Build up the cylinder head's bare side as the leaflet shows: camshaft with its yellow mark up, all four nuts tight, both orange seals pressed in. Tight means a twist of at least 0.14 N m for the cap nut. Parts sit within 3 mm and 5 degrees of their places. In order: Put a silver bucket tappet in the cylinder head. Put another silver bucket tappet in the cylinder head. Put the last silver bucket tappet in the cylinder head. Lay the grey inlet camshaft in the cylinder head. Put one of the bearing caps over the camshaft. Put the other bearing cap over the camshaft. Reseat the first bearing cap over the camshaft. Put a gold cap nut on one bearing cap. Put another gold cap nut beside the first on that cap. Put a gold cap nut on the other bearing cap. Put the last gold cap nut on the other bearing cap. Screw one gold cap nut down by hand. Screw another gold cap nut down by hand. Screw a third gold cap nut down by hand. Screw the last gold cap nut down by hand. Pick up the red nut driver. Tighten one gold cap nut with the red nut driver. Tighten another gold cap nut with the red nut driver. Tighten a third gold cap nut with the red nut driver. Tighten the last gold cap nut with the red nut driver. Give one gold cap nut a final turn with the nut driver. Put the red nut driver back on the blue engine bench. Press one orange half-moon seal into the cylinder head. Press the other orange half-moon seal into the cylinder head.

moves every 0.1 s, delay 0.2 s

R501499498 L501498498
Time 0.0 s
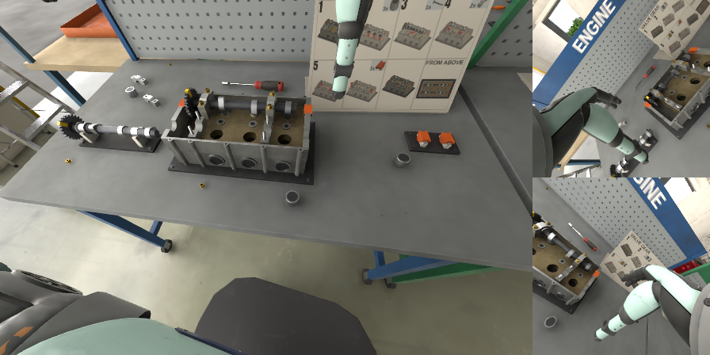C558 R520529304500600499530501595080t513490603i518589604m503589605e583486255 L425517322500600499472500404081t513510603i518411604m503410605e375524269 E516546

hold
R500501497498500503500
R497504495496501506500
R495506493494501510500e507507503
R492506491491501515500e510508502
R490506488488502519500e514512504
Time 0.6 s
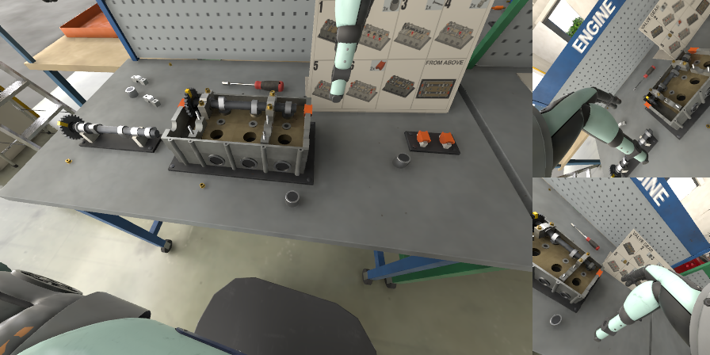C558 R519530303496600496530505595080t513490603i518589604m503589605e584487256 L425517322501600499472499404081t513510603i518411604m503410605e375524269 E516546

R487505485485503524500e517515505
R484501483482505528500e519518505
R483495482479508532500e521521504
R483488482476510535500e524524502
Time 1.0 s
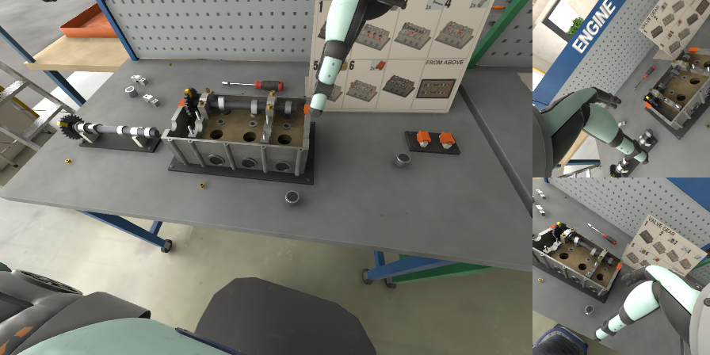C558 R513533297468592480528530591080t513490603i518589604m503590605e590492257 L425517322501600499472499404081t513510603i518411604m503410605e375524269 E516546

R485478483473513538500e525526500
R489468487468516541500e526529499
R496458494464518543500e527530496
R505451503460521545500e528531492
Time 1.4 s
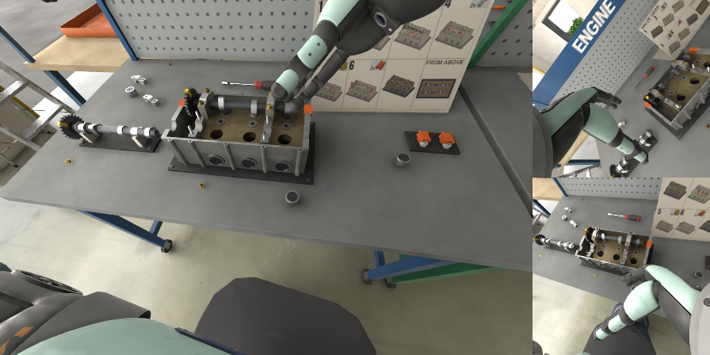C558 R503527289424553463514570570080t513490603i518589604m503590605e600501257 L425517322501600499472499404081t513510603i518411604m503410605e375524269 E516546

R516448513455523545500e527531489
R530448524451523545500e527534487
R544454535449523546500e525534484
R557465542446523546500e524530479
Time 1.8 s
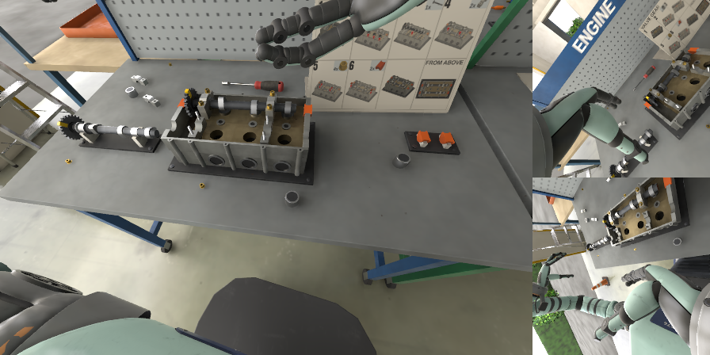C558 R503504291405474485471594519080t513490603i518589604m503590605e611513253 L425517322501600499472499404081t513510603i518411604m503410605e375524269 E516546

R568480546444523545500
R574497546444522544500
R577515543444521544500
R576530536445521544500
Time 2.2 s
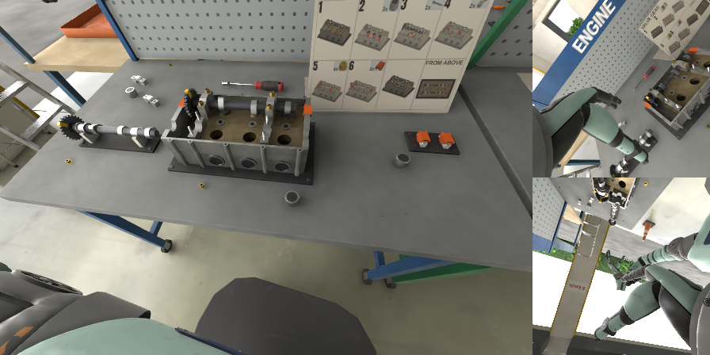C558 R528487312448436556416549477080t513490603i518589604m503590605e622525243 L425517322501600499472499404081t513510603i518411604m503410605e375524269 E516546

R576542528447523542500e511513473
R574550518449524539500e509509473
R567555504452525536500e507506473
R557557491454525532500e504501474
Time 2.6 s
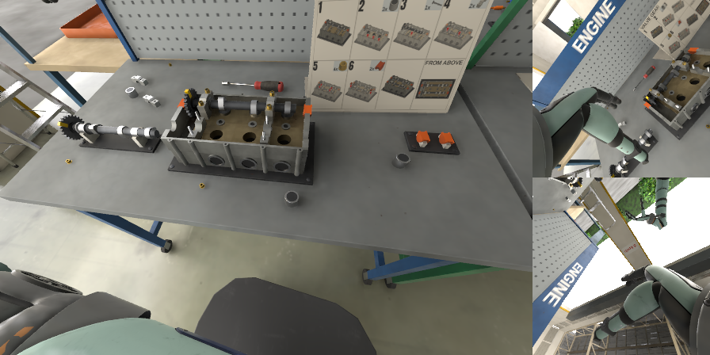C558 R564501330503490599404472500080t513490603i518589604m503590605e628532231 L425517322501600499472499404081t513510603i518411604m503410605e374524269 E516546

R546555479457523529500e503497476
R536551471460521526500e502498479
R527545467464520522500e501498483
R519539465467518519500e500497486
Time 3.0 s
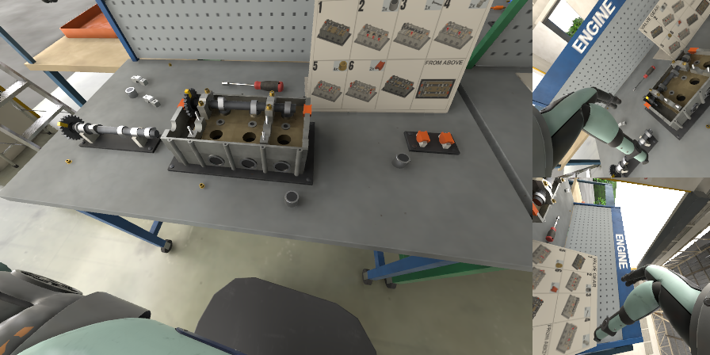C558 R591529328522562575437450560080t513490603i518589604m503590605e630533219 L425517322501600499472499404081t513510603i518411604m503410605e374524269 E516546

R513531464471515516500e499494487
R509523465475513513500e499496490
R506517469478511510500e499496494
R504513474482508507500e499497497
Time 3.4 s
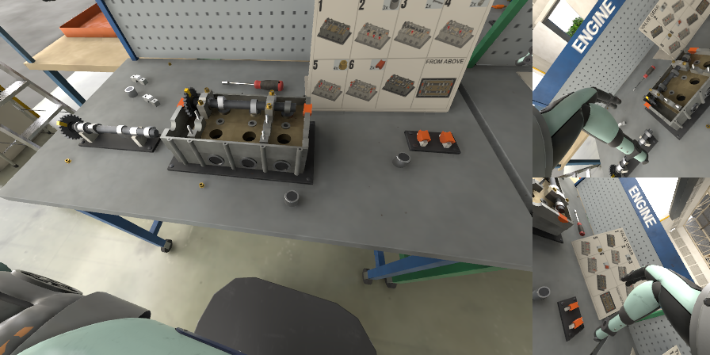C558 R599548311512594531470474592080t513490603i518589604m503590605e630530210 L425517322500600499472499404081t513510603i518411604m503410605e374524269 E516546

R502508480487506505500e500500497
R501504486491504504500e500501500
R500502492
hold
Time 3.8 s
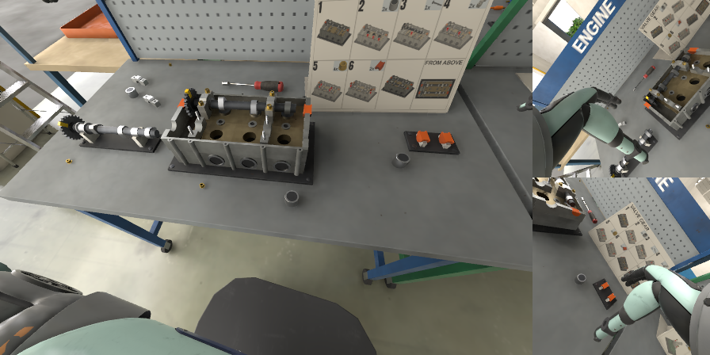C558 R601556299502600504485496599080t513490603i518589604m503590605e629529207 L425517322501600499472499404081t513510603i518411604m503410605e374524269 E516546

R500499498499500500500
hold
R500498499
R496497499t500503501i500497501m500496500
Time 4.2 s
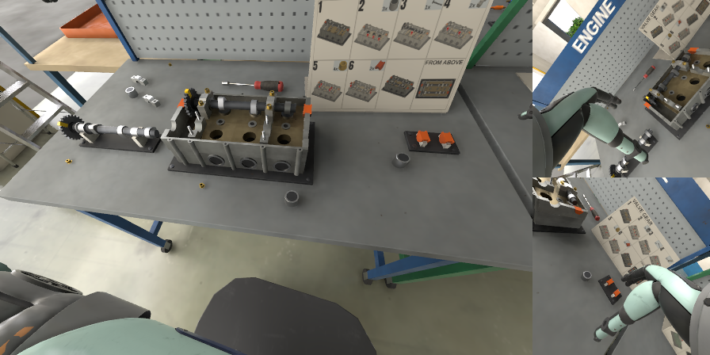C558 R601556297501600499487501599080t513490603i518589604m503590605e629528207 L425517322500600499472499404081t513510603i518411604m503410605e374524269 E516546

R483495499501502500500t500509501i500491501m500490500
R469493499500503500500t500512501i500489501m500488500
R457491500500503500500t500512500i500488500m500488500 L499499499
R449491501500504500500t500511500i500490500m500490500
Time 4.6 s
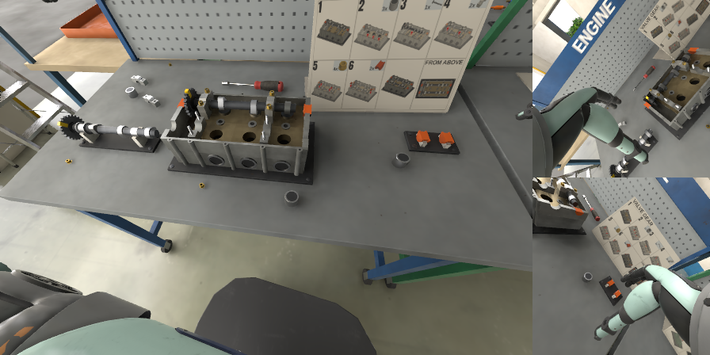C558 R597556297500600500488500599080t513493604i518585605m503586605e629529208 L425517322500600499472499404081t513510603i518411604m503410605e374524269 E516546

R446494501500504500500t500506500i500496500m500497500
R445497500500504500500t500502500i500500499m500499500
R446498499500504501500t500504500i500498500m500499500
R447498499501504501500t501515499i500490500m500494500
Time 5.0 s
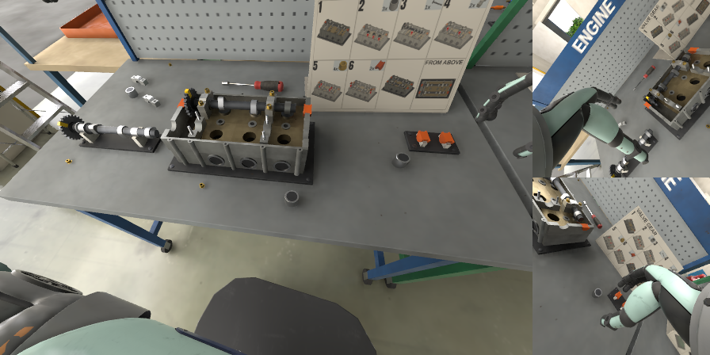C558 R576553298501600499494501600054t513506605i518572606m503573605e629531226 L425517322500600499472499404081t513510603i518411604m503410605e375524269 E516546

R447499499501504501500t500501500i500498500m500497500
R447499499500504501500
R448501500500504501500e461484546
R449507501500504501500
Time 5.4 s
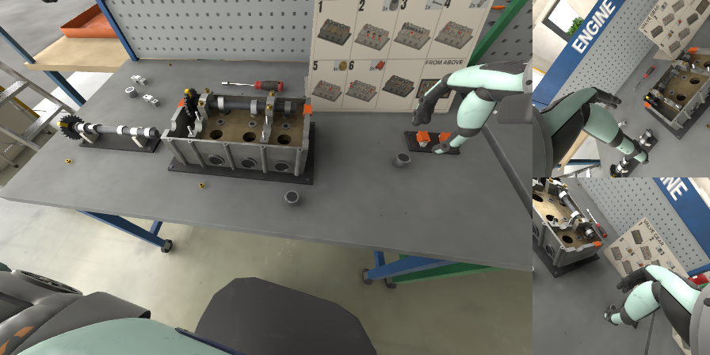C558 R552553298501600500500500600041t513515604i518567605m503570605e620526248 L425517322500600499472499404081t513510603i518411604m503410605e375524269 E516546

R451518500500505501500
R456528499501505501500
R464535499501504501500e463512530
R471540499500504501500
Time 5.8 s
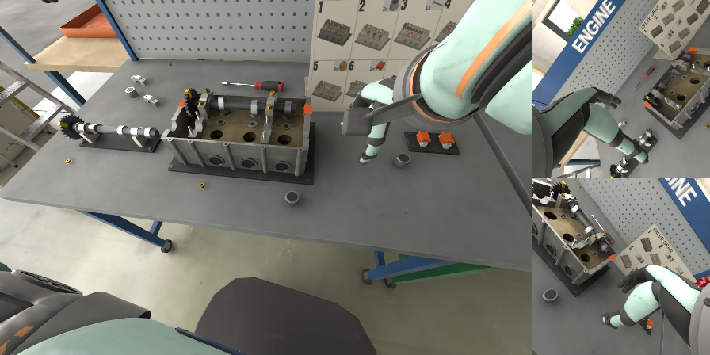C558 R529557299501600499507501600049t513508605i518571605m503570605e602518267 L425517322500600499472499404081t513510603i518411604m503410605e375524269 E516546

R476544499500504501500
R479543499500504501500
R482535498500503501500e478526515
R488525497500502501500e485520509
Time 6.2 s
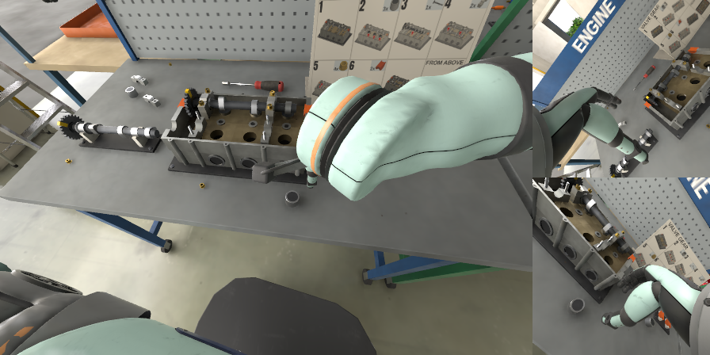C558 R515575299502600499514500599050t513508605i518571605m503570605e586523278 L425517322500600499472499404081t513510603i518411604m503410605e375524269 E516546

R495512497e493511504
R499502498
R501499499
hold
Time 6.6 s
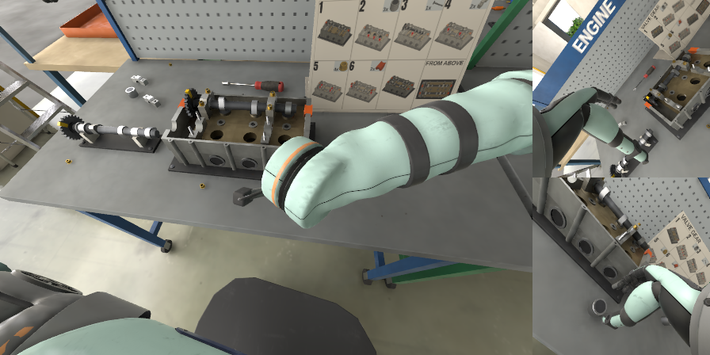C558 R509587299501600499517501599050t513508605i518571605m503570605e578530283 L425517322501600499472499404081t513510603i518411604m503410605e375524268 E516546

hold
hold
hold
R501498498
R501497498
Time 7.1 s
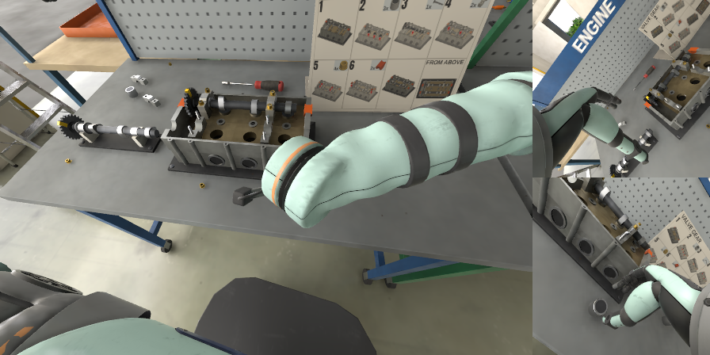C558 R509587299501600499517501599050t513508605i518571605m503570605e578531283 L425517322501600499472499404081t513510603i518411604m503410605e375524269 E516546

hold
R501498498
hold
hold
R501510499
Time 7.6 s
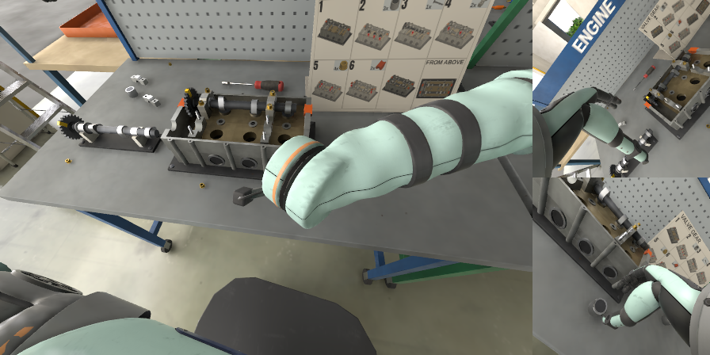C558 R509587299501600499517501599050t513508605i518571605m503570605e578530283 L425517322501600499472499404081t513510603i518411604m503410605e375524269 E516546

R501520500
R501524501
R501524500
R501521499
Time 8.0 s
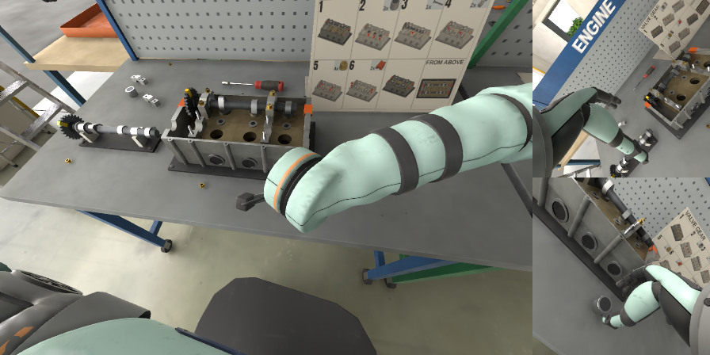C558 R510593299501600499517501599050t513508605i518571605m503570605e578534283 L425517322501600499472499404081t513510603i518411604m503410605e375524269 E516546

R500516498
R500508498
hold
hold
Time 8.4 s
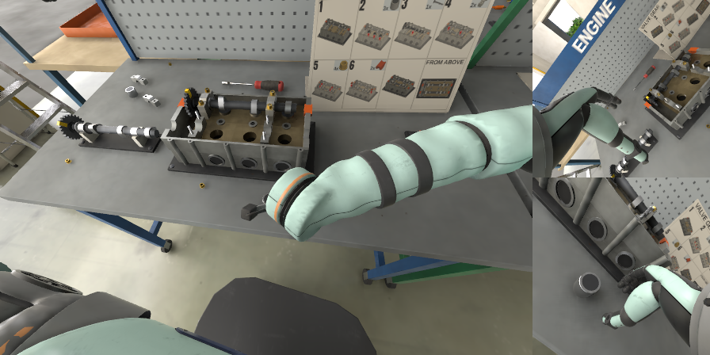C558 R510602299501600499517501599050t513508605i518571605m503570605e578541284 L425517322501600499472499404081t513510603i518411604m503410605e375524269 E516546

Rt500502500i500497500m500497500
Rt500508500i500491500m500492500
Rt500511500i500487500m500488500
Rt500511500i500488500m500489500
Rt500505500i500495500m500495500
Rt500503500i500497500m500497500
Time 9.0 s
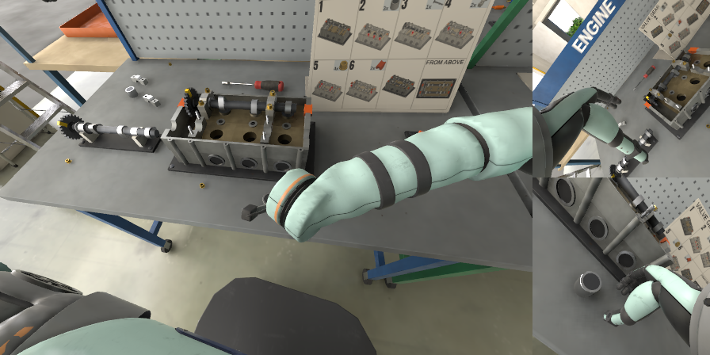C558 R510602299501600499517501599036t513514605i518563605m504563605e578542284 L425517322501600499472499404081t513510603i518411604m503410605e375524269 E516546

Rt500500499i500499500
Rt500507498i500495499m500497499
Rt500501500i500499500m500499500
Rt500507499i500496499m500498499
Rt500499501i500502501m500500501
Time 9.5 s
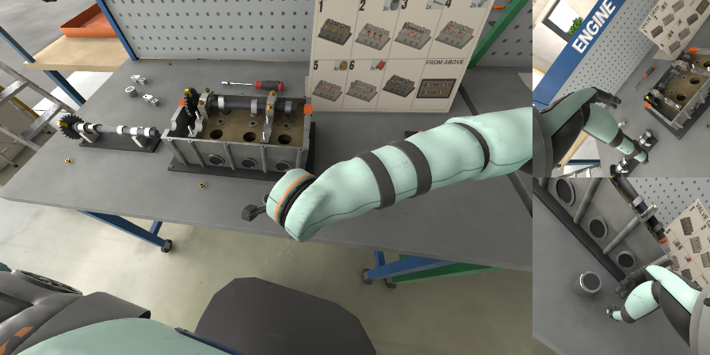C558 R510602299501600499517501599022t513521604i518556605m504556605e578542284 L425517322501600499472499404081t513510603i518411604m503410605e375524269 E516546

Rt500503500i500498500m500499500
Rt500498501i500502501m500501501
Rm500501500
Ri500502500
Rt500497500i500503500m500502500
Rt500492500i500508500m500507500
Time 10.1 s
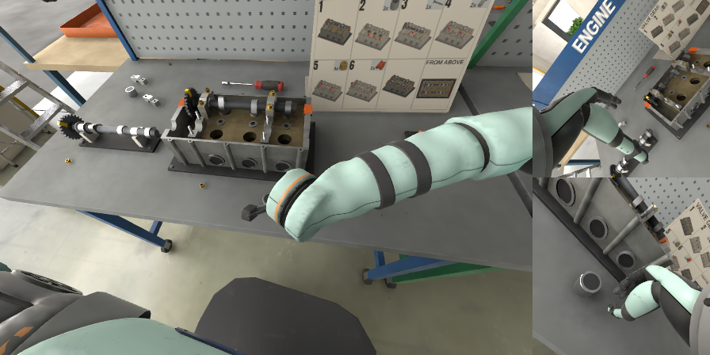C558 R510602299501600499517501599019t513523605i518555606m504556605e578542284 L425517322501600499472499404081t513510603i518411604m503410605e375524269 E516546

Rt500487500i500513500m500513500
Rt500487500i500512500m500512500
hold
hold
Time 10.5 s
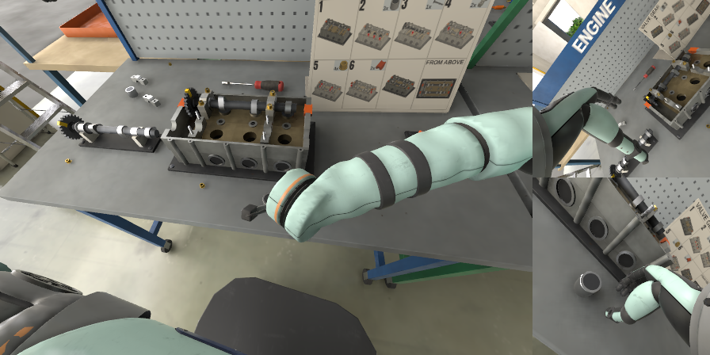C558 R510602299501600499517501599038t513514605i518565606m503565606e578542284 L425517322501600499472499404081t513510603i518411604m503410605e375524269 E516546

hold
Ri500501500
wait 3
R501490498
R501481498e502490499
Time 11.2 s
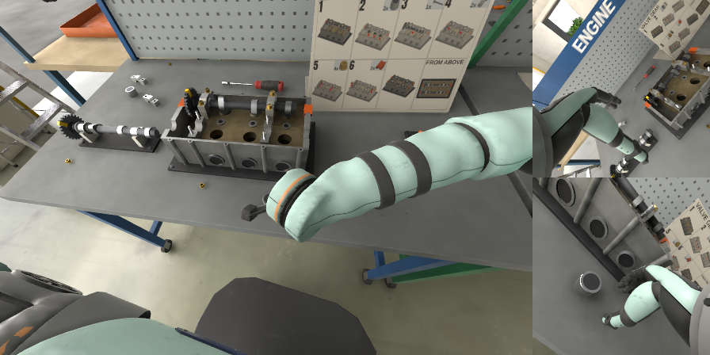C558 R510602299501600499517501599050t513508605i518571605m503570606e578542284 L425517322501600499472499404081t513510603i518411604m503410605e375524269 E516546

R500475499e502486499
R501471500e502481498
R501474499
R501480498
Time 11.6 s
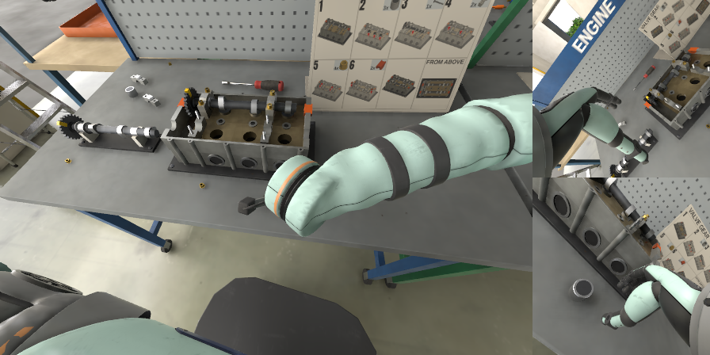C558 R510593299501600499517501599050t513508605i518571605m503570606e578537284 L425517322501600499472499404081t513510603i518411604m503410605e375524269 E516546

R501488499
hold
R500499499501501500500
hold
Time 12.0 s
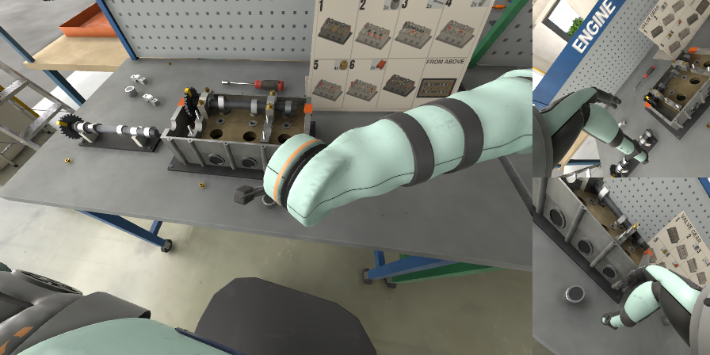C558 R510586299501600499517501599050t513508605i518571605m503570606e579530283 L425517322501600499472499404081t513510603i518411604m503410605e375524269 E516546

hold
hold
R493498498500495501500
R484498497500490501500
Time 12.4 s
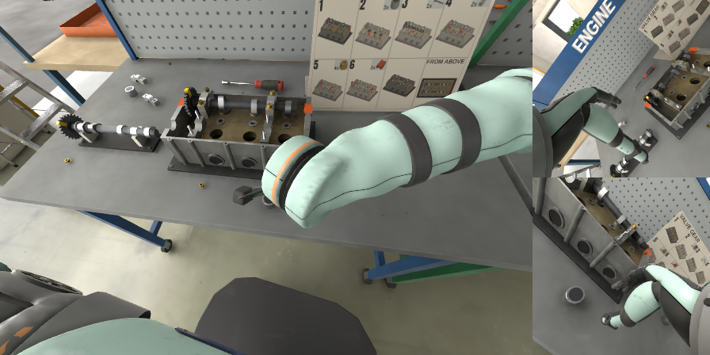C558 R510586299501600500518500598050t513508605i518571605m503570606e578530283 L425517322501600499472499404081t513510603i518411604m503410605e375524269 E516546

R480499497500488500500
R478499497500487500500
R480499497500488500500e491517504
R484499497500491501500
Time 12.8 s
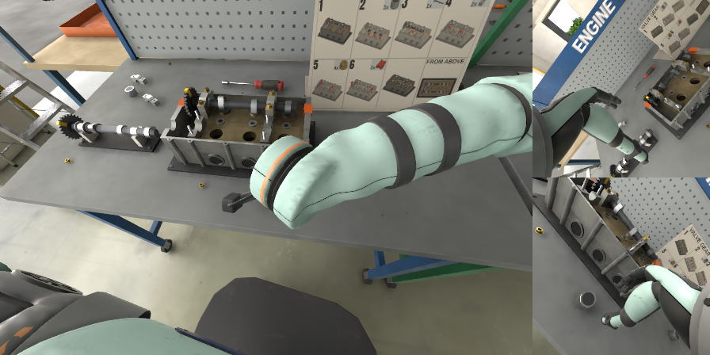C558 R502586299501600500503500600050t513508605i518571605m503570606e576533284 L425517322501600499472499404081t513510603i518411604m503410605e375524269 E516546

R491499497500495501500
hold
hold
hold
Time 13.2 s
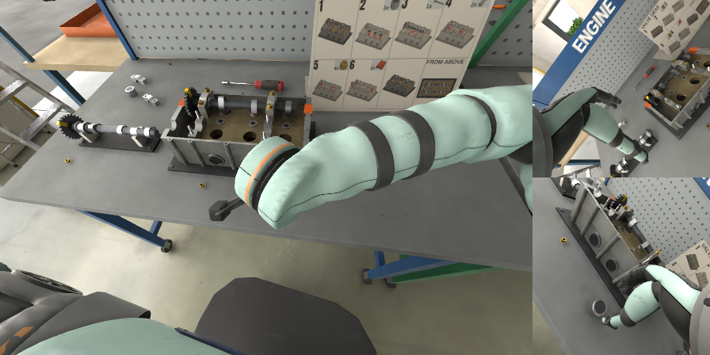C558 R496587298500600499492501600050t513508605i518571605m503570606e572538285 L425517322501600499472499404081t513510603i518411604m503410605e375524269 E516546

R499509499
R498520498
R498525498
R498524499
R499521498
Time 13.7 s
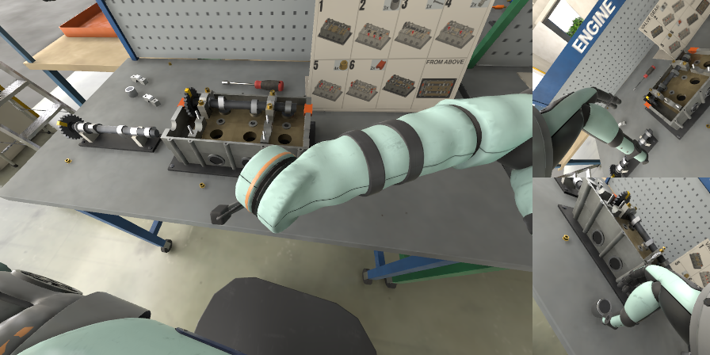C558 R496591298500600499492501600050t513508605i518571605m503570606e571541286 L425517322501600499472499404081t513510603i518411604m503410605e375524269 E516546

R501516498
R501508498
hold
hold
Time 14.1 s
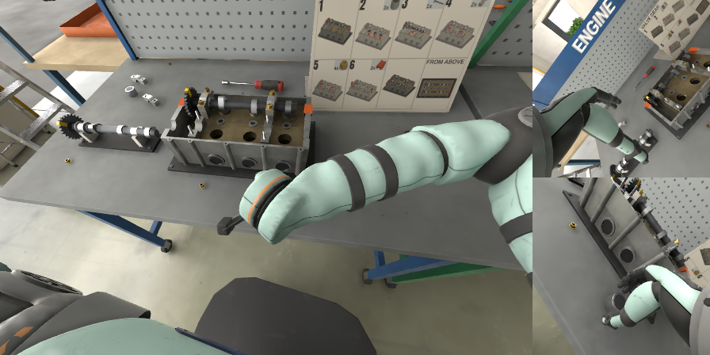C558 R495601298500600499492501600050t513508605i518571605m503570606e570548286 L425517322501600499472499404081t513510603i518411604m503410605e375524269 E516546

hold
Rt500506500i500495500m500494500
Rt500511500i500489500m500489500
Rt500512500i500488500m500488500
Rt500510500i500492500m500494500
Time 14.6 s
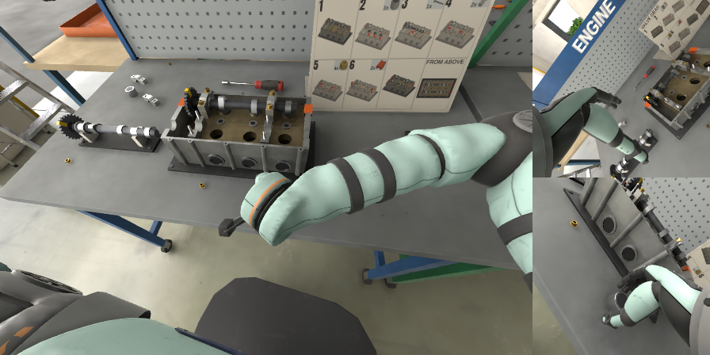C558 R495602298500600499492501600045t513510605i518568606m504567606e570549286 L425517322501600499472499404081t513510603i518411604m503410605e375524269 E516546

Rt500503500i500495500m500495500
Rm500498499
Rt500505499i500496499m500496499
Rt501511497i500493498m500495498
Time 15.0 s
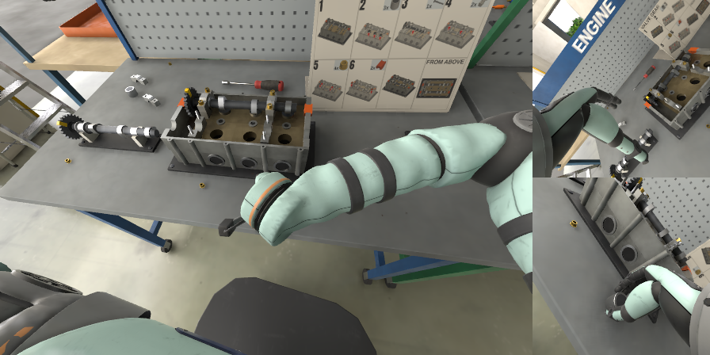C558 R495602298500600499492501600027t513519605i518558606m503559606e570549286 L425517322501600499472499404081t513510603i518411604m503410605e375524269 E516546

Rt501513497i500493498
Rt500513497i500493498m500492498
hold
Rt500510498i499495499
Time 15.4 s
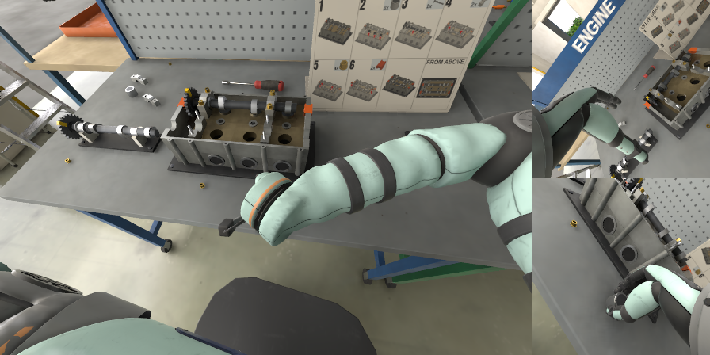C558 R495602298500600499492501600023t514521604i518554605m503559606e570549286 L425517322501600499472499404081t513510603i518411604m503410605e375524269 E516546

Ri499497499m501493498
R500491499t499508498i499498500m501494498 L499504502500501500500
R501479499t499507499i500499500m501495499 L495515508500503500500
R500468502500499500500t499505499i500499500e502482500 L491526515500505500500
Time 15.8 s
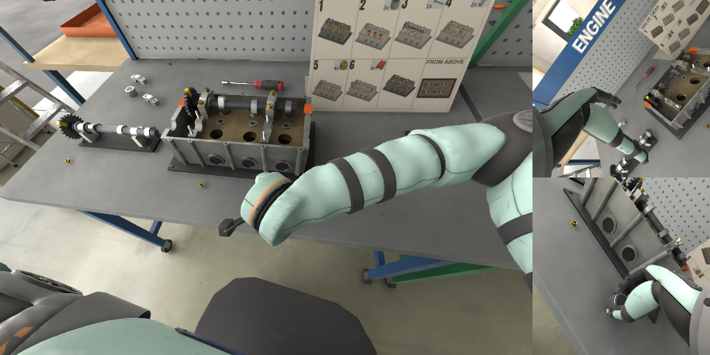C558 R495602298500600499492501600022t513521604i518553605m503558606e570549286 L425517322501600499472499404081t513510603i518411604m503410605e375524269 E516546

R497458508500498500500i500499500m500495499e501477499 L489533522501507500500
R497453513t499505499e501474499 L487538525501508500500
R497451516500498500500t499504499i500500499m500496498e500475498 L486540525500508500500
R497451517500498500500e499478498 L487540524500507500500
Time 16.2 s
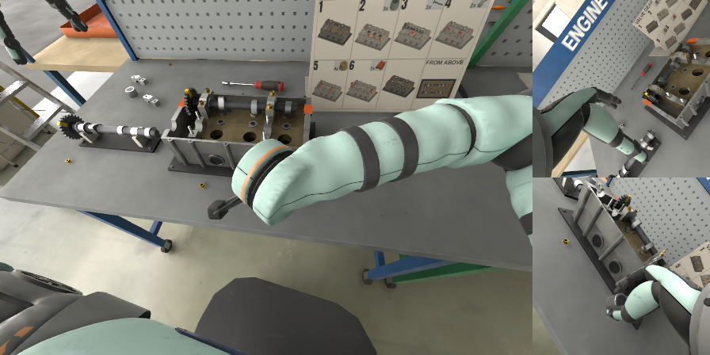C558 R494587301500600500490501600023t513520605i518554605m503558606e571541286 L421531331501600499463500407081t513510603i518411604m503410605e373532269 E516546

R497450517501498500500t499503499i500501500 L487540522501507500500
R495456520501498500500t500505499i500500501m500495499 L488536519501507500500
R491465529500498500500t500510498i500497500m500494498 L490527515501506500500
R488483536500497500500t501515497i499492498m501492498 L494516510
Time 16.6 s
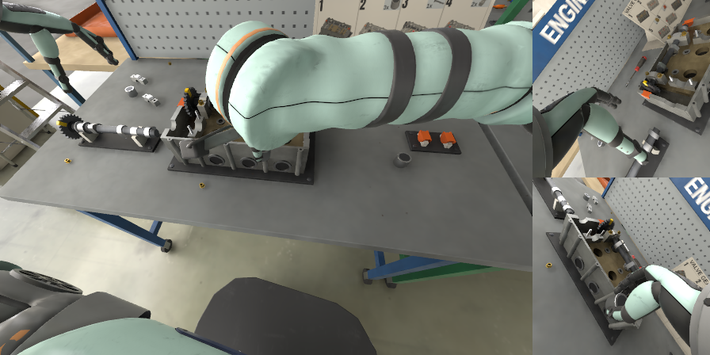C558 R492565309500600500487500599024t513519604i518554605m503558606e570529284 L415549342501600499453499412081t513510603i518411604m503410605e371544270 E516546

R487503541t500513497i499493498 L498506504
R490520539501498501500i500495498
R494533529t500509498i500497499m500493498
R497537516t500507499i500499500m500494498
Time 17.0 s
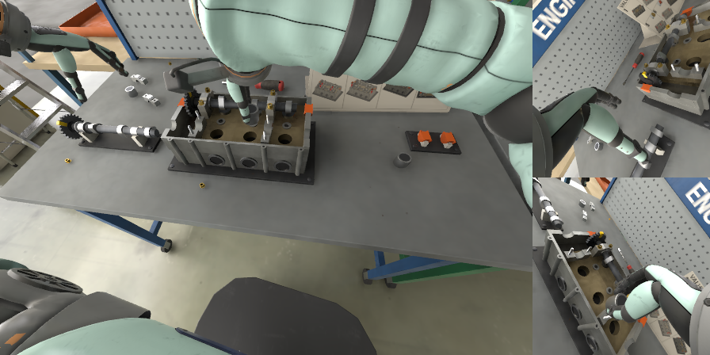C558 R487561326501600498484502599022t513521604i517552605m504558606e564530286 L412556346501600499449500414081t513510603i518411604m503410605e372549271 E516546

R499533505502500500500t500505499
R500522499t499504499i500499500
R501509498t499504499i500501500m500495498
Rt499503499
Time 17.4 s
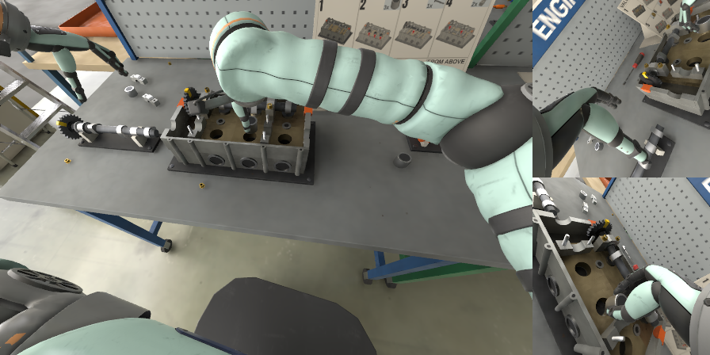C558 R486576333501600499483501598023t513520605i518553605m503558606e561541287 L412556346501600499449500414081t513510603i518411604m503410605e372549270 E516546

Rm500496499
Rt500505499i500499500
Rt500509498i500496499m500495498
Rt500511498i500495499m500494498
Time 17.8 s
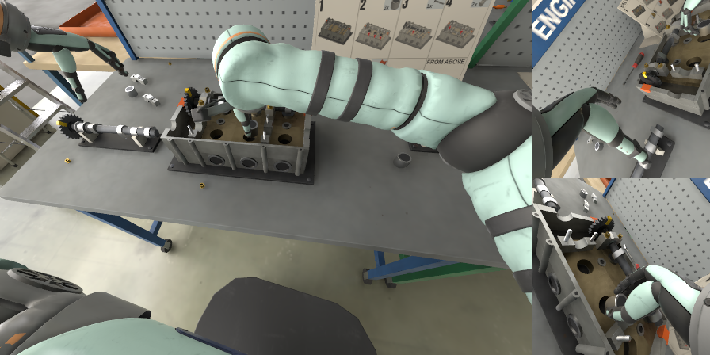C558 R486577333500600500483500598024t512519604i518554605m503558606e561543287 L412556346501600499449500414081t513510603i518411604m503410605e372549271 E516546

hold
Ri500498499
Rt500508498m501494498 L501496497
Rt500506499i500499500 L501496496
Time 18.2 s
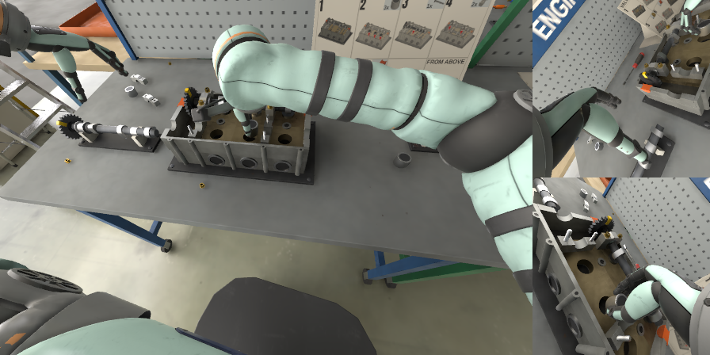C558 R486577333500600500483500598022t513520604i518552605m503558606e561543287 L412556346501600499449500414081t513510603i518411604m503410605e372549271 E516546

Rt499505499i499500500m501495498 L501497497
hold
hold
R500499498
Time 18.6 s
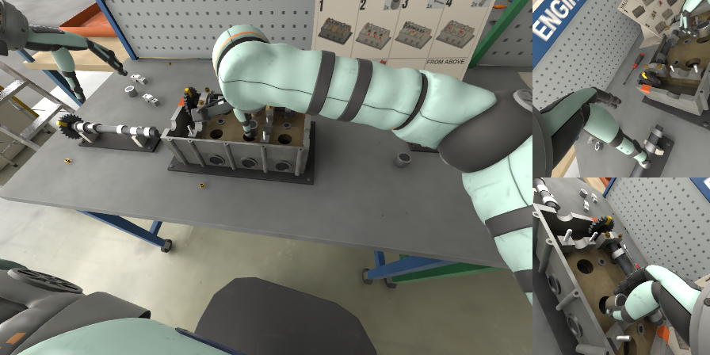C558 R486577333500600500483500598022t513520604i518553605m503558606e561543287 L412555345501600499449500414081t513510603i518411604m503410605e372549270 E516546

R497503498500500497500t500506499i500499500
R495506498500500494500t500507499m500494499
R496505499
R499502499500500499500
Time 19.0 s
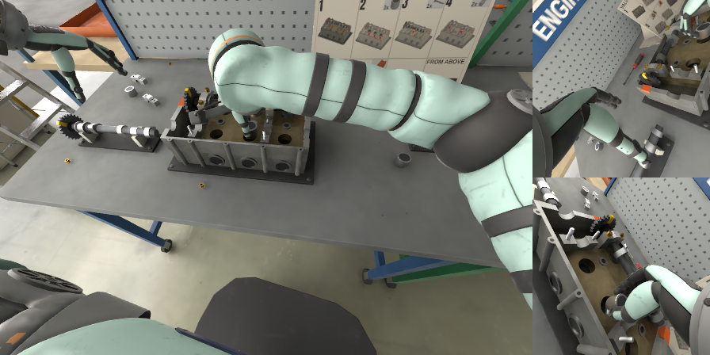C558 R485579333503600499483501599023t512520604i517553605m503558606e559543287 L412555345501600499449500414081t513510603i518411604m503410605e371549270 E516546

R500500498t500505499
R500499498t500504499i501500500m500495498
R500499498t500503499i500501500
R500499497t499503499m501496498
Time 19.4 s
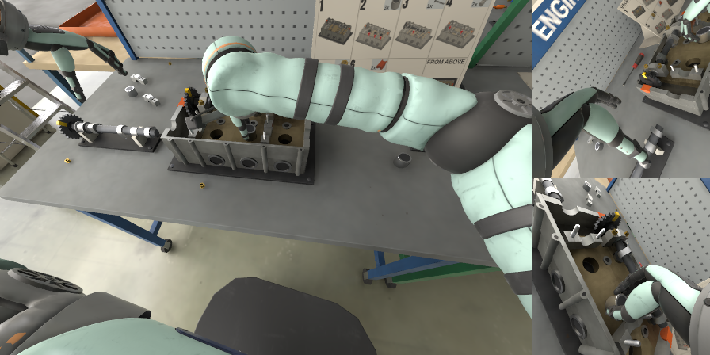C558 R484580333506600499483502598023t513520605i517553605m503558606e557543287 L412555345501600499449500414081t513510603i518411604m503410605e372549270 E516546

R501499497t499503500
R502499499t500505499i500499499m501495498
Rt500509498i500496499m500494498
R501499499t500510498
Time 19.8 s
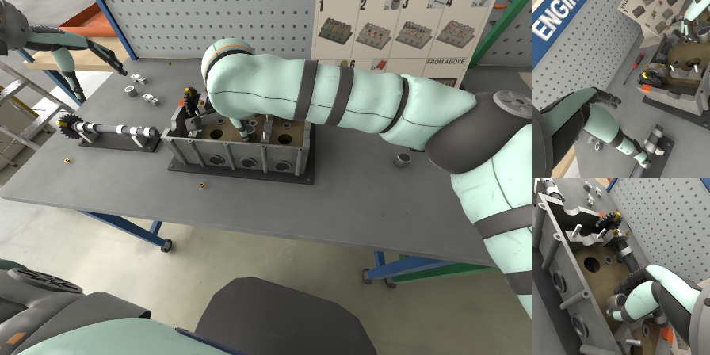C558 R484581332506600499483502598024t513519605i517554605m504558606e557543287 L412555345501600499449500414081t513510603i518411604m503410605e372549270 E516546

R501500499t500511498i500496499m500493498
R501502498
R501502498t500509498
R501502498t500507498i500497499m500493498
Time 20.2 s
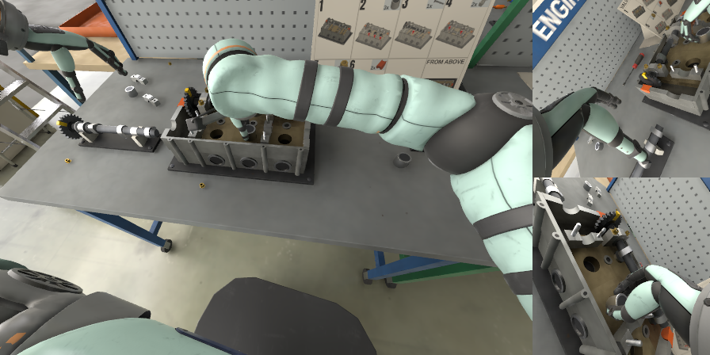C558 R484581333506600499483502598021t513521604i518552605m503558606e557544287 L412555345501600499449500414081t513510603i518411604m503410605e372549270 E516546

Rt500506499i500499500m500494498
Rt500505499
hold
Rt500504499
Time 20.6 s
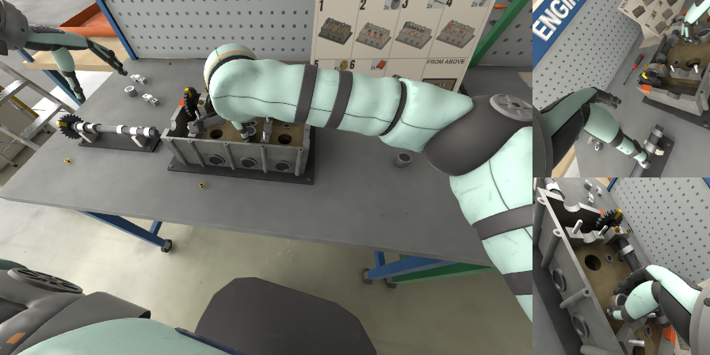C558 R484582333506600499483502598022t513521604i518553605m503558606e557544287 L412555345501600499449500414081t513510603i518411604m503410605e372549270 E516546

Ri499500500
R501500498t499503499
R501501498
Rt500505499i500499500
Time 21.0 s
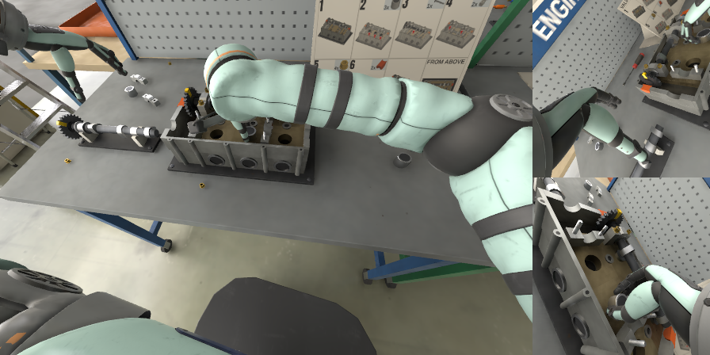C558 R484582333506600499483502598022t513520604i518553605m503558606e557544287 L412555345501600499449500414081t513510603i518411604m503410605e372549270 E516546

Rt500508499i500497499m501493498
Rt500509498i500496499
R501499498
Rt500506499i500498500m500495499
Rt500502500i500499500m500498500
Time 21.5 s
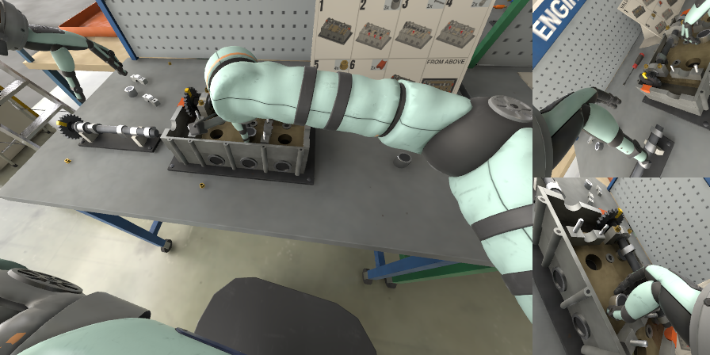C558 R484583333506600499483502598022t513521604i517552605m503558606e557545287 L412555345501600499449500414081t513510603i518411604m503410605e372549270 E516546

Rt500499500i500501500m500501500
Rt500498500i500502500
Rt500498500i500502500m500502500
Rt500497500i500503500m500503500
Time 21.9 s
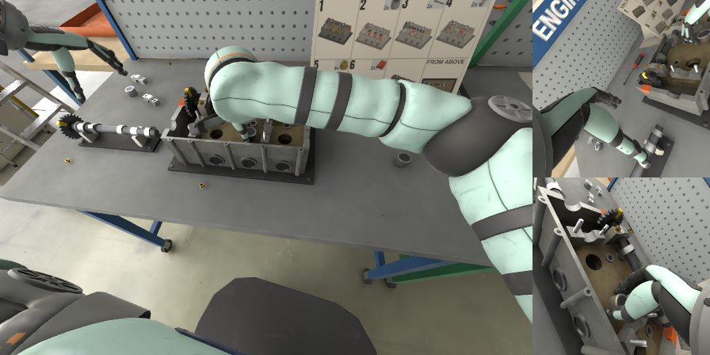C558 R484583333506600499483502598023t513520605i518553605m503559606e557545287 L412555345501600499449500414081t513510603i518411604m503410605e372549270 E516546

Rt500495500i500508500m500506500
Rt500497500i500510500
Rt500498500i500511500m500505500
Ri500508500
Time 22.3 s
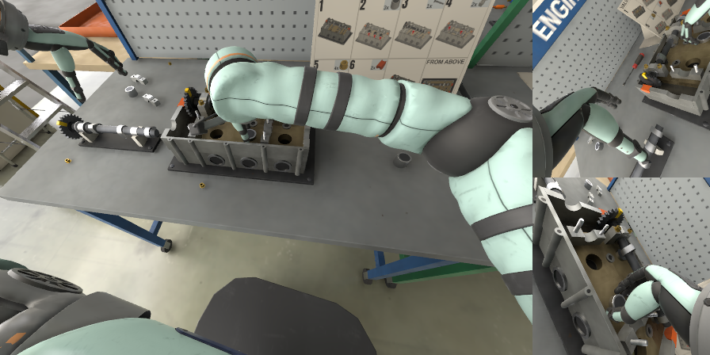C558 R484583333506600499483502598029t513517604i518556605m503562606e557545287 L412555345501600499449500414081t513510603i518411604m503410605e372549271 E516546

Ri500506500
Rt500498500
Ri500501500m500500499
Ri500500501
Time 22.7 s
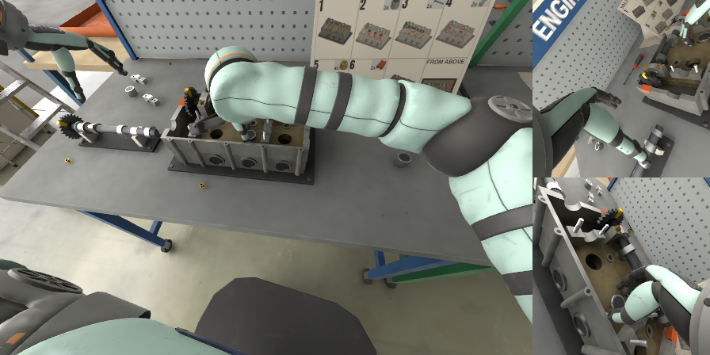C558 R484583333506600499483502598037t512516604i518567605m503566605e557545287 L412555345501600499449500414081t513510603i518411604m503410605e372549271 E516546

Rt501500500i500501501
R500497498t501505499i500497500m500498500
R500485498t501510498i500493499m500496500
R500470498t501514497i500490498m500495499
R502458499t499495501i500499501m500500501
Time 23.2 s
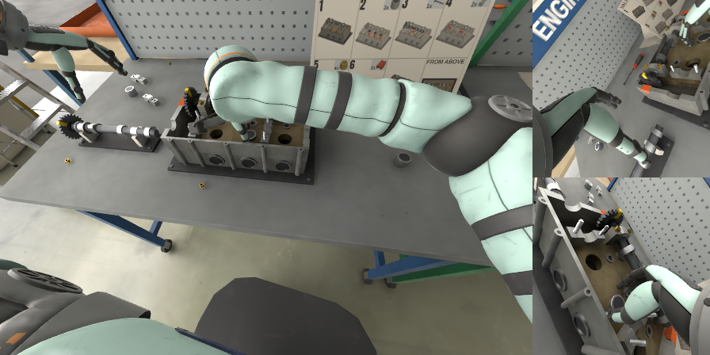C558 R484582332506600499483502598035t513518604i518566605m503565605e557545287 L412555345501600499449500414081t513510603i518411604m503410605e372549270 E516546

R506454499t499491502i500502501
R525467497500501501500m500502501e519488498
R545484496
R555494495500501501500 L502498499500501501500
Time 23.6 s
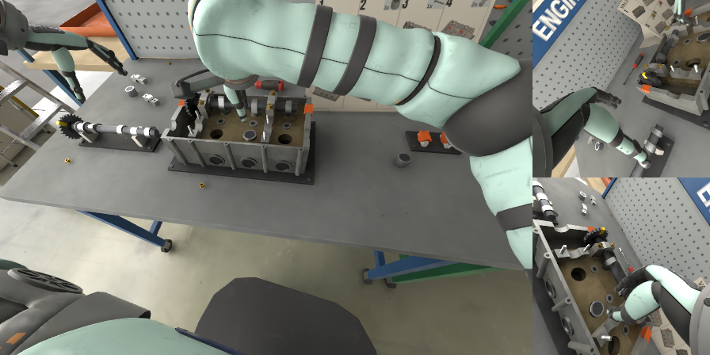C558 R486565332506600499483501599032t513518604i518563605m503563605e558535287 L413555345501600499449500414081t513510603i518411604m503410605e372549271 E516546

R557498494500502501500
R556499494 L501498498500500500500
R555499493499501500500
R554500493499501500500e543511481
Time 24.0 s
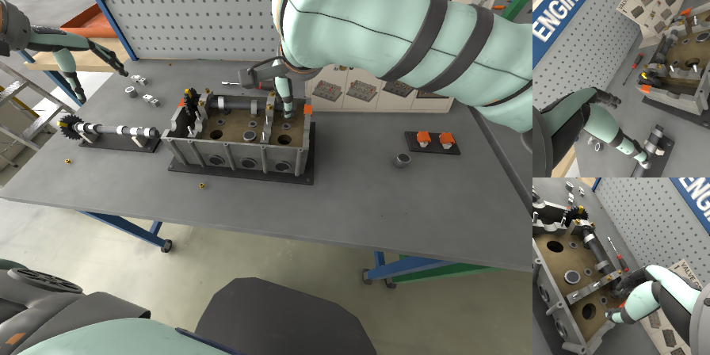C558 R509563330503600500485500599035t512515605i518563605m503564605e578536284 L412555346500600499449499414081t513510603i518411604m503410605e371549271 E516546

R553501493499502500500e541513478
R554503494
R554505494500501500500
R553510493500501500500
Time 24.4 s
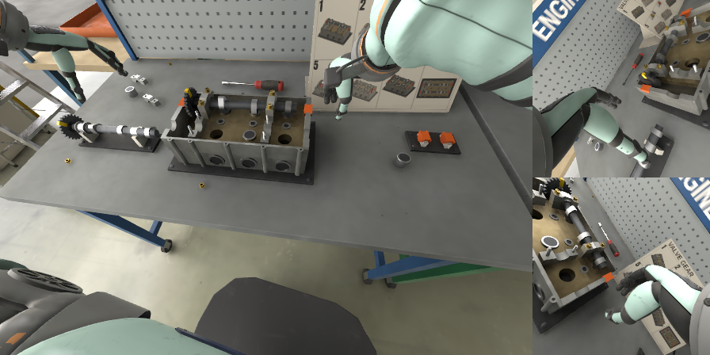C558 R533563328503600500487500599035t512515605i518563605m503564605e598540275 L412555345501600499449500414081t513510603i518411604m503410605e371549271 E516546

R552516493500502500500
R549521495500502501500
R546525495e522524469
R544529495499501500500
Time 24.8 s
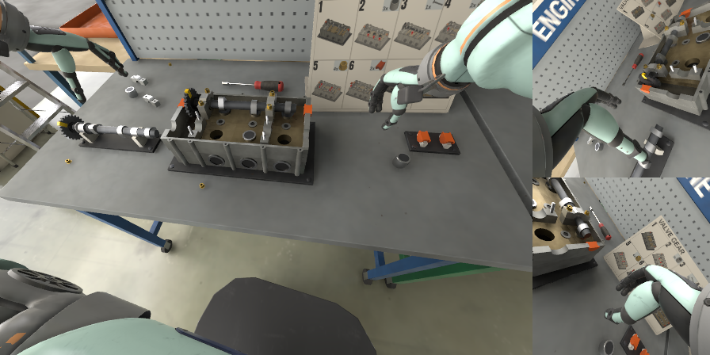C558 R556570325502600500489500599035t512515605i518563605m503564605e614546260 L412555346501600499449500414081t513510603i518411604m503410605e371549271 E516546

R541531495500502500500
R534527496
R526521497500501500500
R514511498
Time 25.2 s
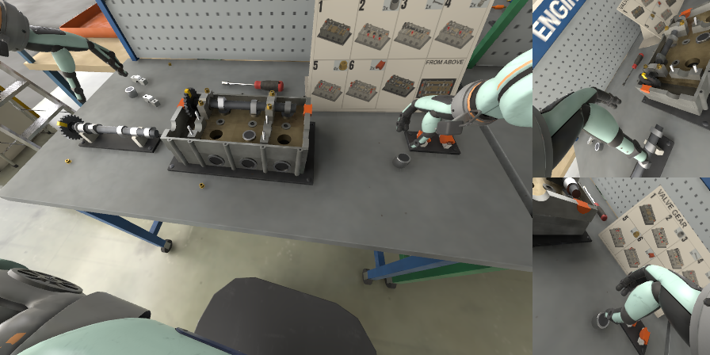C558 R574583324501600500491500600035t512515605i518563605m503564605e622555246 L412555346500600499449500414081t513510603i518411604m503410605e371549271 E516546

hold
hold
hold
hold
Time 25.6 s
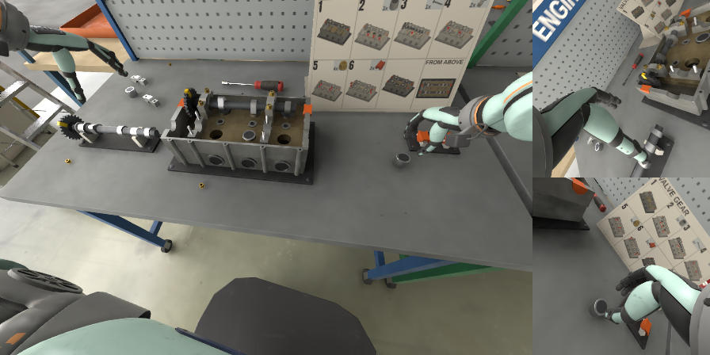C558 R579587323500600500491500600035t512515605i518563605m503564605e624558241 L412555346500600499449500414081t513510603i518411604m503410605e371549271 E516546

hold
R500508499t500495500i500505500m500505500
R500519500t500493500i500507500m500507500
R500524500
R500524500
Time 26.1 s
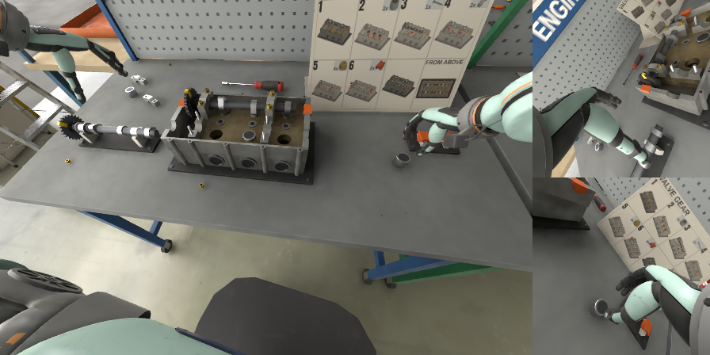C558 R579589323501600500491500600037t512515605i518564605m503565605e624559241 L412555346500600499449500414081t513510603i518411604m503410605e371549271 E516546

R501520500
R501515499
R500507499
hold
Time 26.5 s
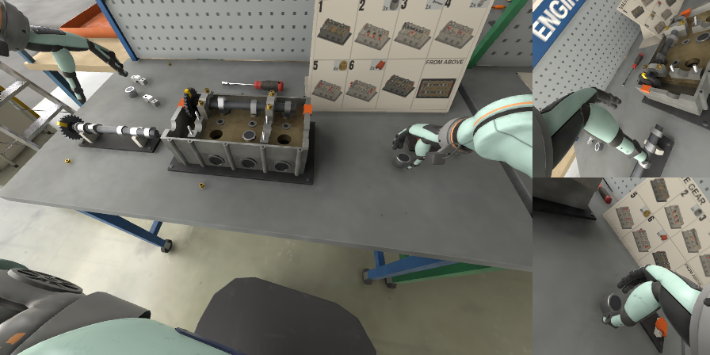C558 R579600324501600500491500600049t512509605i518570605m503570605e623565240 L412555346500600499449500414081t513510603i518411604m503410605e371549271 E516546

hold
Rt500504500i500497500m500497500
Rt500510500i500492500m500492500
Rt500513500i500488500m500488500
Rt500508500i500491500m500491500
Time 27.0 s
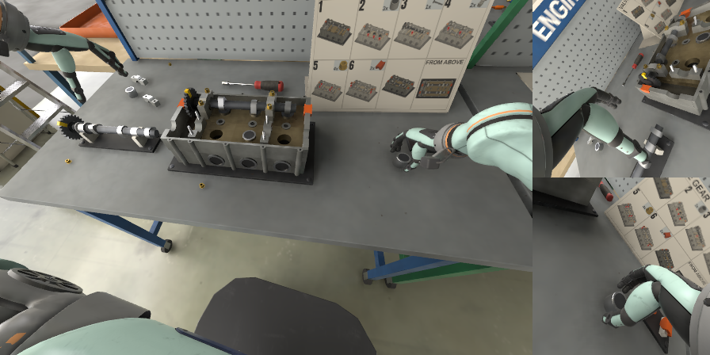C558 R579602324501600500491500600046t512510605i518569605m503569605e623566239 L412555346500600499449500414081t513510603i518411604m503410605e371549271 E516546

Rt501505499i500496499m500498499
Rt501511497i500493498m500497499
Rt502518495i500490497m500495498
Rt501517495i500490497m500493498
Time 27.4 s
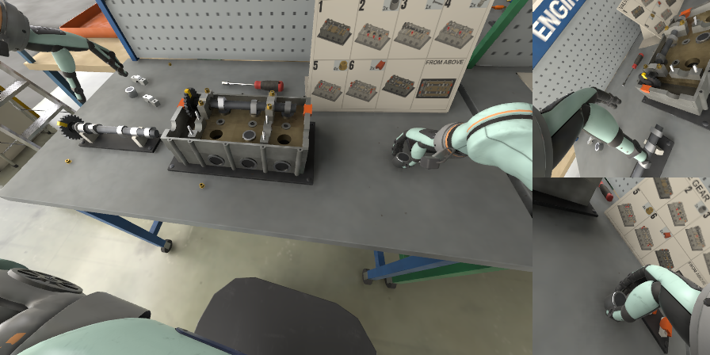C558 R579602324501600500491500600027t513520605i518559605m503561605e623566239 L412555346500600499449500414081t513510603i518411604m503410605e371549271 E516546

Rt500510498i499493499m500494499
hold
hold
Rt500511497
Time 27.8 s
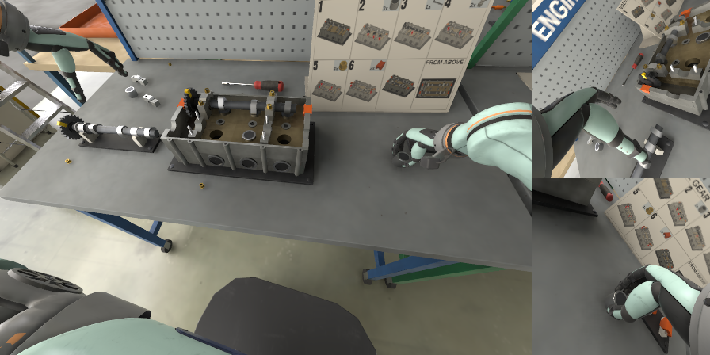C558 R579602324501600500491500600024t513522604i518558605m503560605e623566239 L412555346500600499449500414081t513510603i518411604m503410605e371549271 E516546

hold
R501497499
R500486499
R496473499
R487463500500499500500
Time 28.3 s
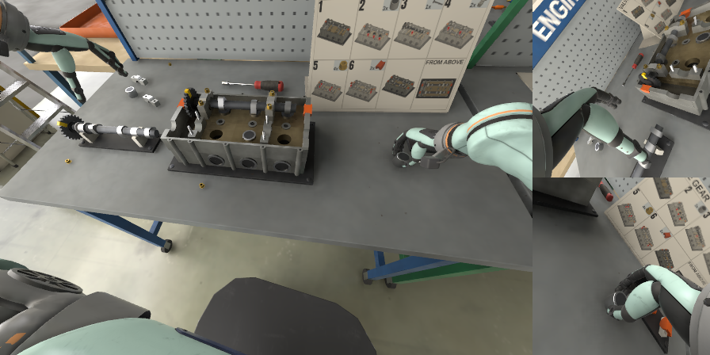C558 R579602324501600500491500600024t512522604i517557605m503560605e623566239 L412555346500600499449499414081t513510603i518411604m503410605e371549271 E516546

R477459500
R471458500500498500500t501513497i500492498m501494498
R468459501t501515496i500491498
R462462502500498501500t501517495i500490497m501493497
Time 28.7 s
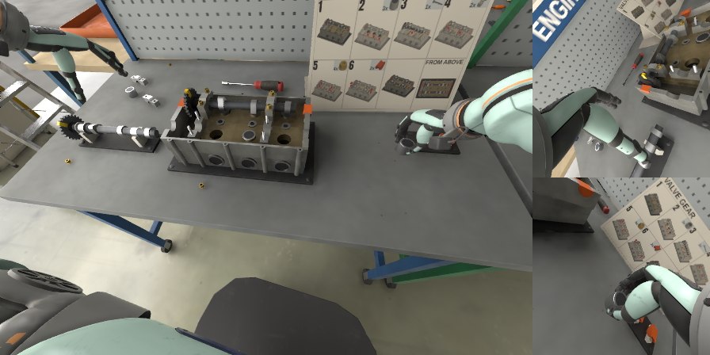C558 R573587324501600500490500600024t512522604i517557605m503560605e622558245 L412555346500600499449499414081t513510603i518411604m503410605e371549271 E516546

R457466501
R454473502500499500500t501516495e474484534
R451481503500498500500e469488534
R448489503e467491532
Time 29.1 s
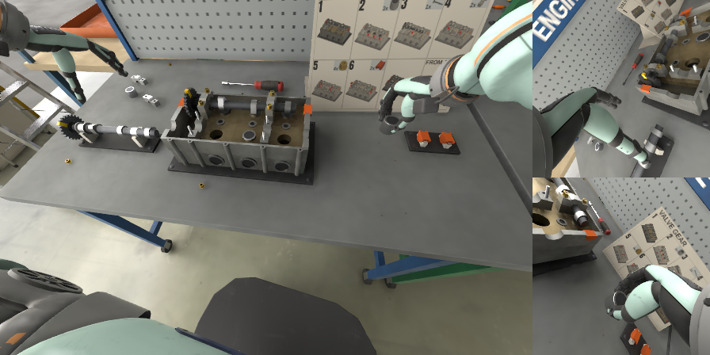C558 R557571325500600500488500599024t512522604i518556605m503560605e616548258 L412555346500600499449499414081t513510603i518411604m503410605e371549271 E516546

R447494502501498500500
R447496501
R448495501500498501500
R448495502500498501500
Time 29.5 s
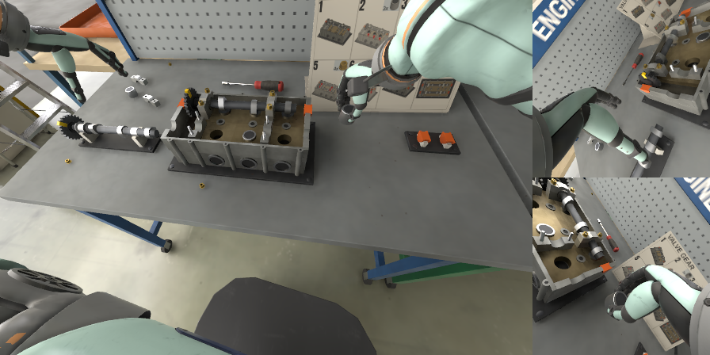C558 R534566327501600499485501599024t512522604i518556605m503560605e601543272 L412555346500600499449499414081t513510603i518411604m503410605e371549271 E516546

R452498503
R467509501501499501500e472509511
R484520500
R496527499t501514496i499493498m500494498
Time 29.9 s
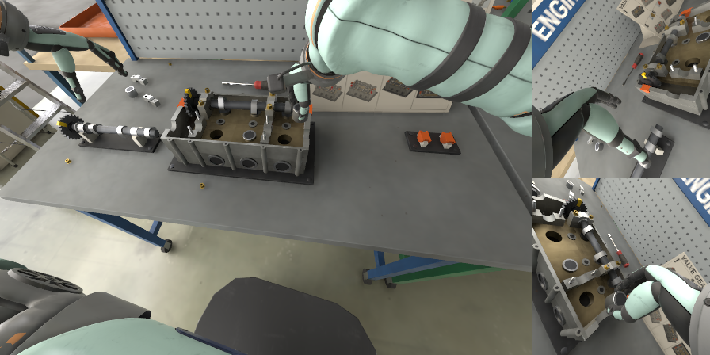C558 R511565329501600499484501599024t512522604i518556605m503560605e583538282 L412555345500600499449499414081t513510603i518411604m503410605e372549271 E516546

R501527499t500511498i499495499m500495499
R502516498
hold
Rt501511497
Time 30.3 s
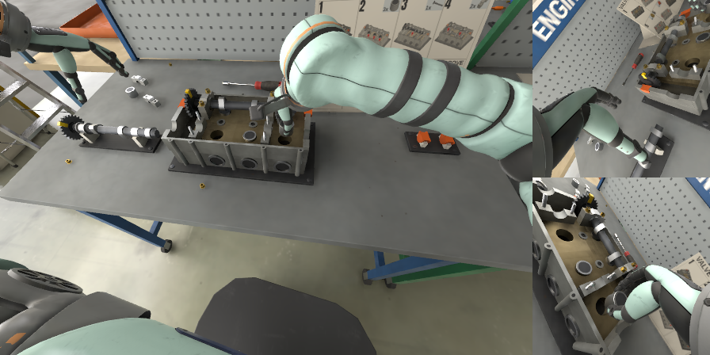C558 R506577330501600500483500599024t512522604i518557605m503560605e580547283 L413556346500600499449499414081t513510603i518411604m503410605e371549271 E516546

R500498499
hold
Rt500509497
hold
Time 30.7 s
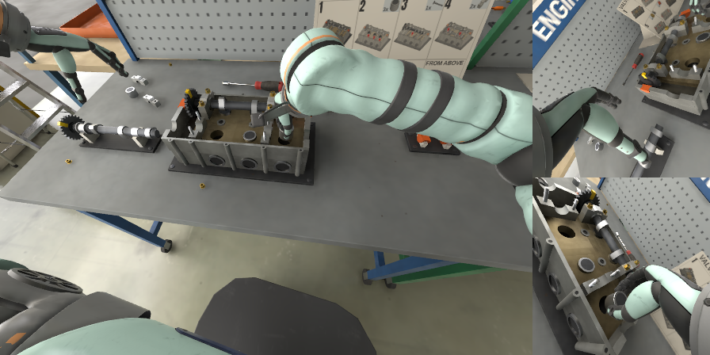C558 R506578330500600500483500598024t512522604i517557605m503560605e581548283 L412556346500600499449500414081t513510603i518411604m503410605e372549271 E516546

Rt500511497
hold
R499502498500500499500
R499506497
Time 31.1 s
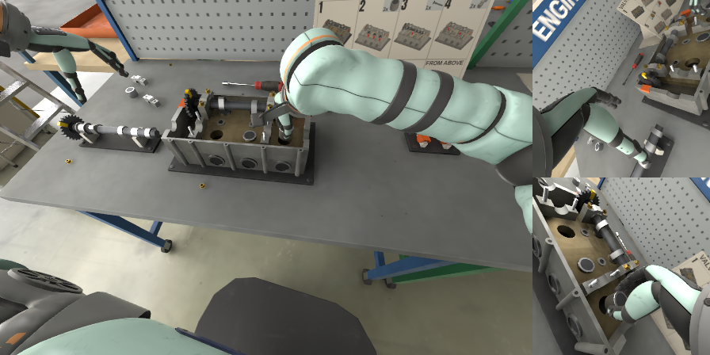C558 R506578330500600500483500598024t512521604i517557605m503560605e581548283 L412556346500600499449500414081t513510603i518411604m503410605e372549271 E516546

R499505498
R500502499
hold
R500499498
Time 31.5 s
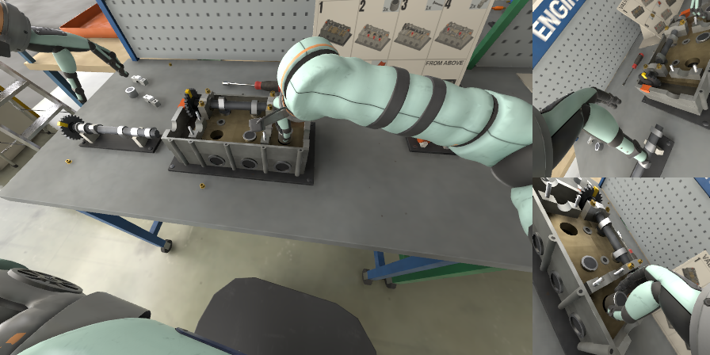C558 R506580329501600500483501598024t512521604i517557605m503560605e580549283 L412556346500600499449499414081t513510603i518411604m503410605e372549271 E516546

R500500498
R501500498
R502499498
hold
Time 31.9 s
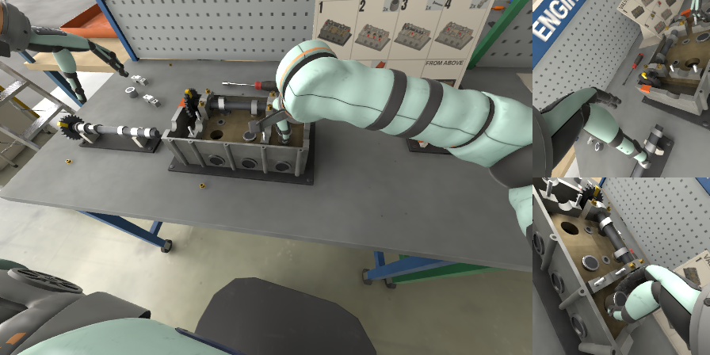C558 R506581329501600500483501598024t512521604i517557605m503560605e580549283 L412556346500600499449500414081t513510603i518411604m503410605e372549271 E516546

R502499499
R501499500
R501500499t501512497i500493498m501494498
R501501498t501511498i500494498
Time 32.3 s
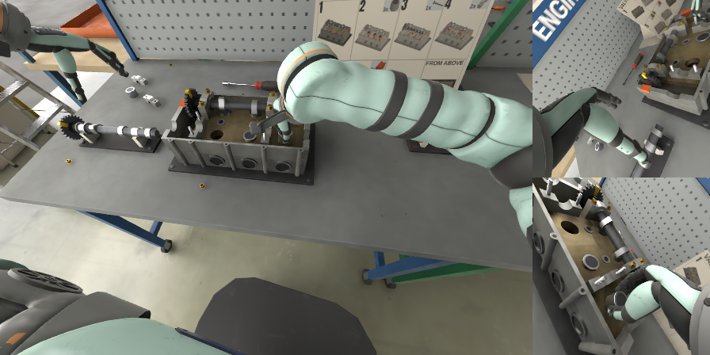C558 R506581329501600500483501598024t512522604i517557605m503560605e580550283 L413556346500600499449500414081t513510603i518411604m503410605e372549271 E516546

hold
R500500498
hold
hold
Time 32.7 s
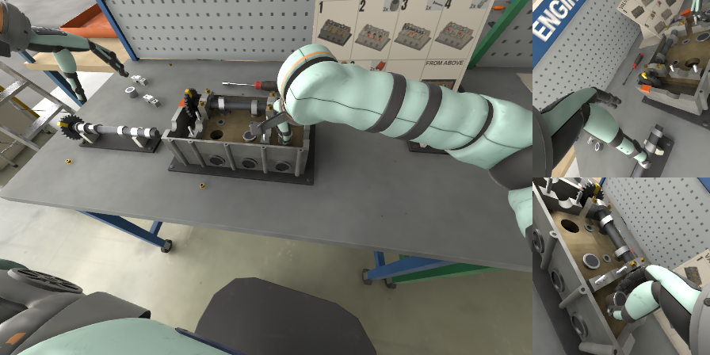C558 R506582329501600500483501599024t512521604i518556605m504560605e580550283 L413556346500600499449499414081t513510603i518411604m503410605e372549271 E516546

hold
R501500498
R501501498
hold
R501499499
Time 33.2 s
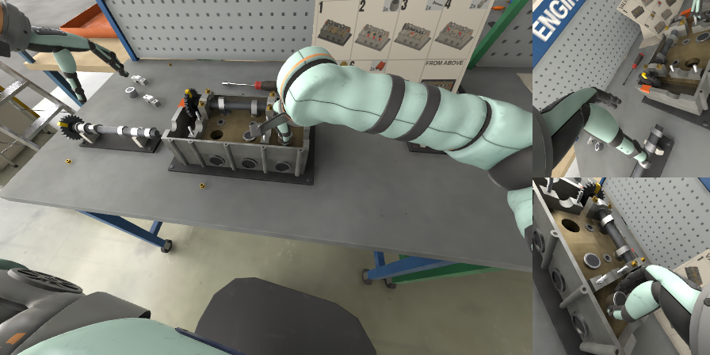C558 R506583329501600500483501598024t512521604i518557605m504560605e580550283 L412556346500600499449500414081t513510603i518411604m503410605e372549271 E516546

hold
hold
Rt500508498i499496499m500496499
Rt500503500i500499500m500499500
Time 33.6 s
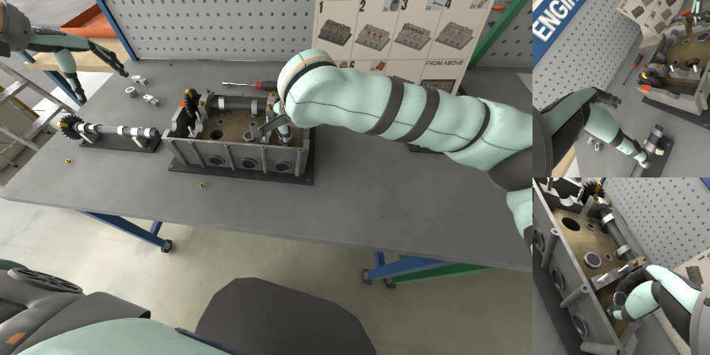C558 R506583329501600500483501598024t512521604i518557605m504560605e580551283 L413556346500600499449500414081t513510603i518411604m503410605e372549271 E516546

Rt500499500i500501500m500501500
Rt500499500i500501500m500501500
Rt500498500i500502500m500502500
Rt500498500i500502500m500502500
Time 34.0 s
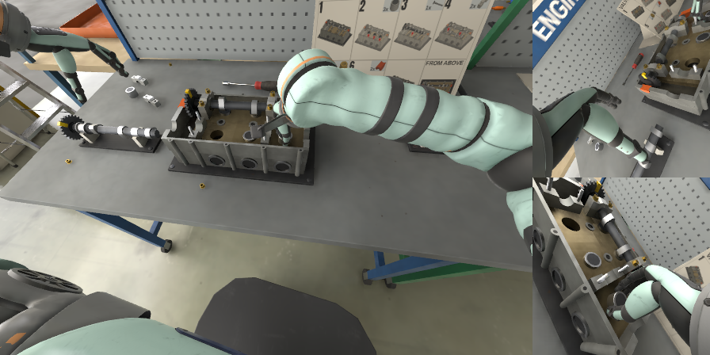C558 R506583329501600500483501598027t512520605i518558605m503561605e580551283 L413556346500600499449500414081t513510603i518411604m503410605e372549271 E516546

Rt500497500i500503500m500503500
R500499498m500502500
Rt500497500i500502500m500501500
Ri500502500
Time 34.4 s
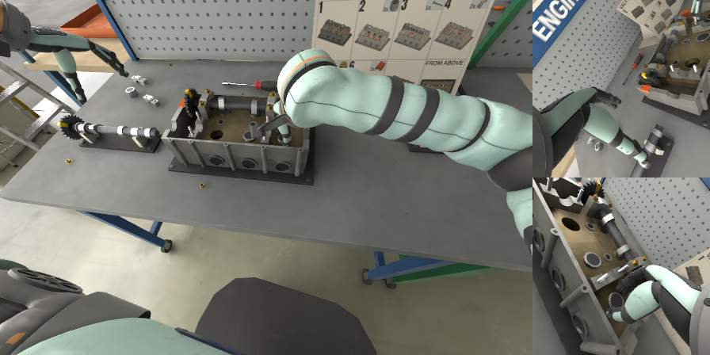C558 R506583329501600500483501599032t512518605i518560605m503564605e580551283 L412556346500600499449500414081t513510603i518411604m503410605e372549271 E516546

hold
R501498499
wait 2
R501485498
R502471498
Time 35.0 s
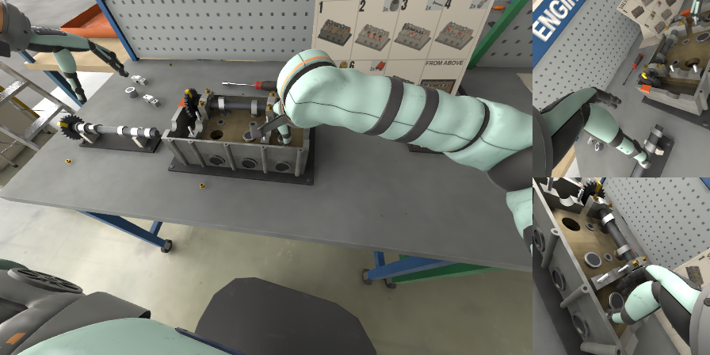C558 R506583329501600500483501598035t512515605i518563605m503564605e580551283 L412556346500600499449500414081t513510603i518411604m503410605e372549271 E516546

R510463495
R519461492
R532468489e525484490
R542477486e534492484
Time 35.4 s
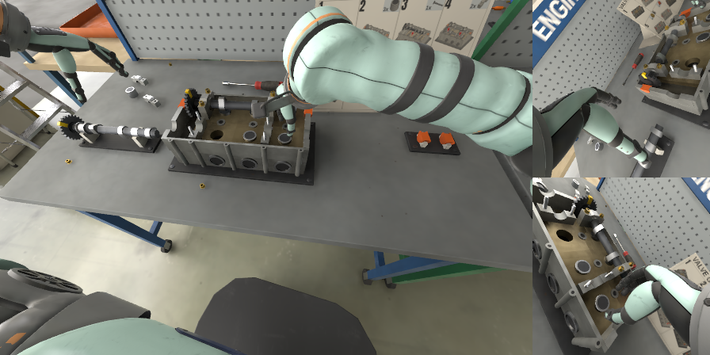C558 R509571328501600500483500598036t512515605i518563605m503564605e582544283 L413556346500600499449500414081t513510603i518411604m503410605e372549271 E516546

R548487484499501500500e539498479 L501498499
R550493483e540501475
R549495483e539503472
R549494483e536502469
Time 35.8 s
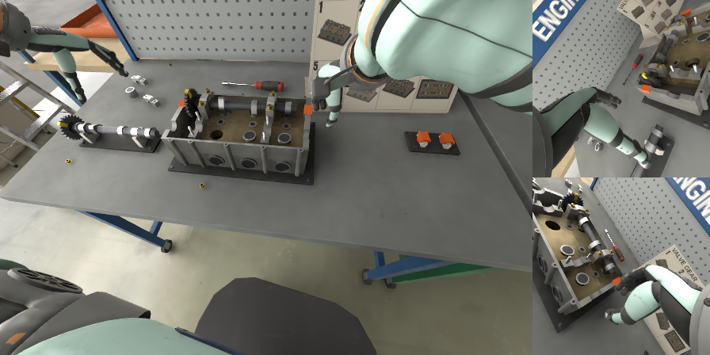C558 R527563322501600500483500599036t512515605i518563605m503564605e596539275 L412556346500600499449500414081t513510603i518411604m503410605e371549271 E516546

R549494483499501499500e535504466
R549495483
R550496483500501500500
R550496483
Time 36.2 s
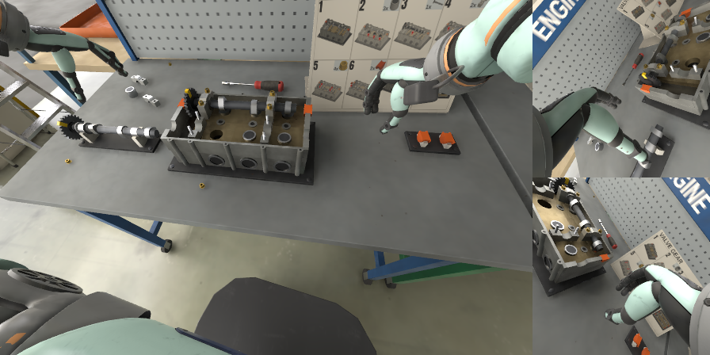C558 R548560315501600500484500599036t512515605i518563605m503564605e613540261 L412555346501600499449500414081t513510603i518411604m503410605e371549271 E516546

R550496483
R549497483499501500500
R548496483e516498454
R548495482e511497456
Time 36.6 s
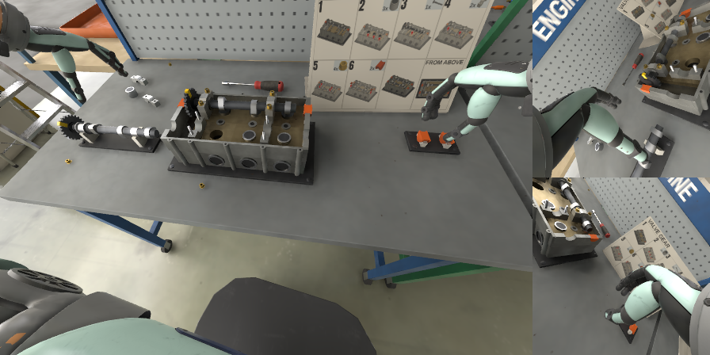C558 R570559308500600500485500599036t512515605i518563605m503564605e625540241 L412555346500600499449500414081t513510603i518411604m503410605e371549271 E516546

R548495482500501499500
R546495483
R538495486499501500500
R529495490
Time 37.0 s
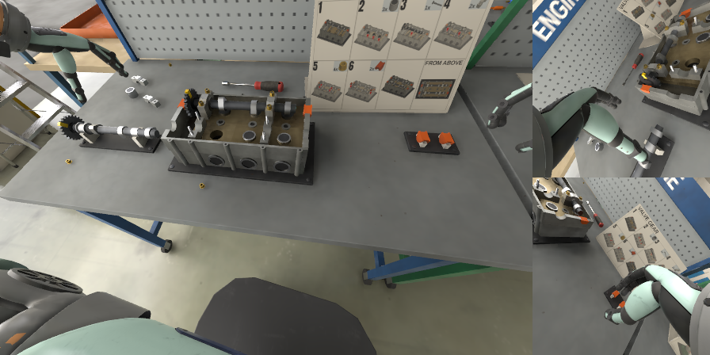C558 R591557300500600501486500599036t512515605i518563605m503564605e631538220 L412556346500600499449500414081t513510603i518411604m503410605e371550271 E516546

R516497495
hold
hold
hold
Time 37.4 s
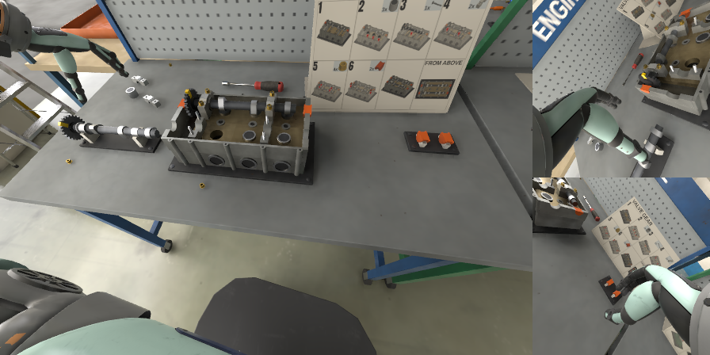C558 R601556297500600500486500599036t512515605i518563605m503564605e630533208 L412556346500600499449500414081t513510603i518411604m503410605e371549271 E516546

hold
hold
R500499498
R500499498
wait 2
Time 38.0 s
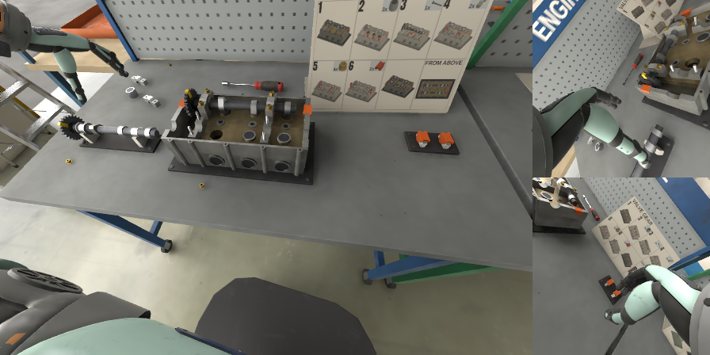C558 R601556297500600499487501599036t512515605i518563605m503564605e630533208 L412556346500600499449500414081t513510603i518411604m503410605e371549271 E516546

E492497
E471489
E447479
E436475
E447480
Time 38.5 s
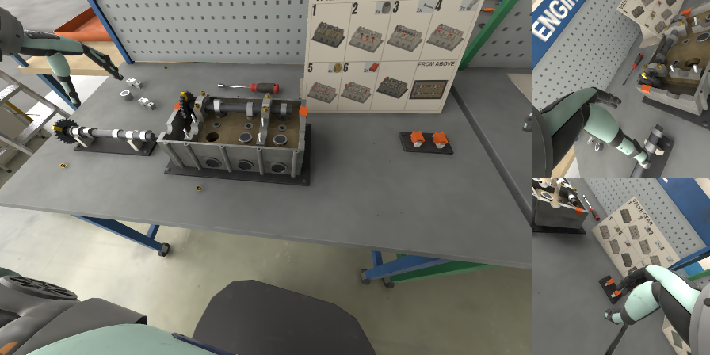C557 R598556301500600499483501599036t512515605i518563605m503564605e631533213 L408556342500600499452499412081t513510603i518411604m503410605e370550266 E514546

hold
hold
hold
hold
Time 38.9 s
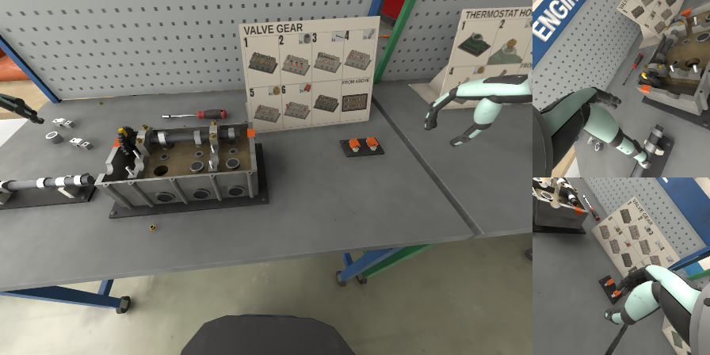C553 R579558320500600499461501592036t512515605i518563605m503564605e631535242 L384557317501600499473499404081t513510603i518411604m503410605e364551234 E501540

hold
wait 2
B500503501
B499512503
B498524506
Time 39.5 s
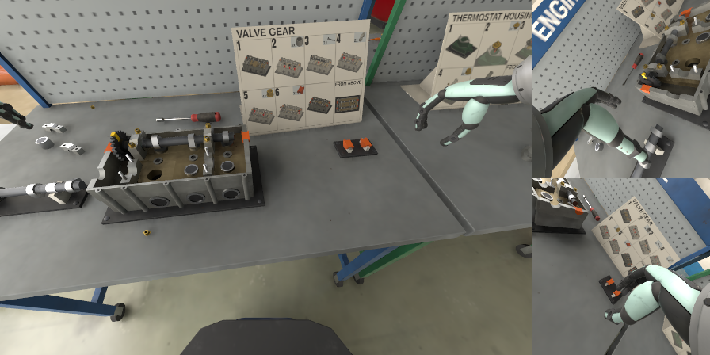C552 R578558321500600499460501592036t512515605i518563605m503564605e631535243 L383557316500600499475499403081t513510603i518411604m503410605e364551232 E500540

B496535509
B495545511
B495552513
B494558515
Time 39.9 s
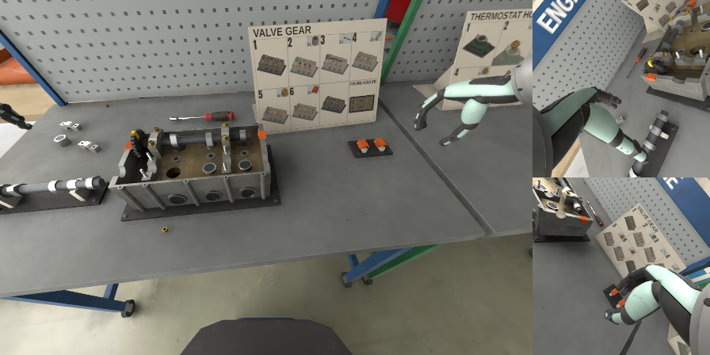C553 R577558320500600499460501591036t512515605i518563605m503564605e632535243 L382557315500600499475499403081t513510603i518411604m503410605e365552233 E500540

B493562516
B493563516
B494561516
B494557515
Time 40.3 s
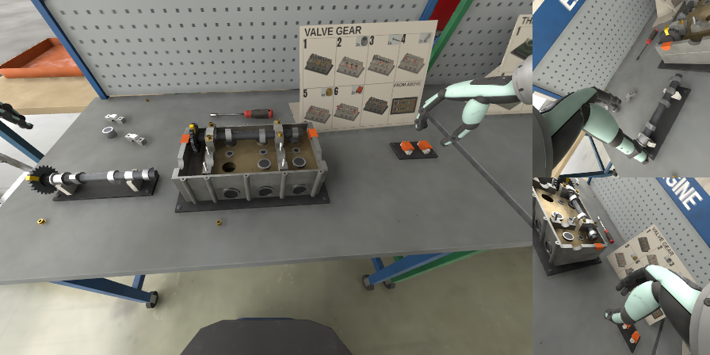C552 R578558321500600499460501592036t512515605i518563605m503564605e634535243 L383557315500600499475499403081t513510603i518411604m503410605e368551233 E500540

B495551513
B496544511
B496534509
B497523506
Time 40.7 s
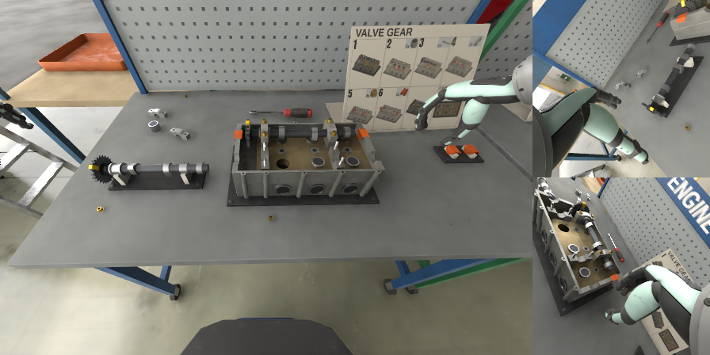C552 R578558321501600499460501592036t512515605i518563605m503564605e635535243 L383558316501600499475500403081t513510603i518411604m503410605e368551233 E500540

B499511503
hold
hold
hold
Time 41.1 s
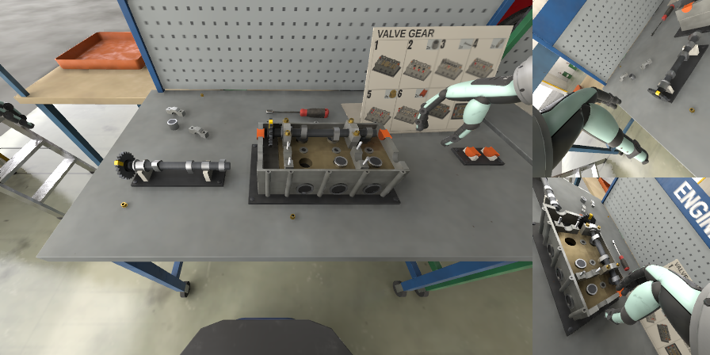C552 R579558321501600500460501592036t512515605i518563605m503564605e633535243 L384558316501600499475500403081t513510603i518411604m503410605e366551233 E500540

hold
hold
hold
hold
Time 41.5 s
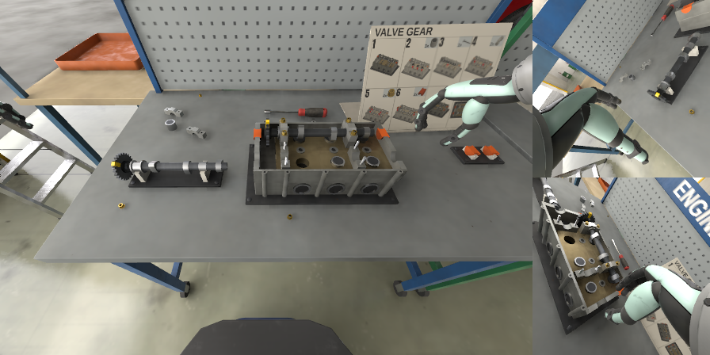C552 R578558321500600499460501591036t512515605i518563605m503564605e631535243 L383557315500600499475499403081t513510603i518411604m503410605e364551232 E500540

hold
R501501499 L501500499
R500507500e499501500 L500507500e499496496
R500516500499500500500e499503499 L500516500499500500500e499500494
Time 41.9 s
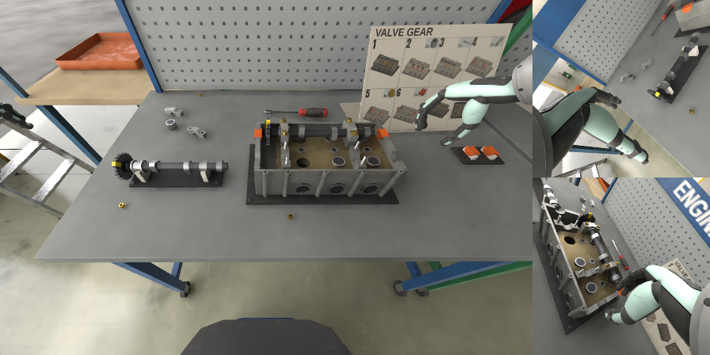C552 R578558321500600499460501592036t512515605i518563605m503564605e631535243 L383558316500600499475499403081t513510603i518411604m503410605e364551232 E500540

R501520500e499507498 L500520500e500510498
R501516499e498506495 L500515500e500515500
R500509497501500500500e498503495 L501509498501500500500e500514501
R500499497 L501499496e500505498
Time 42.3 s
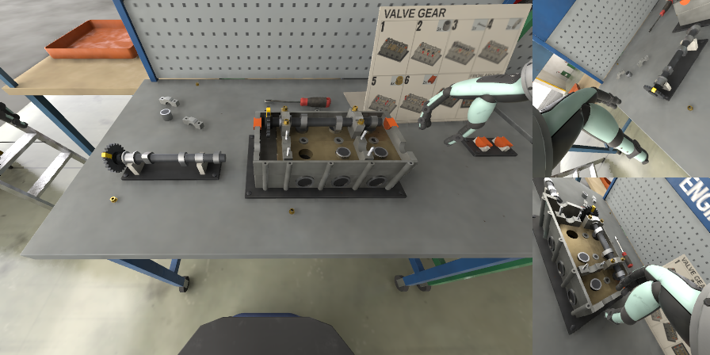C555 R578558317500600498460502591036t512515605i518563605m503564605e631528238 L383557312501600498475499403081t513510603i518411604m503410605e364545226 E500540

R501495496
hold
hold
hold
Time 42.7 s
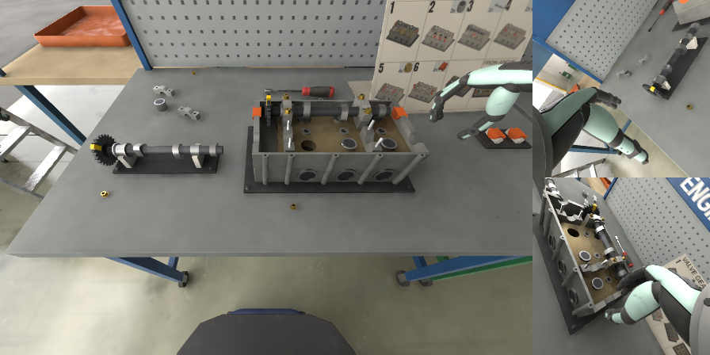C556 R578554314501600499460501591036t512515605i518563605m503564605e630523234 L383554308501600499475500403081t513510603i518411604m503410605e364545223 E500540

hold
Le499508506
Le501514510
Le501517512
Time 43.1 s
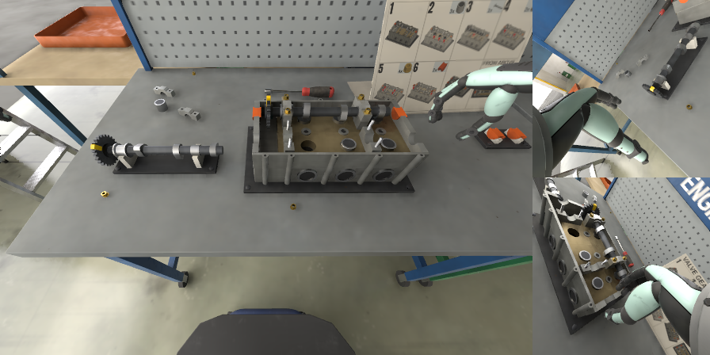C556 R578555314500600499460501591036t512515605i518563605m503564605e630524234 L383554309501600499475499403081t513510603i518411604m503410605e364544223 E500540

L501499501t500498501i500502501m500503500e501515512
L507502512500498500500t500492501i500508501m500508500e501503513
L513506525500495500500t500489501i500511501m500512500e502494519
L519508536500493500500t500488500i500512500m500512500e504484524
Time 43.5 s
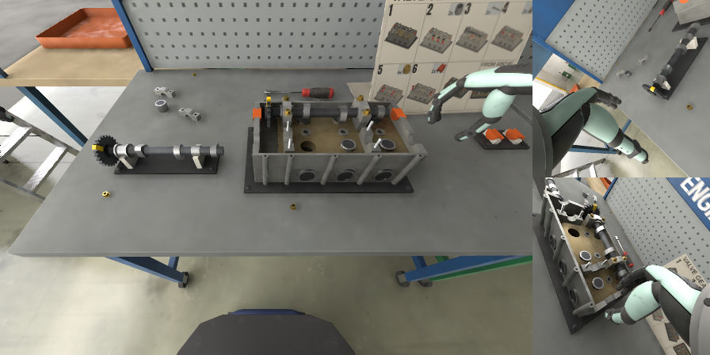C556 R578555314500600499460501591036t512515605i518563605m503564605e630523234 L383555310501600499475499403081t513509604i518412605m503412605e364551228 E500540

Re501501501 L523511542501491500500t500489500i500511500m500512500e505478528
Re500501501 L522512544502490500500t500491500i500505500m500503500e508485534
L520513546502491500500t500497500i500501500m500501500e512505545
L522513548502491500500t500495500i500502500m500502500e517519552
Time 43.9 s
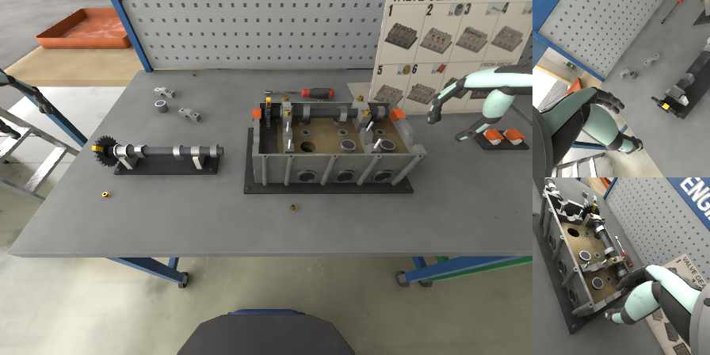C556 R578555314500600499460501592036t512515605i518563605m503564605e630523234 L392560327500600498487498401056t513495604i518427605m503427605e366544238 E500540

L524514547502491500500t501484498i500510499m500507499
L524513546502491500500t499500500i500502500m500502500
L524511545501491500500t500504500m500501500
L524512545501490500500
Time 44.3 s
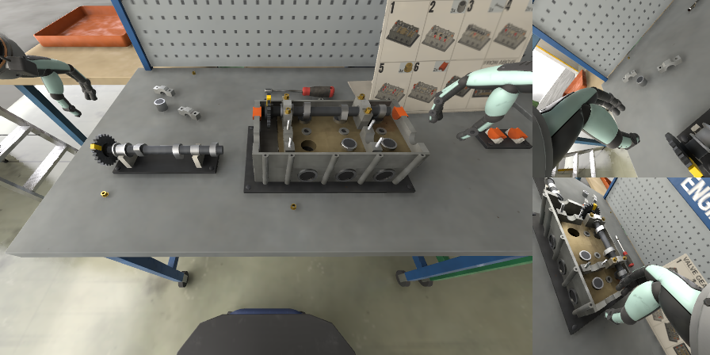C556 R578555314501600499460501592036t512515605i518563605m503564605e630523233 L402566347501600498501498400041t513485604i518433605m504430605e373549258 E500540

L524514546502490500500t500504500
L524513547502491500500
L523511545502491501500
L519509536502492501500
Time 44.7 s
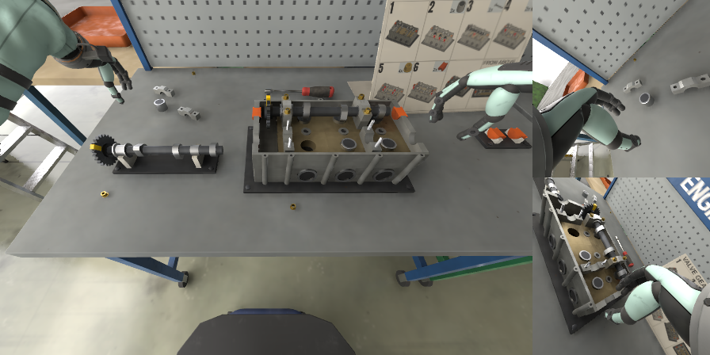C556 R578555314500600499460501592036t512515605i518563605m503564605e629523233 L412572368501600498515498401050t513492604i518430605m503430605e388553278 E500540

L515507527502494501500
L508504514
L502501503501499500500
hold
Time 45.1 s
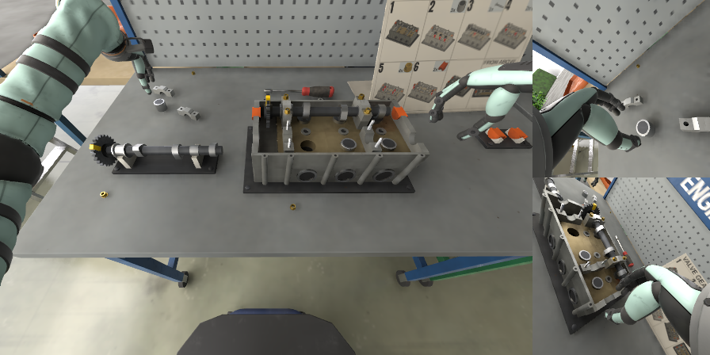C556 R577555313500600499460501592036t512515605i518563605m503564605e629522233 L420576383501600499525499403050t513492604i518430605m503430605e405552291 E500540

hold
hold
hold
hold
hold
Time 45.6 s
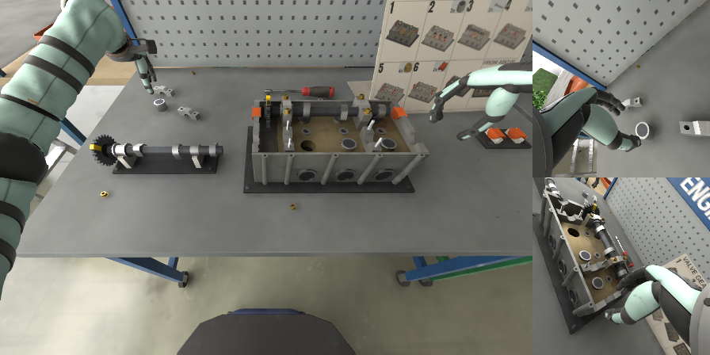C556 R577555314500600499460501591036t512515605i518563605m503564605e629522233 L420576384501600500526499403050t513492604i518430605m503430605e407552292 E500540

hold
L498499498
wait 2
L499498499
hold
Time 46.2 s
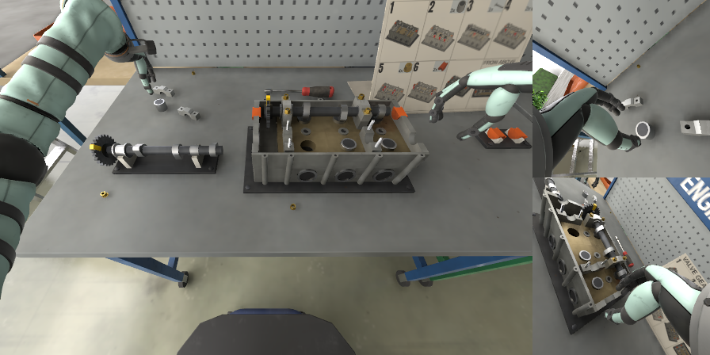C556 R577555314500600499460501591036t512515605i518563605m503564605e629522233 L420577384501600500526499403050t513492604i518430605m503430605e406553291 E500540

hold
Le498491500
Le494480498
Le494475498
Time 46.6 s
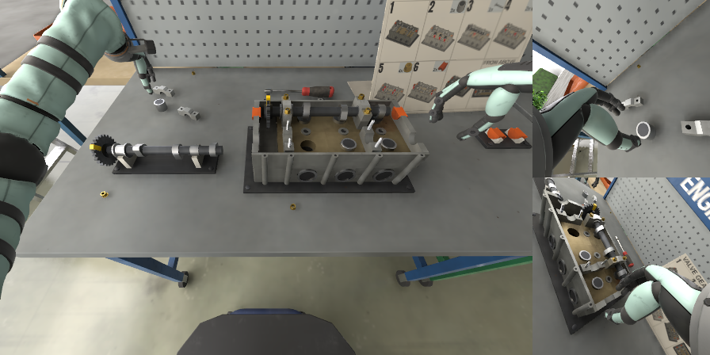C556 R577555314500600499460501591036t512515605i518563605m503564605e629522233 L419577384501600500525499403050t513492604i518430605m503430605e406552291 E500540

Le497474498
L500498498e500475499
Le502475499
Le504476500
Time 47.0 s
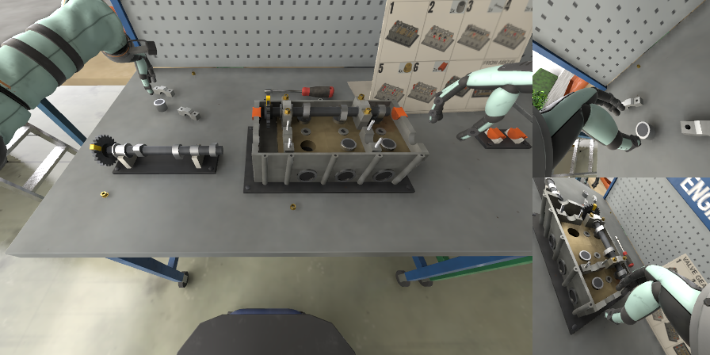C556 R578555314500600499460501591036t512515605i518563605m503564605e629523233 L419577384500600500526500403050t513492604i518430605m503430605e403542290 E500540

Le507477501
Le509478501
L499498498e511479501
Le514480503
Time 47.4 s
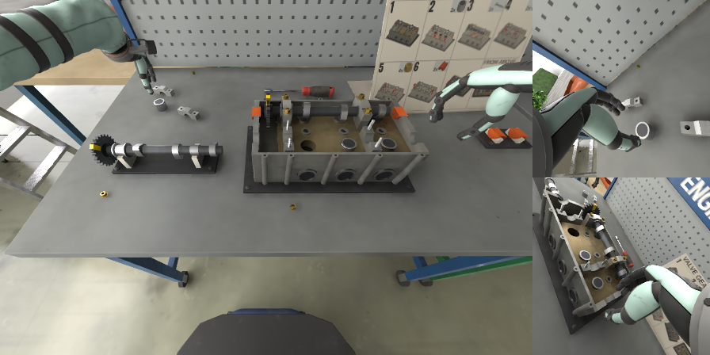C556 R577555313500600499460501591036t512515605i518563605m503564605e629523233 L420577384501600500526500403050t513492604i518430605m503430605e404531289 E500540

Le515482503
Le517483503
Le518485504
Re501504503 Le519487504
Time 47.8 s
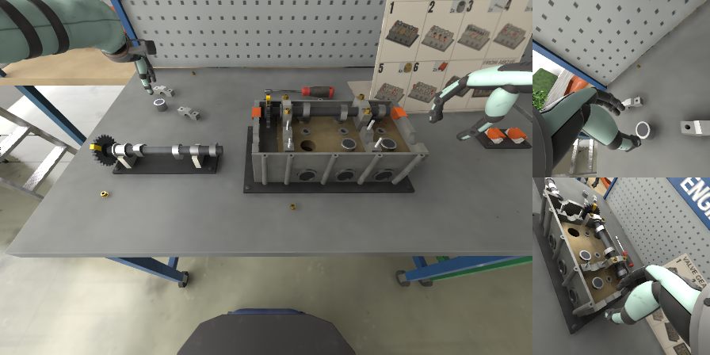C556 R577555314500600499460501591036t512515605i518563605m503564605e629523233 L420577384501600500525499403050t513492604i518430605m503430605e408521289 E500540

Le520490504
Le520492505
hold
hold
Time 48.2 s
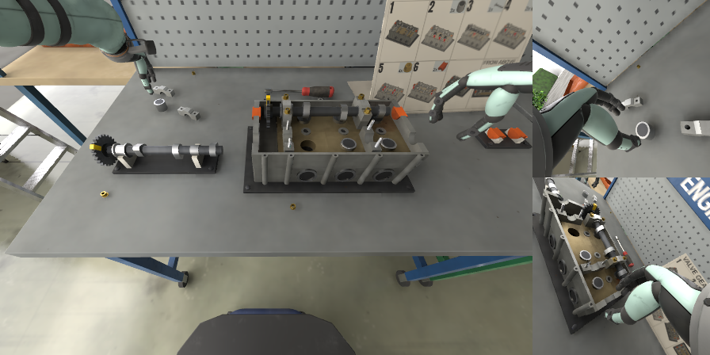C556 R577555313500600499460501591036t512515605i518563605m503564605e629522233 L419577384501600500526500403050t513492604i518430605m503430605e416513289 E500540

hold
L499499498
hold
L499504499
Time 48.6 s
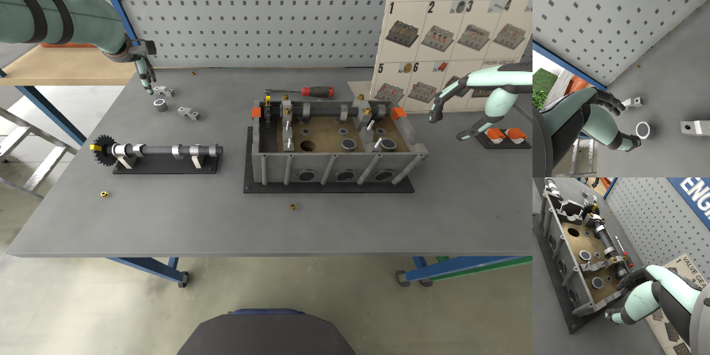C556 R577555314500600499460501591036t512515605i518563605m503564605e629523233 L419577384501600500526500403050t513492604i518430605m503430605e418512290 E500540

L499514499
L498522498e496516506
L499525498e495519506
L500524499e496519505
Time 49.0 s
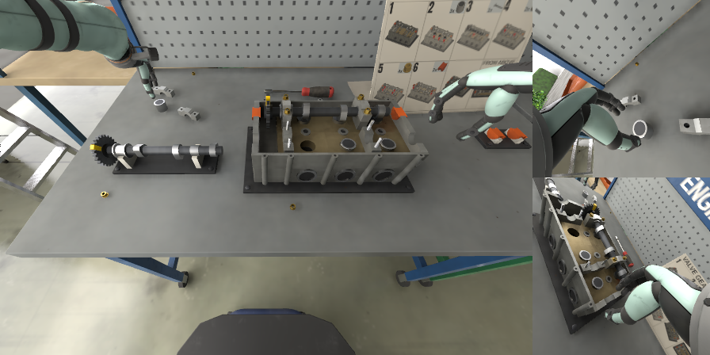C556 R577555314500600499460501591036t512515605i518563605m503564605e629523233 L419581384501600500526499403050t513492604i518430605m503430605e418513290 E500540

L500518499e496518505
L499513498
hold
L500500498
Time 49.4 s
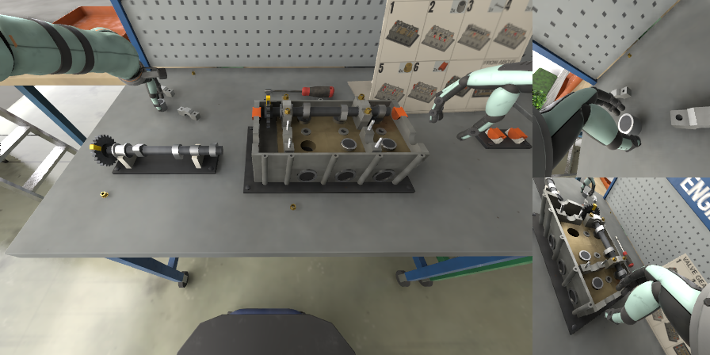C556 R577555314500600499460501591036t512515605i518563605m503564605e629523233 L419591384501600499526499403050t513492604i518430605m503430605e416520292 E500540

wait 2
Lt500494500i500505500m500505500
Lt500489500i500510500m500511500
Lt500488500i500512500m500512500
Lt500498500i500503500m500502500
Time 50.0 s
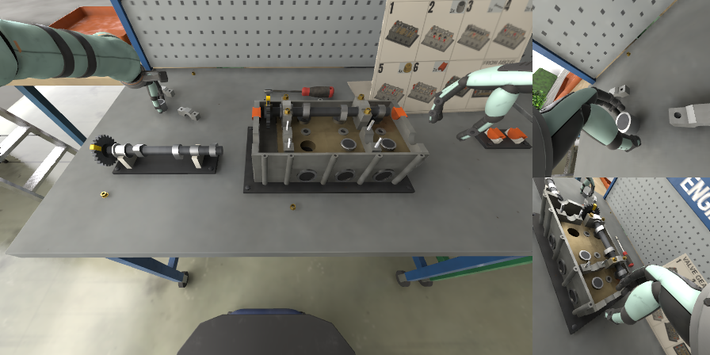C556 R577555314500600499460501591036t512515605i518563605m503564605e629523233 L419592384501600500526499403048t513491604i518431605m504431605e415521292 E500540

Lt500493499i500504499m500501499
Lt501487497i500508498m500503499
Lt502480495i500513497m500507498
Lt502483496
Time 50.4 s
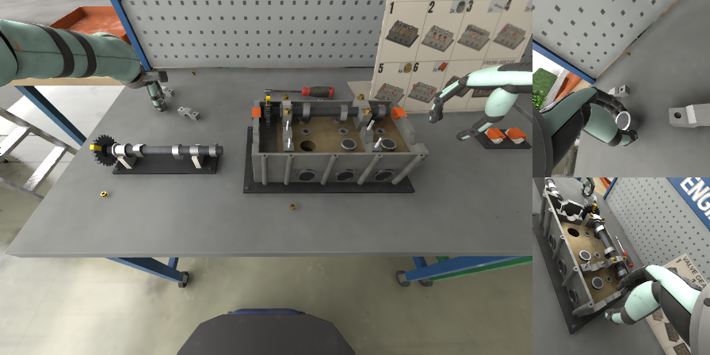C556 R577555314500600499460501591036t512515605i518563605m503564605e629523233 L419592384501600500526499403031t513482604i518439605m503439605e416521292 E500540

Li499513497m500506499
hold
Lt501483495
hold
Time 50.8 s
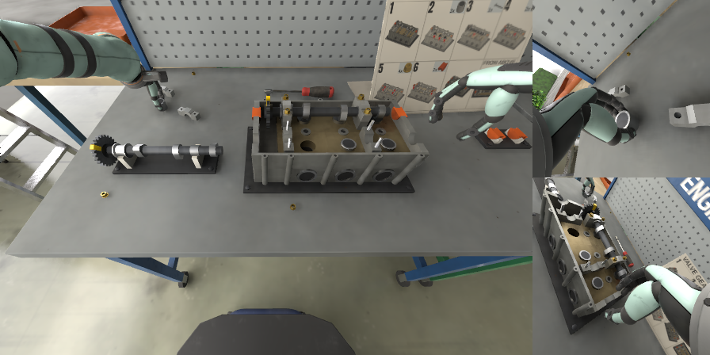C556 R577555314500600499460501591036t512515605i518563605m503564605e629523233 L419592384501600500526499403025t513479604i518441605m503441604e416521292 E500540

hold
R511494498 L501484497e496499499
R523489498 L504470496e491494494
R532484497501500500500 L514463490e492487493
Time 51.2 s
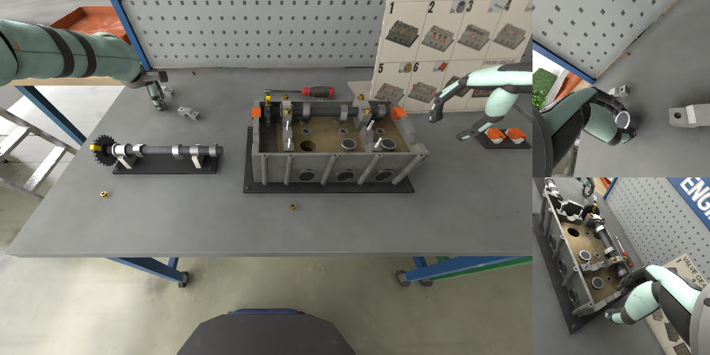C556 R578555313500600499459501591036t512515605i518563605m503564605e629523233 L419592384501600499526499403025t513479604i518441605m503442605e416521292 E500540

R537482498 L524460485500499500500e494484490
R534484498 L530458482e497481489
R525489499 L534460480500499500500
R513494499 L535460479
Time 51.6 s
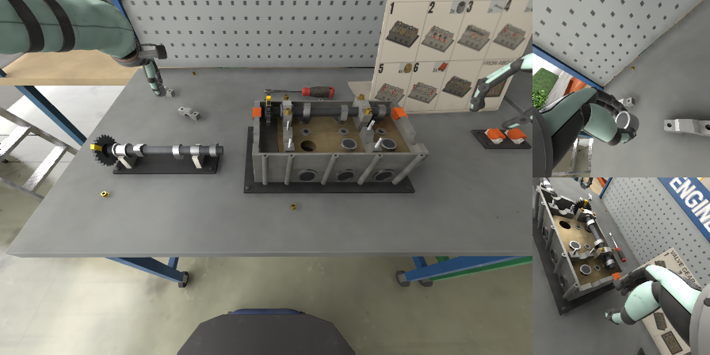C556 R593548314500600500460500591036t512515605i518563605m503564605e625511223 L427575380501600500527500404025t513479604i518441605m503442605e412514288 E500540

L534460478499499500500
L537463476e510481492
R499498498 L540467475499499500500e513483494
L542475474499499500500
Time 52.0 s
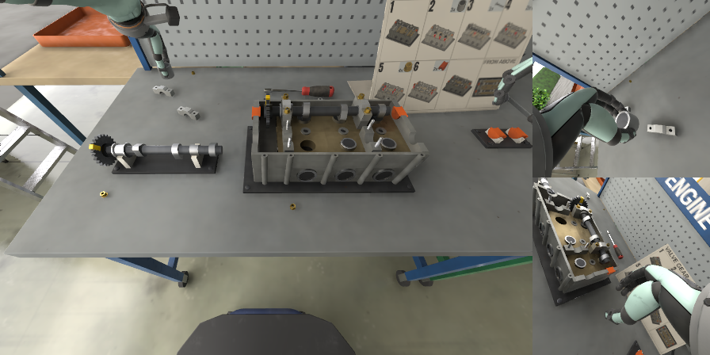C556 R597546314500600500460500591036t512515605i518563605m503564605e624510221 L442558370500600501528500404025t513479604i518441605m503442605e413502282 E500540

L545484473499499500500
L546489473
L547493472499499499500
L547497471
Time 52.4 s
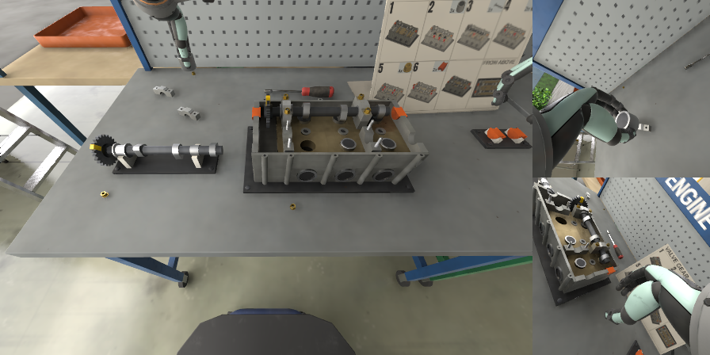C556 R597546314500600500460500591036t512515605i518563605m503564605e625510222 L461549359500600500529500404025t513479604i518441605m503442605e419494279 E500540

L546499471500499500500e527493501
L545498472e528495501
L545496472500499500500
L546498472
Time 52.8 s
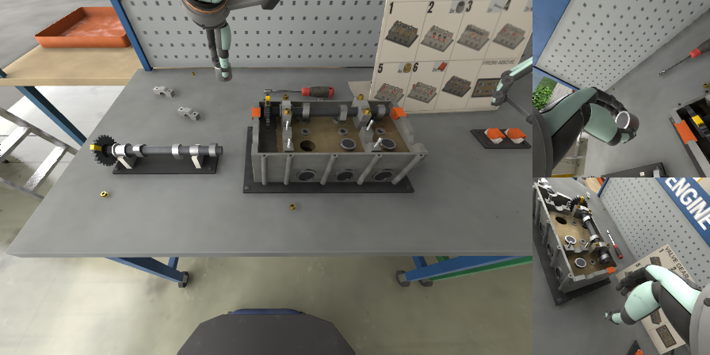C556 R597546314500600500460500591036t512515605i518563605m503564605e624511222 L482548347500600500531500405025t513479604i518441605m503442605e431488277 E500540

L547499472499499499500
L545499471e533501499
L544500470500499499500e533503499
L544502471500499500500e537504496
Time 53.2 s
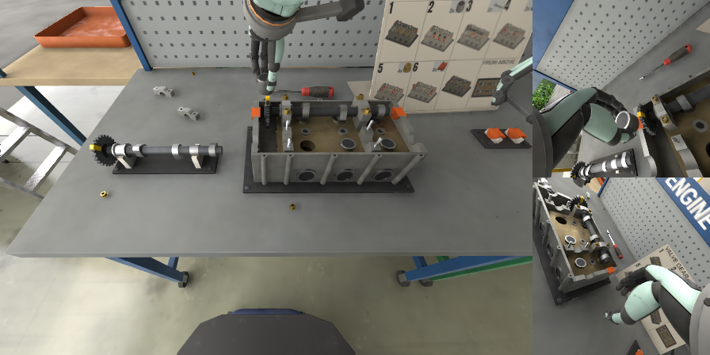C556 R597546314500600500460500591036t512515605i518563605m503564605e624510222 L503548335500600500532500405025t513479604i518441605m503442605e446485275 E500540

L541506474500499500500e534510501
L525524484e522516509
R499499499 L507541495
L498542500
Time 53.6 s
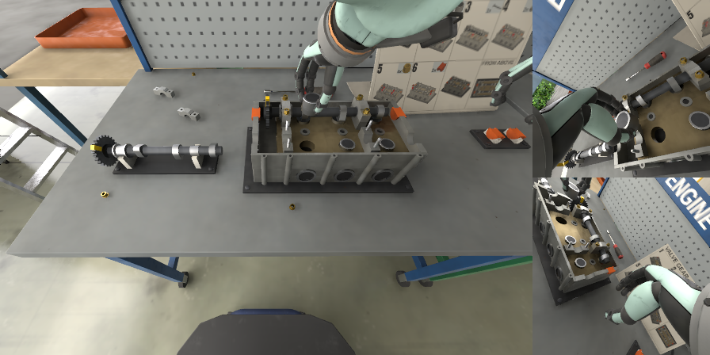C556 R597547314500600500460500591036t512515605i518563605m503564605e624511222 L522552323500600500534500406025t513479604i518441605m503442605e460487274 E500540

L497531500
L498516498
hold
hold
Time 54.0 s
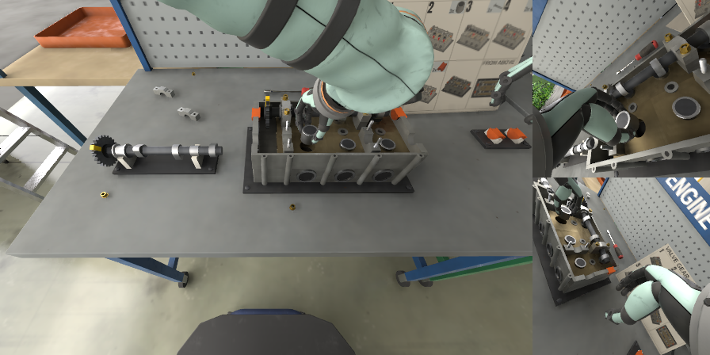C556 R597547314500600500460500591036t512515605i518563605m503564605e624511222 L523568323500600500534499406025t513479604i518441605m503442605e465493278 E500540

hold
hold
Lm501506498
hold
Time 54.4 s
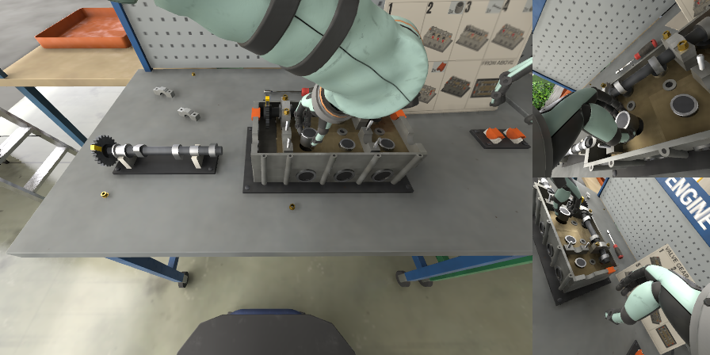C556 R597547314500600500460500591036t512515605i518563605m503564605e624511222 L522569323500600500534500406025t513479604i518441605m503442605e465494278 E500540

R498498498 L499498499
hold
R498498499
hold
L499498500
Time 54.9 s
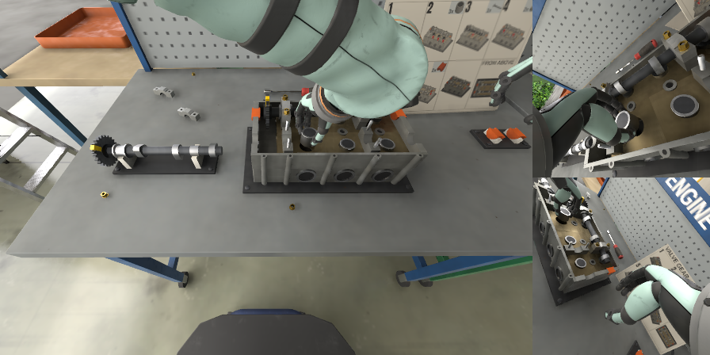C556 R597547314500600500460500591036t512515605i518563605m503564605e624511222 L522569323500600500534500406025t513479604i518441605m504442605e465494278 E500540

hold
L499500498
L499503497499500501500
L500504498
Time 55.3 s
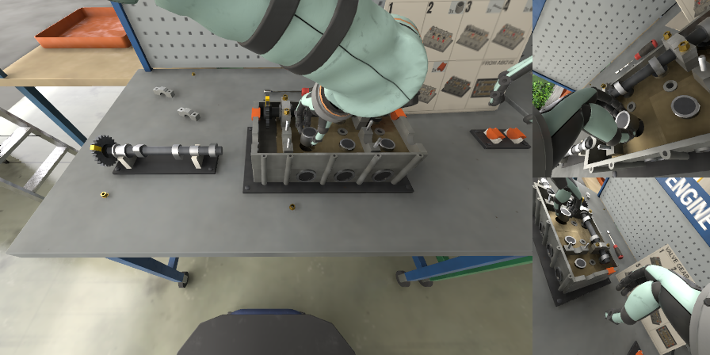C556 R597547314500600500460500591036t512515605i518563605m503564605e624511222 L522568323500600500534500406025t513479604i518441605m504442605e465494278 E500540

L500502499
L499500499
hold
L499499499
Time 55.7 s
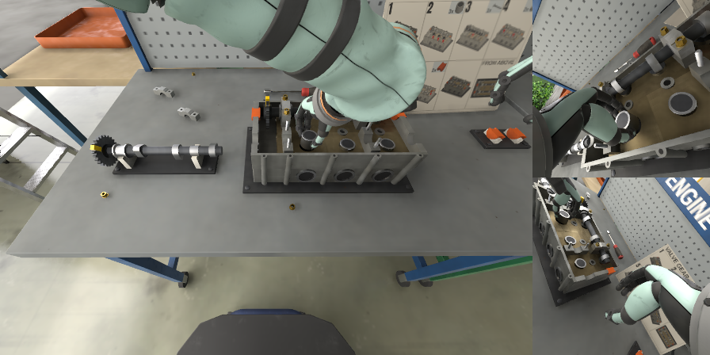C556 R597547314500600500460500591036t512515605i518563605m503564605e624511222 L523570323499600499534499406025t513479604i518441605m504442605e466495279 E500540

L499499498
L500500498
hold
hold
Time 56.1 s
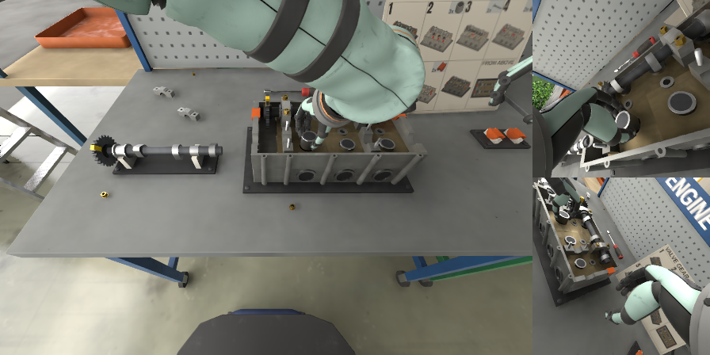C556 R597547314500600500460500591036t512515605i518563605m503564605e624511222 L523571323499600499534499406025t513479604i518441605m504442605e466495279 E500540

L499499500
L498499500
L498500499
hold
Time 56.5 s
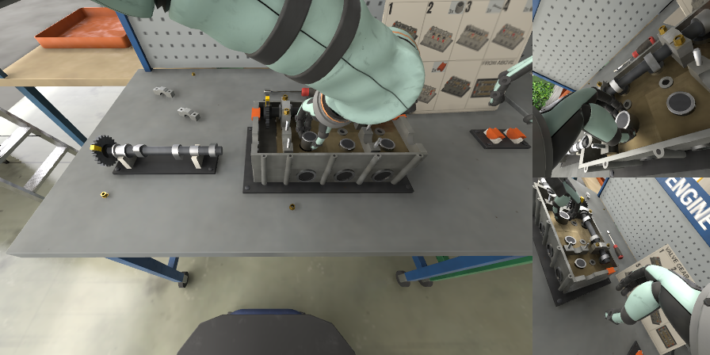C556 R597547314500600500460500591036t512515605i518563605m503564605e624511222 L523571323499600499534499406025t513479604i518441605m504442605e466495279 E500540

L499501499
hold
Lt503483496
hold
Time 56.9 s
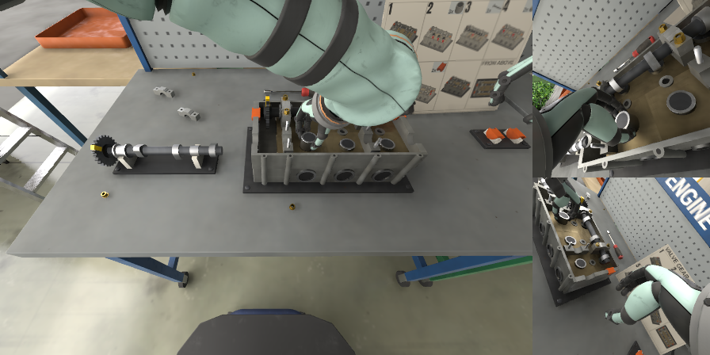C556 R597547314500600500460500591036t512515605i518563605m503564605e625511223 L523572323499600499534499406025t512479604i518441605m504442605e466496279 E500540

hold
hold
L499500499
L499501499
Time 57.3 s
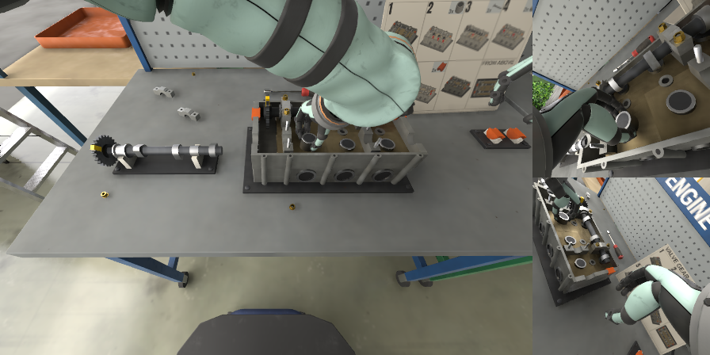C556 R597547314500600500460500591036t512515605i518563605m503564605e625511222 L523572323499600499534499406025t513480605i518442605m504442605e466496279 E500540

L500501499t502484495i499511497m500505498
hold
L499498499
Lt502483495
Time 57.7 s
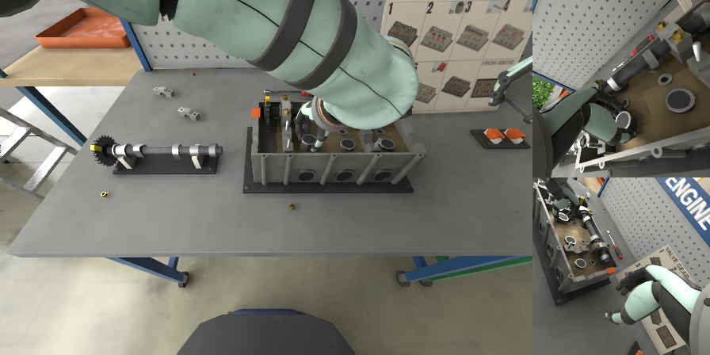C556 R597547314500600500460500591036t512515605i518563605m503564605e625511222 L523573323499600499534499406025t513480604i518442605m503442605e466496279 E500540

Lt501487497i499509498m501504499
Lt500496499i500503499m500501499
Lt500501500i500499500m500499500
Lt500501500i500499500m500499500
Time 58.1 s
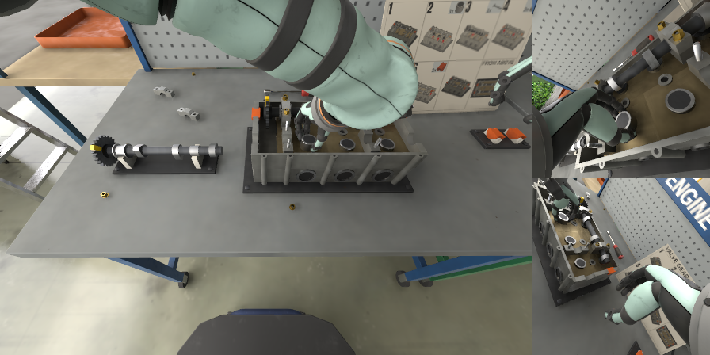C556 R597547314500600500460500591036t512515605i518563605m503564605e624511222 L523573323499600499534499406026t513480604i517441605m503442605e466496279 E500540

Lt500502500i500498500m500498500
Lt500502500i500498500m500497500
Lt500503500i500497500m500497500
L499499499
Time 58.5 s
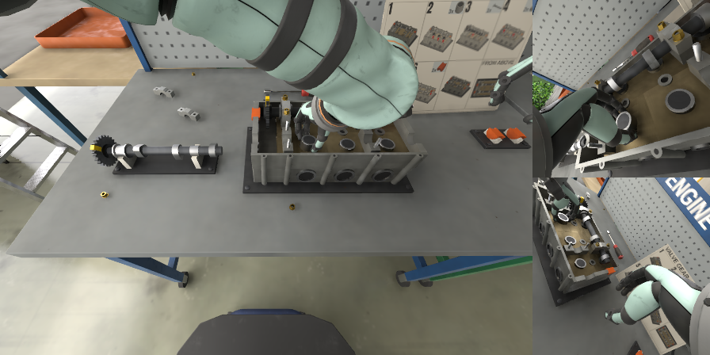C556 R597547314500600500460500591036t512515605i518563605m503564605e624511222 L523573323499600499534499406030t513482604i518439605m503440605e466496279 E500540

Lm500498500
hold
Lm500499501
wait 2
Rt501499500i500502501m500499500
Rt501494501i499508502m500491496
Rt500485501i497517501m501479483
Rt500478499i496519499m502474466
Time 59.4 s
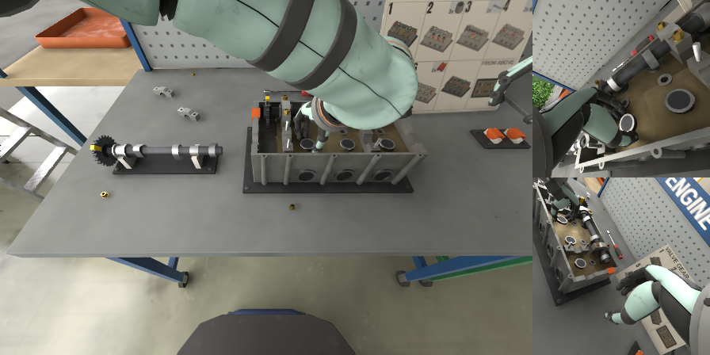C556 R597547314500600500460500591036t513515605i518564605m503564605e624511222 L523573323499600499534499406036t513485604i518437605m503437606e466496279 E500540

Rt500480498i496518497m501482467
Rm501494478
Rm500498491
Rm500499495
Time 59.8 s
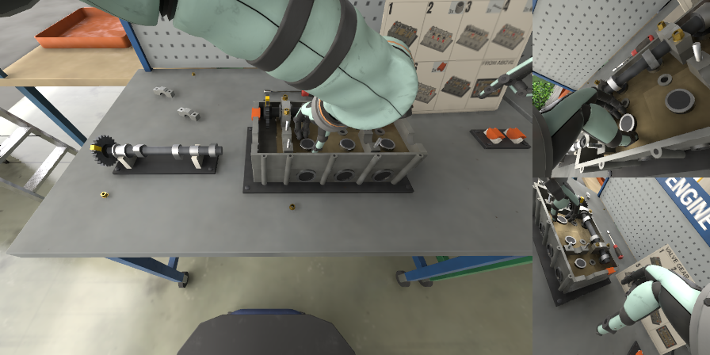C556 R597547314500600500460500591056t513493604i514586605m505537571e624511222 L523573323499600499534499406036t513485604i518437605m503437606e466496279 E500540

Rm500500496
R491499499500501500500t500510501i500495501 L499490499
R477501500500502501500t500515501i500489501 L498476499
R462505502499502502500t500515501i500488501 L497463498
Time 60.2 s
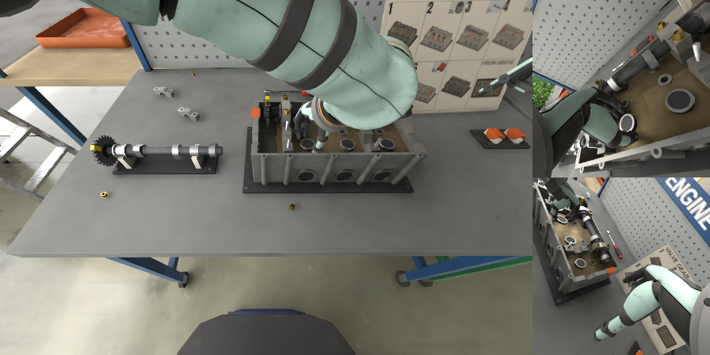C556 R596547314500600500460500592060t513490603i513589604m505536564e624511222 L523573323499600499534499406036t513485604i518437605m503437606e466496279 E500540

R454508503499503502500t500512500i500487500 L495453498501502498500
R451508504500505503500t500504500i500495501m500500499 L483460500501504497500
R447507505500506503500t501516499i501483500m500500498 L463479502501505496500
R444505505499505502500t500502500i500496500m500500499 L448493503501505495500
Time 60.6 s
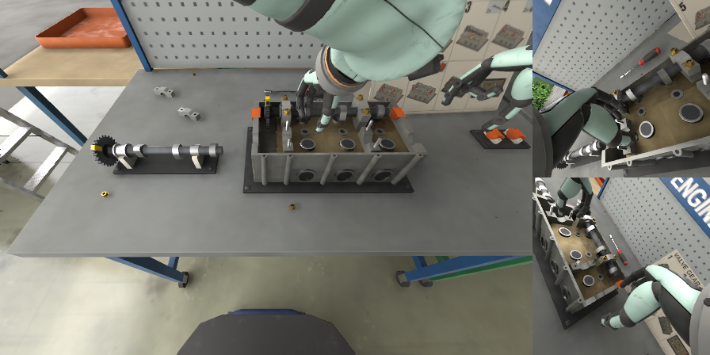C556 R579550316497600498464501593036t513507605i513574605m505537563e629524234 L521556323501600500532499405036t513485604i518437605m503437606e462490276 E500540

R444503504499504502500t500509499i500491499 L442497502501505495500
R445503504500504503500t499496500i499504500m500500501 L443497501501505495500
R447502504500504504500 L446497501501505495500
R448500504500504503500e468503544 L447498502500505496500
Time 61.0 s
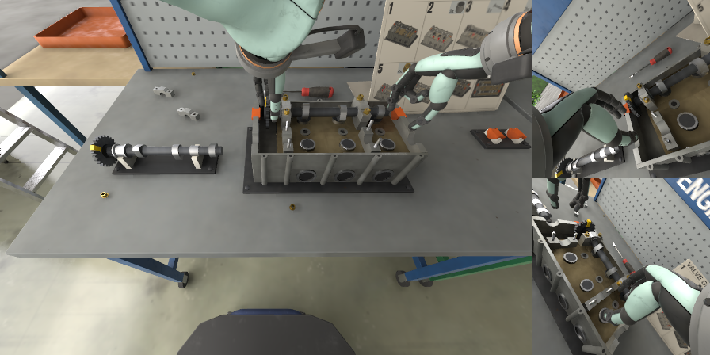C556 R556553318494600498471501596023t513515604i513565605m505537562e625536257 L499553324509600501524499403036t513485604i518437605m503437606e437486275 E500540

R446498503500505503500e462502544 L445499502500505496500
R445498503499505503500 L443502502501505495500
R446498503500504503500t500499500 L443507502501505495500
R446498503500504503500 L445512501501505495500
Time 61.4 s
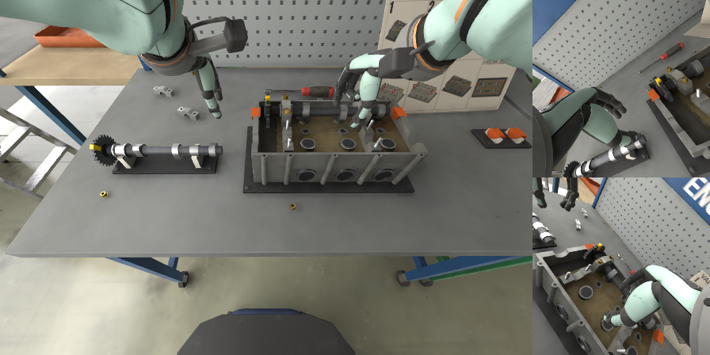C556 R532553321490599497478500598029t512511604i513569606m505537562e611536277 L476552326517599502516499401036t513485604i518437605m503437606e408491270 E500540

R447498504500504504500 L448517501501505495500
R448498505500504504500 L450521501500506496500
R447498504500505503500e450498519 L452525501500506496500
R447498504500505504500 L458525501500504496500
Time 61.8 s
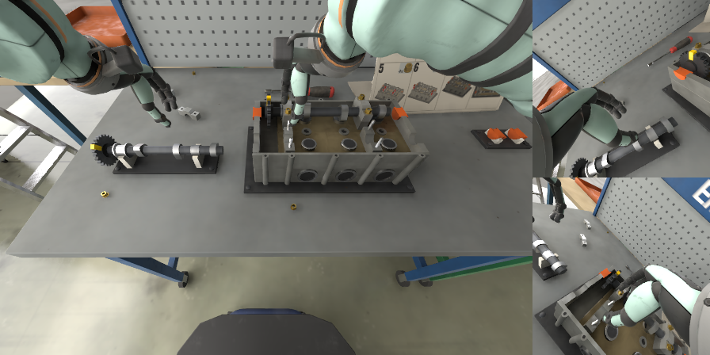C556 R508553323486599497484500599030t512510604i513569606m505537562e592532290 L452559327525597501507500400036t513485604i518437605m503437606e385506259 E500540

R448498505500504504500 L467520501500503496500
R450501505500504504500 L479513500500502498500
R451504505500505504500 L492505499500501500500
R456513504500505504500 L500499499
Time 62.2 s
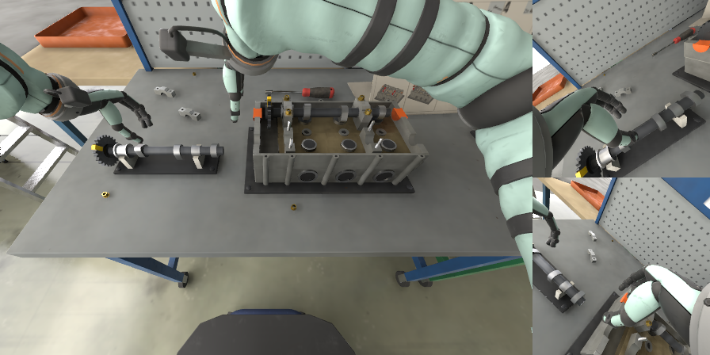C556 R484553326482598498491501600030t512510604i513569606m505537562e569529297 L435570328531595499501499400036t513485604i518437605m503437606e375516248 E500540

R465528503500505505500
R479536502501505505500
R493535501500504504500e494528503
R501524500e500522502
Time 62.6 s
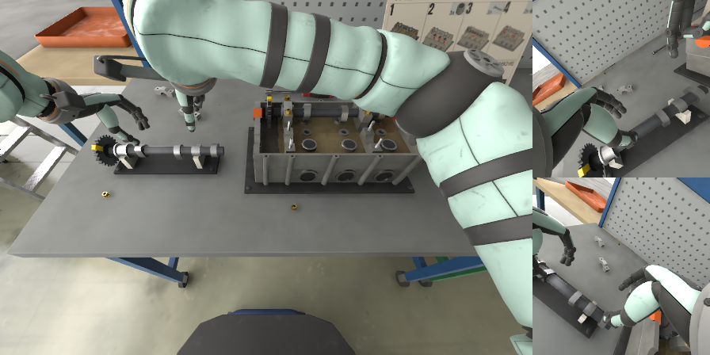C556 R465563328477597499499501600030t512510604i513569606m505537562e551532298 L434571328531595499500499400036t513485604i518437605m503437606e374517247 E500540

R503509499500501501500
hold
hold
hold
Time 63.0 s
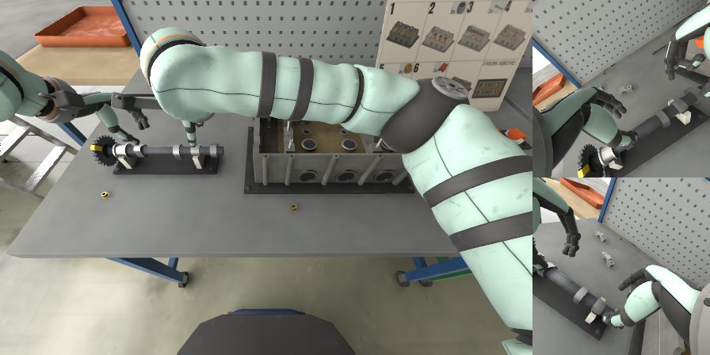C556 R464571328475597500502501600030t512510604i513569606m505537562e549539298 L434571328531595499500499400036t513485604i518437605m503437606e374517247 E500540

R501499500
hold
hold
L501498499
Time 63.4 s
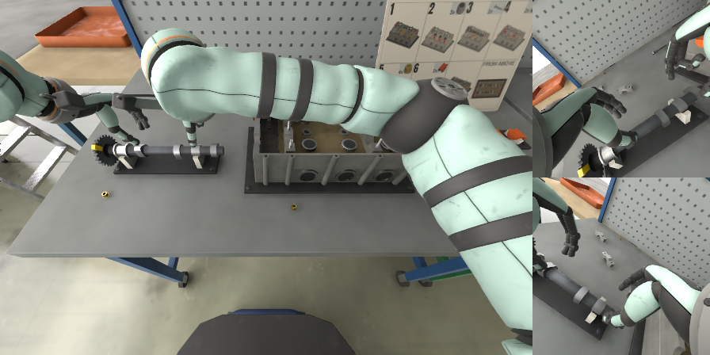C556 R464571328475597500502501600030t512510604i513569606m505537562e549540299 L434571328531595499500499400036t513485604i518437605m503437606e374517247 E500540

hold
hold
R503498499 L503499499
hold
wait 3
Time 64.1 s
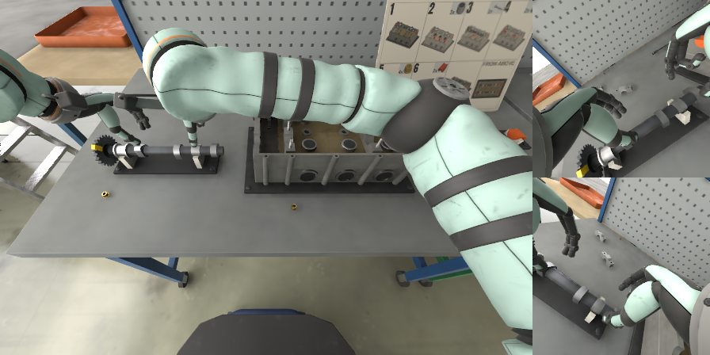C556 R465571328475597500502501600030t512510604i513569606m505537562e550540299 L435571328531595499500499400036t513485604i518437605m503437606e374517247 E500540

Re502483499
Re503462496 L502498499
Re500456493
Re498455489
R501498499e493456486
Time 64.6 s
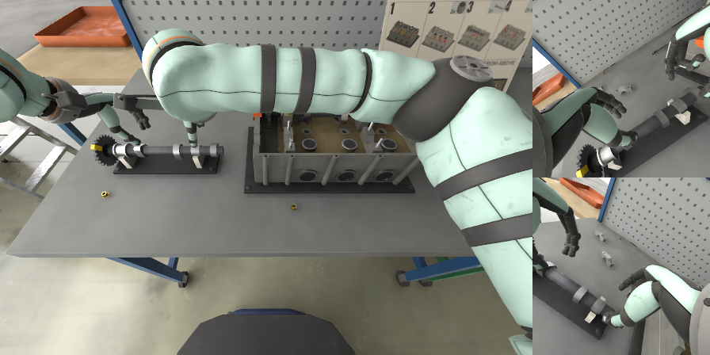C556 R465571328475597500502501600030t512510604i513569606m505537562e550531298 L435571328531595499500499400036t513485604i518437605m503437606e375517247 E500540

Re489459483
Re487463481
R502497499e486470482
R502498499e492486490
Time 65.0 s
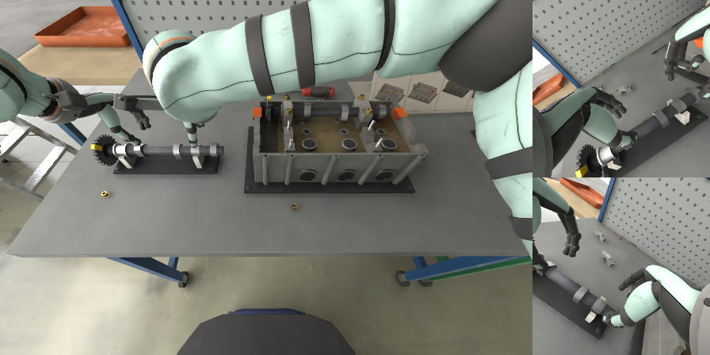C556 R465572328475597500502501600030t512510604i513569606m505537562e547511292 L435571328531595499500499400036t513485604i518437605m503437606e375517247 E500540

hold
hold
hold
R502511498 L502510499t500501500i500499500m500499500
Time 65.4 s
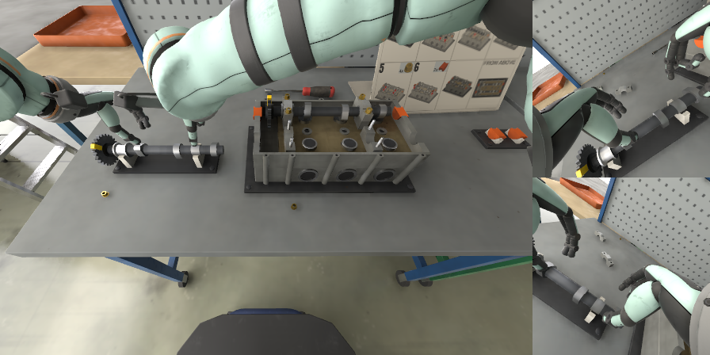C556 R465571328475597500502501600030t512510604i513569606m505537562e544502286 L435570328531595499500499400036t513485604i518437605m503437606e375517247 E500540

R503524499 L502522500t500505500i500495500m500495500e503500509
R503526500 L502526501500501499500i500495500
R502524500 L502523500
R501520500 L502520498
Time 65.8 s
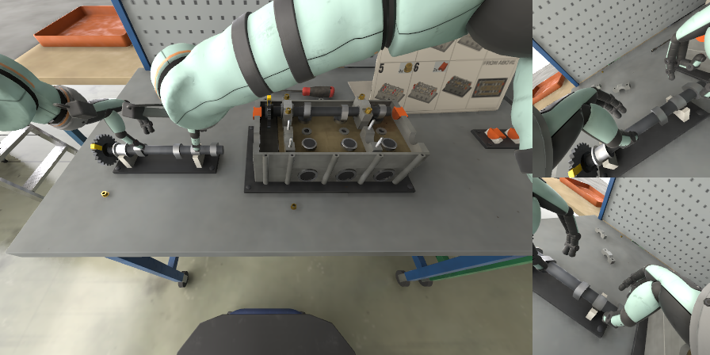C556 R465576328475597500502501600030t512510604i513569606m505537562e543505288 L435576328531595499500499400038t513486604i518435605m503435606e375517249 E500540

R502516499501501500500 L502516497
R502508498 L502508498
R502503498
L501499499
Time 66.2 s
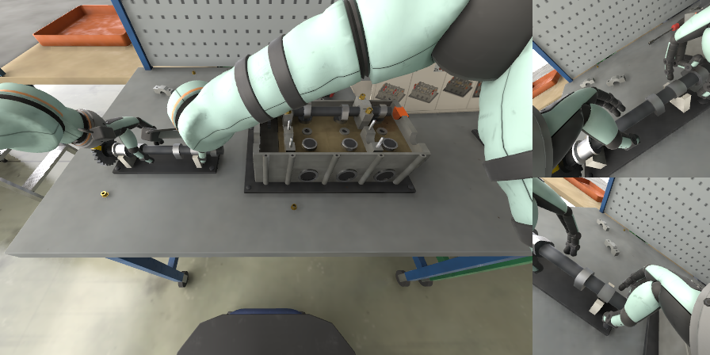C556 R466586329475597500502500600030t512510604i513569606m505537562e542509290 L436585328532595499499499400045t513490604i518432605m503432606e375519251 E500540

hold
Rt500503500i500498500 Lt500496500i500503500m500503500
Rt500509500i500492500 Lt500494500i500505500m500506500
R501502498t500512500i500488500 Li500505500
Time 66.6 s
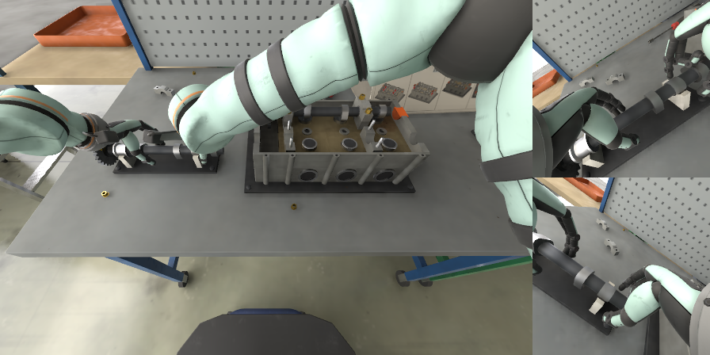C556 R466586329475597501503500600030t512510604i513569606m505537560e542510290 L436586328532595499499499400045t513490604i518432605m503432606e376519252 E500540

Rt500511500i500488500 Lt500495500i500505500m500506500
Rt500511500i500487500 Lt500496500i500505500m500506500
Rt500509500i500493500 Lt500496500i500505500m500506500
Rt500503500i500494499 Lt500496500i500505500m500506500
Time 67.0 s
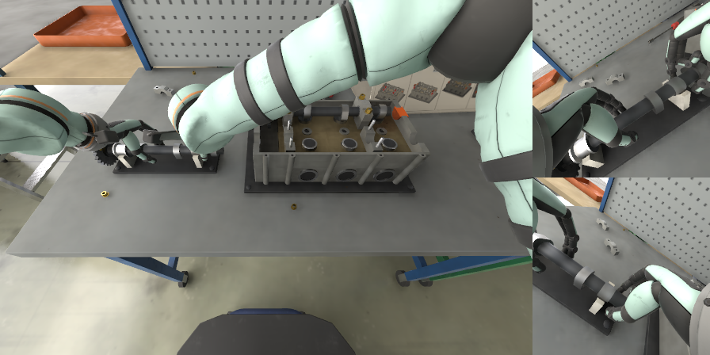C556 R466586329475597501503500600015t512520605i513558606m505537560e542510290 L436586328532595499499499400034t513484604i518437605m503438606e376519252 E500540

Rt501505498i502492497m500500501 Lt500496500i500505500m500506500
Rt502512495i503486494m500499499 Lt500496500i500505500m500506500
Rt502517493i503482492m500500498 Lt500496500i500505500m500506500
Rt503523490i504478489m500500498 Lt500495500i500505500m500506500
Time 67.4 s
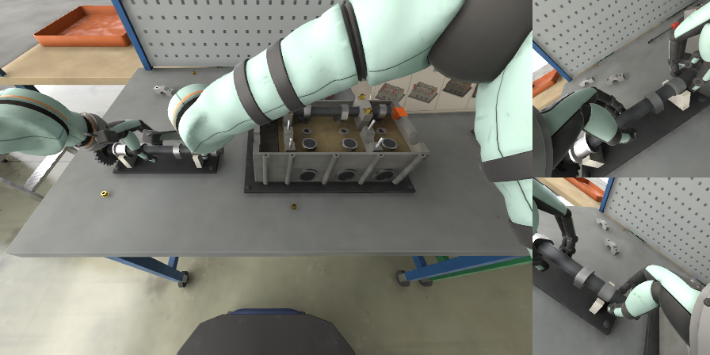C556 R466586329475597501503500600007t512524605i513551606m505537560e542510290 L436586328532595499499499400023t513480605i518443605m503445606e376519252 E500540

R501500497500500501500t504530486i506473485m500500498 Lt500495500i500505500
Rt504531485i506472484m500500498 Lt500495500i500505500
Rt504531484i506472483 Lt500495500i500501500
Rt504530485i506473484m500499499 Lt500493498i500505498m500503498
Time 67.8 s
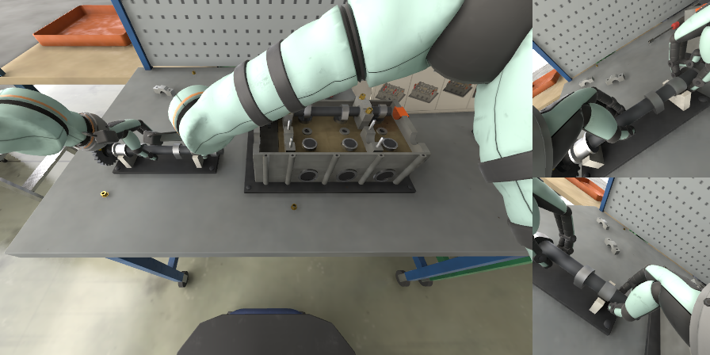C556 R466587329475597500502500600004t513527603i514548604m505539556e542510290 L436586328532595499499499400012t513475605i518448606m503452606e376519252 E500540

Rt504528487i506475486m500499499 Lt502482493i499513495m501507497
Rt503526488i505476487 Lt503475488i499518492m501509495
Rt503524490i504478489m500499499 Lt502479491i499516494m500507497
Rt503523491i504479490
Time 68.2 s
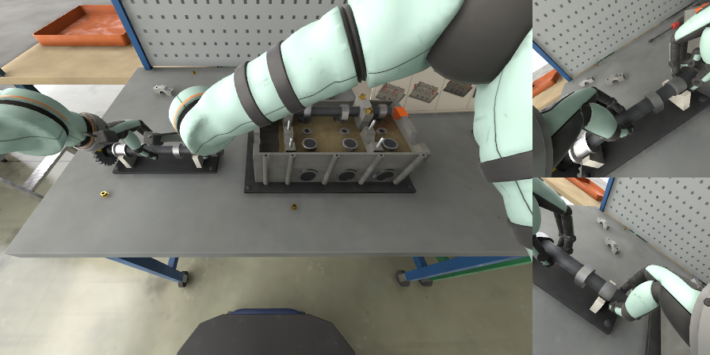C556 R466587328475597500502500600003t513527603i514547604m505539554e542510290 L436586328532595499499499400007t513472604i518450605m503454605e376519252 E500540

Rt503521492i504480491 Lm500505498
Rt502520492i503482491 Lt502482493m501504498
R501497498t502517494i503484493 L501495499t502484494i500512495m501503499
R501491498t502516495i503485494 L501489499t502486495i500511496
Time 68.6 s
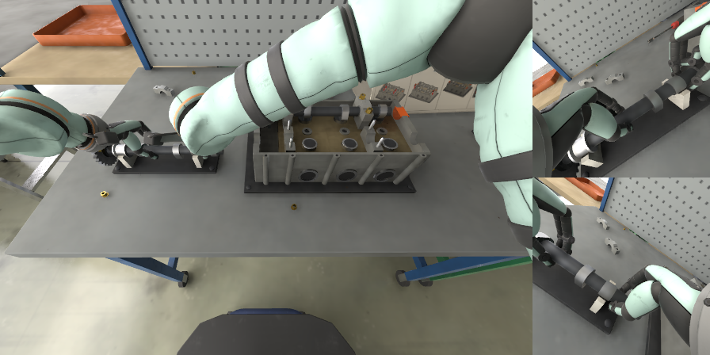C556 R466587328475597500502500600003t513527603i514547604m505539553e542510290 L436587328532595499499499400004t513470604i517451605m503457604e375519252 E500540

R500483499t501510497i501491497 L501482499t501487495i500510496m500502499
R500474498 L501473499t501488496i499510496
R501467498t502512496i500490496 L502465499t502489497i499509497
R502461498500500500500t502514495i502488495 L501453499t502490497
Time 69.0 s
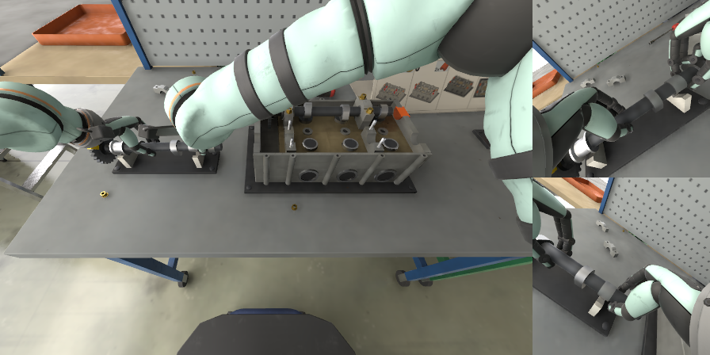C556 R466582328475597500503501600004t513526604i515547605m505538552e543508288 L436583328532595499499499400005t513471604i518451605m504456605e376519250 E500540

R502456498t503517494i503485494 L500448499
R505455498500500500500t502518493i503484493e506482490 L503449498i500509497
R510458498t501513496i501489496 L510454497501500499500t502491497m500503499
R521463497500500500500i499489495 L522461497
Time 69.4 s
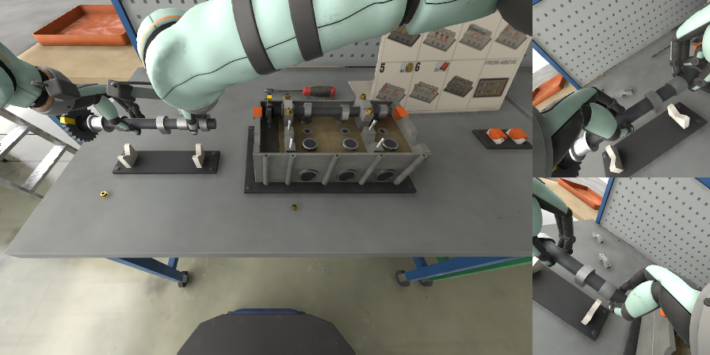C556 R466565328475597500502500600003t514527604i515547605m505538552e545501285 L436565328532595499499499400006t513471604i517450606m504455605e375516247 E500540

R533472496t500514495i498487494 L533470498m500502499e514483517
R541485496500500500500t501516494i501486494 L541480498e518481522
R545495496t502518493i502485493 L545487496i499508497e520483524
R545499496t502519493i503484493 L545492496e523484525
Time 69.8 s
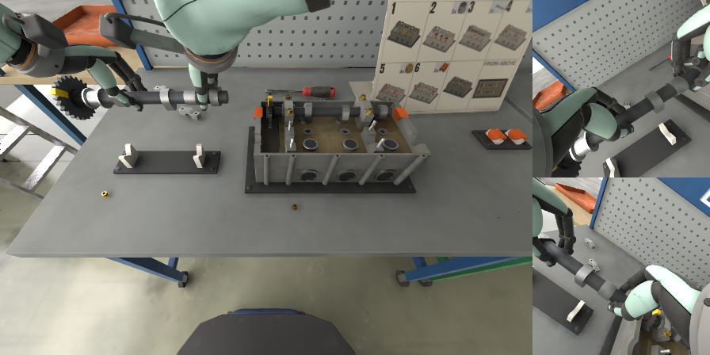C556 R477552327476597500503500600003t514527604i514547605m505538552e555493281 L446552328533594500499500400007t513472604i518451606m503455606e379511250 E500540

R544500495 L545495496e526484526
R545499496 L544495496e528484525
R545499496 L544494495t503489497i500509497m500503498e530485524
R545500495i503485493 L544495495e532486523
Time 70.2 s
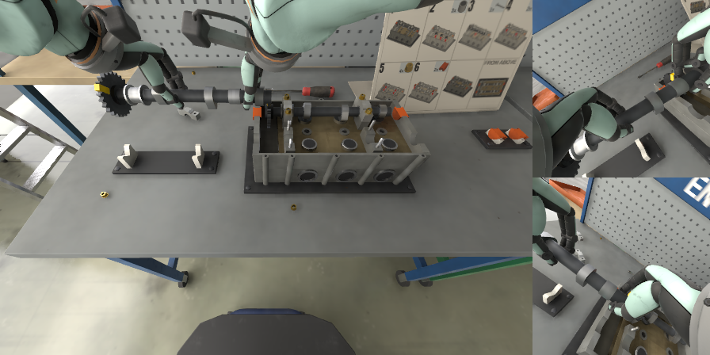C556 R496551326476597501503500600003t513527604i514546604m505538552e573491277 L466551327533595499499499400007t512472604i517450606m503455606e388503260 E500540

R545500496 L544495496t504489496e535487522
R545500496 L544494495e537488520
R544499497 L544494495e539489518
R544499496t502517494i502486494 L544495494e540491517
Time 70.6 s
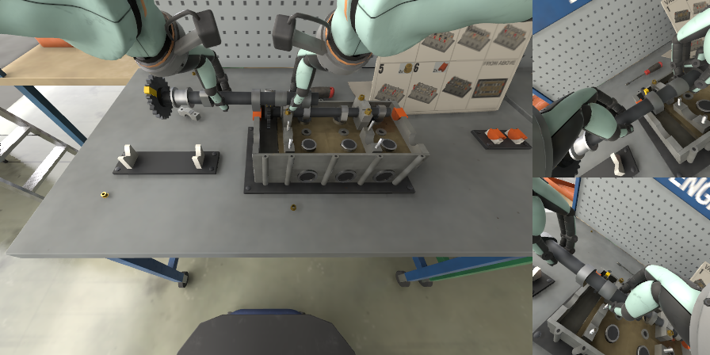C556 R515552325476597501503500600002t513527604i514546604m505538552e591494271 L485551326533595499500499400006t512471604i518450606m503455605e402497269 E500540

R544499495 L544496493t504487496i499511496m501504498e541493515
R544498495 L543495494i499512495e541495513
R544498496t503517494 L542494496t504486495e541498511
R543499497 L542494497e541499509
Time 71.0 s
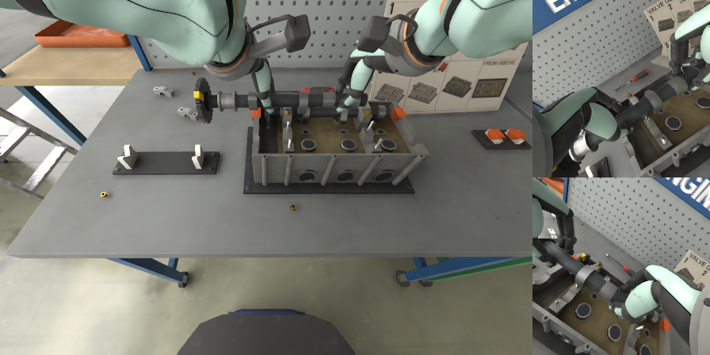C556 R535551324476597501502500600003t513527604i514546604m505538552e607500262 L505552324532595499500499400006t513471604i517450606m504455605e419492276 E500540

R540502497t503516494i502487494 L540497497m500504498e540502508
R534509497 L533504497e535504507
R525517496 L525513496e528508508
R514521497 L514517497i500512495m500505498e519510508
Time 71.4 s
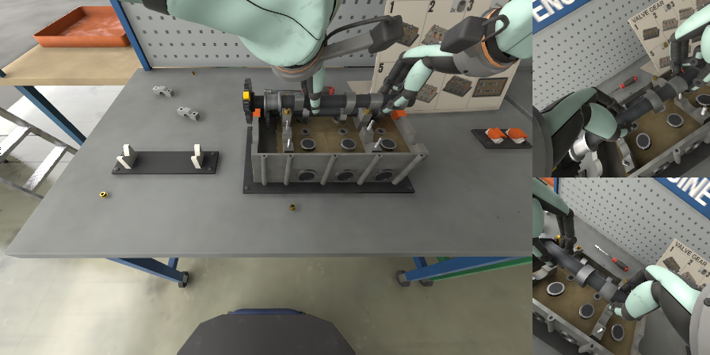C556 R553552323476597501502500600003t513527604i514546604m505538552e618508250 L523552323532595499499499400006t513471604i517451605m504455605e437490280 E500540

R505523498t504518494i503486494 L505518498e512511508
R500522498t504519493i503485493 L500517499e508511508
R498518497 L498513499e505508506
R498510496 L498505498e503506504
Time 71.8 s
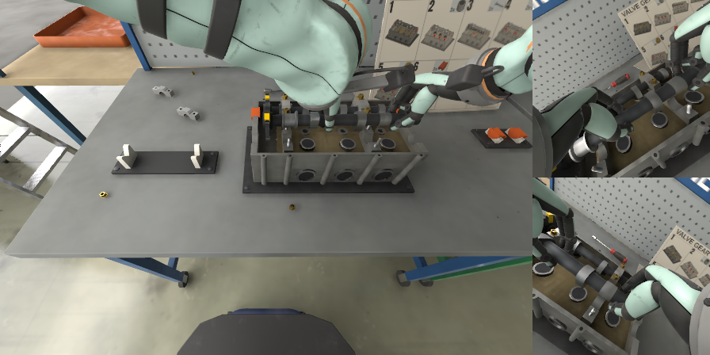C556 R559562322476597500502500600003t513527604i515546604m505538552e622513246 L530562322533595499500499400005t513471604i518451605m504456605e446494282 E500540

Le502504503
hold
hold
hold
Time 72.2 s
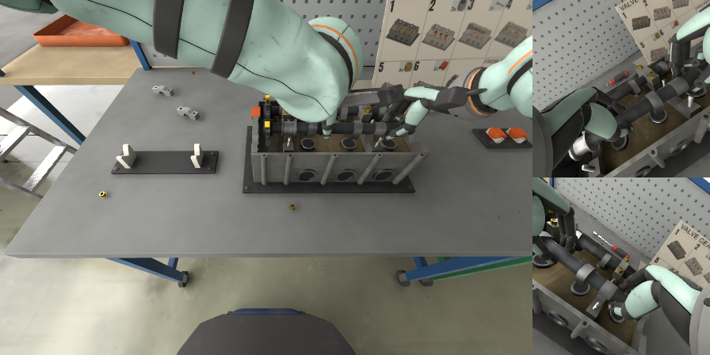C556 R560566322476597500503500600003t514527604i517546605m505538552e623514246 L530566322533595500499500400005t513471604i518451605m504456605e447496284 E500540

R498502499500498501500 L498498497500499500500
R498506500500496501500 L499501495500497501500
R498507499 L499502495500497501500
R498507498500499501500 L499501496
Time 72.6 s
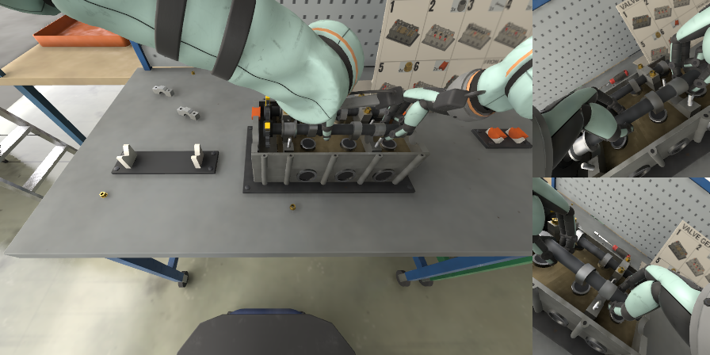C556 R560567322476597500501500600003t514527604i517546605m505538552e623514246 L530567322532595500501499400005t513471604i518451605m504456605e447496284 E500540

R498505498 L499500497
R498503498 L498499498
R497501498 L498498498
R497500498 L497497499
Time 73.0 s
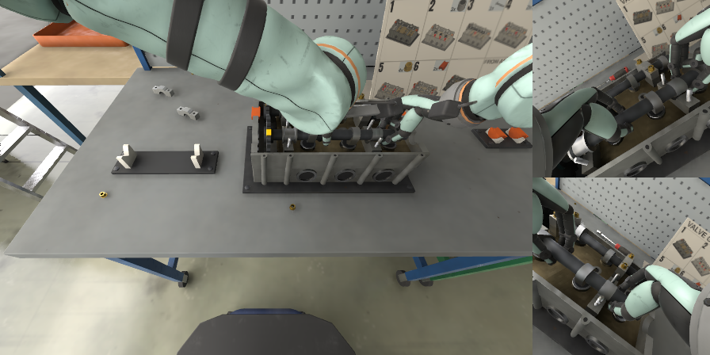C556 R560570322476597499499500600003t514527604i517546604m505538552e623515246 L530569321532595500503499400005t513471604i518451605m504456605e449496284 E500540

R498500498t504519493 L498497498
R498501498 L499497498
L498497498
R498502499 L498498498
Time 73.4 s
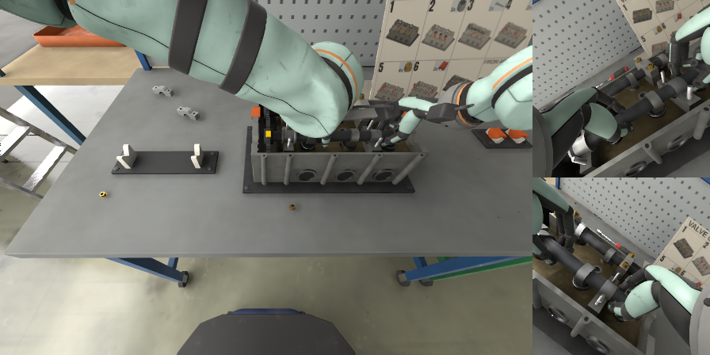C556 R560571322476597499499500600003t515527604i517546604m505538552e623515247 L530570321532595500503499400005t513470604i518451605m504456605e450497284 E500540

L498499499
R498503498 L498499499
Rt504520492i500485493 L498500498
R498504498 L498500498i499513495
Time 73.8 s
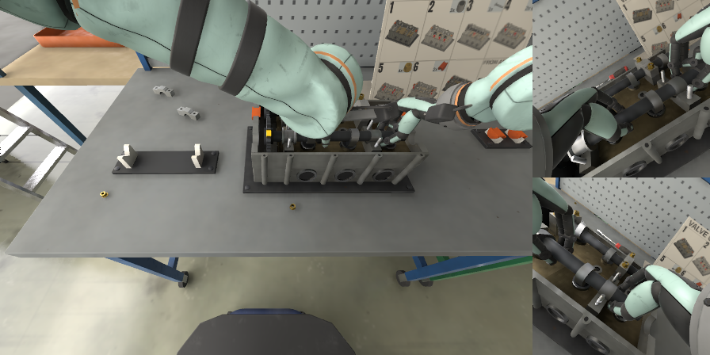C556 R560571323476597499499500600003t515527604i517546604m505539551e623515247 L530571322532595500503499400003t514470603i518451605m504457605e450497285 E500540

hold
Ri502487495
hold
hold
Rt502514495i502491496 L499503499t501493498i499509497m500501500
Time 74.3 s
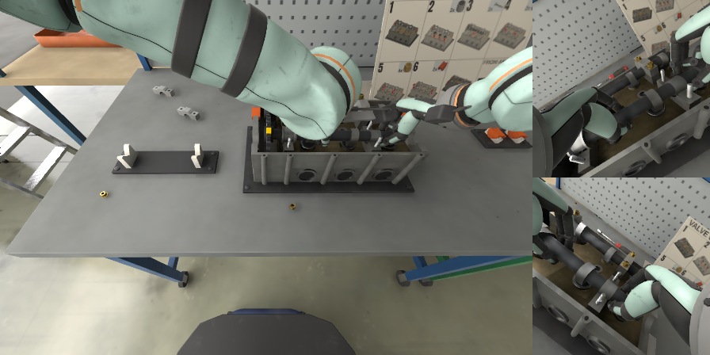C556 R560572323476597499499500600002t516527604i514545604m505539551e623516247 L530571322532595500503499400000t515467603i518452605m504459604e450498285 E500540

Rt501505499i501497499m500500501 Lt500498499i499503499m500501500
Rt500499500i500501500 Lt500501500i500498500m500499500
Rt500499500 Lt500503500i500497500m500498500
Rt500499500i499502500 L498499498t500503500i501497500m500496500
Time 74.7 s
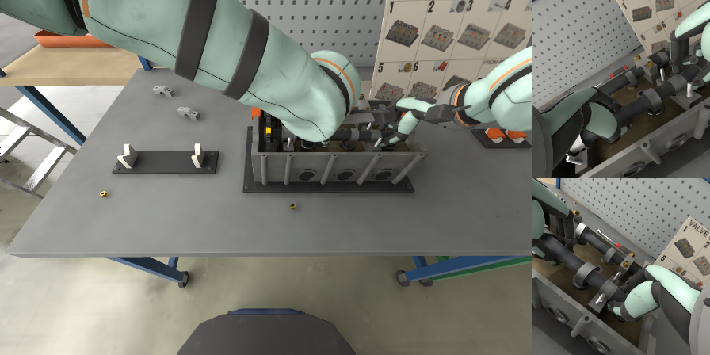C556 R560572323476597499499500600004t516526604i514545604m505539551e623516247 L530572322532595501503500400000t514467602i518453605m504460604e450498286 E500540

Rt500499500i499502500 Lt500504500i500497500
Rt499495500i499509500m500500502 Lt500507501i500494500m500490501
Rt498488500i499515501m500499505 Lt499513502i500489501m500483501
Rt498490500m500498508 Lt499514502i500489501m500476501
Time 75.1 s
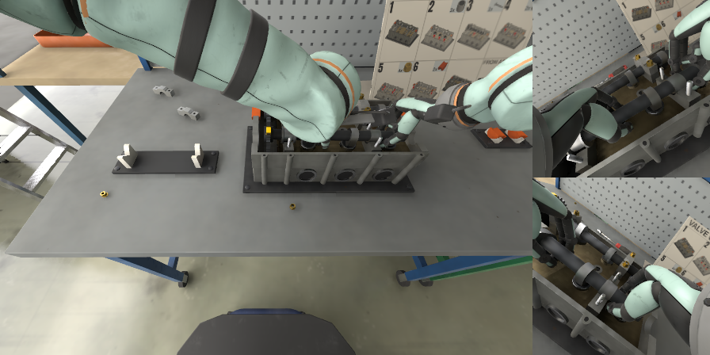C556 R560572323475597499499500600007t515524604i514548604m505539551e623516248 L530572322532595500503499400005t514470602i519449605m504457603e450498286 E500540

Rt499495500i500509500m500498510 Lt499510501m500477500
Rt499499500i500504500m500498513 Li499496500m500482500
Lm500489500
R499503498m500500511 Lt499502500
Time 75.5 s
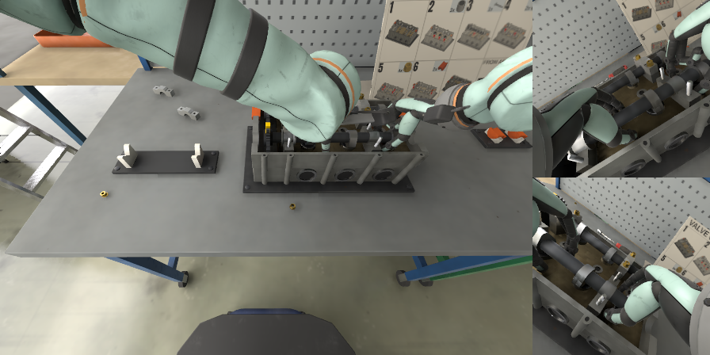C556 R560572323475597499499500600023t514514604i513562605m505538557e623516248 L530572322532595500503500400036t513483604i518438605m504433604e450498286 E500540

Rm499501510 Lm500502501
R499504499m499502510 L499498499t499500500i500502500m500499501
R499504499 L500497499t500495499i500505499m500502501
R499503499 L500497499t500489498i500509499m500504501
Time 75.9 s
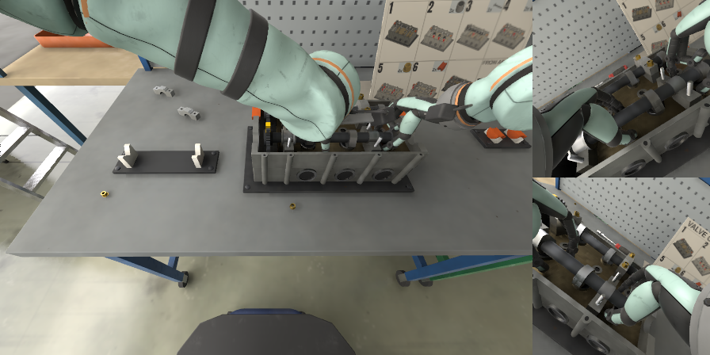C556 R560571323476597500499500600022t513514604i513563605m505535561e624516248 L530572322532595500503500400038t513482604i518436605m504427604e450498286 E500540

R498503499 L499496500t501487497i500509498m500506500
R498502500m500503508 Lt499507501i500495500m500508500
L499497500i500492501
Lt499512502i500491501
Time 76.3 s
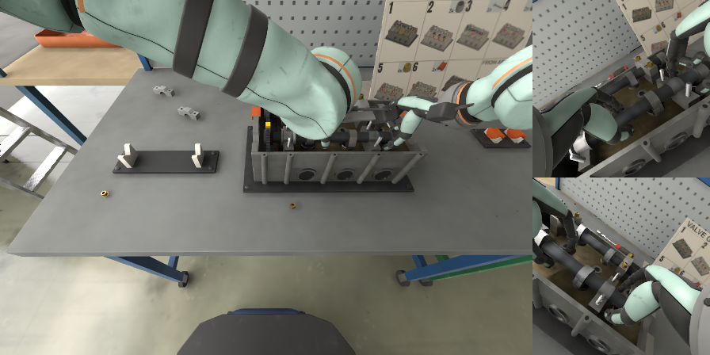C556 R560571323476597500499500600022t513514604i513563605m505535563e624516248 L530571322532595500503499400022t514472602i518444604m504431605e450498286 E500540

L499497499i500497501
hold
Rm499502505 Li500501500
Rm499502504
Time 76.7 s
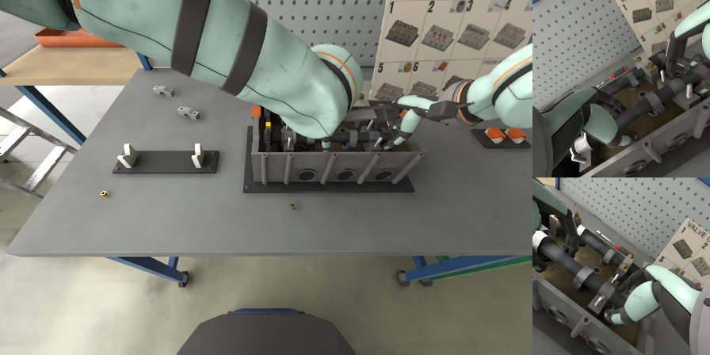C556 R560570323476597500499500600023t513514604i513563605m506536565e624515247 L530571322532595500503499400036t512484604i518435605m504436605e450498285 E500540

R499503499
Rm500502503
hold
Rm500502502
L498499499
Rm499501501
L498499500
hold
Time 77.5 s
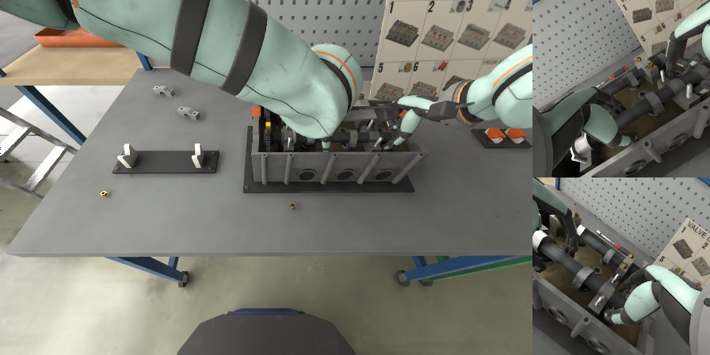C556 R560571323475597500499500600023t513514604i513563605m505538565e624515247 L530571322532595500503499400036t512485604i518437605m504436605e450497285 E500540

Rm500500501
hold
R499495498 L499491499
R499483498m500499501 L499478498
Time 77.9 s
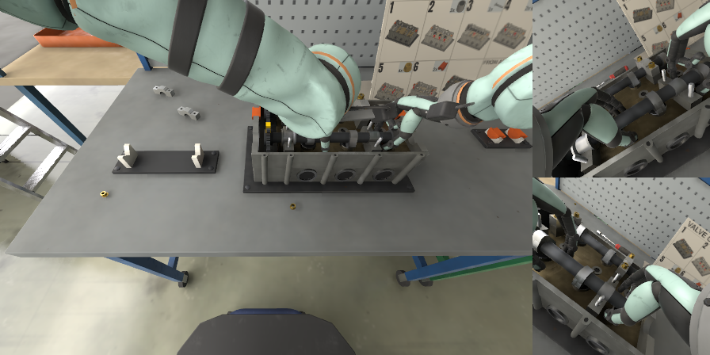C556 R560571323475597500499500600023t513514604i513563605m504538564e624516247 L529571322532595500503499400036t512485604i518437605m504436605e449497285 E500540

R503471496500497499500m500499499 L495473498501507501500
R510467492501492496500 L488477498502518504500e474499501
R515469490501489493500m501500498 L483484500502525505500e467507505
R518475489501487491500m501500499 L482490501502528505500
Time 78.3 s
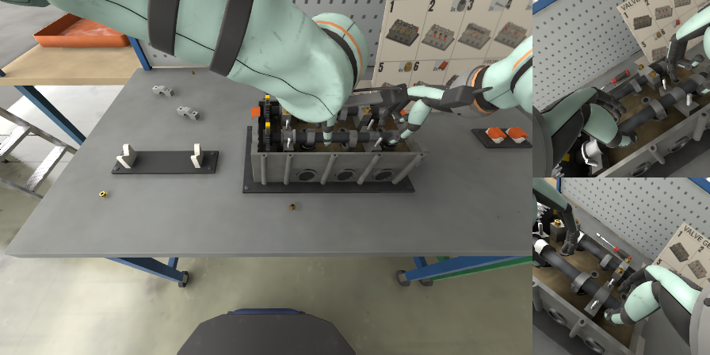C556 R561564322476597499497500600023t513515604i513563605m505537564e624515245 L529564321531595500498500400036t512485604i518436605m504436605e446495283 E500540

R520479490502486491500 L483495501502529506500
R521480489502485491500 L483495500502529506500
R520480488502486491500 L483495499503529506500
R517482489502488492500 L483495499504529505500
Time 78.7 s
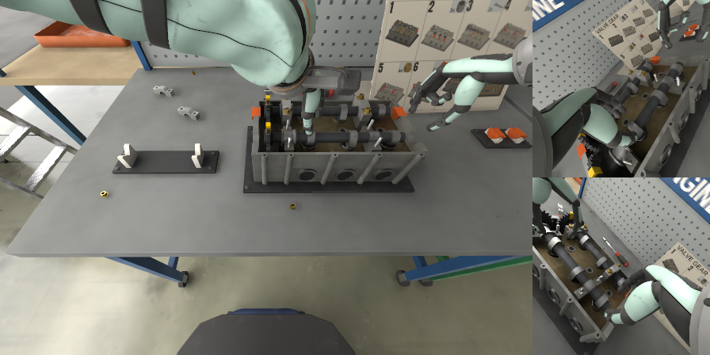C556 R570553318488599498478499598023t513515604i513563605m505537563e627516238 L521559322521597492458502409036t512485604i518436605m504436605e431499286 E500540

R511487493501491494500 L482496500504529504500
R504494497 L482497500505529504500
L482497499505529503500
L482497499505529503500
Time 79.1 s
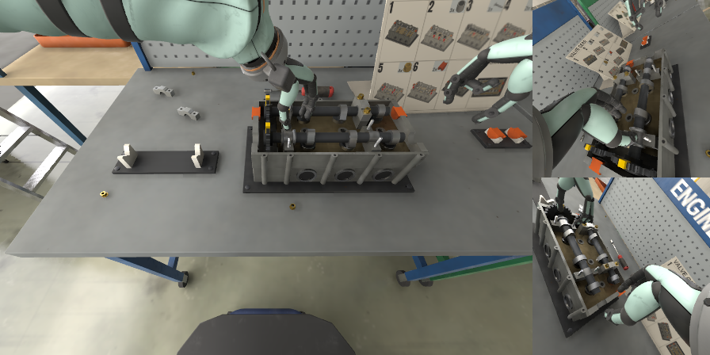C556 R577546314500600500460500592023t513515604i513563605m506537563e628518233 L513557322509599492423502436036t512485604i518436605m504436605e420508289 E500540

R499498498 L483498498506529503500
L483499498506528503500
L485505498504523502500
L491515499502514502500
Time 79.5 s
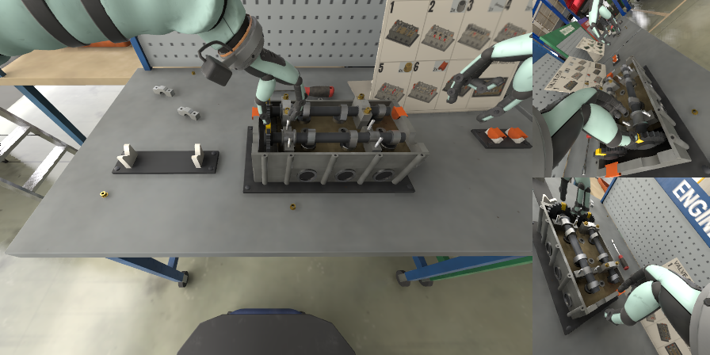C556 R578546314500600500460500592023t513515604i513563605m506537563e628518233 L506557322502600498403502476036t512485604i518436605m504436605e414518291 E500540

L496516499501507501500e500510503
L498508499
hold
hold
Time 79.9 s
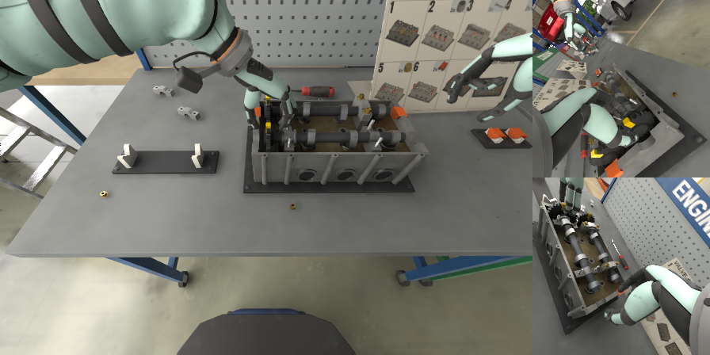C556 R578546314500600500460500592023t513515604i513563605m506537563e628518233 L502562322500600502400500500036t512485604i518436605m504436605e413524292 E500540

hold
hold
R498499500
hold
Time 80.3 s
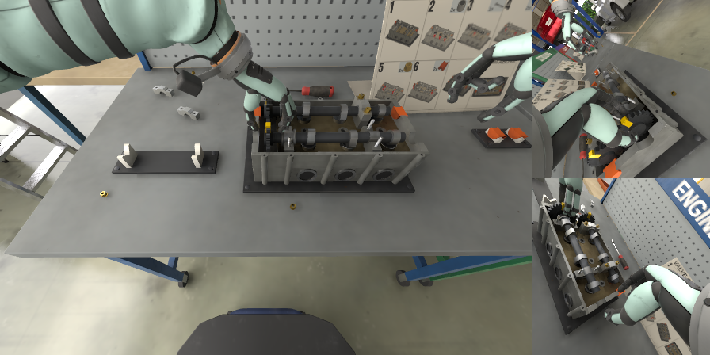C556 R578545314500600500460500592023t513515604i513563605m506537563e628518233 L501562322500600502400500500036t512485604i518436605m504436605e412524292 E500540

R498498499
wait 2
Lt500498500i500502500m500501500
Lt500495500i500505500m500504500
Li500505500
Lt500496500i500505500m500504500
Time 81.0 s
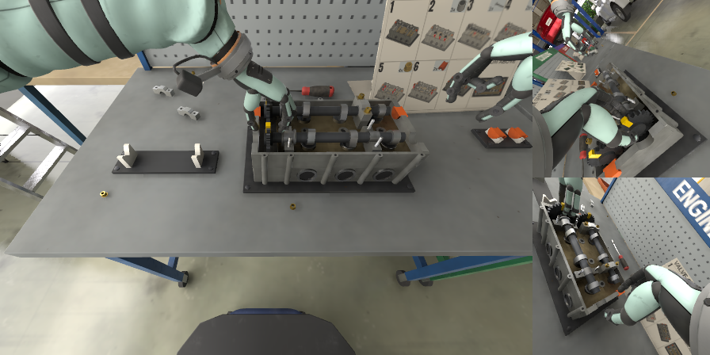C556 R577545314500600500460500592023t513515604i513563605m506537563e628518233 L501562322500600502400500500036t512485604i518437605m504436605e412524292 E500540

Lt500496500i500505500m500504500
Lt500496500i500505500m500504500
Lt500496500i500505500m500504500
Lt500496500i500505500m500504500
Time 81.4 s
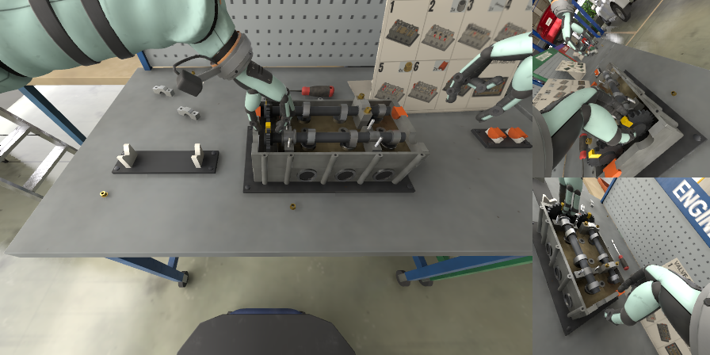C556 R577545314500600500460500592023t513515604i513563605m506537563e628518233 L501562322500600502400500500025t513480604i518443605m504441605e412524292 E500540

Lt500496500i500505500m500504500
Lt500496500i500506500m500504500
Lt500496500i500506500m500504500
Lt500495500i500506500m499504500
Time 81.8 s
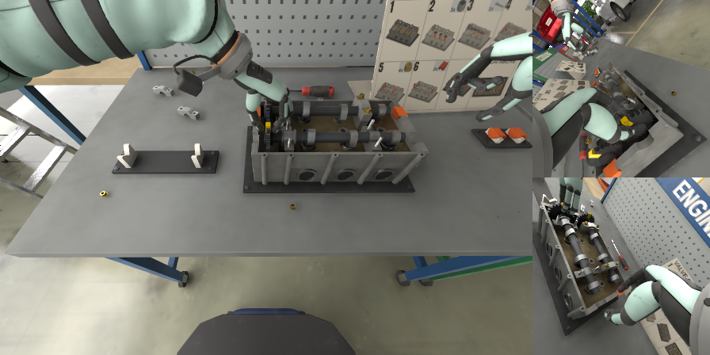C556 R577545314500600500460500592023t513515604i513563605m506537563e628518233 L501562322500600502400500500015t513475605i518449606m504446605e412524292 E500540

Lt500495500i500505500m499504500
Lt500495500i500501499m500504500
Lt500500499i500500499m500504500
Lt500501499i500501498m500505500
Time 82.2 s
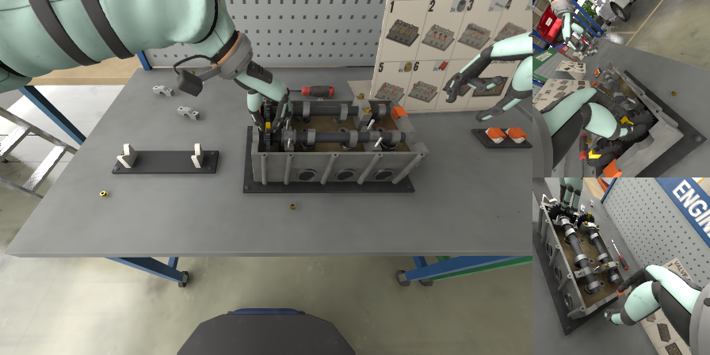C556 R577546314500600500460500592023t513515604i513563605m506537563e628518233 L501562322500600502400500500006t513471605i518454607m503450605e412524292 E500540

Lt500498499i500502499m500501500
Lt501491498i499510497
Lt501485496i499514496m500502498
Lt502481493i498517493m500505497
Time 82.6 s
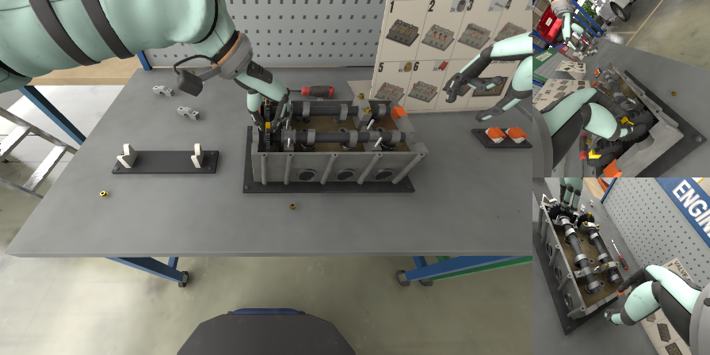C556 R577546314500600500460500592023t513515604i513563605m506537563e628518233 L501562322500600502400500500005t513471604i518454606m503454606e412524292 E500540

hold
hold
L498498499498500500500
L497498499496500500500t500482493m501503498
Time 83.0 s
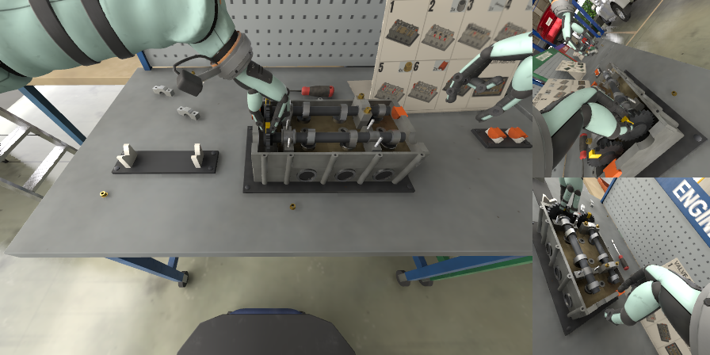C556 R577546314500600500460500592023t513515604i513563605m506537563e628518233 L501562322500600502400500500002t514469605i522456606m503454605e412524292 E500540

L498498499496500500500
L498498499497501500500
L498498499498501500500
Li493517493m500503499
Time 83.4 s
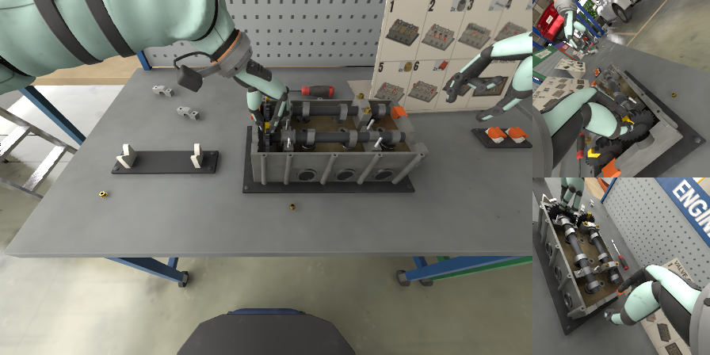C556 R577546314500600500460500592023t513515604i513563605m506537563e627518233 L501562322500600498400500499002t514469605i523456606m504454604e413524292 E500540

hold
hold
Lt500490497i497510497m500502499
Lt500499500i501501500m500500499
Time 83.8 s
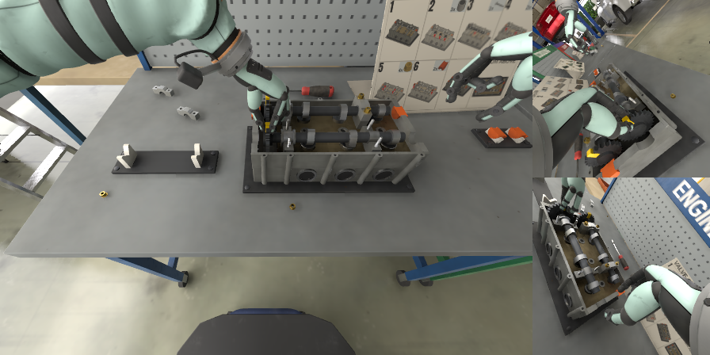C556 R577545314500600500460500592023t513515604i513563605m506537563e628518233 L501562322500600496400500500002t514469605i521455606m504454604e413525293 E500540

Lt500501500i501499500m500499500
Lt500501500i501498501m500498500
Lt500502499m500498500
Lt500503500i501498501m500497500
Lt500507500i500491499m500492501
Lt499511500i498485497m500487501
Lt499508500i496487498m500490501
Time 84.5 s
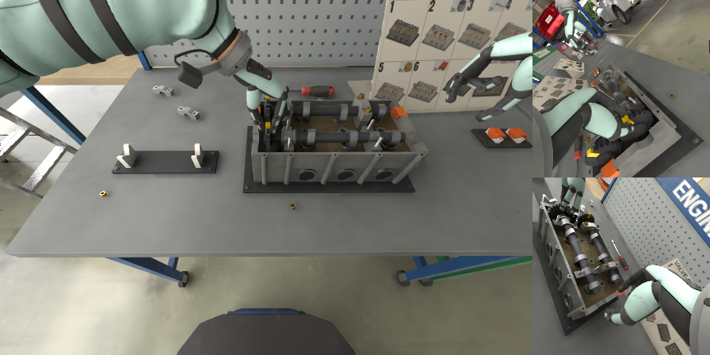C556 R577545314500600500460500592023t513515604i513563605m506537563e628518233 L501562322500600496400500500008t514472604i522452607m504451604e414525293 E500540

Lt499504500i497493499m500496500
Li498499500
Li499501500
Li499501500
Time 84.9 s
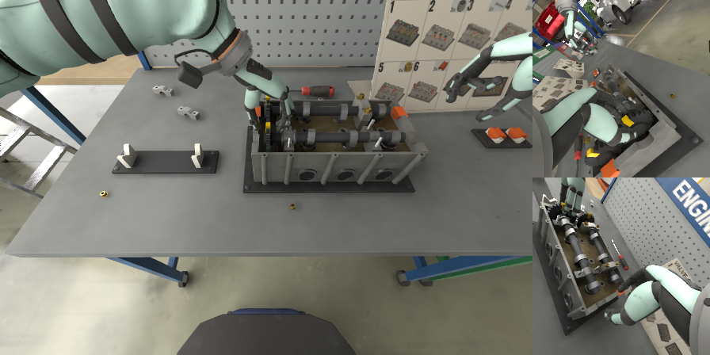C556 R577546314500600500460500592023t513515604i513563605m506537563e628518233 L501562322500600496400500500029t513481605i519439605m504440605e414525293 E500540

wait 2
L496485501500499500500
L491473504500496500500
L479477515501490500500
L466486526501485500500
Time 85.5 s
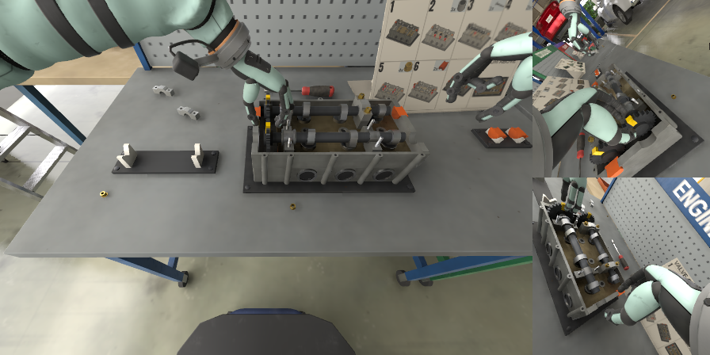C556 R577545314500600500460500592023t513515604i513563605m506537563e628518233 L500558323500600496400500499028t513481605i518440605m504440605e414523292 E500540

L460492531500483500500
L459495532501482500500e485497491
R499499499 L459497533501481501500e488497492
L460498533501481501500e491499494
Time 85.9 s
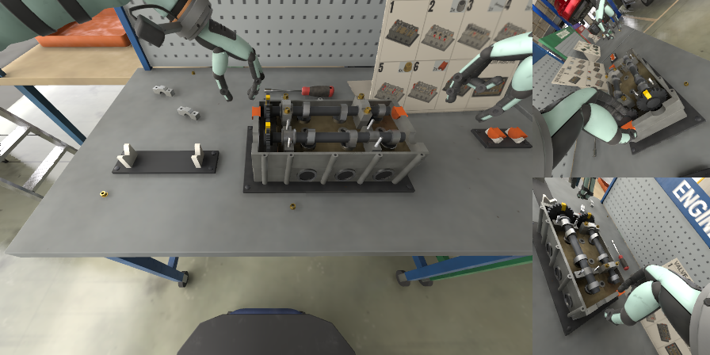C556 R577546314500600500460500592023t513515604i513563605m506537563e628518233 L486553335501600496403500476028t513481605i518440605m504440605e408521289 E500540

L460499533501482501500
L461499533501482500500
L463504532501481500500
L465510530501481501500
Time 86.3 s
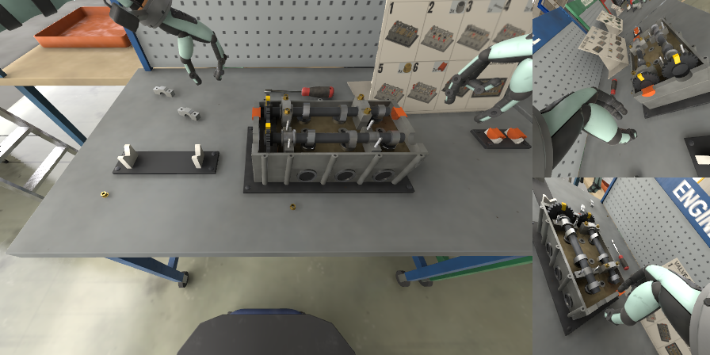C556 R577546314500600500460500592023t513515604i513563605m506537563e628518233 L469553351501600497414499450028t513481605i518440605m504440605e403520286 E500540

L467518528501481501500
L468525525501482501500
L472532523502482501500
L476538520502482501500e502511506
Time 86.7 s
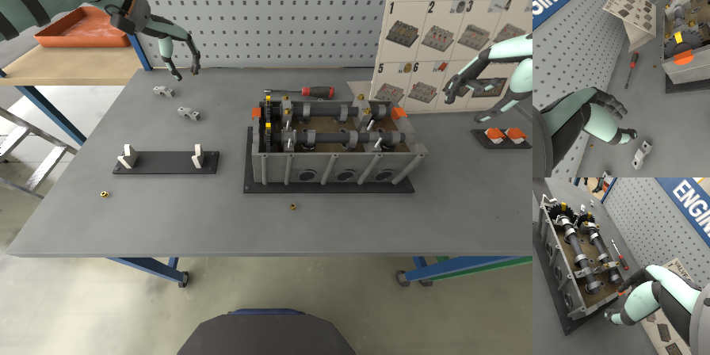C556 R577546314500600500460500592023t513515604i513563605m506537563e628518233 L453559365501600498432499427028t513481605i518440605m504440605e401523286 E500540

L481533517501484501500e505509506
L487525513501488501500e506511507
L493514506501494501500
hold
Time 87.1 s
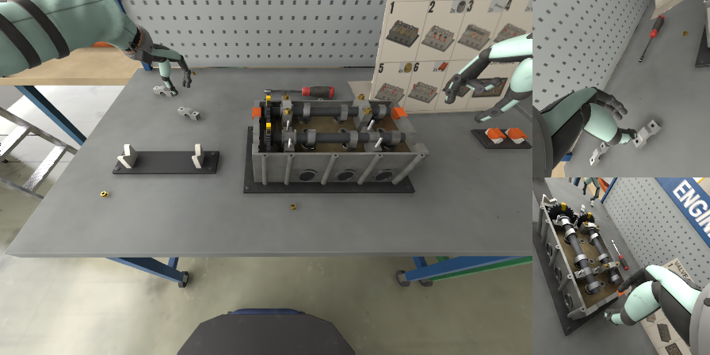C556 R577546314500600500460500592023t513515604i513563605m506537563e628518233 L444574374501600499452499412028t513481605i518440605m504441605e401527287 E500540

hold
hold
hold
hold
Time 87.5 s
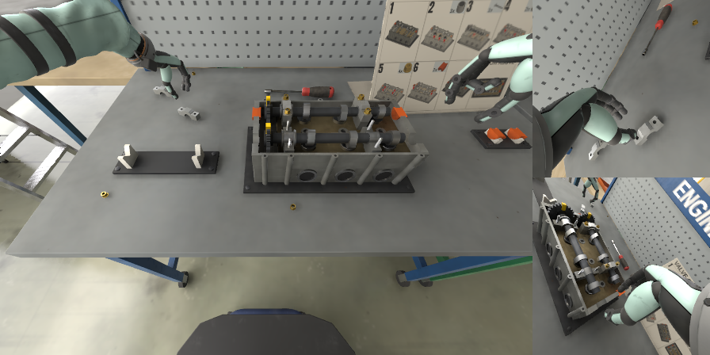C556 R577546314500600500460500592023t513515604i513563605m506537563e628518233 L443577375500600499455500411028t513481605i518440605m504441605e401529287 E500540

hold
hold
L501499498
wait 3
L499508499t500504500i500496500m500496500
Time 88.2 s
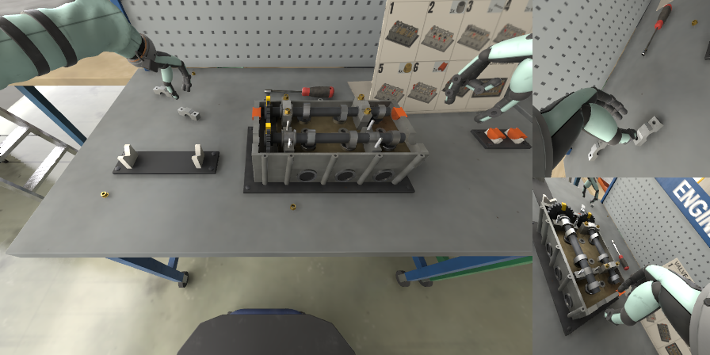C556 R577546314500600500460500592023t513515604i513563605m506537563e628518233 L443577375500600499455500411028t513481605i518440605m504441605e402529287 E500540

L499519499500499500500
L500524499
L499524499
L499520499
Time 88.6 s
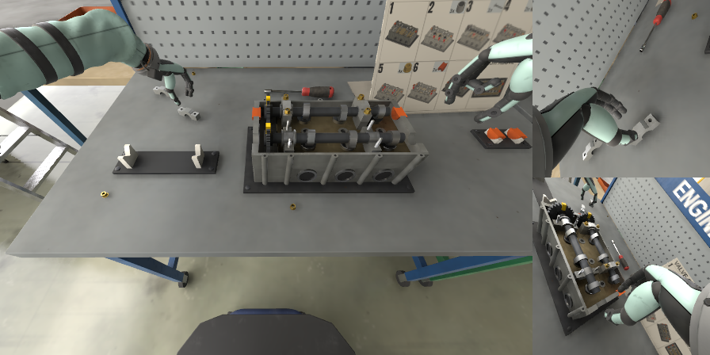C556 R577546314500600500460500592023t513515604i513563605m506537563e628518233 L443583375500600499455499411034t513484605i518437605m503437605e401531288 E500540

L499515498
L499507498
hold
hold
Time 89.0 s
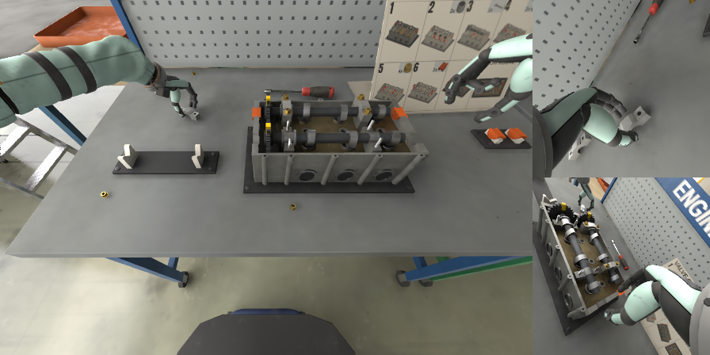C556 R577546314500600500460500592023t513515604i513563605m506537563e628518233 L443591375500600499455499410036t513485605i518436605m503437605e401535288 E500540

Lt500495500i500503500m500503500
Lt500490500i500508500m500508500
Lt500487500i500512500m500512500
Lt500494500i500511500m500510500
Lt500495500i500505500m500505500
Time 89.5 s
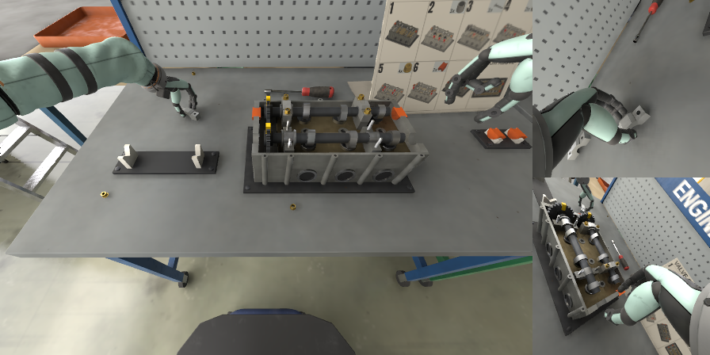C556 R577546314500600500460500592023t513515604i513563605m506537563e628518233 L443592375500600499455499410025t513479605i518441605m504441605e401536288 E500540

Lt500496498i500502499m500501499
Lt501487496i500505498m500502499
Lt502481493i499510496m500505497
Lt502481493i499511496m500506497
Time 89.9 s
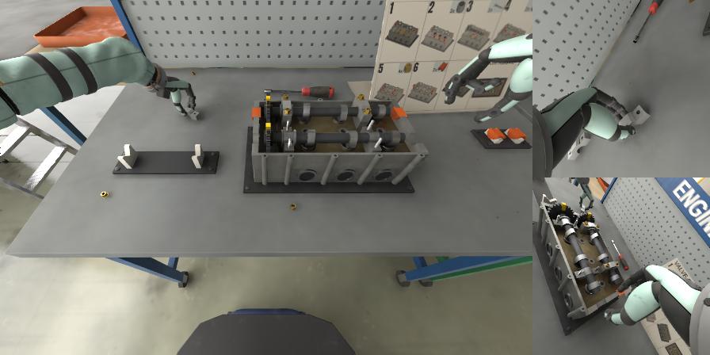C556 R577546314500600500460500592023t513515604i513563605m506537563e628518233 L443591375500600499455499410015t513475605i518447605m503447605e401536288 E500540

Li499512496m500507497
Lt502481493i500513495
hold
hold
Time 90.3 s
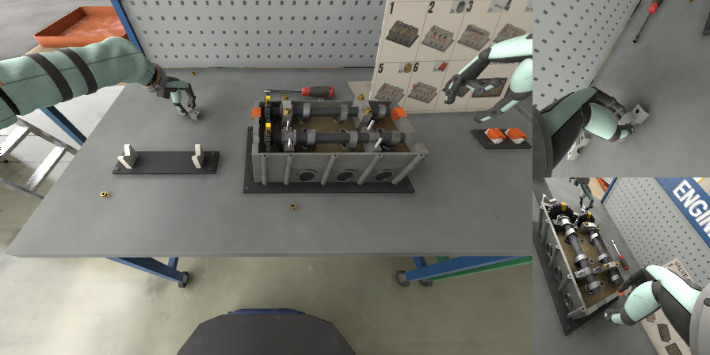C556 R577546314500600500460500592023t513515604i513563605m506537563e628518233 L443592375500600499455499410013t513473604i517447605m503447605e401536288 E500540

R508498498 L501485497i499512496
R517498498 L504471495500502500500
R519498497 L513464488500507500500
R516498497 L522461481500513500500e500483496
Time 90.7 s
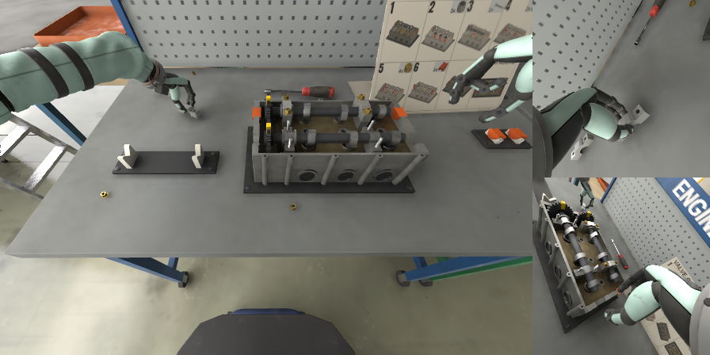C556 R580546314500600500460500592023t513515604i513563605m506537563e628518232 L443587374500600499455499411013t513473604i518448605m503447605e401535288 E500540

R509498498 L527460478500516500500
R503499499 L530458477500517499500
L530459477499517499500
L530460476499517500500
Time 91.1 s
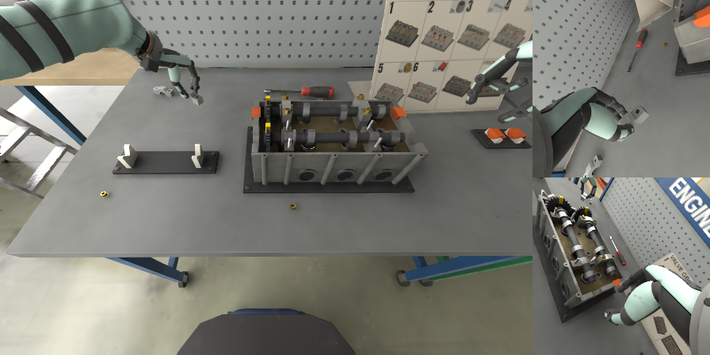C556 R585546313500600500460500592023t513515604i513563605m506537563e629520229 L453571367500600500438500421013t513473604i518447605m503447605e400527286 E500540

L532462474500518500500
L533467472500518500500
L537477470499518500500e513489504
L542487468499518500500
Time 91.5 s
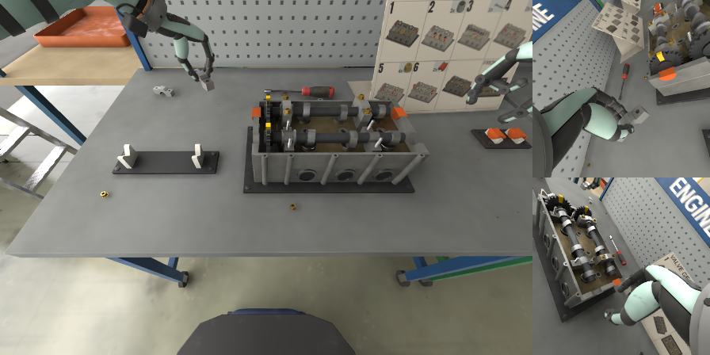C556 R586546313500600500460500592023t513515604i513563605m506537563e629520229 L467554356500600500420500440013t513473604i518447605m503447605e402521286 E500540

L544496467499518500500
L544501467499518499500
L543504467500517499500
L543506466500517499500
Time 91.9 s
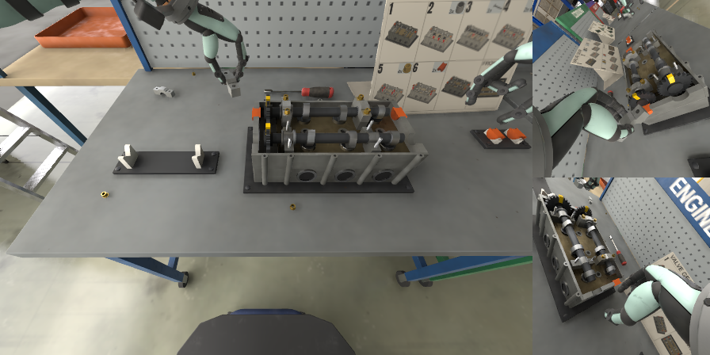C556 R586546314500600500460500592023t513515604i513563605m506537563e629520229 L485550342499600500407499464013t513473604i518447605m503447605e408518288 E500540

L542506467499517499500
L539506470499516500500e524504510
L529508477500512500500t501481493e520504508
L519509484500508499500e513506506
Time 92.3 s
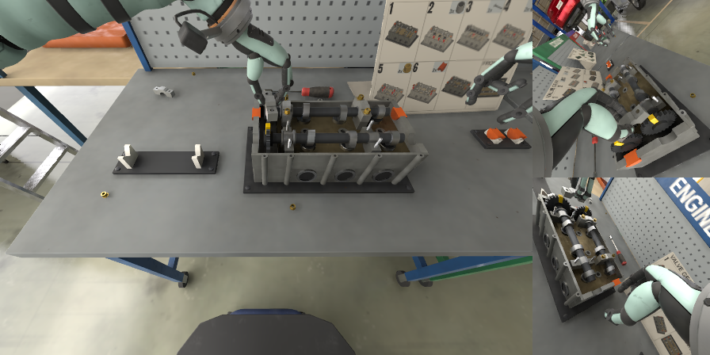C556 R586546313500600500460500592023t513515604i513563605m506537563e629520229 L504553328499600499401499489013t513473604i518447605m503447605e416520292 E500540

L508505491500504499500
hold
hold
hold
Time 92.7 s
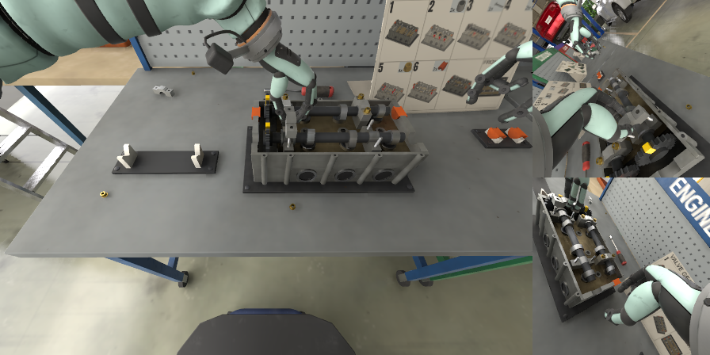C556 R585546313500600500460500592023t513515604i513563605m506537563e629520229 L511557322499600499400499500013t512473604i518447605m503447605e422520294 E500540

hold
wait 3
L498498499
hold
hold
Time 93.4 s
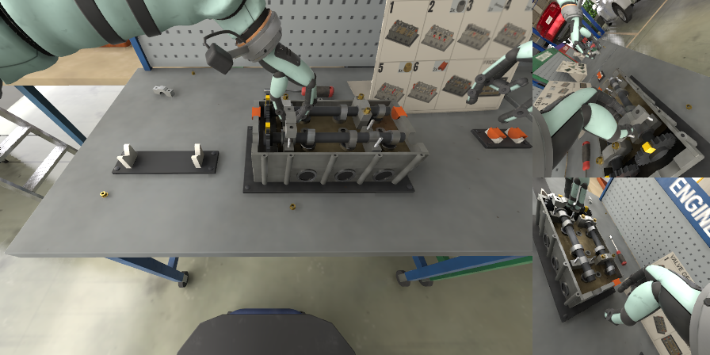C556 R586546313500600500460500592023t513515604i513563605m506537563e629520229 L511557322499600499400499500013t512473604i518447605m503447605e422520294 E500540

L499502498500501500500
L498505498
L498504499499501500500
L499502499
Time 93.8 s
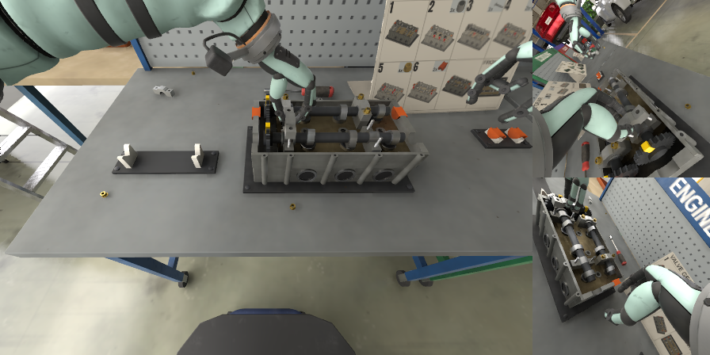C556 R586546313500600500460500592023t513515604i513563605m506537563e629520229 L511558322499600499400499501013t512473604i518447605m503447605e422521294 E500540

L499500498
L498500498
L499500498
L500501498
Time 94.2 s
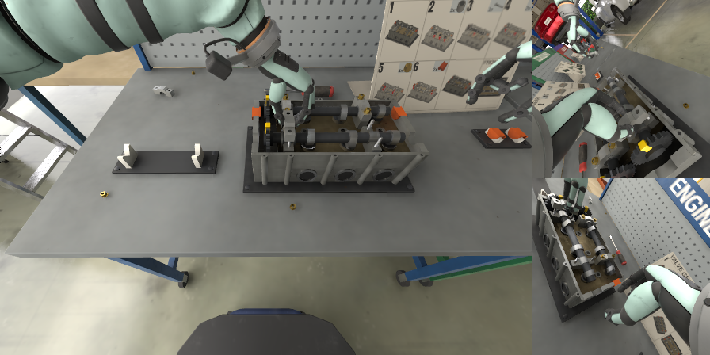C556 R586546313500600500460500592023t513515604i513563605m506537563e629520229 L511559322499600498400499501013t512473604i518448605m503447605e422522295 E500540

hold
L500502499
L500502500
L499503500
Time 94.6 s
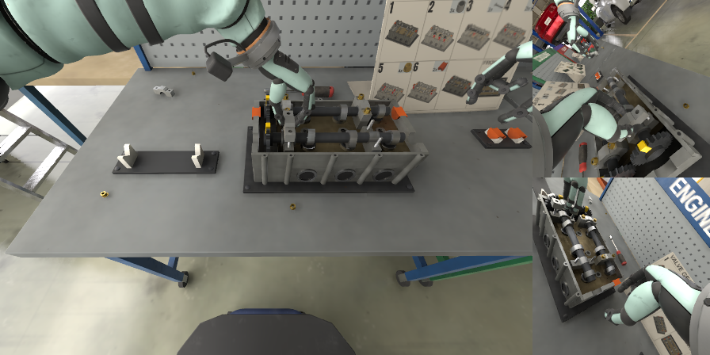C556 R586546313500600500460500592023t513515604i513563605m506537563e629520229 L511559322500600499400500501013t512473604i517448605m503447605e422522295 E500540

L499505500
L499506499
L499508499
L499511499
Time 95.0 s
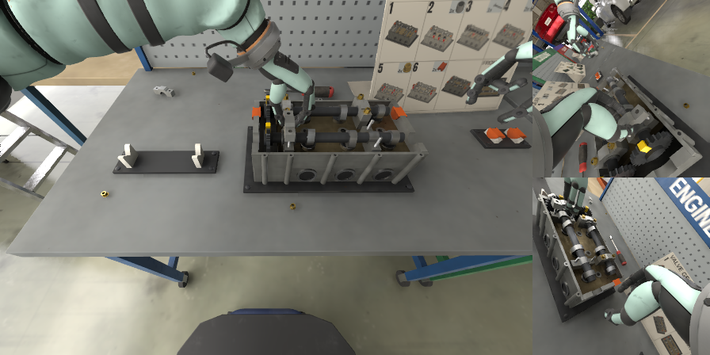C556 R586546314500600500460500592023t513515604i513563605m506537563e629520230 L511559322500600499400500501013t512473604i517448605m503447605e422523295 E500540

L499512499
L500507499
L499501498t502496499i500504499m500501500
Lt502498500
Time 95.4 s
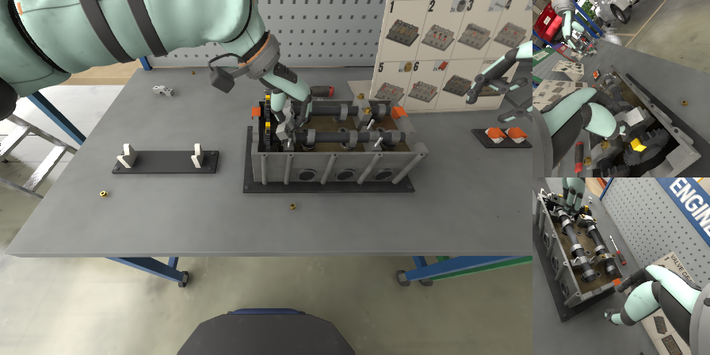C556 R586546313500600499460501592023t513515604i513563605m506537563e629520229 L511563322499600498400499501000t512461601i517454603m503453603e422524295 E500540

Lt502498500m500500501
Lt501499500i500503499
Lt501500500i500501500
Lt500499500
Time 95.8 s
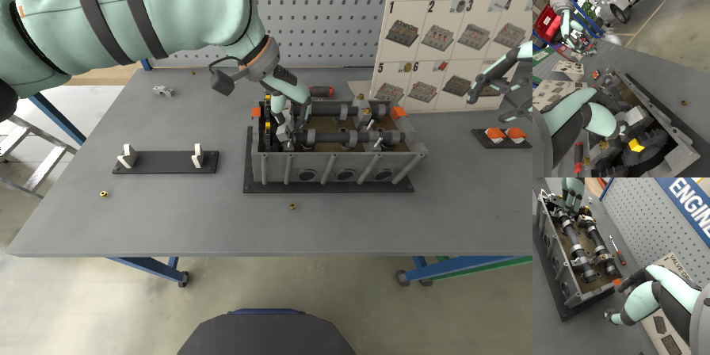C556 R586546313500600500460500592023t513515604i513563605m506537563e629520229 L511564322499600499400499501000t513463602i518454603m503453603e421525295 E500540

L499498499t500500499i500499500m500500499
Lt500501500i500499500m500499500
Lt500502500i500498500m500497500
Lt500503500i500497500m500496500
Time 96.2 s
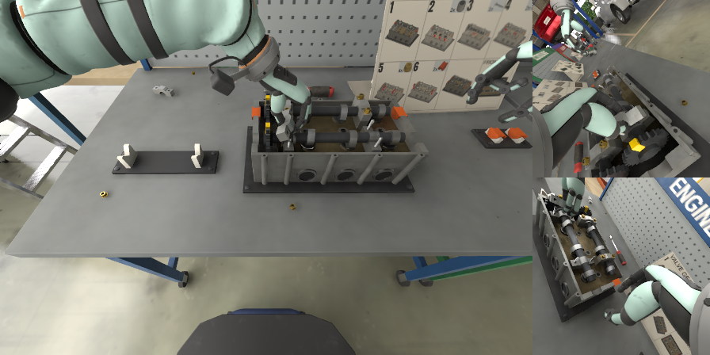C556 R586546313500600500460500592023t513515604i513563605m506537563e629520229 L511564322499600498400499501000t513463602i518453604m503453603e421525295 E500540

Lt500508501i500494500m500493500
Lt500510502i500492501m500493501
Lt500510502i500493501
Lt500511502i500492501m500496501
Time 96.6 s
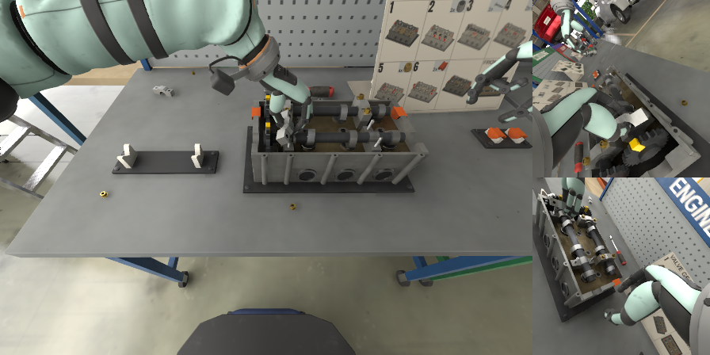C556 R586546313500600500460500592023t513515604i513563605m506537563e629520229 L511564322499600498400499501007t513468602i518449604m503448603e421525295 E500540

Lt500510502i500493501m500498501
Lt500505501i500498501m500498501
Lt500501500
Li500502500m500497502
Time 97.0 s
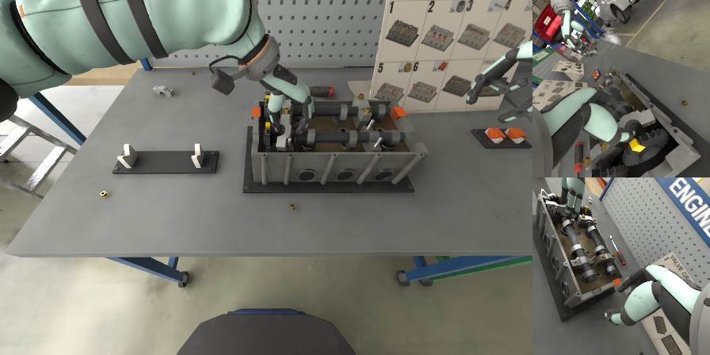C556 R586546313500600500460500592023t513515604i513563605m506537563e629520229 L511563322499600498400499501024t513479604i518441605m503444604e421525295 E500540

hold
hold
Lm500496502
L499498499
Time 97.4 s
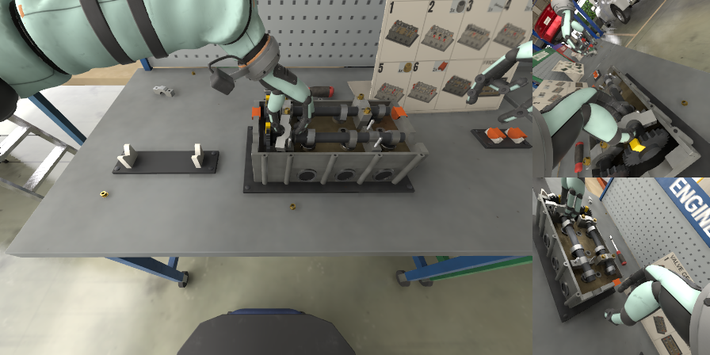C556 R586546313500600500460500592023t513515604i513563605m506537563e629520229 L511563322499600498400500501024t513479604i518442605m503444605e421525295 E500540

L499487499
L497476499501499500500
L486474500501494500500m500501499
L473479500500488500500
L459487502500484500500m500502499
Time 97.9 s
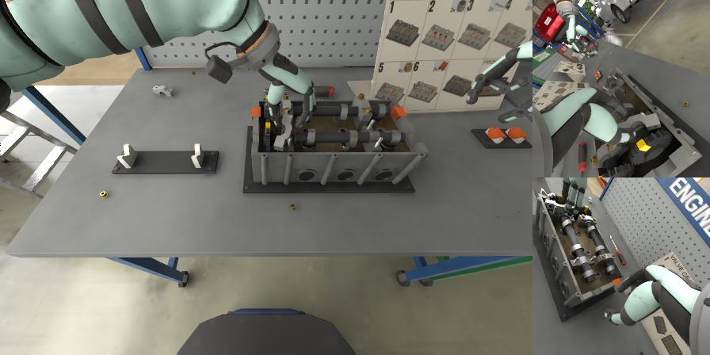C556 R586546313500600500460500592023t513515604i513563605m506537563e629520229 L511558322499600499400499500025t513479604i518442605m503440606e421522294 E500540

L449494503500483500500e461492478
L446498503499483500500e459494474
L446499503499483501500
L447500502500483501500
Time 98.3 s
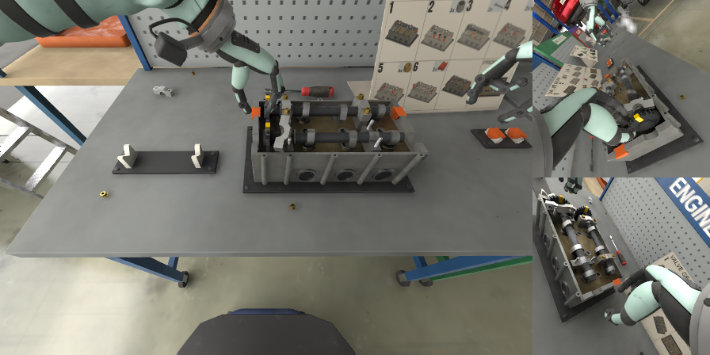C556 R586546313500600500460500592023t513515604i513563605m506537563e629520229 L494553324500600499402500478024t513479604i518442605m503442605e407517287 E500540

L447499502500483500500
L447499502500483500500
L446499501500483501500
L446499501499483501500
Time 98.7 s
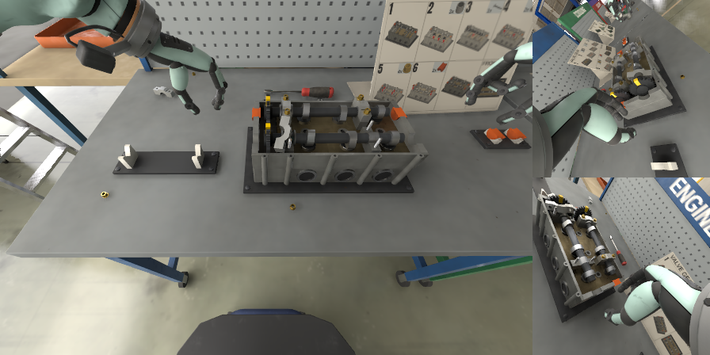C556 R586546314500600500460500592023t513515604i513563605m506537563e629520229 L471553325501600499412500453024t513479604i518442605m503442605e390517274 E500540

L446499501499483501500
L446500502500482501500
L446500503500482500500
L447500502500483500500
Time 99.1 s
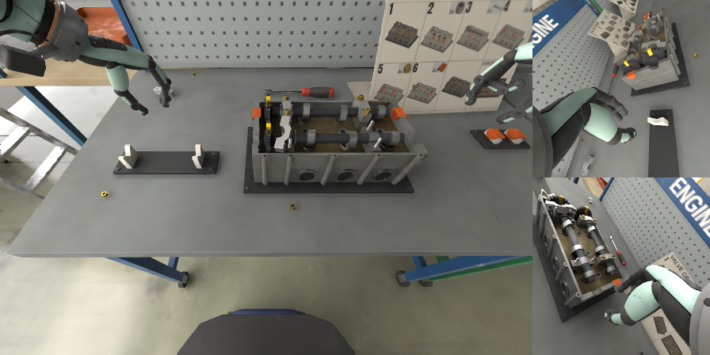C556 R586546314500600500460500592023t513515604i513563605m506537563e629520230 L447553327500600499427499432024t513479604i518442605m503442605e379518259 E500540

L447501502500483501500
L448505502500482501500
L449509503500482501500
L451515503500482501500
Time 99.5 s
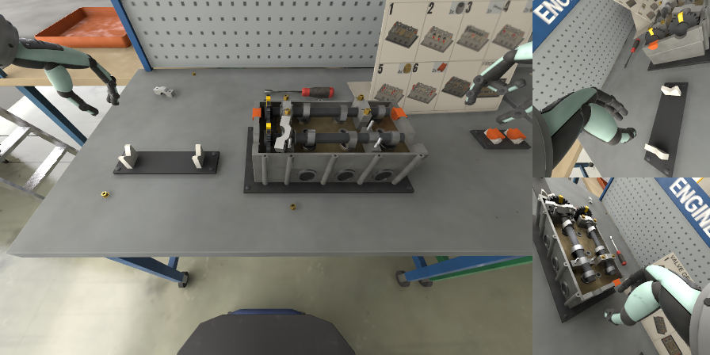C556 R586546314500600500460500592023t513515604i513563605m506537563e629520230 L423554329501600499448500414024t513479604i518442605m503442605e373520247 E500540

L452520502500482501500
L453523501500483501500
L454525500501483501500
L454525500501482500500
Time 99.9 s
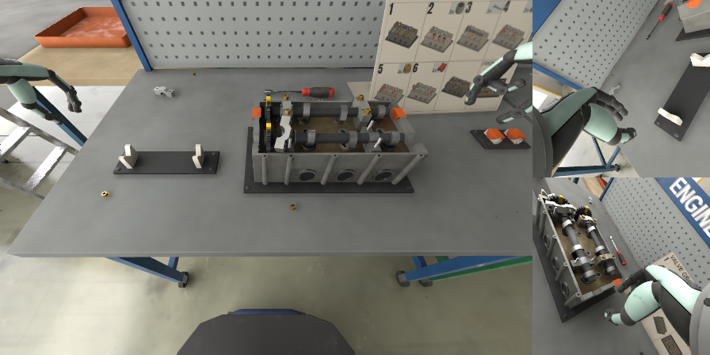C556 R586546314500600500460500592023t513515604i513563605m506537563e629520230 L401561330501600499474499403024t513479604i518442605m503442605e370521239 E500540

L455523501500483500500
L463519502500486501500
L473514502501489501500
L486507501
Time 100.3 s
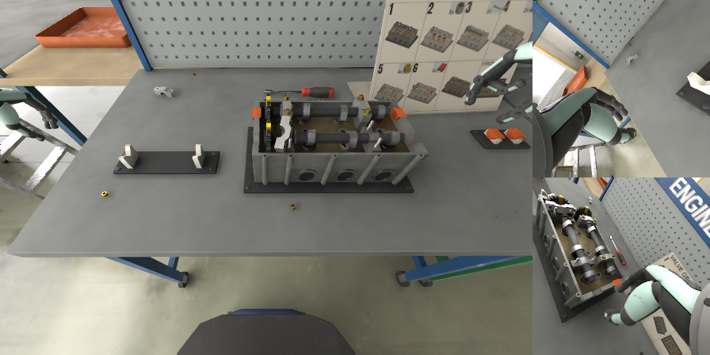C556 R586546314500600500460500592023t513515604i513563605m506537563e629520230 L380573331502600499500499400024t513479604i518442605m503442605e369523235 E500540

L497501500500499501500
hold
hold
L500498499
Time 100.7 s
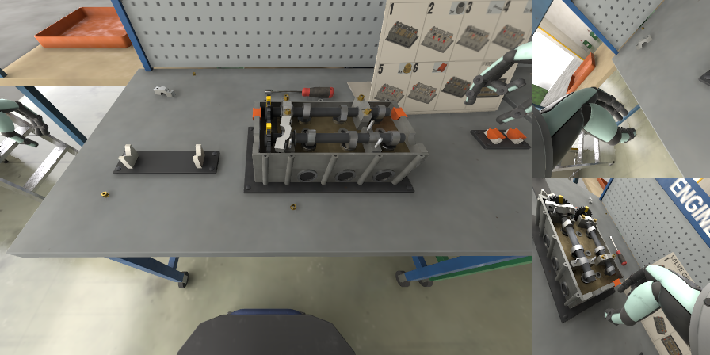C556 R586546314500600500460500592023t513515604i513563605m506537563e629520230 L372577332501600500510499400024t513479604i518442605m503442605e369523236 E500540

hold
B502502496
B506508485
B512516470
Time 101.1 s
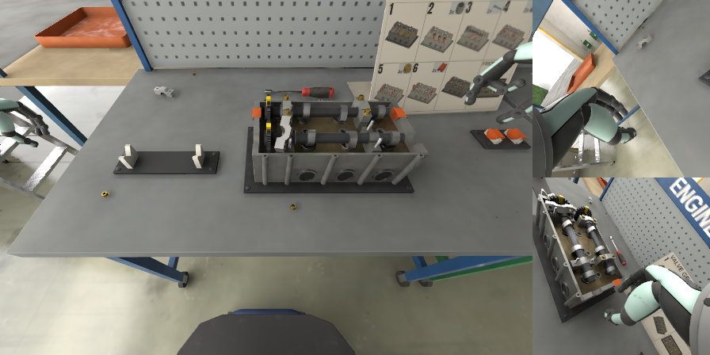C556 R586546314500600500460500592023t513515604i513563605m506537563e629520230 L372577332501600500510500400024t513479604i518442605m503442605e369523235 E500540

B519523456
R496498502500500499500 B524529445
B528533436
B530535432
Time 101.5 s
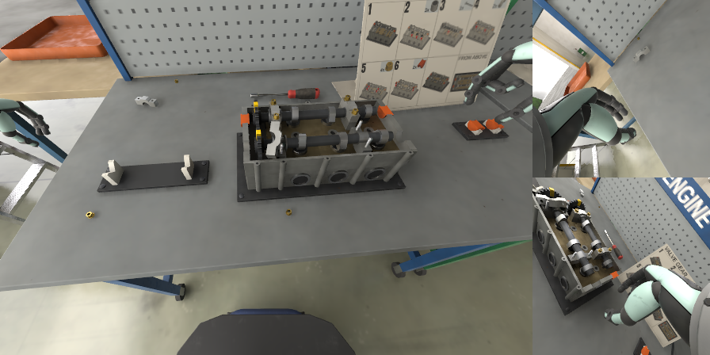C555 R586546314500600500460500592023t513515604i513563605m506537563e630520233 L372577333500600500510500400024t513479604i518442605m503442605e369524233 E500540

R501499498 B529535432
B527532437
B524528445
B519522456
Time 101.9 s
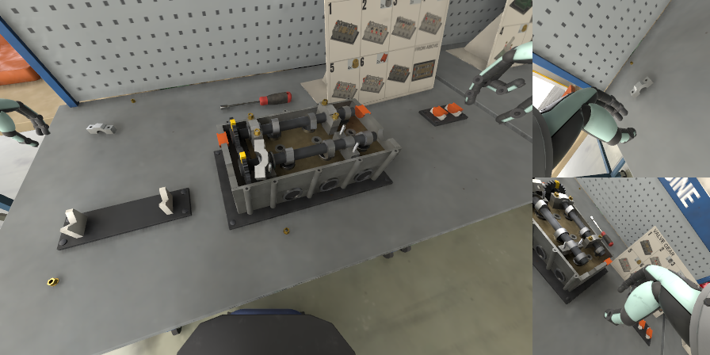C556 R586546314501600500460501592023t513515604i513563605m506537563e631520231 L373577332501600499510499400024t513479604i518442605m503442605e371523231 E500540

B512515471
B506507487
hold
hold
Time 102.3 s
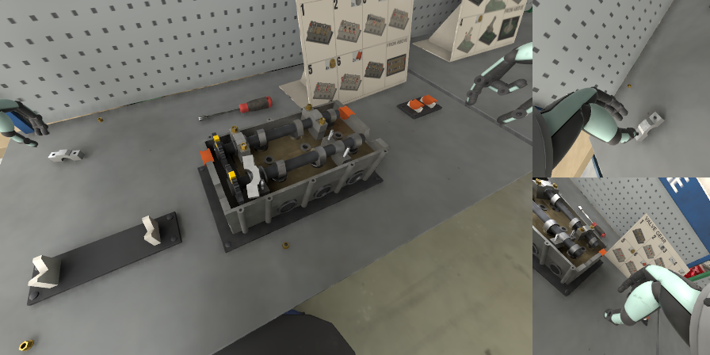C556 R586546313501600500460501592023t513515604i513563605m506537563e630520229 L373577332501600499510499400024t513479604i518442605m503442605e370523233 E500540

hold
hold
hold
hold
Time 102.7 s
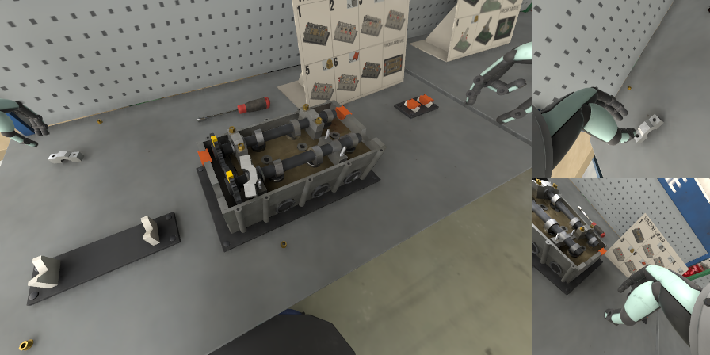C556 R586546314501600500460500592023t513515604i513563605m506537563e629520230 L372577332500600500510500400024t513479604i518442605m503442605e369523236 E500540

hold
hold
hold
L501509499t500502500i500498500m500498500
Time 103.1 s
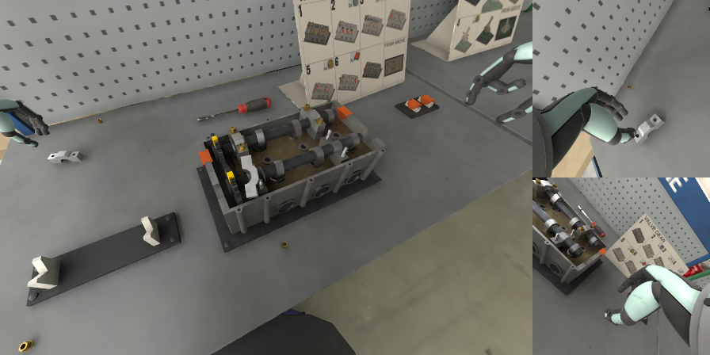C556 R586546314501600500460500592023t513515604i513563605m506537563e629520230 L372577332501600500510500400024t513479604i518442605m503442605e369523236 E500540

L503519500500499500500t500506500i500494500m500494500
L503523500
L502523499
L501521498500499500500
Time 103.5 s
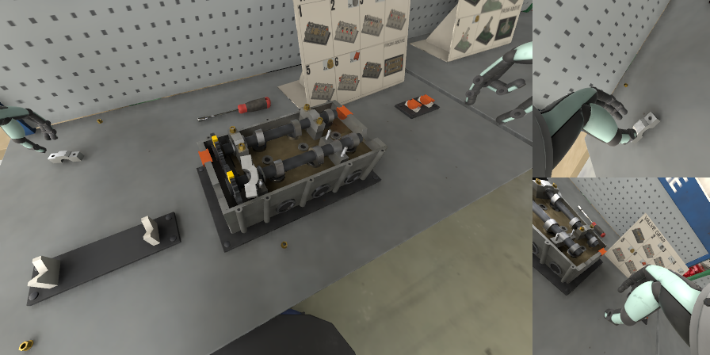C556 R586546314501600500460500592023t513515604i513563605m506537563e629520230 L373583332500600500511499401031t513482604i518439605m503439605e369524236 E500540

L500515499
L500507499
hold
hold
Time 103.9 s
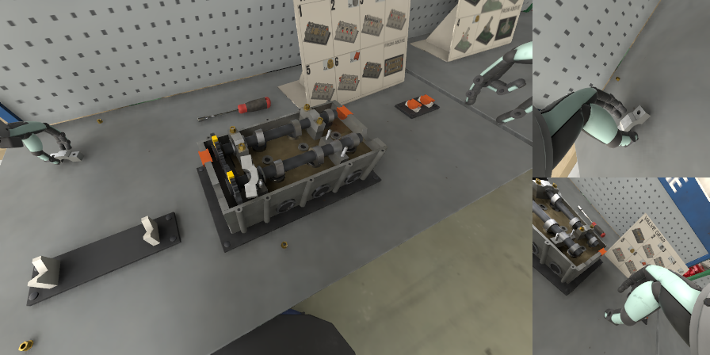C556 R586546314501600500460500592023t513515604i513563605m506537563e629520230 L373591332501600500512499401036t513485604i518436605m503436605e369526238 E500540

hold
L500499499
Lt500497500i500503500m500503500
Lt500492500i500508500m500509500
Lt500488500i500512500m500512500
Lt500491500i500509500m500508500
Lt500495499i500503499m500502499
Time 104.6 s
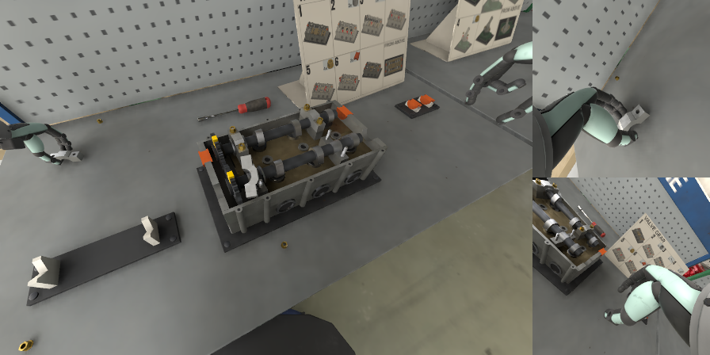C556 R586546314501600500460500592023t513515604i513563605m506537563e629520230 L373592332501600500512499401030t513482604i518439605m503440605e369526239 E500540

Lt501489497i500507498m500503498
Lt502482494i499511496m500506497
Lt502483494i499512496
Lt502483494i499512496m500507498
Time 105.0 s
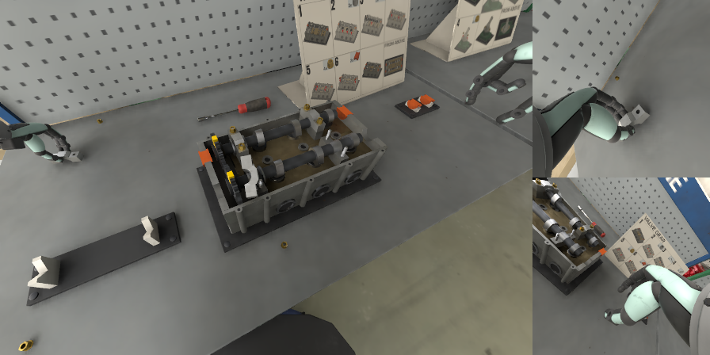C556 R586546314501600500460500592023t513515604i513563605m506537563e629520230 L373592332501600499512499401015t513474604i518447605m503446605e369526239 E500540

Li500513496
Lt501483494
hold
hold
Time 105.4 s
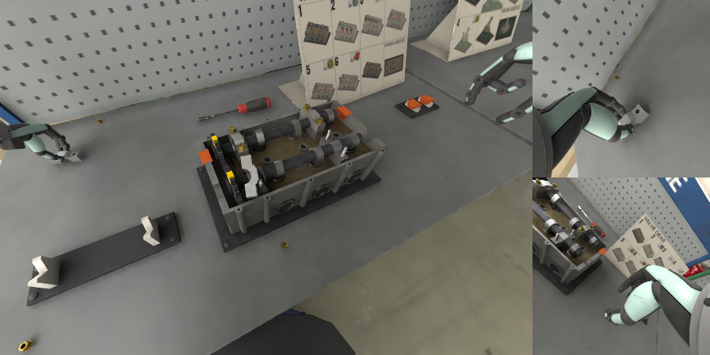C556 R586546314501600500460500592023t513515604i513563605m506537563e629520230 L373592332501600500512499401013t513473604i518448605m503447605e369526239 E500540

hold
hold
L501498499
L502498499
hold
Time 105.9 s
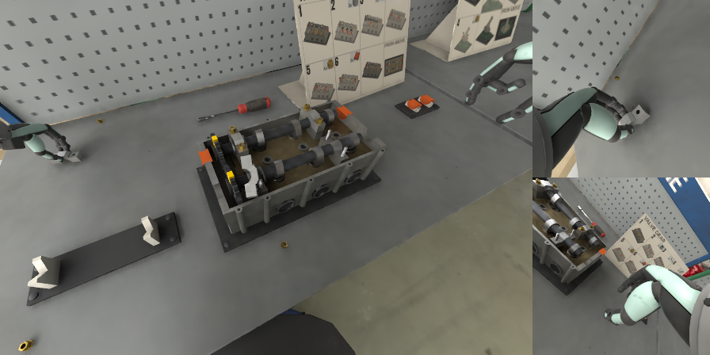C556 R586546314501600500460500592023t513515604i513563605m506537563e629520230 L373592332501600500512499401013t513473604i518448605m503447605e369526239 E500540

hold
hold
R512498498500501500500 L502485499500501500500
R526498497500503500500 L506471500500502500500
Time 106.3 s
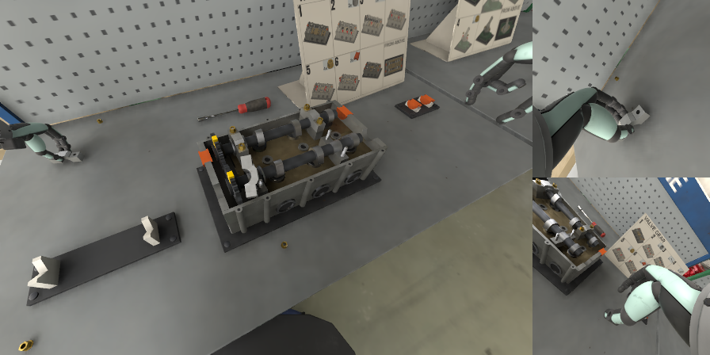C556 R586546314501600500460500592023t513515604i513563605m506537563e629520230 L374592332500600500512499401013t513473604i518448605m503447605e369526239 E500540

R538498495500504500500 L520466499500505500500
R543498495500504500500 L535468496500508500500
R537499496500503500500 L544471495500510500500
R527499497500503500500 L546474495500511500500
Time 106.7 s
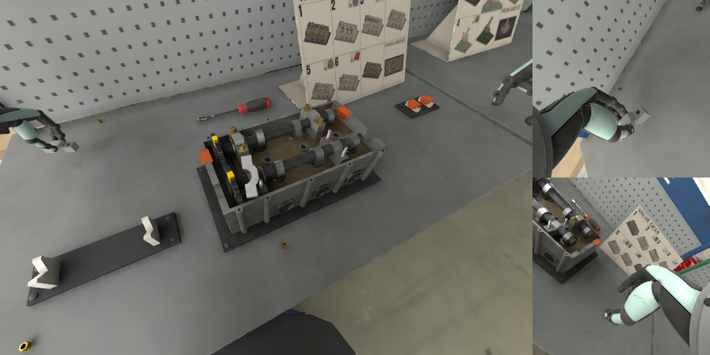C556 R598546313500600500464500593023t513515604i513563605m506537563e630523226 L380581332500600499506499400013t513473604i518448605m503447605e369524237 E500540

R514498498 L547475495500512499500
R503498499 L547475494500512499500
L547475494500512500500
L547474494500511499500
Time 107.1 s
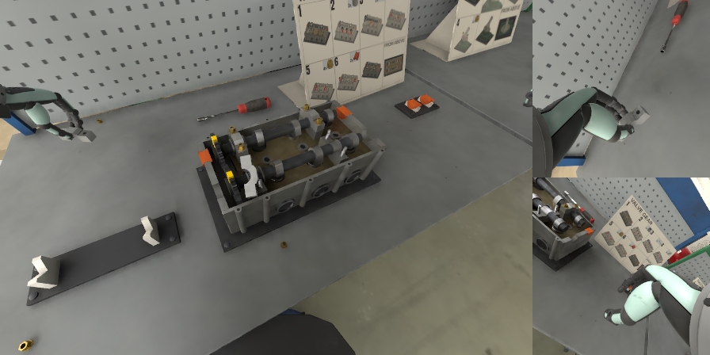C556 R608546312500600500467500594023t513515604i513563605m506537563e631524222 L400569330500600500489500401013t513473604i518448605m503447605e369523237 E500540

L547473494500511499500
L547474494500512500500e507494521
L549477494499512500500e510492525
L550479495499511499500
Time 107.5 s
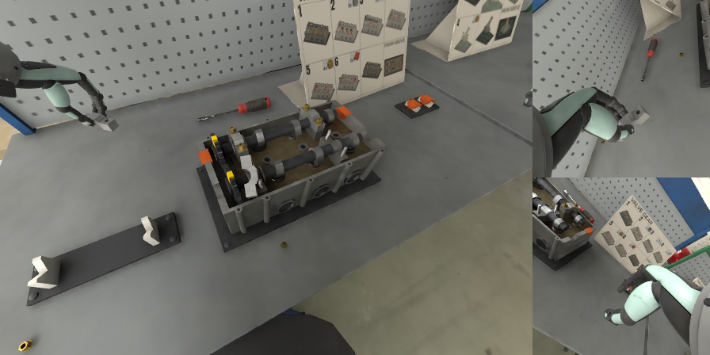C556 R608546312500600500467501594023t513515604i513563605m506537563e631524222 L421559327500600500472500404013t513473604i518448605m503447605e371522243 E500540

L551484496500511499500
L552488496500512499500
L551492495500512499500
L551495494500511499500
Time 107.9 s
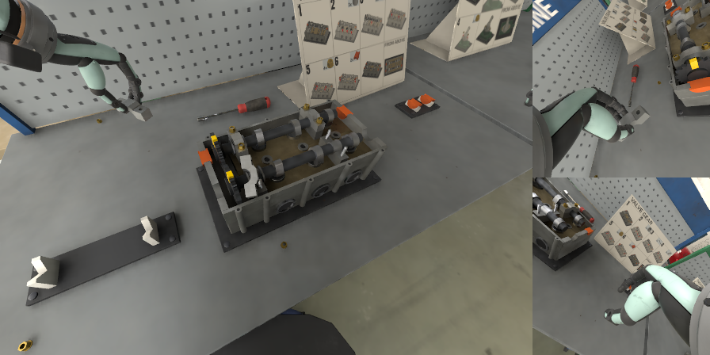C556 R608546312500600500467501594023t513515604i513563605m506537563e631524222 L443551325500600499455499410013t512473604i518448605m503447605e376518255 E500540

L551498494500511500500
L551500494501511500500
L552500494501511499500
L553501494500512499500t503482493
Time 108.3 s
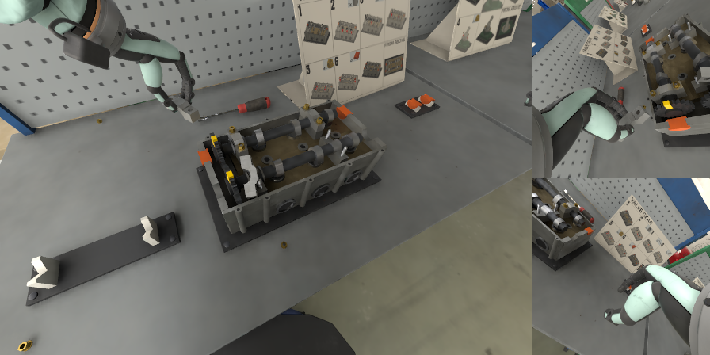C556 R608546312500600500467501594023t513515604i513563605m506537563e630524222 L467550323499600499441499420013t512473604i518448605m503447605e386516269 E500540

L552502494500512499500e535498528
L550502494500511499500
L551503494500511499500
R499498498 L552503494501511499500
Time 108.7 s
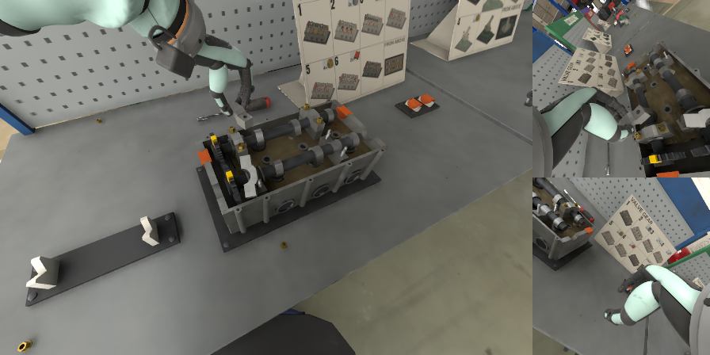C556 R608546312500600500467501594023t513515604i513563605m506537563e630524222 L490551320499600499427499432013t513473604i518448605m503447605e400515282 E500540

L552503495501511499500
L551504495500511499500
L550504494500511499500
L547503494501510498500
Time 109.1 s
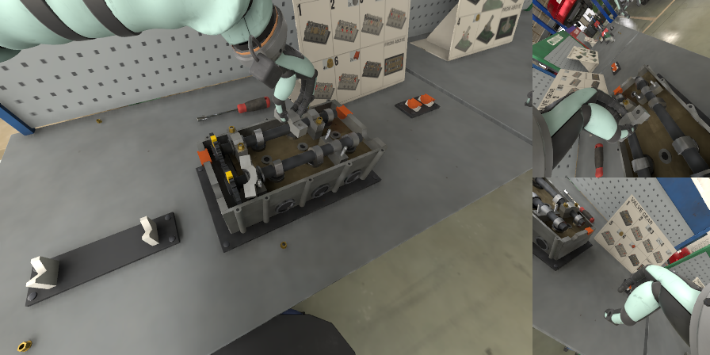C556 R608546311500600500467500594023t513515604i513563605m506537563e630524222 L514553318499600499416498445013t513473604i518448605m503447605e419515292 E500540

L536505496501508498500
L522507497501505499500
L509504499
hold
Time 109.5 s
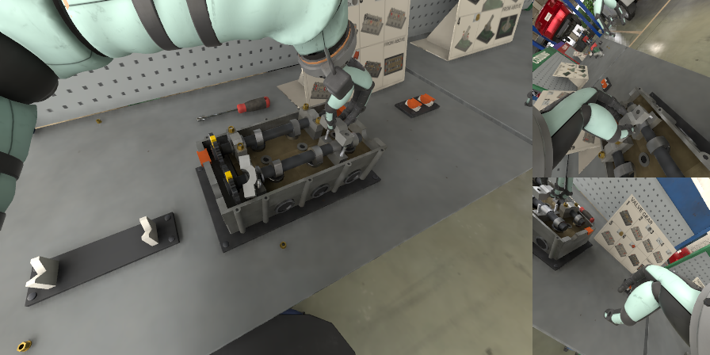C556 R608546311500600500467500594023t513515604i513563605m506537563e630524222 L532556315499600499410499457013t513473604i518448605m503447605e437519296 E500540

L498499499
hold
hold
hold
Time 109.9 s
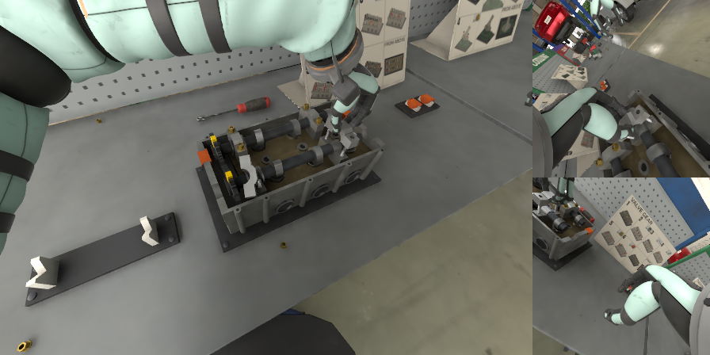C556 R608546311500600500467500594023t513515604i513563605m506537563e630524222 L534557316500600499409499458013t513473604i518448605m503447605e440520297 E500540

L499498499500501500500
hold
L498501499
R499498499 L497503500499501500500
L497503500
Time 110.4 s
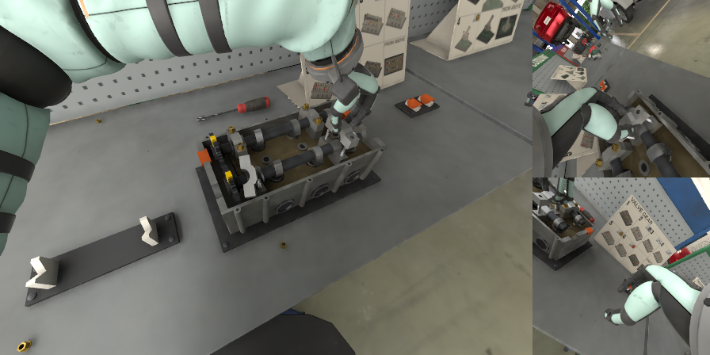C556 R608546311500600500467500594023t513515604i513563605m506537563e630524222 L534557316500600499409499458013t513473604i518448605m503447605e439520297 E500540

L498502500
hold
L499500497
hold
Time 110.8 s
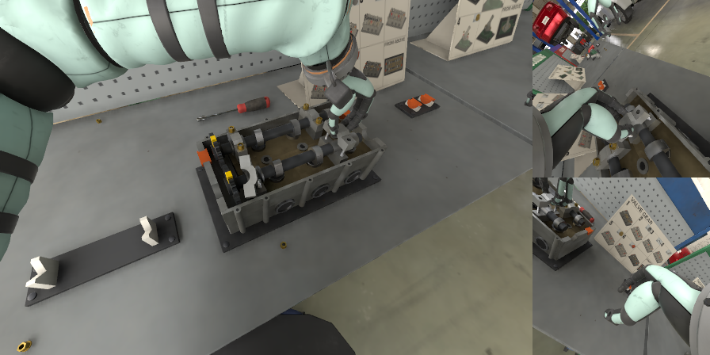C556 R608546311500600500467500594023t513515604i513563605m506537563e630524222 L533559316500600498409499459013t513473604i518448605m503447605e439522297 E500540

L500499498t501483494i498513495
L500499499
L500500500
L499500500
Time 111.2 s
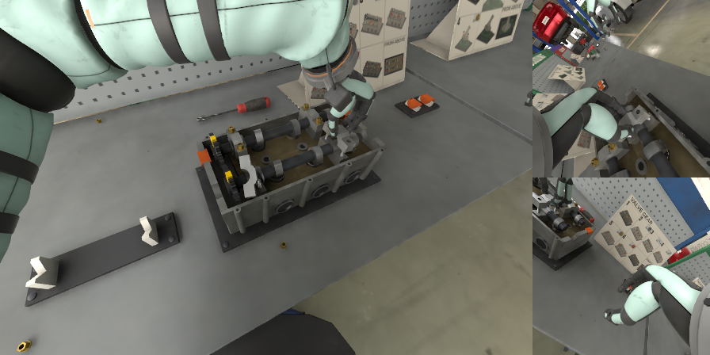C556 R608546311500600500467500594023t513515604i513563605m506537563e630524222 L534559316499600498409499459013t513473604i518448605m503447605e439522297 E500540

L498500499
L498501498
L499502498
L499503498
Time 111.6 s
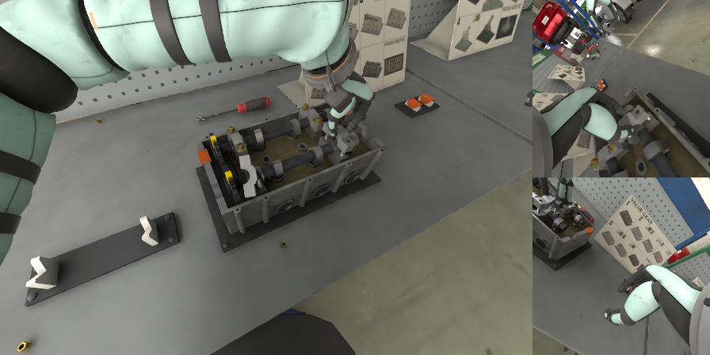C556 R608546311500600500467500594023t513515604i513563605m506537563e630524222 L534560316499600498409499459013t513473604i517448605m503448605e439522297 E500540

L498505498
L498505499
L498504500
L498502499
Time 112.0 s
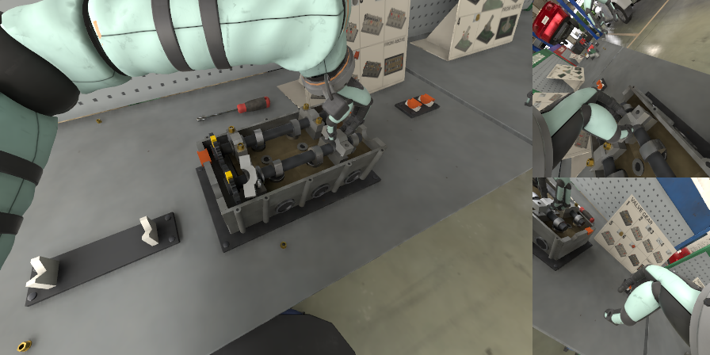C556 R608546311500600500467500594023t513515604i513563605m506537563e630524222 L533562316500600498409499459013t513473604i517448605m503448605e439523298 E500540

L499500499
L499499499
hold
hold
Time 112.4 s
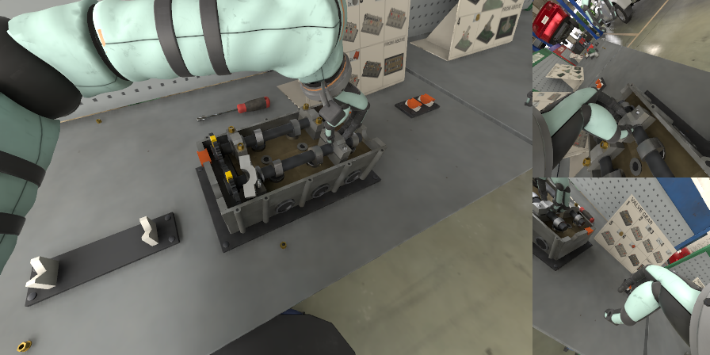C556 R608546311500600500467500594023t513515604i513563605m506537563e630524222 L533564316500600498409499459013t512473604i517448605m503448605e438524298 E500540

hold
L498498499
L497499498
hold
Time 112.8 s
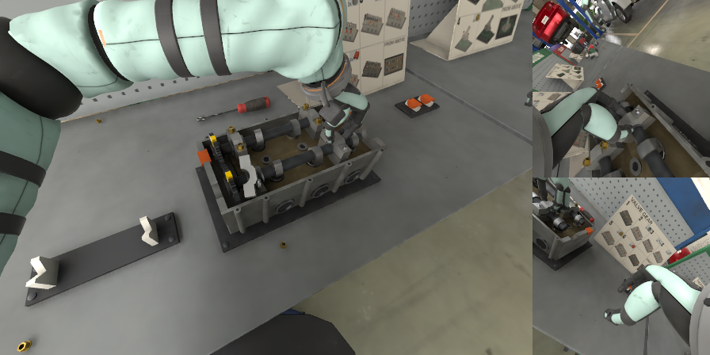C556 R608546311500600500467500594023t513515604i513563605m506537563e630524222 L533564316500600498409499459013t512473604i517448605m503448605e438524298 E500540

hold
L498498499
hold
Lt501491497i500506498m501503499
Lt499500500i500501500m500501500
Lt500501500i500499500m500499500
Lt500502500i500499500m500498500
Lt500502500i500498500m500498500
Lt500503500i500498500m500497500
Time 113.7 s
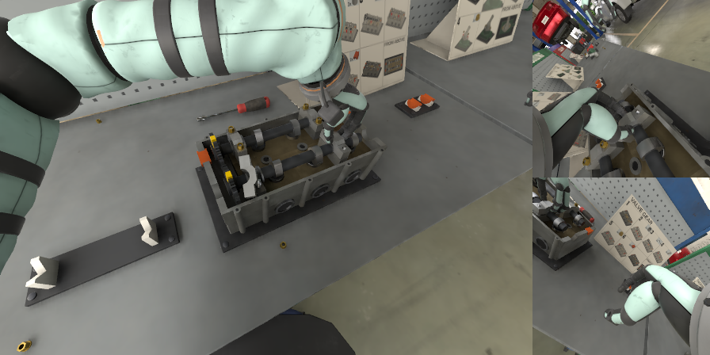C556 R608546311500600500467500594023t513515604i513563605m506537563e630524222 L533564316500600498409499459016t512474604i517446606m503446606e438524298 E500540

Li500497500
Li500498500
hold
Lt500501500
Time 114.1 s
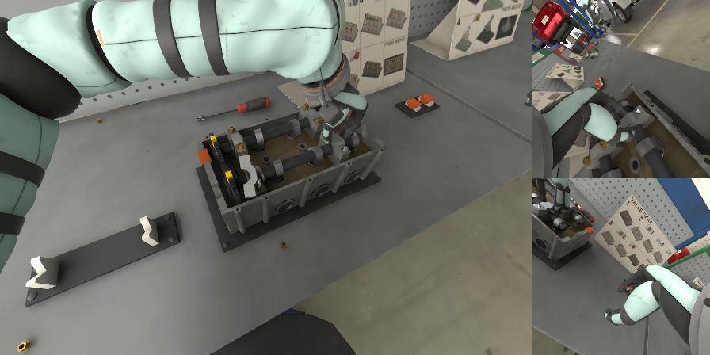C556 R608546311500600500467500594023t513515604i513563605m506537563e630524222 L533564316500600498409499459021t512477604i517444606m503443606e438524298 E500540

Li501500500
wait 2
L498487499501499500500
L496477499503496499500
L491477502508489499500
L486482505512482500500
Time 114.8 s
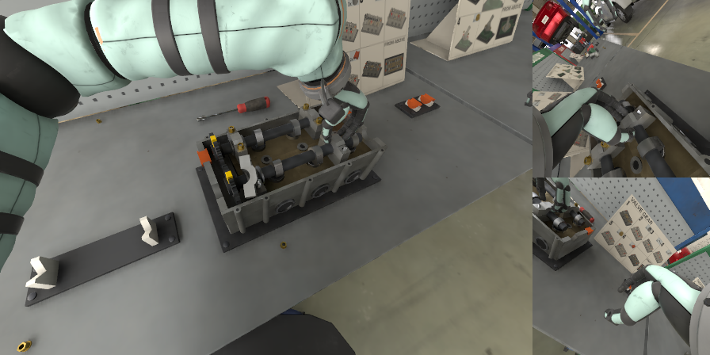C556 R608546311500600500467501594023t513515604i513563605m506537563e630524221 L533562316500600499409499459023t512478604i518443606m503443606e438523298 E500540

L485486506514478500500
L486490507514478501500
L487491507514478502500
L487492506514478503500
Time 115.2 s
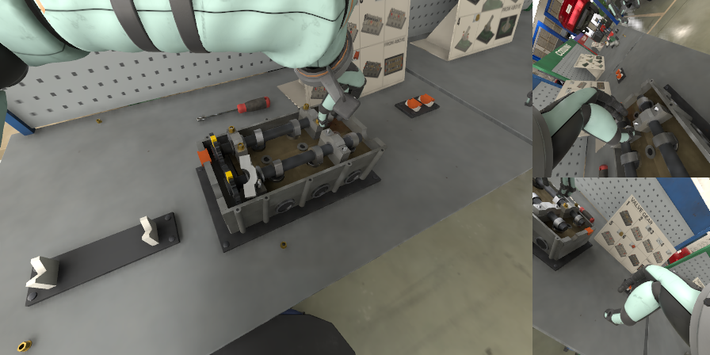C556 R608546311500600500467500594023t513515604i513563605m506537563e630524222 L528554319499599515422508438023t512478604i518443606m503443606e435512294 E500540

L487492506514478504500
L486491506514478504500
L486492506514478505500
L487493506513479506500
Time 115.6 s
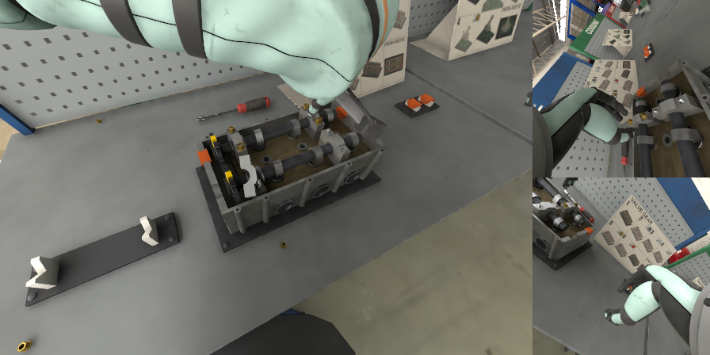C556 R608546312500600500467501594023t513515604i513563605m506537563e630524222 L522551323487594533446521419023t512478604i518443606m503443606e440502289 E500540

L489493505511482506500
L491494503509485505500
L495495501505491503500
hold
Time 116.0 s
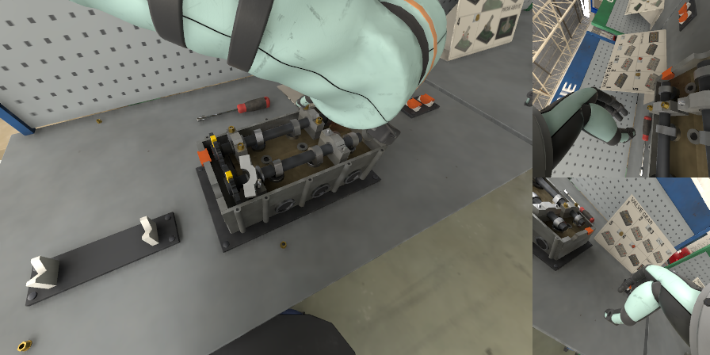C556 R608546312500600500467500594023t513515604i513563605m506537563e630524222 L516548327469585544470535411023t512478604i518443606m503443606e451494282 E500540

L498499499
hold
hold
hold
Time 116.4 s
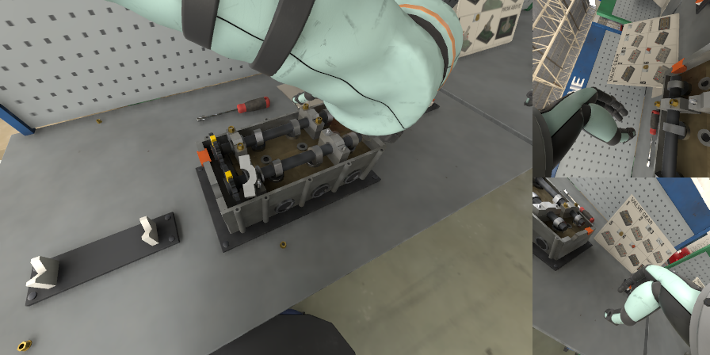C556 R608546312500600500467500594023t513515604i513563605m506537563e630524222 L515547328464582545476538411023t512478604i518443606m503443606e455492280 E500540

B498498504
B491492515
B482483529
B474475543
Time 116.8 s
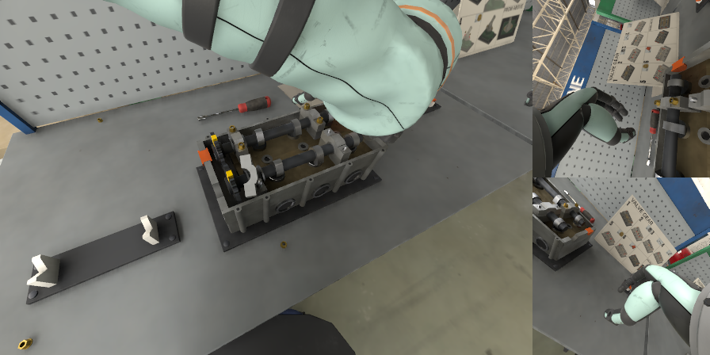C556 R608546311500600499467501594023t513515604i513563605m506537563e630524221 L515547327464582544476538411023t512478604i518443606m503443606e455492281 E500540

B467469555
B463463564
B461460568
B460461568
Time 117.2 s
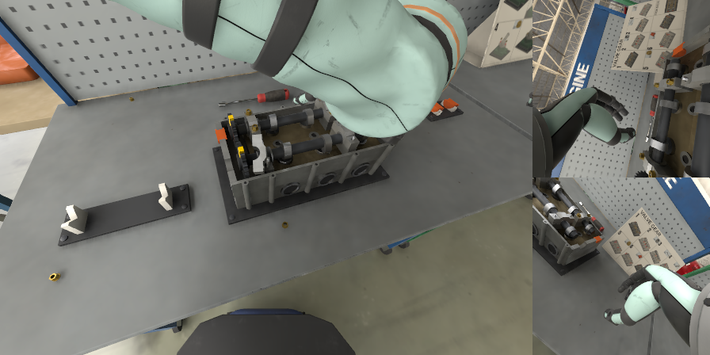C556 R608545311500600500467500594023t513515604i513563605m506537563e629525220 L515547327464582545476538411023t512478604i518443606m503443606e456492283 E500540

B462463564
B467467557
B473473547
B480481533
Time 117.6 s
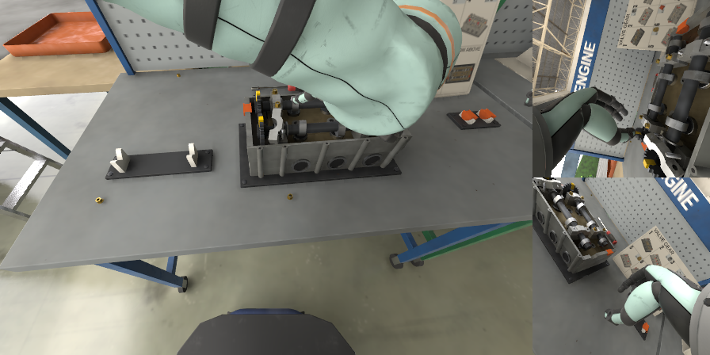C556 R608546312500600500467500594023t513515604i513563605m506537563e629524222 L515547328463582545476538411023t512478604i518443606m503443606e455493284 E500540

B489490518
hold
hold
hold
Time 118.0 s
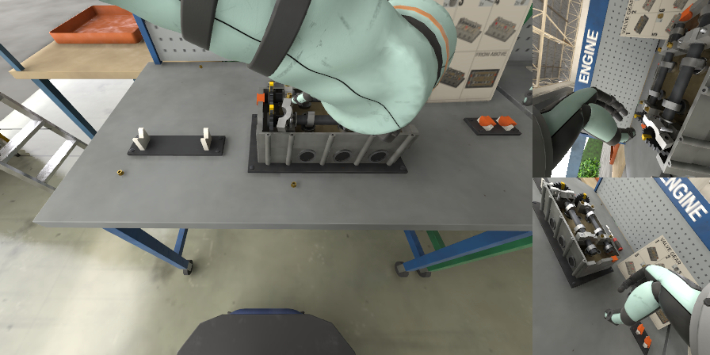C555 R607546312500600500467500594023t513515604i513563605m506537563e629524223 L514547328463582545476538411023t512478604i518443606m503443606e453493282 E500540

hold
hold
Lt501502501i500498500
L498499500t500508502i499490502m501507495
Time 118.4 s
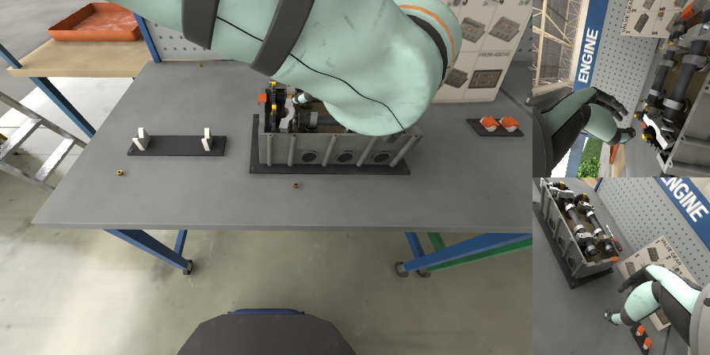C556 R608546311500600500467500594023t513515604i513563605m506537563e630524222 L515547327464582544476538411023t512478604i518443606m503443606e455492280 E500540

Lt500519502i497479501m501516481
Lt500526499i496474498m502518468
Lt501524497i496479496m502511467
Lt501516497m501504479
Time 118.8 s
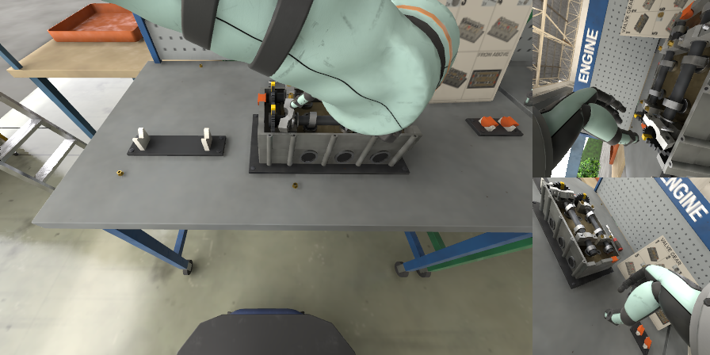C556 R608546312500600500467501594023t513515604i513563605m506537563e630524222 L515547328463582544476538411037t512490606i516428607m503455593e455493280 E500540

Lm500502491
Li500498500m500502494
Li500499500m500501496
hold
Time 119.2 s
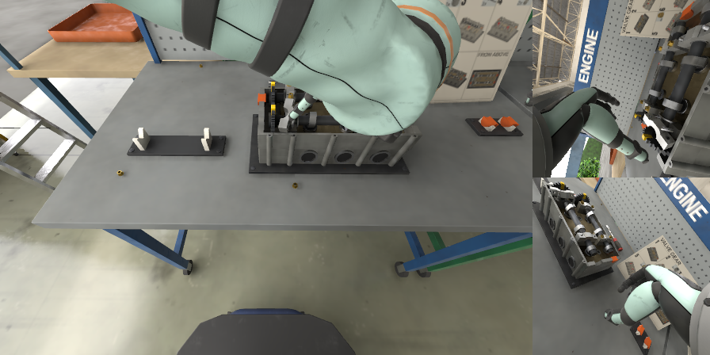C556 R608546312500600500467500594023t513515604i513563605m506537563e630524222 L515547328463582545476538411061t513510603i513412604m505463566e455493281 E500540

hold
L501506498t500499500i500501500
L503513497t500492502i500507502m500500499
L503514497501501500500t500498501i499500500
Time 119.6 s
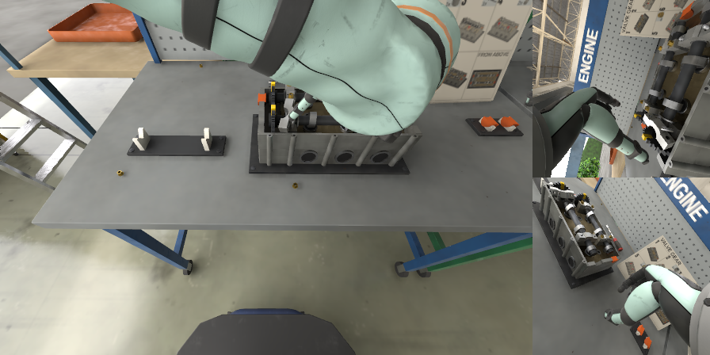C556 R608546312500600500467500594023t513515604i513563605m506537563e630524222 L515548328463582544476538411060t513511603i513414605m505463563e455493281 E500540

L502511498t500498501
L500506498i500496499
L499501499m500500501
hold
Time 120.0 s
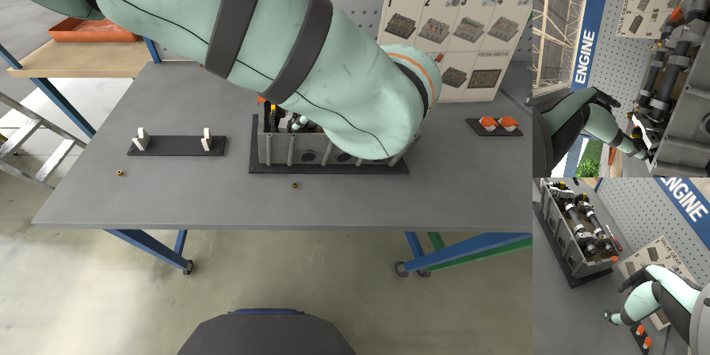C556 R608546312500600500467500594023t513515604i513563605m506537563e630524222 L516554327464581545475539411056t513507604i512415605m505463562e457495282 E500540

hold
hold
L495504504499501498500
L491510508498502496500
L489513509498502496500
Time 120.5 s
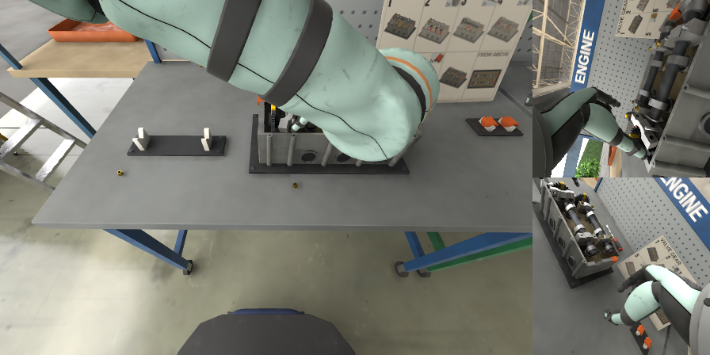C556 R608546312500600500467500594023t513515604i513563605m506537563e630524222 L516554328464582545475539411055t513507604i513414605m505463563e458495282 E500540

L490512509498502497500
L493509506499501498500
L496506503
L497506502
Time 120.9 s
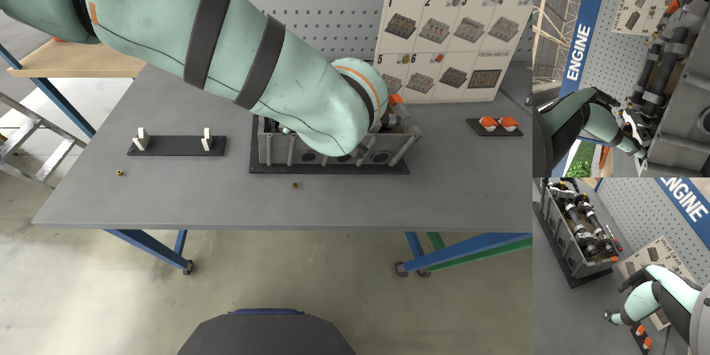C556 R608546312500600500467501594023t513515604i513563605m506537563e630524222 L513561332470585543475537411055t513507604i513414605m505463563e452499286 E500540

L497505502
L497502501
hold
hold
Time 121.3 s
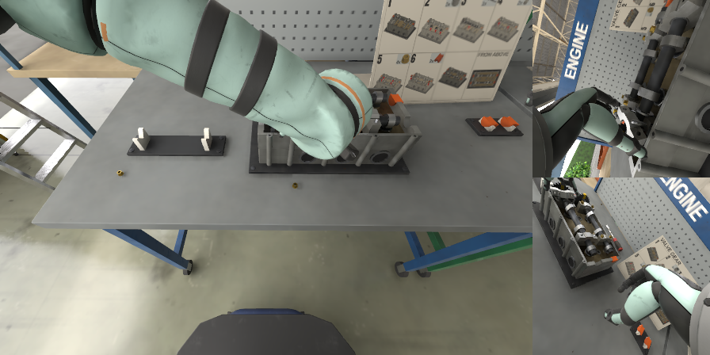C556 R608546312500600500467500594023t513515604i513563605m506537563e630524222 L512563333470585544475537411055t513507604i513414605m505463563e451502288 E500540

hold
Lt500495500i500506500
Lt500489500i500511500
Lt500497501i500503501m500500499
Lt500492501i500506501m500500498
Lt500486501i500513501m500500497
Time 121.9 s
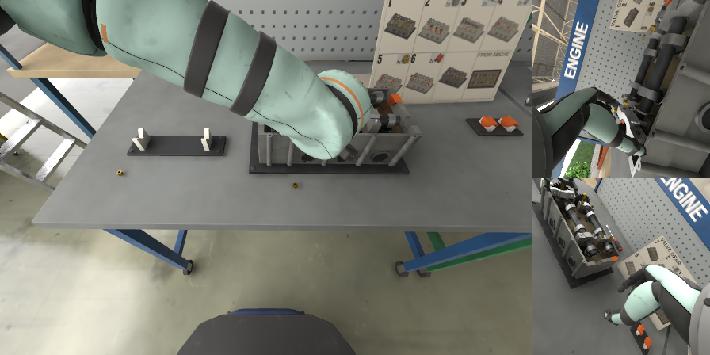C556 R608546312500600500467500594023t513515604i513563605m506537563e630524222 L512564333470585544475537411047t513502605i513421606m505463563e451502288 E500540

Lt500482500i501517500m500500497
Lm500500497
Li501515500m500500497
hold
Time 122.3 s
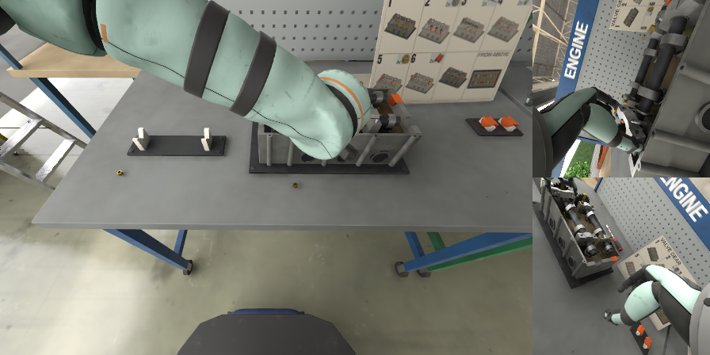C556 R608546312500600500467500594023t513515604i513563605m506537563e630524222 L512564333470585544475537411043t513499606i513423606m505463560e451502288 E500540

Lm500500497
hold
hold
L499493499t501484500m500500498
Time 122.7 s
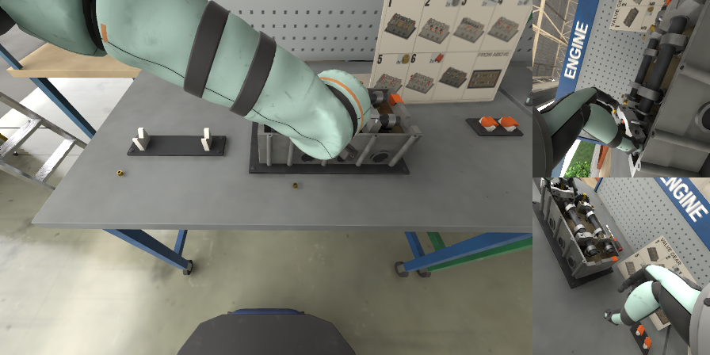C556 R608546312500600500467500594023t513515604i513563605m506537563e630524222 L512564333470585544475537411043t513498605i513423606m505463557e451502288 E500540

L499486500
L497481501
L495478503m500499498
L491476508500500499500
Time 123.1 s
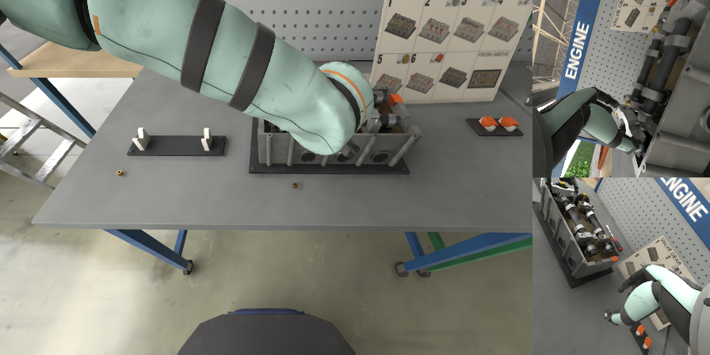C556 R608546311500600500467500594023t513515604i513563605m506537563e630524222 L512561334470585544475537411043t513498605i513423606m505463554e450501287 E500540

L487476514500499498500
L481480519500497494500
L476486523500494490500
L472492527500492486500
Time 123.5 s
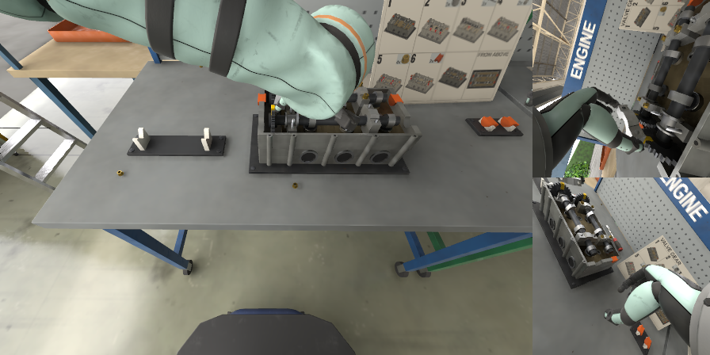C556 R608546312500600500467500594023t513515604i513563605m506537563e630524222 L508551338471585543476537410043t513498605i513423606m505462552e444498286 E500540

L471497530500491483500
L470499532500490483500
L470499532500490483500
L469499531500490482500
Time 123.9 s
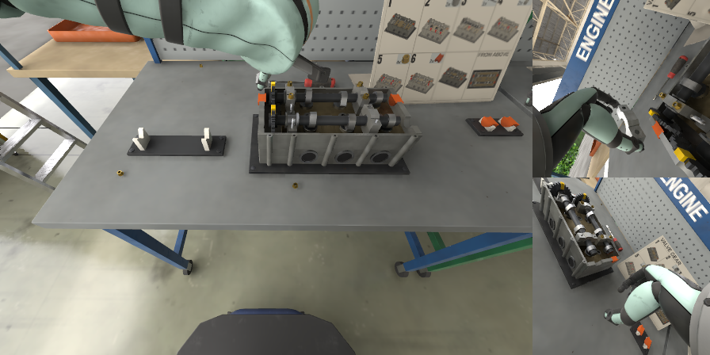C556 R608546312500600500467500594023t513515604i513563605m506537563e630524222 L498548350484590540494539408043t513498605i513423606m505462552e432502288 E500540

L467499530500490482500
L468500530500491483500
L471503529500491483500
L474508526501490483500
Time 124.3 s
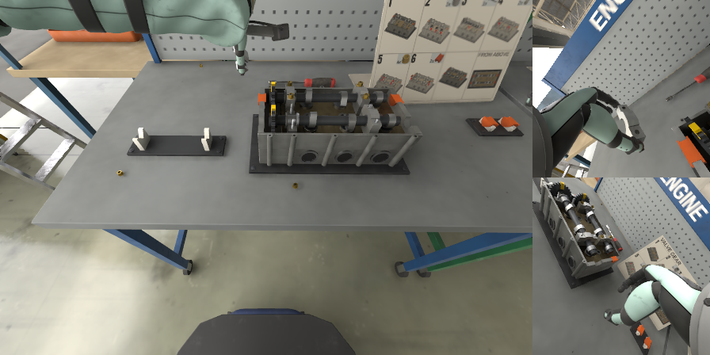C556 R608546311500600500467500594023t513515604i513563605m506537563e630524221 L485548365503593537519536409043t513498605i513423606m505462552e422508289 E500540

L477514523501490483500e492516504
L480520518500491484500e494516504
L484526512500492486500
L488529509500493487500
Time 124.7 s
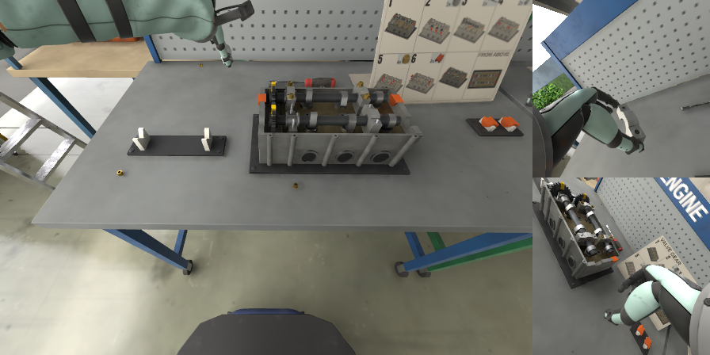C556 R608546311500600500467500594023t513515604i513563605m506537563e630524221 L474552377522590539541528413043t513498605i513423606m505462552e417515291 E500540

L489530509500493488500
L490530508500493488500
L491531506500494488500
L492530505501494489500
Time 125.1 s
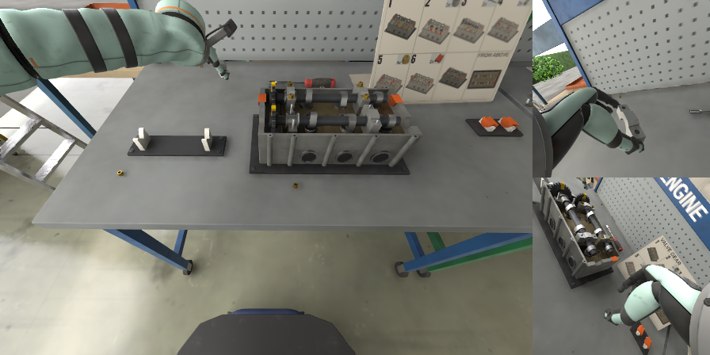C556 R608546311500600500467500594023t513515604i513563605m506537563e630524221 L469566383535584541555517418043t513498605i513423606m505462552e414524293 E500540

L492530505500493489500e501520504
L491528506500494489500e502519504
L491524506500495490500
L494513503500497494500
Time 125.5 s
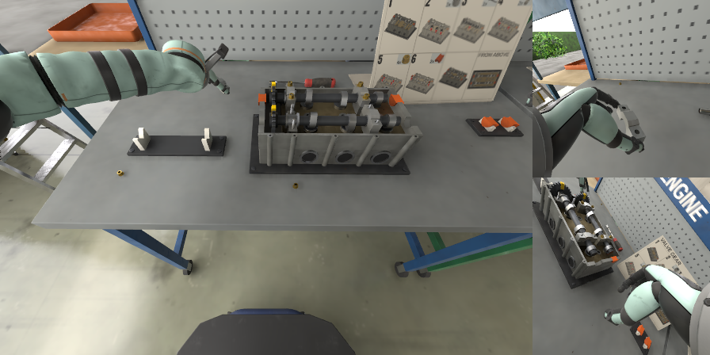C556 R608546311500600500467500594023t513515604i513563605m506537563e630524221 L466580387545577545565506425043t513498605i513423606m505462552e413533294 E500540

hold
hold
hold
hold
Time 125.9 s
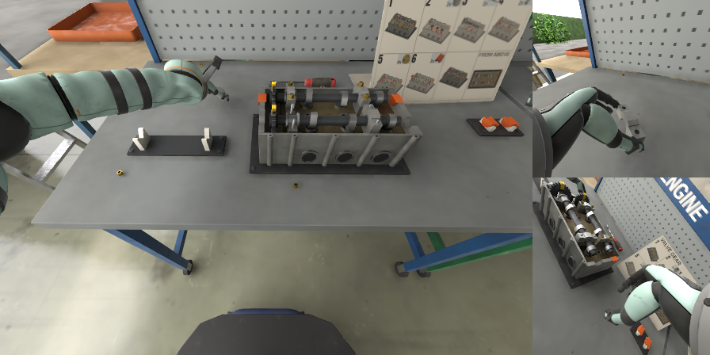C556 R608546311500600500467500594023t513515604i513563605m506537563e630524221 L464587389550573547569499428043t513498605i513423606m505462552e412538294 E500540

hold
L499506499
L499512498
L499511498
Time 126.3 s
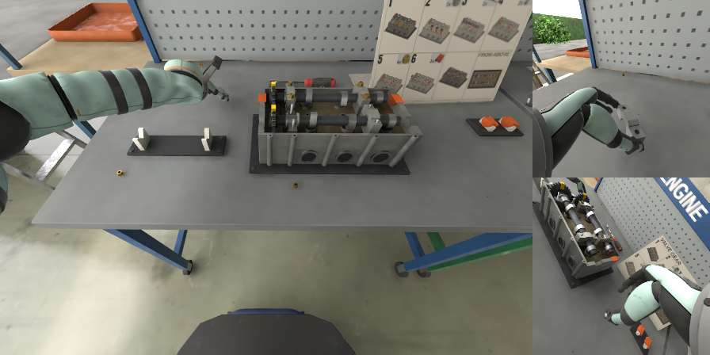C556 R608546311500600500467500594023t513515604i513563605m506537563e630524221 L464587389550573547569499428043t513498605i513423606m505462552e412538294 E500540

L499508499
L499505499
L500503499
hold
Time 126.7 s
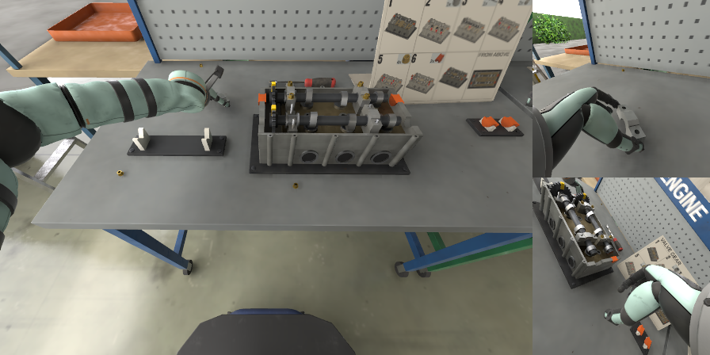C556 R608546311500600500467500594023t513515604i513563605m506537563e630524221 L464592389550573547569499428043t513498605i513423606m505462552e413541295 E500540

L499499498
hold
hold
Lt501488501i500512501
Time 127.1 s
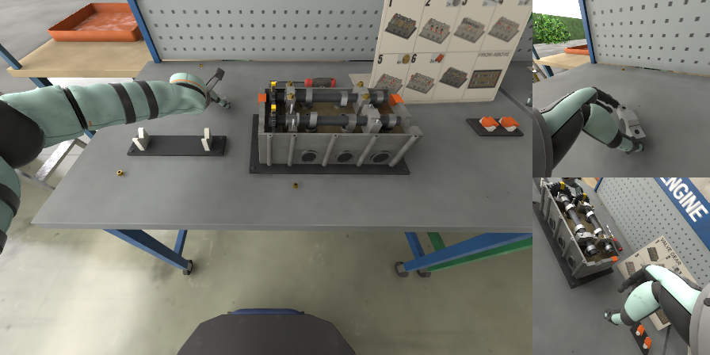C556 R608546311500600500467500594023t513515604i513563605m506537563e630524221 L464593389550573547569499428043t513498605i513423606m505462552e413542295 E500540

Lt500496500i500504500
Lt500501500i500499500
Lt500501500i500499500
Lt500502500i500498500
Lt500502500i500498500
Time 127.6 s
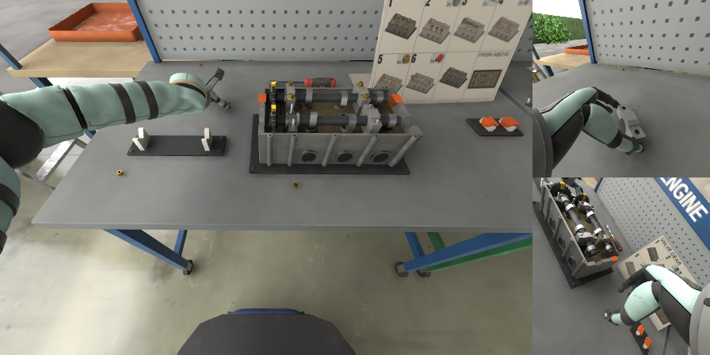C556 R608546311500600500467500594023t513515604i513563605m506537563e630524221 L464593389550573547569499428045t513499605i513422606m505462552e413542295 E500540

Lt500505500i500495500m500500502
Lt500506499i500494499m500501505
Lt500505499i500495499
Lt500503499m500500505
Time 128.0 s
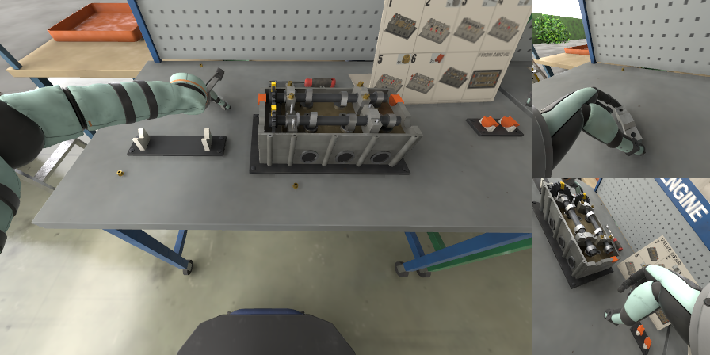C556 R608546311500600500467500594023t513515604i513563605m506537563e630524221 L464593389550573547569499428050t513503605i513418606m505462553e413542295 E500540

Lm500500505
hold
Lt500501500m500500503
Li500499500m500500502
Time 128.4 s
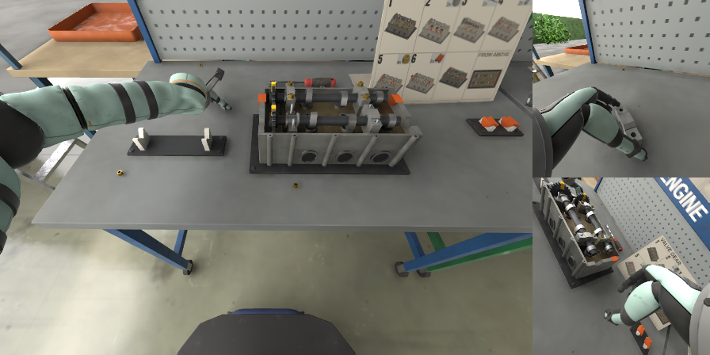C556 R608546311500600500467500594023t513515604i513563605m506537563e630524221 L464593389550573547569499428057t513508604i512413605m505463559e413542295 E500540

hold
hold
L499484498
L497470497500501501500e498482498
L492465490498506503500
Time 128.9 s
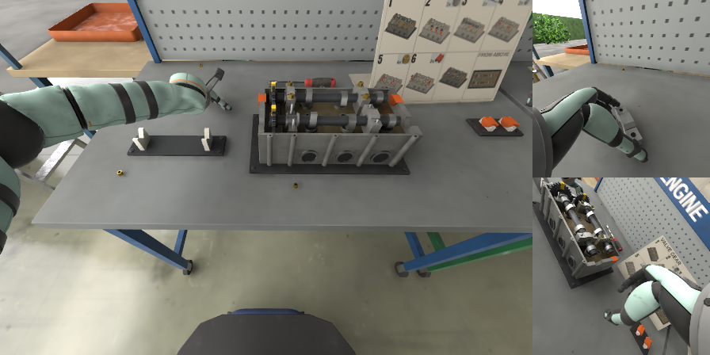C556 R608546311500600500467500594023t513515604i513563605m506537563e630524221 L464592389550573547569499428058t513509604i512413605m505463562e413542295 E500540

L488466481496510506500
L485470476496513508500
L484474475495515508500
L485476474494516508500
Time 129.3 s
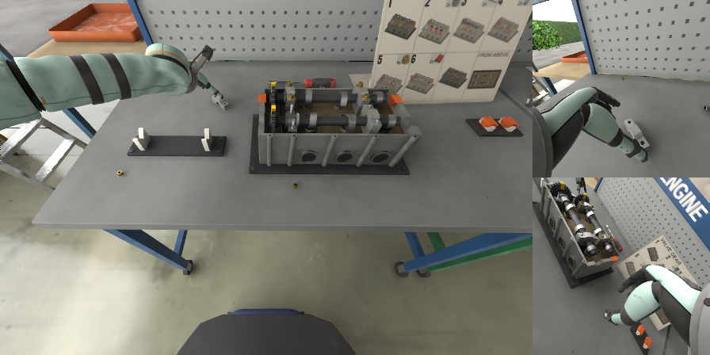C556 R608546311500600500467500594023t513515604i513563605m506537563e630524221 L460578383549578539561501421058t513509604i512413605m505463562e407532292 E500540

L485475473494516509500
L485475473494515509500
R499498499 L485477473495515509500
L483481472495516509500
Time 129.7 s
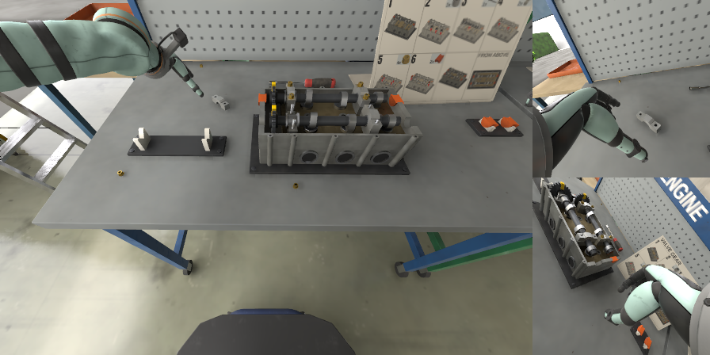C556 R608546311500600500467500594023t513515604i513563605m506537563e630524221 L454568372545586522541502409058t513509604i512413605m505463562e397524283 E500540

L482487470496516510500
L481493469497516510500
L481499468497515510500
L481503467498515510500
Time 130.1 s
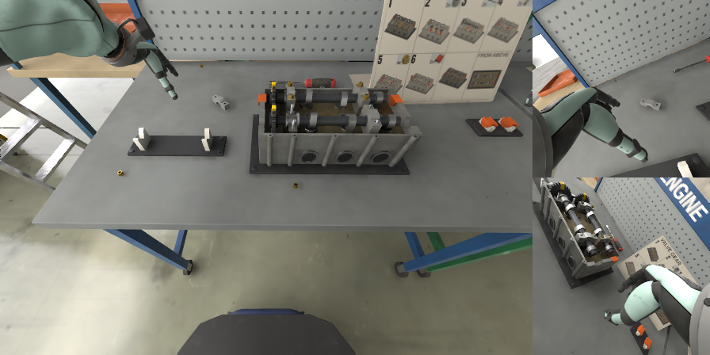C556 R608546312500600500467500594023t513515604i513563605m506537563e630524222 L446562359535593508519501402058t513509604i512413605m505463562e389519274 E500540

L481505467500516510500
L482507467500516510500e485498475
L483508467500515510500e488498477
L484508466501515510500e487503476
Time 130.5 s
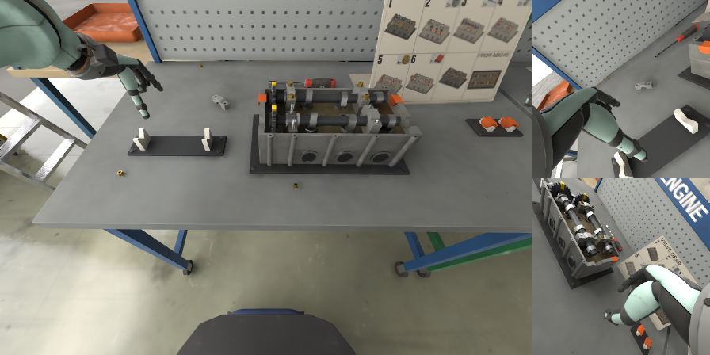C556 R608546312500600500467500594023t513515604i513563605m506537563e631524222 L438564345521598501495502400058t513509604i512413605m505463562e381520264 E500540

L483509466501515510500
L484508468500514510500
L486506474500511508500
L492503485500507504500
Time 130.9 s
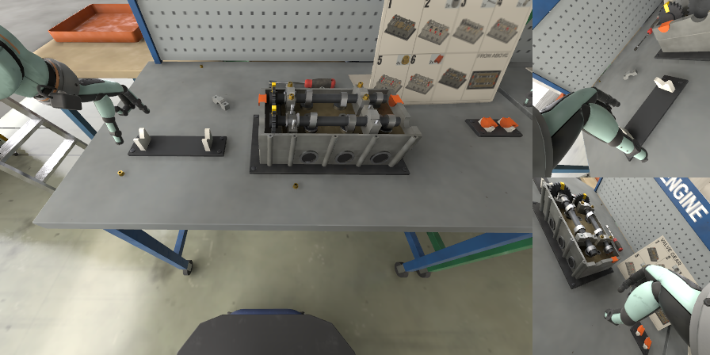C556 R608546312500600500467500594023t513515604i513563605m506537563e631524222 L430569330506600500473502404058t513509604i512413605m505463562e374520251 E500540

hold
hold
hold
hold
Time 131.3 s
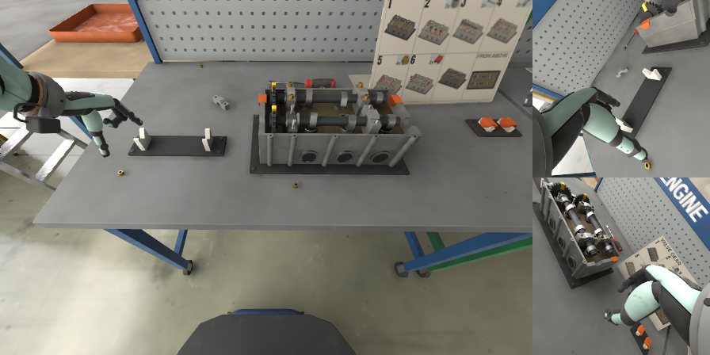C556 R608546312500600500467500594023t513515604i513563605m506537563e631524222 L427570325501600500465500406058t513509604i512413605m505463562e372521245 E500540

B505504492
B513512478
B522519464
B530525451
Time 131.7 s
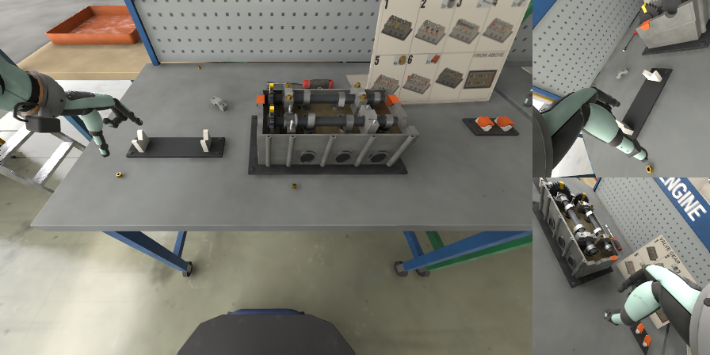C555 R608546312500600500467500594023t513515604i513563605m506537563e630525224 L427570326501600500465500406058t513509604i512413605m505463562e371521245 E500540

B537531441
B541534435
B543535432
B542534432
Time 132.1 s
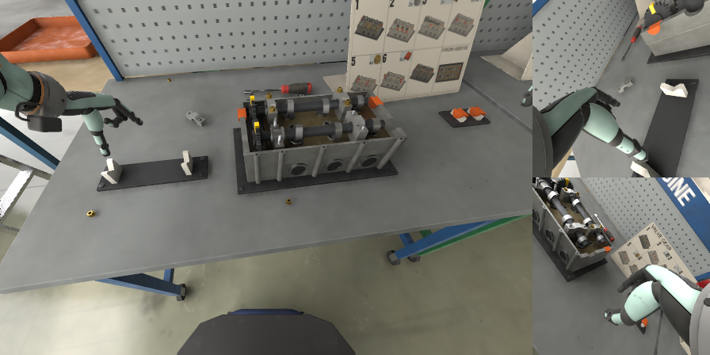C556 R608546312500600499467501594023t513515604i513563605m506537563e632524224 L427570326501600500465500406058t513509604i512413605m505463562e373521241 E500540

B539531437
B534528445
B527523456
B518516470
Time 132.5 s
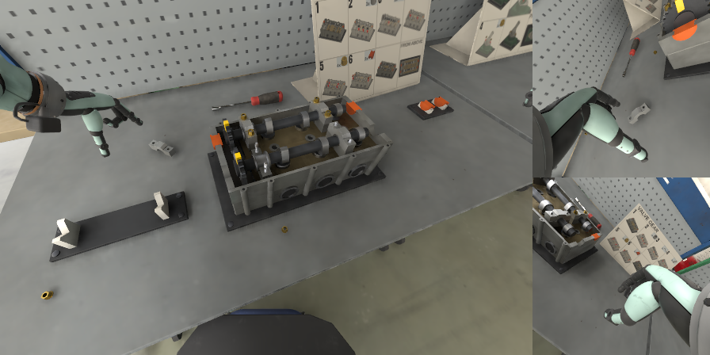C556 R608546312500600500467501594023t513515604i513563605m506537563e632524222 L427570325501600499465500406058t513509604i512413605m505463562e373521240 E500540

B509508486
hold
hold
hold
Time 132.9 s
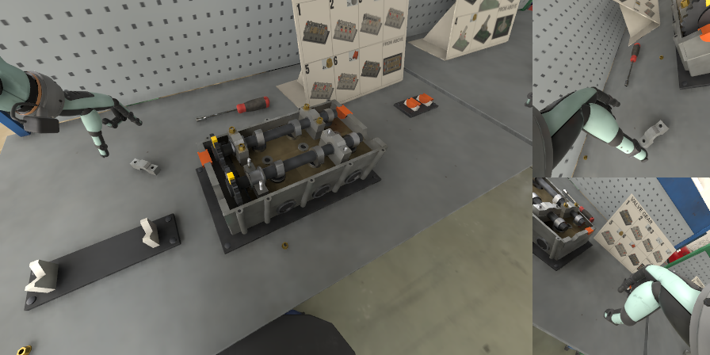C556 R608546311500600500467501594023t513515604i513563605m506537563e631524220 L427570324501600499465500406058t513509604i512413605m505463562e373521244 E500540

hold
hold
hold
hold
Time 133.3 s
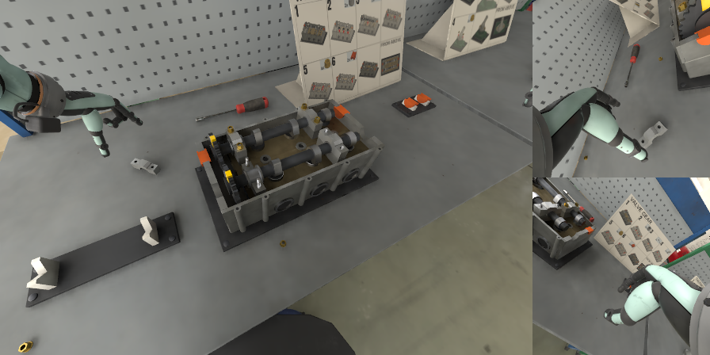C556 R608546312500600500467500594023t513515604i513563605m506537563e630524222 L427570325501600500465500406058t513509604i512413605m505463562e372521245 E500540

hold
hold
hold
Li501499500m500500501
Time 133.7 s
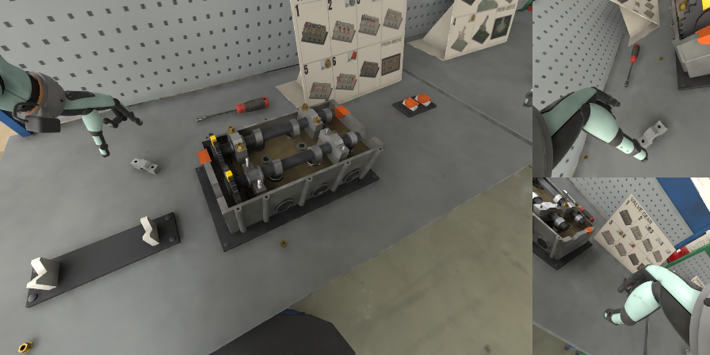C556 R608546312500600500467500594023t513515604i513563605m506537563e631524222 L427570325501600500465500406058t513509604i512413605m505463562e372521245 E500540

Lt500501500i502499500m499499513
Li504498500m498485532
Lt500502500i504498500m498459540
Lm499451529
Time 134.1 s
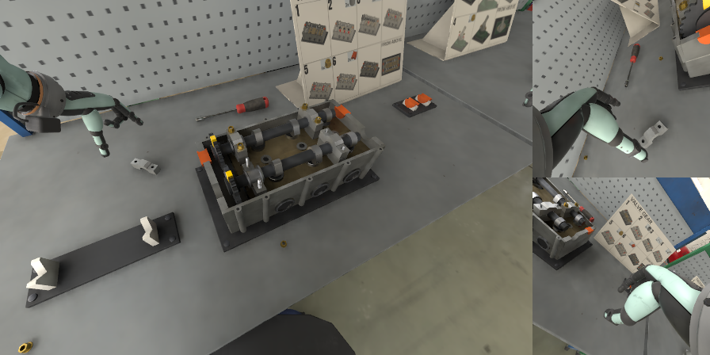C556 R608546312500600500467501594023t513515604i513563605m506537563e631524222 L427570325501600500465500406058t513509604i514413605m505464570e372521245 E500540

Lm500465511
Li501499500m501480500
hold
Lt500498501i500503501m500501500
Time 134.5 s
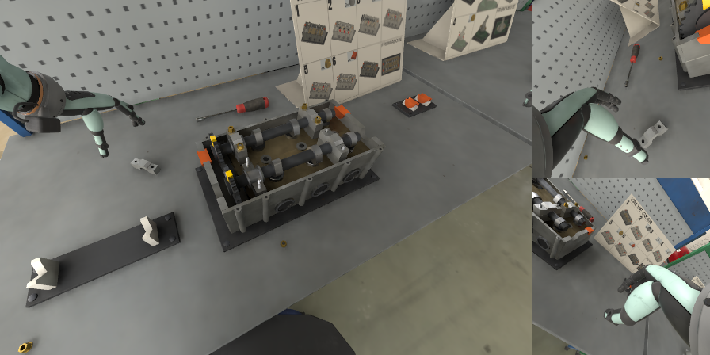C556 R608546312500600500467500594023t513515604i513563605m506537563e631524222 L427570325501600500465500406081t513510603i517411604m503417606e372521245 E500540

L499503499t500492501i500509501m500510500
L498509499t500487501i500512501m500513500
L498512499t500486501i500511500m500512500
L498512499500499500500t500489500i500510499m500512500
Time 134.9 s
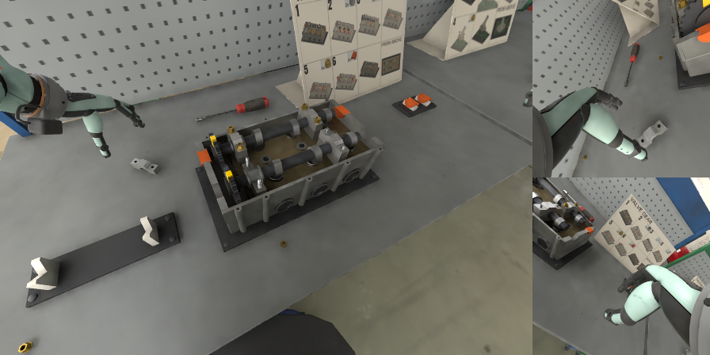C556 R608546312500600500467500594023t513515604i513563605m506537563e631524222 L427572325501600500465500406075t513505604i518418606m504418605e372521245 E500540

L499508498t500489500i500510500m500512500
L500503498t500490500i500510500m500505500
L500499499t500496500i500505500m500505500
Lt500497500i500504500
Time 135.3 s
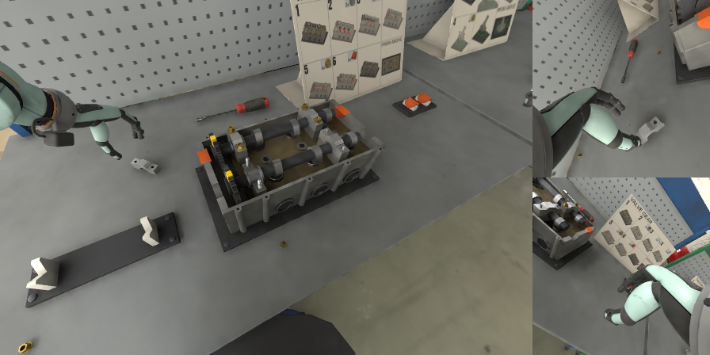C556 R608546312500600500467501594023t513515604i513563605m506537563e631524222 L426576325501600499466500406046t513491605i518431605m504433605e372522246 E500540

Lt500499500m500501500
Lt500491498i500507499m500503499
Lt500498500i500501500m500501500
hold
hold
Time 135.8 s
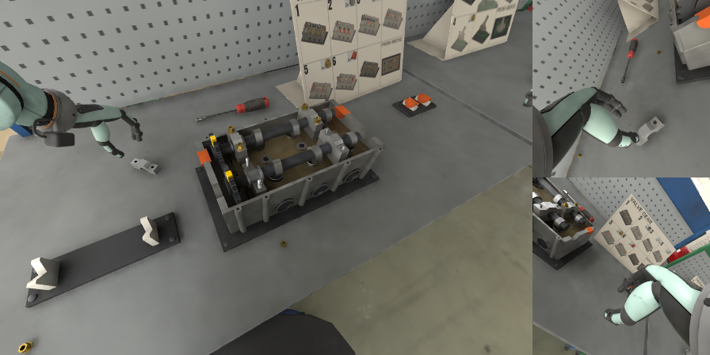C556 R608546312500600500467500594023t513515604i513563605m506537563e631524222 L426576325501600500466500406036t513485605i518437605m504436605e372522246 E500540

hold
L500499499
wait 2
L500509499
L500520499500501500500
L499524498
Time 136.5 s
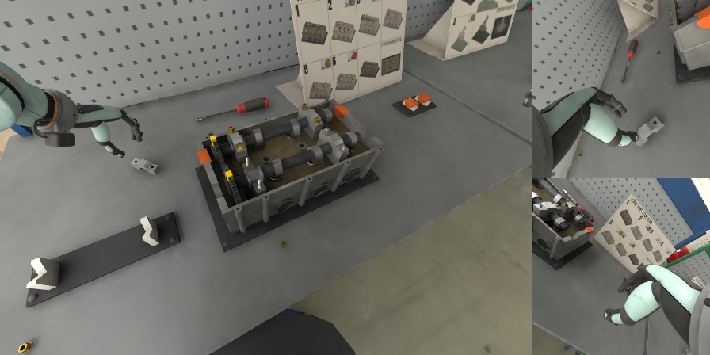C556 R608546312500600500467500594023t513515604i513563605m506537563e631524222 L426577325501600500466500406036t513485605i518437605m504437605e372522246 E500540

L499524498
L499521499500500501500
L500516499
L500508499
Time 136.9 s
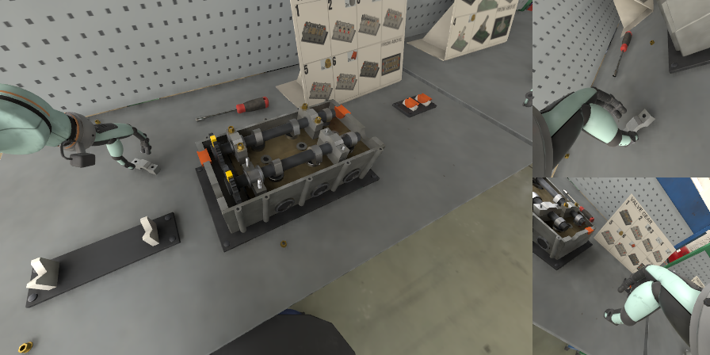C556 R608546312500600500467501594023t513515604i513563605m506537563e631524222 L426588325501600499465499406036t513485605i518437605m504437605e372524248 E500540

hold
hold
hold
L500499499t500494500i500506500m500505500
Lt500488500i500511500m500511500
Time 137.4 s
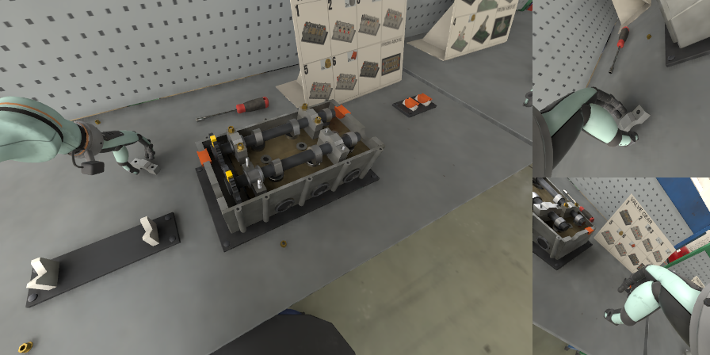C556 R608546312500600500467500594023t513515604i513563605m506537563e631524222 L426592325500600499465499406036t513485605i518437605m504437605e372526249 E500540

Lt500488500i500512500m500512500
Lt500496499i500503499m500502499
Lt501490497i500507498m500503499
Lt502483494i500511496m500505498
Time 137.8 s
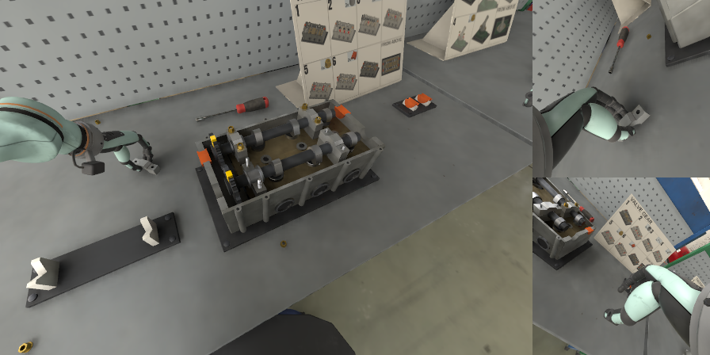C556 R608546312500600500467500594023t513515604i513563605m506537563e631524222 L426592325500600499465499406016t513475605i518447606m504447605e372526249 E500540

Lt502480493i499513496m500507498
hold
Li499513496
hold
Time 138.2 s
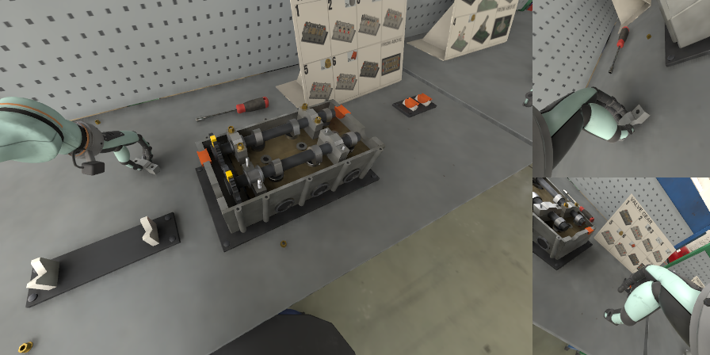C556 R608546312500600500467500594023t513515604i513563605m506537563e631524222 L426592325500600499465499406013t513473604i518448605m504447605e372526249 E500540

Li500513495
hold
hold
L502485499
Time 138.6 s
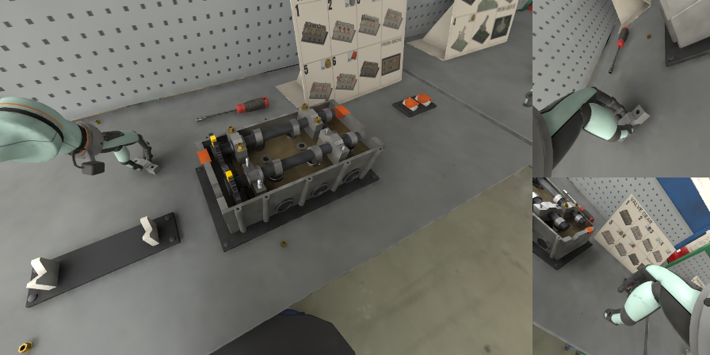C556 R608546312500600500467500594023t513515604i513563605m506537563e631524222 L426592325500600499465499406013t513473604i518448605m504447605e372526249 E500540

L505470499500502500500
L515462495500506500500
L526458491500510500500
L531457488500512499500
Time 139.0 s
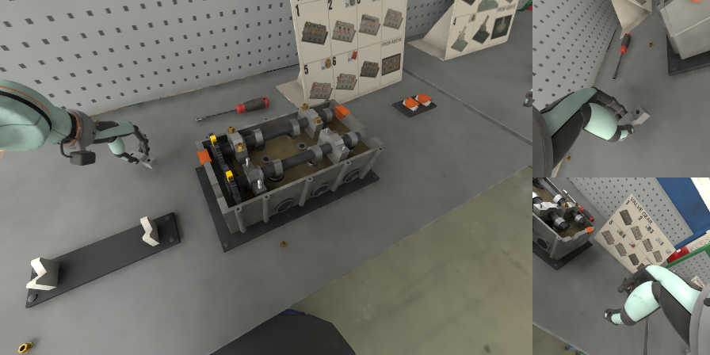C556 R608546312500600500467501594023t513515604i513563605m506537563e631524222 L428584325500600499462499407013t513473604i518448605m504447605e372524248 E500540

L533458486500513499500
L534458486500514500500e509487512
L534458486499514500500e511485514
L537462485499514500500
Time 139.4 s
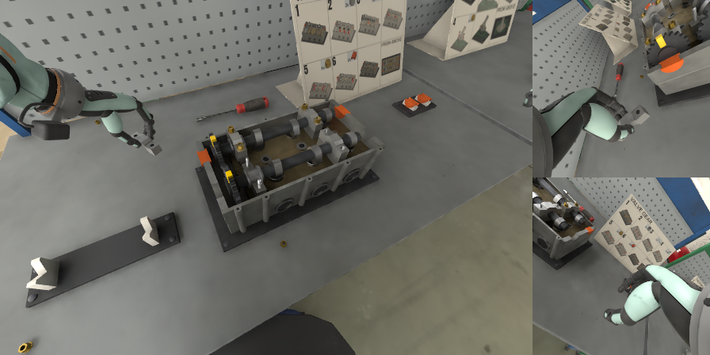C556 R608546312500600500467501594023t513515604i513563605m506537563e631524222 L442565319500600500446500416013t513473604i518448605m504447605e373520250 E500540

L541469484500514500500m500507497
L546481483500514499500
L549494481500514499500
L550502480500514499500
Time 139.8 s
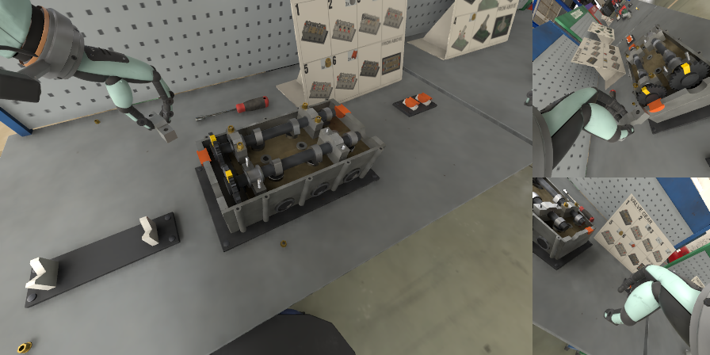C556 R608546312500600500467500594023t513515604i513563605m506537563e631524222 L459550313499600500429499429013t513473604i518448605m504447605e379514256 E500540

L549506480500513499500
L548508480500513499500e529493529
L545510481500513499500
L534511486500510499500
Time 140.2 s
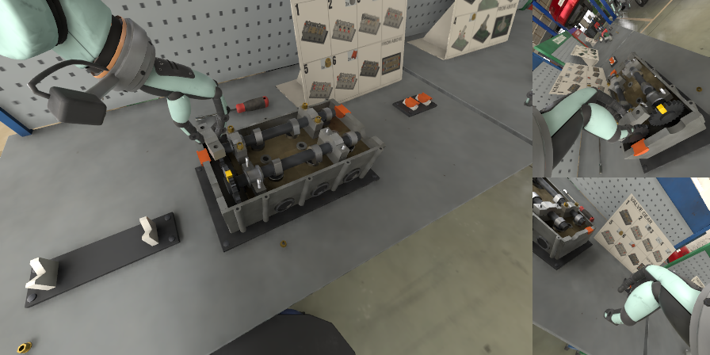C556 R608546312500600500467501594023t513515604i513563605m506537563e630524222 L481552304499600500416499445013t513473604i518448605m503447605e389510269 E500540

L522510491500506499500
L510506495500503499500
hold
hold
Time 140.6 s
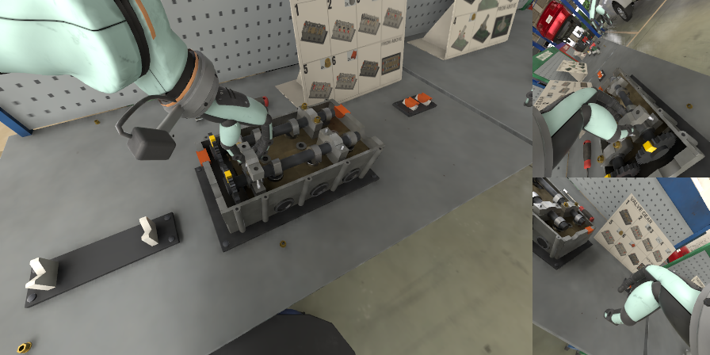C556 R608546312500600500467501594023t513515604i513563605m506537563e630524222 L494557299499600500410499457013t513473604i518448605m503447605e400509278 E500540

hold
hold
L499500500500499500500
L499501501
L499501500500499500500
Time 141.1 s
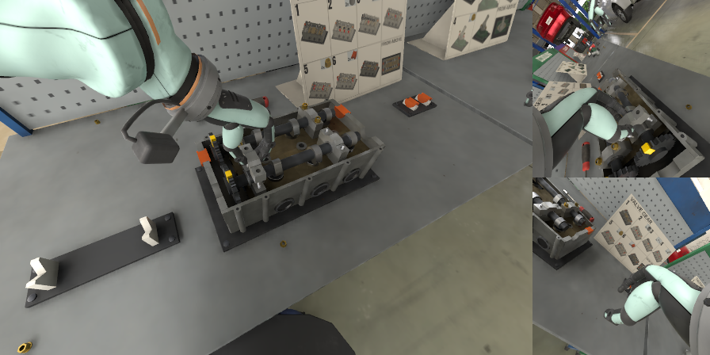C556 R608546312500600500467500594023t513515604i513563605m506537563e630524222 L495557299500600500410500457013t513473604i518448605m503447605e400509279 E500540

L499501499
L499500499
L499500500
hold
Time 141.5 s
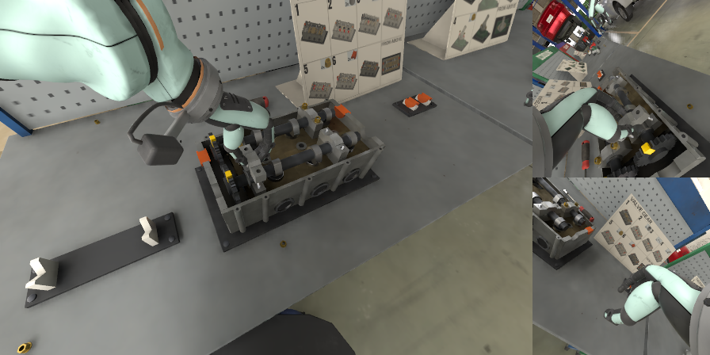C556 R608546312500600500467500594023t513515604i513563605m506537563e630524222 L495558299500600499410499456013t513473604i518448605m503447605e400510279 E500540

L499500498
hold
L499500498
hold
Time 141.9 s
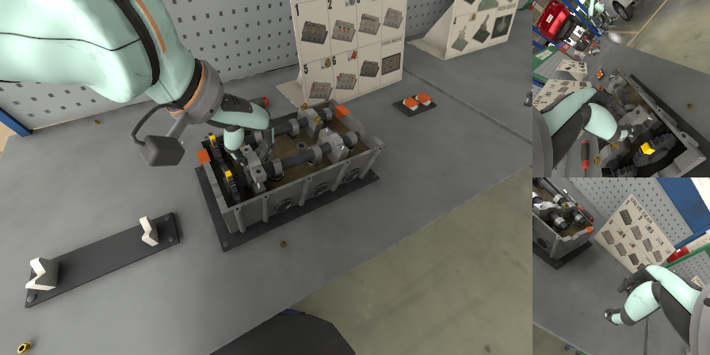C556 R608546312500600500467500594023t513515604i513563605m506537563e630524222 L495559299500600499410499456013t513473604i518448605m503447605e400510279 E500540

L499500499
L499501499
hold
hold
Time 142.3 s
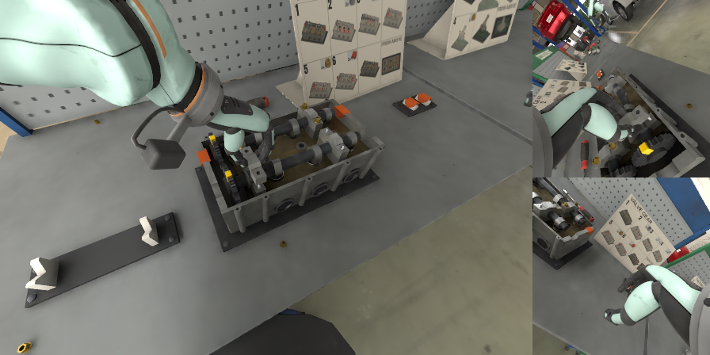C556 R608546312500600500467500594023t513515604i513563605m506537563e630524222 L495559299500600499410499456013t513473604i518448605m503447605e400510280 E500540

L499499499
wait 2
L499502499
L499505499
L499505499
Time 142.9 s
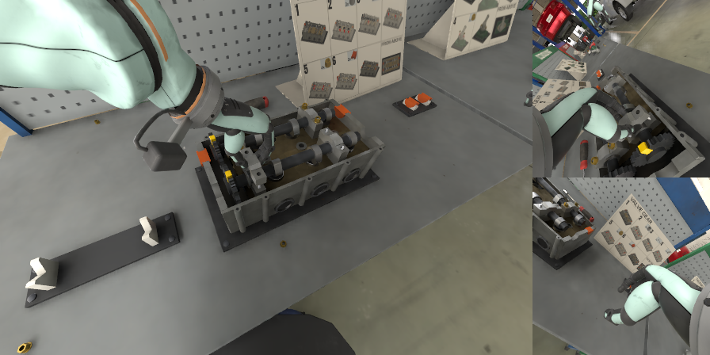C556 R608546312500600500467500594023t513515604i513563605m506537563e630524222 L495560299500600499410499456013t513473604i518448605m503447605e400510280 E500540

L499503499
L499503499
L499504499
hold
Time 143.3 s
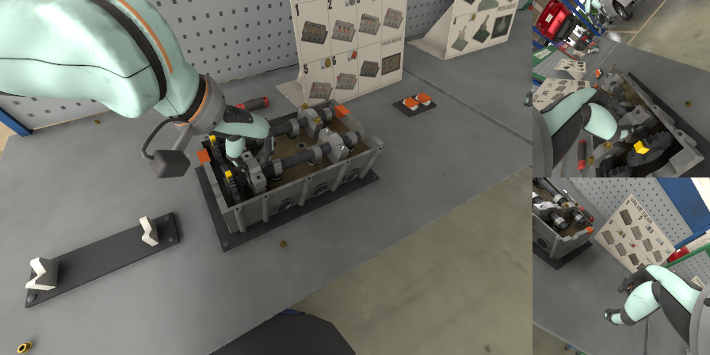C556 R608546312500600500467500594023t513515604i513563605m506537563e630524222 L495563299500600499410499456013t513473604i518448605m503448605e400512280 E500540

L500501500
hold
Lt502482494i499511497m500507497
hold
hold
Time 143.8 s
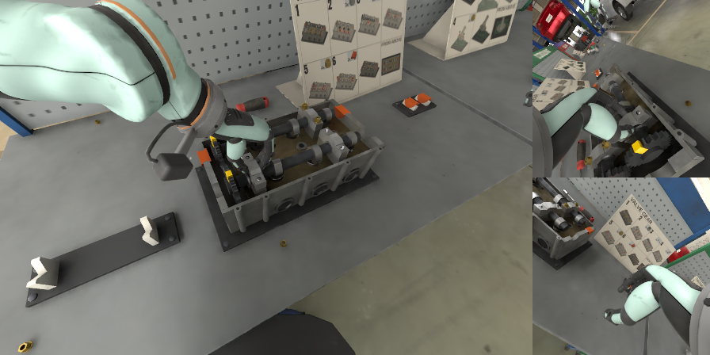C556 R608546312500600500467500594023t513515604i513563605m506537563e631524222 L495564300500600500410499456013t513474604i518449605m503448604e401512281 E500540

hold
L499501499500500500500t501490497i500505498m500503498
Lt500499500i500499500m500499500
Lt500501500i500499500
Lt500501500i500498500m500498500
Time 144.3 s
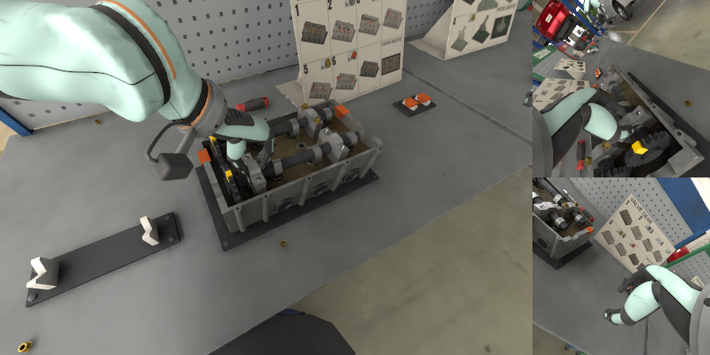C556 R608546312500600500467500594023t513515604i513563605m506537563e630524222 L495564299499600499410499456013t512475604i517449605m503448604e401512281 E500540

Lt500502499i500497500m500498500
Lt500502499i500496500m500497500
Lt500504500i500495500
Li500496500
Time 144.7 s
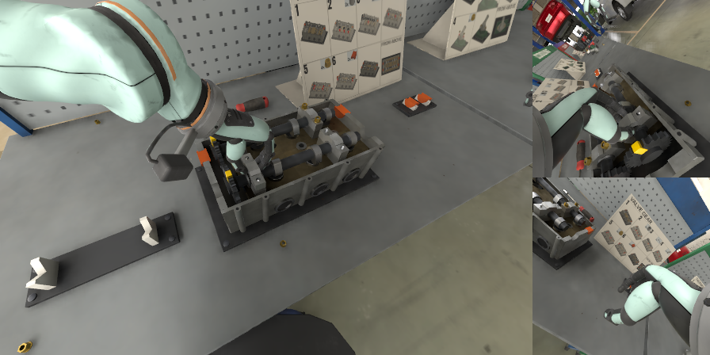C556 R608546312500600500467500594023t513515604i513563605m506537563e630524222 L495564299499600499410499456017t512476604i517448605m503446604e401512281 E500540

Lt501504501
Lt501504501i500500501
Li500501500
Li500501500
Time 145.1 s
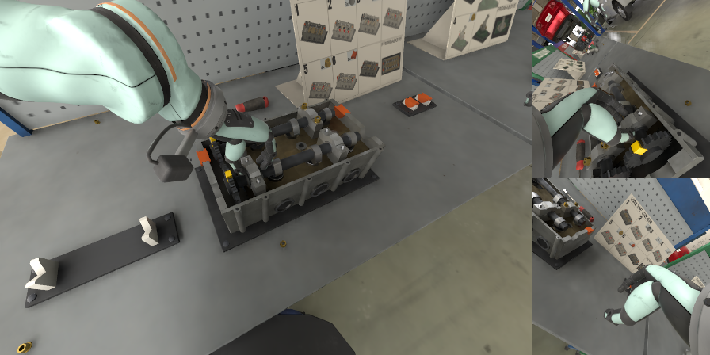C556 R608546312500600500467500594023t513515604i513563605m506537563e630524222 L495564299499600499410499456023t512479604i517443605m503444604e401512281 E500540

Lt500499500
L499493499t500500499i500497500m500497500
L499483499m500497501
L494479496501500500500t499500500
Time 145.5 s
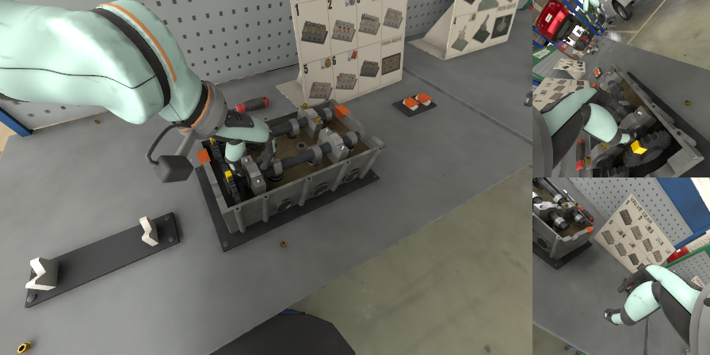C556 R608546312500600500467500594023t513515604i513563605m506537563e630524222 L495564299499600499410499456025t513481605i517444605m503444604e401512281 E500540

L485483490502501501500t500500501
L480491487503501501500m500499500
L479501488503501501500
L484510491
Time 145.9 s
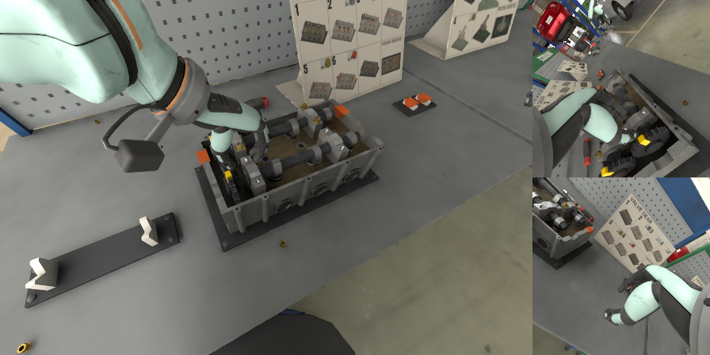C556 R608546312500600500467500594023t513515604i513563605m506537563e630524222 L491557297499600502410500456028t513481605i517441605m503441605e397509277 E500540

L493515495
L499512498
L500505499
hold
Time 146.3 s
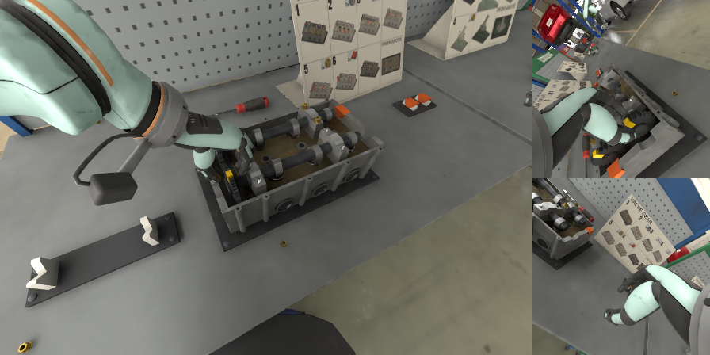C556 R608546312500600500467500594023t513515604i513563605m506537563e631524222 L486562294498600504410500457028t513481605i517441605m503440605e392512273 E500540

hold
hold
hold
Lt500493499i501504500m500505500
hold
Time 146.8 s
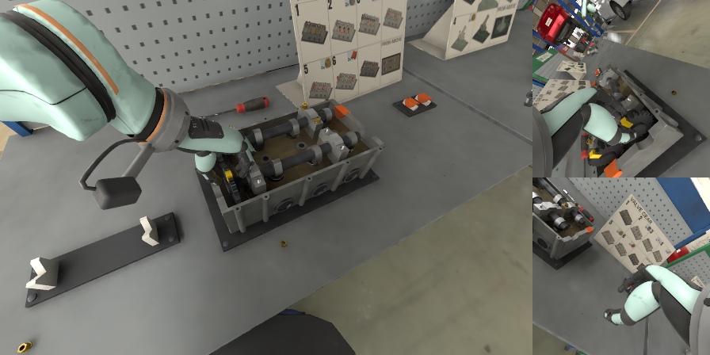C556 R608546312500600500467500594023t513515604i513563605m506537563e630524222 L486563294498600503410500457028t513481605i517441605m503440605e392512274 E500540

Li500504500m500505500
Lt500496500i500504500m500505500
Li500504500m500505500
Lt500497500i500505500m500505500
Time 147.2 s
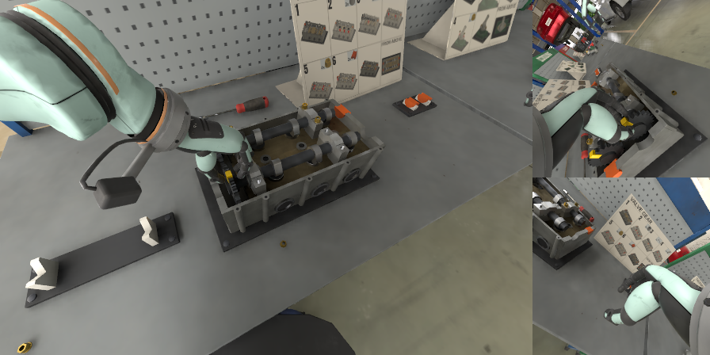C556 R608546312500600500467500594023t513515604i513563605m506537563e630524222 L486563294498600503410500457017t513475604i518445605m503446605e392512274 E500540

Lt500496500i500505500m500505500
Lt500496500i500505500m500505500
Lt500496500i500505500m500505500
Lt500501500i500505500m500506500
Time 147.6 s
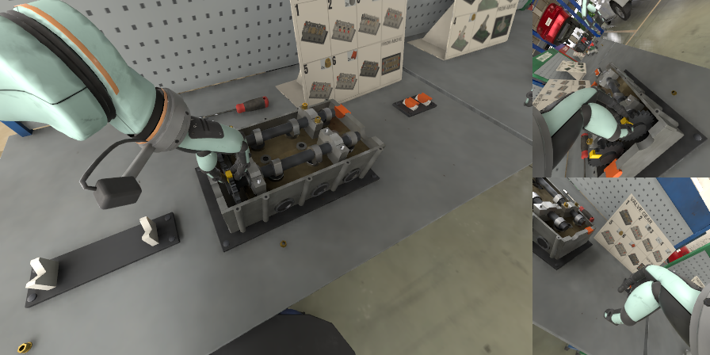C556 R608546312500600500467500594023t513515604i513563605m506537563e630524222 L486563294498600503410500457008t513471604i518450605m503452605e392512274 E500540

Li500505500m501500500
Lt500495499i500503499m501502499
Lt501486496i499506497m501504497
Lt502480493i499510495m500507497
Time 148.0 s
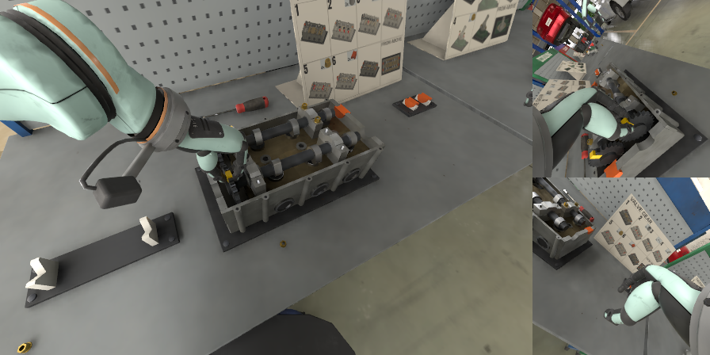C556 R608546312500600500467500594023t513515604i513563605m506537563e630524222 L486562294498600503410500457005t513472605i518454606m503454606e392512274 E500540

Lt502480492i499511495m500507496
Li499512495m500508496
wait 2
L499499500498500499500
L498499501496500498500
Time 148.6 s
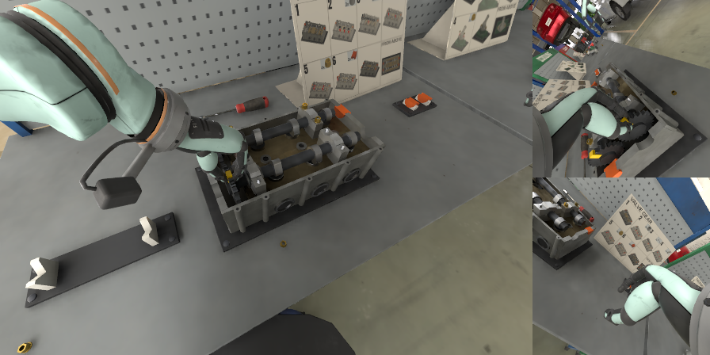C556 R608546312500600500467500594023t513515604i513563605m506537563e630524222 L486563294498600503410500457002t513469604i518455605m503454606e392512274 E500540

L498499501495500497500
L498499501495500498500
L498499501497500499500
hold
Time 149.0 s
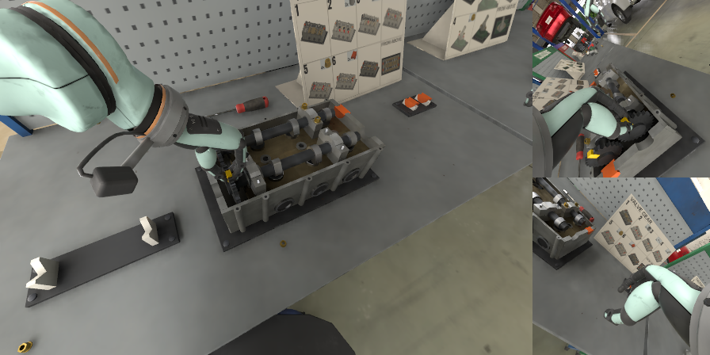C556 R608546312500600500467500594023t513515604i513563605m506537563e630524222 L486563295501600497410500457002t513469604i518455605m503454605e391514274 E500540

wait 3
Lt501490497i499506498m501504499
Lt500499500i500501500m500501500
Lt500501500i500499500m500499500
Lt500501500i500499500m500498500
Lt500502499i500498499m500498499
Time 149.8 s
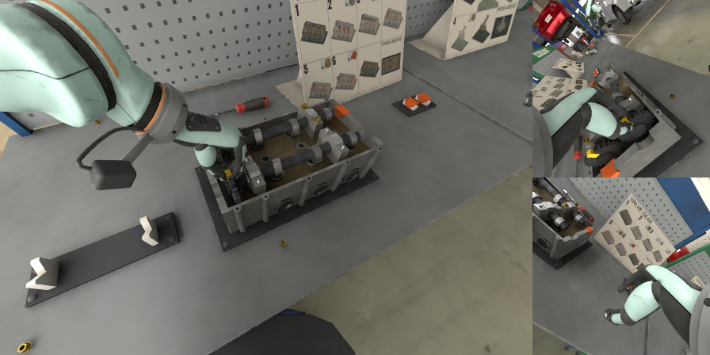C556 R608546312500600500467500594023t513515604i513563605m506537563e630524222 L485563295501600496410499457004t513470605i518454606m503453606e391514274 E500540

Lt500502499i500497499m500497499
Lt500509499i500490499m500491499
Lt500509500i500489500m500490500
Lt500507500
hold
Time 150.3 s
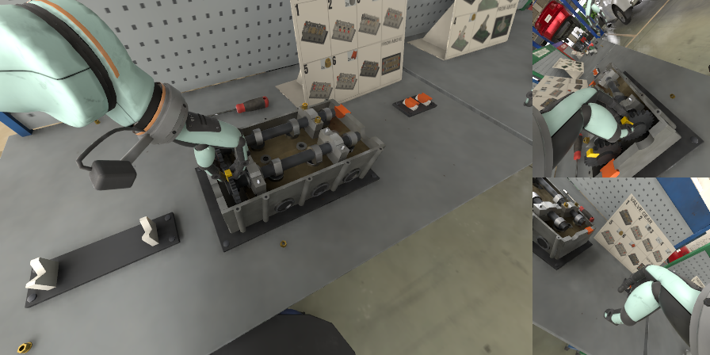C556 R608546312500600500467500594023t513515604i513563605m506537563e630524222 L485563295501600495410499457012t513473604i518450605m503449605e391514274 E500540

hold
Li499500500m501499500
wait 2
L499484499
L499470499
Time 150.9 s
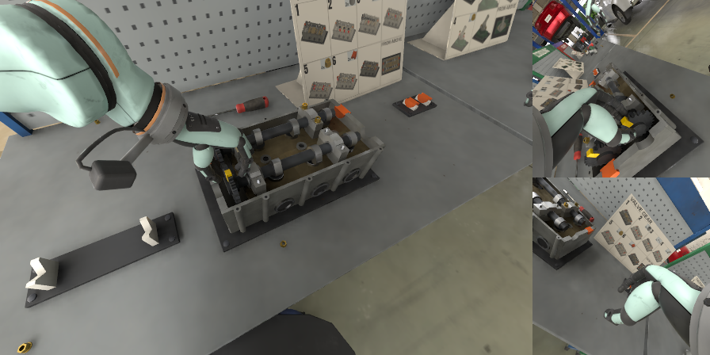C556 R608546312500600500467500594023t513515604i513563605m506537563e630524222 L485563295501600496410499457027t513480604i518441605m504441605e391514274 E500540

L500467498
L500471498e503488495
L499482500
L499494500
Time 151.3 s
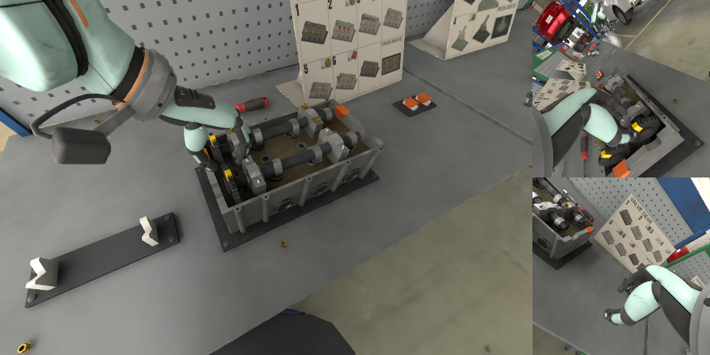C556 R608546312500600500467500594023t513515604i513563605m506537563e630524222 L485553295501600496410499457027t513480604i517441605m504441605e391510272 E500540

hold
hold
hold
hold
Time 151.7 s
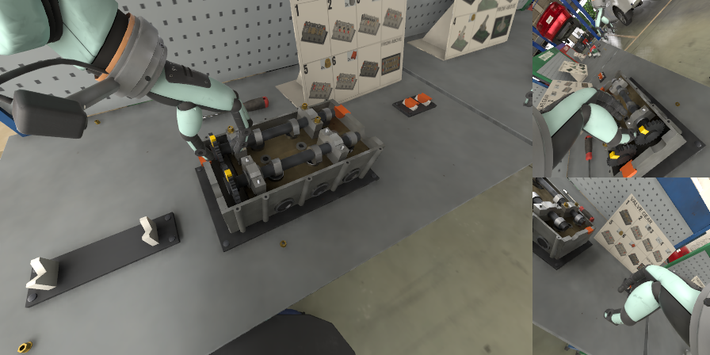C556 R608546312500600500467501594023t513515604i513563605m506537563e630524222 L486549295501600495410499457027t513480604i517441605m504441605e392508271 E500540

Lt500500501i500498501m500501500
Lt500507502i500491502m500508495
Lt500517502i498481502m500516482
Lt500525499i496475498m501521467
Lt500524497i496479496m502514465
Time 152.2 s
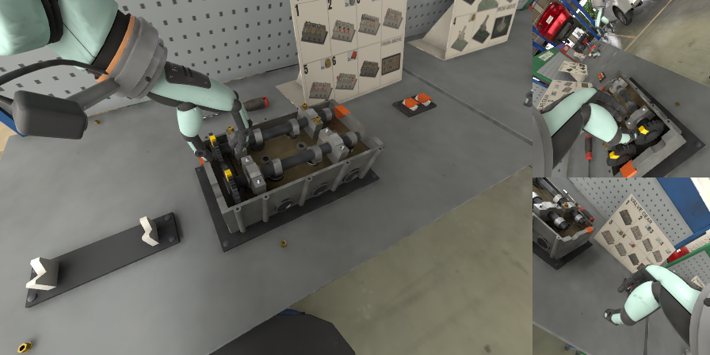C556 R608546312500600500467500594023t513515604i513563605m506537563e630524222 L486549295501600496410499457031t513484605i517436607m504446602e392508271 E500540

Lm501505479
Lm500501491
Lm500500495
Lt500501500
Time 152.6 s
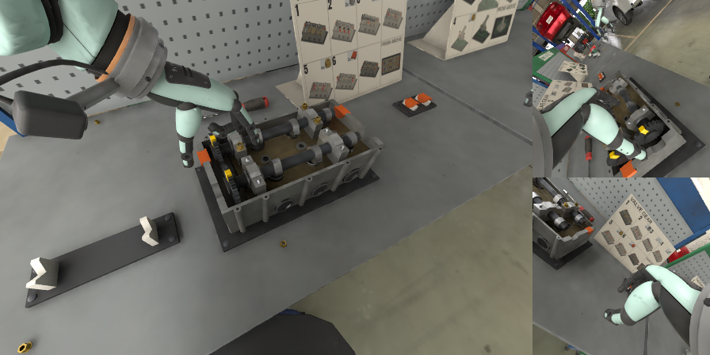C556 R608546312500600500467500594023t513515604i513563605m506537563e630524222 L486549295501600495410499457059t513509603i513412604m505463566e392508271 E500540

hold
hold
hold
hold
hold
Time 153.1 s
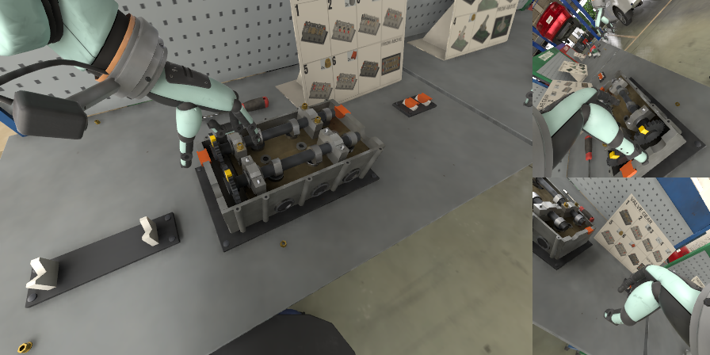C556 R608546312500600500467500594023t513515604i513563605m506537563e630524222 L486549295501600495410499457061t513511603i513411603m505463562e392508271 E500540

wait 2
L498503513500501500500t500496501i499508501
L497508528501503500500t500492501i499515493
L497509540501504500500t500489497i500518488
L496507548501505500500t500488491i501512488
L494504551501505500500t500488487i501510493
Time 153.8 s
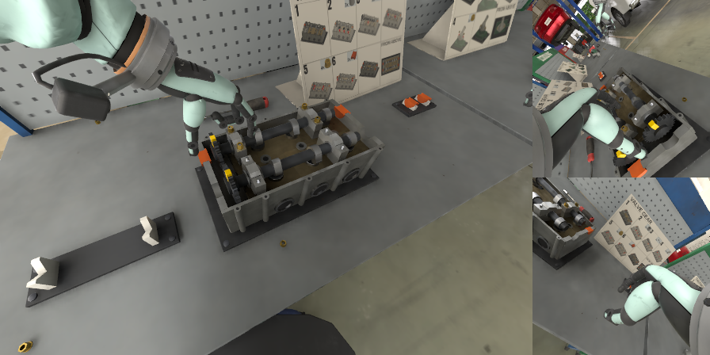C556 R608546312500600500467500594023t513515604i513563605m506537563e630524222 L485551304501600496408499460049t513505604i512424601m505463562e393511273 E500540

L494502550502505500500t500490489i501510498
L494508547502505500500t501489494i501510500e517514519
L494518544502506500500t501490497i501505500e519517520
L496530537502506500500t501490499i500504500
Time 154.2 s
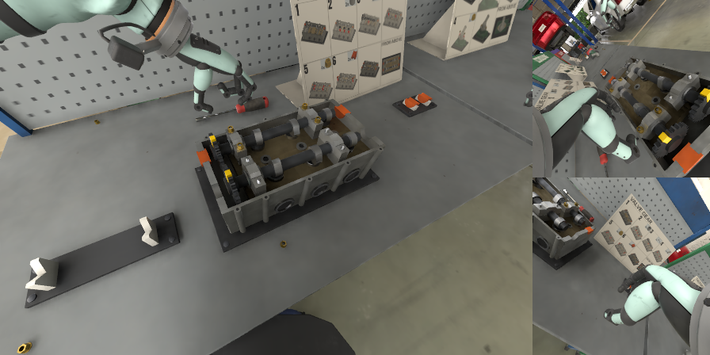C556 R608546312500600500467500594023t513515604i513563605m506537563e630524222 L483554326501600496405499468027t513490592i514438592m505463562e398518282 E500540

L497541528502505500500t500499499i500503499
L496548520503505501500t500495498i501509496m500500498
L497548515503505500500t500501500i500501500m500500501
L498540511502504500500t501497500m500500501
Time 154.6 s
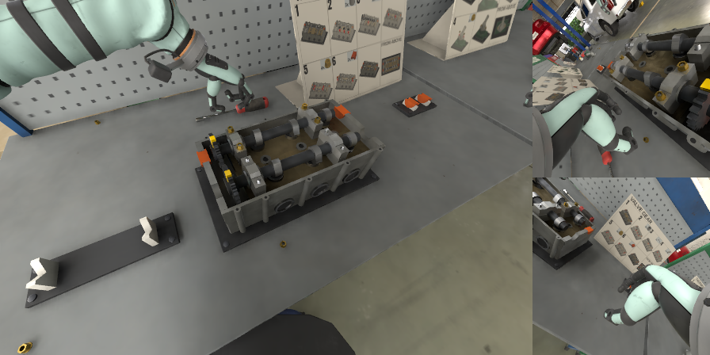C556 R608546312500600500467500594023t513515604i513563605m506537563e630524222 L482570341500600497403499477016t514482590i514443591m505463562e405528289 E500540

L499530508501503500500t500499500i500499501m500500501
L499516504t500493498i501507497m500500498
Lt500499500i500499500m500500499
Lt500500501m500500501
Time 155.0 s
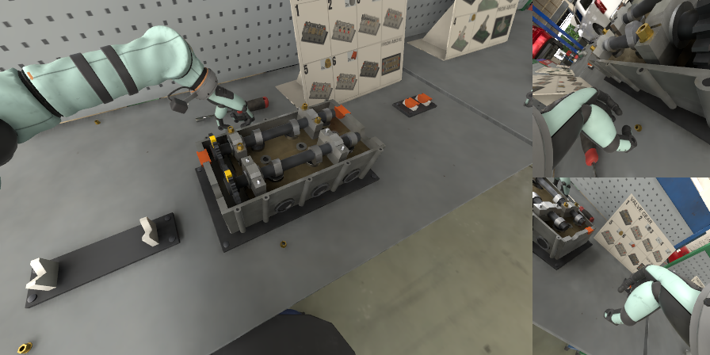C556 R608546312500600500467500594023t513515604i513563605m506537563e630524221 L482586346500600499402500482013t514479590i515445591m505463562e408540292 E500540

hold
Lm500500501
hold
hold
L500503500500506500500
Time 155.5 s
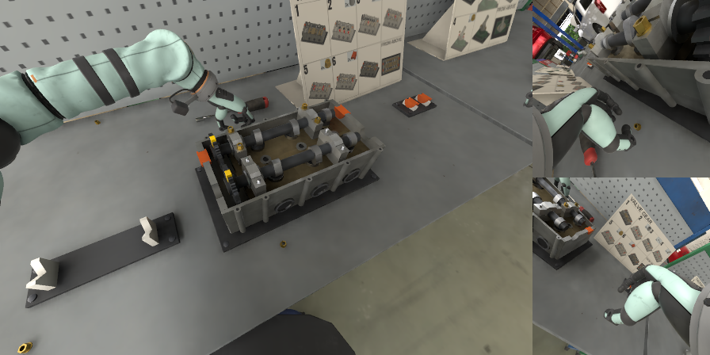C556 R608546312500600500467500594023t513515604i513563605m506537563e630524222 L482587347500600499402500482012t514478590i515444591m505464563e408540293 E500540

L500508500500513500500
L500512501500516500500e515512507
L499515501500517500500e517512507
L499514500501513500500
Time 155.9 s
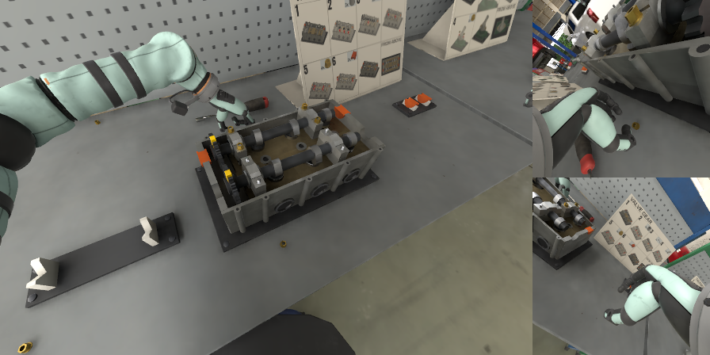C556 R608546312500600500467500594023t513515604i513563605m506537563e630524222 L482589347500600499400500495012t514478590i515444591m505464563e410543294 E500540

L499512500501508500500
L499511499
L499509499
L499504499500500500500
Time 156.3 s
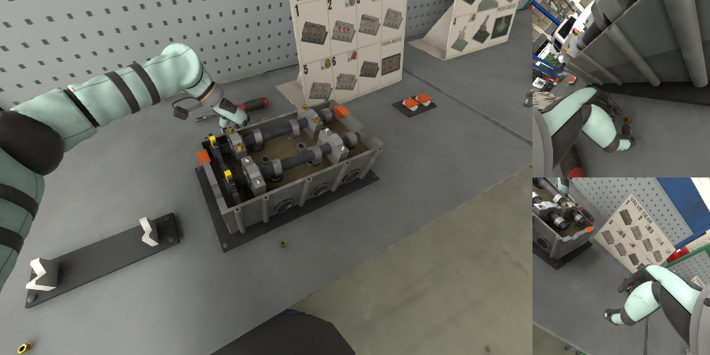C556 R608546312500600500467500594023t513515604i513563605m506537563e630524222 L482596348500600500401500512012t514478590i515444591m505464563e415548296 E500540

hold
hold
Lt500495500i500504501
hold
Li500504500
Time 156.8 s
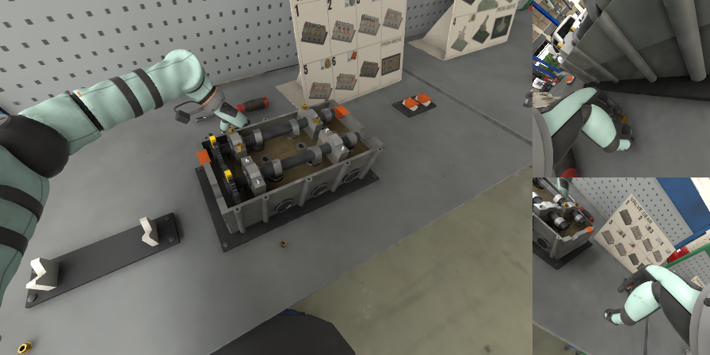C556 R608546312500600500467500594023t513515604i513563605m506537563e630524222 L482598348500600499401500513012t514478590i515444591m505464563e415549296 E500540

Lt501498500i501505500
L499498499t501499500i501505500
L499495499t500499500i500505500
L500492498t500498500i500505500
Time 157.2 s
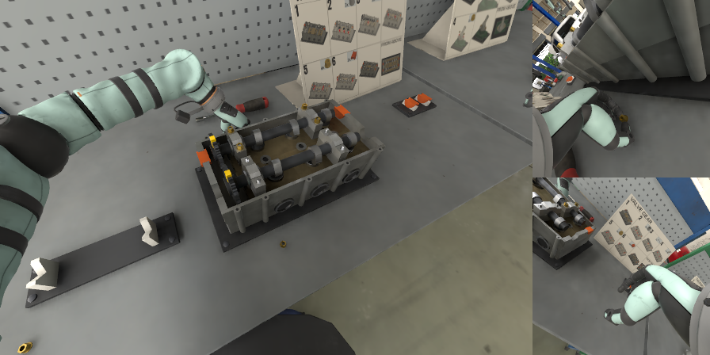C556 R608546312500600500467500594023t513515604i513563605m506537563e630524222 L482598348500600499401500513004t514473591i515449591m505464562e415549296 E500540

L500490498t500497500i501505500
L499488499t500500499i500501499
L499486499t501497497i501503497m500500498
L500486499m500500497
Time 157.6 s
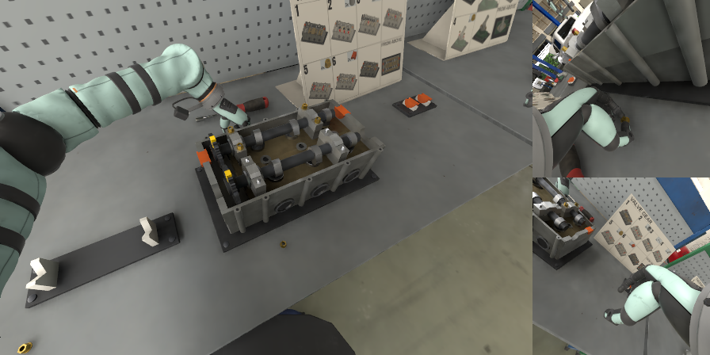C556 R608546312500600500467500594023t513515604i513563605m506537563e630524222 L482595348500600499401500512002t515473591i516453593m505464562e415548296 E500540

L500486499t501495498i501504498
L499489499t500495499m500500497
L499494498m500500497
hold
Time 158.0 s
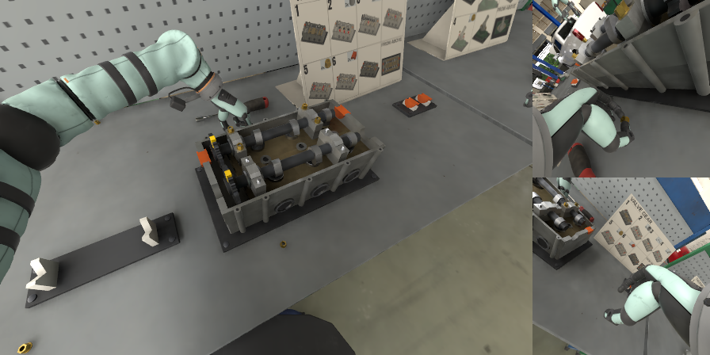C556 R608546312500600500467500594023t513515604i513563605m506537563e630524222 L482590348500600500401500513003t515473590i516453592m505464560e415545296 E500540

Li500505498m500500497
hold
L501492498500496500500
L505481496500490500500
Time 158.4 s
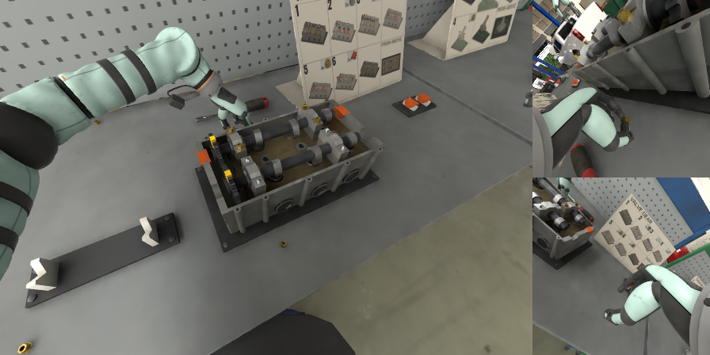C556 R608546312500600500467500594023t513515604i513563605m506537563e630524222 L482589348500600499401500513002t514473591i515453592m505463556e415545296 E500540

L509469493500484500500
L512459489500479500500e492467494
L515455486500476500500
L517456485500475499500
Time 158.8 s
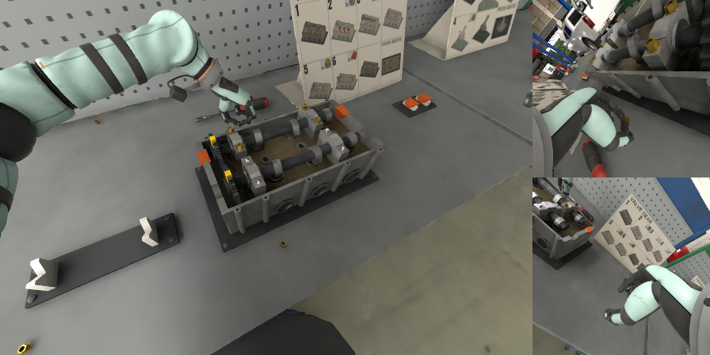C556 R608546312500600500467501594023t513515604i513563605m506537563e630524221 L485579346499600499400499494002t514473591i515453592m505463555e413539295 E500540

L521461483500474499500
L526468480500474500500
L531476478500474500500
L535485477500473499500
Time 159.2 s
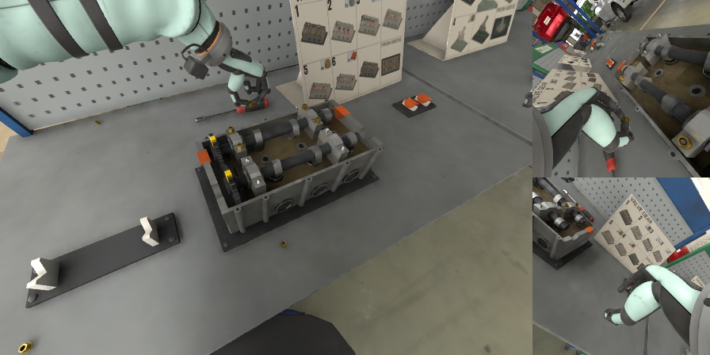C556 R608546312500600500467501594023t513515604i513563605m506537563e630524222 L494562339499600499410499456002t514473591i515453592m505464555e411522291 E500540

L538491475500473499500
L539495473500475500500
L539498472500475500500
L540500471500474499500e557470485
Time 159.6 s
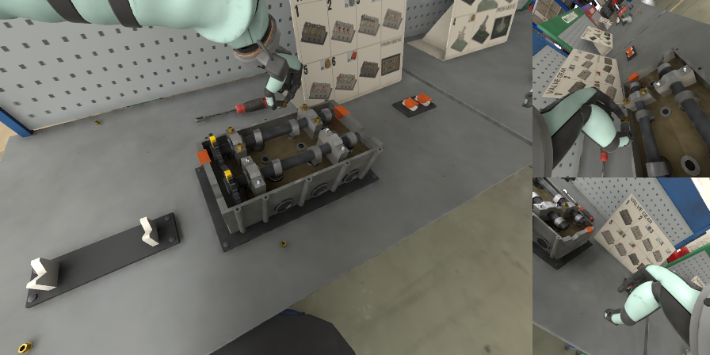C556 R608546312500600500467501594023t513515604i513563605m506537563e630524222 L511556329500600499435499424002t514473591i515453592m505464555e423505288 E500540

L539502471500475499500
L537506473500476500500
L529511479500481500500
L516516488501489499500
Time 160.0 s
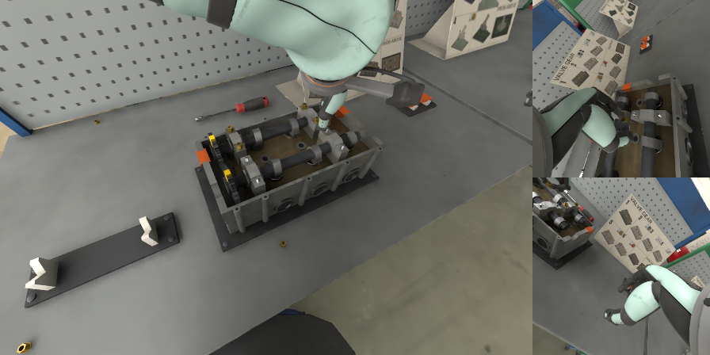C556 R608546312500600500467500594023t513515604i513563605m506537563e630524222 L528557317500600499468499405002t514473591i515453592m505464555e447492281 E500540

L505514494500495499500
L499506498
hold
hold
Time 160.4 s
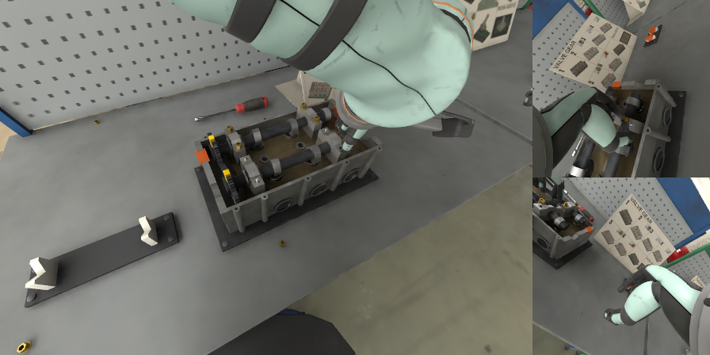C556 R607546312500600500467501594023t513515604i513563605m506537563e630524222 L535564312500600499484499401002t514473591i515453592m505464555e461490277 E500540

L500498498
hold
hold
hold
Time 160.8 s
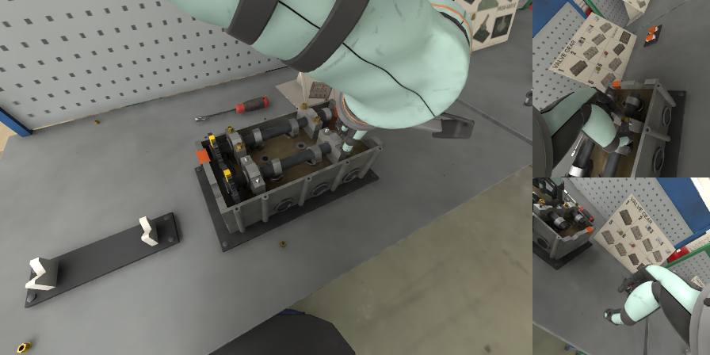C556 R608546312500600500467500594023t513515604i513563605m506537563e630524222 L535564312501600499483499401002t514473591i515453592m505464555e462491277 E500540

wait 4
L497501499501500500500
L497503499
L498503499
L498502499500502500500
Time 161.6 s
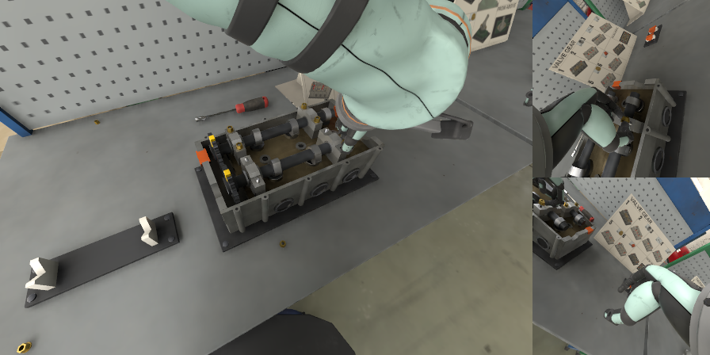C556 R607546312500600500467500594023t513515604i513563605m506537563e630524222 L535564312500600500483500401002t514473591i515453592m505464555e462491277 E500540

L499501499500513500500t501497499i500502499m500499500
L500501499500525500500
L500501499500529500500t502497499i501503499
L501500499500530500500t502496499
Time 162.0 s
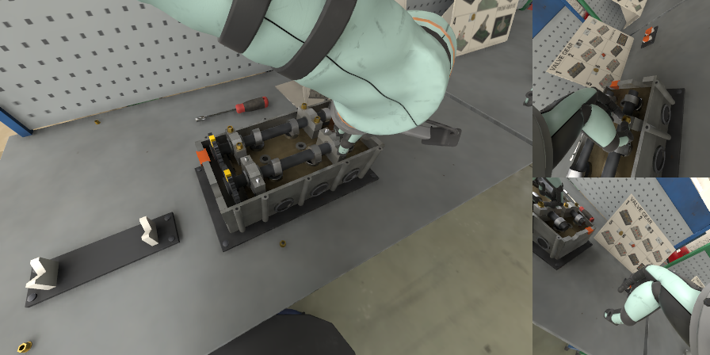C556 R608546312500600500467500594023t513515604i513563605m506537563e630524222 L534565313500600500475500403001t514472591i516454591m505463555e459492279 E500540

L501501499499531500500t501496499
L501501499499531500500
L501500499500530500500
L500500499500530500500
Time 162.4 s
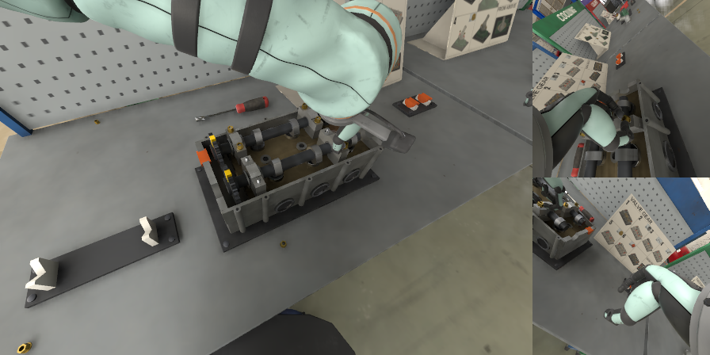C556 R608546312500600500467500594023t513515604i513563605m506537563e630524222 L535565312500600499435499424001t515472591i516453591m505463555e448500287 E500540

L500501498500531500500
L500501498500531499500
L500501498500530499500
L500501498500528500500
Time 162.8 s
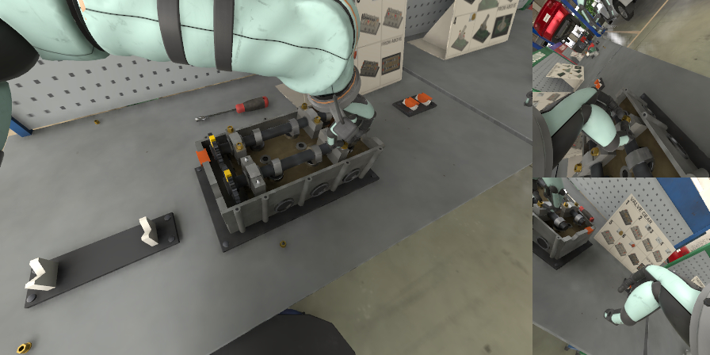C556 R608546312500600500467500594023t513515604i513563605m506537563e630524222 L535565312499600500408499461001t515472591i516453592m505463555e441513294 E500540

L499501498500518500500
hold
hold
hold
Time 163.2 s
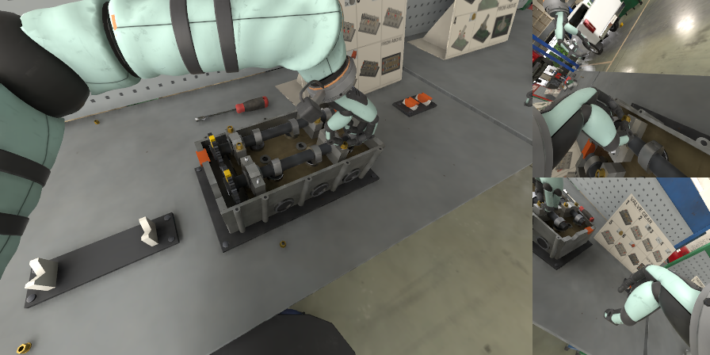C556 R608546312500600500467500594023t513515604i513563605m506537563e630524222 L536565312500600500400500498001t515471591i516453592m505463555e441524298 E500540

Lt500498499i500502499
Lt500501500i500501500
Li500499500
Lt500502500i500498500
Lt500503500i500497500
Lt500504501i500497501
Lt500504500i499492501m500501503
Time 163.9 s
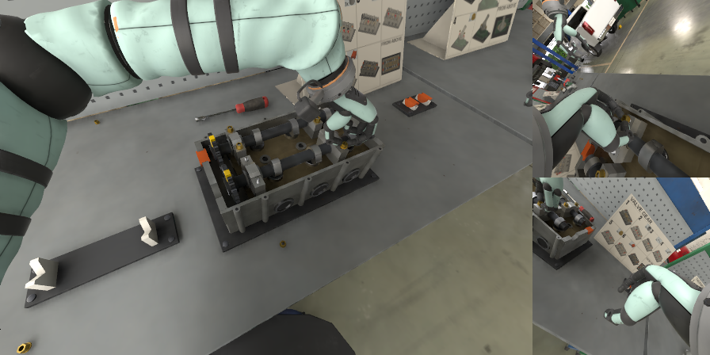C556 R608546312500600500467500594023t513515604i513563605m506537563e630524222 L536566312500600499400500499003t515472590i516452591m505463555e441524298 E500540

Lt500502500m500501504
Li499496500m500500505
Li499499500m500500504
Lm500500503
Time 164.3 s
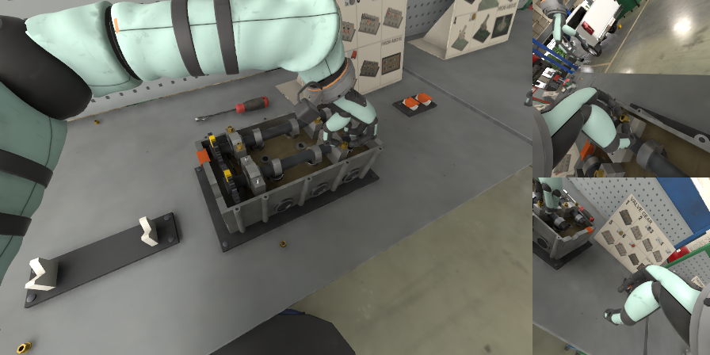C556 R608546312500600500467500594023t513515604i513563605m506537563e630524222 L536566312500600500400500499009t515476590i515445591m505464558e441524298 E500540

hold
hold
L493487498500499500500
L485477498500496500500e488483495
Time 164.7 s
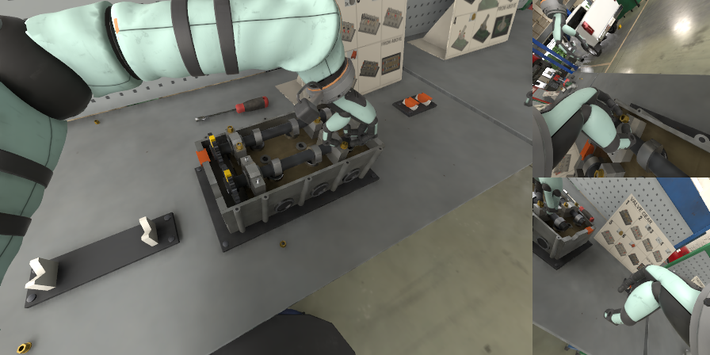C556 R608546312500600500467500594023t513515604i513563605m506537563e630524222 L536566312500600500400500499010t515476590i514444591m505464562e441524298 E500540

L469480499500492500500
L454488500500488500500
L447491500500486500500
L445492501500485500500
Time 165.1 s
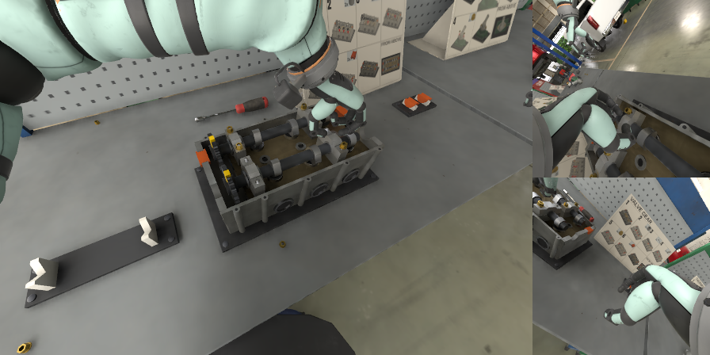C556 R607546312500600500467500594023t513515604i513563605m506537563e630524222 L526559312500600500400500490010t515476590i514444591m505464562e433519296 E500540

L447492500499485501500
L448492499499485501500
L448491499499485501500e460492473
L448491500499485501500e462493470
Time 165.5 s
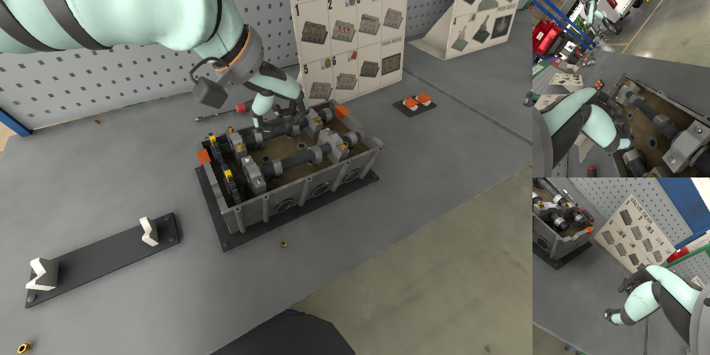C556 R608546312500600500467500594023t513515604i513563605m506537563e630524222 L503556313500600500405500468010t515476590i514444591m505464562e412514288 E500540

L447493500500486501500e464498469
L447494501500486501500e466501468
L446493502499485501500
L446492501499485500500
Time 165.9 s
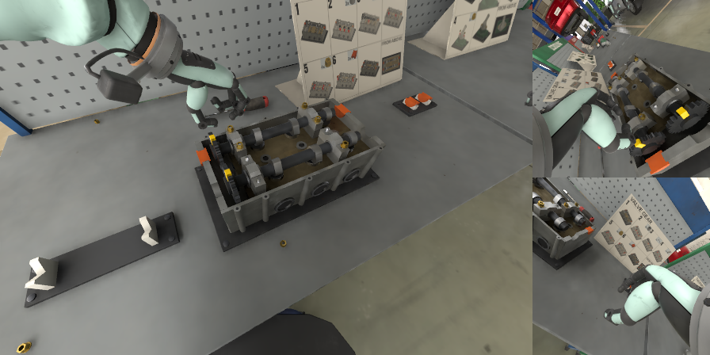C556 R608546312500600500467500594023t513515604i513563605m506537563e630524222 L480553314500600500415500447010t515476590i514444591m505464562e394512275 E500540

L447492500500485501500
L447491500500485501500
L448492500499485501500
L448493500499485501500
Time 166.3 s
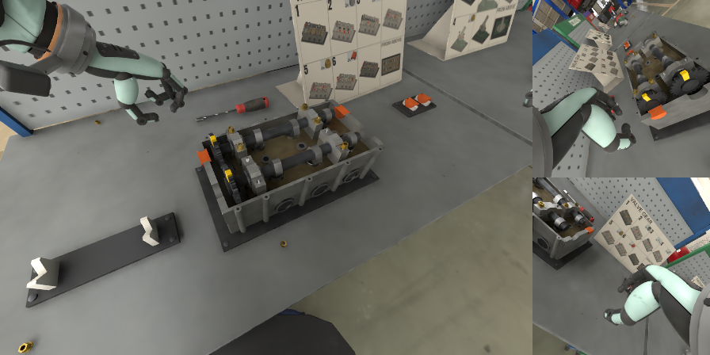C556 R608546312500600500467500594023t513515604i513563605m506537563e631524222 L457550315501600500429500429010t515476590i514444591m505464562e381514259 E500540

L447492500500485501500
L448491499500485501500
L457493498500488501500
L468495499500491501500
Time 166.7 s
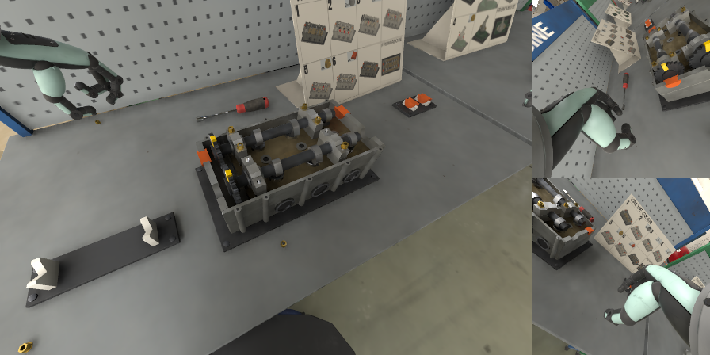C556 R608546312500600500467500594023t513515604i513563605m506537563e631524222 L434547315501600500447500415010t515476590i514444591m505464562e373517244 E500540

L482497500
hold
hold
L500499499500499500500
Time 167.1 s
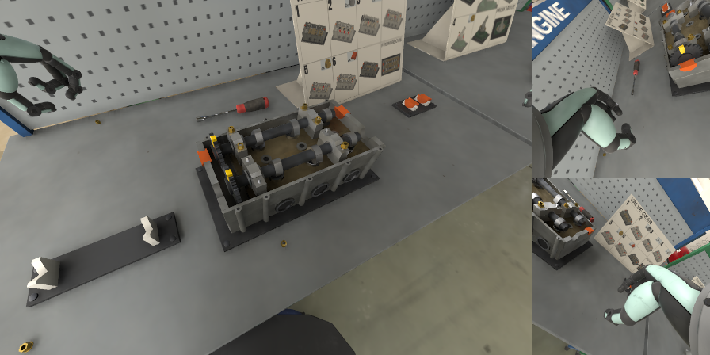C556 R608546312500600500467500594023t513515604i513563605m506537563e631524222 L423546316501600500456500410010t515476590i514444591m505464562e371519236 E500540

hold
hold
hold
hold
L501498499
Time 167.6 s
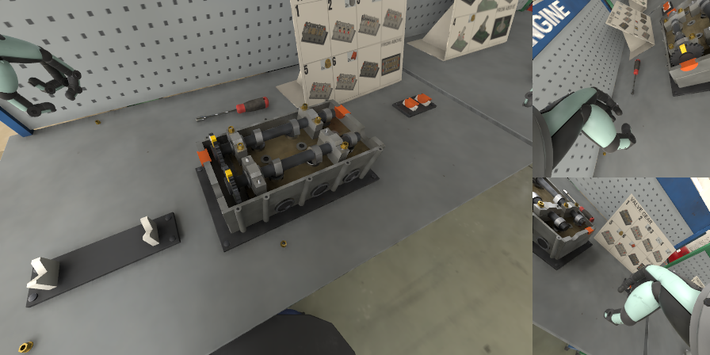C556 R608546312500600500467500594023t513515604i513563605m506537563e631524222 L423546316500600500457500410010t515476590i514444591m505464562e371519236 E500540

hold
hold
L500499499
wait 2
B504502500
B516507502
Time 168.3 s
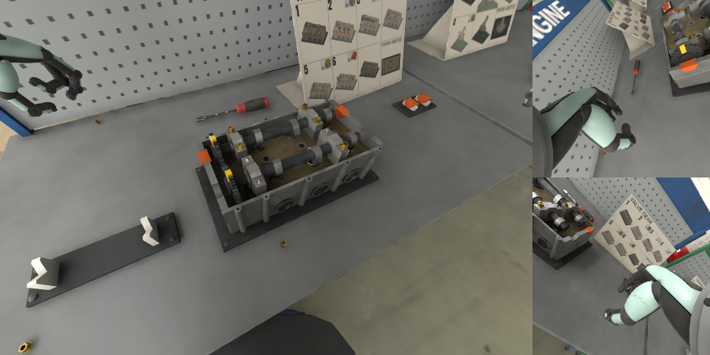C556 R608546312500600500467500594023t513515604i513563605m506537563e631524222 L423546316500600500457500410010t515476590i514444591m505464562e371519236 E500540

B528512504
B534515504
B530514503
B518508502
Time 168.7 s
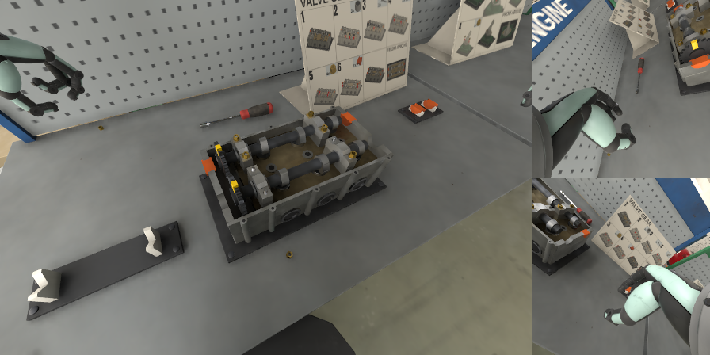C555 R608546313500600500467500594023t513515604i513563605m506537563e631524222 L423546316500600500457500410010t515476590i514444591m505464562e371519237 E500540

hold
hold
hold
hold
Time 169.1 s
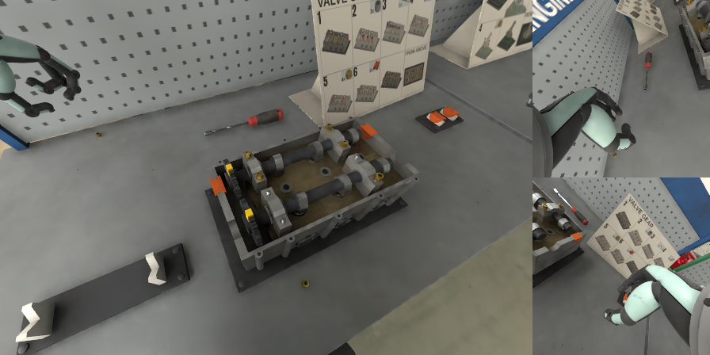C556 R608545311501600500467501594023t513515604i513563605m506537563e631525220 L423546314501600499457500410010t515476590i514444591m505464562e371518234 E500540

hold
hold
hold
hold
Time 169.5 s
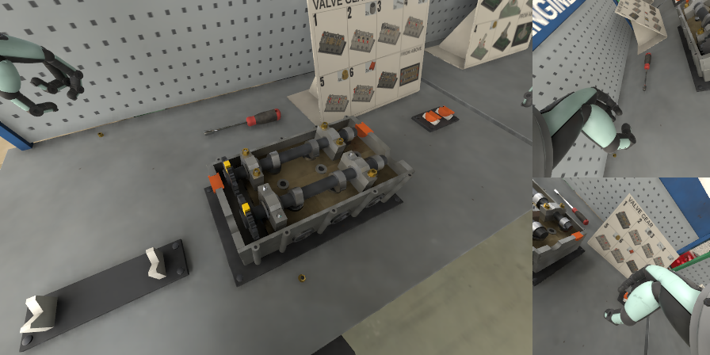C556 R608546312500600499467501594023t513515604i513563605m506537563e631524222 L423546316500600499457499410010t515476590i514444591m505464562e371518236 E500540

hold
L499500501500499500500t500501500i500499500
L491508509500492500500
L483515515500484500500
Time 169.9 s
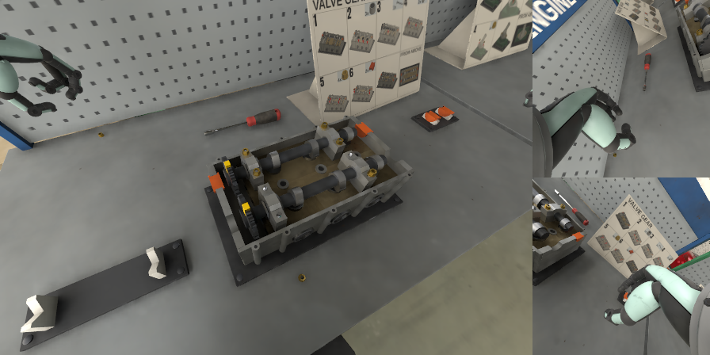C555 R608546312500600500467500594023t513515604i513563605m506537563e630525222 L423546316500600500457500409010t515476590i514444591m505464562e370519237 E500540

L477521520500477500500t500501500
L473526523500472500500
L471528525501471500500
L471529526501471501500
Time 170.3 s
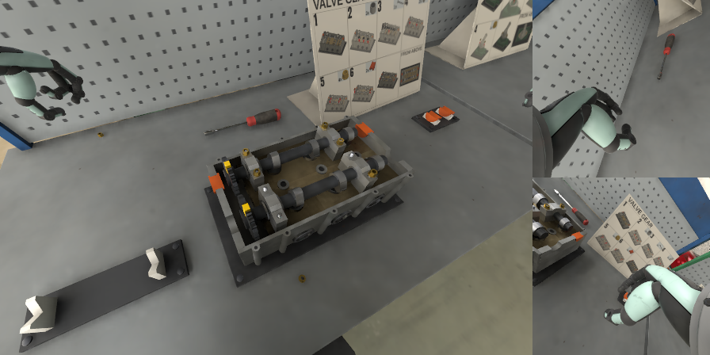C556 R608546312500600500467500594023t513515604i513563605m506537563e631524222 L415554323501600499484499401012t515477590i514443592m505464562e371519238 E500540

L471529526501471501500
L471529525501471501500
L471528525501471501500
L471528526501471501500
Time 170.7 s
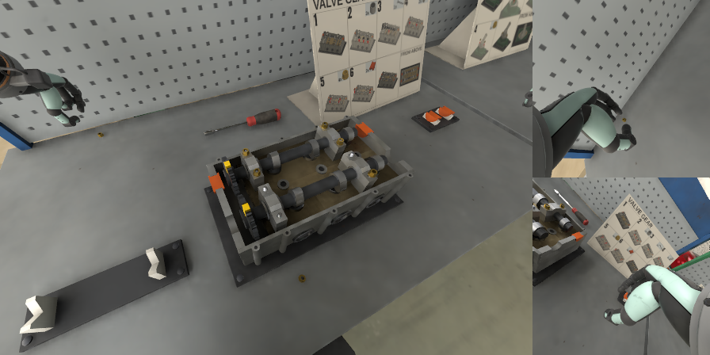C556 R608546312500600500467500594023t513515604i513563605m506537563e631524222 L403567336501600499528499404012t515478590i514443592m505464562e372521246 E500540

L470528526501471501500e513508534
L470527525501471501500e516506534
L475523521501475501500e516508532
L481518516501481501500
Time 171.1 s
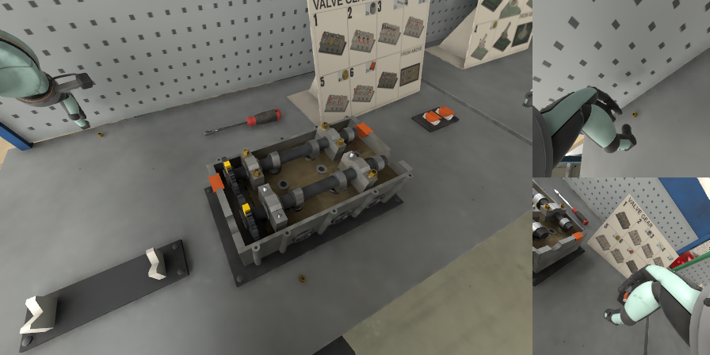C556 R608546312500600500467500594023t513515604i513563605m506537563e631524222 L390581348501600499566499425012t515478590i514443592m505464562e376524259 E500540

L489510508501490501500
hold
L497500502500499500500i500496500
hold
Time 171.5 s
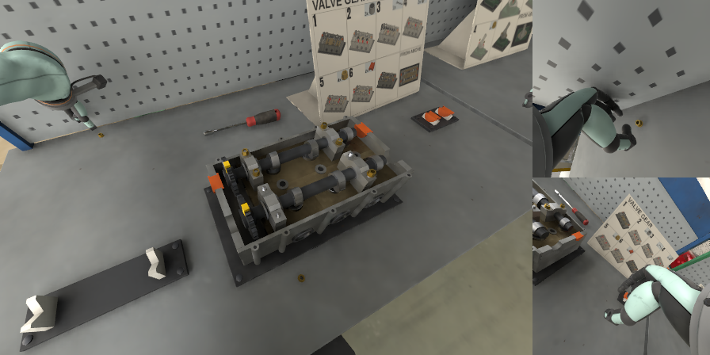C555 R608546312500600500467500594023t513515604i513563605m506537563e630525222 L383587354500600500581500442010t515478590i515446591m505464562e381527269 E500540

L497500501i499494501
hold
Li499493501
Li499493501
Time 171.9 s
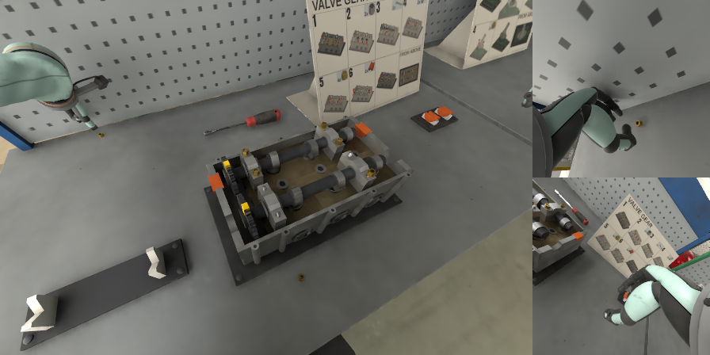C555 R608546312500600500467500594023t513515604i513563605m506537563e630524223 L383587354500600501582501442011t515478590i515446591m505464562e381528269 E500540

L496501502i499493501
L496509503498501498500i499492501
L495519504498502498500
L495522505498502498500i499492500
L496520506
L496518506
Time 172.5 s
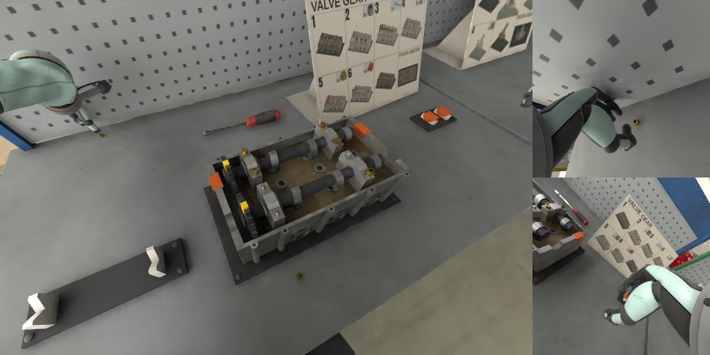C555 R608546313500600500467500594023t513515604i513563605m506537563e630525224 L383591355500600502581501442011t515478590i514445592m505464562e381529271 E500540

L496516506i499491500
L496511505i499491501
Li499490501
hold
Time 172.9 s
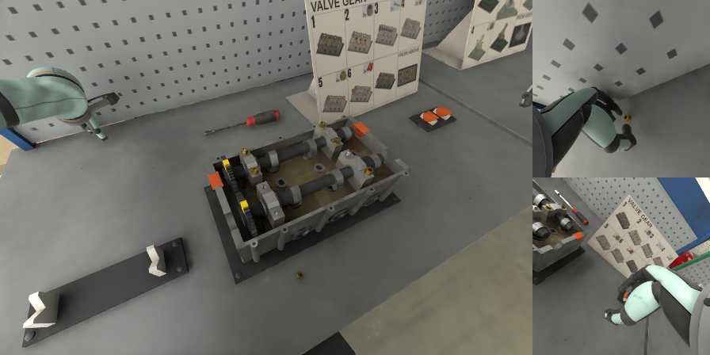C555 R607546313500600500467500594023t513515604i513563605m506537563e630524225 L383597355499600503581502442011t515478590i514445591m505464562e381532272 E500540

hold
L495505506495502497500t500495500i500503500
Li501504500
L496505506i501505500
Li501504501
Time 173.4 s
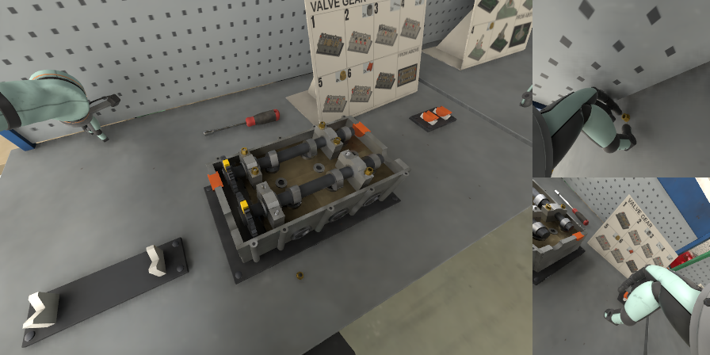C555 R607546313500600500467500594023t513515604i513563605m506537563e629524225 L383597355499600503581502442011t515477590i514445592m505464562e381532272 E500540

Li500504501
Lt500502499i500499500
Lt500499498i500500498m500500498
Li500499499m500500497
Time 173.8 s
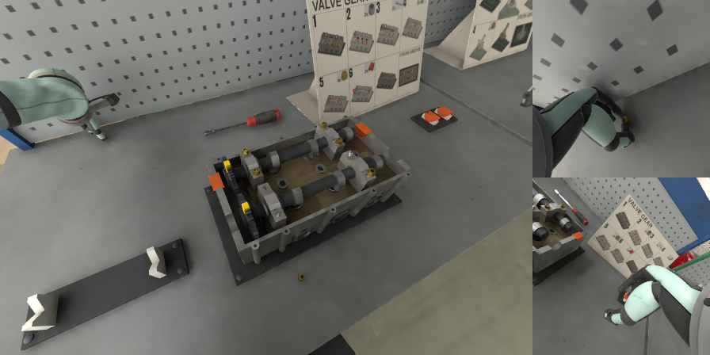C555 R608546313500600500467500594023t513515604i513563605m506537563e630524223 L383598355500600501581500442003t514474591i516455591m505464562e382532272 E500540

Lt501495499i500501500
Lm500500497
L499499501
L499495501m500500497
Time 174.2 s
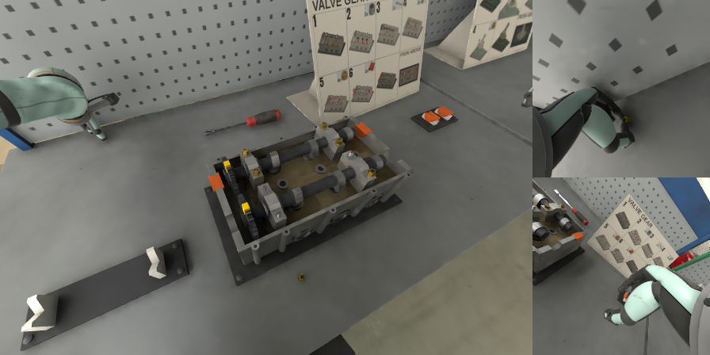C555 R608546312500600500467500594023t513515604i513563605m506537563e630524223 L383598355501600500581499441002t515474590i516456590m505463559e382532272 E500540

L499492501
L499489501
L499487501t500496499i500502500m500499499
L500485500m500499499
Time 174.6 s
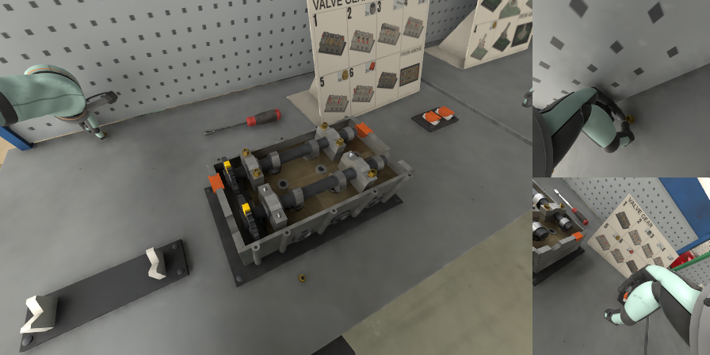C556 R608546312500600500467501594023t513515604i513563605m506537563e631524222 L383597355501600499581498441000t515472590i516458590m506463556e382532271 E500540

L500484500t500497500i500501500
L499485500t500496500i500502500
L499488500
L499493500t500496499i500501499
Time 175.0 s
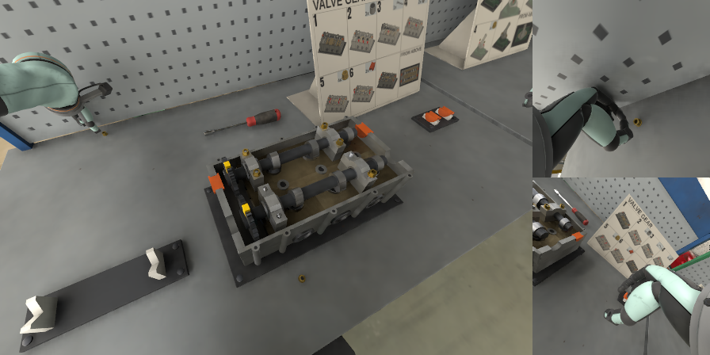C556 R608546312500600500467500594023t513515604i513563605m506537563e631524222 L383592355502600499581498441000t515470589i516460590m506463555e382530270 E500540

Lt500496499
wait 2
Lt500497499i500500499
Lt500502500i499493500m500500502
Lt499508501i498486501m500502504
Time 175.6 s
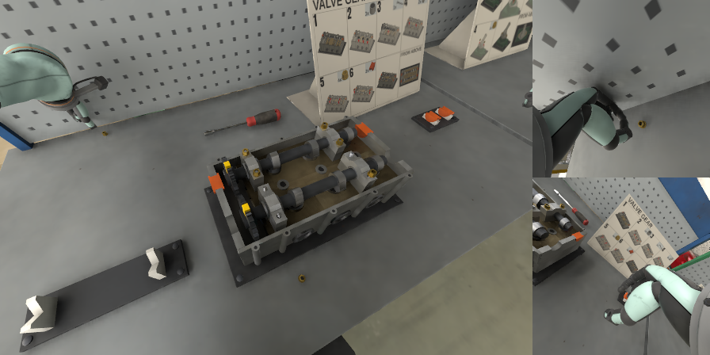C556 R608546312500600500467500594023t513515604i513563605m506537563e630524222 L383589355502600499580498441000t515468590i516460591m506463555e382529270 E500540

Lt500509500i498484501m500500504
Li498483502m500500502
Li498482502m500500502
Lt500502500i498482502m500500502
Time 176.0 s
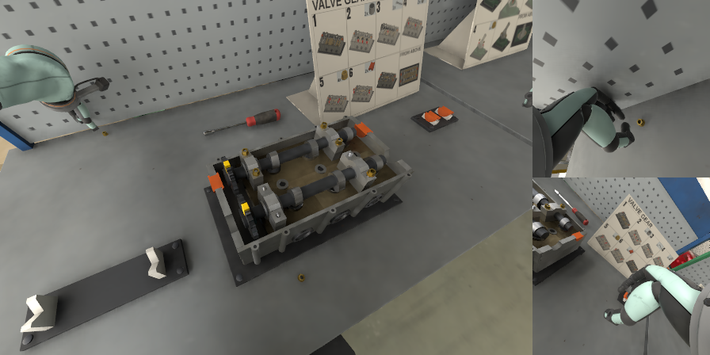C555 R608546312500600500467500594023t513515604i513563605m506537563e630524223 L383589355501600499580498441004t514475591i516455589m506463559e381529270 E500540

L495497503i498481502
Li498480501m500500502
Li498480501
Li498480501
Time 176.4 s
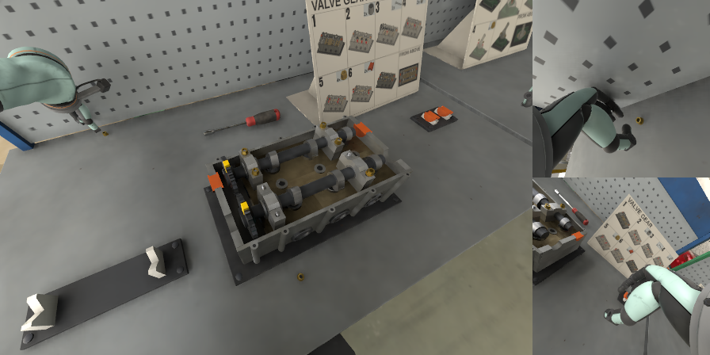C555 R608546312500600500467500594023t513515604i513563605m506537563e630524223 L383590355501600500581499441009t514478590i515450590m506463561e381529270 E500540

Li498480501
Li498479501
hold
Li498479500
Li498479499
Li498479499
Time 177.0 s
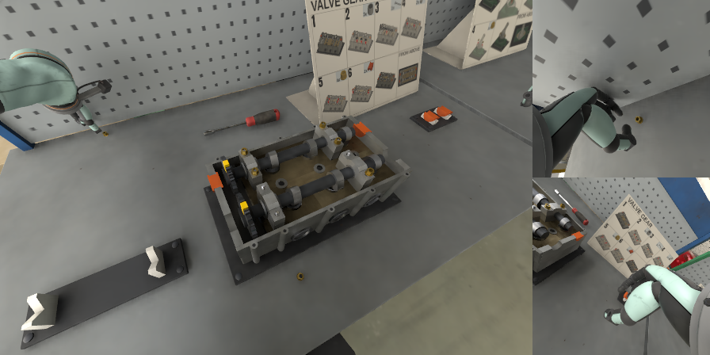C555 R607546313500600500467500594023t513515604i513563605m506537563e630524224 L384590355501600500581499441011t514478591i515445592m506464562e381529271 E500540

L493498507499496499500i498479499
L496502509499489499500i498479499
L498508509499485499500
L497514509498486499500
L495518507497491498500i499486498
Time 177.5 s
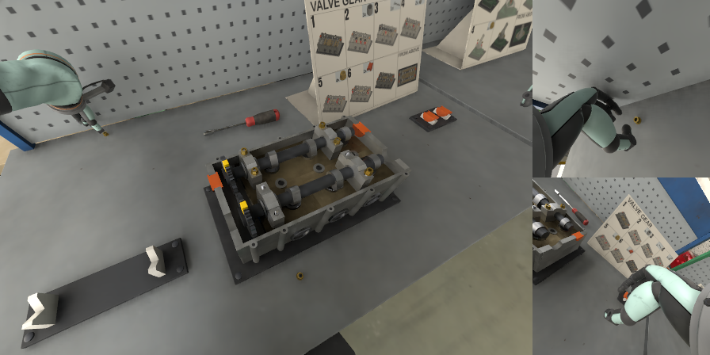C555 R607546313500600500467500594023t513515604i513563605m506537563e629524224 L384591356501600501585500448013t514478591i514442592m506464562e382530273 E500540

L494520506496497497500i500491499
L494516506i500496499
Li501499500
Li501501500
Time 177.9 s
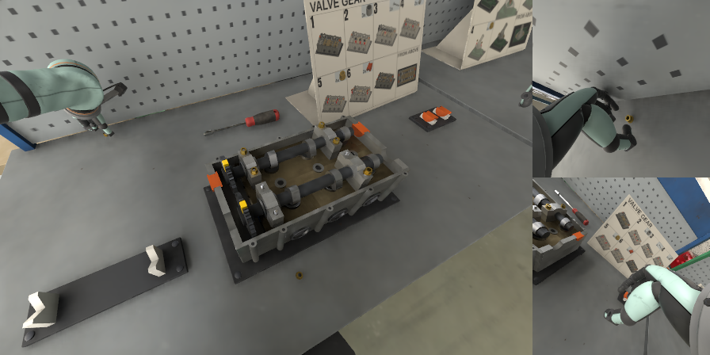C555 R607546313500600500467500594023t513515604i513563605m506537563e629524225 L385596357499600504593503463019t514478590i513431591m506464562e385532278 E500540

Li501503501
Li501504501
Lt499502500i501500500
Lt500499500i501503500
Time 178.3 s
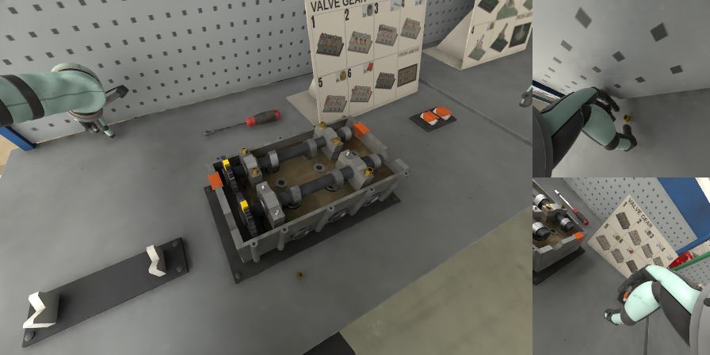C555 R607546313500600500467500594023t513515604i513563605m506537563e629524225 L385597357499600504593503464017t514478591i513435592m506464562e386533278 E500540

Lt500499500i501505500
Li501505500
Lt501498500i501505500
Lt500498500i500505500
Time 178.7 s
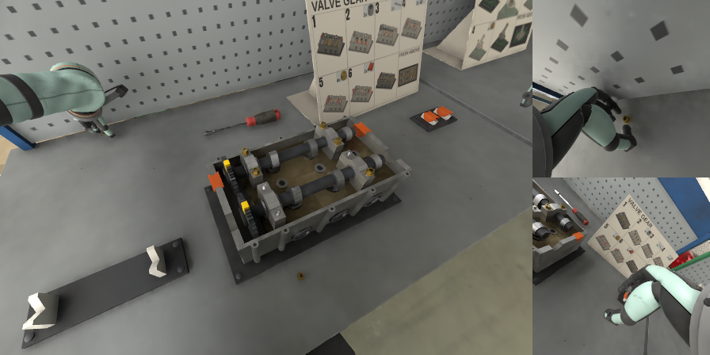C555 R608546313500600500467500594023t513515604i513563605m506537563e630524224 L385597357500600503593501463012t514478591i514443592m506464562e386533278 E500540

Lt500498500i500505500
L500500502498502499500t500497500i501505500
Lt500497500i501504501
L500499500t500496500i500504500
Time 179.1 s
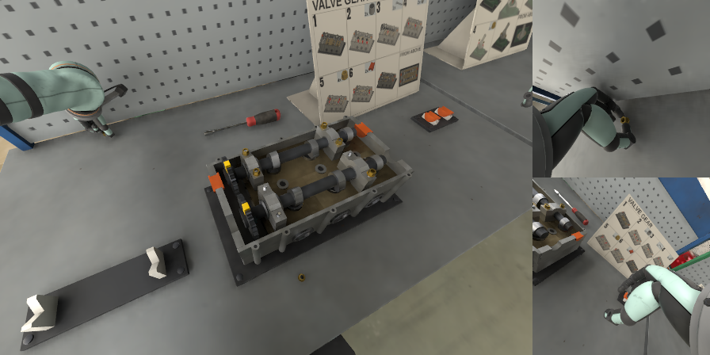C555 R608546312500600500467500594023t513515604i513563605m506537563e630524223 L385598357501600501593500463006t515476591i515451591m506464562e387533277 E500540

Lt500500499i500501499
Lt500498498i500502498m500500498
Lm500500497
Lt501495499i501503499
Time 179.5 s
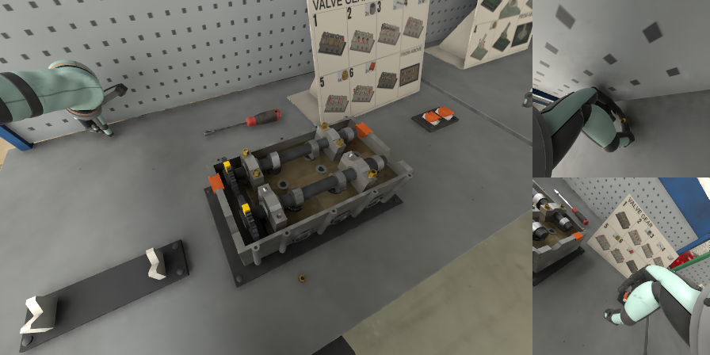C556 R608546312500600500467500594023t513515604i513563605m506537563e631524222 L385598357501600501592499462003t514474591i516455592m506464562e387533277 E500540

Lm500500497
L500497499
L500494499i500504498m500500497
L500491500
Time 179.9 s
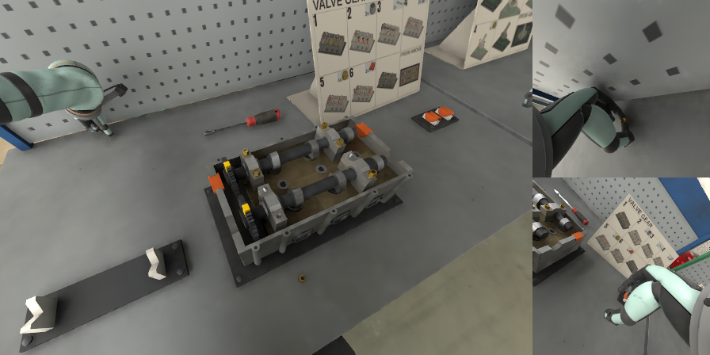C556 R608546312500600500467500594023t513515604i513563605m506537563e631524222 L385598356501600500592499462002t515474591i516455592m506463559e387533277 E500540

L500490500t500497498i500503498
L500488499
L500485499
L499485499t500497499
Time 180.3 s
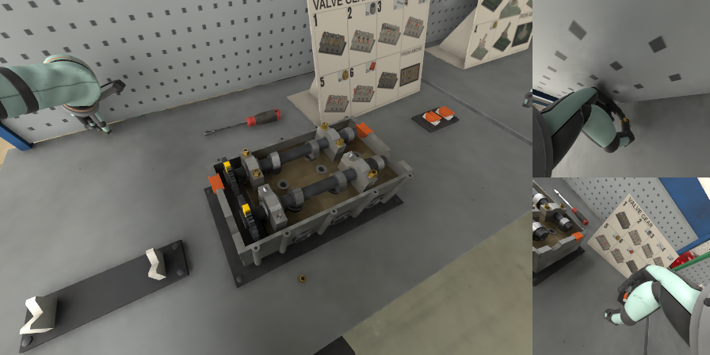C556 R608546312500600500467500594023t513515604i513563605m506537563e631524222 L385595356501600500592499461002t515474591i516455592m506463556e387532276 E500540

L500486499m500500501
L500490499e503495502
hold
L500498499
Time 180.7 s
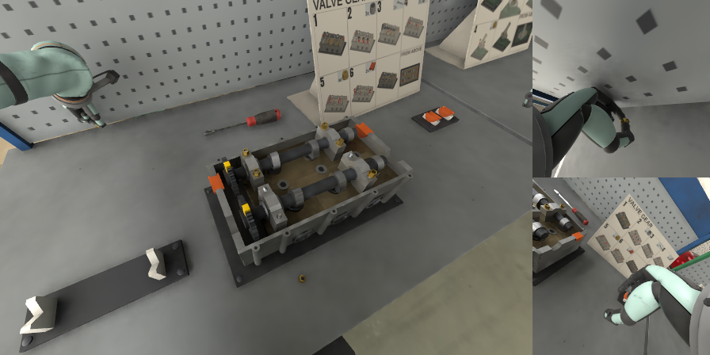C556 R608546312500600500467500594023t513515604i513563605m506537563e631524222 L385589356501600500592499461002t515474590i516455592m506463556e387529275 E500540

hold
hold
L509495496500502500500
L522490491500506500500
L533485488500509500500
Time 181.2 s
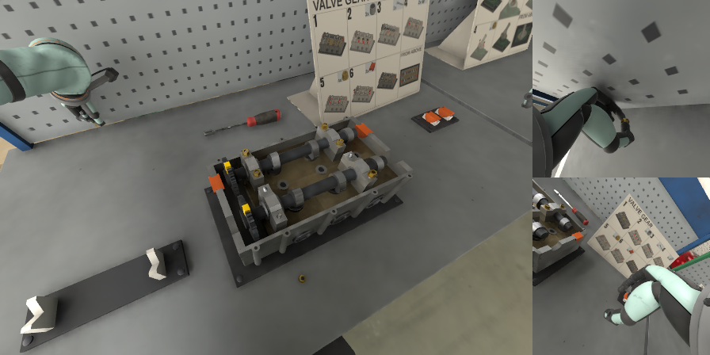C556 R608546312500600500467500594023t513515604i513563605m506537563e631524222 L385589357501600500592499461002t515474590i516455592m506464557e387528276 E500540

L542482486500511500500
L547481485499512500500
L548480486499513499500
L547479486499513499500
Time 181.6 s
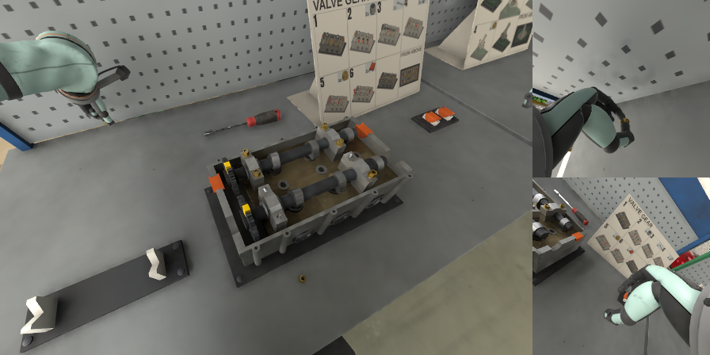C556 R608546312500600500467500594023t513515604i513563605m506537563e631524222 L399583352501600501587500450002t515474590i516455592m506464557e386525273 E500540

L546479484499513500500i501504498m500499499
L546480483500513500500e511486505
L547480483500512499500
L548482483499512499500t501496499m500500499
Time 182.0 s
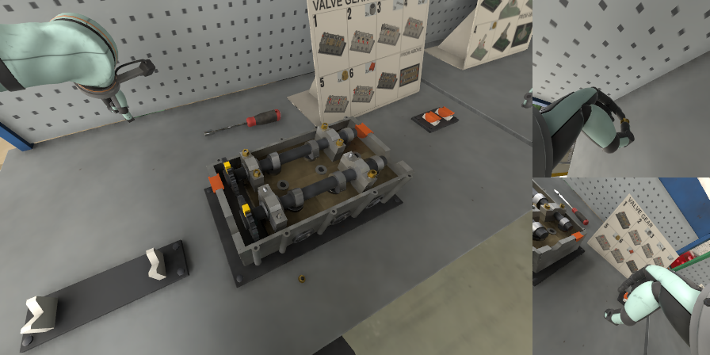C556 R608546312500600500467501594023t513515604i513563605m506537563e631524222 L420575346501600500575499434002t514474590i516455592m506463557e388520273 E500540

L550484484499513499500
L551486484499513500500
L552488484499513500500
L551492484500513499500t500497499
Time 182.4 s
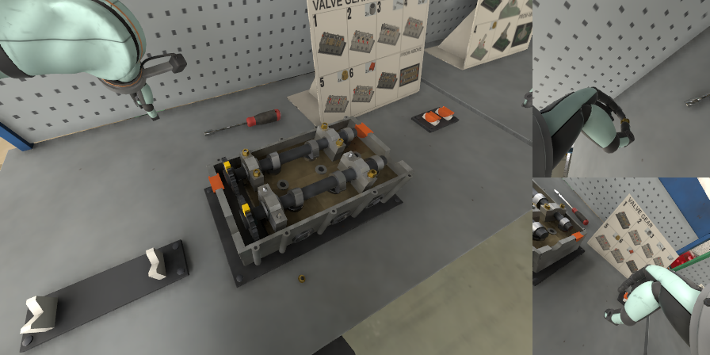C556 R608546312500600500467500594023t513515604i513563605m506537563e630524222 L442567338501600500561499421002t515474591i516455592m506463555e394514276 E500540

L549496484500513499500
L549497485500513499500
L549497484500512499500
L548497484500512499500
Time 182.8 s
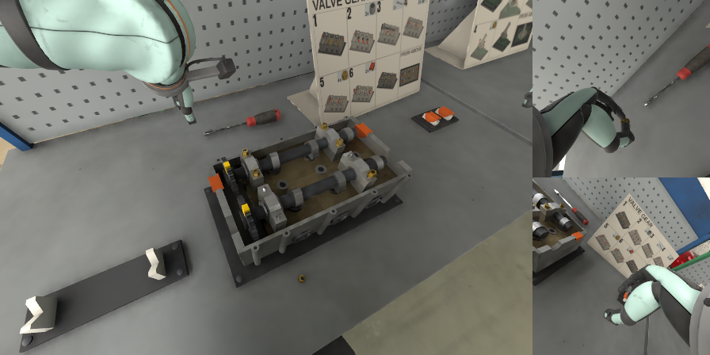C556 R608546312500600500467501594023t513515604i513563605m506537563e630524222 L465564331500600499544499410002t515474591i516455592m506463555e405509282 E500540

L548496484500513499500
L549495484500513500500
L550494484499513500500
L550493484500513499500
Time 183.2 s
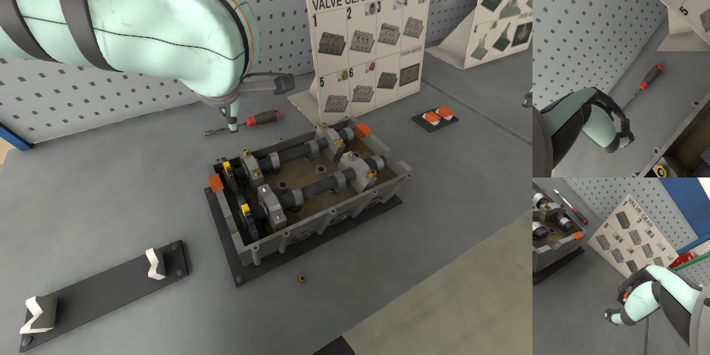C556 R608546312500600500467501594023t513515604i513563605m506537563e630524222 L487563324500600499526499403002t515474591i516455592m506463555e419507288 E500540

L550493483500513499500
L550494483500513499500
L549495483500512499500e538507504
L548495483500512499500e537510503
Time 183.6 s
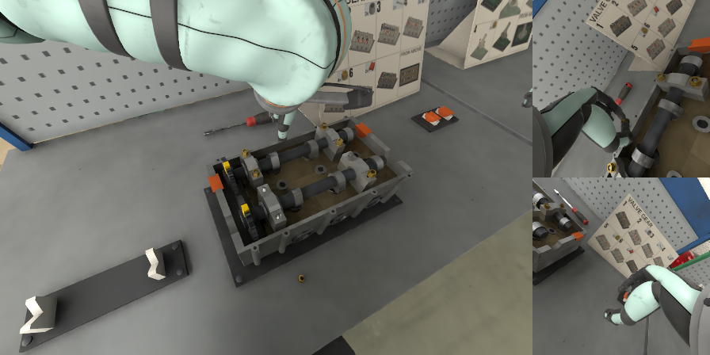C556 R608546312500600500467501594023t513515604i513563605m506537563e630524222 L510561317499600498506499400002t515474591i516455592m506463555e437505290 E500540

L547493485500513498500
L536500489501510498500
L519511494501505499500
L507511497
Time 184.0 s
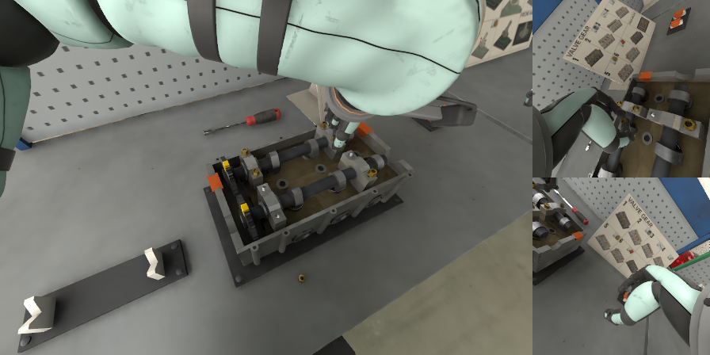C556 R608546312500600500467500594023t513515604i513563605m506537563e630524222 L532559309499600498487498401002t515474591i516455592m506463555e453507290 E500540

L501504498500501499500i500503498
Lt501498499m500500501
hold
hold
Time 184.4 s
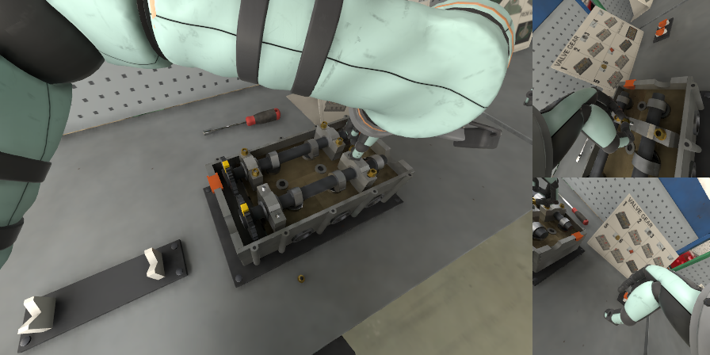C556 R607546312500600500467500594023t513515604i513563605m506537563e630524222 L537563308500600498482498402002t515474591i516455592m506463555e458510291 E500540

Lm500500501
hold
L498498500
L497498500
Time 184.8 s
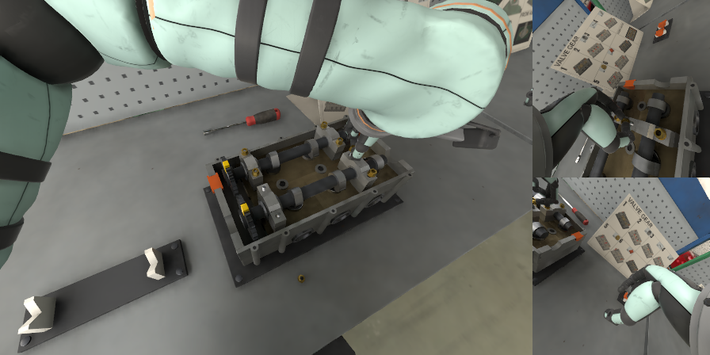C556 R608546312500600500467500594023t513515604i513563605m506537563e630524222 L537563308500600498482499402003t515474591i516455591m506463556e458510291 E500540

L498498499
hold
hold
L501502499
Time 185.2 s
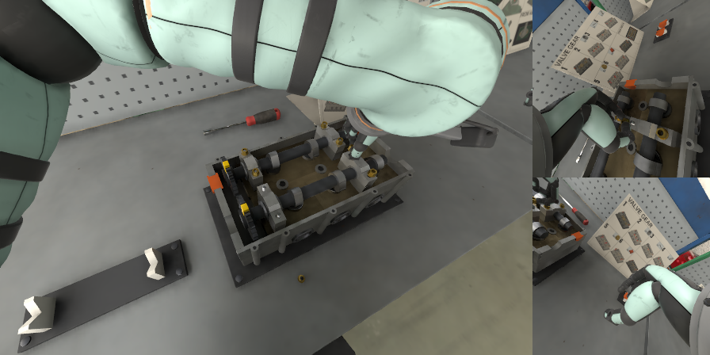C556 R608546312500600500467500594023t513515604i513563605m506537563e630524222 L537563308500600498482498402003t515474591i516455591m506463556e458510291 E500540

L502505499
L500505499
L499504499500502500500
L499501499500513500500
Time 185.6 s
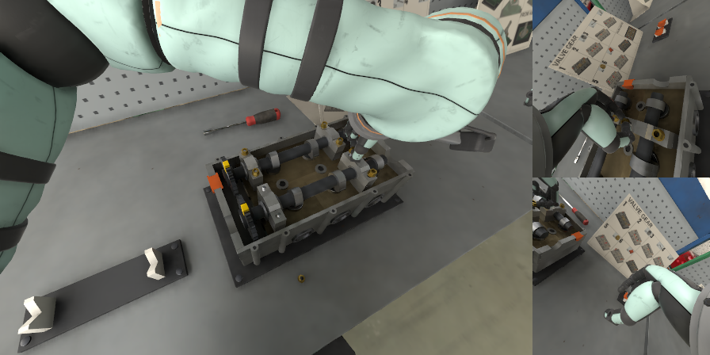C556 R608546312500600500467500594023t513515604i513563605m506537563e630524222 L538564308500600498482498402003t515474591i516455591m506463556e458511291 E500540

L499499498500524499500
L499500498500529499500
L500499498500530500500
L500499498500530500500
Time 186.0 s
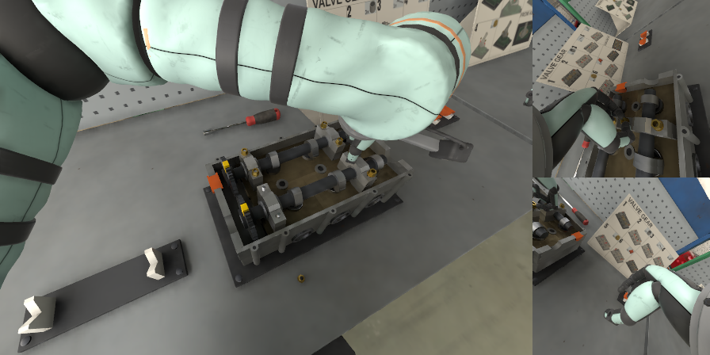C556 R607546312500600500467500594023t513515604i513563605m506537563e630524222 L538565308500600498458499409003t516474590i516455591m506463557e454516294 E500540

L500499499500531499500t499497499
L499499499500531499500i501504498
L498500499500530500500m500500499
L498500498500530500500
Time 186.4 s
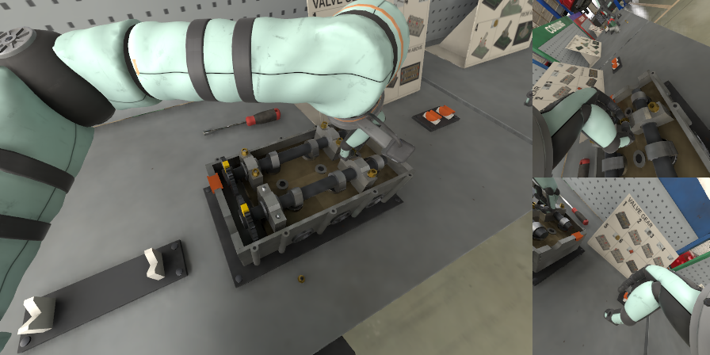C556 R608546312500600500467500594023t513515604i513563605m506537563e630524222 L538565308499600499422499438003t515474590i516455591m506463557e446527298 E500540

L498500498500530499500
L498500498500530499500
L497500498500528500500
L497500498500517500500
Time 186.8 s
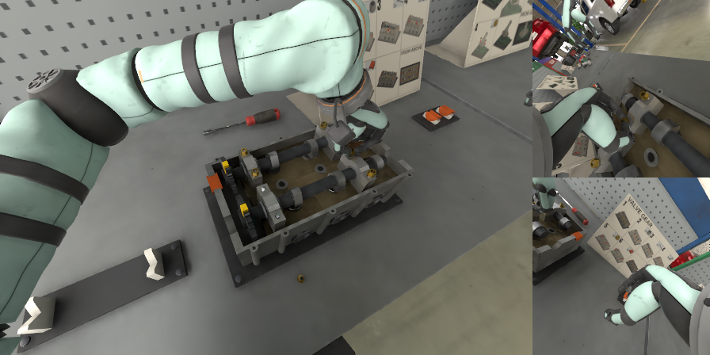C556 R607546312500600500467500594023t513515604i513563605m506537563e630524222 L538565307499600499402499479002t515473590i516454591m506463556e444537300 E500540

Lt500498500
L497500499500501500500m500500499
hold
Li501506497
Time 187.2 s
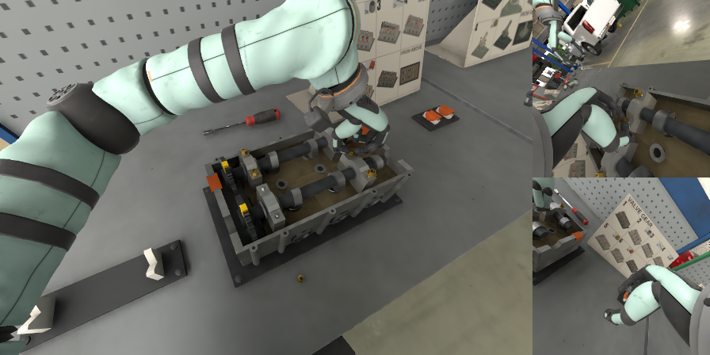C556 R607546312500600500467500594023t513515604i513563605m506537563e630524222 L538565307499600500400499501002t515473590i516453591m506463556e445541300 E500540

Lt500499500i501505498
Li500502500
Lt500501500i500499500
Lt500502500
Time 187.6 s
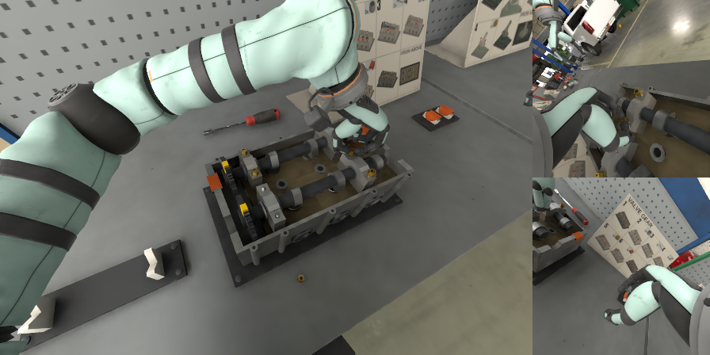C556 R607546312500600500467500594023t513515604i513563605m506537563e630524222 L538565307499600499400499501002t515472590i516453592m506463555e445541300 E500540

L498500499t500503500i500498500
Lt500503500i500498500
Lt500505500i499493500m500500502
Lt500502500i499492501m500501504
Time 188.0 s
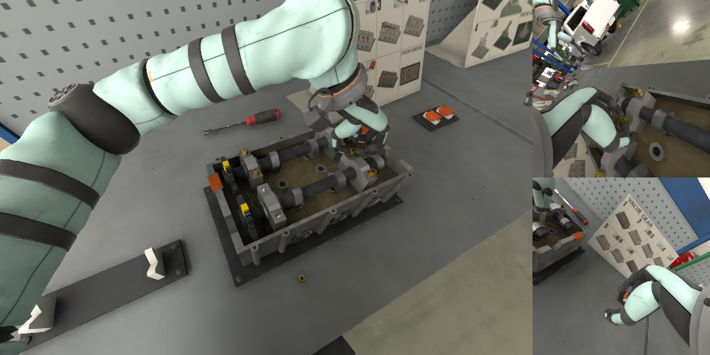C556 R607546312500600500467500594023t513515604i513563605m506537563e630524222 L538565307499600499400499501005t515475590i516451591m506463555e445542300 E500540

Li498494500m499500505
Li499498500m499500505
hold
Li500501500m500500502
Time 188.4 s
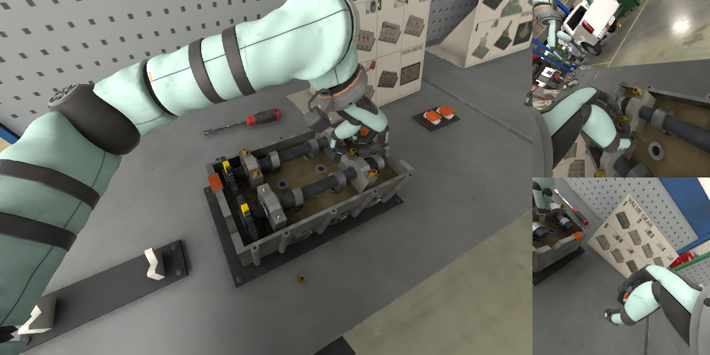C556 R608546312500600500467500594023t513515604i513563605m506537563e630524222 L538566307499600499400499501011t515477590i515444591m505463559e445542300 E500540

hold
Lm500500501
hold
L498496499
L493487499500498500500
L485479499500496500500
L468482501500491500500e473492499
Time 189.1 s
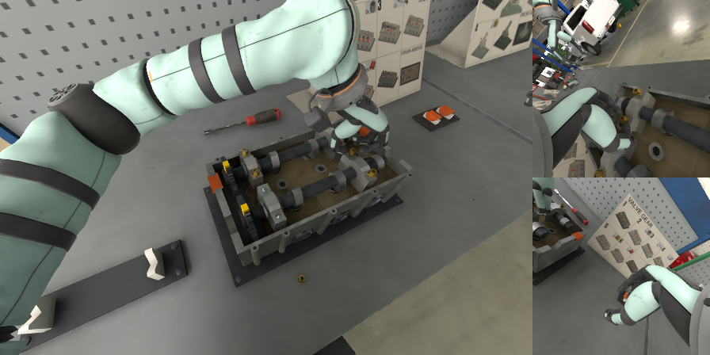C556 R608546312500600500467500594023t513515604i513563605m506537563e630524222 L538565307499600499400499501011t515477590i514444591m505463562e445541300 E500540

L453488502500487500500
L446491501500486500500
L445492500500485501500
L446492501499485501500
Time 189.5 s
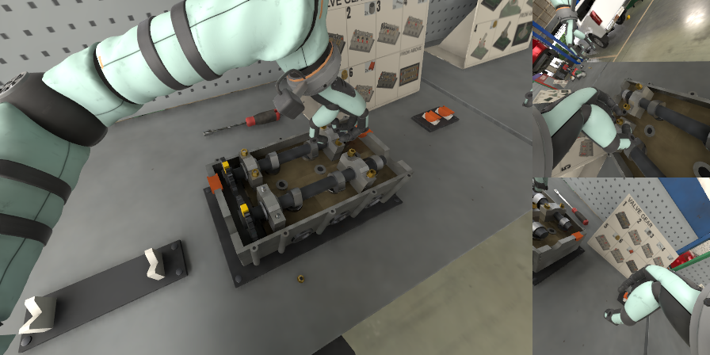C556 R607546312500600500467500594023t513515604i513563605m506537563e630524222 L525559308500600500401500488011t515477590i514444591m505463562e432538300 E500540

L446491502499485501500
L446491502499485501500
L446491502499485501500
L445492503500485500500
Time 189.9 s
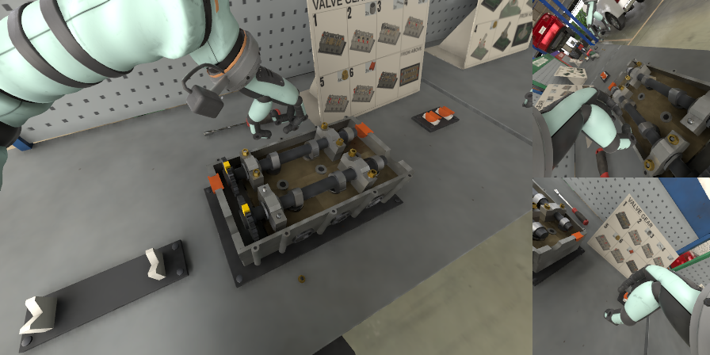C556 R608546312500600500467500594023t513515604i513563605m506537563e630524222 L502556310500600500406500465011t515477590i514444591m505463562e410533293 E500540

L445492504500485500500
L446493503499485501500
L447493502499485501500
L447493502499485501500
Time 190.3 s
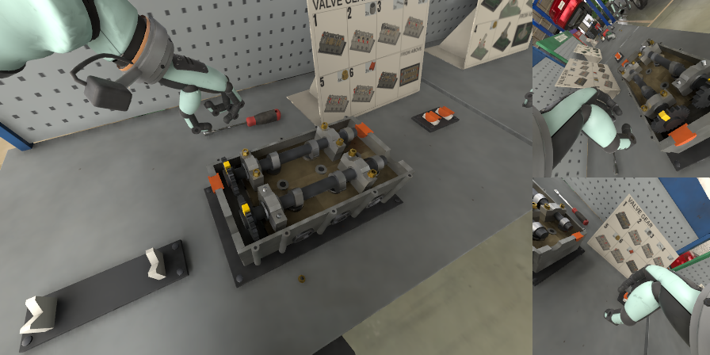C556 R608546312500600500467500594023t513515604i513563605m506537563e630524222 L478552312501600500417500445011t515477590i514444591m505463562e390530279 E500540

L447492502500485501500
L446491503500485501500
L445489503500485501500
L446490503500485500500
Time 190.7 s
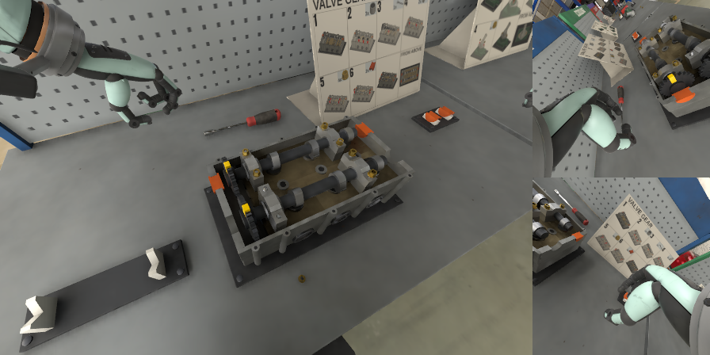C556 R608546312500600500467500594023t513515604i513563605m506537563e631524222 L455550313500600499432500427011t515477590i514444591m505463562e377527262 E500540

L449493503500486500500
L456495502500488501500
L467496500500490501500
L482497499
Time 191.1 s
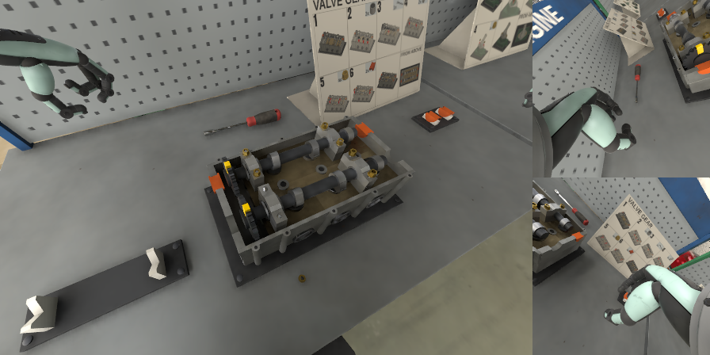C556 R608546312500600500467500594023t513515604i513563605m506537563e631524222 L432546315501600499449500414011t515477590i514444591m505463562e371523244 E500540

hold
hold
hold
hold
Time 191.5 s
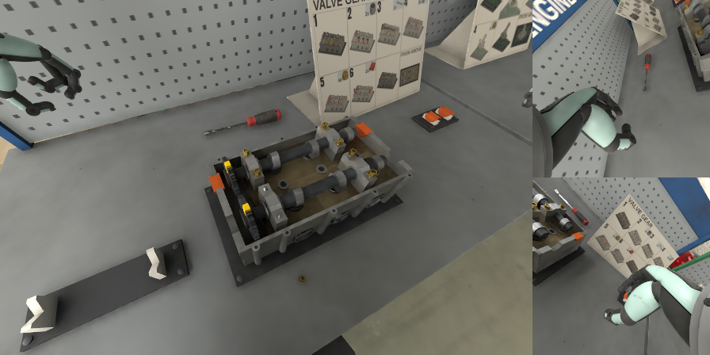C556 R608546312500600500467500594023t513515604i513563605m506537563e631524222 L423545316501600499457500410011t515477590i514444591m505463562e370521238 E500540

hold
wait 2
R500495498e499495500 L501497498
R500488497501500500500e498484497 L501490496e500495501
R499480497e498473496 L500480496e500488501
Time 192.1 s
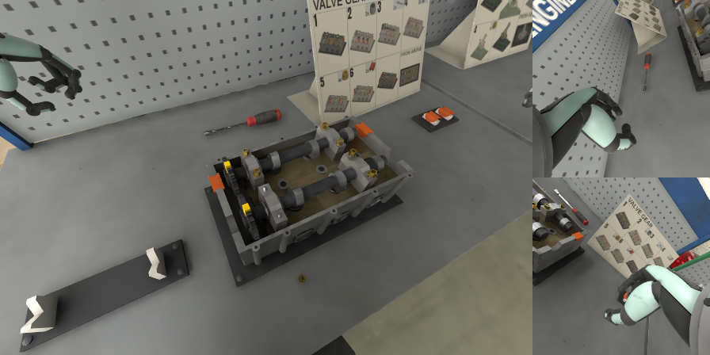C556 R608546312500600500467500594023t513515604i513563605m506537563e631524222 L423545316500600499457499410011t515477590i514444591m505463562e370521238 E500540

R499474496e498467497 L499473496501500500500e500485503
R500472497e498467499 L499473497e500485505
R500476499e498471500 L500477499e500485505
R500480501e499475501 L500480501e501485505
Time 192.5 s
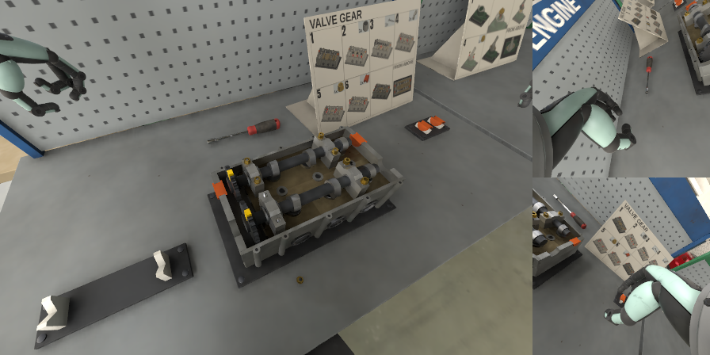C554 R608545315500600501467500594023t513515604i513563605m506537563e630522224 L423545318500600500457500410011t515477590i514444591m505463562e370523241 E500540

R500482501e500477501 L500481501e501486504
R500480500e500477501 L500480500e501484503
R499481500e500478502 L500482500e501484503
R500487500e500480502 L500488500499499500500e501486503
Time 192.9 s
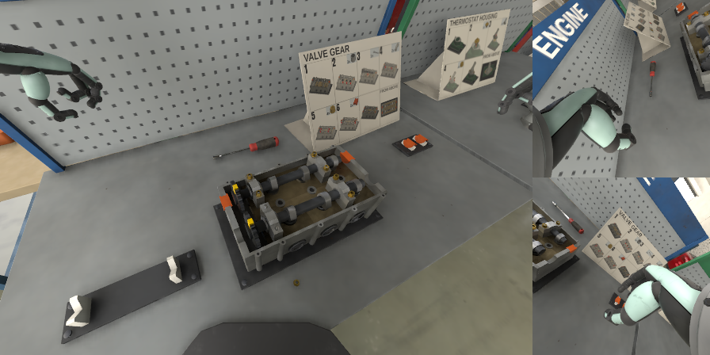C551 R608548322500600500467500594023t513515604i513563605m506537563e629522230 L423548325500600500457500410011t515477590i514444591m505463562e370528249 E500540

R500496500499500500500
L500500501500500500500
hold
hold
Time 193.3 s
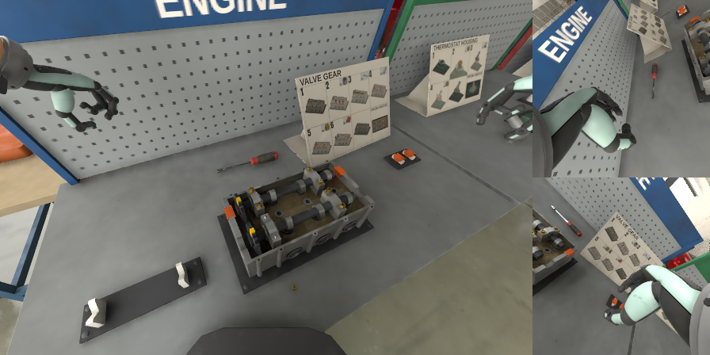C548 R608552327500600500467500594023t513515604i513563605m506537563e629523236 L424552331500600499458499409011t515477590i514444591m505463562e371532255 E500540

hold
hold
L499497497 B495496507
B486488520
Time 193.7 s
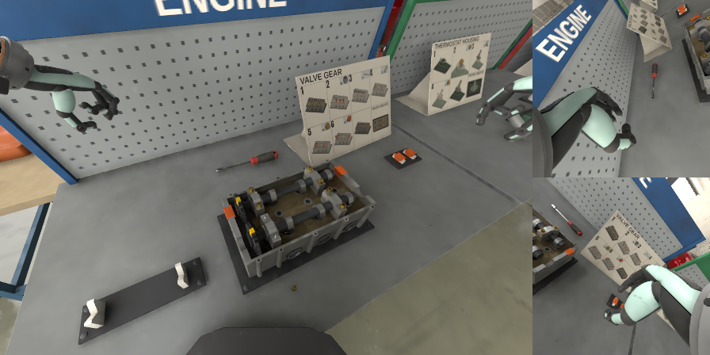C548 R608552327500600499467501594023t513515604i513563605m506537563e629523235 L424552331500600499458499409011t515477590i514444591m505463562e371532255 E500540

B477479535
B469471547
R505498494 B462465556
B458461562
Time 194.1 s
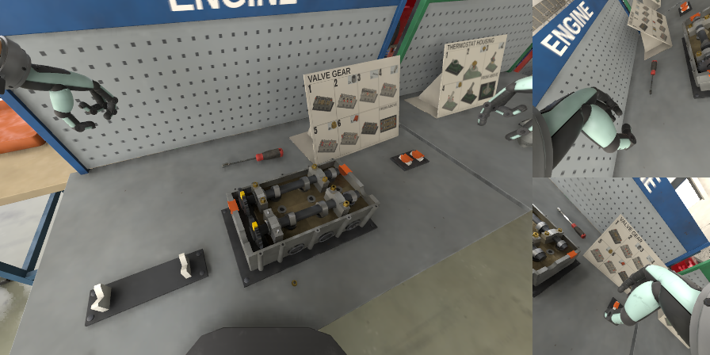C549 R608552326501600499467501594023t513515604i513563605m506537563e631523232 L424553330501600498458499409011t515477590i514444591m505463562e372531252 E500540

B456458566
B458460564
B462464558
B467469549
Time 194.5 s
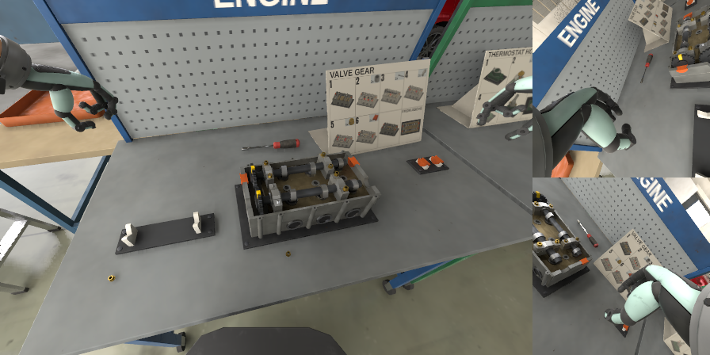C548 R608552327500600500467500594023t513515604i513563605m506537563e630523236 L423552331500600499458499409011t515477590i514444591m505463562e371532255 E500540

B474476538
B484486524
hold
hold
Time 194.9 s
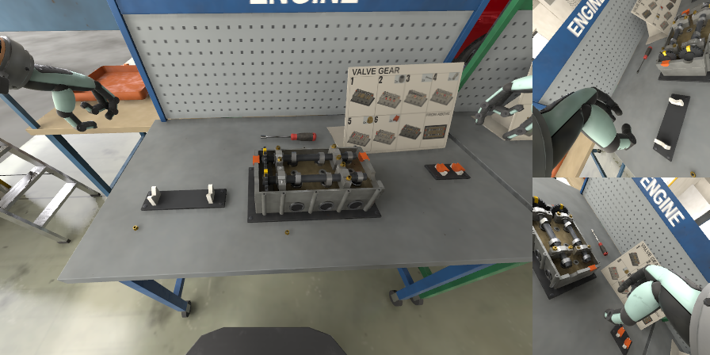C548 R608552328500600500467500594023t513515604i513563605m506537563e628524237 L423552331500600499458499409011t515477590i514444591m505463562e370532256 E500540

hold
hold
hold
hold
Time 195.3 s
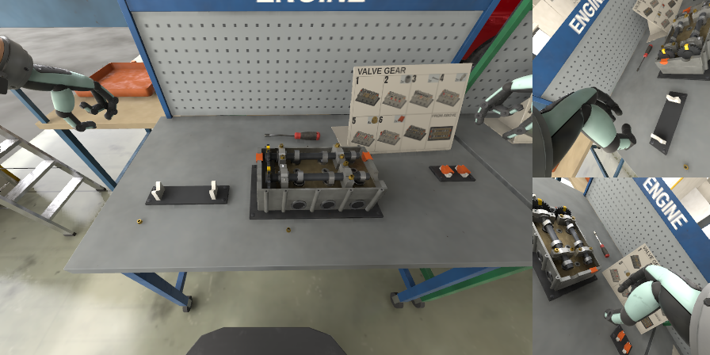C549 R608552327500600499467501594023t513515604i513563605m506537563e630523235 L423552331500600499458499409011t515477590i514444591m505463562e371532254 E500540

hold
hold
hold
hold
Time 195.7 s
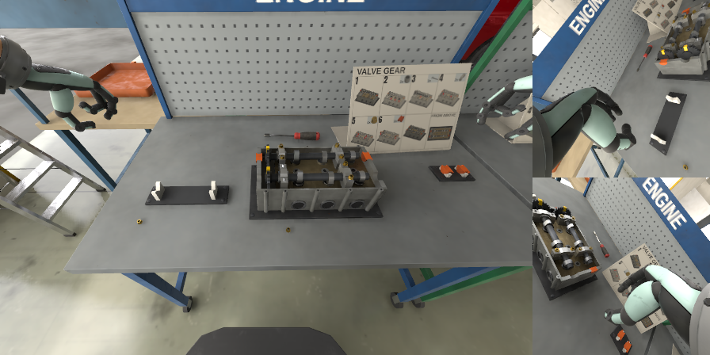C548 R608552327500600500467500594023t513515604i513563605m506537563e629523236 L423552331500600499458499409011t515477590i514444591m505463562e370532255 E500540

L511505496500502500500t500501500i500499500
L523513493500504500500
L532520492500506500500
L538525491500507500500
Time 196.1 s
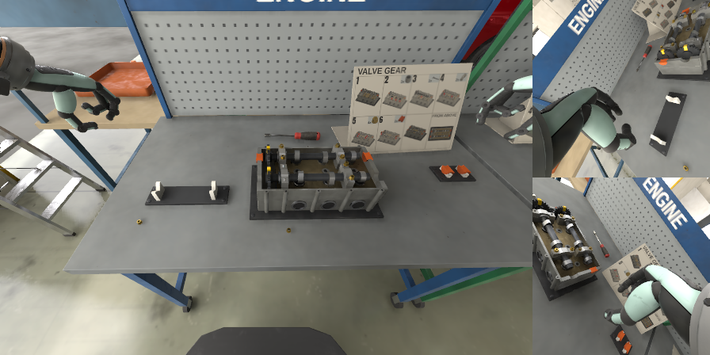C548 R608552327500600499467501594023t513515604i513563605m506537563e630523235 L425553330500600499457499410011t515477590i514444591m505463562e371532255 E500540

L541527491500508500500
L542526492500508499500
L542525492500508499500
L542525491501508499500
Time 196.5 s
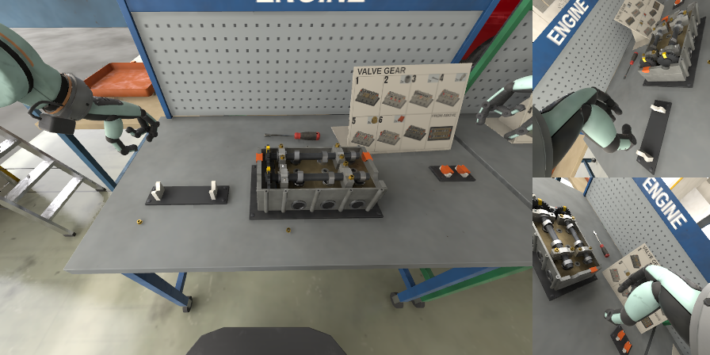C548 R608552327500600499467501594023t513515604i513563605m506537563e629523235 L441564327499600499448499415012t515478590i514444591m505463562e373538263 E500540

L542525491501507499500
L541525492500507500500
L539525492500508500500
L538525492500508499500
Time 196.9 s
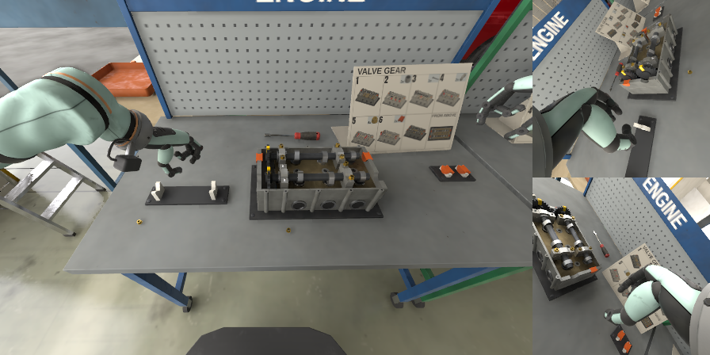C548 R608552327500600499467501594023t513515604i513563605m506537563e629523235 L460576323500600499438499422012t515478590i514444591m505463562e379546275 E500540

L539525492500507499500
L540525492500507499500
L540526491501508499500
L539528491501508500500
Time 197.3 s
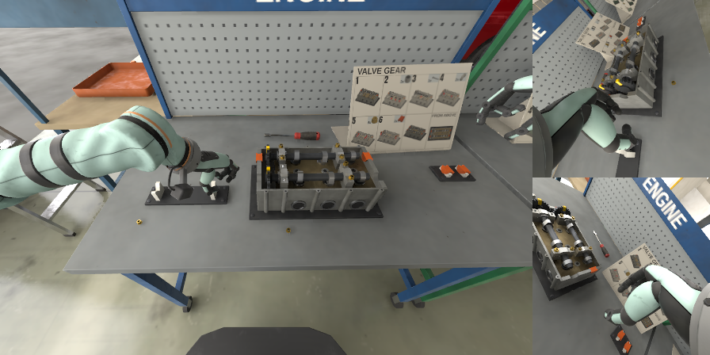C548 R608552327500600499467501594023t513515604i513563605m506537563e629523235 L478588320500600499429499429012t515478590i514444591m505463562e390556287 E500540

L538528492500507500500
L537528493500507499500e532530509
L537529493501508499500e532531506
L536528492501508499500e532527504
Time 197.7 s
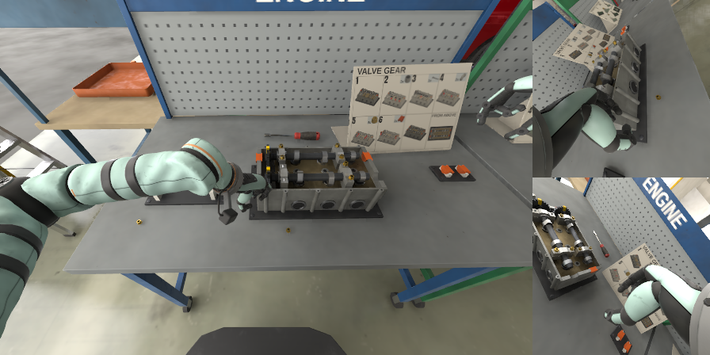C548 R608552327500600499467501594023t513515604i513563605m506537563e629523235 L496601317499600499422498438012t515478590i514443591m505463562e404567295 E500540

L529523494500506499500
L521517495500504499500
L511509497501502500500
hold
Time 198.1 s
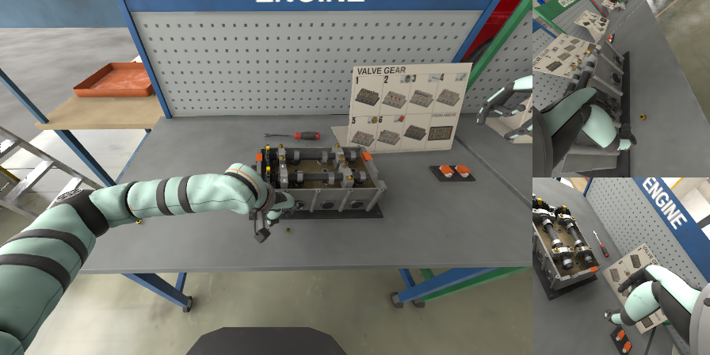C548 R608552327500600499467501594023t513515604i513563605m506537563e629523235 L512613314500600499415499447012t515478590i514443591m505463562e418578297 E500540

hold
hold
hold
L499499499
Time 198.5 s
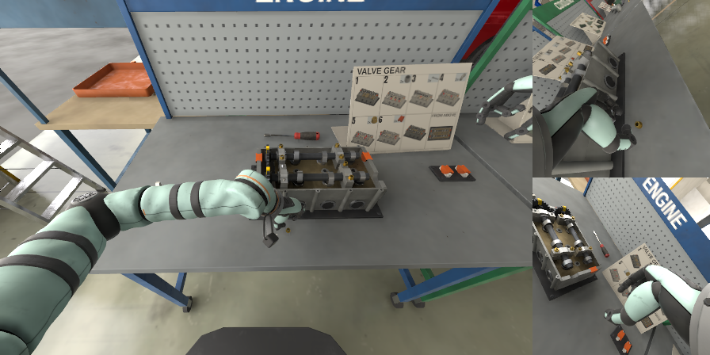C548 R608552327500600499467501594023t513515604i513563605m506537563e629523235 L515616313499600499414499449012t515478590i514443591m505463562e421580297 E500540

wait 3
Le498478509
Le497455516
Le501447516
Le506447513
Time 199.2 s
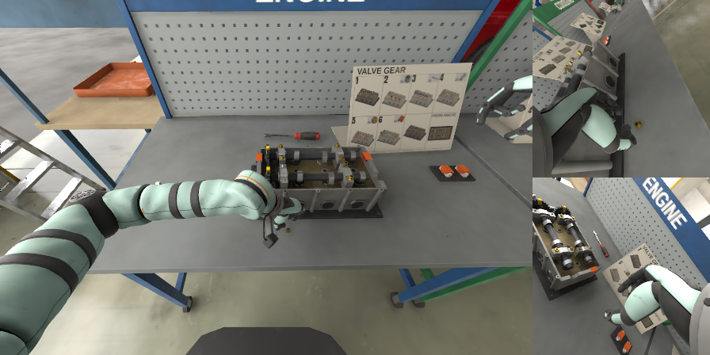C548 R608552327500600499467501594023t513515604i513563605m506537563e629523235 L515616313500600500414499449012t515478590i514443591m505463562e420576298 E500540

Le510448510
Le514449506
Le519451503
Le522453501
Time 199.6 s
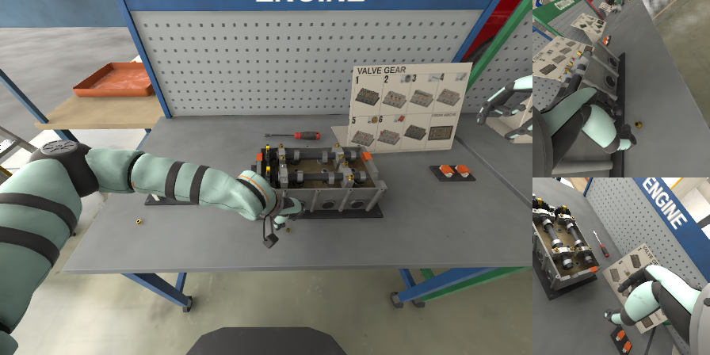C548 R608552327500600499467501594023t513515604i513563605m506537563e629523235 L515616313500600500414500449012t515478590i514443591m505463562e423553304 E500540

Le519464499
hold
hold
hold
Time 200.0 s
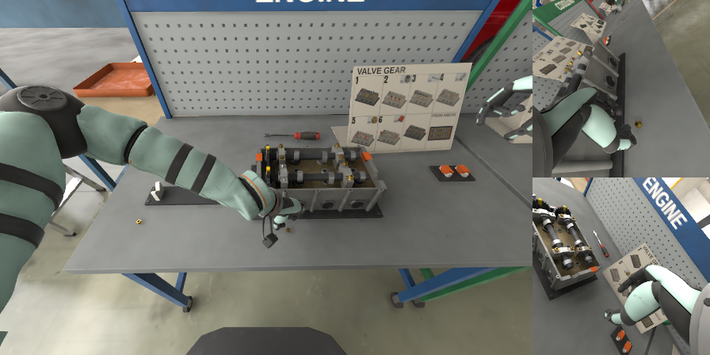C548 R608552327500600499467501594023t513515604i513563605m506537563e629523235 L515616313500600500414500449012t515478590i514443591m505463562e431534305 E500540

hold
L500503499500493500500
L500507499500486500500
L500509498500482499500
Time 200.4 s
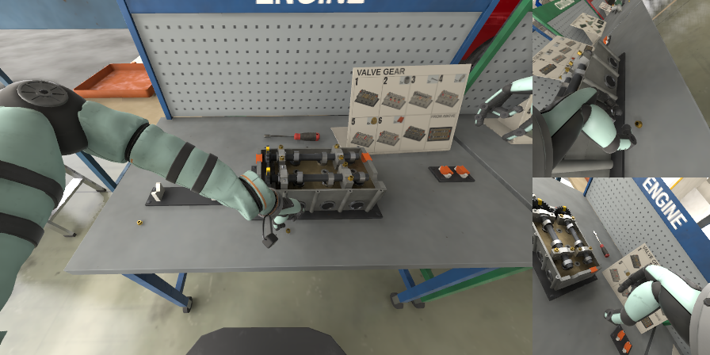C548 R608553327500600499467501594023t513515604i513563605m506537563e629523235 L515617313500600499414499449012t515478590i514443591m505463562e431533305 E500540

L500511498500481499500
L500513499501485500500e511516503
L500514499501491500500e510513502
L500512499500496500500
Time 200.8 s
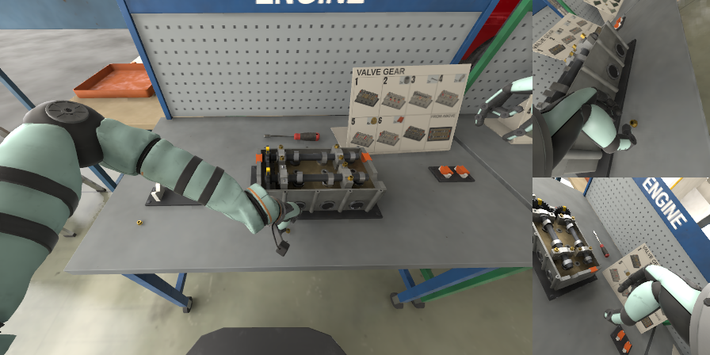C548 R608553327500600499467501594023t513515604i513563605m506537563e629523235 L515621313501600499430499429012t515478590i514443591m505463562e433541306 E500540

L500509498
L499505498
hold
hold
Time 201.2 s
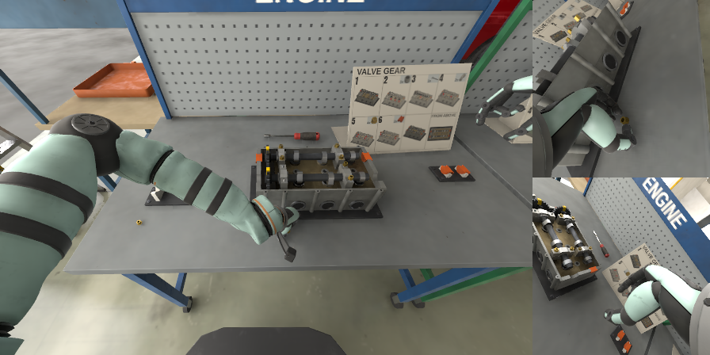C548 R608552327500600499467501594023t513515604i513563605m506537563e629523235 L515627313500600499436499423012t515478590i514443591m505463562e436546306 E500540

Lt500495500i500504501
hold
Li500504501
Li501505500
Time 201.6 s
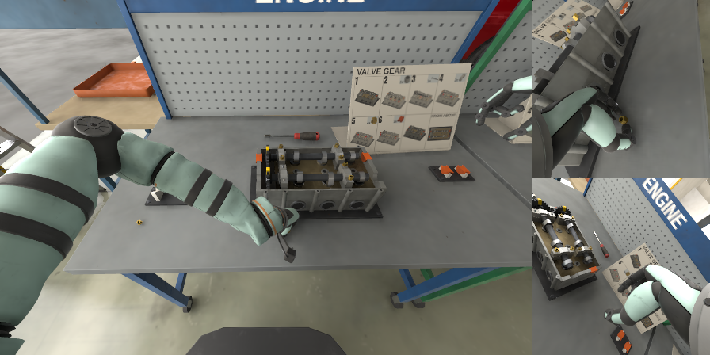C548 R608552327500600499467501594023t513515604i513563605m506537563e629523235 L515627313500600499436500423009t515476591i515445591m505463562e436546306 E500540

L499498499i501505500
L499495499t500499500i501505500
L499492499t500498500i500505500
L499490499t500497500i500505500
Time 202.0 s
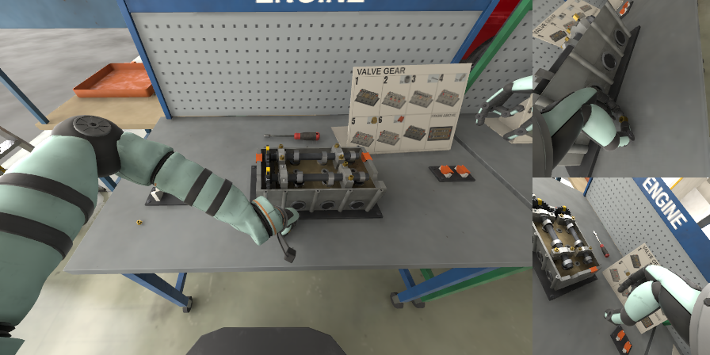C548 R608552327500600499467501594023t513515604i513563605m506537563e629523235 L515627313500600499436499423003t515473590i516451592m505463562e436546306 E500540

L499488499t500499499i500501499
L499486498t500497497i501503497m500500498
L499485499m500500497
L500485500t501495498i501505498
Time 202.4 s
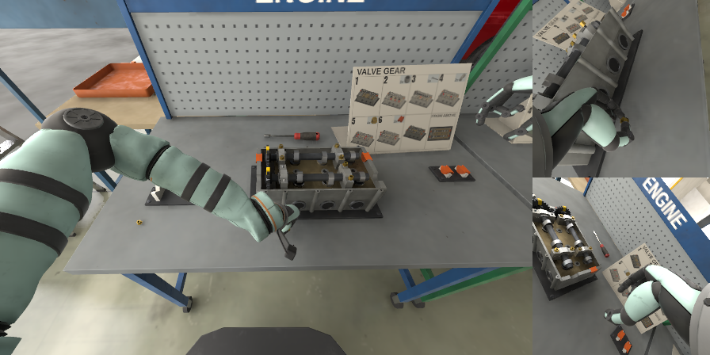C548 R608552327500600499467501594023t513515604i513563605m506537563e629523235 L515623313500600499436499423003t515473591i515452592m505463562e435543306 E500540

L500488499m500500497
hold
Lm500500497
hold
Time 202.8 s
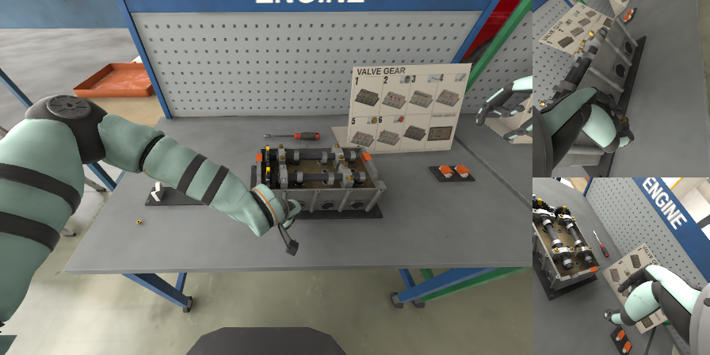C548 R608552327500600499467501594023t513515604i513563605m506537563e629523235 L515618313500600499436499423001t515472590i516453592m505463558e435539306 E500540

hold
L499487500500492500500
L499474500501483500500
L499466499501478500500e514471496
L499461498500475500500m500499499e521463492
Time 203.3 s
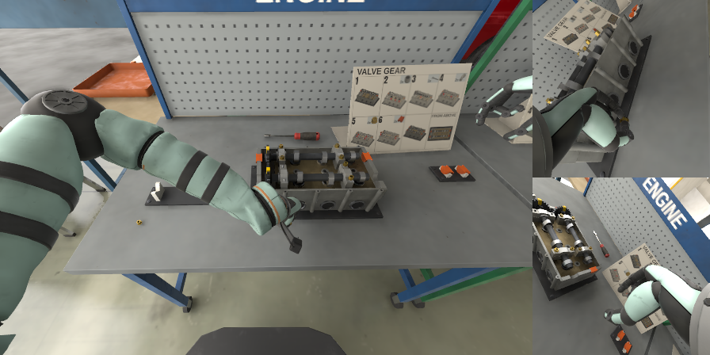C548 R608552327500600499467501594023t513515604i513563605m506537563e629523235 L515614313501600499443499418001t515472590i516453592m505463556e435537305 E500540

L500458499500473500500
L500458500500472500500
L498461503500472501500
L497466508500472501500
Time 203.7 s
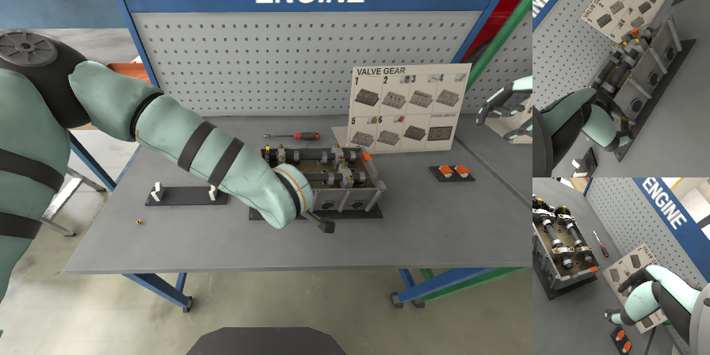C548 R608552327500600499467501594023t513515604i513563605m506537563e629523235 L515597314501600500478500402002t515472590i516453592m505462555e442521302 E500540

L495477520500472500500
L493488530500473500500
L492499535500473501500
L493508534500475501500
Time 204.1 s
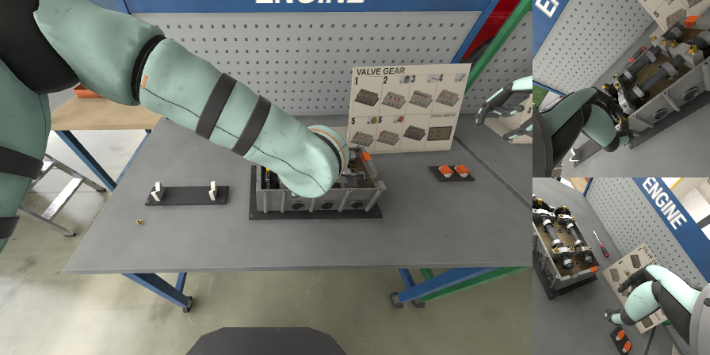C548 R608552327500600499467501594023t513515604i513563605m506537563e629523235 L514586321501600500521499402002t515472590i516453592m505462555e450508296 E500540

L495514523501483500500
L497517510501492500500
L498510502
L498502499
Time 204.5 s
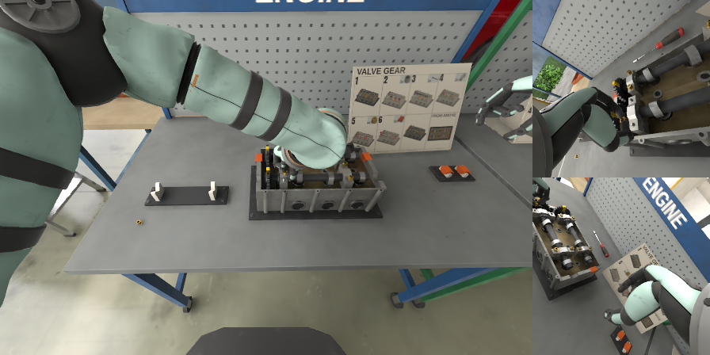C548 R608552327500600499467501594023t513515604i513563605m506537563e629523235 L512590333501600499550499414002t515472590i516453592m505462555e458512296 E500540

L498499498501500500500
hold
hold
L499502498
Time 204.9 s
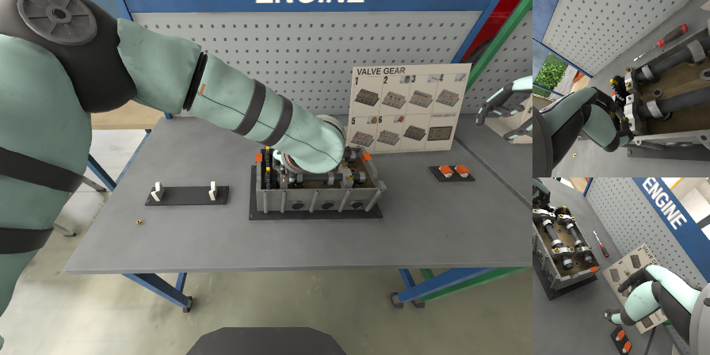C548 R608552327500600499467501594023t513515604i513563605m506537563e629523235 L512592333501600500551500414002t515472590i516453592m505462555e459513297 E500540

L498504497
L497504497
L498503498500502500500
L498501499500513500500
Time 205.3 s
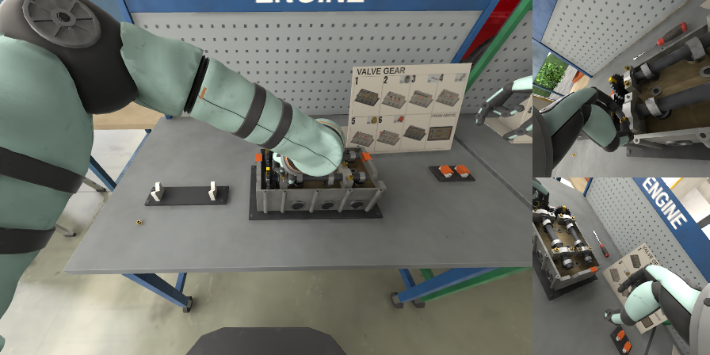C548 R608552327500600499467501594023t513515604i513563605m506537563e629523235 L511594333501600500551500414002t515472590i516453592m505462555e459514297 E500540

L498500500500524499500
L498500500500529499500t499496499
L498500499500530500500
L499500499500531500500
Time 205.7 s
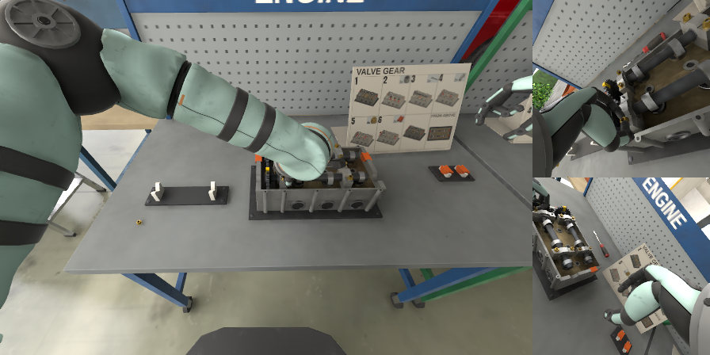C548 R608552327500600499467501594023t513515604i513563605m506537563e629523235 L511595333501600500529500404002t516472590i516454591m505462555e453515299 E500540

L499500499500531500500
L499500500500530500500
L498500500499530500500
L498500500499531499500
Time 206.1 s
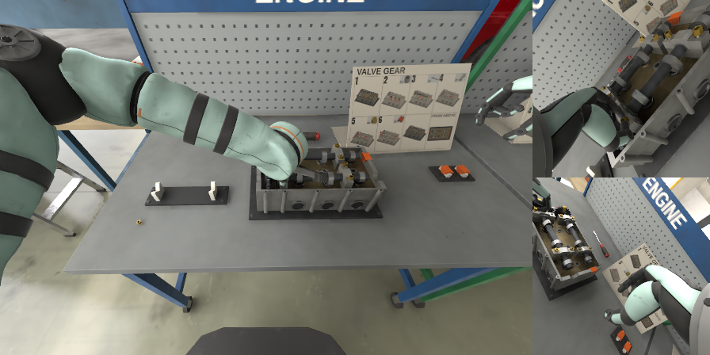C548 R608552327500600499467501594023t513515604i513563605m506537563e629523235 L512595333500600500482500402002t515472590i516453591m505462555e440520302 E500540

L498500500500531499500
L498500500500530500500
L498500500500528500500
L498500500500518499500
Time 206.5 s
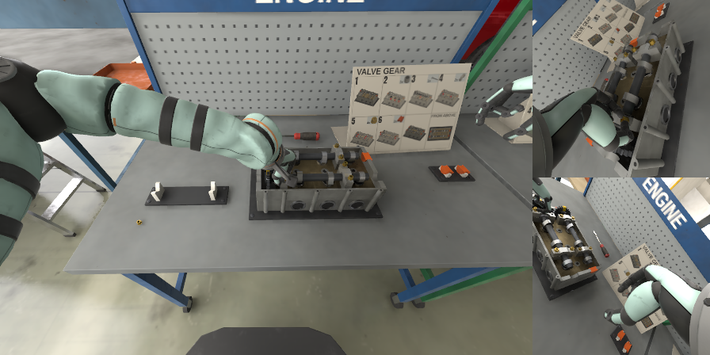C548 R608552327500600499467501594023t513515604i513563605m506537563e629523235 L512595333500600499440499420002t515472591i516453591m505462555e428527303 E500540

hold
hold
hold
Lt500498499i500502499
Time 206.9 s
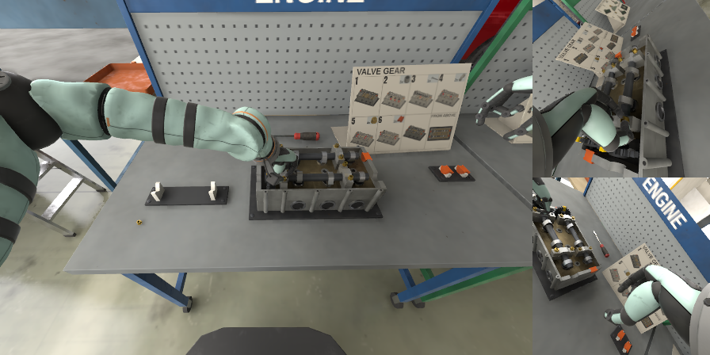C548 R608552327500600499467501594023t513515604i513563605m506537563e629523235 L512595333500600499424500434002t515472591i516453591m505462555e424530303 E500540

Lt501500500i500501500
Lt500501500i500499500
Lt500502500i500498500
Lt499503500i500497500
Lt499503500i499497500
Lt499504500i499492501m500501503
Lt500502500i499494500m500501504
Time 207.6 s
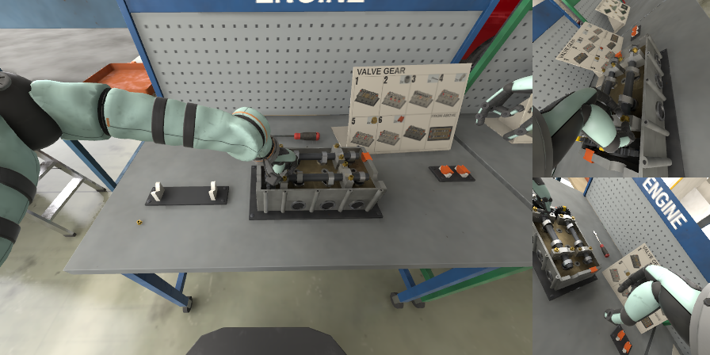C548 R608552327500600499467501594023t513515604i513563605m506537563e629523235 L512595333500600499425500434005t515474590i516451591m505462555e424530303 E500540

Lt500501500m500500505
Li499497501m500500504
Lm500500503
hold
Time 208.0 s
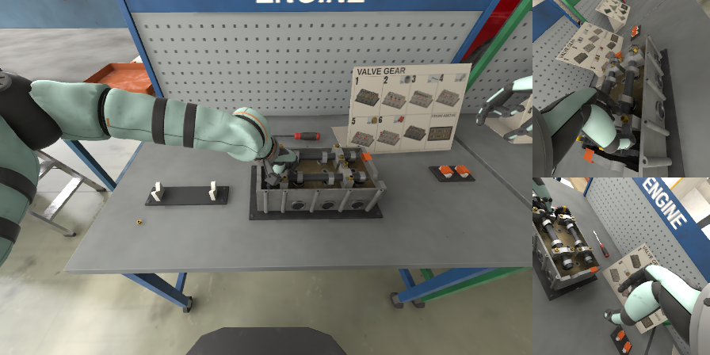C548 R608552327500600499467501594023t513515604i513563605m506537563e629523235 L512595333500600499425500434010t515477590i515445591m505463560e424530303 E500540

Lm500500501
Li500500501m500500501
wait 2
L499487499
L496476499
L480477496i500500499
L462483493500499500500
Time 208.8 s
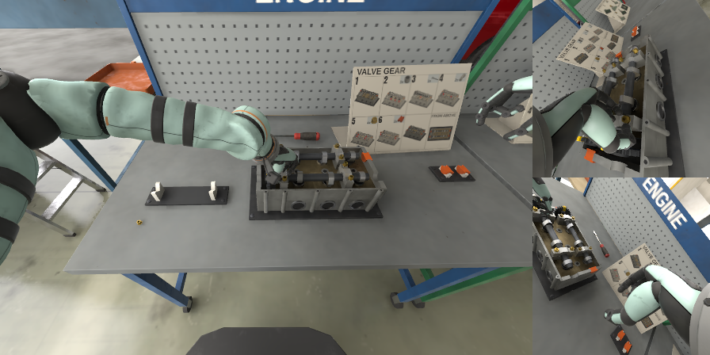C548 R608552327500600499467501594023t513515604i513563605m506537563e629523235 L512593333500600499424500434010t515477590i514444592m505464562e424529302 E500540

L450491491
L445498490500499500500
L444500490
L445500490499499501500
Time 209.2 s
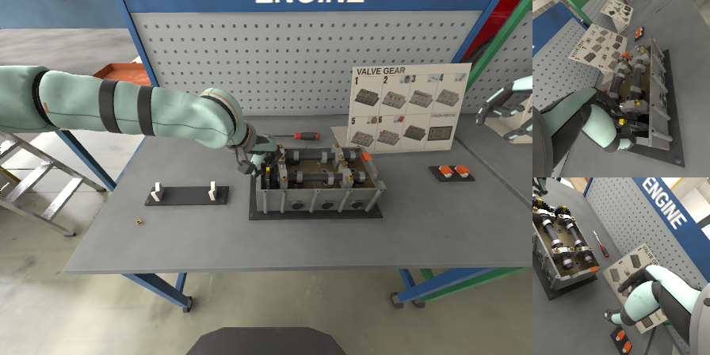C548 R608552327500600499467501594023t513515604i513563605m506537563e629523235 L498586331501600499425500434010t515477590i515444591m505463562e409524296 E500540

L446500490499499501500e461499466
L445500492e464499463
L445500493499498500500
L445500493
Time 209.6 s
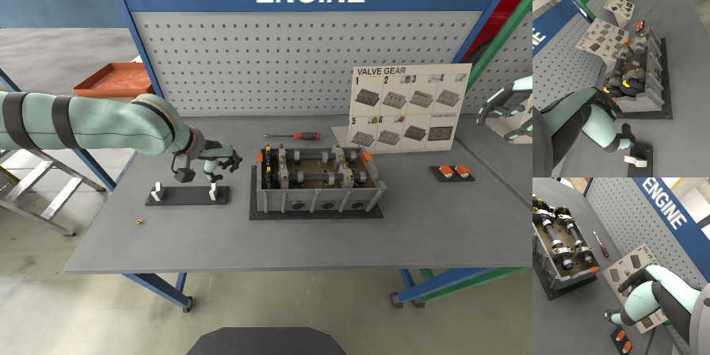C548 R608552327500600499467501594023t513515604i513563605m506537563e629523235 L474586328501600500426500433010t515477590i515444591m505463562e390525282 E500540

L447505493500499501500
L449510492500499501500
L451517492
L453524493499499500500
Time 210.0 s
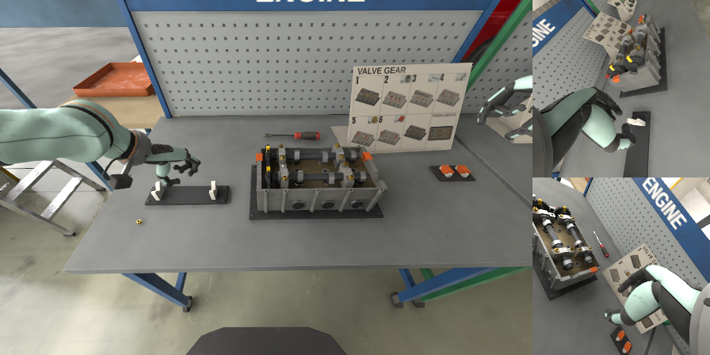C548 R608552327500600499467501594023t513515604i513563605m506537563e629523235 L450587325501600500428500431010t515477590i515444591m505463562e377526265 E500540

L456529494499498500500
L458532494500498501500
L460534494
L461534494500499501500
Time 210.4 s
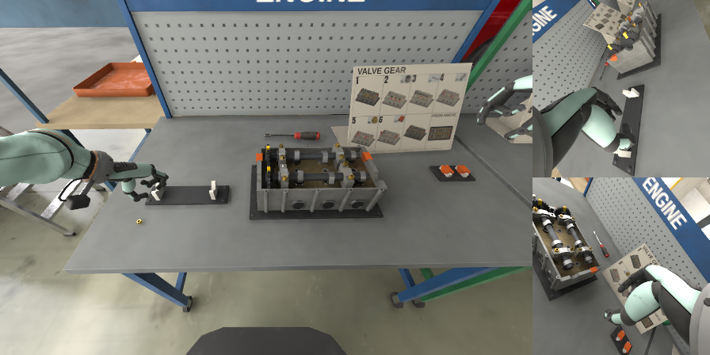C548 R608552327500600499467501594023t513515604i513563605m506537563e629523235 L429597323501600499429500430010t515477590i515444591m505463562e371529252 E500540

L468529495
L476521496500499500500
L487511497
hold
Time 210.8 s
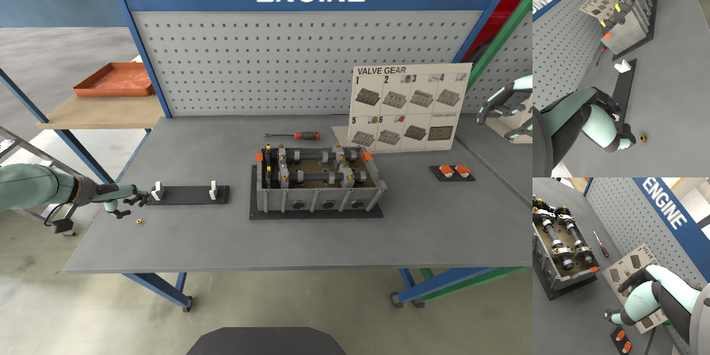C548 R608552327500600499467501594023t513515604i513563605m506537563e629523235 L413612321501600499430500429010t515477590i515444591m505463562e369532248 E500540

hold
hold
hold
hold
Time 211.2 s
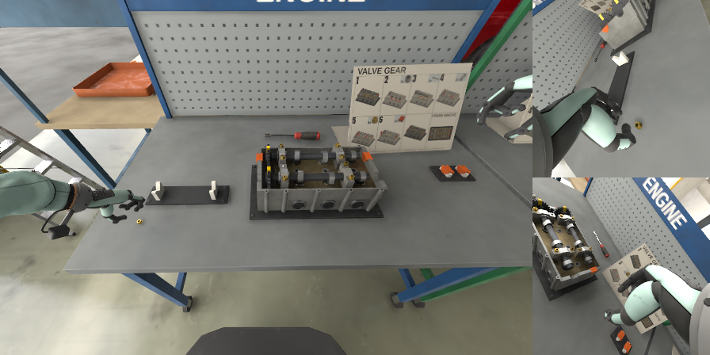C548 R608552327500600499467501594023t513515604i513563605m506537563e629523235 L410616320501600499430500428010t515477590i515444591m505463562e368533248 E500540

L500508500501498500500t500501500i500499500
L500517500501497500500
L500519499500497500500e502505511
L500517498
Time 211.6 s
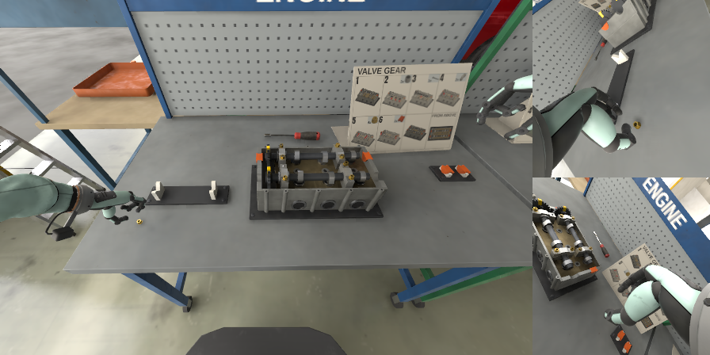C548 R608552327500600499467501594023t513515604i513563605m506537563e629523235 L410618321501600500432500427011t515477590i515444591m505463562e368534248 E500540

L501513498
L500510498
hold
L500500499
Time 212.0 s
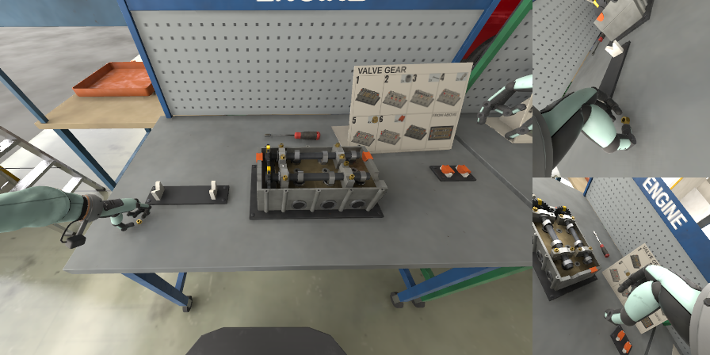C549 R608552327500600499467501594023t513515604i513563605m506537563e629523235 L410626320501600499433500425012t515477590i515443591m505463562e369536252 E500540

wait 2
Lt500497500i500502500
Lt500495500i500504500
hold
Li500504500
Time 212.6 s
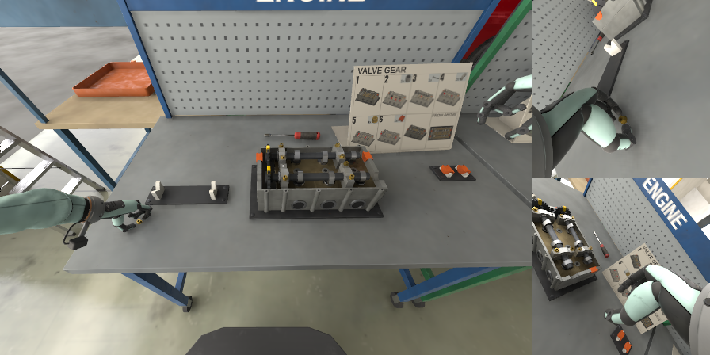C548 R608552327500600499467501594023t513515604i513563605m506537563e629523235 L410627320501600499433500425010t515476590i515444591m505463562e369537253 E500540

Li501504500
L500496500t500499500i501504501
L500493500t500499500i501504500
L500491499t500498500i500505500
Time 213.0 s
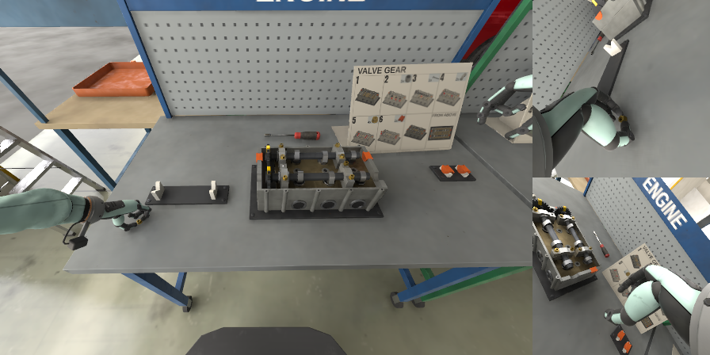C548 R608552327500600499467501594023t513515604i513563605m506537563e629523235 L410626320501600499433500425004t515472591i515449591m505463562e369537253 E500540

L500490499t500497500i500505500
L500488499t500496500i500505500
L500486499t500496500i501504500
L500486499t500496500
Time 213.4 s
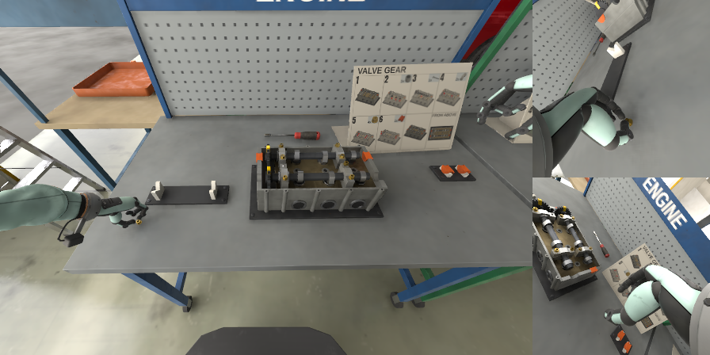C548 R608552327500600499467501594023t513515604i513563605m506537563e629523235 L410623320501600500433500425000t515470591i516454592m505463562e369535251 E500540

L500487499t500496500
L500491499t500496500
Lt500499498i500503498
Lt500497497i500505497m500500497
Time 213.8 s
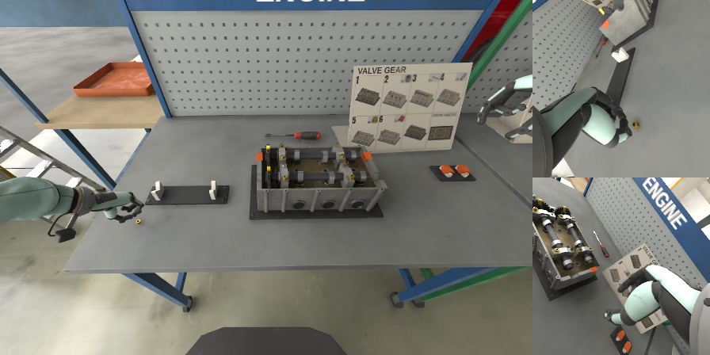C548 R608552327500600499467501594023t513515604i513563605m506537563e629523235 L410618320501600500433500425000t515466591i516457592m505463562e369533249 E500540

hold
Lm500500498
Lt500500499i500499499
Lt500506501i499491500m500500502
Lt500511501i498486500
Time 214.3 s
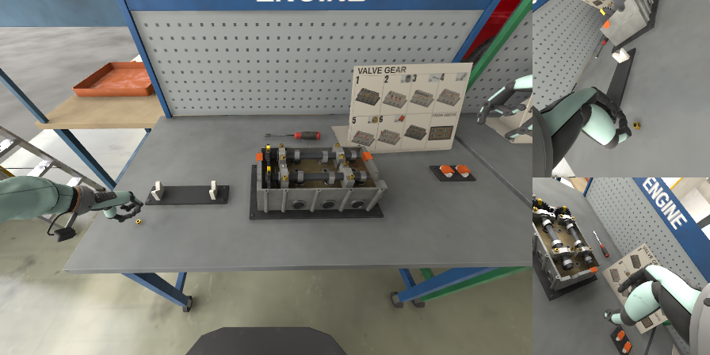C548 R608552327500600499467501594023t513515604i513563605m506537563e629523235 L410617320501600499433500425000t514467590i516458591m505463560e369533248 E500540

Lt500511502
Lt500507501m500500501
Lt500503499
Li500499500
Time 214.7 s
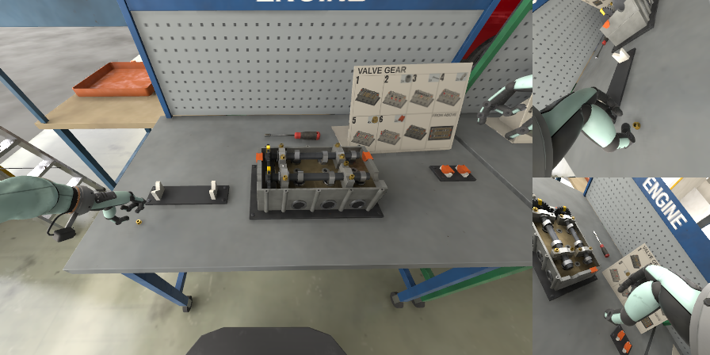C548 R608552327500600499467501594023t513515604i513563605m506537563e629523235 L410617320501600499433500425010t514477591i514445591m505463562e369533248 E500540

Lt500500499
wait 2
L500498499500491501500
L499497499500482501500
L500496498500478500500
L501496498500475500500
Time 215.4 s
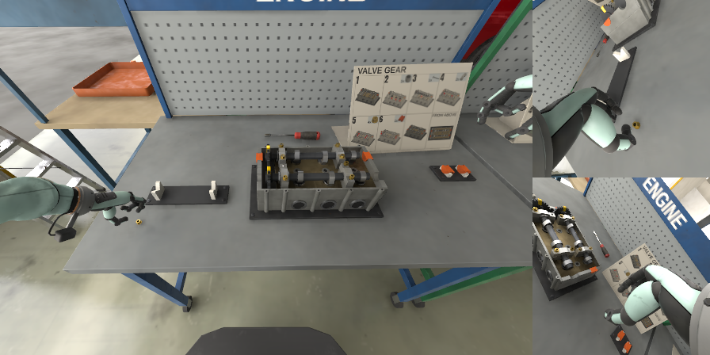C548 R608552327500600499467501594023t513515604i513563605m506537563e629523235 L410617320500600499438499422012t514478590i514443591m505463562e369533248 E500540

L500496499500472500500
L499496500500471500500
L500495500501475500500
L500496500501480500500
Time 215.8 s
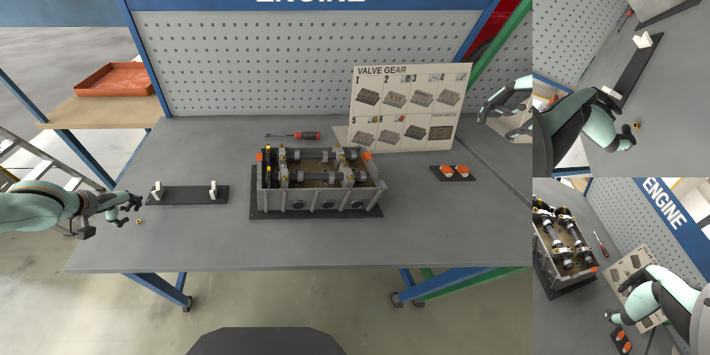C548 R608552327500600499467501594023t513515604i513563605m506537563e629523235 L410616320500600499471499404012t514478590i514443591m505463562e368532247 E500540

L500497499501487500500
hold
hold
hold
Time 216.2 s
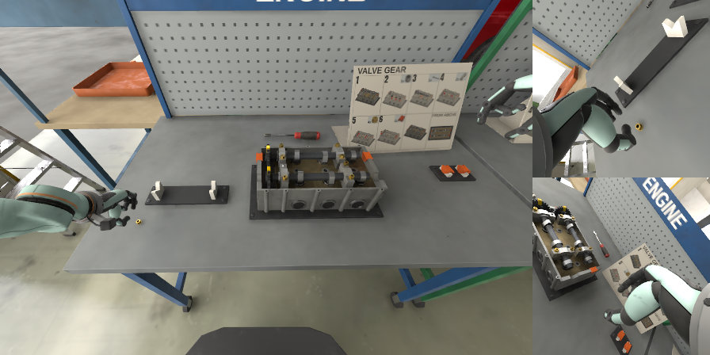C548 R608552327500600499467501594023t513515604i513563605m506537563e629523235 L410615320500600500501500400012t514478590i514443591m505463562e368533248 E500540

hold
L500506499500491500500
L500513499500483500500
L500517499500482500500
L500519498500485500500
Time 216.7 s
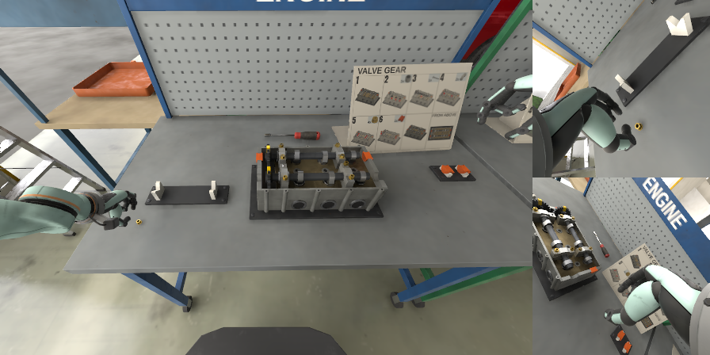C548 R608552327500600499467501594023t513515604i513563605m506537563e629523235 L410617320500600500507500400012t514478590i514443591m505463562e369534249 E500540

L500517498500491500500e504509516
L500513498
L500507498500499500500
hold
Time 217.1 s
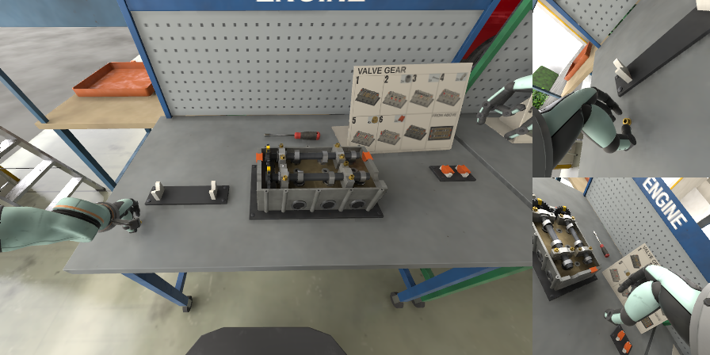C548 R608552327500600499467501594023t513515604i513563605m506537563e629523235 L410625320501600500528499404012t514478590i514443591m505463562e370539256 E500540

hold
hold
Lt500498500i500502501
Lt500495500i500504501
hold
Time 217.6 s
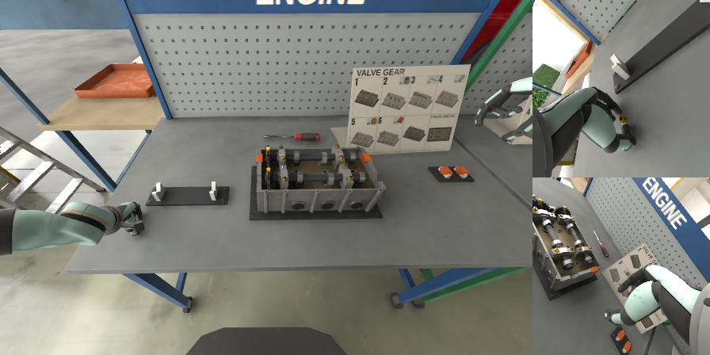C548 R608553328500600499467501594023t513515604i513563605m506537563e629523236 L410628320501600500530500404012t514478590i515444591m505463562e370540258 E500540

Li500504500
L500499499i500504500
L501496499t500499500i500504501
L501493499t500499500i500504501
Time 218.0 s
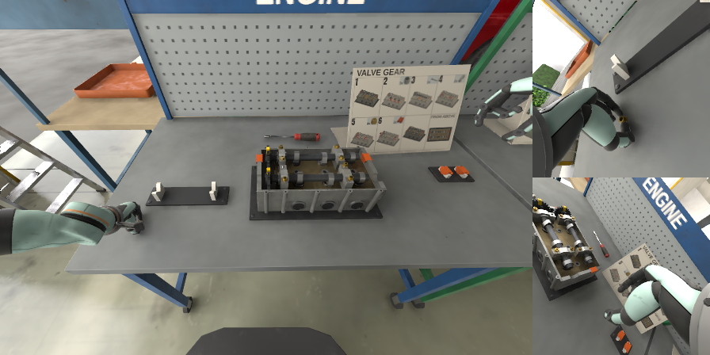C548 R608553328500600499467501594023t513515604i513563605m506537563e629523236 L410628320501600500530500404006t514473590i515447591m505463562e370540258 E500540

L500491499t500498500i500505500
L500490498t500497500i500505500
L500488499t500496500i501505499
L499486500t500496500i500504499
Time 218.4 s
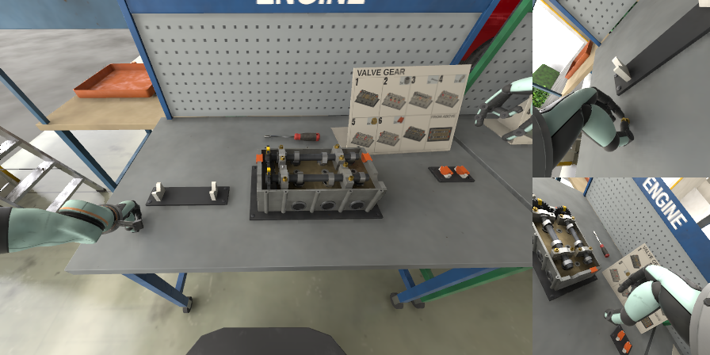C548 R608553327500600499467501594023t513515604i513563605m506537563e629523235 L410626320501600500529499404002t514472590i515452592m505463562e370539257 E500540

L499486499t500496500
L499487498t500496500i500502500
L500491499t500496500
L500496499t500500499
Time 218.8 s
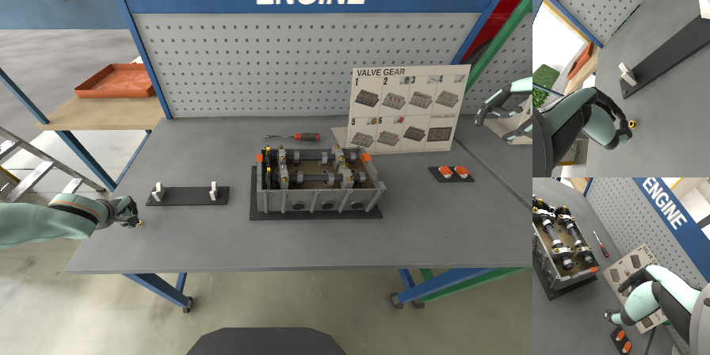C548 R608553327500600499467501594023t513515604i513563605m506537563e629523235 L410620320501600500529499404000t514468591i516457591m505463562e370537254 E500540

Lt501497498i501504498m500500499
Li501505497m500500497
Lm500500498
Lt500500499i500499499
Lt500506501i499491500m500500501
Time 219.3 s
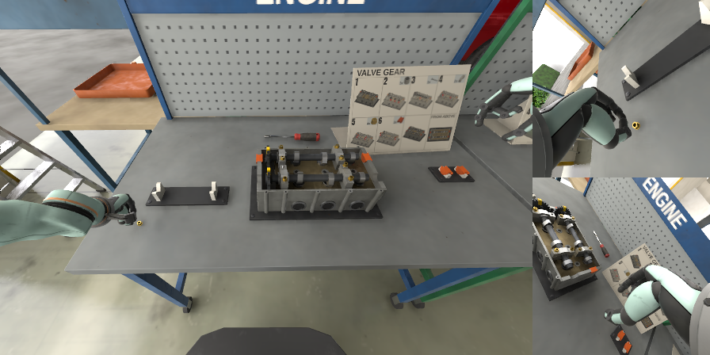C548 R608553327500600499467501594023t513515604i513563605m506537563e629523235 L410618320501600500529499404000t514467590i516458592m505463560e369536253 E500540

Lt500511501i498486500m500500502
Lt500511502
Lt500507501m500500502
Lt500503499i500497500
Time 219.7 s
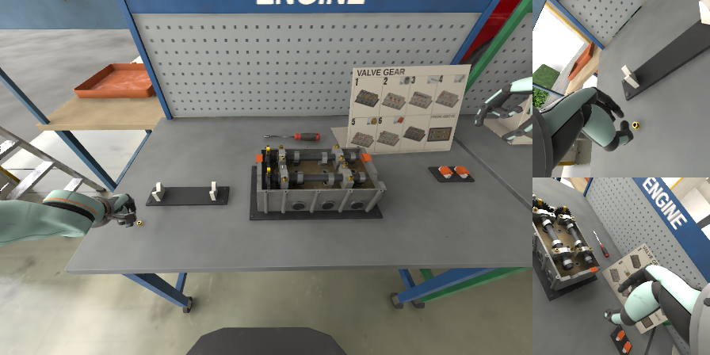C548 R608553327500600499467501594023t513515604i513563605m506537563e629523235 L410618320501600500529499404005t514473591i515448591m505464561e369536253 E500540

hold
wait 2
L499506499
L499514499
L500515499500499500500
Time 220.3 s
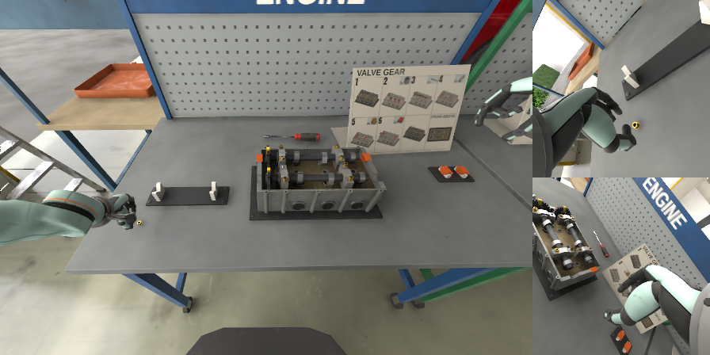C548 R608553327500600499467501594023t513515604i513563605m506537563e629523235 L410619320501600500529499404012t514478590i515443591m505464563e369536253 E500540

L500512498
L499510499
L500509499
L500504499
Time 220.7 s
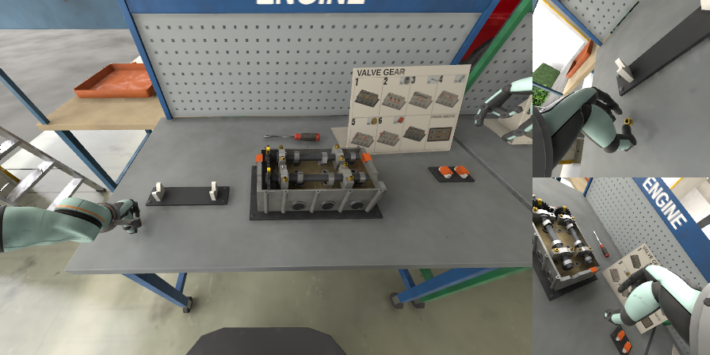C548 R608553327500600499467501594023t513515604i513563605m506537563e629523235 L410625320501600499530499405012t514478590i515443591m505464563e370539256 E500540

hold
hold
Lt500495500i500504500
hold
Li500504500
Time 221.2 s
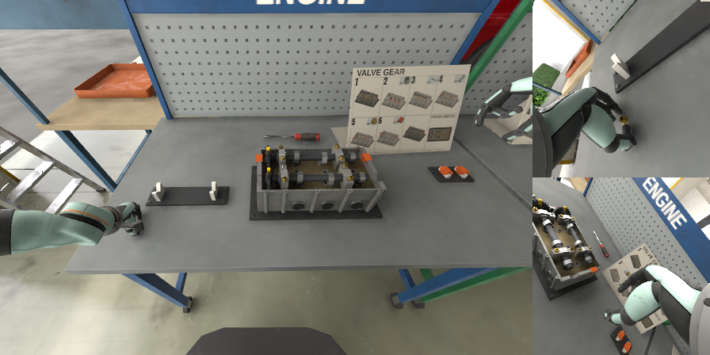C548 R608553327500600499467501594023t513515604i513563605m506537563e629523235 L409628320501600500530499405012t514478590i515443591m505464563e370541257 E500540

Li500504501
Lt500499500i500504501
Lt500499500i500504500
Lt500498500i500505500
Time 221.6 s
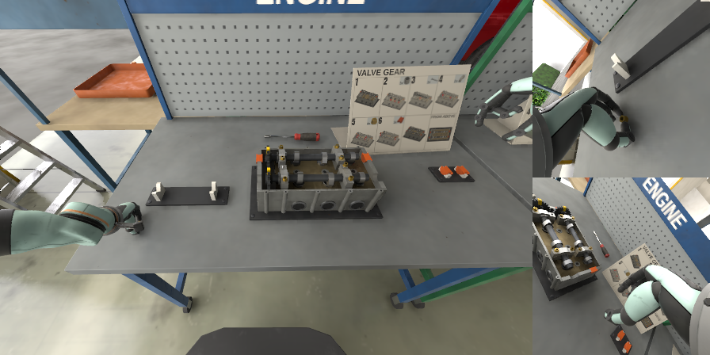C548 R608553327500600499467501594023t513515604i513563605m506537563e629523235 L409628320501600500530499405005t514473590i515448591m505464563e370540257 E500540

Lt500498500i500505500
Lt500501500i500501500
Lt500498498i500502498m500500499
Lt501497498m500500497
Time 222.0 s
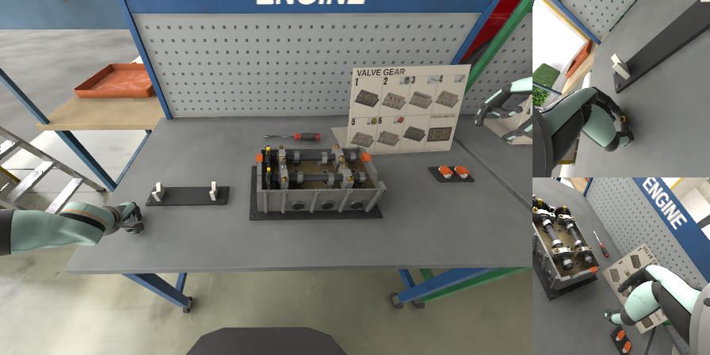C548 R608553327500600499467501594023t513515604i513563605m506537563e629523235 L409627320501600500530499405002t514472591i515452592m505464563e370540257 E500540

Lt501495498i501503498
Lt501496499m500500497
Lm500500497
L500497500
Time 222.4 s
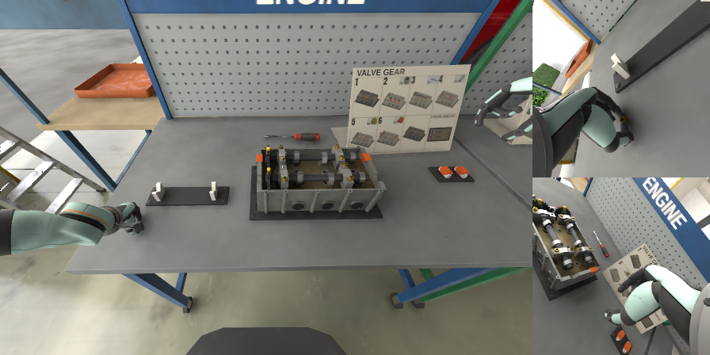C548 R608553327500600499467501594023t513515604i513563605m506537563e629523235 L409628320501600499530499405003t515473590i515452591m506463560e370541257 E500540

L500495500i500504499m500500497
L500492499
L500490499
L500489500
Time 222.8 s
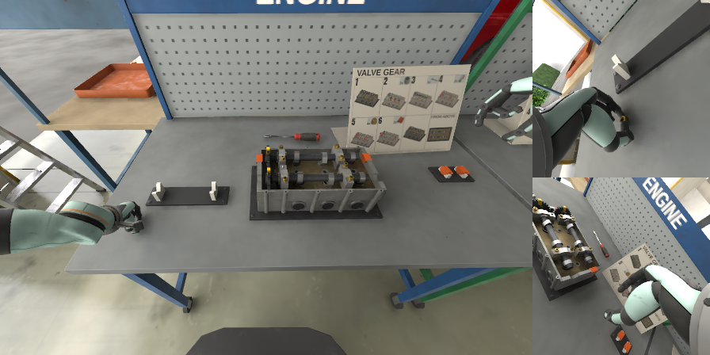C548 R608553327500600499467501594023t513515604i513563605m506537563e629523235 L410627320501600499530499405002t515472590i516452592m506463557e370540257 E500540

L500487499
L500486499
L500485499
L500489499
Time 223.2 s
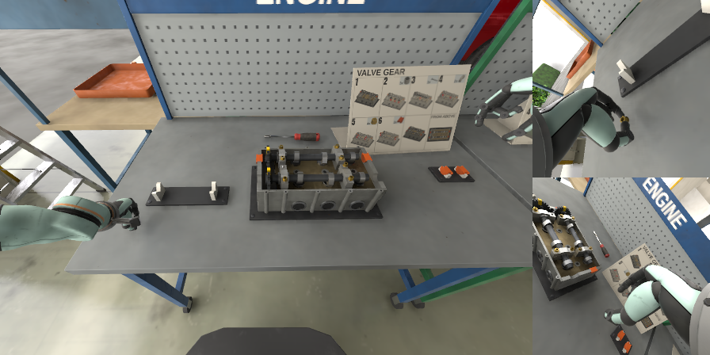C548 R608553327500600499467501594023t513515604i513563605m506537563e629523235 L410622320501600500530499405002t515472591i515452592m506463556e370538255 E500540

L500495499
L500498499
hold
hold
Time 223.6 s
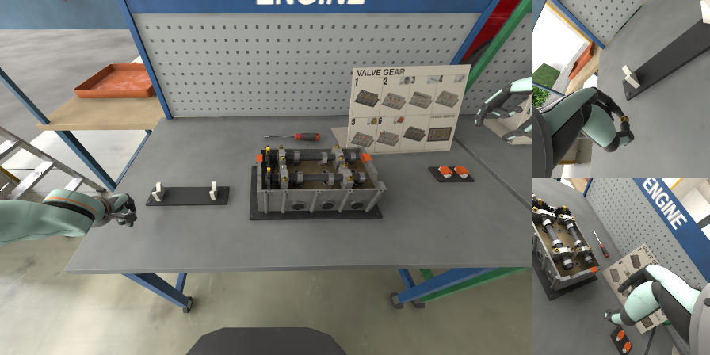C548 R608553327500600499467501594023t513515604i513563605m506537563e629523235 L410618320501600499530499405002t515472591i515452592m506463556e369536253 E500540

L509489501
L520478504500499500500
L528470507500497500500
L533464509500497500500e511491523
L535462509500497500500
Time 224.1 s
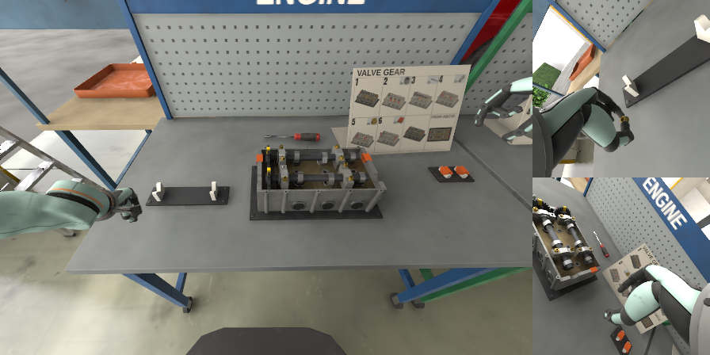C548 R608553328500600499467501594023t513515604i513563605m506537563e630523236 L416612322501600500531499405002t515472591i515452592m506463556e370535255 E500540

L535463508500497500500
L536465508500497500500
L537468509500498500500
L541474510500498500500
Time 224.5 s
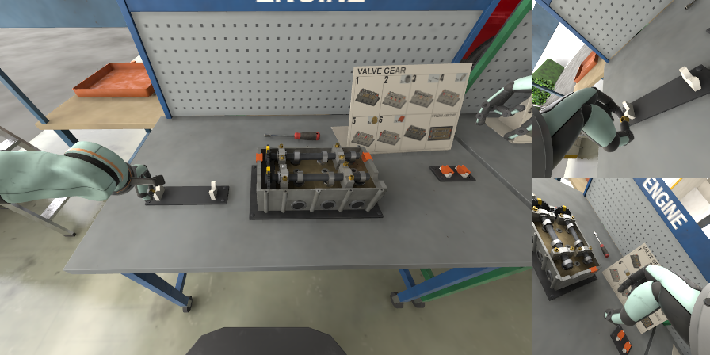C548 R608552327500600499467501594023t513515604i513563605m506537563e629523235 L431596325501600500536500407002t515472591i515452592m506463556e376530265 E500540

L544481510500497500500
L546488511500497500500
L547494512500497500500
L547498511
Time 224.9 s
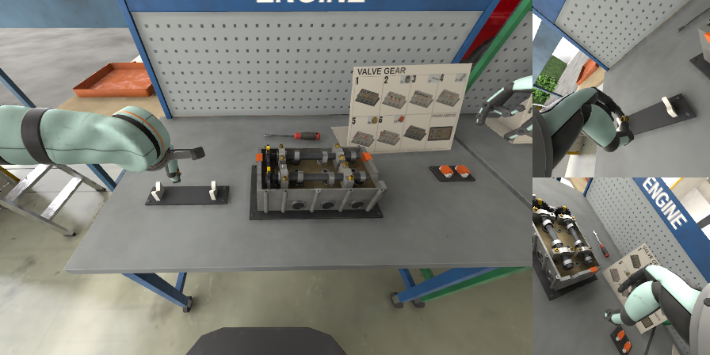C548 R608552327500600499467501594023t513515604i513563605m506537563e629523235 L450586330501600500540500408002t515472590i515453592m506463556e388525281 E500540

L547498510501498499500
L546498511501497499500
L546499512501497500500
L547499512501498500500
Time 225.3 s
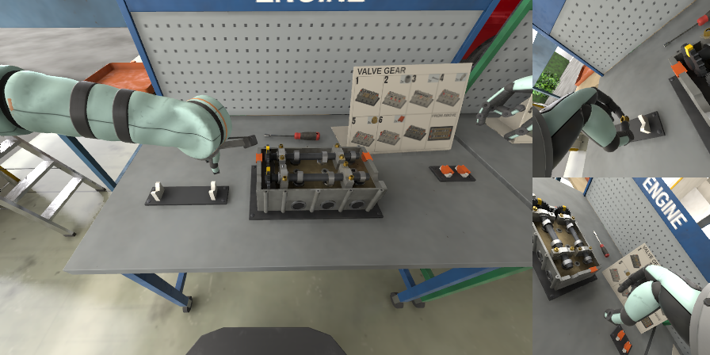C548 R608552327500600499467501594023t513515604i513563605m506537563e629523235 L471585335500600500544499410002t515472591i515453592m506463556e408523294 E500540

L548498512500498499500
L548499512500497499500
L546500512501497499500
L542503511501498499500
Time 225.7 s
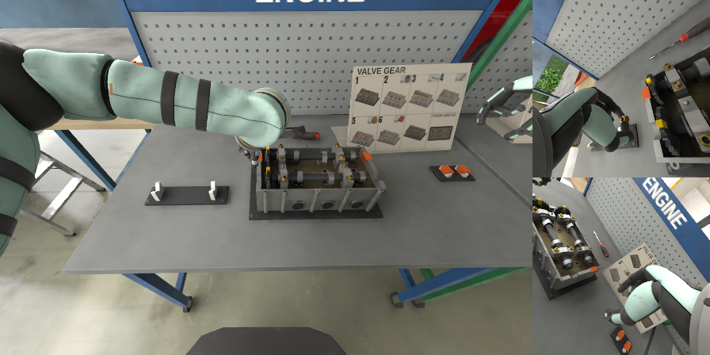C548 R608552327500600499467501594023t513515604i513563605m506537563e629523235 L493585341500600499548499412002t515472591i515452592m506463556e431522302 E500540

L536507508501498499500
L520513505
L505517502
L498511500
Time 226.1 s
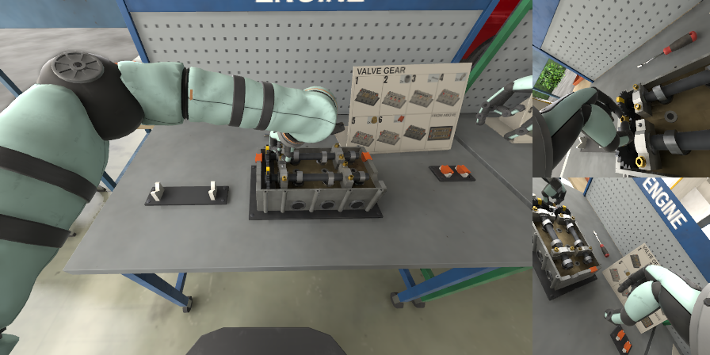C548 R608552327500600499467501594023t513515604i513563605m506537563e629523235 L511588345500600499551499414002t515472591i515452592m506463556e451526303 E500540

hold
hold
hold
hold
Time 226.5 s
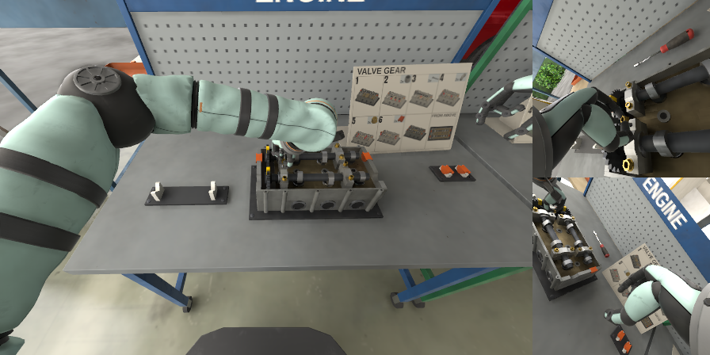C548 R608552327500600499467501594023t513515604i513563605m506537563e629523235 L512592346500600500551500414002t515472591i515452592m506463556e454529303 E500540

hold
hold
hold
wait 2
L498498499
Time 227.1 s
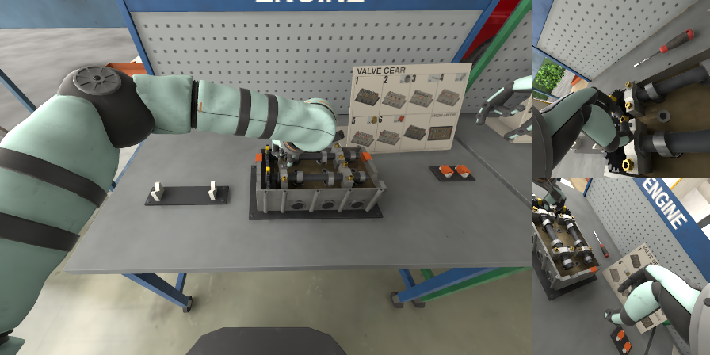C548 R608552327500600499467501594023t513515604i513563605m506537563e629523235 L512592346501600500551499414002t515472591i515452592m506463556e453529303 E500540

hold
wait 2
L499502497
L499505495t499497499i501504497m500499499
L498505496
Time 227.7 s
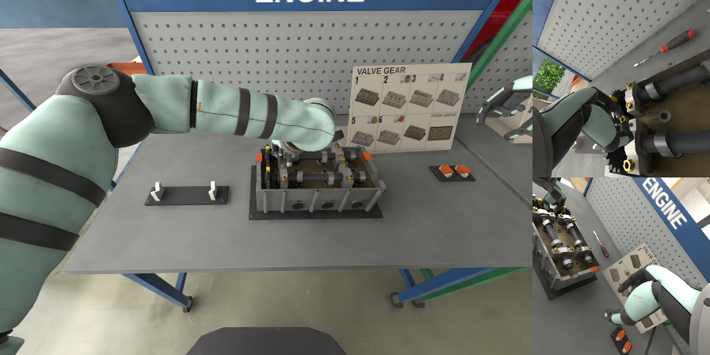C548 R608552327500600499467501594023t513515604i513563605m506537563e629523235 L511592346501600500551500414002t515472591i515452592m506463556e453529303 E500540

L498503498500502500500
L498501499500513500500
L499500499500524500500
L499499499500529499500
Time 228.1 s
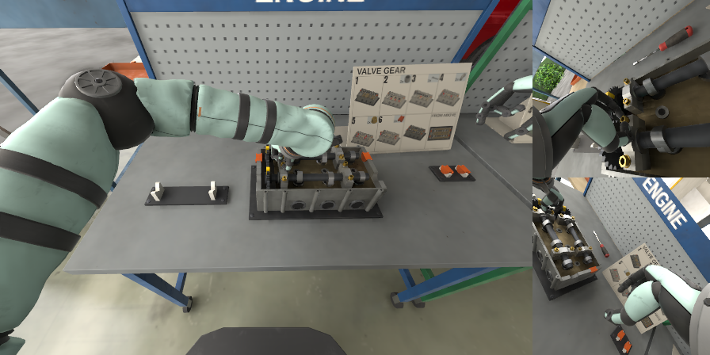C548 R608552327500600499467501594023t513515604i513563605m506537563e629523235 L511594345500600500550500413003t514472591i516452591m506462555e453530304 E500540

L499499499500530499500
L499499499500530500500
L499499499500531500500
L499499499500531499500
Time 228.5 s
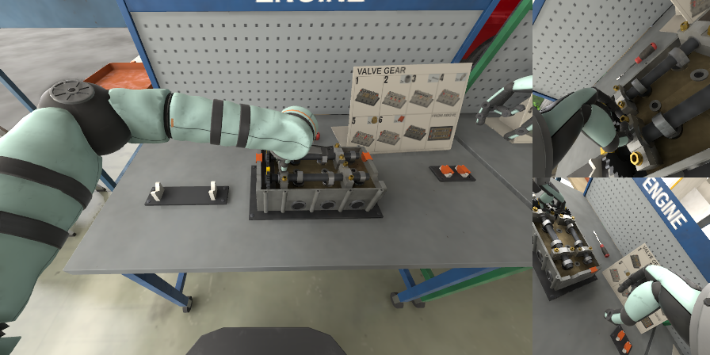C548 R608552327500600499467501594023t513515604i513563605m506537563e629523235 L511595345501600499512499401002t514472591i515452591m506462555e441535305 E500540

L499499499500530499500
L498499499500530500500
L498499499500531500500
L499499499500531499500
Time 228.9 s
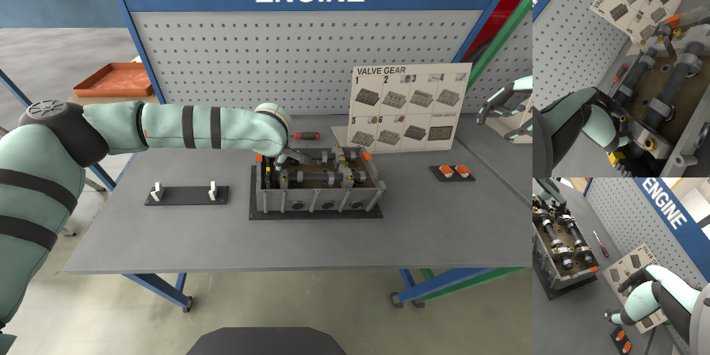C548 R608552327500600499467501594023t513515604i513563605m506537563e629523235 L511595345500600499466499406002t514472591i515452591m506462555e430541305 E500540

L499499499500528499500
L498499499500517499500
L498499499500506499500
Lt501498499
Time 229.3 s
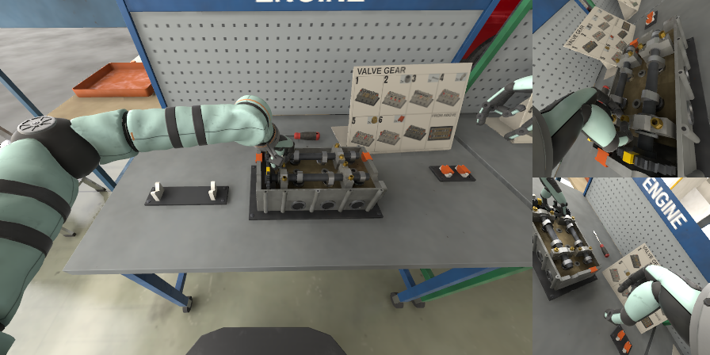C548 R608552327500600499467501594023t513515604i513563605m506537563e629523234 L512595345500600499428499431002t514471590i515451592m506462555e424546304 E500540

hold
Li501504498
Lt500499500i500501500
Lt500501500i500499500
hold
Lt500503500i500498500
Lt500503500i500497500
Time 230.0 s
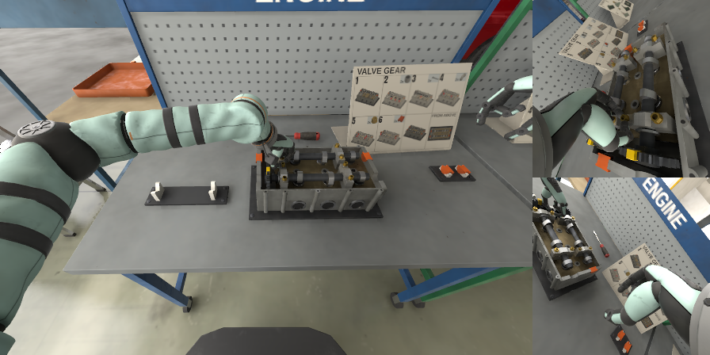C548 R608552327500600499467501594023t513515604i513563605m506537563e629523235 L511595345501600499424500434003t514472590i515450592m506462555e424547304 E500540

Lt499504500i499494500m500500501
Lt500503500m500501504
Li499497500m500501505
Lm500500505
Lm500500504
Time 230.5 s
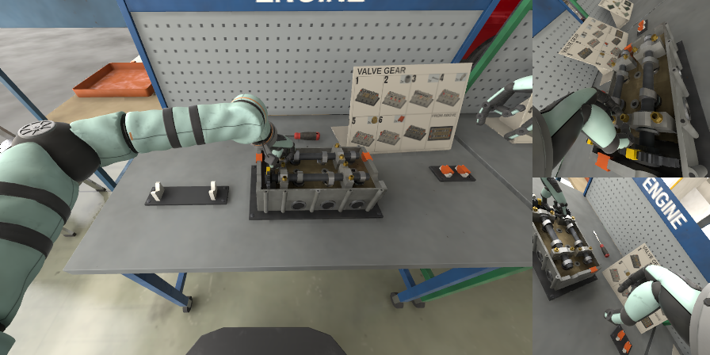C548 R608552327500600499467501594023t513515604i513563605m506537563e629523235 L511595345500600499424500434009t514476590i515445592m506463556e424547304 E500540

hold
hold
L499487498
L499475498
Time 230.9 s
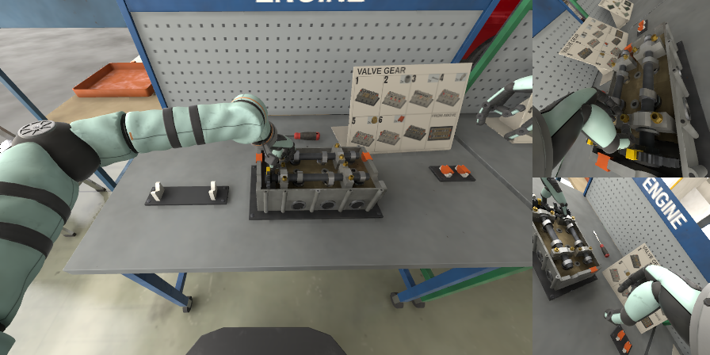C548 R608552327500600499467501594023t513515604i513563605m506537563e629523235 L511595345500600499424500434010t514476590i514445592m506463562e424547304 E500540

L500472499
L500474499
L500484499
hold
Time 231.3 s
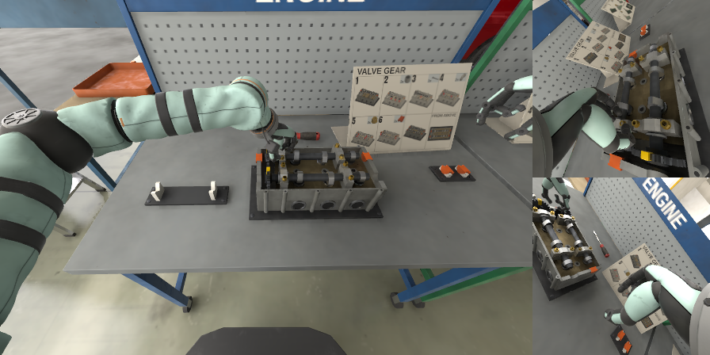C548 R608552327500600499467501594023t513515604i513563605m506537563e629523235 L512585345500600499424500434010t514476590i514445592m506463562e424543304 E500540

L498498499
hold
hold
Lt511495502i500493503m499500505
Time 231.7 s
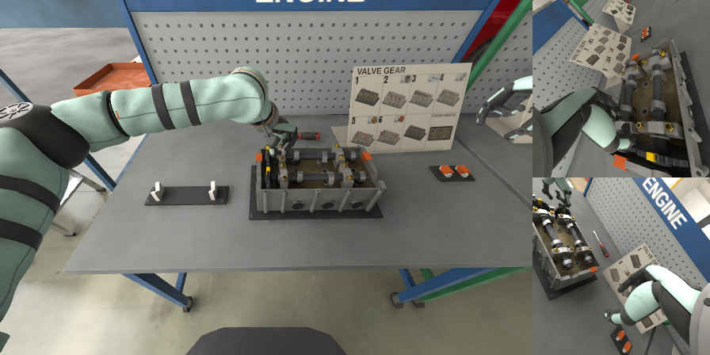C548 R608552327500600499467501594023t513515604i513563605m506537563e629523235 L512583345501600499424500434010t514476590i514445592m506463562e424541304 E500540

Lt530481500i500472507m498491527
Lt539465490i501452501m497455543
Lt531454478i505445487m498418525
Lt508452470i507462483m500417497
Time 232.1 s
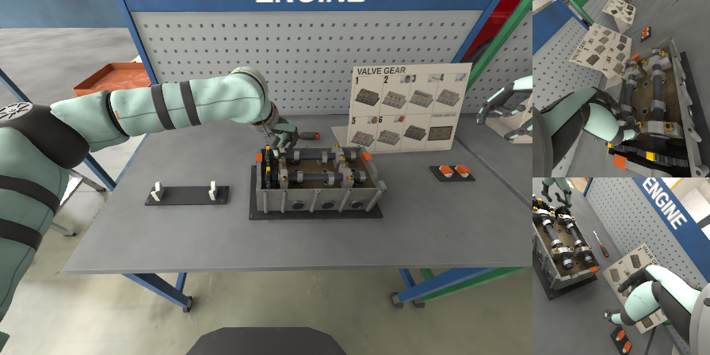C548 R608552327500600499467501594023t513515604i513563605m506537563e629523235 L512583345500600499424500434010t533467593i514428598m505462579e424541304 E500540

Lt494466476i507482487
Li504497497m501488492
Lt494496499i499510509m500504503
Lt497511508i493534522m499537516
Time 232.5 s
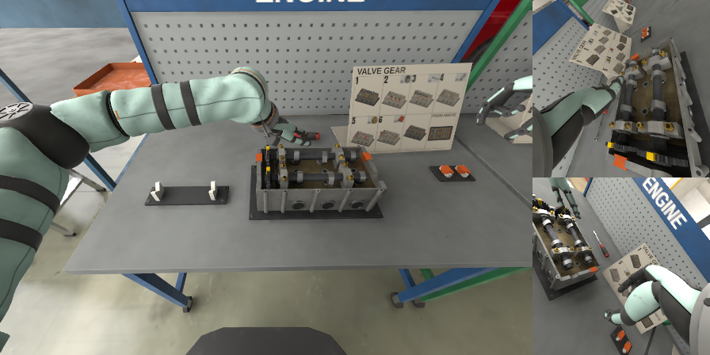C548 R608552327500600499467501594023t513515604i513563605m506537563e629523235 L512583345500600499424500434027t553417563i521381583m503374590e424541304 E500540

Lt491524512i493561522m500573500
Lt481535508i496568511m502578470
Lt474537498i499547501m503551460
Lt479528495i500521497
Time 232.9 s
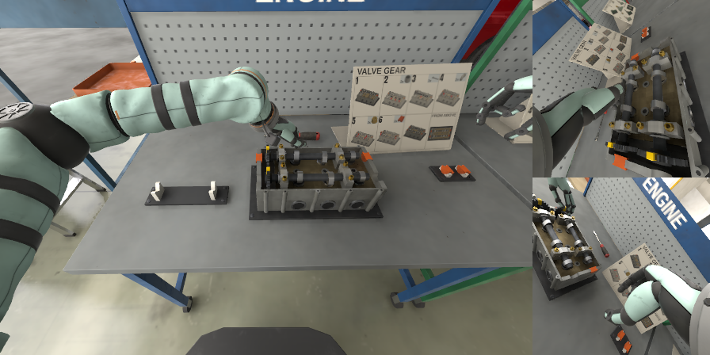C548 R608552327500600499467501594023t513515604i513563605m506537563e629523235 L512583345500600499424500434000t544429573i514424607m503431603e424541304 E500540

Lt488515496i500504499
Lt495506499i500501500m500501495
Ri500501500 Lt497503498i500502500m500500496
Rt512507501i500509500m499500504 Li501504499
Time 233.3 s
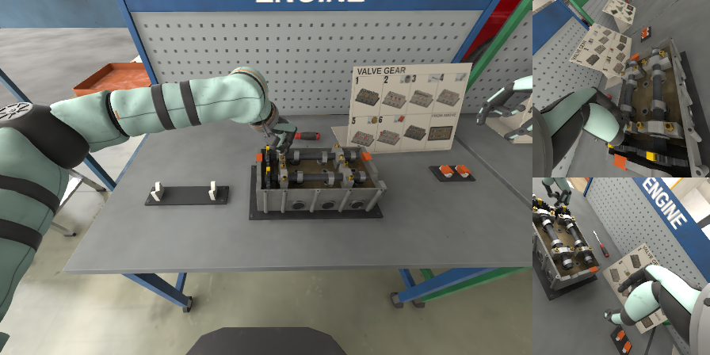C548 R608552327500600499467501594023t513515604i513563605m506537563e629523235 L512583345500600499424500434000t520460569i514456605m505464566e424541304 E500540

Rt534524494i502527497m498507525 Lt498502499
Rt544541481i507546485m497543542
Rt532554467i507544479m498581526
Rt505553462i508529481m500581500
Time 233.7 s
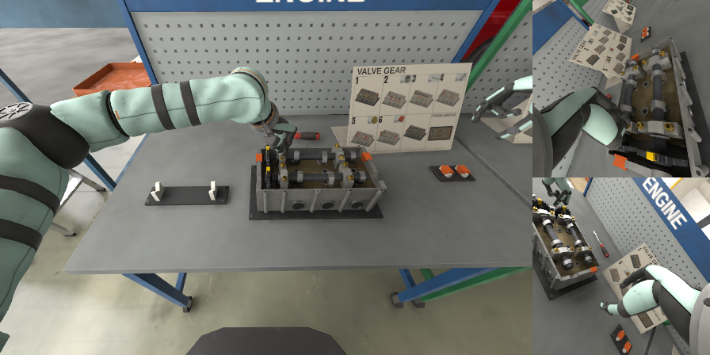C548 R608552327500600499467501594020t535526603i513581605m505538578e629523235 L512583345500600499424500434000t518463567i515460605m505464562e424541304 E500540

Rt489536473i505514487
Rt488516489i502503497m501517488
Rt493503500i498494506m500501499
Rt496490508i493468522m499465515
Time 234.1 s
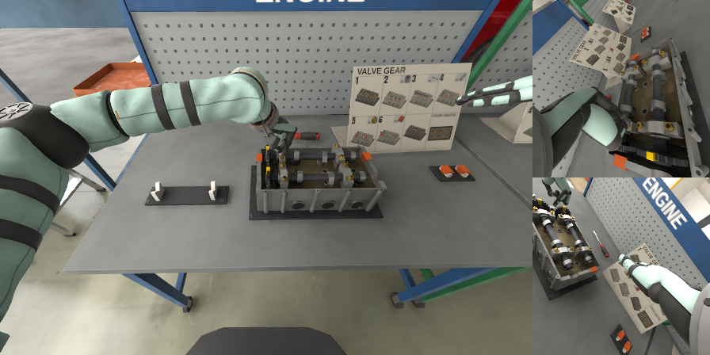C548 R608552327500600499467501594025t553583564i522618583m503623592e629523235 L512583345500600499424500434000t518463568i515460605m505464562e424541304 E500540

Rt490478510i493440523m500426503
Rt481467507i496431513m502420472
Rt474463497i498454502m503448461
Rt480472496
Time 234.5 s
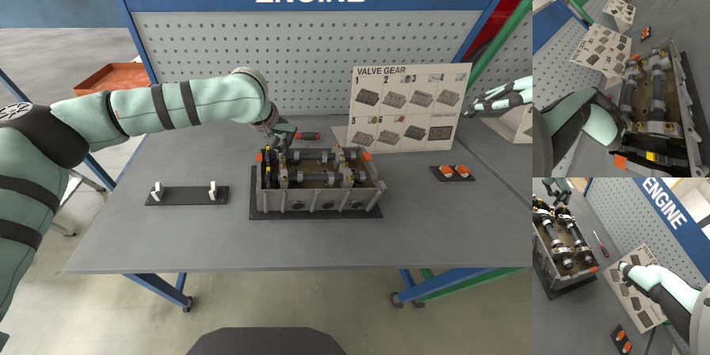C548 R608552327500600499467501594000t543571573i515578607m503570603e629523235 L512583345500600499424500434000t518463568i515460605m505464562e424541304 E500540

Rt489485496
Rt494495497i500498499m500499495
R497499499500499500500t497498498i500497499m500500496 L499499498501501500500
R487506503501492500500 L500500493501507500500
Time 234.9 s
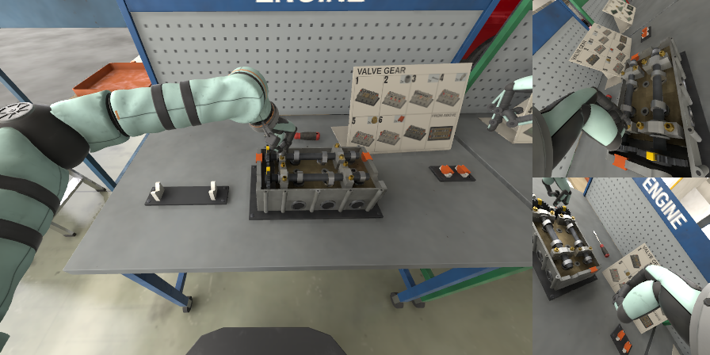C548 R608552327500600499467501594000t521539571i514543605m505536567e629523235 L512583345500600499424500434000t518463568i515460605m505464562e424541304 E500540

R475514508501485500500t499499499i500499500m500500498 L501501487501513499500
R465520514501479501500 L502502483501519497500
R459523517502474502500t499500499 L503503481501523497500
R456524517502473502500t499500498 L503504480501524497500
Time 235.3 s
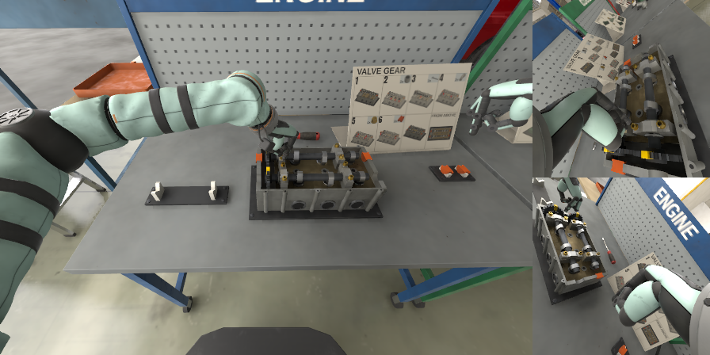C548 R600557330500600500452500588000t519537569i514540605m505536563e629524238 L512584342501600501416501446000t518463568i515460605m505464562e422542304 E500540

R455524516502473501500 L504503479500524497500
R454526515502473501500t499500499 L504504479500523497500
R454527514501473502500 L503506480500522497500
R455526515501472502500 L501510486500515498500
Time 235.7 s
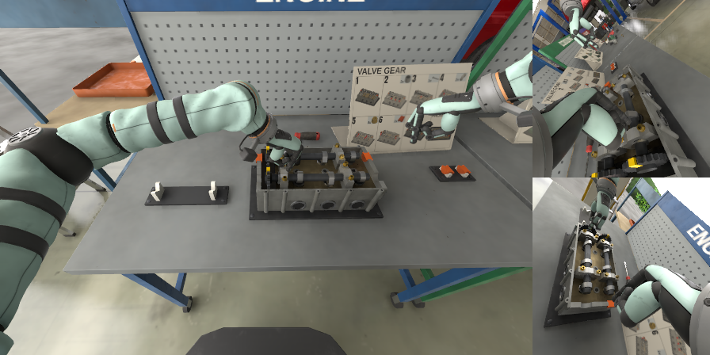C548 R581569338497600502420497561000t518537567i514540605m505536562e627529254 L514586333506600501402506480000t518463568i515460605m505464562e420549303 E500540

R456525515502473502500e474520547 L500514492500507499500
R456524515502473502500 L500509496
R459523514501475502500 L499502498
R473523509501484501500e475527528
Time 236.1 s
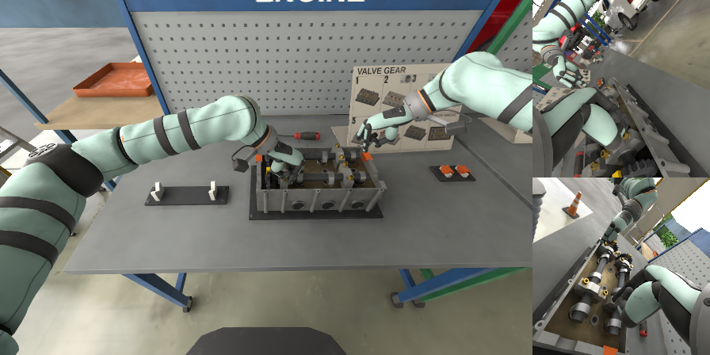C549 R561581346493600501403493522000t518537567i514540605m505536562e618538273 L515591328509600499400509499000t518463568i515460605m505464562e421556303 E500540

R488522503501493500500e487523513
R496513499501498500500
R499502498
hold
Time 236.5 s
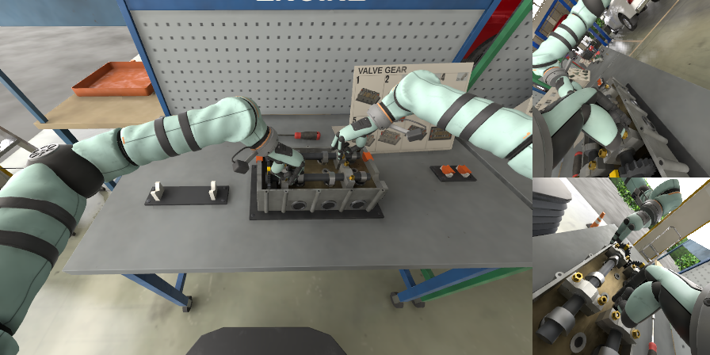C549 R551591349492600500400492501000t518537567i514540605m505536562e609548285 L515591328509600499400509499000t518463568i515460605m505464562e421557302 E500540

hold
hold
hold
hold
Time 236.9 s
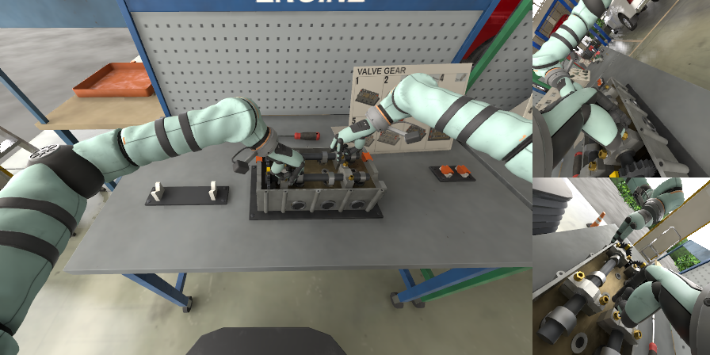C548 R551592350492600501400492501000t518537567i514540605m505536562e608549286 L515592328508600499400508498000t518463568i515460605m505464562e421557303 E500540

R500498498
hold
hold
hold
R501498493 L498499506
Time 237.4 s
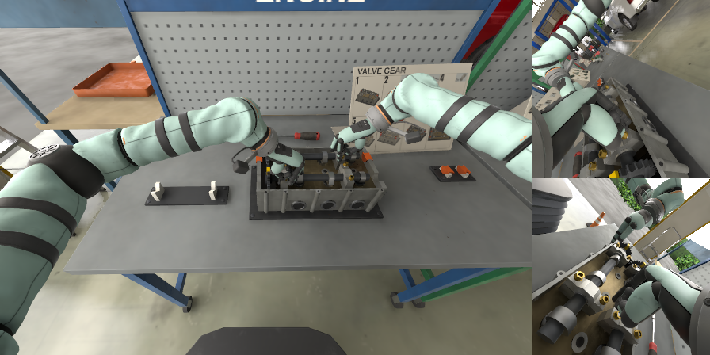C548 R551592349492600501400492501000t518537567i514540605m505536562e608549285 L515592328508600499400508498000t518463568i515460605m505464562e421557303 E500540

R505498488 L495499511
R514498492 L487498506
R520498499 L480498499
R513499506i501496499 L485499494i500504499
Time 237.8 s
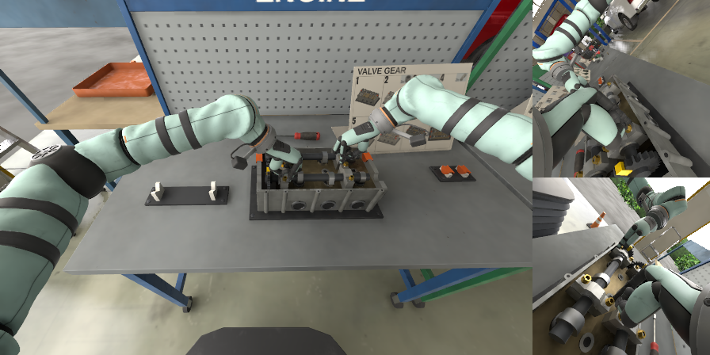C548 R553592347492600501400492501000t518537567i514542605m505536562e611548283 L514592331509600499400509499000t518463568i515459605m505464562e421557303 E500540

R501500510i502488497 L495500492i500507498
R487499506i501491497e488509512 L509500495i500506498
R480499500i500497499 L517499499i500503499
R487499492i500501500 L512498504i500499500
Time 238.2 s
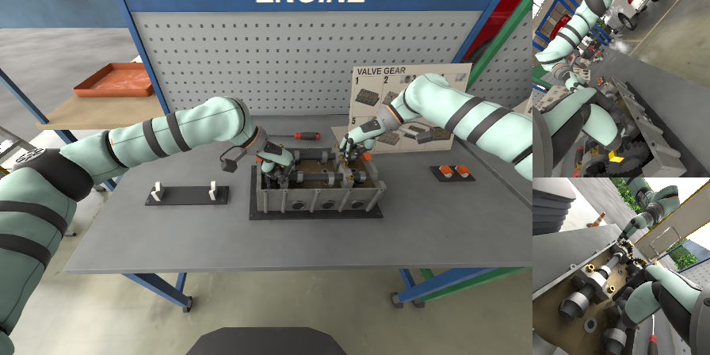C548 R556592350492600500400492501000t518537567i514541605m505536562e610549284 L510592329509600500400509498000t518463568i514459605m505464562e417557302 E500540

R498498487 L500497507i500499500
R512498491 L486497504
R519497498i500500501 L478499499
R512499506i501494498 L483500495i500503499
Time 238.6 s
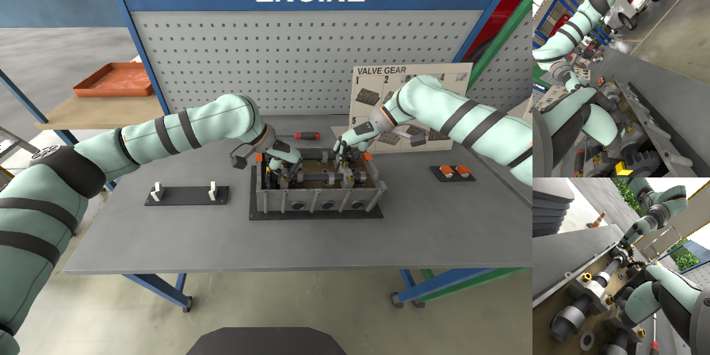C549 R553592347492600501400492501000t518537567i514542605m505536562e610551283 L514591331509600499400509499000t518463568i515460605m505464562e421557303 E500540

R500500510i502488497 L495499492
R488499507i501492498 L510499494i500504499
R481498500i500501500 L519499498
R488498492i500501500 L513498504
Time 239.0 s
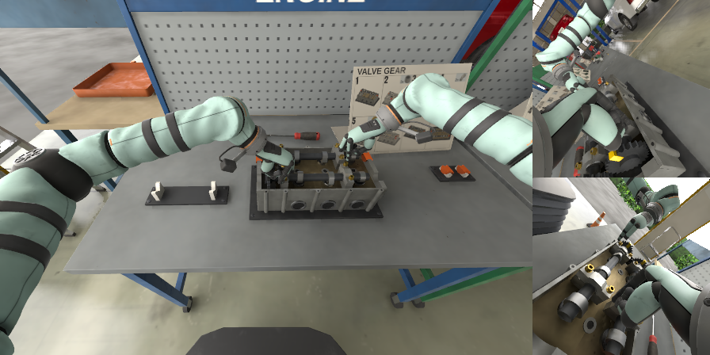C548 R556592350492600500400492501000t518537567i515539604m505536562e610551284 L510591329509600499400509498000t518463568i515461604m505464562e416557301 E500540

R499498487i500502501 L501498508
R511498491i500500501 L488498505i500499500
R518499498 L480499500
R512500505i500497499 L484500495
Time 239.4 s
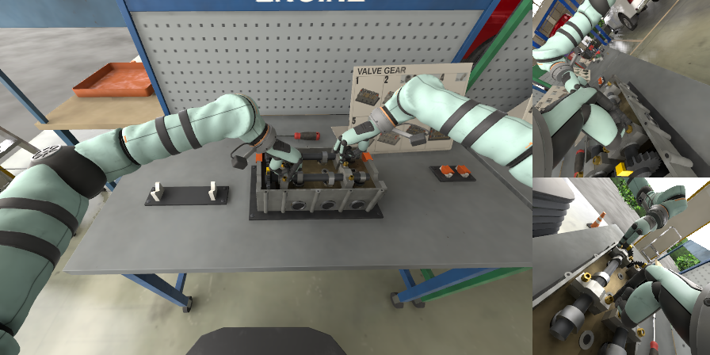C548 R553592347492600501400492501000t518537567i514542605m505536562e610551284 L514591331509600499400508499000t518463568i514459605m505464562e421557303 E500540

R502500509 L495500492i500504499
R488499506i501496499 L508499494i500505499
R480499499i500499500 L517498499i500501500
R487498491e499497502 L511498505
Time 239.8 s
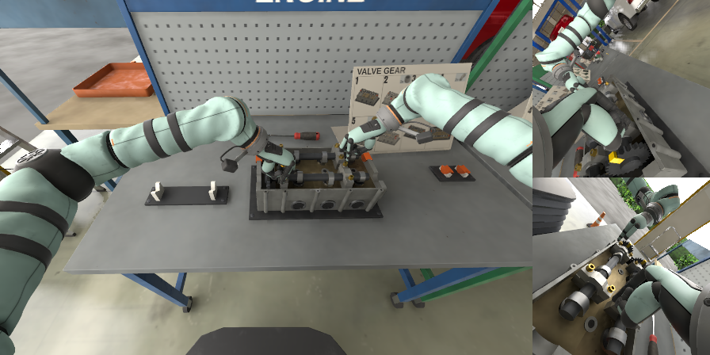C548 R556592350491600500400491501000t518537567i514540605m505536562e610551284 L511592329509600500400509498000t518463568i515460605m505464562e417558302 E500540

R499498487i500501500 L500498509i500501500
R512498491 L487498505
R519498498 L479498499
R513499505i500498499 L484499494i500504499
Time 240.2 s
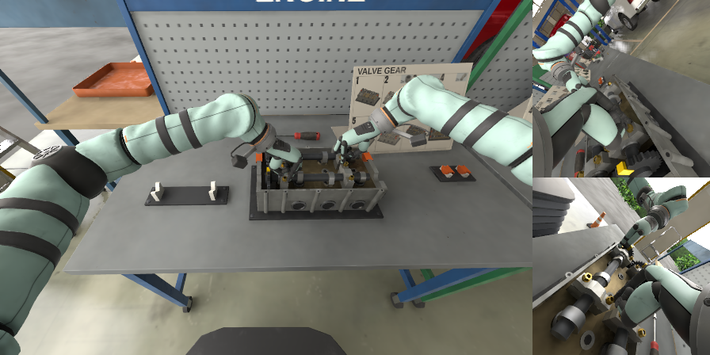C549 R553592347492600501400492501000t518537567i514541605m505536562e611550283 L514591331509600499400509499000t518463568i514458605m505464562e421557303 E500540

R501500508i501495499 L495499490i501509498e494496499
R486498505i500498499 L508499493i501510498
R479498500i500501500 L516499499i501506498
R487497493i500499500 L511499505i500502499
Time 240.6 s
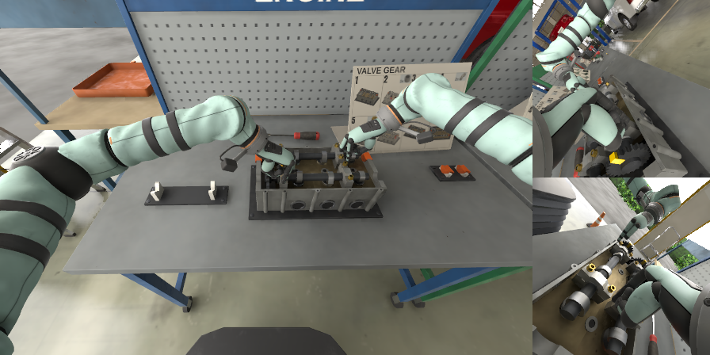C548 R556592350491600501400491501000t518537567i514541605m505536562e610551284 L510591328508600500400508498000t518463568i514457605m505464562e416557302 E500540

R499497488 L500499508
R512498492 L488498505
R519498498i500501500 L480498499
R512499505i501497499 L485499493
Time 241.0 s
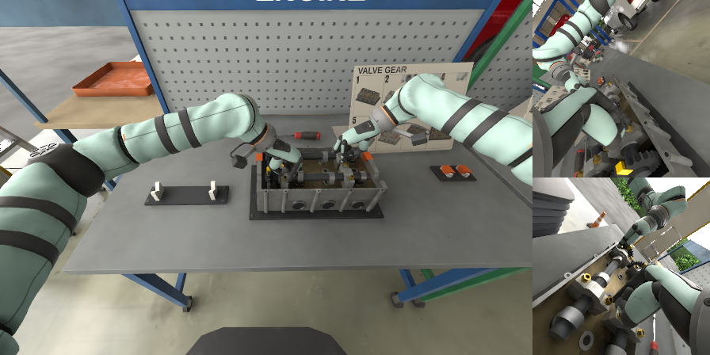C549 R553591347492600501400492501000t518537567i514541605m505536562e610550283 L514591331508600499400508499000t518463568i514458605m505464562e421556303 E500540

R500500509i501492498 L495500490i502513497
R486499506i501495499 L507500494i503516496
R478499500e491499508 L516499499i501506498
R487499492 L512499504i500501500
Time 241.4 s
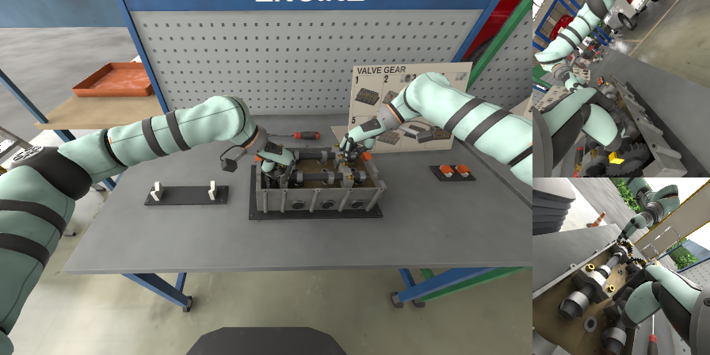C549 R556592350491600501400491501000t518537567i514542605m505536562e610551284 L510591328509600500400509498000t518463568i514458605m505464562e416557302 E500540

R499498487 L500499508i499498501
R512498491i500501500 L487498505
R519498498 L479498500
R512499505i500498499 L485499494i501504499
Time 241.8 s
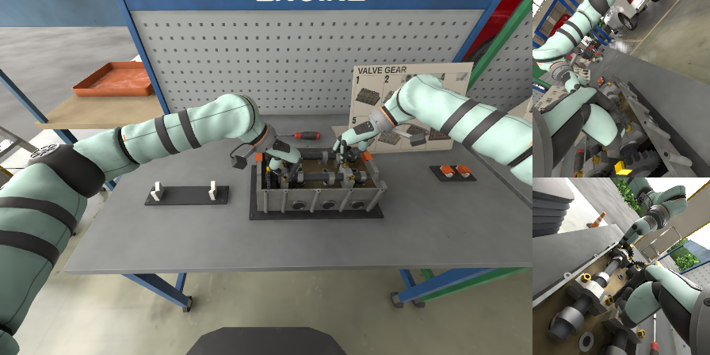C549 R553592347492600501400492501000t518537567i515540605m505536562e610550283 L513591331508600499400508499000t518463568i514458605m505464562e421557303 E500540

R501500509i501493498 L495500490
R487499505i500497499 L508500493i502512497
R479498499 L517499498i501508498
R487498492 L512498504i500503499
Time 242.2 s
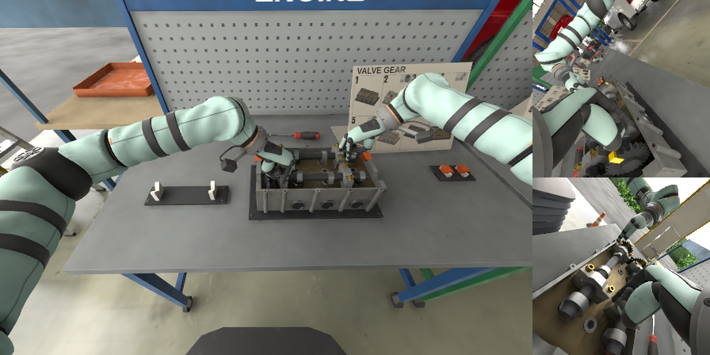C549 R556592350491600500400491501000t518537567i515539604m505536562e610551284 L510592329508600500400508498000t518463568i514456606m505464562e416557302 E500540

R500498488 L501498508
R513498491 L487498506i500499500
R520499497i500501501 L478498500
R513500505i500498500 L484499494i500502499
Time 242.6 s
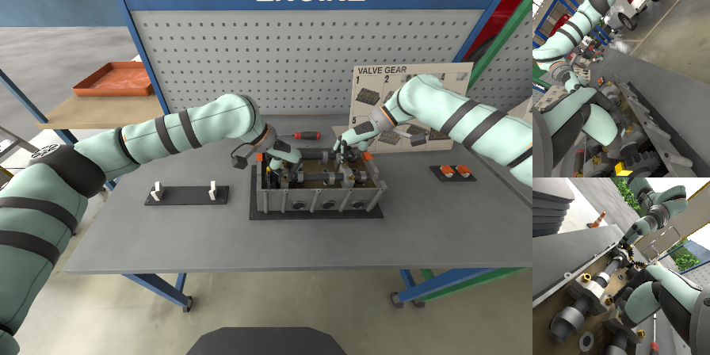C549 R553592347492600501400492501000t518537567i514540605m505536562e610551283 L514591331509600499400508499000t518463568i514459605m505464562e421557303 E500540

R502499509i501494499 L496500490i501511498
R488498505i501494498 L509500492i501515497
R480498500i500498499e491498508 L517499498
R487499493 L512499505
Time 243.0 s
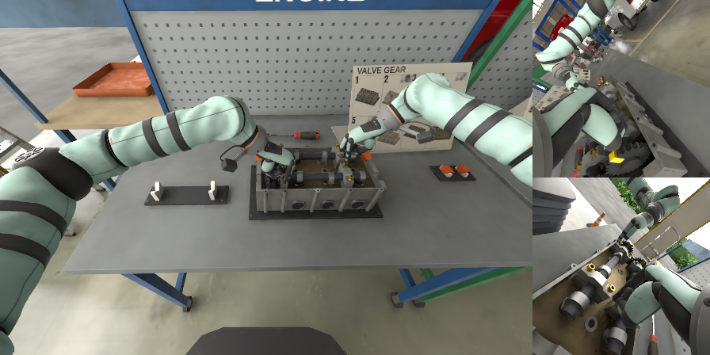C549 R556592350491600501400491501000t518537567i514542605m505536562e610551284 L510591329509600500400509498000t518463568i514455606m505464562e416557302 E500540

R499499489 L500499508
R512498491i500499500 L487499505i500499500
R519497497i500499500 L480499500
R512499505i501495499 L484500495
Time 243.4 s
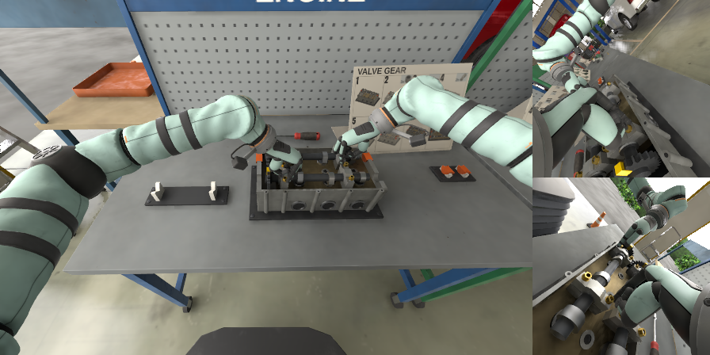C548 R553592347492600501400492501000t518537567i514542605m505536562e610551283 L514592331509600499400509499000t518463568i514459605m505464562e421557303 E500540

R500500510 L494500491i501509498
R486498507i501495498 L508500495
R479498500i500499500 L517499499i500501500
R488498492 L512498505i500499500
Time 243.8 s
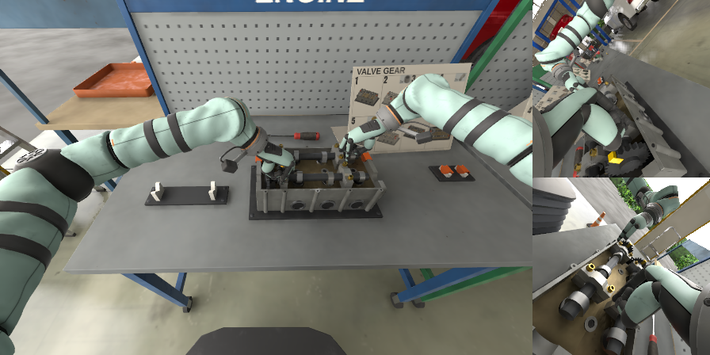C548 R556592350491600501400491501000t518537567i515540605m505536562e610551284 L511592329509600500400509498000t518463568i515461604m505464562e416558302 E500540

R500498488 L500498508
R513498491 L487498504
R520498497 L478498499i500499500
R512499504i501496499 L483499494
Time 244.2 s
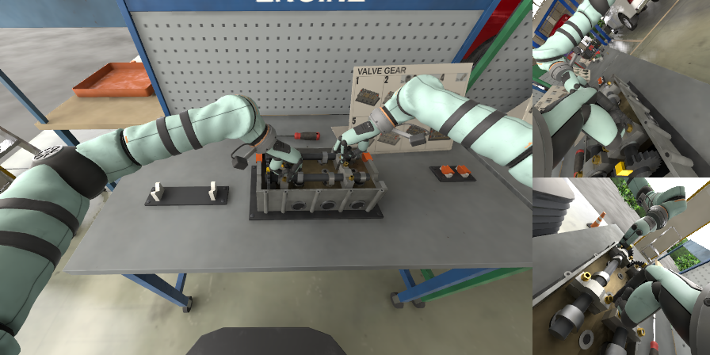C548 R553592347492600501400492501000t518537567i514541605m505536562e610551284 L514592331509600499400509499000t518463568i515460605m505464562e421557303 E500540

R499499509i501495499 L494500490i500506499
R485498507i500498499 L508500494i500507498
R479499501e491498509 L518500498i499499500
R487499498 L514499499i500499500
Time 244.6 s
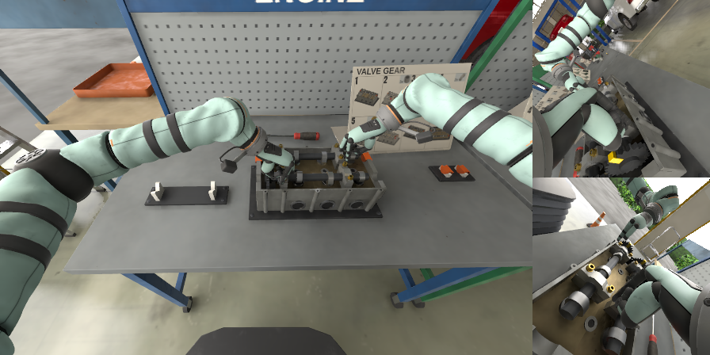C548 R556592350491600501400491501000t518537567i514542605m505536562e610551284 L510592329509600500400509498000t518463568i515460604m505464562e416558302 E500540

L505498498i500499500
hold
L499498498
Li500499501
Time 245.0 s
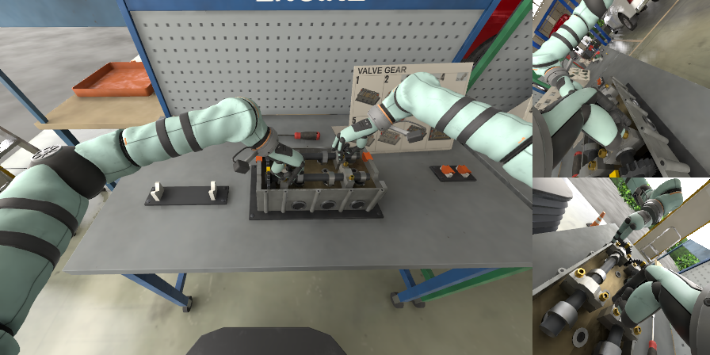C549 R552592350492600501400492501000t518537567i515540604m505536562e608550285 L515592328508600499400508498000t518463568i515462604m505464562e421557303 E500540

hold
hold
R499498498 Li499498501
R499498497 L499498499
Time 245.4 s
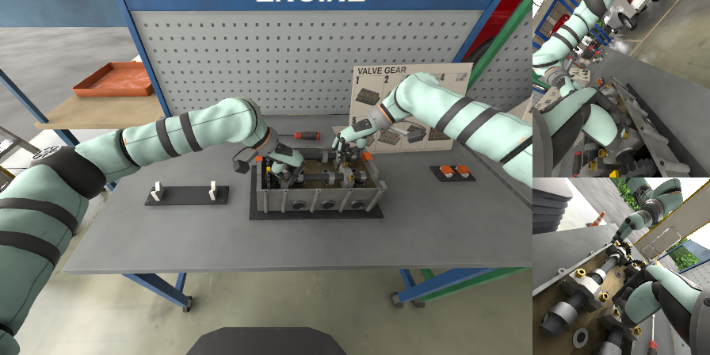C549 R552592350492600501400492501000t518537567i515540604m505536562e608550285 L515592328508600499400508498000t518463568i515461604m505464562e421557303 E500540

R498499492 L497498504
R499500488 L494498509
R509499491 L485498507
R518499497 L479497501
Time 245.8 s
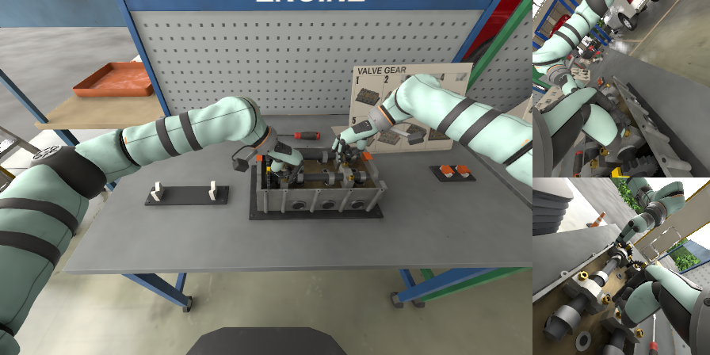C549 R552592348492600501400492501000t518537567i515540604m505536562e609550285 L515592330509600499400509499000t518463568i514460604m505464562e421557303 E500540

R512499505i500501501 L485498495
R499500510i501493498 L495500491i501508498
R486499507i501492498 L507500494i501510498
R480498500i501495499 L516499498i501505498
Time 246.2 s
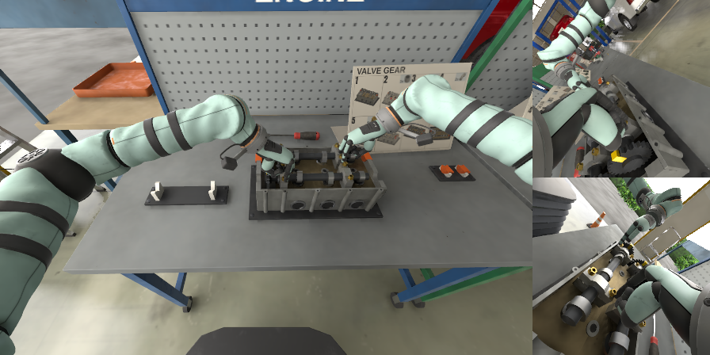C548 R556592349491600501400491501000t518537567i513547606m505536562e611551283 L510591330509600500400509499000t518463568i513453606m505464562e416558302 E500540

R488498492i501496499 L512498503i500501500
R500498487i500498499 L501497507
R511498490 L487497504
R518499497 L479498499
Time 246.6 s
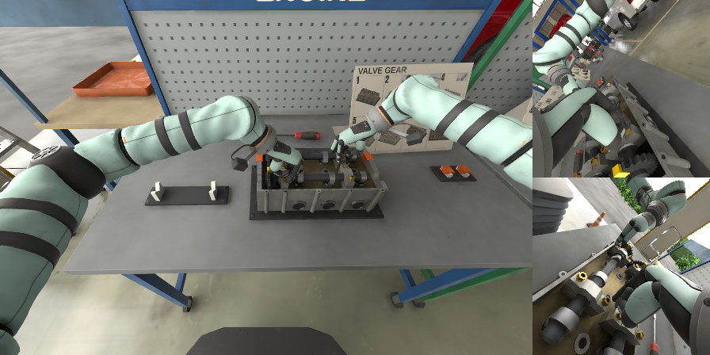C549 R551592348492600501400492501000t518537567i515540605m505536562e609551284 L515591330508600499400508499000t518463568i515460604m505464562e421557302 E500540

R511499505i500499500 L484499494i501503499e487497496
R501499511 L495500492i502512497
R488499508i502491498 L510500495
R481499500i501493498 L519498499i500503499
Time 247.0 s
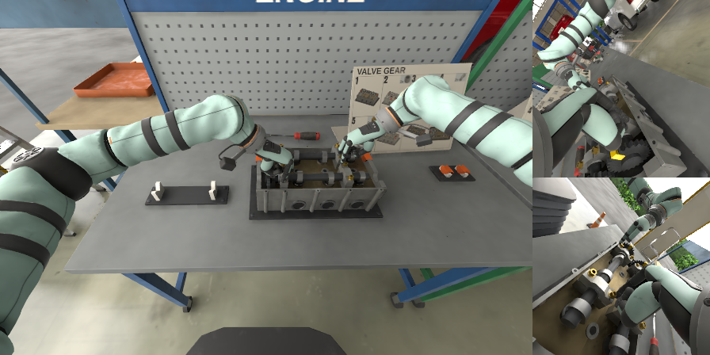C548 R556592349492600501400492501000t518537567i513548607m505536562e611551283 L509591329509600500400509499000t518463568i514456606m505464562e416557302 E500540

R488498492i501497499 L512498503i499500500
R499497488 L500499507
R511498491 L486498505
R519499498e505497495 L478498501i500499500
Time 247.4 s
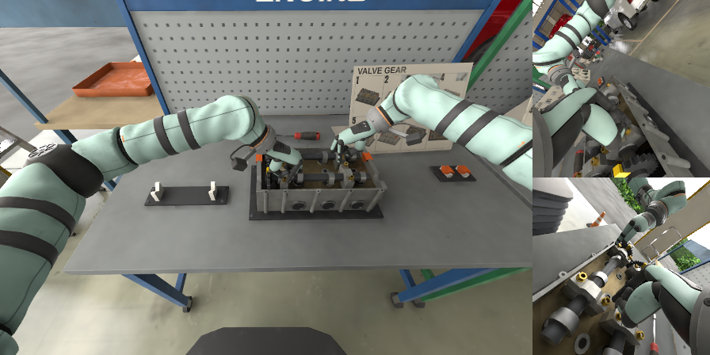C549 R551592348492600501400492501000t518537567i515539604m505536562e609551284 L514592330508600499400508499000t518463568i515461604m505464562e420556303 E500540

R512499506i500498499 L484499496i501504499
R502500511i500494499 L495500493i501509498
R489500506i500493498 L510499495i501507498
R481498499i500498499 L520499499i500502499
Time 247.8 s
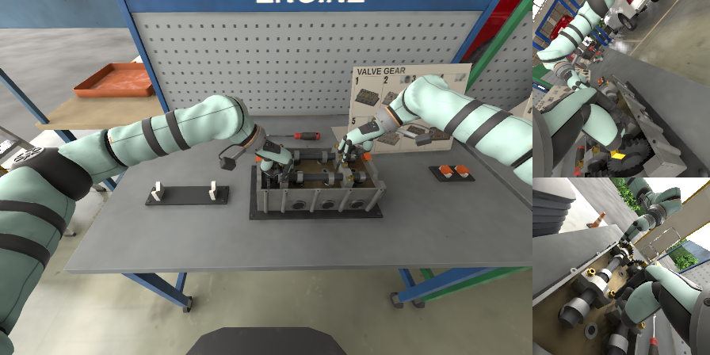C548 R556592349492600501400492501000t518537567i514543605m505536562e611550284 L509591330509600500400509499000t518463568i514457605m505464562e416557302 E500540

R488497492i500499500 L514498504
R499498488i500501500 L501498508
R512499491 L486497505
R519499498 L478497500
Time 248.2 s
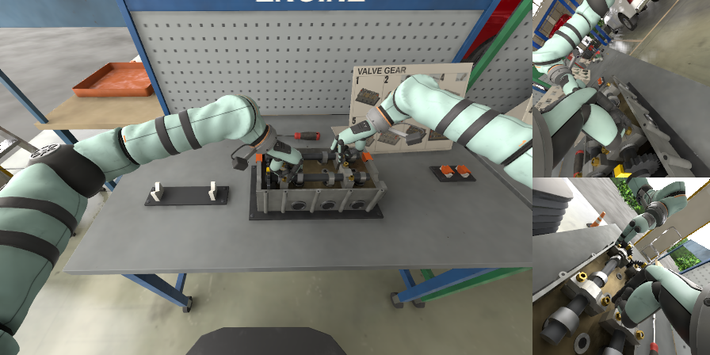C549 R551592348492600501400492501000t518537567i515538604m505536562e609551285 L515592330508600499400508499000t518463568i515462604m505464562e421557303 E500540

R512500506 L483499495i500501500
R502502511 L495503491
R489500506i501493498 L508504493
R480497499i500499500 L517500497i501506498
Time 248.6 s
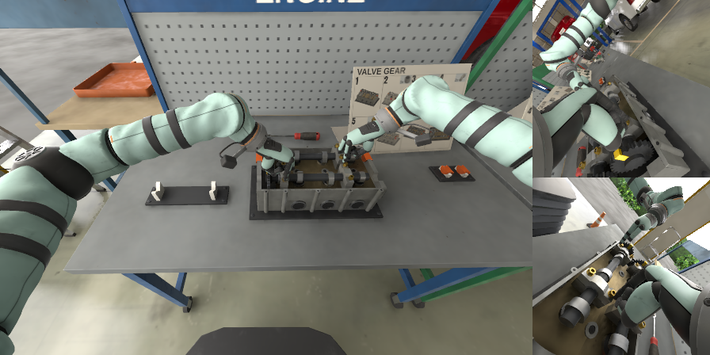C548 R556593349492600501400492501000t518537567i514542605m505536562e611551283 L510591330509600500400509499000t518463568i513452607m505464562e417557302 E500540

R486497492 L512498503i500503499
R498497488i500501500 L500498508
R511498491i500502501 L487499506
R519499498 L479500500
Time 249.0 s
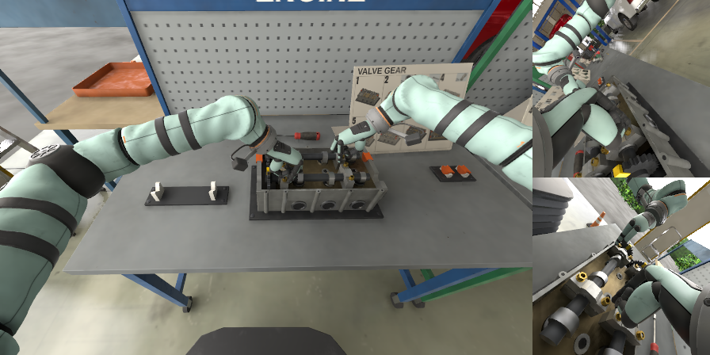C549 R551592348492600501400492501000t518537567i515538604m505536562e609551285 L515592330508600499400508499000t518463568i514460604m505464562e421557303 E500540

R512499506 L484500494i501503499
R501501511i501493498 L495501491i502512497
R488500507i501492498e489499511 L509500495i502514496
R480498500i500496499e492497507 L519499499i501505499
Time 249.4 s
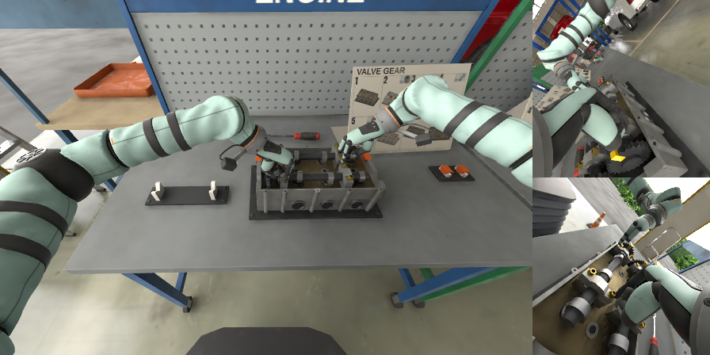C548 R556592349491600501400491501000t518537567i514546606m505536562e611552284 L509592330509600500400509499000t518463568i514453606m505464562e416558302 E500540

R487498492 L513498503i500501500
R499498487i500499500 L500498506i500498501
R511498491 L486499505
R518498498 L478499500
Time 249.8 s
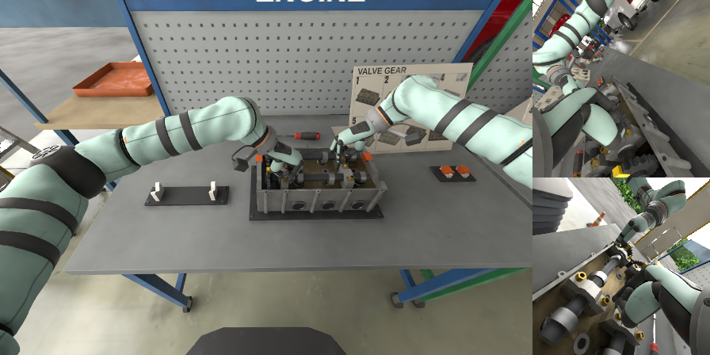C549 R551593348492600501400492501000t518537567i514540605m505536562e609551285 L515592330508600499400508499000t518463568i515461604m505464562e421557303 E500540

R511498506 L484499494i500504499
R501499510i502491498 L495500491i501510497
R488500507i502490497 L510499495i501509497
R481499500i500497499 L519498499i500502499
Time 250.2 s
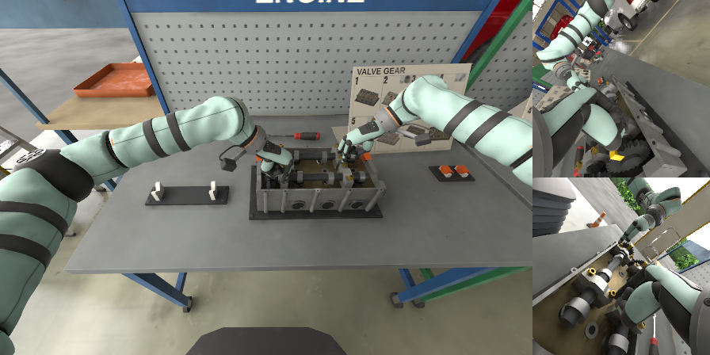C548 R556592349492600501400492501000t518537567i514545606m505536562e611551284 L509592330509600500400509499000t518463568i514456606m505464562e416558302 E500540

R488498492 L513498504
R500498487 L500498508
R511498491 L486499505
R518498498 L479500499i499497501
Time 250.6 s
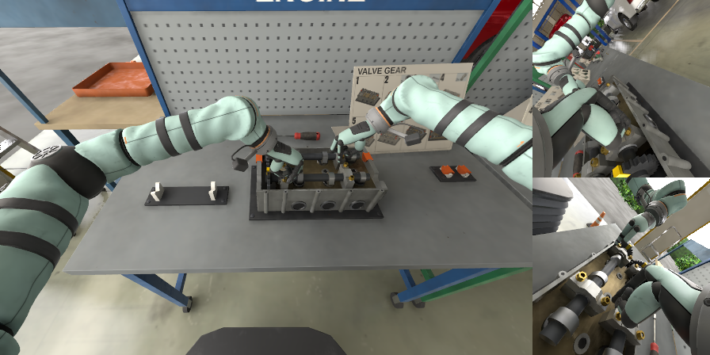C549 R551593348492600501400492501000t518537567i515539604m505536562e609551285 L515592330508600499400508499000t518463568i515461604m505464562e421557303 E500540

R512499505i500498500 L484500494i500501500
R501500510i501495499 L495500491
R488499506i501495499 L509499494i502512498
R480498499i501497499 L518498498i502510497
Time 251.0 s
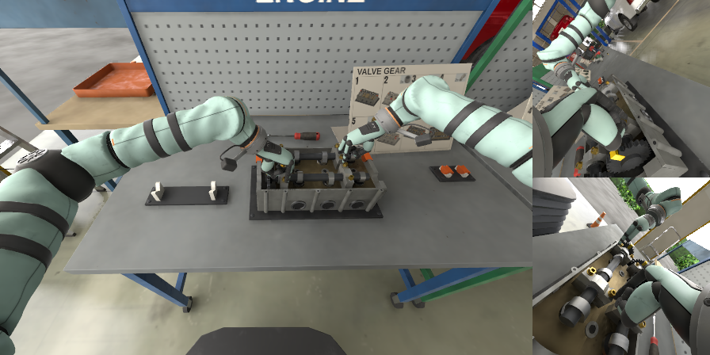C548 R556592349492600501400492501000t518537567i514544606m505536562e611551283 L510592329509600500400509499000t518463568i513449607m505464562e417558302 E500540

R486498492i500497499 L512498504i501505499
R499498487500500500500e506496495 L501498508
R512499490 L487498505
R519500498 L479499500i500499500
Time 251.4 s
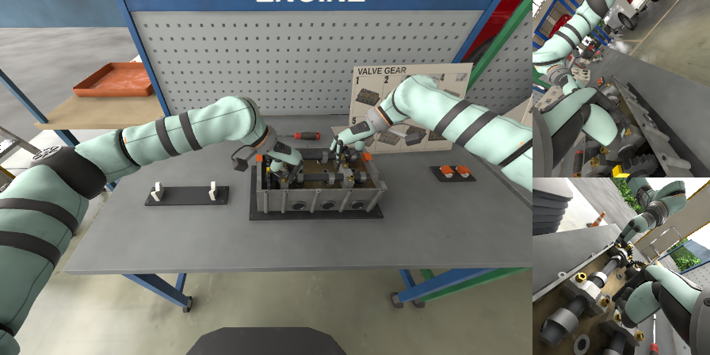C549 R551592348492600501400492501000t518537567i514540605m505536562e609552285 L515592330508600499400508498000t518463568i515460605m505464562e421557303 E500540

R512500506i500498499 L484499494
R500500512i501493498 L495499492
R488500509i501492498 L511499494i500502499
R482499500i501495499 L520498498i499499500
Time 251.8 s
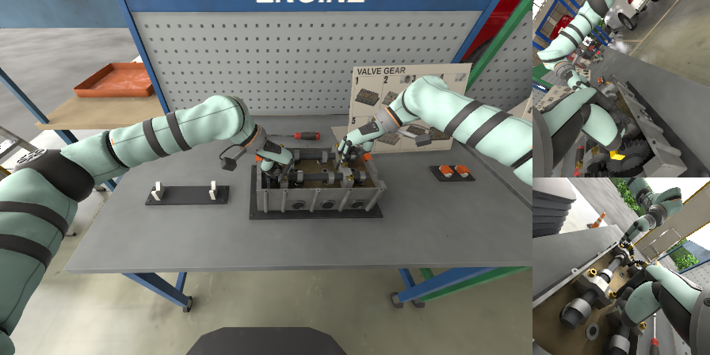C548 R556592349492600501400492501000t518537567i513546606m505536562e611551284 L510591330509600500400509498000t518463568i515461604m505464562e417558302 E500540

R488497491 L513497504
R499497487i500498500 L500498508i499496501
R511497491 L486499505
R518497497 L478499500i500498501e484499495
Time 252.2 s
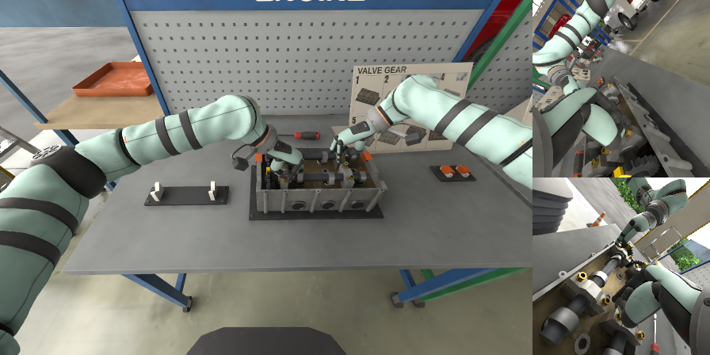C549 R551592348492600500400492501000t518537567i515539604m505536562e609551285 L515591330508600499400508499000t518463568i515462604m505464562e421557303 E500540

R511499505i500499500 L483500495i500501500
R500500511i502491498 L494501492i501508498
R487500508i502490497 L508500495i501510497
R480499501i501496499 L518499498
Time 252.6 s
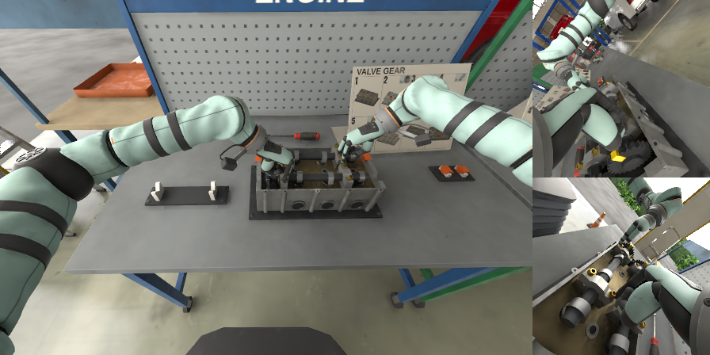C548 R556592349491600500400491501000t518537567i513546606m505536562e611551284 L509592330509600500400509499000t518463568i514455606m505464562e416557302 E500540

R487498498 L514498498i500501500
hold
L500498498
R498498498
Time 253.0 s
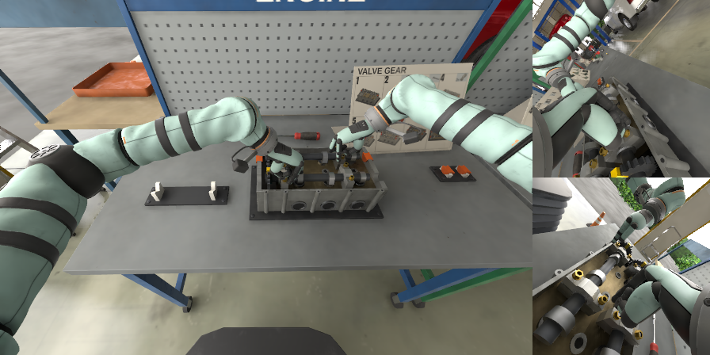C549 R550593350492600500400492501000t518537567i515539604m505536562e608552286 L515592328508600499400508499000t518463568i515460604m505464562e421557303 E500540

hold
hold
hold
hold
R503497493 L498499503
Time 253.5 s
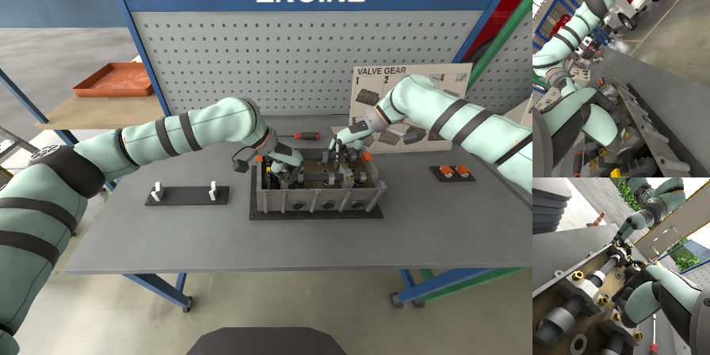C548 R550593350492600500400492501000t518537567i515540604m505536562e608552286 L515592329509600499400509498000t518463568i514460605m505464562e421557303 E500540

R508497489 L496501507
R515498492 L487501505
R520499497 L480500500
R512499504i500496499 L486500494
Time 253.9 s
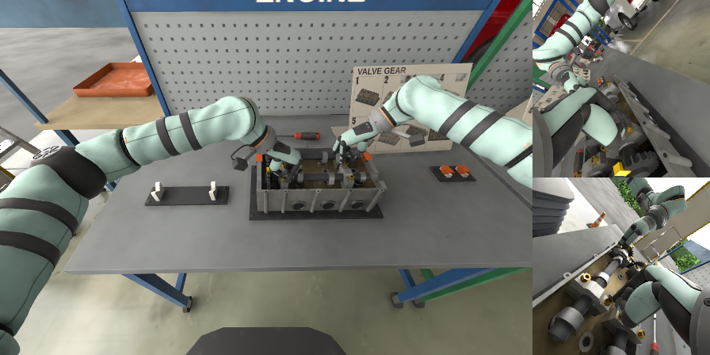C548 R553592347492600501400492501000t518537567i515541605m505536562e610551284 L514592331509600499400509499000t518463568i514459605m505464562e421557303 E500540

R501500508i501493498e491499509 L497500490i501507498
R487499506i501493498 L510499493i501508498
R480499500i500498499 L518498498i500504499
R488499493i500501500 L512499505i500501500
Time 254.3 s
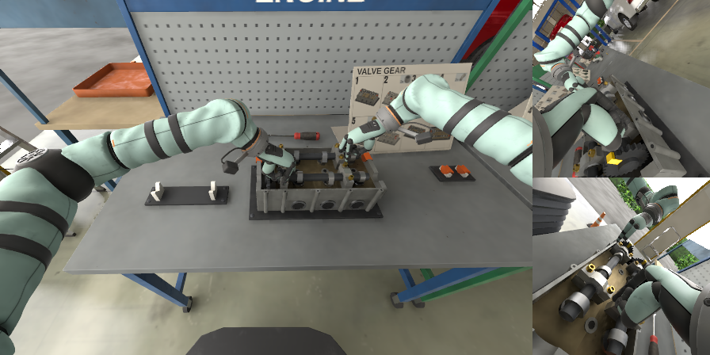C548 R556592350491600500400491501000t518537567i514541605m505536562e610551284 L511592328509600499400509498000t518463568i514459605m505464562e417558302 E500540

R499498488i500501500 L500499508
R511497491 L487499504i500499500
R518498497 L479499498
R513499504i500499500 L485499492i500501500
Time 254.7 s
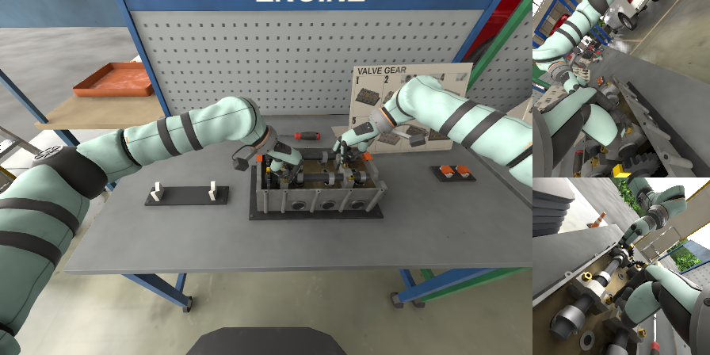C549 R553592347492600501400492501000t518537567i515540605m505536562e610551283 L514593331508600499400508499000t518463568i515460604m505464562e421557303 E500540

R502500508 L496500490i500506498
R488499506i500498499 L510499493i500502499
R481499500i500499500 L518499499
R488498493 L512499505
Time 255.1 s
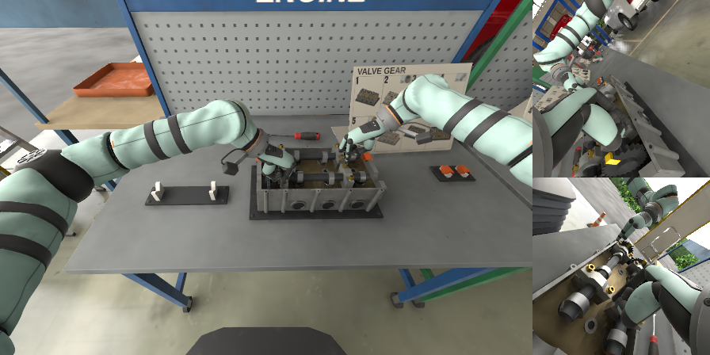C548 R556592350492600500400492501000t518537567i514541605m505536562e610551284 L511593328509600500400509498000t518463568i515461604m505464562e417558302 E500540

R499498488 L500498508
R512498490 L487498504
R519498497 L479499499
R511499504i501497499 L484500494i500498501
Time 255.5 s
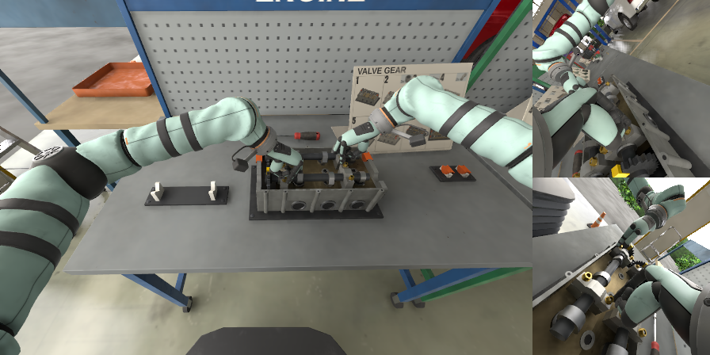C549 R553592347492600501400492501000t518537567i514542605m505536562e610551283 L514593330508600499400508499000t518463568i515462604m505464562e421558303 E500540

R500499508 L495500492
R488499506i501493498e489498510 L511498493i499499500
R480498500i500496499 L519497498
R487498492 L513497505i500501500
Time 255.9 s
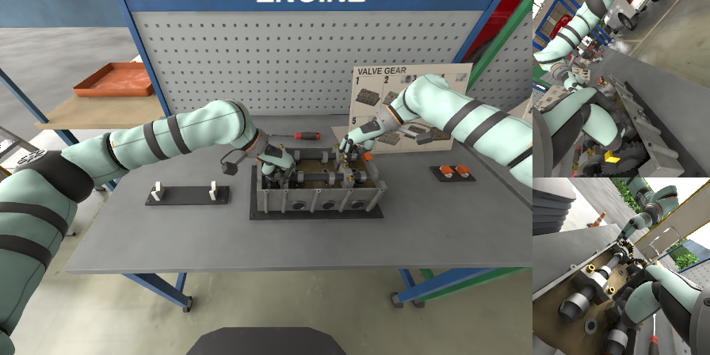C548 R556592350492600500400492501000t518537567i514543605m505536562e611551284 L511593328509600499400509498000t518463568i515459605m505464562e417558301 E500540

R499498487i500499500 L500498508
R512498491 L487499505i500501500
R519498498 L479499500
R512499506 L485500494
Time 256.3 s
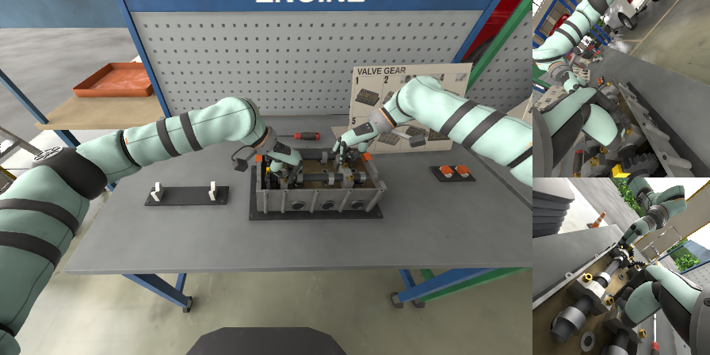C548 R553592347492600501400492501000t518537567i514542605m505536562e610550283 L514593330508600499400508499000t518463568i514459605m505464562e421558303 E500540

R502500510i502489497 L496501491i501506499
R489499506i502489497 L510499494i501505498
R481499499i500497499 L519498499i500503499
R488499492i500501500 L512497505i500501500
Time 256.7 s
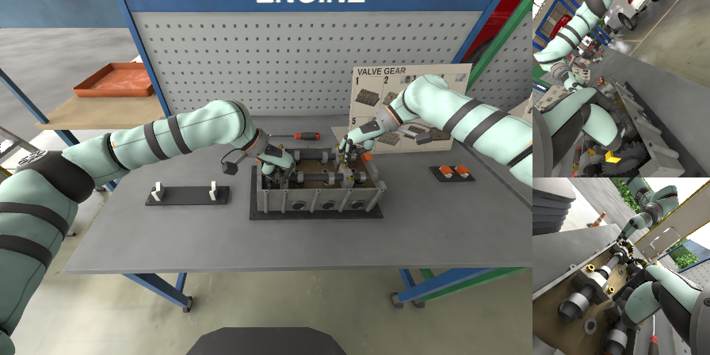C548 R556592350492600500400492501000t518537567i514541605m505536562e610551284 L511593328509600499400509498000t518463568i514459605m505464562e417558301 E500540

R499499488 L500497508
R511498491 L487498505
R519498498i500501500 L479498499i500498501
R513499505 L485498493
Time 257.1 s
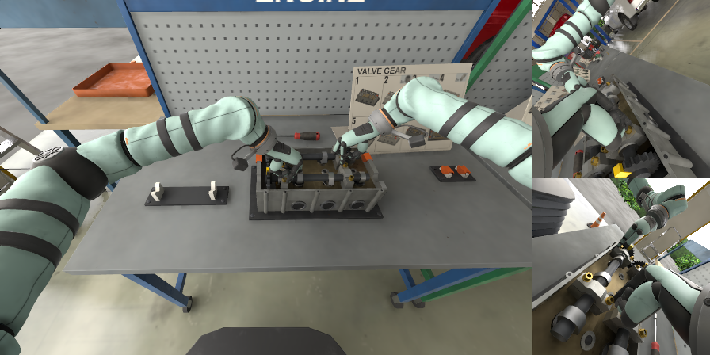C548 R553593347492600501400492501000t518537567i514541605m505536562e610551283 L514592331509600499400508499000t518463568i515460604m505464562e421558303 E500540

R502500509i501493498 L496500490
R489499506i501495498 L510500493i500507498
R481498499i500501500e492498508 L518500499i500502499
R487498492 L512499505
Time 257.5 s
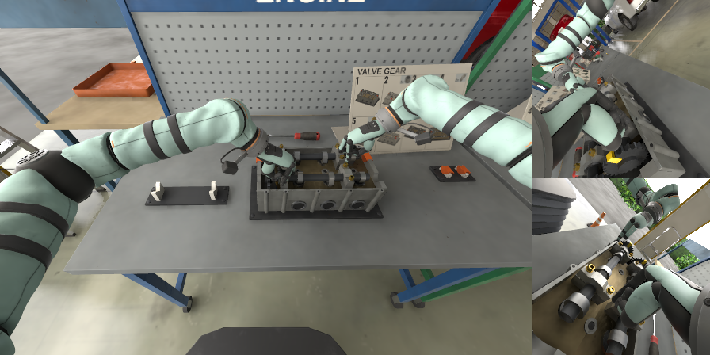C548 R556593350492600500400492501000t518537567i515539604m505536562e610552284 L511592328509600500400509498000t518463568i515459605m505464562e417558301 E500540

R499497488i499504501 L500498508
R512498491 L487498504
R519499497i500501501 L479499499i500499501e484498495
R513500504i500498500 L485499494i500499500e487497496
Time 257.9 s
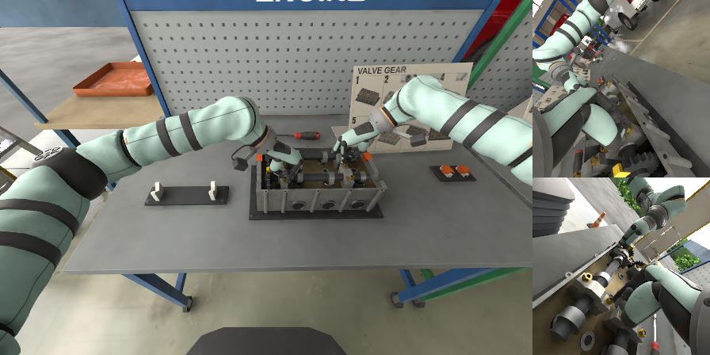C549 R553592347492600501400492501000t518537567i514541605m505536562e610550283 L514592330509600499400509499000t518463568i515461604m505464562e421558303 E500540

R502501509i501493498 L497499491i500504499
R489500507i501493498 L511499494i500505499
R480499501i501497499 L519498499
R487498493i500501500 L512498505i500501500
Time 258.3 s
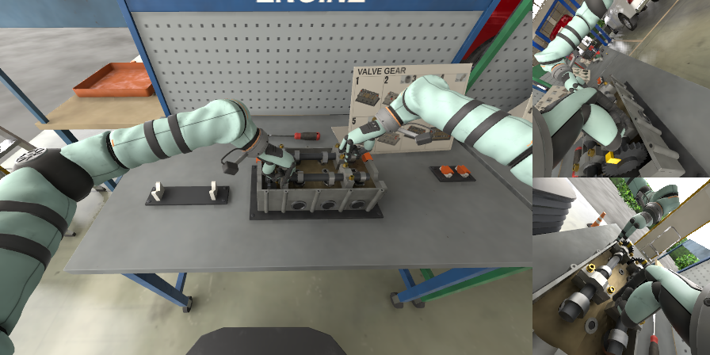C548 R556593350492600500400492501000t518537567i514541605m505536562e611551284 L511593328509600499400509498000t518463568i514458605m505464562e417557302 E500540

R499498487i500501500 L499498508
R512498490 L486498505
R518498497 L479499500
R513499505i500498500 L486500494
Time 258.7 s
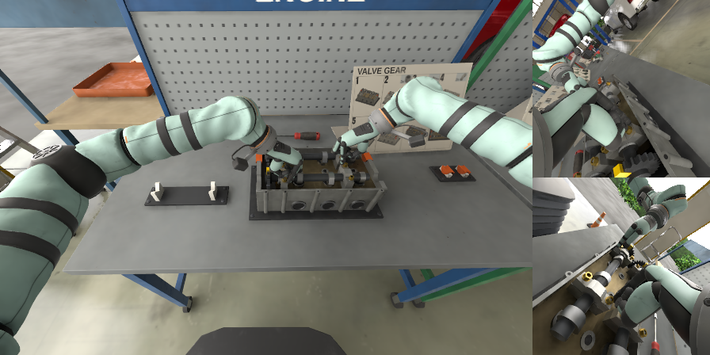C549 R553593347492600501400492501000t518537567i515541605m505536562e610551283 L514592331508600499400508499000t518463568i514459605m505464562e421557303 E500540

R503499509i501493498 L497500490i501510497
R488498506i501496499 L510499493i501510497
R480498501i500499500 L517499499i500503499
R487498493 L510499505i500499500
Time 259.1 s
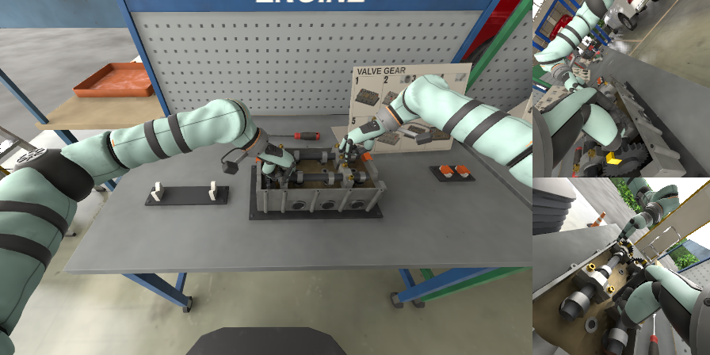C548 R556592350491600500400491501000t518537567i514541605m505536562e610551284 L511593328509600500400509498000t518463568i515460604m505464562e416558302 E500540

R499498488 L499499508
R512498491e508496493 L487498505
R520498497 L479498499i500499500
R513499504 L484499494i500502500
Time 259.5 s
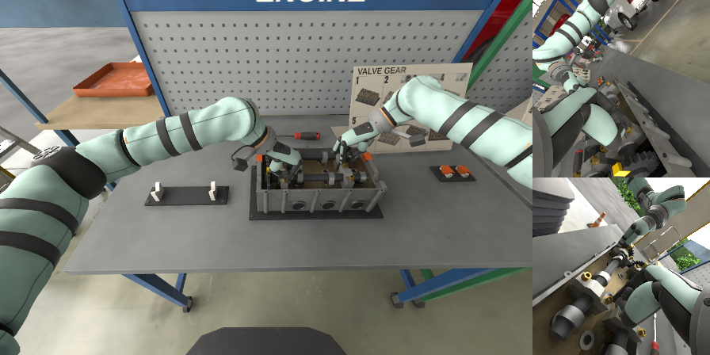C549 R553592347492600501400492501000t518537567i514541605m505536562e610551284 L514593330508600499400508499000t518463568i515460604m505464562e421557303 E500540

R501500509 L496499492
R487499506i501495498 L511499493
R480498499i500499500 L519498498
R488498492 L513497504
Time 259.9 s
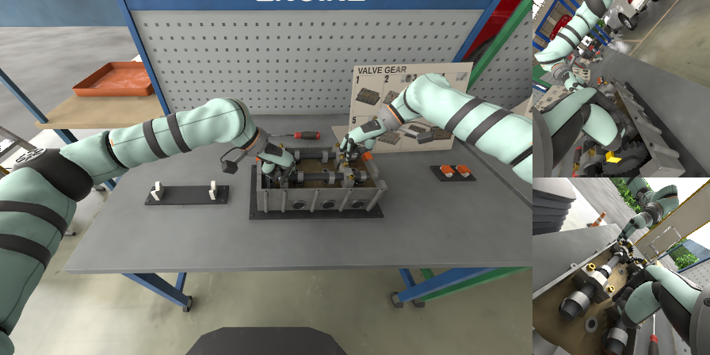C549 R557592350492600500400492501000t518537567i514540605m505536562e611550284 L511592328509600499400509498000t518463568i515460604m505464562e417557301 E500540

R499499488 L500498508
R511498491 L486498505
R518498497 L478499500
R513499504 L485499494i500501500
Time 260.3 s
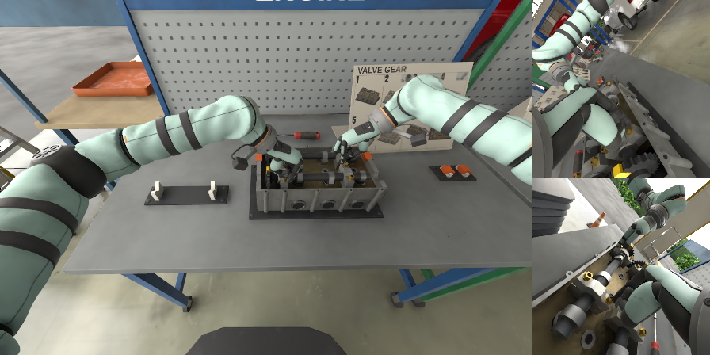C549 R553592347492600501400492501000t518537567i514541605m505536562e610550283 L514592330508600499400508499000t518463568i514460605m505464562e421557303 E500540

R502499508i501493498 L497500490
R488498505i501494498 L510500493i501509498
R479499501i500499500 L518499498i501506498
R485498499i500501500 L513499499i500503499
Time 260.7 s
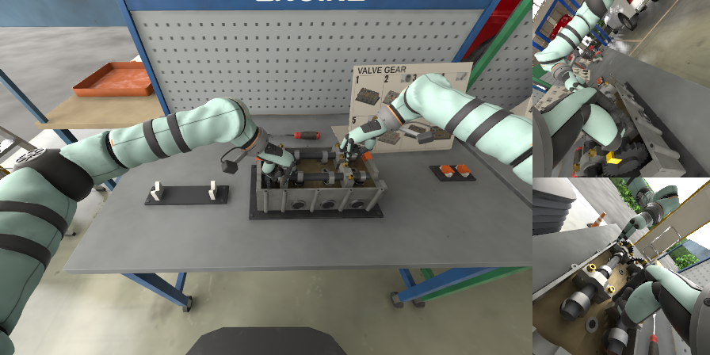C549 R557592349491600500400491501000t518537567i514540605m505536562e610551284 L511592328509600500400509498000t518463568i514456606m505464562e416558302 E500540

Ri500501500
R499498498i500501500
hold
Ri500501501 L499498499
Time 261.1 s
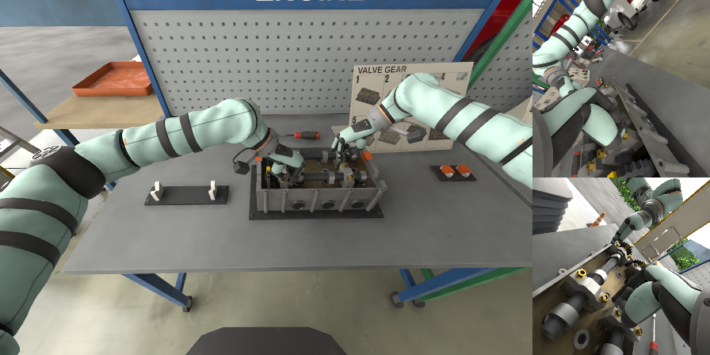C549 R552592349492600500400492501000t518537567i515539604m505536562e608551285 L515592328508600499400508498000t518463568i514460604m505464562e421557303 E500540

hold
hold
hold
R499499493 L498498505
R500499488 L494497510
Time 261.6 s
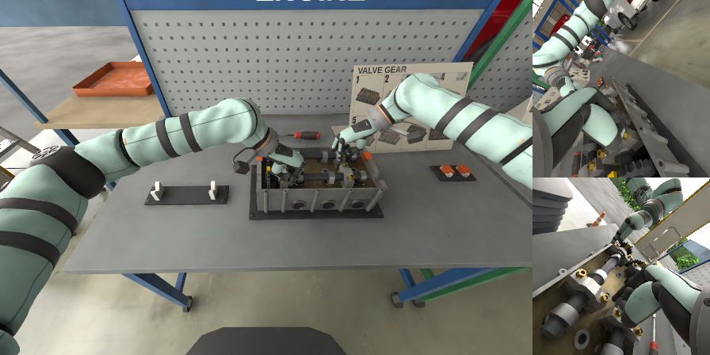C549 R552592349492600500400492501000t518537567i515540605m505536562e609551285 L515592328508600499400508498000t518463568i514460605m505464562e421557303 E500540

R510498491 L486498506
R518498498 L479499499
R512499506i500497499e496498503 L484499493i500503499
R501500509i501490497 L495499490
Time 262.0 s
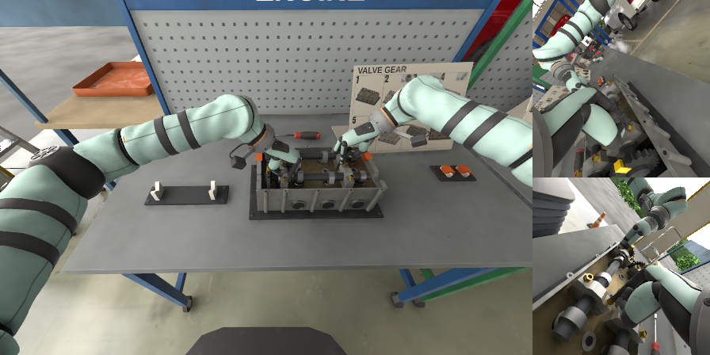C549 R554592346492600501400492501000t518537567i514544606m505536562e611551283 L513592331509600499400509499000t518463568i514456606m505464562e420557302 E500540

R487499506i501490497 L509499494i502510498
R479499499i500497499 L518499499i501505499
R487498492 L513498505i500502499
R499497488i500501501 L501498508
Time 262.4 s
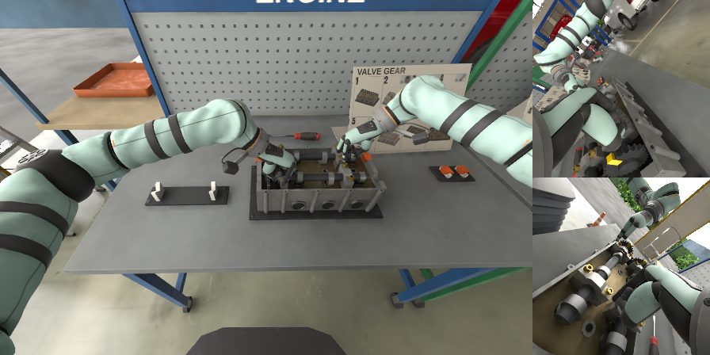C548 R555593350492600500400492501000t518537567i515540604m505536562e609551285 L512592328509600499400509498000t518463568i514458605m505464562e418558302 E500540

R512497491 L487498504
R519498498 L478499498i500501500
R513499506i500498499 L484500493i501504499
R502500510i501490498 L496500491
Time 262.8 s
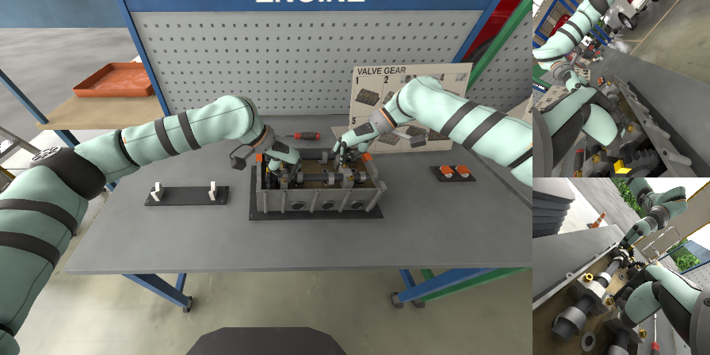C548 R553592347491600501400491501000t518537567i514543605m505536562e611551283 L513592331509600499400509499000t518463568i514456605m505464562e420558302 E500540

R488499507 L510499494i501508498
R481498500 L519499499i500501500
R487498492i500501500 L513498504
R498498487 L500498508i500499500
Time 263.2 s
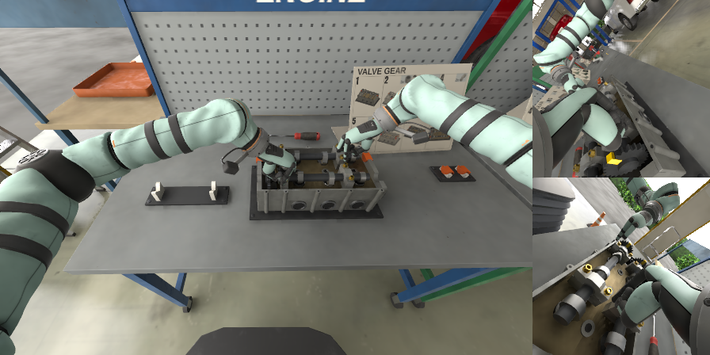C548 R555593350492600500400492501000t518537567i515539604m505536562e609551285 L512592328509600499400509498000t518463568i515461604m505464562e418558302 E500540

R511498491 L486498505
R519498497i500499500 L479498499
R512499505i500497499 L485499494
R500500510 L496500491
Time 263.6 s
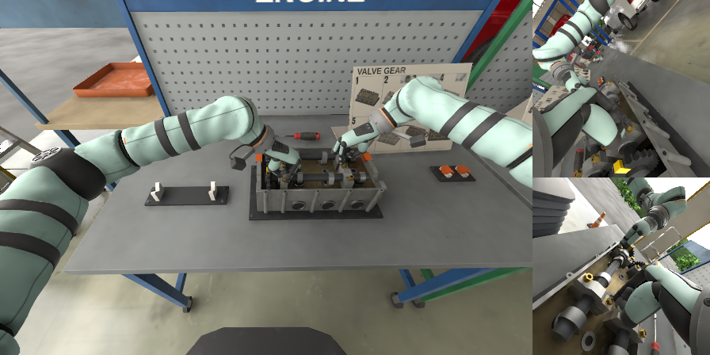C548 R553592347492600501400492501000t518537567i514543605m505536562e611551283 L513592331509600499400509499000t518463568i514457605m505464562e420558302 E500540

R488500507e489499510 L511500493
R482499500i501497499 L519499498
R489498492i500497499 L513498503
R499498487 L501497507
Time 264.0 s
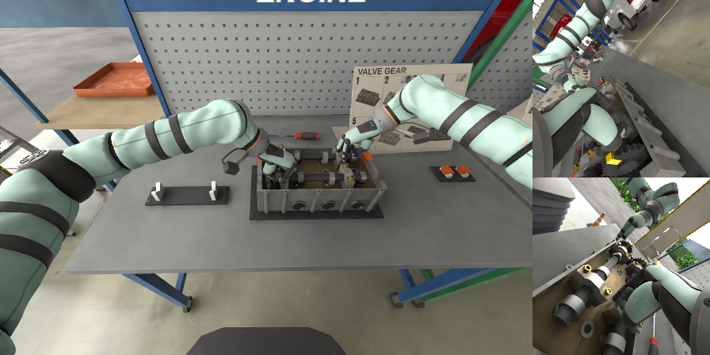C549 R555593350492600500400492501000t518537567i514541605m505536562e609551285 L512592328509600499400509498000t518463568i515462604m505464562e418558302 E500540

R511498491i500499500 L487497505
R519498498 L479498500
R513499506i500499500 L484499494i499499501
R501500510 L496501491
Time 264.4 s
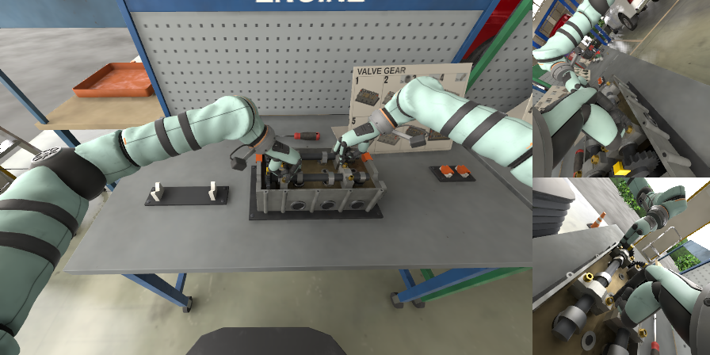C548 R554592347492600501400492501000t518537567i514544606m505536562e611551283 L513592330509600499400509499000t518463568i515459605m505464562e420558302 E500540

R487499506i501495498 L511500492i499500500
R480498498i501497499 L518499498i500501500e517496506
R487498492 L511498505i500501500
R498498488 L500498508
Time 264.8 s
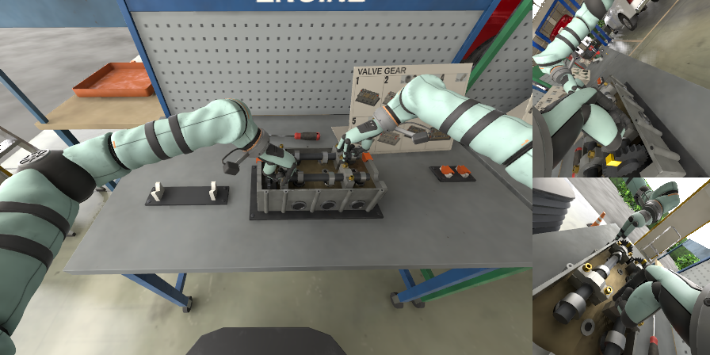C548 R555593350492600500400492501000t518537567i514542605m505536562e609551285 L512592328509600499400509498000t518463568i514459605m505464562e418558302 E500540

R510498491 L486499506
R518498498 L478499501
R512498505i500499500 L485499495
R502499510i500496499 L496499492
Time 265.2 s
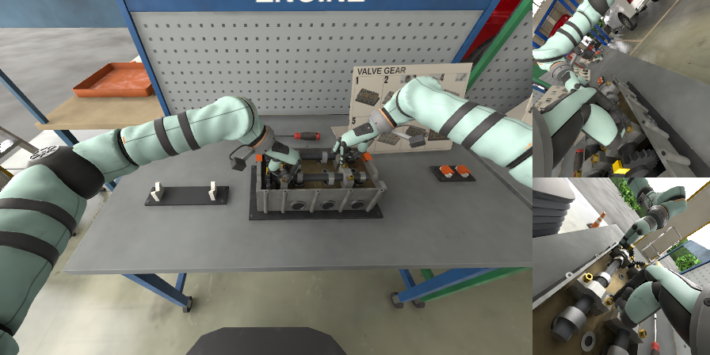C548 R553592347492600501400492501000t518537567i515542605m505536562e611551283 L513592330509600499400509499000t518463568i514456606m505464562e419557302 E500540

R488500506i500495498e489499511 L510499494i501511497
R480500499 L518498498i501503499
R487498493i500499500 L512497504
R499498489 L500498507i500499500
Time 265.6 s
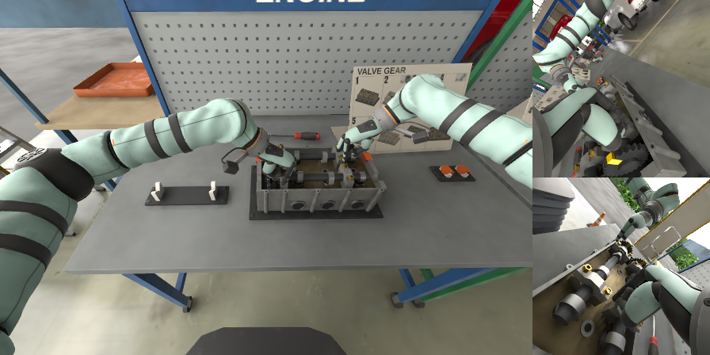C548 R554593350492600500400492501000t518537567i514541605m505536562e609551285 L512592328509600499400509498000t518463568i514459605m505464562e418557302 E500540

R512499491 L487499504
R519499497 L479499499
R511499505 L484499494i499500500
R500499510 L496499491
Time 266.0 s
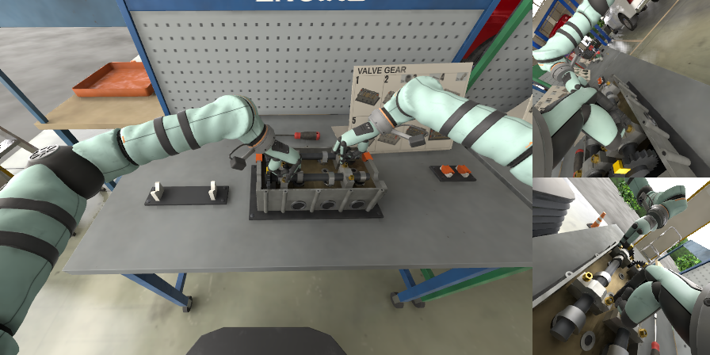C549 R553592347491600501400491501000t518537567i514542605m505536562e611550283 L513592330509600499400509499000t518463568i515458605m505464562e419557302 E500540

R488499506i501495498 L511499493i500499500
R482498499i500499500 L518498498
R488497491i500501500 L512497504
R499498487i500501500 L500498509
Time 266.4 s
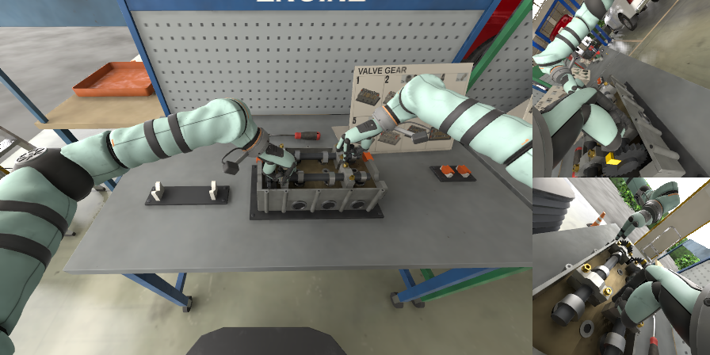C549 R555593350492600500400492501000t518537567i515539604m505536562e609551285 L512592328509600499400509498000t518463568i514460605m505464562e418557302 E500540

R512498491 L487498506i500499500
R520498498 L479498501
R514499505i500498499 L485500495i500502499
R502499509i501494499 L496502492
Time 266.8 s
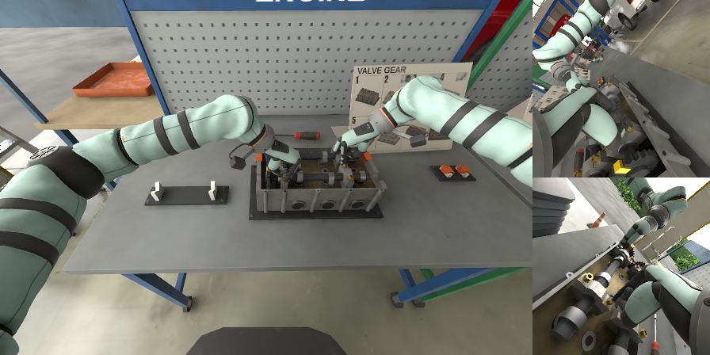C549 R553592347491600501400491501000t518537567i514542605m505536562e611551283 L513592330509600499400509499000t518463568i515458605m505464562e419557303 E500540

R488499506i501496499 L510500493i500503499
R481499500i500501500e491498508 L518498498
R487498493 L512498504i500499500
R498497488 L500499508
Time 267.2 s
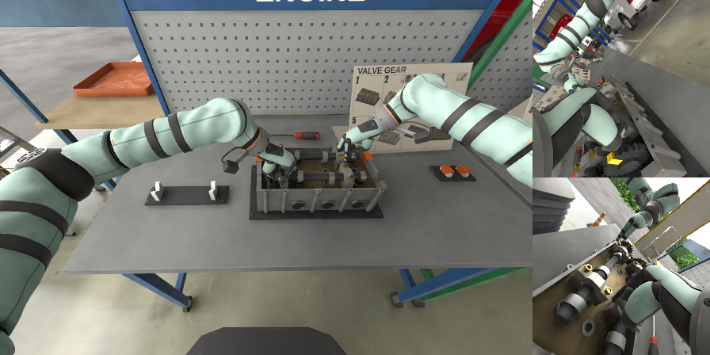C549 R555592350492600500400492501000t518537567i515539604m505536562e609551285 L512592328509600499400509498000t518463568i515462604m505464562e418557302 E500540

R512498490 L487499505
R519498497i500501501 L479498500i499496501
R513500505i500499500 L484499495
R501501510i501491498 L494501491i500504499
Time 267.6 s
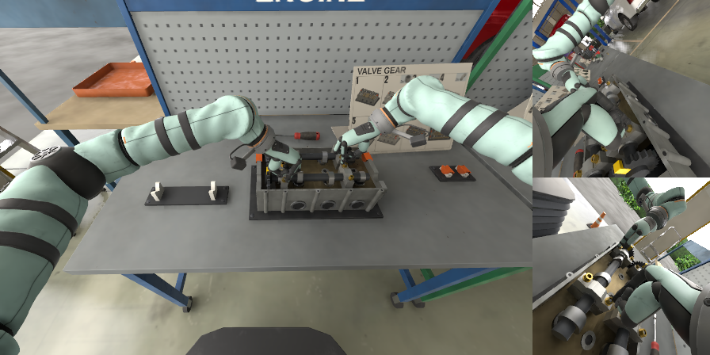C548 R554592347491600501400491501000t518537567i514543605m505536562e611550283 L513592331509600499400509499000t518463568i515458605m505464562e420558303 E500540

R487501506i501491497 L509500493i500503499
R481499499i501497499 L518499497
R488498491 L512498503
R499498487 L500497508
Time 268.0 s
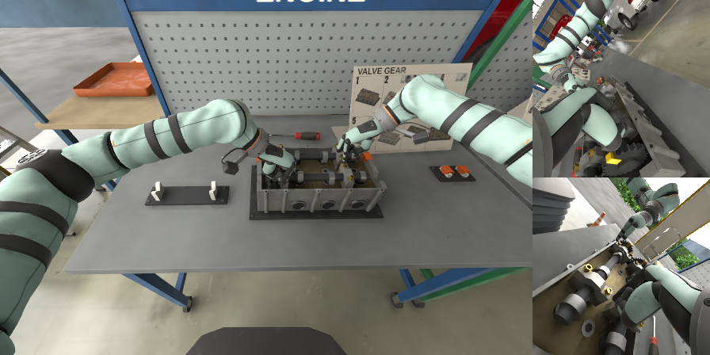C549 R555593350492600500400492501000t518537567i514541605m505536562e609551285 L512592328509600499400509498000t518463568i514460605m505464562e418558302 E500540

R512498491 L487498506
R519498498 L480499501
R512499506 L485499495i500502499
R500500511i501487497 L495500492i501509498
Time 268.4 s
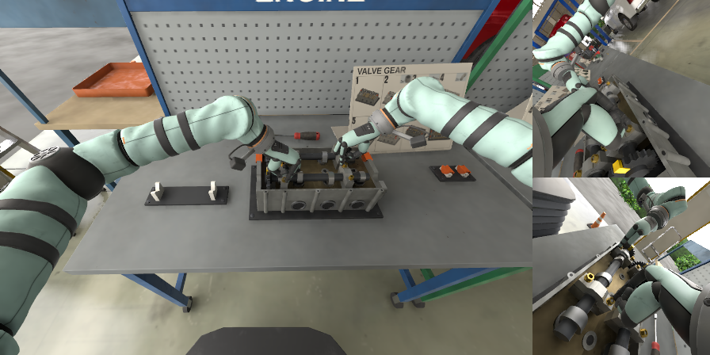C548 R554592347491600501400491501000t518537567i514545606m505536562e611551283 L513592330509600499400509499000t518463568i514457605m505464562e419558302 E500540

R488499508i501486496 L510500494
R481499501i500496499 L519499497i500499500
R487498498 L514498498
L505498498
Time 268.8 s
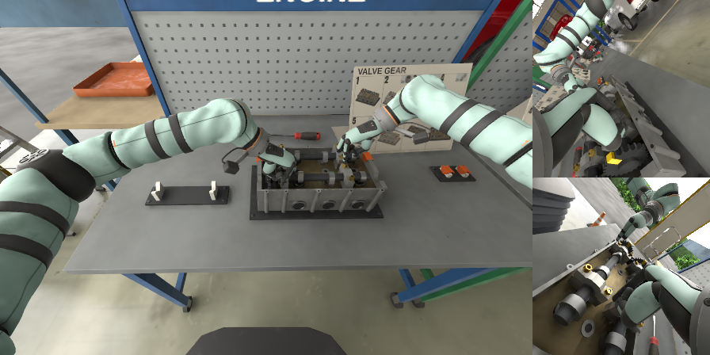C549 R555593350492600500400492501000t518537567i514540604m505536562e609551285 L512592328509600499400509498000t518463568i515461604m505464562e418558302 E500540

Ri500502501
hold
hold
R499499499
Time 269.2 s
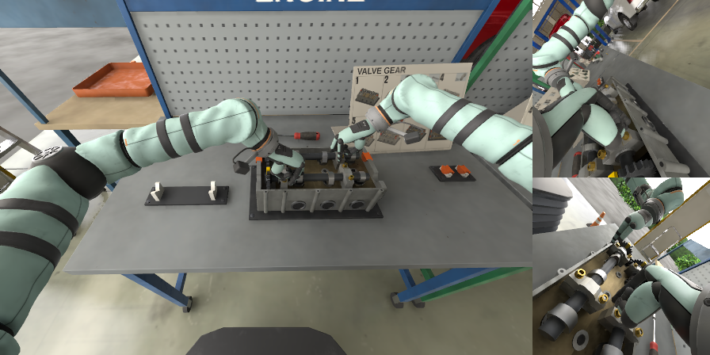C548 R551593350492600500400492501000t518537567i515539604m505536562e608552286 L515592328508600499400508498000t518463568i515460604m505464562e421558303 E500540

hold
R499498498
R499498497 L499498500
R500498492e503496498 L497498504
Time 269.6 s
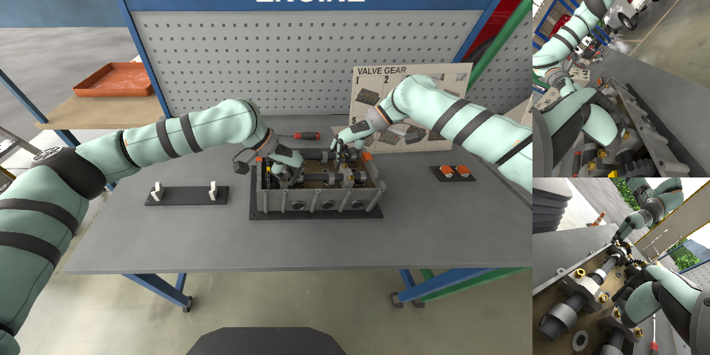C549 R551593350492600500400492501000t518537567i515540605m505536562e608552286 L515592328508600499400508498000t518463568i515460604m505464562e421558303 E500540

R503498488 L495498508
R512498491 L486498506
R519498498 L480499499
R512499505 L485499493i499500500
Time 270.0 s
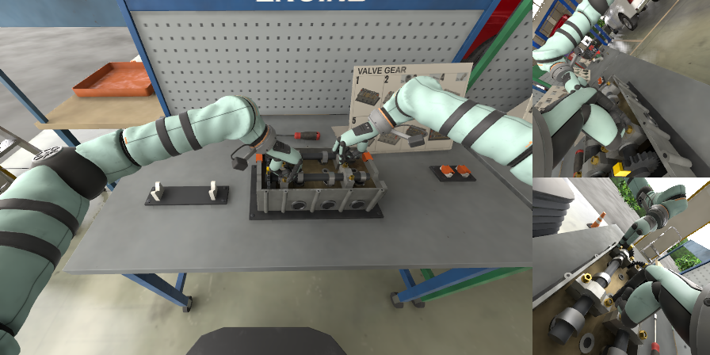C549 R553592347492600501400492501000t518537567i515541605m505536562e610550284 L514592331509600499400509499000t518463568i514459605m505464562e421558303 E500540

R500500509i501489497 L496500490i500507498
R487500506i501489497 L510500493i501507498
R479499500i500497499 L518498498i501504499
R487498492 L512498504i501504499
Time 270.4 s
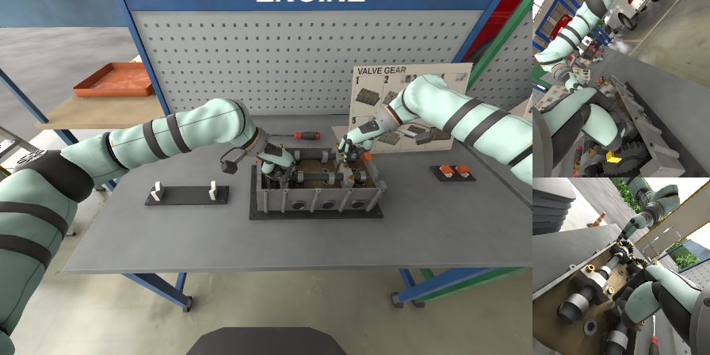C549 R556592350492600500400492501000t518537567i514541605m505536562e610550284 L511592328509600500400509498000t518463568i514456605m505464562e417558301 E500540

R499498487i500501500 L500498508i500504499
R512498491 L487498505i500502500
R519498498 L479498500
R512499505i500500501 L484499494
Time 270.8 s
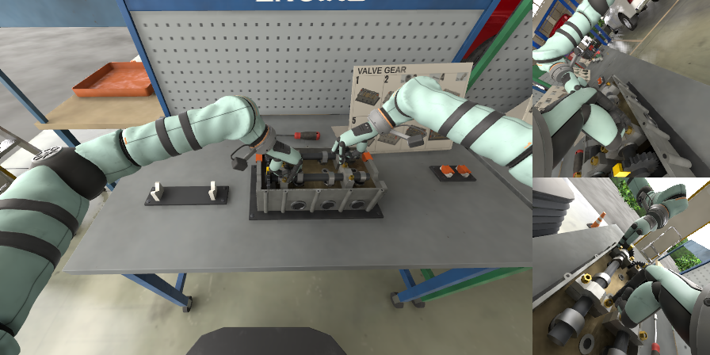C549 R552592347492600501400492501000t518537567i515539604m505536562e610551284 L514592330508600499400508498000t518463568i514459605m505464562e421558303 E500540

R501499510i501496499 L495500491
R489499506i501495499 L511499493i500504499e508496503
R482499499i500496499 L519499498i500499500
R488498492i500497499 L512499505
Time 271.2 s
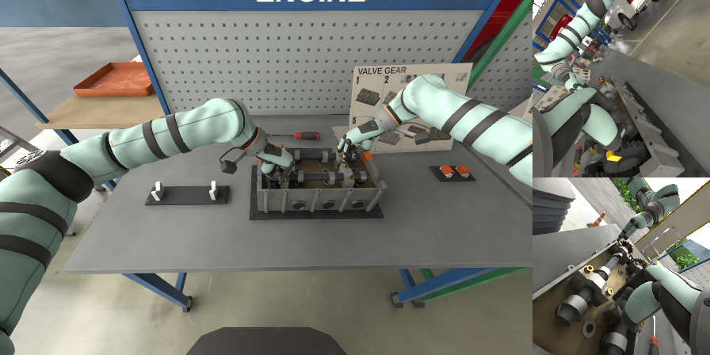C549 R555592350492600500400492501000t518537567i514543605m505536562e610551284 L511592328509600499400509498000t518463568i515461604m505464562e417558301 E500540

R498498488 L500498509
R510498491 L487498505i500500501
R519498497 L479498499i500502500
R513499505 L485499493i500505499
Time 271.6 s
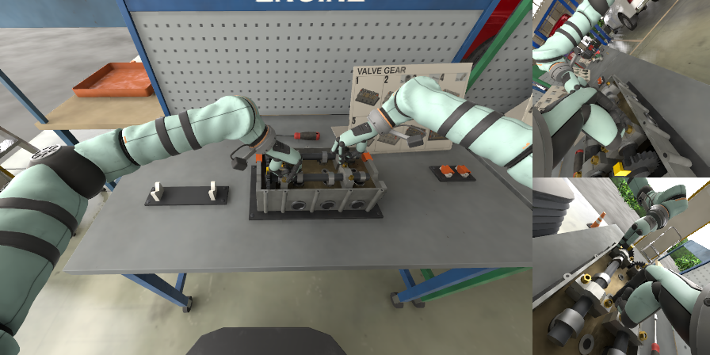C549 R552593347492600501400492501000t518537567i515539604m505536562e610551284 L514592331508600499400508499000t518463568i515459605m505464562e421557303 E500540

R503499510i501494499e491498509 L496500490i501510498
R490499507i501493498 L511499493i501507498
R482498500i500498499 L520498498i500501500
R488497493i500499500 L513497504
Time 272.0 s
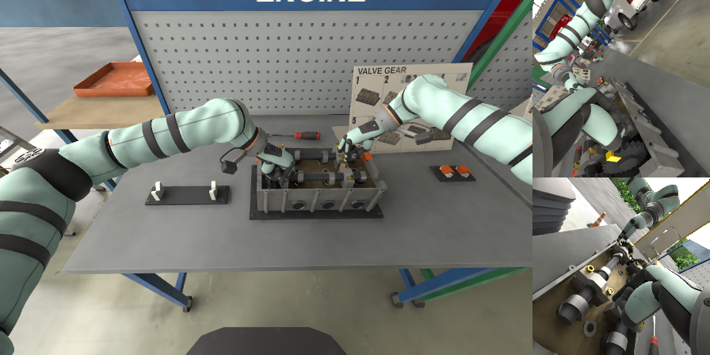C549 R556592349492600500400492501000t518537567i514541605m505536562e611550284 L511592328509600499400509498000t518463568i514460605m505464562e416557301 E500540

R499498488i500499500 L500498508i500499500
R511498490 L486498505
R518498496i500501500 L479498500
R512499505i501497499 L485499494i499500500
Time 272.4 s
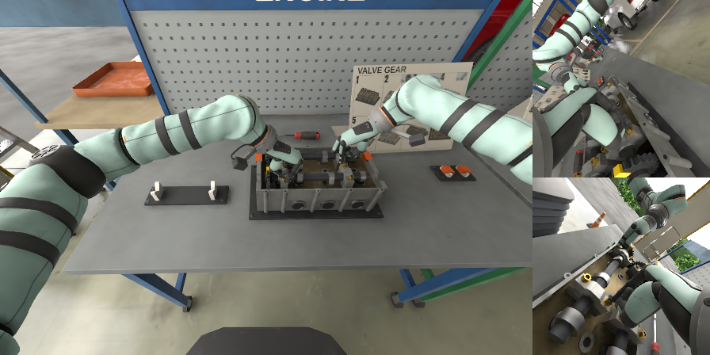C549 R553592347492600501400492501000t518537567i514541605m505536562e610550284 L514592330508600499400508499000t518463568i515461604m505464562e421557303 E500540

R501500510 L496500491i500502499
R489501507i501491498 L511500493i500501500
R482499501 L519498498i500499500
R489498493 L513498504
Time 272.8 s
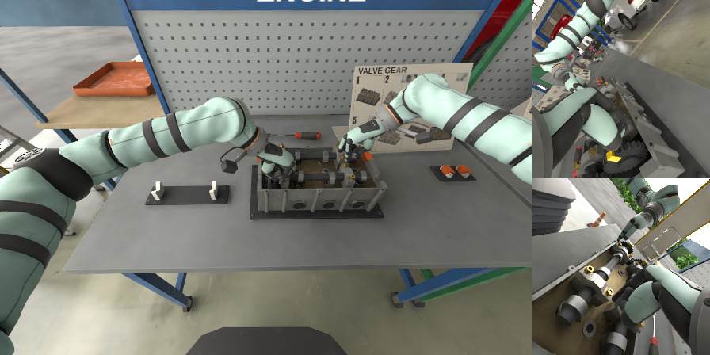C549 R556592349492600500400492501000t518537567i515539604m505536562e611550284 L511592328509600499400509498000t518463568i515461604m505464562e417557301 E500540

R499498487i500501500 L500499508i500499500
R510498491 L486498505i500501500
R518498498 L478499500i500502500
R512499505i500498500 L485500494i500504499
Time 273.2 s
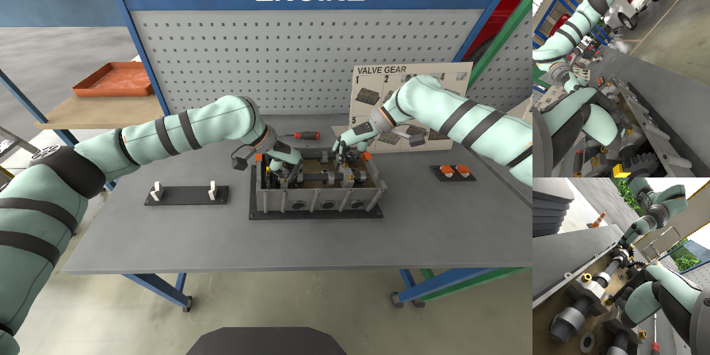C549 R552592347492600501400492501000t518537567i514540605m505536562e610550283 L514592330508600499400508499000t518463568i515459604m505464562e421557303 E500540

R501500510i501492498 L496501491
R488499507i502491498e489499510 L510500494i501506498
R481498499i501496499e492498507 L519499499i500501500
R488498492e499499501 L513498504
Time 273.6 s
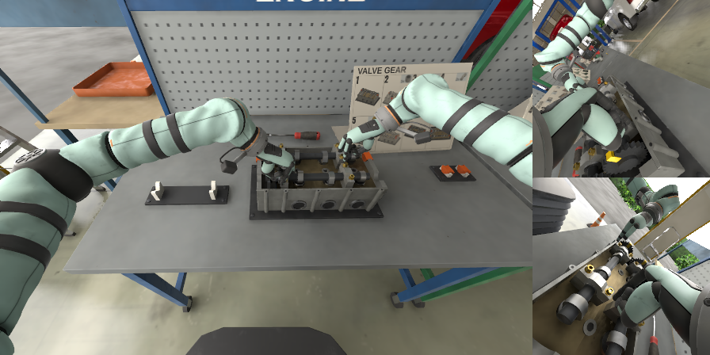C549 R556592350491600500400491501000t518537567i514543605m505536562e610551284 L511592328509600500400509498000t518463568i514460605m505464562e416558301 E500540

R499498487 L500498508
R511498490 L486498505
R518498497 L479498499
R512499505 L485499493i500503499
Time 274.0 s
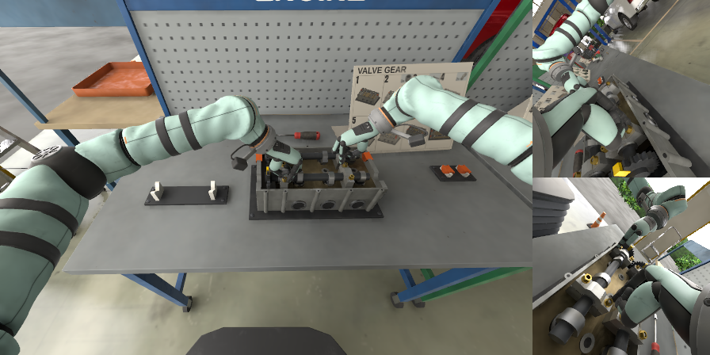C549 R552592346492600501400492501000t518537567i515541605m505536562e610550283 L514592331508600499400508499000t518463568i514459605m505464562e421558303 E500540

R501500509 L496500490i501509498
R490499506i501488497 L509500493i501509498
R482498500i500496499 L518499498i501504499
R488498493i500499500 L512498505i500502499
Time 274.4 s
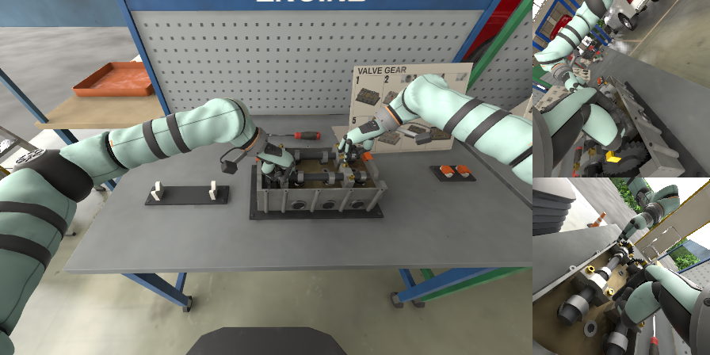C549 R556592349492600500400492501000t518537567i515541605m505536562e611550284 L511592328509600500400509498000t518463568i514457605m505464562e417558301 E500540

R499498489i500501500 L501497509
R511498492 L487497505
R518498498 L479498499
R512499506i500498500 L484499494
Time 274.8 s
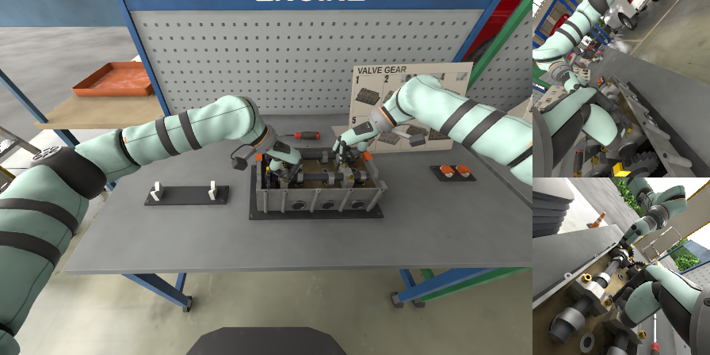C549 R553592347492600501400492501000t518537567i514540605m505536562e610550283 L514592330509600499400509499000t518463568i515461604m505464562e421558303 E500540

R500500510 L495499491i501506499
R488500507i501491498 L510499493i500502499
R481499501i501496499 L520500497
R487498498 L515499499i500499500
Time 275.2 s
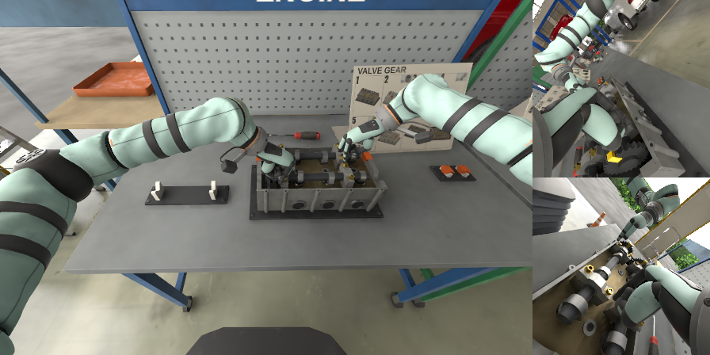C549 R556592350492600500400492501000t518537567i514543605m505536562e610551284 L511592328509600500400509498000t518463568i515461604m505464562e417558301 E500540

R495497497
Li500499501
hold
hold
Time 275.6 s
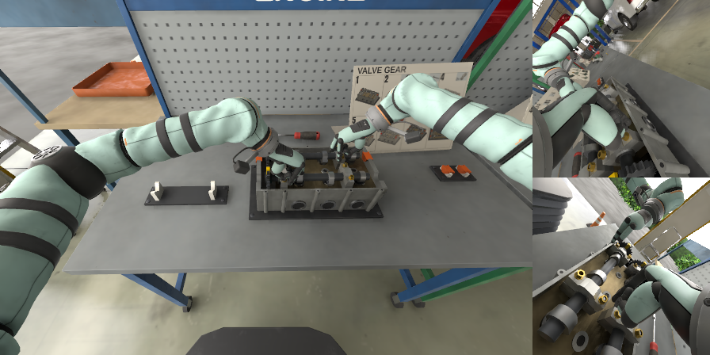C549 R551592349492600500400492501000t518537567i515540605m505536562e608551286 L515592328508600499400508499000t518463568i515462604m505464562e421557303 E500540

Li499498501
hold
hold
R500499493e502497498
R503500488
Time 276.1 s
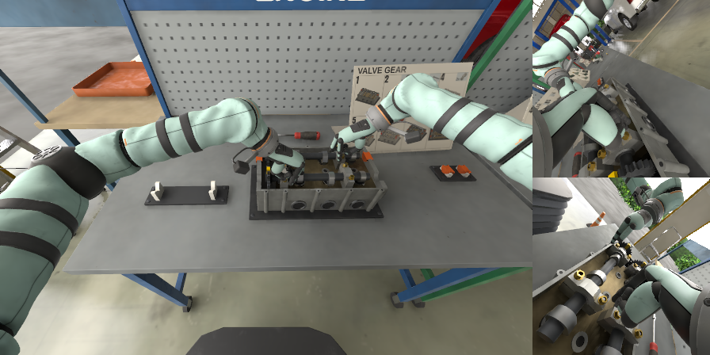C549 R551592349492600500400492501000t518537567i515540605m505536562e608551285 L515592328508600499400508498000t518463568i514460605m505464562e421558303 E500540

R512500491
R519499498
R513499505
R501500509
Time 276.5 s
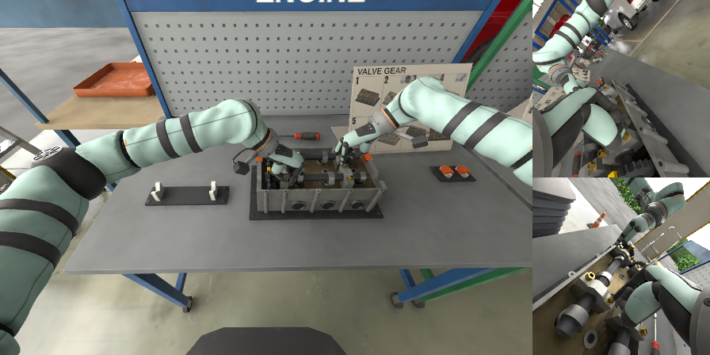C548 R555593347492600501400492501000t518537567i514545606m505536562e611550283 L515592328509600499400509498000t518463568i515460604m505464562e421558303 E500540

R488500506i501493498
R480499500i500498499
R486498492
R498498487i500501500
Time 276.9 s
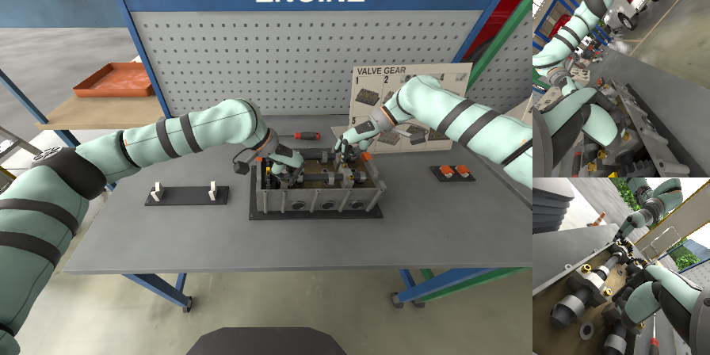C548 R553593350492600500400492501000t518537567i515539604m505536562e609551285 L515592328508600499400508498000t518463568i515460604m505464562e421558303 E500540

R512498490
R519498497
R513499505i500501500
R503499509
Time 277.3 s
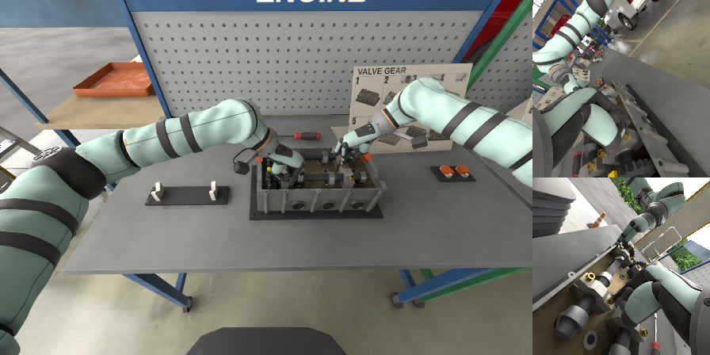C548 R554593347492600501400492501000t518537567i514544606m505536562e612551283 L516592328509600499400509498000t518463568i515460604m505464562e422558303 E500540

R490499505i500496499
R481499499
R486498492
R498498488e506496495
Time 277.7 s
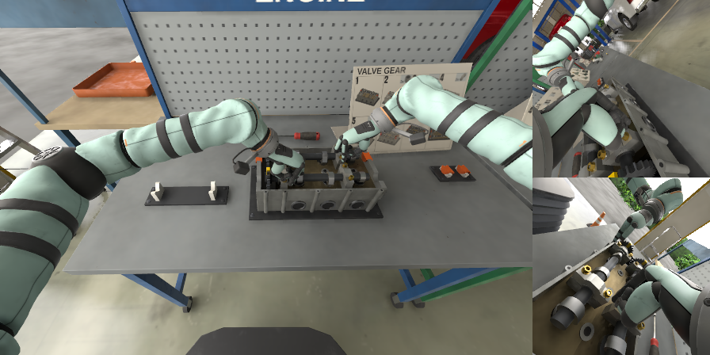C548 R553593349492600500400492501000t518537567i515539604m505536562e609551285 L515592328508600499400508498000t518463568i515460604m505464562e421558303 E500540

R512498491 L499498498
R521498498
R514499506
R502500510i501494499
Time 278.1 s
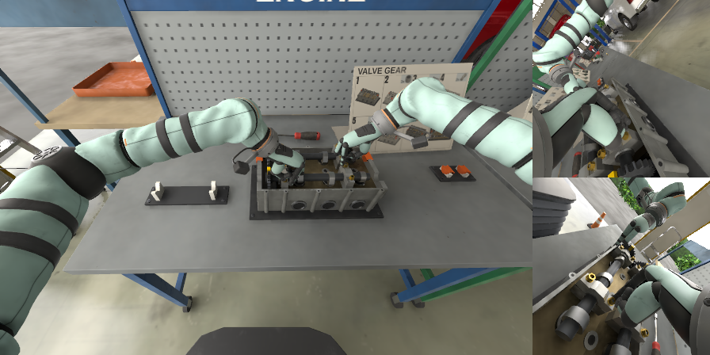C549 R555593346492600501400492501000t518537567i514545606m505536562e612550283 L516592328509600499400509499000t518463568i515460604m505464562e421558303 E500540

R490500506i501494498
R481499500i501497499
R487498493i500499500
R498498488
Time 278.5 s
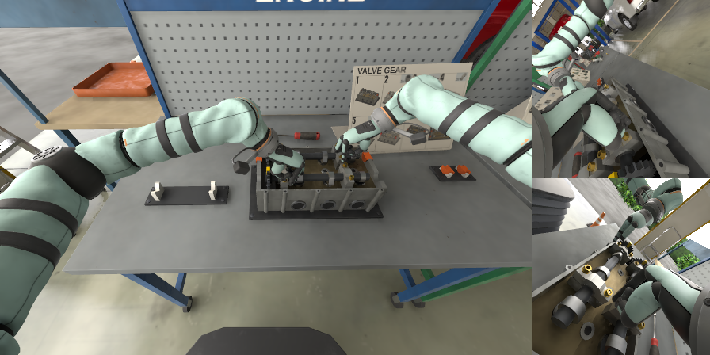C549 R553593350492600500400492501000t518537567i514540604m505536562e609551285 L515592328508600499400508498000t518463568i515460604m505464562e421558303 E500540

R512498491
R520499498
R513500505
R502500510i501493498
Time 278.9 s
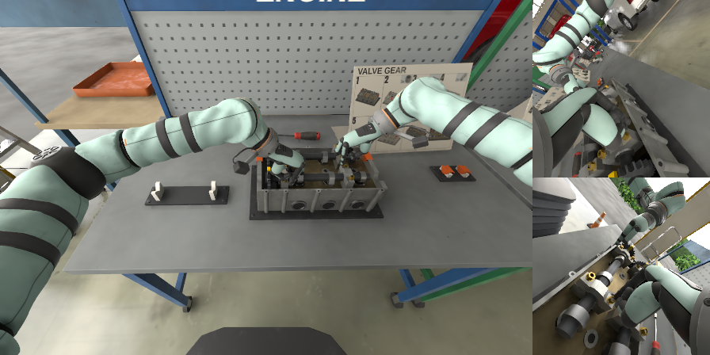C548 R555593347492600501400492501000t518537567i513546606m505536562e612551283 L516592328509600499400509499000t518463568i515460604m505464562e421558303 E500540

R490499507i501491498
R481498500i501494498
R485498497i500497499
R493498498i500499500
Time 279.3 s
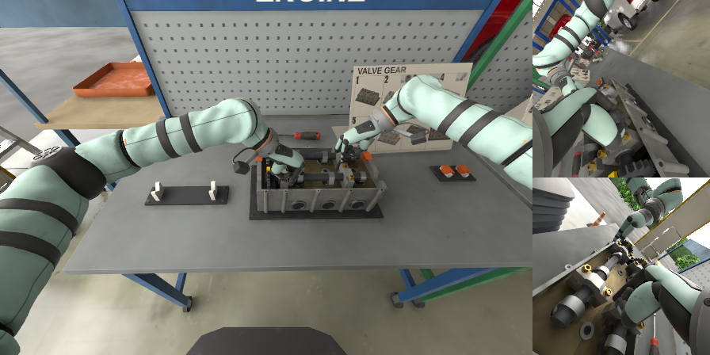C549 R553593350492600500400492501000t518537567i514542605m505536562e609551285 L515592328508600499400508498000t518463568i515460604m505464562e421558303 E500540

hold
hold
hold
R501497493
R505496488
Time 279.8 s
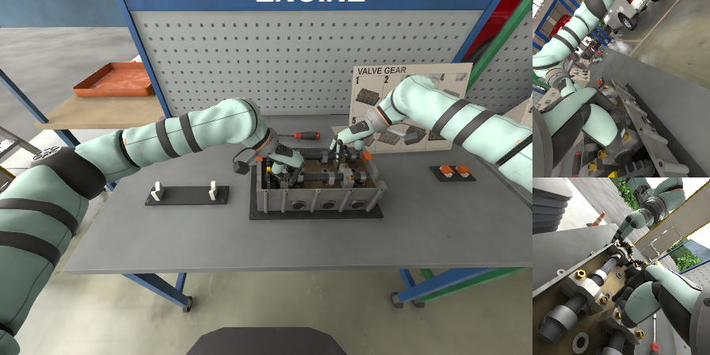C549 R551593350492600500400492501000t518537567i514540605m505536562e608551286 L515592328509600499400508498000t518463568i515460604m505464562e421558303 E500540

R513497490e508496493
R519498497e505496495
R513499505
R502500510i501494499
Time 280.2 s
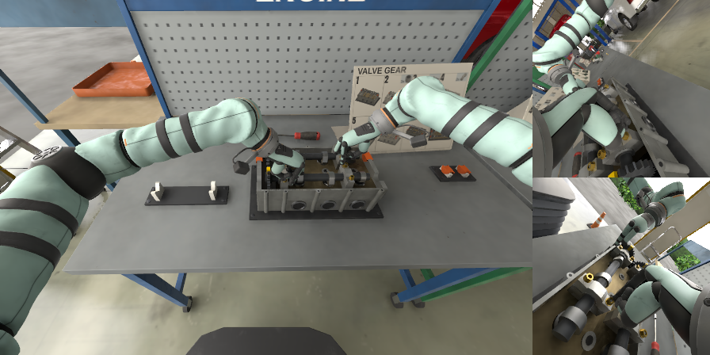C549 R554592347492600501400492501000t518537567i514543606m505536562e612550283 L515592328509600499400509498000t518463568i515460604m505464562e421558303 E500540

R490499506i501494498
R482497500
R486497493
R497498488
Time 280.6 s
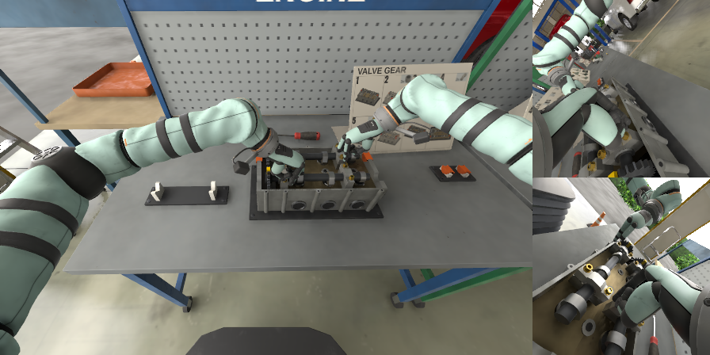C549 R555592350491600500400491501000t518537567i514541605m505536562e609550285 L515592328508600499400508498000t518463568i515460604m505464562e421558303 E500540

R511498491i500499500
R520498498
R513499505
R502501509i501492498
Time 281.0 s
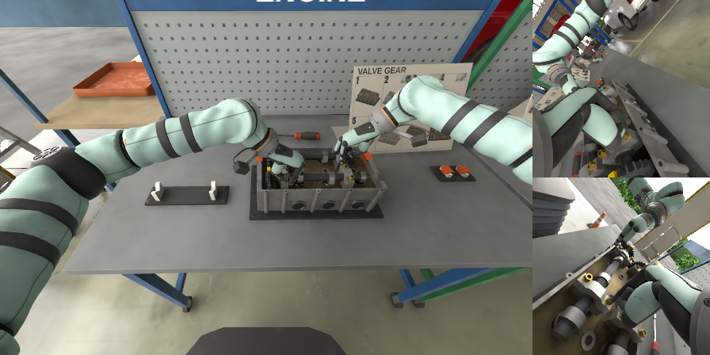C548 R554592347492600501400492501000t518537567i514543605m505536562e612550283 L516592328509600499400509499000t518463568i515460604m505464562e421558303 E500540

R488500505
R479498498
R485497492
R498498488i500501500
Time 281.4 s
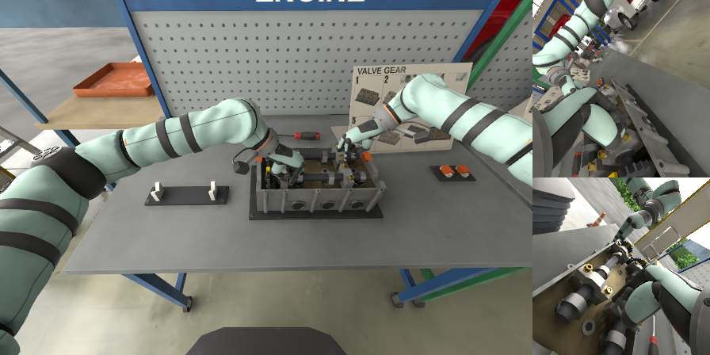C549 R555592350491600500400491501000t518537567i515540604m505536562e609551285 L515592328508600499400508498000t518463568i515460604m505464562e421558303 E500540

R512498492
R519497498i500501500
R513499506
R502502510
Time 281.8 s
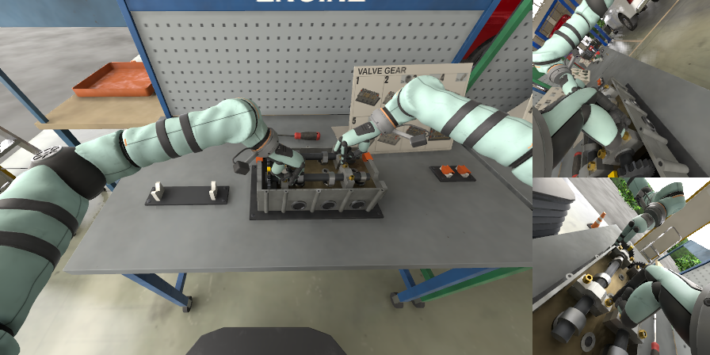C548 R554592347492600501400492501000t518537567i514542605m505536562e611550283 L516592328509600499400509499000t518463568i515460604m505464562e421558303 E500540

R489500507e488499511
R481498500i499500500
R487497492i500500501
R498498487i500501501
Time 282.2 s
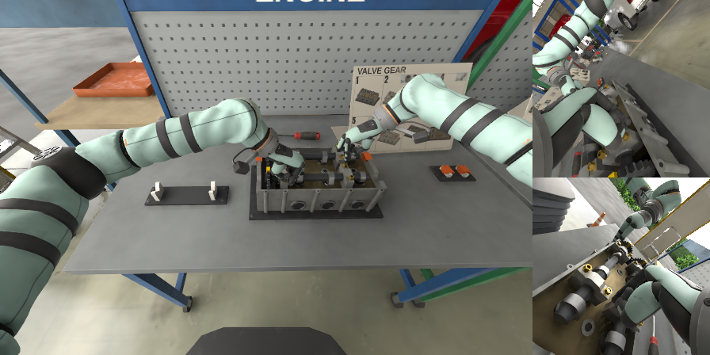C549 R555592350491600500400491501000t518537567i515538604m505536562e609550285 L515592328508600499400508498000t518463568i515460604m505464562e421558303 E500540

R512498491i500502501
R520498498
R512500505
R501502510i500496499
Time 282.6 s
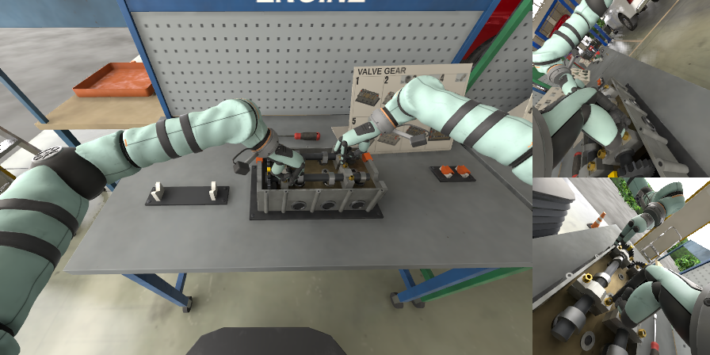C548 R554592347492600501400492501000t518537567i514542605m505536562e611550283 L516592328509600499400509499000t518463568i515460604m505464562e421558303 E500540

R487500507i500497499
R479498500
R484498497i500499500
hold
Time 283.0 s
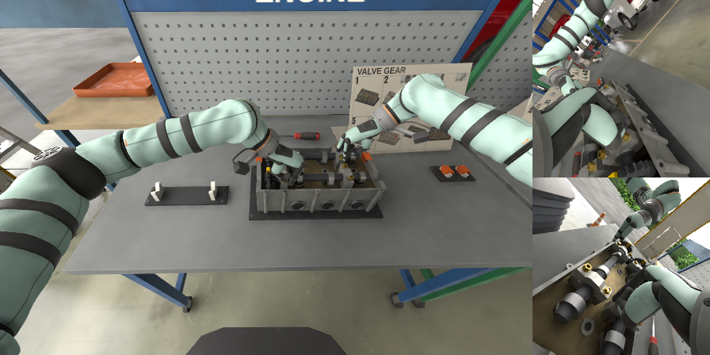C548 R554592350491600500400491501000t518537567i514541605m505536562e608551285 L515592328508600499400508498000t518463568i515460604m505464562e421558303 E500540

hold
hold
hold
hold
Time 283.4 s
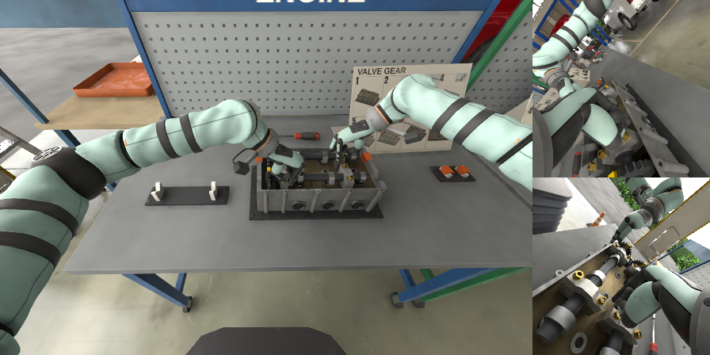C548 R551592350492600500400492501000t518537567i515539604m505536562e608551286 L515592328509600499400509498000t518463568i515460604m505464562e421558303 E500540

hold
R501489494 L498490503
R503482488 L496483510
R507485475 L492486522
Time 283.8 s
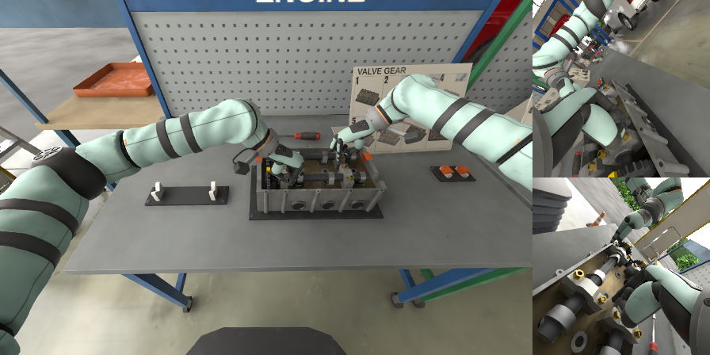C548 R551592350492600500400492501000t518537567i515539604m505536562e608551286 L515592328508600499400508498000t518463568i515460604m505464562e421558303 E500540

R511492463e525490474 L487494533
R512496459 L486498537
R512500462 L487500534
R508507476 L491507522
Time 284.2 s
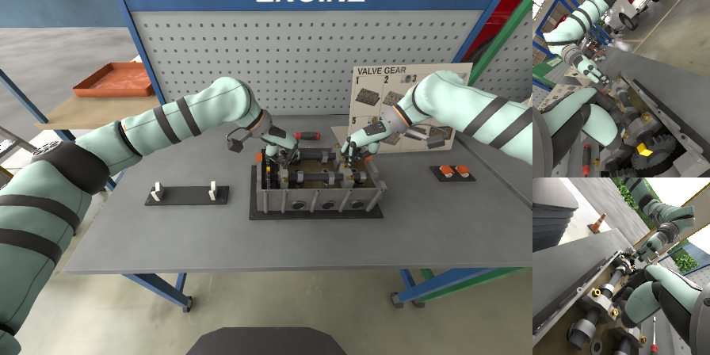C549 R555587338492600501400492501000t518537567i515539604m505536562e616546278 L512587340509600499400509499000t518463568i515460604m505464562e423555304 E500540

R502513490 L495513509
R499510497 L497510503
hold
hold
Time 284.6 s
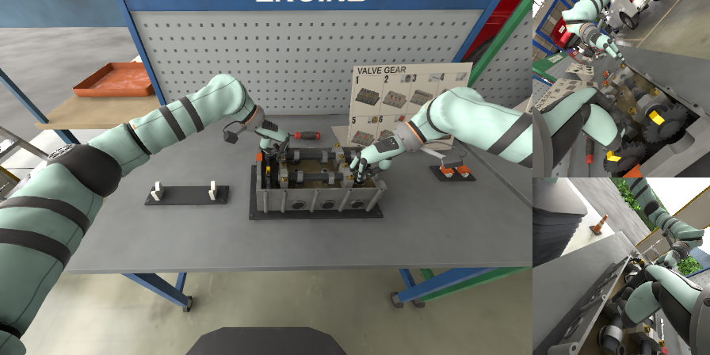C549 R558591329492600501400492501000t518537567i515539604m505536562e622546269 L508591349509600499400509499000t518463568i515460604m505464562e426558304 E500540

hold
hold
hold
hold
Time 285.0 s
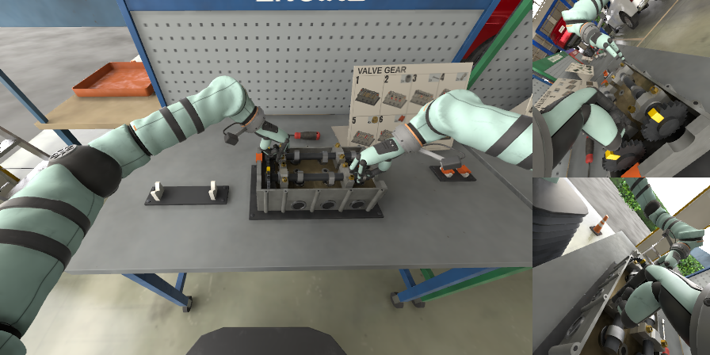C549 R558591329492600500400492501000t518537567i515539604m505536562e622546269 L509592349508600499400508498000t518463568i515460604m505464562e427558304 E500540

R498499504 L501498492
R495500508 L504497487
R486499506 L511497491
R480498500 L518498497e518495504
R486497493i499507503 L515497502
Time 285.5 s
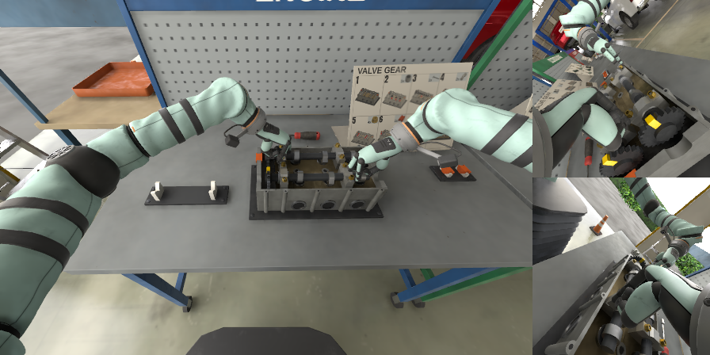C549 R557592331492600500400492501000t518537567i515539604m505536562e621547271 L510591346508600500400508498000t518463568i515461604m505464562e426558304 E500540

R496495489i497514506 L504497506
R511498492 L490500504i498490504
R519498498i500502501 L481499500i500498501
R511499505i500499500 L487499494
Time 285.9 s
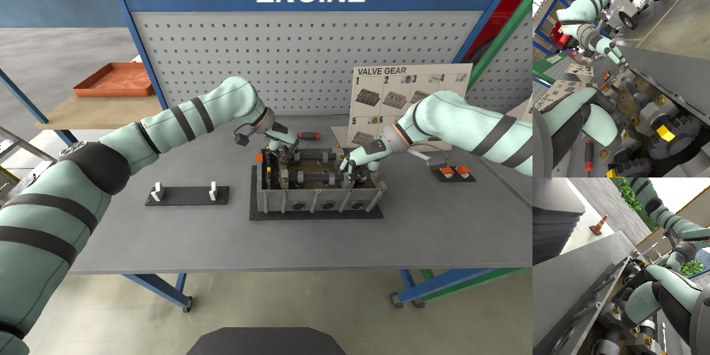C548 R553592329492600500400492501000t518537568i515539604m505536562e621547271 L514591348508600499400508499000t518464568i515462604m505464562e431557305 E500540

R499499509 L498499489
R487499506 L511498492
R480499499 L519498497
R486497492i499503501 L514498503i499496501
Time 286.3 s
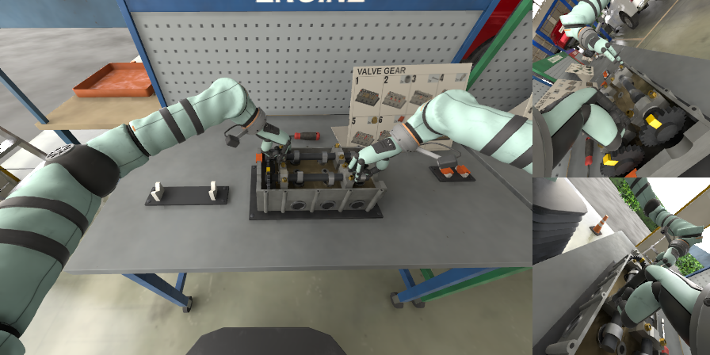C548 R557592331492600500400492501000t518537567i514540605m505536562e621547271 L510592346509600500400509498000t518463568i515460605m505464562e426558304 E500540

R496496487i498509504 L503497506i498490504
R510498491i499504502 L488498505i499494502
R518498498i500502501 L480499499i500498501
R510499506e498499503 L486499493
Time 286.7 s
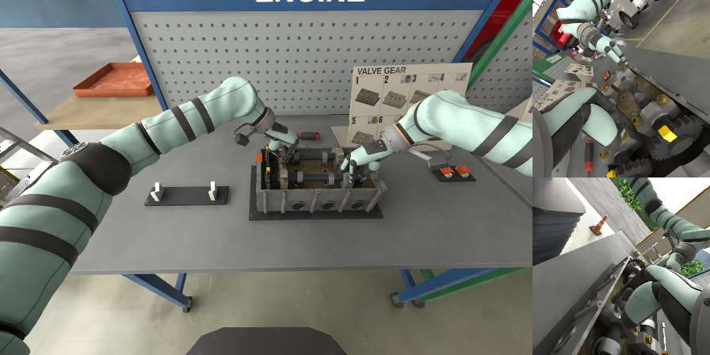C548 R553592329492600500400492501000t518536568i515536603m505536562e621547271 L514591348508600499400508499000t518464568i515463604m505464562e431557305 E500540

R498499510i500502501 L498498489i500499500
R486498507 L512498492
R479498500 L519499497
R486497493 L515498503i499496501
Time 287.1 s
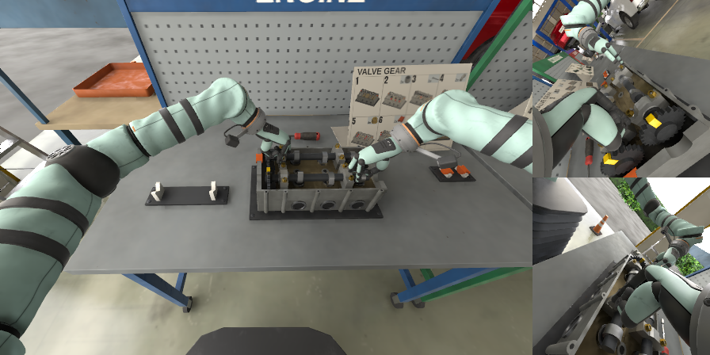C548 R557592331492600500400492501000t518537567i515539604m505536562e621547271 L510592346509600500400509499000t518463568i515461604m505464562e426558304 E500540

R496496488i497514506 L506497505i498492503
R510498491i499505502 L489498504i499496502
R518498498 L480498499i500498501
R511499505i500499500 L485498493
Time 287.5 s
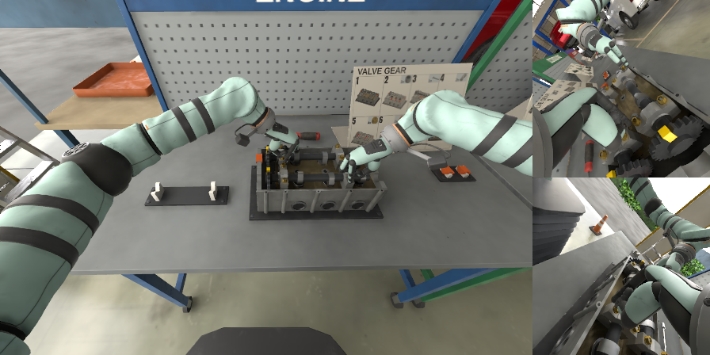C549 R553592329492600500400492501000t518537568i515540604m505536562e621547271 L514592348508600499400508499000t518464568i515464603m505464562e431557305 E500540

R499499510 L497498489i500498501
R486499507 L511499493
R479498500 L520499499
R486497493i499504502 L515498504i499496502
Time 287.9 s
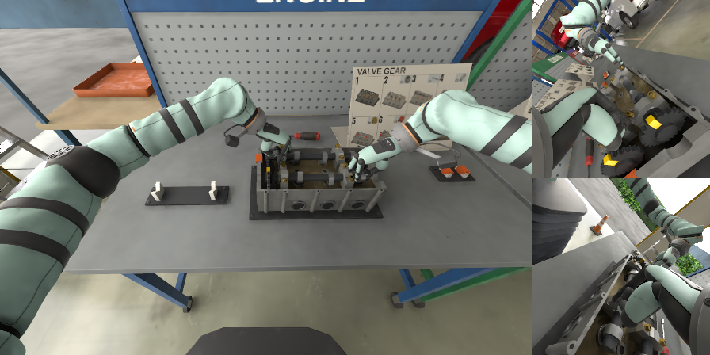C548 R557592332492600500400492501000t518537567i514540605m505536562e621547271 L510591346509600500400509498000t518463568i515461604m505464562e426558304 E500540

R497497489 L504496507
R511498492i499506502 L488498504i499494502
R518498497 L480499498
R510499504i500502501 L486499492e486499498
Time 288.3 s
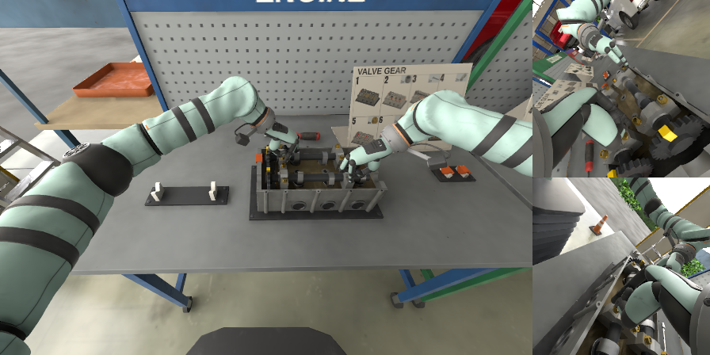C548 R553592330492600500400492501000t518537568i515537604m505536562e621548271 L514591348508600499400508499000t518463568i515463604m505464562e431558305 E500540

R499499509i500501501e494500509 L498499489i500500501
R487498507 L512500492
R480498500i500501500 L520500497i500501500
R486497493i499505502 L515498502i499497501
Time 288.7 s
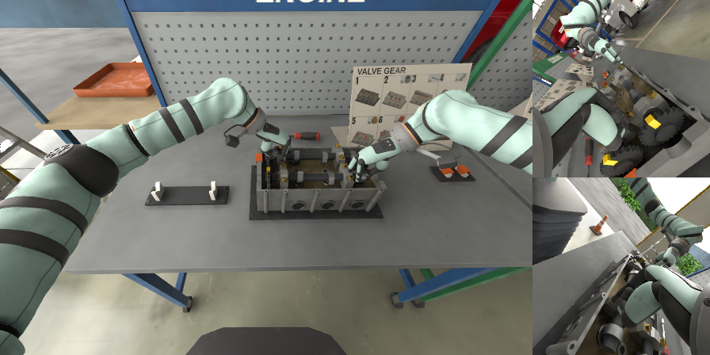C548 R557592331492600500400492501000t518537567i515539604m505536562e621547271 L510591346509600500400509498000t518463568i514460605m505464562e426557304 E500540

R496496488 L504497505
R510497491i498510505 L488498504i499495502
R517498498 L479499499i499496501
R510500505 L485500493i500498501
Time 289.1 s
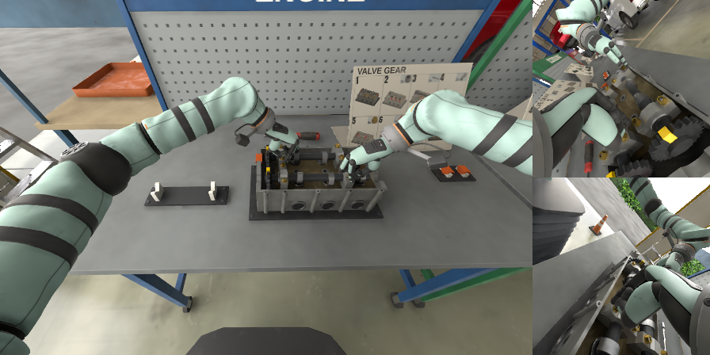C548 R553592329492600500400492501000t518537567i515536603m505536562e620547271 L514592348508600499400508499000t518463568i515463603m505464562e431557305 E500540

R499500509 L498499490
R488499506 L512498493
R481498500 L520498498
R486498494i499504502 L515497503i499496502
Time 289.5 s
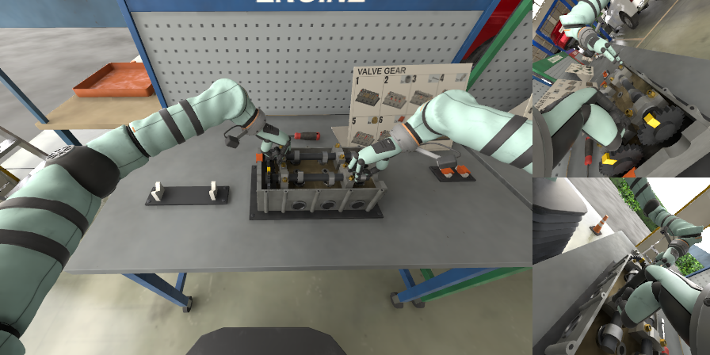C548 R557592331492600500400492501000t518537567i515540605m505536562e621547271 L510592346509600500400509499000t518463568i515461604m505464562e426558304 E500540

R497498490i498512505 L504496506i498491504
R512498491i499504502 L490498504i499493503
R520497497i500502501 L481498498i499496502
R511498505 L485498492
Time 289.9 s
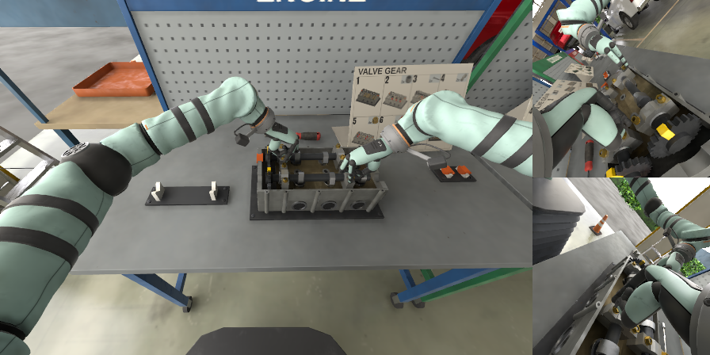C549 R553592329492600500400492501000t518537567i515539604m505536562e621547271 L514592348509600499400509499000t518464568i515463603m505464562e431557304 E500540

R498498510 L497498489i500499500
R485499508i500499500 L511499493
R479499501 L520499499
R486498494i499504502e498498503 L515498504i499497501
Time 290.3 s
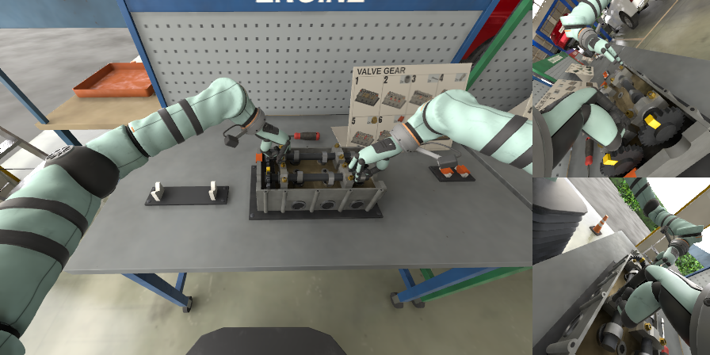C548 R557592332491600500400491501000t518537567i515541605m505536562e621548271 L509591346509600500400509498000t518463568i515461604m505464562e425558304 E500540

R496497488i497514506 L506497507i498491504
R510498491i498511504 L490498504i499495502
R517498498i499504501 L480497498i500498501
R509498505i500499500 L485498492i500498501e486498498
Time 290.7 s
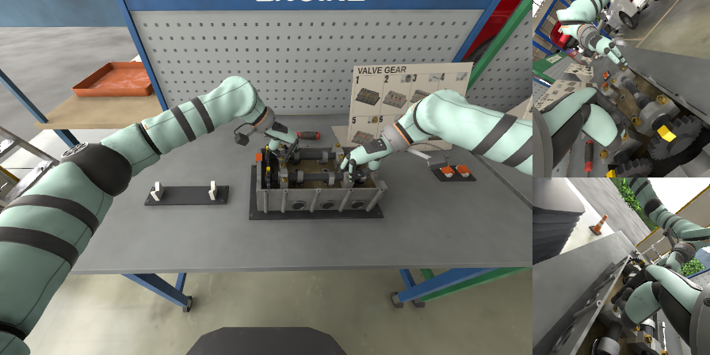C549 R553592329492600500400492501000t518536568i515538604m505536562e620547271 L514591348508600499400508499000t518464568i515463603m505464562e431558305 E500540

R498498509 L498498489
R487499506 L512498493
R480499500 L520499498
R486498493i499506503 L514499503i499496502
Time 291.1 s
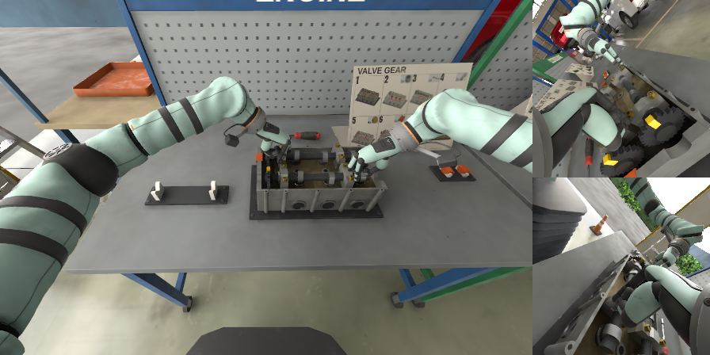C548 R557592332492600500400492501000t518537567i515539604m505536562e621547271 L510591346509600500400509498000t518463568i515461604m505464562e426557304 E500540

R496497488i497515507 L502500507
R509498491 L489501504
R516498498i500502501 L480499499i499495502
R510498504 L486499493i499497501
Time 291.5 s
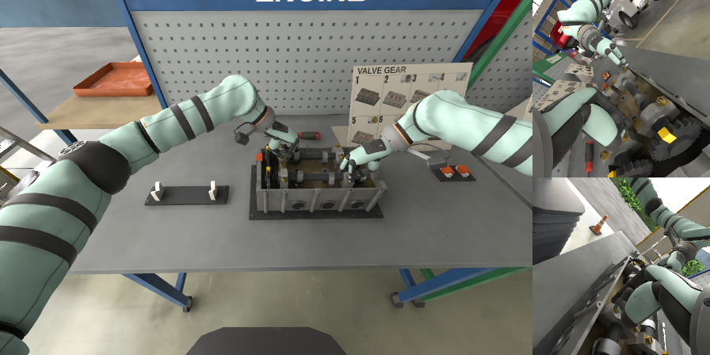C549 R553592329492600500400492501000t518537568i515539604m505536562e621547271 L514591348508600499400508499000t518464568i515464603m505464562e431557305 E500540

R499498509 L498499489i500498501
R487499506i500499500 L511498492
R480499501 L519498498
R486498495 L515498503i499496501
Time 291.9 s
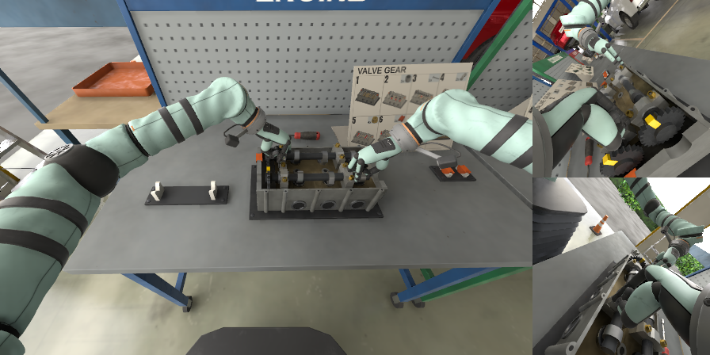C549 R557592331492600500400492501000t518537567i515540605m505536562e621547271 L510591346509600500400509498000t518463568i514460605m505464562e426558304 E500540

R499498491i498511504 L505497505i498492504
R512498491i499504501e506495491 L491499503i499495502
R519497495i500501500 L481498499i500498501
R512497498i500498500 L484499498i500498501
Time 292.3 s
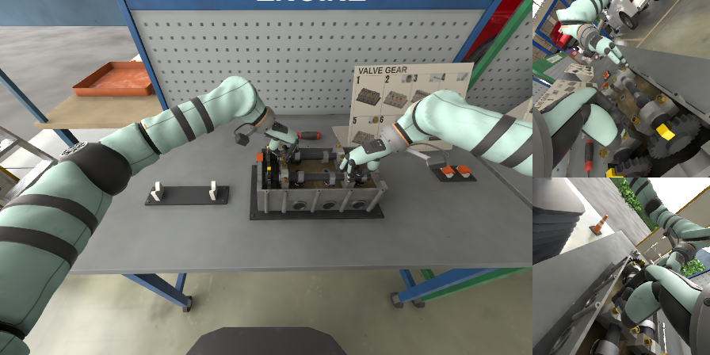C549 R553592329492600500400492501000t518537567i515540604m505536562e621547271 L514591348508600499400508499000t518464568i515463604m505464562e431557304 E500540

R502498500i500497499
hold
Ri500501500
Ri500501500
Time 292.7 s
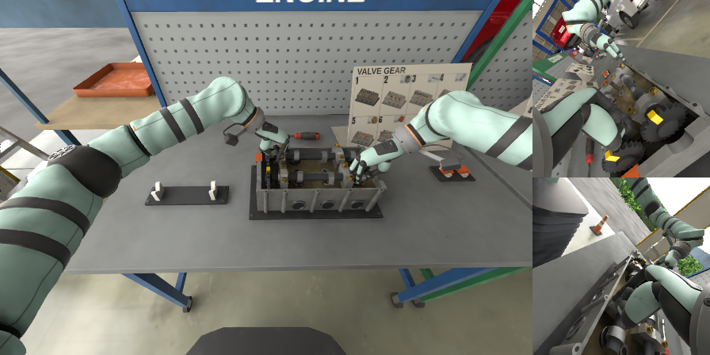C548 R558592329492600501400492501000t518537567i515540604m505536562e622546269 L509592349509600500400509498000t518463568i515460605m505464562e426558304 E500540

Ri500499500
Ri500499500
hold
Ri500501500
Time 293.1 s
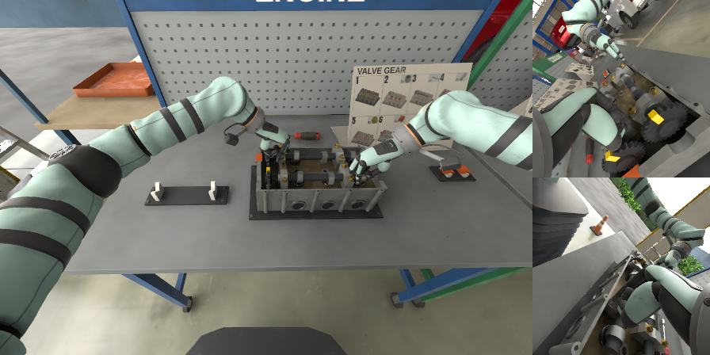C548 R558592329492600500400492501000t518537567i515539604m505536562e622546269 L509592348508600499400508498000t518463568i515460605m505464562e426558304 E500540

hold
R498499502i500501501 L500498496
R497499507 L501499491
R491498507 L506500491
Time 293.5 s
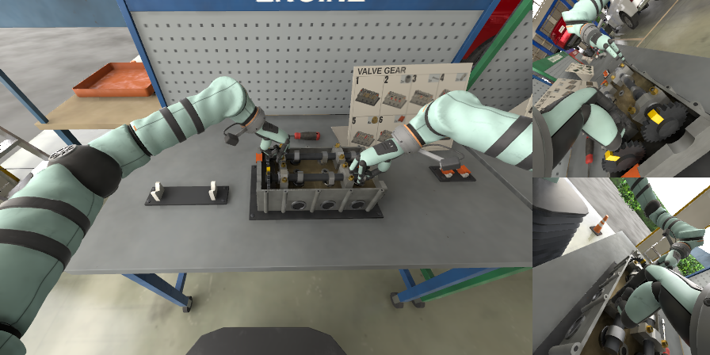C549 R558592329492600500400492501000t518537567i515538604m505536562e622546269 L509592348508600499400508498000t518463568i515460605m505464562e427558304 E500540

R481498503i499502501 L516499495
R482498497 L517498501
R492497490i498508504 L509497505
R506499490i498508503 L497500505i498489504
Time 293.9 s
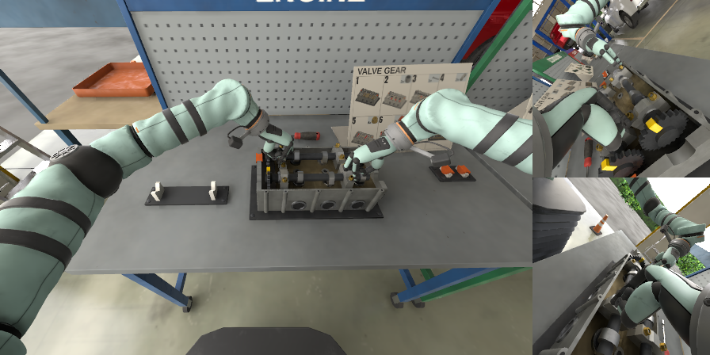C548 R554592332492600500400492501000t518537567i516530600m505536562e620547272 L512592347508600500400508498000t518464568i516469601m505464562e428558304 E500540

R518499496i500502501 L484499502i499496501
R516499503 L482498496i499499500
R504498508 L491499489
R491498508 L504499490
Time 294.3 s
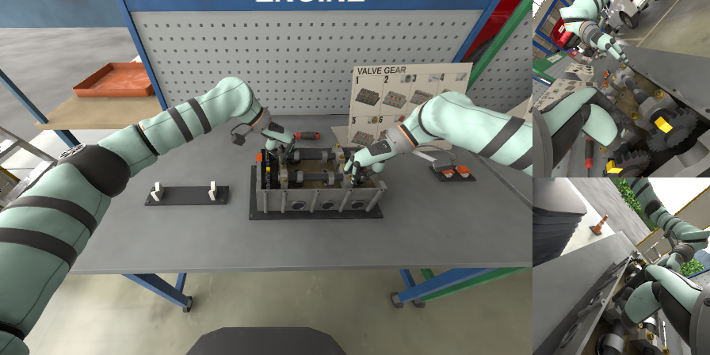C549 R556592329492600500400492501000t518537567i514541605m505536562e621547270 L511592349508600499400508498000t518463568i515461604m505464562e428558304 E500540

R481499503 L518499495i500499501
R483498497 L519498501i500499501
R491497490i498508504 L511497506
R504498490i498509504 L498497506
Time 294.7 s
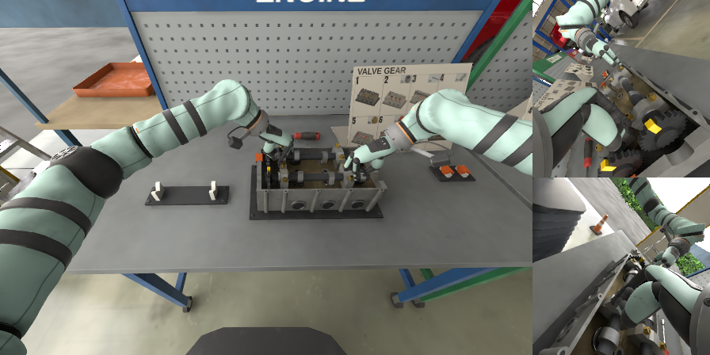C548 R555592332492600500400492501000t518537568i516530600m505536562e620548273 L512592346508600500400508498000t517464568i516470601m505464562e428558304 E500540

R518499494i499504501 L483498501i499496502e489498499
R517499501i500502501 L482497495i499498501
R504498508 L491497490
R491499509 L504499491i500498501
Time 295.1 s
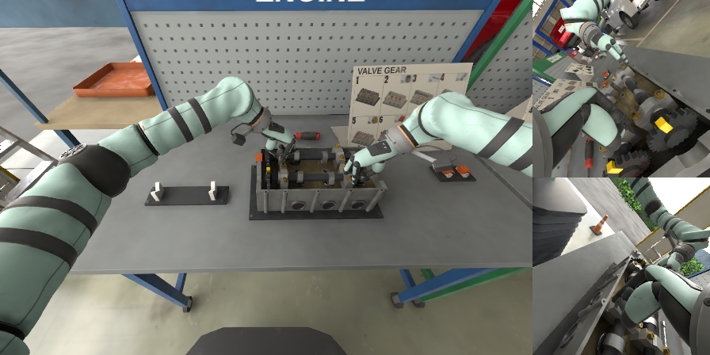C549 R556592329492600500400492501000t518537567i515539604m505536562e622547269 L511592348508600499400508499000t518464568i515462604m505464562e428558304 E500540

R481499504e491500513 L516500496i500499500
R482498497 L517499502
R490496491i499506503 L509498507i499493503
R502496491i498509504 L497497506i498488506
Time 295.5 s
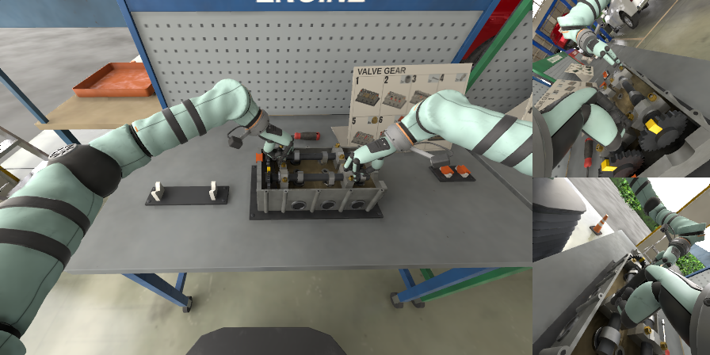C548 R555593332492600500400492501000t518537567i516530600m505536562e620548273 L512592346508600500400508498000t518463568i516469600m505464562e428558304 E500540

R515498494i499505502 L483499502i499495502
R515498501i499502501 L482499496i499498501
R506498508 L492498489
R493499509 L505498490
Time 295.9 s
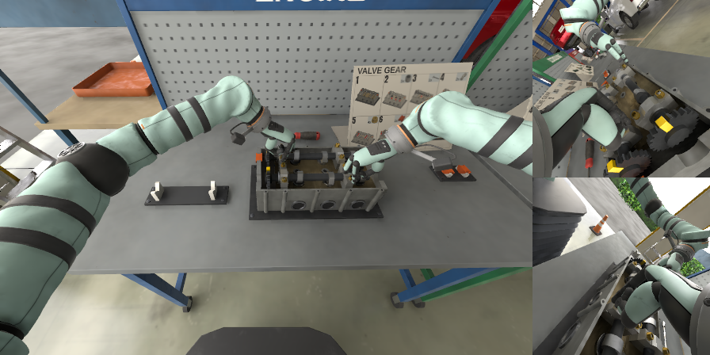C549 R555592329492600501400492501000t518537567i515538604m505536562e621546270 L511592349508600499400508498000t518463568i515461604m505464562e428558304 E500540

R481499504 L518498496
R482498497i499505502 L518498502i500498501
R490497489i498508504 L509498506i499494502
R501496488i497517508 L494499506i499495502
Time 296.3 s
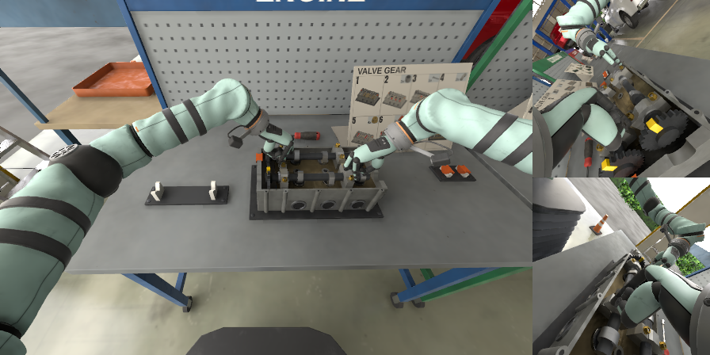C549 R555592332492600500400492501000t518537567i517529600m505536562e620548273 L512592347508600500400508498000t518464568i516468601m505464562e428558304 E500540

R513497493i499507503 L479498502i500498501
R514498500i500503501 L480499496i500499501
R505499507i500499500 L492499490i500498501
R494500508 L506499490
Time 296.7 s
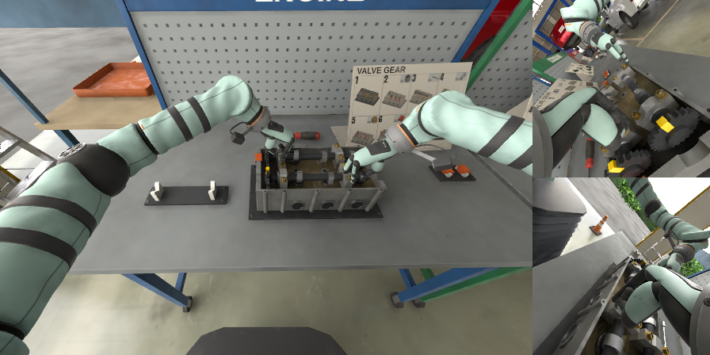C549 R555592329492600501400492501000t518537567i514541605m505536562e621547270 L510592349508600499400508498000t518463568i515462604m505464562e428558304 E500540

R483500504 L518499494
R483500498 L518499501
R491499492i499506502 L509498506i499494502
R505499490i499506502 L497498505
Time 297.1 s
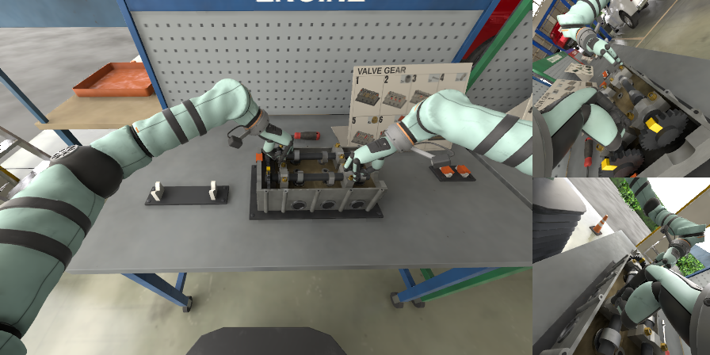C548 R554592332492600500400492501000t518536568i516532602m505536562e620548273 L512592347508600500400508498000t518463568i516468601m505464562e428558304 E500540

R518498494 L484497501i499495502
R516498501i499504501e502497497 L482497495i499497501
R504498507i499503501 L491497489e489498498
R491498508 L504498490
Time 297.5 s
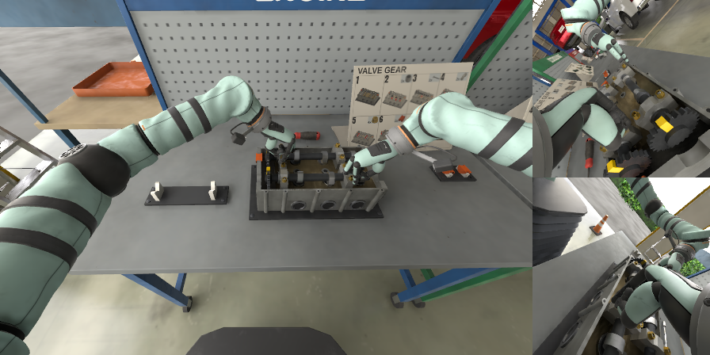C549 R556592329492600500400492501000t518537568i515537604m505536562e622547269 L511592349508600499400508498000t518463568i515461604m505464562e428558304 E500540

R481498504i500501501 L516499495i500501500
R482498497i500501501 L518499501
R490497490i498509504 L509498505i499494503
R503497490i498513505 L495499505
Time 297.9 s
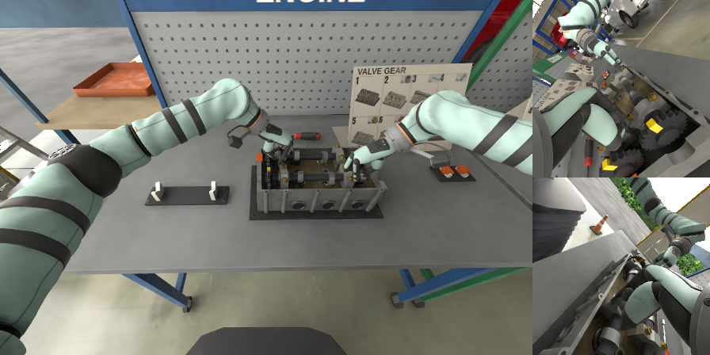C548 R555593332492600500400492501000t517536568i516530600m505536562e620547272 L512592346508600500400508498000t518463568i516467601m505464562e428558304 E500540

R515497495i499503501 L482499503i499496501
R515497502 L482499497i500498501
R506499508i500501501 L492499489
R493499508 L506498489
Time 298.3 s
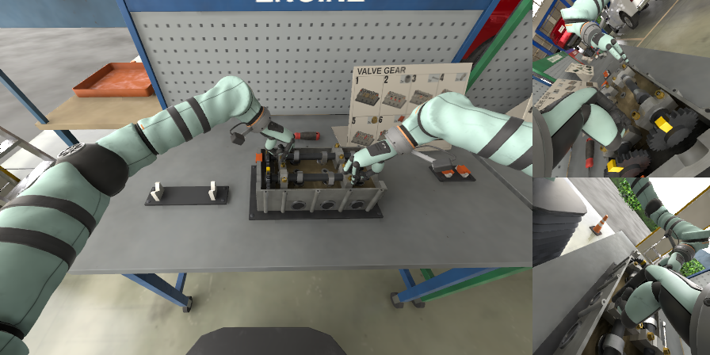C548 R556592329492600501400492501000t518537567i515539604m505536562e622547270 L511592349508600499400508498000t518463568i515461604m505464562e428558304 E500540

R482498503 L519498495
R482498497i500502501 L519498501i499497501
R491497490i498508504 L510497506i498489505
R504497489i498509504 L497497505i497487506
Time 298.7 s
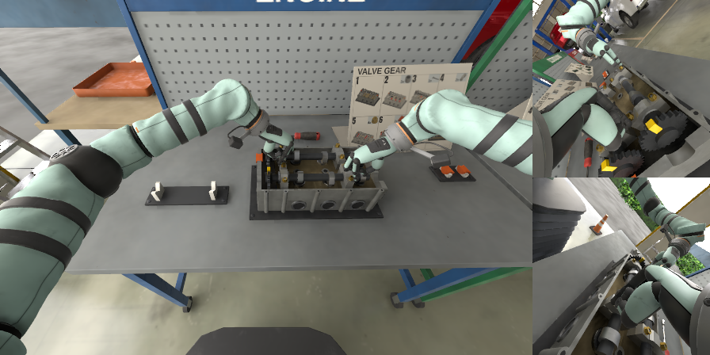C548 R555592332492600500400492501000t518537567i516530600m505536562e620548272 L512592346508600500400508498000t518464568i516470600m505464562e428558304 E500540

R516498494i499505502 L482498501i499496501
R515498501i500502501 L481499495i500499500
R505499508i500501501 L491499490i500501500
R492499509i500501500 L505499491
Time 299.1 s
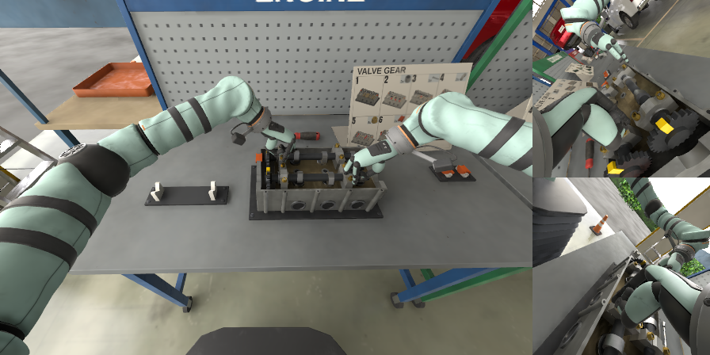C548 R556592329492600501400492501000t518537567i515538604m505536562e621547270 L511592349508600499400508498000t518463568i514459605m505464562e428558304 E500540

R481499505 L518499496i500502500
R482498497i500501501 L518498501
R490496490 L509497505i499494503
R502497490i498508503e504495494 L495499505i498491504
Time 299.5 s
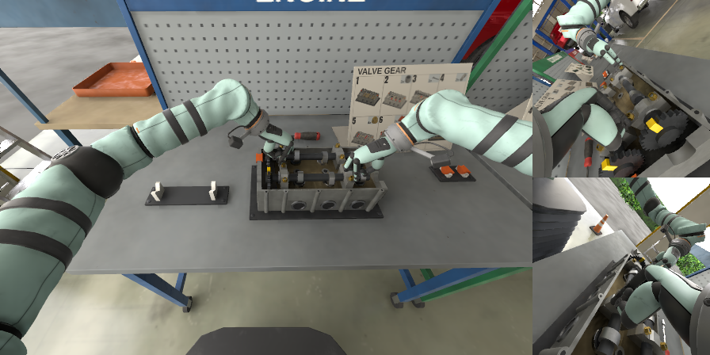C549 R555593332492600500400492501000t517535568i516530601m505536562e620548272 L512592347508600500400508498000t518463568i516468601m505464562e428558304 E500540

R515499495i499505502 L482498502i499495502
R516499501i499503501 L482498496i500498501
R506499507 L492499490
R493498508 L505499490e500497501
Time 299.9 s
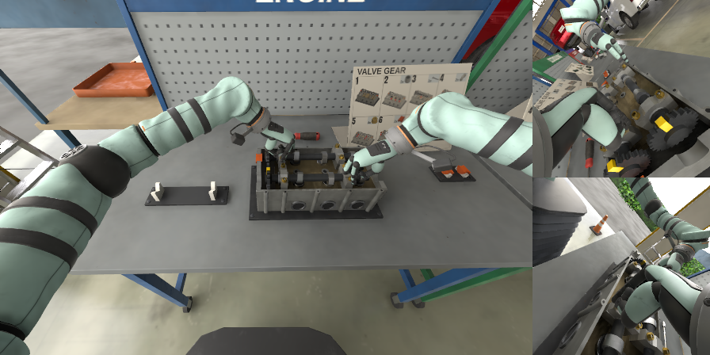C548 R556592329492600501400492501000t518537567i515539604m505536562e622547270 L511592349508600499400508498000t518463568i515462604m505464562e429558304 E500540

R481498503 L517499494
R481498496 L518498501
R491496490i498509504 L509497507i499494503
R505497490i498510504 L496498506i499493503
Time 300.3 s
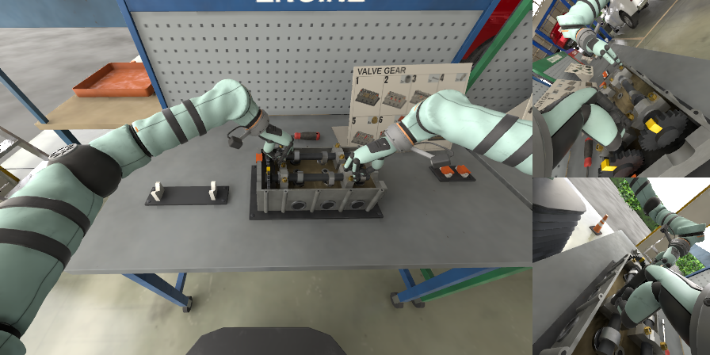C548 R555593332492600500400492501000t518537567i516530600m505536562e620548272 L512592346508600500400508498000t518464568i516469601m505464562e428558304 E500540

R517498494i499503501 L483498503i499496501
R516499498i500501500 L482498500i499497501
R506499500i500499500 L490498499
hold
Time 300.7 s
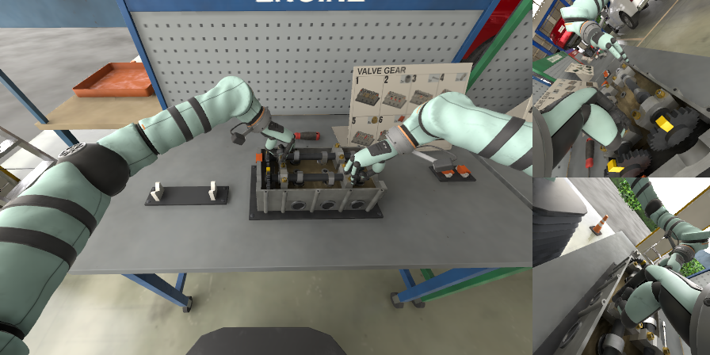C548 R556592329492600501400492501000t518537567i514541605m505536562e622547270 L511592349508600499400508499000t518463568i515462604m505464562e429558305 E500540

L499499499
hold
hold
hold
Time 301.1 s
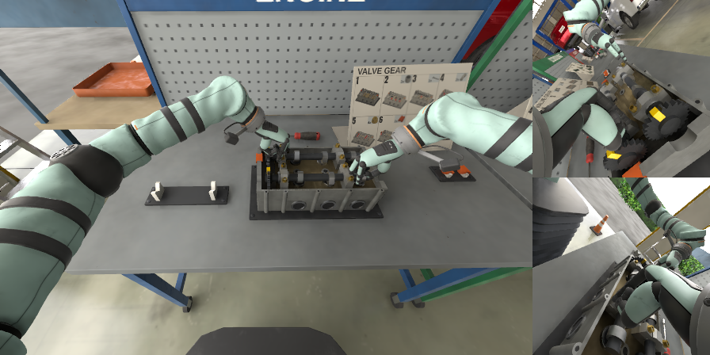C549 R558592329492600500400492501000t518537567i514540605m505536562e622547269 L509592349509600499400509499000t518463568i514459605m505464562e427558304 E500540

R498498505 L500499491
R495498511 L503500485
R485498508 L512500489
R479498501 L518499496
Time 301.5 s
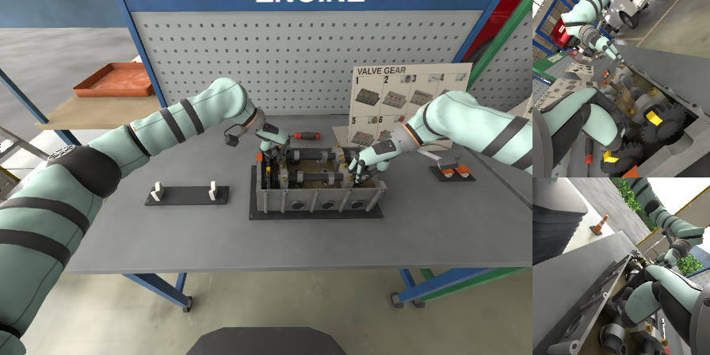C548 R558592331492600500400492501000t518537567i515540604m505536562e622547270 L509592347508600500400508498000t518463568i514459605m505464562e426558304 E500540

R486497493i499505502 L514499501i499496502
R495496486 L504498504i498492504
R508499489i498513506 L489500502i499492503
R517500498i499507503e504497494 L478499500
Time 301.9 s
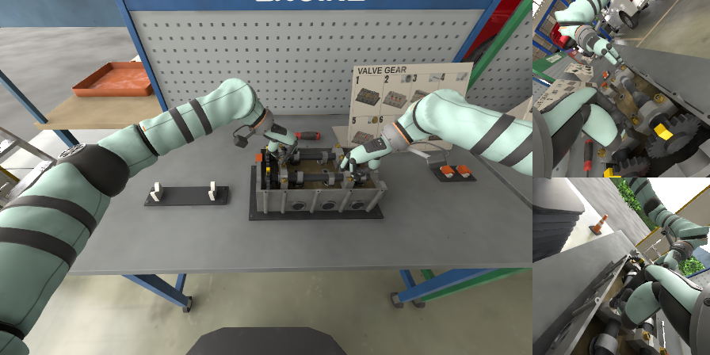C549 R553592330492600500400492501000t517536568i516532601m505536562e620548272 L514592347508600499400508499000t518464568i515464603m505464562e429558304 E500540

R510500506i499503501 L485499495i500498501
R499499510 L499499491i499496501
R488498506 L513499492i499499500
R480497499i500499500 L521498497i500499500
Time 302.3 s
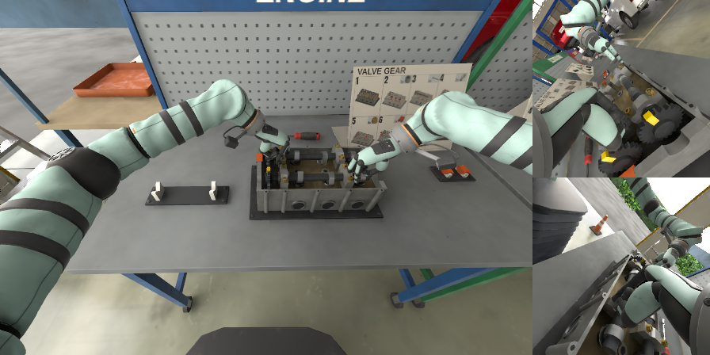C548 R557593331492600500400492501000t518537567i514540605m505536562e622547270 L509593347509600500400509498000t518463568i515462604m505464562e426559304 E500540

R485497492i499505502 L515498503i499493503
R496496487i498510505 L505498505i498487505
R510496490i498509504 L491499502i498491503
R518497497 L481499498i499497501
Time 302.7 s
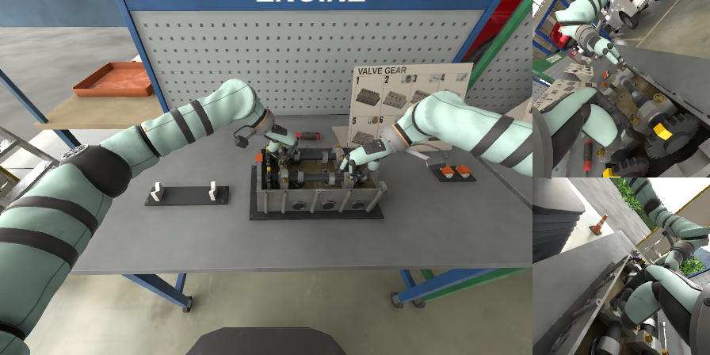C549 R553592330492600500400492501000t517536568i515535603m505536562e620547272 L514593347508600499400508499000t517464568i515463603m505464562e430558304 E500540

R510499505i500502501 L485499493
R498499510i500502501 L497499490
R486499506 L512499490
R480498498 L521499491i500502499
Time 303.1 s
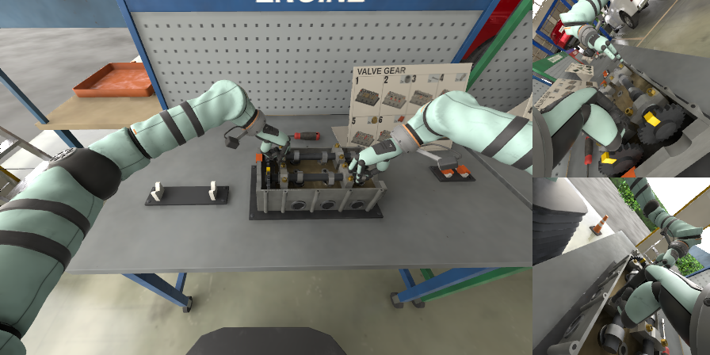C548 R558592331491600500400491501000t518537567i515539604m505536562e622547270 L509593347509600500400509498000t518463568i514458605m505464562e426559304 E500540

R486497490i499505502 L515497497
R495496484i498511505 L501496501i500498501
R506497489i498511505 L484497502i499496501
R515499499 L477498500i500499501e487498498
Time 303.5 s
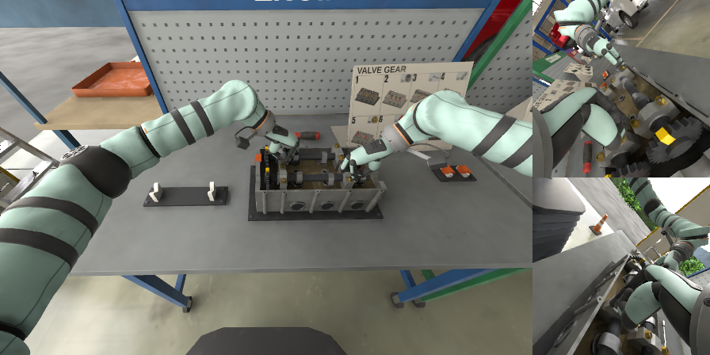C549 R552592330491600500400491501000t517536568i516534602m505536562e619548271 L514593346508600499400508499000t518463568i515462604m505464562e429559304 E500540

R510500508i500502501 L486500495i500498501
R501499512i500502501 L500500491i500499500
R488498506 L513498492
R480497498e493499510 L520497496
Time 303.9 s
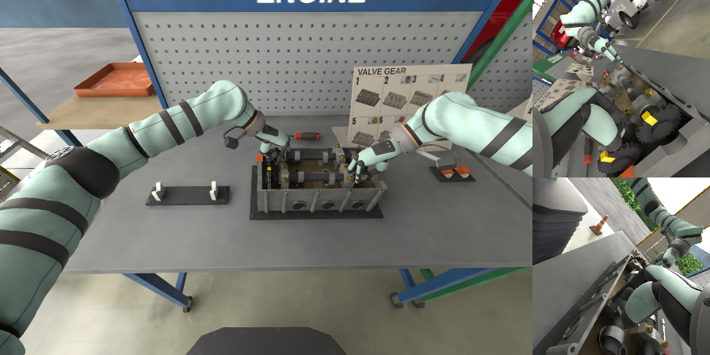C548 R558593331492600500400492501000t518537567i515539604m505536562e622548270 L509593346509600500400509498000t518463568i515460605m505464562e426558304 E500540

R485496492i499504502 L514497502i499496501
R495496489 L505496507i498489505
R512499493i499505502 L495497505
R522500498i499504501 L486499499i499494502
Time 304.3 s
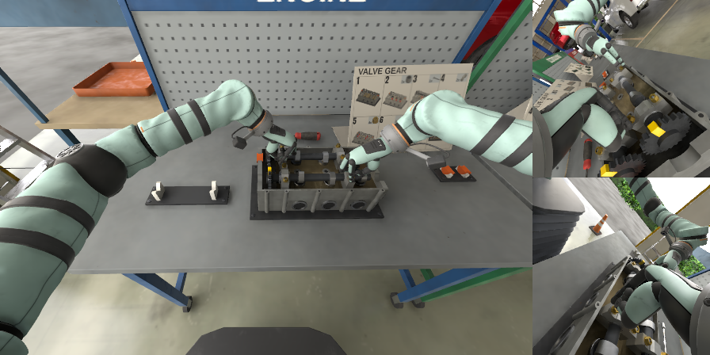C548 R553592330492600500400492501000t518536568i515537603m505536562e621547272 L514592347509600499400509499000t517465568i516468601m505464562e430558304 E500540

R513499504i500502501 L489499493
R498497509 L497498489i500498501
R484497507 L509499492
R478499501 L519499497i500498501
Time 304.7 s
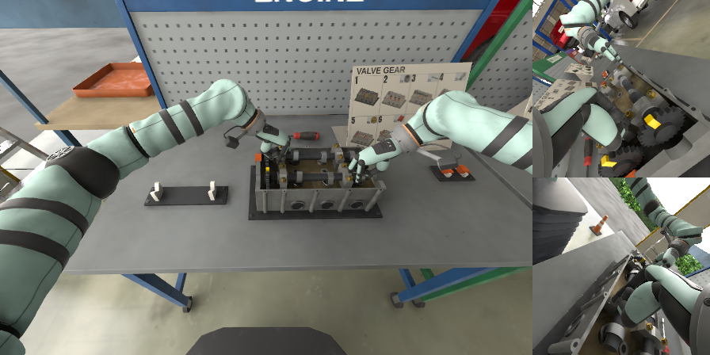C548 R557592331491600500400491501000t518537567i515539604m505536562e621547270 L509592346508600500400508499000t518463568i515461604m505464562e425558304 E500540

R487499493i499504502 L516499503i499496502
R499500488i498510505 L506498508
R513502493i499506502 L494498506
R521500499i499503501 L485499500i498491504
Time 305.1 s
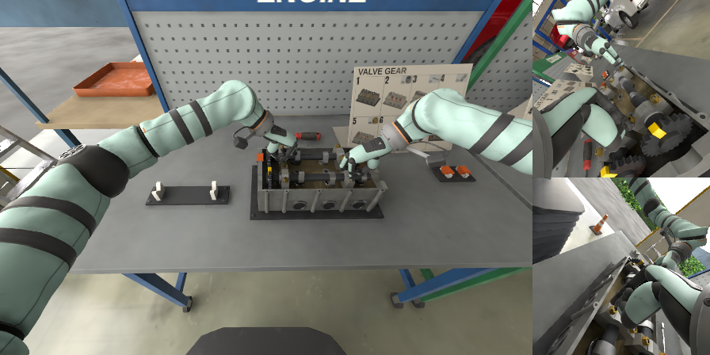C548 R553592331492600500400492501000t518536568i515536603m505536562e621547273 L514592347508600499400508499000t517465568i517472599m505464562e430558305 E500540

R512498505 L487498493i499495502
R497497508 L497498488i500498501
R484498505 L509499491
R479499500 L519499497
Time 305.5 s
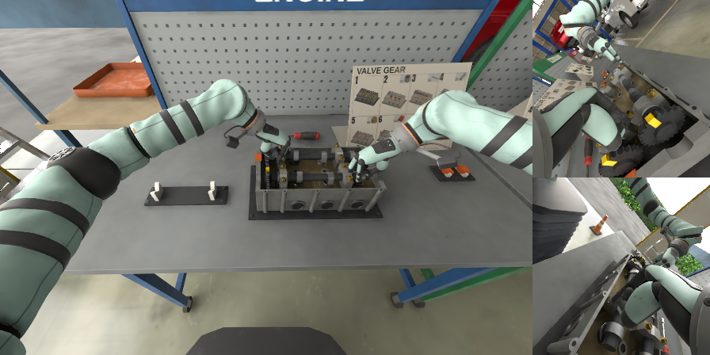C548 R557592331491600500400491501000t518537567i515538604m505536562e621547270 L509592346508600500400508498000t518463568i514460605m505464562e425559304 E500540

R486498493i498509503e497498504 L515499503i499496502
R497499488i497515506 L505498506i498490505
R511501492 L493498504i498487506
R521498499 L484499499i498491503
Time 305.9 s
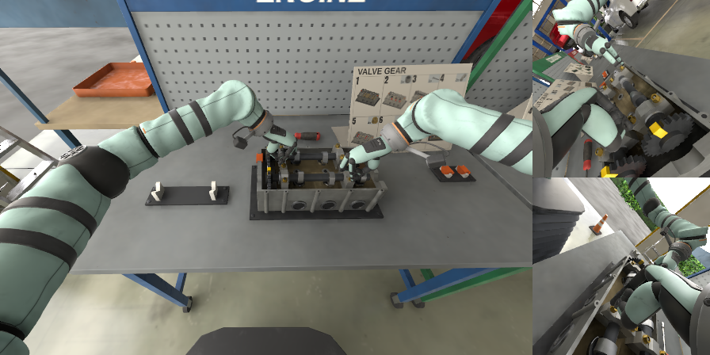C548 R553592331492600500400492501000t517536568i515536603m505536562e620547273 L514593347508600499400508499000t517465568i516470600m505464562e430559305 E500540

R513497505i500501500 L487498493i499497501
R499498508 L497498489
R485499505 L510498492
R478499500i500501500 L518498499
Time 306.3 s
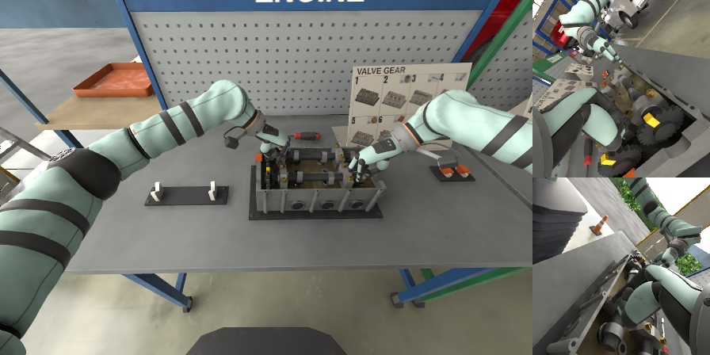C548 R558592331491600500400491501000t518537568i515538604m505536562e621547270 L509592346508600500400508498000t518463568i515461604m505464562e425559304 E500540

R486499493i499505502 L514498505i499496501
R496501488 L504498508
R510501493i499506502 L493498505i498487506e498497500
R520499499 L485499498i499493502
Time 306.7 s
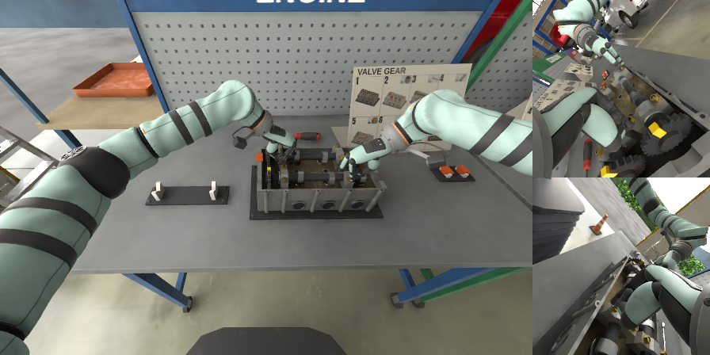C548 R553592331492600500400492501000t517536568i515536603m505536562e620548273 L513592348508600499400508499000t517465568i516469601m505464562e430559305 E500540

R512498504 L488498492i500498501
R498498508i499504501 L497498488i500498501
R485498505 L511499490i500499500
R478496498i500503501 L521499492
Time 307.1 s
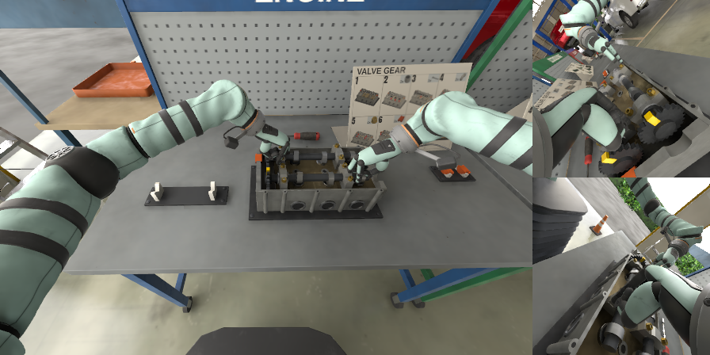C549 R557593331491600500400491501000t518536568i515538604m505536562e621547270 L509593347508600500400508498000t518463568i514459605m505464562e425558303 E500540

R484495489i499506503 L516497496i500498501
R493496484i498511505 L501497501i499495502
R503497489i498511505 L482498503i500498501
R514499499i499506502 L476499501
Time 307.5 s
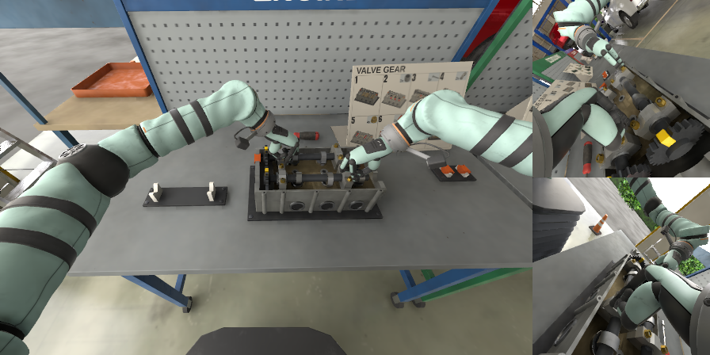C549 R552592330491600500400491501000t517536568i516534602m505536562e618548272 L514592346508600499400508499000t518463568i515461604m505464562e428558304 E500540

R512499508i499502501e500498500 L488500496
R503500511i500501500 L502500491
R490499506 L515499492
R481499500i500502501 L520499497
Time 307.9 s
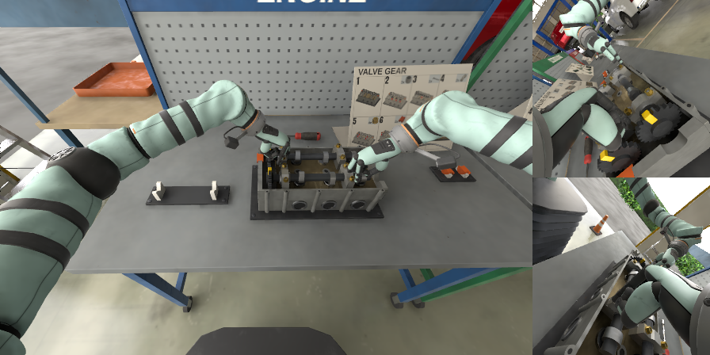C548 R557592331492600500400492501000t518537567i515540604m505536562e622547270 L509593346509600500400509499000t518463568i515460605m505464562e426559304 E500540

R485498493i499506503 L513499504i499496502
R496497489 L503498508i498489505
R512499493i499505502 L493498506i498487506
R522499498i499502501 L486499500i498490504
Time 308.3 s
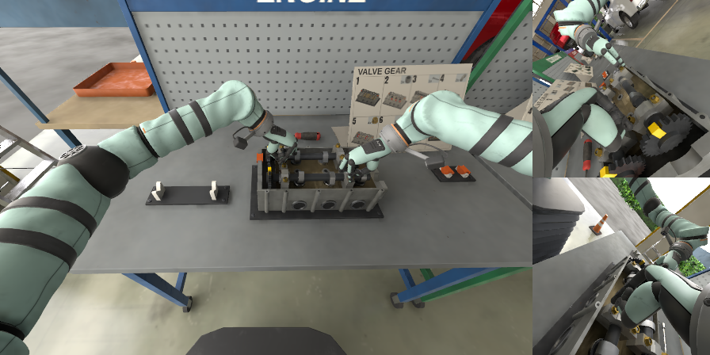C548 R553592330492600500400492501000t518537567i515537604m505536562e621547273 L514593347508600499400508499000t517465568i517472599m505464562e430559305 E500540

R515498498 L488499497
Li500498501
L496498499i500501500
hold
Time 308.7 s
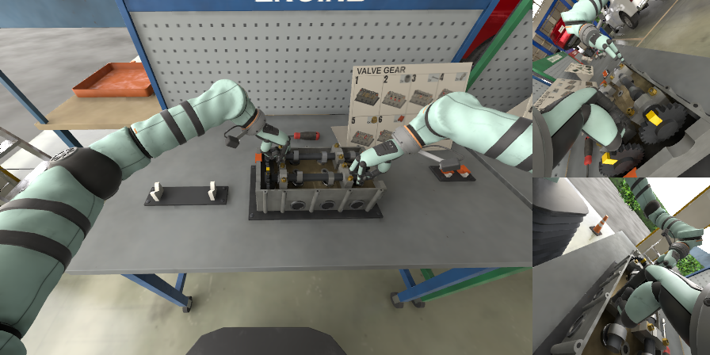C548 R558592329491600500400491501000t518537567i515540604m505536562e622547269 L509593348508600500400508498000t518463568i514459605m505464562e426559304 E500540

hold
hold
hold
hold
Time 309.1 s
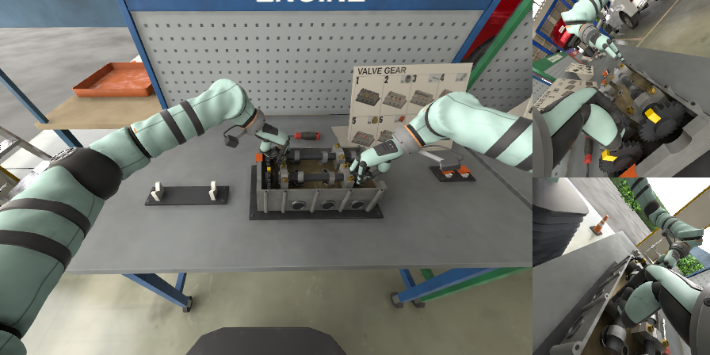C549 R558592329492600500400492501000t518537567i515539604m505536562e622547269 L509593348509600499400509498000t518463568i514460605m505464562e426559304 E500540

R496499505 L500498494
R493499510 L503498491
R485499507 L512498493
R479499500 L519497498
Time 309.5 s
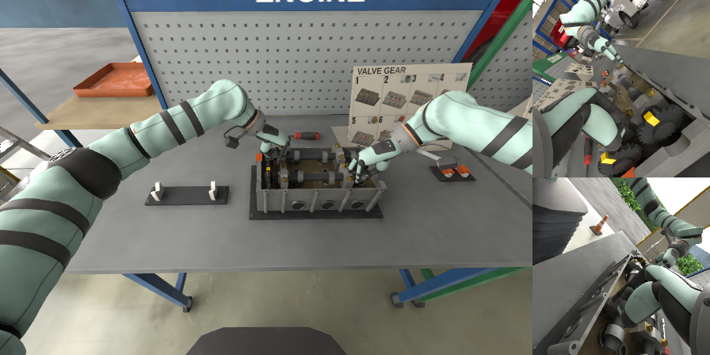C548 R557592331492600500400492501000t518537567i515539604m505536562e622547270 L509592347508600500400508498000t518463568i515461604m505464562e426559304 E500540

R485497493 L513497503i499496502
R494496487i497515507 L503496506
R507497491i498512505 L488498503i499493503
R516498498i500503501 L479498499i499495502
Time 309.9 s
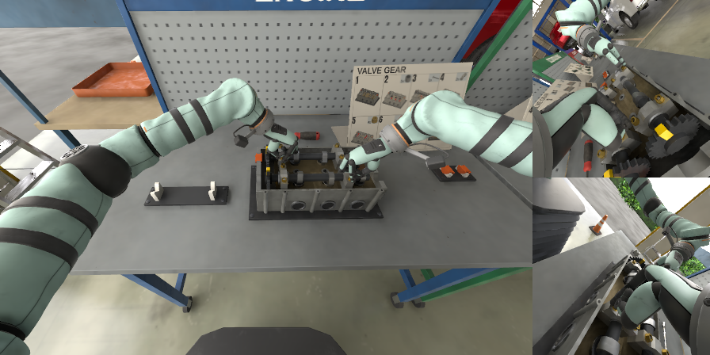C549 R552592330492600500400492501000t517536568i515536603m505536562e619548272 L514592347508600499400508499000t518464568i515464603m505464562e430558304 E500540

R510499505i500499500 L486499493i500497501
R500499510 L499500489i500499500e494498499
R487499506 L512500493
R480498501e492499511 L519499499
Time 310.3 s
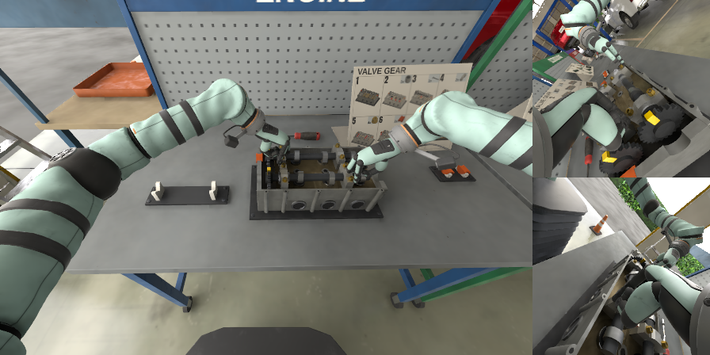C548 R557592331492600500400492501000t518537567i514541605m505536562e622548270 L509592347509600500400509498000t518463568i515460605m505464562e426559304 E500540

R486498495i499504502 L514498505i499496501
R499499491i499505502 L505497509i498490504
R515500491i500503501 L494498505i499493503
R521498496i500502501 L484498498i500498501
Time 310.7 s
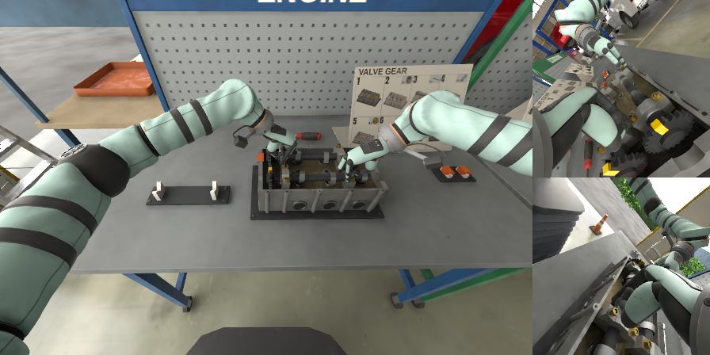C549 R552592330492600500400492501000t518537567i515538604m505536562e621547273 L514593348509600499400509499000t517464568i515464603m505464562e431558304 E500540

R510497503i500501500 L487498492i500498501
R497498509i500501500 L496497489i500498501
R485499508 L509499493
R480499502i500499500 L518500499
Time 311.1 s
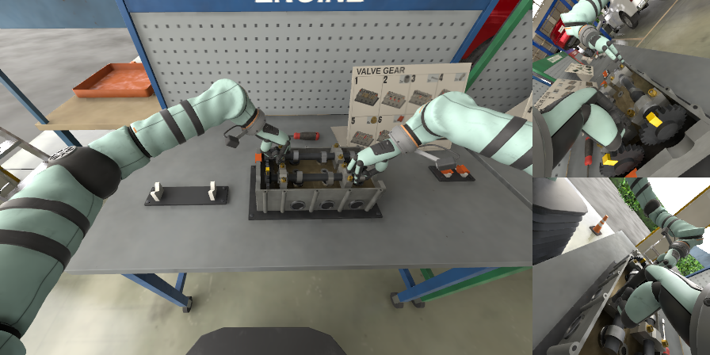C548 R557592331491600501400491501000t518537567i515539604m505536562e621547270 L509592347508600500400508498000t518463568i515461604m505464562e426558304 E500540

R487497494 L515499504i499497501
R497495489i498511506 L504498508i498490504
R511498492i499506502 L488498505i498493502
R518498498i499504501 L480497498i500498501
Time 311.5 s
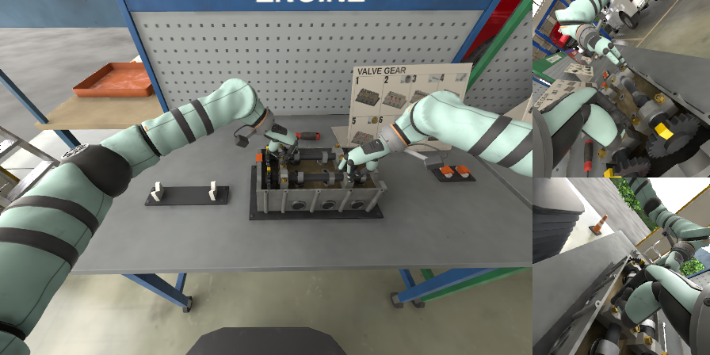C549 R552592330492600500400492501000t518537568i515536603m505536562e620548273 L514592348508600499400508499000t518464568i515463604m505464562e431558304 E500540

R511499505i499503501 L486498492
R499499510i500499500 L498498489
R487499506i500499500 L512499492i500499500
R480499500i500502501 L520499498
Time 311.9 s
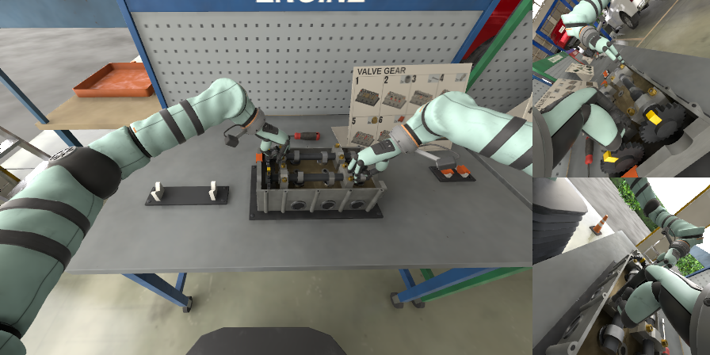C548 R557593331492600500400492501000t518537567i514541605m505536562e622548270 L509592347509600500400509498000t518463568i515461604m505464562e426559304 E500540

R485498493 L514498503i499495502
R495496488i497515507 L502498506i498491504
R507497492i498512505 L485498505
R515499498i499502501e504496494 L478499499i500498501
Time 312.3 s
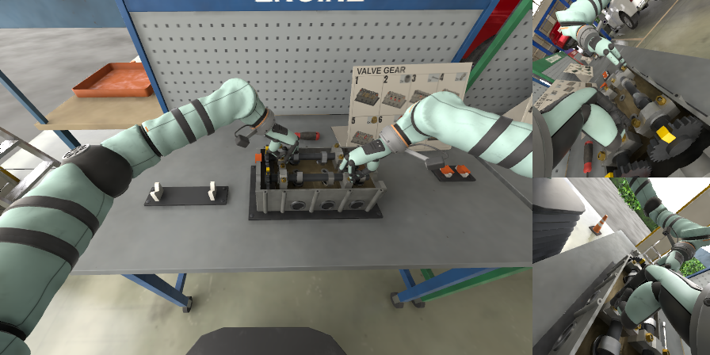C548 R552593330491600500400491501000t517536568i515536603m505536562e619548272 L514592348508600499400508499000t518464568i515462604m505464562e430558305 E500540

R510499505 L486499493
R500499509i500498499 L499499489i500499500
R488498506 L512499491
R481497501 L519499497
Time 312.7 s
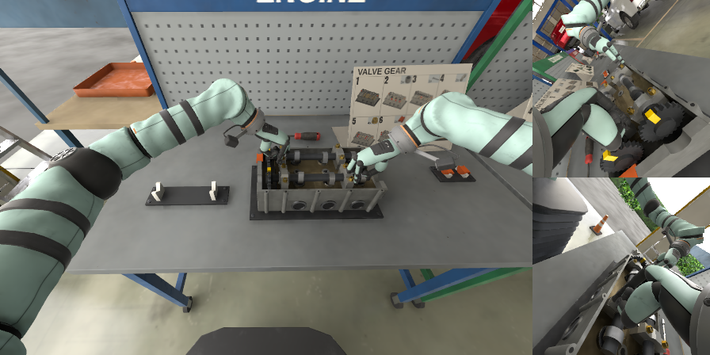C548 R557593331492600500400492501000t518537567i514540605m505536562e622547270 L509592347509600500400509498000t518463568i515460605m505464562e426559304 E500540

R485497495i499507503 L513499505i499497502
R495497491i498510504 L502497509
R511498492 L491498505i498489505
R520498498i500502501 L483498498i499495502
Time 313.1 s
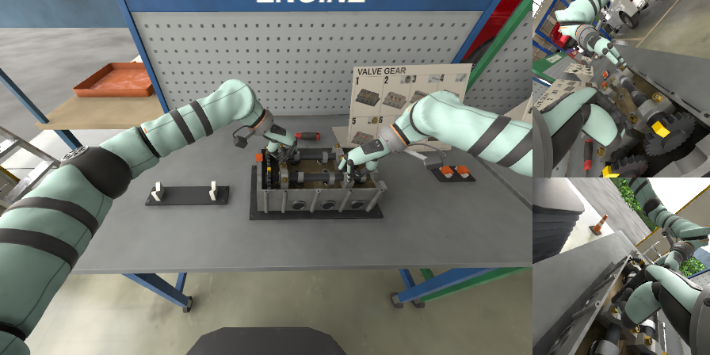C548 R552593331492600500400492501000t518536568i515538604m505536562e620548273 L514593348509600499400509499000t518463568i516467602m505464562e431559304 E500540

R512499504 L487498491e485498498
R498498509i500499500 L498498488i500499500e494498500
R485498507 L511499492i500501500e509499502
R478498501 L520499499
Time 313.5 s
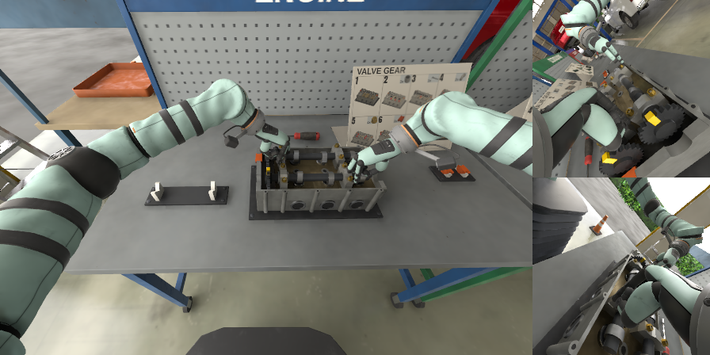C548 R557592331491600500400491501000t518537567i515541605m505536562e621547270 L509592347508600500400508498000t518463568i514459605m505464562e425558304 E500540

R485497495 L515498504i499496502
R495496490i497516507 L503497506i498491505
R509498492i498510504 L488499504i499493503
R518499497i500502501 L479498499i499496501
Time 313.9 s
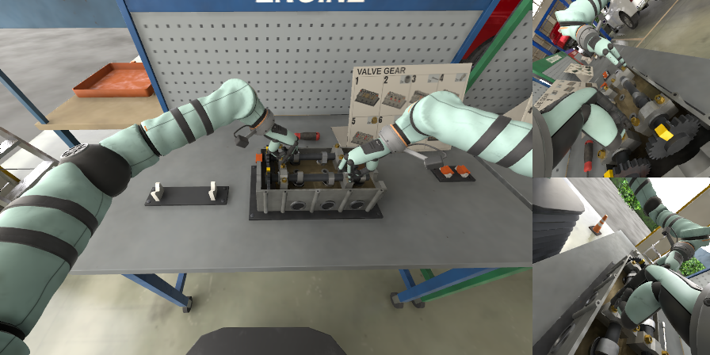C548 R552593331492600500400492501000t517536568i515537604m505536562e619548273 L514592348508600499400508499000t518464568i515464603m505464562e430558305 E500540

R511499504i500499500 L485498493
R499499509 L498498489i500498501
R487498506 L511499492
R480497500 L519499498
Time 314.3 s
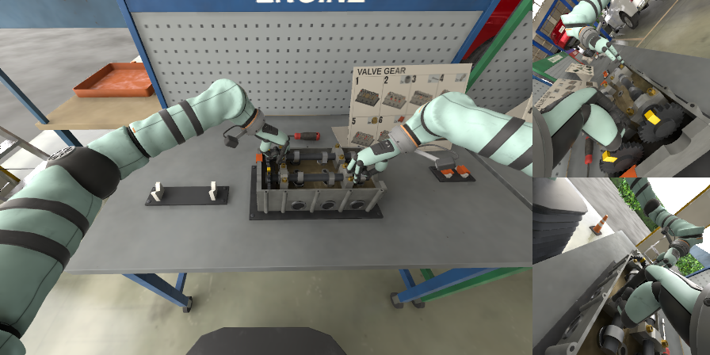C548 R557593331492600500400492501000t518537567i514541605m505536562e621548270 L509592347509600500400509498000t518463568i514460604m505464562e426559304 E500540

R485497494i499505502 L514498504
R495496488 L503496507i497487506
R510497492i499508503 L489498503i498489504
R518498498i500502501e504496494 L480498498i499497501
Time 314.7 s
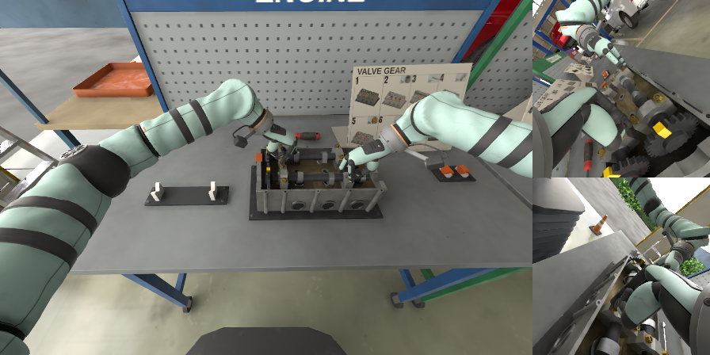C548 R552593330492600500400492501000t517536568i515536603m505536562e620548272 L514592348508600499400508499000t518464568i515464603m505464562e430558304 E500540

R511498505 L486498492i500499500
R499498509i500501500 L498499489i500500501
R487499506 L512500493
R480499500 L521499499
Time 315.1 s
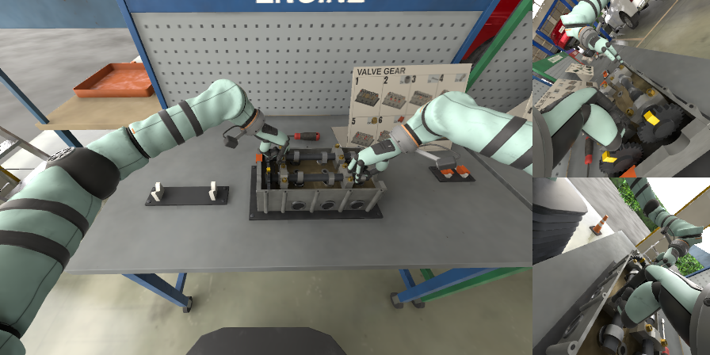C548 R557592331491600500400491501000t518537567i515539604m505536562e622547270 L509592347509600500400509499000t518463568i514459605m505464562e425559304 E500540

R486498493i498508503 L515498504i499497501
R498499488 L504496507i498489505
R512499490i498510505 L491498503i498490504
R519497497i500502501 L482498498i500498501
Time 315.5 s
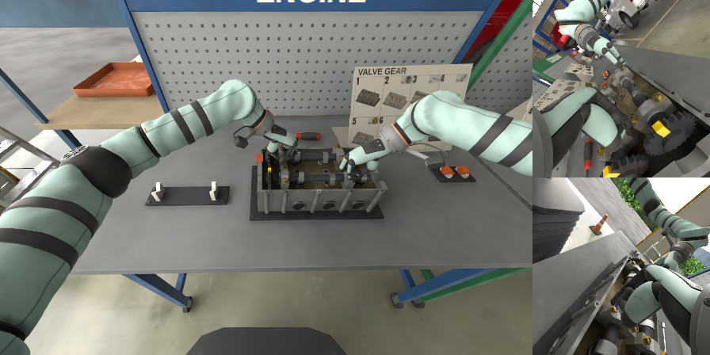C548 R553593330492600500400492501000t518537567i515536603m505536562e620548272 L514593348508600499400508499000t518464568i515464603m505464562e431559304 E500540

R510498504 L486498493i500499500
R497498510i500498500 L497498489
R485498507 L510499493
R479499500 L518499499
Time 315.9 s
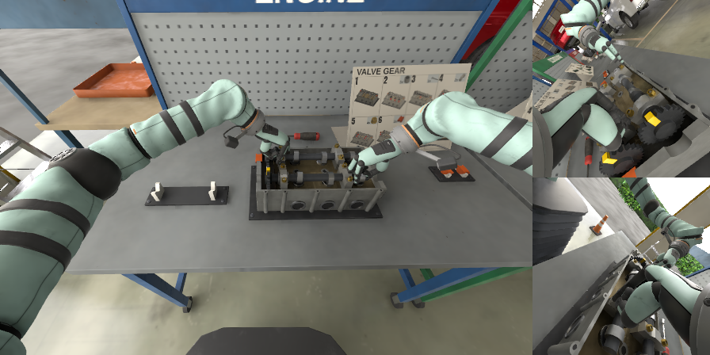C548 R557592331491600500400491501000t518537567i515541605m505536562e622547270 L509592347509600500400509498000t518463568i515461604m505464562e426559304 E500540

R486499493i499504502 L514499505i499497501
R497500490i498510504 L505498509i498491504
R513500493 L492498505i499493503
R521499497i499503501 L482497499i500498501
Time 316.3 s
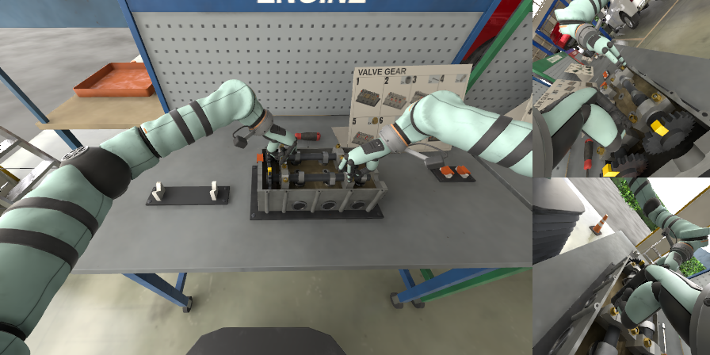C548 R552592330492600500400492501000t518536568i515537604m505536562e621548273 L514593348509600499400509499000t517464568i515465603m505464562e431559304 E500540

R512498499i500501501 L485498498i500498501
R502498499
Ri500500501
hold
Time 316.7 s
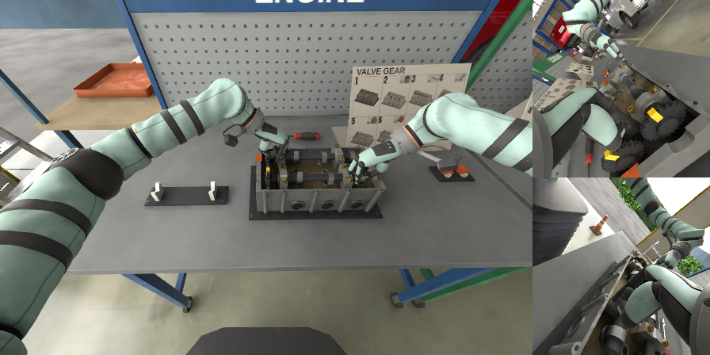C548 R558593330491600501400491501000t518537567i514540605m505536562e622548270 L508593349509600500400509498000t518463568i515461604m505464562e426559304 E500540

hold
Ri500499500
Ri500500501
hold
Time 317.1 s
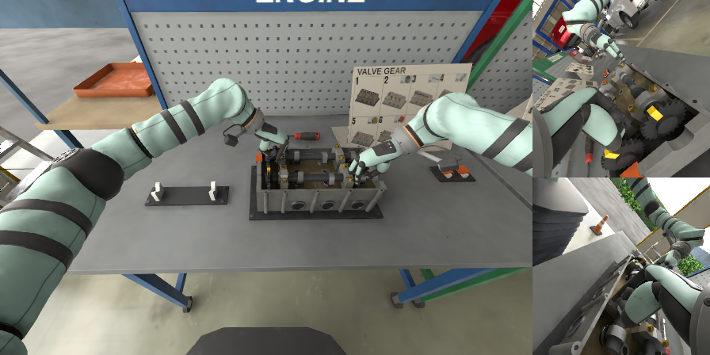C548 R558593329492600500400492501000t518537567i515540604m505536562e622548269 L508593349508600499400508498000t518463568i515460604m505464562e427559304 E500540

hold
hold
R497499504 L501498492
R493500509 L504498487e496497500
R485500506e491501513 L512498491
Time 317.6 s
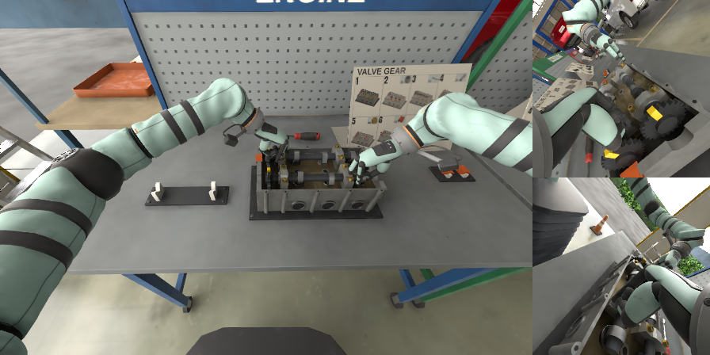C548 R558593329492600500400492501000t518537567i515539604m505536562e622548269 L508593349508600499400508498000t518463568i515460604m505464562e427559304 E500540

R479498501i499501500 L518498498
R485498495i499505502 L515497504
R498498492i499505502 L506496508i497486506
R514498492 L493498505i497487505
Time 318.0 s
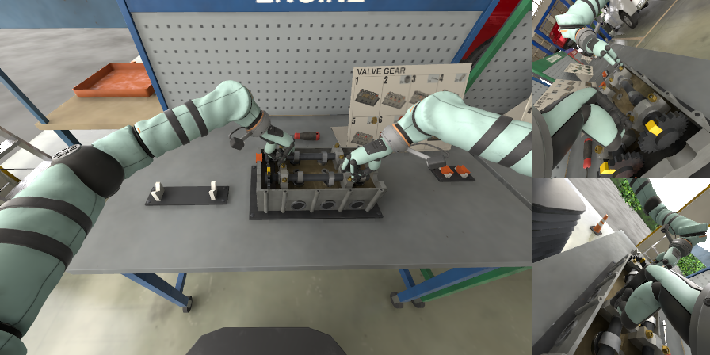C548 R553593332492600500400492501000t517536568i516534602m505536562e620548274 L512593347508600500400508498000t517464568i517472599m505464562e428558305 E500540

R521497496i500502501 L483499498i499496501
R511497503 L487498491i500501500
R497498508 L497498489
R485499506 L509499493
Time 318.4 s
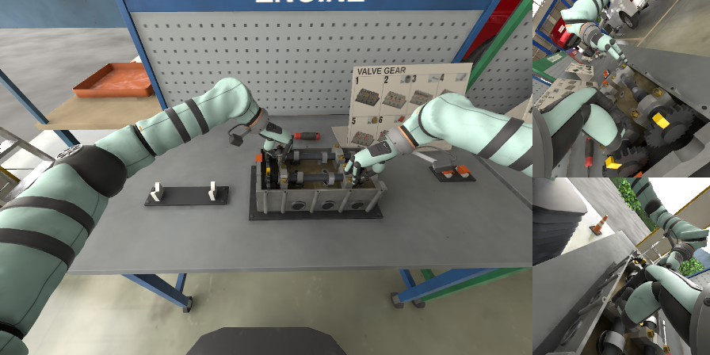C548 R556593329491600500400491501000t518537567i515539604m505536562e621547270 L510592348508600499400508499000t518463568i514458605m505464562e427558304 E500540

R480499500 L519499496
R486497494i499505502 L515498501i500498501
R497496490i498509504 L504497504i499494503
R512498491i499503501 L490499503i499494502
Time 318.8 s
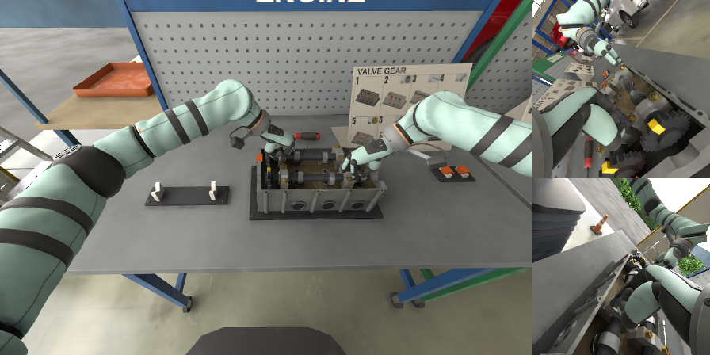C549 R553593331492600500400492501000t517536568i516529600m505536562e620548272 L513592347508600500400508498000t518463568i516469601m505464562e429558304 E500540

R518499497i499504501 L481498499i499497501
R511499505i500501501 L486499494i500498501
R499499510i500501500 L497499490
R486499506 L511499492i500499500
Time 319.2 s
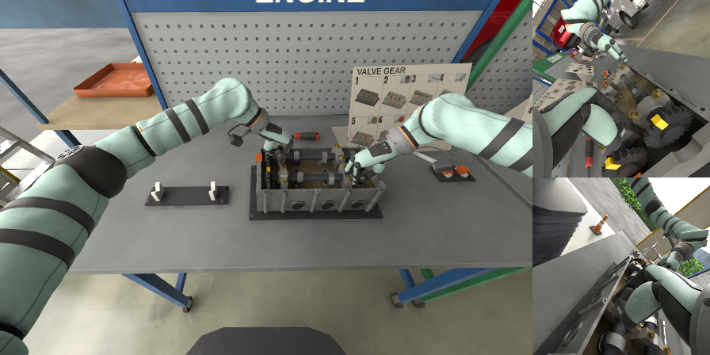C548 R556593329492600501400492501000t518537568i515539604m505536562e622547270 L510592348509600500400508498000t518463568i515462604m505464562e427559304 E500540

R480499499i500502501 L519498497
R486497493i498509504 L515498502
R497496488i498512506 L504497505
R512498491i499506502e505495493 L489499504i498488505
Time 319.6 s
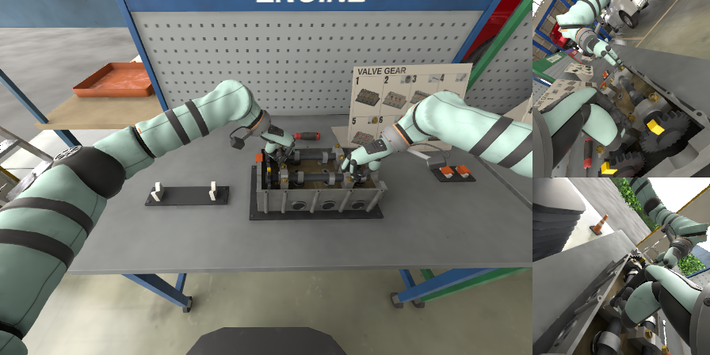C549 R553593331492600500400492501000t518537567i517527598m505536562e620549272 L513592346508600500400508498000t518463568i516470599m505464562e429558304 E500540

R519499498i500502501 L481499499i499496502
R511499505i500501501 L486499494i500499500
R499498510i500501500 L497499490i500502499
R486498507 L510499492i500502500
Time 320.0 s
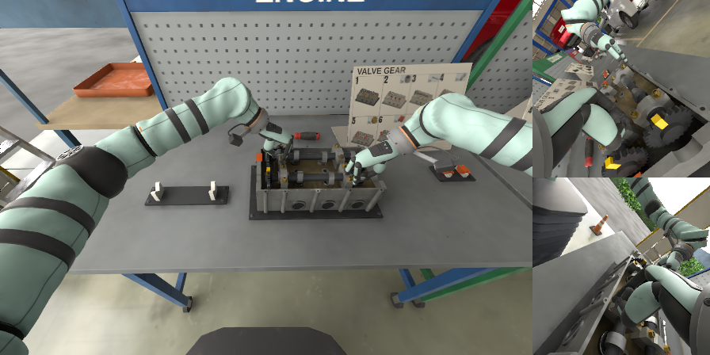C548 R556593329492600501400492501000t518537567i515540604m505536562e622547270 L510592348508600499400508499000t518463568i514458605m505464562e427559304 E500540

R478498499 L518499497
R484497492i499505502 L514498502i499497502
R495497489i498508503 L503496506i498492504
R511498491 L490498504i499492503
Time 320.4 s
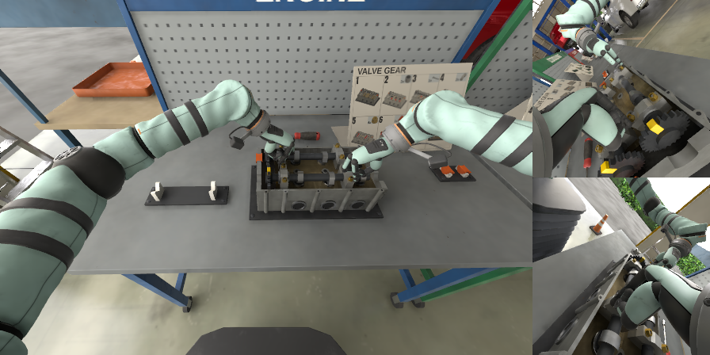C549 R553593331492600500400492501000t517535568i516531601m505536562e620548272 L512592346508600500400508498000t518463568i517471599m505464562e428559304 E500540

R519498498 L483498498i500497501
R511499505i499504501 L488498492i500498501
R499499509 L498499489e494498499
R486499507 L510499493
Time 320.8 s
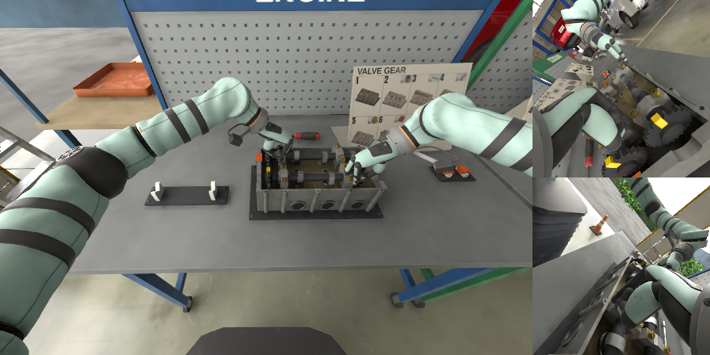C548 R556592329492600500400492501000t518536568i515537604m505536562e622547270 L510592348508600500400508499000t518463568i515462604m505464562e427559304 E500540

R479499501i500501500 L517499499i499498500
R486498494i499508503 L513498504
R498499491i498509504 L504496509i497486506
R513500492 L494497505i498489504
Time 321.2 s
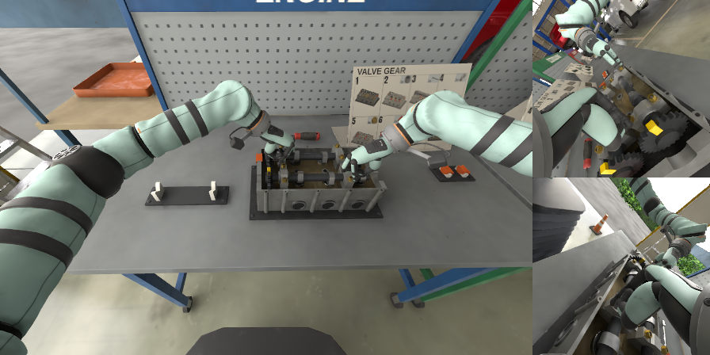C548 R553593331492600500400492501000t517535568i516532602m505536562e620548273 L512593346508600500400508498000t517464568i517472599m505464562e428558305 E500540

R520499497i500502501 L484498498i499495502
R511497504 L487499492i500499500
R497498509i500499500 L497499489i500501500
R484499507 L510499492
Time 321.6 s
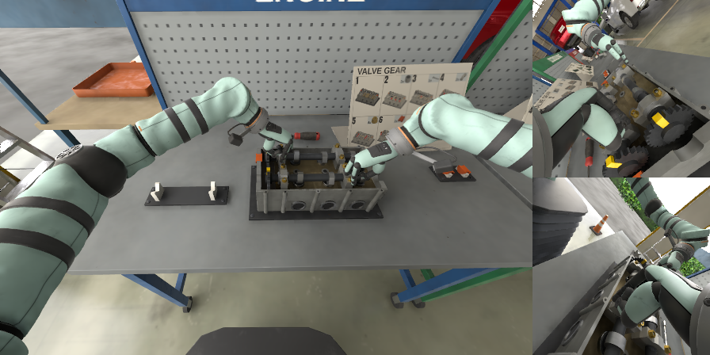C548 R556593329491600500400491501000t518537567i514541605m505536562e621547269 L510592348508600499400508499000t518463568i514459605m505464562e427558304 E500540

R479498502e492500511 L519499498i500501500
R487497496e497497504 L516499503i500498501
R498497491i497514506 L505497506i499493504
R512499491i499505502 L491498503i499494503
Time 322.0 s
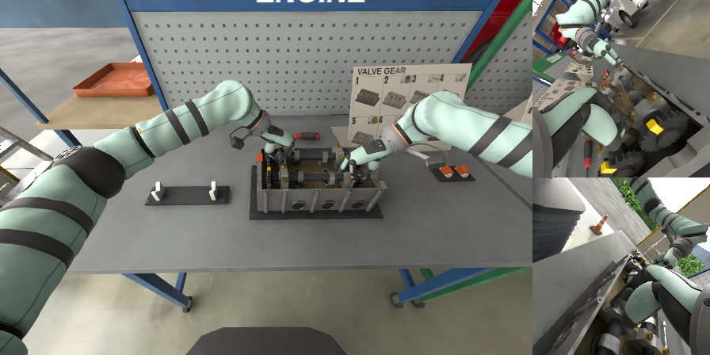C548 R553593332492600500400492501000t517536568i517528599m505536562e620548273 L513593347508600500400508498000t518464568i516470600m505464562e429559305 E500540

R519498497i500501500 L482498498i499496501
R511498504 L486498492i499497501
R498499509 L497498488i500499500
R486499507 L510499492
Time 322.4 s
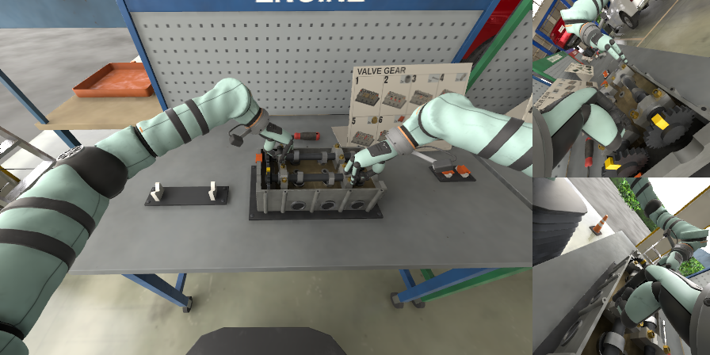C548 R556593329491600501400491501000t518537567i514541605m505536562e621547270 L510592348508600499400508498000t518463568i515462604m505464562e427559304 E500540

R480499501i500501501 L519500498
R485498495i498508503 L515499505i499493503
R497499492i498510504 L505500511i498487505
R514500494i499503501 L493502509i497486506
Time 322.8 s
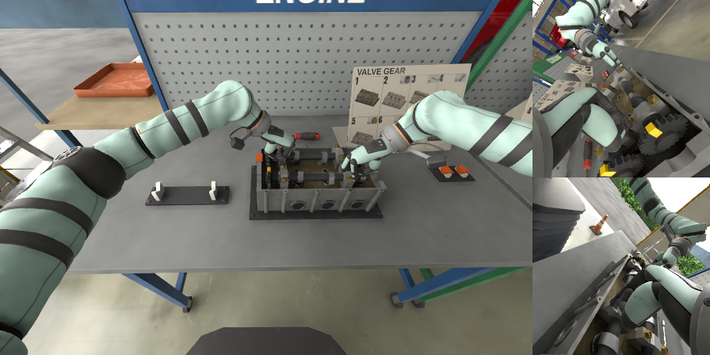C548 R553593332492600500400492501000t517535568i516532601m505536562e620548274 L513592346508600500400508498000t517465568i516471600m505464562e429559305 E500540

R522500497 L485501501i498493502
R514498497i500499500 L487497497i499498501
hold
R498497498
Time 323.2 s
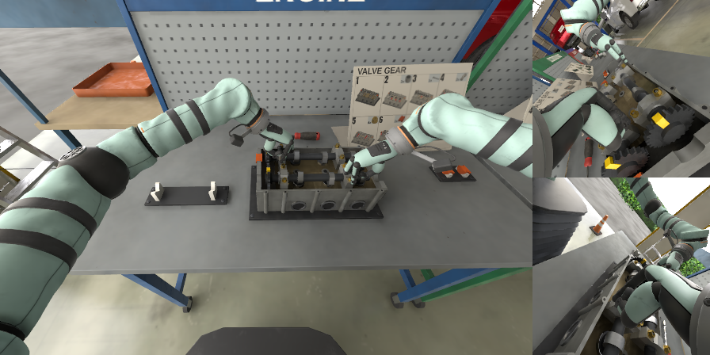C549 R556593329492600500400491501000t518537567i514541605m505536562e621547269 L510593348508600499400508498000t518463568i514460605m505464562e427559304 E500540

hold
hold
L500499499i500501500
hold
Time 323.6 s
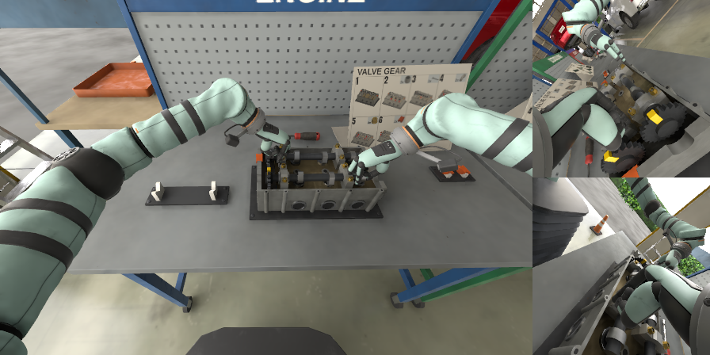C548 R557593329492600500400492501000t518537567i515540604m505536562e622547269 L509592348509600499400509498000t518463568i514459605m505464562e427559304 E500540

hold
hold
hold
R499498505
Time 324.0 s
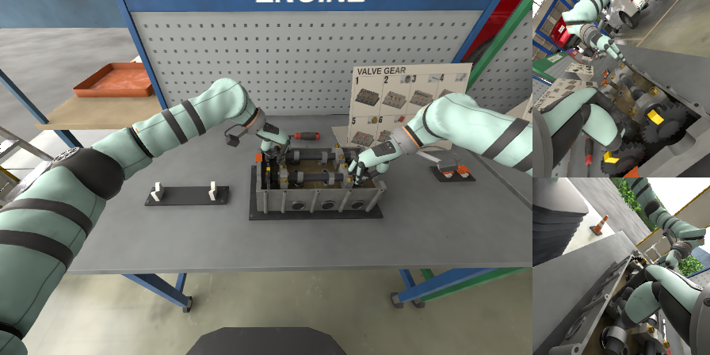C548 R557593329492600500400492501000t518537567i515540604m505536562e622547269 L509592348508600499400508498000t518463568i515460604m505464562e427559304 E500540

R496498510
R486498506
R479498500
R485498493
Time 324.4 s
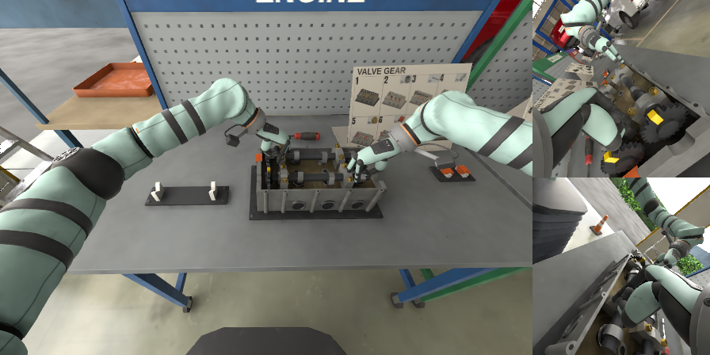C548 R557593332492600500400492501000t518537567i515539604m505536562e621548271 L509592348508600499400508498000t518463568i515461604m505464562e427559304 E500540

R496499488e503496496
R509500492i499506502
R518498498i500502501
R513498504
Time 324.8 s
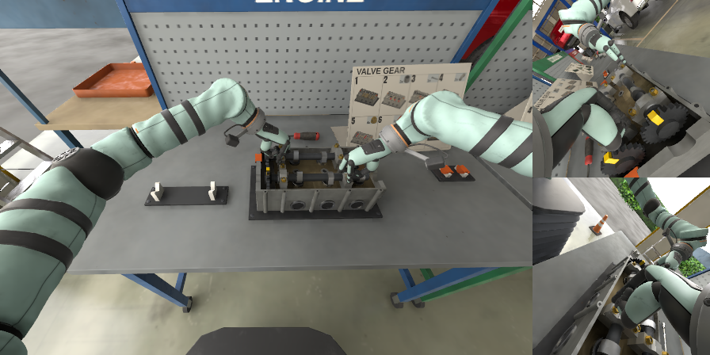C548 R552592330492600500400492501000t518537568i515539604m505536562e620547272 L509592348508600499400508498000t518463568i515461604m505464562e427559304 E500540

R501499507
R487499505
R478498500
R484498493i499504501
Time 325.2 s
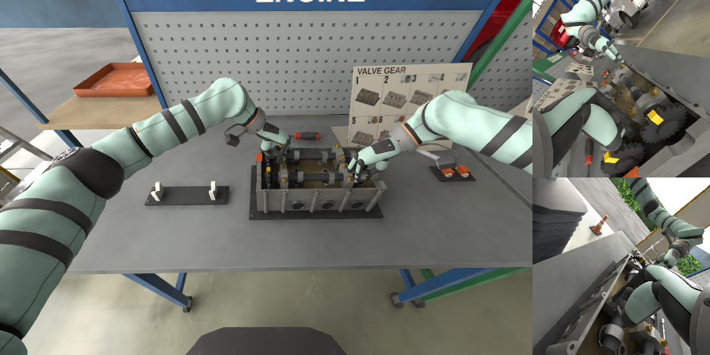C548 R557592331491600500400491501000t518537567i515541605m505536562e621547271 L509592348508600499400508498000t518463568i515461604m505464562e427559304 E500540

R496498489i498509503
R511498492i499503501
R519499498i500499500
R512500504
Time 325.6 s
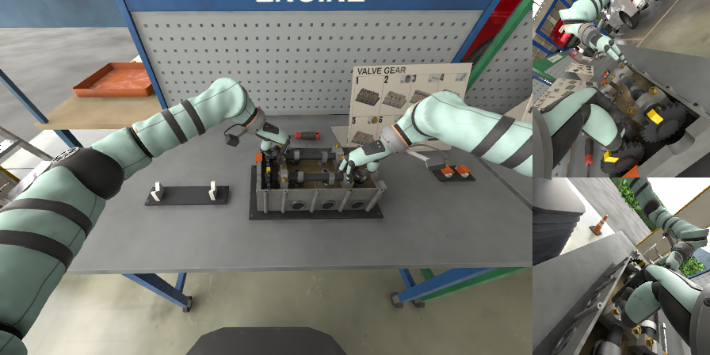C549 R552592329492600500400492501000t518537567i515539604m505536562e621547271 L509592348509600499400509498000t518463568i515461604m505464562e427559304 E500540

R500499509i500499500
R487498507
R479498502
R484497494i499504501
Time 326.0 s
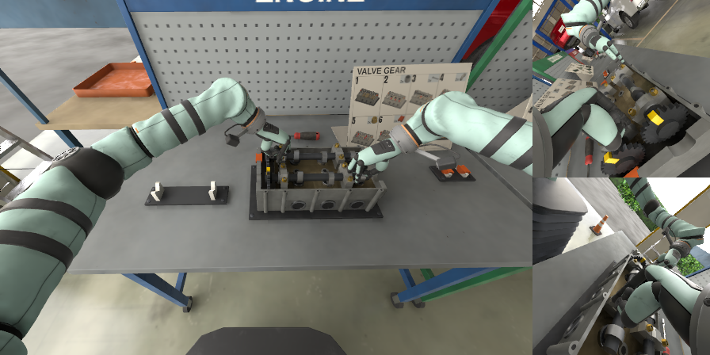C548 R557593331491600500400491501000t518537567i515539604m505536562e621548271 L509592348508600499400508498000t518463568i515461604m505464562e427559304 E500540

R495498489i498509504
R510499492
R519498498
R513498504i500502501
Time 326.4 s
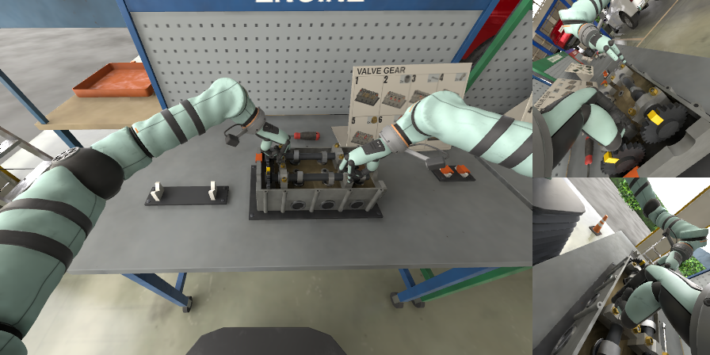C548 R552592330492600500400492501000t518537568i515538604m505536562e620548272 L509592348509600499400509498000t518463568i515461604m505464562e427559304 E500540

R500499508e494500509
R486499506i500501500
R479499501
R485498494
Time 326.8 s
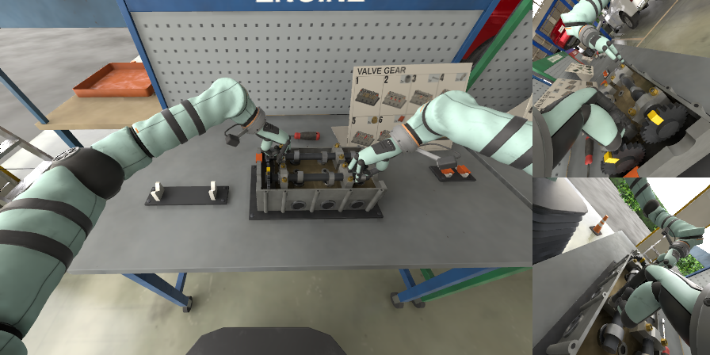C548 R557592331491600500400491501000t518537567i515540604m505536562e621547271 L509592348508600499400508498000t518463568i515461604m505464562e427559304 E500540

R495498490i498510504
R509499493
R518498497i500502501
R513498498
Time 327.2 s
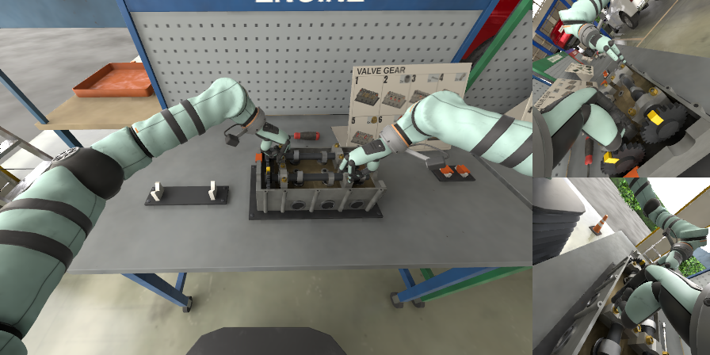C548 R553592330492600500400492501000t518536568i515538604m505536562e620547272 L509592348509600499400509498000t518463568i515461604m505464562e427559304 E500540

hold
R500498499
hold
hold
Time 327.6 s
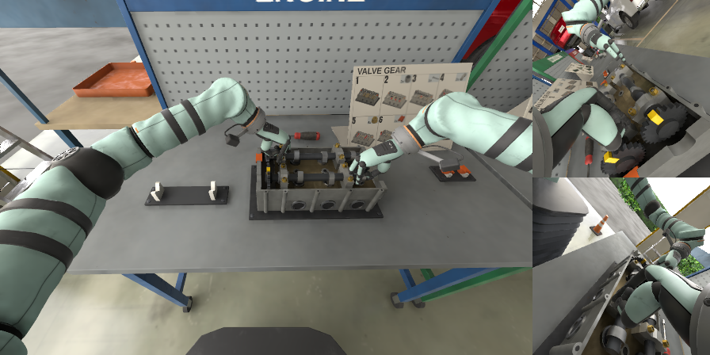C548 R558592329491600500400491501000t518537567i515540605m505536562e622547269 L509592348508600499400508499000t518463568i515461604m505464562e427559304 E500540

hold
hold
R497499505
R494499510
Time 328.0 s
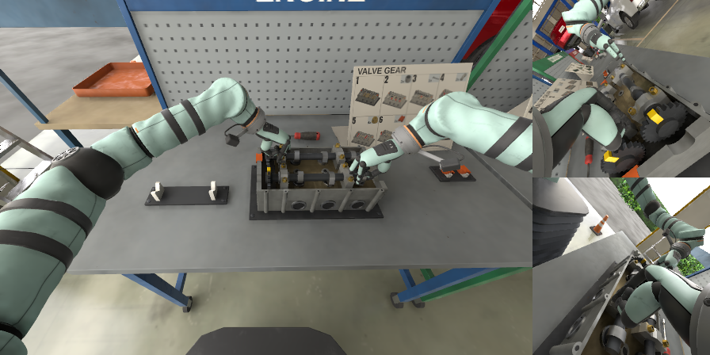C549 R558592329492600500400492501000t518537567i515540605m505536562e622547269 L509592348508600499400508498000t518463568i515461604m505464562e427559304 E500540

R485498506
R478499499
R484499494i499504502
R496499491i499506503
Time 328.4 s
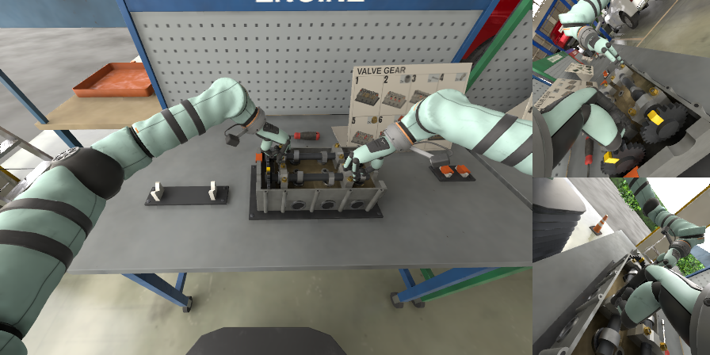C548 R554592332492600500400492501000t518537567i516532601m505536562e620548273 L509592348508600499400508498000t518463568i515461604m505464562e427559304 E500540

R510499493i499503501
R519499498
R513499504
R500498508
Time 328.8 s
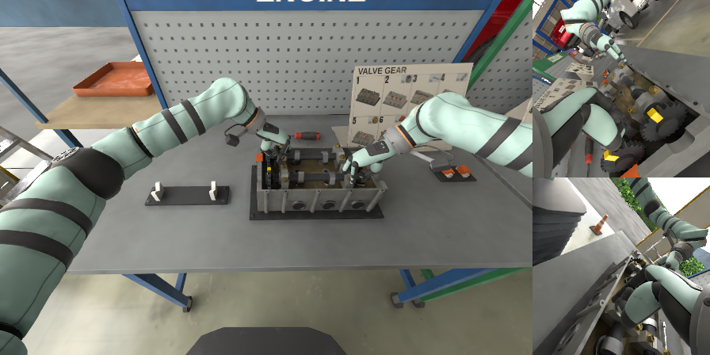C549 R555593329492600500400492501000t518537567i515539604m505536562e621547270 L509592348509600499400509498000t518463568i515461604m505464562e427559304 E500540

R486499506
R478499501e492500511
R484498495
R496497491
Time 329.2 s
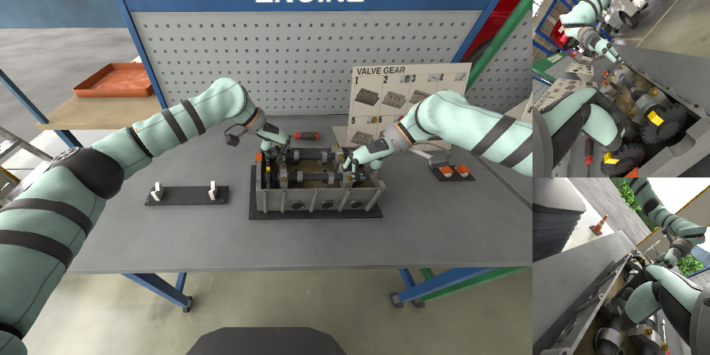C548 R554593332492600500400492501000t518536568i516532601m505536562e620548273 L509592348508600500400508498000t518463568i515461604m505464562e426559304 E500540

R510497493
R519496498
R514497503
R501498508
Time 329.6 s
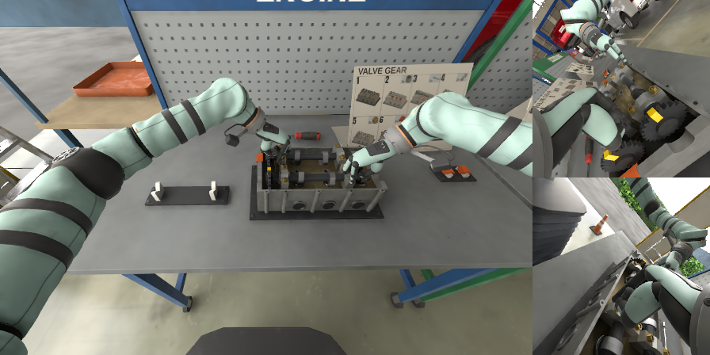C549 R555592329492600500400492501000t518537567i514540605m505536562e622547270 L509592348509600499400509498000t518463568i515461604m505464562e427559304 E500540

R486499506
R478499500
R485499493i499504501
R495500488
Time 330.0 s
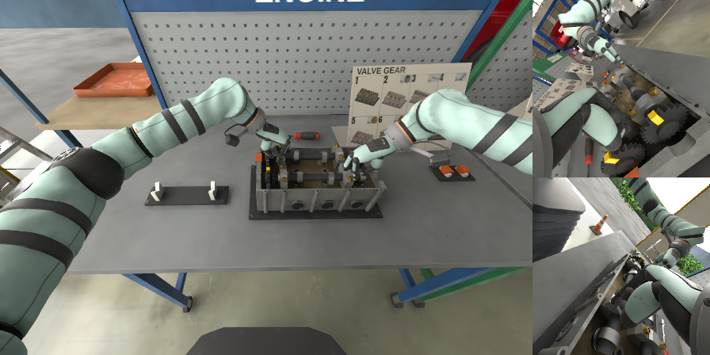C548 R554592332492600500400492501000t518537568i516532601m505536562e620548272 L509592348508600499400508498000t518463568i515461604m505464562e426559304 E500540

R509500492i499504501
R518499498i500502501
R512499505
R500498510
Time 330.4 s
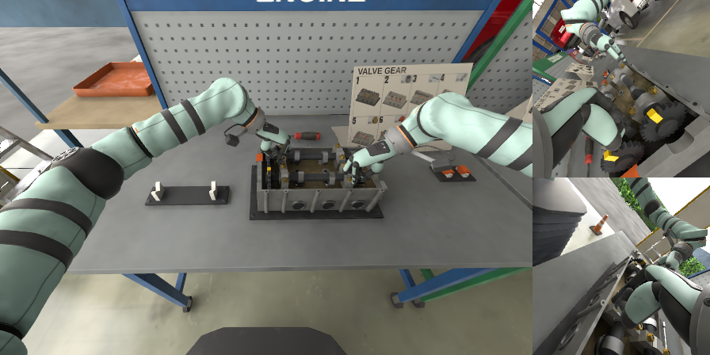C549 R556592329492600500400492501000t518536568i515537604m505536562e622547270 L509592348509600499400509498000t518463568i515461604m505464562e427559304 E500540

R486498507i500502501
R478498500
R484499492i499504502
R495500487e503497496
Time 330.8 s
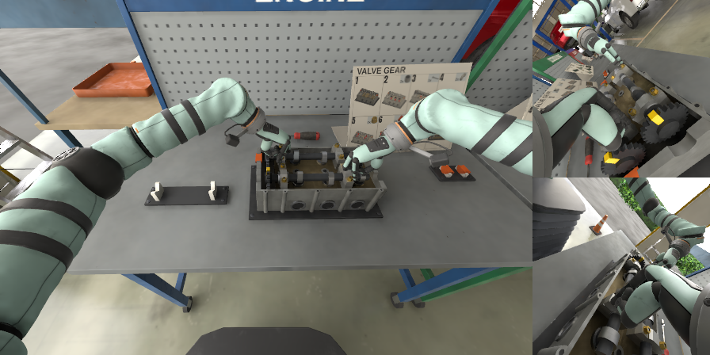C548 R554592332492600500400492501000t518536568i516531601m505536562e619548273 L509592348508600499400508498000t518463568i515461604m505464562e426559304 E500540

R509500492i499506502e505496493
R518499497i499504501
R514499499
Ri500500501
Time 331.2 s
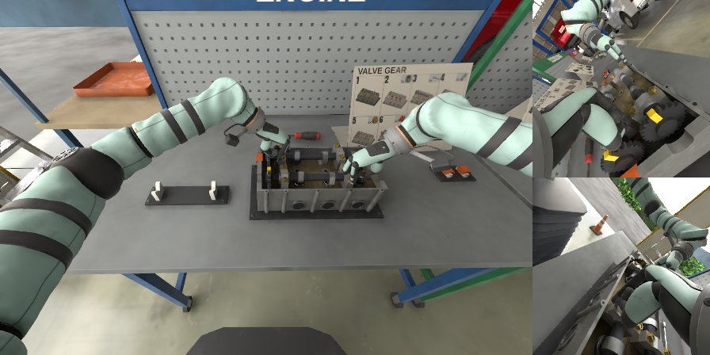C549 R555592329492600500400492501000t518537567i515538604m505536562e622547271 L509592348509600499400509498000t518463568i515461604m505464562e427559304 E500540

R500498499i500498500
Ri500499500
hold
Ri500501500
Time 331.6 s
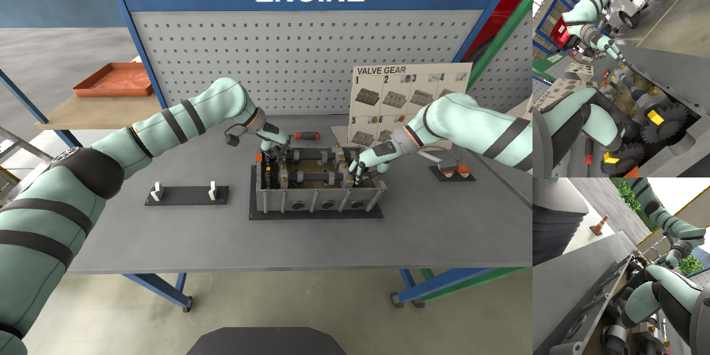C549 R558593329492600500400492501000t518537567i515539604m505536562e622547269 L509592348508600499400508498000t518463568i515461604m505464562e427559304 E500540

hold
hold
L499499494
Ri500501501 L501499489
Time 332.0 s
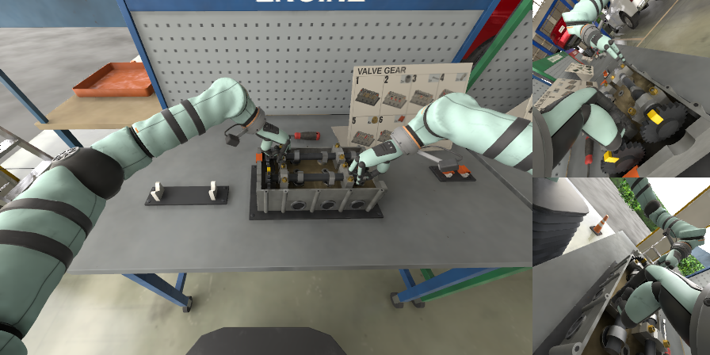C548 R558593329492600500400492501000t518537567i515538604m505536562e622547269 L509592348508600499400508498000t518463568i515461604m505464562e427559304 E500540

L510499492
L518499499e518496504
Ri499502501 L514498504i500497501
L504498507
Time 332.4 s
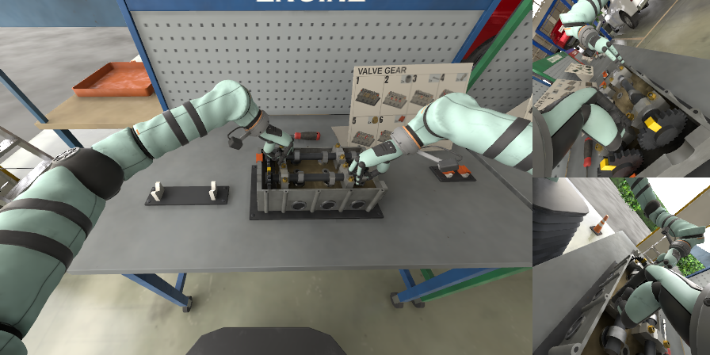C549 R558593329492600500400492501000t518537567i515539604m505536562e623547269 L512592346508600500400508498000t518464568i516467602m505464562e427559304 E500540

L490498504i499497501
L481498499
L485498493
L497499489
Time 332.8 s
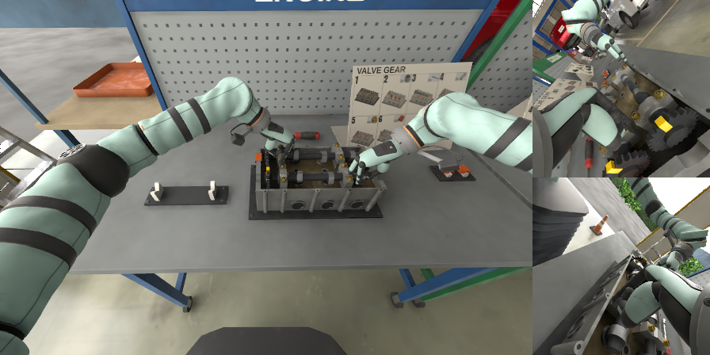C548 R557593329491600500400491501000t518537567i514540604m505536562e621547269 L511592349508600499400508498000t518464568i515462604m505464562e429558305 E500540

L511499492
L520499497
L514498504i499496502
L504497507i498490504
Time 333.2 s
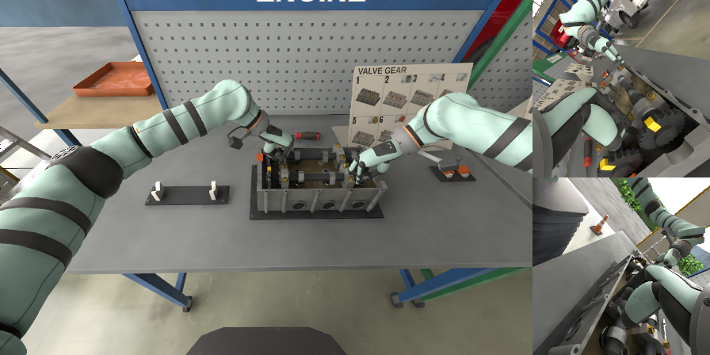C549 R558592329492600500400492501000t518537567i515540604m505536562e623547269 L512592346508600500400508498000t518464568i516467602m505464562e427558304 E500540

L490497504
L480498498i500498501
L484499493i500501500
L497499489
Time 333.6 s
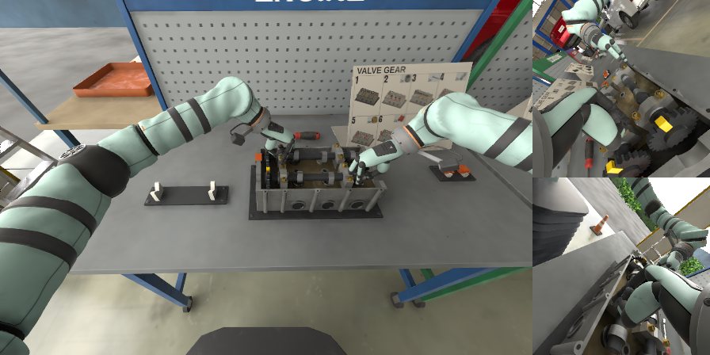C549 R558593329491600500400491501000t518537567i515540604m505536562e622546269 L511592349508600499400508498000t518463568i514459605m505464562e429558305 E500540

L512499492
L519498498
L514498504i500498501
L504498507i498491504
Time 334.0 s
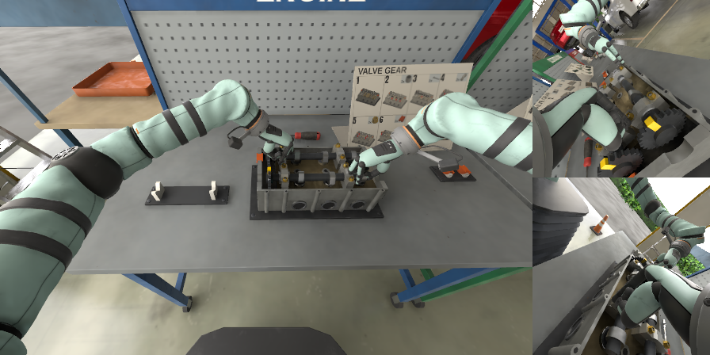C549 R558593329492600500400492501000t518537567i515540604m505536562e623547269 L512592346508600500400508498000t518463568i516466602m505464562e427559304 E500540

L489498504i499497501
L480498499
L485498493
L497499489
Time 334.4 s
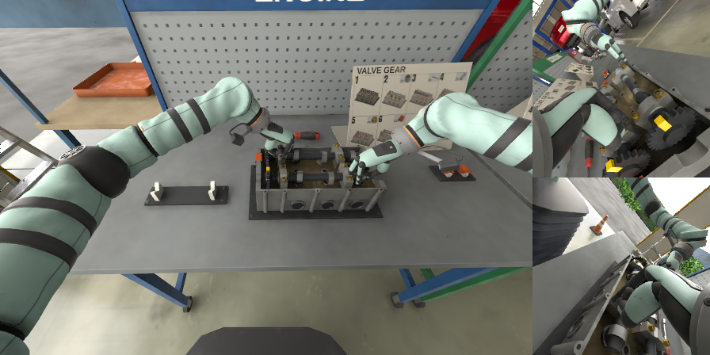C549 R558593329491600500400491501000t518537567i515540604m505536562e622547269 L510592349508600499400508498000t518463568i515461604m505464562e429559304 E500540

L512499492
L522499498
L516499504i500498501
L504498506i498491504
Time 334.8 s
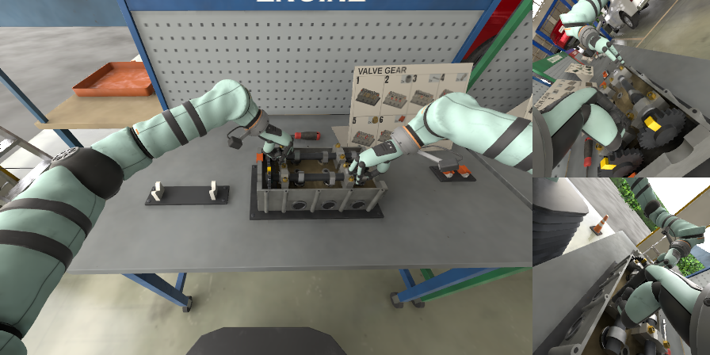C549 R558593329492600500400492501000t518537567i515540604m505536562e623547269 L512592346508600500400508498000t518463568i516466602m505464562e427559304 E500540

L488498504
L480498499e486498498
L485499493
L496500489
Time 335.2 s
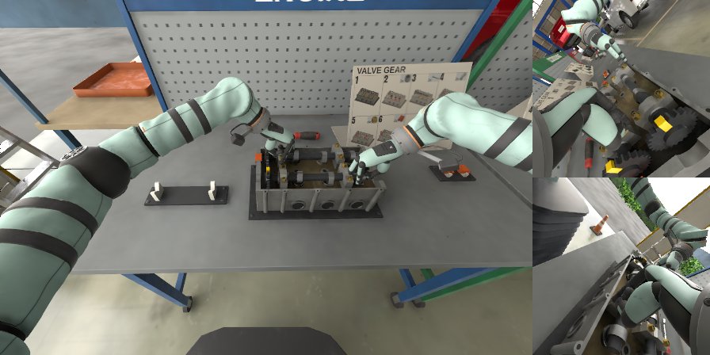C549 R558593329491600500400491501000t518537567i515540604m505536562e622547269 L511592349508600499400508499000t518463568i515461604m505464562e429559304 E500540

L511499491
L520498497
L515498504i500498501
L505497507
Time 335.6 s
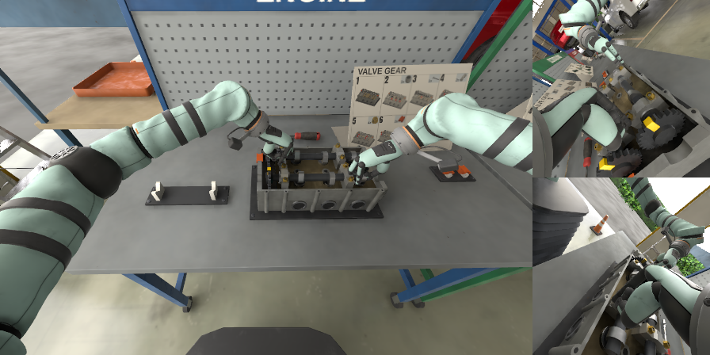C548 R558593329492600500400492501000t518537567i515540604m505536562e623547269 L512593346508600500400508498000t518464568i516467602m505464562e427558304 E500540

L491498504i499495502
L481497501i499497501
L484497500
hold
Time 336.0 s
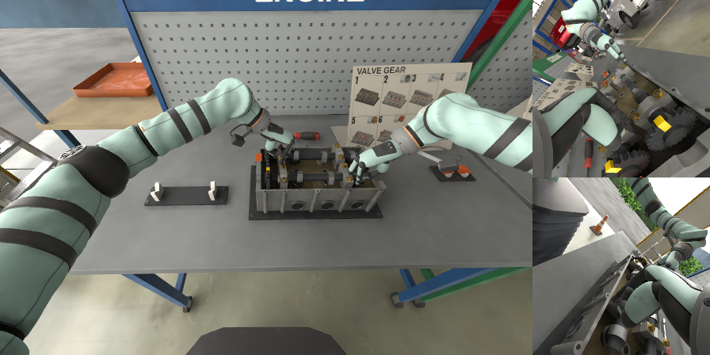C548 R558593329491600500400491501000t518537567i515540604m505536562e621547269 L511592349508600499400508498000t518463568i515461604m505464562e429558304 E500540

L498499499
hold
hold
hold
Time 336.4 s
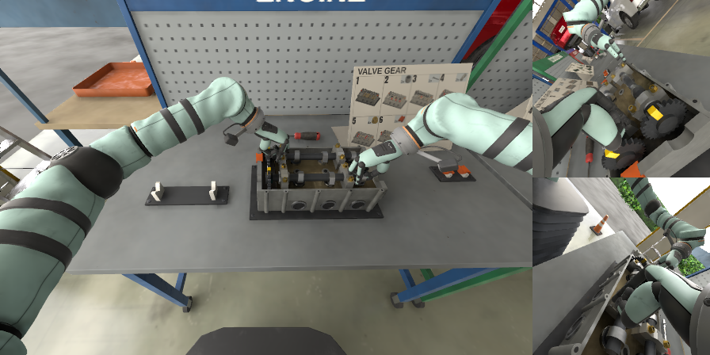C549 R558593329492600500400492501000t518537567i515540604m505536562e622547269 L508592349509600499400509499000t518463568i514460605m505464562e427559304 E500540

hold
R497489504499504500500 L492488496500498500500
R496480510498509500500 L484478494500494501500
R495481518498517500500 L470478491500489501500
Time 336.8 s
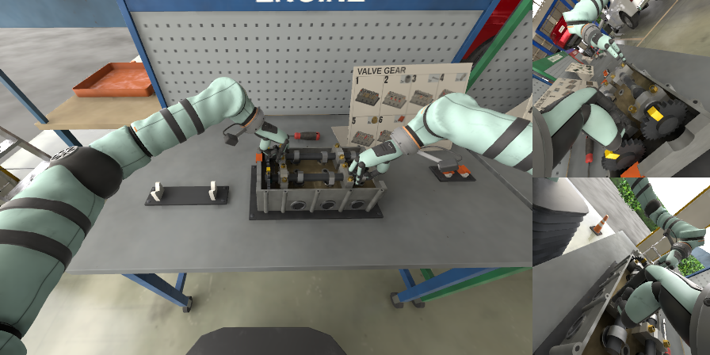C548 R558592329492600500400492502000t518537567i515540604m505536562e622547269 L508592349508600499400508498000t518463568i514460605m505464562e426559304 E500540

R494485527497524500500 L458482489500484501500
R493488531496527500500 L452486488499482501500
R493490531496527500500 L451489487499482501500
R494492531496527500500 L452492487499482501500
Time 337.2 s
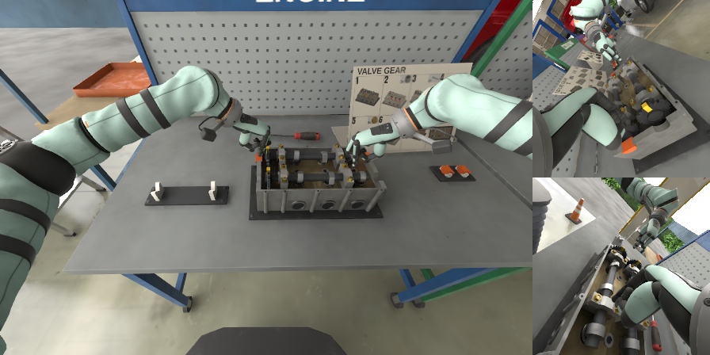C548 R556585340491600497405492530000t518537567i515540604m505536562e620544272 L494583345507600502403507479000t518463568i514460605m505464562e412553300 E500540

R493493531496527500500 L452494487498482501500
R493495531497527501500e486490514 L451495487498482502500
R494498530497527501500 L451494487498482502500
R495503529497528502500 L450494487498482501500
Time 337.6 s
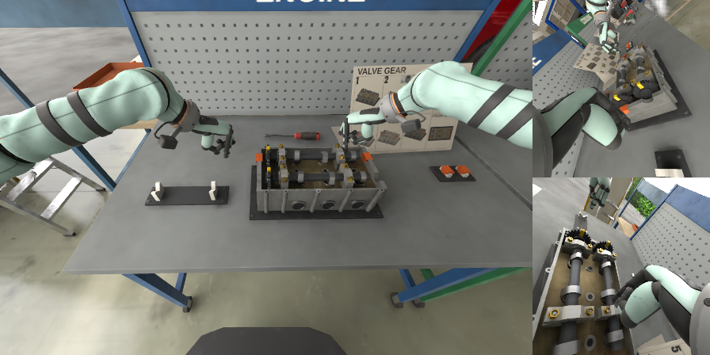C548 R554583354489599494425496566000t518537567i515540604m505536562e615541278 L473580340505600502412505452000t518463568i514460605m505464562e392547289 E500540

R495507529498528503500 L449494487499482501500
R496510528499527503500 L450494486499482502500
R496513528499527503500 L451493486498482502500
R496514528499527503500 L451492487498482501500
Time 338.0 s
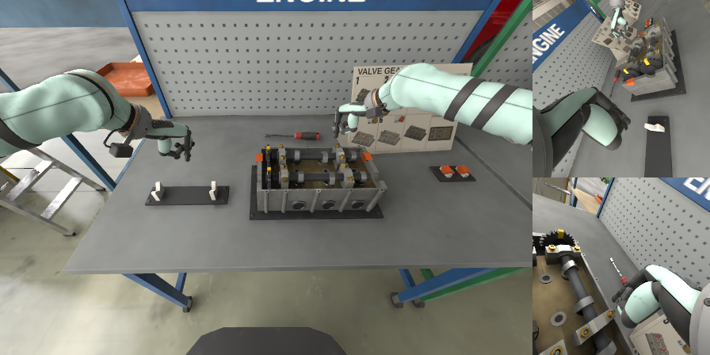C548 R552585367482598494459498591000t518537567i515540604m505536562e609538285 L451578335503600502429503430000t518463568i514460605m505464562e378541272 E500540

R496513527499527503500 L453492488498483501500
R497511523499523503500 L460492489499485502500
R498508518499518502500 L469494492499488501500
R499504509500510501500 L484496495499494501500
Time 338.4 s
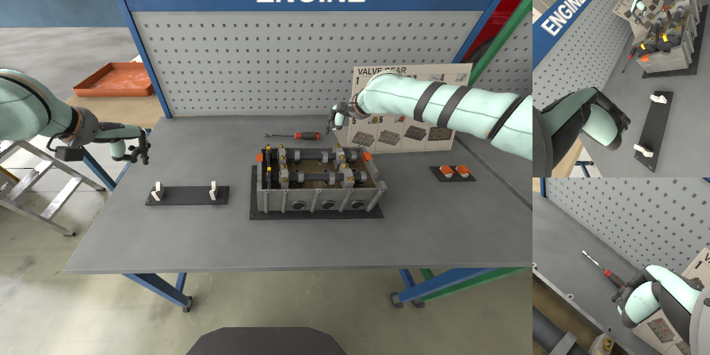C548 R550591380476597499498500600000t518537567i515540604m505536562e600538292 L430576330501600500450501413000t518463568i514460605m505464562e371533254 E500540

R500501502
L501498499
L501498499500500500500
hold
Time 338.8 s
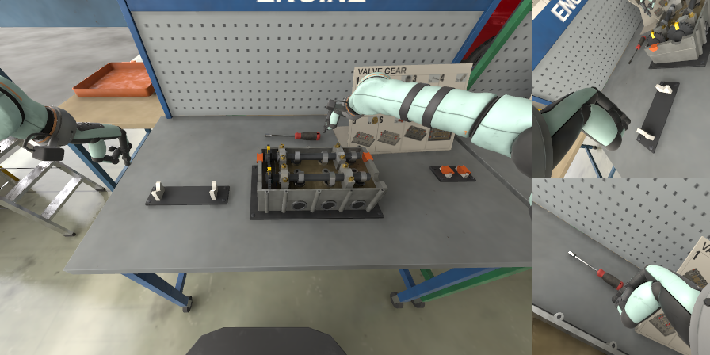C548 R550593384474597502510501599000t518537567i515540604m505536562e595539295 L423575329500600499457500410000t518463568i514460605m505464562e370530248 E500540

hold
hold
R501499499 L501499499
R502499498 L502499499
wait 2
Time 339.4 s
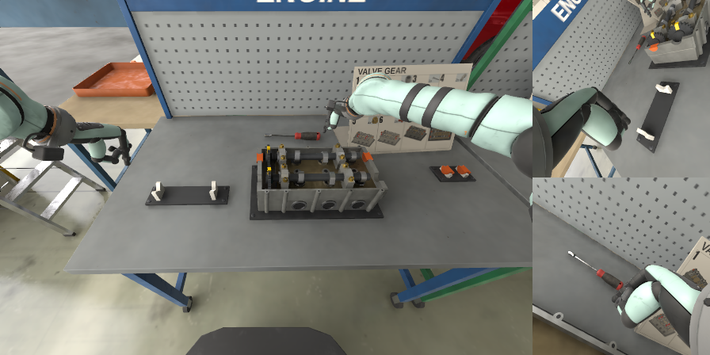C548 R550593384475597502510501599000t518537567i515540604m505536562e595539295 L423575329500600499457500410000t518463568i514460605m505464562e370530248 E500540

L501498499
hold
B503500500
B514500501
B528500502
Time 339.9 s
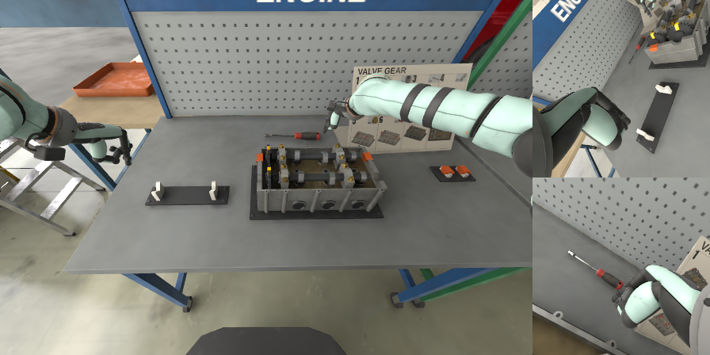C548 R550593384474597502510501599000t518537567i515540604m505536562e596539295 L424575329500600499457500410000t518463568i514460605m505464562e370530248 E500540

B540501503
B547501503
B548501503
B544501503
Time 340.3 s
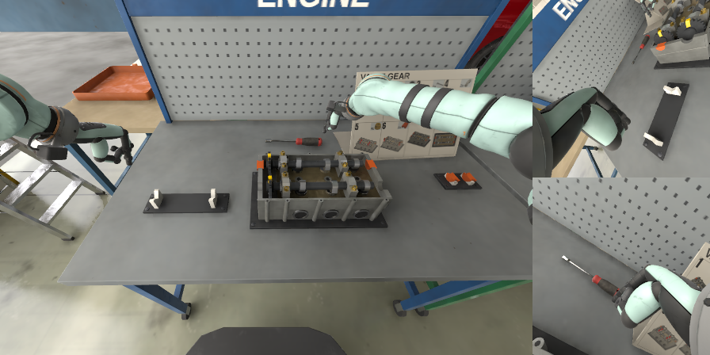C548 R550593385474597503510500599000t518537567i515540604m505536562e595540297 L424574330500600500457500410000t518463568i514460605m505464562e369531251 E500540

B535500503
B522500502
hold
hold
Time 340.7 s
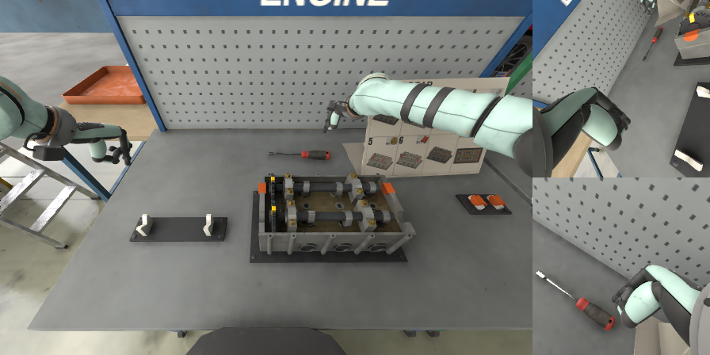C549 R550594382475597501510501599000t518537567i515540604m505536562e596538292 L424575328500600499457499410000t518463568i514460605m505464562e370529245 E500540

R500497496
hold
hold
hold
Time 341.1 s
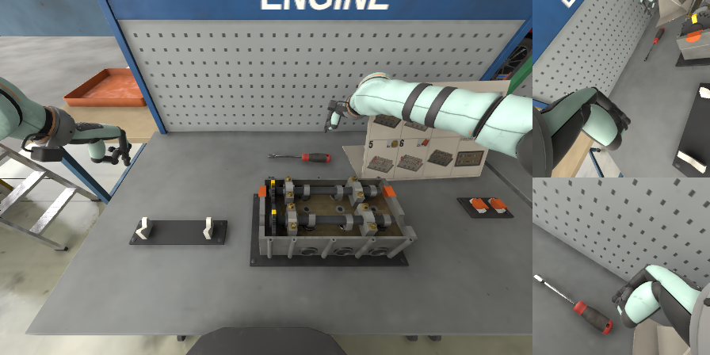C548 R550592383475597503510500599000t518537567i515540604m505536562e596539295 L424574328500600500457500410000t518463568i514460605m505464562e370530248 E500540

hold
hold
hold
hold
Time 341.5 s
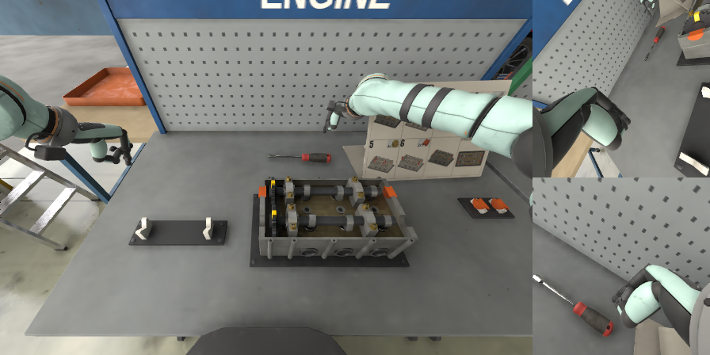C549 R550594383474597502510501599000t518537567i515540604m505536562e596539294 L424575329500600499457499410000t518463568i514460605m505464562e370530247 E500540

hold
Rt500500509i499511503m500500506
Rt498490528i500523504m499504521
Rt496468536i501539502m498524538
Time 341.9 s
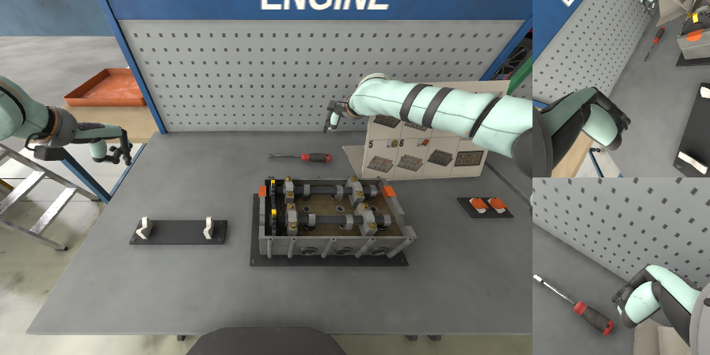C548 R550593384474597502510501599000t518537567i515540604m505536562e596539295 L424575329500600499457500410000t518463568i514460605m505464562e370530248 E500540

Rt496457527i503536499m498544536
Rt497463511i503525497m499544521
Ri503514497
Rt499490498i502508498m500515500
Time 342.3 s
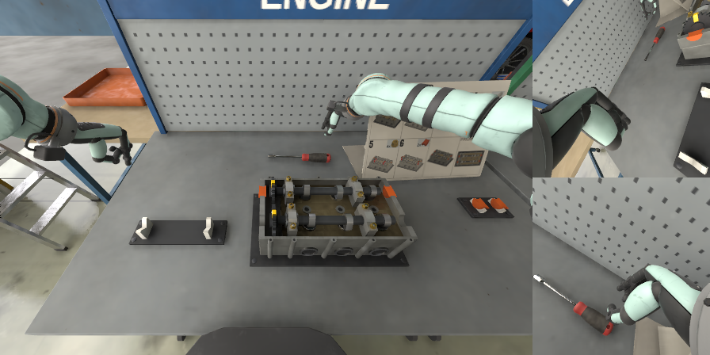C548 R550593384474597502510501599040t514512604i515573608m503556600e596539295 L424575329500600499457500410000t518463568i514460605m505464562e370530248 E500540

Rm500509500
Rt500497499
R501503498t500504501i500496501m500495500
R502515499t500511501i500490501m500489500
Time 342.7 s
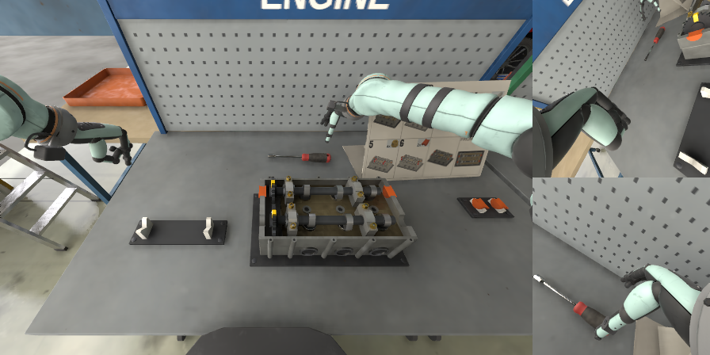C548 R550593384474597502510501599080t512491604i518588605m503587606e596539295 L424575329500600499457500410000t518463568i514460605m505464562e370530248 E500540

R502526499t500515501i500489501m500489500
R502529498500501500500t500512500i500492499m500489500
R502524498t500503500i500494499m500496500
R501512498t500502500i500498500m500496500
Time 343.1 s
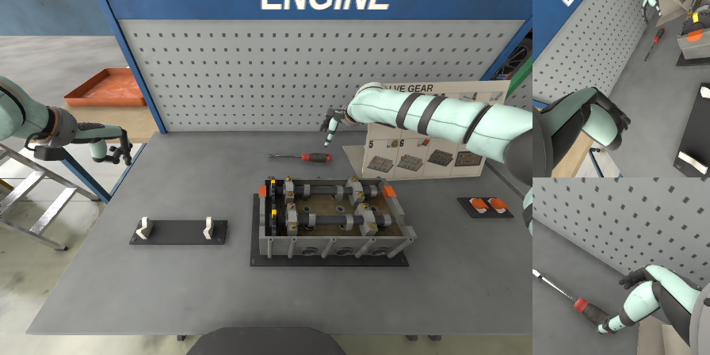C548 R550600384475597502510501599067t513500605i518578606m503579606e595543295 L424575329500600499457500410000t518463568i514460605m505464562e370530248 E500540

Rt500503500i500501500m500499500
Rt500509499i500498500m500498499
Rt500501500i500498500m500499500
hold
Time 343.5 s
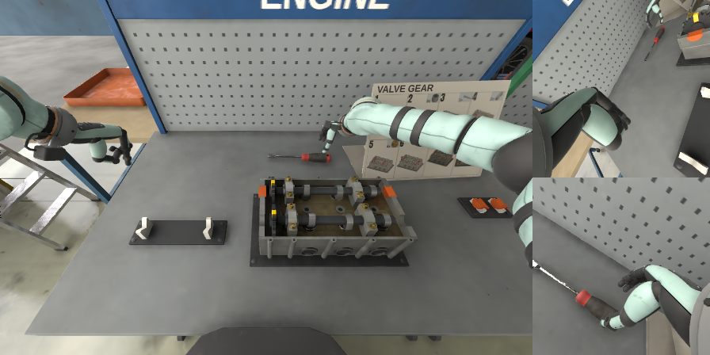C548 R551607383475597502511501599056t513505605i518574606m503574606e595546295 L424575329500600499457500410000t518463568i514460605m505464562e370530248 E500540

hold
hold
hold
Re496496502
Re492486504
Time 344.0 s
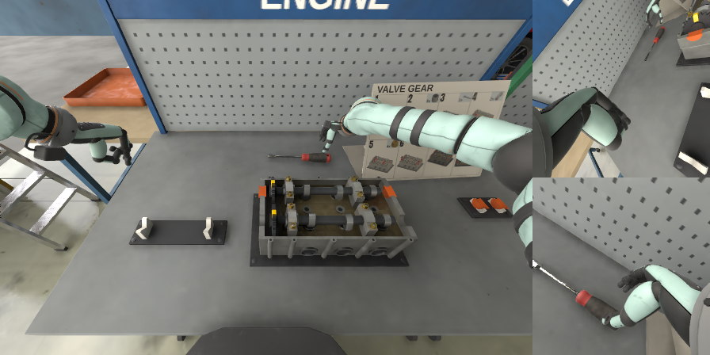C548 R551607383475597502511501599053t513507605i518572606m503573606e595546295 L424575329500600499457500410000t518463568i514460605m505464562e370530248 E500540

Re488479505
Re485478506
Re483479506
Re481479505
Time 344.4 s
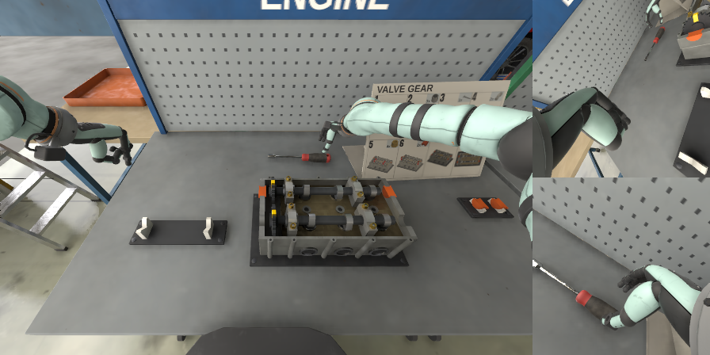C548 R551607383474597502511501599053t513506605i518572606m503573606e593540296 L424575329500600499457500410000t518463568i514460605m505464562e370530248 E500540

Re480482505
Re482485503
Re482489504
hold
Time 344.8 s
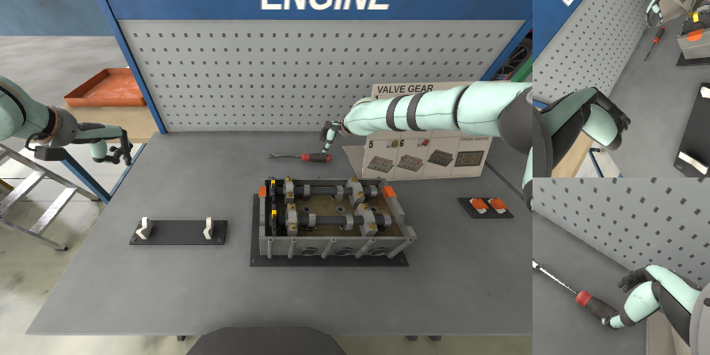C548 R551607384474597502511501599053t513506605i518572606m503573606e585530298 L424575329500600499457500410000t518463568i514460605m505464562e370530248 E500540

hold
hold
hold
R502510500
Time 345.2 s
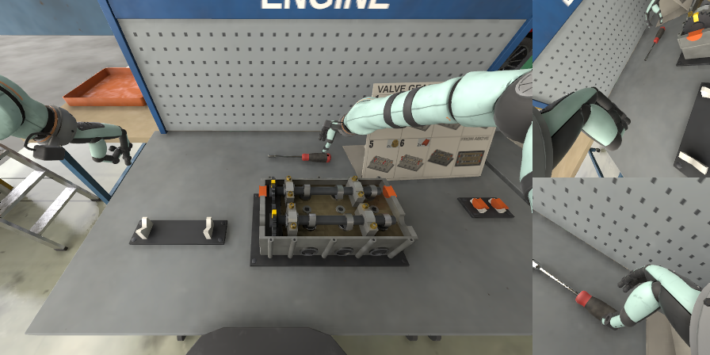C548 R551607383475597502511501599053t513506605i518572606m503573606e581526298 L424575329500600499457500410000t518463568i514460605m505464562e370530248 E500540

R502521502
R501523502500499500500e502527505
R501522501e503527504
R501520500e500522503
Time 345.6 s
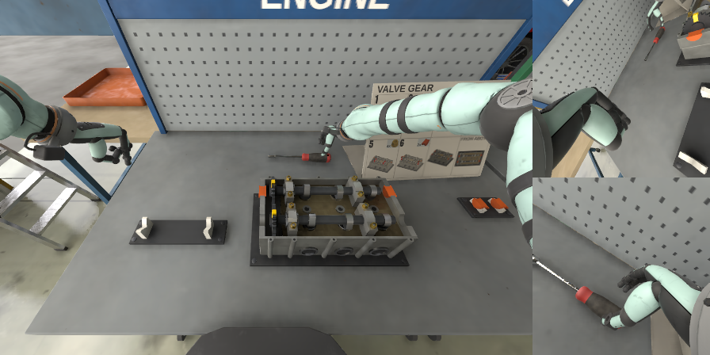C548 R551613384475597502511501599053t513506605i518572606m503573606e581530300 L424575329500600499457500410000t518463568i514460605m505464562e370530248 E500540

R501516498
R501508498
hold
hold
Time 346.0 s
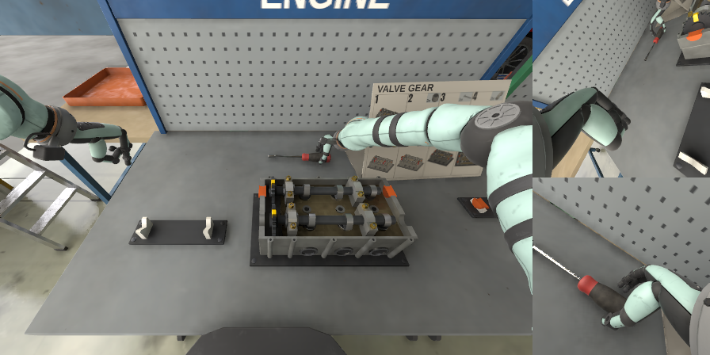C549 R551622385475597501510501599053t513506605i518572606m503573606e581539301 L424574329500600499457500410000t518463568i514460605m505464562e370530248 E500540

Rt500502500i500499500m500497500
Rt500504500i500497500m500495500
Rm500495500
Rt500504500i500496500m500495500
Rt500504500i500496500m500495500
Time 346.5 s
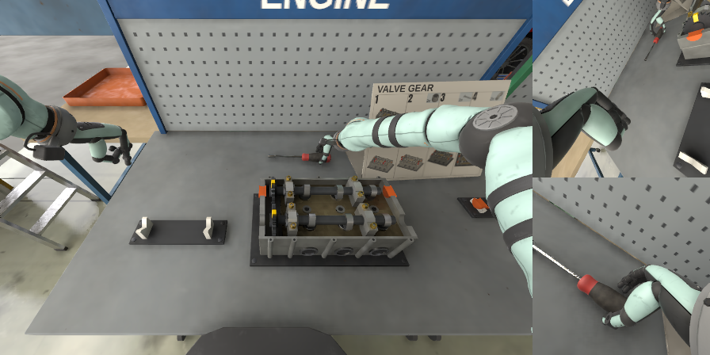C548 R551622385475597502510501599049t513509605i518571606m503570606e581539301 L424575329500600499457500410000t518463568i514460605m505464562e370530248 E500540

Rt500504500i500496500m500494500
Rt500504500i500495500m500494500
Rt500504500i500495500m500494500
Rt500499500i500494500m500494500
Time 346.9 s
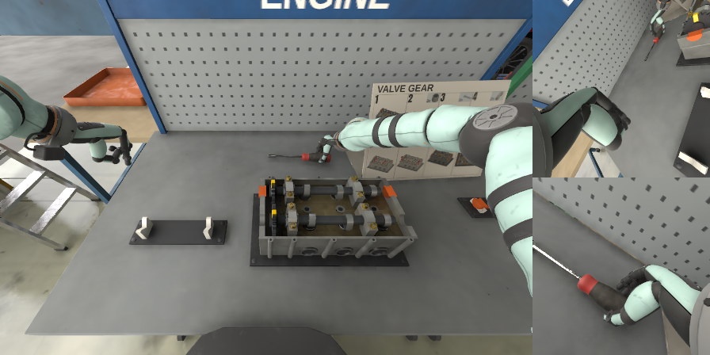C548 R551622385475597502510501599040t513512605i518566606m503563606e581539301 L424575329500600499457500410000t518463568i514460605m505464562e370530248 E500540

Ri500494500m500494500
Ri500494500m500494500
R500499498i500493500m500494500
Ri500493500m500500499
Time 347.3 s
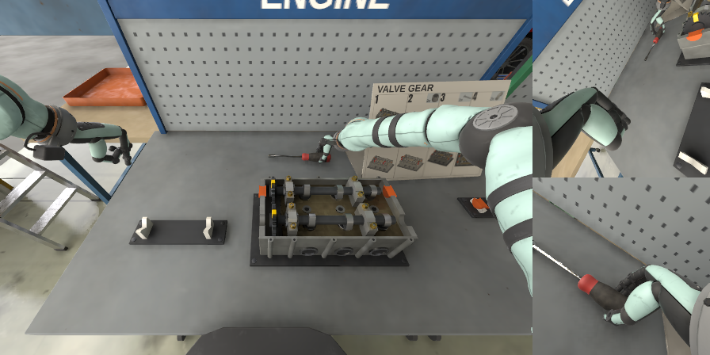C548 R551622385475597502510501599033t513512605i518559606m503556606e581539301 L424575329500600499457500410000t518463568i514460605m505464562e370530248 E500540

Ri500493500
Rt500503499i500498499m500498499
Rt500508499i500496498m500496499
Rt500509499m500495499
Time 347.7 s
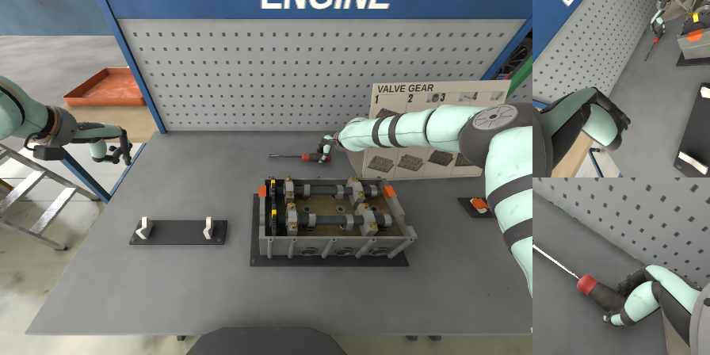C549 R551622385475597502510501599031t513511605i518553606m503555605e581539301 L424575329500600499457500410000t518463568i514460605m505464562e370530248 E500540

R500496498
R500486498500500499500
R499475498500500498500e503487497
R496467498500500497500e502484497
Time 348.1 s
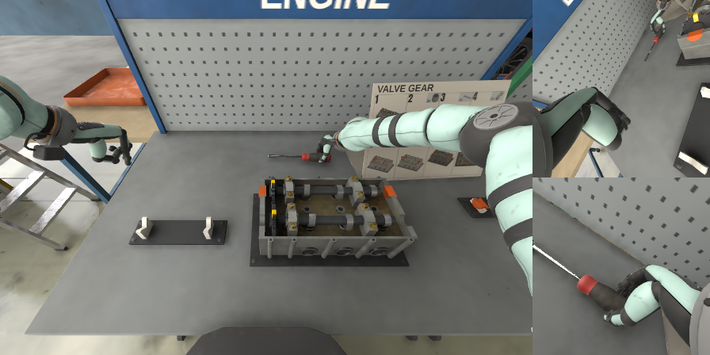C549 R551621385475597502510501599029t513512604i518553605m503553605e581539301 L424575329500600499457500410000t518463568i514460605m505464562e370530248 E500540

R494462499500500496500e498480497
R494460499500500496500e498481497
R494461499499500496500e498483496
R492461500499500496500e493483497
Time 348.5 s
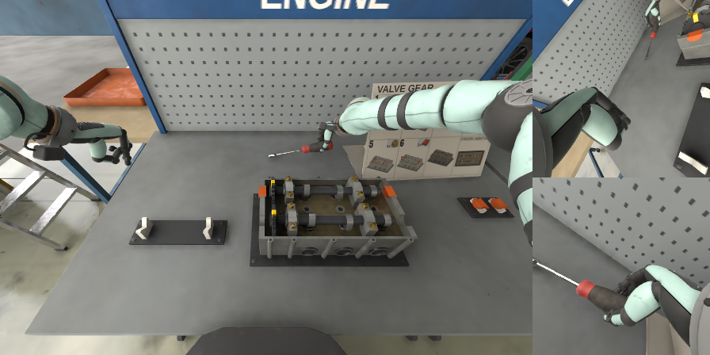C549 R550606385480598502510500599028t513512604i518553605m503553605e581530299 L424574329500600499457500410000t518463568i514460605m505464562e370530248 E500540

R490462500500500496500
R487462499500500495500
R483465499499500494500
R479467501499500494500
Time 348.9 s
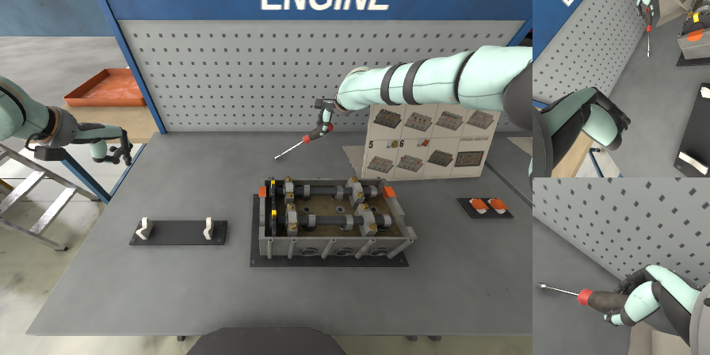C548 R546590386486599501510500599028t513512604i518553605m503553605e579522298 L424575329500600499457500410000t518463568i514460605m505464562e370530248 E500540

R477472501500500494500
R477480500500500494500
R479487500500500494500
R488493499
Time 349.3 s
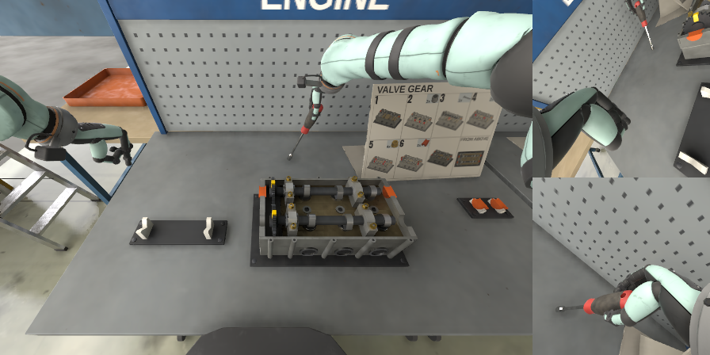C548 R536578387496600500511500599028t512512604i518553605m503553605e571516298 L424575329500600499457500410000t518463568i514460605m505464562e370530248 E500540

hold
R502499499
R502499499
Rt501509499i499495499
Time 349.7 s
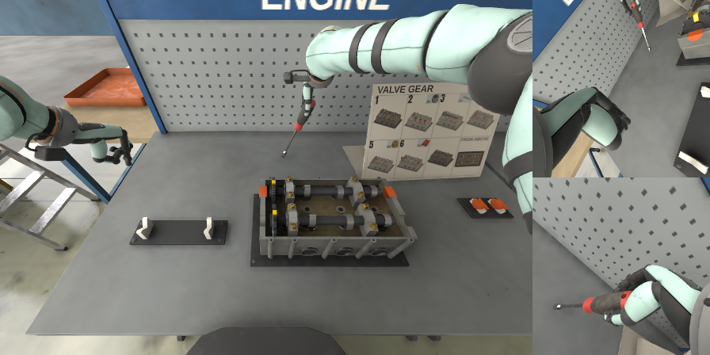C548 R532575387500600500510500599028t512512604i518553605m503553605e565516298 L424575329501600499457500410000t518463568i514460605m505464562e370530248 E500540

Rt501511499i499494499m501496499
R501497498
R501491498i500494498
R502484498
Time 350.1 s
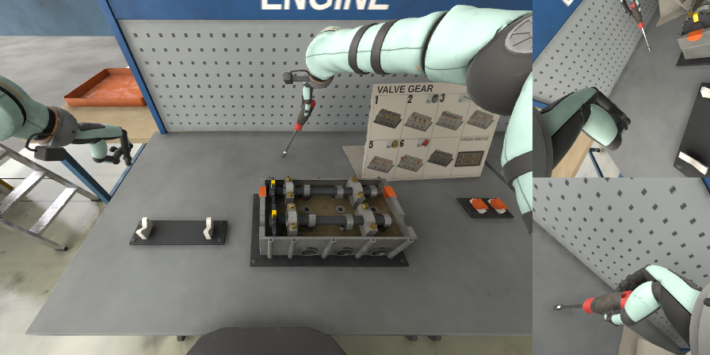C548 R532576387500600500510500599027t513513604i517553606m503553605e564516298 L424575329501600499457500410000t518463568i514460605m505464562e370530248 E500540

R502481498
R502483498e496497500
R501489499e495499500
hold
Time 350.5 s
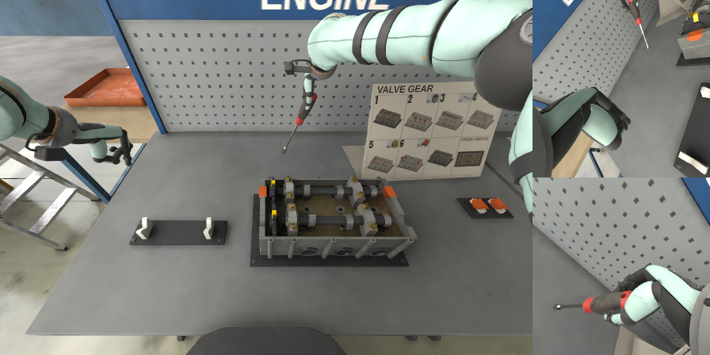C548 R532570387500600500510500599027t513513605i518553605m504553605e565514298 L424575329500600499457500410000t518463568i514460605m505464562e370530248 E500540

hold
R502499498
hold
hold
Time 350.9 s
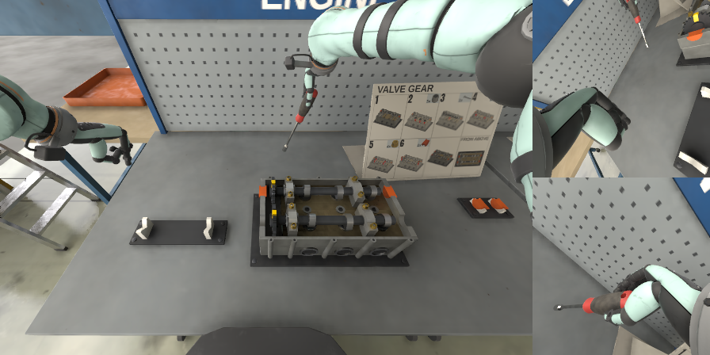C548 R532568387500600500510500599027t513513605i518553605m504553605e564513297 L424575329501600499457500410000t518463568i514460605m505464562e370530248 E500540

hold
R501508498
R501517498
R501520498t502509499i500495499
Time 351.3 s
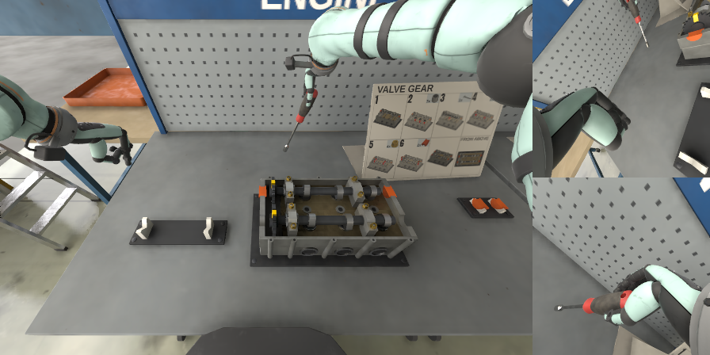C548 R532569387500600500510500599027t513513605i518553605m504553605e564513297 L424575329500600499457500410000t518463568i514460605m505464562e370530248 E500540

R502518498
R501512498
R500507498t500509499
R496502498
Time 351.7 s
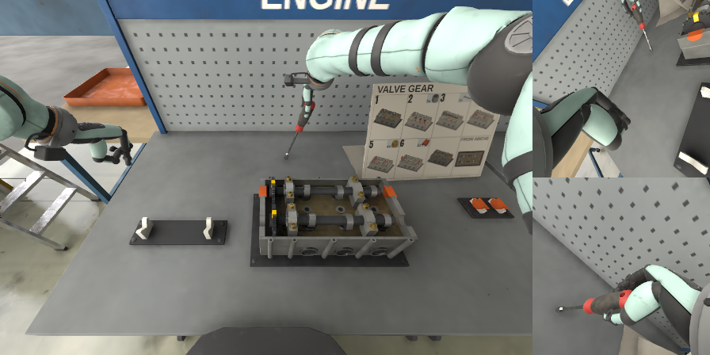C548 R532578387500600500510500599028t514513605i518553606m504553605e565516298 L424575329500600499457500410000t518463568i514460605m505464562e370530248 E500540

R492499499
R489499500i499496499
R488499501
R487499500
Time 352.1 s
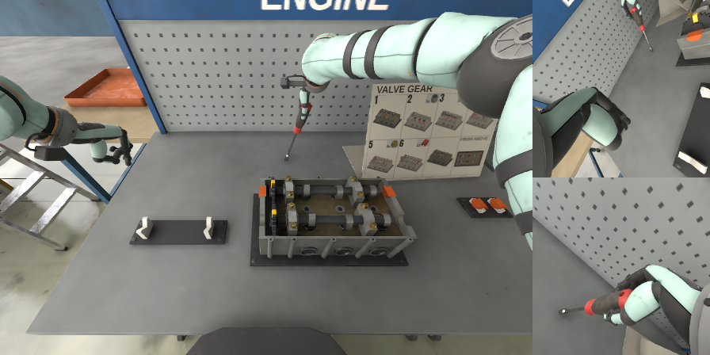C548 R530578387500600500511500599027t513513605i518553606m504552605e563517300 L424575329500600499457500410000t518463568i514460605m505464562e370530249 E500540

R486499500
R487499499
R488500499
R490500499
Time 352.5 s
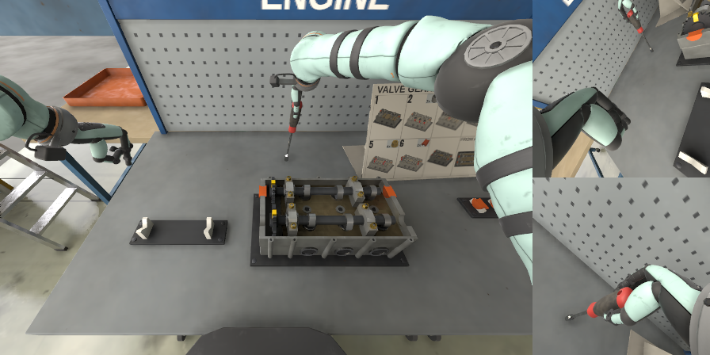C548 R524578388500600500510500599027t513513605i518553606m504552605e558519300 L424575329500600499457500410000t518463568i514460605m505464562e370530248 E500540

R493500499
R497500498
hold
hold
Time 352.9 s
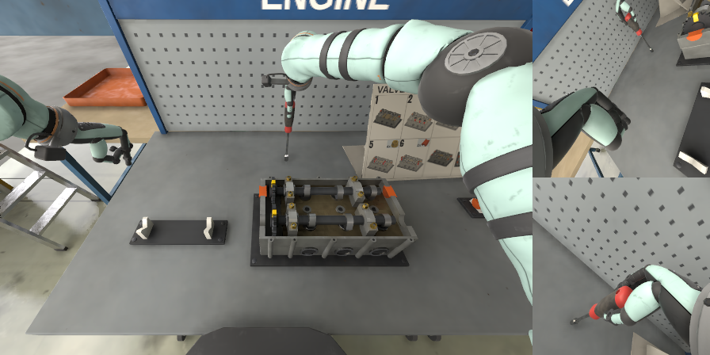C548 R520578388500600500510500599027t513513605i518553606m504552605e555520301 L424575329500600499457500410000t518463568i514460605m505464562e370530248 E500540

hold
Rt500512499i500493498m500496499
R500499499t500514498i500492497
R500492499e494500500
R501485499m500495498
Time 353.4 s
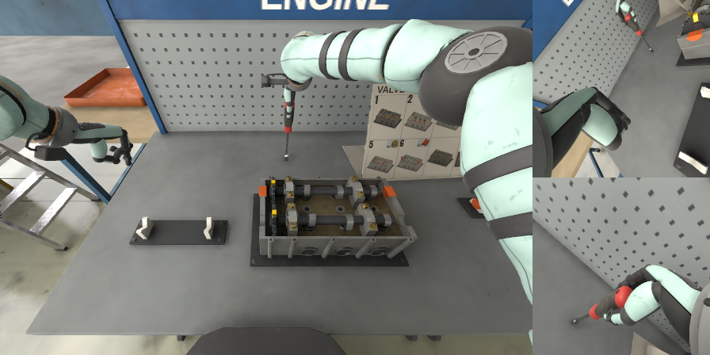C548 R519578388500600500511500599027t513513605i518553606m504552605e555520301 L424575329500600499457500410000t518463568i514460605m505464562e370530248 E500540

R502480498t501514498
R502482497
R502489497
R501495498
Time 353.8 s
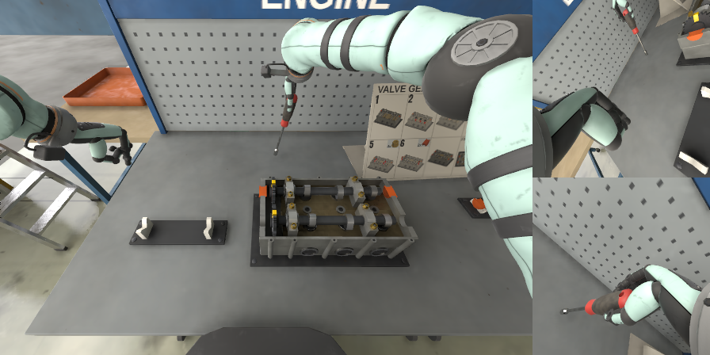C549 R519572388500600500510500599027t513513605i518552605m504552605e554518299 L424575329501600499457500410000t518463568i514460605m505464562e370530248 E500540

hold
hold
hold
hold
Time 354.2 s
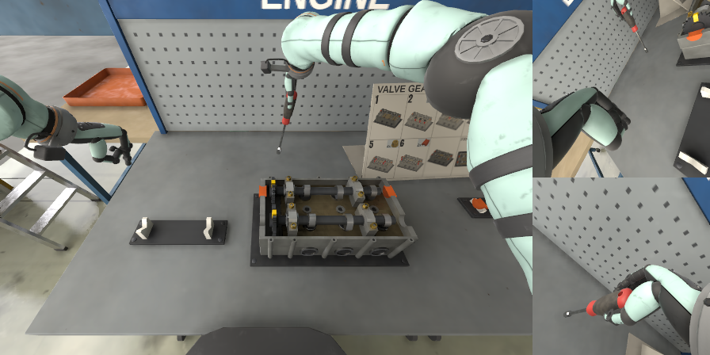C548 R519570388500600500510500599027t513513605i518552605m504552605e554517299 L424575329500600499457500410000t518463568i514460605m505464562e370530248 E500540

hold
hold
R502498498
hold
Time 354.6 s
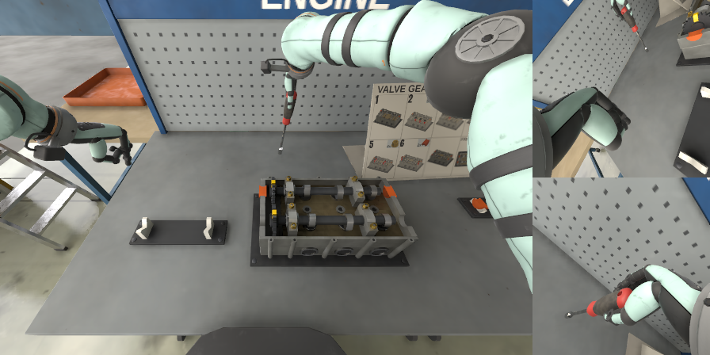C548 R519570388500600500510500599027t513513605i518552605m504552605e554517299 L424575329500600499457500410000t518463568i514460605m505464562e370530248 E500540

hold
hold
R502498498 B495494500
B487484499
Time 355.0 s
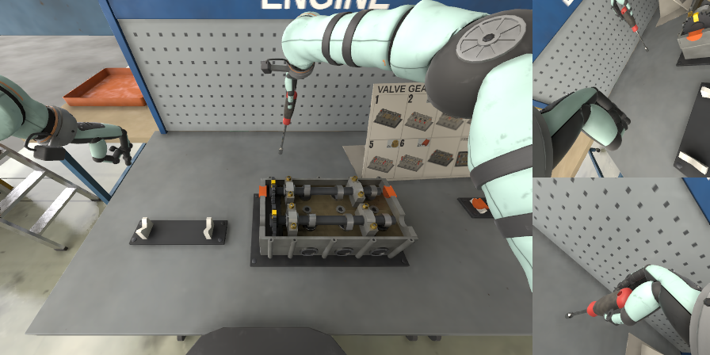C548 R519570388500600500510500599027t513513605i518552605m504552605e554517299 L424575329501600499457500410000t518463568i514460605m505464562e370530248 E500540

B478475499
B471466499
Rt502514498 B465460499
B462457499
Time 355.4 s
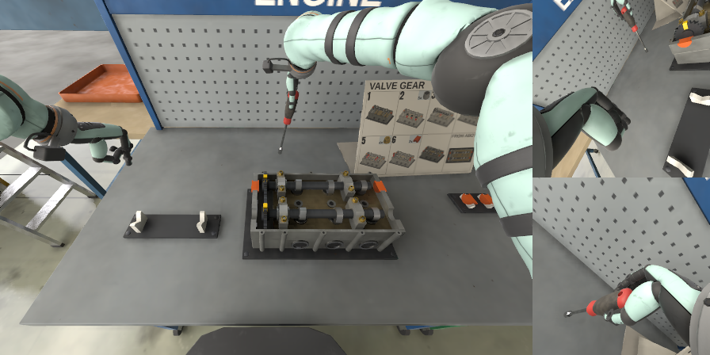C549 R521571387501600500511500599027t513513605i518552605m504552605e555516299 L425575328501600499457499410000t518463568i514460605m505464562e370530248 E500540

B462456498
B465459498
B470465499
B476472499
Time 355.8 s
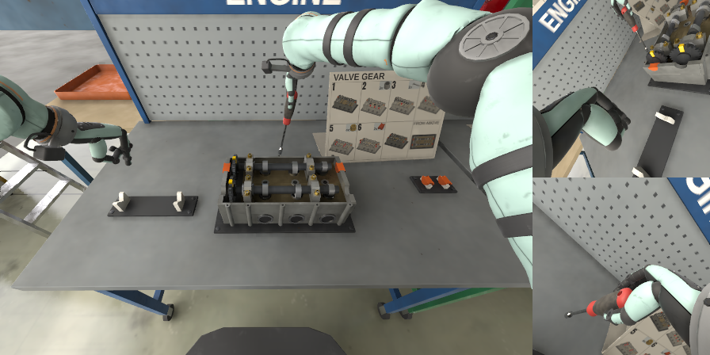C548 R520570388500600500510500599027t513513605i518552605m504552605e552517302 L424574329500600500457500410000t518463568i514460605m505464562e367530251 E500540

B484482499
hold
hold
hold
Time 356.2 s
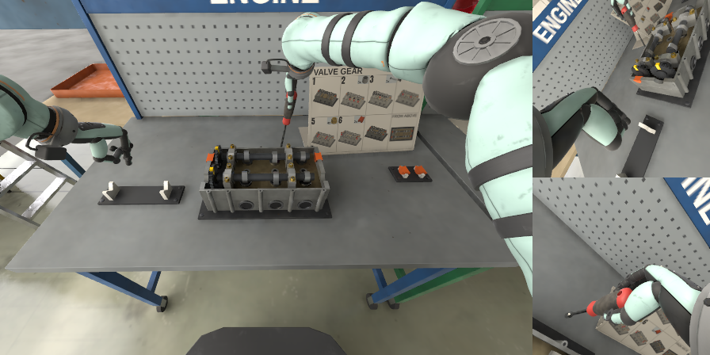C548 R519570388500600500510500599027t513513605i518552605m504552605e552518301 L423574329500600500457500410000t518463568i514460605m505464562e368530250 E500540

hold
hold
hold
hold
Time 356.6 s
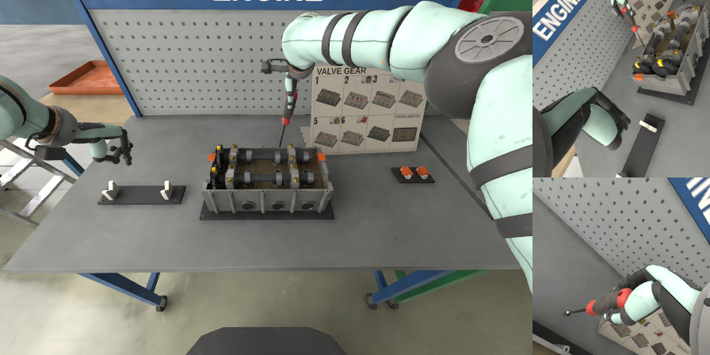C549 R520571388501600500510500599027t513513605i518552605m504552605e555517298 L424575329501600499457499410000t518463568i514460605m505464562e371530247 E500540

hold
hold
hold
R501484498501491499500 L491498499
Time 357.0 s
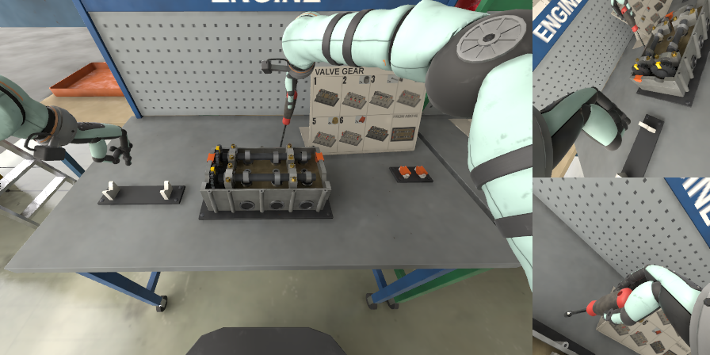C548 R520570388500600500510500599027t513513605i518552605m504552605e554517299 L424575329500600499457500410000t518463568i514460605m505464562e370530248 E500540

R501468497501482498500 L481497499
R501459496501477497500 L472497498
R501455496501473497500 L467498498
R499456494501471497500 L472499499
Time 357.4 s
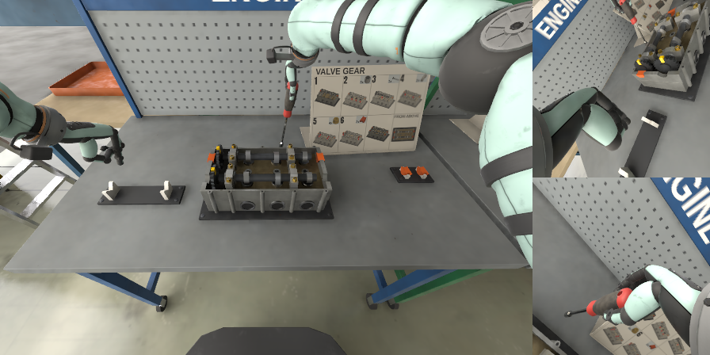C549 R519562388503600501492499600027t513513605i518552605m504552605e557516299 L418575329501600499457500410000t518463568i514460605m505464562e369529245 E500540

R498461492502471497500 L480499500
R494468486502470497500 L490498500500499501500
R490474478502470498500
R486481470503471498500
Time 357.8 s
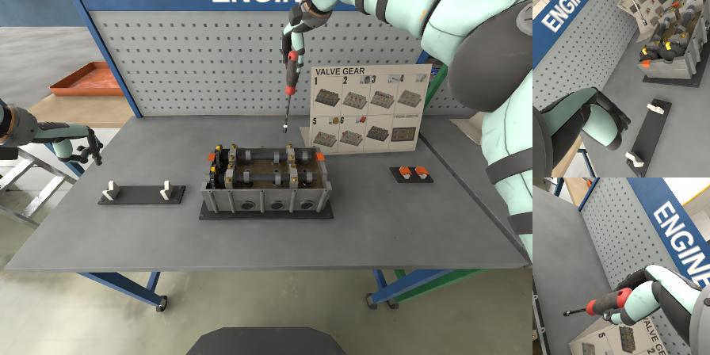C548 R518544386507600505450499587027t513513605i518552605m504552605e559515298 L406575329501600499457500410000t518463568i514460605m505464562e369527240 E500540

R482487464504471498500
R479493460503471499500
R477497458503471499500
R476498457503471499500
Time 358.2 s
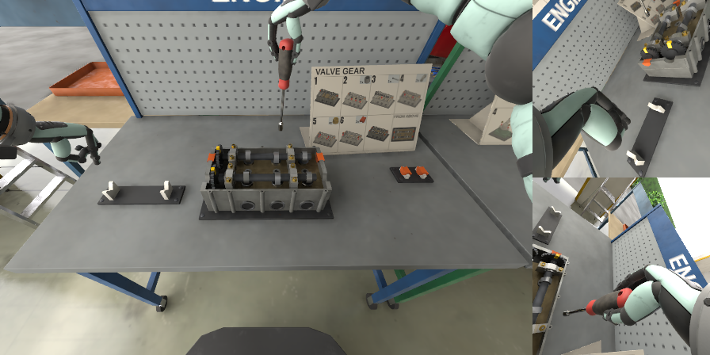C548 R510536373506599514417497556027t513513605i518552605m504552605e565512297 L406574329500600499458499409000t518463568i514460605m505464562e369527240 E500540

R476499457502470499500
R477501457502470499500
R477502457503471499500
R477503458503471500500t500514497i499493498 L501498499
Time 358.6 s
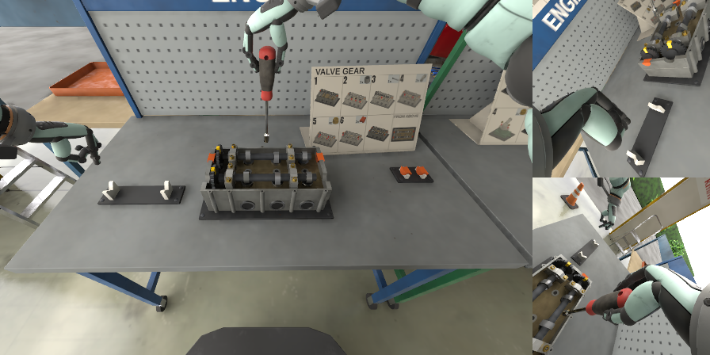C548 R498536356500598521401497514027t514513605i518552605m504552605e572514296 L406575329500600499458499409000t518463568i514460605m505464562e369527240 E500540

R477503457502470500500
R477505457502470501500e488517509
R477506460503472501500e483523510
R483509470502479501500e486517508
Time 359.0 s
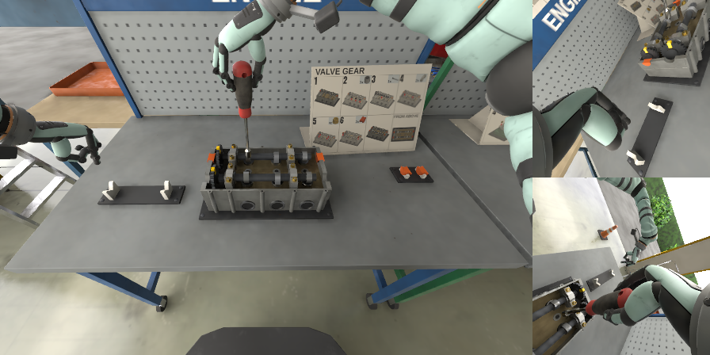C548 R487537338490596524405498469026t513513604i518553605m503552605e571517298 L406575330500600499458499409000t518463568i514460605m505464562e369527241 E500540

R490512480500487501500e492512505
R496507489500494500500
R500501496500498500500
R501500498
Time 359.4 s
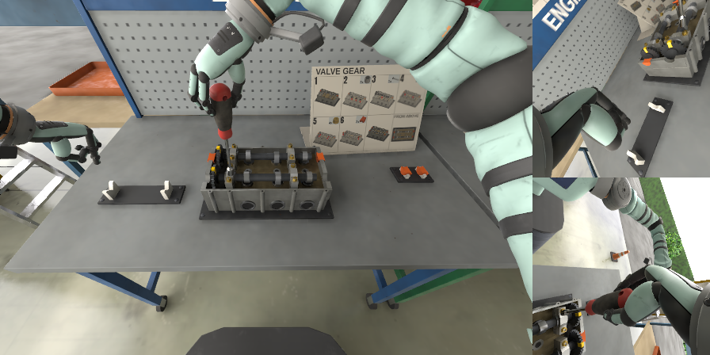C548 R480542327482596523417498444026t513513604i518553605m503552605e567525301 L406575330500600499458499409000t518463568i514460605m505464562e370527240 E500540

hold
hold
hold
hold
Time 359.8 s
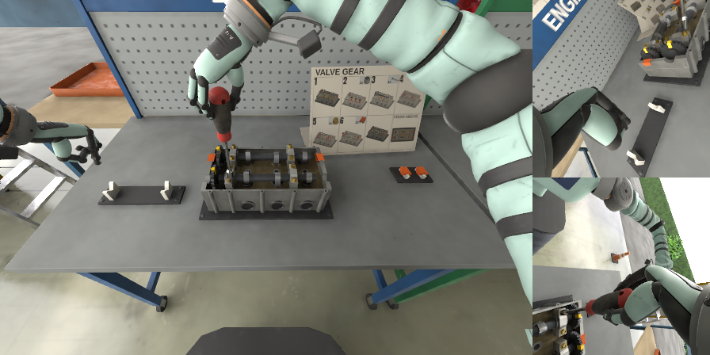C548 R479542327482596523418498443026t513513604i518553605m503552605e566525302 L406575330500600499458499409000t518463568i514460605m505464562e369527241 E500540

hold
L502498498
hold
Rt499513498 L501498499
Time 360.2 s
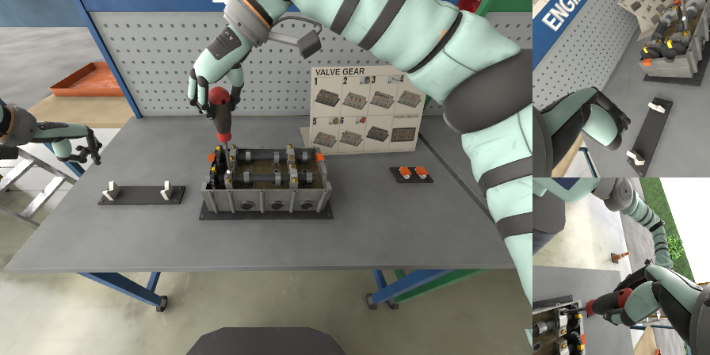C548 R479542327482596523418498443026t513513604i518553605m503552605e566525302 L406575330500600499458499409000t518463568i514460605m505464562e369527241 E500540

hold
hold
R499502498t500520496i500489496m500493497
R497505498t501524494i499486495m500491496
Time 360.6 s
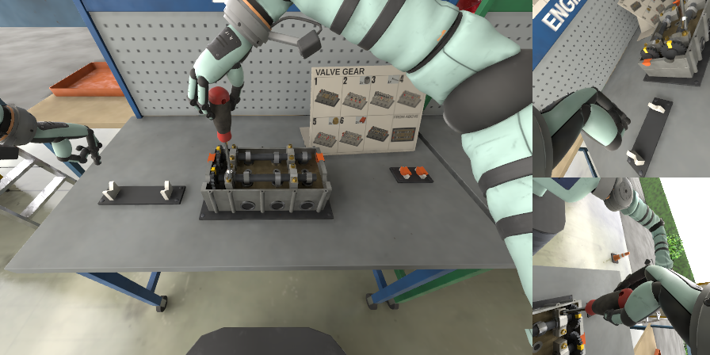C548 R479542327482596523418498443026t513513604i518553605m503552605e566525302 L406575330500600499458499409000t518463568i514460605m505464562e369527241 E500540

R497504498t502525494i499485495m500490496
R499503498t502525494m501490496
R500502498
R501501499500503500500
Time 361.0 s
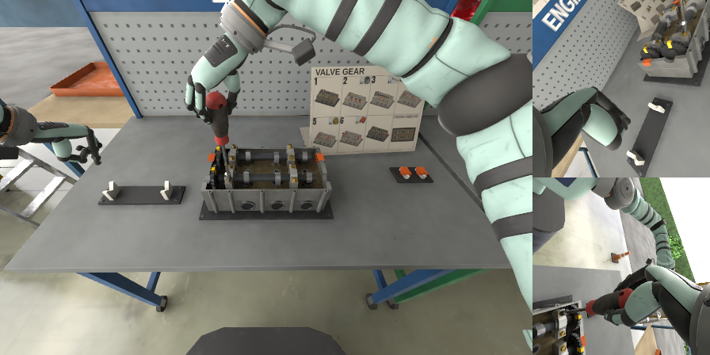C548 R478545326482596523418498443025t512514604i518552605m503552605e566526302 L406575330500600499458499409000t518463568i514460605m505464562e369527241 E500540

R500501500499515502500
R499501501498527503500
R499501502497532503500
R498501505497534502500
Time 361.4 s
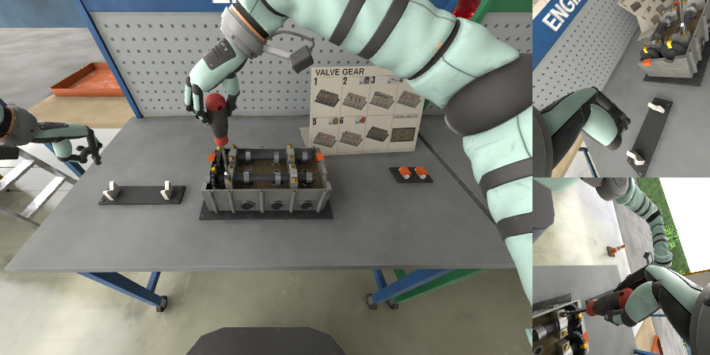C548 R477545327484596525410496457025t511514604i518552605m504552605e568526302 L406575330500600499458499409000t518463568i514460605m505464562e369527241 E500540

R496501508496534501500t505526494
R494501509495534500500
R494501510495534499500e487470488
R496501510495534499500
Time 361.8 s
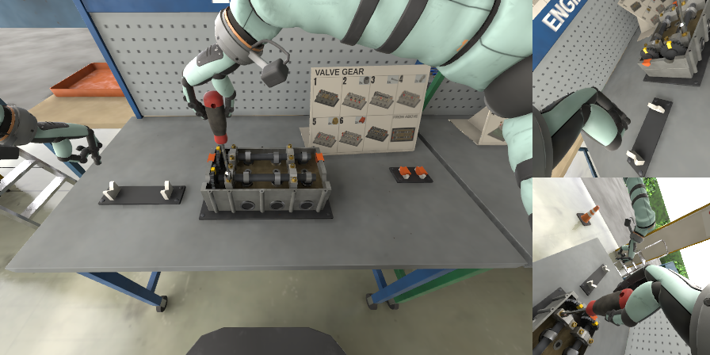C548 R476545330495597525400493507025t510514604i518551605m504552605e571518299 L406575330500600499458499409000t518463568i514460605m505464562e369527241 E500540

R497501508496535500500
R499501506498535500500t506526493
R500501504499534499500
R501501503500534499500
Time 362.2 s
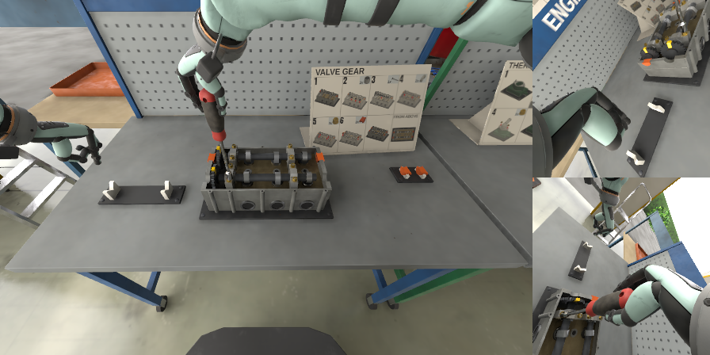C548 R475545333507598517417497556025t510514604i518551605m504552605e564505293 L406575330500600499458499409000t518463568i514460605m505464562e369527241 E500540

R502502502501535500500
R503502502501535500500
R503503501501535500500
R503504501501535500500
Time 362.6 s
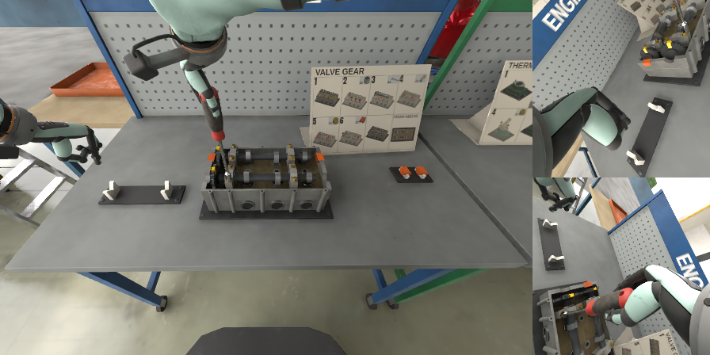C548 R476545335515598510456498590025t512514604i518552605m504552605e552495286 L406575330500600499458499409000t518463568i514460605m505464562e369527241 E500540

R503504501501534499500e459497482
R503505501501532499500
R502505500501520500500
Rt506526494
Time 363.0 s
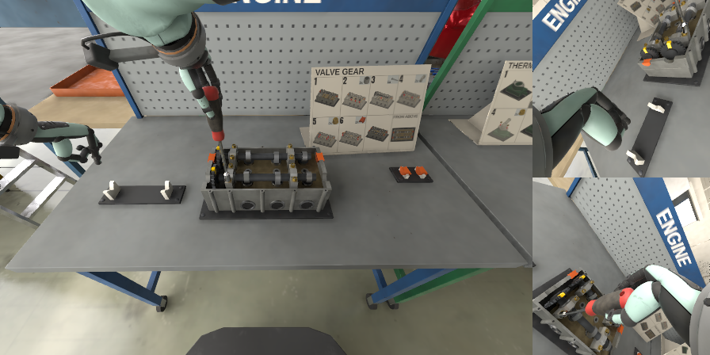C548 R477545335518598501507497600025t512514604i518552605m504552605e536491278 L406575330500600499458499409000t518463568i514460605m505464562e369527242 E500540

hold
hold
hold
hold
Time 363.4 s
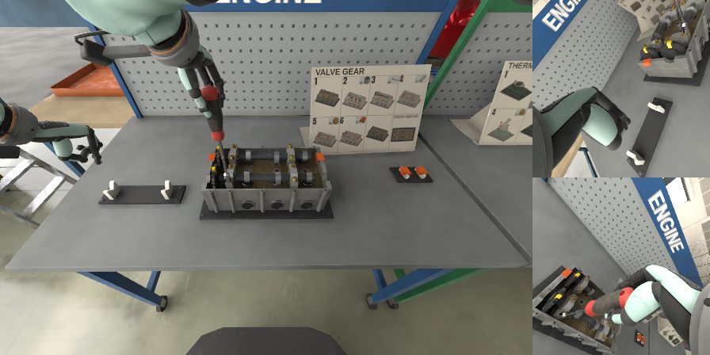C548 R477545335518598500518497598025t513514604i518552605m504551605e531491276 L407575330500600499458499409000t518463568i514460605m505464562e369527242 E500540

R500496499
R501488500500499499500
R502487498501491499500
R503490494502483500500
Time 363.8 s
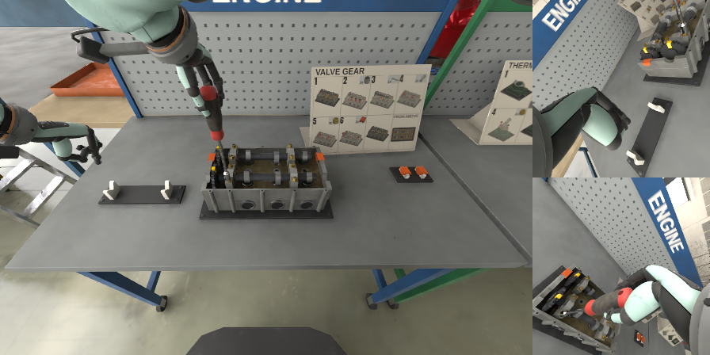C548 R477544335518598499518497598025t515514604i518552606m504551605e531491276 L406575330500600499458499409000t518463568i514460605m505464562e370527241 E500540

R504494492502478499500
R503497493502476499500t500525493i499484494
R502499494502476499500
R502499494501477499500
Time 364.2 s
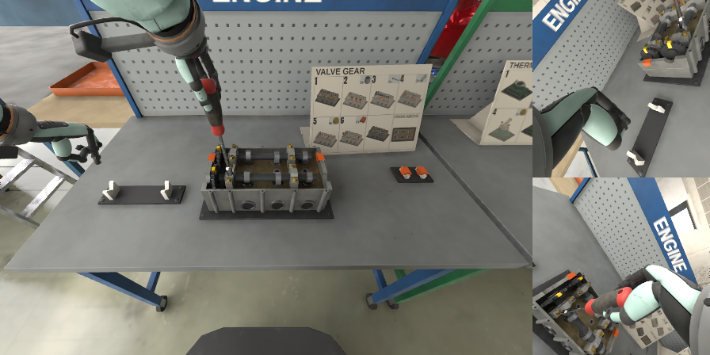C548 R477541333519598507490495599025t516514604i518553606m504551605e539488276 L407574330500600499458500409000t518463568i514460605m505464562e369527241 E500540

R503499494501477499500
R503498494502476499500t499525493
R503498494502476499500
R503499494501477499500
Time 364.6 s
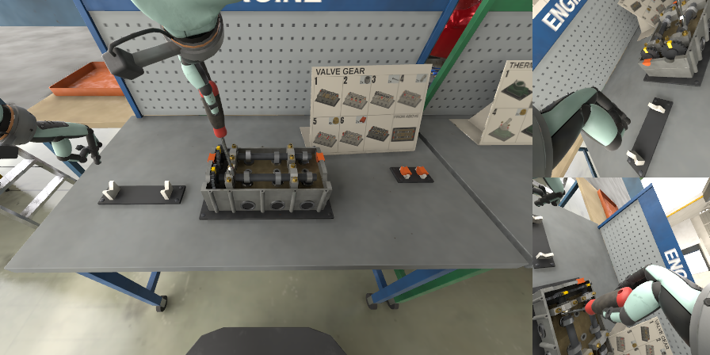C548 R478541331517597517455492589025t516514604i517553606m504551605e551489280 L406575330500600499458499409000t518463568i514460605m505464562e370527241 E500540

R503499495501477499500e522514512
R503499495501476499500t499525493e521515511
R503500495502476499500
R504500495502476499500
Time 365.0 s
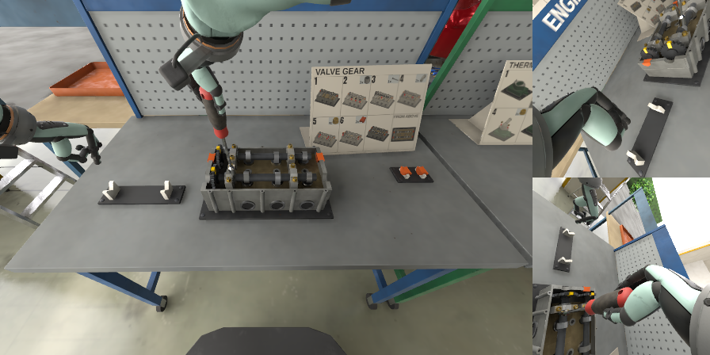C548 R478541330511596525426492567025t515514604i517552606m504551605e562494285 L406574330500600499458499409000t518463568i514460605m505464562e369527241 E500540

R504499494501476499500
R504499494501477499500
R503499495501477499500
R503499495502476499500t499525494i500485494
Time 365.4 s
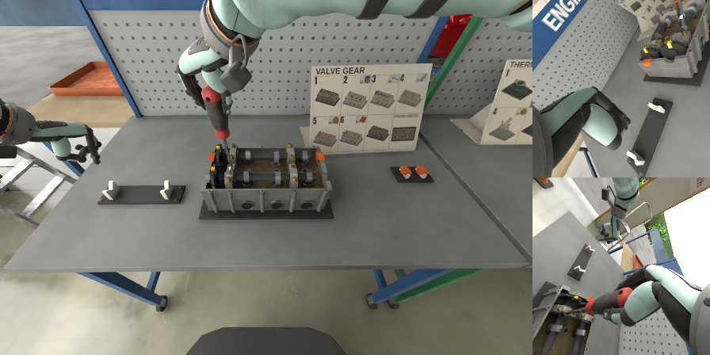C549 R478541328503595530407492535025t514514604i517552606m504551605e570502290 L406574329500600499458499409000t518463568i514460605m505464562e369527240 E500540

R503499495502476499500
R503499495502476498500
R503499495502476498500
R503499495501476499500
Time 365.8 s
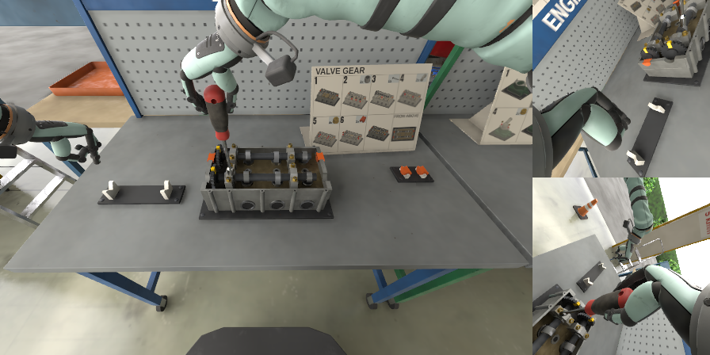C549 R478541326493594532400493499025t512514604i519552605m504551605e574512295 L406574329500600499458499409000t518463568i514460605m505464562e369527240 E500540

R503500495501476499500
R503500495502478499500
R503502496502484499500t503526494i498487495
R502504497501490499500
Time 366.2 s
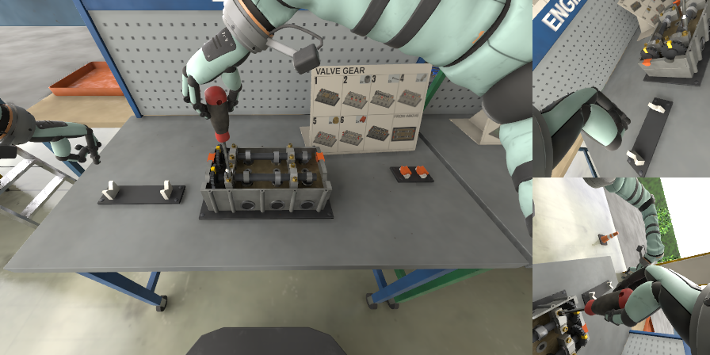C549 R479541324483594530407495462025t511513604i519551605m504551605e573520299 L406574329500600499458499409000t518463568i514460605m505464562e369527240 E500540

R502502498
hold
R501499498500500500500
Rt504526493
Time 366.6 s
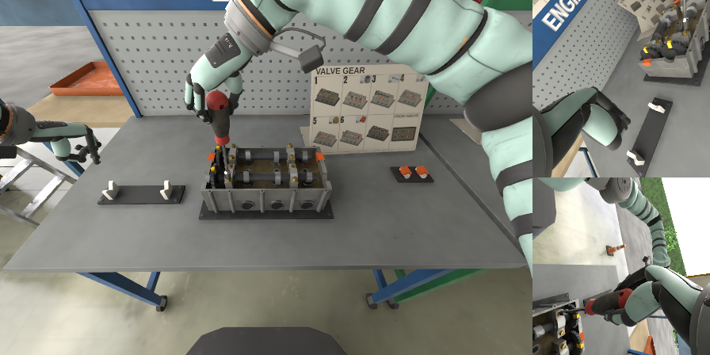C549 R479543323480594529413497451025t511513604i518552605m504551605e572524300 L406574329500600499458499409000t518463568i514460605m505464562e369527240 E500540

hold
hold
R502501500
R503503500
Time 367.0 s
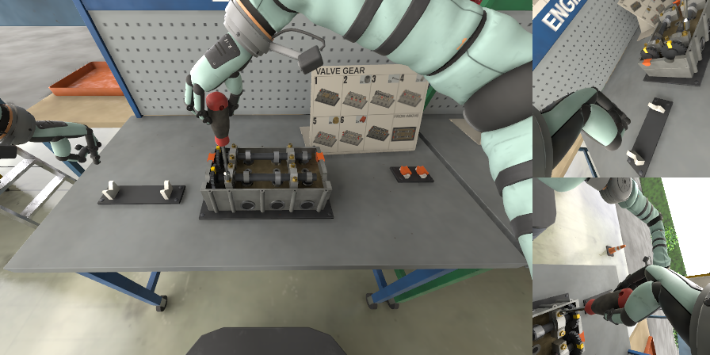C549 R479543323480594529413497450025t513514604i518552605m504551605e572524301 L406574329500600499458499409000t518463568i514460605m505464562e369527240 E500540

R502503499e501501500
R501502498e500500500
R501500498
hold
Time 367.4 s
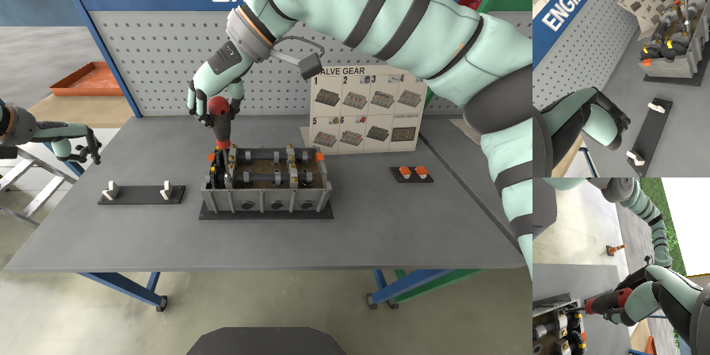C548 R479545324480594529413497451025t513514604i518552605m504551605e572525301 L406575330500600499458499409000t518463568i514460605m505464562e369527240 E500540

hold
hold
hold
R501499500499509501500
R500500502499517503500
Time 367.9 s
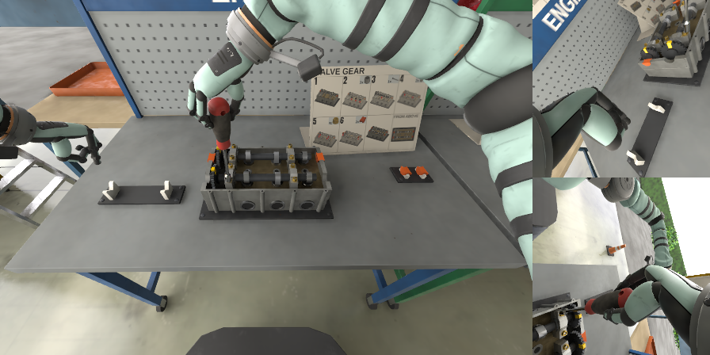C548 R479545324480594529413497451025t513514604i518552605m504551605e572525301 L406575330500600499458499409000t518463568i514460605m505464562e369527241 E500540

R500500502499519503500
R500499502498520503500
R499500502498520503500
R500500503499520503500t501525494i500485495
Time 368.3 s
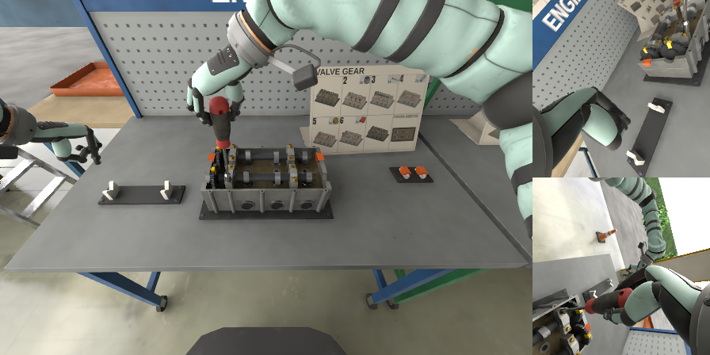C548 R479545325484594531404493473025t513514604i518552605m504551605e575523300 L406574330500600499458499409000t518463568i514460605m505464562e369527241 E500540

R500500502499520503500e502482492
R500500500499519503500
R501500499499511502500
hold
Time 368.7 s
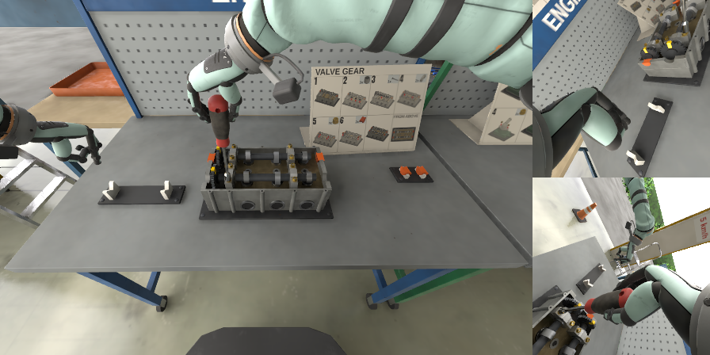C548 R479545327490594533401488504025t513514604i519552606m504551605e577515296 L406575330500600499458499409000t518463568i514460605m505464562e369527241 E500540

R502500500500501500500
hold
R501500499
hold
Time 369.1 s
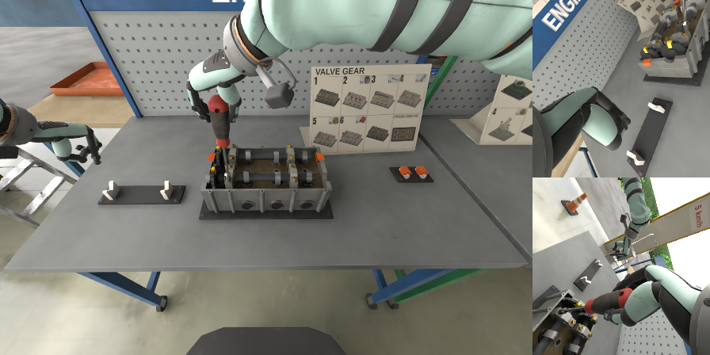C548 R479545327491594533401487511025t512514604i520552606m504551605e577513295 L406575330500600499458499409000t518463568i514460605m505464562e369527241 E500540

hold
R501500500500509501500
R500500501499519502500t504525494i497486495
R500500502498522503500
R501500502498522503500
R501500502499523503500
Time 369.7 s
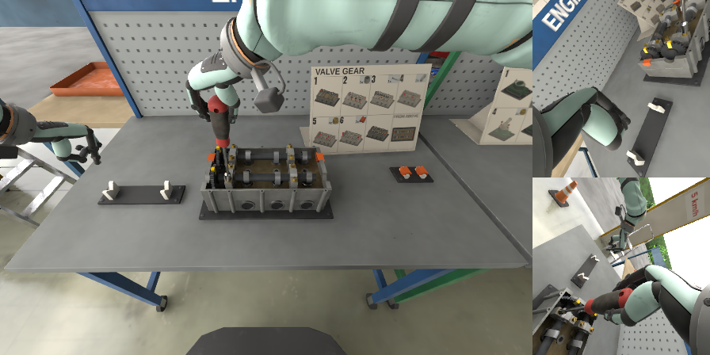C548 R479545327494594533404486525025t512514604i519552606m504551605e576509293 L406574330500600499458499409000t518463568i514460605m505464562e369527241 E500540

R501500501499521503500
R501500500499513502500
R501500499
hold
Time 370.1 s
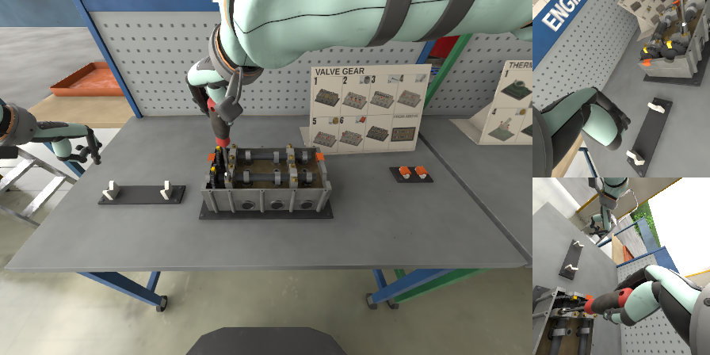C548 R479545328501595531418482555025t513514604i517552606m504551605e572501289 L406575330500600499458499409000t518463568i514460605m505464562e369527241 E500540

hold
hold
hold
hold
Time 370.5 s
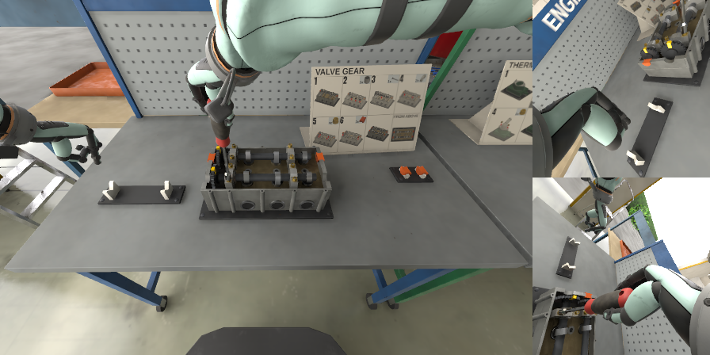C548 R479545328501595531421482558025t514514604i517552606m504551605e571500289 L406574330500600499458499409000t518463568i514460605m505464562e369527241 E500540

Rt501526494e500516511
Re501531520
R501500500e501540523
Re498543522
Re494543520
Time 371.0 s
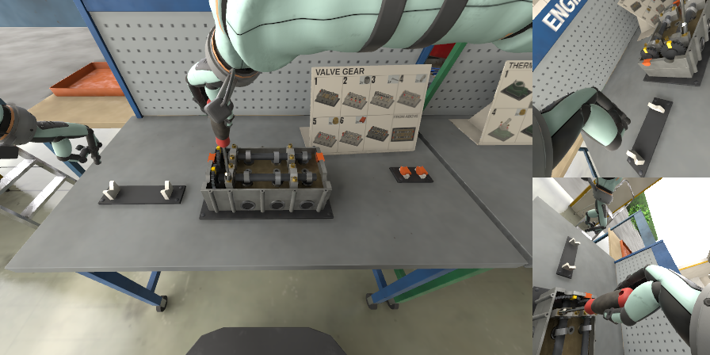C548 R479545328502595531421482558025t514514605i517552606m504551605e572507293 L406575330500600499458500409000t518463568i514460605m505464562e369527241 E500540

Re490543517
R500500503498510500500e486521509
R498499507495523501500
R496499508494529500500
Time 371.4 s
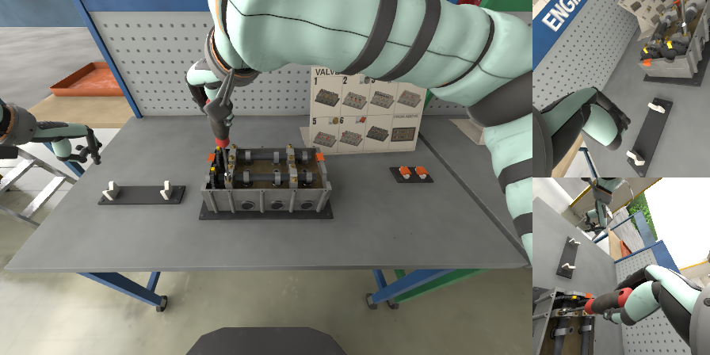C548 R479545328501595531421482558025t513514605i517552606m504551605e570524301 L406574330500600499458499409000t518463568i514460605m505464562e369527241 E500540

R495497509494530499500
R496497510494530499500
R497498511494531498500
R499498508496531498500
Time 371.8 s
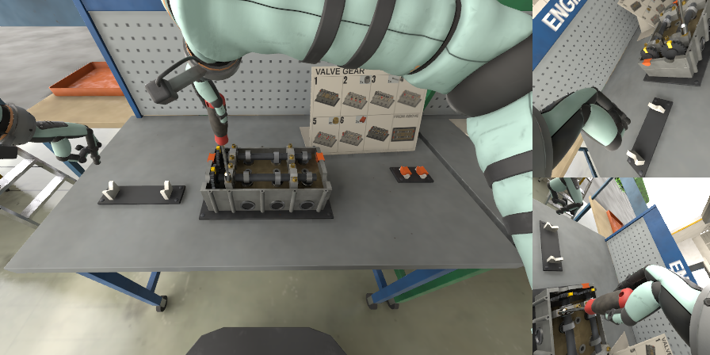C548 R478545331511598519450489586025t510514605i517552606m504552605e559516299 L406574329500600499458499409000t518463568i514460605m505464562e369527241 E500540

R501498504498531499500t506525493m500490495
R502498501499530499500
R503499499500530499500t511526493
R503499498500531500500
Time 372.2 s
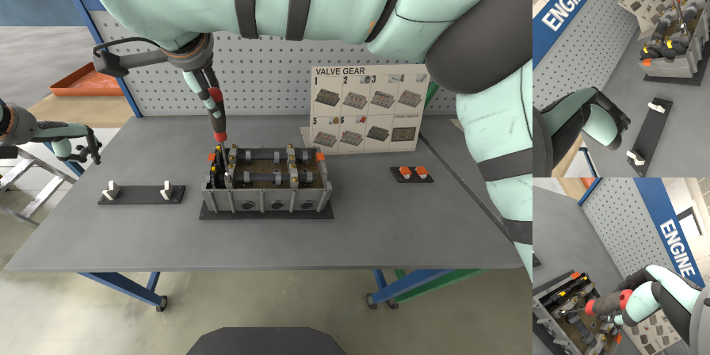C548 R478545335519598504495497600025t507514604i518551605m504552605e545507293 L406575329500600499458499409000t518463568i514460605m505464562e370527241 E500540

R503499498500530500500e468501487
R503499498501520500500t514527493i499488495
R502499499501508500500
hold
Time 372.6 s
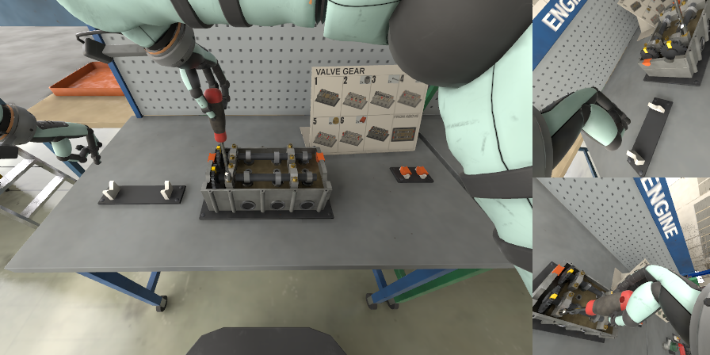C548 R478545334519598495539497592025t506513604i518550605m503551604e531504287 L407575330500600499458499409000t518463568i514460605m505464562e370527241 E500540

hold
hold
Rt513526493m500491496
hold
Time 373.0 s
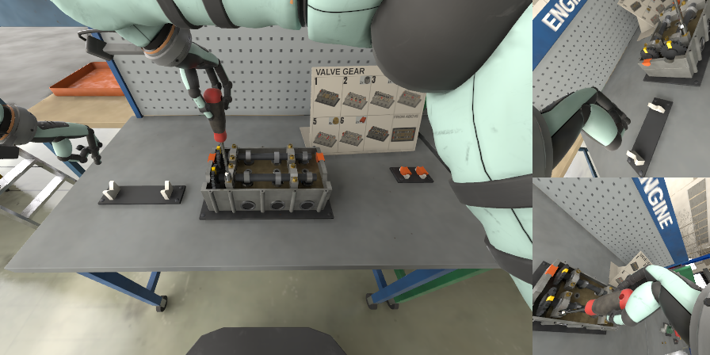C548 R479545334518598494545497589025t509514604i517551605m503551604e529504286 L407575330500600499458499409000t518463568i514460605m505464562e369527241 E500540

hold
R501500499500494500500
R501501499500487500500
R501501499500485500500
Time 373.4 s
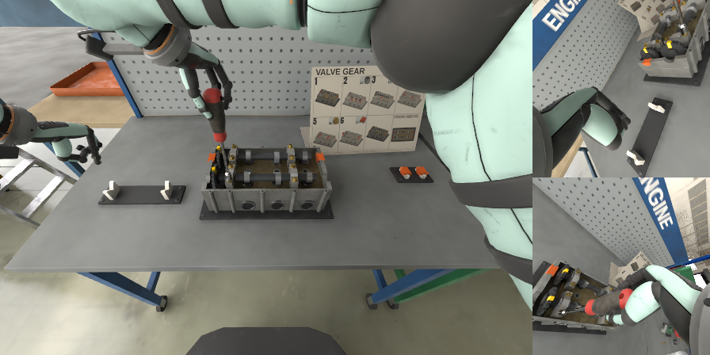C548 R478545334519598495544497590025t510514604i517551605m502551604e529504286 L407575330500600499458499409000t518463568i514460605m505464562e370527241 E500540

R501501499500486500500
R501501499500492500500
Rt506525493i500484494m501492497
hold
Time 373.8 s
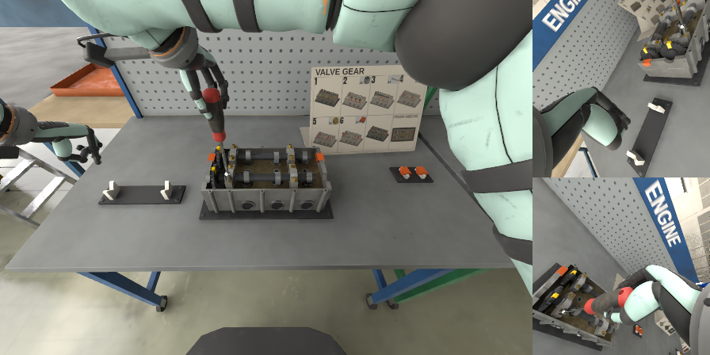C548 R478546335519598498523497597025t515514604i517553606m502550604e535505290 L406575330500600499458499409000t518463568i514460605m505464562e369527241 E500540

hold
hold
R502501500t504525494
hold
hold
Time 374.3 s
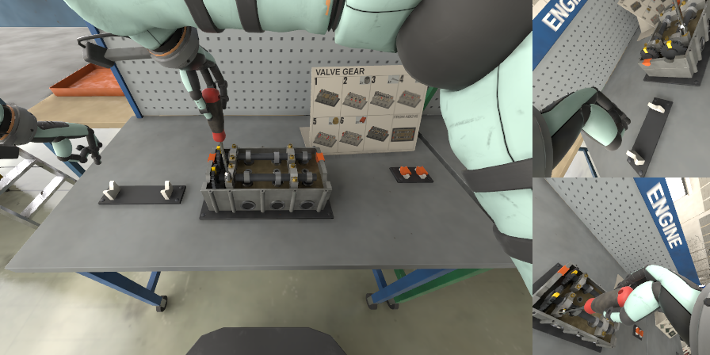C548 R478546335520598498523497597024t516514604i518553606m503550604e536505290 L406575330500600499458499409000t518463568i514460605m505464562e369527241 E500540

R501500499501496500500t503525494
R501499499501491500500
R501499499500484500500e514512512
R500499499500476500500
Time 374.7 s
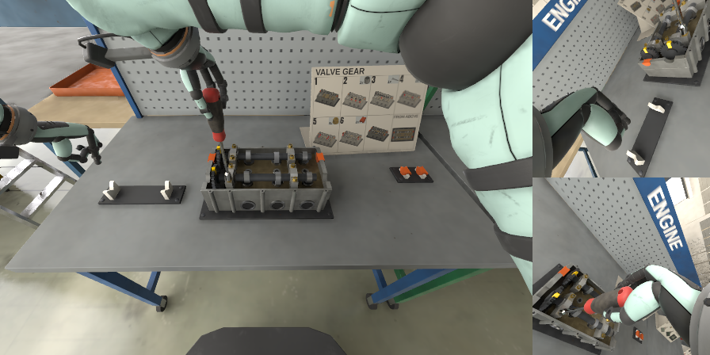C548 R478545335520598500518497598024t516514604i518553606m503550604e537505290 L406575330500600499458499409000t518463568i514460605m505464562e370527241 E500540

R500499498500471500500t500525494
R500498497500470500500
R500498498501469500500
R499499498500468501500t494524493i499482493
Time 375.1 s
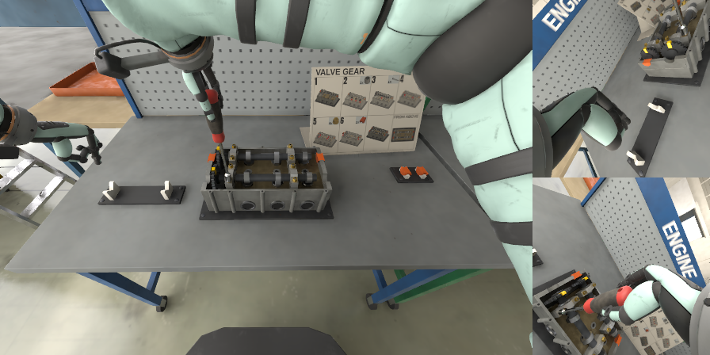C548 R477546335519598506481497598024t520515604i518553606m503549604e546511296 L407575330500600499458499409000t518463568i514460605m505464562e369527241 E500540

R499499498500468501500t490523494
R500499498500468500500t486523494i500483494m501496498
R500500497500471500500t483522494
R499501497500475501500
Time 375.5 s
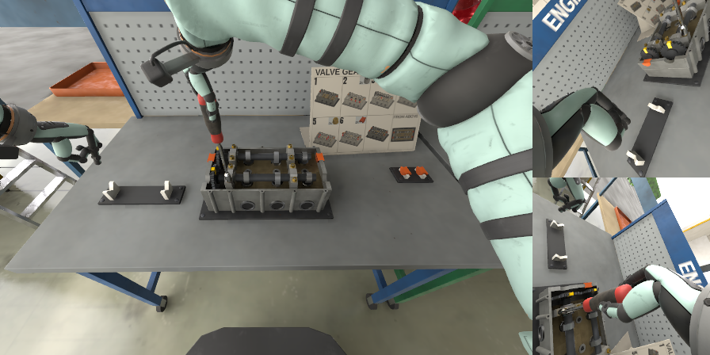C548 R476546335513598514438497579021t525516604i517554606m503547604e555522301 L406575330500600499458499409000t518463568i514460605m505464562e369527241 E500540

R500501498500480501500t487523494i499481493m501494497
R501502498500485500500
R501501498500492500500t500524494i499484494m501490495
R501500499500497500500
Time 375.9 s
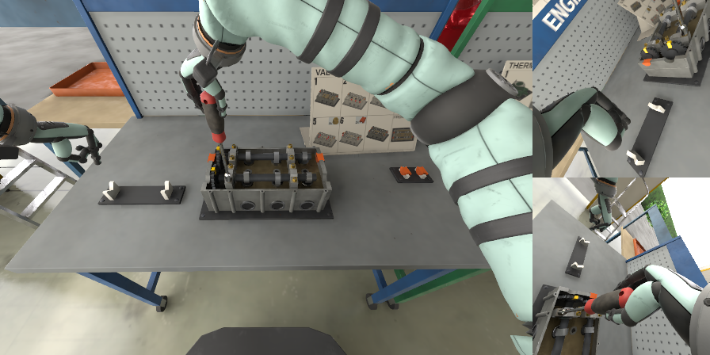C548 R475546335507598518415497553025t509514604i518552606m503551605e560531304 L406575330500600499458499409000t518463568i514460605m505464562e369527241 E500540

hold
Rt504525494i498487495m500491496
hold
hold
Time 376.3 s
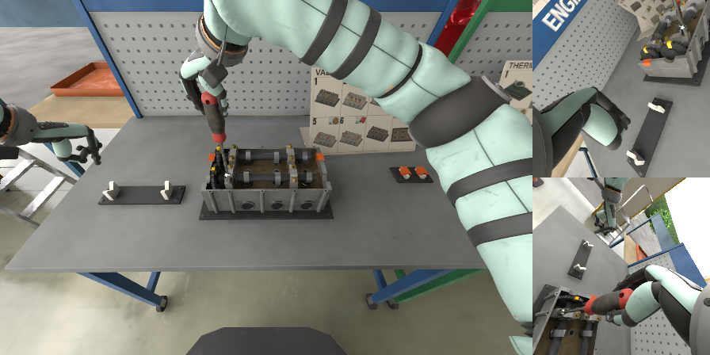C548 R475546335506598519413496549024t509514604i519551605m504551604e560532304 L406575330500600499458499409000t518463568i514460605m505464562e369527241 E500540

Rt502513498i500493498m501496498
Rt499500500i501500500m501500500
Rt500499500i501501500m501501500
Rt500499500i500502500m500502500
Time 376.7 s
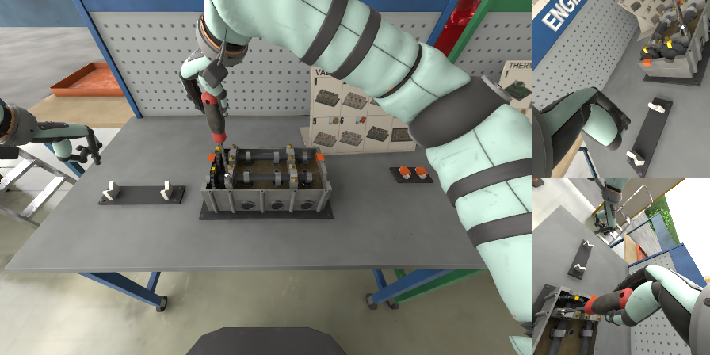C548 R475546335506598519413496549025t509513604i518552605m503551604e560532304 L406575330500600499458499409000t518463568i514460605m505464562e369527241 E500540

Rt500499500i500502500m500502500
Rt500498500i500503500m500503500
Rt501494500i500512500m500512501
R501499498t503495500i500514500m500514501
Rt503499500i499511500m500511500
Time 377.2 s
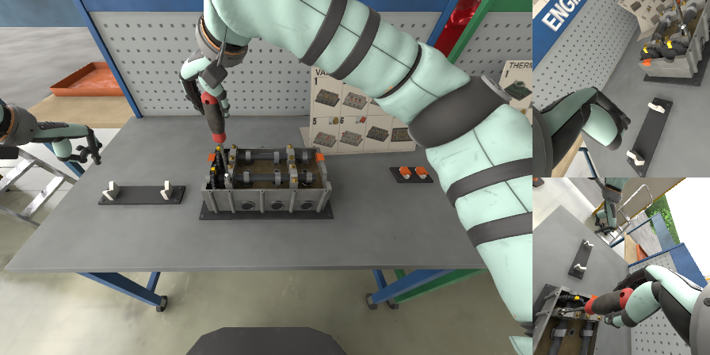C548 R475547335507598519413497549032t509510604i519555606m503554605e560532304 L406575330500600499458499409000t518463568i514460605m505464562e369527241 E500540

Rt502503500
Rt501504500
Rt501503500
R502499498498490499500
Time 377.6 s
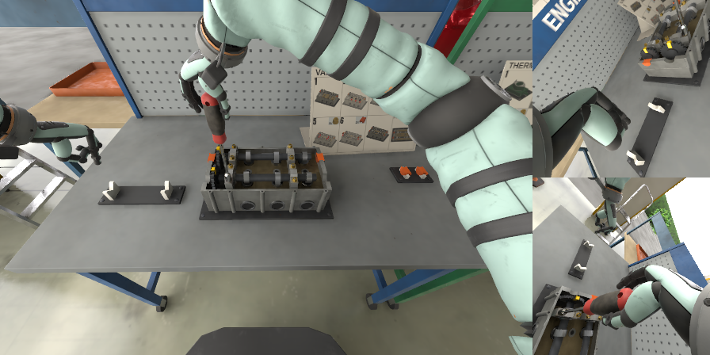C548 R475547335507598519413497549046t512508604i518568606m503567605e560532304 L406575330500600499458499409000t518463568i514460605m505464562e369527241 E500540

R503499497493472497500
R503498497491461497500e485517502
R504498498491457498500
R504499498491456499500
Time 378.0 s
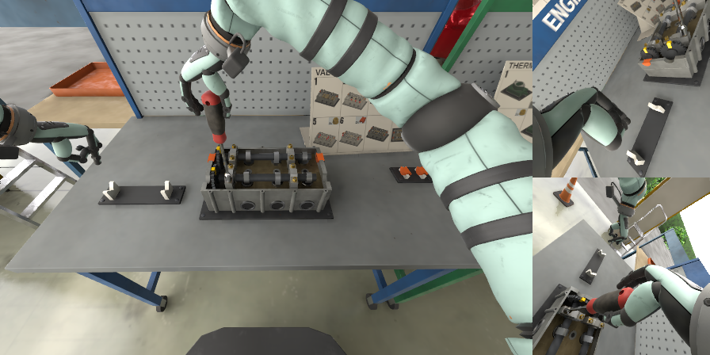C548 R475547334505599513403502523044t512510604i518568606m503567605e559535304 L406575330500600499458499409000t518463568i514460605m505464562e369527241 E500540

R504499499491456500500
R503499499494466501500
R502499498498485501500
R502498498500497500500
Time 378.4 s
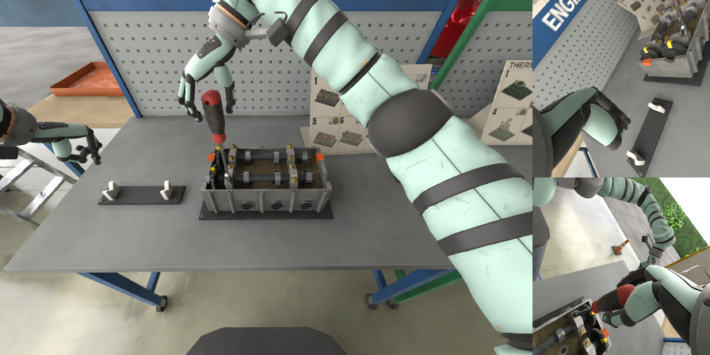C548 R476547333500600501409501458044t512510604i518568606m503567605e547536303 L406575329500600499458499409000t518463568i514460605m505464562e369527240 E500540

hold
hold
Rt500505500i500495500m500495500
hold
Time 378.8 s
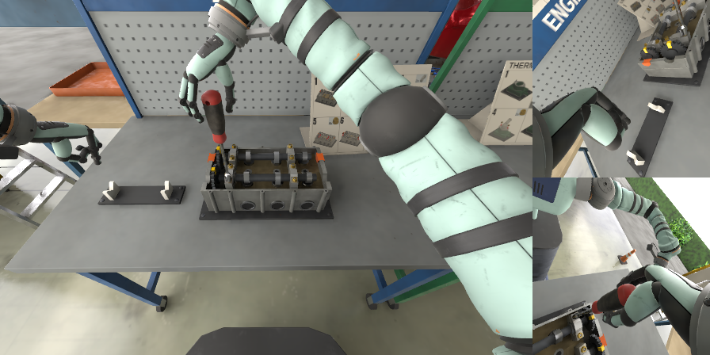C548 R476547333499600500413500451044t512510604i518568606m503567605e543535303 L406575330500600499458499409000t518463568i514460605m505464562e369527241 E500540

Rt500505500i500495500
Rt500504500i500494500m500495500
Rt500504500i500494500
Rt500504500i500494500m500496500
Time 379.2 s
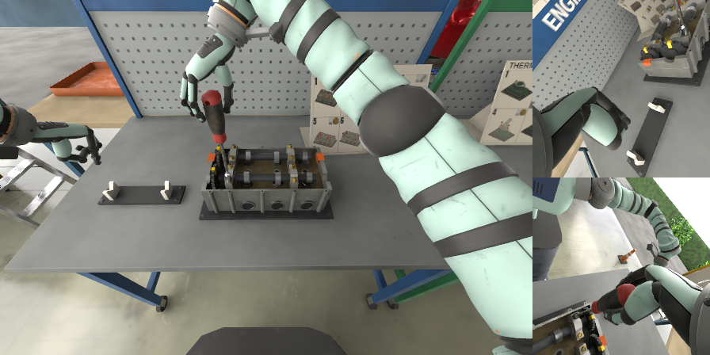C548 R476547333500600501413500451035t512515604i518563606m503563605e544535303 L406575330500600499458499409000t518463568i514460605m505464562e369527241 E500540

Rt500499500i500498499m500495500
Rt500499500
Rt501507499i500494499m500499500
Rt502523494i499486496m500497498
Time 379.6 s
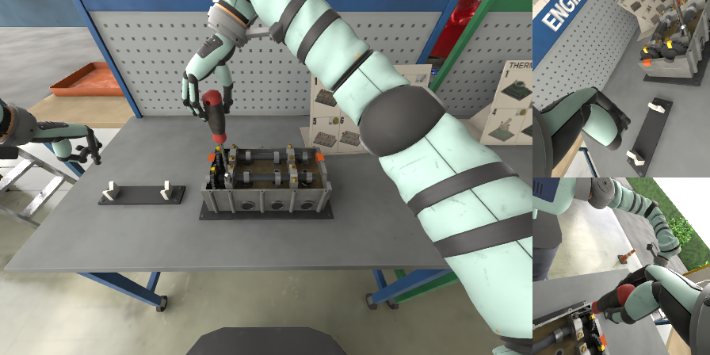C548 R476547333500600501413500451030t512515605i518558605m503558605e543535303 L406575330500600499458499409000t518463568i514460605m505464562e369527241 E500540

Rt503529491i499482495m500494498
Ri499482494m500493497
Ri499481493m501492497
R502498498500507500500
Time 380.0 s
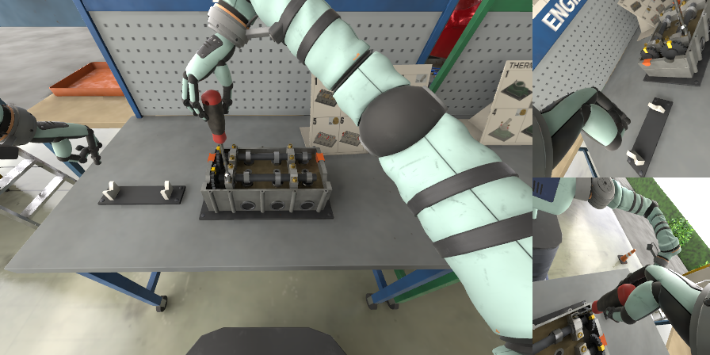C548 R476547333500600501413500451026t513519604i518557605m503558605e544535303 L406575330500600499458499409000t518463568i514460605m505464562e369527241 E500540

R502498499500519499500
R502498499500527500500
R502498498500529501500t502527491i500480493
R502498498500522500500t502530489i500478492m500491497
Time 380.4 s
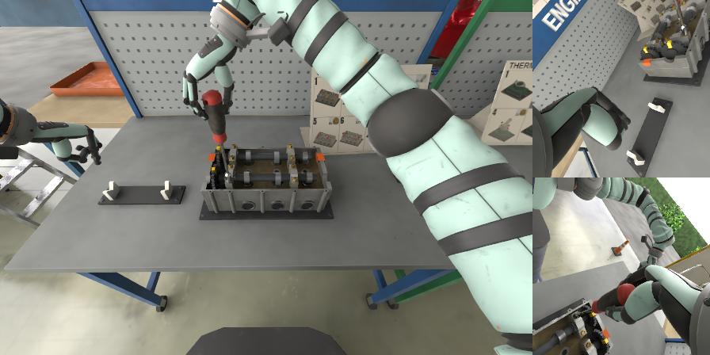C548 R476547333501600500405501469025t513519604i517557605m503557605e547536304 L406575329500600499458499409000t518463568i514460605m505464562e370527240 E500540

R501498499500510500500t504533487i499476491m500490497
Rt504527491i499481493m500492497
hold
Rt505530489i503478492m501492497
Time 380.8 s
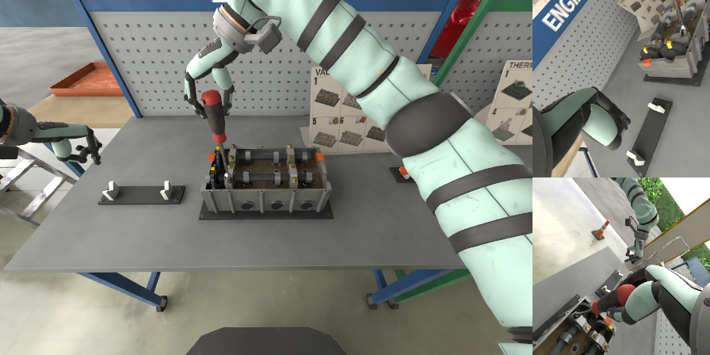C548 R476547333500600500400501495025t511519604i514557605m503557605e554537304 L406575330500600499458499409000t518463568i514460605m505464562e369527241 E500540

R502498498500507500500
R502498498500519500500t503525492i498482494m501494498
R502498499501527500500t503526491i497481493m501494498
R501498498501529500500t505530489i496479492m501492497
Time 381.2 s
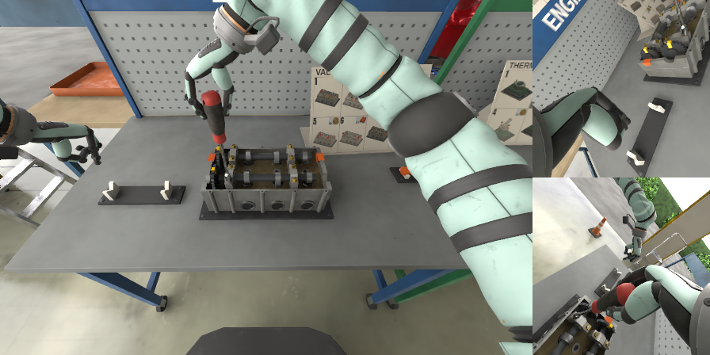C548 R476547333501600500400501503024t512519604i521556605m503556604e556537304 L406575329500600499458499409000t518463568i514460605m505464562e369527240 E500540

R501498498500522501500t507524492i497482493m500493497
R501498499500510501500t508524492
Rt511528490i498479492m501492497
Rt512531488i498478491m501491497
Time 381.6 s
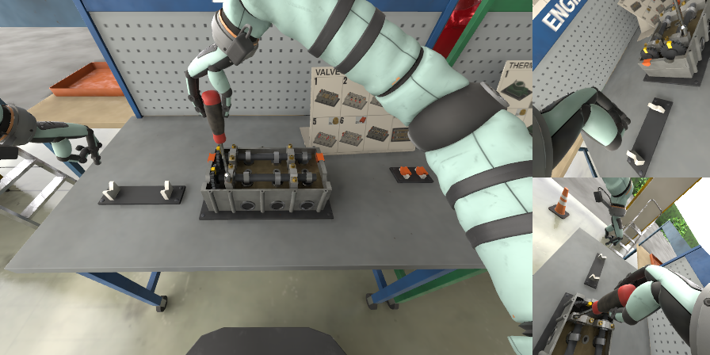C548 R476547333500600500407500538024t507520604i519556605m503557605e561534304 L406575330500600499458499409000t518463568i514460605m505464562e369527241 E500540

Rt512534486i498476490m501490496
R502497498500509499500
R502497498500525499500t513534485
R501497499500527500500t511535485e501486497
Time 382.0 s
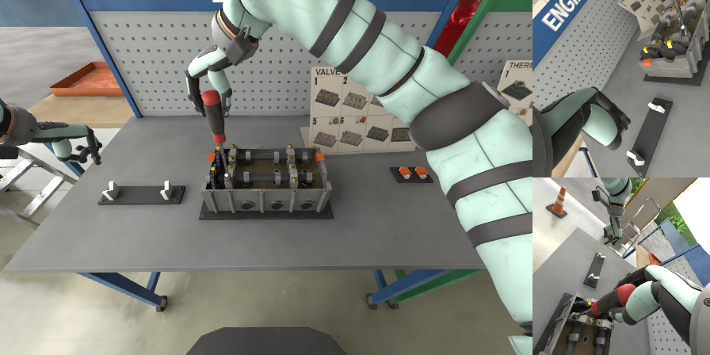C548 R477547333500600500408500540024t508520604i516557605m503557604e561534304 L406575330500600499458499409000t518463568i514460605m505464562e369527240 E500540

R501497499500514501500
hold
hold
hold
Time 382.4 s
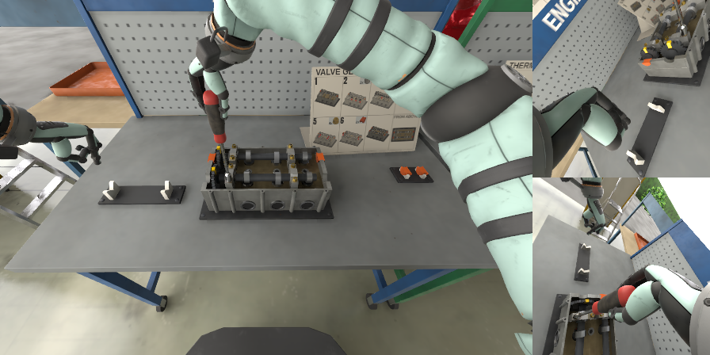C548 R477547333500600500422501563025t508519604i515556605m503557604e563529303 L406575330500600499458499409000t518463568i514460605m505464562e370527241 E500540

Rt507519495i501487496m500495498
Rt499500500i499500500m500499500
Rt500499500i499501500m500501500
Rt500499500i499502500m500502500
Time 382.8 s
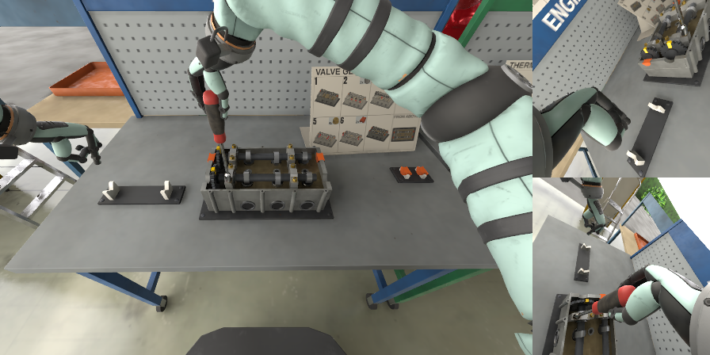C548 R477547333500600500422501563026t508519604i516557605m503557604e562529303 L406575329500600499458499409000t518463568i514460605m505464562e369527240 E500540

R502498498501501500500t501499500i499502500m500502500
Rt502498500i499503500m500503500
Rt504492500i500509500m501509500
Rt505492500i501511500m501509500
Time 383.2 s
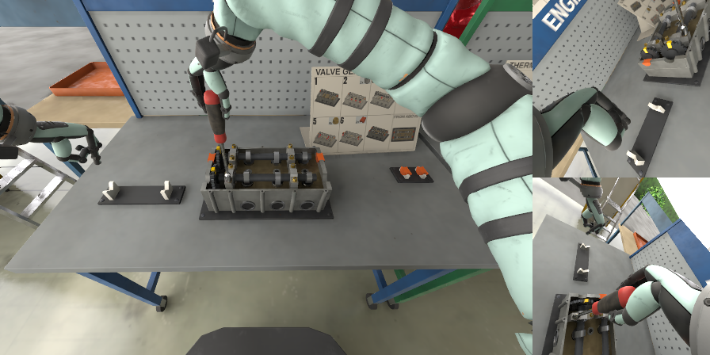C548 R477547333500600500423500564031t507516604i515559605m502560605e563529303 L406575330500600499458499409000t518463568i514460605m505464562e369527241 E500540

R501499499t504496500i503506500m501506500
Rt502500500m500501500
R501499499500489500500t501502500i502499500
R501499498500468499500
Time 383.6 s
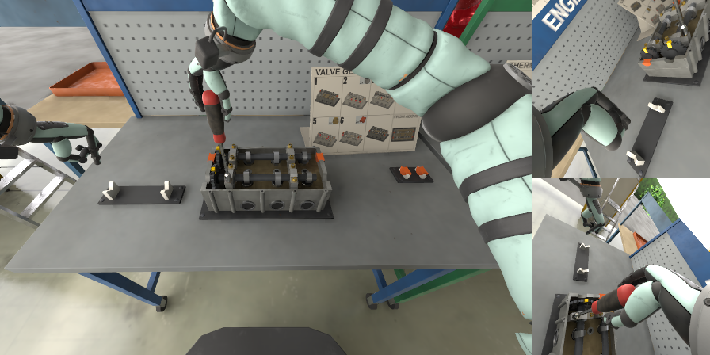C548 R477547333501600500423500564046t512509604i516569605m503568605e563529303 L406575330500600499458499409000t518463568i514460605m505464562e369527241 E500540

R502498497499455499500t501501500
R502499498499451500500
R501499498500462501500
R501499498501482501500
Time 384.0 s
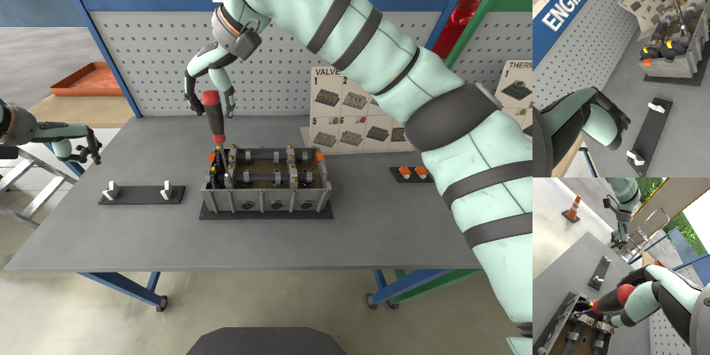C548 R477547333502600500402502518044t512511604i518568605m503567605e560535304 L406575330500600499458499409000t518463568i514460605m505464562e369527241 E500540

hold
R502498498500500500500
hold
hold
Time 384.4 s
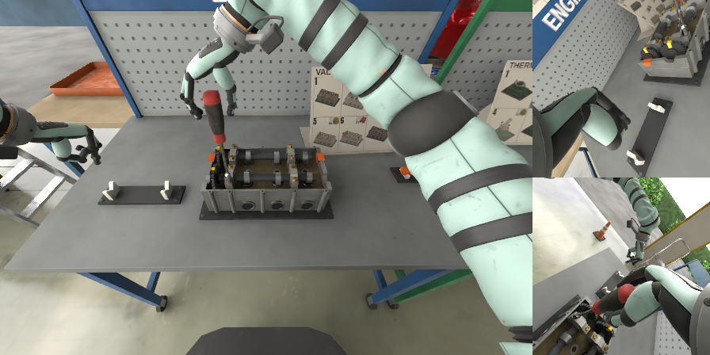C548 R477547333500600501400500492044t513511604i518568605m503567605e555537304 L406575329500600499458499409000t518463568i514460605m505464562e369527240 E500540

Rt500505500i500495500m500495500
hold
Rt500505500i500495500
Rt500504500i500495500m500495500
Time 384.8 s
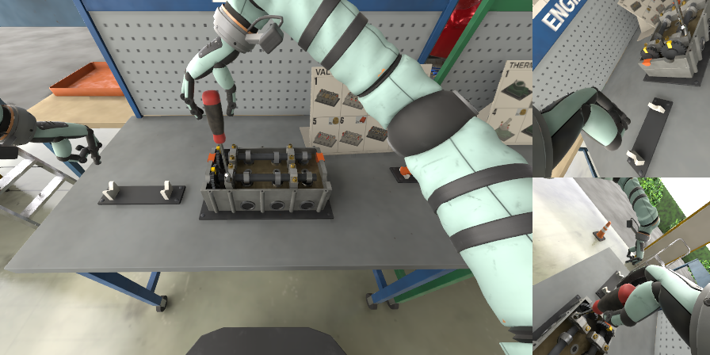C548 R476547333500600500400500493040t513513604i518566605m503565605e555537304 L406575330500600499458499409000t518463568i514460605m505464562e369527240 E500540

Rt500504500i500494500
Rt500504500i500494500m500496500
Rt500504500i500494500m500496500
Rt500504500i500494500m500496500
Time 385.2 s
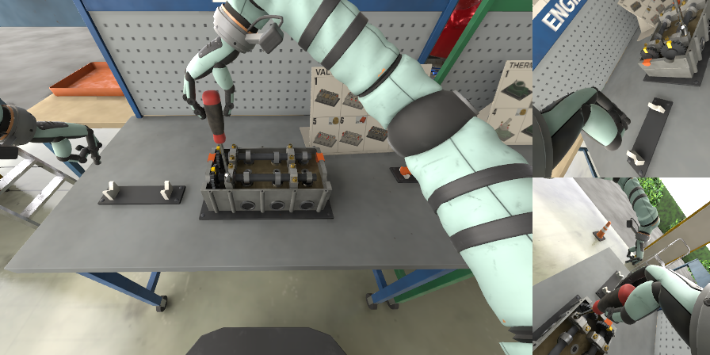C548 R476547333500600501400501493029t513518604i517559606m503560605e555537304 L406575329500600499458499409000t518463568i514460605m505464562e369527241 E500540

Rt500499500i500499500m500495500
Rt500504499i500497499m501500500
Rt501510498i500494498m500499499
Rt501517496i500490497m500498498
Rm500496498
R501494499i499489497m500495499
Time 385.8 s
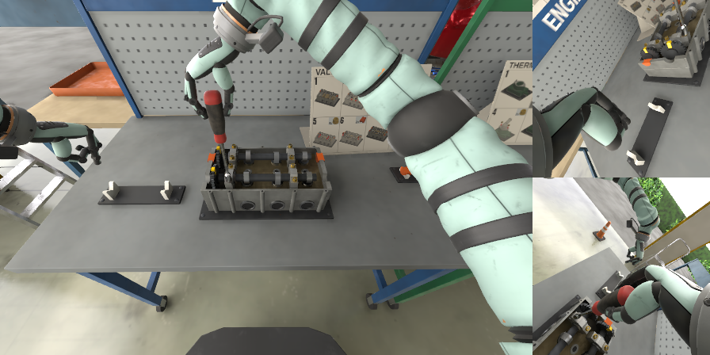C548 R476547333500600501400501493025t513518604i518556606m504557605e555537304 L406575330500600499458499409000t518463568i514460605m505464562e369527241 E500540

R501487499
R502484501504500500500
R503488504511500501500t502515496
R504494505513500502500
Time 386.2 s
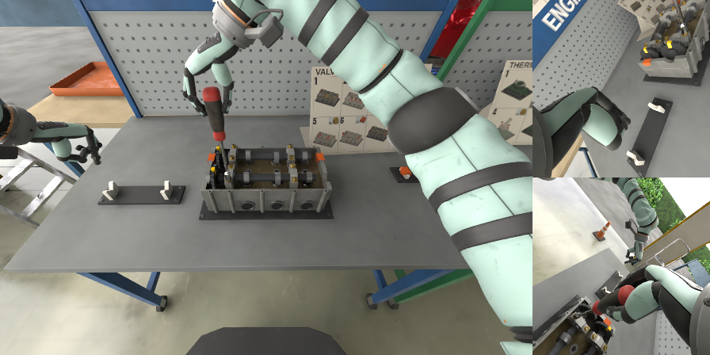C548 R476544333500600500400500493023t513520604i518555606m503557605e554535304 L406575329500600499458499409000t518463568i514460605m505464562e369527240 E500540

R503501504510500501500
R502504502506500500500
hold
hold
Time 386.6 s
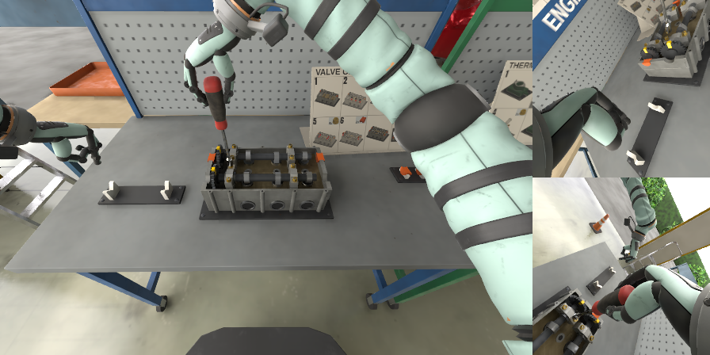C548 R477542336499599516400500493023t513520604i517555606m503556605e557535304 L406575330500600499458499409000t518463568i514460605m505464562e369527241 E500540

hold
hold
hold
hold
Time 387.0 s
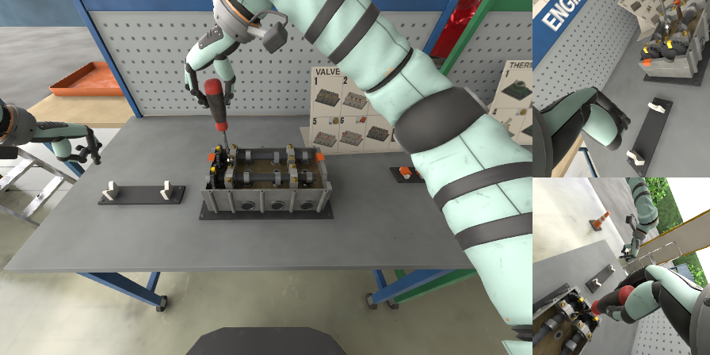C548 R477543336499598518400501493023t513520604i517555606m503556605e557536304 L406575329500600499458499409000t518463568i514460605m505464562e369527240 E500540

R500500501t501521494i500485495m501493497
R500502504t501522493
R500503502t502523493i499484494m501492497
R500503499500502501500
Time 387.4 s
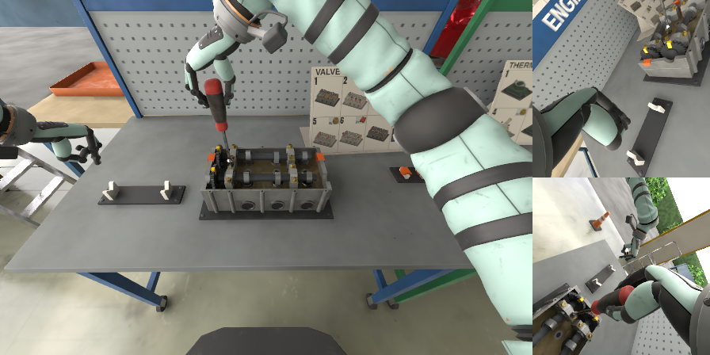C548 R477543337499598518400501493023t513520604i518555606m503556605e557536304 L406575329500600499458499409000t518463568i514460605m505464562e369527241 E500540

R500501499500511502500
R500499500500520502500
R500498501500523503500e506500500
R500498501500524504500
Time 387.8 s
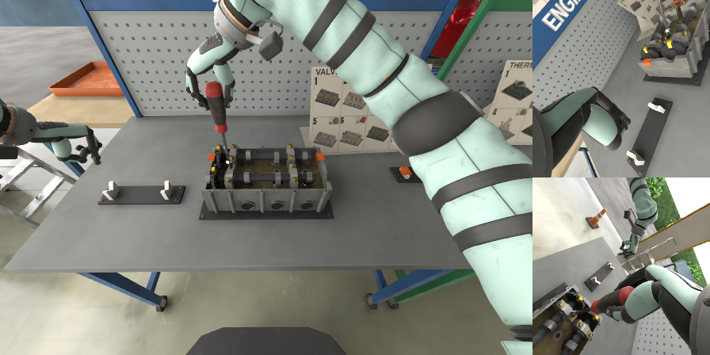C548 R476545338500598518400499500023t513520604i517554605m504556605e558537304 L406575329500600499458499409000t518463568i514460605m505464562e369527240 E500540

R500498501500525503500
R500499501500525503500
R499499500500524503500
R500499499500522503500
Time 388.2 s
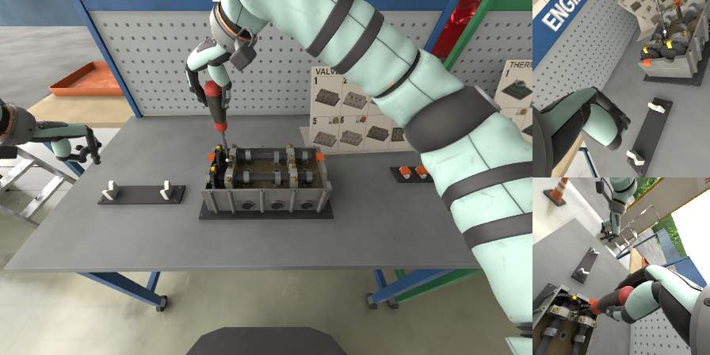C548 R476545339502599517407495537023t512520604i517554605m504556605e560535304 L406574329500600499458499409000t518463568i514460605m505464562e369527240 E500540

R501499499500514502500
Rt503524492i500485495
hold
hold
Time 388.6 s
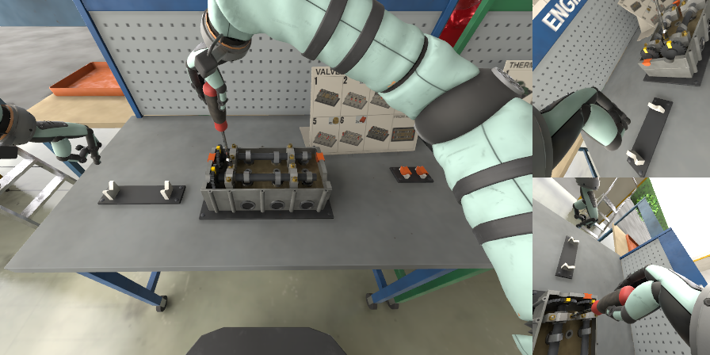C548 R476545339503599516423492563023t512520604i517554605m504556605e561530304 L406574330500600499458499409000t518463568i514460605m505464562e369527241 E500540

hold
R501498501499513501500
R501498504497526503500
R500499507496529503500
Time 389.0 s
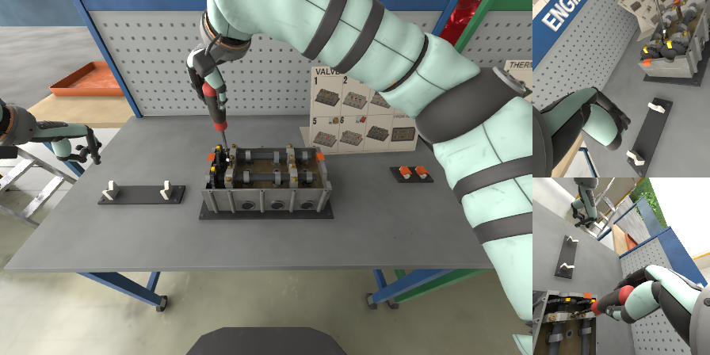C548 R476545339503599516425492566022t513520604i518555605m504556605e561530303 L406574330500600499458499409000t518463568i514460605m505464562e369527241 E500540

R500498509495529502500
R501498509495530501500
R501498509496530501500
R501499507497530500500
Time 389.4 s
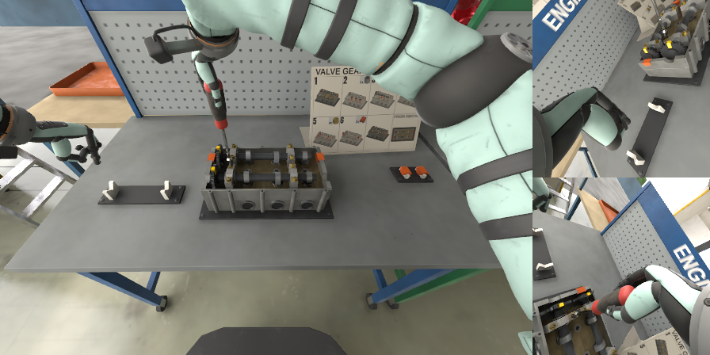C548 R476545343505600506462496592022t513520604i518555605m504556605e555522301 L406574330500600499458499409000t518463568i514460605m505464562e369527241 E500540

R500499504498530500500
R501499502500530500500
R501500500500530500500
R501500500500529500500
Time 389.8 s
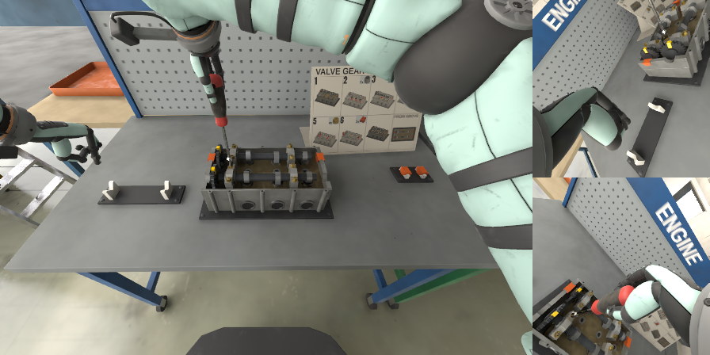C548 R476545345506600499508501600022t513520604i518555605m504556605e543515297 L406574330500600499458499409000t518463568i514460605m505464562e369527241 E500540

R502500500501527500500
R502500499501517500500
hold
hold
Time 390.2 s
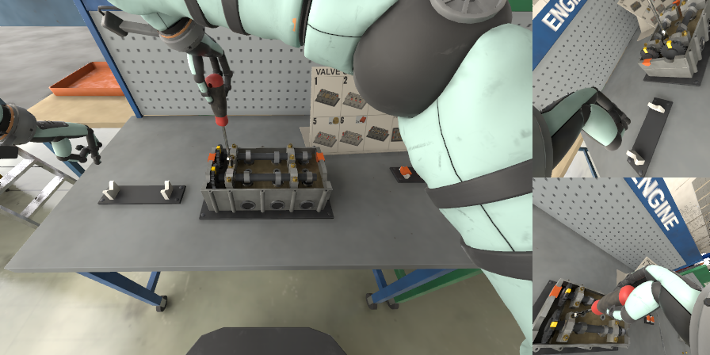C548 R477545346505600497548500588022t513520604i518555605m504556605e530512291 L406575330500600499458499409000t518463568i514460605m505464562e370527241 E500540

hold
hold
Rt504524493
hold
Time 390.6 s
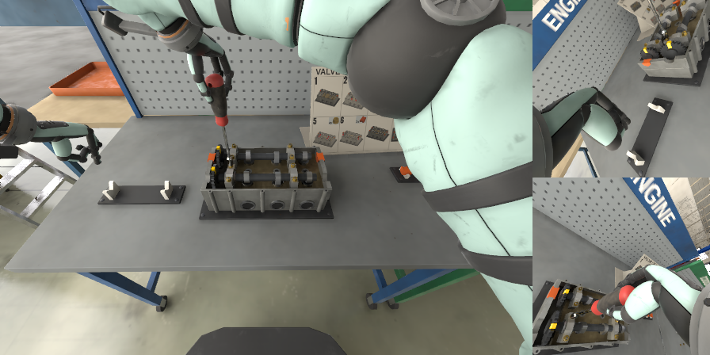C548 R477545346505600498550500587022t513520604i518555605m504556605e528511290 L407574330500600499458499409000t518463568i514460605m505464562e369527241 E500540

hold
R501492498500498500500
R501485498500495500500
R502487496500487499500
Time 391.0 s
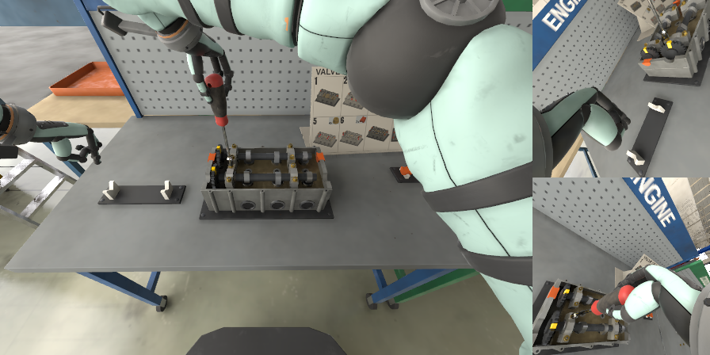C548 R477544346505600497549500587022t514520605i518555605m504556605e529511290 L406574330500600499458499409000t518463568i514460605m505464562e370527241 E500540

R503493493501479498500
R503497493502476498500
R503498494502476498500
R502499494501476498500
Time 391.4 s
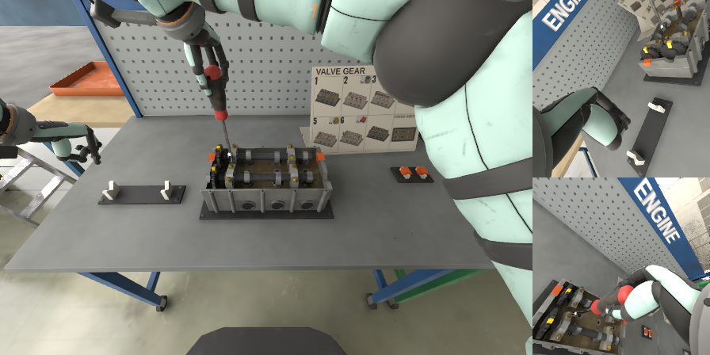C548 R477541344508600500528498596022t514520605i518555605m504556605e534509291 L407574329500600499458499409000t518463568i514460605m505464562e370527241 E500540

R501499494501476498500e520514512
R501499494501476498500
R502499493501476498500
R502499493501476498500
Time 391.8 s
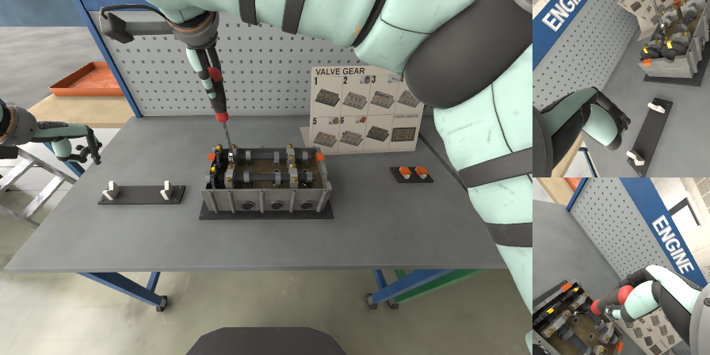C548 R477541343510599506490495599022t515520605i518555605m504556605e545513296 L406575330500600499458499409000t518463568i514460605m505464562e369527241 E500540

R502499493501476498500
R502499493501476498500t501524492
R502498494501476498500
R502498494501476498500
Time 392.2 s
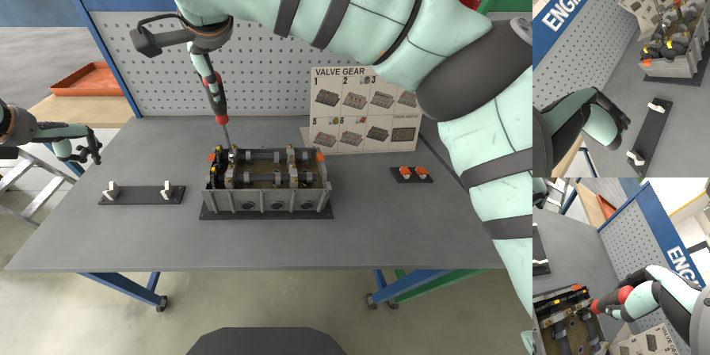C548 R477541341510599512454494589022t515520605i518555605m504556605e553519300 L406575330500600499458499409000t518463568i514460605m505464562e369527241 E500540

R502499494501476498500
R503499494501476498500
R503499494501476498500
R503499494501476498500
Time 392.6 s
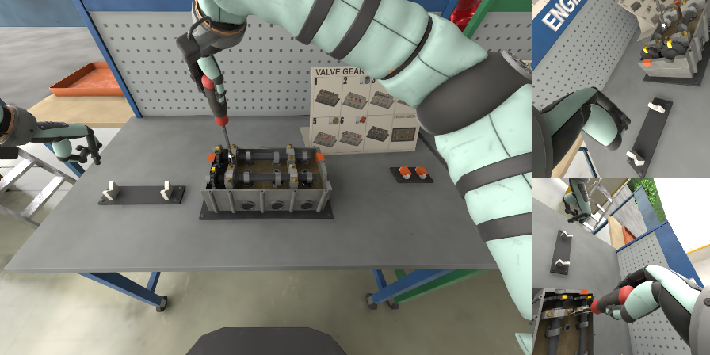C548 R477541339508598517425495566022t514520605i518555605m504556605e558526302 L406575330500600499458499409000t518463568i514460605m505464562e369527241 E500540

R503500494501476498500
R502499494502476498500
R502499494502476498500
R502499494501477498500
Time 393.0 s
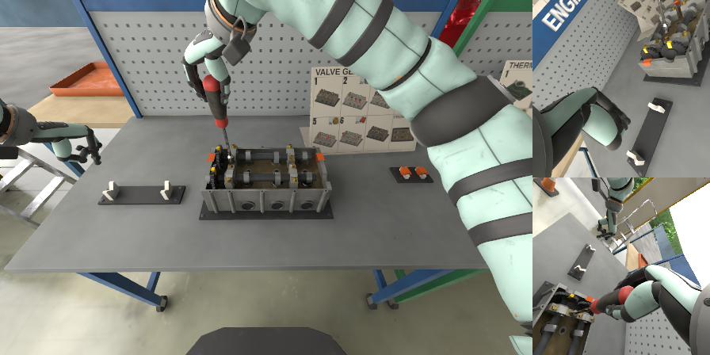C548 R477542337504598522406496533022t514520605i518555605m504556605e561532304 L406575330500600499458499409000t518463568i514460605m505464562e369527241 E500540

R502499494501478498500
R502501495501483498500
R502504496501490499500
R502503497
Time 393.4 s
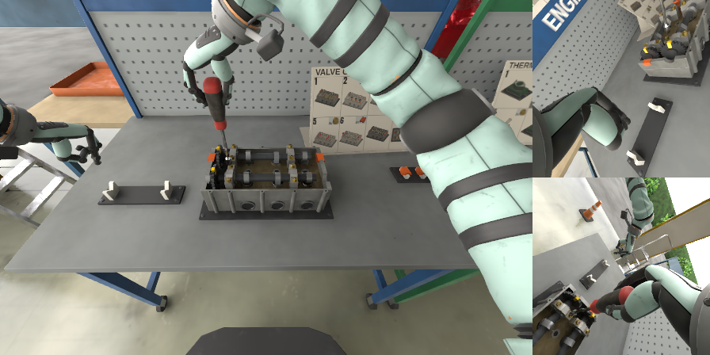C548 R477542335499597524400499499022t514520605i518555605m504556605e560536304 L406575330500600499458499409000t518463568i514460605m505464562e369527241 E500540

R502500498500499500500
hold
hold
hold
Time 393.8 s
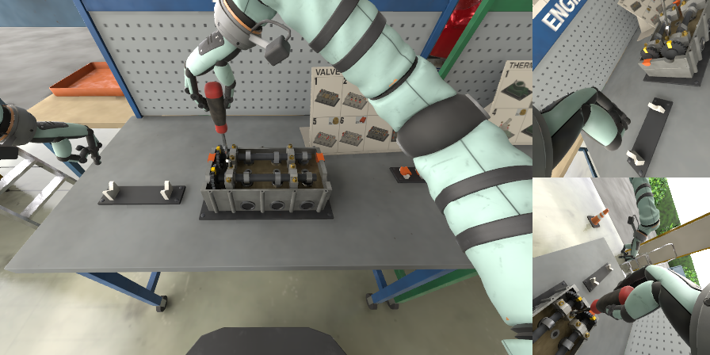C548 R477543334498597524400499493022t514520605i518555605m504556605e559538305 L406575330500600499458499409000t518463568i514460605m505464562e369527241 E500540

R501500501
R501503504
R501504505
R501504504
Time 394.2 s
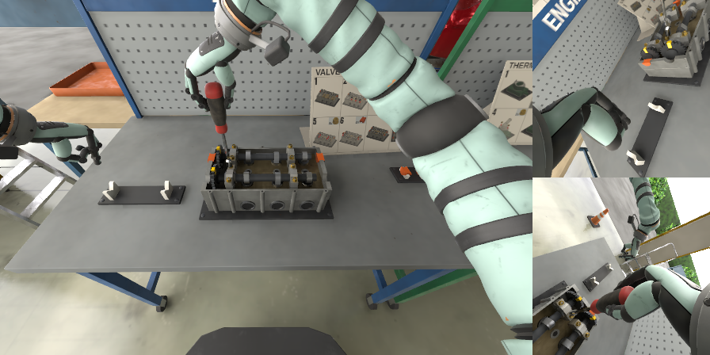C548 R477544335498597524400499493022t514520605i518555605m504556605e559538305 L406575330500600499458499409000t518463568i514460605m505464562e369527241 E500540

R501503502
R501503500500501500500
R500503501500509501500e499505501
R500503503500518502500
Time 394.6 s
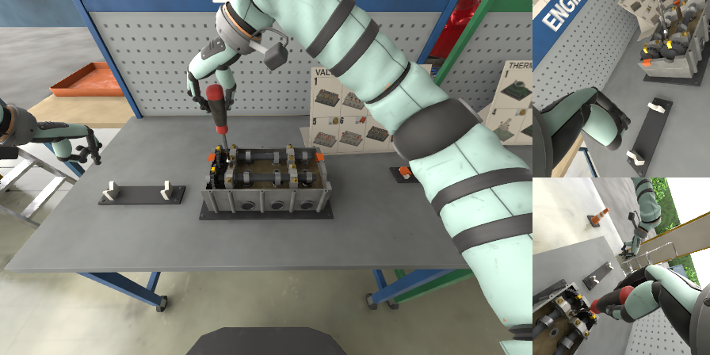C548 R477546337498597524400499493022t514520605i518555605m504556605e559540305 L406575330500600499458500409000t518463568i514460605m505464562e369527241 E500540

R500503504500522503500
R500504503499523504500
R501504503499523504500
R501504503499523503500
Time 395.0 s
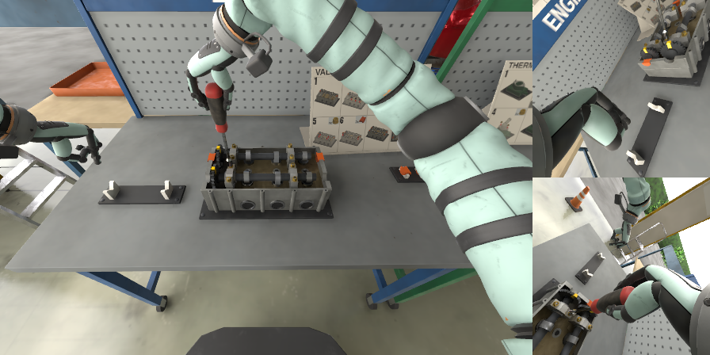C548 R477545338501597524402496520022t513520605i518555605m504556605e560539305 L406574330500600499458499409000t518463568i514460605m505464562e369527241 E500540

R501504503500523503500
R501504502500521503500
R501504501499513502500
hold
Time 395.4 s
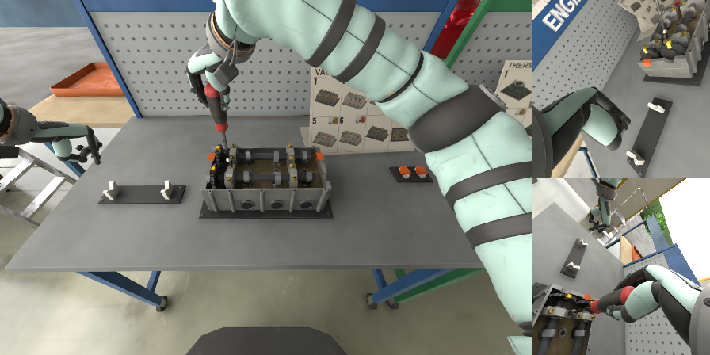C548 R477545339504597523415491552022t513521605i518555605m504556605e561535305 L406574330500600499458500409000t518463568i514460605m505464562e369527242 E500540

R502504501500501500500
hold
hold
hold
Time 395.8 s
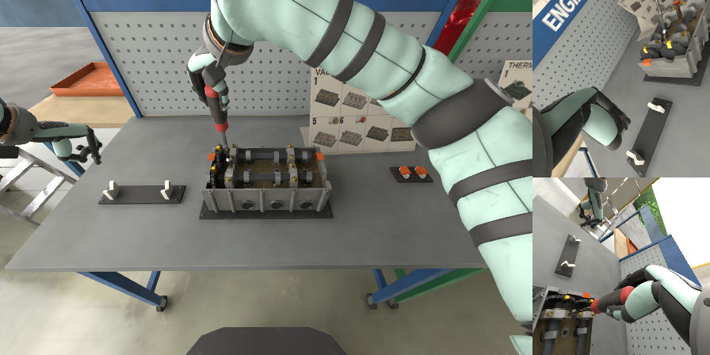C548 R477545339504597522419490558022t513521605i518555605m504556605e561533305 L406574330500600499458499409000t518463568i514460605m505464562e369527242 E500540

R501504505498513501500
R501503509495527502500
R500503511494531502500
R500503512494531502500
R500504512493532501500
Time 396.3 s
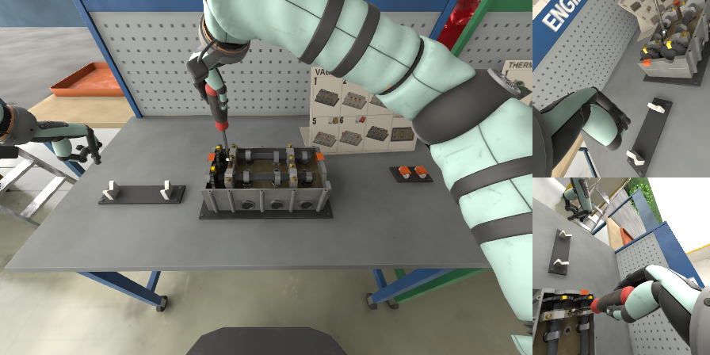C548 R477545341506598517432491573022t513521605i518555605m504556605e559529304 L406574330500600499458499409000t518463568i514460605m505464562e369527242 E500540

R500504512494532500500
R500504509496532500500
R501504505498532500500
R501505502499532500500
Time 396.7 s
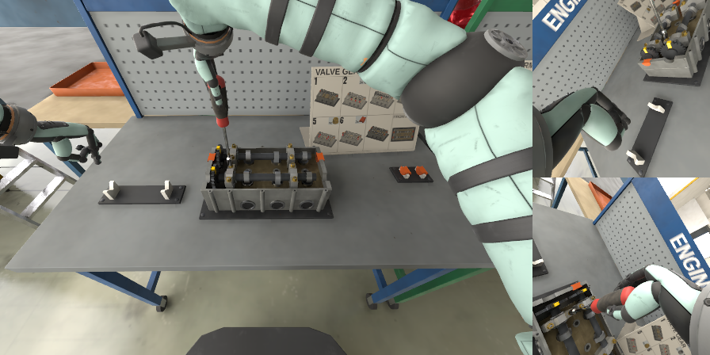C548 R477545345509599504474499597022t512520605i518554605m504556605e549520301 L406574330500600499458499409000t518463568i514460605m505464562e369527241 E500540

R502505500500532500500
R502505500500532499500
R502505500500529499500t504524492i499486496m500492497
R501505500501518500500
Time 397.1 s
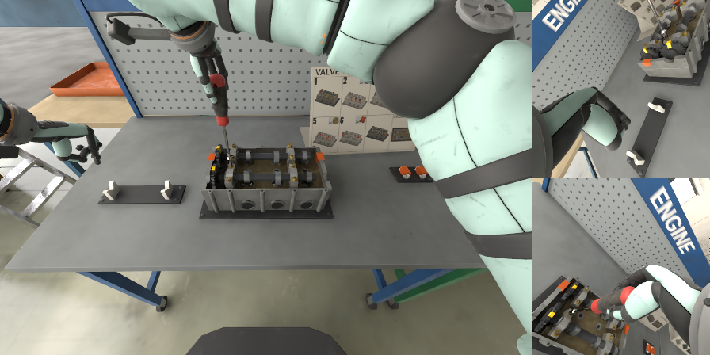C548 R477545346509600496522501597022t512520605i518554605m504556605e536514295 L406574330500600499458499409000t518463568i514460605m505464562e369527242 E500540

hold
hold
hold
hold
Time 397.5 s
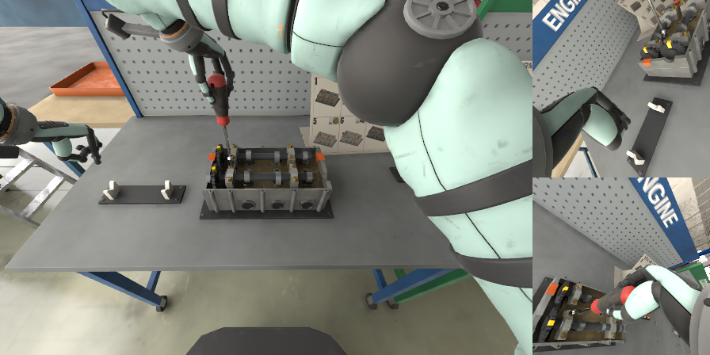C548 R477545346508600495548501587022t513521604i519555606m504556605e527514291 L407575330500600499458499409000t518463568i514460605m505464562e370527242 E500540

hold
hold
Re500509504
Re498512506
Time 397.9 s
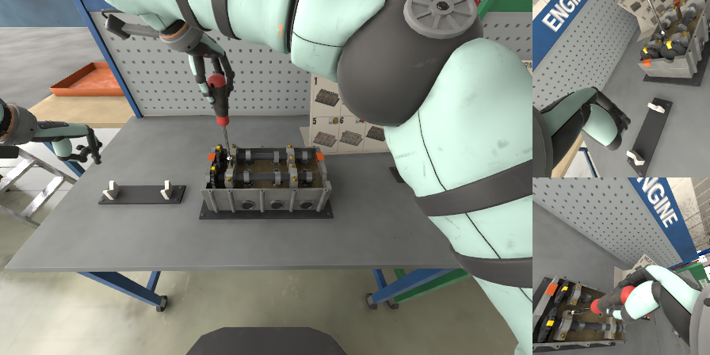C548 R477545346508600495548501588022t513521604i519555606m504556605e527514291 L406574330500600499458500409000t518463568i514460605m505464562e369527242 E500540

R502503499e498511505
R501496499e494506501
R502489498500498500500e498499499
R508487493500491499500i498484494e516490503
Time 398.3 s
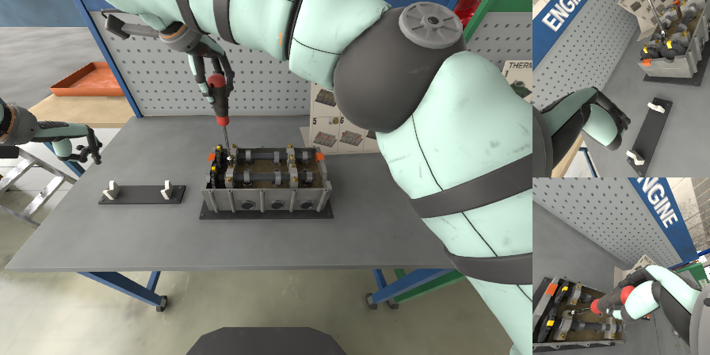C548 R477545346508600495548501588022t514521604i519555606m504556605e527516292 L406574330500600499458499409000t518463568i514460605m505464562e369527241 E500540

R514490489501483498500
R518494488501478498500
R519497488501475498500
R519498489501475498500
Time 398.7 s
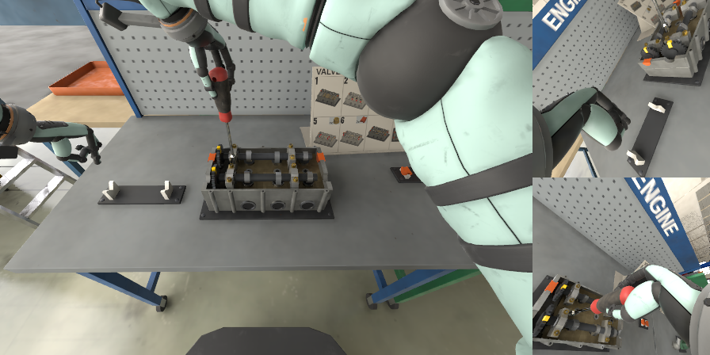C548 R480542344510599497536500593022t514521605i517555606m504556605e535513294 L407575329500600499458500409000t518463568i514460605m505464562e370527240 E500540

R518498490501475498500
R518498490501475498500
R519498489501475498500e531523509 Le500501502
R519498489501476497500e527526508
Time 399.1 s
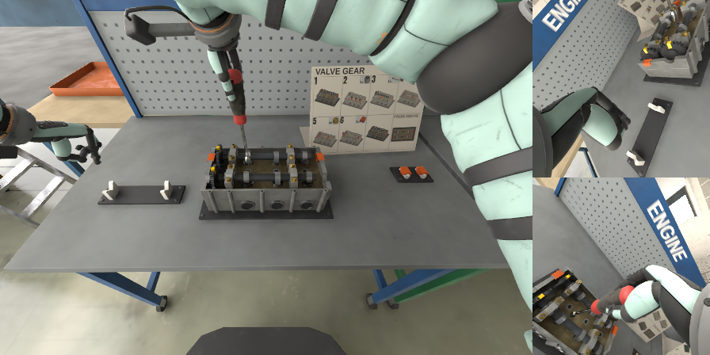C548 R487541340514599504498496600022t515521605i517555606m503556605e553517299 L406574329500600499458499409000t518463568i514460605m505464562e369527241 E500540

R519499490501476497500e527524505
R519499490500475498500e526523503
R519498489501475498500e523524502
R519499489501475497500t501524492i500484495e521525501
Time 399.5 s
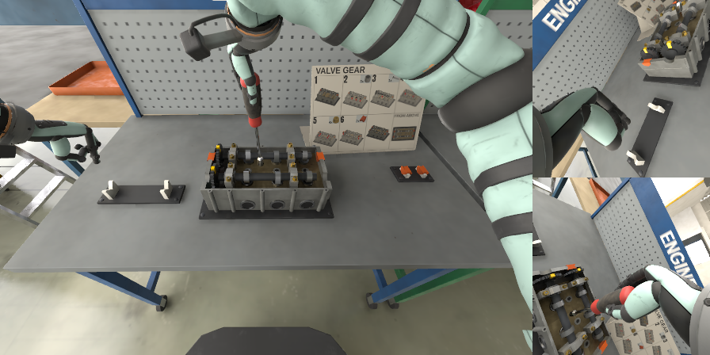C549 R495541336514598512461495592022t515521605i517555606m503556605e567526302 L406574329500600499458499409000t518463568i514460605m505464562e369527240 E500540

R519499490501475497500e519524500
R519499490501475498500e517524499
R520499489500475498500
R520498489501475497500
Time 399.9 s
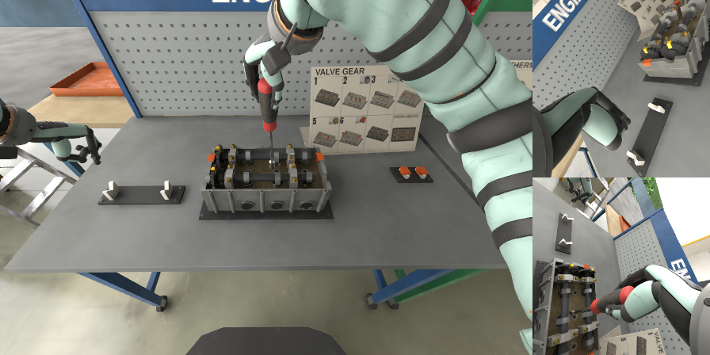C548 R502541332512597519429495570022t515521605i518555606m503556605e577537302 L406574330500600499458500409000t518463568i514460605m505464562e369527241 E500540

R519499489501475497500t500524492
R519499489501475498500
R519499489501475498500e508516497
R519499490501476498500e506514497
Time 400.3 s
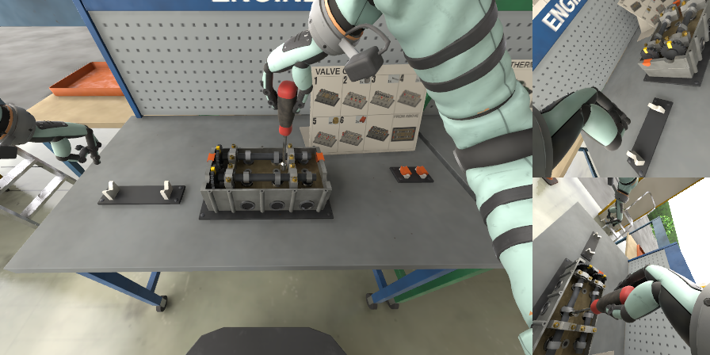C548 R510541328508597525408497539022t514521605i518555606m503556605e584545301 L406574329500600499458499409000t518463568i514460605m505464562e369527240 E500540

R518500492501477498500e507510497
R514503493500483498500e505508498
R509505495500490498500
R504502497500495499500
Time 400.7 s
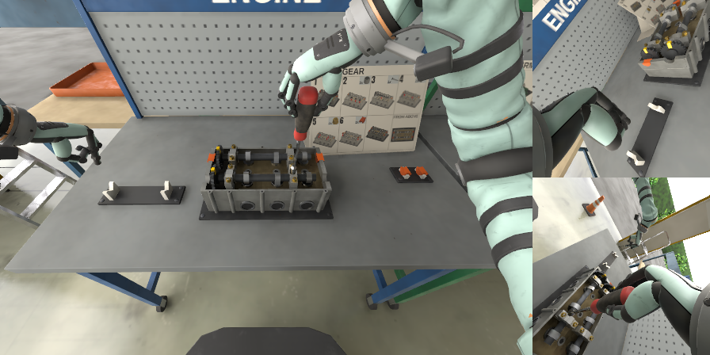C548 R517541324500596528400500503022t513521604i518555606m503556605e588551299 L406575330500600499458499409000t518463568i514460605m505464562e369527241 E500540

hold
hold
hold
hold
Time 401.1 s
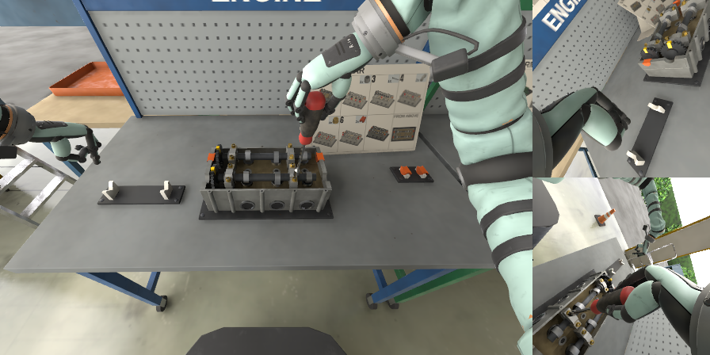C548 R519543323499596528400501493022t513521604i518555606m503556605e589553298 L406574329500600499458499409000t518463568i514460605m505464562e369527240 E500540

R500501498
R498503497
R499502498
hold
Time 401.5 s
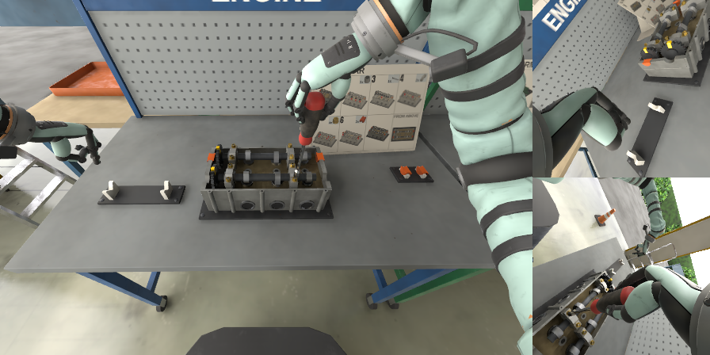C548 R519543323499596528400501493022t513521604i518555606m503556605e589553299 L406574329500600499458499409000t518463568i514460605m505464562e369527240 E500540

hold
hold
hold
R501500499
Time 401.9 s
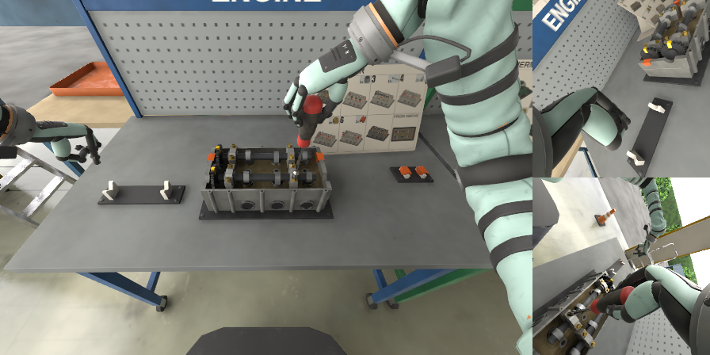C548 R518544323499596528400501493022t513521604i518555606m503556605e589554299 L406574329500600499458499409000t518463568i514460605m505464562e369527240 E500540

R502503500
R502503500
R501502499500502500500
R500501499500509502500
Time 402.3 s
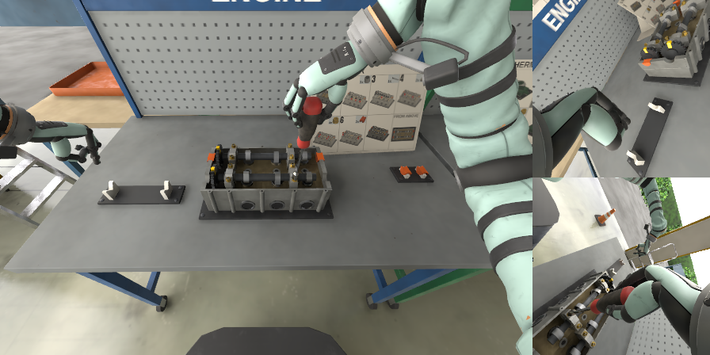C548 R518545323499596528400501493022t513521604i518555606m503556605e589555298 L406574329500600499458499409000t518463568i514460605m505464562e369527240 E500540

R500501501500516503500
R501501502500519503500
R501501502500520503500e504502498
R500501502500520504500
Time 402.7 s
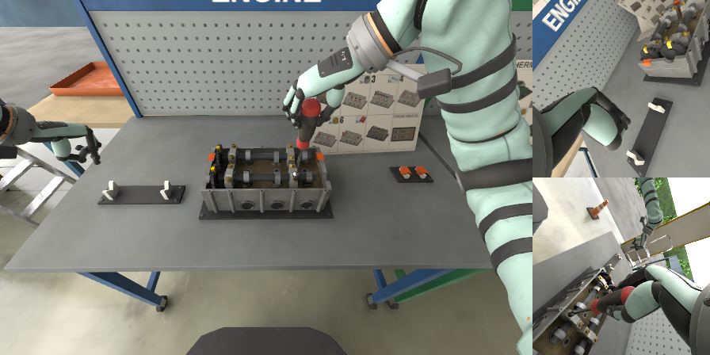C548 R518546324501596528400499506022t512521604i518555606m504557605e590555298 L406574330500600499458500409000t518463568i514460605m505464562e369527241 E500540

R500501502500520504500
R500501501500521504500
R501501500501519503500
R501502500501511502500
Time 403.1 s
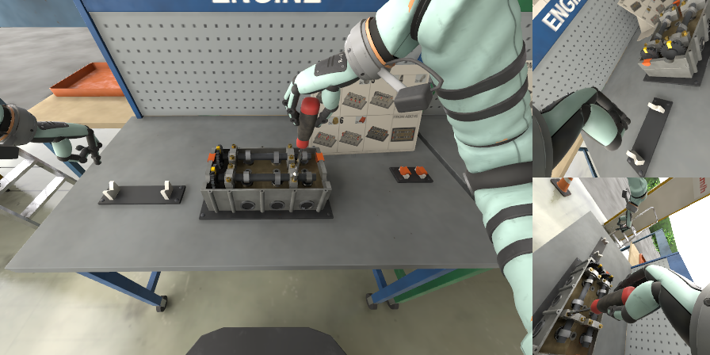C548 R518546325504596527407494536022t511521604i518555606m504557605e592553297 L406575330500600499458499409000t518463568i514460605m505464562e369527241 E500540

R501502500500504501500
hold
hold
hold
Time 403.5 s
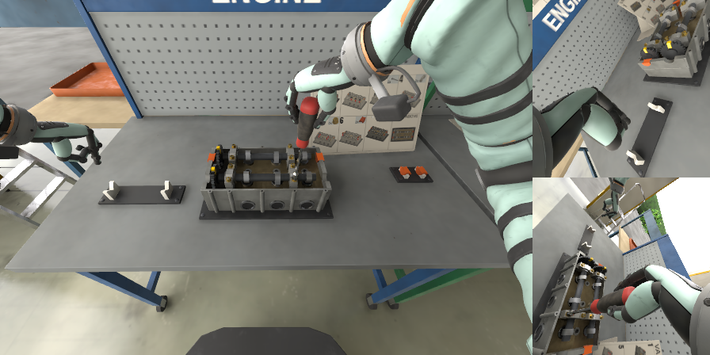C548 R518546325506596527415490552022t511521604i518555606m504557605e594550297 L406575330500600499458499409000t518463568i514460605m505464562e369527241 E500540

R501500504497513502500t505523492e499494501
R501499509495527504500e498481501
R501498512494531504500e496474501
R501498513493532504500e493471501
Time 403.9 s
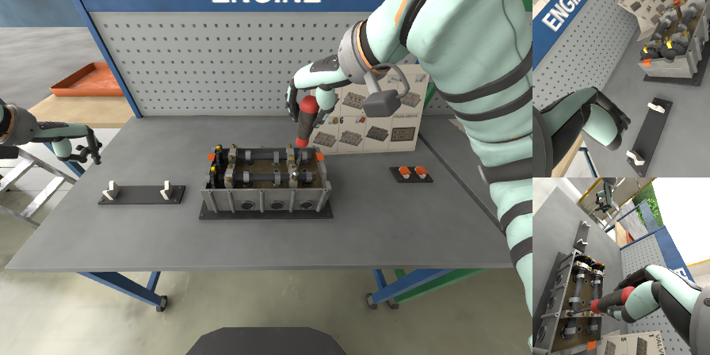C548 R518546326507597523423490564022t512521604i518555606m504557605e593549297 L406575330500600499458499409000t518463568i514460605m505464562e369527241 E500540

R501497513493532503500
R501497512494532502500
R502497508496532501500
R502498505498531500500
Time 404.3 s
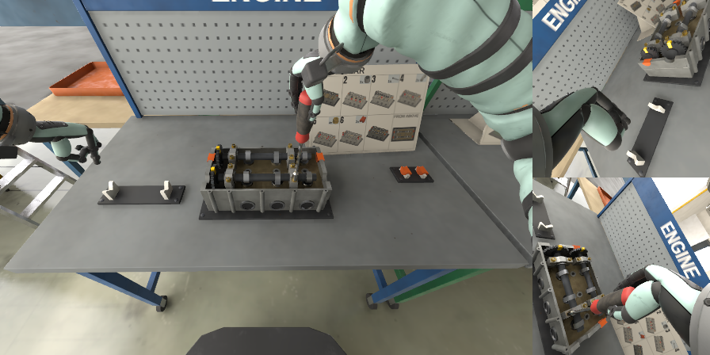C548 R518546331510599508463496593022t510521604i518554606m504557605e591535297 L406574330500600499458499409000t518463568i514460605m505464562e369527240 E500540

R502499502499531500500
R502499500500532500500t508524492i499486495e481469495
R502499500500532500500t512525492i499488496
R502499500500532500500
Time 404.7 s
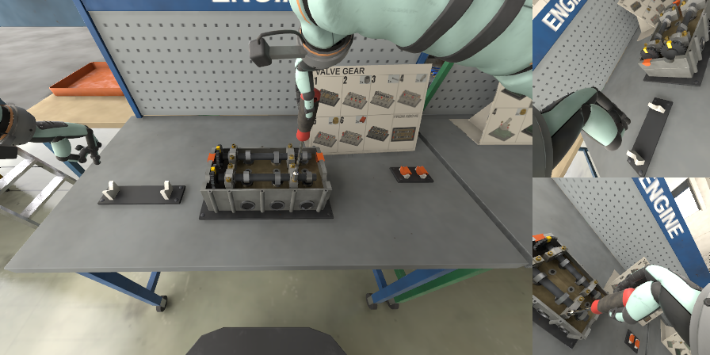C548 R519546333511599499510500599022t506520604i518552605m504558605e585519295 L406574330500600499458499409000t518463568i514460605m505464562e369527241 E500540

R502500499500532500500t518526492i499491497m499489497
R502501499500530500500e471467486
R502501499501519500500t516526491i499490496
R502501499501508500500
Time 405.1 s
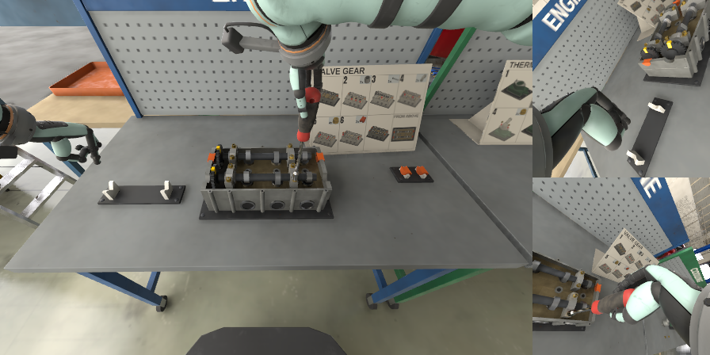C548 R519546333510599494555500584023t506520604i519552605m504558605e575505291 L406574330500600499458499409000t518463568i514460605m505464562e369527241 E500540

hold
Rt519526491i498491497m499488496
hold
hold
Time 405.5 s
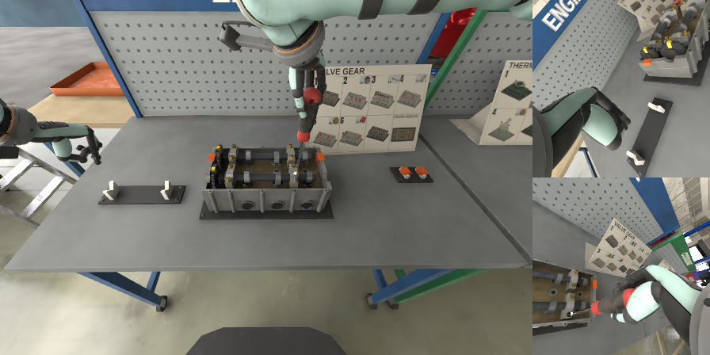C548 R520546333509599494564499577022t505520604i519551605m504559606e570499288 L406575330500600499458499409000t518463568i514460605m505464562e369527241 E500540

R500501499499494500500
R501501499499487500500
R502501499500486501500i498489496
R501501498500487501500
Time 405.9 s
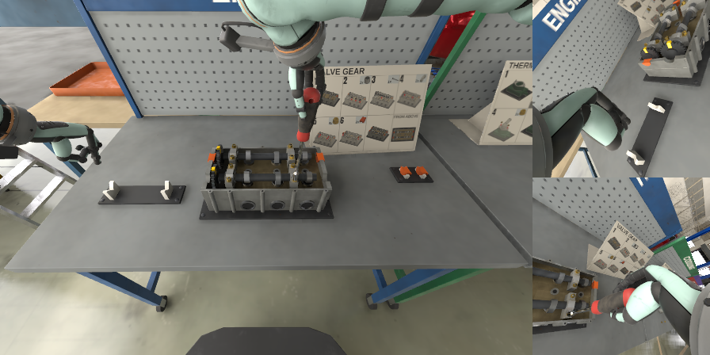C548 R520546334510599494558499581023t506520604i519552605m503559606e571500289 L406575330500600499458500409000t518463568i514460605m505464562e370527241 E500540

R501501498500489500500
R500501499500491500500
R500501499499492500500t513525491i498486495m500489496
R501501499500493500500
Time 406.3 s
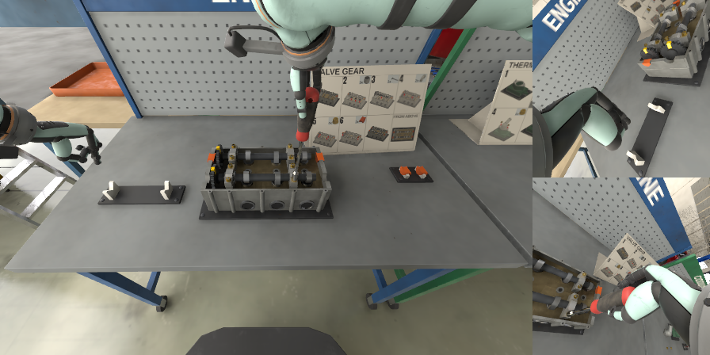C548 R519546334510599496542499591023t511520604i519554605m503558606e576504290 L406575330500600499458499409000t518463568i514460605m505464562e369527241 E500540

R502501499500493500500
R502501499500493500500
R501501499500494501500m501491497
R501500499500494500500
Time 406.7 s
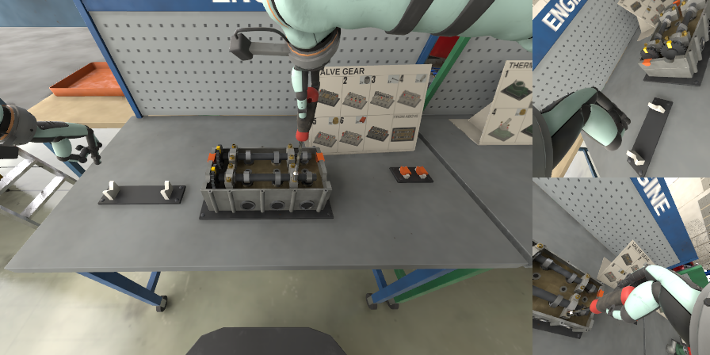C548 R519546334511599497531499595023t514520604i519554605m502557605e579507291 L406575330500600499458499409000t518463568i514460605m505464562e369527241 E500540

R501501499500493500500
R501501499500493500500
hold
Rt506524492
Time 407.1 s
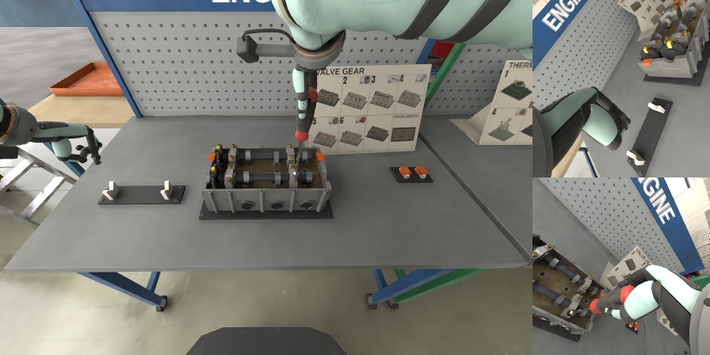C548 R519546334511599498521500598022t517520604i519555605m502556605e582510292 L406575330500600499458499409000t518463568i514460605m505464562e369527241 E500540

hold
hold
Rt504524492
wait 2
R501500499500496500500
R500499499500491500500
R501499499500483500500e511521506
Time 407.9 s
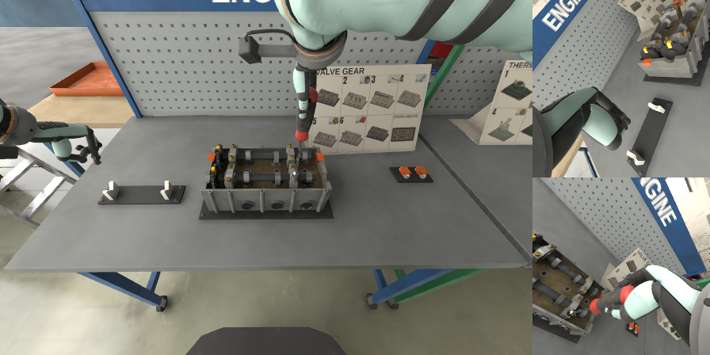C548 R519546334511599498519500598022t516520604i518555605m502556605e582511292 L406575330500600499458499409000t518463568i514460605m505464562e369527241 E500540

R501500498500476501500t502524493m502492497
R501500498501472501500
R501499498501470500500t498523493i499483495
R501498498500469500500
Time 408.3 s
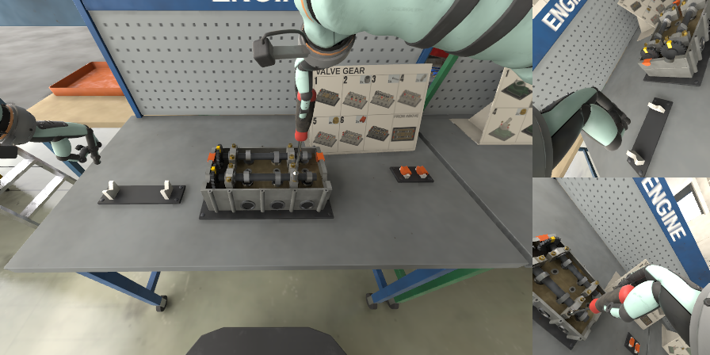C548 R519546333511599500495500600021t520521604i518555606m502555605e587518293 L406574330500600499458499409000t518463568i514460605m505464562e369527241 E500540

R501498498500469500500t495522492i499482494e510533504
R501499498500470500500
R502500497500470501500t491521492m501495497
R501500497500472501500t489521493
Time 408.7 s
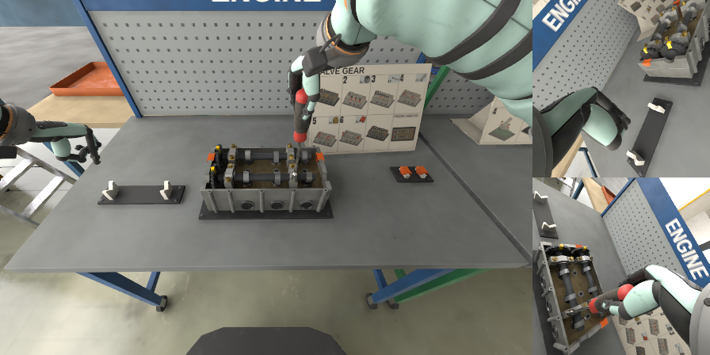C548 R518546333510599506450500587020t523522604i517556606m503553605e593531295 L406574330500600499458499409000t518463568i514460605m505464562e369527241 E500540

R501501498500476500500t486520493
R501501498500481500500t483520493i501483494
R500502498500485500500t481520493m500498499
R500502498500491500500t479519493
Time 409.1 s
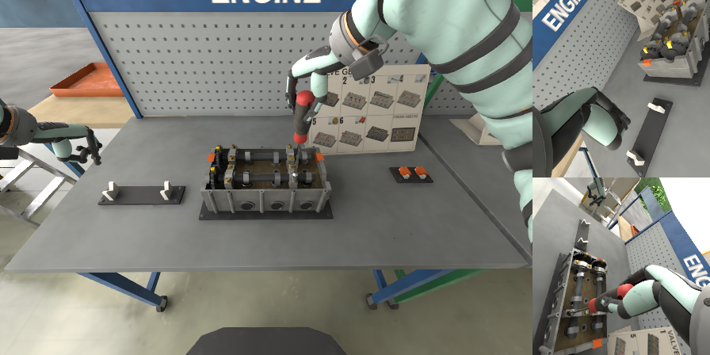C548 R518547333506599509420499560017t528524603i516556606m503551603e594541296 L406575330500600499458499409000t518463568i514460605m505464562e369527241 E500540

Rt483521492i501481493
Rt489521493i501482494m501492498
Ri500485495m501490497
Rt502522494i499488496
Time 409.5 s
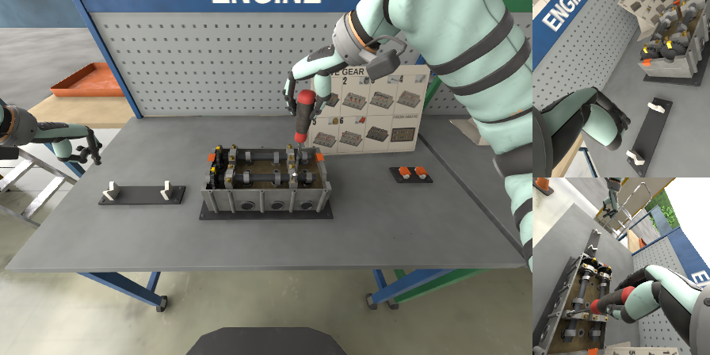C548 R518547333504599510413499549022t511521604i517555606m503557605e594543296 L406575330500600499458499409000t518463568i514460605m505464562e369527241 E500540

R502501499500500499500t505524493
Rt507524493e497504502
hold
Rt508524493m500491497
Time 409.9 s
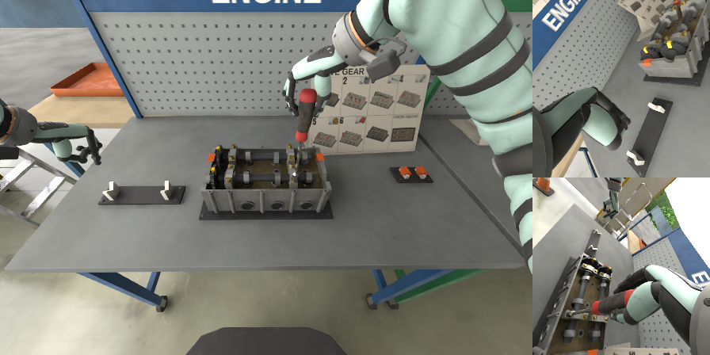C548 R518547333504599510412499548022t504520604i517552605m504557605e594544296 L406575330500600499458499409000t518463568i514460605m505464562e369527241 E500540

hold
Rt504515497i500494498m500495499
Rt500503500i500499500m500499500
Rt498499500i500501500m500501500
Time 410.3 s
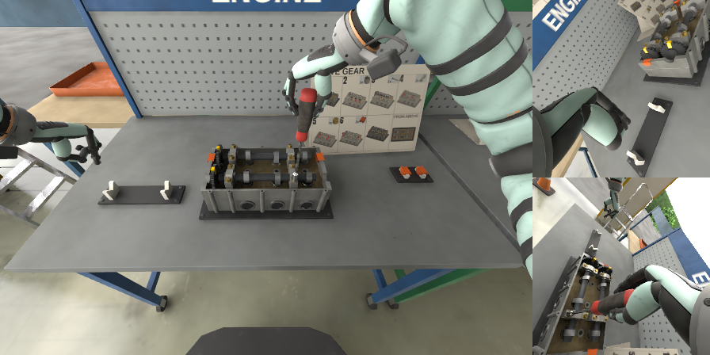C548 R518547333504599510412499548022t506519604i517552605m504556604e594544296 L406575330500600499458499409000t518463568i514460605m505464562e369527241 E500540

Rt499499500i500501500m500502500
Rt499499499i500502500m500502500
Rt500498499i500502500m500503500
Rt502494500i500510500m500507500
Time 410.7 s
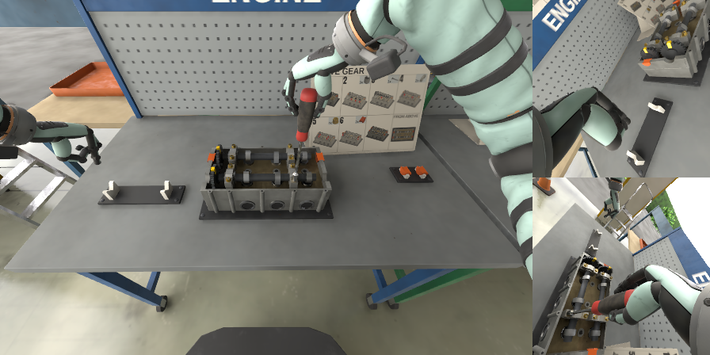C548 R518547333505599510412499548026t505517604i517554605m504558605e594544296 L406575330500600499458499409000t518463568i514460605m505464562e369527241 E500540

Rt505493500i500512500m500509500
Rt506495501m500506501
Ri501506500
Rt503500500
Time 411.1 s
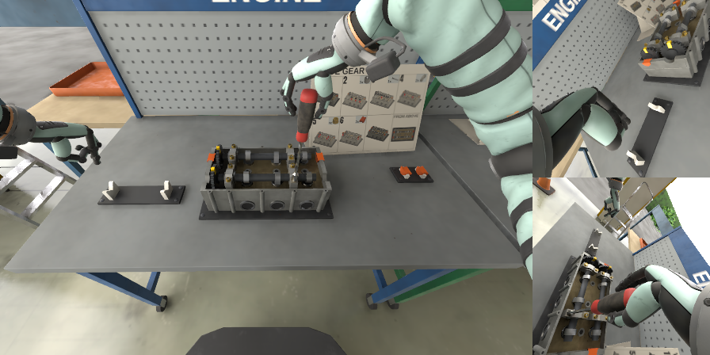C548 R518548333505599510412500548038t507513604i517562605m504564605e594544296 L406575330500600499458499409000t518463568i514460605m505464562e369527241 E500540

hold
R501498498499494500500m499501500
R502497499496479500500t501500500
R503497500493468500500
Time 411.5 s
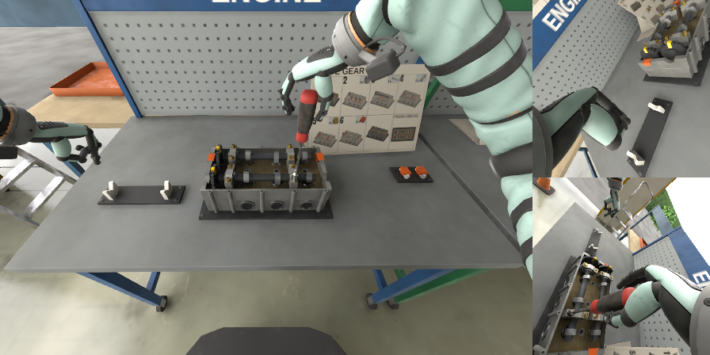C548 R518548333505599510412500548044t512511604i518568605m504567606e594544296 L406575330500600499458499409000t518463568i514460605m505464562e369527241 E500540

R503497500493464501500
R502496500495469502500
R501497500497483501500
hold
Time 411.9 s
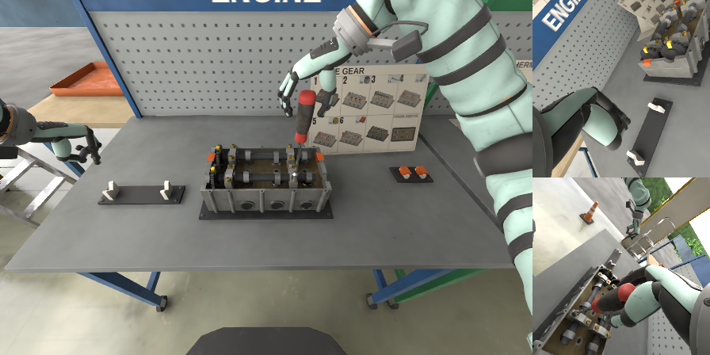C548 R519547333502600503400502508044t512511604i518568605m503568606e589545299 L406575330500600499458499409000t518463568i514460605m505464562e369527241 E500540

hold
hold
hold
Rt500505500i500495500m500494500
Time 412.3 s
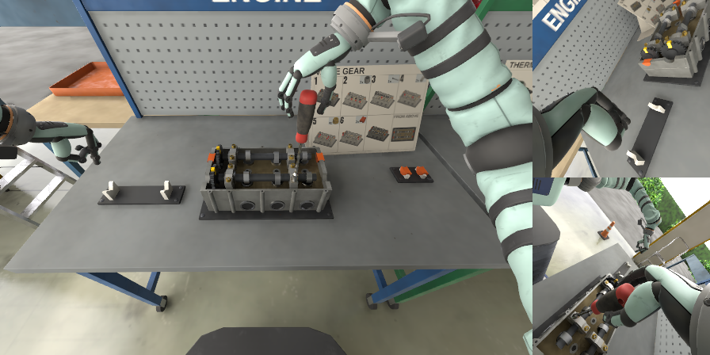C548 R518546333501600500400501492044t512511604i518568605m503568606e587544300 L406575329500600499458499409000t518463568i514460605m505464562e369527240 E500540

hold
Rt500505500i500495500
Rt500504500i500495500m500494500
Rt500504500i500495500m500494500
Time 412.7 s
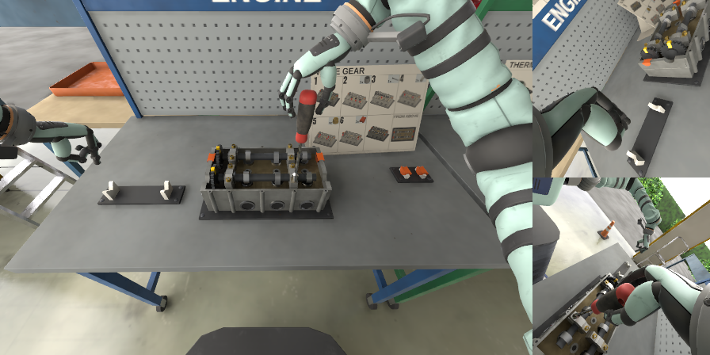C548 R518546333501600500400501493036t513514604i518564605m503563606e587544300 L406575329500600499458499409000t518463568i514460605m505464562e369527240 E500540

Ri500495500m500494500
Rt500504500i500495500m500494500
Rt500499500i500499500m500494500
Rm500494500
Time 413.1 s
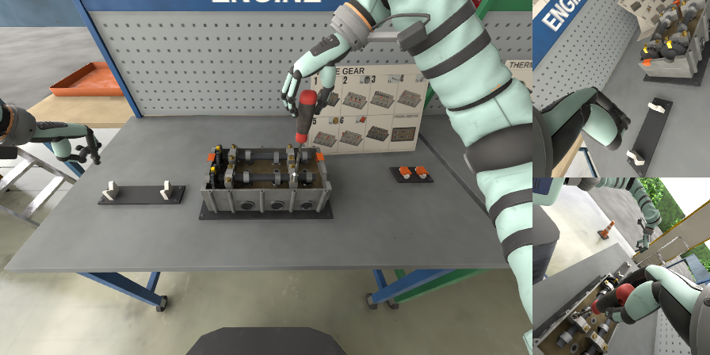C548 R518546333501600500400501493027t513518604i518559605m503557606e587544300 L406575329500600499458499409000t518463568i514460605m505464562e369527240 E500540

Rt501507499i499495499m501498499
Rt502523494i499486496m501495497
Rt503533488i499480493m501492495
Rm500490495
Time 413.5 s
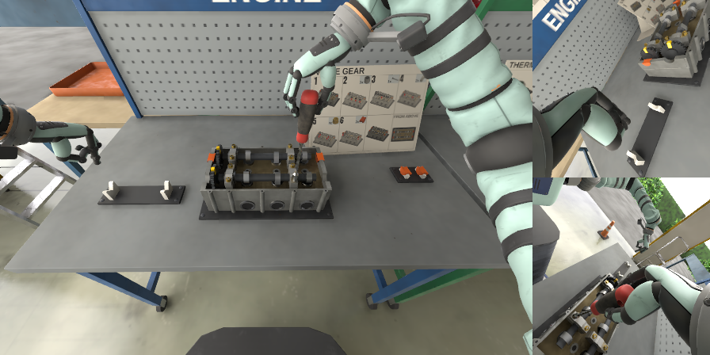C548 R518546333501600500400501493025t513517604i518556605m503553606e587544300 L406575330500600499458499409000t518463568i514460605m505464562e369527240 E500540

R501499498500507500500t503531488i499479492m500489495e501505500
R502499498500519500500t503531487i499478491m500488495
R502498498500527500500t504533486i500477491
R501499499500529500500t504534485i501476490
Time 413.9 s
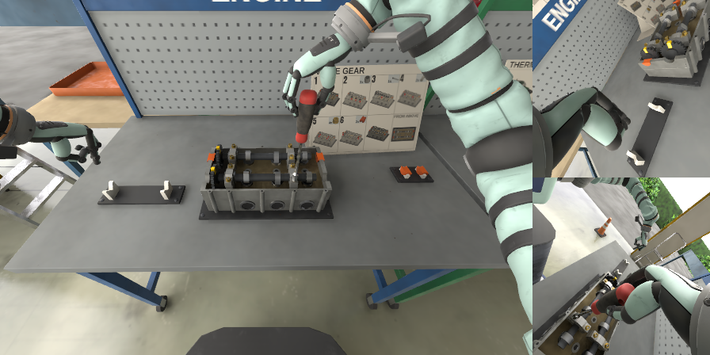C549 R518546333501600500400501501022t513520604i517556605m503553605e587545299 L406574329500600499458499409000t518463568i514460605m505464562e369527240 E500540

R501499499501522501500
R501499499501510501500m501487494
R501499499
hold
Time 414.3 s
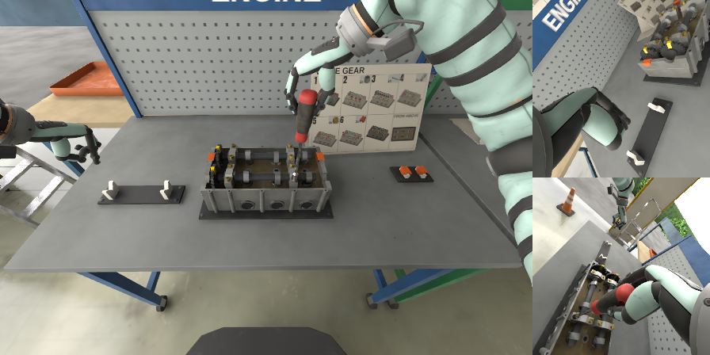C548 R519546333500600500407500536022t510520604i519555605m503554605e593544297 L406574329500600499458499409000t518463568i514460605m505464562e369527241 E500540

R501499499500500500500
R502499499500507500500t508534485
R502498499500519500500
R501498498500527500500e506490496
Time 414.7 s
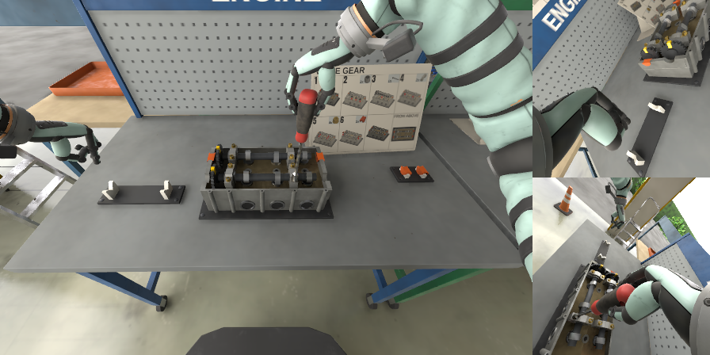C549 R519546333500600500408500539022t510520604i518555605m503554605e593544297 L406574329500600499458499409000t518463568i514460605m505464562e369527240 E500540

R501499498500529500500
R501499499500522500500
R501498499500510500500
Rt509534485i498478491
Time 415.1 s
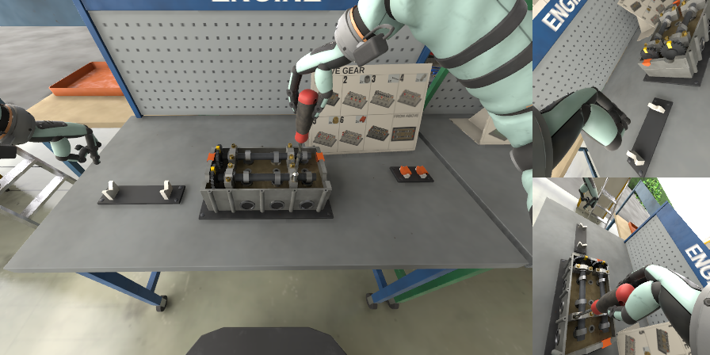C548 R519546333501600500429501571022t510520604i518555605m503554605e596539295 L406574329500600499458499409000t518463568i514460605m505464562e369527240 E500540

hold
hold
hold
R501498498501513500500i504477491m501489496
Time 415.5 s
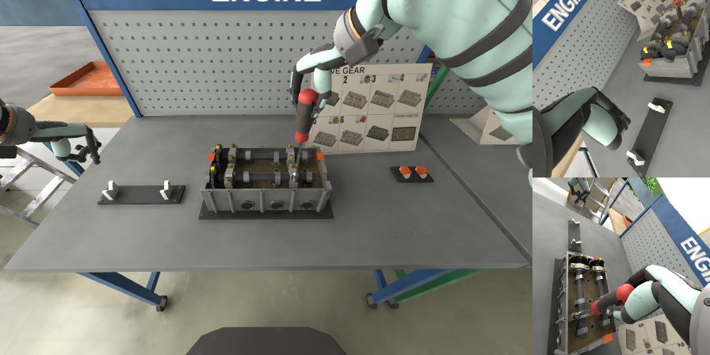C549 R519546333501600499433501574022t513520604i513555605m502553605e596537294 L406574329500600499458499409000t518463568i514460605m505464562e369527240 E500540

R501498498501526500500
R501498498500530500500
R501498499500528500500
R501498499501517500500m502487494
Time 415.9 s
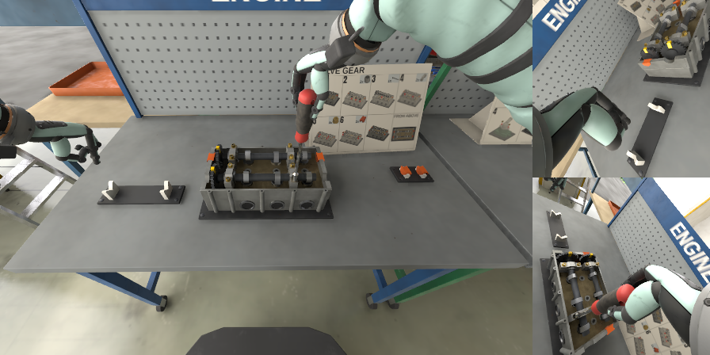C549 R519546333501600500453501588022t511520604i515556605m502554606e596533293 L406574329500600499458499409000t518463568i514460605m505464562e369527240 E500540

R502498499
R503498499500502500500
R502498499t514535485i501479491
hold
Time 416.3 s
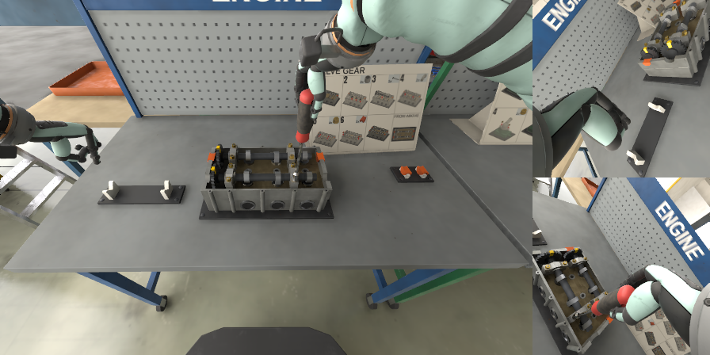C549 R520546333501600500472500596022t507520604i516554605m504554606e595526292 L406574329500600499458499409000t518463568i514460605m505464562e369527240 E500540

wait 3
Rt514535484m500485493
hold
hold
R501498498500517500500t515535484m500486493e492488500
R501498498500531500500
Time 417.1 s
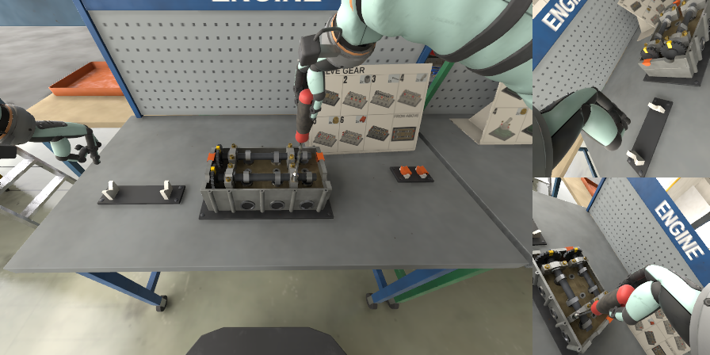C549 R519546333501600500472500596022t508520604i517554605m503554606e595526292 L406574329500600499458499409000t518463568i514460605m505464562e369527240 E500540

R501498499500523500500t517536484
hold
hold
hold
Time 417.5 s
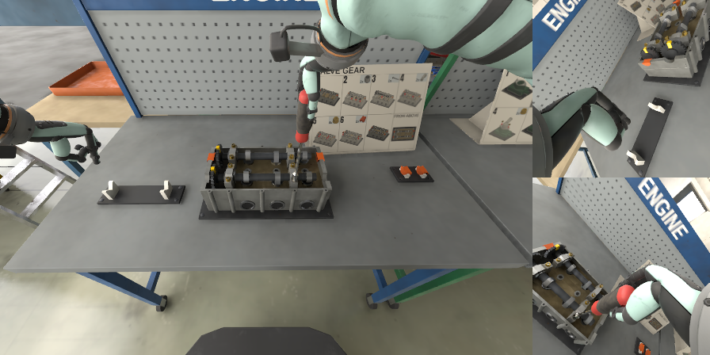C549 R520546333501600499500501600021t506520604i517554605m502555605e591519292 L406574329500600499458499409000t518463568i514460605m505464562e369527240 E500540

Rt519536483m501486494
R501498498t514529490i499484494m501489496
Rt506510499i500495499m500496499
Rt500499500i500501500m500501500
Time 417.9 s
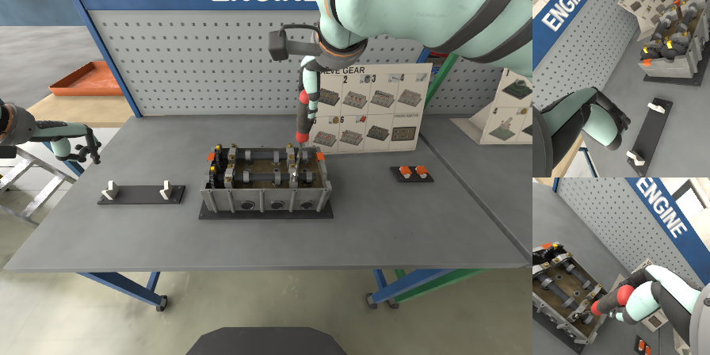C549 R520546333501600499500501600021t507520604i517554605m502555605e591519292 L406574329500600499458499409000t518463568i514460605m505464562e369527240 E500540

Rt501499500
Rt502499500i500502500m500502500
Rt502498500i500502500m500502500
Rt503495500i500506500m500506500
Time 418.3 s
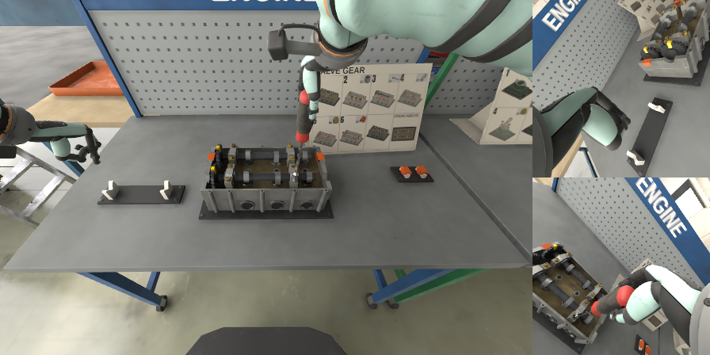C549 R520546333501600499501501600025t505518604i518555605m503556606e591518292 L406574329500600499458499409000t518463568i514460605m505464562e369527240 E500540

Rt505491500i500513500m500510499
Rt505493500i500511500
Rt504497500i500506500m501506499
Rm501502500
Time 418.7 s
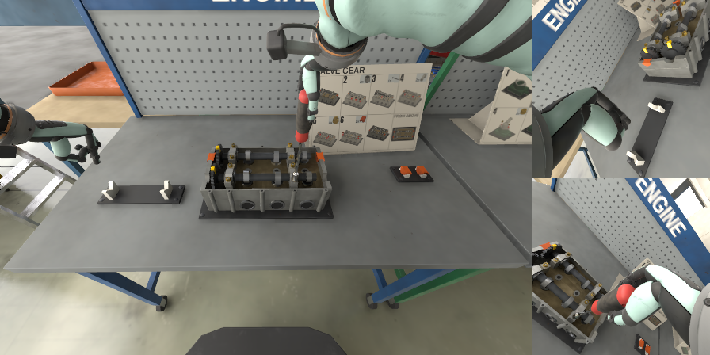C549 R520546333501600499501501600036t508513604i518562605m502562606e590518292 L406574329500600499458499409000t518463568i514460605m505464562e369527240 E500540

hold
R501498499500497500500
R501499498500478500500
R501499498500459501500e517541505
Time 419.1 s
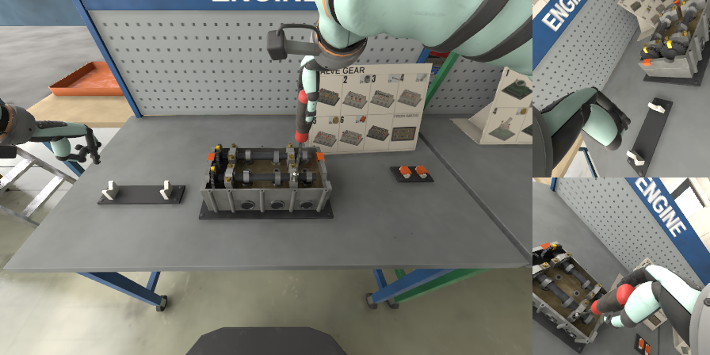C549 R520546333501600499502501600045t512510604i518568605m503568605e590518292 L406574329500600499458499409000t518463568i514460605m505464562e369527240 E500540

R502499499500451501500
R502500499500449500500t501501500e504542507
R501500498500449500500
R500499498500449501500
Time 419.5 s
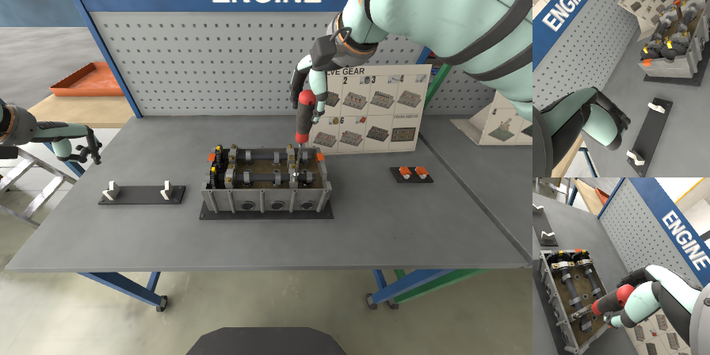C548 R519546333501600499452501588045t512510604i518568605m503568605e596532294 L406575330500600499458500409000t518463568i514460605m505464562e369527241 E500540

R500499498500449501500e483521510
R501499499500453500500
R501499499500471500500
R501499498500490500500
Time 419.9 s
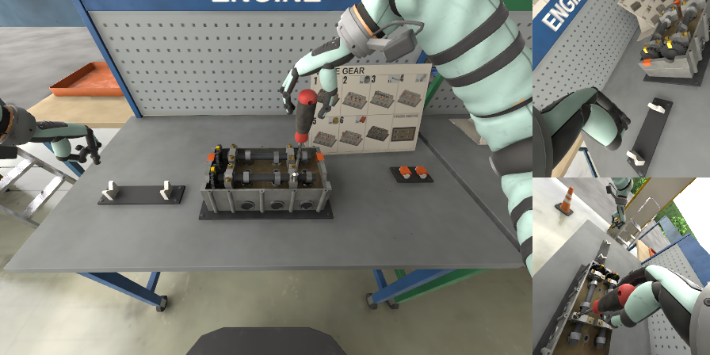C548 R519546333500600500404500527044t513511604i518568605m503568605e592544297 L406574330500600499458499409000t518463568i514460605m505464562e369527240 E500540

hold
hold
Rt500503500i500497500m500497500
Rt500505500i500495500m500495500
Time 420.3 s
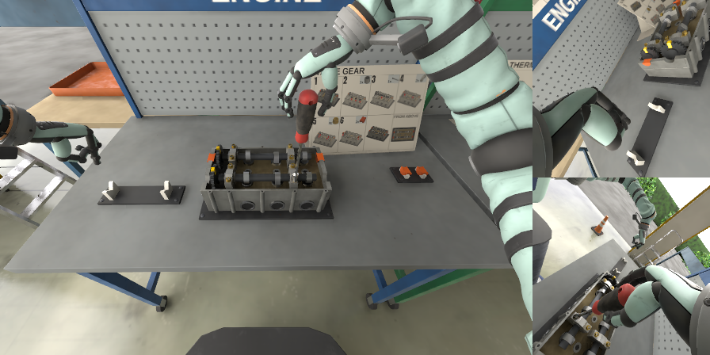C548 R519547333500600500400500501044t513511604i518568605m503568605e589545299 L406575329500600499458499409000t518463568i514460605m505464562e369527240 E500540

Ri500495500m500495500
Rt500504500i500495500m500495500
R501498499t500503500i500495500m500495500
Rt500503500i500495500m500495500
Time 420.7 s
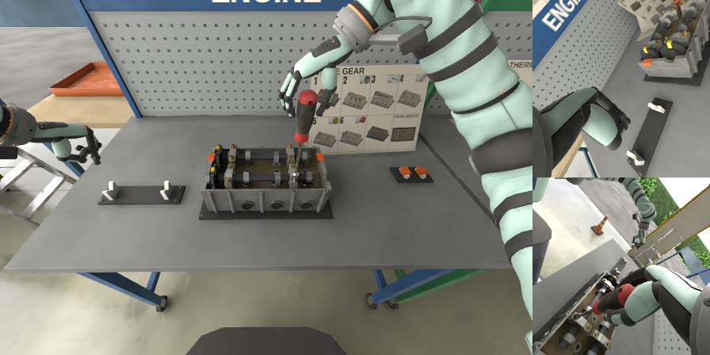C548 R519547333500600500400500501036t513515604i518564605m503563605e589545299 L406575330500600499458499409000t518463568i514460605m505464562e369527241 E500540

Rt500503500i500495500m500495500
Rt500499500i500495500m500495500
Rt500503500i500499500m500499500
Rt501510499i500496499m500499499
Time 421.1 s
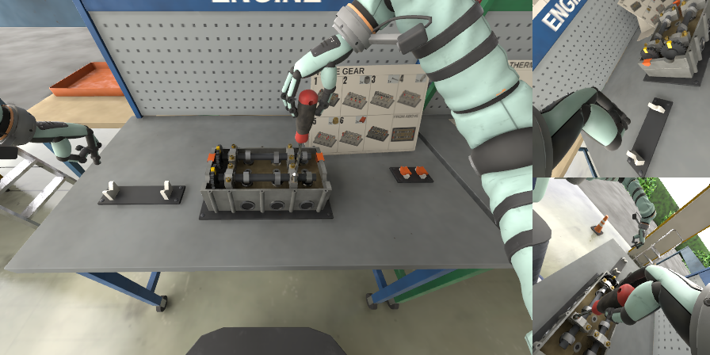C548 R519546333500600500400500501029t513517604i518559605m503558605e588545299 L406575330500600499458499409000t518463568i514460605m505464562e369527241 E500540

Rt501517497i500494498m500498498
Ri499492498m500496498
Rt501515496i499489497m500493498
hold
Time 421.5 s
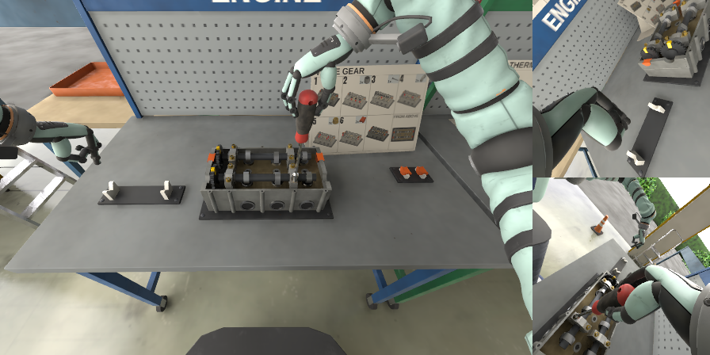C548 R519546333500600500400500501027t513519604i518558605m503558605e588545299 L406575330500600499458499409000t518463568i514460605m505464562e369527241 E500540

hold
R502490499501500500500t501515497
R502483500502500500500
R501485502509500500500
R501492504516500500500
R501500503513500500500e501513500
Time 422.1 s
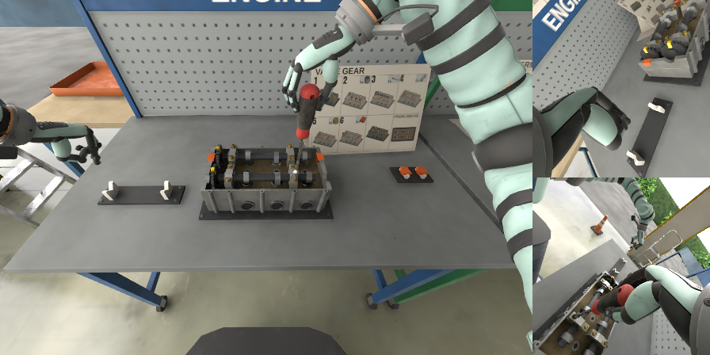C548 R519543333500600501400500501026t513518604i518557605m503557605e588542299 L406575329500600499458499409000t518463568i514460605m505464562e369527240 E500540

R501506501507500500500
R501505499
hold
hold
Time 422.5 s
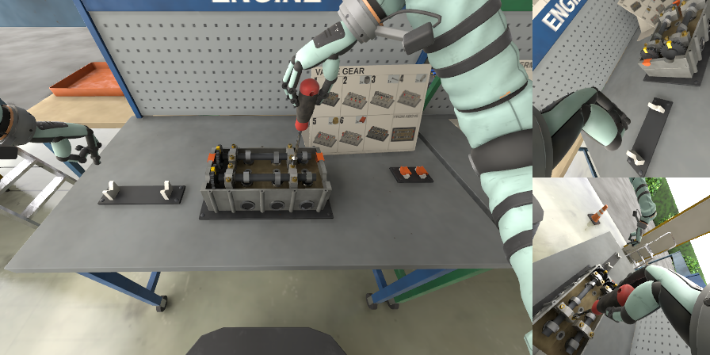C548 R519543336501598519400500501026t513518604i518557605m503557605e588545299 L406575330500600499458499409000t518463568i514460605m505464562e369527241 E500540

hold
hold
hold
hold
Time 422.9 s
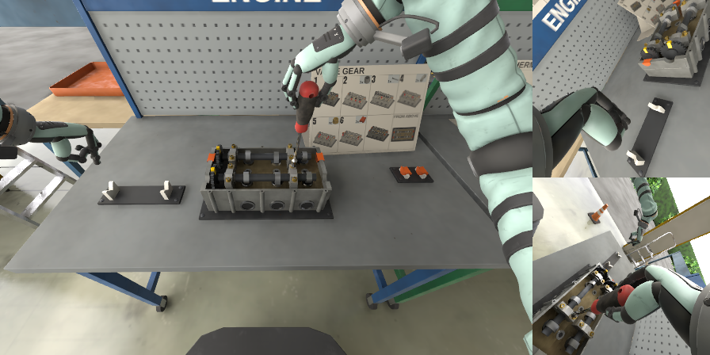C548 R519544335501598519400501501026t513518604i518557605m503557605e589546299 L406575329500600499458499409000t518463568i514460605m505464562e369527240 E500540

hold
R501500502t502522494i500486496m501493498
R501501504t502523493m501492497
R501502504t502524492i499484495m501491497
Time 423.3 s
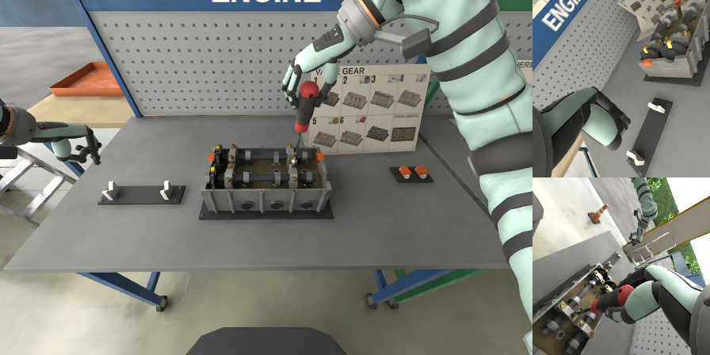C548 R519544335501598519400501501026t513518604i518557605m503557605e589546299 L406575329500600499458499409000t518463568i514460605m505464562e369527240 E500540

R501502503t502524493m500491497
R501502501
R501501499501502501500
R501501499501510502500
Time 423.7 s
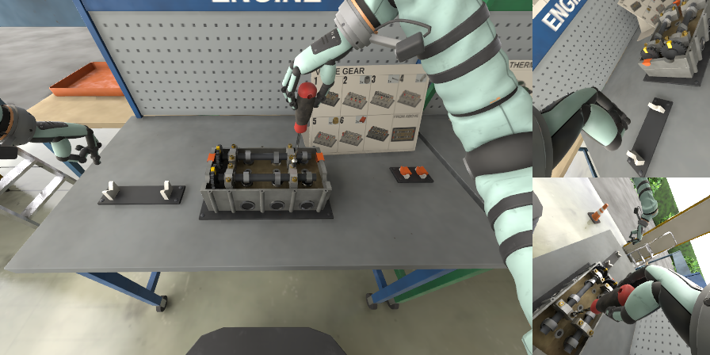C548 R519545338501598519400501501026t513519604i518557605m504557605e588547299 L406575329500600499458499409000t518463568i514460605m505464562e369527240 E500540

R501501501500518503500
R501500502500522503500
R501501502500523503500
R501501501500522504500e506500497
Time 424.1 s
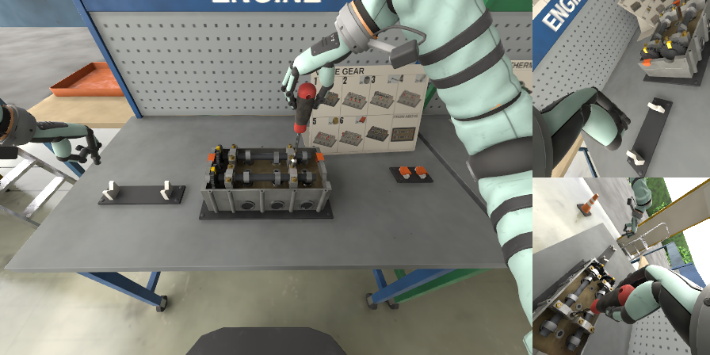C548 R519545338501598520401498516025t513519604i517557605m503557605e590548299 L406575330500600499458500409000t518463568i514460605m505464562e369527241 E500540

R500501500500522504500
R501501500500523503500
R501501500500521503500
R501501500500513502500
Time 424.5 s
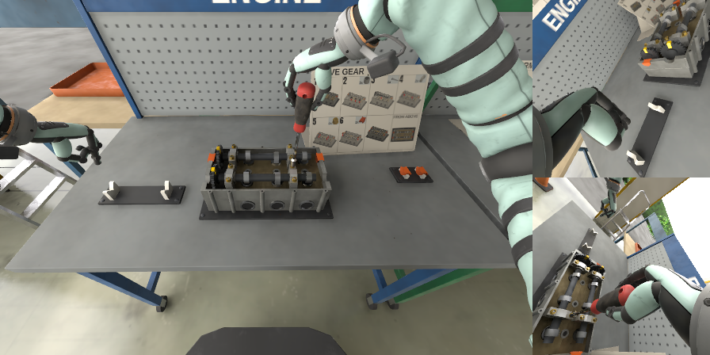C548 R518546339503598519413493548025t512519604i517557605m503557605e593546297 L406575330500600499458499409000t518463568i514460605m505464562e369527241 E500540

hold
hold
hold
R501500499
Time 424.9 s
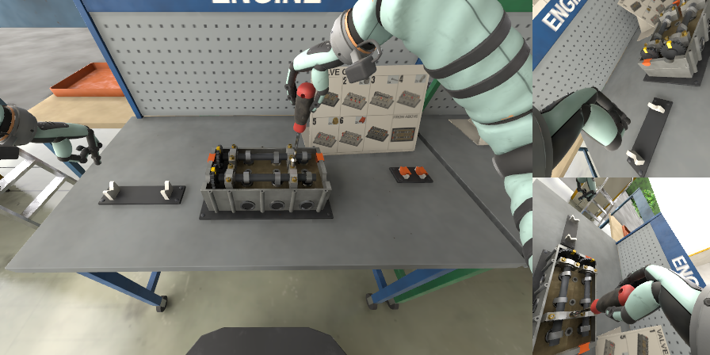C548 R519546339504598518424491565025t512519604i517557605m503557605e594543296 L406575330500600499458499409000t518463568i514460605m505464562e369527241 E500540

hold
hold
R500499502499513502500
R499499505497525503500e494487502
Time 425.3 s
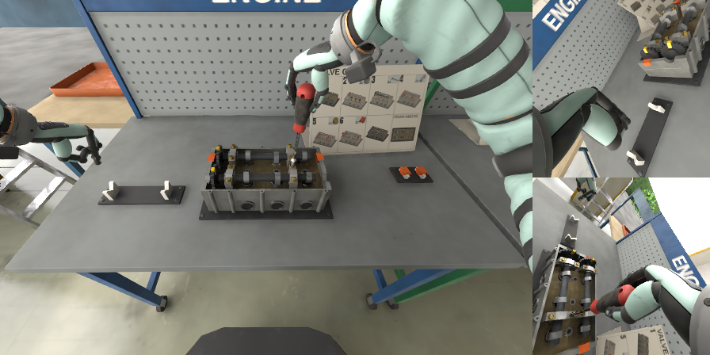C548 R519546339504598518424491565025t513519604i517557605m503557605e594543296 L406575330500600499458499409000t518463568i514460605m505464562e369527241 E500540

R499498507496528503500e490483503
R499498509495529503500e488480503
R500499510495529502500
R502499510495529501500
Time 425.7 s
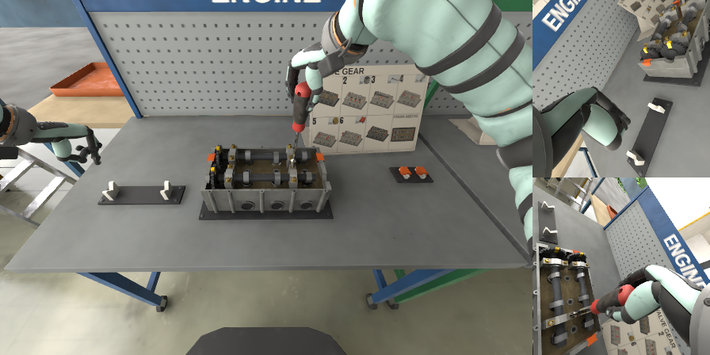C548 R518546341505599512447493585025t512519604i517557605m503557605e592538297 L406575330500600499458499409000t518463568i514460605m505464562e369527241 E500540

R502500507497530501500
R501500504499530500500
R501500501499529500500t507524493
R502501500500529500500
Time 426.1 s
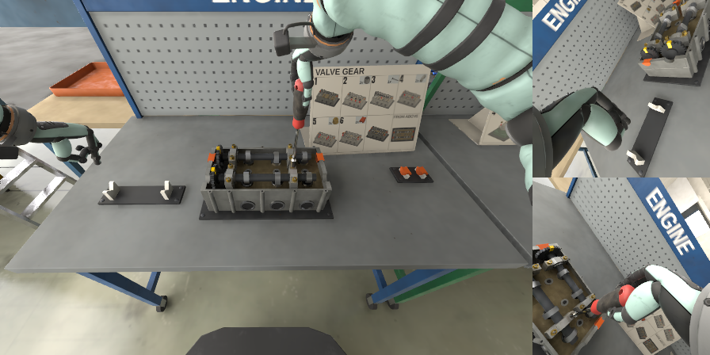C548 R519546345506600502490499600025t509519604i518557605m503557605e585527297 L406575330500600499458499409000t518463568i514460605m505464562e369527241 E500540

R502501500501530500500
R501502500500530500500t512524493i499486496
R501502500500530500500t515525492i499488496e473482497
R502502499500528500500
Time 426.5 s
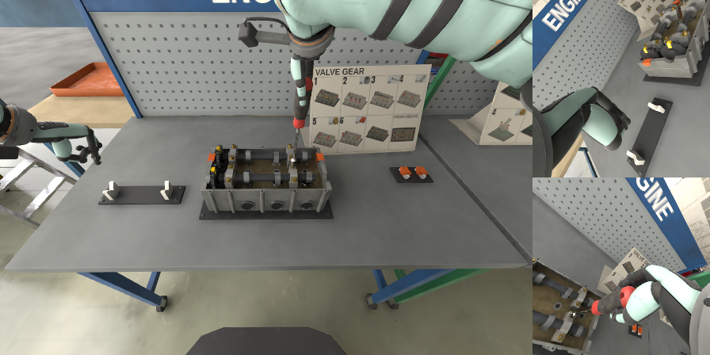C548 R519546346506600499535499594025t504519604i518555605m504558606e577515296 L406575330500600499458499409000t518463568i514460605m505464562e369527241 E500540

R502502499500517500500
Rt514525492i498487496
hold
Rt517525492m500490497
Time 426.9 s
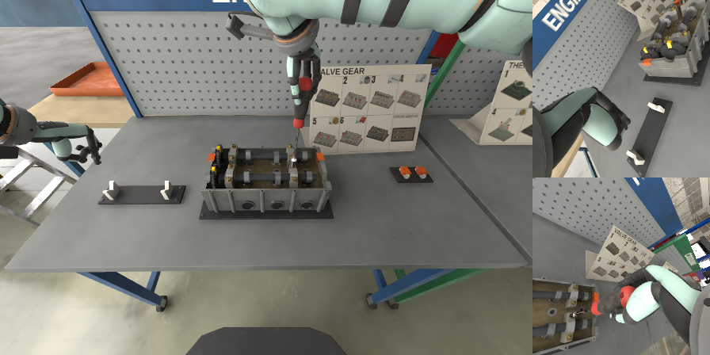C548 R519546346506600497566499575025t505519604i519555605m504558605e568507294 L406575330500600499458499409000t518463568i514460605m505464562e370527241 E500540

hold
Rt518526492
hold
hold
R501500499500497501500
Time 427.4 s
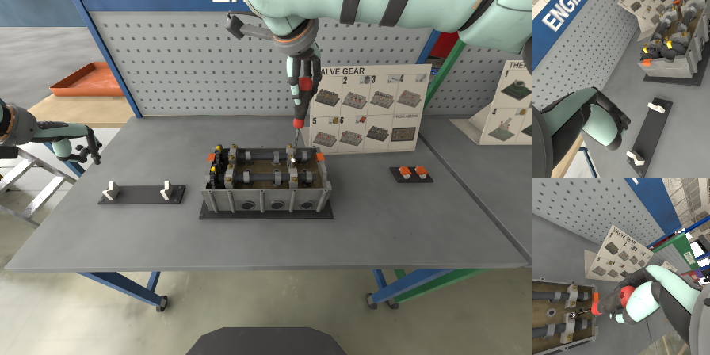C548 R519546346506600497566499575025t506518604i518555605m504558605e568507294 L406575330500600499458499409000t518463568i514460605m505464562e369527241 E500540

R501498499500492501500
R501499499499485500500
R500499498499478500500
R500499498500473500500
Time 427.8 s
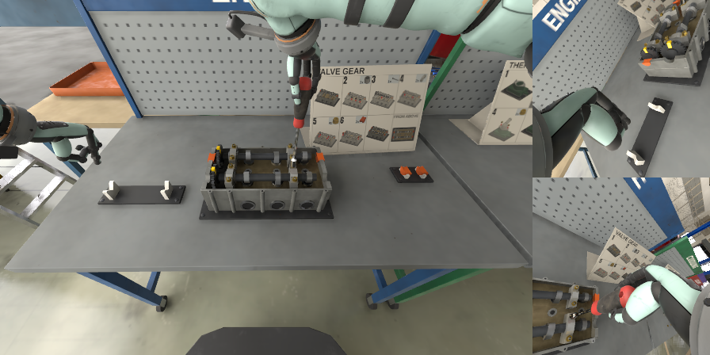C548 R519546346505600497561499579026t508518604i518556605m504557605e570508294 L406575330500600499458499409000t518463568i514460605m505464562e369527241 E500540

R500499498500471501500
R501500498500471501500e521532507
R501500498500470500500t504524492i500484495m500494498
R501500498500470500500
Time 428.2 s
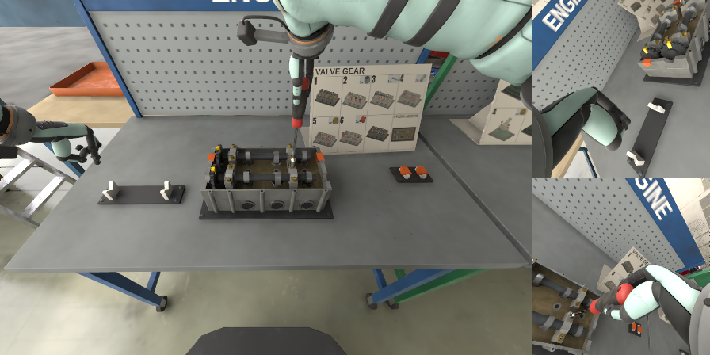C548 R519546346506600499525499597025t518519604i517557605m503555605e579517296 L406574330500600499458499409000t518463568i514460605m505464562e369527241 E500540

R501499498500470500500t497522493i500483494
R501499497500473500500t495522493
R502500497500477501500t492522493
R501501498500482501500t489522494m501498499e503520502
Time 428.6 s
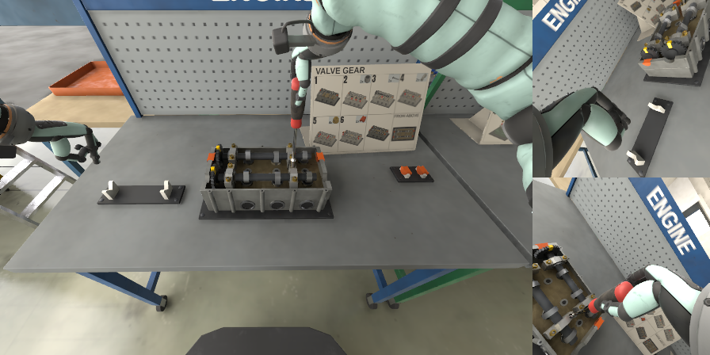C549 R519546345507600502479499598022t525520604i516558605m503553605e586530297 L406574329500600499458499409000t518463568i514460605m505464562e369527240 E500540

R500501498500486500500t487521494i502482495
R500501498499492500500t484520494i502483495
R500501498499497500500t482519494
Rt480519494
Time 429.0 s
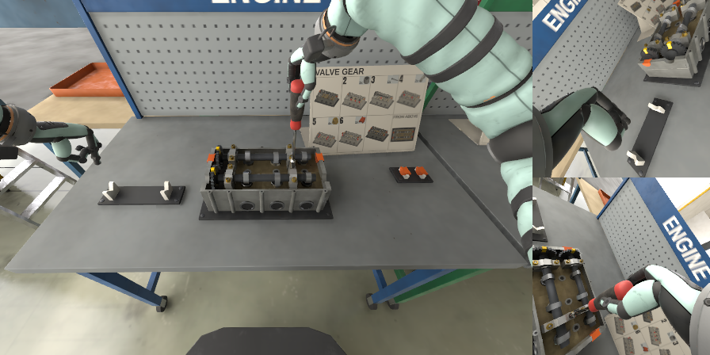C548 R519547346505600504453499588019t529523603i514558605m503551604e588538298 L406575330500600499458499409000t518463568i514460605m505464562e369527241 E500540

Rt479519493i503482495
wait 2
Rt489510498i501491498
Rt500501500i499500500m499500500
Rt500499500i499501500m500501500
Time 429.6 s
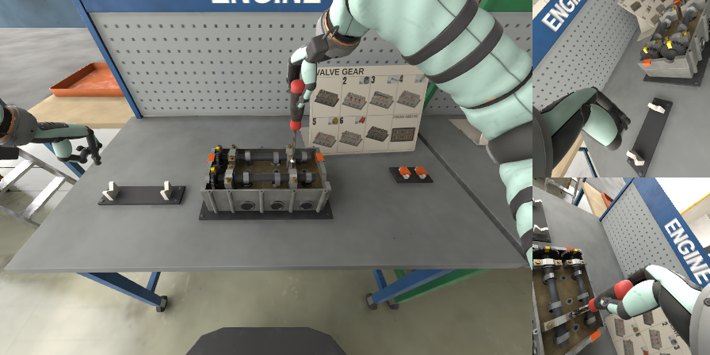C548 R519547346505600504452499587020t529523603i516559606m503551604e588538298 L406575330500600499458499409000t518463568i514460605m505464562e369527241 E500540

Rt499498500i500502500m500502500
Rt498498500i500502500m500503500
R501500499t498497501i500502500m500504501
Rt492491501i501508499m500514501
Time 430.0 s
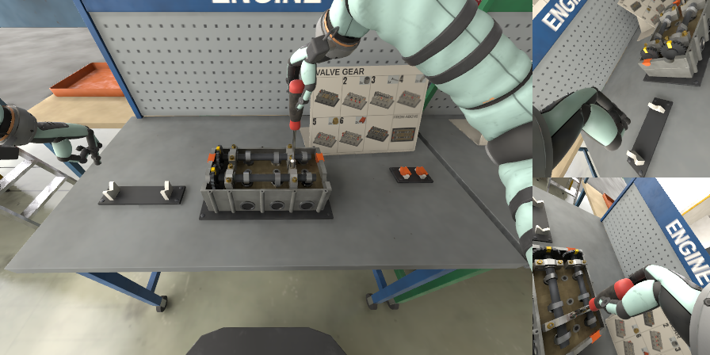C548 R519547346505600504451499587023t530521603i514561606m503552604e589538298 L406575330500600499458499409000t518463568i514460605m505464562e369527241 E500540

Rt488490501i502510499m501517501
Rt488492501i503507500m501512501
Rt491497500i502500500m501504500
Rt494499500
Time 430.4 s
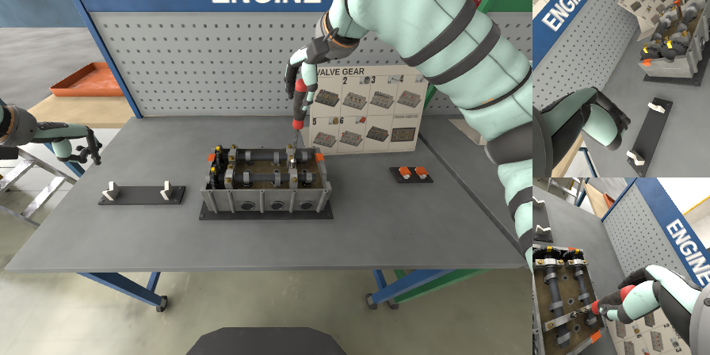C548 R518548346505600504450500587042t521513604i516570605m503566605e589538298 L406575330500600499458499409000t518463568i514460605m505464562e369527241 E500540

Rt496500500i501497500m500499500
R502498499499489500500
R503498498498471500500
R503498498497460501500e493521505
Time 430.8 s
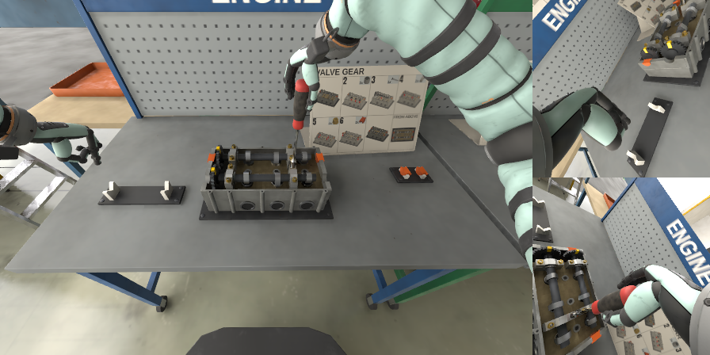C548 R519547346505600504448500585044t514511604i517568605m504568605e589538298 L406575330500600499458499409000t518463568i514460605m505464562e369527241 E500540

R503498499497456501500
R503498500498456501500
R502498500498456502500
R501498499498466502500
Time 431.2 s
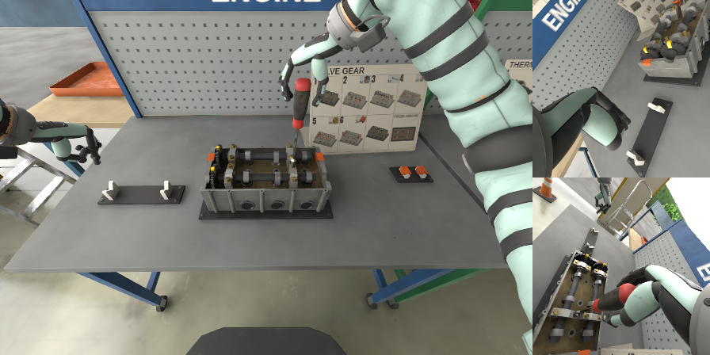C548 R519547345503600502408502540044t513511604i518568605m503568605e586545300 L406574329500600499458499409000t518463568i514460605m505464562e369527240 E500540

R500498498500484501500
R501498498
hold
hold
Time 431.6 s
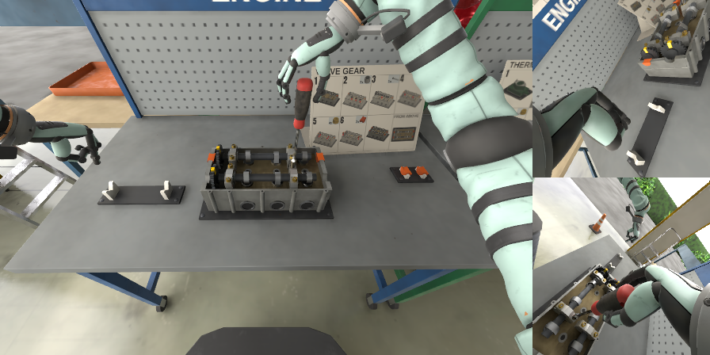C548 R518546345500600501400500501044t513511604i518568605m503568605e580544302 L406575329500600499458499409000t518463568i514460605m505464562e369527240 E500540

hold
hold
R501499499
R501499499
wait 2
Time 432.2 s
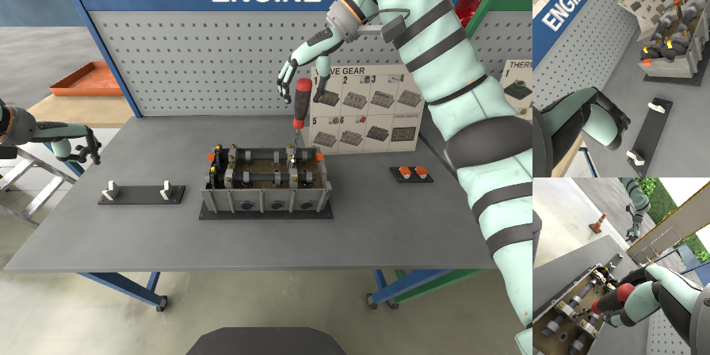C548 R519547345500600501400500502044t513511604i518568605m503568605e580544302 L406575329500600499458499409000t518463568i514460605m505464562e369527240 E500540

Rt500505500i500495500m500495500
hold
Ri500495500m500495500
Rt500504500i500495500m500495500
Rt499504500i500496500m500495500
Ri500495500m500495500
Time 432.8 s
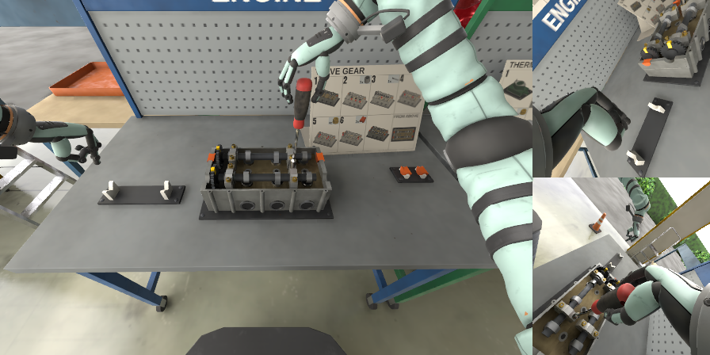C548 R519547346500600501400500502035t513515604i518563605m504563605e580544302 L406574329500600499458499409000t518463568i514460605m505464562e369527240 E500540

Rt500504500i500496500m500495500
Rt500504500i500495500m500495500
Rt500499500i500501500m500495500
Rt501512497i500493498m500497498
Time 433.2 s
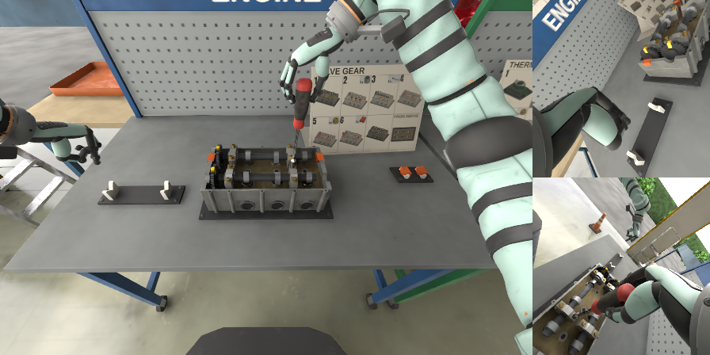C548 R519547345500600501400500502027t512518604i518558605m504557605e580544302 L406574329500600499458499409000t518463568i514460605m505464562e369527240 E500540

Rt503526492i499484495m500493497
Rt504536485i499478491m500490495
hold
Rt504534485i499477491m501488495
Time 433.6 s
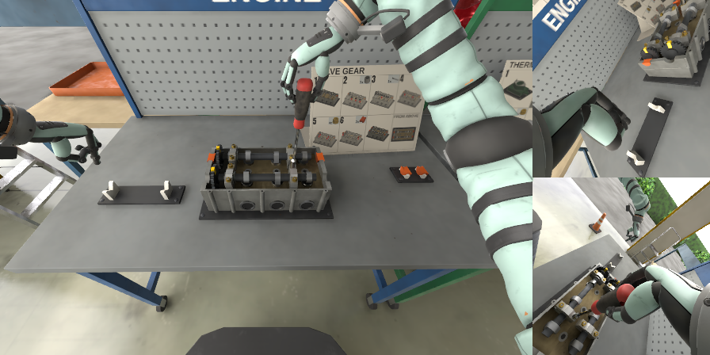C548 R519547346500600501400500502023t513520604i518556605m503555605e580544302 L406575329500600499458499409000t518463568i514460605m505464562e369527240 E500540

hold
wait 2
R501498498500512499500
R501498498500525499500e510506497
R501498498500529500500
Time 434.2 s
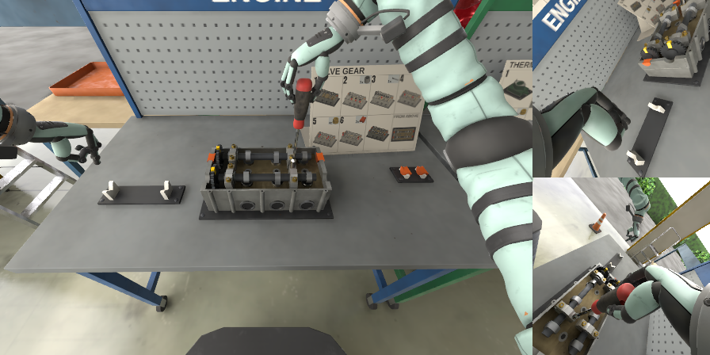C548 R519547345500600501400500502022t513521604i518557605m504555605e580544302 L406574329500600499458499409000t518463568i514460605m505464562e369527240 E500540

R501498499500527501500
R501498499500517501500
Rt512534485m500485494
hold
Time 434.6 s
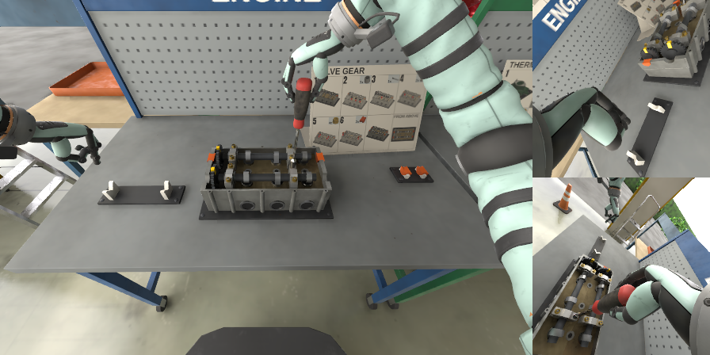C548 R519547345501600500409501540022t506521604i518555605m504557605e585546300 L406574329500600499458499409000t518463568i514460605m505464562e369527240 E500540

Rt514534485
R502498499500503500500
R502498499500517500500
R502498499500529499500t515534485m499484494
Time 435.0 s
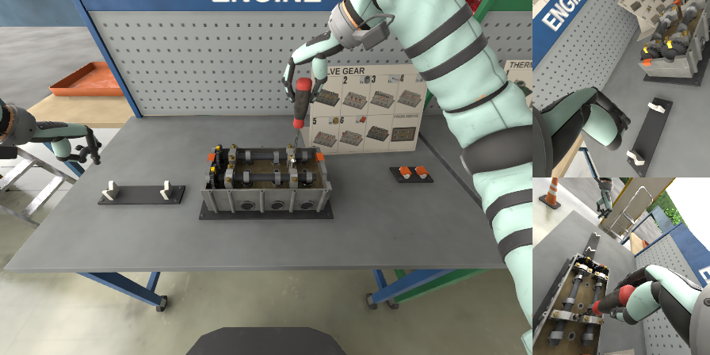C548 R519547345500600500411500545022t506521604i518554605m505557605e586545300 L406575329500600499458499409000t518463568i514460605m505464562e369527240 E500540

R502498498501522500500
Rt521535484i498482492m499483493
hold
Rt524536484
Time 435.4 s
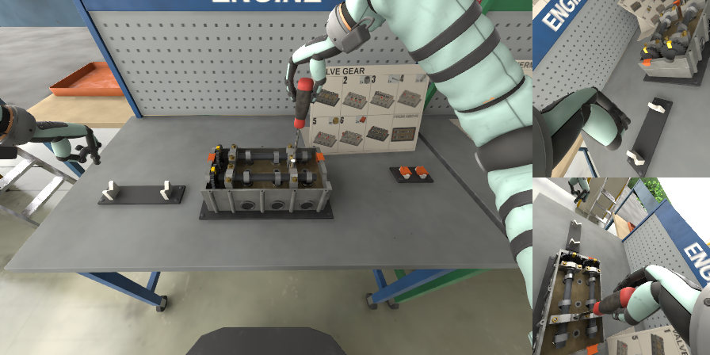C548 R519547345500600500427500568020t501522603i519552604m504558606e590543299 L406575329500600499458500409000t518463568i514460605m505464562e369527241 E500540

Rt517528491i499487495m500487495
Rt508510499i499495499m499495499
Rt500499500i500501500m499500500
R502498500m499502500
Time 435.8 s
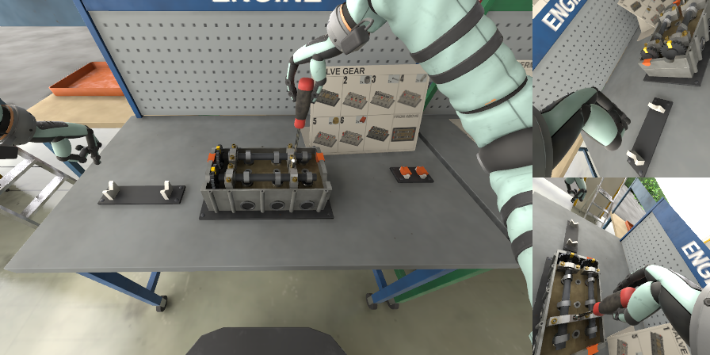C548 R519547345500600500427500568020t500522603i518552604m505558606e590543298 L406575329500600499458499409000t518463568i514460605m505464562e369527240 E500540

Rt502499500i500502500m500502500
Rt502498500i500503500m500502500
Rt504494500i500507500m500505499
Rt509489501i499515500m499511499
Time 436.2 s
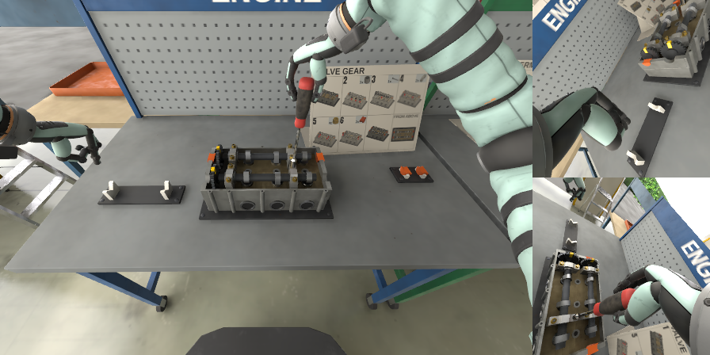C548 R519546346500600500428500569025t499519603i519553605m504560606e589543298 L406575330500600499458499409000t518463568i514460605m505464562e369527241 E500540

Rt509492501m499509499
Rt508496501i499507500m499503500
Rt505500501
Rm500498500
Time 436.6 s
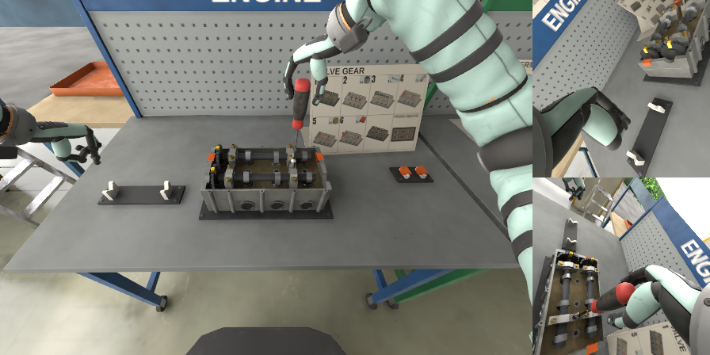C548 R519546346500600500428500569044t507511604i518566605m504569605e589542298 L406575329500600499458499409000t518463568i514460605m505464562e369527240 E500540

R501498498500497500500
R501498498500479499500t501501500i500500501m500499500
R501499499499461499500
R502500499499453500500e477509509
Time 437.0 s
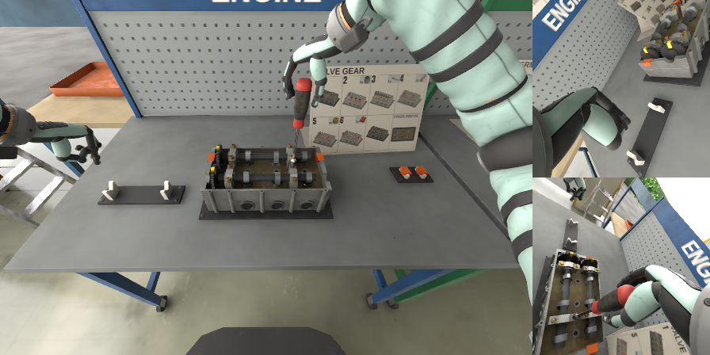C548 R519546346501600500427500568045t512510605i518567605m503568605e589542298 L406575329500600499458499409000t518463568i514460605m505464562e369527240 E500540

R502499499500455501500
R501499499500472501500
R500498498
hold
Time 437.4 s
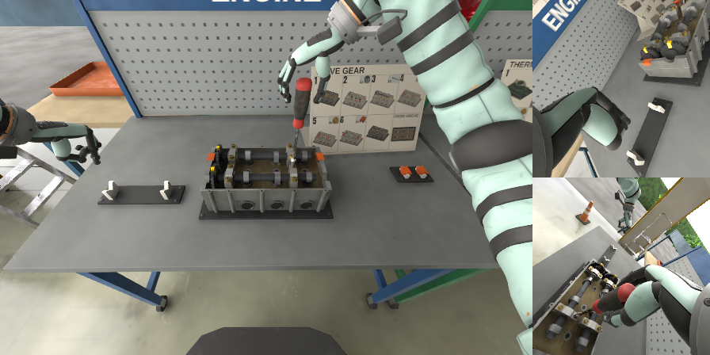C549 R519546345501600500400501509044t512511604i518567606m503568605e581545301 L406574329500600499458499409000t518463568i514460605m505464562e369527240 E500540

hold
Rt500503500i500497500m500497500
Rt500505500i500495500m500495500
Ri500495500m500495500
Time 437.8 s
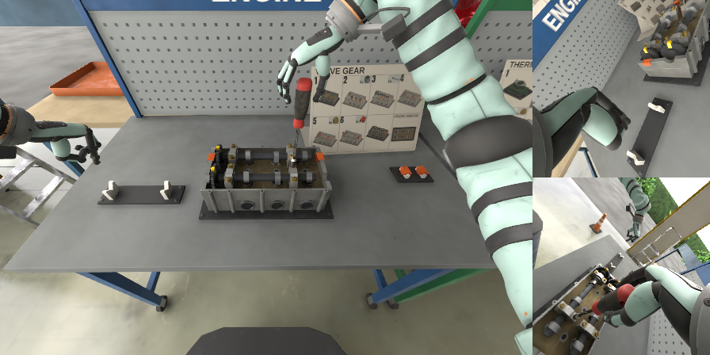C548 R519546345500600500400500502044t512511604i518567606m503568605e580544302 L406574329500600499458499409000t518463568i514460605m505464562e369527240 E500540

Rt500504500i500494500m500495500
Rt500504500i500494500m500495500
Rt500504500i500493500m500495500
Rt500504500i500493500m500495500
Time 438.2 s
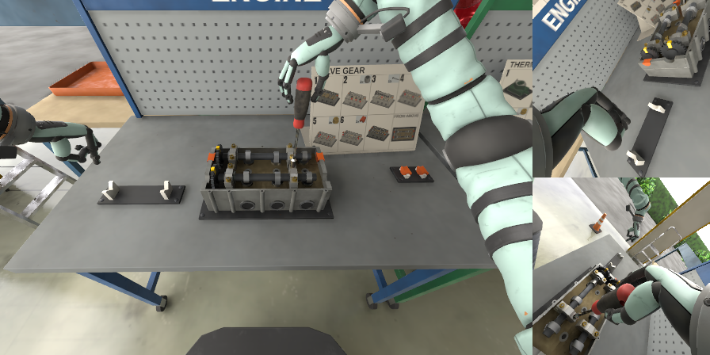C549 R519546345501600500400501502034t512516604i518562606m503562605e580544302 L406574329500600499458499409000t518463568i514460605m505464562e369527240 E500540

Rt500499500i500497499m500495500
Ri500499499m500495500
Rm500495500
Rt500502500i500499500m500499500
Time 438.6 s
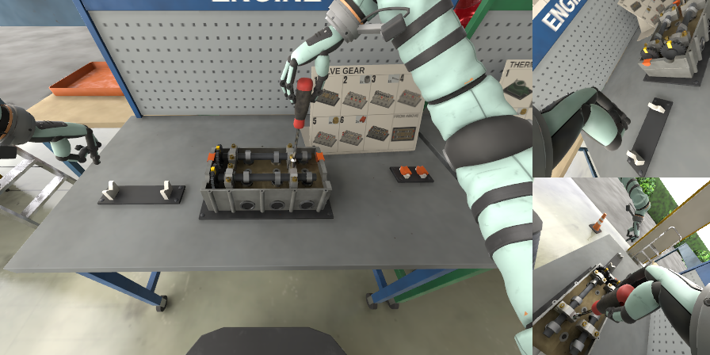C548 R519546345501600500400501502026t512517605i518557606m503556605e580544302 L406574329500600499458499409000t518463568i514460605m505464562e369527240 E500540

Rt501508499i500496499
Rt501514498i500493499m500498499
R501498499t501516497i500491498m500496498
R501491498t501512497i500492498
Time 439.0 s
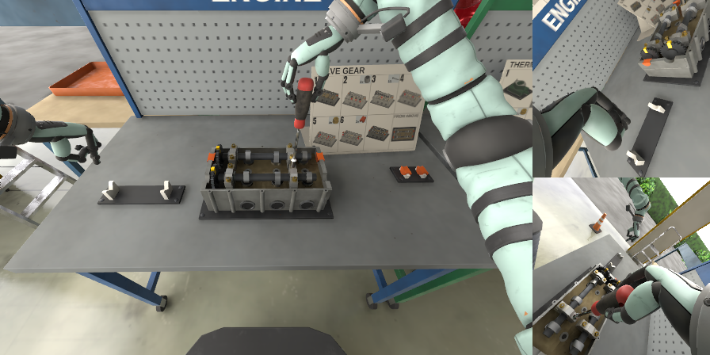C548 R519546345501600500400501502025t512517605i518556605m503555606e580544302 L406574329500600499458499409000t518463568i514460605m505464562e369527240 E500540

R499484498501500500500t501510498
R489484495502499500500
R477489491504498500500t501511498
R467494489505498500500t501513497i499492497
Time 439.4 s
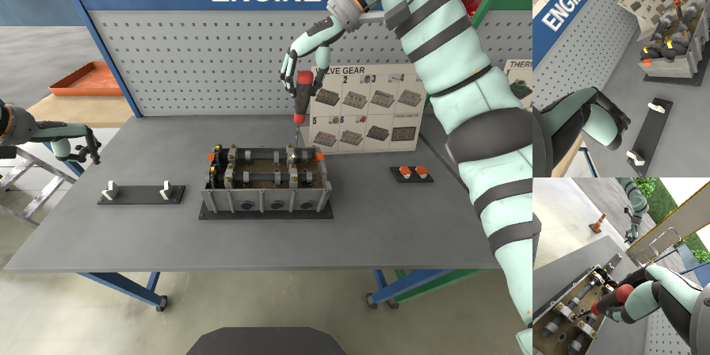C549 R517542345501600501400501502024t512518605i518555605m503554605e579542302 L406574329500600499458499409000t518463568i514460605m505464562e369527240 E500540

R463498489505498501500t501515496i499491497
R462499488505498501500m501495498
R462499488505498501500i499490497
R463498488506497501500
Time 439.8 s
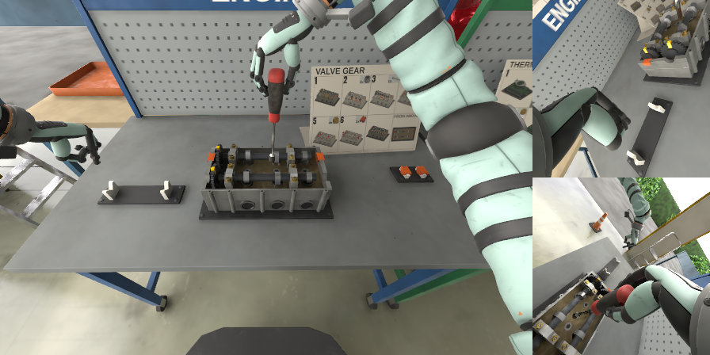C549 R502541341500600508400501498024t512519604i518555605m503554605e571540304 L406574329500600499458499409000t518463568i514460605m505464562e369527240 E500540

R465498488506497501500e473503501
R467499489505498501500
R469500491504498501500
R480504494503499501500
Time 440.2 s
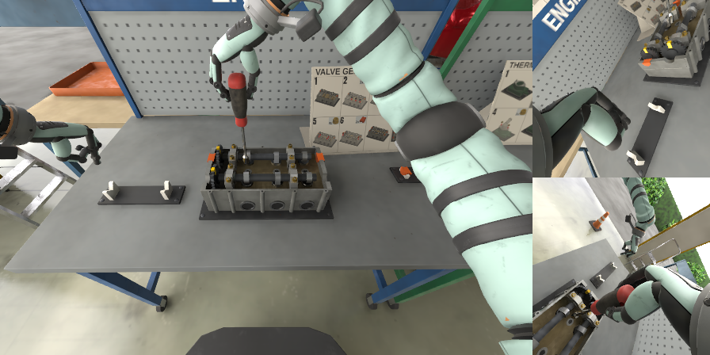C548 R485541337500599516400501494024t512518604i517555605m504554605e560541305 L406575330500600499458499409000t518463568i514460605m505464562e369527240 E500540

R492506496
R500504497
R502500498
hold
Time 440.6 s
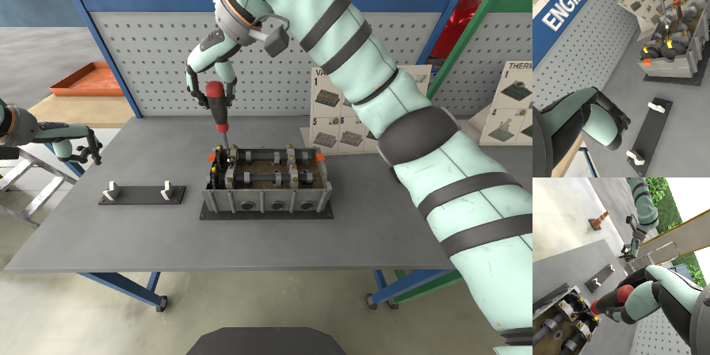C548 R477544336499598519400500493024t512518604i517555605m504554605e554542305 L406575330500600499458499409000t518463568i514460605m505464562e370527241 E500540

hold
hold
R500500501t502521494i500486496m500493497
R500501504t502522493i500485495
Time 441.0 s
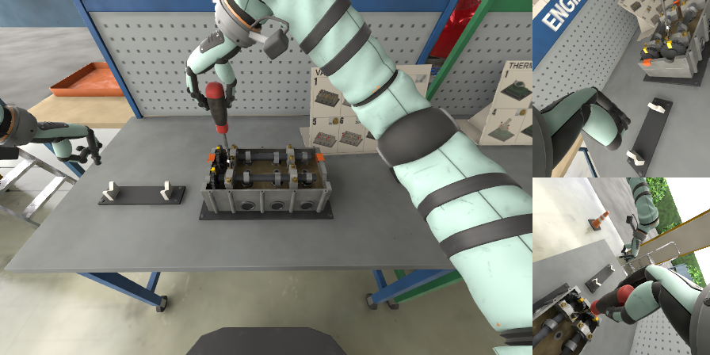C548 R477544336499598519400500493024t512518604i517555605m504554605e554543305 L406575330500600499458499409000t518463568i514460605m505464562e369527241 E500540

R500501504t502523493i499484495m500491497
R500501502t502523493
R501502499
R501502498501501500500
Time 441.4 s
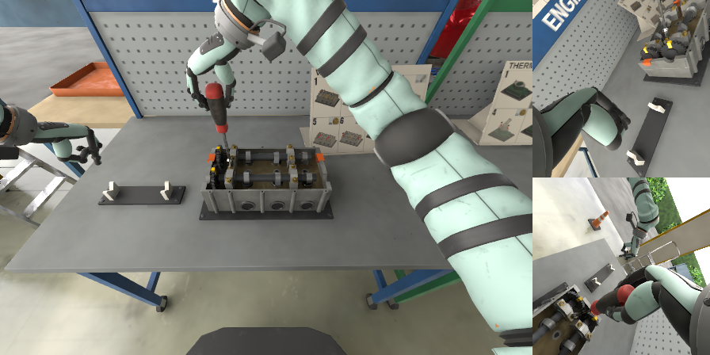C548 R477545337499598519400500493023t512519604i518555605m504554605e553543305 L406575330500600499458499409000t518463568i514460605m505464562e369527241 E500540

R501500500501509501500
R501500501500518502500
R500500502499522503500
R500500502499523504500
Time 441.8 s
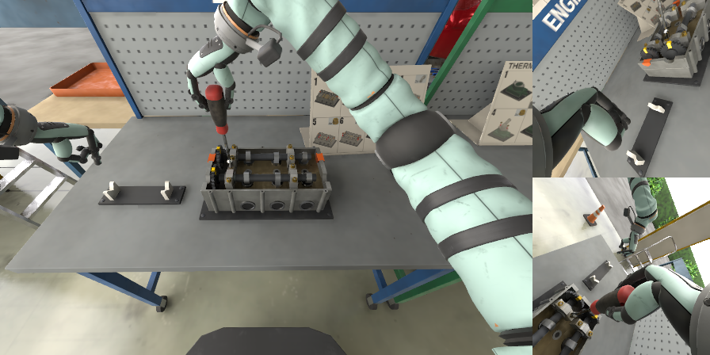C548 R477546338500598520400499503023t512519604i517555605m504554605e554544305 L406575330500600499458500409000t518463568i514460605m505464562e369527241 E500540

R501500502500523504500
R501500502500522503500e502500500
R501501501500522503500
R500501500500521503500
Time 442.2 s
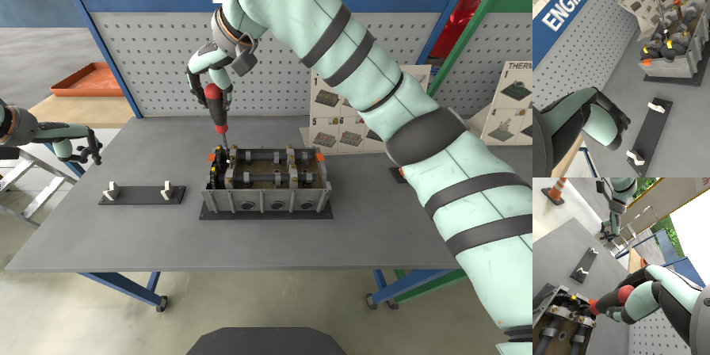C548 R476546339501598519407494537023t512519604i517555605m504554605e557543305 L406575330500600499458499409000t518463568i514460605m505464562e369527241 E500540

R501501501500514502500
hold
hold
hold
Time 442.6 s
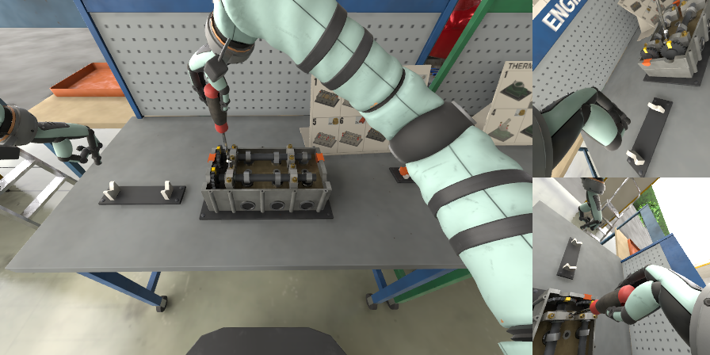C548 R477546340502598518419491558023t512519604i517555605m504554605e558541305 L406575330500600499458499409000t518463568i514460605m505464562e369527241 E500540

R501501499
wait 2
R502501500500508501500
R502501501500515502500
R502501501500518503500
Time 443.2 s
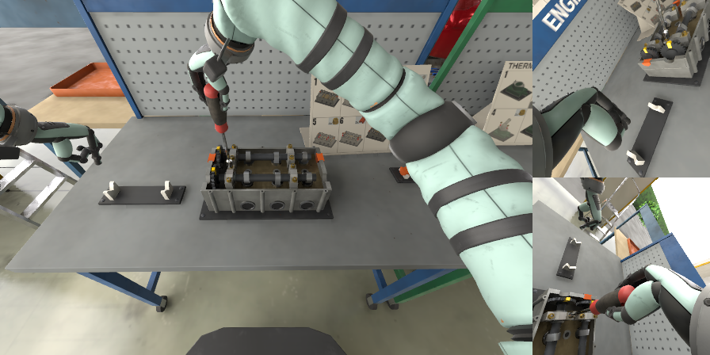C548 R476546340502598518420491560023t512519604i517555605m504554605e558540305 L406575330500600499458499409000t518463568i514460605m505464562e369527241 E500540

R502501500500518503500
R502501500500518502500
R502501501500517502500
R501501500500511502500
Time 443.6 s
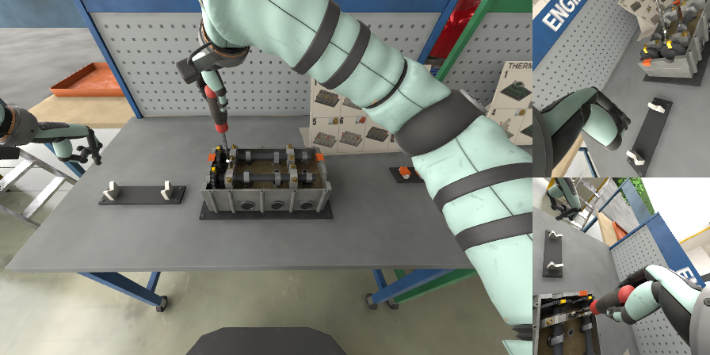C548 R477545340503598517439488578023t512519604i517555605m504554605e557537305 L406575330500600499458499409000t518463568i514460605m505464562e369527241 E500540

hold
hold
R502501500
hold
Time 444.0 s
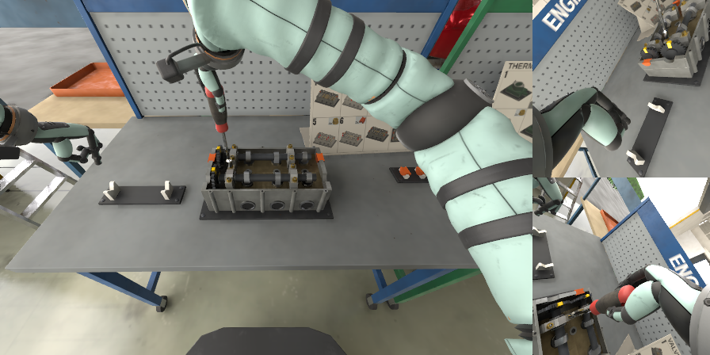C548 R477545340503599517450487586023t512519604i517555605m504554605e556534304 L406575330500600499458499409000t518463568i514460605m505464562e369527241 E500540

hold
R501501499500490498500
R501500498500481497500
R502500499500478497500
R502499500500478497500
R502499499500478497500
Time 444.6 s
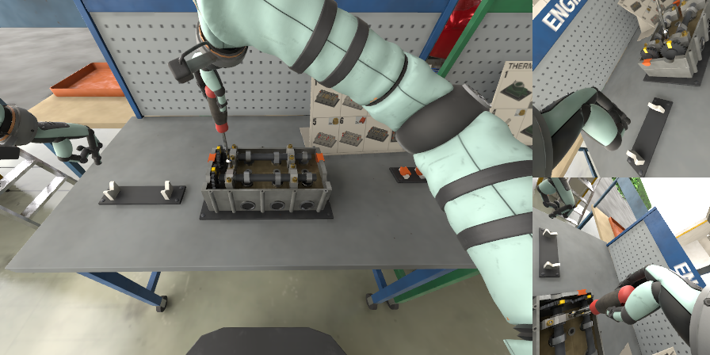C548 R477545340503598517438489578023t512519604i517555605m504554605e558536305 L406575330500600499458499409000t518463568i514460605m505464562e369527241 E500540

R501500498501479497500
R501500498501487499500
R501499498500495500500
hold
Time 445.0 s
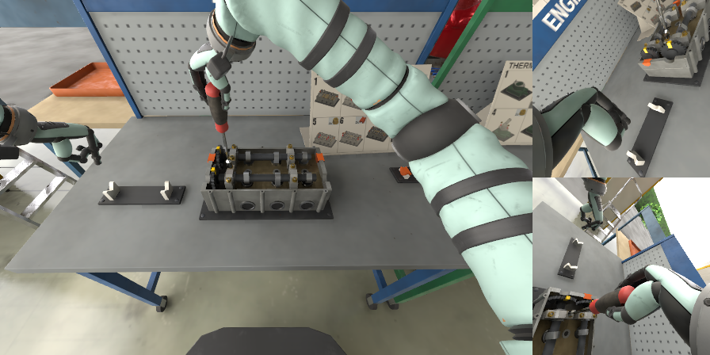C548 R477545340502598518416492553023t512519604i517555605m504554605e558540305 L406575330500600499458499409000t518463568i514460605m505464562e369527241 E500540

hold
hold
R502498499500499500500
R502496499501497499500
R502496497502491498500e495504501
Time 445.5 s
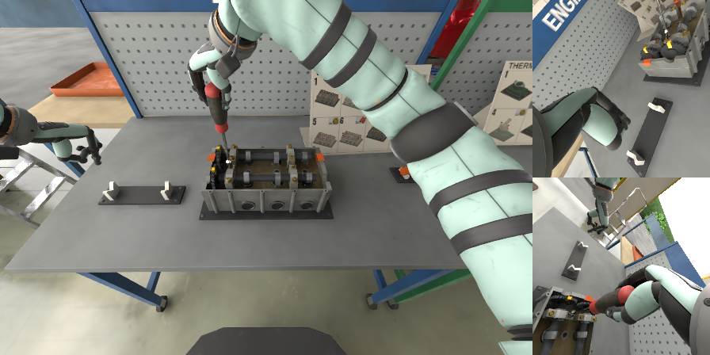C548 R477545339501598518413492549023t512519604i517555605m504554605e558541305 L406575330500600499458499409000t518463568i514460605m505464562e369527241 E500540

R502498495502486498500
R501499495502483498500
R501499496503481497500
R502499496503483497500
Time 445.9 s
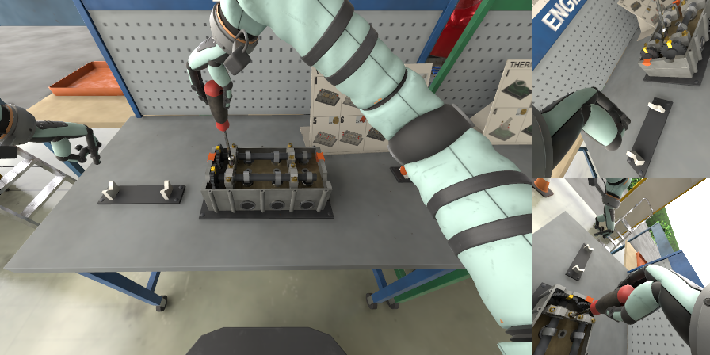C549 R477544338501598520407494537023t512519604i517555605m504554605e558542305 L406574329500600499458499409000t518463568i514460605m505464562e369527240 E500540

R502499496502486498500
R501499497501492499500
hold
hold
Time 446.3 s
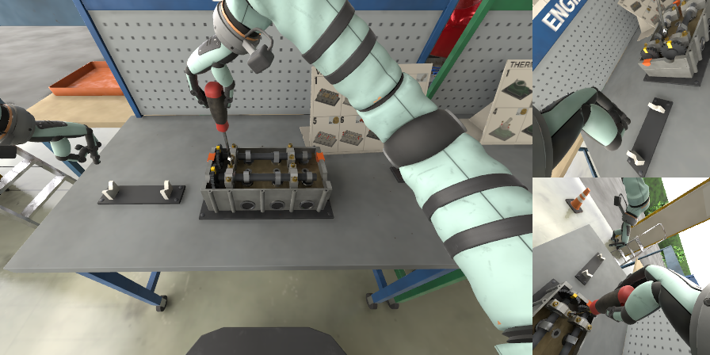C549 R477545337500597524401496512023t512519604i517555605m504554605e557544305 L406574329500600499458499409000t518463568i514460605m505464562e369527240 E500540

hold
Rt504523494m500491496
hold
hold
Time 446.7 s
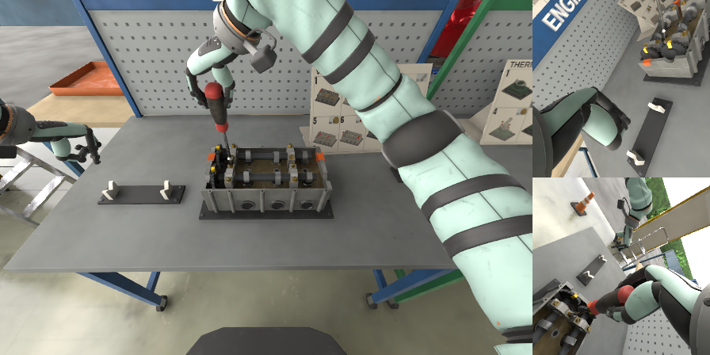C549 R477545337499597524401497510023t512519604i517555605m504554605e556544305 L406574329500600499458499409000t518463568i514460605m505464562e369527240 E500540

R504498499
R507498499t501524493
R509498499
R509498499
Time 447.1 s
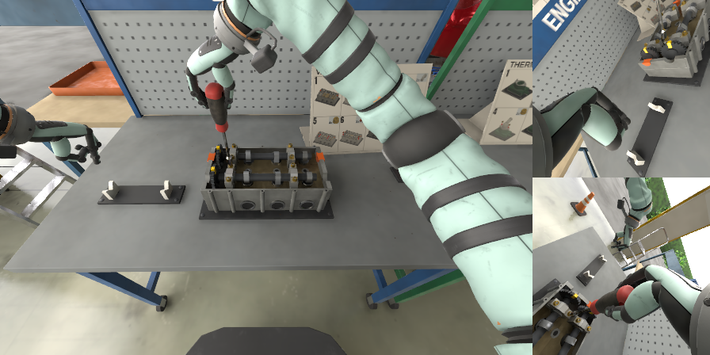C549 R477545337499597524401497510023t514518605i517555605m503553605e557544305 L406574329500600499458499409000t518463568i514460605m505464562e369527240 E500540

R508499498
R507499498
R507498499
R508498499
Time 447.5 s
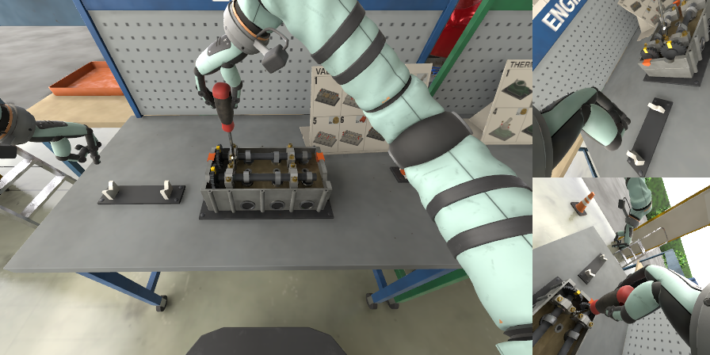C549 R480545337499597525401497510023t513518605i517555605m503553605e560544305 L406574329500600499458499409000t518463568i514460605m505464562e369527240 E500540

R508499499
R507499498
R507499498
R508499499t500524493m501493497
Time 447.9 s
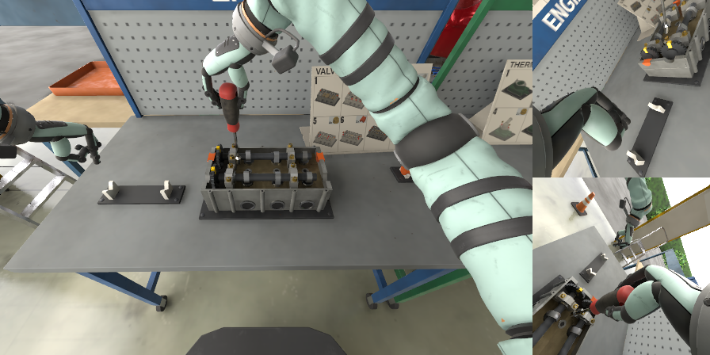C549 R483545337499597524401497510023t513518605i517555605m503553605e562545305 L406574329500600499458499409000t518463568i514460605m505464562e369527240 E500540

R508498499
R508498498
R508498498
R508498499
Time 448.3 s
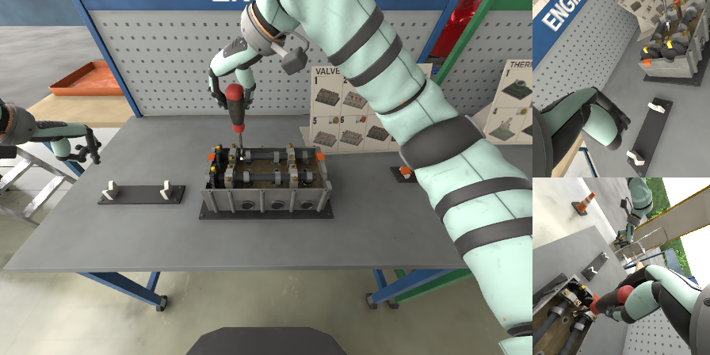C549 R486545337499597524401497510023t512519605i517555605m504553605e565545305 L406574329500600499458499409000t518463568i514460605m505464562e369527240 E500540

R508498499
R508498498
R508498498
R508499499t502523493m500491496
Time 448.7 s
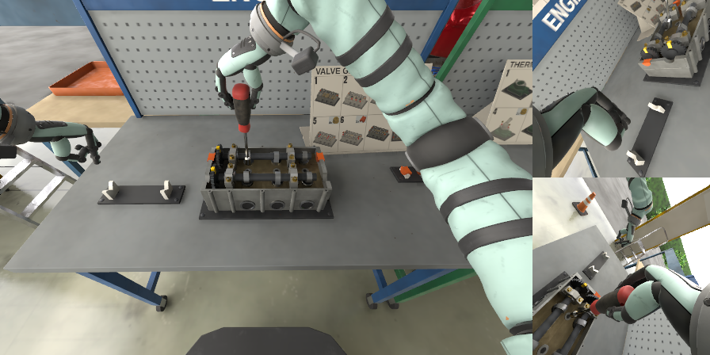C549 R489545337499597525401497510023t512519605i517555605m504554605e567546305 L406574329500600499458499409000t518463568i514460605m505464562e369527240 E500540

R508499499
R508498498
R508498498
R508498498
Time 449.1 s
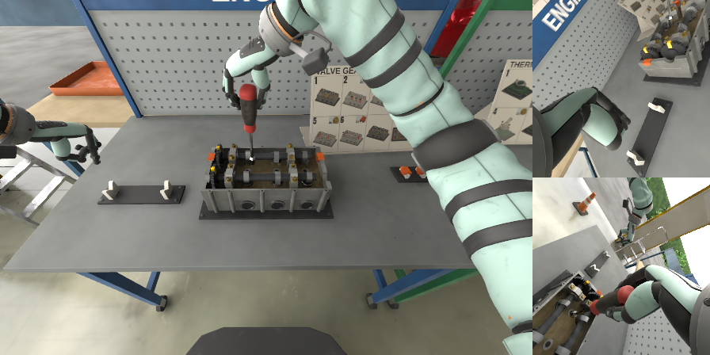C549 R492545337499597524401497510023t512519605i517555605m503554605e570546304 L406574329500600499458499409000t518463568i514460605m505464562e369527240 E500540

R508498498e502504499
R508499498
R508499499
R508498499
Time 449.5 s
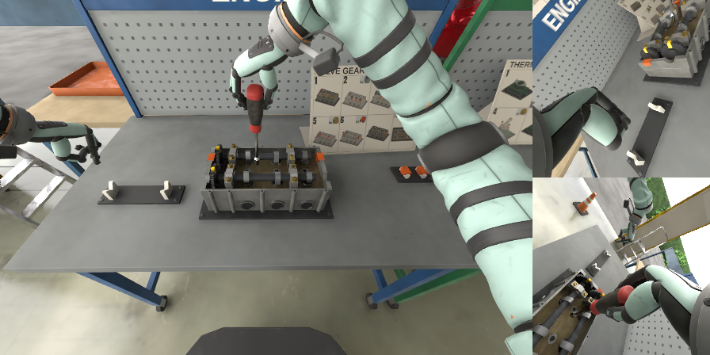C548 R495545337499597525401497510023t512519605i517555605m503554605e572547304 L406575329500600499458499409000t518463568i514460605m505464562e369527240 E500540

R507498498
R507499498
R507498498
R507498498
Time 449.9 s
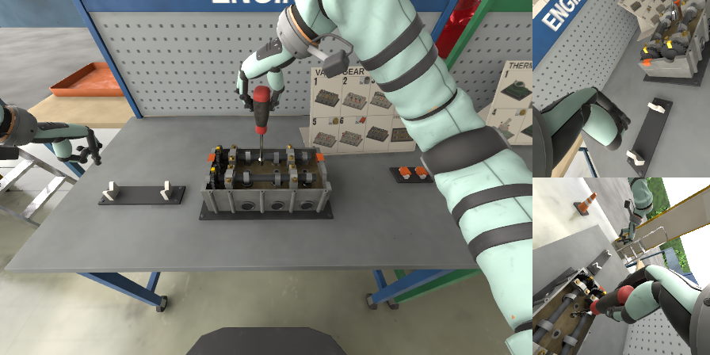C548 R498546337499597524401497510023t512519605i517555605m503554605e574548303 L406575330500600499458499409000t518463568i514460605m505464562e369527241 E500540

R508498499
R508498499
R508498499
R507499499
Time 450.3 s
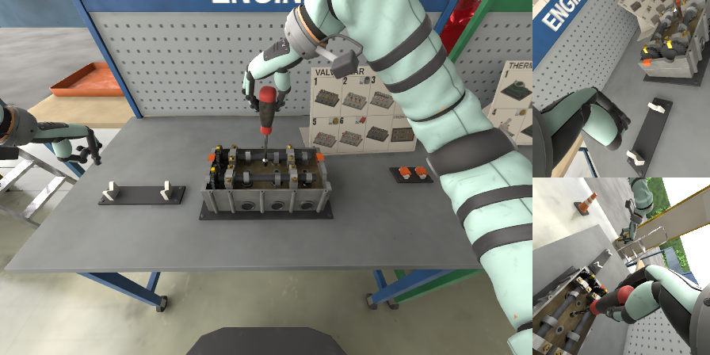C548 R501546337499597524401497510023t512519605i517555605m503554605e577548303 L406575330500600499458499409000t518463568i514460605m505464562e369527241 E500540

R507498498
R507498498
R508498499
R508498499
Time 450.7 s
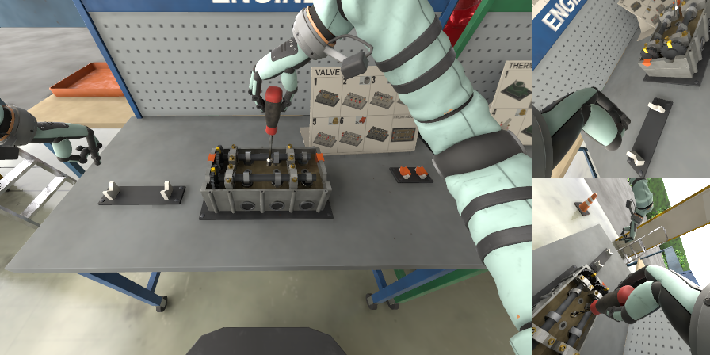C548 R504546337499597524401497510023t512519605i517555605m503554605e579549302 L406575330500600499458499409000t518463568i514460605m505464562e369527241 E500540

R507499498
R507499498
R508499499
R508499499
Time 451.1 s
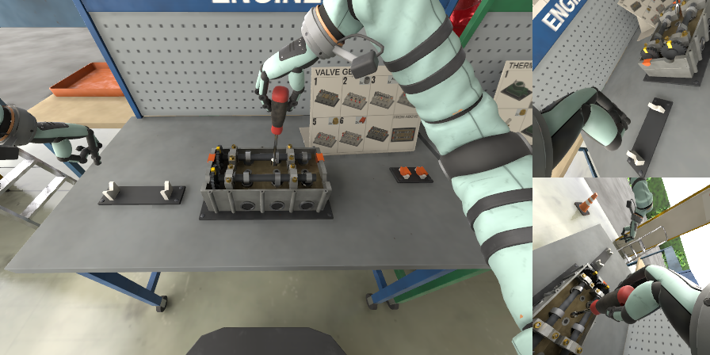C548 R506546337499597524401497510023t512519605i517555605m503554605e581549302 L406575330500600499458499409000t518463568i514460605m505464562e369527241 E500540

R508499498
R508499499
R508498499
R507498499
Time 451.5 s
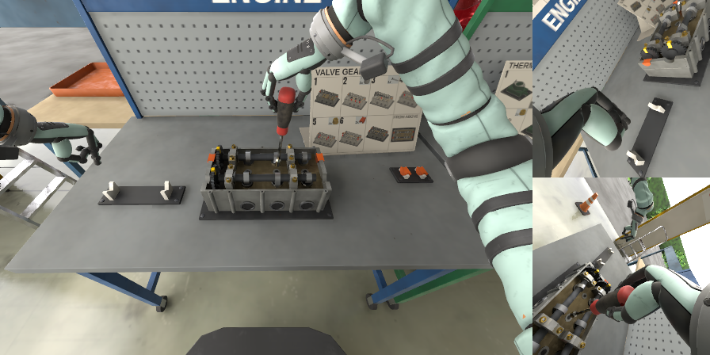C548 R509546337499597525401497510023t512519605i517555605m503554605e584550301 L406575330500600499458499409000t518463568i514460605m505464562e369527241 E500540

R507498499
R508499498
R508499498
R508498498
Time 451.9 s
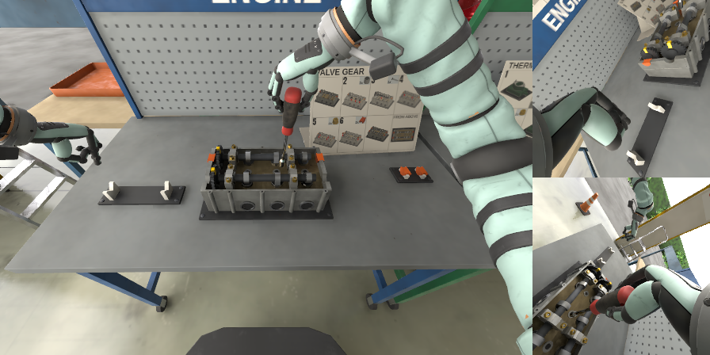C548 R512546337499597524401497510023t512519605i517555605m503554605e586550300 L406575330500600499458499409000t518463568i514460605m505464562e369527241 E500540

R508498498
R508499498e501504500
R507499499
R507498499
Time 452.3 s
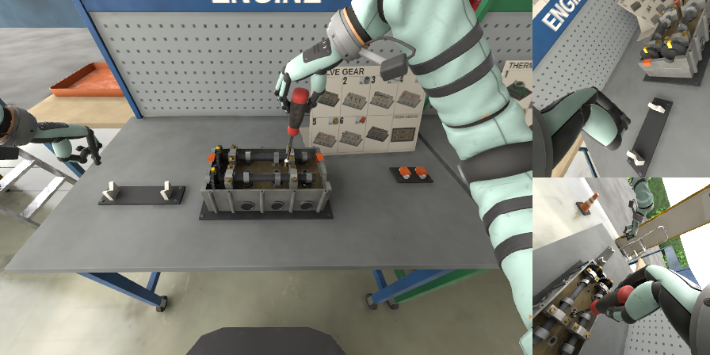C548 R515546336499597524401497510023t512519605i517555605m503554605e588550299 L406575330500600499458499409000t518463568i514460605m505464562e369527241 E500540

R508498499
R508499499
hold
hold
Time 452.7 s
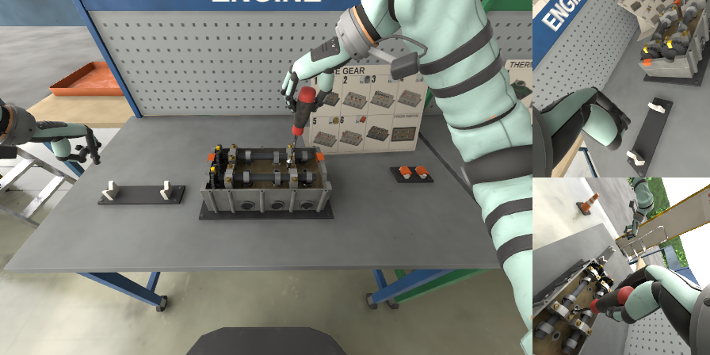C548 R518546336499597524401496510023t512519605i517555605m503553605e590551298 L406574329500600499458499409000t518463568i514460605m505464562e369527240 E500540

hold
R501499498500500499500
hold
R502498499
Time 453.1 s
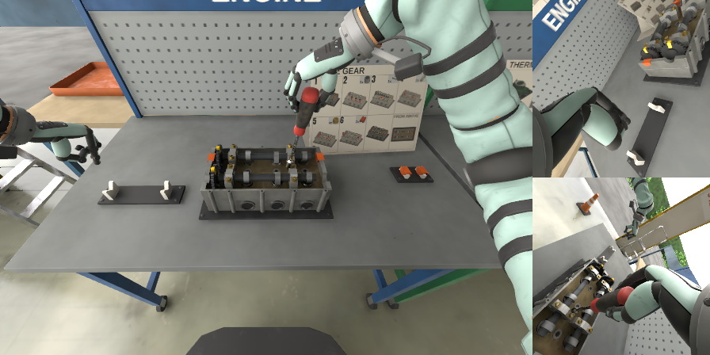C548 R519546336499597524401496510023t512519605i517555605m503553605e590551298 L406574329500600499458499409000t518463568i514460605m505464562e369527240 E500540

R502498499
hold
R500498499
R495498498
R488496498
R479493499
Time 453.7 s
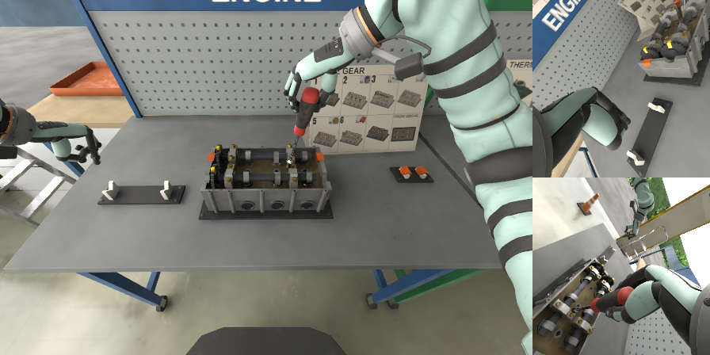C548 R519546336499597524401497510023t512518605i517555605m503553605e590551298 L406574329500600499458499409000t518463568i514460605m505464562e369527240 E500540

R471490499
R467491499
R466493498
R465495497e469498507
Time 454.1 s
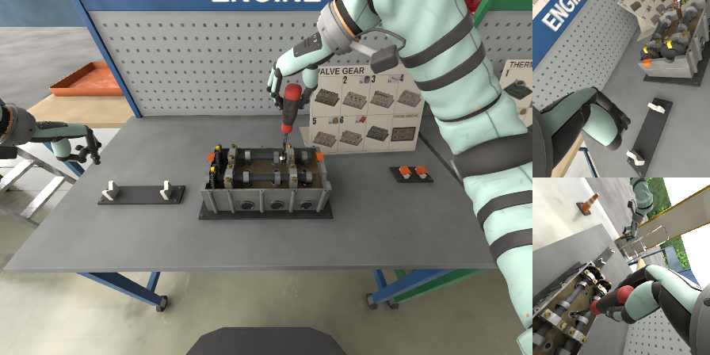C548 R510544337500597524401497510023t512519605i517555605m503553605e583548301 L406574329500600499458499409000t518463568i514460605m505464562e369527240 E500540

R464497497
R464498497
R465499497t503524493m500492497
R470500497
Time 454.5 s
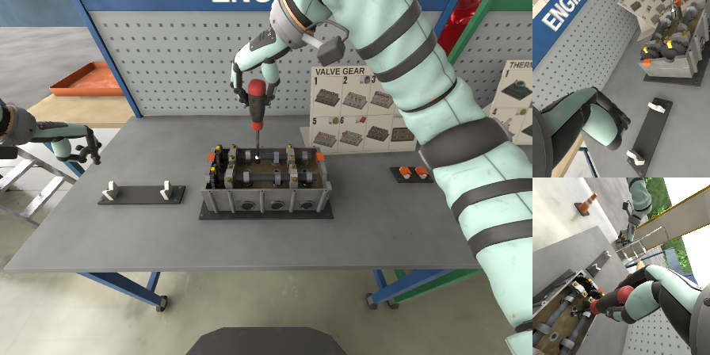C548 R493543336500597524401498510023t512519605i517555605m503553605e570545304 L406575329500600499458499409000t518463568i514460605m505464562e369527240 E500540

R477501498
R485503498
R491503498
R496501498
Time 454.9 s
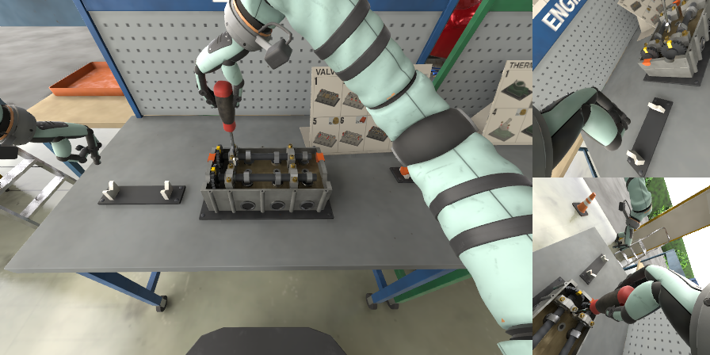C548 R480544336500597524401498510023t512519605i517555605m503553605e559543305 L406575329500600499458499409000t518463568i514460605m505464562e370527240 E500540

hold
hold
hold
hold
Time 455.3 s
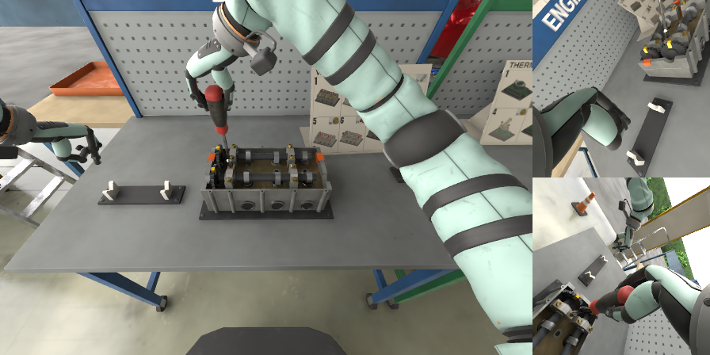C548 R477545336500597524401497510023t512519605i517555605m503553605e557543305 L406575329500600499458499409000t518463568i514460605m505464562e369527240 E500540

R502498500
R502499500
R502500500t501524493m501493497
R501500499
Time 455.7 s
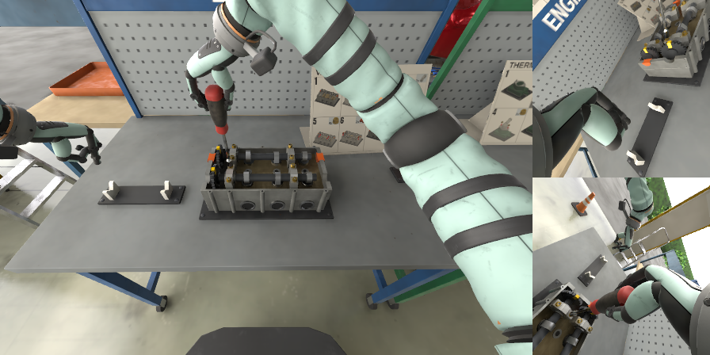C548 R477545336500597524401497510023t512519605i517555605m503553605e557544305 L406575329500600499458499409000t518463568i514460605m505464562e369527240 E500540

hold
R501499499
R501499500
R502500501
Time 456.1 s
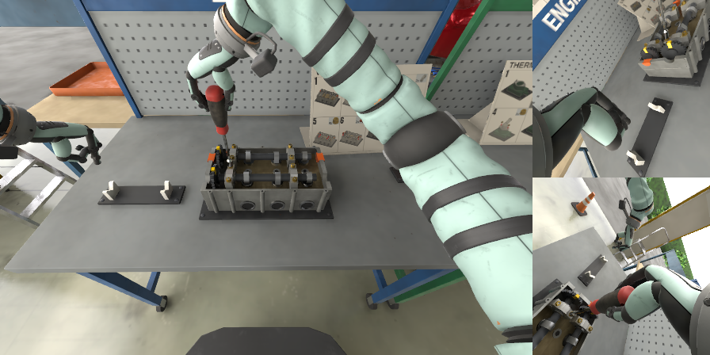C548 R477546337500597524401497510023t511519605i517555605m503554605e557544305 L406575329500600499458499409000t518463568i514460605m505464562e369527241 E500540

R502500502
hold
R501500501
hold
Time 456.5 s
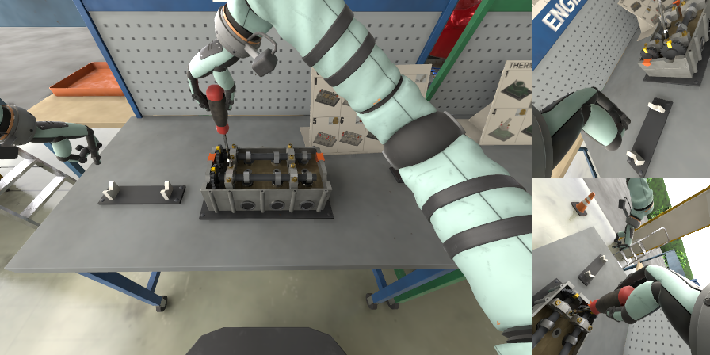C548 R477546338500597524401497510023t511519605i517555605m503554605e557544305 L406575330500600499458499409000t518463568i514460605m505464562e369527241 E500540

hold
R501500499
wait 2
R500499502498509502500
R499499505497519503500
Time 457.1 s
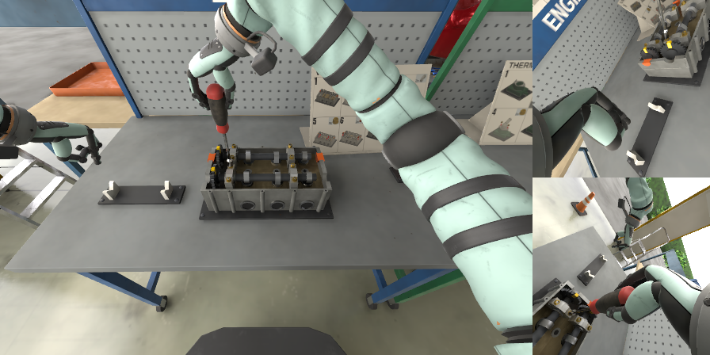C548 R477546338500597524401497510023t511519605i517555605m503554605e557544305 L406575330500600499458499409000t518463568i514460605m505464562e369527241 E500540

R500499506497522503500t504523493
R500498506496523502500
R500498506496523502500e496494499
R500499506497523502500
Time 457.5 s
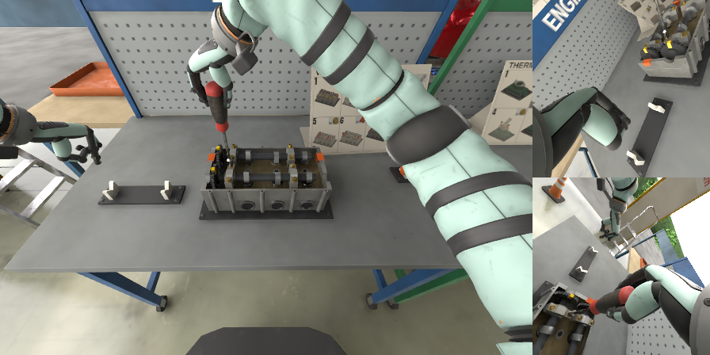C548 R477545340502598519407495536023t511519605i517555605m503554605e557542305 L406575330500600499458499409000t518463568i514460605m505464562e369527241 E500540

R500499504498523502500
R501499502499523502500
R501499501500522502500
R501498500500522502500
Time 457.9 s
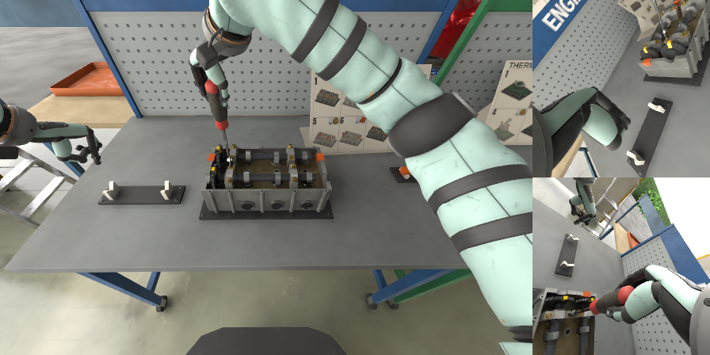C548 R477545342505599513426495567023t512519605i517555605m503554605e556538305 L406575330500600499458499409000t518463568i514460605m505464562e369527241 E500540

R501498499499523502500
R501498499500522502500
R501498500500522501500
R502498501499523501500
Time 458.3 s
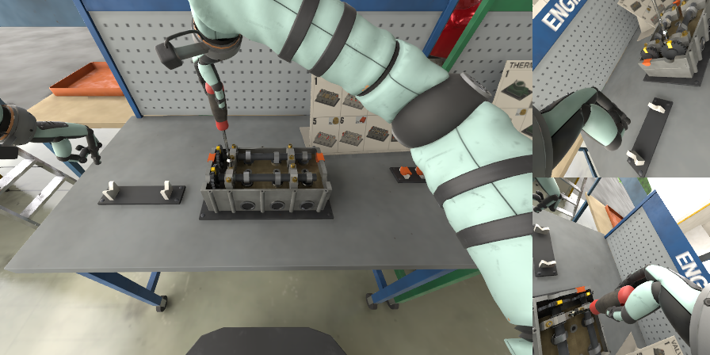C548 R477546343506599510453494588023t512519605i517555605m503554605e554532303 L406575330500600499458499409000t518463568i514460605m505464562e369527241 E500540

R502499502499523501500
R501499503498522501500
R501499504497522501500
R501499505497521501500
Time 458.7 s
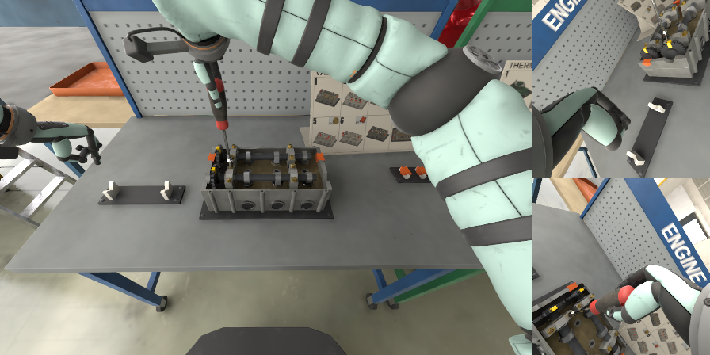C548 R477546344508600506486495599023t511519605i517555605m503554605e548525301 L406575330500600499458499409000t518463568i514460605m505464562e369527241 E500540

R501499502499513500500
R501499499500504500500
hold
Rt506523493
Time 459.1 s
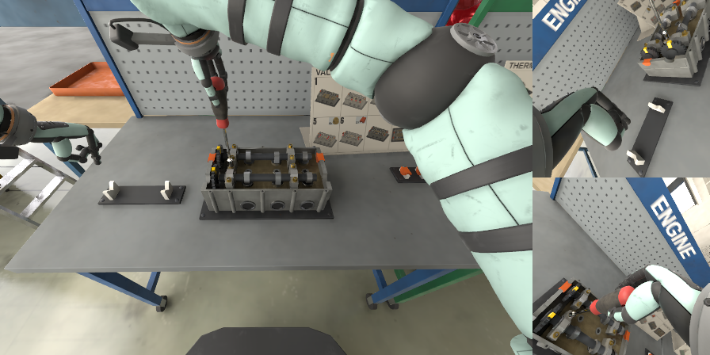C548 R477546345508600500511499599023t510519604i517554605m503554605e541520298 L406575330500600499458499409000t518463568i514460605m505464562e370527241 E500540

hold
hold
R501499500499496500500
R501500501498493500500
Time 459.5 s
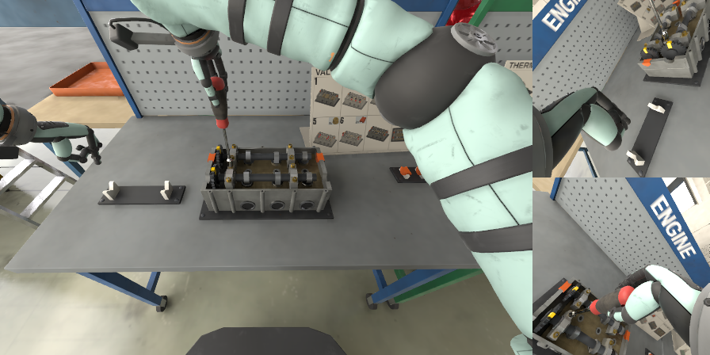C548 R477546345507600500510499599023t510519604i517554605m503554605e541520298 L406575330500600499458499409000t518463568i514460605m505464562e369527241 E500540

R502501500
R502502499500501500500
R501502498500507500500
R501502499500512500500
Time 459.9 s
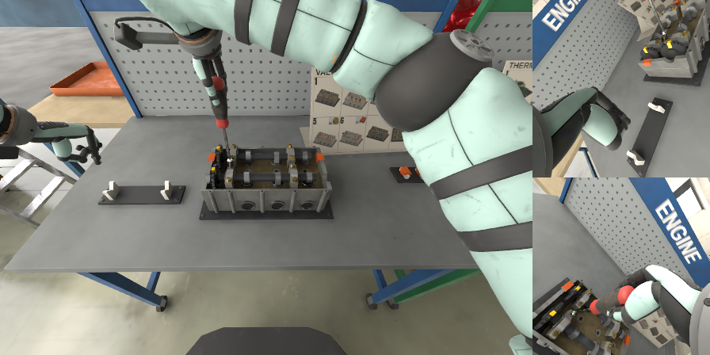C548 R477546346507600499504501600023t511519605i517554605m503554605e542521299 L406575330500600499458499409000t518463568i514460605m505464562e369527241 E500540

R501502499500514500500t506524493
R501502499500513500500
R501502500500508500500
Rt509524493i500486495
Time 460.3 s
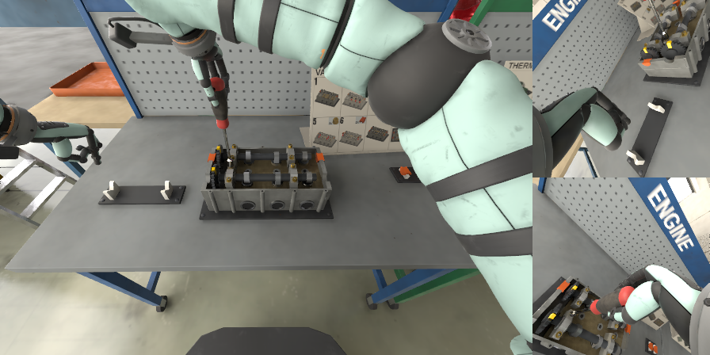C548 R477546346507600498521501598023t509519604i517554605m503554605e539519298 L406575330500600499458499409000t518463568i514460605m505464562e370527241 E500540

hold
hold
Rt510524493m500491497
hold
hold
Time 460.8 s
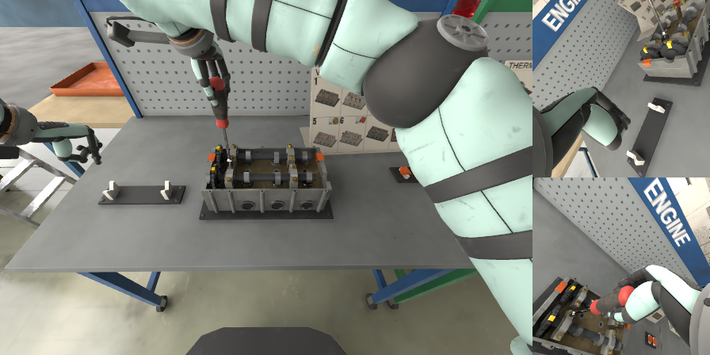C548 R477546346507600498525500597023t509519604i519553605m503554605e537518297 L406575330500600499458499409000t518463568i514460605m505464562e369527241 E500540

R502500499500499500500t511524493
R502499499500495500500
R501499498500490500500
R501499498500486500500
R501500498500484500500e511514508 Le500501502
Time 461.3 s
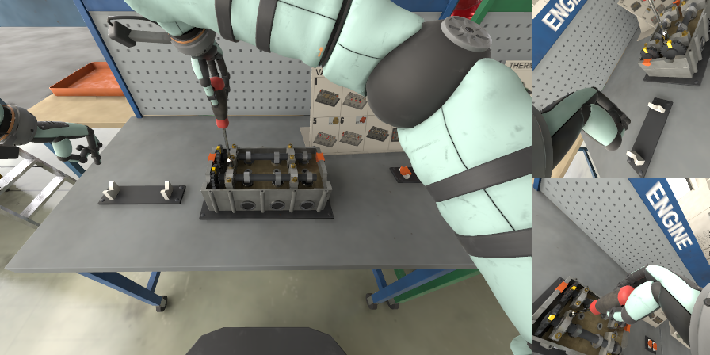C548 R477546346507600498519501598023t511518605i519554605m503554605e538519297 L406575330500600499458499409000t518463568i514460605m505464562e370527241 E500540

R501500498500482500500m500494497
R501500498500481500500
R501500498500481500500t503525492m500495498
R501500499500481500500
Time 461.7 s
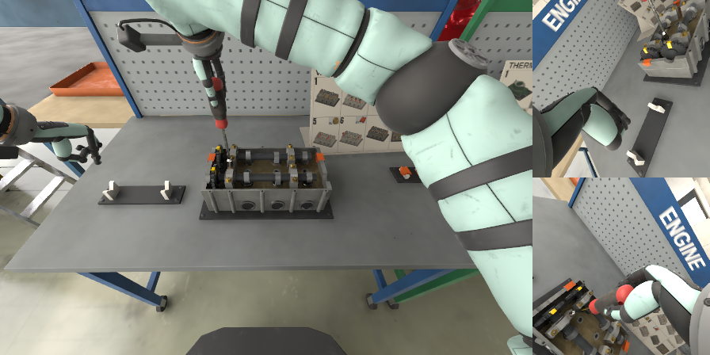C548 R477546346508600500492501600022t517518605i519554605m503552604e543523300 L406575330500600499458499409000t518463568i514460605m505464562e369527241 E500540

R501499498500482500500t499524492i499484494
R501500498500483500500
R502501498500486501500t498523493
R501501498500489501500
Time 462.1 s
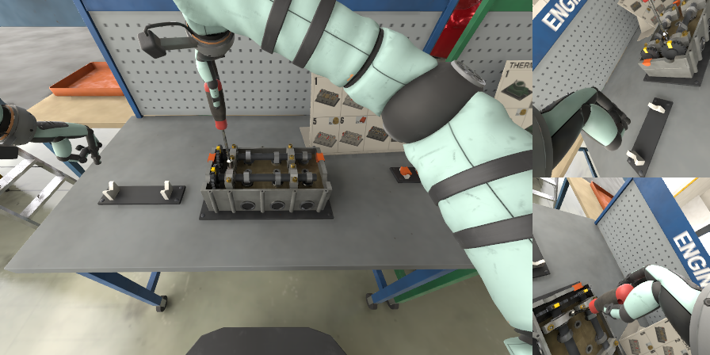C548 R477547346508600502465501594022t518519604i519555605m503552605e548528302 L406575330500600499458499409000t518463568i514460605m505464562e369527241 E500540

R501502499499491500500t496522493
R501502499
R501501499500499500500
hold
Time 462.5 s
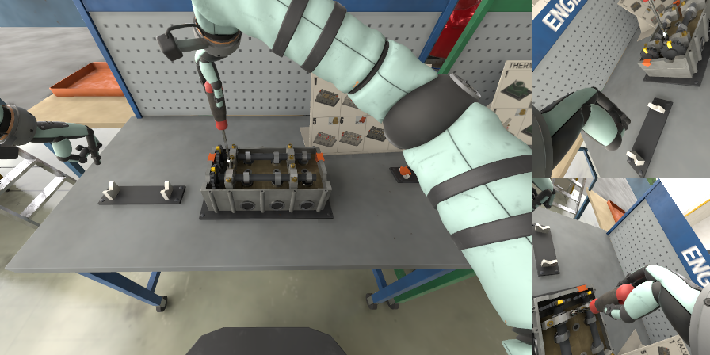C548 R476547346507600503450501587022t516519604i519555605m502552605e551532304 L406575330500600499458499409000t518463568i514460605m505464562e369527241 E500540

hold
hold
Rt500512498i499492498m501497499
R501502499t501500500i500499500m500499500
Rt500499500i500501500m500501500
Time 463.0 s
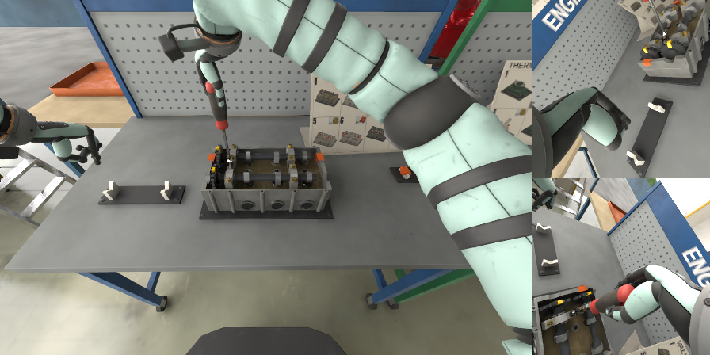C548 R476547346507600504450500587022t514519604i519555605m502553605e551532304 L406575330500600499458499409000t518463568i514460605m505464562e369527241 E500540

Rt500499500i500502500m500502500
Rt500499500i500503500m500503500
Rt500498500i500503500m500503500
Rt500494499i500508500m500510500
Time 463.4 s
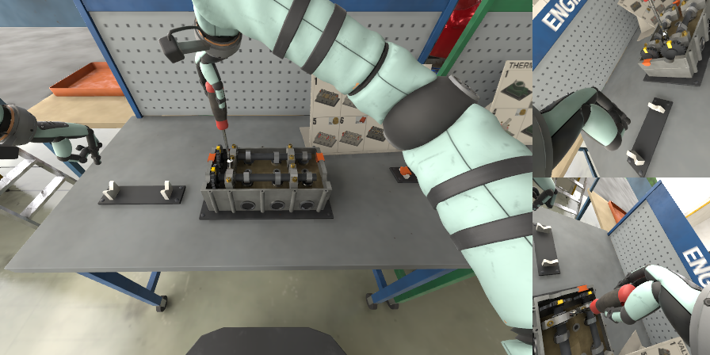C548 R476547346507600503450500587027t514516605i519557605m503555605e551532304 L406575330500600499458499409000t518463568i514460605m505464562e369527241 E500540

Rt499494500i499509500m500512500
Rt499496500
Ri499504500m501505500
hold
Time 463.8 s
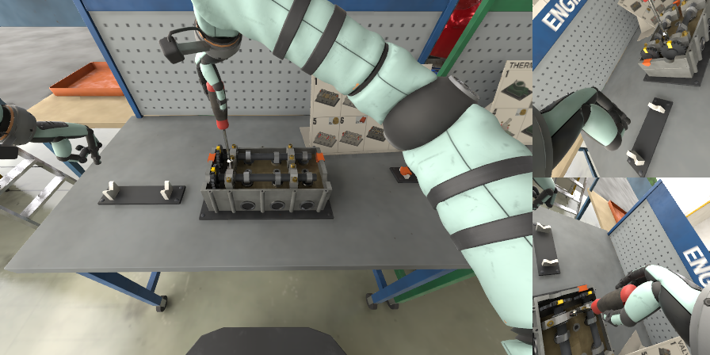C548 R476548346507600503450501587041t513511604i519565605m503565605e551532304 L406575329500600499458499409000t518463568i514460605m505464562e369527241 E500540

Rt500501500
R502498498499489500500
R502497497497469501500
R503497498496456501500
R504498499497452502500
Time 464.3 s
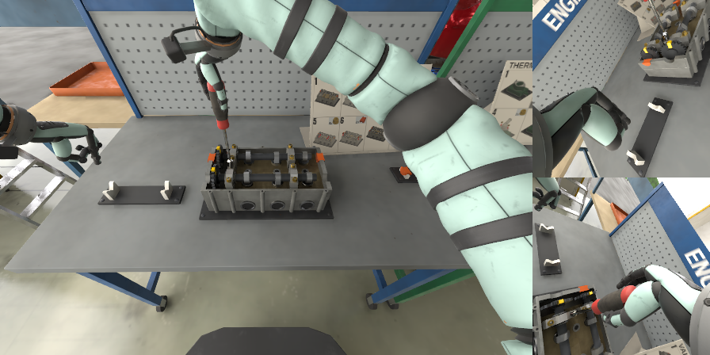C548 R476547346507600503444501583044t513511604i518567605m503568605e552533304 L406575330500600499458499409000t518463568i514460605m505464562e370527241 E500540

R503498500497452503500
R503497500498452502500
R502497498499463502500
R501499497500482501500
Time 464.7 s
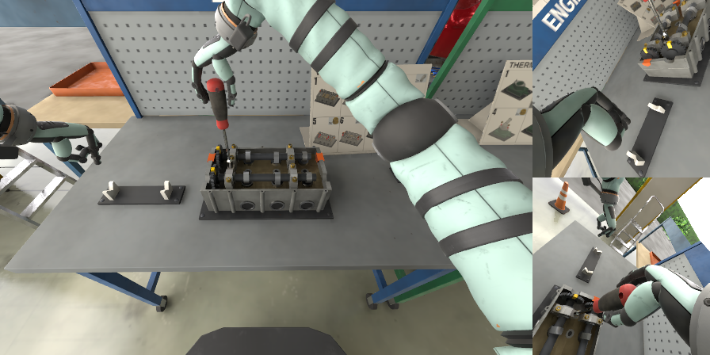C548 R476547345502600501404502527044t513511604i518567605m503568605e549539304 L406575330500600499458499409000t518463568i514460605m505464562e369527240 E500540

hold
hold
R502499499500501500500
Rt500505500i500495500m500495500
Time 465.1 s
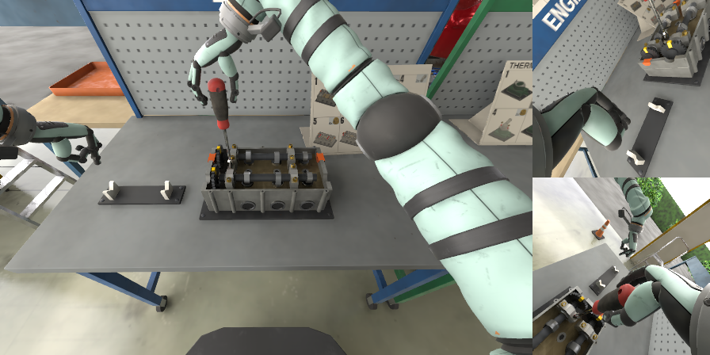C548 R477547345500600501400500492044t513511604i518567605m503568605e544537303 L406575329500600499458499409000t518463568i514460605m505464562e370527240 E500540

hold
R501498498t500505500i500495500
Rt500504500i500495500m500496500
Rt500504500i500495500m500496500
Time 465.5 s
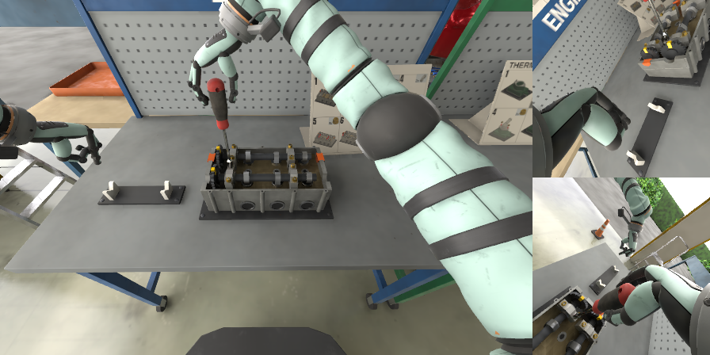C548 R476547345500600500400500493037t513514605i518564605m504564605e543537303 L406575329500600499458499409000t518463568i514460605m505464562e369527240 E500540

Rt500504500i500495500m500496500
Rt500499500i500499500m500496500
Rt500501500i500499500m500501500
Rt501514497i499491498m500497499
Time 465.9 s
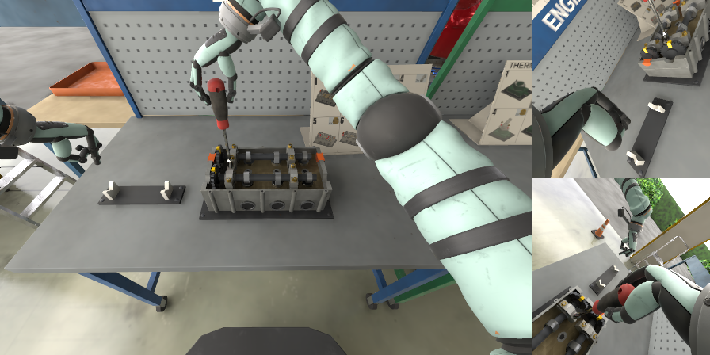C548 R476547345500600500400501493030t513517605i518559606m504560605e544537303 L406575329500600499458499409000t518463568i514460605m505464562e369527241 E500540

Rt502528491i499483494m500493497
Rt504536485i499477491m500488496
Ri499477491
Rt503527490i499481494m501490497
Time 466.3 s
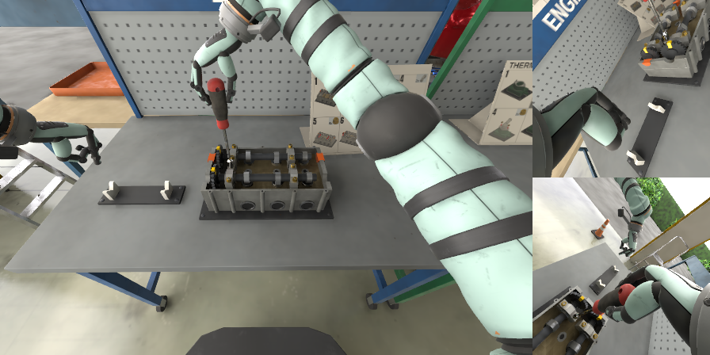C548 R476547345501600500400501493026t513520604i518558605m503559605e544537303 L406575329500600499458499409000t518463568i514460605m505464562e369527240 E500540

Rt502524492i499483494m501491497
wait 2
R502498499500513500500
R501498499500525500500
R501498498500529500500t502526491i499482494m500490497e514509503
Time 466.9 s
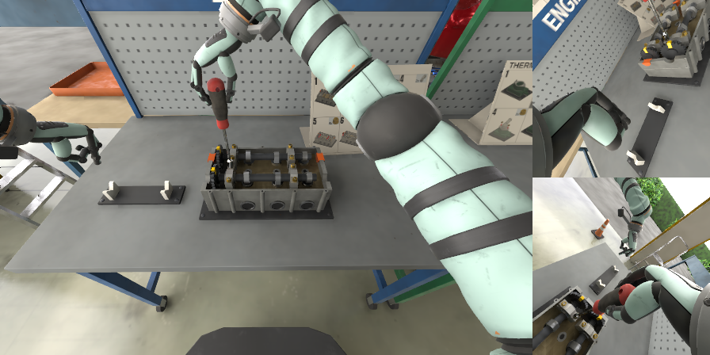C548 R476547345501600500400501496026t513520604i518558605m503559605e544537303 L406575329500600499458499409000t518463568i514460605m505464562e369527240 E500540

R502499498500527500500t503529489i498480493m500489497
R501498498500516501500t504533487i498478492m500488496
R501498498500505501500t505534485i498477491m501487495
R501499499t504528490i499481494m501490497
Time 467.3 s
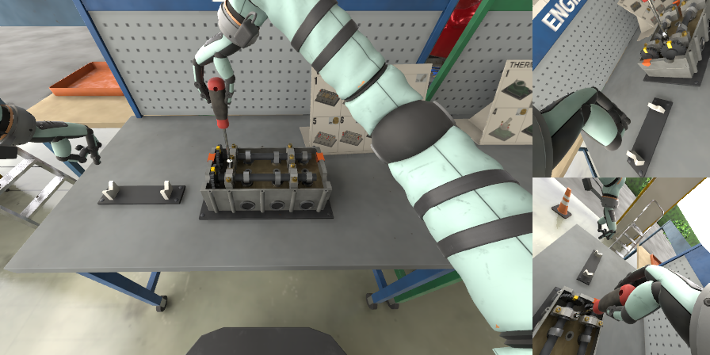C548 R477547345501600500407501535026t512520604i518557605m503559605e550540304 L406574329500600499458499409000t518463568i514460605m505464562e369527240 E500540

Rt504524492i500483495m501491497
R501498499500502500500t504528490i500481494m500490497
R501498499500513500500t504527491i500482494
R502499499500524500500t504525492i499484495m500491497
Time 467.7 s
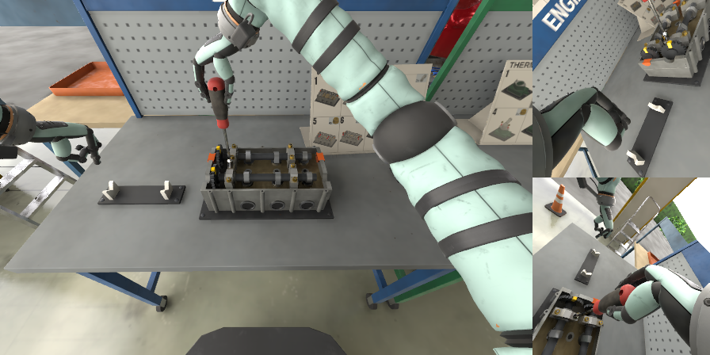C548 R477547345500600500407500538026t512520604i518557605m503559605e551540305 L406574329500600499458499409000t518463568i514460605m505464562e369527240 E500540

R502499498500528500500
R501498498500527500500
R501498499501517500500t507528490i498482494m501489497
Rt509532488i498481493m501488496
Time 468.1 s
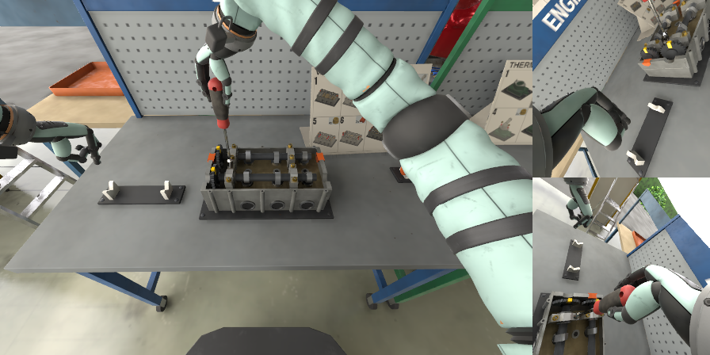C548 R477547345501600500426501567026t509520604i519556605m503560605e554538305 L406574329500600499458499409000t518463568i514460605m505464562e369527241 E500540

R502499499500501500500t511535485i498479492m500486495
Rt512535485
R502498499500503500500t513535485
R502499499500517500500
R501499499500529500500
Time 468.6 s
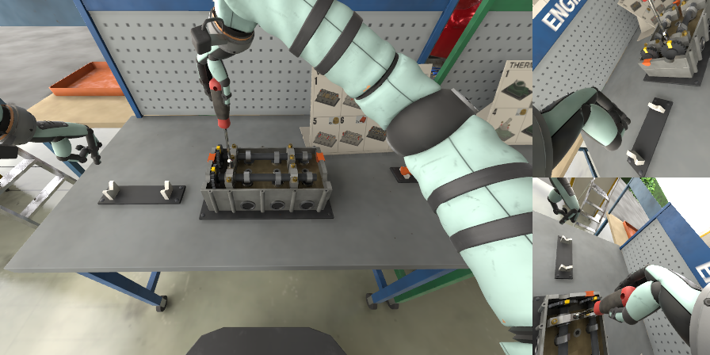C548 R477547345501600500432500574025t507520604i517556605m503560605e554536304 L406574330500600499458499409000t518463568i514460605m505464562e369527241 E500540

R501499499500522500500
hold
R503499499
hold
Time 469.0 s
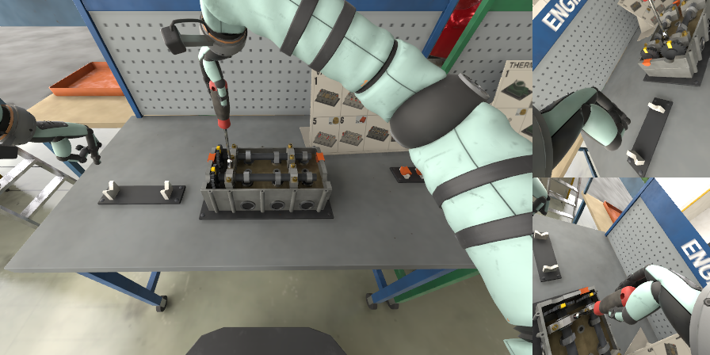C548 R477547345500600500456500590025t508520604i516556605m502559605e553532304 L406574330500600499458500409000t518463568i514460605m505464562e370527241 E500540

Rt514535484
hold
hold
hold
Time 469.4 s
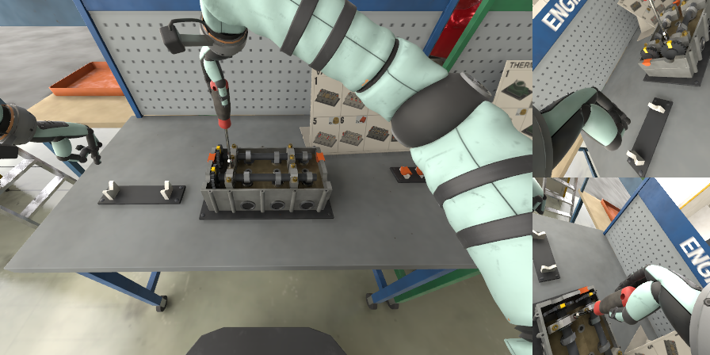C548 R477547345500600500457500590025t507520604i516556605m503559605e553532304 L406574330500600499458499409000t518463568i514460605m505464562e370527241 E500540

hold
Rt509519495i500489497m501493498
Rt499500500i500499500m500499500
Rt500499500i500501500m500501500
Rt501499500i499502500m499502500
Rt502499500i499503500m500502500
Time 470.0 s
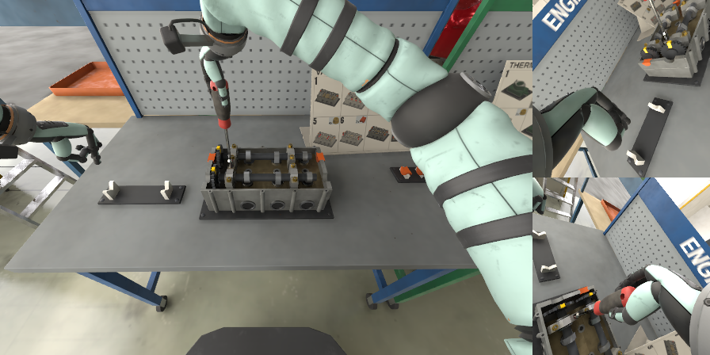C548 R477547345500600500457500590027t507519604i517556605m503560605e554532304 L406574330500600499458499409000t518463568i514460605m505464562e370527241 E500540

Rt501498500i499503500m500502500
Rt503492500i500509500m500508500
Rt504493500i501510500m500508500
Rt504495500i501507500m501505500
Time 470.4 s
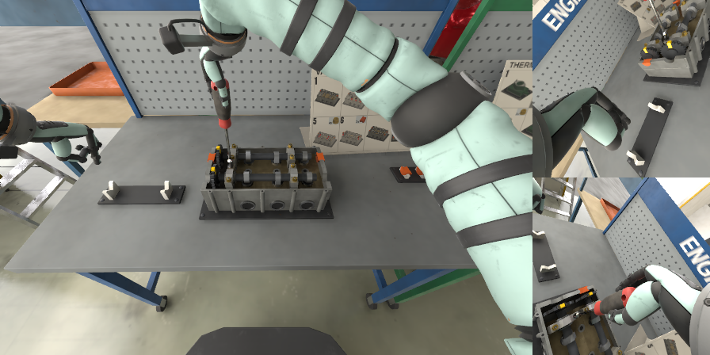C548 R477547345501600500457500590032t507517604i516559605m503562605e553531303 L406574329500600499458499409000t518463568i514460605m505464562e369527241 E500540

Rt503499500i501502500m501500500
R501498498500507500500i501500500
R500498499500519500500
R500498499500527500500
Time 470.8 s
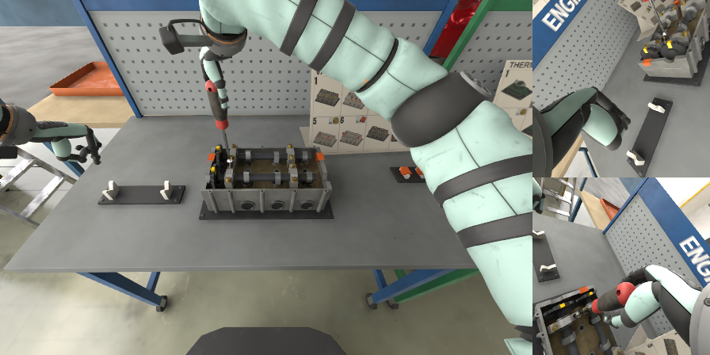C548 R477547345501600500457501591045t511510604i517568605m503569605e553531303 L406574329500600499458499409000t518463568i514460605m505464562e369527240 E500540

R500498498500529500500
R500498498501522500500
R501498499501510500500
hold
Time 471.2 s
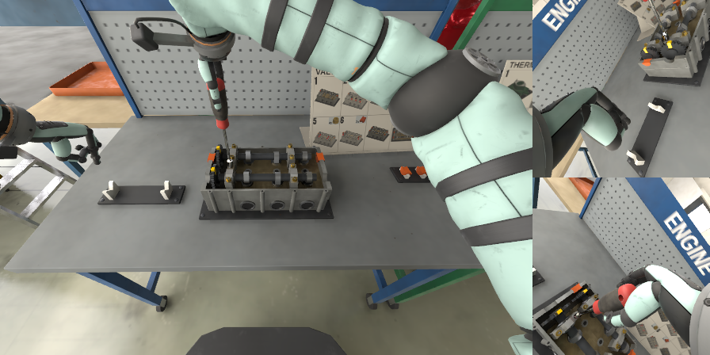C548 R477547345500600499492501600044t512511604i518568605m503568606e548524301 L406574329500600499458499409000t518463568i514460605m505464562e369527240 E500540

hold
R502498499500500500500
R501498498
hold
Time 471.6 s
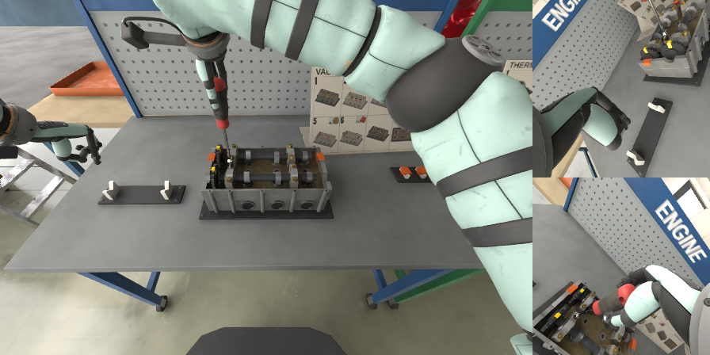C548 R477547345500600500501500600044t512511604i518568605m503568606e546523300 L406574329500600499458499409000t518463568i514460605m505464562e369527241 E500540

Rt501505501i500495500m500495500
hold
Rt500505500i500495500m500495500
Rt500505500i500494500m500495500
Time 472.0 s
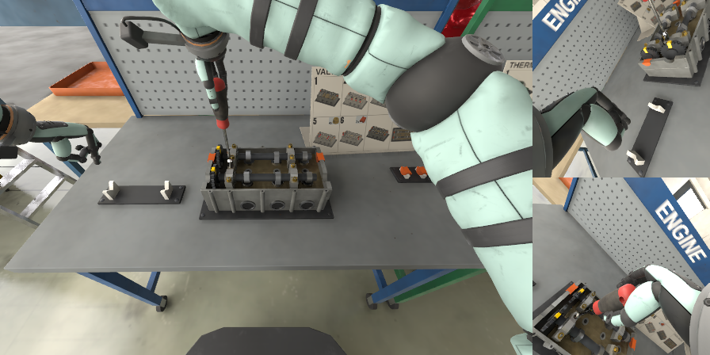C548 R477547345500600499502501600043t512511604i518567606m503567606e546522300 L406574329500600499458499409000t518463568i514460605m505464562e370527241 E500540

Rt500505500i500494500m500495500
Rt500504500i500494500m500494500
Rt500500499i500499500m500494500
Rm500494500
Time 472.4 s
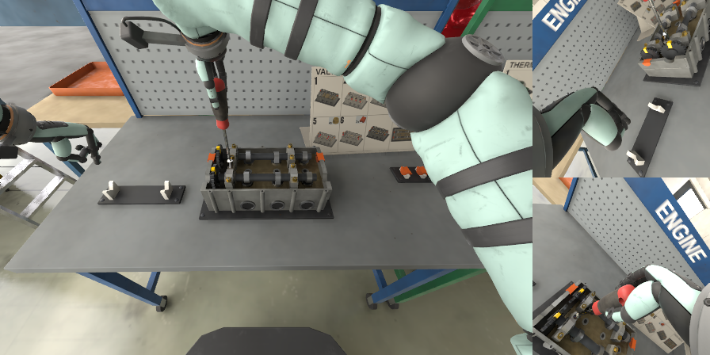C548 R477547345500600499502501600030t513517605i518560606m503560606e546522300 L406574329500600499458499409000t518463568i514460605m505464562e369527241 E500540

Rm500497500
Rt500508499i500494499m500499499
Rt501513498i500491498m500499498
Rt501509499i500494499m500499499
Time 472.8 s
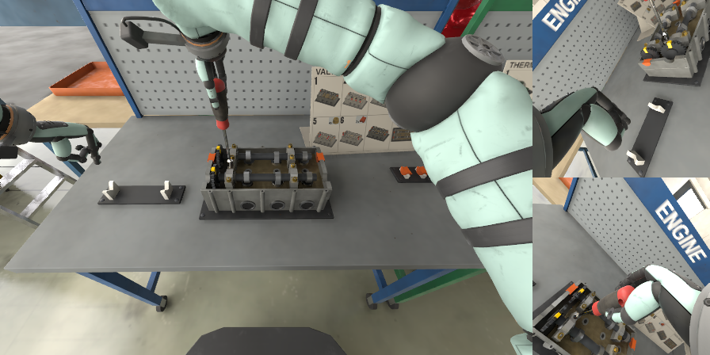C548 R477547345500600499502501600028t513516604i518559606m503555606e546522300 L406574329500600499458499409000t518463568i514460605m505464562e369527241 E500540

Rt501509499i500494499m500497499
Rt501516496i499490497m500495498
Rt502524493i499484495m500492497
Rt502526492i499482494m500491497
Rt503527491i499482494m501490497
Rt503527490i499481493
Rt503528490m501490496
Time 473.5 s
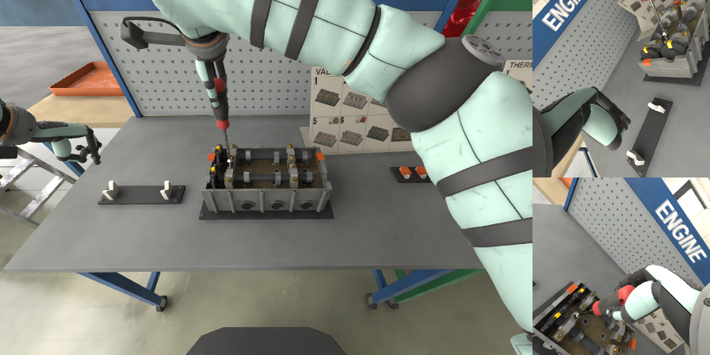C548 R477547345500600499502501600023t513520604i518556605m503555605e546522300 L406574329500600499458499409000t518463568i514460605m505464562e369527240 E500540

Rt503529489i499481493
R501498499500506500500t503530489i498480493
R501499499500516500500t503530488i498480492m500489495
R501499498500523500500t503531488i498479492
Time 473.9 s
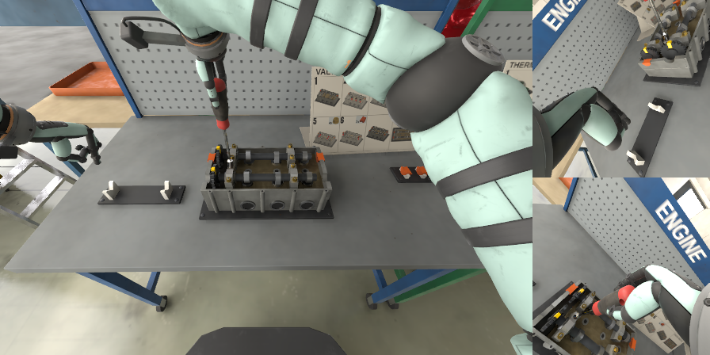C548 R477547345500600499502501600023t513520604i519556605m504555605e546522300 L406574329500600499458499409000t518463568i514460605m505464562e369527241 E500540

R501498498500525500500t505533486i499478491m501488495
R501498499501519500500t509534485i499477490m501486494
R502498499501509500500i499478491
Rt514535485
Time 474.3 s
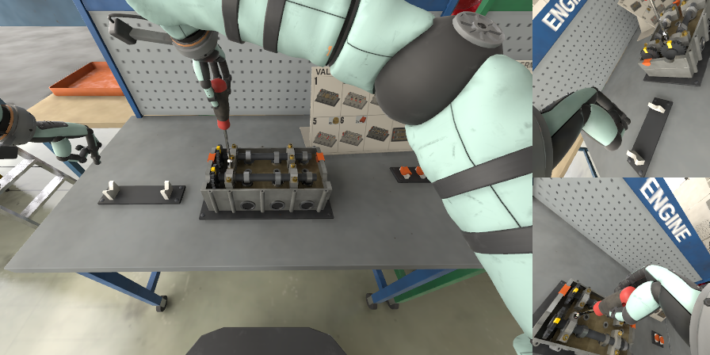C548 R477547345500600499532501595023t507520604i518555605m503557605e539517297 L406575329500600499458499409000t518463568i514460605m505464562e370527241 E500540

hold
hold
R502498498500517500500t516535484
R502498499500531500500
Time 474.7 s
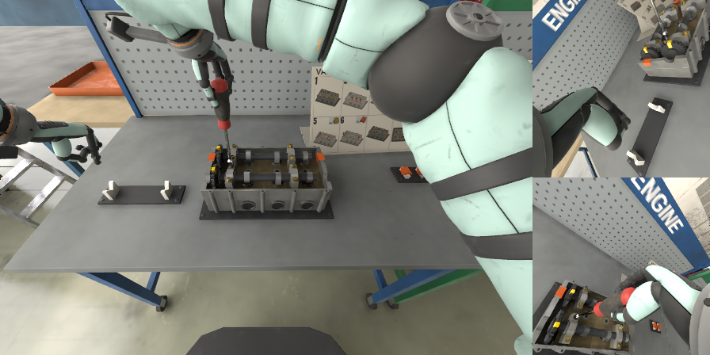C549 R477547345500600500539500592022t505520604i516554605m504556605e537516296 L407574329500600499458499409000t518463568i514460605m505464562e370527240 E500540

R501497498500522500500t518536484
R501497497500509500500
Rt522536484i501480492
hold
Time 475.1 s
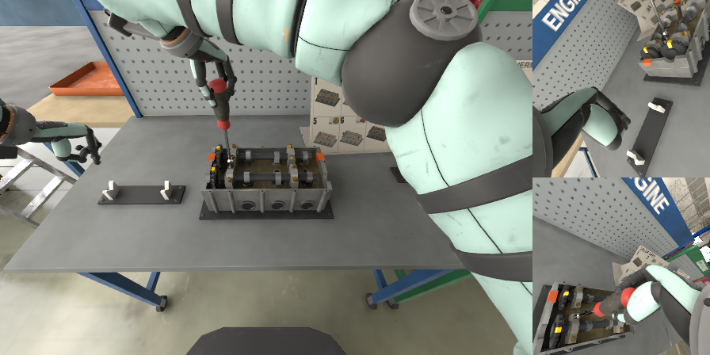C548 R477547345500600499562501578022t502520603i516553605m504556605e529514291 L407575329500600499458499409000t518463568i514460605m505464562e370527240 E500540

Rt523536483
Ri495479490
R501498498
hold
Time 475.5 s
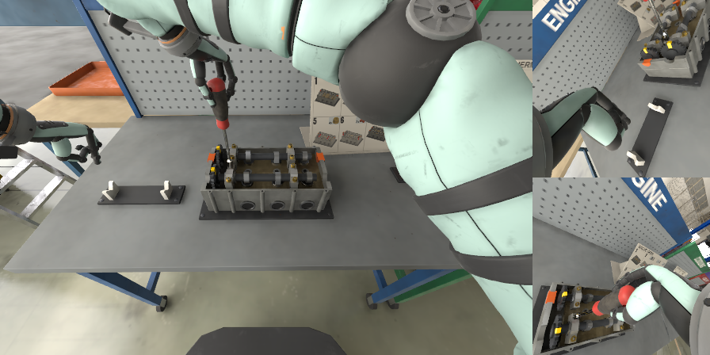C549 R477546345500600499564501577021t506521604i523553605m504556605e528514291 L407574329500600499458499409000t518463568i514460605m505464562e369527240 E500540

Rt520536483i494478489m499485494
hold
hold
Rt511520495i501487496m501493498
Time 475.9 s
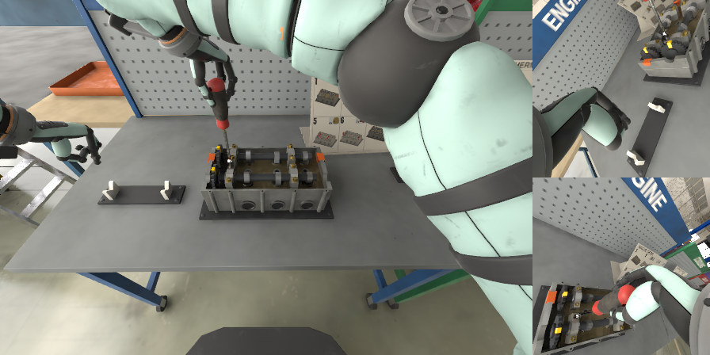C548 R477547345500600499563500577021t507521604i521554605m504556605e528514291 L407575329500600499458499409000t518463568i514460605m505464562e370527240 E500540

Rt499501500i504498500m501501500
Rt500500499i504500500m501502500
Rt500500499i502502500m501503500
Rt501499500i502502500m501503500
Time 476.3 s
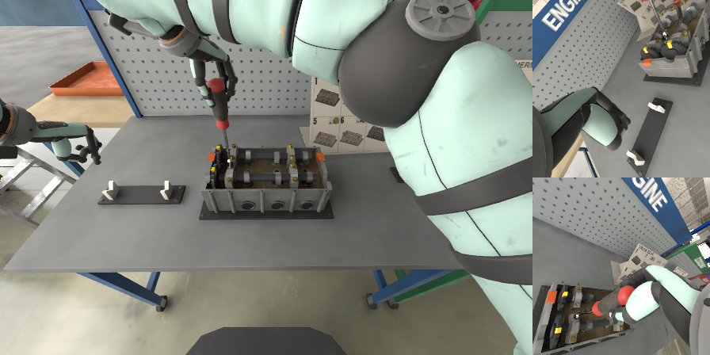C549 R477546345500600499563501577023t507519604i518554605m503556605e528514291 L407574329500600499458499409000t518463568i514460605m505464562e370527240 E500540

Rt501498500i501502500m500503500
Rt503493500i500508500m500508500
Rt505492500i498511500m500509500
Rt505494501m500506500
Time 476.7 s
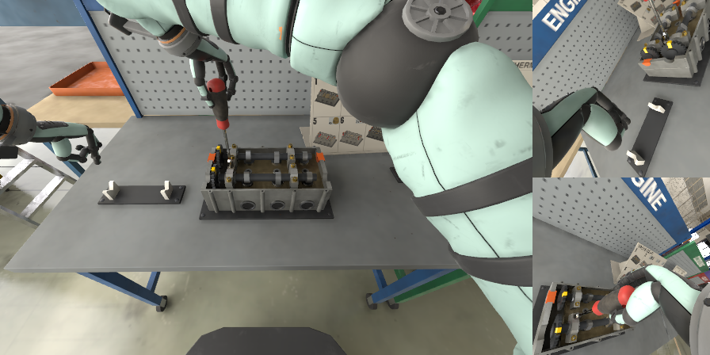C548 R477546345500600499564501577028t506517604i521557605m504559605e527514291 L407575329500600499458499409000t518463568i514460605m505464562e370527241 E500540

Rt504498501i498505500
hold
Rt501501500i499500500
R501499498500490500500
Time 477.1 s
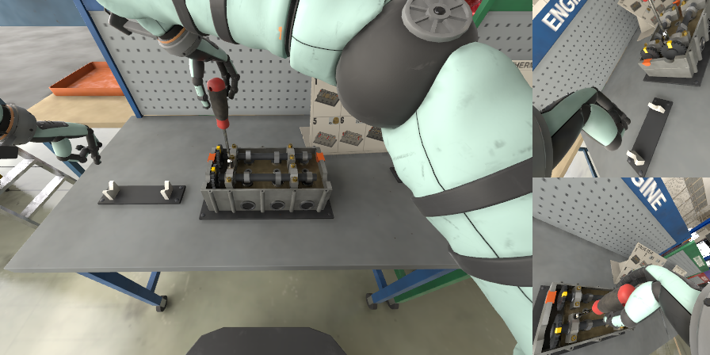C548 R477546345500600499564501577045t512510605i519568605m504567605e527514291 L407574329500600499458499409000t518463568i514460605m505464562e370527241 E500540

R501499498500472500500e530510517
R502499498500459500500
R503498499500456500500
R503498499500466501500
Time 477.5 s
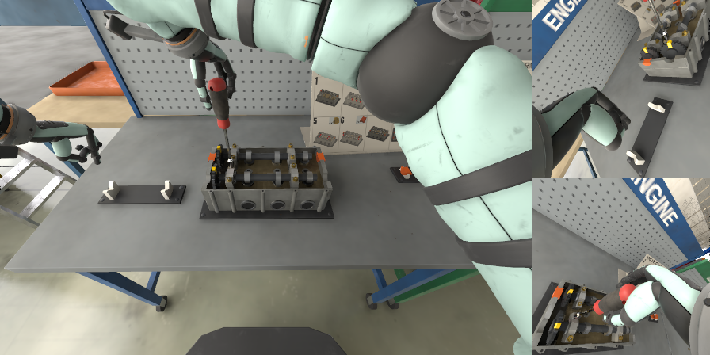C548 R477547345501600499540501592044t512511605i518568605m504567605e534516295 L407575330500600499458500409000t518463568i514460605m505464562e370527241 E500540

R501498498500484501500
hold
hold
hold
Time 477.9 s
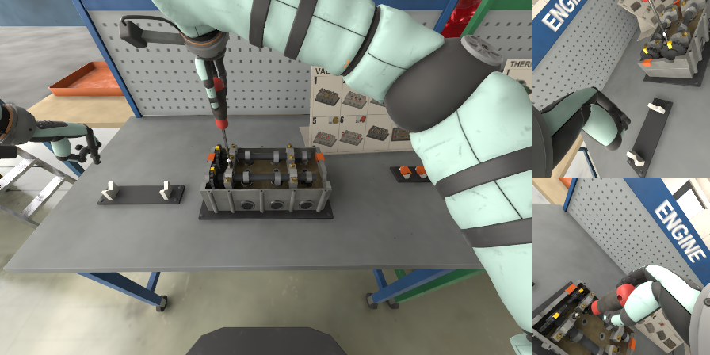C549 R477546345500600500501500600044t512511604i518568605m504567605e545522300 L406574329500600499458499409000t518463568i514460605m505464562e369527240 E500540

hold
R503499499
R503499499
R502499499
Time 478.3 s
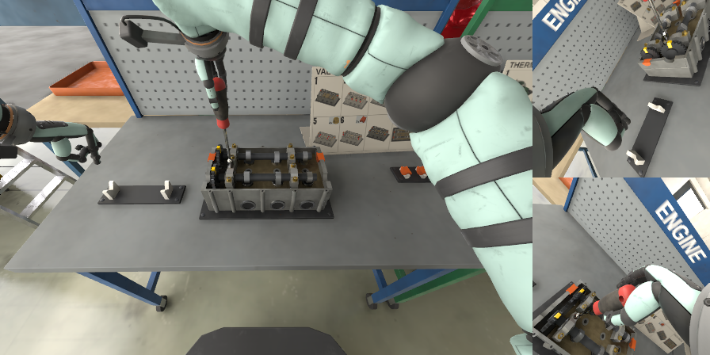C548 R477546345500600499502501600044t512511604i518568605m504567605e546523300 L406574329500600499458499409000t518463568i514460605m505464562e370527241 E500540

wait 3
Rt500503500i500497500m500497500
Rt500505500i500495500m500495500
Ri500495500m500495500
Rt500505500i500495500m500495500
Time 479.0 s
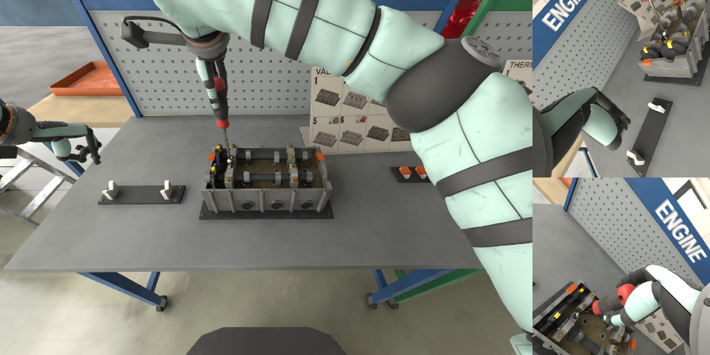C548 R477547345500600499502501600043t512511604i518567605m504567605e546523300 L406574329500600499458499409000t518463568i514460605m505464562e370527241 E500540

Rt500504500i500495500m500495500
Rt500504500i500495500m500495500
Rt500504500i500495500m500495500
Rt500499500i499500500m500495500
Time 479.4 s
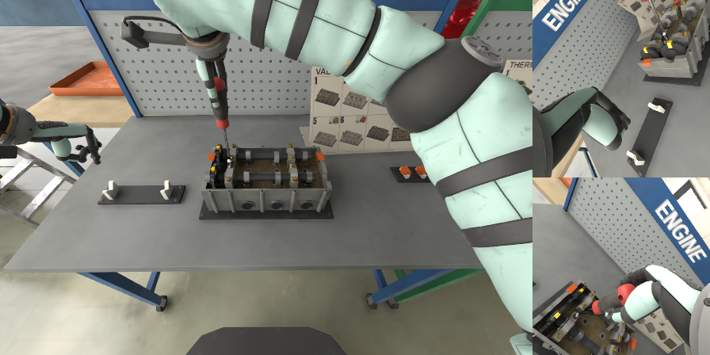C548 R477547345500600499502501600031t512517605i518561605m504560605e546523300 L406574329500600499458499409000t518463568i514460605m505464562e369527240 E500540

Ri500501500
Rt501507499i500495499m500499499
Rt501515497i500491498m500498498
Rt501512498i500494499m500499499
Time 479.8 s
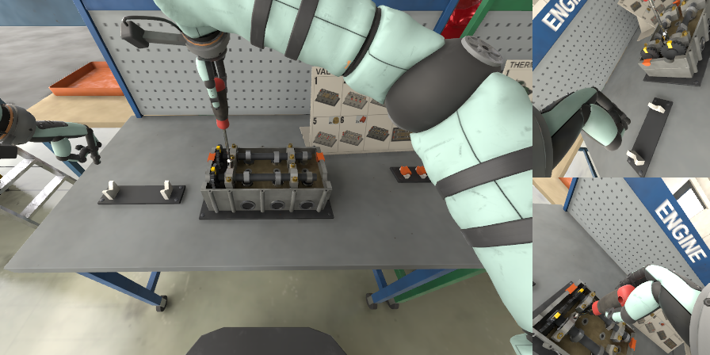C548 R477546345500600499502501600029t512516605i518560606m504556606e546523300 L406574329500600499458499409000t518463568i514460605m505464562e369527241 E500540

Rt501511498i499493499m500497499
Rt501511498i499493498
Ri499492498m500496499
Ri500492498
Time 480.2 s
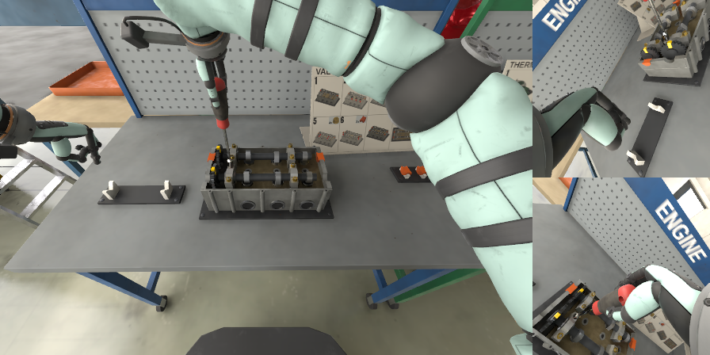C548 R477547345500600499502501600026t513519604i518558606m504557605e546523300 L406574329500600499458499409000t518463568i514460605m505464562e369527240 E500540

R501498498t501512497
hold
Rt501513497
Ri499492498
Ri499491498
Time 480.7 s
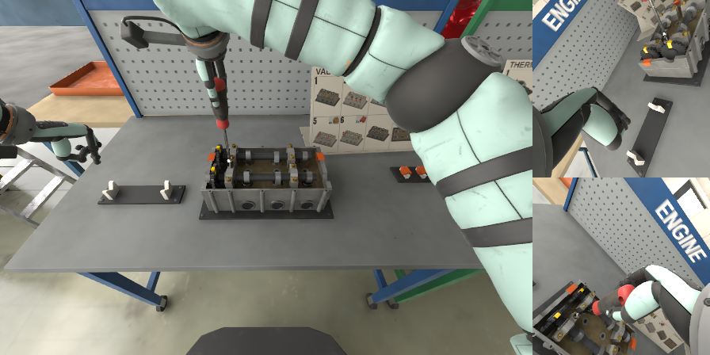C549 R477547345500600499502501600025t513519604i518558605m504556605e546523300 L406574329500600499458499409000t518463568i514460605m505464562e369527240 E500540

R503492501m500496498
R508480505
R518476514500501500500
R530481526
R538487535500502500500t501514497
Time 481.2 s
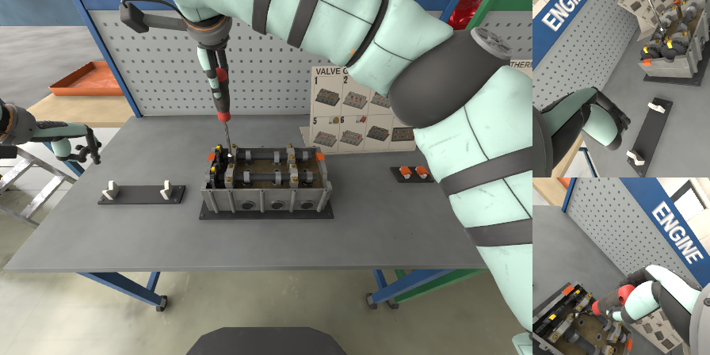C549 R479541347500600499502501600025t513519604i518558605m504556605e546521300 L406574329500600499458499409000t518463568i514460605m505464562e370527240 E500540

R540490538
R539495537501502500500
R538504535501502500500
R536516532501502500500
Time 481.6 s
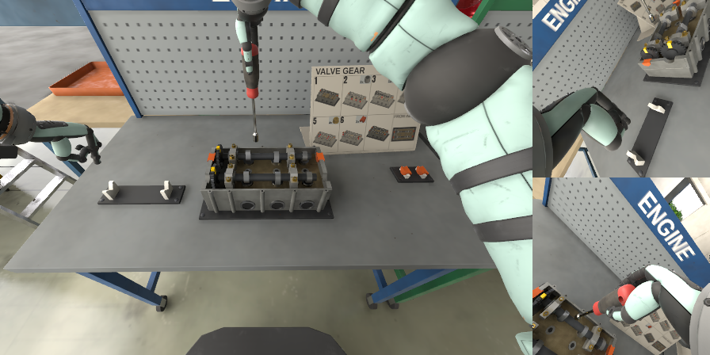C549 R495537363500600498504502600025t512519604i518558606m503556605e551521300 L406574329500600499458499409000t518463568i514460605m505464562e369527240 E500540

R532528527501502500500
R530536525501502500500
R529538524501502500500
R524534521501502500500
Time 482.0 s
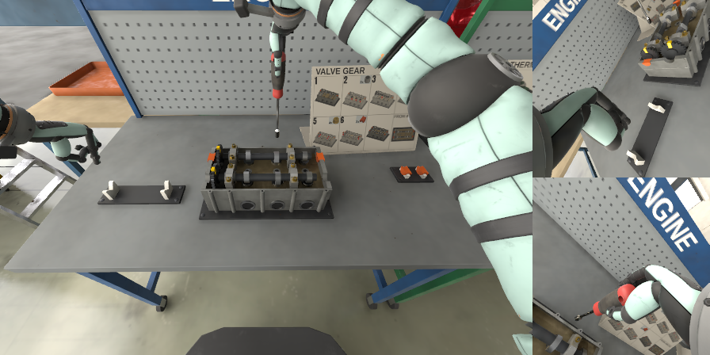C549 R510546377500600499507501600025t512519604i518558606m503556605e556527302 L406574329500600499458499409000t518463568i514460605m505464562e369527240 E500540

R519528516
R513519509
R506507503
R502500499500501500500
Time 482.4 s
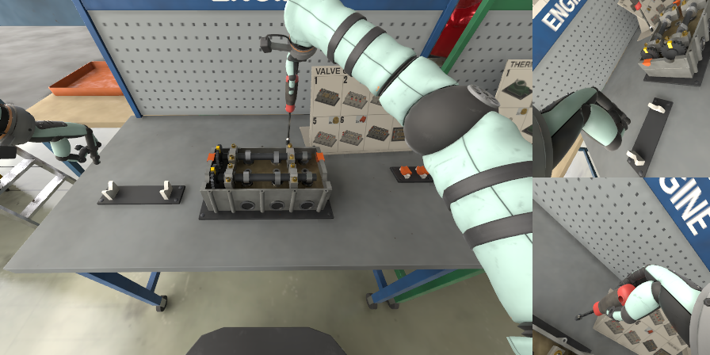C549 R520561386500600499509501600025t512519604i518558606m503556605e560536304 L406574329500600499458499409000t518463568i514460605m505464562e369527240 E500540

hold
hold
hold
hold
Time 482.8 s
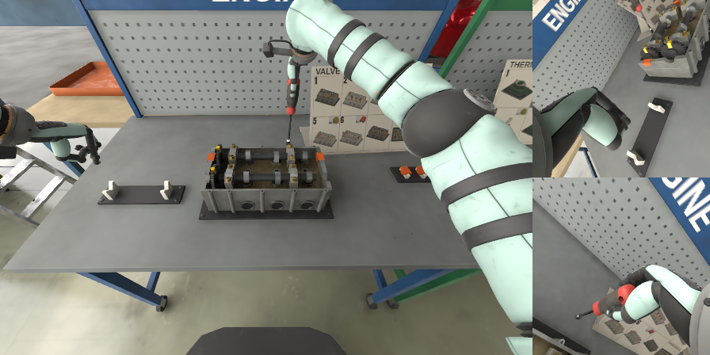C549 R520562387500600499510501599025t512519604i518558606m503556605e560537304 L406574329500600499458499409000t518463568i514460605m505464562e369527240 E500540

B506505500
B517514500
B529522500
B537529500
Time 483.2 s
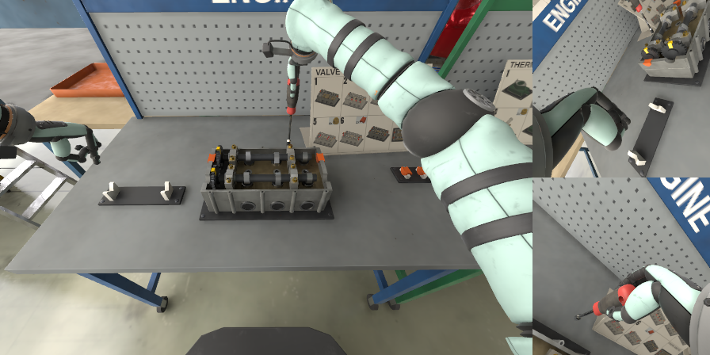C548 R520562387500600500510500599025t512519604i518558606m503556605e559537305 L406573330500600500458500409000t518463568i514460605m505464562e369527241 E500540

B542533500
R498499501500500499500 B543534499
B541532499
R504494493 B534527500
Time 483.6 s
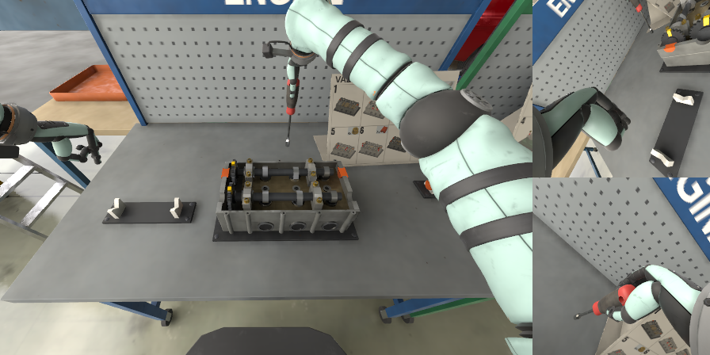C549 R520563387500600499510501599025t512519604i518558606m503556605e562537301 L406575330500600499458499409000t518463568i514460605m505464562e372527238 E500540

B524519500
B513510500
hold
hold
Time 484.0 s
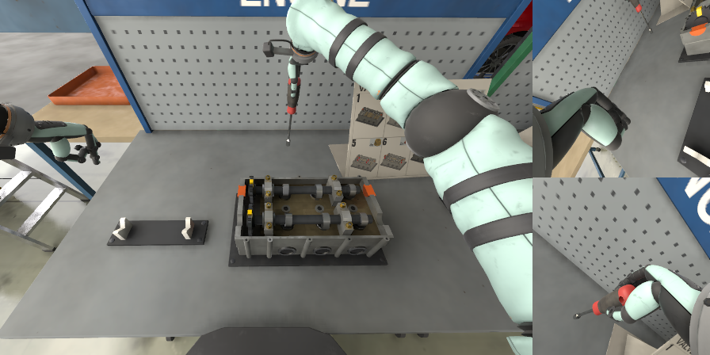C549 R521562386501600499510501599025t512519604i518558606m503556605e563537302 L407575328500600499458499409000t518463568i514460605m505464562e371526237 E500540

hold
hold
hold
hold
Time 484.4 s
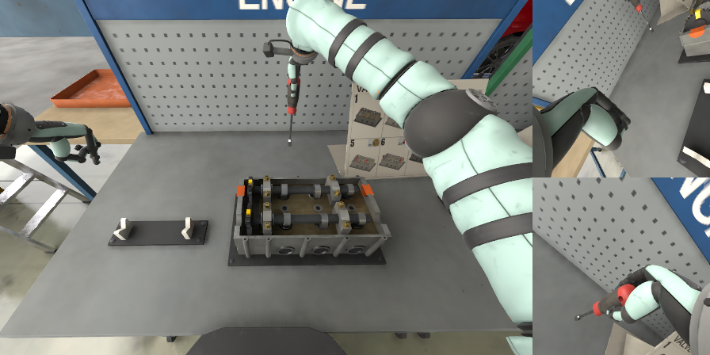C548 R520562387501600500510500599025t512519604i518558606m503556605e560537305 L406574329500600500458500409000t518463568i514460605m505464562e369527241 E500540

hold
hold
hold
R501500498
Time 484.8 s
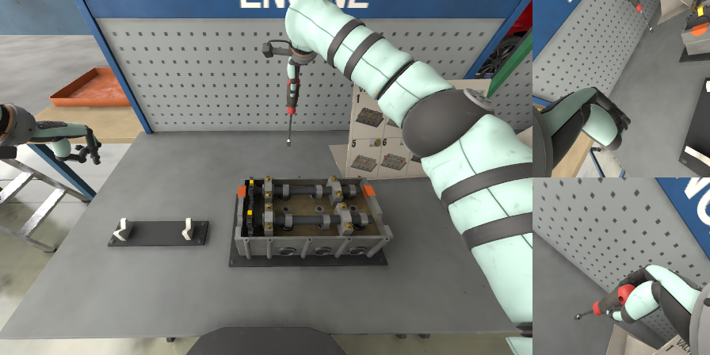C549 R520562387501600499510501599025t512519604i518558606m503556605e560537304 L406574329500600499458499409000t518463568i514460605m505464562e370527240 E500540

R497510498
R495519498500499500500
R498525499
R501525499t500513497i500490497m500496499
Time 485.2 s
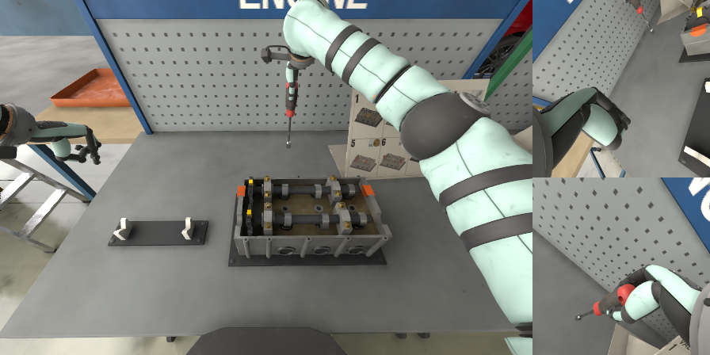C548 R519566387501600499510501599025t512519604i518558606m503556605e560538305 L406574329500600499458499409000t518463568i514460605m505464562e369527240 E500540

R502514499
hold
R501498498
hold
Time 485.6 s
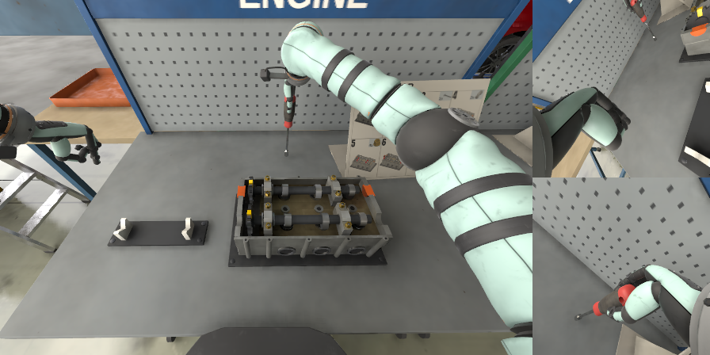C549 R519574387501600499509501600025t511519604i518557605m503556605e561544305 L406574329500600499458499409000t518463568i514460605m505464562e369527240 E500540

hold
hold
R502505498501500501500
R505511497501500502500
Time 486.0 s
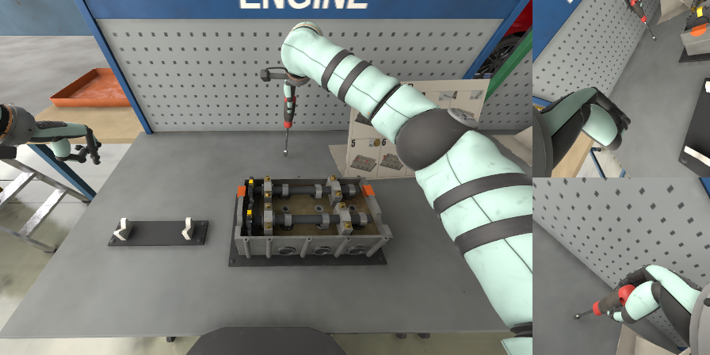C549 R519574387501600499509501600025t511519604i518557605m503557605e562544305 L406574329500600499458499409000t518463568i514460605m505464562e369527240 E500540

R516513496500500504500t503513497
R525511496500500506500
R519509497500500504500
R508508499
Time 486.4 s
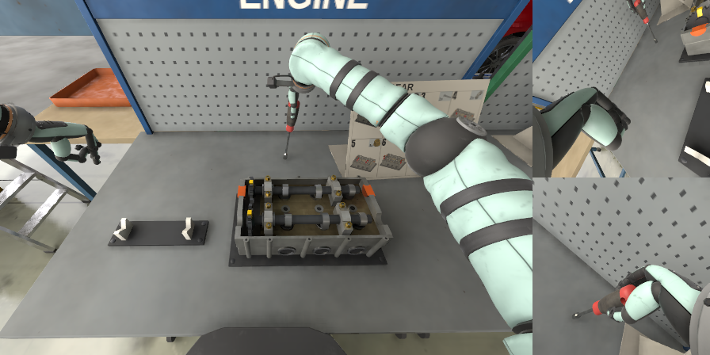C548 R523579386496600501509500600025t511519604i518557605m503556605e567547305 L406574329500600499458500409000t518463568i514460605m505464562e370527240 E500540

hold
hold
Re500500500
Re502489500
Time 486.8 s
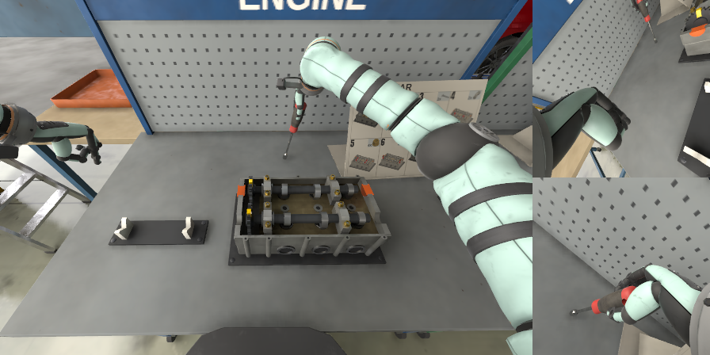C548 R526579387494600501509500600025t511519604i518556605m503556605e572549305 L406574330500600499458500409000t518463568i514460605m505464562e369527242 E500540

Re503479499
R501506500e500475498
Re497475498
Re495475497
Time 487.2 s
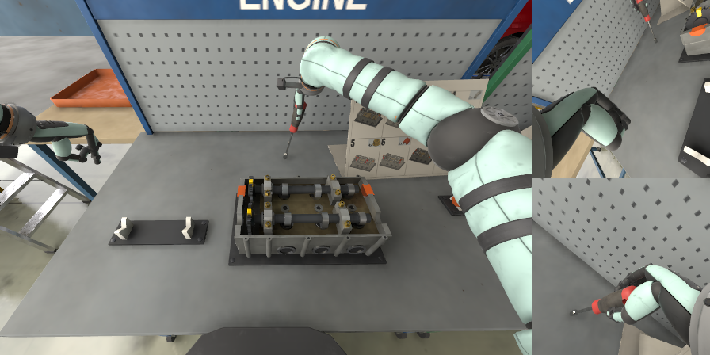C548 R526579387494600501509499600025t511519604i518556604m503555605e573543305 L406574330500600499458500409000t518463568i514460605m505464562e369527242 E500540

Rt504514497i499493498m501498500e493476497
Re490476496
Re487479497
Re485481497
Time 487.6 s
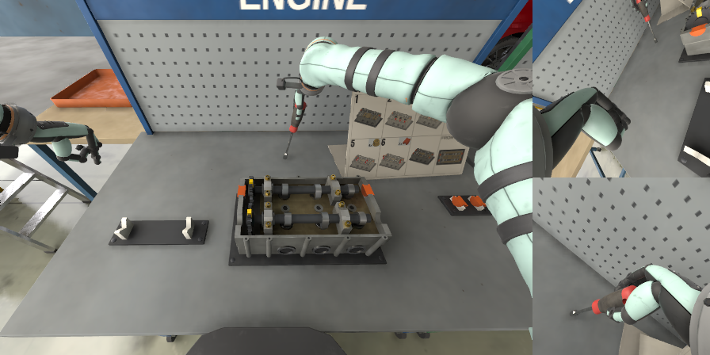C548 R526579387494600501509500600025t512519604i518556604m504556605e571530303 L406574330500600499458499409000t518463568i514460605m505464562e369527242 E500540

R501506499e483482496 Le500500500
Re481484496
R501505500
R501505500
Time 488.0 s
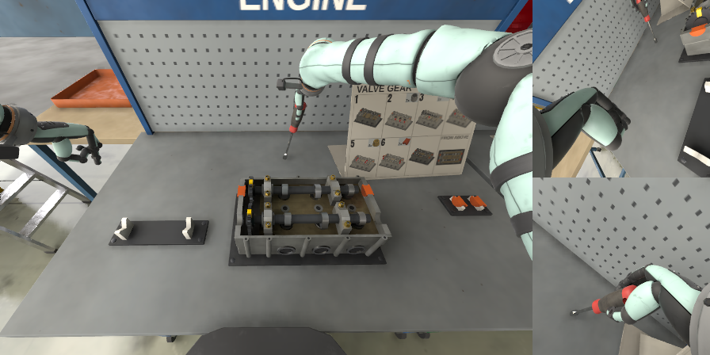C548 R526580387494600501509500600025t512519604i518557604m504556605e565520301 L406575330500600500458500409000t518463568i514460605m505464562e369527242 E500540

hold
hold
hold
R510517498500500503500
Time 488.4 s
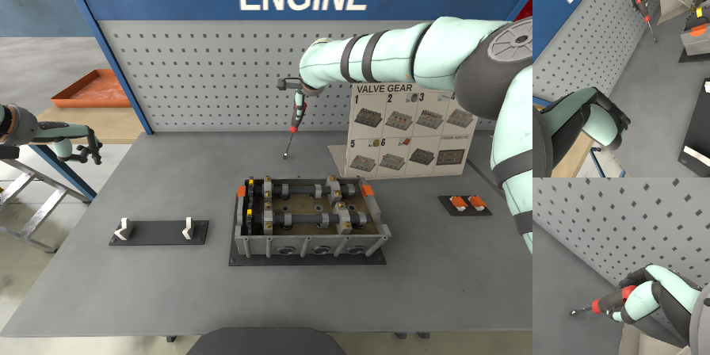C548 R526580387494600501509500600025t512519604i518557604m504556605e563518300 L406575330500600499458499409000t518463568i514460605m505464562e369527242 E500540

R519529497500500506500t503510498i499494499m500498500e516507501
R520534497500500506500t502508499i499496500e515511503
R517534498500500505500t500505499i499498500
R514530498500500505500t498502500i500499500m499497499e515519503
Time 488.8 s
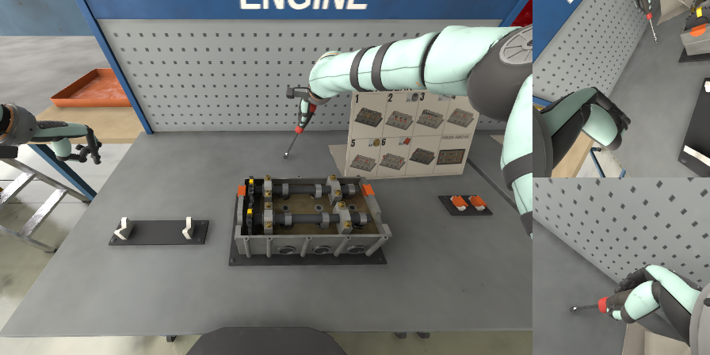C548 R531587386489599501509500600019t514523603i517554604m504556605e567518300 L406574330500600499458499409000t518463568i514460605m505464562e369527241 E500540

R511529496500500504500i501499500e514523504
R509529497501500504500t498496501i501502501m500499500e508522504
R508530498501500504500t499500502i501500502m500496501
R506528498500500504500t500501501i500499501
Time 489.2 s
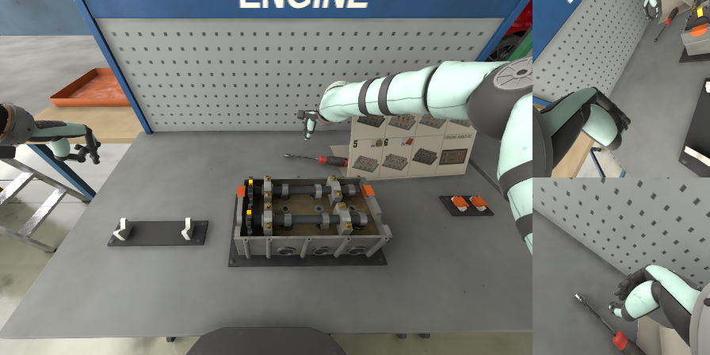C549 R536602385482598501509501600013t513527603i517552604m503553604e573526300 L406574329500600499458500409000t518463568i514460605m505464562e369527240 E500540

R504526499500500503500i500496500m500496500
R502522499501500502500t500505500i500494500m500495500
R502518498501500502500m500495500
R502516498500500502500t500504500i500495500m500495500
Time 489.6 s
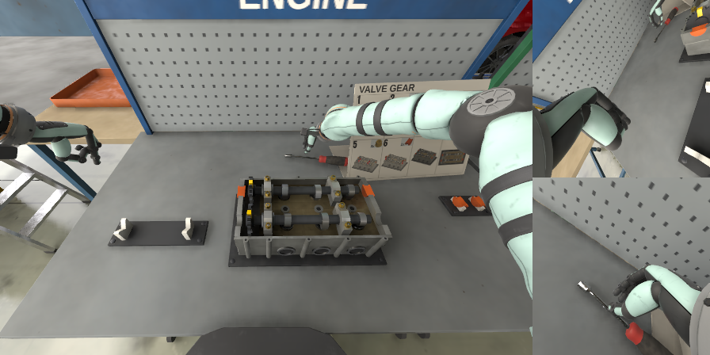C548 R538615385477597501509501600010t513527604i518551605m503549605e575535302 L406575329500600499458499409000t518463568i514460605m505464562e369527240 E500540

R503515498500500502500t500505500i500494500m500495500
R502509498t500505500i500495500
hold
hold
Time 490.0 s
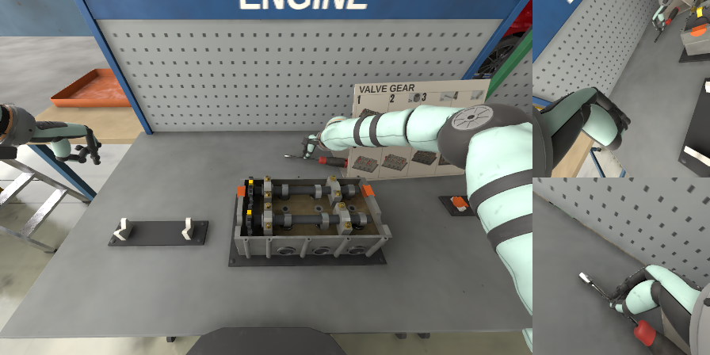C548 R538621385474597502509501600000t514532605i518545606m503543606e575541303 L406574329500600499458500409000t518463568i514460605m505464562e369527240 E500540

Rt500504498i499495498m500497498
Rt500505498
Rt499497500i500504501m500505500
Rt499484501i501517502m500515501
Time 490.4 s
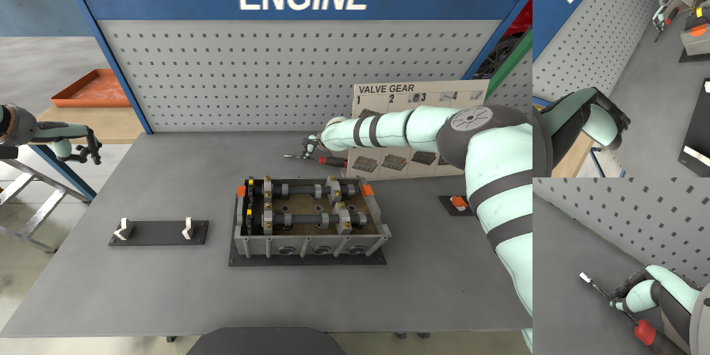C548 R538621385474597502509501600000t514533605i518542605m503543606e575541303 L406575330500600499458499409000t518463568i514460605m505464562e369527241 E500540

Rt499475500i501529500m499528500
Rt499475499i500522499m500523499
Rt500485499i499517498m501516499
hold
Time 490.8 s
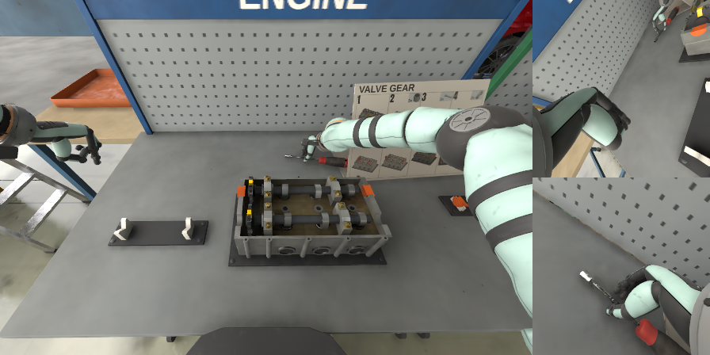C548 R538622385474597501509501600033t513516605i519561607m503562606e575541303 L406575330500600499458499409000t518463568i514460605m505464562e369527241 E500540

Rt500498500
Ri500501500m500501500
hold
hold
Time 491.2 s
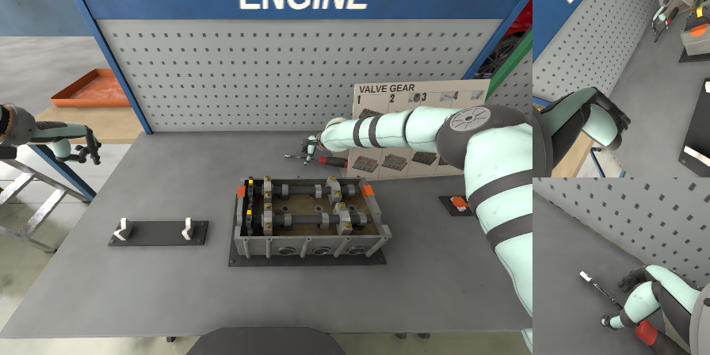C548 R538622385474597502509501600054t513506605i517573605m504572605e575541303 L406574329500600499458500409000t518463568i514460605m505464562e369527240 E500540

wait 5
R500499498
hold
hold
hold
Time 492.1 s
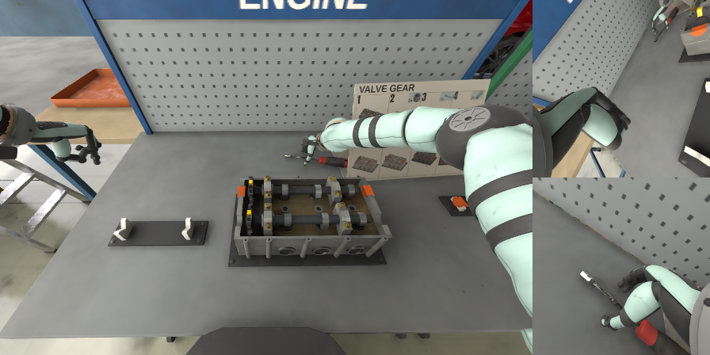C548 R538622385474597502509501600054t513506605i518573605m504572605e575541303 L406575329500600499458499409000t518463568i514460605m505464562e369527240 E500540

R500500497t500506500i500494500m500494500
R500502497t500511500i500489500m500489500
Rt500512500i500488500m500488500
R500499498t500501500i500499500m500499500
Rt501509499i500494499m500497499
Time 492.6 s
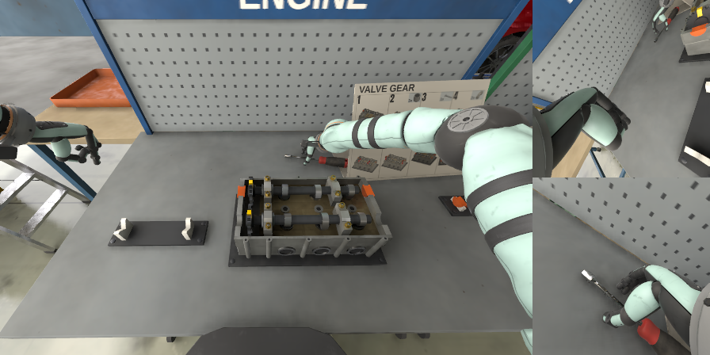C548 R538623385474597502509501600040t513512605i518565605m504565606e574541303 L406575329500600499458499409000t518463568i514460605m505464562e369527240 E500540

Rt502522495i500486497m500493498
Rt503534488i499477493m500487496
Ri499481494m500488497
Rt501510497i500492498m500493499
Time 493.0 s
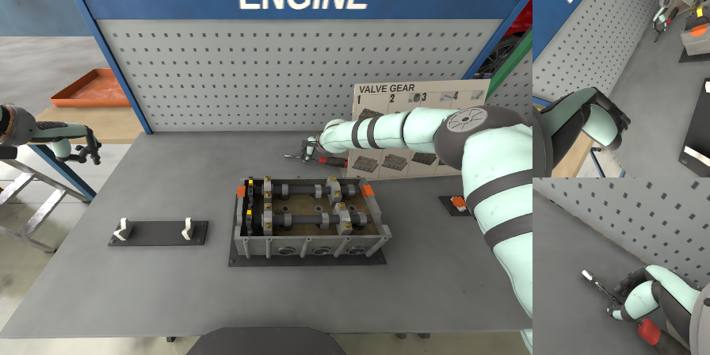C548 R538623385474597502509501600016t514528603i518554604m504558604e574541303 L406575329500600499458499409000t518463568i514460605m505464562e369527240 E500540

Rt499498502i501496500m500499502
Rt498494503i501496500m500502502
Rt498498501i500494499m500499501
Rt499502500m500498500
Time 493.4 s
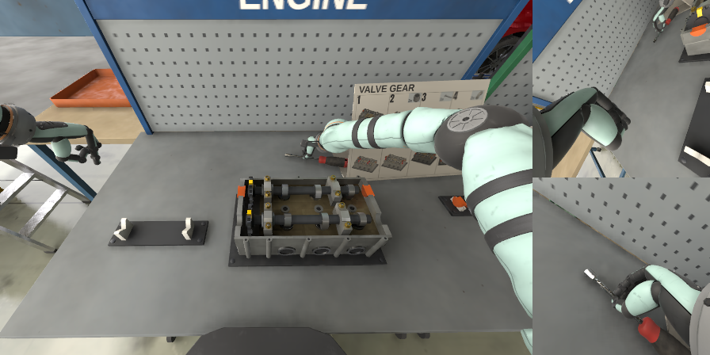C548 R538623385474597502509501600003t515535601i518550604m504550603e574541303 L406575329500600499458499409000t518463568i514460605m505464562e369527241 E500540

Rt499505499m500497500
R499500498t499506498
R493500499t499506498m500498500
R486500501i500495499
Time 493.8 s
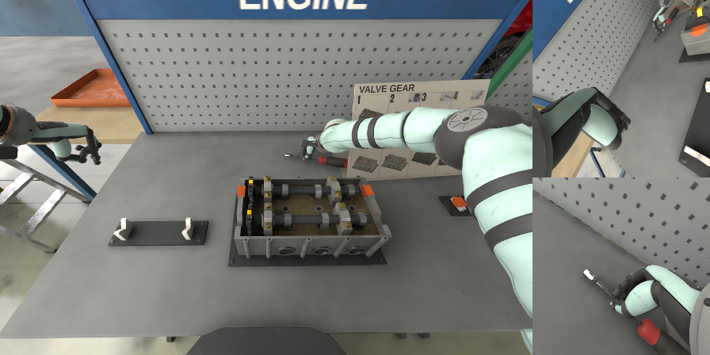C548 R537623385474597502509501600003t514532602i518548604m504549604e574541303 L406575329500600499458499409000t518463568i514460605m505464562e369527241 E500540

R480500503
R478500504
R476499503t500506498m500498499
R474499503501499500500i499495498
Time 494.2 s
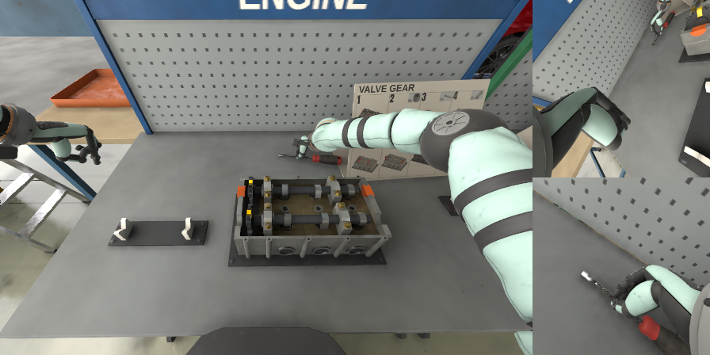C548 R531623386474597501509501600002t514533602i518548604m504548604e570543304 L406575330500600499458499409000t518463568i514460605m505464562e369527241 E500540

R476499502501497500500
R477499499500495501500
R478499497500495501500
R479498497501495500500
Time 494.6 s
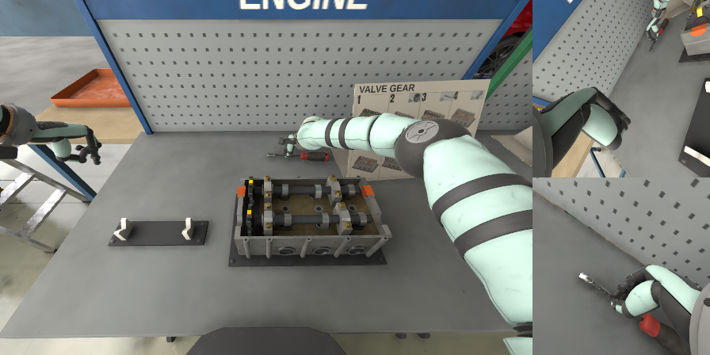C548 R520623388475597501506501600002t513533602i517547604m504548604e563547305 L406575329500600499458499409000t518463568i514460605m505464562e369527240 E500540

R479499497501494500500
R482499498500495500500
R491499498500497500500t502507498
R498499498
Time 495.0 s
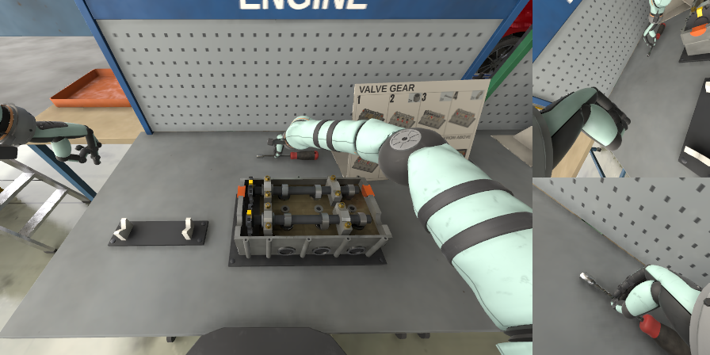C548 R510623388474597499498501600002t513533602i517547604m504548604e558551305 L406575329500600499458499409000t518463568i514460605m505464562e369527240 E500540

hold
hold
R500500498
hold
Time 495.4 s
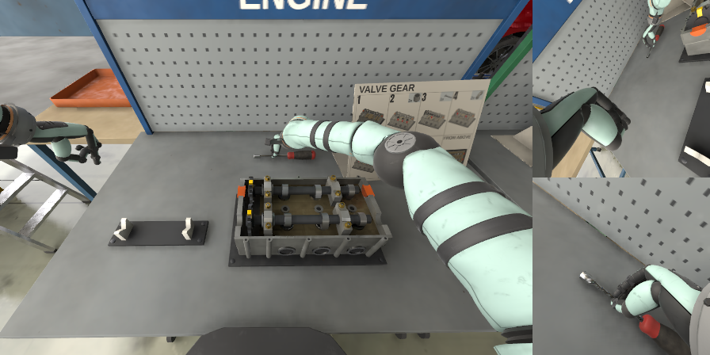C548 R509623388474597498496501600002t514533602i517548604m504548604e556553305 L406574329500600499458499409000t518463568i514460605m505464562e369527240 E500540

R501500498
hold
hold
Rt501505499m500499500
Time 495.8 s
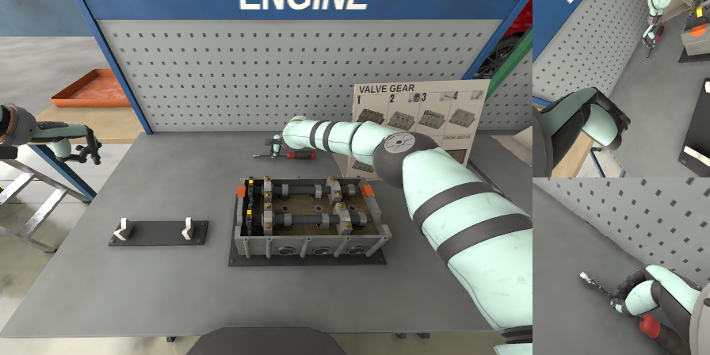C548 R509623388474597498496501600002t514533602i517548604m504548604e556553305 L406575330500600499458499409000t518463568i514460605m505464562e369527241 E500540

Rt500502500i500498500
Rt500499500i500501500m500501500
Rt500499500i500501500m500501500
Rt500498500i500502500m500502500
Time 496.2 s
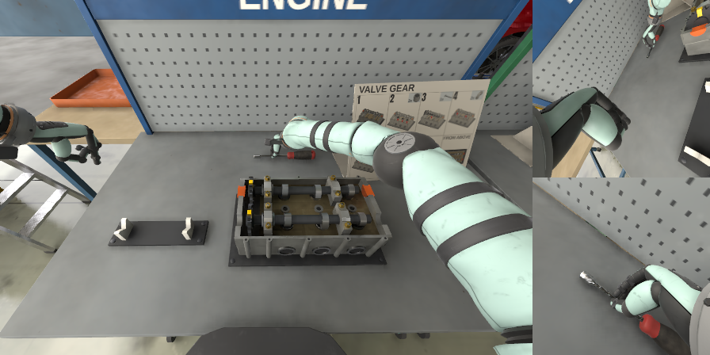C548 R509623388474597498496501600003t514533603i517548605m503548605e556553305 L406575330500600499458499409000t518463568i514460605m505464562e369527241 E500540

Rt500498500i500502500m500503500
Rt500493500i500506500m500507500
R501498498t499486501i500512501m500515501
Rt499485501i500513500m500518500
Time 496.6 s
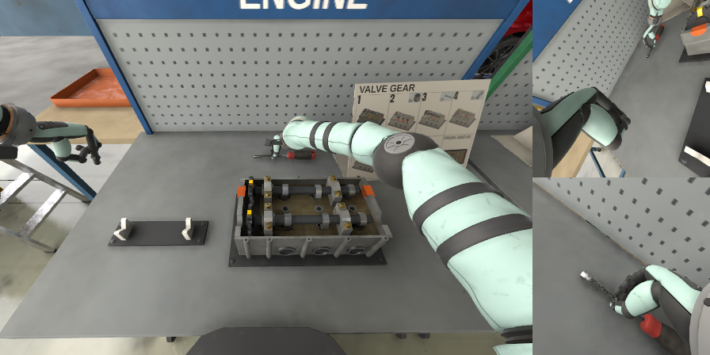C548 R509623388474597498496501600007t514530603i517551605m503550604e556553305 L406575329500600499458499409000t518463568i514460605m505464562e369527240 E500540

Rt499488501i500510500m500517500
Rm500512500
Rm500507500
Rm500503500
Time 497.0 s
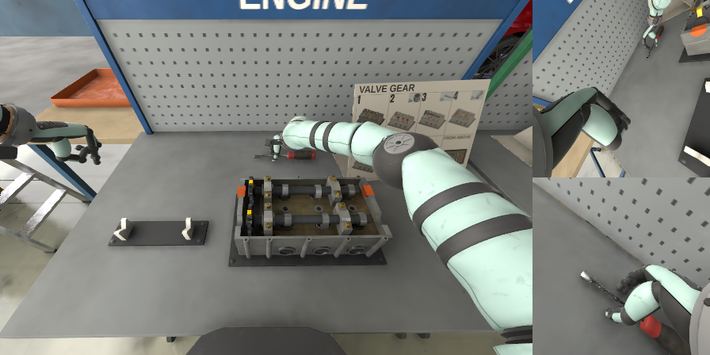C548 R508623388474597498496501600039t513515604i517564605m503569604e556553305 L406574329500600499458499409000t518463568i514460605m505464562e369527240 E500540

Rt500499500m500500501
Rm500498501
Rm500497501
R501499498m500496500
R501497498m500495500
R501486498m500494500
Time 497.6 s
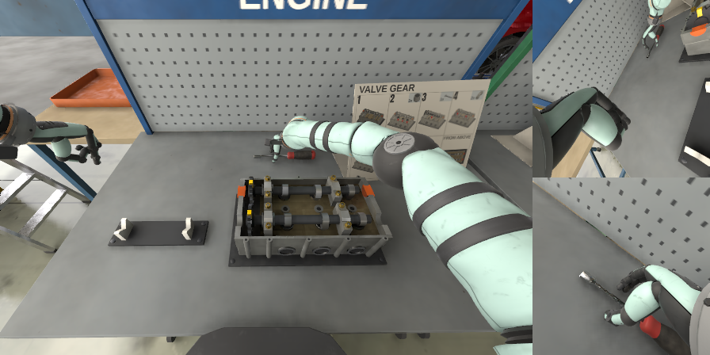C548 R509623388474597499496500600043t513513604i517565605m504572605e556553305 L406575329500600499458499409000t518463568i514460605m505464562e369527240 E500540

R503472497500501500500
R513464492500504500500m500498500e514462500
R525461488500507499500
R535464484499510498500
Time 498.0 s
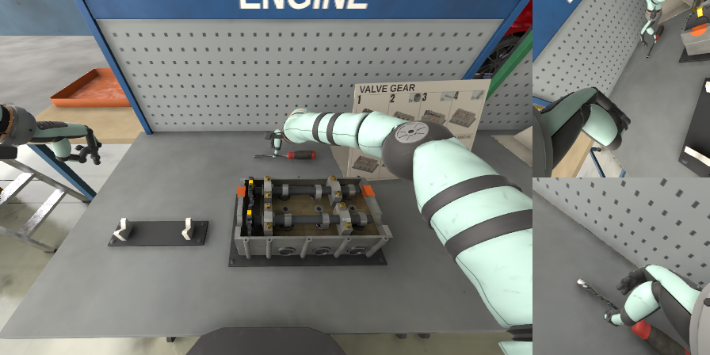C549 R509616387474597499497500600040t513513604i517565605m504566605e558548305 L406575329500600499458499409000t518463568i514460605m505464562e369527240 E500540

R541468482499512498500
R543470482499513498500e528464487
R543471483498513497500e528474487
R542472483498513497500e530478484
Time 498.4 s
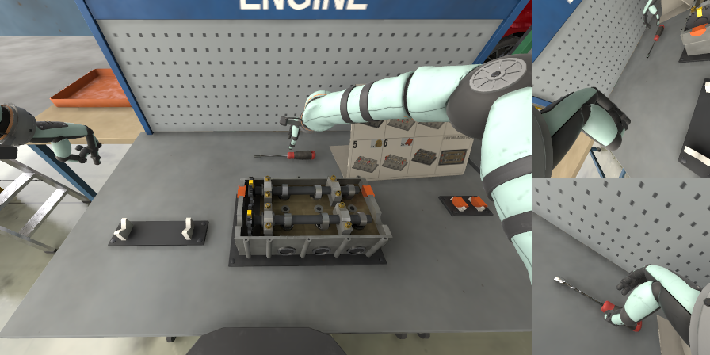C548 R525601381477597503514500599040t513513604i517565605m504565605e568526302 L406575329500600499458499409000t518463568i514460605m505464562e369527240 E500540

R542472482499514498500e529480483
R542471482499514498500e528483482
R542470482498513497500e527486481
R543470483498513497500
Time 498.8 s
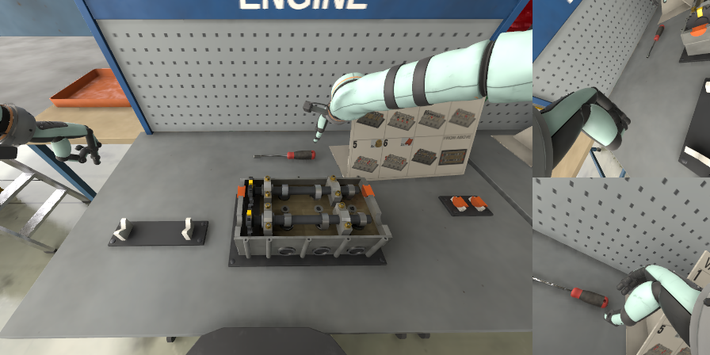C548 R543589374480598507534500594040t513513604i517565605m504565605e582514294 L406575329500600499458499409000t518463568i514460605m505464562e369527240 E500540

R545471485498514497500
R546475484498514497500e524494481
R545480483499514497500e525498481
R548486482498514498500e524501481
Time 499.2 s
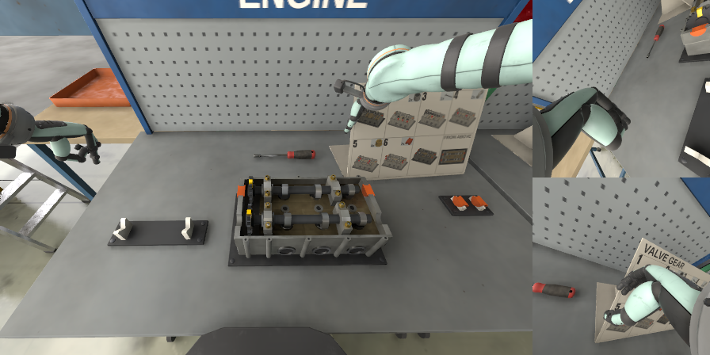C549 R562576366485599508553501585040t513513604i517565605m504565605e593507284 L406574329500600499458499409000t518463568i514460605m505464562e369527240 E500540

R550491482498514498500e525505481
R551496482498514498500
R551501481498514498500e522509483
R550507481498513498500e521513484
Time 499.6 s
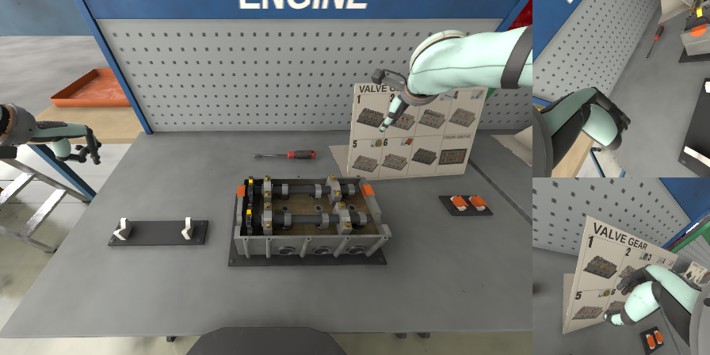C548 R583571359490599509569500572040t513513604i517565605m504565605e605508275 L406574330500600499458499409000t518463568i514460605m505464562e369527241 E500540

R550510481497514498500
R548515482497514498500
R546518482498514498500e515515490
R545522482498513498500
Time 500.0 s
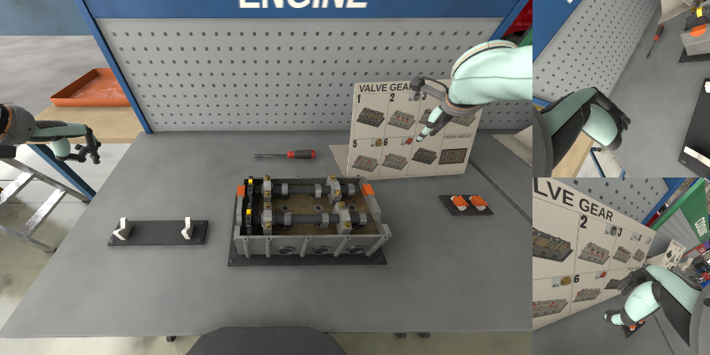C549 R605575350493600507583501556040t513513604i517565605m504565605e614512266 L406574329500600499458499409000t518463568i514460605m505464562e369527241 E500540

R544524482498513499500
R544524483498513499500
R544523484498513499500e508515496
R544523484498514499500
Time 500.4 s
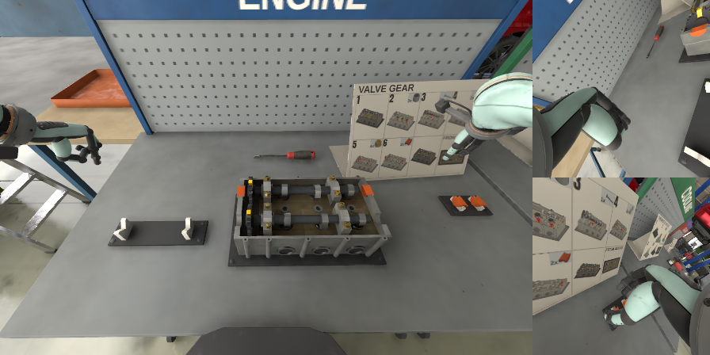C548 R625586343496600505592501538040t513513604i517565605m504565605e620518261 L406574330500600499458499409000t518463568i514460605m505464562e369527241 E500540

R545523483498514498500
R545522484498513498500
R542521485498512499500
R534517488498510499500
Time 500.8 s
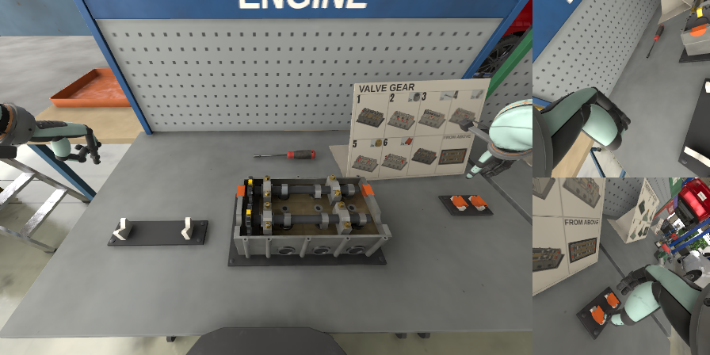C548 R645597335499600502598501518040t513513604i517565605m504565605e623524260 L406574330500600499458499409000t518463568i514460605m505464562e369527241 E500540

R525512492499508499500
R513505496500505499500
R503500498
hold
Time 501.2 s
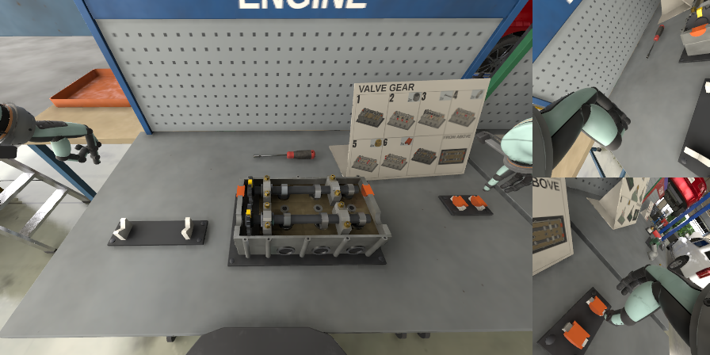C548 R659604331499600500600501503040t513513604i517565605m504565605e623528262 L406574330500600499458499409000t518463568i514460605m505464562e369527241 E500540

hold
hold
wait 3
R499498500
hold
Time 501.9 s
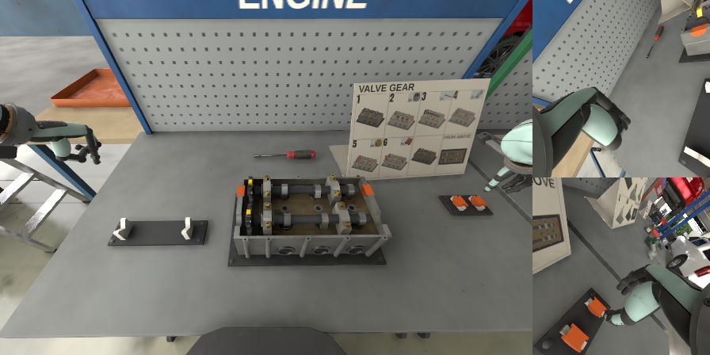C548 R659604331500600500600500503040t513513604i517565605m504565605e623528262 L406574330500600499458499409000t518463568i514460605m505464562e369527241 E500540

hold
hold
R499508499500501500500t500505500i500496500m500495500
R499518499500502500500
R500523500500502500500i500496500
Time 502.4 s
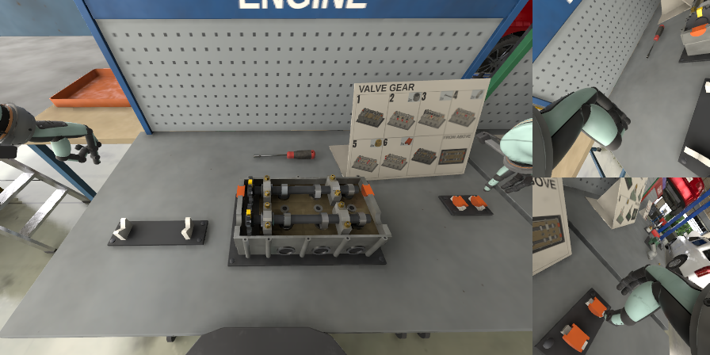C548 R659604331500600500600500503040t513513604i517565605m504565605e623528262 L406574330500600499458499409000t518463568i514460605m505464562e369527241 E500540

R500524500500502500500t500503500m500499500
R501520499t501512498i500493499m500497499
R500515499t500501500i501500500m500499500
R500507499t501508498i500495499m500496499
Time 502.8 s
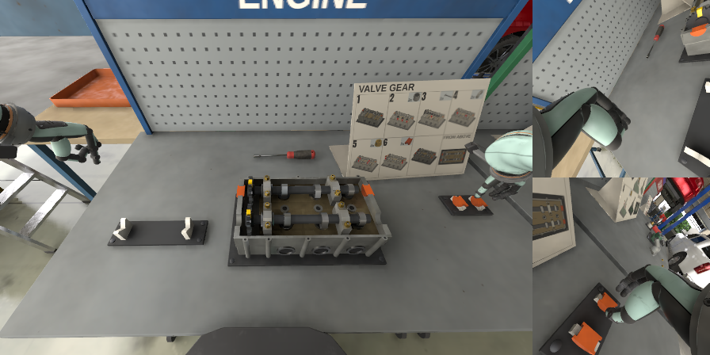C548 R658614331500600500600500500030t513518604i517561605m504561605e622533267 L406574330500600499458499409000t518463568i514460605m505464562e369527241 E500540

Rt499495501i500502501m500501501
hold
hold
Rt500501500i500498500m500497500
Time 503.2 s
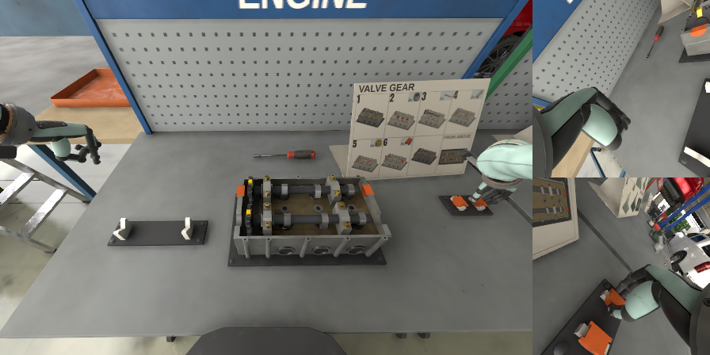C548 R659619331500600500600500499021t513524603i517557604m504558605e622535269 L406574329500600499458499409000t518463568i514460605m505464562e369527241 E500540

Rt500505500i500495500m500495500
Rm500495500
Rt500505500i500495500m500495500
Rt500504500i500496500m500495500
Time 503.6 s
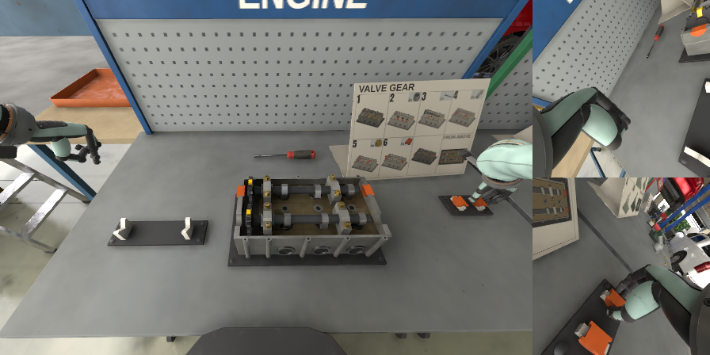C548 R659619331500600500600500499023t513521604i517557605m504557605e622535269 L406574329500600499458499409000t518463568i514460605m505464562e369527241 E500540

Rt500501500i500499500m500499500
Rt500505499i500497499m500499499
Rt501509497i500495498m500498498
Rt501510497i500494498
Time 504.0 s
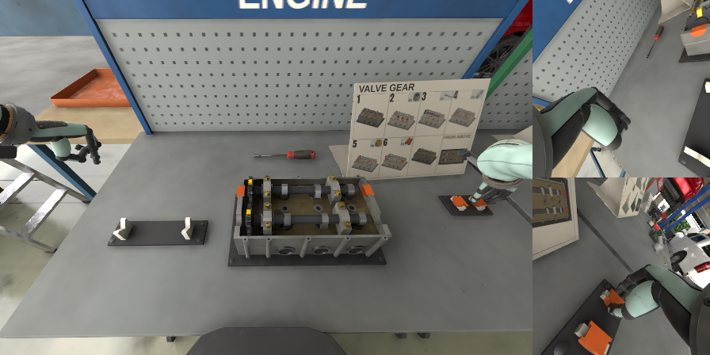C548 R659619331500600500600500499017t513524605i517554606m504553606e622535269 L406574329500600499458499409000t518463568i514460605m505464562e369527241 E500540

Rt501511497i500493498m500495499
hold
hold
hold
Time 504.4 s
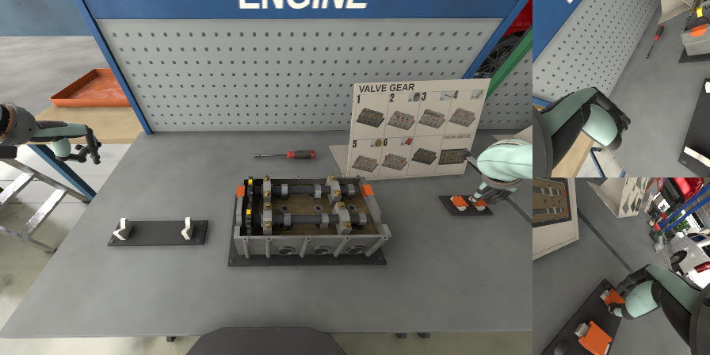C548 R659619331500600500600500499015t513526604i518553605m504554605e622535269 L406574329500600499458499409000t518463568i514460605m505464562e369527241 E500540

R496487498
R490477497500499500500
R474484493500496500500
R457496489500494500500
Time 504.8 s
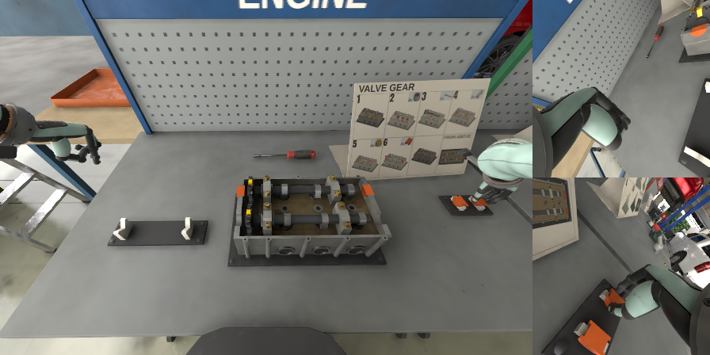C549 R658617331500600500600500500014t513526604i518553605m504553606e622534267 L406574329500600499458499409000t518463568i514460605m505464562e369527240 E500540

R451503488500494500500
R450505489499494501500
R451507489499493501500
R455510489500494501500
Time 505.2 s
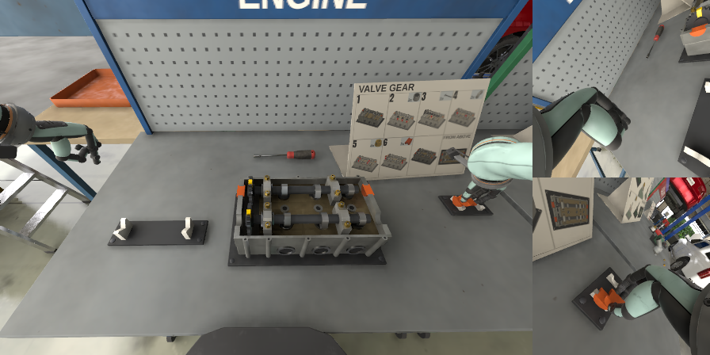C548 R642614328501600501600499507014t513526604i518553605m504553606e624529263 L406574330500600499458499409000t518463568i514460605m505464562e369527241 E500540

R471515492500496501500
R487518495
R496511498
R500503499
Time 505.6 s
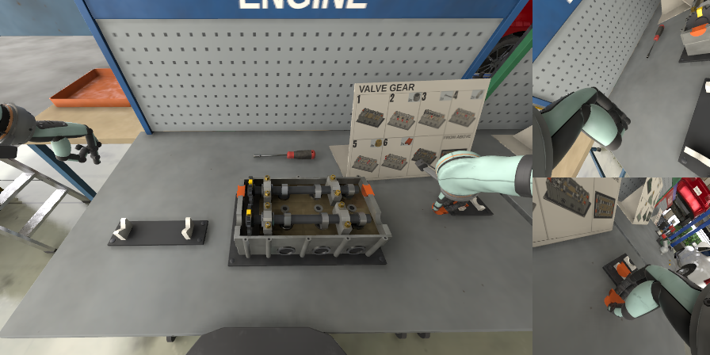C548 R624619324500600500599500516014t513526604i518553605m504553606e623530265 L406574330500600499458499409000t518463568i514460605m505464562e369527241 E500540

hold
hold
hold
R500501499t500505499i500497499m500498499
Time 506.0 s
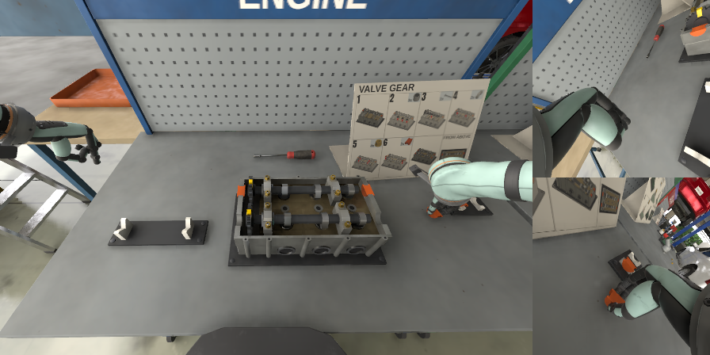C548 R623621324500600500599500516014t513526604i518553605m504553606e622531266 L406574330500600499458499409000t518463568i514460605m505464562e369527241 E500540

Rt501500500i500500501m500499500
Rt500499500i500501500m500501500
Rt500498500i500501500m500502500
Rt500498500i500502499m500503500
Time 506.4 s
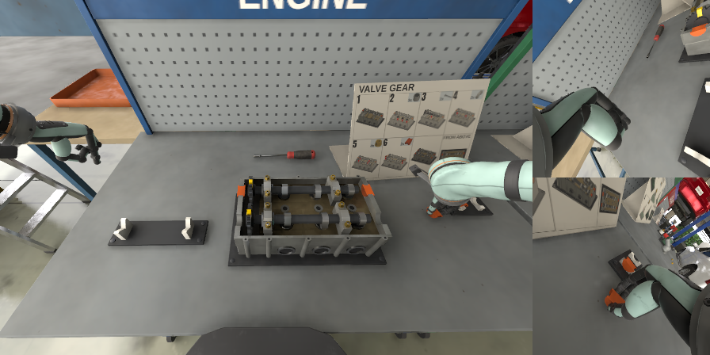C548 R623622324500600500599500516015t513525604i518553605m504553605e622531266 L406574330500600499458499409000t518463568i514460605m505464562e369527241 E500540

Rt500497500i500503500m500503500
Rt500493500i500508500m500508500
Rt500494500i500506500
Rm500505500
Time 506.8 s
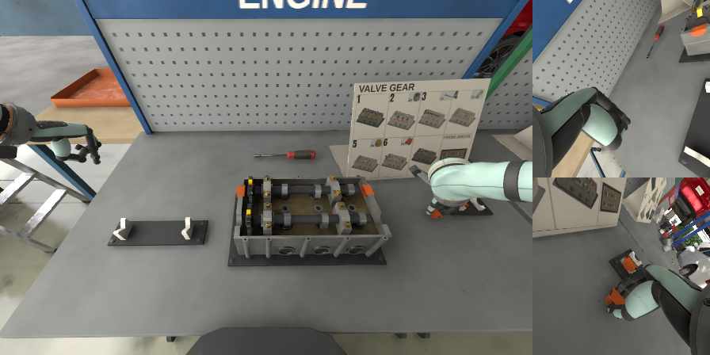C549 R623622324500600500599500516020t513523604i518556605m503556606e622531266 L406574330500600499458499409000t518463568i514460605m505464562e369527241 E500540

hold
Ri500501500
hold
hold
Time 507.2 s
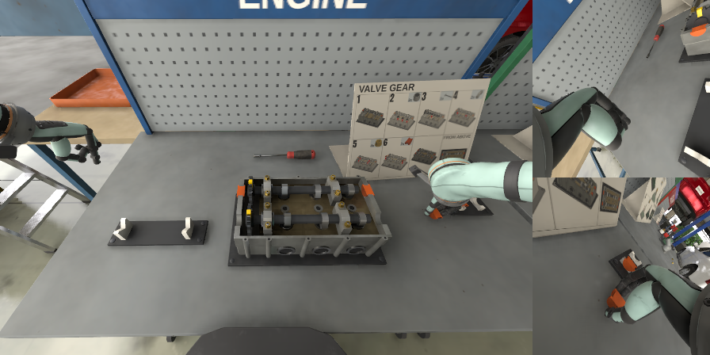C548 R623622324499600500599501516032t513517604i518561605m503562606e622531266 L406574330500600499458499409000t518463568i514460605m505464562e369527241 E500540

hold
R500484499
R500471499
R501469498
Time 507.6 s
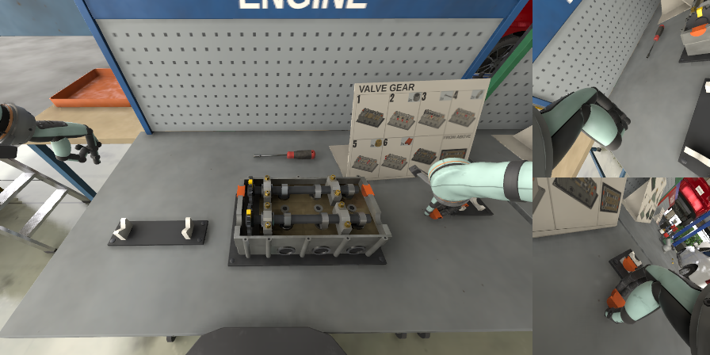C548 R623622324499600500599501516033t513517604i518562605m503563606e622531266 L406574330500600499458499409000t518463568i514460605m505464562e369527241 E500540

R501472498
R500483498
hold
hold
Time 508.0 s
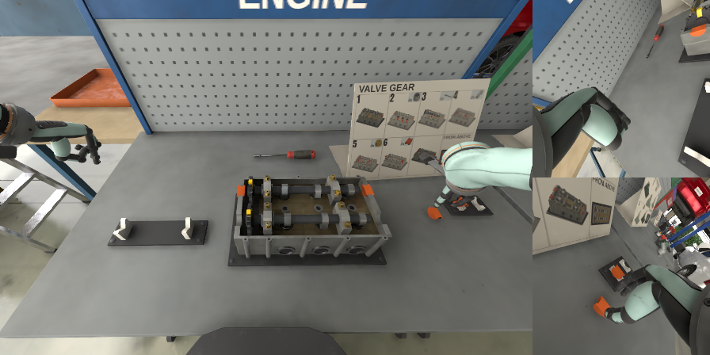C548 R623610324499600500599501516033t513517604i518562605m503563606e624527260 L406574330500600499458499409000t518463568i514460605m505464562e369527241 E500540

hold
hold
R500498499
Rt500499500i500501500m500499499
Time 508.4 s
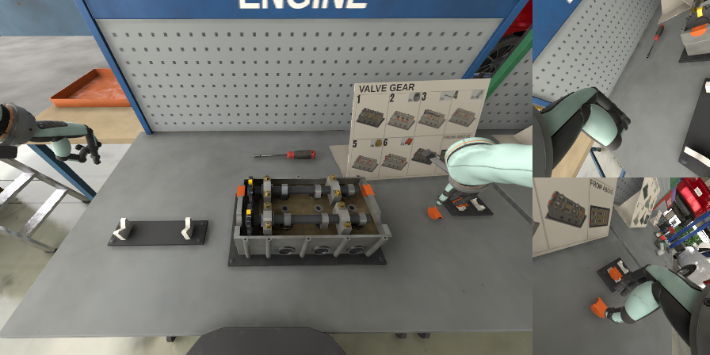C548 R623609323499600500599501516033t513517604i518562605m503563606e624526260 L406574330500600499458499409000t518463568i514460605m505464562e369527241 E500540

Rt500493501i499508502m500492496
Rt500484501i497518501m501481483
Rt500477499i496520499m501476467
Rt500479498i496519497m501483463
Ri498511498m500494478
Ri499506499m501498491
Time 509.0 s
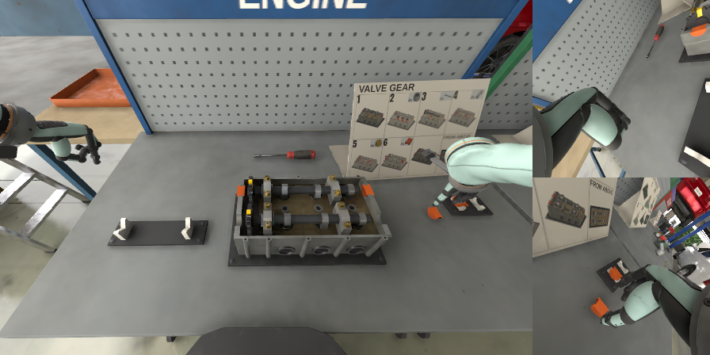C548 R623609324499600500599501516045t513503606i516578606m504543588e624526260 L406574330500600499458499409000t518463568i514460605m505464562e369527241 E500540

Rm501500496
Ri499500500
R500499499500495500500t500508500i499495501
R501500499500487500500t500511497i499491498m500500499
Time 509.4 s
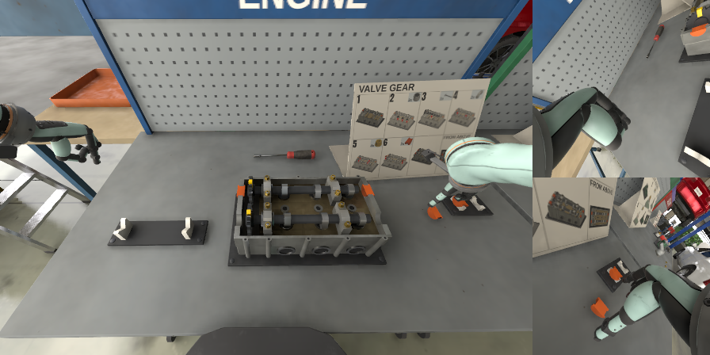C548 R623609324499600500599501516060t513490603i513589604m505536565e624526260 L406574330500600499458499409000t518463568i514460605m505464562e369527241 E500540

R501501499500481500500t500513493i500489495
R500501499500476500500t500513487i500488487
R501501499500473500500t500511489i500489488
R501502498501472500500t500503499i500497499
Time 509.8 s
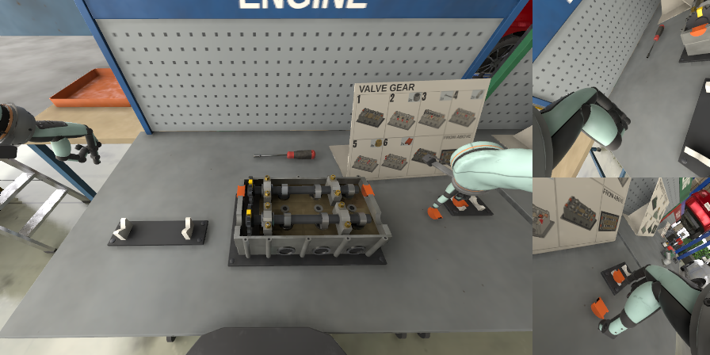C548 R623609324500600499594500533044t513501601i513578603m505537563e626527256 L406574330500600499458499409000t518463568i514460605m505464562e369527241 E500540

R501502499501472500500t500509498i501492499m500500498
R501502499500473501500t500502498i501498498m499500500
R500502499500473501500t500507497i501493496m500500499
R500501499501472500500t501514495i502485492m500500497
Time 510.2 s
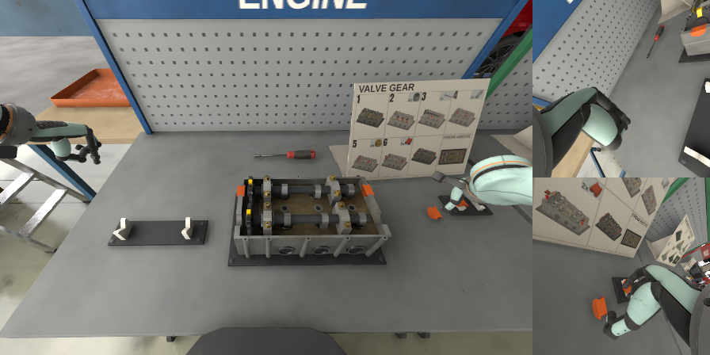C548 R624611324501600499572500569030t513510594i513569596m505537562e629528247 L406574330500600499458499409000t518463568i514460605m505464562e369527241 E500540

R500501499501472500500t500498499i500502499m500500501
R500502499500473501500
R501502499500473501500
R501502499500472501500i499504501
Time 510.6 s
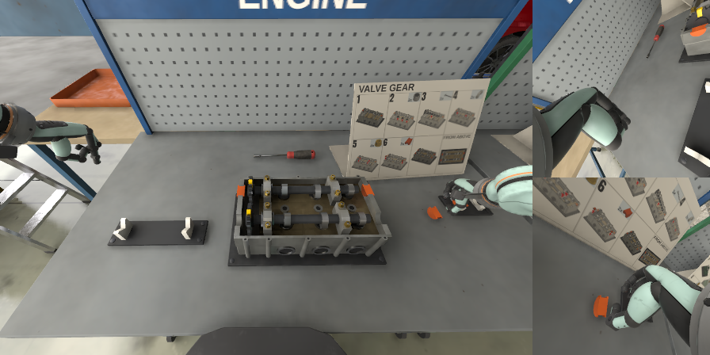C548 R624612324501600500537500593013t514521590i515557589m505537560e630529241 L406574330500600499458499409000t518463568i514460605m505464562e369527241 E500540

R500501499500474500500
R500500499501479500500
R500500499500485500500
R500499499500493500500
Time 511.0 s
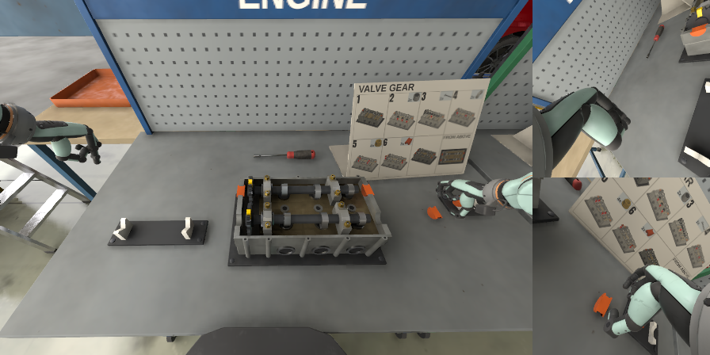C548 R624613325500600499497501600027t513512590i513567592m505537563e631529240 L406574330500600499458499409000t518463568i514460605m505464562e369527241 E500540

R500498499
R500498499
hold
hold
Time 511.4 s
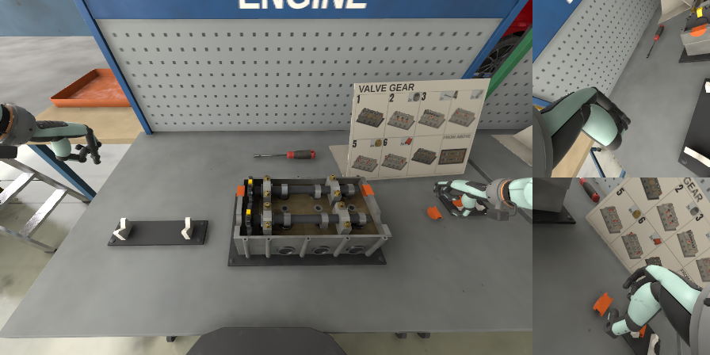C548 R624614325500600500484500599027t513512590i513567592m505537563e631529240 L406574330500600499458499409000t518463568i514460605m505464562e369527241 E500540

R499508498505500501500
R498517498510501502500
R499518498508501501500
R500515498505500500500
R499513499503500500500
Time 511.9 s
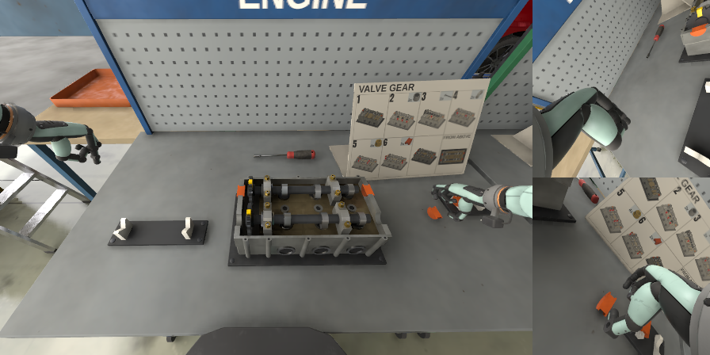C548 R624618325499600507485493599027t513512590i513567592m505537563e631530241 L406574330500600499458499409000t518463568i514460605m505464562e369527241 E500540

R499511499
R500505499
hold
hold
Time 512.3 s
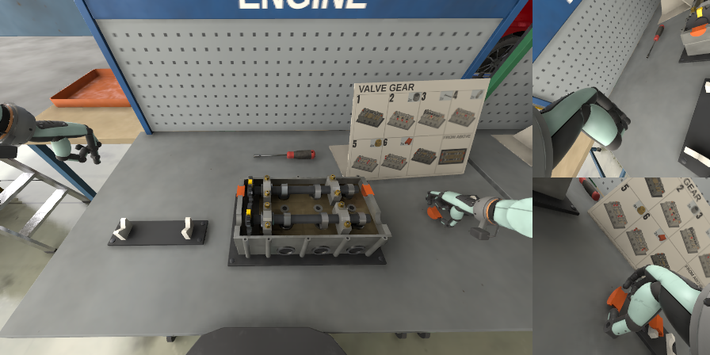C548 R623624325499599512485488598027t513512590i513567592m505537563e631533243 L406574330500600499458499409000t518463568i514460605m505464562e369527241 E500540

hold
Rt500502500i500497500
Rt501507500i501495500
Ri501495500
Rt501503500i501495500
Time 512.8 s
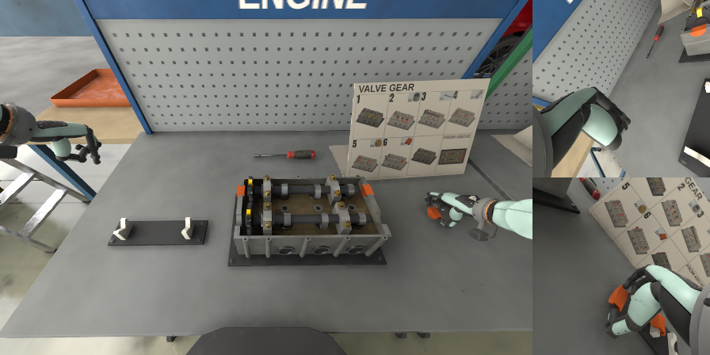C548 R623625325499599512485488598026t513512590i513566592m505537563e631534243 L406574330500600499458499409000t518463568i514460605m505464562e369527241 E500540

Ri501495500
Ri500496500
Rt500501500
Rt500504500
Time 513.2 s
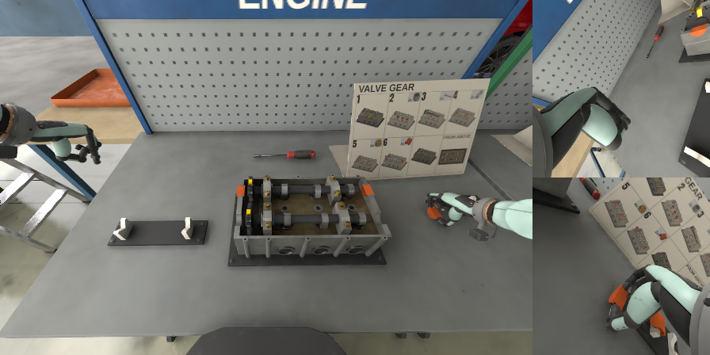C548 R623625325499599512485488598018t514518590i514560592m505537563e631534243 L406574330500600499458499409000t518463568i514460605m505464562e369527241 E500540

Rt499502500i500497499m500500499
Rt500504499i501494498m500500497
Rt500506498i501492497
Rm500500497
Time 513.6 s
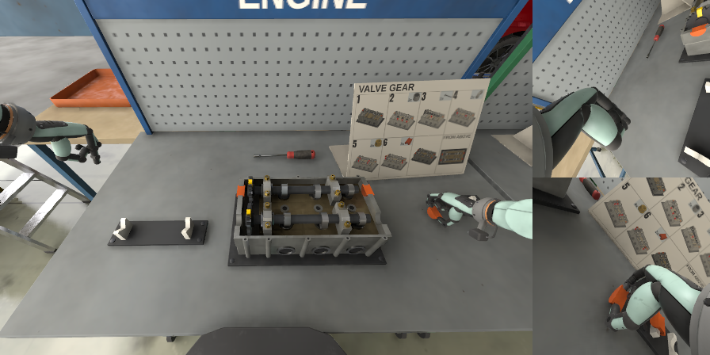C548 R623625325499599512485488598016t514519591i514558592m505537562e631534243 L406574330500600499458499409000t518463568i514460605m505464562e369527241 E500540

Ri501494498m500500497
Rt501504499i501495499
Rt500502499i500496499m500500497
R499496499t500501499i500497499
R497485499t500500499
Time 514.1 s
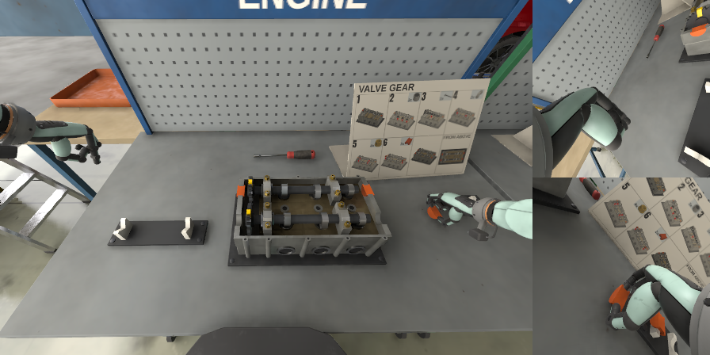C548 R623625325499599512485488598014t514520590i514556591m505537558e631534243 L406574330500600499458499409000t518463568i514460605m505464562e369527241 E500540

R493473498i501498499m500500501
R484466497499501500500m500500502
R476463496m500500503
R472461495499502499500t500502500i500496499
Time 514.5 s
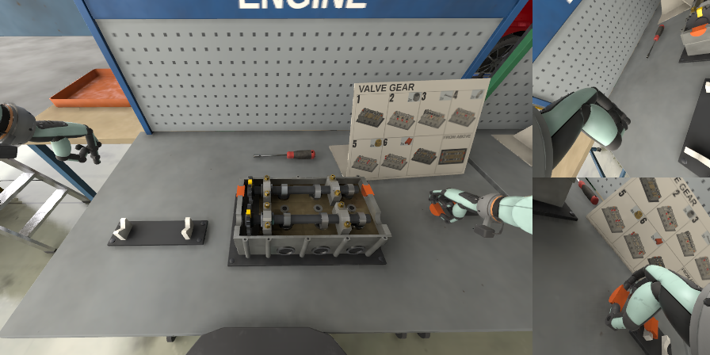C548 R622619325498599512484488598014t514520590i514557592m505537556e631531240 L406574330500600499458499409000t518463568i514460605m505464562e369527241 E500540

R469459494m501500500
R467458494499501500500m500500498
R466459494498501501500
R466459495498501501500i500497499m500500499
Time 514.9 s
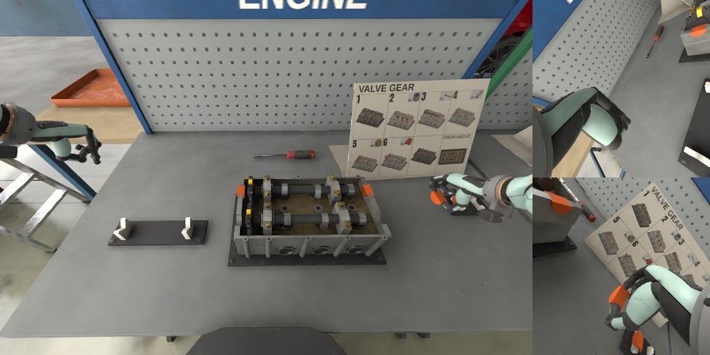C548 R611602323500599511487490599014t515520591i514557592m505537559e631528231 L406574330500600499458499409000t518463568i514460605m505464562e369527241 E500540

R466458495t499501499i500498499m500500501
R463459495499501500500t499500499
R461462495498501500500m500500502
R458468494498501500500i500498500m500500502
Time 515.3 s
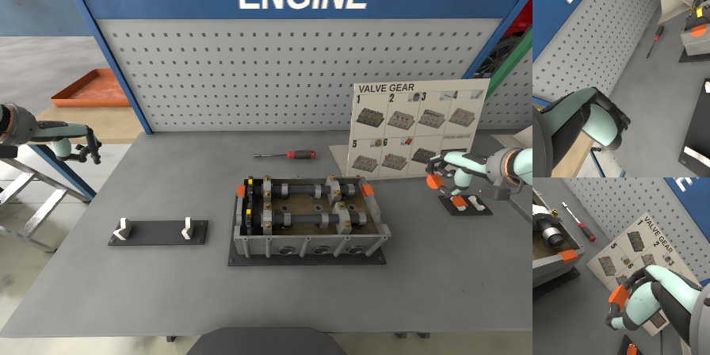C548 R596584321500600509489491599014t515520591i514557592m505537557e630526229 L406574330500600499458499409000t518463568i514460605m505464562e369527241 E500540

R454474493498501501500t500501500i500497500
R451483493499501501500t501503499i501496499m500500499e491487533
R449492493499501500500
R447496492499501500500t500501499i500497499
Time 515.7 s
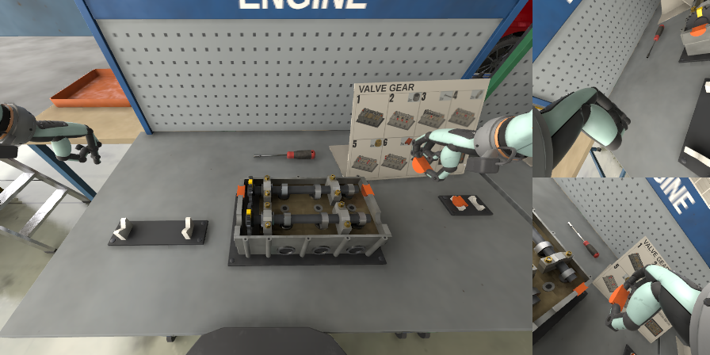C548 R577570319500600506491494599015t514519590i514557592m505537559e629523237 L406574330500600499458499409000t518463568i514460605m505464562e369527241 E500540

R446499491498501501500i500498499
R446500490498502501500t499500500m500500501
R447500490
R448499491499501500500m500500502e456476541
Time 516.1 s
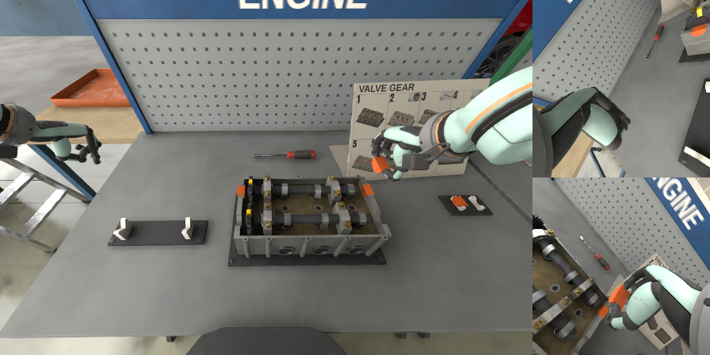C548 R554568316501600504493496600014t515520590i514557592m505537558e621515256 L406574330500600499458499409000t518463568i514460605m505464562e369527241 E500540

R448498491
R448498491499501501500
R448498490499501501500m500500501
R448498490499501501500
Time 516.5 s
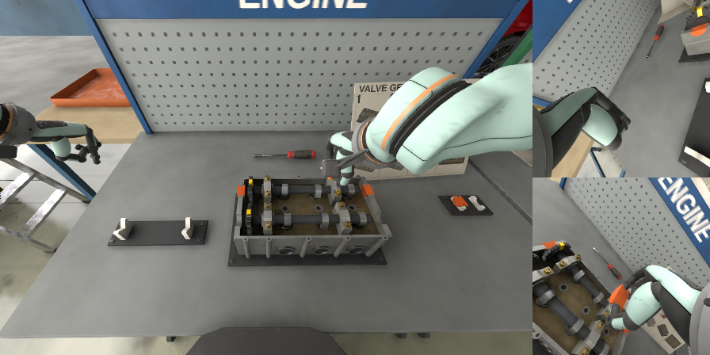C549 R530568312502600503495497600014t514519591i514557592m505537560e602505275 L406574329500600499458499409000t518463568i514460605m505464562e369527241 E500540

R448498490499501501500
R449500490499501501500e442487508
R450503491499501501500
R458515493499501501500
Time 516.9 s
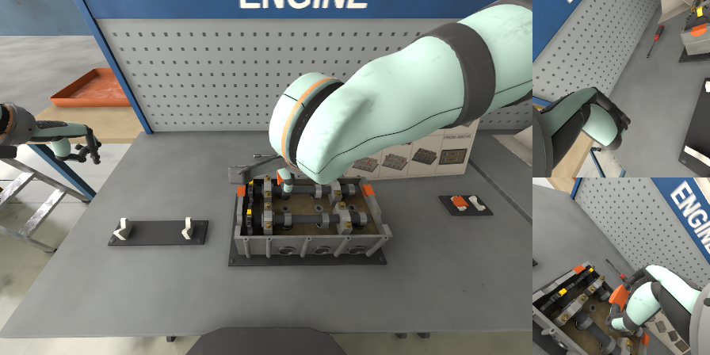C549 R506568309502600501497499600014t514519591i514557592m505537560e576497285 L406574329500600499458499409000t518463568i514460605m505464562e369527241 E500540

R470530495499501501500
R484541498499501501500
R495547501499501501500
R501542500499501501500
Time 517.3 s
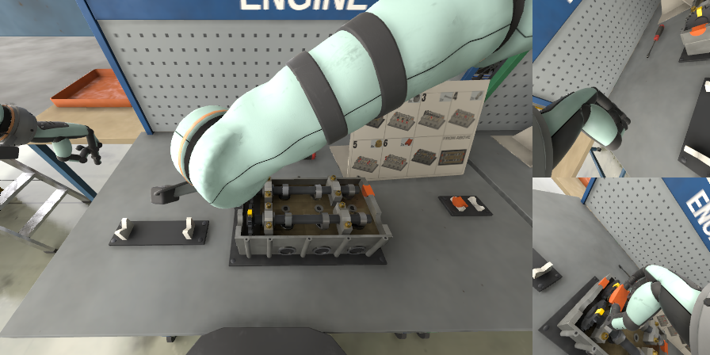C548 R487576306502600499499501600014t514519591i514557592m505537560e554498288 L406575330500600499458499409000t518463568i514460605m505464562e370527241 E500540

R502532499
R501518498500500501500
hold
R501500499
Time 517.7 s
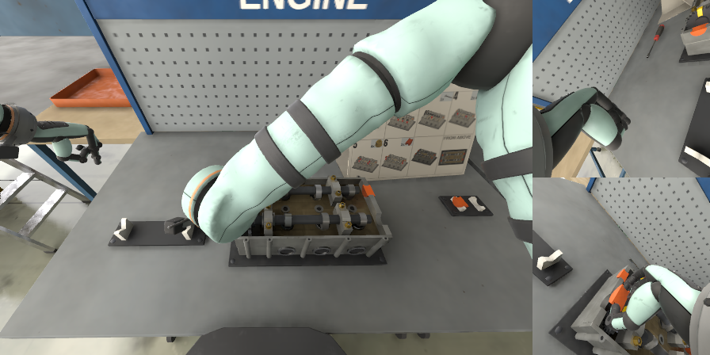C548 R485594306502600497501503600014t514519591i514557592m505537560e546508294 L406575330500600499458499409000t518463568i514460605m505464562e369527241 E500540

hold
hold
hold
R501498499
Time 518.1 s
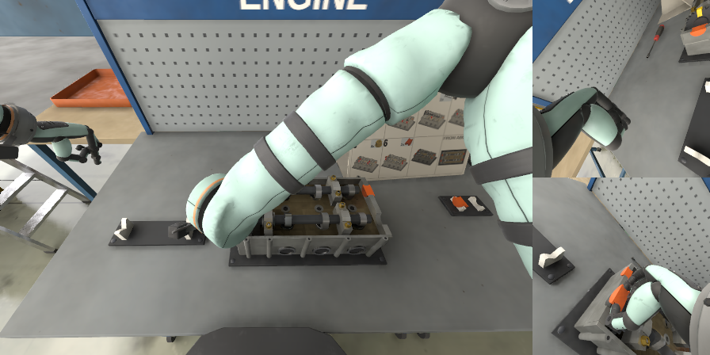C548 R485596306501600497501503600014t514519591i514557592m505537560e545509295 L406575330500600499458499409000t518463568i514460605m505464562e369527241 E500540

hold
R502498499
R503498499
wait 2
R501502499499501500500
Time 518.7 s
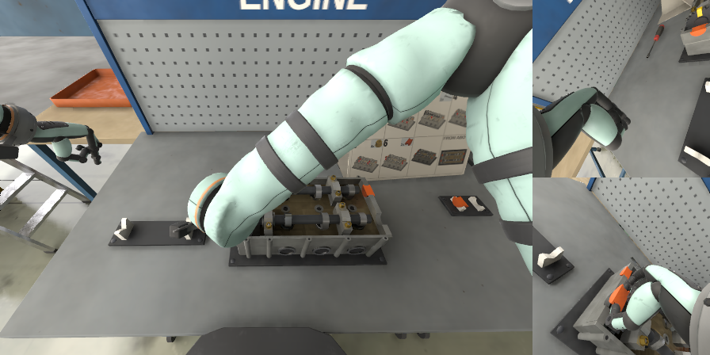C548 R486596306501600497501503600014t514519591i514557592m505537560e546509295 L406575330500600499458499409000t518463568i514460605m505464562e369527241 E500540

R502506500498501500500
R503505500
R503503500
R501501499
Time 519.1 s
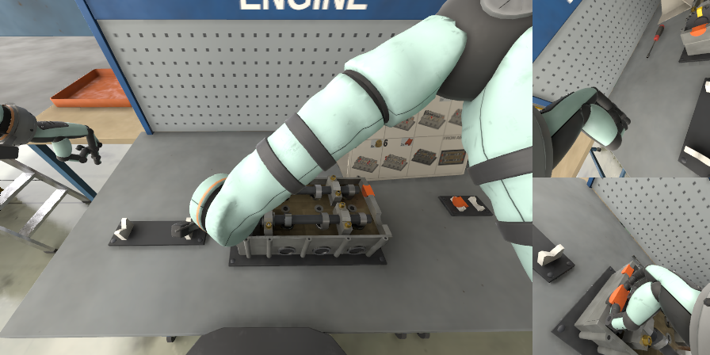C548 R486598306501600495502505600014t514519591i514557592m505537560e546510295 L406575330500600499458499409000t518463568i514460605m505464562e370527241 E500540

R500501499
R501500499
R502500499
R502501499
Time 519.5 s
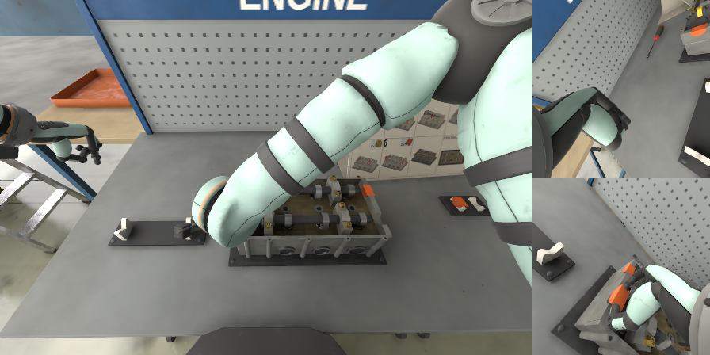C548 R486599306501600495502505600014t514519591i514557592m505537560e545511296 L406575330500600499458499409000t518463568i514460605m505464562e369527241 E500540

R501501499
hold
hold
Ri500499500
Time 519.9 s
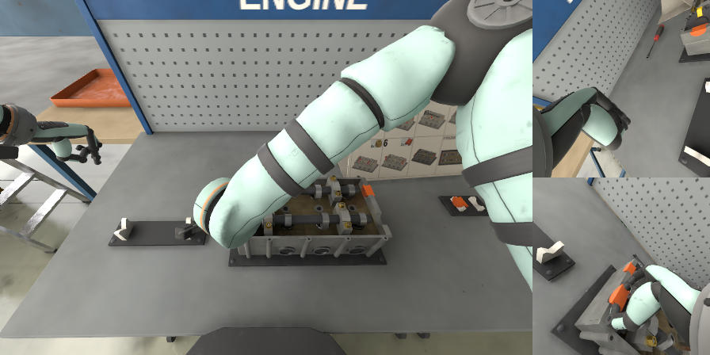C548 R486600306501600495502505600014t514519591i514556591m505537560e545512296 L406575330500600499458499409000t518463568i514460605m505464562e369527241 E500540

Ri500499500
Rt500499500i500501500
Rt500498500i500502500
Rt500497500i500503500
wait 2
Rt500501500i499502501
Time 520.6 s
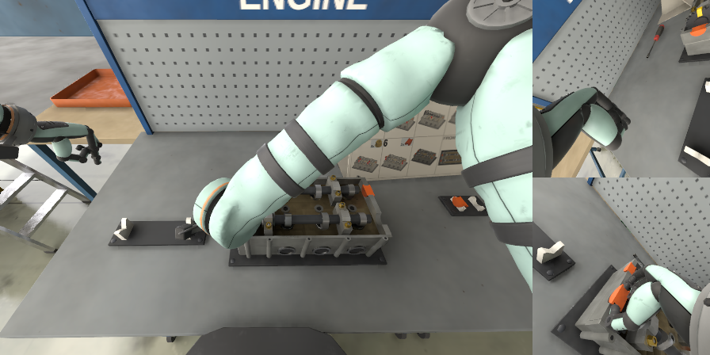C548 R486600306501600495502505600017t514518591i514558591m505537560e545512296 L406575330500600499458499409000t518463568i514460605m505464562e369527241 E500540

Rt500501500
R502499499i499502501
hold
R500500499
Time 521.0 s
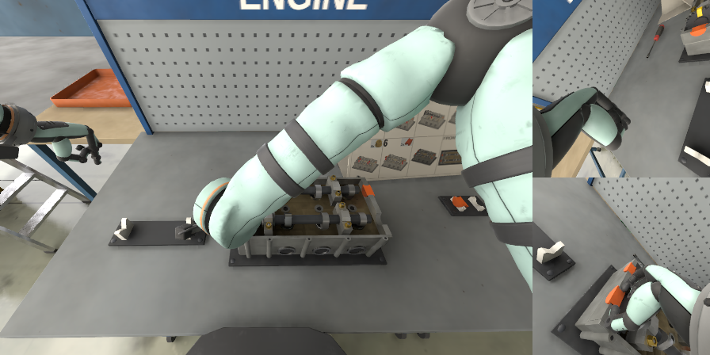C548 R486600306501600495502505600018t514517591i514559591m505537560e545512296 L406575330500600499458499409000t518463568i514460605m505464562e370527241 E500540

hold
R501500499i500502501
R502500500
R501500500i499502501
hold
Ri499503501
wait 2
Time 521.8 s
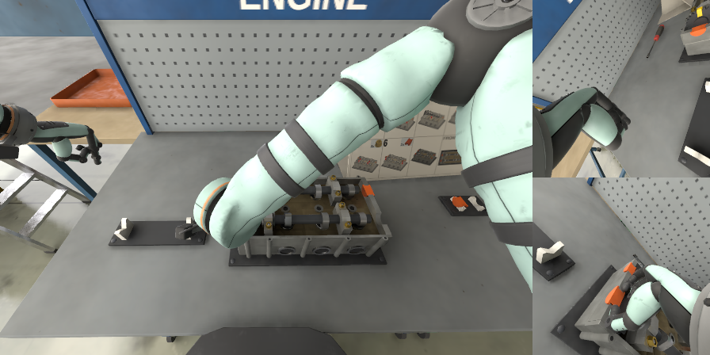C548 R486600307501600496502504600018t514517591i514559591m505537560e545512296 L406575330500600499458499409000t518463568i514460605m505464562e369527241 E500540

R500494498502500500500
R499490497504499500500
R500492498503499500500m500500501
Ri500499500
Rm500500501
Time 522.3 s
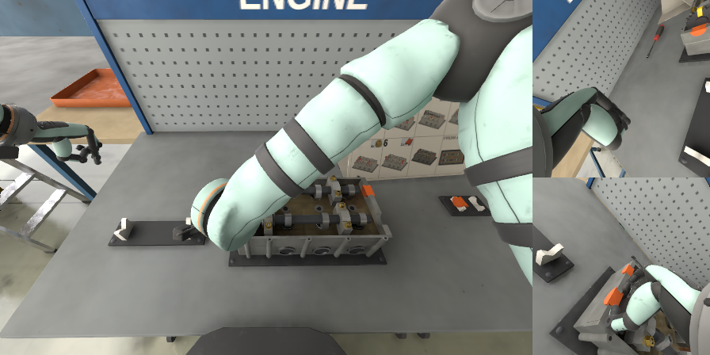C548 R486598306501600499501501600019t514517591i514562592m505537560e544510295 L406575330500600499458499409000t518463568i514460605m505464562e369527241 E500540

Rm500500501
Rt500503500i500497500m500500501
Rt501505500i501494500
hold
Rt500503500i501494500
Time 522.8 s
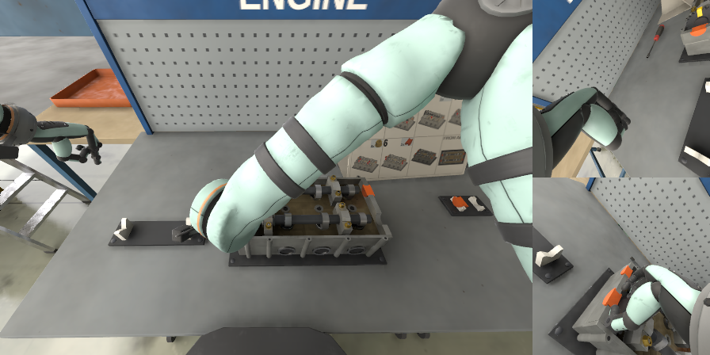C548 R486598306501600499501501600018t514518591i514561592m505536562e544510295 L406575330500600499458499409000t518463568i514460605m505464562e369527241 E500540

Rt500502500
hold
Rt500502500
Rt500503500
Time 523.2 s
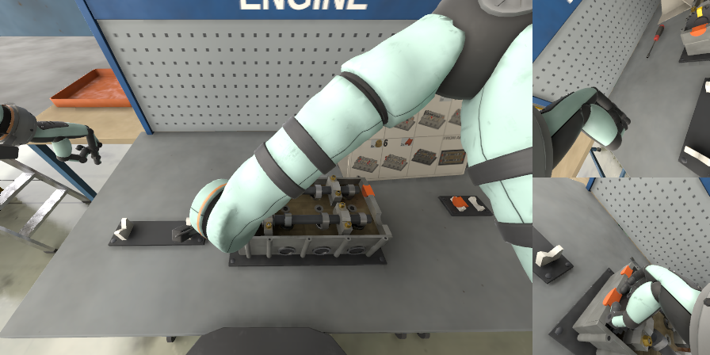C548 R486598306501600499501501600010t514522591i515554592m505536562e545510295 L406575330500600499458499409000t518463568i514460605m505464562e369527241 E500540

Rt500500499i500498499
Rt500503498i501494497m500500499
Rt500500499i500499499m500500501
Rt500504499i500497499m500500499
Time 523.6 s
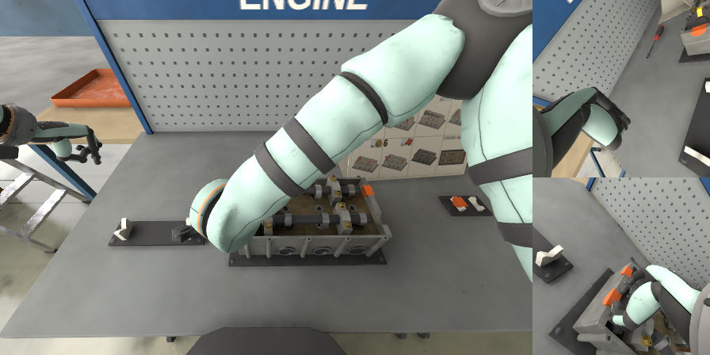C548 R486598306501600499501501600007t514525590i515552592m505536562e545510295 L406575330500600499458499409000t518463568i514460605m505464562e369527241 E500540

Rt500501501i499503501m500500501
R500502499
R500505499
R501505499
R501504499
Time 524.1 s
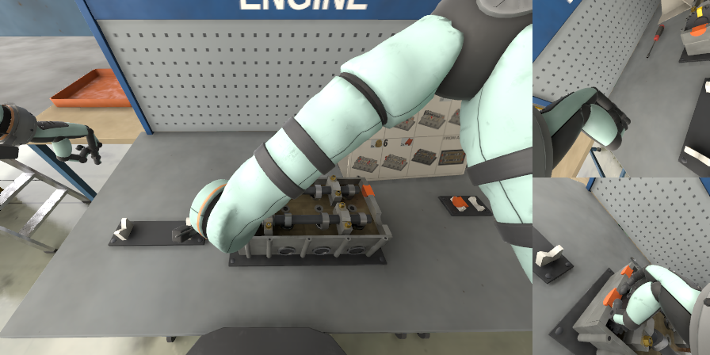C548 R486598306501600499501501600004t515527590i515551591m505536562e544510295 L406575330500600499458499409000t518463568i514460605m505464562e369527241 E500540

R501503499
R502503499i500500501
R502504499
R502505499t500499501
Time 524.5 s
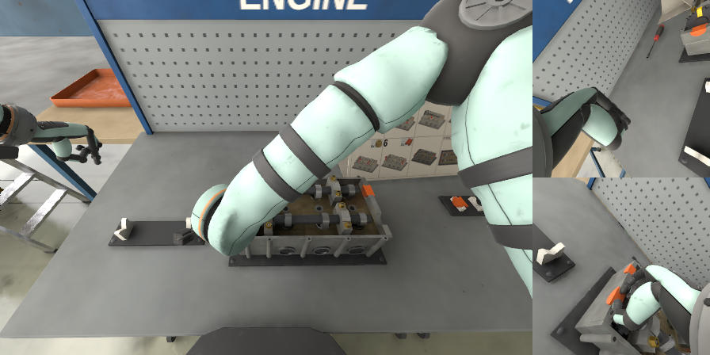C548 R486601306501600499501501600005t514527590i515552591m505536563e543511296 L406575330500600499458499409000t518463568i514460605m505464562e369527241 E500540

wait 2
Rt500502500i500499500m500500499
Rt500505499i500496499m500500497
Rt501506498
Ri501496499m500500497
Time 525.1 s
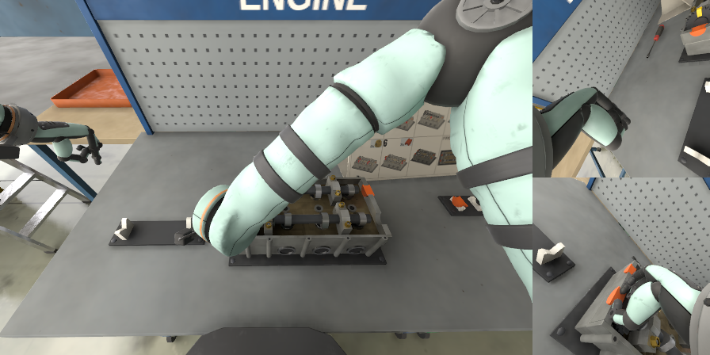C548 R486601307501600500501500600005t515527590i515552590m505536563e543512296 L406575330500600499458499409000t518463568i514460605m505464562e369527242 E500540

hold
R501501497t500498501i500501501
R501499497t499491503i498507503m500500502
R501496498500500500500t499488502i498511503
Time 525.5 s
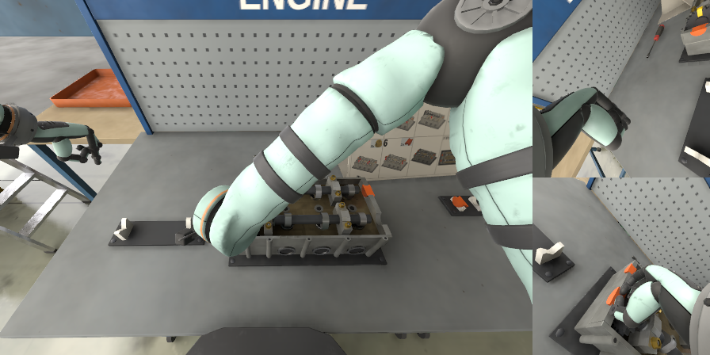C548 R486601307501600500501500600000t515532587i516549588m505536559e543512296 L406575330500600499458499409000t518463568i514460605m505464562e369527241 E500540

R501493499t499487503i498512503m500500503
R501487499t499491501
R501481499t499496501i499503501
R501480499
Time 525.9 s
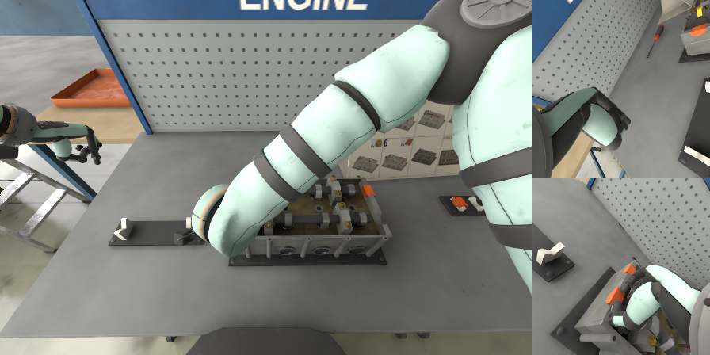C548 R486600306501600500501500600013t514522590i514558591m505536561e544511295 L406575330500600499458499409000t518463568i514460605m505464562e370527241 E500540

R501481499i500499500
R501488498
hold
hold
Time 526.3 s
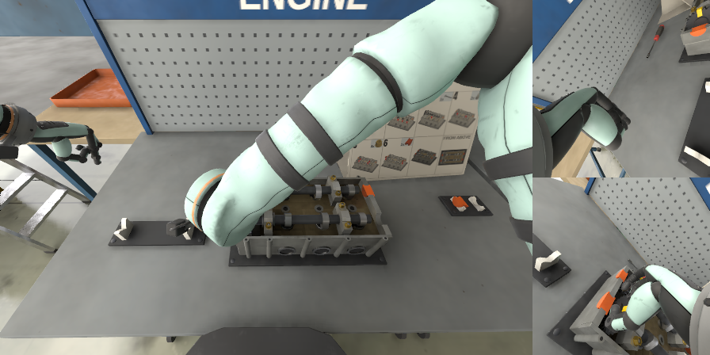C548 R486592306501600500501500600018t514518591i514561592m505536562e546506293 L406575330500600499458499409000t518463568i514460605m505464562e369527241 E500540

hold
hold
R506488501500505500500e505496498
R513479504500510500500
R527484512500512500500
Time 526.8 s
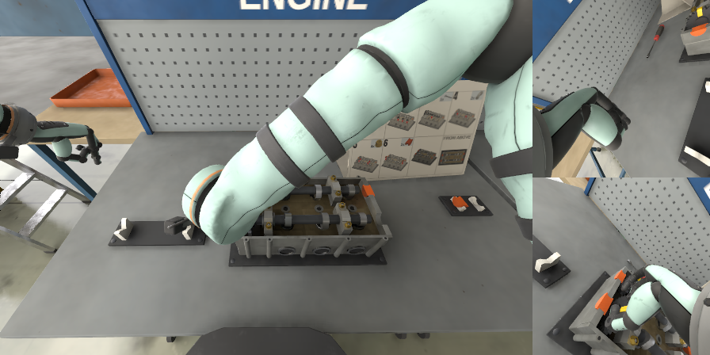C548 R486591306501600499501501600018t514518591i514561592m505536562e546505292 L406575330500600499458499409000t518463568i514460605m505464562e369527241 E500540

R541493518500514500500
R548498520500515500500
R549500520500515499500
R550501519500515499500
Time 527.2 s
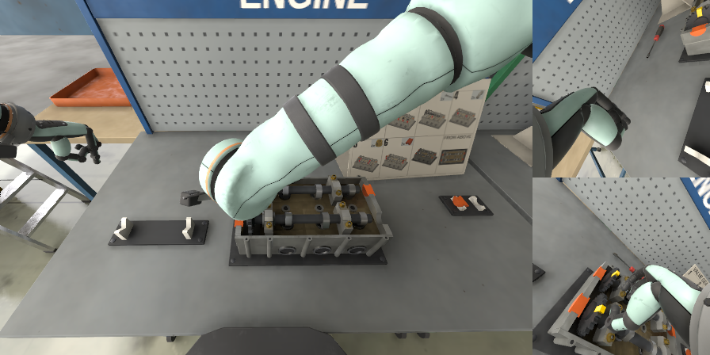C548 R497585311500600499519501598018t514518591i514561592m505536562e556500290 L406574329500600499458500409000t518463568i514460605m505464562e370527241 E500540

R550500519501515499500
R549499520501515499500
R548499520500515499500
R548499520500515500500
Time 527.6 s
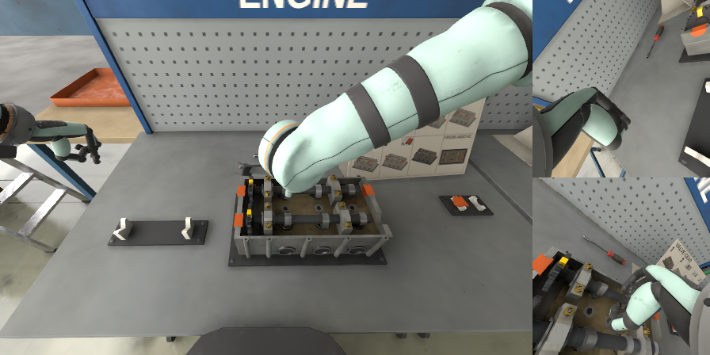C549 R519585320500600499541501591018t514518591i514561592m505536562e570500288 L406574329500600499458499409000t518463568i514460605m505464562e369527240 E500540

R548499520500515500500
R548499519500515499500
R548498518501515499500e524509494
R547499518501515499500
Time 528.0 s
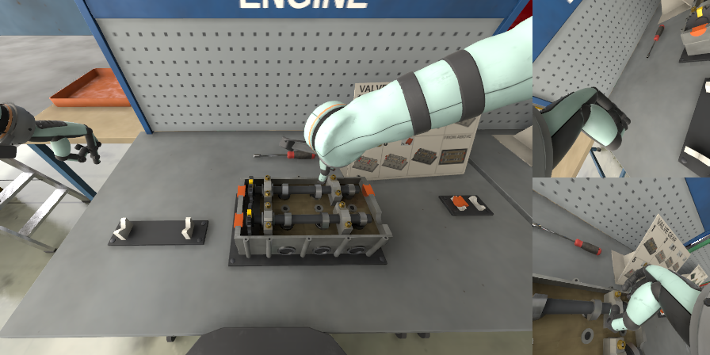C549 R539585329499600499561501580018t514518591i514561592m505536562e584502285 L406574329500600499458499409000t518463568i514460605m505464562e369527241 E500540

R547500519500515499500
R548500519500515499500
R548500519501514499500
R548501519501514499500
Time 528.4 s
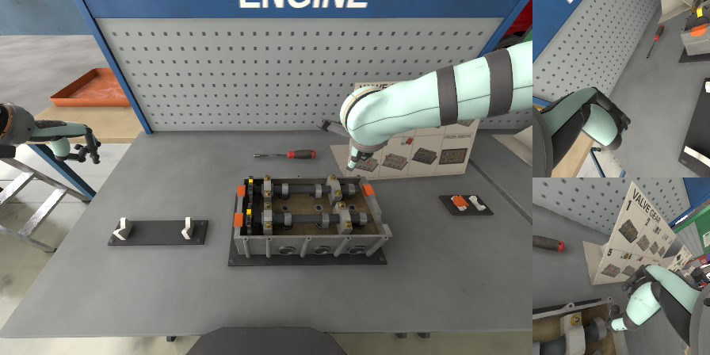C549 R560585337500600498577501564018t514518591i514561592m505536562e594505282 L406574329500600499458499409000t518463568i514460605m505464562e369527240 E500540

R548502519501515500500
R547503520501515500500
R547504520500515499500
R548505520500515499500
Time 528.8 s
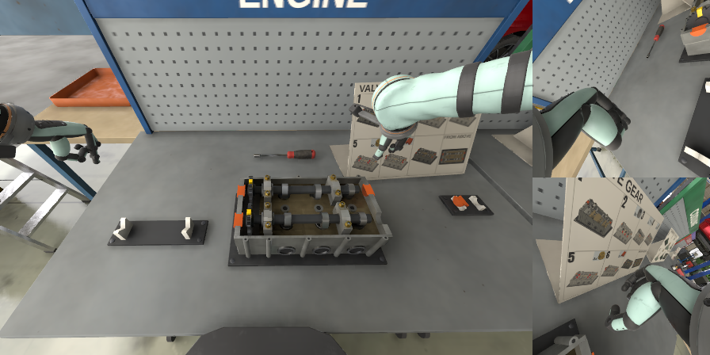C549 R581586346499600499590501544018t514518591i514561592m505536562e600509280 L406574329500600499458499409000t518463568i514460605m505464562e369527240 E500540

R548506520501514499500
R547505520501514499500e502525511
R544504519501514499500
R537505516501512499500
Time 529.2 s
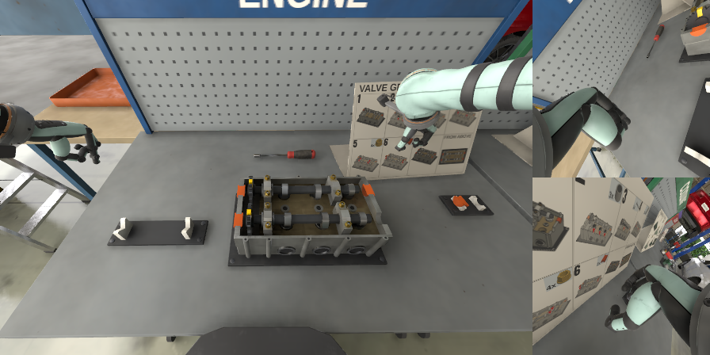C549 R603589354499600498597501523018t514518591i514561592m505536562e601516283 L406574329500600499458499409000t518463568i514460605m505464562e369527240 E500540

R527504513501508499500
R513501507501504499500
R503499501
R500498499501500500500
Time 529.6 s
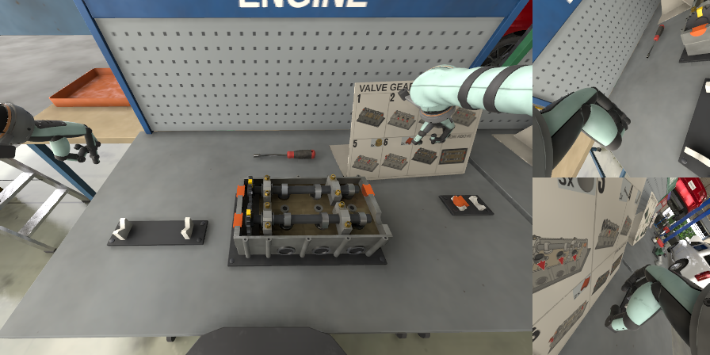C549 R619592362499600498600501505018t514518591i514561592m505536562e600526289 L406574329500600499458499409000t518463568i514460605m505464562e369526240 E500540

hold
R500499499
hold
hold
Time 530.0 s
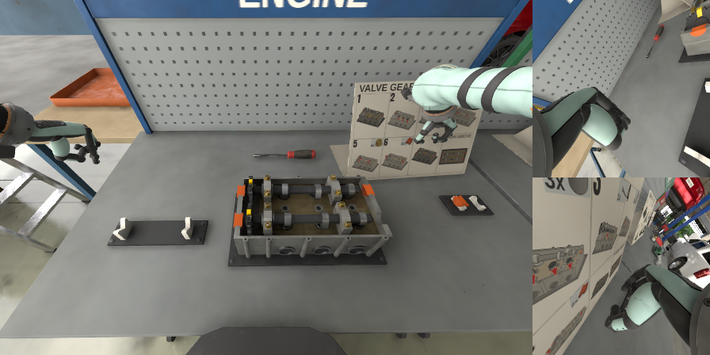C549 R620591362499600499600501504018t514518591i514561592m505536562e600526289 L406574329500600499458499409000t518463568i514460605m505464562e369526240 E500540

R499499499
hold
hold
hold
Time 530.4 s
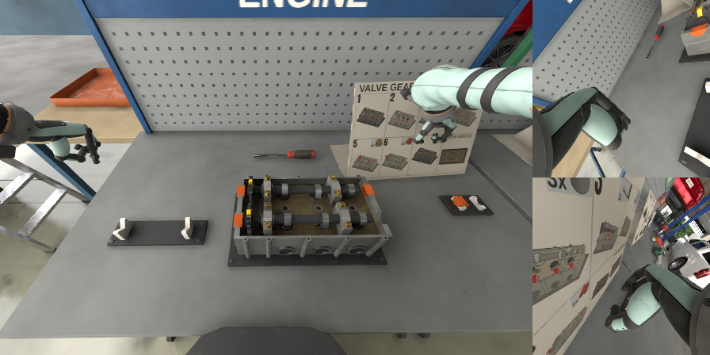C549 R620592362499600499600501504018t514518591i514561592m505536562e599526289 L406574329500600499458499409000t518463568i514460605m505464562e369526240 E500540

B497498500
B489491500
B478481501
R505498494 B467473501
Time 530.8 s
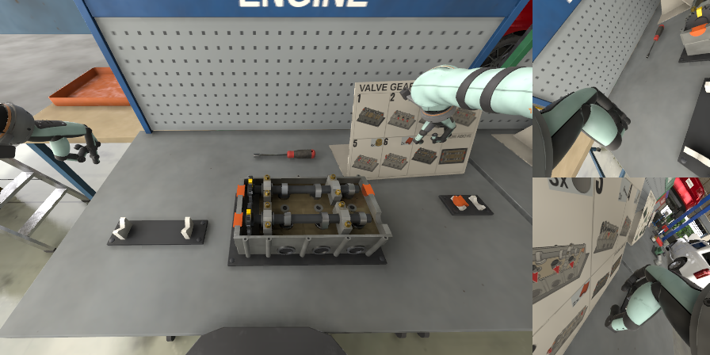C549 R620592362500600499600500504018t514518591i514561592m505536562e600526289 L406574329500600499458499409000t518463568i514460605m505464562e369526240 E500540

B460468501
B457465501
B458465501
B463469501
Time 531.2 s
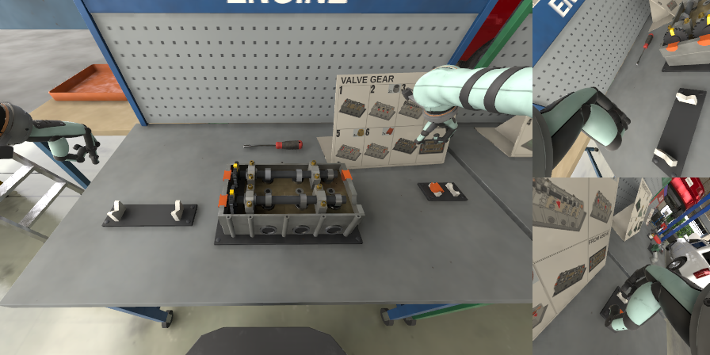C549 R620592362499600499600501504018t514518591i514561592m505536562e598526291 L407573328500600500458500409000t518463568i514460605m505464562e367526242 E500540

B471476501
B481485501
hold
hold
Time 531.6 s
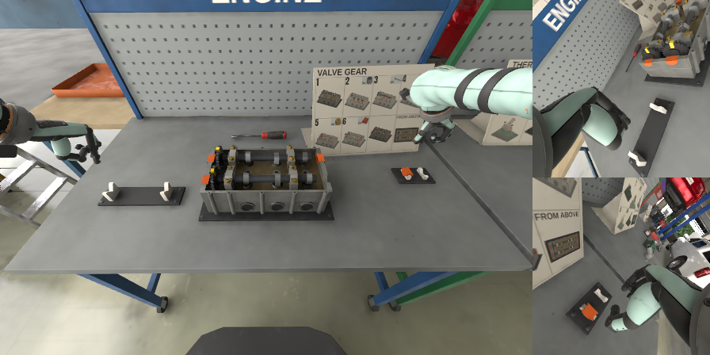C548 R619592363499600499600501504018t514518591i514561592m505536562e597527292 L406574330500600500458499409000t518463568i514460605m505464562e367527243 E500540

hold
hold
hold
hold
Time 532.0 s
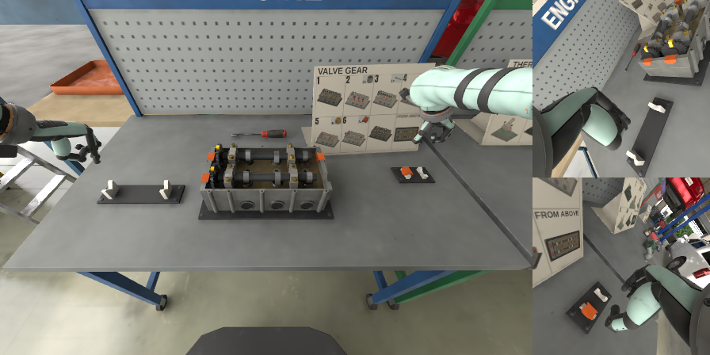C549 R620592363500600499600500504018t514518591i514561592m505536562e600527289 L406575329500600499458499409000t518463568i514460605m505464562e370527240 E500540

hold
hold
hold
hold
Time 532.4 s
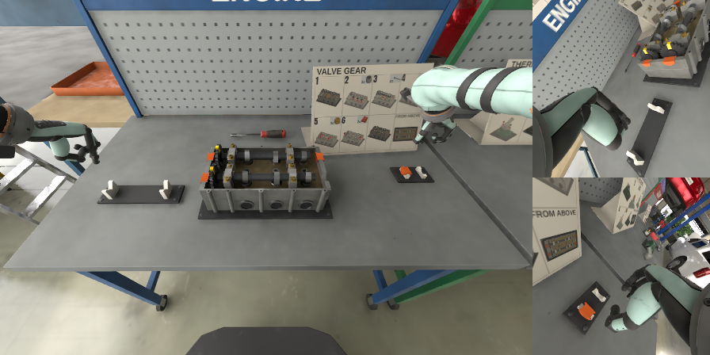C548 R620592363499600499600501504018t514518591i514561592m505536562e599526290 L406574329500600500458500409000t518463568i514460605m505464562e369526241 E500540

hold
Rt501499503i500503505m500500505
Rt501490511i500513512m499503519
Rt500479513i501523512m498522537
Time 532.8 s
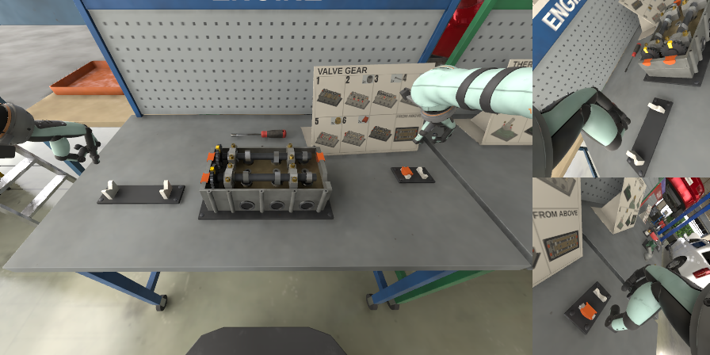C549 R620592362499600499600501504018t514518591i514561592m505536562e600526289 L406574329500600499458499409000t518463568i514460605m505464562e369526240 E500540

Rt500475509i504523507m498543538
Rt499481502i504513501m499550523
Rt499490499i503506499m500530506
Rm500517499
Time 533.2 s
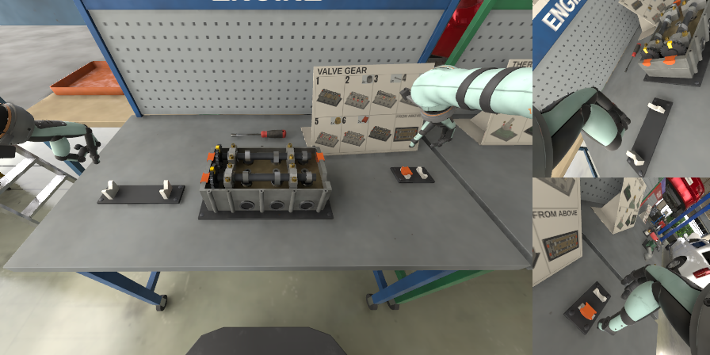C549 R620592362499600499600501504067t514496605i516586605m503564604e599526289 L406574329500600499458499409000t518463568i514460605m505464562e369526240 E500540

hold
hold
hold
R500511498t500503501i500498500m500496500
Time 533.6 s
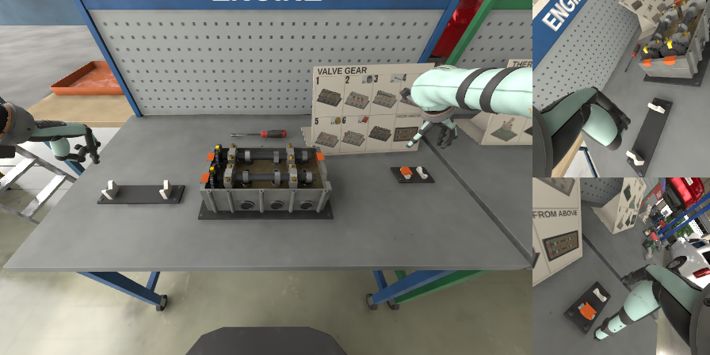C549 R620592362499600499600501504080t513490603i517586605m503589605e599526289 L406574329500600499458499409000t518463568i514460605m505464562e369526240 E500540

R500523496t500508501i500493500m500490500
R501526496t500511501i500491500m500487500
R501523497t500512500m500487500
R500513497501500500500t499511500i501492499m500488500
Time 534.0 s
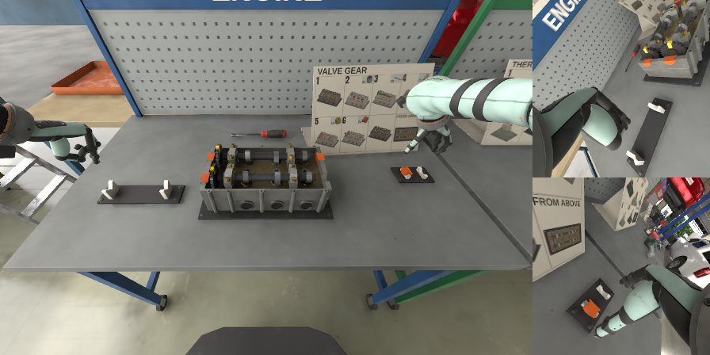C549 R620599362499600499600501504074t513495605i517580607m503583605e600529290 L406574329500600499458499409000t518463568i514460605m505464562e369526240 E500540

R500503498t499512500i501490500m500488501
Rt500513500i500489500m500488500
Rt500512500i500489500m500495500
Rt500504500i500495500m500494500
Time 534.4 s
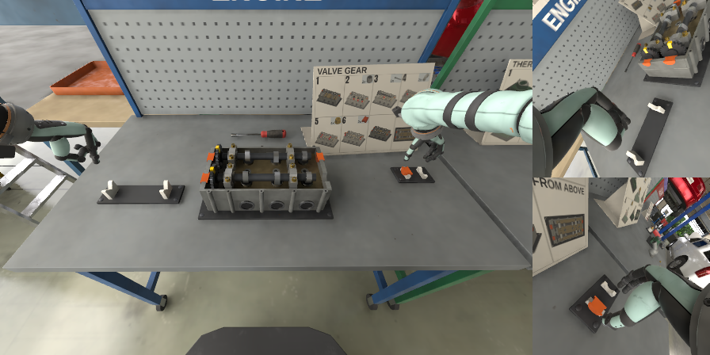C549 R620604361500600500600500504047t512509605i518569606m503568606e600532290 L406574329500600499458499409000t518463568i514460605m505464562e369526240 E500540

Rt500503500i500496500
Ri500497500m500498500
Rt501511498i500491498m500496499
Rt500501500i500498500m500499500
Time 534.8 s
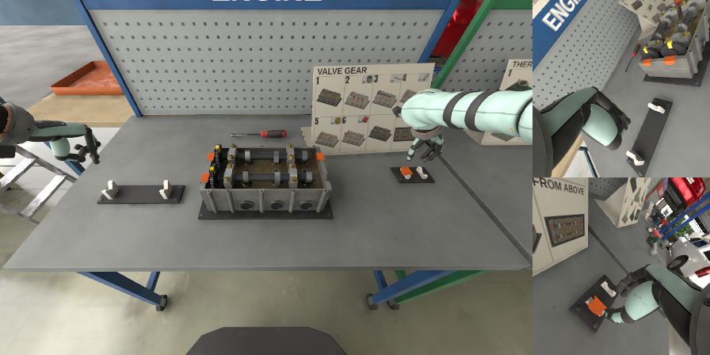C549 R620604361500600500600500504032t513516605i518561606m503561606e600532290 L406574329500600499458499409000t518463568i514460605m505464562e369526240 E500540

Rt500499500i500502500
R501498498t500497500m500501500
Rt500499500
hold
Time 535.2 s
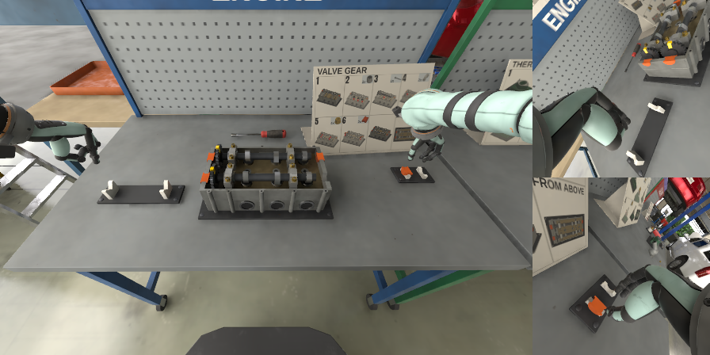C549 R620604361500600500600500504027t513519604i518559605m503559605e600532290 L406574329500600499458499409000t518463568i514460605m505464562e369526240 E500540

hold
R501508500500502500500
R502519501500504500500
R501524501500504500500
R501524500500503500500
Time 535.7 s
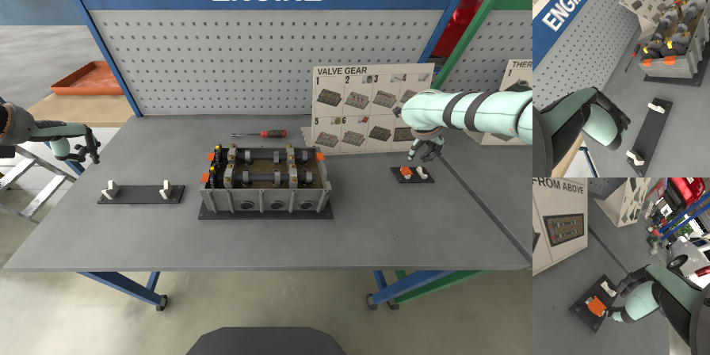C549 R620606362500600500600500502029t513519604i518560605m503560605e600533291 L406574329500600499458499409000t518463568i514460605m505464562e369527240 E500540

R501520499
R501515498
R501507498
R500501498
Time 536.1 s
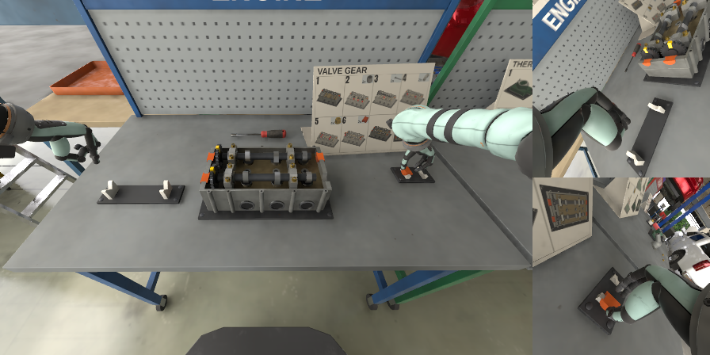C549 R620616362499600499600501498029t513519604i518560605m503560605e597541294 L406574329500600499458499409000t518463568i514460605m505464562e369526240 E500540

hold
hold
Rt500502500i500497500m500498500
Rt500505500i500495500m500495500
Ri500495500
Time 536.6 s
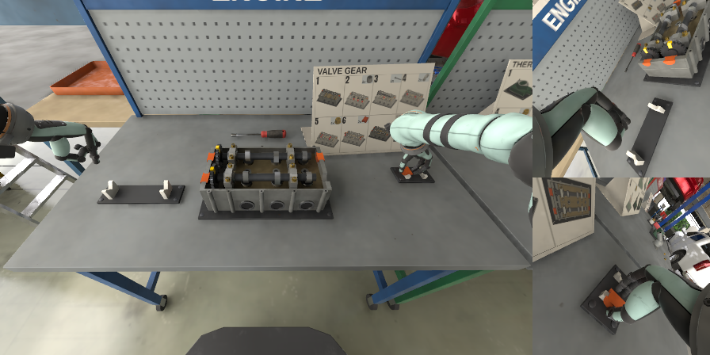C549 R621619362499600499600500498028t513519604i518560605m503560605e597542294 L406574329500600499458499409000t518463568i514460605m505464562e369526240 E500540

Rt500504500i500495500m500495500
Rt500504500i500495500m500495500
hold
Rt500500499i500499500m501500500
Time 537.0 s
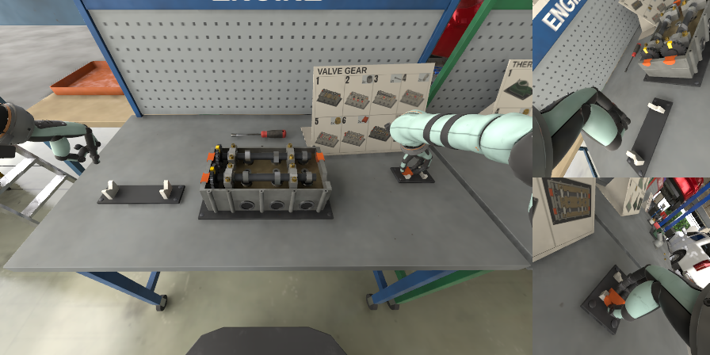C549 R620619362499600499600501498018t513524604i518554605m503554605e597542294 L406574329500600499458499409000t518463568i514460605m505464562e369526240 E500540

Rt500504499i500497499m500500499
Rt501509498i500495498m500498499
Rt501510498i499494498m500497499
Rt501510497i499494498m500496499
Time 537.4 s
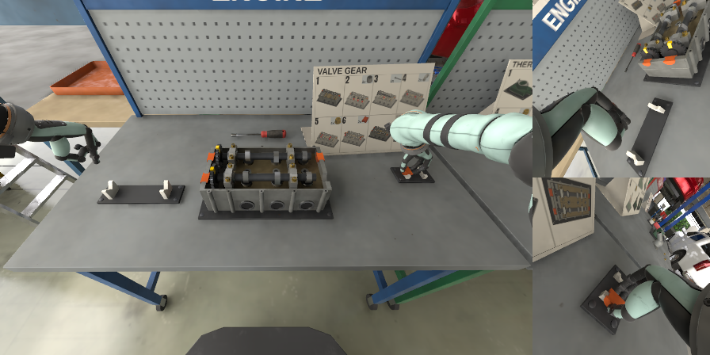C549 R620619362499600499600501498016t513524604i518553605m504553605e597542294 L406574329500600499458499409000t518463568i514460605m505464562e369526240 E500540

R500497499i499493498
R498487499i500493498m500496499
R494478498500499500500
R478485497500495500500e496483500
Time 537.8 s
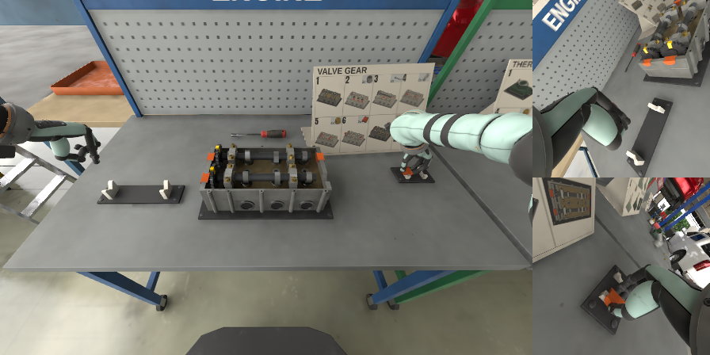C549 R620618362499600499600501498015t513525604i517552605m503553605e597542294 L406574329500600499458499409000t518463568i514460605m505464562e369526240 E500540

R462496496500491500500
R457504495500490500500
R460510495500491500500
R474516497500494501500
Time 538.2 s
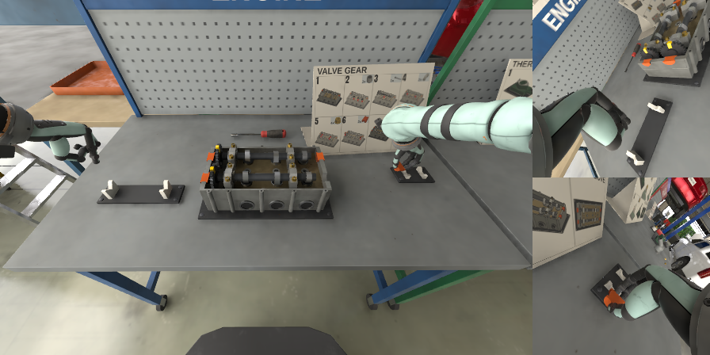C549 R608613361500600500600500508015t513525604i518552605m503553605e596535294 L406574329500600499458499409000t518463568i514460605m505464562e369526240 E500540

R490518498
R498511499
R501503498500500500500
hold
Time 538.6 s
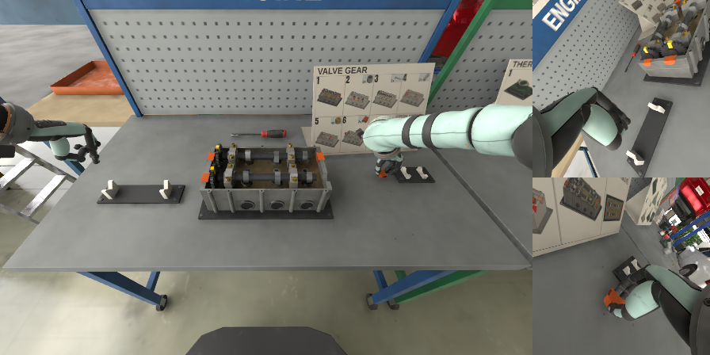C549 R599620361499600500599501515015t513525604i518552605m503553605e593536295 L406574329500600499458499409000t518463568i514460605m505464562e369526240 E500540

hold
hold
hold
R500499499t500507499i500495499m500497499
Rt500503500i500498500m500499500
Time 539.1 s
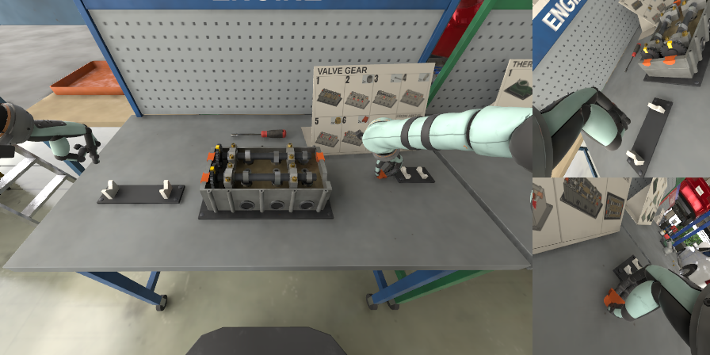C549 R599621360500600500599500515015t513525604i518552605m503552605e593537296 L406574329500600499458499409000t518463568i514460605m505464562e369526240 E500540

Rt500499500i500501500m500501500
Ri500502500m500502500
Rt500498500i500502500m500502500
Rt500498500i500503500m500503500
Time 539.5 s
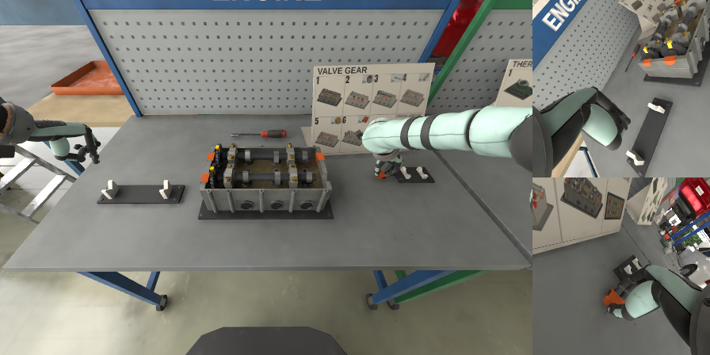C549 R599621360500600500599500515017t513523604i518553605m503553606e593537296 L406574329500600499458499409000t518463568i514460605m505464562e369526240 E500540

Rt500494500i500506500m500507500
Rt500494500i500507500m500507500
Rt500496500
Rt500498500
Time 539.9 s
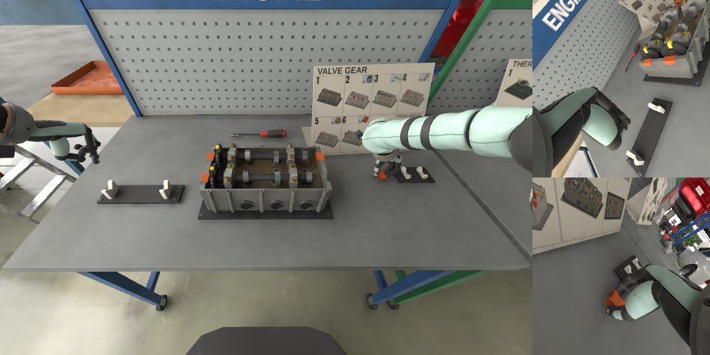C549 R599621360500600500599500515025t513520604i518558605m503558605e593537296 L406574329500600499458499409000t518463568i514460605m505464562e369526240 E500540

hold
hold
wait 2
R501485499
R500471499
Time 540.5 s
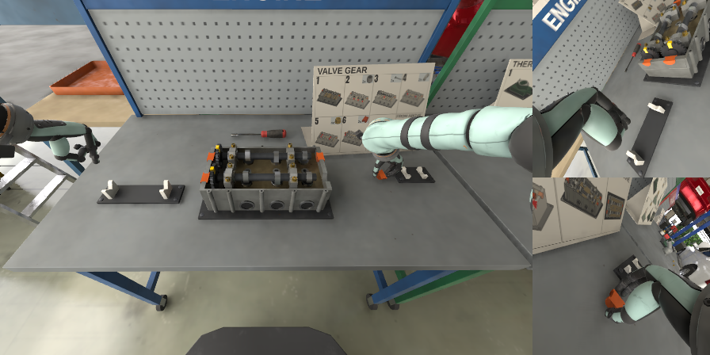C549 R599621360500600500599500515032t513517604i518562606m503562606e593537296 L406574329500600499458499409000t518463568i514460605m505464562e369526240 E500540

R501467498
R501471499
R501483499
R500494499
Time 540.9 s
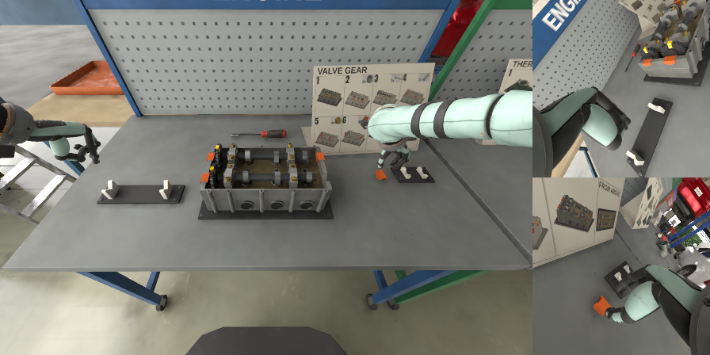C549 R599610360499600500599500515032t513517604i518562606m503562606e595531294 L406574329500600499458499409000t518463568i514460605m505464562e369526240 E500540

hold
hold
Ri500501500
Rt500497501i499504501m500497498
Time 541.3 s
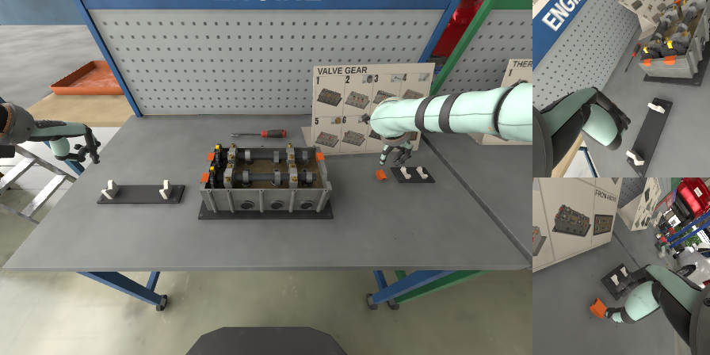C549 R599607361500600500599500515032t513517604i518562606m503562606e595529293 L406574329500600499458499409000t518463568i514460605m505464562e369526240 E500540

Rt500489501i498513501m501485489
Rt500480501i496520500m501477474
Rt500477499i496521498m501481466
Rt500482497i497515497m501489472
Rm501497482
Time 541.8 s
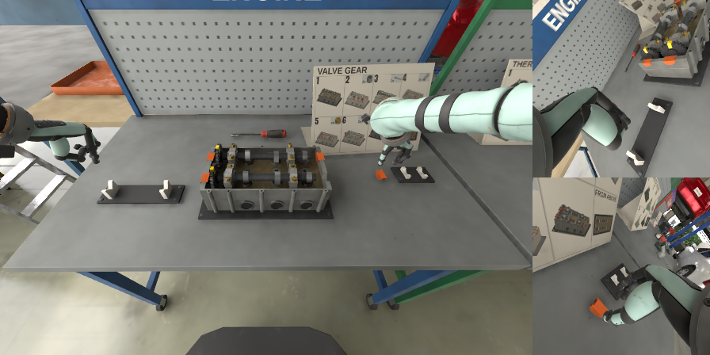C549 R599607361500600500599500515041t512507606i516574607m504547594e595529293 L406574329500600499458499409000t518463568i514460605m505464562e369526240 E500540

Rm501499492
Rm500500496
hold
hold
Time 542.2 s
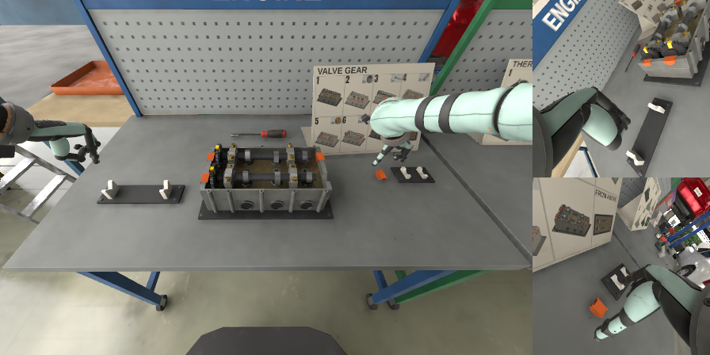C549 R599607360500600500599500515060t513490603i513589604m505537564e595529293 L406574329500600499458499409000t518463568i514460605m505464562e369526240 E500540

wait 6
R501499499500491500500t500509500i499495501
R501501499500482500500t500513497i499490499
R501502499500477500500t500516490i500488494
R501502499500474500500t500513488i500490490
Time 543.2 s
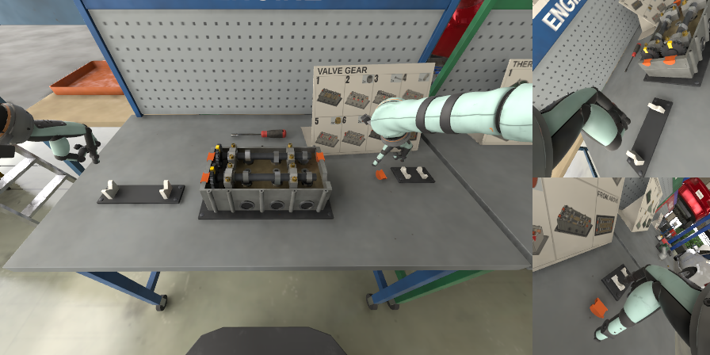C549 R599608361500600499598500521059t513491603i513588604m505537563e596529292 L406574329500600499458499409000t518463568i514460605m505464562e369526240 E500540

R501502499500473500500t500510490i500491487e516499488
R501502499500473501500t500504495i500495493
R501501499500473501500t500503498i500497496
R501501499501473501500t500502499i500501500
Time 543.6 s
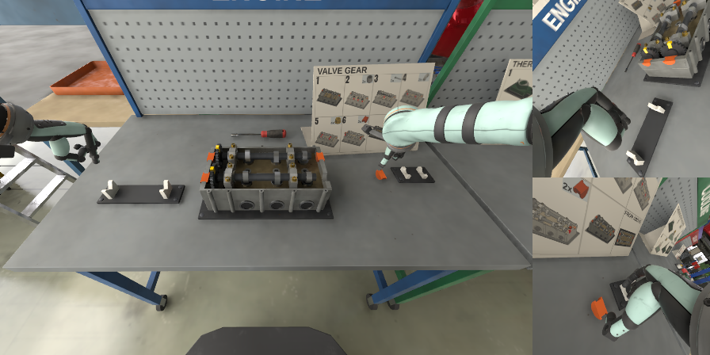C549 R599609361501600499583500556032t513509593i513572596m505537563e604528287 L406574329500600499458499409000t518463568i514460605m505464562e369526240 E500540

R501502499501473501500t501506499i501497500m500500498
R501501499500473501500t500501500i500501500m500500499
R501501499500472500500t500504500i500496499
R501502499501472500500t500506499i501492498m500500497
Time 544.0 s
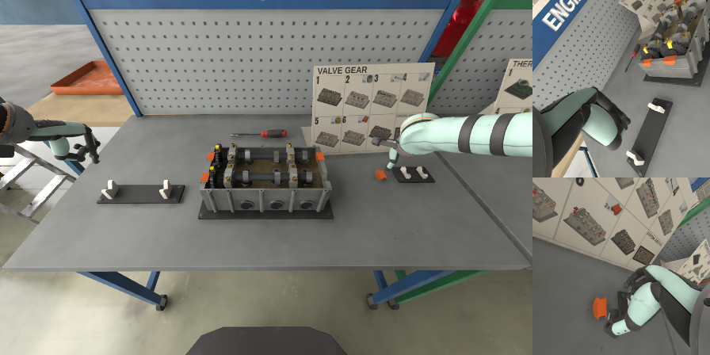C549 R599610361500600499553500585027t513513590i513569593m505537562e611530280 L406574329500600499458499409000t518463568i514460605m505464562e369526240 E500540

R501502500500473501500t501509498i502489497e505504496
R501502500500474501500t500496501i500501500m500500501
R501501500501477501500t500493501
R501500499500481501500
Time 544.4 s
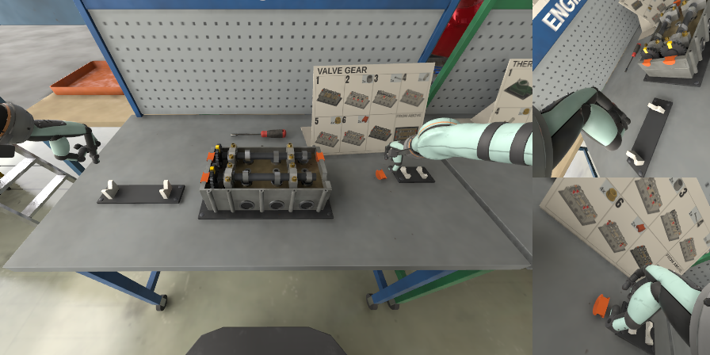C549 R599612362501600499513501599017t513519589i514561591m505537559e615532276 L406574329500600499458499409000t518463568i514460605m505464562e369526240 E500540

R500499499500489500500t500496500
hold
hold
hold
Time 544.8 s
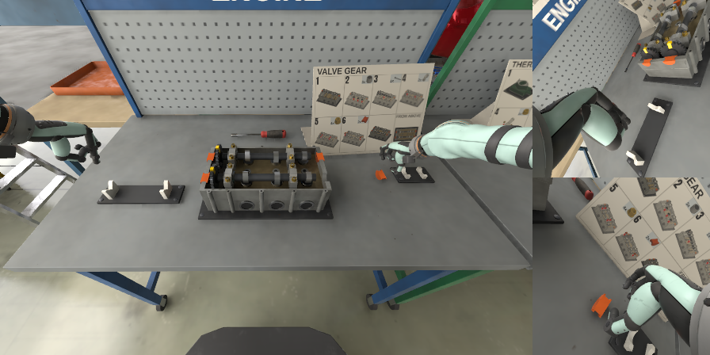C549 R599613362501600499485501599026t513513591i513566592m505537562e617535275 L406574329500600499458499409000t518463568i514460605m505464562e369527240 E500540

hold
R500508497505500501500
R499518496509499502500
R498519496508499502500
R499517497505499501500
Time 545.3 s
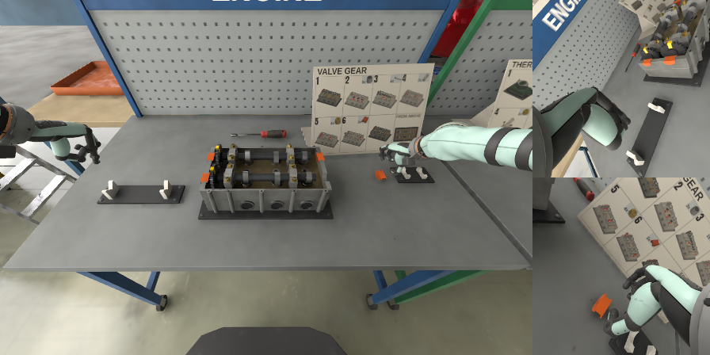C549 R600615362500600502485498599027t513512591i513566592m505537562e618536274 L406574329500600499458499409000t518463568i514460605m505464562e369527240 E500540

R499515498
R500512499
R500506499
hold
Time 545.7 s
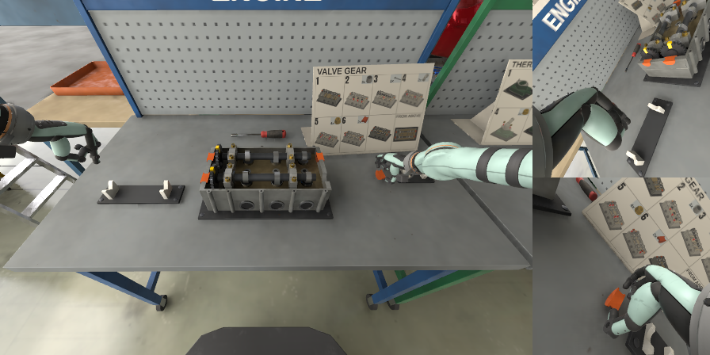C549 R599623362498599510483490598027t513512591i513566592m505537562e618540275 L406574329500600499458499409000t518463568i514460605m505464562e369527240 E500540

hold
Rt500502500i500497500
Rt500505500i500495500
hold
Ri501495500
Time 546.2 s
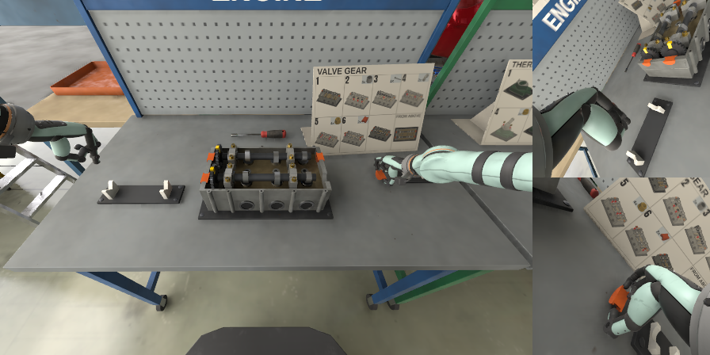C549 R599625362499599510484490598026t513512591i513566592m505537562e618541275 L406574329500600499458499409000t518463568i514460605m505464562e369527240 E500540

Ri501495500
hold
Rt501502500i500498500
Rt501504500
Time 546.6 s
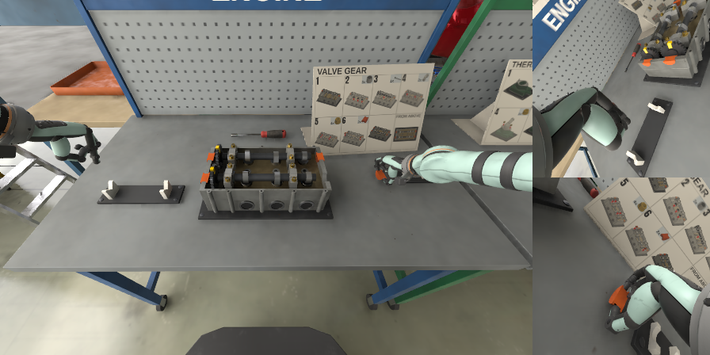C549 R599625362499599510484490598018t513517591i514559592m505537562e618541275 L406574329500600499458499409000t518463568i514460605m505464562e369527240 E500540

Rt500500499i500499500
Rt500502499i501496498m500500499
Rt500504498i501493497m500500497
Rt500506499i501493497
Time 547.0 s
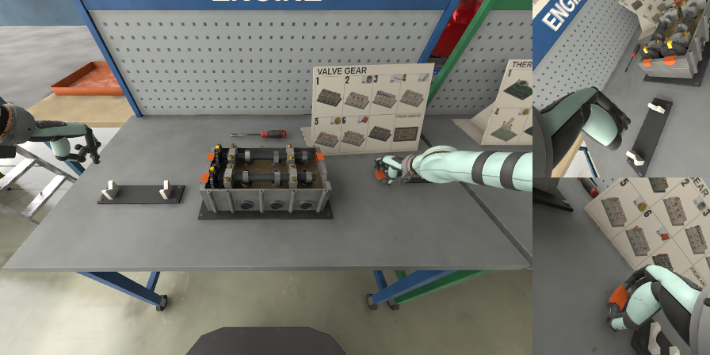C549 R599625362499599510484490598016t514519591i514558592m505537562e618541275 L406574329500600499458499409000t518463568i514460605m505464562e369527240 E500540

Rt501506499i501493498m500500497
R499496498t500504499i501494499m500500497
R497485498i500495499e499489499
R493472497500501500500t500502499i501496499m500500497
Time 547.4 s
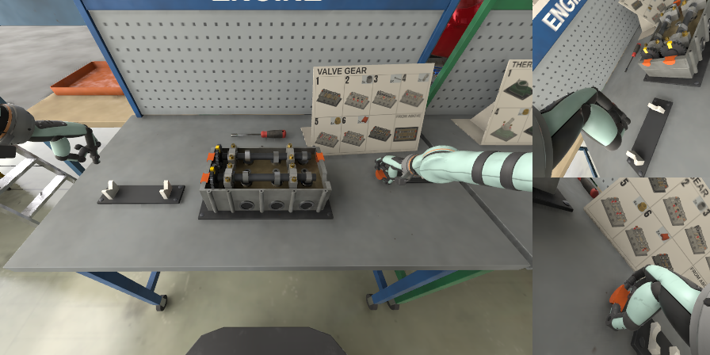C549 R599625362499599510484490598014t514520590i515556591m505537559e618541275 L406574329500600499458499409000t518463568i514460605m505464562e369527240 E500540

R484464493499502500500t500501499i501497499
R475459489498503500500t500500499
R471458487497503499500t499499499i500497499m500500501
R469457486497503499500i500498500m500500502
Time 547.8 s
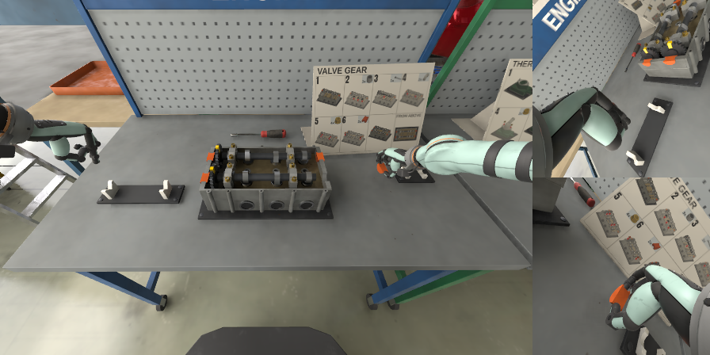C549 R595614360499599510485490598014t514520591i515556592m505537556e619535272 L406574329500600499458499409000t518463568i514460605m505464562e369526240 E500540

R468458486497504500500t500499500m500500503
R466460485496504500500t500501500i500498499e492478500
R461471482496504500500t500502500i500497499
R455483480497504500500
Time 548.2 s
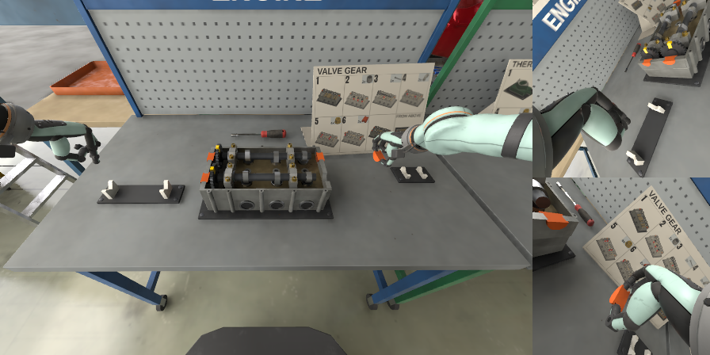C549 R582596355500600507491493599015t514519590i515556592m505537557e619526269 L406574329500600499458499409000t518463568i514460605m505464562e369527240 E500540

R453495479497503500500
R453503479496503500500
R453508479496503500500t500500499
R455511480497503500500i500498499m500500501e471494526
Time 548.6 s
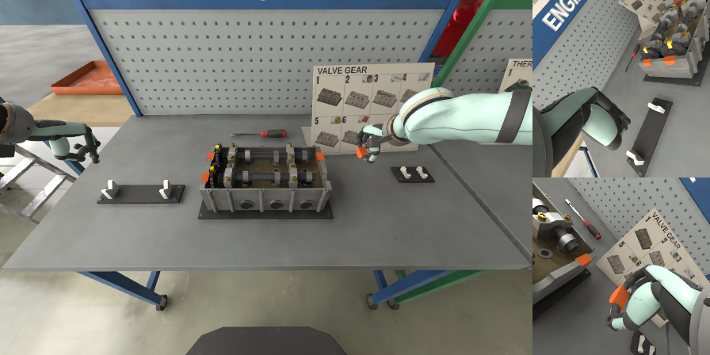C549 R563588347500600502497498600014t514520591i514556592m505537558e614520272 L406574329500600499458499409000t518463568i514460605m505464562e369526240 E500540

R467513485498503500500
R480512491m500500502
R492507495
R499501498t500501500i500497499
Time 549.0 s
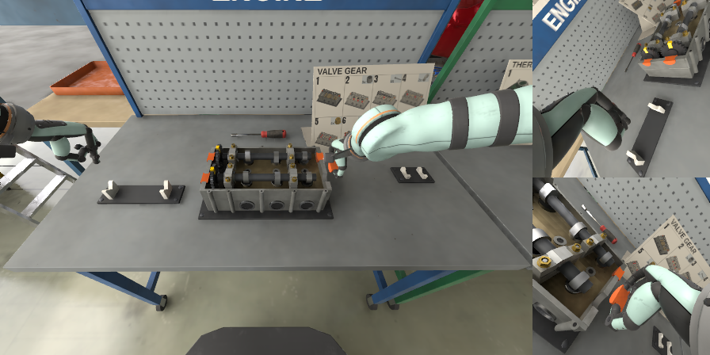C549 R544594339501600498502502600015t514519590i514556592m505537559e604518283 L406574329500600499458499409000t518463568i514460605m505464562e369527240 E500540

Rt500502500m500500499
Rm500500498
hold
Rt500500499
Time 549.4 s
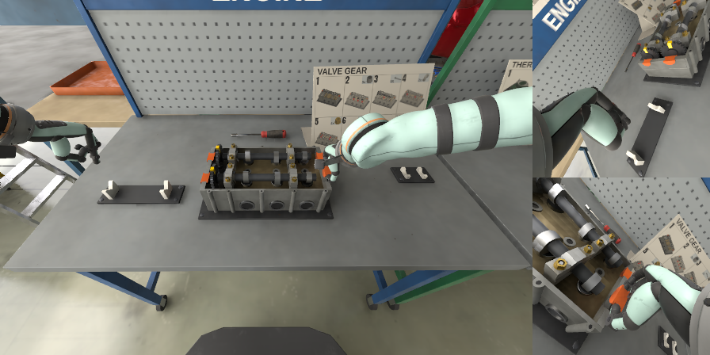C549 R542596338501600497502503600015t514519590i514556592m505537560e602519285 L406574329500600499458499409000t518463568i514460605m505464562e369527240 E500540

hold
Ri501498499m500500501
hold
Rt500501500
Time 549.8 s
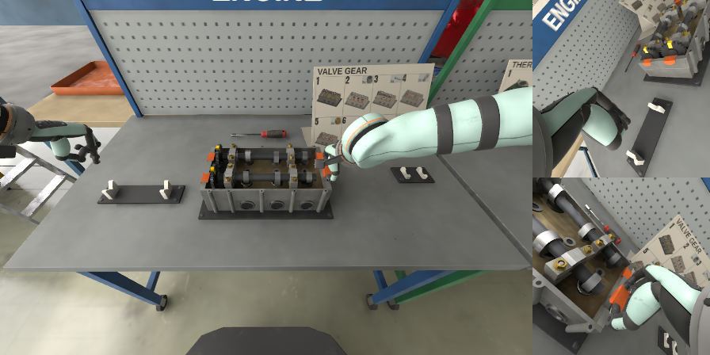C549 R542596338501600497502503600015t514519590i514556592m505537558e602519285 L406574329500600499458499409000t518463568i514460605m505464562e369527240 E500540

R501501498499500500500i500497499
R503505498496500500500t500502500m500500499
R503506498496500500500
R502504498
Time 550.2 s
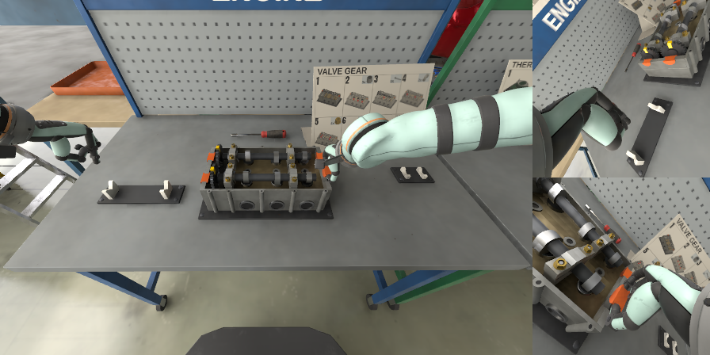C549 R542596338501600497502503600015t514519590i515556592m505537559e602519285 L406574329500600499458499409000t518463568i514460605m505464562e369527240 E500540

R502502498t500500499
R500501499i500498499
R500501499m500500501
R501501499i500498500
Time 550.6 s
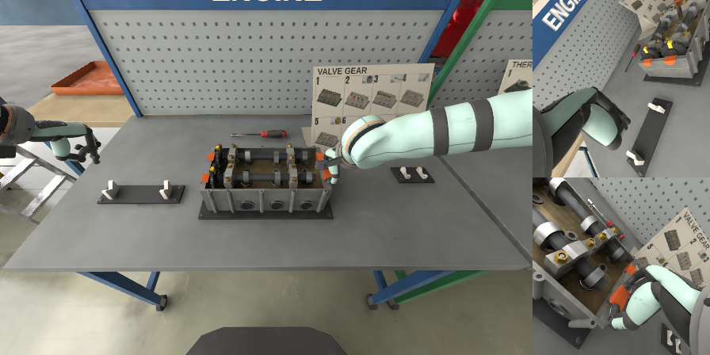C549 R543599338501600493502507600014t514520591i514556592m505537558e602520285 L406574329500600499458499409000t518463568i514460605m505464562e369527240 E500540

R502501499
R502501499t500502500i501497499
R501501499m500500499
hold
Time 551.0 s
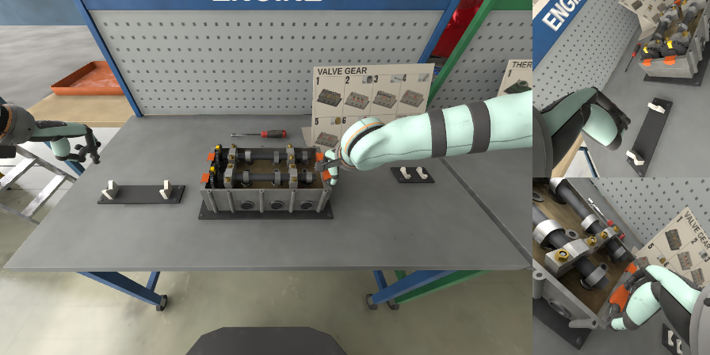C549 R543600338501600493502507600015t514519590i514556592m505537559e602520285 L406574329500600499458499409000t518463568i514460605m505464562e369527240 E500540

Rt499501499i500498500
hold
Rm500500501
Rt500501500i500499500
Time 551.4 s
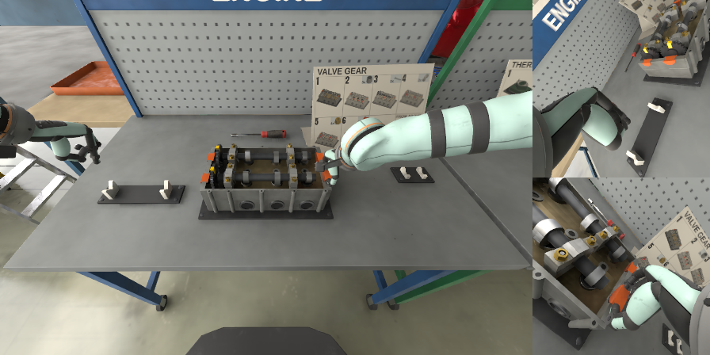C549 R543600338500600493502507600014t514520591i515556591m505537558e602521286 L406574329500600499458499409000t518463568i514460605m505464562e369527241 E500540

Rt501500500i501500500m500500499
Rt500499500i500501500m500500499
Rt500498500i500502500
Rt500497500i500503500
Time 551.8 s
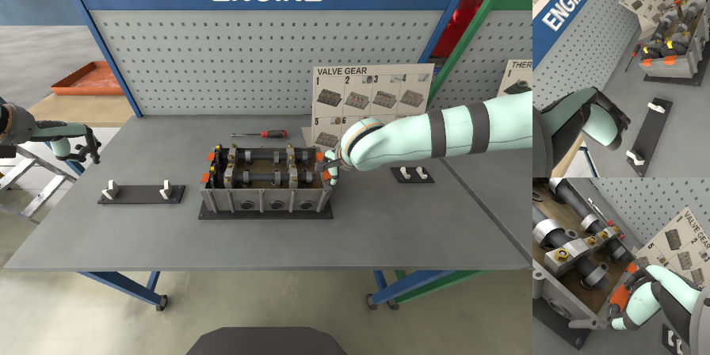C549 R543600338501600493502507600014t514519591i515556591m505537559e602521286 L406574329500600499458499409000t518463568i514460605m505464562e369527241 E500540

hold
R501500499t500498500i500503501
Rt499500500i499503501
Rt500501500
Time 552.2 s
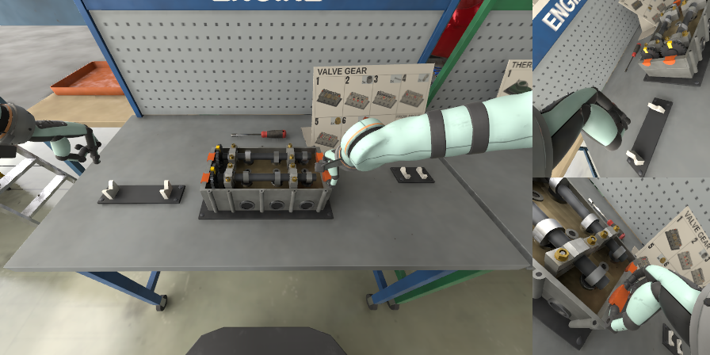C549 R543600338501600493502507600018t514516591i515557590m505537558e602521286 L406574329500600499458499409000t518463568i514460605m505464562e369527241 E500540

R502500499
Ri499503502
R500500499
hold
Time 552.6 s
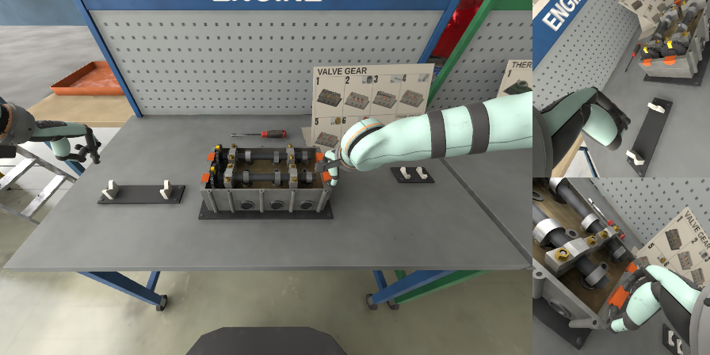C549 R543600338501600493502507600018t514517591i515559590m505537558e602521286 L406574329500600499458499409000t518463568i514460605m505464562e369527241 E500540

R502500499
hold
R501500499i500503502
hold
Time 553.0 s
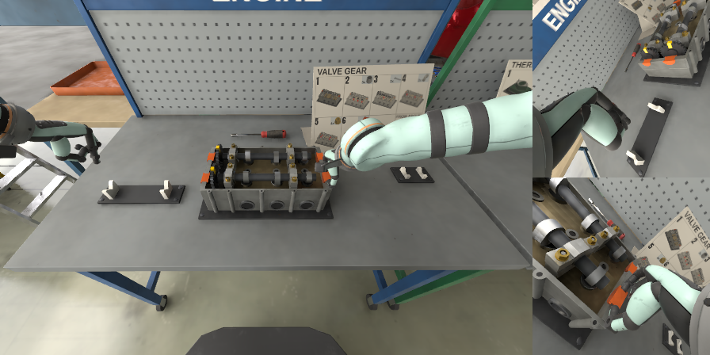C548 R543600338500600493502507600018t514517591i514559590m505537558e602521286 L406574329500600499458499409000t518463568i514460605m505464562e369527241 E500540

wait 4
R502500499
R501500499
R499500499
R500500499
R503501500
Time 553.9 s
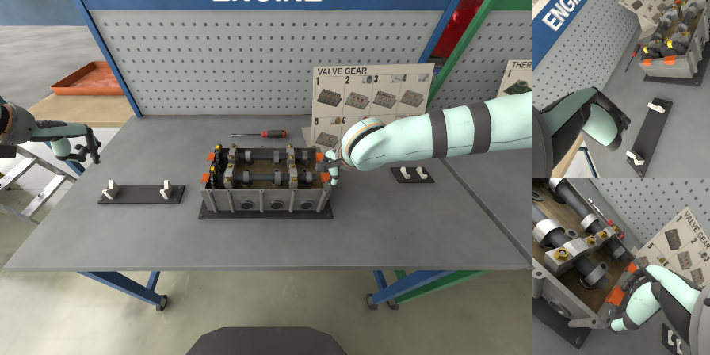C549 R543600338501600493502507600019t514517591i515560591m505537558e602521286 L406574330500600499458499409000t518463568i514460605m505464562e369527241 E500540

R502501499
R501500499i499502502
R500500499
hold
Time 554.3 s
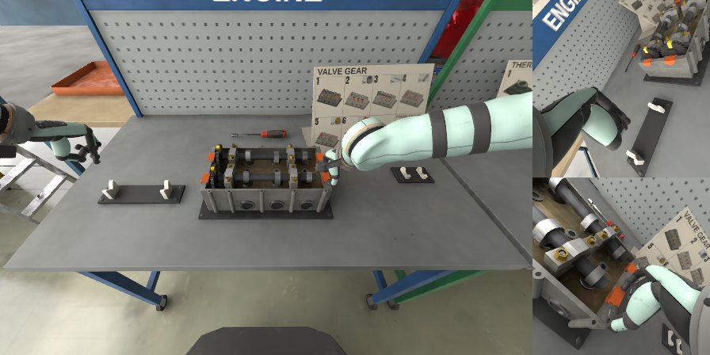C548 R543600338501600493502507600019t514517591i514560591m505537558e602521286 L406574329500600499458499409000t518463568i514460605m505464562e369527241 E500540

hold
R501495499503500500500
R500491500506500500500i500501501
R500492500505500500500i500501499m500500501
Ri500500499m500500503
hold
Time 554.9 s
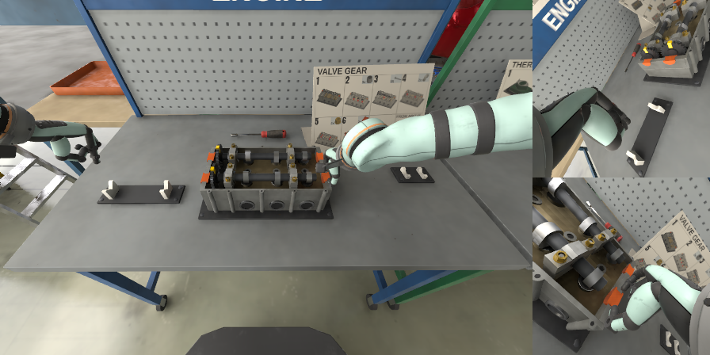C549 R543598338501600498502502600019t514517591i514561593m505537558e602520285 L406574329500600499458499409000t518463568i514460605m505464562e369527240 E500540

Rm500500503
Rt500503500i500497500m500500502
Rt500506500i500495500
Ri500495500
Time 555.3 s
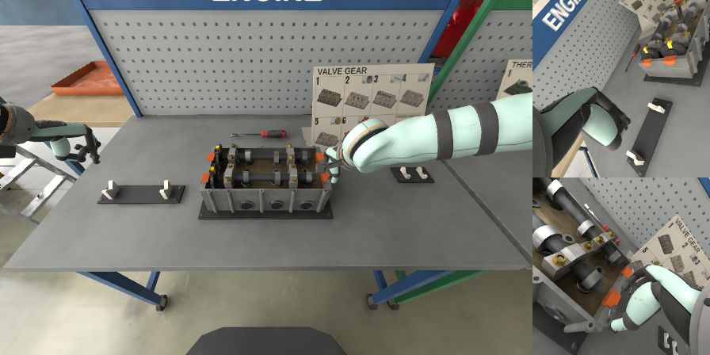C549 R543597339501600500502500600019t514517591i514561592m505537561e603520285 L406574329500600499458499409000t518463568i514460605m505464562e369527240 E500540

Ri501495500
Ri501495500
hold
Rt501502500
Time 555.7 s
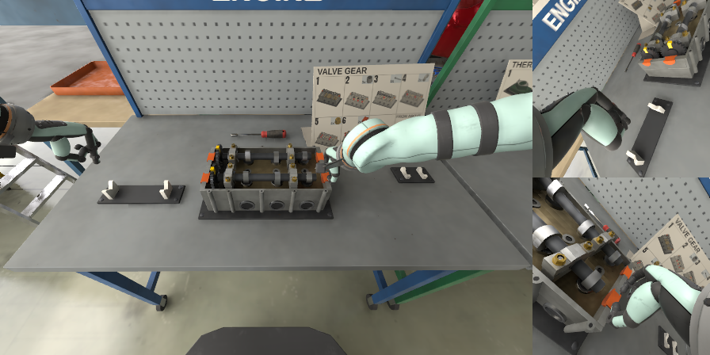C549 R543597339501600500502500600011t514523591i515555592m505537562e603520285 L406574329500600499458499409000t518463568i514460605m505464562e369527240 E500540

Rt501503500
Rt500500499
Rt500502498i500496498m500500499
Rt500501500i499500500m500500501
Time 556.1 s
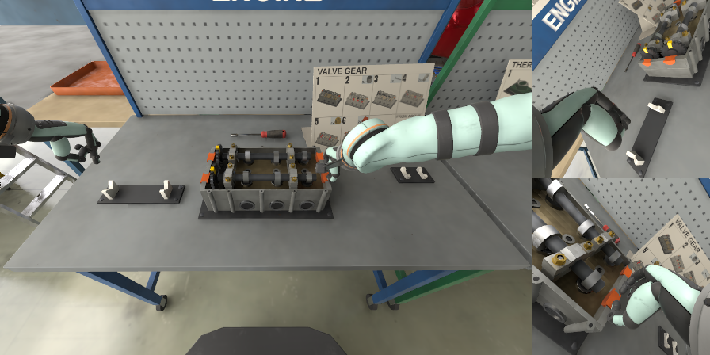C549 R543597339501600500502500600007t515525591i515553592m505537562e603520285 L406574329500600499458499409000t518463568i514460605m505464562e369527240 E500540

Rt500501499i500498499m500500501
Rt500501501i500502501m500500501
R500502499
R500505499
R500506499
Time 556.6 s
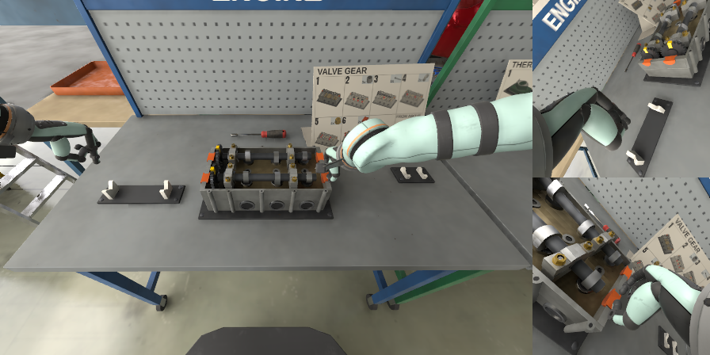C549 R543597339501600500502500600005t515526590i515551591m505536563e603520285 L406574329500600499458499409000t518463568i514460605m505464562e369527240 E500540

R500505499
R501503498
R501503498
R501504499
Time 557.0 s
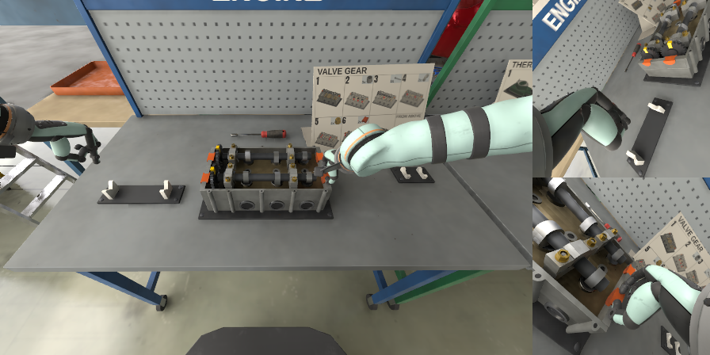C549 R542600339501600500502500600005t515527591i515552592m505536563e602522286 L406574329500600499458499409000t518463568i514460605m505464562e369527240 E500540

R501505499i499500501
hold
hold
Rt500502500i500498500m500500499
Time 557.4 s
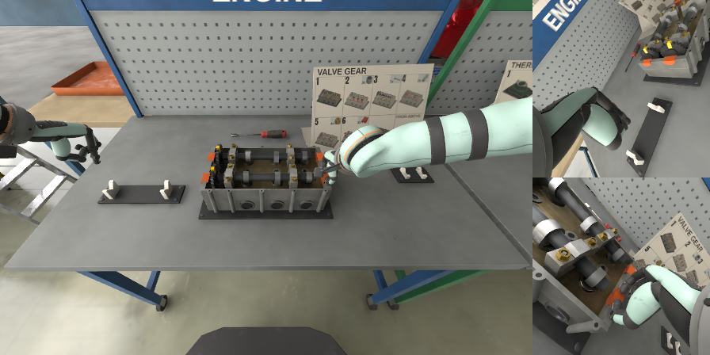C548 R542600339501600500502500600005t514527590i515553591m505536563e602522286 L406574330500600499458500409000t518463568i514460605m505464562e369527241 E500540

Rt501505499i501496499m500500497
Rt501506498i501495498
Rm500500497
Ri500498500
R501501498t500497501i499502502
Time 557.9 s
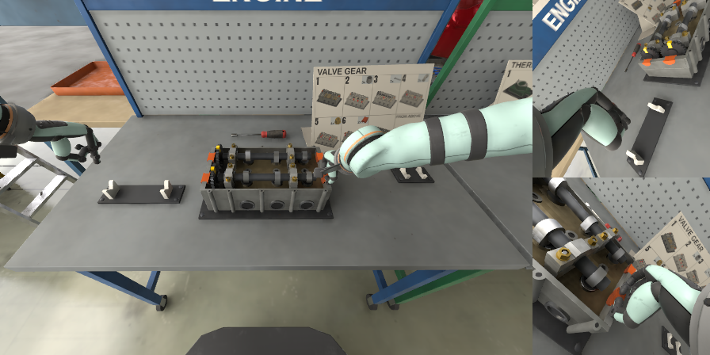C548 R542601339501600500502500600000t515531588i516549589m505536560e602522286 L406574330500600499458499409000t518463568i514460605m505464562e369527241 E500540

R501499498t499491503i498508503m500500502
R502496498t499488503i498512503m500499503
R502493498t499488502i498512502
R501487498t499491501i499508501m500500502
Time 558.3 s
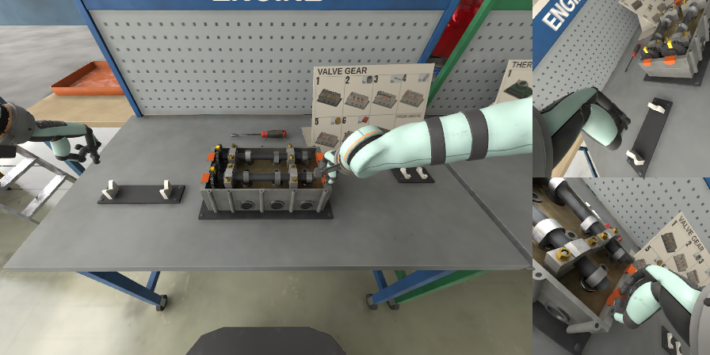C549 R543600339501600500502500600004t515528589i515552590m505536560e602522286 L406574329500600499458499409000t518463568i514460605m505464562e369527241 E500540

R500481498t500496500i500503500m500501501
R500480499t500499500i500500501
R500481499i500499500
R500488499e499492497
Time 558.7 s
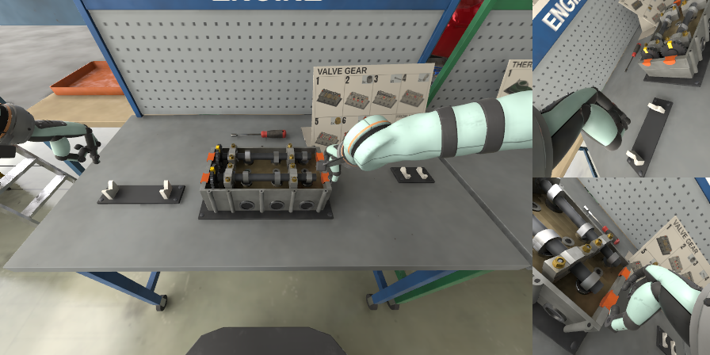C549 R542594338501600500502500600019t514518591i514562591m505536562e603519284 L406574329500600499458499409000t518463568i514460605m505464562e369527240 E500540

Re497496500
R501499500
hold
hold
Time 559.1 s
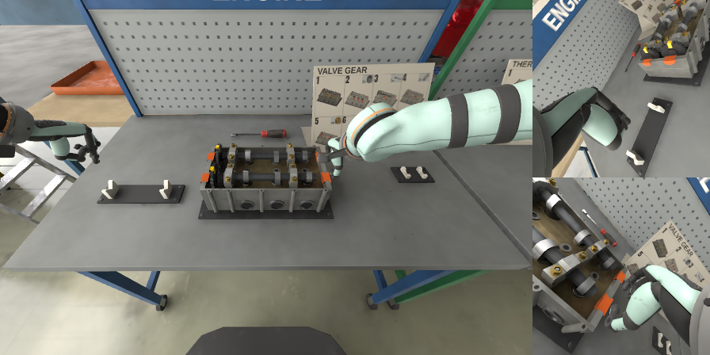C549 R542590338501600500502500600018t514518591i514561591m505537562e603516282 L406574329500600499458499409000t518463568i514460605m505464562e369526240 E500540

hold
R510494496500497500500t499494500i499506500
R521488493500493500500t499490501i499510501
R531484490500490501500
R538483489500487501500
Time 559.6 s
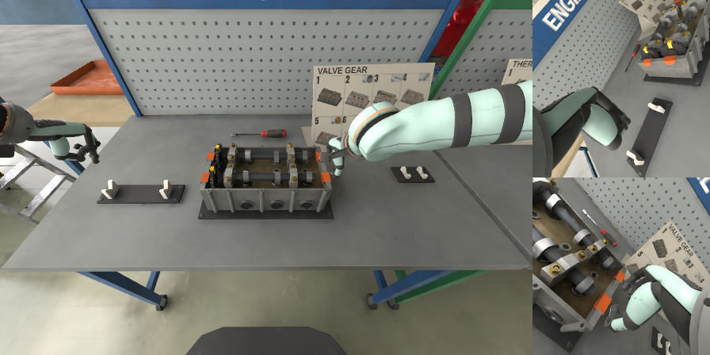C549 R544590338501600500500500600020t514517591i514562591m505537562e605516280 L406574329500600499458499409000t518463568i514460605m505464562e369526240 E500540

R541482489500486500500
R541481490499486499500
R540482491499487500500
R537484492500487500500
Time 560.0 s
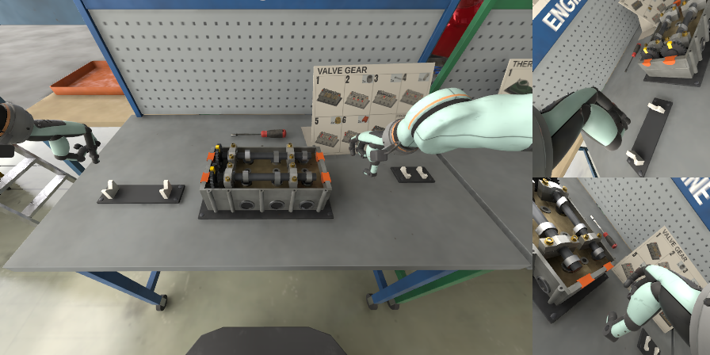C549 R559582334500600500481500598033t513508592i513570592m505537562e618517264 L406574329500600499458500409000t518463568i514460605m505464562e369526240 E500540

R531486493500489500500
R523489495500492500500
R512494497
R504497499500499499500
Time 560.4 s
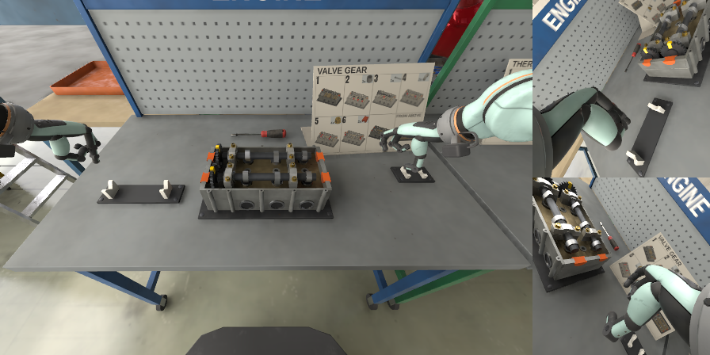C549 R575576330500600500463500593033t513508592i513571592m505537562e626521249 L406574329500600499458499409000t518463568i514460605m505464562e369527241 E500540

hold
hold
hold
hold
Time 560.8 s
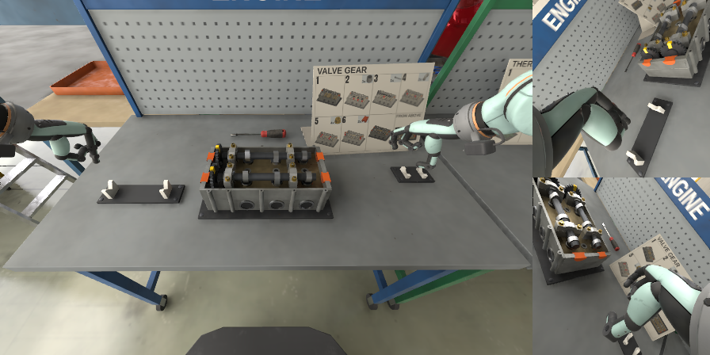C549 R578574330500600500460500592033t513508592i513571592m505537562e627521246 L406574329500600499458499409000t518463568i514460605m505464562e369527241 E500540

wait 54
L499499499
hold
hold
hold
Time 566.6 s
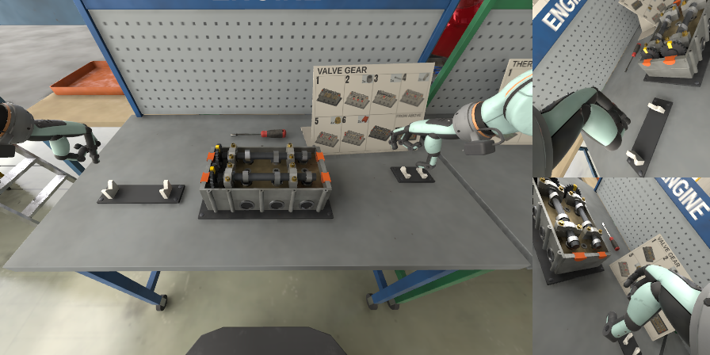C549 R578574330501600500460500592033t513508592i513571592m505537562e627521246 L406574329500600499458499409000t518463568i514460605m505464562e369527241 E500540

Lt500499502i500498501m500500501
Lt499501515i499486503m499499510
Lt497516532i500468503m499492527
Lt496536534i501458500m498468539
Lt496545521i503467498m499450531
Lt498533507i502476496m499455516
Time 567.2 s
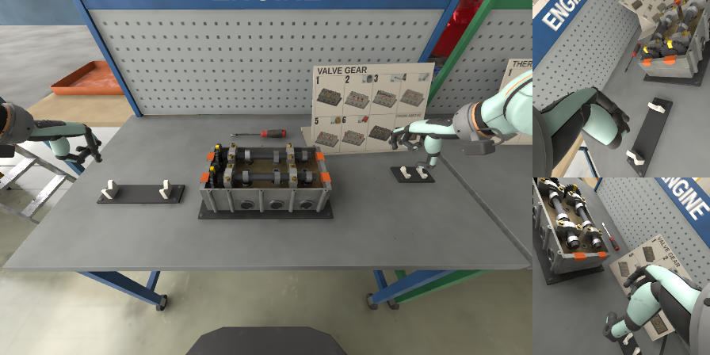C549 R578574330501600500460500592033t513508592i513571592m505537562e627521246 L406574329500600499458499409000t517464583i514448607m504463574e369527240 E500540

Lt499518499i503489497
Lt500507498m500490499
hold
hold
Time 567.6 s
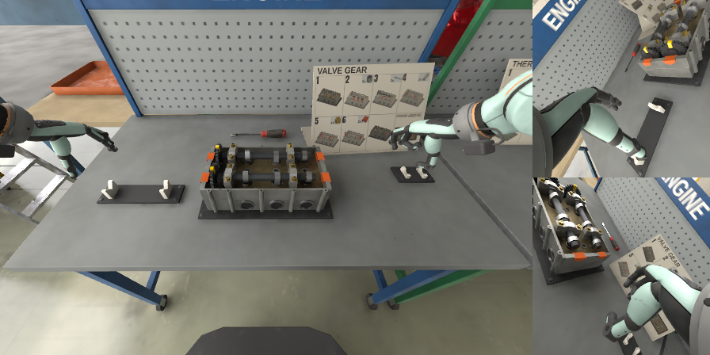C549 R578574330501600500460500592033t513508592i513571592m505537562e627521246 L406574329500600499458499409081t513507604i516413605m503414606e369527240 E500540

Lm500499500
hold
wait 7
L513500500500507500500t500495501i500504501m500503500
L527503503501515501500t500488501i500510501m500508500
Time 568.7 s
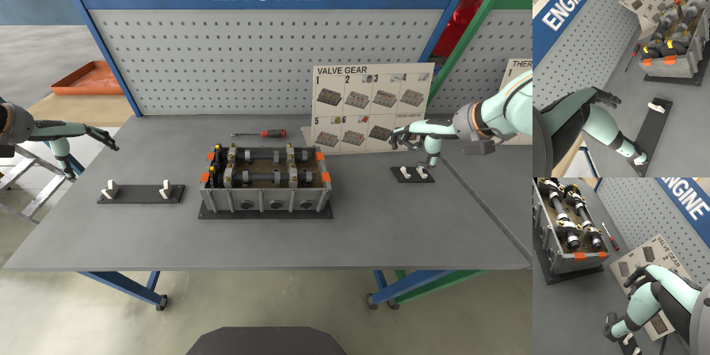C549 R578574330501600500460500592033t513508592i513571592m505537562e627521246 L406574329500600499458499409081t513510603i518411604m503410605e369527240 E500540

R500499499 L538505505501520501500t500483501i500515501m500513500
L545506506501524501500t500486500i500512500m500513500
L548506506501526501500t500487500i500511500m500513500
L548507504501526500500t500487500i500512500m500512500
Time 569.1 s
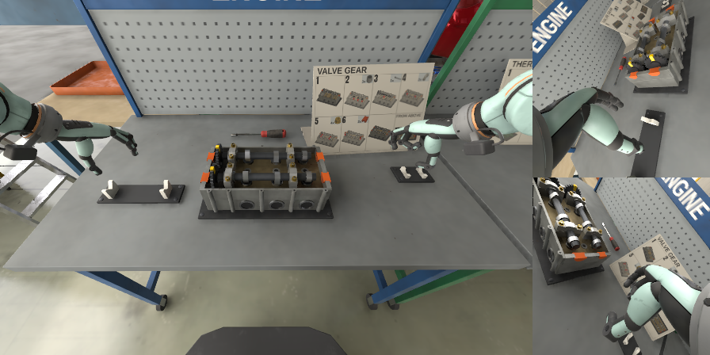C549 R578574330501600500460500592033t513508592i513571592m505537562e627521247 L419576331499600500437499422063t513497604i518423606m503420605e369530247 E500540

L549507504501526500500t500494500i500512500m500512500
L550507506502527500500t500496500i500505500m500510500e519518543
L549508506502527500500t500497500i500504500m500505500
L546508506501526500500m500503500
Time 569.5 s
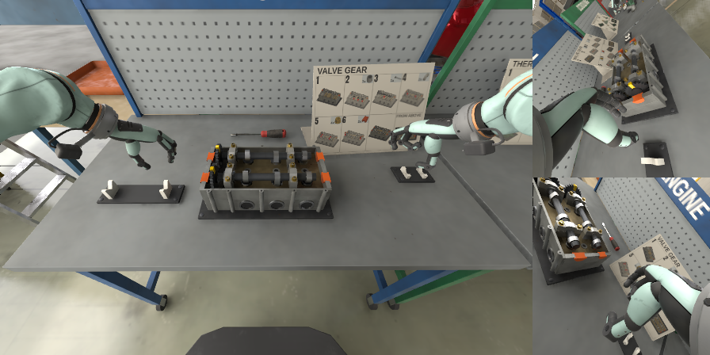C549 R578574330501600500460500592033t513508592i513571592m505537562e627521246 L441580334498600502411499454037t513486604i518437606m503435605e374539264 E500540

L544509506501524500500t500499500i500503500m500501500
L539512505502522500500t501491498i500508498m500504499
L524516502502514500500t500499500i500501500m500501500
L509518499i500498500
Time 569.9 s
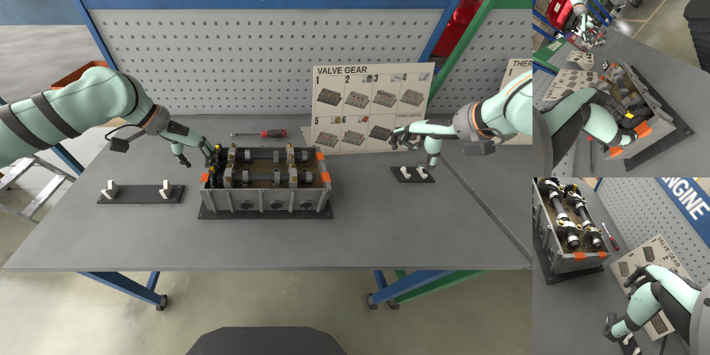C549 R578574330501600500460500592033t513508592i513571592m505537562e627521246 L461585337499600505400499491031t513483604i518440605m503439605e385546282 E500540

L501511498
hold
hold
L500499499500501500500m500499500
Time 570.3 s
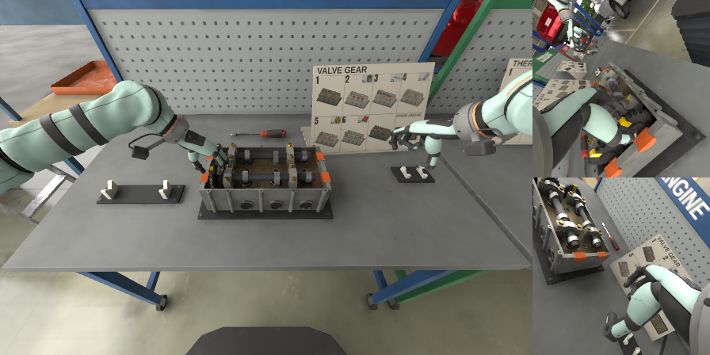C549 R578574329500600500460500592033t513508592i513571592m505537562e627521246 L465591337499600506400499500029t513482604i518440605m503440605e390551287 E500540

hold
hold
L499498499t500498500i500502500m500502500
Lt500495500i500505500m500504500
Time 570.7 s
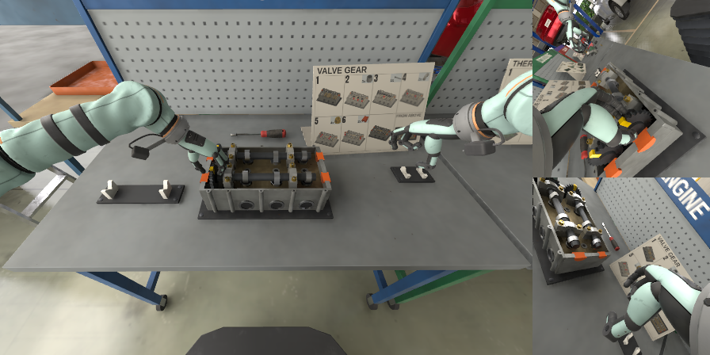C549 R578574330500600500460500592033t513508592i513571592m505537562e627521246 L465591337499600506400499501030t513482604i518440605m503439605e390552287 E500540

Lm500504500
Lt500496500i500505500m500504500
Lt500496500i500505500m500504500
Li500505500m500504500
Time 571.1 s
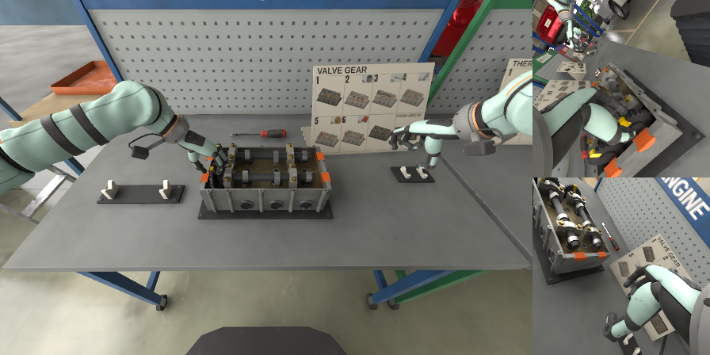C549 R578574330500600500460500592033t513508592i513571592m505537562e627521246 L465591337499600506400499501022t513478604i518444605m503443605e390552287 E500540

Lt500497500i500505500m500504500
Lt500496500i500505500m500504500
Li500505500m500504500
Lt500496500i500500499m500505500
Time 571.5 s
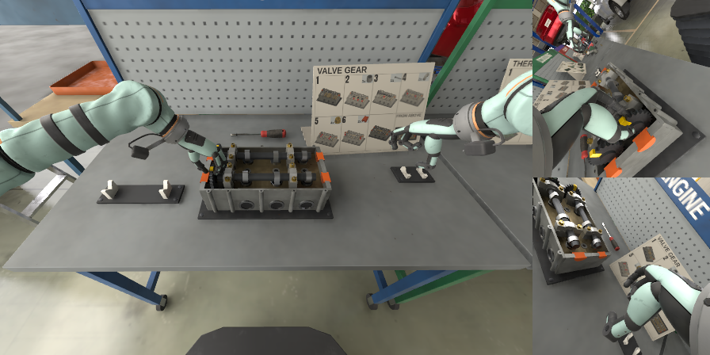C549 R578574330500600500460500592033t513508592i513571592m505537562e627521246 L465591337499600506400499501014t513474604i518449605m504448605e390552287 E500540

Lt499496500i500500499m500505500
Lt499496500m500499500
Lt500496500i500499500m500499499
Lt500496500
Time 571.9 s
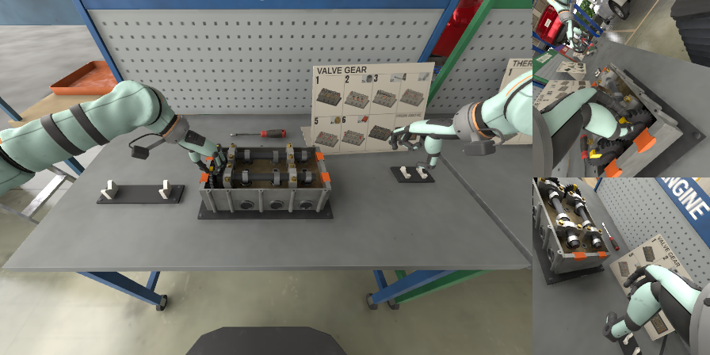C549 R578574330500600500460500592033t513508592i513571592m505537562e627521246 L465591337499600506400499501007t513470604i518450605m503451606e390552287 E500540

Lt500495500
Lt500498499i500502500m500501500
Lt501491496i499507498m500504499
Lt502485493i499511496m500507497
Lt502483493i499511496
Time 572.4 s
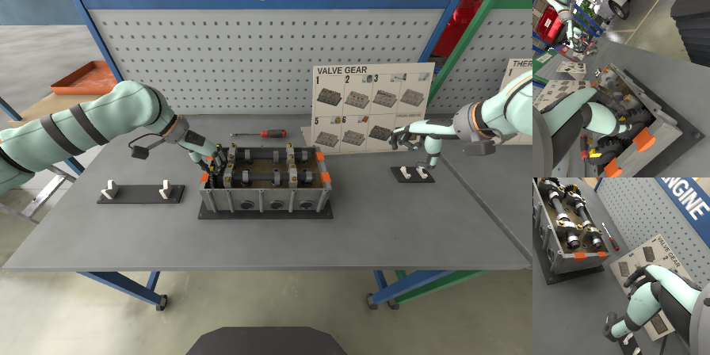C549 R578574330500600500460500592033t513508592i513571592m505537562e627521246 L465591337499600506400499501005t513467605i518449605m503449605e390552287 E500540

Lm500507497
L499498500497499500500t502484493
L499498502495499500500
L500498503494500500500
L500498503494500500500
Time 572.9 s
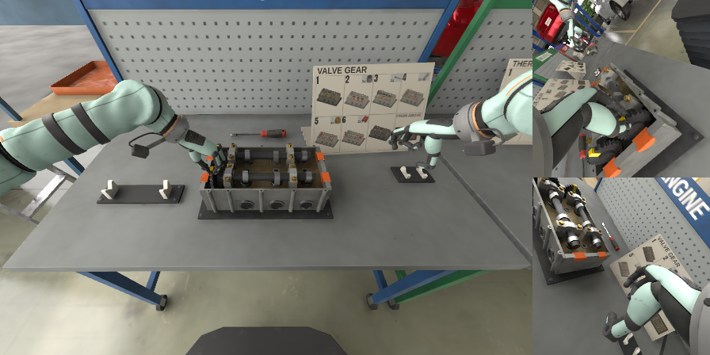C549 R578574330500600500460500592033t513508592i513571592m505537562e627521246 L465591337499600502400499500002t513465604i518451605m503450605e390552287 E500540

hold
hold
hold
hold
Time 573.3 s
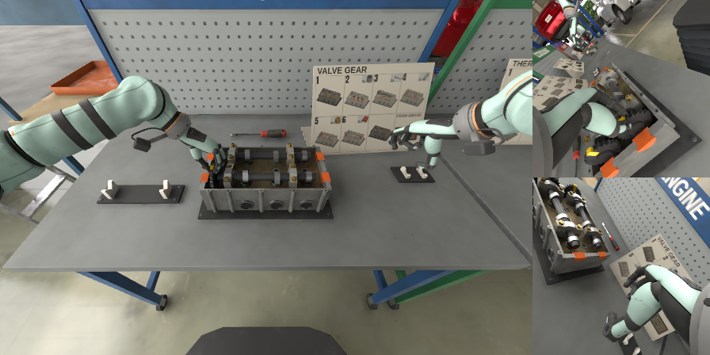C549 R578574330500600500460500592033t513508592i513571592m505537562e627521246 L465591338499600496400499500002t513465604i518451605m503451605e393552289 E500540

hold
Lt501488495i500508497m501505498
Lt500496498i500503499m500502499
Lt500501500i500499500m500499500
Lt500501500i500498500
Lt500501500i500498500m500498500
Lt500502500i500498500m500497500
Lt500507500i500495500m500494500
Lt500513500i500489500m500490500
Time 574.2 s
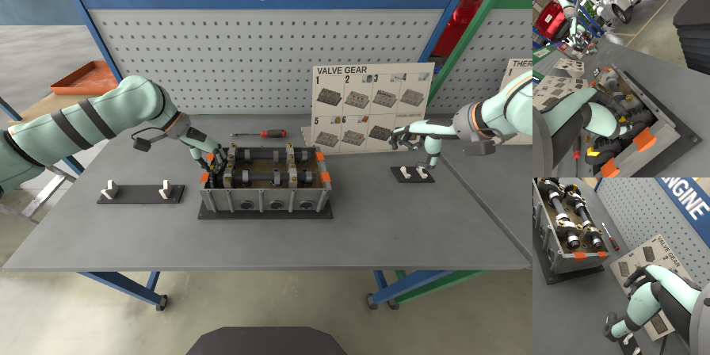C549 R578574330500600500460500592033t513508592i513571592m505537562e627521246 L465591338499600496400499500007t513468604i518449605m503449605e393551289 E500540

Li500492500m500493500
L499499499t500508500
hold
Lm501500500
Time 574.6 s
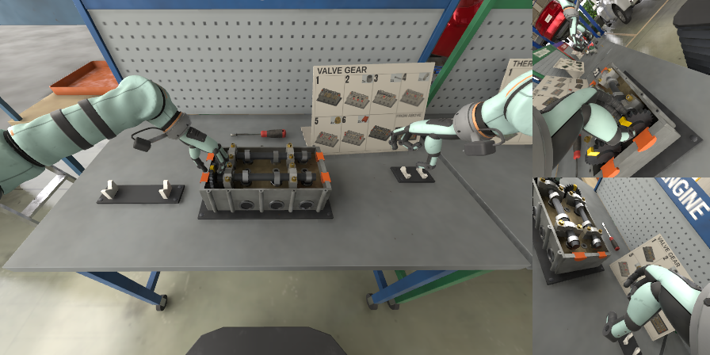C549 R578574330500600500460500592033t513508592i513571592m505537562e627521246 L465591338499600496400499500027t513479604i518440605m503440605e393551289 E500540

Lt500501500
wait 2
Lt500496500i500504500m500505500
hold
Lt500496500i500504500m500505500
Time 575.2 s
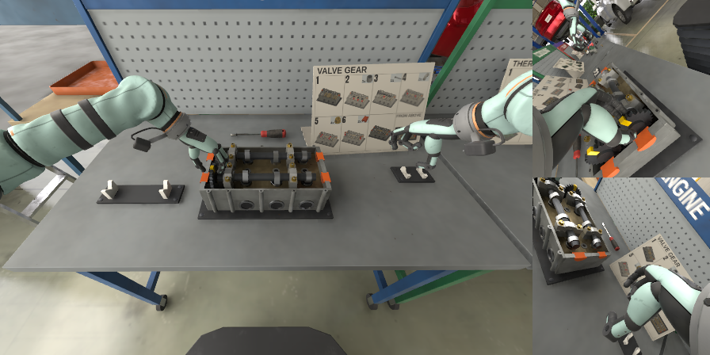C549 R578574330500600500460500592033t513508592i513571592m505537562e627521246 L465591338499600496400499500029t513481604i518440605m504440605e393551289 E500540

Lt500497500i500504500m500505500
Lt500497500i500504500m500505500
Lt500497500i500504500m500505500
Lt500497500i500504500m500505500
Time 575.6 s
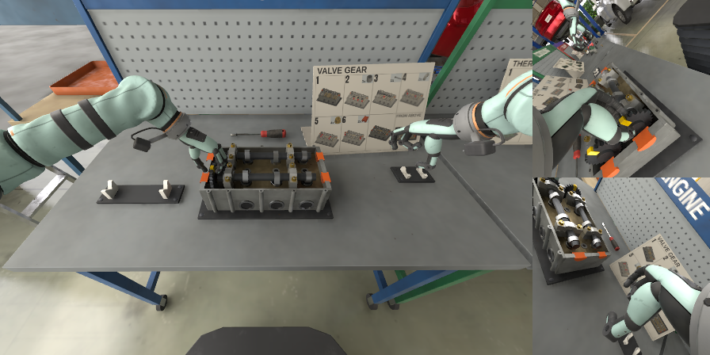C549 R578574330500600500460500592033t513508592i513571592m505537562e627521246 L465591338499600496400499500019t513477604i518445605m504446605e393551289 E500540

Lt500497500i500504500m500505500
Lt500496500i500504500m500500499
Lt500496500i500505500m500499499
Lt500496500i500503500
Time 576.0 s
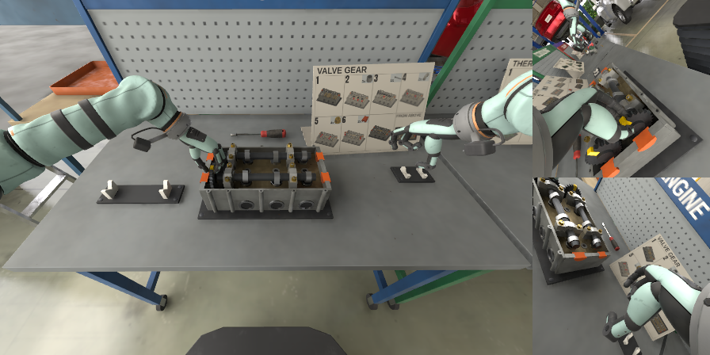C549 R578574330500600500460500592033t513508592i513571592m505537562e627521246 L465591338499600496400499500011t513474604i518449605m504450606e393551289 E500540

Lt500496500i500499500
Lt500496500
Lt500496500
Lt500496500
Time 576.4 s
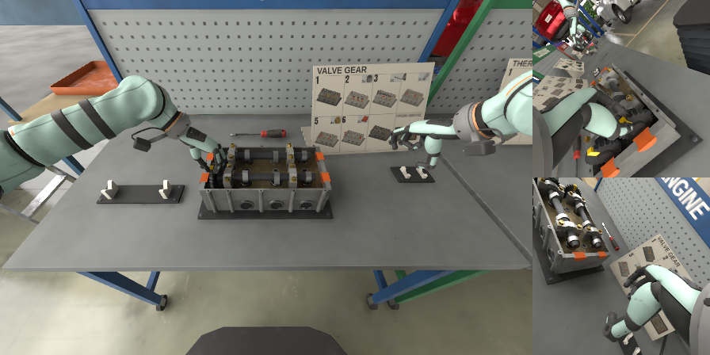C549 R578574330500600500460500592033t513508592i513571592m505537562e627521246 L465591338499600496400499500007t513469604i518450606m504449605e393551289 E500540

Lt500496500i500501500
Lt500495498i499506498m500502499
Lt501489495i499510496m500504498
Lt502483492i499514495m500507498
Lm500506498
hold
L500498498501500500500i499512495
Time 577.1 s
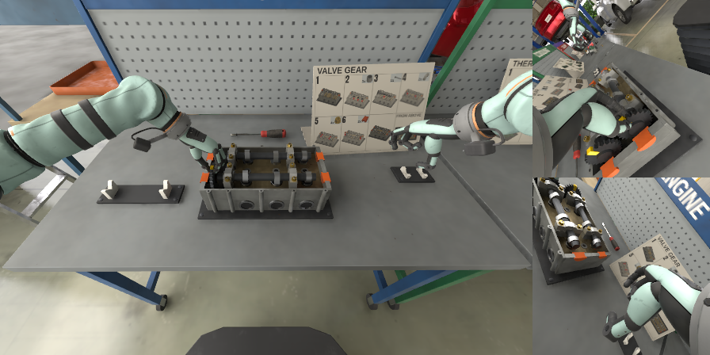C549 R578574330500600500460500592033t513508592i513571592m505537562e627521246 L465591338499600496400499500002t513465604i518451605m504450605e393552289 E500540

L500499498502500500500
L500499497503500499500
L500499497504500500500
L500499498503500500500
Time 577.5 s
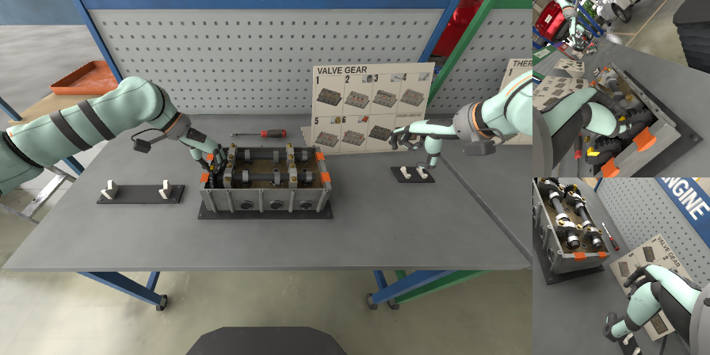C549 R578574330500600500460500592033t513508592i513571592m505537562e627521246 L465591338499600498400499500002t513466604i517452605m503451605e393552289 E500540

hold
L500499498
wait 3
Lt501491497i500505498m500502499
Lt501500500i500501500m500501500
Lt500501500i500499500m500499500
Lt500501500i500498500m500498500
Lt500502500i500498500m500497500
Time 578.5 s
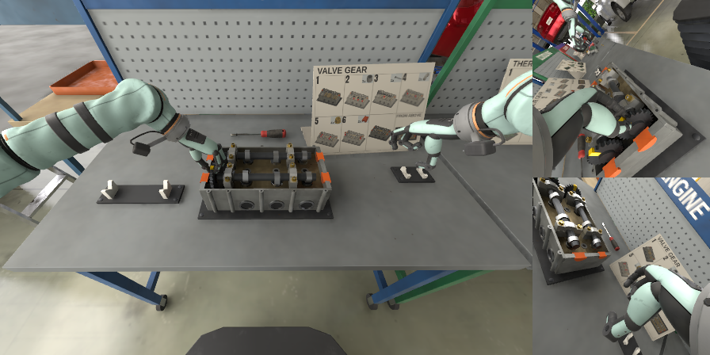C549 R578574329500600500460500592033t513508592i513571592m505537562e627521246 L465591338500600501400500500005t512468604i517451605m503450605e391552288 E500540

Lt500502500i500497500m500497500
Lt501511499i500492500m500492500
Lt501513500i500490500m500491500
Li501493500m500493500
hold
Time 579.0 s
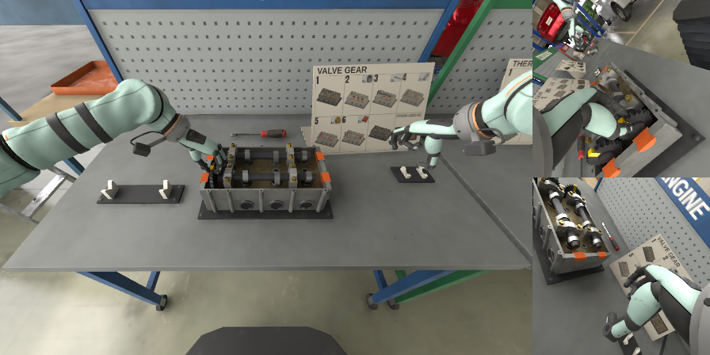C549 R578574330500600500460500592033t513508592i513571592m505537562e627521246 L465591338500600501400500500012t512471604i517447605m503446605e391552288 E500540

hold
hold
hold
hold
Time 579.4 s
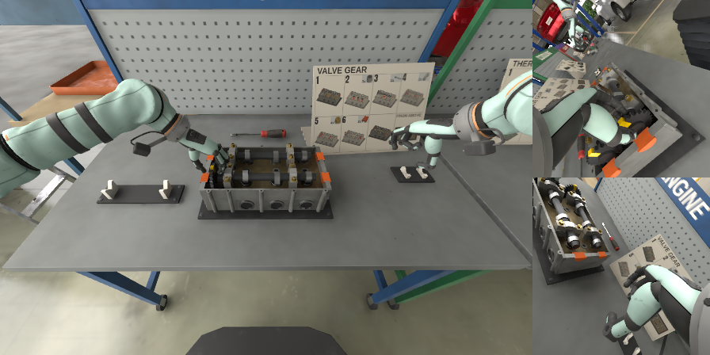C549 R578574330500600500460500592033t513508592i513571592m505537562e627521246 L465591338500600501400500500030t513482604i518440605m503439605e391552288 E500540

Lt500495500i500504500m500504500
hold
Lt500495500i500505500m500504500
Lt500496500i500505500m500504500
Lt500496500i500505500m500504500
Lt500496500i500505500m500504500
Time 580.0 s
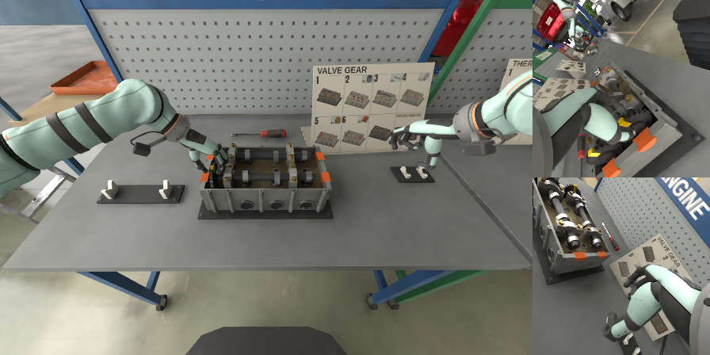C549 R578574330500600500460500592033t513508592i513571592m505537562e627521246 L465591338500600501400500500021t513477604i518444605m503443605e391552288 E500540

Lt500496500i500505500m500504500
Lt500496500i500505500m500504500
Lt500496500i500505500m500504500
Lt500496500i500501500m500504500
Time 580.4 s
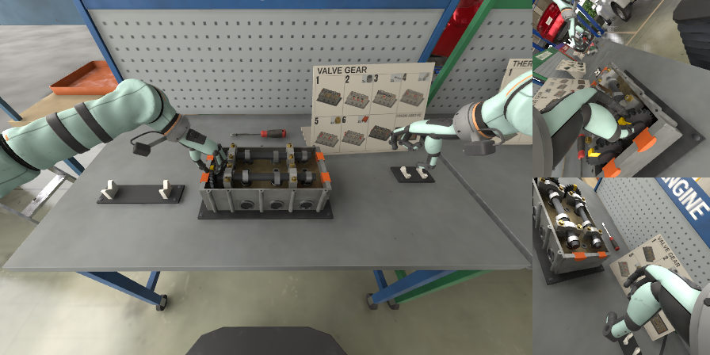C549 R578574330500600500460500592033t513508592i513571592m505537562e627521246 L465591338500600501400500500011t513473604i518450605m503448605e391552288 E500540

Lt500496500i500500499m500504500
Lt499495500m500505500
Lt500497499i500504499m500501499
Lt501491496i499509498m500503498
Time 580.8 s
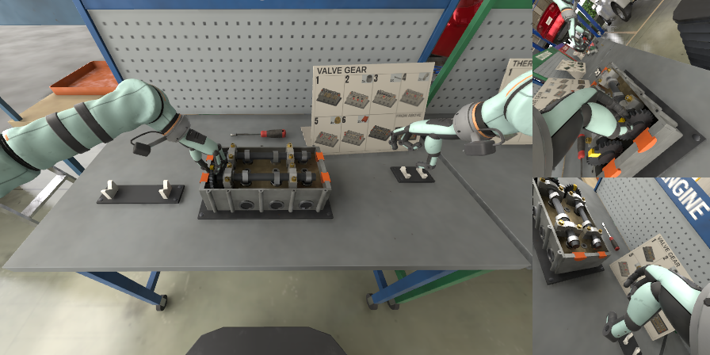C549 R578574330500600500460500592033t513508592i513571592m505537562e627521246 L465591338500600501400500500005t513469605i518451605m503451606e391552288 E500540

Lt502484493i499513496m501505497
Lt502483493i499514495m501507497
Lt502483493
hold
hold
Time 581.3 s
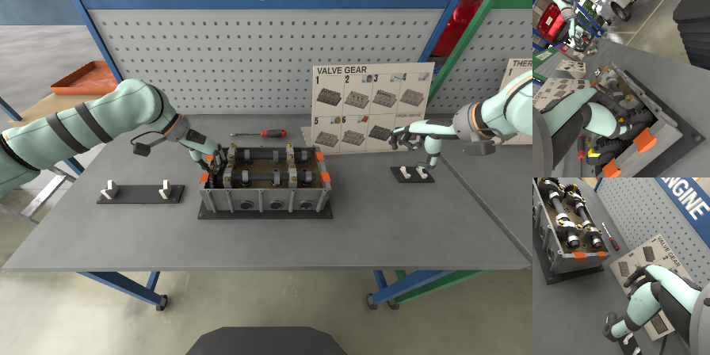C549 R578574330500600500460500592033t513508592i513571592m505537562e627521246 L465591338500600501400500500002t513467604i519453606m504452605e391552288 E500540

L498498498502500500500
L498498498503500500500
L499498498502500500500
hold
hold
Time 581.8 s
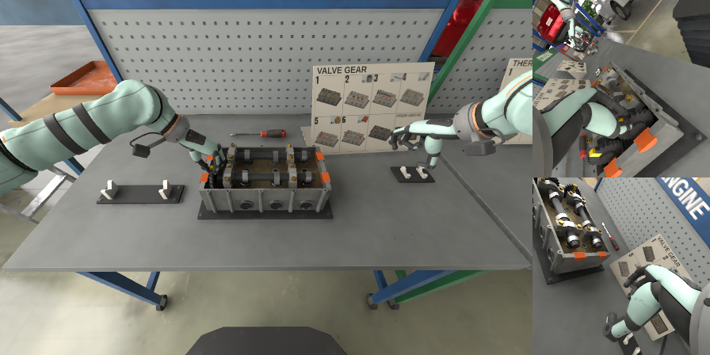C549 R578574329500600500460500592033t513508592i513571592m505537562e627521246 L465591338500600504400500500002t513467604i519453606m504452605e391552287 E500540

L499499497502500500500
L499499497504500500500
hold
hold
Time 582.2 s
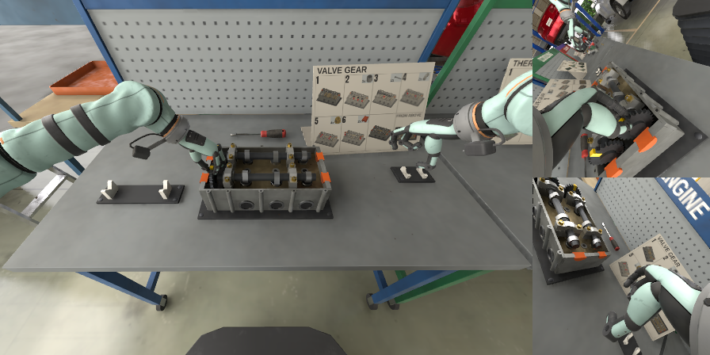C549 R578574329500600500460500592033t513508592i513571592m505537562e627521246 L465591337500600506400500499002t513467604i519453606m504452605e390552287 E500540

hold
L499499497503501500500
L499499496505501500500
L499499496504500500500
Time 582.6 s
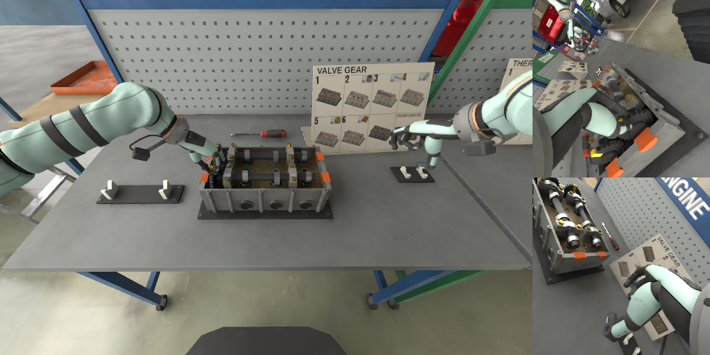C549 R578574329500600500460500592033t513508592i513571592m505537562e627521246 L465591337500600508400500500002t513467604i519453606m504452605e390552286 E500540

hold
hold
Lt502487495i498510496m500505498
Lt501495499i499503499m500502500
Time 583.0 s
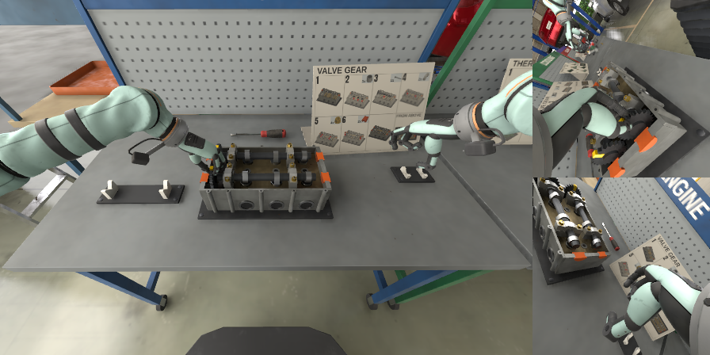C549 R578574330500600500460500592033t513508592i513571592m505537562e627521246 L465591337500599513400500500002t513467604i518453606m504452605e388552285 E500540

Lt500501500i500499500m500499500
Lt500501500i501499500m500499500
Lt500502500i501498500m500498500
Lt500502500i500498500m500497500
Lt500506500i500493500m500494500
Lt500511500i499489500m500489500
Lt500511500m500491500
hold
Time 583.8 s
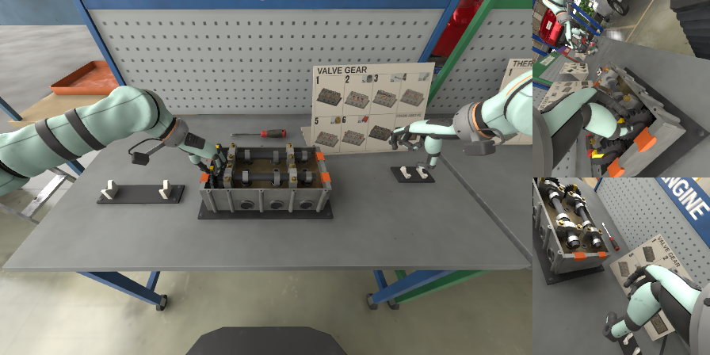C549 R578574330500600500460500592033t513508592i513571592m505537562e627521246 L465591337500599513400500500010t513471604i519449606m504448606e388552285 E500540

hold
hold
Li500500499
hold
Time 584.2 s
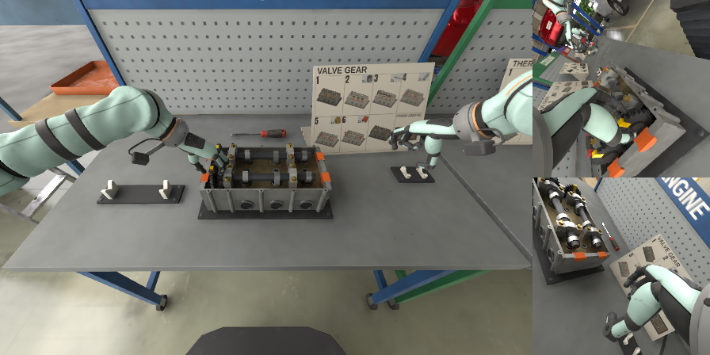C549 R578574330500600500460500592033t513508592i513571592m505537562e627521246 L465591337500599513400500500030t513482604i518439606m504439606e388552285 E500540

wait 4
L499499499
hold
L499499499
hold
hold
L498487498500499500500
L494476498499496500500
L484476497498488500500
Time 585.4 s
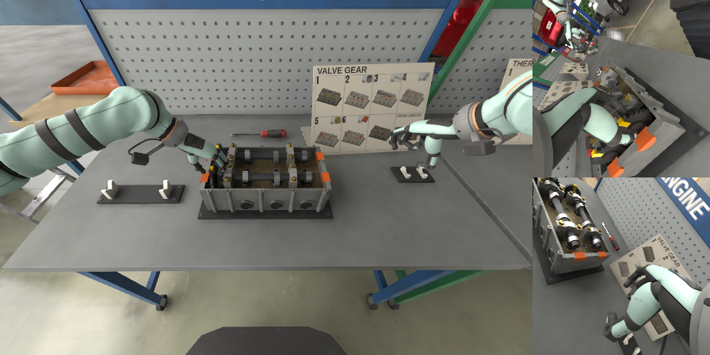C549 R578574330500600500460500592033t513508592i513571592m505537562e627521246 L465591337500599513400500500030t513482604i518440605m504439606e388552285 E500540

L474481495498480500500
L467486493498476499500
L465489493497474498500
L465491494497474498500e483480471
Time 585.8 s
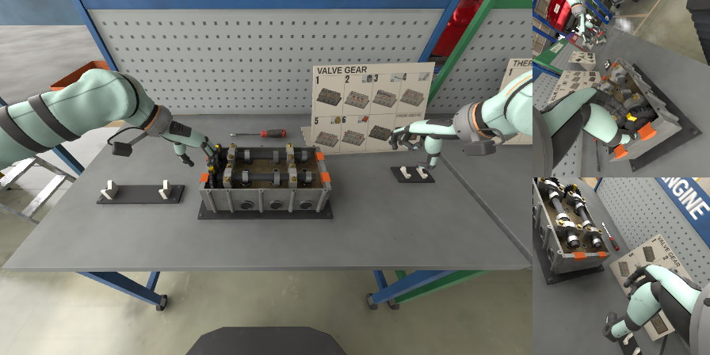C549 R578574330500600500460500592033t513508592i513571592m505537562e627521246 L458582336498599510402500482030t513482604i518440605m504439606e383546280 E500540

L466491495497474499500e485481471
L466491495497474499500
L465491494497474498500
L465491493498474498500
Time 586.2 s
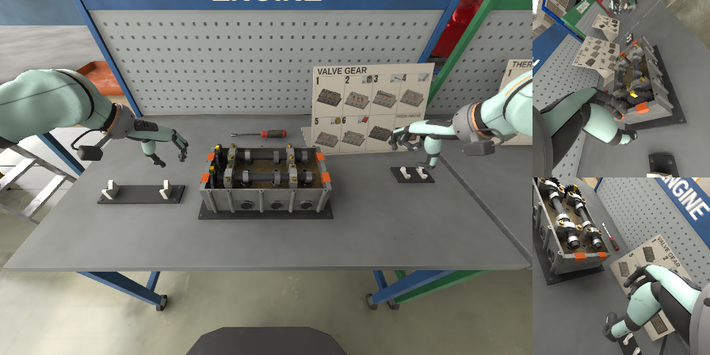C549 R578575330500600500460500592033t513508592i513571592m505537562e627521246 L443579334497600505417501445030t513482604i518440605m504439606e375538266 E500540

L466492492498475499500
L472493493498480499500
L480494495499485499500
L489496498500492499500
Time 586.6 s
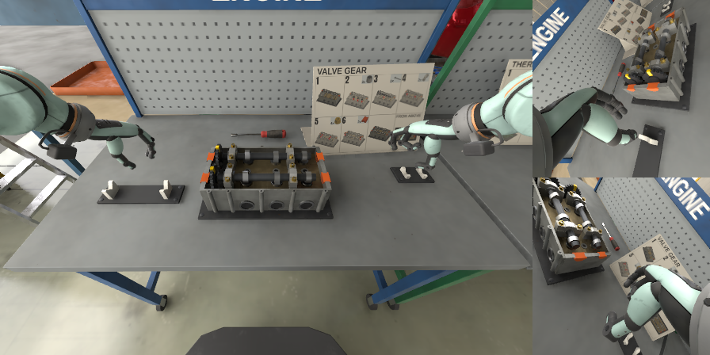C549 R578575330500600500460500592033t513508592i513571592m505537562e627521246 L428575331499600501445500416030t513482604i518440605m504439606e371531253 E500540

hold
hold
hold
hold
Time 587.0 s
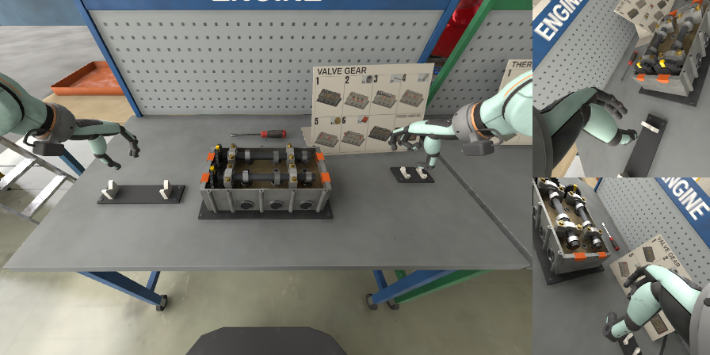C549 R578575330500600500460500592033t513508592i513571592m505537562e627521247 L422574331501600500458500409030t513482604i518440605m504439606e370529249 E500540

L500498498
hold
L500499499500499500500
hold
hold
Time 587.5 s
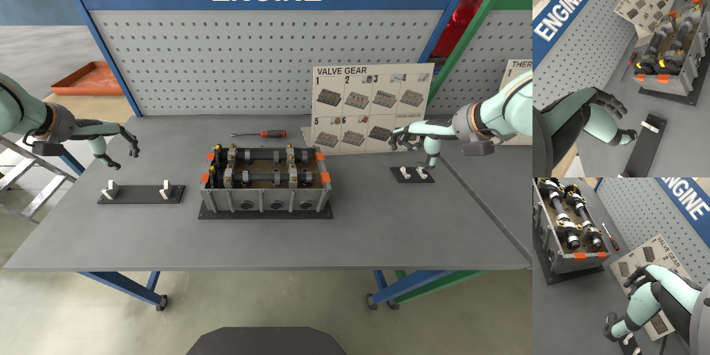C549 R578575330501600500460500592033t513508592i513571592m505537562e627521246 L422574330501600500457500410030t513482604i518440605m504439606e370529249 E500540

hold
hold
hold
hold
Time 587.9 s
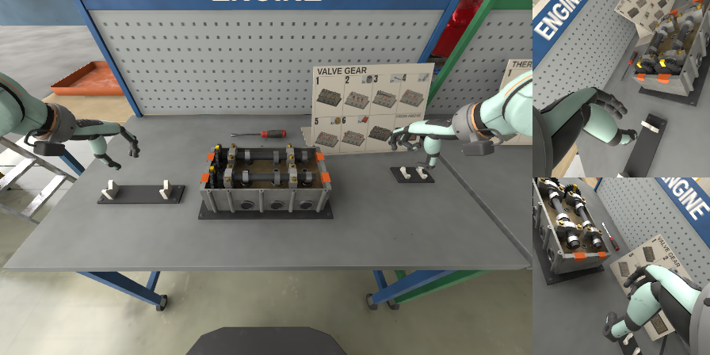C549 R578575330501600500460500592033t513508592i513571592m505537562e627521246 L422574331501600500458500409030t513482604i518440605m504439606e370529249 E500540

hold
hold
hold
hold
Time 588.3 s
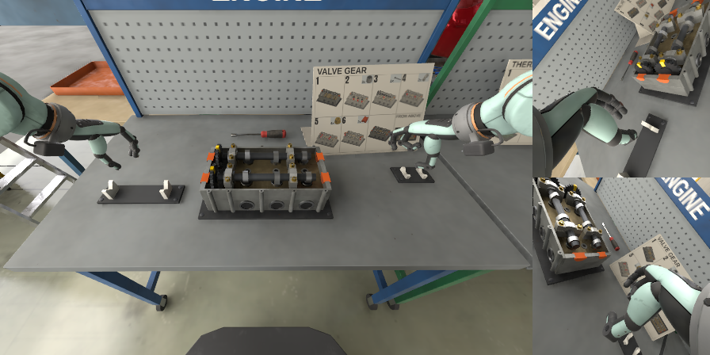C549 R578575330500600500460500592033t513508592i513571592m505537562e627521246 L422574331501600500458500409030t513482604i518440605m504439606e370529249 E500540

done
